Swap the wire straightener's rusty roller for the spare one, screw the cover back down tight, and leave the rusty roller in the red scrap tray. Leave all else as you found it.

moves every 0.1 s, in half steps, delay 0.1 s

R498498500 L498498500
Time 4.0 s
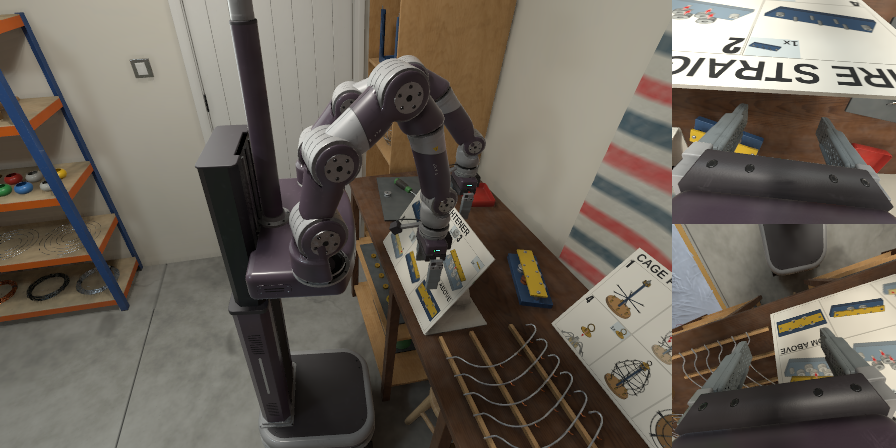C537 R553672422500600500495500600094e525552413 L594675497500600500495500600094e544569496

R498494500 L498492500
R498480500e500482500 L498480500e500482500
R498464500e502466500 L498464500e502466500
R498452500e500456500 L498452500e500456500
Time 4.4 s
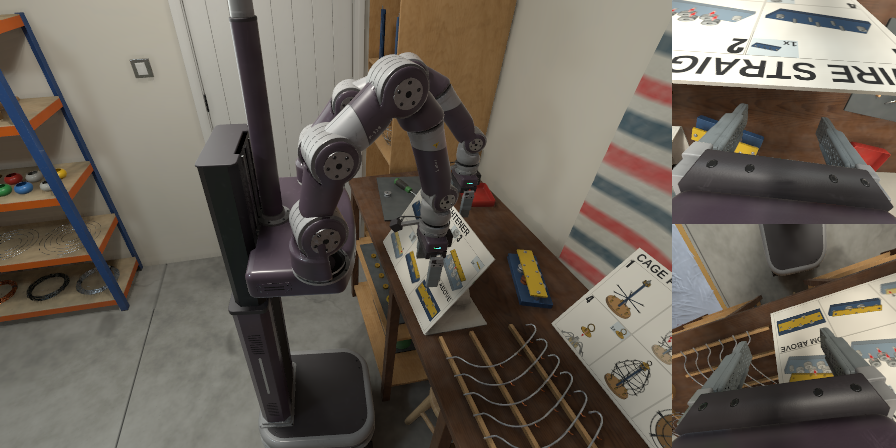C537 R554669422500600500495500600094e524550413 L594672497500600500495500600094e544568496

R498450500e496454498 L496448500e498456500
R498452500e496456498 L498450500e498456500
R498458498e500460500 L498458498e502462500
R498462498e504462500 L498464498e502464500
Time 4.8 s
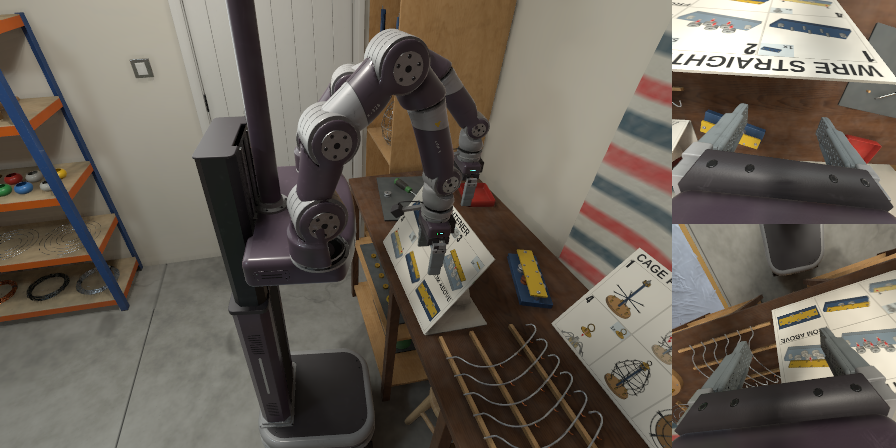C537 R553659422500600500495500600094e523540412 L594661497500600500495500600094e543558496

R498472500e512468503 L498472500e506470500
Re512484505 Le506484500
hold
R498498500
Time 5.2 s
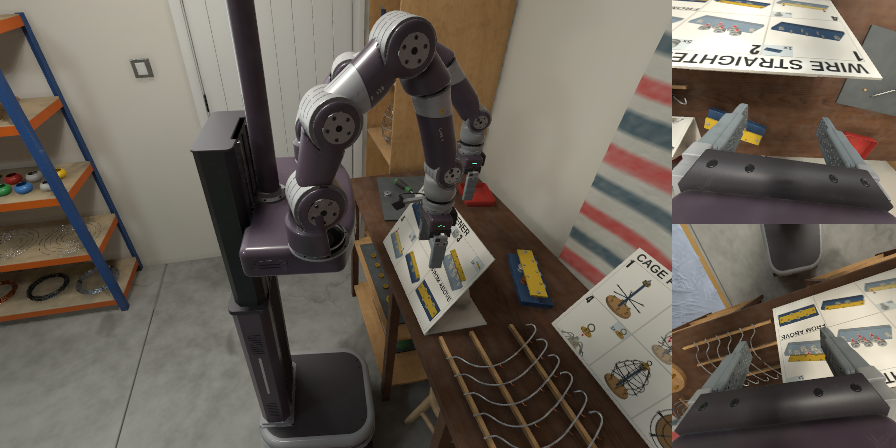C537 R553654422500600500495500600094e525534413 L594657497500600500495500600094e544551496

hold
hold
L505474486500504494500
L514448471501506490500
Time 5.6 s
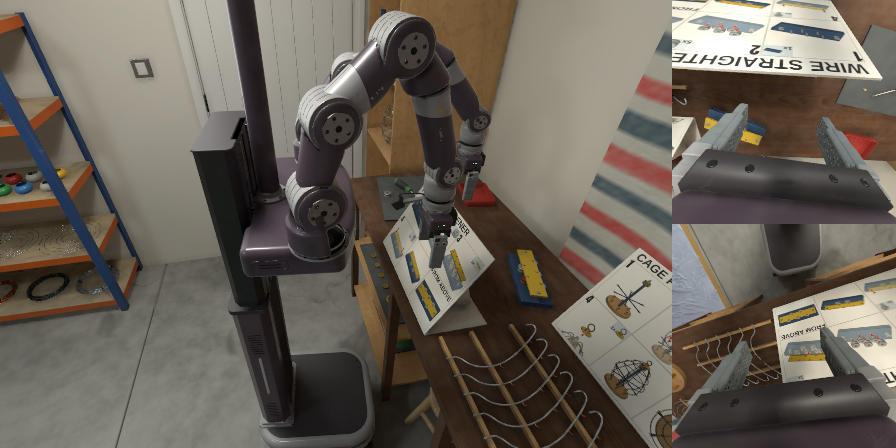C537 R553654422500600500495500600094e525534413 L594657496500600500496500600094e544551496

L519430459499510488500
L521418453499512486500
L525410452499512482500
L527408452499512482500
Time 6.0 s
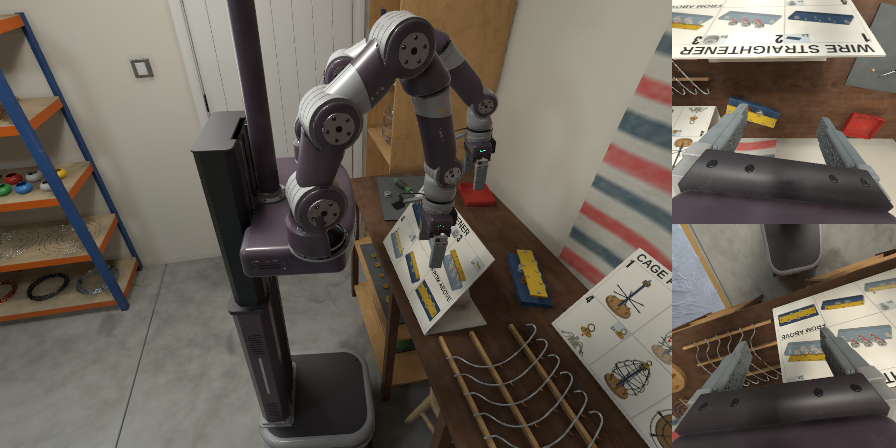C537 R553654422500600500495500600094e525534413 L599641487511599499503500600094e538544492

L528408448497512482500
L530406446497512482500
L528410448497512482500
L526418450497510484500
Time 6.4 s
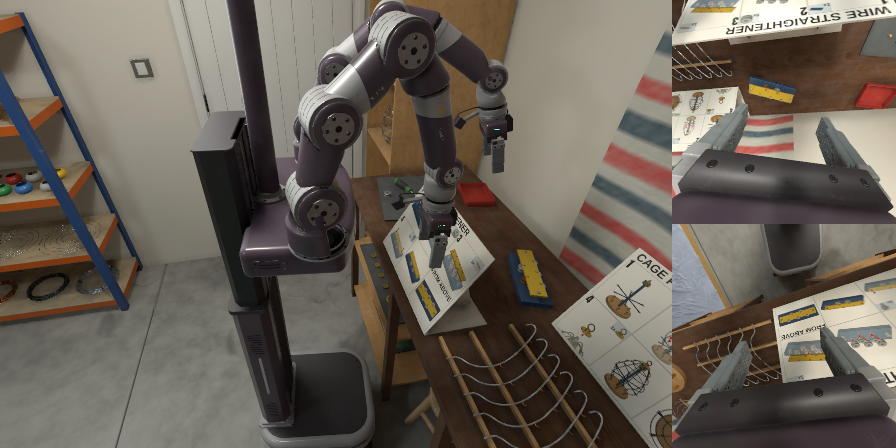C537 R553654422500600500495500600094e525534413 L606621476525597497513500599094e530536488

L521428457497508486500
L514442467497506490500
L507466480498504494500
hold
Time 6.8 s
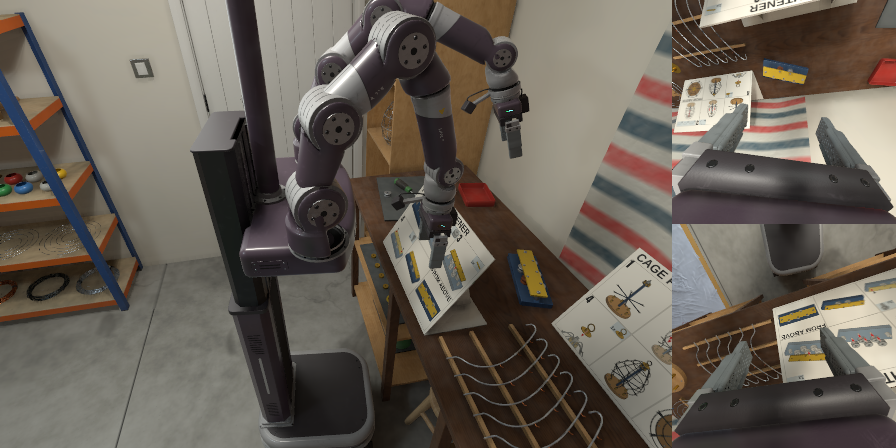C537 R553654421500600500495500600094e525534413 L610607467533594493518501598094e526533486

hold
L498498502
hold
B500505501
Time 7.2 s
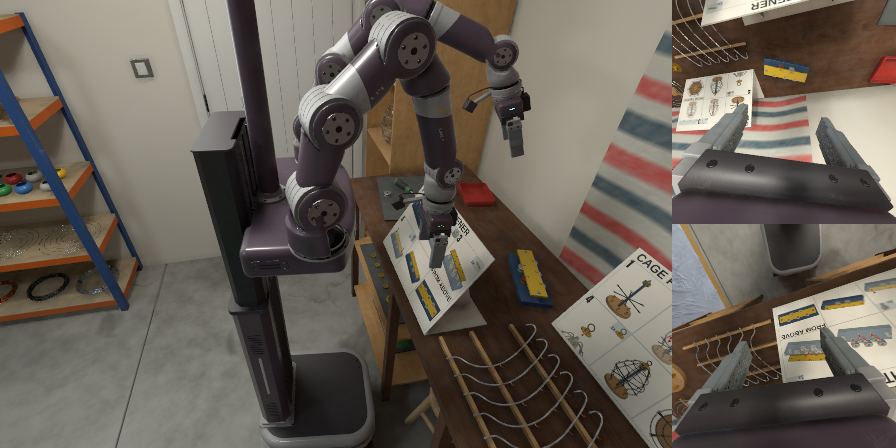C537 R554654422500600500495500600094e525534413 L610606467533594493518501598094e526533486

B500513502
B501523503
B501532505
B501540506
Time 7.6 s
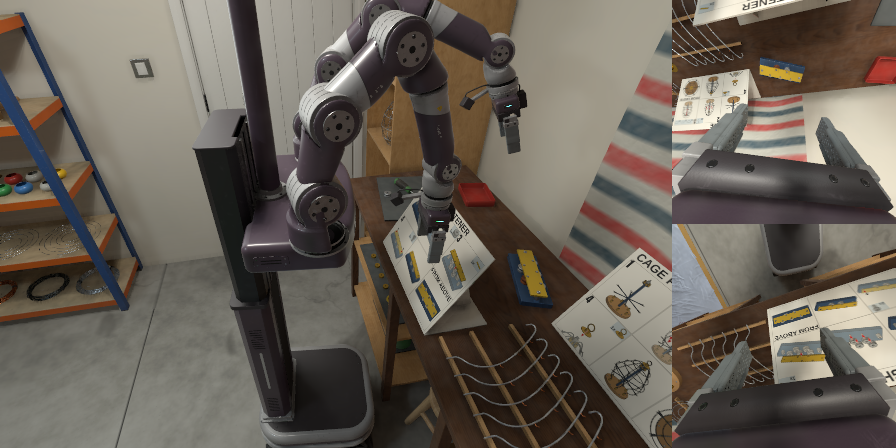C537 R553654428500600500495500600094e525534418 L610606474534594494518500598094e525533491

B502547507
B502554508
B502559509
B502564509
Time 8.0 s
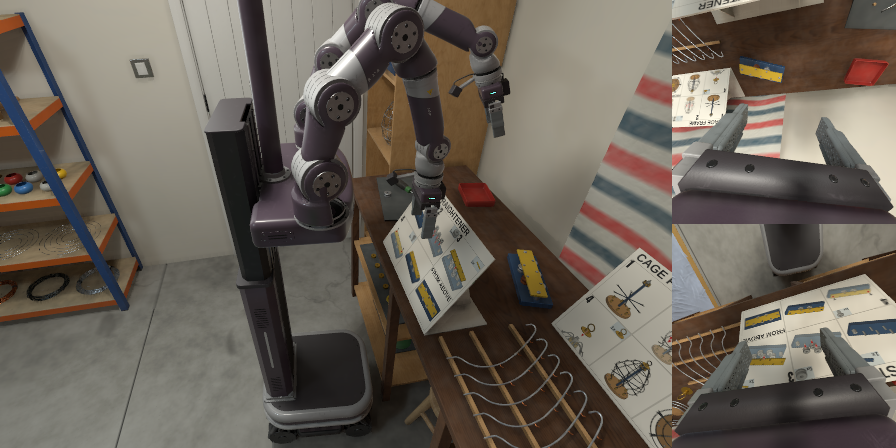C537 R554654456500600500492500600094e525534447 L609606503534594494515500599094e524533520

B502567510
B502568510
B502569510
B501568510
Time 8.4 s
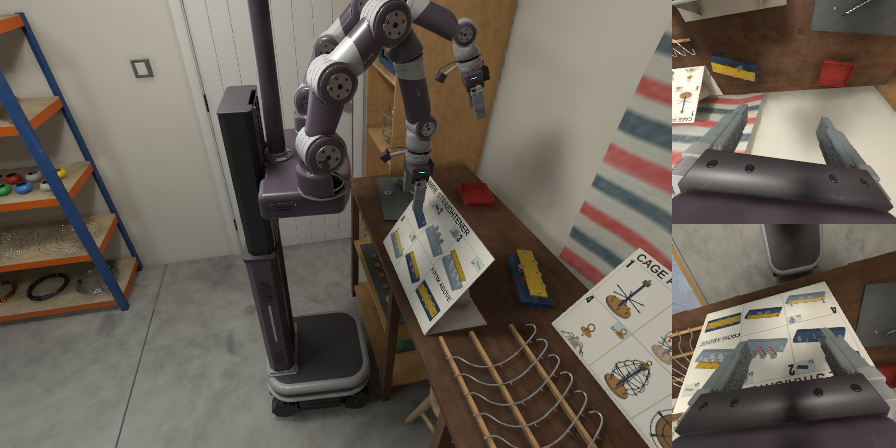C537 R553654485500600500490500599094e525534470 L607606534534594495513501599094e522533543

B501566510
B502562509
B502557509
B502552508
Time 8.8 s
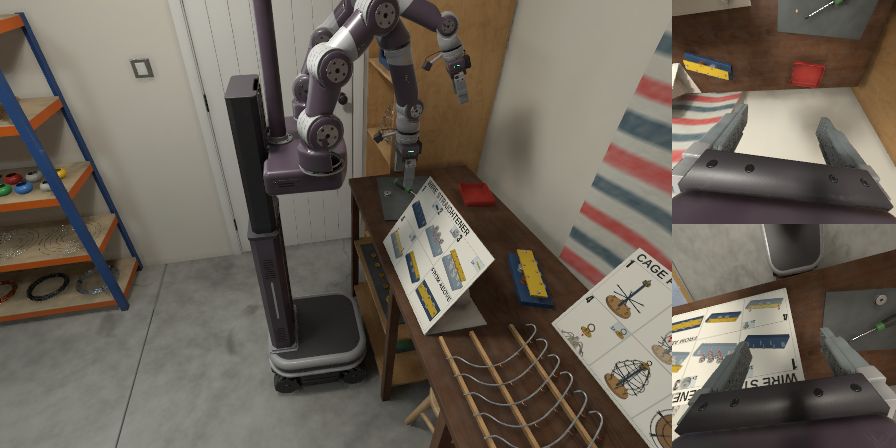C537 R551654516500600500487500599094e523534501 L603606566534594496510501600094e518533573

B501544506
B501536505
B501528505
B501519503
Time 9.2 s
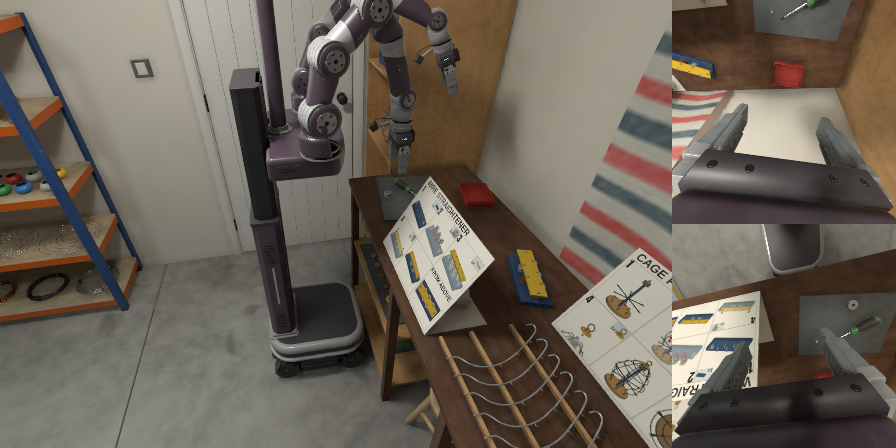C537 R549654536500600500485500599094e522534521 L601606587534594496508501600094e515533594

B500510501
hold
hold
hold
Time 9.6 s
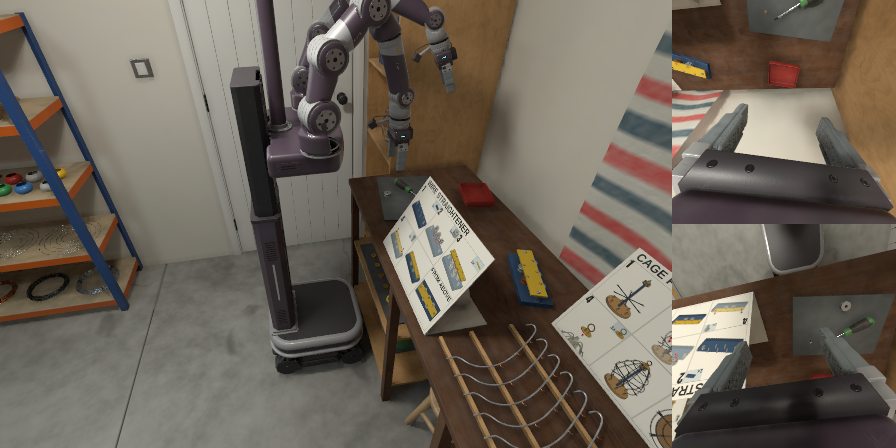C537 R549654539500600500484500599094e521534527 L600606591534594497507501600094e514533600

hold
hold
hold
hold
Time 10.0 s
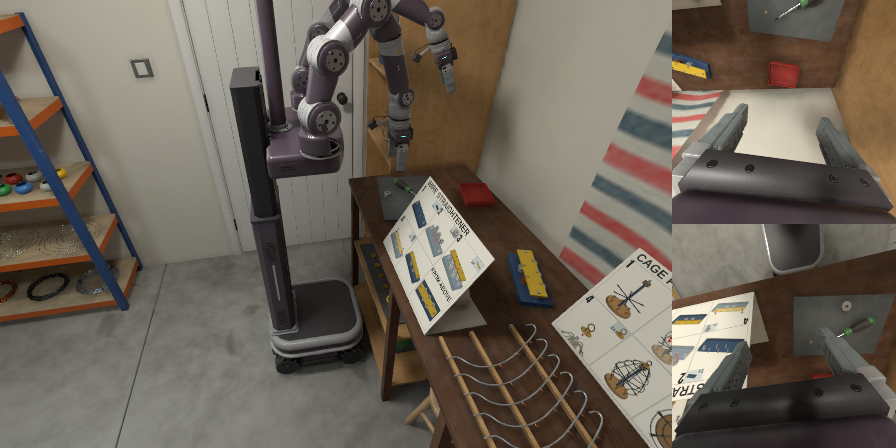C537 R549654539500600500484500599094e521534527 L600606591534594497507501600094e514533600

hold
R500500502500502500493
R506514525500510500500
R515528552500520500479
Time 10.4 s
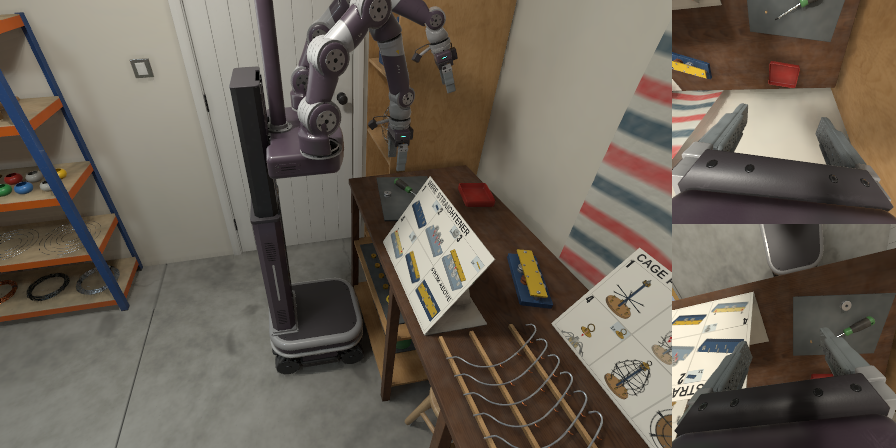C537 R549655540500600500486500599087e521534527 L600606591534594497507501600094e514533600

R525540574500530500500
R530548591500538498486
R533550599500544498500
R532550601502546498487
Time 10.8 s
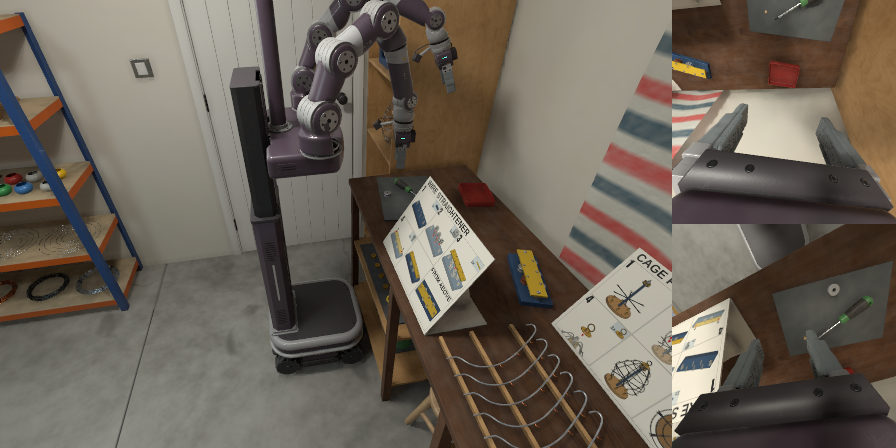C537 R555664557500600499510501599059e528543539 L600606591534594497507501600094e514533600

R536548604502550498500
R538546606502552498500
R538544604502552498500
R537544600502554498500
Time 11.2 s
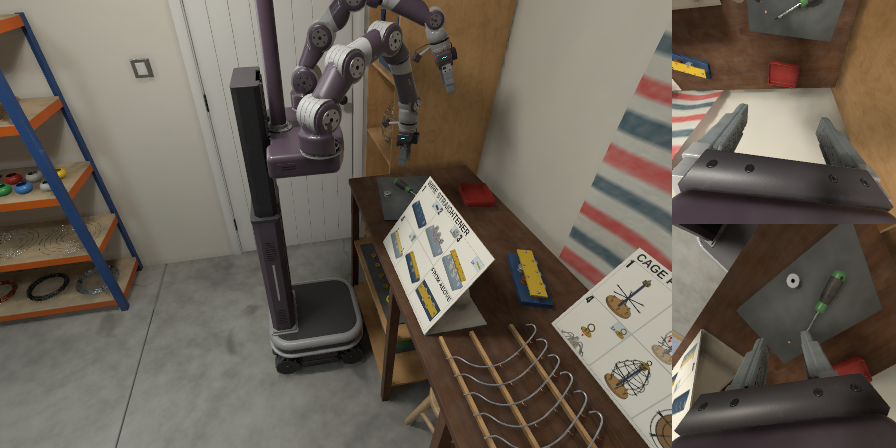C537 R564675579500600498547502588046e534557553 L600606591534594497507501600094e514533600

R531554585504556499500
R526564568504554499500
R518566546502548498500
R509558526503540496500
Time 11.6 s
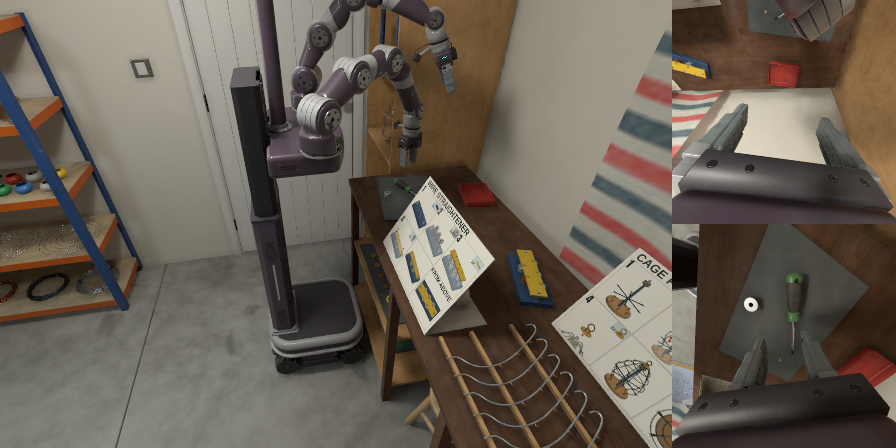C537 R571687596499600499578502563046e538576564 L600606591534594497507501600094e514533600

R502534511503522496500
R500510502
hold
hold
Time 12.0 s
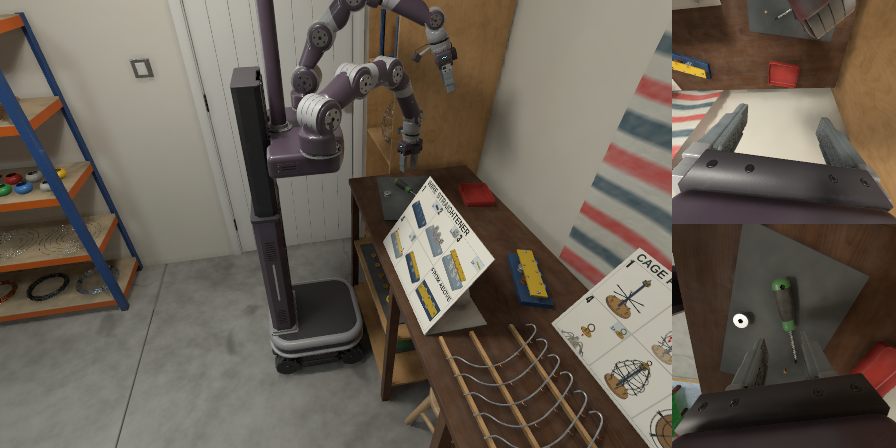C537 R572694599500600500586500552046e539585566 L600606591534594497507501600094e514533600

hold
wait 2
R498496498
hold
hold
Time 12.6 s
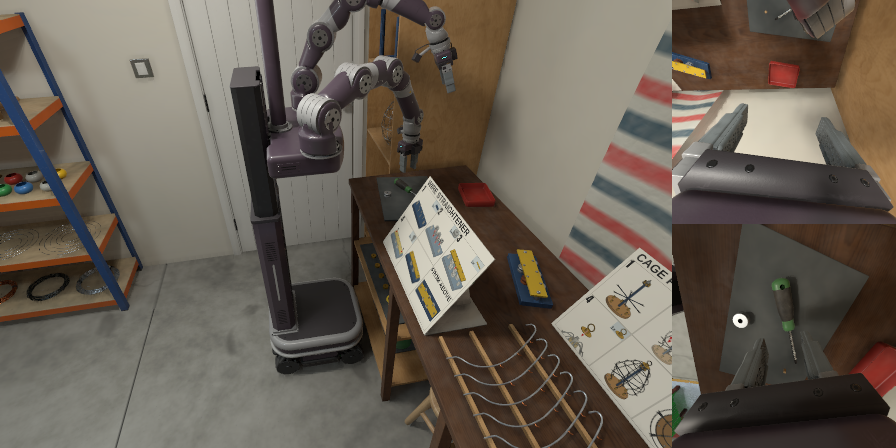C537 R572694599500600500586500552046e539584566 L600606591534594497507501600094e514533600

hold
R500518498
R502538500
R504552501
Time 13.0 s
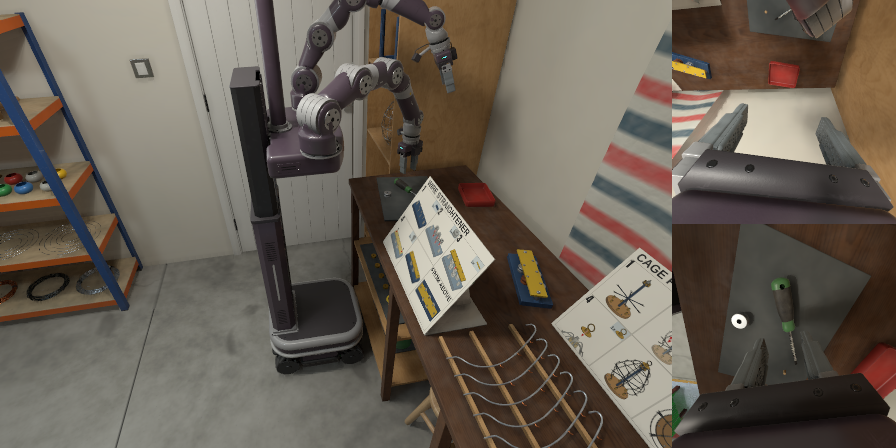C537 R572697599500600500586500552046e539586566 L600606591534594497507501600094e514533600

R504560501
R502562500
R502560500
R502554500
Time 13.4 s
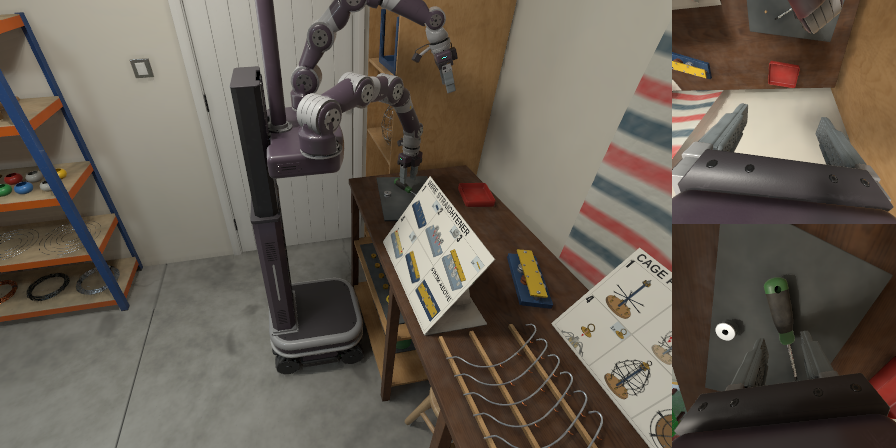C537 R573710599500600499586501552046e540599567 L600606591534594497507501600094e514533600

R500544500
R500532500
R498522500
R498514500
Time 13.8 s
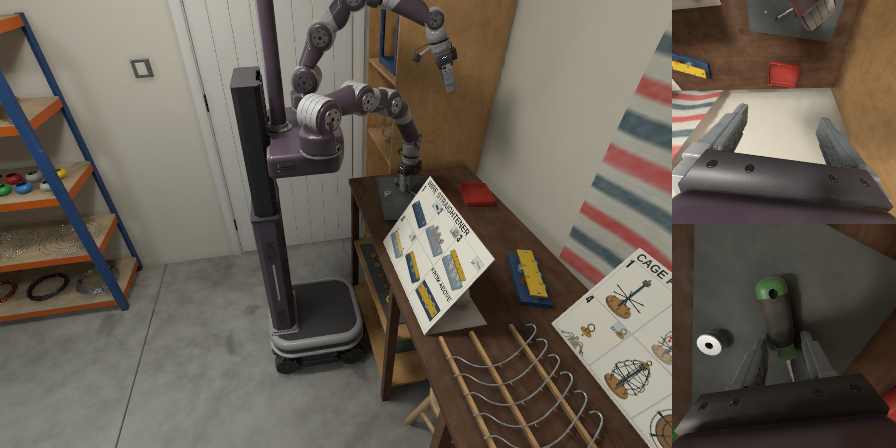C537 R574719600500600500586500552046e540610566 L600606591534594497507501600094e514533600

R498508500
hold
hold
hold
R498498498500500500460
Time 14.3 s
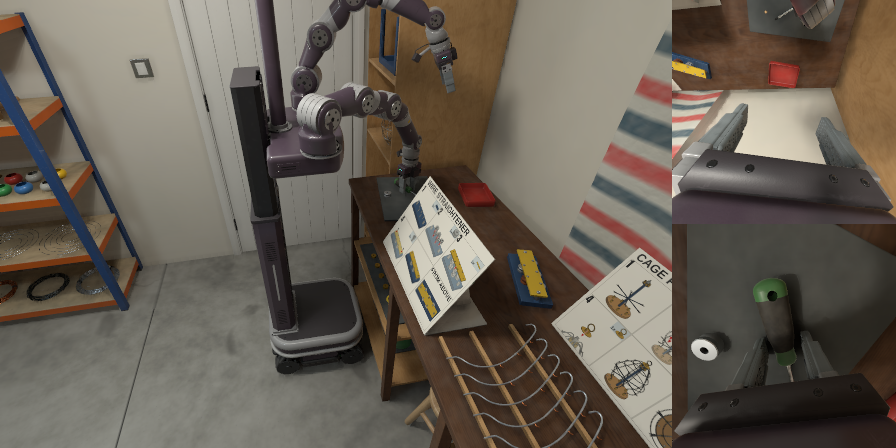C537 R574721600500600500586500552046e540612566 L600606591534594497507501600094e514533600

R498498498500500500460
R500498500500500500470
hold
hold
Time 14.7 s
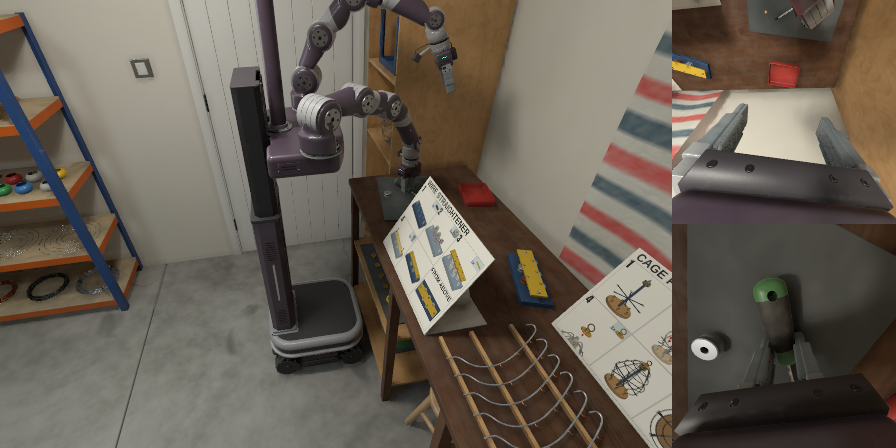C537 R574721600500600500586500552029e540613566 L600606591534594497507501600094e514533600

hold
R498476500502500500500
R500454500506500499500
R500432498510500500500
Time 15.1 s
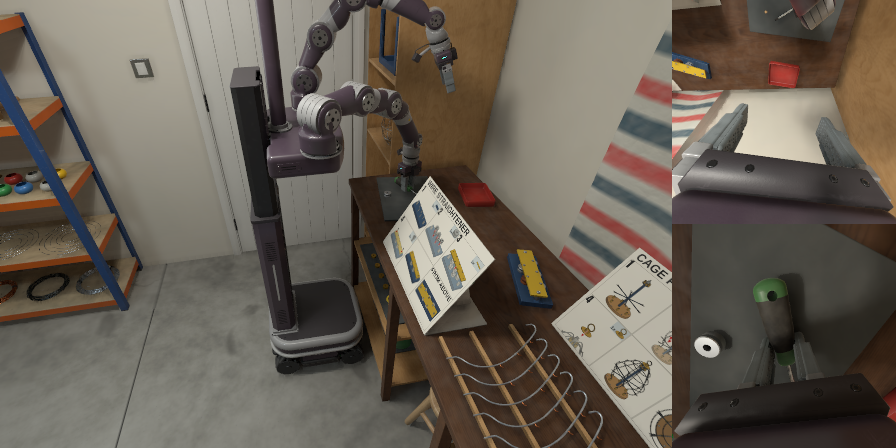C537 R574718600500600501586499552029e540610566 L600606591534594497507501600094e514533600

R499418492516500501500
R503404482522502500500
R507396473527504499500 L494498497498498500495
R508394465529504497500 L485502491486484499500
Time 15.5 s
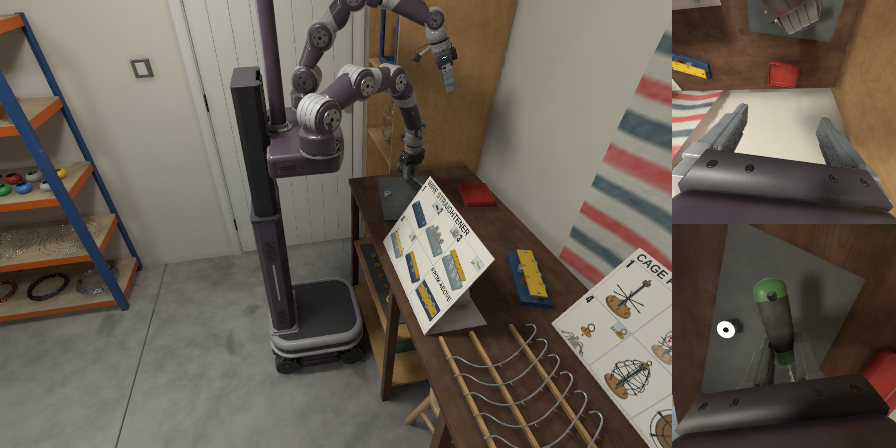C537 R575699598502599516586491550029e542590563 L600606591534594497507501600093e514533600

R509394459531506498500 L472504487474470499491
R508396455531508498500 L460506485462458499500
R507398452531508496500 L454506484453450500491
R507398452529508495500 L450508485448446505500
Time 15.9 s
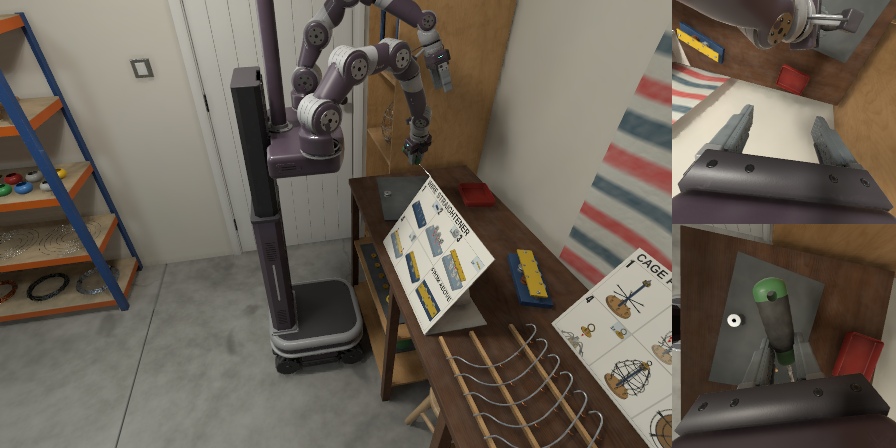C537 R577677589507592538588477542029e540568548 L594608588537592484482524596071e509530601

R509398453529508495500 L448510484444444508490
R511396453530508493500 L448512484443446512500
R509398453530508491500 L450510485442448516500
R509402453530508491500 L450510485441450522500
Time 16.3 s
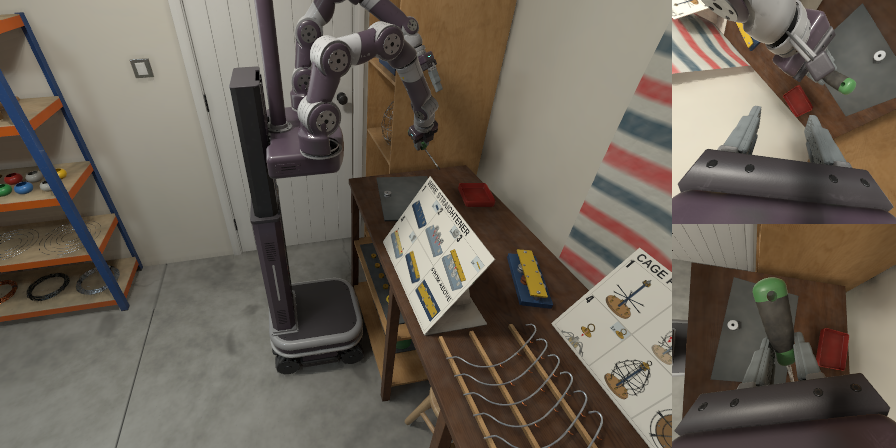C537 R579655579515581557588463529029e532555531 L583610585541584464445555563061e500527605

R508408457528508493500 L450514483441452524500
R508420467524508492500 L456516484443456524500
R508434477520506493500 L464518487444460526500
R504462489 L475520491453466524500
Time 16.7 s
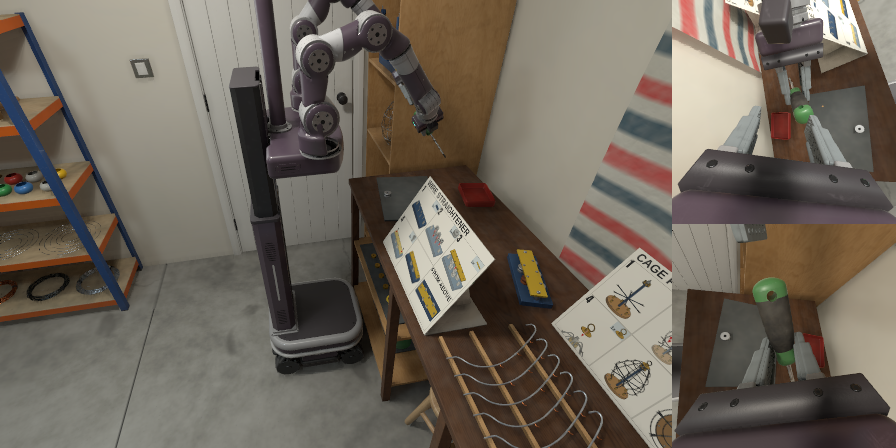C537 R581636570524568570587453516029e522547520 L573614582544571445420559512061e496527607

R501486496504500499500 L483520495464474520500
R500496500 L491512496479486513500
hold
R496498499 L496498499498500500500
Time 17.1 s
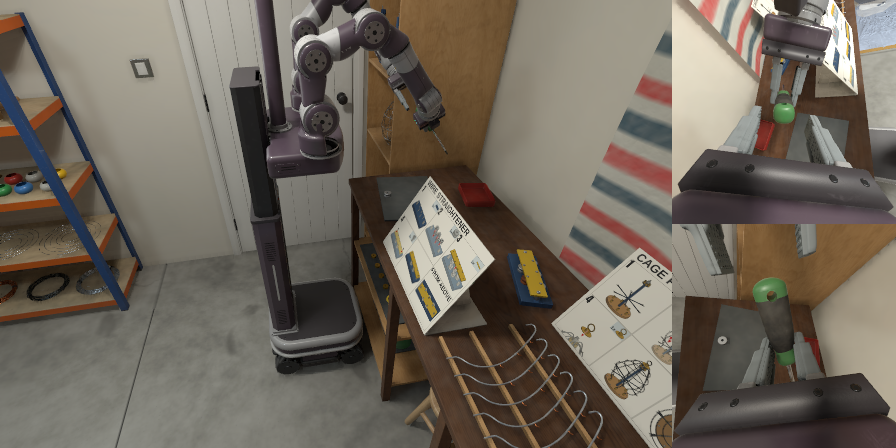C537 R582633569525565572587452514029e521545518 L571617581545563437413548486061e499529610

L496498499
hold
hold
hold
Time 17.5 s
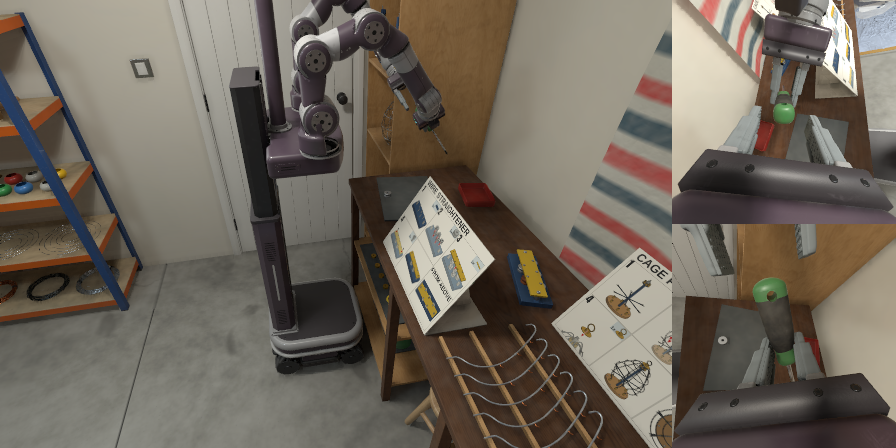C537 R581633569525565572587452514029e521545518 L570617581545563436413548486061e499530610

hold
L496496499
L494496499
hold
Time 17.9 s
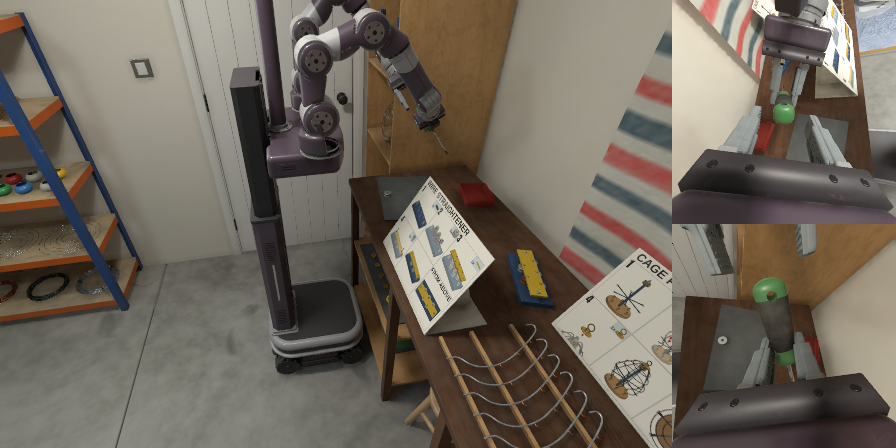C537 R581633569525565572587452514029e521545518 L570617581545563436413548486061e499530610

hold
hold
L508510491
L516520481
L520526471
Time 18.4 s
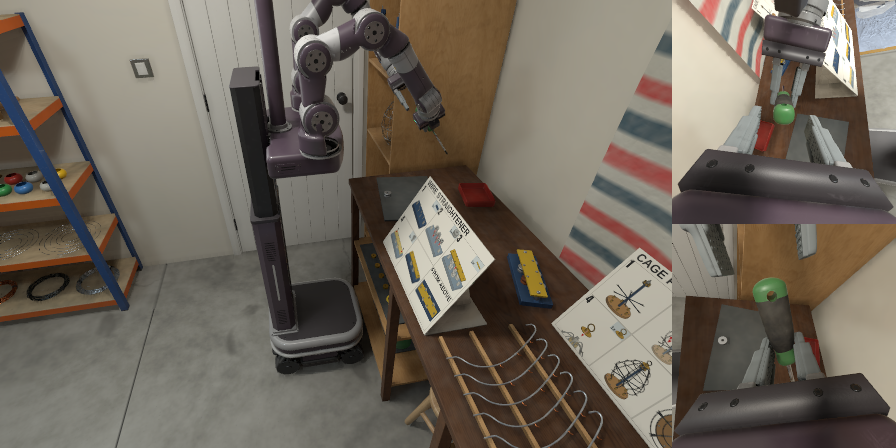C537 R581633569525565572587452514029e521545518 L571618580545563436413548486061e500530610

L518528467
L518528469
L515524474
L511518482
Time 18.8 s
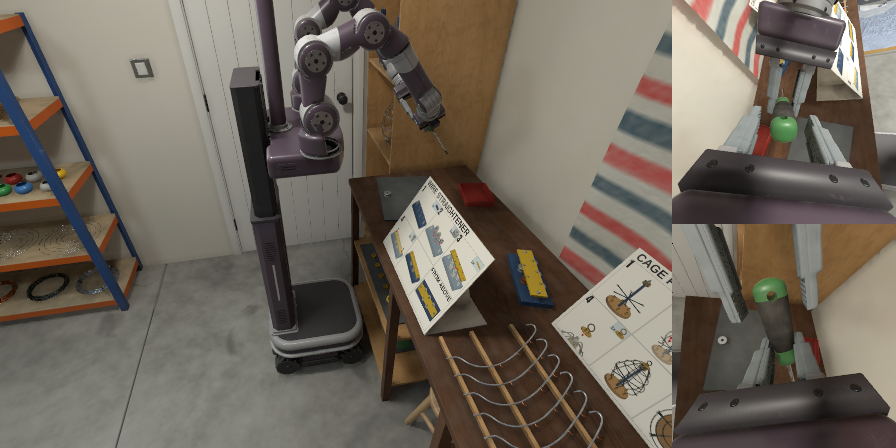C537 R581633569525565572587452514029e521545518 L576625574545563436413548486061e506534607

L508512487
L505506493
L503502496
L500500498
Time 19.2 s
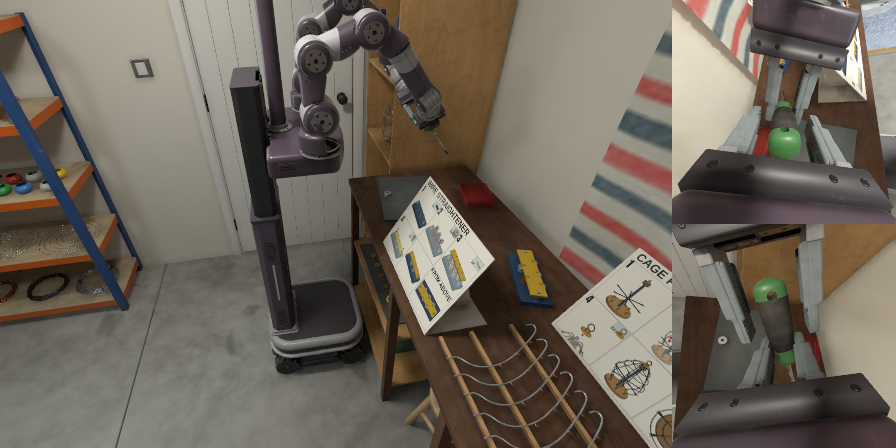C537 R581633569525565572587452514029e521545518 L578628571545563436413548486061e510537606

hold
hold
L496498499500502500460
L496498499500502500460
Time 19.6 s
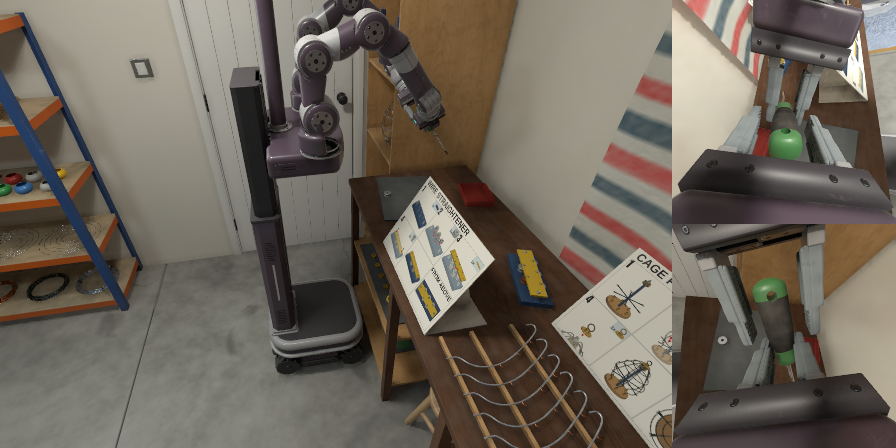C537 R581633569525565572587452514029e521545518 L579628570545563436413548486061e510537606

L498498500500500500460
L498498500500498500467
hold
hold
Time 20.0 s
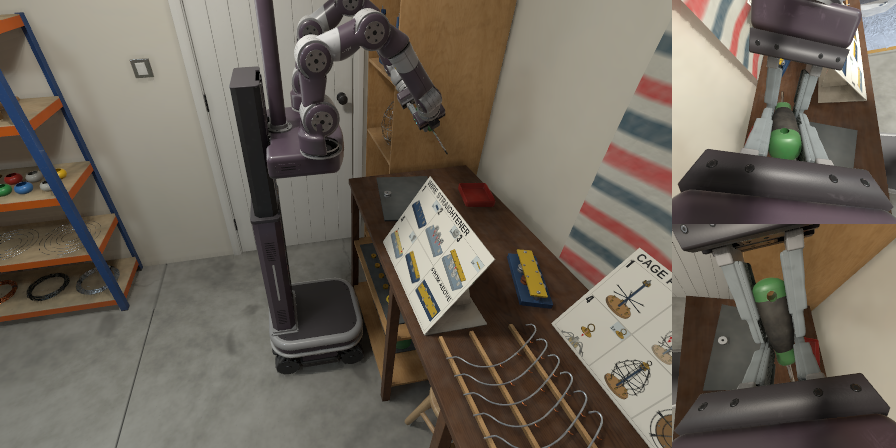C537 R581633569524565572587452514029e521545518 L578628570544563436413548486033e510537606

R498498500500502500523
hold
hold
hold
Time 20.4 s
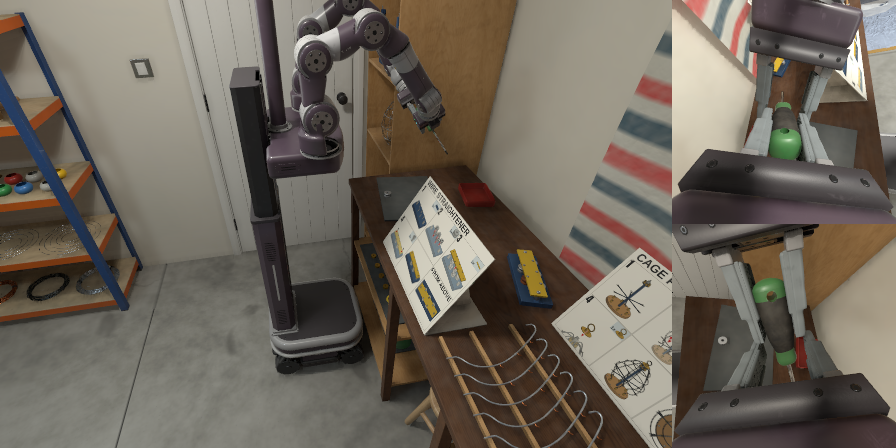C537 R581633569525565572587452513052e521545518 L578628570545563437413548486033e510537606

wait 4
R496498501
hold
hold
hold
R494488487
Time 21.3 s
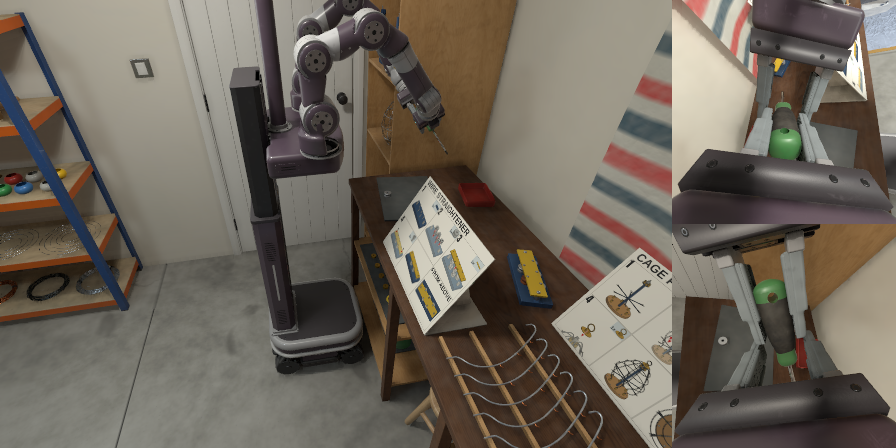C537 R581633569525565572587452513052e520545518 L578628570545563437413548486033e510537606

R489478474498500500500
R486468463494500501500
R486466457489502504500e480462488 L496498501503504496500e498500500
R490474453480506511500e491476494 L495502507515516486500e498498500
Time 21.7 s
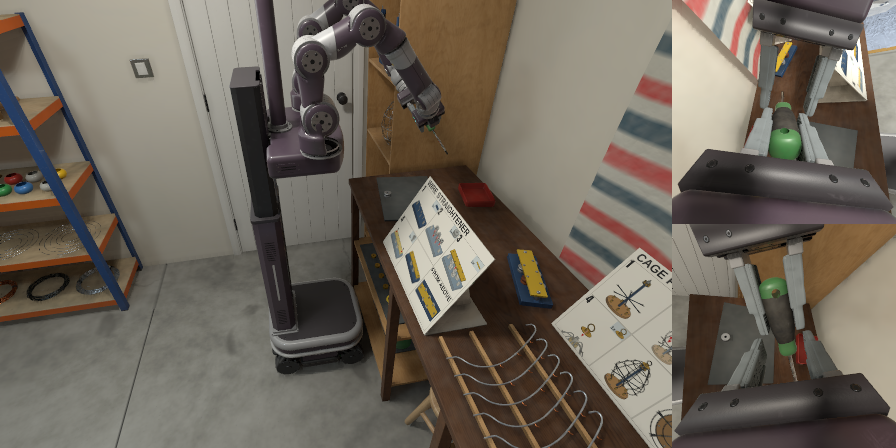C537 R579628563525567570587453514052e516539515 L578628570544563437413548487033e510537606

R496486453469508515500 L492504513529530477500
R506500456460510517500 L486508520543544467500
R513514460456512518500 L484510523550554460500
R521524461454512520500 L485510526552562459500
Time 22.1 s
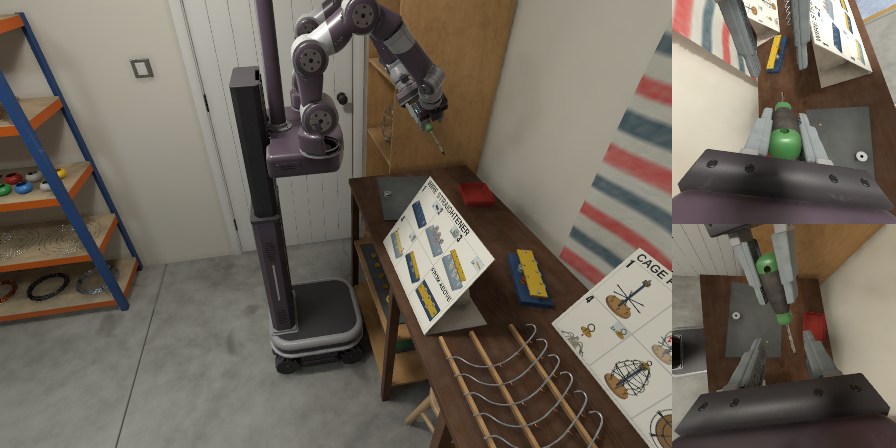C537 R579626554520582554592465518052e514535515 L577630573542568440423561515033e509536606

R525528464451512522500 L483510527554566459500
R526528468454512520500 L483510527556570461500
R522526469456512518500 L483510527554572463500
R518520471463510516500 L481510527551574467500
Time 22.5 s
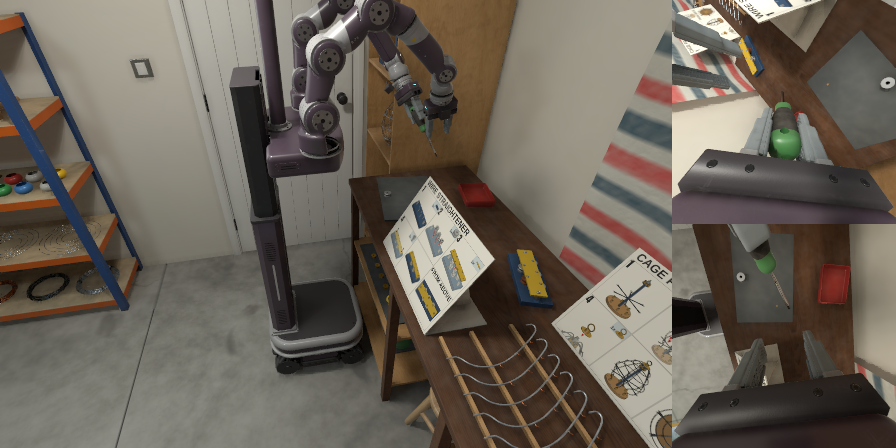C537 R584632547509597522598487518052e524535521 L574632579538578450466562571033e505536606

R514514476469508513500 L481510527550576469500
R509508485482504507500 L481510525550578470500
R503502494494502501500 L479512525547580474500
L479510527545582478500
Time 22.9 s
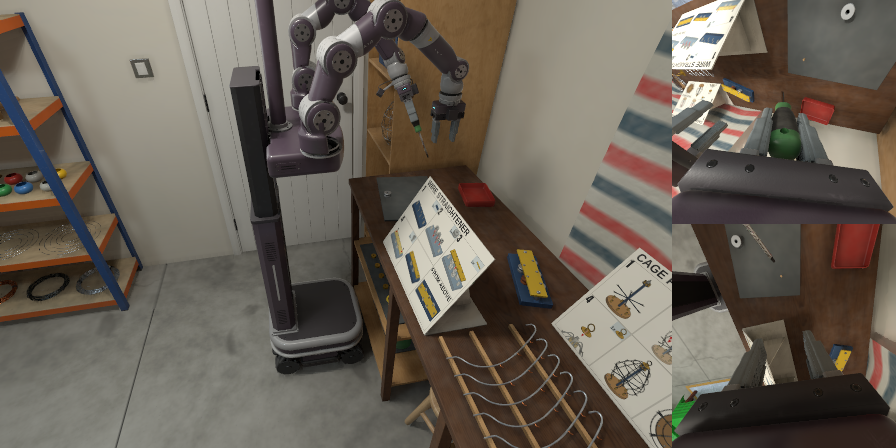C537 R588636542499600501599501514052e532540525 L570635585533586461528531591033e503536606

L481510527544582480500
L481510525542584483500
L479510525541586487500
L479510527538588491500
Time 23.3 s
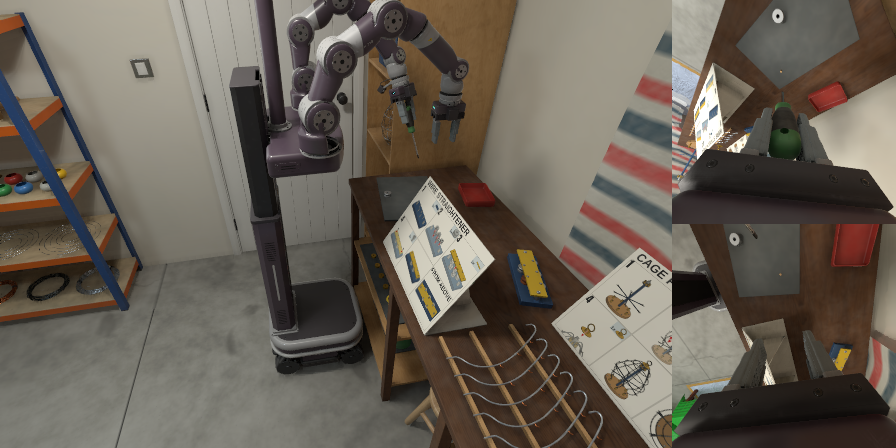C537 R587636542500600500599500513052e532540525 L566638592524593473585493553033e502536606

L481508527536590492500
L481508527532590494500
L479510527529590497500
L479510527528592501500
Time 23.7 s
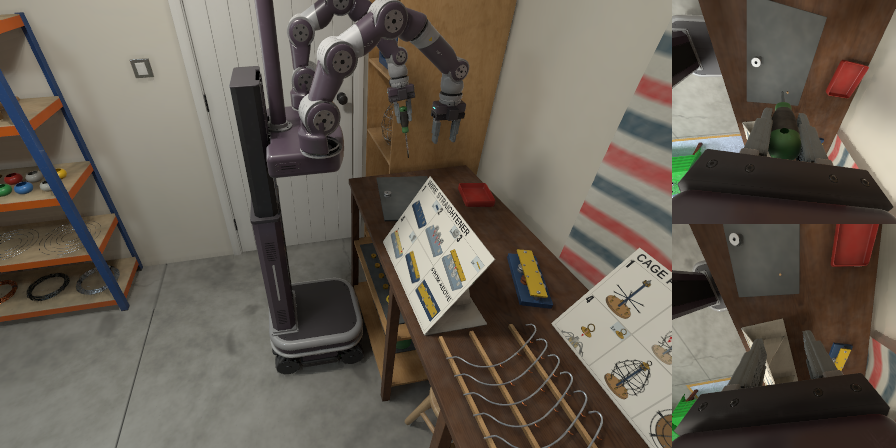C537 R588636542500600500599500513052e532540525 L563640597517597483598482493033e503536605

L479508525526594503500
L479508525521592506500
L481508525517586507500
L484504521515574509500
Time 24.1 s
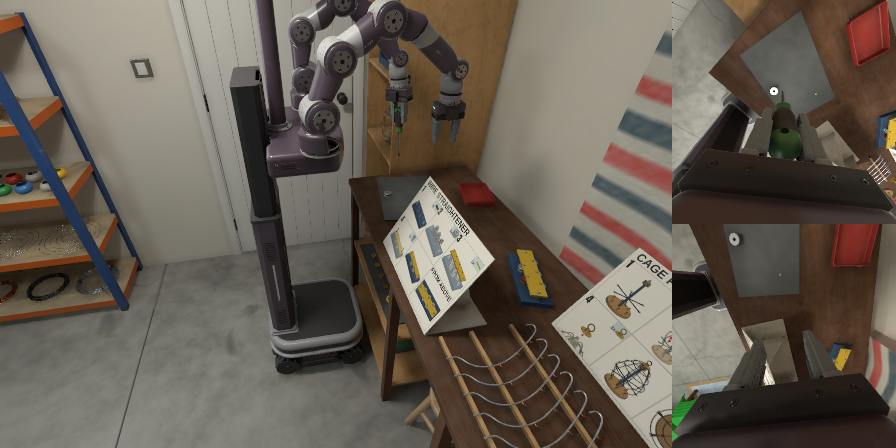C537 R588636542500600500599500513052e532540525 L559642603506600493569491428033e505537605

L487502516511558508500
R496498499 L492500509506532503500
L495498503502510500500
hold
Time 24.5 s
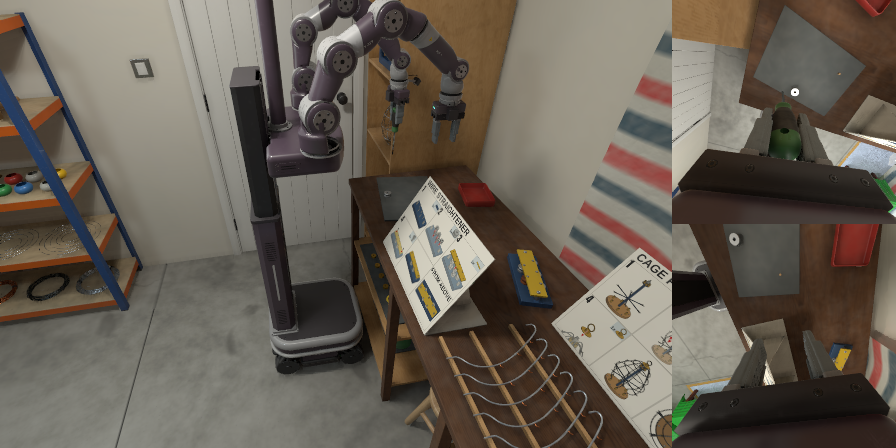C537 R588636542500600500599500513052e532540525 L557643607500600500532500405033e506538605

hold
hold
B499496494
B496490482
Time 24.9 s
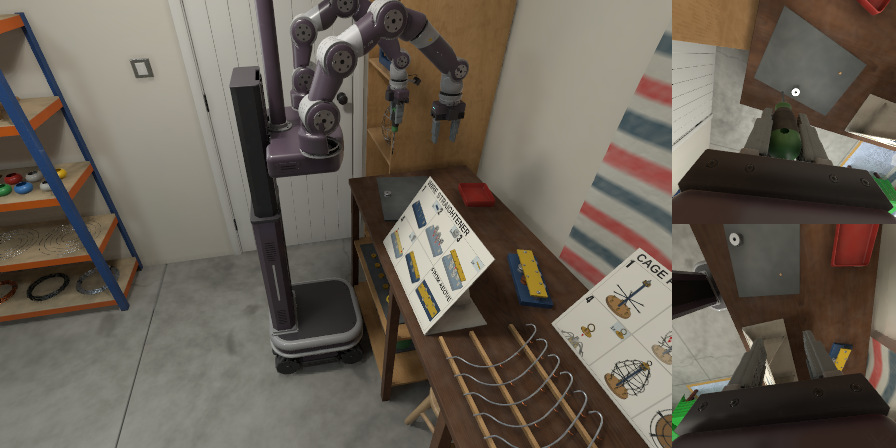C537 R587636541500600500599500513052e532540525 L557643607500600500532500405033e506538605

B493483470
B490476459
B488470449
B486464439
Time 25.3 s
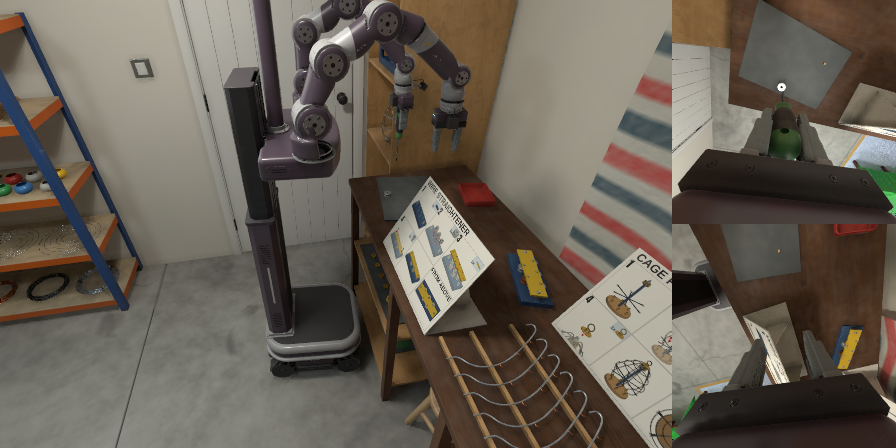C537 R583636520500600500600500503052e527540512 L559643588500600500522500402033e508538594

B484461432
B482458427
L496498500 B481457424
B481457424
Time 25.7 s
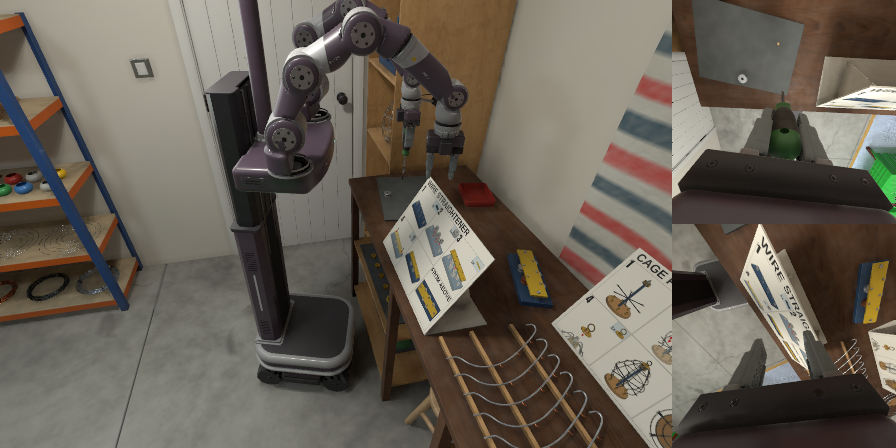C537 R568636477500600500598500482052e512540483 L559643549500600500501500400033e510538567

B481457425
B482459429
B484462434
B486467442
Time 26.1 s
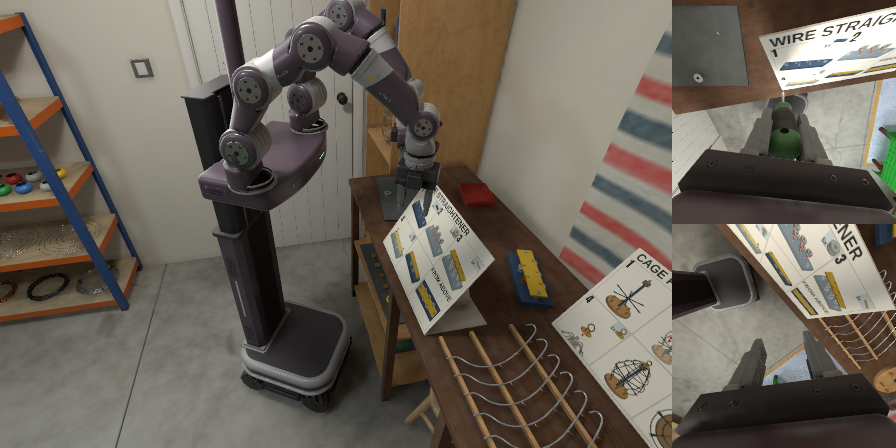C537 R541636436500600501592500460052e488540454 L549643508500600501479501402033e505538536

B488472451
B491477461
B494484473
B497492486
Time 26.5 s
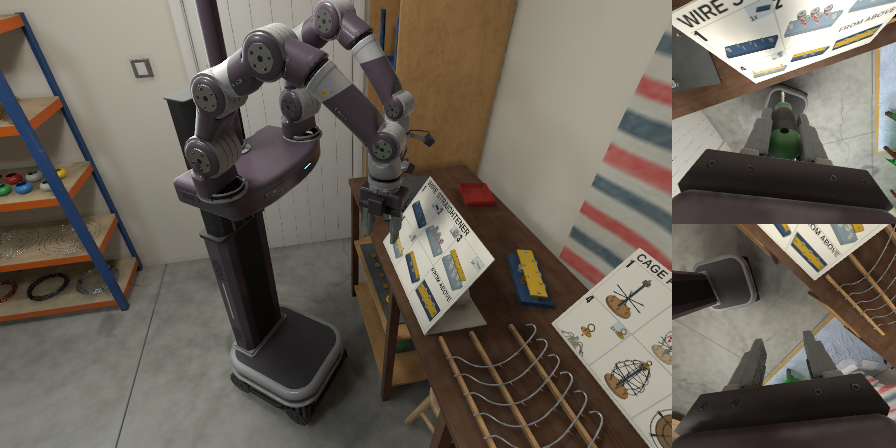C537 R521636414500600501585500448052e469540438 L538643484500600501465501406033e499538517

B501498493
B507501489
B514503478
B521503465
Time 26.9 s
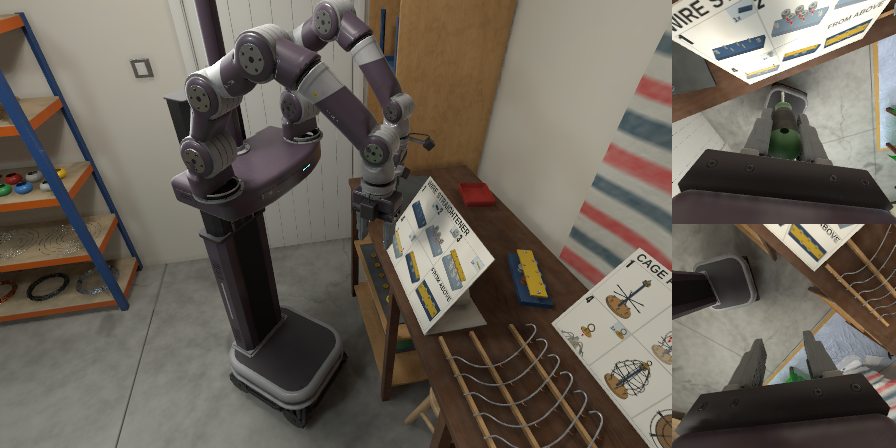C537 R518636411500600500583500445052e466540434 L538643480500600500462500408033e499538512

B527503454
B533504444
B538504436
B542504430
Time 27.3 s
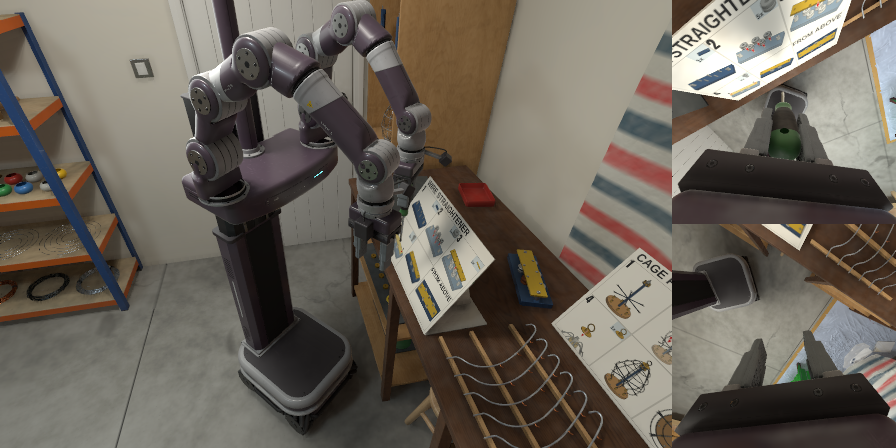C537 R515636393500600500574500433052e467540426 L545643458500600500448500414033e510538498

B544504426
B545504424
B545504424
B543505427
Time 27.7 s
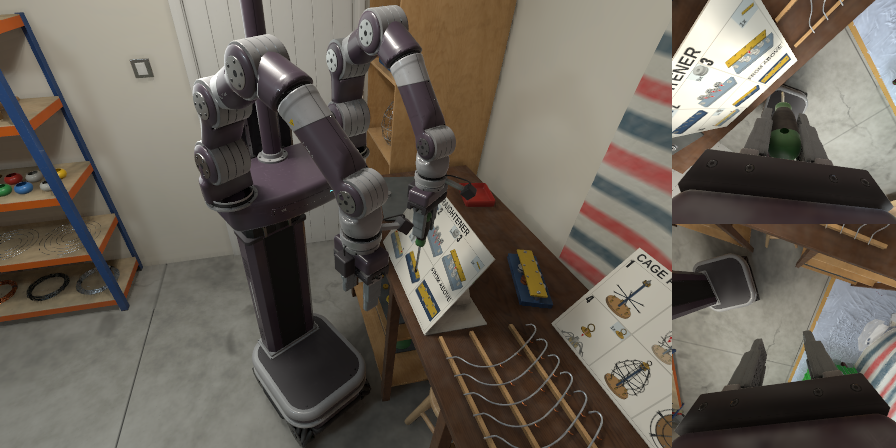C537 R506636367500600500557500418052e466540411 L550643424500600500430500428033e523538472

B541504431
B537504437
B532504444
B527503453
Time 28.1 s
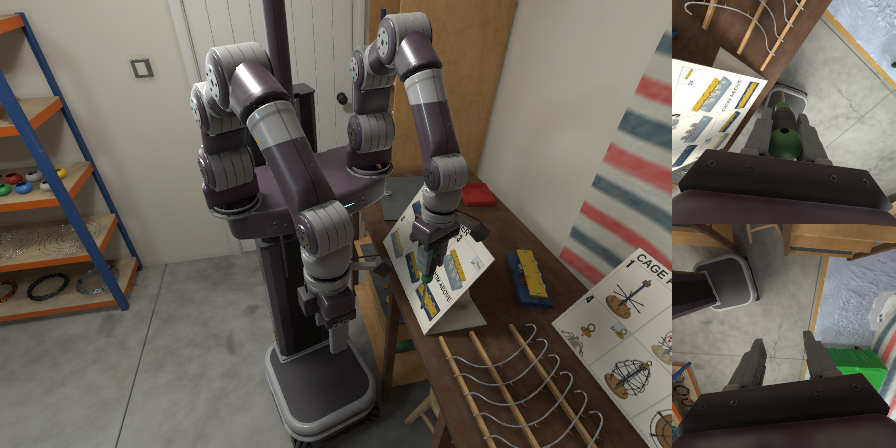C537 R492636347500600500539500408052e462540398 L547643394500600500417500444033e531538446

B521502465
B513502478
B506501490
hold
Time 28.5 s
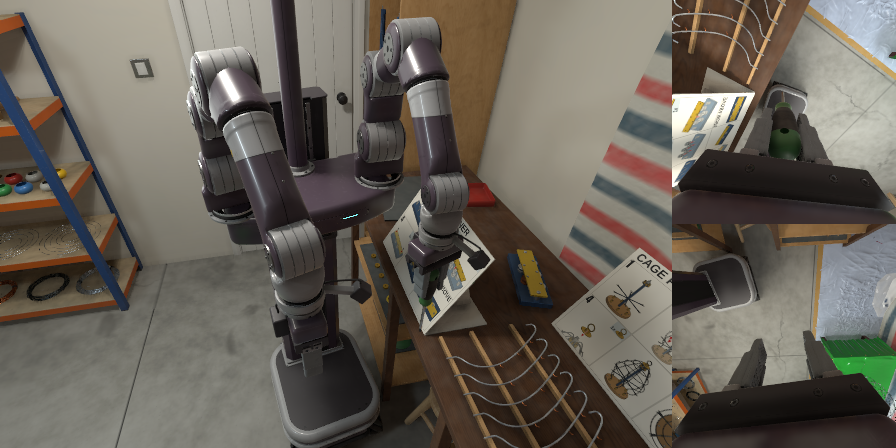C537 R484636339500600501530500405052e458540391 L543644380500600500412500452033e532538431

hold
hold
hold
L530504505500490500500
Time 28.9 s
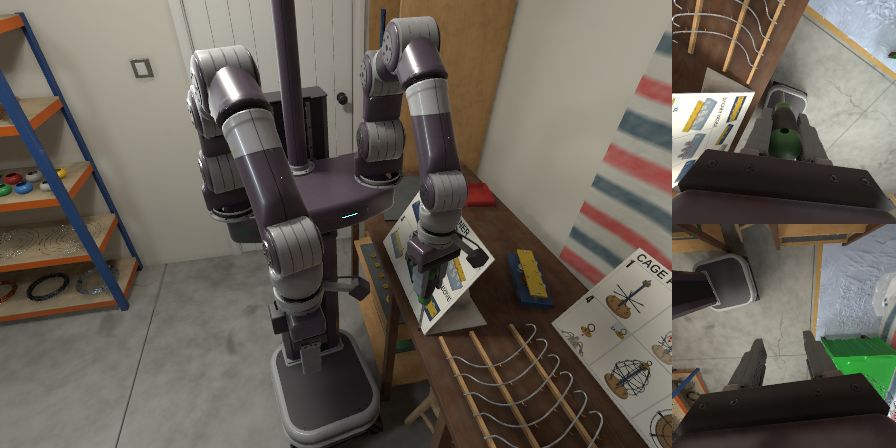C537 R484636340500600500531500405052e458540391 L543643381500600500412500452033e532538431

L561506514500480500500
L585508525500472500500
L599510531501466498500
L607510534501464498500
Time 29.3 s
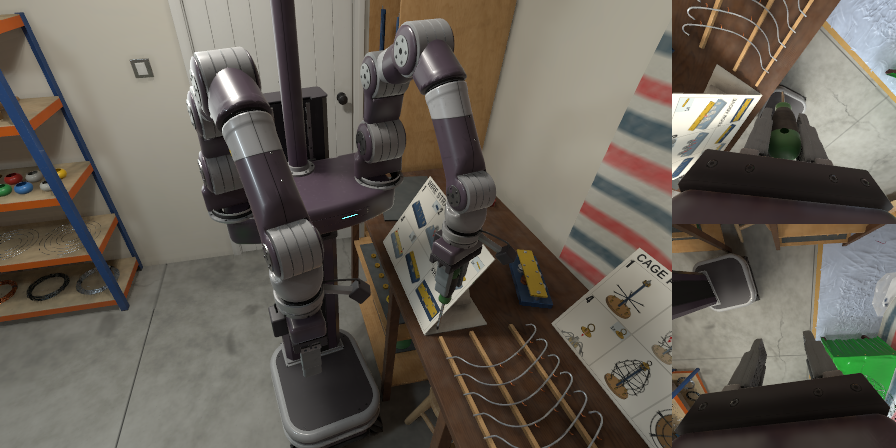C537 R484636339500600500531500405052e458540391 L560646385499600500424500435033e540539431

L611512535501464498500
L613512536501464498500
L616512539500464496500
L614512545500466496500
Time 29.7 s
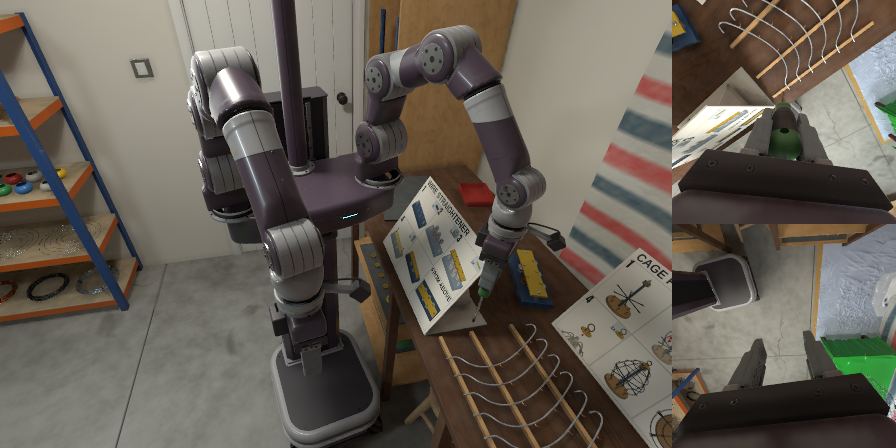C537 R484636339500600500531500405052e458540391 L582648391499600500441499419033e550542431

L607512551501466498500
L602514559501468498500
L596512568501468496500
L592510575501468496500
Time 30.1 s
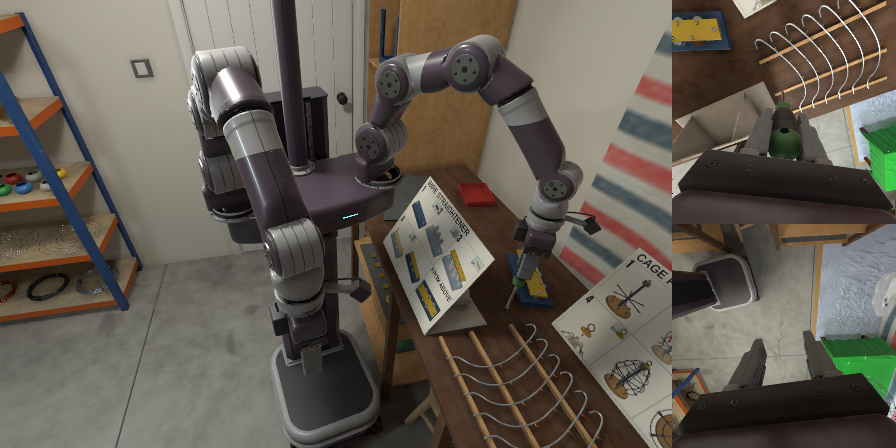C537 R484636339500600500531500405052e458540391 L605652402499600500463500407033e563547434

L588508578501470498500
L587510582501470498500
L584514585501470498500
L580518583501472498500
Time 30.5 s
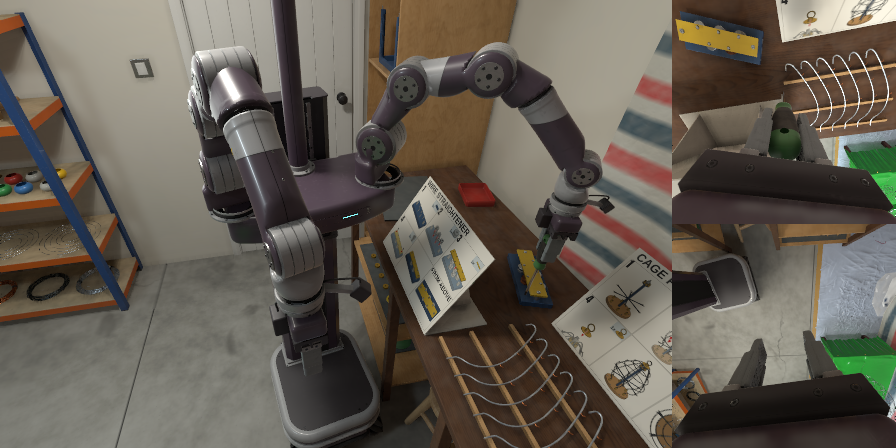C537 R484636339500600500531500405052e458540391 L625655419499600500485500401033e575552441

L576522582501474498500
L568534575501478496500
L555546565501482496500
L536552546501486498500
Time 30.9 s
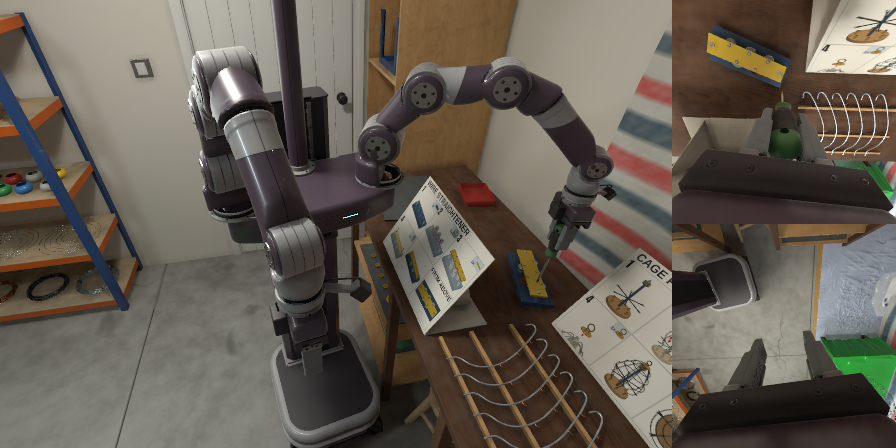C537 R484636339500600500531500405052e458540391 L641662436499600500503500400033e586561449

L522550527501492498500
L508530512
L500508504
hold
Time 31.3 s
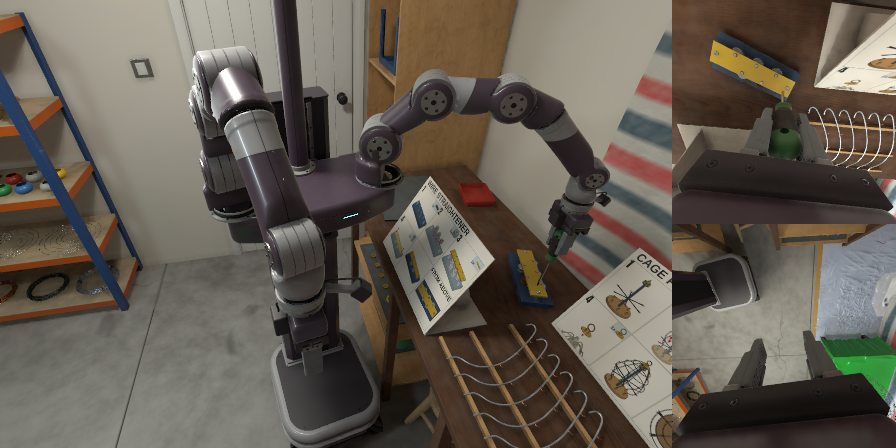C537 R485636339500600500531500405052e458540391 L646671441499600500509501400033e592570452

hold
hold
L497498501
L496498500
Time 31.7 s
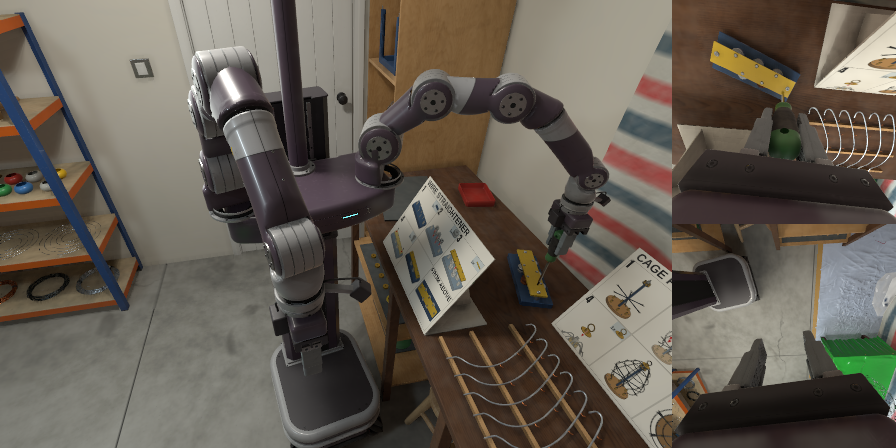C537 R484636339500600500531500405052e458540391 L646671441500600501509501400033e592570452

hold
hold
hold
L498498499500472500500
L497500497499444497500
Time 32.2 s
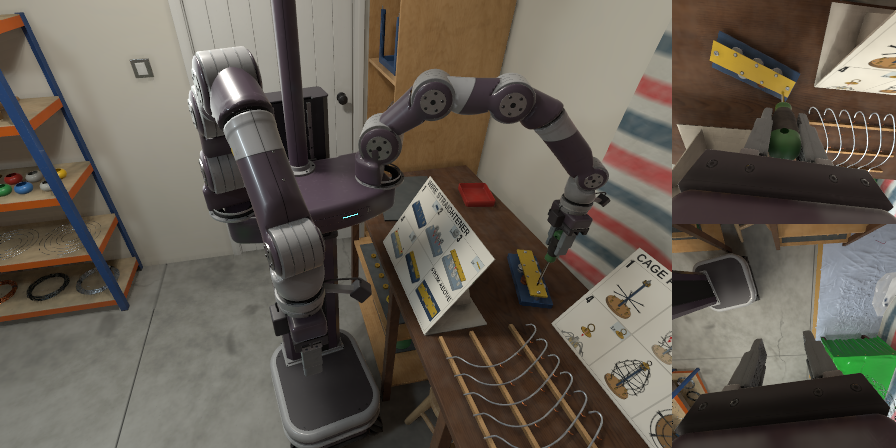C537 R484636339500600500531500405052e458540391 L645671441500600501509501400033e592570452

L498502495500424496500
L498502495500412496500
L498502495501410498500
L497502497501416498500
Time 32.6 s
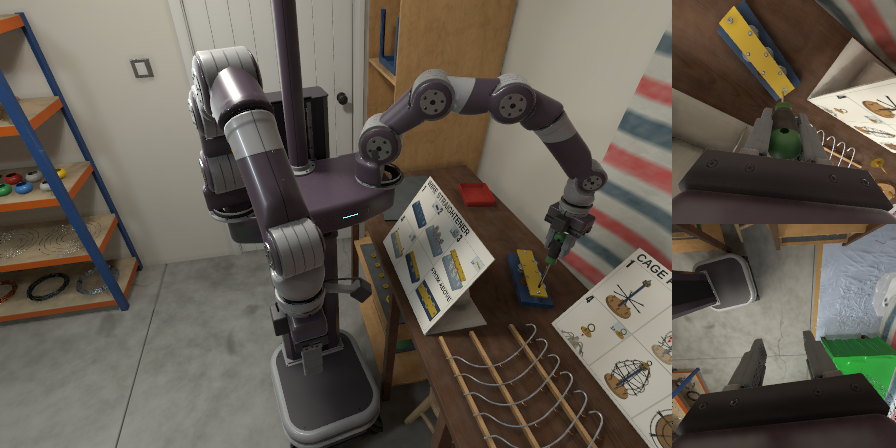C537 R484636339500600500531500405052e458540391 L645672439502600500559499419033e592570451

L497502497499432497500
L496502499499452497500
L496500500500476500500
L497498501
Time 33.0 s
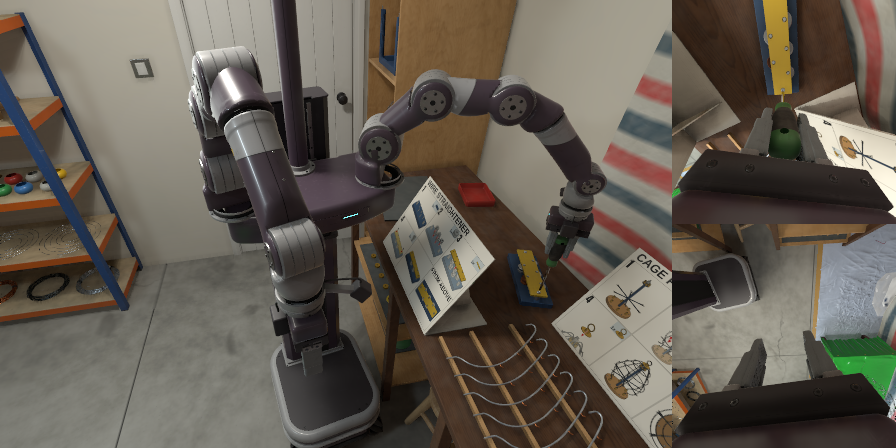C537 R484636339500600500531500405052e458540391 L645673439503600501591498459033e592570450

hold
hold
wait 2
L496496500
hold
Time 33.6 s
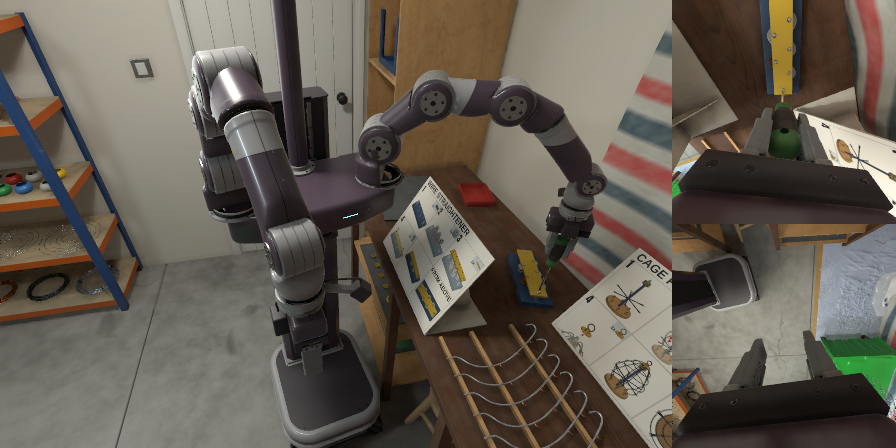C537 R484636339500600500531500405052e458540391 L645673439502600502592499461033e592571450

L497496501
hold
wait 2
L497514501
L499528502501494498500
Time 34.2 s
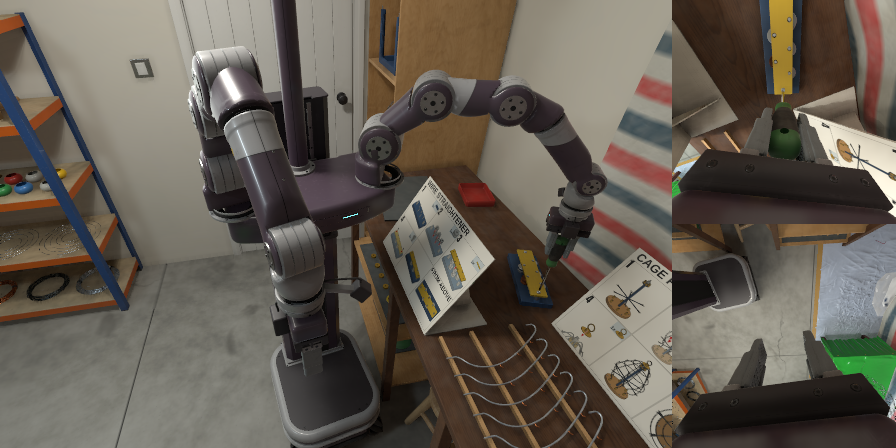C537 R484636339500600500531500405052e458540391 L645673438502600502592499461033e592571450

L501522503501466498500
L499518502499434497500
L499518502499410497500
L499518502501396498500
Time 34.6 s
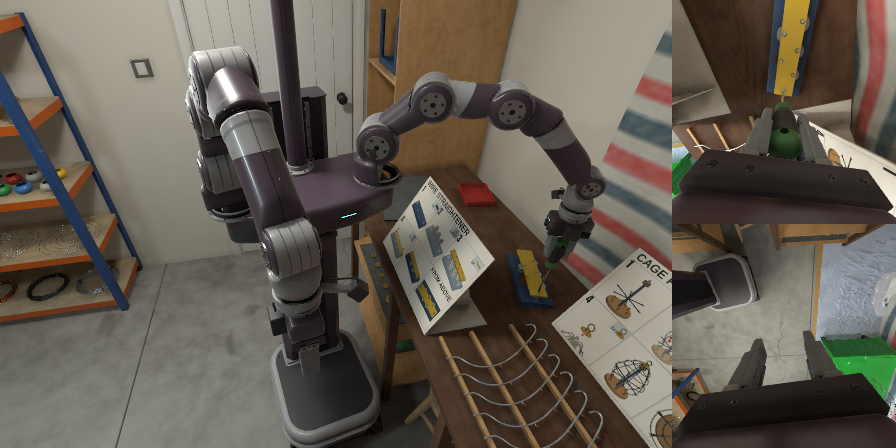C537 R483636339500600500531500405052e458540391 L645675438502600502599499486033e593573450

L499518502501390498500
L499518504499390497500
L496518505499390497500
L496518505501398498500
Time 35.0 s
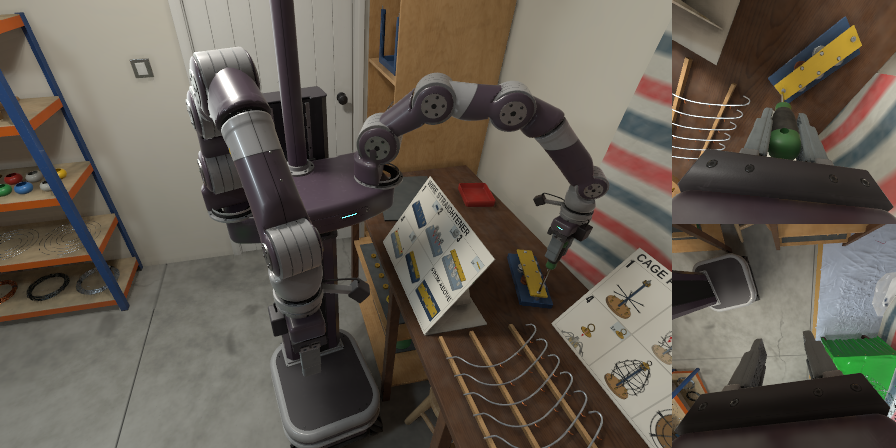C537 R484636339500600500531500405052e458540391 L645674438500600502572498569033e593574450

L497518503500436500500
L499518504500476500500
hold
hold
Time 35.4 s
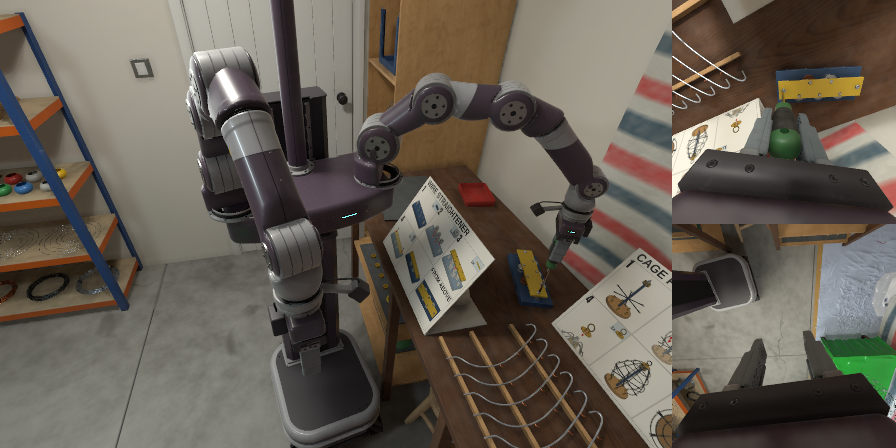C537 R484636339500600500531500405052e458540391 L645674438499600502541499591033e594574450

L497518503502456501500
L497518503500414500500
Re500498500 L495516502500400500500e497514501
L495516502500398500500
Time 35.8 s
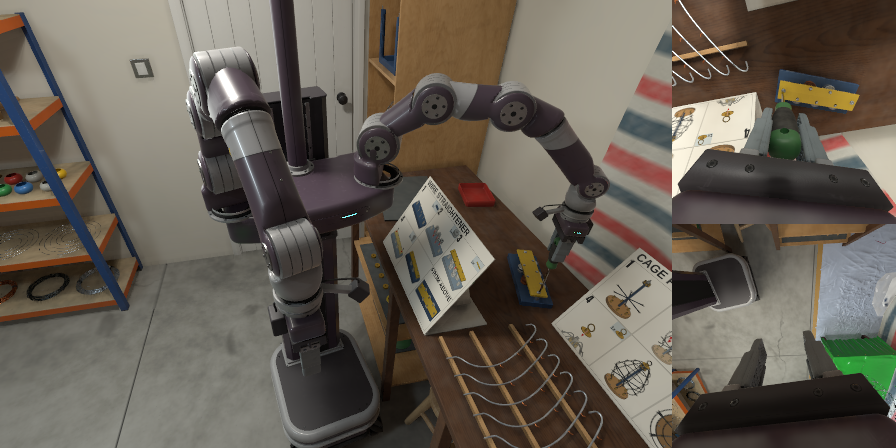C537 R484636339500600500531500405052e458540391 L645674438499600501510499599033e594574450

L495514502500398500500
L495514502499398502500
L497512503499398502500
L495512502499398502500
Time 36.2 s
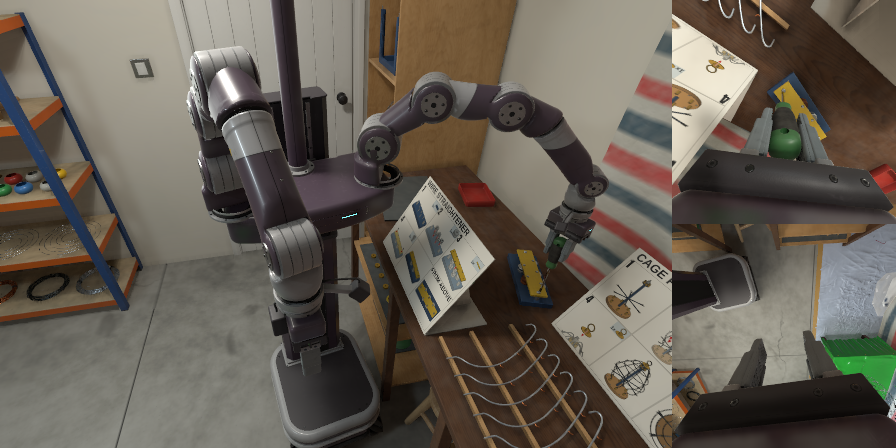C537 R484636339500600500531500405052e458540391 L645674438499600500431499572033e593574451

L495512502500396500500
R499498502 L495510502500396500500
L495512502497398501500
L496512500497398501500
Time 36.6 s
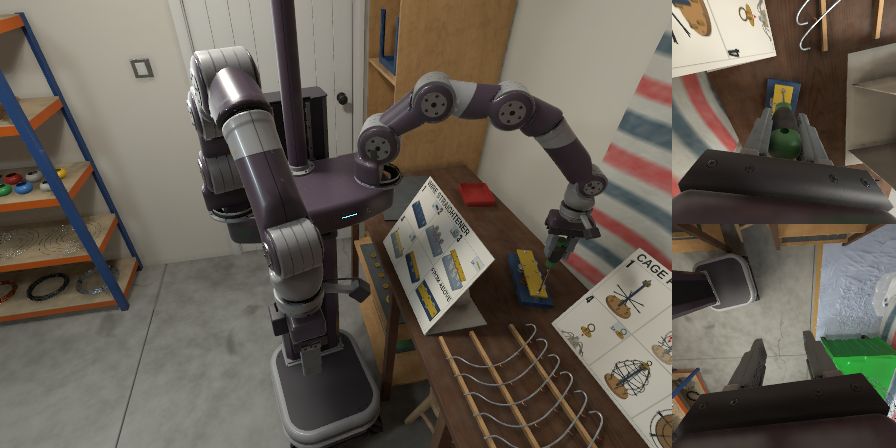C537 R484636339500600500531500405052e458540391 L645674438500600499400500503033e593573451

L496512500497396501500
L496512500497398501500
L496512500498398499500
L496510499498406499500
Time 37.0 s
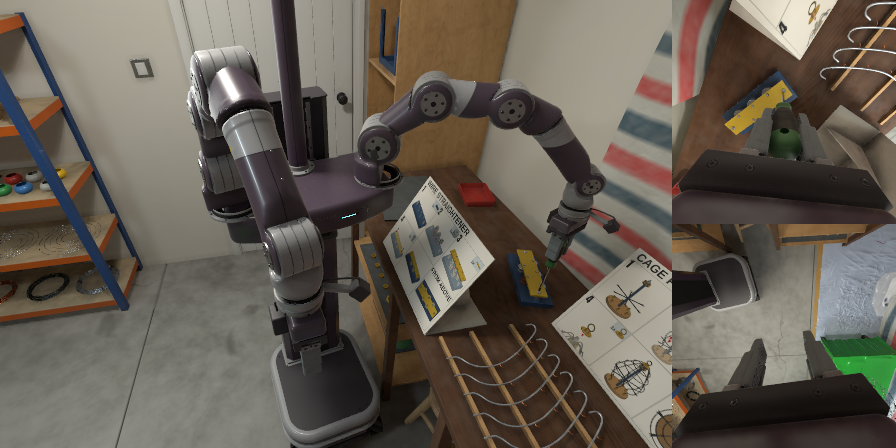C537 R484636340500600500531500405052e458540391 L646674438501600498420500440033e593573451

L496500499497440501500
L496490499497486501500
L497486501500540500500
L497488501500584500500
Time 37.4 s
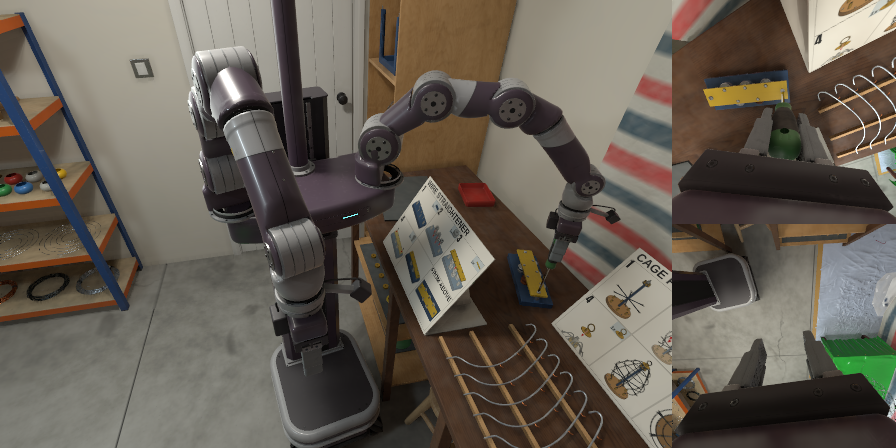C537 R485636339500600500531500405052e458540391 L645674438501600498453499412033e592572451

L495494502500604500500
L495498502500608500500
L497498501500606500500
L497498501500606500500
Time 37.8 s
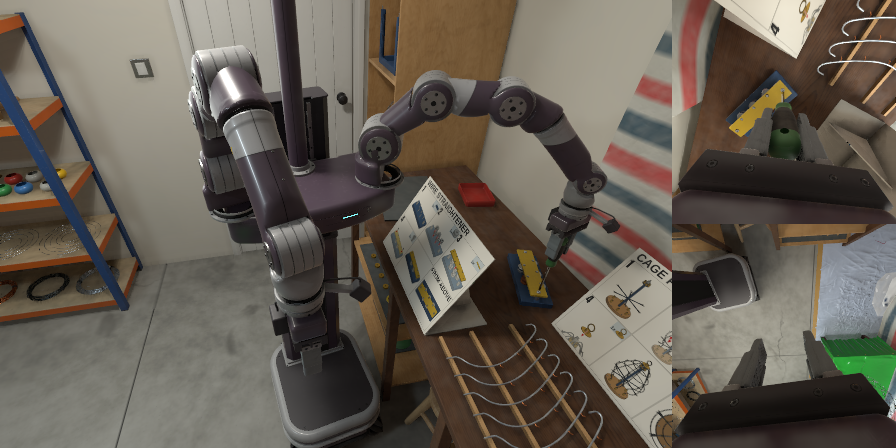C537 R484636339500600500530500405052e458540391 L645673438500600498406499465033e592572451

L496498500500606500500
L496496500500608500500
L497496503500608500500
L497498503502606501500
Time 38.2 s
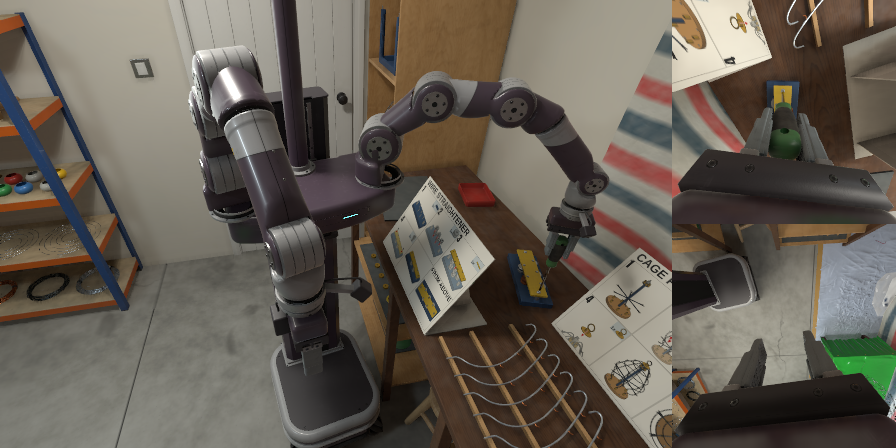C537 R485636339500600500531500405052e458540391 L645673438499600499410499544033e593572451

L497498503502606501500
L497496501500608500500
L497496501500608500500
L497496501500606500500
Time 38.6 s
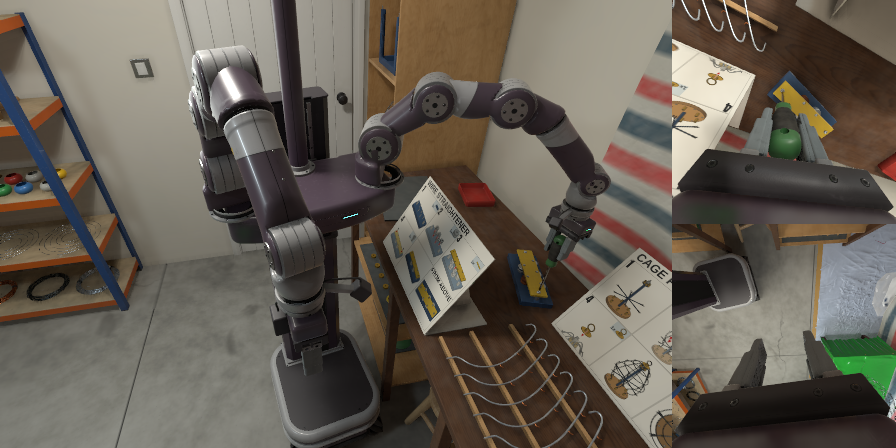C537 R484636339500600500531500405052e458540391 L645673438498600501470499595033e593572450

L497498501500606500500
L497498501501608498500
L497496503501606498500
Re501500498 L497496503502606501500e494506500
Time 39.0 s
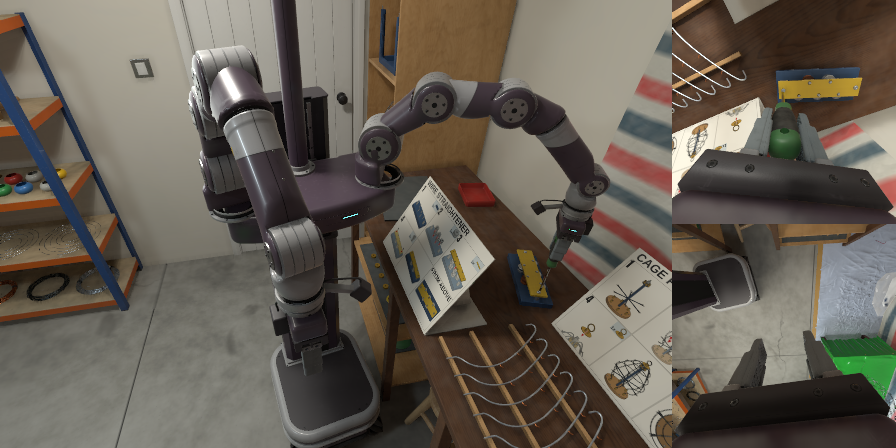C537 R484636339500600500531500405052e458540391 L645673438500600502549498587033e593572450

L499498502502606501500
L499498502500608500500
L499498502500606500500
L497496501500606500500
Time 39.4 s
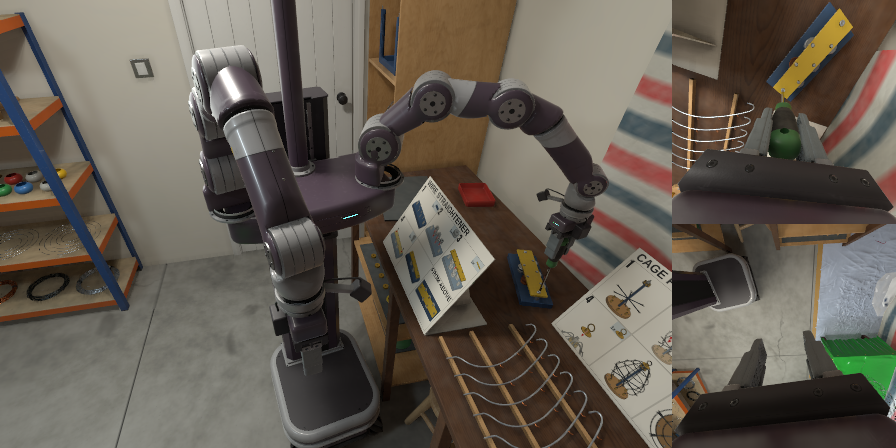C537 R484636339500600500531500405052e458540391 L645673438501600502597498524033e592572450

L498496499501606498500
L498496499501598498500
L497496501500562500500
L497496501500522500500
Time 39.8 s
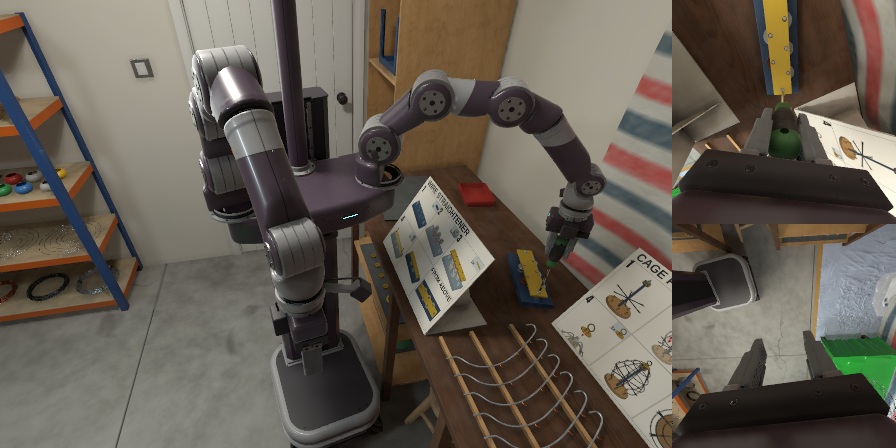C537 R484636339500600500531500405052e458540391 L645673438503600501586498449033e591571450

hold
hold
L497510503500500500500
L498518506500494500500
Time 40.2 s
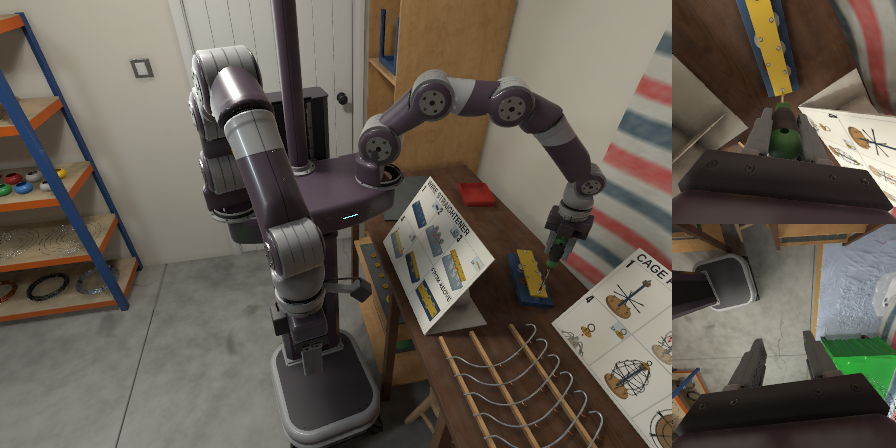C537 R484636339500600500531500405052e458540391 L645673438503600501580498440033e591571450

L498514506500466500500
L497506503500436500500
L497504501500412500500
L497504501500396500500
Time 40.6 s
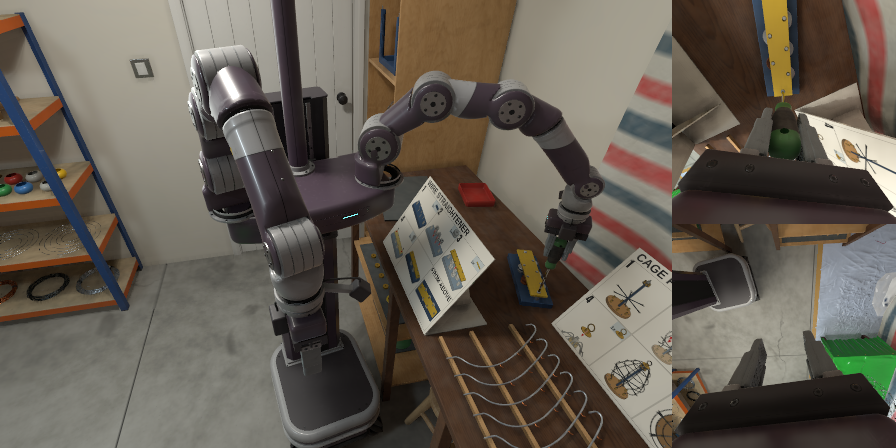C537 R484636339500600500530500405052e458540391 L645675439502600501592498462033e592573450

L497504501500390500500
L497504503501388498500
L497504503499390497500
L497504501499390497500
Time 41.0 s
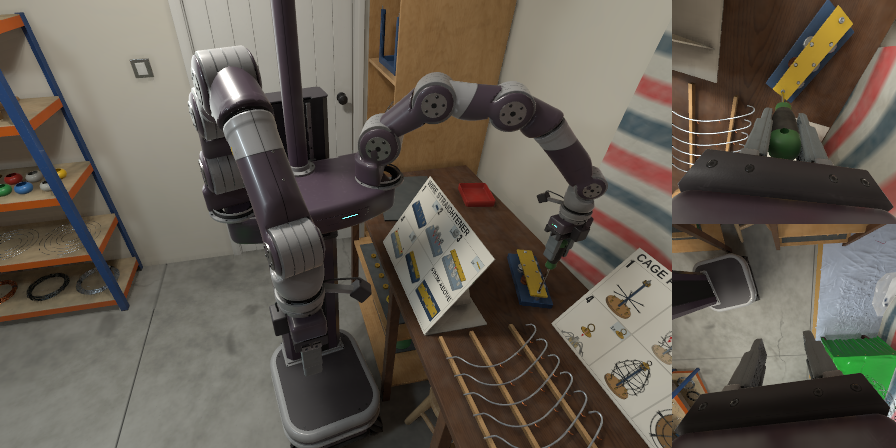C537 R484636339500600500531500405052e458540391 L645675439500600503591499540033e593574450

L497504501500388500500
L498504499500390500500
L497504501501388498500
L496504500499388497500
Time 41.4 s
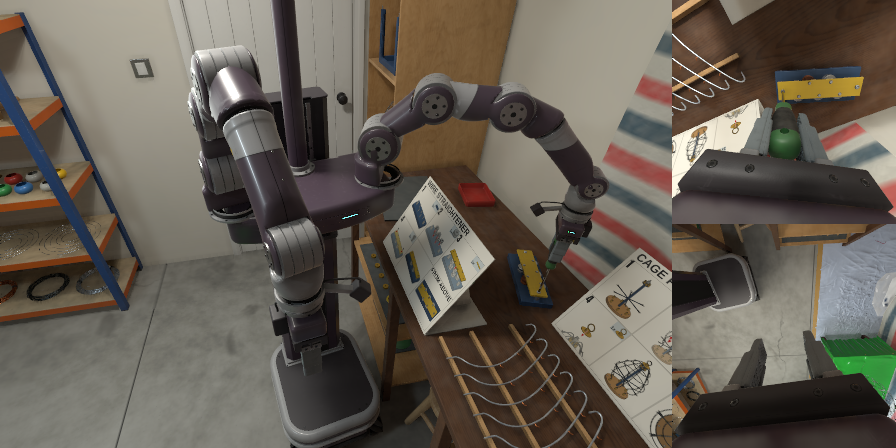C537 R484636339500600500531500405052e458540391 L645675438498600502522498598033e593574450

L497504501499390497500
L499504502500390500500
L499504502500388500500
L497504501501390498500
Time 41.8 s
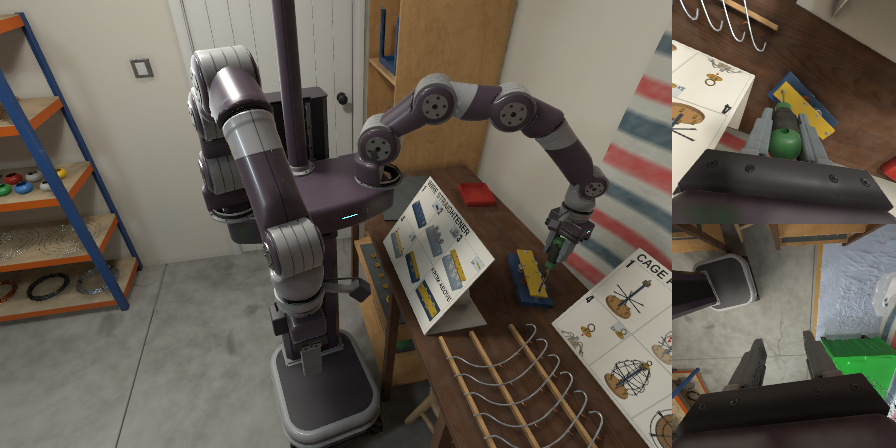C537 R484636339500600500531500405052e458540391 L645675438498600500451499587033e594574450

L496504500501390498500
L497504503501390498500
L497504503501390498500
L497504503500388500500
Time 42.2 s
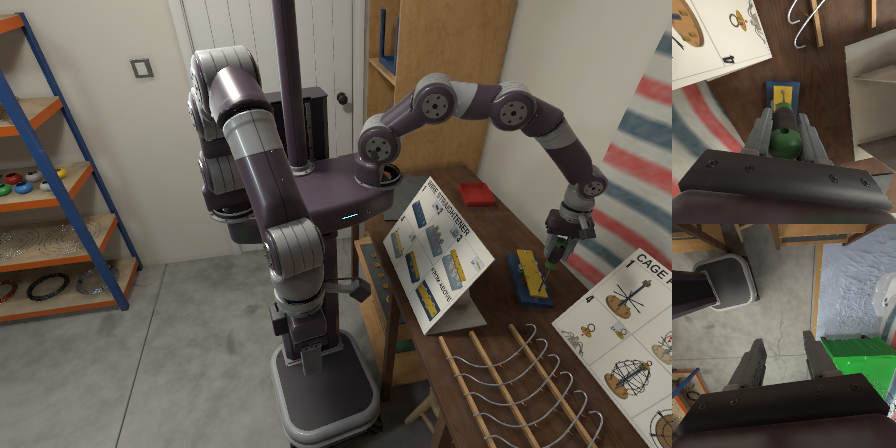C537 R484636339500600500531500405052e458540391 L645675438499600498403499523033e593574451

L497504501500388500500
L497504501500390500500
L496504500500390500500
L496504500500396500500
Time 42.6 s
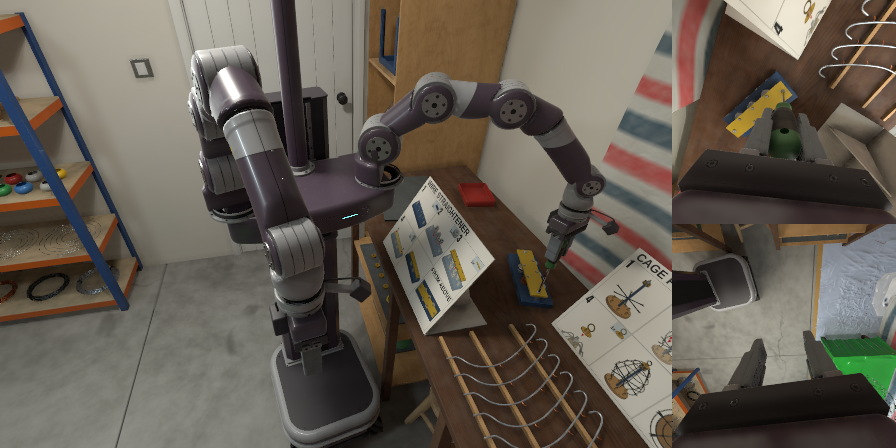C537 R484636339500600500531500405052e458540391 L646675438501600498418499443033e593573451

L496494500500436500500
L495486502500484500500
L497484503500540500500
L497490503500586500500
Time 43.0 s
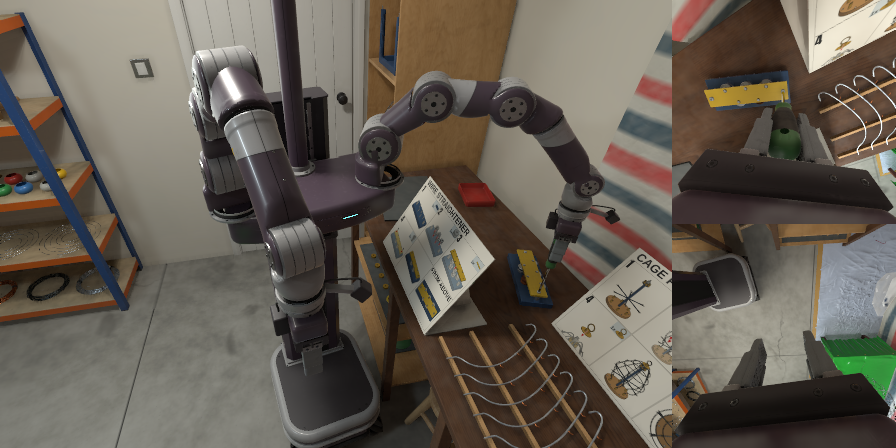C537 R485636339500600500531500405052e458540391 L645674438502600498453500412033e592571451

L496494500500604500500
L497496501500606500500
L497496501502606501500
Re501500498 L497498503502608501500e498512499
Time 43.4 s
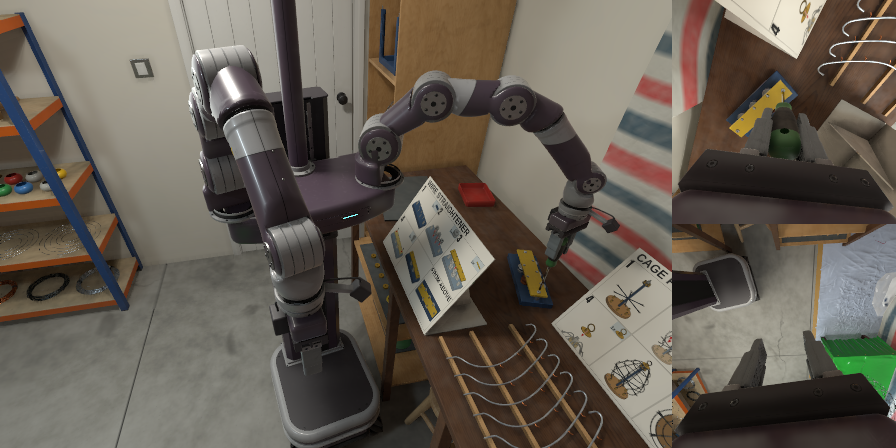C537 R484636339500600500531500405052e458540391 L645673438501600498406500465033e592571451

L497496501500606500500
L497496501500606500500
L497496503500606500500
L497498503500608500500
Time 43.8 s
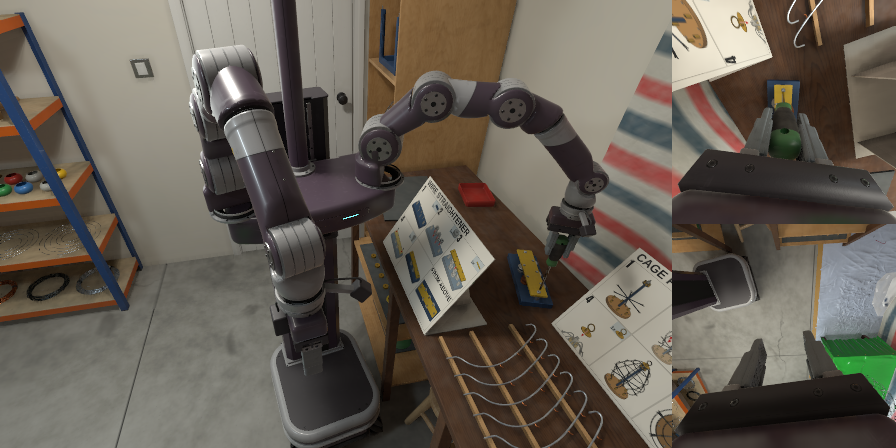C537 R484636339500600500531500405052e458540391 L645673438499600499410500544033e592572451

L497498501502608501500
L497498501502606501500
L497496501500606500500
L497496503500608500500
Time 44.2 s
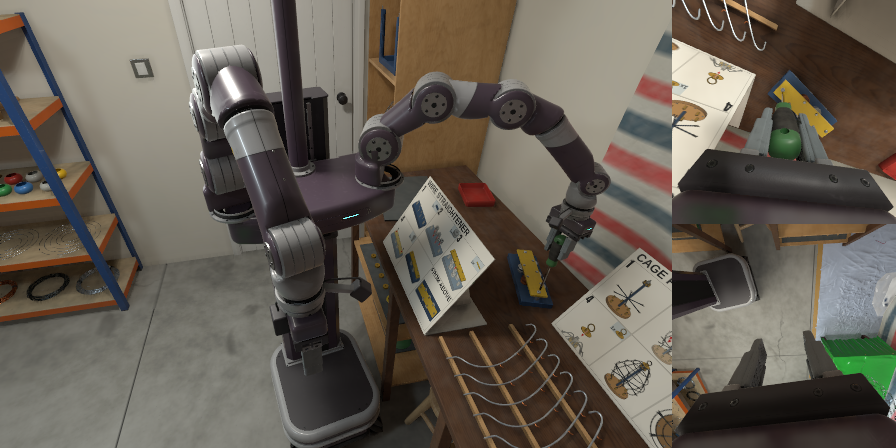C537 R484636339500600500531500405052e458540391 L645673438498600501470499595033e593573451

L497496503502608501500
L497496501503606499500
L497498501500606500500
L497496501500606500500
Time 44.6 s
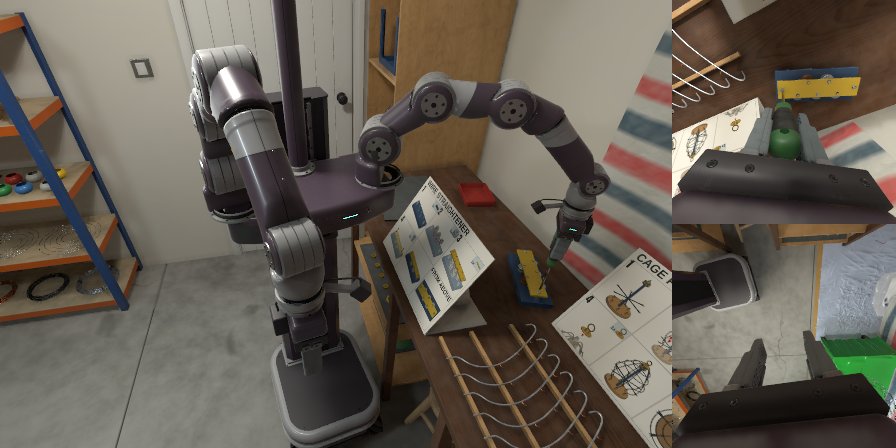C537 R484636339500600500531500405052e458540391 L645673439500600502549498587033e592572450

L497496501500606500500
L498496499500606500500
L497496501501608498500
L497496501501608498500
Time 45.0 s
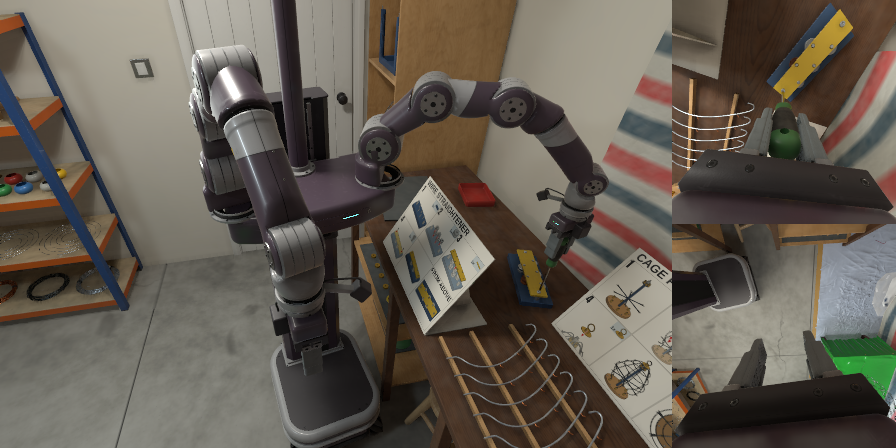C537 R484636339500600500531500405052e458540391 L645673439501600502597499525033e592572450

L497498501502608501500
L499498502502598501500
L499498502500562500500
L497496501
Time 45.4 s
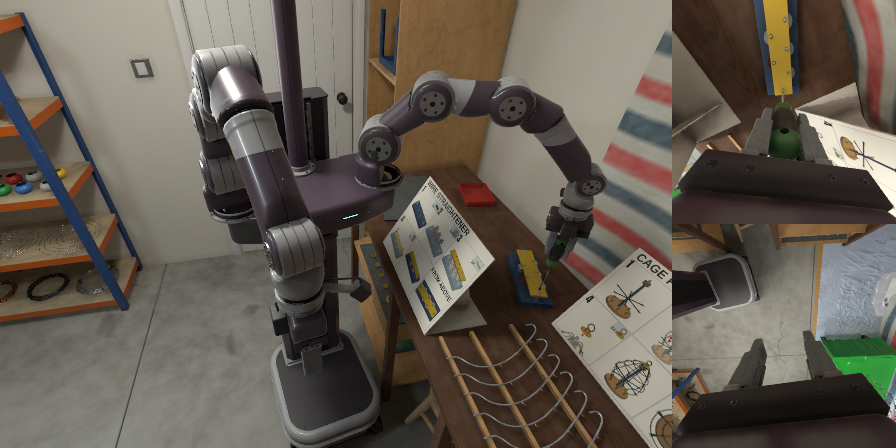C537 R484636339500600500531500405052e458540391 L645673439502600502585499448033e592571450

hold
hold
L497510501
L497520501500494500500
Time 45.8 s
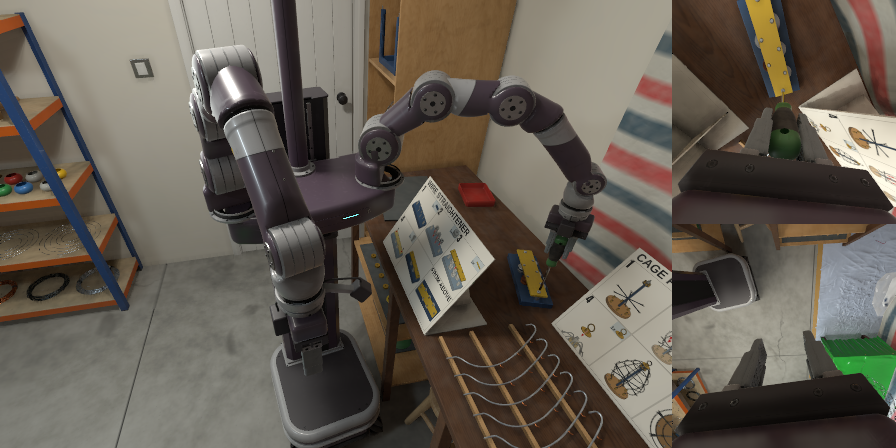C537 R484636339500600500531500405052e458540391 L645673439502600501580499440033e592571450

L497514501501468498500
L496506500499436497500
L497506501498414499500
L497506501498404499500
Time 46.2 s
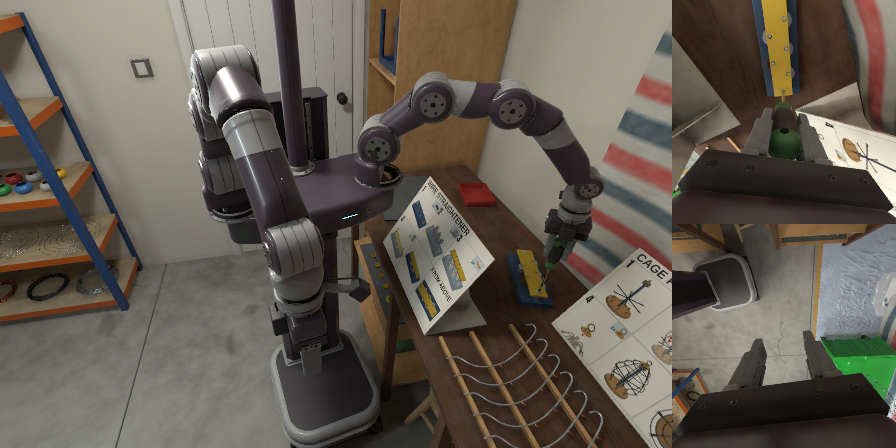C537 R484636339500600500531500405052e458540391 L645675439503600502592498461033e592572450

L497506501498400499500
L497506501498398499500
L497506501498398499500
L497506501498398499500
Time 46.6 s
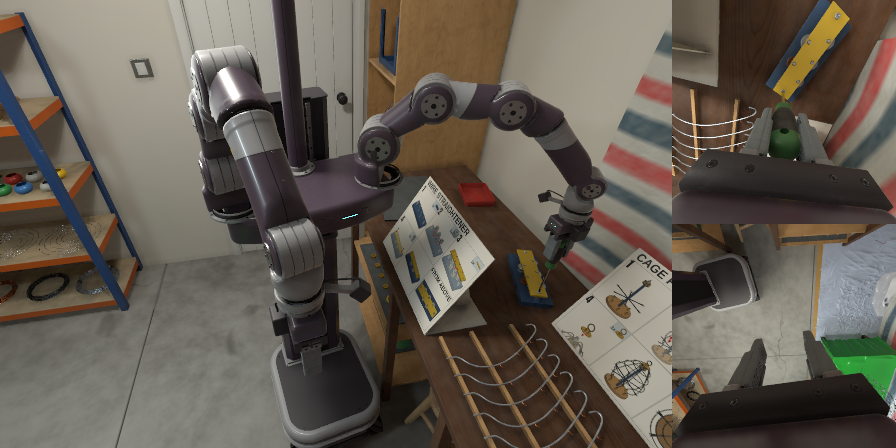C537 R484636339500600500531500405052e458540390 L645675438501600503594498534033e593573449

L497506501498398499500
L497506501498398499500
L497506501499398497500
L497506501499398497500
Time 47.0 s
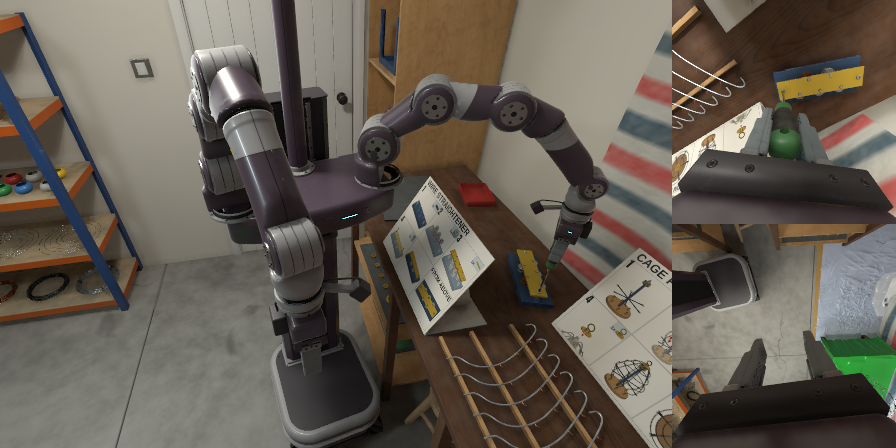C537 R484636339500600500531500405052e458540391 L645675438499600502545498589033e593574450

L499506502498398499500
L499506502498398499500
L497506501499398497500
L497506501499398497500
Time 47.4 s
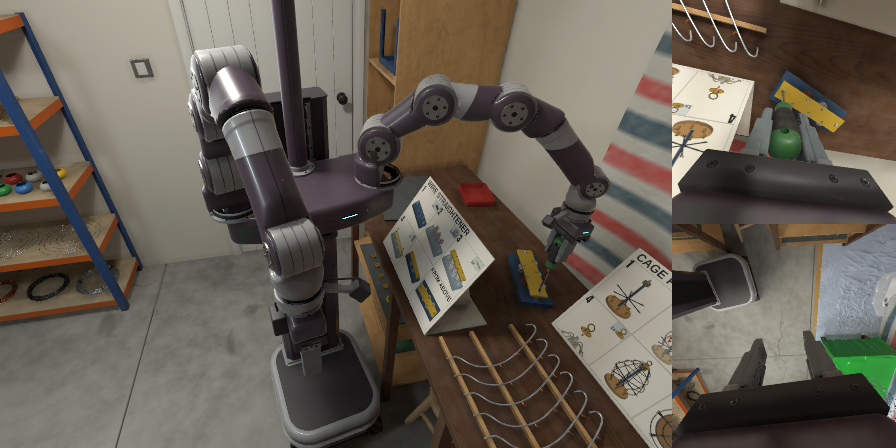C537 R484636339500600500531500405052e458540391 L645675438498600501470499595033e594574450

L499506502499398497500
Re500498500 L499504502498398499500e495506502
L499504502498398499500
L497504501501400498500
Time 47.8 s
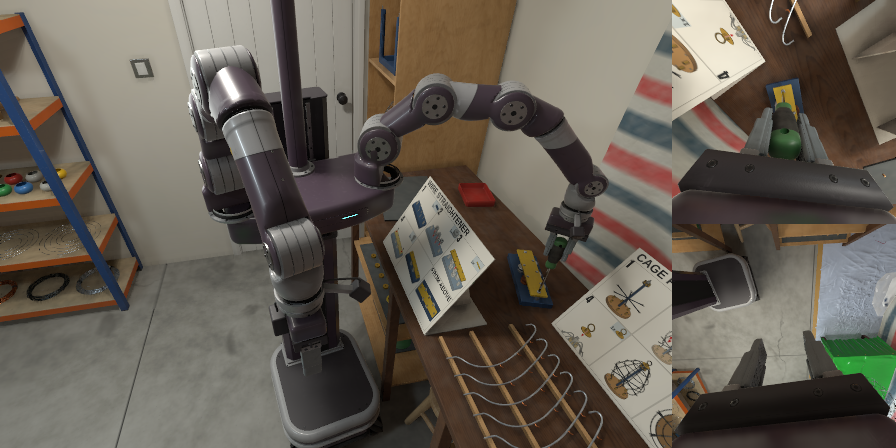C537 R484636339500600500531500405052e458540390 L645675438498600499412499548033e593574451

L497504501501398498500
L497504501498398499500
L497504501498398499500
L496504500500398500500
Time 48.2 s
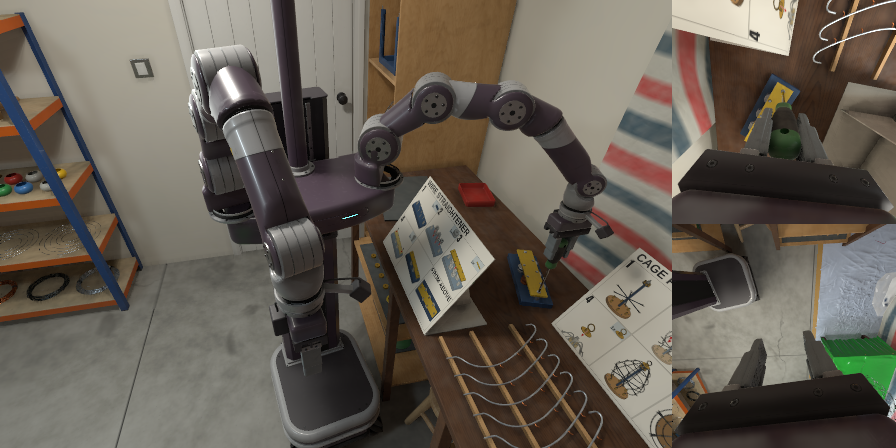C537 R484636339500600500531500405052e458540390 L645675438500600498403500474033e593573451

L496504500500398500500
L495502502498406499500
L495492502498442499500
L495482502500486500500
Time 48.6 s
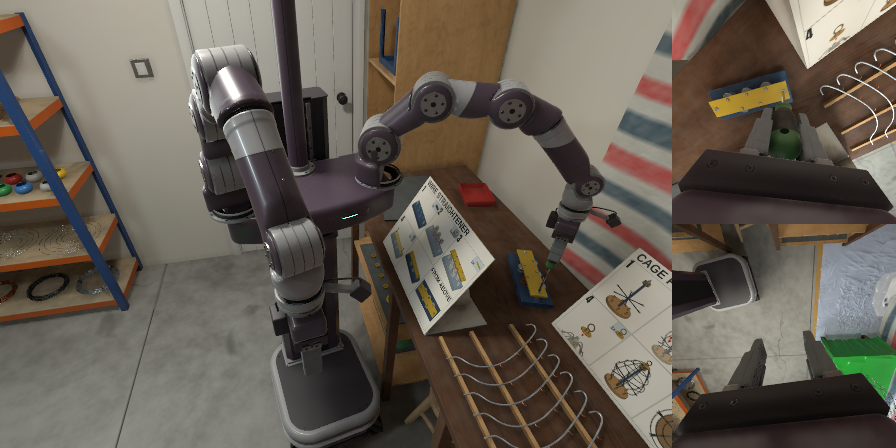C537 R484636339500600500531500405052e458540390 L645675438502600498447500415033e592572451

L496482500500540500500
L496490500500584500500
L497496501502602501500
L497498501502606501500
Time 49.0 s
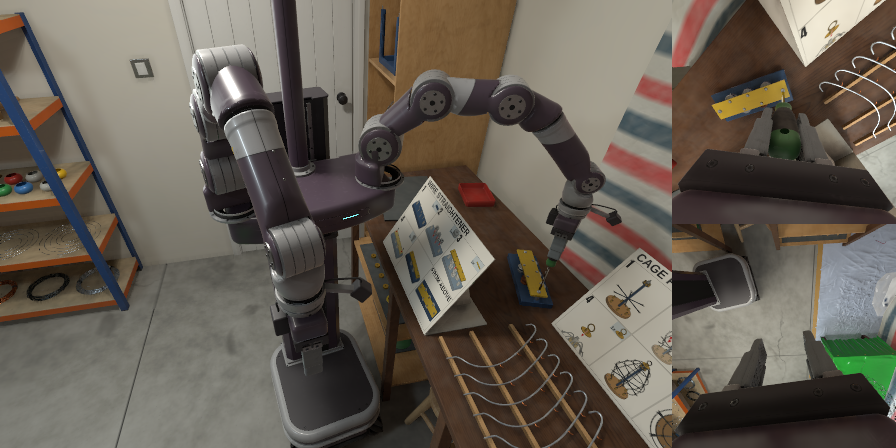C537 R484636339500600500531500405052e458539391 L645673438502600498428500431033e592571451

L497498501500608500500
L497496501500608500500
L497496501500608500500
L497498501500606500500
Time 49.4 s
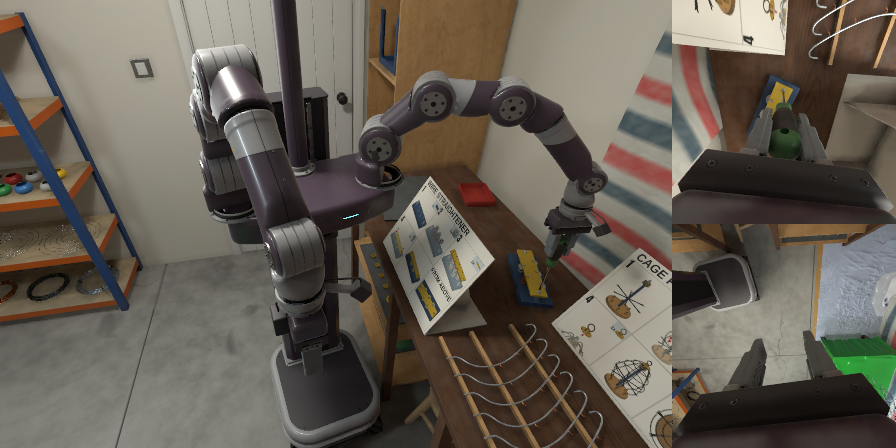C537 R485636339500600500531500405052e458539391 L645673438500600498400500505033e592571451

L497498503500606500500
L495496502502608501500
L495496502502606501500
L497498501500606500500
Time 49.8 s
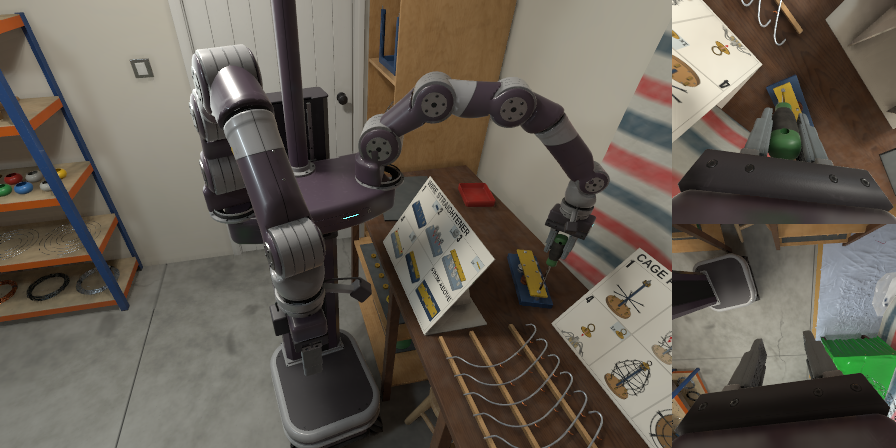C537 R484636339500600500531500405052e458539391 L645673438499600500435499576033e593572451

L497498501500608500500
L497498501502608501500
L497498501503606499500
L497498501501606498500
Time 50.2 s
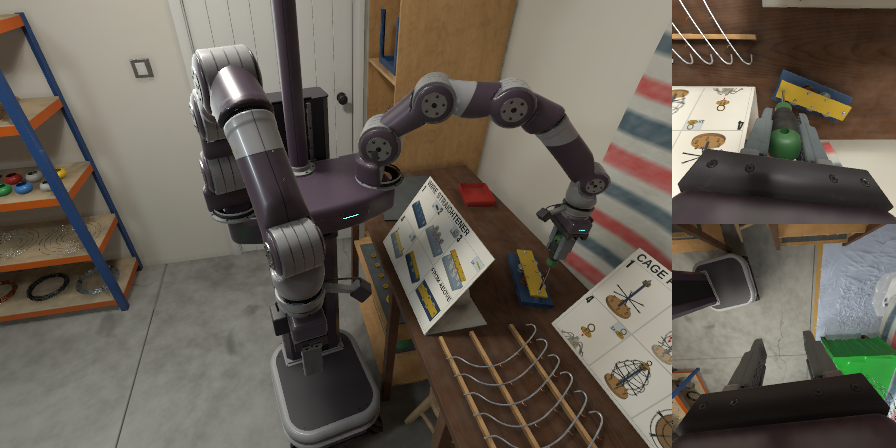C537 R484636339500600500531500405052e458539391 L645673438499600501511499599033e593572450

L497496503500606500500
L499496504502606501500
L499498502502608501500
L497498501500608500500
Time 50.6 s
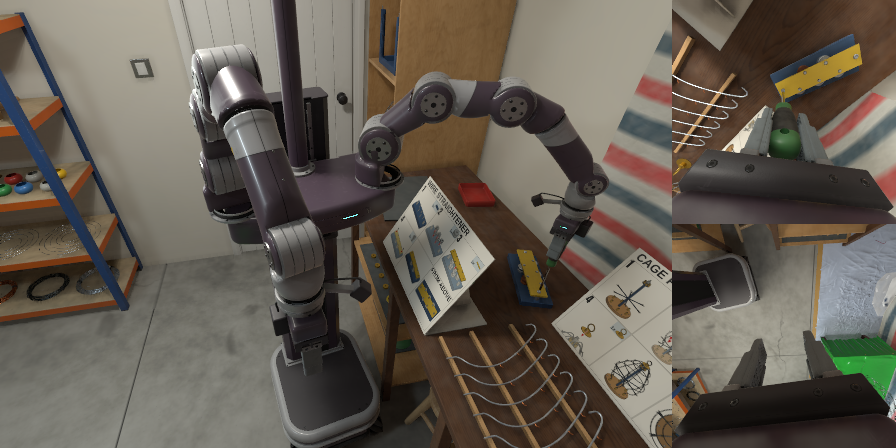C537 R484636339500600500531500405052e458539391 L645673439500600502579498561033e592571450

L497496501500606500500
Re501498498 L497496501501606498500e493504502
L497496501501608498500
L497496501500600500500
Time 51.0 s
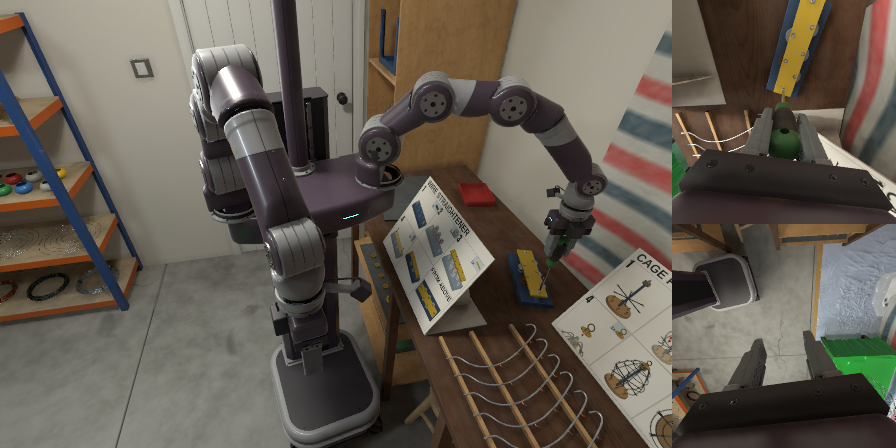C537 R484636339500600500531500405052e458539390 L645673439502600502599498484033e591571450

L499498502500562500500
L499498502500522500500
hold
hold
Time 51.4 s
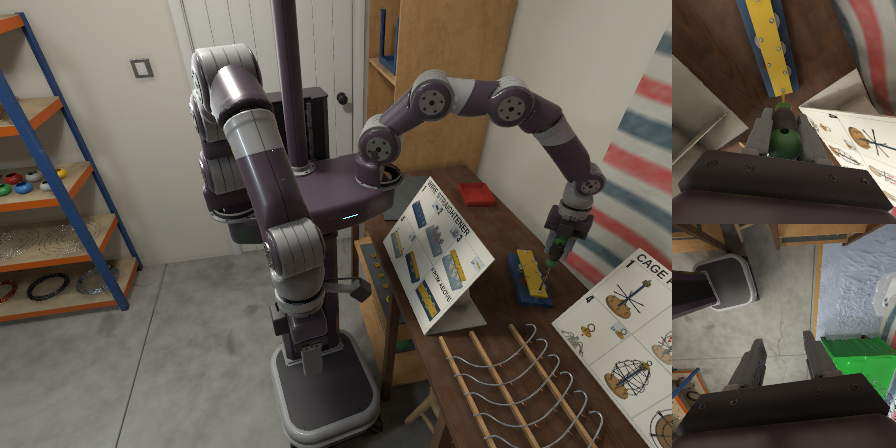C537 R484636339500600500531500405052e458539390 L645673439503600501580498440033e591571450

L496508500
L496518500500494500500
L497512501500466500500
L496506500498436499500
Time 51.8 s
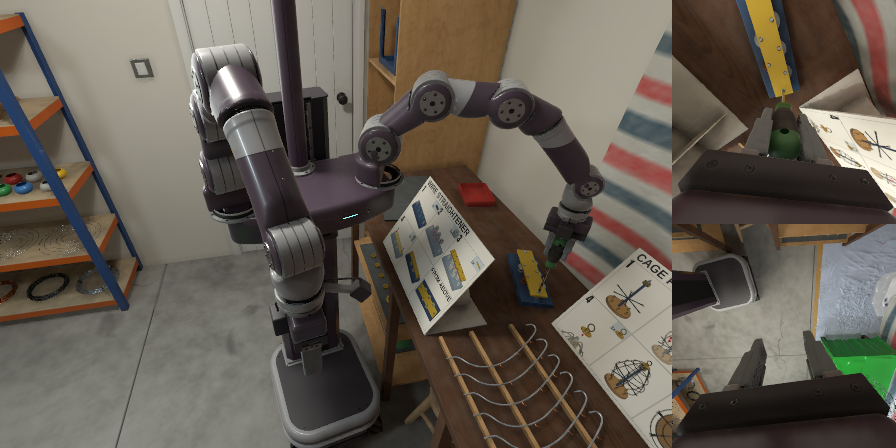C537 R484636339500600500531500405052e458539390 L645675439503600501581499441033e592573450

L497506501498414499500
L497506501498402499500
L497506501498400499500
L497506501498400499500
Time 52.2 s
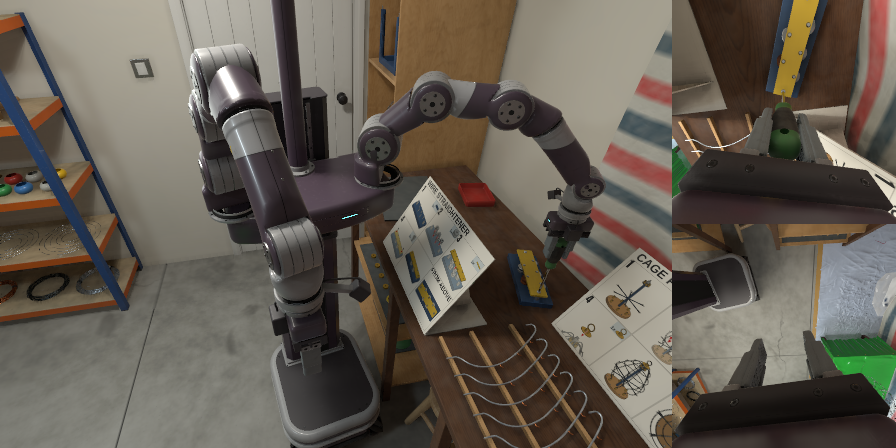C537 R484636339500600500531500405052e458539390 L645675439502600502600498497033e592573450

L497506501498398499500
L497506501498396499500
L497506503498398499500
L497506503498398499500
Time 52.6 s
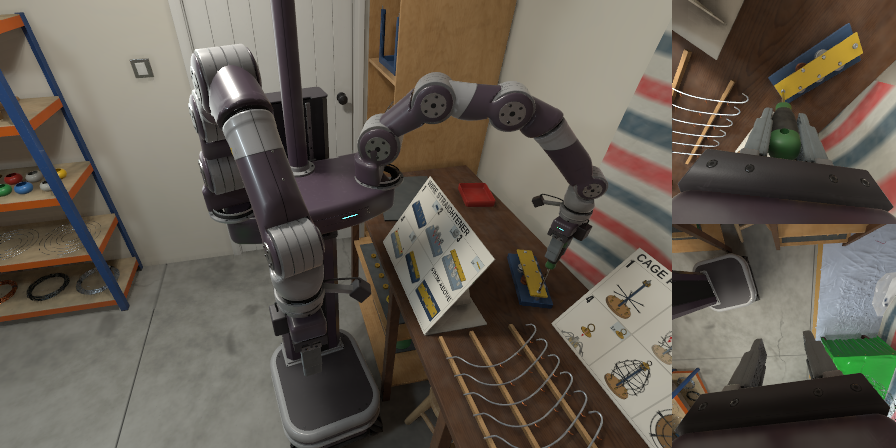C537 R484636339500600500531500405052e458539390 L645675438500600503574498567033e593574450

L497506503498398499500
L497506501498398499500
L497506501500398500500
L497506501500398500500
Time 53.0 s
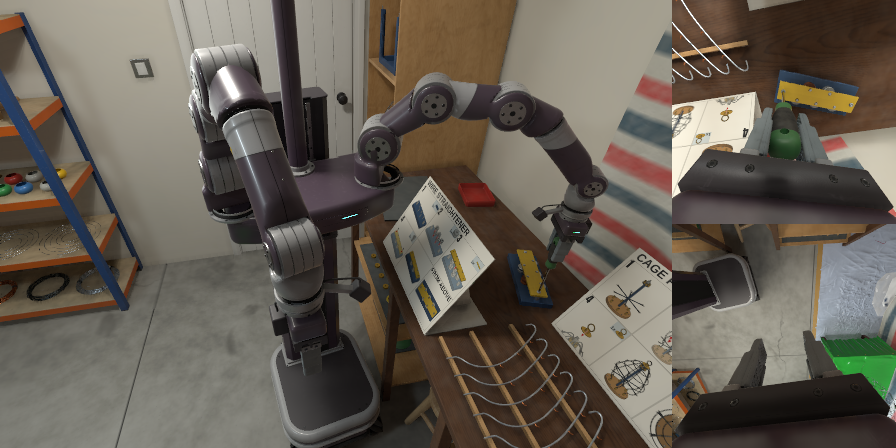C537 R484636339500600500531500405052e458539390 L645675438499600501498499600033e593574450

L497506501498398499500
L497506501498398499500
L497506501500398500500
L497506501500400500500
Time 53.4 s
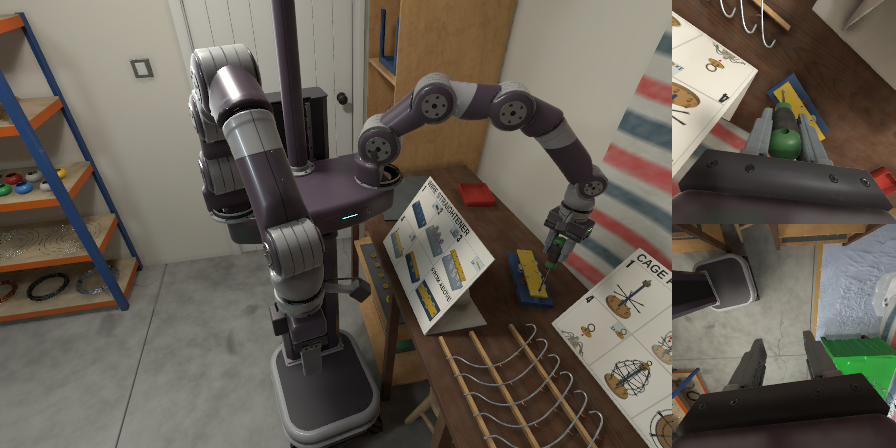C537 R484636339500600500531500405052e458539390 L645675438499600499436500577033e593574451

L497504503500400500500
L497504503498398499500
L497504503498396499500
L497504501500398500500
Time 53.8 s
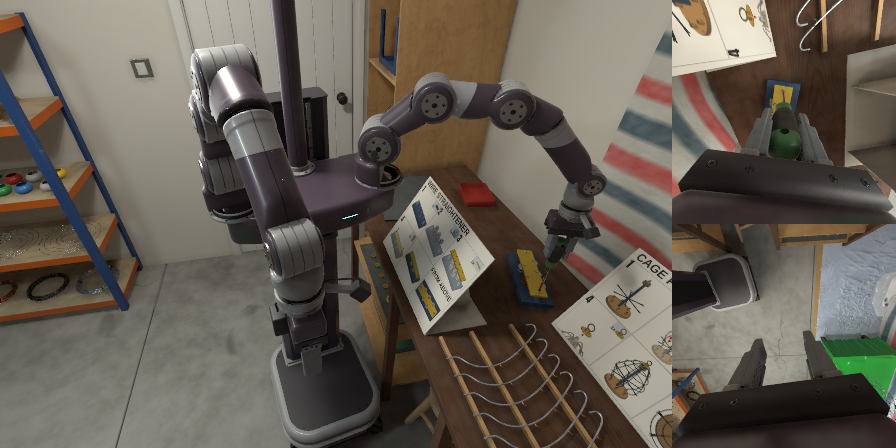C537 R484636339500600500531500405052e458539390 L645675438500600498401500512033e593573451

L497504501500398500500
L497504501500398500500
L497504501500398500500
L497504501500406500500
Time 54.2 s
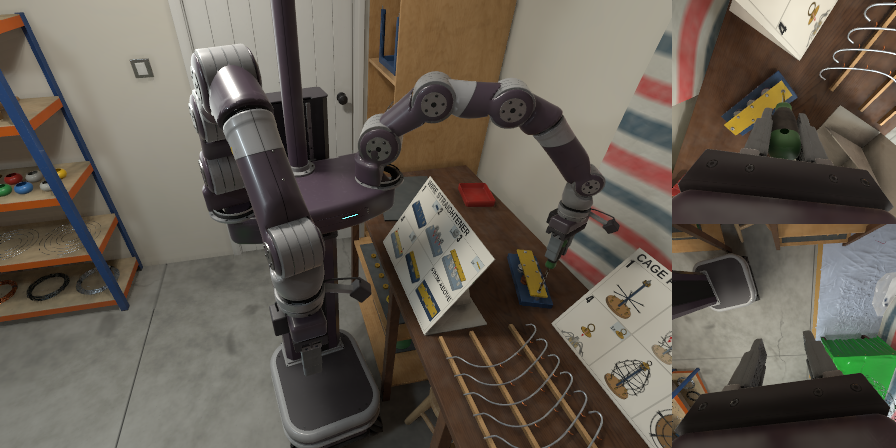C537 R484636339500600500531500405052e458539390 L645675438501600498420500440033e593572451

L497494501498442499500
L496484500500486500500
L496482500500540500500
L496490500500584500500
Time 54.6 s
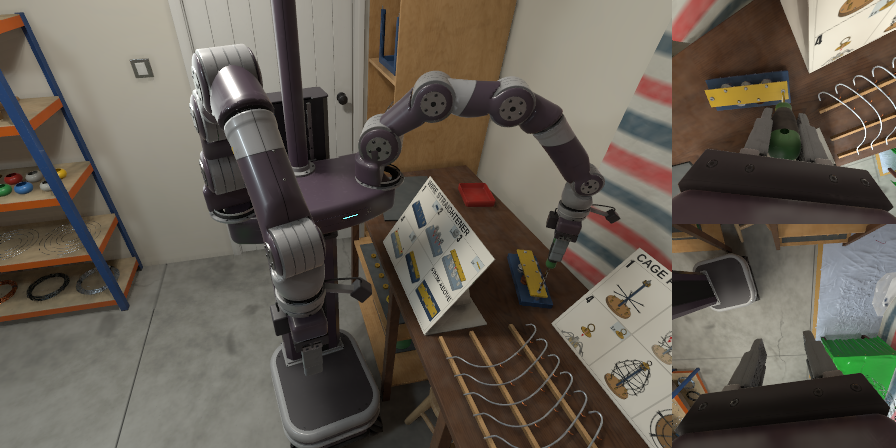C537 R485636339500600500531500405052e458539390 L646674438502600498453500412033e592571451

L495496502500604500500
L497498503500606500500
L497498501500606500500
L496496499503606499500
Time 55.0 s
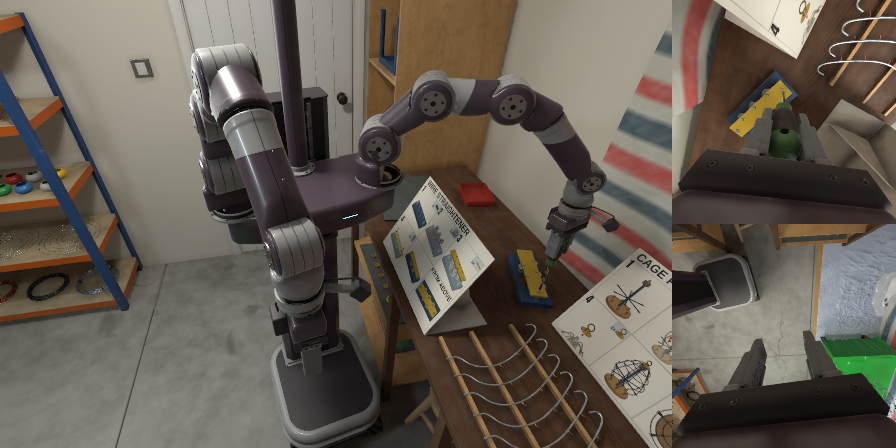C537 R484636339500600500531500405052e458539390 L645673438501600498406500465033e592571451

L496496500503606499500
L495498502500608500500
Re501500498 L497498503500608500500e500512500
L499496502502606501500
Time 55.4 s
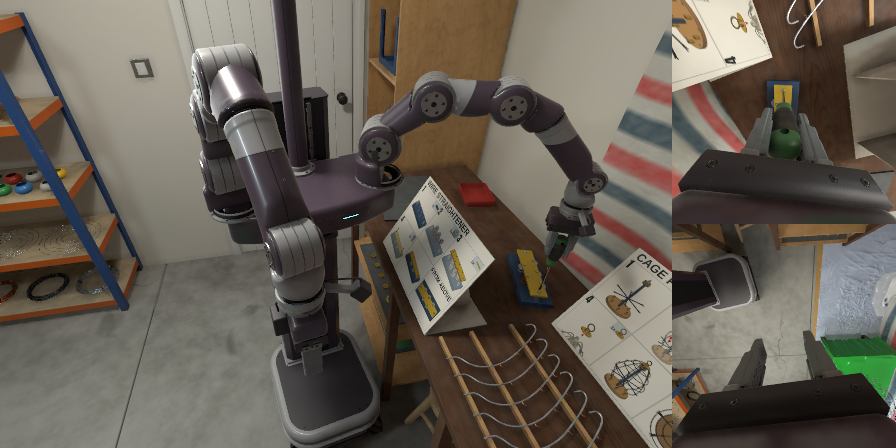C537 R484636339500600500531500405052e458539390 L645673438499600499410500544033e592571451

L499496502502606501500
L497498501500606500500
L497496501500606500500
L497496503502606501500
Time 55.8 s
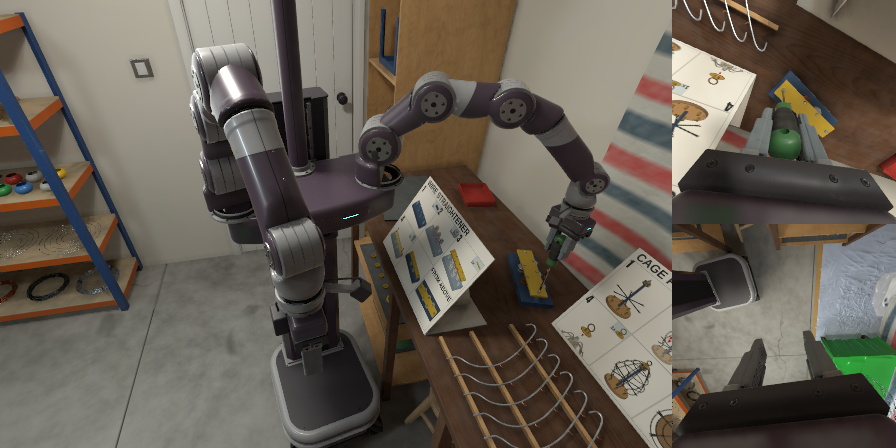C537 R484636339500600500531500405052e458539390 L645673438499600500470500595033e592572451

L497498503503608499500
L497498501501608498500
L497496501500606500500
L497496501502606501500
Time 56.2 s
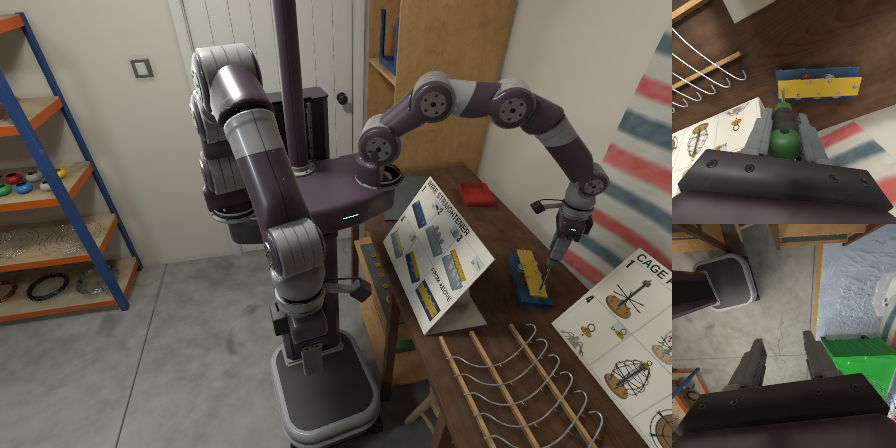C537 R484636339500600500531500405052e458539390 L645673438500600502558499582033e592572450

L499496502502608501500
L499496502500608500500
L497496501501606498500
L497496501501606498500
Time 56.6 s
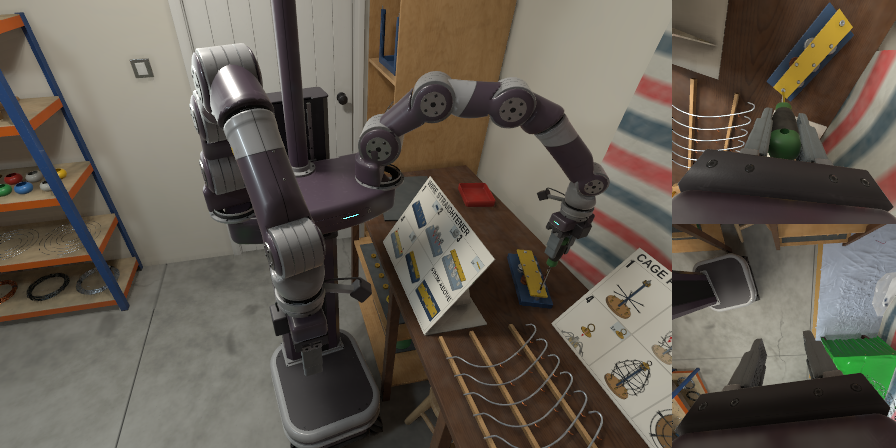C537 R484636339500600500531500405052e458539390 L645673439501600502597499524033e592571450

L497498501502608501500
L497498501502600501500
L497498501501562498500
hold
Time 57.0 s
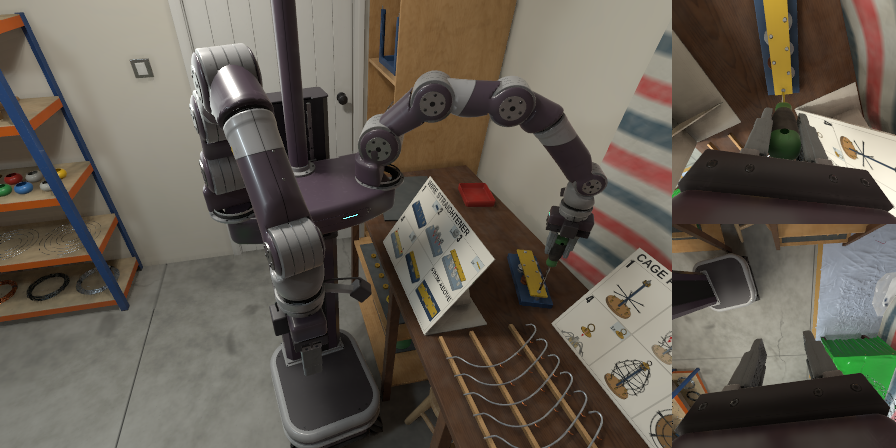C537 R484636339500600500531500405052e458539390 L645673439502600502585499448033e592571450

hold
L497496501500500500500
hold
L497498501
L495508502
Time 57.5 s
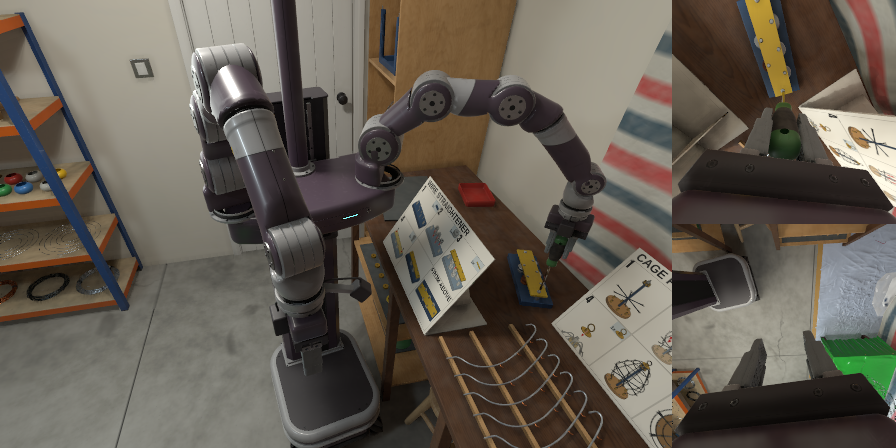C537 R484636339500600500531500405052e458539390 L645673439503600501580498440033e592570450

L495518502500494500500
L495514502498466499500
L495508502498436499500
L497506501497414501500
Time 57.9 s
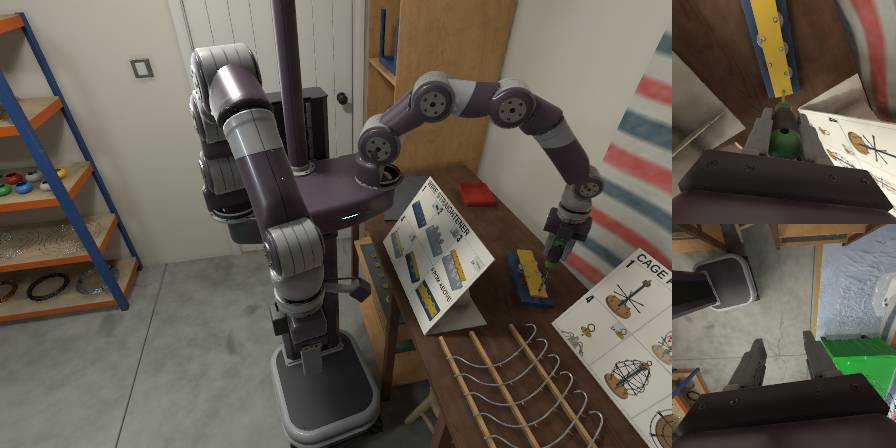C537 R484636339500600500531500405052e458539390 L645675439503600502586498449033e592572450

L498506499497404501500
L498506499497400501500
L496506500498398499500
L496506500498398499500
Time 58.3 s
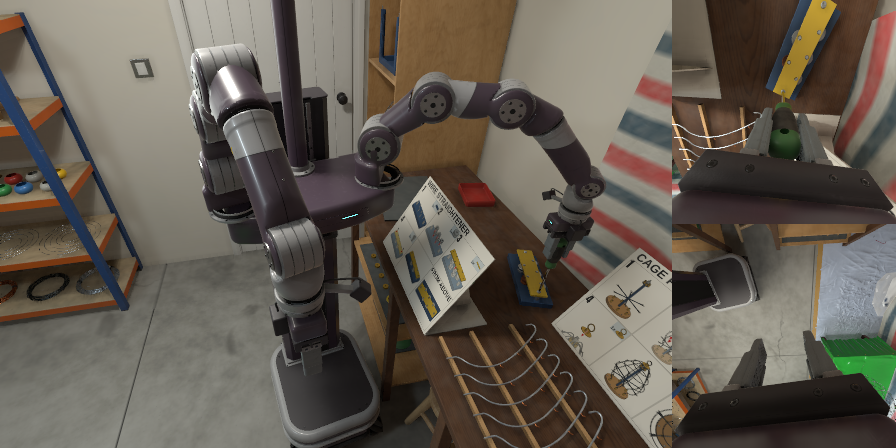C537 R484636339500600500531500405052e459539390 L645675439501600503599498516033e593573450

L497506501496398499500
L497506501496398499500
L499506502498400499500
L500506500498398499500
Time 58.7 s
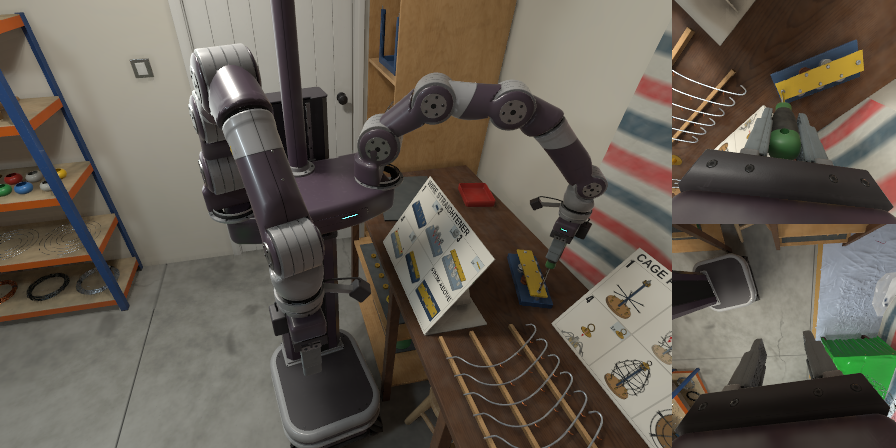C537 R484636339500600500531500405052e458539390 L645675439500600502560498580033e593573450

L497506501498398499500
L497506501498398499500
L497506501498398499500
L497506501499400497500
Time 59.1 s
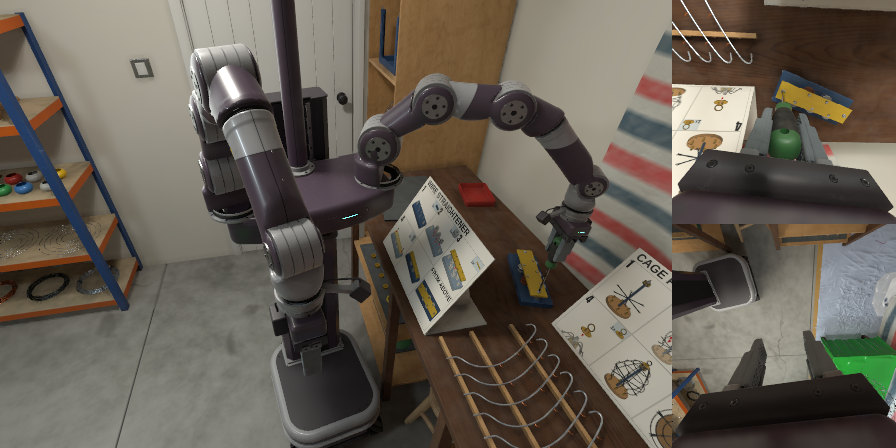C537 R484636339500600500531500405052e458539390 L645674438498600501488499599033e593573450

L497506501499398497500
L497506501498398499500
L497506501498398499500
L497506501500398500500
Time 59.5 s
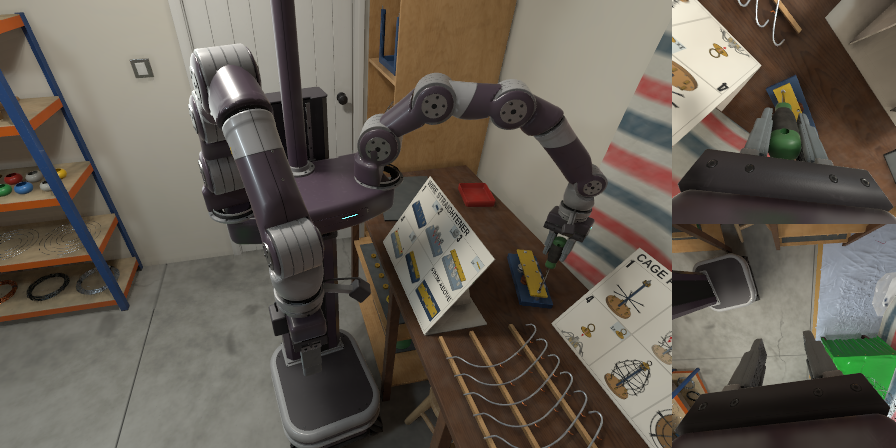C537 R484636339500600500531500405052e458539390 L645674438499600499423500564033e593573451

L497506501500400500500
L497506501498400499500
L497506501498398499500
L497506501498398499500
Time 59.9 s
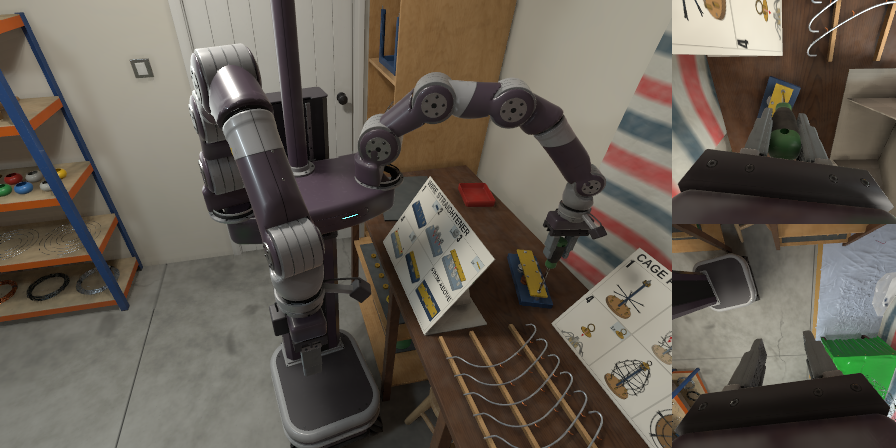C537 R484636339500600500531500405052e458539390 L645674438501600498400501493033e593572451

L497506501500398500500
L497506501499398502500
L497504503497406501500
L495494502498442499500
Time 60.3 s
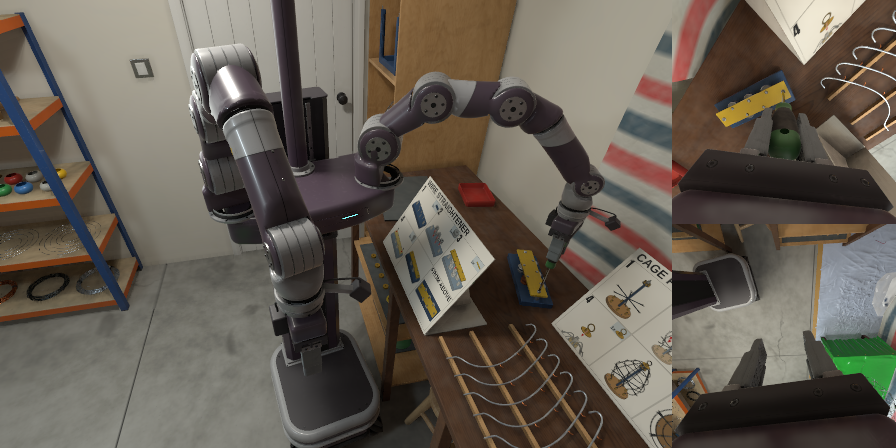C537 R484636339500600500531500405052e458539390 L645674438502600498433500425033e593572451

L496484500500486500500
L496482499502540501500
L496488500502584501500
L496494500500604500500
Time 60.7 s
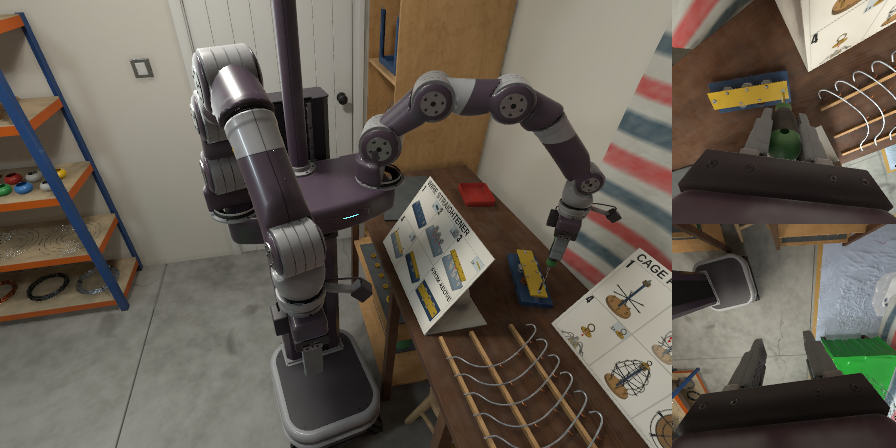C537 R485636339500600500531500405052e458539390 L645673438503600498443500418033e592570451

L497498501500606500500
L497498503500606500500
L497498503500608500500
L497498501502608501500
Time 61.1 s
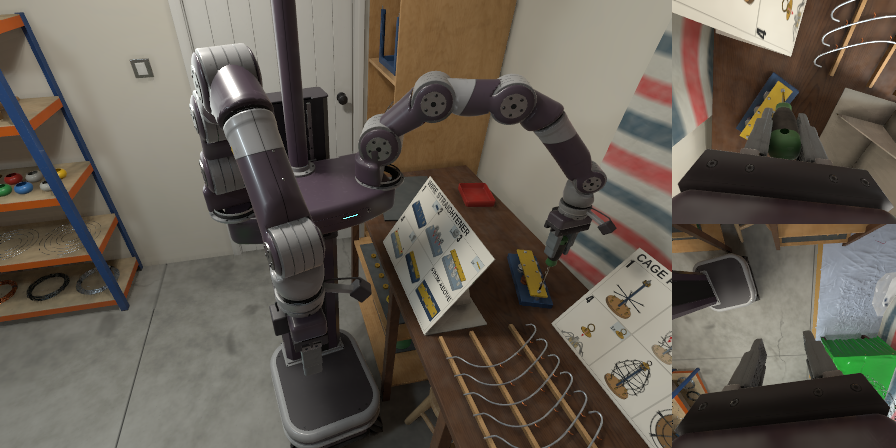C537 R484636339500600500531500405052e458539390 L645672438501600498401500484033e592570451

L497498501503606499500
L497496501501606498500
L497496503500608500500
L497498503502608501500
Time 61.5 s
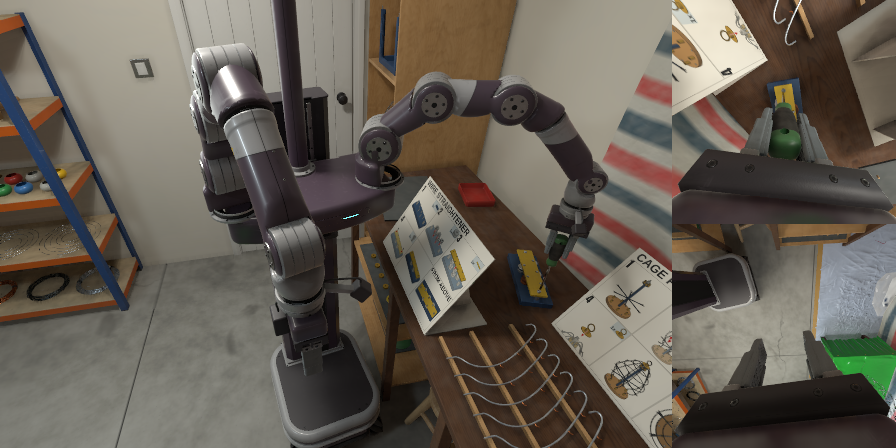C537 R484636339500600500531500405052e458539390 L645672438500600499420501561033e593570451

L499498502502606501500
L497498501502606501500
L497496503500606500500
L497496503500606500500
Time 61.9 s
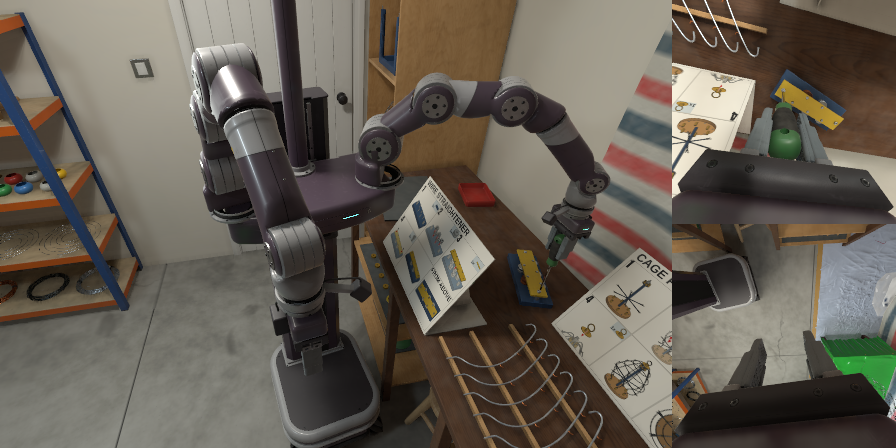C537 R484636339500600500531500405052e458539390 L645673438499600501490499600033e593571450

L497496503503608499500
Re501500498 L497496501503608499500e494506498
L498496499500606500500
L497498501500606500500
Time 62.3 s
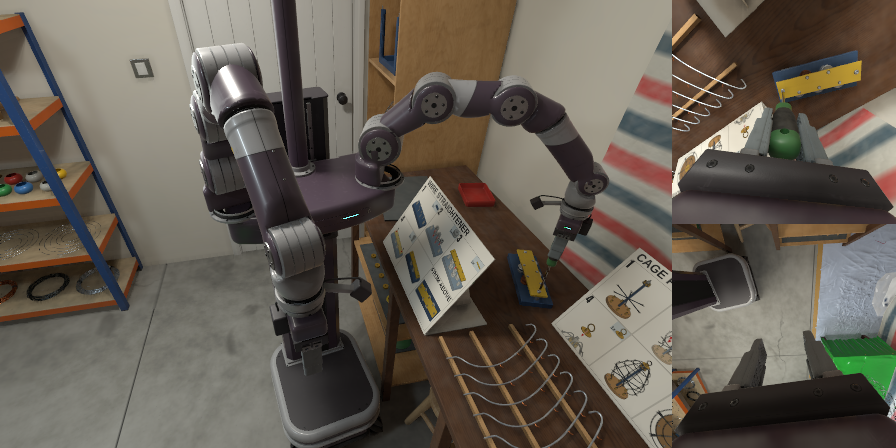C537 R484636339500600500531500405052e458539390 L645672439500600502566498575033e592571450

L497498501503606499500
L497496501503606499500
L497496501500608500500
L497498501500608500500
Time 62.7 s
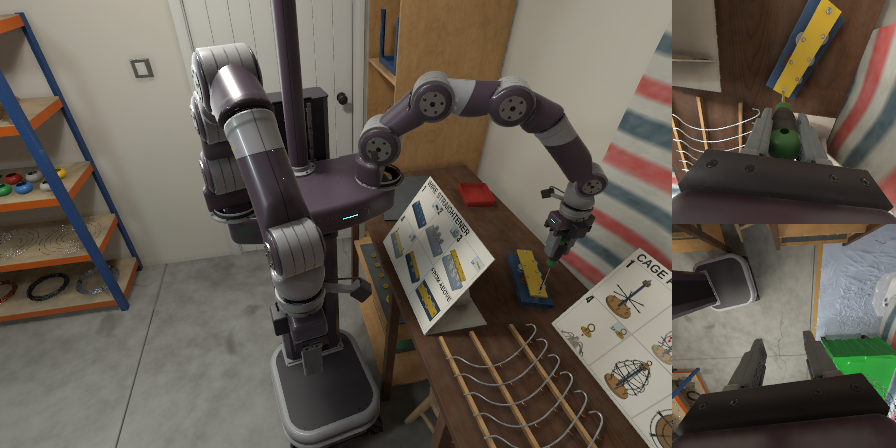C537 R484636339500600500531500405052e458539390 L645672439502600502600498504033e592571450

L497498501501598498500
L497498501501562498500
hold
L497496501
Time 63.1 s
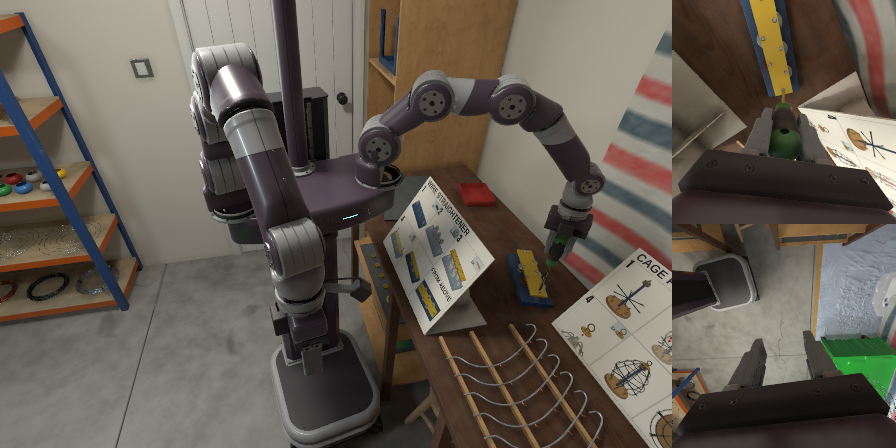C537 R484636339500600500531500405052e458539390 L645673439503600501581498441033e591570450

L497496501500500500500
hold
L497498501
L499508504
L499518504500494500500
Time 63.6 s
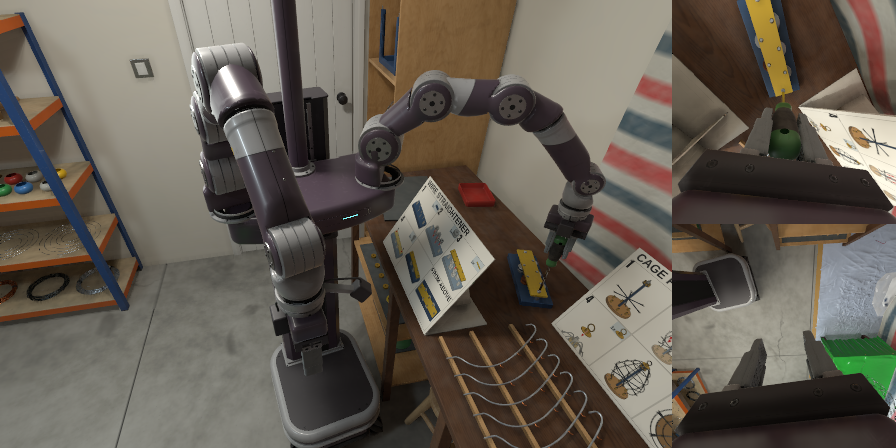C537 R484636339500600500531500405052e458539390 L645673439503600501580498440033e591570450

L497512501500466500500
L496508500498434499500
L497506501498410499500
L497506501498398499500
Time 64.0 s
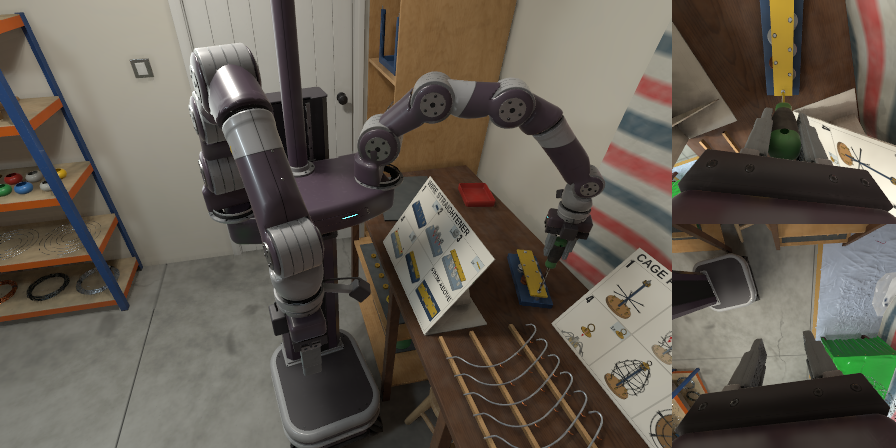C537 R484636339500600500531500405052e459539390 L645674439502600502598498480033e593572450

L497506501498392499500
L497506501498388499500
L497506501498388499500
L497506501498390499500
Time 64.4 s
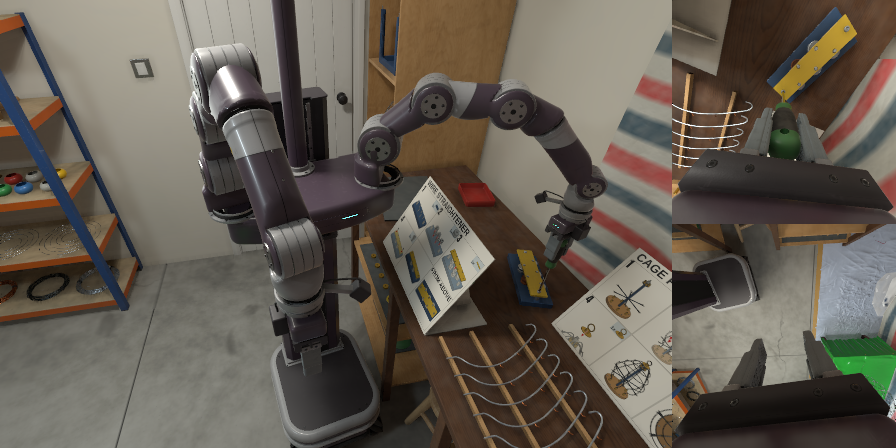C537 R484636339500600500531500405052e459539390 L645674439500600503587498550033e593573450

L497506501498390499500
L497506501498388499500
L497506501499390497500
L497506501499390497500
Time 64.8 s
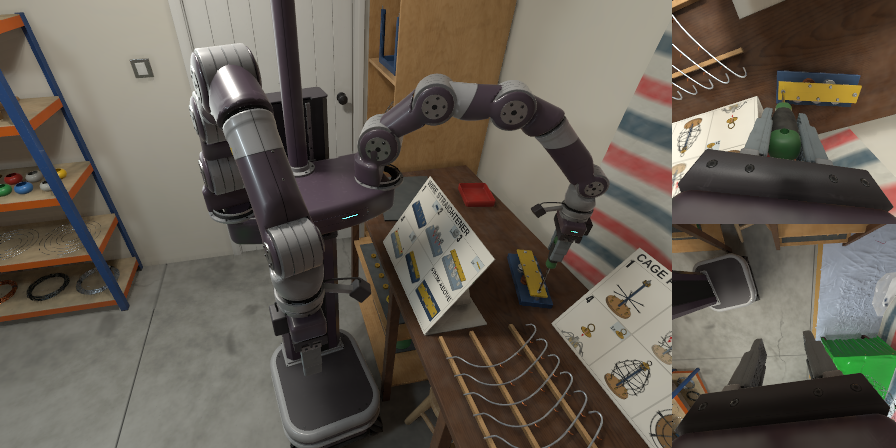C537 R484636339500600500531500405052e458539390 L645674438498600501521499598033e593573450

L497506501499390497500
L497506501499388497500
L497506501498390499500
L497506501498390499500
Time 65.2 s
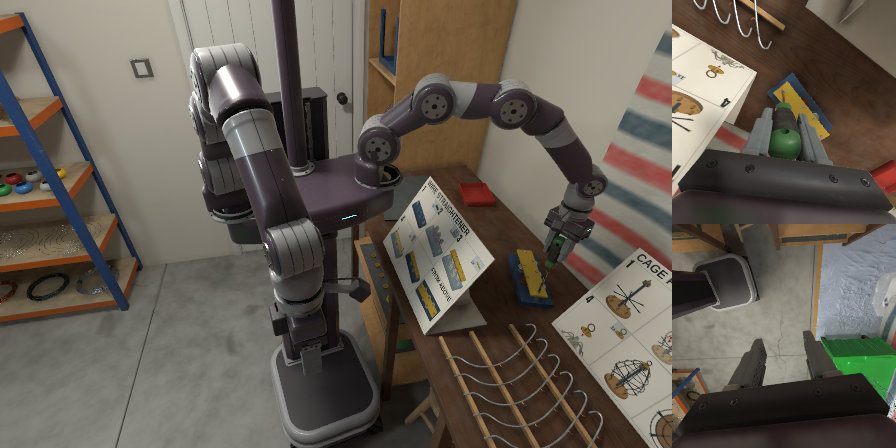C537 R484636339500600500531500405052e458539390 L645674438499600499442500582033e593573451

L497506501498390499500
L497506501498388499500
L497506501500388500500
L497506501500390500500
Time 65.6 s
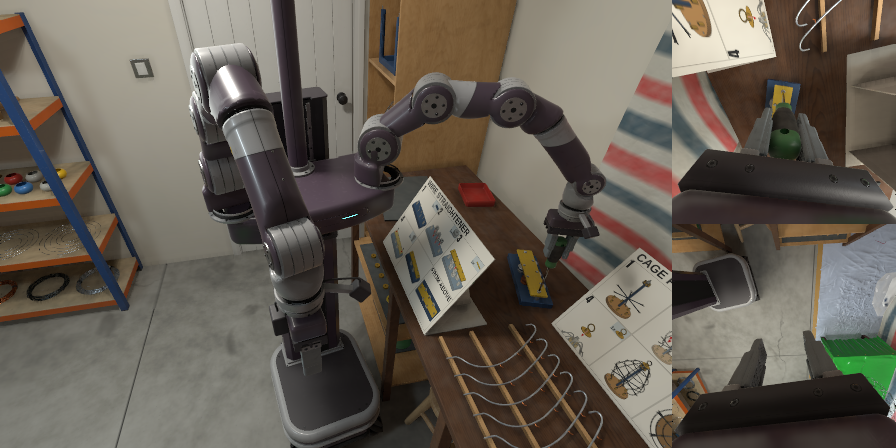C537 R484636339500600500531500405052e459539390 L645674438500600498401501512033e593572451

L497506503500390500500
L497506503498390499500
L497506503498388499500
L499504502500396500500
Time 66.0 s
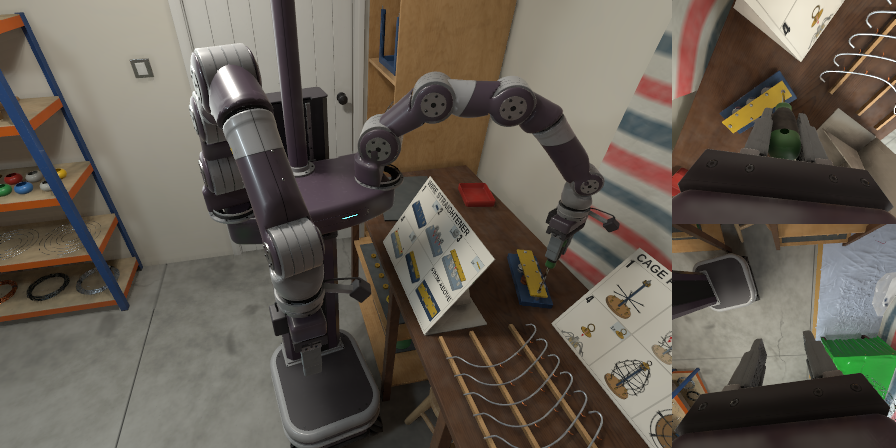C537 R484636339500600500531500405052e459539390 L645674438502600498424500435033e593571451

L497494501500436500500
L496486500500484500500
L496484500500542500500
L496488500502586501500
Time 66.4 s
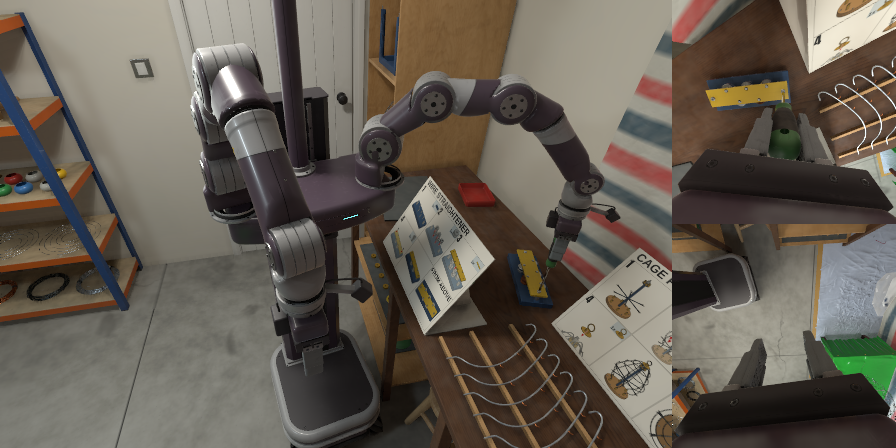C537 R485636339500600500531500405052e458539390 L645673438503600498449500414033e592570451

L497494503502604501500
L497498501500606500500
L497498501500606500500
L497496503500606500500
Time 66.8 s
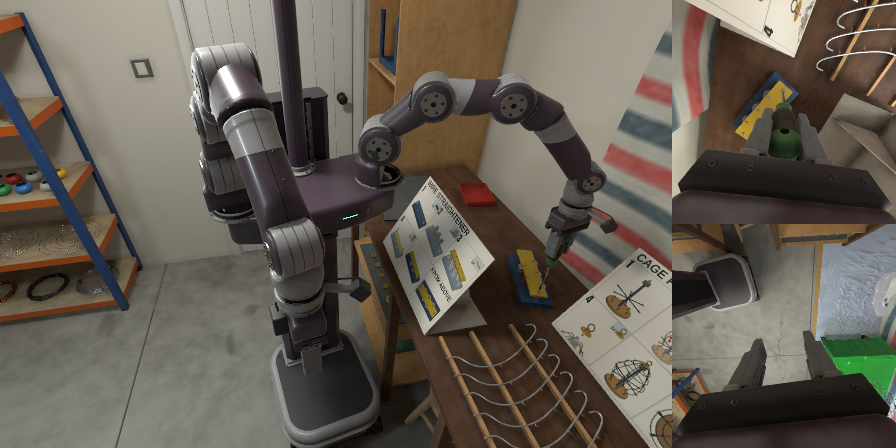C537 R484636339500600500531500405052e458539390 L645672438501600498403500474033e592570451

L497496503500606500500
L497496503503606499500
L497496503503608499500
L497498501502608501500
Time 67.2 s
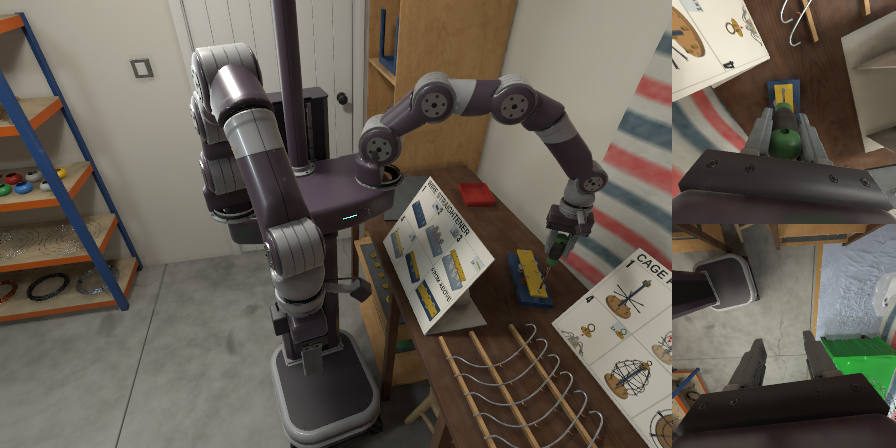C537 R484636339500600500531500405052e458539390 L645672439500600499421500561033e593570451

L497498501500606500500
L497498501500606500500
Re501500496 L497496503502608501500e496508499
L497496501503608499500
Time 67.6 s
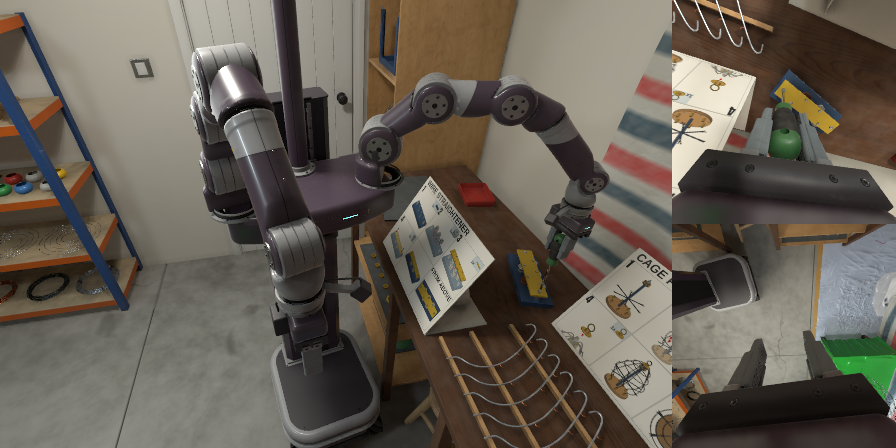C537 R484636339500600500531500405052e458539390 L645672439499600500480500598033e593571451

L496498500501606498500
L495498502502606501500
L497496503502608501500
L499496502503606499500
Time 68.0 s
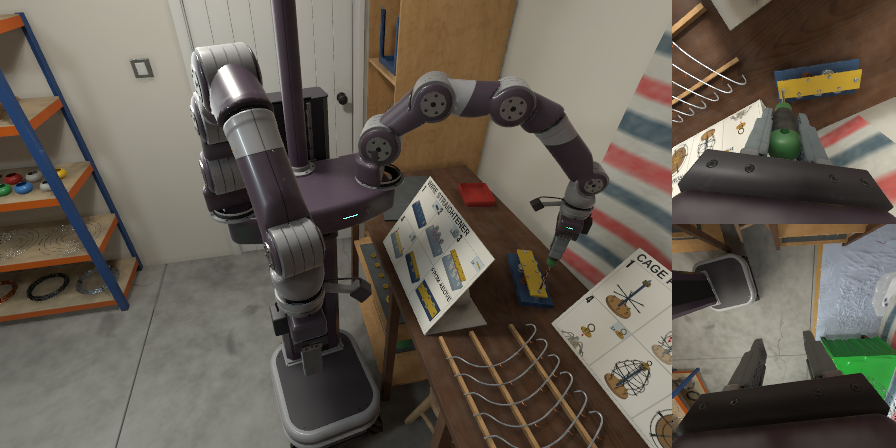C537 R484636339500600500531500405052e458539390 L645672439500600502558499582033e592571450

L499498502501606498500
L497498501500606500500
L497496501502606501500
L498496499503606499500
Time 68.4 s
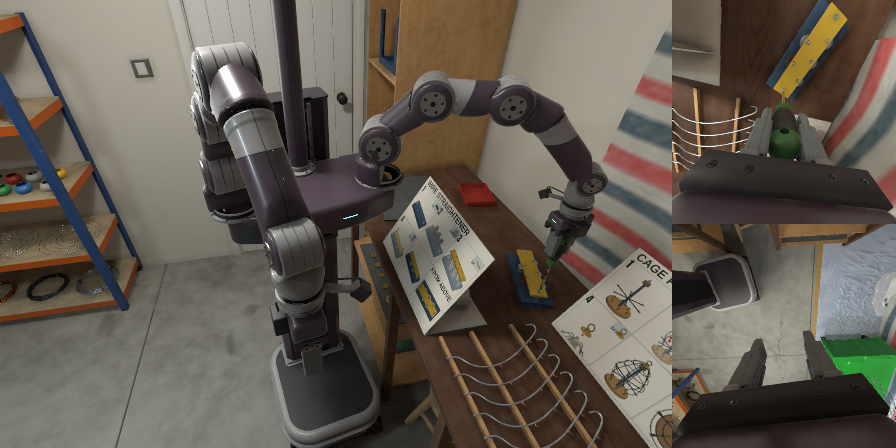C537 R484636339500600500531500405052e458539390 L645672439501600502599498514032e592571450

L497498501501608498500
L497498501500600500500
L497498501500562500500
hold
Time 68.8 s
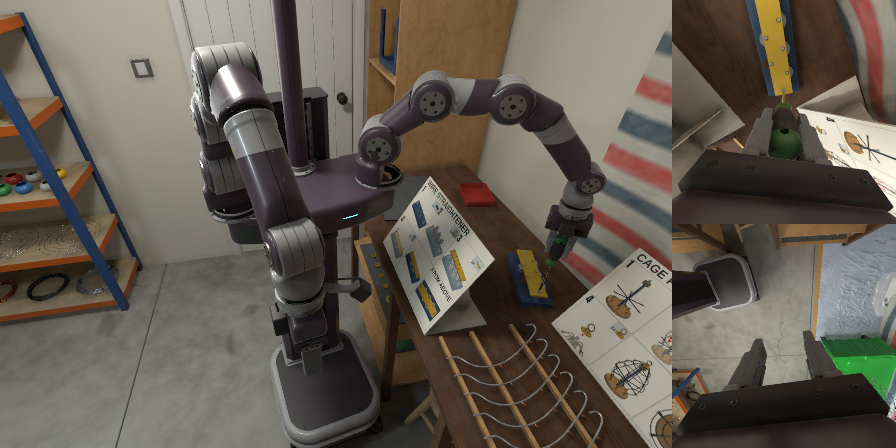C537 R484636339500600500531500405052e458539390 L645672439503600501582498443032e592570450

hold
L497496501
L497498501
L497508503
L498516506500496500500
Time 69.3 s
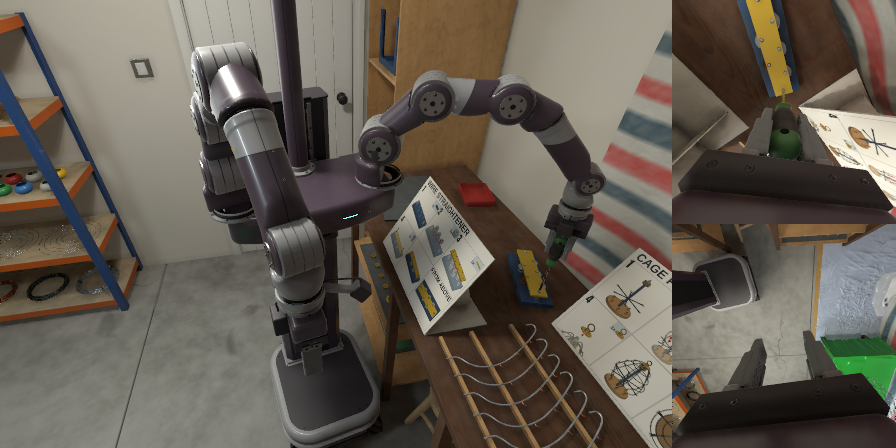C537 R484636339500600500531500405052e458539390 L645673439503600501580498440033e592570450

L499512504500468500500
L497506503500434500500
L497506503500414500500
L497506501500404500500
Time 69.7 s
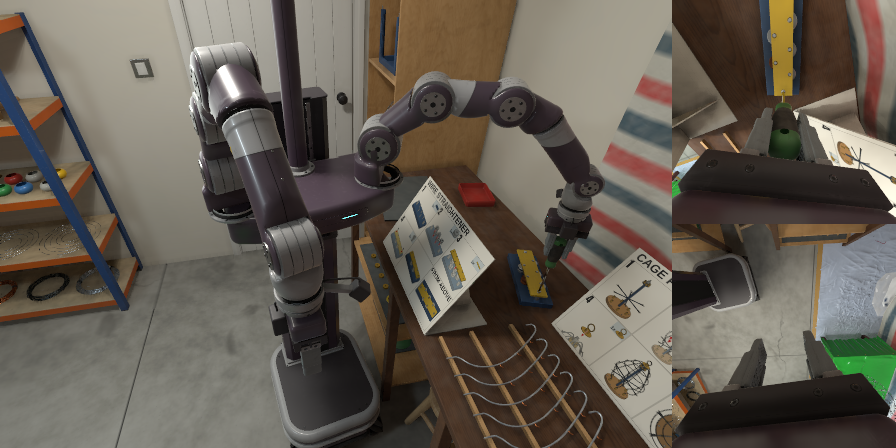C537 R484636339500600500530500405052e459539390 L645674439502600501595498470033e593572450

L497506501500400500500
L497506501500398500500
L497506501498398499500
L497506501499398497500
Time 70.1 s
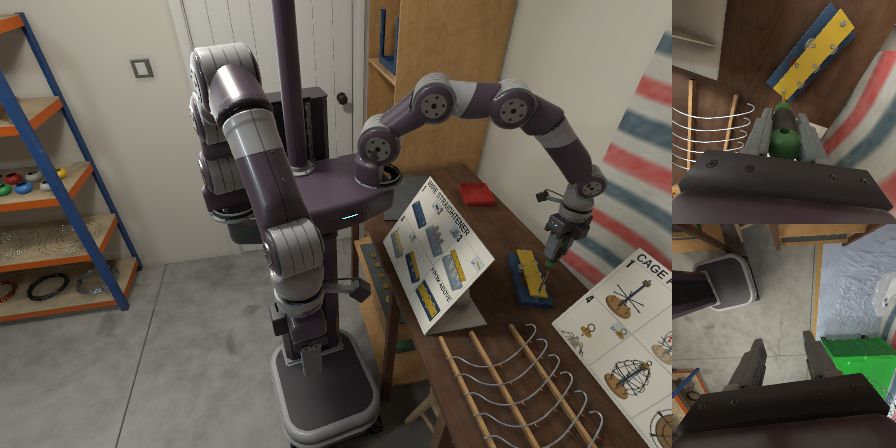C537 R484636339500600500531500405052e459539390 L645674439500600502590499543033e593572450

L497506501499398497500
L500506500498398499500
L500506500498398499500
L499506502498398499500
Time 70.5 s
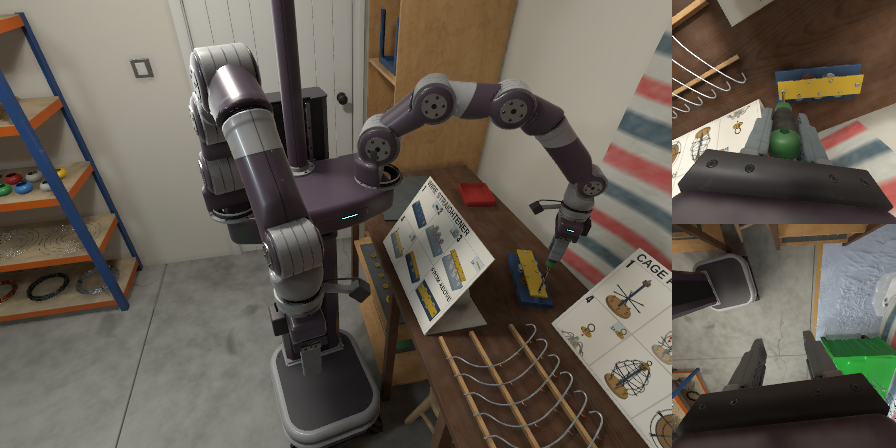C537 R484636339500600500531500405052e459539390 L645674439499600501535499594033e593573450

L499506502499398497500
L499506502499398497500
L499506502501398498500
L499506502501398498500
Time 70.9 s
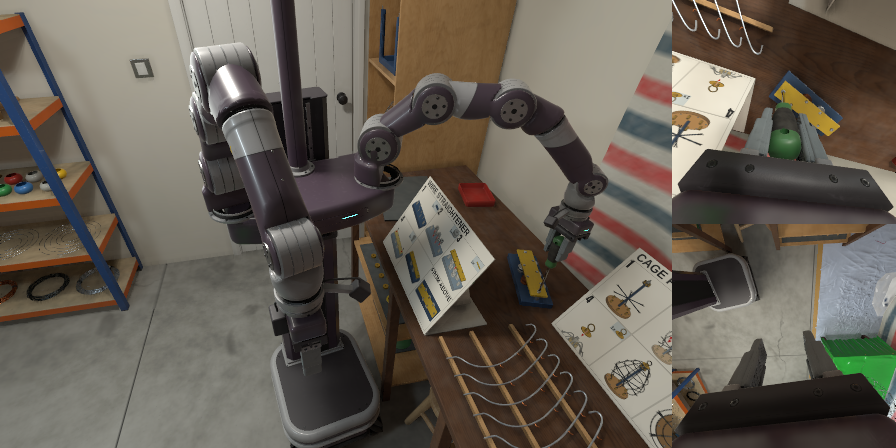C537 R484636339500600500531500405052e459539390 L645674438499600499452500588033e594573451

L499506502501398498500
L499506502499400497500
L499506504499398497500
L499506502500398500500
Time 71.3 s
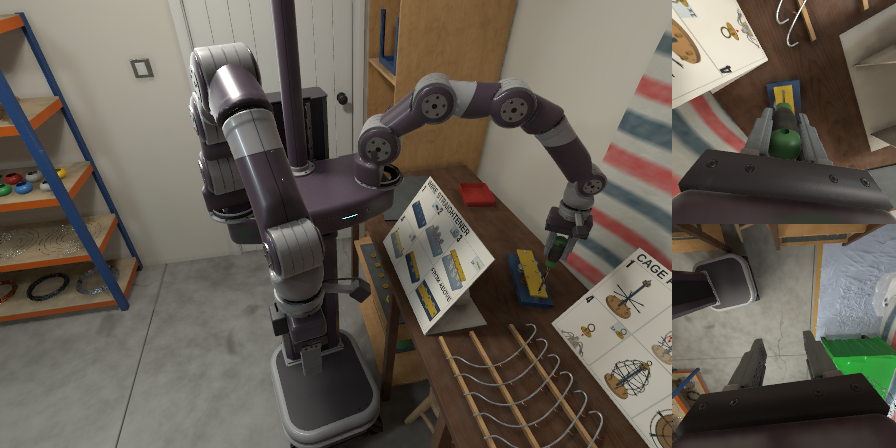C537 R484636339500600500531500405052e459539390 L645674438500600498408501539033e593572451

L497506501500398500500
L497506501500398500500
L497506503500398500500
L497506503500398500500
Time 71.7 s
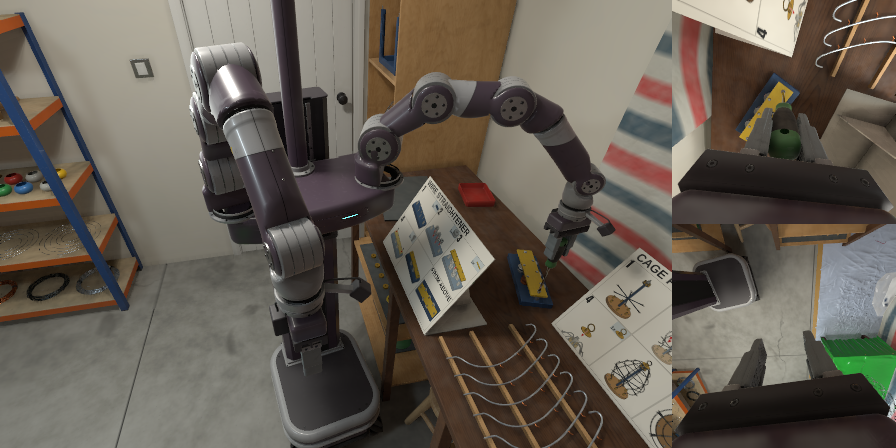C537 R484636339500600500531500405052e459539390 L645674438501600498407500465033e593572451

L497506503500398500500
L497506503500406500500
L497506503500442500500
L495506502500478500500
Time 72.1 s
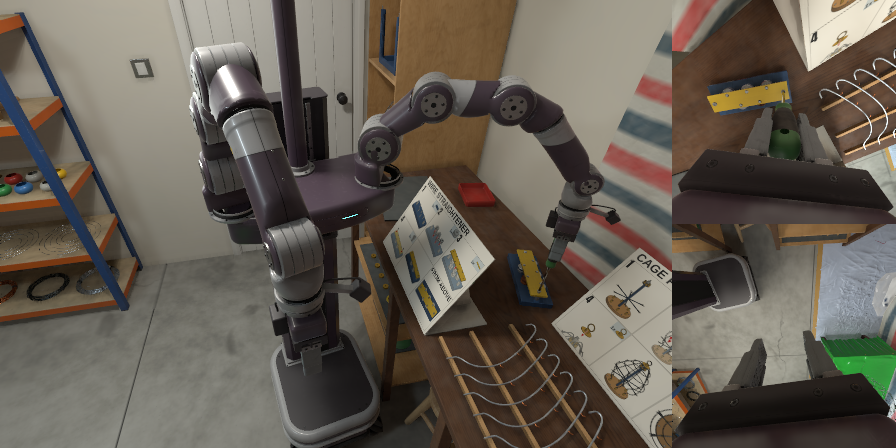C537 R484636339500600500531500405052e459539390 L646674438503600498451500413033e593571451

hold
hold
L495494502500510500500
L495482502502522501500
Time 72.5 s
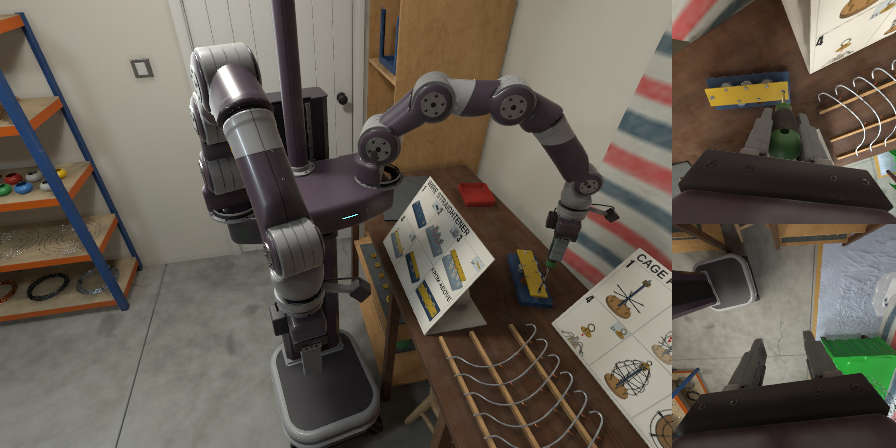C537 R484636339500600500531500405052e459539390 L645674439503600498454500411033e593571451

L497466503502542501500
L497458503503564499500
L495460507503584499500
Re501500498 L498464512503598499500e488486508
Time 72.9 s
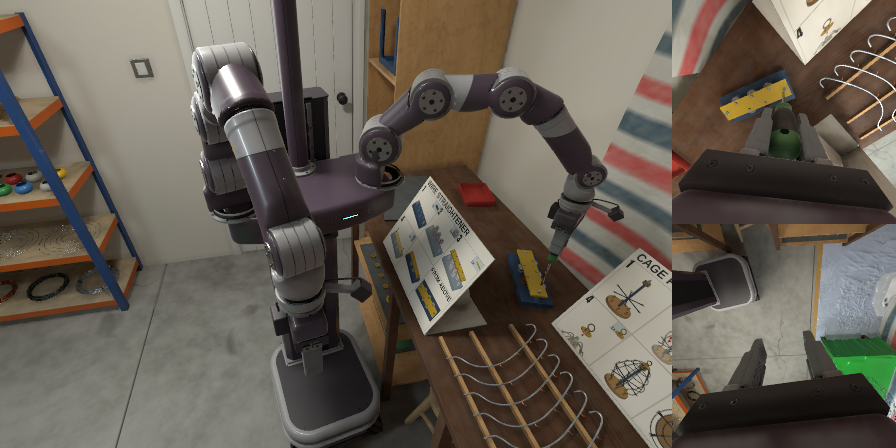C537 R484636339500600500531500405052e458539390 L645668439503600499424501435033e591567451

L501468520503602499500
L503474527504604500500
L504484534504604500500
L506490536503604499500
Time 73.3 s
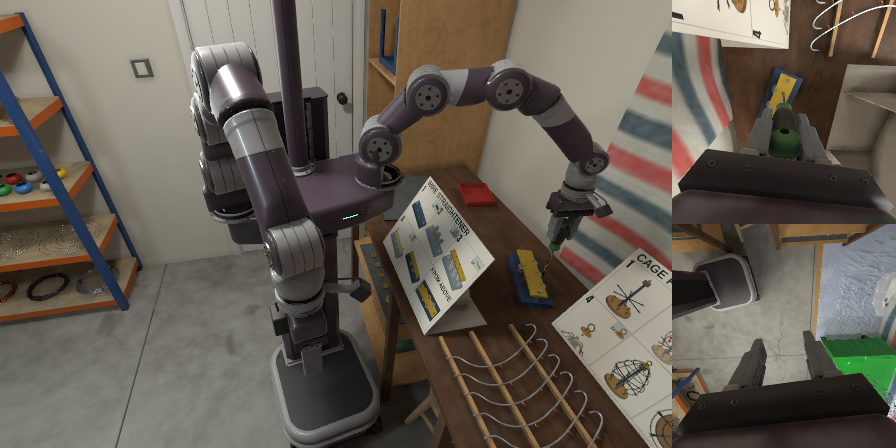C537 R484636339500600500531500405052e459539390 L646662443503600499400503508032e589563454

L505494538503604499500
L504496540504604500500
L506496541504604500500
L507496539503606499500
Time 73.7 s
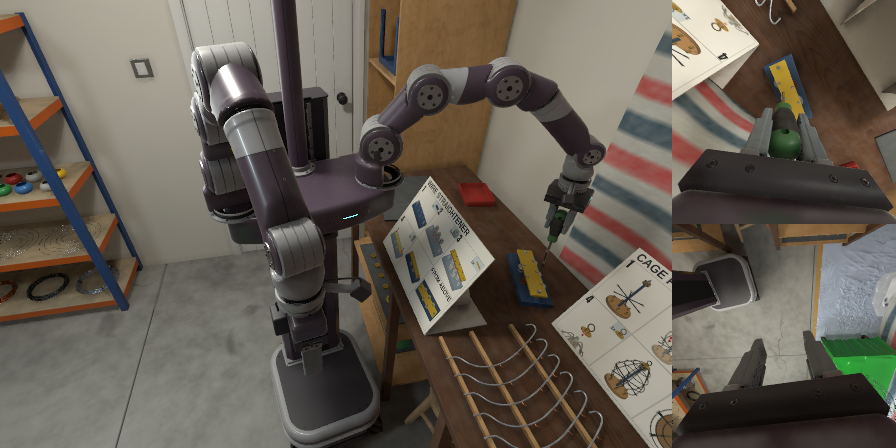C537 R484636339500600500531500405052e458539390 L648661452502600499435502576032e590563458

L506496541503606499500
L504494542504604500500
L504494542504604500500
L505494543504606500500
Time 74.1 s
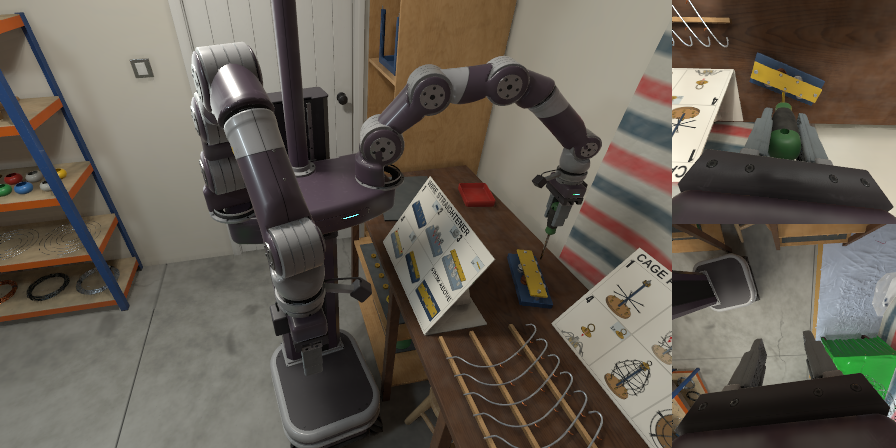C537 R484636339500600500531500405052e458539390 L650661462502600499519500598032e591564464

L505494543503606499500
L505494543503604499500
L506494541504604500500
L507496539504604500500
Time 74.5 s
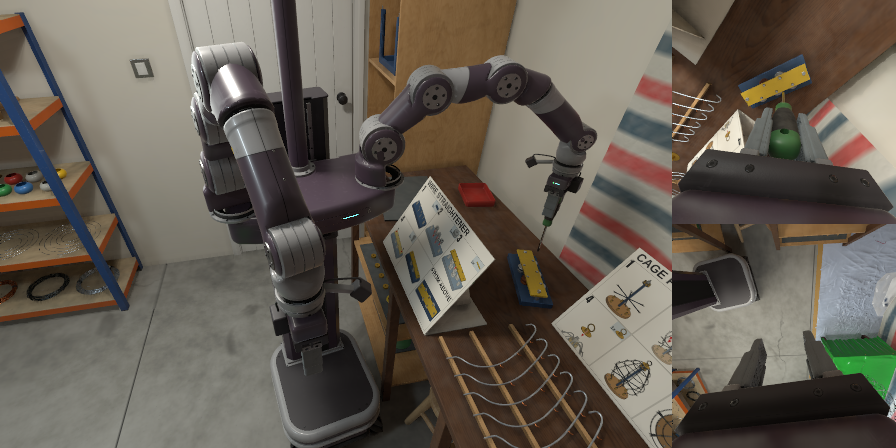C537 R484636339500600500531500405052e458539390 L651660469502600499578499563032e592564468

L506502536503606499500
L506506536503604499500
L505512532503604499500
L504520525503604499500
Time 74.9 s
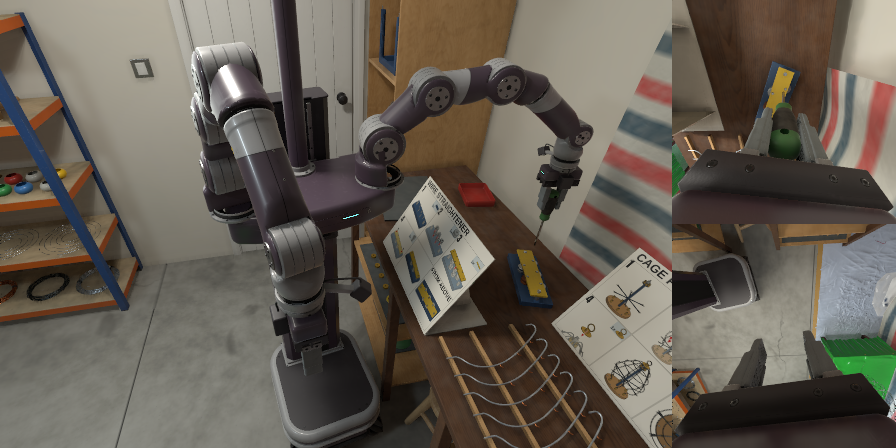C537 R484636339500600500531500405052e459539390 L653661477502600500599498488032e593567472

L502526518503602499500
L500528511504596500500
L498524506503582499500
L499518504500564500500
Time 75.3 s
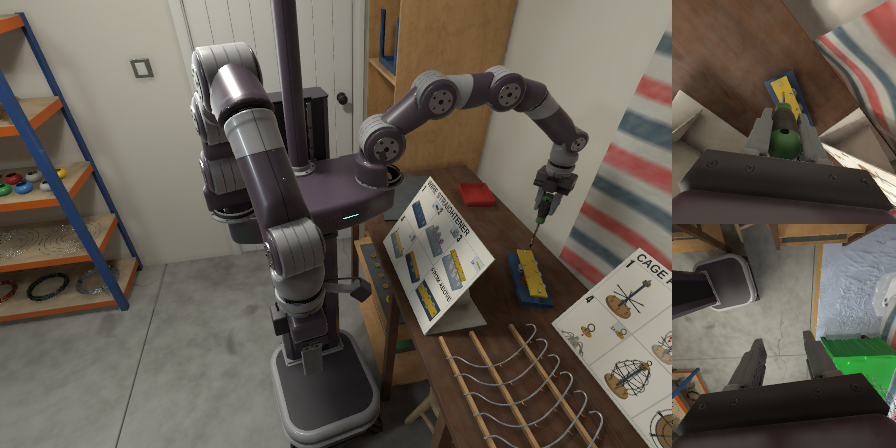C537 R484636339500600500531500405052e458539390 L655668480502600501565499424033e595571474

L497510503500536500500
hold
hold
L494500504500474500500
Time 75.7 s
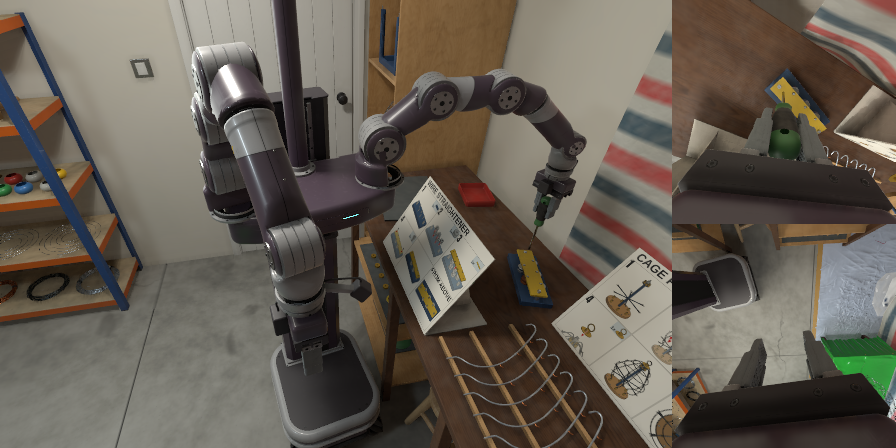C537 R484636339500600500531500405052e458539390 L655670481502600500546499411033e596573474

L495504509500446500500
L496506511500428500500
L496508511500422500500
L494508511502438501500
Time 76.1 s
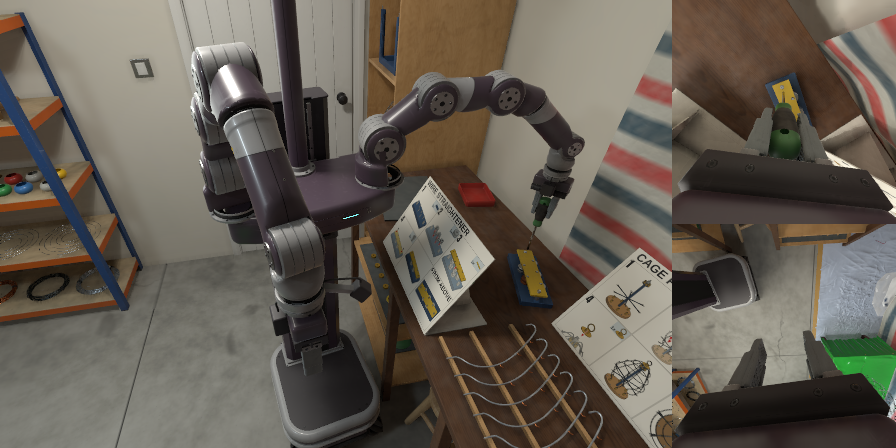C537 R484636339500600500531500405052e459539390 L654671482501600501579500438033e596574475

L495506507503458499500
L497502503501478498500
hold
hold
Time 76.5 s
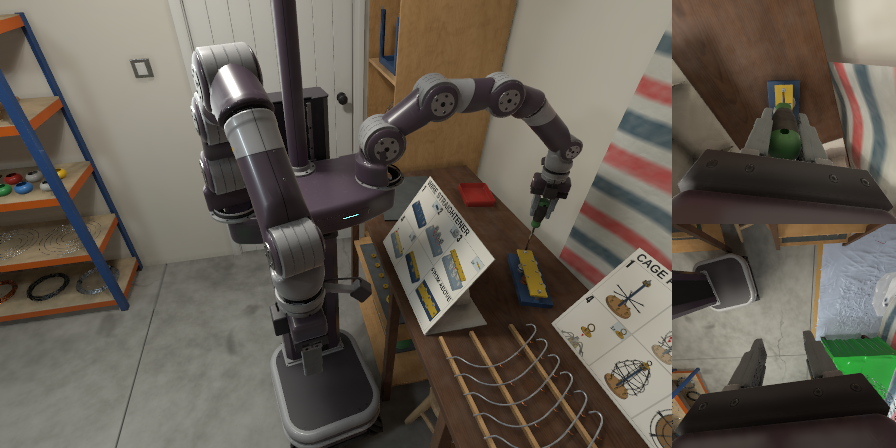C537 R484636339500600500531500405052e458539390 L654673483501600502592500462033e597575475

L499510502
L499520502500494500500
L499516502500466500500
L497512501501436498500
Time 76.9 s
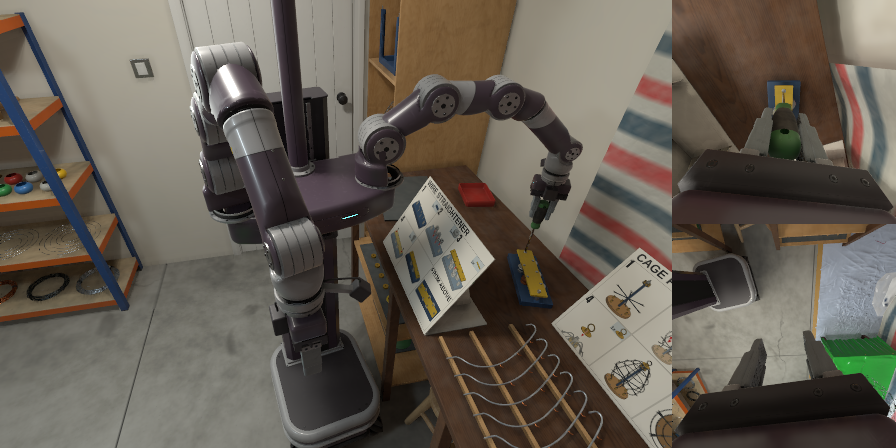C537 R484636339500600500531500405052e459539390 L654675484501600502594500467033e597577475

L497512501501412498500
L497512501500396500500
L497512501500390500500
L496512500501390498500
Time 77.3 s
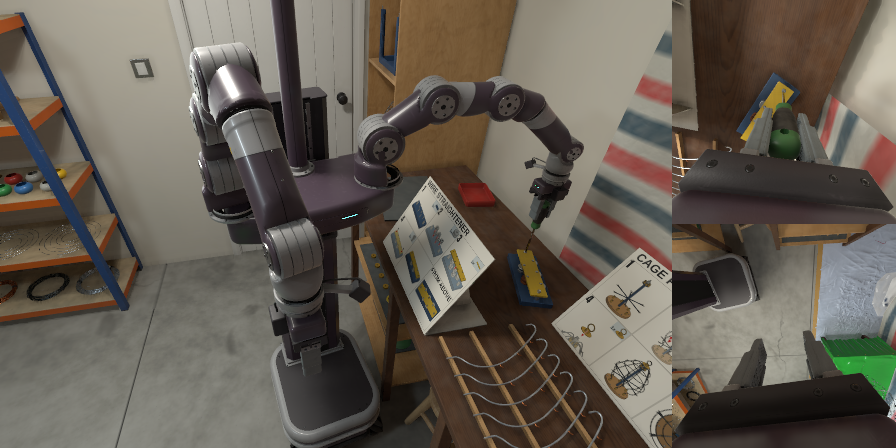C537 R484636339500600500531500405052e459539390 L654675483499600502594500534033e598578475

L496514500501390498500
L496514500500396500500
L497514501500436500500
L496514500500476500500
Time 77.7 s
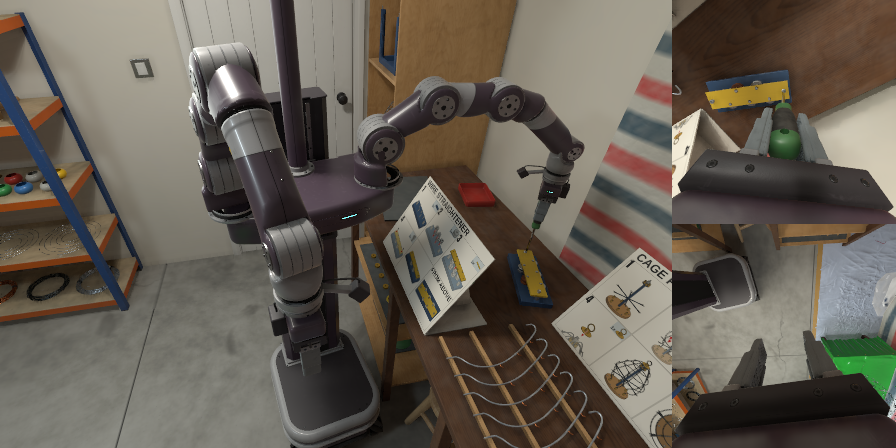C537 R484636339500600500531500405052e459539390 L654675483499600502544499590033e598579475

hold
hold
L497514503500458500500
L497514503500416500500
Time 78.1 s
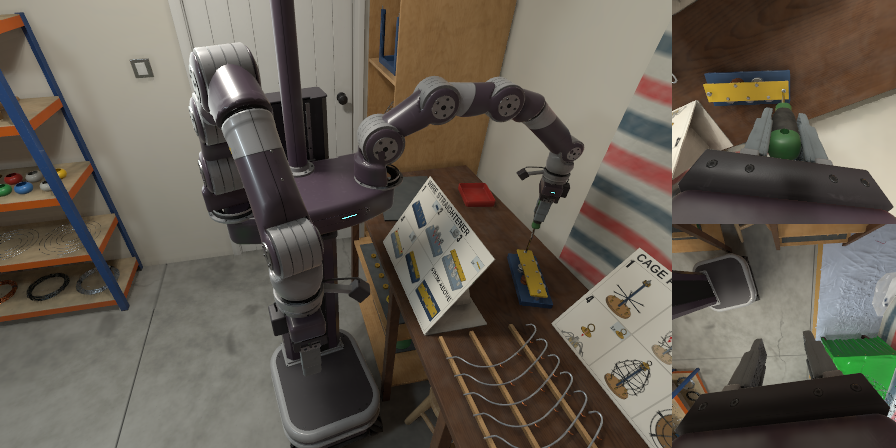C537 R484636339500600500531500405052e459539390 L654675483499600501528499596033e598579475

L495512502500400500500
L495512502500400500500
L496512500500400500500
L496510500500398500500
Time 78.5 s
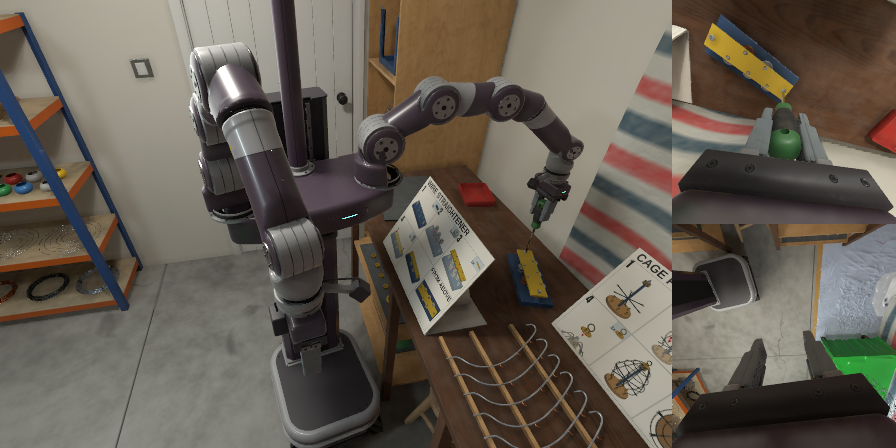C537 R484636339500600500531500405052e459539390 L654674483498600500464499593033e598579476

L496510500500398500500
L496510500500398500500
L495510502498398499500
L495510502498398499500
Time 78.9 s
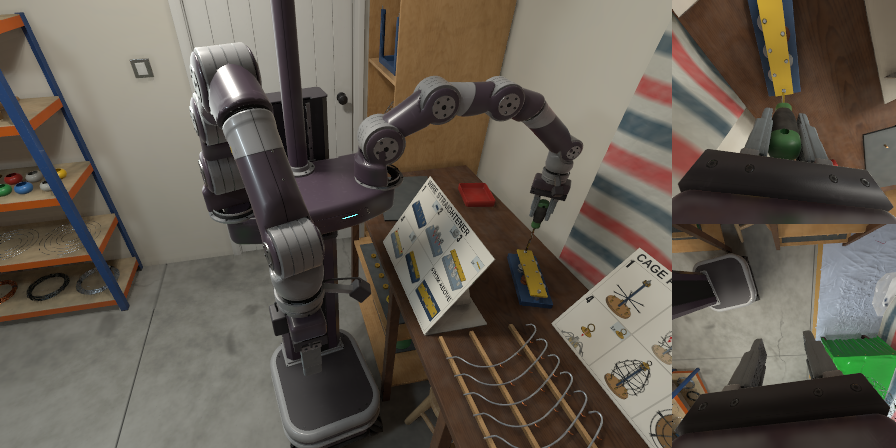C537 R484636339500600500531500405052e459539390 L654674483500600499406500533033e598578476

L496510500499398502500
L496510500499398502500
L496510500498398499500
L496510500498398499500
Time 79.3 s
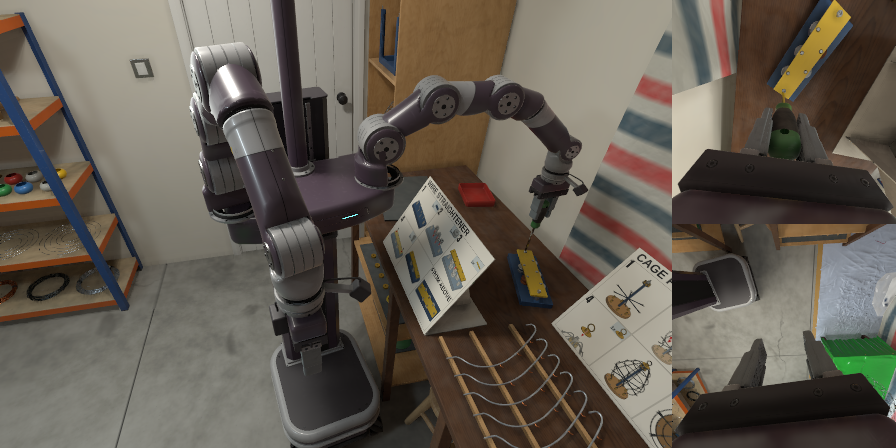C537 R484636339500600500531500405052e459539390 L654674483501600499406500467033e598578476

L496510500498398499500
L496510500498398499500
L496510500498400499500
L498508499500406500500
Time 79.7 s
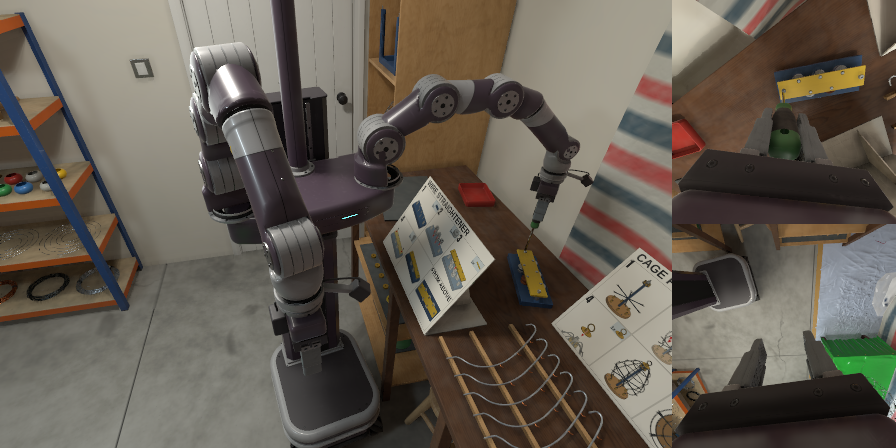C537 R484636339500600500531500405052e459539390 L654674484502600499455500411033e597577476

L498498499499440502500
L496488500498486499500
L496484500498542499500
L496488500500584500500
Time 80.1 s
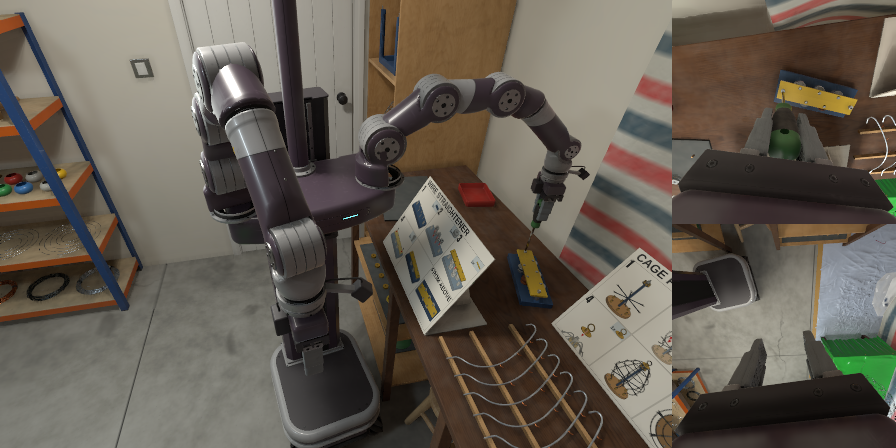C537 R485636339500600500531500405052e459539390 L654673483502600500482500402033e597576476

L496494500500602500500
L496498500500606500500
L497498501500608500500
L497498501499608502500
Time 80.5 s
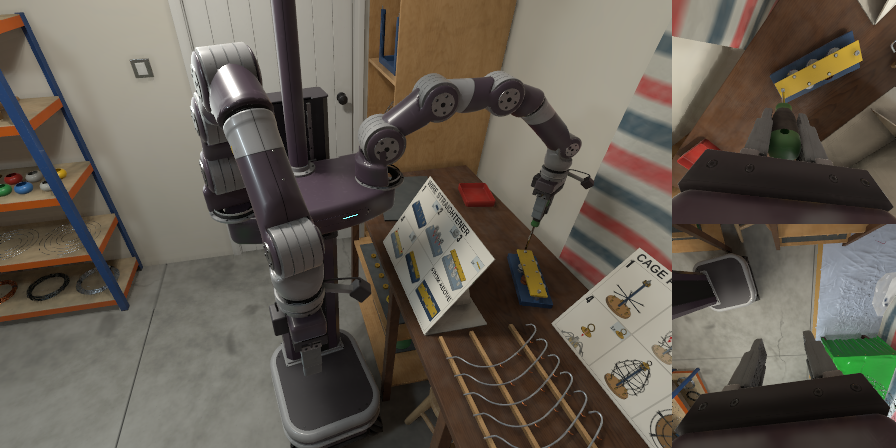C537 R484636339500600500530500405052e458539390 L654673483501600499419500442032e597575476

L496498500499606502500
L496498500500608500500
L495496502500608500500
L495498502500606500500
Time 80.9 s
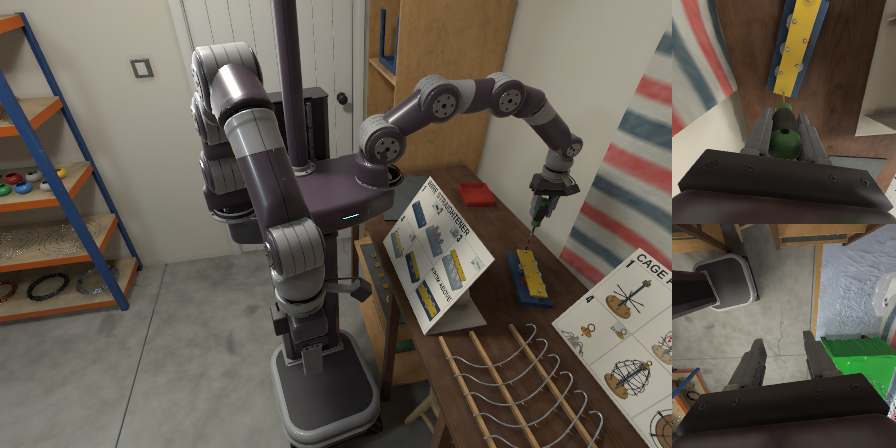C537 R484636339500600500531500405052e458539390 L654673483499600499402500520032e597576476

L497498501500606500500
L497498501500608500500
L497498501499608502500
L497498501499606502500
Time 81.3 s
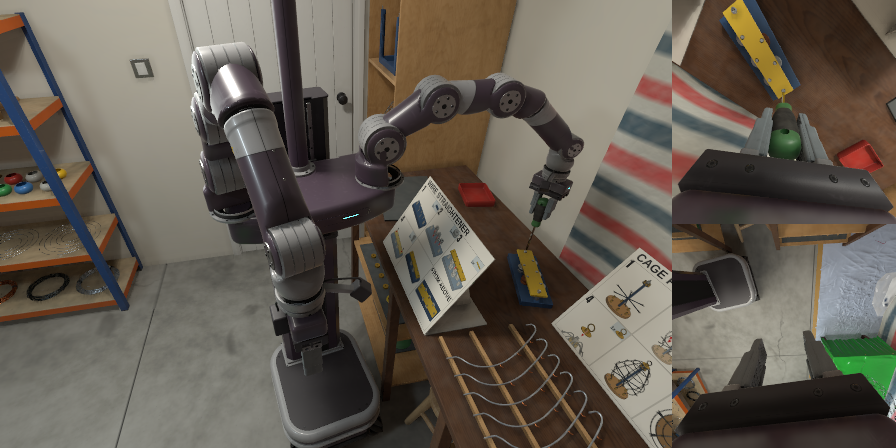C537 R484636339500600500531500405052e458539390 L654673483498600500447499585032e598576476

L497496501500606500500
L499496504501606498500
L497496503500606500500
L497498503500606500500
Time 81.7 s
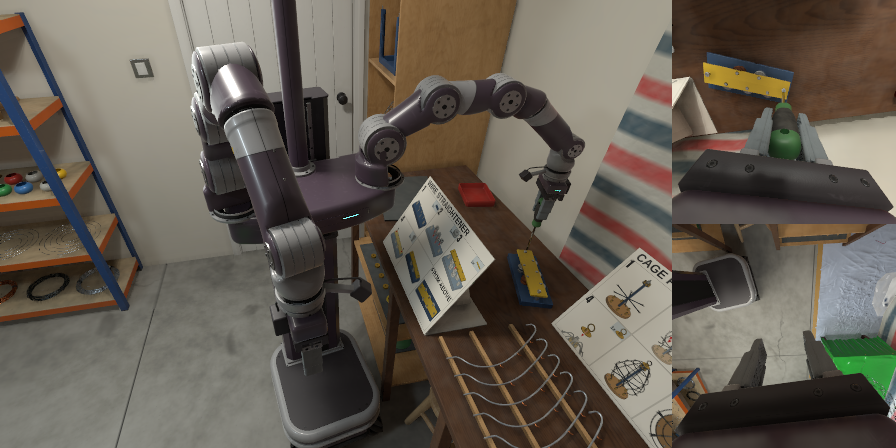C537 R484636339500600500531500405052e458539390 L654673483498600501525499597032e598576475

L497498501500606500500
L497498501500606500500
L499498502500608500500
L499498502500608500500
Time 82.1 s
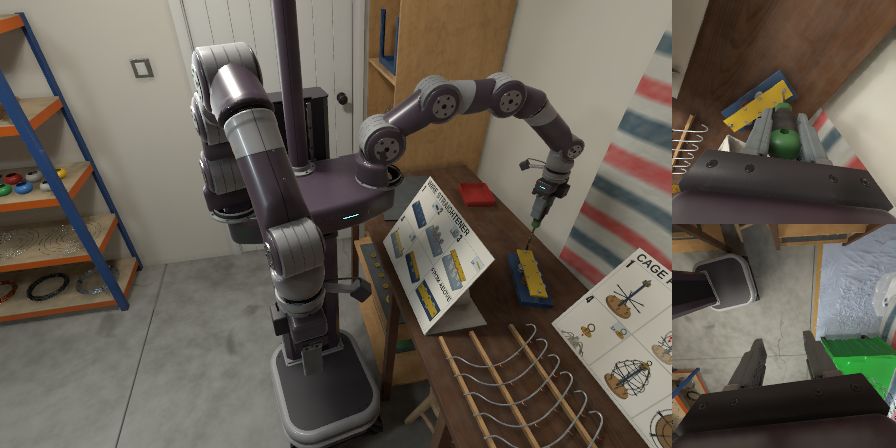C537 R484636339500600500531500405052e459539390 L654673484499600502588500548032e598576475

L498496499500606500500
L498496499501598498500
L497496501501562498500
L497496501500522500500
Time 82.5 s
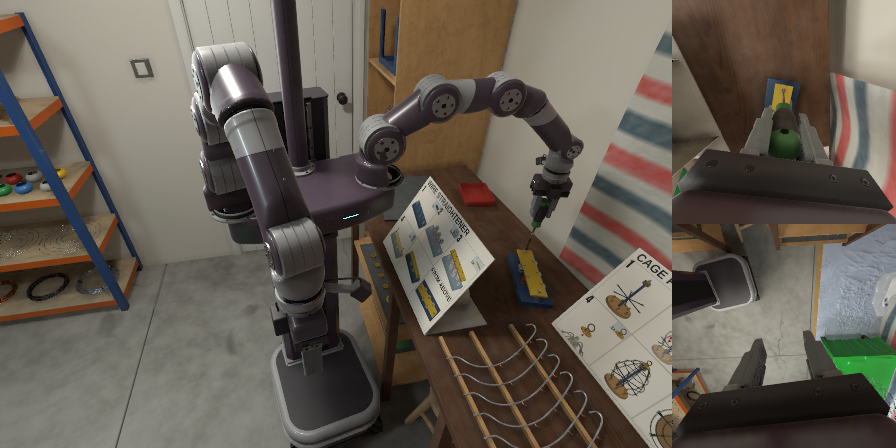C537 R484636339500600500531500405052e459539390 L654673483501600502597499476032e597575475

hold
hold
L497510503
L496518505500494500500
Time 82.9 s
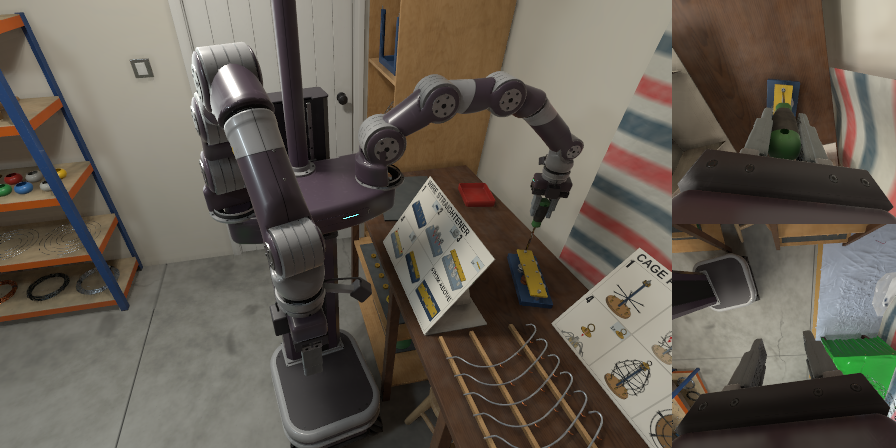C537 R484636339500600500531500405052e459539390 L654673483501600502596500472032e597575475

L497512503500466500500
L497510503501434498500
L497510503501414498500
L497510501500404500500
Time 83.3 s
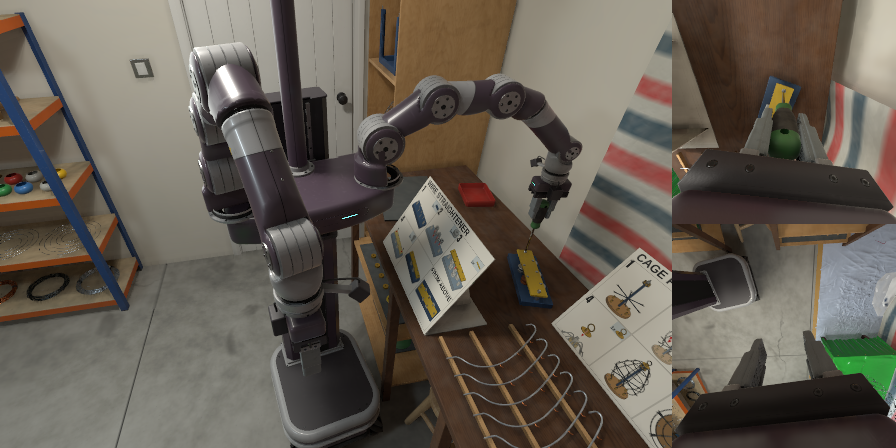C537 R484636339500600500530500405052e459539390 L654674484501600502600499505033e598577475

L497510501500400500500
L497510501502398501500
L497510501500398500500
L495510502501398498500
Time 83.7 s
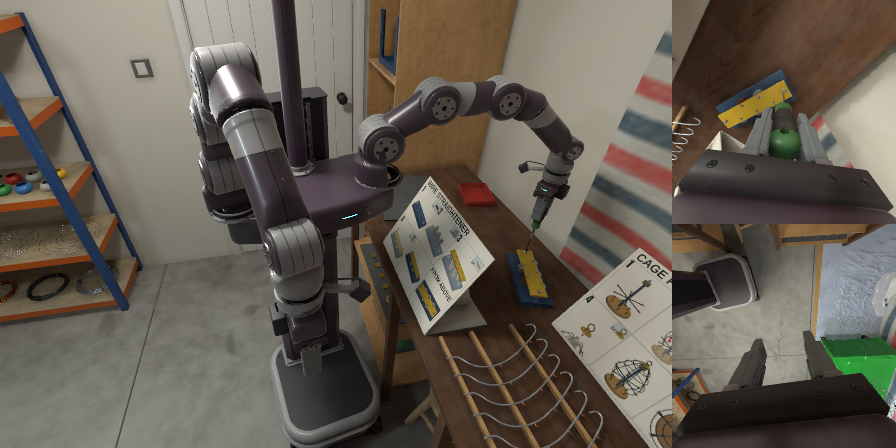C537 R484636339500600500531500405052e459539390 L654674483499600502569500572033e598578475

L495510502501398498500
L497510501500398500500
L497508501502398501500
L495508502500398500500
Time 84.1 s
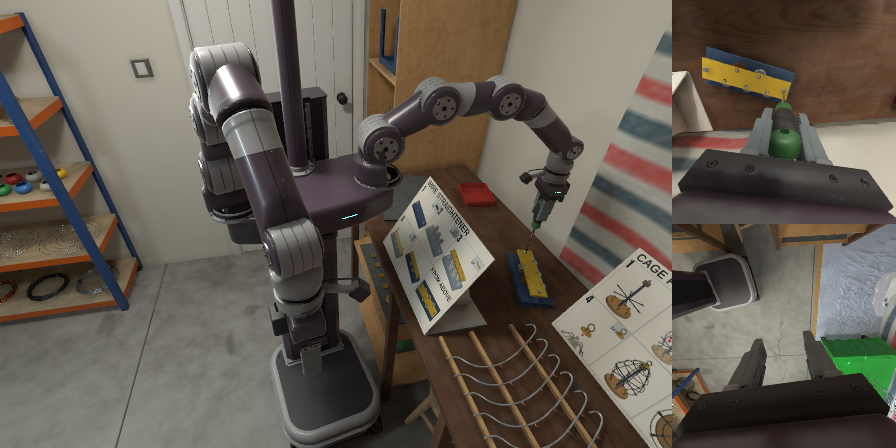C537 R484636339500600500531500405052e459539390 L654674483498600501500499600033e598578476

L495508502500398500500
L495508502500400500500
L496508500500398500500
L496508500500398500500
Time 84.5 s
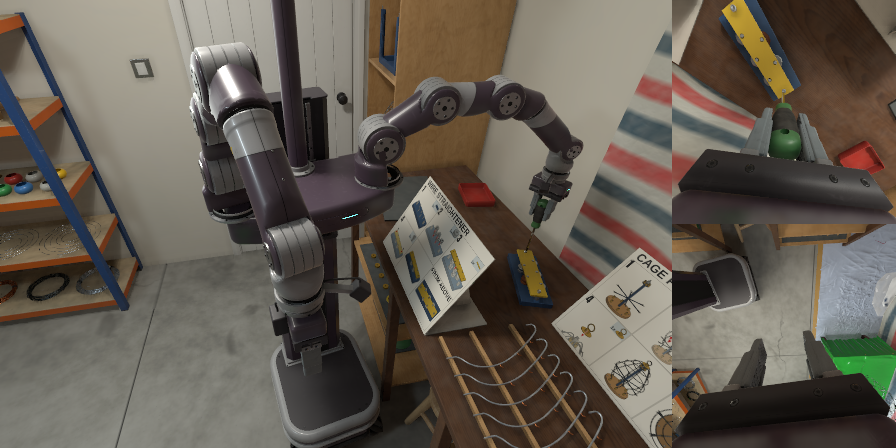C537 R484636339500600500531500405052e459539390 L654674483499600499431500573033e598578476

L496508500500398500500
L495508502500398500500
L495508502499398502500
L496508500499398502500
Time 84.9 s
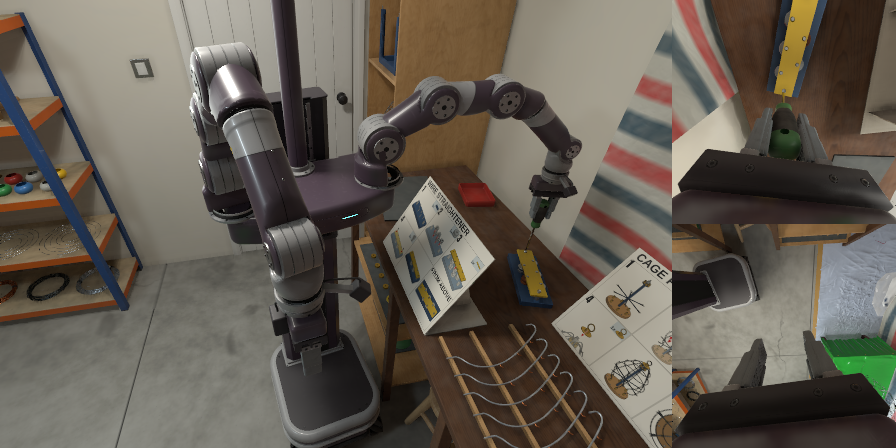C537 R484636339500600500531500405052e459539390 L654674483500600499400500504033e598577476

L496508500500398500500
L496508500498398499500
L495508502498398499500
L496510500498398499500
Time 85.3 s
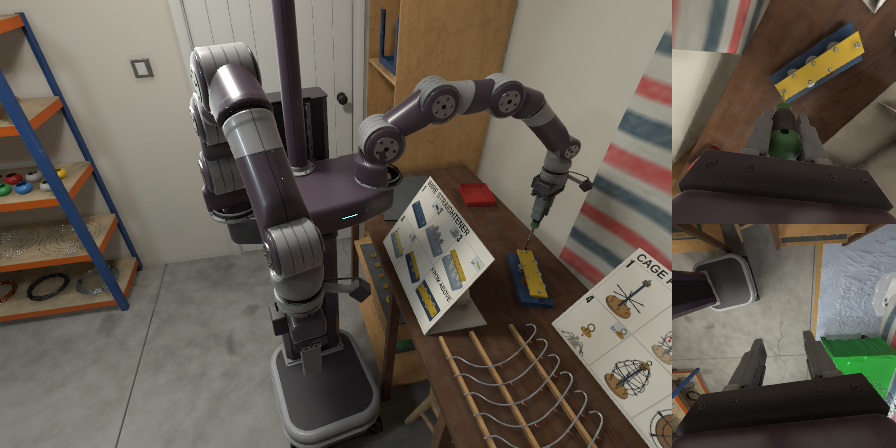C537 R484636339500600500531500405052e459539390 L654674483501600499425500434033e598577476

L497510501500398500500
L498508499500406500500
L497498501498442499500
L495488502498486499500
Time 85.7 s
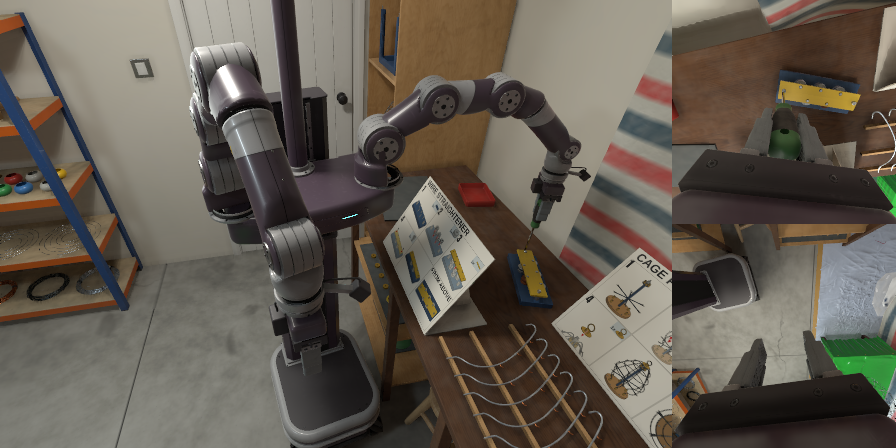C537 R484636339500600500531500405052e459539390 L654674483502600500485501401033e598576476

L497486503498540499500
L497488501500584500500
L496494500500602500500
L496496500500606500500
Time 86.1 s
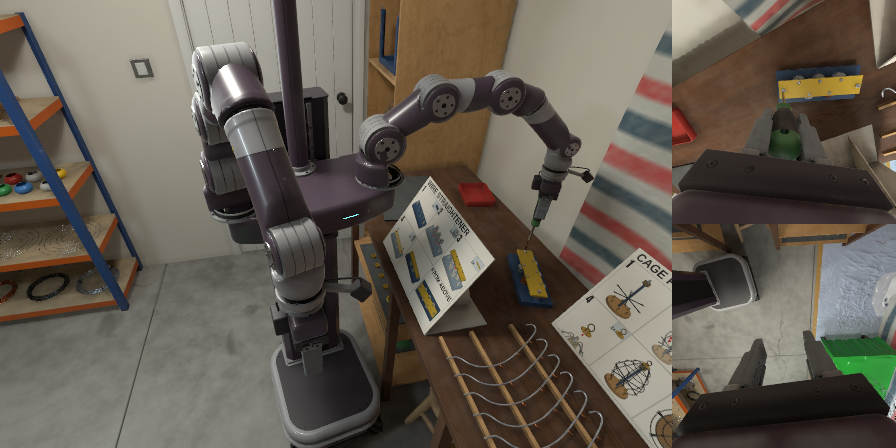C537 R484636339500600500531500405052e458539390 L654673484502600499448500414032e597574476

L496498500500608500500
L497498501500608500500
L497498501500606500500
L496496500500606500500
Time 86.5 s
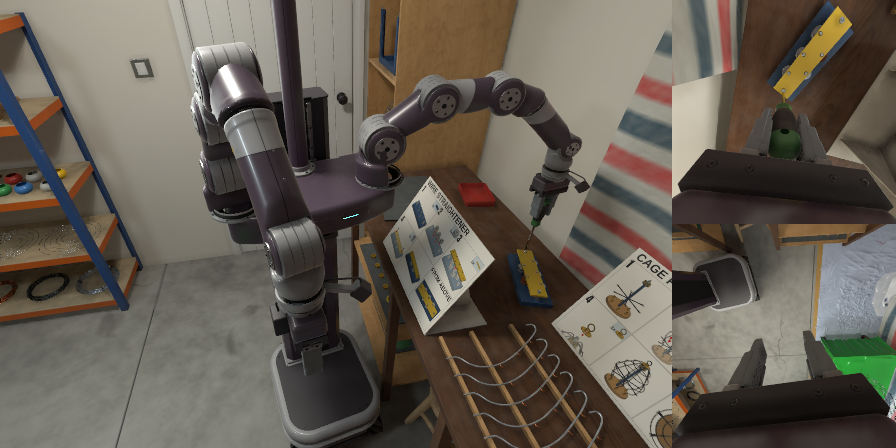C537 R484636339500600500531500405052e459539390 L654673483500600498402500479032e597575476

L496496500499608502500
L496498500501608503500
L497500501500608500500
L497498501500606500500
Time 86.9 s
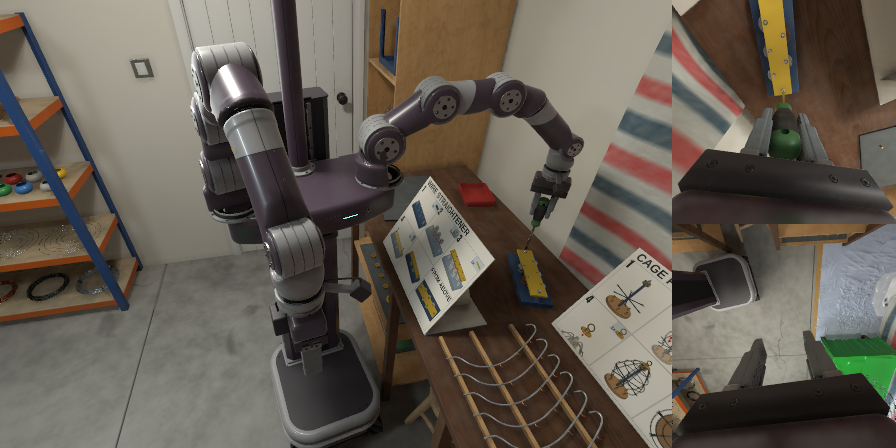C537 R484636339500600500531500405052e458539390 L654673483498600499418499557032e598576476

L497496503500606500500
L497496503500606500500
L497496501500606500500
L497496501500608500500
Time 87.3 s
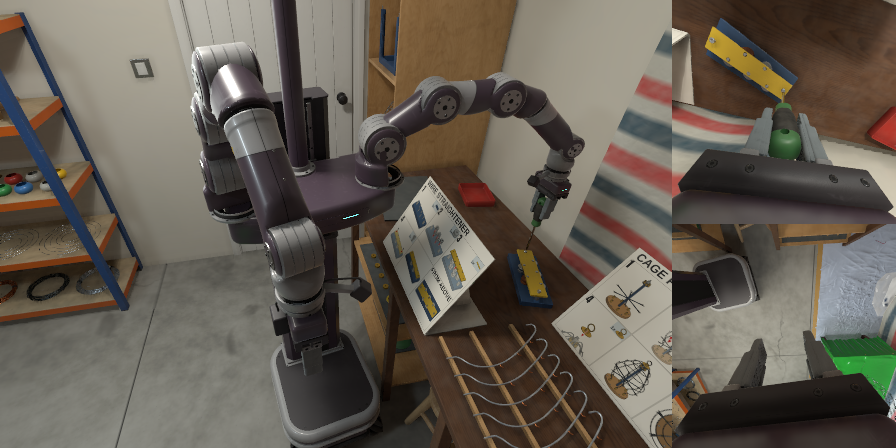C537 R484636339500600500531500405052e458539390 L654673483498600500485499599032e598576476

L497496501500608500500
L499498502500606500500
L499498502500606500500
L497498501500606500500
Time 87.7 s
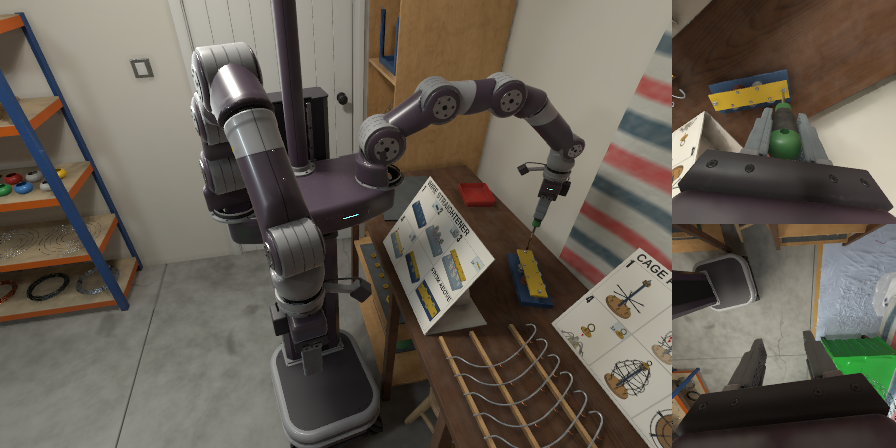C537 R484636339500600500531500405052e459539390 L654673484499600502561500579032e598576475

L497496501500608500500
L497496501500606500500
L497498501500606500500
L497498501500600500500
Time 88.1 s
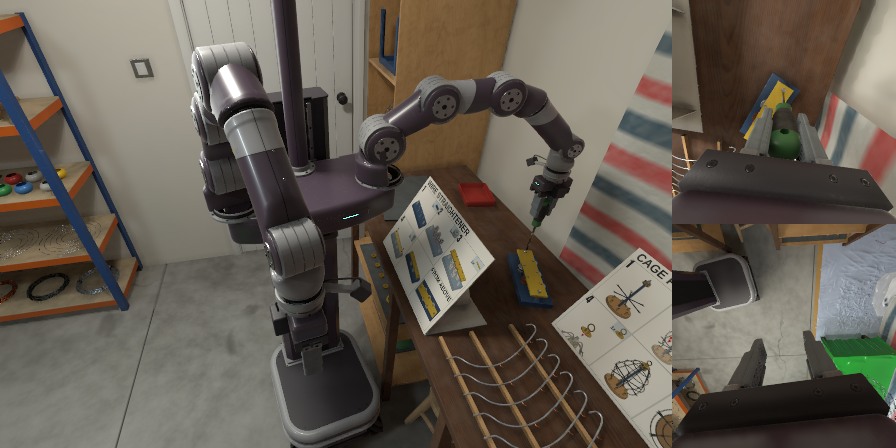C537 R484636339500600500531500405052e458539390 L654673484500600502600500510032e598575475

L497498501501562498500
hold
L497496501500504500500
hold
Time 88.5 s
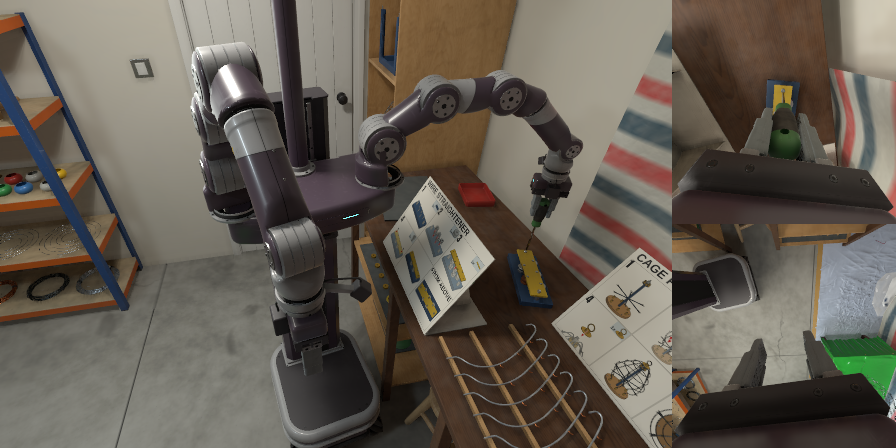C537 R484636339500600500531500405052e459539390 L654673484501600502596499472032e597574475

hold
L497508503
L496516505500494500500
L497512503500466500500
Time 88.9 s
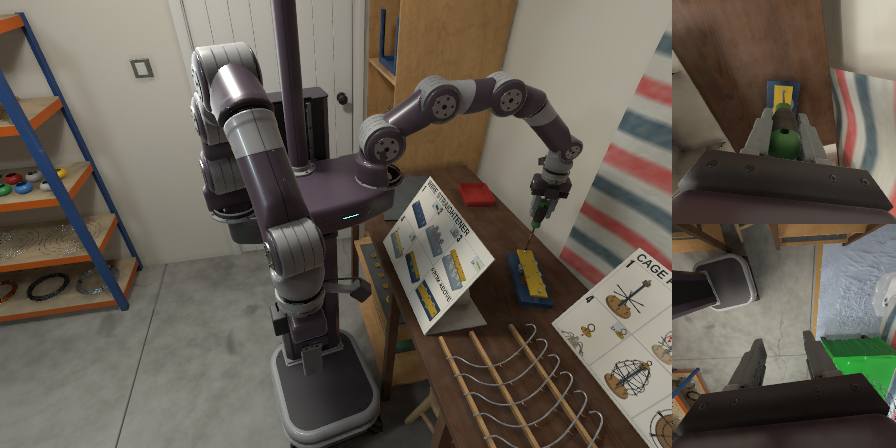C537 R484636339500600500531500405052e459539390 L654674484501600502596500472033e598575475

L495504502500434500500
L496502500500414500500
L496502500500404500500
L497502501500400500500
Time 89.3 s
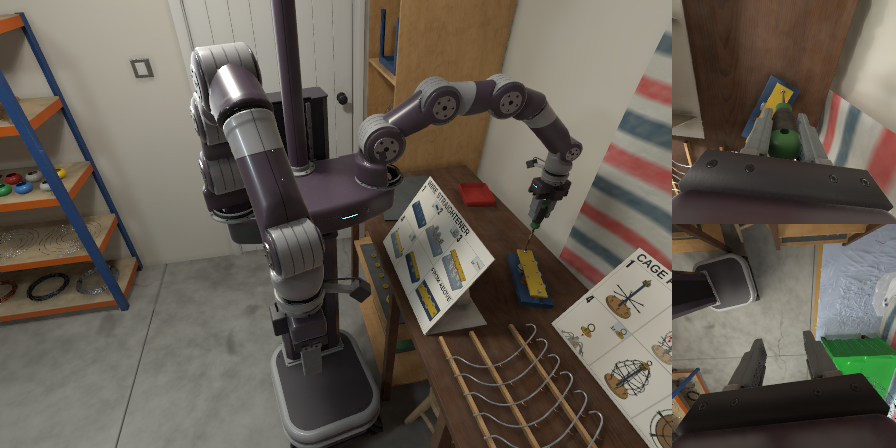C537 R484636339500600500531500405052e459539390 L654675484500600503597499523032e598577475

L497504501500398500500
L497504501501398498500
L498504499501400498500
L497504501501400498500
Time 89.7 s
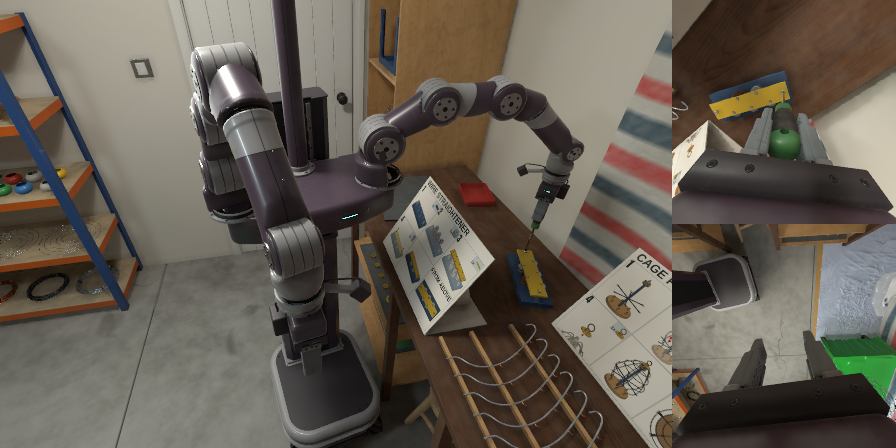C537 R484636339500600500531500405052e459539390 L654675484498600502546499589033e599578475

L497504501499398497500
L497504501499398497500
L497504501501398498500
L497504501501398498500
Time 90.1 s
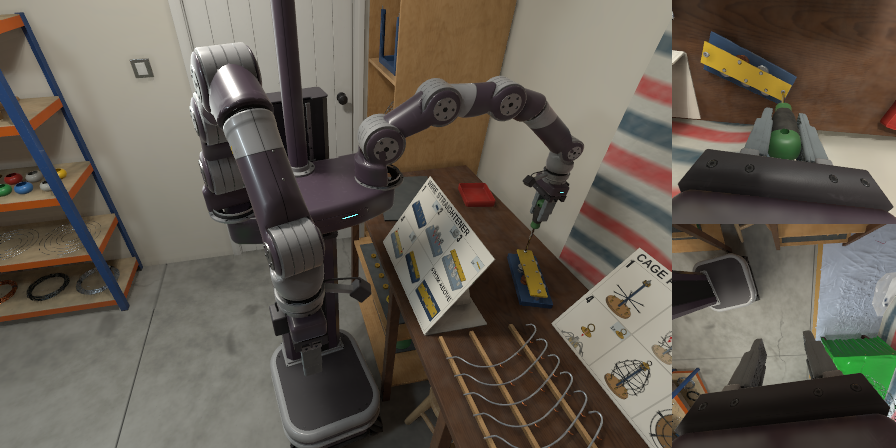C537 R484636339500600500531500405052e459539390 L654675484497600500481499598032e599578476

L499504502501398498500
L499504502501398498500
L497504503503400499500
L497502503503398499500
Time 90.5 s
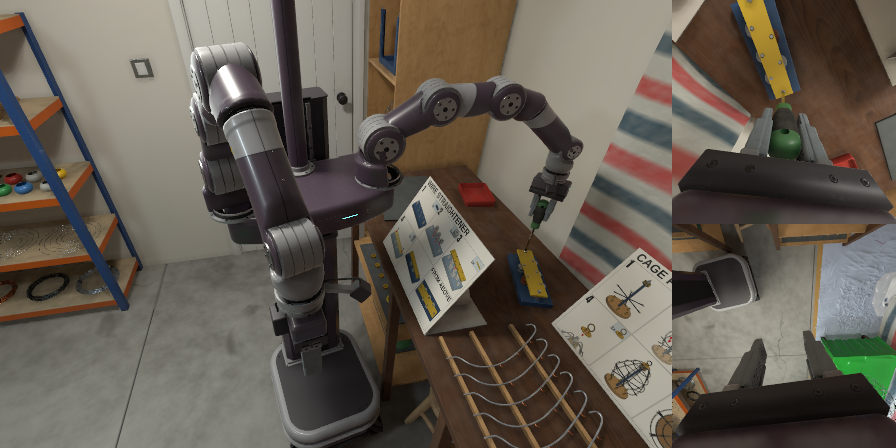C537 R484636339500600500531500405052e459539390 L654675483498600498418499558032e599578476

L497502503503398499500
L497504503503398499500
L496504505503398499500
L496502505502398501500
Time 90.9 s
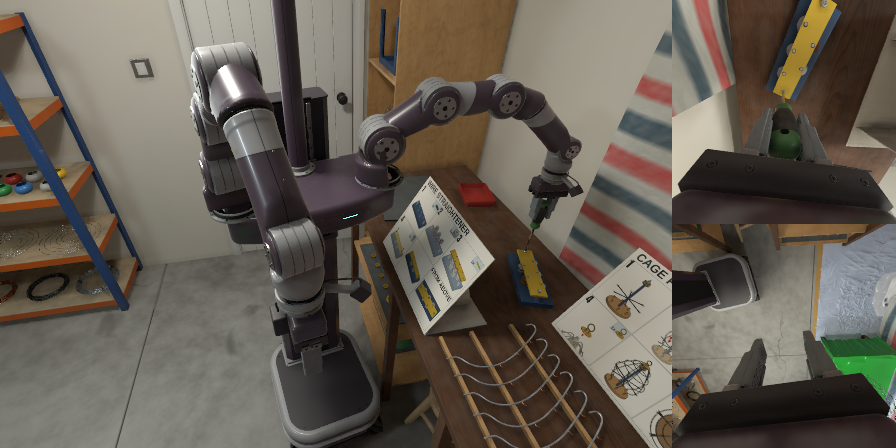C537 R484636339500600500531500405052e459539390 L654675483500600498401500485032e598577477

L499502504502400501500
L497504503502400501500
L495504502502398501500
L495504502502398501500
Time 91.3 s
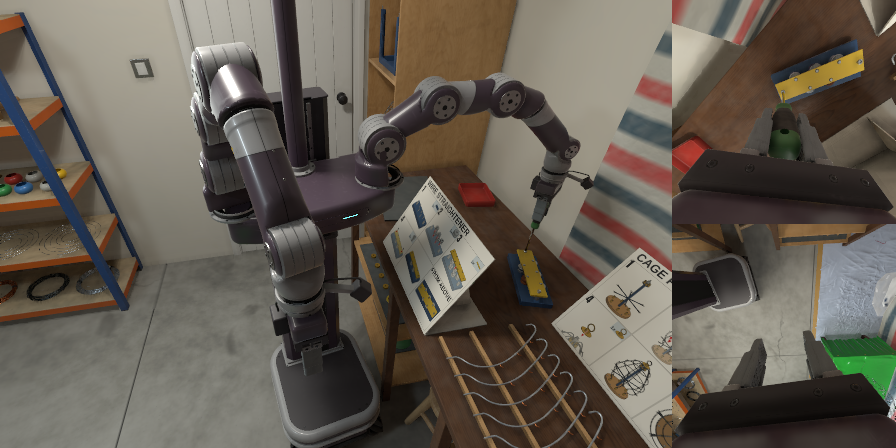C537 R484636339500600500531500405052e459539390 L654675483502600498439499421032e598576477

L495502502502406501500
L495492502502442501500
L496482500501486503500
L496480500501540503500
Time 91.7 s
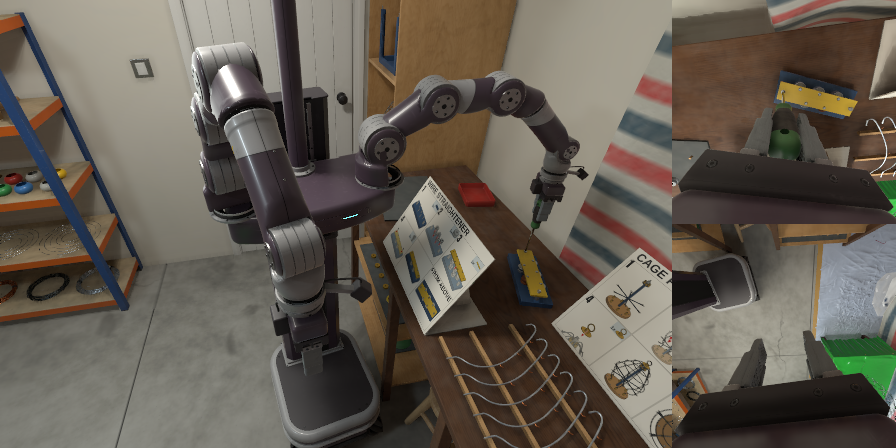C537 R485636339500600500531500405052e459539390 L654674484503600500488500401032e597575476

L497488501500584500500
L496494500500604500500
L496496500500606500500
L497498501500606500500
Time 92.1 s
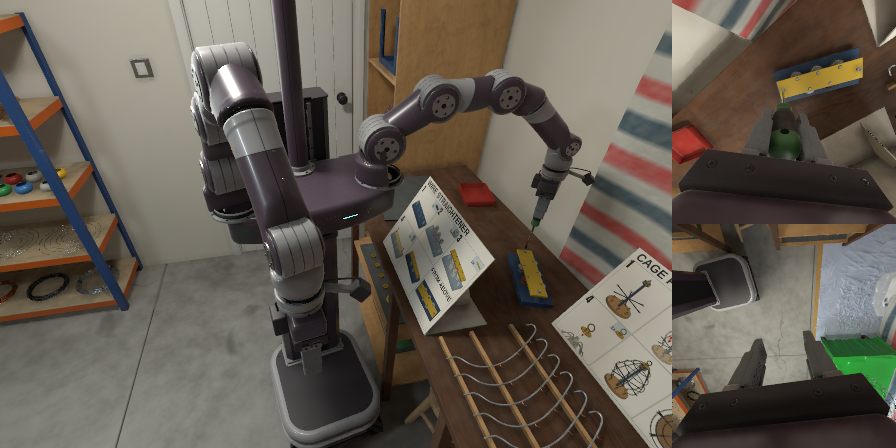C537 R484636339500600500531500405052e458539390 L654672483501600499432500427032e597574476

L499498502499606502500
L497498503499608502500
L495498502500608500500
L495498502500606500500
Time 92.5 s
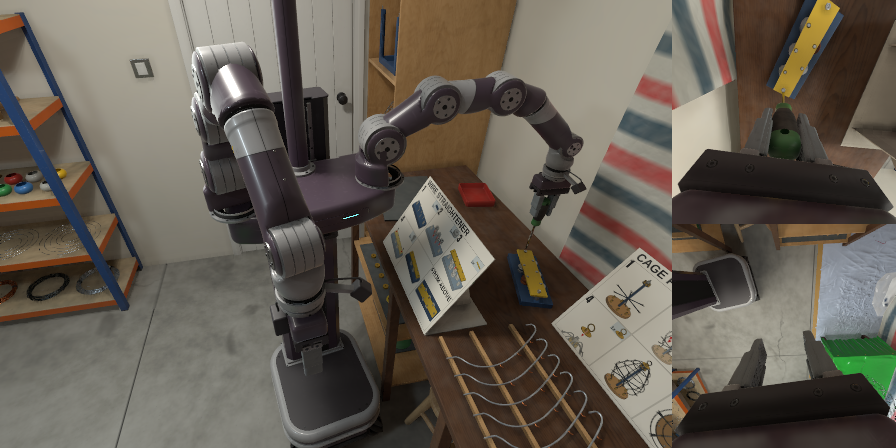C537 R485636339500600500531500405052e459539390 L654672483499600499400499499032e598575476

L497496501500606500500
L497498501499606502500
L497498501499608502500
L497498501500608500500
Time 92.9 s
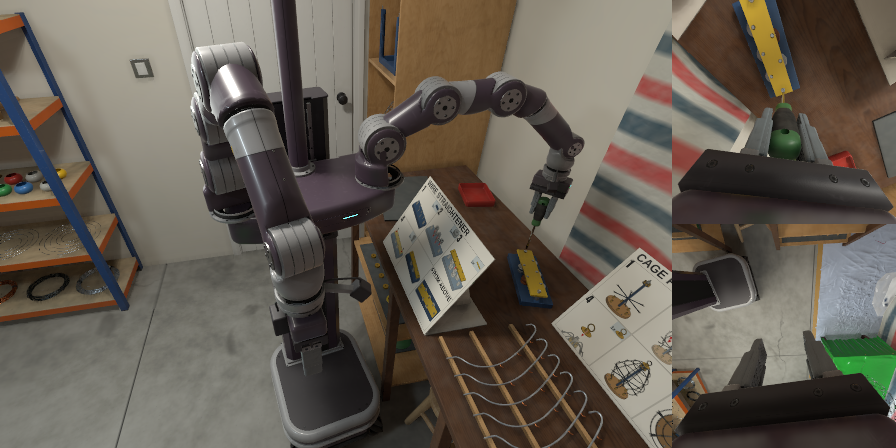C537 R484636339500600500531500405052e458539390 L654673483498600500431499572032e598576476

L497496501500606500500
L495496502500606500500
L495498502500606500500
L497498503500606500500
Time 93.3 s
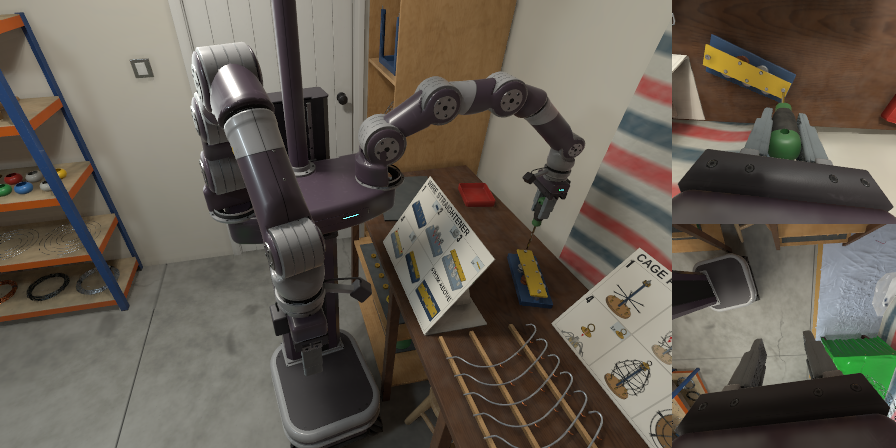C537 R484636339500600500531500405052e458539390 L654673484498600501515499599032e598575476

L499496502500608500500
L499496502500608500500
L497498501500606500500
Re500498500 L496498500500606500500e494504498
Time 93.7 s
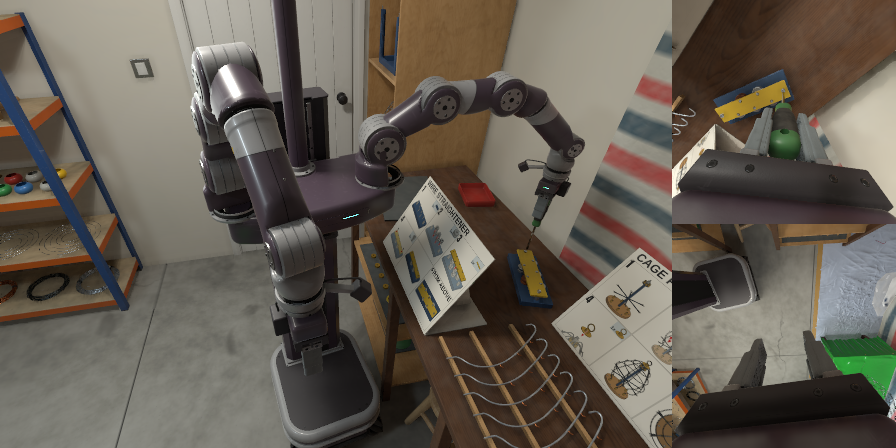C537 R484636339500600500531500405052e459539390 L654673484499600502576499565032e598575475

L497496501500606500500
L497496501500606500500
L497496501500600500500
L497496501500562500500
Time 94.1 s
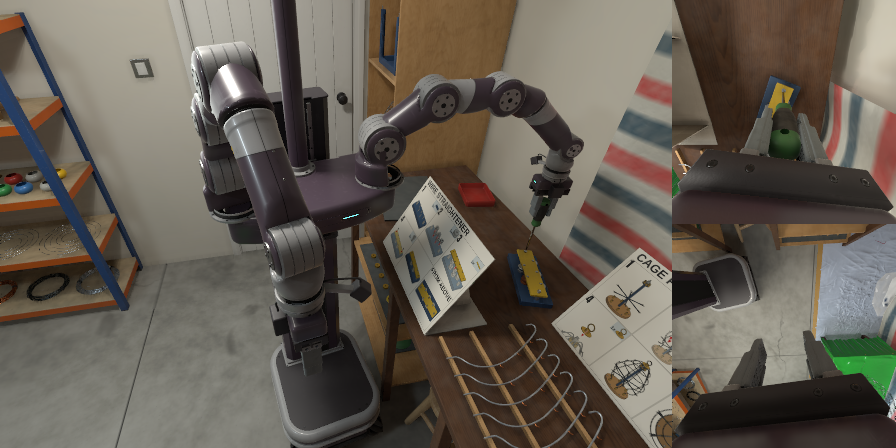C537 R484636339500600500531500405052e459538390 L654673484500600502600500490032e597575475

hold
L497498501501502498500
hold
L498496499500500500500
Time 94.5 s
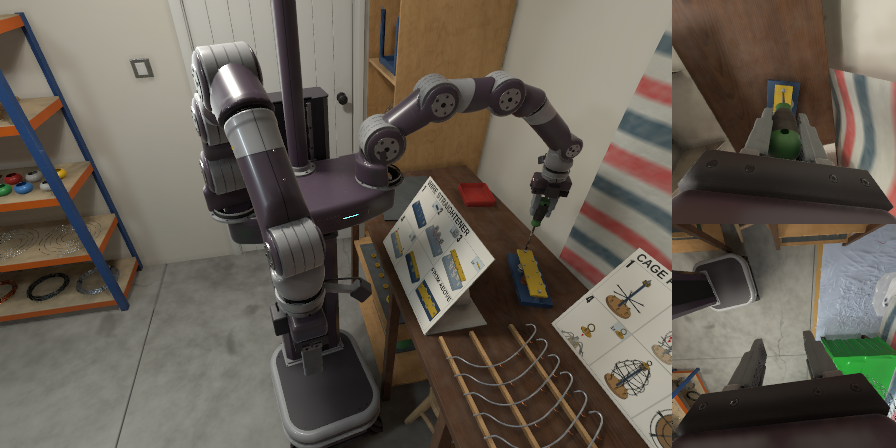C537 R484636339500600500531500405052e459538390 L654673484501600502596499473032e597575475

hold
L497498501
hold
hold
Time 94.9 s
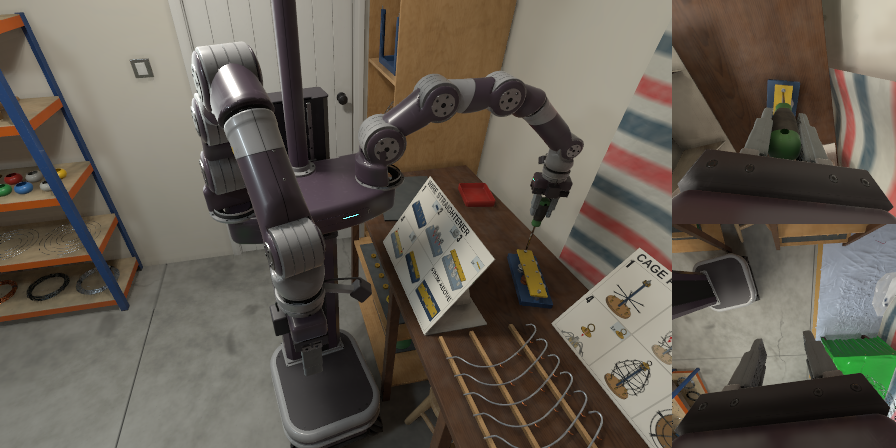C537 R484636339500600500531500405052e459538390 L654673484501600502596500472032e597575475

L497508501
L499518502500494500500
L499512504500468500500
L497508503501436498500
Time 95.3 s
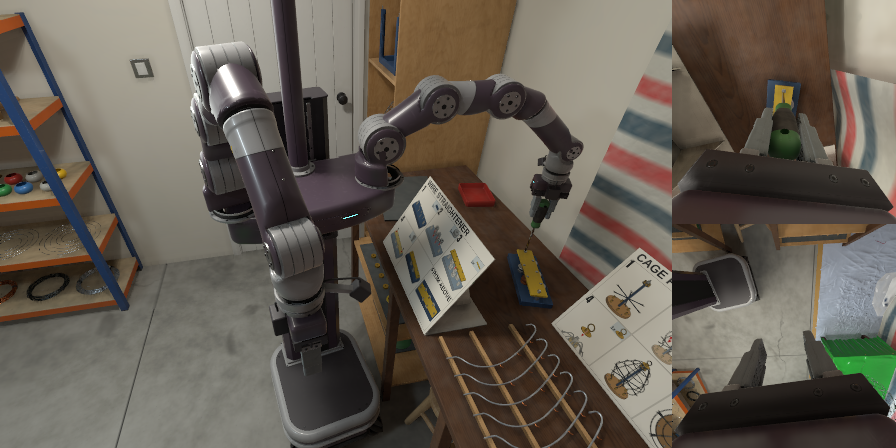C537 R484636339500600500531500405052e459538390 L654674484500600502597501477032e598577475

L497508503501414498500
L499508502501404498500
L497508501501398498500
L497508501501398498500
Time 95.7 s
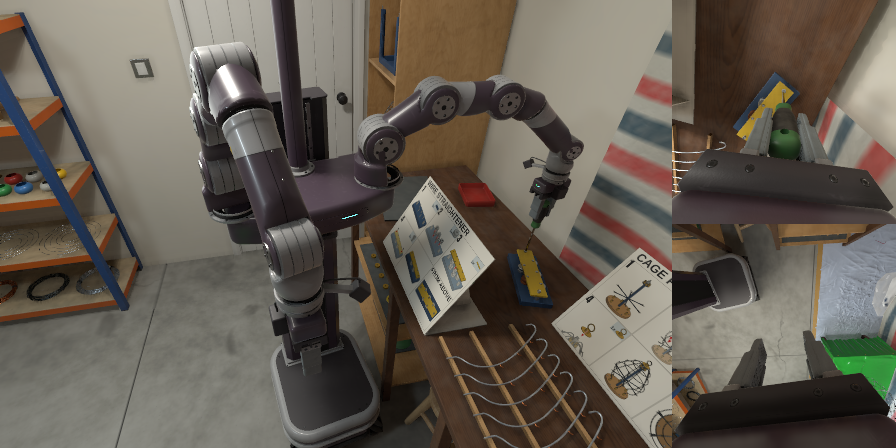C537 R484636339500600500531500405052e459539390 L654674484499600502591500541032e598577475

L497508503501398498500
L499508504501398498500
L499508502503398499500
L497508501503400499500
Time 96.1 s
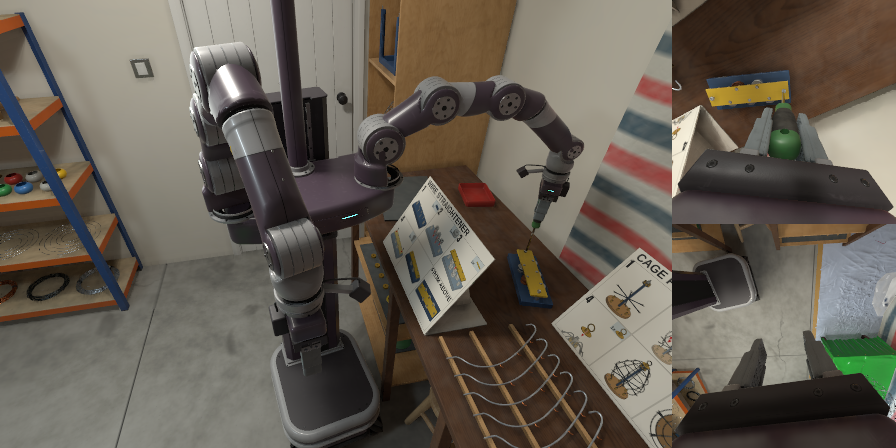C537 R484636339500600500531500405052e459539390 L654674484498600501537500593032e598578476

L497508503503400499500
L497508503501398498500
L497510503501398498500
L497510503503398499500
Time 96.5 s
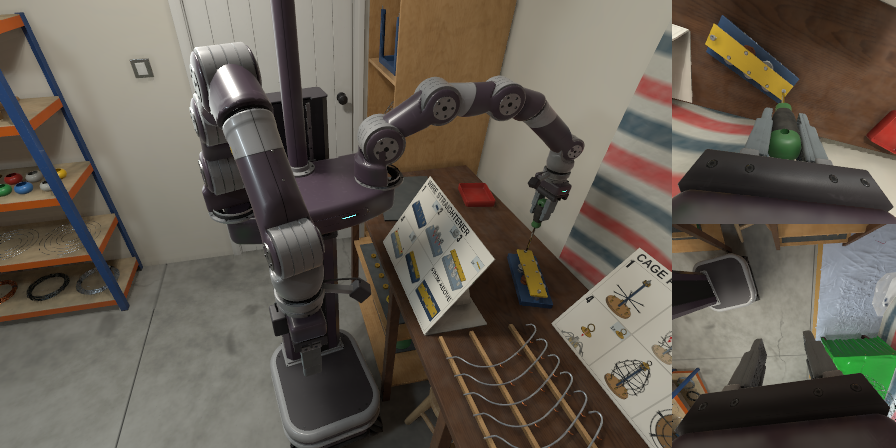C537 R484636339500600500531500405052e459539390 L654674483498600500463500593032e598578476

L497510503502398501500
L497510503500398500500
L497510503500398500500
L497510503502398501500
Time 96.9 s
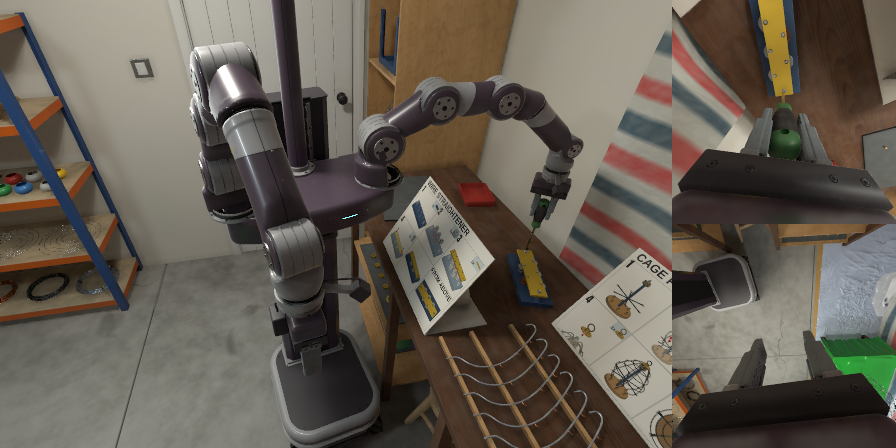C537 R484636339500600500531500405052e459539390 L654674483499600498409500541032e598578476

L495510502502398501500
L495510502501398498500
L495510502501400498500
L497508503500400500500
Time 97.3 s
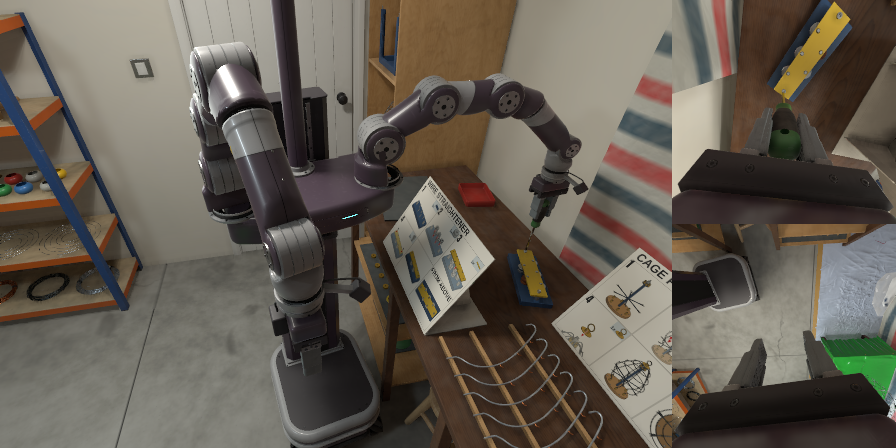C537 R484636339500600500531500405052e459539390 L654674483501600498406500466032e598577477

L497508503500398500500
L497508501500398500500
L497508501500398500500
L496506500500406500500
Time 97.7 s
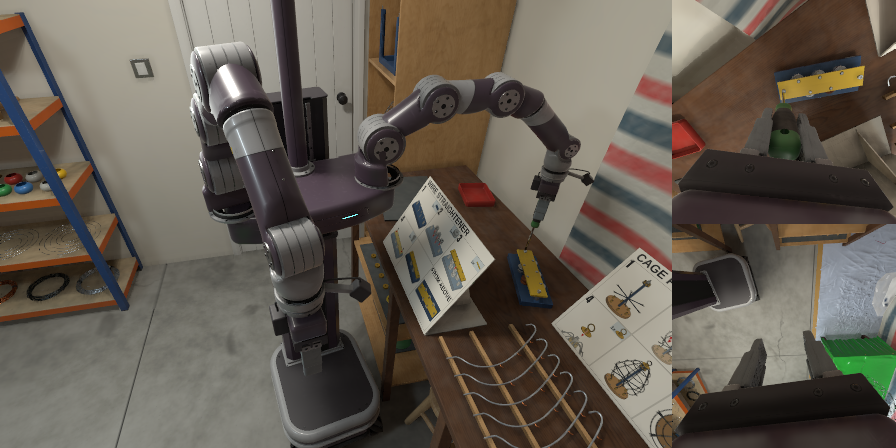C537 R484636339500600500531500405052e459539390 L654674484502600499455500411032e597576476

L495496502500440500500
L495486502500486500500
L497484501500540500500
L496490500500584500500
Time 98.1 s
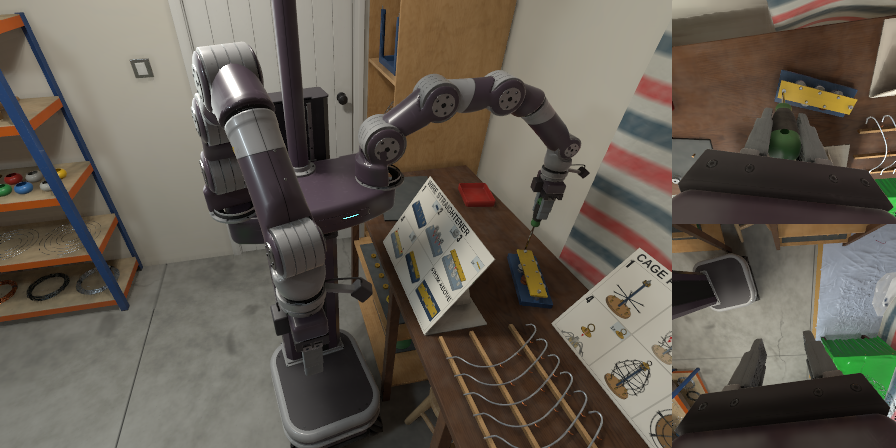C537 R485636339500600500531500405052e459539390 L654673484502600500483500402032e597575476

L496496500499604502500
L496498500499608502500
L497498501500606500500
L499498502500606500500
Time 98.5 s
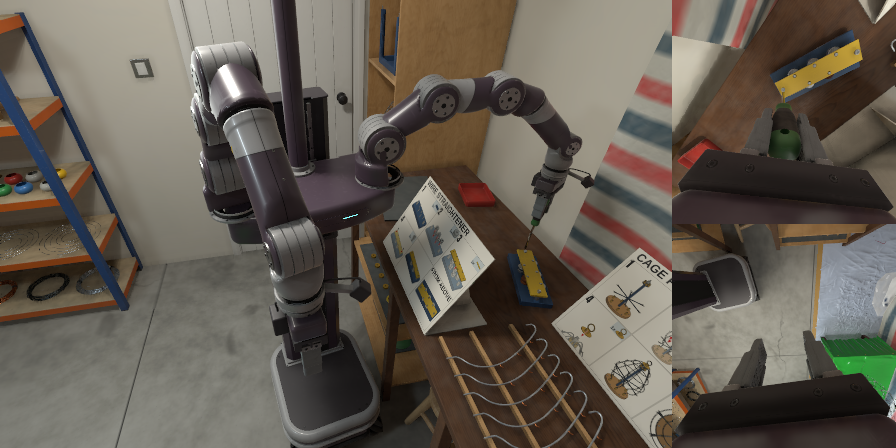C537 R484636339500600500530500405052e458538390 L654672484500600499419500442032e597575476

L497496501500606500500
L496496500500606500500
L496498500500608500500
L497498501500608500500
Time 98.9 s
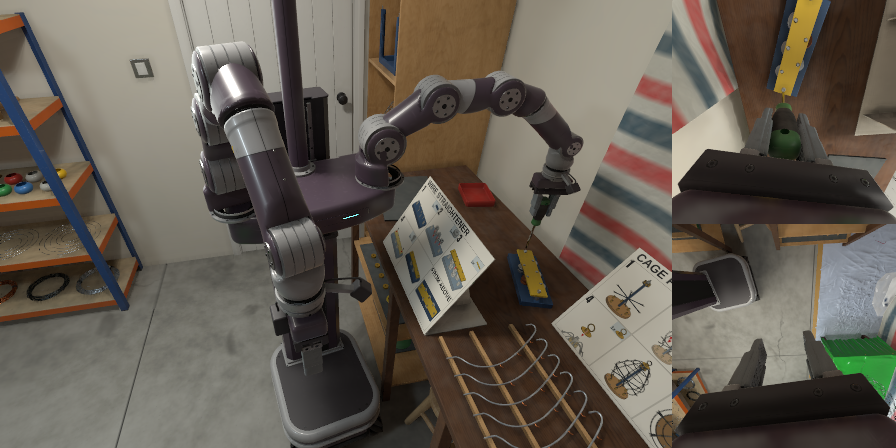C537 R484636339500600500531500405052e459538390 L654672483499600499402500519032e597575476

L497498501499606502500
L497498503499606502500
L497498503500608500500
L497496503500608500500
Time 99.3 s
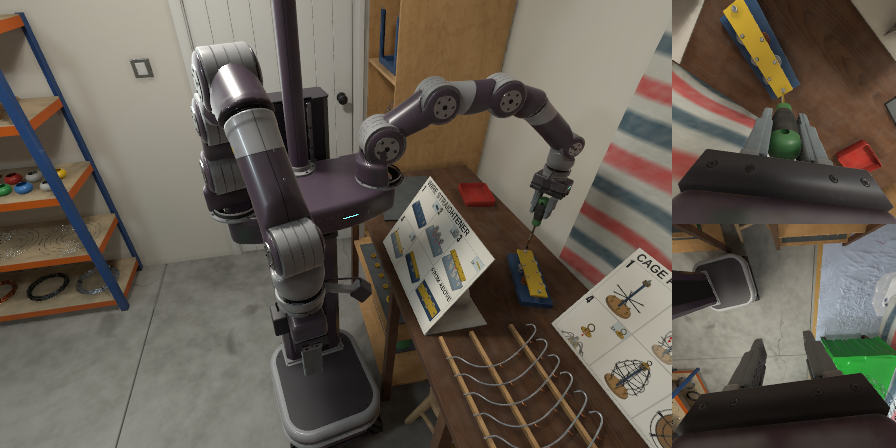C537 R484636339500600500531500405052e459538390 L654672484498600500446499584032e598576476

L496496500500606500500
L497496501500606500500
L497498503500606500500
L497498503502606501500
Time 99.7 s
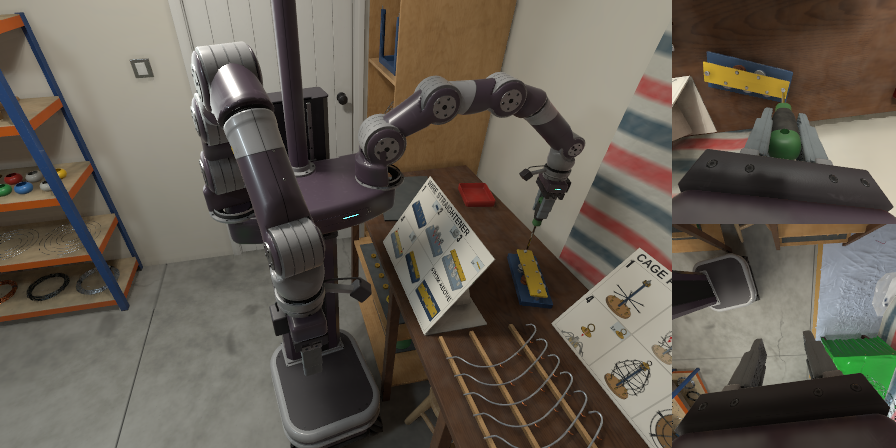C537 R484636339500600500531500405052e459538390 L654672484498600501525499597032e598576476

L497498501502606501500
L498498499500608500500
L498498499500608500500
L497496501500606500500
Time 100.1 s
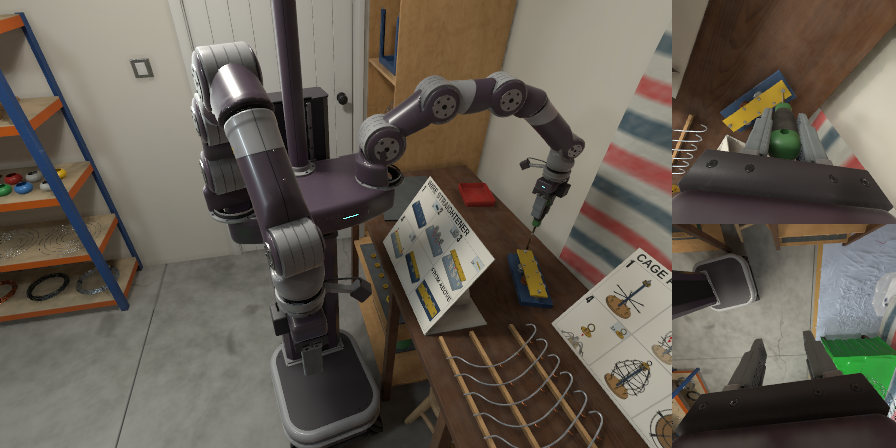C537 R484636339500600500531500405052e459538390 L654673484500600503588499548032e598575475

L497496501500606500500
L497496501500600500500
L497496501500562500500
L497496501500522500500
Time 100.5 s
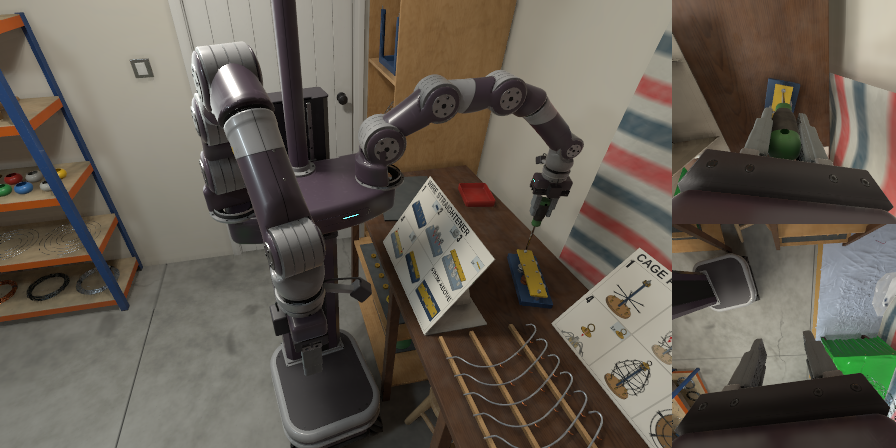C537 R484636339500600500531500405052e459538390 L654672484501600503597500476032e597574475

hold
hold
L497508501
L497518501500494500500
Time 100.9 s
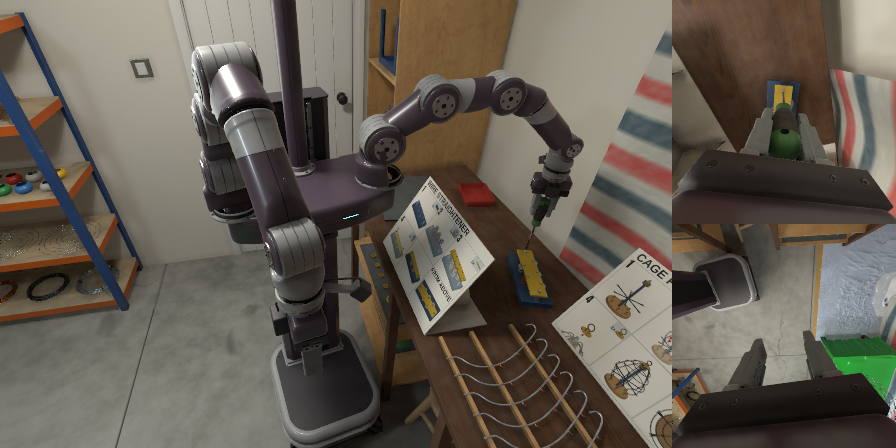C537 R484636339500600500531500405052e459538390 L654672484501600503596500472032e597574475

L499514502500466500500
L497506501498434499500
L496504500499410497500
L496502500499396497500
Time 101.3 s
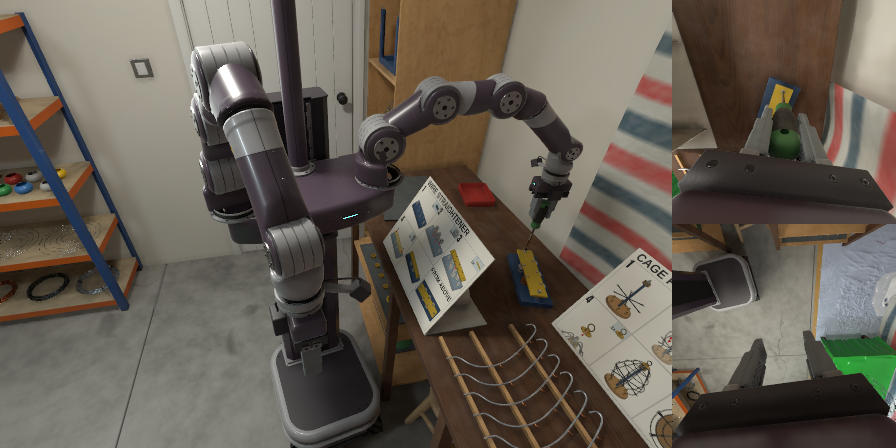C537 R484636339500600500531500405052e459538390 L654675484500600503600500506033e598577475

L497502501498390499500
L498502499498390499500
L498502499501390498500
L498502499501390498500
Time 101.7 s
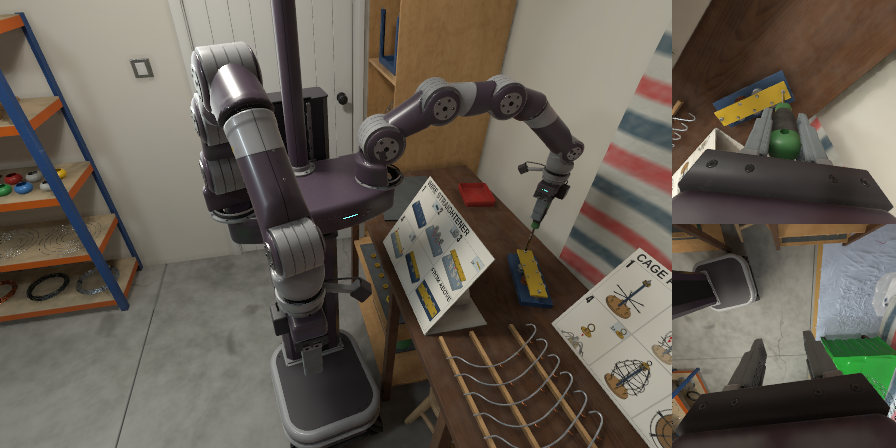C537 R484636339500600500531500405052e459539390 L654675484498600503564499577032e598577475

L497504501499388497500
L497504501499388497500
L499504502499390497500
L499502502501390498500
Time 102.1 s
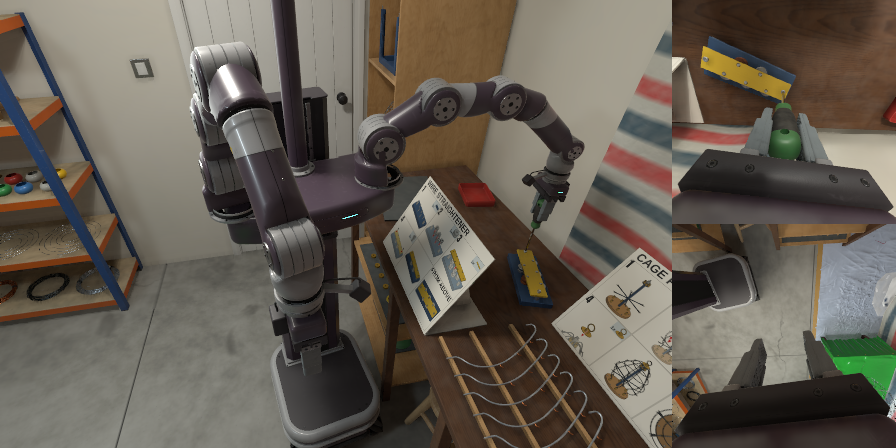C537 R484636339500600500530500405052e459539390 L654674483497600501485499599032e599578476

L499502502501390498500
L499504504501388496500
L499504504501388496500
L499504504503390499500
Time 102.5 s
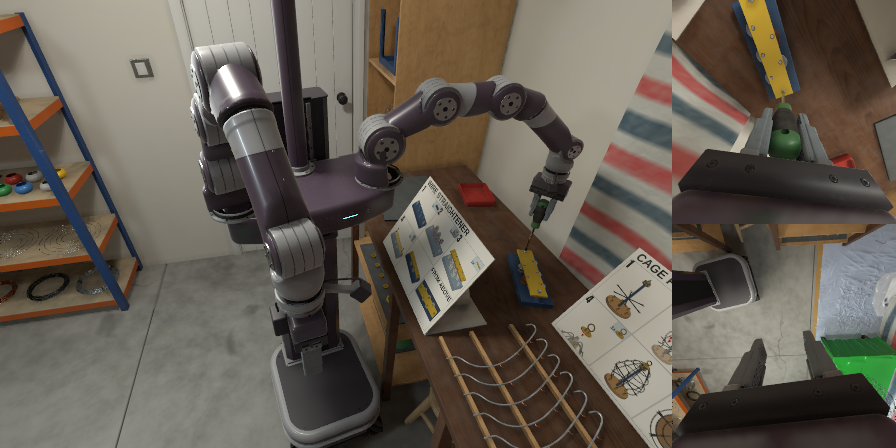C537 R484636339500600500531500405052e459539390 L654674483498600498417499556032e599578476

L500504504503390499500
L499504504503390499500
L499504504503388499500
L496504505503390499500
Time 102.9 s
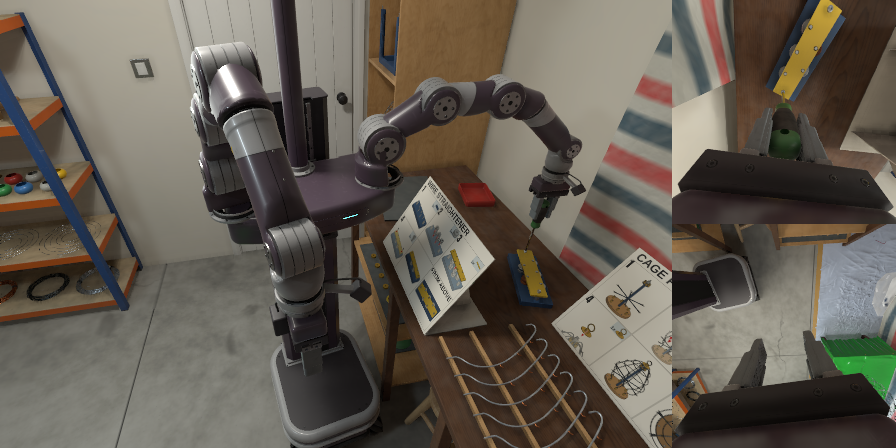C537 R484636339500600500531500405052e459539390 L654674483500600497403499477032e598577477

L496504505503388499500
L497504503503388499500
L497504503502390501500
L497502503502398501500
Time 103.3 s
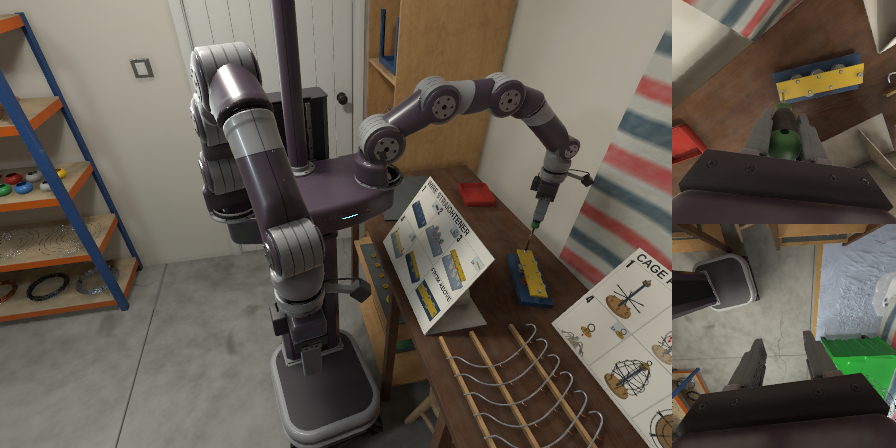C537 R484636339500600500531500405052e459539390 L655674483502600498453499412032e598576477

L497492503502436501500
L495482502502484501500
L495482502502540501500
L496490500500584500500
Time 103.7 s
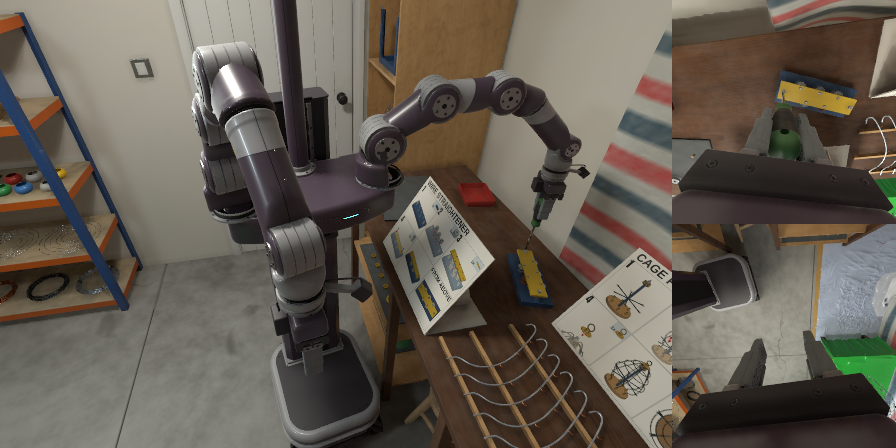C537 R485636339500600500531500405052e459539390 L655673484502600500483500401032e597575476

L496494500499604502500
L497496501500606500500
L499498502500608500500
L497498501500608500500
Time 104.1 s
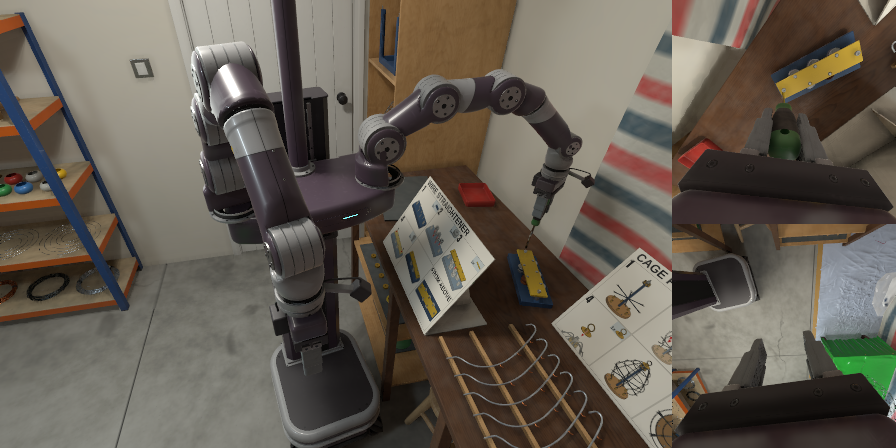C537 R484636339500600500531500405052e459538390 L654672484501600499419500442032e597574476

L497496501500606500500
L496496500499606502500
L495496502499608502500
L497498503500606500500
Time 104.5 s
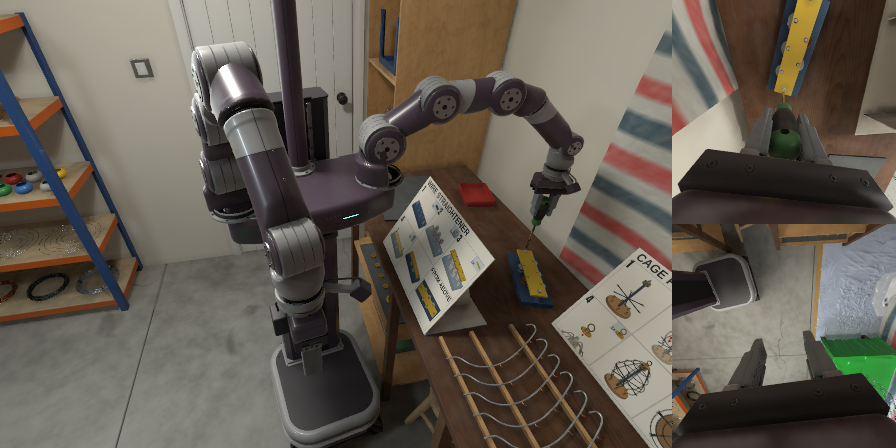C537 R484636339500600500531500405052e459538390 L654672483499600499402499519032e598575476

L497498501500606500500
L497496501500608500500
L497496501500606500500
L496496500500606500500
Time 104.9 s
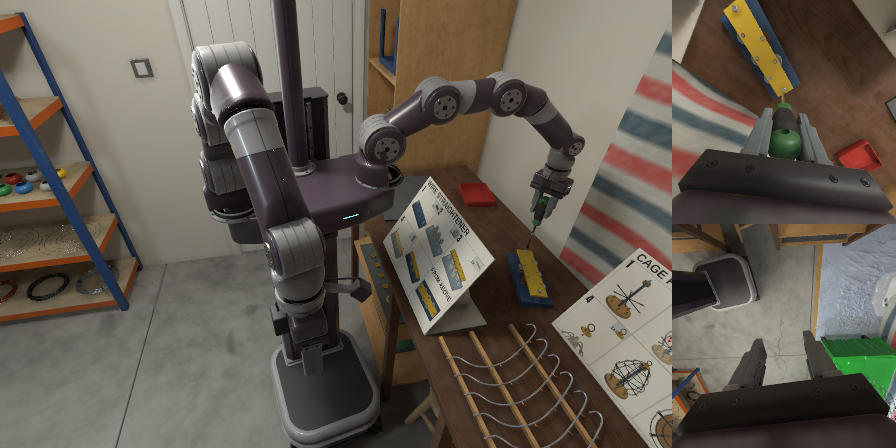C537 R484636339500600500531500405052e459538390 L654672484498600500446499584032e598575476

L496498500502608501500
L497498503502608501500
L497498503499606502500
L497496503499606502500
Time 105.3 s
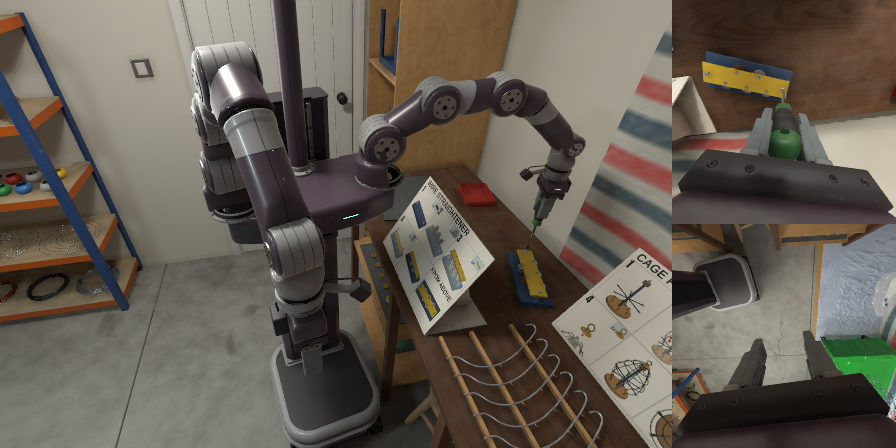C537 R484636339500600500531500405052e459538390 L654672484498600502525499597032e598575476

L497496503500606500500
L497498501500608500500
L498498499500608500500
L498496499500606500500
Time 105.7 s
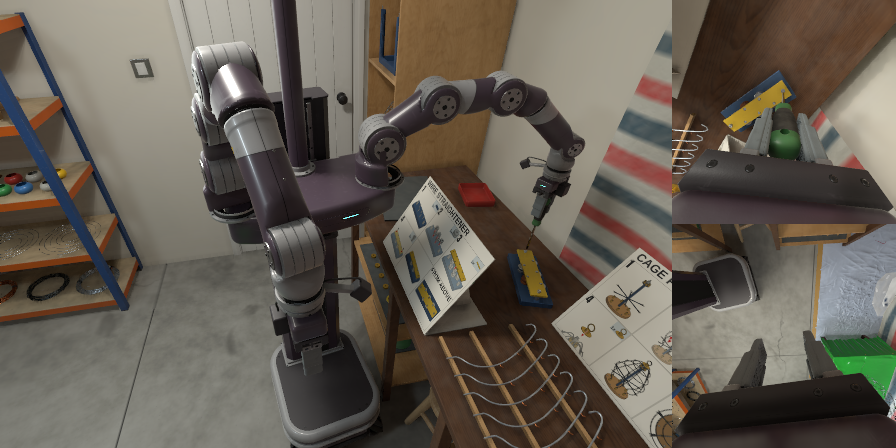C537 R484636339500600500531500405052e459538390 L654672484499600502588500548032e598575475

L499496502500606500500
L497498501500600500500
L497498501501562498500
hold
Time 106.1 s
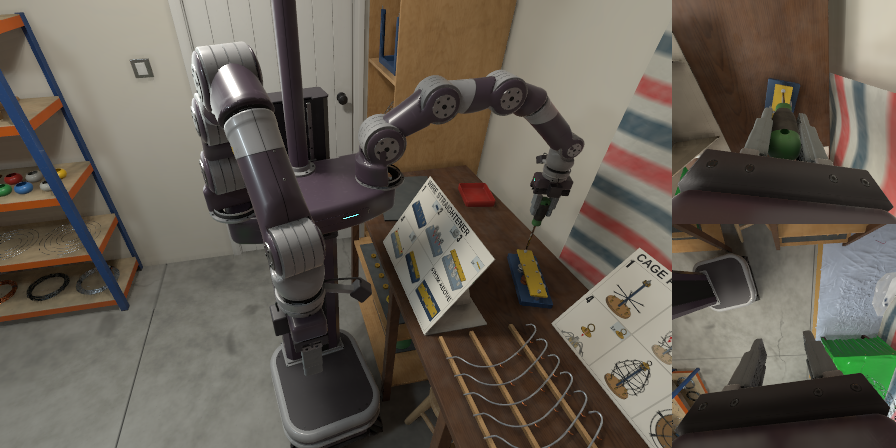C537 R484636339500600500531500405052e459538390 L654672484501600502597500476032e598574475

hold
hold
Re502498501 L497508501e500518500
L497518501500494500500
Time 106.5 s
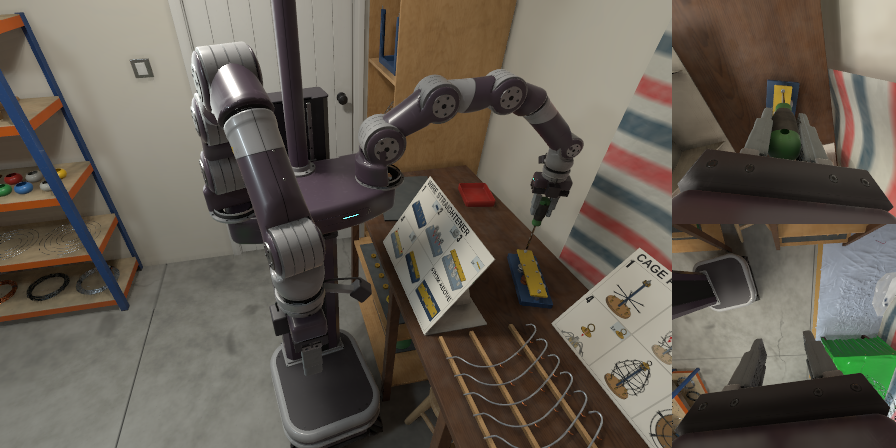C537 R484636339500600500531500405052e459538390 L654672484502600503596499473032e597574475

L496514500500468500500
L496504500498436499500
L496504500498414499500
L498504499498404499500
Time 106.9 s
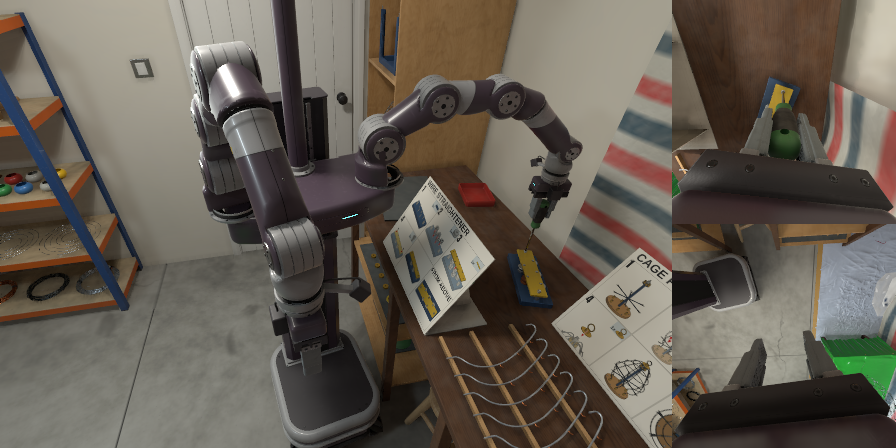C537 R484636339500600500531500405052e459538390 L654674484501600503600499505033e597577475

L498504499498400499500
L497502501499398497500
L497502501499398497500
L497502501499398497500
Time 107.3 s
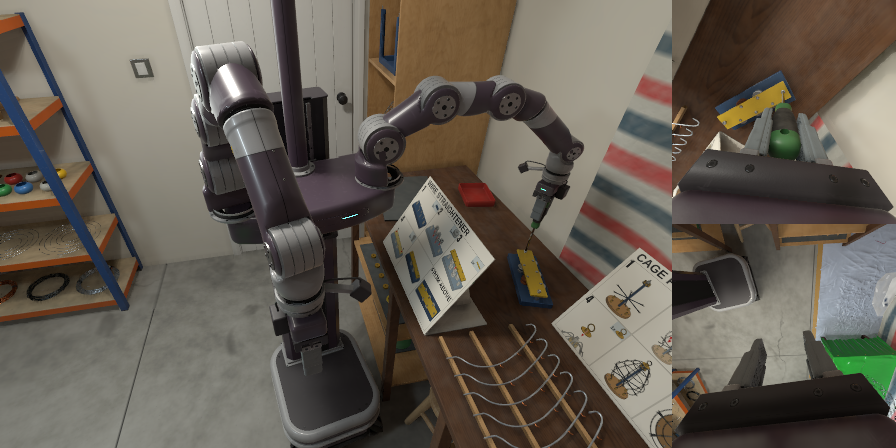C537 R484636339500600500531500405052e459538390 L654674484499600503569499572032e598578475

L500502500499398497500
L500502500501398498500
L499502502501398498500
L499502502500398496500
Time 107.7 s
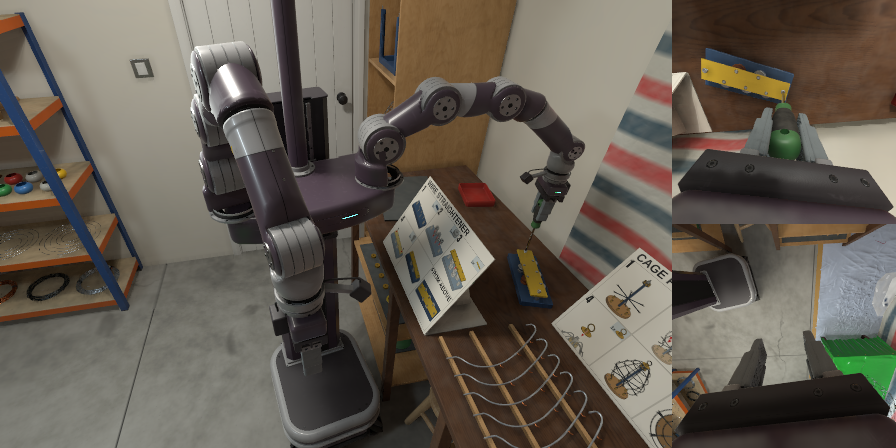C537 R484636339500600500531500405052e459538390 L654674483497600501500499600032e598578475

L499502502501398496500
L501502503501398498500
L500502504501398498500
L499504504501398496500
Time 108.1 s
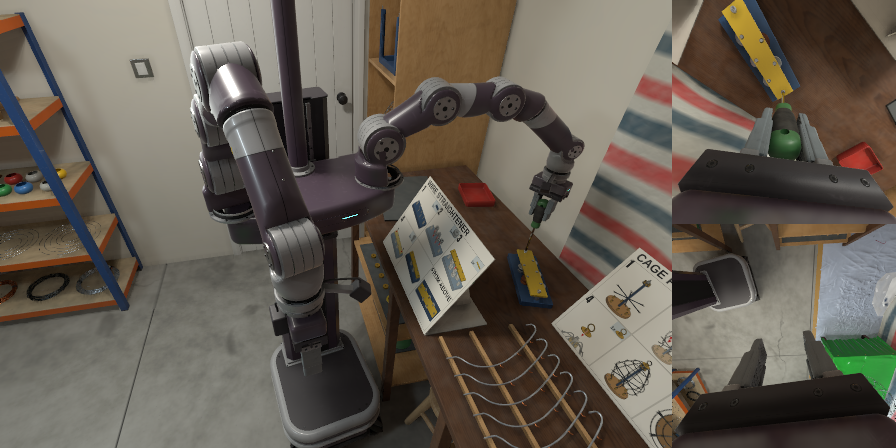C537 R484636339500600500530500405052e459538390 L654674483497600499431499572032e598579476

L499504504503398497500
L499504504503398499500
L499504504503398499500
L499504504503398499500
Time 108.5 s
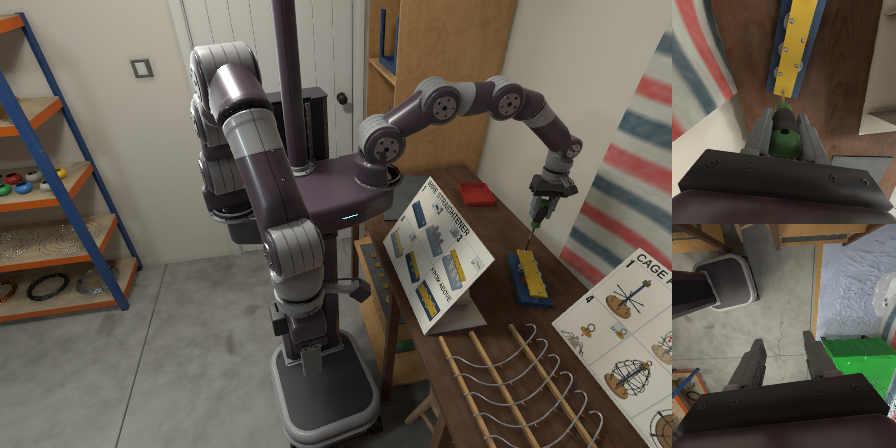C537 R484636339500600500530500405052e459538390 L654674483499600497400499504032e598578477

L498504506503398499500
L498504506503398499500
L498504506503400499500
L496504505504398500500
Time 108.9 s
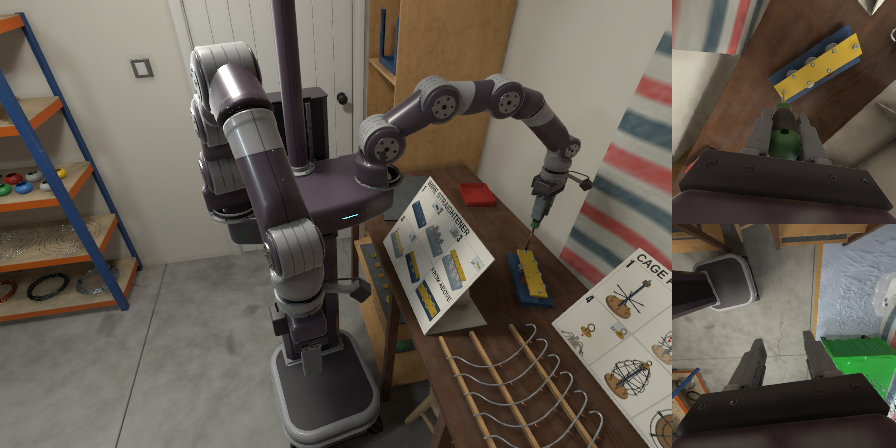C537 R484636339500600500531500405052e459538390 L655674483501600497425499434032e598577477

L497504503504398500500
L497502503502406501500
L496492505502442501500
L495482502502486501500
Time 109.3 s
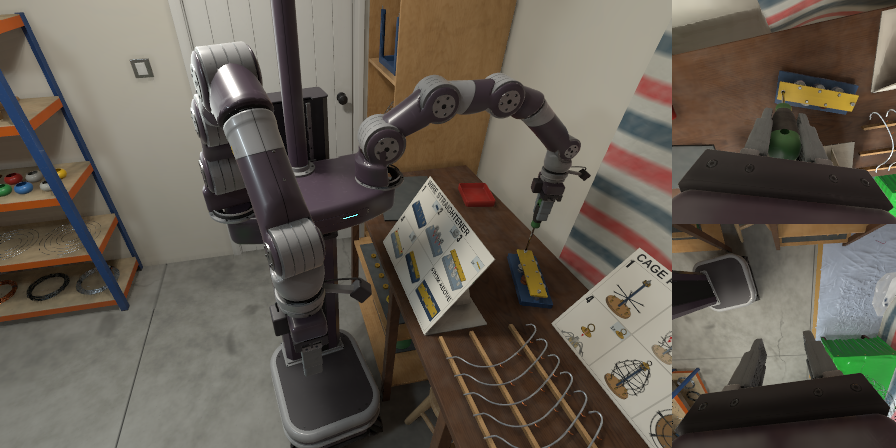C537 R484636339500600500531500405052e459538390 L655674484502600499485499401032e597576476

L495480502502540501500
L496490500500586500500
L496496500500604500500
L496498500500606500500
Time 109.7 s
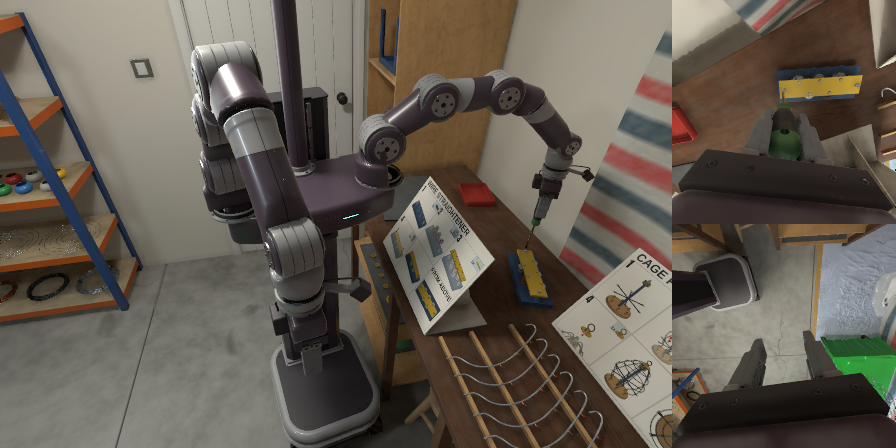C537 R484636339500600500531500405052e459538390 L654672484502600499448500414032e597574476

L497498501500606500500
L497498501500606500500
L496498500500606500500
L495496502500608500500
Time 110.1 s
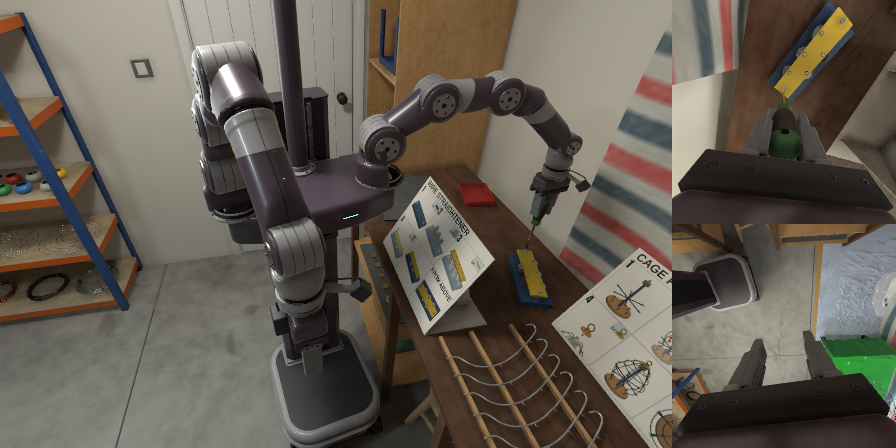C537 R485636339500600500531500405052e459538390 L654672484500600499402500478032e597575476

L497496503499608502500
L497496501499608502500
L496496500500606500500
L496498500500606500500
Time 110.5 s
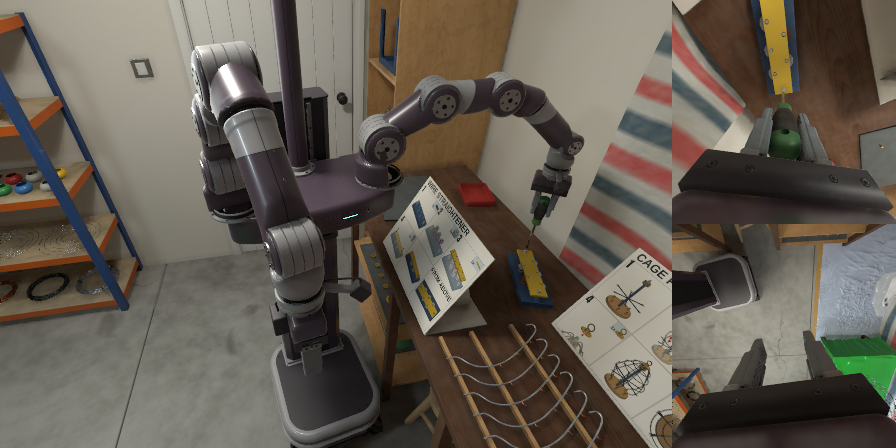C537 R484636339500600500531500405052e459538390 L654672484499600499418499557032e598576476

L496498500500606500500
L497496501500606500500
L497496503502608501500
L497498503502608501500
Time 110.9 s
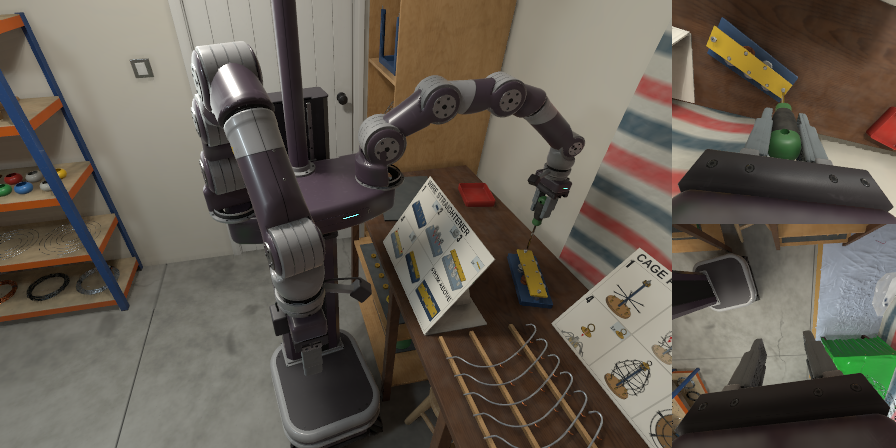C537 R484636339500600500531500405052e459538390 L654672484498600500484499599032e598576476

L497498501500606500500
L497498501500606500500
L497498501500608500500
L497496501500606500500
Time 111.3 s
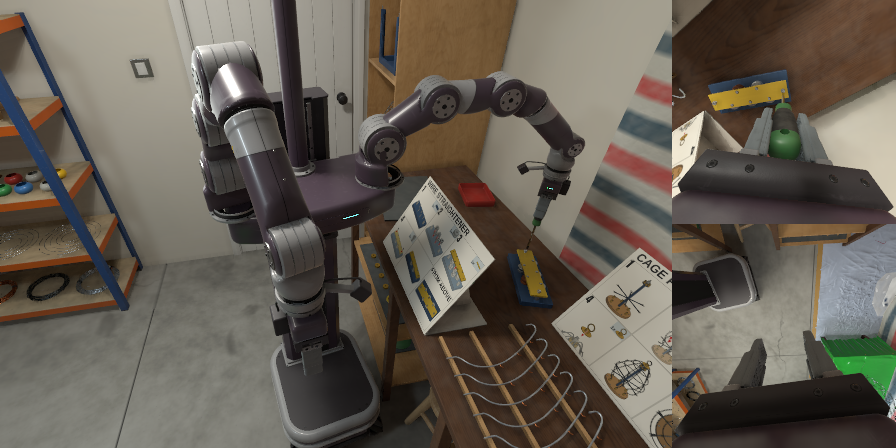C537 R484636339500600500531500405052e459538390 L654672484499600502569499572032e598575475

L499496502500606500500
L499496502500608500500
L497496501500608500500
L497496501500600500500
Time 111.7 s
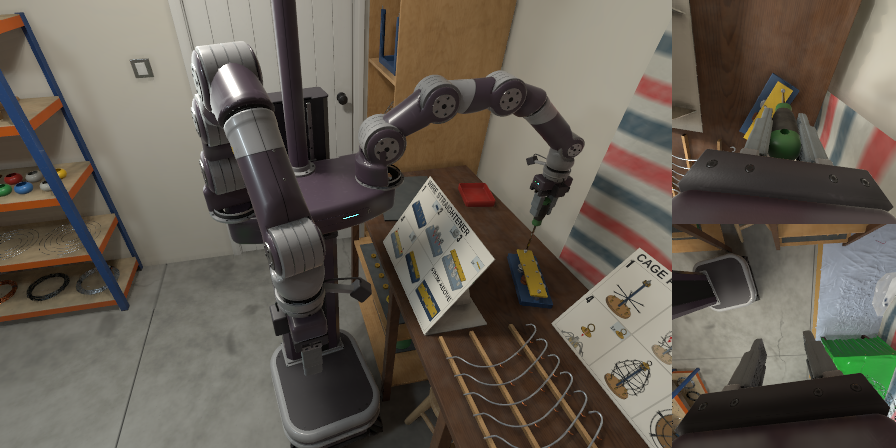C537 R484636339500600500531500405052e459538390 L654672484500600502600500510032e597575475

L497496501500562500500
hold
hold
hold
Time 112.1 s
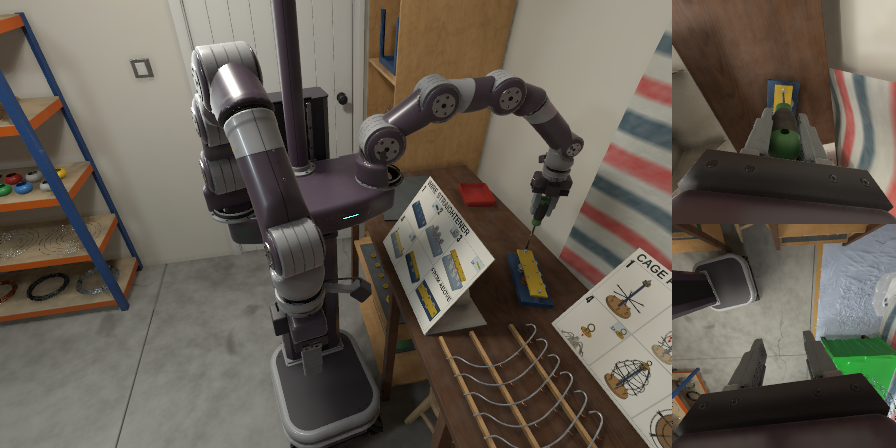C537 R484636339500600500531500405052e459538390 L654672484501600502596500472032e597574475

L497510501
L499518502501494498500
L499512502501468498500
L497504501500436500500
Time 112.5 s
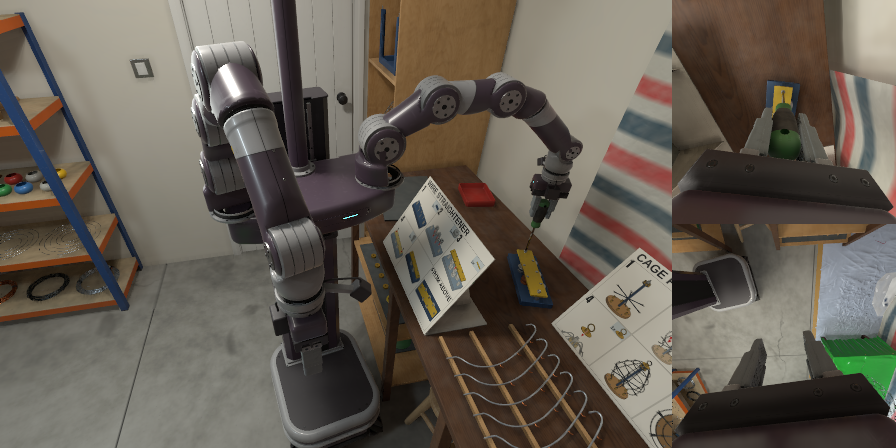C537 R484636339500600500531500405052e459538390 L654674484501600503597500477033e598576475

L497502503501414498500
L497502503501404498500
L497502501501400498500
L497502501501398498500
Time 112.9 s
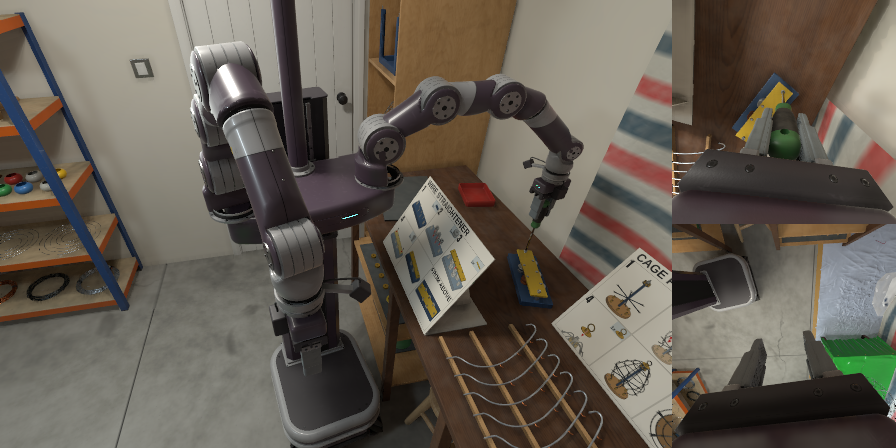C537 R484636339500600500531500405052e459538390 L654674484499600503591500541033e598577475

L497502501499398497500
L499502502499398497500
L499502502501398498500
L499504502501398498500
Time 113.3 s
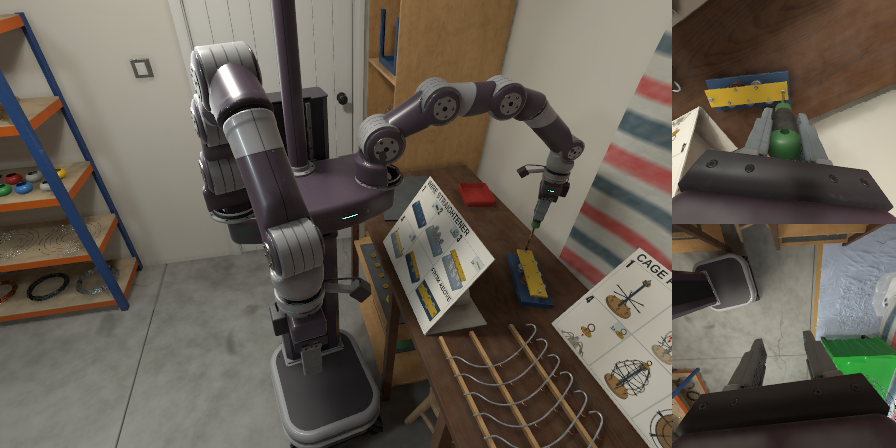C537 R484636339500600500531500405052e459538390 L654674484497600501528500596033e599578476

L499504502501398496500
L499504502501398496500
L501504503501400496500
L501504503501400498500
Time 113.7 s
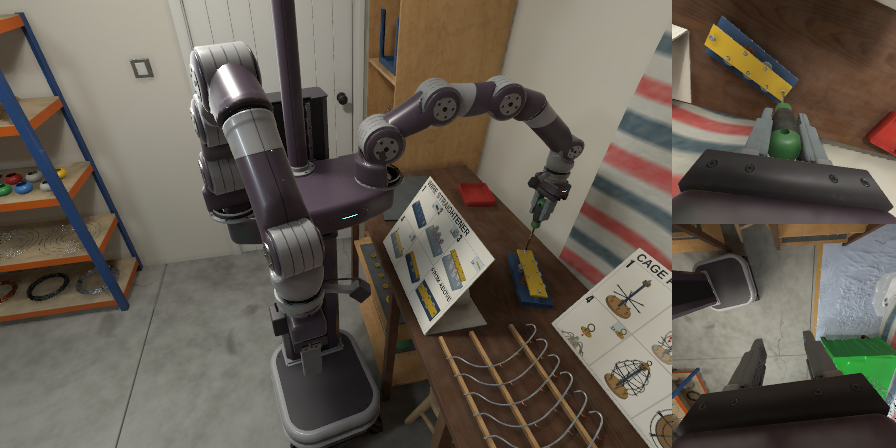C537 R484636339500600500531500405052e459538390 L654674483497600499454499589033e599578476

L501504503501398496500
L499504502503398497500
L499504504503398497500
L499504504503398499500
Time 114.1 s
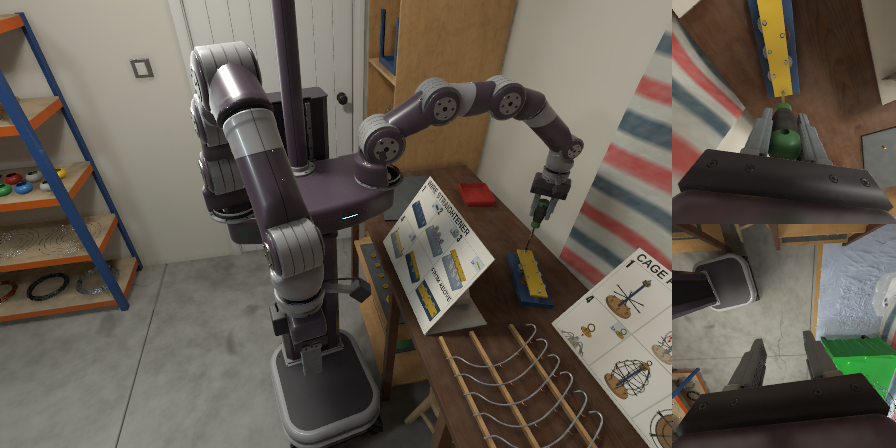C537 R484636339500600500531500405052e459538390 L654674483498600498409499541033e599578476

L499504504503398499500
L499504504503398499500
L497504503503398499500
L496504505503400499500
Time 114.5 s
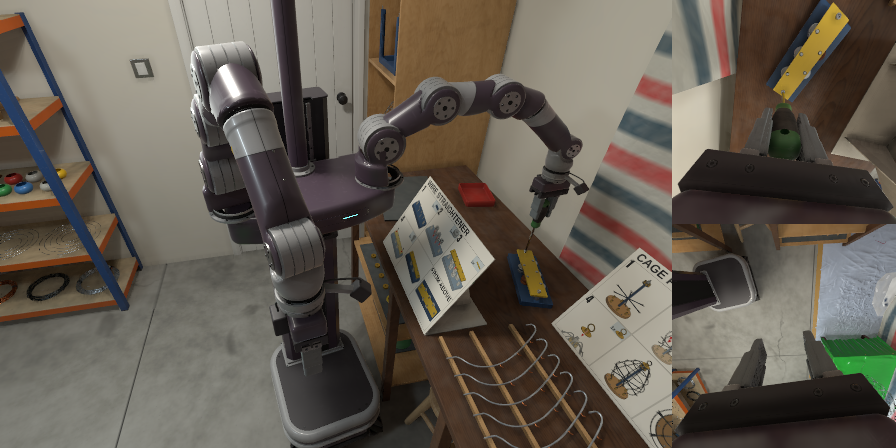C537 R484636339500600500531500405052e459538390 L655674483500600497406499466033e598577477

L496504505503398499500
L497504503503398499500
L497504503502398501500
L496504505502406501500
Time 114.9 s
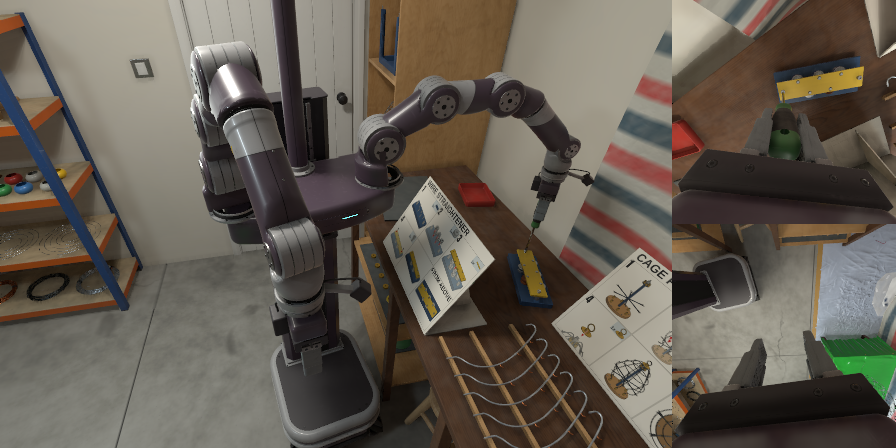C537 R484636339500600500531500405052e459538390 L655674483502600499455500411033e598576477

L494504504502440501500
hold
L495504502502496501500
hold
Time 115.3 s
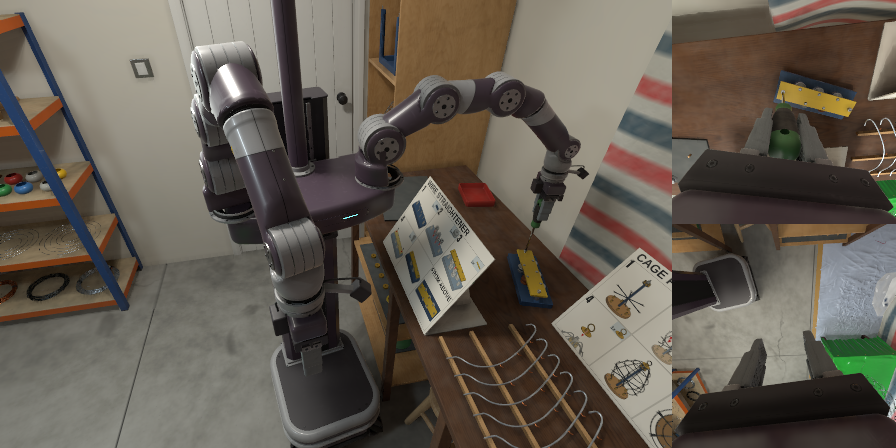C537 R484636339500600500531500405052e459538390 L655674484502600499490499401033e598576476

L495500502
L494484500
L493462497
L487438484502504501500
L477428466500508500500
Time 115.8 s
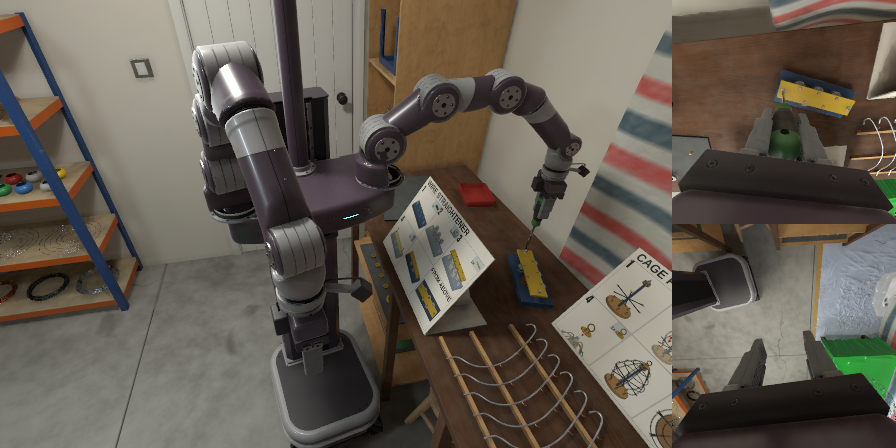C537 R485636340500600500531500405052e459538390 L654671483502600500490500401033e597573476

L464432442499514502500
L455442421499518504500
L448454404499522502500
L447464397499524502500
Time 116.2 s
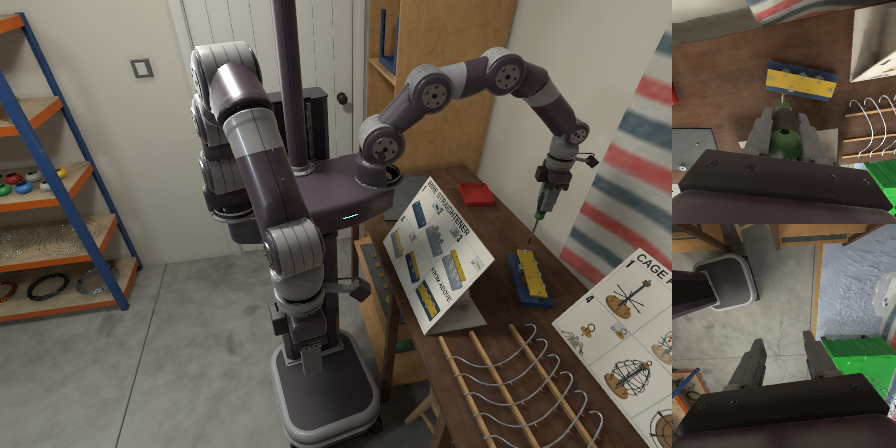C537 R484636339500600500531500405052e459538390 L646656469502600500478501402033e588556466

L446470394499526502500
L446474394499528504500
L446470394499530504500
L446466394499530502500
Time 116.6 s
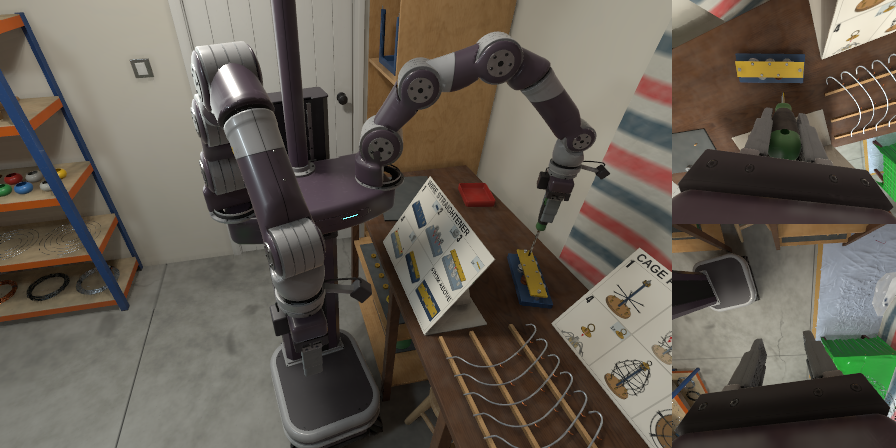C537 R484636339500600500531500405052e459538390 L635650446501600501459501409033e580548454

L445464396497530501500
L444462400497530501500
L446462405499530502500
L451462409499528502500
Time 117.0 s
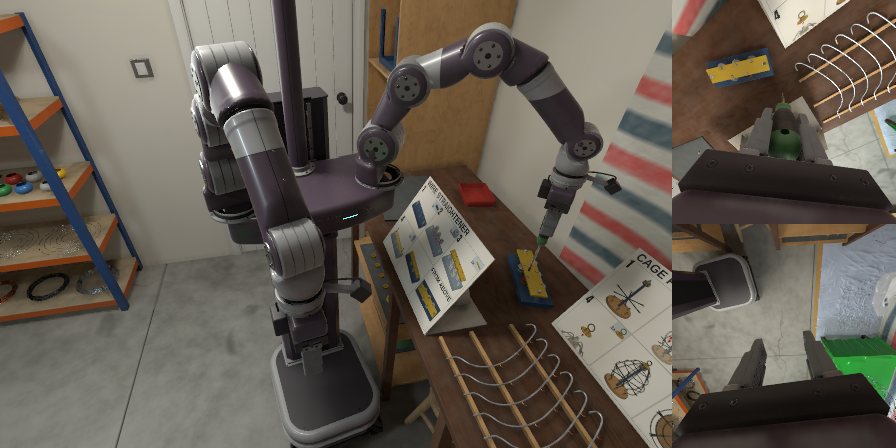C537 R484636339500600500531500405052e459538390 L625643426501600500442501419033e573544447

L459466421499524502500
L466472436499520502500
L479484464499512502500
hold
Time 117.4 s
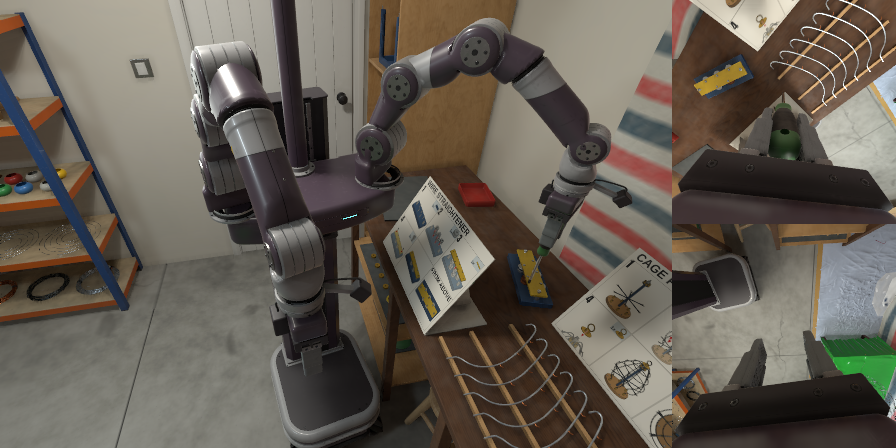C537 R484636339500600500531500405052e459538390 L616637409500600501428501430033e567541440

Re499508502 Le503500499
hold
hold
hold
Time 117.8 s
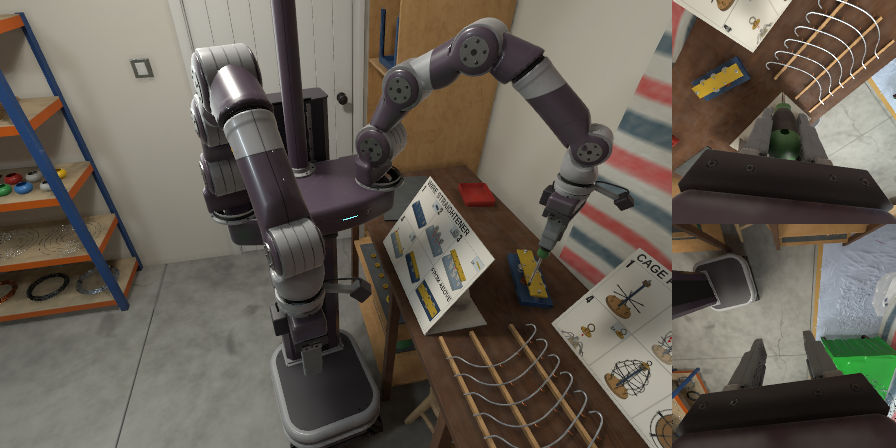C537 R484636340500600500531500405052e458539390 L615636408500600501427500432032e566541439

B500499504
B499498511
B498497518
B497496526
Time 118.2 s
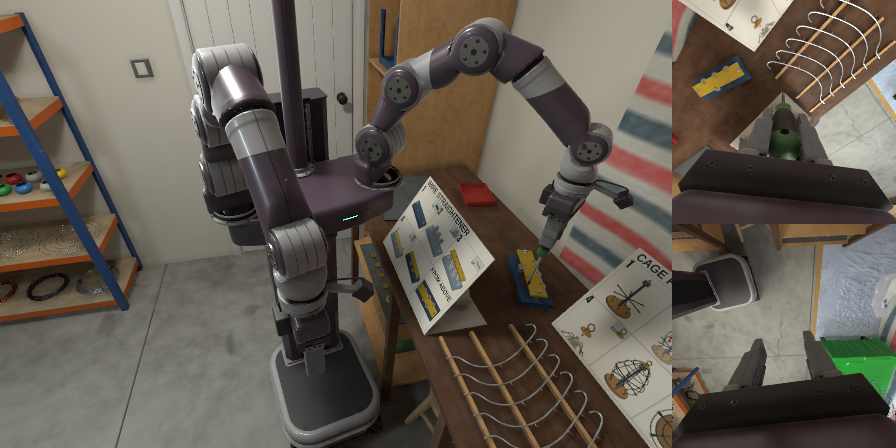C537 R486636339500600500532500405052e459539390 L616636410500600501428500431032e566541441

B496494534
B495493540
L496496500 B495492547
B495490553
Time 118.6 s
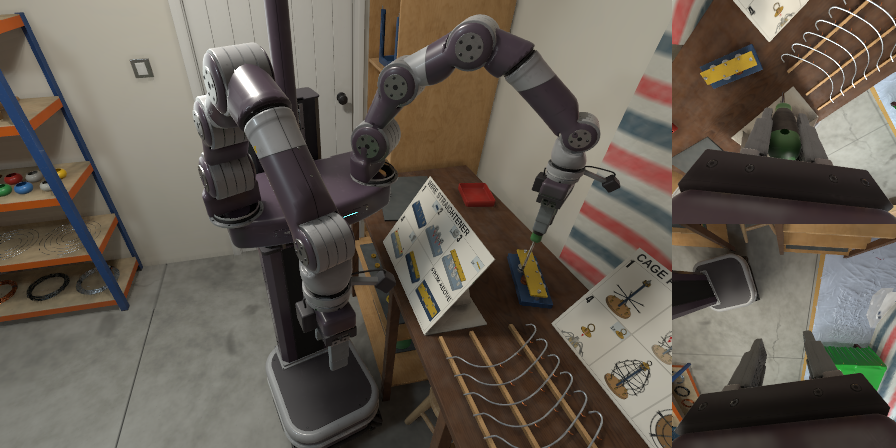C537 R495636342500600500541500409052e464539390 L618636425500600500435500424032e565541450

B494489559
B493489564
B493488569
B493487573
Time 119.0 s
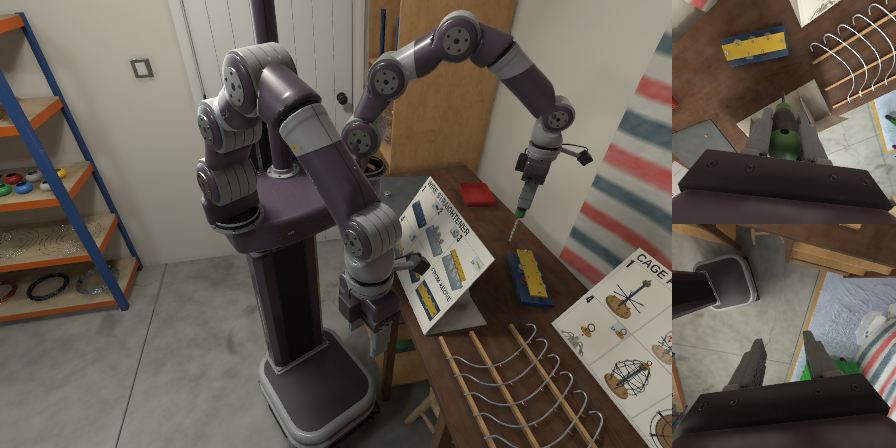C537 R511636348500600500556500417052e472539389 L617636451500600501449500414032e561541467

B492486577
B492486579
B492486581
B491485582
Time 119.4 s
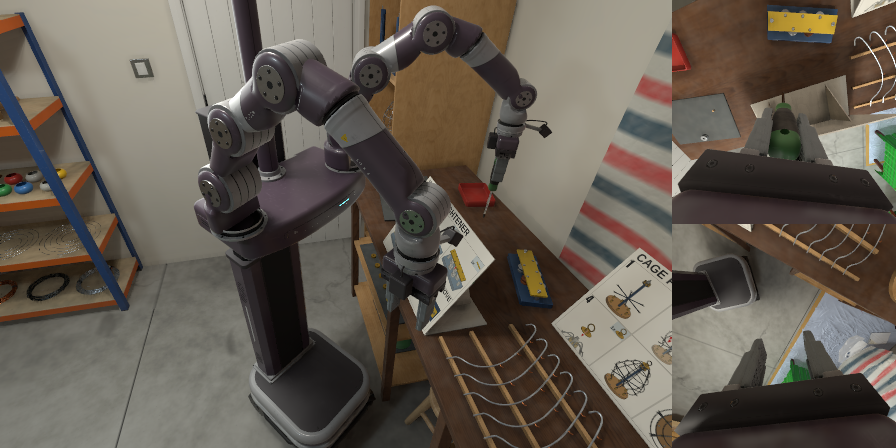C537 R530636360500600500574500433052e483539391 L610636485500600500471500404032e552541488

B491485582
B492485582
B492485581
B492486580
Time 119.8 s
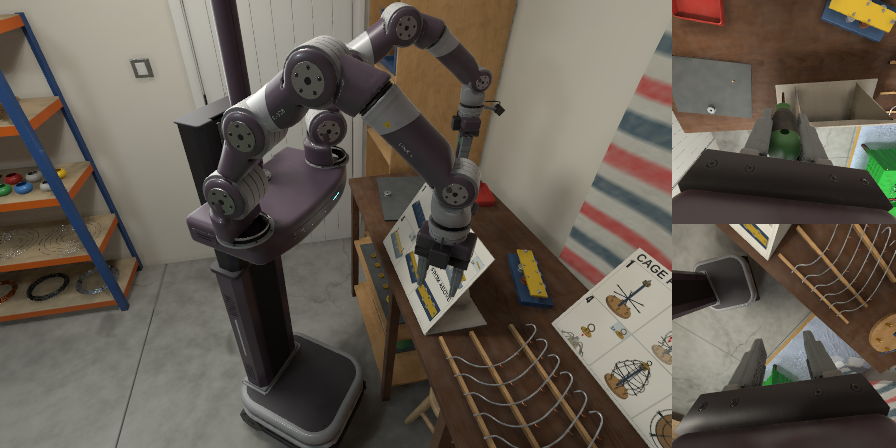C537 R547636378500600500588500453052e493539396 L593636519500600500495500400032e536541507

B492486579
B493487575
B493488571
B493488566
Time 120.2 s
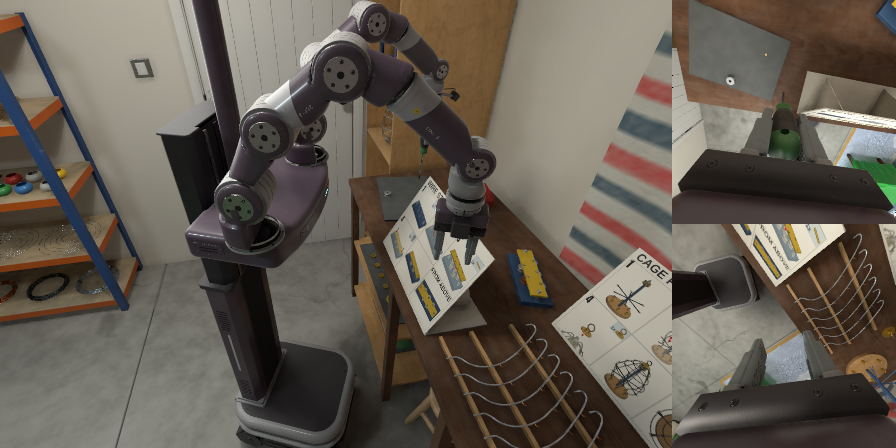C537 R559636399500600500597500476052e502539403 L570636546500600500519500402032e518541521

B493489561
B494490555
B495491550
B496492544
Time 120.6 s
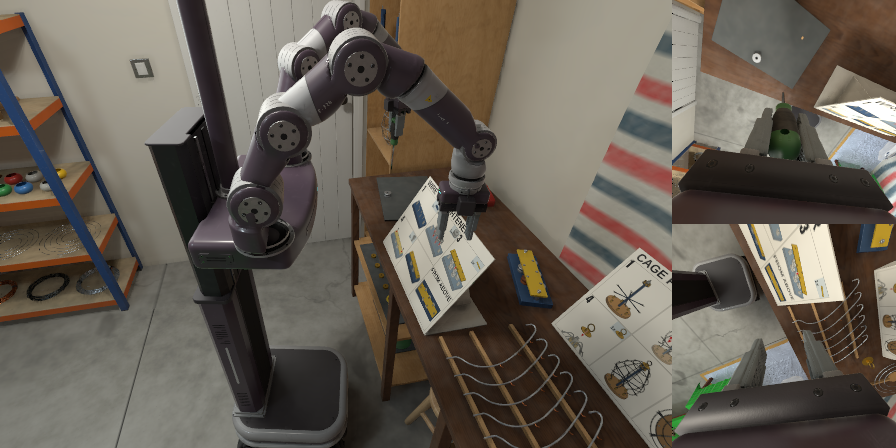C537 R564636416500600500600500494052e507539410 L547636563500600500537500407032e500541529

B496494537
B497495529
B497496521
B498498514
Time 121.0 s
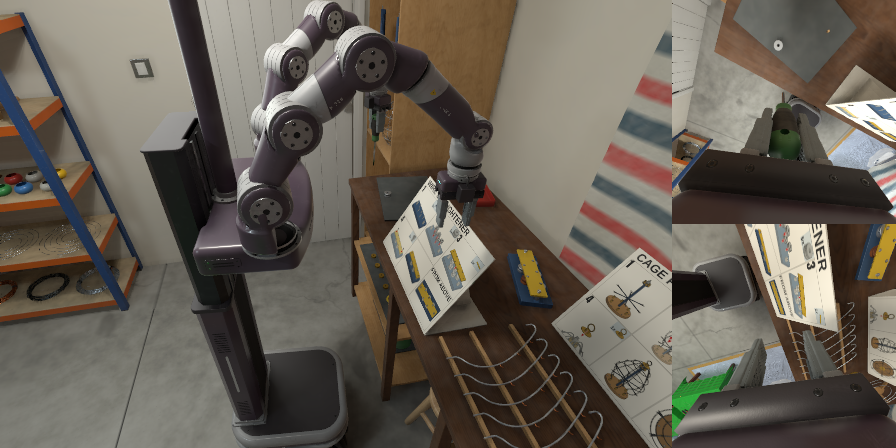C537 R566636427500600500600500506052e510539415 L532636571500600500548500412032e490541532

B499499507
B500499504
B501498508
B502497516
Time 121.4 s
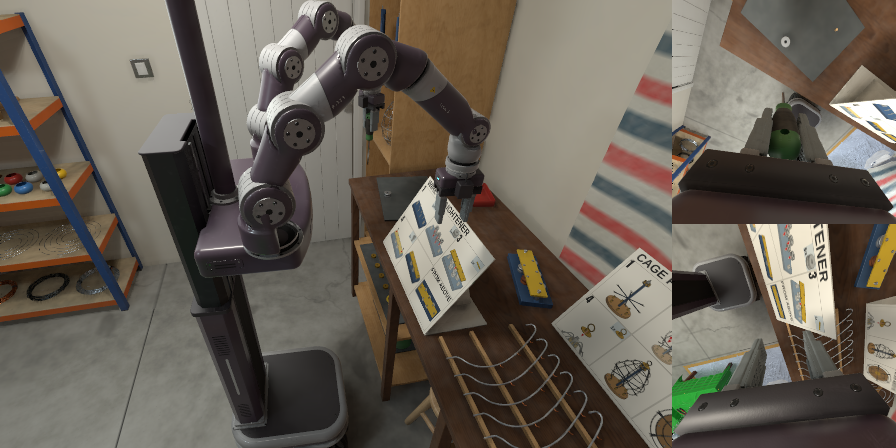C537 R566636430500600500600500509052e511539416 L528636573499600500551500414032e487541532

B503495524
B503494532
B504493539
B505492545
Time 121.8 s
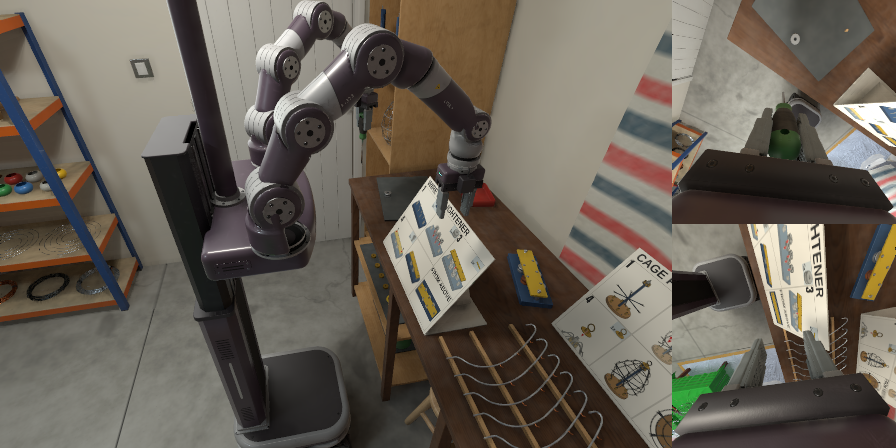C537 R568636437500600500599500516052e514539419 L521636577499600500556500417032e482541533

B505490551
B505489558
B506488563
B507487568
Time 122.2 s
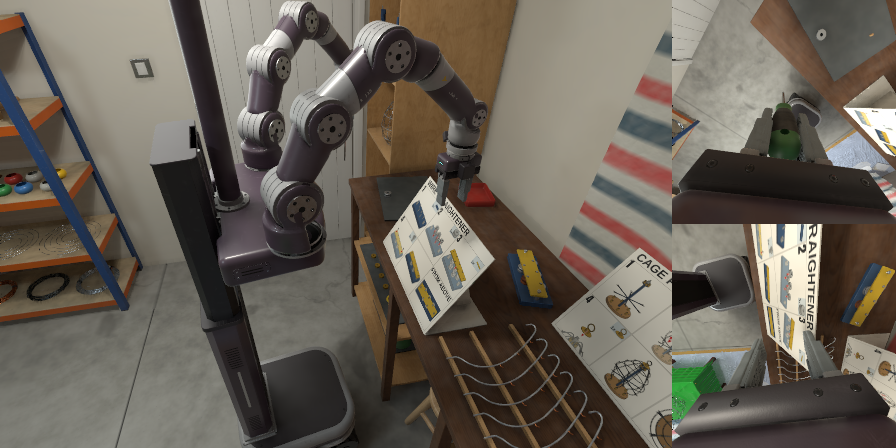C537 R572636453500600500595500531052e521539427 L503636584499600500568500427032e472541535

B508487572
B508486575
B508486578
B509485580
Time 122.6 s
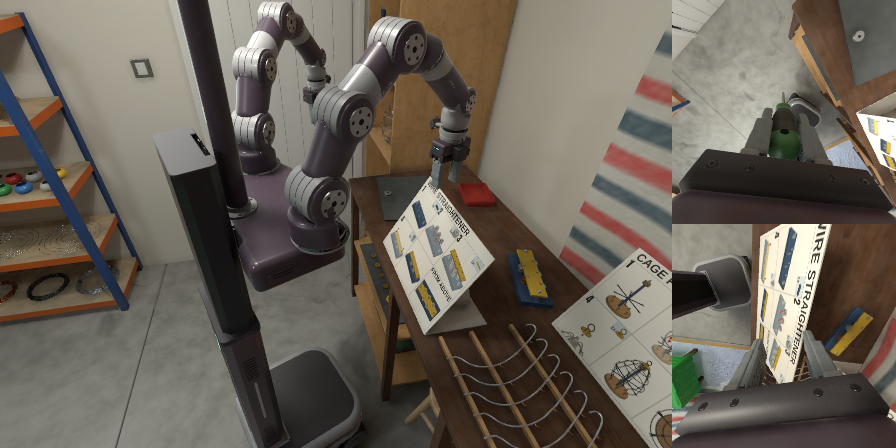C537 R572636476500600500586500551052e528539439 L477636589500600500583500444032e457541534

B509485582
B509485583
B509485583
B508484582
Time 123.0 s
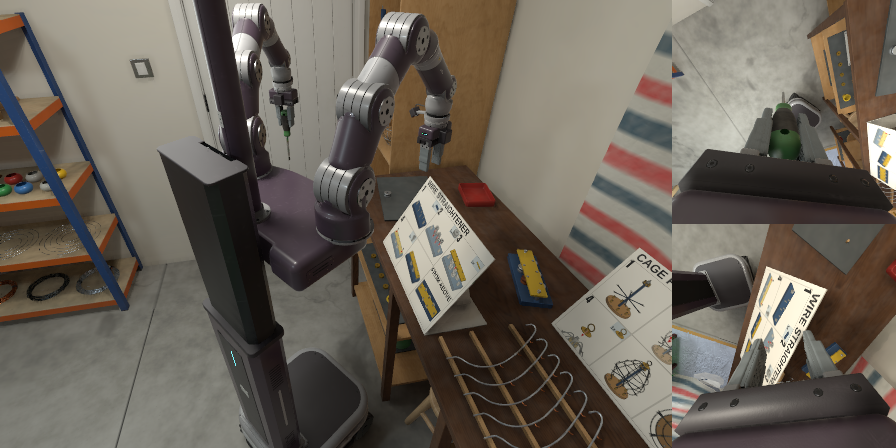C537 R566636501500600500571500570052e532539455 L446636587500600500594500466032e440541529

B508485580
B509485579
B508486576
B507487573
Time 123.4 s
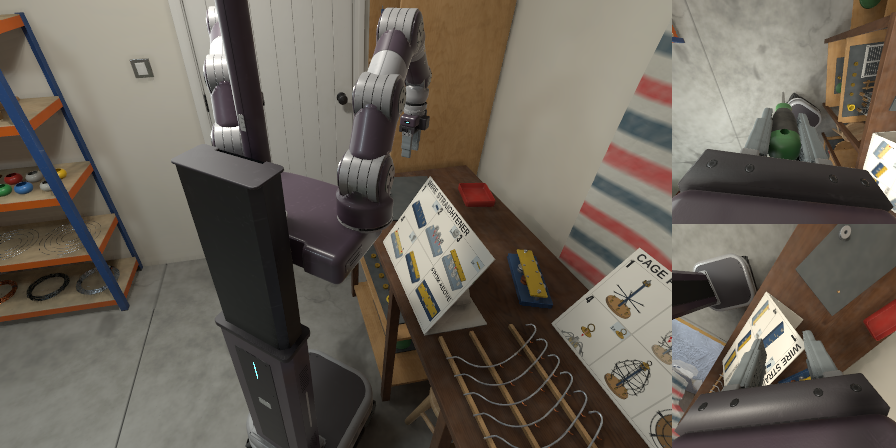C537 R554636524500600500552500586052e533539471 L417636578500600500599500490032e425541520

B507487569
B507488563
B506489559
B505490553
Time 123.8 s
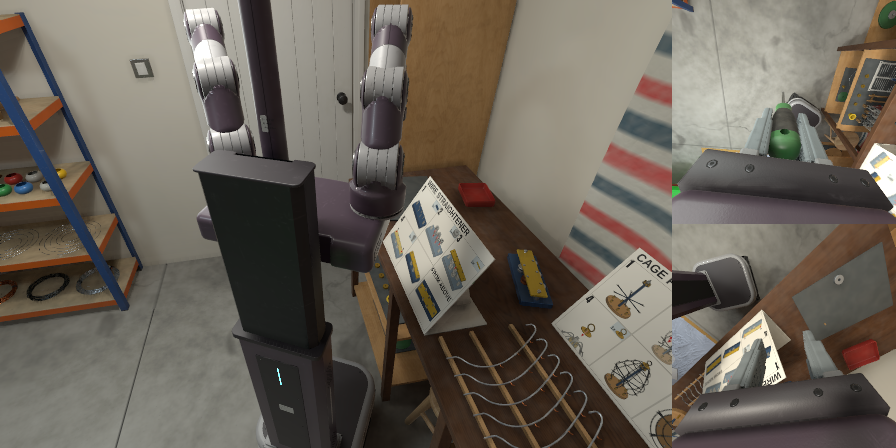C537 R540636541500600500532500595052e531539484 L394636564500600499599500511032e415541510

B505491547
B504493540
B503494533
B503495526
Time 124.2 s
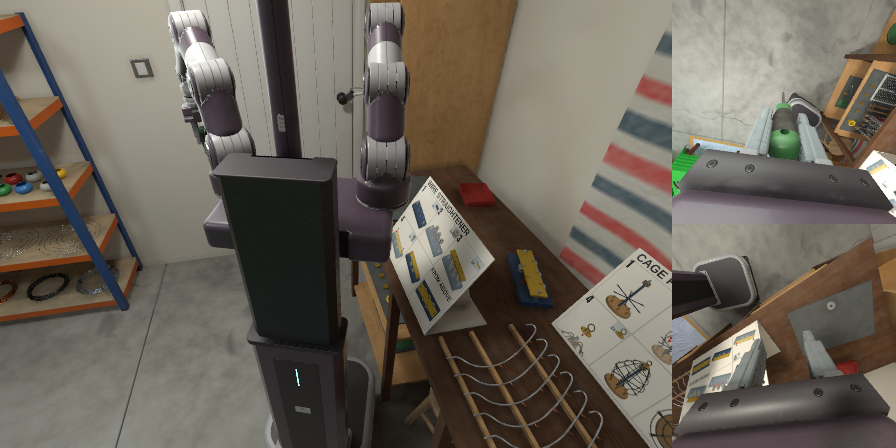C537 R529636550500600500518500598052e527539493 L381636553500600500597500525032e409541502

B502496519
B501498511
hold
hold
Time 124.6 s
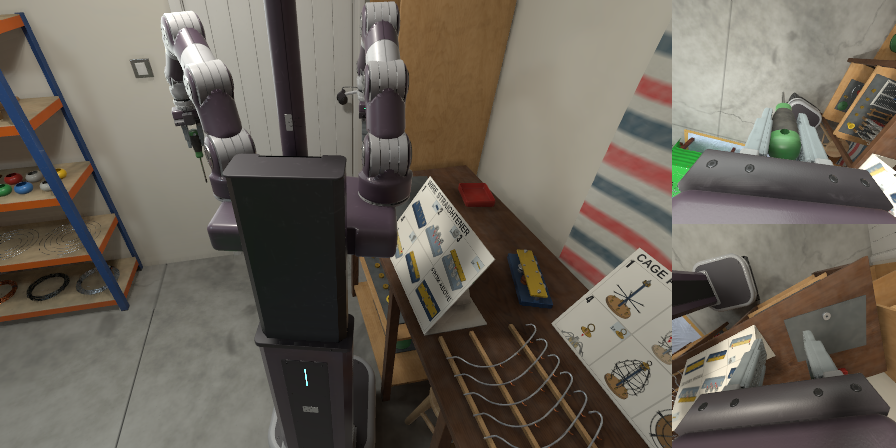C537 R523636554500600500512500599052e525539497 L376636547500600499595500531032e407541498

R527500482500508500500
R556502466500518500500
R577506450500526500500
R590508439500530500500
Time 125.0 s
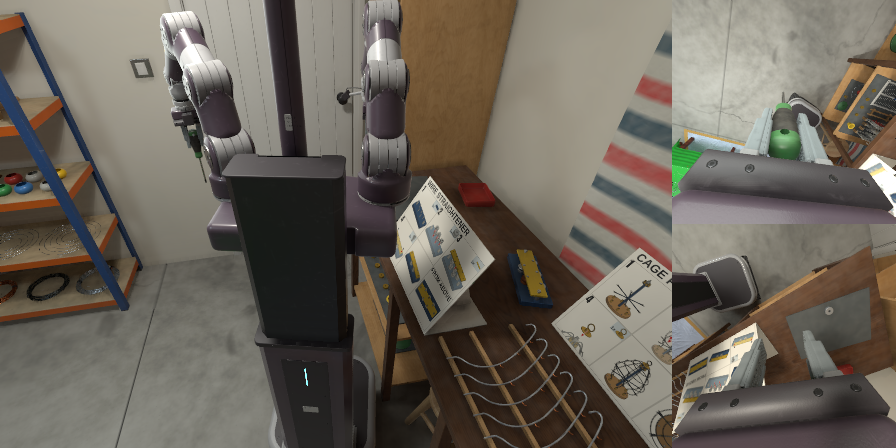C537 R529636551500600500519500598052e528537495 L375636547500600499595500531032e407541498

R598508437500534500500
R600506436500536498504
R601506434498538498500
R601508432498540498497
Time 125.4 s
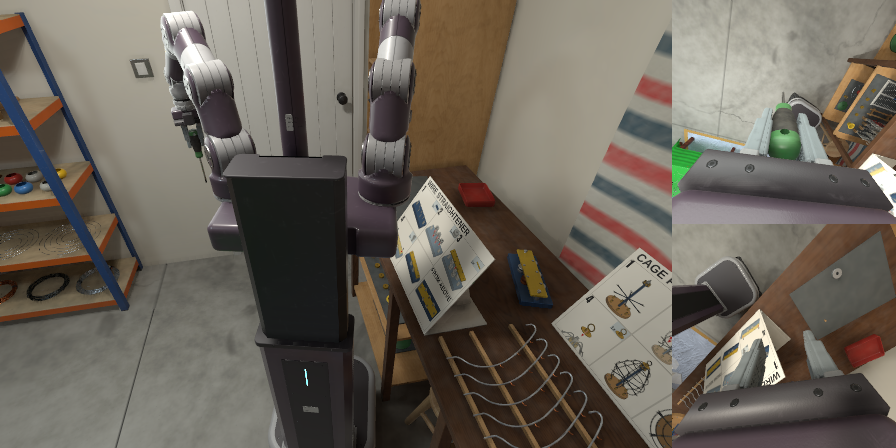C537 R549638538499600501542500591056e537534487 L376636547500600499595500531032e407541498

R601512432500542498500
R601514434500542498500
R605518434498542498500
R605524432498542498500
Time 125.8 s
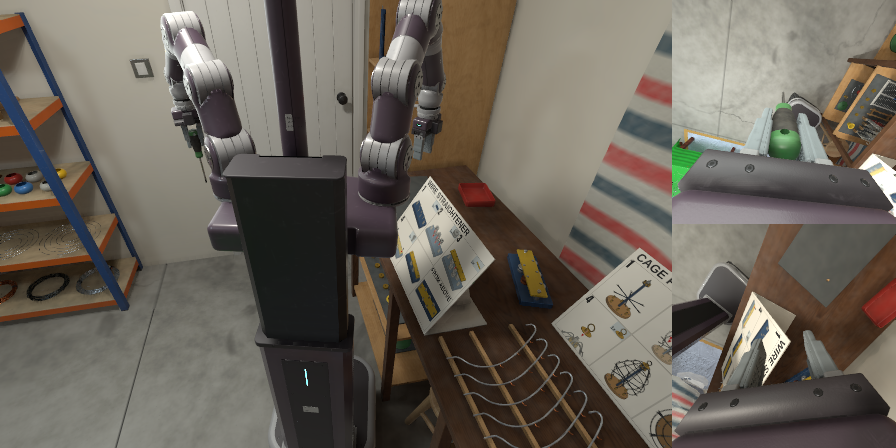C537 R570641524499600501568500573053e547533481 L376636547500600499595500531032e407541498

R603530434498542498500
R598536439498540498500
R598540441500538496505
R598542441500538496500
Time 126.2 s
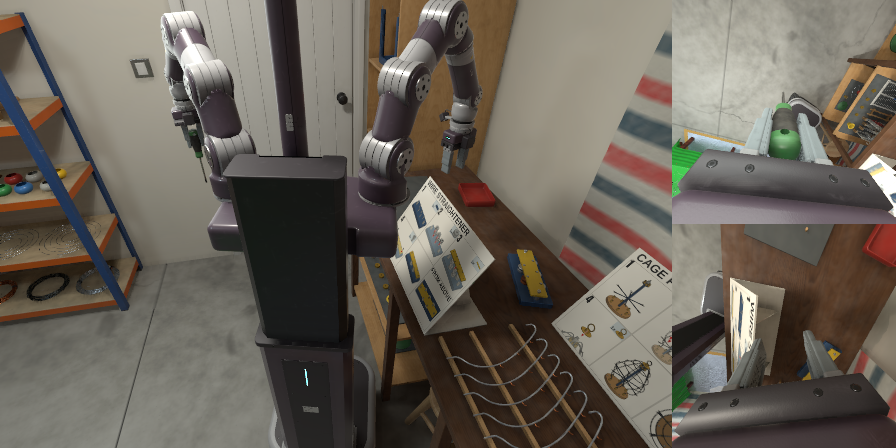C537 R592647510498600500587501549053e560537478 L376636547500600499595500531032e407541498

R594544439498536498497
R594546441498534498500
R594550443500532498500
R590554445500530496500
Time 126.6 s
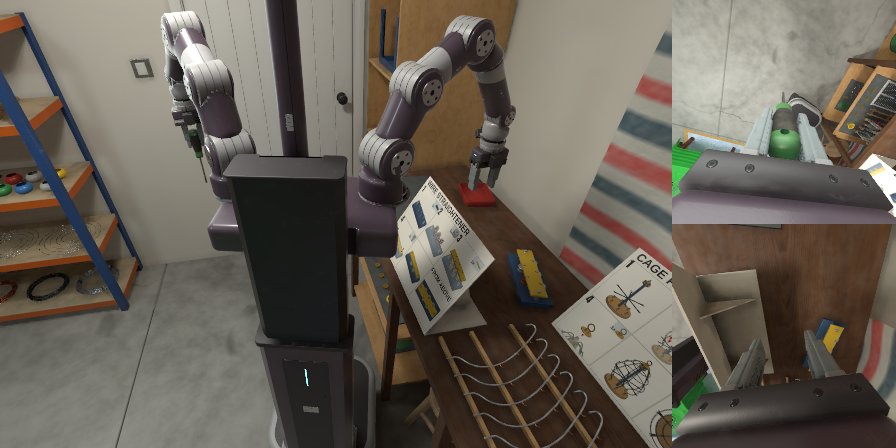C537 R612657497498600500597501523055e575546475 L376636547500600499595500531032e407541498

R590556443498528496500
R588556443500526498500
R586560441500524498500
R582566444500522496500
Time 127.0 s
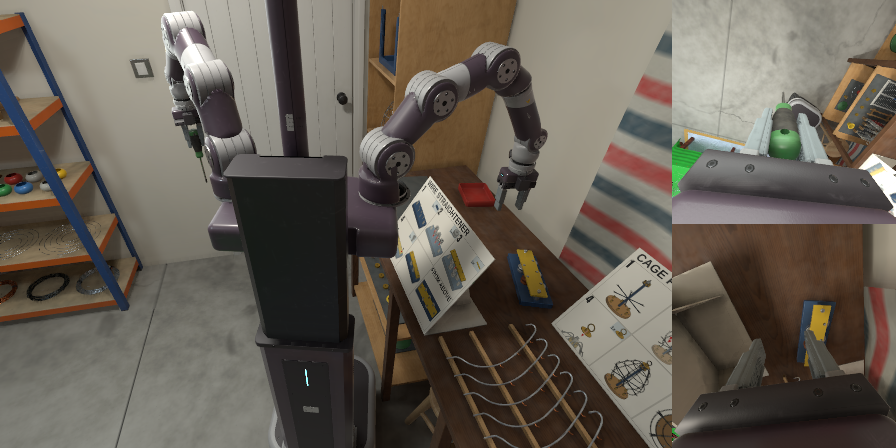C537 R632669485498600500600502502055e589560469 L376636547500600499595500531032e407541498

R573572450500520496500
R559576459500516498500
R542570473500512496500
R525558482500508496500
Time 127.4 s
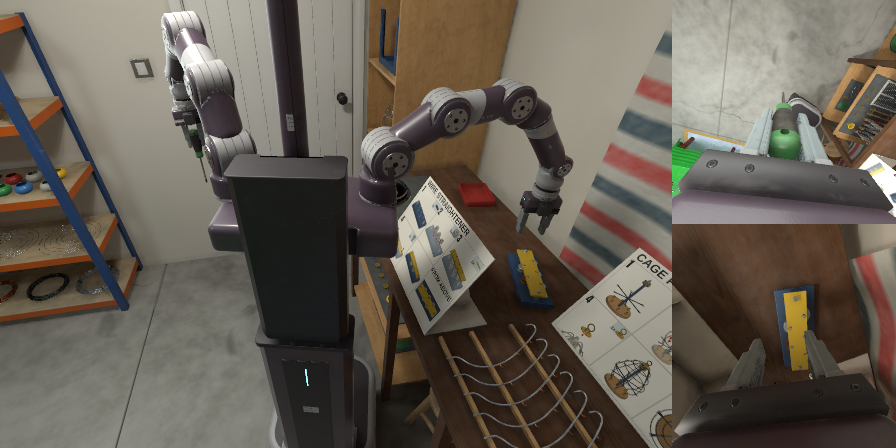C537 R647685474498600500599502487055e600579463 L376636547500600499595500531032e407541498

R511534491
hold
hold
hold
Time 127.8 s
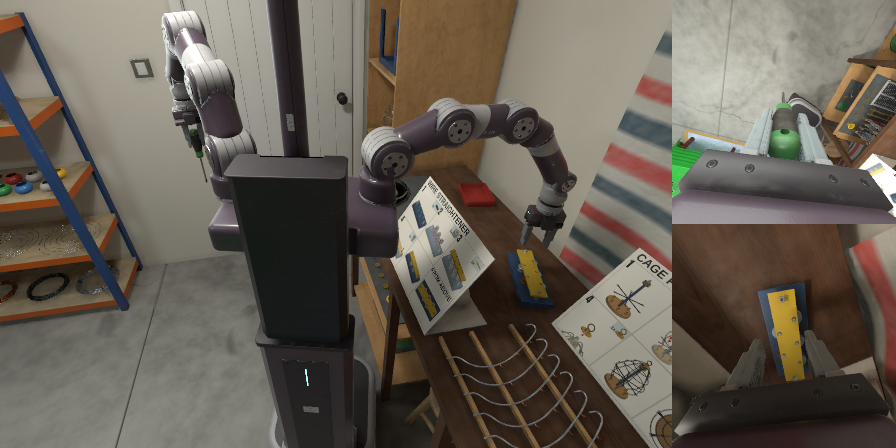C537 R651694472499600500599501483055e603587462 L376636547500600499595500531032e407541498

hold
hold
R498498502
hold
hold
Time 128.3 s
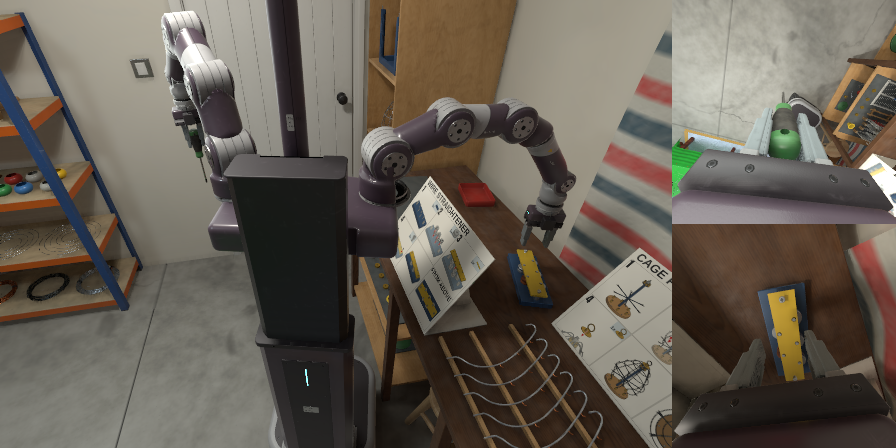C537 R651693473500600500599500483055e603587462 L376636547500600499595500531032e407541498

hold
R497514480500502500500
R495530464
R495544456500502500500
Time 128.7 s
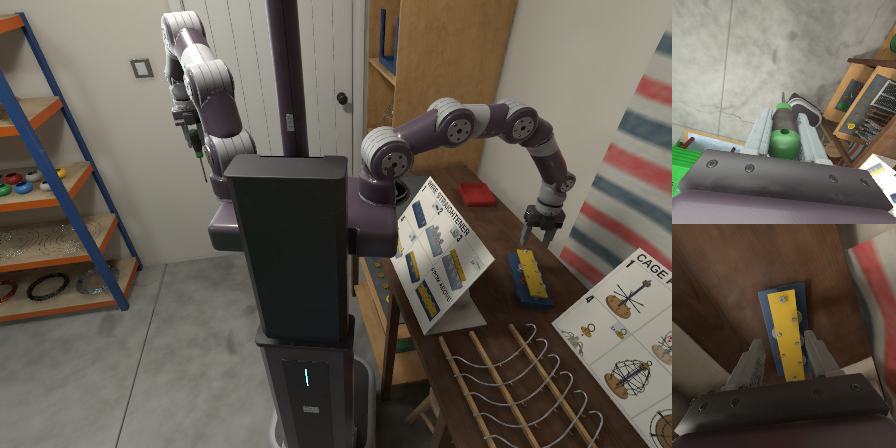C537 R651695471500600500599500483055e603588462 L376636547500600499595500531032e407541498

R495550456
R493552462500502500500
R496548472
R497540486498502498500
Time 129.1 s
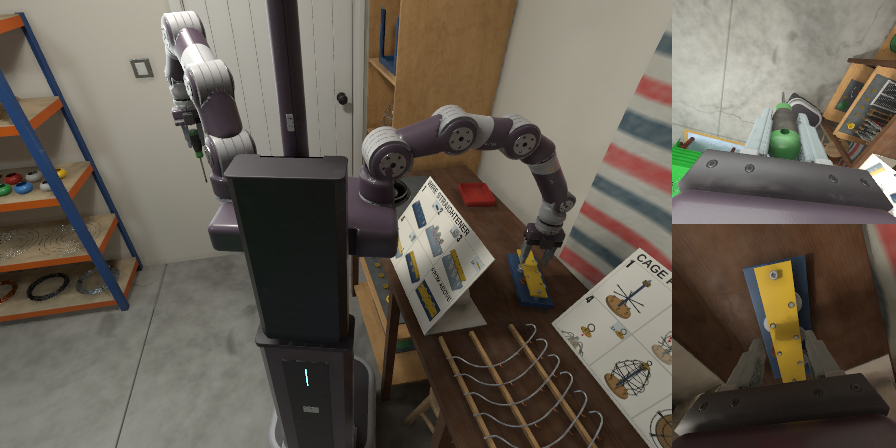C537 R650706463499600500598501482055e604596457 L376636547500600499595500531032e407541498

R498528496
R498516498
R500508498
hold
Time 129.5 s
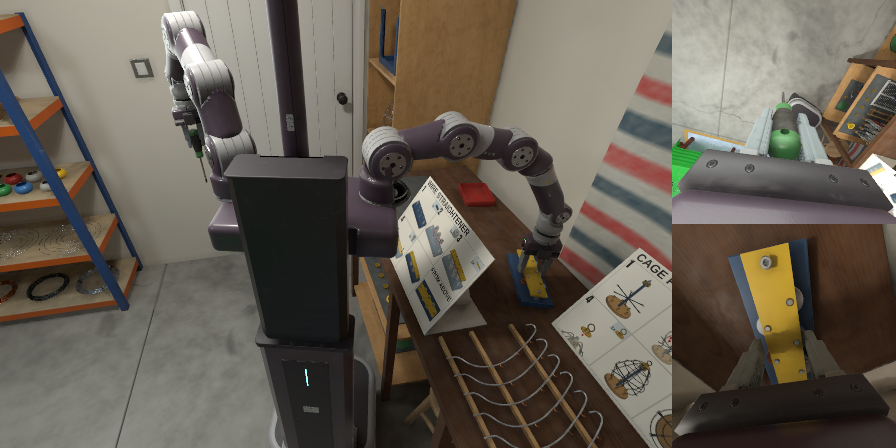C537 R649713461500600499598500481055e604603456 L376636547500600499595500531032e407541498

hold
hold
hold
R498498500502500500497
R498498500502500500496
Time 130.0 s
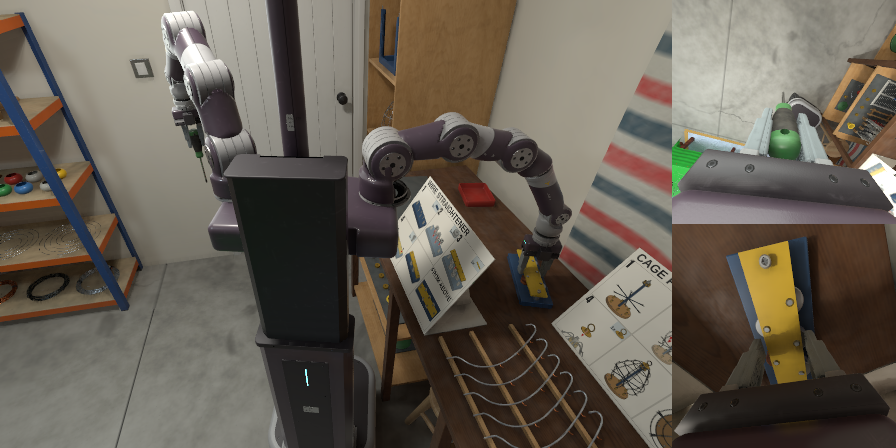C537 R650713461500600499598500481055e604603456 L376636547500600499595500531032e407541498

R498498498500500500500
R500498498500500500497
hold
R498498498500500500497
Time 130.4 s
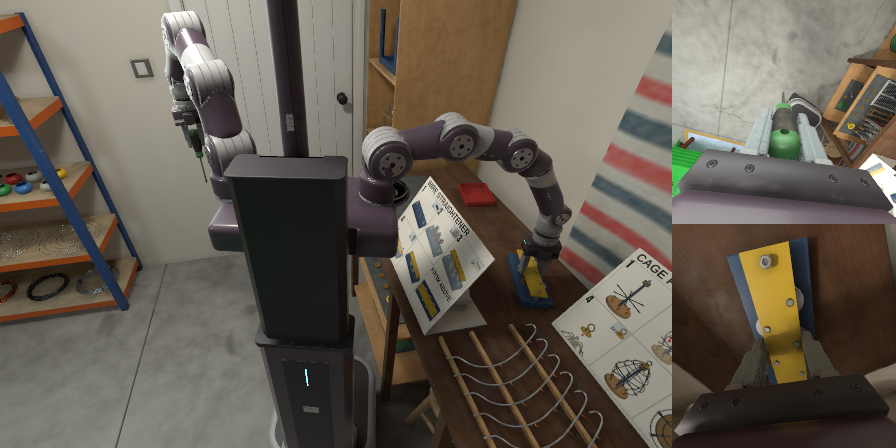C537 R650713461500600500598500481048e604603456 L376636547500600499595500531032e407541498

hold
hold
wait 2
R498498500500500500490
R498498500500500500490
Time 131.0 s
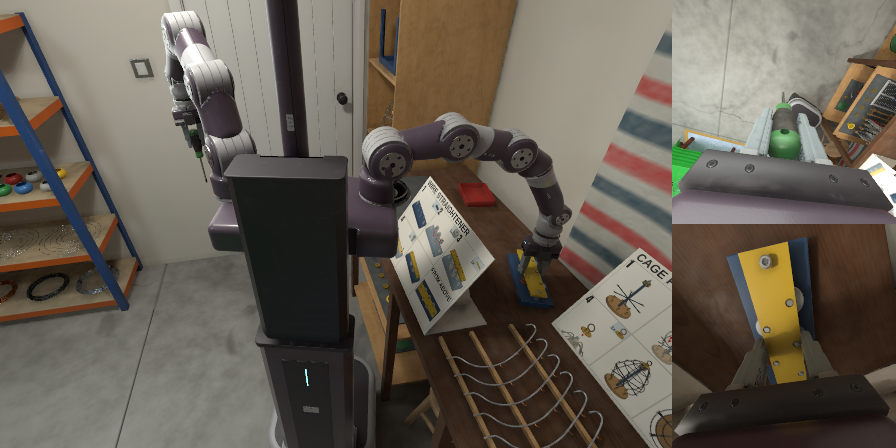C537 R650713461500600500598500481046e604603456 L376636547500600499595500531032e407541498

R498498498500500500490
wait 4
R498494498
R498490498
R498486498
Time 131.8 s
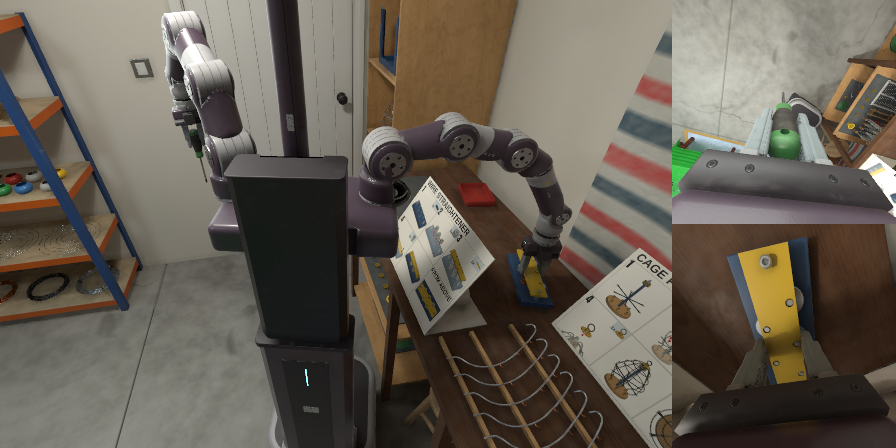C537 R650713461500600500598500481046e604603456 L376636547500600499595500531032e407541498

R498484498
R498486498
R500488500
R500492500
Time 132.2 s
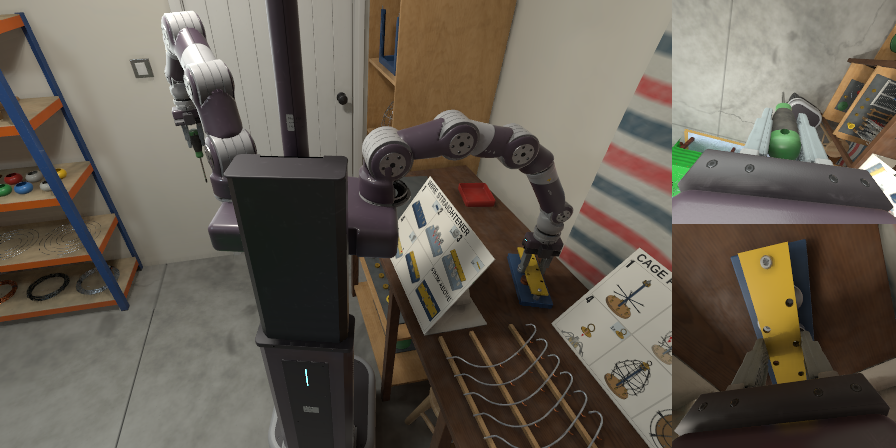C537 R649711461500600500598500481046e604601456 L376636547500600499595500531032e407541498

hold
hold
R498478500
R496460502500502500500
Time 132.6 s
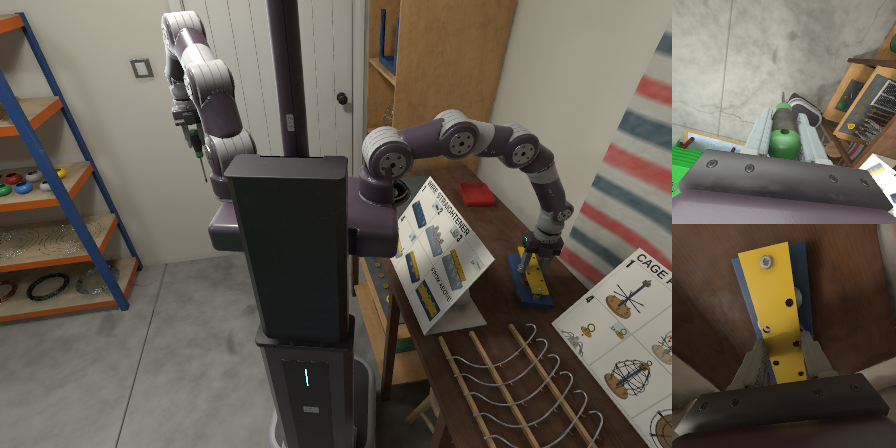C537 R649710461500600500598500481046e604600456 L376636547500600499595500531032e407541498

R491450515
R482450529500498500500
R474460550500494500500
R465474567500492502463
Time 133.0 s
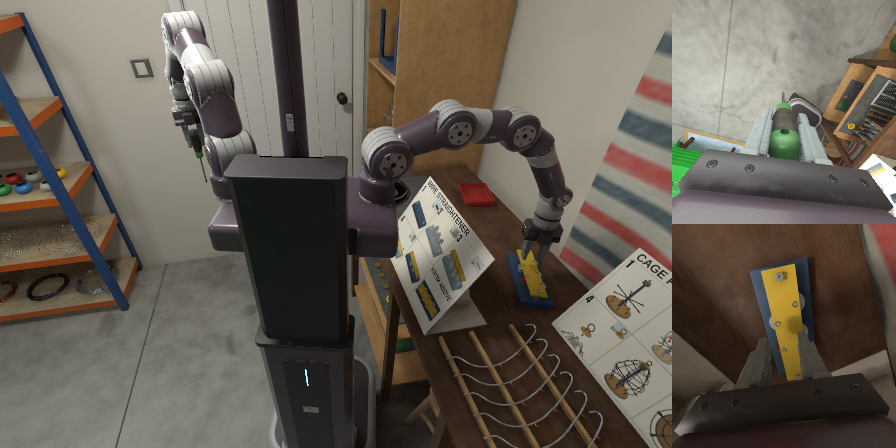C537 R646699468501600500598499482036e602588460 L376636547500600500595500531032e407541498

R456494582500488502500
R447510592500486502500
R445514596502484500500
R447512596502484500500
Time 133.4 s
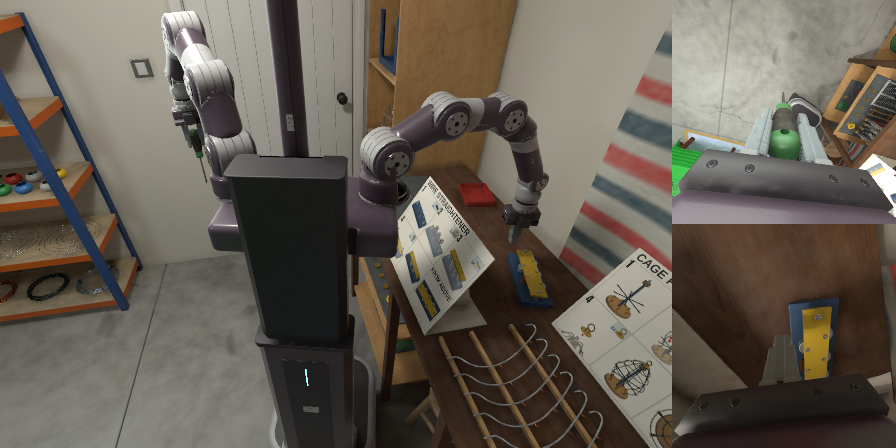C537 R636700488500600499600500492000e598586474 L376636547500600499595500531032e407541498

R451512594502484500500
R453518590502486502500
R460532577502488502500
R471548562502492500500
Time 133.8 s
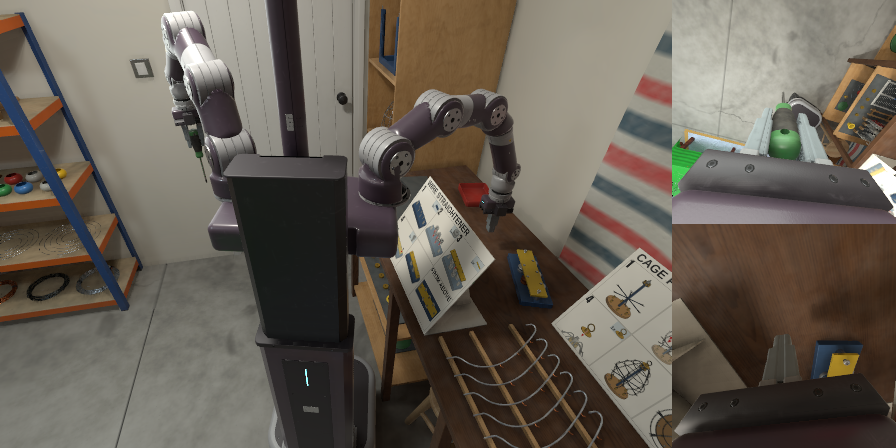C537 R628703505500600499600500502000e594588484 L376636547500600499595500531032e407541498

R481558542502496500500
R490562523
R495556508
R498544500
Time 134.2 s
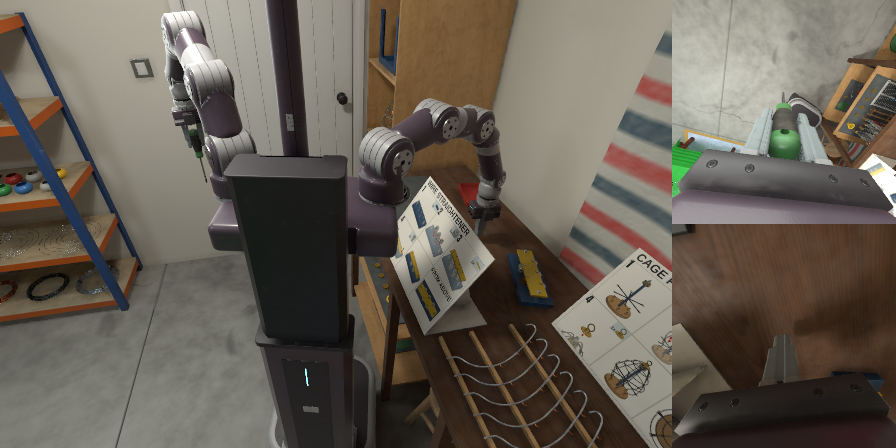C537 R624716513499600499600501505000e591600491 L376636547500600499595500531032e407541498

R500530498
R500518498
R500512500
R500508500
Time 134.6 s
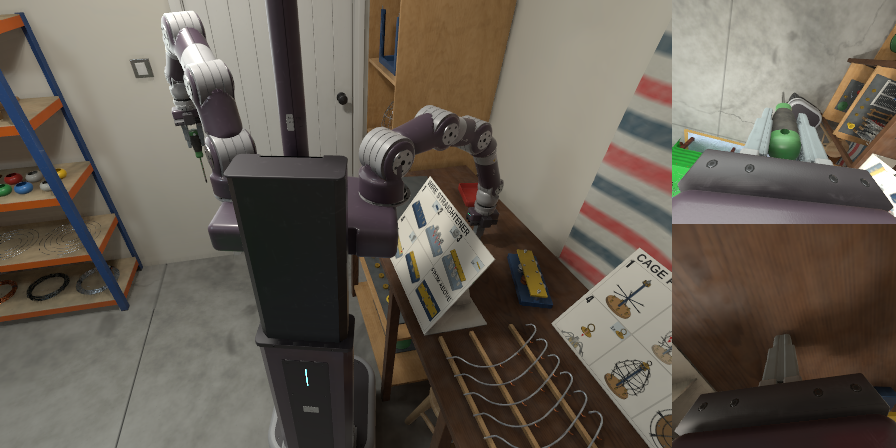C537 R624722514500600500600500504000e591608491 L376636547500600499595500531032e407541498

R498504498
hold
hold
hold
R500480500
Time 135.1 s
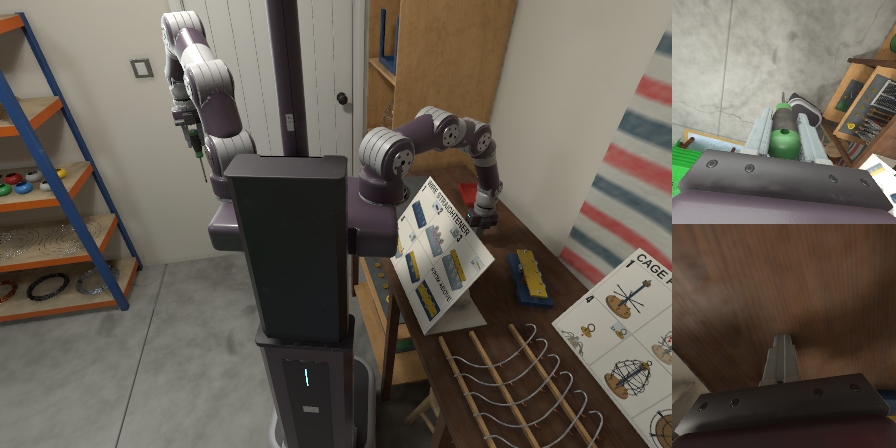C537 R624723514500600500600500504000e591609491 L376636547500600499595500531032e407541498

R500460498500500500514
R501442490500500500509
R506430479500502500511
R519428464500504500500
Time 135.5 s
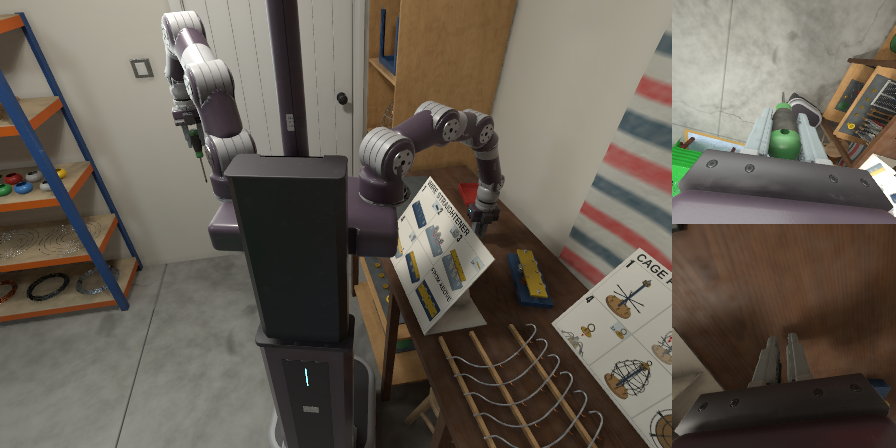C537 R624716513500600500600500504009e591602490 L376636547500600499595500531032e407541498

R532436445498508502526
R542448425498512502500
R549458410500514500515
R553460408500516500500
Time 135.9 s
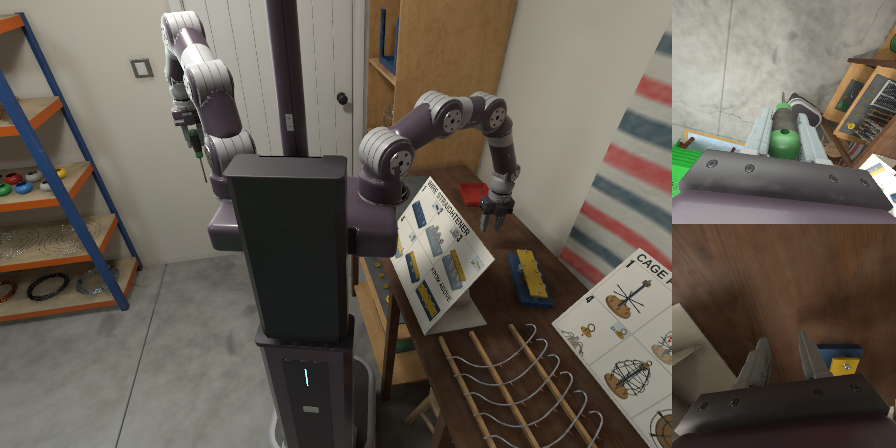C537 R630703502500600500600500499039e594589483 L376636547500600499595500531032e407541498

R555456408498516500500
R555450410498516500500
R552450414498514500500
R544466424498510500500
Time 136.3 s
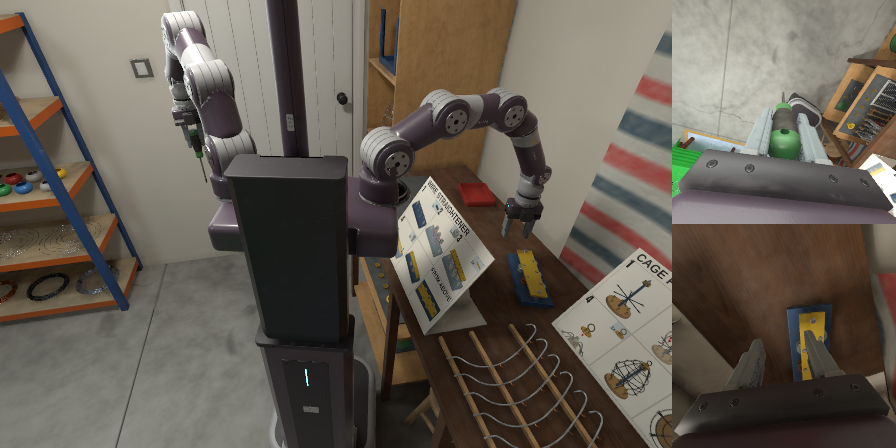C537 R642693482500600501599500487054e599583469 L376636547500600499595500531032e407541498

R539488435498508500500
R526512452
R516524469
R505518486
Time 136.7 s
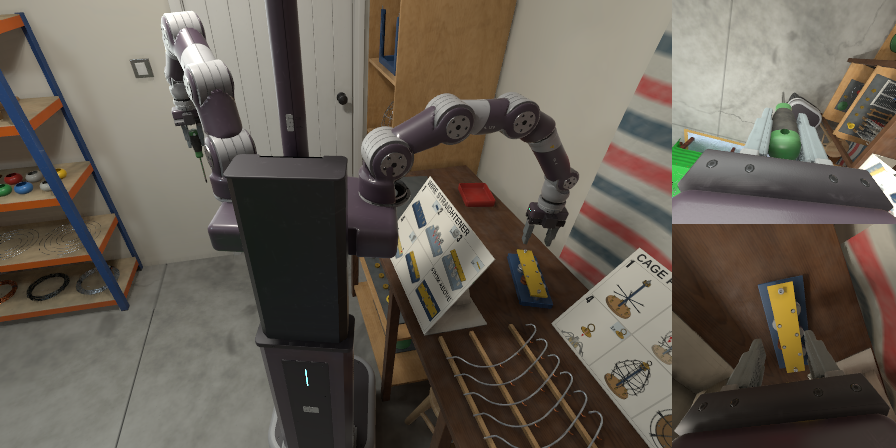C537 R650690469500600500598500481054e602584460 L376636547500600499595500531032e407541498

R500506494
hold
hold
R497516490
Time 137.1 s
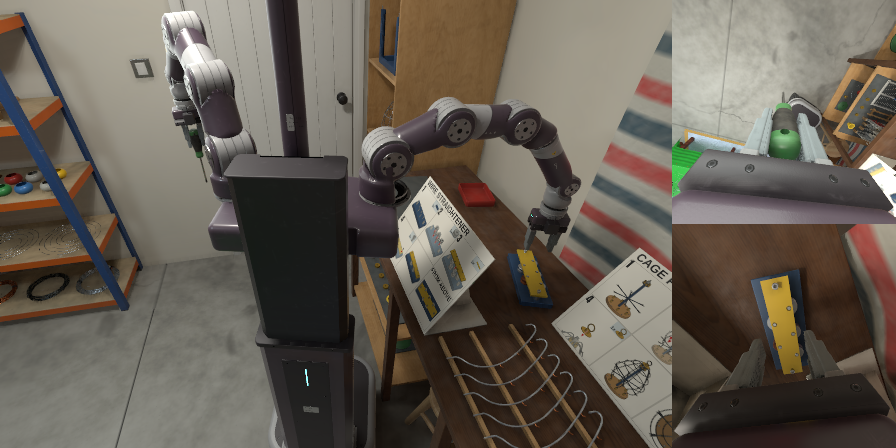C537 R651693467500600500598500481054e603587459 L376636547500600499595500531032e407541498

R497536482502500500500
R494548476
R492554475
R492552479
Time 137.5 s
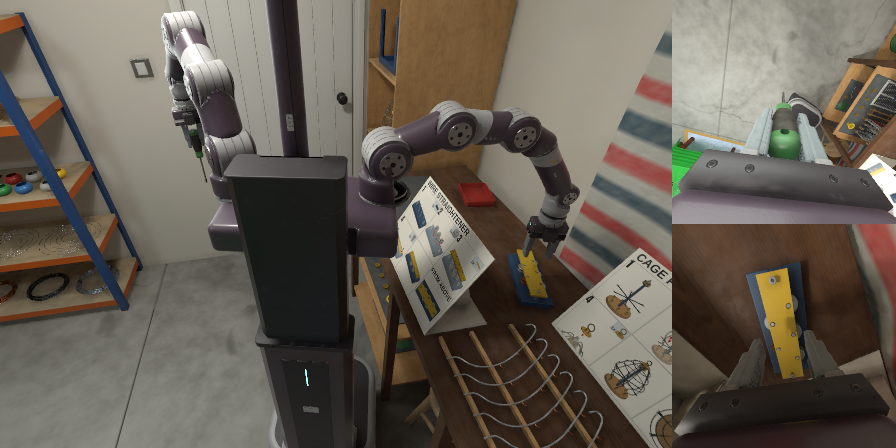C537 R650702463499600500598501481054e604595456 L376636547500600499595500531032e407541498

R495548484500500498500
R497536492
R498524496
R498514498
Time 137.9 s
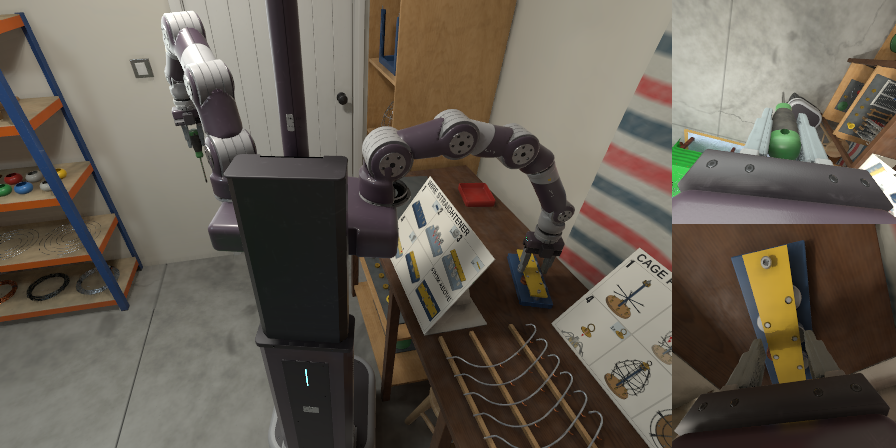C537 R650711461500600500598500481054e604601455 L376636547500600499595500531032e407541498

R500508500
R498502500
hold
hold
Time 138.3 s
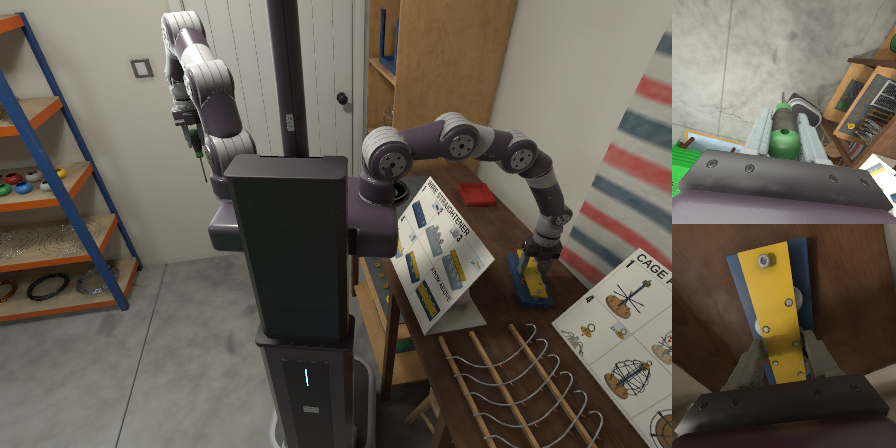C537 R650713461500600500598500481054e604603456 L376636547500600499595500531032e407541498

R498498498500500500497
hold
R500498498502500500497
hold
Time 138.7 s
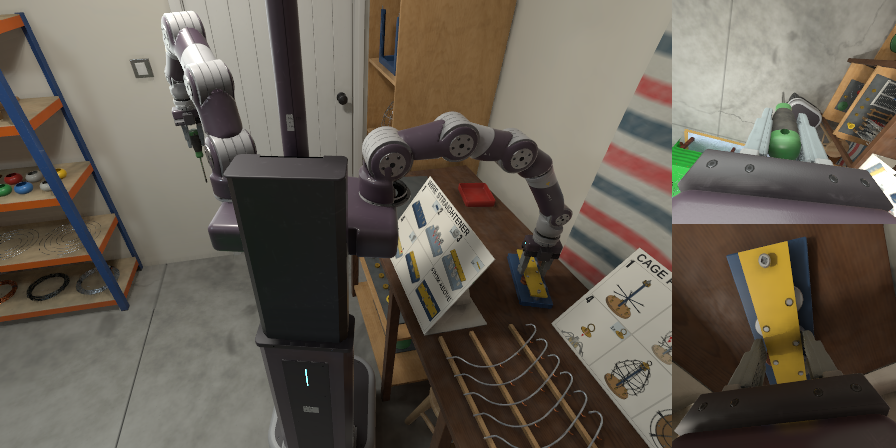C537 R650713461500600500598500481051e604603456 L376636547500600499595500531032e407541498

R498498498500500500497
hold
R498498500500500500497
hold
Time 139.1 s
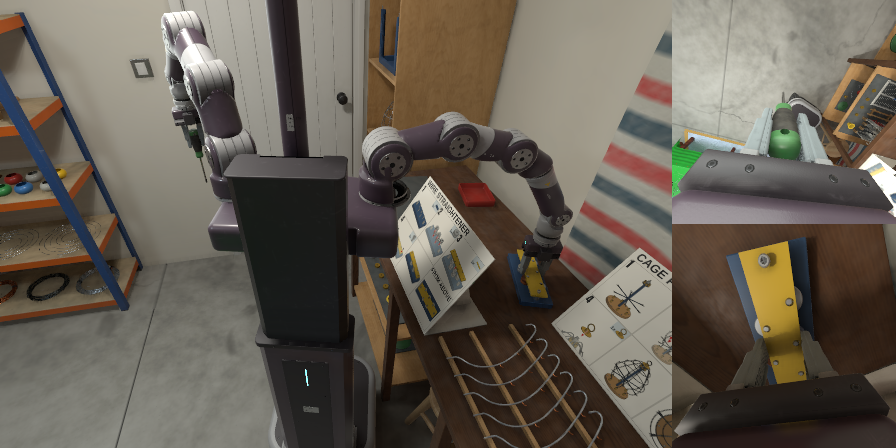C537 R650713461500600501598500481046e604603455 L376636547500600499595500531032e407541498

hold
R498498498500500500509
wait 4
R498498498500500500490
hold
hold
hold
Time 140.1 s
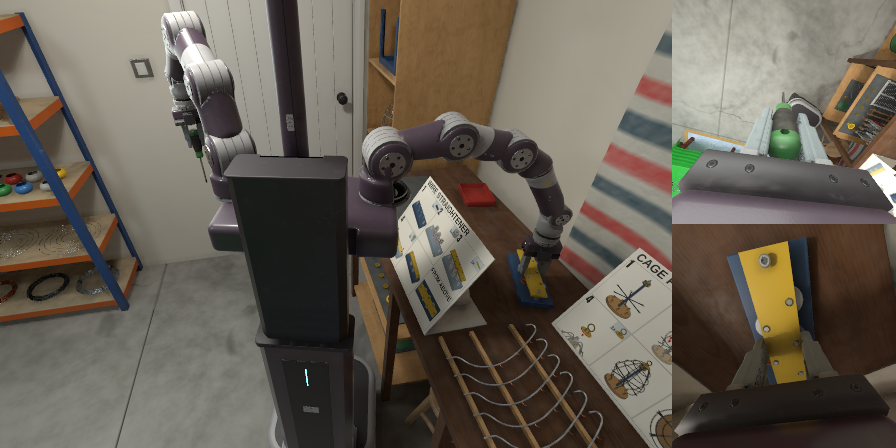C537 R650713461500600501598500481046e604603455 L376636547500600499595500531032e407541498

hold
R500494500
R500492500
R498488500
R498486500
R498486500
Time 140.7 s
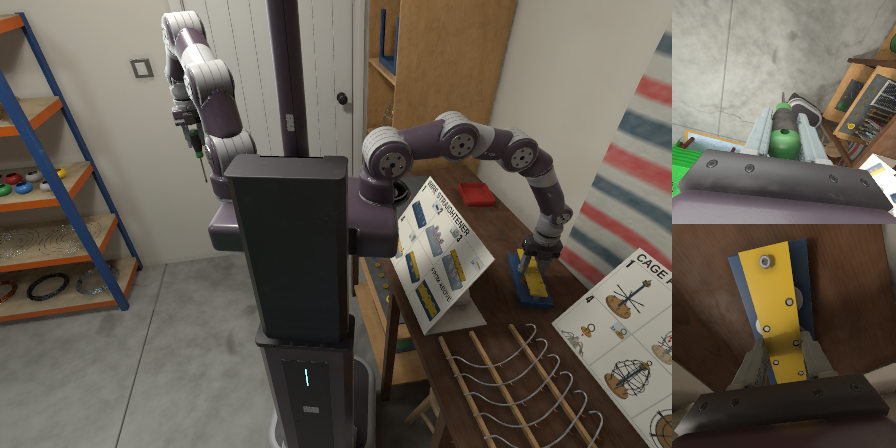C537 R650712461500600501598500481046e604602456 L376636547500600499595500531032e407541498

R500486498
hold
hold
R500488498
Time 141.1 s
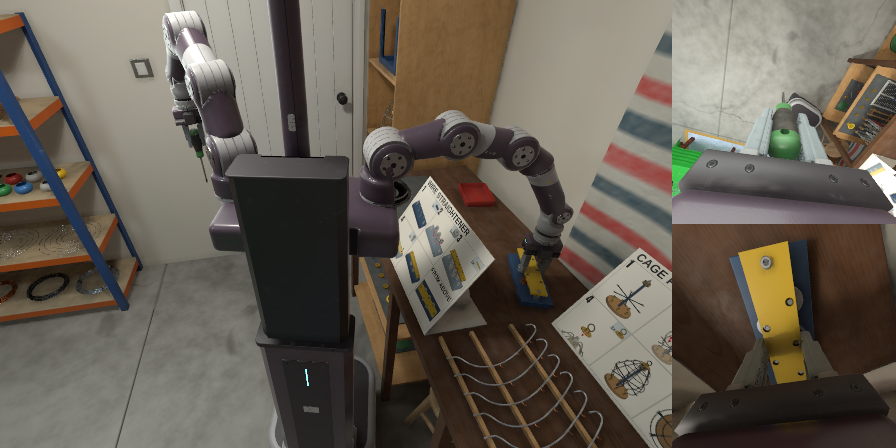C537 R650712461500600501598501481046e604601456 L377636547500600499595501531032e407541498

R494502498
R498510500
R498510500
R498508498
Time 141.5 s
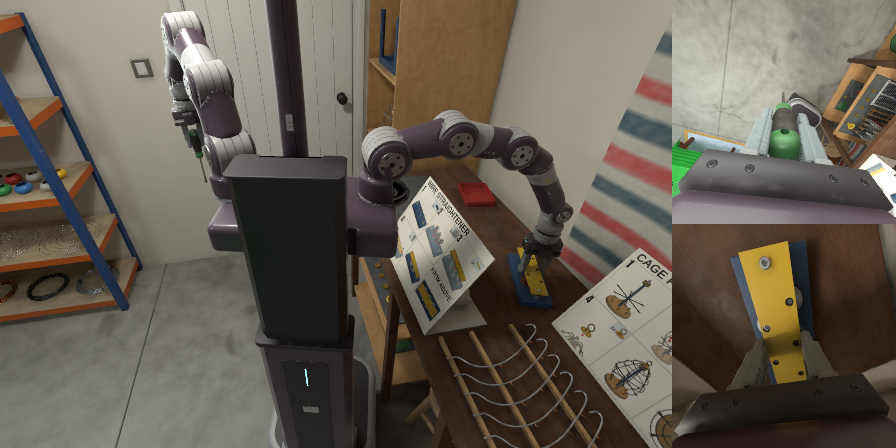C537 R650712461500600501598500481046e604602456 L376636547500600499595500531032e407541498

R498506498
hold
hold
hold
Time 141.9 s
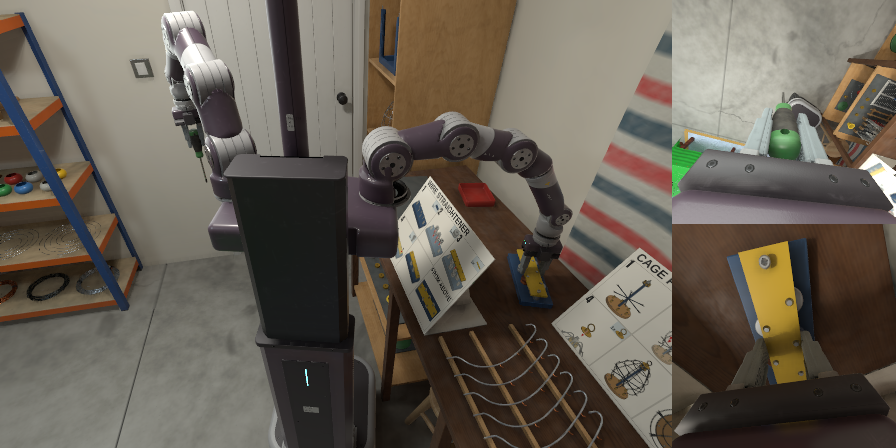C537 R650713461500600500598500481046e604603456 L376636547500600499595500531032e407541498

hold
R498500498500500500514
R498500498500500500511
hold
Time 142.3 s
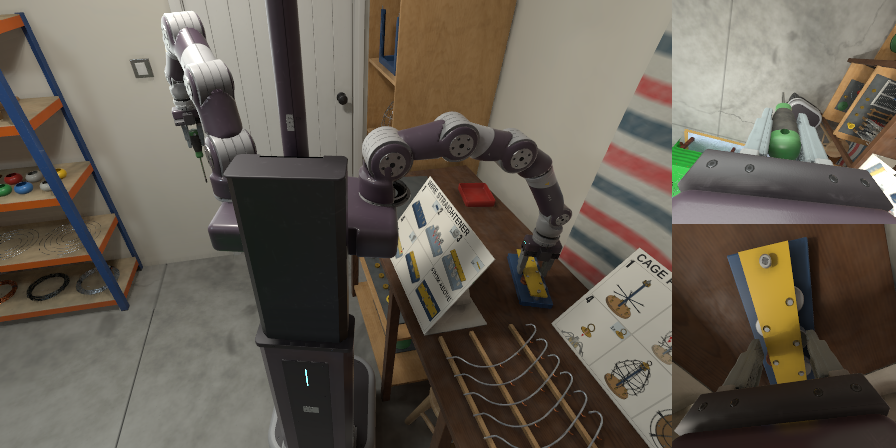C537 R649713461500600500598500481057e604603456 L376636547500600499595500531032e407541498

hold
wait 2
R498480498
R498462498 L498500498500504500500
R494440502 L498500498500526500500
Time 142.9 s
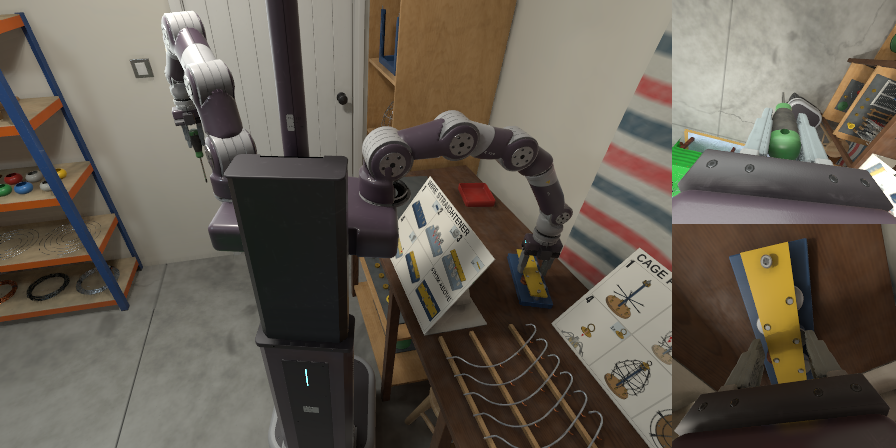C537 R650711461500600500598500481057e604602456 L376636547500600499595500531032e407541498

R486424505500498500500 L496500500500552500500
R475414512500496500500 L496502502500574498500
R459410521500492502500 L496502502500588498500
R446410528500490502500 L494502502500596500500
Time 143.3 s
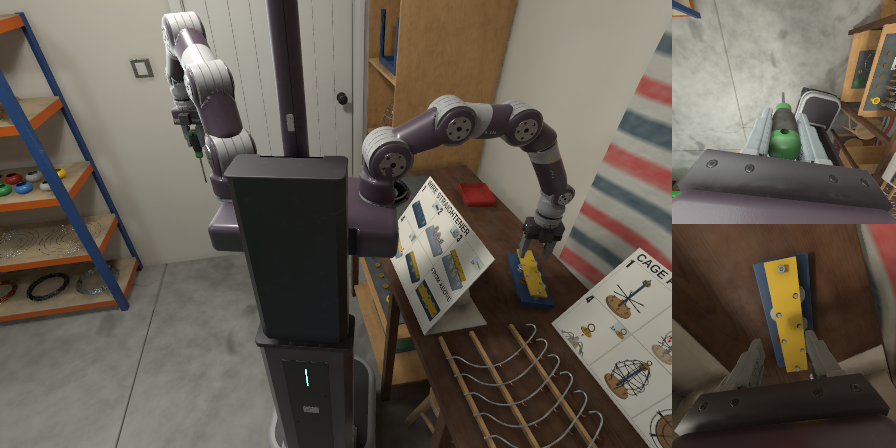C537 R646695463501600500599499483057e602586457 L376637548500600499599500487032e407541499

R438410533500488502500 L494502502500600500500
R430416535500488502500 L496502500500600498500
R425422538500486502500 L496502502500602498500
R423428542500484502500 L496502502500602500500
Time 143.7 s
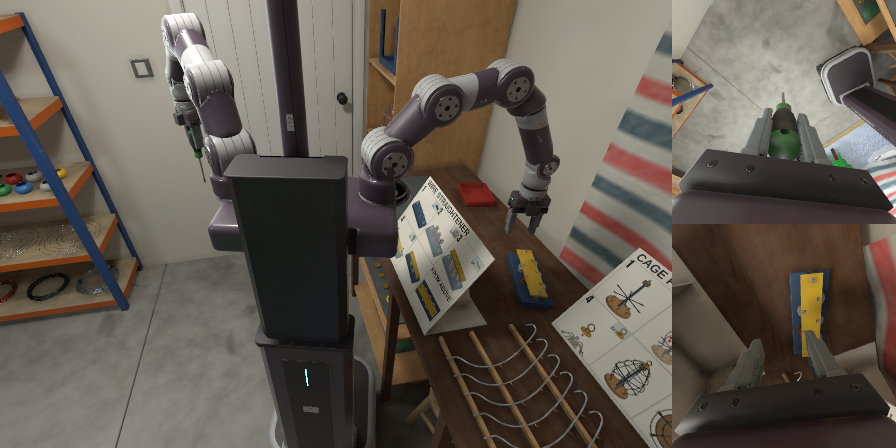C537 R632676471501600500600499492057e593565461 L376637548500600499563500422032e406542499

R421432546500482504500 L496502502500602500500
R417436546500480504500e442432524 L498502500500602498500e498504502
R417438544500478502500 L498502500500602498500
R415438544500476502500 L498502500500602500500
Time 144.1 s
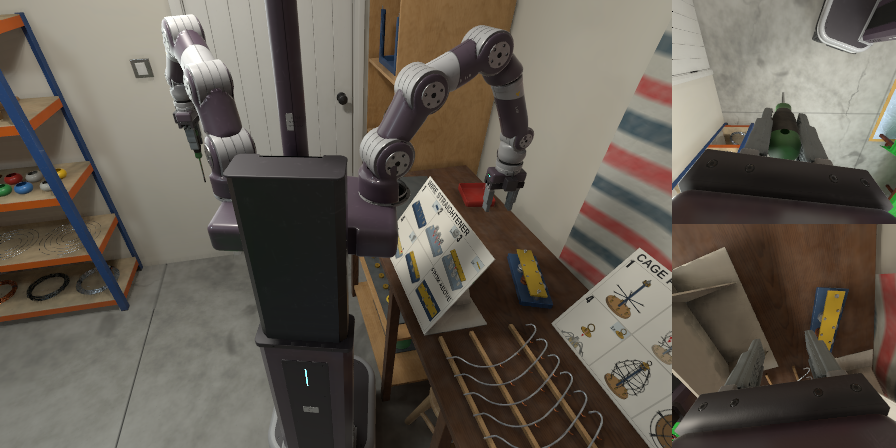C537 R615662481501600500600499506057e580549466 L375638549500600499491499400032e406543500

R411442545500474502500 L498502502500602500500
R413448543500472504500 L498502502500602500500
R419454540500472504500 L496502500500602500500
R432460535500476502500 L498502500500602500500
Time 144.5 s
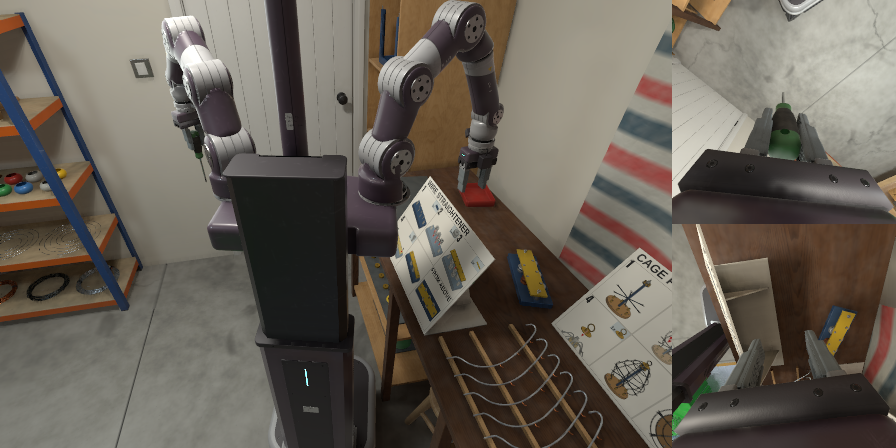C537 R597650491501600500597499526057e564537469 L375639550500600500423500436032e405544501

R446466526500480502500 L498500500500602500500
R471480514500488504500 L498500502500602500500
L498500502500602500500
R500500500 L500500502500602500500
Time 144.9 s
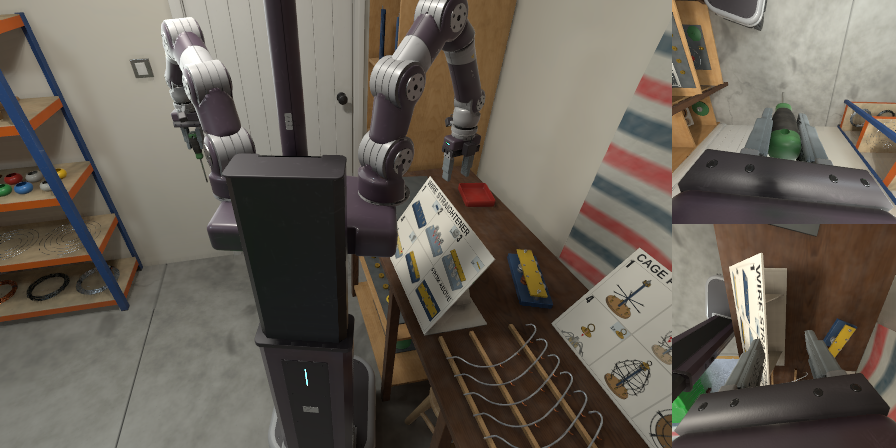C537 R587644496500600499593500537057e555532469 L374640551500600500400500508032e405545502

L500502502500602500500
R500498498 L500502500500602500500
L498502500502602500500
L498502500502602500500
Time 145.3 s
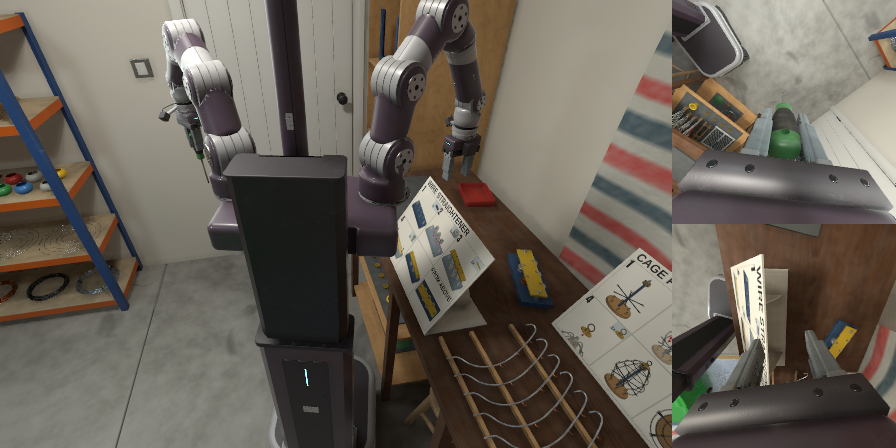C537 R587644496500600500593501537057e555532470 L374641552500600500435500576032e404546503

L498500500500602500500
L498500502500602502500
L498502502500602502500
L496504504500594500500
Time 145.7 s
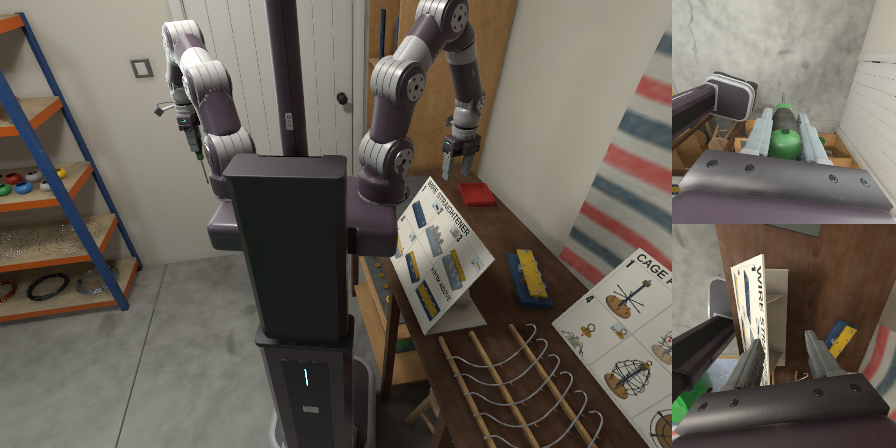C537 R587644496500600500593501537057e555532470 L373642553500600500507500600032e404546503

L494506506500584500500
L493510509502566500500
L493512511502548500500
L494508506500526500500
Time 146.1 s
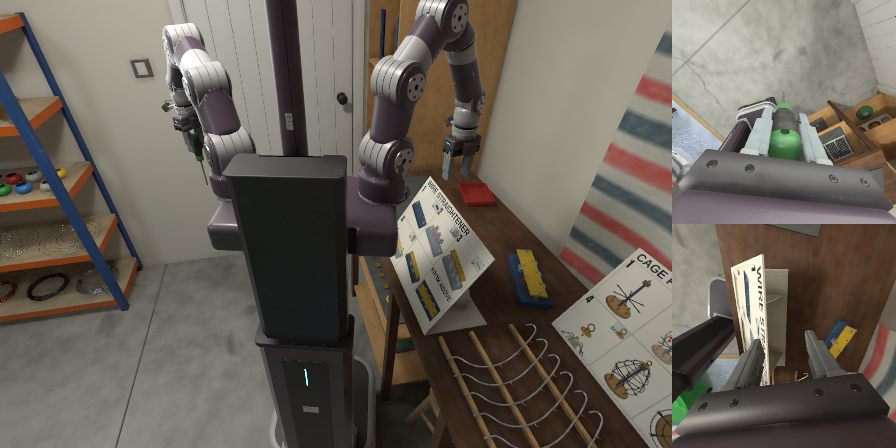C537 R587644496500600500593501537057e555532470 L372644555500600500560500580032e403548505

hold
hold
L502496498
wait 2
L498498498
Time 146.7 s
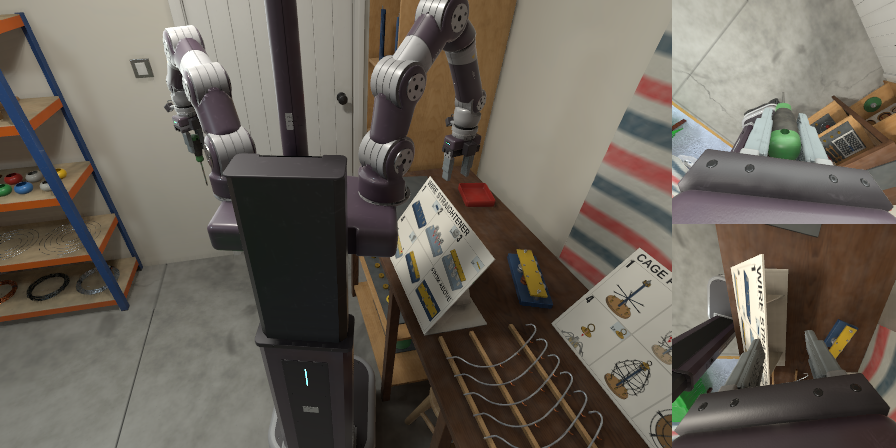C537 R587644496500600500593501537057e555532469 L371645556500600500566500575032e402550506

R502500496 L498498496
hold
hold
L500498498
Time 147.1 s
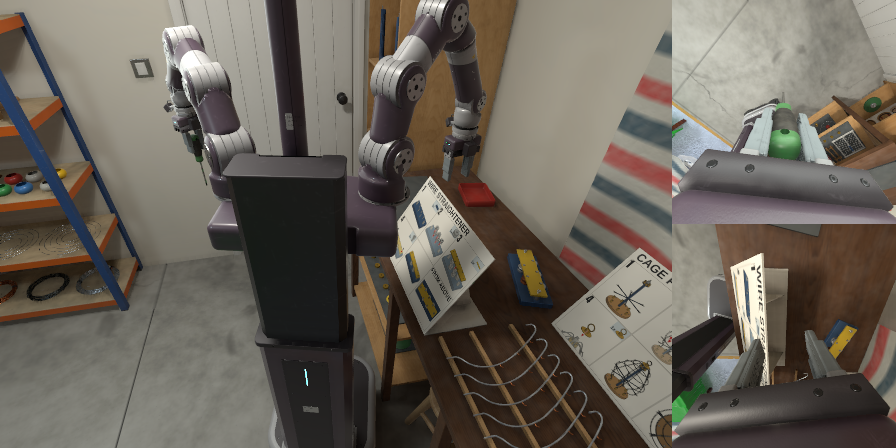C537 R587645496500600500593501537057e555532469 L371645556500600500566500575032e402550506

hold
B500500499
B499501494
B498503486
B497504478
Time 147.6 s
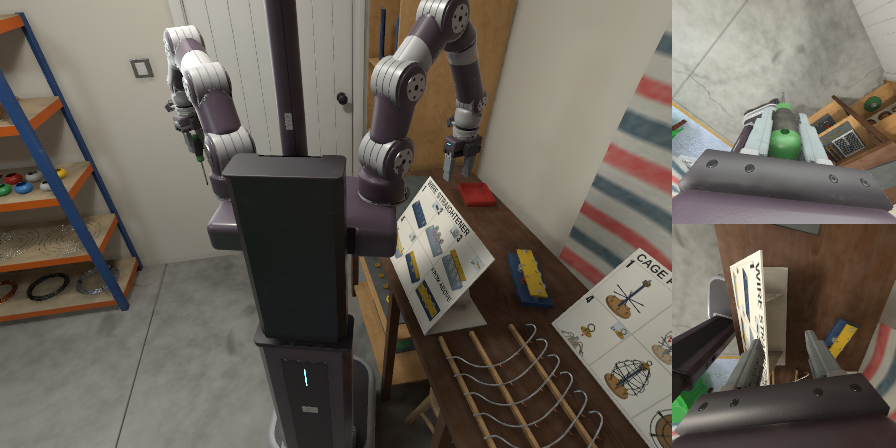C537 R588645494499600500593501536057e555532469 L372645557500600500567500575032e402550506

L500498496 B496505470
R500498498 B496506463
B495508456
B494509450
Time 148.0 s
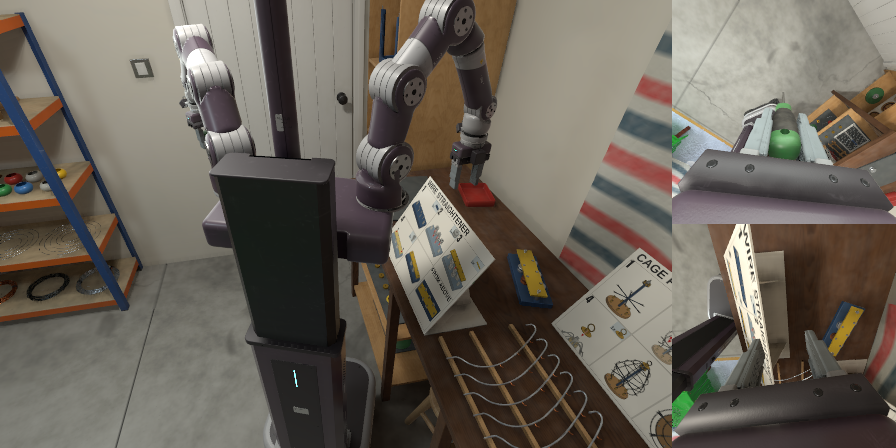C537 R590644482500600500596501527057e555532461 L382645565500600500574500568032e406550512

B493510444
B493511439
B492512433
B492512429
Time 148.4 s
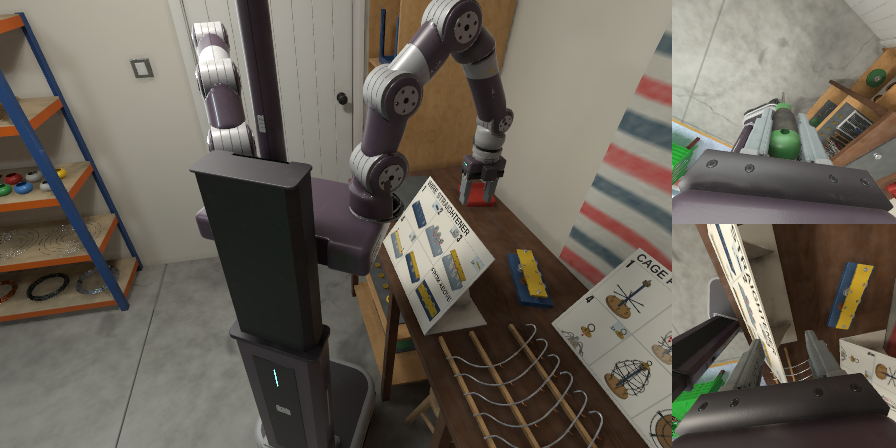C537 R591644455499600500600501507057e552532440 L404645579500600500586500551032e418550523

B491513425
B491514423
B491514420
B491514418
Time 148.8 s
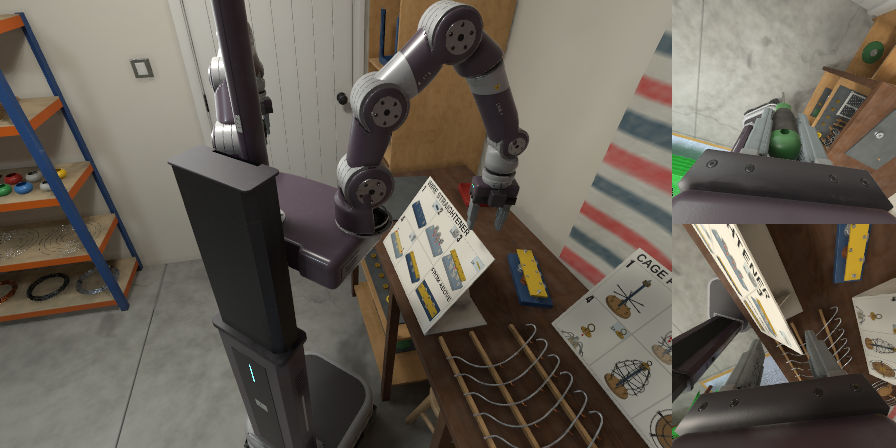C537 R586644426499600500599501483057e545532420 L433645590500600500595500530032e434550531

B490515417
B490515418
B491515417
B491514419
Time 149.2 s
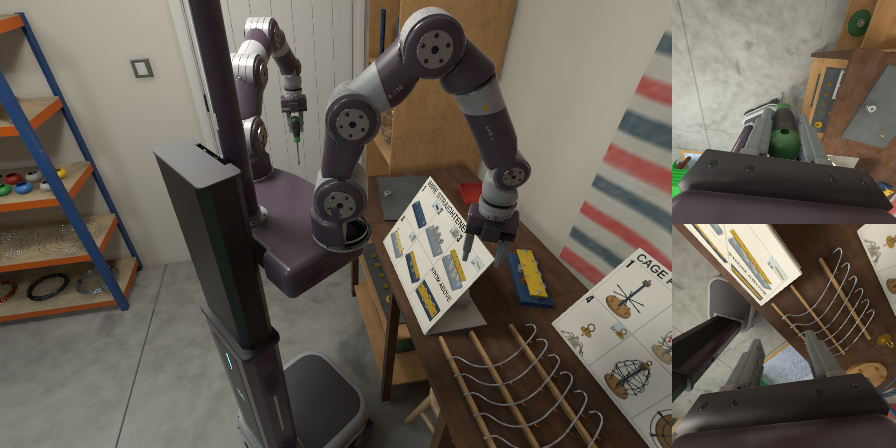C537 R575645399499600500592501462057e535532405 L462645593500600500600500508032e447550536

B491514421
B491514424
B492513427
B492512431
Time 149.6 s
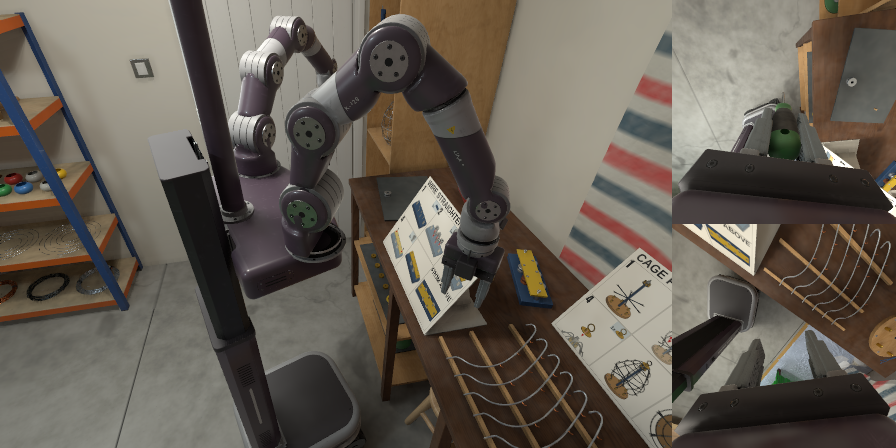C537 R557645375499600500581501441057e519532390 L493645590499600500599501484032e465550537

B492511435
B493510441
B494509447
B494509453
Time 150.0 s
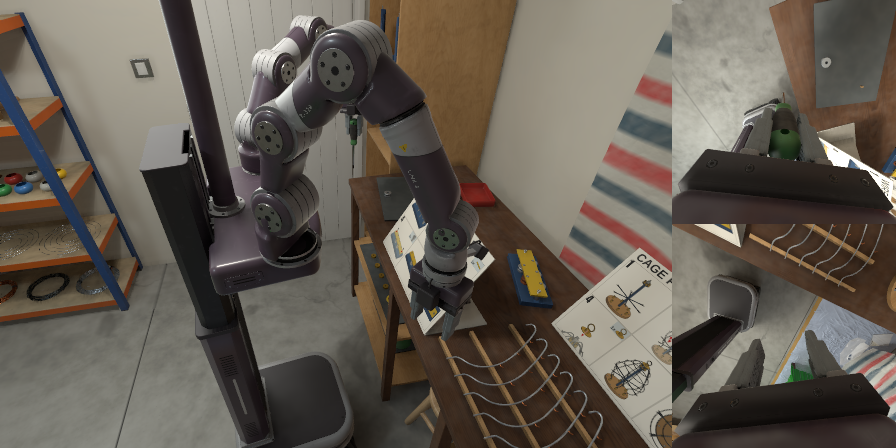C537 R538644358500600500568501427057e504532380 L516645582500600500594500466032e480550535

B495507459
B496506466
B497505474
B498503482
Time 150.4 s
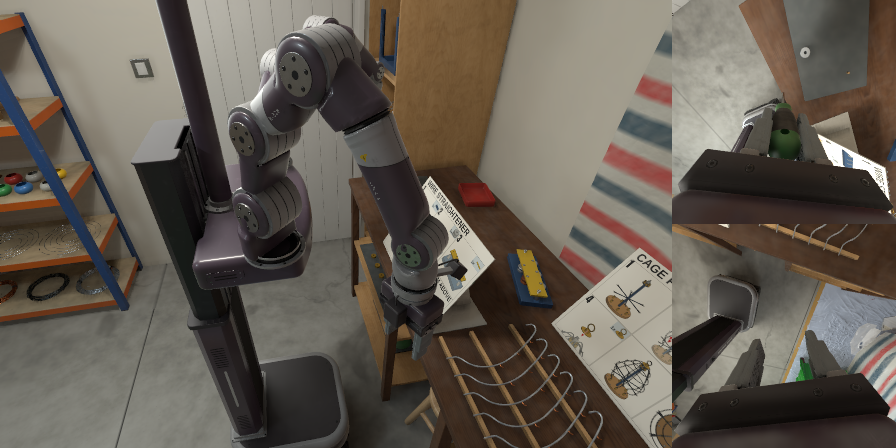C537 R526644350500600500559501419057e493532375 L530645575500600500589500455032e489550532

B498501489
B499501495
B501502495
B502503488
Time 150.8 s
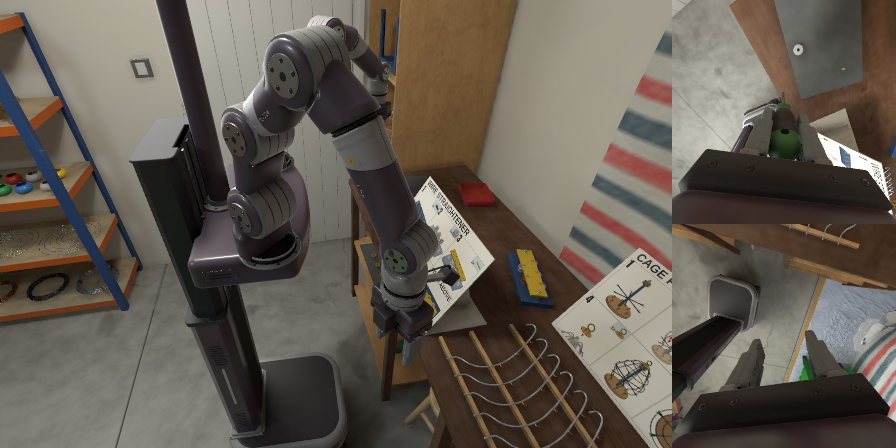C537 R522645348500600500557501418057e489532374 L533645572500600500588500452032e492550531

B502504480
B502506473
B503508465
B505510458
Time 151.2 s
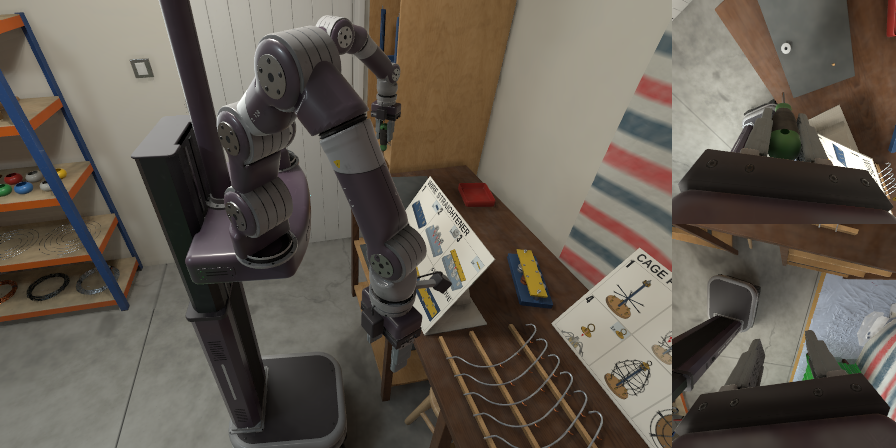C537 R516645345500600500551501414057e486532374 L543645568500600500584500446032e497550530

B505512451
B506513445
B507514439
B507515434
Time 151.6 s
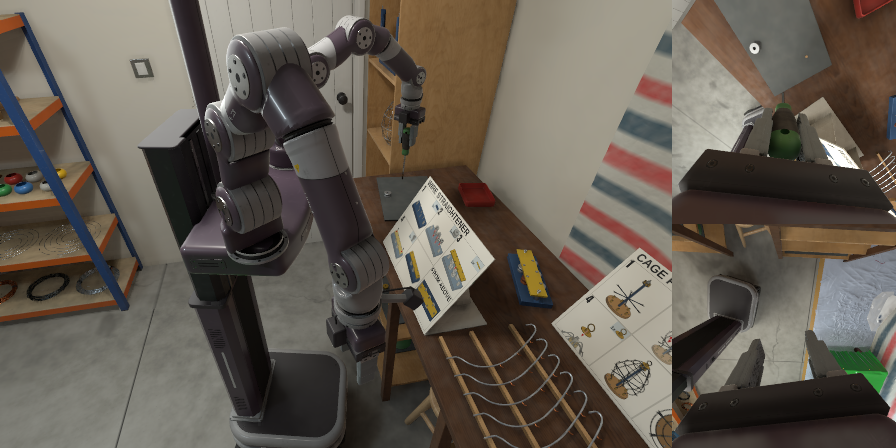C537 R502644340500600500537501407057e477532373 L563645556500600500575500434032e511550526

B507516430
B508517426
B509518423
B509518420
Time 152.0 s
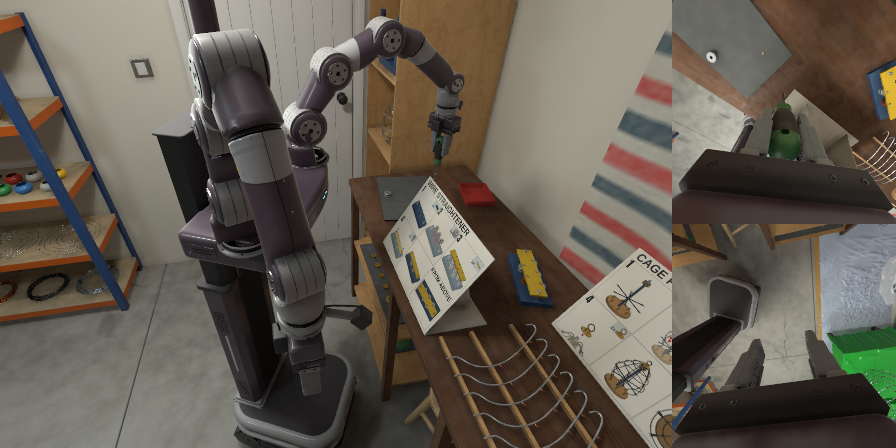C537 R482644337500600501516501401057e465532374 L588645534500600500559500419032e530550517

B509519418
B509519417
B509519417
B509519418
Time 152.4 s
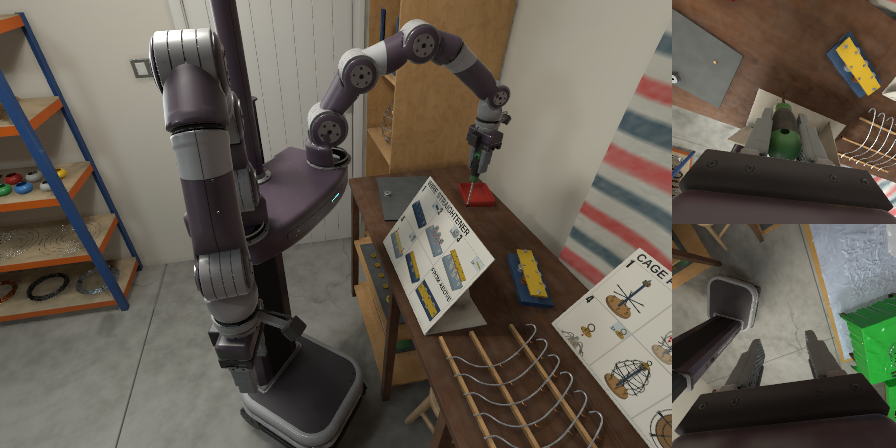C537 R455644339500600501487501401057e447532380 L612645499500600500534500406032e554550496

B509519419
B509518420
B509517424
B508517427
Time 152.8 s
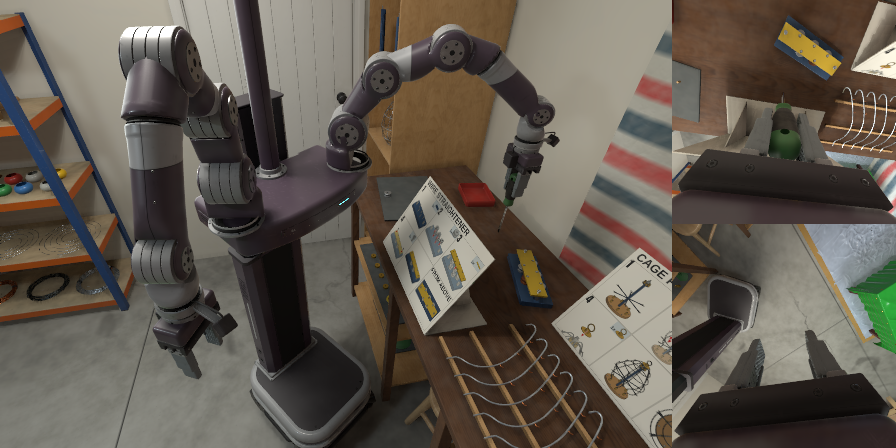C537 R435644346500600501467501406057e438532386 L623645469500600500513500401032e564550481

B507516431
B507515435
B507514440
B506513446
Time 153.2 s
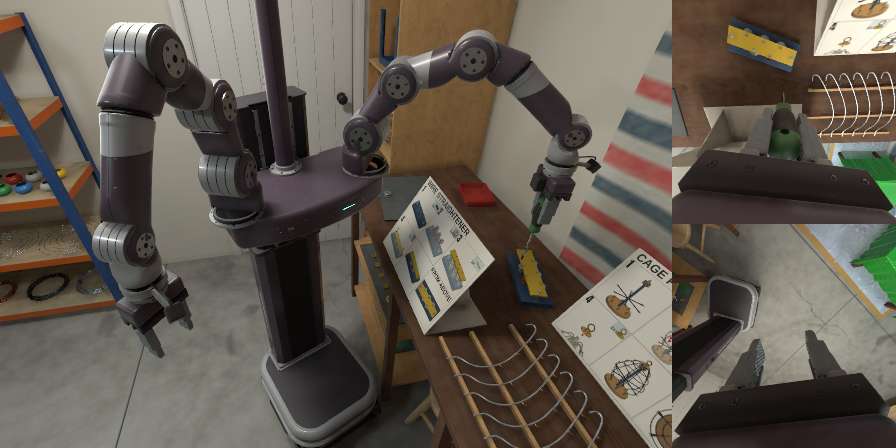C537 R418644356500600500448501415057e429532396 L627645438500600500493500400032e572550461

B505511453
B504509460
B503507467
B502506475
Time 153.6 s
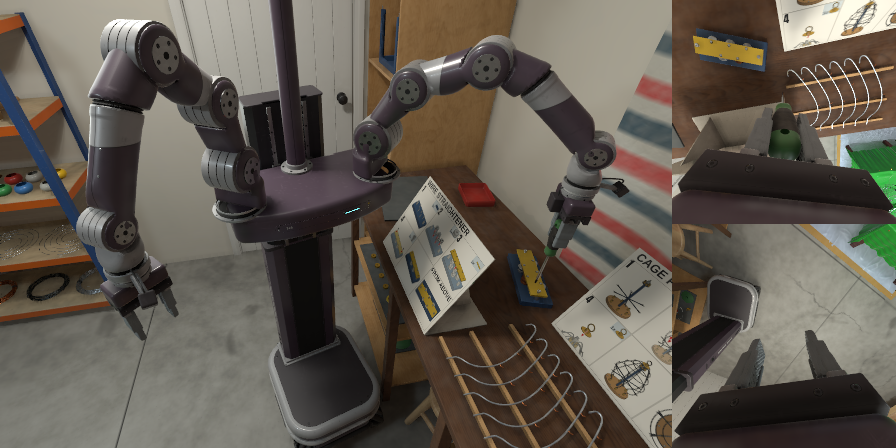C537 R409644365500600500437501423057e425532403 L627645417500600500479500402032e575550447

B502504482
B501503490
hold
hold
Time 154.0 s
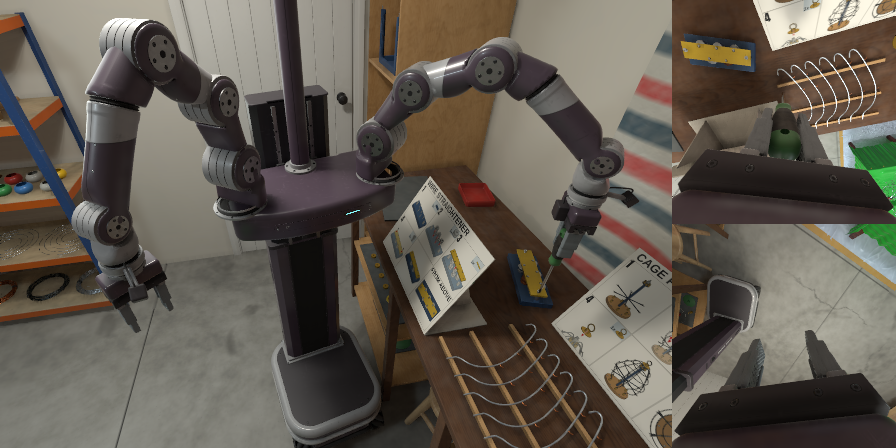C537 R406644368500600500433501426057e423532406 L626645410500600500474500403032e576550441

hold
hold
hold
hold
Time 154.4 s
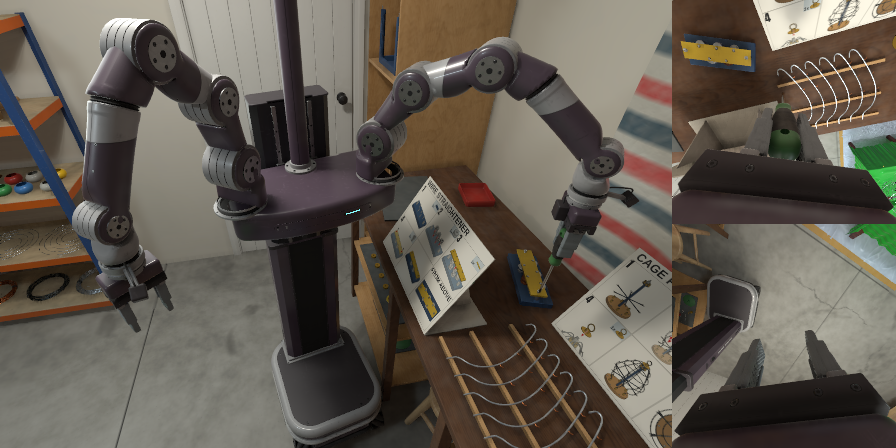C537 R405644368500600500433501426057e423532406 L626645410500600500475500403032e576550441

L515508526500492500500
L532518554500486500500
L547526575498480499500
L555530589499476497500
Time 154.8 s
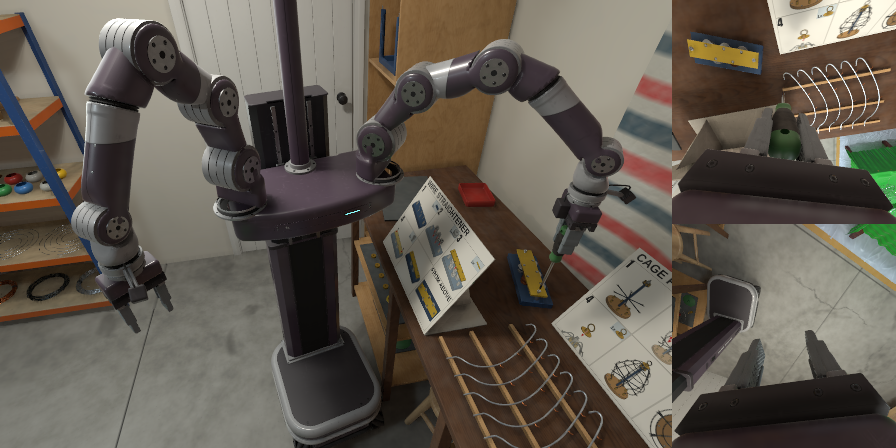C537 R405645368500600501433501425057e423532406 L631648417500600500482500402032e579551443

L559536595501474498500
L558542592501476498500
L548552580501480498500
L537560564500484496500
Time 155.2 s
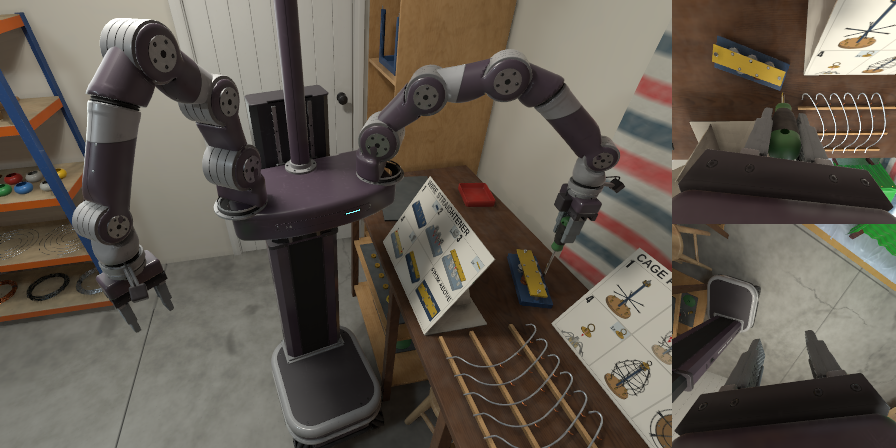C537 R406644368500600500433501425057e423532406 L644657437500600499500499400032e588558452

L524562542500488496500
L512554524501492498500
L504532510
hold
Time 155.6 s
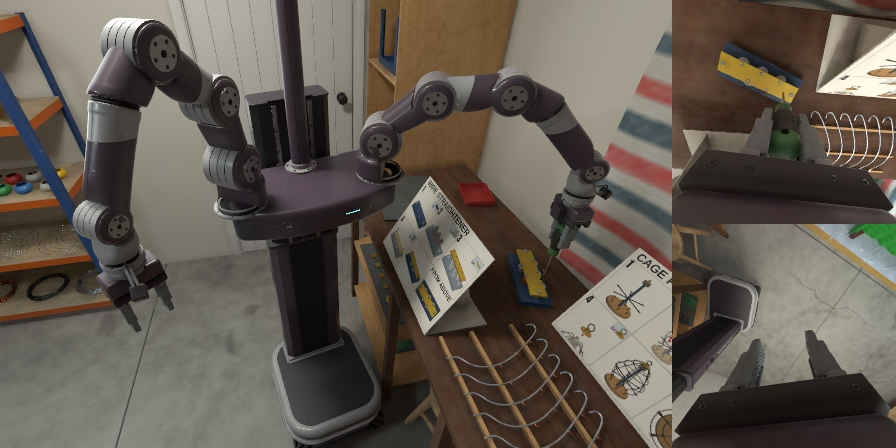C537 R406644368500600500433501425057e423532406 L649670445501600500508500400032e595568457

hold
hold
hold
hold
hold
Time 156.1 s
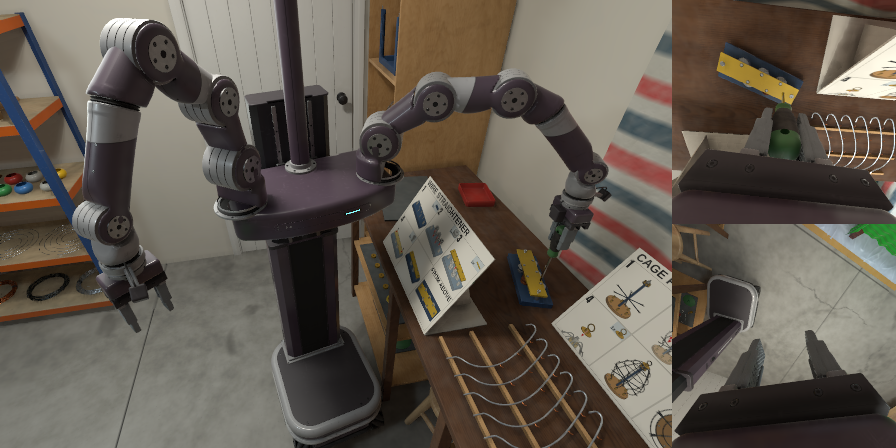C537 R406644368500600500433501425057e423532406 L649670445502600500508500400032e595569457

L498496499
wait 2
L497498501
hold
L496498498500490500500
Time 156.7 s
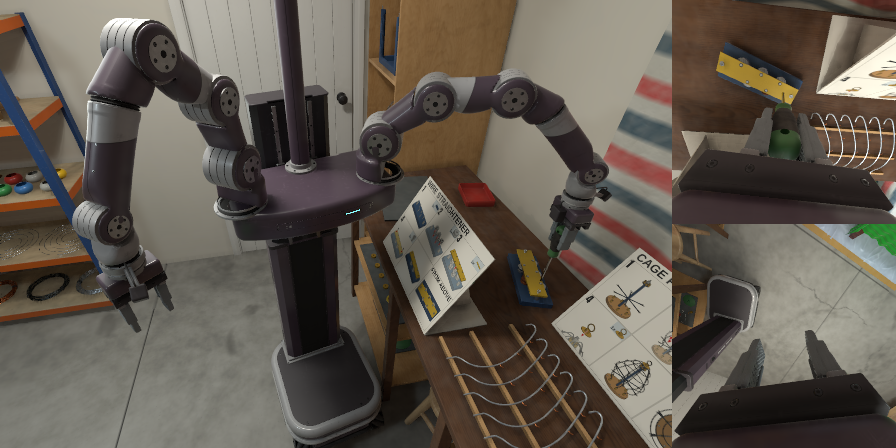C537 R406644368500600500433501425057e423532406 L649670445502600500508500400032e595569457

L494500493500468500500
L490500487501448498500
L487500484501434498500
L487500484500428500500
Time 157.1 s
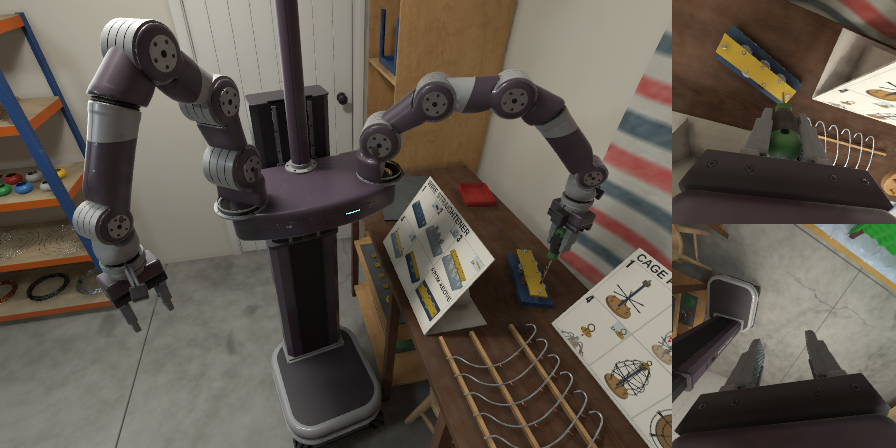C537 R406644368500600500433500425057e423532406 L648670442502600501536500407032e594569455

L487502484498430499500
L491504485498442499500
L493504491500456500500
L495502496500472500500
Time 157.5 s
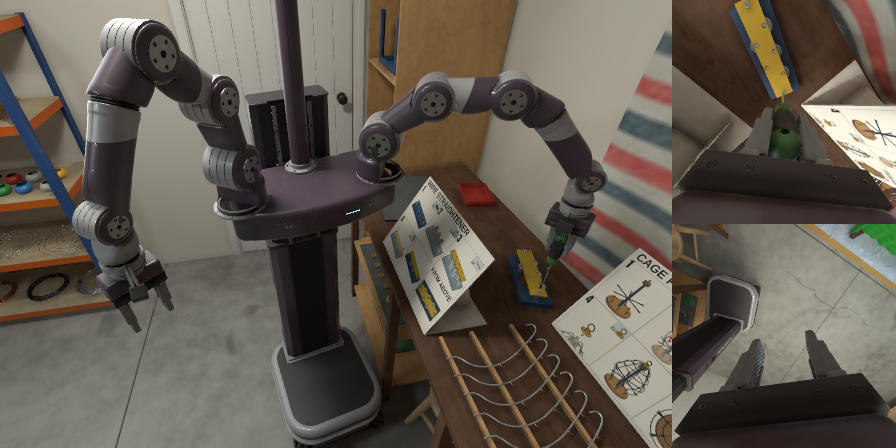C537 R406644368500600500433501425057e423532406 L646672439502600501575499434032e594569453

hold
hold
hold
L498496504
L500498504
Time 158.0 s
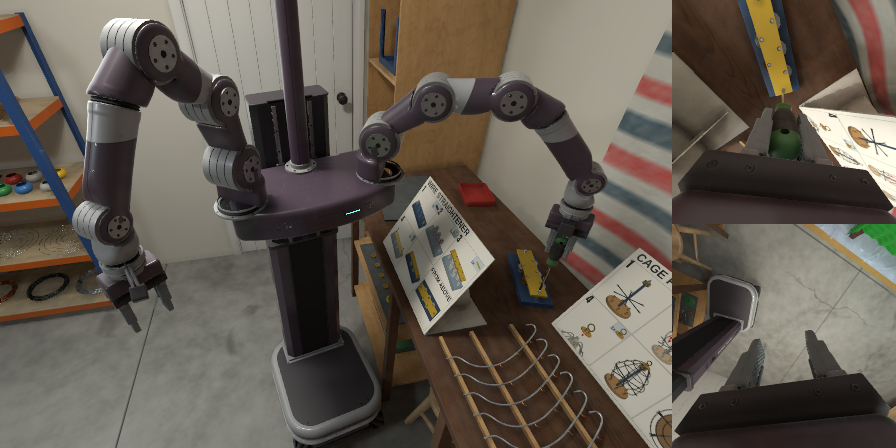C537 R406644368500600500433501425057e423532406 L645672439502600501580499440032e594569452

L498510504
L497518503500494500500
L497512501500466500500
L497504501500438500500
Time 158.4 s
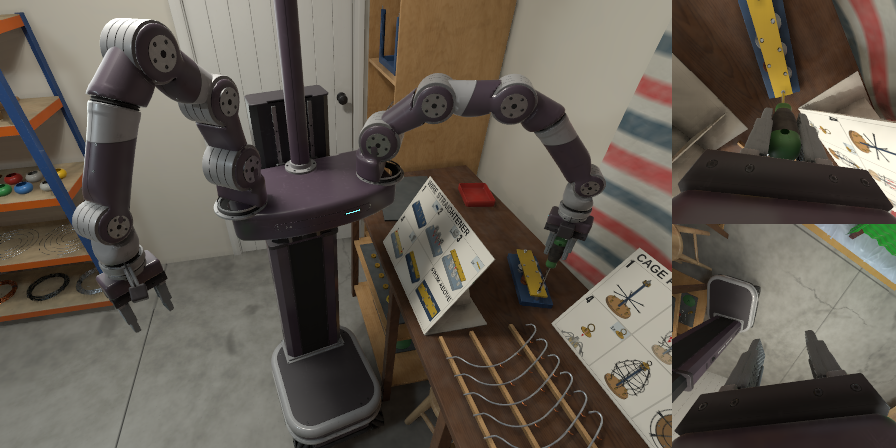C537 R406644368500600500433501425057e423532406 L646674439502600502586499450032e594571452

L497506501499424502500
L497506501497420501500
L497506501498414499500
L497504501498410499500
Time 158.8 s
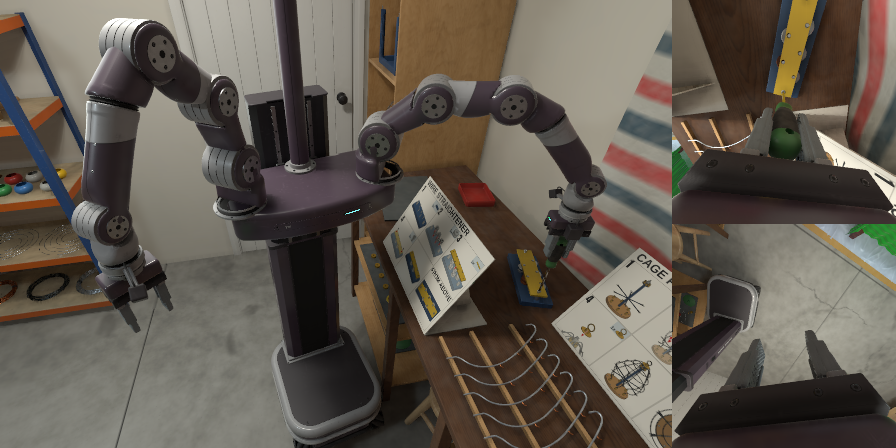C537 R405645368500600500433501425057e423532406 L645674439501600502600499493033e595571452

L498504499497410501500
L498504499497416501500
L500504500498446499500
L499504502498474499500
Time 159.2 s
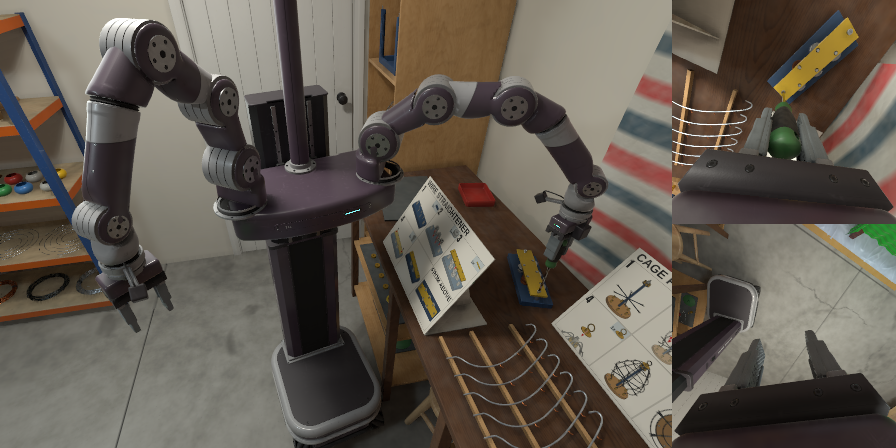C537 R405644368500600500433501425057e423532406 L645674439500600503588499547033e595572452

hold
hold
L497504501500446500500
L498506499500402500500
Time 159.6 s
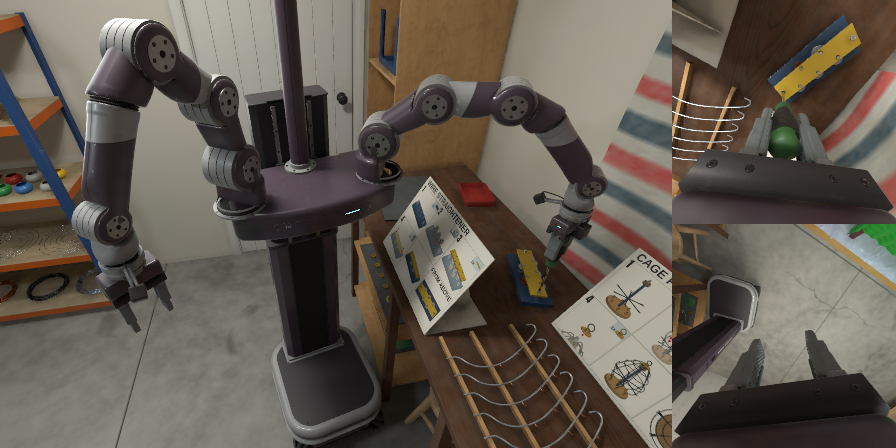C537 R405644368500600500433501425057e423532406 L645674439500600502584499554033e595572452

L498506499500386500500
L499506502498388499500
L498506504498384499500
L494506504499378502500
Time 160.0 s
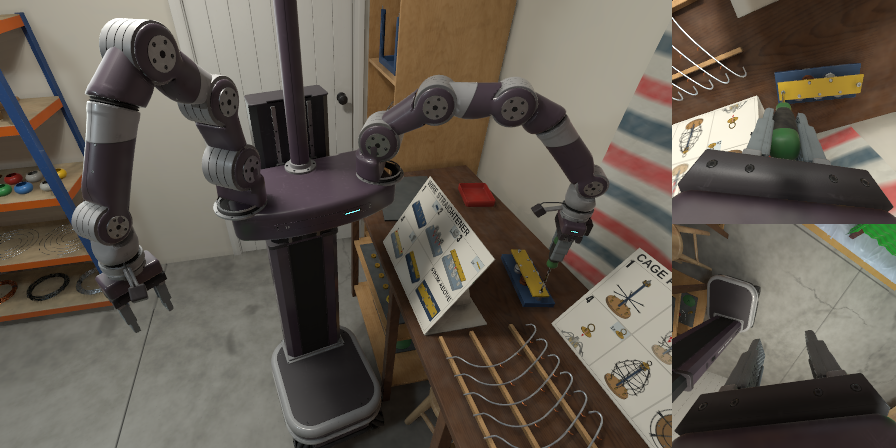C537 R406645368500600500433501425057e423532406 L646674438500600501523499597029e595572452

L491506501498382504500
L486506497496378505500
L481504494488374508500
L487504490487382501500
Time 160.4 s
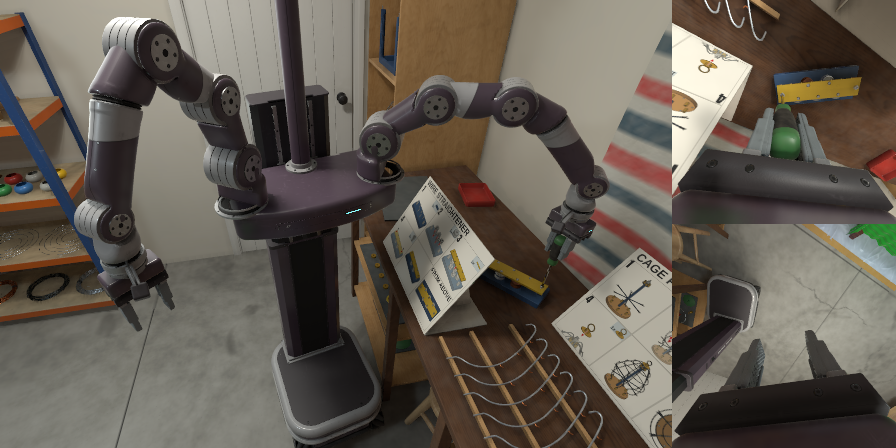C537 R406644368500600500433500425057e423532406 L646675440499600505443496582030e595572452

L496504490490390498500
L502504490491390496500
L506504491491388494500
L506504491492374493500
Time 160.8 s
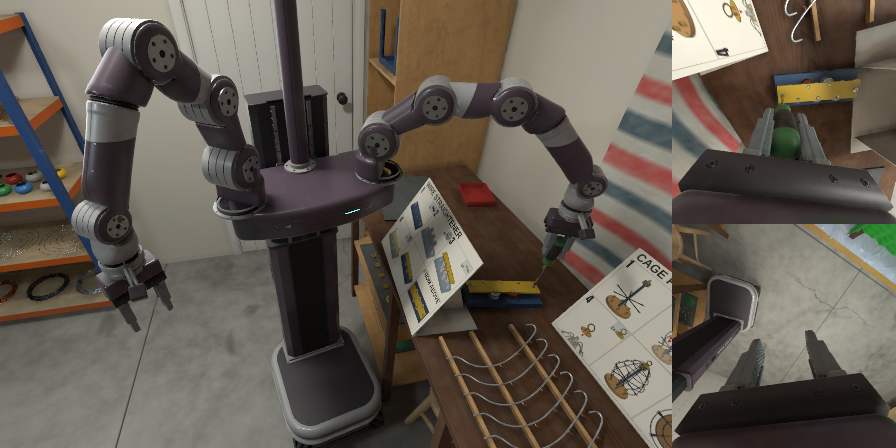C537 R405644368500600500433501425057e423532406 L644675440496600502402496520029e595573452

L509504493494382489500
L510504496498388488500
L515504491496376488500
L528506483494372478500
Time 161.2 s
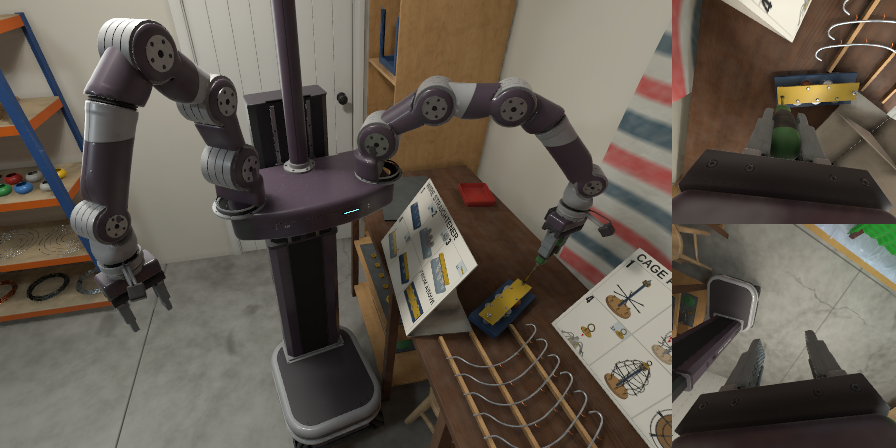C537 R405644369501600500433501425057e423532406 L641674440491600502416494446031e596573453

L516498492498422484500
L505492493
hold
hold
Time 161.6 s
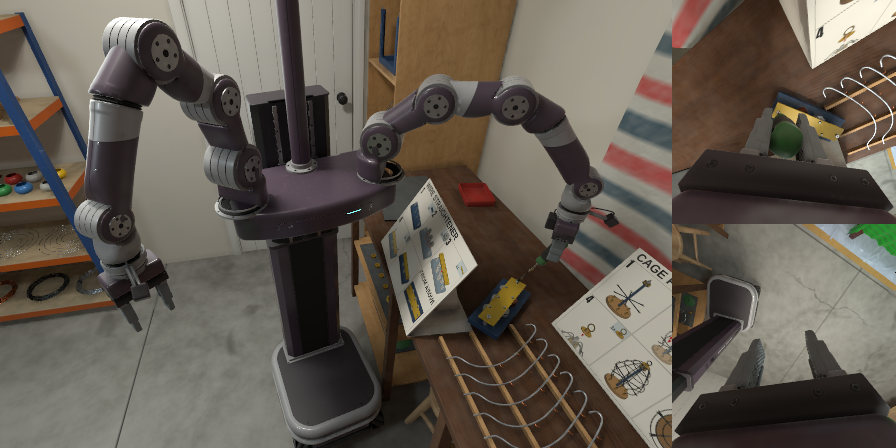C537 R406644368500600500433500425057e423532406 L645676440501600500447501415032e595572453

hold
L499500502497502501500
L500502506497508501500
L499500508497510501500
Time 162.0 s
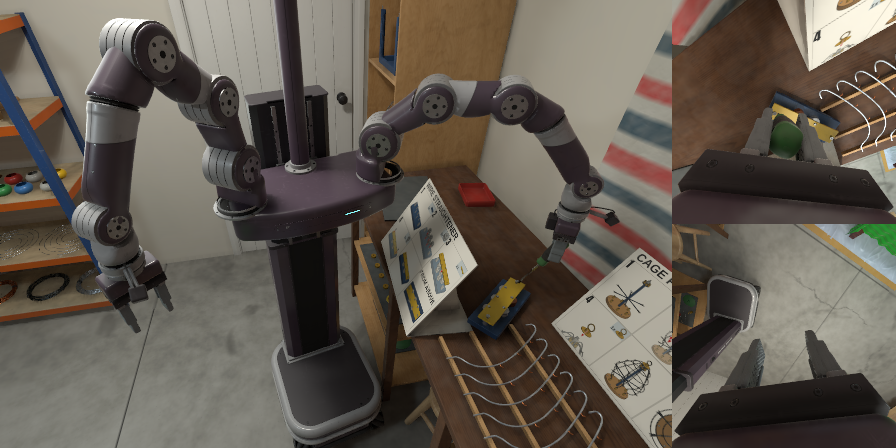C537 R406645368500600501433501426057e423532406 L645676439501600498449499414032e595571453

L497500507499512502500
L498498506499510502500
L498500506500508500500
L498500506502506501500
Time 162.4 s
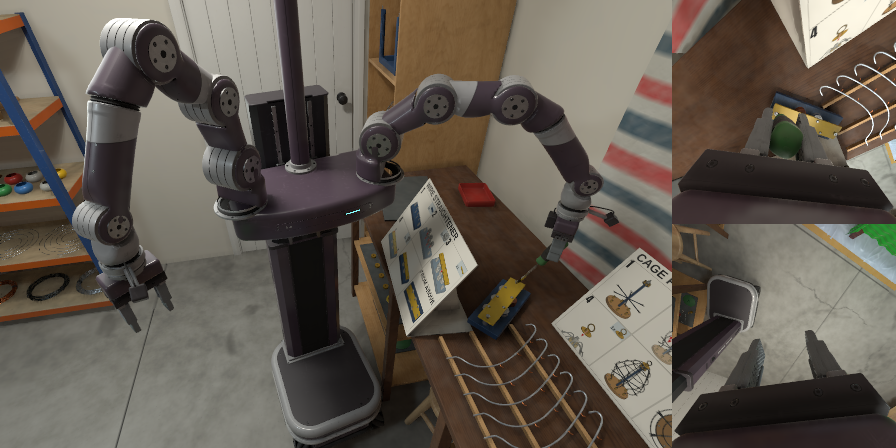C537 R406644368500600501433501425057e423532406 L645676439500600496443496418032e595572454

hold
L500498506
hold
R502500501498498499503 L498496506
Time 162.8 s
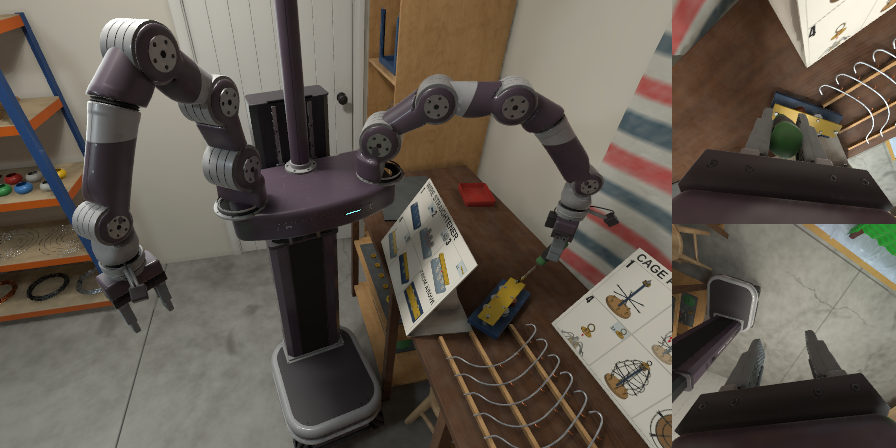C537 R406644368500600501433501425057e423532406 L645676440499600495442495419032e596572455

R528502490494486493500 L496480505503502497500
R560504479487474488495 L495460502502506496500
R589508473482464482500 L486442488496512498500
R607512474479456477500 L474436474491518496500
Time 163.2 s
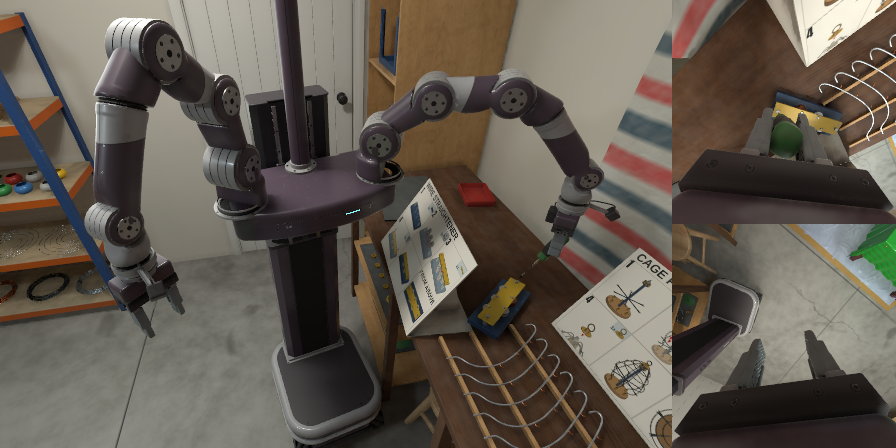C537 R415645364506600494444499417055e425532406 L645671440501600495439497420032e594568455

R616512480479450472500 L455440456485528494500
R622510487478448469500 L439450438483536493500
R624506492479450466500 L427470425481542492500
R626504497482450465497 L419486413479546494500
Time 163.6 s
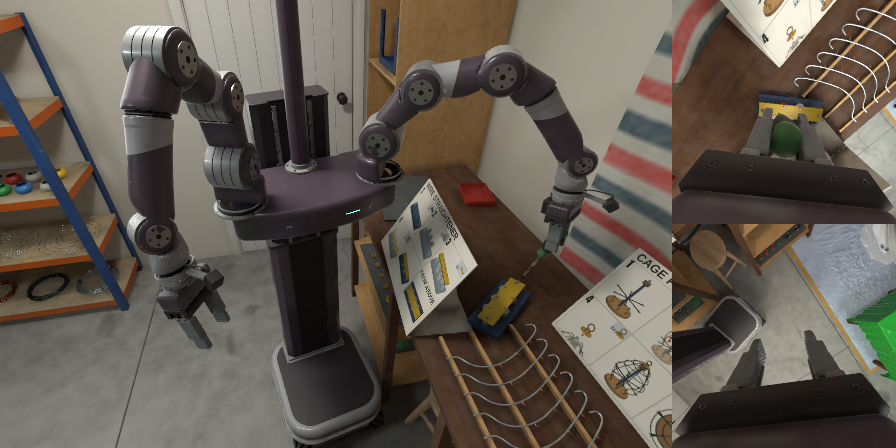C537 R441648360528595486477493403055e431534405 L635659428504599485423493437032e585556454

R629506496485452464500 L414494409479548494500
R629508492485454462500 L411498410479550494500
R627508491488456461500 L408502413478552495500
R626506493490458461500 L406502417478552495500
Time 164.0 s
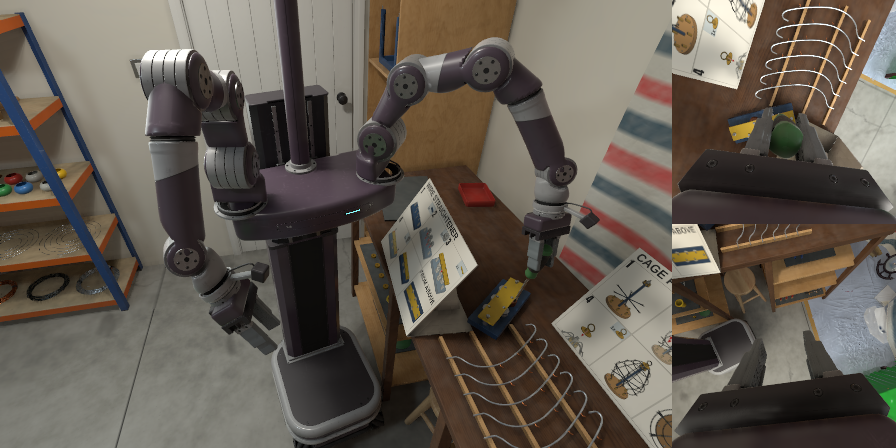C537 R473651358558581493513483402052e438545397 L613659407500595467404491475032e574551447

R621504493492462462500 L403498420476550495500
R611500493493468465500 L405494425476548495500
R579500496496478473500 L421494444482540497500
R548498498499486482500 L440494463486530498500
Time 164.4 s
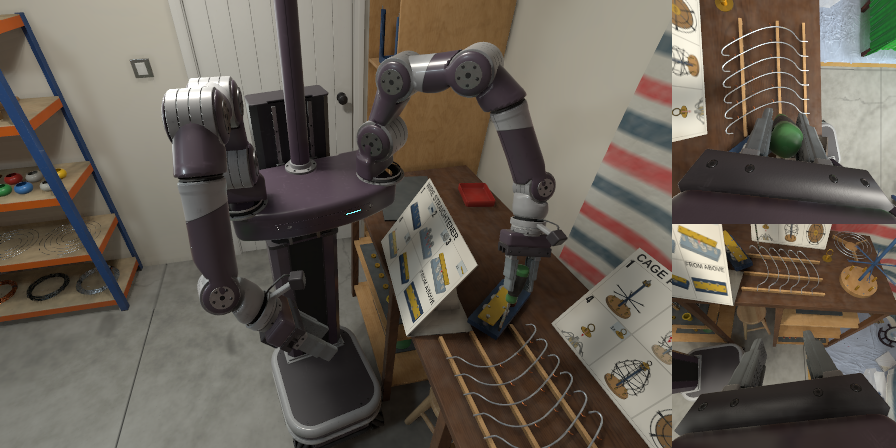C537 R494652356574567505530475408052e444553389 L596659392492590456400494507032e568552443

R535496499499490487500 L447496472487524499500
R532498500499492487500 L448496475487524499500
R523500501 L433496464486530498500
R510500502500498496500 L408492450481542499500e467516486
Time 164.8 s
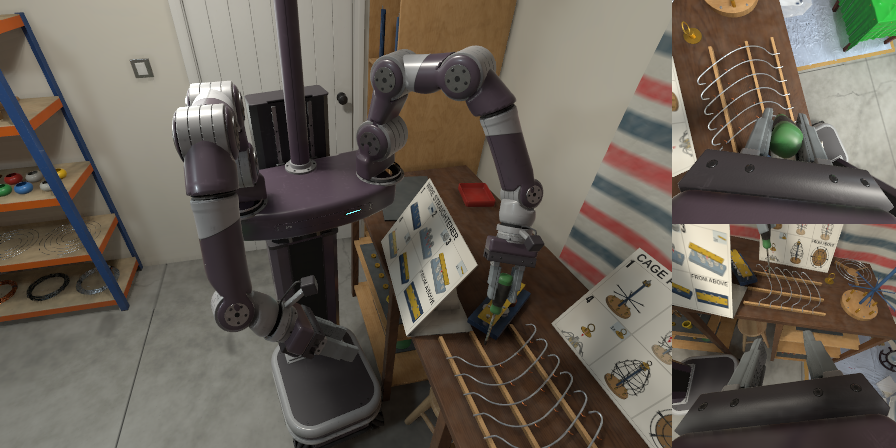C537 R502652355579560511534471410052e448558385 L584659386483585451404496526032e563553442

L388490446477548499500
L381488448474550500500
L379486453474550500500
L377486457474550500500
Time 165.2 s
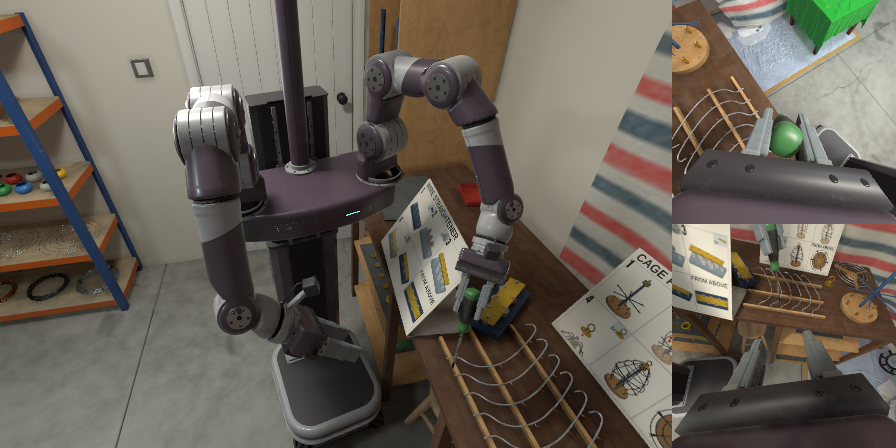C537 R503652355580559511534471411052e449559384 L561657374466577446419505558032e555556438

L378484459473548502500
L379484464474548505500
L382484465474546507500
L386484467474542507500
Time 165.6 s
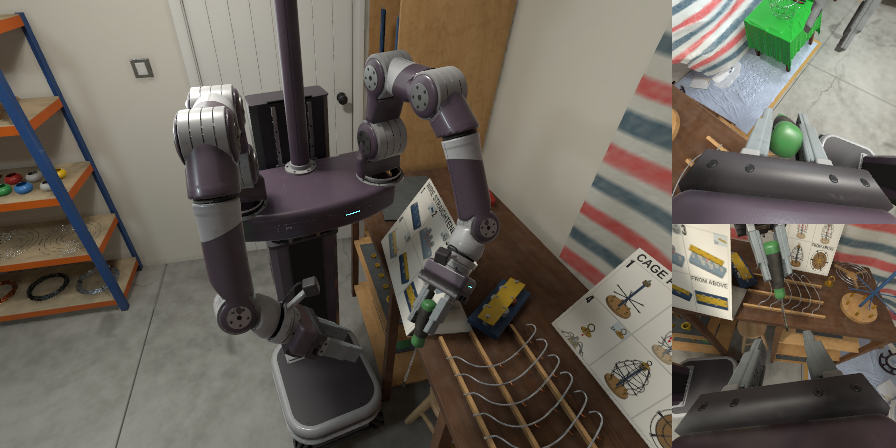C537 R503652355580559511534471411052e449559384 L534654365446567449444517581032e548560433

L401486473478536506500
L416488479483530506500
L444492488487520506500
Re508480469 L476496497
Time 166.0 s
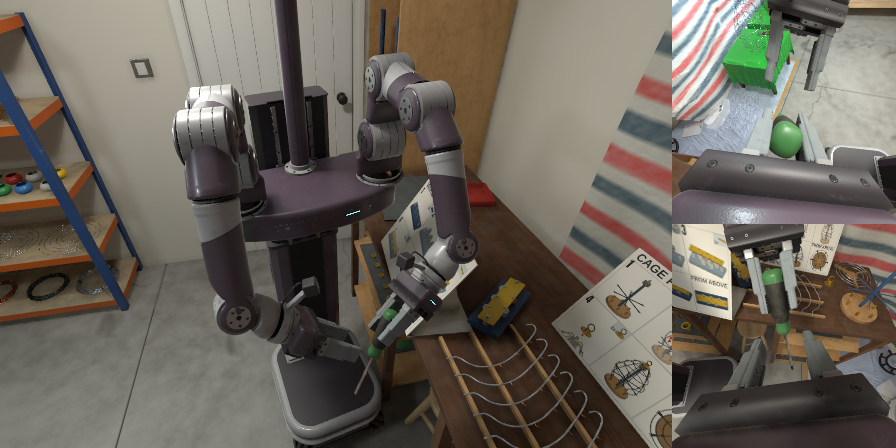C537 R503652355580559511534471411052e449559384 L514652359431557455465528589032e542564427

Re508480469 L495496502497502501500
Re508480469 L501496503
hold
hold
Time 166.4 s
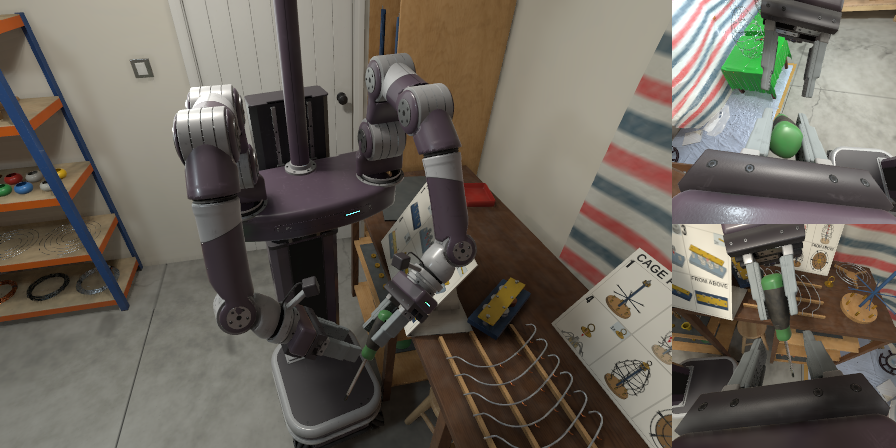C537 R503652355580559511534471411052e449559384 L513652359430556456467529590032e541565426

hold
hold
L501498503
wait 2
R503500503
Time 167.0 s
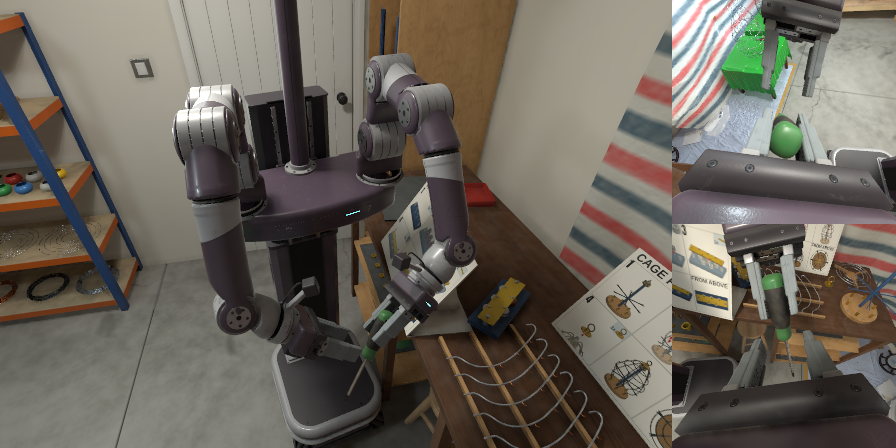C537 R503652355580559511534471411052e449559384 L513652359430556456466529590032e541565426

R516510504
R530524506
R538530507
R540528508
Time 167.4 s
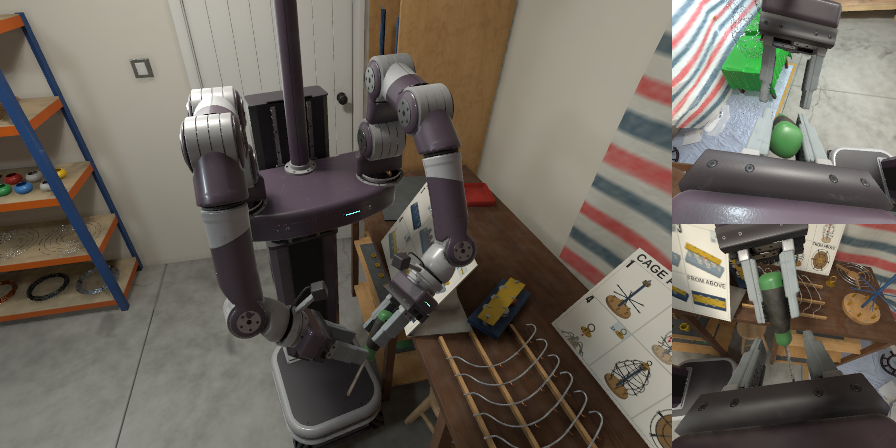C537 R507656356580559511534471411052e451561383 L513652359430556456466529590032e541565426

R534522507
R525516508
R515508506
R507504503
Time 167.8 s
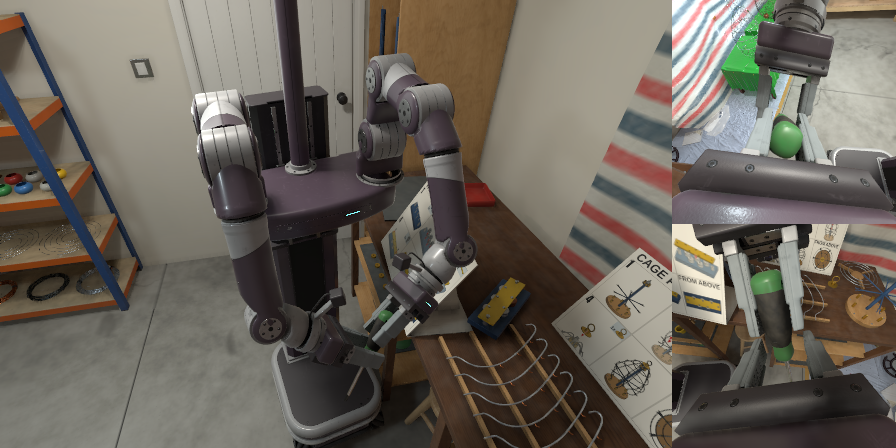C537 R514661357580559511534471411052e457566382 L513652359430556456466529590032e541565426

hold
hold
R499498502498500499460
R499498502500500500460
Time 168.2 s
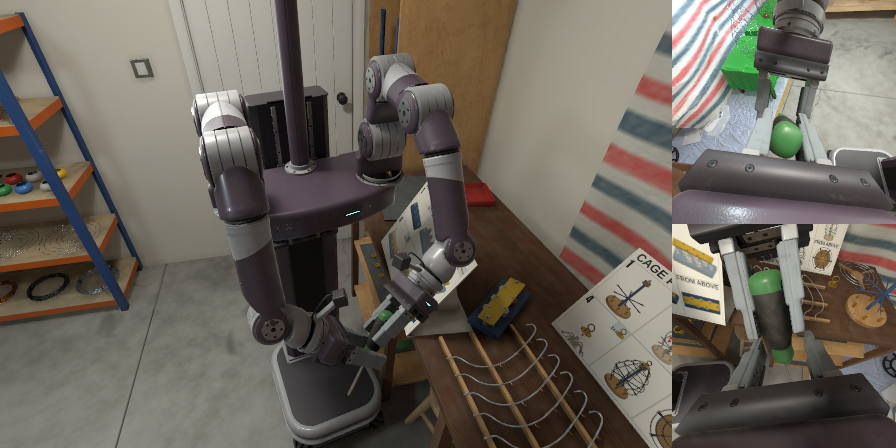C537 R515661357580559511534471411047e457566382 L513652359430556456466529590032e541565426

R499498502500500500469
L498500504
hold
Re507488483
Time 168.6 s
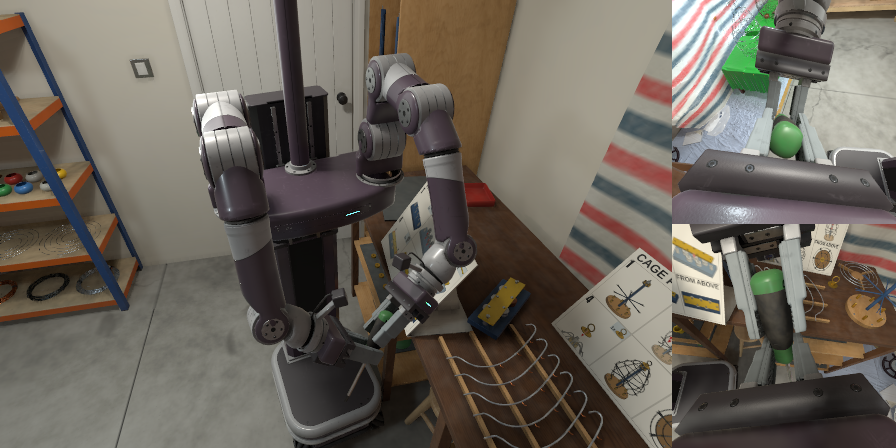C537 R515661357580559511534470411026e457566382 L513652359430556455466529589032e541565426

Re506488485
hold
hold
L498498504500502500525
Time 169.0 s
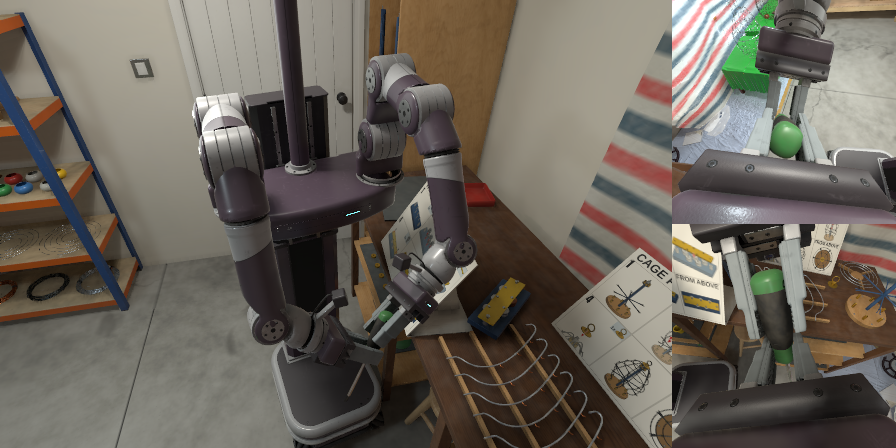C537 R515661357580559511534470411026e458565380 L513652359430556455466529589032e541566426

hold
hold
hold
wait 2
L513490512
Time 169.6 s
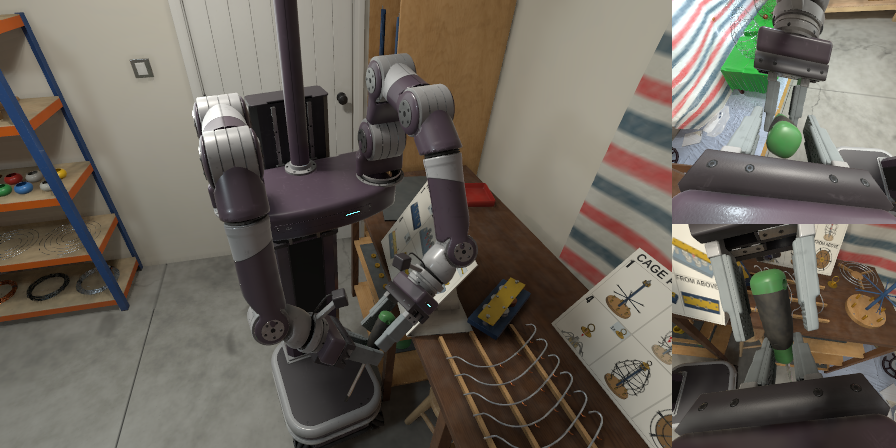C537 R515661357580559511534470411026e458566380 L513652359430556456467529590057e541566426

L525480519
L535472525501498498500
L551460538501498492500
L571452548505498483506
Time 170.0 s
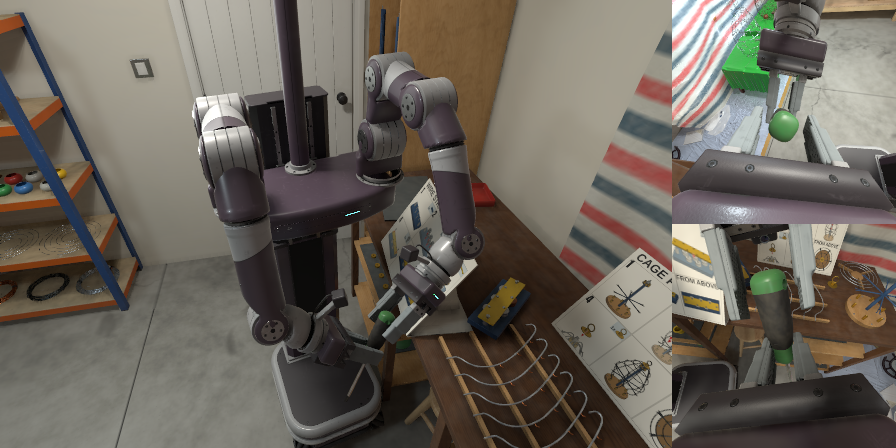C537 R515661357580559511534470411026e458566380 L518649362430556456467529590057e543562429

L589456551508496471500
L603466548512494460512
L613480546519494454500
L619494546525492450506
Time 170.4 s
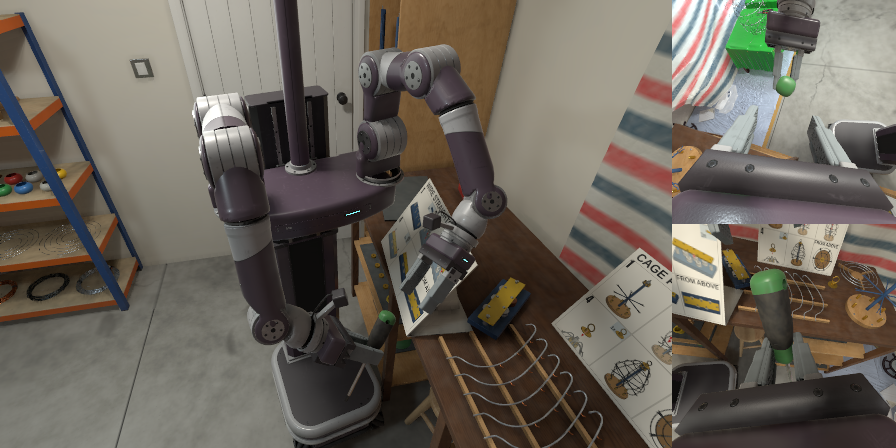C537 R515661357580559511534470411026e458566380 L537640372445571456469532590069e545550440

L624504546529492449500
L625510548534494453506
L623518554539494457500
L617526563540492465506
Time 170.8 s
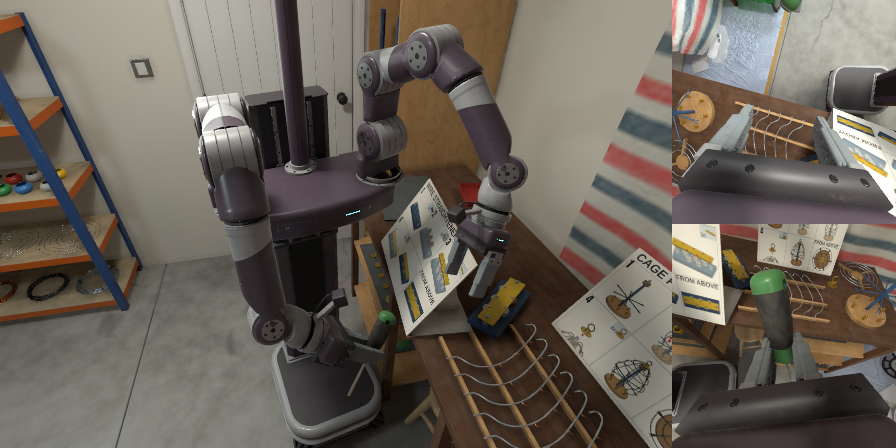C537 R515661357580559511534470411026e458566380 L563640382476593471475523594081e547543443

L609534566535490471500
L600544568530486480506
L590554571520480487500
L582560574512476492500
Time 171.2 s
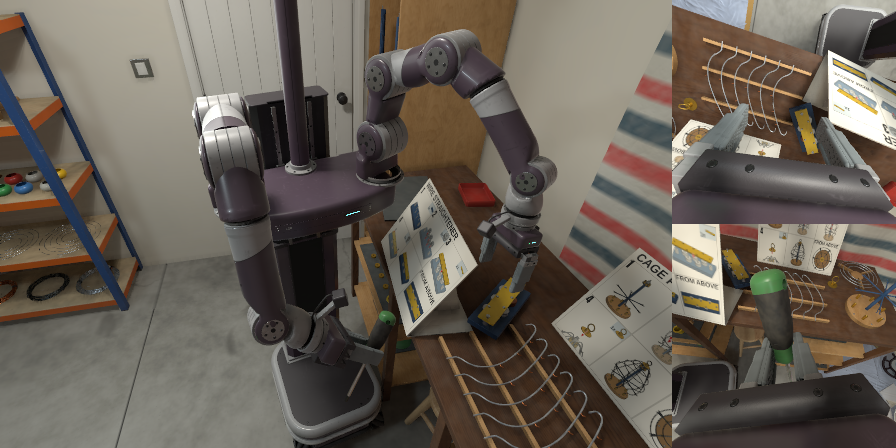C537 R515661357580559511534470411026e458565380 L590650397497600496469502595093e558548439

L572566579506474496500
L562572581503472497500
L556574581502472496500
L553576577500472496500
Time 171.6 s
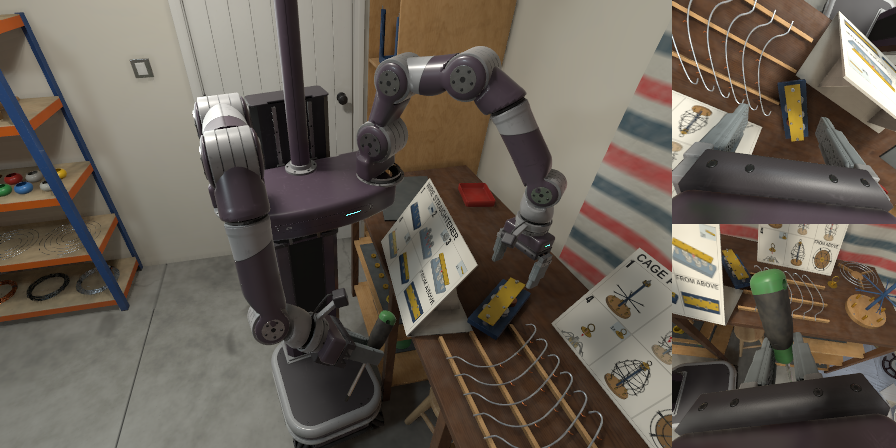C537 R515661357580559511534470411026e458565380 L604663411498600500453499588093e567554441

L550580574501472498500
L545586570501476498500
L536592560502480496500
L525592549502484496500
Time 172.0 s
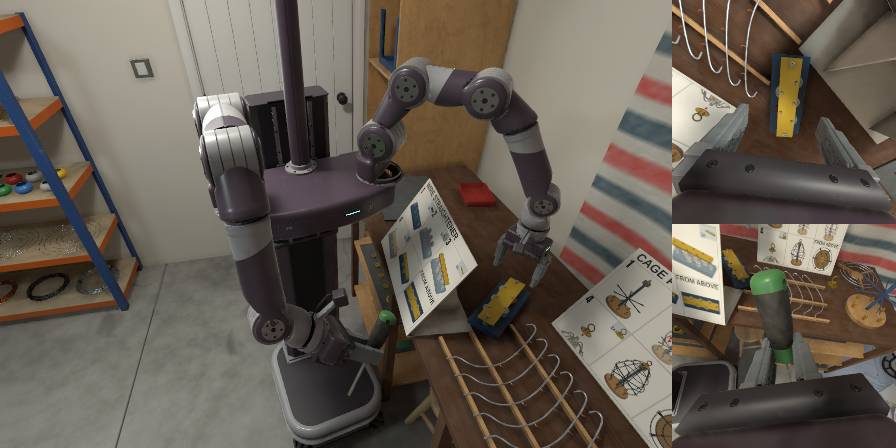C537 R515661357580559511534470411026e458565380 L615680427498600500436499577093e579567446

L516582535499488497500
L509564521499492497500
L503532510
L499508502
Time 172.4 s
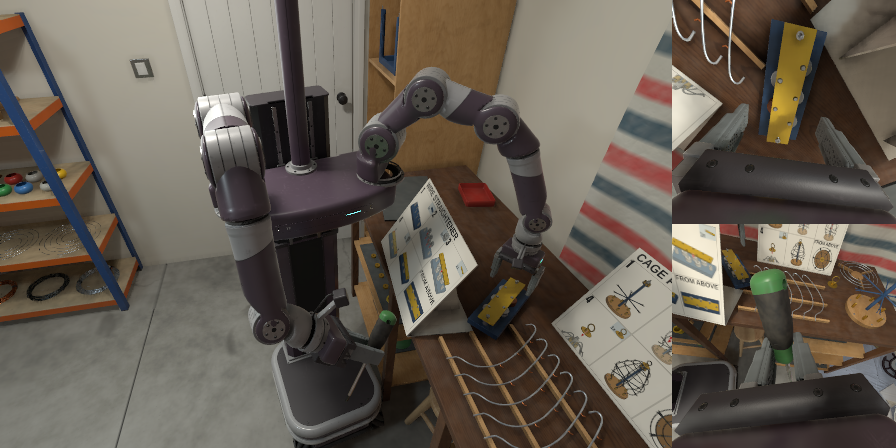C537 R515661357580559511534470411026e458565380 L620698434499600500429499571093e587581448

hold
hold
hold
L497516503
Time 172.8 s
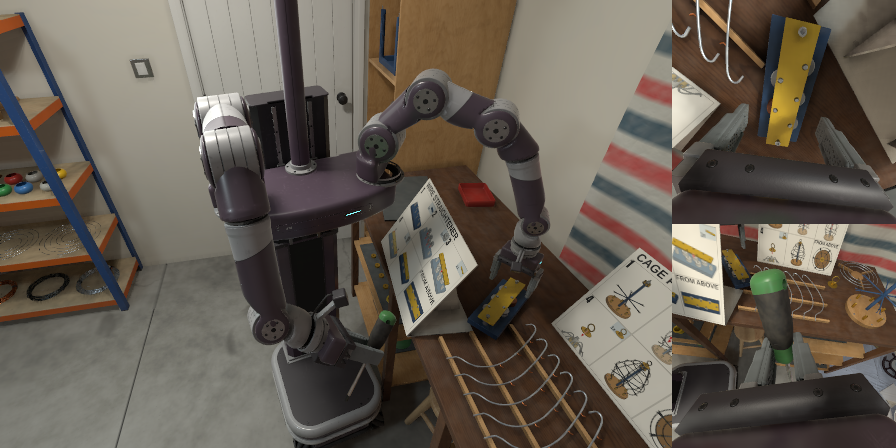C537 R515661357580559511534470411026e458566380 L620700434500600500429500571093e587582448

L497534503
L497544503
L498546506501502498500
L496546505
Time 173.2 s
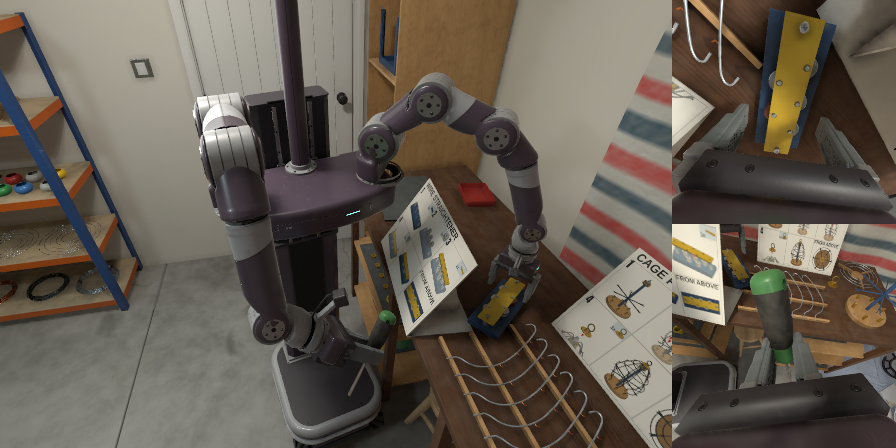C537 R515661357580559511534470411026e458566380 L620706435499600500429500571093e588588448

L494540504
L497530503
L497522501
L497516501
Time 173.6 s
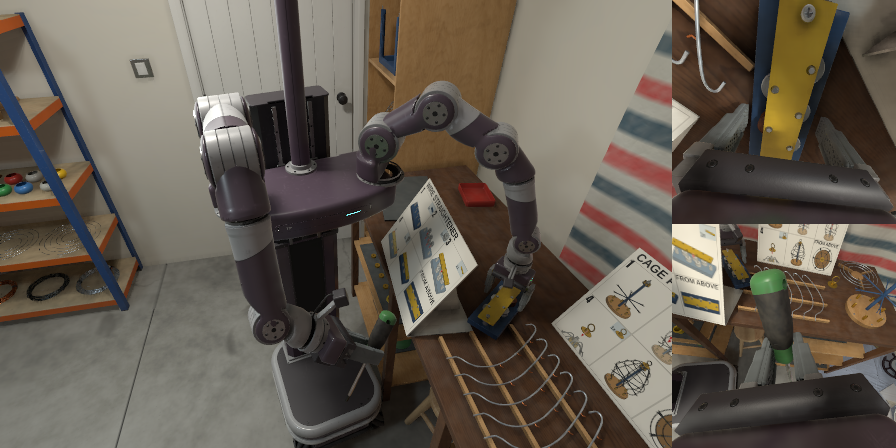C537 R515661357580559511534470411026e458565380 L619716435500600500430500571093e590597447

L497512501
L498508499
L497508501
hold
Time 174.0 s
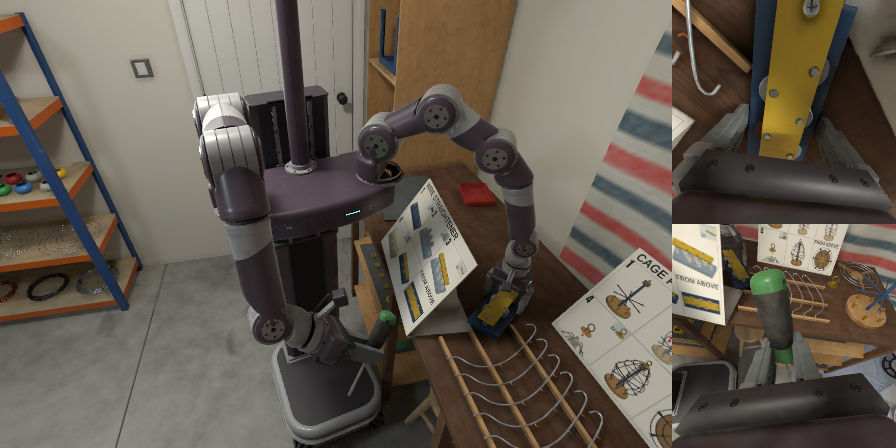C537 R515661357580559511534470411026e458566380 L619718435501600500430501571092e590599447

L499508502
hold
hold
L500506500
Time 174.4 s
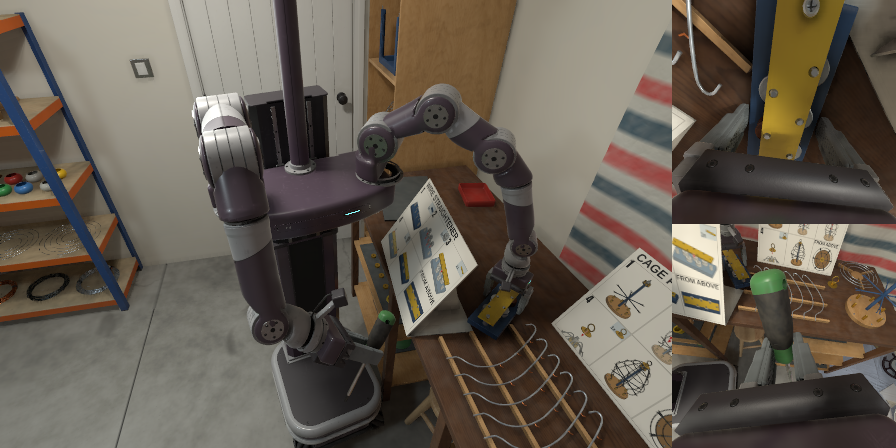C537 R515661357580559511534470411026e458566380 L619718435501600499430502571092e590599447

hold
L501508498
hold
L503508499
L500500500
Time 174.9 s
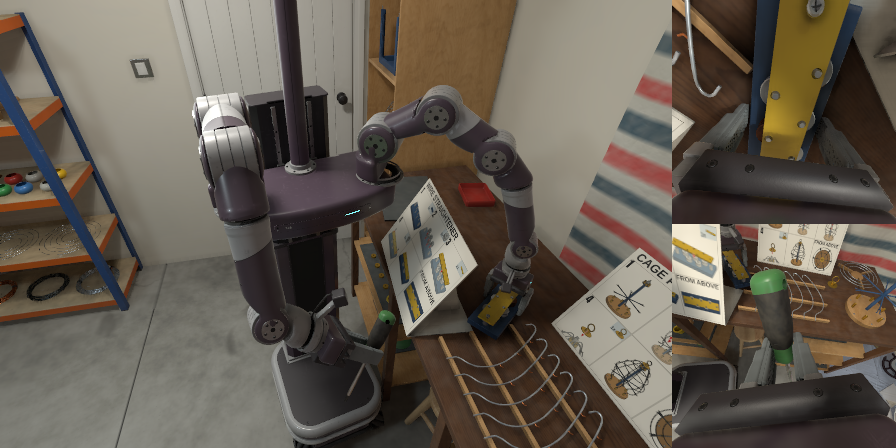C537 R515661357580559511534470411026e458566380 L620720435501600500430501571093e590600447

hold
L500498500
hold
hold
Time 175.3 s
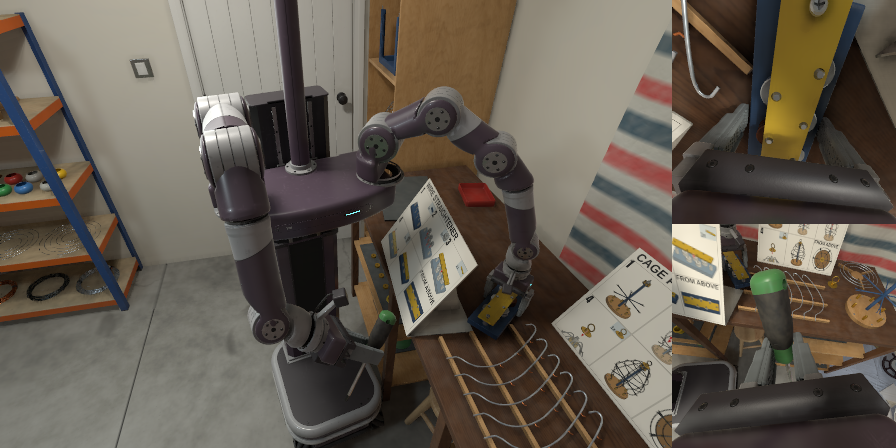C537 R515661357580559511534470411026e458566380 L620720435500600500430500571093e590601447

L500498500500500500460
L500498500500500500460
L503498499499500497490
L503498499499500497490
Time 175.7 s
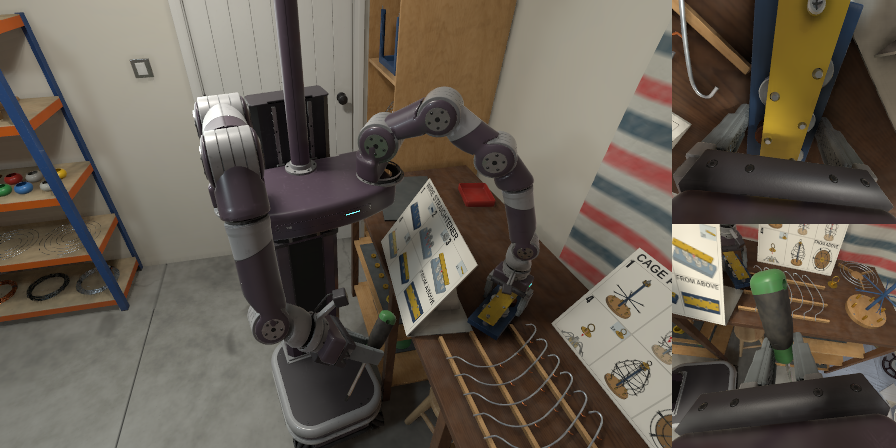C537 R515661357580559511534470411026e458566380 L619720435499600501430499571090e590601447

L503498499501500498490
hold
hold
L507498505
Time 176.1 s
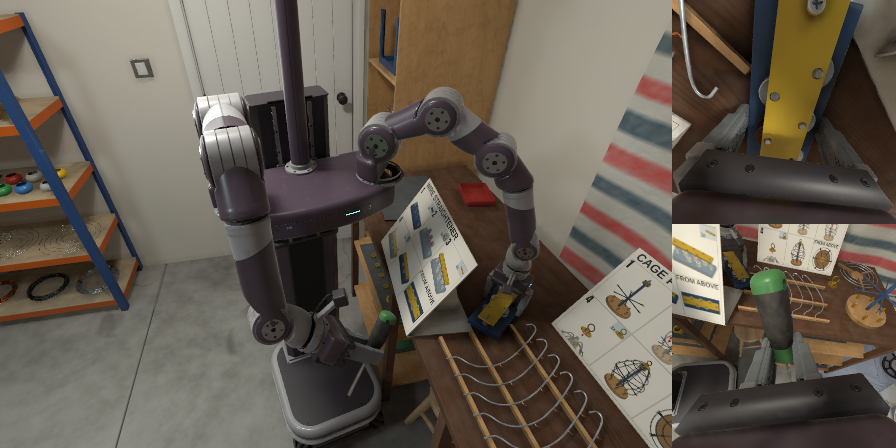C537 R515661357580559511534470411026e458566380 L619720435499600501430499571090e590601447

L511498511
L516498519
L524498527
L528496533501502498500
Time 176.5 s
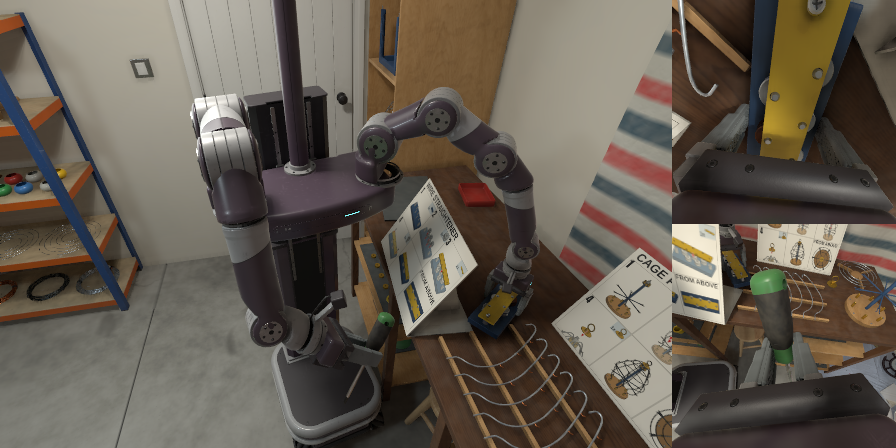C537 R514661356580559511534471411026e457566380 L620720436499600500430499572090e591601448

L528496537501504498500
L530494542501508498500
L535494547501512496500
L539494548501520496500
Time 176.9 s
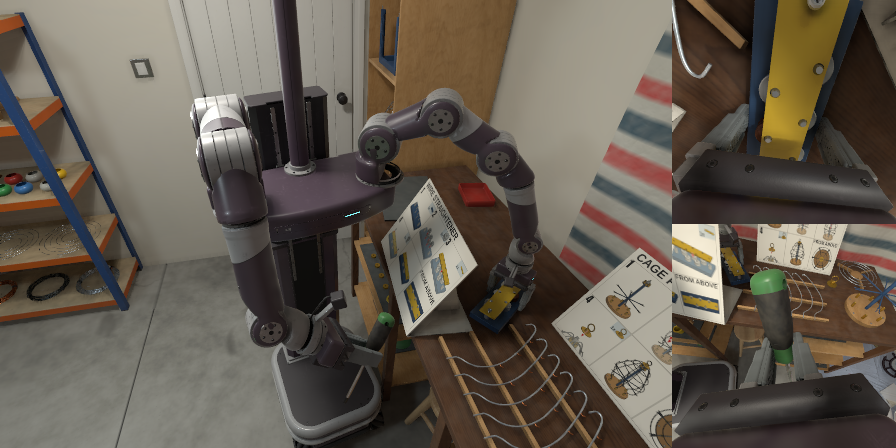C537 R514661356580559511534471411026e457565381 L624720441499600499433500574090e593602452

L540494544501526496500
L544494540506534491500
L544494531506542491500
L545492527505546493500
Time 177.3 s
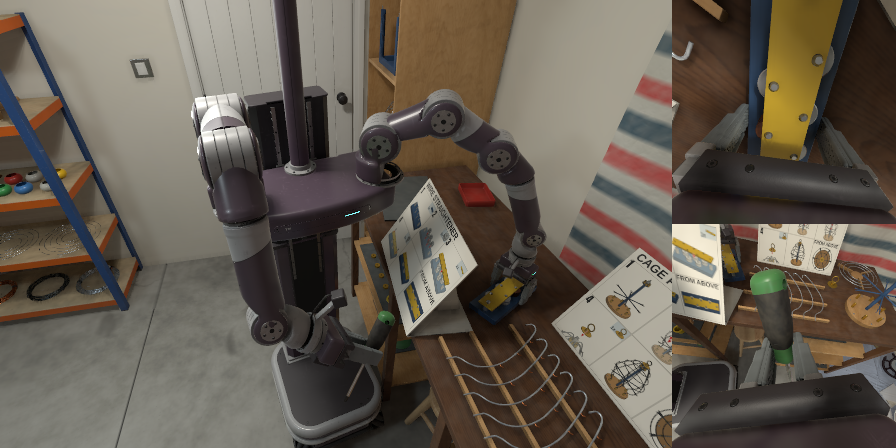C537 R514661357580559511534470411026e457565381 L629721447498600498445500584091e595603457

L543492526504546495500
L542492524503548493500
L539492520503548493500
L536492519501552492500
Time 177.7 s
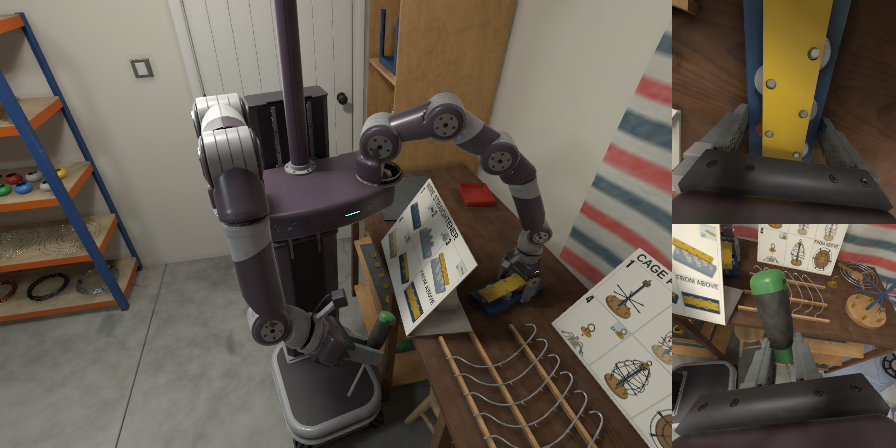C537 R515661356580559511534471411026e458565381 L634721451498600500469500595093e597606459

L534492516500552494500
L533492515500554494500
L531492515502552494500
L530492512500552494500
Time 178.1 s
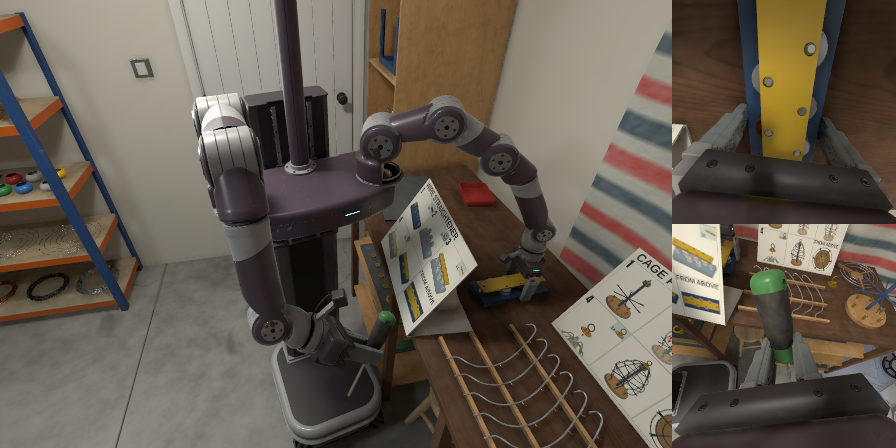C537 R515661357580559511534470411026e458565380 L637721453498600499496501600094e598608460

L528492511500552494500
L530492510500554494500
L528492511500554494500
L526492511500554494500
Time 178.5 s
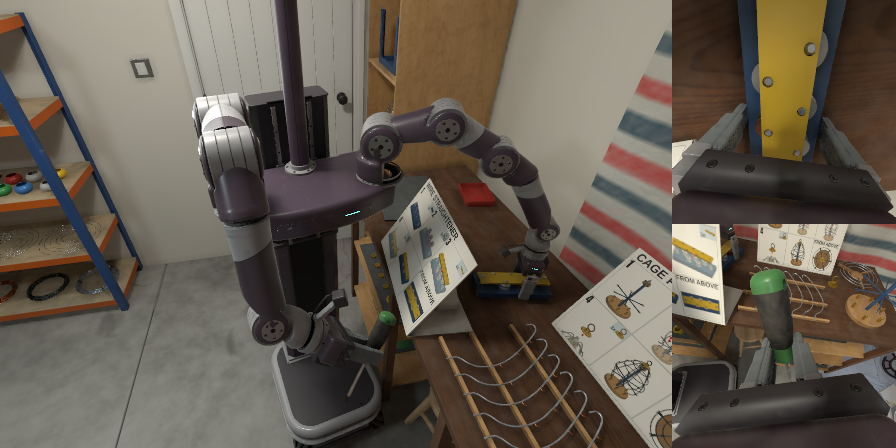C537 R515661357580559511534470411026e458565380 L640721454498600499525501597094e598609461

L522492509500552494500
L522492509500552494500
L520492510500550496500
L518490509500550496500
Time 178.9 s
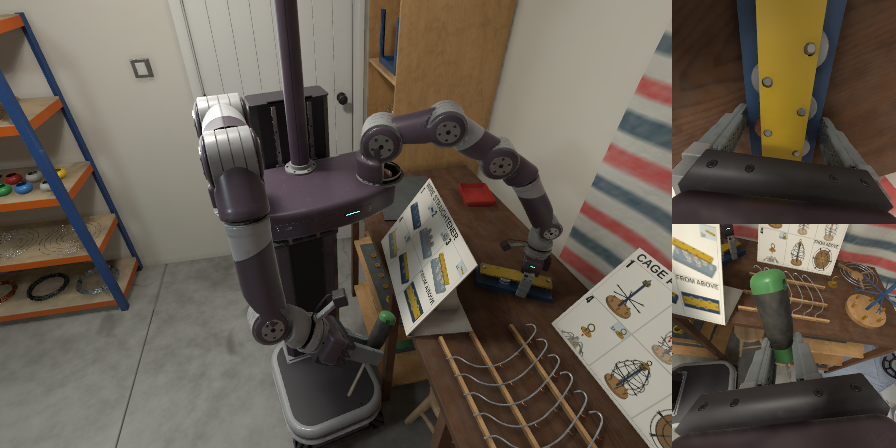C537 R515661357580559511534470411026e458565380 L643721455498600499551502586094e599611462

L517490507500550496500
L517490507502548496500
L517490505502552496500
L517490507500550496500
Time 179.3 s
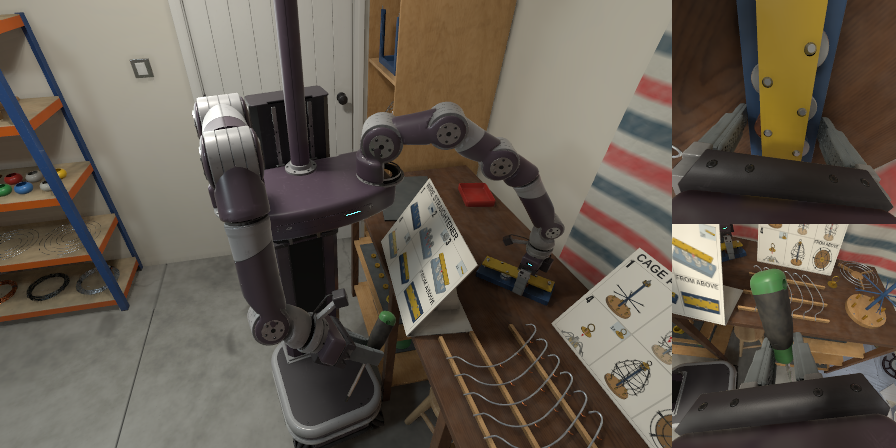C537 R515661357580559511534470411026e458565380 L645721456498600500575501566094e599612463

L515490506500550496500
L517490507500554496500
L516490504500556496500
L515490506500554496500
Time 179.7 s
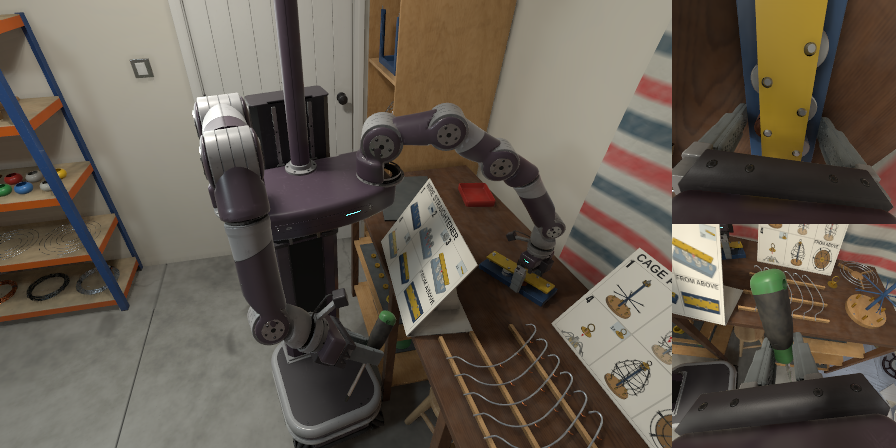C537 R515661357580559511534470411026e458565380 L646721457499600500589501546094e599612463

L511490505499550497500
L510490506500548496500
L510490506499546497500
L511490505501546498500
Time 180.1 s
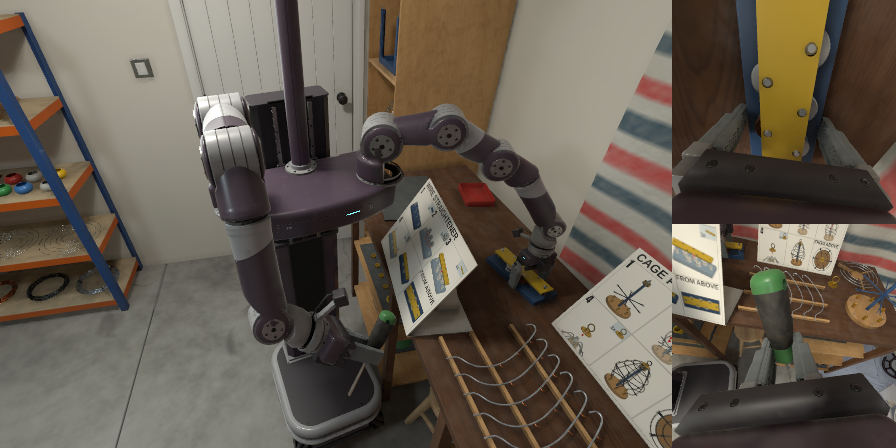C537 R515661357580559511534470411026e458566380 L647721457498600499598502519094e600613463

L511490505502546496500
L510490502499542497500
L508490501499538497500
L508490501500536496500
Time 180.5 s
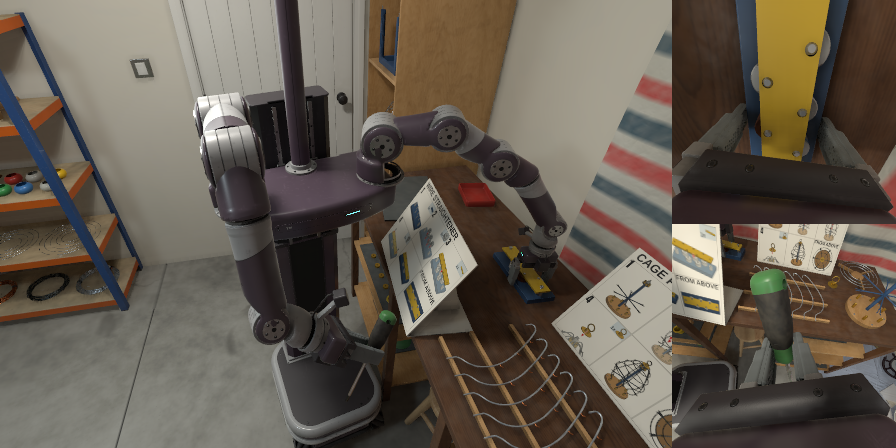C537 R515661357580559511534470411026e458566380 L647721458499600499600501498094e600614464

L509490499499532497500
hold
hold
hold
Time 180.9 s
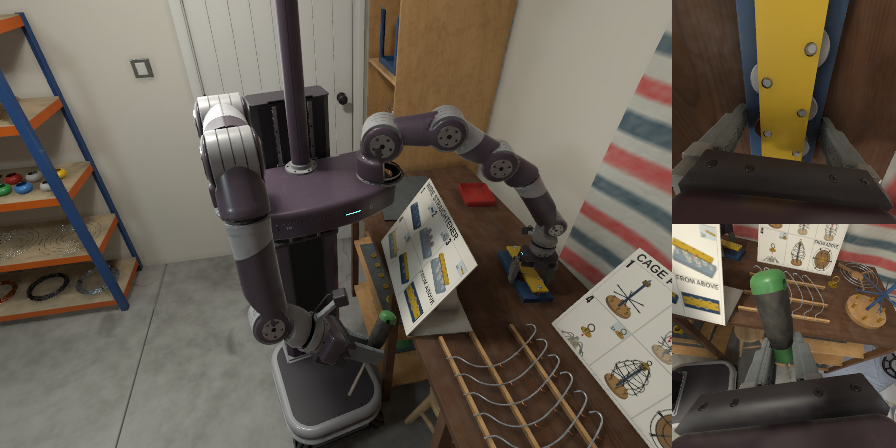C537 R515661357580559511534470411026e458566380 L648721458499600499599501487094e600614464

hold
L507490494500516496500
L507490492501520498500
L510490487499522497500
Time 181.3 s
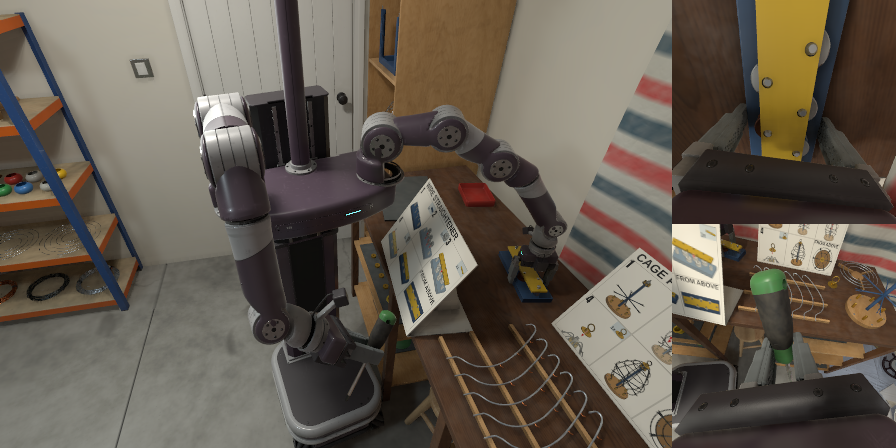C537 R515661357580559511534470411026e458566380 L648721458499600500599501483094e600614464

L509490484499524497500
L508490480499524497500
L507492477498528499500
L507490477498524499500
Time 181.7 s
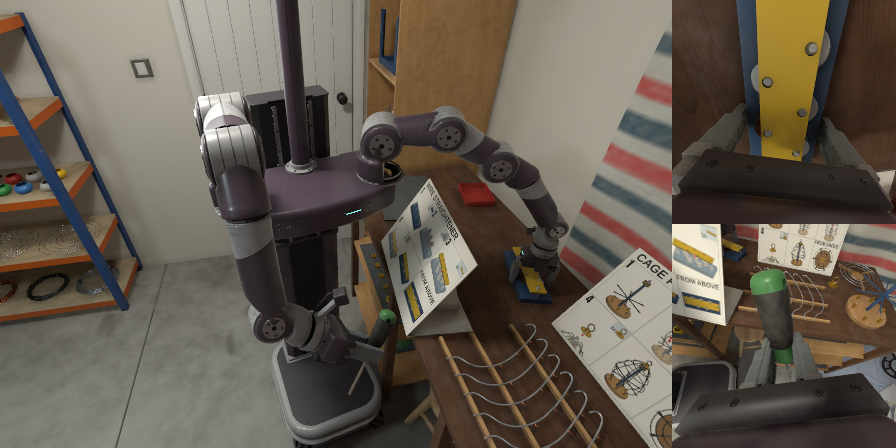C537 R515661357580559511534470411026e458566380 L648721457499600500597501474094e600614463

L506490479496522498500
L506490481498516499500
hold
hold
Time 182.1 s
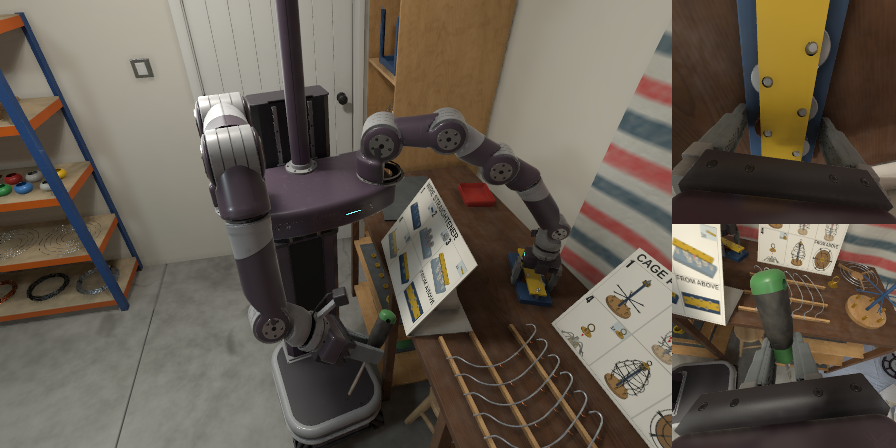C537 R515661357580559511534470411026e458566380 L649721455499600500594501467094e600615461

hold
L501492492498502499500
L500494494498496499500
L499496497498490499500
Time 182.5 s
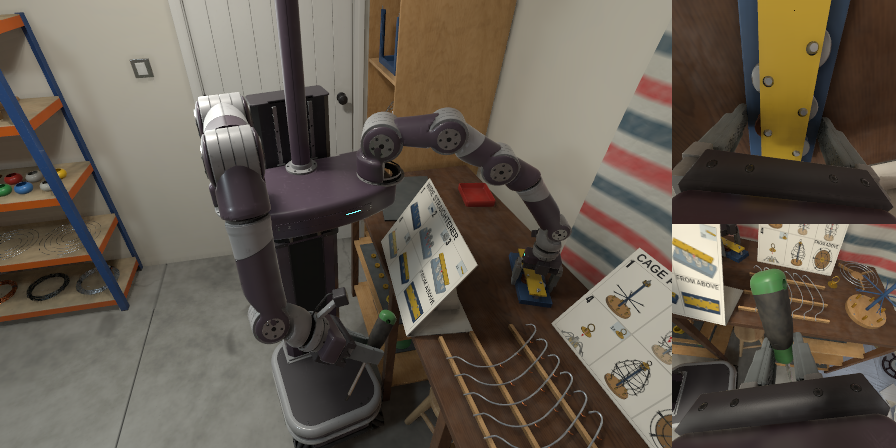C537 R515661357580559511534470411026e457566380 L649721454500600500594500467093e600615461

L498498499498486499500
L496500500500484500500
L495500502500484500514
L494500504
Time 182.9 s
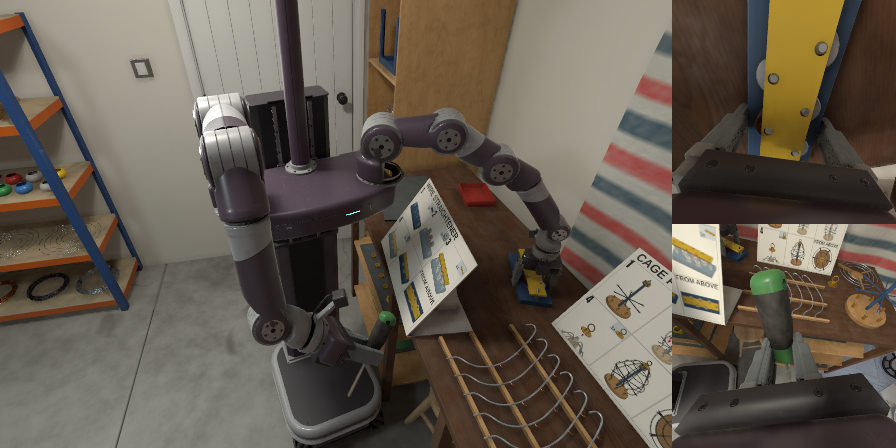C537 R515661356580559511534470411026e457566380 L649721454500600500597500474091e600615461

hold
hold
hold
hold
hold
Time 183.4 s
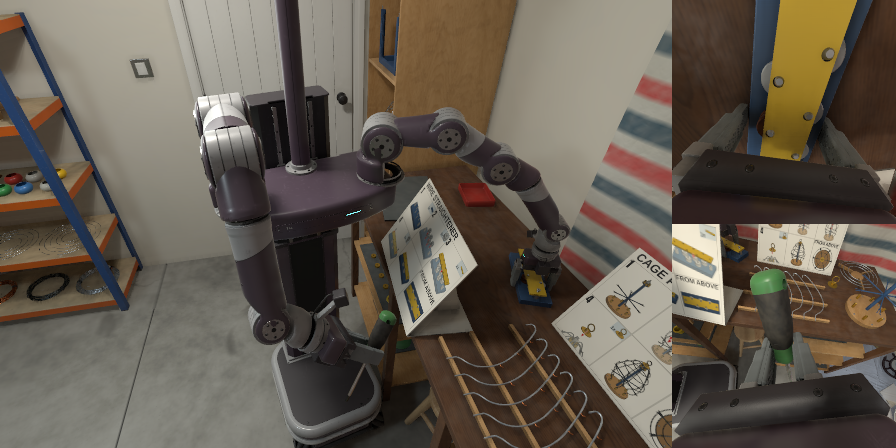C537 R515661357580559511534470411026e458566380 L648722455500600500598500478094e600615462

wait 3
L496496500
hold
hold
L495488502
Re499500502 L495478502e496486500
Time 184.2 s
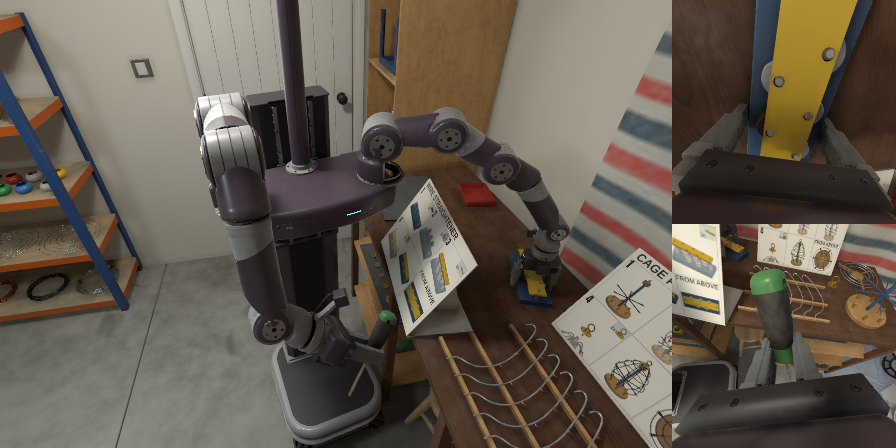C537 R515661357580559511534470411026e458566380 L648722455500600500598500478094e600615462

L495464502
L495448502500498500500
L494432500501488498500
L492422493500478500489
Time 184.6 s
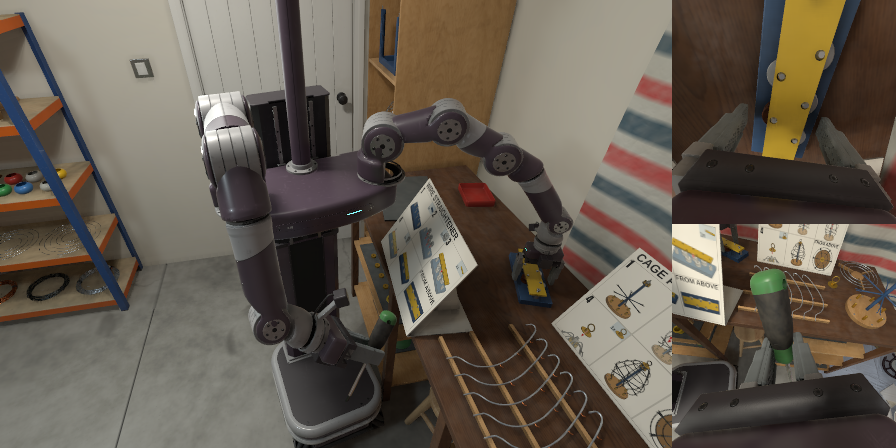C537 R515661357580559511534470411026e457566381 L648713455500600500598500480094e599608462

L489410480499466502500
L483402472499456502490
L472400458500450500500
L462402446501446503490
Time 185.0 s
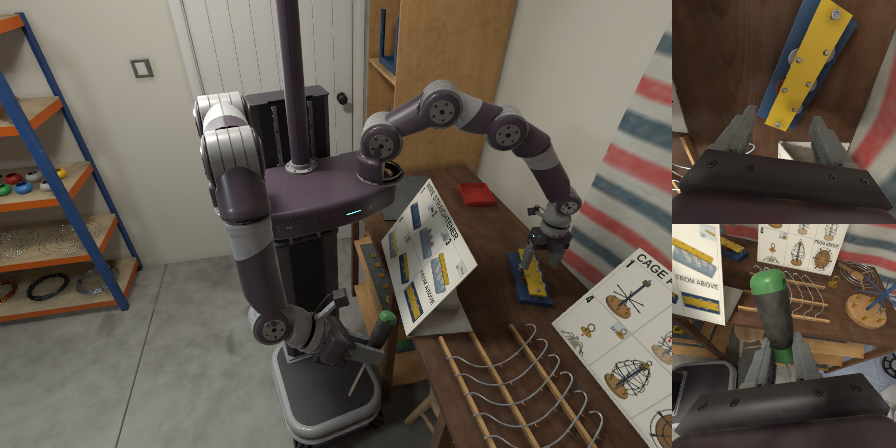C537 R515661357580559511534471411026e457566381 L645694450501600499600499507073e597590460

L458402438501446503500
L458406433499448502491
L457408431499448502500
L455410430498448504490
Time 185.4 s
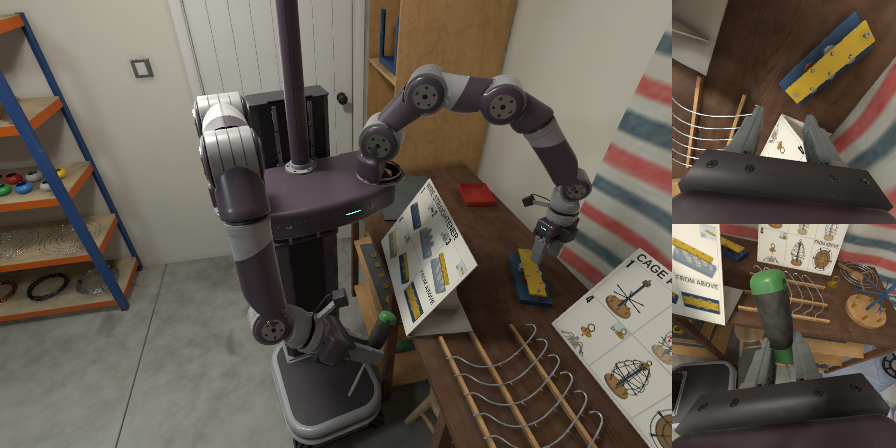C537 R515661357580559511534470411026e457566381 L637674436501600500589499546054e589571453

L454408432499450502500
L452406431499450502491
L449406430499450502500
L447410429499452502490
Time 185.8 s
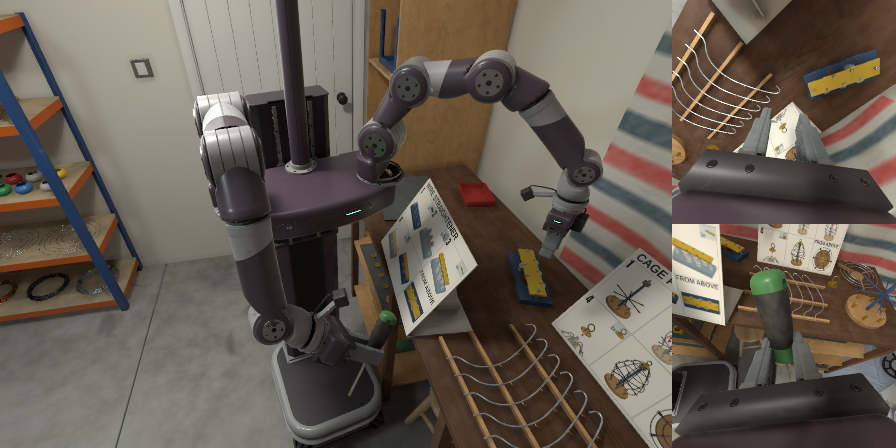C537 R515661357580559511534470411026e458566381 L627654421501600500565499576035e578557447

L438418430499454502500
L429428430499454502490
L417446438498454504500
L406464449498454504493
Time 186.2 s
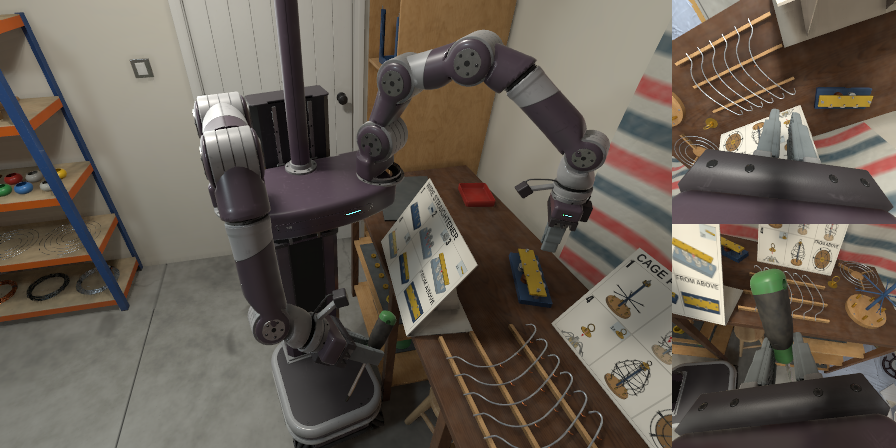C537 R515661357580559511534470411026e458566381 L613638406501600500535499594015e566547443

L399490466499454502500
L395516481499452502494
L396542497499450502500
L401560510499450502500
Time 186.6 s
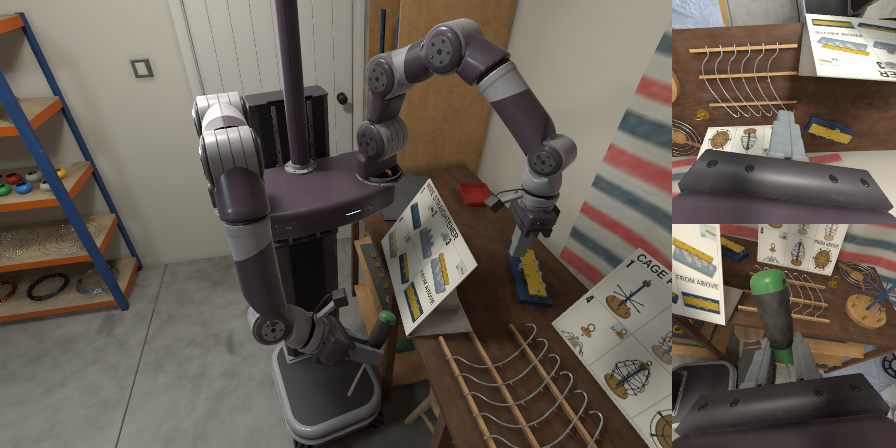C537 R515661357580559511534470411026e458566381 L591638399501600500501500600000e554541442

L407572521499450502500
L413576527499452502500
L418582532499462502500
L424586534497474501500
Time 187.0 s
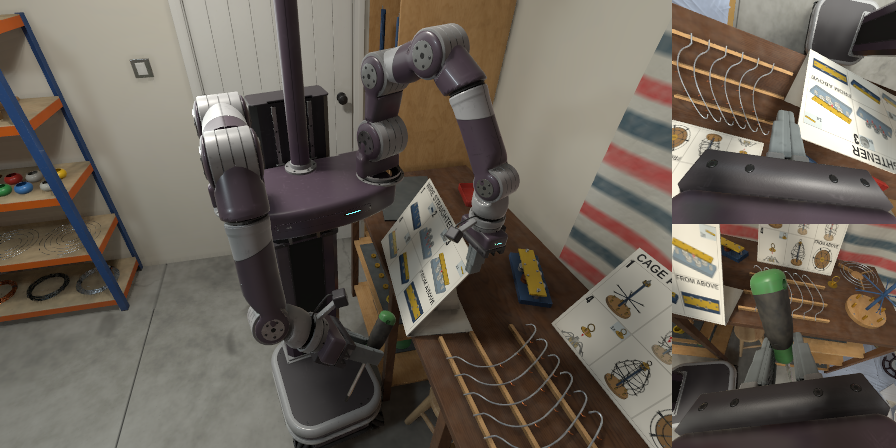C537 R515661357580559511534470411026e458566381 L572655404500600500465500594000e548543441

L427588537498490499500
L428588540500506500500
L429590542499516502500
L431592543497520501500e494560452
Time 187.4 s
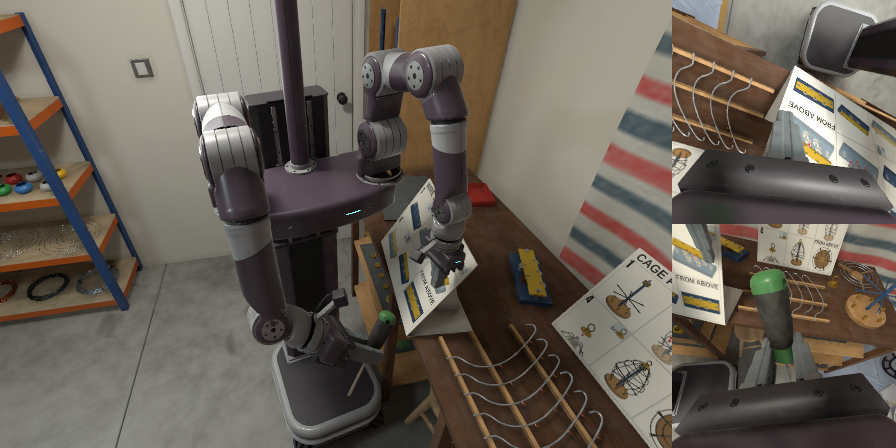C537 R515661357580559511534470411026e458566381 L556675412500600501462499592000e545551436

Re502500496 L432592539498524499500e482570460
Re502500494 L434592536500526500500e474580457
L439594529500524500500
L447598524498520499500
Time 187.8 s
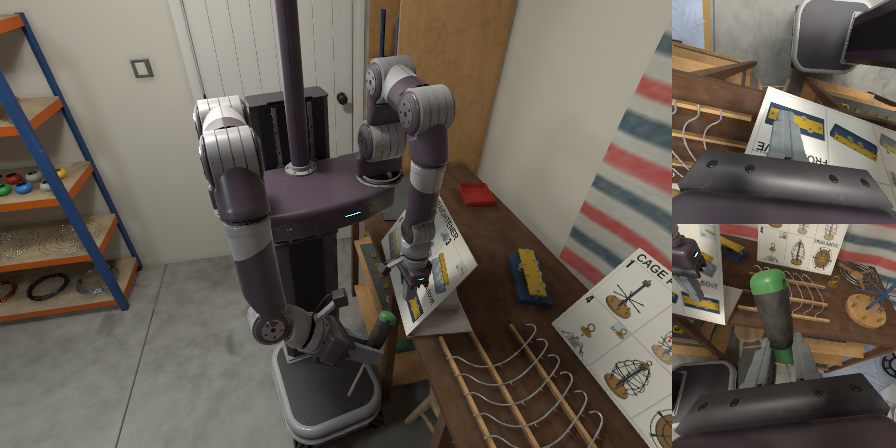C537 R515661357580559511534470411026e458565380 L542695420500600501479499598000e542566426

L465596518497516501500
L482586512497510501500
L491570507
L495552502497502501500
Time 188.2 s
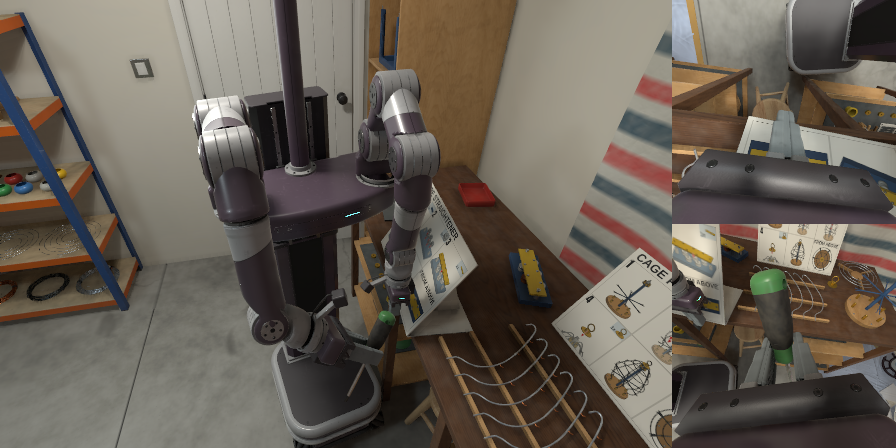C537 R515661357580559511534470411026e458565380 L536715423500600501488499599000e536586418

L497528501
L499508502
hold
hold
hold
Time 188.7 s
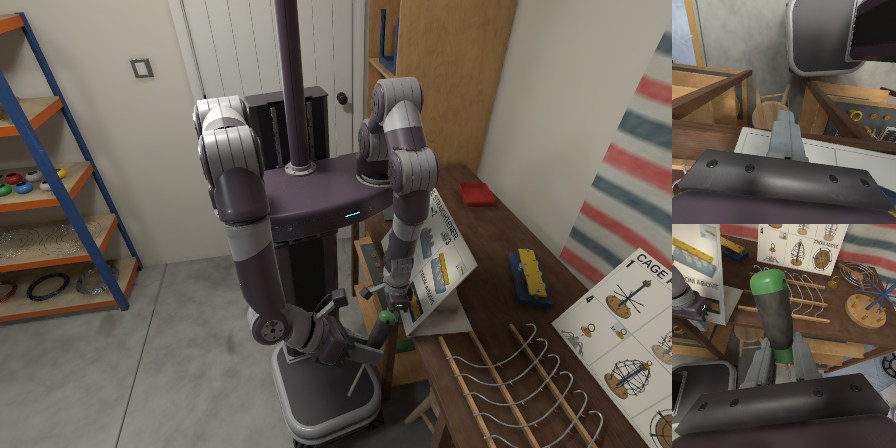C537 R515661357580559511534470411026e458565380 L535721423500600500489500599000e536594417

hold
L502500501
hold
L502500501
hold
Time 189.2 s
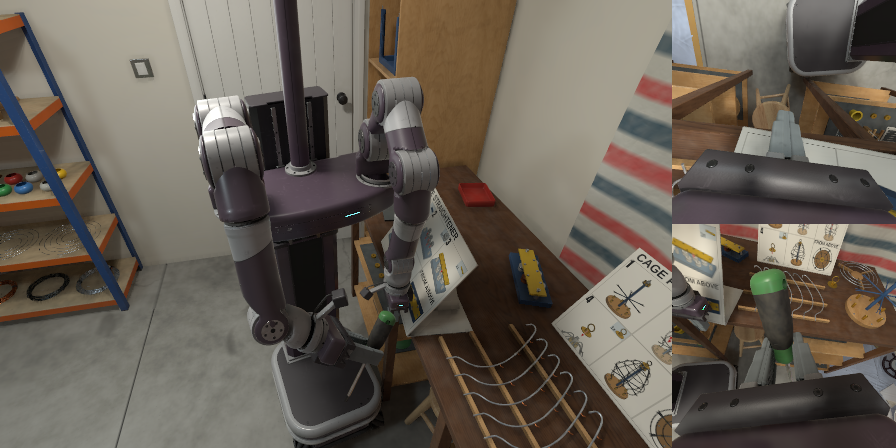C537 R515661357580559511534470411026e458565380 L535721423500600500489500599000e537594417

hold
L506498502
L514498503
L520498504
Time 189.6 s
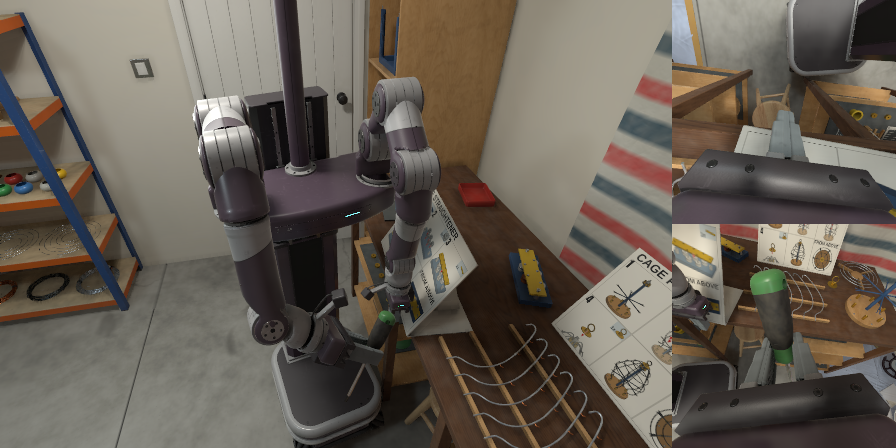C537 R515661357580559511534470411026e458565380 L537721423500600500489500599000e537594417

L522498505
L524500503
L527500502
L526500504
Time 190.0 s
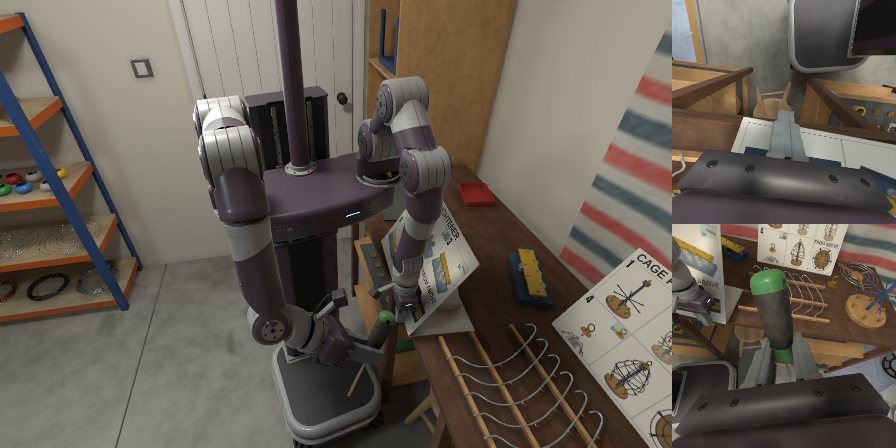C537 R515661357580559511534470411026e458565380 L542721424500600500489500599000e543594418

L526498504
L526498504
L524500505
L523500503
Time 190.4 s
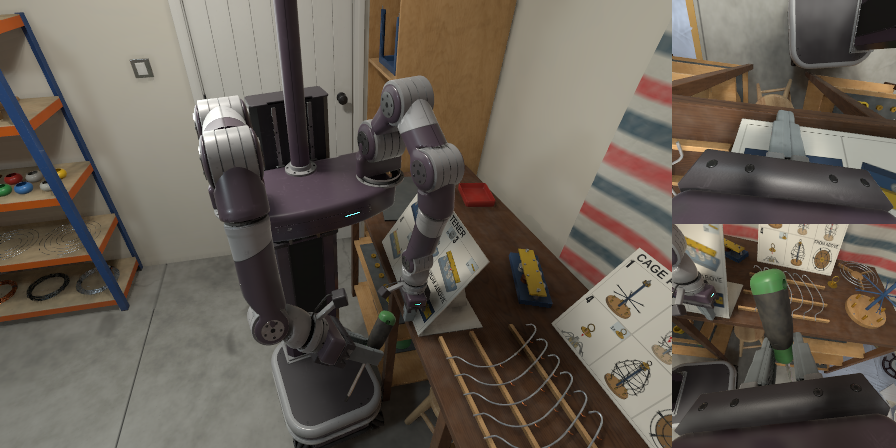C537 R515661357580559511534470411026e458565380 L548721424500600500489500599000e549594420

L523498501
L521498502
L518498503
L510498502
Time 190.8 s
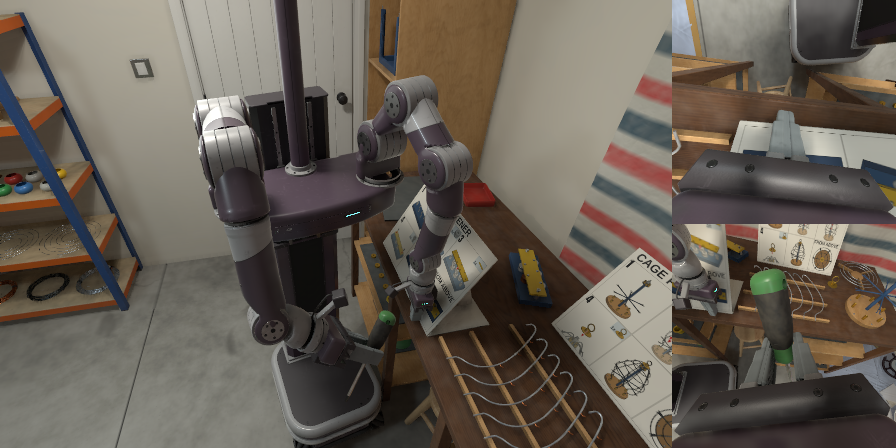C537 R515661357580559511534470411026e458565380 L553721424500600500489500599000e555594422

hold
hold
L499480502
L498458499500498500514
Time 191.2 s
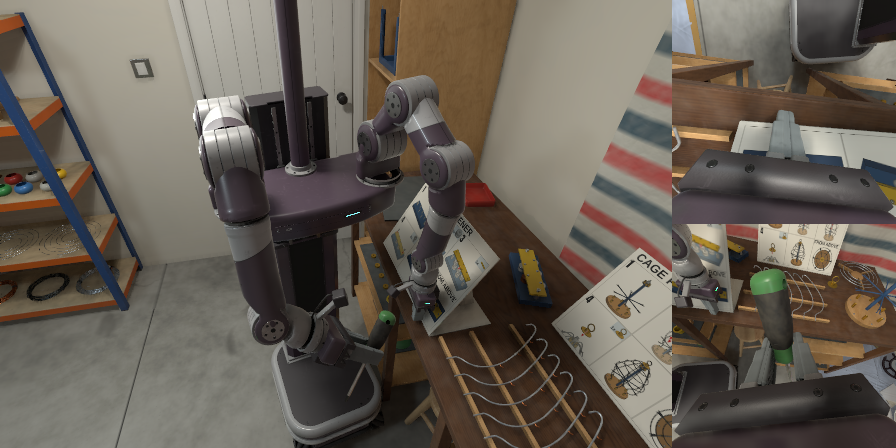C537 R515661357580559511534470411026e458565380 L553721424500600500489500599000e555594422

L499438493500494500510
L500424485500492500522
L502416468500492500500
L504414454502490501512
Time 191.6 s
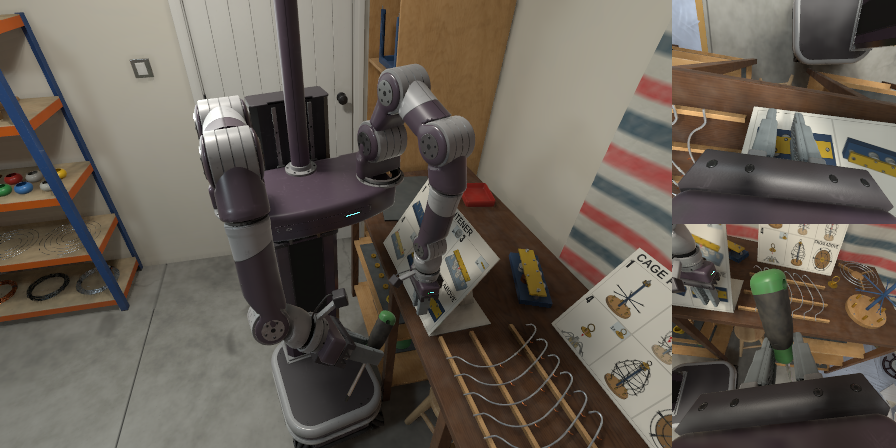C537 R515661357580559511534470411026e458565380 L554704420500600499484501599022e552577424

L502414436502490501500
L500418425502492501513
L496422419499492502500
L491422416496492505513
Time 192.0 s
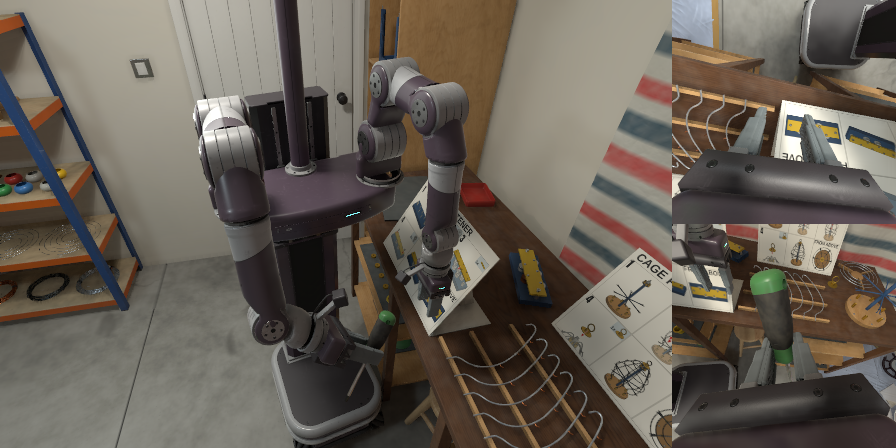C537 R515661357580559511534470411026e458565380 L554686404500600499477501597047e546562425

L480422416490494509500
L470422419482496512500
L458420423475498518500
L446416426471500525500
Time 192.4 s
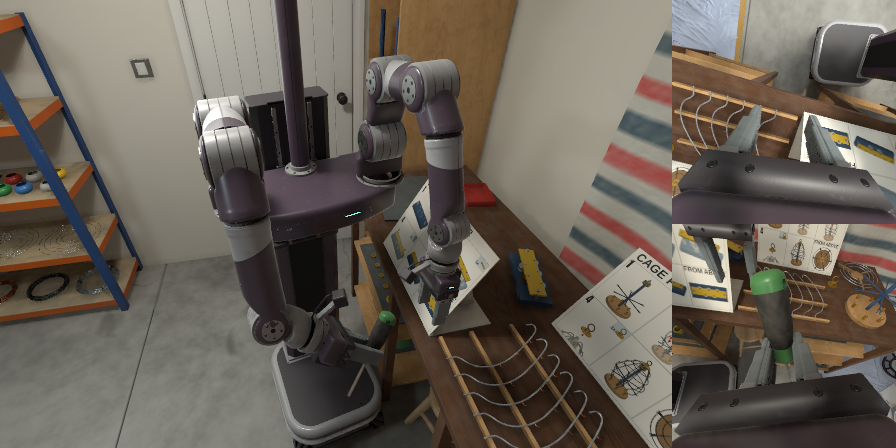C537 R515661357580559511534470411026e458565380 L549671389494599490473508596060e542555427

L435416432467502528500
L428418438468502532500
L426422444471502534500
L428426449476502533500
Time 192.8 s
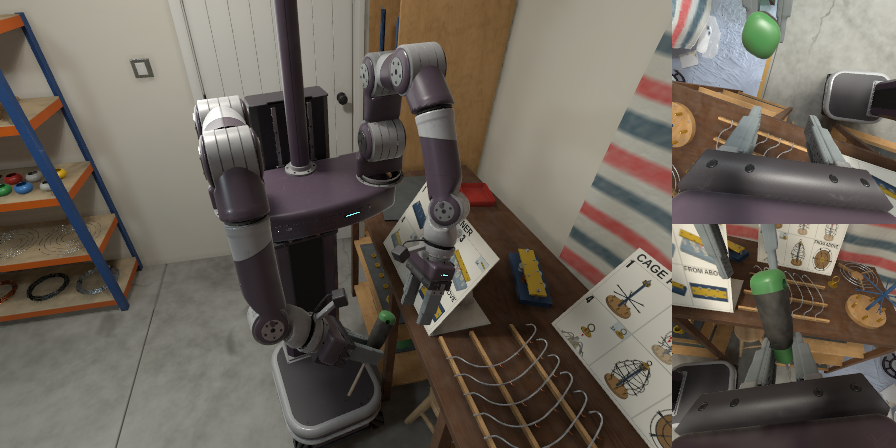C537 R515661357580559511534470411026e458565380 L535654375474591469470523593060e537549436

L436436457479502530500
L449448466483502526500
L468468483489502517500
hold
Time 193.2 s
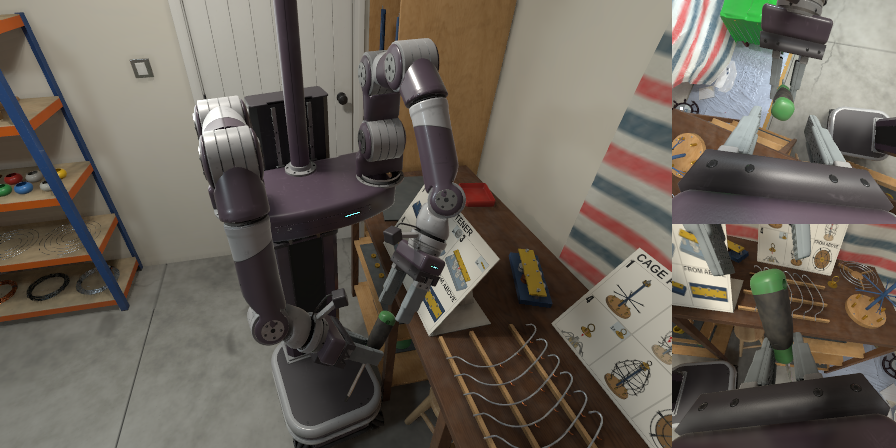C537 R515661357580559511534470411026e458565380 L522642366457580458466529589060e535548440

hold
hold
hold
L494512493
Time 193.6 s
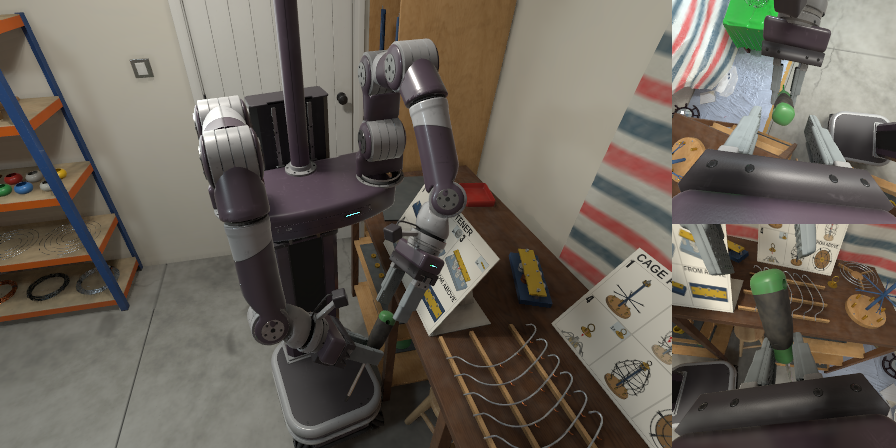C537 R515661357580559511534470411026e458565380 L522641366455578457466530589060e535549440

L488526487
L485534483
L483534482
L481534484
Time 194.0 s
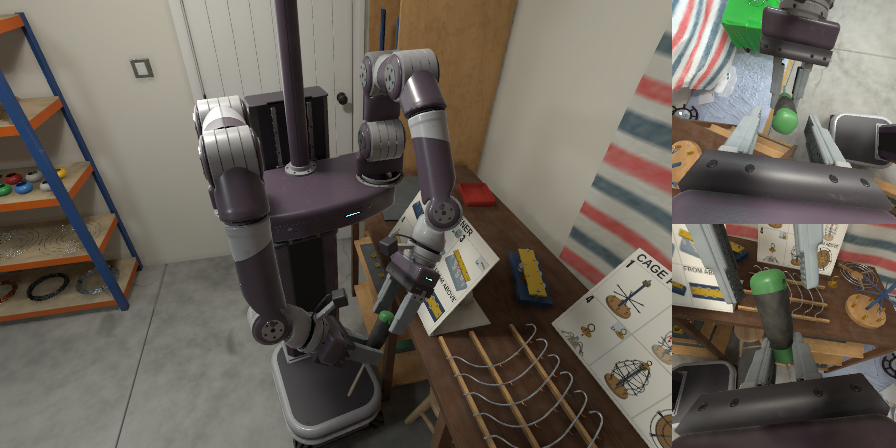C537 R515661357580559511534470411026e458565380 L519647362455579457466529589060e535552436

L482530486
L485522490
L488514493
L491510496
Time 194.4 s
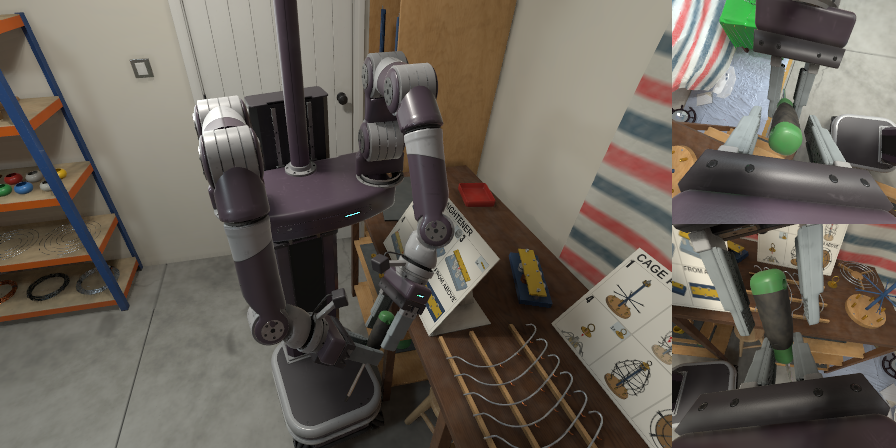C537 R515661357580559511534470411026e458565380 L516654359455579457466529589060e534557431

L496506500
hold
L499498502
hold
L499498502501500498460
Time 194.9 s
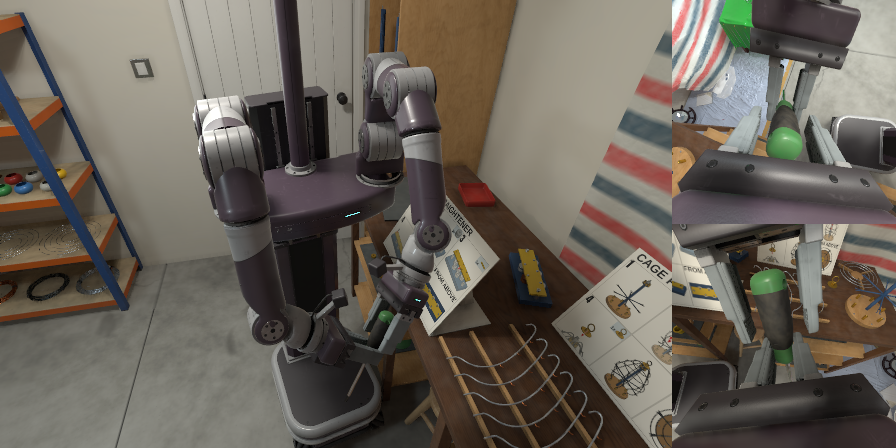C537 R515661357580559511534470411026e458565380 L515655359455578457466530589060e533558430

L499498502501500498460
L499498502500500500460
L499498502500500500490
L501498503500500500490
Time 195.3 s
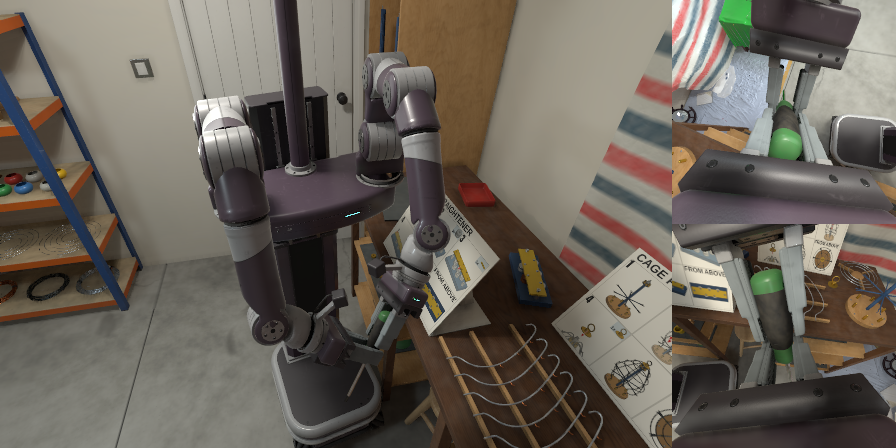C537 R515661357580559511534471411026e458565380 L515655358456579457467530589032e533558430

L501498503500500500490
hold
L499498502
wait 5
L500498504
hold
hold
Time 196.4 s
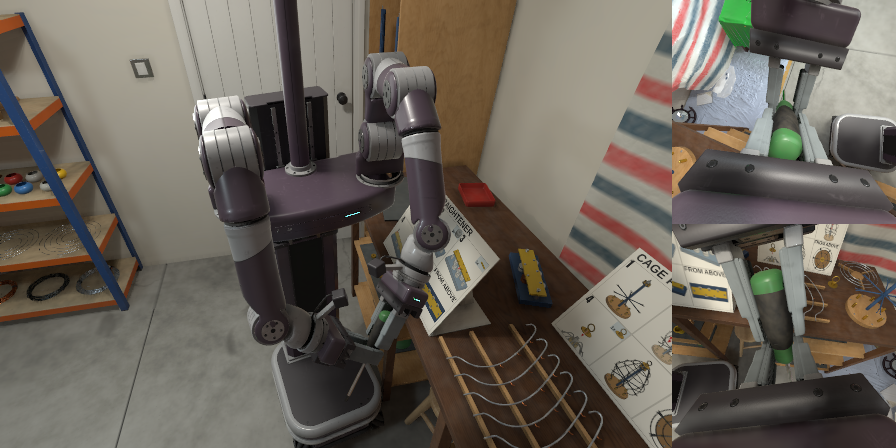C537 R515661357580559511534471411026e458565380 L515655359456579457467530589032e533558430

hold
R499498502500502500526
hold
R499498502
hold
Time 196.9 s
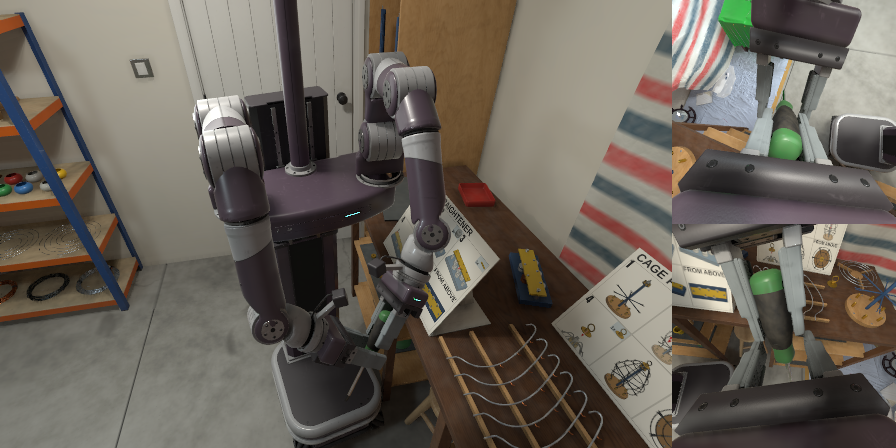C537 R515661357580559511534471410052e458565380 L515655359456579457467530589032e533558430

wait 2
R485488500
R468476498499500502500
R458470496499500508500
R454470492498502514500 L502498505500498500500
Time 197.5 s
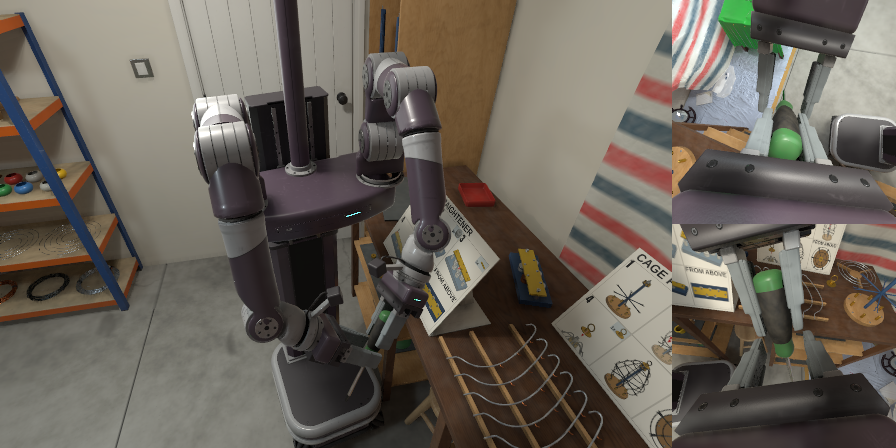C537 R511659356580559510533471410052e455563381 L515655359456579457467530590032e533558430

R453476489498504525500 L531500515504488500500
R455486488498506538500 L564502524509476499500
R463500485498510547500 L590504532513466501500
R471510482498510553500 L607508539515458500500
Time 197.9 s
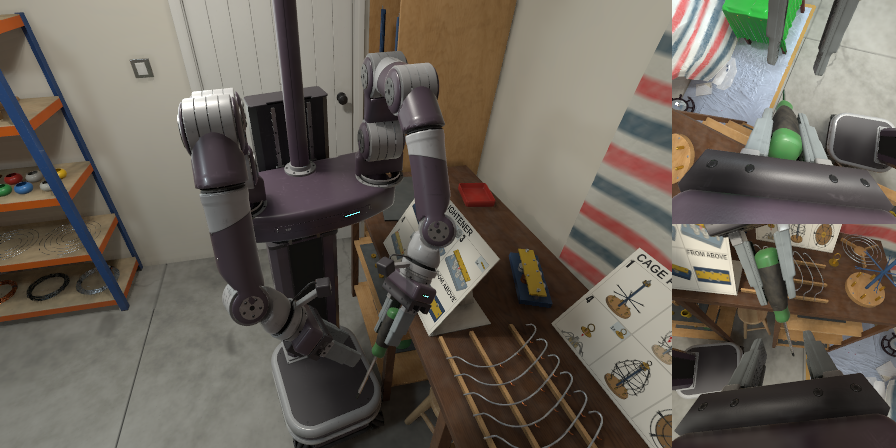C537 R501654354568573507535476410052e452553385 L522655361460581456459527587032e536557432

R473514476499510556500 L616508543518454499500
R473514472497512555500 L620508544518452499500
R474514472496512552500 L618508544517450500500
R476512475497510550500 L619506546519448501500
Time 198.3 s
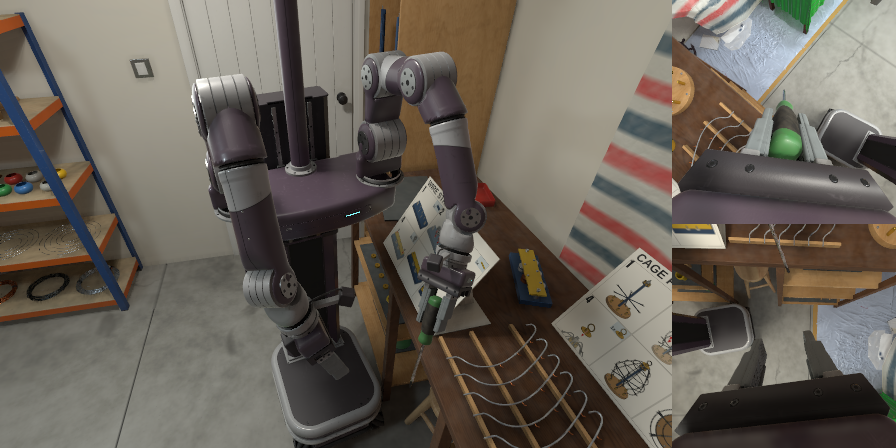C537 R495657349535594503535490407052e458548387 L546657370474586455432517571032e544553435

R477510478497508544500 L618506550519448501500
R481506484497508535500 L616506555516446502500
R489502491497506523500 L614504559516446502500
L613500563516448502500
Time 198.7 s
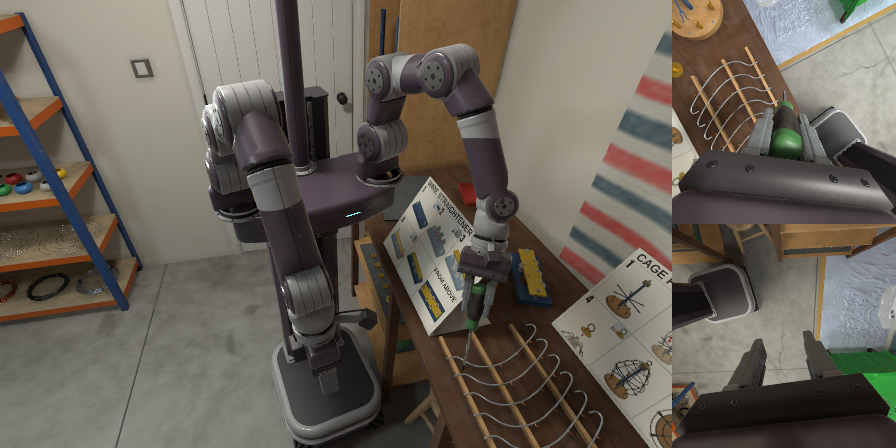C537 R490660344504600501530500405052e466551385 L572659380489591460409507541032e554550436

L608500570516448502500
L603502576516448504500
L601502580516448504500
L601500582517446505500
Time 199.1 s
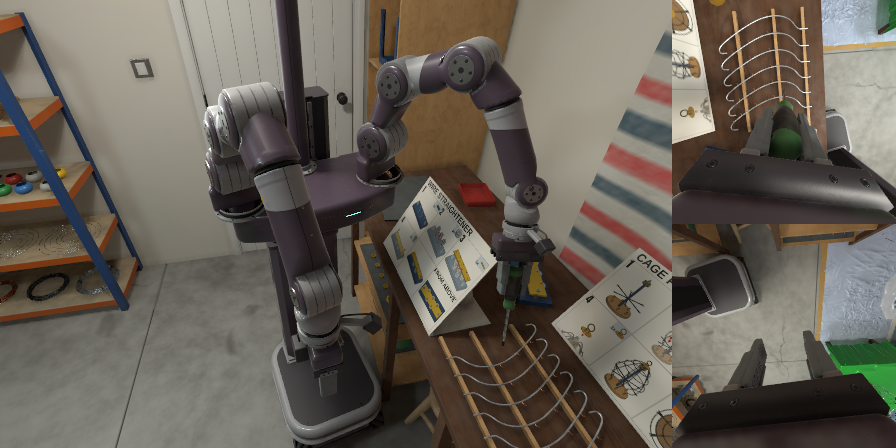C537 R490660344500600501529500404052e467551385 L596659394499595468400501504032e565549439

L597498585515448506500
L592496587515450506500
L590494592515450506500
L587496594515450506500
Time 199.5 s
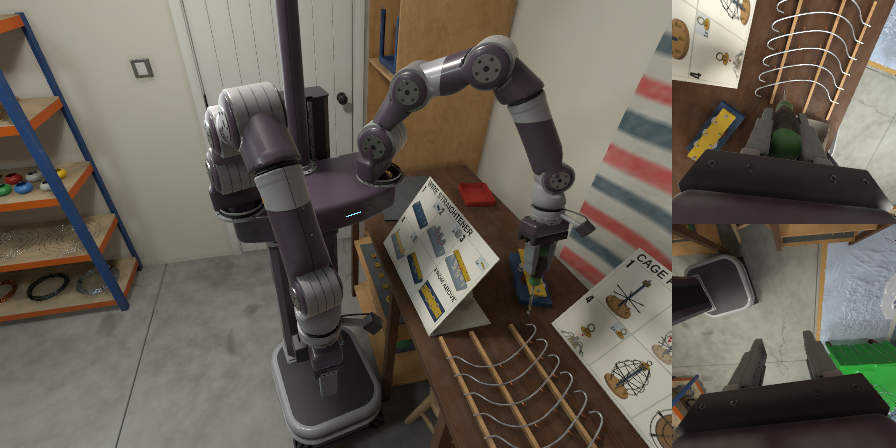C537 R490660343500600500529500404052e467551385 L618659412504598479406497466032e576550445

L585498595515450506500
L581504593515452506500
L572518583513456505500
L561532568513462505500
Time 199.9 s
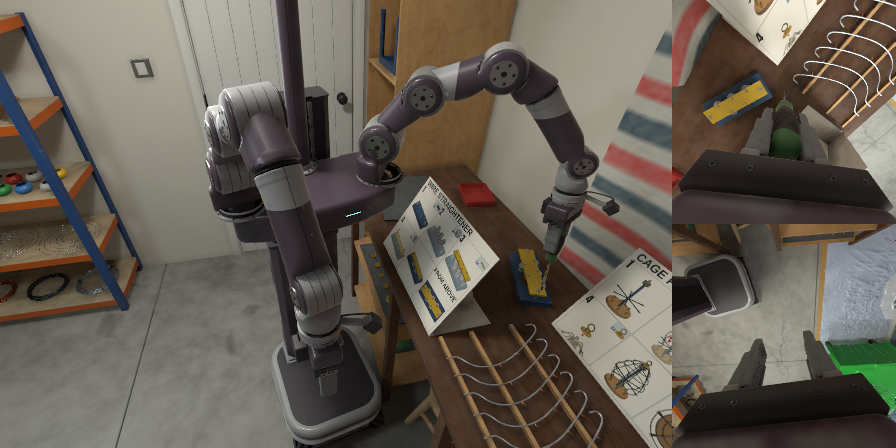C537 R490660344500600500529500404052e467551385 L637660432503600491425496434032e586555453

L543542550511470505500
L526544532509480504500
L510528517504488500500
hold
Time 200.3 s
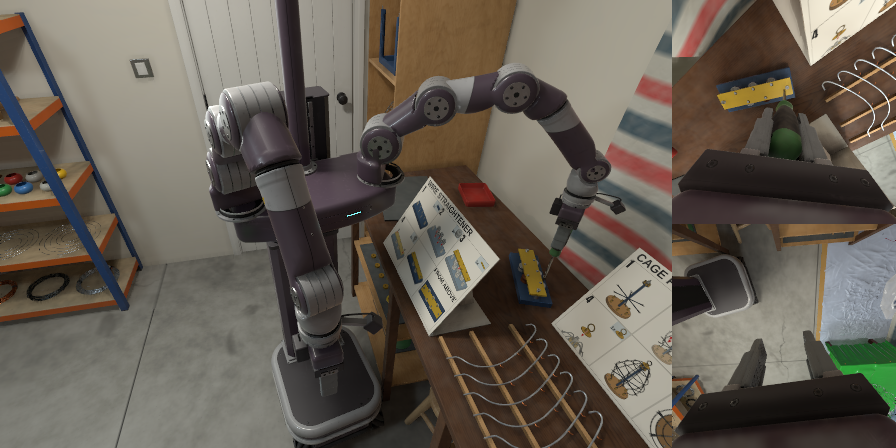C537 R490660344500600500529500404052e467551385 L647669443499600499442499419032e595567456

hold
L497496501
hold
hold
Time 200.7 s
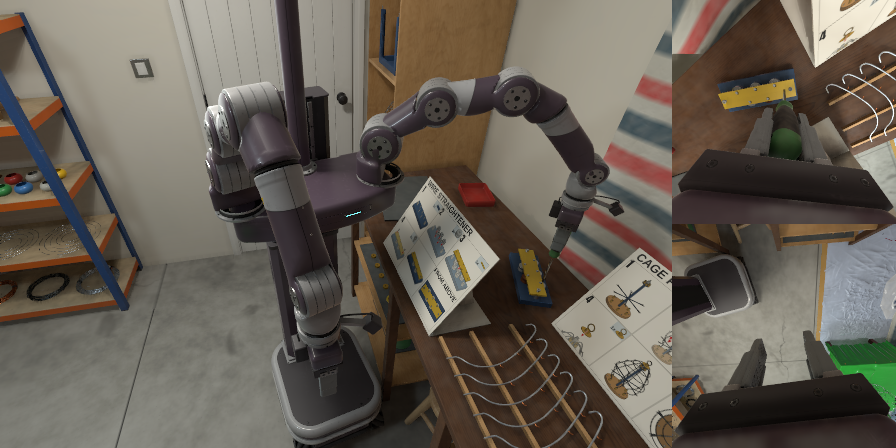C537 R489660344500600500529500404052e467551385 L648670443500600500443500418032e595568456

hold
L496496498
hold
hold
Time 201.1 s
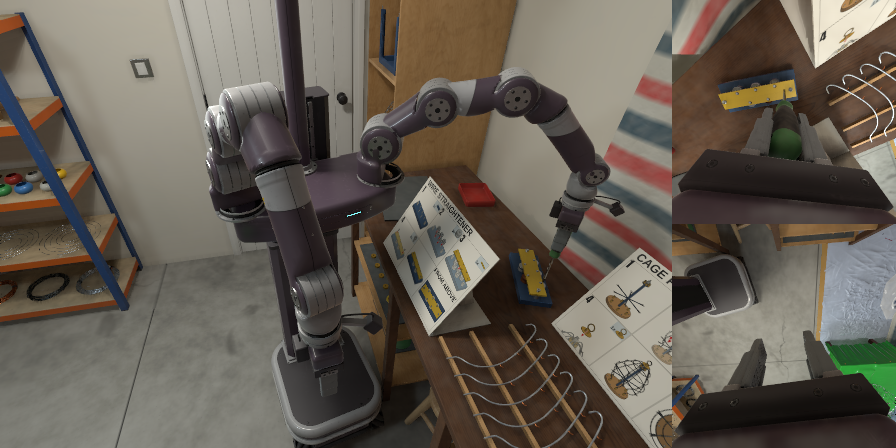C537 R490660344500600501529500404052e467551385 L648670443500600500443500418032e595568456

hold
hold
L496498498500526500500
L494498498502552501500
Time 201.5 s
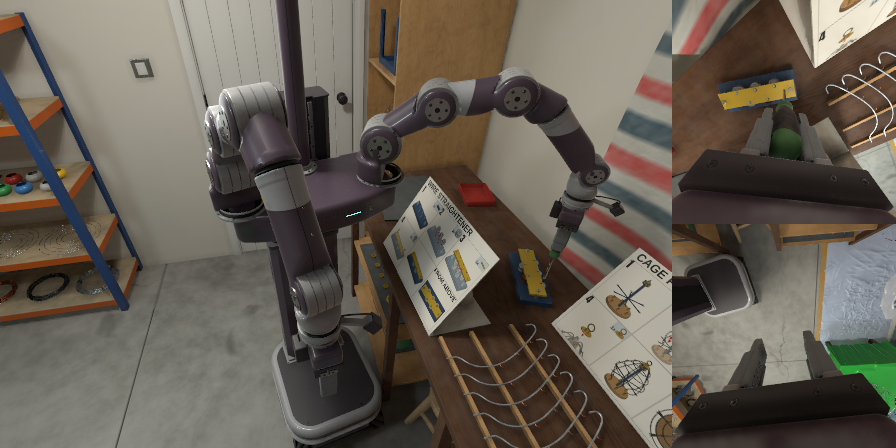C537 R490660344500600500529500404052e467551385 L648670443500600500437500422032e595568456

L493498495502570501500
L492498493500582500500
L492500493500590500500
L491500494500592500500
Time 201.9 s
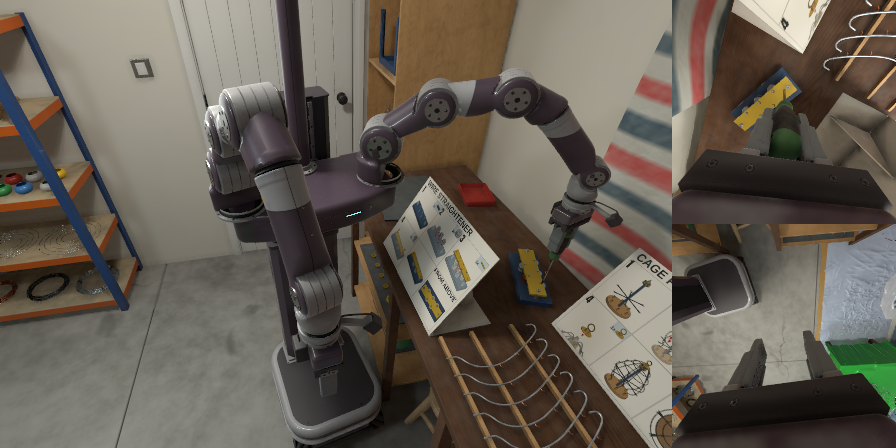C537 R490660343500600501529500404052e467551385 L647670441500600501407500463032e595568455

L493500495500586500500
L493500495500578500500
L495500496500560500500
L494500498500542500500
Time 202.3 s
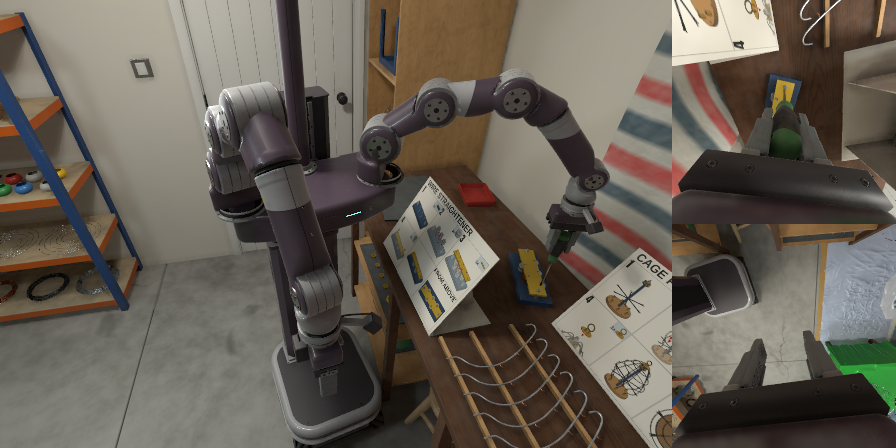C537 R490660344500600500529500404052e467551385 L646671440500600501403500524032e595568454

L496500498500522500500
hold
L497496501
hold
hold
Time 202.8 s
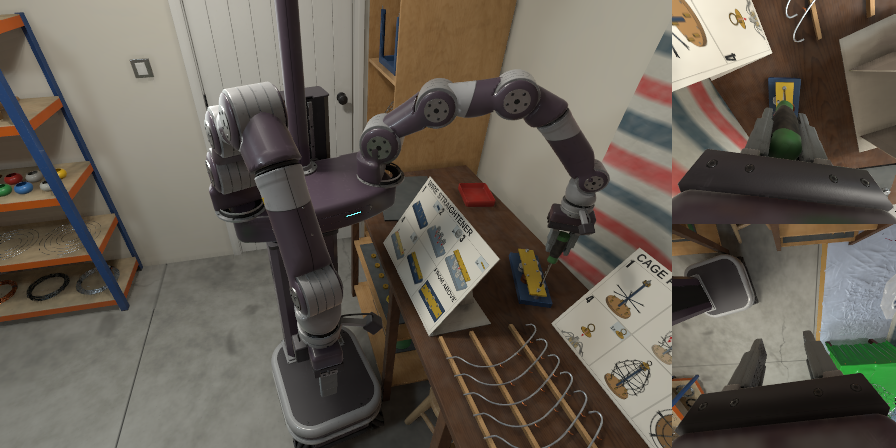C537 R490660344500600500529500404052e467551385 L646671440500600501407500538032e595568453

hold
L497496503
L495496502
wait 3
Re505496493 L499512502
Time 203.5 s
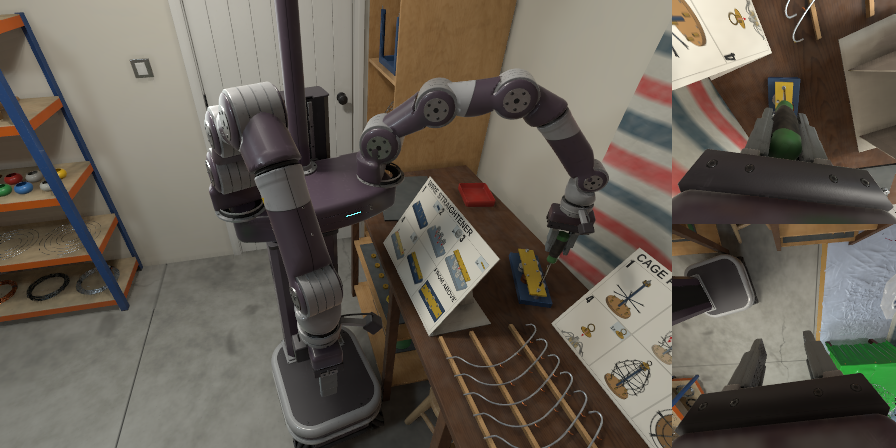C537 R490660344500600500529500404052e467551385 L645671440500600501407500538032e595568453

L500526500499506497500
L500520500499530497500
L497506501500556500500
L497500503500570500500
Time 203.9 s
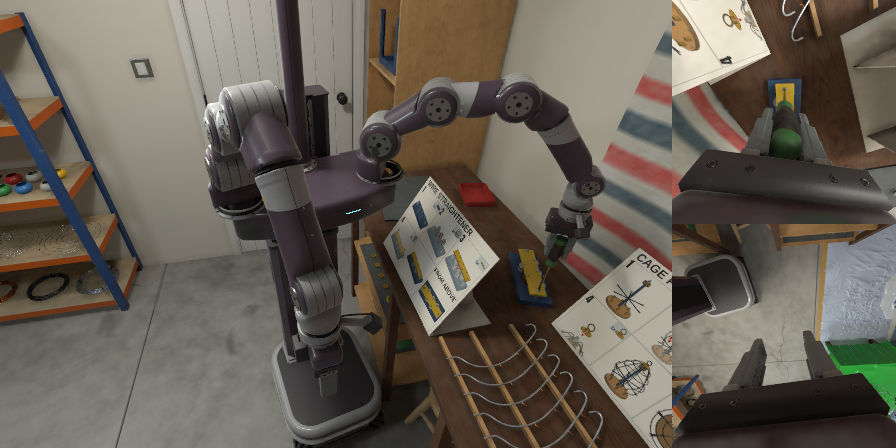C537 R490660344500600501529501404052e467551384 L646675440501600501412500547032e596570453

L497500503500568500500
L497500503500542500500
hold
hold
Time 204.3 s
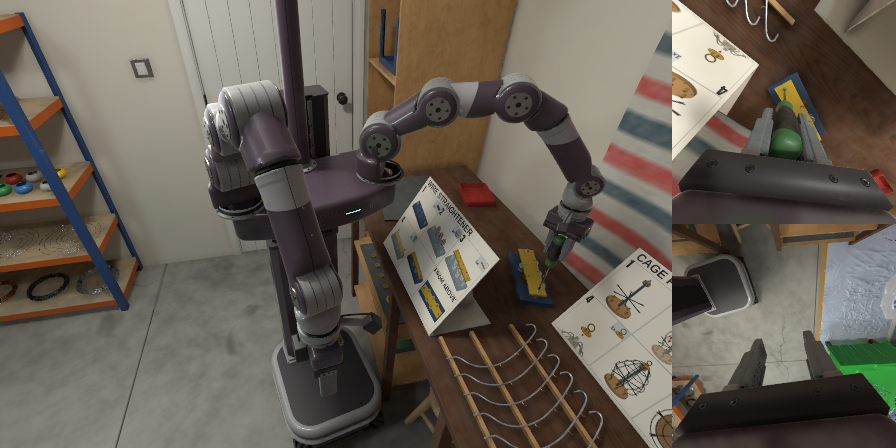C537 R490660344500600500529500404052e467550384 L646675440501600500440501580032e596570453

hold
L495500502501542498500
L495500502501584498500
L497500501502598501500
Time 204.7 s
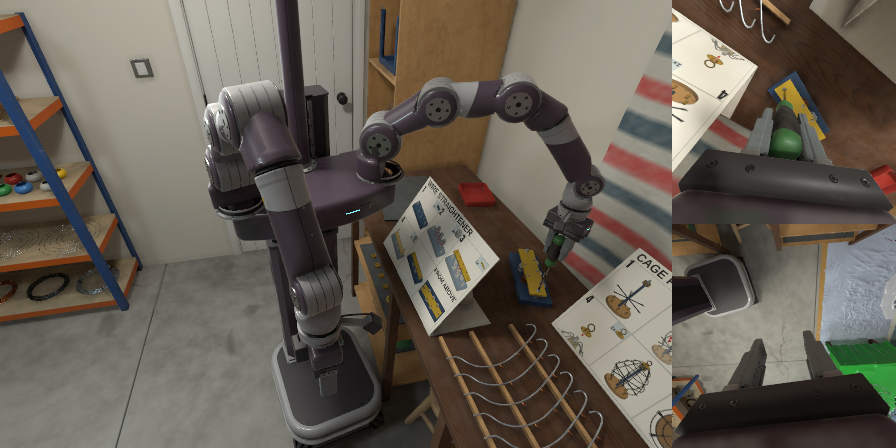C537 R490660344500600501529500404052e467550384 L646675440501600499452501588032e596570453

L497502501502600501500
L497502501502600501500
L497504503503600499500
L497504503503600499500
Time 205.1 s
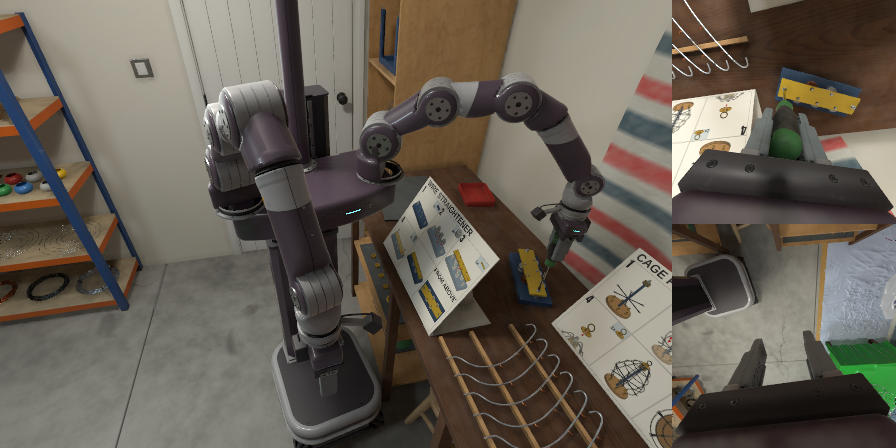C537 R490660344500600500529500404052e467550384 L646675440500600499525501597032e596570454

L497504503503600499500
L497504503503600499500
L497504503502598501500
L497504503502600501500
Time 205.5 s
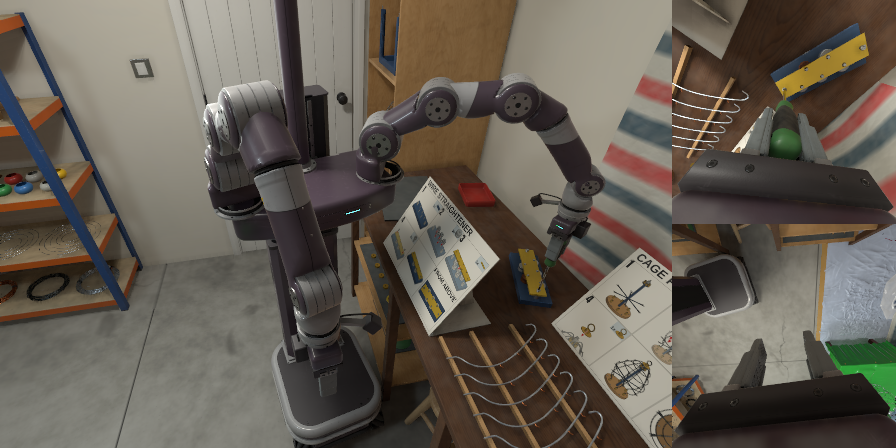C537 R490660344500600501529500404052e467550384 L645675440500600498585501553032e596570454

L497504503503600499500
L497504503501600498500
L497504503501600498500
L497504503503600499500
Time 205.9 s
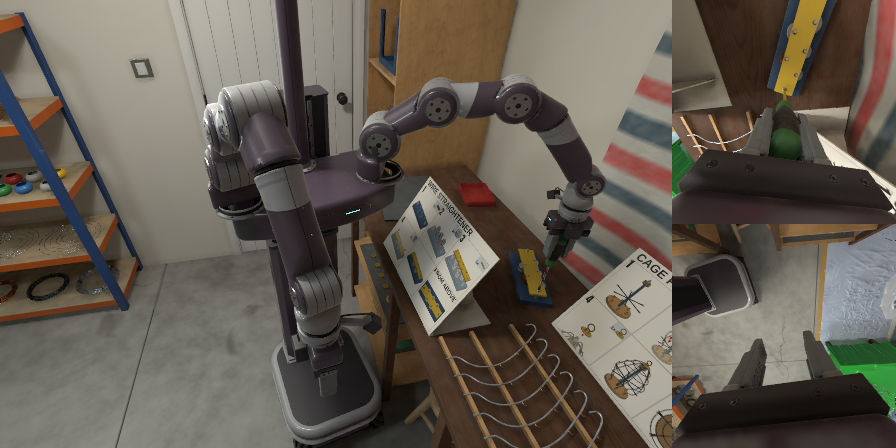C537 R490660344500600500529500404052e467550384 L645675440499600499598501480032e597571454

L497504503503600499500
L498504504501600498500
L498504504501600498500
L498504504501600498500
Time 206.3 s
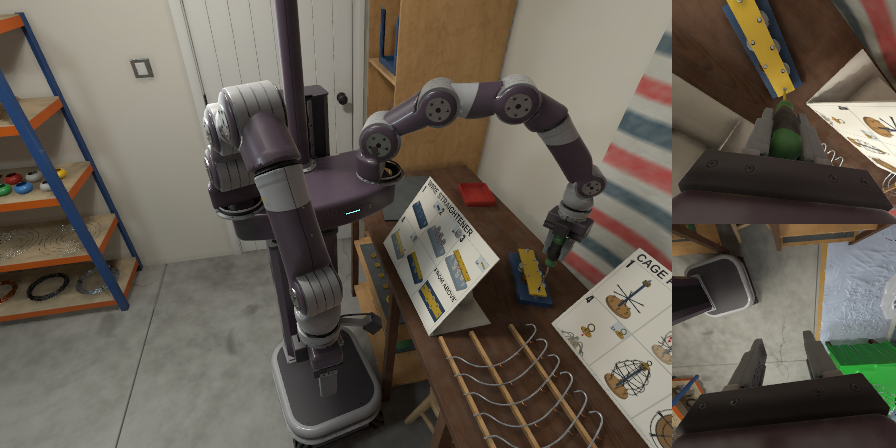C537 R490660343500600501529500404052e467551384 L645675440499600499557500418032e596571453

L499504502501592498500
L499504502501556498500
L497504501501520498500
hold
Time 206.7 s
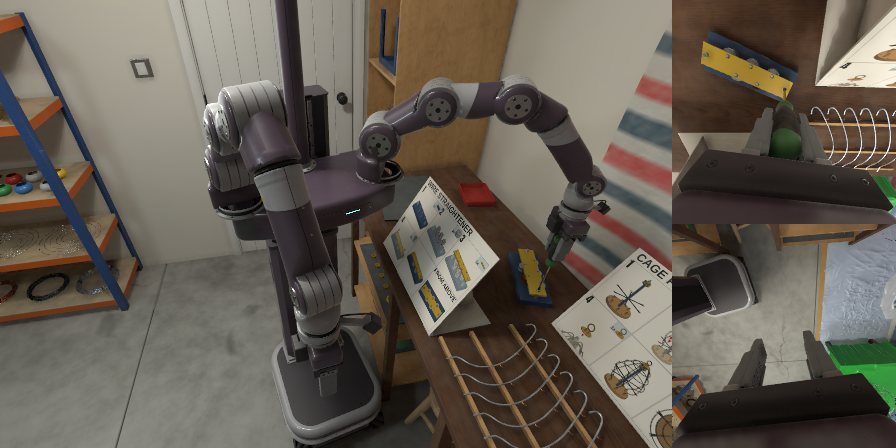C537 R490660344500600500529500404052e467551384 L646675440499600500499500400032e597571453

hold
L499504502501456498500
L497504501500414500500
L497504501500400500500
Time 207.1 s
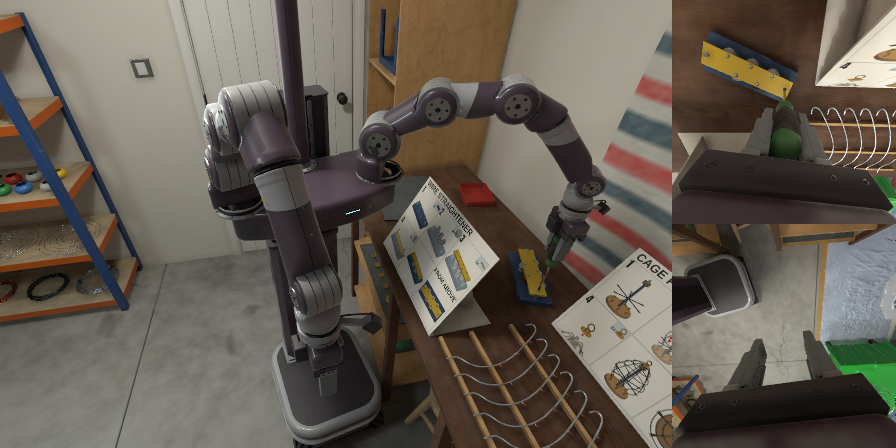C537 R490660344500600500529500404052e467551384 L645675440499600500510500401032e596571453

L497504501503398499500
L499504502503398499500
L499504502501398498500
L498504504501396498500
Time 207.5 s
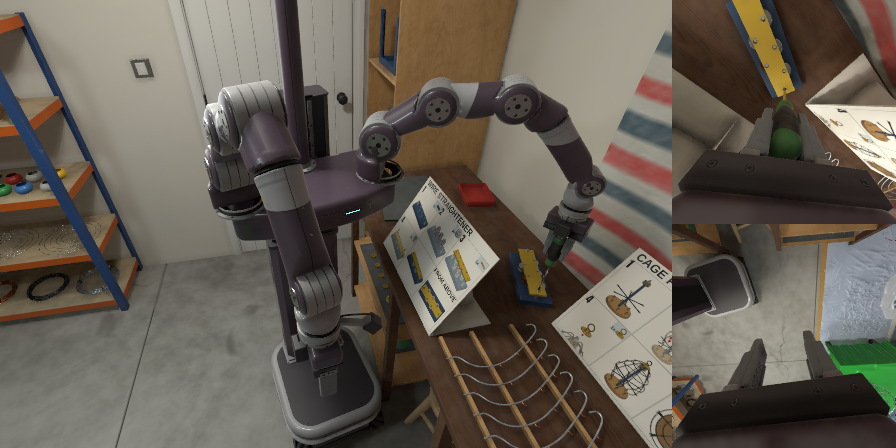C537 R489660343500600501529500404052e467551384 L645675440499600499581501441032e596571453

L498504504501396498500
L499504502502398501500
L499504502502396501500
L497504503503396499500
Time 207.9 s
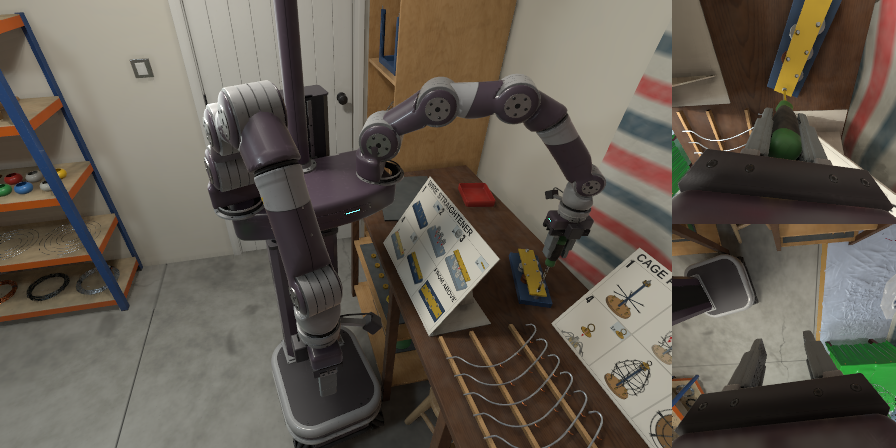C537 R489660344500600500529500404052e467550384 L645675440499600499600501505032e596571454

L497504503501398498500
L498504504501398498500
L498504504502396501500
L498504504502396501500
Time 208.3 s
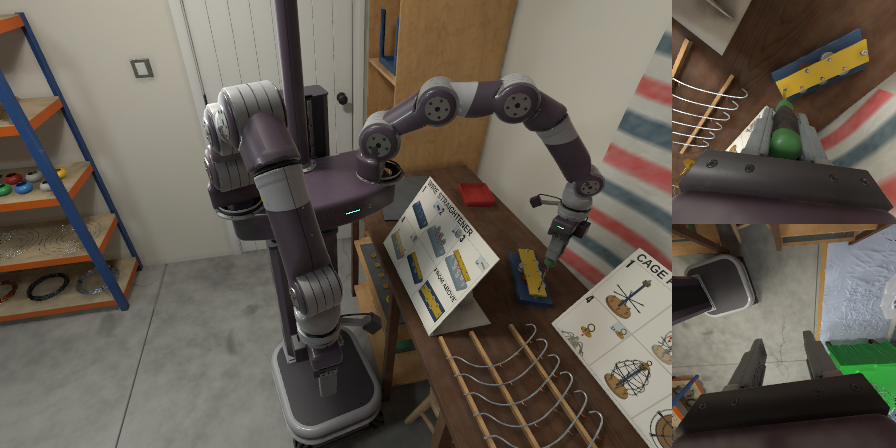C537 R489660344500600500529500404052e467550384 L645675440500600498569501573031e596571454

L497504503502398501500
L497502503503398499500
L496502505503398499500
L496504505500398500500
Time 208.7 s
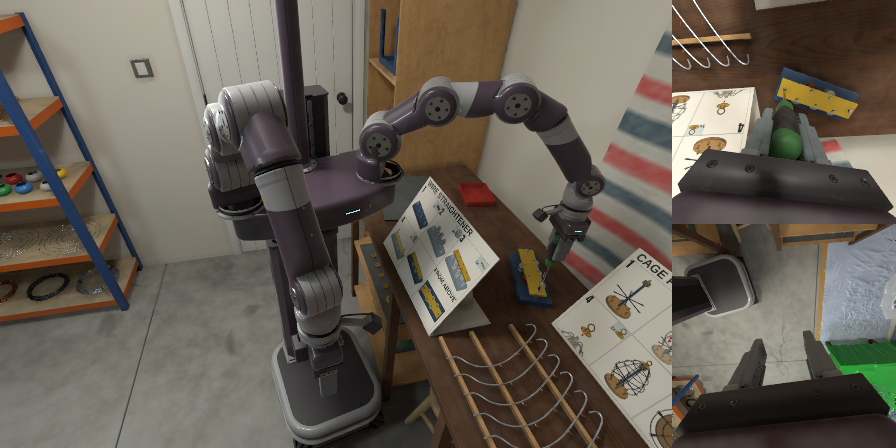C537 R490660343500600501529500404052e467550384 L646675440501600499499501600032e596571453

L497504503500396500500
L497504501502396501500
L497504501502404501500
L497504503500440500500
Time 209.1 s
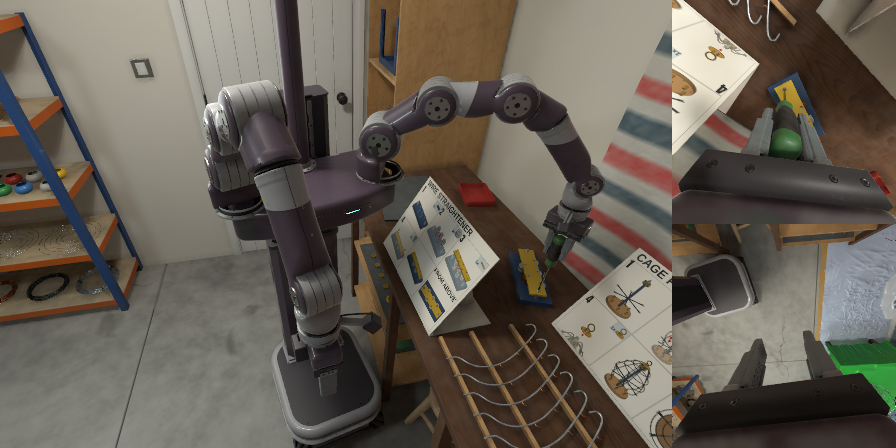C537 R490660344500600500529500404052e467550384 L646675440501600500430500571032e596571453

L497504503501476498500
hold
hold
L497504501500476500505
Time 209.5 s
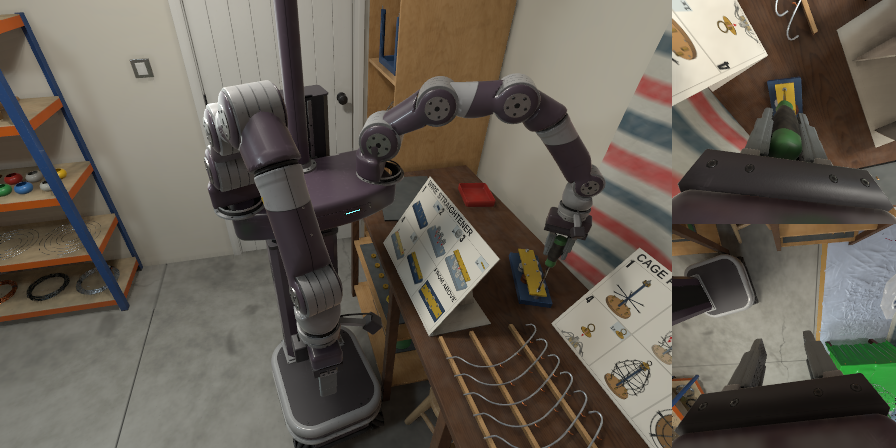C537 R489660344500600500529500404052e467550384 L646675440501600500414501550032e596571453

L497504503500452500500
L497504503500444500500
L497506503502448501500
L496506500503466499500
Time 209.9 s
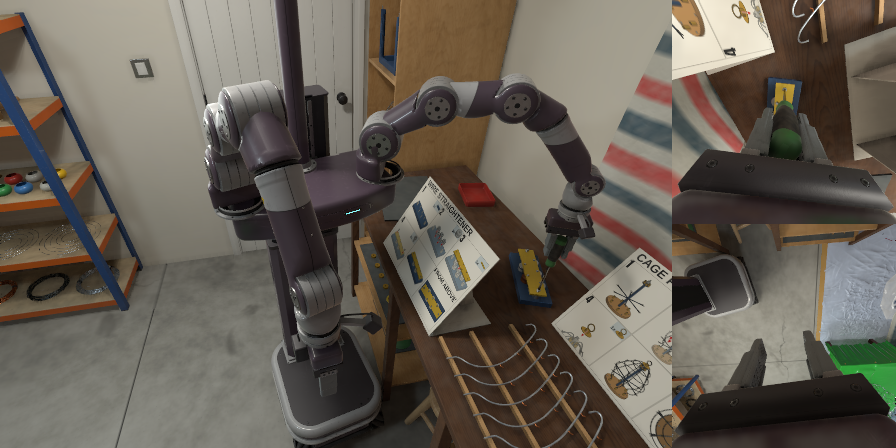C537 R490660344500600500529500404052e467551384 L646675440500600500403500525032e596571453

hold
hold
hold
L497504503500480500500
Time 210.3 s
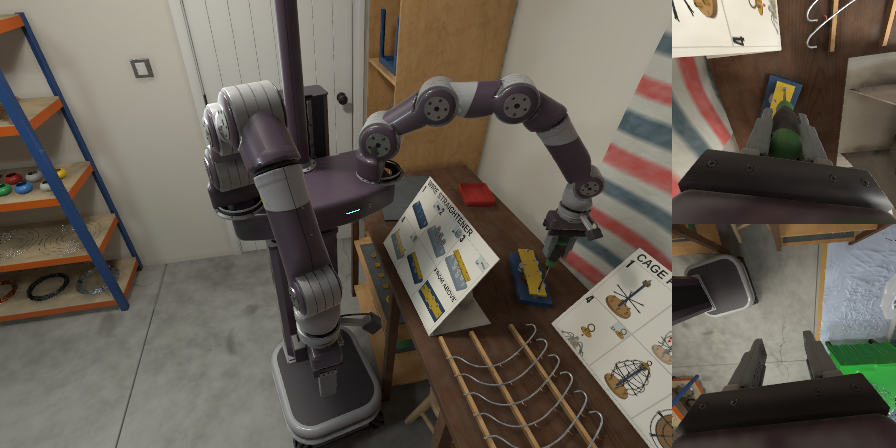C537 R489660344500600501529500404052e467551384 L646675440501600501401501511032e596571453

L497504503500460500500
L497504503500452500500
L497504503500456500500
L497504501500472500500
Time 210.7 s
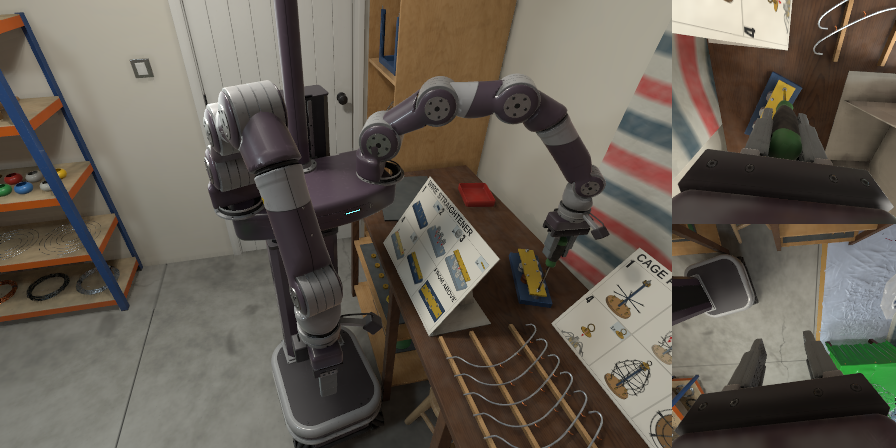C537 R490660344500600500529500404052e467551384 L646675440500600501401501488032e596571453

hold
hold
L497504501500498500500
L497504503500494500500
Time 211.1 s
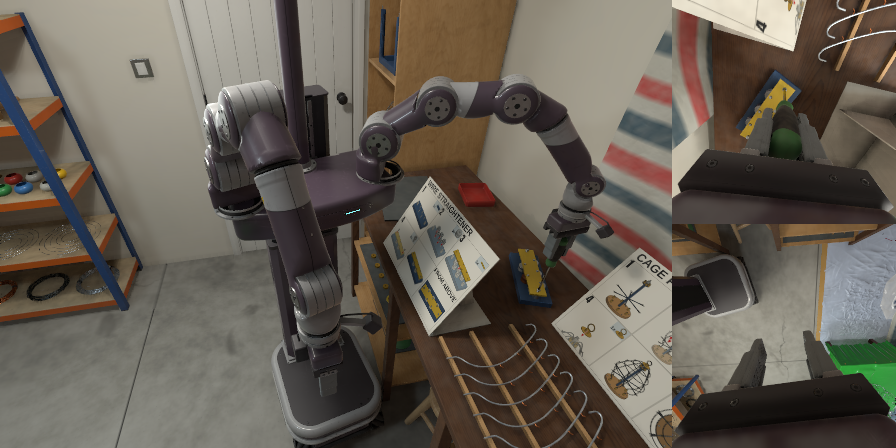C537 R490660344500600500529500404052e467550384 L646675440500600501403500477032e596571453

L497504503500470500500
L497504501500444500500
L496504500500432500500
L496504500501428498500
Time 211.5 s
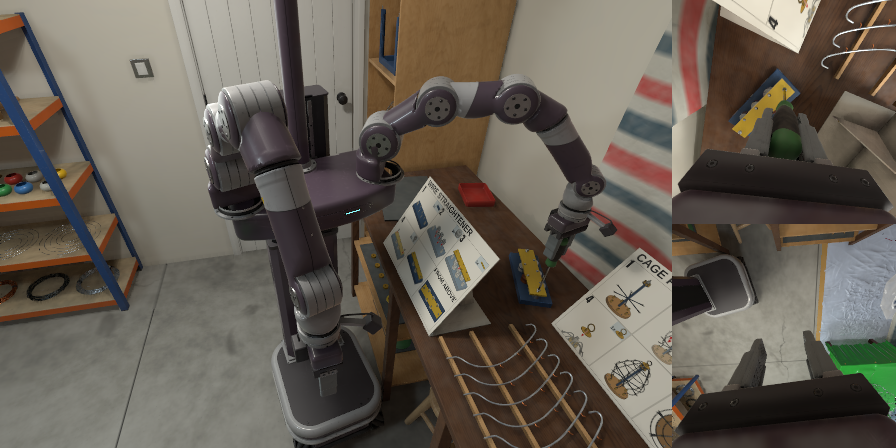C537 R490660344500600500529500404052e467551384 L646675440500600501410500457032e596571453

L497504501500428500500
L497504501500434500500
L497504501500460500500
L497504501500484500500
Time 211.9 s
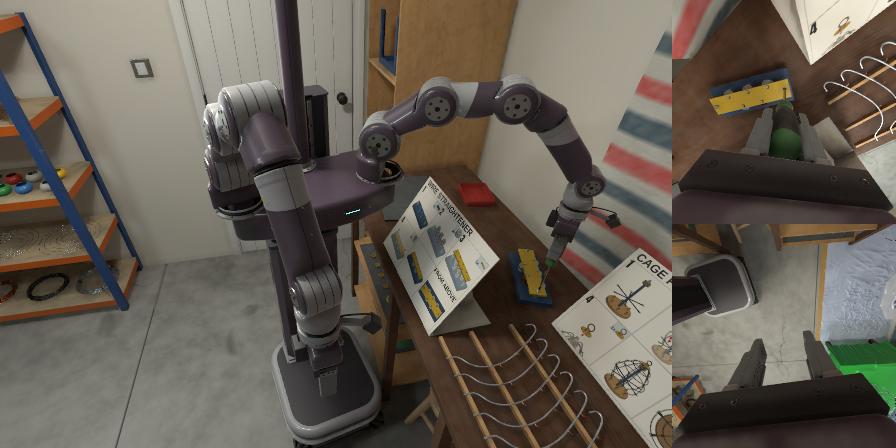C537 R490660344500600500529500404052e467551384 L646675440499600501443500418032e596571453

hold
hold
L498486504
L501466509
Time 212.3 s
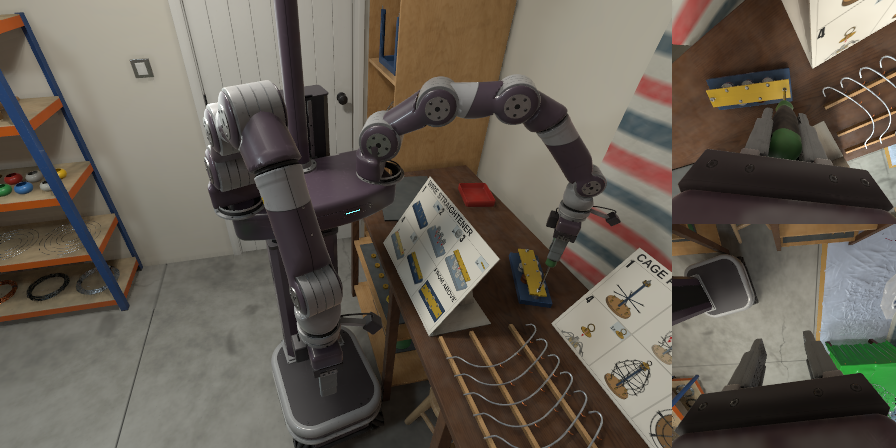C537 R490660344500600500529500404052e467551384 L646675440499600500448500414032e596571453

L505446524501494498500
L505440545500490500500
L511446569500486500500
L518462589502480501500
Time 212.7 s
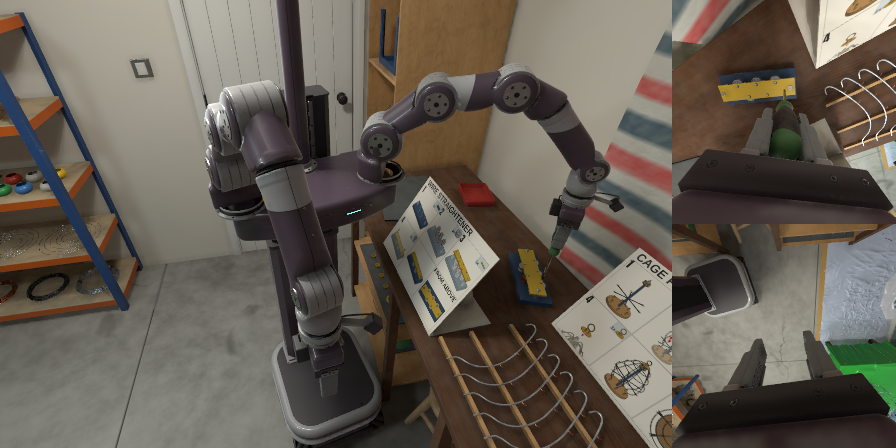C537 R490660343500600501529501404052e467550384 L647666445500600500452500413032e594564457

L523480602502478501500
L527496608500476500500
L526512601500478500500
L521526586500482500500
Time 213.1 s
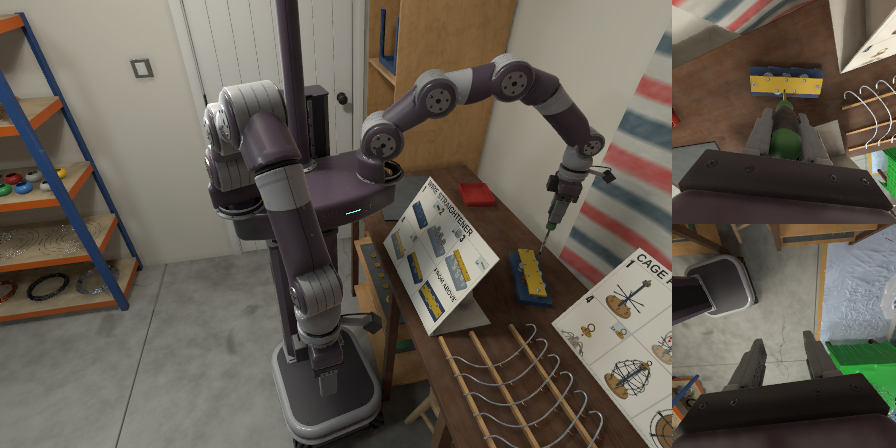C537 R490660344500600501529500404052e467550384 L653661466499600500466500406032e596564469

L514538562501488498500
L507542537503494499500
L500526517
L498508504501498498500
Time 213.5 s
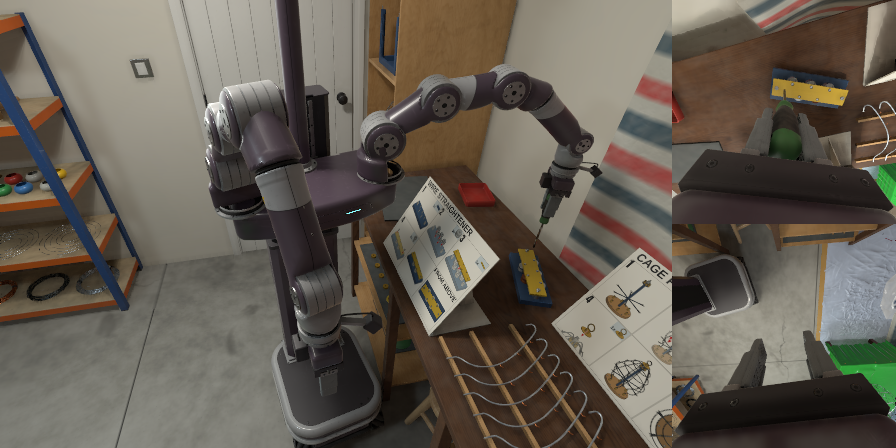C537 R490660344500600500529500404052e467551384 L657669480499600500475500403032e600572476

hold
hold
L494500504500522500500
L493502508500546500500
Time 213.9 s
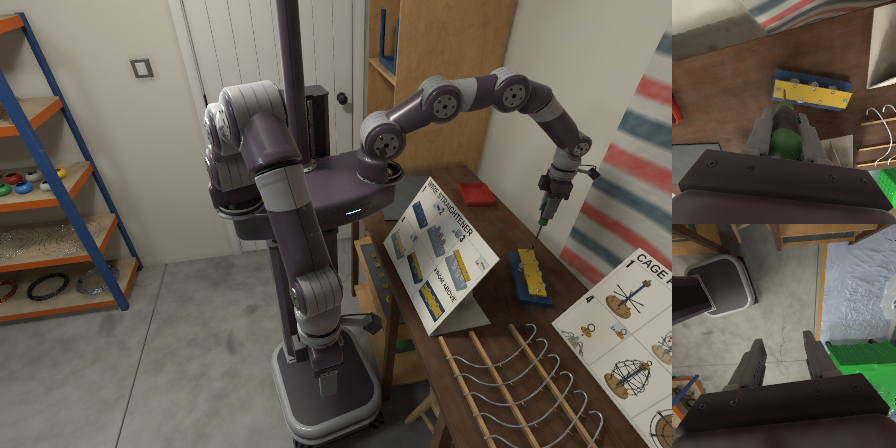C537 R490660343500600501529500404052e467551384 L657670481499600501476501403032e600573477

L494502510500562500500
L494504510500572500500
L493504512500574500500
L493504512498566499500
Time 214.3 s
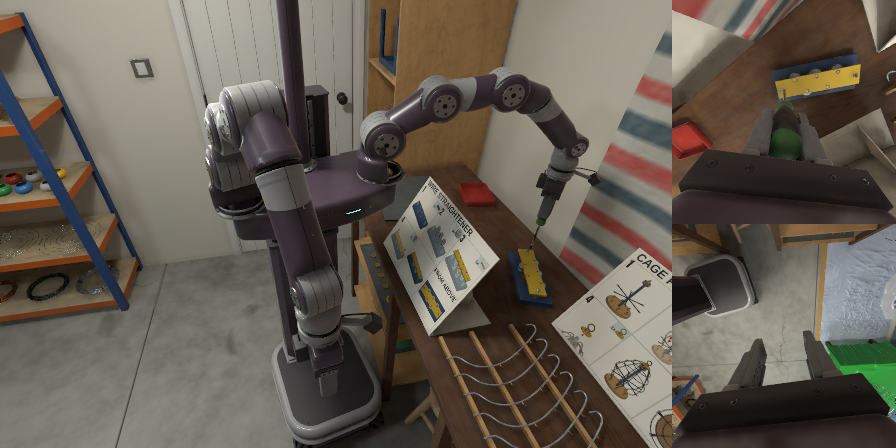C537 R490660344500600500529500404052e467551384 L656672482499600501437501423032e600573477

L494502509498550499500
L495502507500534500500
L496500505500518500500
L497498501500506500500
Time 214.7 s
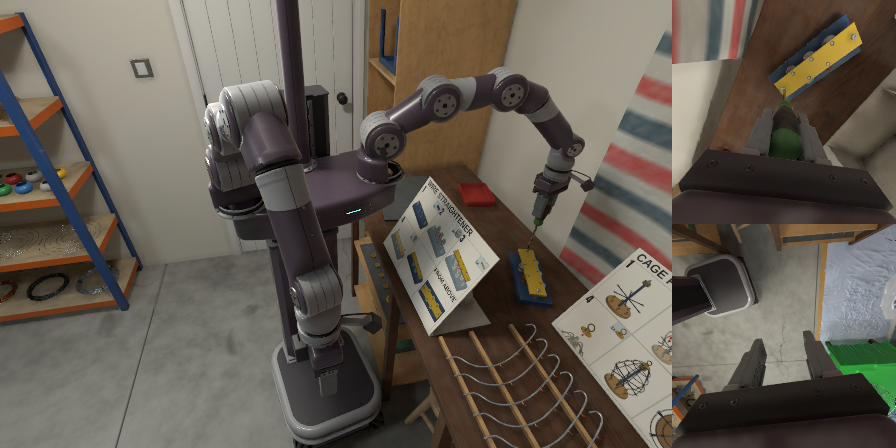C537 R490660344500600500529500404052e467551384 L655673484500600501412500453032e600574479

L496498500
hold
hold
L498496504
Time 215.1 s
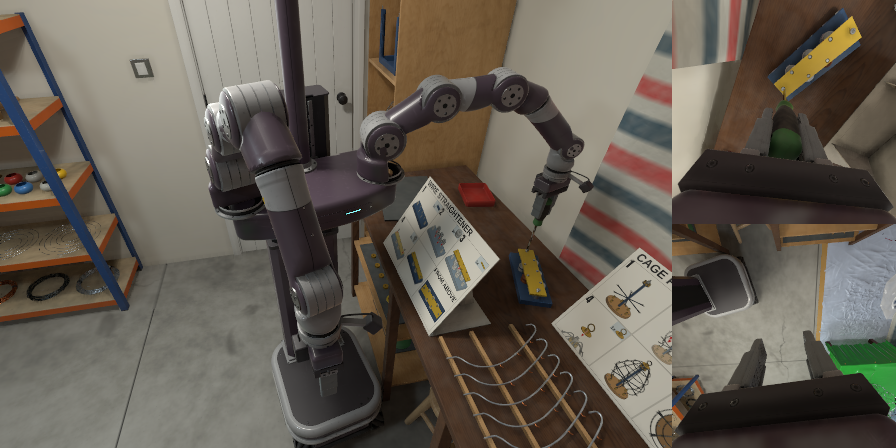C537 R490660344500600501529500404052e467551384 L655673484500600501410500455032e600574479

L501498507
L500508504
L497516501500506500500
L498512499501534498500
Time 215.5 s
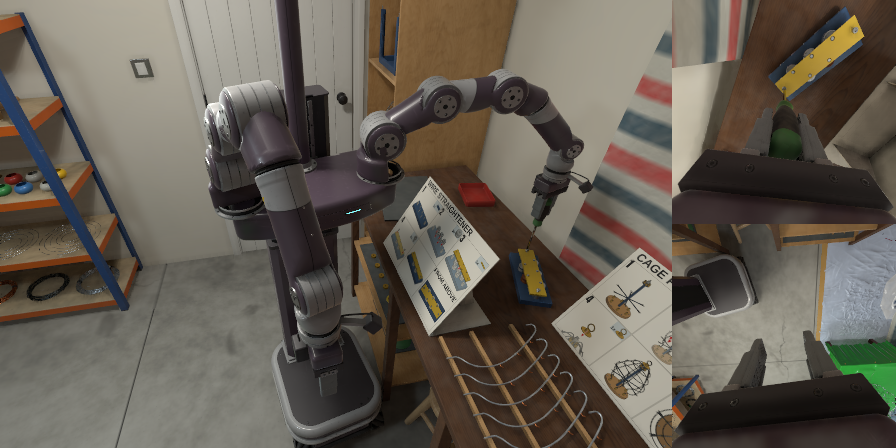C537 R490660344500600500529500404052e467551384 L656675485500600501410500456032e600575479

L497504501500564500500
L497504501500582500500
L496504500500590500500
L496504500500592500500
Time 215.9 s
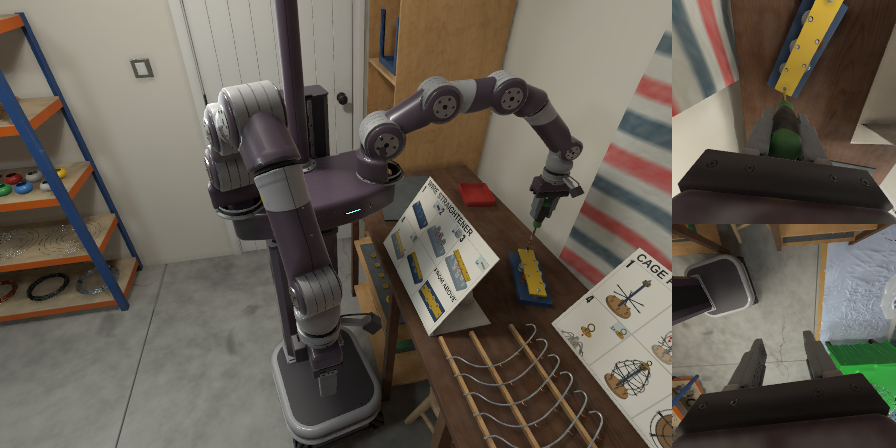C537 R490660344500600501529500404052e467551384 L656675485501600501401501513032e600575479

L496504498499586502500
L496504500499552502500
L496504500499520502500
hold
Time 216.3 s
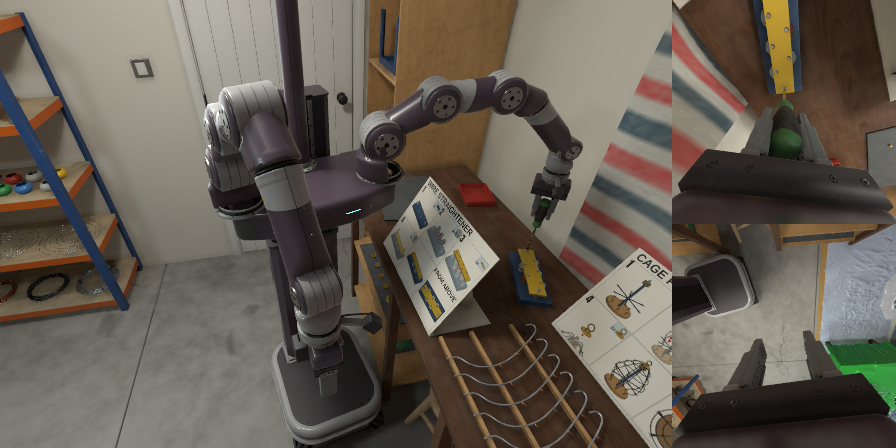C537 R490660344500600500529500404052e467551384 L656675485501600501414501551032e600575479

hold
L494506500500542500500
L494506500499584502500
L494506500499600502500
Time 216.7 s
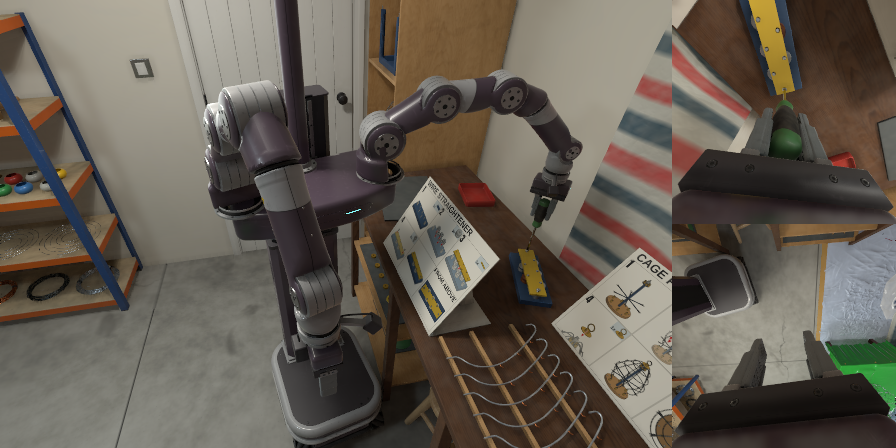C537 R490660344500600500529500404052e467551384 L656675485502600501427501569032e600575479

L494506500499602502500
L496506500499602502500
L496506500499602502500
L494506500499602502500
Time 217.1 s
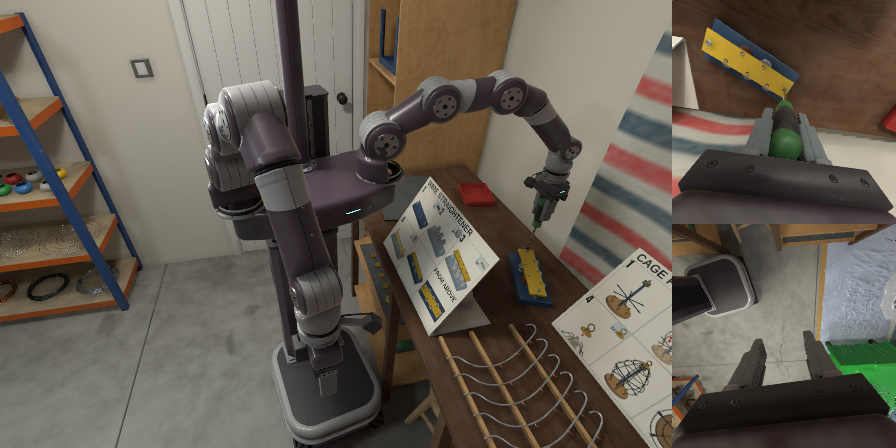C537 R490660344500600500529500404052e467551384 L656675484501600499495501600032e600576479

L494506500500600500500
L494506500500602500500
L495506502499602502500
L495506502501602503500
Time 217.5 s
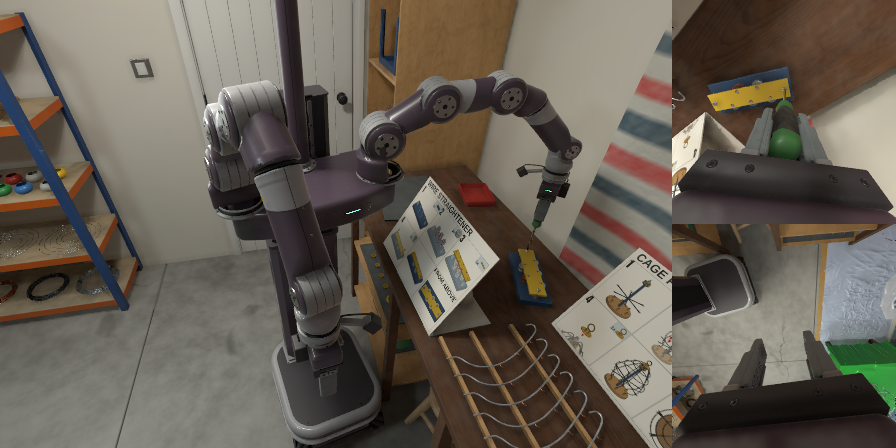C537 R490660344500600501529500404052e467551384 L656675484501600499566501575032e600576480

L495506502502602501500
L493506501502602501500
L495506502500602500500
L495506502500602500500
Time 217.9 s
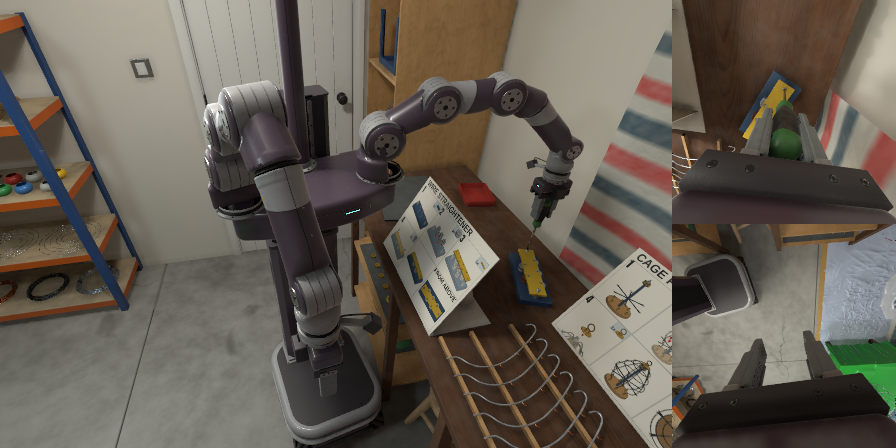C537 R490660343500600501529500404052e467551384 L656675484499600499600501509032e601577480

L495506502500602500500
L495506502502602501500
L495506502502602501500
L495506502500602500500
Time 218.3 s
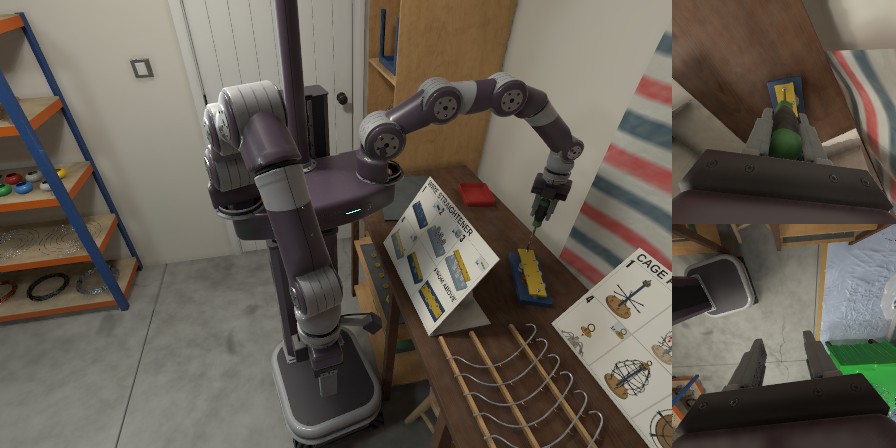C537 R490660343500600501529500404052e467551384 L656675485499600499578501437032e601577479

L495506502500596500500
L495506502500558500500
L495506502500520500500
hold
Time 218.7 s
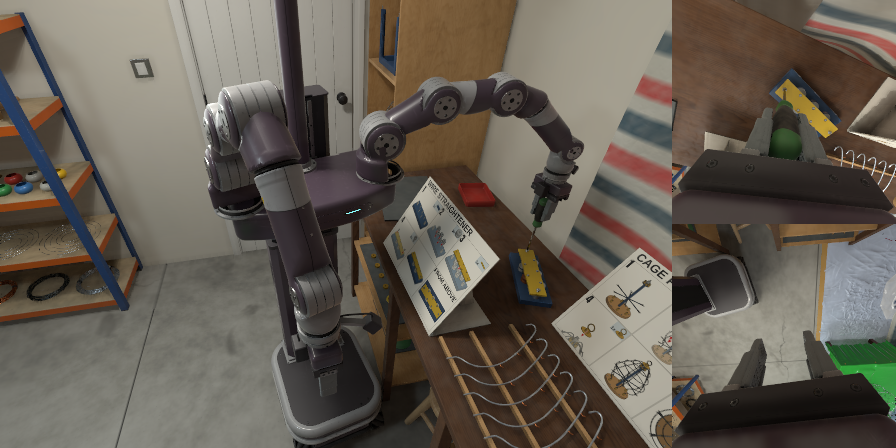C537 R490660344500600500529500404052e467551384 L656675485499600500534500406032e601577479

hold
L496506500502454501500
L496506500502408501500
L496506500500392500500
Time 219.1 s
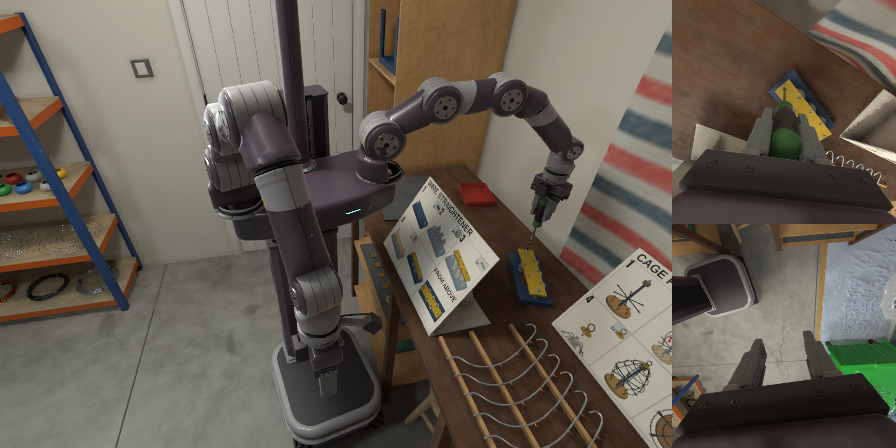C537 R490660343500600501529500404052e467551384 L655675484499600500554501416032e601577479

L495506502500390500500
L497506503500390500500
L497506503499390502500
L497506501501390503500
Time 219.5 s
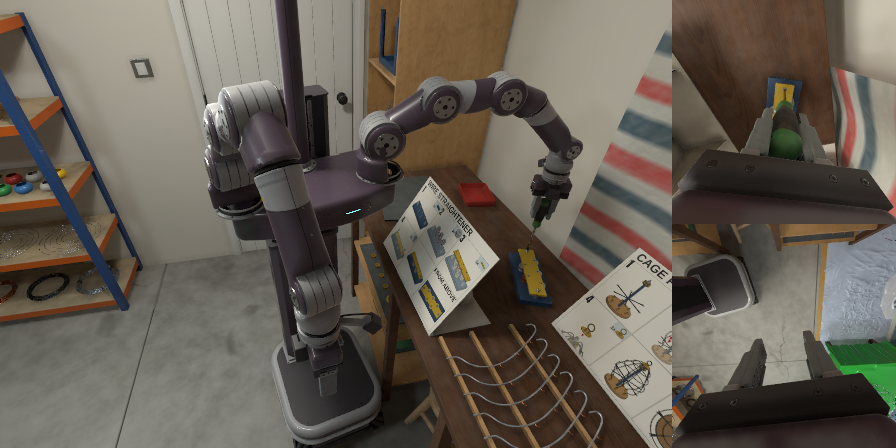C537 R490660344500600501529500404052e467551384 L655675485499600499598500482032e600576480

L496506500502390501500
L495506502502390501500
L495506502500388500500
L495506502499390502500
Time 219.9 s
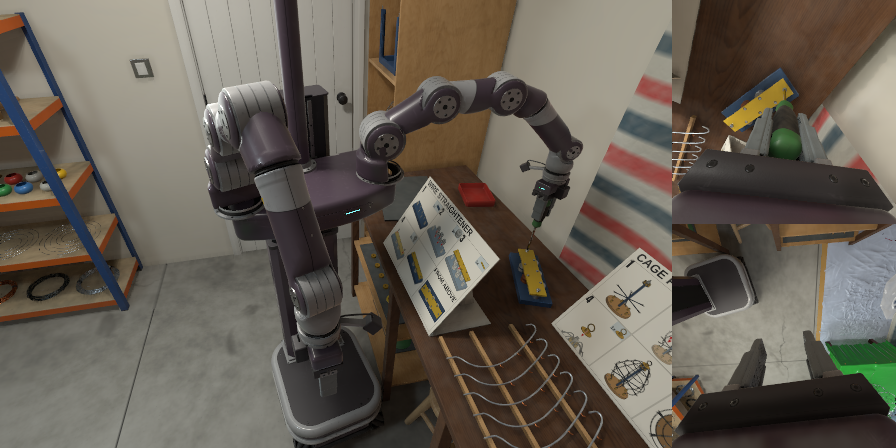C537 R490660343500600501529500404052e467551384 L656675484500600499579501561032e600576479

L495506502499390502500
L495506502499390502500
L495506502499390502500
L493506501501390503500
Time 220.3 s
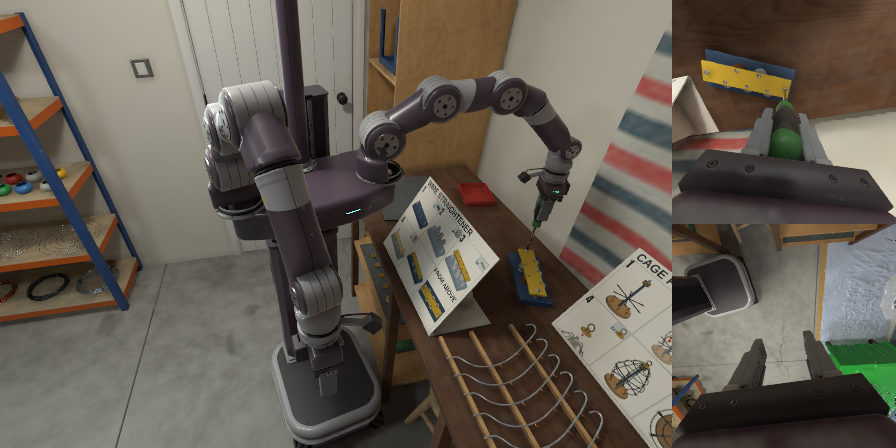C537 R490660344500600501529500404052e467551384 L656675484501600499509501600032e600576480

L493504501501398503500
L493494501499436502500
L493484501499482502500
L495482502499536502500
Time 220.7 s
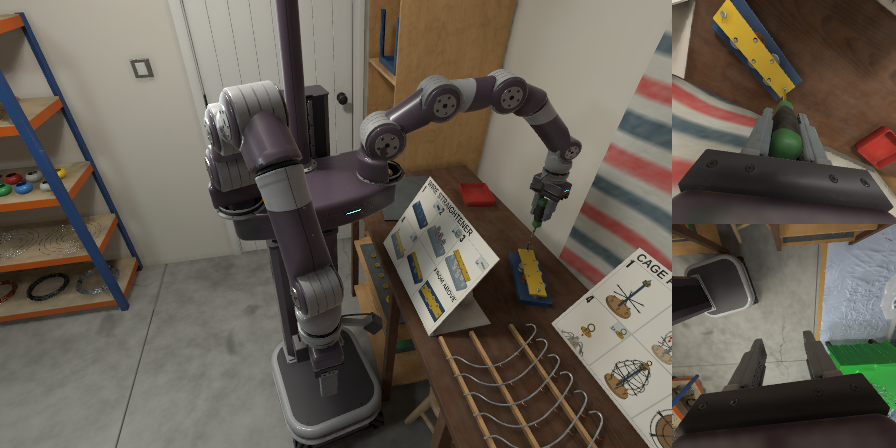C537 R490660344500600500529500404052e467551384 L656675484502600500452501588032e600575479

L497490501500576500500
L498496499500592500500
L498498499500596500500
L497498501500598500500
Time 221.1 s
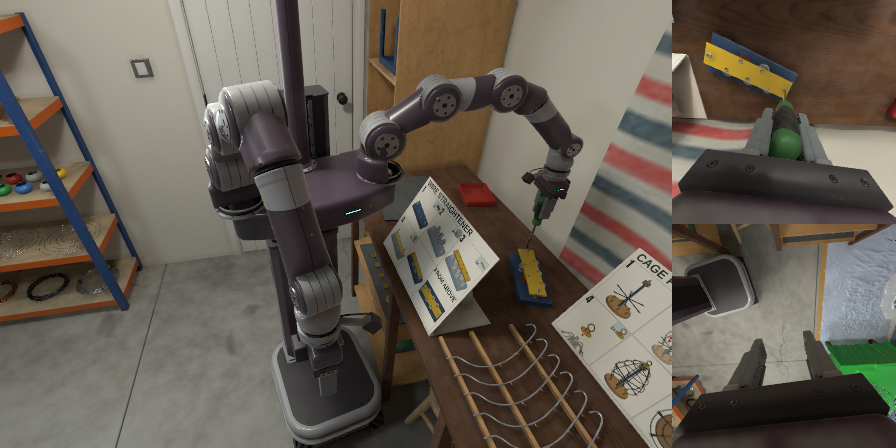C537 R490660344500600501529500404052e467551384 L655673484500600499507501600032e600574479

L497496503501596498500
L497496501501596498500
L496496500500598500500
L496498500500598500500
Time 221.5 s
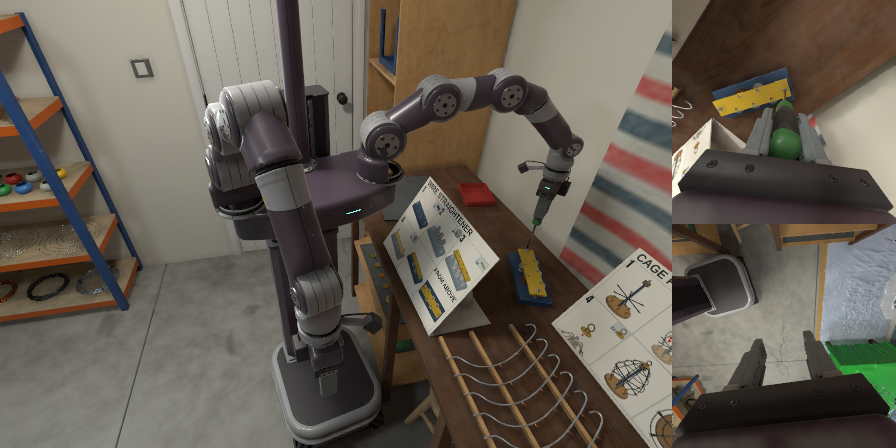C537 R490660344500600500529500404052e467551384 L655673484500600499572501569032e600574479

L497498501500596500500
L499498502500596500500
L499496502498596499500
L497496501498596499500
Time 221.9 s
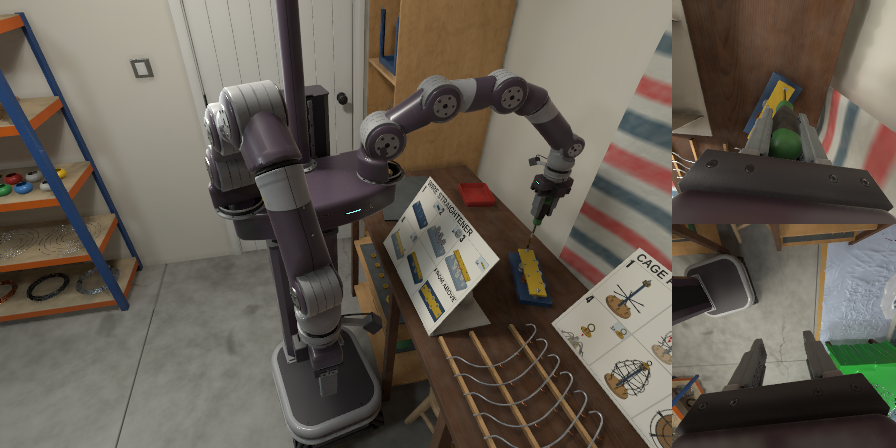C537 R490660344500600500529500404052e467551384 L655673484499600499600501503032e600575479

L495498502500596500500
L497498501500596500500
L497498501498596499500
L497496501499598497500
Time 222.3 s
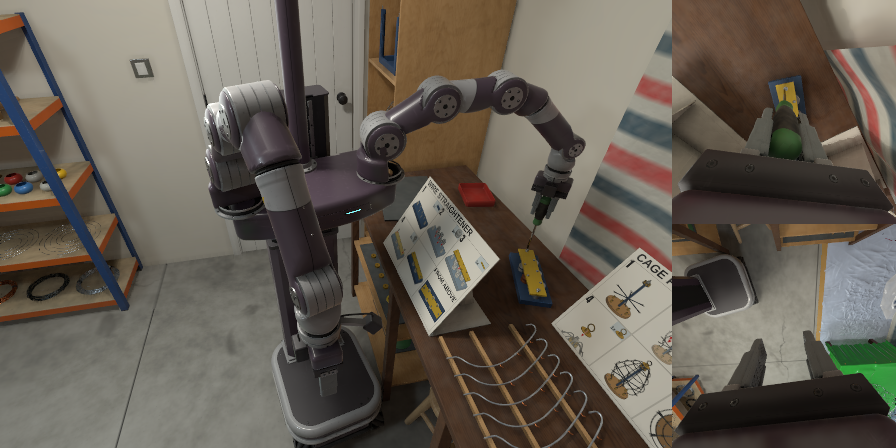C537 R490660344500600500529500404052e467551384 L655673485498600500576501435032e600575479

L497496501501590498500
L497496501500554500500
L497498501500518500500
hold
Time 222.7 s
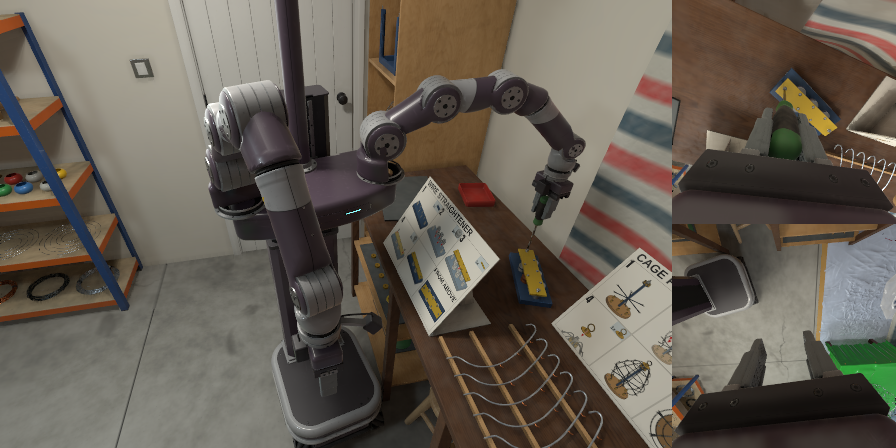C537 R490660344500600501529500404052e467551384 L655673485499600500534501406032e600575479

hold
L497506501
L497516501500496500500
L497512501500468500500
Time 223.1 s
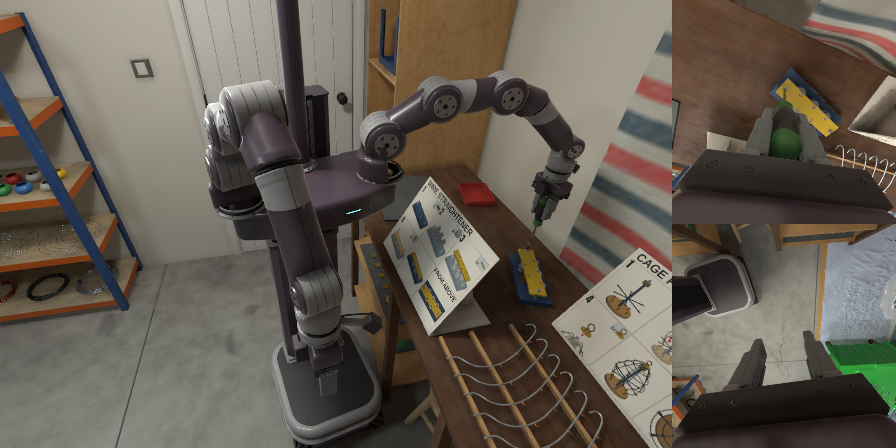C537 R490660344500600500529500404052e467551384 L656675485499600500534501406032e600576479

L497504503500436500500
L495504502500412500500
L496504500500402500500
L496504500500400500500
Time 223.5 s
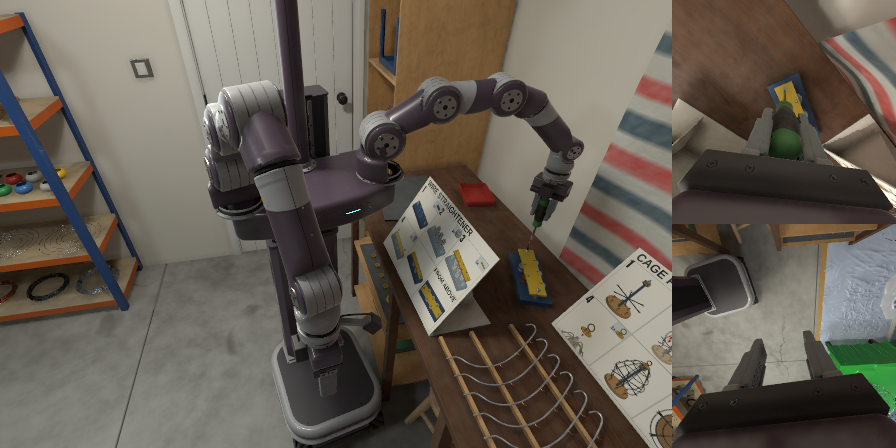C537 R490660344500600501529500404052e467551384 L655675485499600500576501434032e601577479

L496504500500398500500
Re499500502 L497504501500398500500e506498502
L497504501499398502500
L497504503499398502500
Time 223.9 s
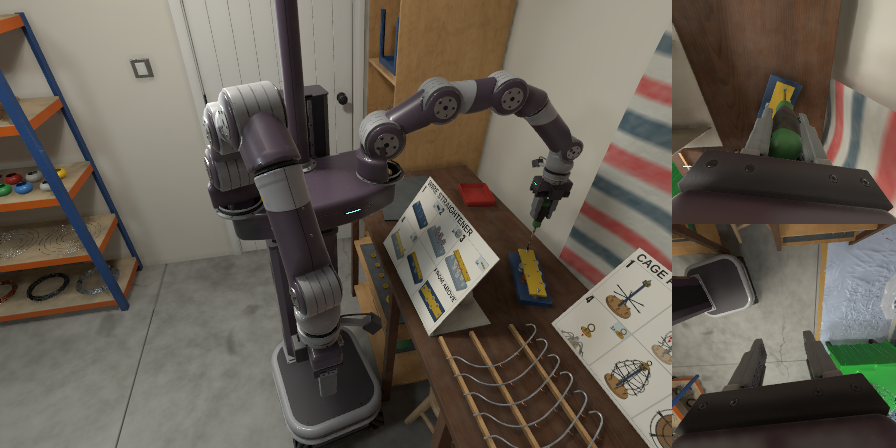C537 R490660344500600501529500404052e467551384 L655675484499600499600501504032e601576479

L495504502500398500500
L495506502500398500500
L496506500499404502500
L496506500499440502500
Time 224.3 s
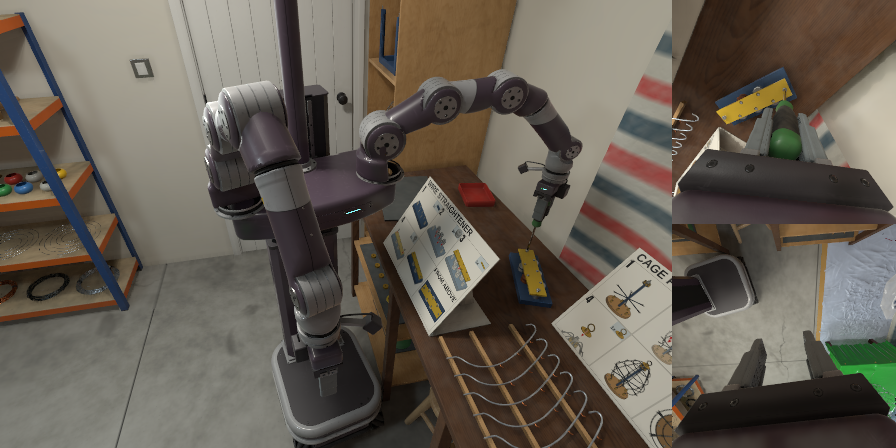C537 R489660343500600500529500404052e467551384 L656675484501600498569501572032e601575480

L496506500499478502500
hold
hold
L495506502500468500500
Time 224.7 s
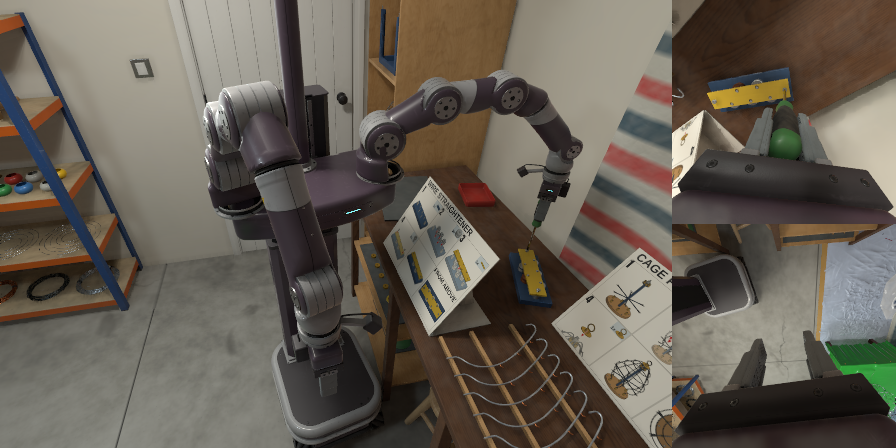C537 R490660344500600500529500404052e467551384 L656675484500600498555501583032e601576480

L495506502500436500500
L496506500499426502500
L496506500499426502500
L496506500500426500500
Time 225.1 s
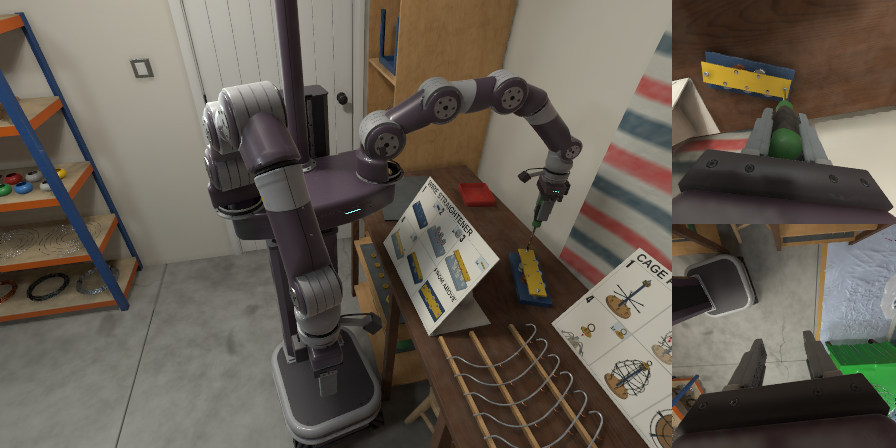C537 R490660344500600501529500404052e467551384 L656675484501600499514501599032e601575480

L493506501500424500500
L495506502499424502500
L495506502499430502500
L495506502499456502500
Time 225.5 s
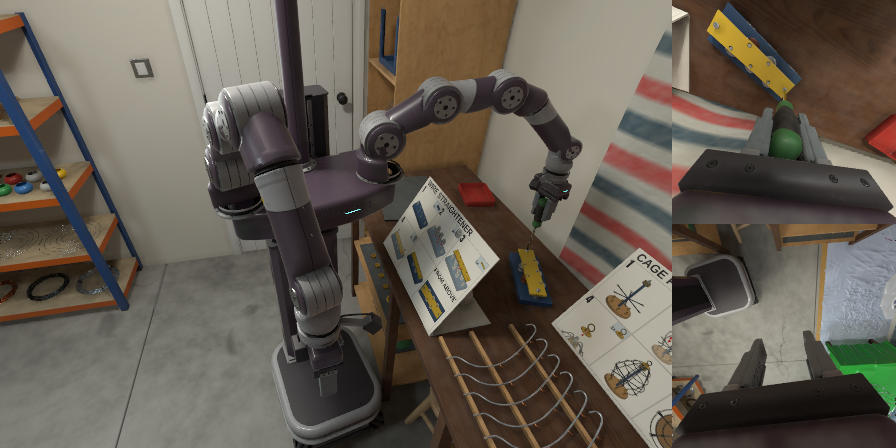C537 R490660343500600501529500404052e467551384 L656675484501600499454501589032e601575479

hold
L494506500500496500500
hold
hold
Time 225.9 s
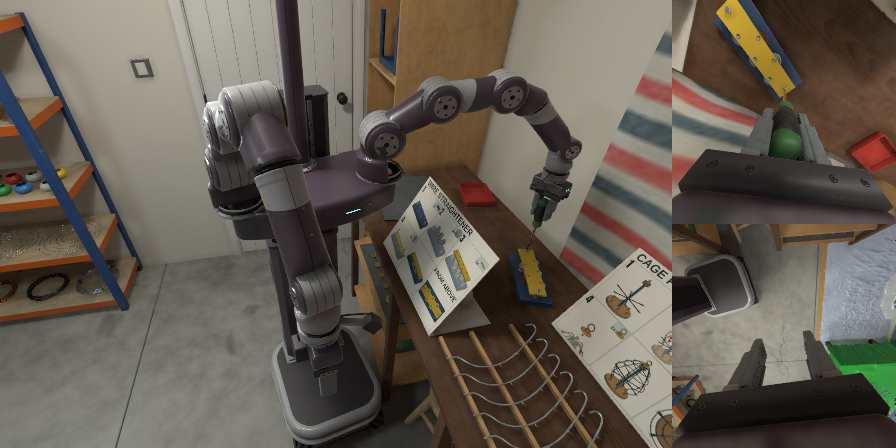C537 R490660344500600500529500404052e467551384 L656675484502600500448501585032e601575479

L495506502499468502500
L495506502499438502500
L496506500499426502500
L496506500500424500500
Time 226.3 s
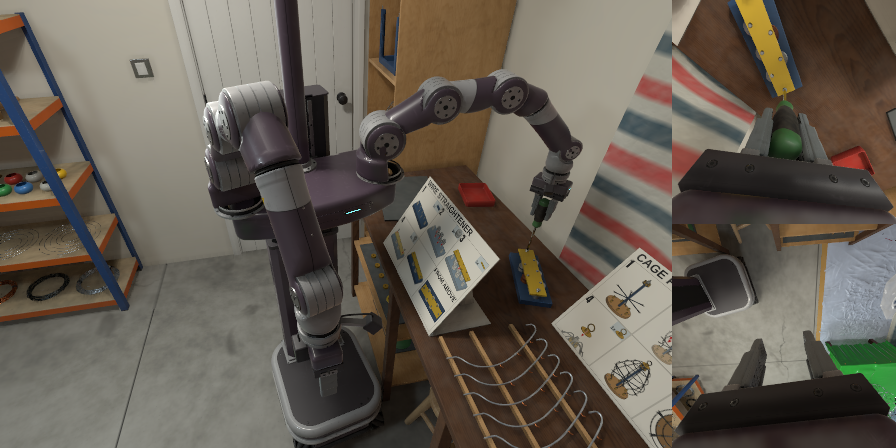C537 R490660344500600500529500404052e467551384 L656675485501600500425501566032e601575479

L496506500500424500500
L496506500500424500500
L495506502500424500500
L495504502500430500500
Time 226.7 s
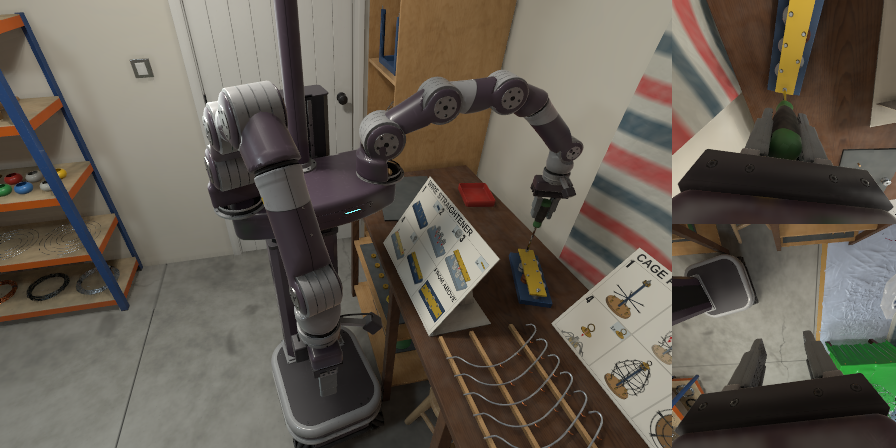C537 R490660344500600501529500404052e467551384 L656675484501600501401501515032e601575479

L495504502500456500500
hold
hold
hold
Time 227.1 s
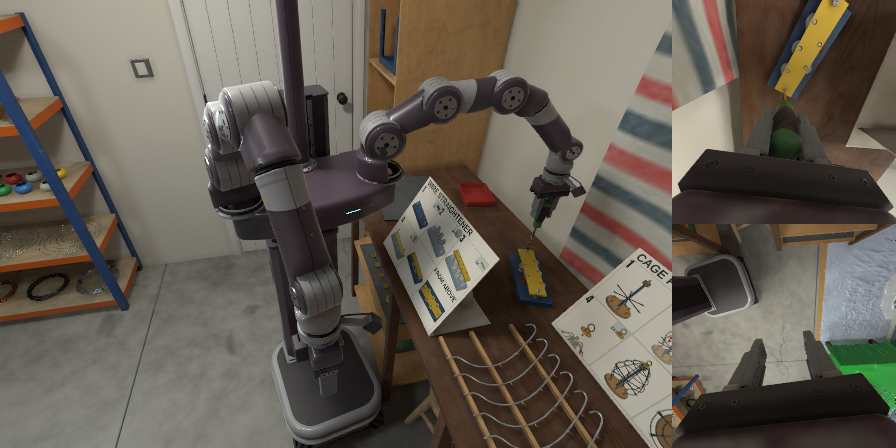C537 R490660344500600500529500404052e467551384 L656675485501600501401501489032e601575479

L496504500500470500500
L496504500500440500500
L496504500500430500500
L496506500500430500500
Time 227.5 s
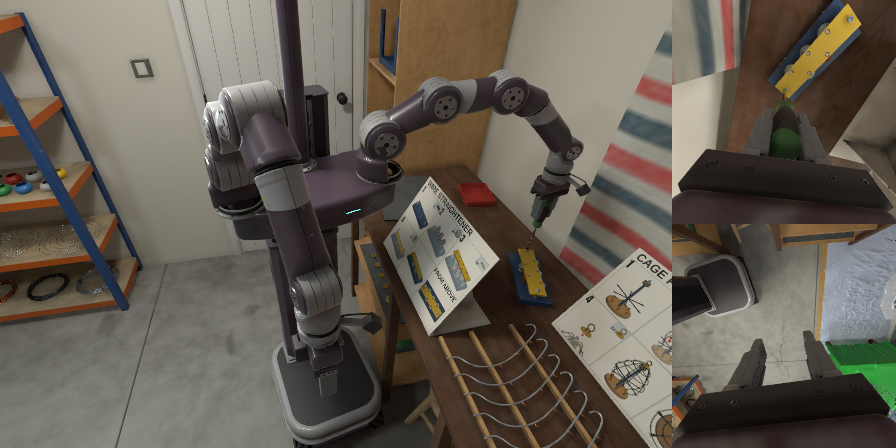C537 R490660344500600500529500404052e467551384 L656675485500600501410501456032e601575479

L496506500500428500500
L495506502500428500500
L496506500500430500500
L496506500500430500500
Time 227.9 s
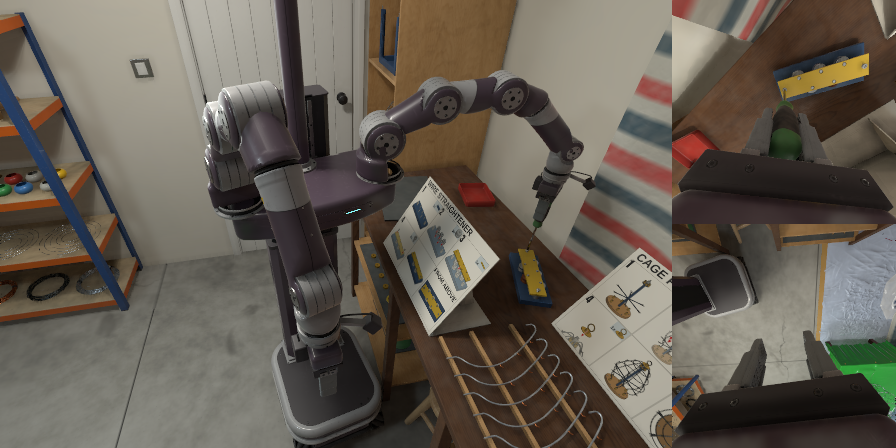C537 R490660344500600501529500404052e467551384 L656675485500600501440501420032e601576479

L496506500500430500500
L496506500499434502500
L496506500499458502500
hold
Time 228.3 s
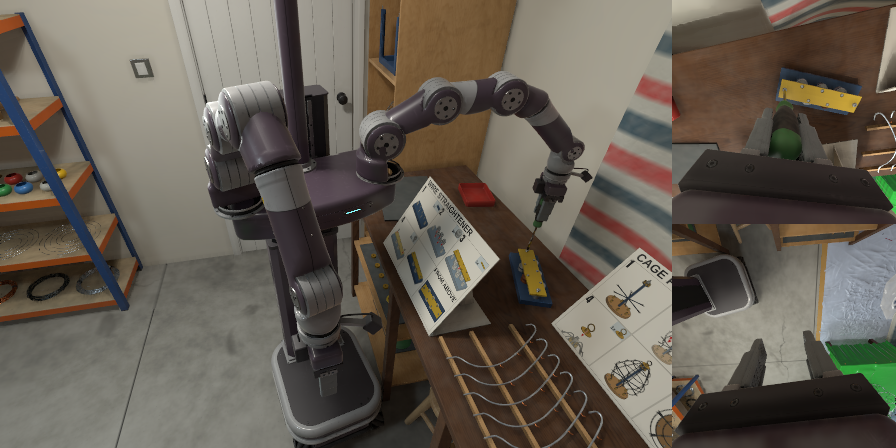C537 R490660344500600501529500404052e467551384 L656675485499600501484501401032e601576479

hold
L494490500
R493498501 L493472497
R467490506500508500500 L486450486498502499500
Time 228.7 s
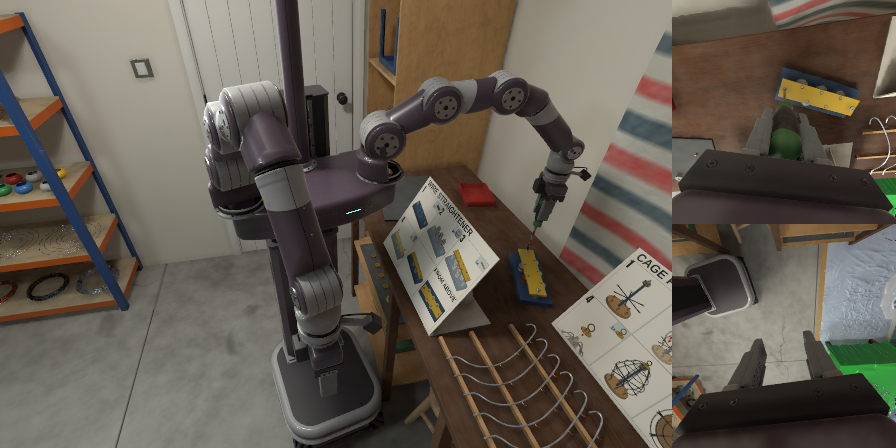C537 R490660344500600500529500404052e467551384 L656674484499600501487501401032e601575479

R436484509500520500504 L479440472500506500500
R409478511500528500500 L468444452500512500500
R395474514500534500500 L462456433500516500500
R387472517500540500500 L456470417500518500500
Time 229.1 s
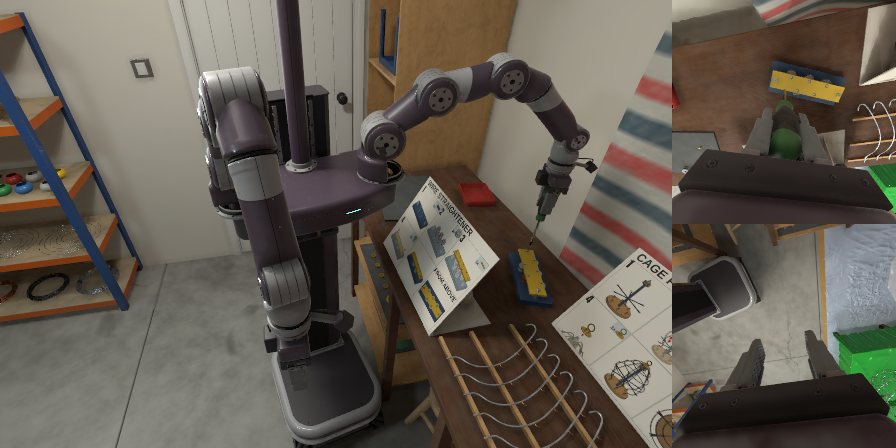C537 R475656346500600500513500401056e460546386 L651663476500600501480501402032e596565475

R385472518500542500500 L452482410497522501500
R382470519501544503500 L450492404497524501500
R380466520501546503503 L448494404499526502500
R383468517501546503500 L445488407499526502500
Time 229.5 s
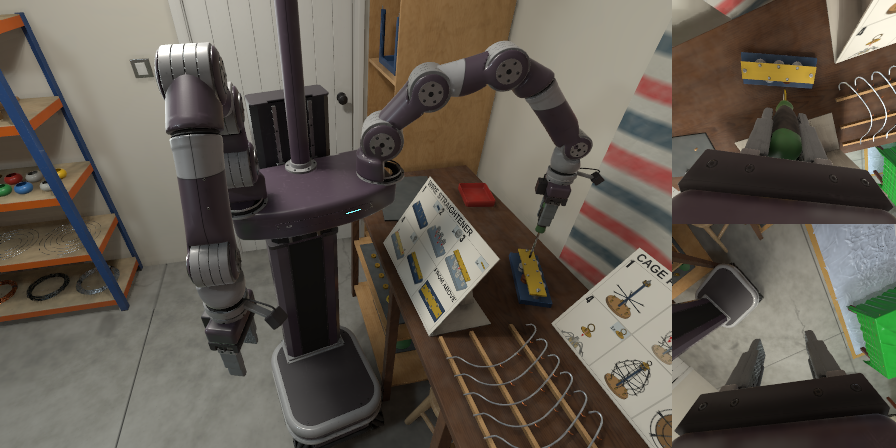C537 R451650350501600500481500402056e446538391 L641660456500600501464501407032e590556465

R388470515501544503497 L442482408498526499500
R402474512501538503500 L444480404498528499500
R420480511501532503500 L447480403497528501500
R453490505501518503500 L450480406497526501500
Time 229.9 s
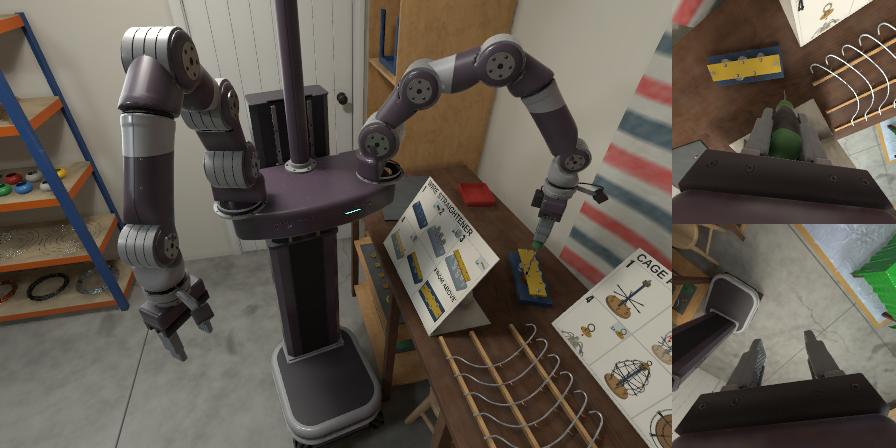C537 R427643353501600500450501413054e432533398 L627656433500600501444501417032e581550451

L454478412499526502500
R497498501 L461478426499522502500
L469480442497518501500
L480488468497510501500
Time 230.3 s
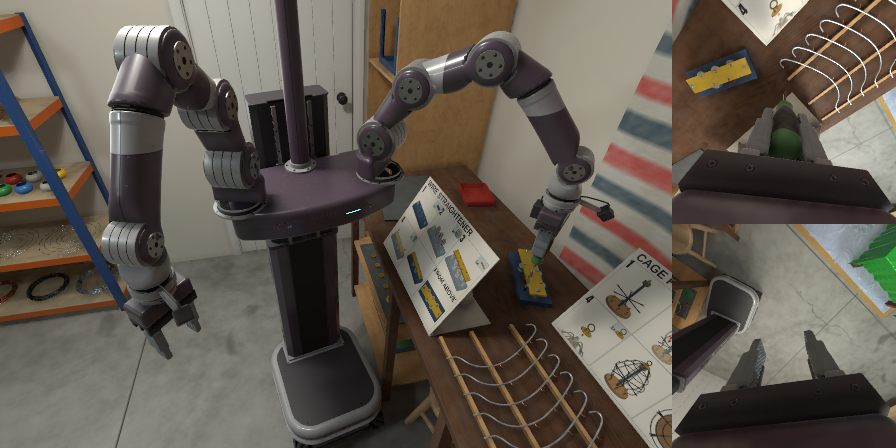C537 R425643353500600501448501415054e432533398 L620653418500600501432501427032e576548444

hold
hold
hold
hold
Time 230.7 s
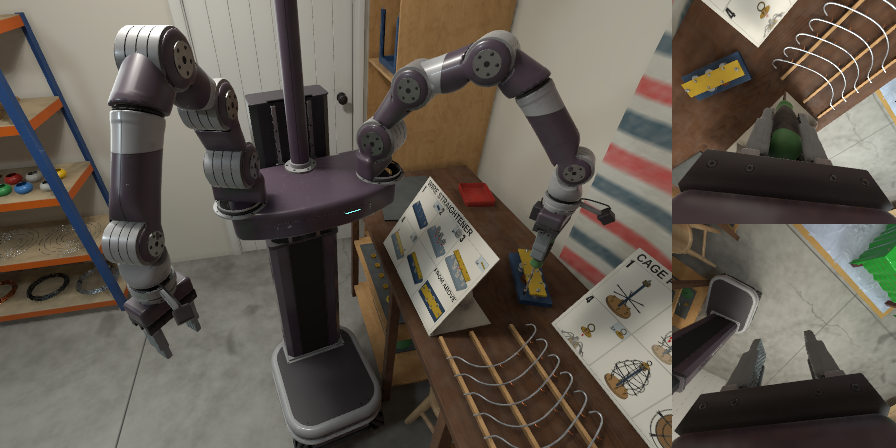C537 R425643353500600500448500415054e432533398 L618652416499600500430499429032e575547442

hold
hold
L499498502
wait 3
L499498502 B500499504
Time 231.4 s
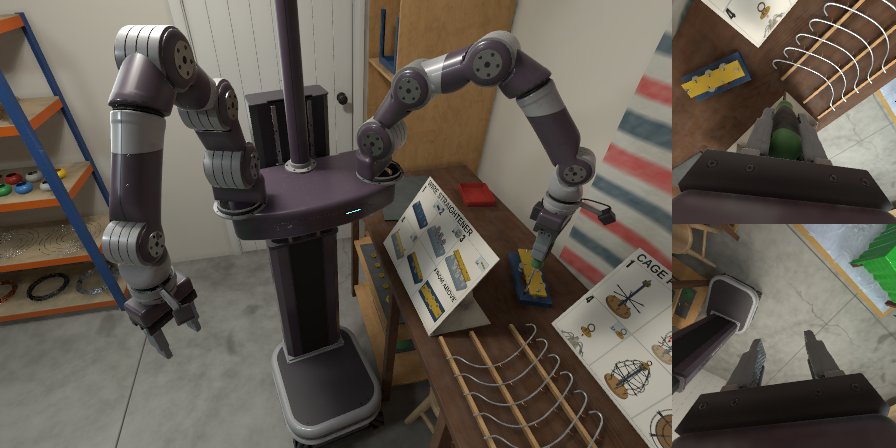C537 R425643353500600501448500415054e432533398 L618652415499600500430500429032e575547442

B499498511
B498496519
B498494526
B498492533
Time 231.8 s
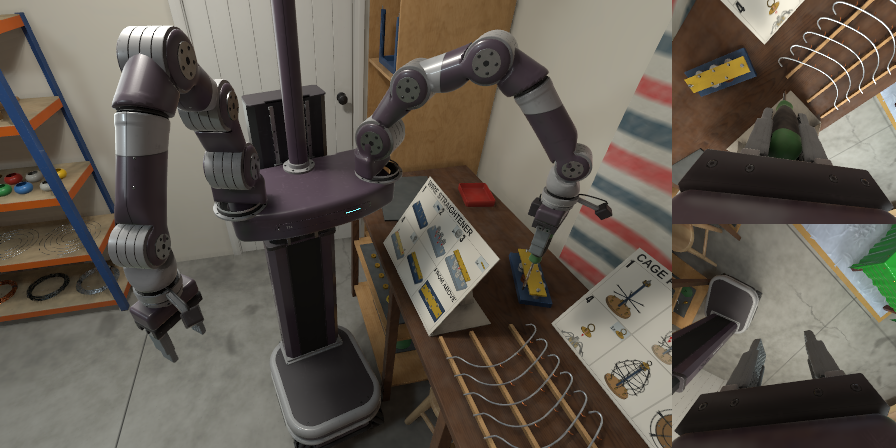C537 R429643351500600501451500413054e433533396 L619652421499600500433499426032e575547445

B497490541
L498498499 B496488548
B496487554
B496486559
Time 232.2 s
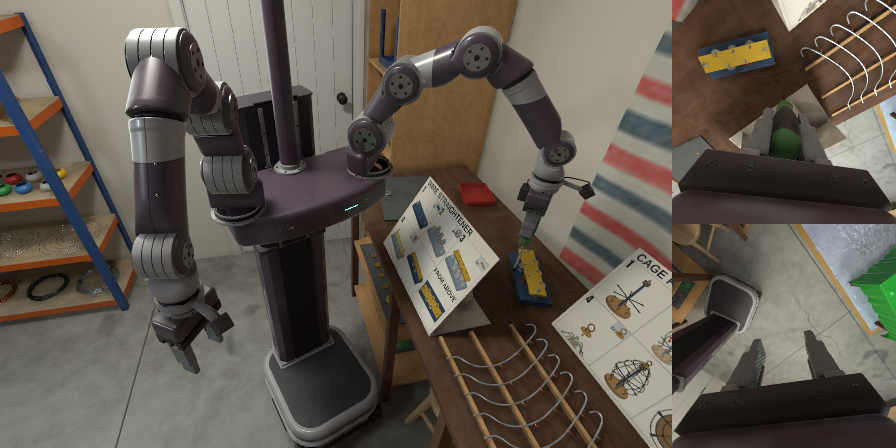C537 R441643344500600501465500406054e440533389 L619652443499600500445499416032e571547461

B495485565
B495484569
B495482574
B495482577
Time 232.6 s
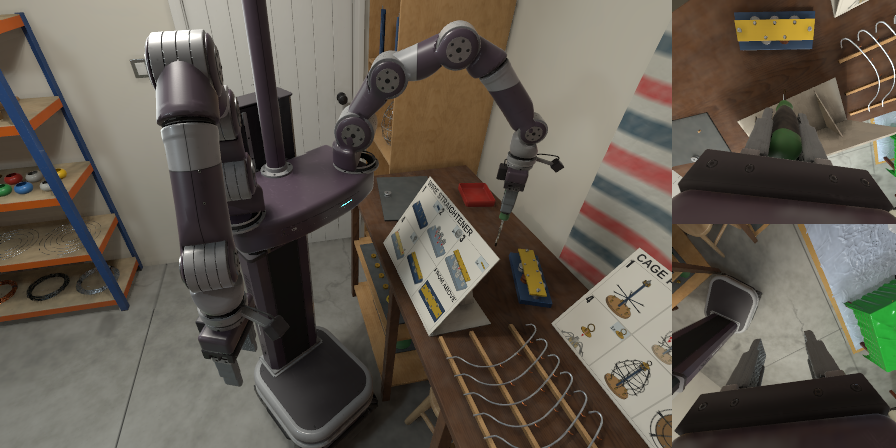C537 R458643339500600500483500402054e447533384 L615652468500600499461499408032e566547475

B494481580
B494481581
B494480582
B495480583
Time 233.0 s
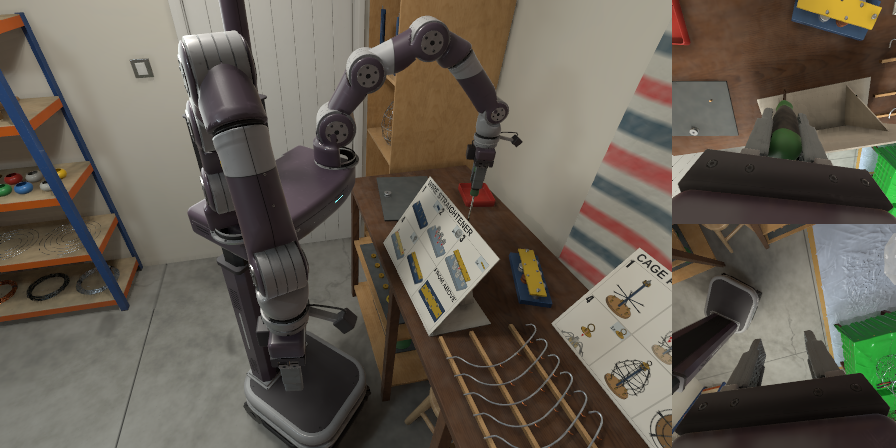C537 R482643338500600500507500400054e459533378 L603652501500600499485499401032e554547495

B495480582
B495481581
B494481580
B494481578
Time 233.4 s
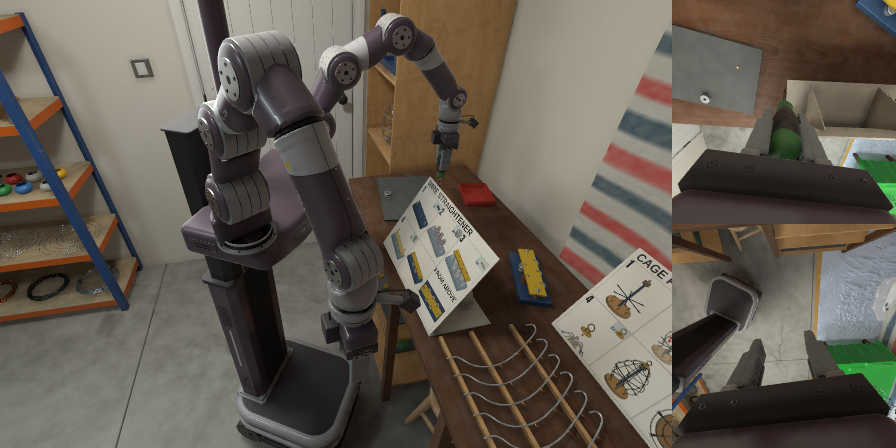C537 R505643341499600500532501405054e474533375 L582652530500600499510500400032e536547512

B495483574
B496484570
B495484565
B495485560
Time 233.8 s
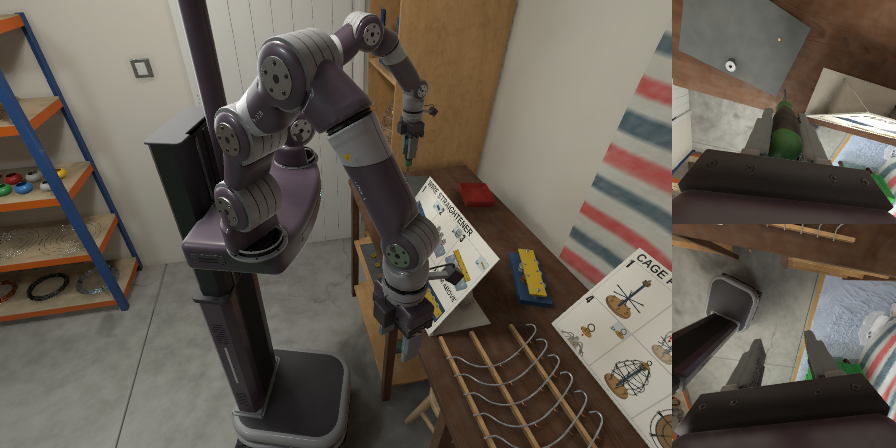C537 R525643350499600500552500415054e487533376 L558652551500600499532499405032e517547523

B496487555
B497489549
B497490541
B497492534
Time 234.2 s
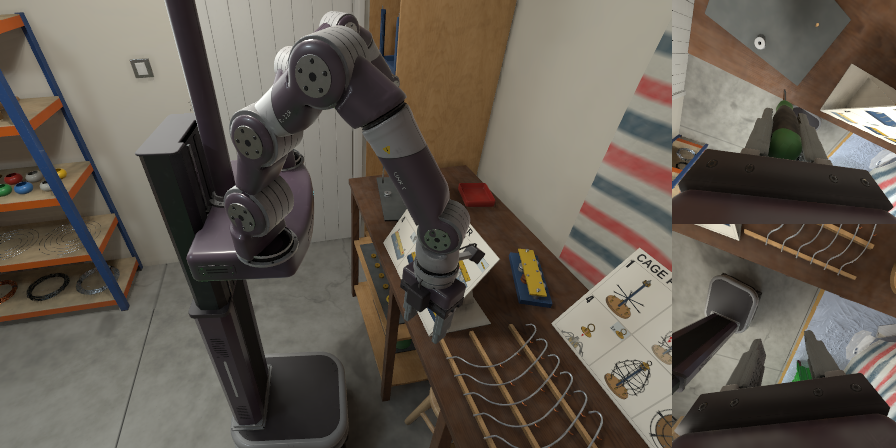C537 R539643359499600500566500425054e498533379 L537652563500600499548499412032e498547529

B498494527
B499495520
B499497512
B499499505
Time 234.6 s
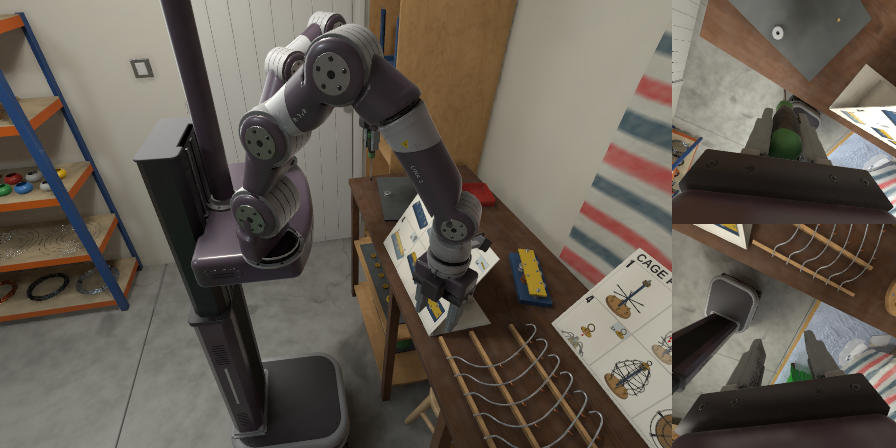C537 R543643363499600500570500429054e501533380 L529652566500600499553499415032e493547530

B500499505
B502498511
B503497519
B503496527
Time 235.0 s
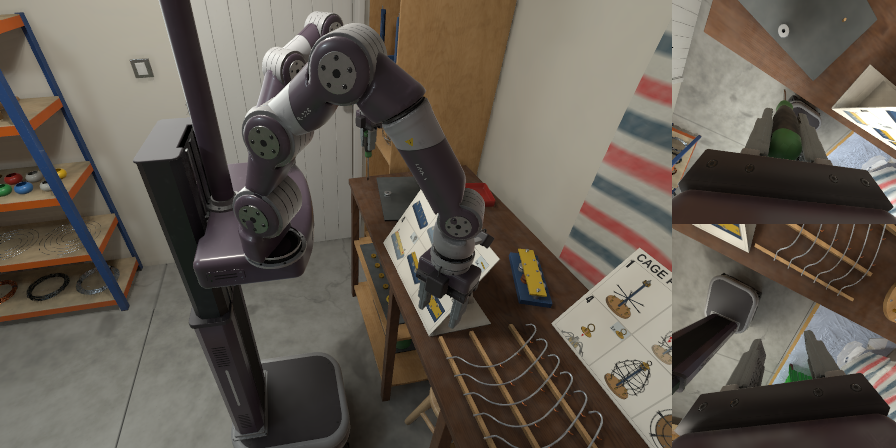C537 R546643365500600500572500431054e503533381 L525652568500600499555499417032e491547531

B504495535
B505494542
B506492548
B507491555
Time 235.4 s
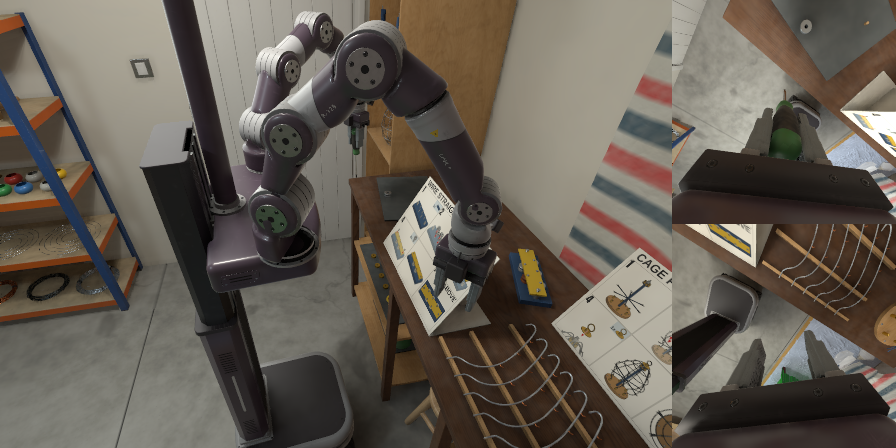C537 R556643375499600500580500440054e511533386 L513652574500600499564499423032e483547533

B508491561
B508490565
B509489570
B510489574
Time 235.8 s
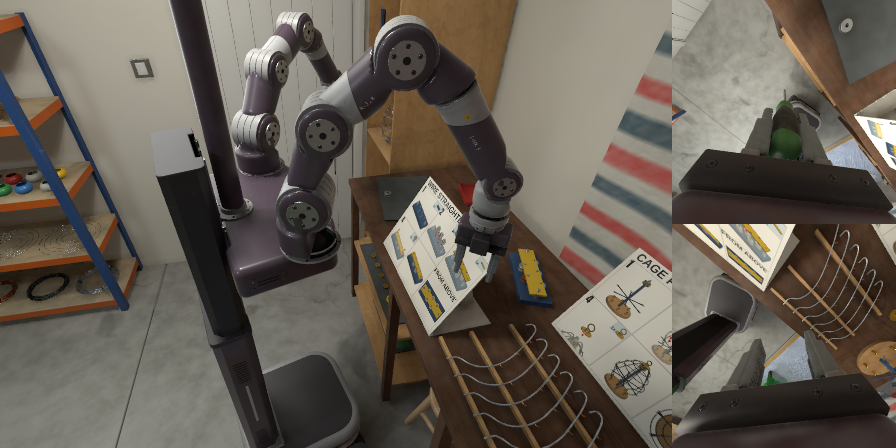C537 R571643394499600500590501456054e524533396 L491652581500600499578499437032e470547536

B510488577
B510488579
B510488582
B511488583
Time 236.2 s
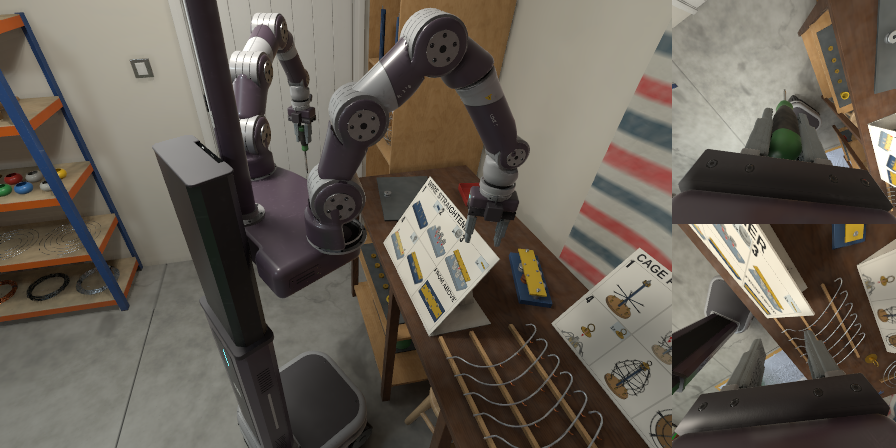C537 R583643422499600500598501478054e537533411 L462652584500600500590499457032e453547535

B511487584
B510487582
B510488581
B510488579
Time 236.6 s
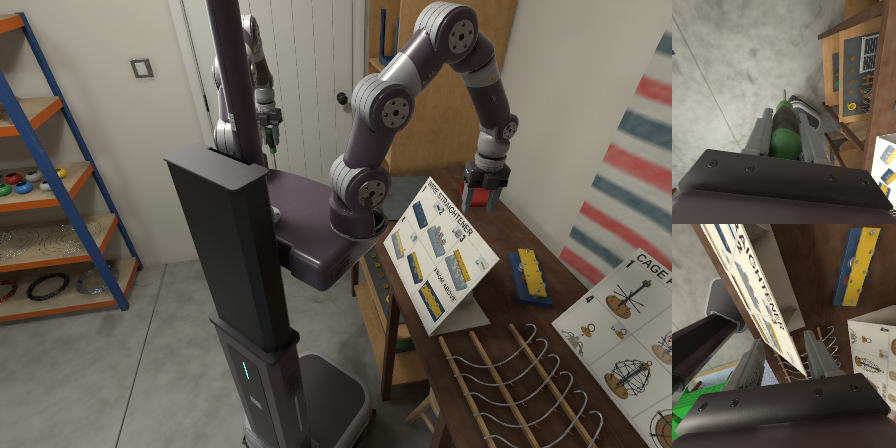C537 R589643453499600500600501503054e547533431 L431652580500600500598499481032e434547530

B510488576
B510489573
B509490568
B508490564
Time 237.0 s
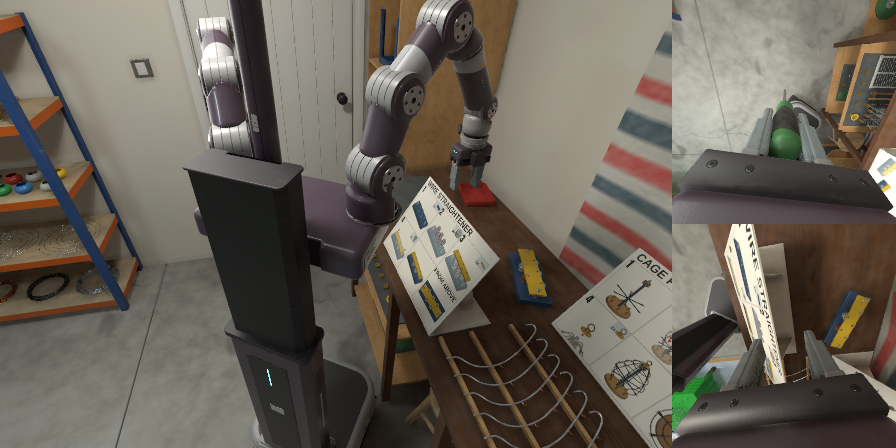C537 R588643482500600499597501526054e552533452 L405652570501600500600499504032e419547521

R499498496 B507491559
B506492552
B506493546
B505494539
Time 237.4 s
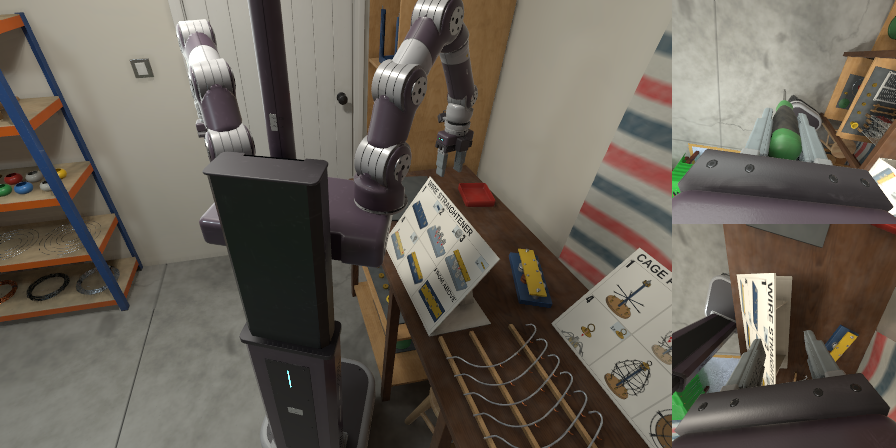C537 R582643503500600499591500542054e552533468 L387652558501600500598499521032e409547512

B504495532
B503496525
B502497517
B501498509
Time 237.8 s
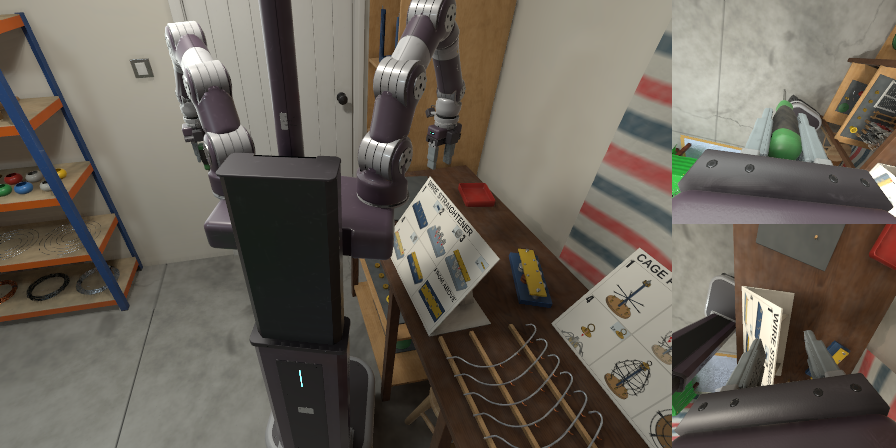C537 R578643513500600499586500550054e551533477 L378652551501600500595499530032e404547507

hold
hold
hold
hold
R524512483500510500500
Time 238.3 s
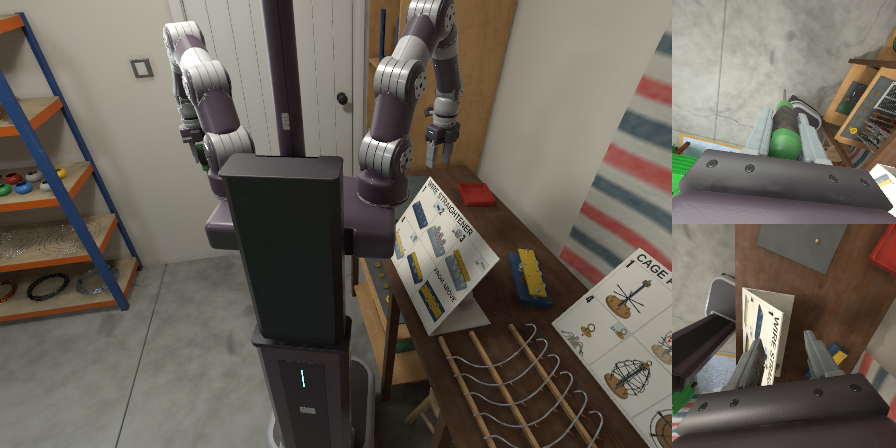C537 R578643514500600500586500551054e551533478 L378652549501600500595500531032e403547506

R553526469500520500500
R572534457500526500500
R583538447500530500500
R590542441500532500500
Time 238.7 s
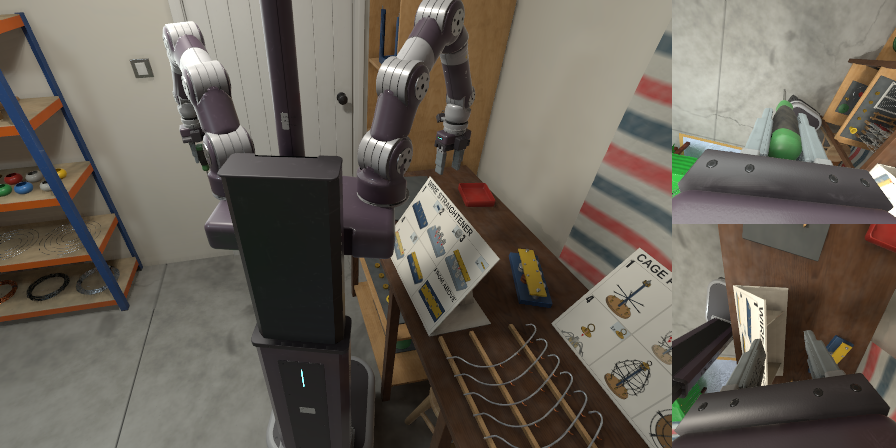C537 R587648509499600500592501540054e558536478 L377652550501600500595499531032e403547506

R594542436500532498500
R592544436500532496500
R592546438500530496500
R592548440500528498500
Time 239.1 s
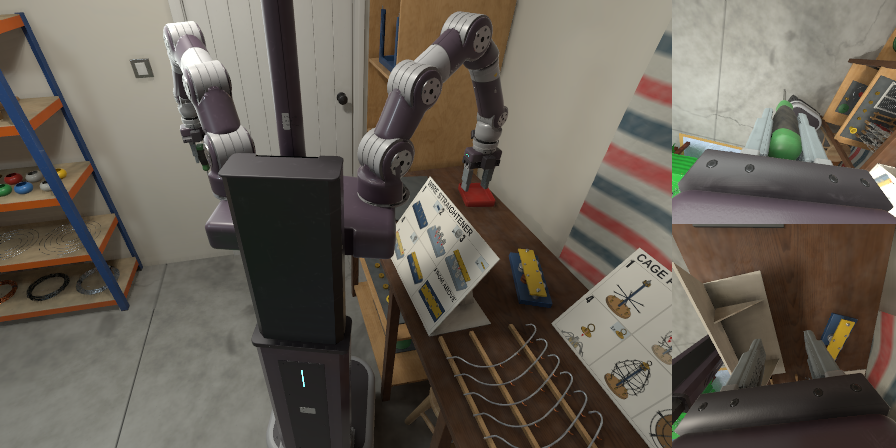C537 R607657496499600500599501517054e572544474 L378652550501600500595499531032e403547506

R594548440500526498500
R594546440500526498500
R592546438498524498500
R592550440498522496500
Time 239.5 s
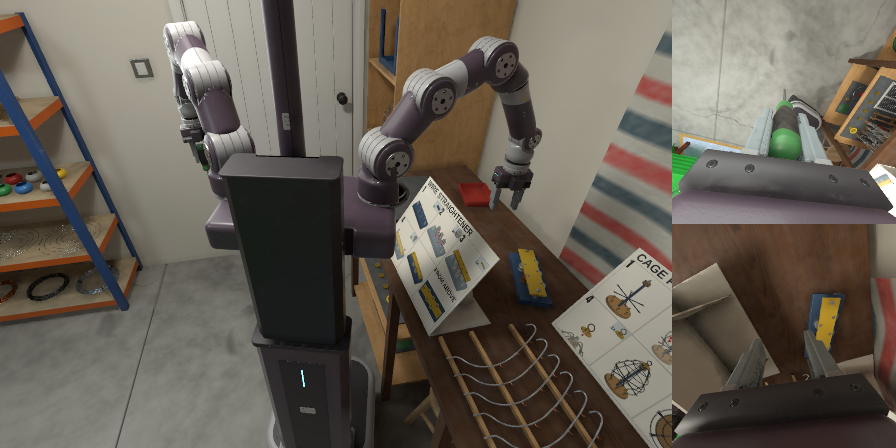C537 R627668483498600501600502496054e587556468 L378652550501600500595500531032e403547506

R587558445500520496500
R576566452500516498500
R560570462500512498500
R542568474500508496500
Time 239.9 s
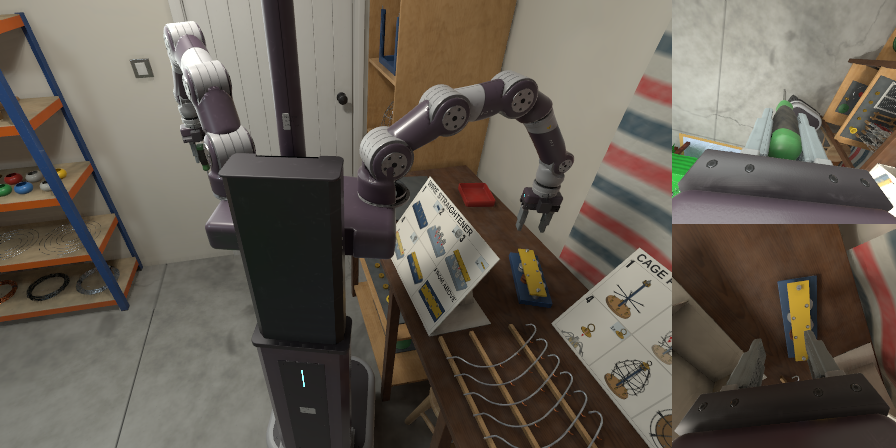C537 R645680472498600500598502481054e599574461 L378652550501600500595500531032e403547506

R524560481500506496500
R509534491
R502510496
hold
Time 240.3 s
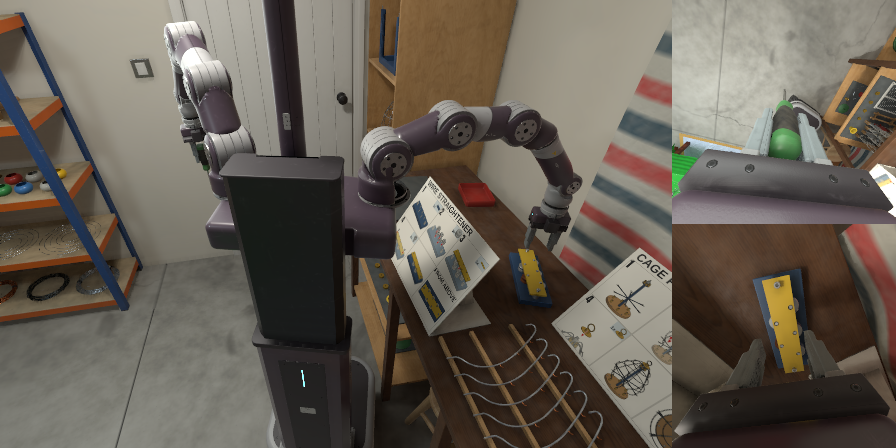C537 R652693468499600500597501477054e603588459 L378652550500600500595500531032e403547506

hold
hold
hold
R497516490
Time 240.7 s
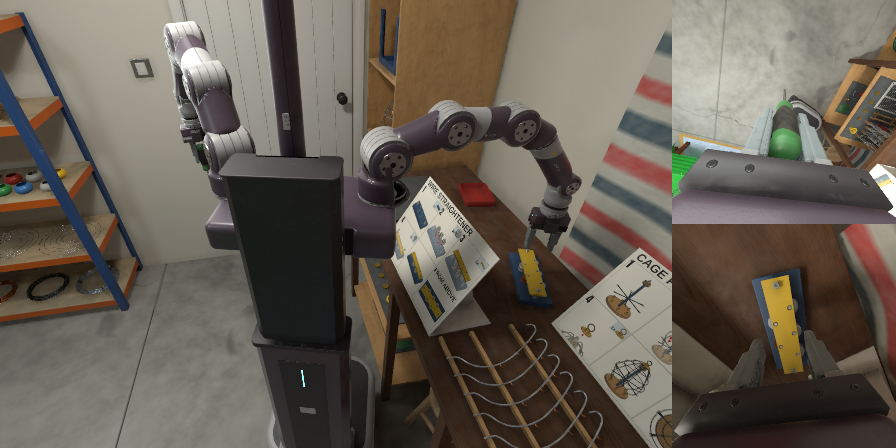C537 R652693468500600500597500477054e603588459 L378652550500600500595500531032e403547506

R494536481
R494550477
R494556477502498498500
R494552481
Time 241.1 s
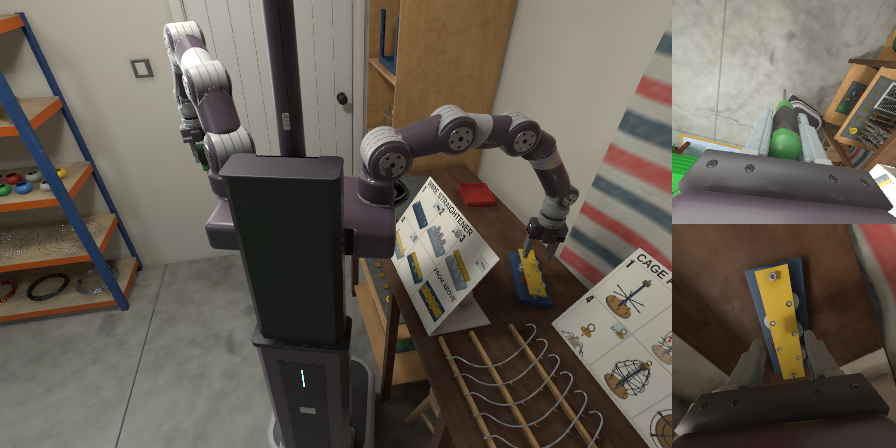C537 R651702464499600500597501477054e604593457 L378652550500600500595500531032e403547506

R497548486
R497536492
R498526496
R498514498
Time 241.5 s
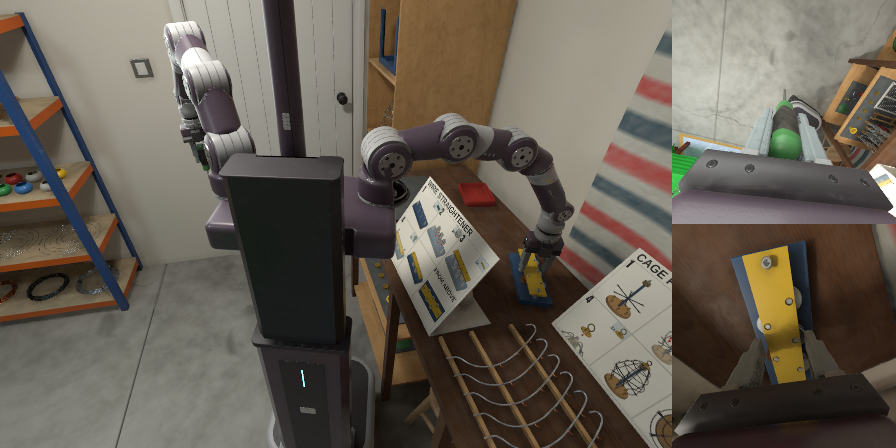C537 R650711462500600500598500478054e604602455 L378652550500600500595500531032e403547506

R498506500
R498502500
hold
hold
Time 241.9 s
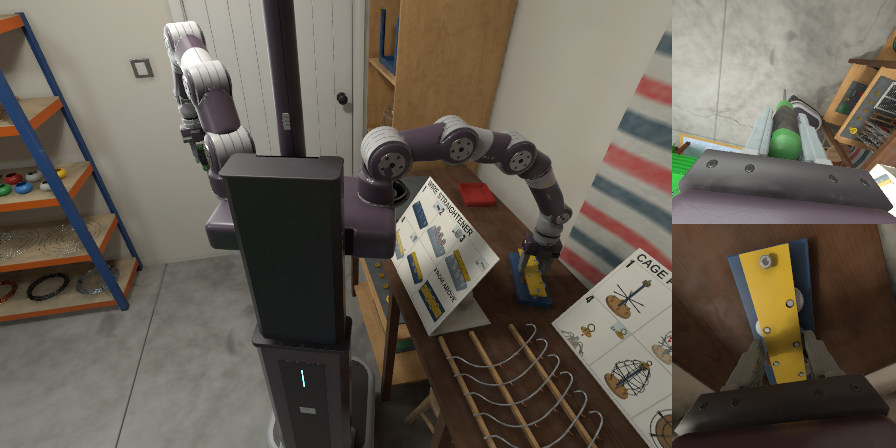C537 R650713462500600500598500478054e604605455 L378652550500600500595500531032e403547506

R500498498500500500497
R498498498500500500496
R498498498
R500498498500500500497
hold
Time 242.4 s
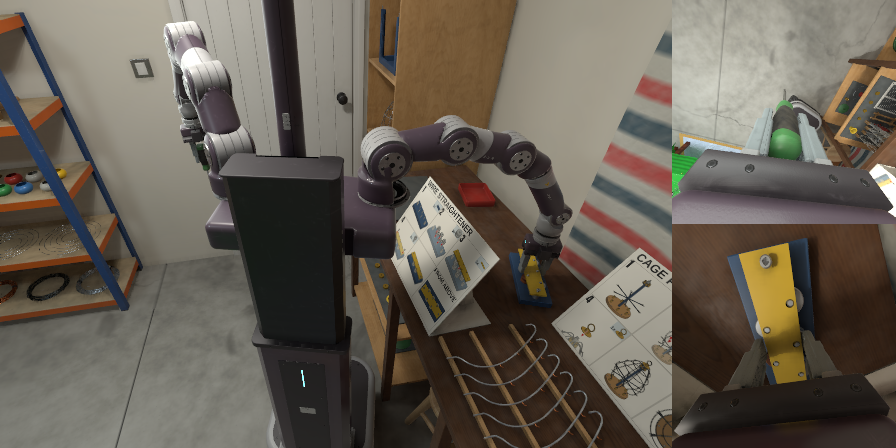C537 R650713462500600500598500478050e604605455 L378652550500600500595500531032e403547506

R498498498500500500497
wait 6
R498496498
hold
hold
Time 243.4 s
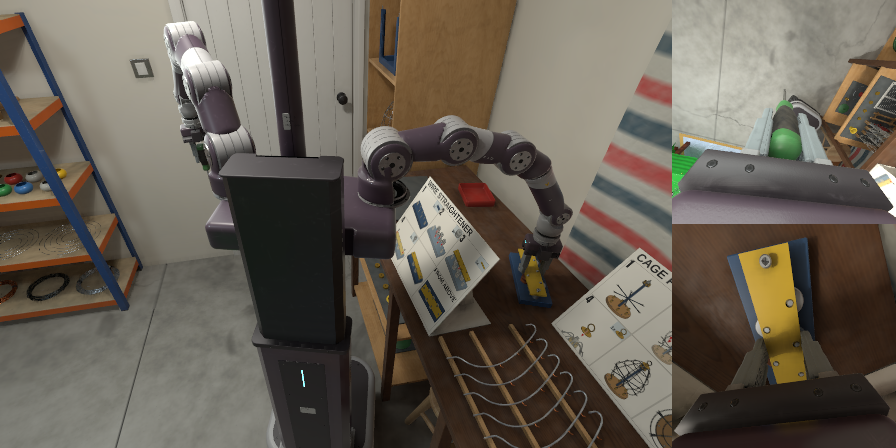C537 R650713462500600500598500478046e604605455 L378652550500600500595500531032e403547506

R498496498500500500490
R498496498500500500490
R498496498500500500490
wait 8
R498492498
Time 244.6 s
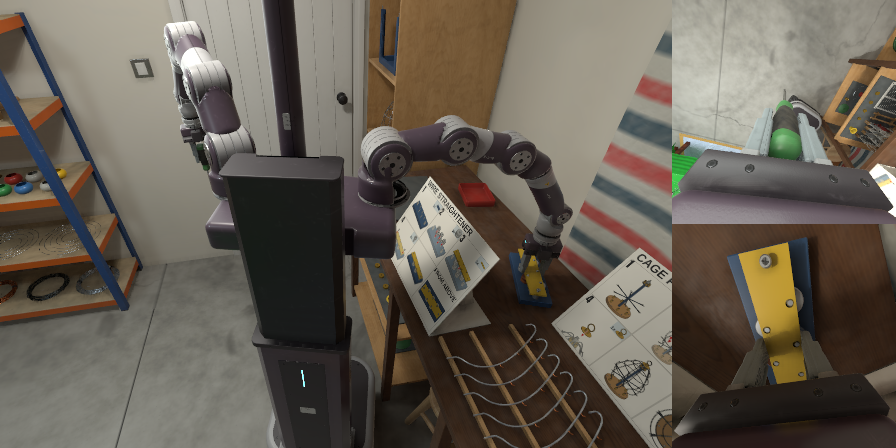C537 R650713462500600500597500478046e604605456 L378652550500600500595500531032e403547506

R498488498
R498486498
R498486498
R498486498
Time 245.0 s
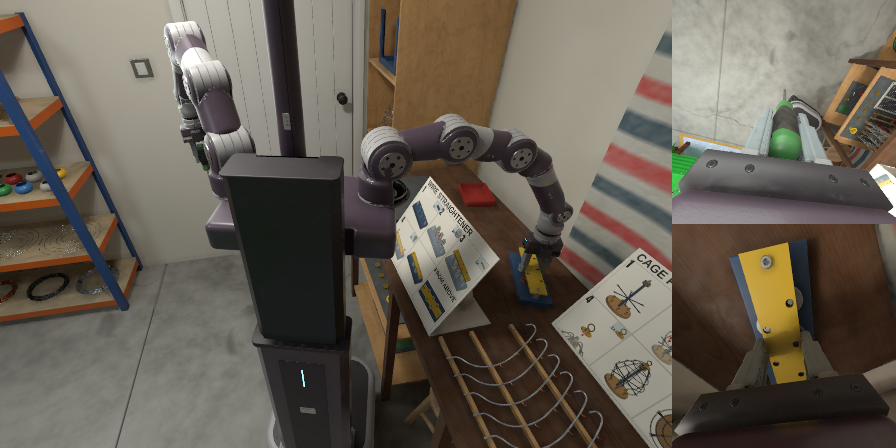C537 R650712462500600500597500478046e604603456 L378652550500600500595500531032e403547506

R498488498
hold
R498494498
hold
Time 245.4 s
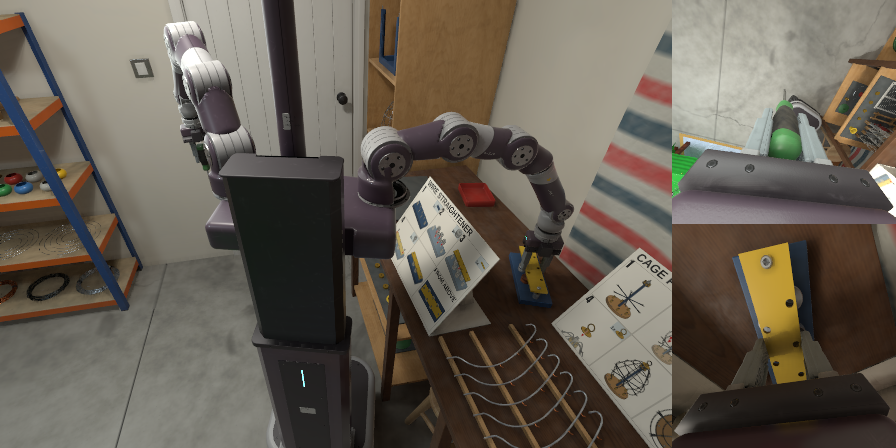C537 R650710462500600500597500478046e604601456 L378652550500600500595500531032e403547506

hold
R498480500
R496460504
R491448515
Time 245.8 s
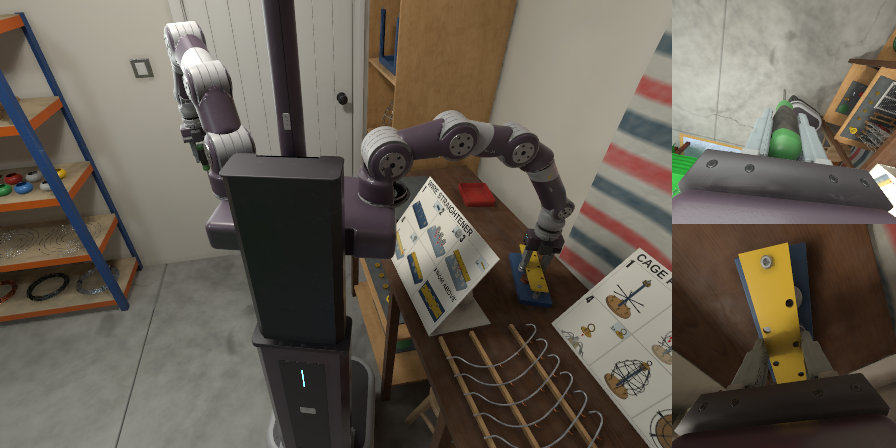C537 R650707462500600500597500478046e604600456 L378652550500600500595500531032e403547506

R483448528500498500500
R471458549500494500500
R461474568500490500500
R454492583500488502500
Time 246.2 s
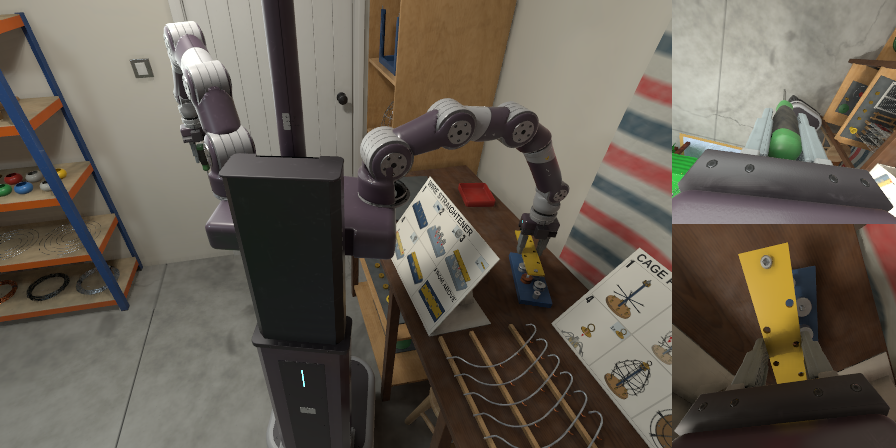C537 R646698471501600500598499481046e602589460 L378652549500600500595500531032e403547506

R449506592500484502500
R447514594502482502500
R445516594502482500500
R443516594502484500500
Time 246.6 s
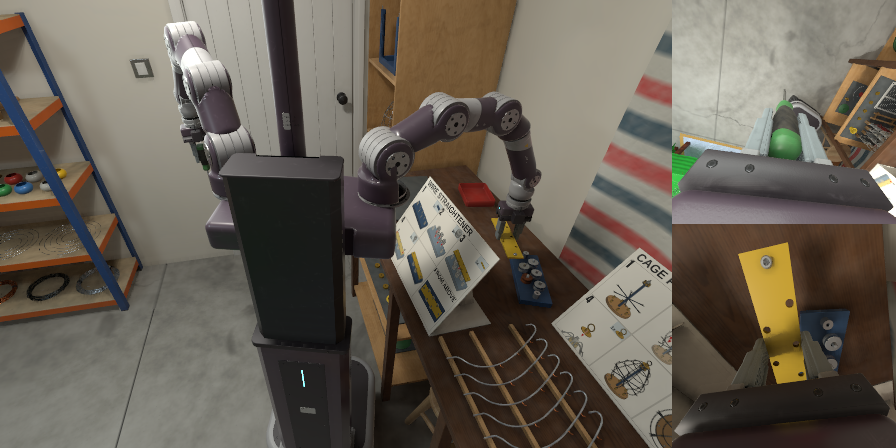C537 R635700491500600500600500493046e598587473 L378652550500600500595500531032e403547506

R443516594502484500500
R454528579500486500500
R466546558500492502500
R480560536502496502500
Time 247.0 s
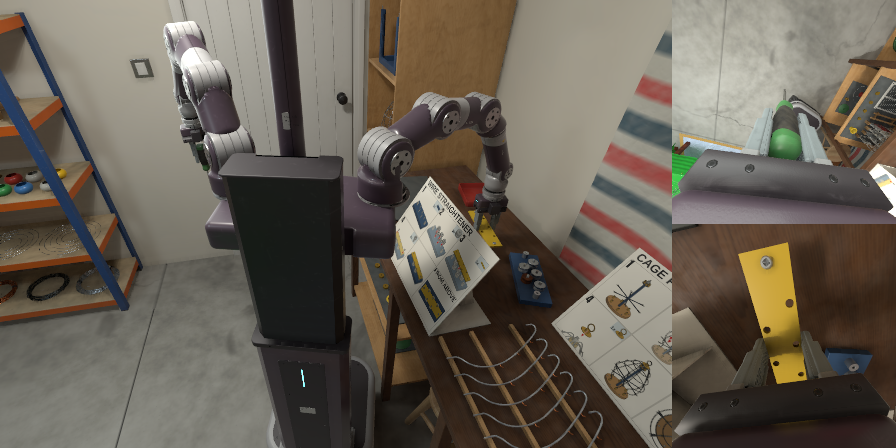C537 R625706510500600499600500503046e591591486 L378652550500600500595500531032e403547506

R490564521
R495554509
R498540500
R500526498
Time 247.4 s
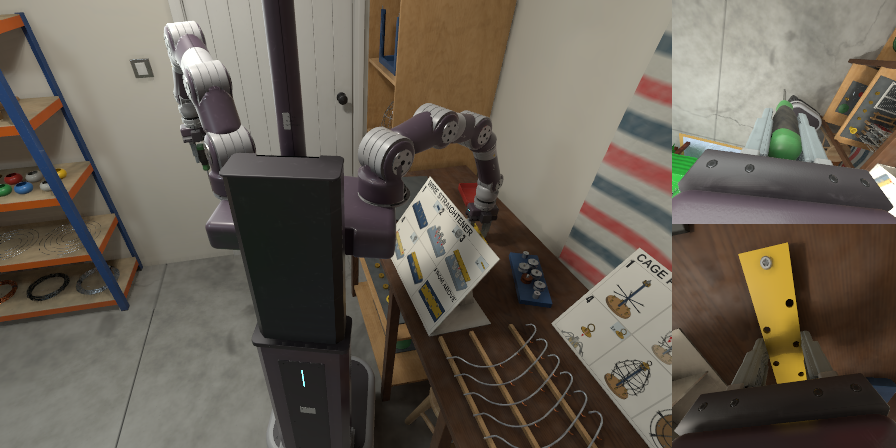C537 R623719514499600500600501504046e590604490 L378652550500600500595500531032e403547505

R500514496
R500508496
R502506498
hold
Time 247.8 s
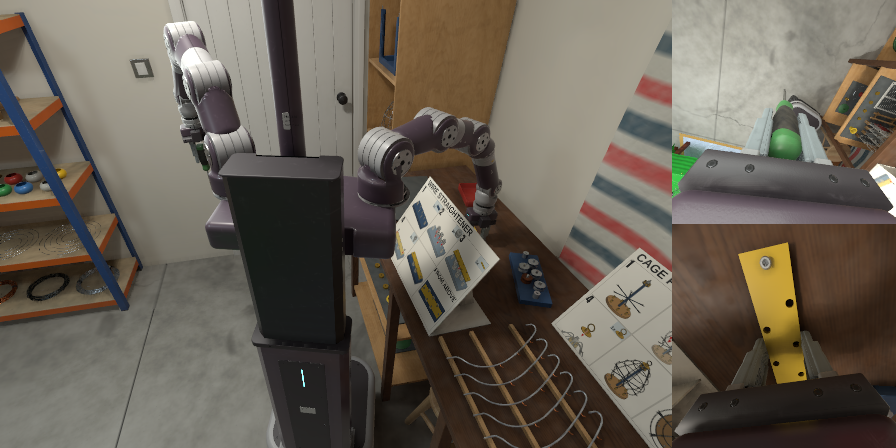C537 R623723514499600500600501504046e589609490 L378652550500600500595500531032e403547506

R498500498
hold
hold
R500496498500500498514
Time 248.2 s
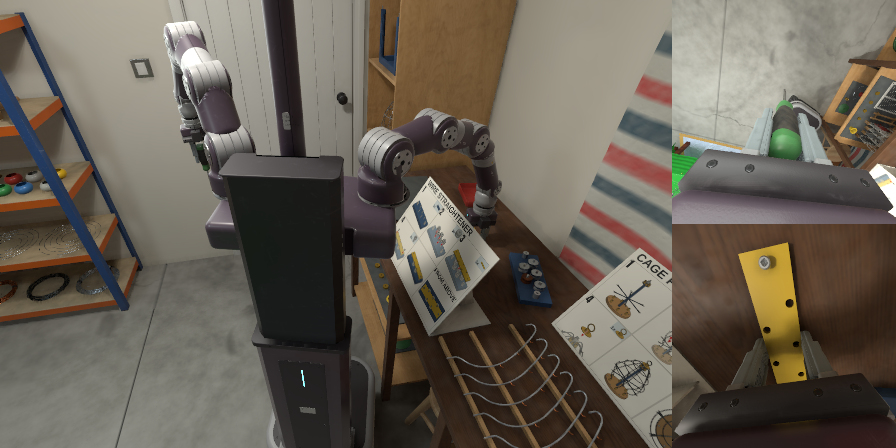C537 R623723514499600500600501504046e589610490 L378652550500600500595500531032e403547506

R500498498500500498511
R500498498500500500500
hold
hold
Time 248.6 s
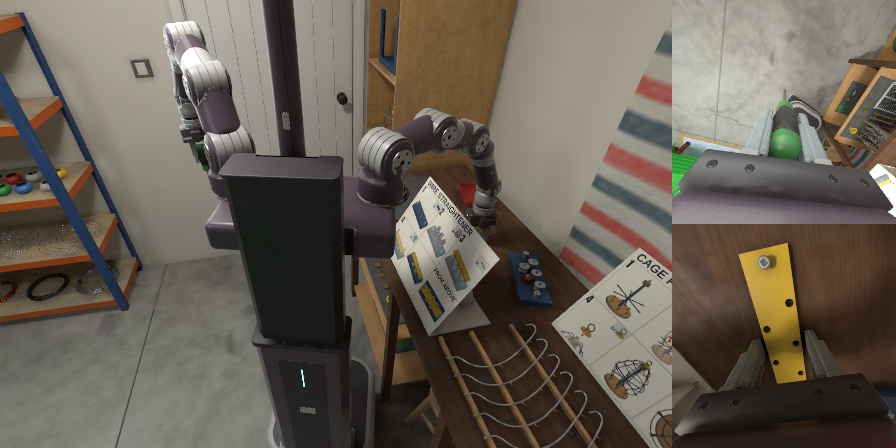C537 R623723514500600500600500504057e589610490 L378652550500600500595500531032e403547506

R498498498
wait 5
R500500498
hold
hold
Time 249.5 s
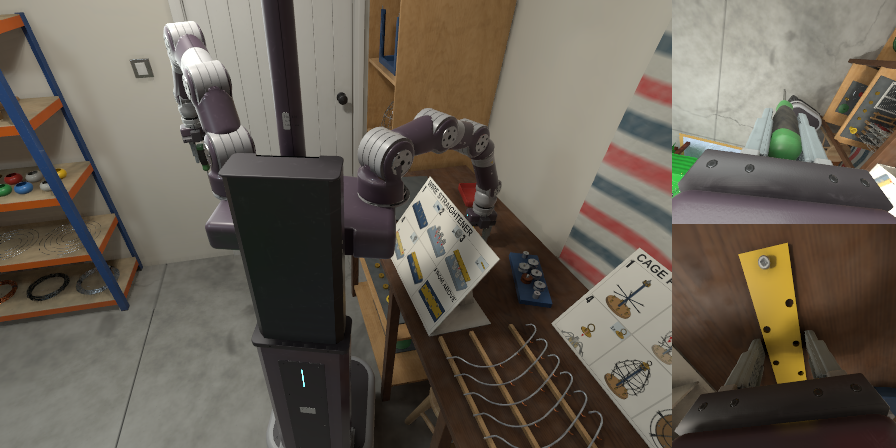C537 R623723514500600500600500504057e589610490 L378652550500600500595500531032e403547506

R500498500
hold
R500494498
R502480496500496500500
R503460494500490500497
R505440485500478500507
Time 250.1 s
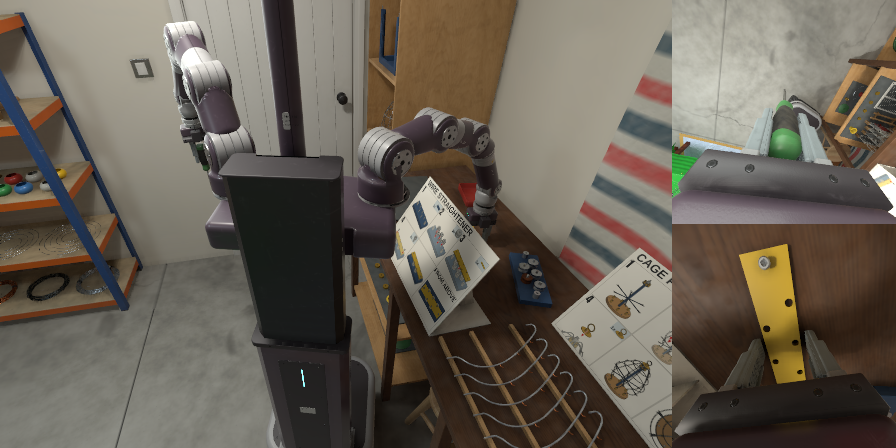C537 R623722514500600500600500506057e589608490 L378652550500600500595500531032e403547506

R507428471500466500496
R517430448500456502500
R527436427500450502496
R533452410498448502500
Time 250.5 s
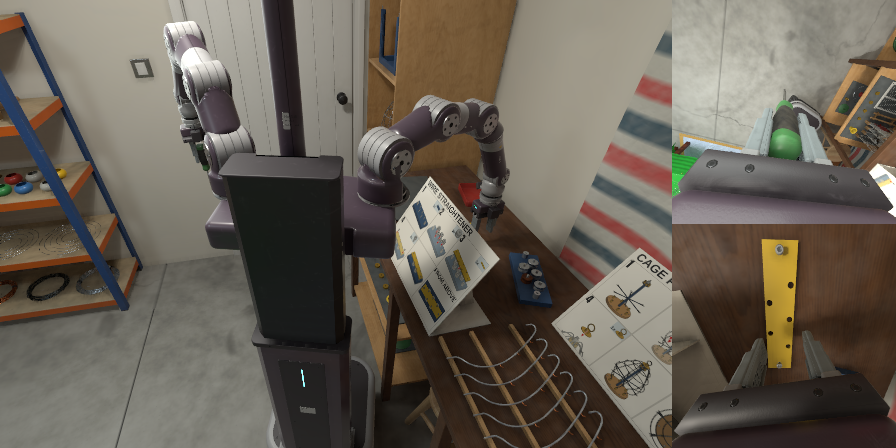C537 R626708507500600501596499529049e592593486 L378652550501600500595500531032e403547506

R536464398498450500496
R537470394498452500500
R539468392498450500500
R539464392498448500500
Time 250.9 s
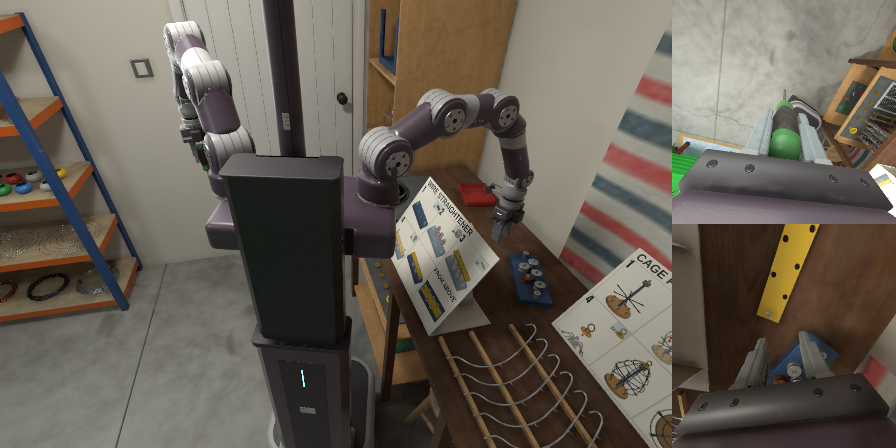C537 R633699487500600501578499562041e597584472 L378652549501600500595500531032e403547506

R538464396498450500500
R533482404498450500500
R530504417498448500500
R522524439498452500500
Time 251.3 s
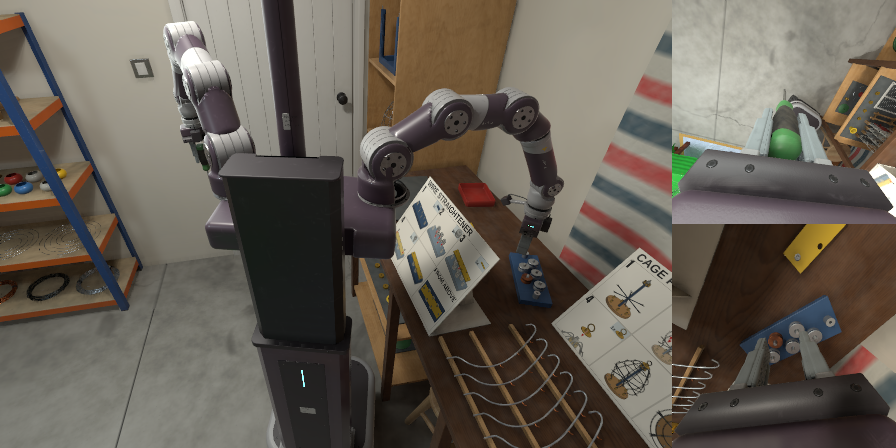C537 R641693465500600500549500587041e600580458 L378652549501600500595500531032e403547506

R512536463500460500500
R504524481500476500500
R499506494
R500498498
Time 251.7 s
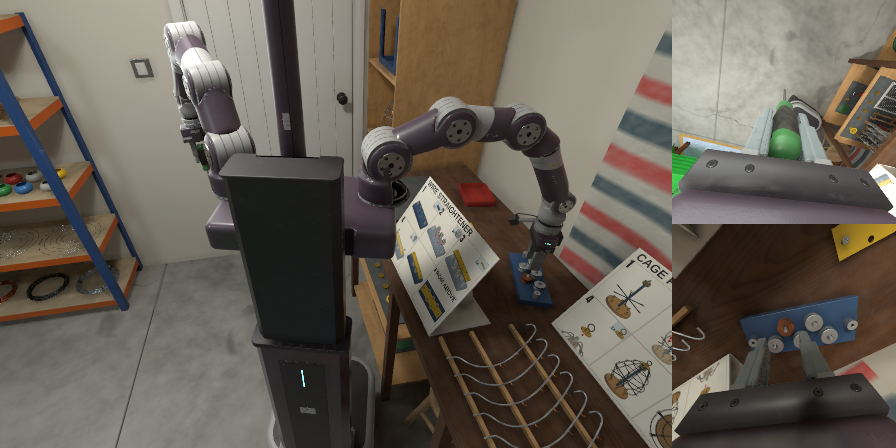C537 R644699456499600501522500597041e602587452 L378652549500600500595500531032e403547506

hold
R498502498
R498518500
R498534504500500498500
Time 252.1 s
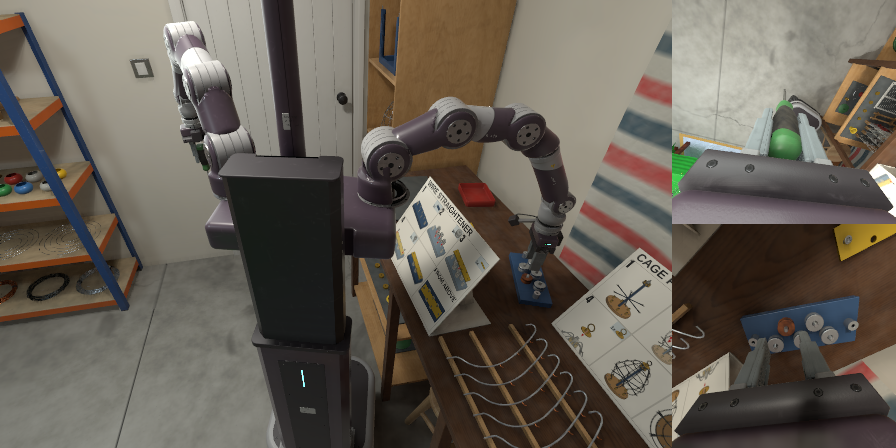C537 R644699456500600500522500598041e602587452 L378652550500600500595500531032e403547506

R500544504
R500548500
R500548498
R498542498
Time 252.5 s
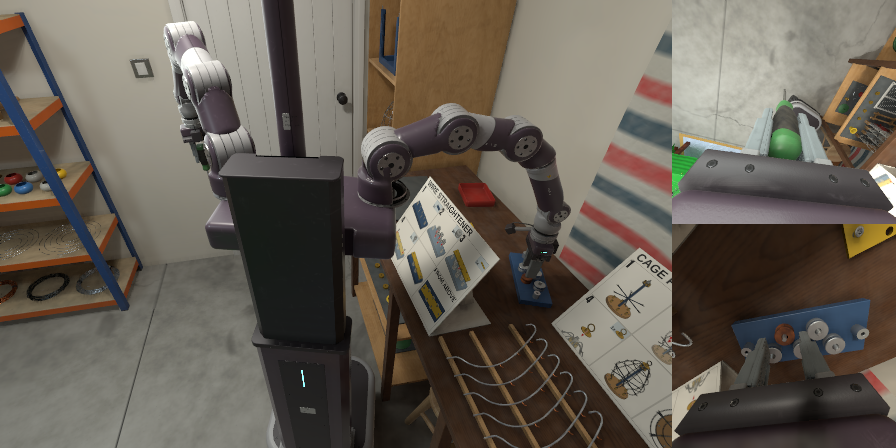C537 R645709457500600500522500598041e603596453 L378652550500600500595500531032e403547506

R498532500
R498520500
R498512500
R498506498
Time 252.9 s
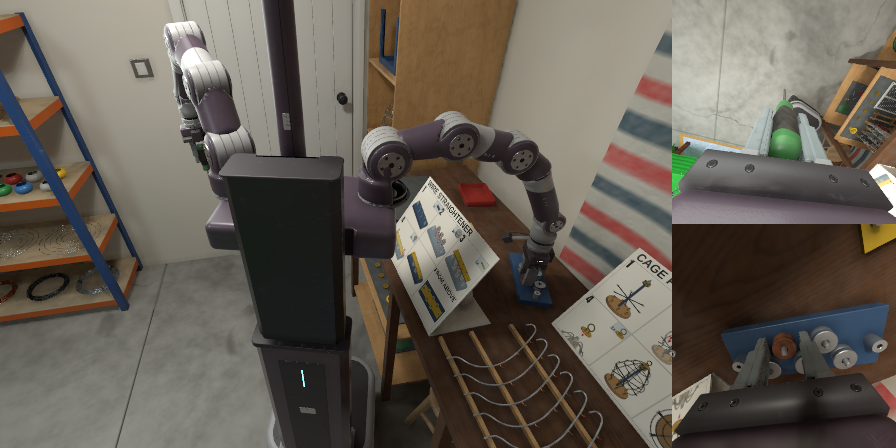C537 R645716457500600500522500598041e603603453 L378652549500600500595500531032e403547506

R500502498
hold
hold
R500496498500500500495
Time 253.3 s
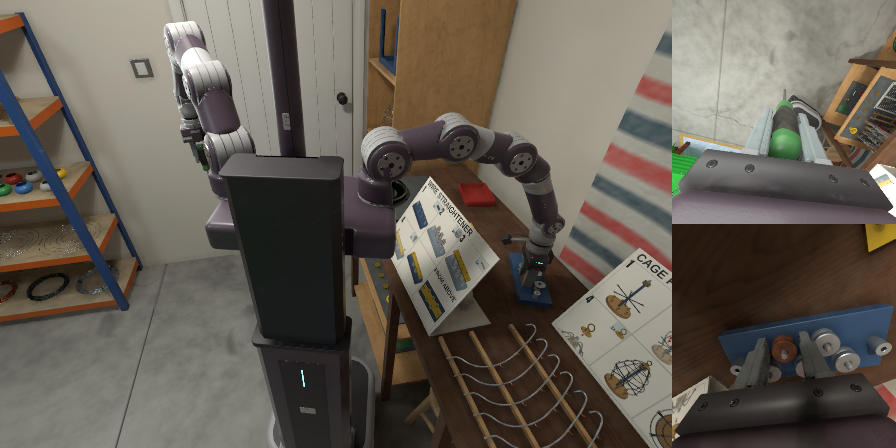C537 R645718457500600500522500598041e603604453 L378652550500600500595500531032e403547506

hold
R498498500500500500495
hold
R498498498500500500495
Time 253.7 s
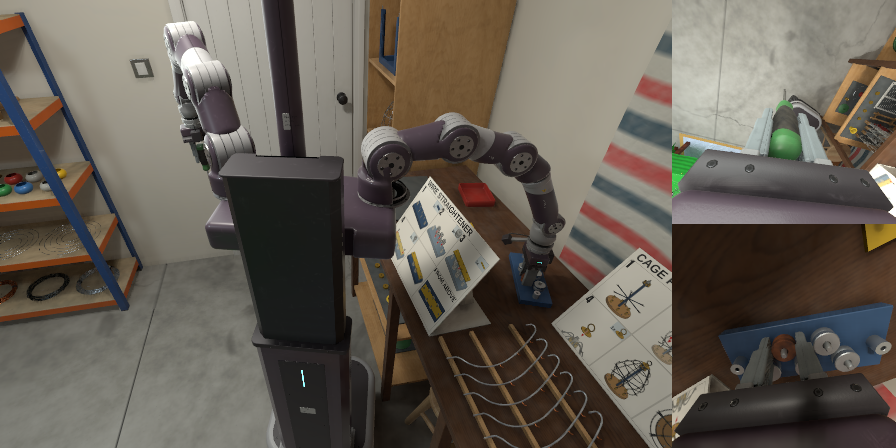C537 R645717457500600500522500598032e603604453 L378652550500600500595500531032e403547506

hold
R500498500500500498495
hold
hold
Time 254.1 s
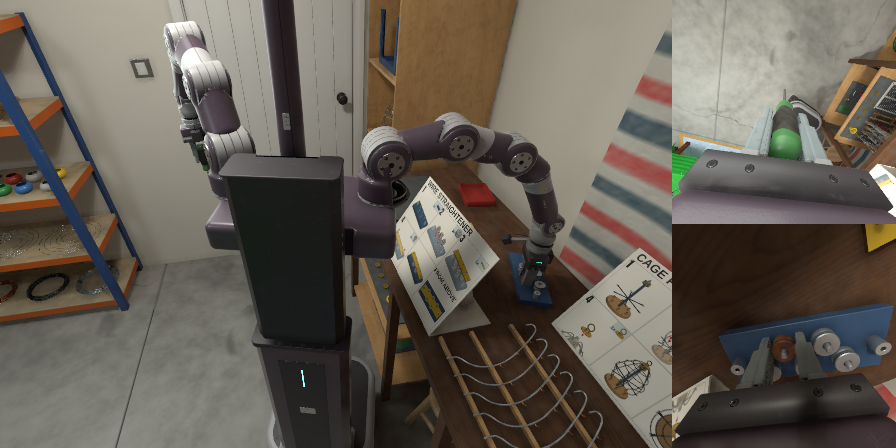C537 R645717457500600500522500598031e603604453 L378652550500600500595500531032e403547506

R500486498 L525496510500508500500
R500472498 L551494523500514500500
R500454502500498500500 L559494528500516500500
R503440508500494498500 L553494525500516500500
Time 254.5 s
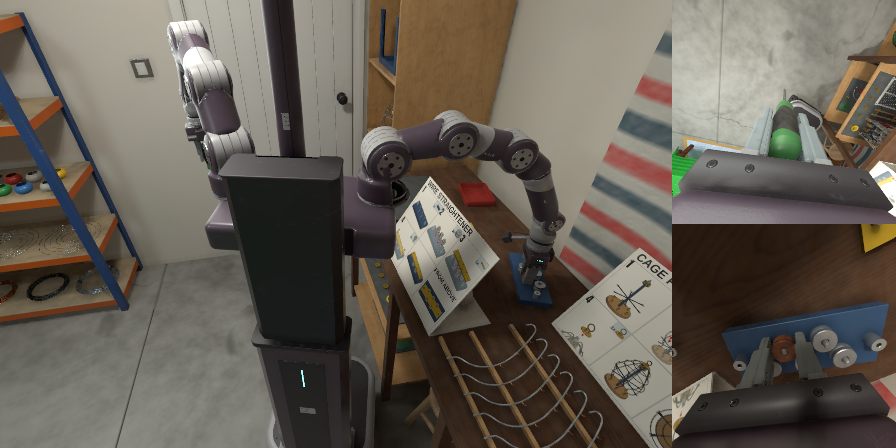C537 R645715457501600500522500598031e603601453 L383651552500600500597500525032e407547507

R507434525502486496500 L531496513500512500500
R507440546502476496500 L508498503
R511458571501468494500
R515478591501462492500 L496498498
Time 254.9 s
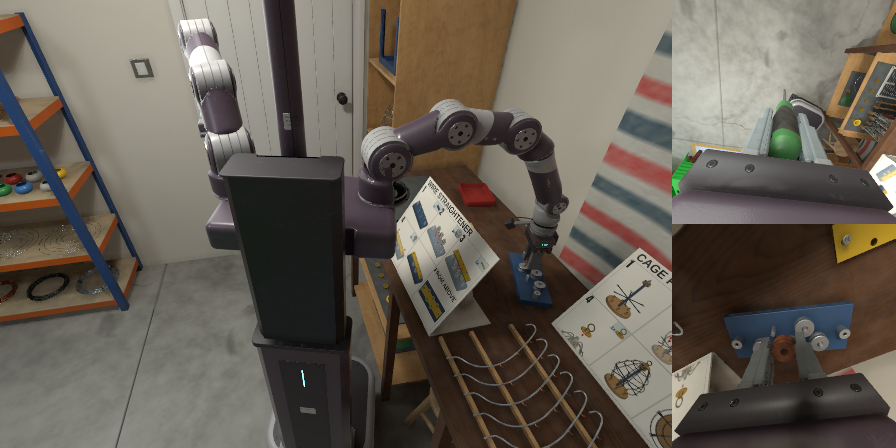C537 R646702462504600500512499599031e602590456 L391651555499600500598501517032e411546508

R519496605501460490500
R519506611503460490500
R521510608503460490500
R520508602503462490500
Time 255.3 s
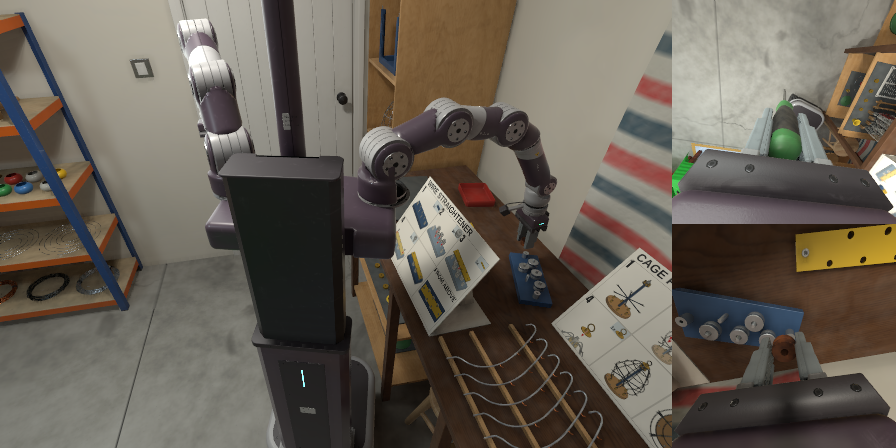C537 R650701485510600502482499598031e600592469 L391651556500600500598500517032e411546508

R517508589503468492500
R511508569503476494500
R506504538504486496500
hold
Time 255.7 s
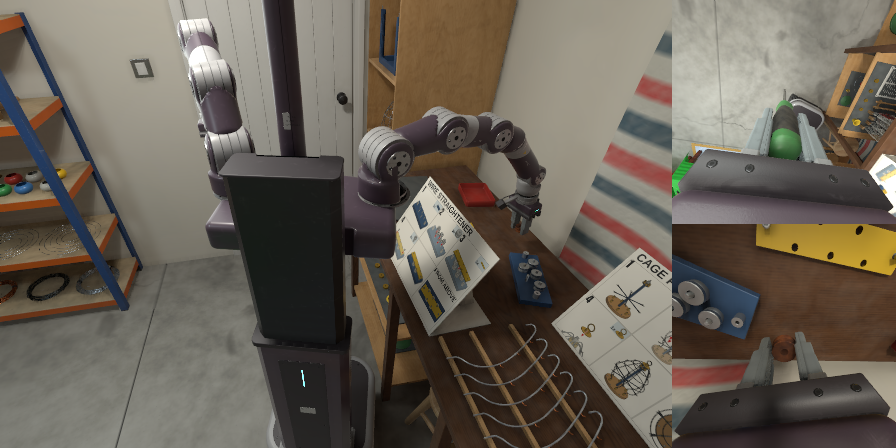C537 R655703504514599506459500591031e598602478 L391651556500600500598500517032e411546508

hold
R498498498
hold
hold
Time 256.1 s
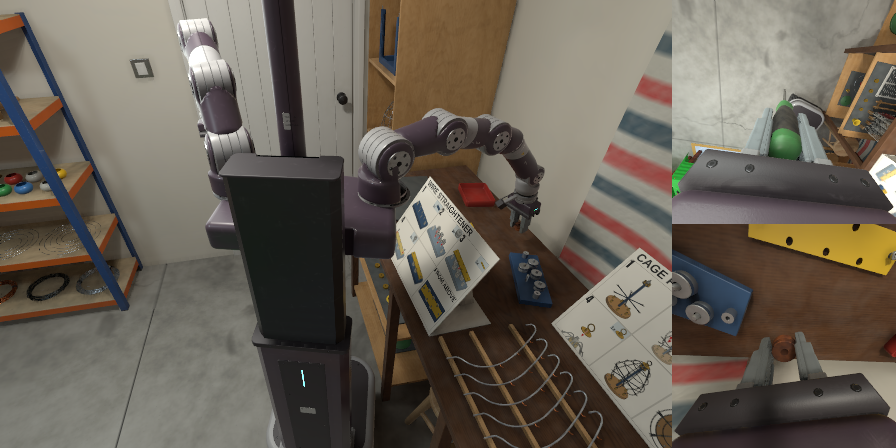C537 R655703506515599508457499590031e597603478 L391651555500600500598500517032e411546508

L496500498
hold
R498496498
L496498498
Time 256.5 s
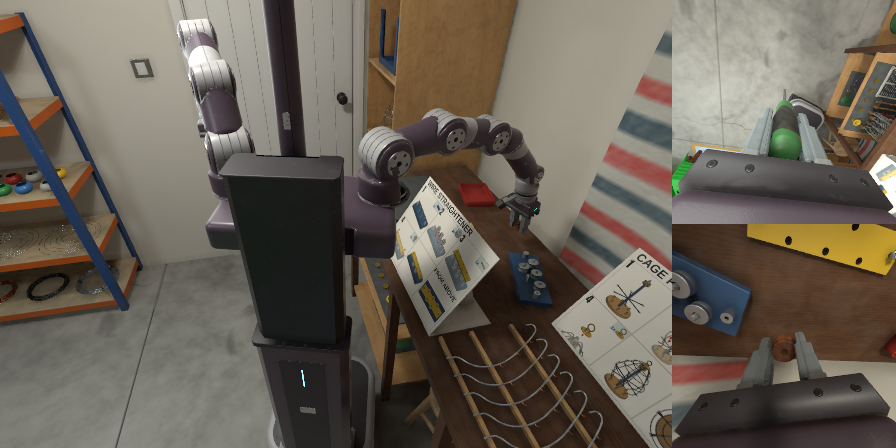C537 R655704506515599507457500590031e597603478 L391651556500600500598500517032e411546508

hold
hold
B503499506
B512496520
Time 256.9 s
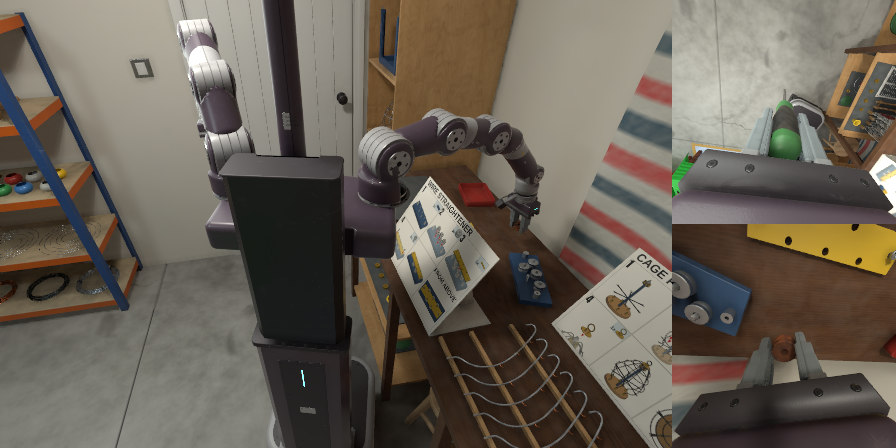C537 R655704506515599508457499590031e597603479 L390651556500600500598500518032e410547508

B523492535
R500500506498500498500 L500502506 B529490543
B526491540
B516494525
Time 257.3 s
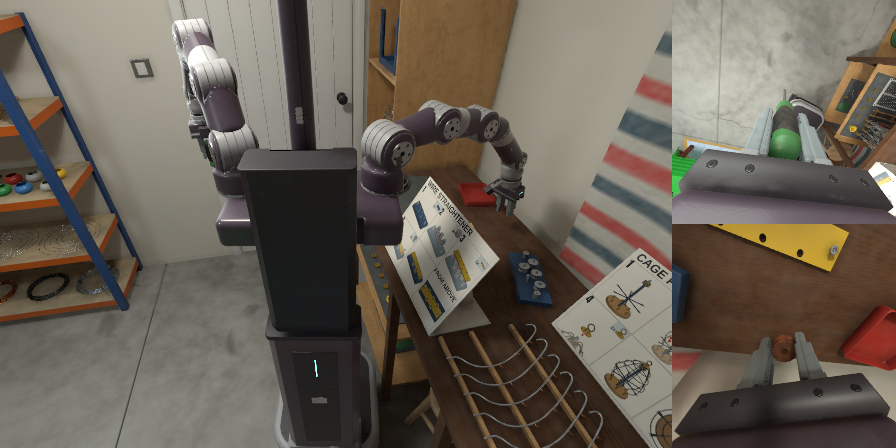C537 R650704538514599508447501585031e596603504 L382651556500600499596501529032e407547511

B508497514
B510495520
B519490535
B525487544
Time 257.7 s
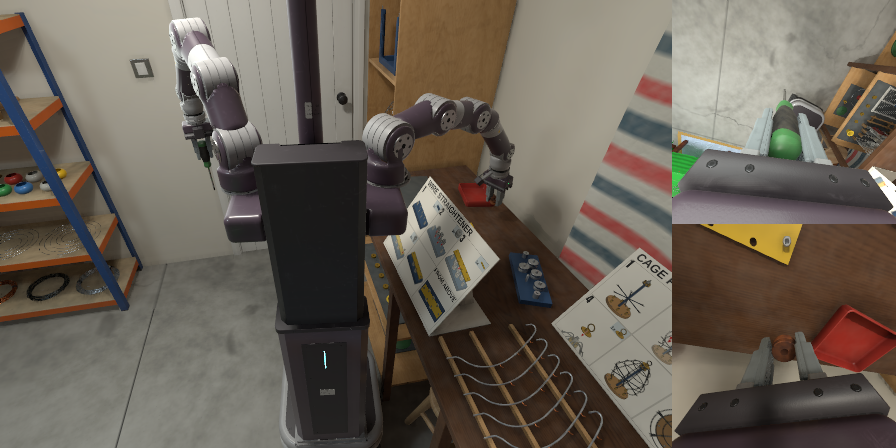C537 R647702549514598511442499582031e595602511 L377650551500600500594500534032e406546510

B524487541
B516491528
hold
hold
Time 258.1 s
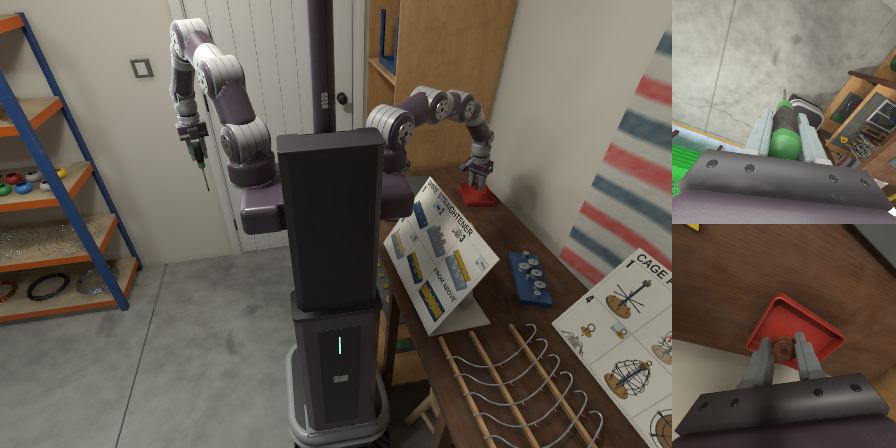C537 R640705578513599510434501575031e592603533 L373652554500600498590501544032e404547511

hold
hold
L502502511500500500500
hold
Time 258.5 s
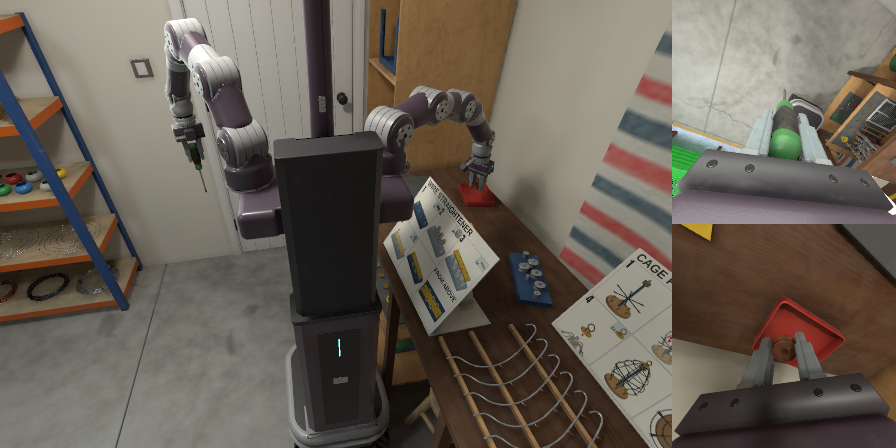C537 R640703574513599511434500575031e592603533 L372651549500600500590500544032e404546510

hold
hold
hold
hold
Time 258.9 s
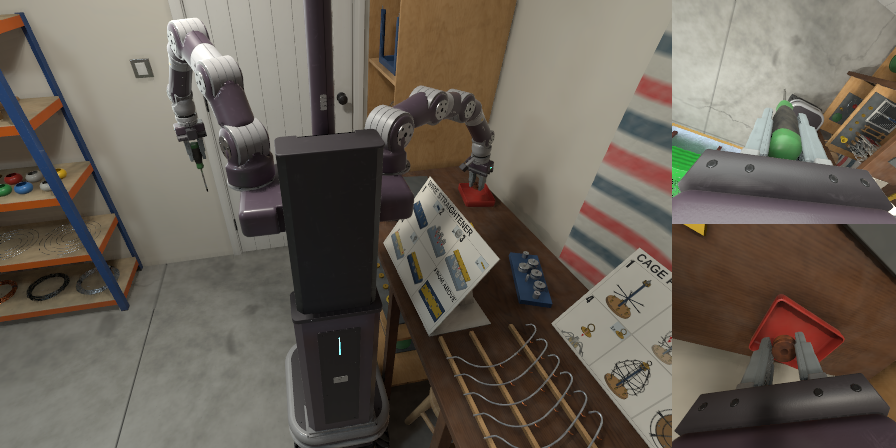C537 R640704576513599511434500575031e592603533 L372651551500600500590500544032e404546511

R498498502510500490500
R499500506518500481500
R498496502515500484500
hold
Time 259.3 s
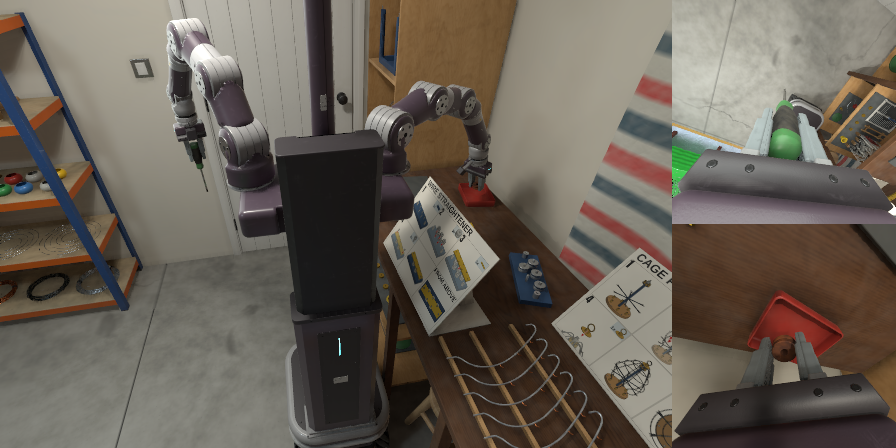C537 R640704576521596519434500575031e591599533 L372651551500600500590500544032e404546511

hold
hold
hold
hold
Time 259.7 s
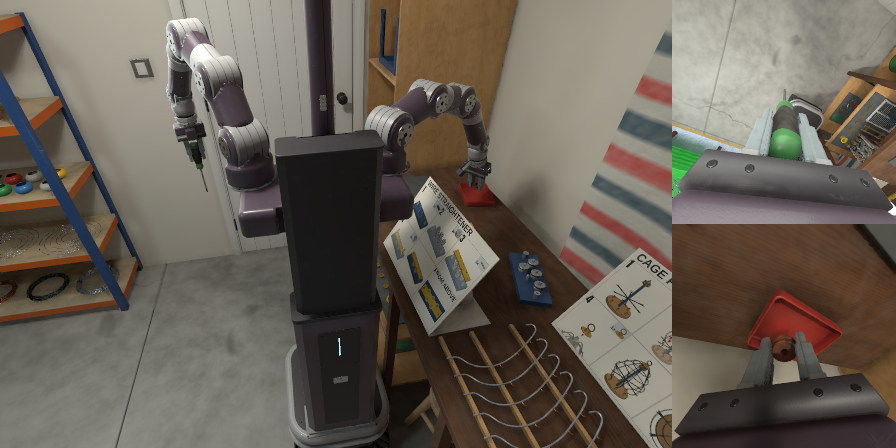C537 R640704576522595520434500575031e591598533 L372651551500600500590500544032e404546511

R498512510500498498500
R500530520503496496500
R504542523505496497500
R508546524505498495500
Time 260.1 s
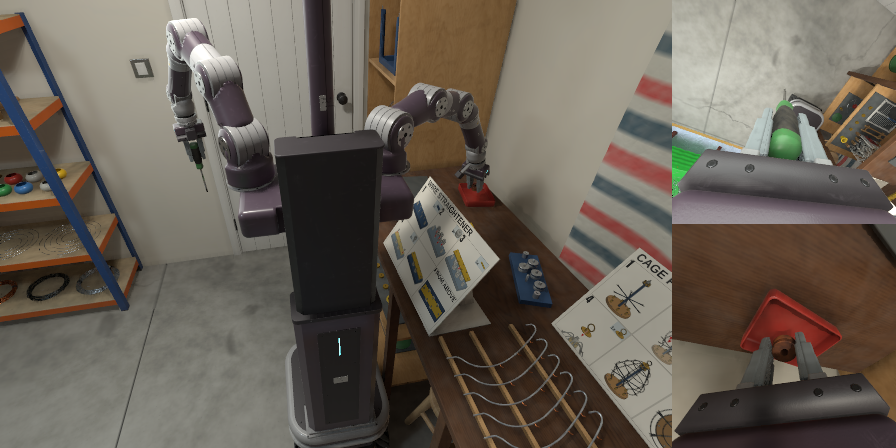C537 R640708579523595521433500574031e590603534 L372651551500600500590500544032e404546511

R509546520
R510540514
R509532508
R506520503
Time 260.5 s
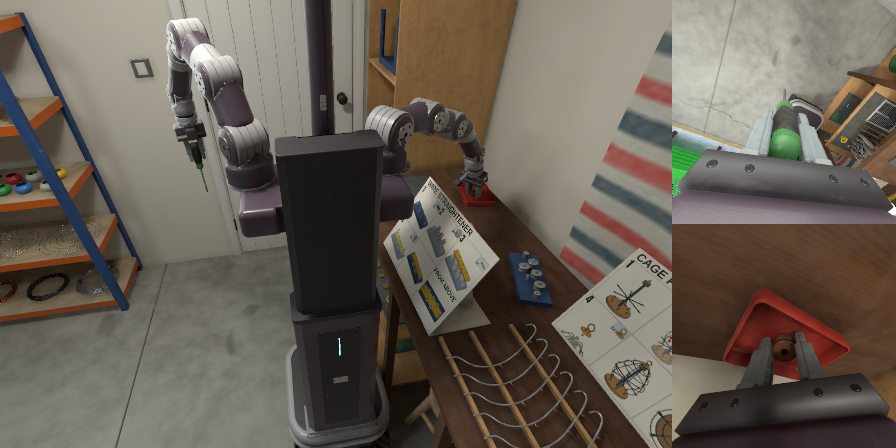C537 R643719583525594522432500574031e588621533 L372651551500600500590500544032e404546511

R502508500
hold
hold
hold
hold
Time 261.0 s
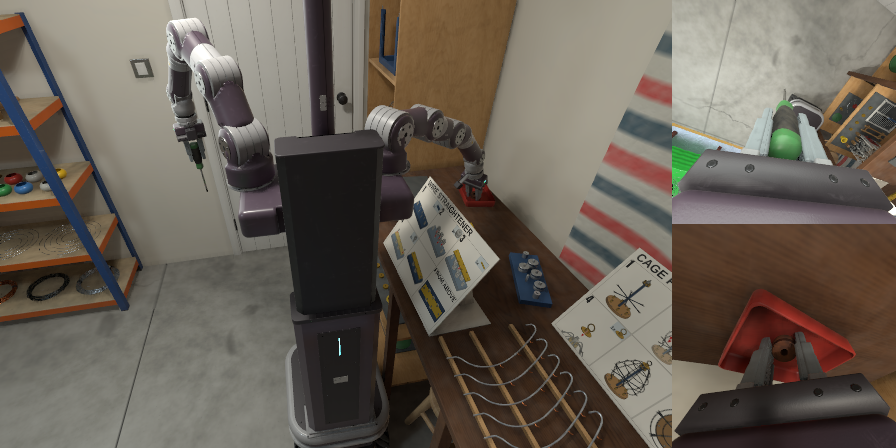C537 R643720584525594523432500574031e588624533 L372651551500600500590500544032e404546511

hold
hold
R499496496
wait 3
R500496500500498500516
hold
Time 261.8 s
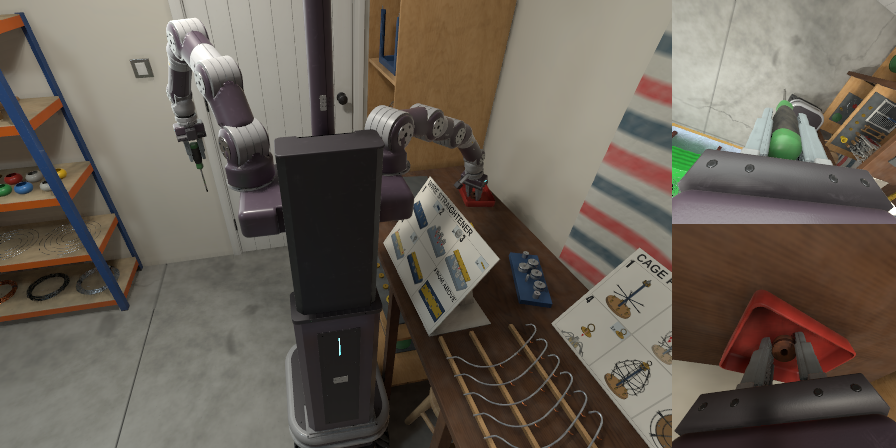C537 R643720583525594523432500574031e588624533 L372651551500600500590500544032e404546511

R498498498
hold
hold
hold
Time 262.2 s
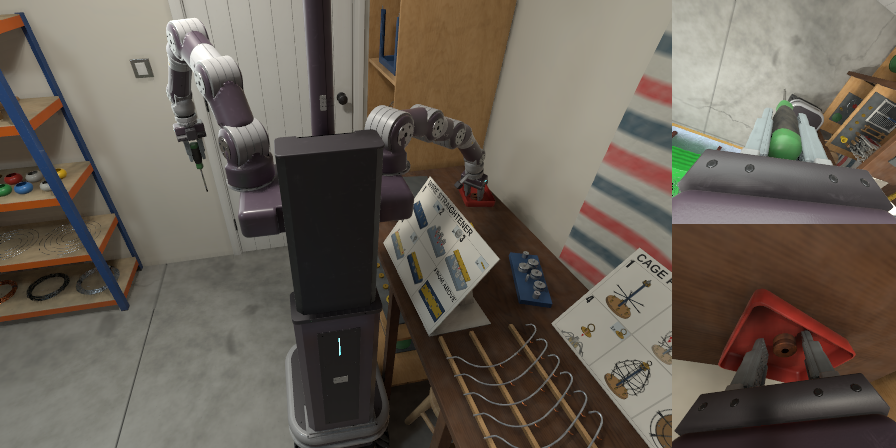C537 R643720584525594523432500573047e588624532 L372651551500600500590500544032e404546511

R495480493
R488460490
R476442486500502502500
R464430483497500504500
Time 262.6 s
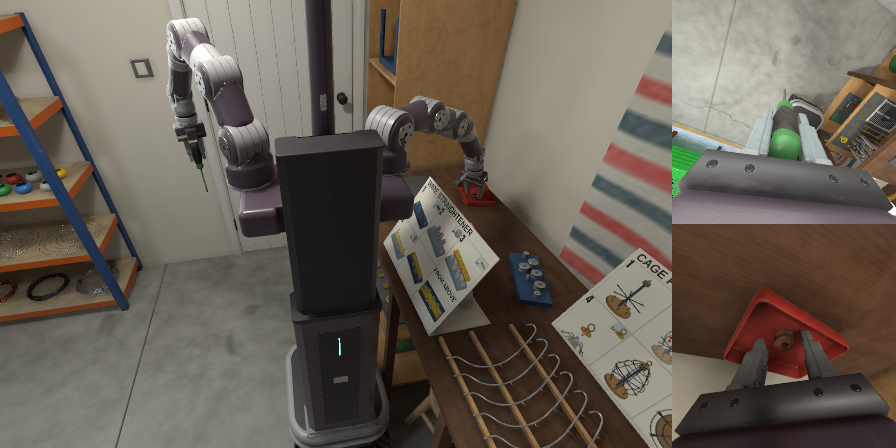C537 R641715582525594523432500573047e589617534 L372651551500600500590500544032e404546511

R443430488495498507500
R422440492494496509500
R405458495492492509500
R392474499492486511500
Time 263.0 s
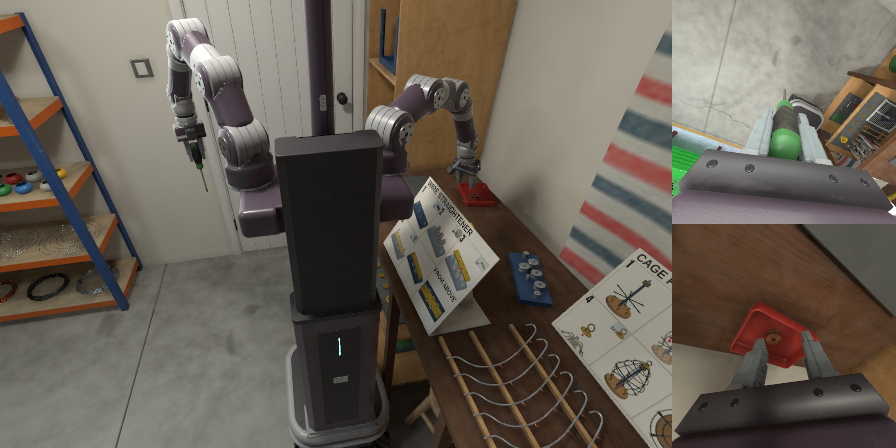C537 R628702581520596521430499572047e586595536 L372651551500600500590500544032e404546511

R383486506490484510500
R378492511490484510500
R380490513490482510500
R380486513490480508500
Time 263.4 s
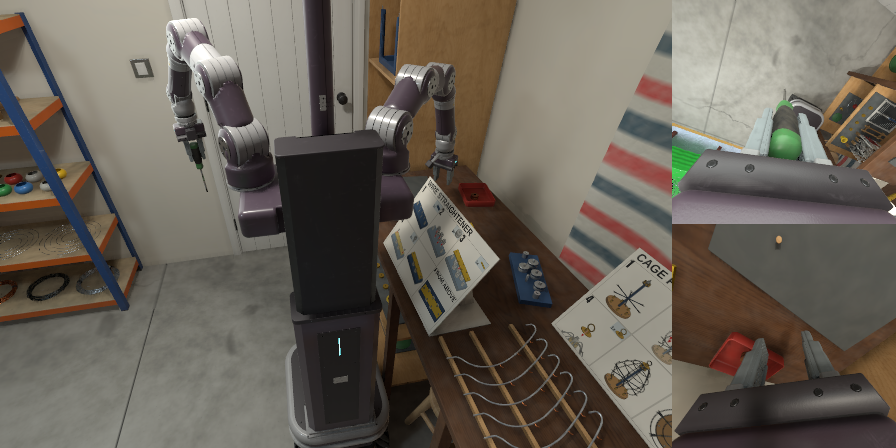C537 R603699583512598516423499563047e576585542 L372651551500600500590500544032e404546511

R382482512490480508500
R383480510490480508500
R383480508488478508500
R383482510489478506500
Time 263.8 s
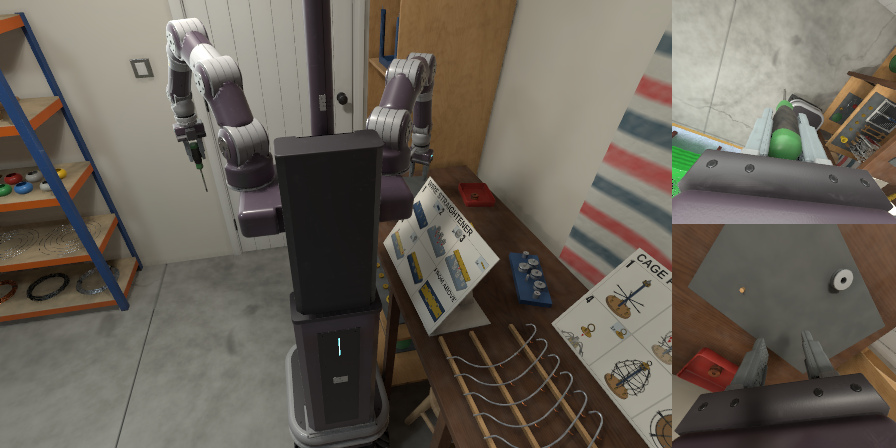C537 R578695586505599511414499551047e563578547 L372651551500600500590500544032e404546511

R397498510489482504500
R413516507489484506500
R438532505491490505500
R461538501493494503500
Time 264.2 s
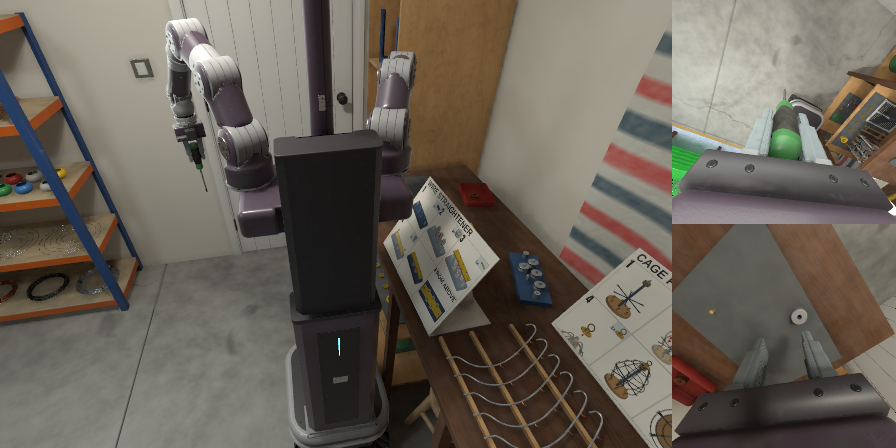C537 R557696588501600503408500540047e549578552 L371651551500600500590500544032e404546511

R482526499
hold
hold
R500498498
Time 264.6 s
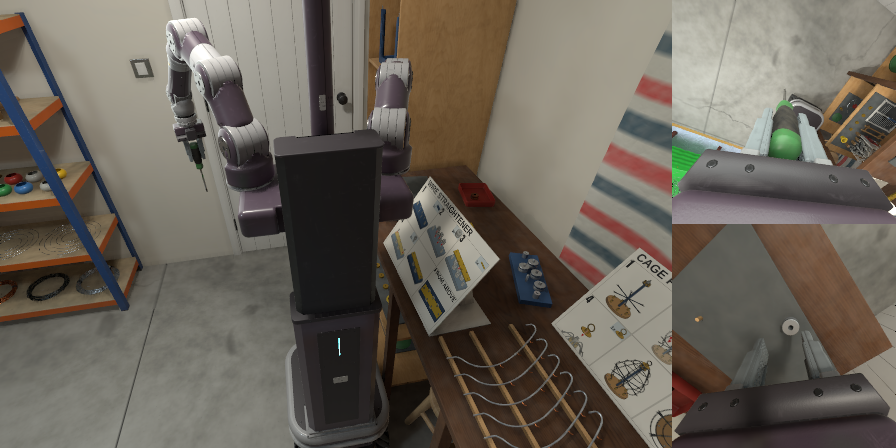C537 R553701589501600500408500538047e546583554 L372651551500600500590500544032e404546510

hold
hold
R502498500
R502500500
hold
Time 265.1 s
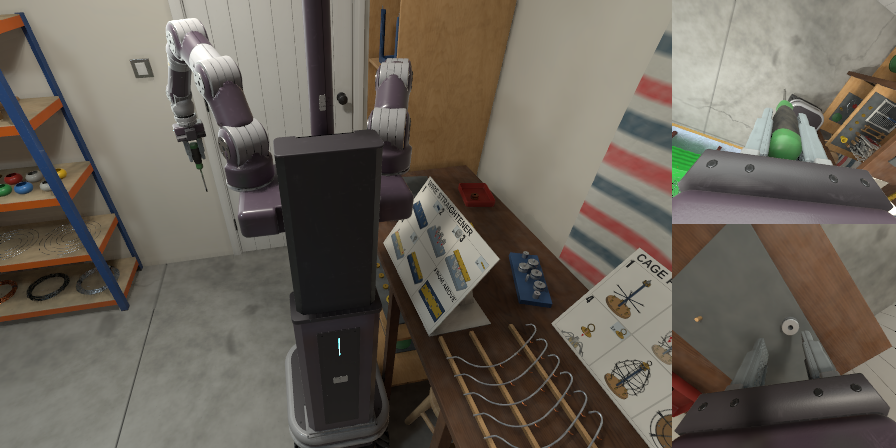C537 R553701589501600500408500538047e547583554 L372651551500600500590500544032e404546511

hold
hold
R496516499500500502500
R493534503
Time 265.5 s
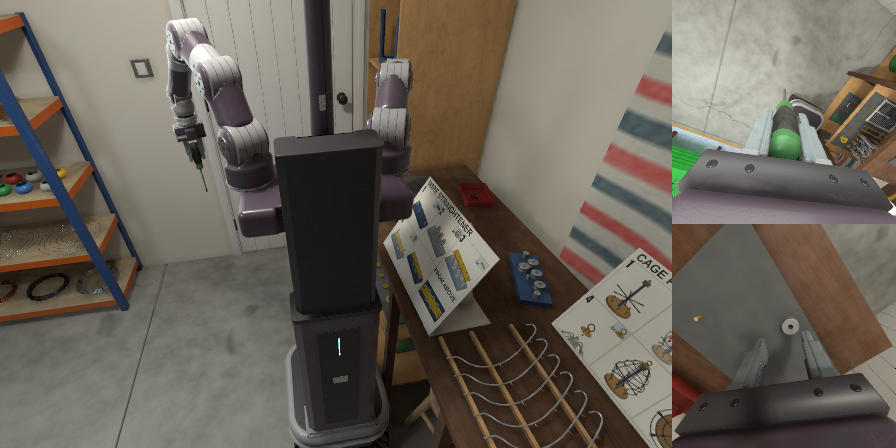C537 R553703589500600500408500538047e547585555 L372651551500600500590500544032e404546511

R493548505
R493552505
R493550503
R496544501
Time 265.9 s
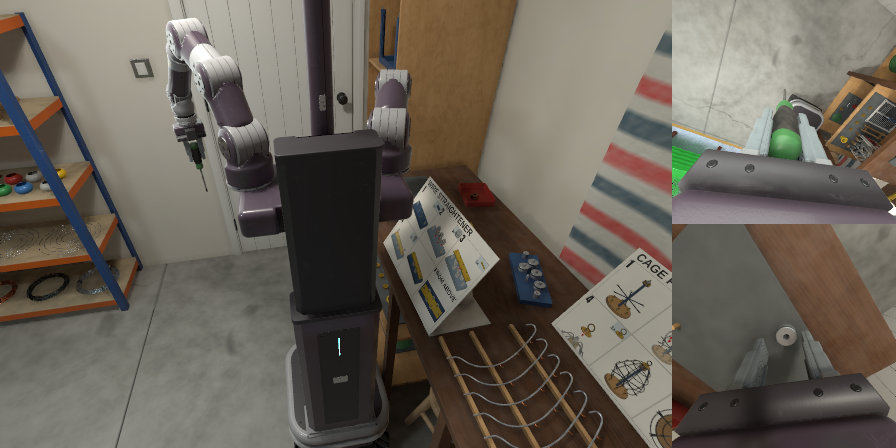C537 R551713590500600500408500538047e546593556 L372651551500600500590500544032e404546511

R498532500
R500522498
R500512498
R500508498
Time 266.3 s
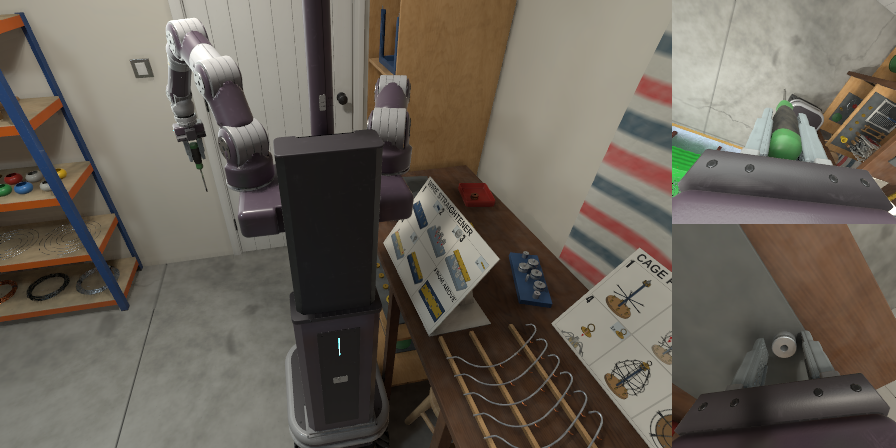C537 R551720591500600500408500538047e546601556 L372651551500600500590500544032e404546510

hold
hold
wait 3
R502498498500500500495
hold
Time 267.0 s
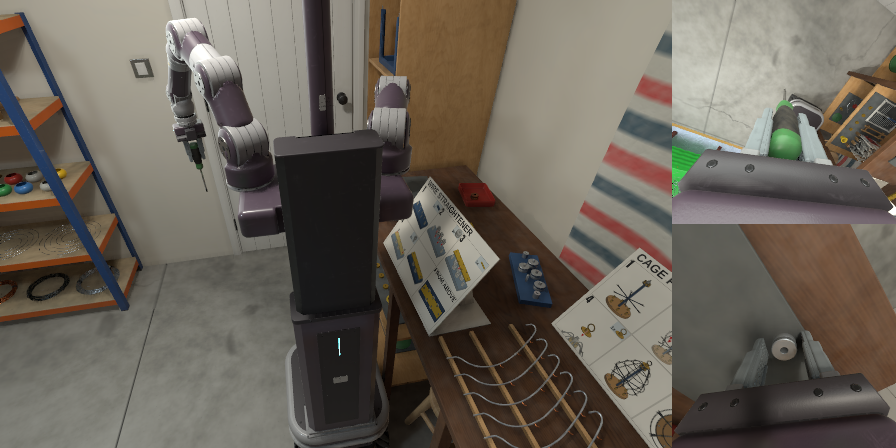C537 R551720591500600500408500538047e545602556 L372651551500600500590500544032e404546511

hold
R500498498500500500495
hold
R500498498500500500495
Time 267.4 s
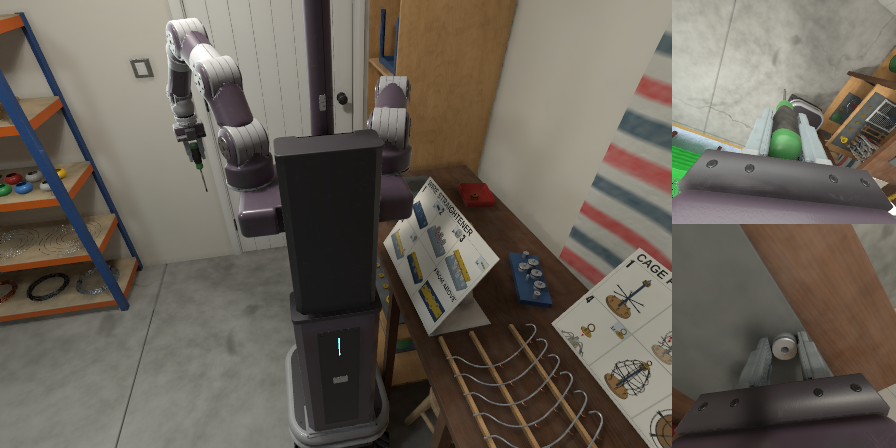C537 R551720591500600500408500538037e546602556 L372651551500600500590500544032e404546511

hold
R500498498500500500495
hold
hold
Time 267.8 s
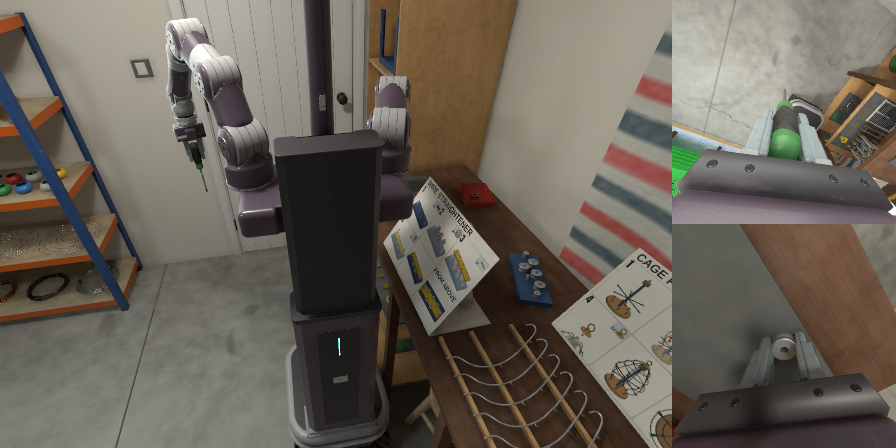C537 R551720591500600500408500538031e546602556 L372651551500600500590500544032e404546511

hold
R500498498500500500495
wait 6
R503478496
R507458495500502500500
R519442487500506500500
R535438474500512500500
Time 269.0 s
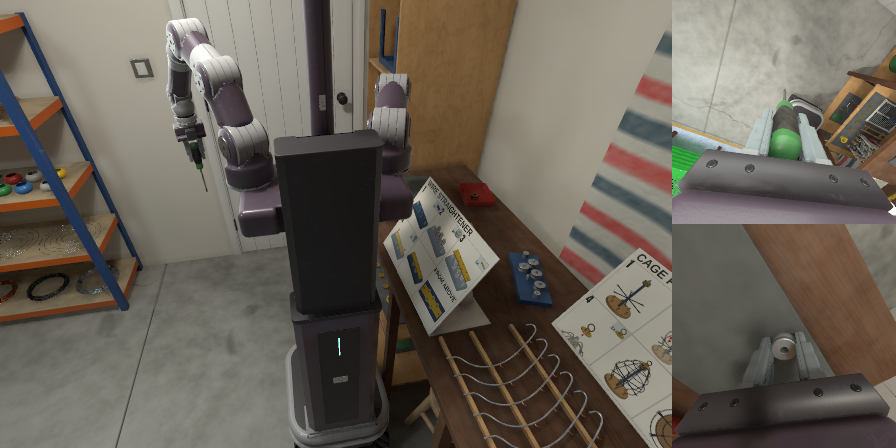C537 R552716590500600500408500539031e546598556 L372651551500600500590500544032e404546511

R558444458500520502500
R578458441498524502500
R591474433498530500500
R598488428498534498500
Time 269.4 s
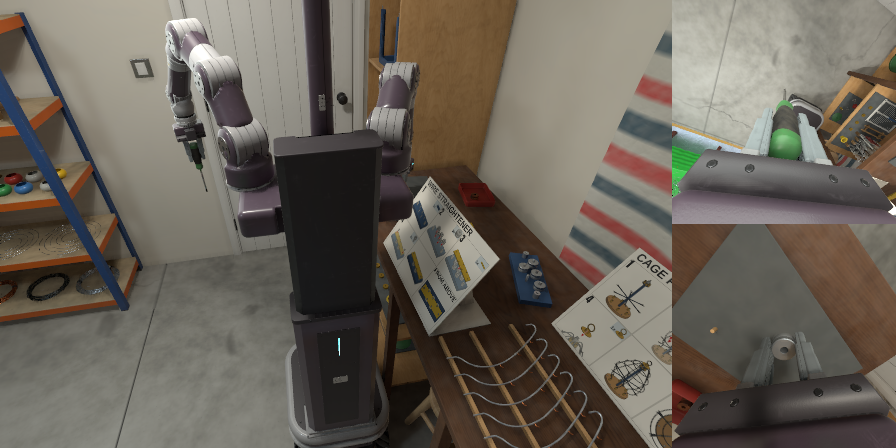C537 R563705582499600501414499550031e555585552 L372651551500600500590500544032e404546510

R598498426498536500500
R599500424500536500500
R597502422500536498500
R597502422498538498500
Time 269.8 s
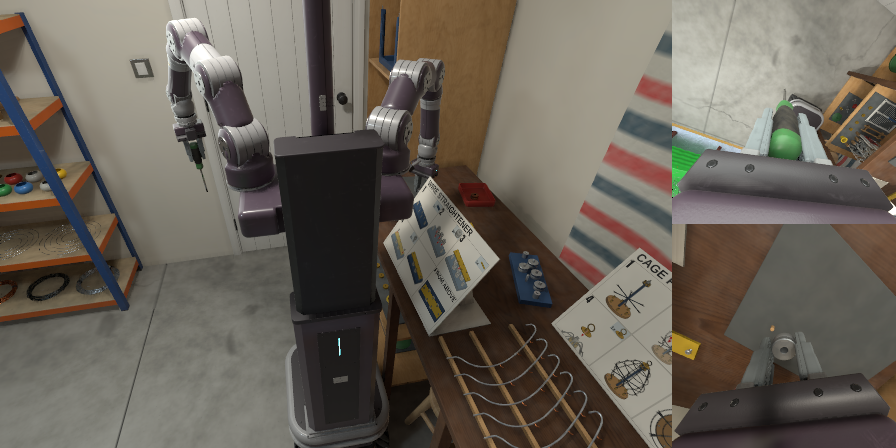C537 R584704566499600501430499571031e571582543 L372651551500600500590500544032e404546511

R599504422498538498500
R599502424498538498500
R600502426498538498500
R598502426498536500500
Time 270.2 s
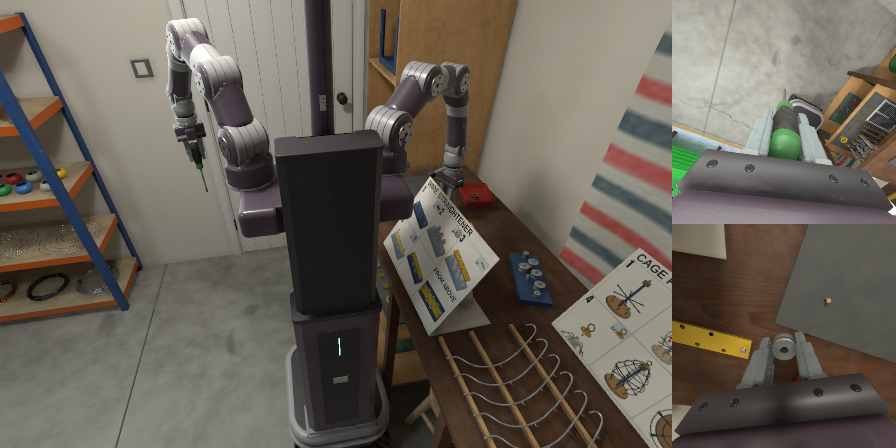C537 R605705550499600501453499588031e586583531 L372651551500600500590500544032e404546511

R601502425500534498500
R603502423500534498500
R597502424498532498500
R590502429498528498500
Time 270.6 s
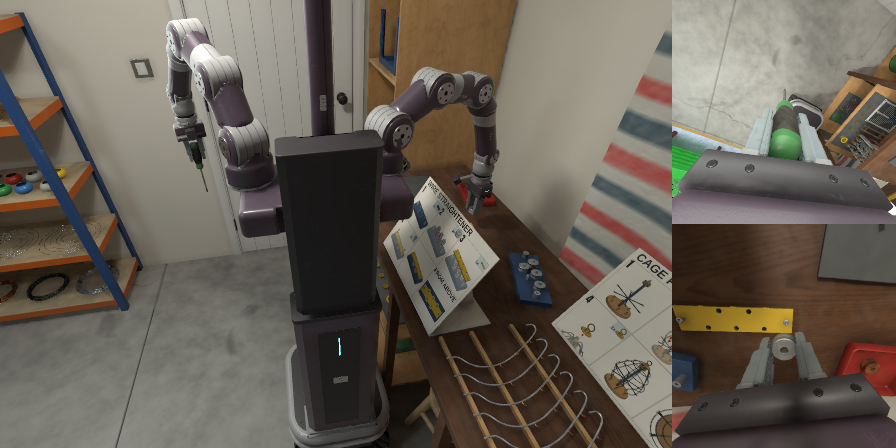C537 R627705534499600501477499597031e598587517 L372651551500600500590500544032e404546511

R576502440500524498500
R559498452500518498500
R536496472498510498500
hold
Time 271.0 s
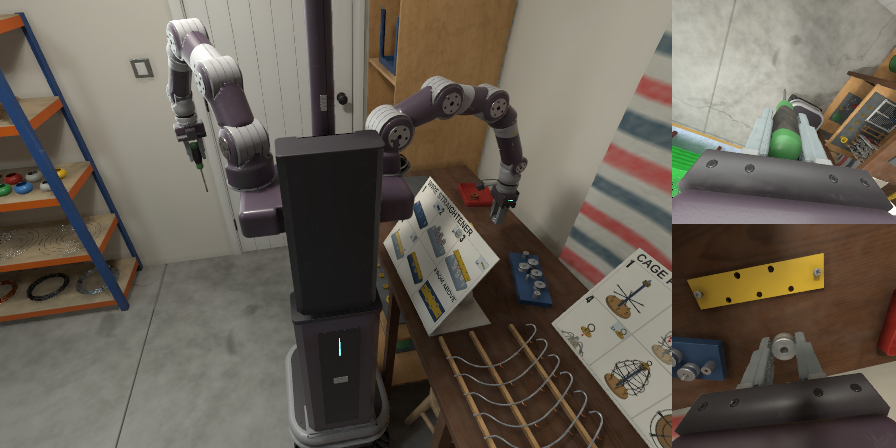C537 R643706521499600501495499600031e605592507 L372651551500600500590500544032e404547511

hold
hold
R498498498
hold
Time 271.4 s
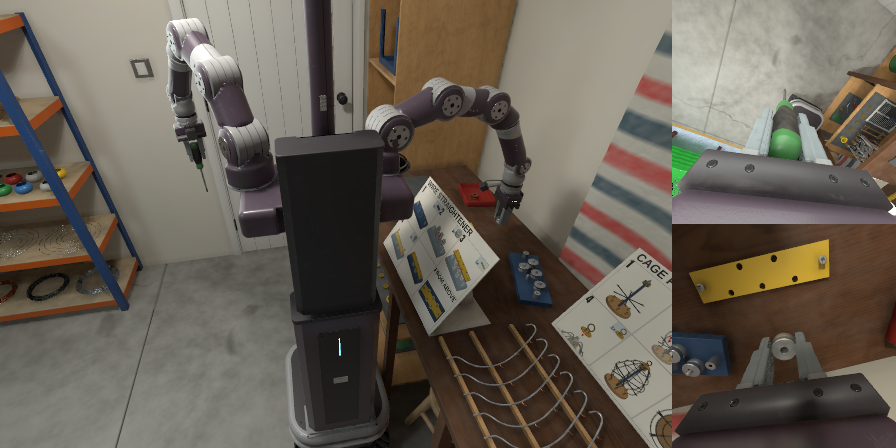C537 R645706520500600500496500600031e605593506 L372651551500600500590500544032e404546511

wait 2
B498501495
B490505482
B479510465
B471515451
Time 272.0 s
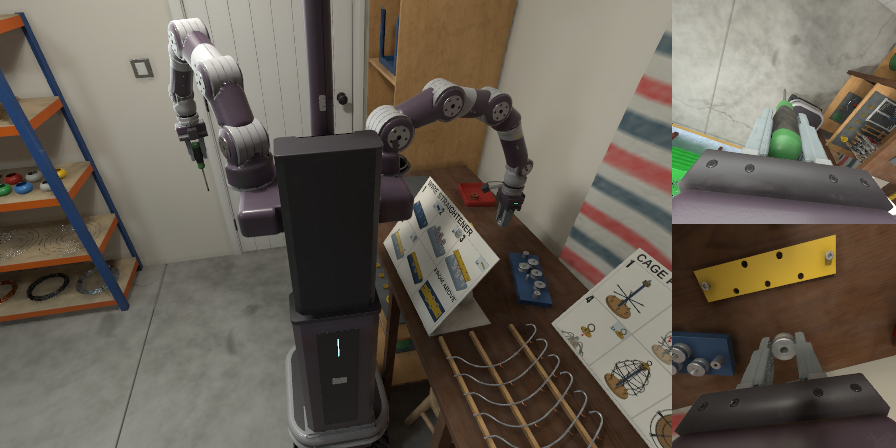C537 R646706515500600499499501600031e605593501 L374651553500600500591500542032e405546511

B467517442
B466517441
R496498502 B470515448
B478511461
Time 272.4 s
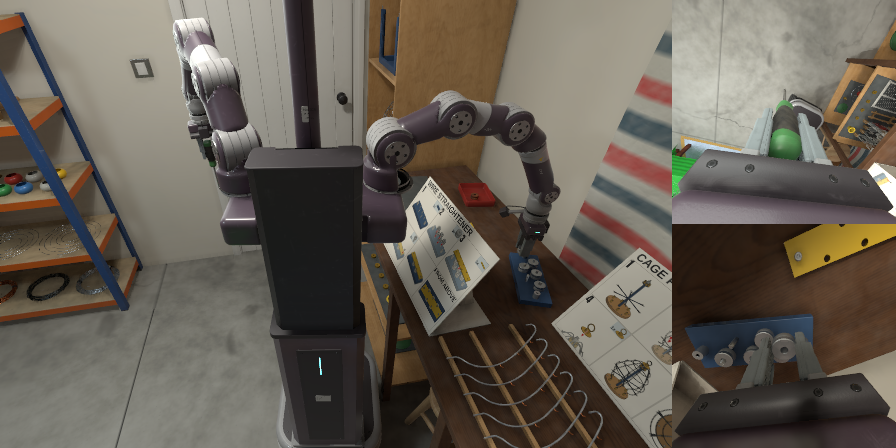C537 R647706472500600501515499599031e606593467 L385650553500600500596500526032e409546509

B488506478
hold
hold
hold
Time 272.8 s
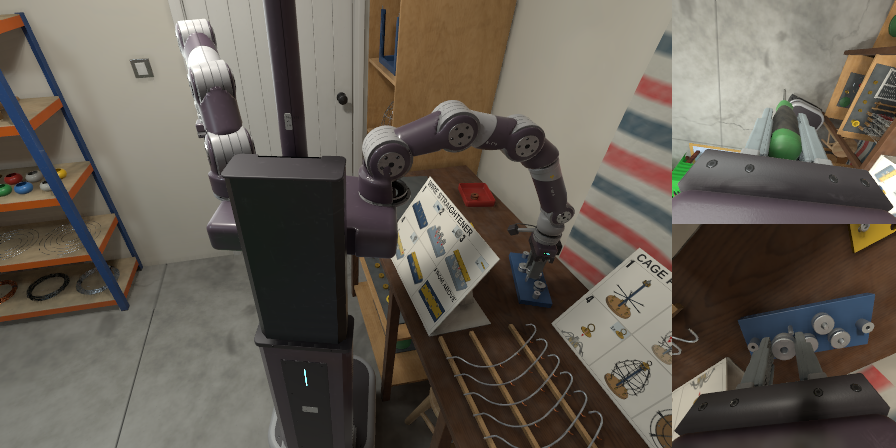C537 R645706454500600500523499597031e604593452 L390651555500600500598500519032e411547509

hold
hold
hold
hold
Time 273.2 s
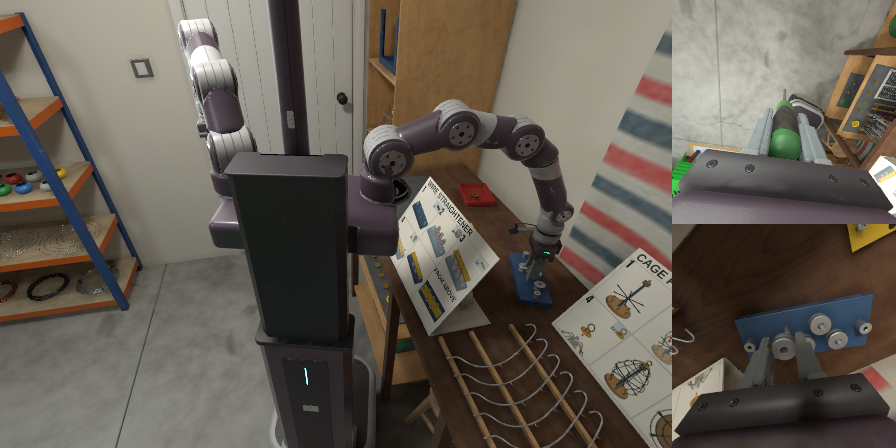C537 R646706455500600500522500597031e604593452 L390651556500600500598500519032e411546509

hold
hold
R498494500
R496482504
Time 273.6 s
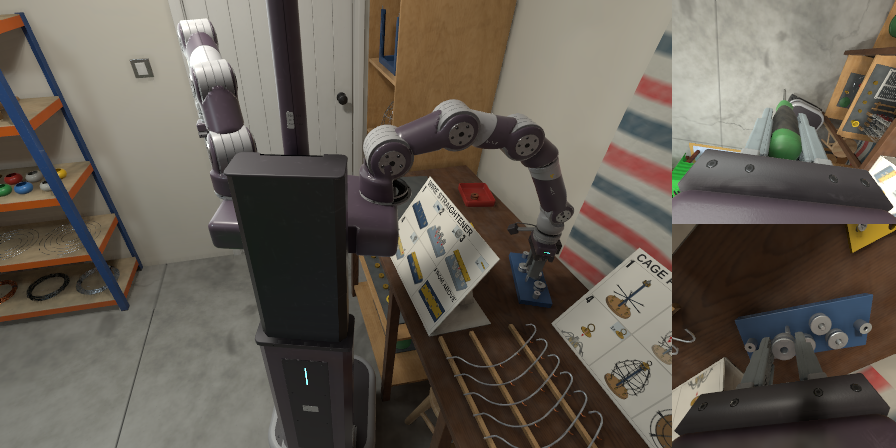C537 R646706455500600500522500597031e604593452 L390651556500600500598500519032e411546509

R495472508
R493480509
R495498508
R496514504
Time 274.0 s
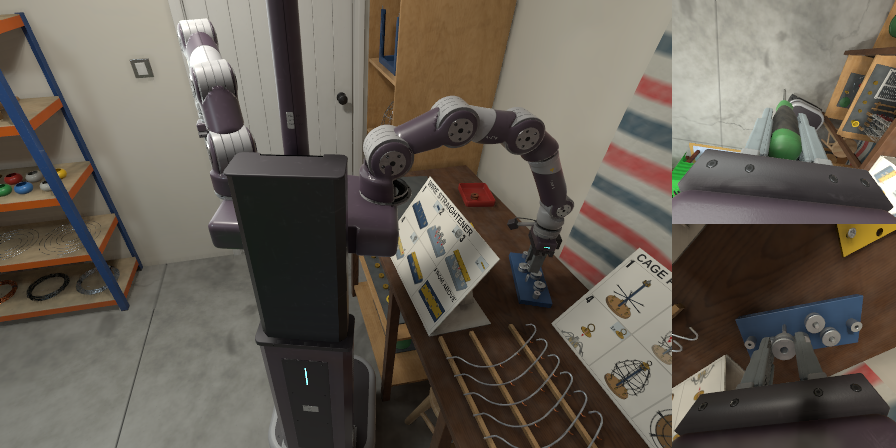C537 R645703457500600500522500597031e603589453 L390651556500600500598500519032e411546509

R498518500
R500512498
hold
hold
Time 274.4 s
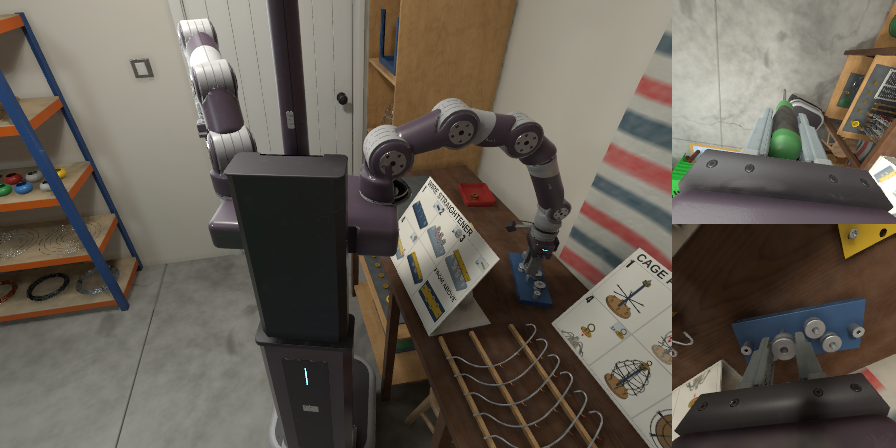C537 R645706457500600500522500597031e603593454 L390651556500600500598500519032e411546509

hold
hold
R498502498
R500508496
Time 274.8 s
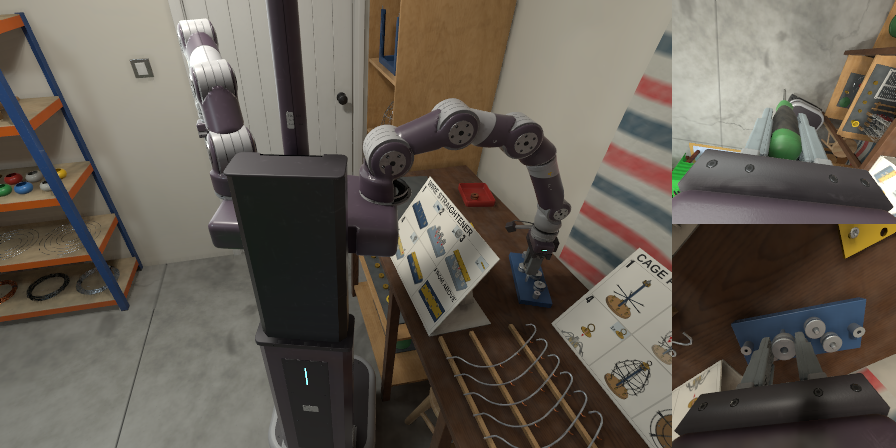C537 R645706457500600500522500597031e603593454 L390651556500600500598500519032e411546509

R499512494
R500514496500498500500
R498514496
R498512498
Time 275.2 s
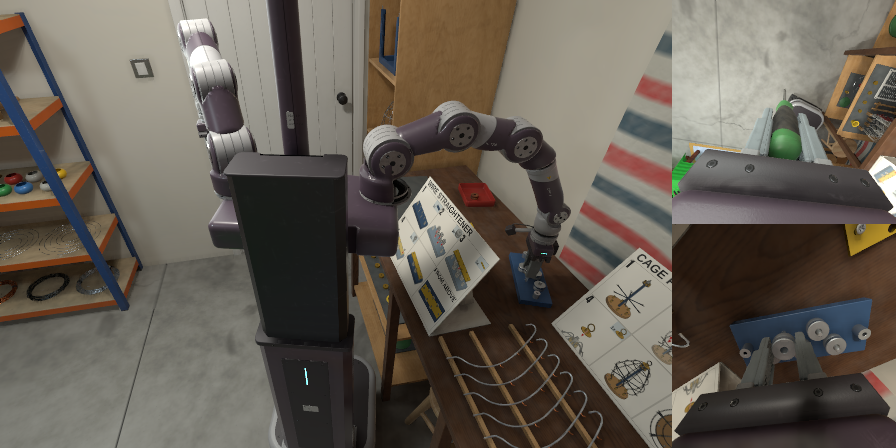C537 R645709457500600500522500598031e604596453 L390651556500600500598500519032e411546509

R498508498
R498506500
hold
hold
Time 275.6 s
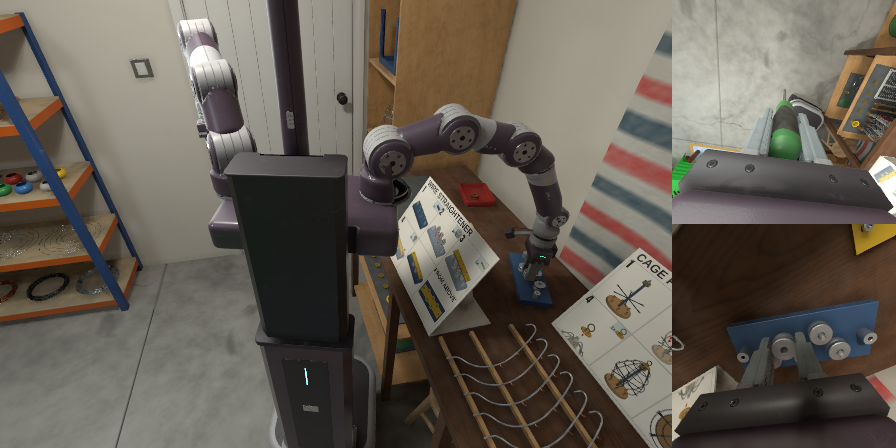C537 R645712457500600500522500598031e604598453 L390651556500600500598500519032e411546509

hold
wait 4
R498504500
R498510500
R498516500
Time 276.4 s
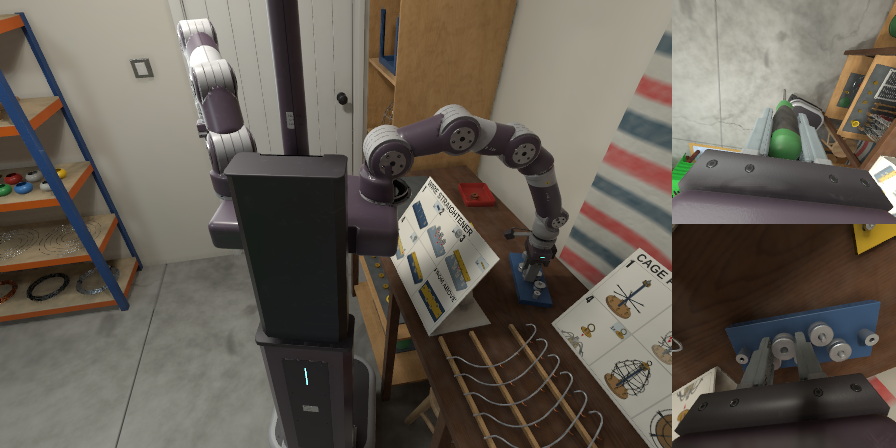C537 R645713457500600500522500598031e604599453 L390651556500600500598500519032e411546509

R498516500
R498514500
R498510500
hold
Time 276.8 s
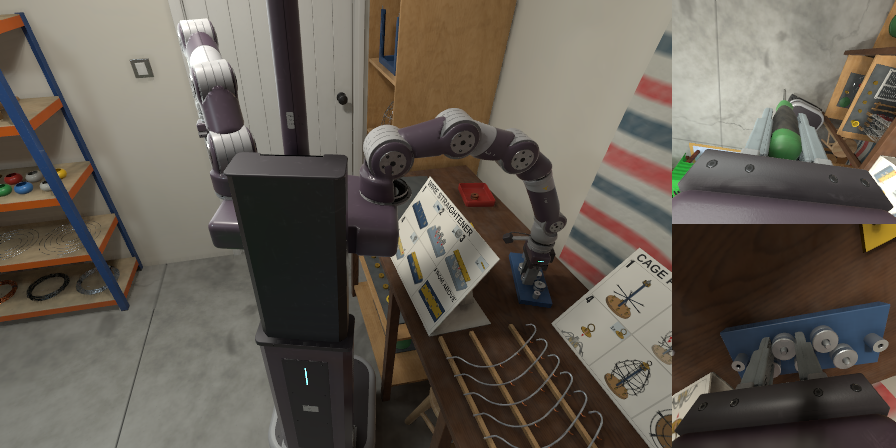C537 R645717457500600500522500598031e604603453 L390651556500600500598500519032e411546509

hold
hold
R498498500500500500514
R498498500500500500510
hold
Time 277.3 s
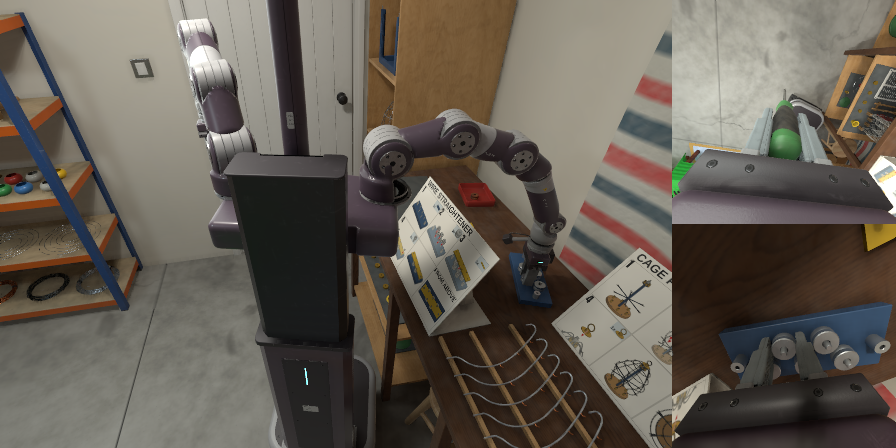C537 R645717457500600500522500598045e604603454 L390651556500600500598500519032e411546509

hold
hold
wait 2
R498484498
R498468500500498500500
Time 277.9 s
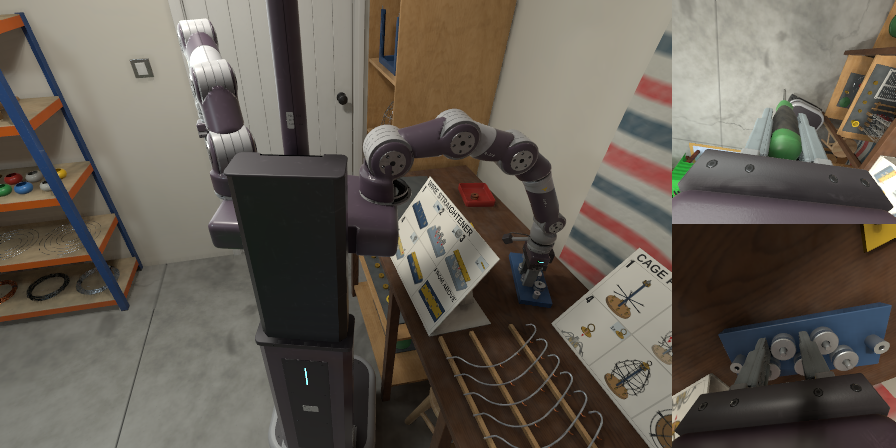C537 R645717457500600500522500598041e604603454 L390651556500600500598500519032e411546509

R496450504500488500500
R493438509500476500505
R486436523500460500500
R478444542500442502504
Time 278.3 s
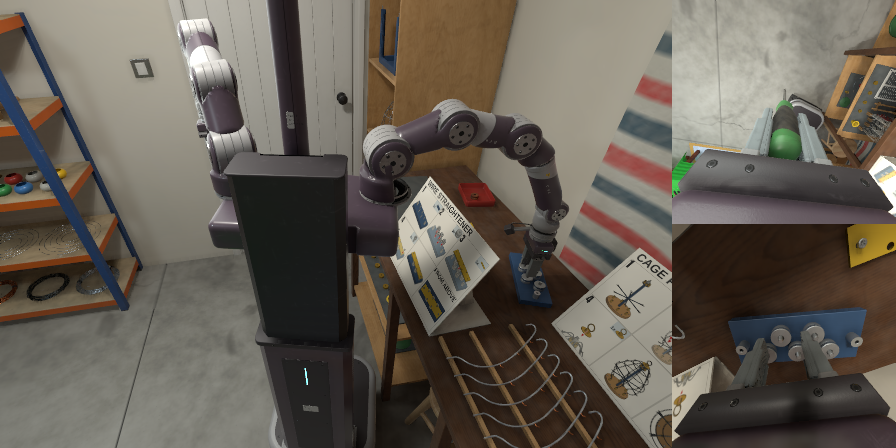C537 R644706459501600500509500600046e603594454 L390651556500600500598500519032e411546509

R465460565500426502500
R459476584500416502505
R456484594500410502500
R454486596500408500500
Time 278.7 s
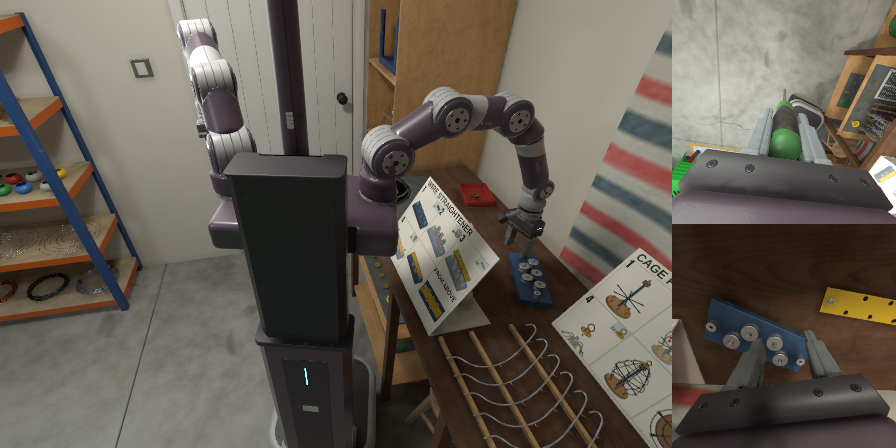C537 R637698474500600499454501589055e600584463 L390651556500600500598500519032e411546509

R454482596500408500500
R456480592502408502500
R461492580502414502500
R465512563500422502500
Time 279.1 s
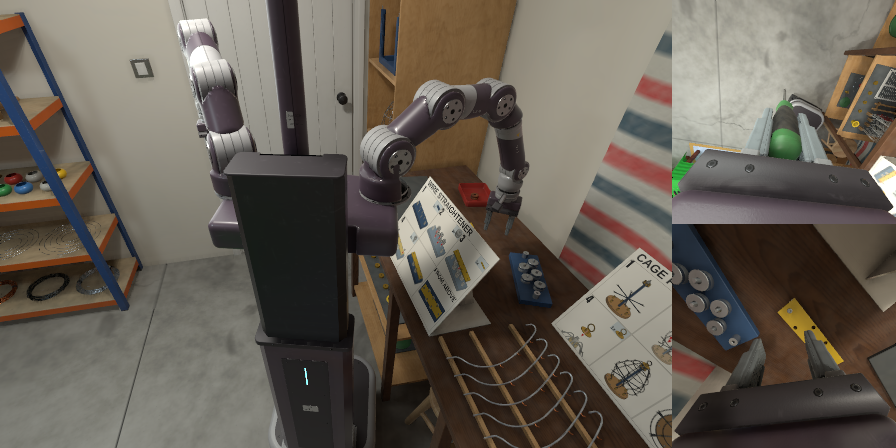C537 R628695495501600500408501539055e594580477 L390651556500600500598500519032e411546509

R474530544500436500500
R484538527502454500500
R491526513502474500500
R498508502
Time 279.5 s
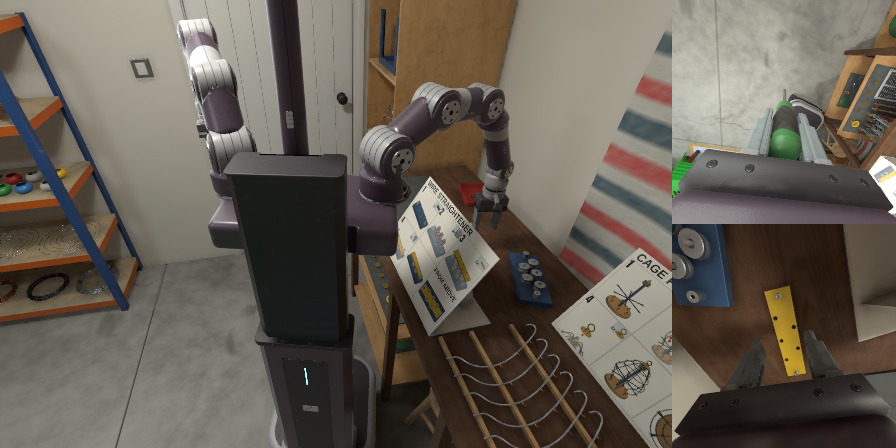C537 R623702504500600499400500497055e591584485 L390651556500600500598500519032e411546509

hold
hold
R497518494
R499542490500500502500
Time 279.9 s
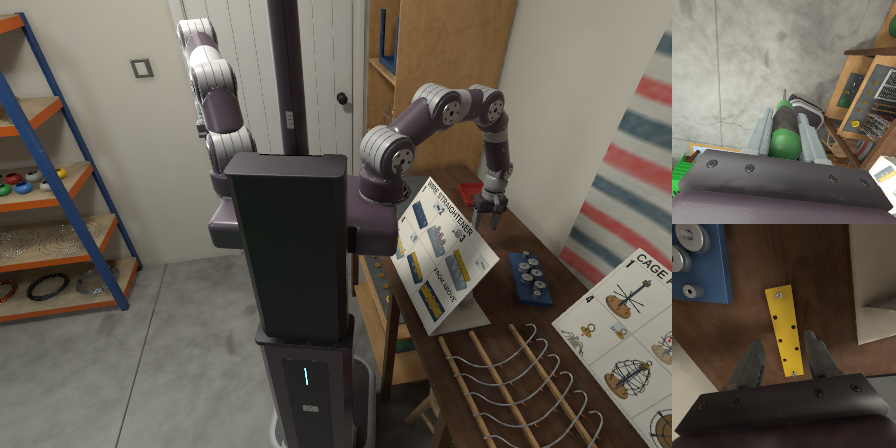C537 R624702504501600500400501495055e591586485 L390651556500600500598500519032e411546509

R501556488
R501560490
R499556492
R500548496
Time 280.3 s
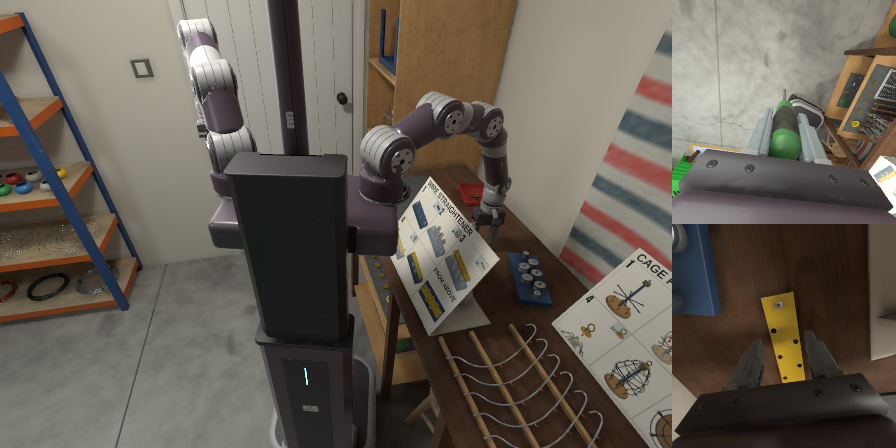C537 R624715502499600500400499495055e593596485 L390651556500600500598500519032e411546509

R500536498
R500526498
R502516498
R502506500
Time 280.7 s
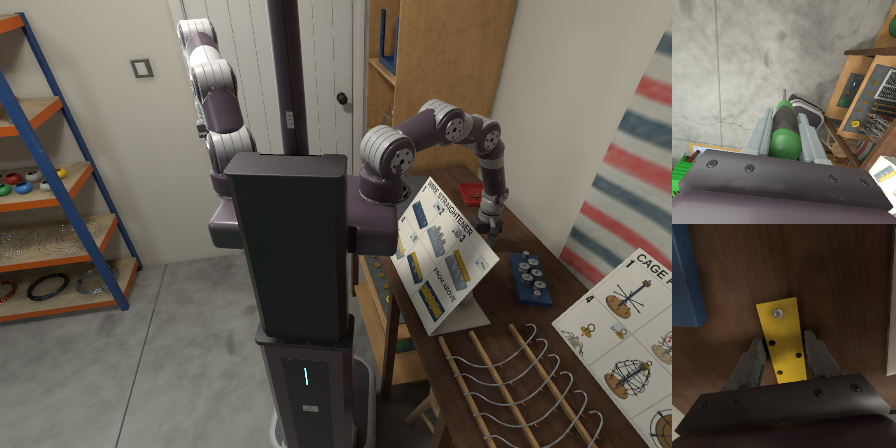C537 R624723502499600500400499495055e593606484 L390651556500600500598500519032e411546509

R500502498
hold
hold
R498498498500500500497
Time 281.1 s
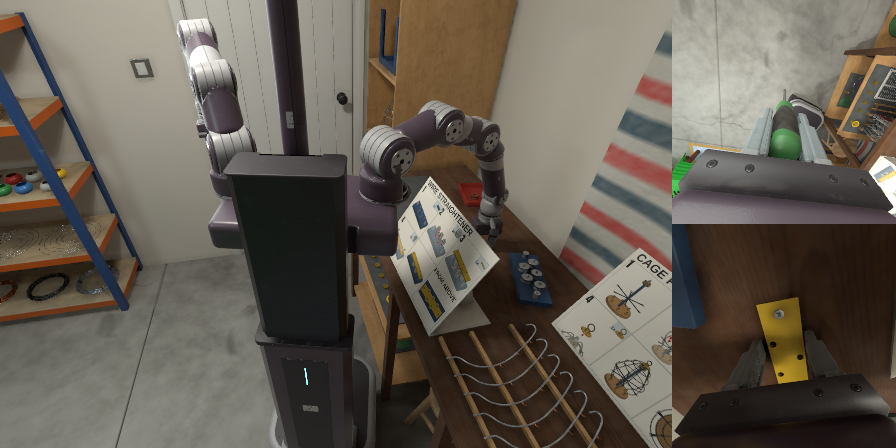C537 R624724502500600500400500495055e593606484 L390651556500600500598500519032e411546509

R498498498500500500496
hold
R500498498500500500497
hold
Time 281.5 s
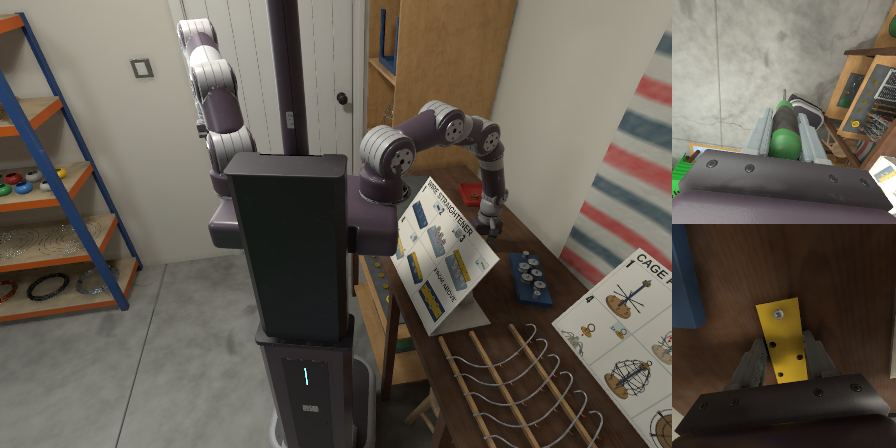C537 R624724502500600500400500495047e593606484 L390651556500600500598500519032e411546509

R500498500500500500497
hold
hold
hold
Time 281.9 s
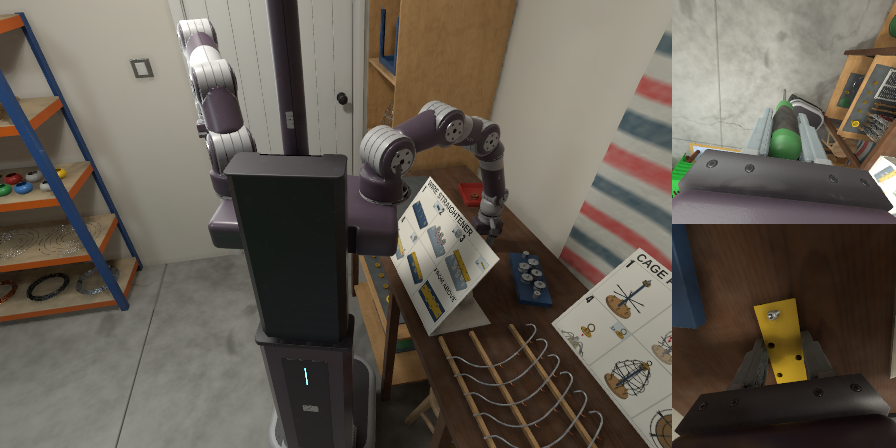C537 R624724502500600500400500495046e593606484 L390651556500600500598500519032e411546509

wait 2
R500498498502500500490
R500498498502500500490
R498498498500500500490
hold
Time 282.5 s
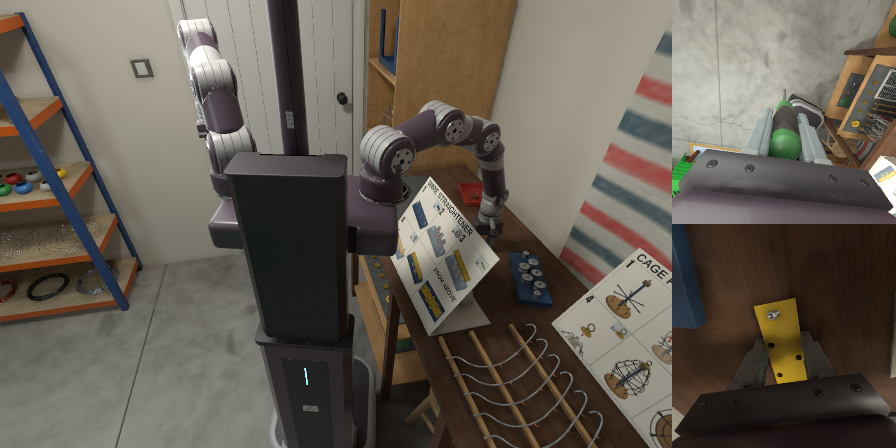C537 R624724502500600500400500495046e593606484 L390651556500600500598500519032e411546509

hold
hold
R500498498
hold
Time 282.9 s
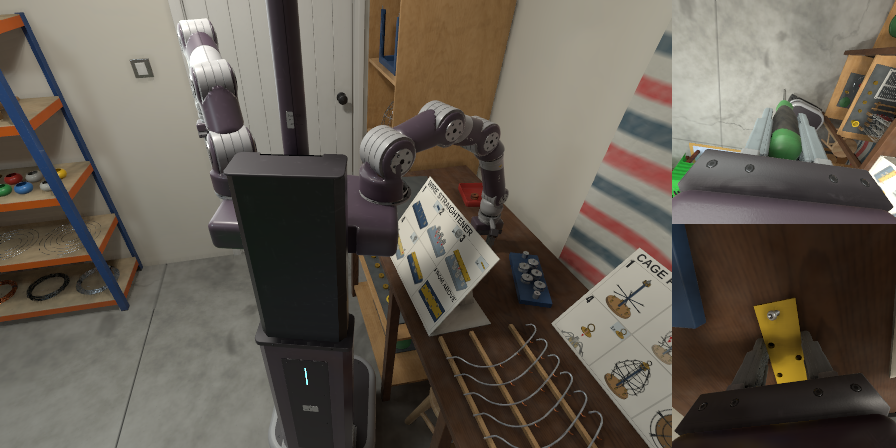C537 R624724502500600500400500495046e593606484 L390651556500600500598500519032e411546509

hold
hold
R500494498
R498490500
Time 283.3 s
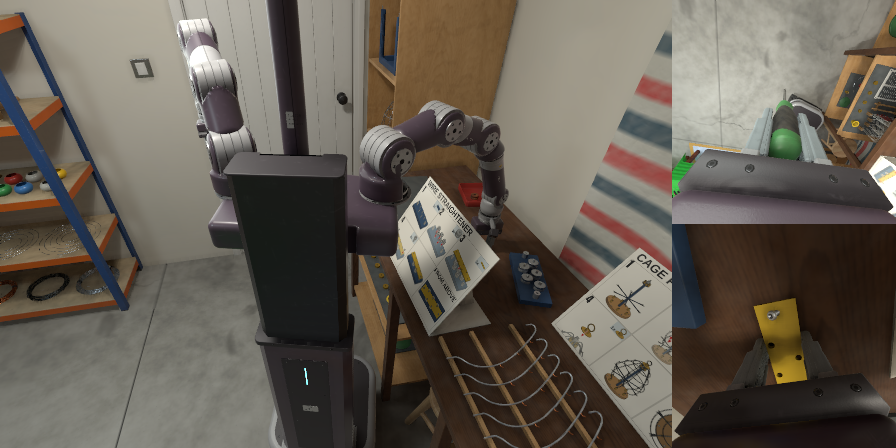C537 R624724502500600500400500495046e593606484 L390651556500600500598500519032e411546509

R498488500
R498484498
R500474498
R502464496500498500500
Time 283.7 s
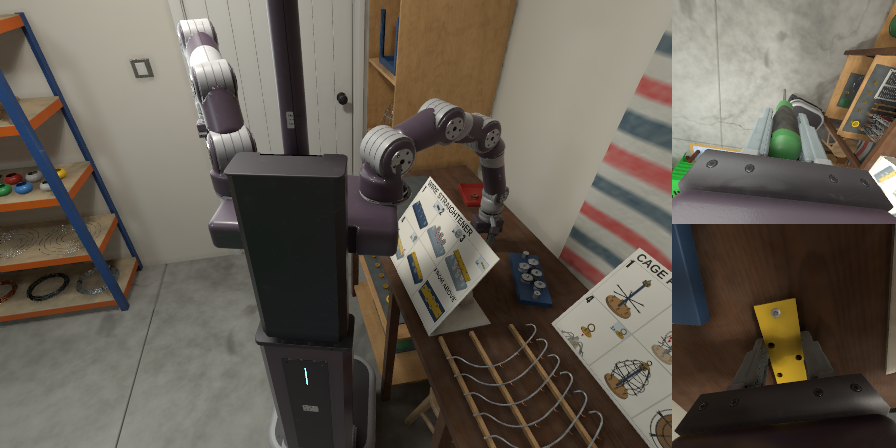C537 R624721502500600500400500495046e593604484 L390651556500600500598500519032e411546509

R505452486500500500500
R510442473
R522438454500506500500
R531444435500510500500
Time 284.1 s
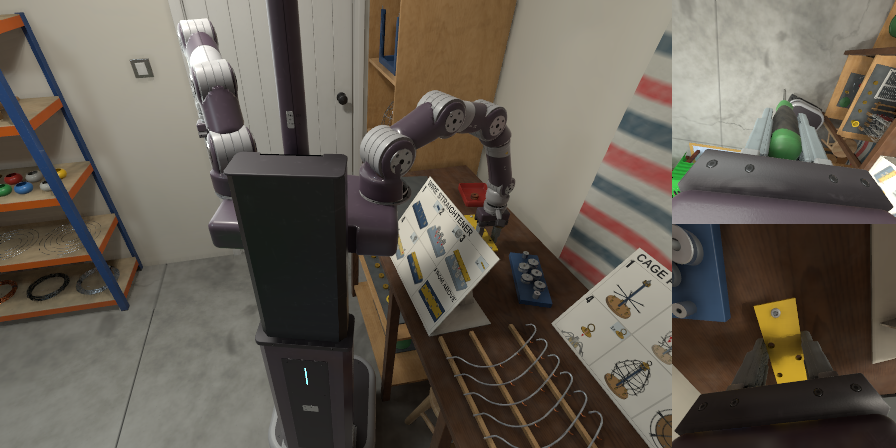C537 R627709497501600500400501497046e595591480 L390651556500600500598500519032e411546509

R539456416500514502500
R546464406500518502500
R550468399500520500500
R547470398498518498500
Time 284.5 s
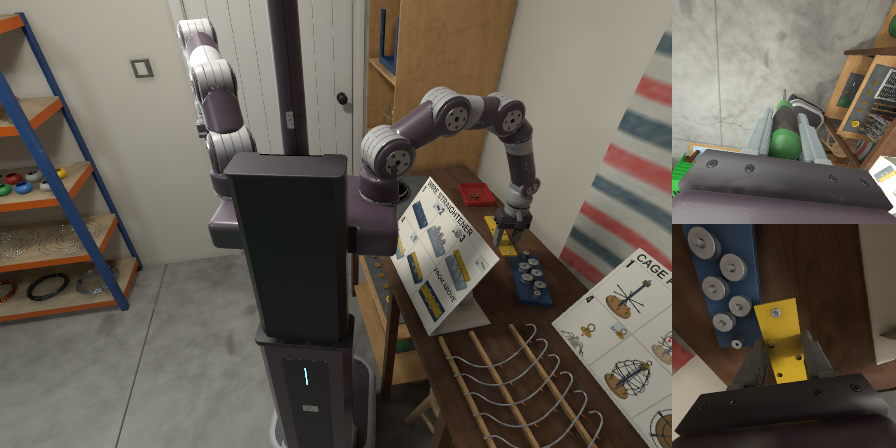C537 R636701477500600501400500509046e599585466 L390651556500600500598500519032e411546509

R543472398498518498500
R542478402500516500500
R537498417500512500500
R530520433498510498500
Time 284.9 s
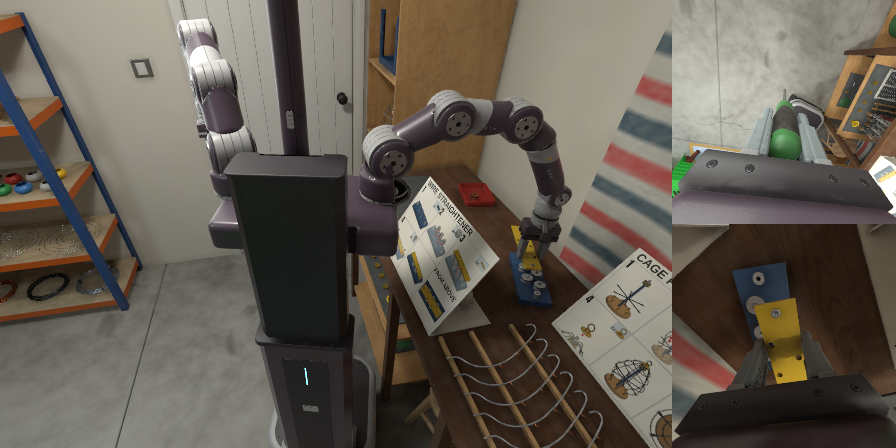C537 R644697459500600501402499519046e602584456 L390651556500600500598500519032e411546509

R522538454
R512546475
R503542490
R500530496
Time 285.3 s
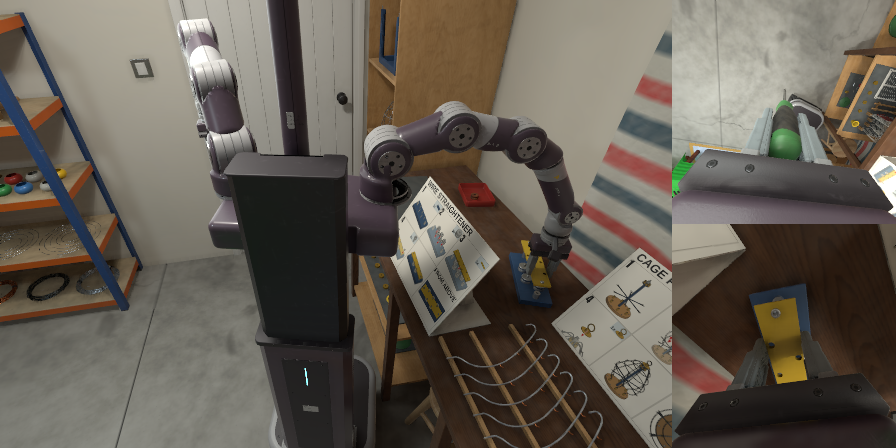C537 R648706451500600499403500523046e604593450 L390651556500600500598500519032e411546509

R500514498
hold
hold
hold
R496500498502500500500
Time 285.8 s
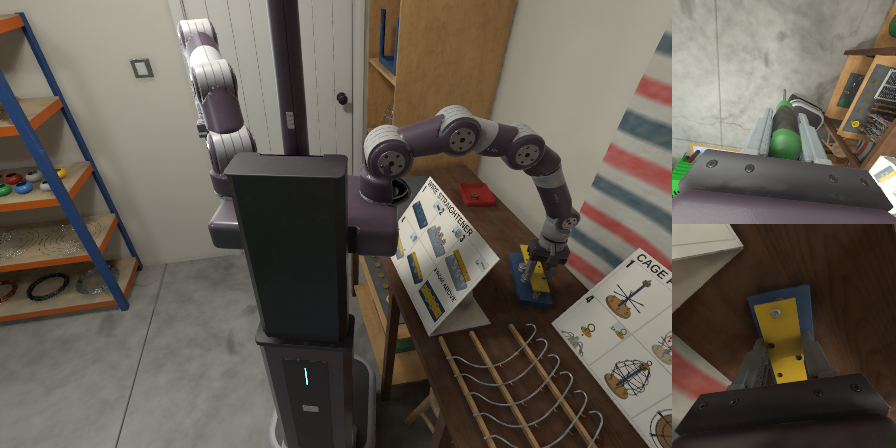C537 R649709451500600499403501523046e604598449 L390651556500600500598500519032e411546509

R494504497
R494506497
R496506498
R496506498
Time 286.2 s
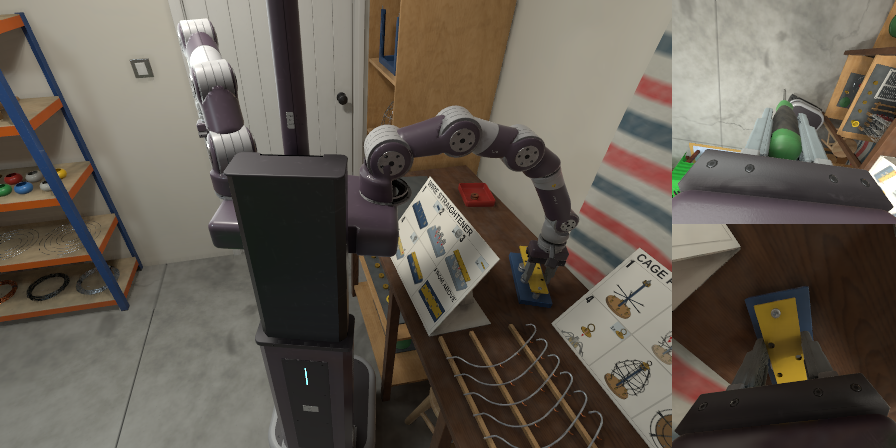C537 R648710450500600500403500523046e604598449 L390651556500600500598500519032e411546509

R496506498
R498506498
R498508498
R496506498
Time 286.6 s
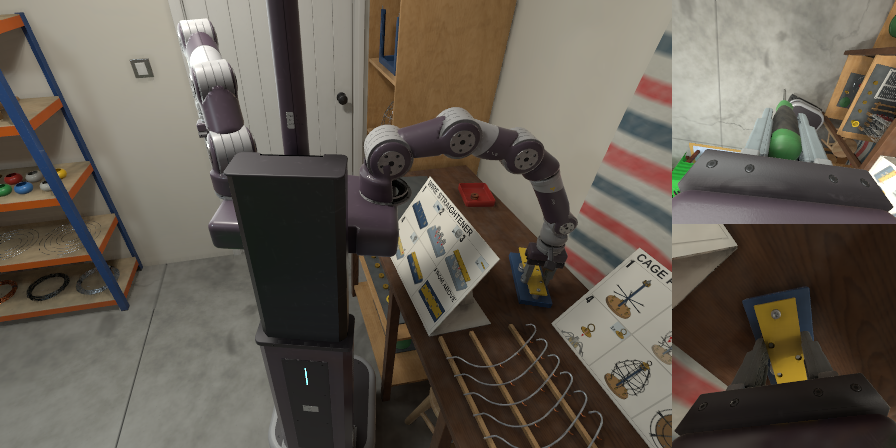C537 R648713450501600500403500523046e604600449 L390651556500600500598500519032e411546509

R496504500
hold
hold
hold
R496502498500500500514
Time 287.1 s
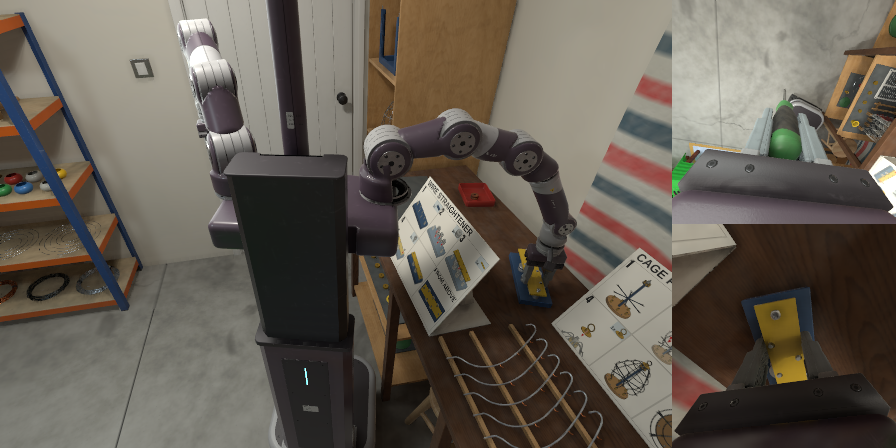C537 R648713450501600500403501523046e604601449 L390651556500600500598500519032e411546509

R496502498500500500511
hold
hold
hold
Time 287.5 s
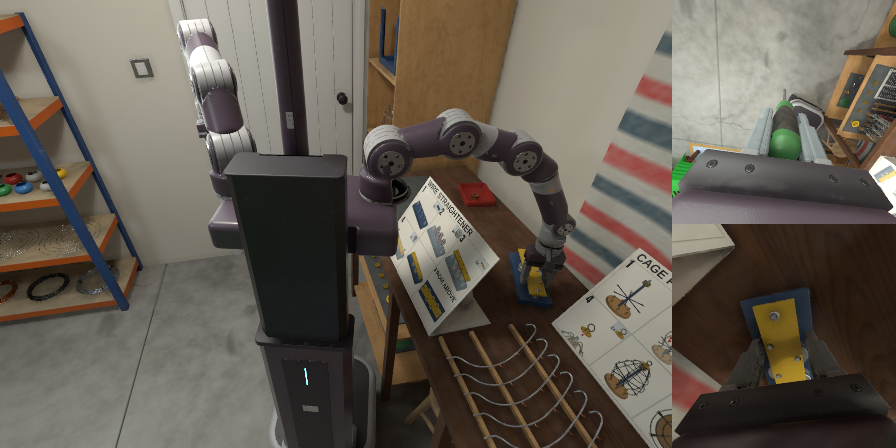C537 R647714450501600500403501523057e604602449 L390651556500600500598500519032e411547509

hold
R500480498 L498498498500500500490
R498458500 L494500497
R492438505500498500500 L473506484500496500500
R485426511500496502500 L447516468500492500500
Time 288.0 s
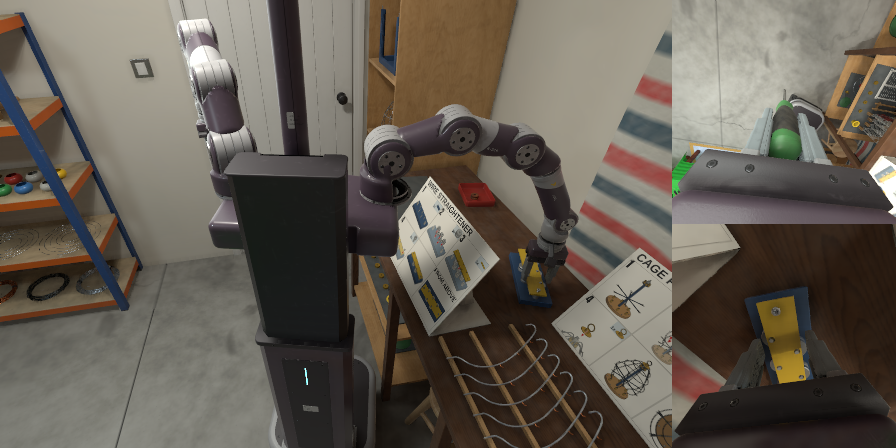C537 R647708451501600500403501523057e604597449 L389651555500600500598500519031e410547509

R472416523500494502500 L424524452500490500500
R459414534500490502500 L411528443500490500500
R448418547500486502500 L417528449500490500500
R439426557500482502500 L434522459500492500500
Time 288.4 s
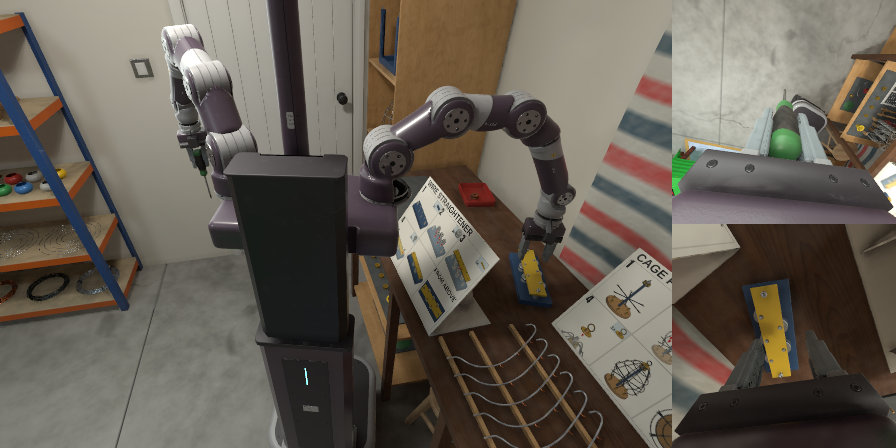C537 R641691457501600500401501517057e600579452 L373657545501600500596499527031e401549506

R433434566500480502500 L462512477
R432438568500480502500 L487502491500498502500
R434438568500478502500 L500498498
R434436568502476502500
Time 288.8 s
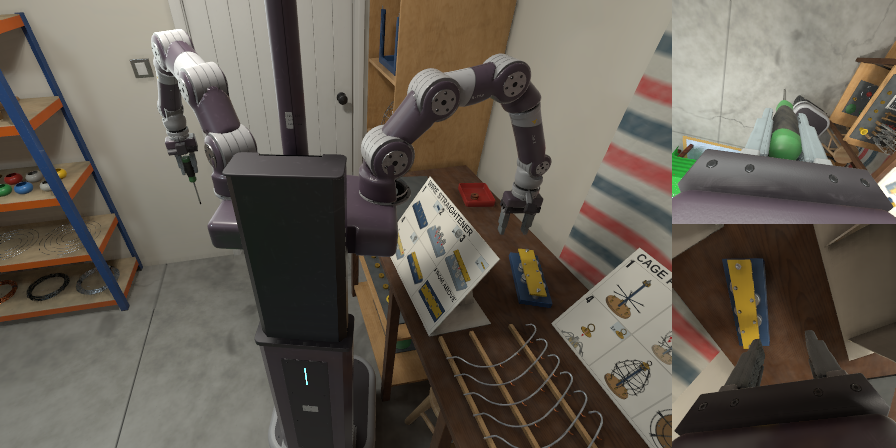C537 R627676471501600499400501502057e591562461 L366659541500600500596500530031e396551504

R431434566502476502500
R429434564500474504500
R433432564500474504500
R435428564500474502500
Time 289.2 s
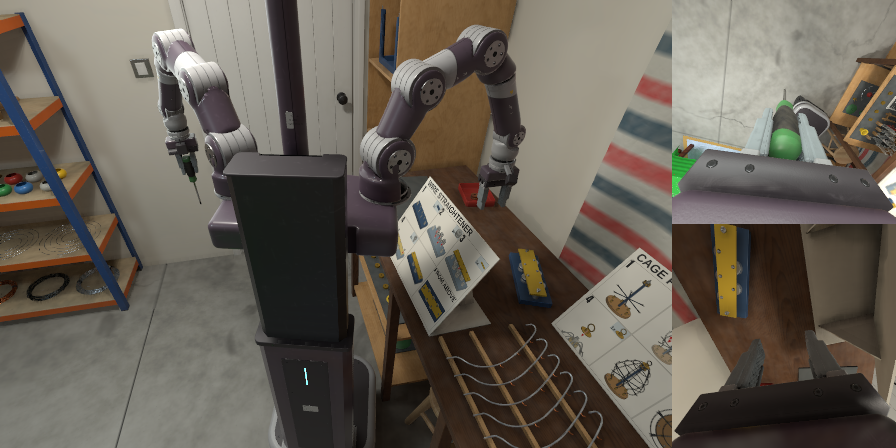C537 R613662486501600500401501483057e578549469 L366659541500600500596500530031e396551504

R439432559500474502500
R441438555500474504500 L500498498
R448448547502476504500
R459458536502482502500
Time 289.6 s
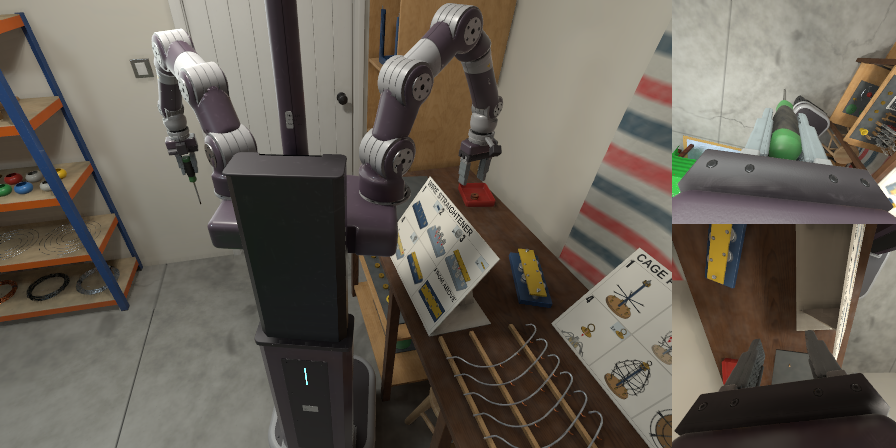C537 R600648499501600499406501465057e564539473 L366659542500600500596500530031e396551504

R478474520500490502500
hold
hold
hold
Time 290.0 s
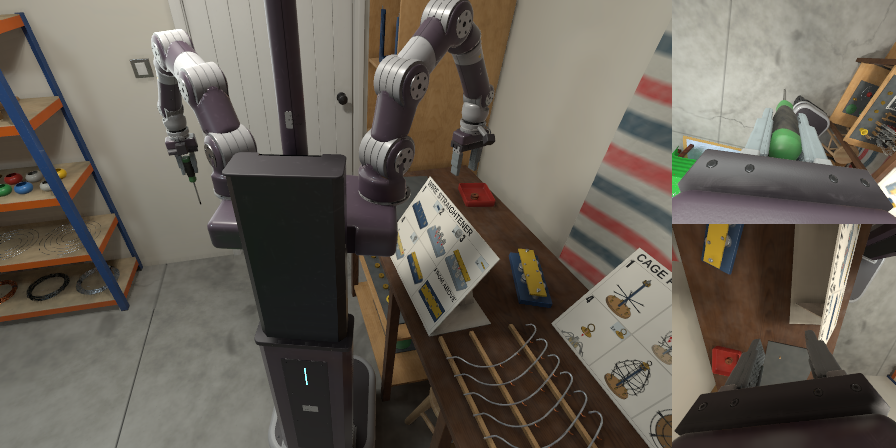C537 R595644503501600500409500459057e559535473 L366659542500600500596500530031e396551504

hold
hold
hold
R502500496 L502496498
hold
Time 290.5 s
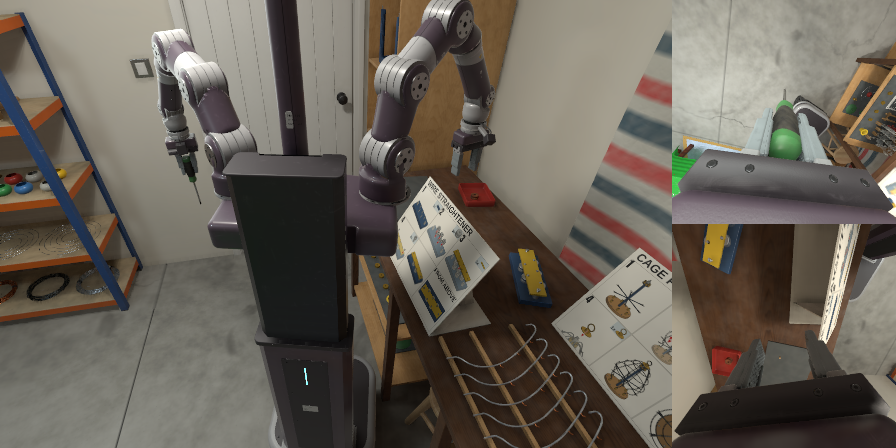C537 R596644503500600500409500459057e559535473 L366659542500600500596500530031e396551504

hold
L502498496
hold
B500500498
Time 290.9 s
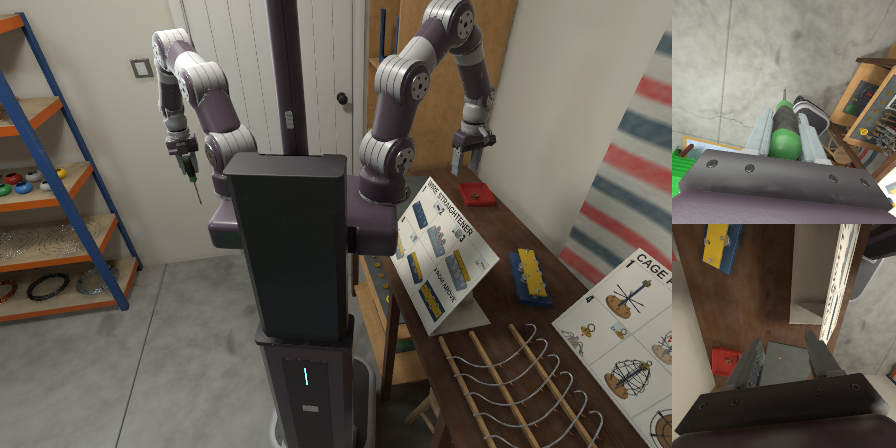C537 R596644503500600500409500459057e559536473 L366659541500600500596500530031e396551504

B499501493
B498503486
B498504478
B497506471
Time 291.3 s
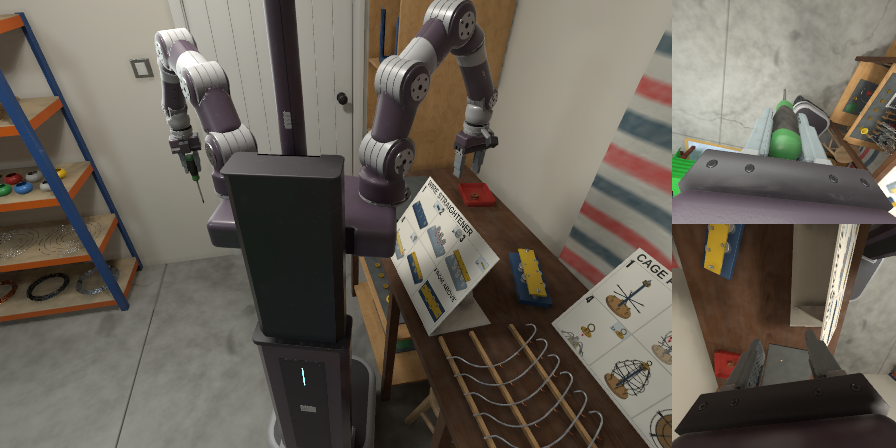C537 R597644499500600500408500462057e559536471 L369659544500600500596500527031e397551505

R500498498 B496507464
B495508457
B495509450
B494511444
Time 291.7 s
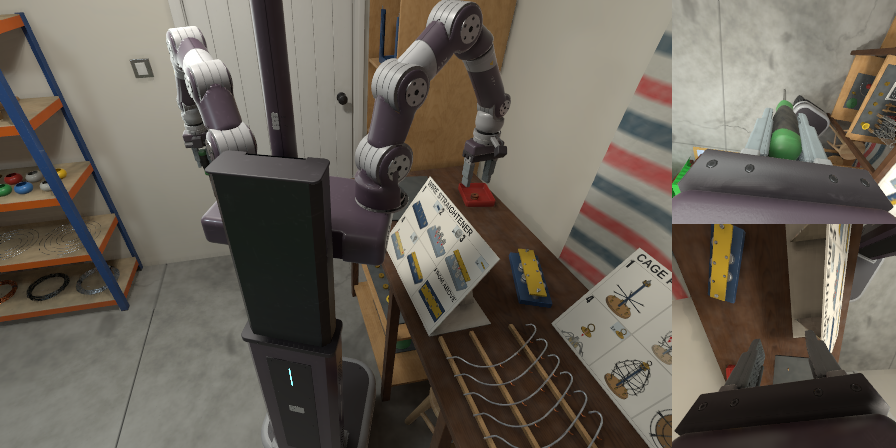C537 R600644483500600500404500473057e559535461 L379659555500600500599500515031e402551512

B494512439
B494512433
B493513430
B492514426
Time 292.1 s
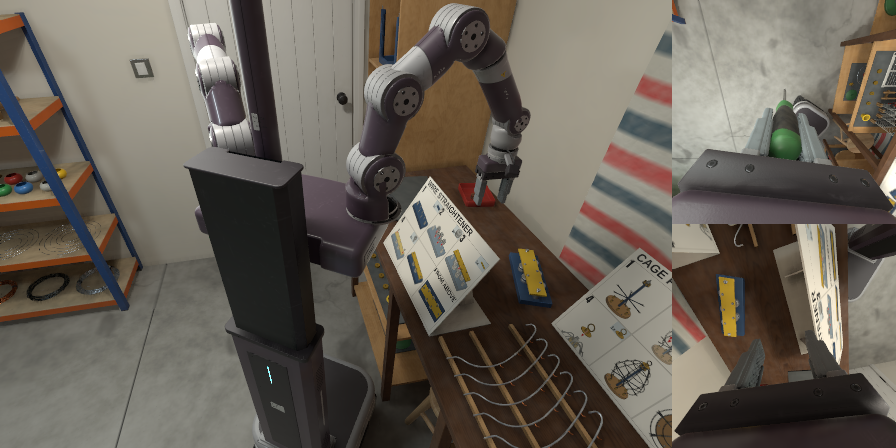C537 R601644453500600500400500495057e556535439 L401659572500600500600500493031e415551526

B492515422
B492515420
B492516418
B492516418
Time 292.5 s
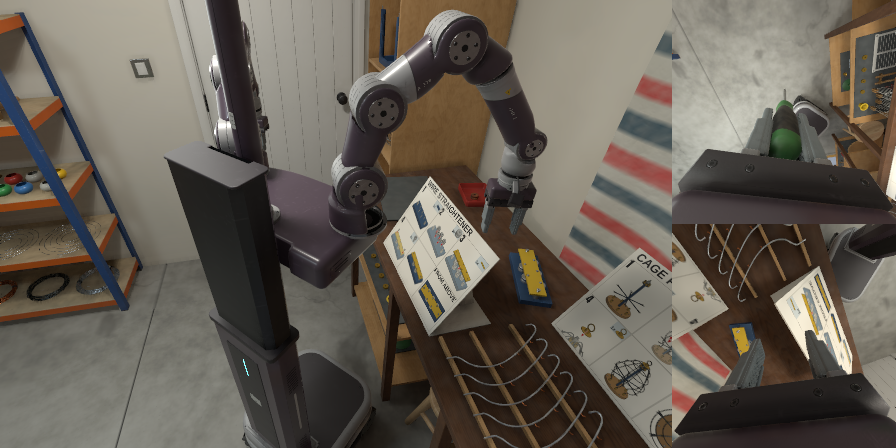C537 R595644425500600500401500516057e549535423 L424659583500600500596500472031e427551534

B492516417
B492516418
B492515419
B492515421
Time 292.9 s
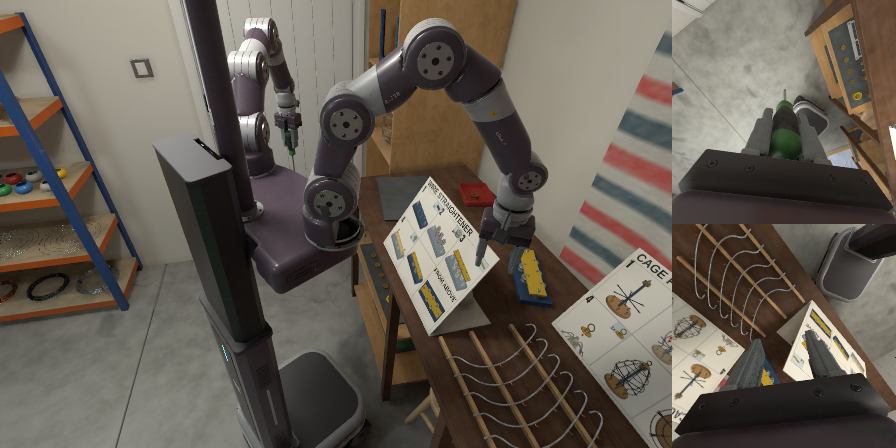C537 R581644394500600500408500540057e536536403 L455659590500600500586500449031e445551542

B493515423
B493514426
B493513429
B493512434
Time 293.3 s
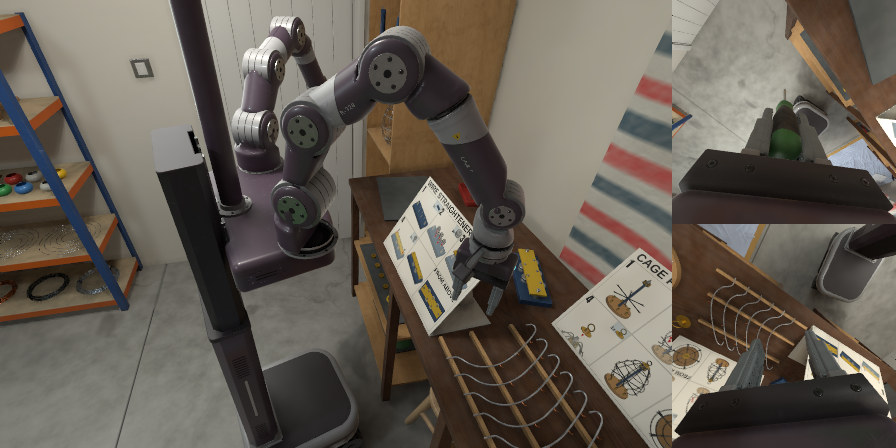C537 R561644369500600500420500560057e520535388 L484659589500600500572500431031e464551545

B494512439
B494511445
B495509451
B496508458
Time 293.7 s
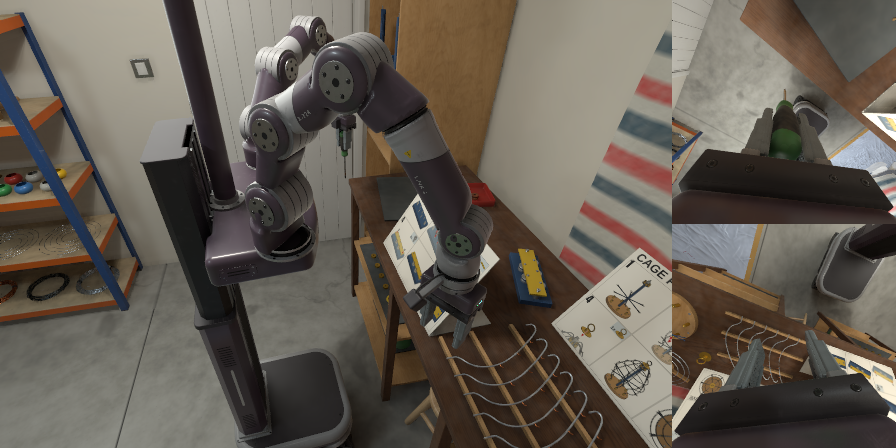C537 R542644354500600500432500574057e504535380 L506659584500600500558500419031e479551544

B496507464
B497505471
B498504479
B498502486
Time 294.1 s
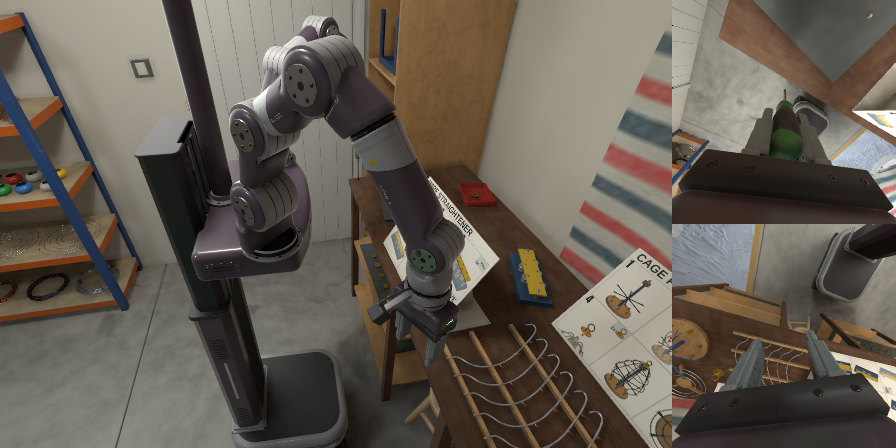C537 R531644347500600500440500580057e494535376 L518659579500600500550500413031e488551542

B499501493
B500501496
B501502491
B502504483
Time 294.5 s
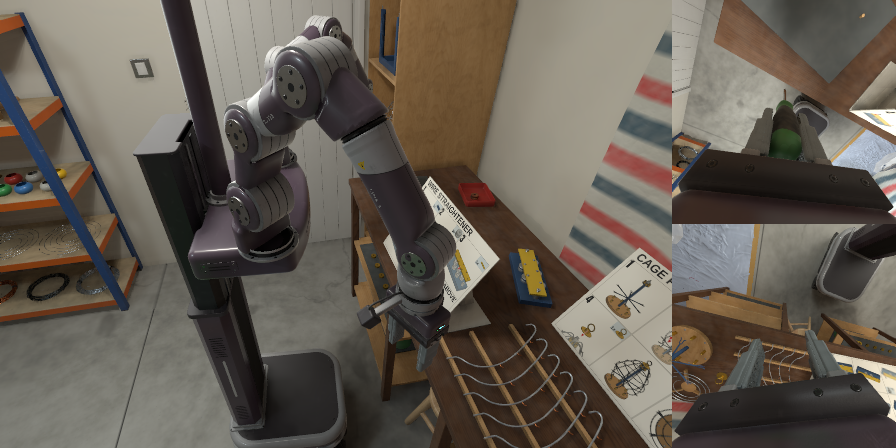C537 R528644345500600500442500582057e492535375 L521659577500600500548500412031e490551541

B503505475
B504507468
B505508461
B506510454
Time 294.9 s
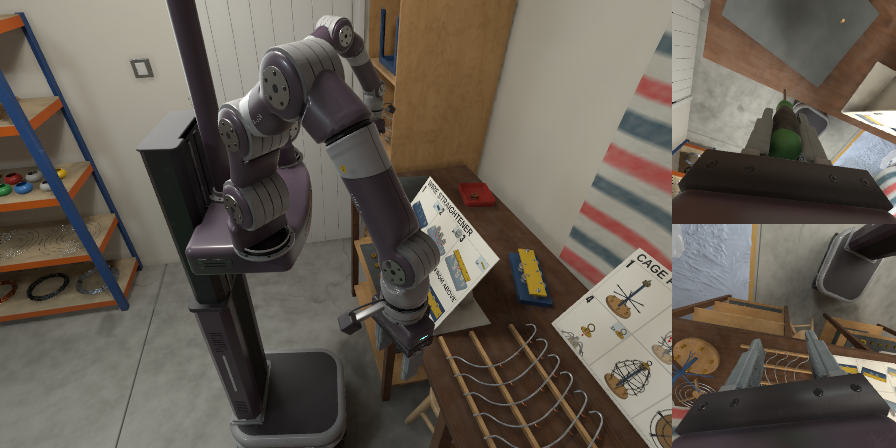C537 R520644341500600500449500586057e487536374 L533659573500600500540500408031e497551540

B507511447
B507512441
B508513436
B508515432
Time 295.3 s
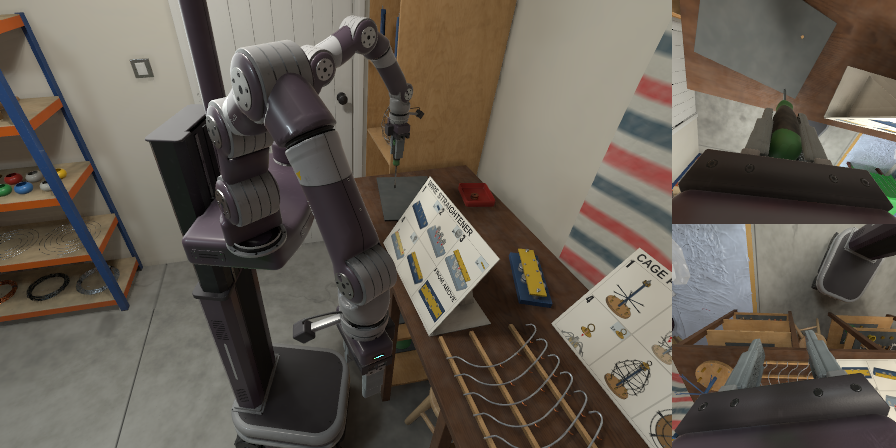C537 R504644334500600500464500593057e478535372 L556659561500600500524500403031e514551534

B509515427
B510516423
B510516421
B510517419
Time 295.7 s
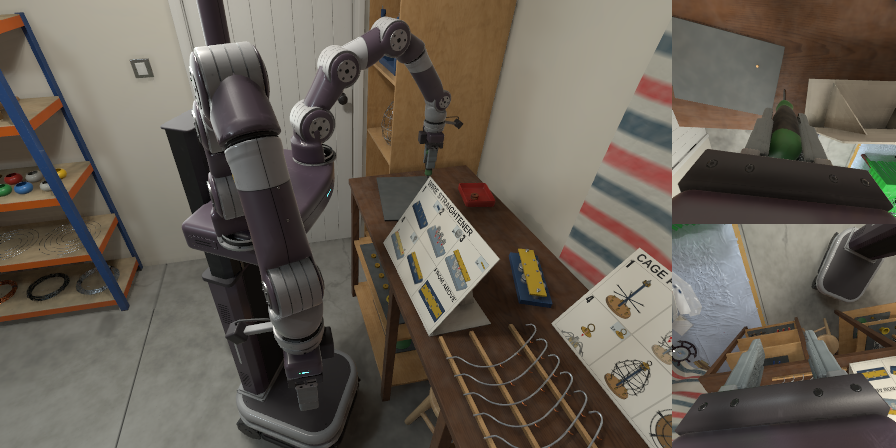C537 R481644330500600500486500599057e464535373 L582659539500600500502500400031e535551523

B511517418
B511517417
B510517417
B510517419
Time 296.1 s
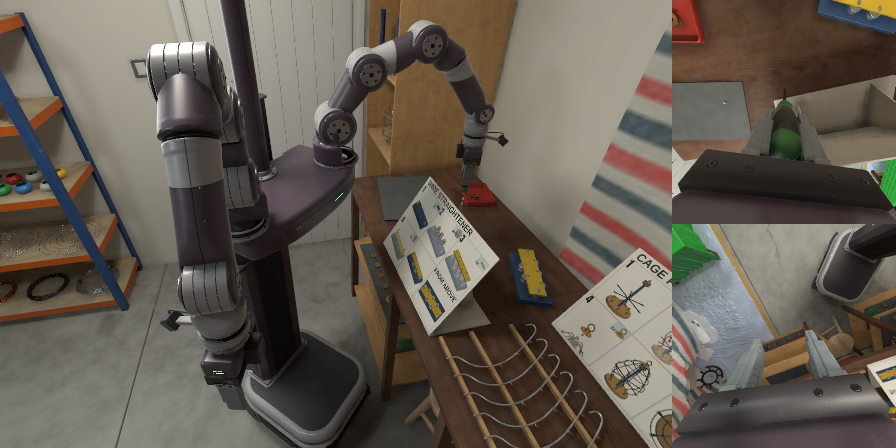C537 R455644331500600500511500599057e450535377 L605659509500600500477500403031e555551505

B510516421
B510516422
B509515426
B509514430
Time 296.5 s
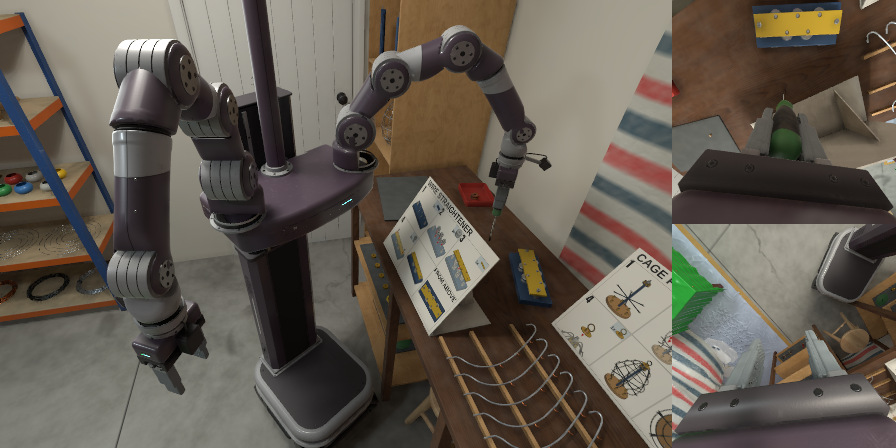C537 R431644339500600500535500594057e436535384 L619659475500600500454500411031e570551483

B508513435
B507513441
B507512446
B506510452
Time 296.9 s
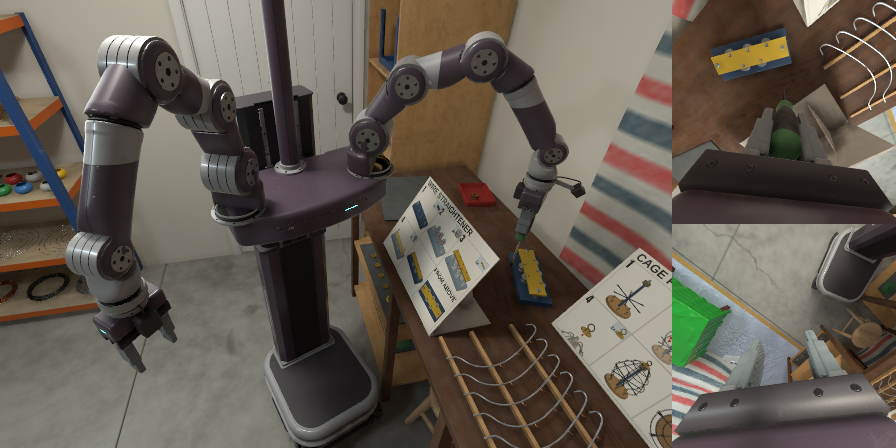C537 R413644349500600500552500585057e427535393 L624659447500600500438500422031e578551463

B505508459
B504507466
L497496501 B503506473
B502504481
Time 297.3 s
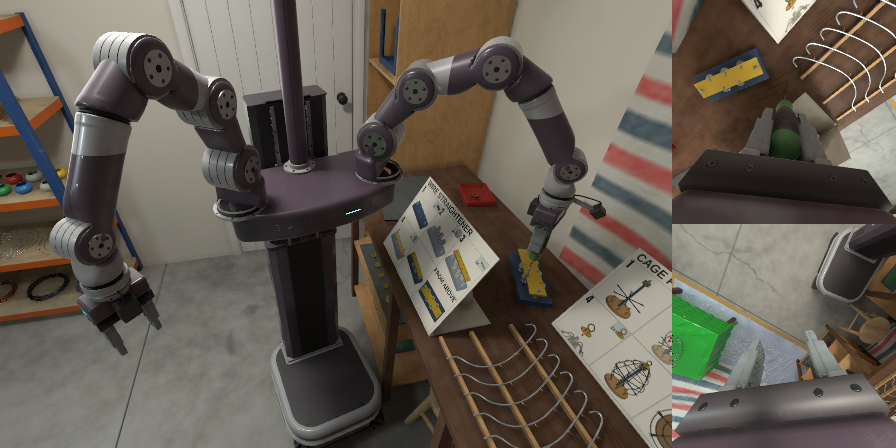C537 R404644356500600500562500579057e422535399 L625659428500600500429500429031e581551449

B501502489
hold
hold
L519500518500494500500
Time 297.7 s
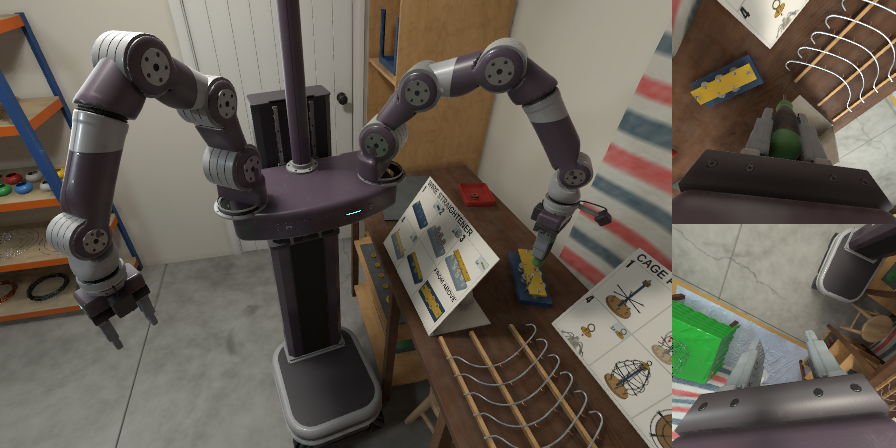C537 R401644358500600500564500577057e421535401 L624659424500600500427500431031e581551445

L543506534500488500500
L562512545500484500500
L570516551503484499500
L570522551503484499500
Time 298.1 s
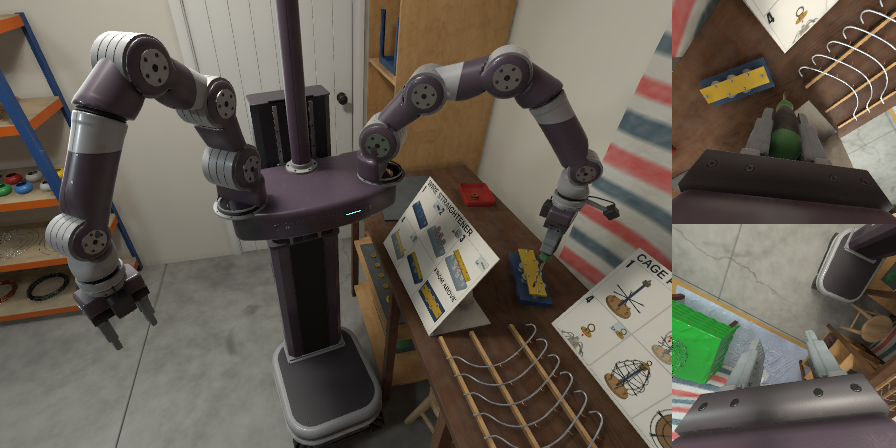C537 R401644358500600500564500577057e421536401 L635661431499600500434499425031e586555448

L562530545501486498500
L545534534501490498500
L527534523501494498500
L512522513501496498500
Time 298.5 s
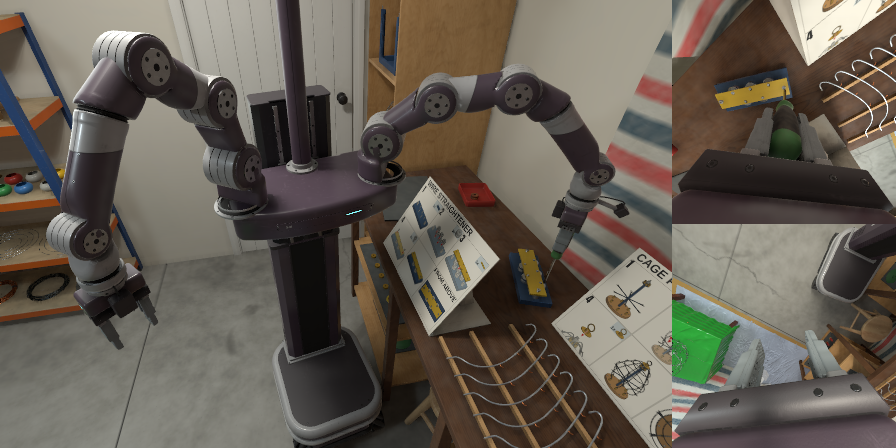C537 R401644358500600500564500577057e421536401 L647668440499600501441500419031e595565452

hold
hold
hold
hold
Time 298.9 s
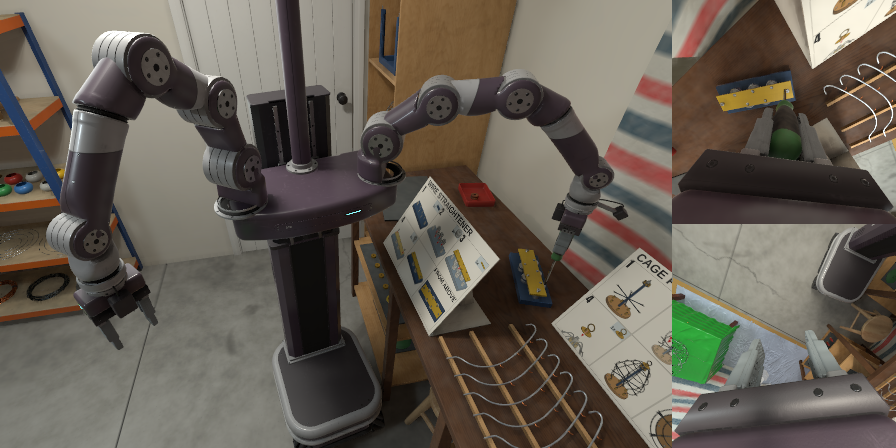C537 R401644358500600500564500577057e421535401 L648670441500600501442501418031e596568453

hold
L498498499
hold
L498496499
hold
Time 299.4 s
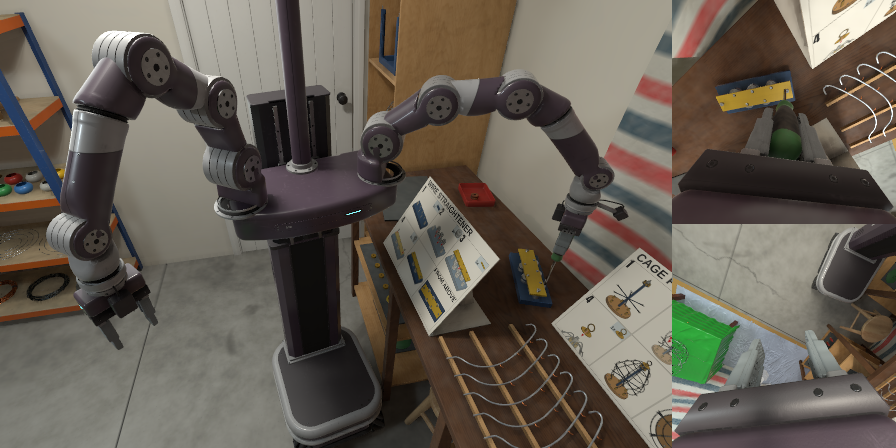C537 R401644358500600500564500577057e421535401 L648670440500600501442501419031e596568453

hold
hold
L496500500500524500500
L494502500500550500500
L493502502500568500500
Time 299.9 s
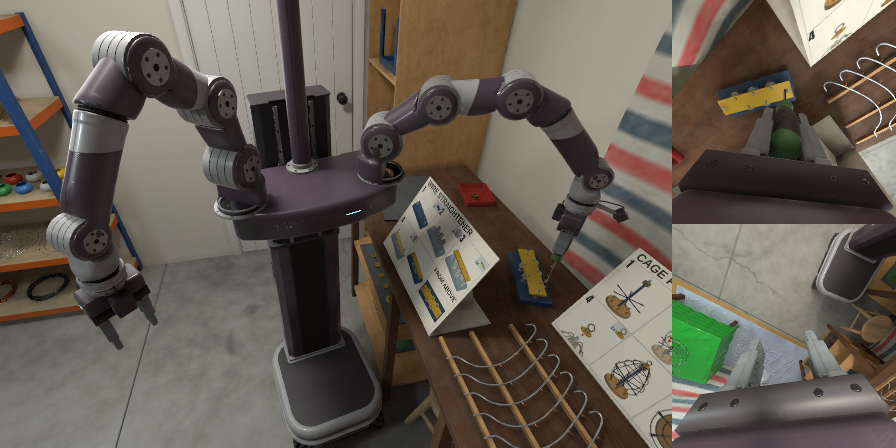C537 R401644358500600500564500577057e421535401 L648670440500600501432501427031e596568453

L493502502500580500500
L491502501500588500500
L491502501498590499500
L493502502498584499500
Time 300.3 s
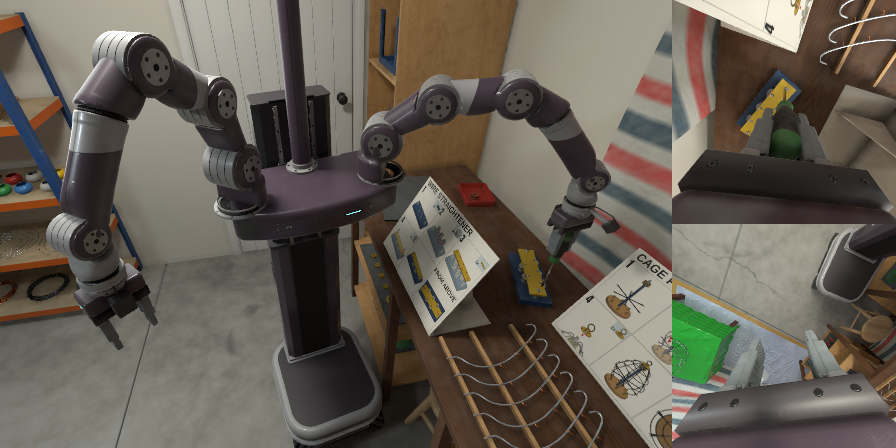C537 R401644358500600500564500577057e421535401 L647672440500600501402501480031e596568452

L493504502500574500500
L493504502500558500500
L495502502500540500500
L497500501500520500500
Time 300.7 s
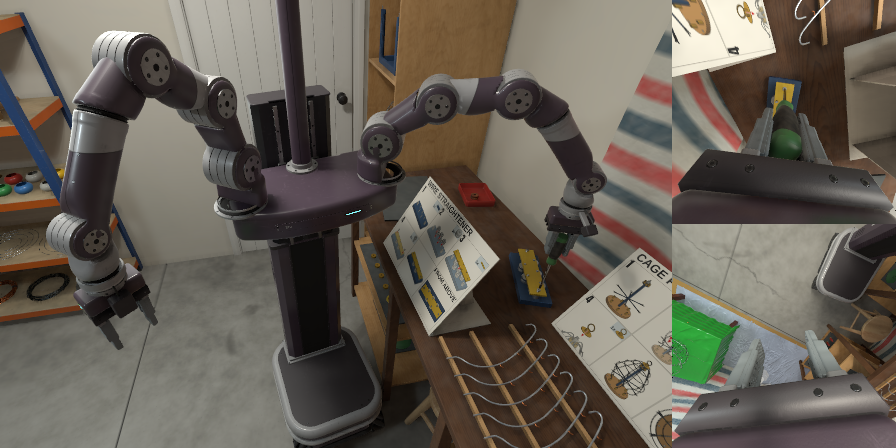C537 R401644358500600500564500577057e421536401 L646673440501600500405501530031e596568452

hold
hold
hold
L500498506
L503500510
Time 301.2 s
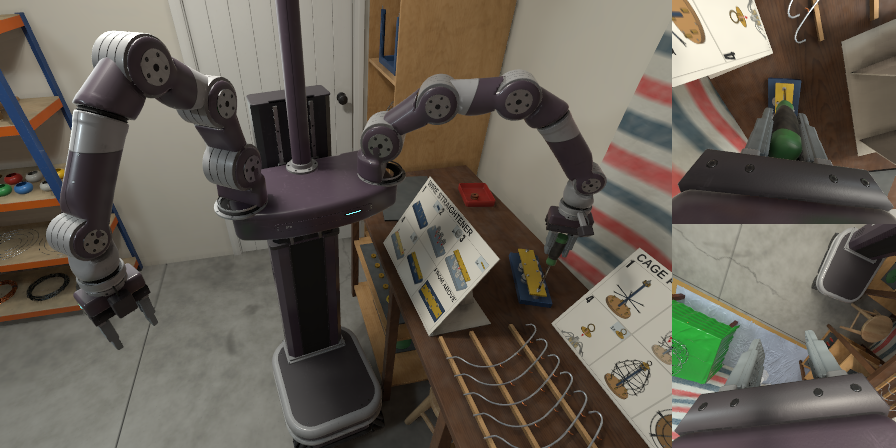C537 R401644358500600500564500577057e421535401 L646673440501600500406501535031e596568452

L502508507
L499516502501506498500
L497514501501534498500
L497512501499566497500
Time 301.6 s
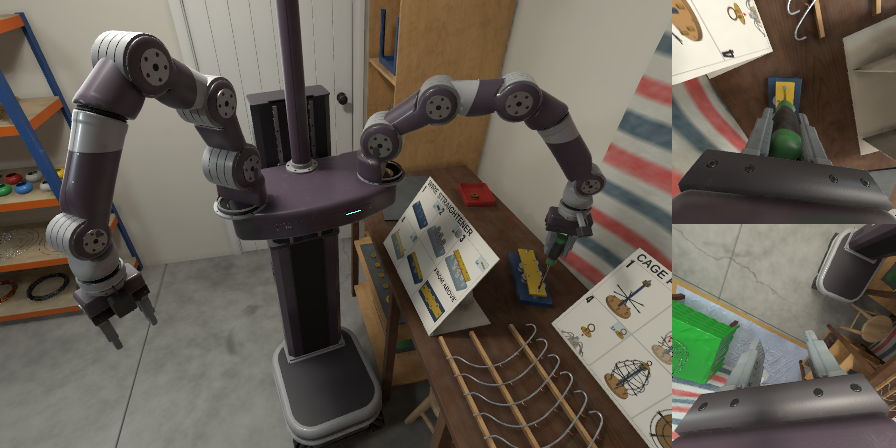C537 R401644358500600500564500577057e421535401 L646674441501600501408501540031e596570453

L499512502500590500500
L500512500501604503500
L499512502501610503500
L496512500502610501500
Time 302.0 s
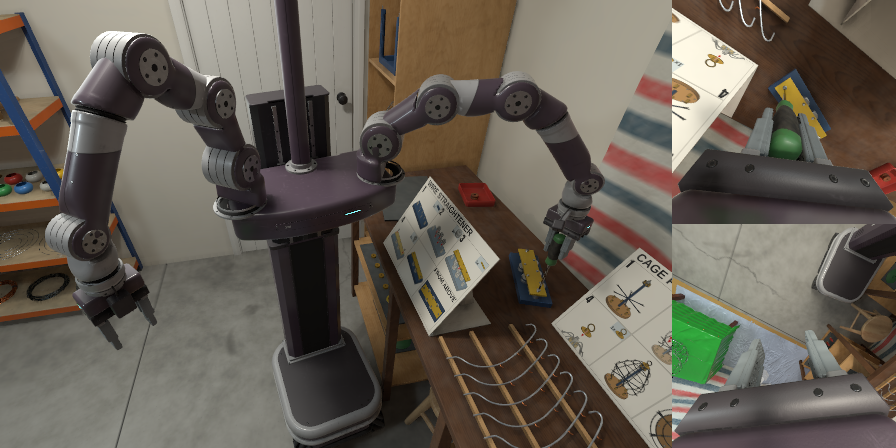C537 R401644358500600500564500577057e421536401 L646674440502600499455502589031e596570453

L495512502502610501500
L495512502502604501500
L494512504504564501500
L494512504504524501500
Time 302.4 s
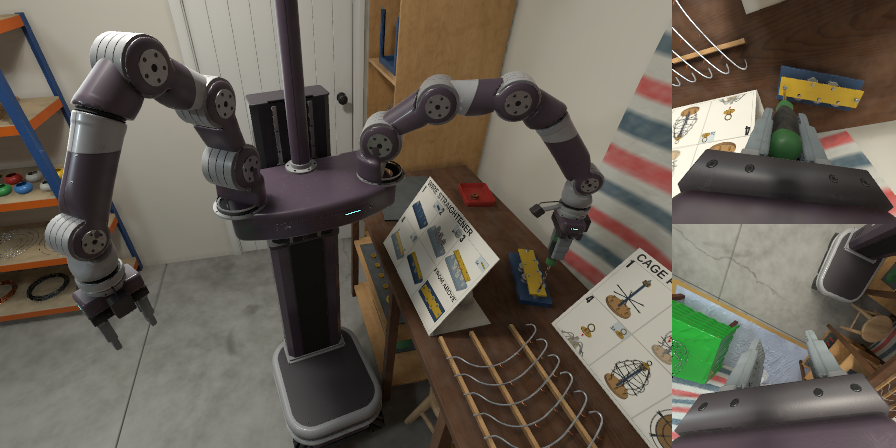C537 R401644358500600500564500577057e421536401 L646674440502600497529502596031e597570454

L496512505
hold
L496512505503506503500
L496512505504544501500
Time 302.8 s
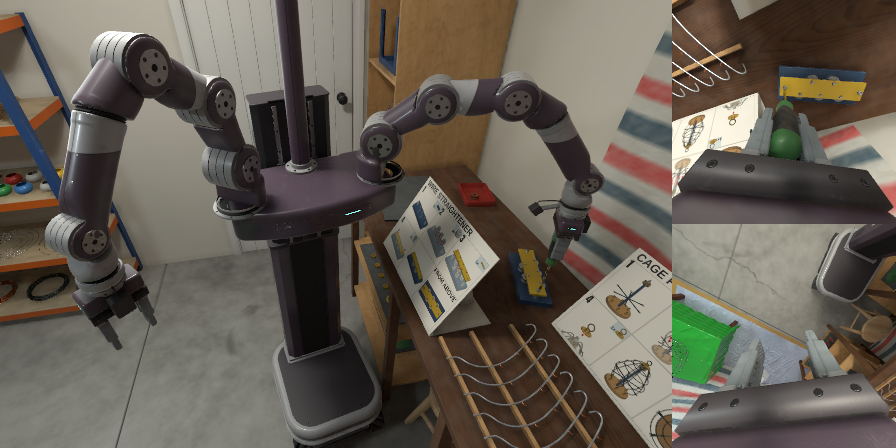C537 R401644358500600500564500577057e421536401 L646674440502600497535502593031e597570453

L496512505504584501500
L496510505504602501500
L495510507504606500500
L495508507504606500500
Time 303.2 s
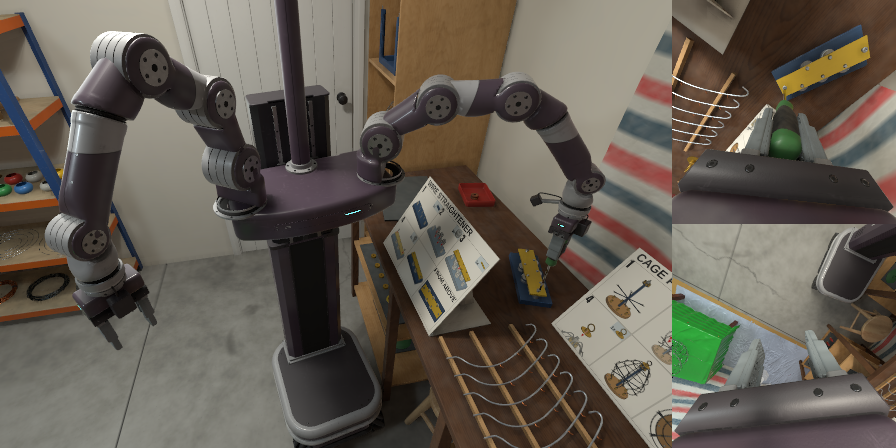C537 R401644358500600500564500577057e421536401 L646674440500600496582502557031e597570454

L497508507507608498500
L500504506505606498500
L500502506503606497500
L500500506503606497500
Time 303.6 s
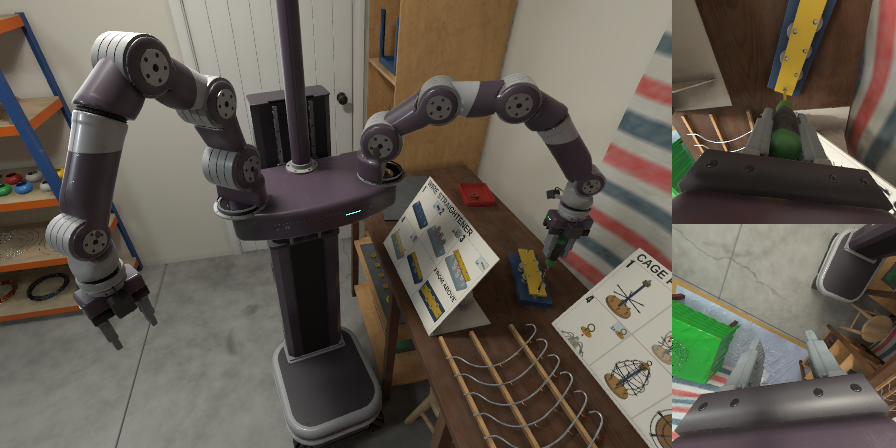C537 R401644358500600500564500577057e421536401 L645675440499600498598501480031e597571453

L500500506503606497500
L500500506503606497500
L500500504503606497500
L500500504503608497500
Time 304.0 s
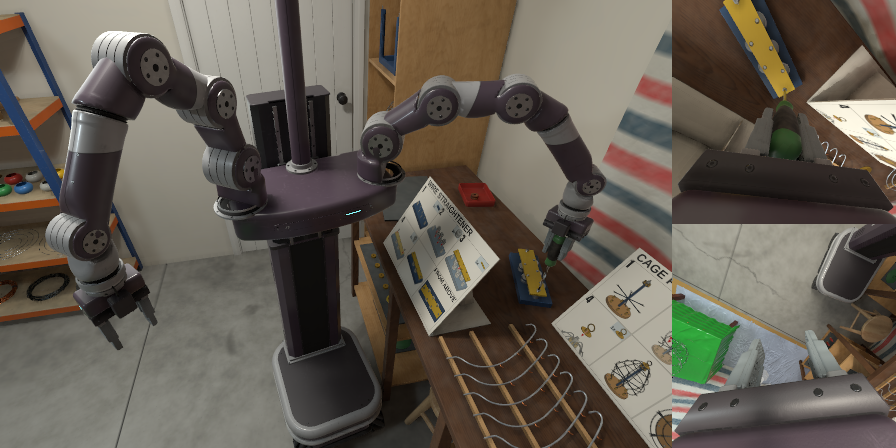C537 R401644358500600500564500577057e421535401 L645675440498600498554500416031e597571453

L500498504503600497500
L500488504503562497500
L500478504503514497500
L499482502503458499500
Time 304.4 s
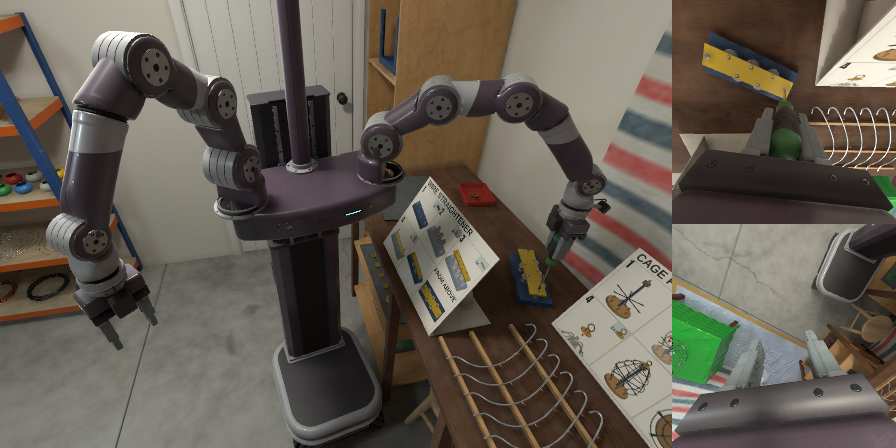C537 R401644358500600500564500577057e421536401 L646674441499600500500500400031e597570453

L497492501500416500500
L497498501500398500500
L498498499500394500500
L498498499498394499500
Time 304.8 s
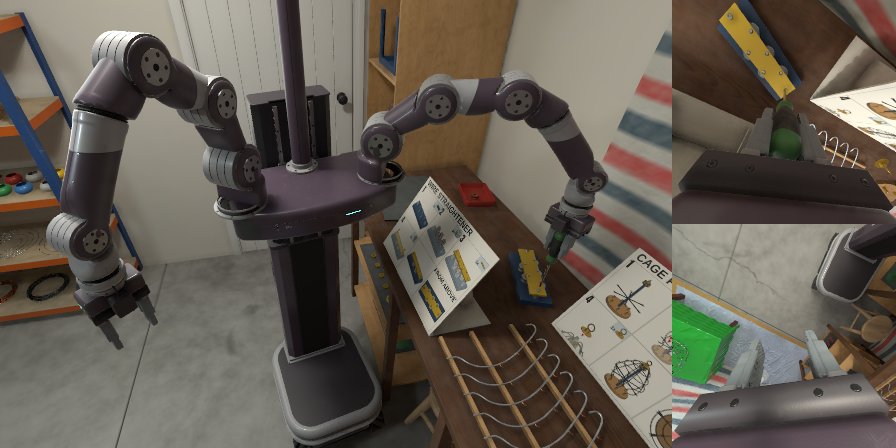C537 R401644358500600500564500577057e421535401 L646673441499600501558501419031e596569453

L498496499498392499500
L497496501499392502500
L497496503499394502500
L499498504500394500500
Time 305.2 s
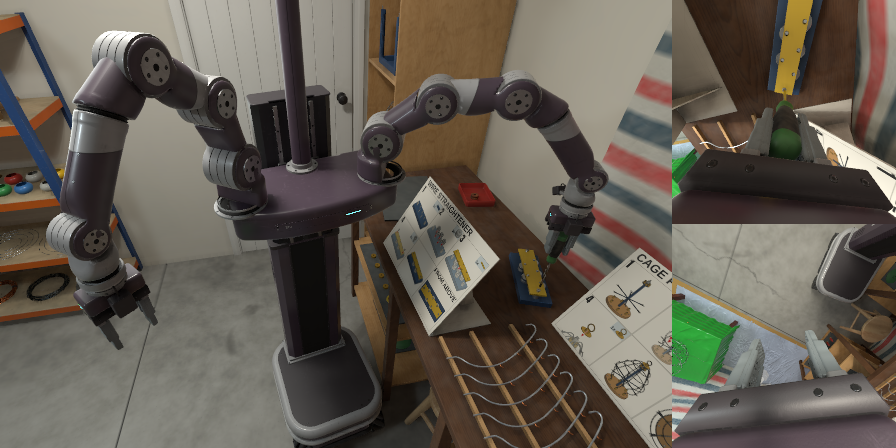C537 R401644358500600500564500577057e421535401 L646673440499600499599501487031e596569453

L499498502500394500500
L497498501500394500500
L497498501500394500500
L497498503500394500500
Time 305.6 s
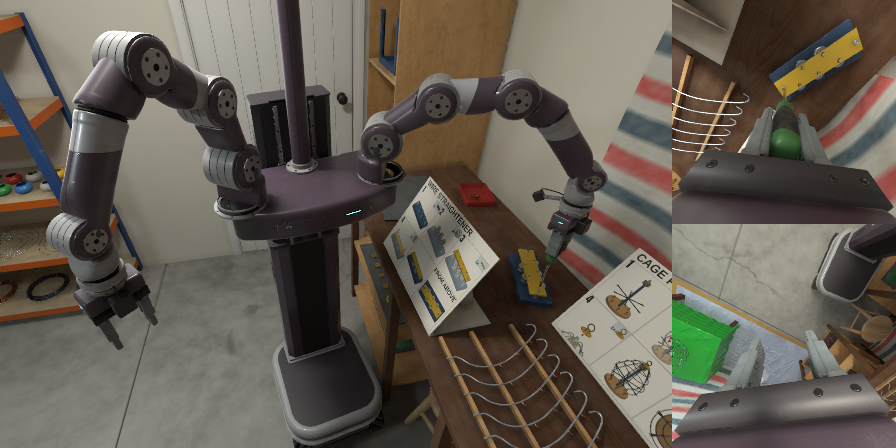C537 R401644358500600500564500577057e421535401 L646673440500600499578500563031e596569453

L497498503500392500500
L499496502498392499500
L500498500498394499500
L499498502500394500500
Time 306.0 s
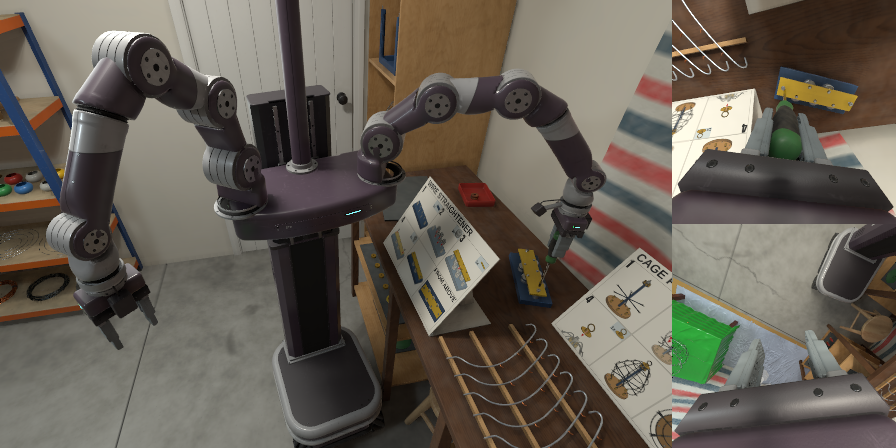C537 R401644358500600500564500577057e421535401 L646673440501600499507501600031e596568453

L497498501500392500500
L497498501498392499500
L497496501498394499500
L497496501500394500500
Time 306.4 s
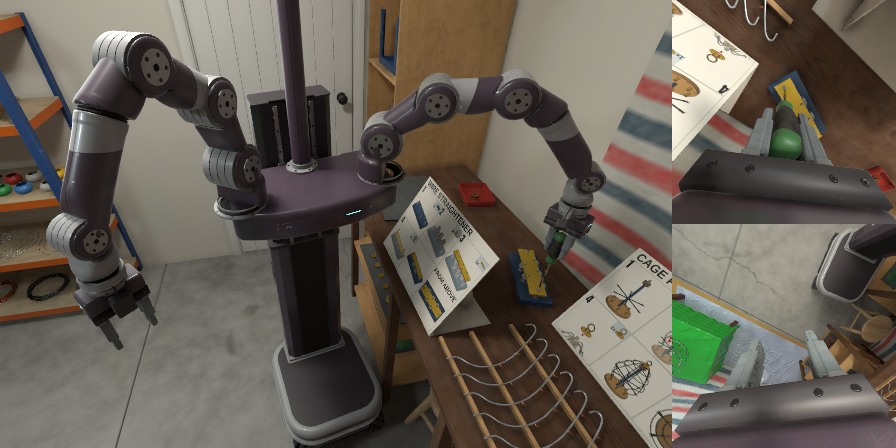C537 R401644358500600500564500577057e421535401 L646673440501600500433501574031e596568453

L497496501500392500500
L499498502498392499500
L499498502498402499500
L497498503500438500500
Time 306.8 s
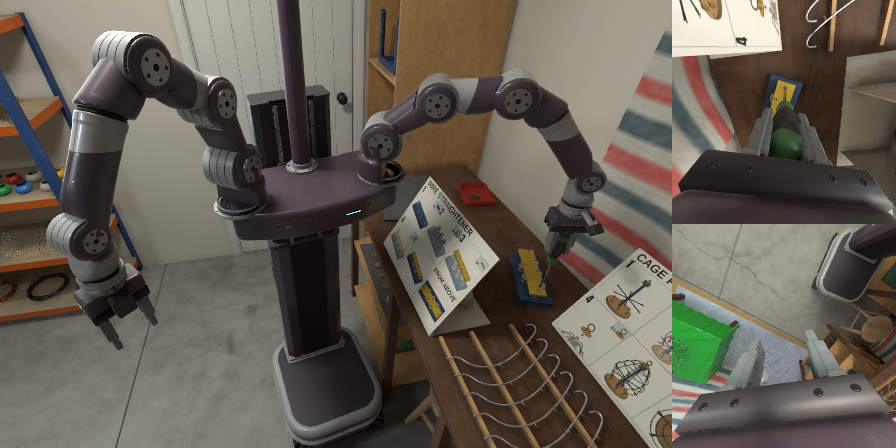C537 R401644358500600500564500577057e421535401 L646673440501600500400501502031e596568453

hold
hold
L499496502500500500500
hold
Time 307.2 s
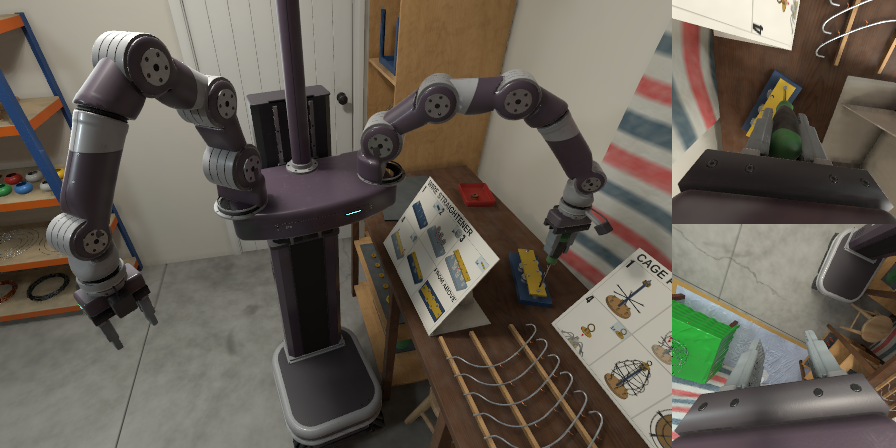C537 R401644358500600500564500577057e421535401 L646673440501600501401501484031e596568453

L497500501
L496510499
L497518497500504500500
L499514497500532500500
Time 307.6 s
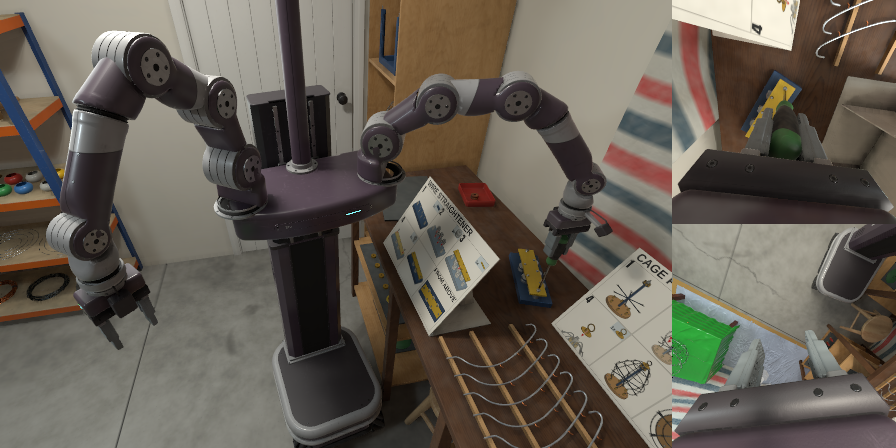C537 R401644358500600500564500577057e421535401 L646674440501600501401501484031e596569453

L500502500500566500500
L499502502498590499500
L499502502498602499500
L499502502498608499500
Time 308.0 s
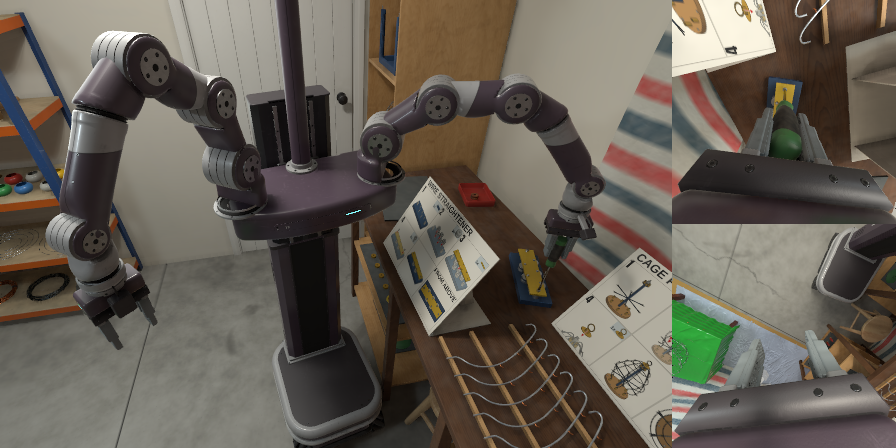C537 R401644358500600500564500577057e421535401 L646675440501600500407501537031e596571452

L499500502500610500500
L499500502500610500500
L497500503500602500500
L497500503500564500500
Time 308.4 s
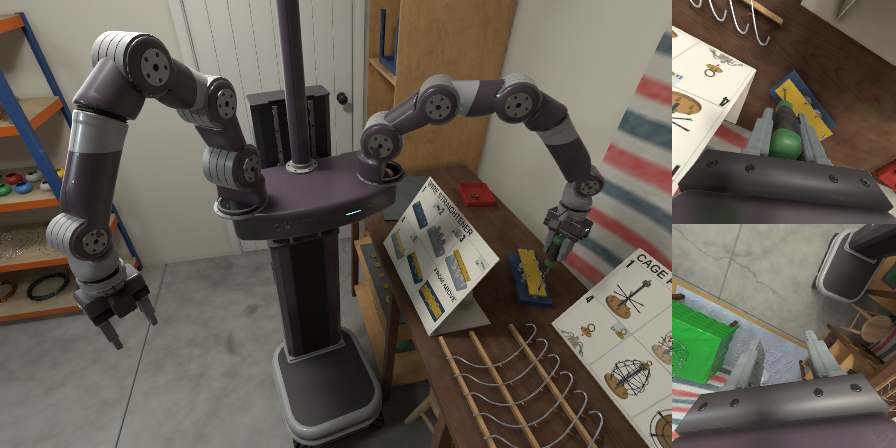C537 R401644358500600500564500577057e421536401 L646675440501600499463502593031e596570453

L497500503502524501500
L497500503502504501500
hold
L499500504502506501500
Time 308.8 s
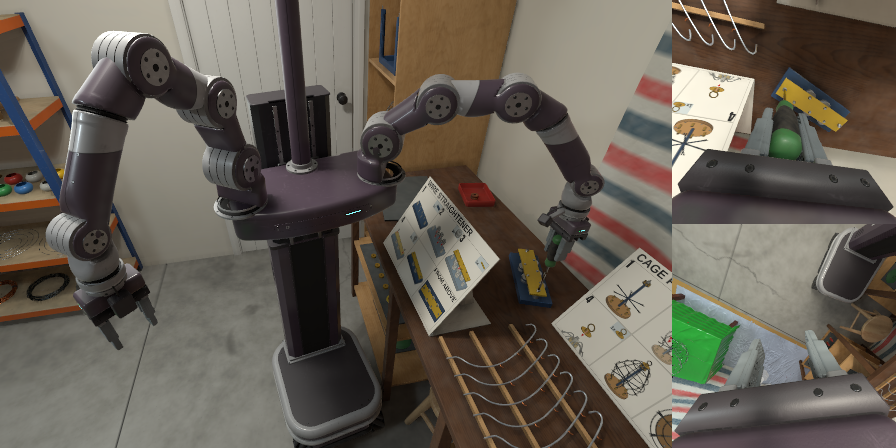C537 R401644358500600500564500577057e421535401 L646675440501600498482502598031e596570453

L499502504502546501500
L499502504502586501500
L497502503502604501500
L497502503502610501500
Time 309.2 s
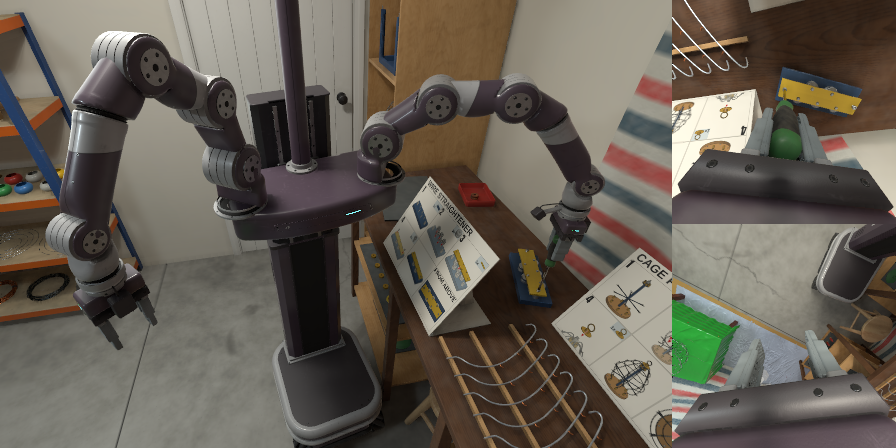C537 R401644358500600500564500577057e421535401 L646675440500600498525502597031e597571453

L498502506503610499500
L498502506503610499500
L496504505503610499500
L497504503503610499500
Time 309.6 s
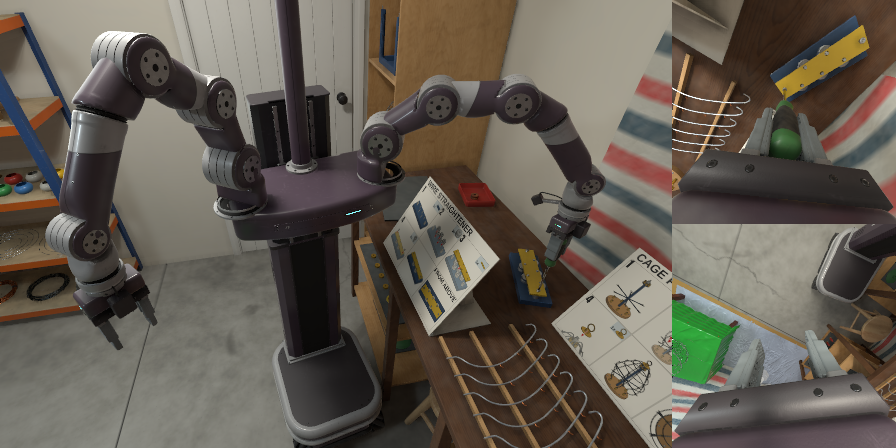C537 R401644358500600500564500577057e421536401 L646675440499600497589502546031e597571453

L499504504503610499500
L499504504504610500500
L498504506503610499500
L498504506503608499500
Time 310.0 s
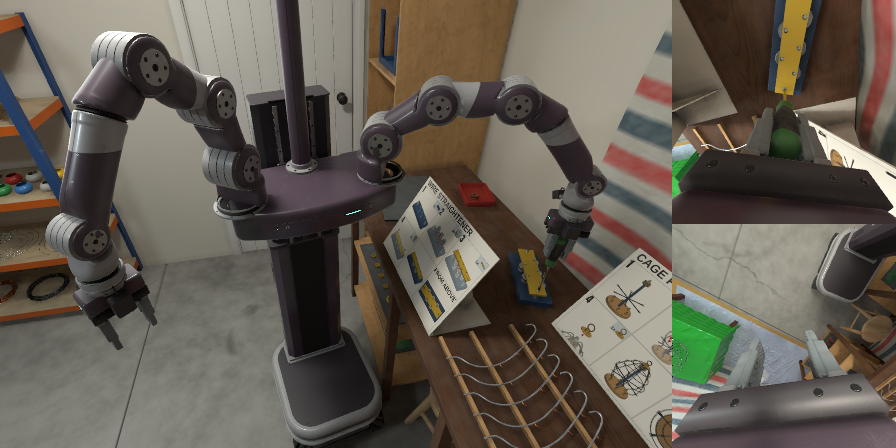C537 R401644358500600500564500577057e421536401 L645675440498600499594501465031e597571453

L498504506503610499500
L500504504503610499500
L500504504503610499500
L500502504501602496500
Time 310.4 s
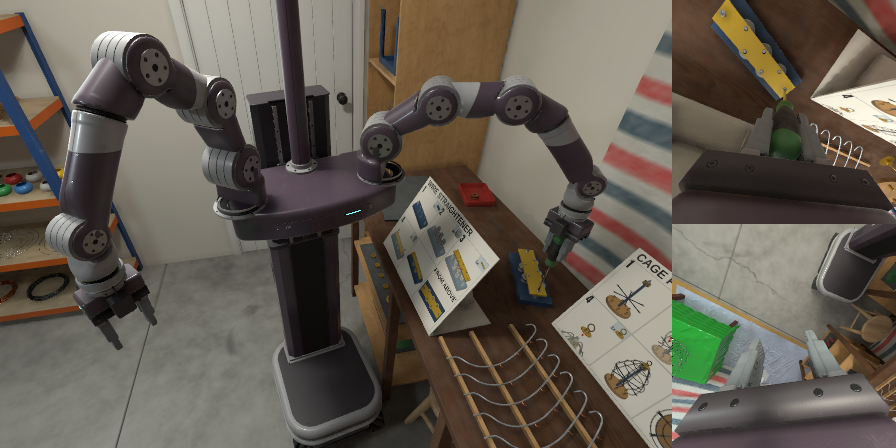C537 R401644358500600500564500577057e421536401 L646676440498600500537501407031e597572453

L500492504501564496500
L503482503503516499500
L501482503503458499500
L497490501500414500500
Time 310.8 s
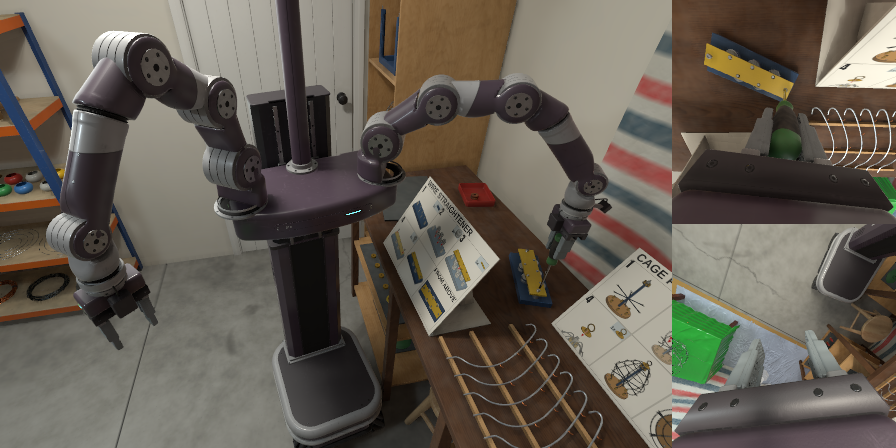C537 R401644358500600500564500577057e421536401 L646674440499600501506501400031e596570453

L497496501500396500500
L497498501500394500500
L497498501500394500500
L497498503500394500500
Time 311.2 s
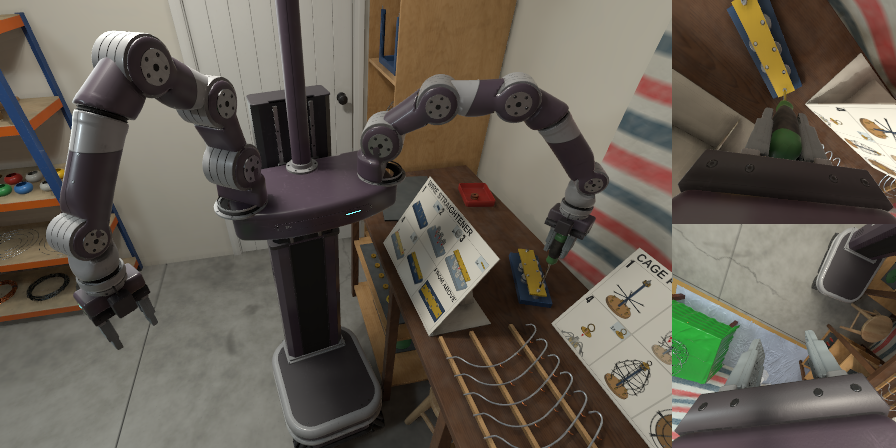C537 R401644358500600500564500577057e421535401 L646673440499600500574501433031e596570453

L497498503500394500500
L497498501500394500500
L497498501500392500500
L497496501500394500500
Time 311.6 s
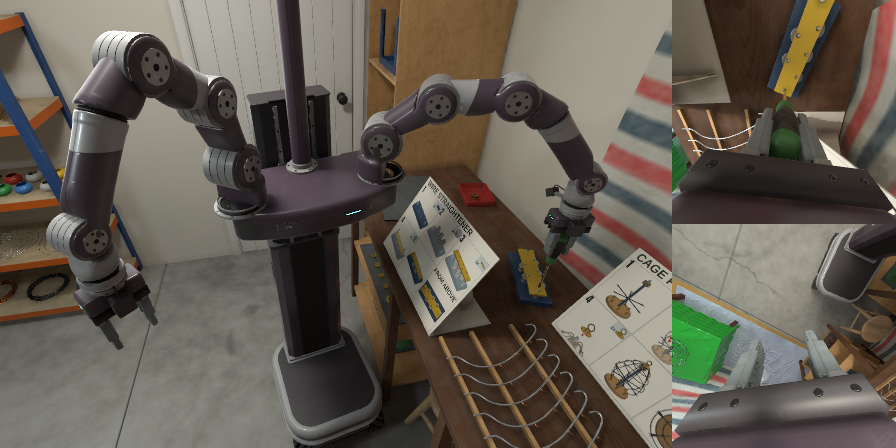C537 R401644358500600500564500577057e421535401 L646673440499600499600501508031e596570453

L499496502500394500500
L499496502500392500500
L499498502500394500500
L497498501500394500500
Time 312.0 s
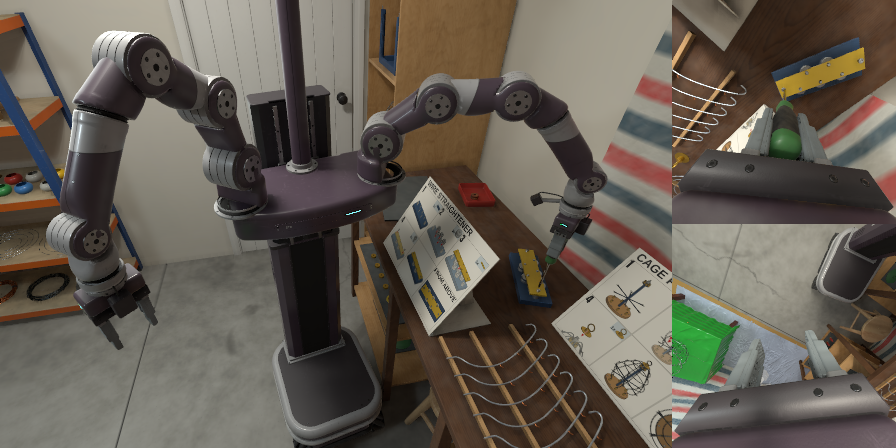C537 R401644358500600500564500577057e421535401 L646673440500600499563501578031e596569453

L497498501500394500500
L498496499500394500500
L497496501498392499500
L499496502498392499500
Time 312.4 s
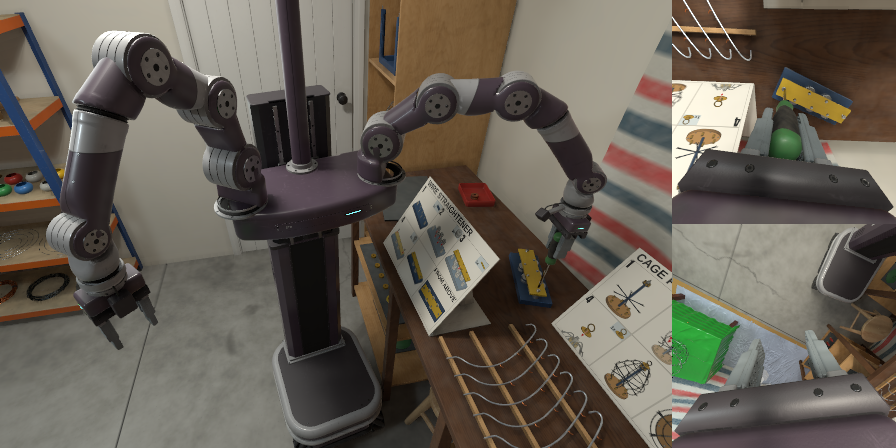C537 R401644358500600500564500577057e421535401 L646673440500600499487501599031e596569453

L499496502500394500500
L499496502500394500500
L499498502500392500500
L497498501500392500500
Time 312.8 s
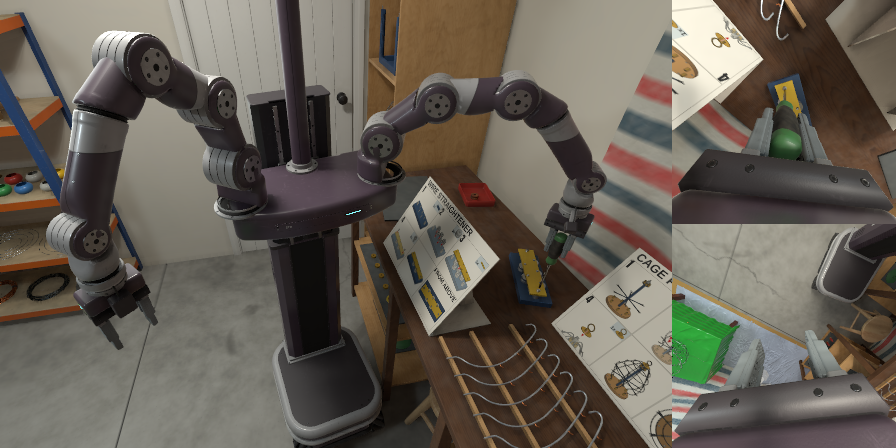C537 R401644358500600500564500577057e421535401 L646673440501600500419501558031e596569453

L497498501501394498500
L497498503501402498500
L499496504500438500500
L499496502
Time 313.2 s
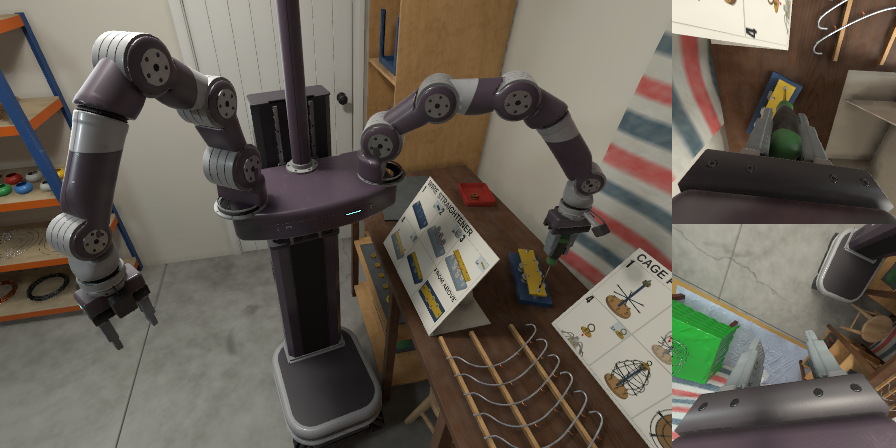C537 R401644358500600500564500577057e421535401 L646673440501600501401501488031e596569453

hold
L497498501500500500500
hold
L497500501
L497508501
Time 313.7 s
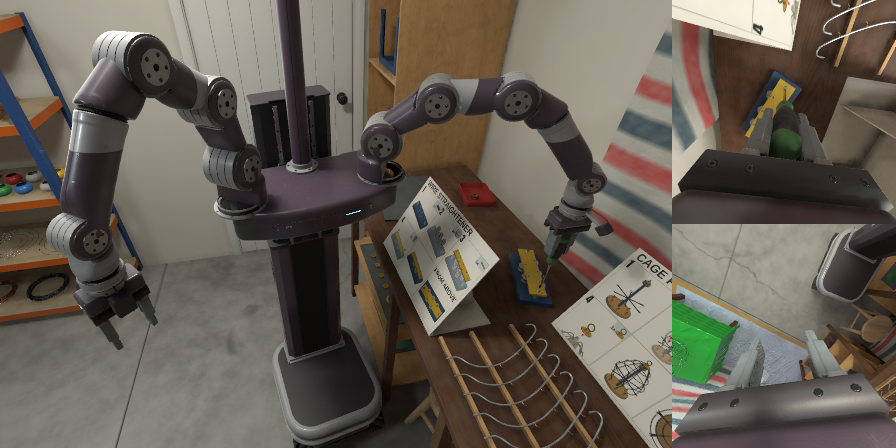C537 R401644358500600500564500577057e421535401 L646673440501600501401501483031e596569453

L497518501500504500500
L497514501500532500500
L497504501499564497500
L497504501499586497500
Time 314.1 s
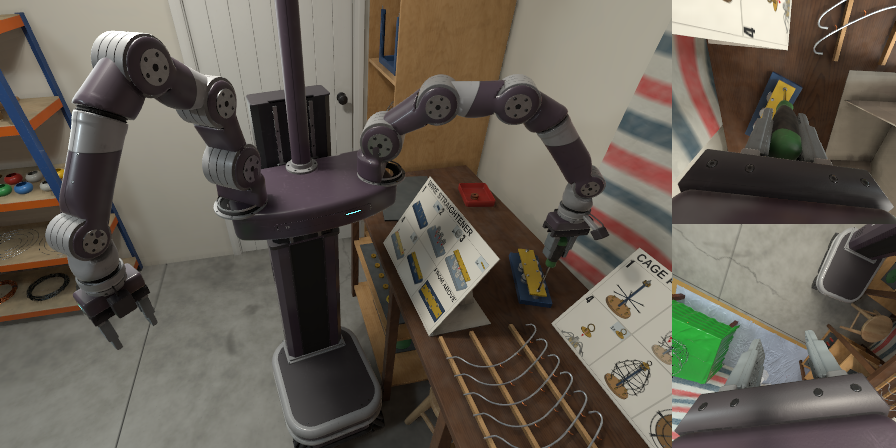C537 R401644358500600500564500577057e421535401 L646676440501600501400501500031e596571452

L500504500500598500500
L500504500499600502500
L499504502499602502500
L497504501500602500500
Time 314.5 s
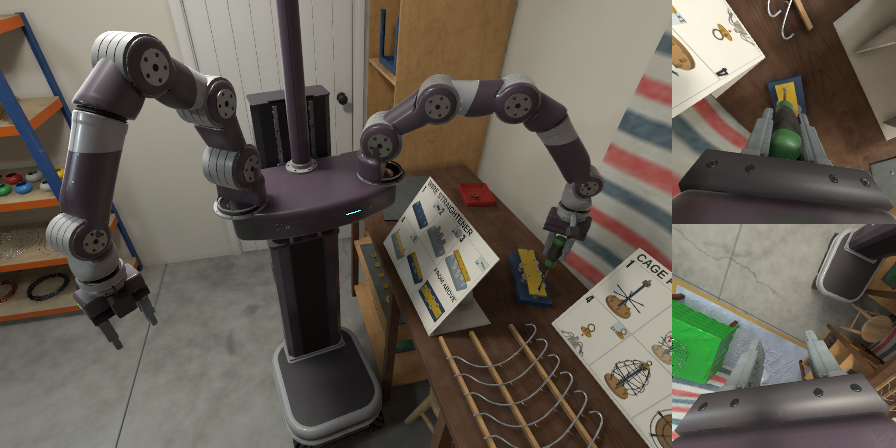C537 R401644358500600500564500577057e421536401 L646676440501600500425501566031e596571453

L497504501500600500500
L497504503500602500500
L497504503502602501500
L497504503502602501500
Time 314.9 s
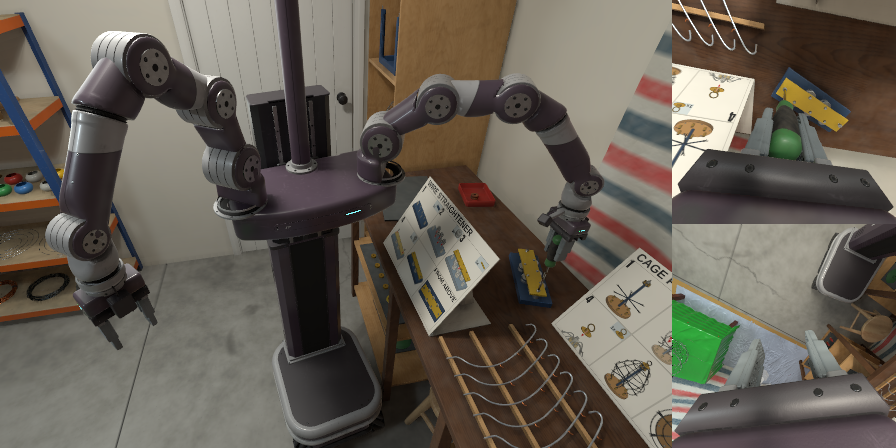C537 R401644358500600500564500577057e421536401 L646676440501600498493502600031e596571453

L497504503502600501500
L497504503502602501500
L497504503503602499500
L496504505503602499500
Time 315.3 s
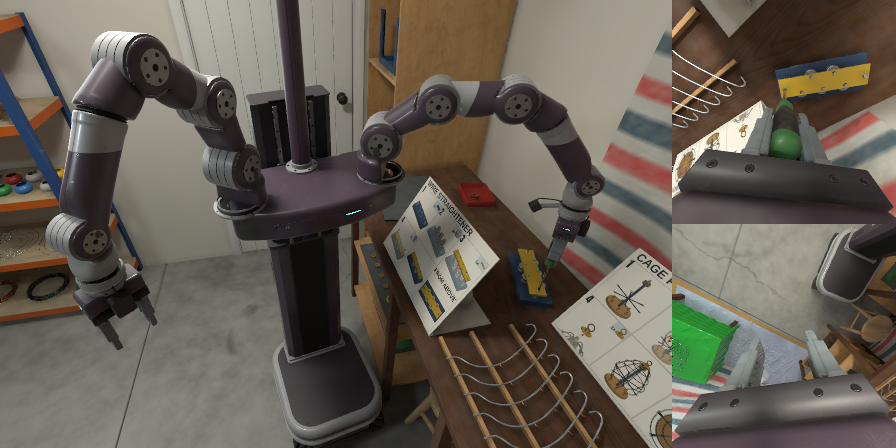C537 R401644358500600500564500577057e421536401 L646676440500600498564502577031e597571453

L496504505503602499500
L498504506503600499500
L499504504504600500500
L499504504504602500500
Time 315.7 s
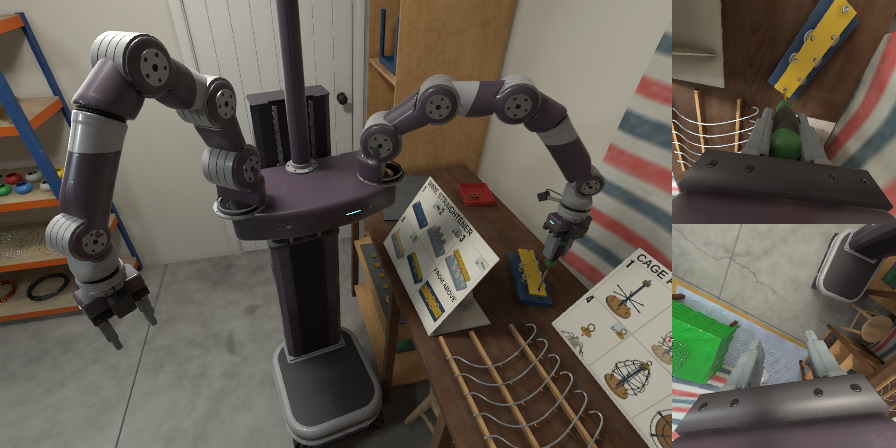C537 R401644358500600500564500577057e421536401 L645676440499600498599501512031e597571453

L499504504503602499500
L498504506503602499500
L498504506503602499500
L499504504503602499500
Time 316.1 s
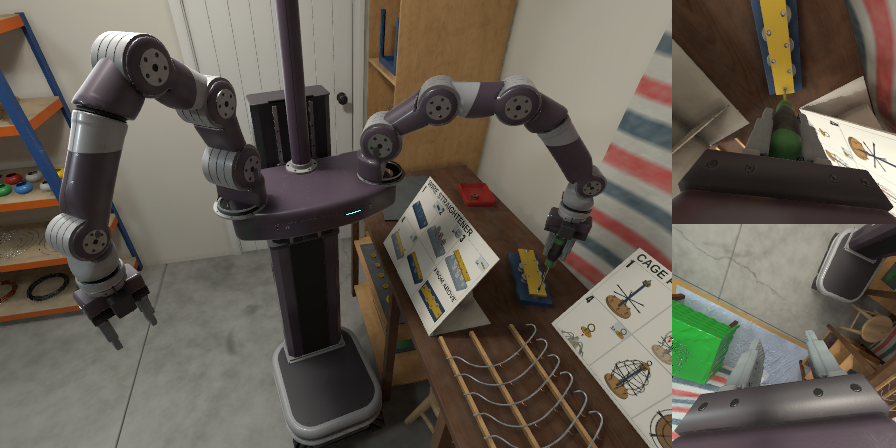C537 R401644358500600500564500577057e421535401 L645676440498600499580501440031e597572453

L499504504503602499500
L500504504503602499500
L500502504501594498500
L500492504501560498500
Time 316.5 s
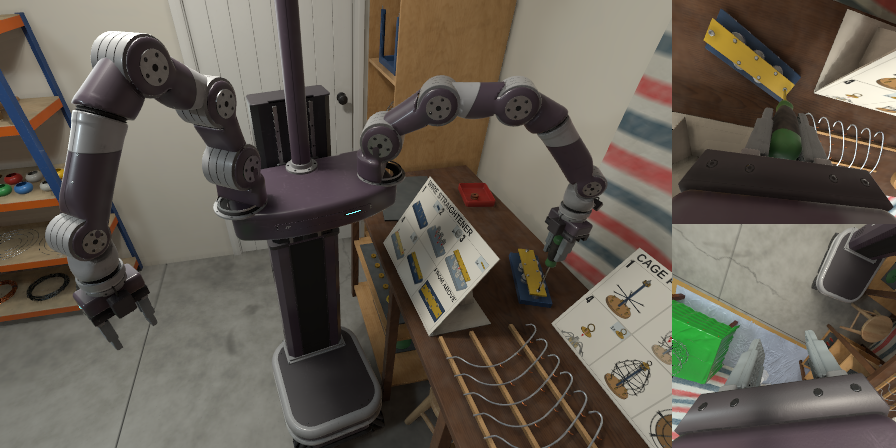C537 R401644358500600500564500577057e421535401 L645676440498600500517501401031e597572453

L499482504501514498500
L499482502503458499500
L497492501501416498500
L497498501500398500500
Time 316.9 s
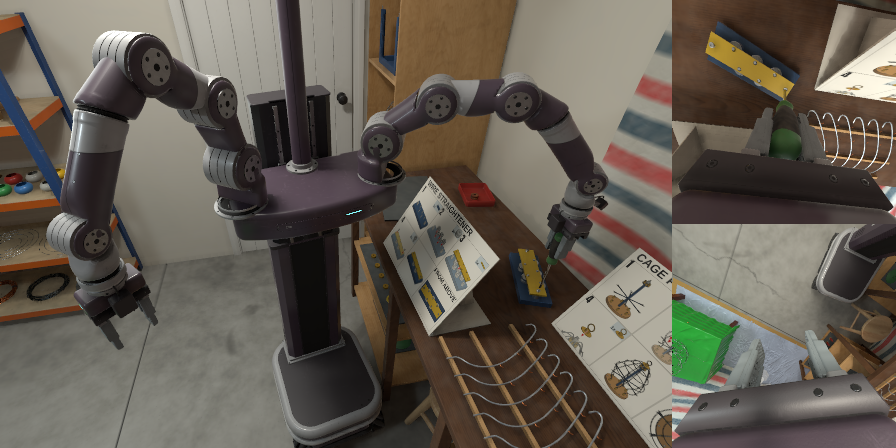C537 R401644358500600500564500577057e421535401 L646674440499600501523501403031e596570453

L499498502500394500500
L499498502500392500500
L497496501500392500500
L497496501500394500500
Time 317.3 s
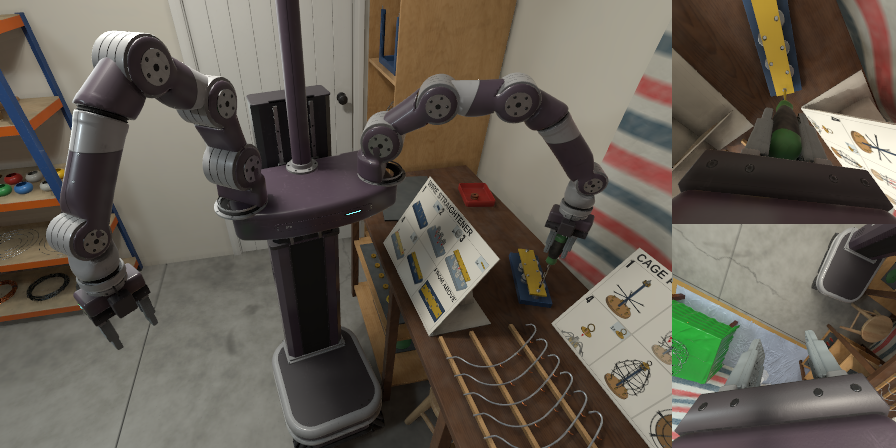C537 R401644358500600500564500577057e421535401 L646674440499600500586501449031e596570453

L497496501500394500500
L497498501500394500500
L497498501500392500500
L499498502500392500500
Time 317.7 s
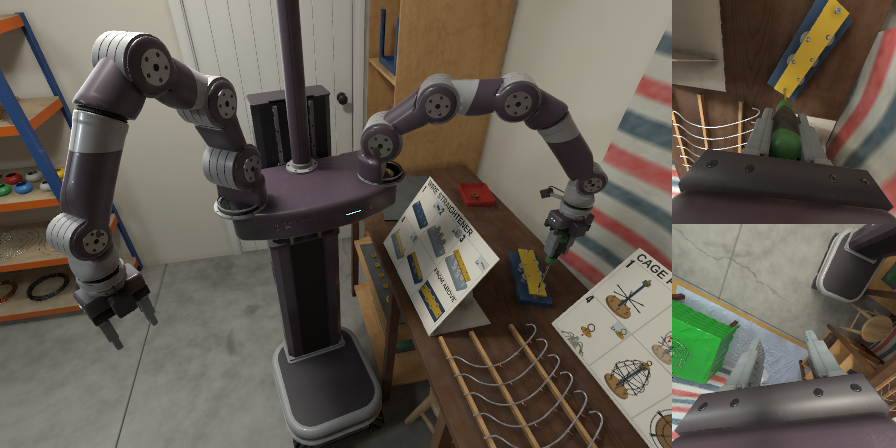C537 R401644358500600500564500577057e421535401 L645674440499600499596501527031e596570453

L499498502500394500500
L497498501500394500500
L497496501500394500500
L497496501498394499500
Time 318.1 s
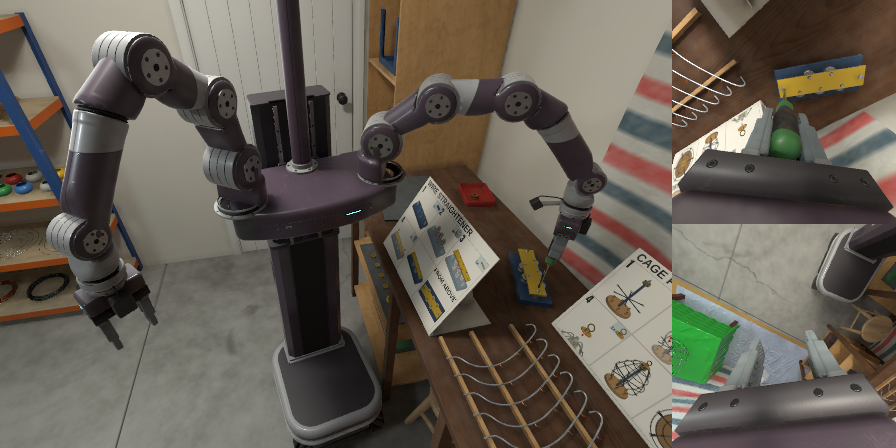C537 R401644358500600500564500577057e421535401 L646674440500600499546501589031e596570453

L497498501498392499500
L497498501500392500500
L499496502500394500500
L499496502500394500500
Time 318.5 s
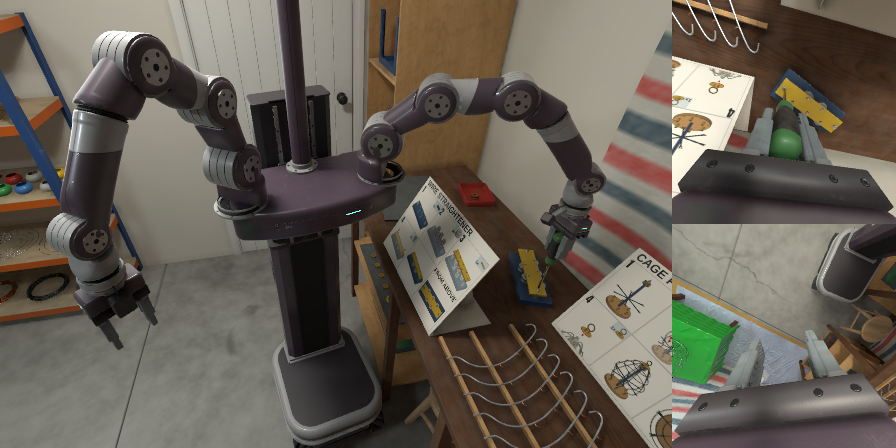C537 R401644358500600500564500577057e421535401 L646674440501600499467501594031e596569453

L499498502500392500500
L497498501500392500500
L497498501501392498500
L497498503501394498500
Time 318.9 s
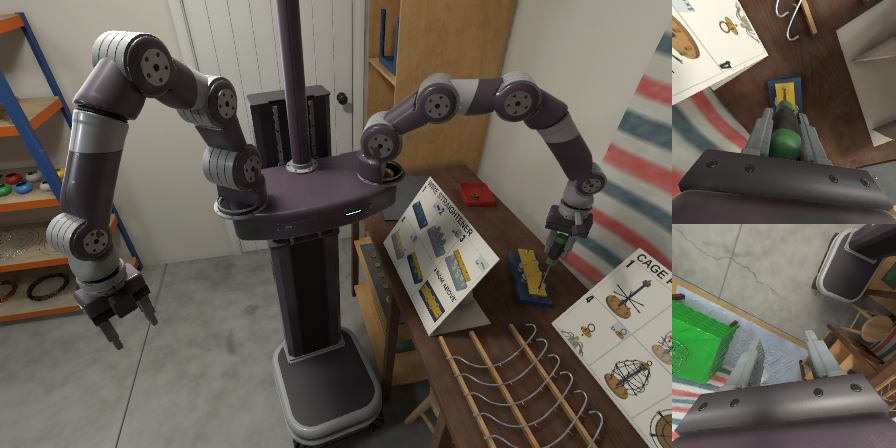C537 R401644358500600500564500577057e421535401 L646674440501600500409501540031e596569453

L499496504500402500500
L499496502498438499500
hold
L497498503500496500500
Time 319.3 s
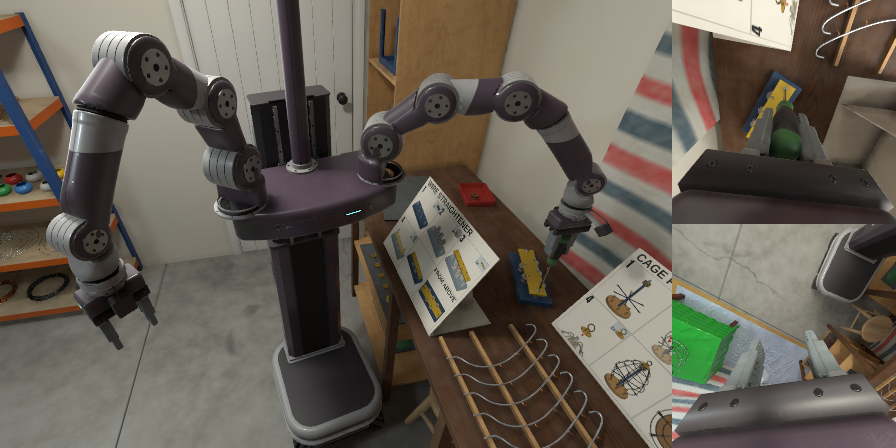C537 R401644358500600500564500577057e421535401 L646674440501600500401501484031e596569453

hold
hold
L497508501
L497518501500506500500
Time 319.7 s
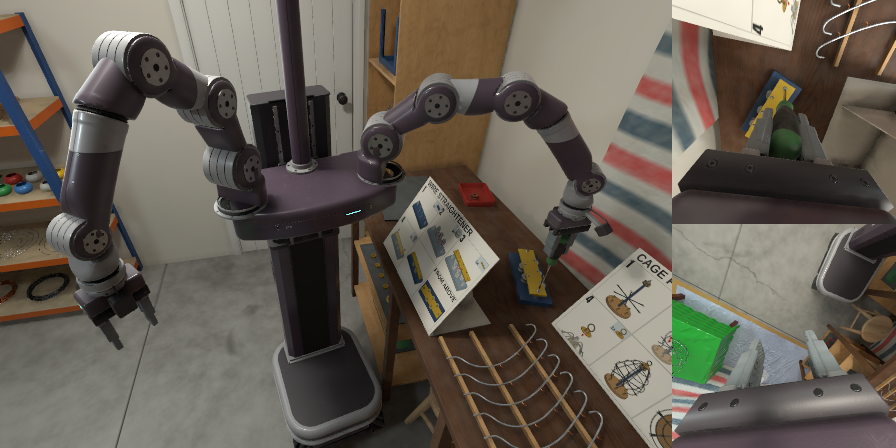C537 R401644358500600500564500577057e421535401 L646674440501600501401501484031e596569453

L497514501500534500500
L497504501500564500500
L497504501498586499500
L499504502500596500500
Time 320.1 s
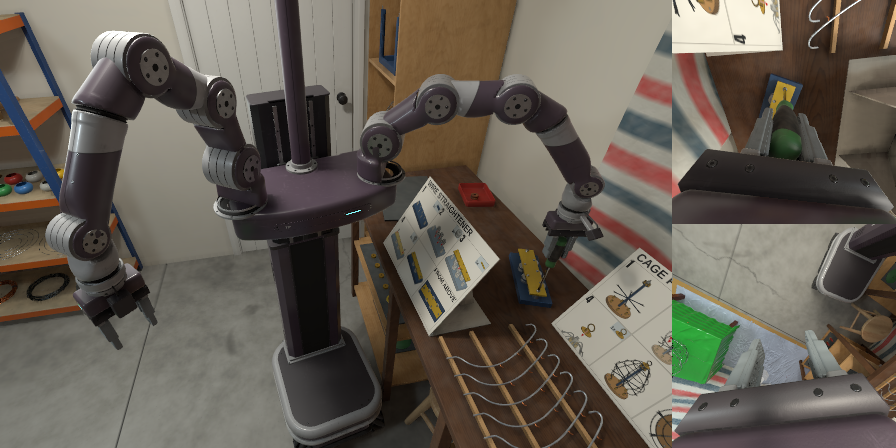C537 R401644358500600500564500577057e421535401 L646676440501600501401501517031e596571452

L499504502500600500500
L499504502500600500500
L497504501500600500500
L497504501500602500500
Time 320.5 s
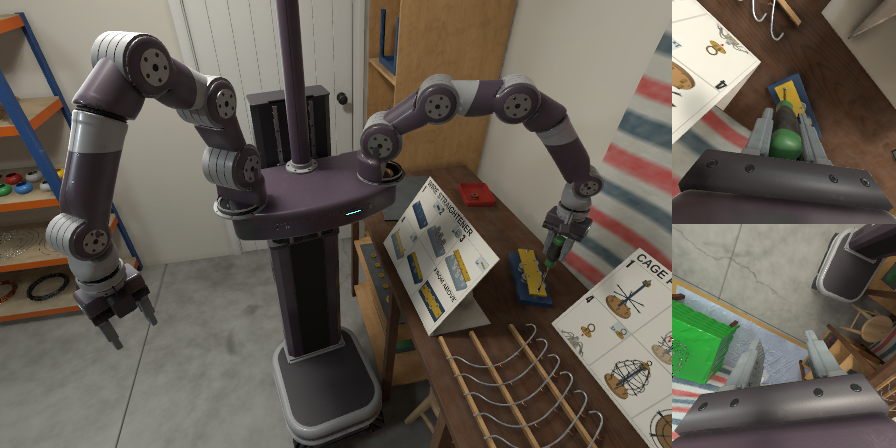C537 R401644358500600500564500577057e421536401 L646676440501600499439502579031e596571453

L497504503500602500500
L497504503502602501500
L497504501502602501500
L497504503502602501500
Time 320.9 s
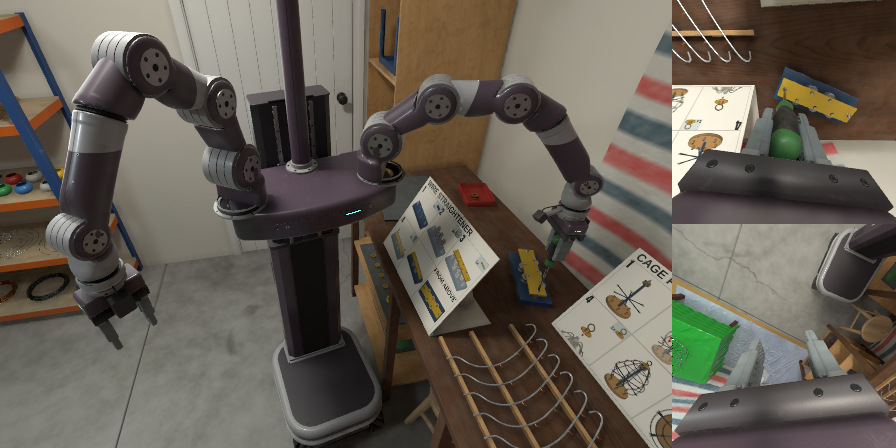C537 R401644358500600500564500577057e421536401 L646676440501600498512502599031e596571453

L495504502502600501500
L495504502502600501500
L496504505502602501500
L496504505502602501500
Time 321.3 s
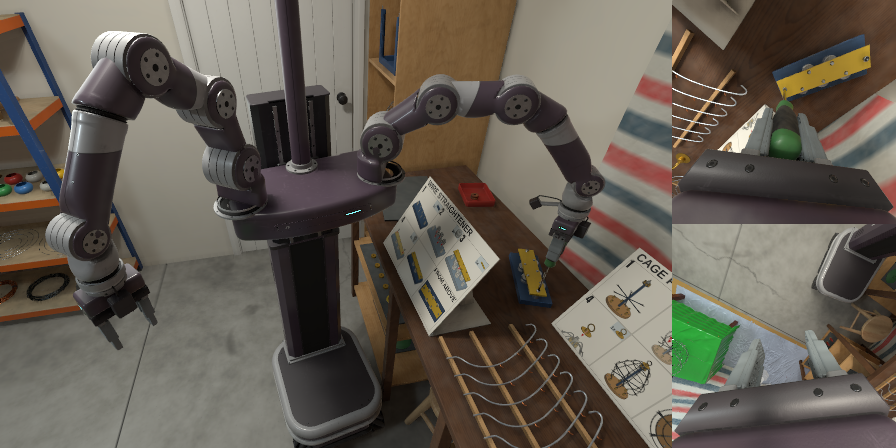C537 R401644358500600500564500577057e421536401 L646676440500600498577502564031e597571453

L496504505503600499500
L496504505503602499500
L497504503504602500500
L499504504504600500500
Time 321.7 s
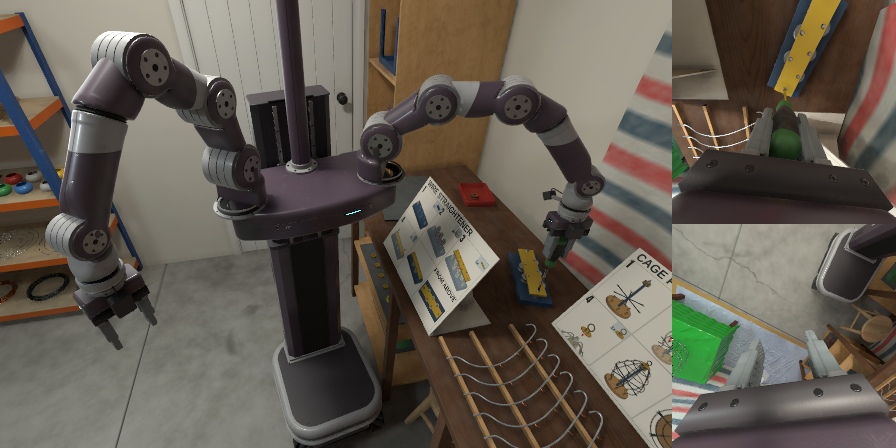C537 R401644358500600500564500577057e421536401 L645676440499600498600501493031e597572453

L498504506503602499500
L500504506503602499500
L500504506503602499500
L500504504503602499500
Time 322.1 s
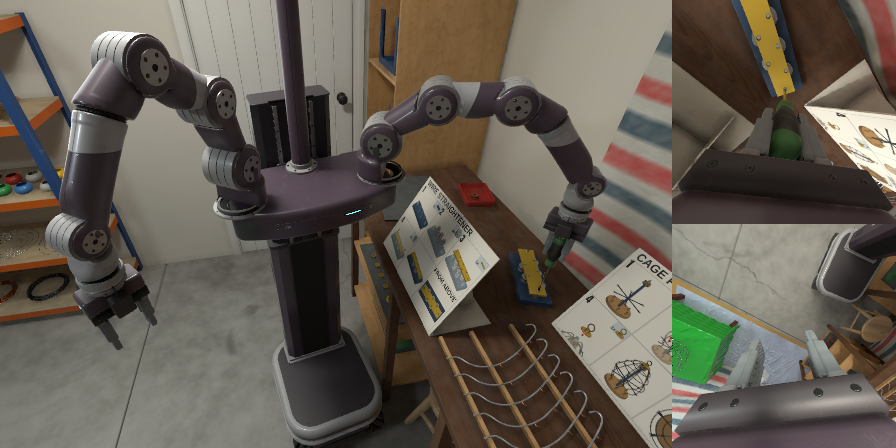C537 R401644358500600500564500577057e421535401 L645676440498600499567501426031e597572453

L500504504501602496500
L499502504501594496500
L499492504501558498500
L500482504503514499500
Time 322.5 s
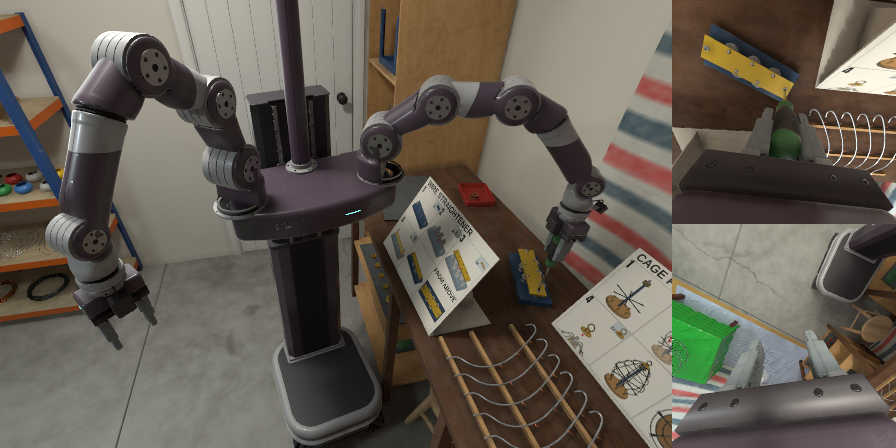C537 R401644358500600500564500577057e421536401 L645676440499600500503500400031e597572453

L501482503503460499500
L497490501500416500500
L497496501500396500500
L497498501500392500500
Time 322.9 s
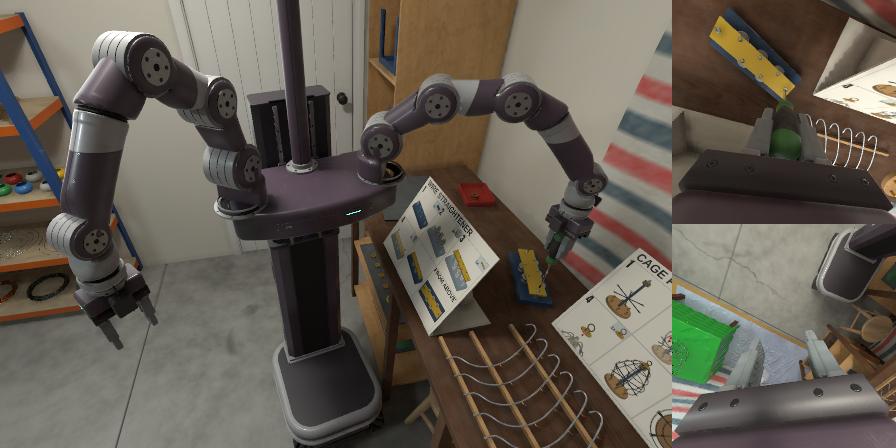C537 R401644358500600500564500577057e421535401 L646674440499600501550501414031e596570453

L497498501500394500500
L497498501500394500500
L497498501500394500500
L497498501500394500500
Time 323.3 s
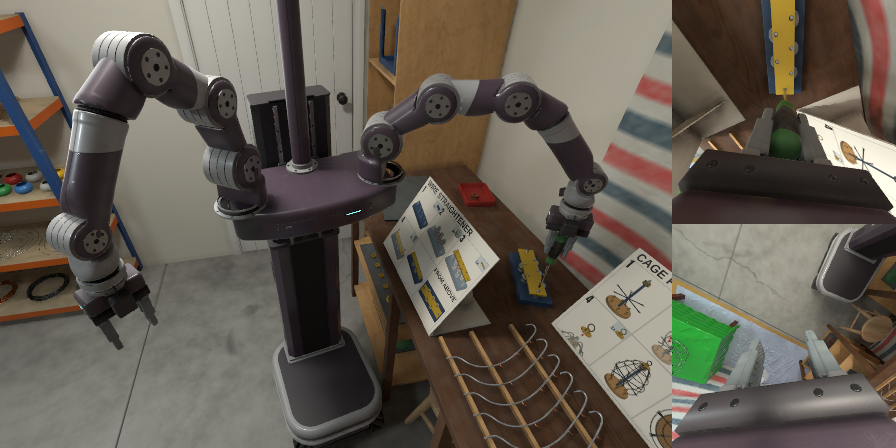C537 R401644358500600500564500577057e421535401 L645674440499600500595501467031e596570453

L498496499500394500500
L498496499500394500500
L499498502500392500500
L499498502500392500500
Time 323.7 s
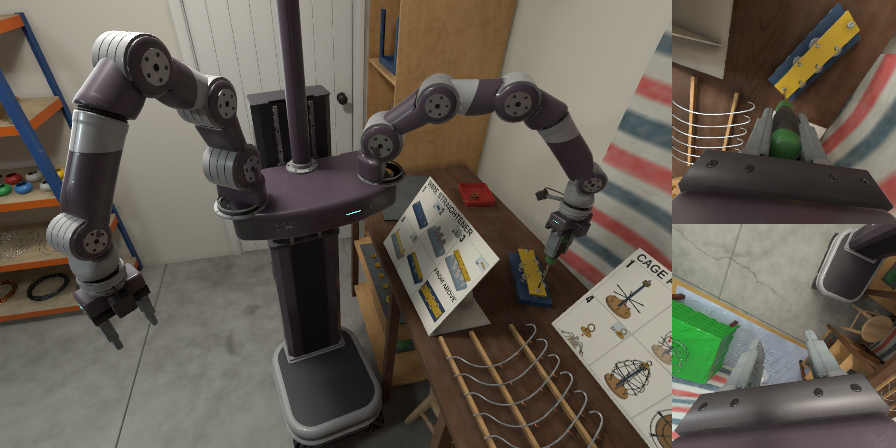C537 R401644358500600500564500577057e421535401 L645674440499600499589501546031e596570453

L497498501500394500500
L497498501500394500500
L497498501500392500500
L497496501500392500500
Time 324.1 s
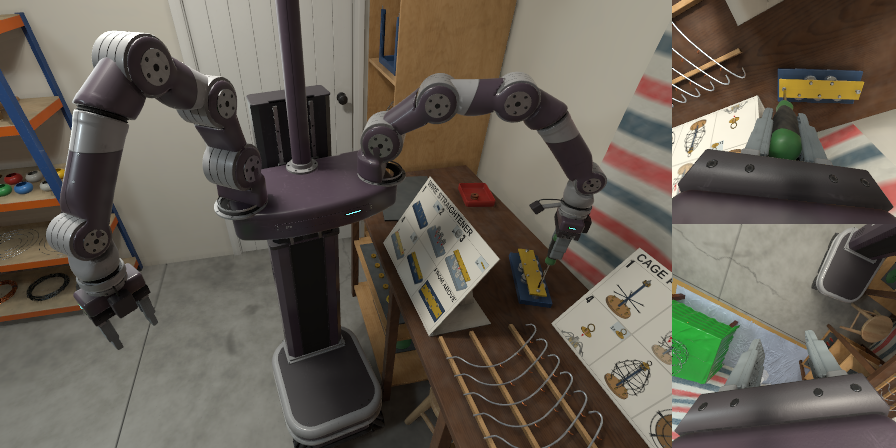C537 R401644358500600500564500577057e421535401 L646674440500600499527501596031e596570453

L499496502498394499500
L499496502498394499500
L499496504500394500500
L497496503500392500500
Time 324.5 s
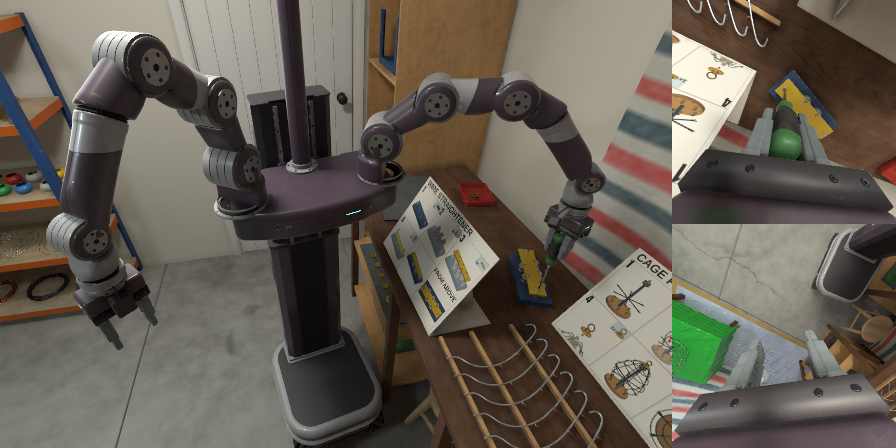C537 R401644358500600500564500577057e421535401 L646674440501600499449501586031e596569453

L497498501500392500500
L498498499500394500500
L499498502500394500500
L499498504501400498500
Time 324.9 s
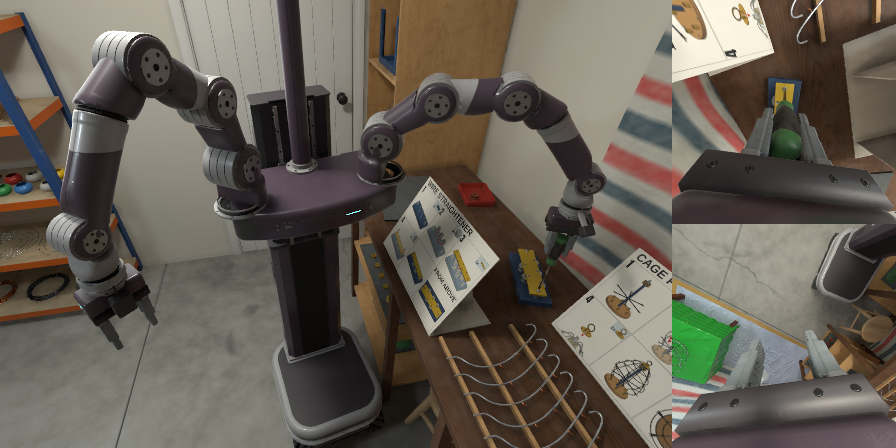C537 R401644358500600500564500577057e421535401 L646674440501600500402501522031e595569453

L497496503501438498500
L497496501500478500500
hold
hold
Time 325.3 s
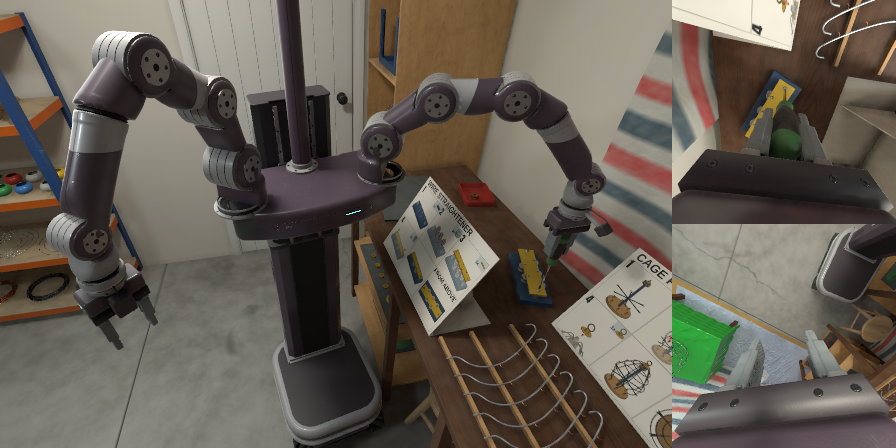C537 R401644358500600500564500577057e421535401 L646674440501600501401501484031e595569453

L498498506
L496500509
L495508507
L497516503500506500500
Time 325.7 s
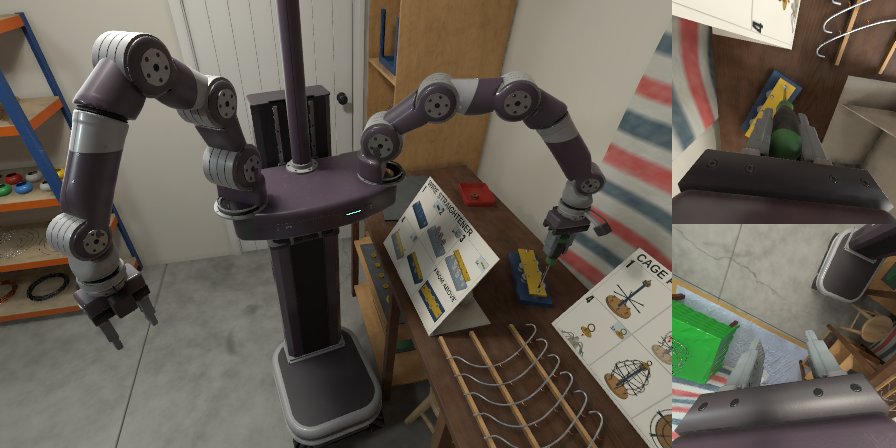C537 R401644358500600500564500577057e421535401 L646674441501600501401501484031e596569453

L500512500501532498500
L500508500501564498500
L500510500499590497500
L500510500499604497500
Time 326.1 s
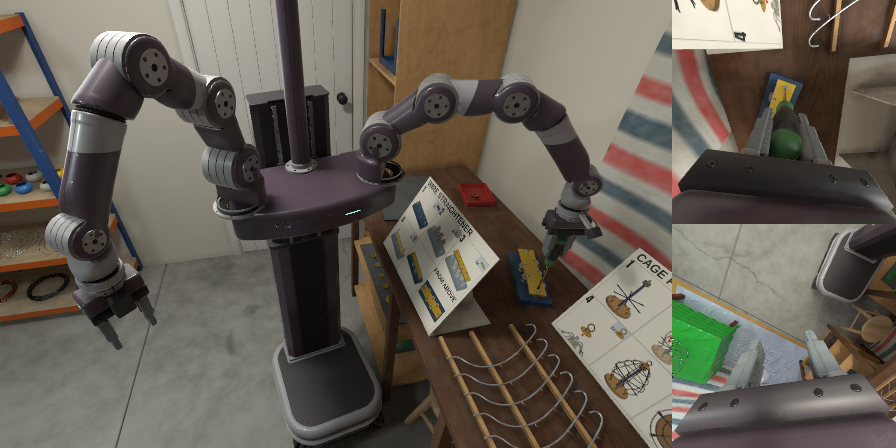C537 R401644358500600500564500577057e421535401 L646675441502600501401502517031e596570453

L501510498499610497500
L501510498501612498500
L499510497501612498500
L498510499499602497500
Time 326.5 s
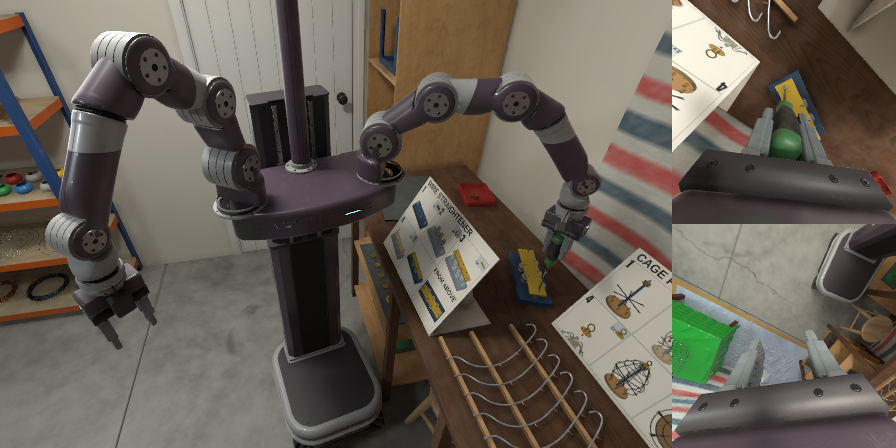C537 R401644358500600500564500577057e421536401 L646675440504600499445503584031e596570453

L498510499499564497500
L500510500500524500500
hold
hold
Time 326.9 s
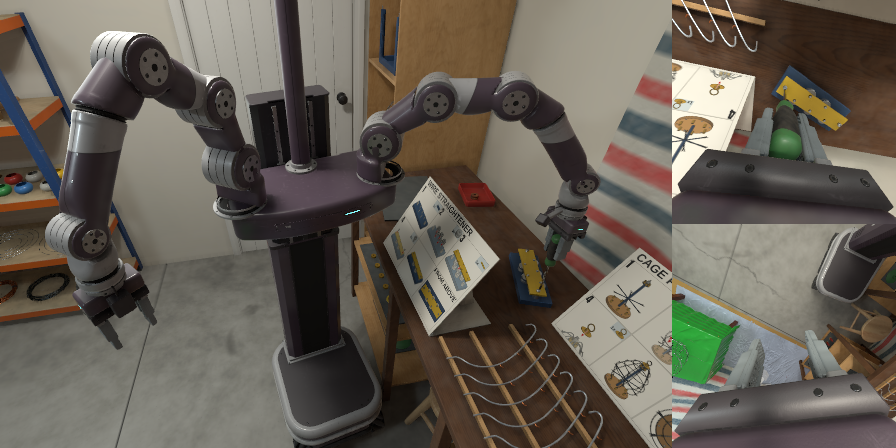C537 R401644358500600500564500577057e421536401 L646675440504600498482503598031e596570454

L497510501498540499500
L497510501499582497500
L497508501501596498500
L498508499501598498500
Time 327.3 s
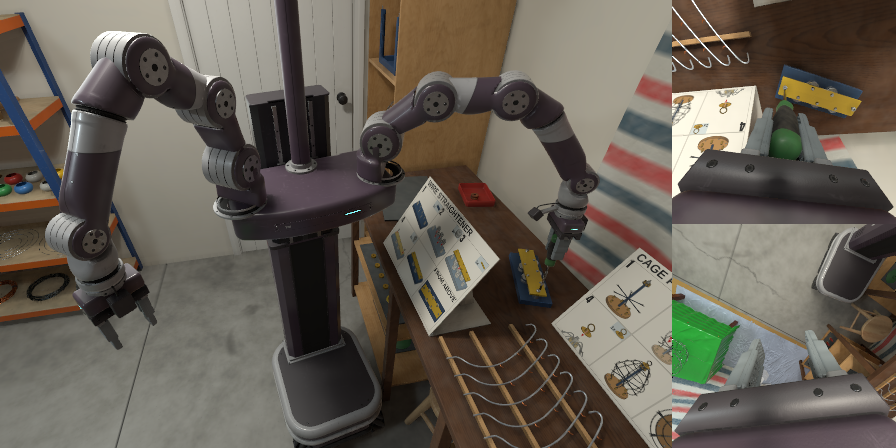C537 R401644359500600500564500577057e421536401 L646675440504600496521503598031e596570454

L498508499501598498500
L497508501501598498500
L497508501501598498500
L497508501501598496500
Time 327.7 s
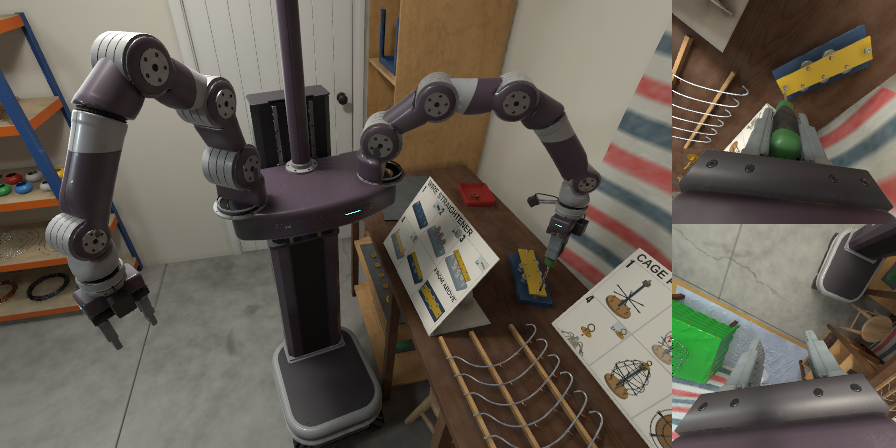C537 R401644358500600500564500577057e421536401 L646675440501600494581502558031e596570455

L497508501501598496500
L497508501501598496500
L497506501501598496500
L499506502501598496500
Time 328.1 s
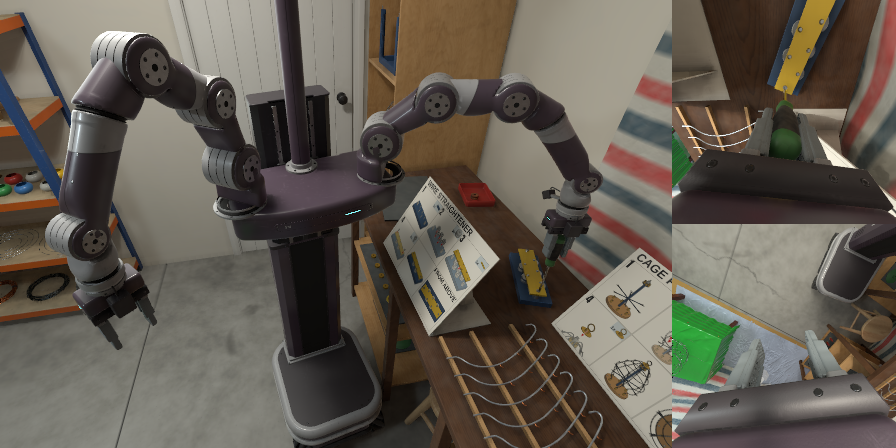C537 R401644358500600500564500577057e421536401 L645675440499600494599500488031e596571455

L499506502501600498500
L499506502501598496500
L499506502500598496500
L499506502500598496500
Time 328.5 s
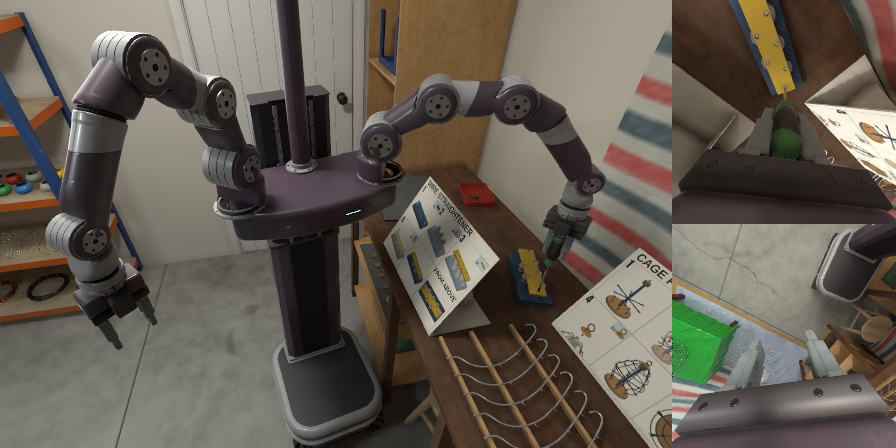C537 R401644358500600500564500577057e421535401 L645675440497600496566499424031e597572454

L499506502500600496500
L501504503500592496500
L501494503501558498500
L501484503501512498500
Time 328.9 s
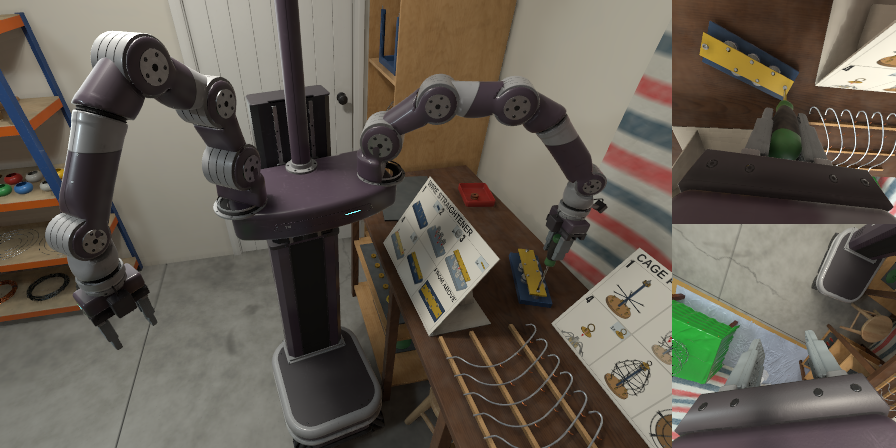C537 R401644358500600500564500577057e421536401 L645675441497600498503498400031e597572454

L499484502500458500500
L497492501499416502500
L497496501499396504500
L497498501499394502500
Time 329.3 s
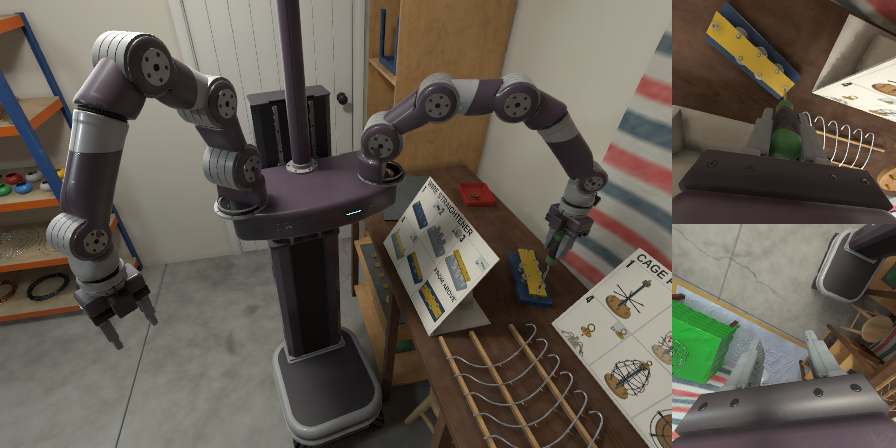C537 R401644358500600500564500577057e421535401 L645673440497600497542499409031e596571454

L499498502499394502500
L500496500499394504500
L500496500499394504500
L497498501499394502500
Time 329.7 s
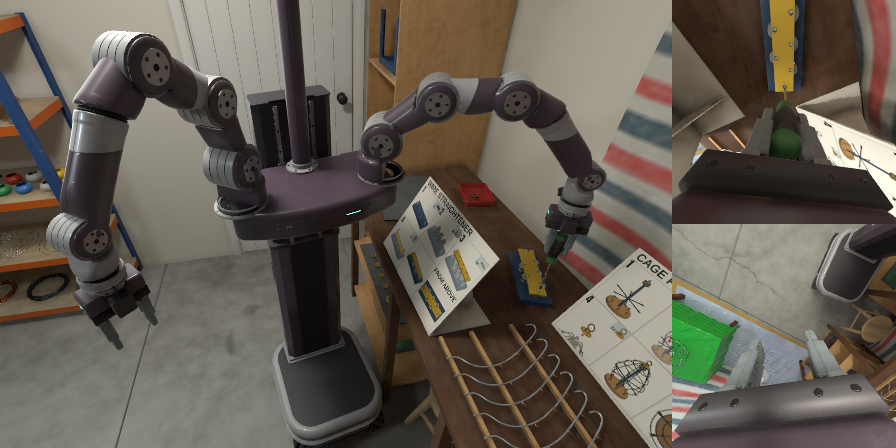C537 R401644358500600500564500577057e421535401 L646673440498600494595500468031e596570455

L497498501499394502500
L497498501500394504500
L499498502500392504500
L499498502499394502500
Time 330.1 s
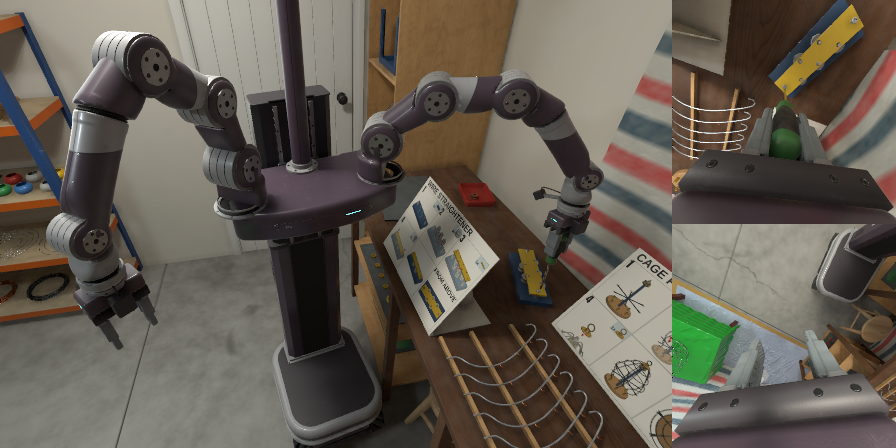C537 R401644358500600500564500577057e421535401 L646673440501600494589502546031e595569455

L497498501499394502500
L497496501499392502500
L499496502499392504500
L499498504499394504500
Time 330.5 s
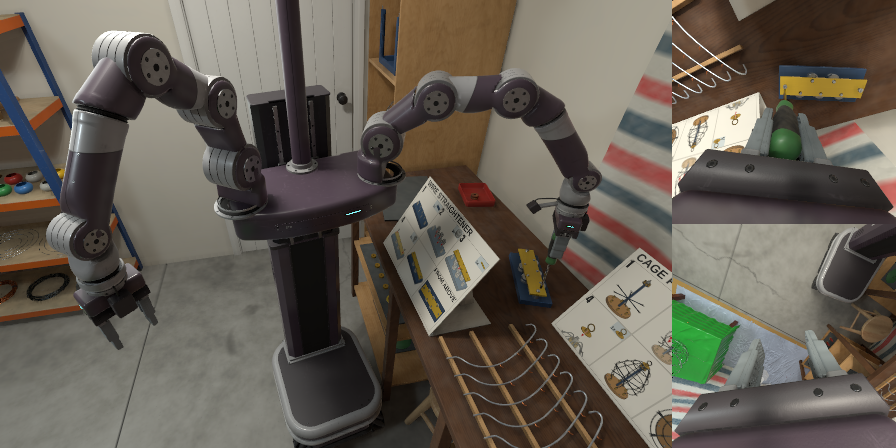C537 R401644358500600500564500577057e421535401 L646673440503600496527503596031e595568454

L497498503499394502500
L497498501499394502500
L497498501499392502500
L499498504499392502500
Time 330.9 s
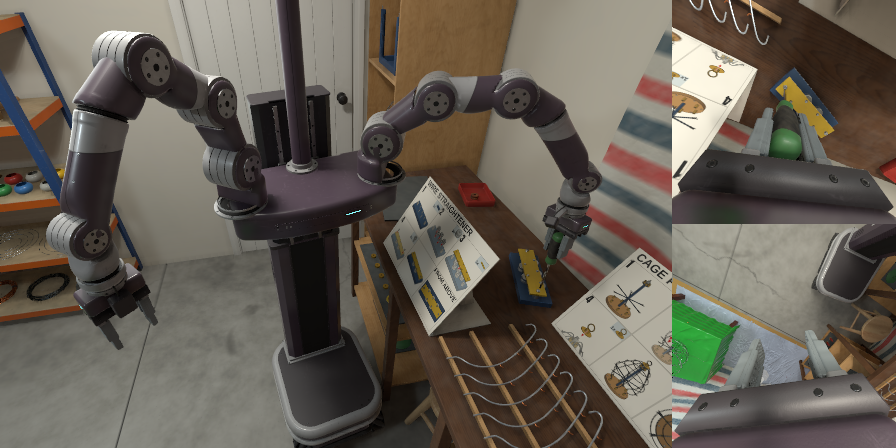C537 R401644358500600500564500577057e421535401 L646674440503600498449503586031e595568454

L497498503499394502500
L497496501499394502500
L497496501499392502500
L497498501499400502500
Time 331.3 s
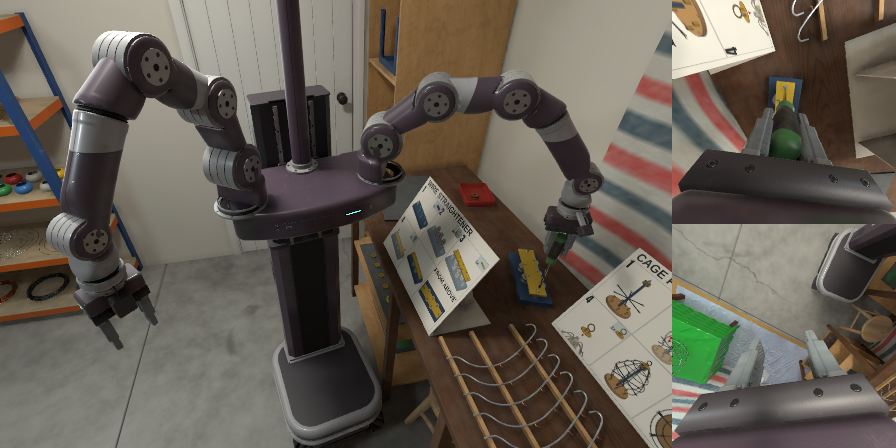C537 R401644358500600500564500577057e421535401 L646673441502600501402502521031e595569453

L497498501499440502500
L499496502500478500500
hold
hold
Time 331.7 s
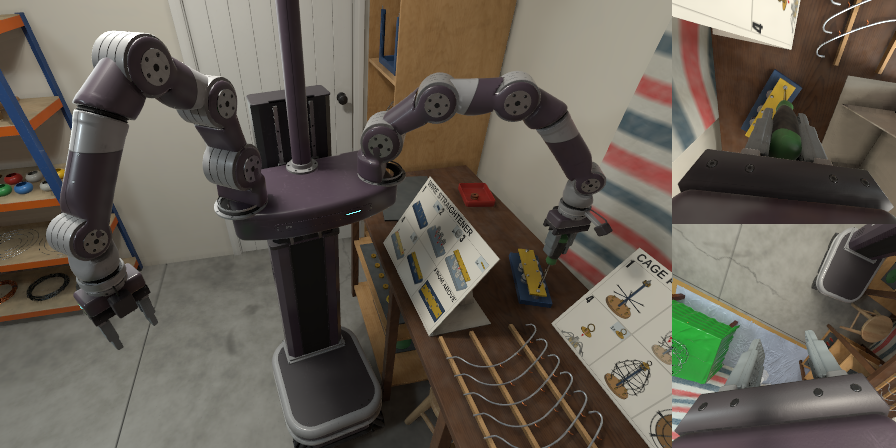C537 R401644358500600500564500577057e421535401 L646673441501600501401501484031e595569453

L498498499
L499498497
L499508497
L496518499500504500500
L497514501498532499500
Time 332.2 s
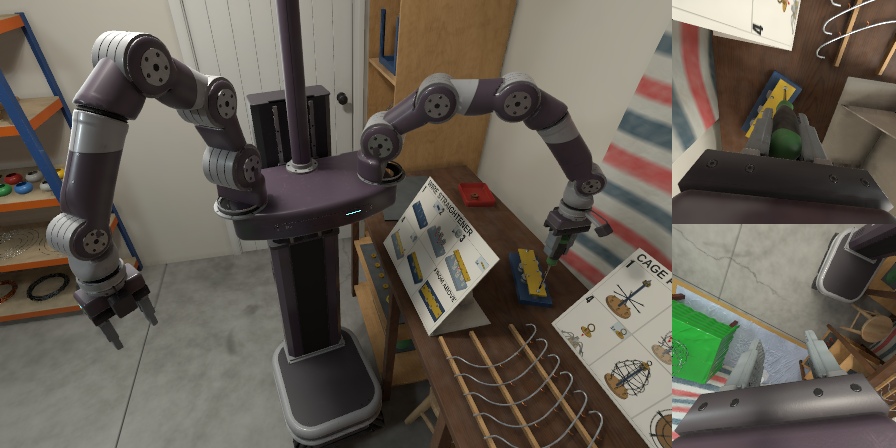C537 R401644358500600500564500577057e421535401 L646674440501600501401501484031e596570452

L499504504498566499500
L499502504500590500500
L499500502500602500500
L499500502500608500500
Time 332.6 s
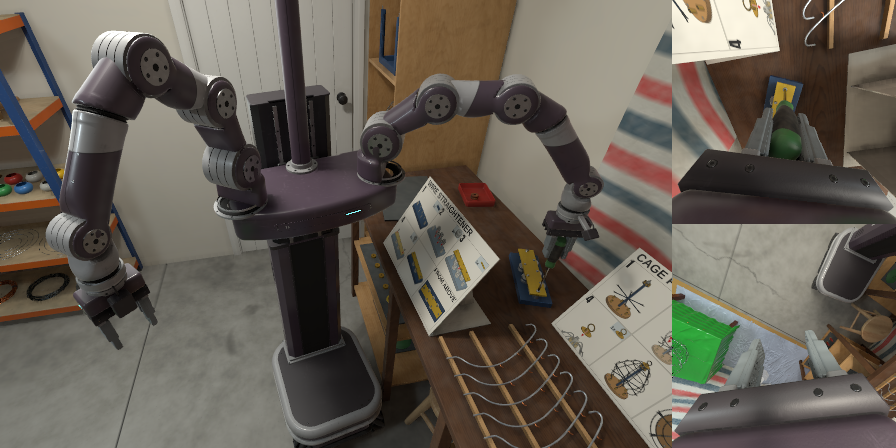C537 R401644358500600500564500577057e421535401 L646676440502600500404502527031e596571453

L497500503500610500500
L497500503501610498500
L497500503503602499500
L497500503502564501500
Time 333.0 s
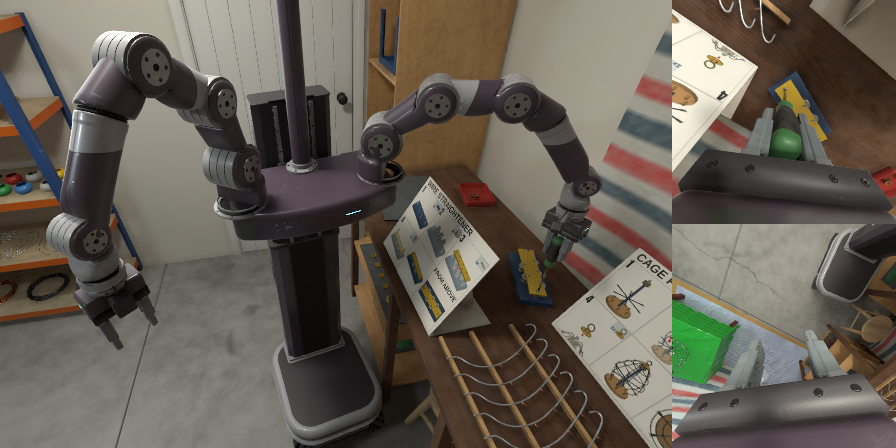C537 R401644358500600500564500577057e421535401 L646676440502600498454503589031e596571453

L499500504502522501500
hold
L497500503502500501500
hold
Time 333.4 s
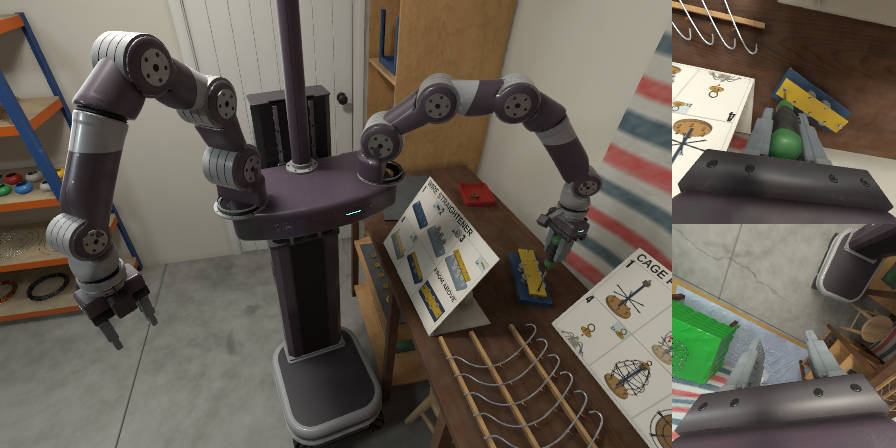C537 R401644358500600500564500577057e421535401 L646676440502600498482503598031e596571454

L497500503502506501500
L499500504502546501500
L499502504502588501500
L497502503502606501500
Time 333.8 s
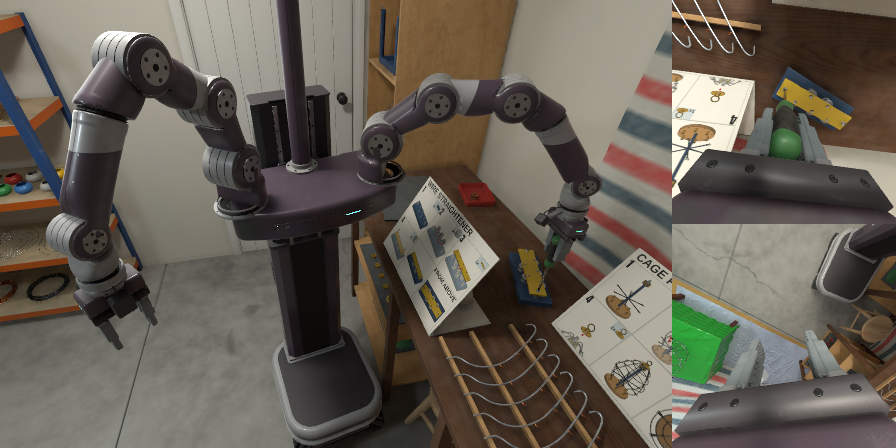C537 R401644358500600500564500577057e421536401 L646676440502600497496503600031e596571454

L497502503503608499500
L497504503503610499500
L497504503503610499500
L499504504503610499500
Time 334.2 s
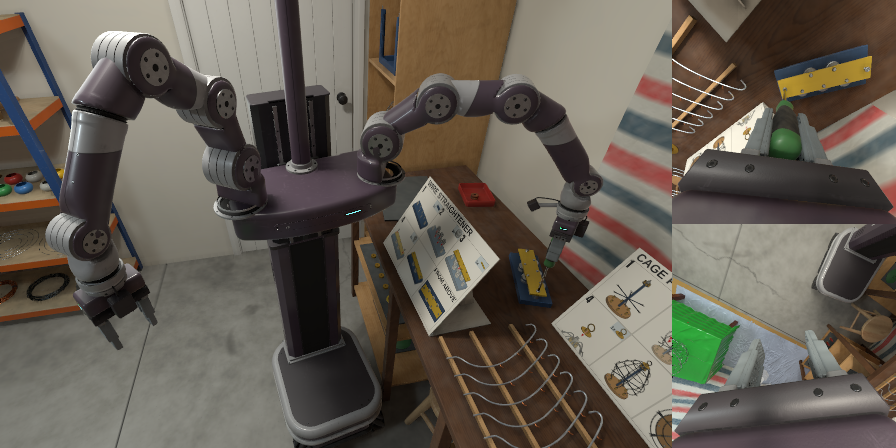C537 R401644358500600500564500577057e421535401 L645676440500600497570502571031e596571454

L499506504502610501500
L499506504503610499500
L496506505503610499500
L498506506503610499500
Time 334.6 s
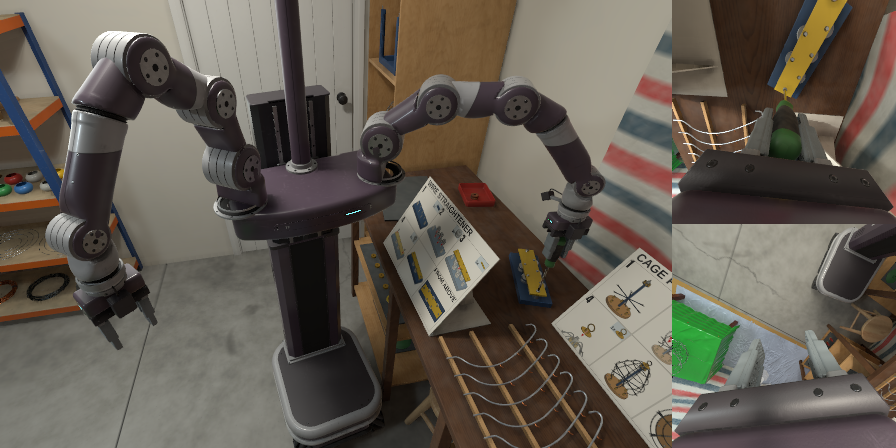C537 R401644358500600500564500577057e421535401 L645676440498600497600501496031e597572454

L498506506503612499500
L499506504503610499500
L499506504503610499500
L499506504503610499500
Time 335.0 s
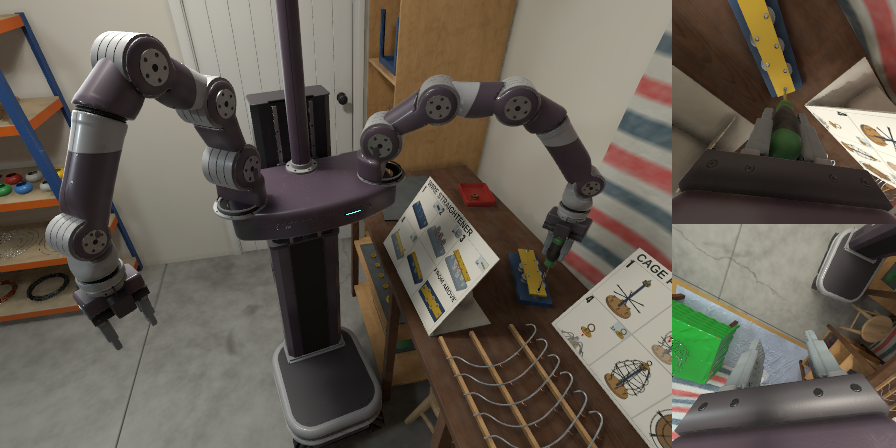C537 R401644358500600500564500577057e421536401 L645676440498600499564500424031e597572453

L499504504503602499500
L500494504503564499500
L500484504502516501500
L500482504502460501500
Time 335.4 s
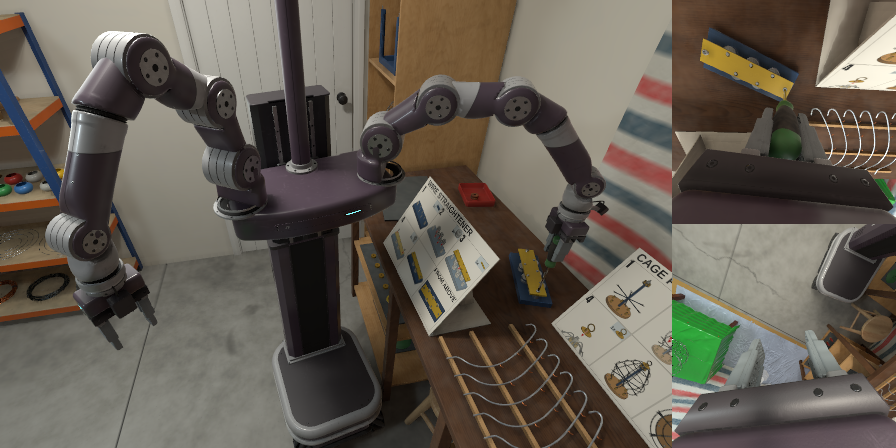C537 R401644358500600500564500577057e421536401 L645676440499600500501500400031e596572453

L497490501500416500500
L496496500500396500500
L497496501500392500500
L499498502502394501500
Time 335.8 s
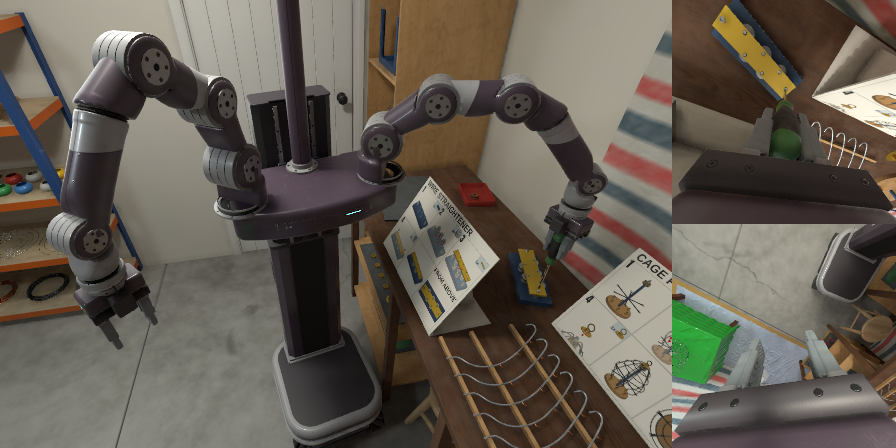C537 R401644358500600500564500577057e421535401 L645674441498600500551501414031e596571453

L499498502502394501500
L498498499500394500500
L498498499500394500500
L497498501500394500500
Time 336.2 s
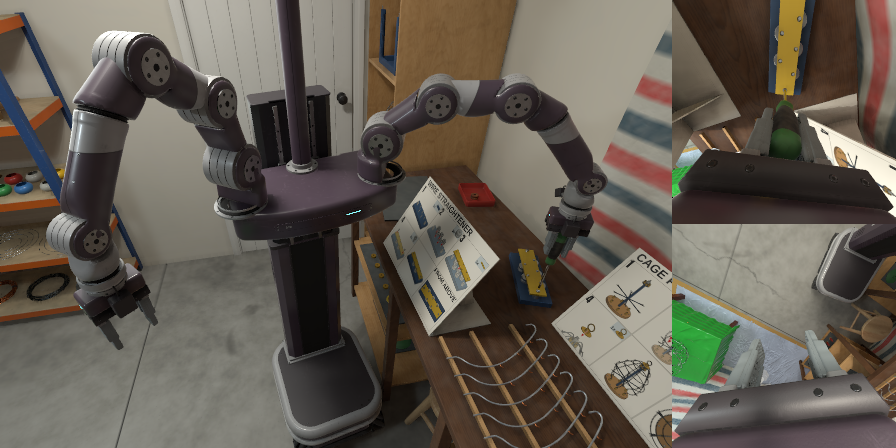C537 R401644358500600500564500577057e421535401 L645674440498600499597501478031e596571453

L497496501500394500500
L497496501499392502500
L497498501499392502500
L499498502500394500500
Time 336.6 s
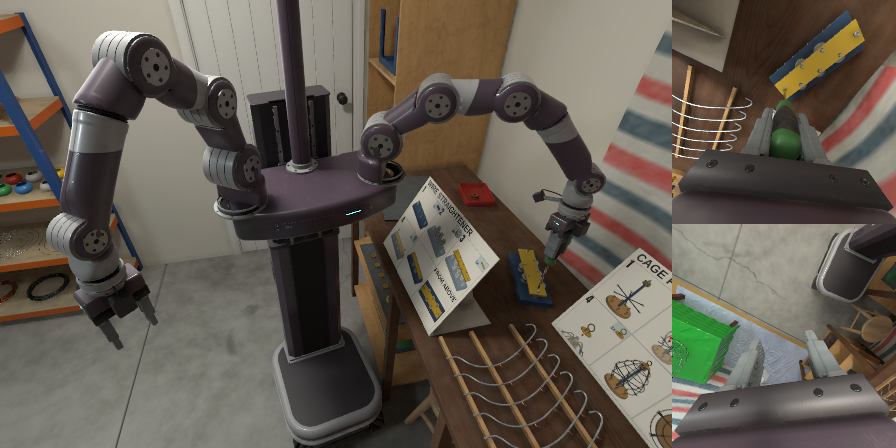C537 R401644358500600500564500577057e421535401 L645674440499600498583502556031e596570454

L499498502500394500500
L499496502500394500500
L499496502500394500500
L497496501500394500500
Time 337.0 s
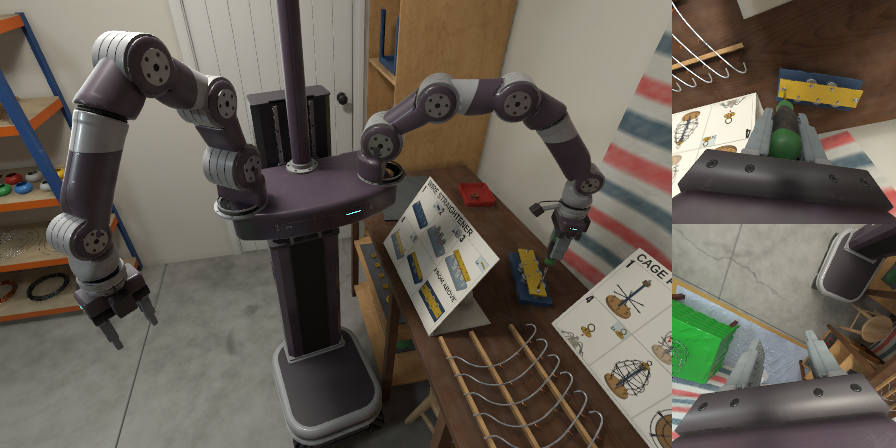C537 R401644358500600500564500577057e421535401 L646674440500600498517502599031e596570454

L497498501500392500500
L499498502500392500500
L499496502500394500500
L497496501500394500500
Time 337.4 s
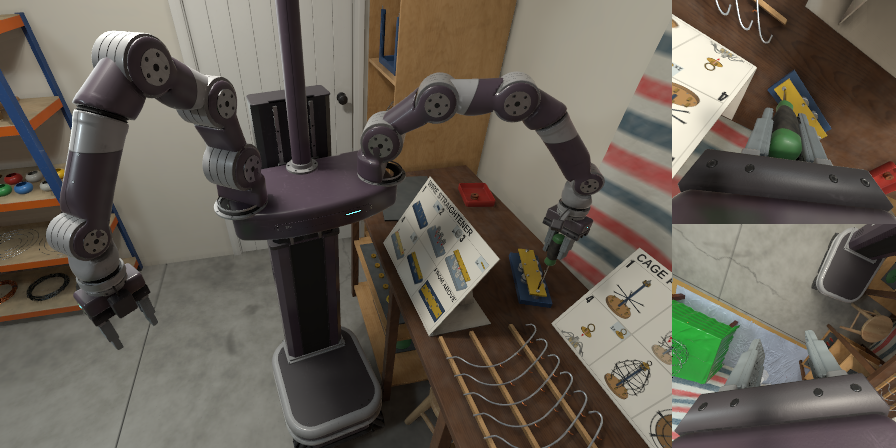C537 R401644358500600500564500577057e421535401 L646674440501600499440501580031e596570453

L497496501500394500500
L499498502500392500500
L499498502500400500500
L497498503500438500500
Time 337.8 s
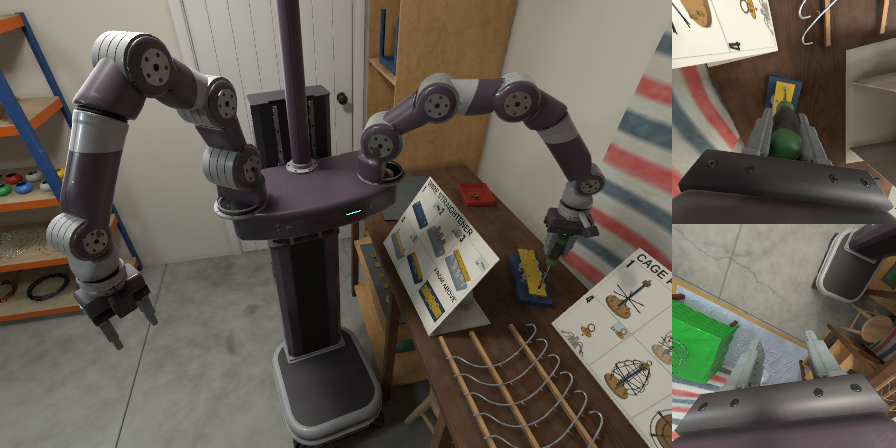C537 R401644358500600500564500577057e421535401 L646674440501600501400501502031e596570453

L497498503500478500500
hold
hold
L500508500
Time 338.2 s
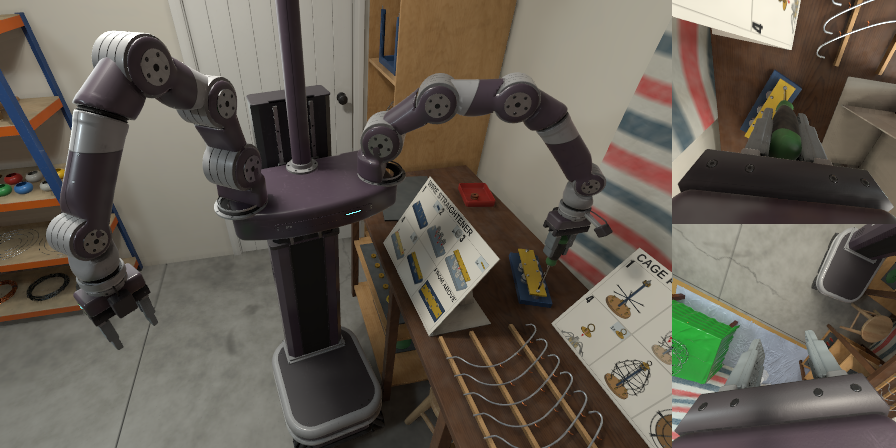C537 R401644358500600500564500577057e421535401 L646674440500600501401501483031e596570453

L501518498500506500500
L500514500501532498500
L497506501499564497500
L497506501499588497500
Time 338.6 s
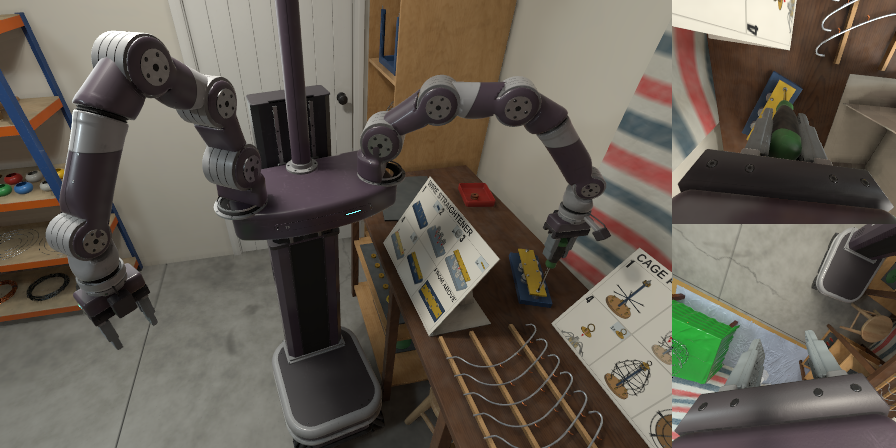C537 R401644358500600500564500577057e421535401 L646676440500600501400500493031e596572452

L499506502498600499500
L499506502500604500500
L497506501500604500500
L497506501500604500500
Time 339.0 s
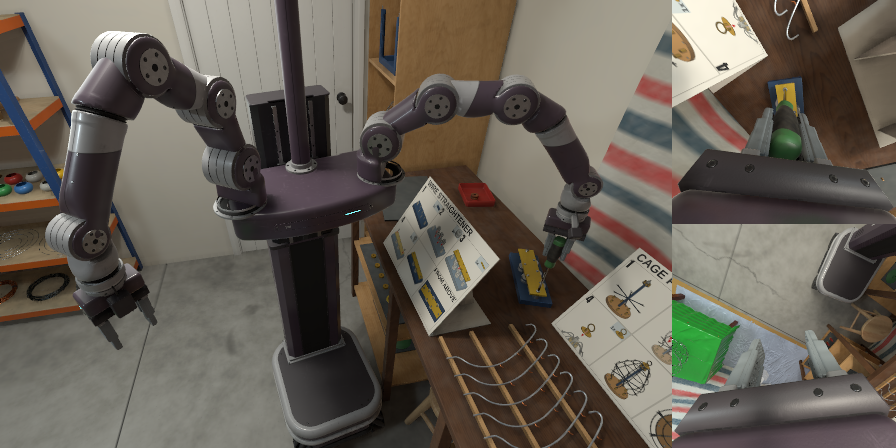C537 R401644358500600500564500577057e421536401 L646676440502600499420502560031e596571453

L497506501500606500500
L497506503500606500500
L497506503500604500500
L497506501502604501500
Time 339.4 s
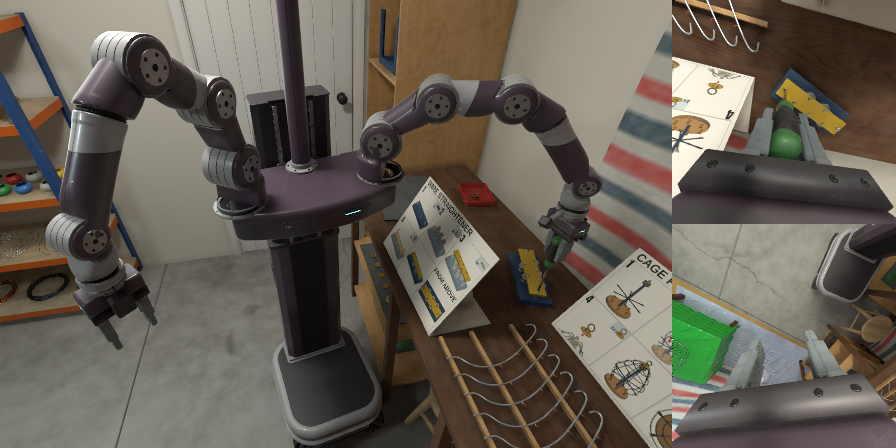C537 R401644358500600500564500577057e421536401 L646676440502600498487503599031e596571453

L497506501502604501500
L497506503500606500500
L497506503501606498500
L497506503503604499500
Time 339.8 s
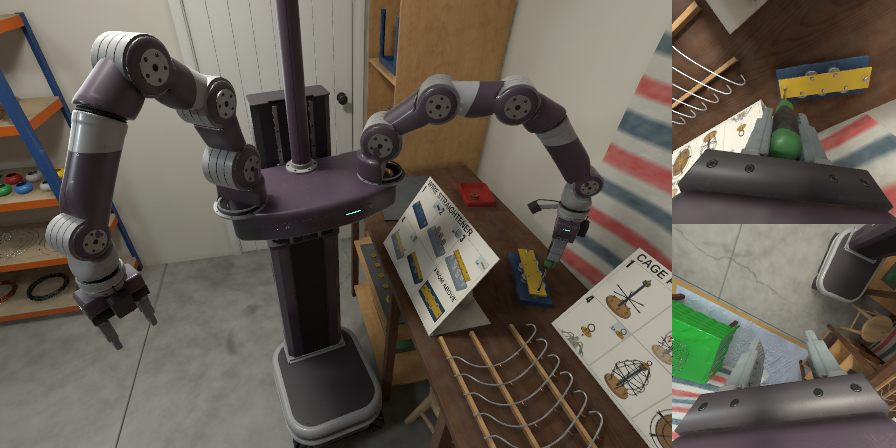C537 R401644358500600500564500577057e421536401 L646676440500600497561503579031e597572454

L497504503503598499500
L498494506502562501500
L498484506502516501500
L498482506502466501500
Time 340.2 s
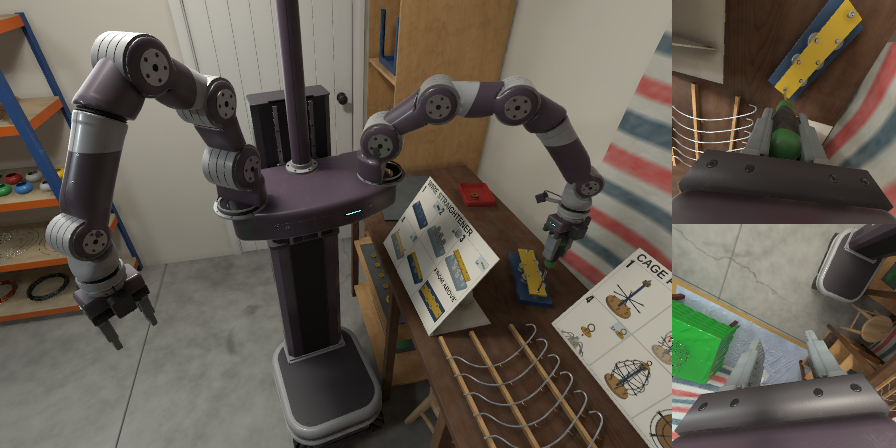C537 R401644358500600500564500577057e421536401 L645676440499600497596502526031e597572454

L499490502502428501500
L497496501500412500500
L498498499500408500500
L497496501500408500500
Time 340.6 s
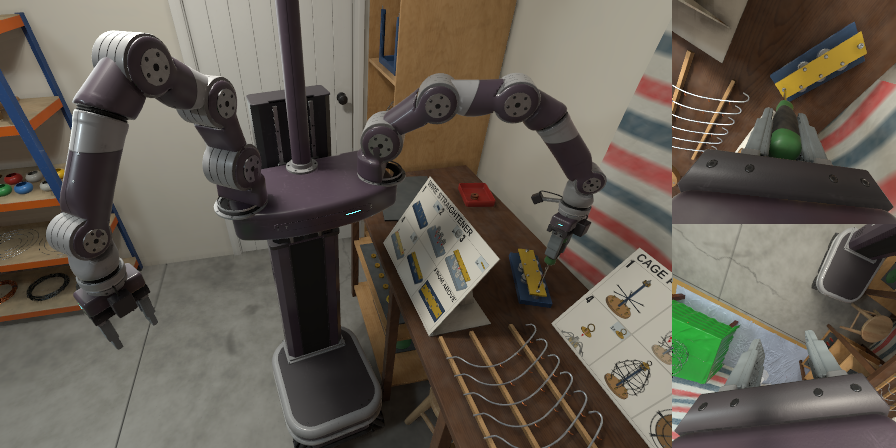C537 R401644358500600500564500577057e421535401 L646674440499600498576502565031e596570454

L499496502500408500500
L499498502500408500500
L499498502500410500500
L497496501500410500500
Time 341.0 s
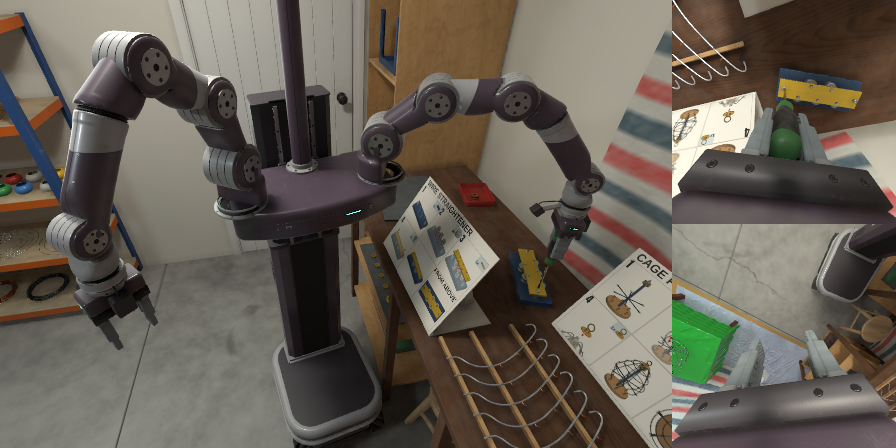C537 R401644358500600500564500577057e421535401 L646674440501600498516501599031e596570454

L497496501498416499500
L497498501498448499500
L499498502500482500500
L499496502500496500500
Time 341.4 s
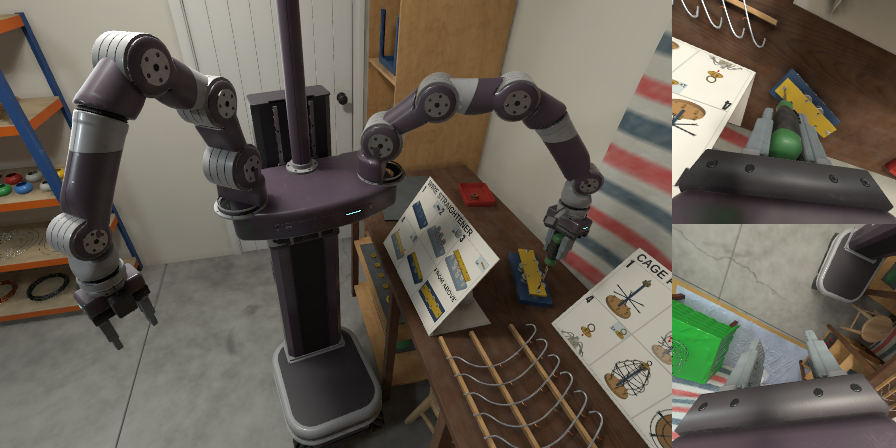C537 R401644358500600500564500577057e421535401 L646674440502600498461502592031e595569453

hold
L497500501
L497510501
L498518499500502500500
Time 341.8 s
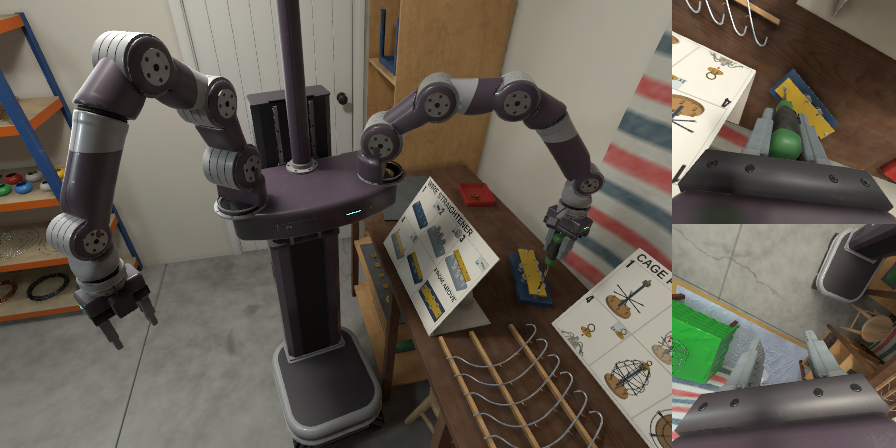C537 R401644358500600500564500577057e421535401 L646674440501600499459502591031e596570453

L498514499500516500500
L498506499500532500500
L497508501500538500500
L499510504500538500500
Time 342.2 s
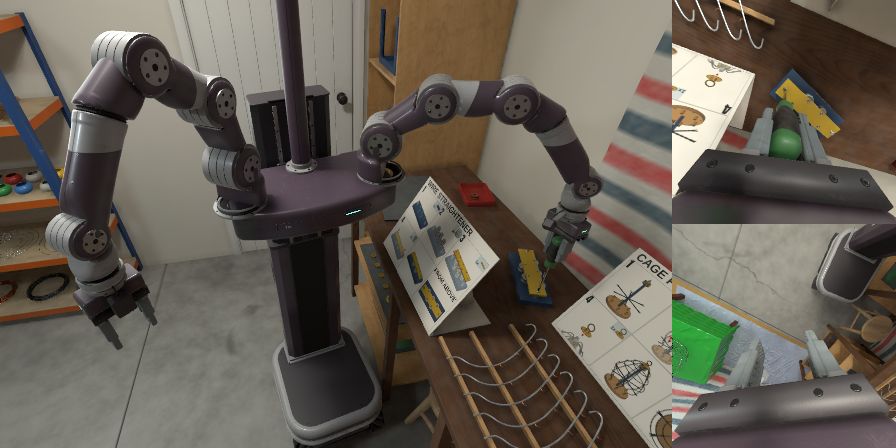C537 R401644358500600500564500577057e421535401 L646676440502600498470502595031e596571453

L499510504500524500500
hold
hold
L499510502500528500500
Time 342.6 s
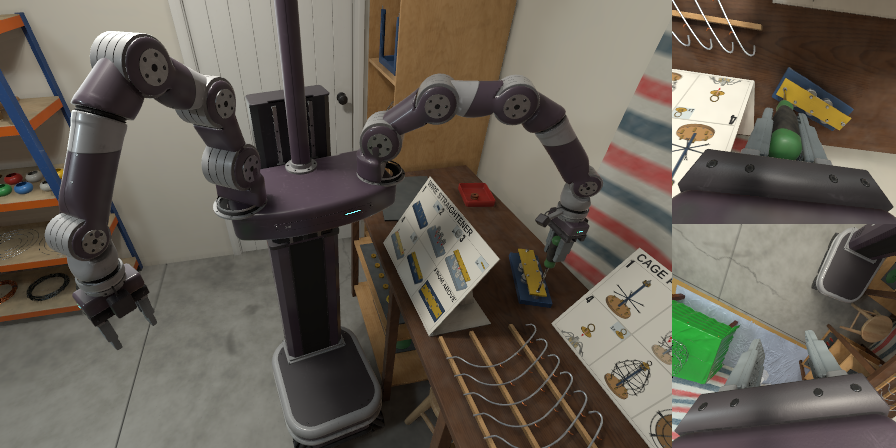C537 R401644358500600500564500577057e421536401 L646676440501600498488502599031e596572453

L497512501500554500500
L497512503500564500500
L497510503500564500500
L497510501502564501500
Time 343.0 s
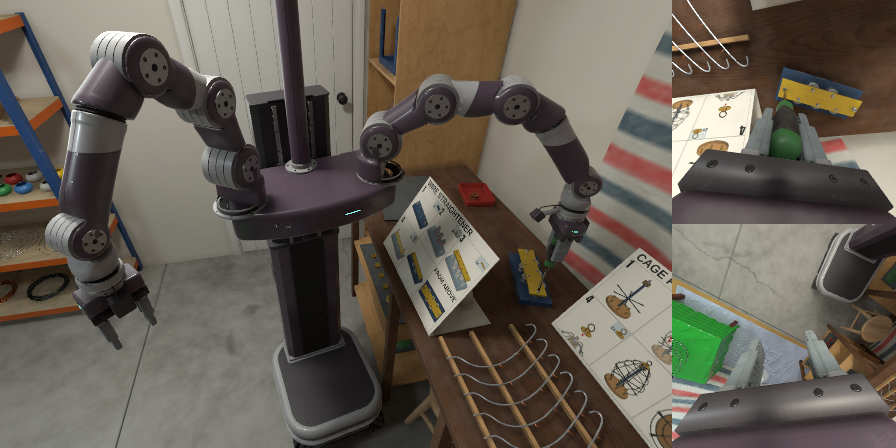C537 R401644358500600500564500577057e421536401 L646676440501600497520503598031e596572454

L497510501502566501500
L497510501502566501500
L497510503500566500500
L497510503500566500500
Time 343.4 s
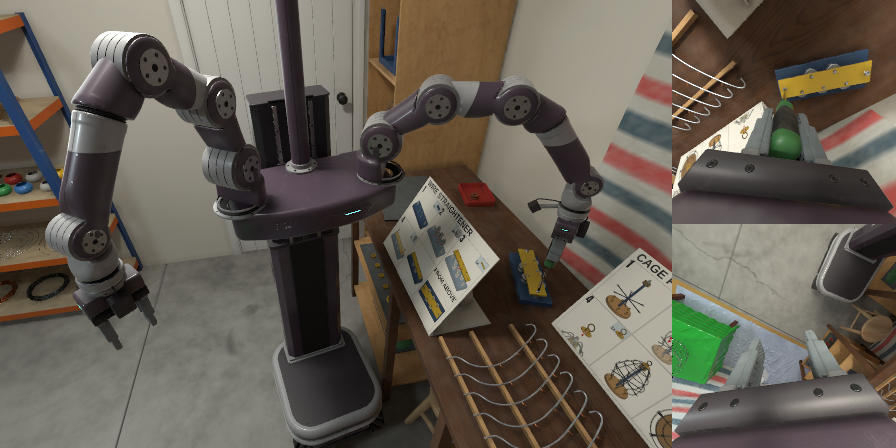C537 R401644358500600500564500577057e421536401 L646676440500600497563502578031e597572453

L497510503500562500500
L497510503502540501500
hold
hold
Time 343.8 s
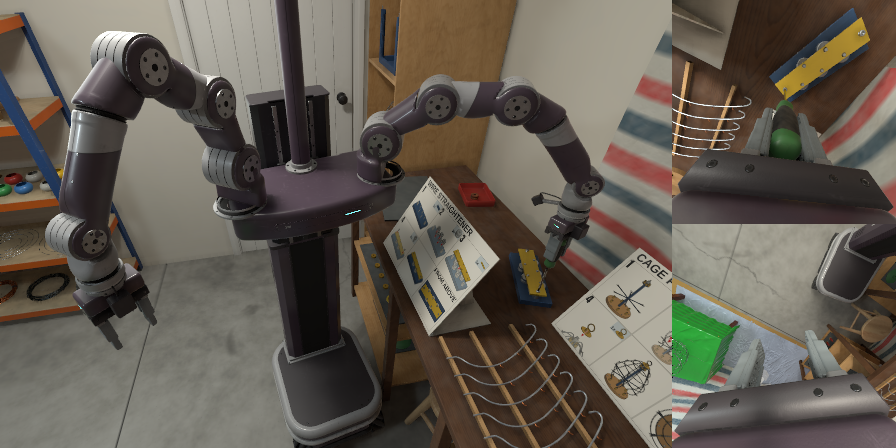C537 R401644358500600500564500577057e421536401 L646676440499600497588502547031e597572453

L499510504500532500500
L499510504500560500500
L499510504501570498500
L497510503503570499500
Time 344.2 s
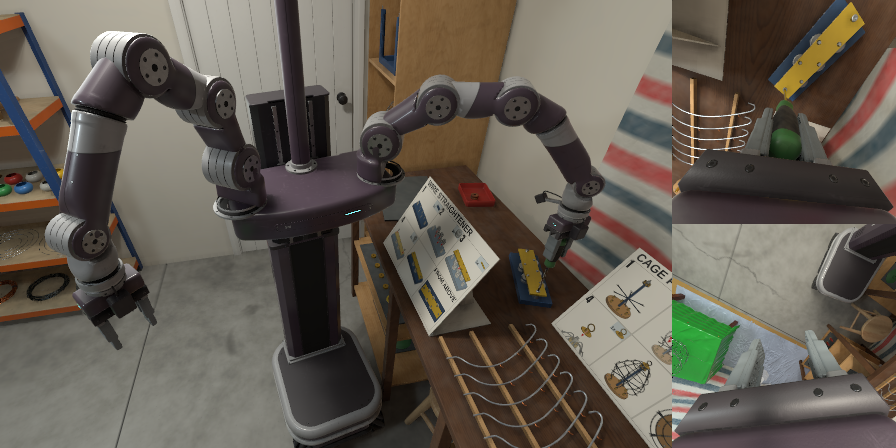C537 R401644358500600500564500577057e421536401 L646676440499600497596502528031e597573454

L497510501503570499500
L497510503500566500500
L497510503500544500500
hold
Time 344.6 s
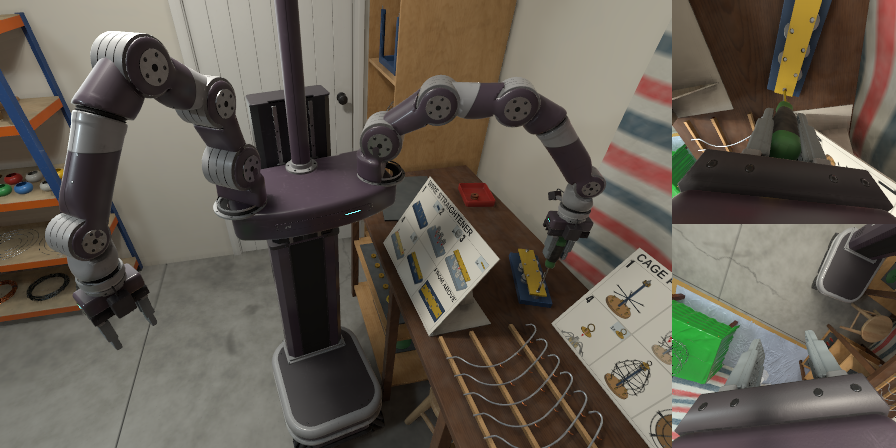C537 R401644358500600500564500577057e421535401 L646676440498600498598501480030e597573453

hold
L499510502500494500500
L499510502500482500500
L499510502500484500500
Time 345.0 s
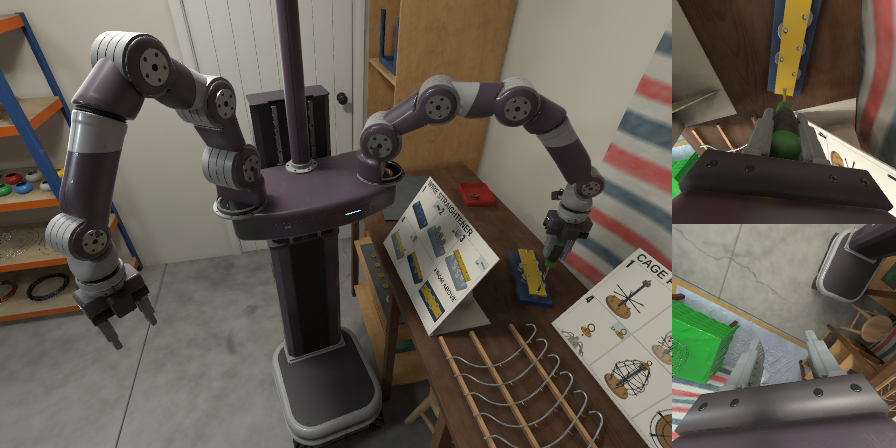C537 R401644358500600500564500577057e421535401 L646676440499600498597501476030e597573453

hold
hold
L497510501500518500500
L497510503500536500500
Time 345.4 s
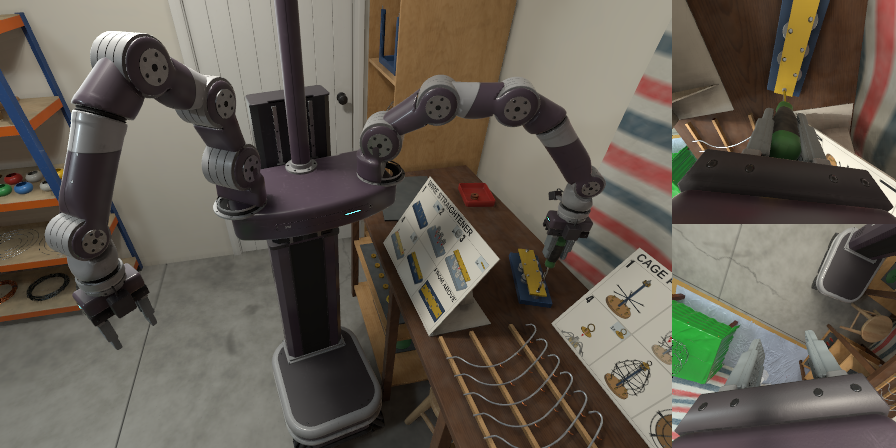C537 R401644358500600500564500577057e421535401 L646676440499600498598501483030e597573453

L497510503500542500500
L497510501502544501500
L497510501502532501500
hold
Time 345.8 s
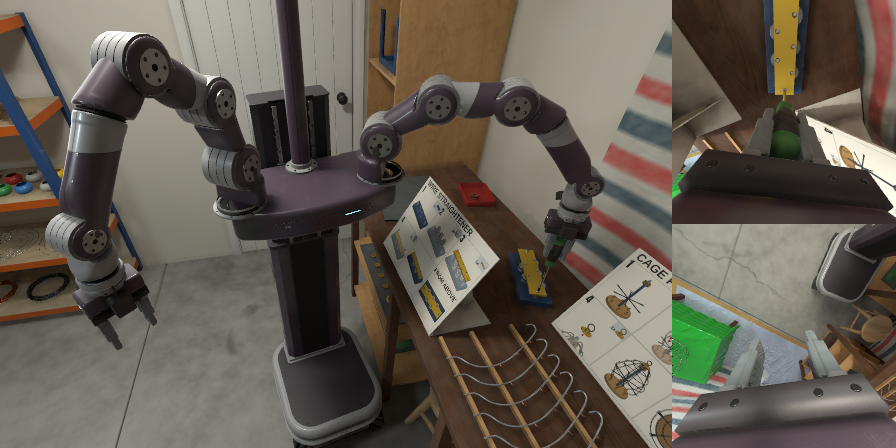C537 R401644358500600500564500577057e421535401 L646676440499600499591501458030e597573453

L497510503499510502490
hold
hold
hold
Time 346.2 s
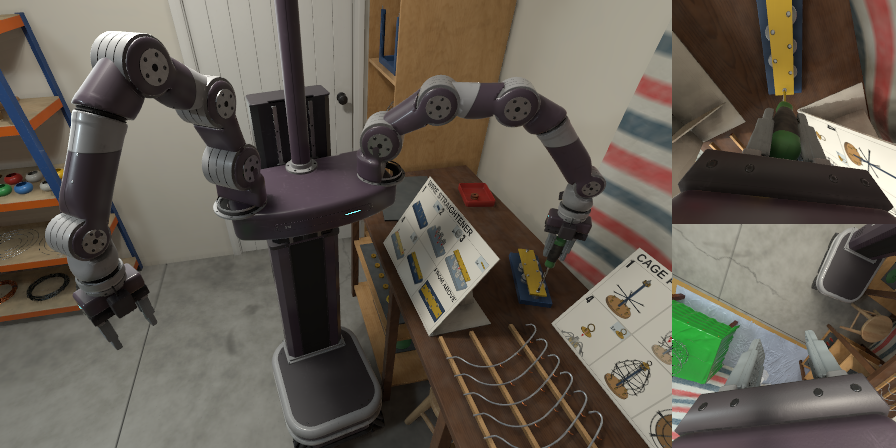C537 R401644358500600500564500577057e421535401 L646676440498600498589501454030e597573453

hold
L497510501502492501500
L497510501502482501500
L497510501499484502500
hold
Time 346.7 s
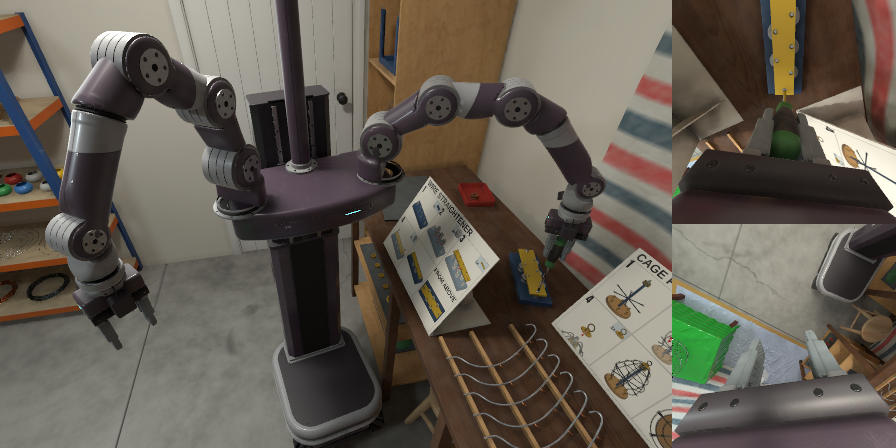C537 R401644358500600500564500577057e421535401 L646676440498600499592501460030e597573453

hold
L497496503500490500500
L497484503500478500500
L499466504501458503500
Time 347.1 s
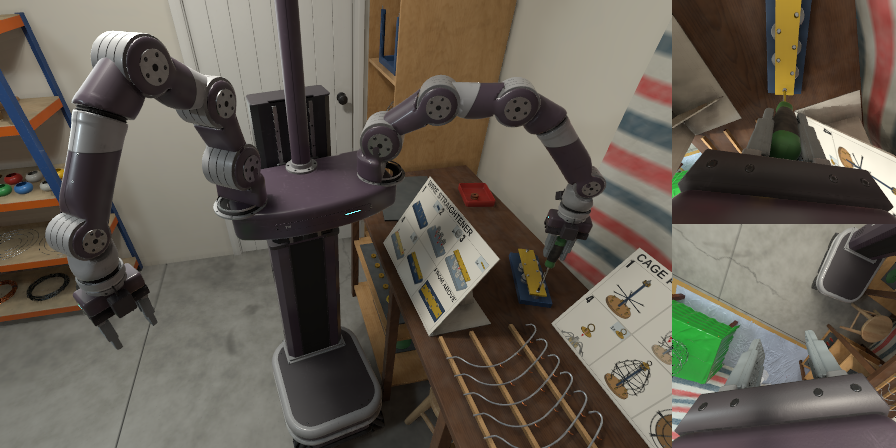C537 R401644358500600500564500577057e421536401 L645676440499600498594501466030e597572453

L498456506502438501500
L498456510502420501500
L502460516502406501500
L504470523502398501500
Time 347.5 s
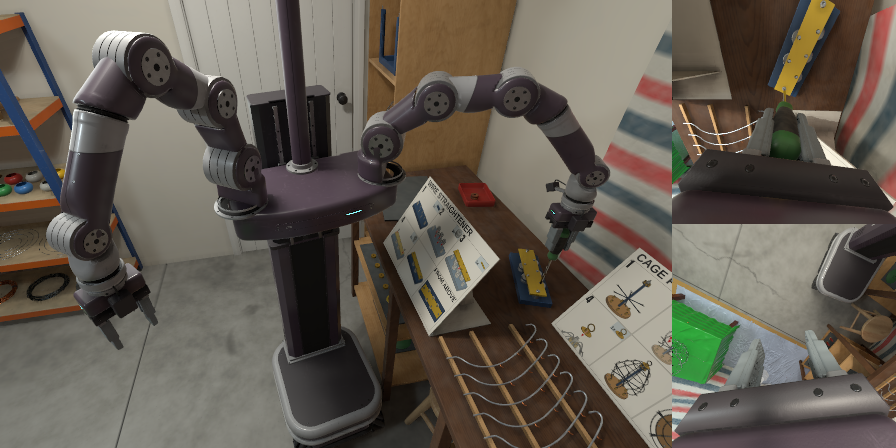C537 R401644358500600500564500577057e421535401 L646669441499600499600501510030e595567454

L505478532502398501500
L507484537502398501500
L507486537502396501500
L507490537502396501500
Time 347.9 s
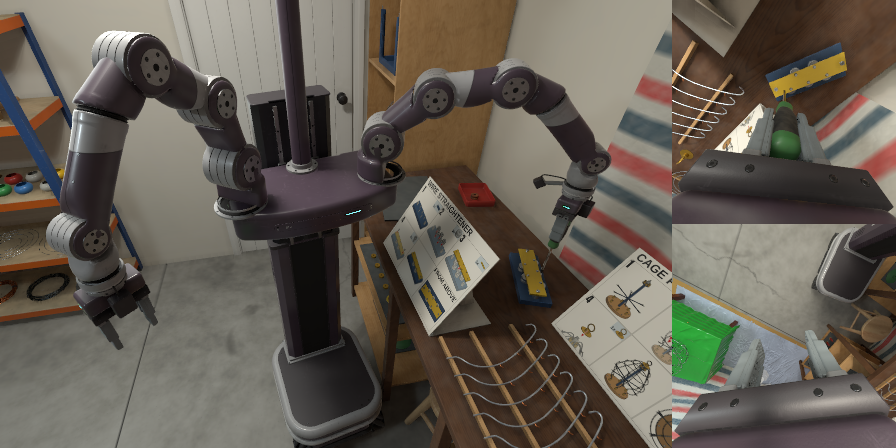C537 R401644358500600500564500577057e421535401 L647664447499600499564501577030e594564458

L508490540502398501500
L508492540502398501500
L508494540503396499500
L508494540503396499500
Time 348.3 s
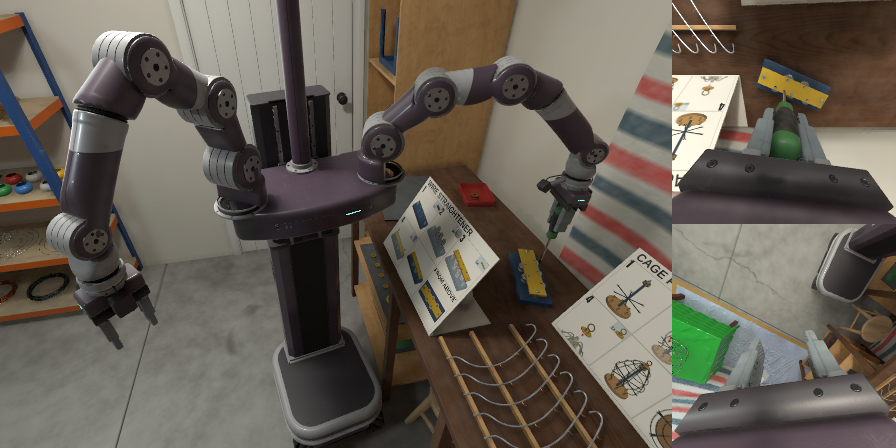C537 R401644358500600500564500577057e421535401 L649662455498600500491500600030e595563462

L508494540501398498500
L506494539501398498500
L508492542503398499500
L508492542502398501500
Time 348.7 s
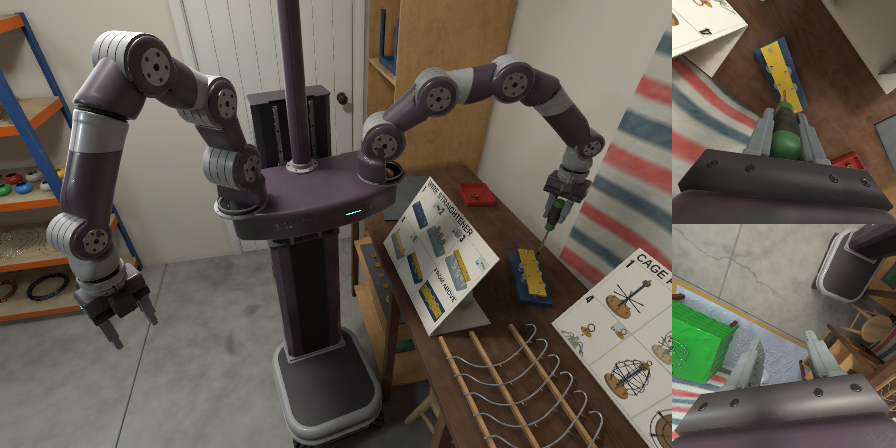C537 R401644358500600500564500577057e421535401 L652661464499600500423499564030e596564467

L508496540501396498500
L508498540501396498500
L506500539503398499500
L506508534503398499500
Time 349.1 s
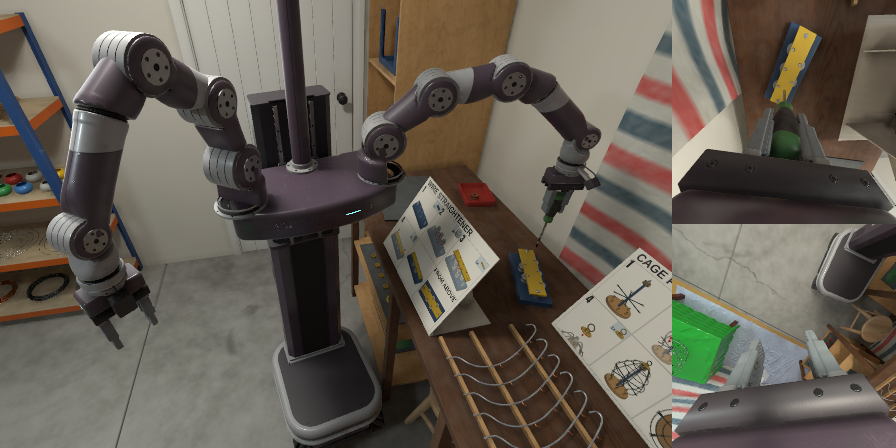C537 R401644358500600500564500577057e421535401 L654661473499600500400499491030e597565472

L506514530503398499500
L502522522503400499500
L501528515503406497500
L500528506501420496500
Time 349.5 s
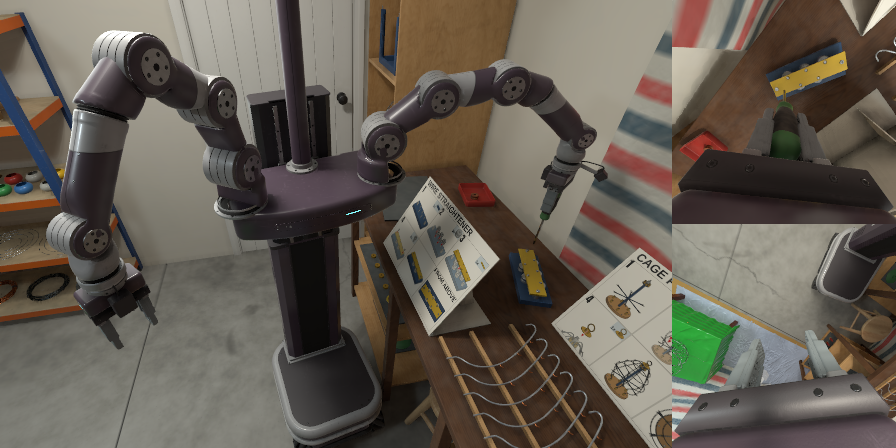C537 R401644359500600500564500577057e421535401 L656664479498600501435500424030e598569475

L499524502501438498500
L497512501500464500500
L497502501
hold
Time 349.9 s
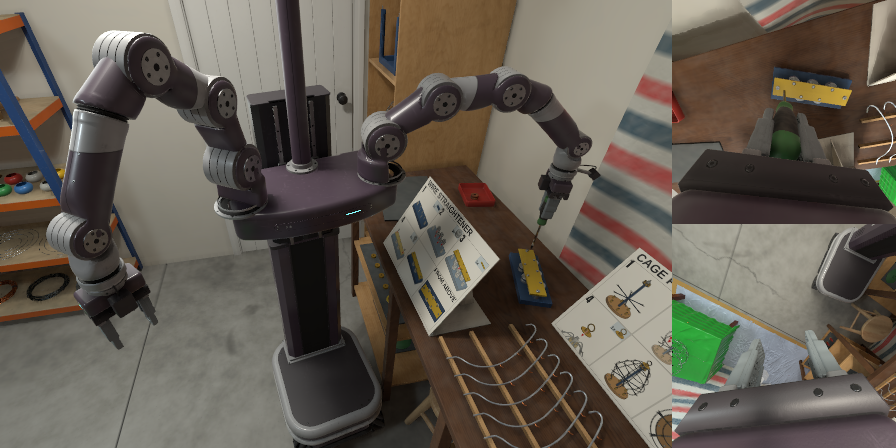C537 R401644358500600500564500577057e421535401 L656670480499600501476501403030e600573475

hold
L497500507501504498500
L497502514501508498500
L495504518500510500500
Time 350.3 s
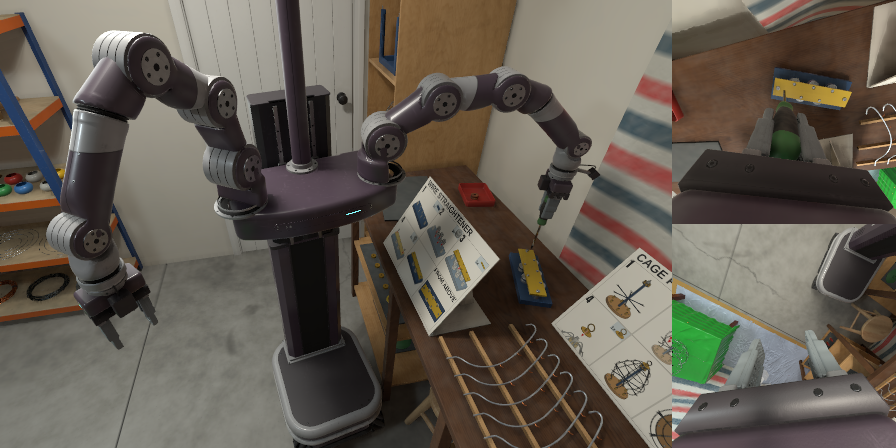C537 R401644358500600500564500577057e421535401 L656670481499600501476501403030e600573476

L495506518500510500500
L496506516500508500500
L498506512500506500500
L498502506
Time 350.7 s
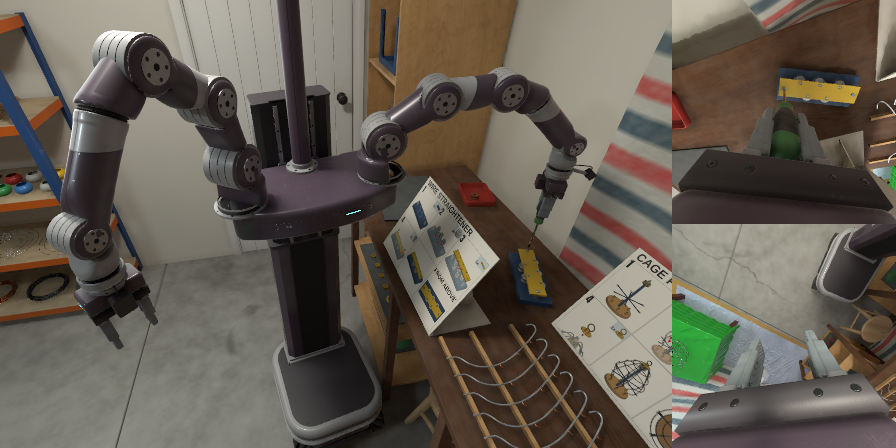C537 R401644359500600500564500577057e421535401 L656672484499600501469501405030e600574478

hold
hold
L499508497
L501518498500506500500
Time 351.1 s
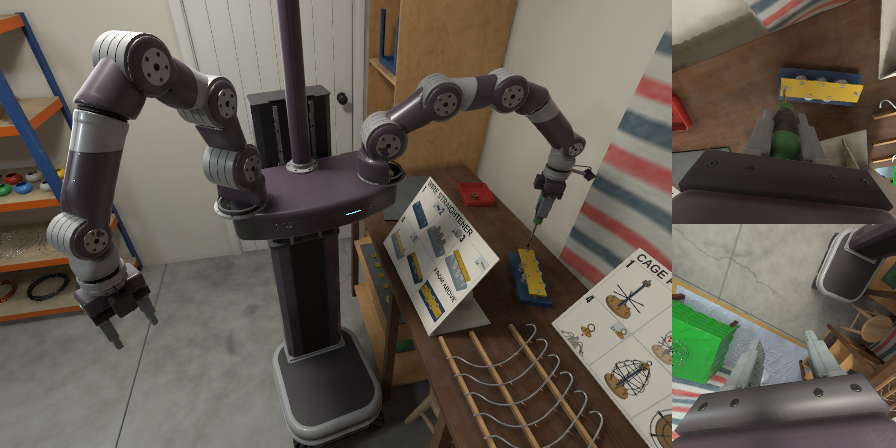C537 R401644358500600500564500577057e421535401 L656672485500600502468501405030e600574478

L501512498500532500500
L498502499500564500500
L497498501501588498500
L497498501501604498500
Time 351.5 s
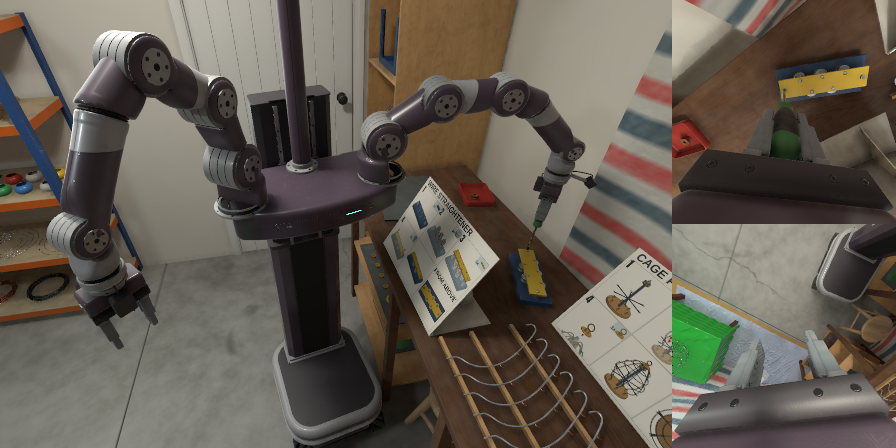C537 R401644358500600500564500577057e421535401 L656675484500600502438501421030e601576478

L499500502500608500500
L501500503500608500500
L499500502500610500500
L500500500501602498500
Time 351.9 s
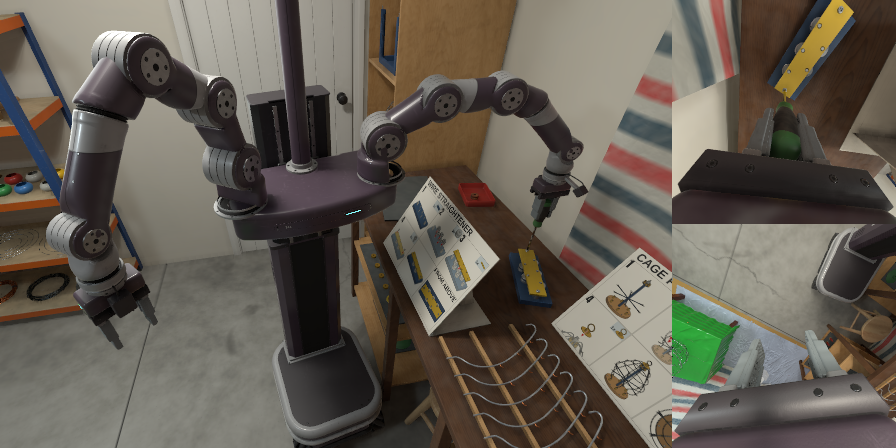C537 R401644358500600500564500577057e421535401 L656675484501600501400501492030e600576478

L500500500501562498500
L500500500501522498500
hold
hold
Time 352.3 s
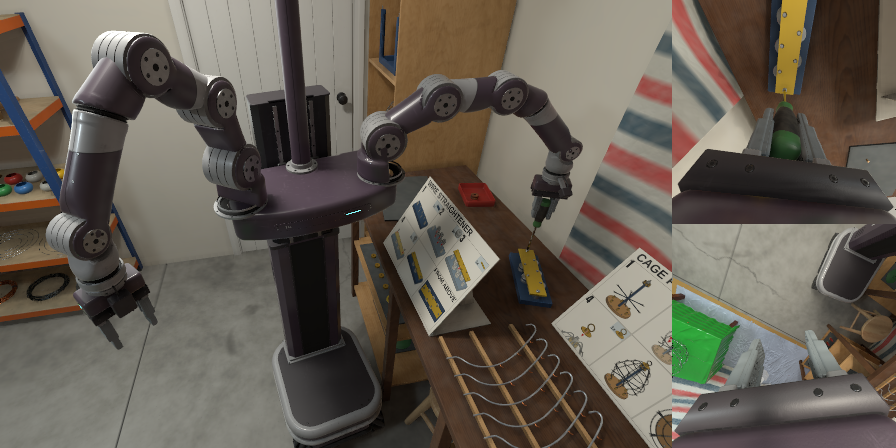C537 R401644358500600500564500577057e421536401 L656675484502600501405501530030e600575478

L502502501500544500500
L502502501501590498500
L500504500501606498500
L500504500501606498500
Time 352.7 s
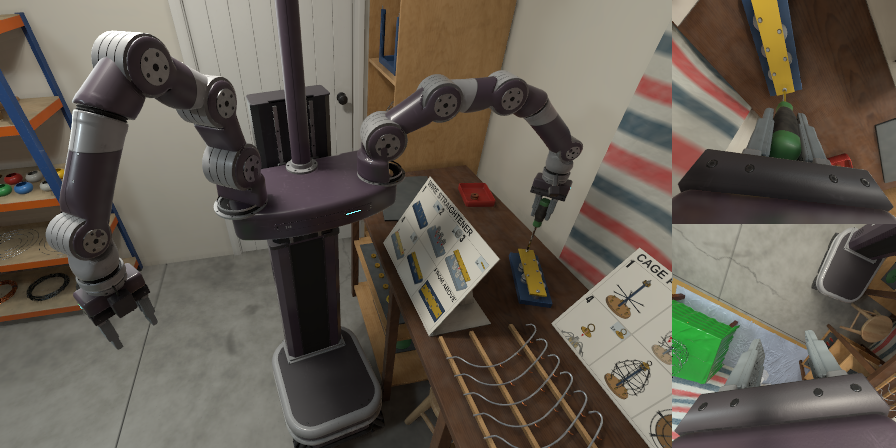C537 R401644359500600500564500577057e421535401 L656675484501600500426501568030e600576478

L500504500501606498500
L500504500501606498500
L500506500501606498500
L499506502501606498500
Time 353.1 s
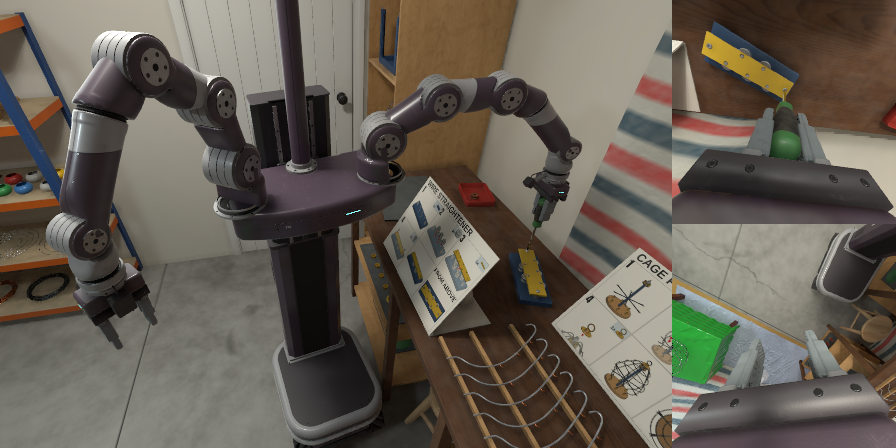C537 R401644359500600500564500577057e421535401 L656675484501600499498501600030e600576478

L500506500500606500500
L502506501500606500500
L500506500501606498500
L500506500499608497500
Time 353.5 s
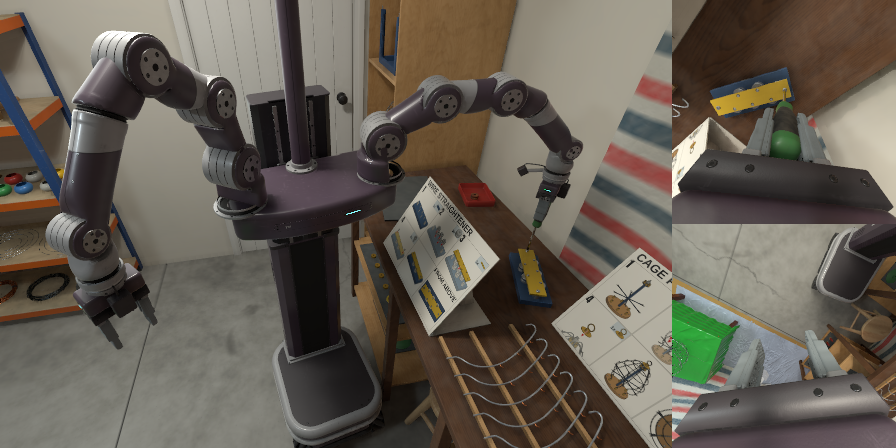C537 R401644359500600500564500577057e421536401 L656675484500600499571501570030e601577479

L500506500501606498500
L500506500501606498500
L500506500500606500500
L500506500500606500500
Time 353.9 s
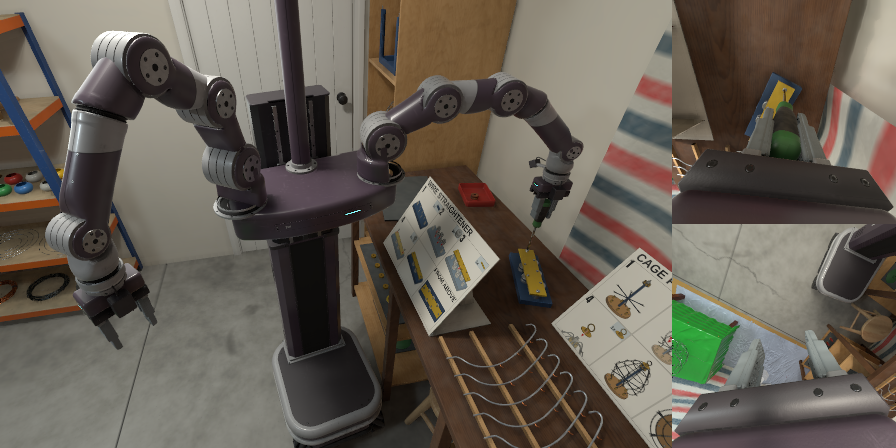C537 R401644358500600500564500577057e421536401 L656675484499600499600501497030e601577479

L498506499498608499500
L497506501499606497500
L498506499500606500500
L500504500500600500500
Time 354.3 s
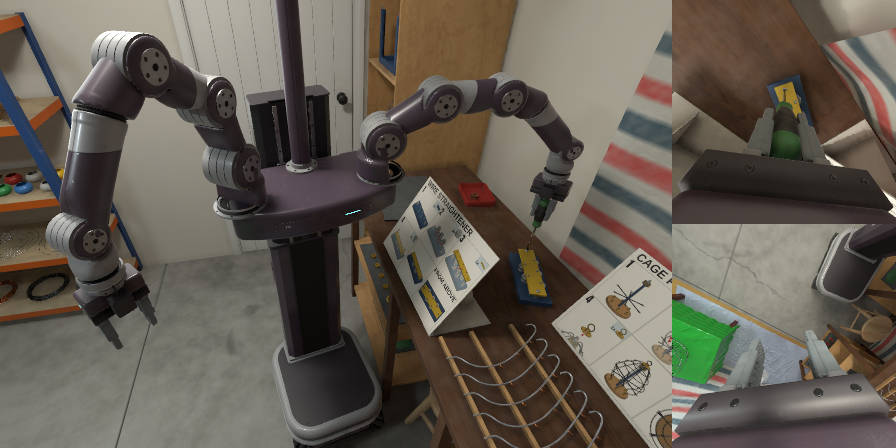C537 R401644359500600500564500577057e421535401 L655675485499600500567500425030e601577478

L498496499500562500500
L498486499500514500500
L498484499500458500500
L497490501498414499500
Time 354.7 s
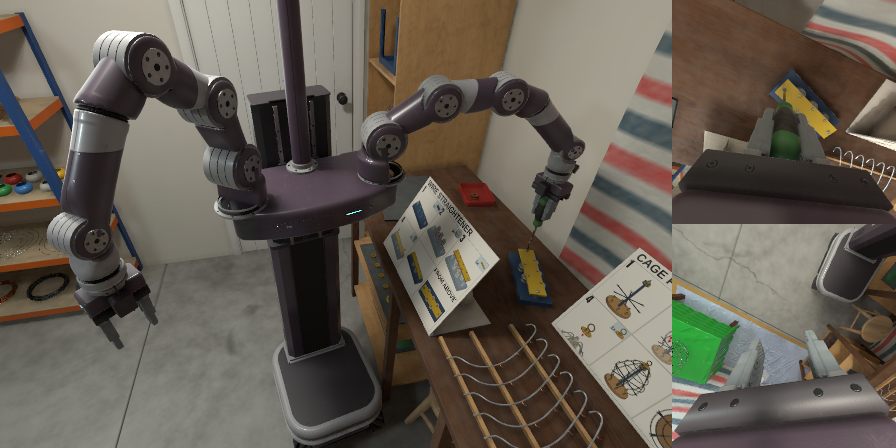C537 R402644359500600500564500577057e421536401 L656674484499600501540501408030e601576478

L497494501498396499500
L500496500500394500500
L500496500500394500500
L498498499500394500500
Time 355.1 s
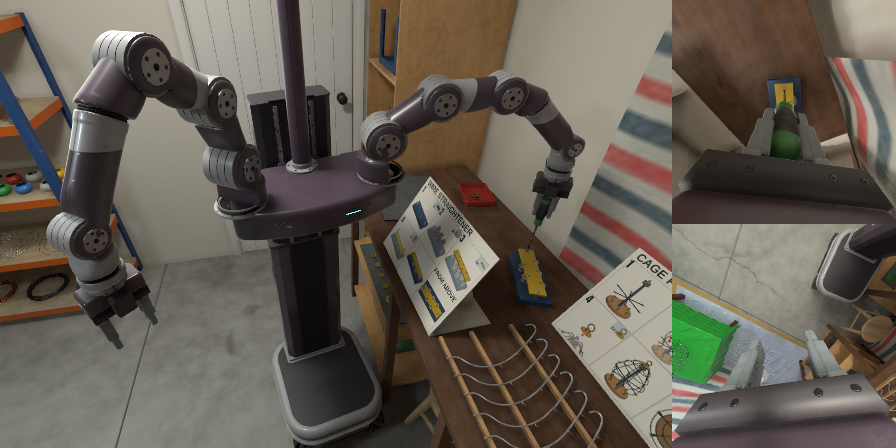C537 R401644359500600500564500577057e421535401 L656673484499600500593500463030e600575478

L497498501498394499500
L497498501498392499500
L497496501500392500500
L497496501499394502500
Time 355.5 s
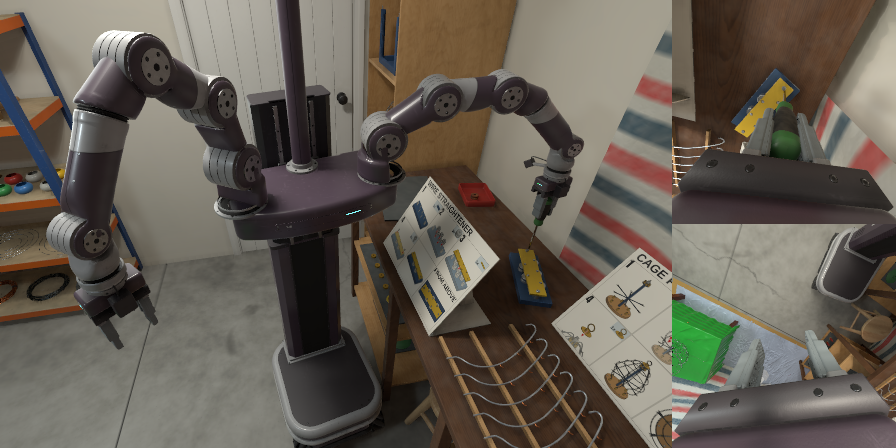C537 R401644359500600500564500577057e421535401 L656674484501600499591500542030e600575479

L497498501497394501500
L497498501498392499500
L497498501500392500500
L498498499500394500500
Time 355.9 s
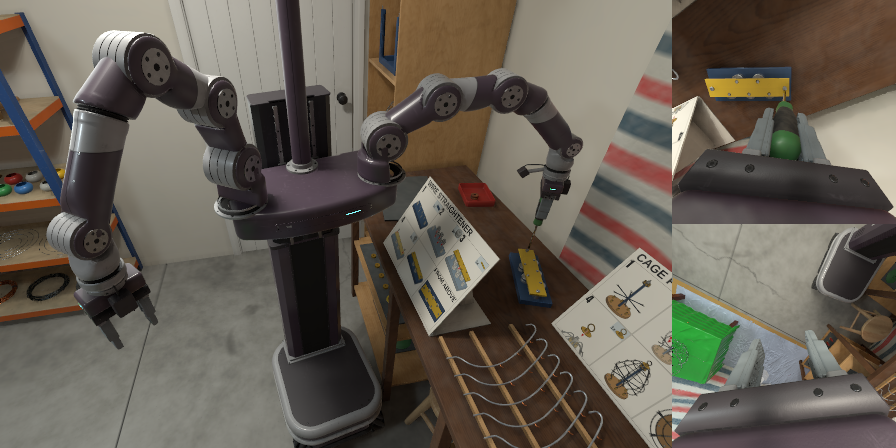C537 R401644359500600500564500577057e421535401 L656673484501600499532501595030e600575479

L498498499500394500500
L497496501498394499500
L497496501498392499500
L497498501500392500500
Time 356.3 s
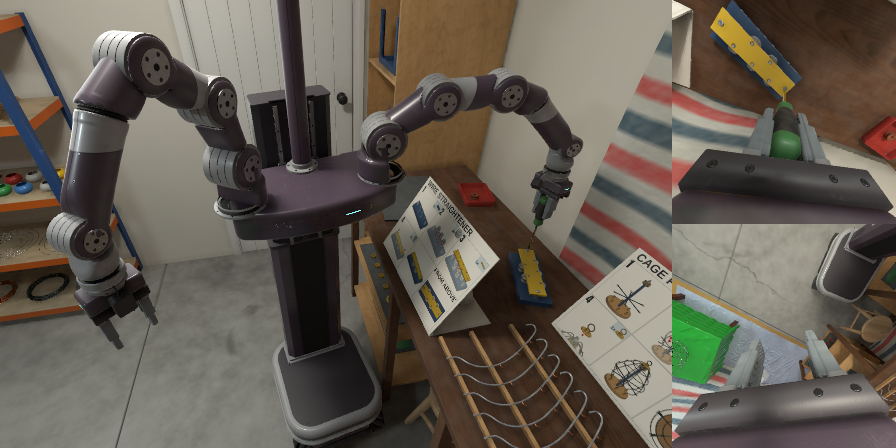C537 R401644358500600500564500577057e421535401 L656673484502600500453501588030e600574478

L498498499500394500500
L498498499498394499500
L497498501498394499500
L499498502500392500500
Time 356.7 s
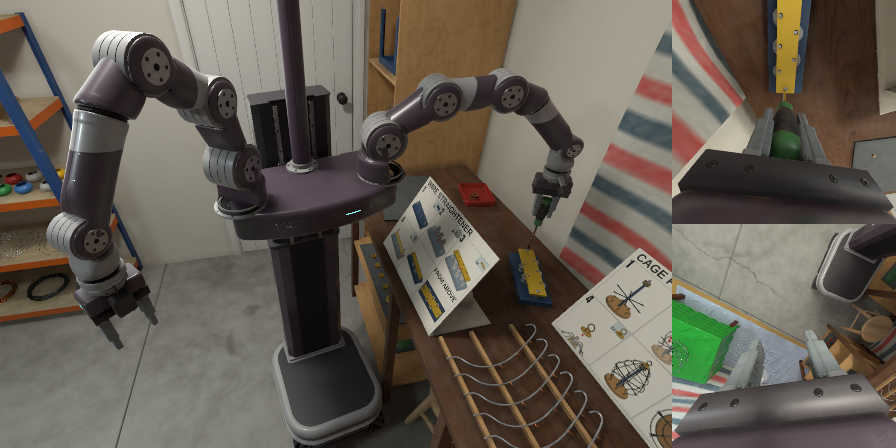C537 R401644358500600500564500577057e421535401 L656674484502600501404501526030e600574478

L499496502500392500500
L497496501501400498500
L497496501501438498500
hold
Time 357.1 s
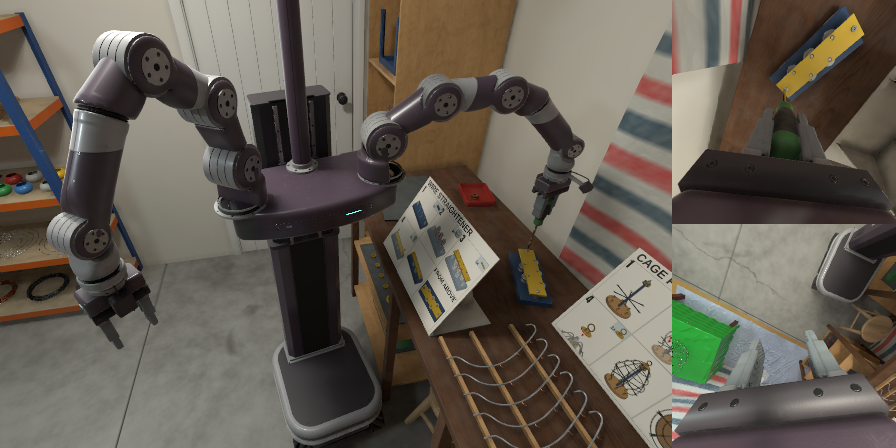C537 R401644359500600500564500577057e421535401 L656674485501600502411502454030e600575478

hold
L498498499500500500500
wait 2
L496508500
L494518500500504500500
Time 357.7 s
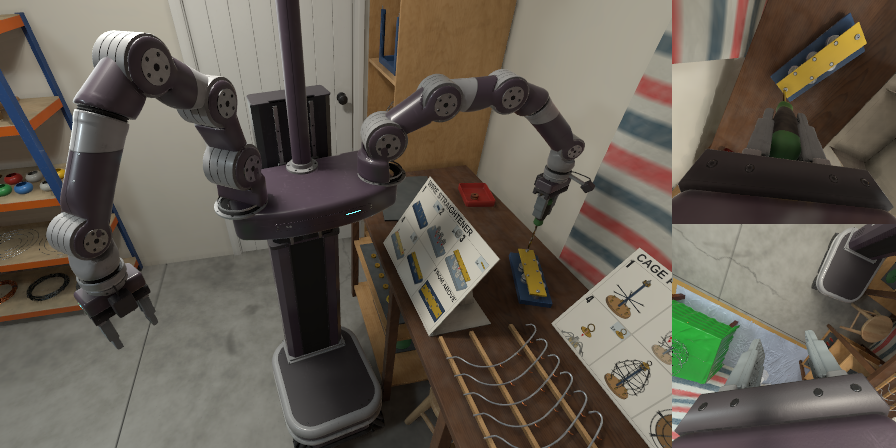C537 R401644358500600500564500577057e421535401 L656674485501600502413502450030e600575478

L494514500500532500500
L496506500500566500500
L497506501500590500500
L499506502501604503500
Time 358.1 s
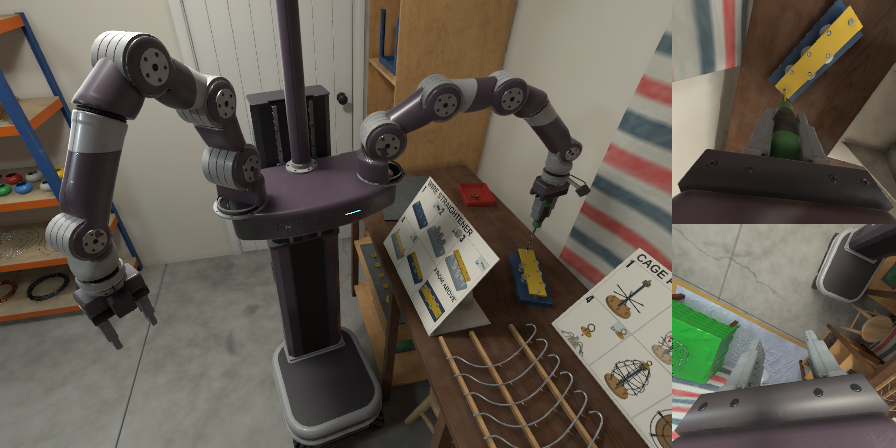C537 R401644358500600500564500577057e421535401 L655675484502600501404502473030e600576478

L500506500501610503500
L500506500502610501500
L498506499500610500500
L497506501500604500500
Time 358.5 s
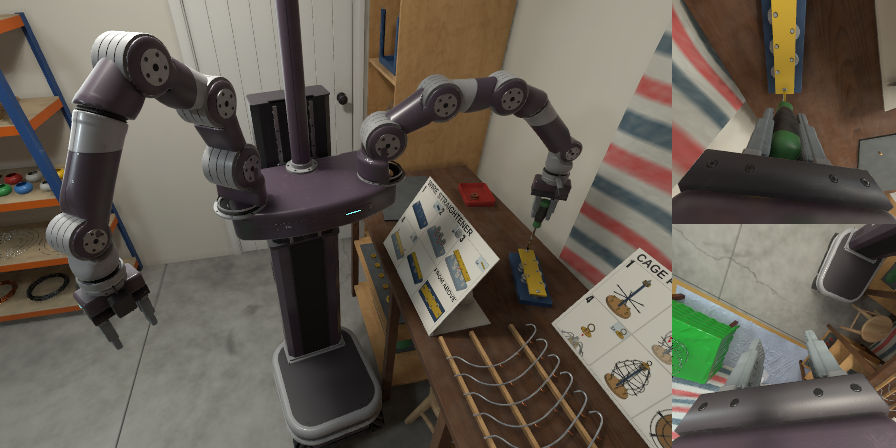C537 R401644358500600500564500577057e421536401 L656675484502600501414501550030e600576478

L499506502500564500500
L500506500500524500500
hold
hold
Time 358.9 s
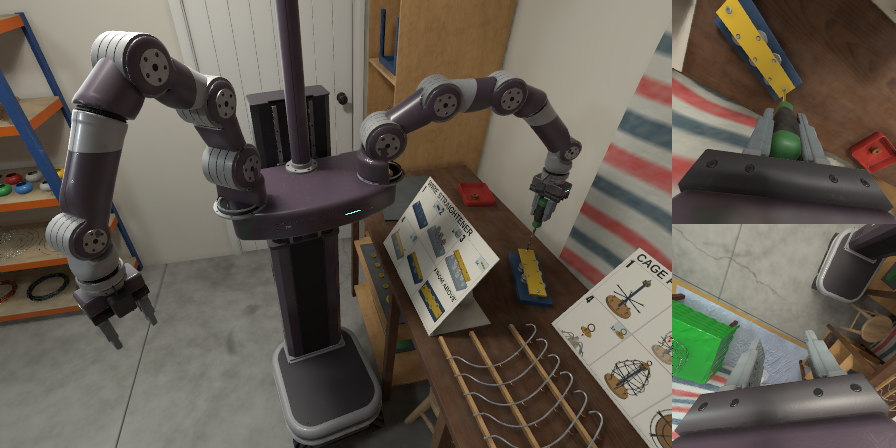C537 R401644359500600500564500577057e421536401 L656675484502600500448501585030e600576478

L497506501501540498500
L497506501501582498500
L500506500500598500500
L500506500502598501500
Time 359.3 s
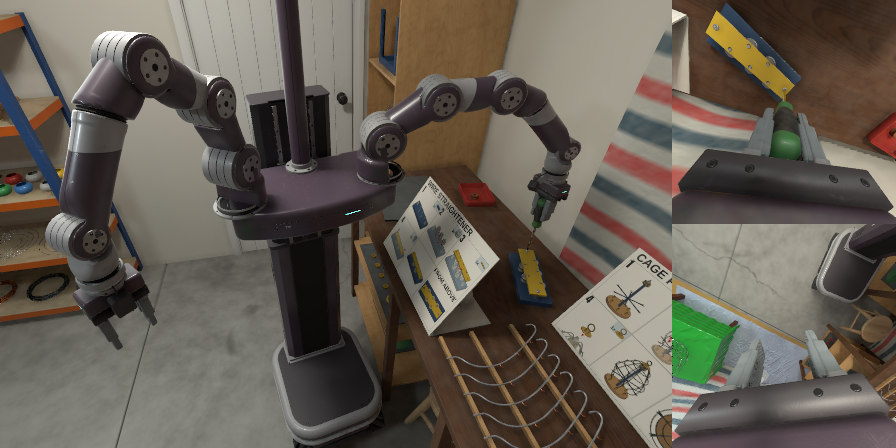C537 R401644358500600500564500577057e421536401 L655675484502600500476501597030e600575479

L500506500500598500500
L500506500500598500500
L500508500501598498500
L498508499501600498500
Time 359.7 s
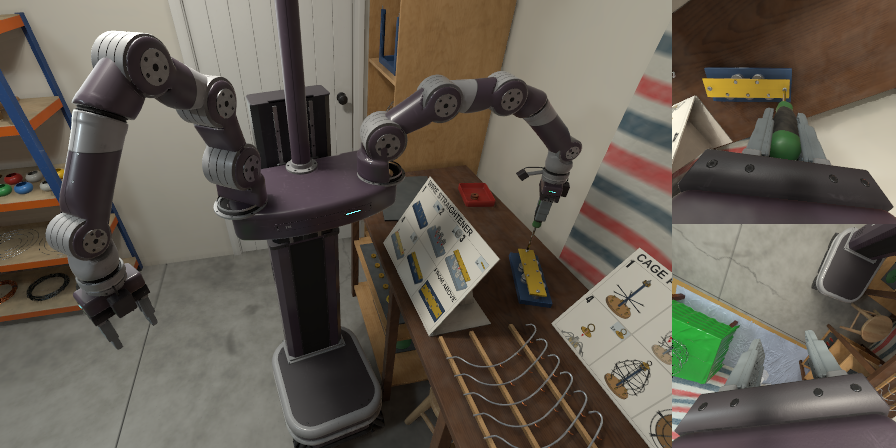C537 R401644359500600500564500577057e421536401 L656676484501600499547501588030e601576479

L498508499501600498500
L498506499500598500500
L500508500500598500500
L500508500500598500500
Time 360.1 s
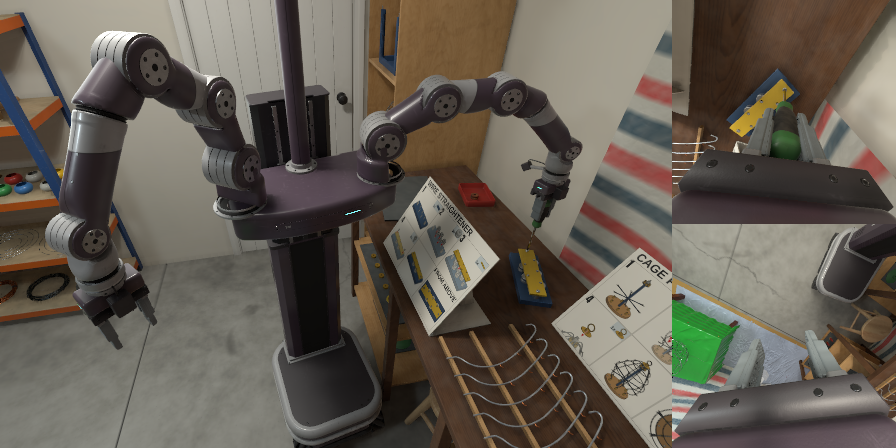C537 R401644358500600500564500577057e421536401 L655676484500600499595500532030e601577479

L498508499500598500500
L498508499500598500500
L497508501500600500500
L497506501500598500500
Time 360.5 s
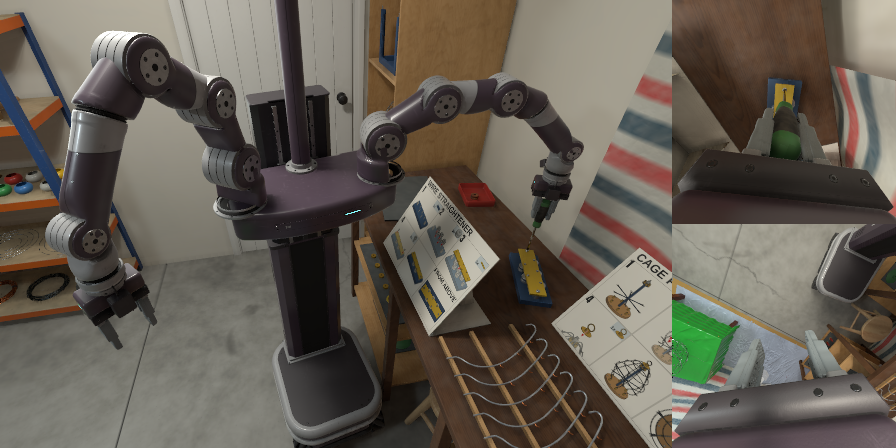C537 R401644358500600500564500577057e421536401 L655676484499600500592501460030e601577478

L497506501500598500500
L497504501500592500500
L498496499500558500500
L498486499500514500500
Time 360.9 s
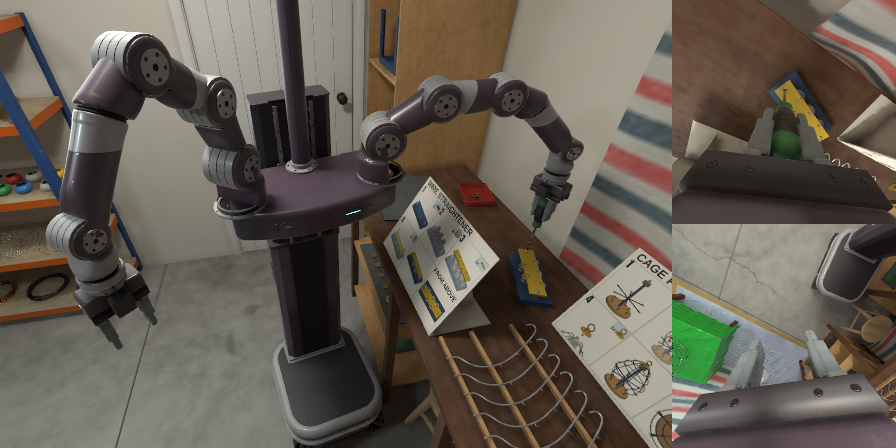C537 R401644358500600500564500577057e421536401 L655676484500600501543501410030e601577478

L498484499500460500500
L497490501498416499500
L497494501498396499500
L497496501500394500500
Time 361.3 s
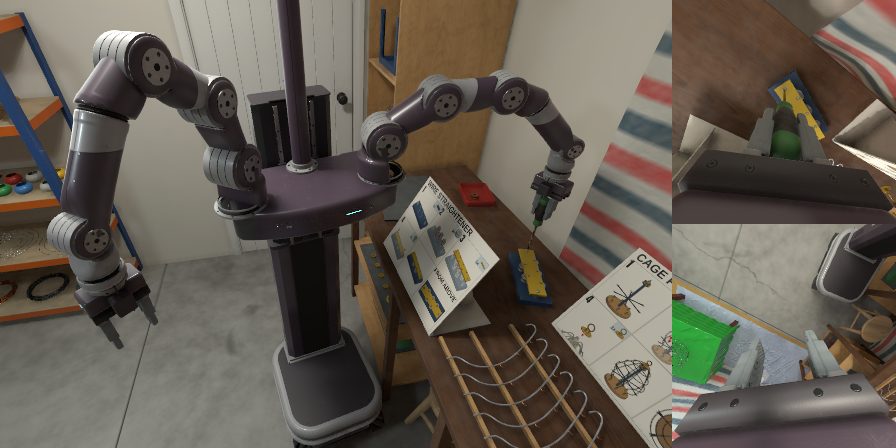C537 R401644358500600500564500577057e421535401 L655674484500600500563500422030e600575478

L498498499499394502500
L500498500498394499500
L500498500498392499500
L497498501500394500500
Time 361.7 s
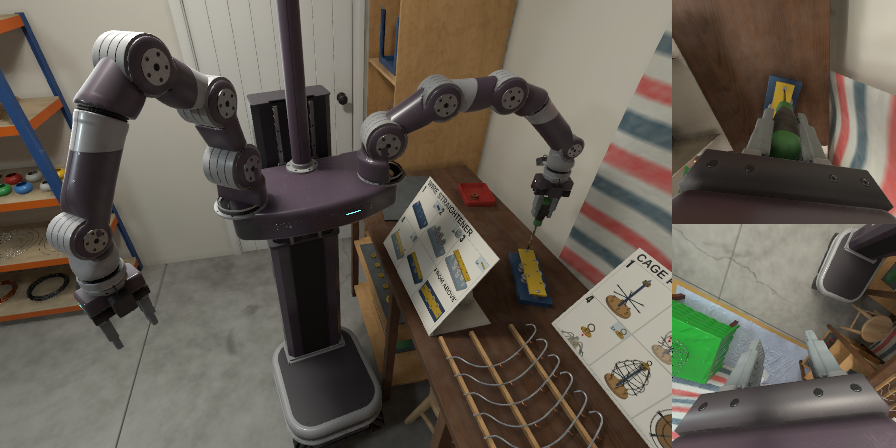C537 R401644358500600500564500577057e421535401 L656674484500600499600500492030e600575479

L497498501500394500500
L498496499500392500500
L498496499498394499500
L497498501498394499500
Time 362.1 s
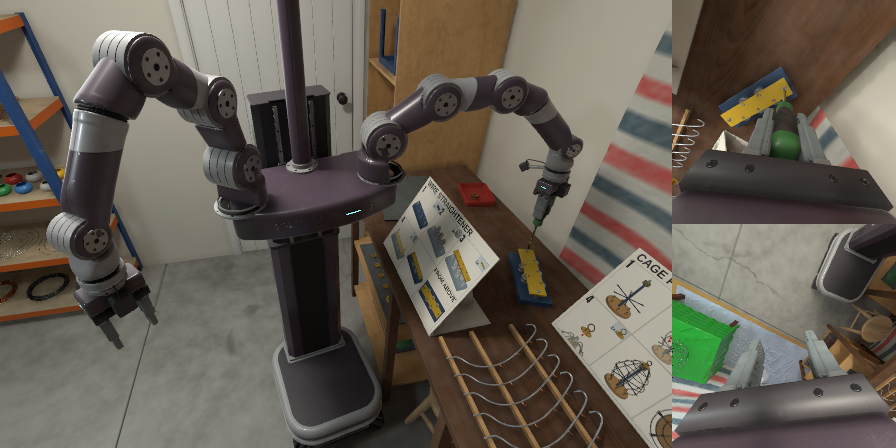C537 R401644359500600500564500577057e421535401 L656674484501600499574500567030e600575478

L497498501500392500500
L497498501500394500500
L497498501498394499500
L497498501498392499500
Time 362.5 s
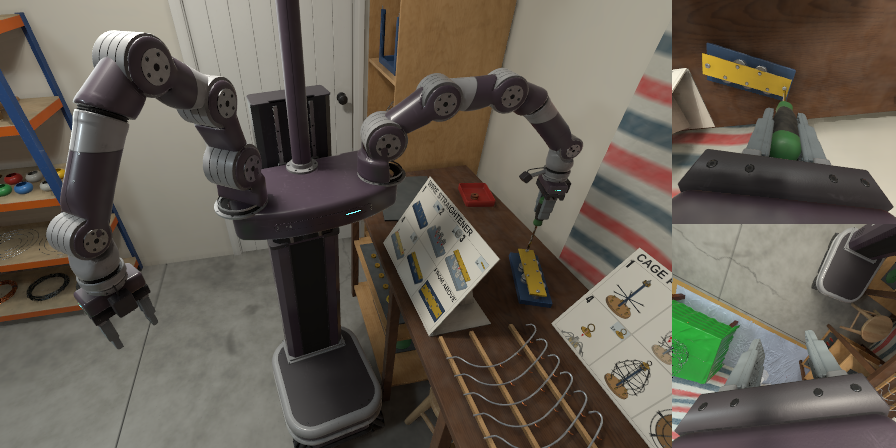C537 R401644358500600500564500577057e421535401 L656674484502600500492500600030e600574478

L499496502498392499500
L500496500498392499500
L497498501498394499500
L496498500500394500500
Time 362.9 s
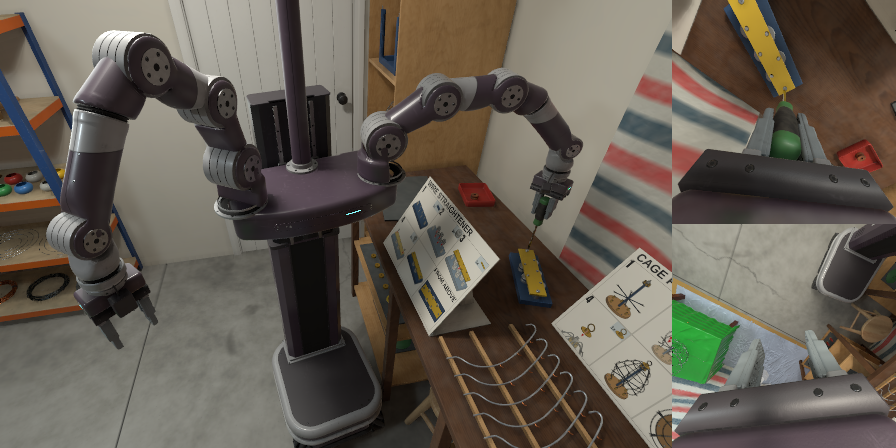C537 R401644359500600500564500577057e421535401 L656674484502600500428501570030e600574478

L496498500500394500500
L498498499498394499500
L498498499498392499500
L498496499500400500500
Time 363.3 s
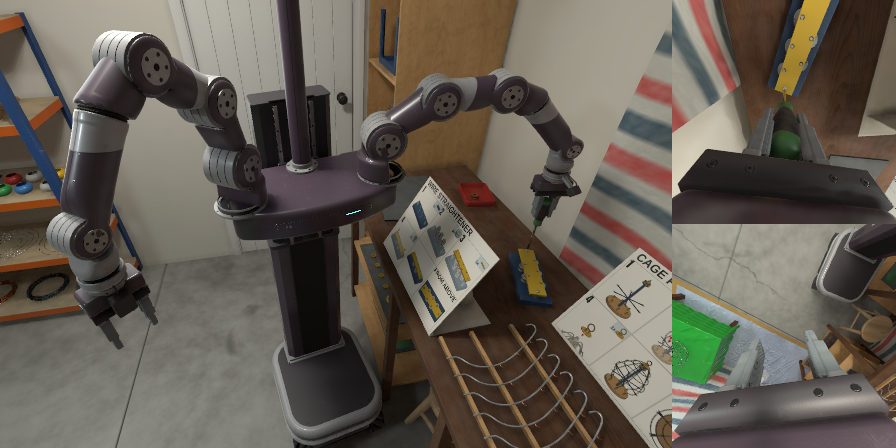C537 R401644358500600500564500577057e421535401 L656674484501600501400501496030e600574478

L498496499501438498500
hold
L497498501500498500500
L497498501
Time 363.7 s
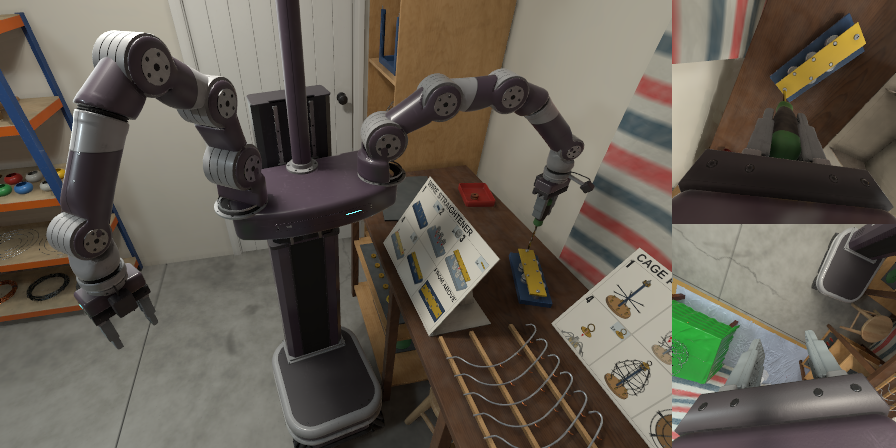C537 R401644358500600500564500577057e421535401 L656674484501600502413502450030e600574478

hold
hold
L497508501
L499518502500504500500
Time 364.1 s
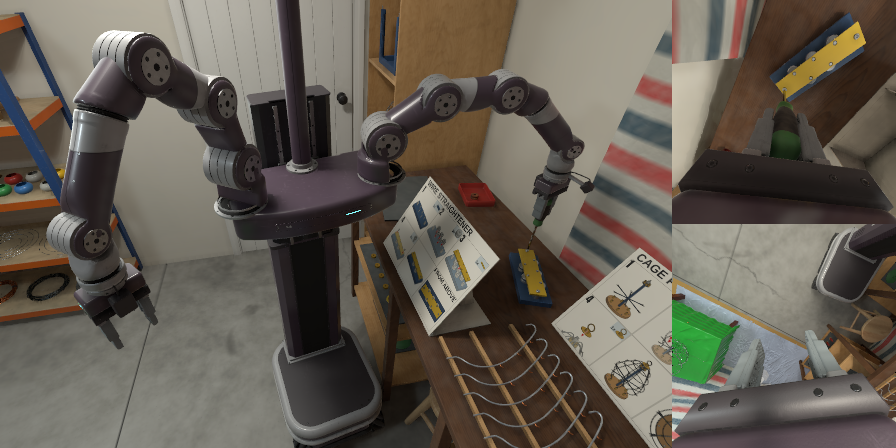C537 R401644359500600500564500577057e421535401 L656674484501600502413501451030e600575478

L499514502500532500500
L497508501501564498500
L497508501501590498500
L499508502502604501500
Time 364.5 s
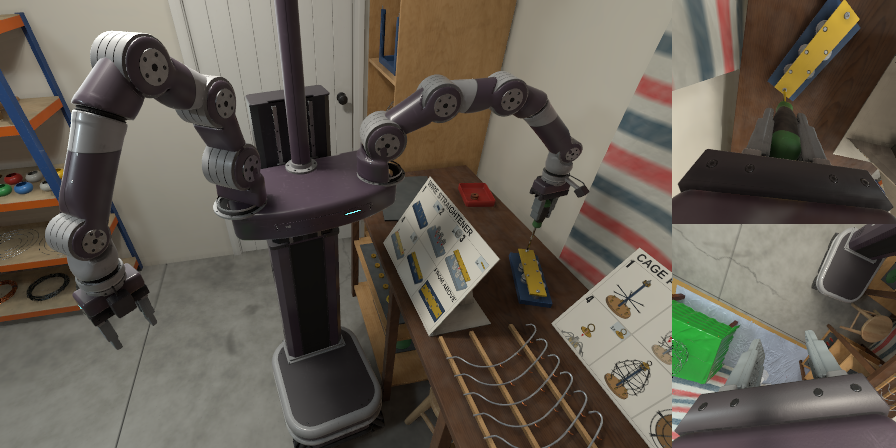C537 R401644358500600500564500577057e421535401 L656676484502600501402502481030e601576478

L501508503502610501500
L499508502502610501500
L499508502502610501500
L499508502501610498500
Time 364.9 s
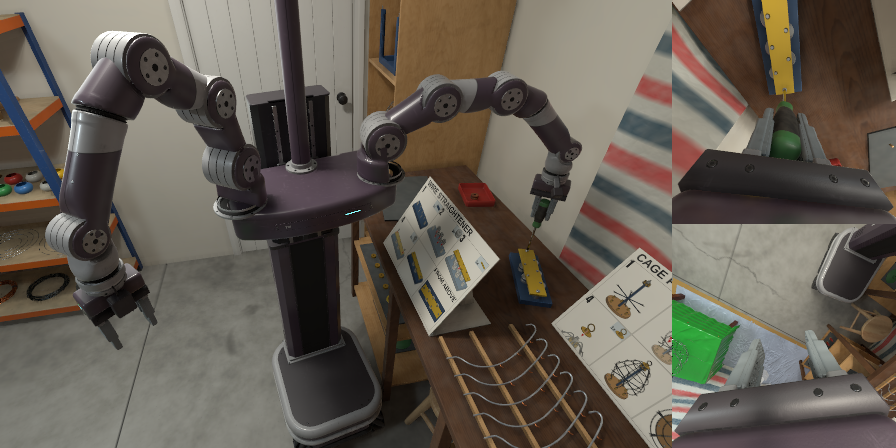C537 R401644358500600500564500577057e421536401 L656676484502600500426501567030e600576478

L498508499501610498500
L500508500503612499500
L500508500502612501500
L500508500500610500500
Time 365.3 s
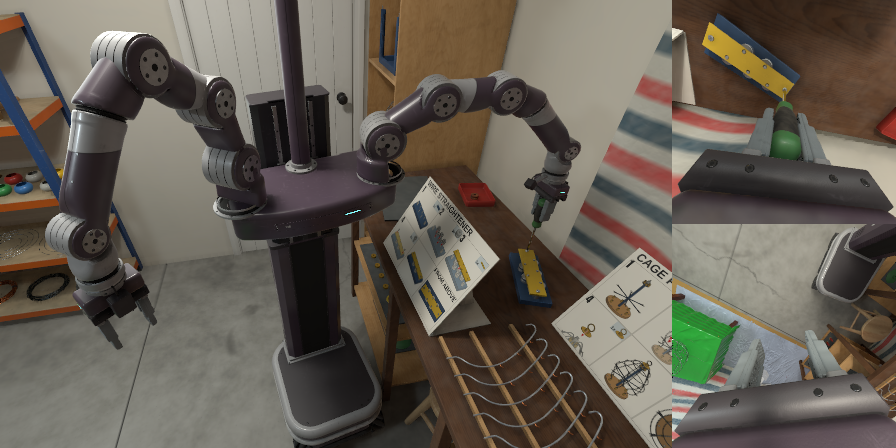C537 R401644358500600500564500577057e421536401 L655676484502600499490501599030e600576479

L500508500501610498500
L498508499501612498500
L498508499501612498500
L500508500500610500500
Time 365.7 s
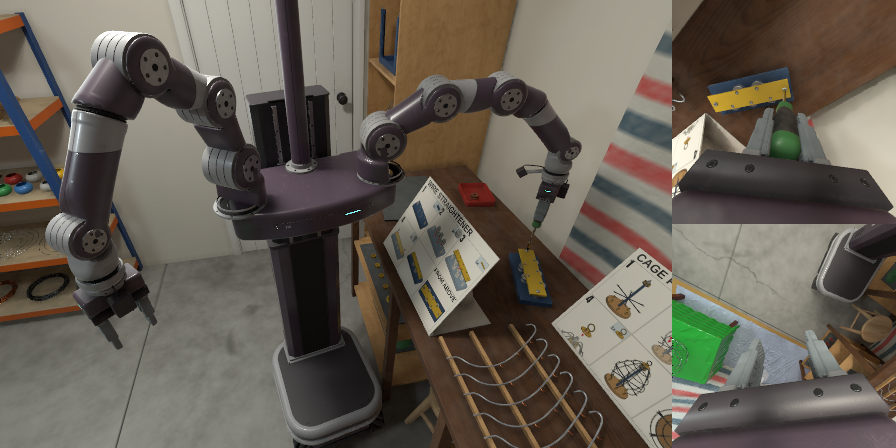C537 R401644359500600500564500577057e421536401 L655676484501600499567500574030e601576479

L500508500500610500500
L497508501500612500500
L497508501501612498500
L497508501500610500500
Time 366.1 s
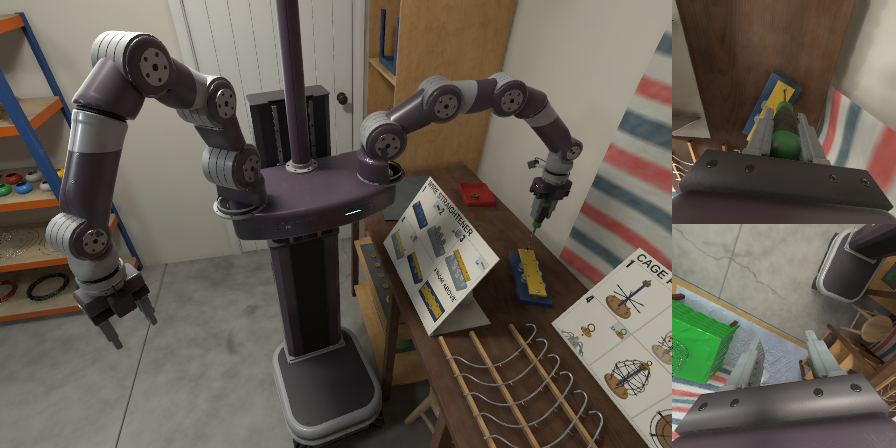C537 R401644359500600500564500577057e421535401 L655676484500600499600500500030e601577479

L498508499500610500500
L498506499500610500500
L498506499500610500500
L498504499500604500500
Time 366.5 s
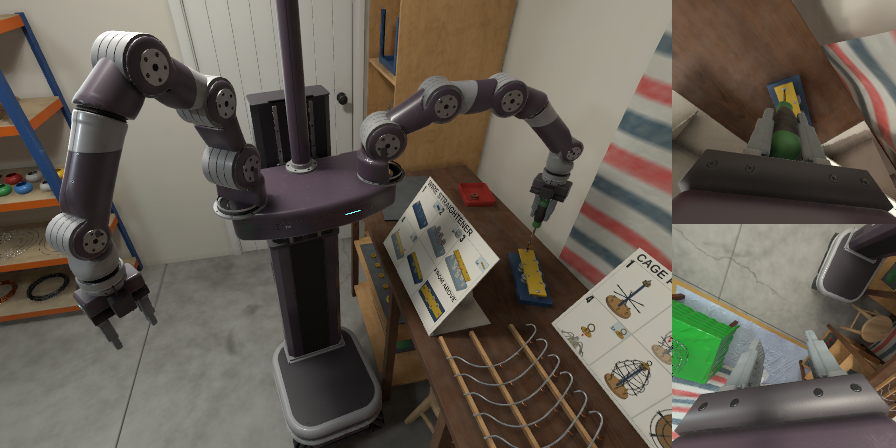C537 R401644359500600500564500577057e421536401 L655676485499600500568500427030e601577478

L498496499500566500500
L498486499500516500500
L498484499500458500500
L496490500498414499500
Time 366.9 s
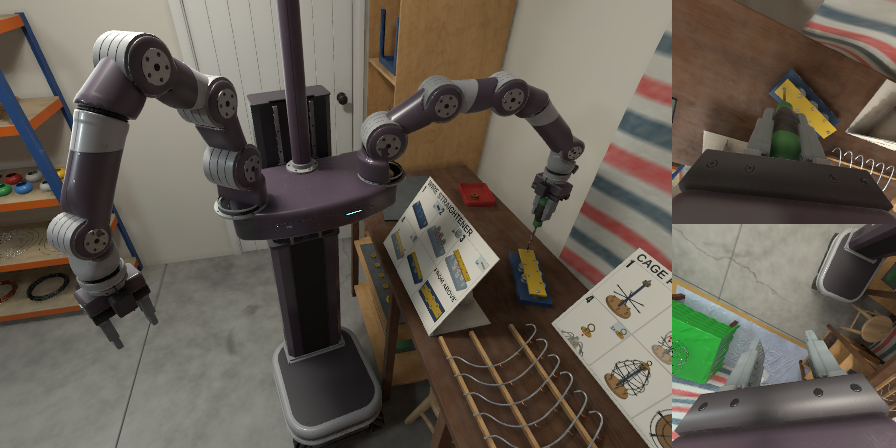C537 R402644358500600500564500577057e421536401 L656674484499600501541501409030e601576478

L497496501498398499500
L497496501500396500500
L500496500500394500500
L500498500500394500500
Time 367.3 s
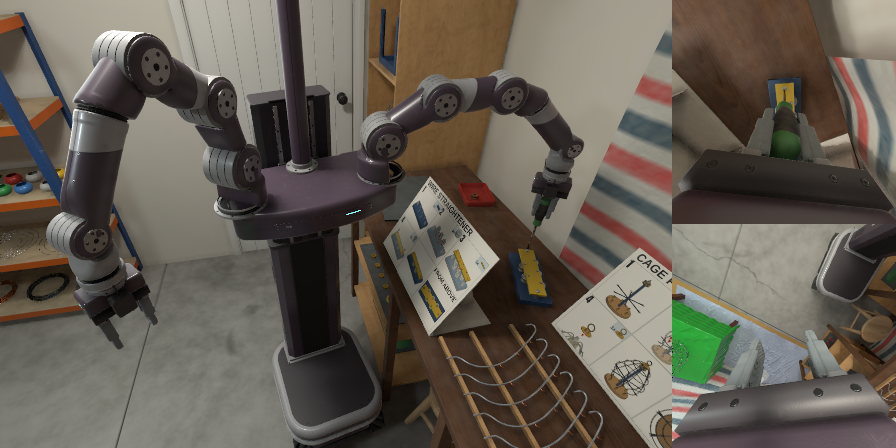C537 R401644359500600500564500577057e421535401 L655674484500600499593500463030e600575478

L498498499500392500500
L497498501498394499500
L497498501498394499500
L497498501500394500500
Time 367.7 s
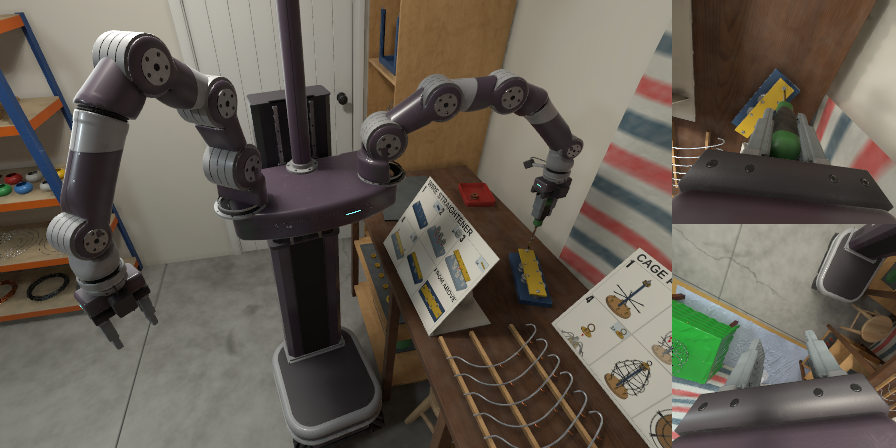C537 R401644358500600500564500577057e421535401 L656674484501600499591500542030e600575479

L497496501500392500500
L497496501498392499500
L498498499498394499500
L497498501497394501500
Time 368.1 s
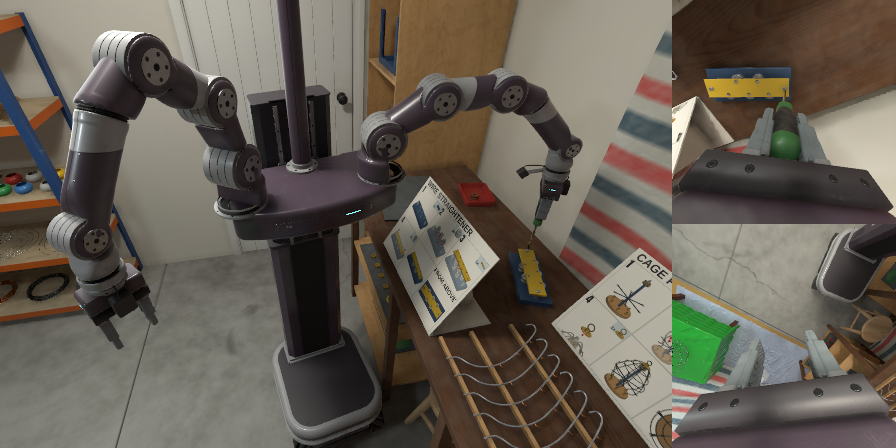C537 R401644358500600500564500577057e421535401 L656674484502600499532500595030e600574479

L497498501497394501500
L497498501500394500500
L497498501500392500500
L498498499500392500500
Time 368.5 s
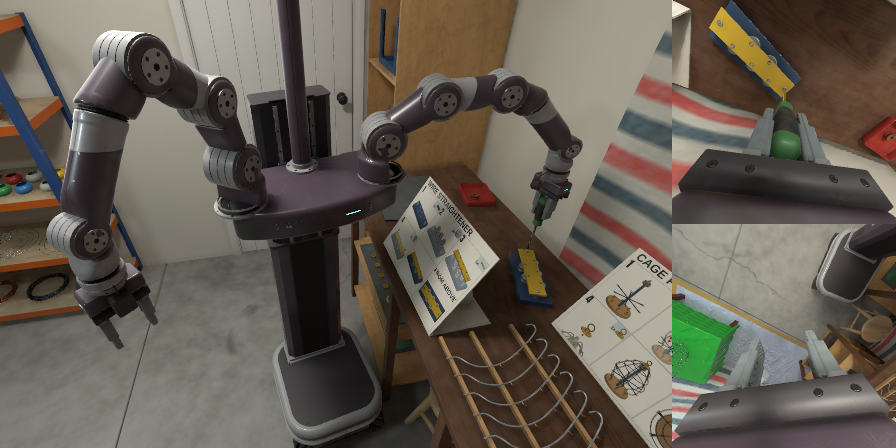C537 R401644359500600500564500577057e421535401 L656674484502600500453501588030e600574478

L497498501498394499500
L497496501499394497500
L497496501500392500500
L497498501500394500500
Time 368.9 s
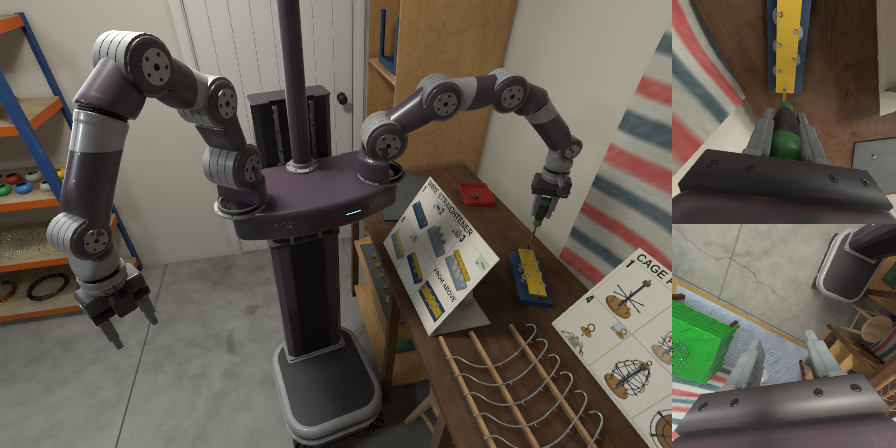C537 R401644359500600500564500577057e421535401 L656674484502600501403502526030e600574478

L498498499500394500500
L498496499498400499500
L497496501501438498500
L497498501501480498500
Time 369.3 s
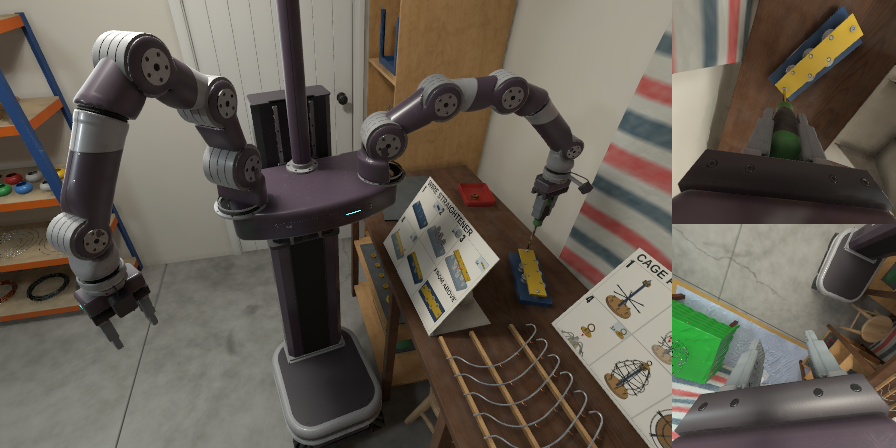C537 R401644358500600500564500577057e421535401 L656674485501600501412501453030e600575478

L498498499500496500500
hold
hold
L498508499
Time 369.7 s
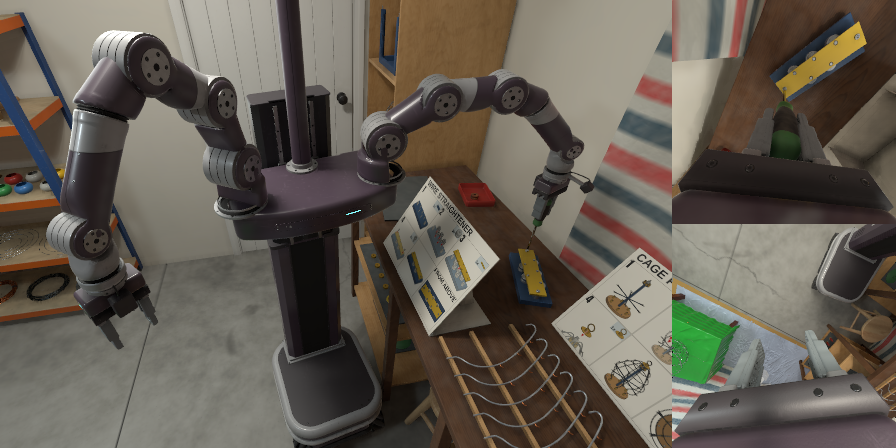C537 R401644358500600500564500577057e421535401 L656674484500600502414501450030e600575478

L498518499500506500500
L499512502500534500500
L497508501500566500500
L499506502500588500500
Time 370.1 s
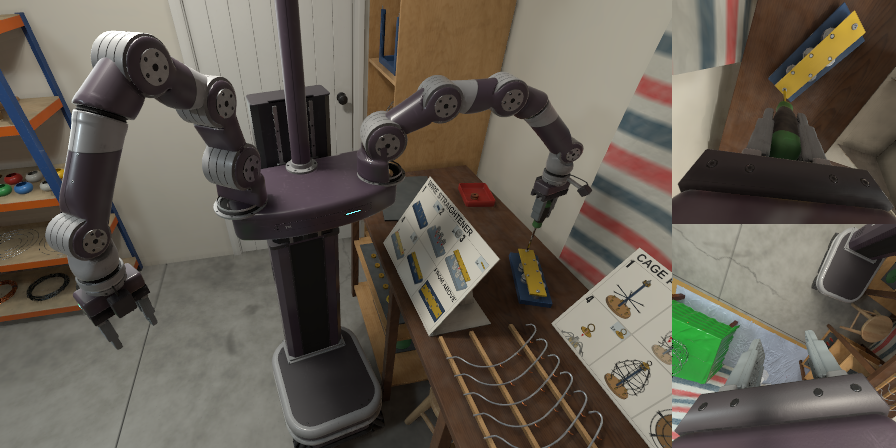C537 R401644358500600500564500577057e421535401 L656676484501600501406501466030e601576478

L499506502500602500500
L499506502500610500500
L498506499503610499500
L498508499503610499500
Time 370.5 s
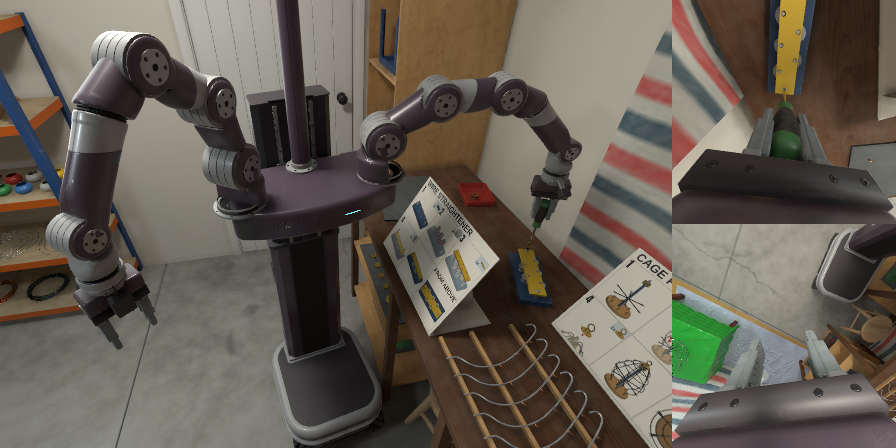C537 R401644359500600500564500577057e421536401 L656676484502600501409501541030e601576478

L499508502500612500500
L499508502500612500500
L498508499502610501500
L498508499502610501500
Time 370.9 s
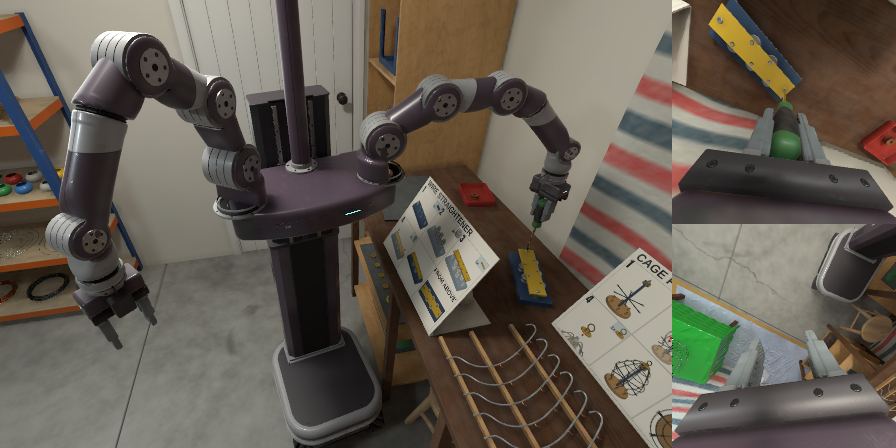C537 R401644359500600500564500577057e421536401 L655676484502600499469501595030e600576479

L498508499500610500500
L498506499500610500500
L498506499500612500500
L498506499500612500500
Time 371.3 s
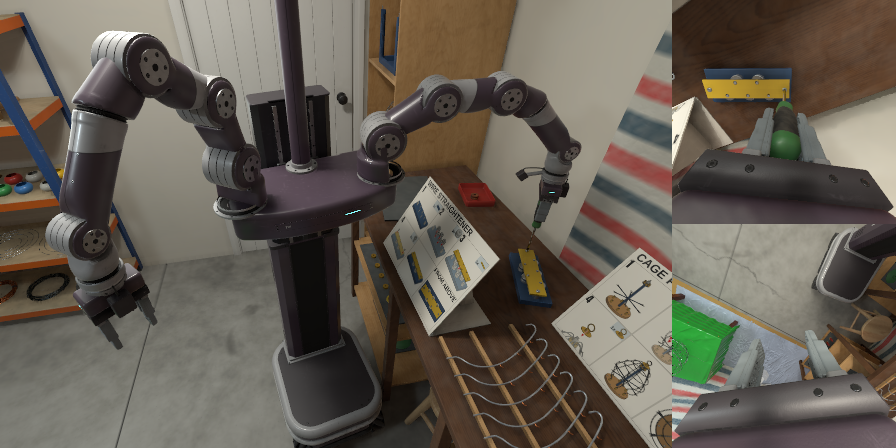C537 R401644359500600500564500577057e421536401 L655676484501600499549500587030e600576479

L497506501500610500500
L498506499500610500500
L498506499500610500500
L498506499500610500500
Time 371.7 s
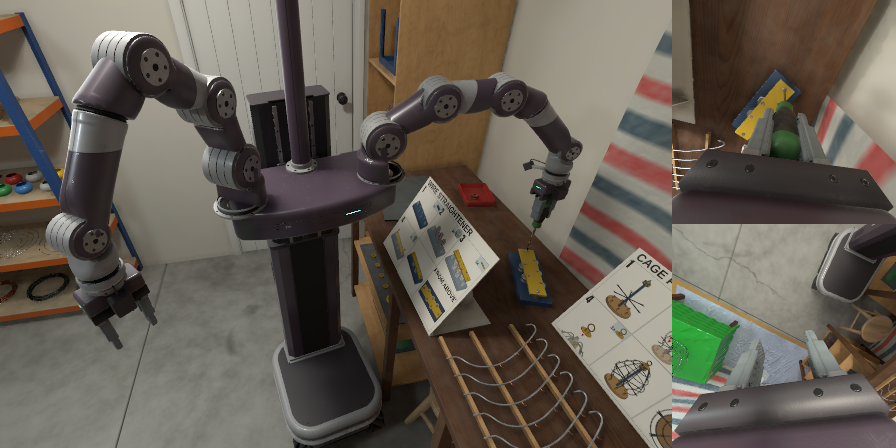C537 R401644359500600500564500577057e421536401 L655676484500600499598500522030e601577479

L497506501500612500500
L497506501500612500500
L497506501500612500500
L497506501500610500500
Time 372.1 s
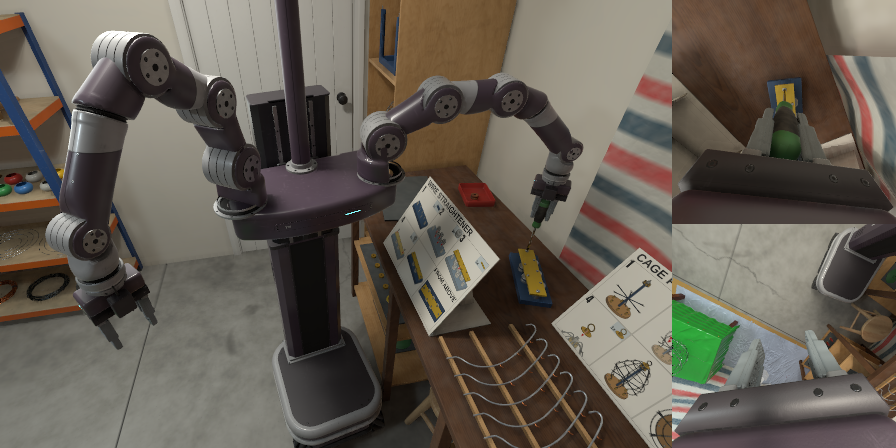C537 R401644358500600500564500577057e421535401 L655676484499600500581500442030e601577478

L498504499500602500500
L498496499500564500500
L498486499500516500500
L498484499500460500500
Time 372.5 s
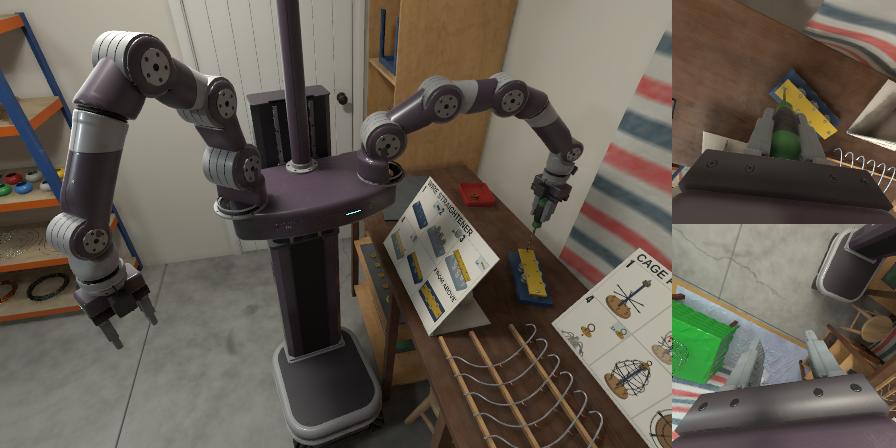C537 R401644359500600500564500577057e421536401 L655676484499600501536501407030e601577478

L496490500498416499500
L497494501498396499500
L499496502500394500500
L499498502500394500500
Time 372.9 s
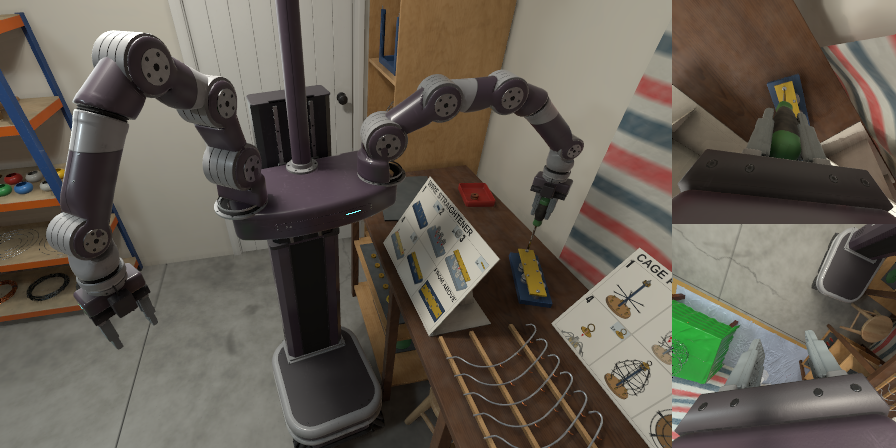C537 R401644358500600500564500577057e421535401 L655674484500600499584500445030e600575478

L498498499500394500500
L498498499498392499500
L497498501498392499500
L497498501500394500500
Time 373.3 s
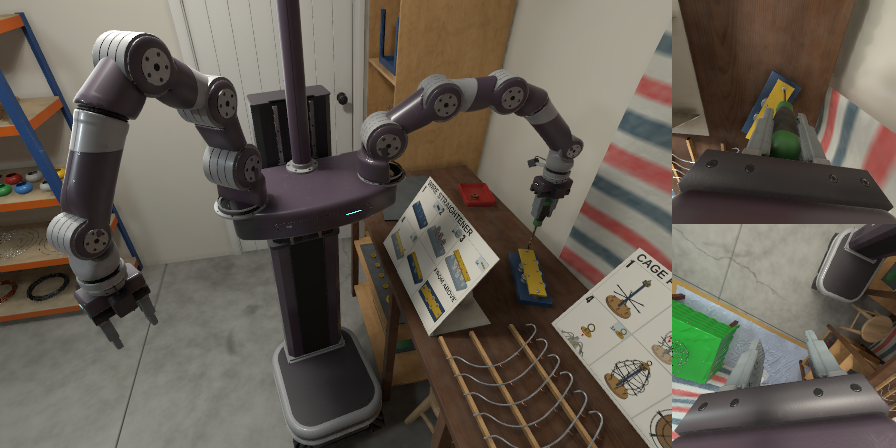C537 R401644358500600500564500577057e421535401 L655674484501600499594500533030e600575479

L497498501500394500500
L499496502498394499500
L499496502498394499500
L498498499497394501500
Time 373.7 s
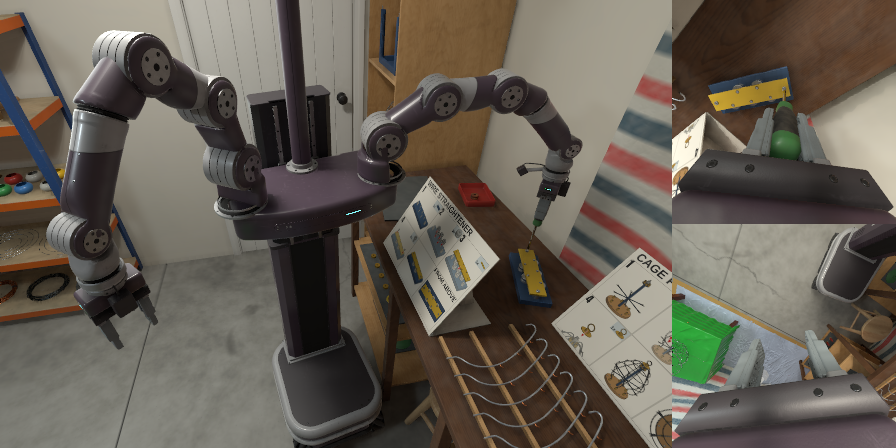C537 R401644358500600500564500577057e421535401 L656674484502600499551500586030e600575479

L498498499498392499500
L497498501500392500500
L497498501500392500500
L498498499498394499500
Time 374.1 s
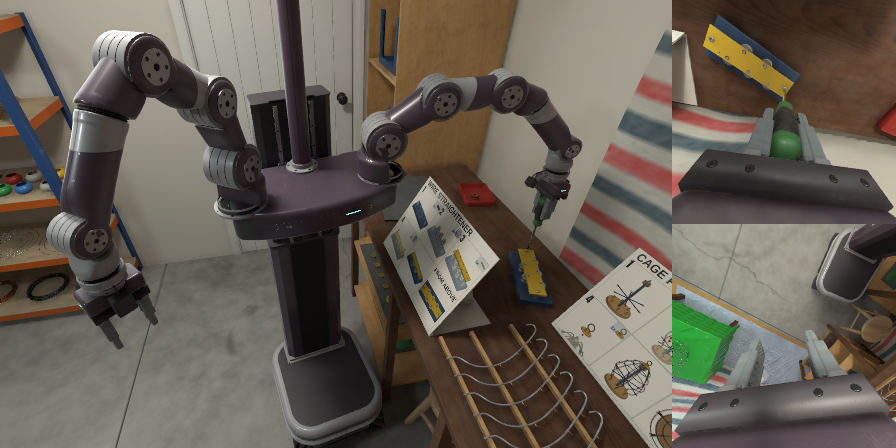C537 R401644359500600500564500577057e421535401 L656674484502600500471501596030e600575478

L498498499498394499500
L497498501500392500500
L497496501500392500500
L498496499498394499500
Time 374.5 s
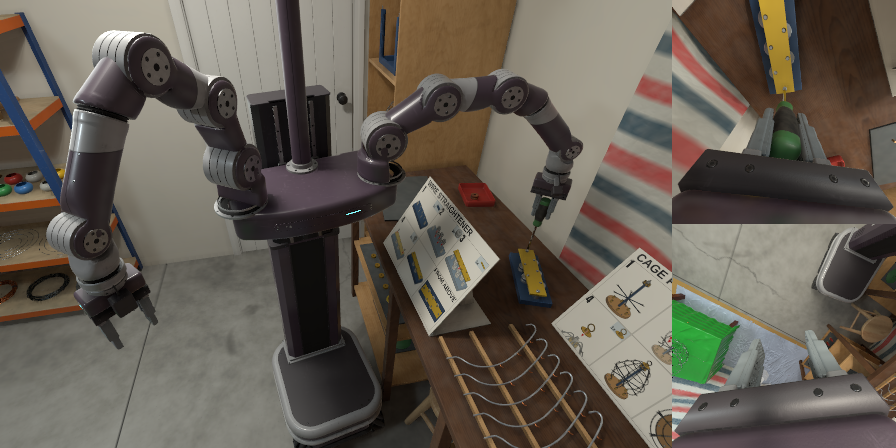C537 R401644359500600500564500577057e421535401 L656674484501600501410501545030e600575478

L498496499498394499500
L497498501500394500500
L497498501501400498500
L497496501501438498500
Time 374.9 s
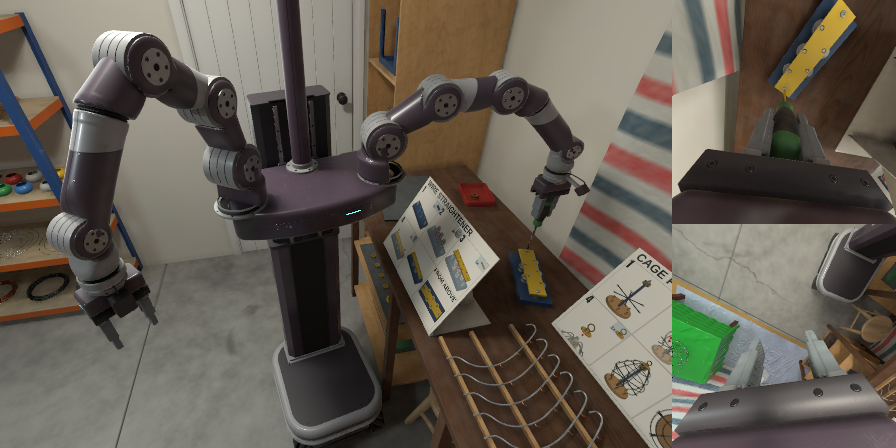C537 R401644359500600500564500577057e421535401 L656674484500600501406501467030e600575478

L498496499500480500500
L498498499500496500500
hold
L497496501
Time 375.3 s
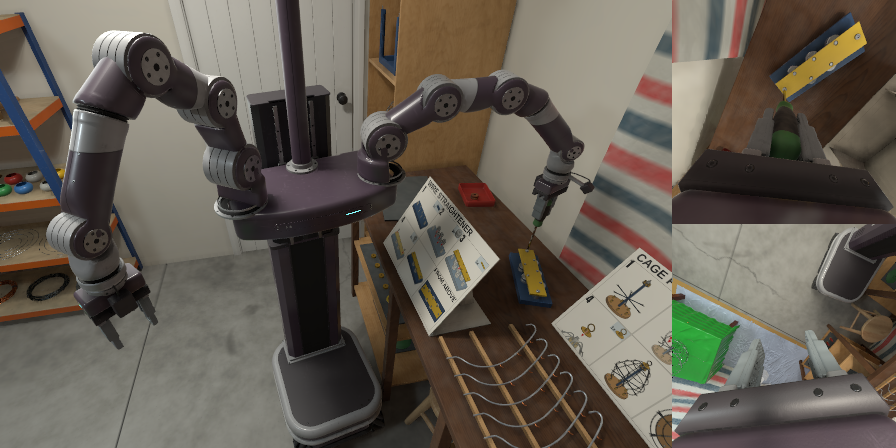C537 R401644358500600500564500577057e421535401 L656674484501600502414501450030e600575478

L497498501
L497508501
L497518501500506500500
L497512501500532500500
L497508501500564500500
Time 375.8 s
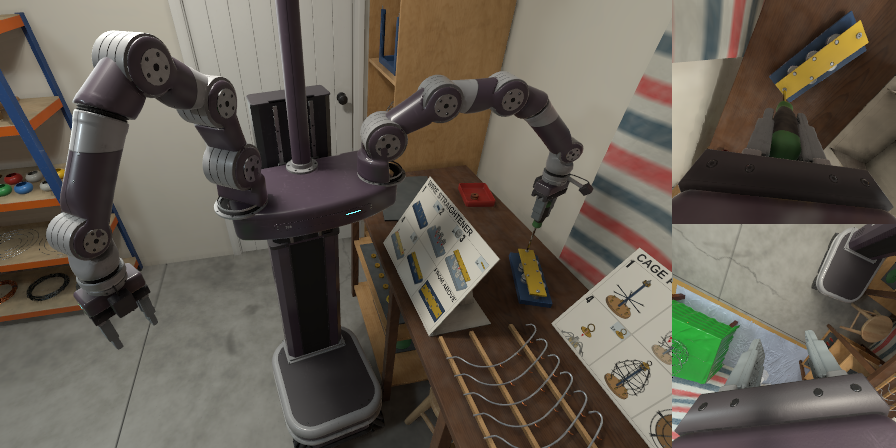C537 R401644358500600500564500577057e421535401 L656676484500600502413501451030e601576478

L497508501500590500500
L497508501500604500500
L497506501502610501500
L500506500502610501500
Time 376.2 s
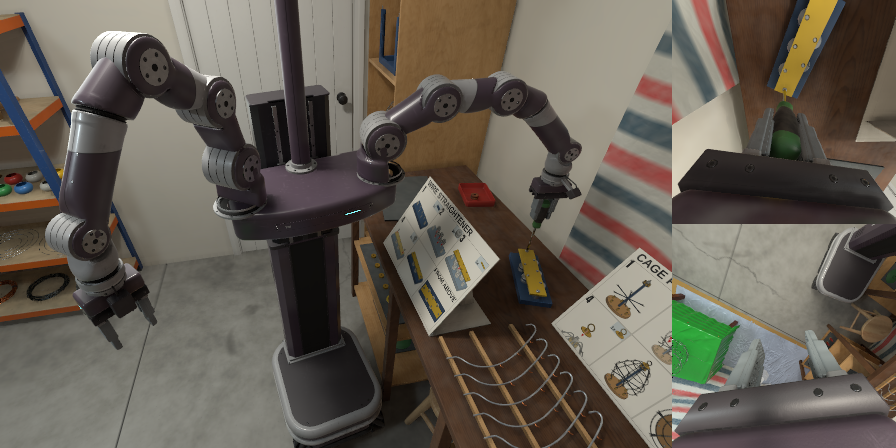C537 R401644358500600500564500577057e421536401 L656676485502600501401502511030e600576478

L500506500502610501500
L499508502502612501500
L497508501500612500500
L497508501500612500500
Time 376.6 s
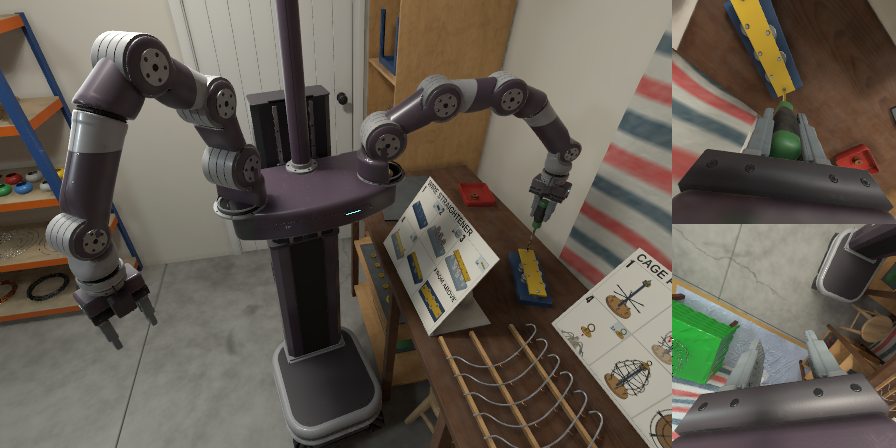C537 R401644358500600500564500577057e421536401 L656676484502600500441501581030e600576478

L497508501502610501500
L498508499502610501500
L497508501502612501500
L497508501502612501500
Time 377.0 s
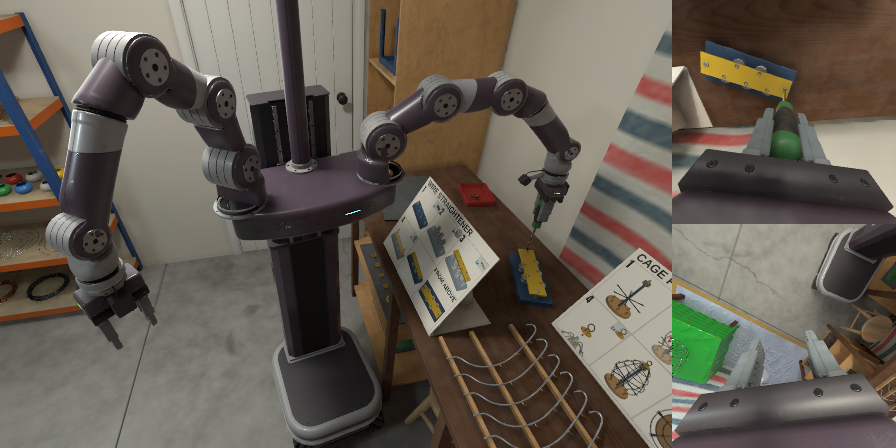C537 R401644358500600500564500577057e421536401 L656676484502600499520501598030e601576479

L497508501500610500500
L497508501502610501500
L497508501502612501500
L497508501500612500500
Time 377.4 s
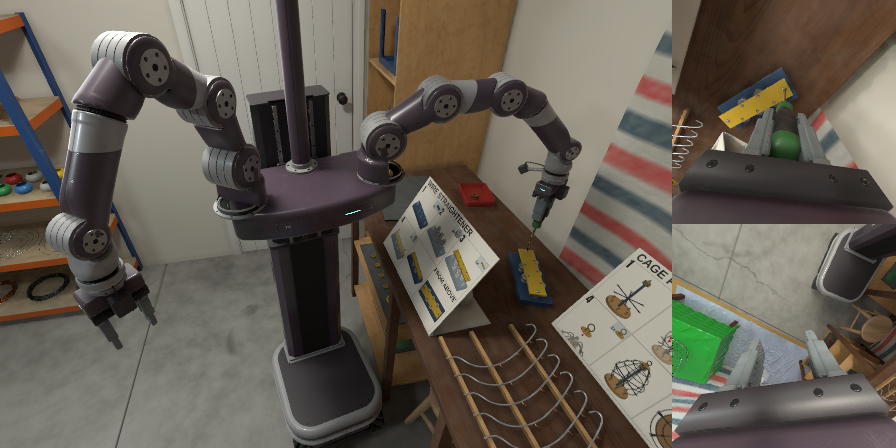C537 R401644359500600500564500577057e421536401 L655676484500600499591500541030e601577479

L497508501501610498500
L497508501501610498500
L497508501502610501500
L497508501502610501500
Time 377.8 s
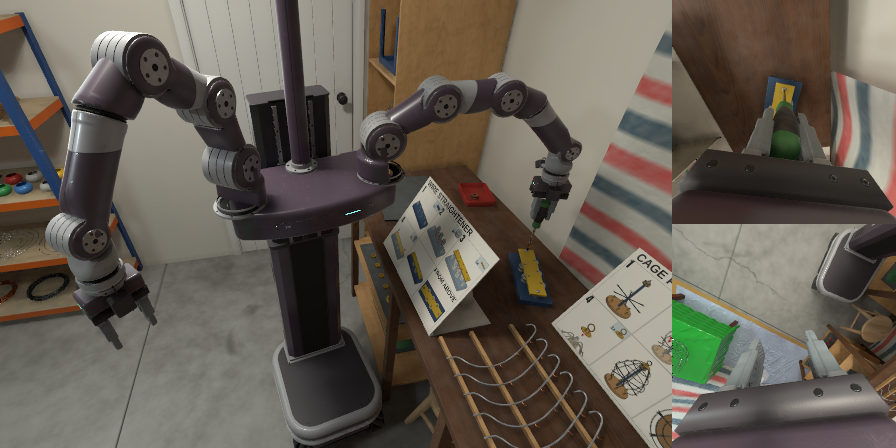C537 R401644358500600500564500577057e421536401 L655676484500600499595500470030e601577479

L497508501502612501500
L497506501500604500500
L497496501500564500500
L500486500500516500500
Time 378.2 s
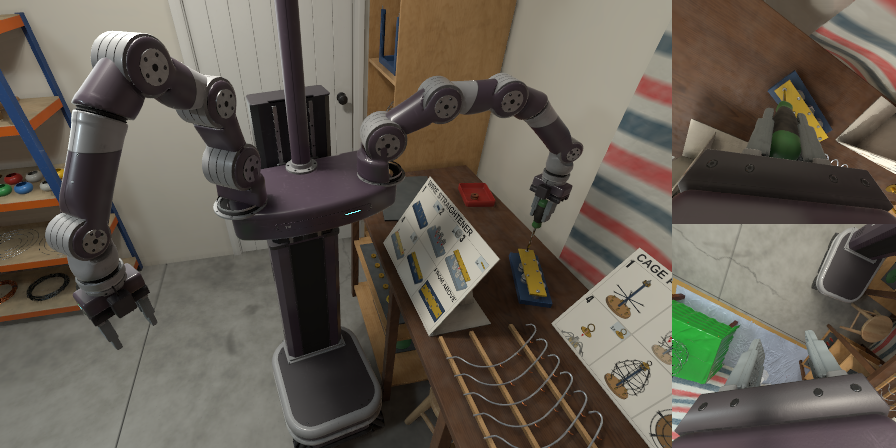C537 R401644358500600500564500577057e421536401 L655676485499600500544500410030e601577478

L500484500500460500500
L497490501500416500500
L496496500500396500500
L498496499498394499500
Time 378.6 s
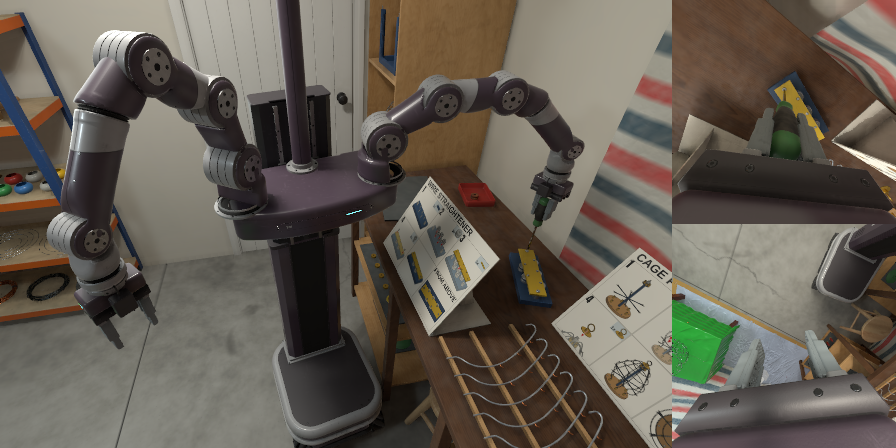C537 R401644358500600500564500577057e421535401 L656674485499600500571500429030e600576478

L497498501498394499500
L497498501500392500500
L497498501500394500500
L497498501500394500500
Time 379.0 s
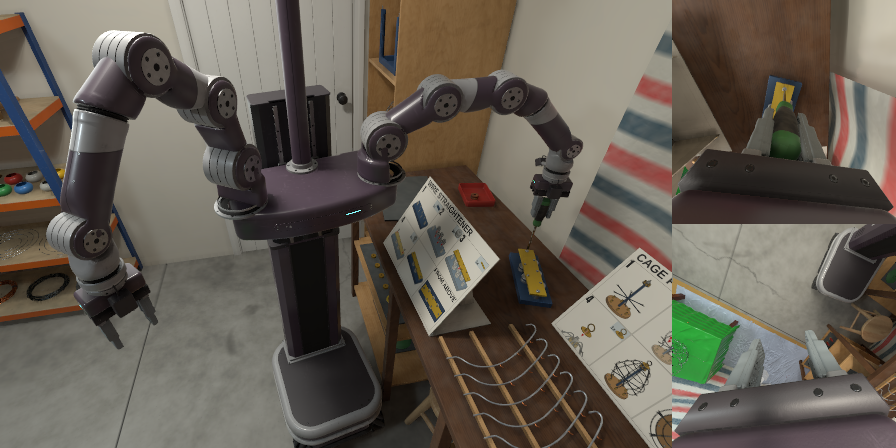C537 R401644359500600500564500577057e421535401 L655674485500600499600500493030e600575479

L497496501498392499500
L498496499498394499500
L500498500498394499500
L500500500500392500500
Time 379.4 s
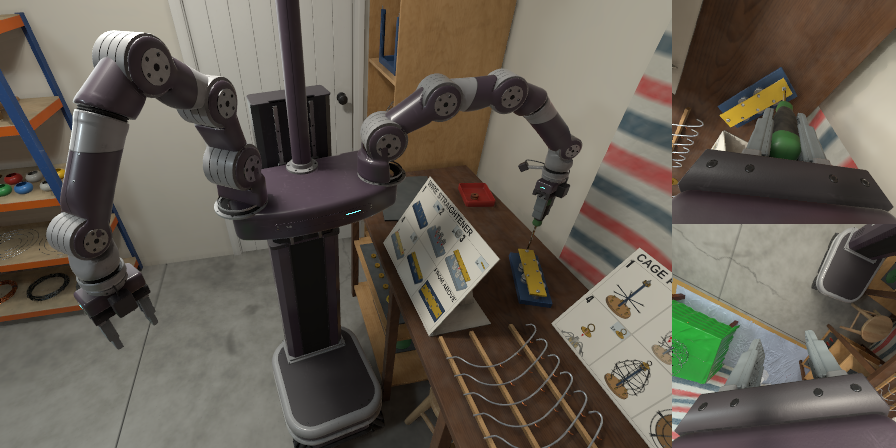C537 R401644358500600500564500577057e421535401 L655674484501600499574500567030e600575479

L497498501500392500500
L497498501498394499500
L497498501498394499500
L497498501498392499500
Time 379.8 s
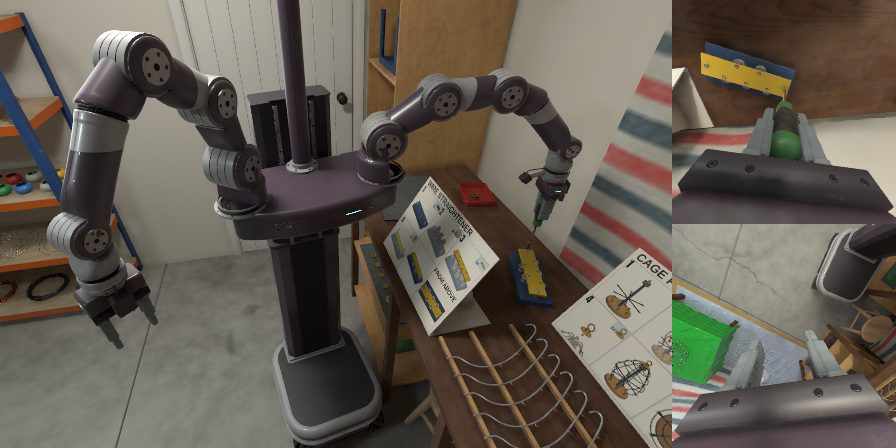C537 R401644358500600500564500577057e421535401 L656675484502600500502500600030e600575479

L497496501498394499500
L497496501498392499500
L497496501500392500500
L498498499500394500500
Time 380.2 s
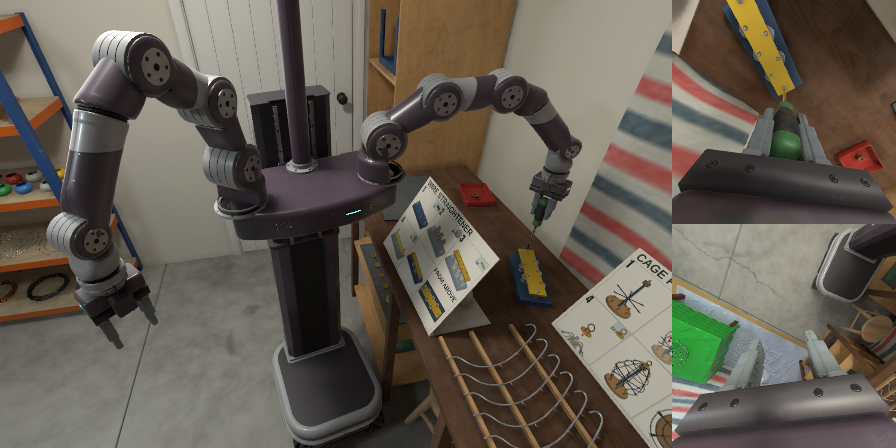C537 R401644359500600500564500577057e421535401 L656674485502600500428501570030e600575478

L498498499498394499500
L498498499498394499500
L497496501500394500500
L497496501500400500500
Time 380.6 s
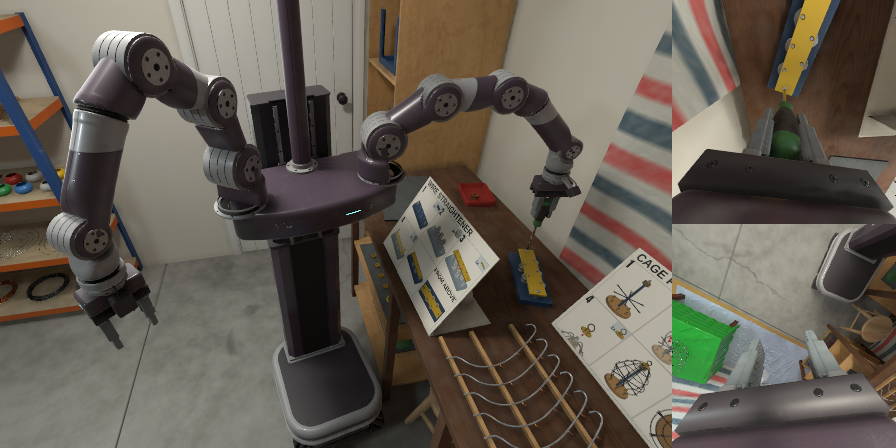C537 R401644358500600500564500577057e421535401 L656675485501600501400501496030e600575478

L498496499501438498500
L498498499501478498500
hold
hold
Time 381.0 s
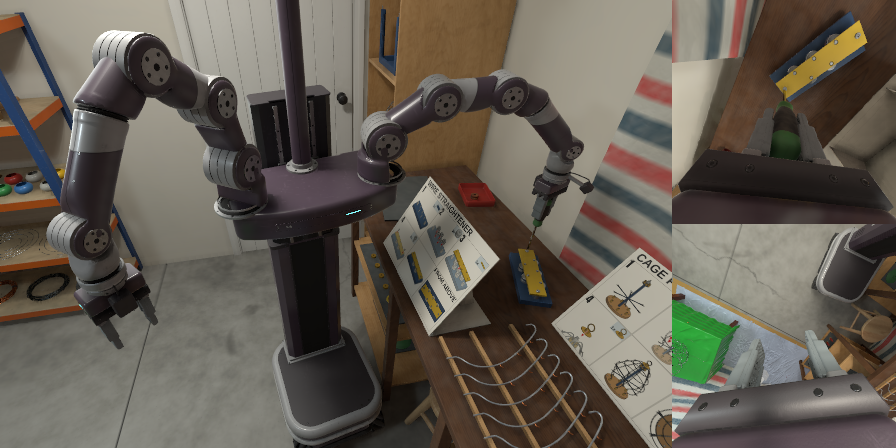C537 R401644358500600500564500577057e421535401 L656674485501600502413502450030e600575478

L496508500
L496518500500506500500
L497514501500532500500
L497508501500564500500
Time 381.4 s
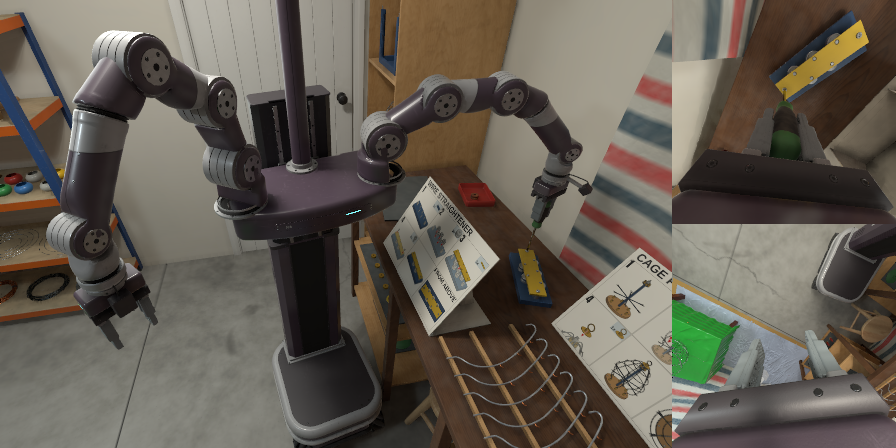C537 R401644358500600500564500577057e421535401 L656676484501600502413502451030e601576478

L497508501500590500500
L498508499501606503500
L498508499501610503500
L498508499502610501500
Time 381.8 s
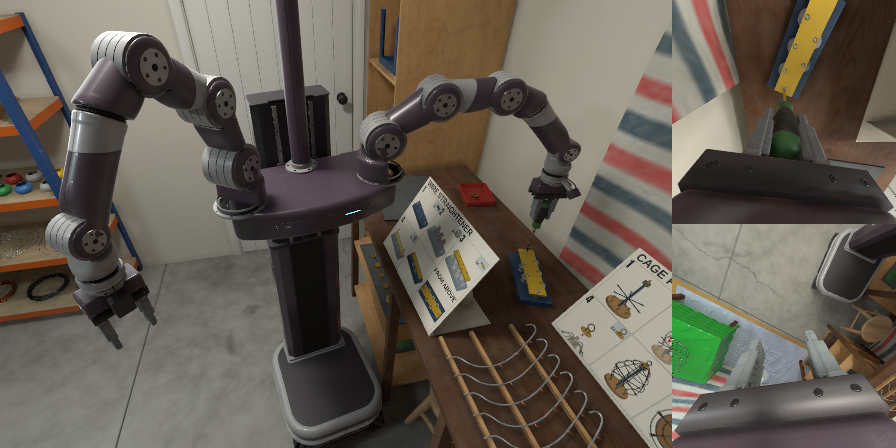C537 R401644359500600500564500577057e421536401 L655676484502600501401502511030e600576478

L497508501502612501500
L497508501501610503500
L499508502501610503500
L497508501502612501500
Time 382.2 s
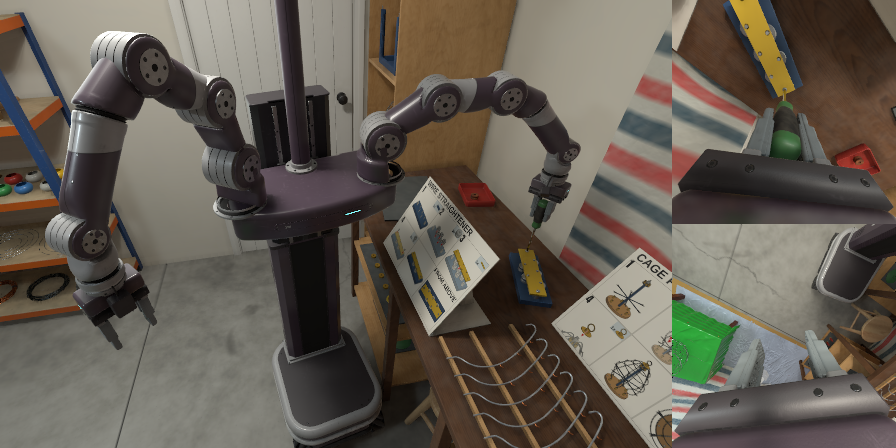C537 R401644358500600500564500577057e421536401 L655676484503600500441501581030e600576478

L497508501502612501500
L498508499502610501500
L500508500502610501500
L499508502502610501500
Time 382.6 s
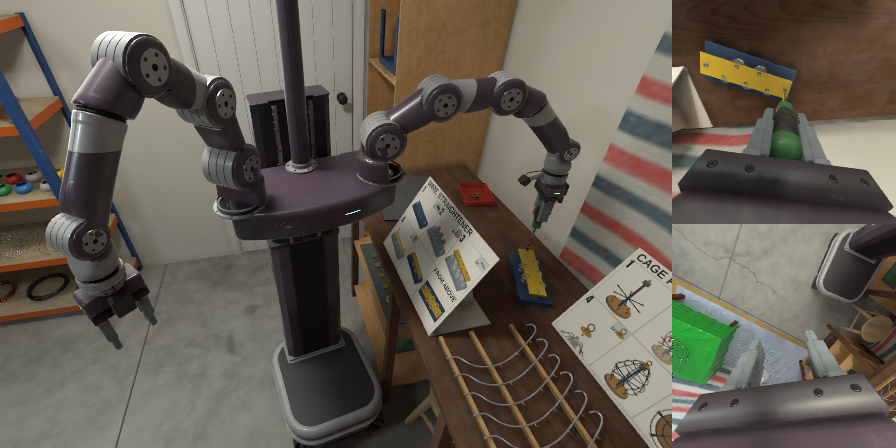C537 R401644358500600500564500577057e421536401 L655676484502600499520500598030e600576479

L497508501500610500500
L497508501500612500500
L497508501502610501500
L497508501502610501500
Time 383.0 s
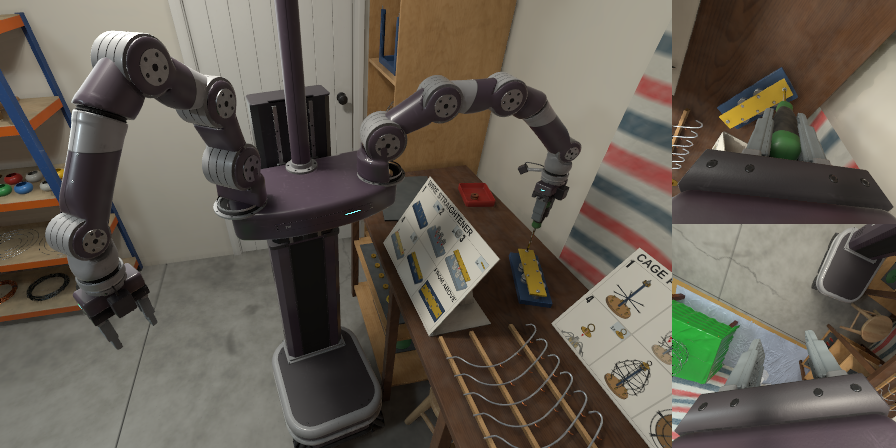C537 R401644359500600500564500577057e421536401 L655676484501600498586500551030e601577479

L497508501502612501500
L497508501500612500500
L497508501500610500500
L497508501500610500500
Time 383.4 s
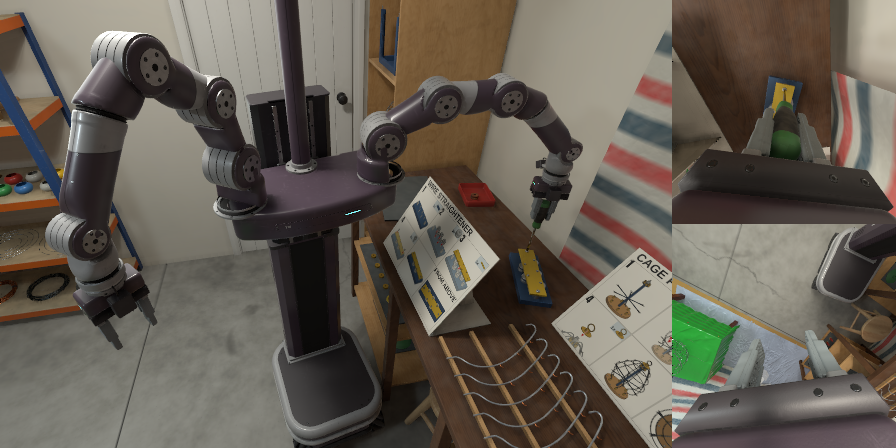C537 R401644358500600500564500577057e421536401 L655676484499600499595500470030e601577479

L497508501502610501500
L497506501502604501500
L497496501500566500500
L497486501500516500500
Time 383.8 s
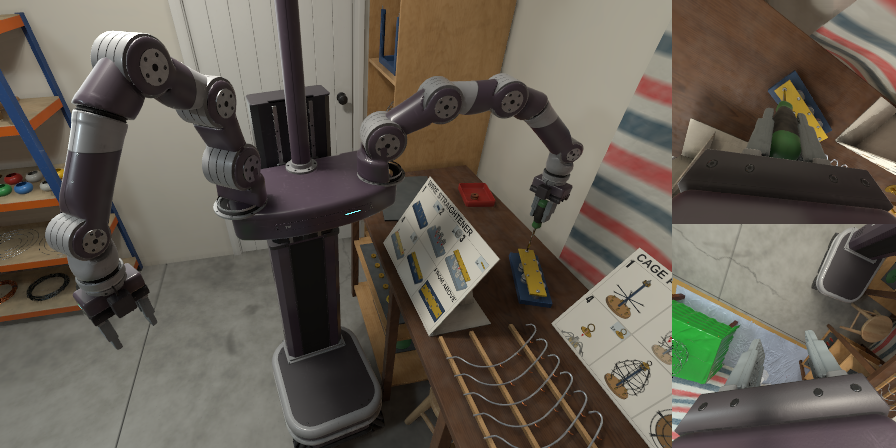C537 R401644358500600500564500577057e421536401 L655676484499600500544501410030e601577478

L497484501500458500500
L497492501500416500500
L497496501498398499500
L498496499498394499500
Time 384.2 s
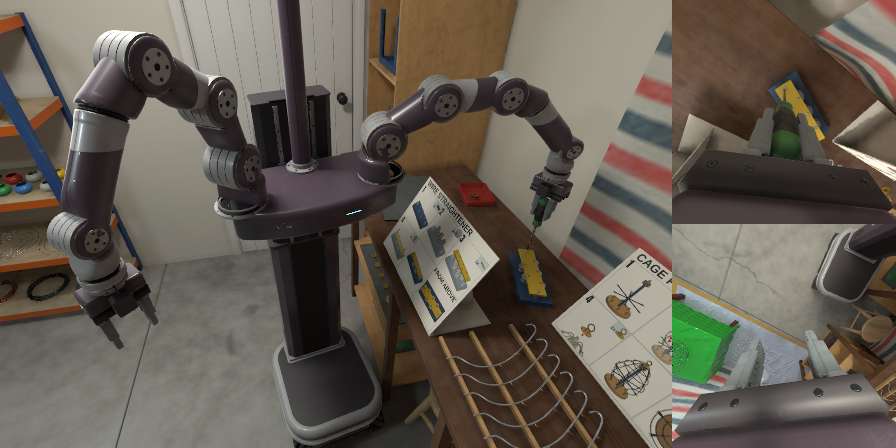C537 R401644359500600500564500577057e421535401 L655675485499600500564501423030e600576478

L498498499500394500500
L497498501500394500500
L497498501500392500500
L500496500500392500500
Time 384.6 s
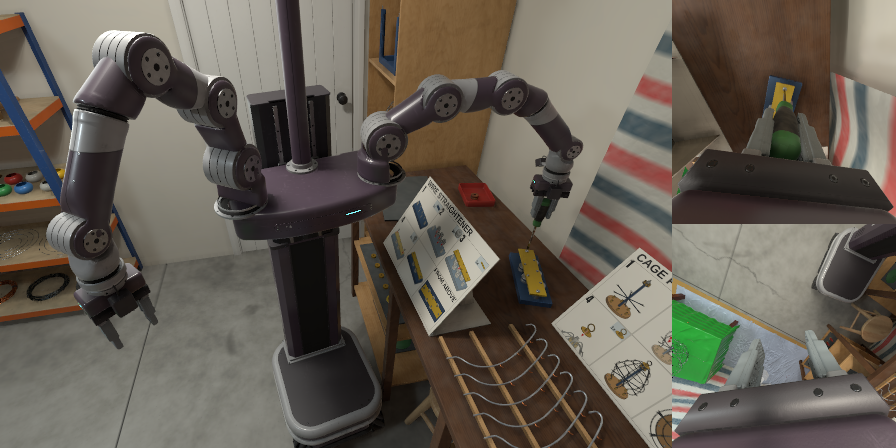C537 R401644359500600500564500577057e421535401 L655675484500600499600500492030e600575479

L500496500498394499500
L497498501498394499500
L497498501500392500500
L500498500500394500500
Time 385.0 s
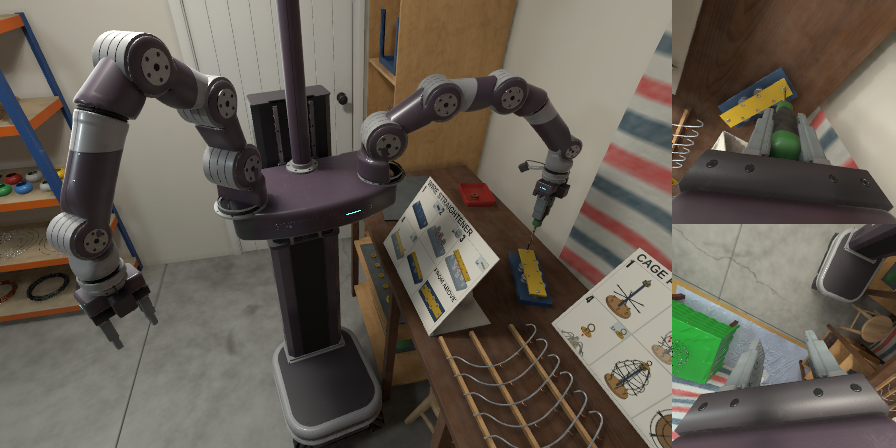C537 R401644358500600500564500577057e421535401 L655675484501600499574500568030e600575479

L500498500498394499500
L497498501498394499500
L496496500498392499500
L496496500500394500500
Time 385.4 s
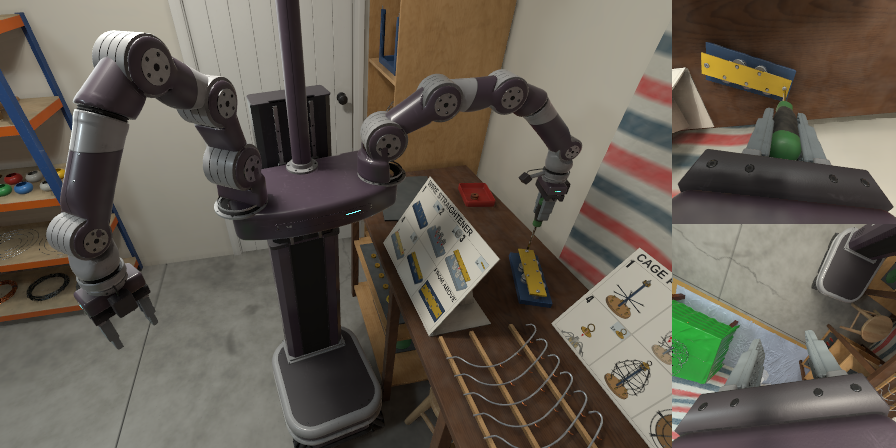C537 R401644358500600500564500577057e421535401 L656675484502600500502500600030e600575479

L497496501500394500500
L497498501498394499500
L498498499498392499500
L497498501500392500500
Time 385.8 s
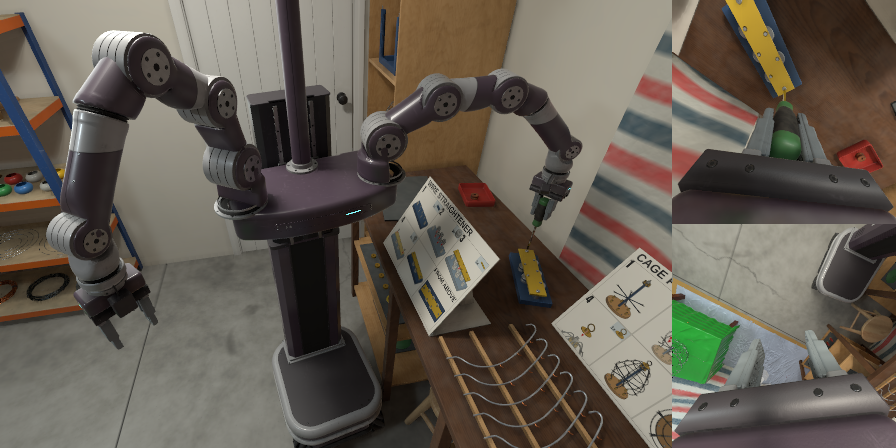C537 R401644358500600500564500577057e421535401 L656675484502600501429501570030e600575478

L497498501500394500500
L498498499499394497500
L498496499499394497500
L497496501500400500500
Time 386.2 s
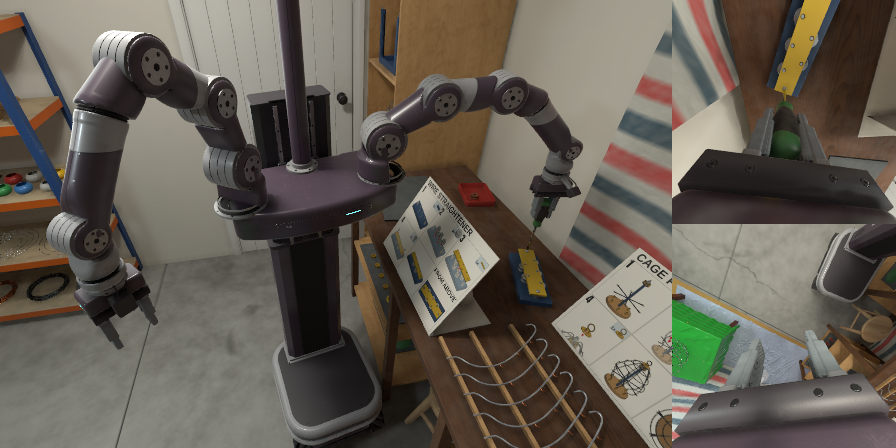C537 R401644358500600500564500577057e421535401 L656675485501600501400501496030e600575478

L497496501500438500500
L498498499500480500500
L498496499500496500500
hold
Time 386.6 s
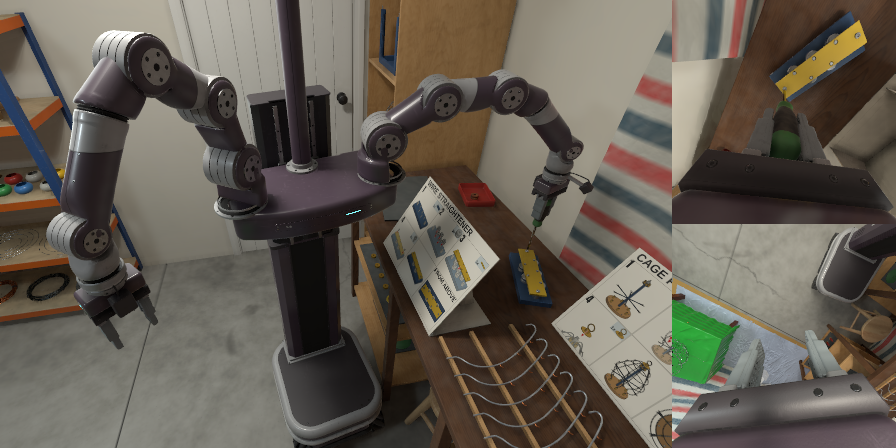C537 R401644359500600500564500577057e421535401 L656675485500600502413501450030e600575478

hold
L499510502
L499520504500506500500
L499514502500532500500
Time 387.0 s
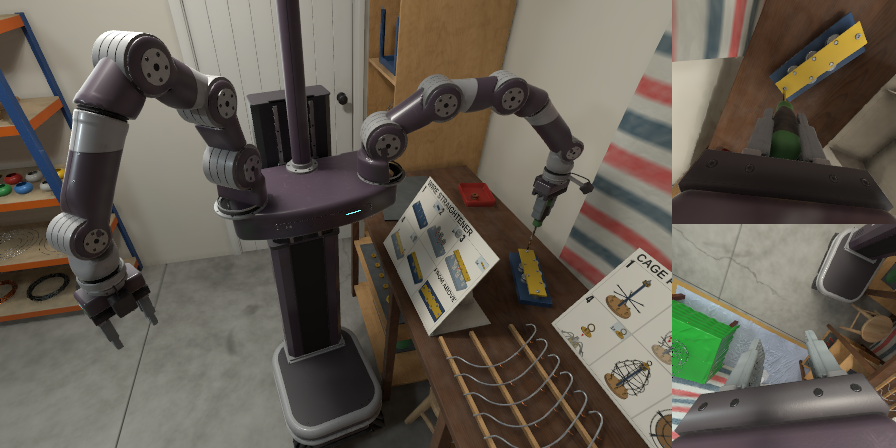C537 R401644358500600500564500577057e421535401 L656675485500600502414501450030e601576478

L497508501501564498500
L497508501501586498500
L499508502502596501500
L499508502502600501500
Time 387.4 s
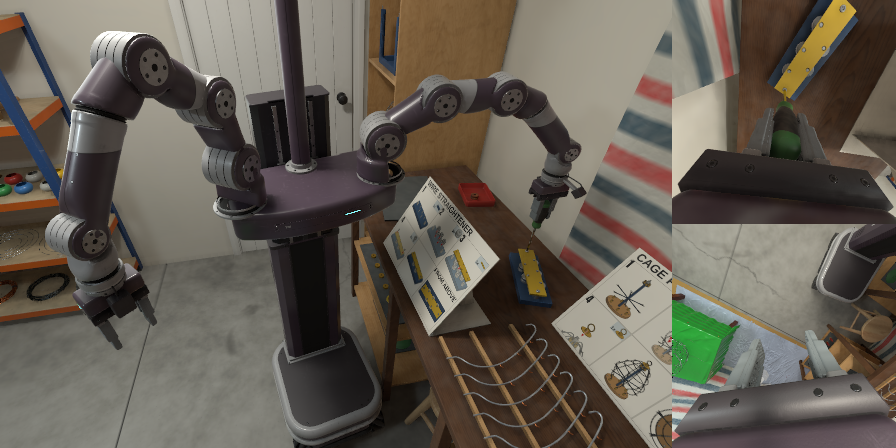C537 R401644358500600500564500577057e421536401 L656676485502600501401502489030e601576478

L499510502502600501500
L497510501502600501500
L497510501502602501500
L497510501502602501500
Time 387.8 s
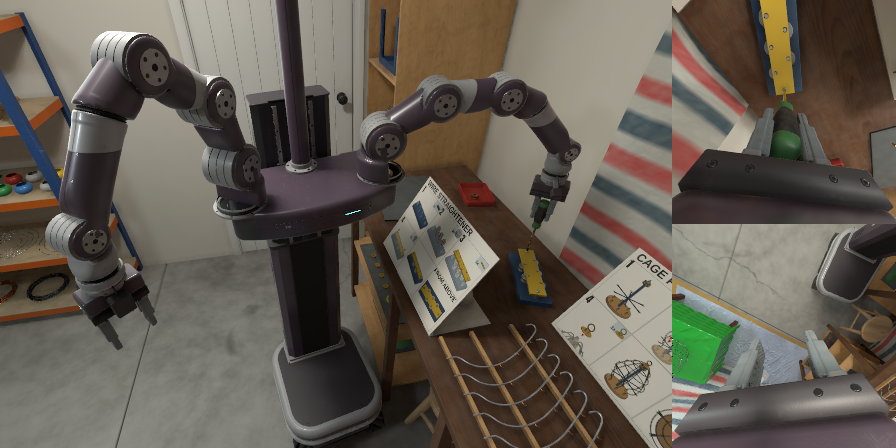C537 R401644358500600500564500577057e421536401 L656676484502600500420501560030e601576478

L498510499502594501500
L498510499502558501500
hold
hold
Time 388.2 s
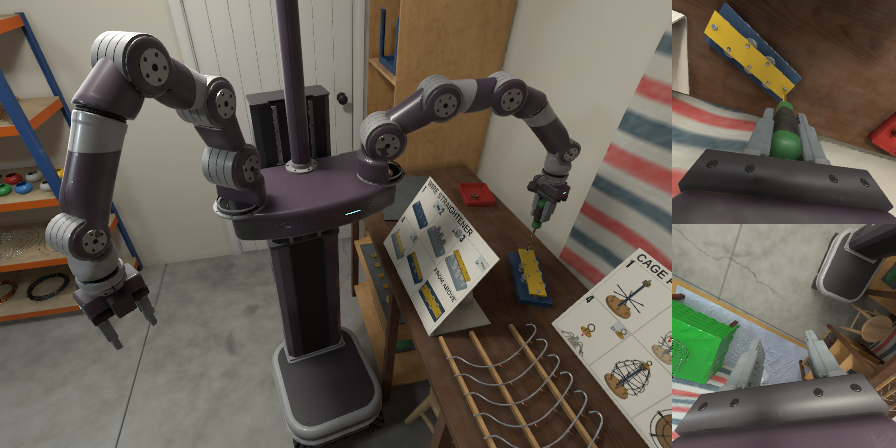C537 R401644358500600500564500577057e421536401 L656676484502600500470501595030e601576478

hold
L497512501500528500500
L497512501500556500500
L499512502500564500500
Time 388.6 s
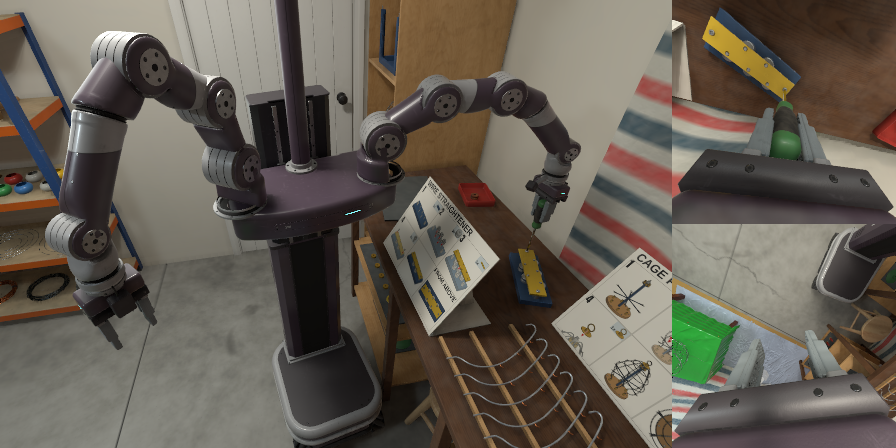C537 R401644358500600500564500577057e421535401 L656676484502600500479501598030e601576479

L499512502502564501500
L499512502502564501500
L497512501502564501500
L497512501500566500500
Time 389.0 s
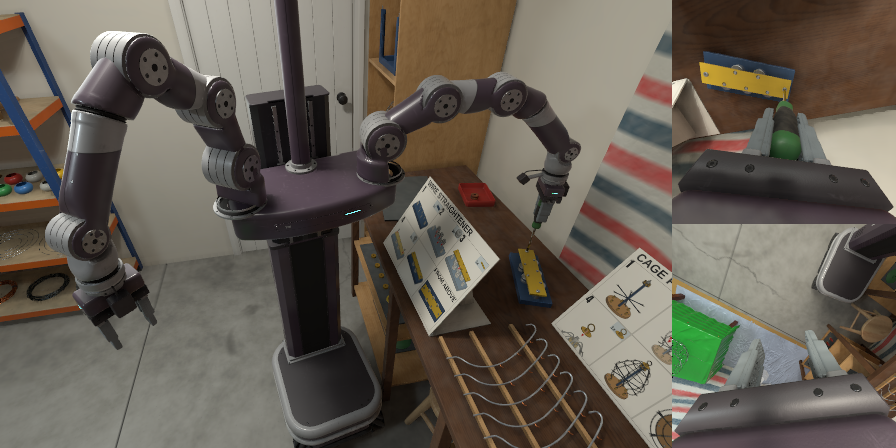C537 R401644358500600500564500577057e421536401 L656676484502600499527501596030e601577479

L497512501500566500500
L499512502502564501500
L499512502502560501500
L497512501502538501500
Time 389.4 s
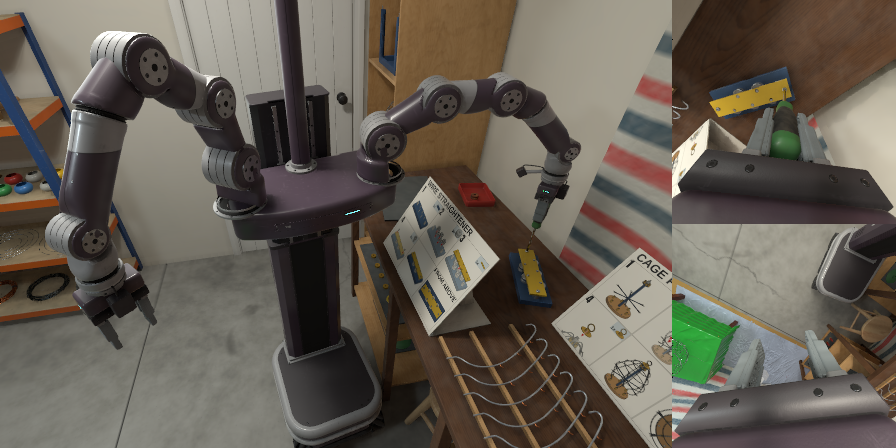C537 R401644359500600500564500577057e421536401 L656676484501600498569501572030e601577479

L497512501501514498500
hold
hold
L499510502502526501500
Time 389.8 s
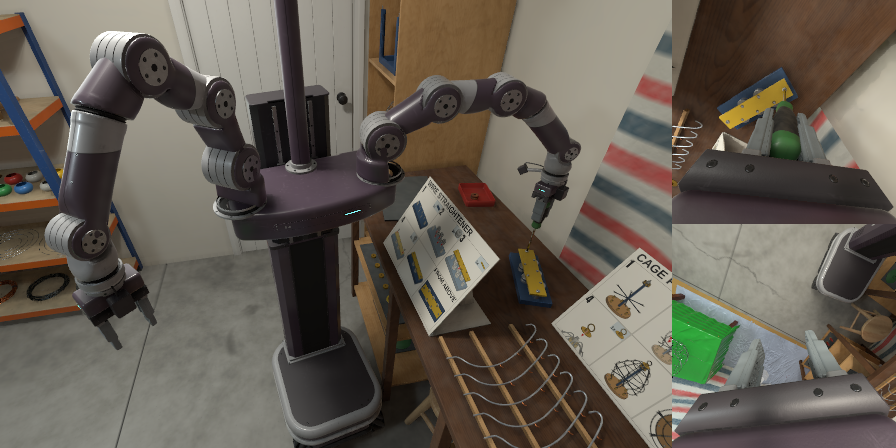C537 R401644358500600500564500577057e421536401 L655676484501600499581500559030e601577479

L499510502502554501500
L499510502502564501500
L499510502500564500500
L499512502500564500500
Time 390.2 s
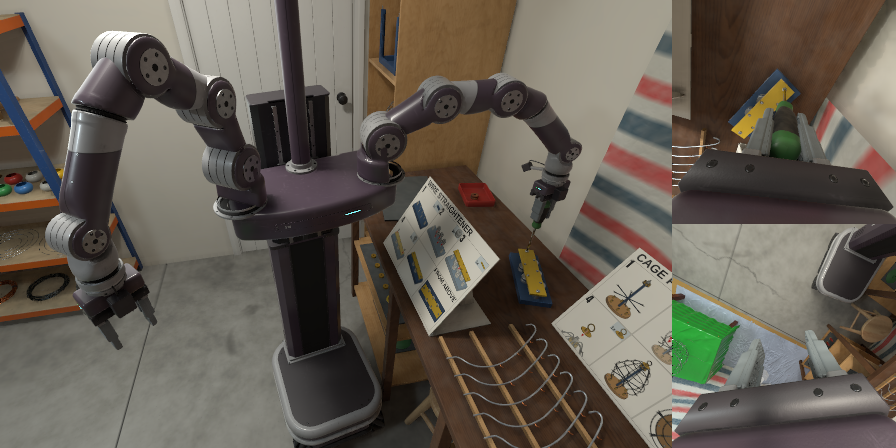C537 R401644358500600500564500577057e421535401 L655676484500600499595500531030e601577479

L499512502501564498500
L497512501503564499500
L499510502503560499500
L499510502500538500500
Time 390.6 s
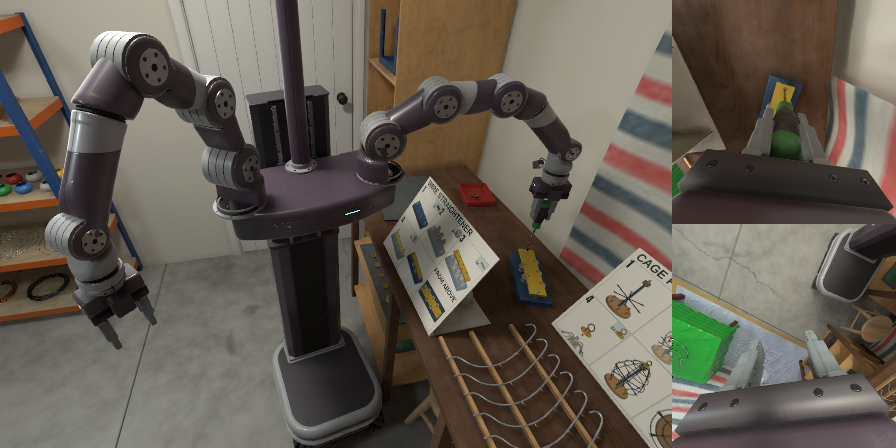C537 R401644358500600500564500577057e421536401 L655676484500600499598500479030e601578479

hold
hold
hold
L499512502503534499500
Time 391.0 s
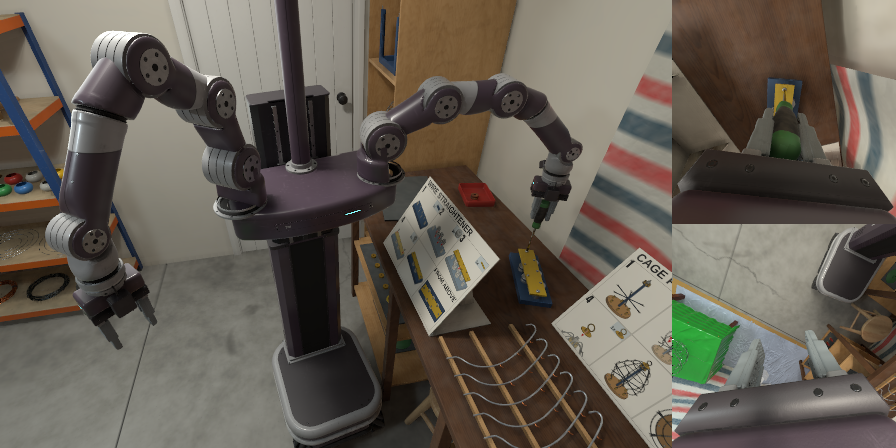C537 R401644358500600500564500577057e421535401 L655677484499600499595500468030e601578479

L499512502503566499500
L499510502500578500500
L499510502500580500500
L499510502502580501500
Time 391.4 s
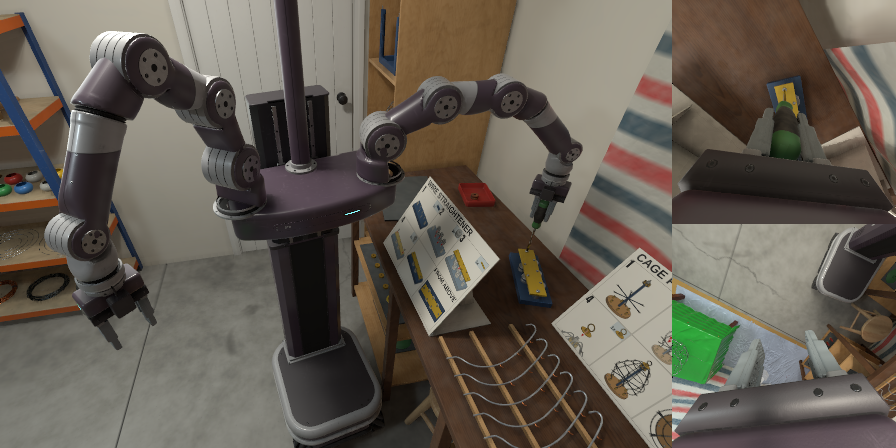C537 R401644358500600500564500577057e421536401 L655677485499600499576500435030e601578479

L499510502503576499500
L497510501501550498500
hold
L499510502
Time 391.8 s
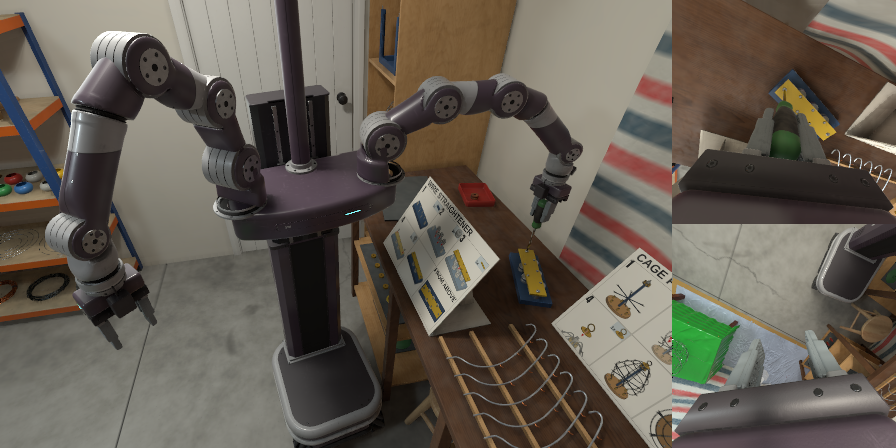C537 R401644358500600500564500577057e421535401 L655677485500600500537500407030e601578478

hold
L499510502500502500500
L500510500502492501500
L500508500502480501500
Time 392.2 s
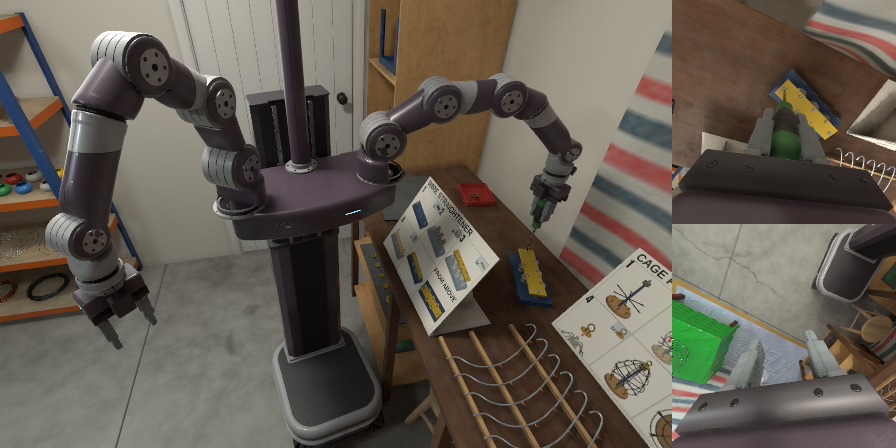C537 R401644358500600500564500577057e421535401 L655677485499600500537500407030e601578478

L497500501500484500500
L497490501500486500500
L499488502500454500500
L497490501500414500500
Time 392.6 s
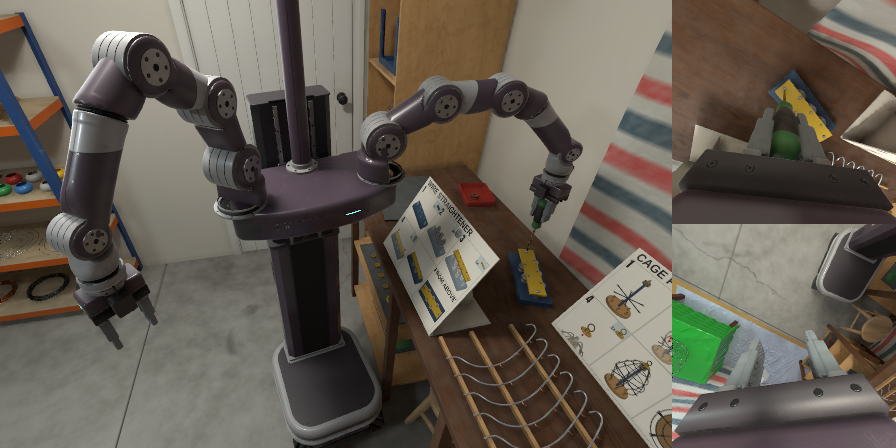C537 R401644358500600500564500577057e421536401 L655676485499600500547501412030e601577478

L496494500498396499500
L496496499498394499500
L498498499500394500500
L500498500500394500500
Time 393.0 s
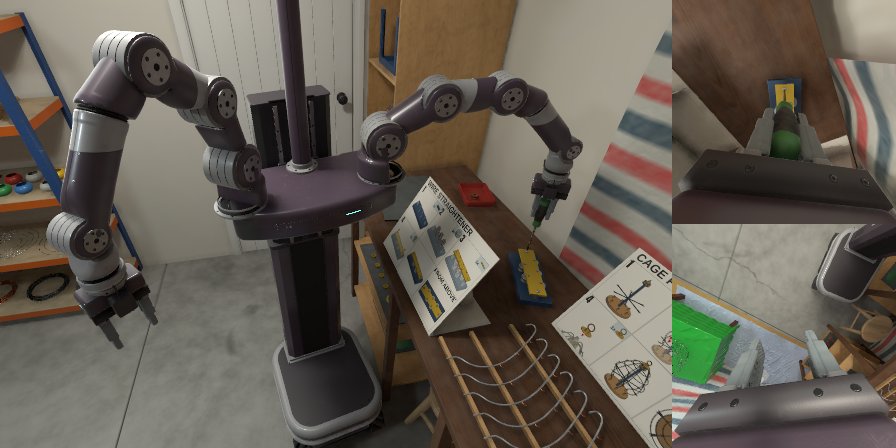C537 R401644358500600500564500577057e421535401 L655675484500600499594500465030e600576479

L500498500498394499500
L497498501498400499500
L497498501500438500500
L497498501500480500500
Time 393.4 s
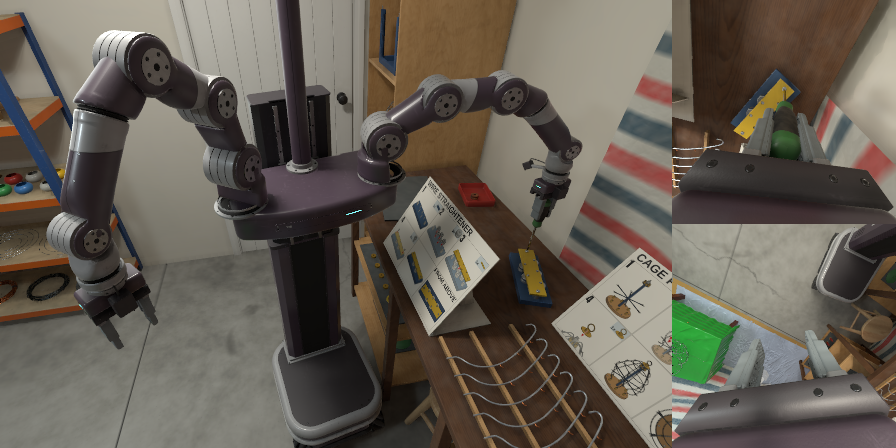C537 R401644358500600500564500577057e421535401 L655675484501600499591500542030e600576479

hold
L499498502500500500500
hold
hold
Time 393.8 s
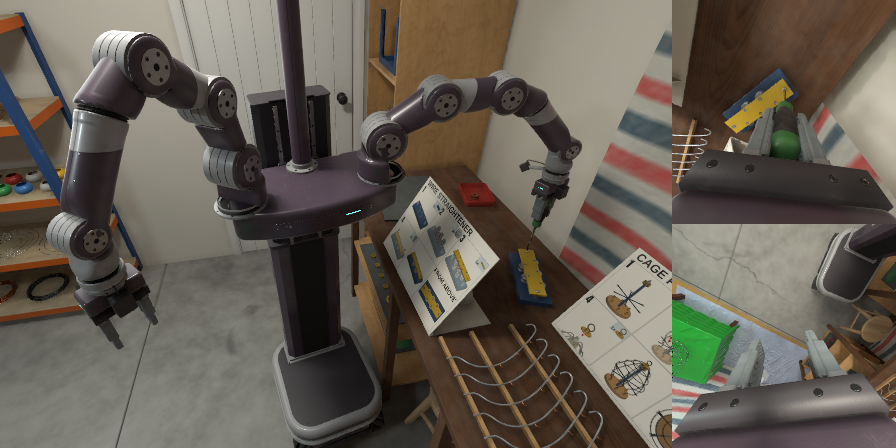C537 R401644358500600500564500577057e421535401 L655675484501600499587500550030e600576479

L498508499
L499518497500504500500
L500514500500532500500
L498510499501562498500
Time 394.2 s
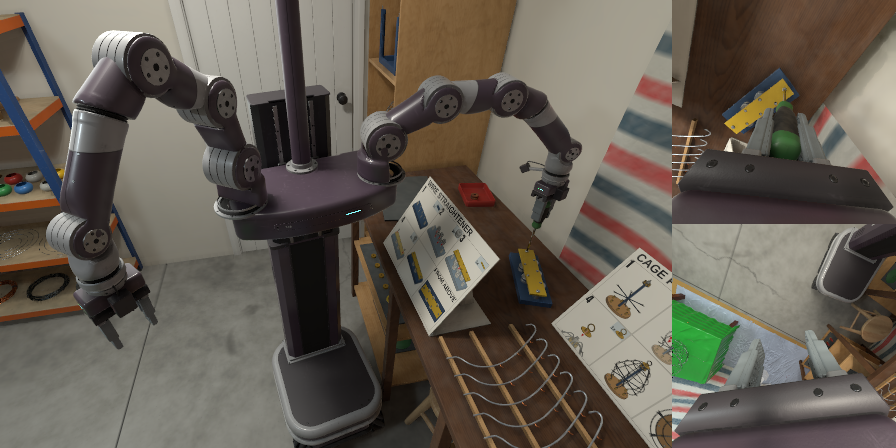C537 R401644358500600500564500577057e421535401 L656677484500600499587501549030e601577479

L497512501501568498500
L499512502500564500500
L499512502500560500500
L499512502502558501500
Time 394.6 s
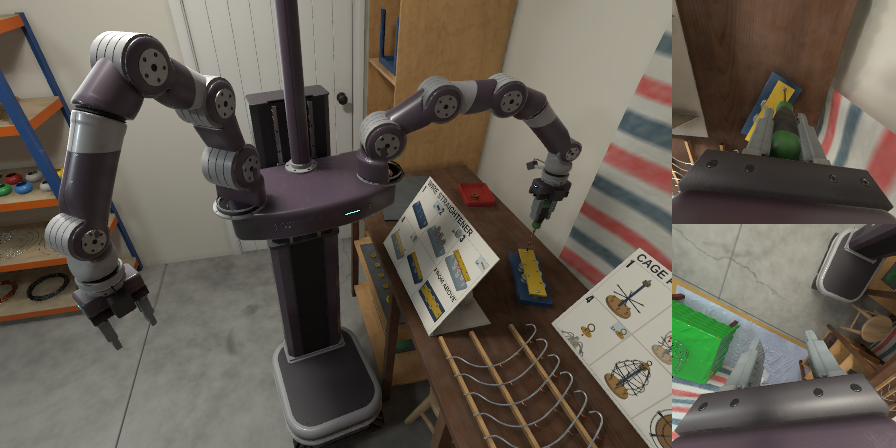C537 R401644358500600500564500577057e421535401 L655677484500600498600500508030e601578479

L498512499503540499500
hold
hold
L499512502500508500500
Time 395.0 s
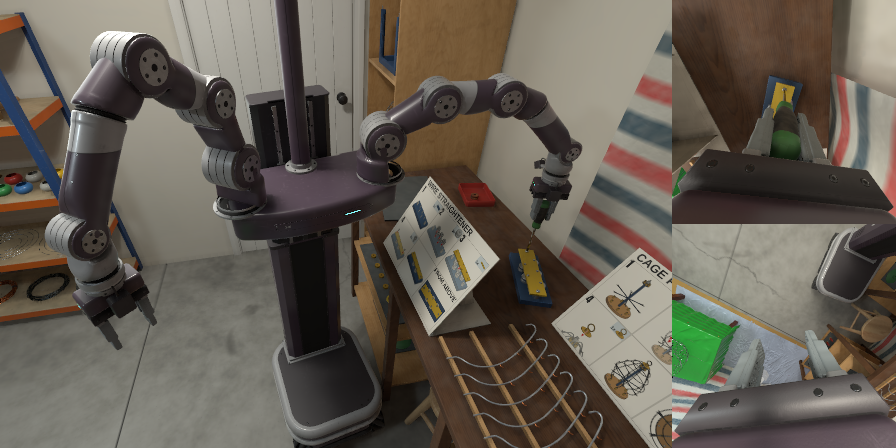C537 R401644358500600500564500577057e421536401 L655677484500600499599500484030e601578479

hold
hold
L500512500500494500500
L500512500500482500500
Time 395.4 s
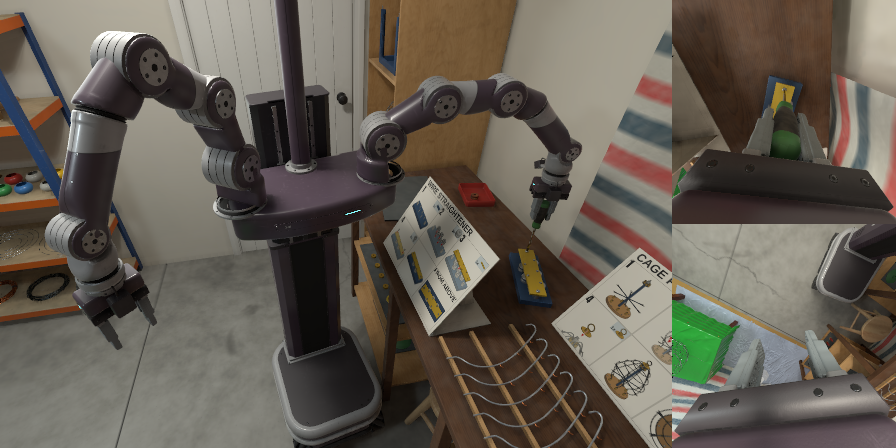C537 R401644358500600500564500577057e421536401 L655677484500600499599500484030e601578479

L500512500500484500500
hold
hold
L496492499500496500500
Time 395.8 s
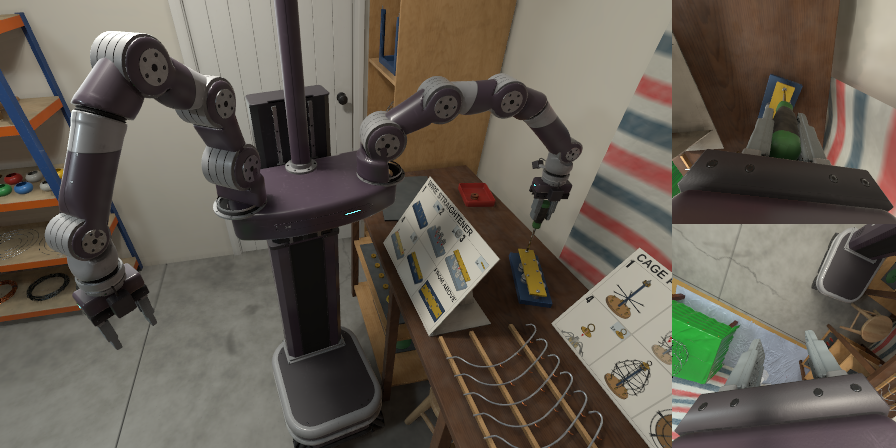C537 R401644358500600500564500577057e421536401 L655677484500600499600500492030e601578479

L492470493500492500500
L486444475500490500500
L474434456500486500500
L457438434499484502500
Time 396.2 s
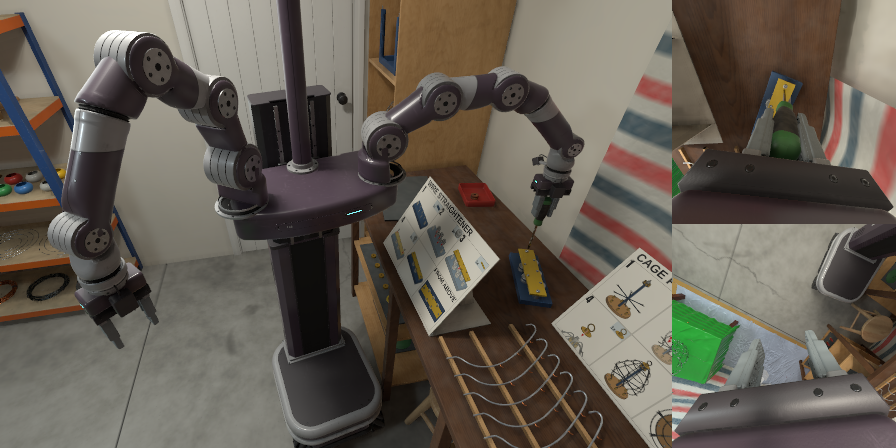C537 R402644359499600500564500577057e421536401 L654671482500600499600500498030e599571477

L447450415499484502500
L441464402499486502500
L437474396499488502500
L438480395499490502500
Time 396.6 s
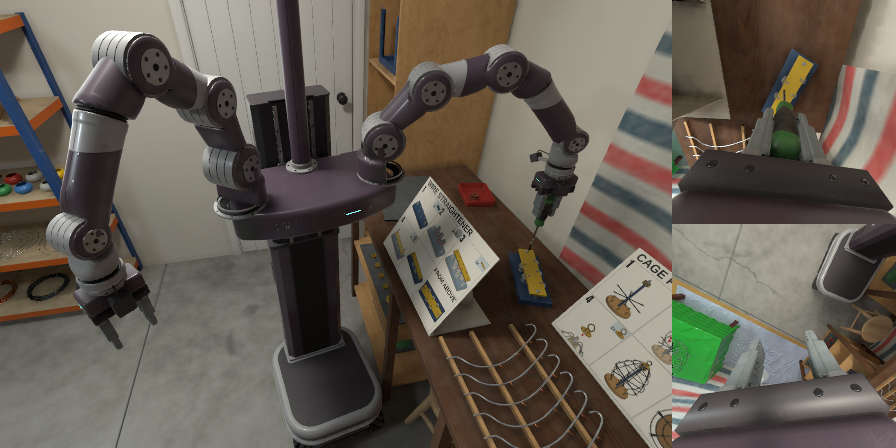C537 R401644358500600500564500577057e421535401 L642660462501600500599499510030e589555464

L437482396499490502500
L435484398499492502500
L433482397497494501500
Re500502500 L430482398497494501500e465472446
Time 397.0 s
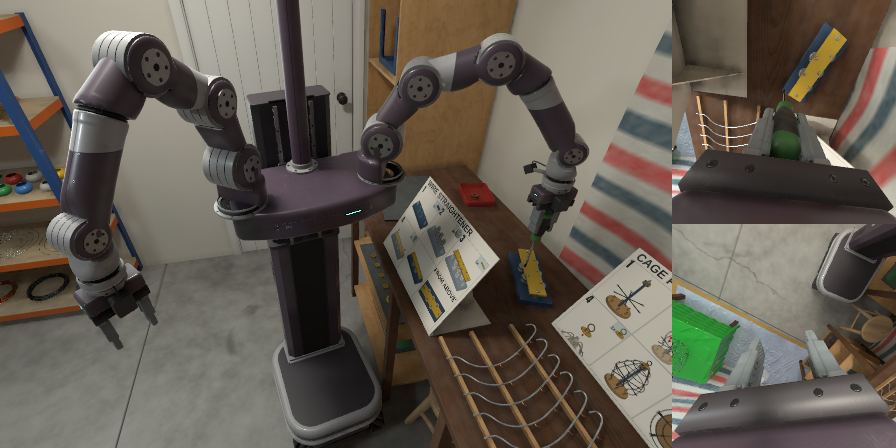C537 R401644358500600500564500577057e421535401 L631657442501600500599499517030e583550455

L429482402499494502500
L423486404
L418488406499496504500
L414484411
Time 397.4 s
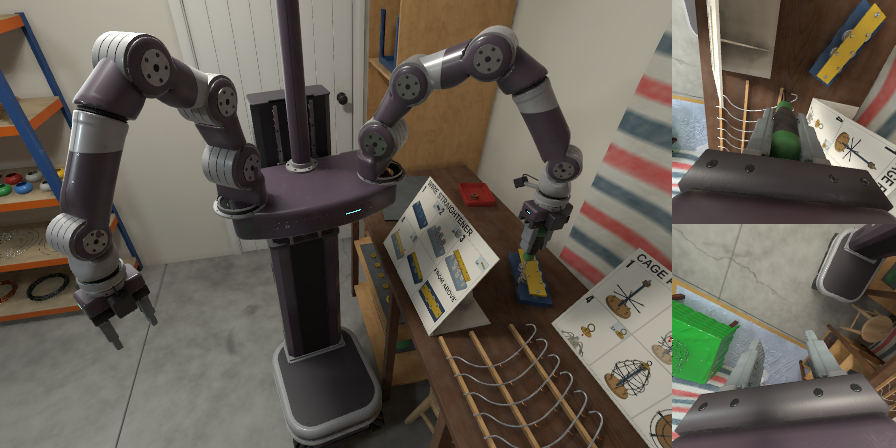C537 R401644358500600500564500577057e421536401 L615654421501600501598499520030e574545444

L410480416497498501500
L404482422497498501500
L400484427499498502500
L395484434499498502500
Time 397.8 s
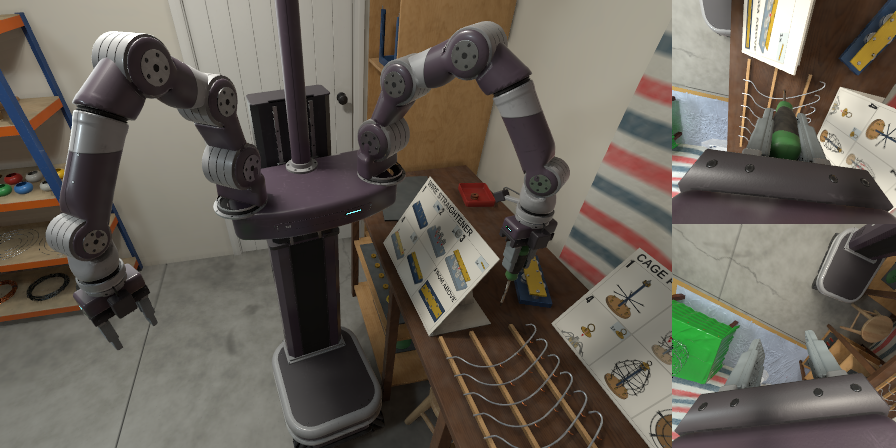C537 R401644358500600500564500577057e421536401 L596650402501600500597499523030e562541435

L393484439
L392482447
L390480451
L390478453499498502500
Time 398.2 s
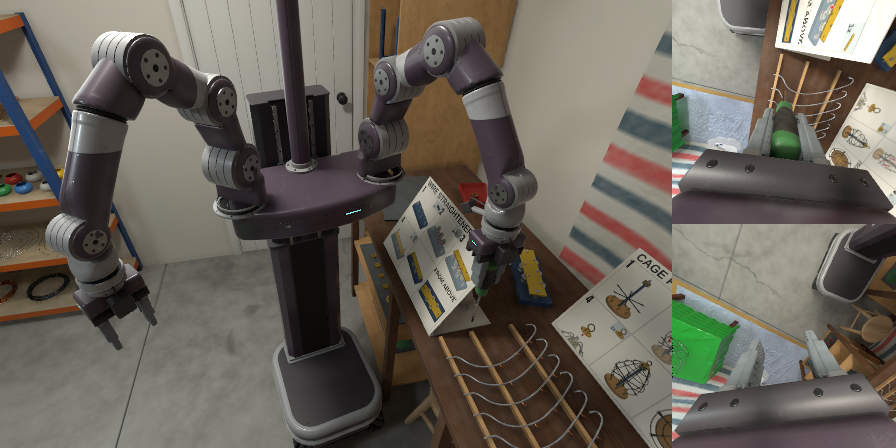C537 R401644358500600500564500577057e421536401 L573647389501600500597499524030e550539430

L389476455
L386476456
L384478457
L383480459499498504500
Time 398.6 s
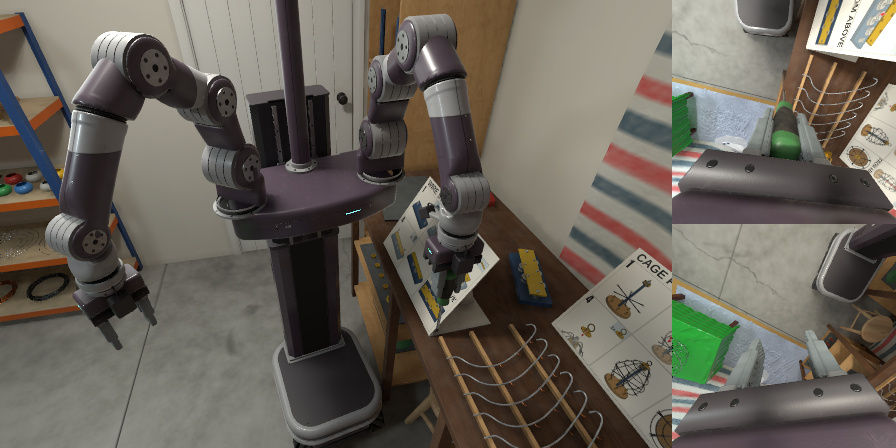C537 R401644358500600500564500577057e421536401 L545642378501600500597499525030e534537427

L383480459499496504500
L386480462499496502500
L391484466499496502500
L406486470499496502500
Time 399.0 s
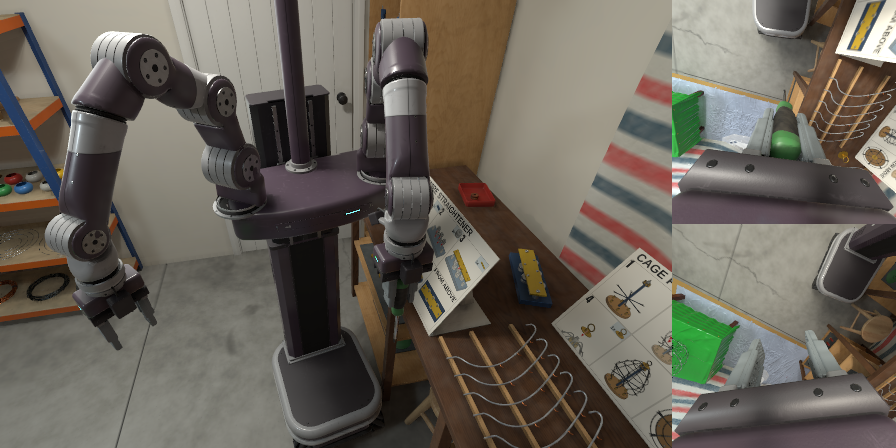C537 R401644358500600500564500577057e421536401 L523639370501600500596499527030e525538424

L428488476499496502500
L460492487
hold
L499498502
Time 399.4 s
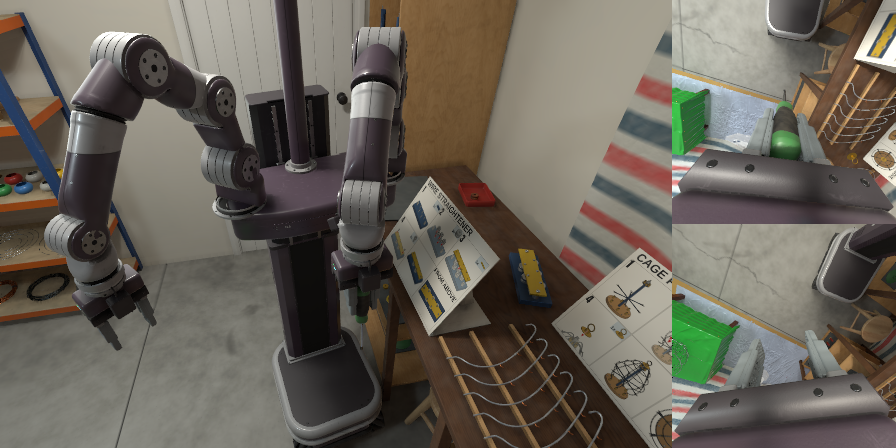C537 R401644358500600500564500577057e421536401 L507637365501600500595499530030e518540421

hold
hold
hold
L500498504
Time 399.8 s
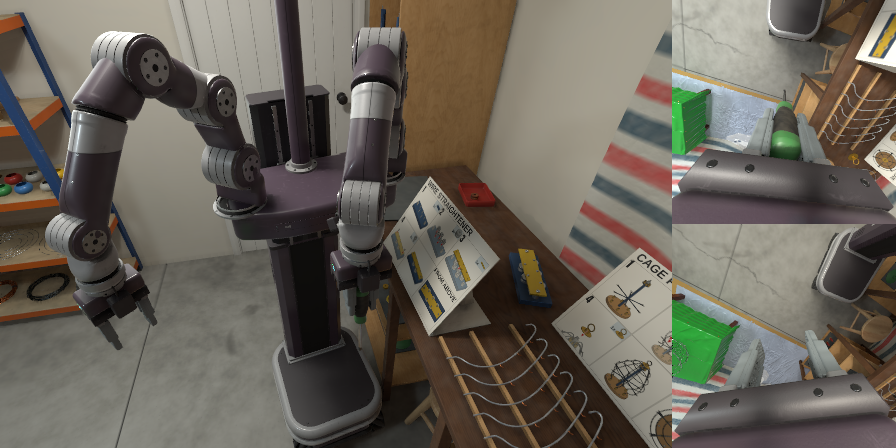C537 R401644358500600500564500577057e421536401 L507637365500600500595500530030e518540421

L502498505
hold
hold
hold
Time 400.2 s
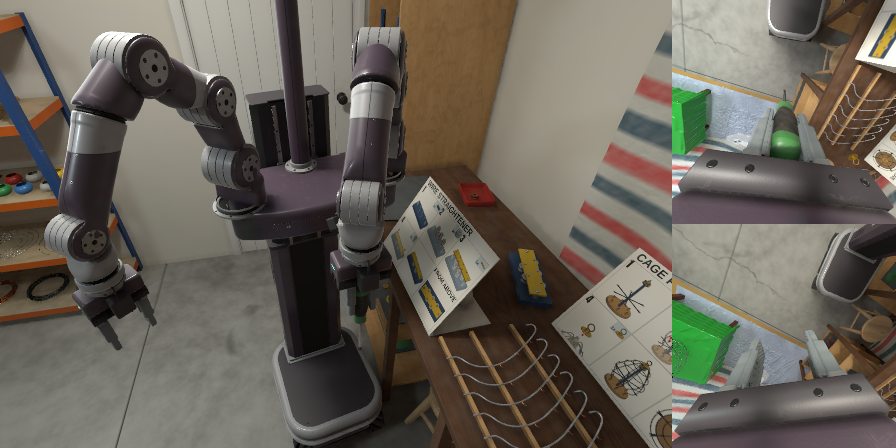C537 R401644358500600500564500577057e421536401 L507637365500600500595500530030e518540421

hold
B498500503
B490499512
L502496505 B479497525
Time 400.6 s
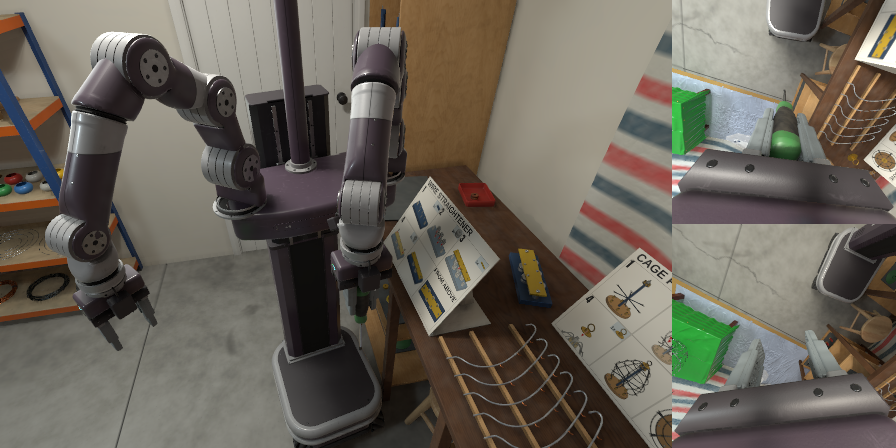C537 R402644358500600501563500578057e421536402 L508637366500600500595500531030e518540423

B469496538
B460495550
B452493560
B445491567
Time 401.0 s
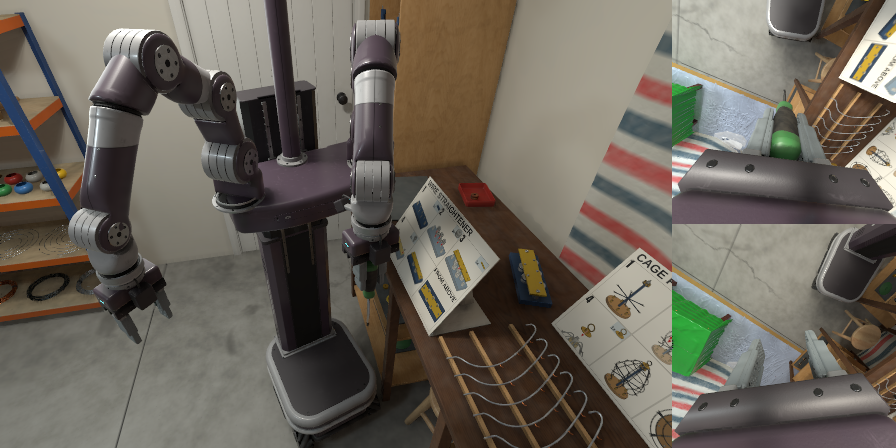C537 R409644363500600500553500585057e423535407 L513636384500600500591500542030e517539438

B442490572
B440490575
B441490574
B443490571
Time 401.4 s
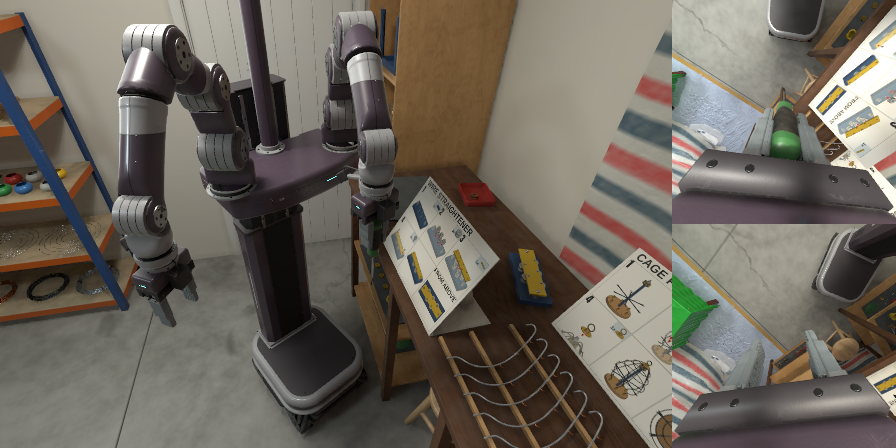C537 R420644372500600500533500594057e424536418 L517637416500600500579500561030e509540468

B447491566
B455493557
B463495547
B471496536
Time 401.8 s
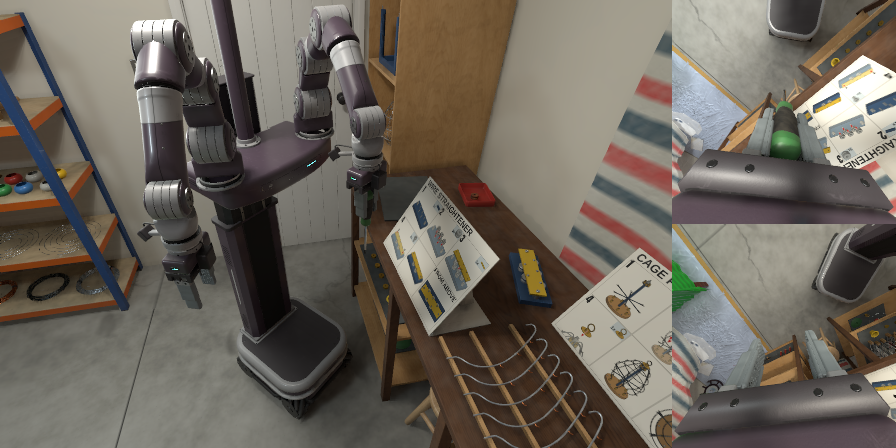C537 R427644382500600500515500599057e423536428 L515636443501600500566500575030e497540494

B482498523
B492500510
B499505508
B501514517
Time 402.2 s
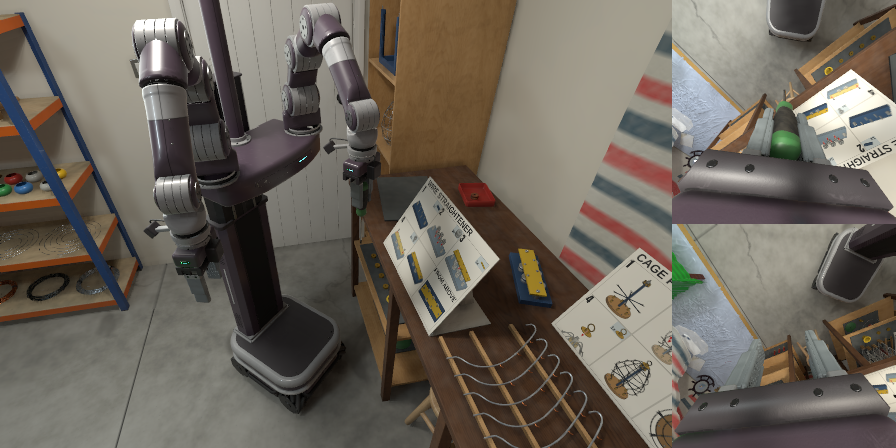C537 R430644385500600500509500600057e422536432 L513636452501600500561500579030e491540503

B501524531
B500533544
B500540554
B499547562
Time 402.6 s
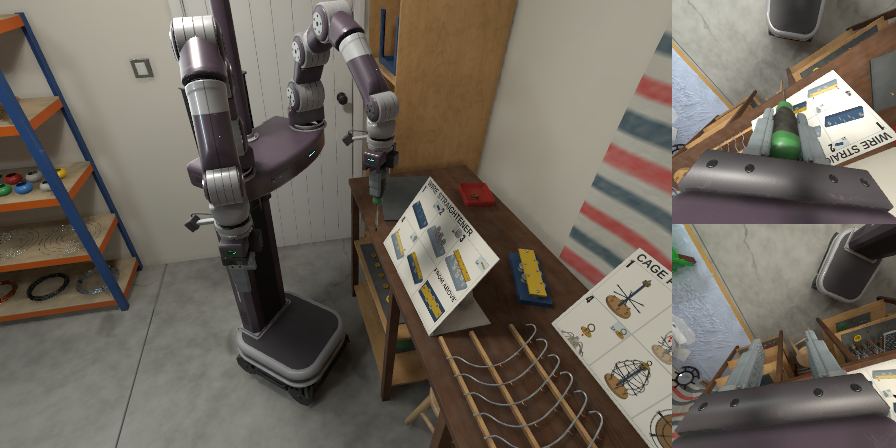C537 R452644395500600500498500600057e436535440 L528637470500600500553499585030e498539517

B499552569
B499554573
B498555574
B498555574
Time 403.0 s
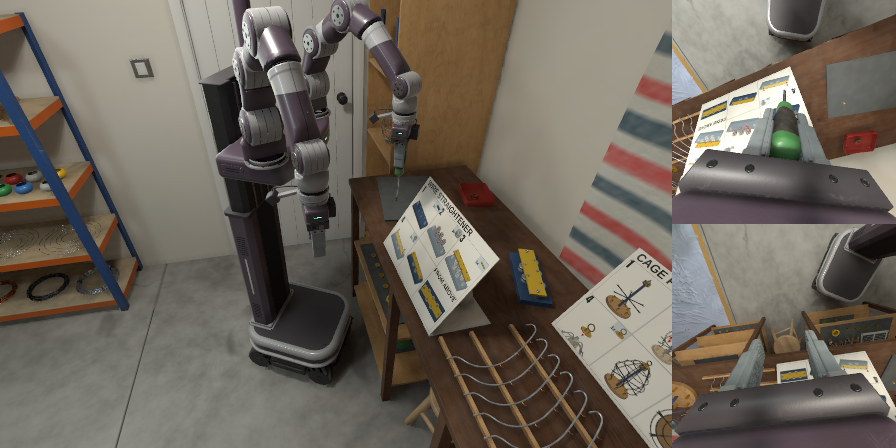C537 R494644426499600500474500597057e470535468 L550637517500600500531500595030e510540558

B499552570
B499547564
B499541555
B500534545
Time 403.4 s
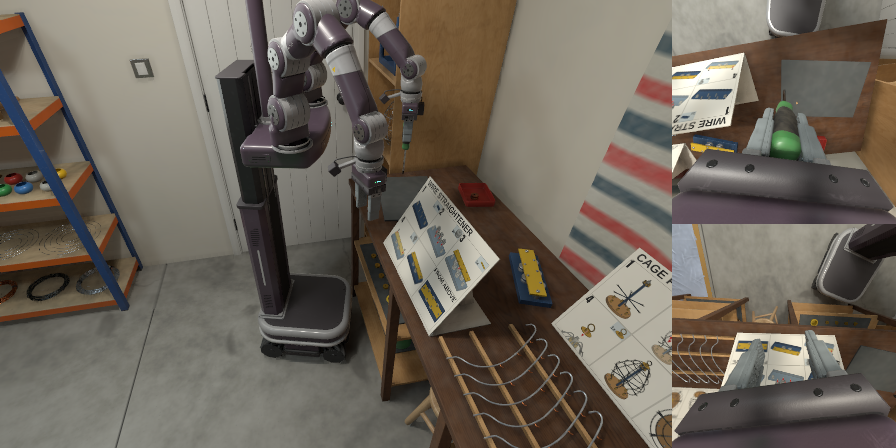C537 R520644455499600500458500591057e487536488 L559637554500600500514500599030e512539584

B500525534
B500515521
hold
hold
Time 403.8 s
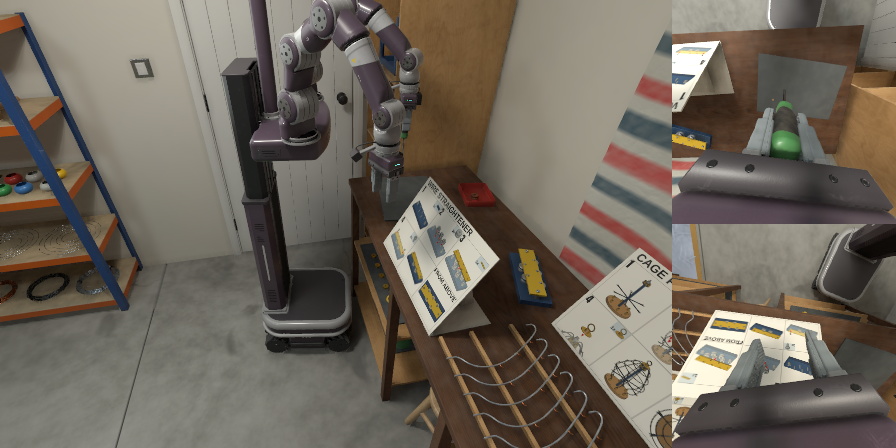C537 R530644471500600499450500586057e497536504 L560637574500600500505500600030e511540601

hold
hold
hold
hold
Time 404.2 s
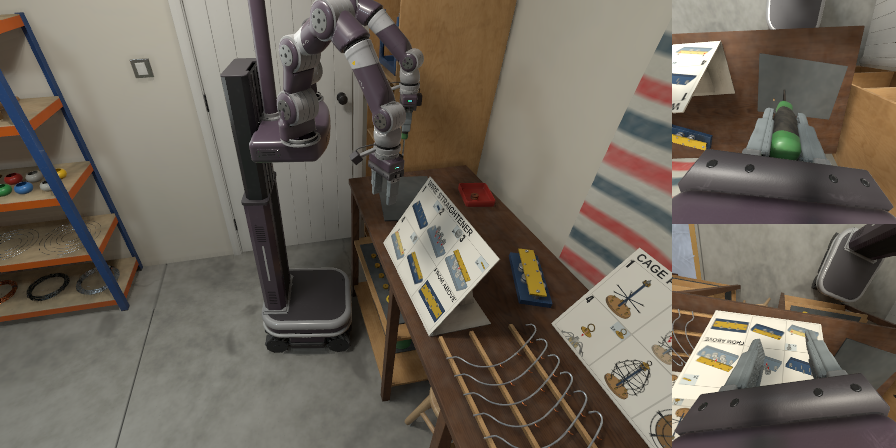C537 R530644469500600500450500586057e497536504 L560637572500600501505499600030e511540601

hold
hold
hold
hold
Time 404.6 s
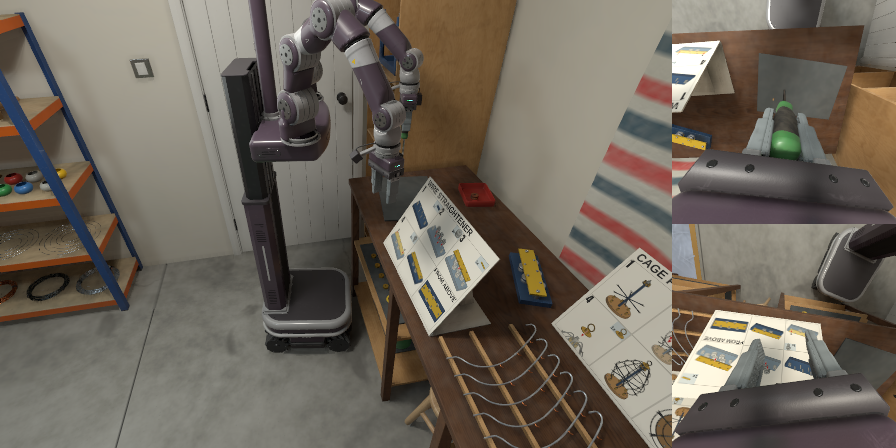C537 R530644470500600500450500586057e497536504 L560637572500600500505500600030e511540601

R509492528502516492500 L502494504488498496500
R523486558504534486503 L506492506476498490500
R531482581508544482500 L506490508468498487500
R536480591514552478494 L508486506462496485500
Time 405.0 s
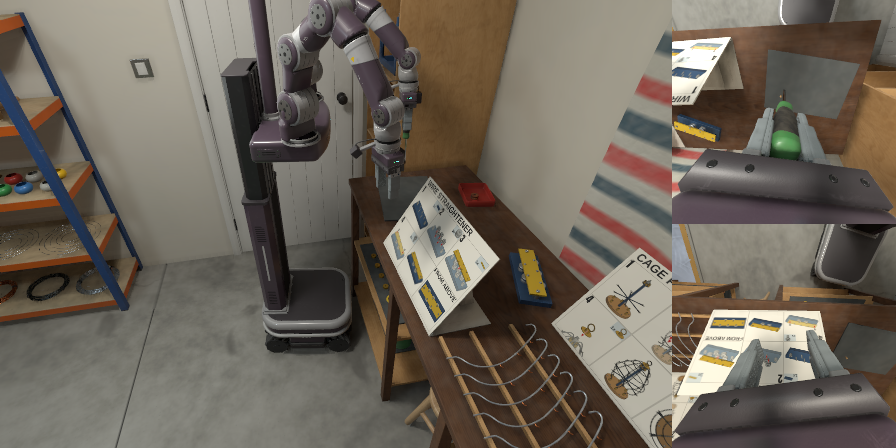C537 R534643477506600501465501594060e495534507 L562636572505599489504511599030e510538604

R540478601522556478500 L512484504458496483500
R544474607528558481500 L514482504458496481500
R544472611534558483500 L516482506456496479500
R540470613540556487500 L516482508456496479500
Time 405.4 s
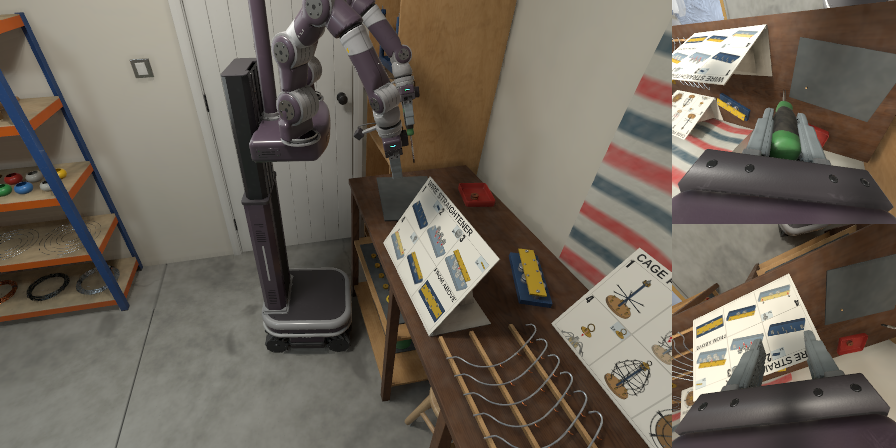C537 R544638499524597510506488599054e492530516 L565633573517590459505540591030e506535613

R538472615546554493500 L514480508458496479500
R538474619550552497503 L512478506460496479500
R536474617554550505500 L512480506466496483500
R536472615556548511495 L508484504472496488500
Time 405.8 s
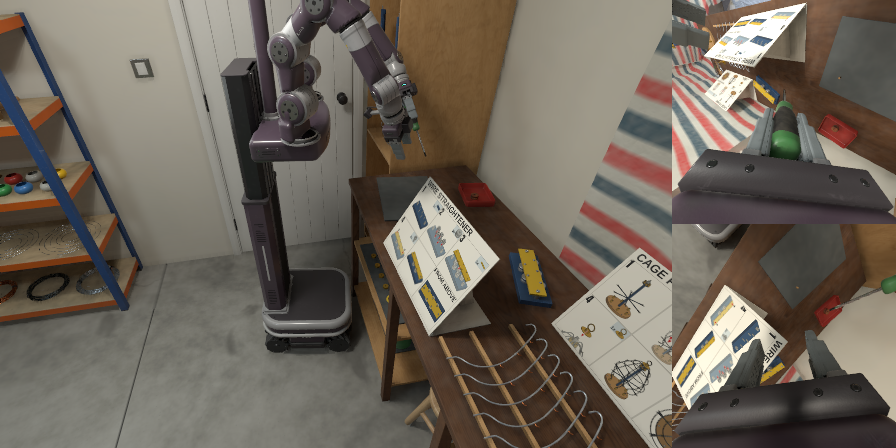C537 R552633524535589529543457580057e490529523 L568629574531570436510565575030e502539620

R538472611560548517500 L504492502484498492500
R536472609560546523500
R532472603560542527500
R528474593555538529500
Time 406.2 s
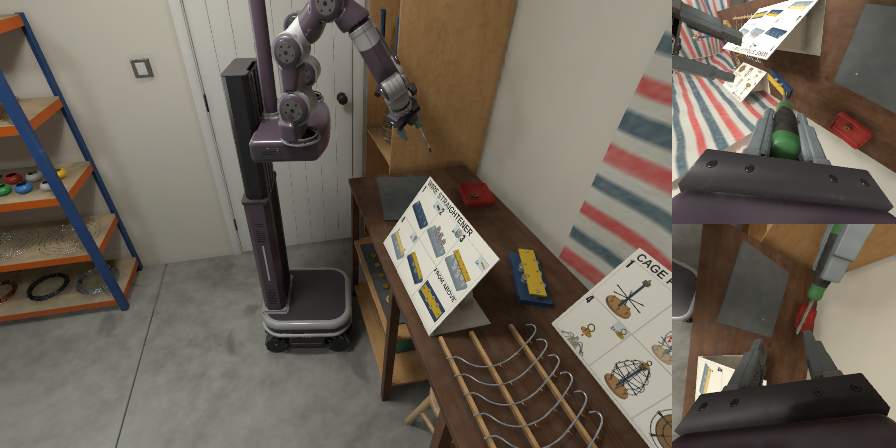C537 R561628548537578551572442537052e495529526 L569628575535562430512571569030e501542623

R525478580547532529500
R519480566540526525500
R509486540524514514500
hold
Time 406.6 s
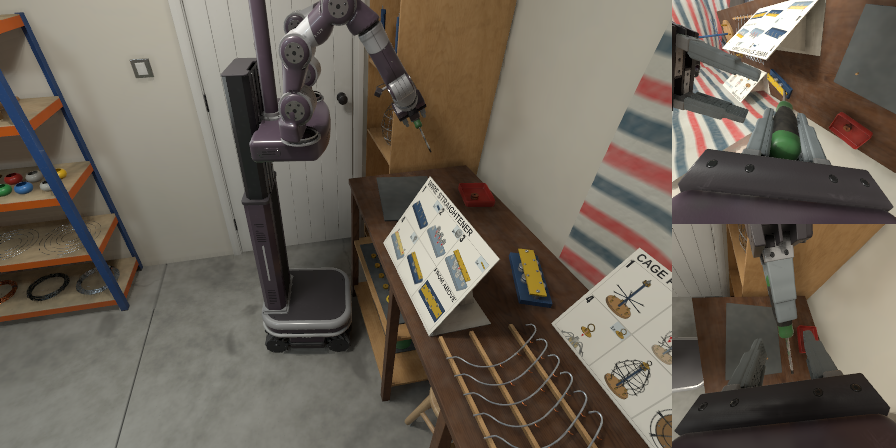C537 R566624563536566566588452501052e501531529 L569628575535562430512571569030e501542623

hold
hold
R504510514
R509524528502502498500
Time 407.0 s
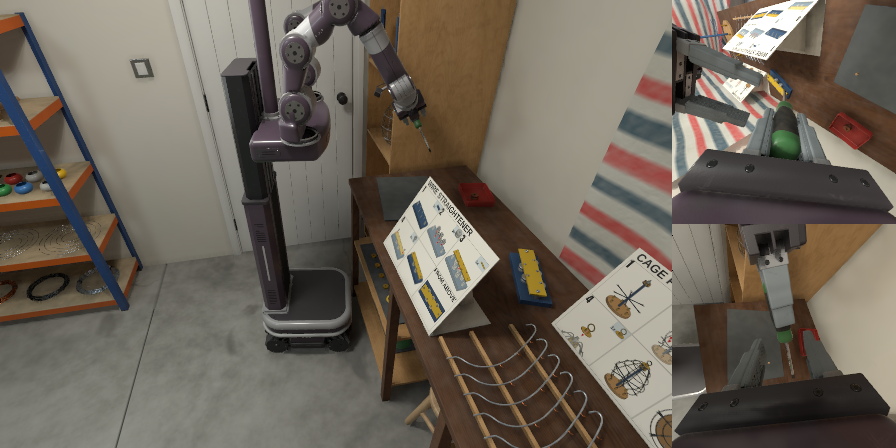C537 R567624564536565567588452500052e502532529 L569628575535562430512571569030e501542623

R513530532 L500498502
R515530530
R514524526
R508518520
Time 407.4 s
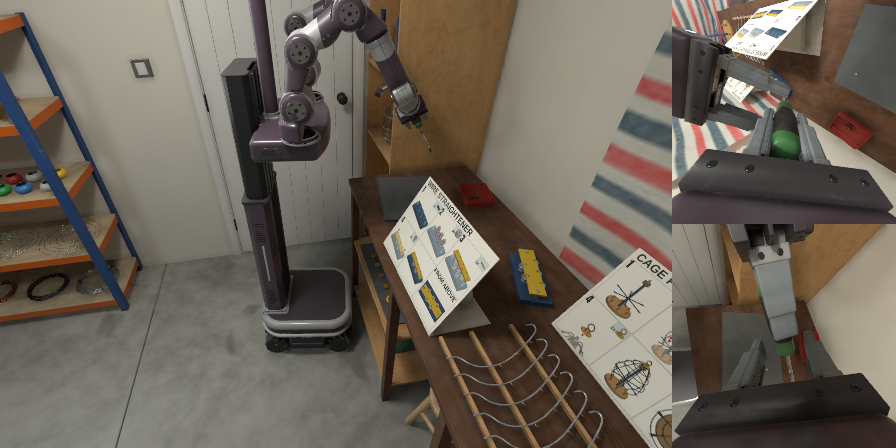C537 R570630571536565567588452499052e508536532 L569628575535562430512571569030e502542623

R502510512
R500504506
hold
hold
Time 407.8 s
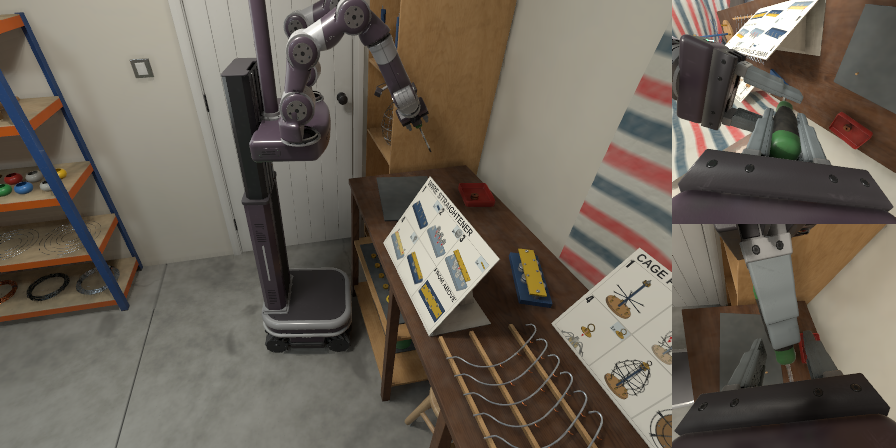C537 R571632573536565567588452499052e510538533 L569628575535562430512571569030e501542623

R498498502500500500460
R498498502500500500460
R498498500500500500466
hold
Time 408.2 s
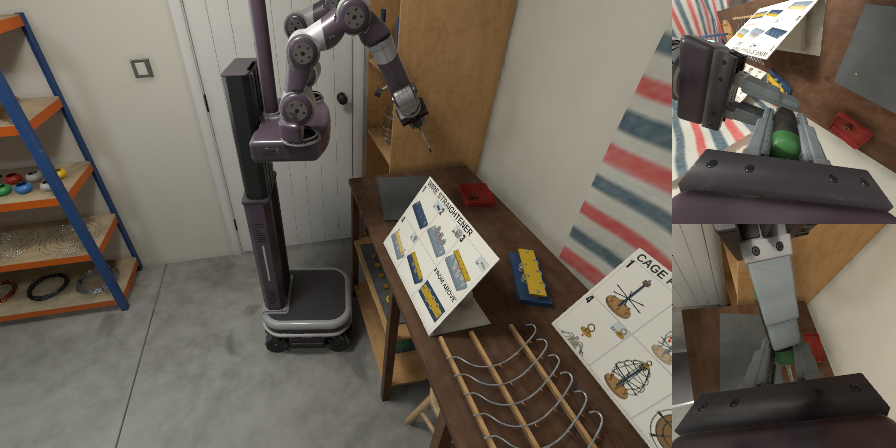C537 R572632574536565567588452499027e510538534 L569628575535562430512571569030e501542623

hold
hold
L496498500500500500527
hold
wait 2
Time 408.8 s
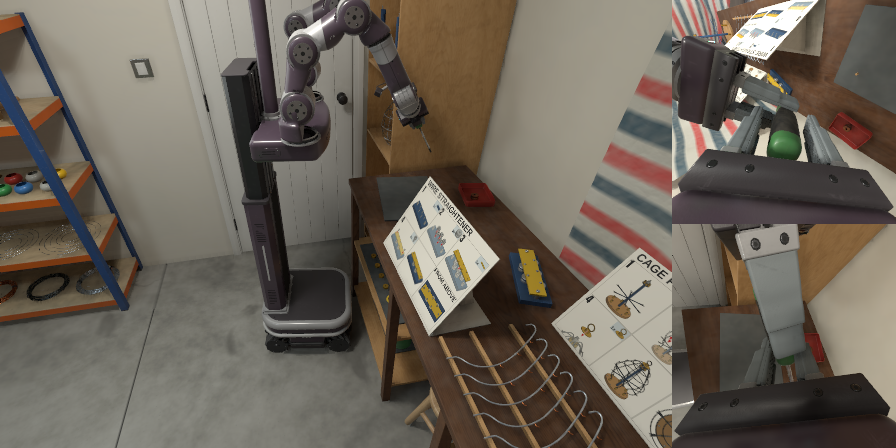C537 R572632574536565567588452499027e511538533 L569628575535562430512571569057e501542622

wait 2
L492488514
Re498500500 L483474530e486474514
L477460546502498500500
L475450556508496502500
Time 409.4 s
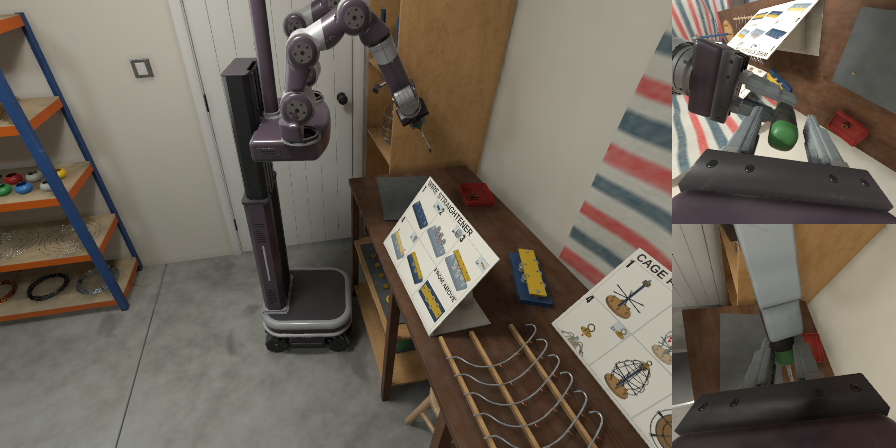C537 R572632573536565567588452499027e510539533 L567624579535562430512571569057e499540624

L487448558518492504500
R498502502498500500500 L509448554528486509500
R500526510490496502500 L541458539538484513500
R502552522482492506500 L574466523546482515500
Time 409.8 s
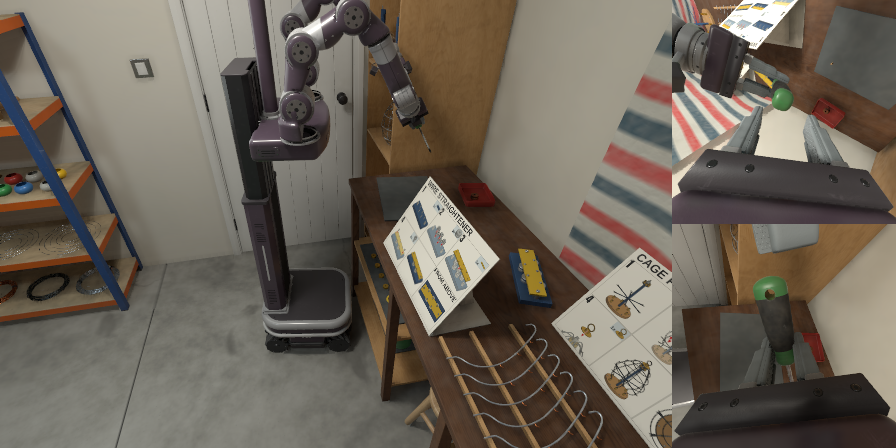C537 R571633574536566566588452500027e511539534 L567613591537574443503560580057e490531626

R505574536474488510500 L598468510550480513500
R507586544470486511500 L606470502548480511500
R507590548466484511500 L592472500542484509500
R505590550464484509500 L568474501536486505500
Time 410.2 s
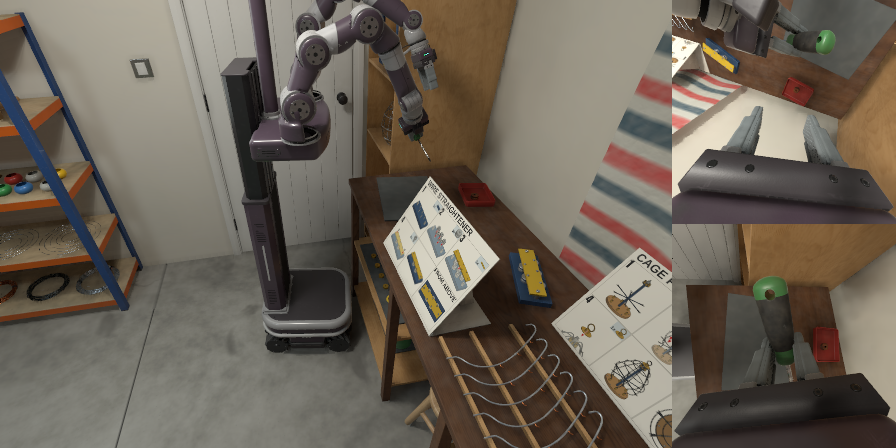C537 R573651582524581554590461518027e519546541 L587607593534591477487529595057e502528621

R503590550464484509500 L534482503522492500500
R503590550464484509500
R503592550464484507500 L498496502
R501594546464486507500
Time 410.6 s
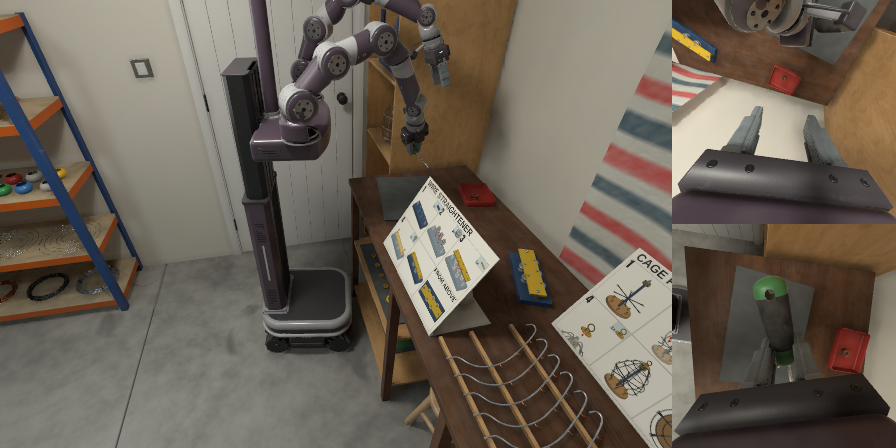C537 R575672593510594532589477538027e531558557 L594605593533594491482516597057e510532616

R501594536464488507500
R502590522466490505500
R498578510472492505500
R496560502478496504500
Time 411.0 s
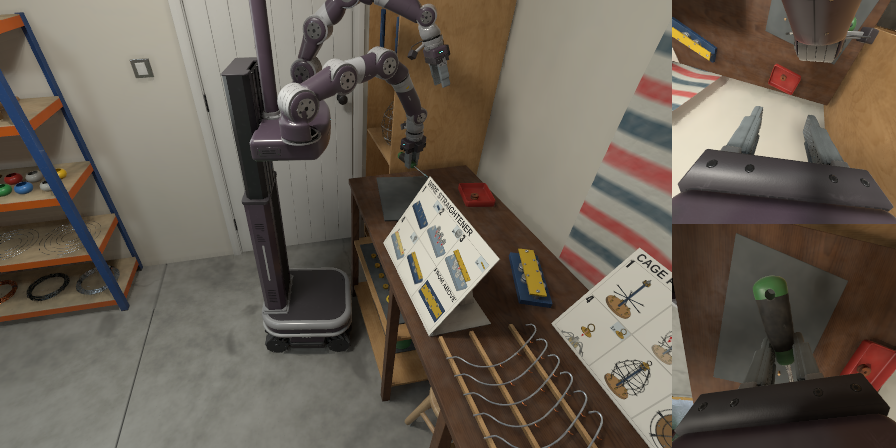C537 R575692600501600508586495550027e535579572 L595605593533594491482516597057e510532616

R498532498488498500500
R498508498
R498498498500500500500
hold
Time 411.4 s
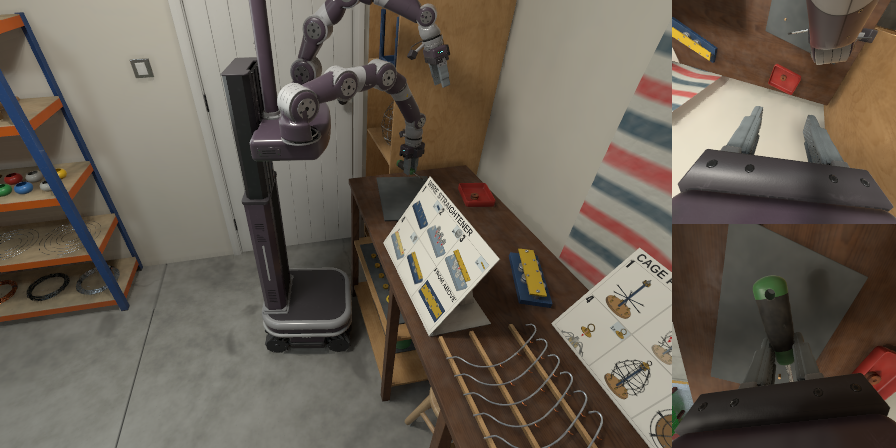C537 R575698600500600500585500552027e535589575 L594605593533594491482516597057e510532616

hold
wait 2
L496498498
L496498496
hold
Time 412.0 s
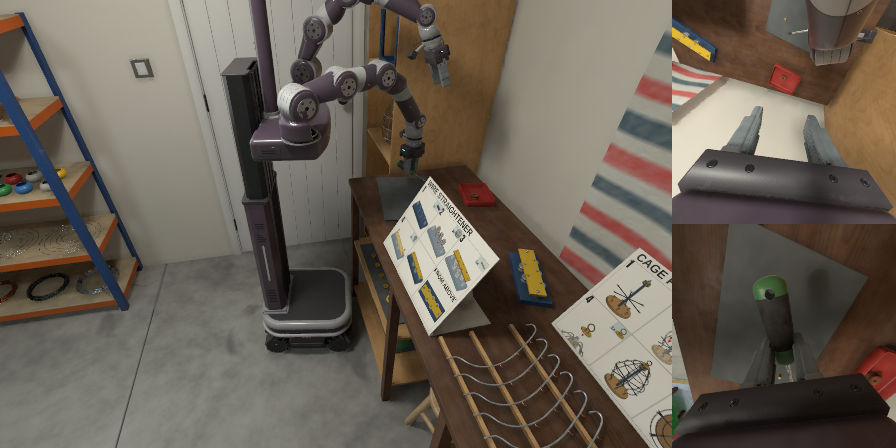C537 R575698600500600500586500552027e535589575 L594605593533594491482516597057e510532616

hold
hold
R496516500
R494534500
R492548498
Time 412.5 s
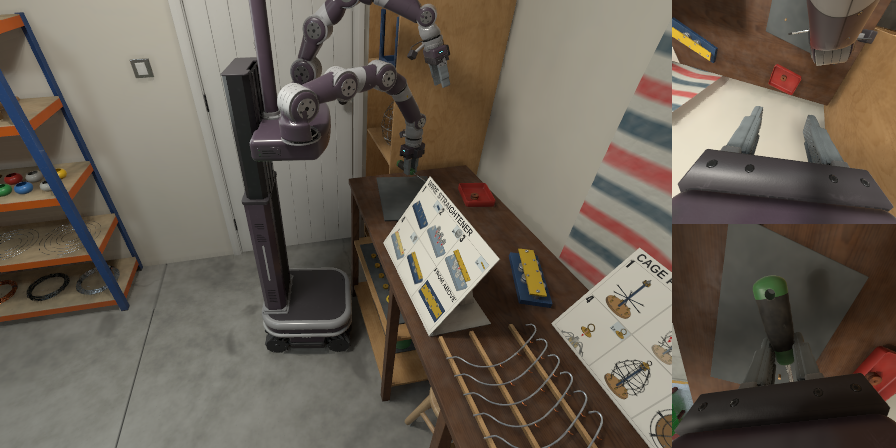C537 R575700600500600500586500552027e535591575 L594605593533594491482516597057e510532616

R492554498
R492558498
R494556498
R496546500
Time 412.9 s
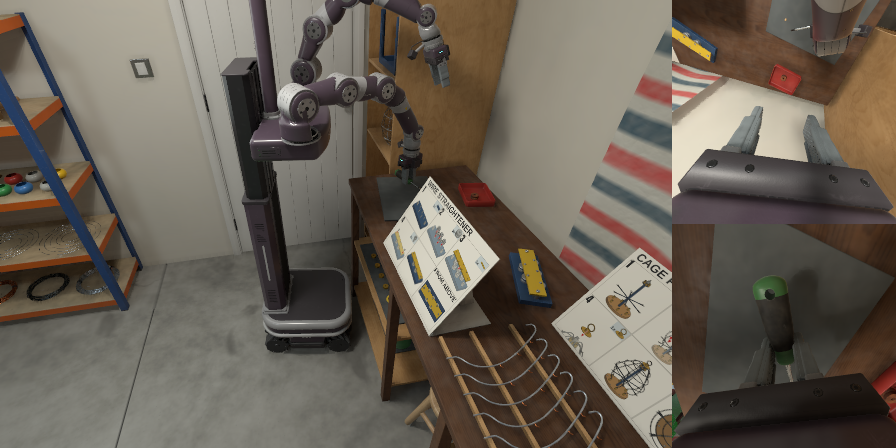C537 R574712600499600500586501552027e535602576 L594605593533594491482516597057e510532616

R498532500
R500522500
R500514500
hold
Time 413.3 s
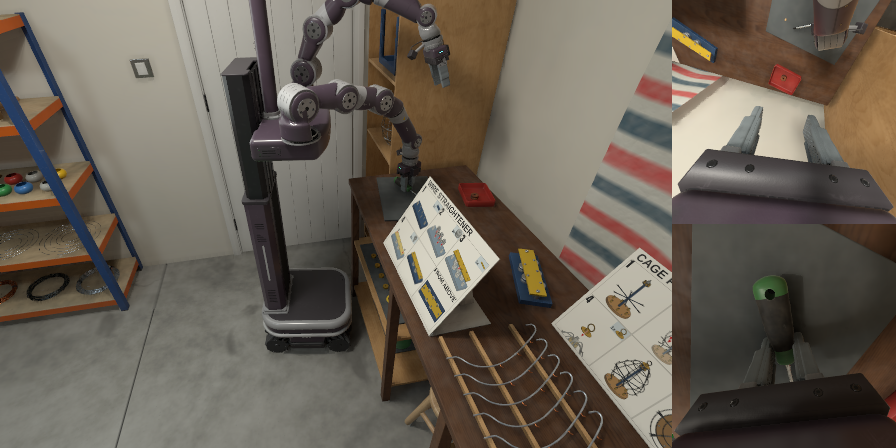C537 R573720600500600500586500552027e534611575 L594605593533594491482516597057e510532616

hold
hold
R498500498500500500522
hold
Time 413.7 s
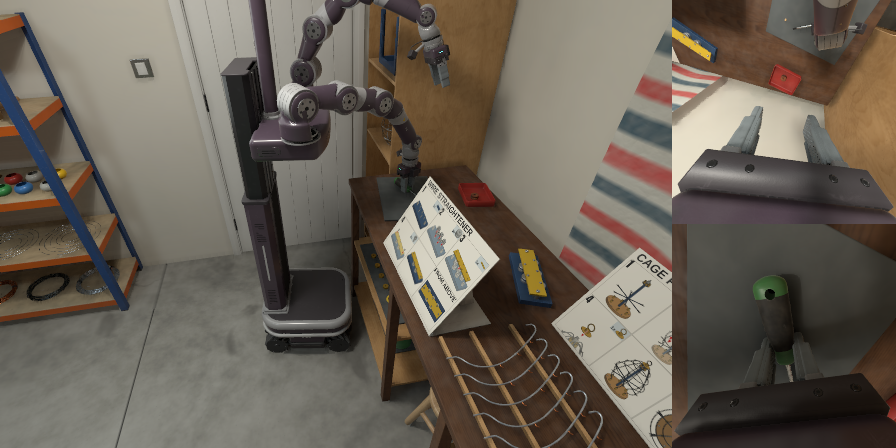C537 R574721600500600500586500552027e534612575 L594605593533594491482516597057e510532616

hold
hold
R496496498
R496482498
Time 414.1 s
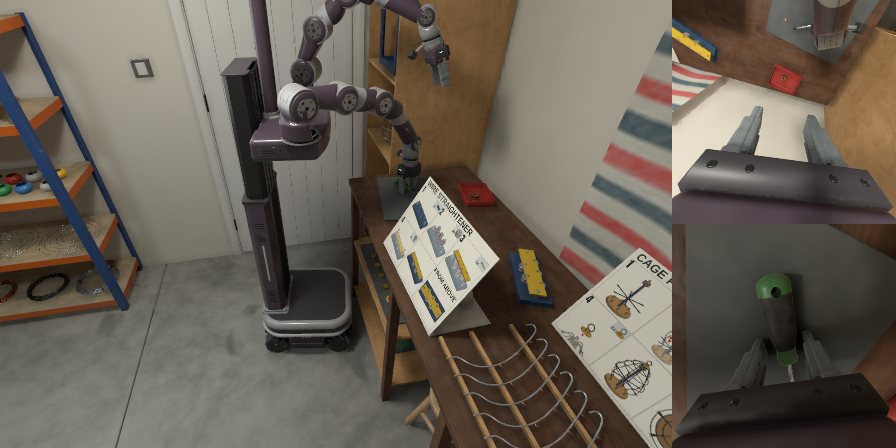C537 R574721600500600500586500552049e534612575 L594605593533594491482516597057e510532616

R498466500
R500450500
R498440498500500500510
R498426498
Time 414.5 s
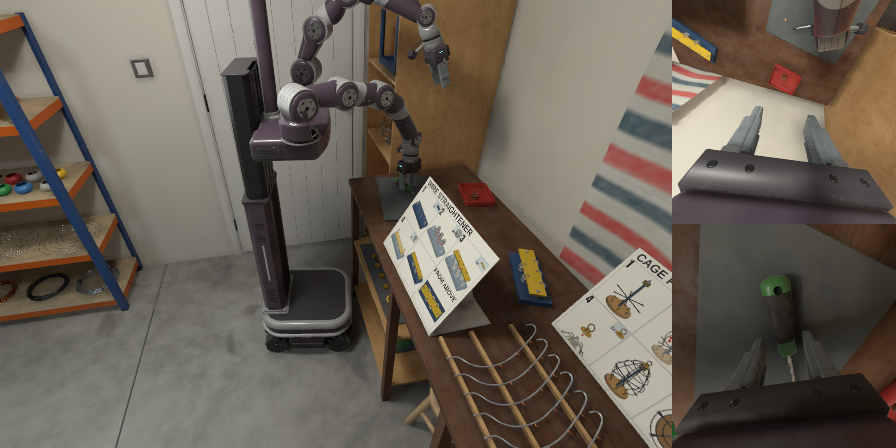C537 R574715600501600500586500552049e535605576 L594605593533594491482516597057e510532616

R498416498500500502511
R498414498 L496498498500498500500
R496418500498500502505
R496428500 L498498498500500500500
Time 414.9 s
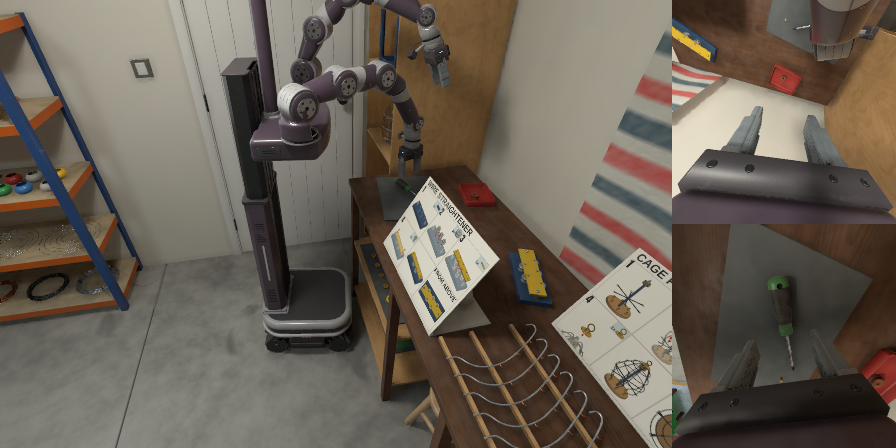C537 R574698600500600501585499552070e535588575 L594605593533594491481516597057e510532616

R498444500 L498498500
R498468498500500500500
R498488498
hold
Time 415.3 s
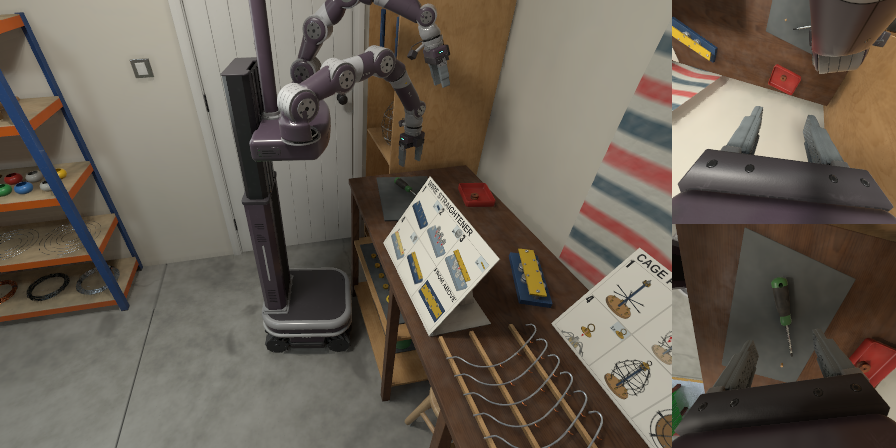C537 R573686600500600500585500552075e533578575 L594605593533594491481516597057e510532616

hold
hold
hold
hold
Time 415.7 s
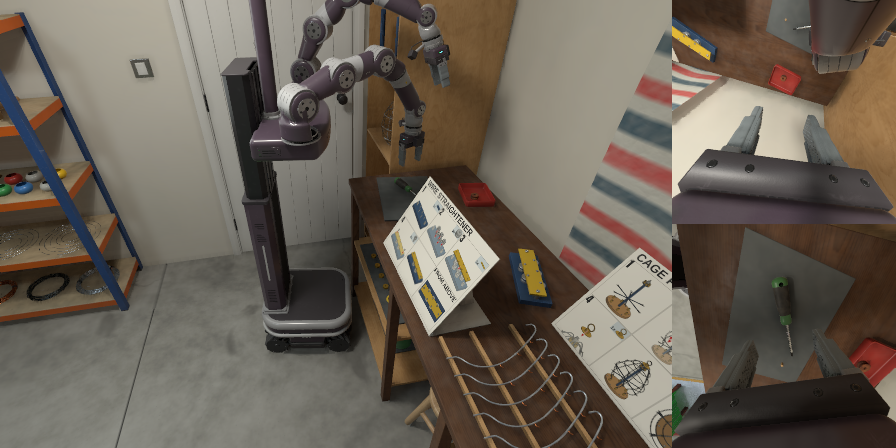C537 R573686600500600500585500552075e533578575 L594605593533594491481516597057e510532616

hold
hold
hold
hold
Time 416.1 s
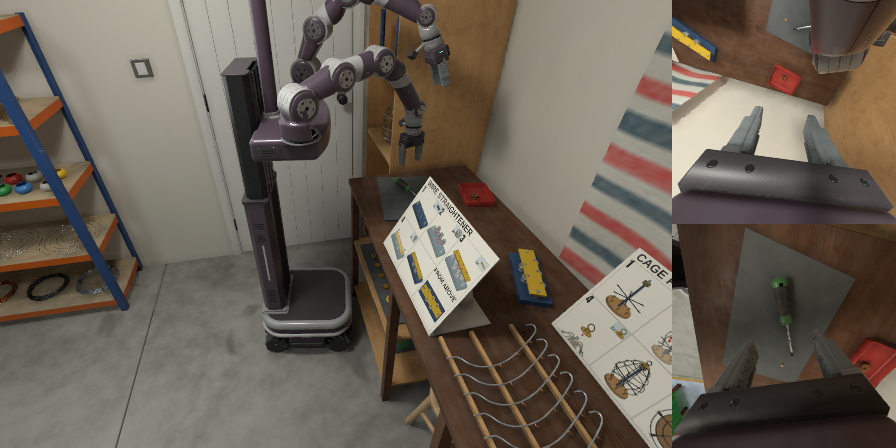C537 R573686600500600500585500552075e533578575 L594605593533594491481516597057e510532616

done
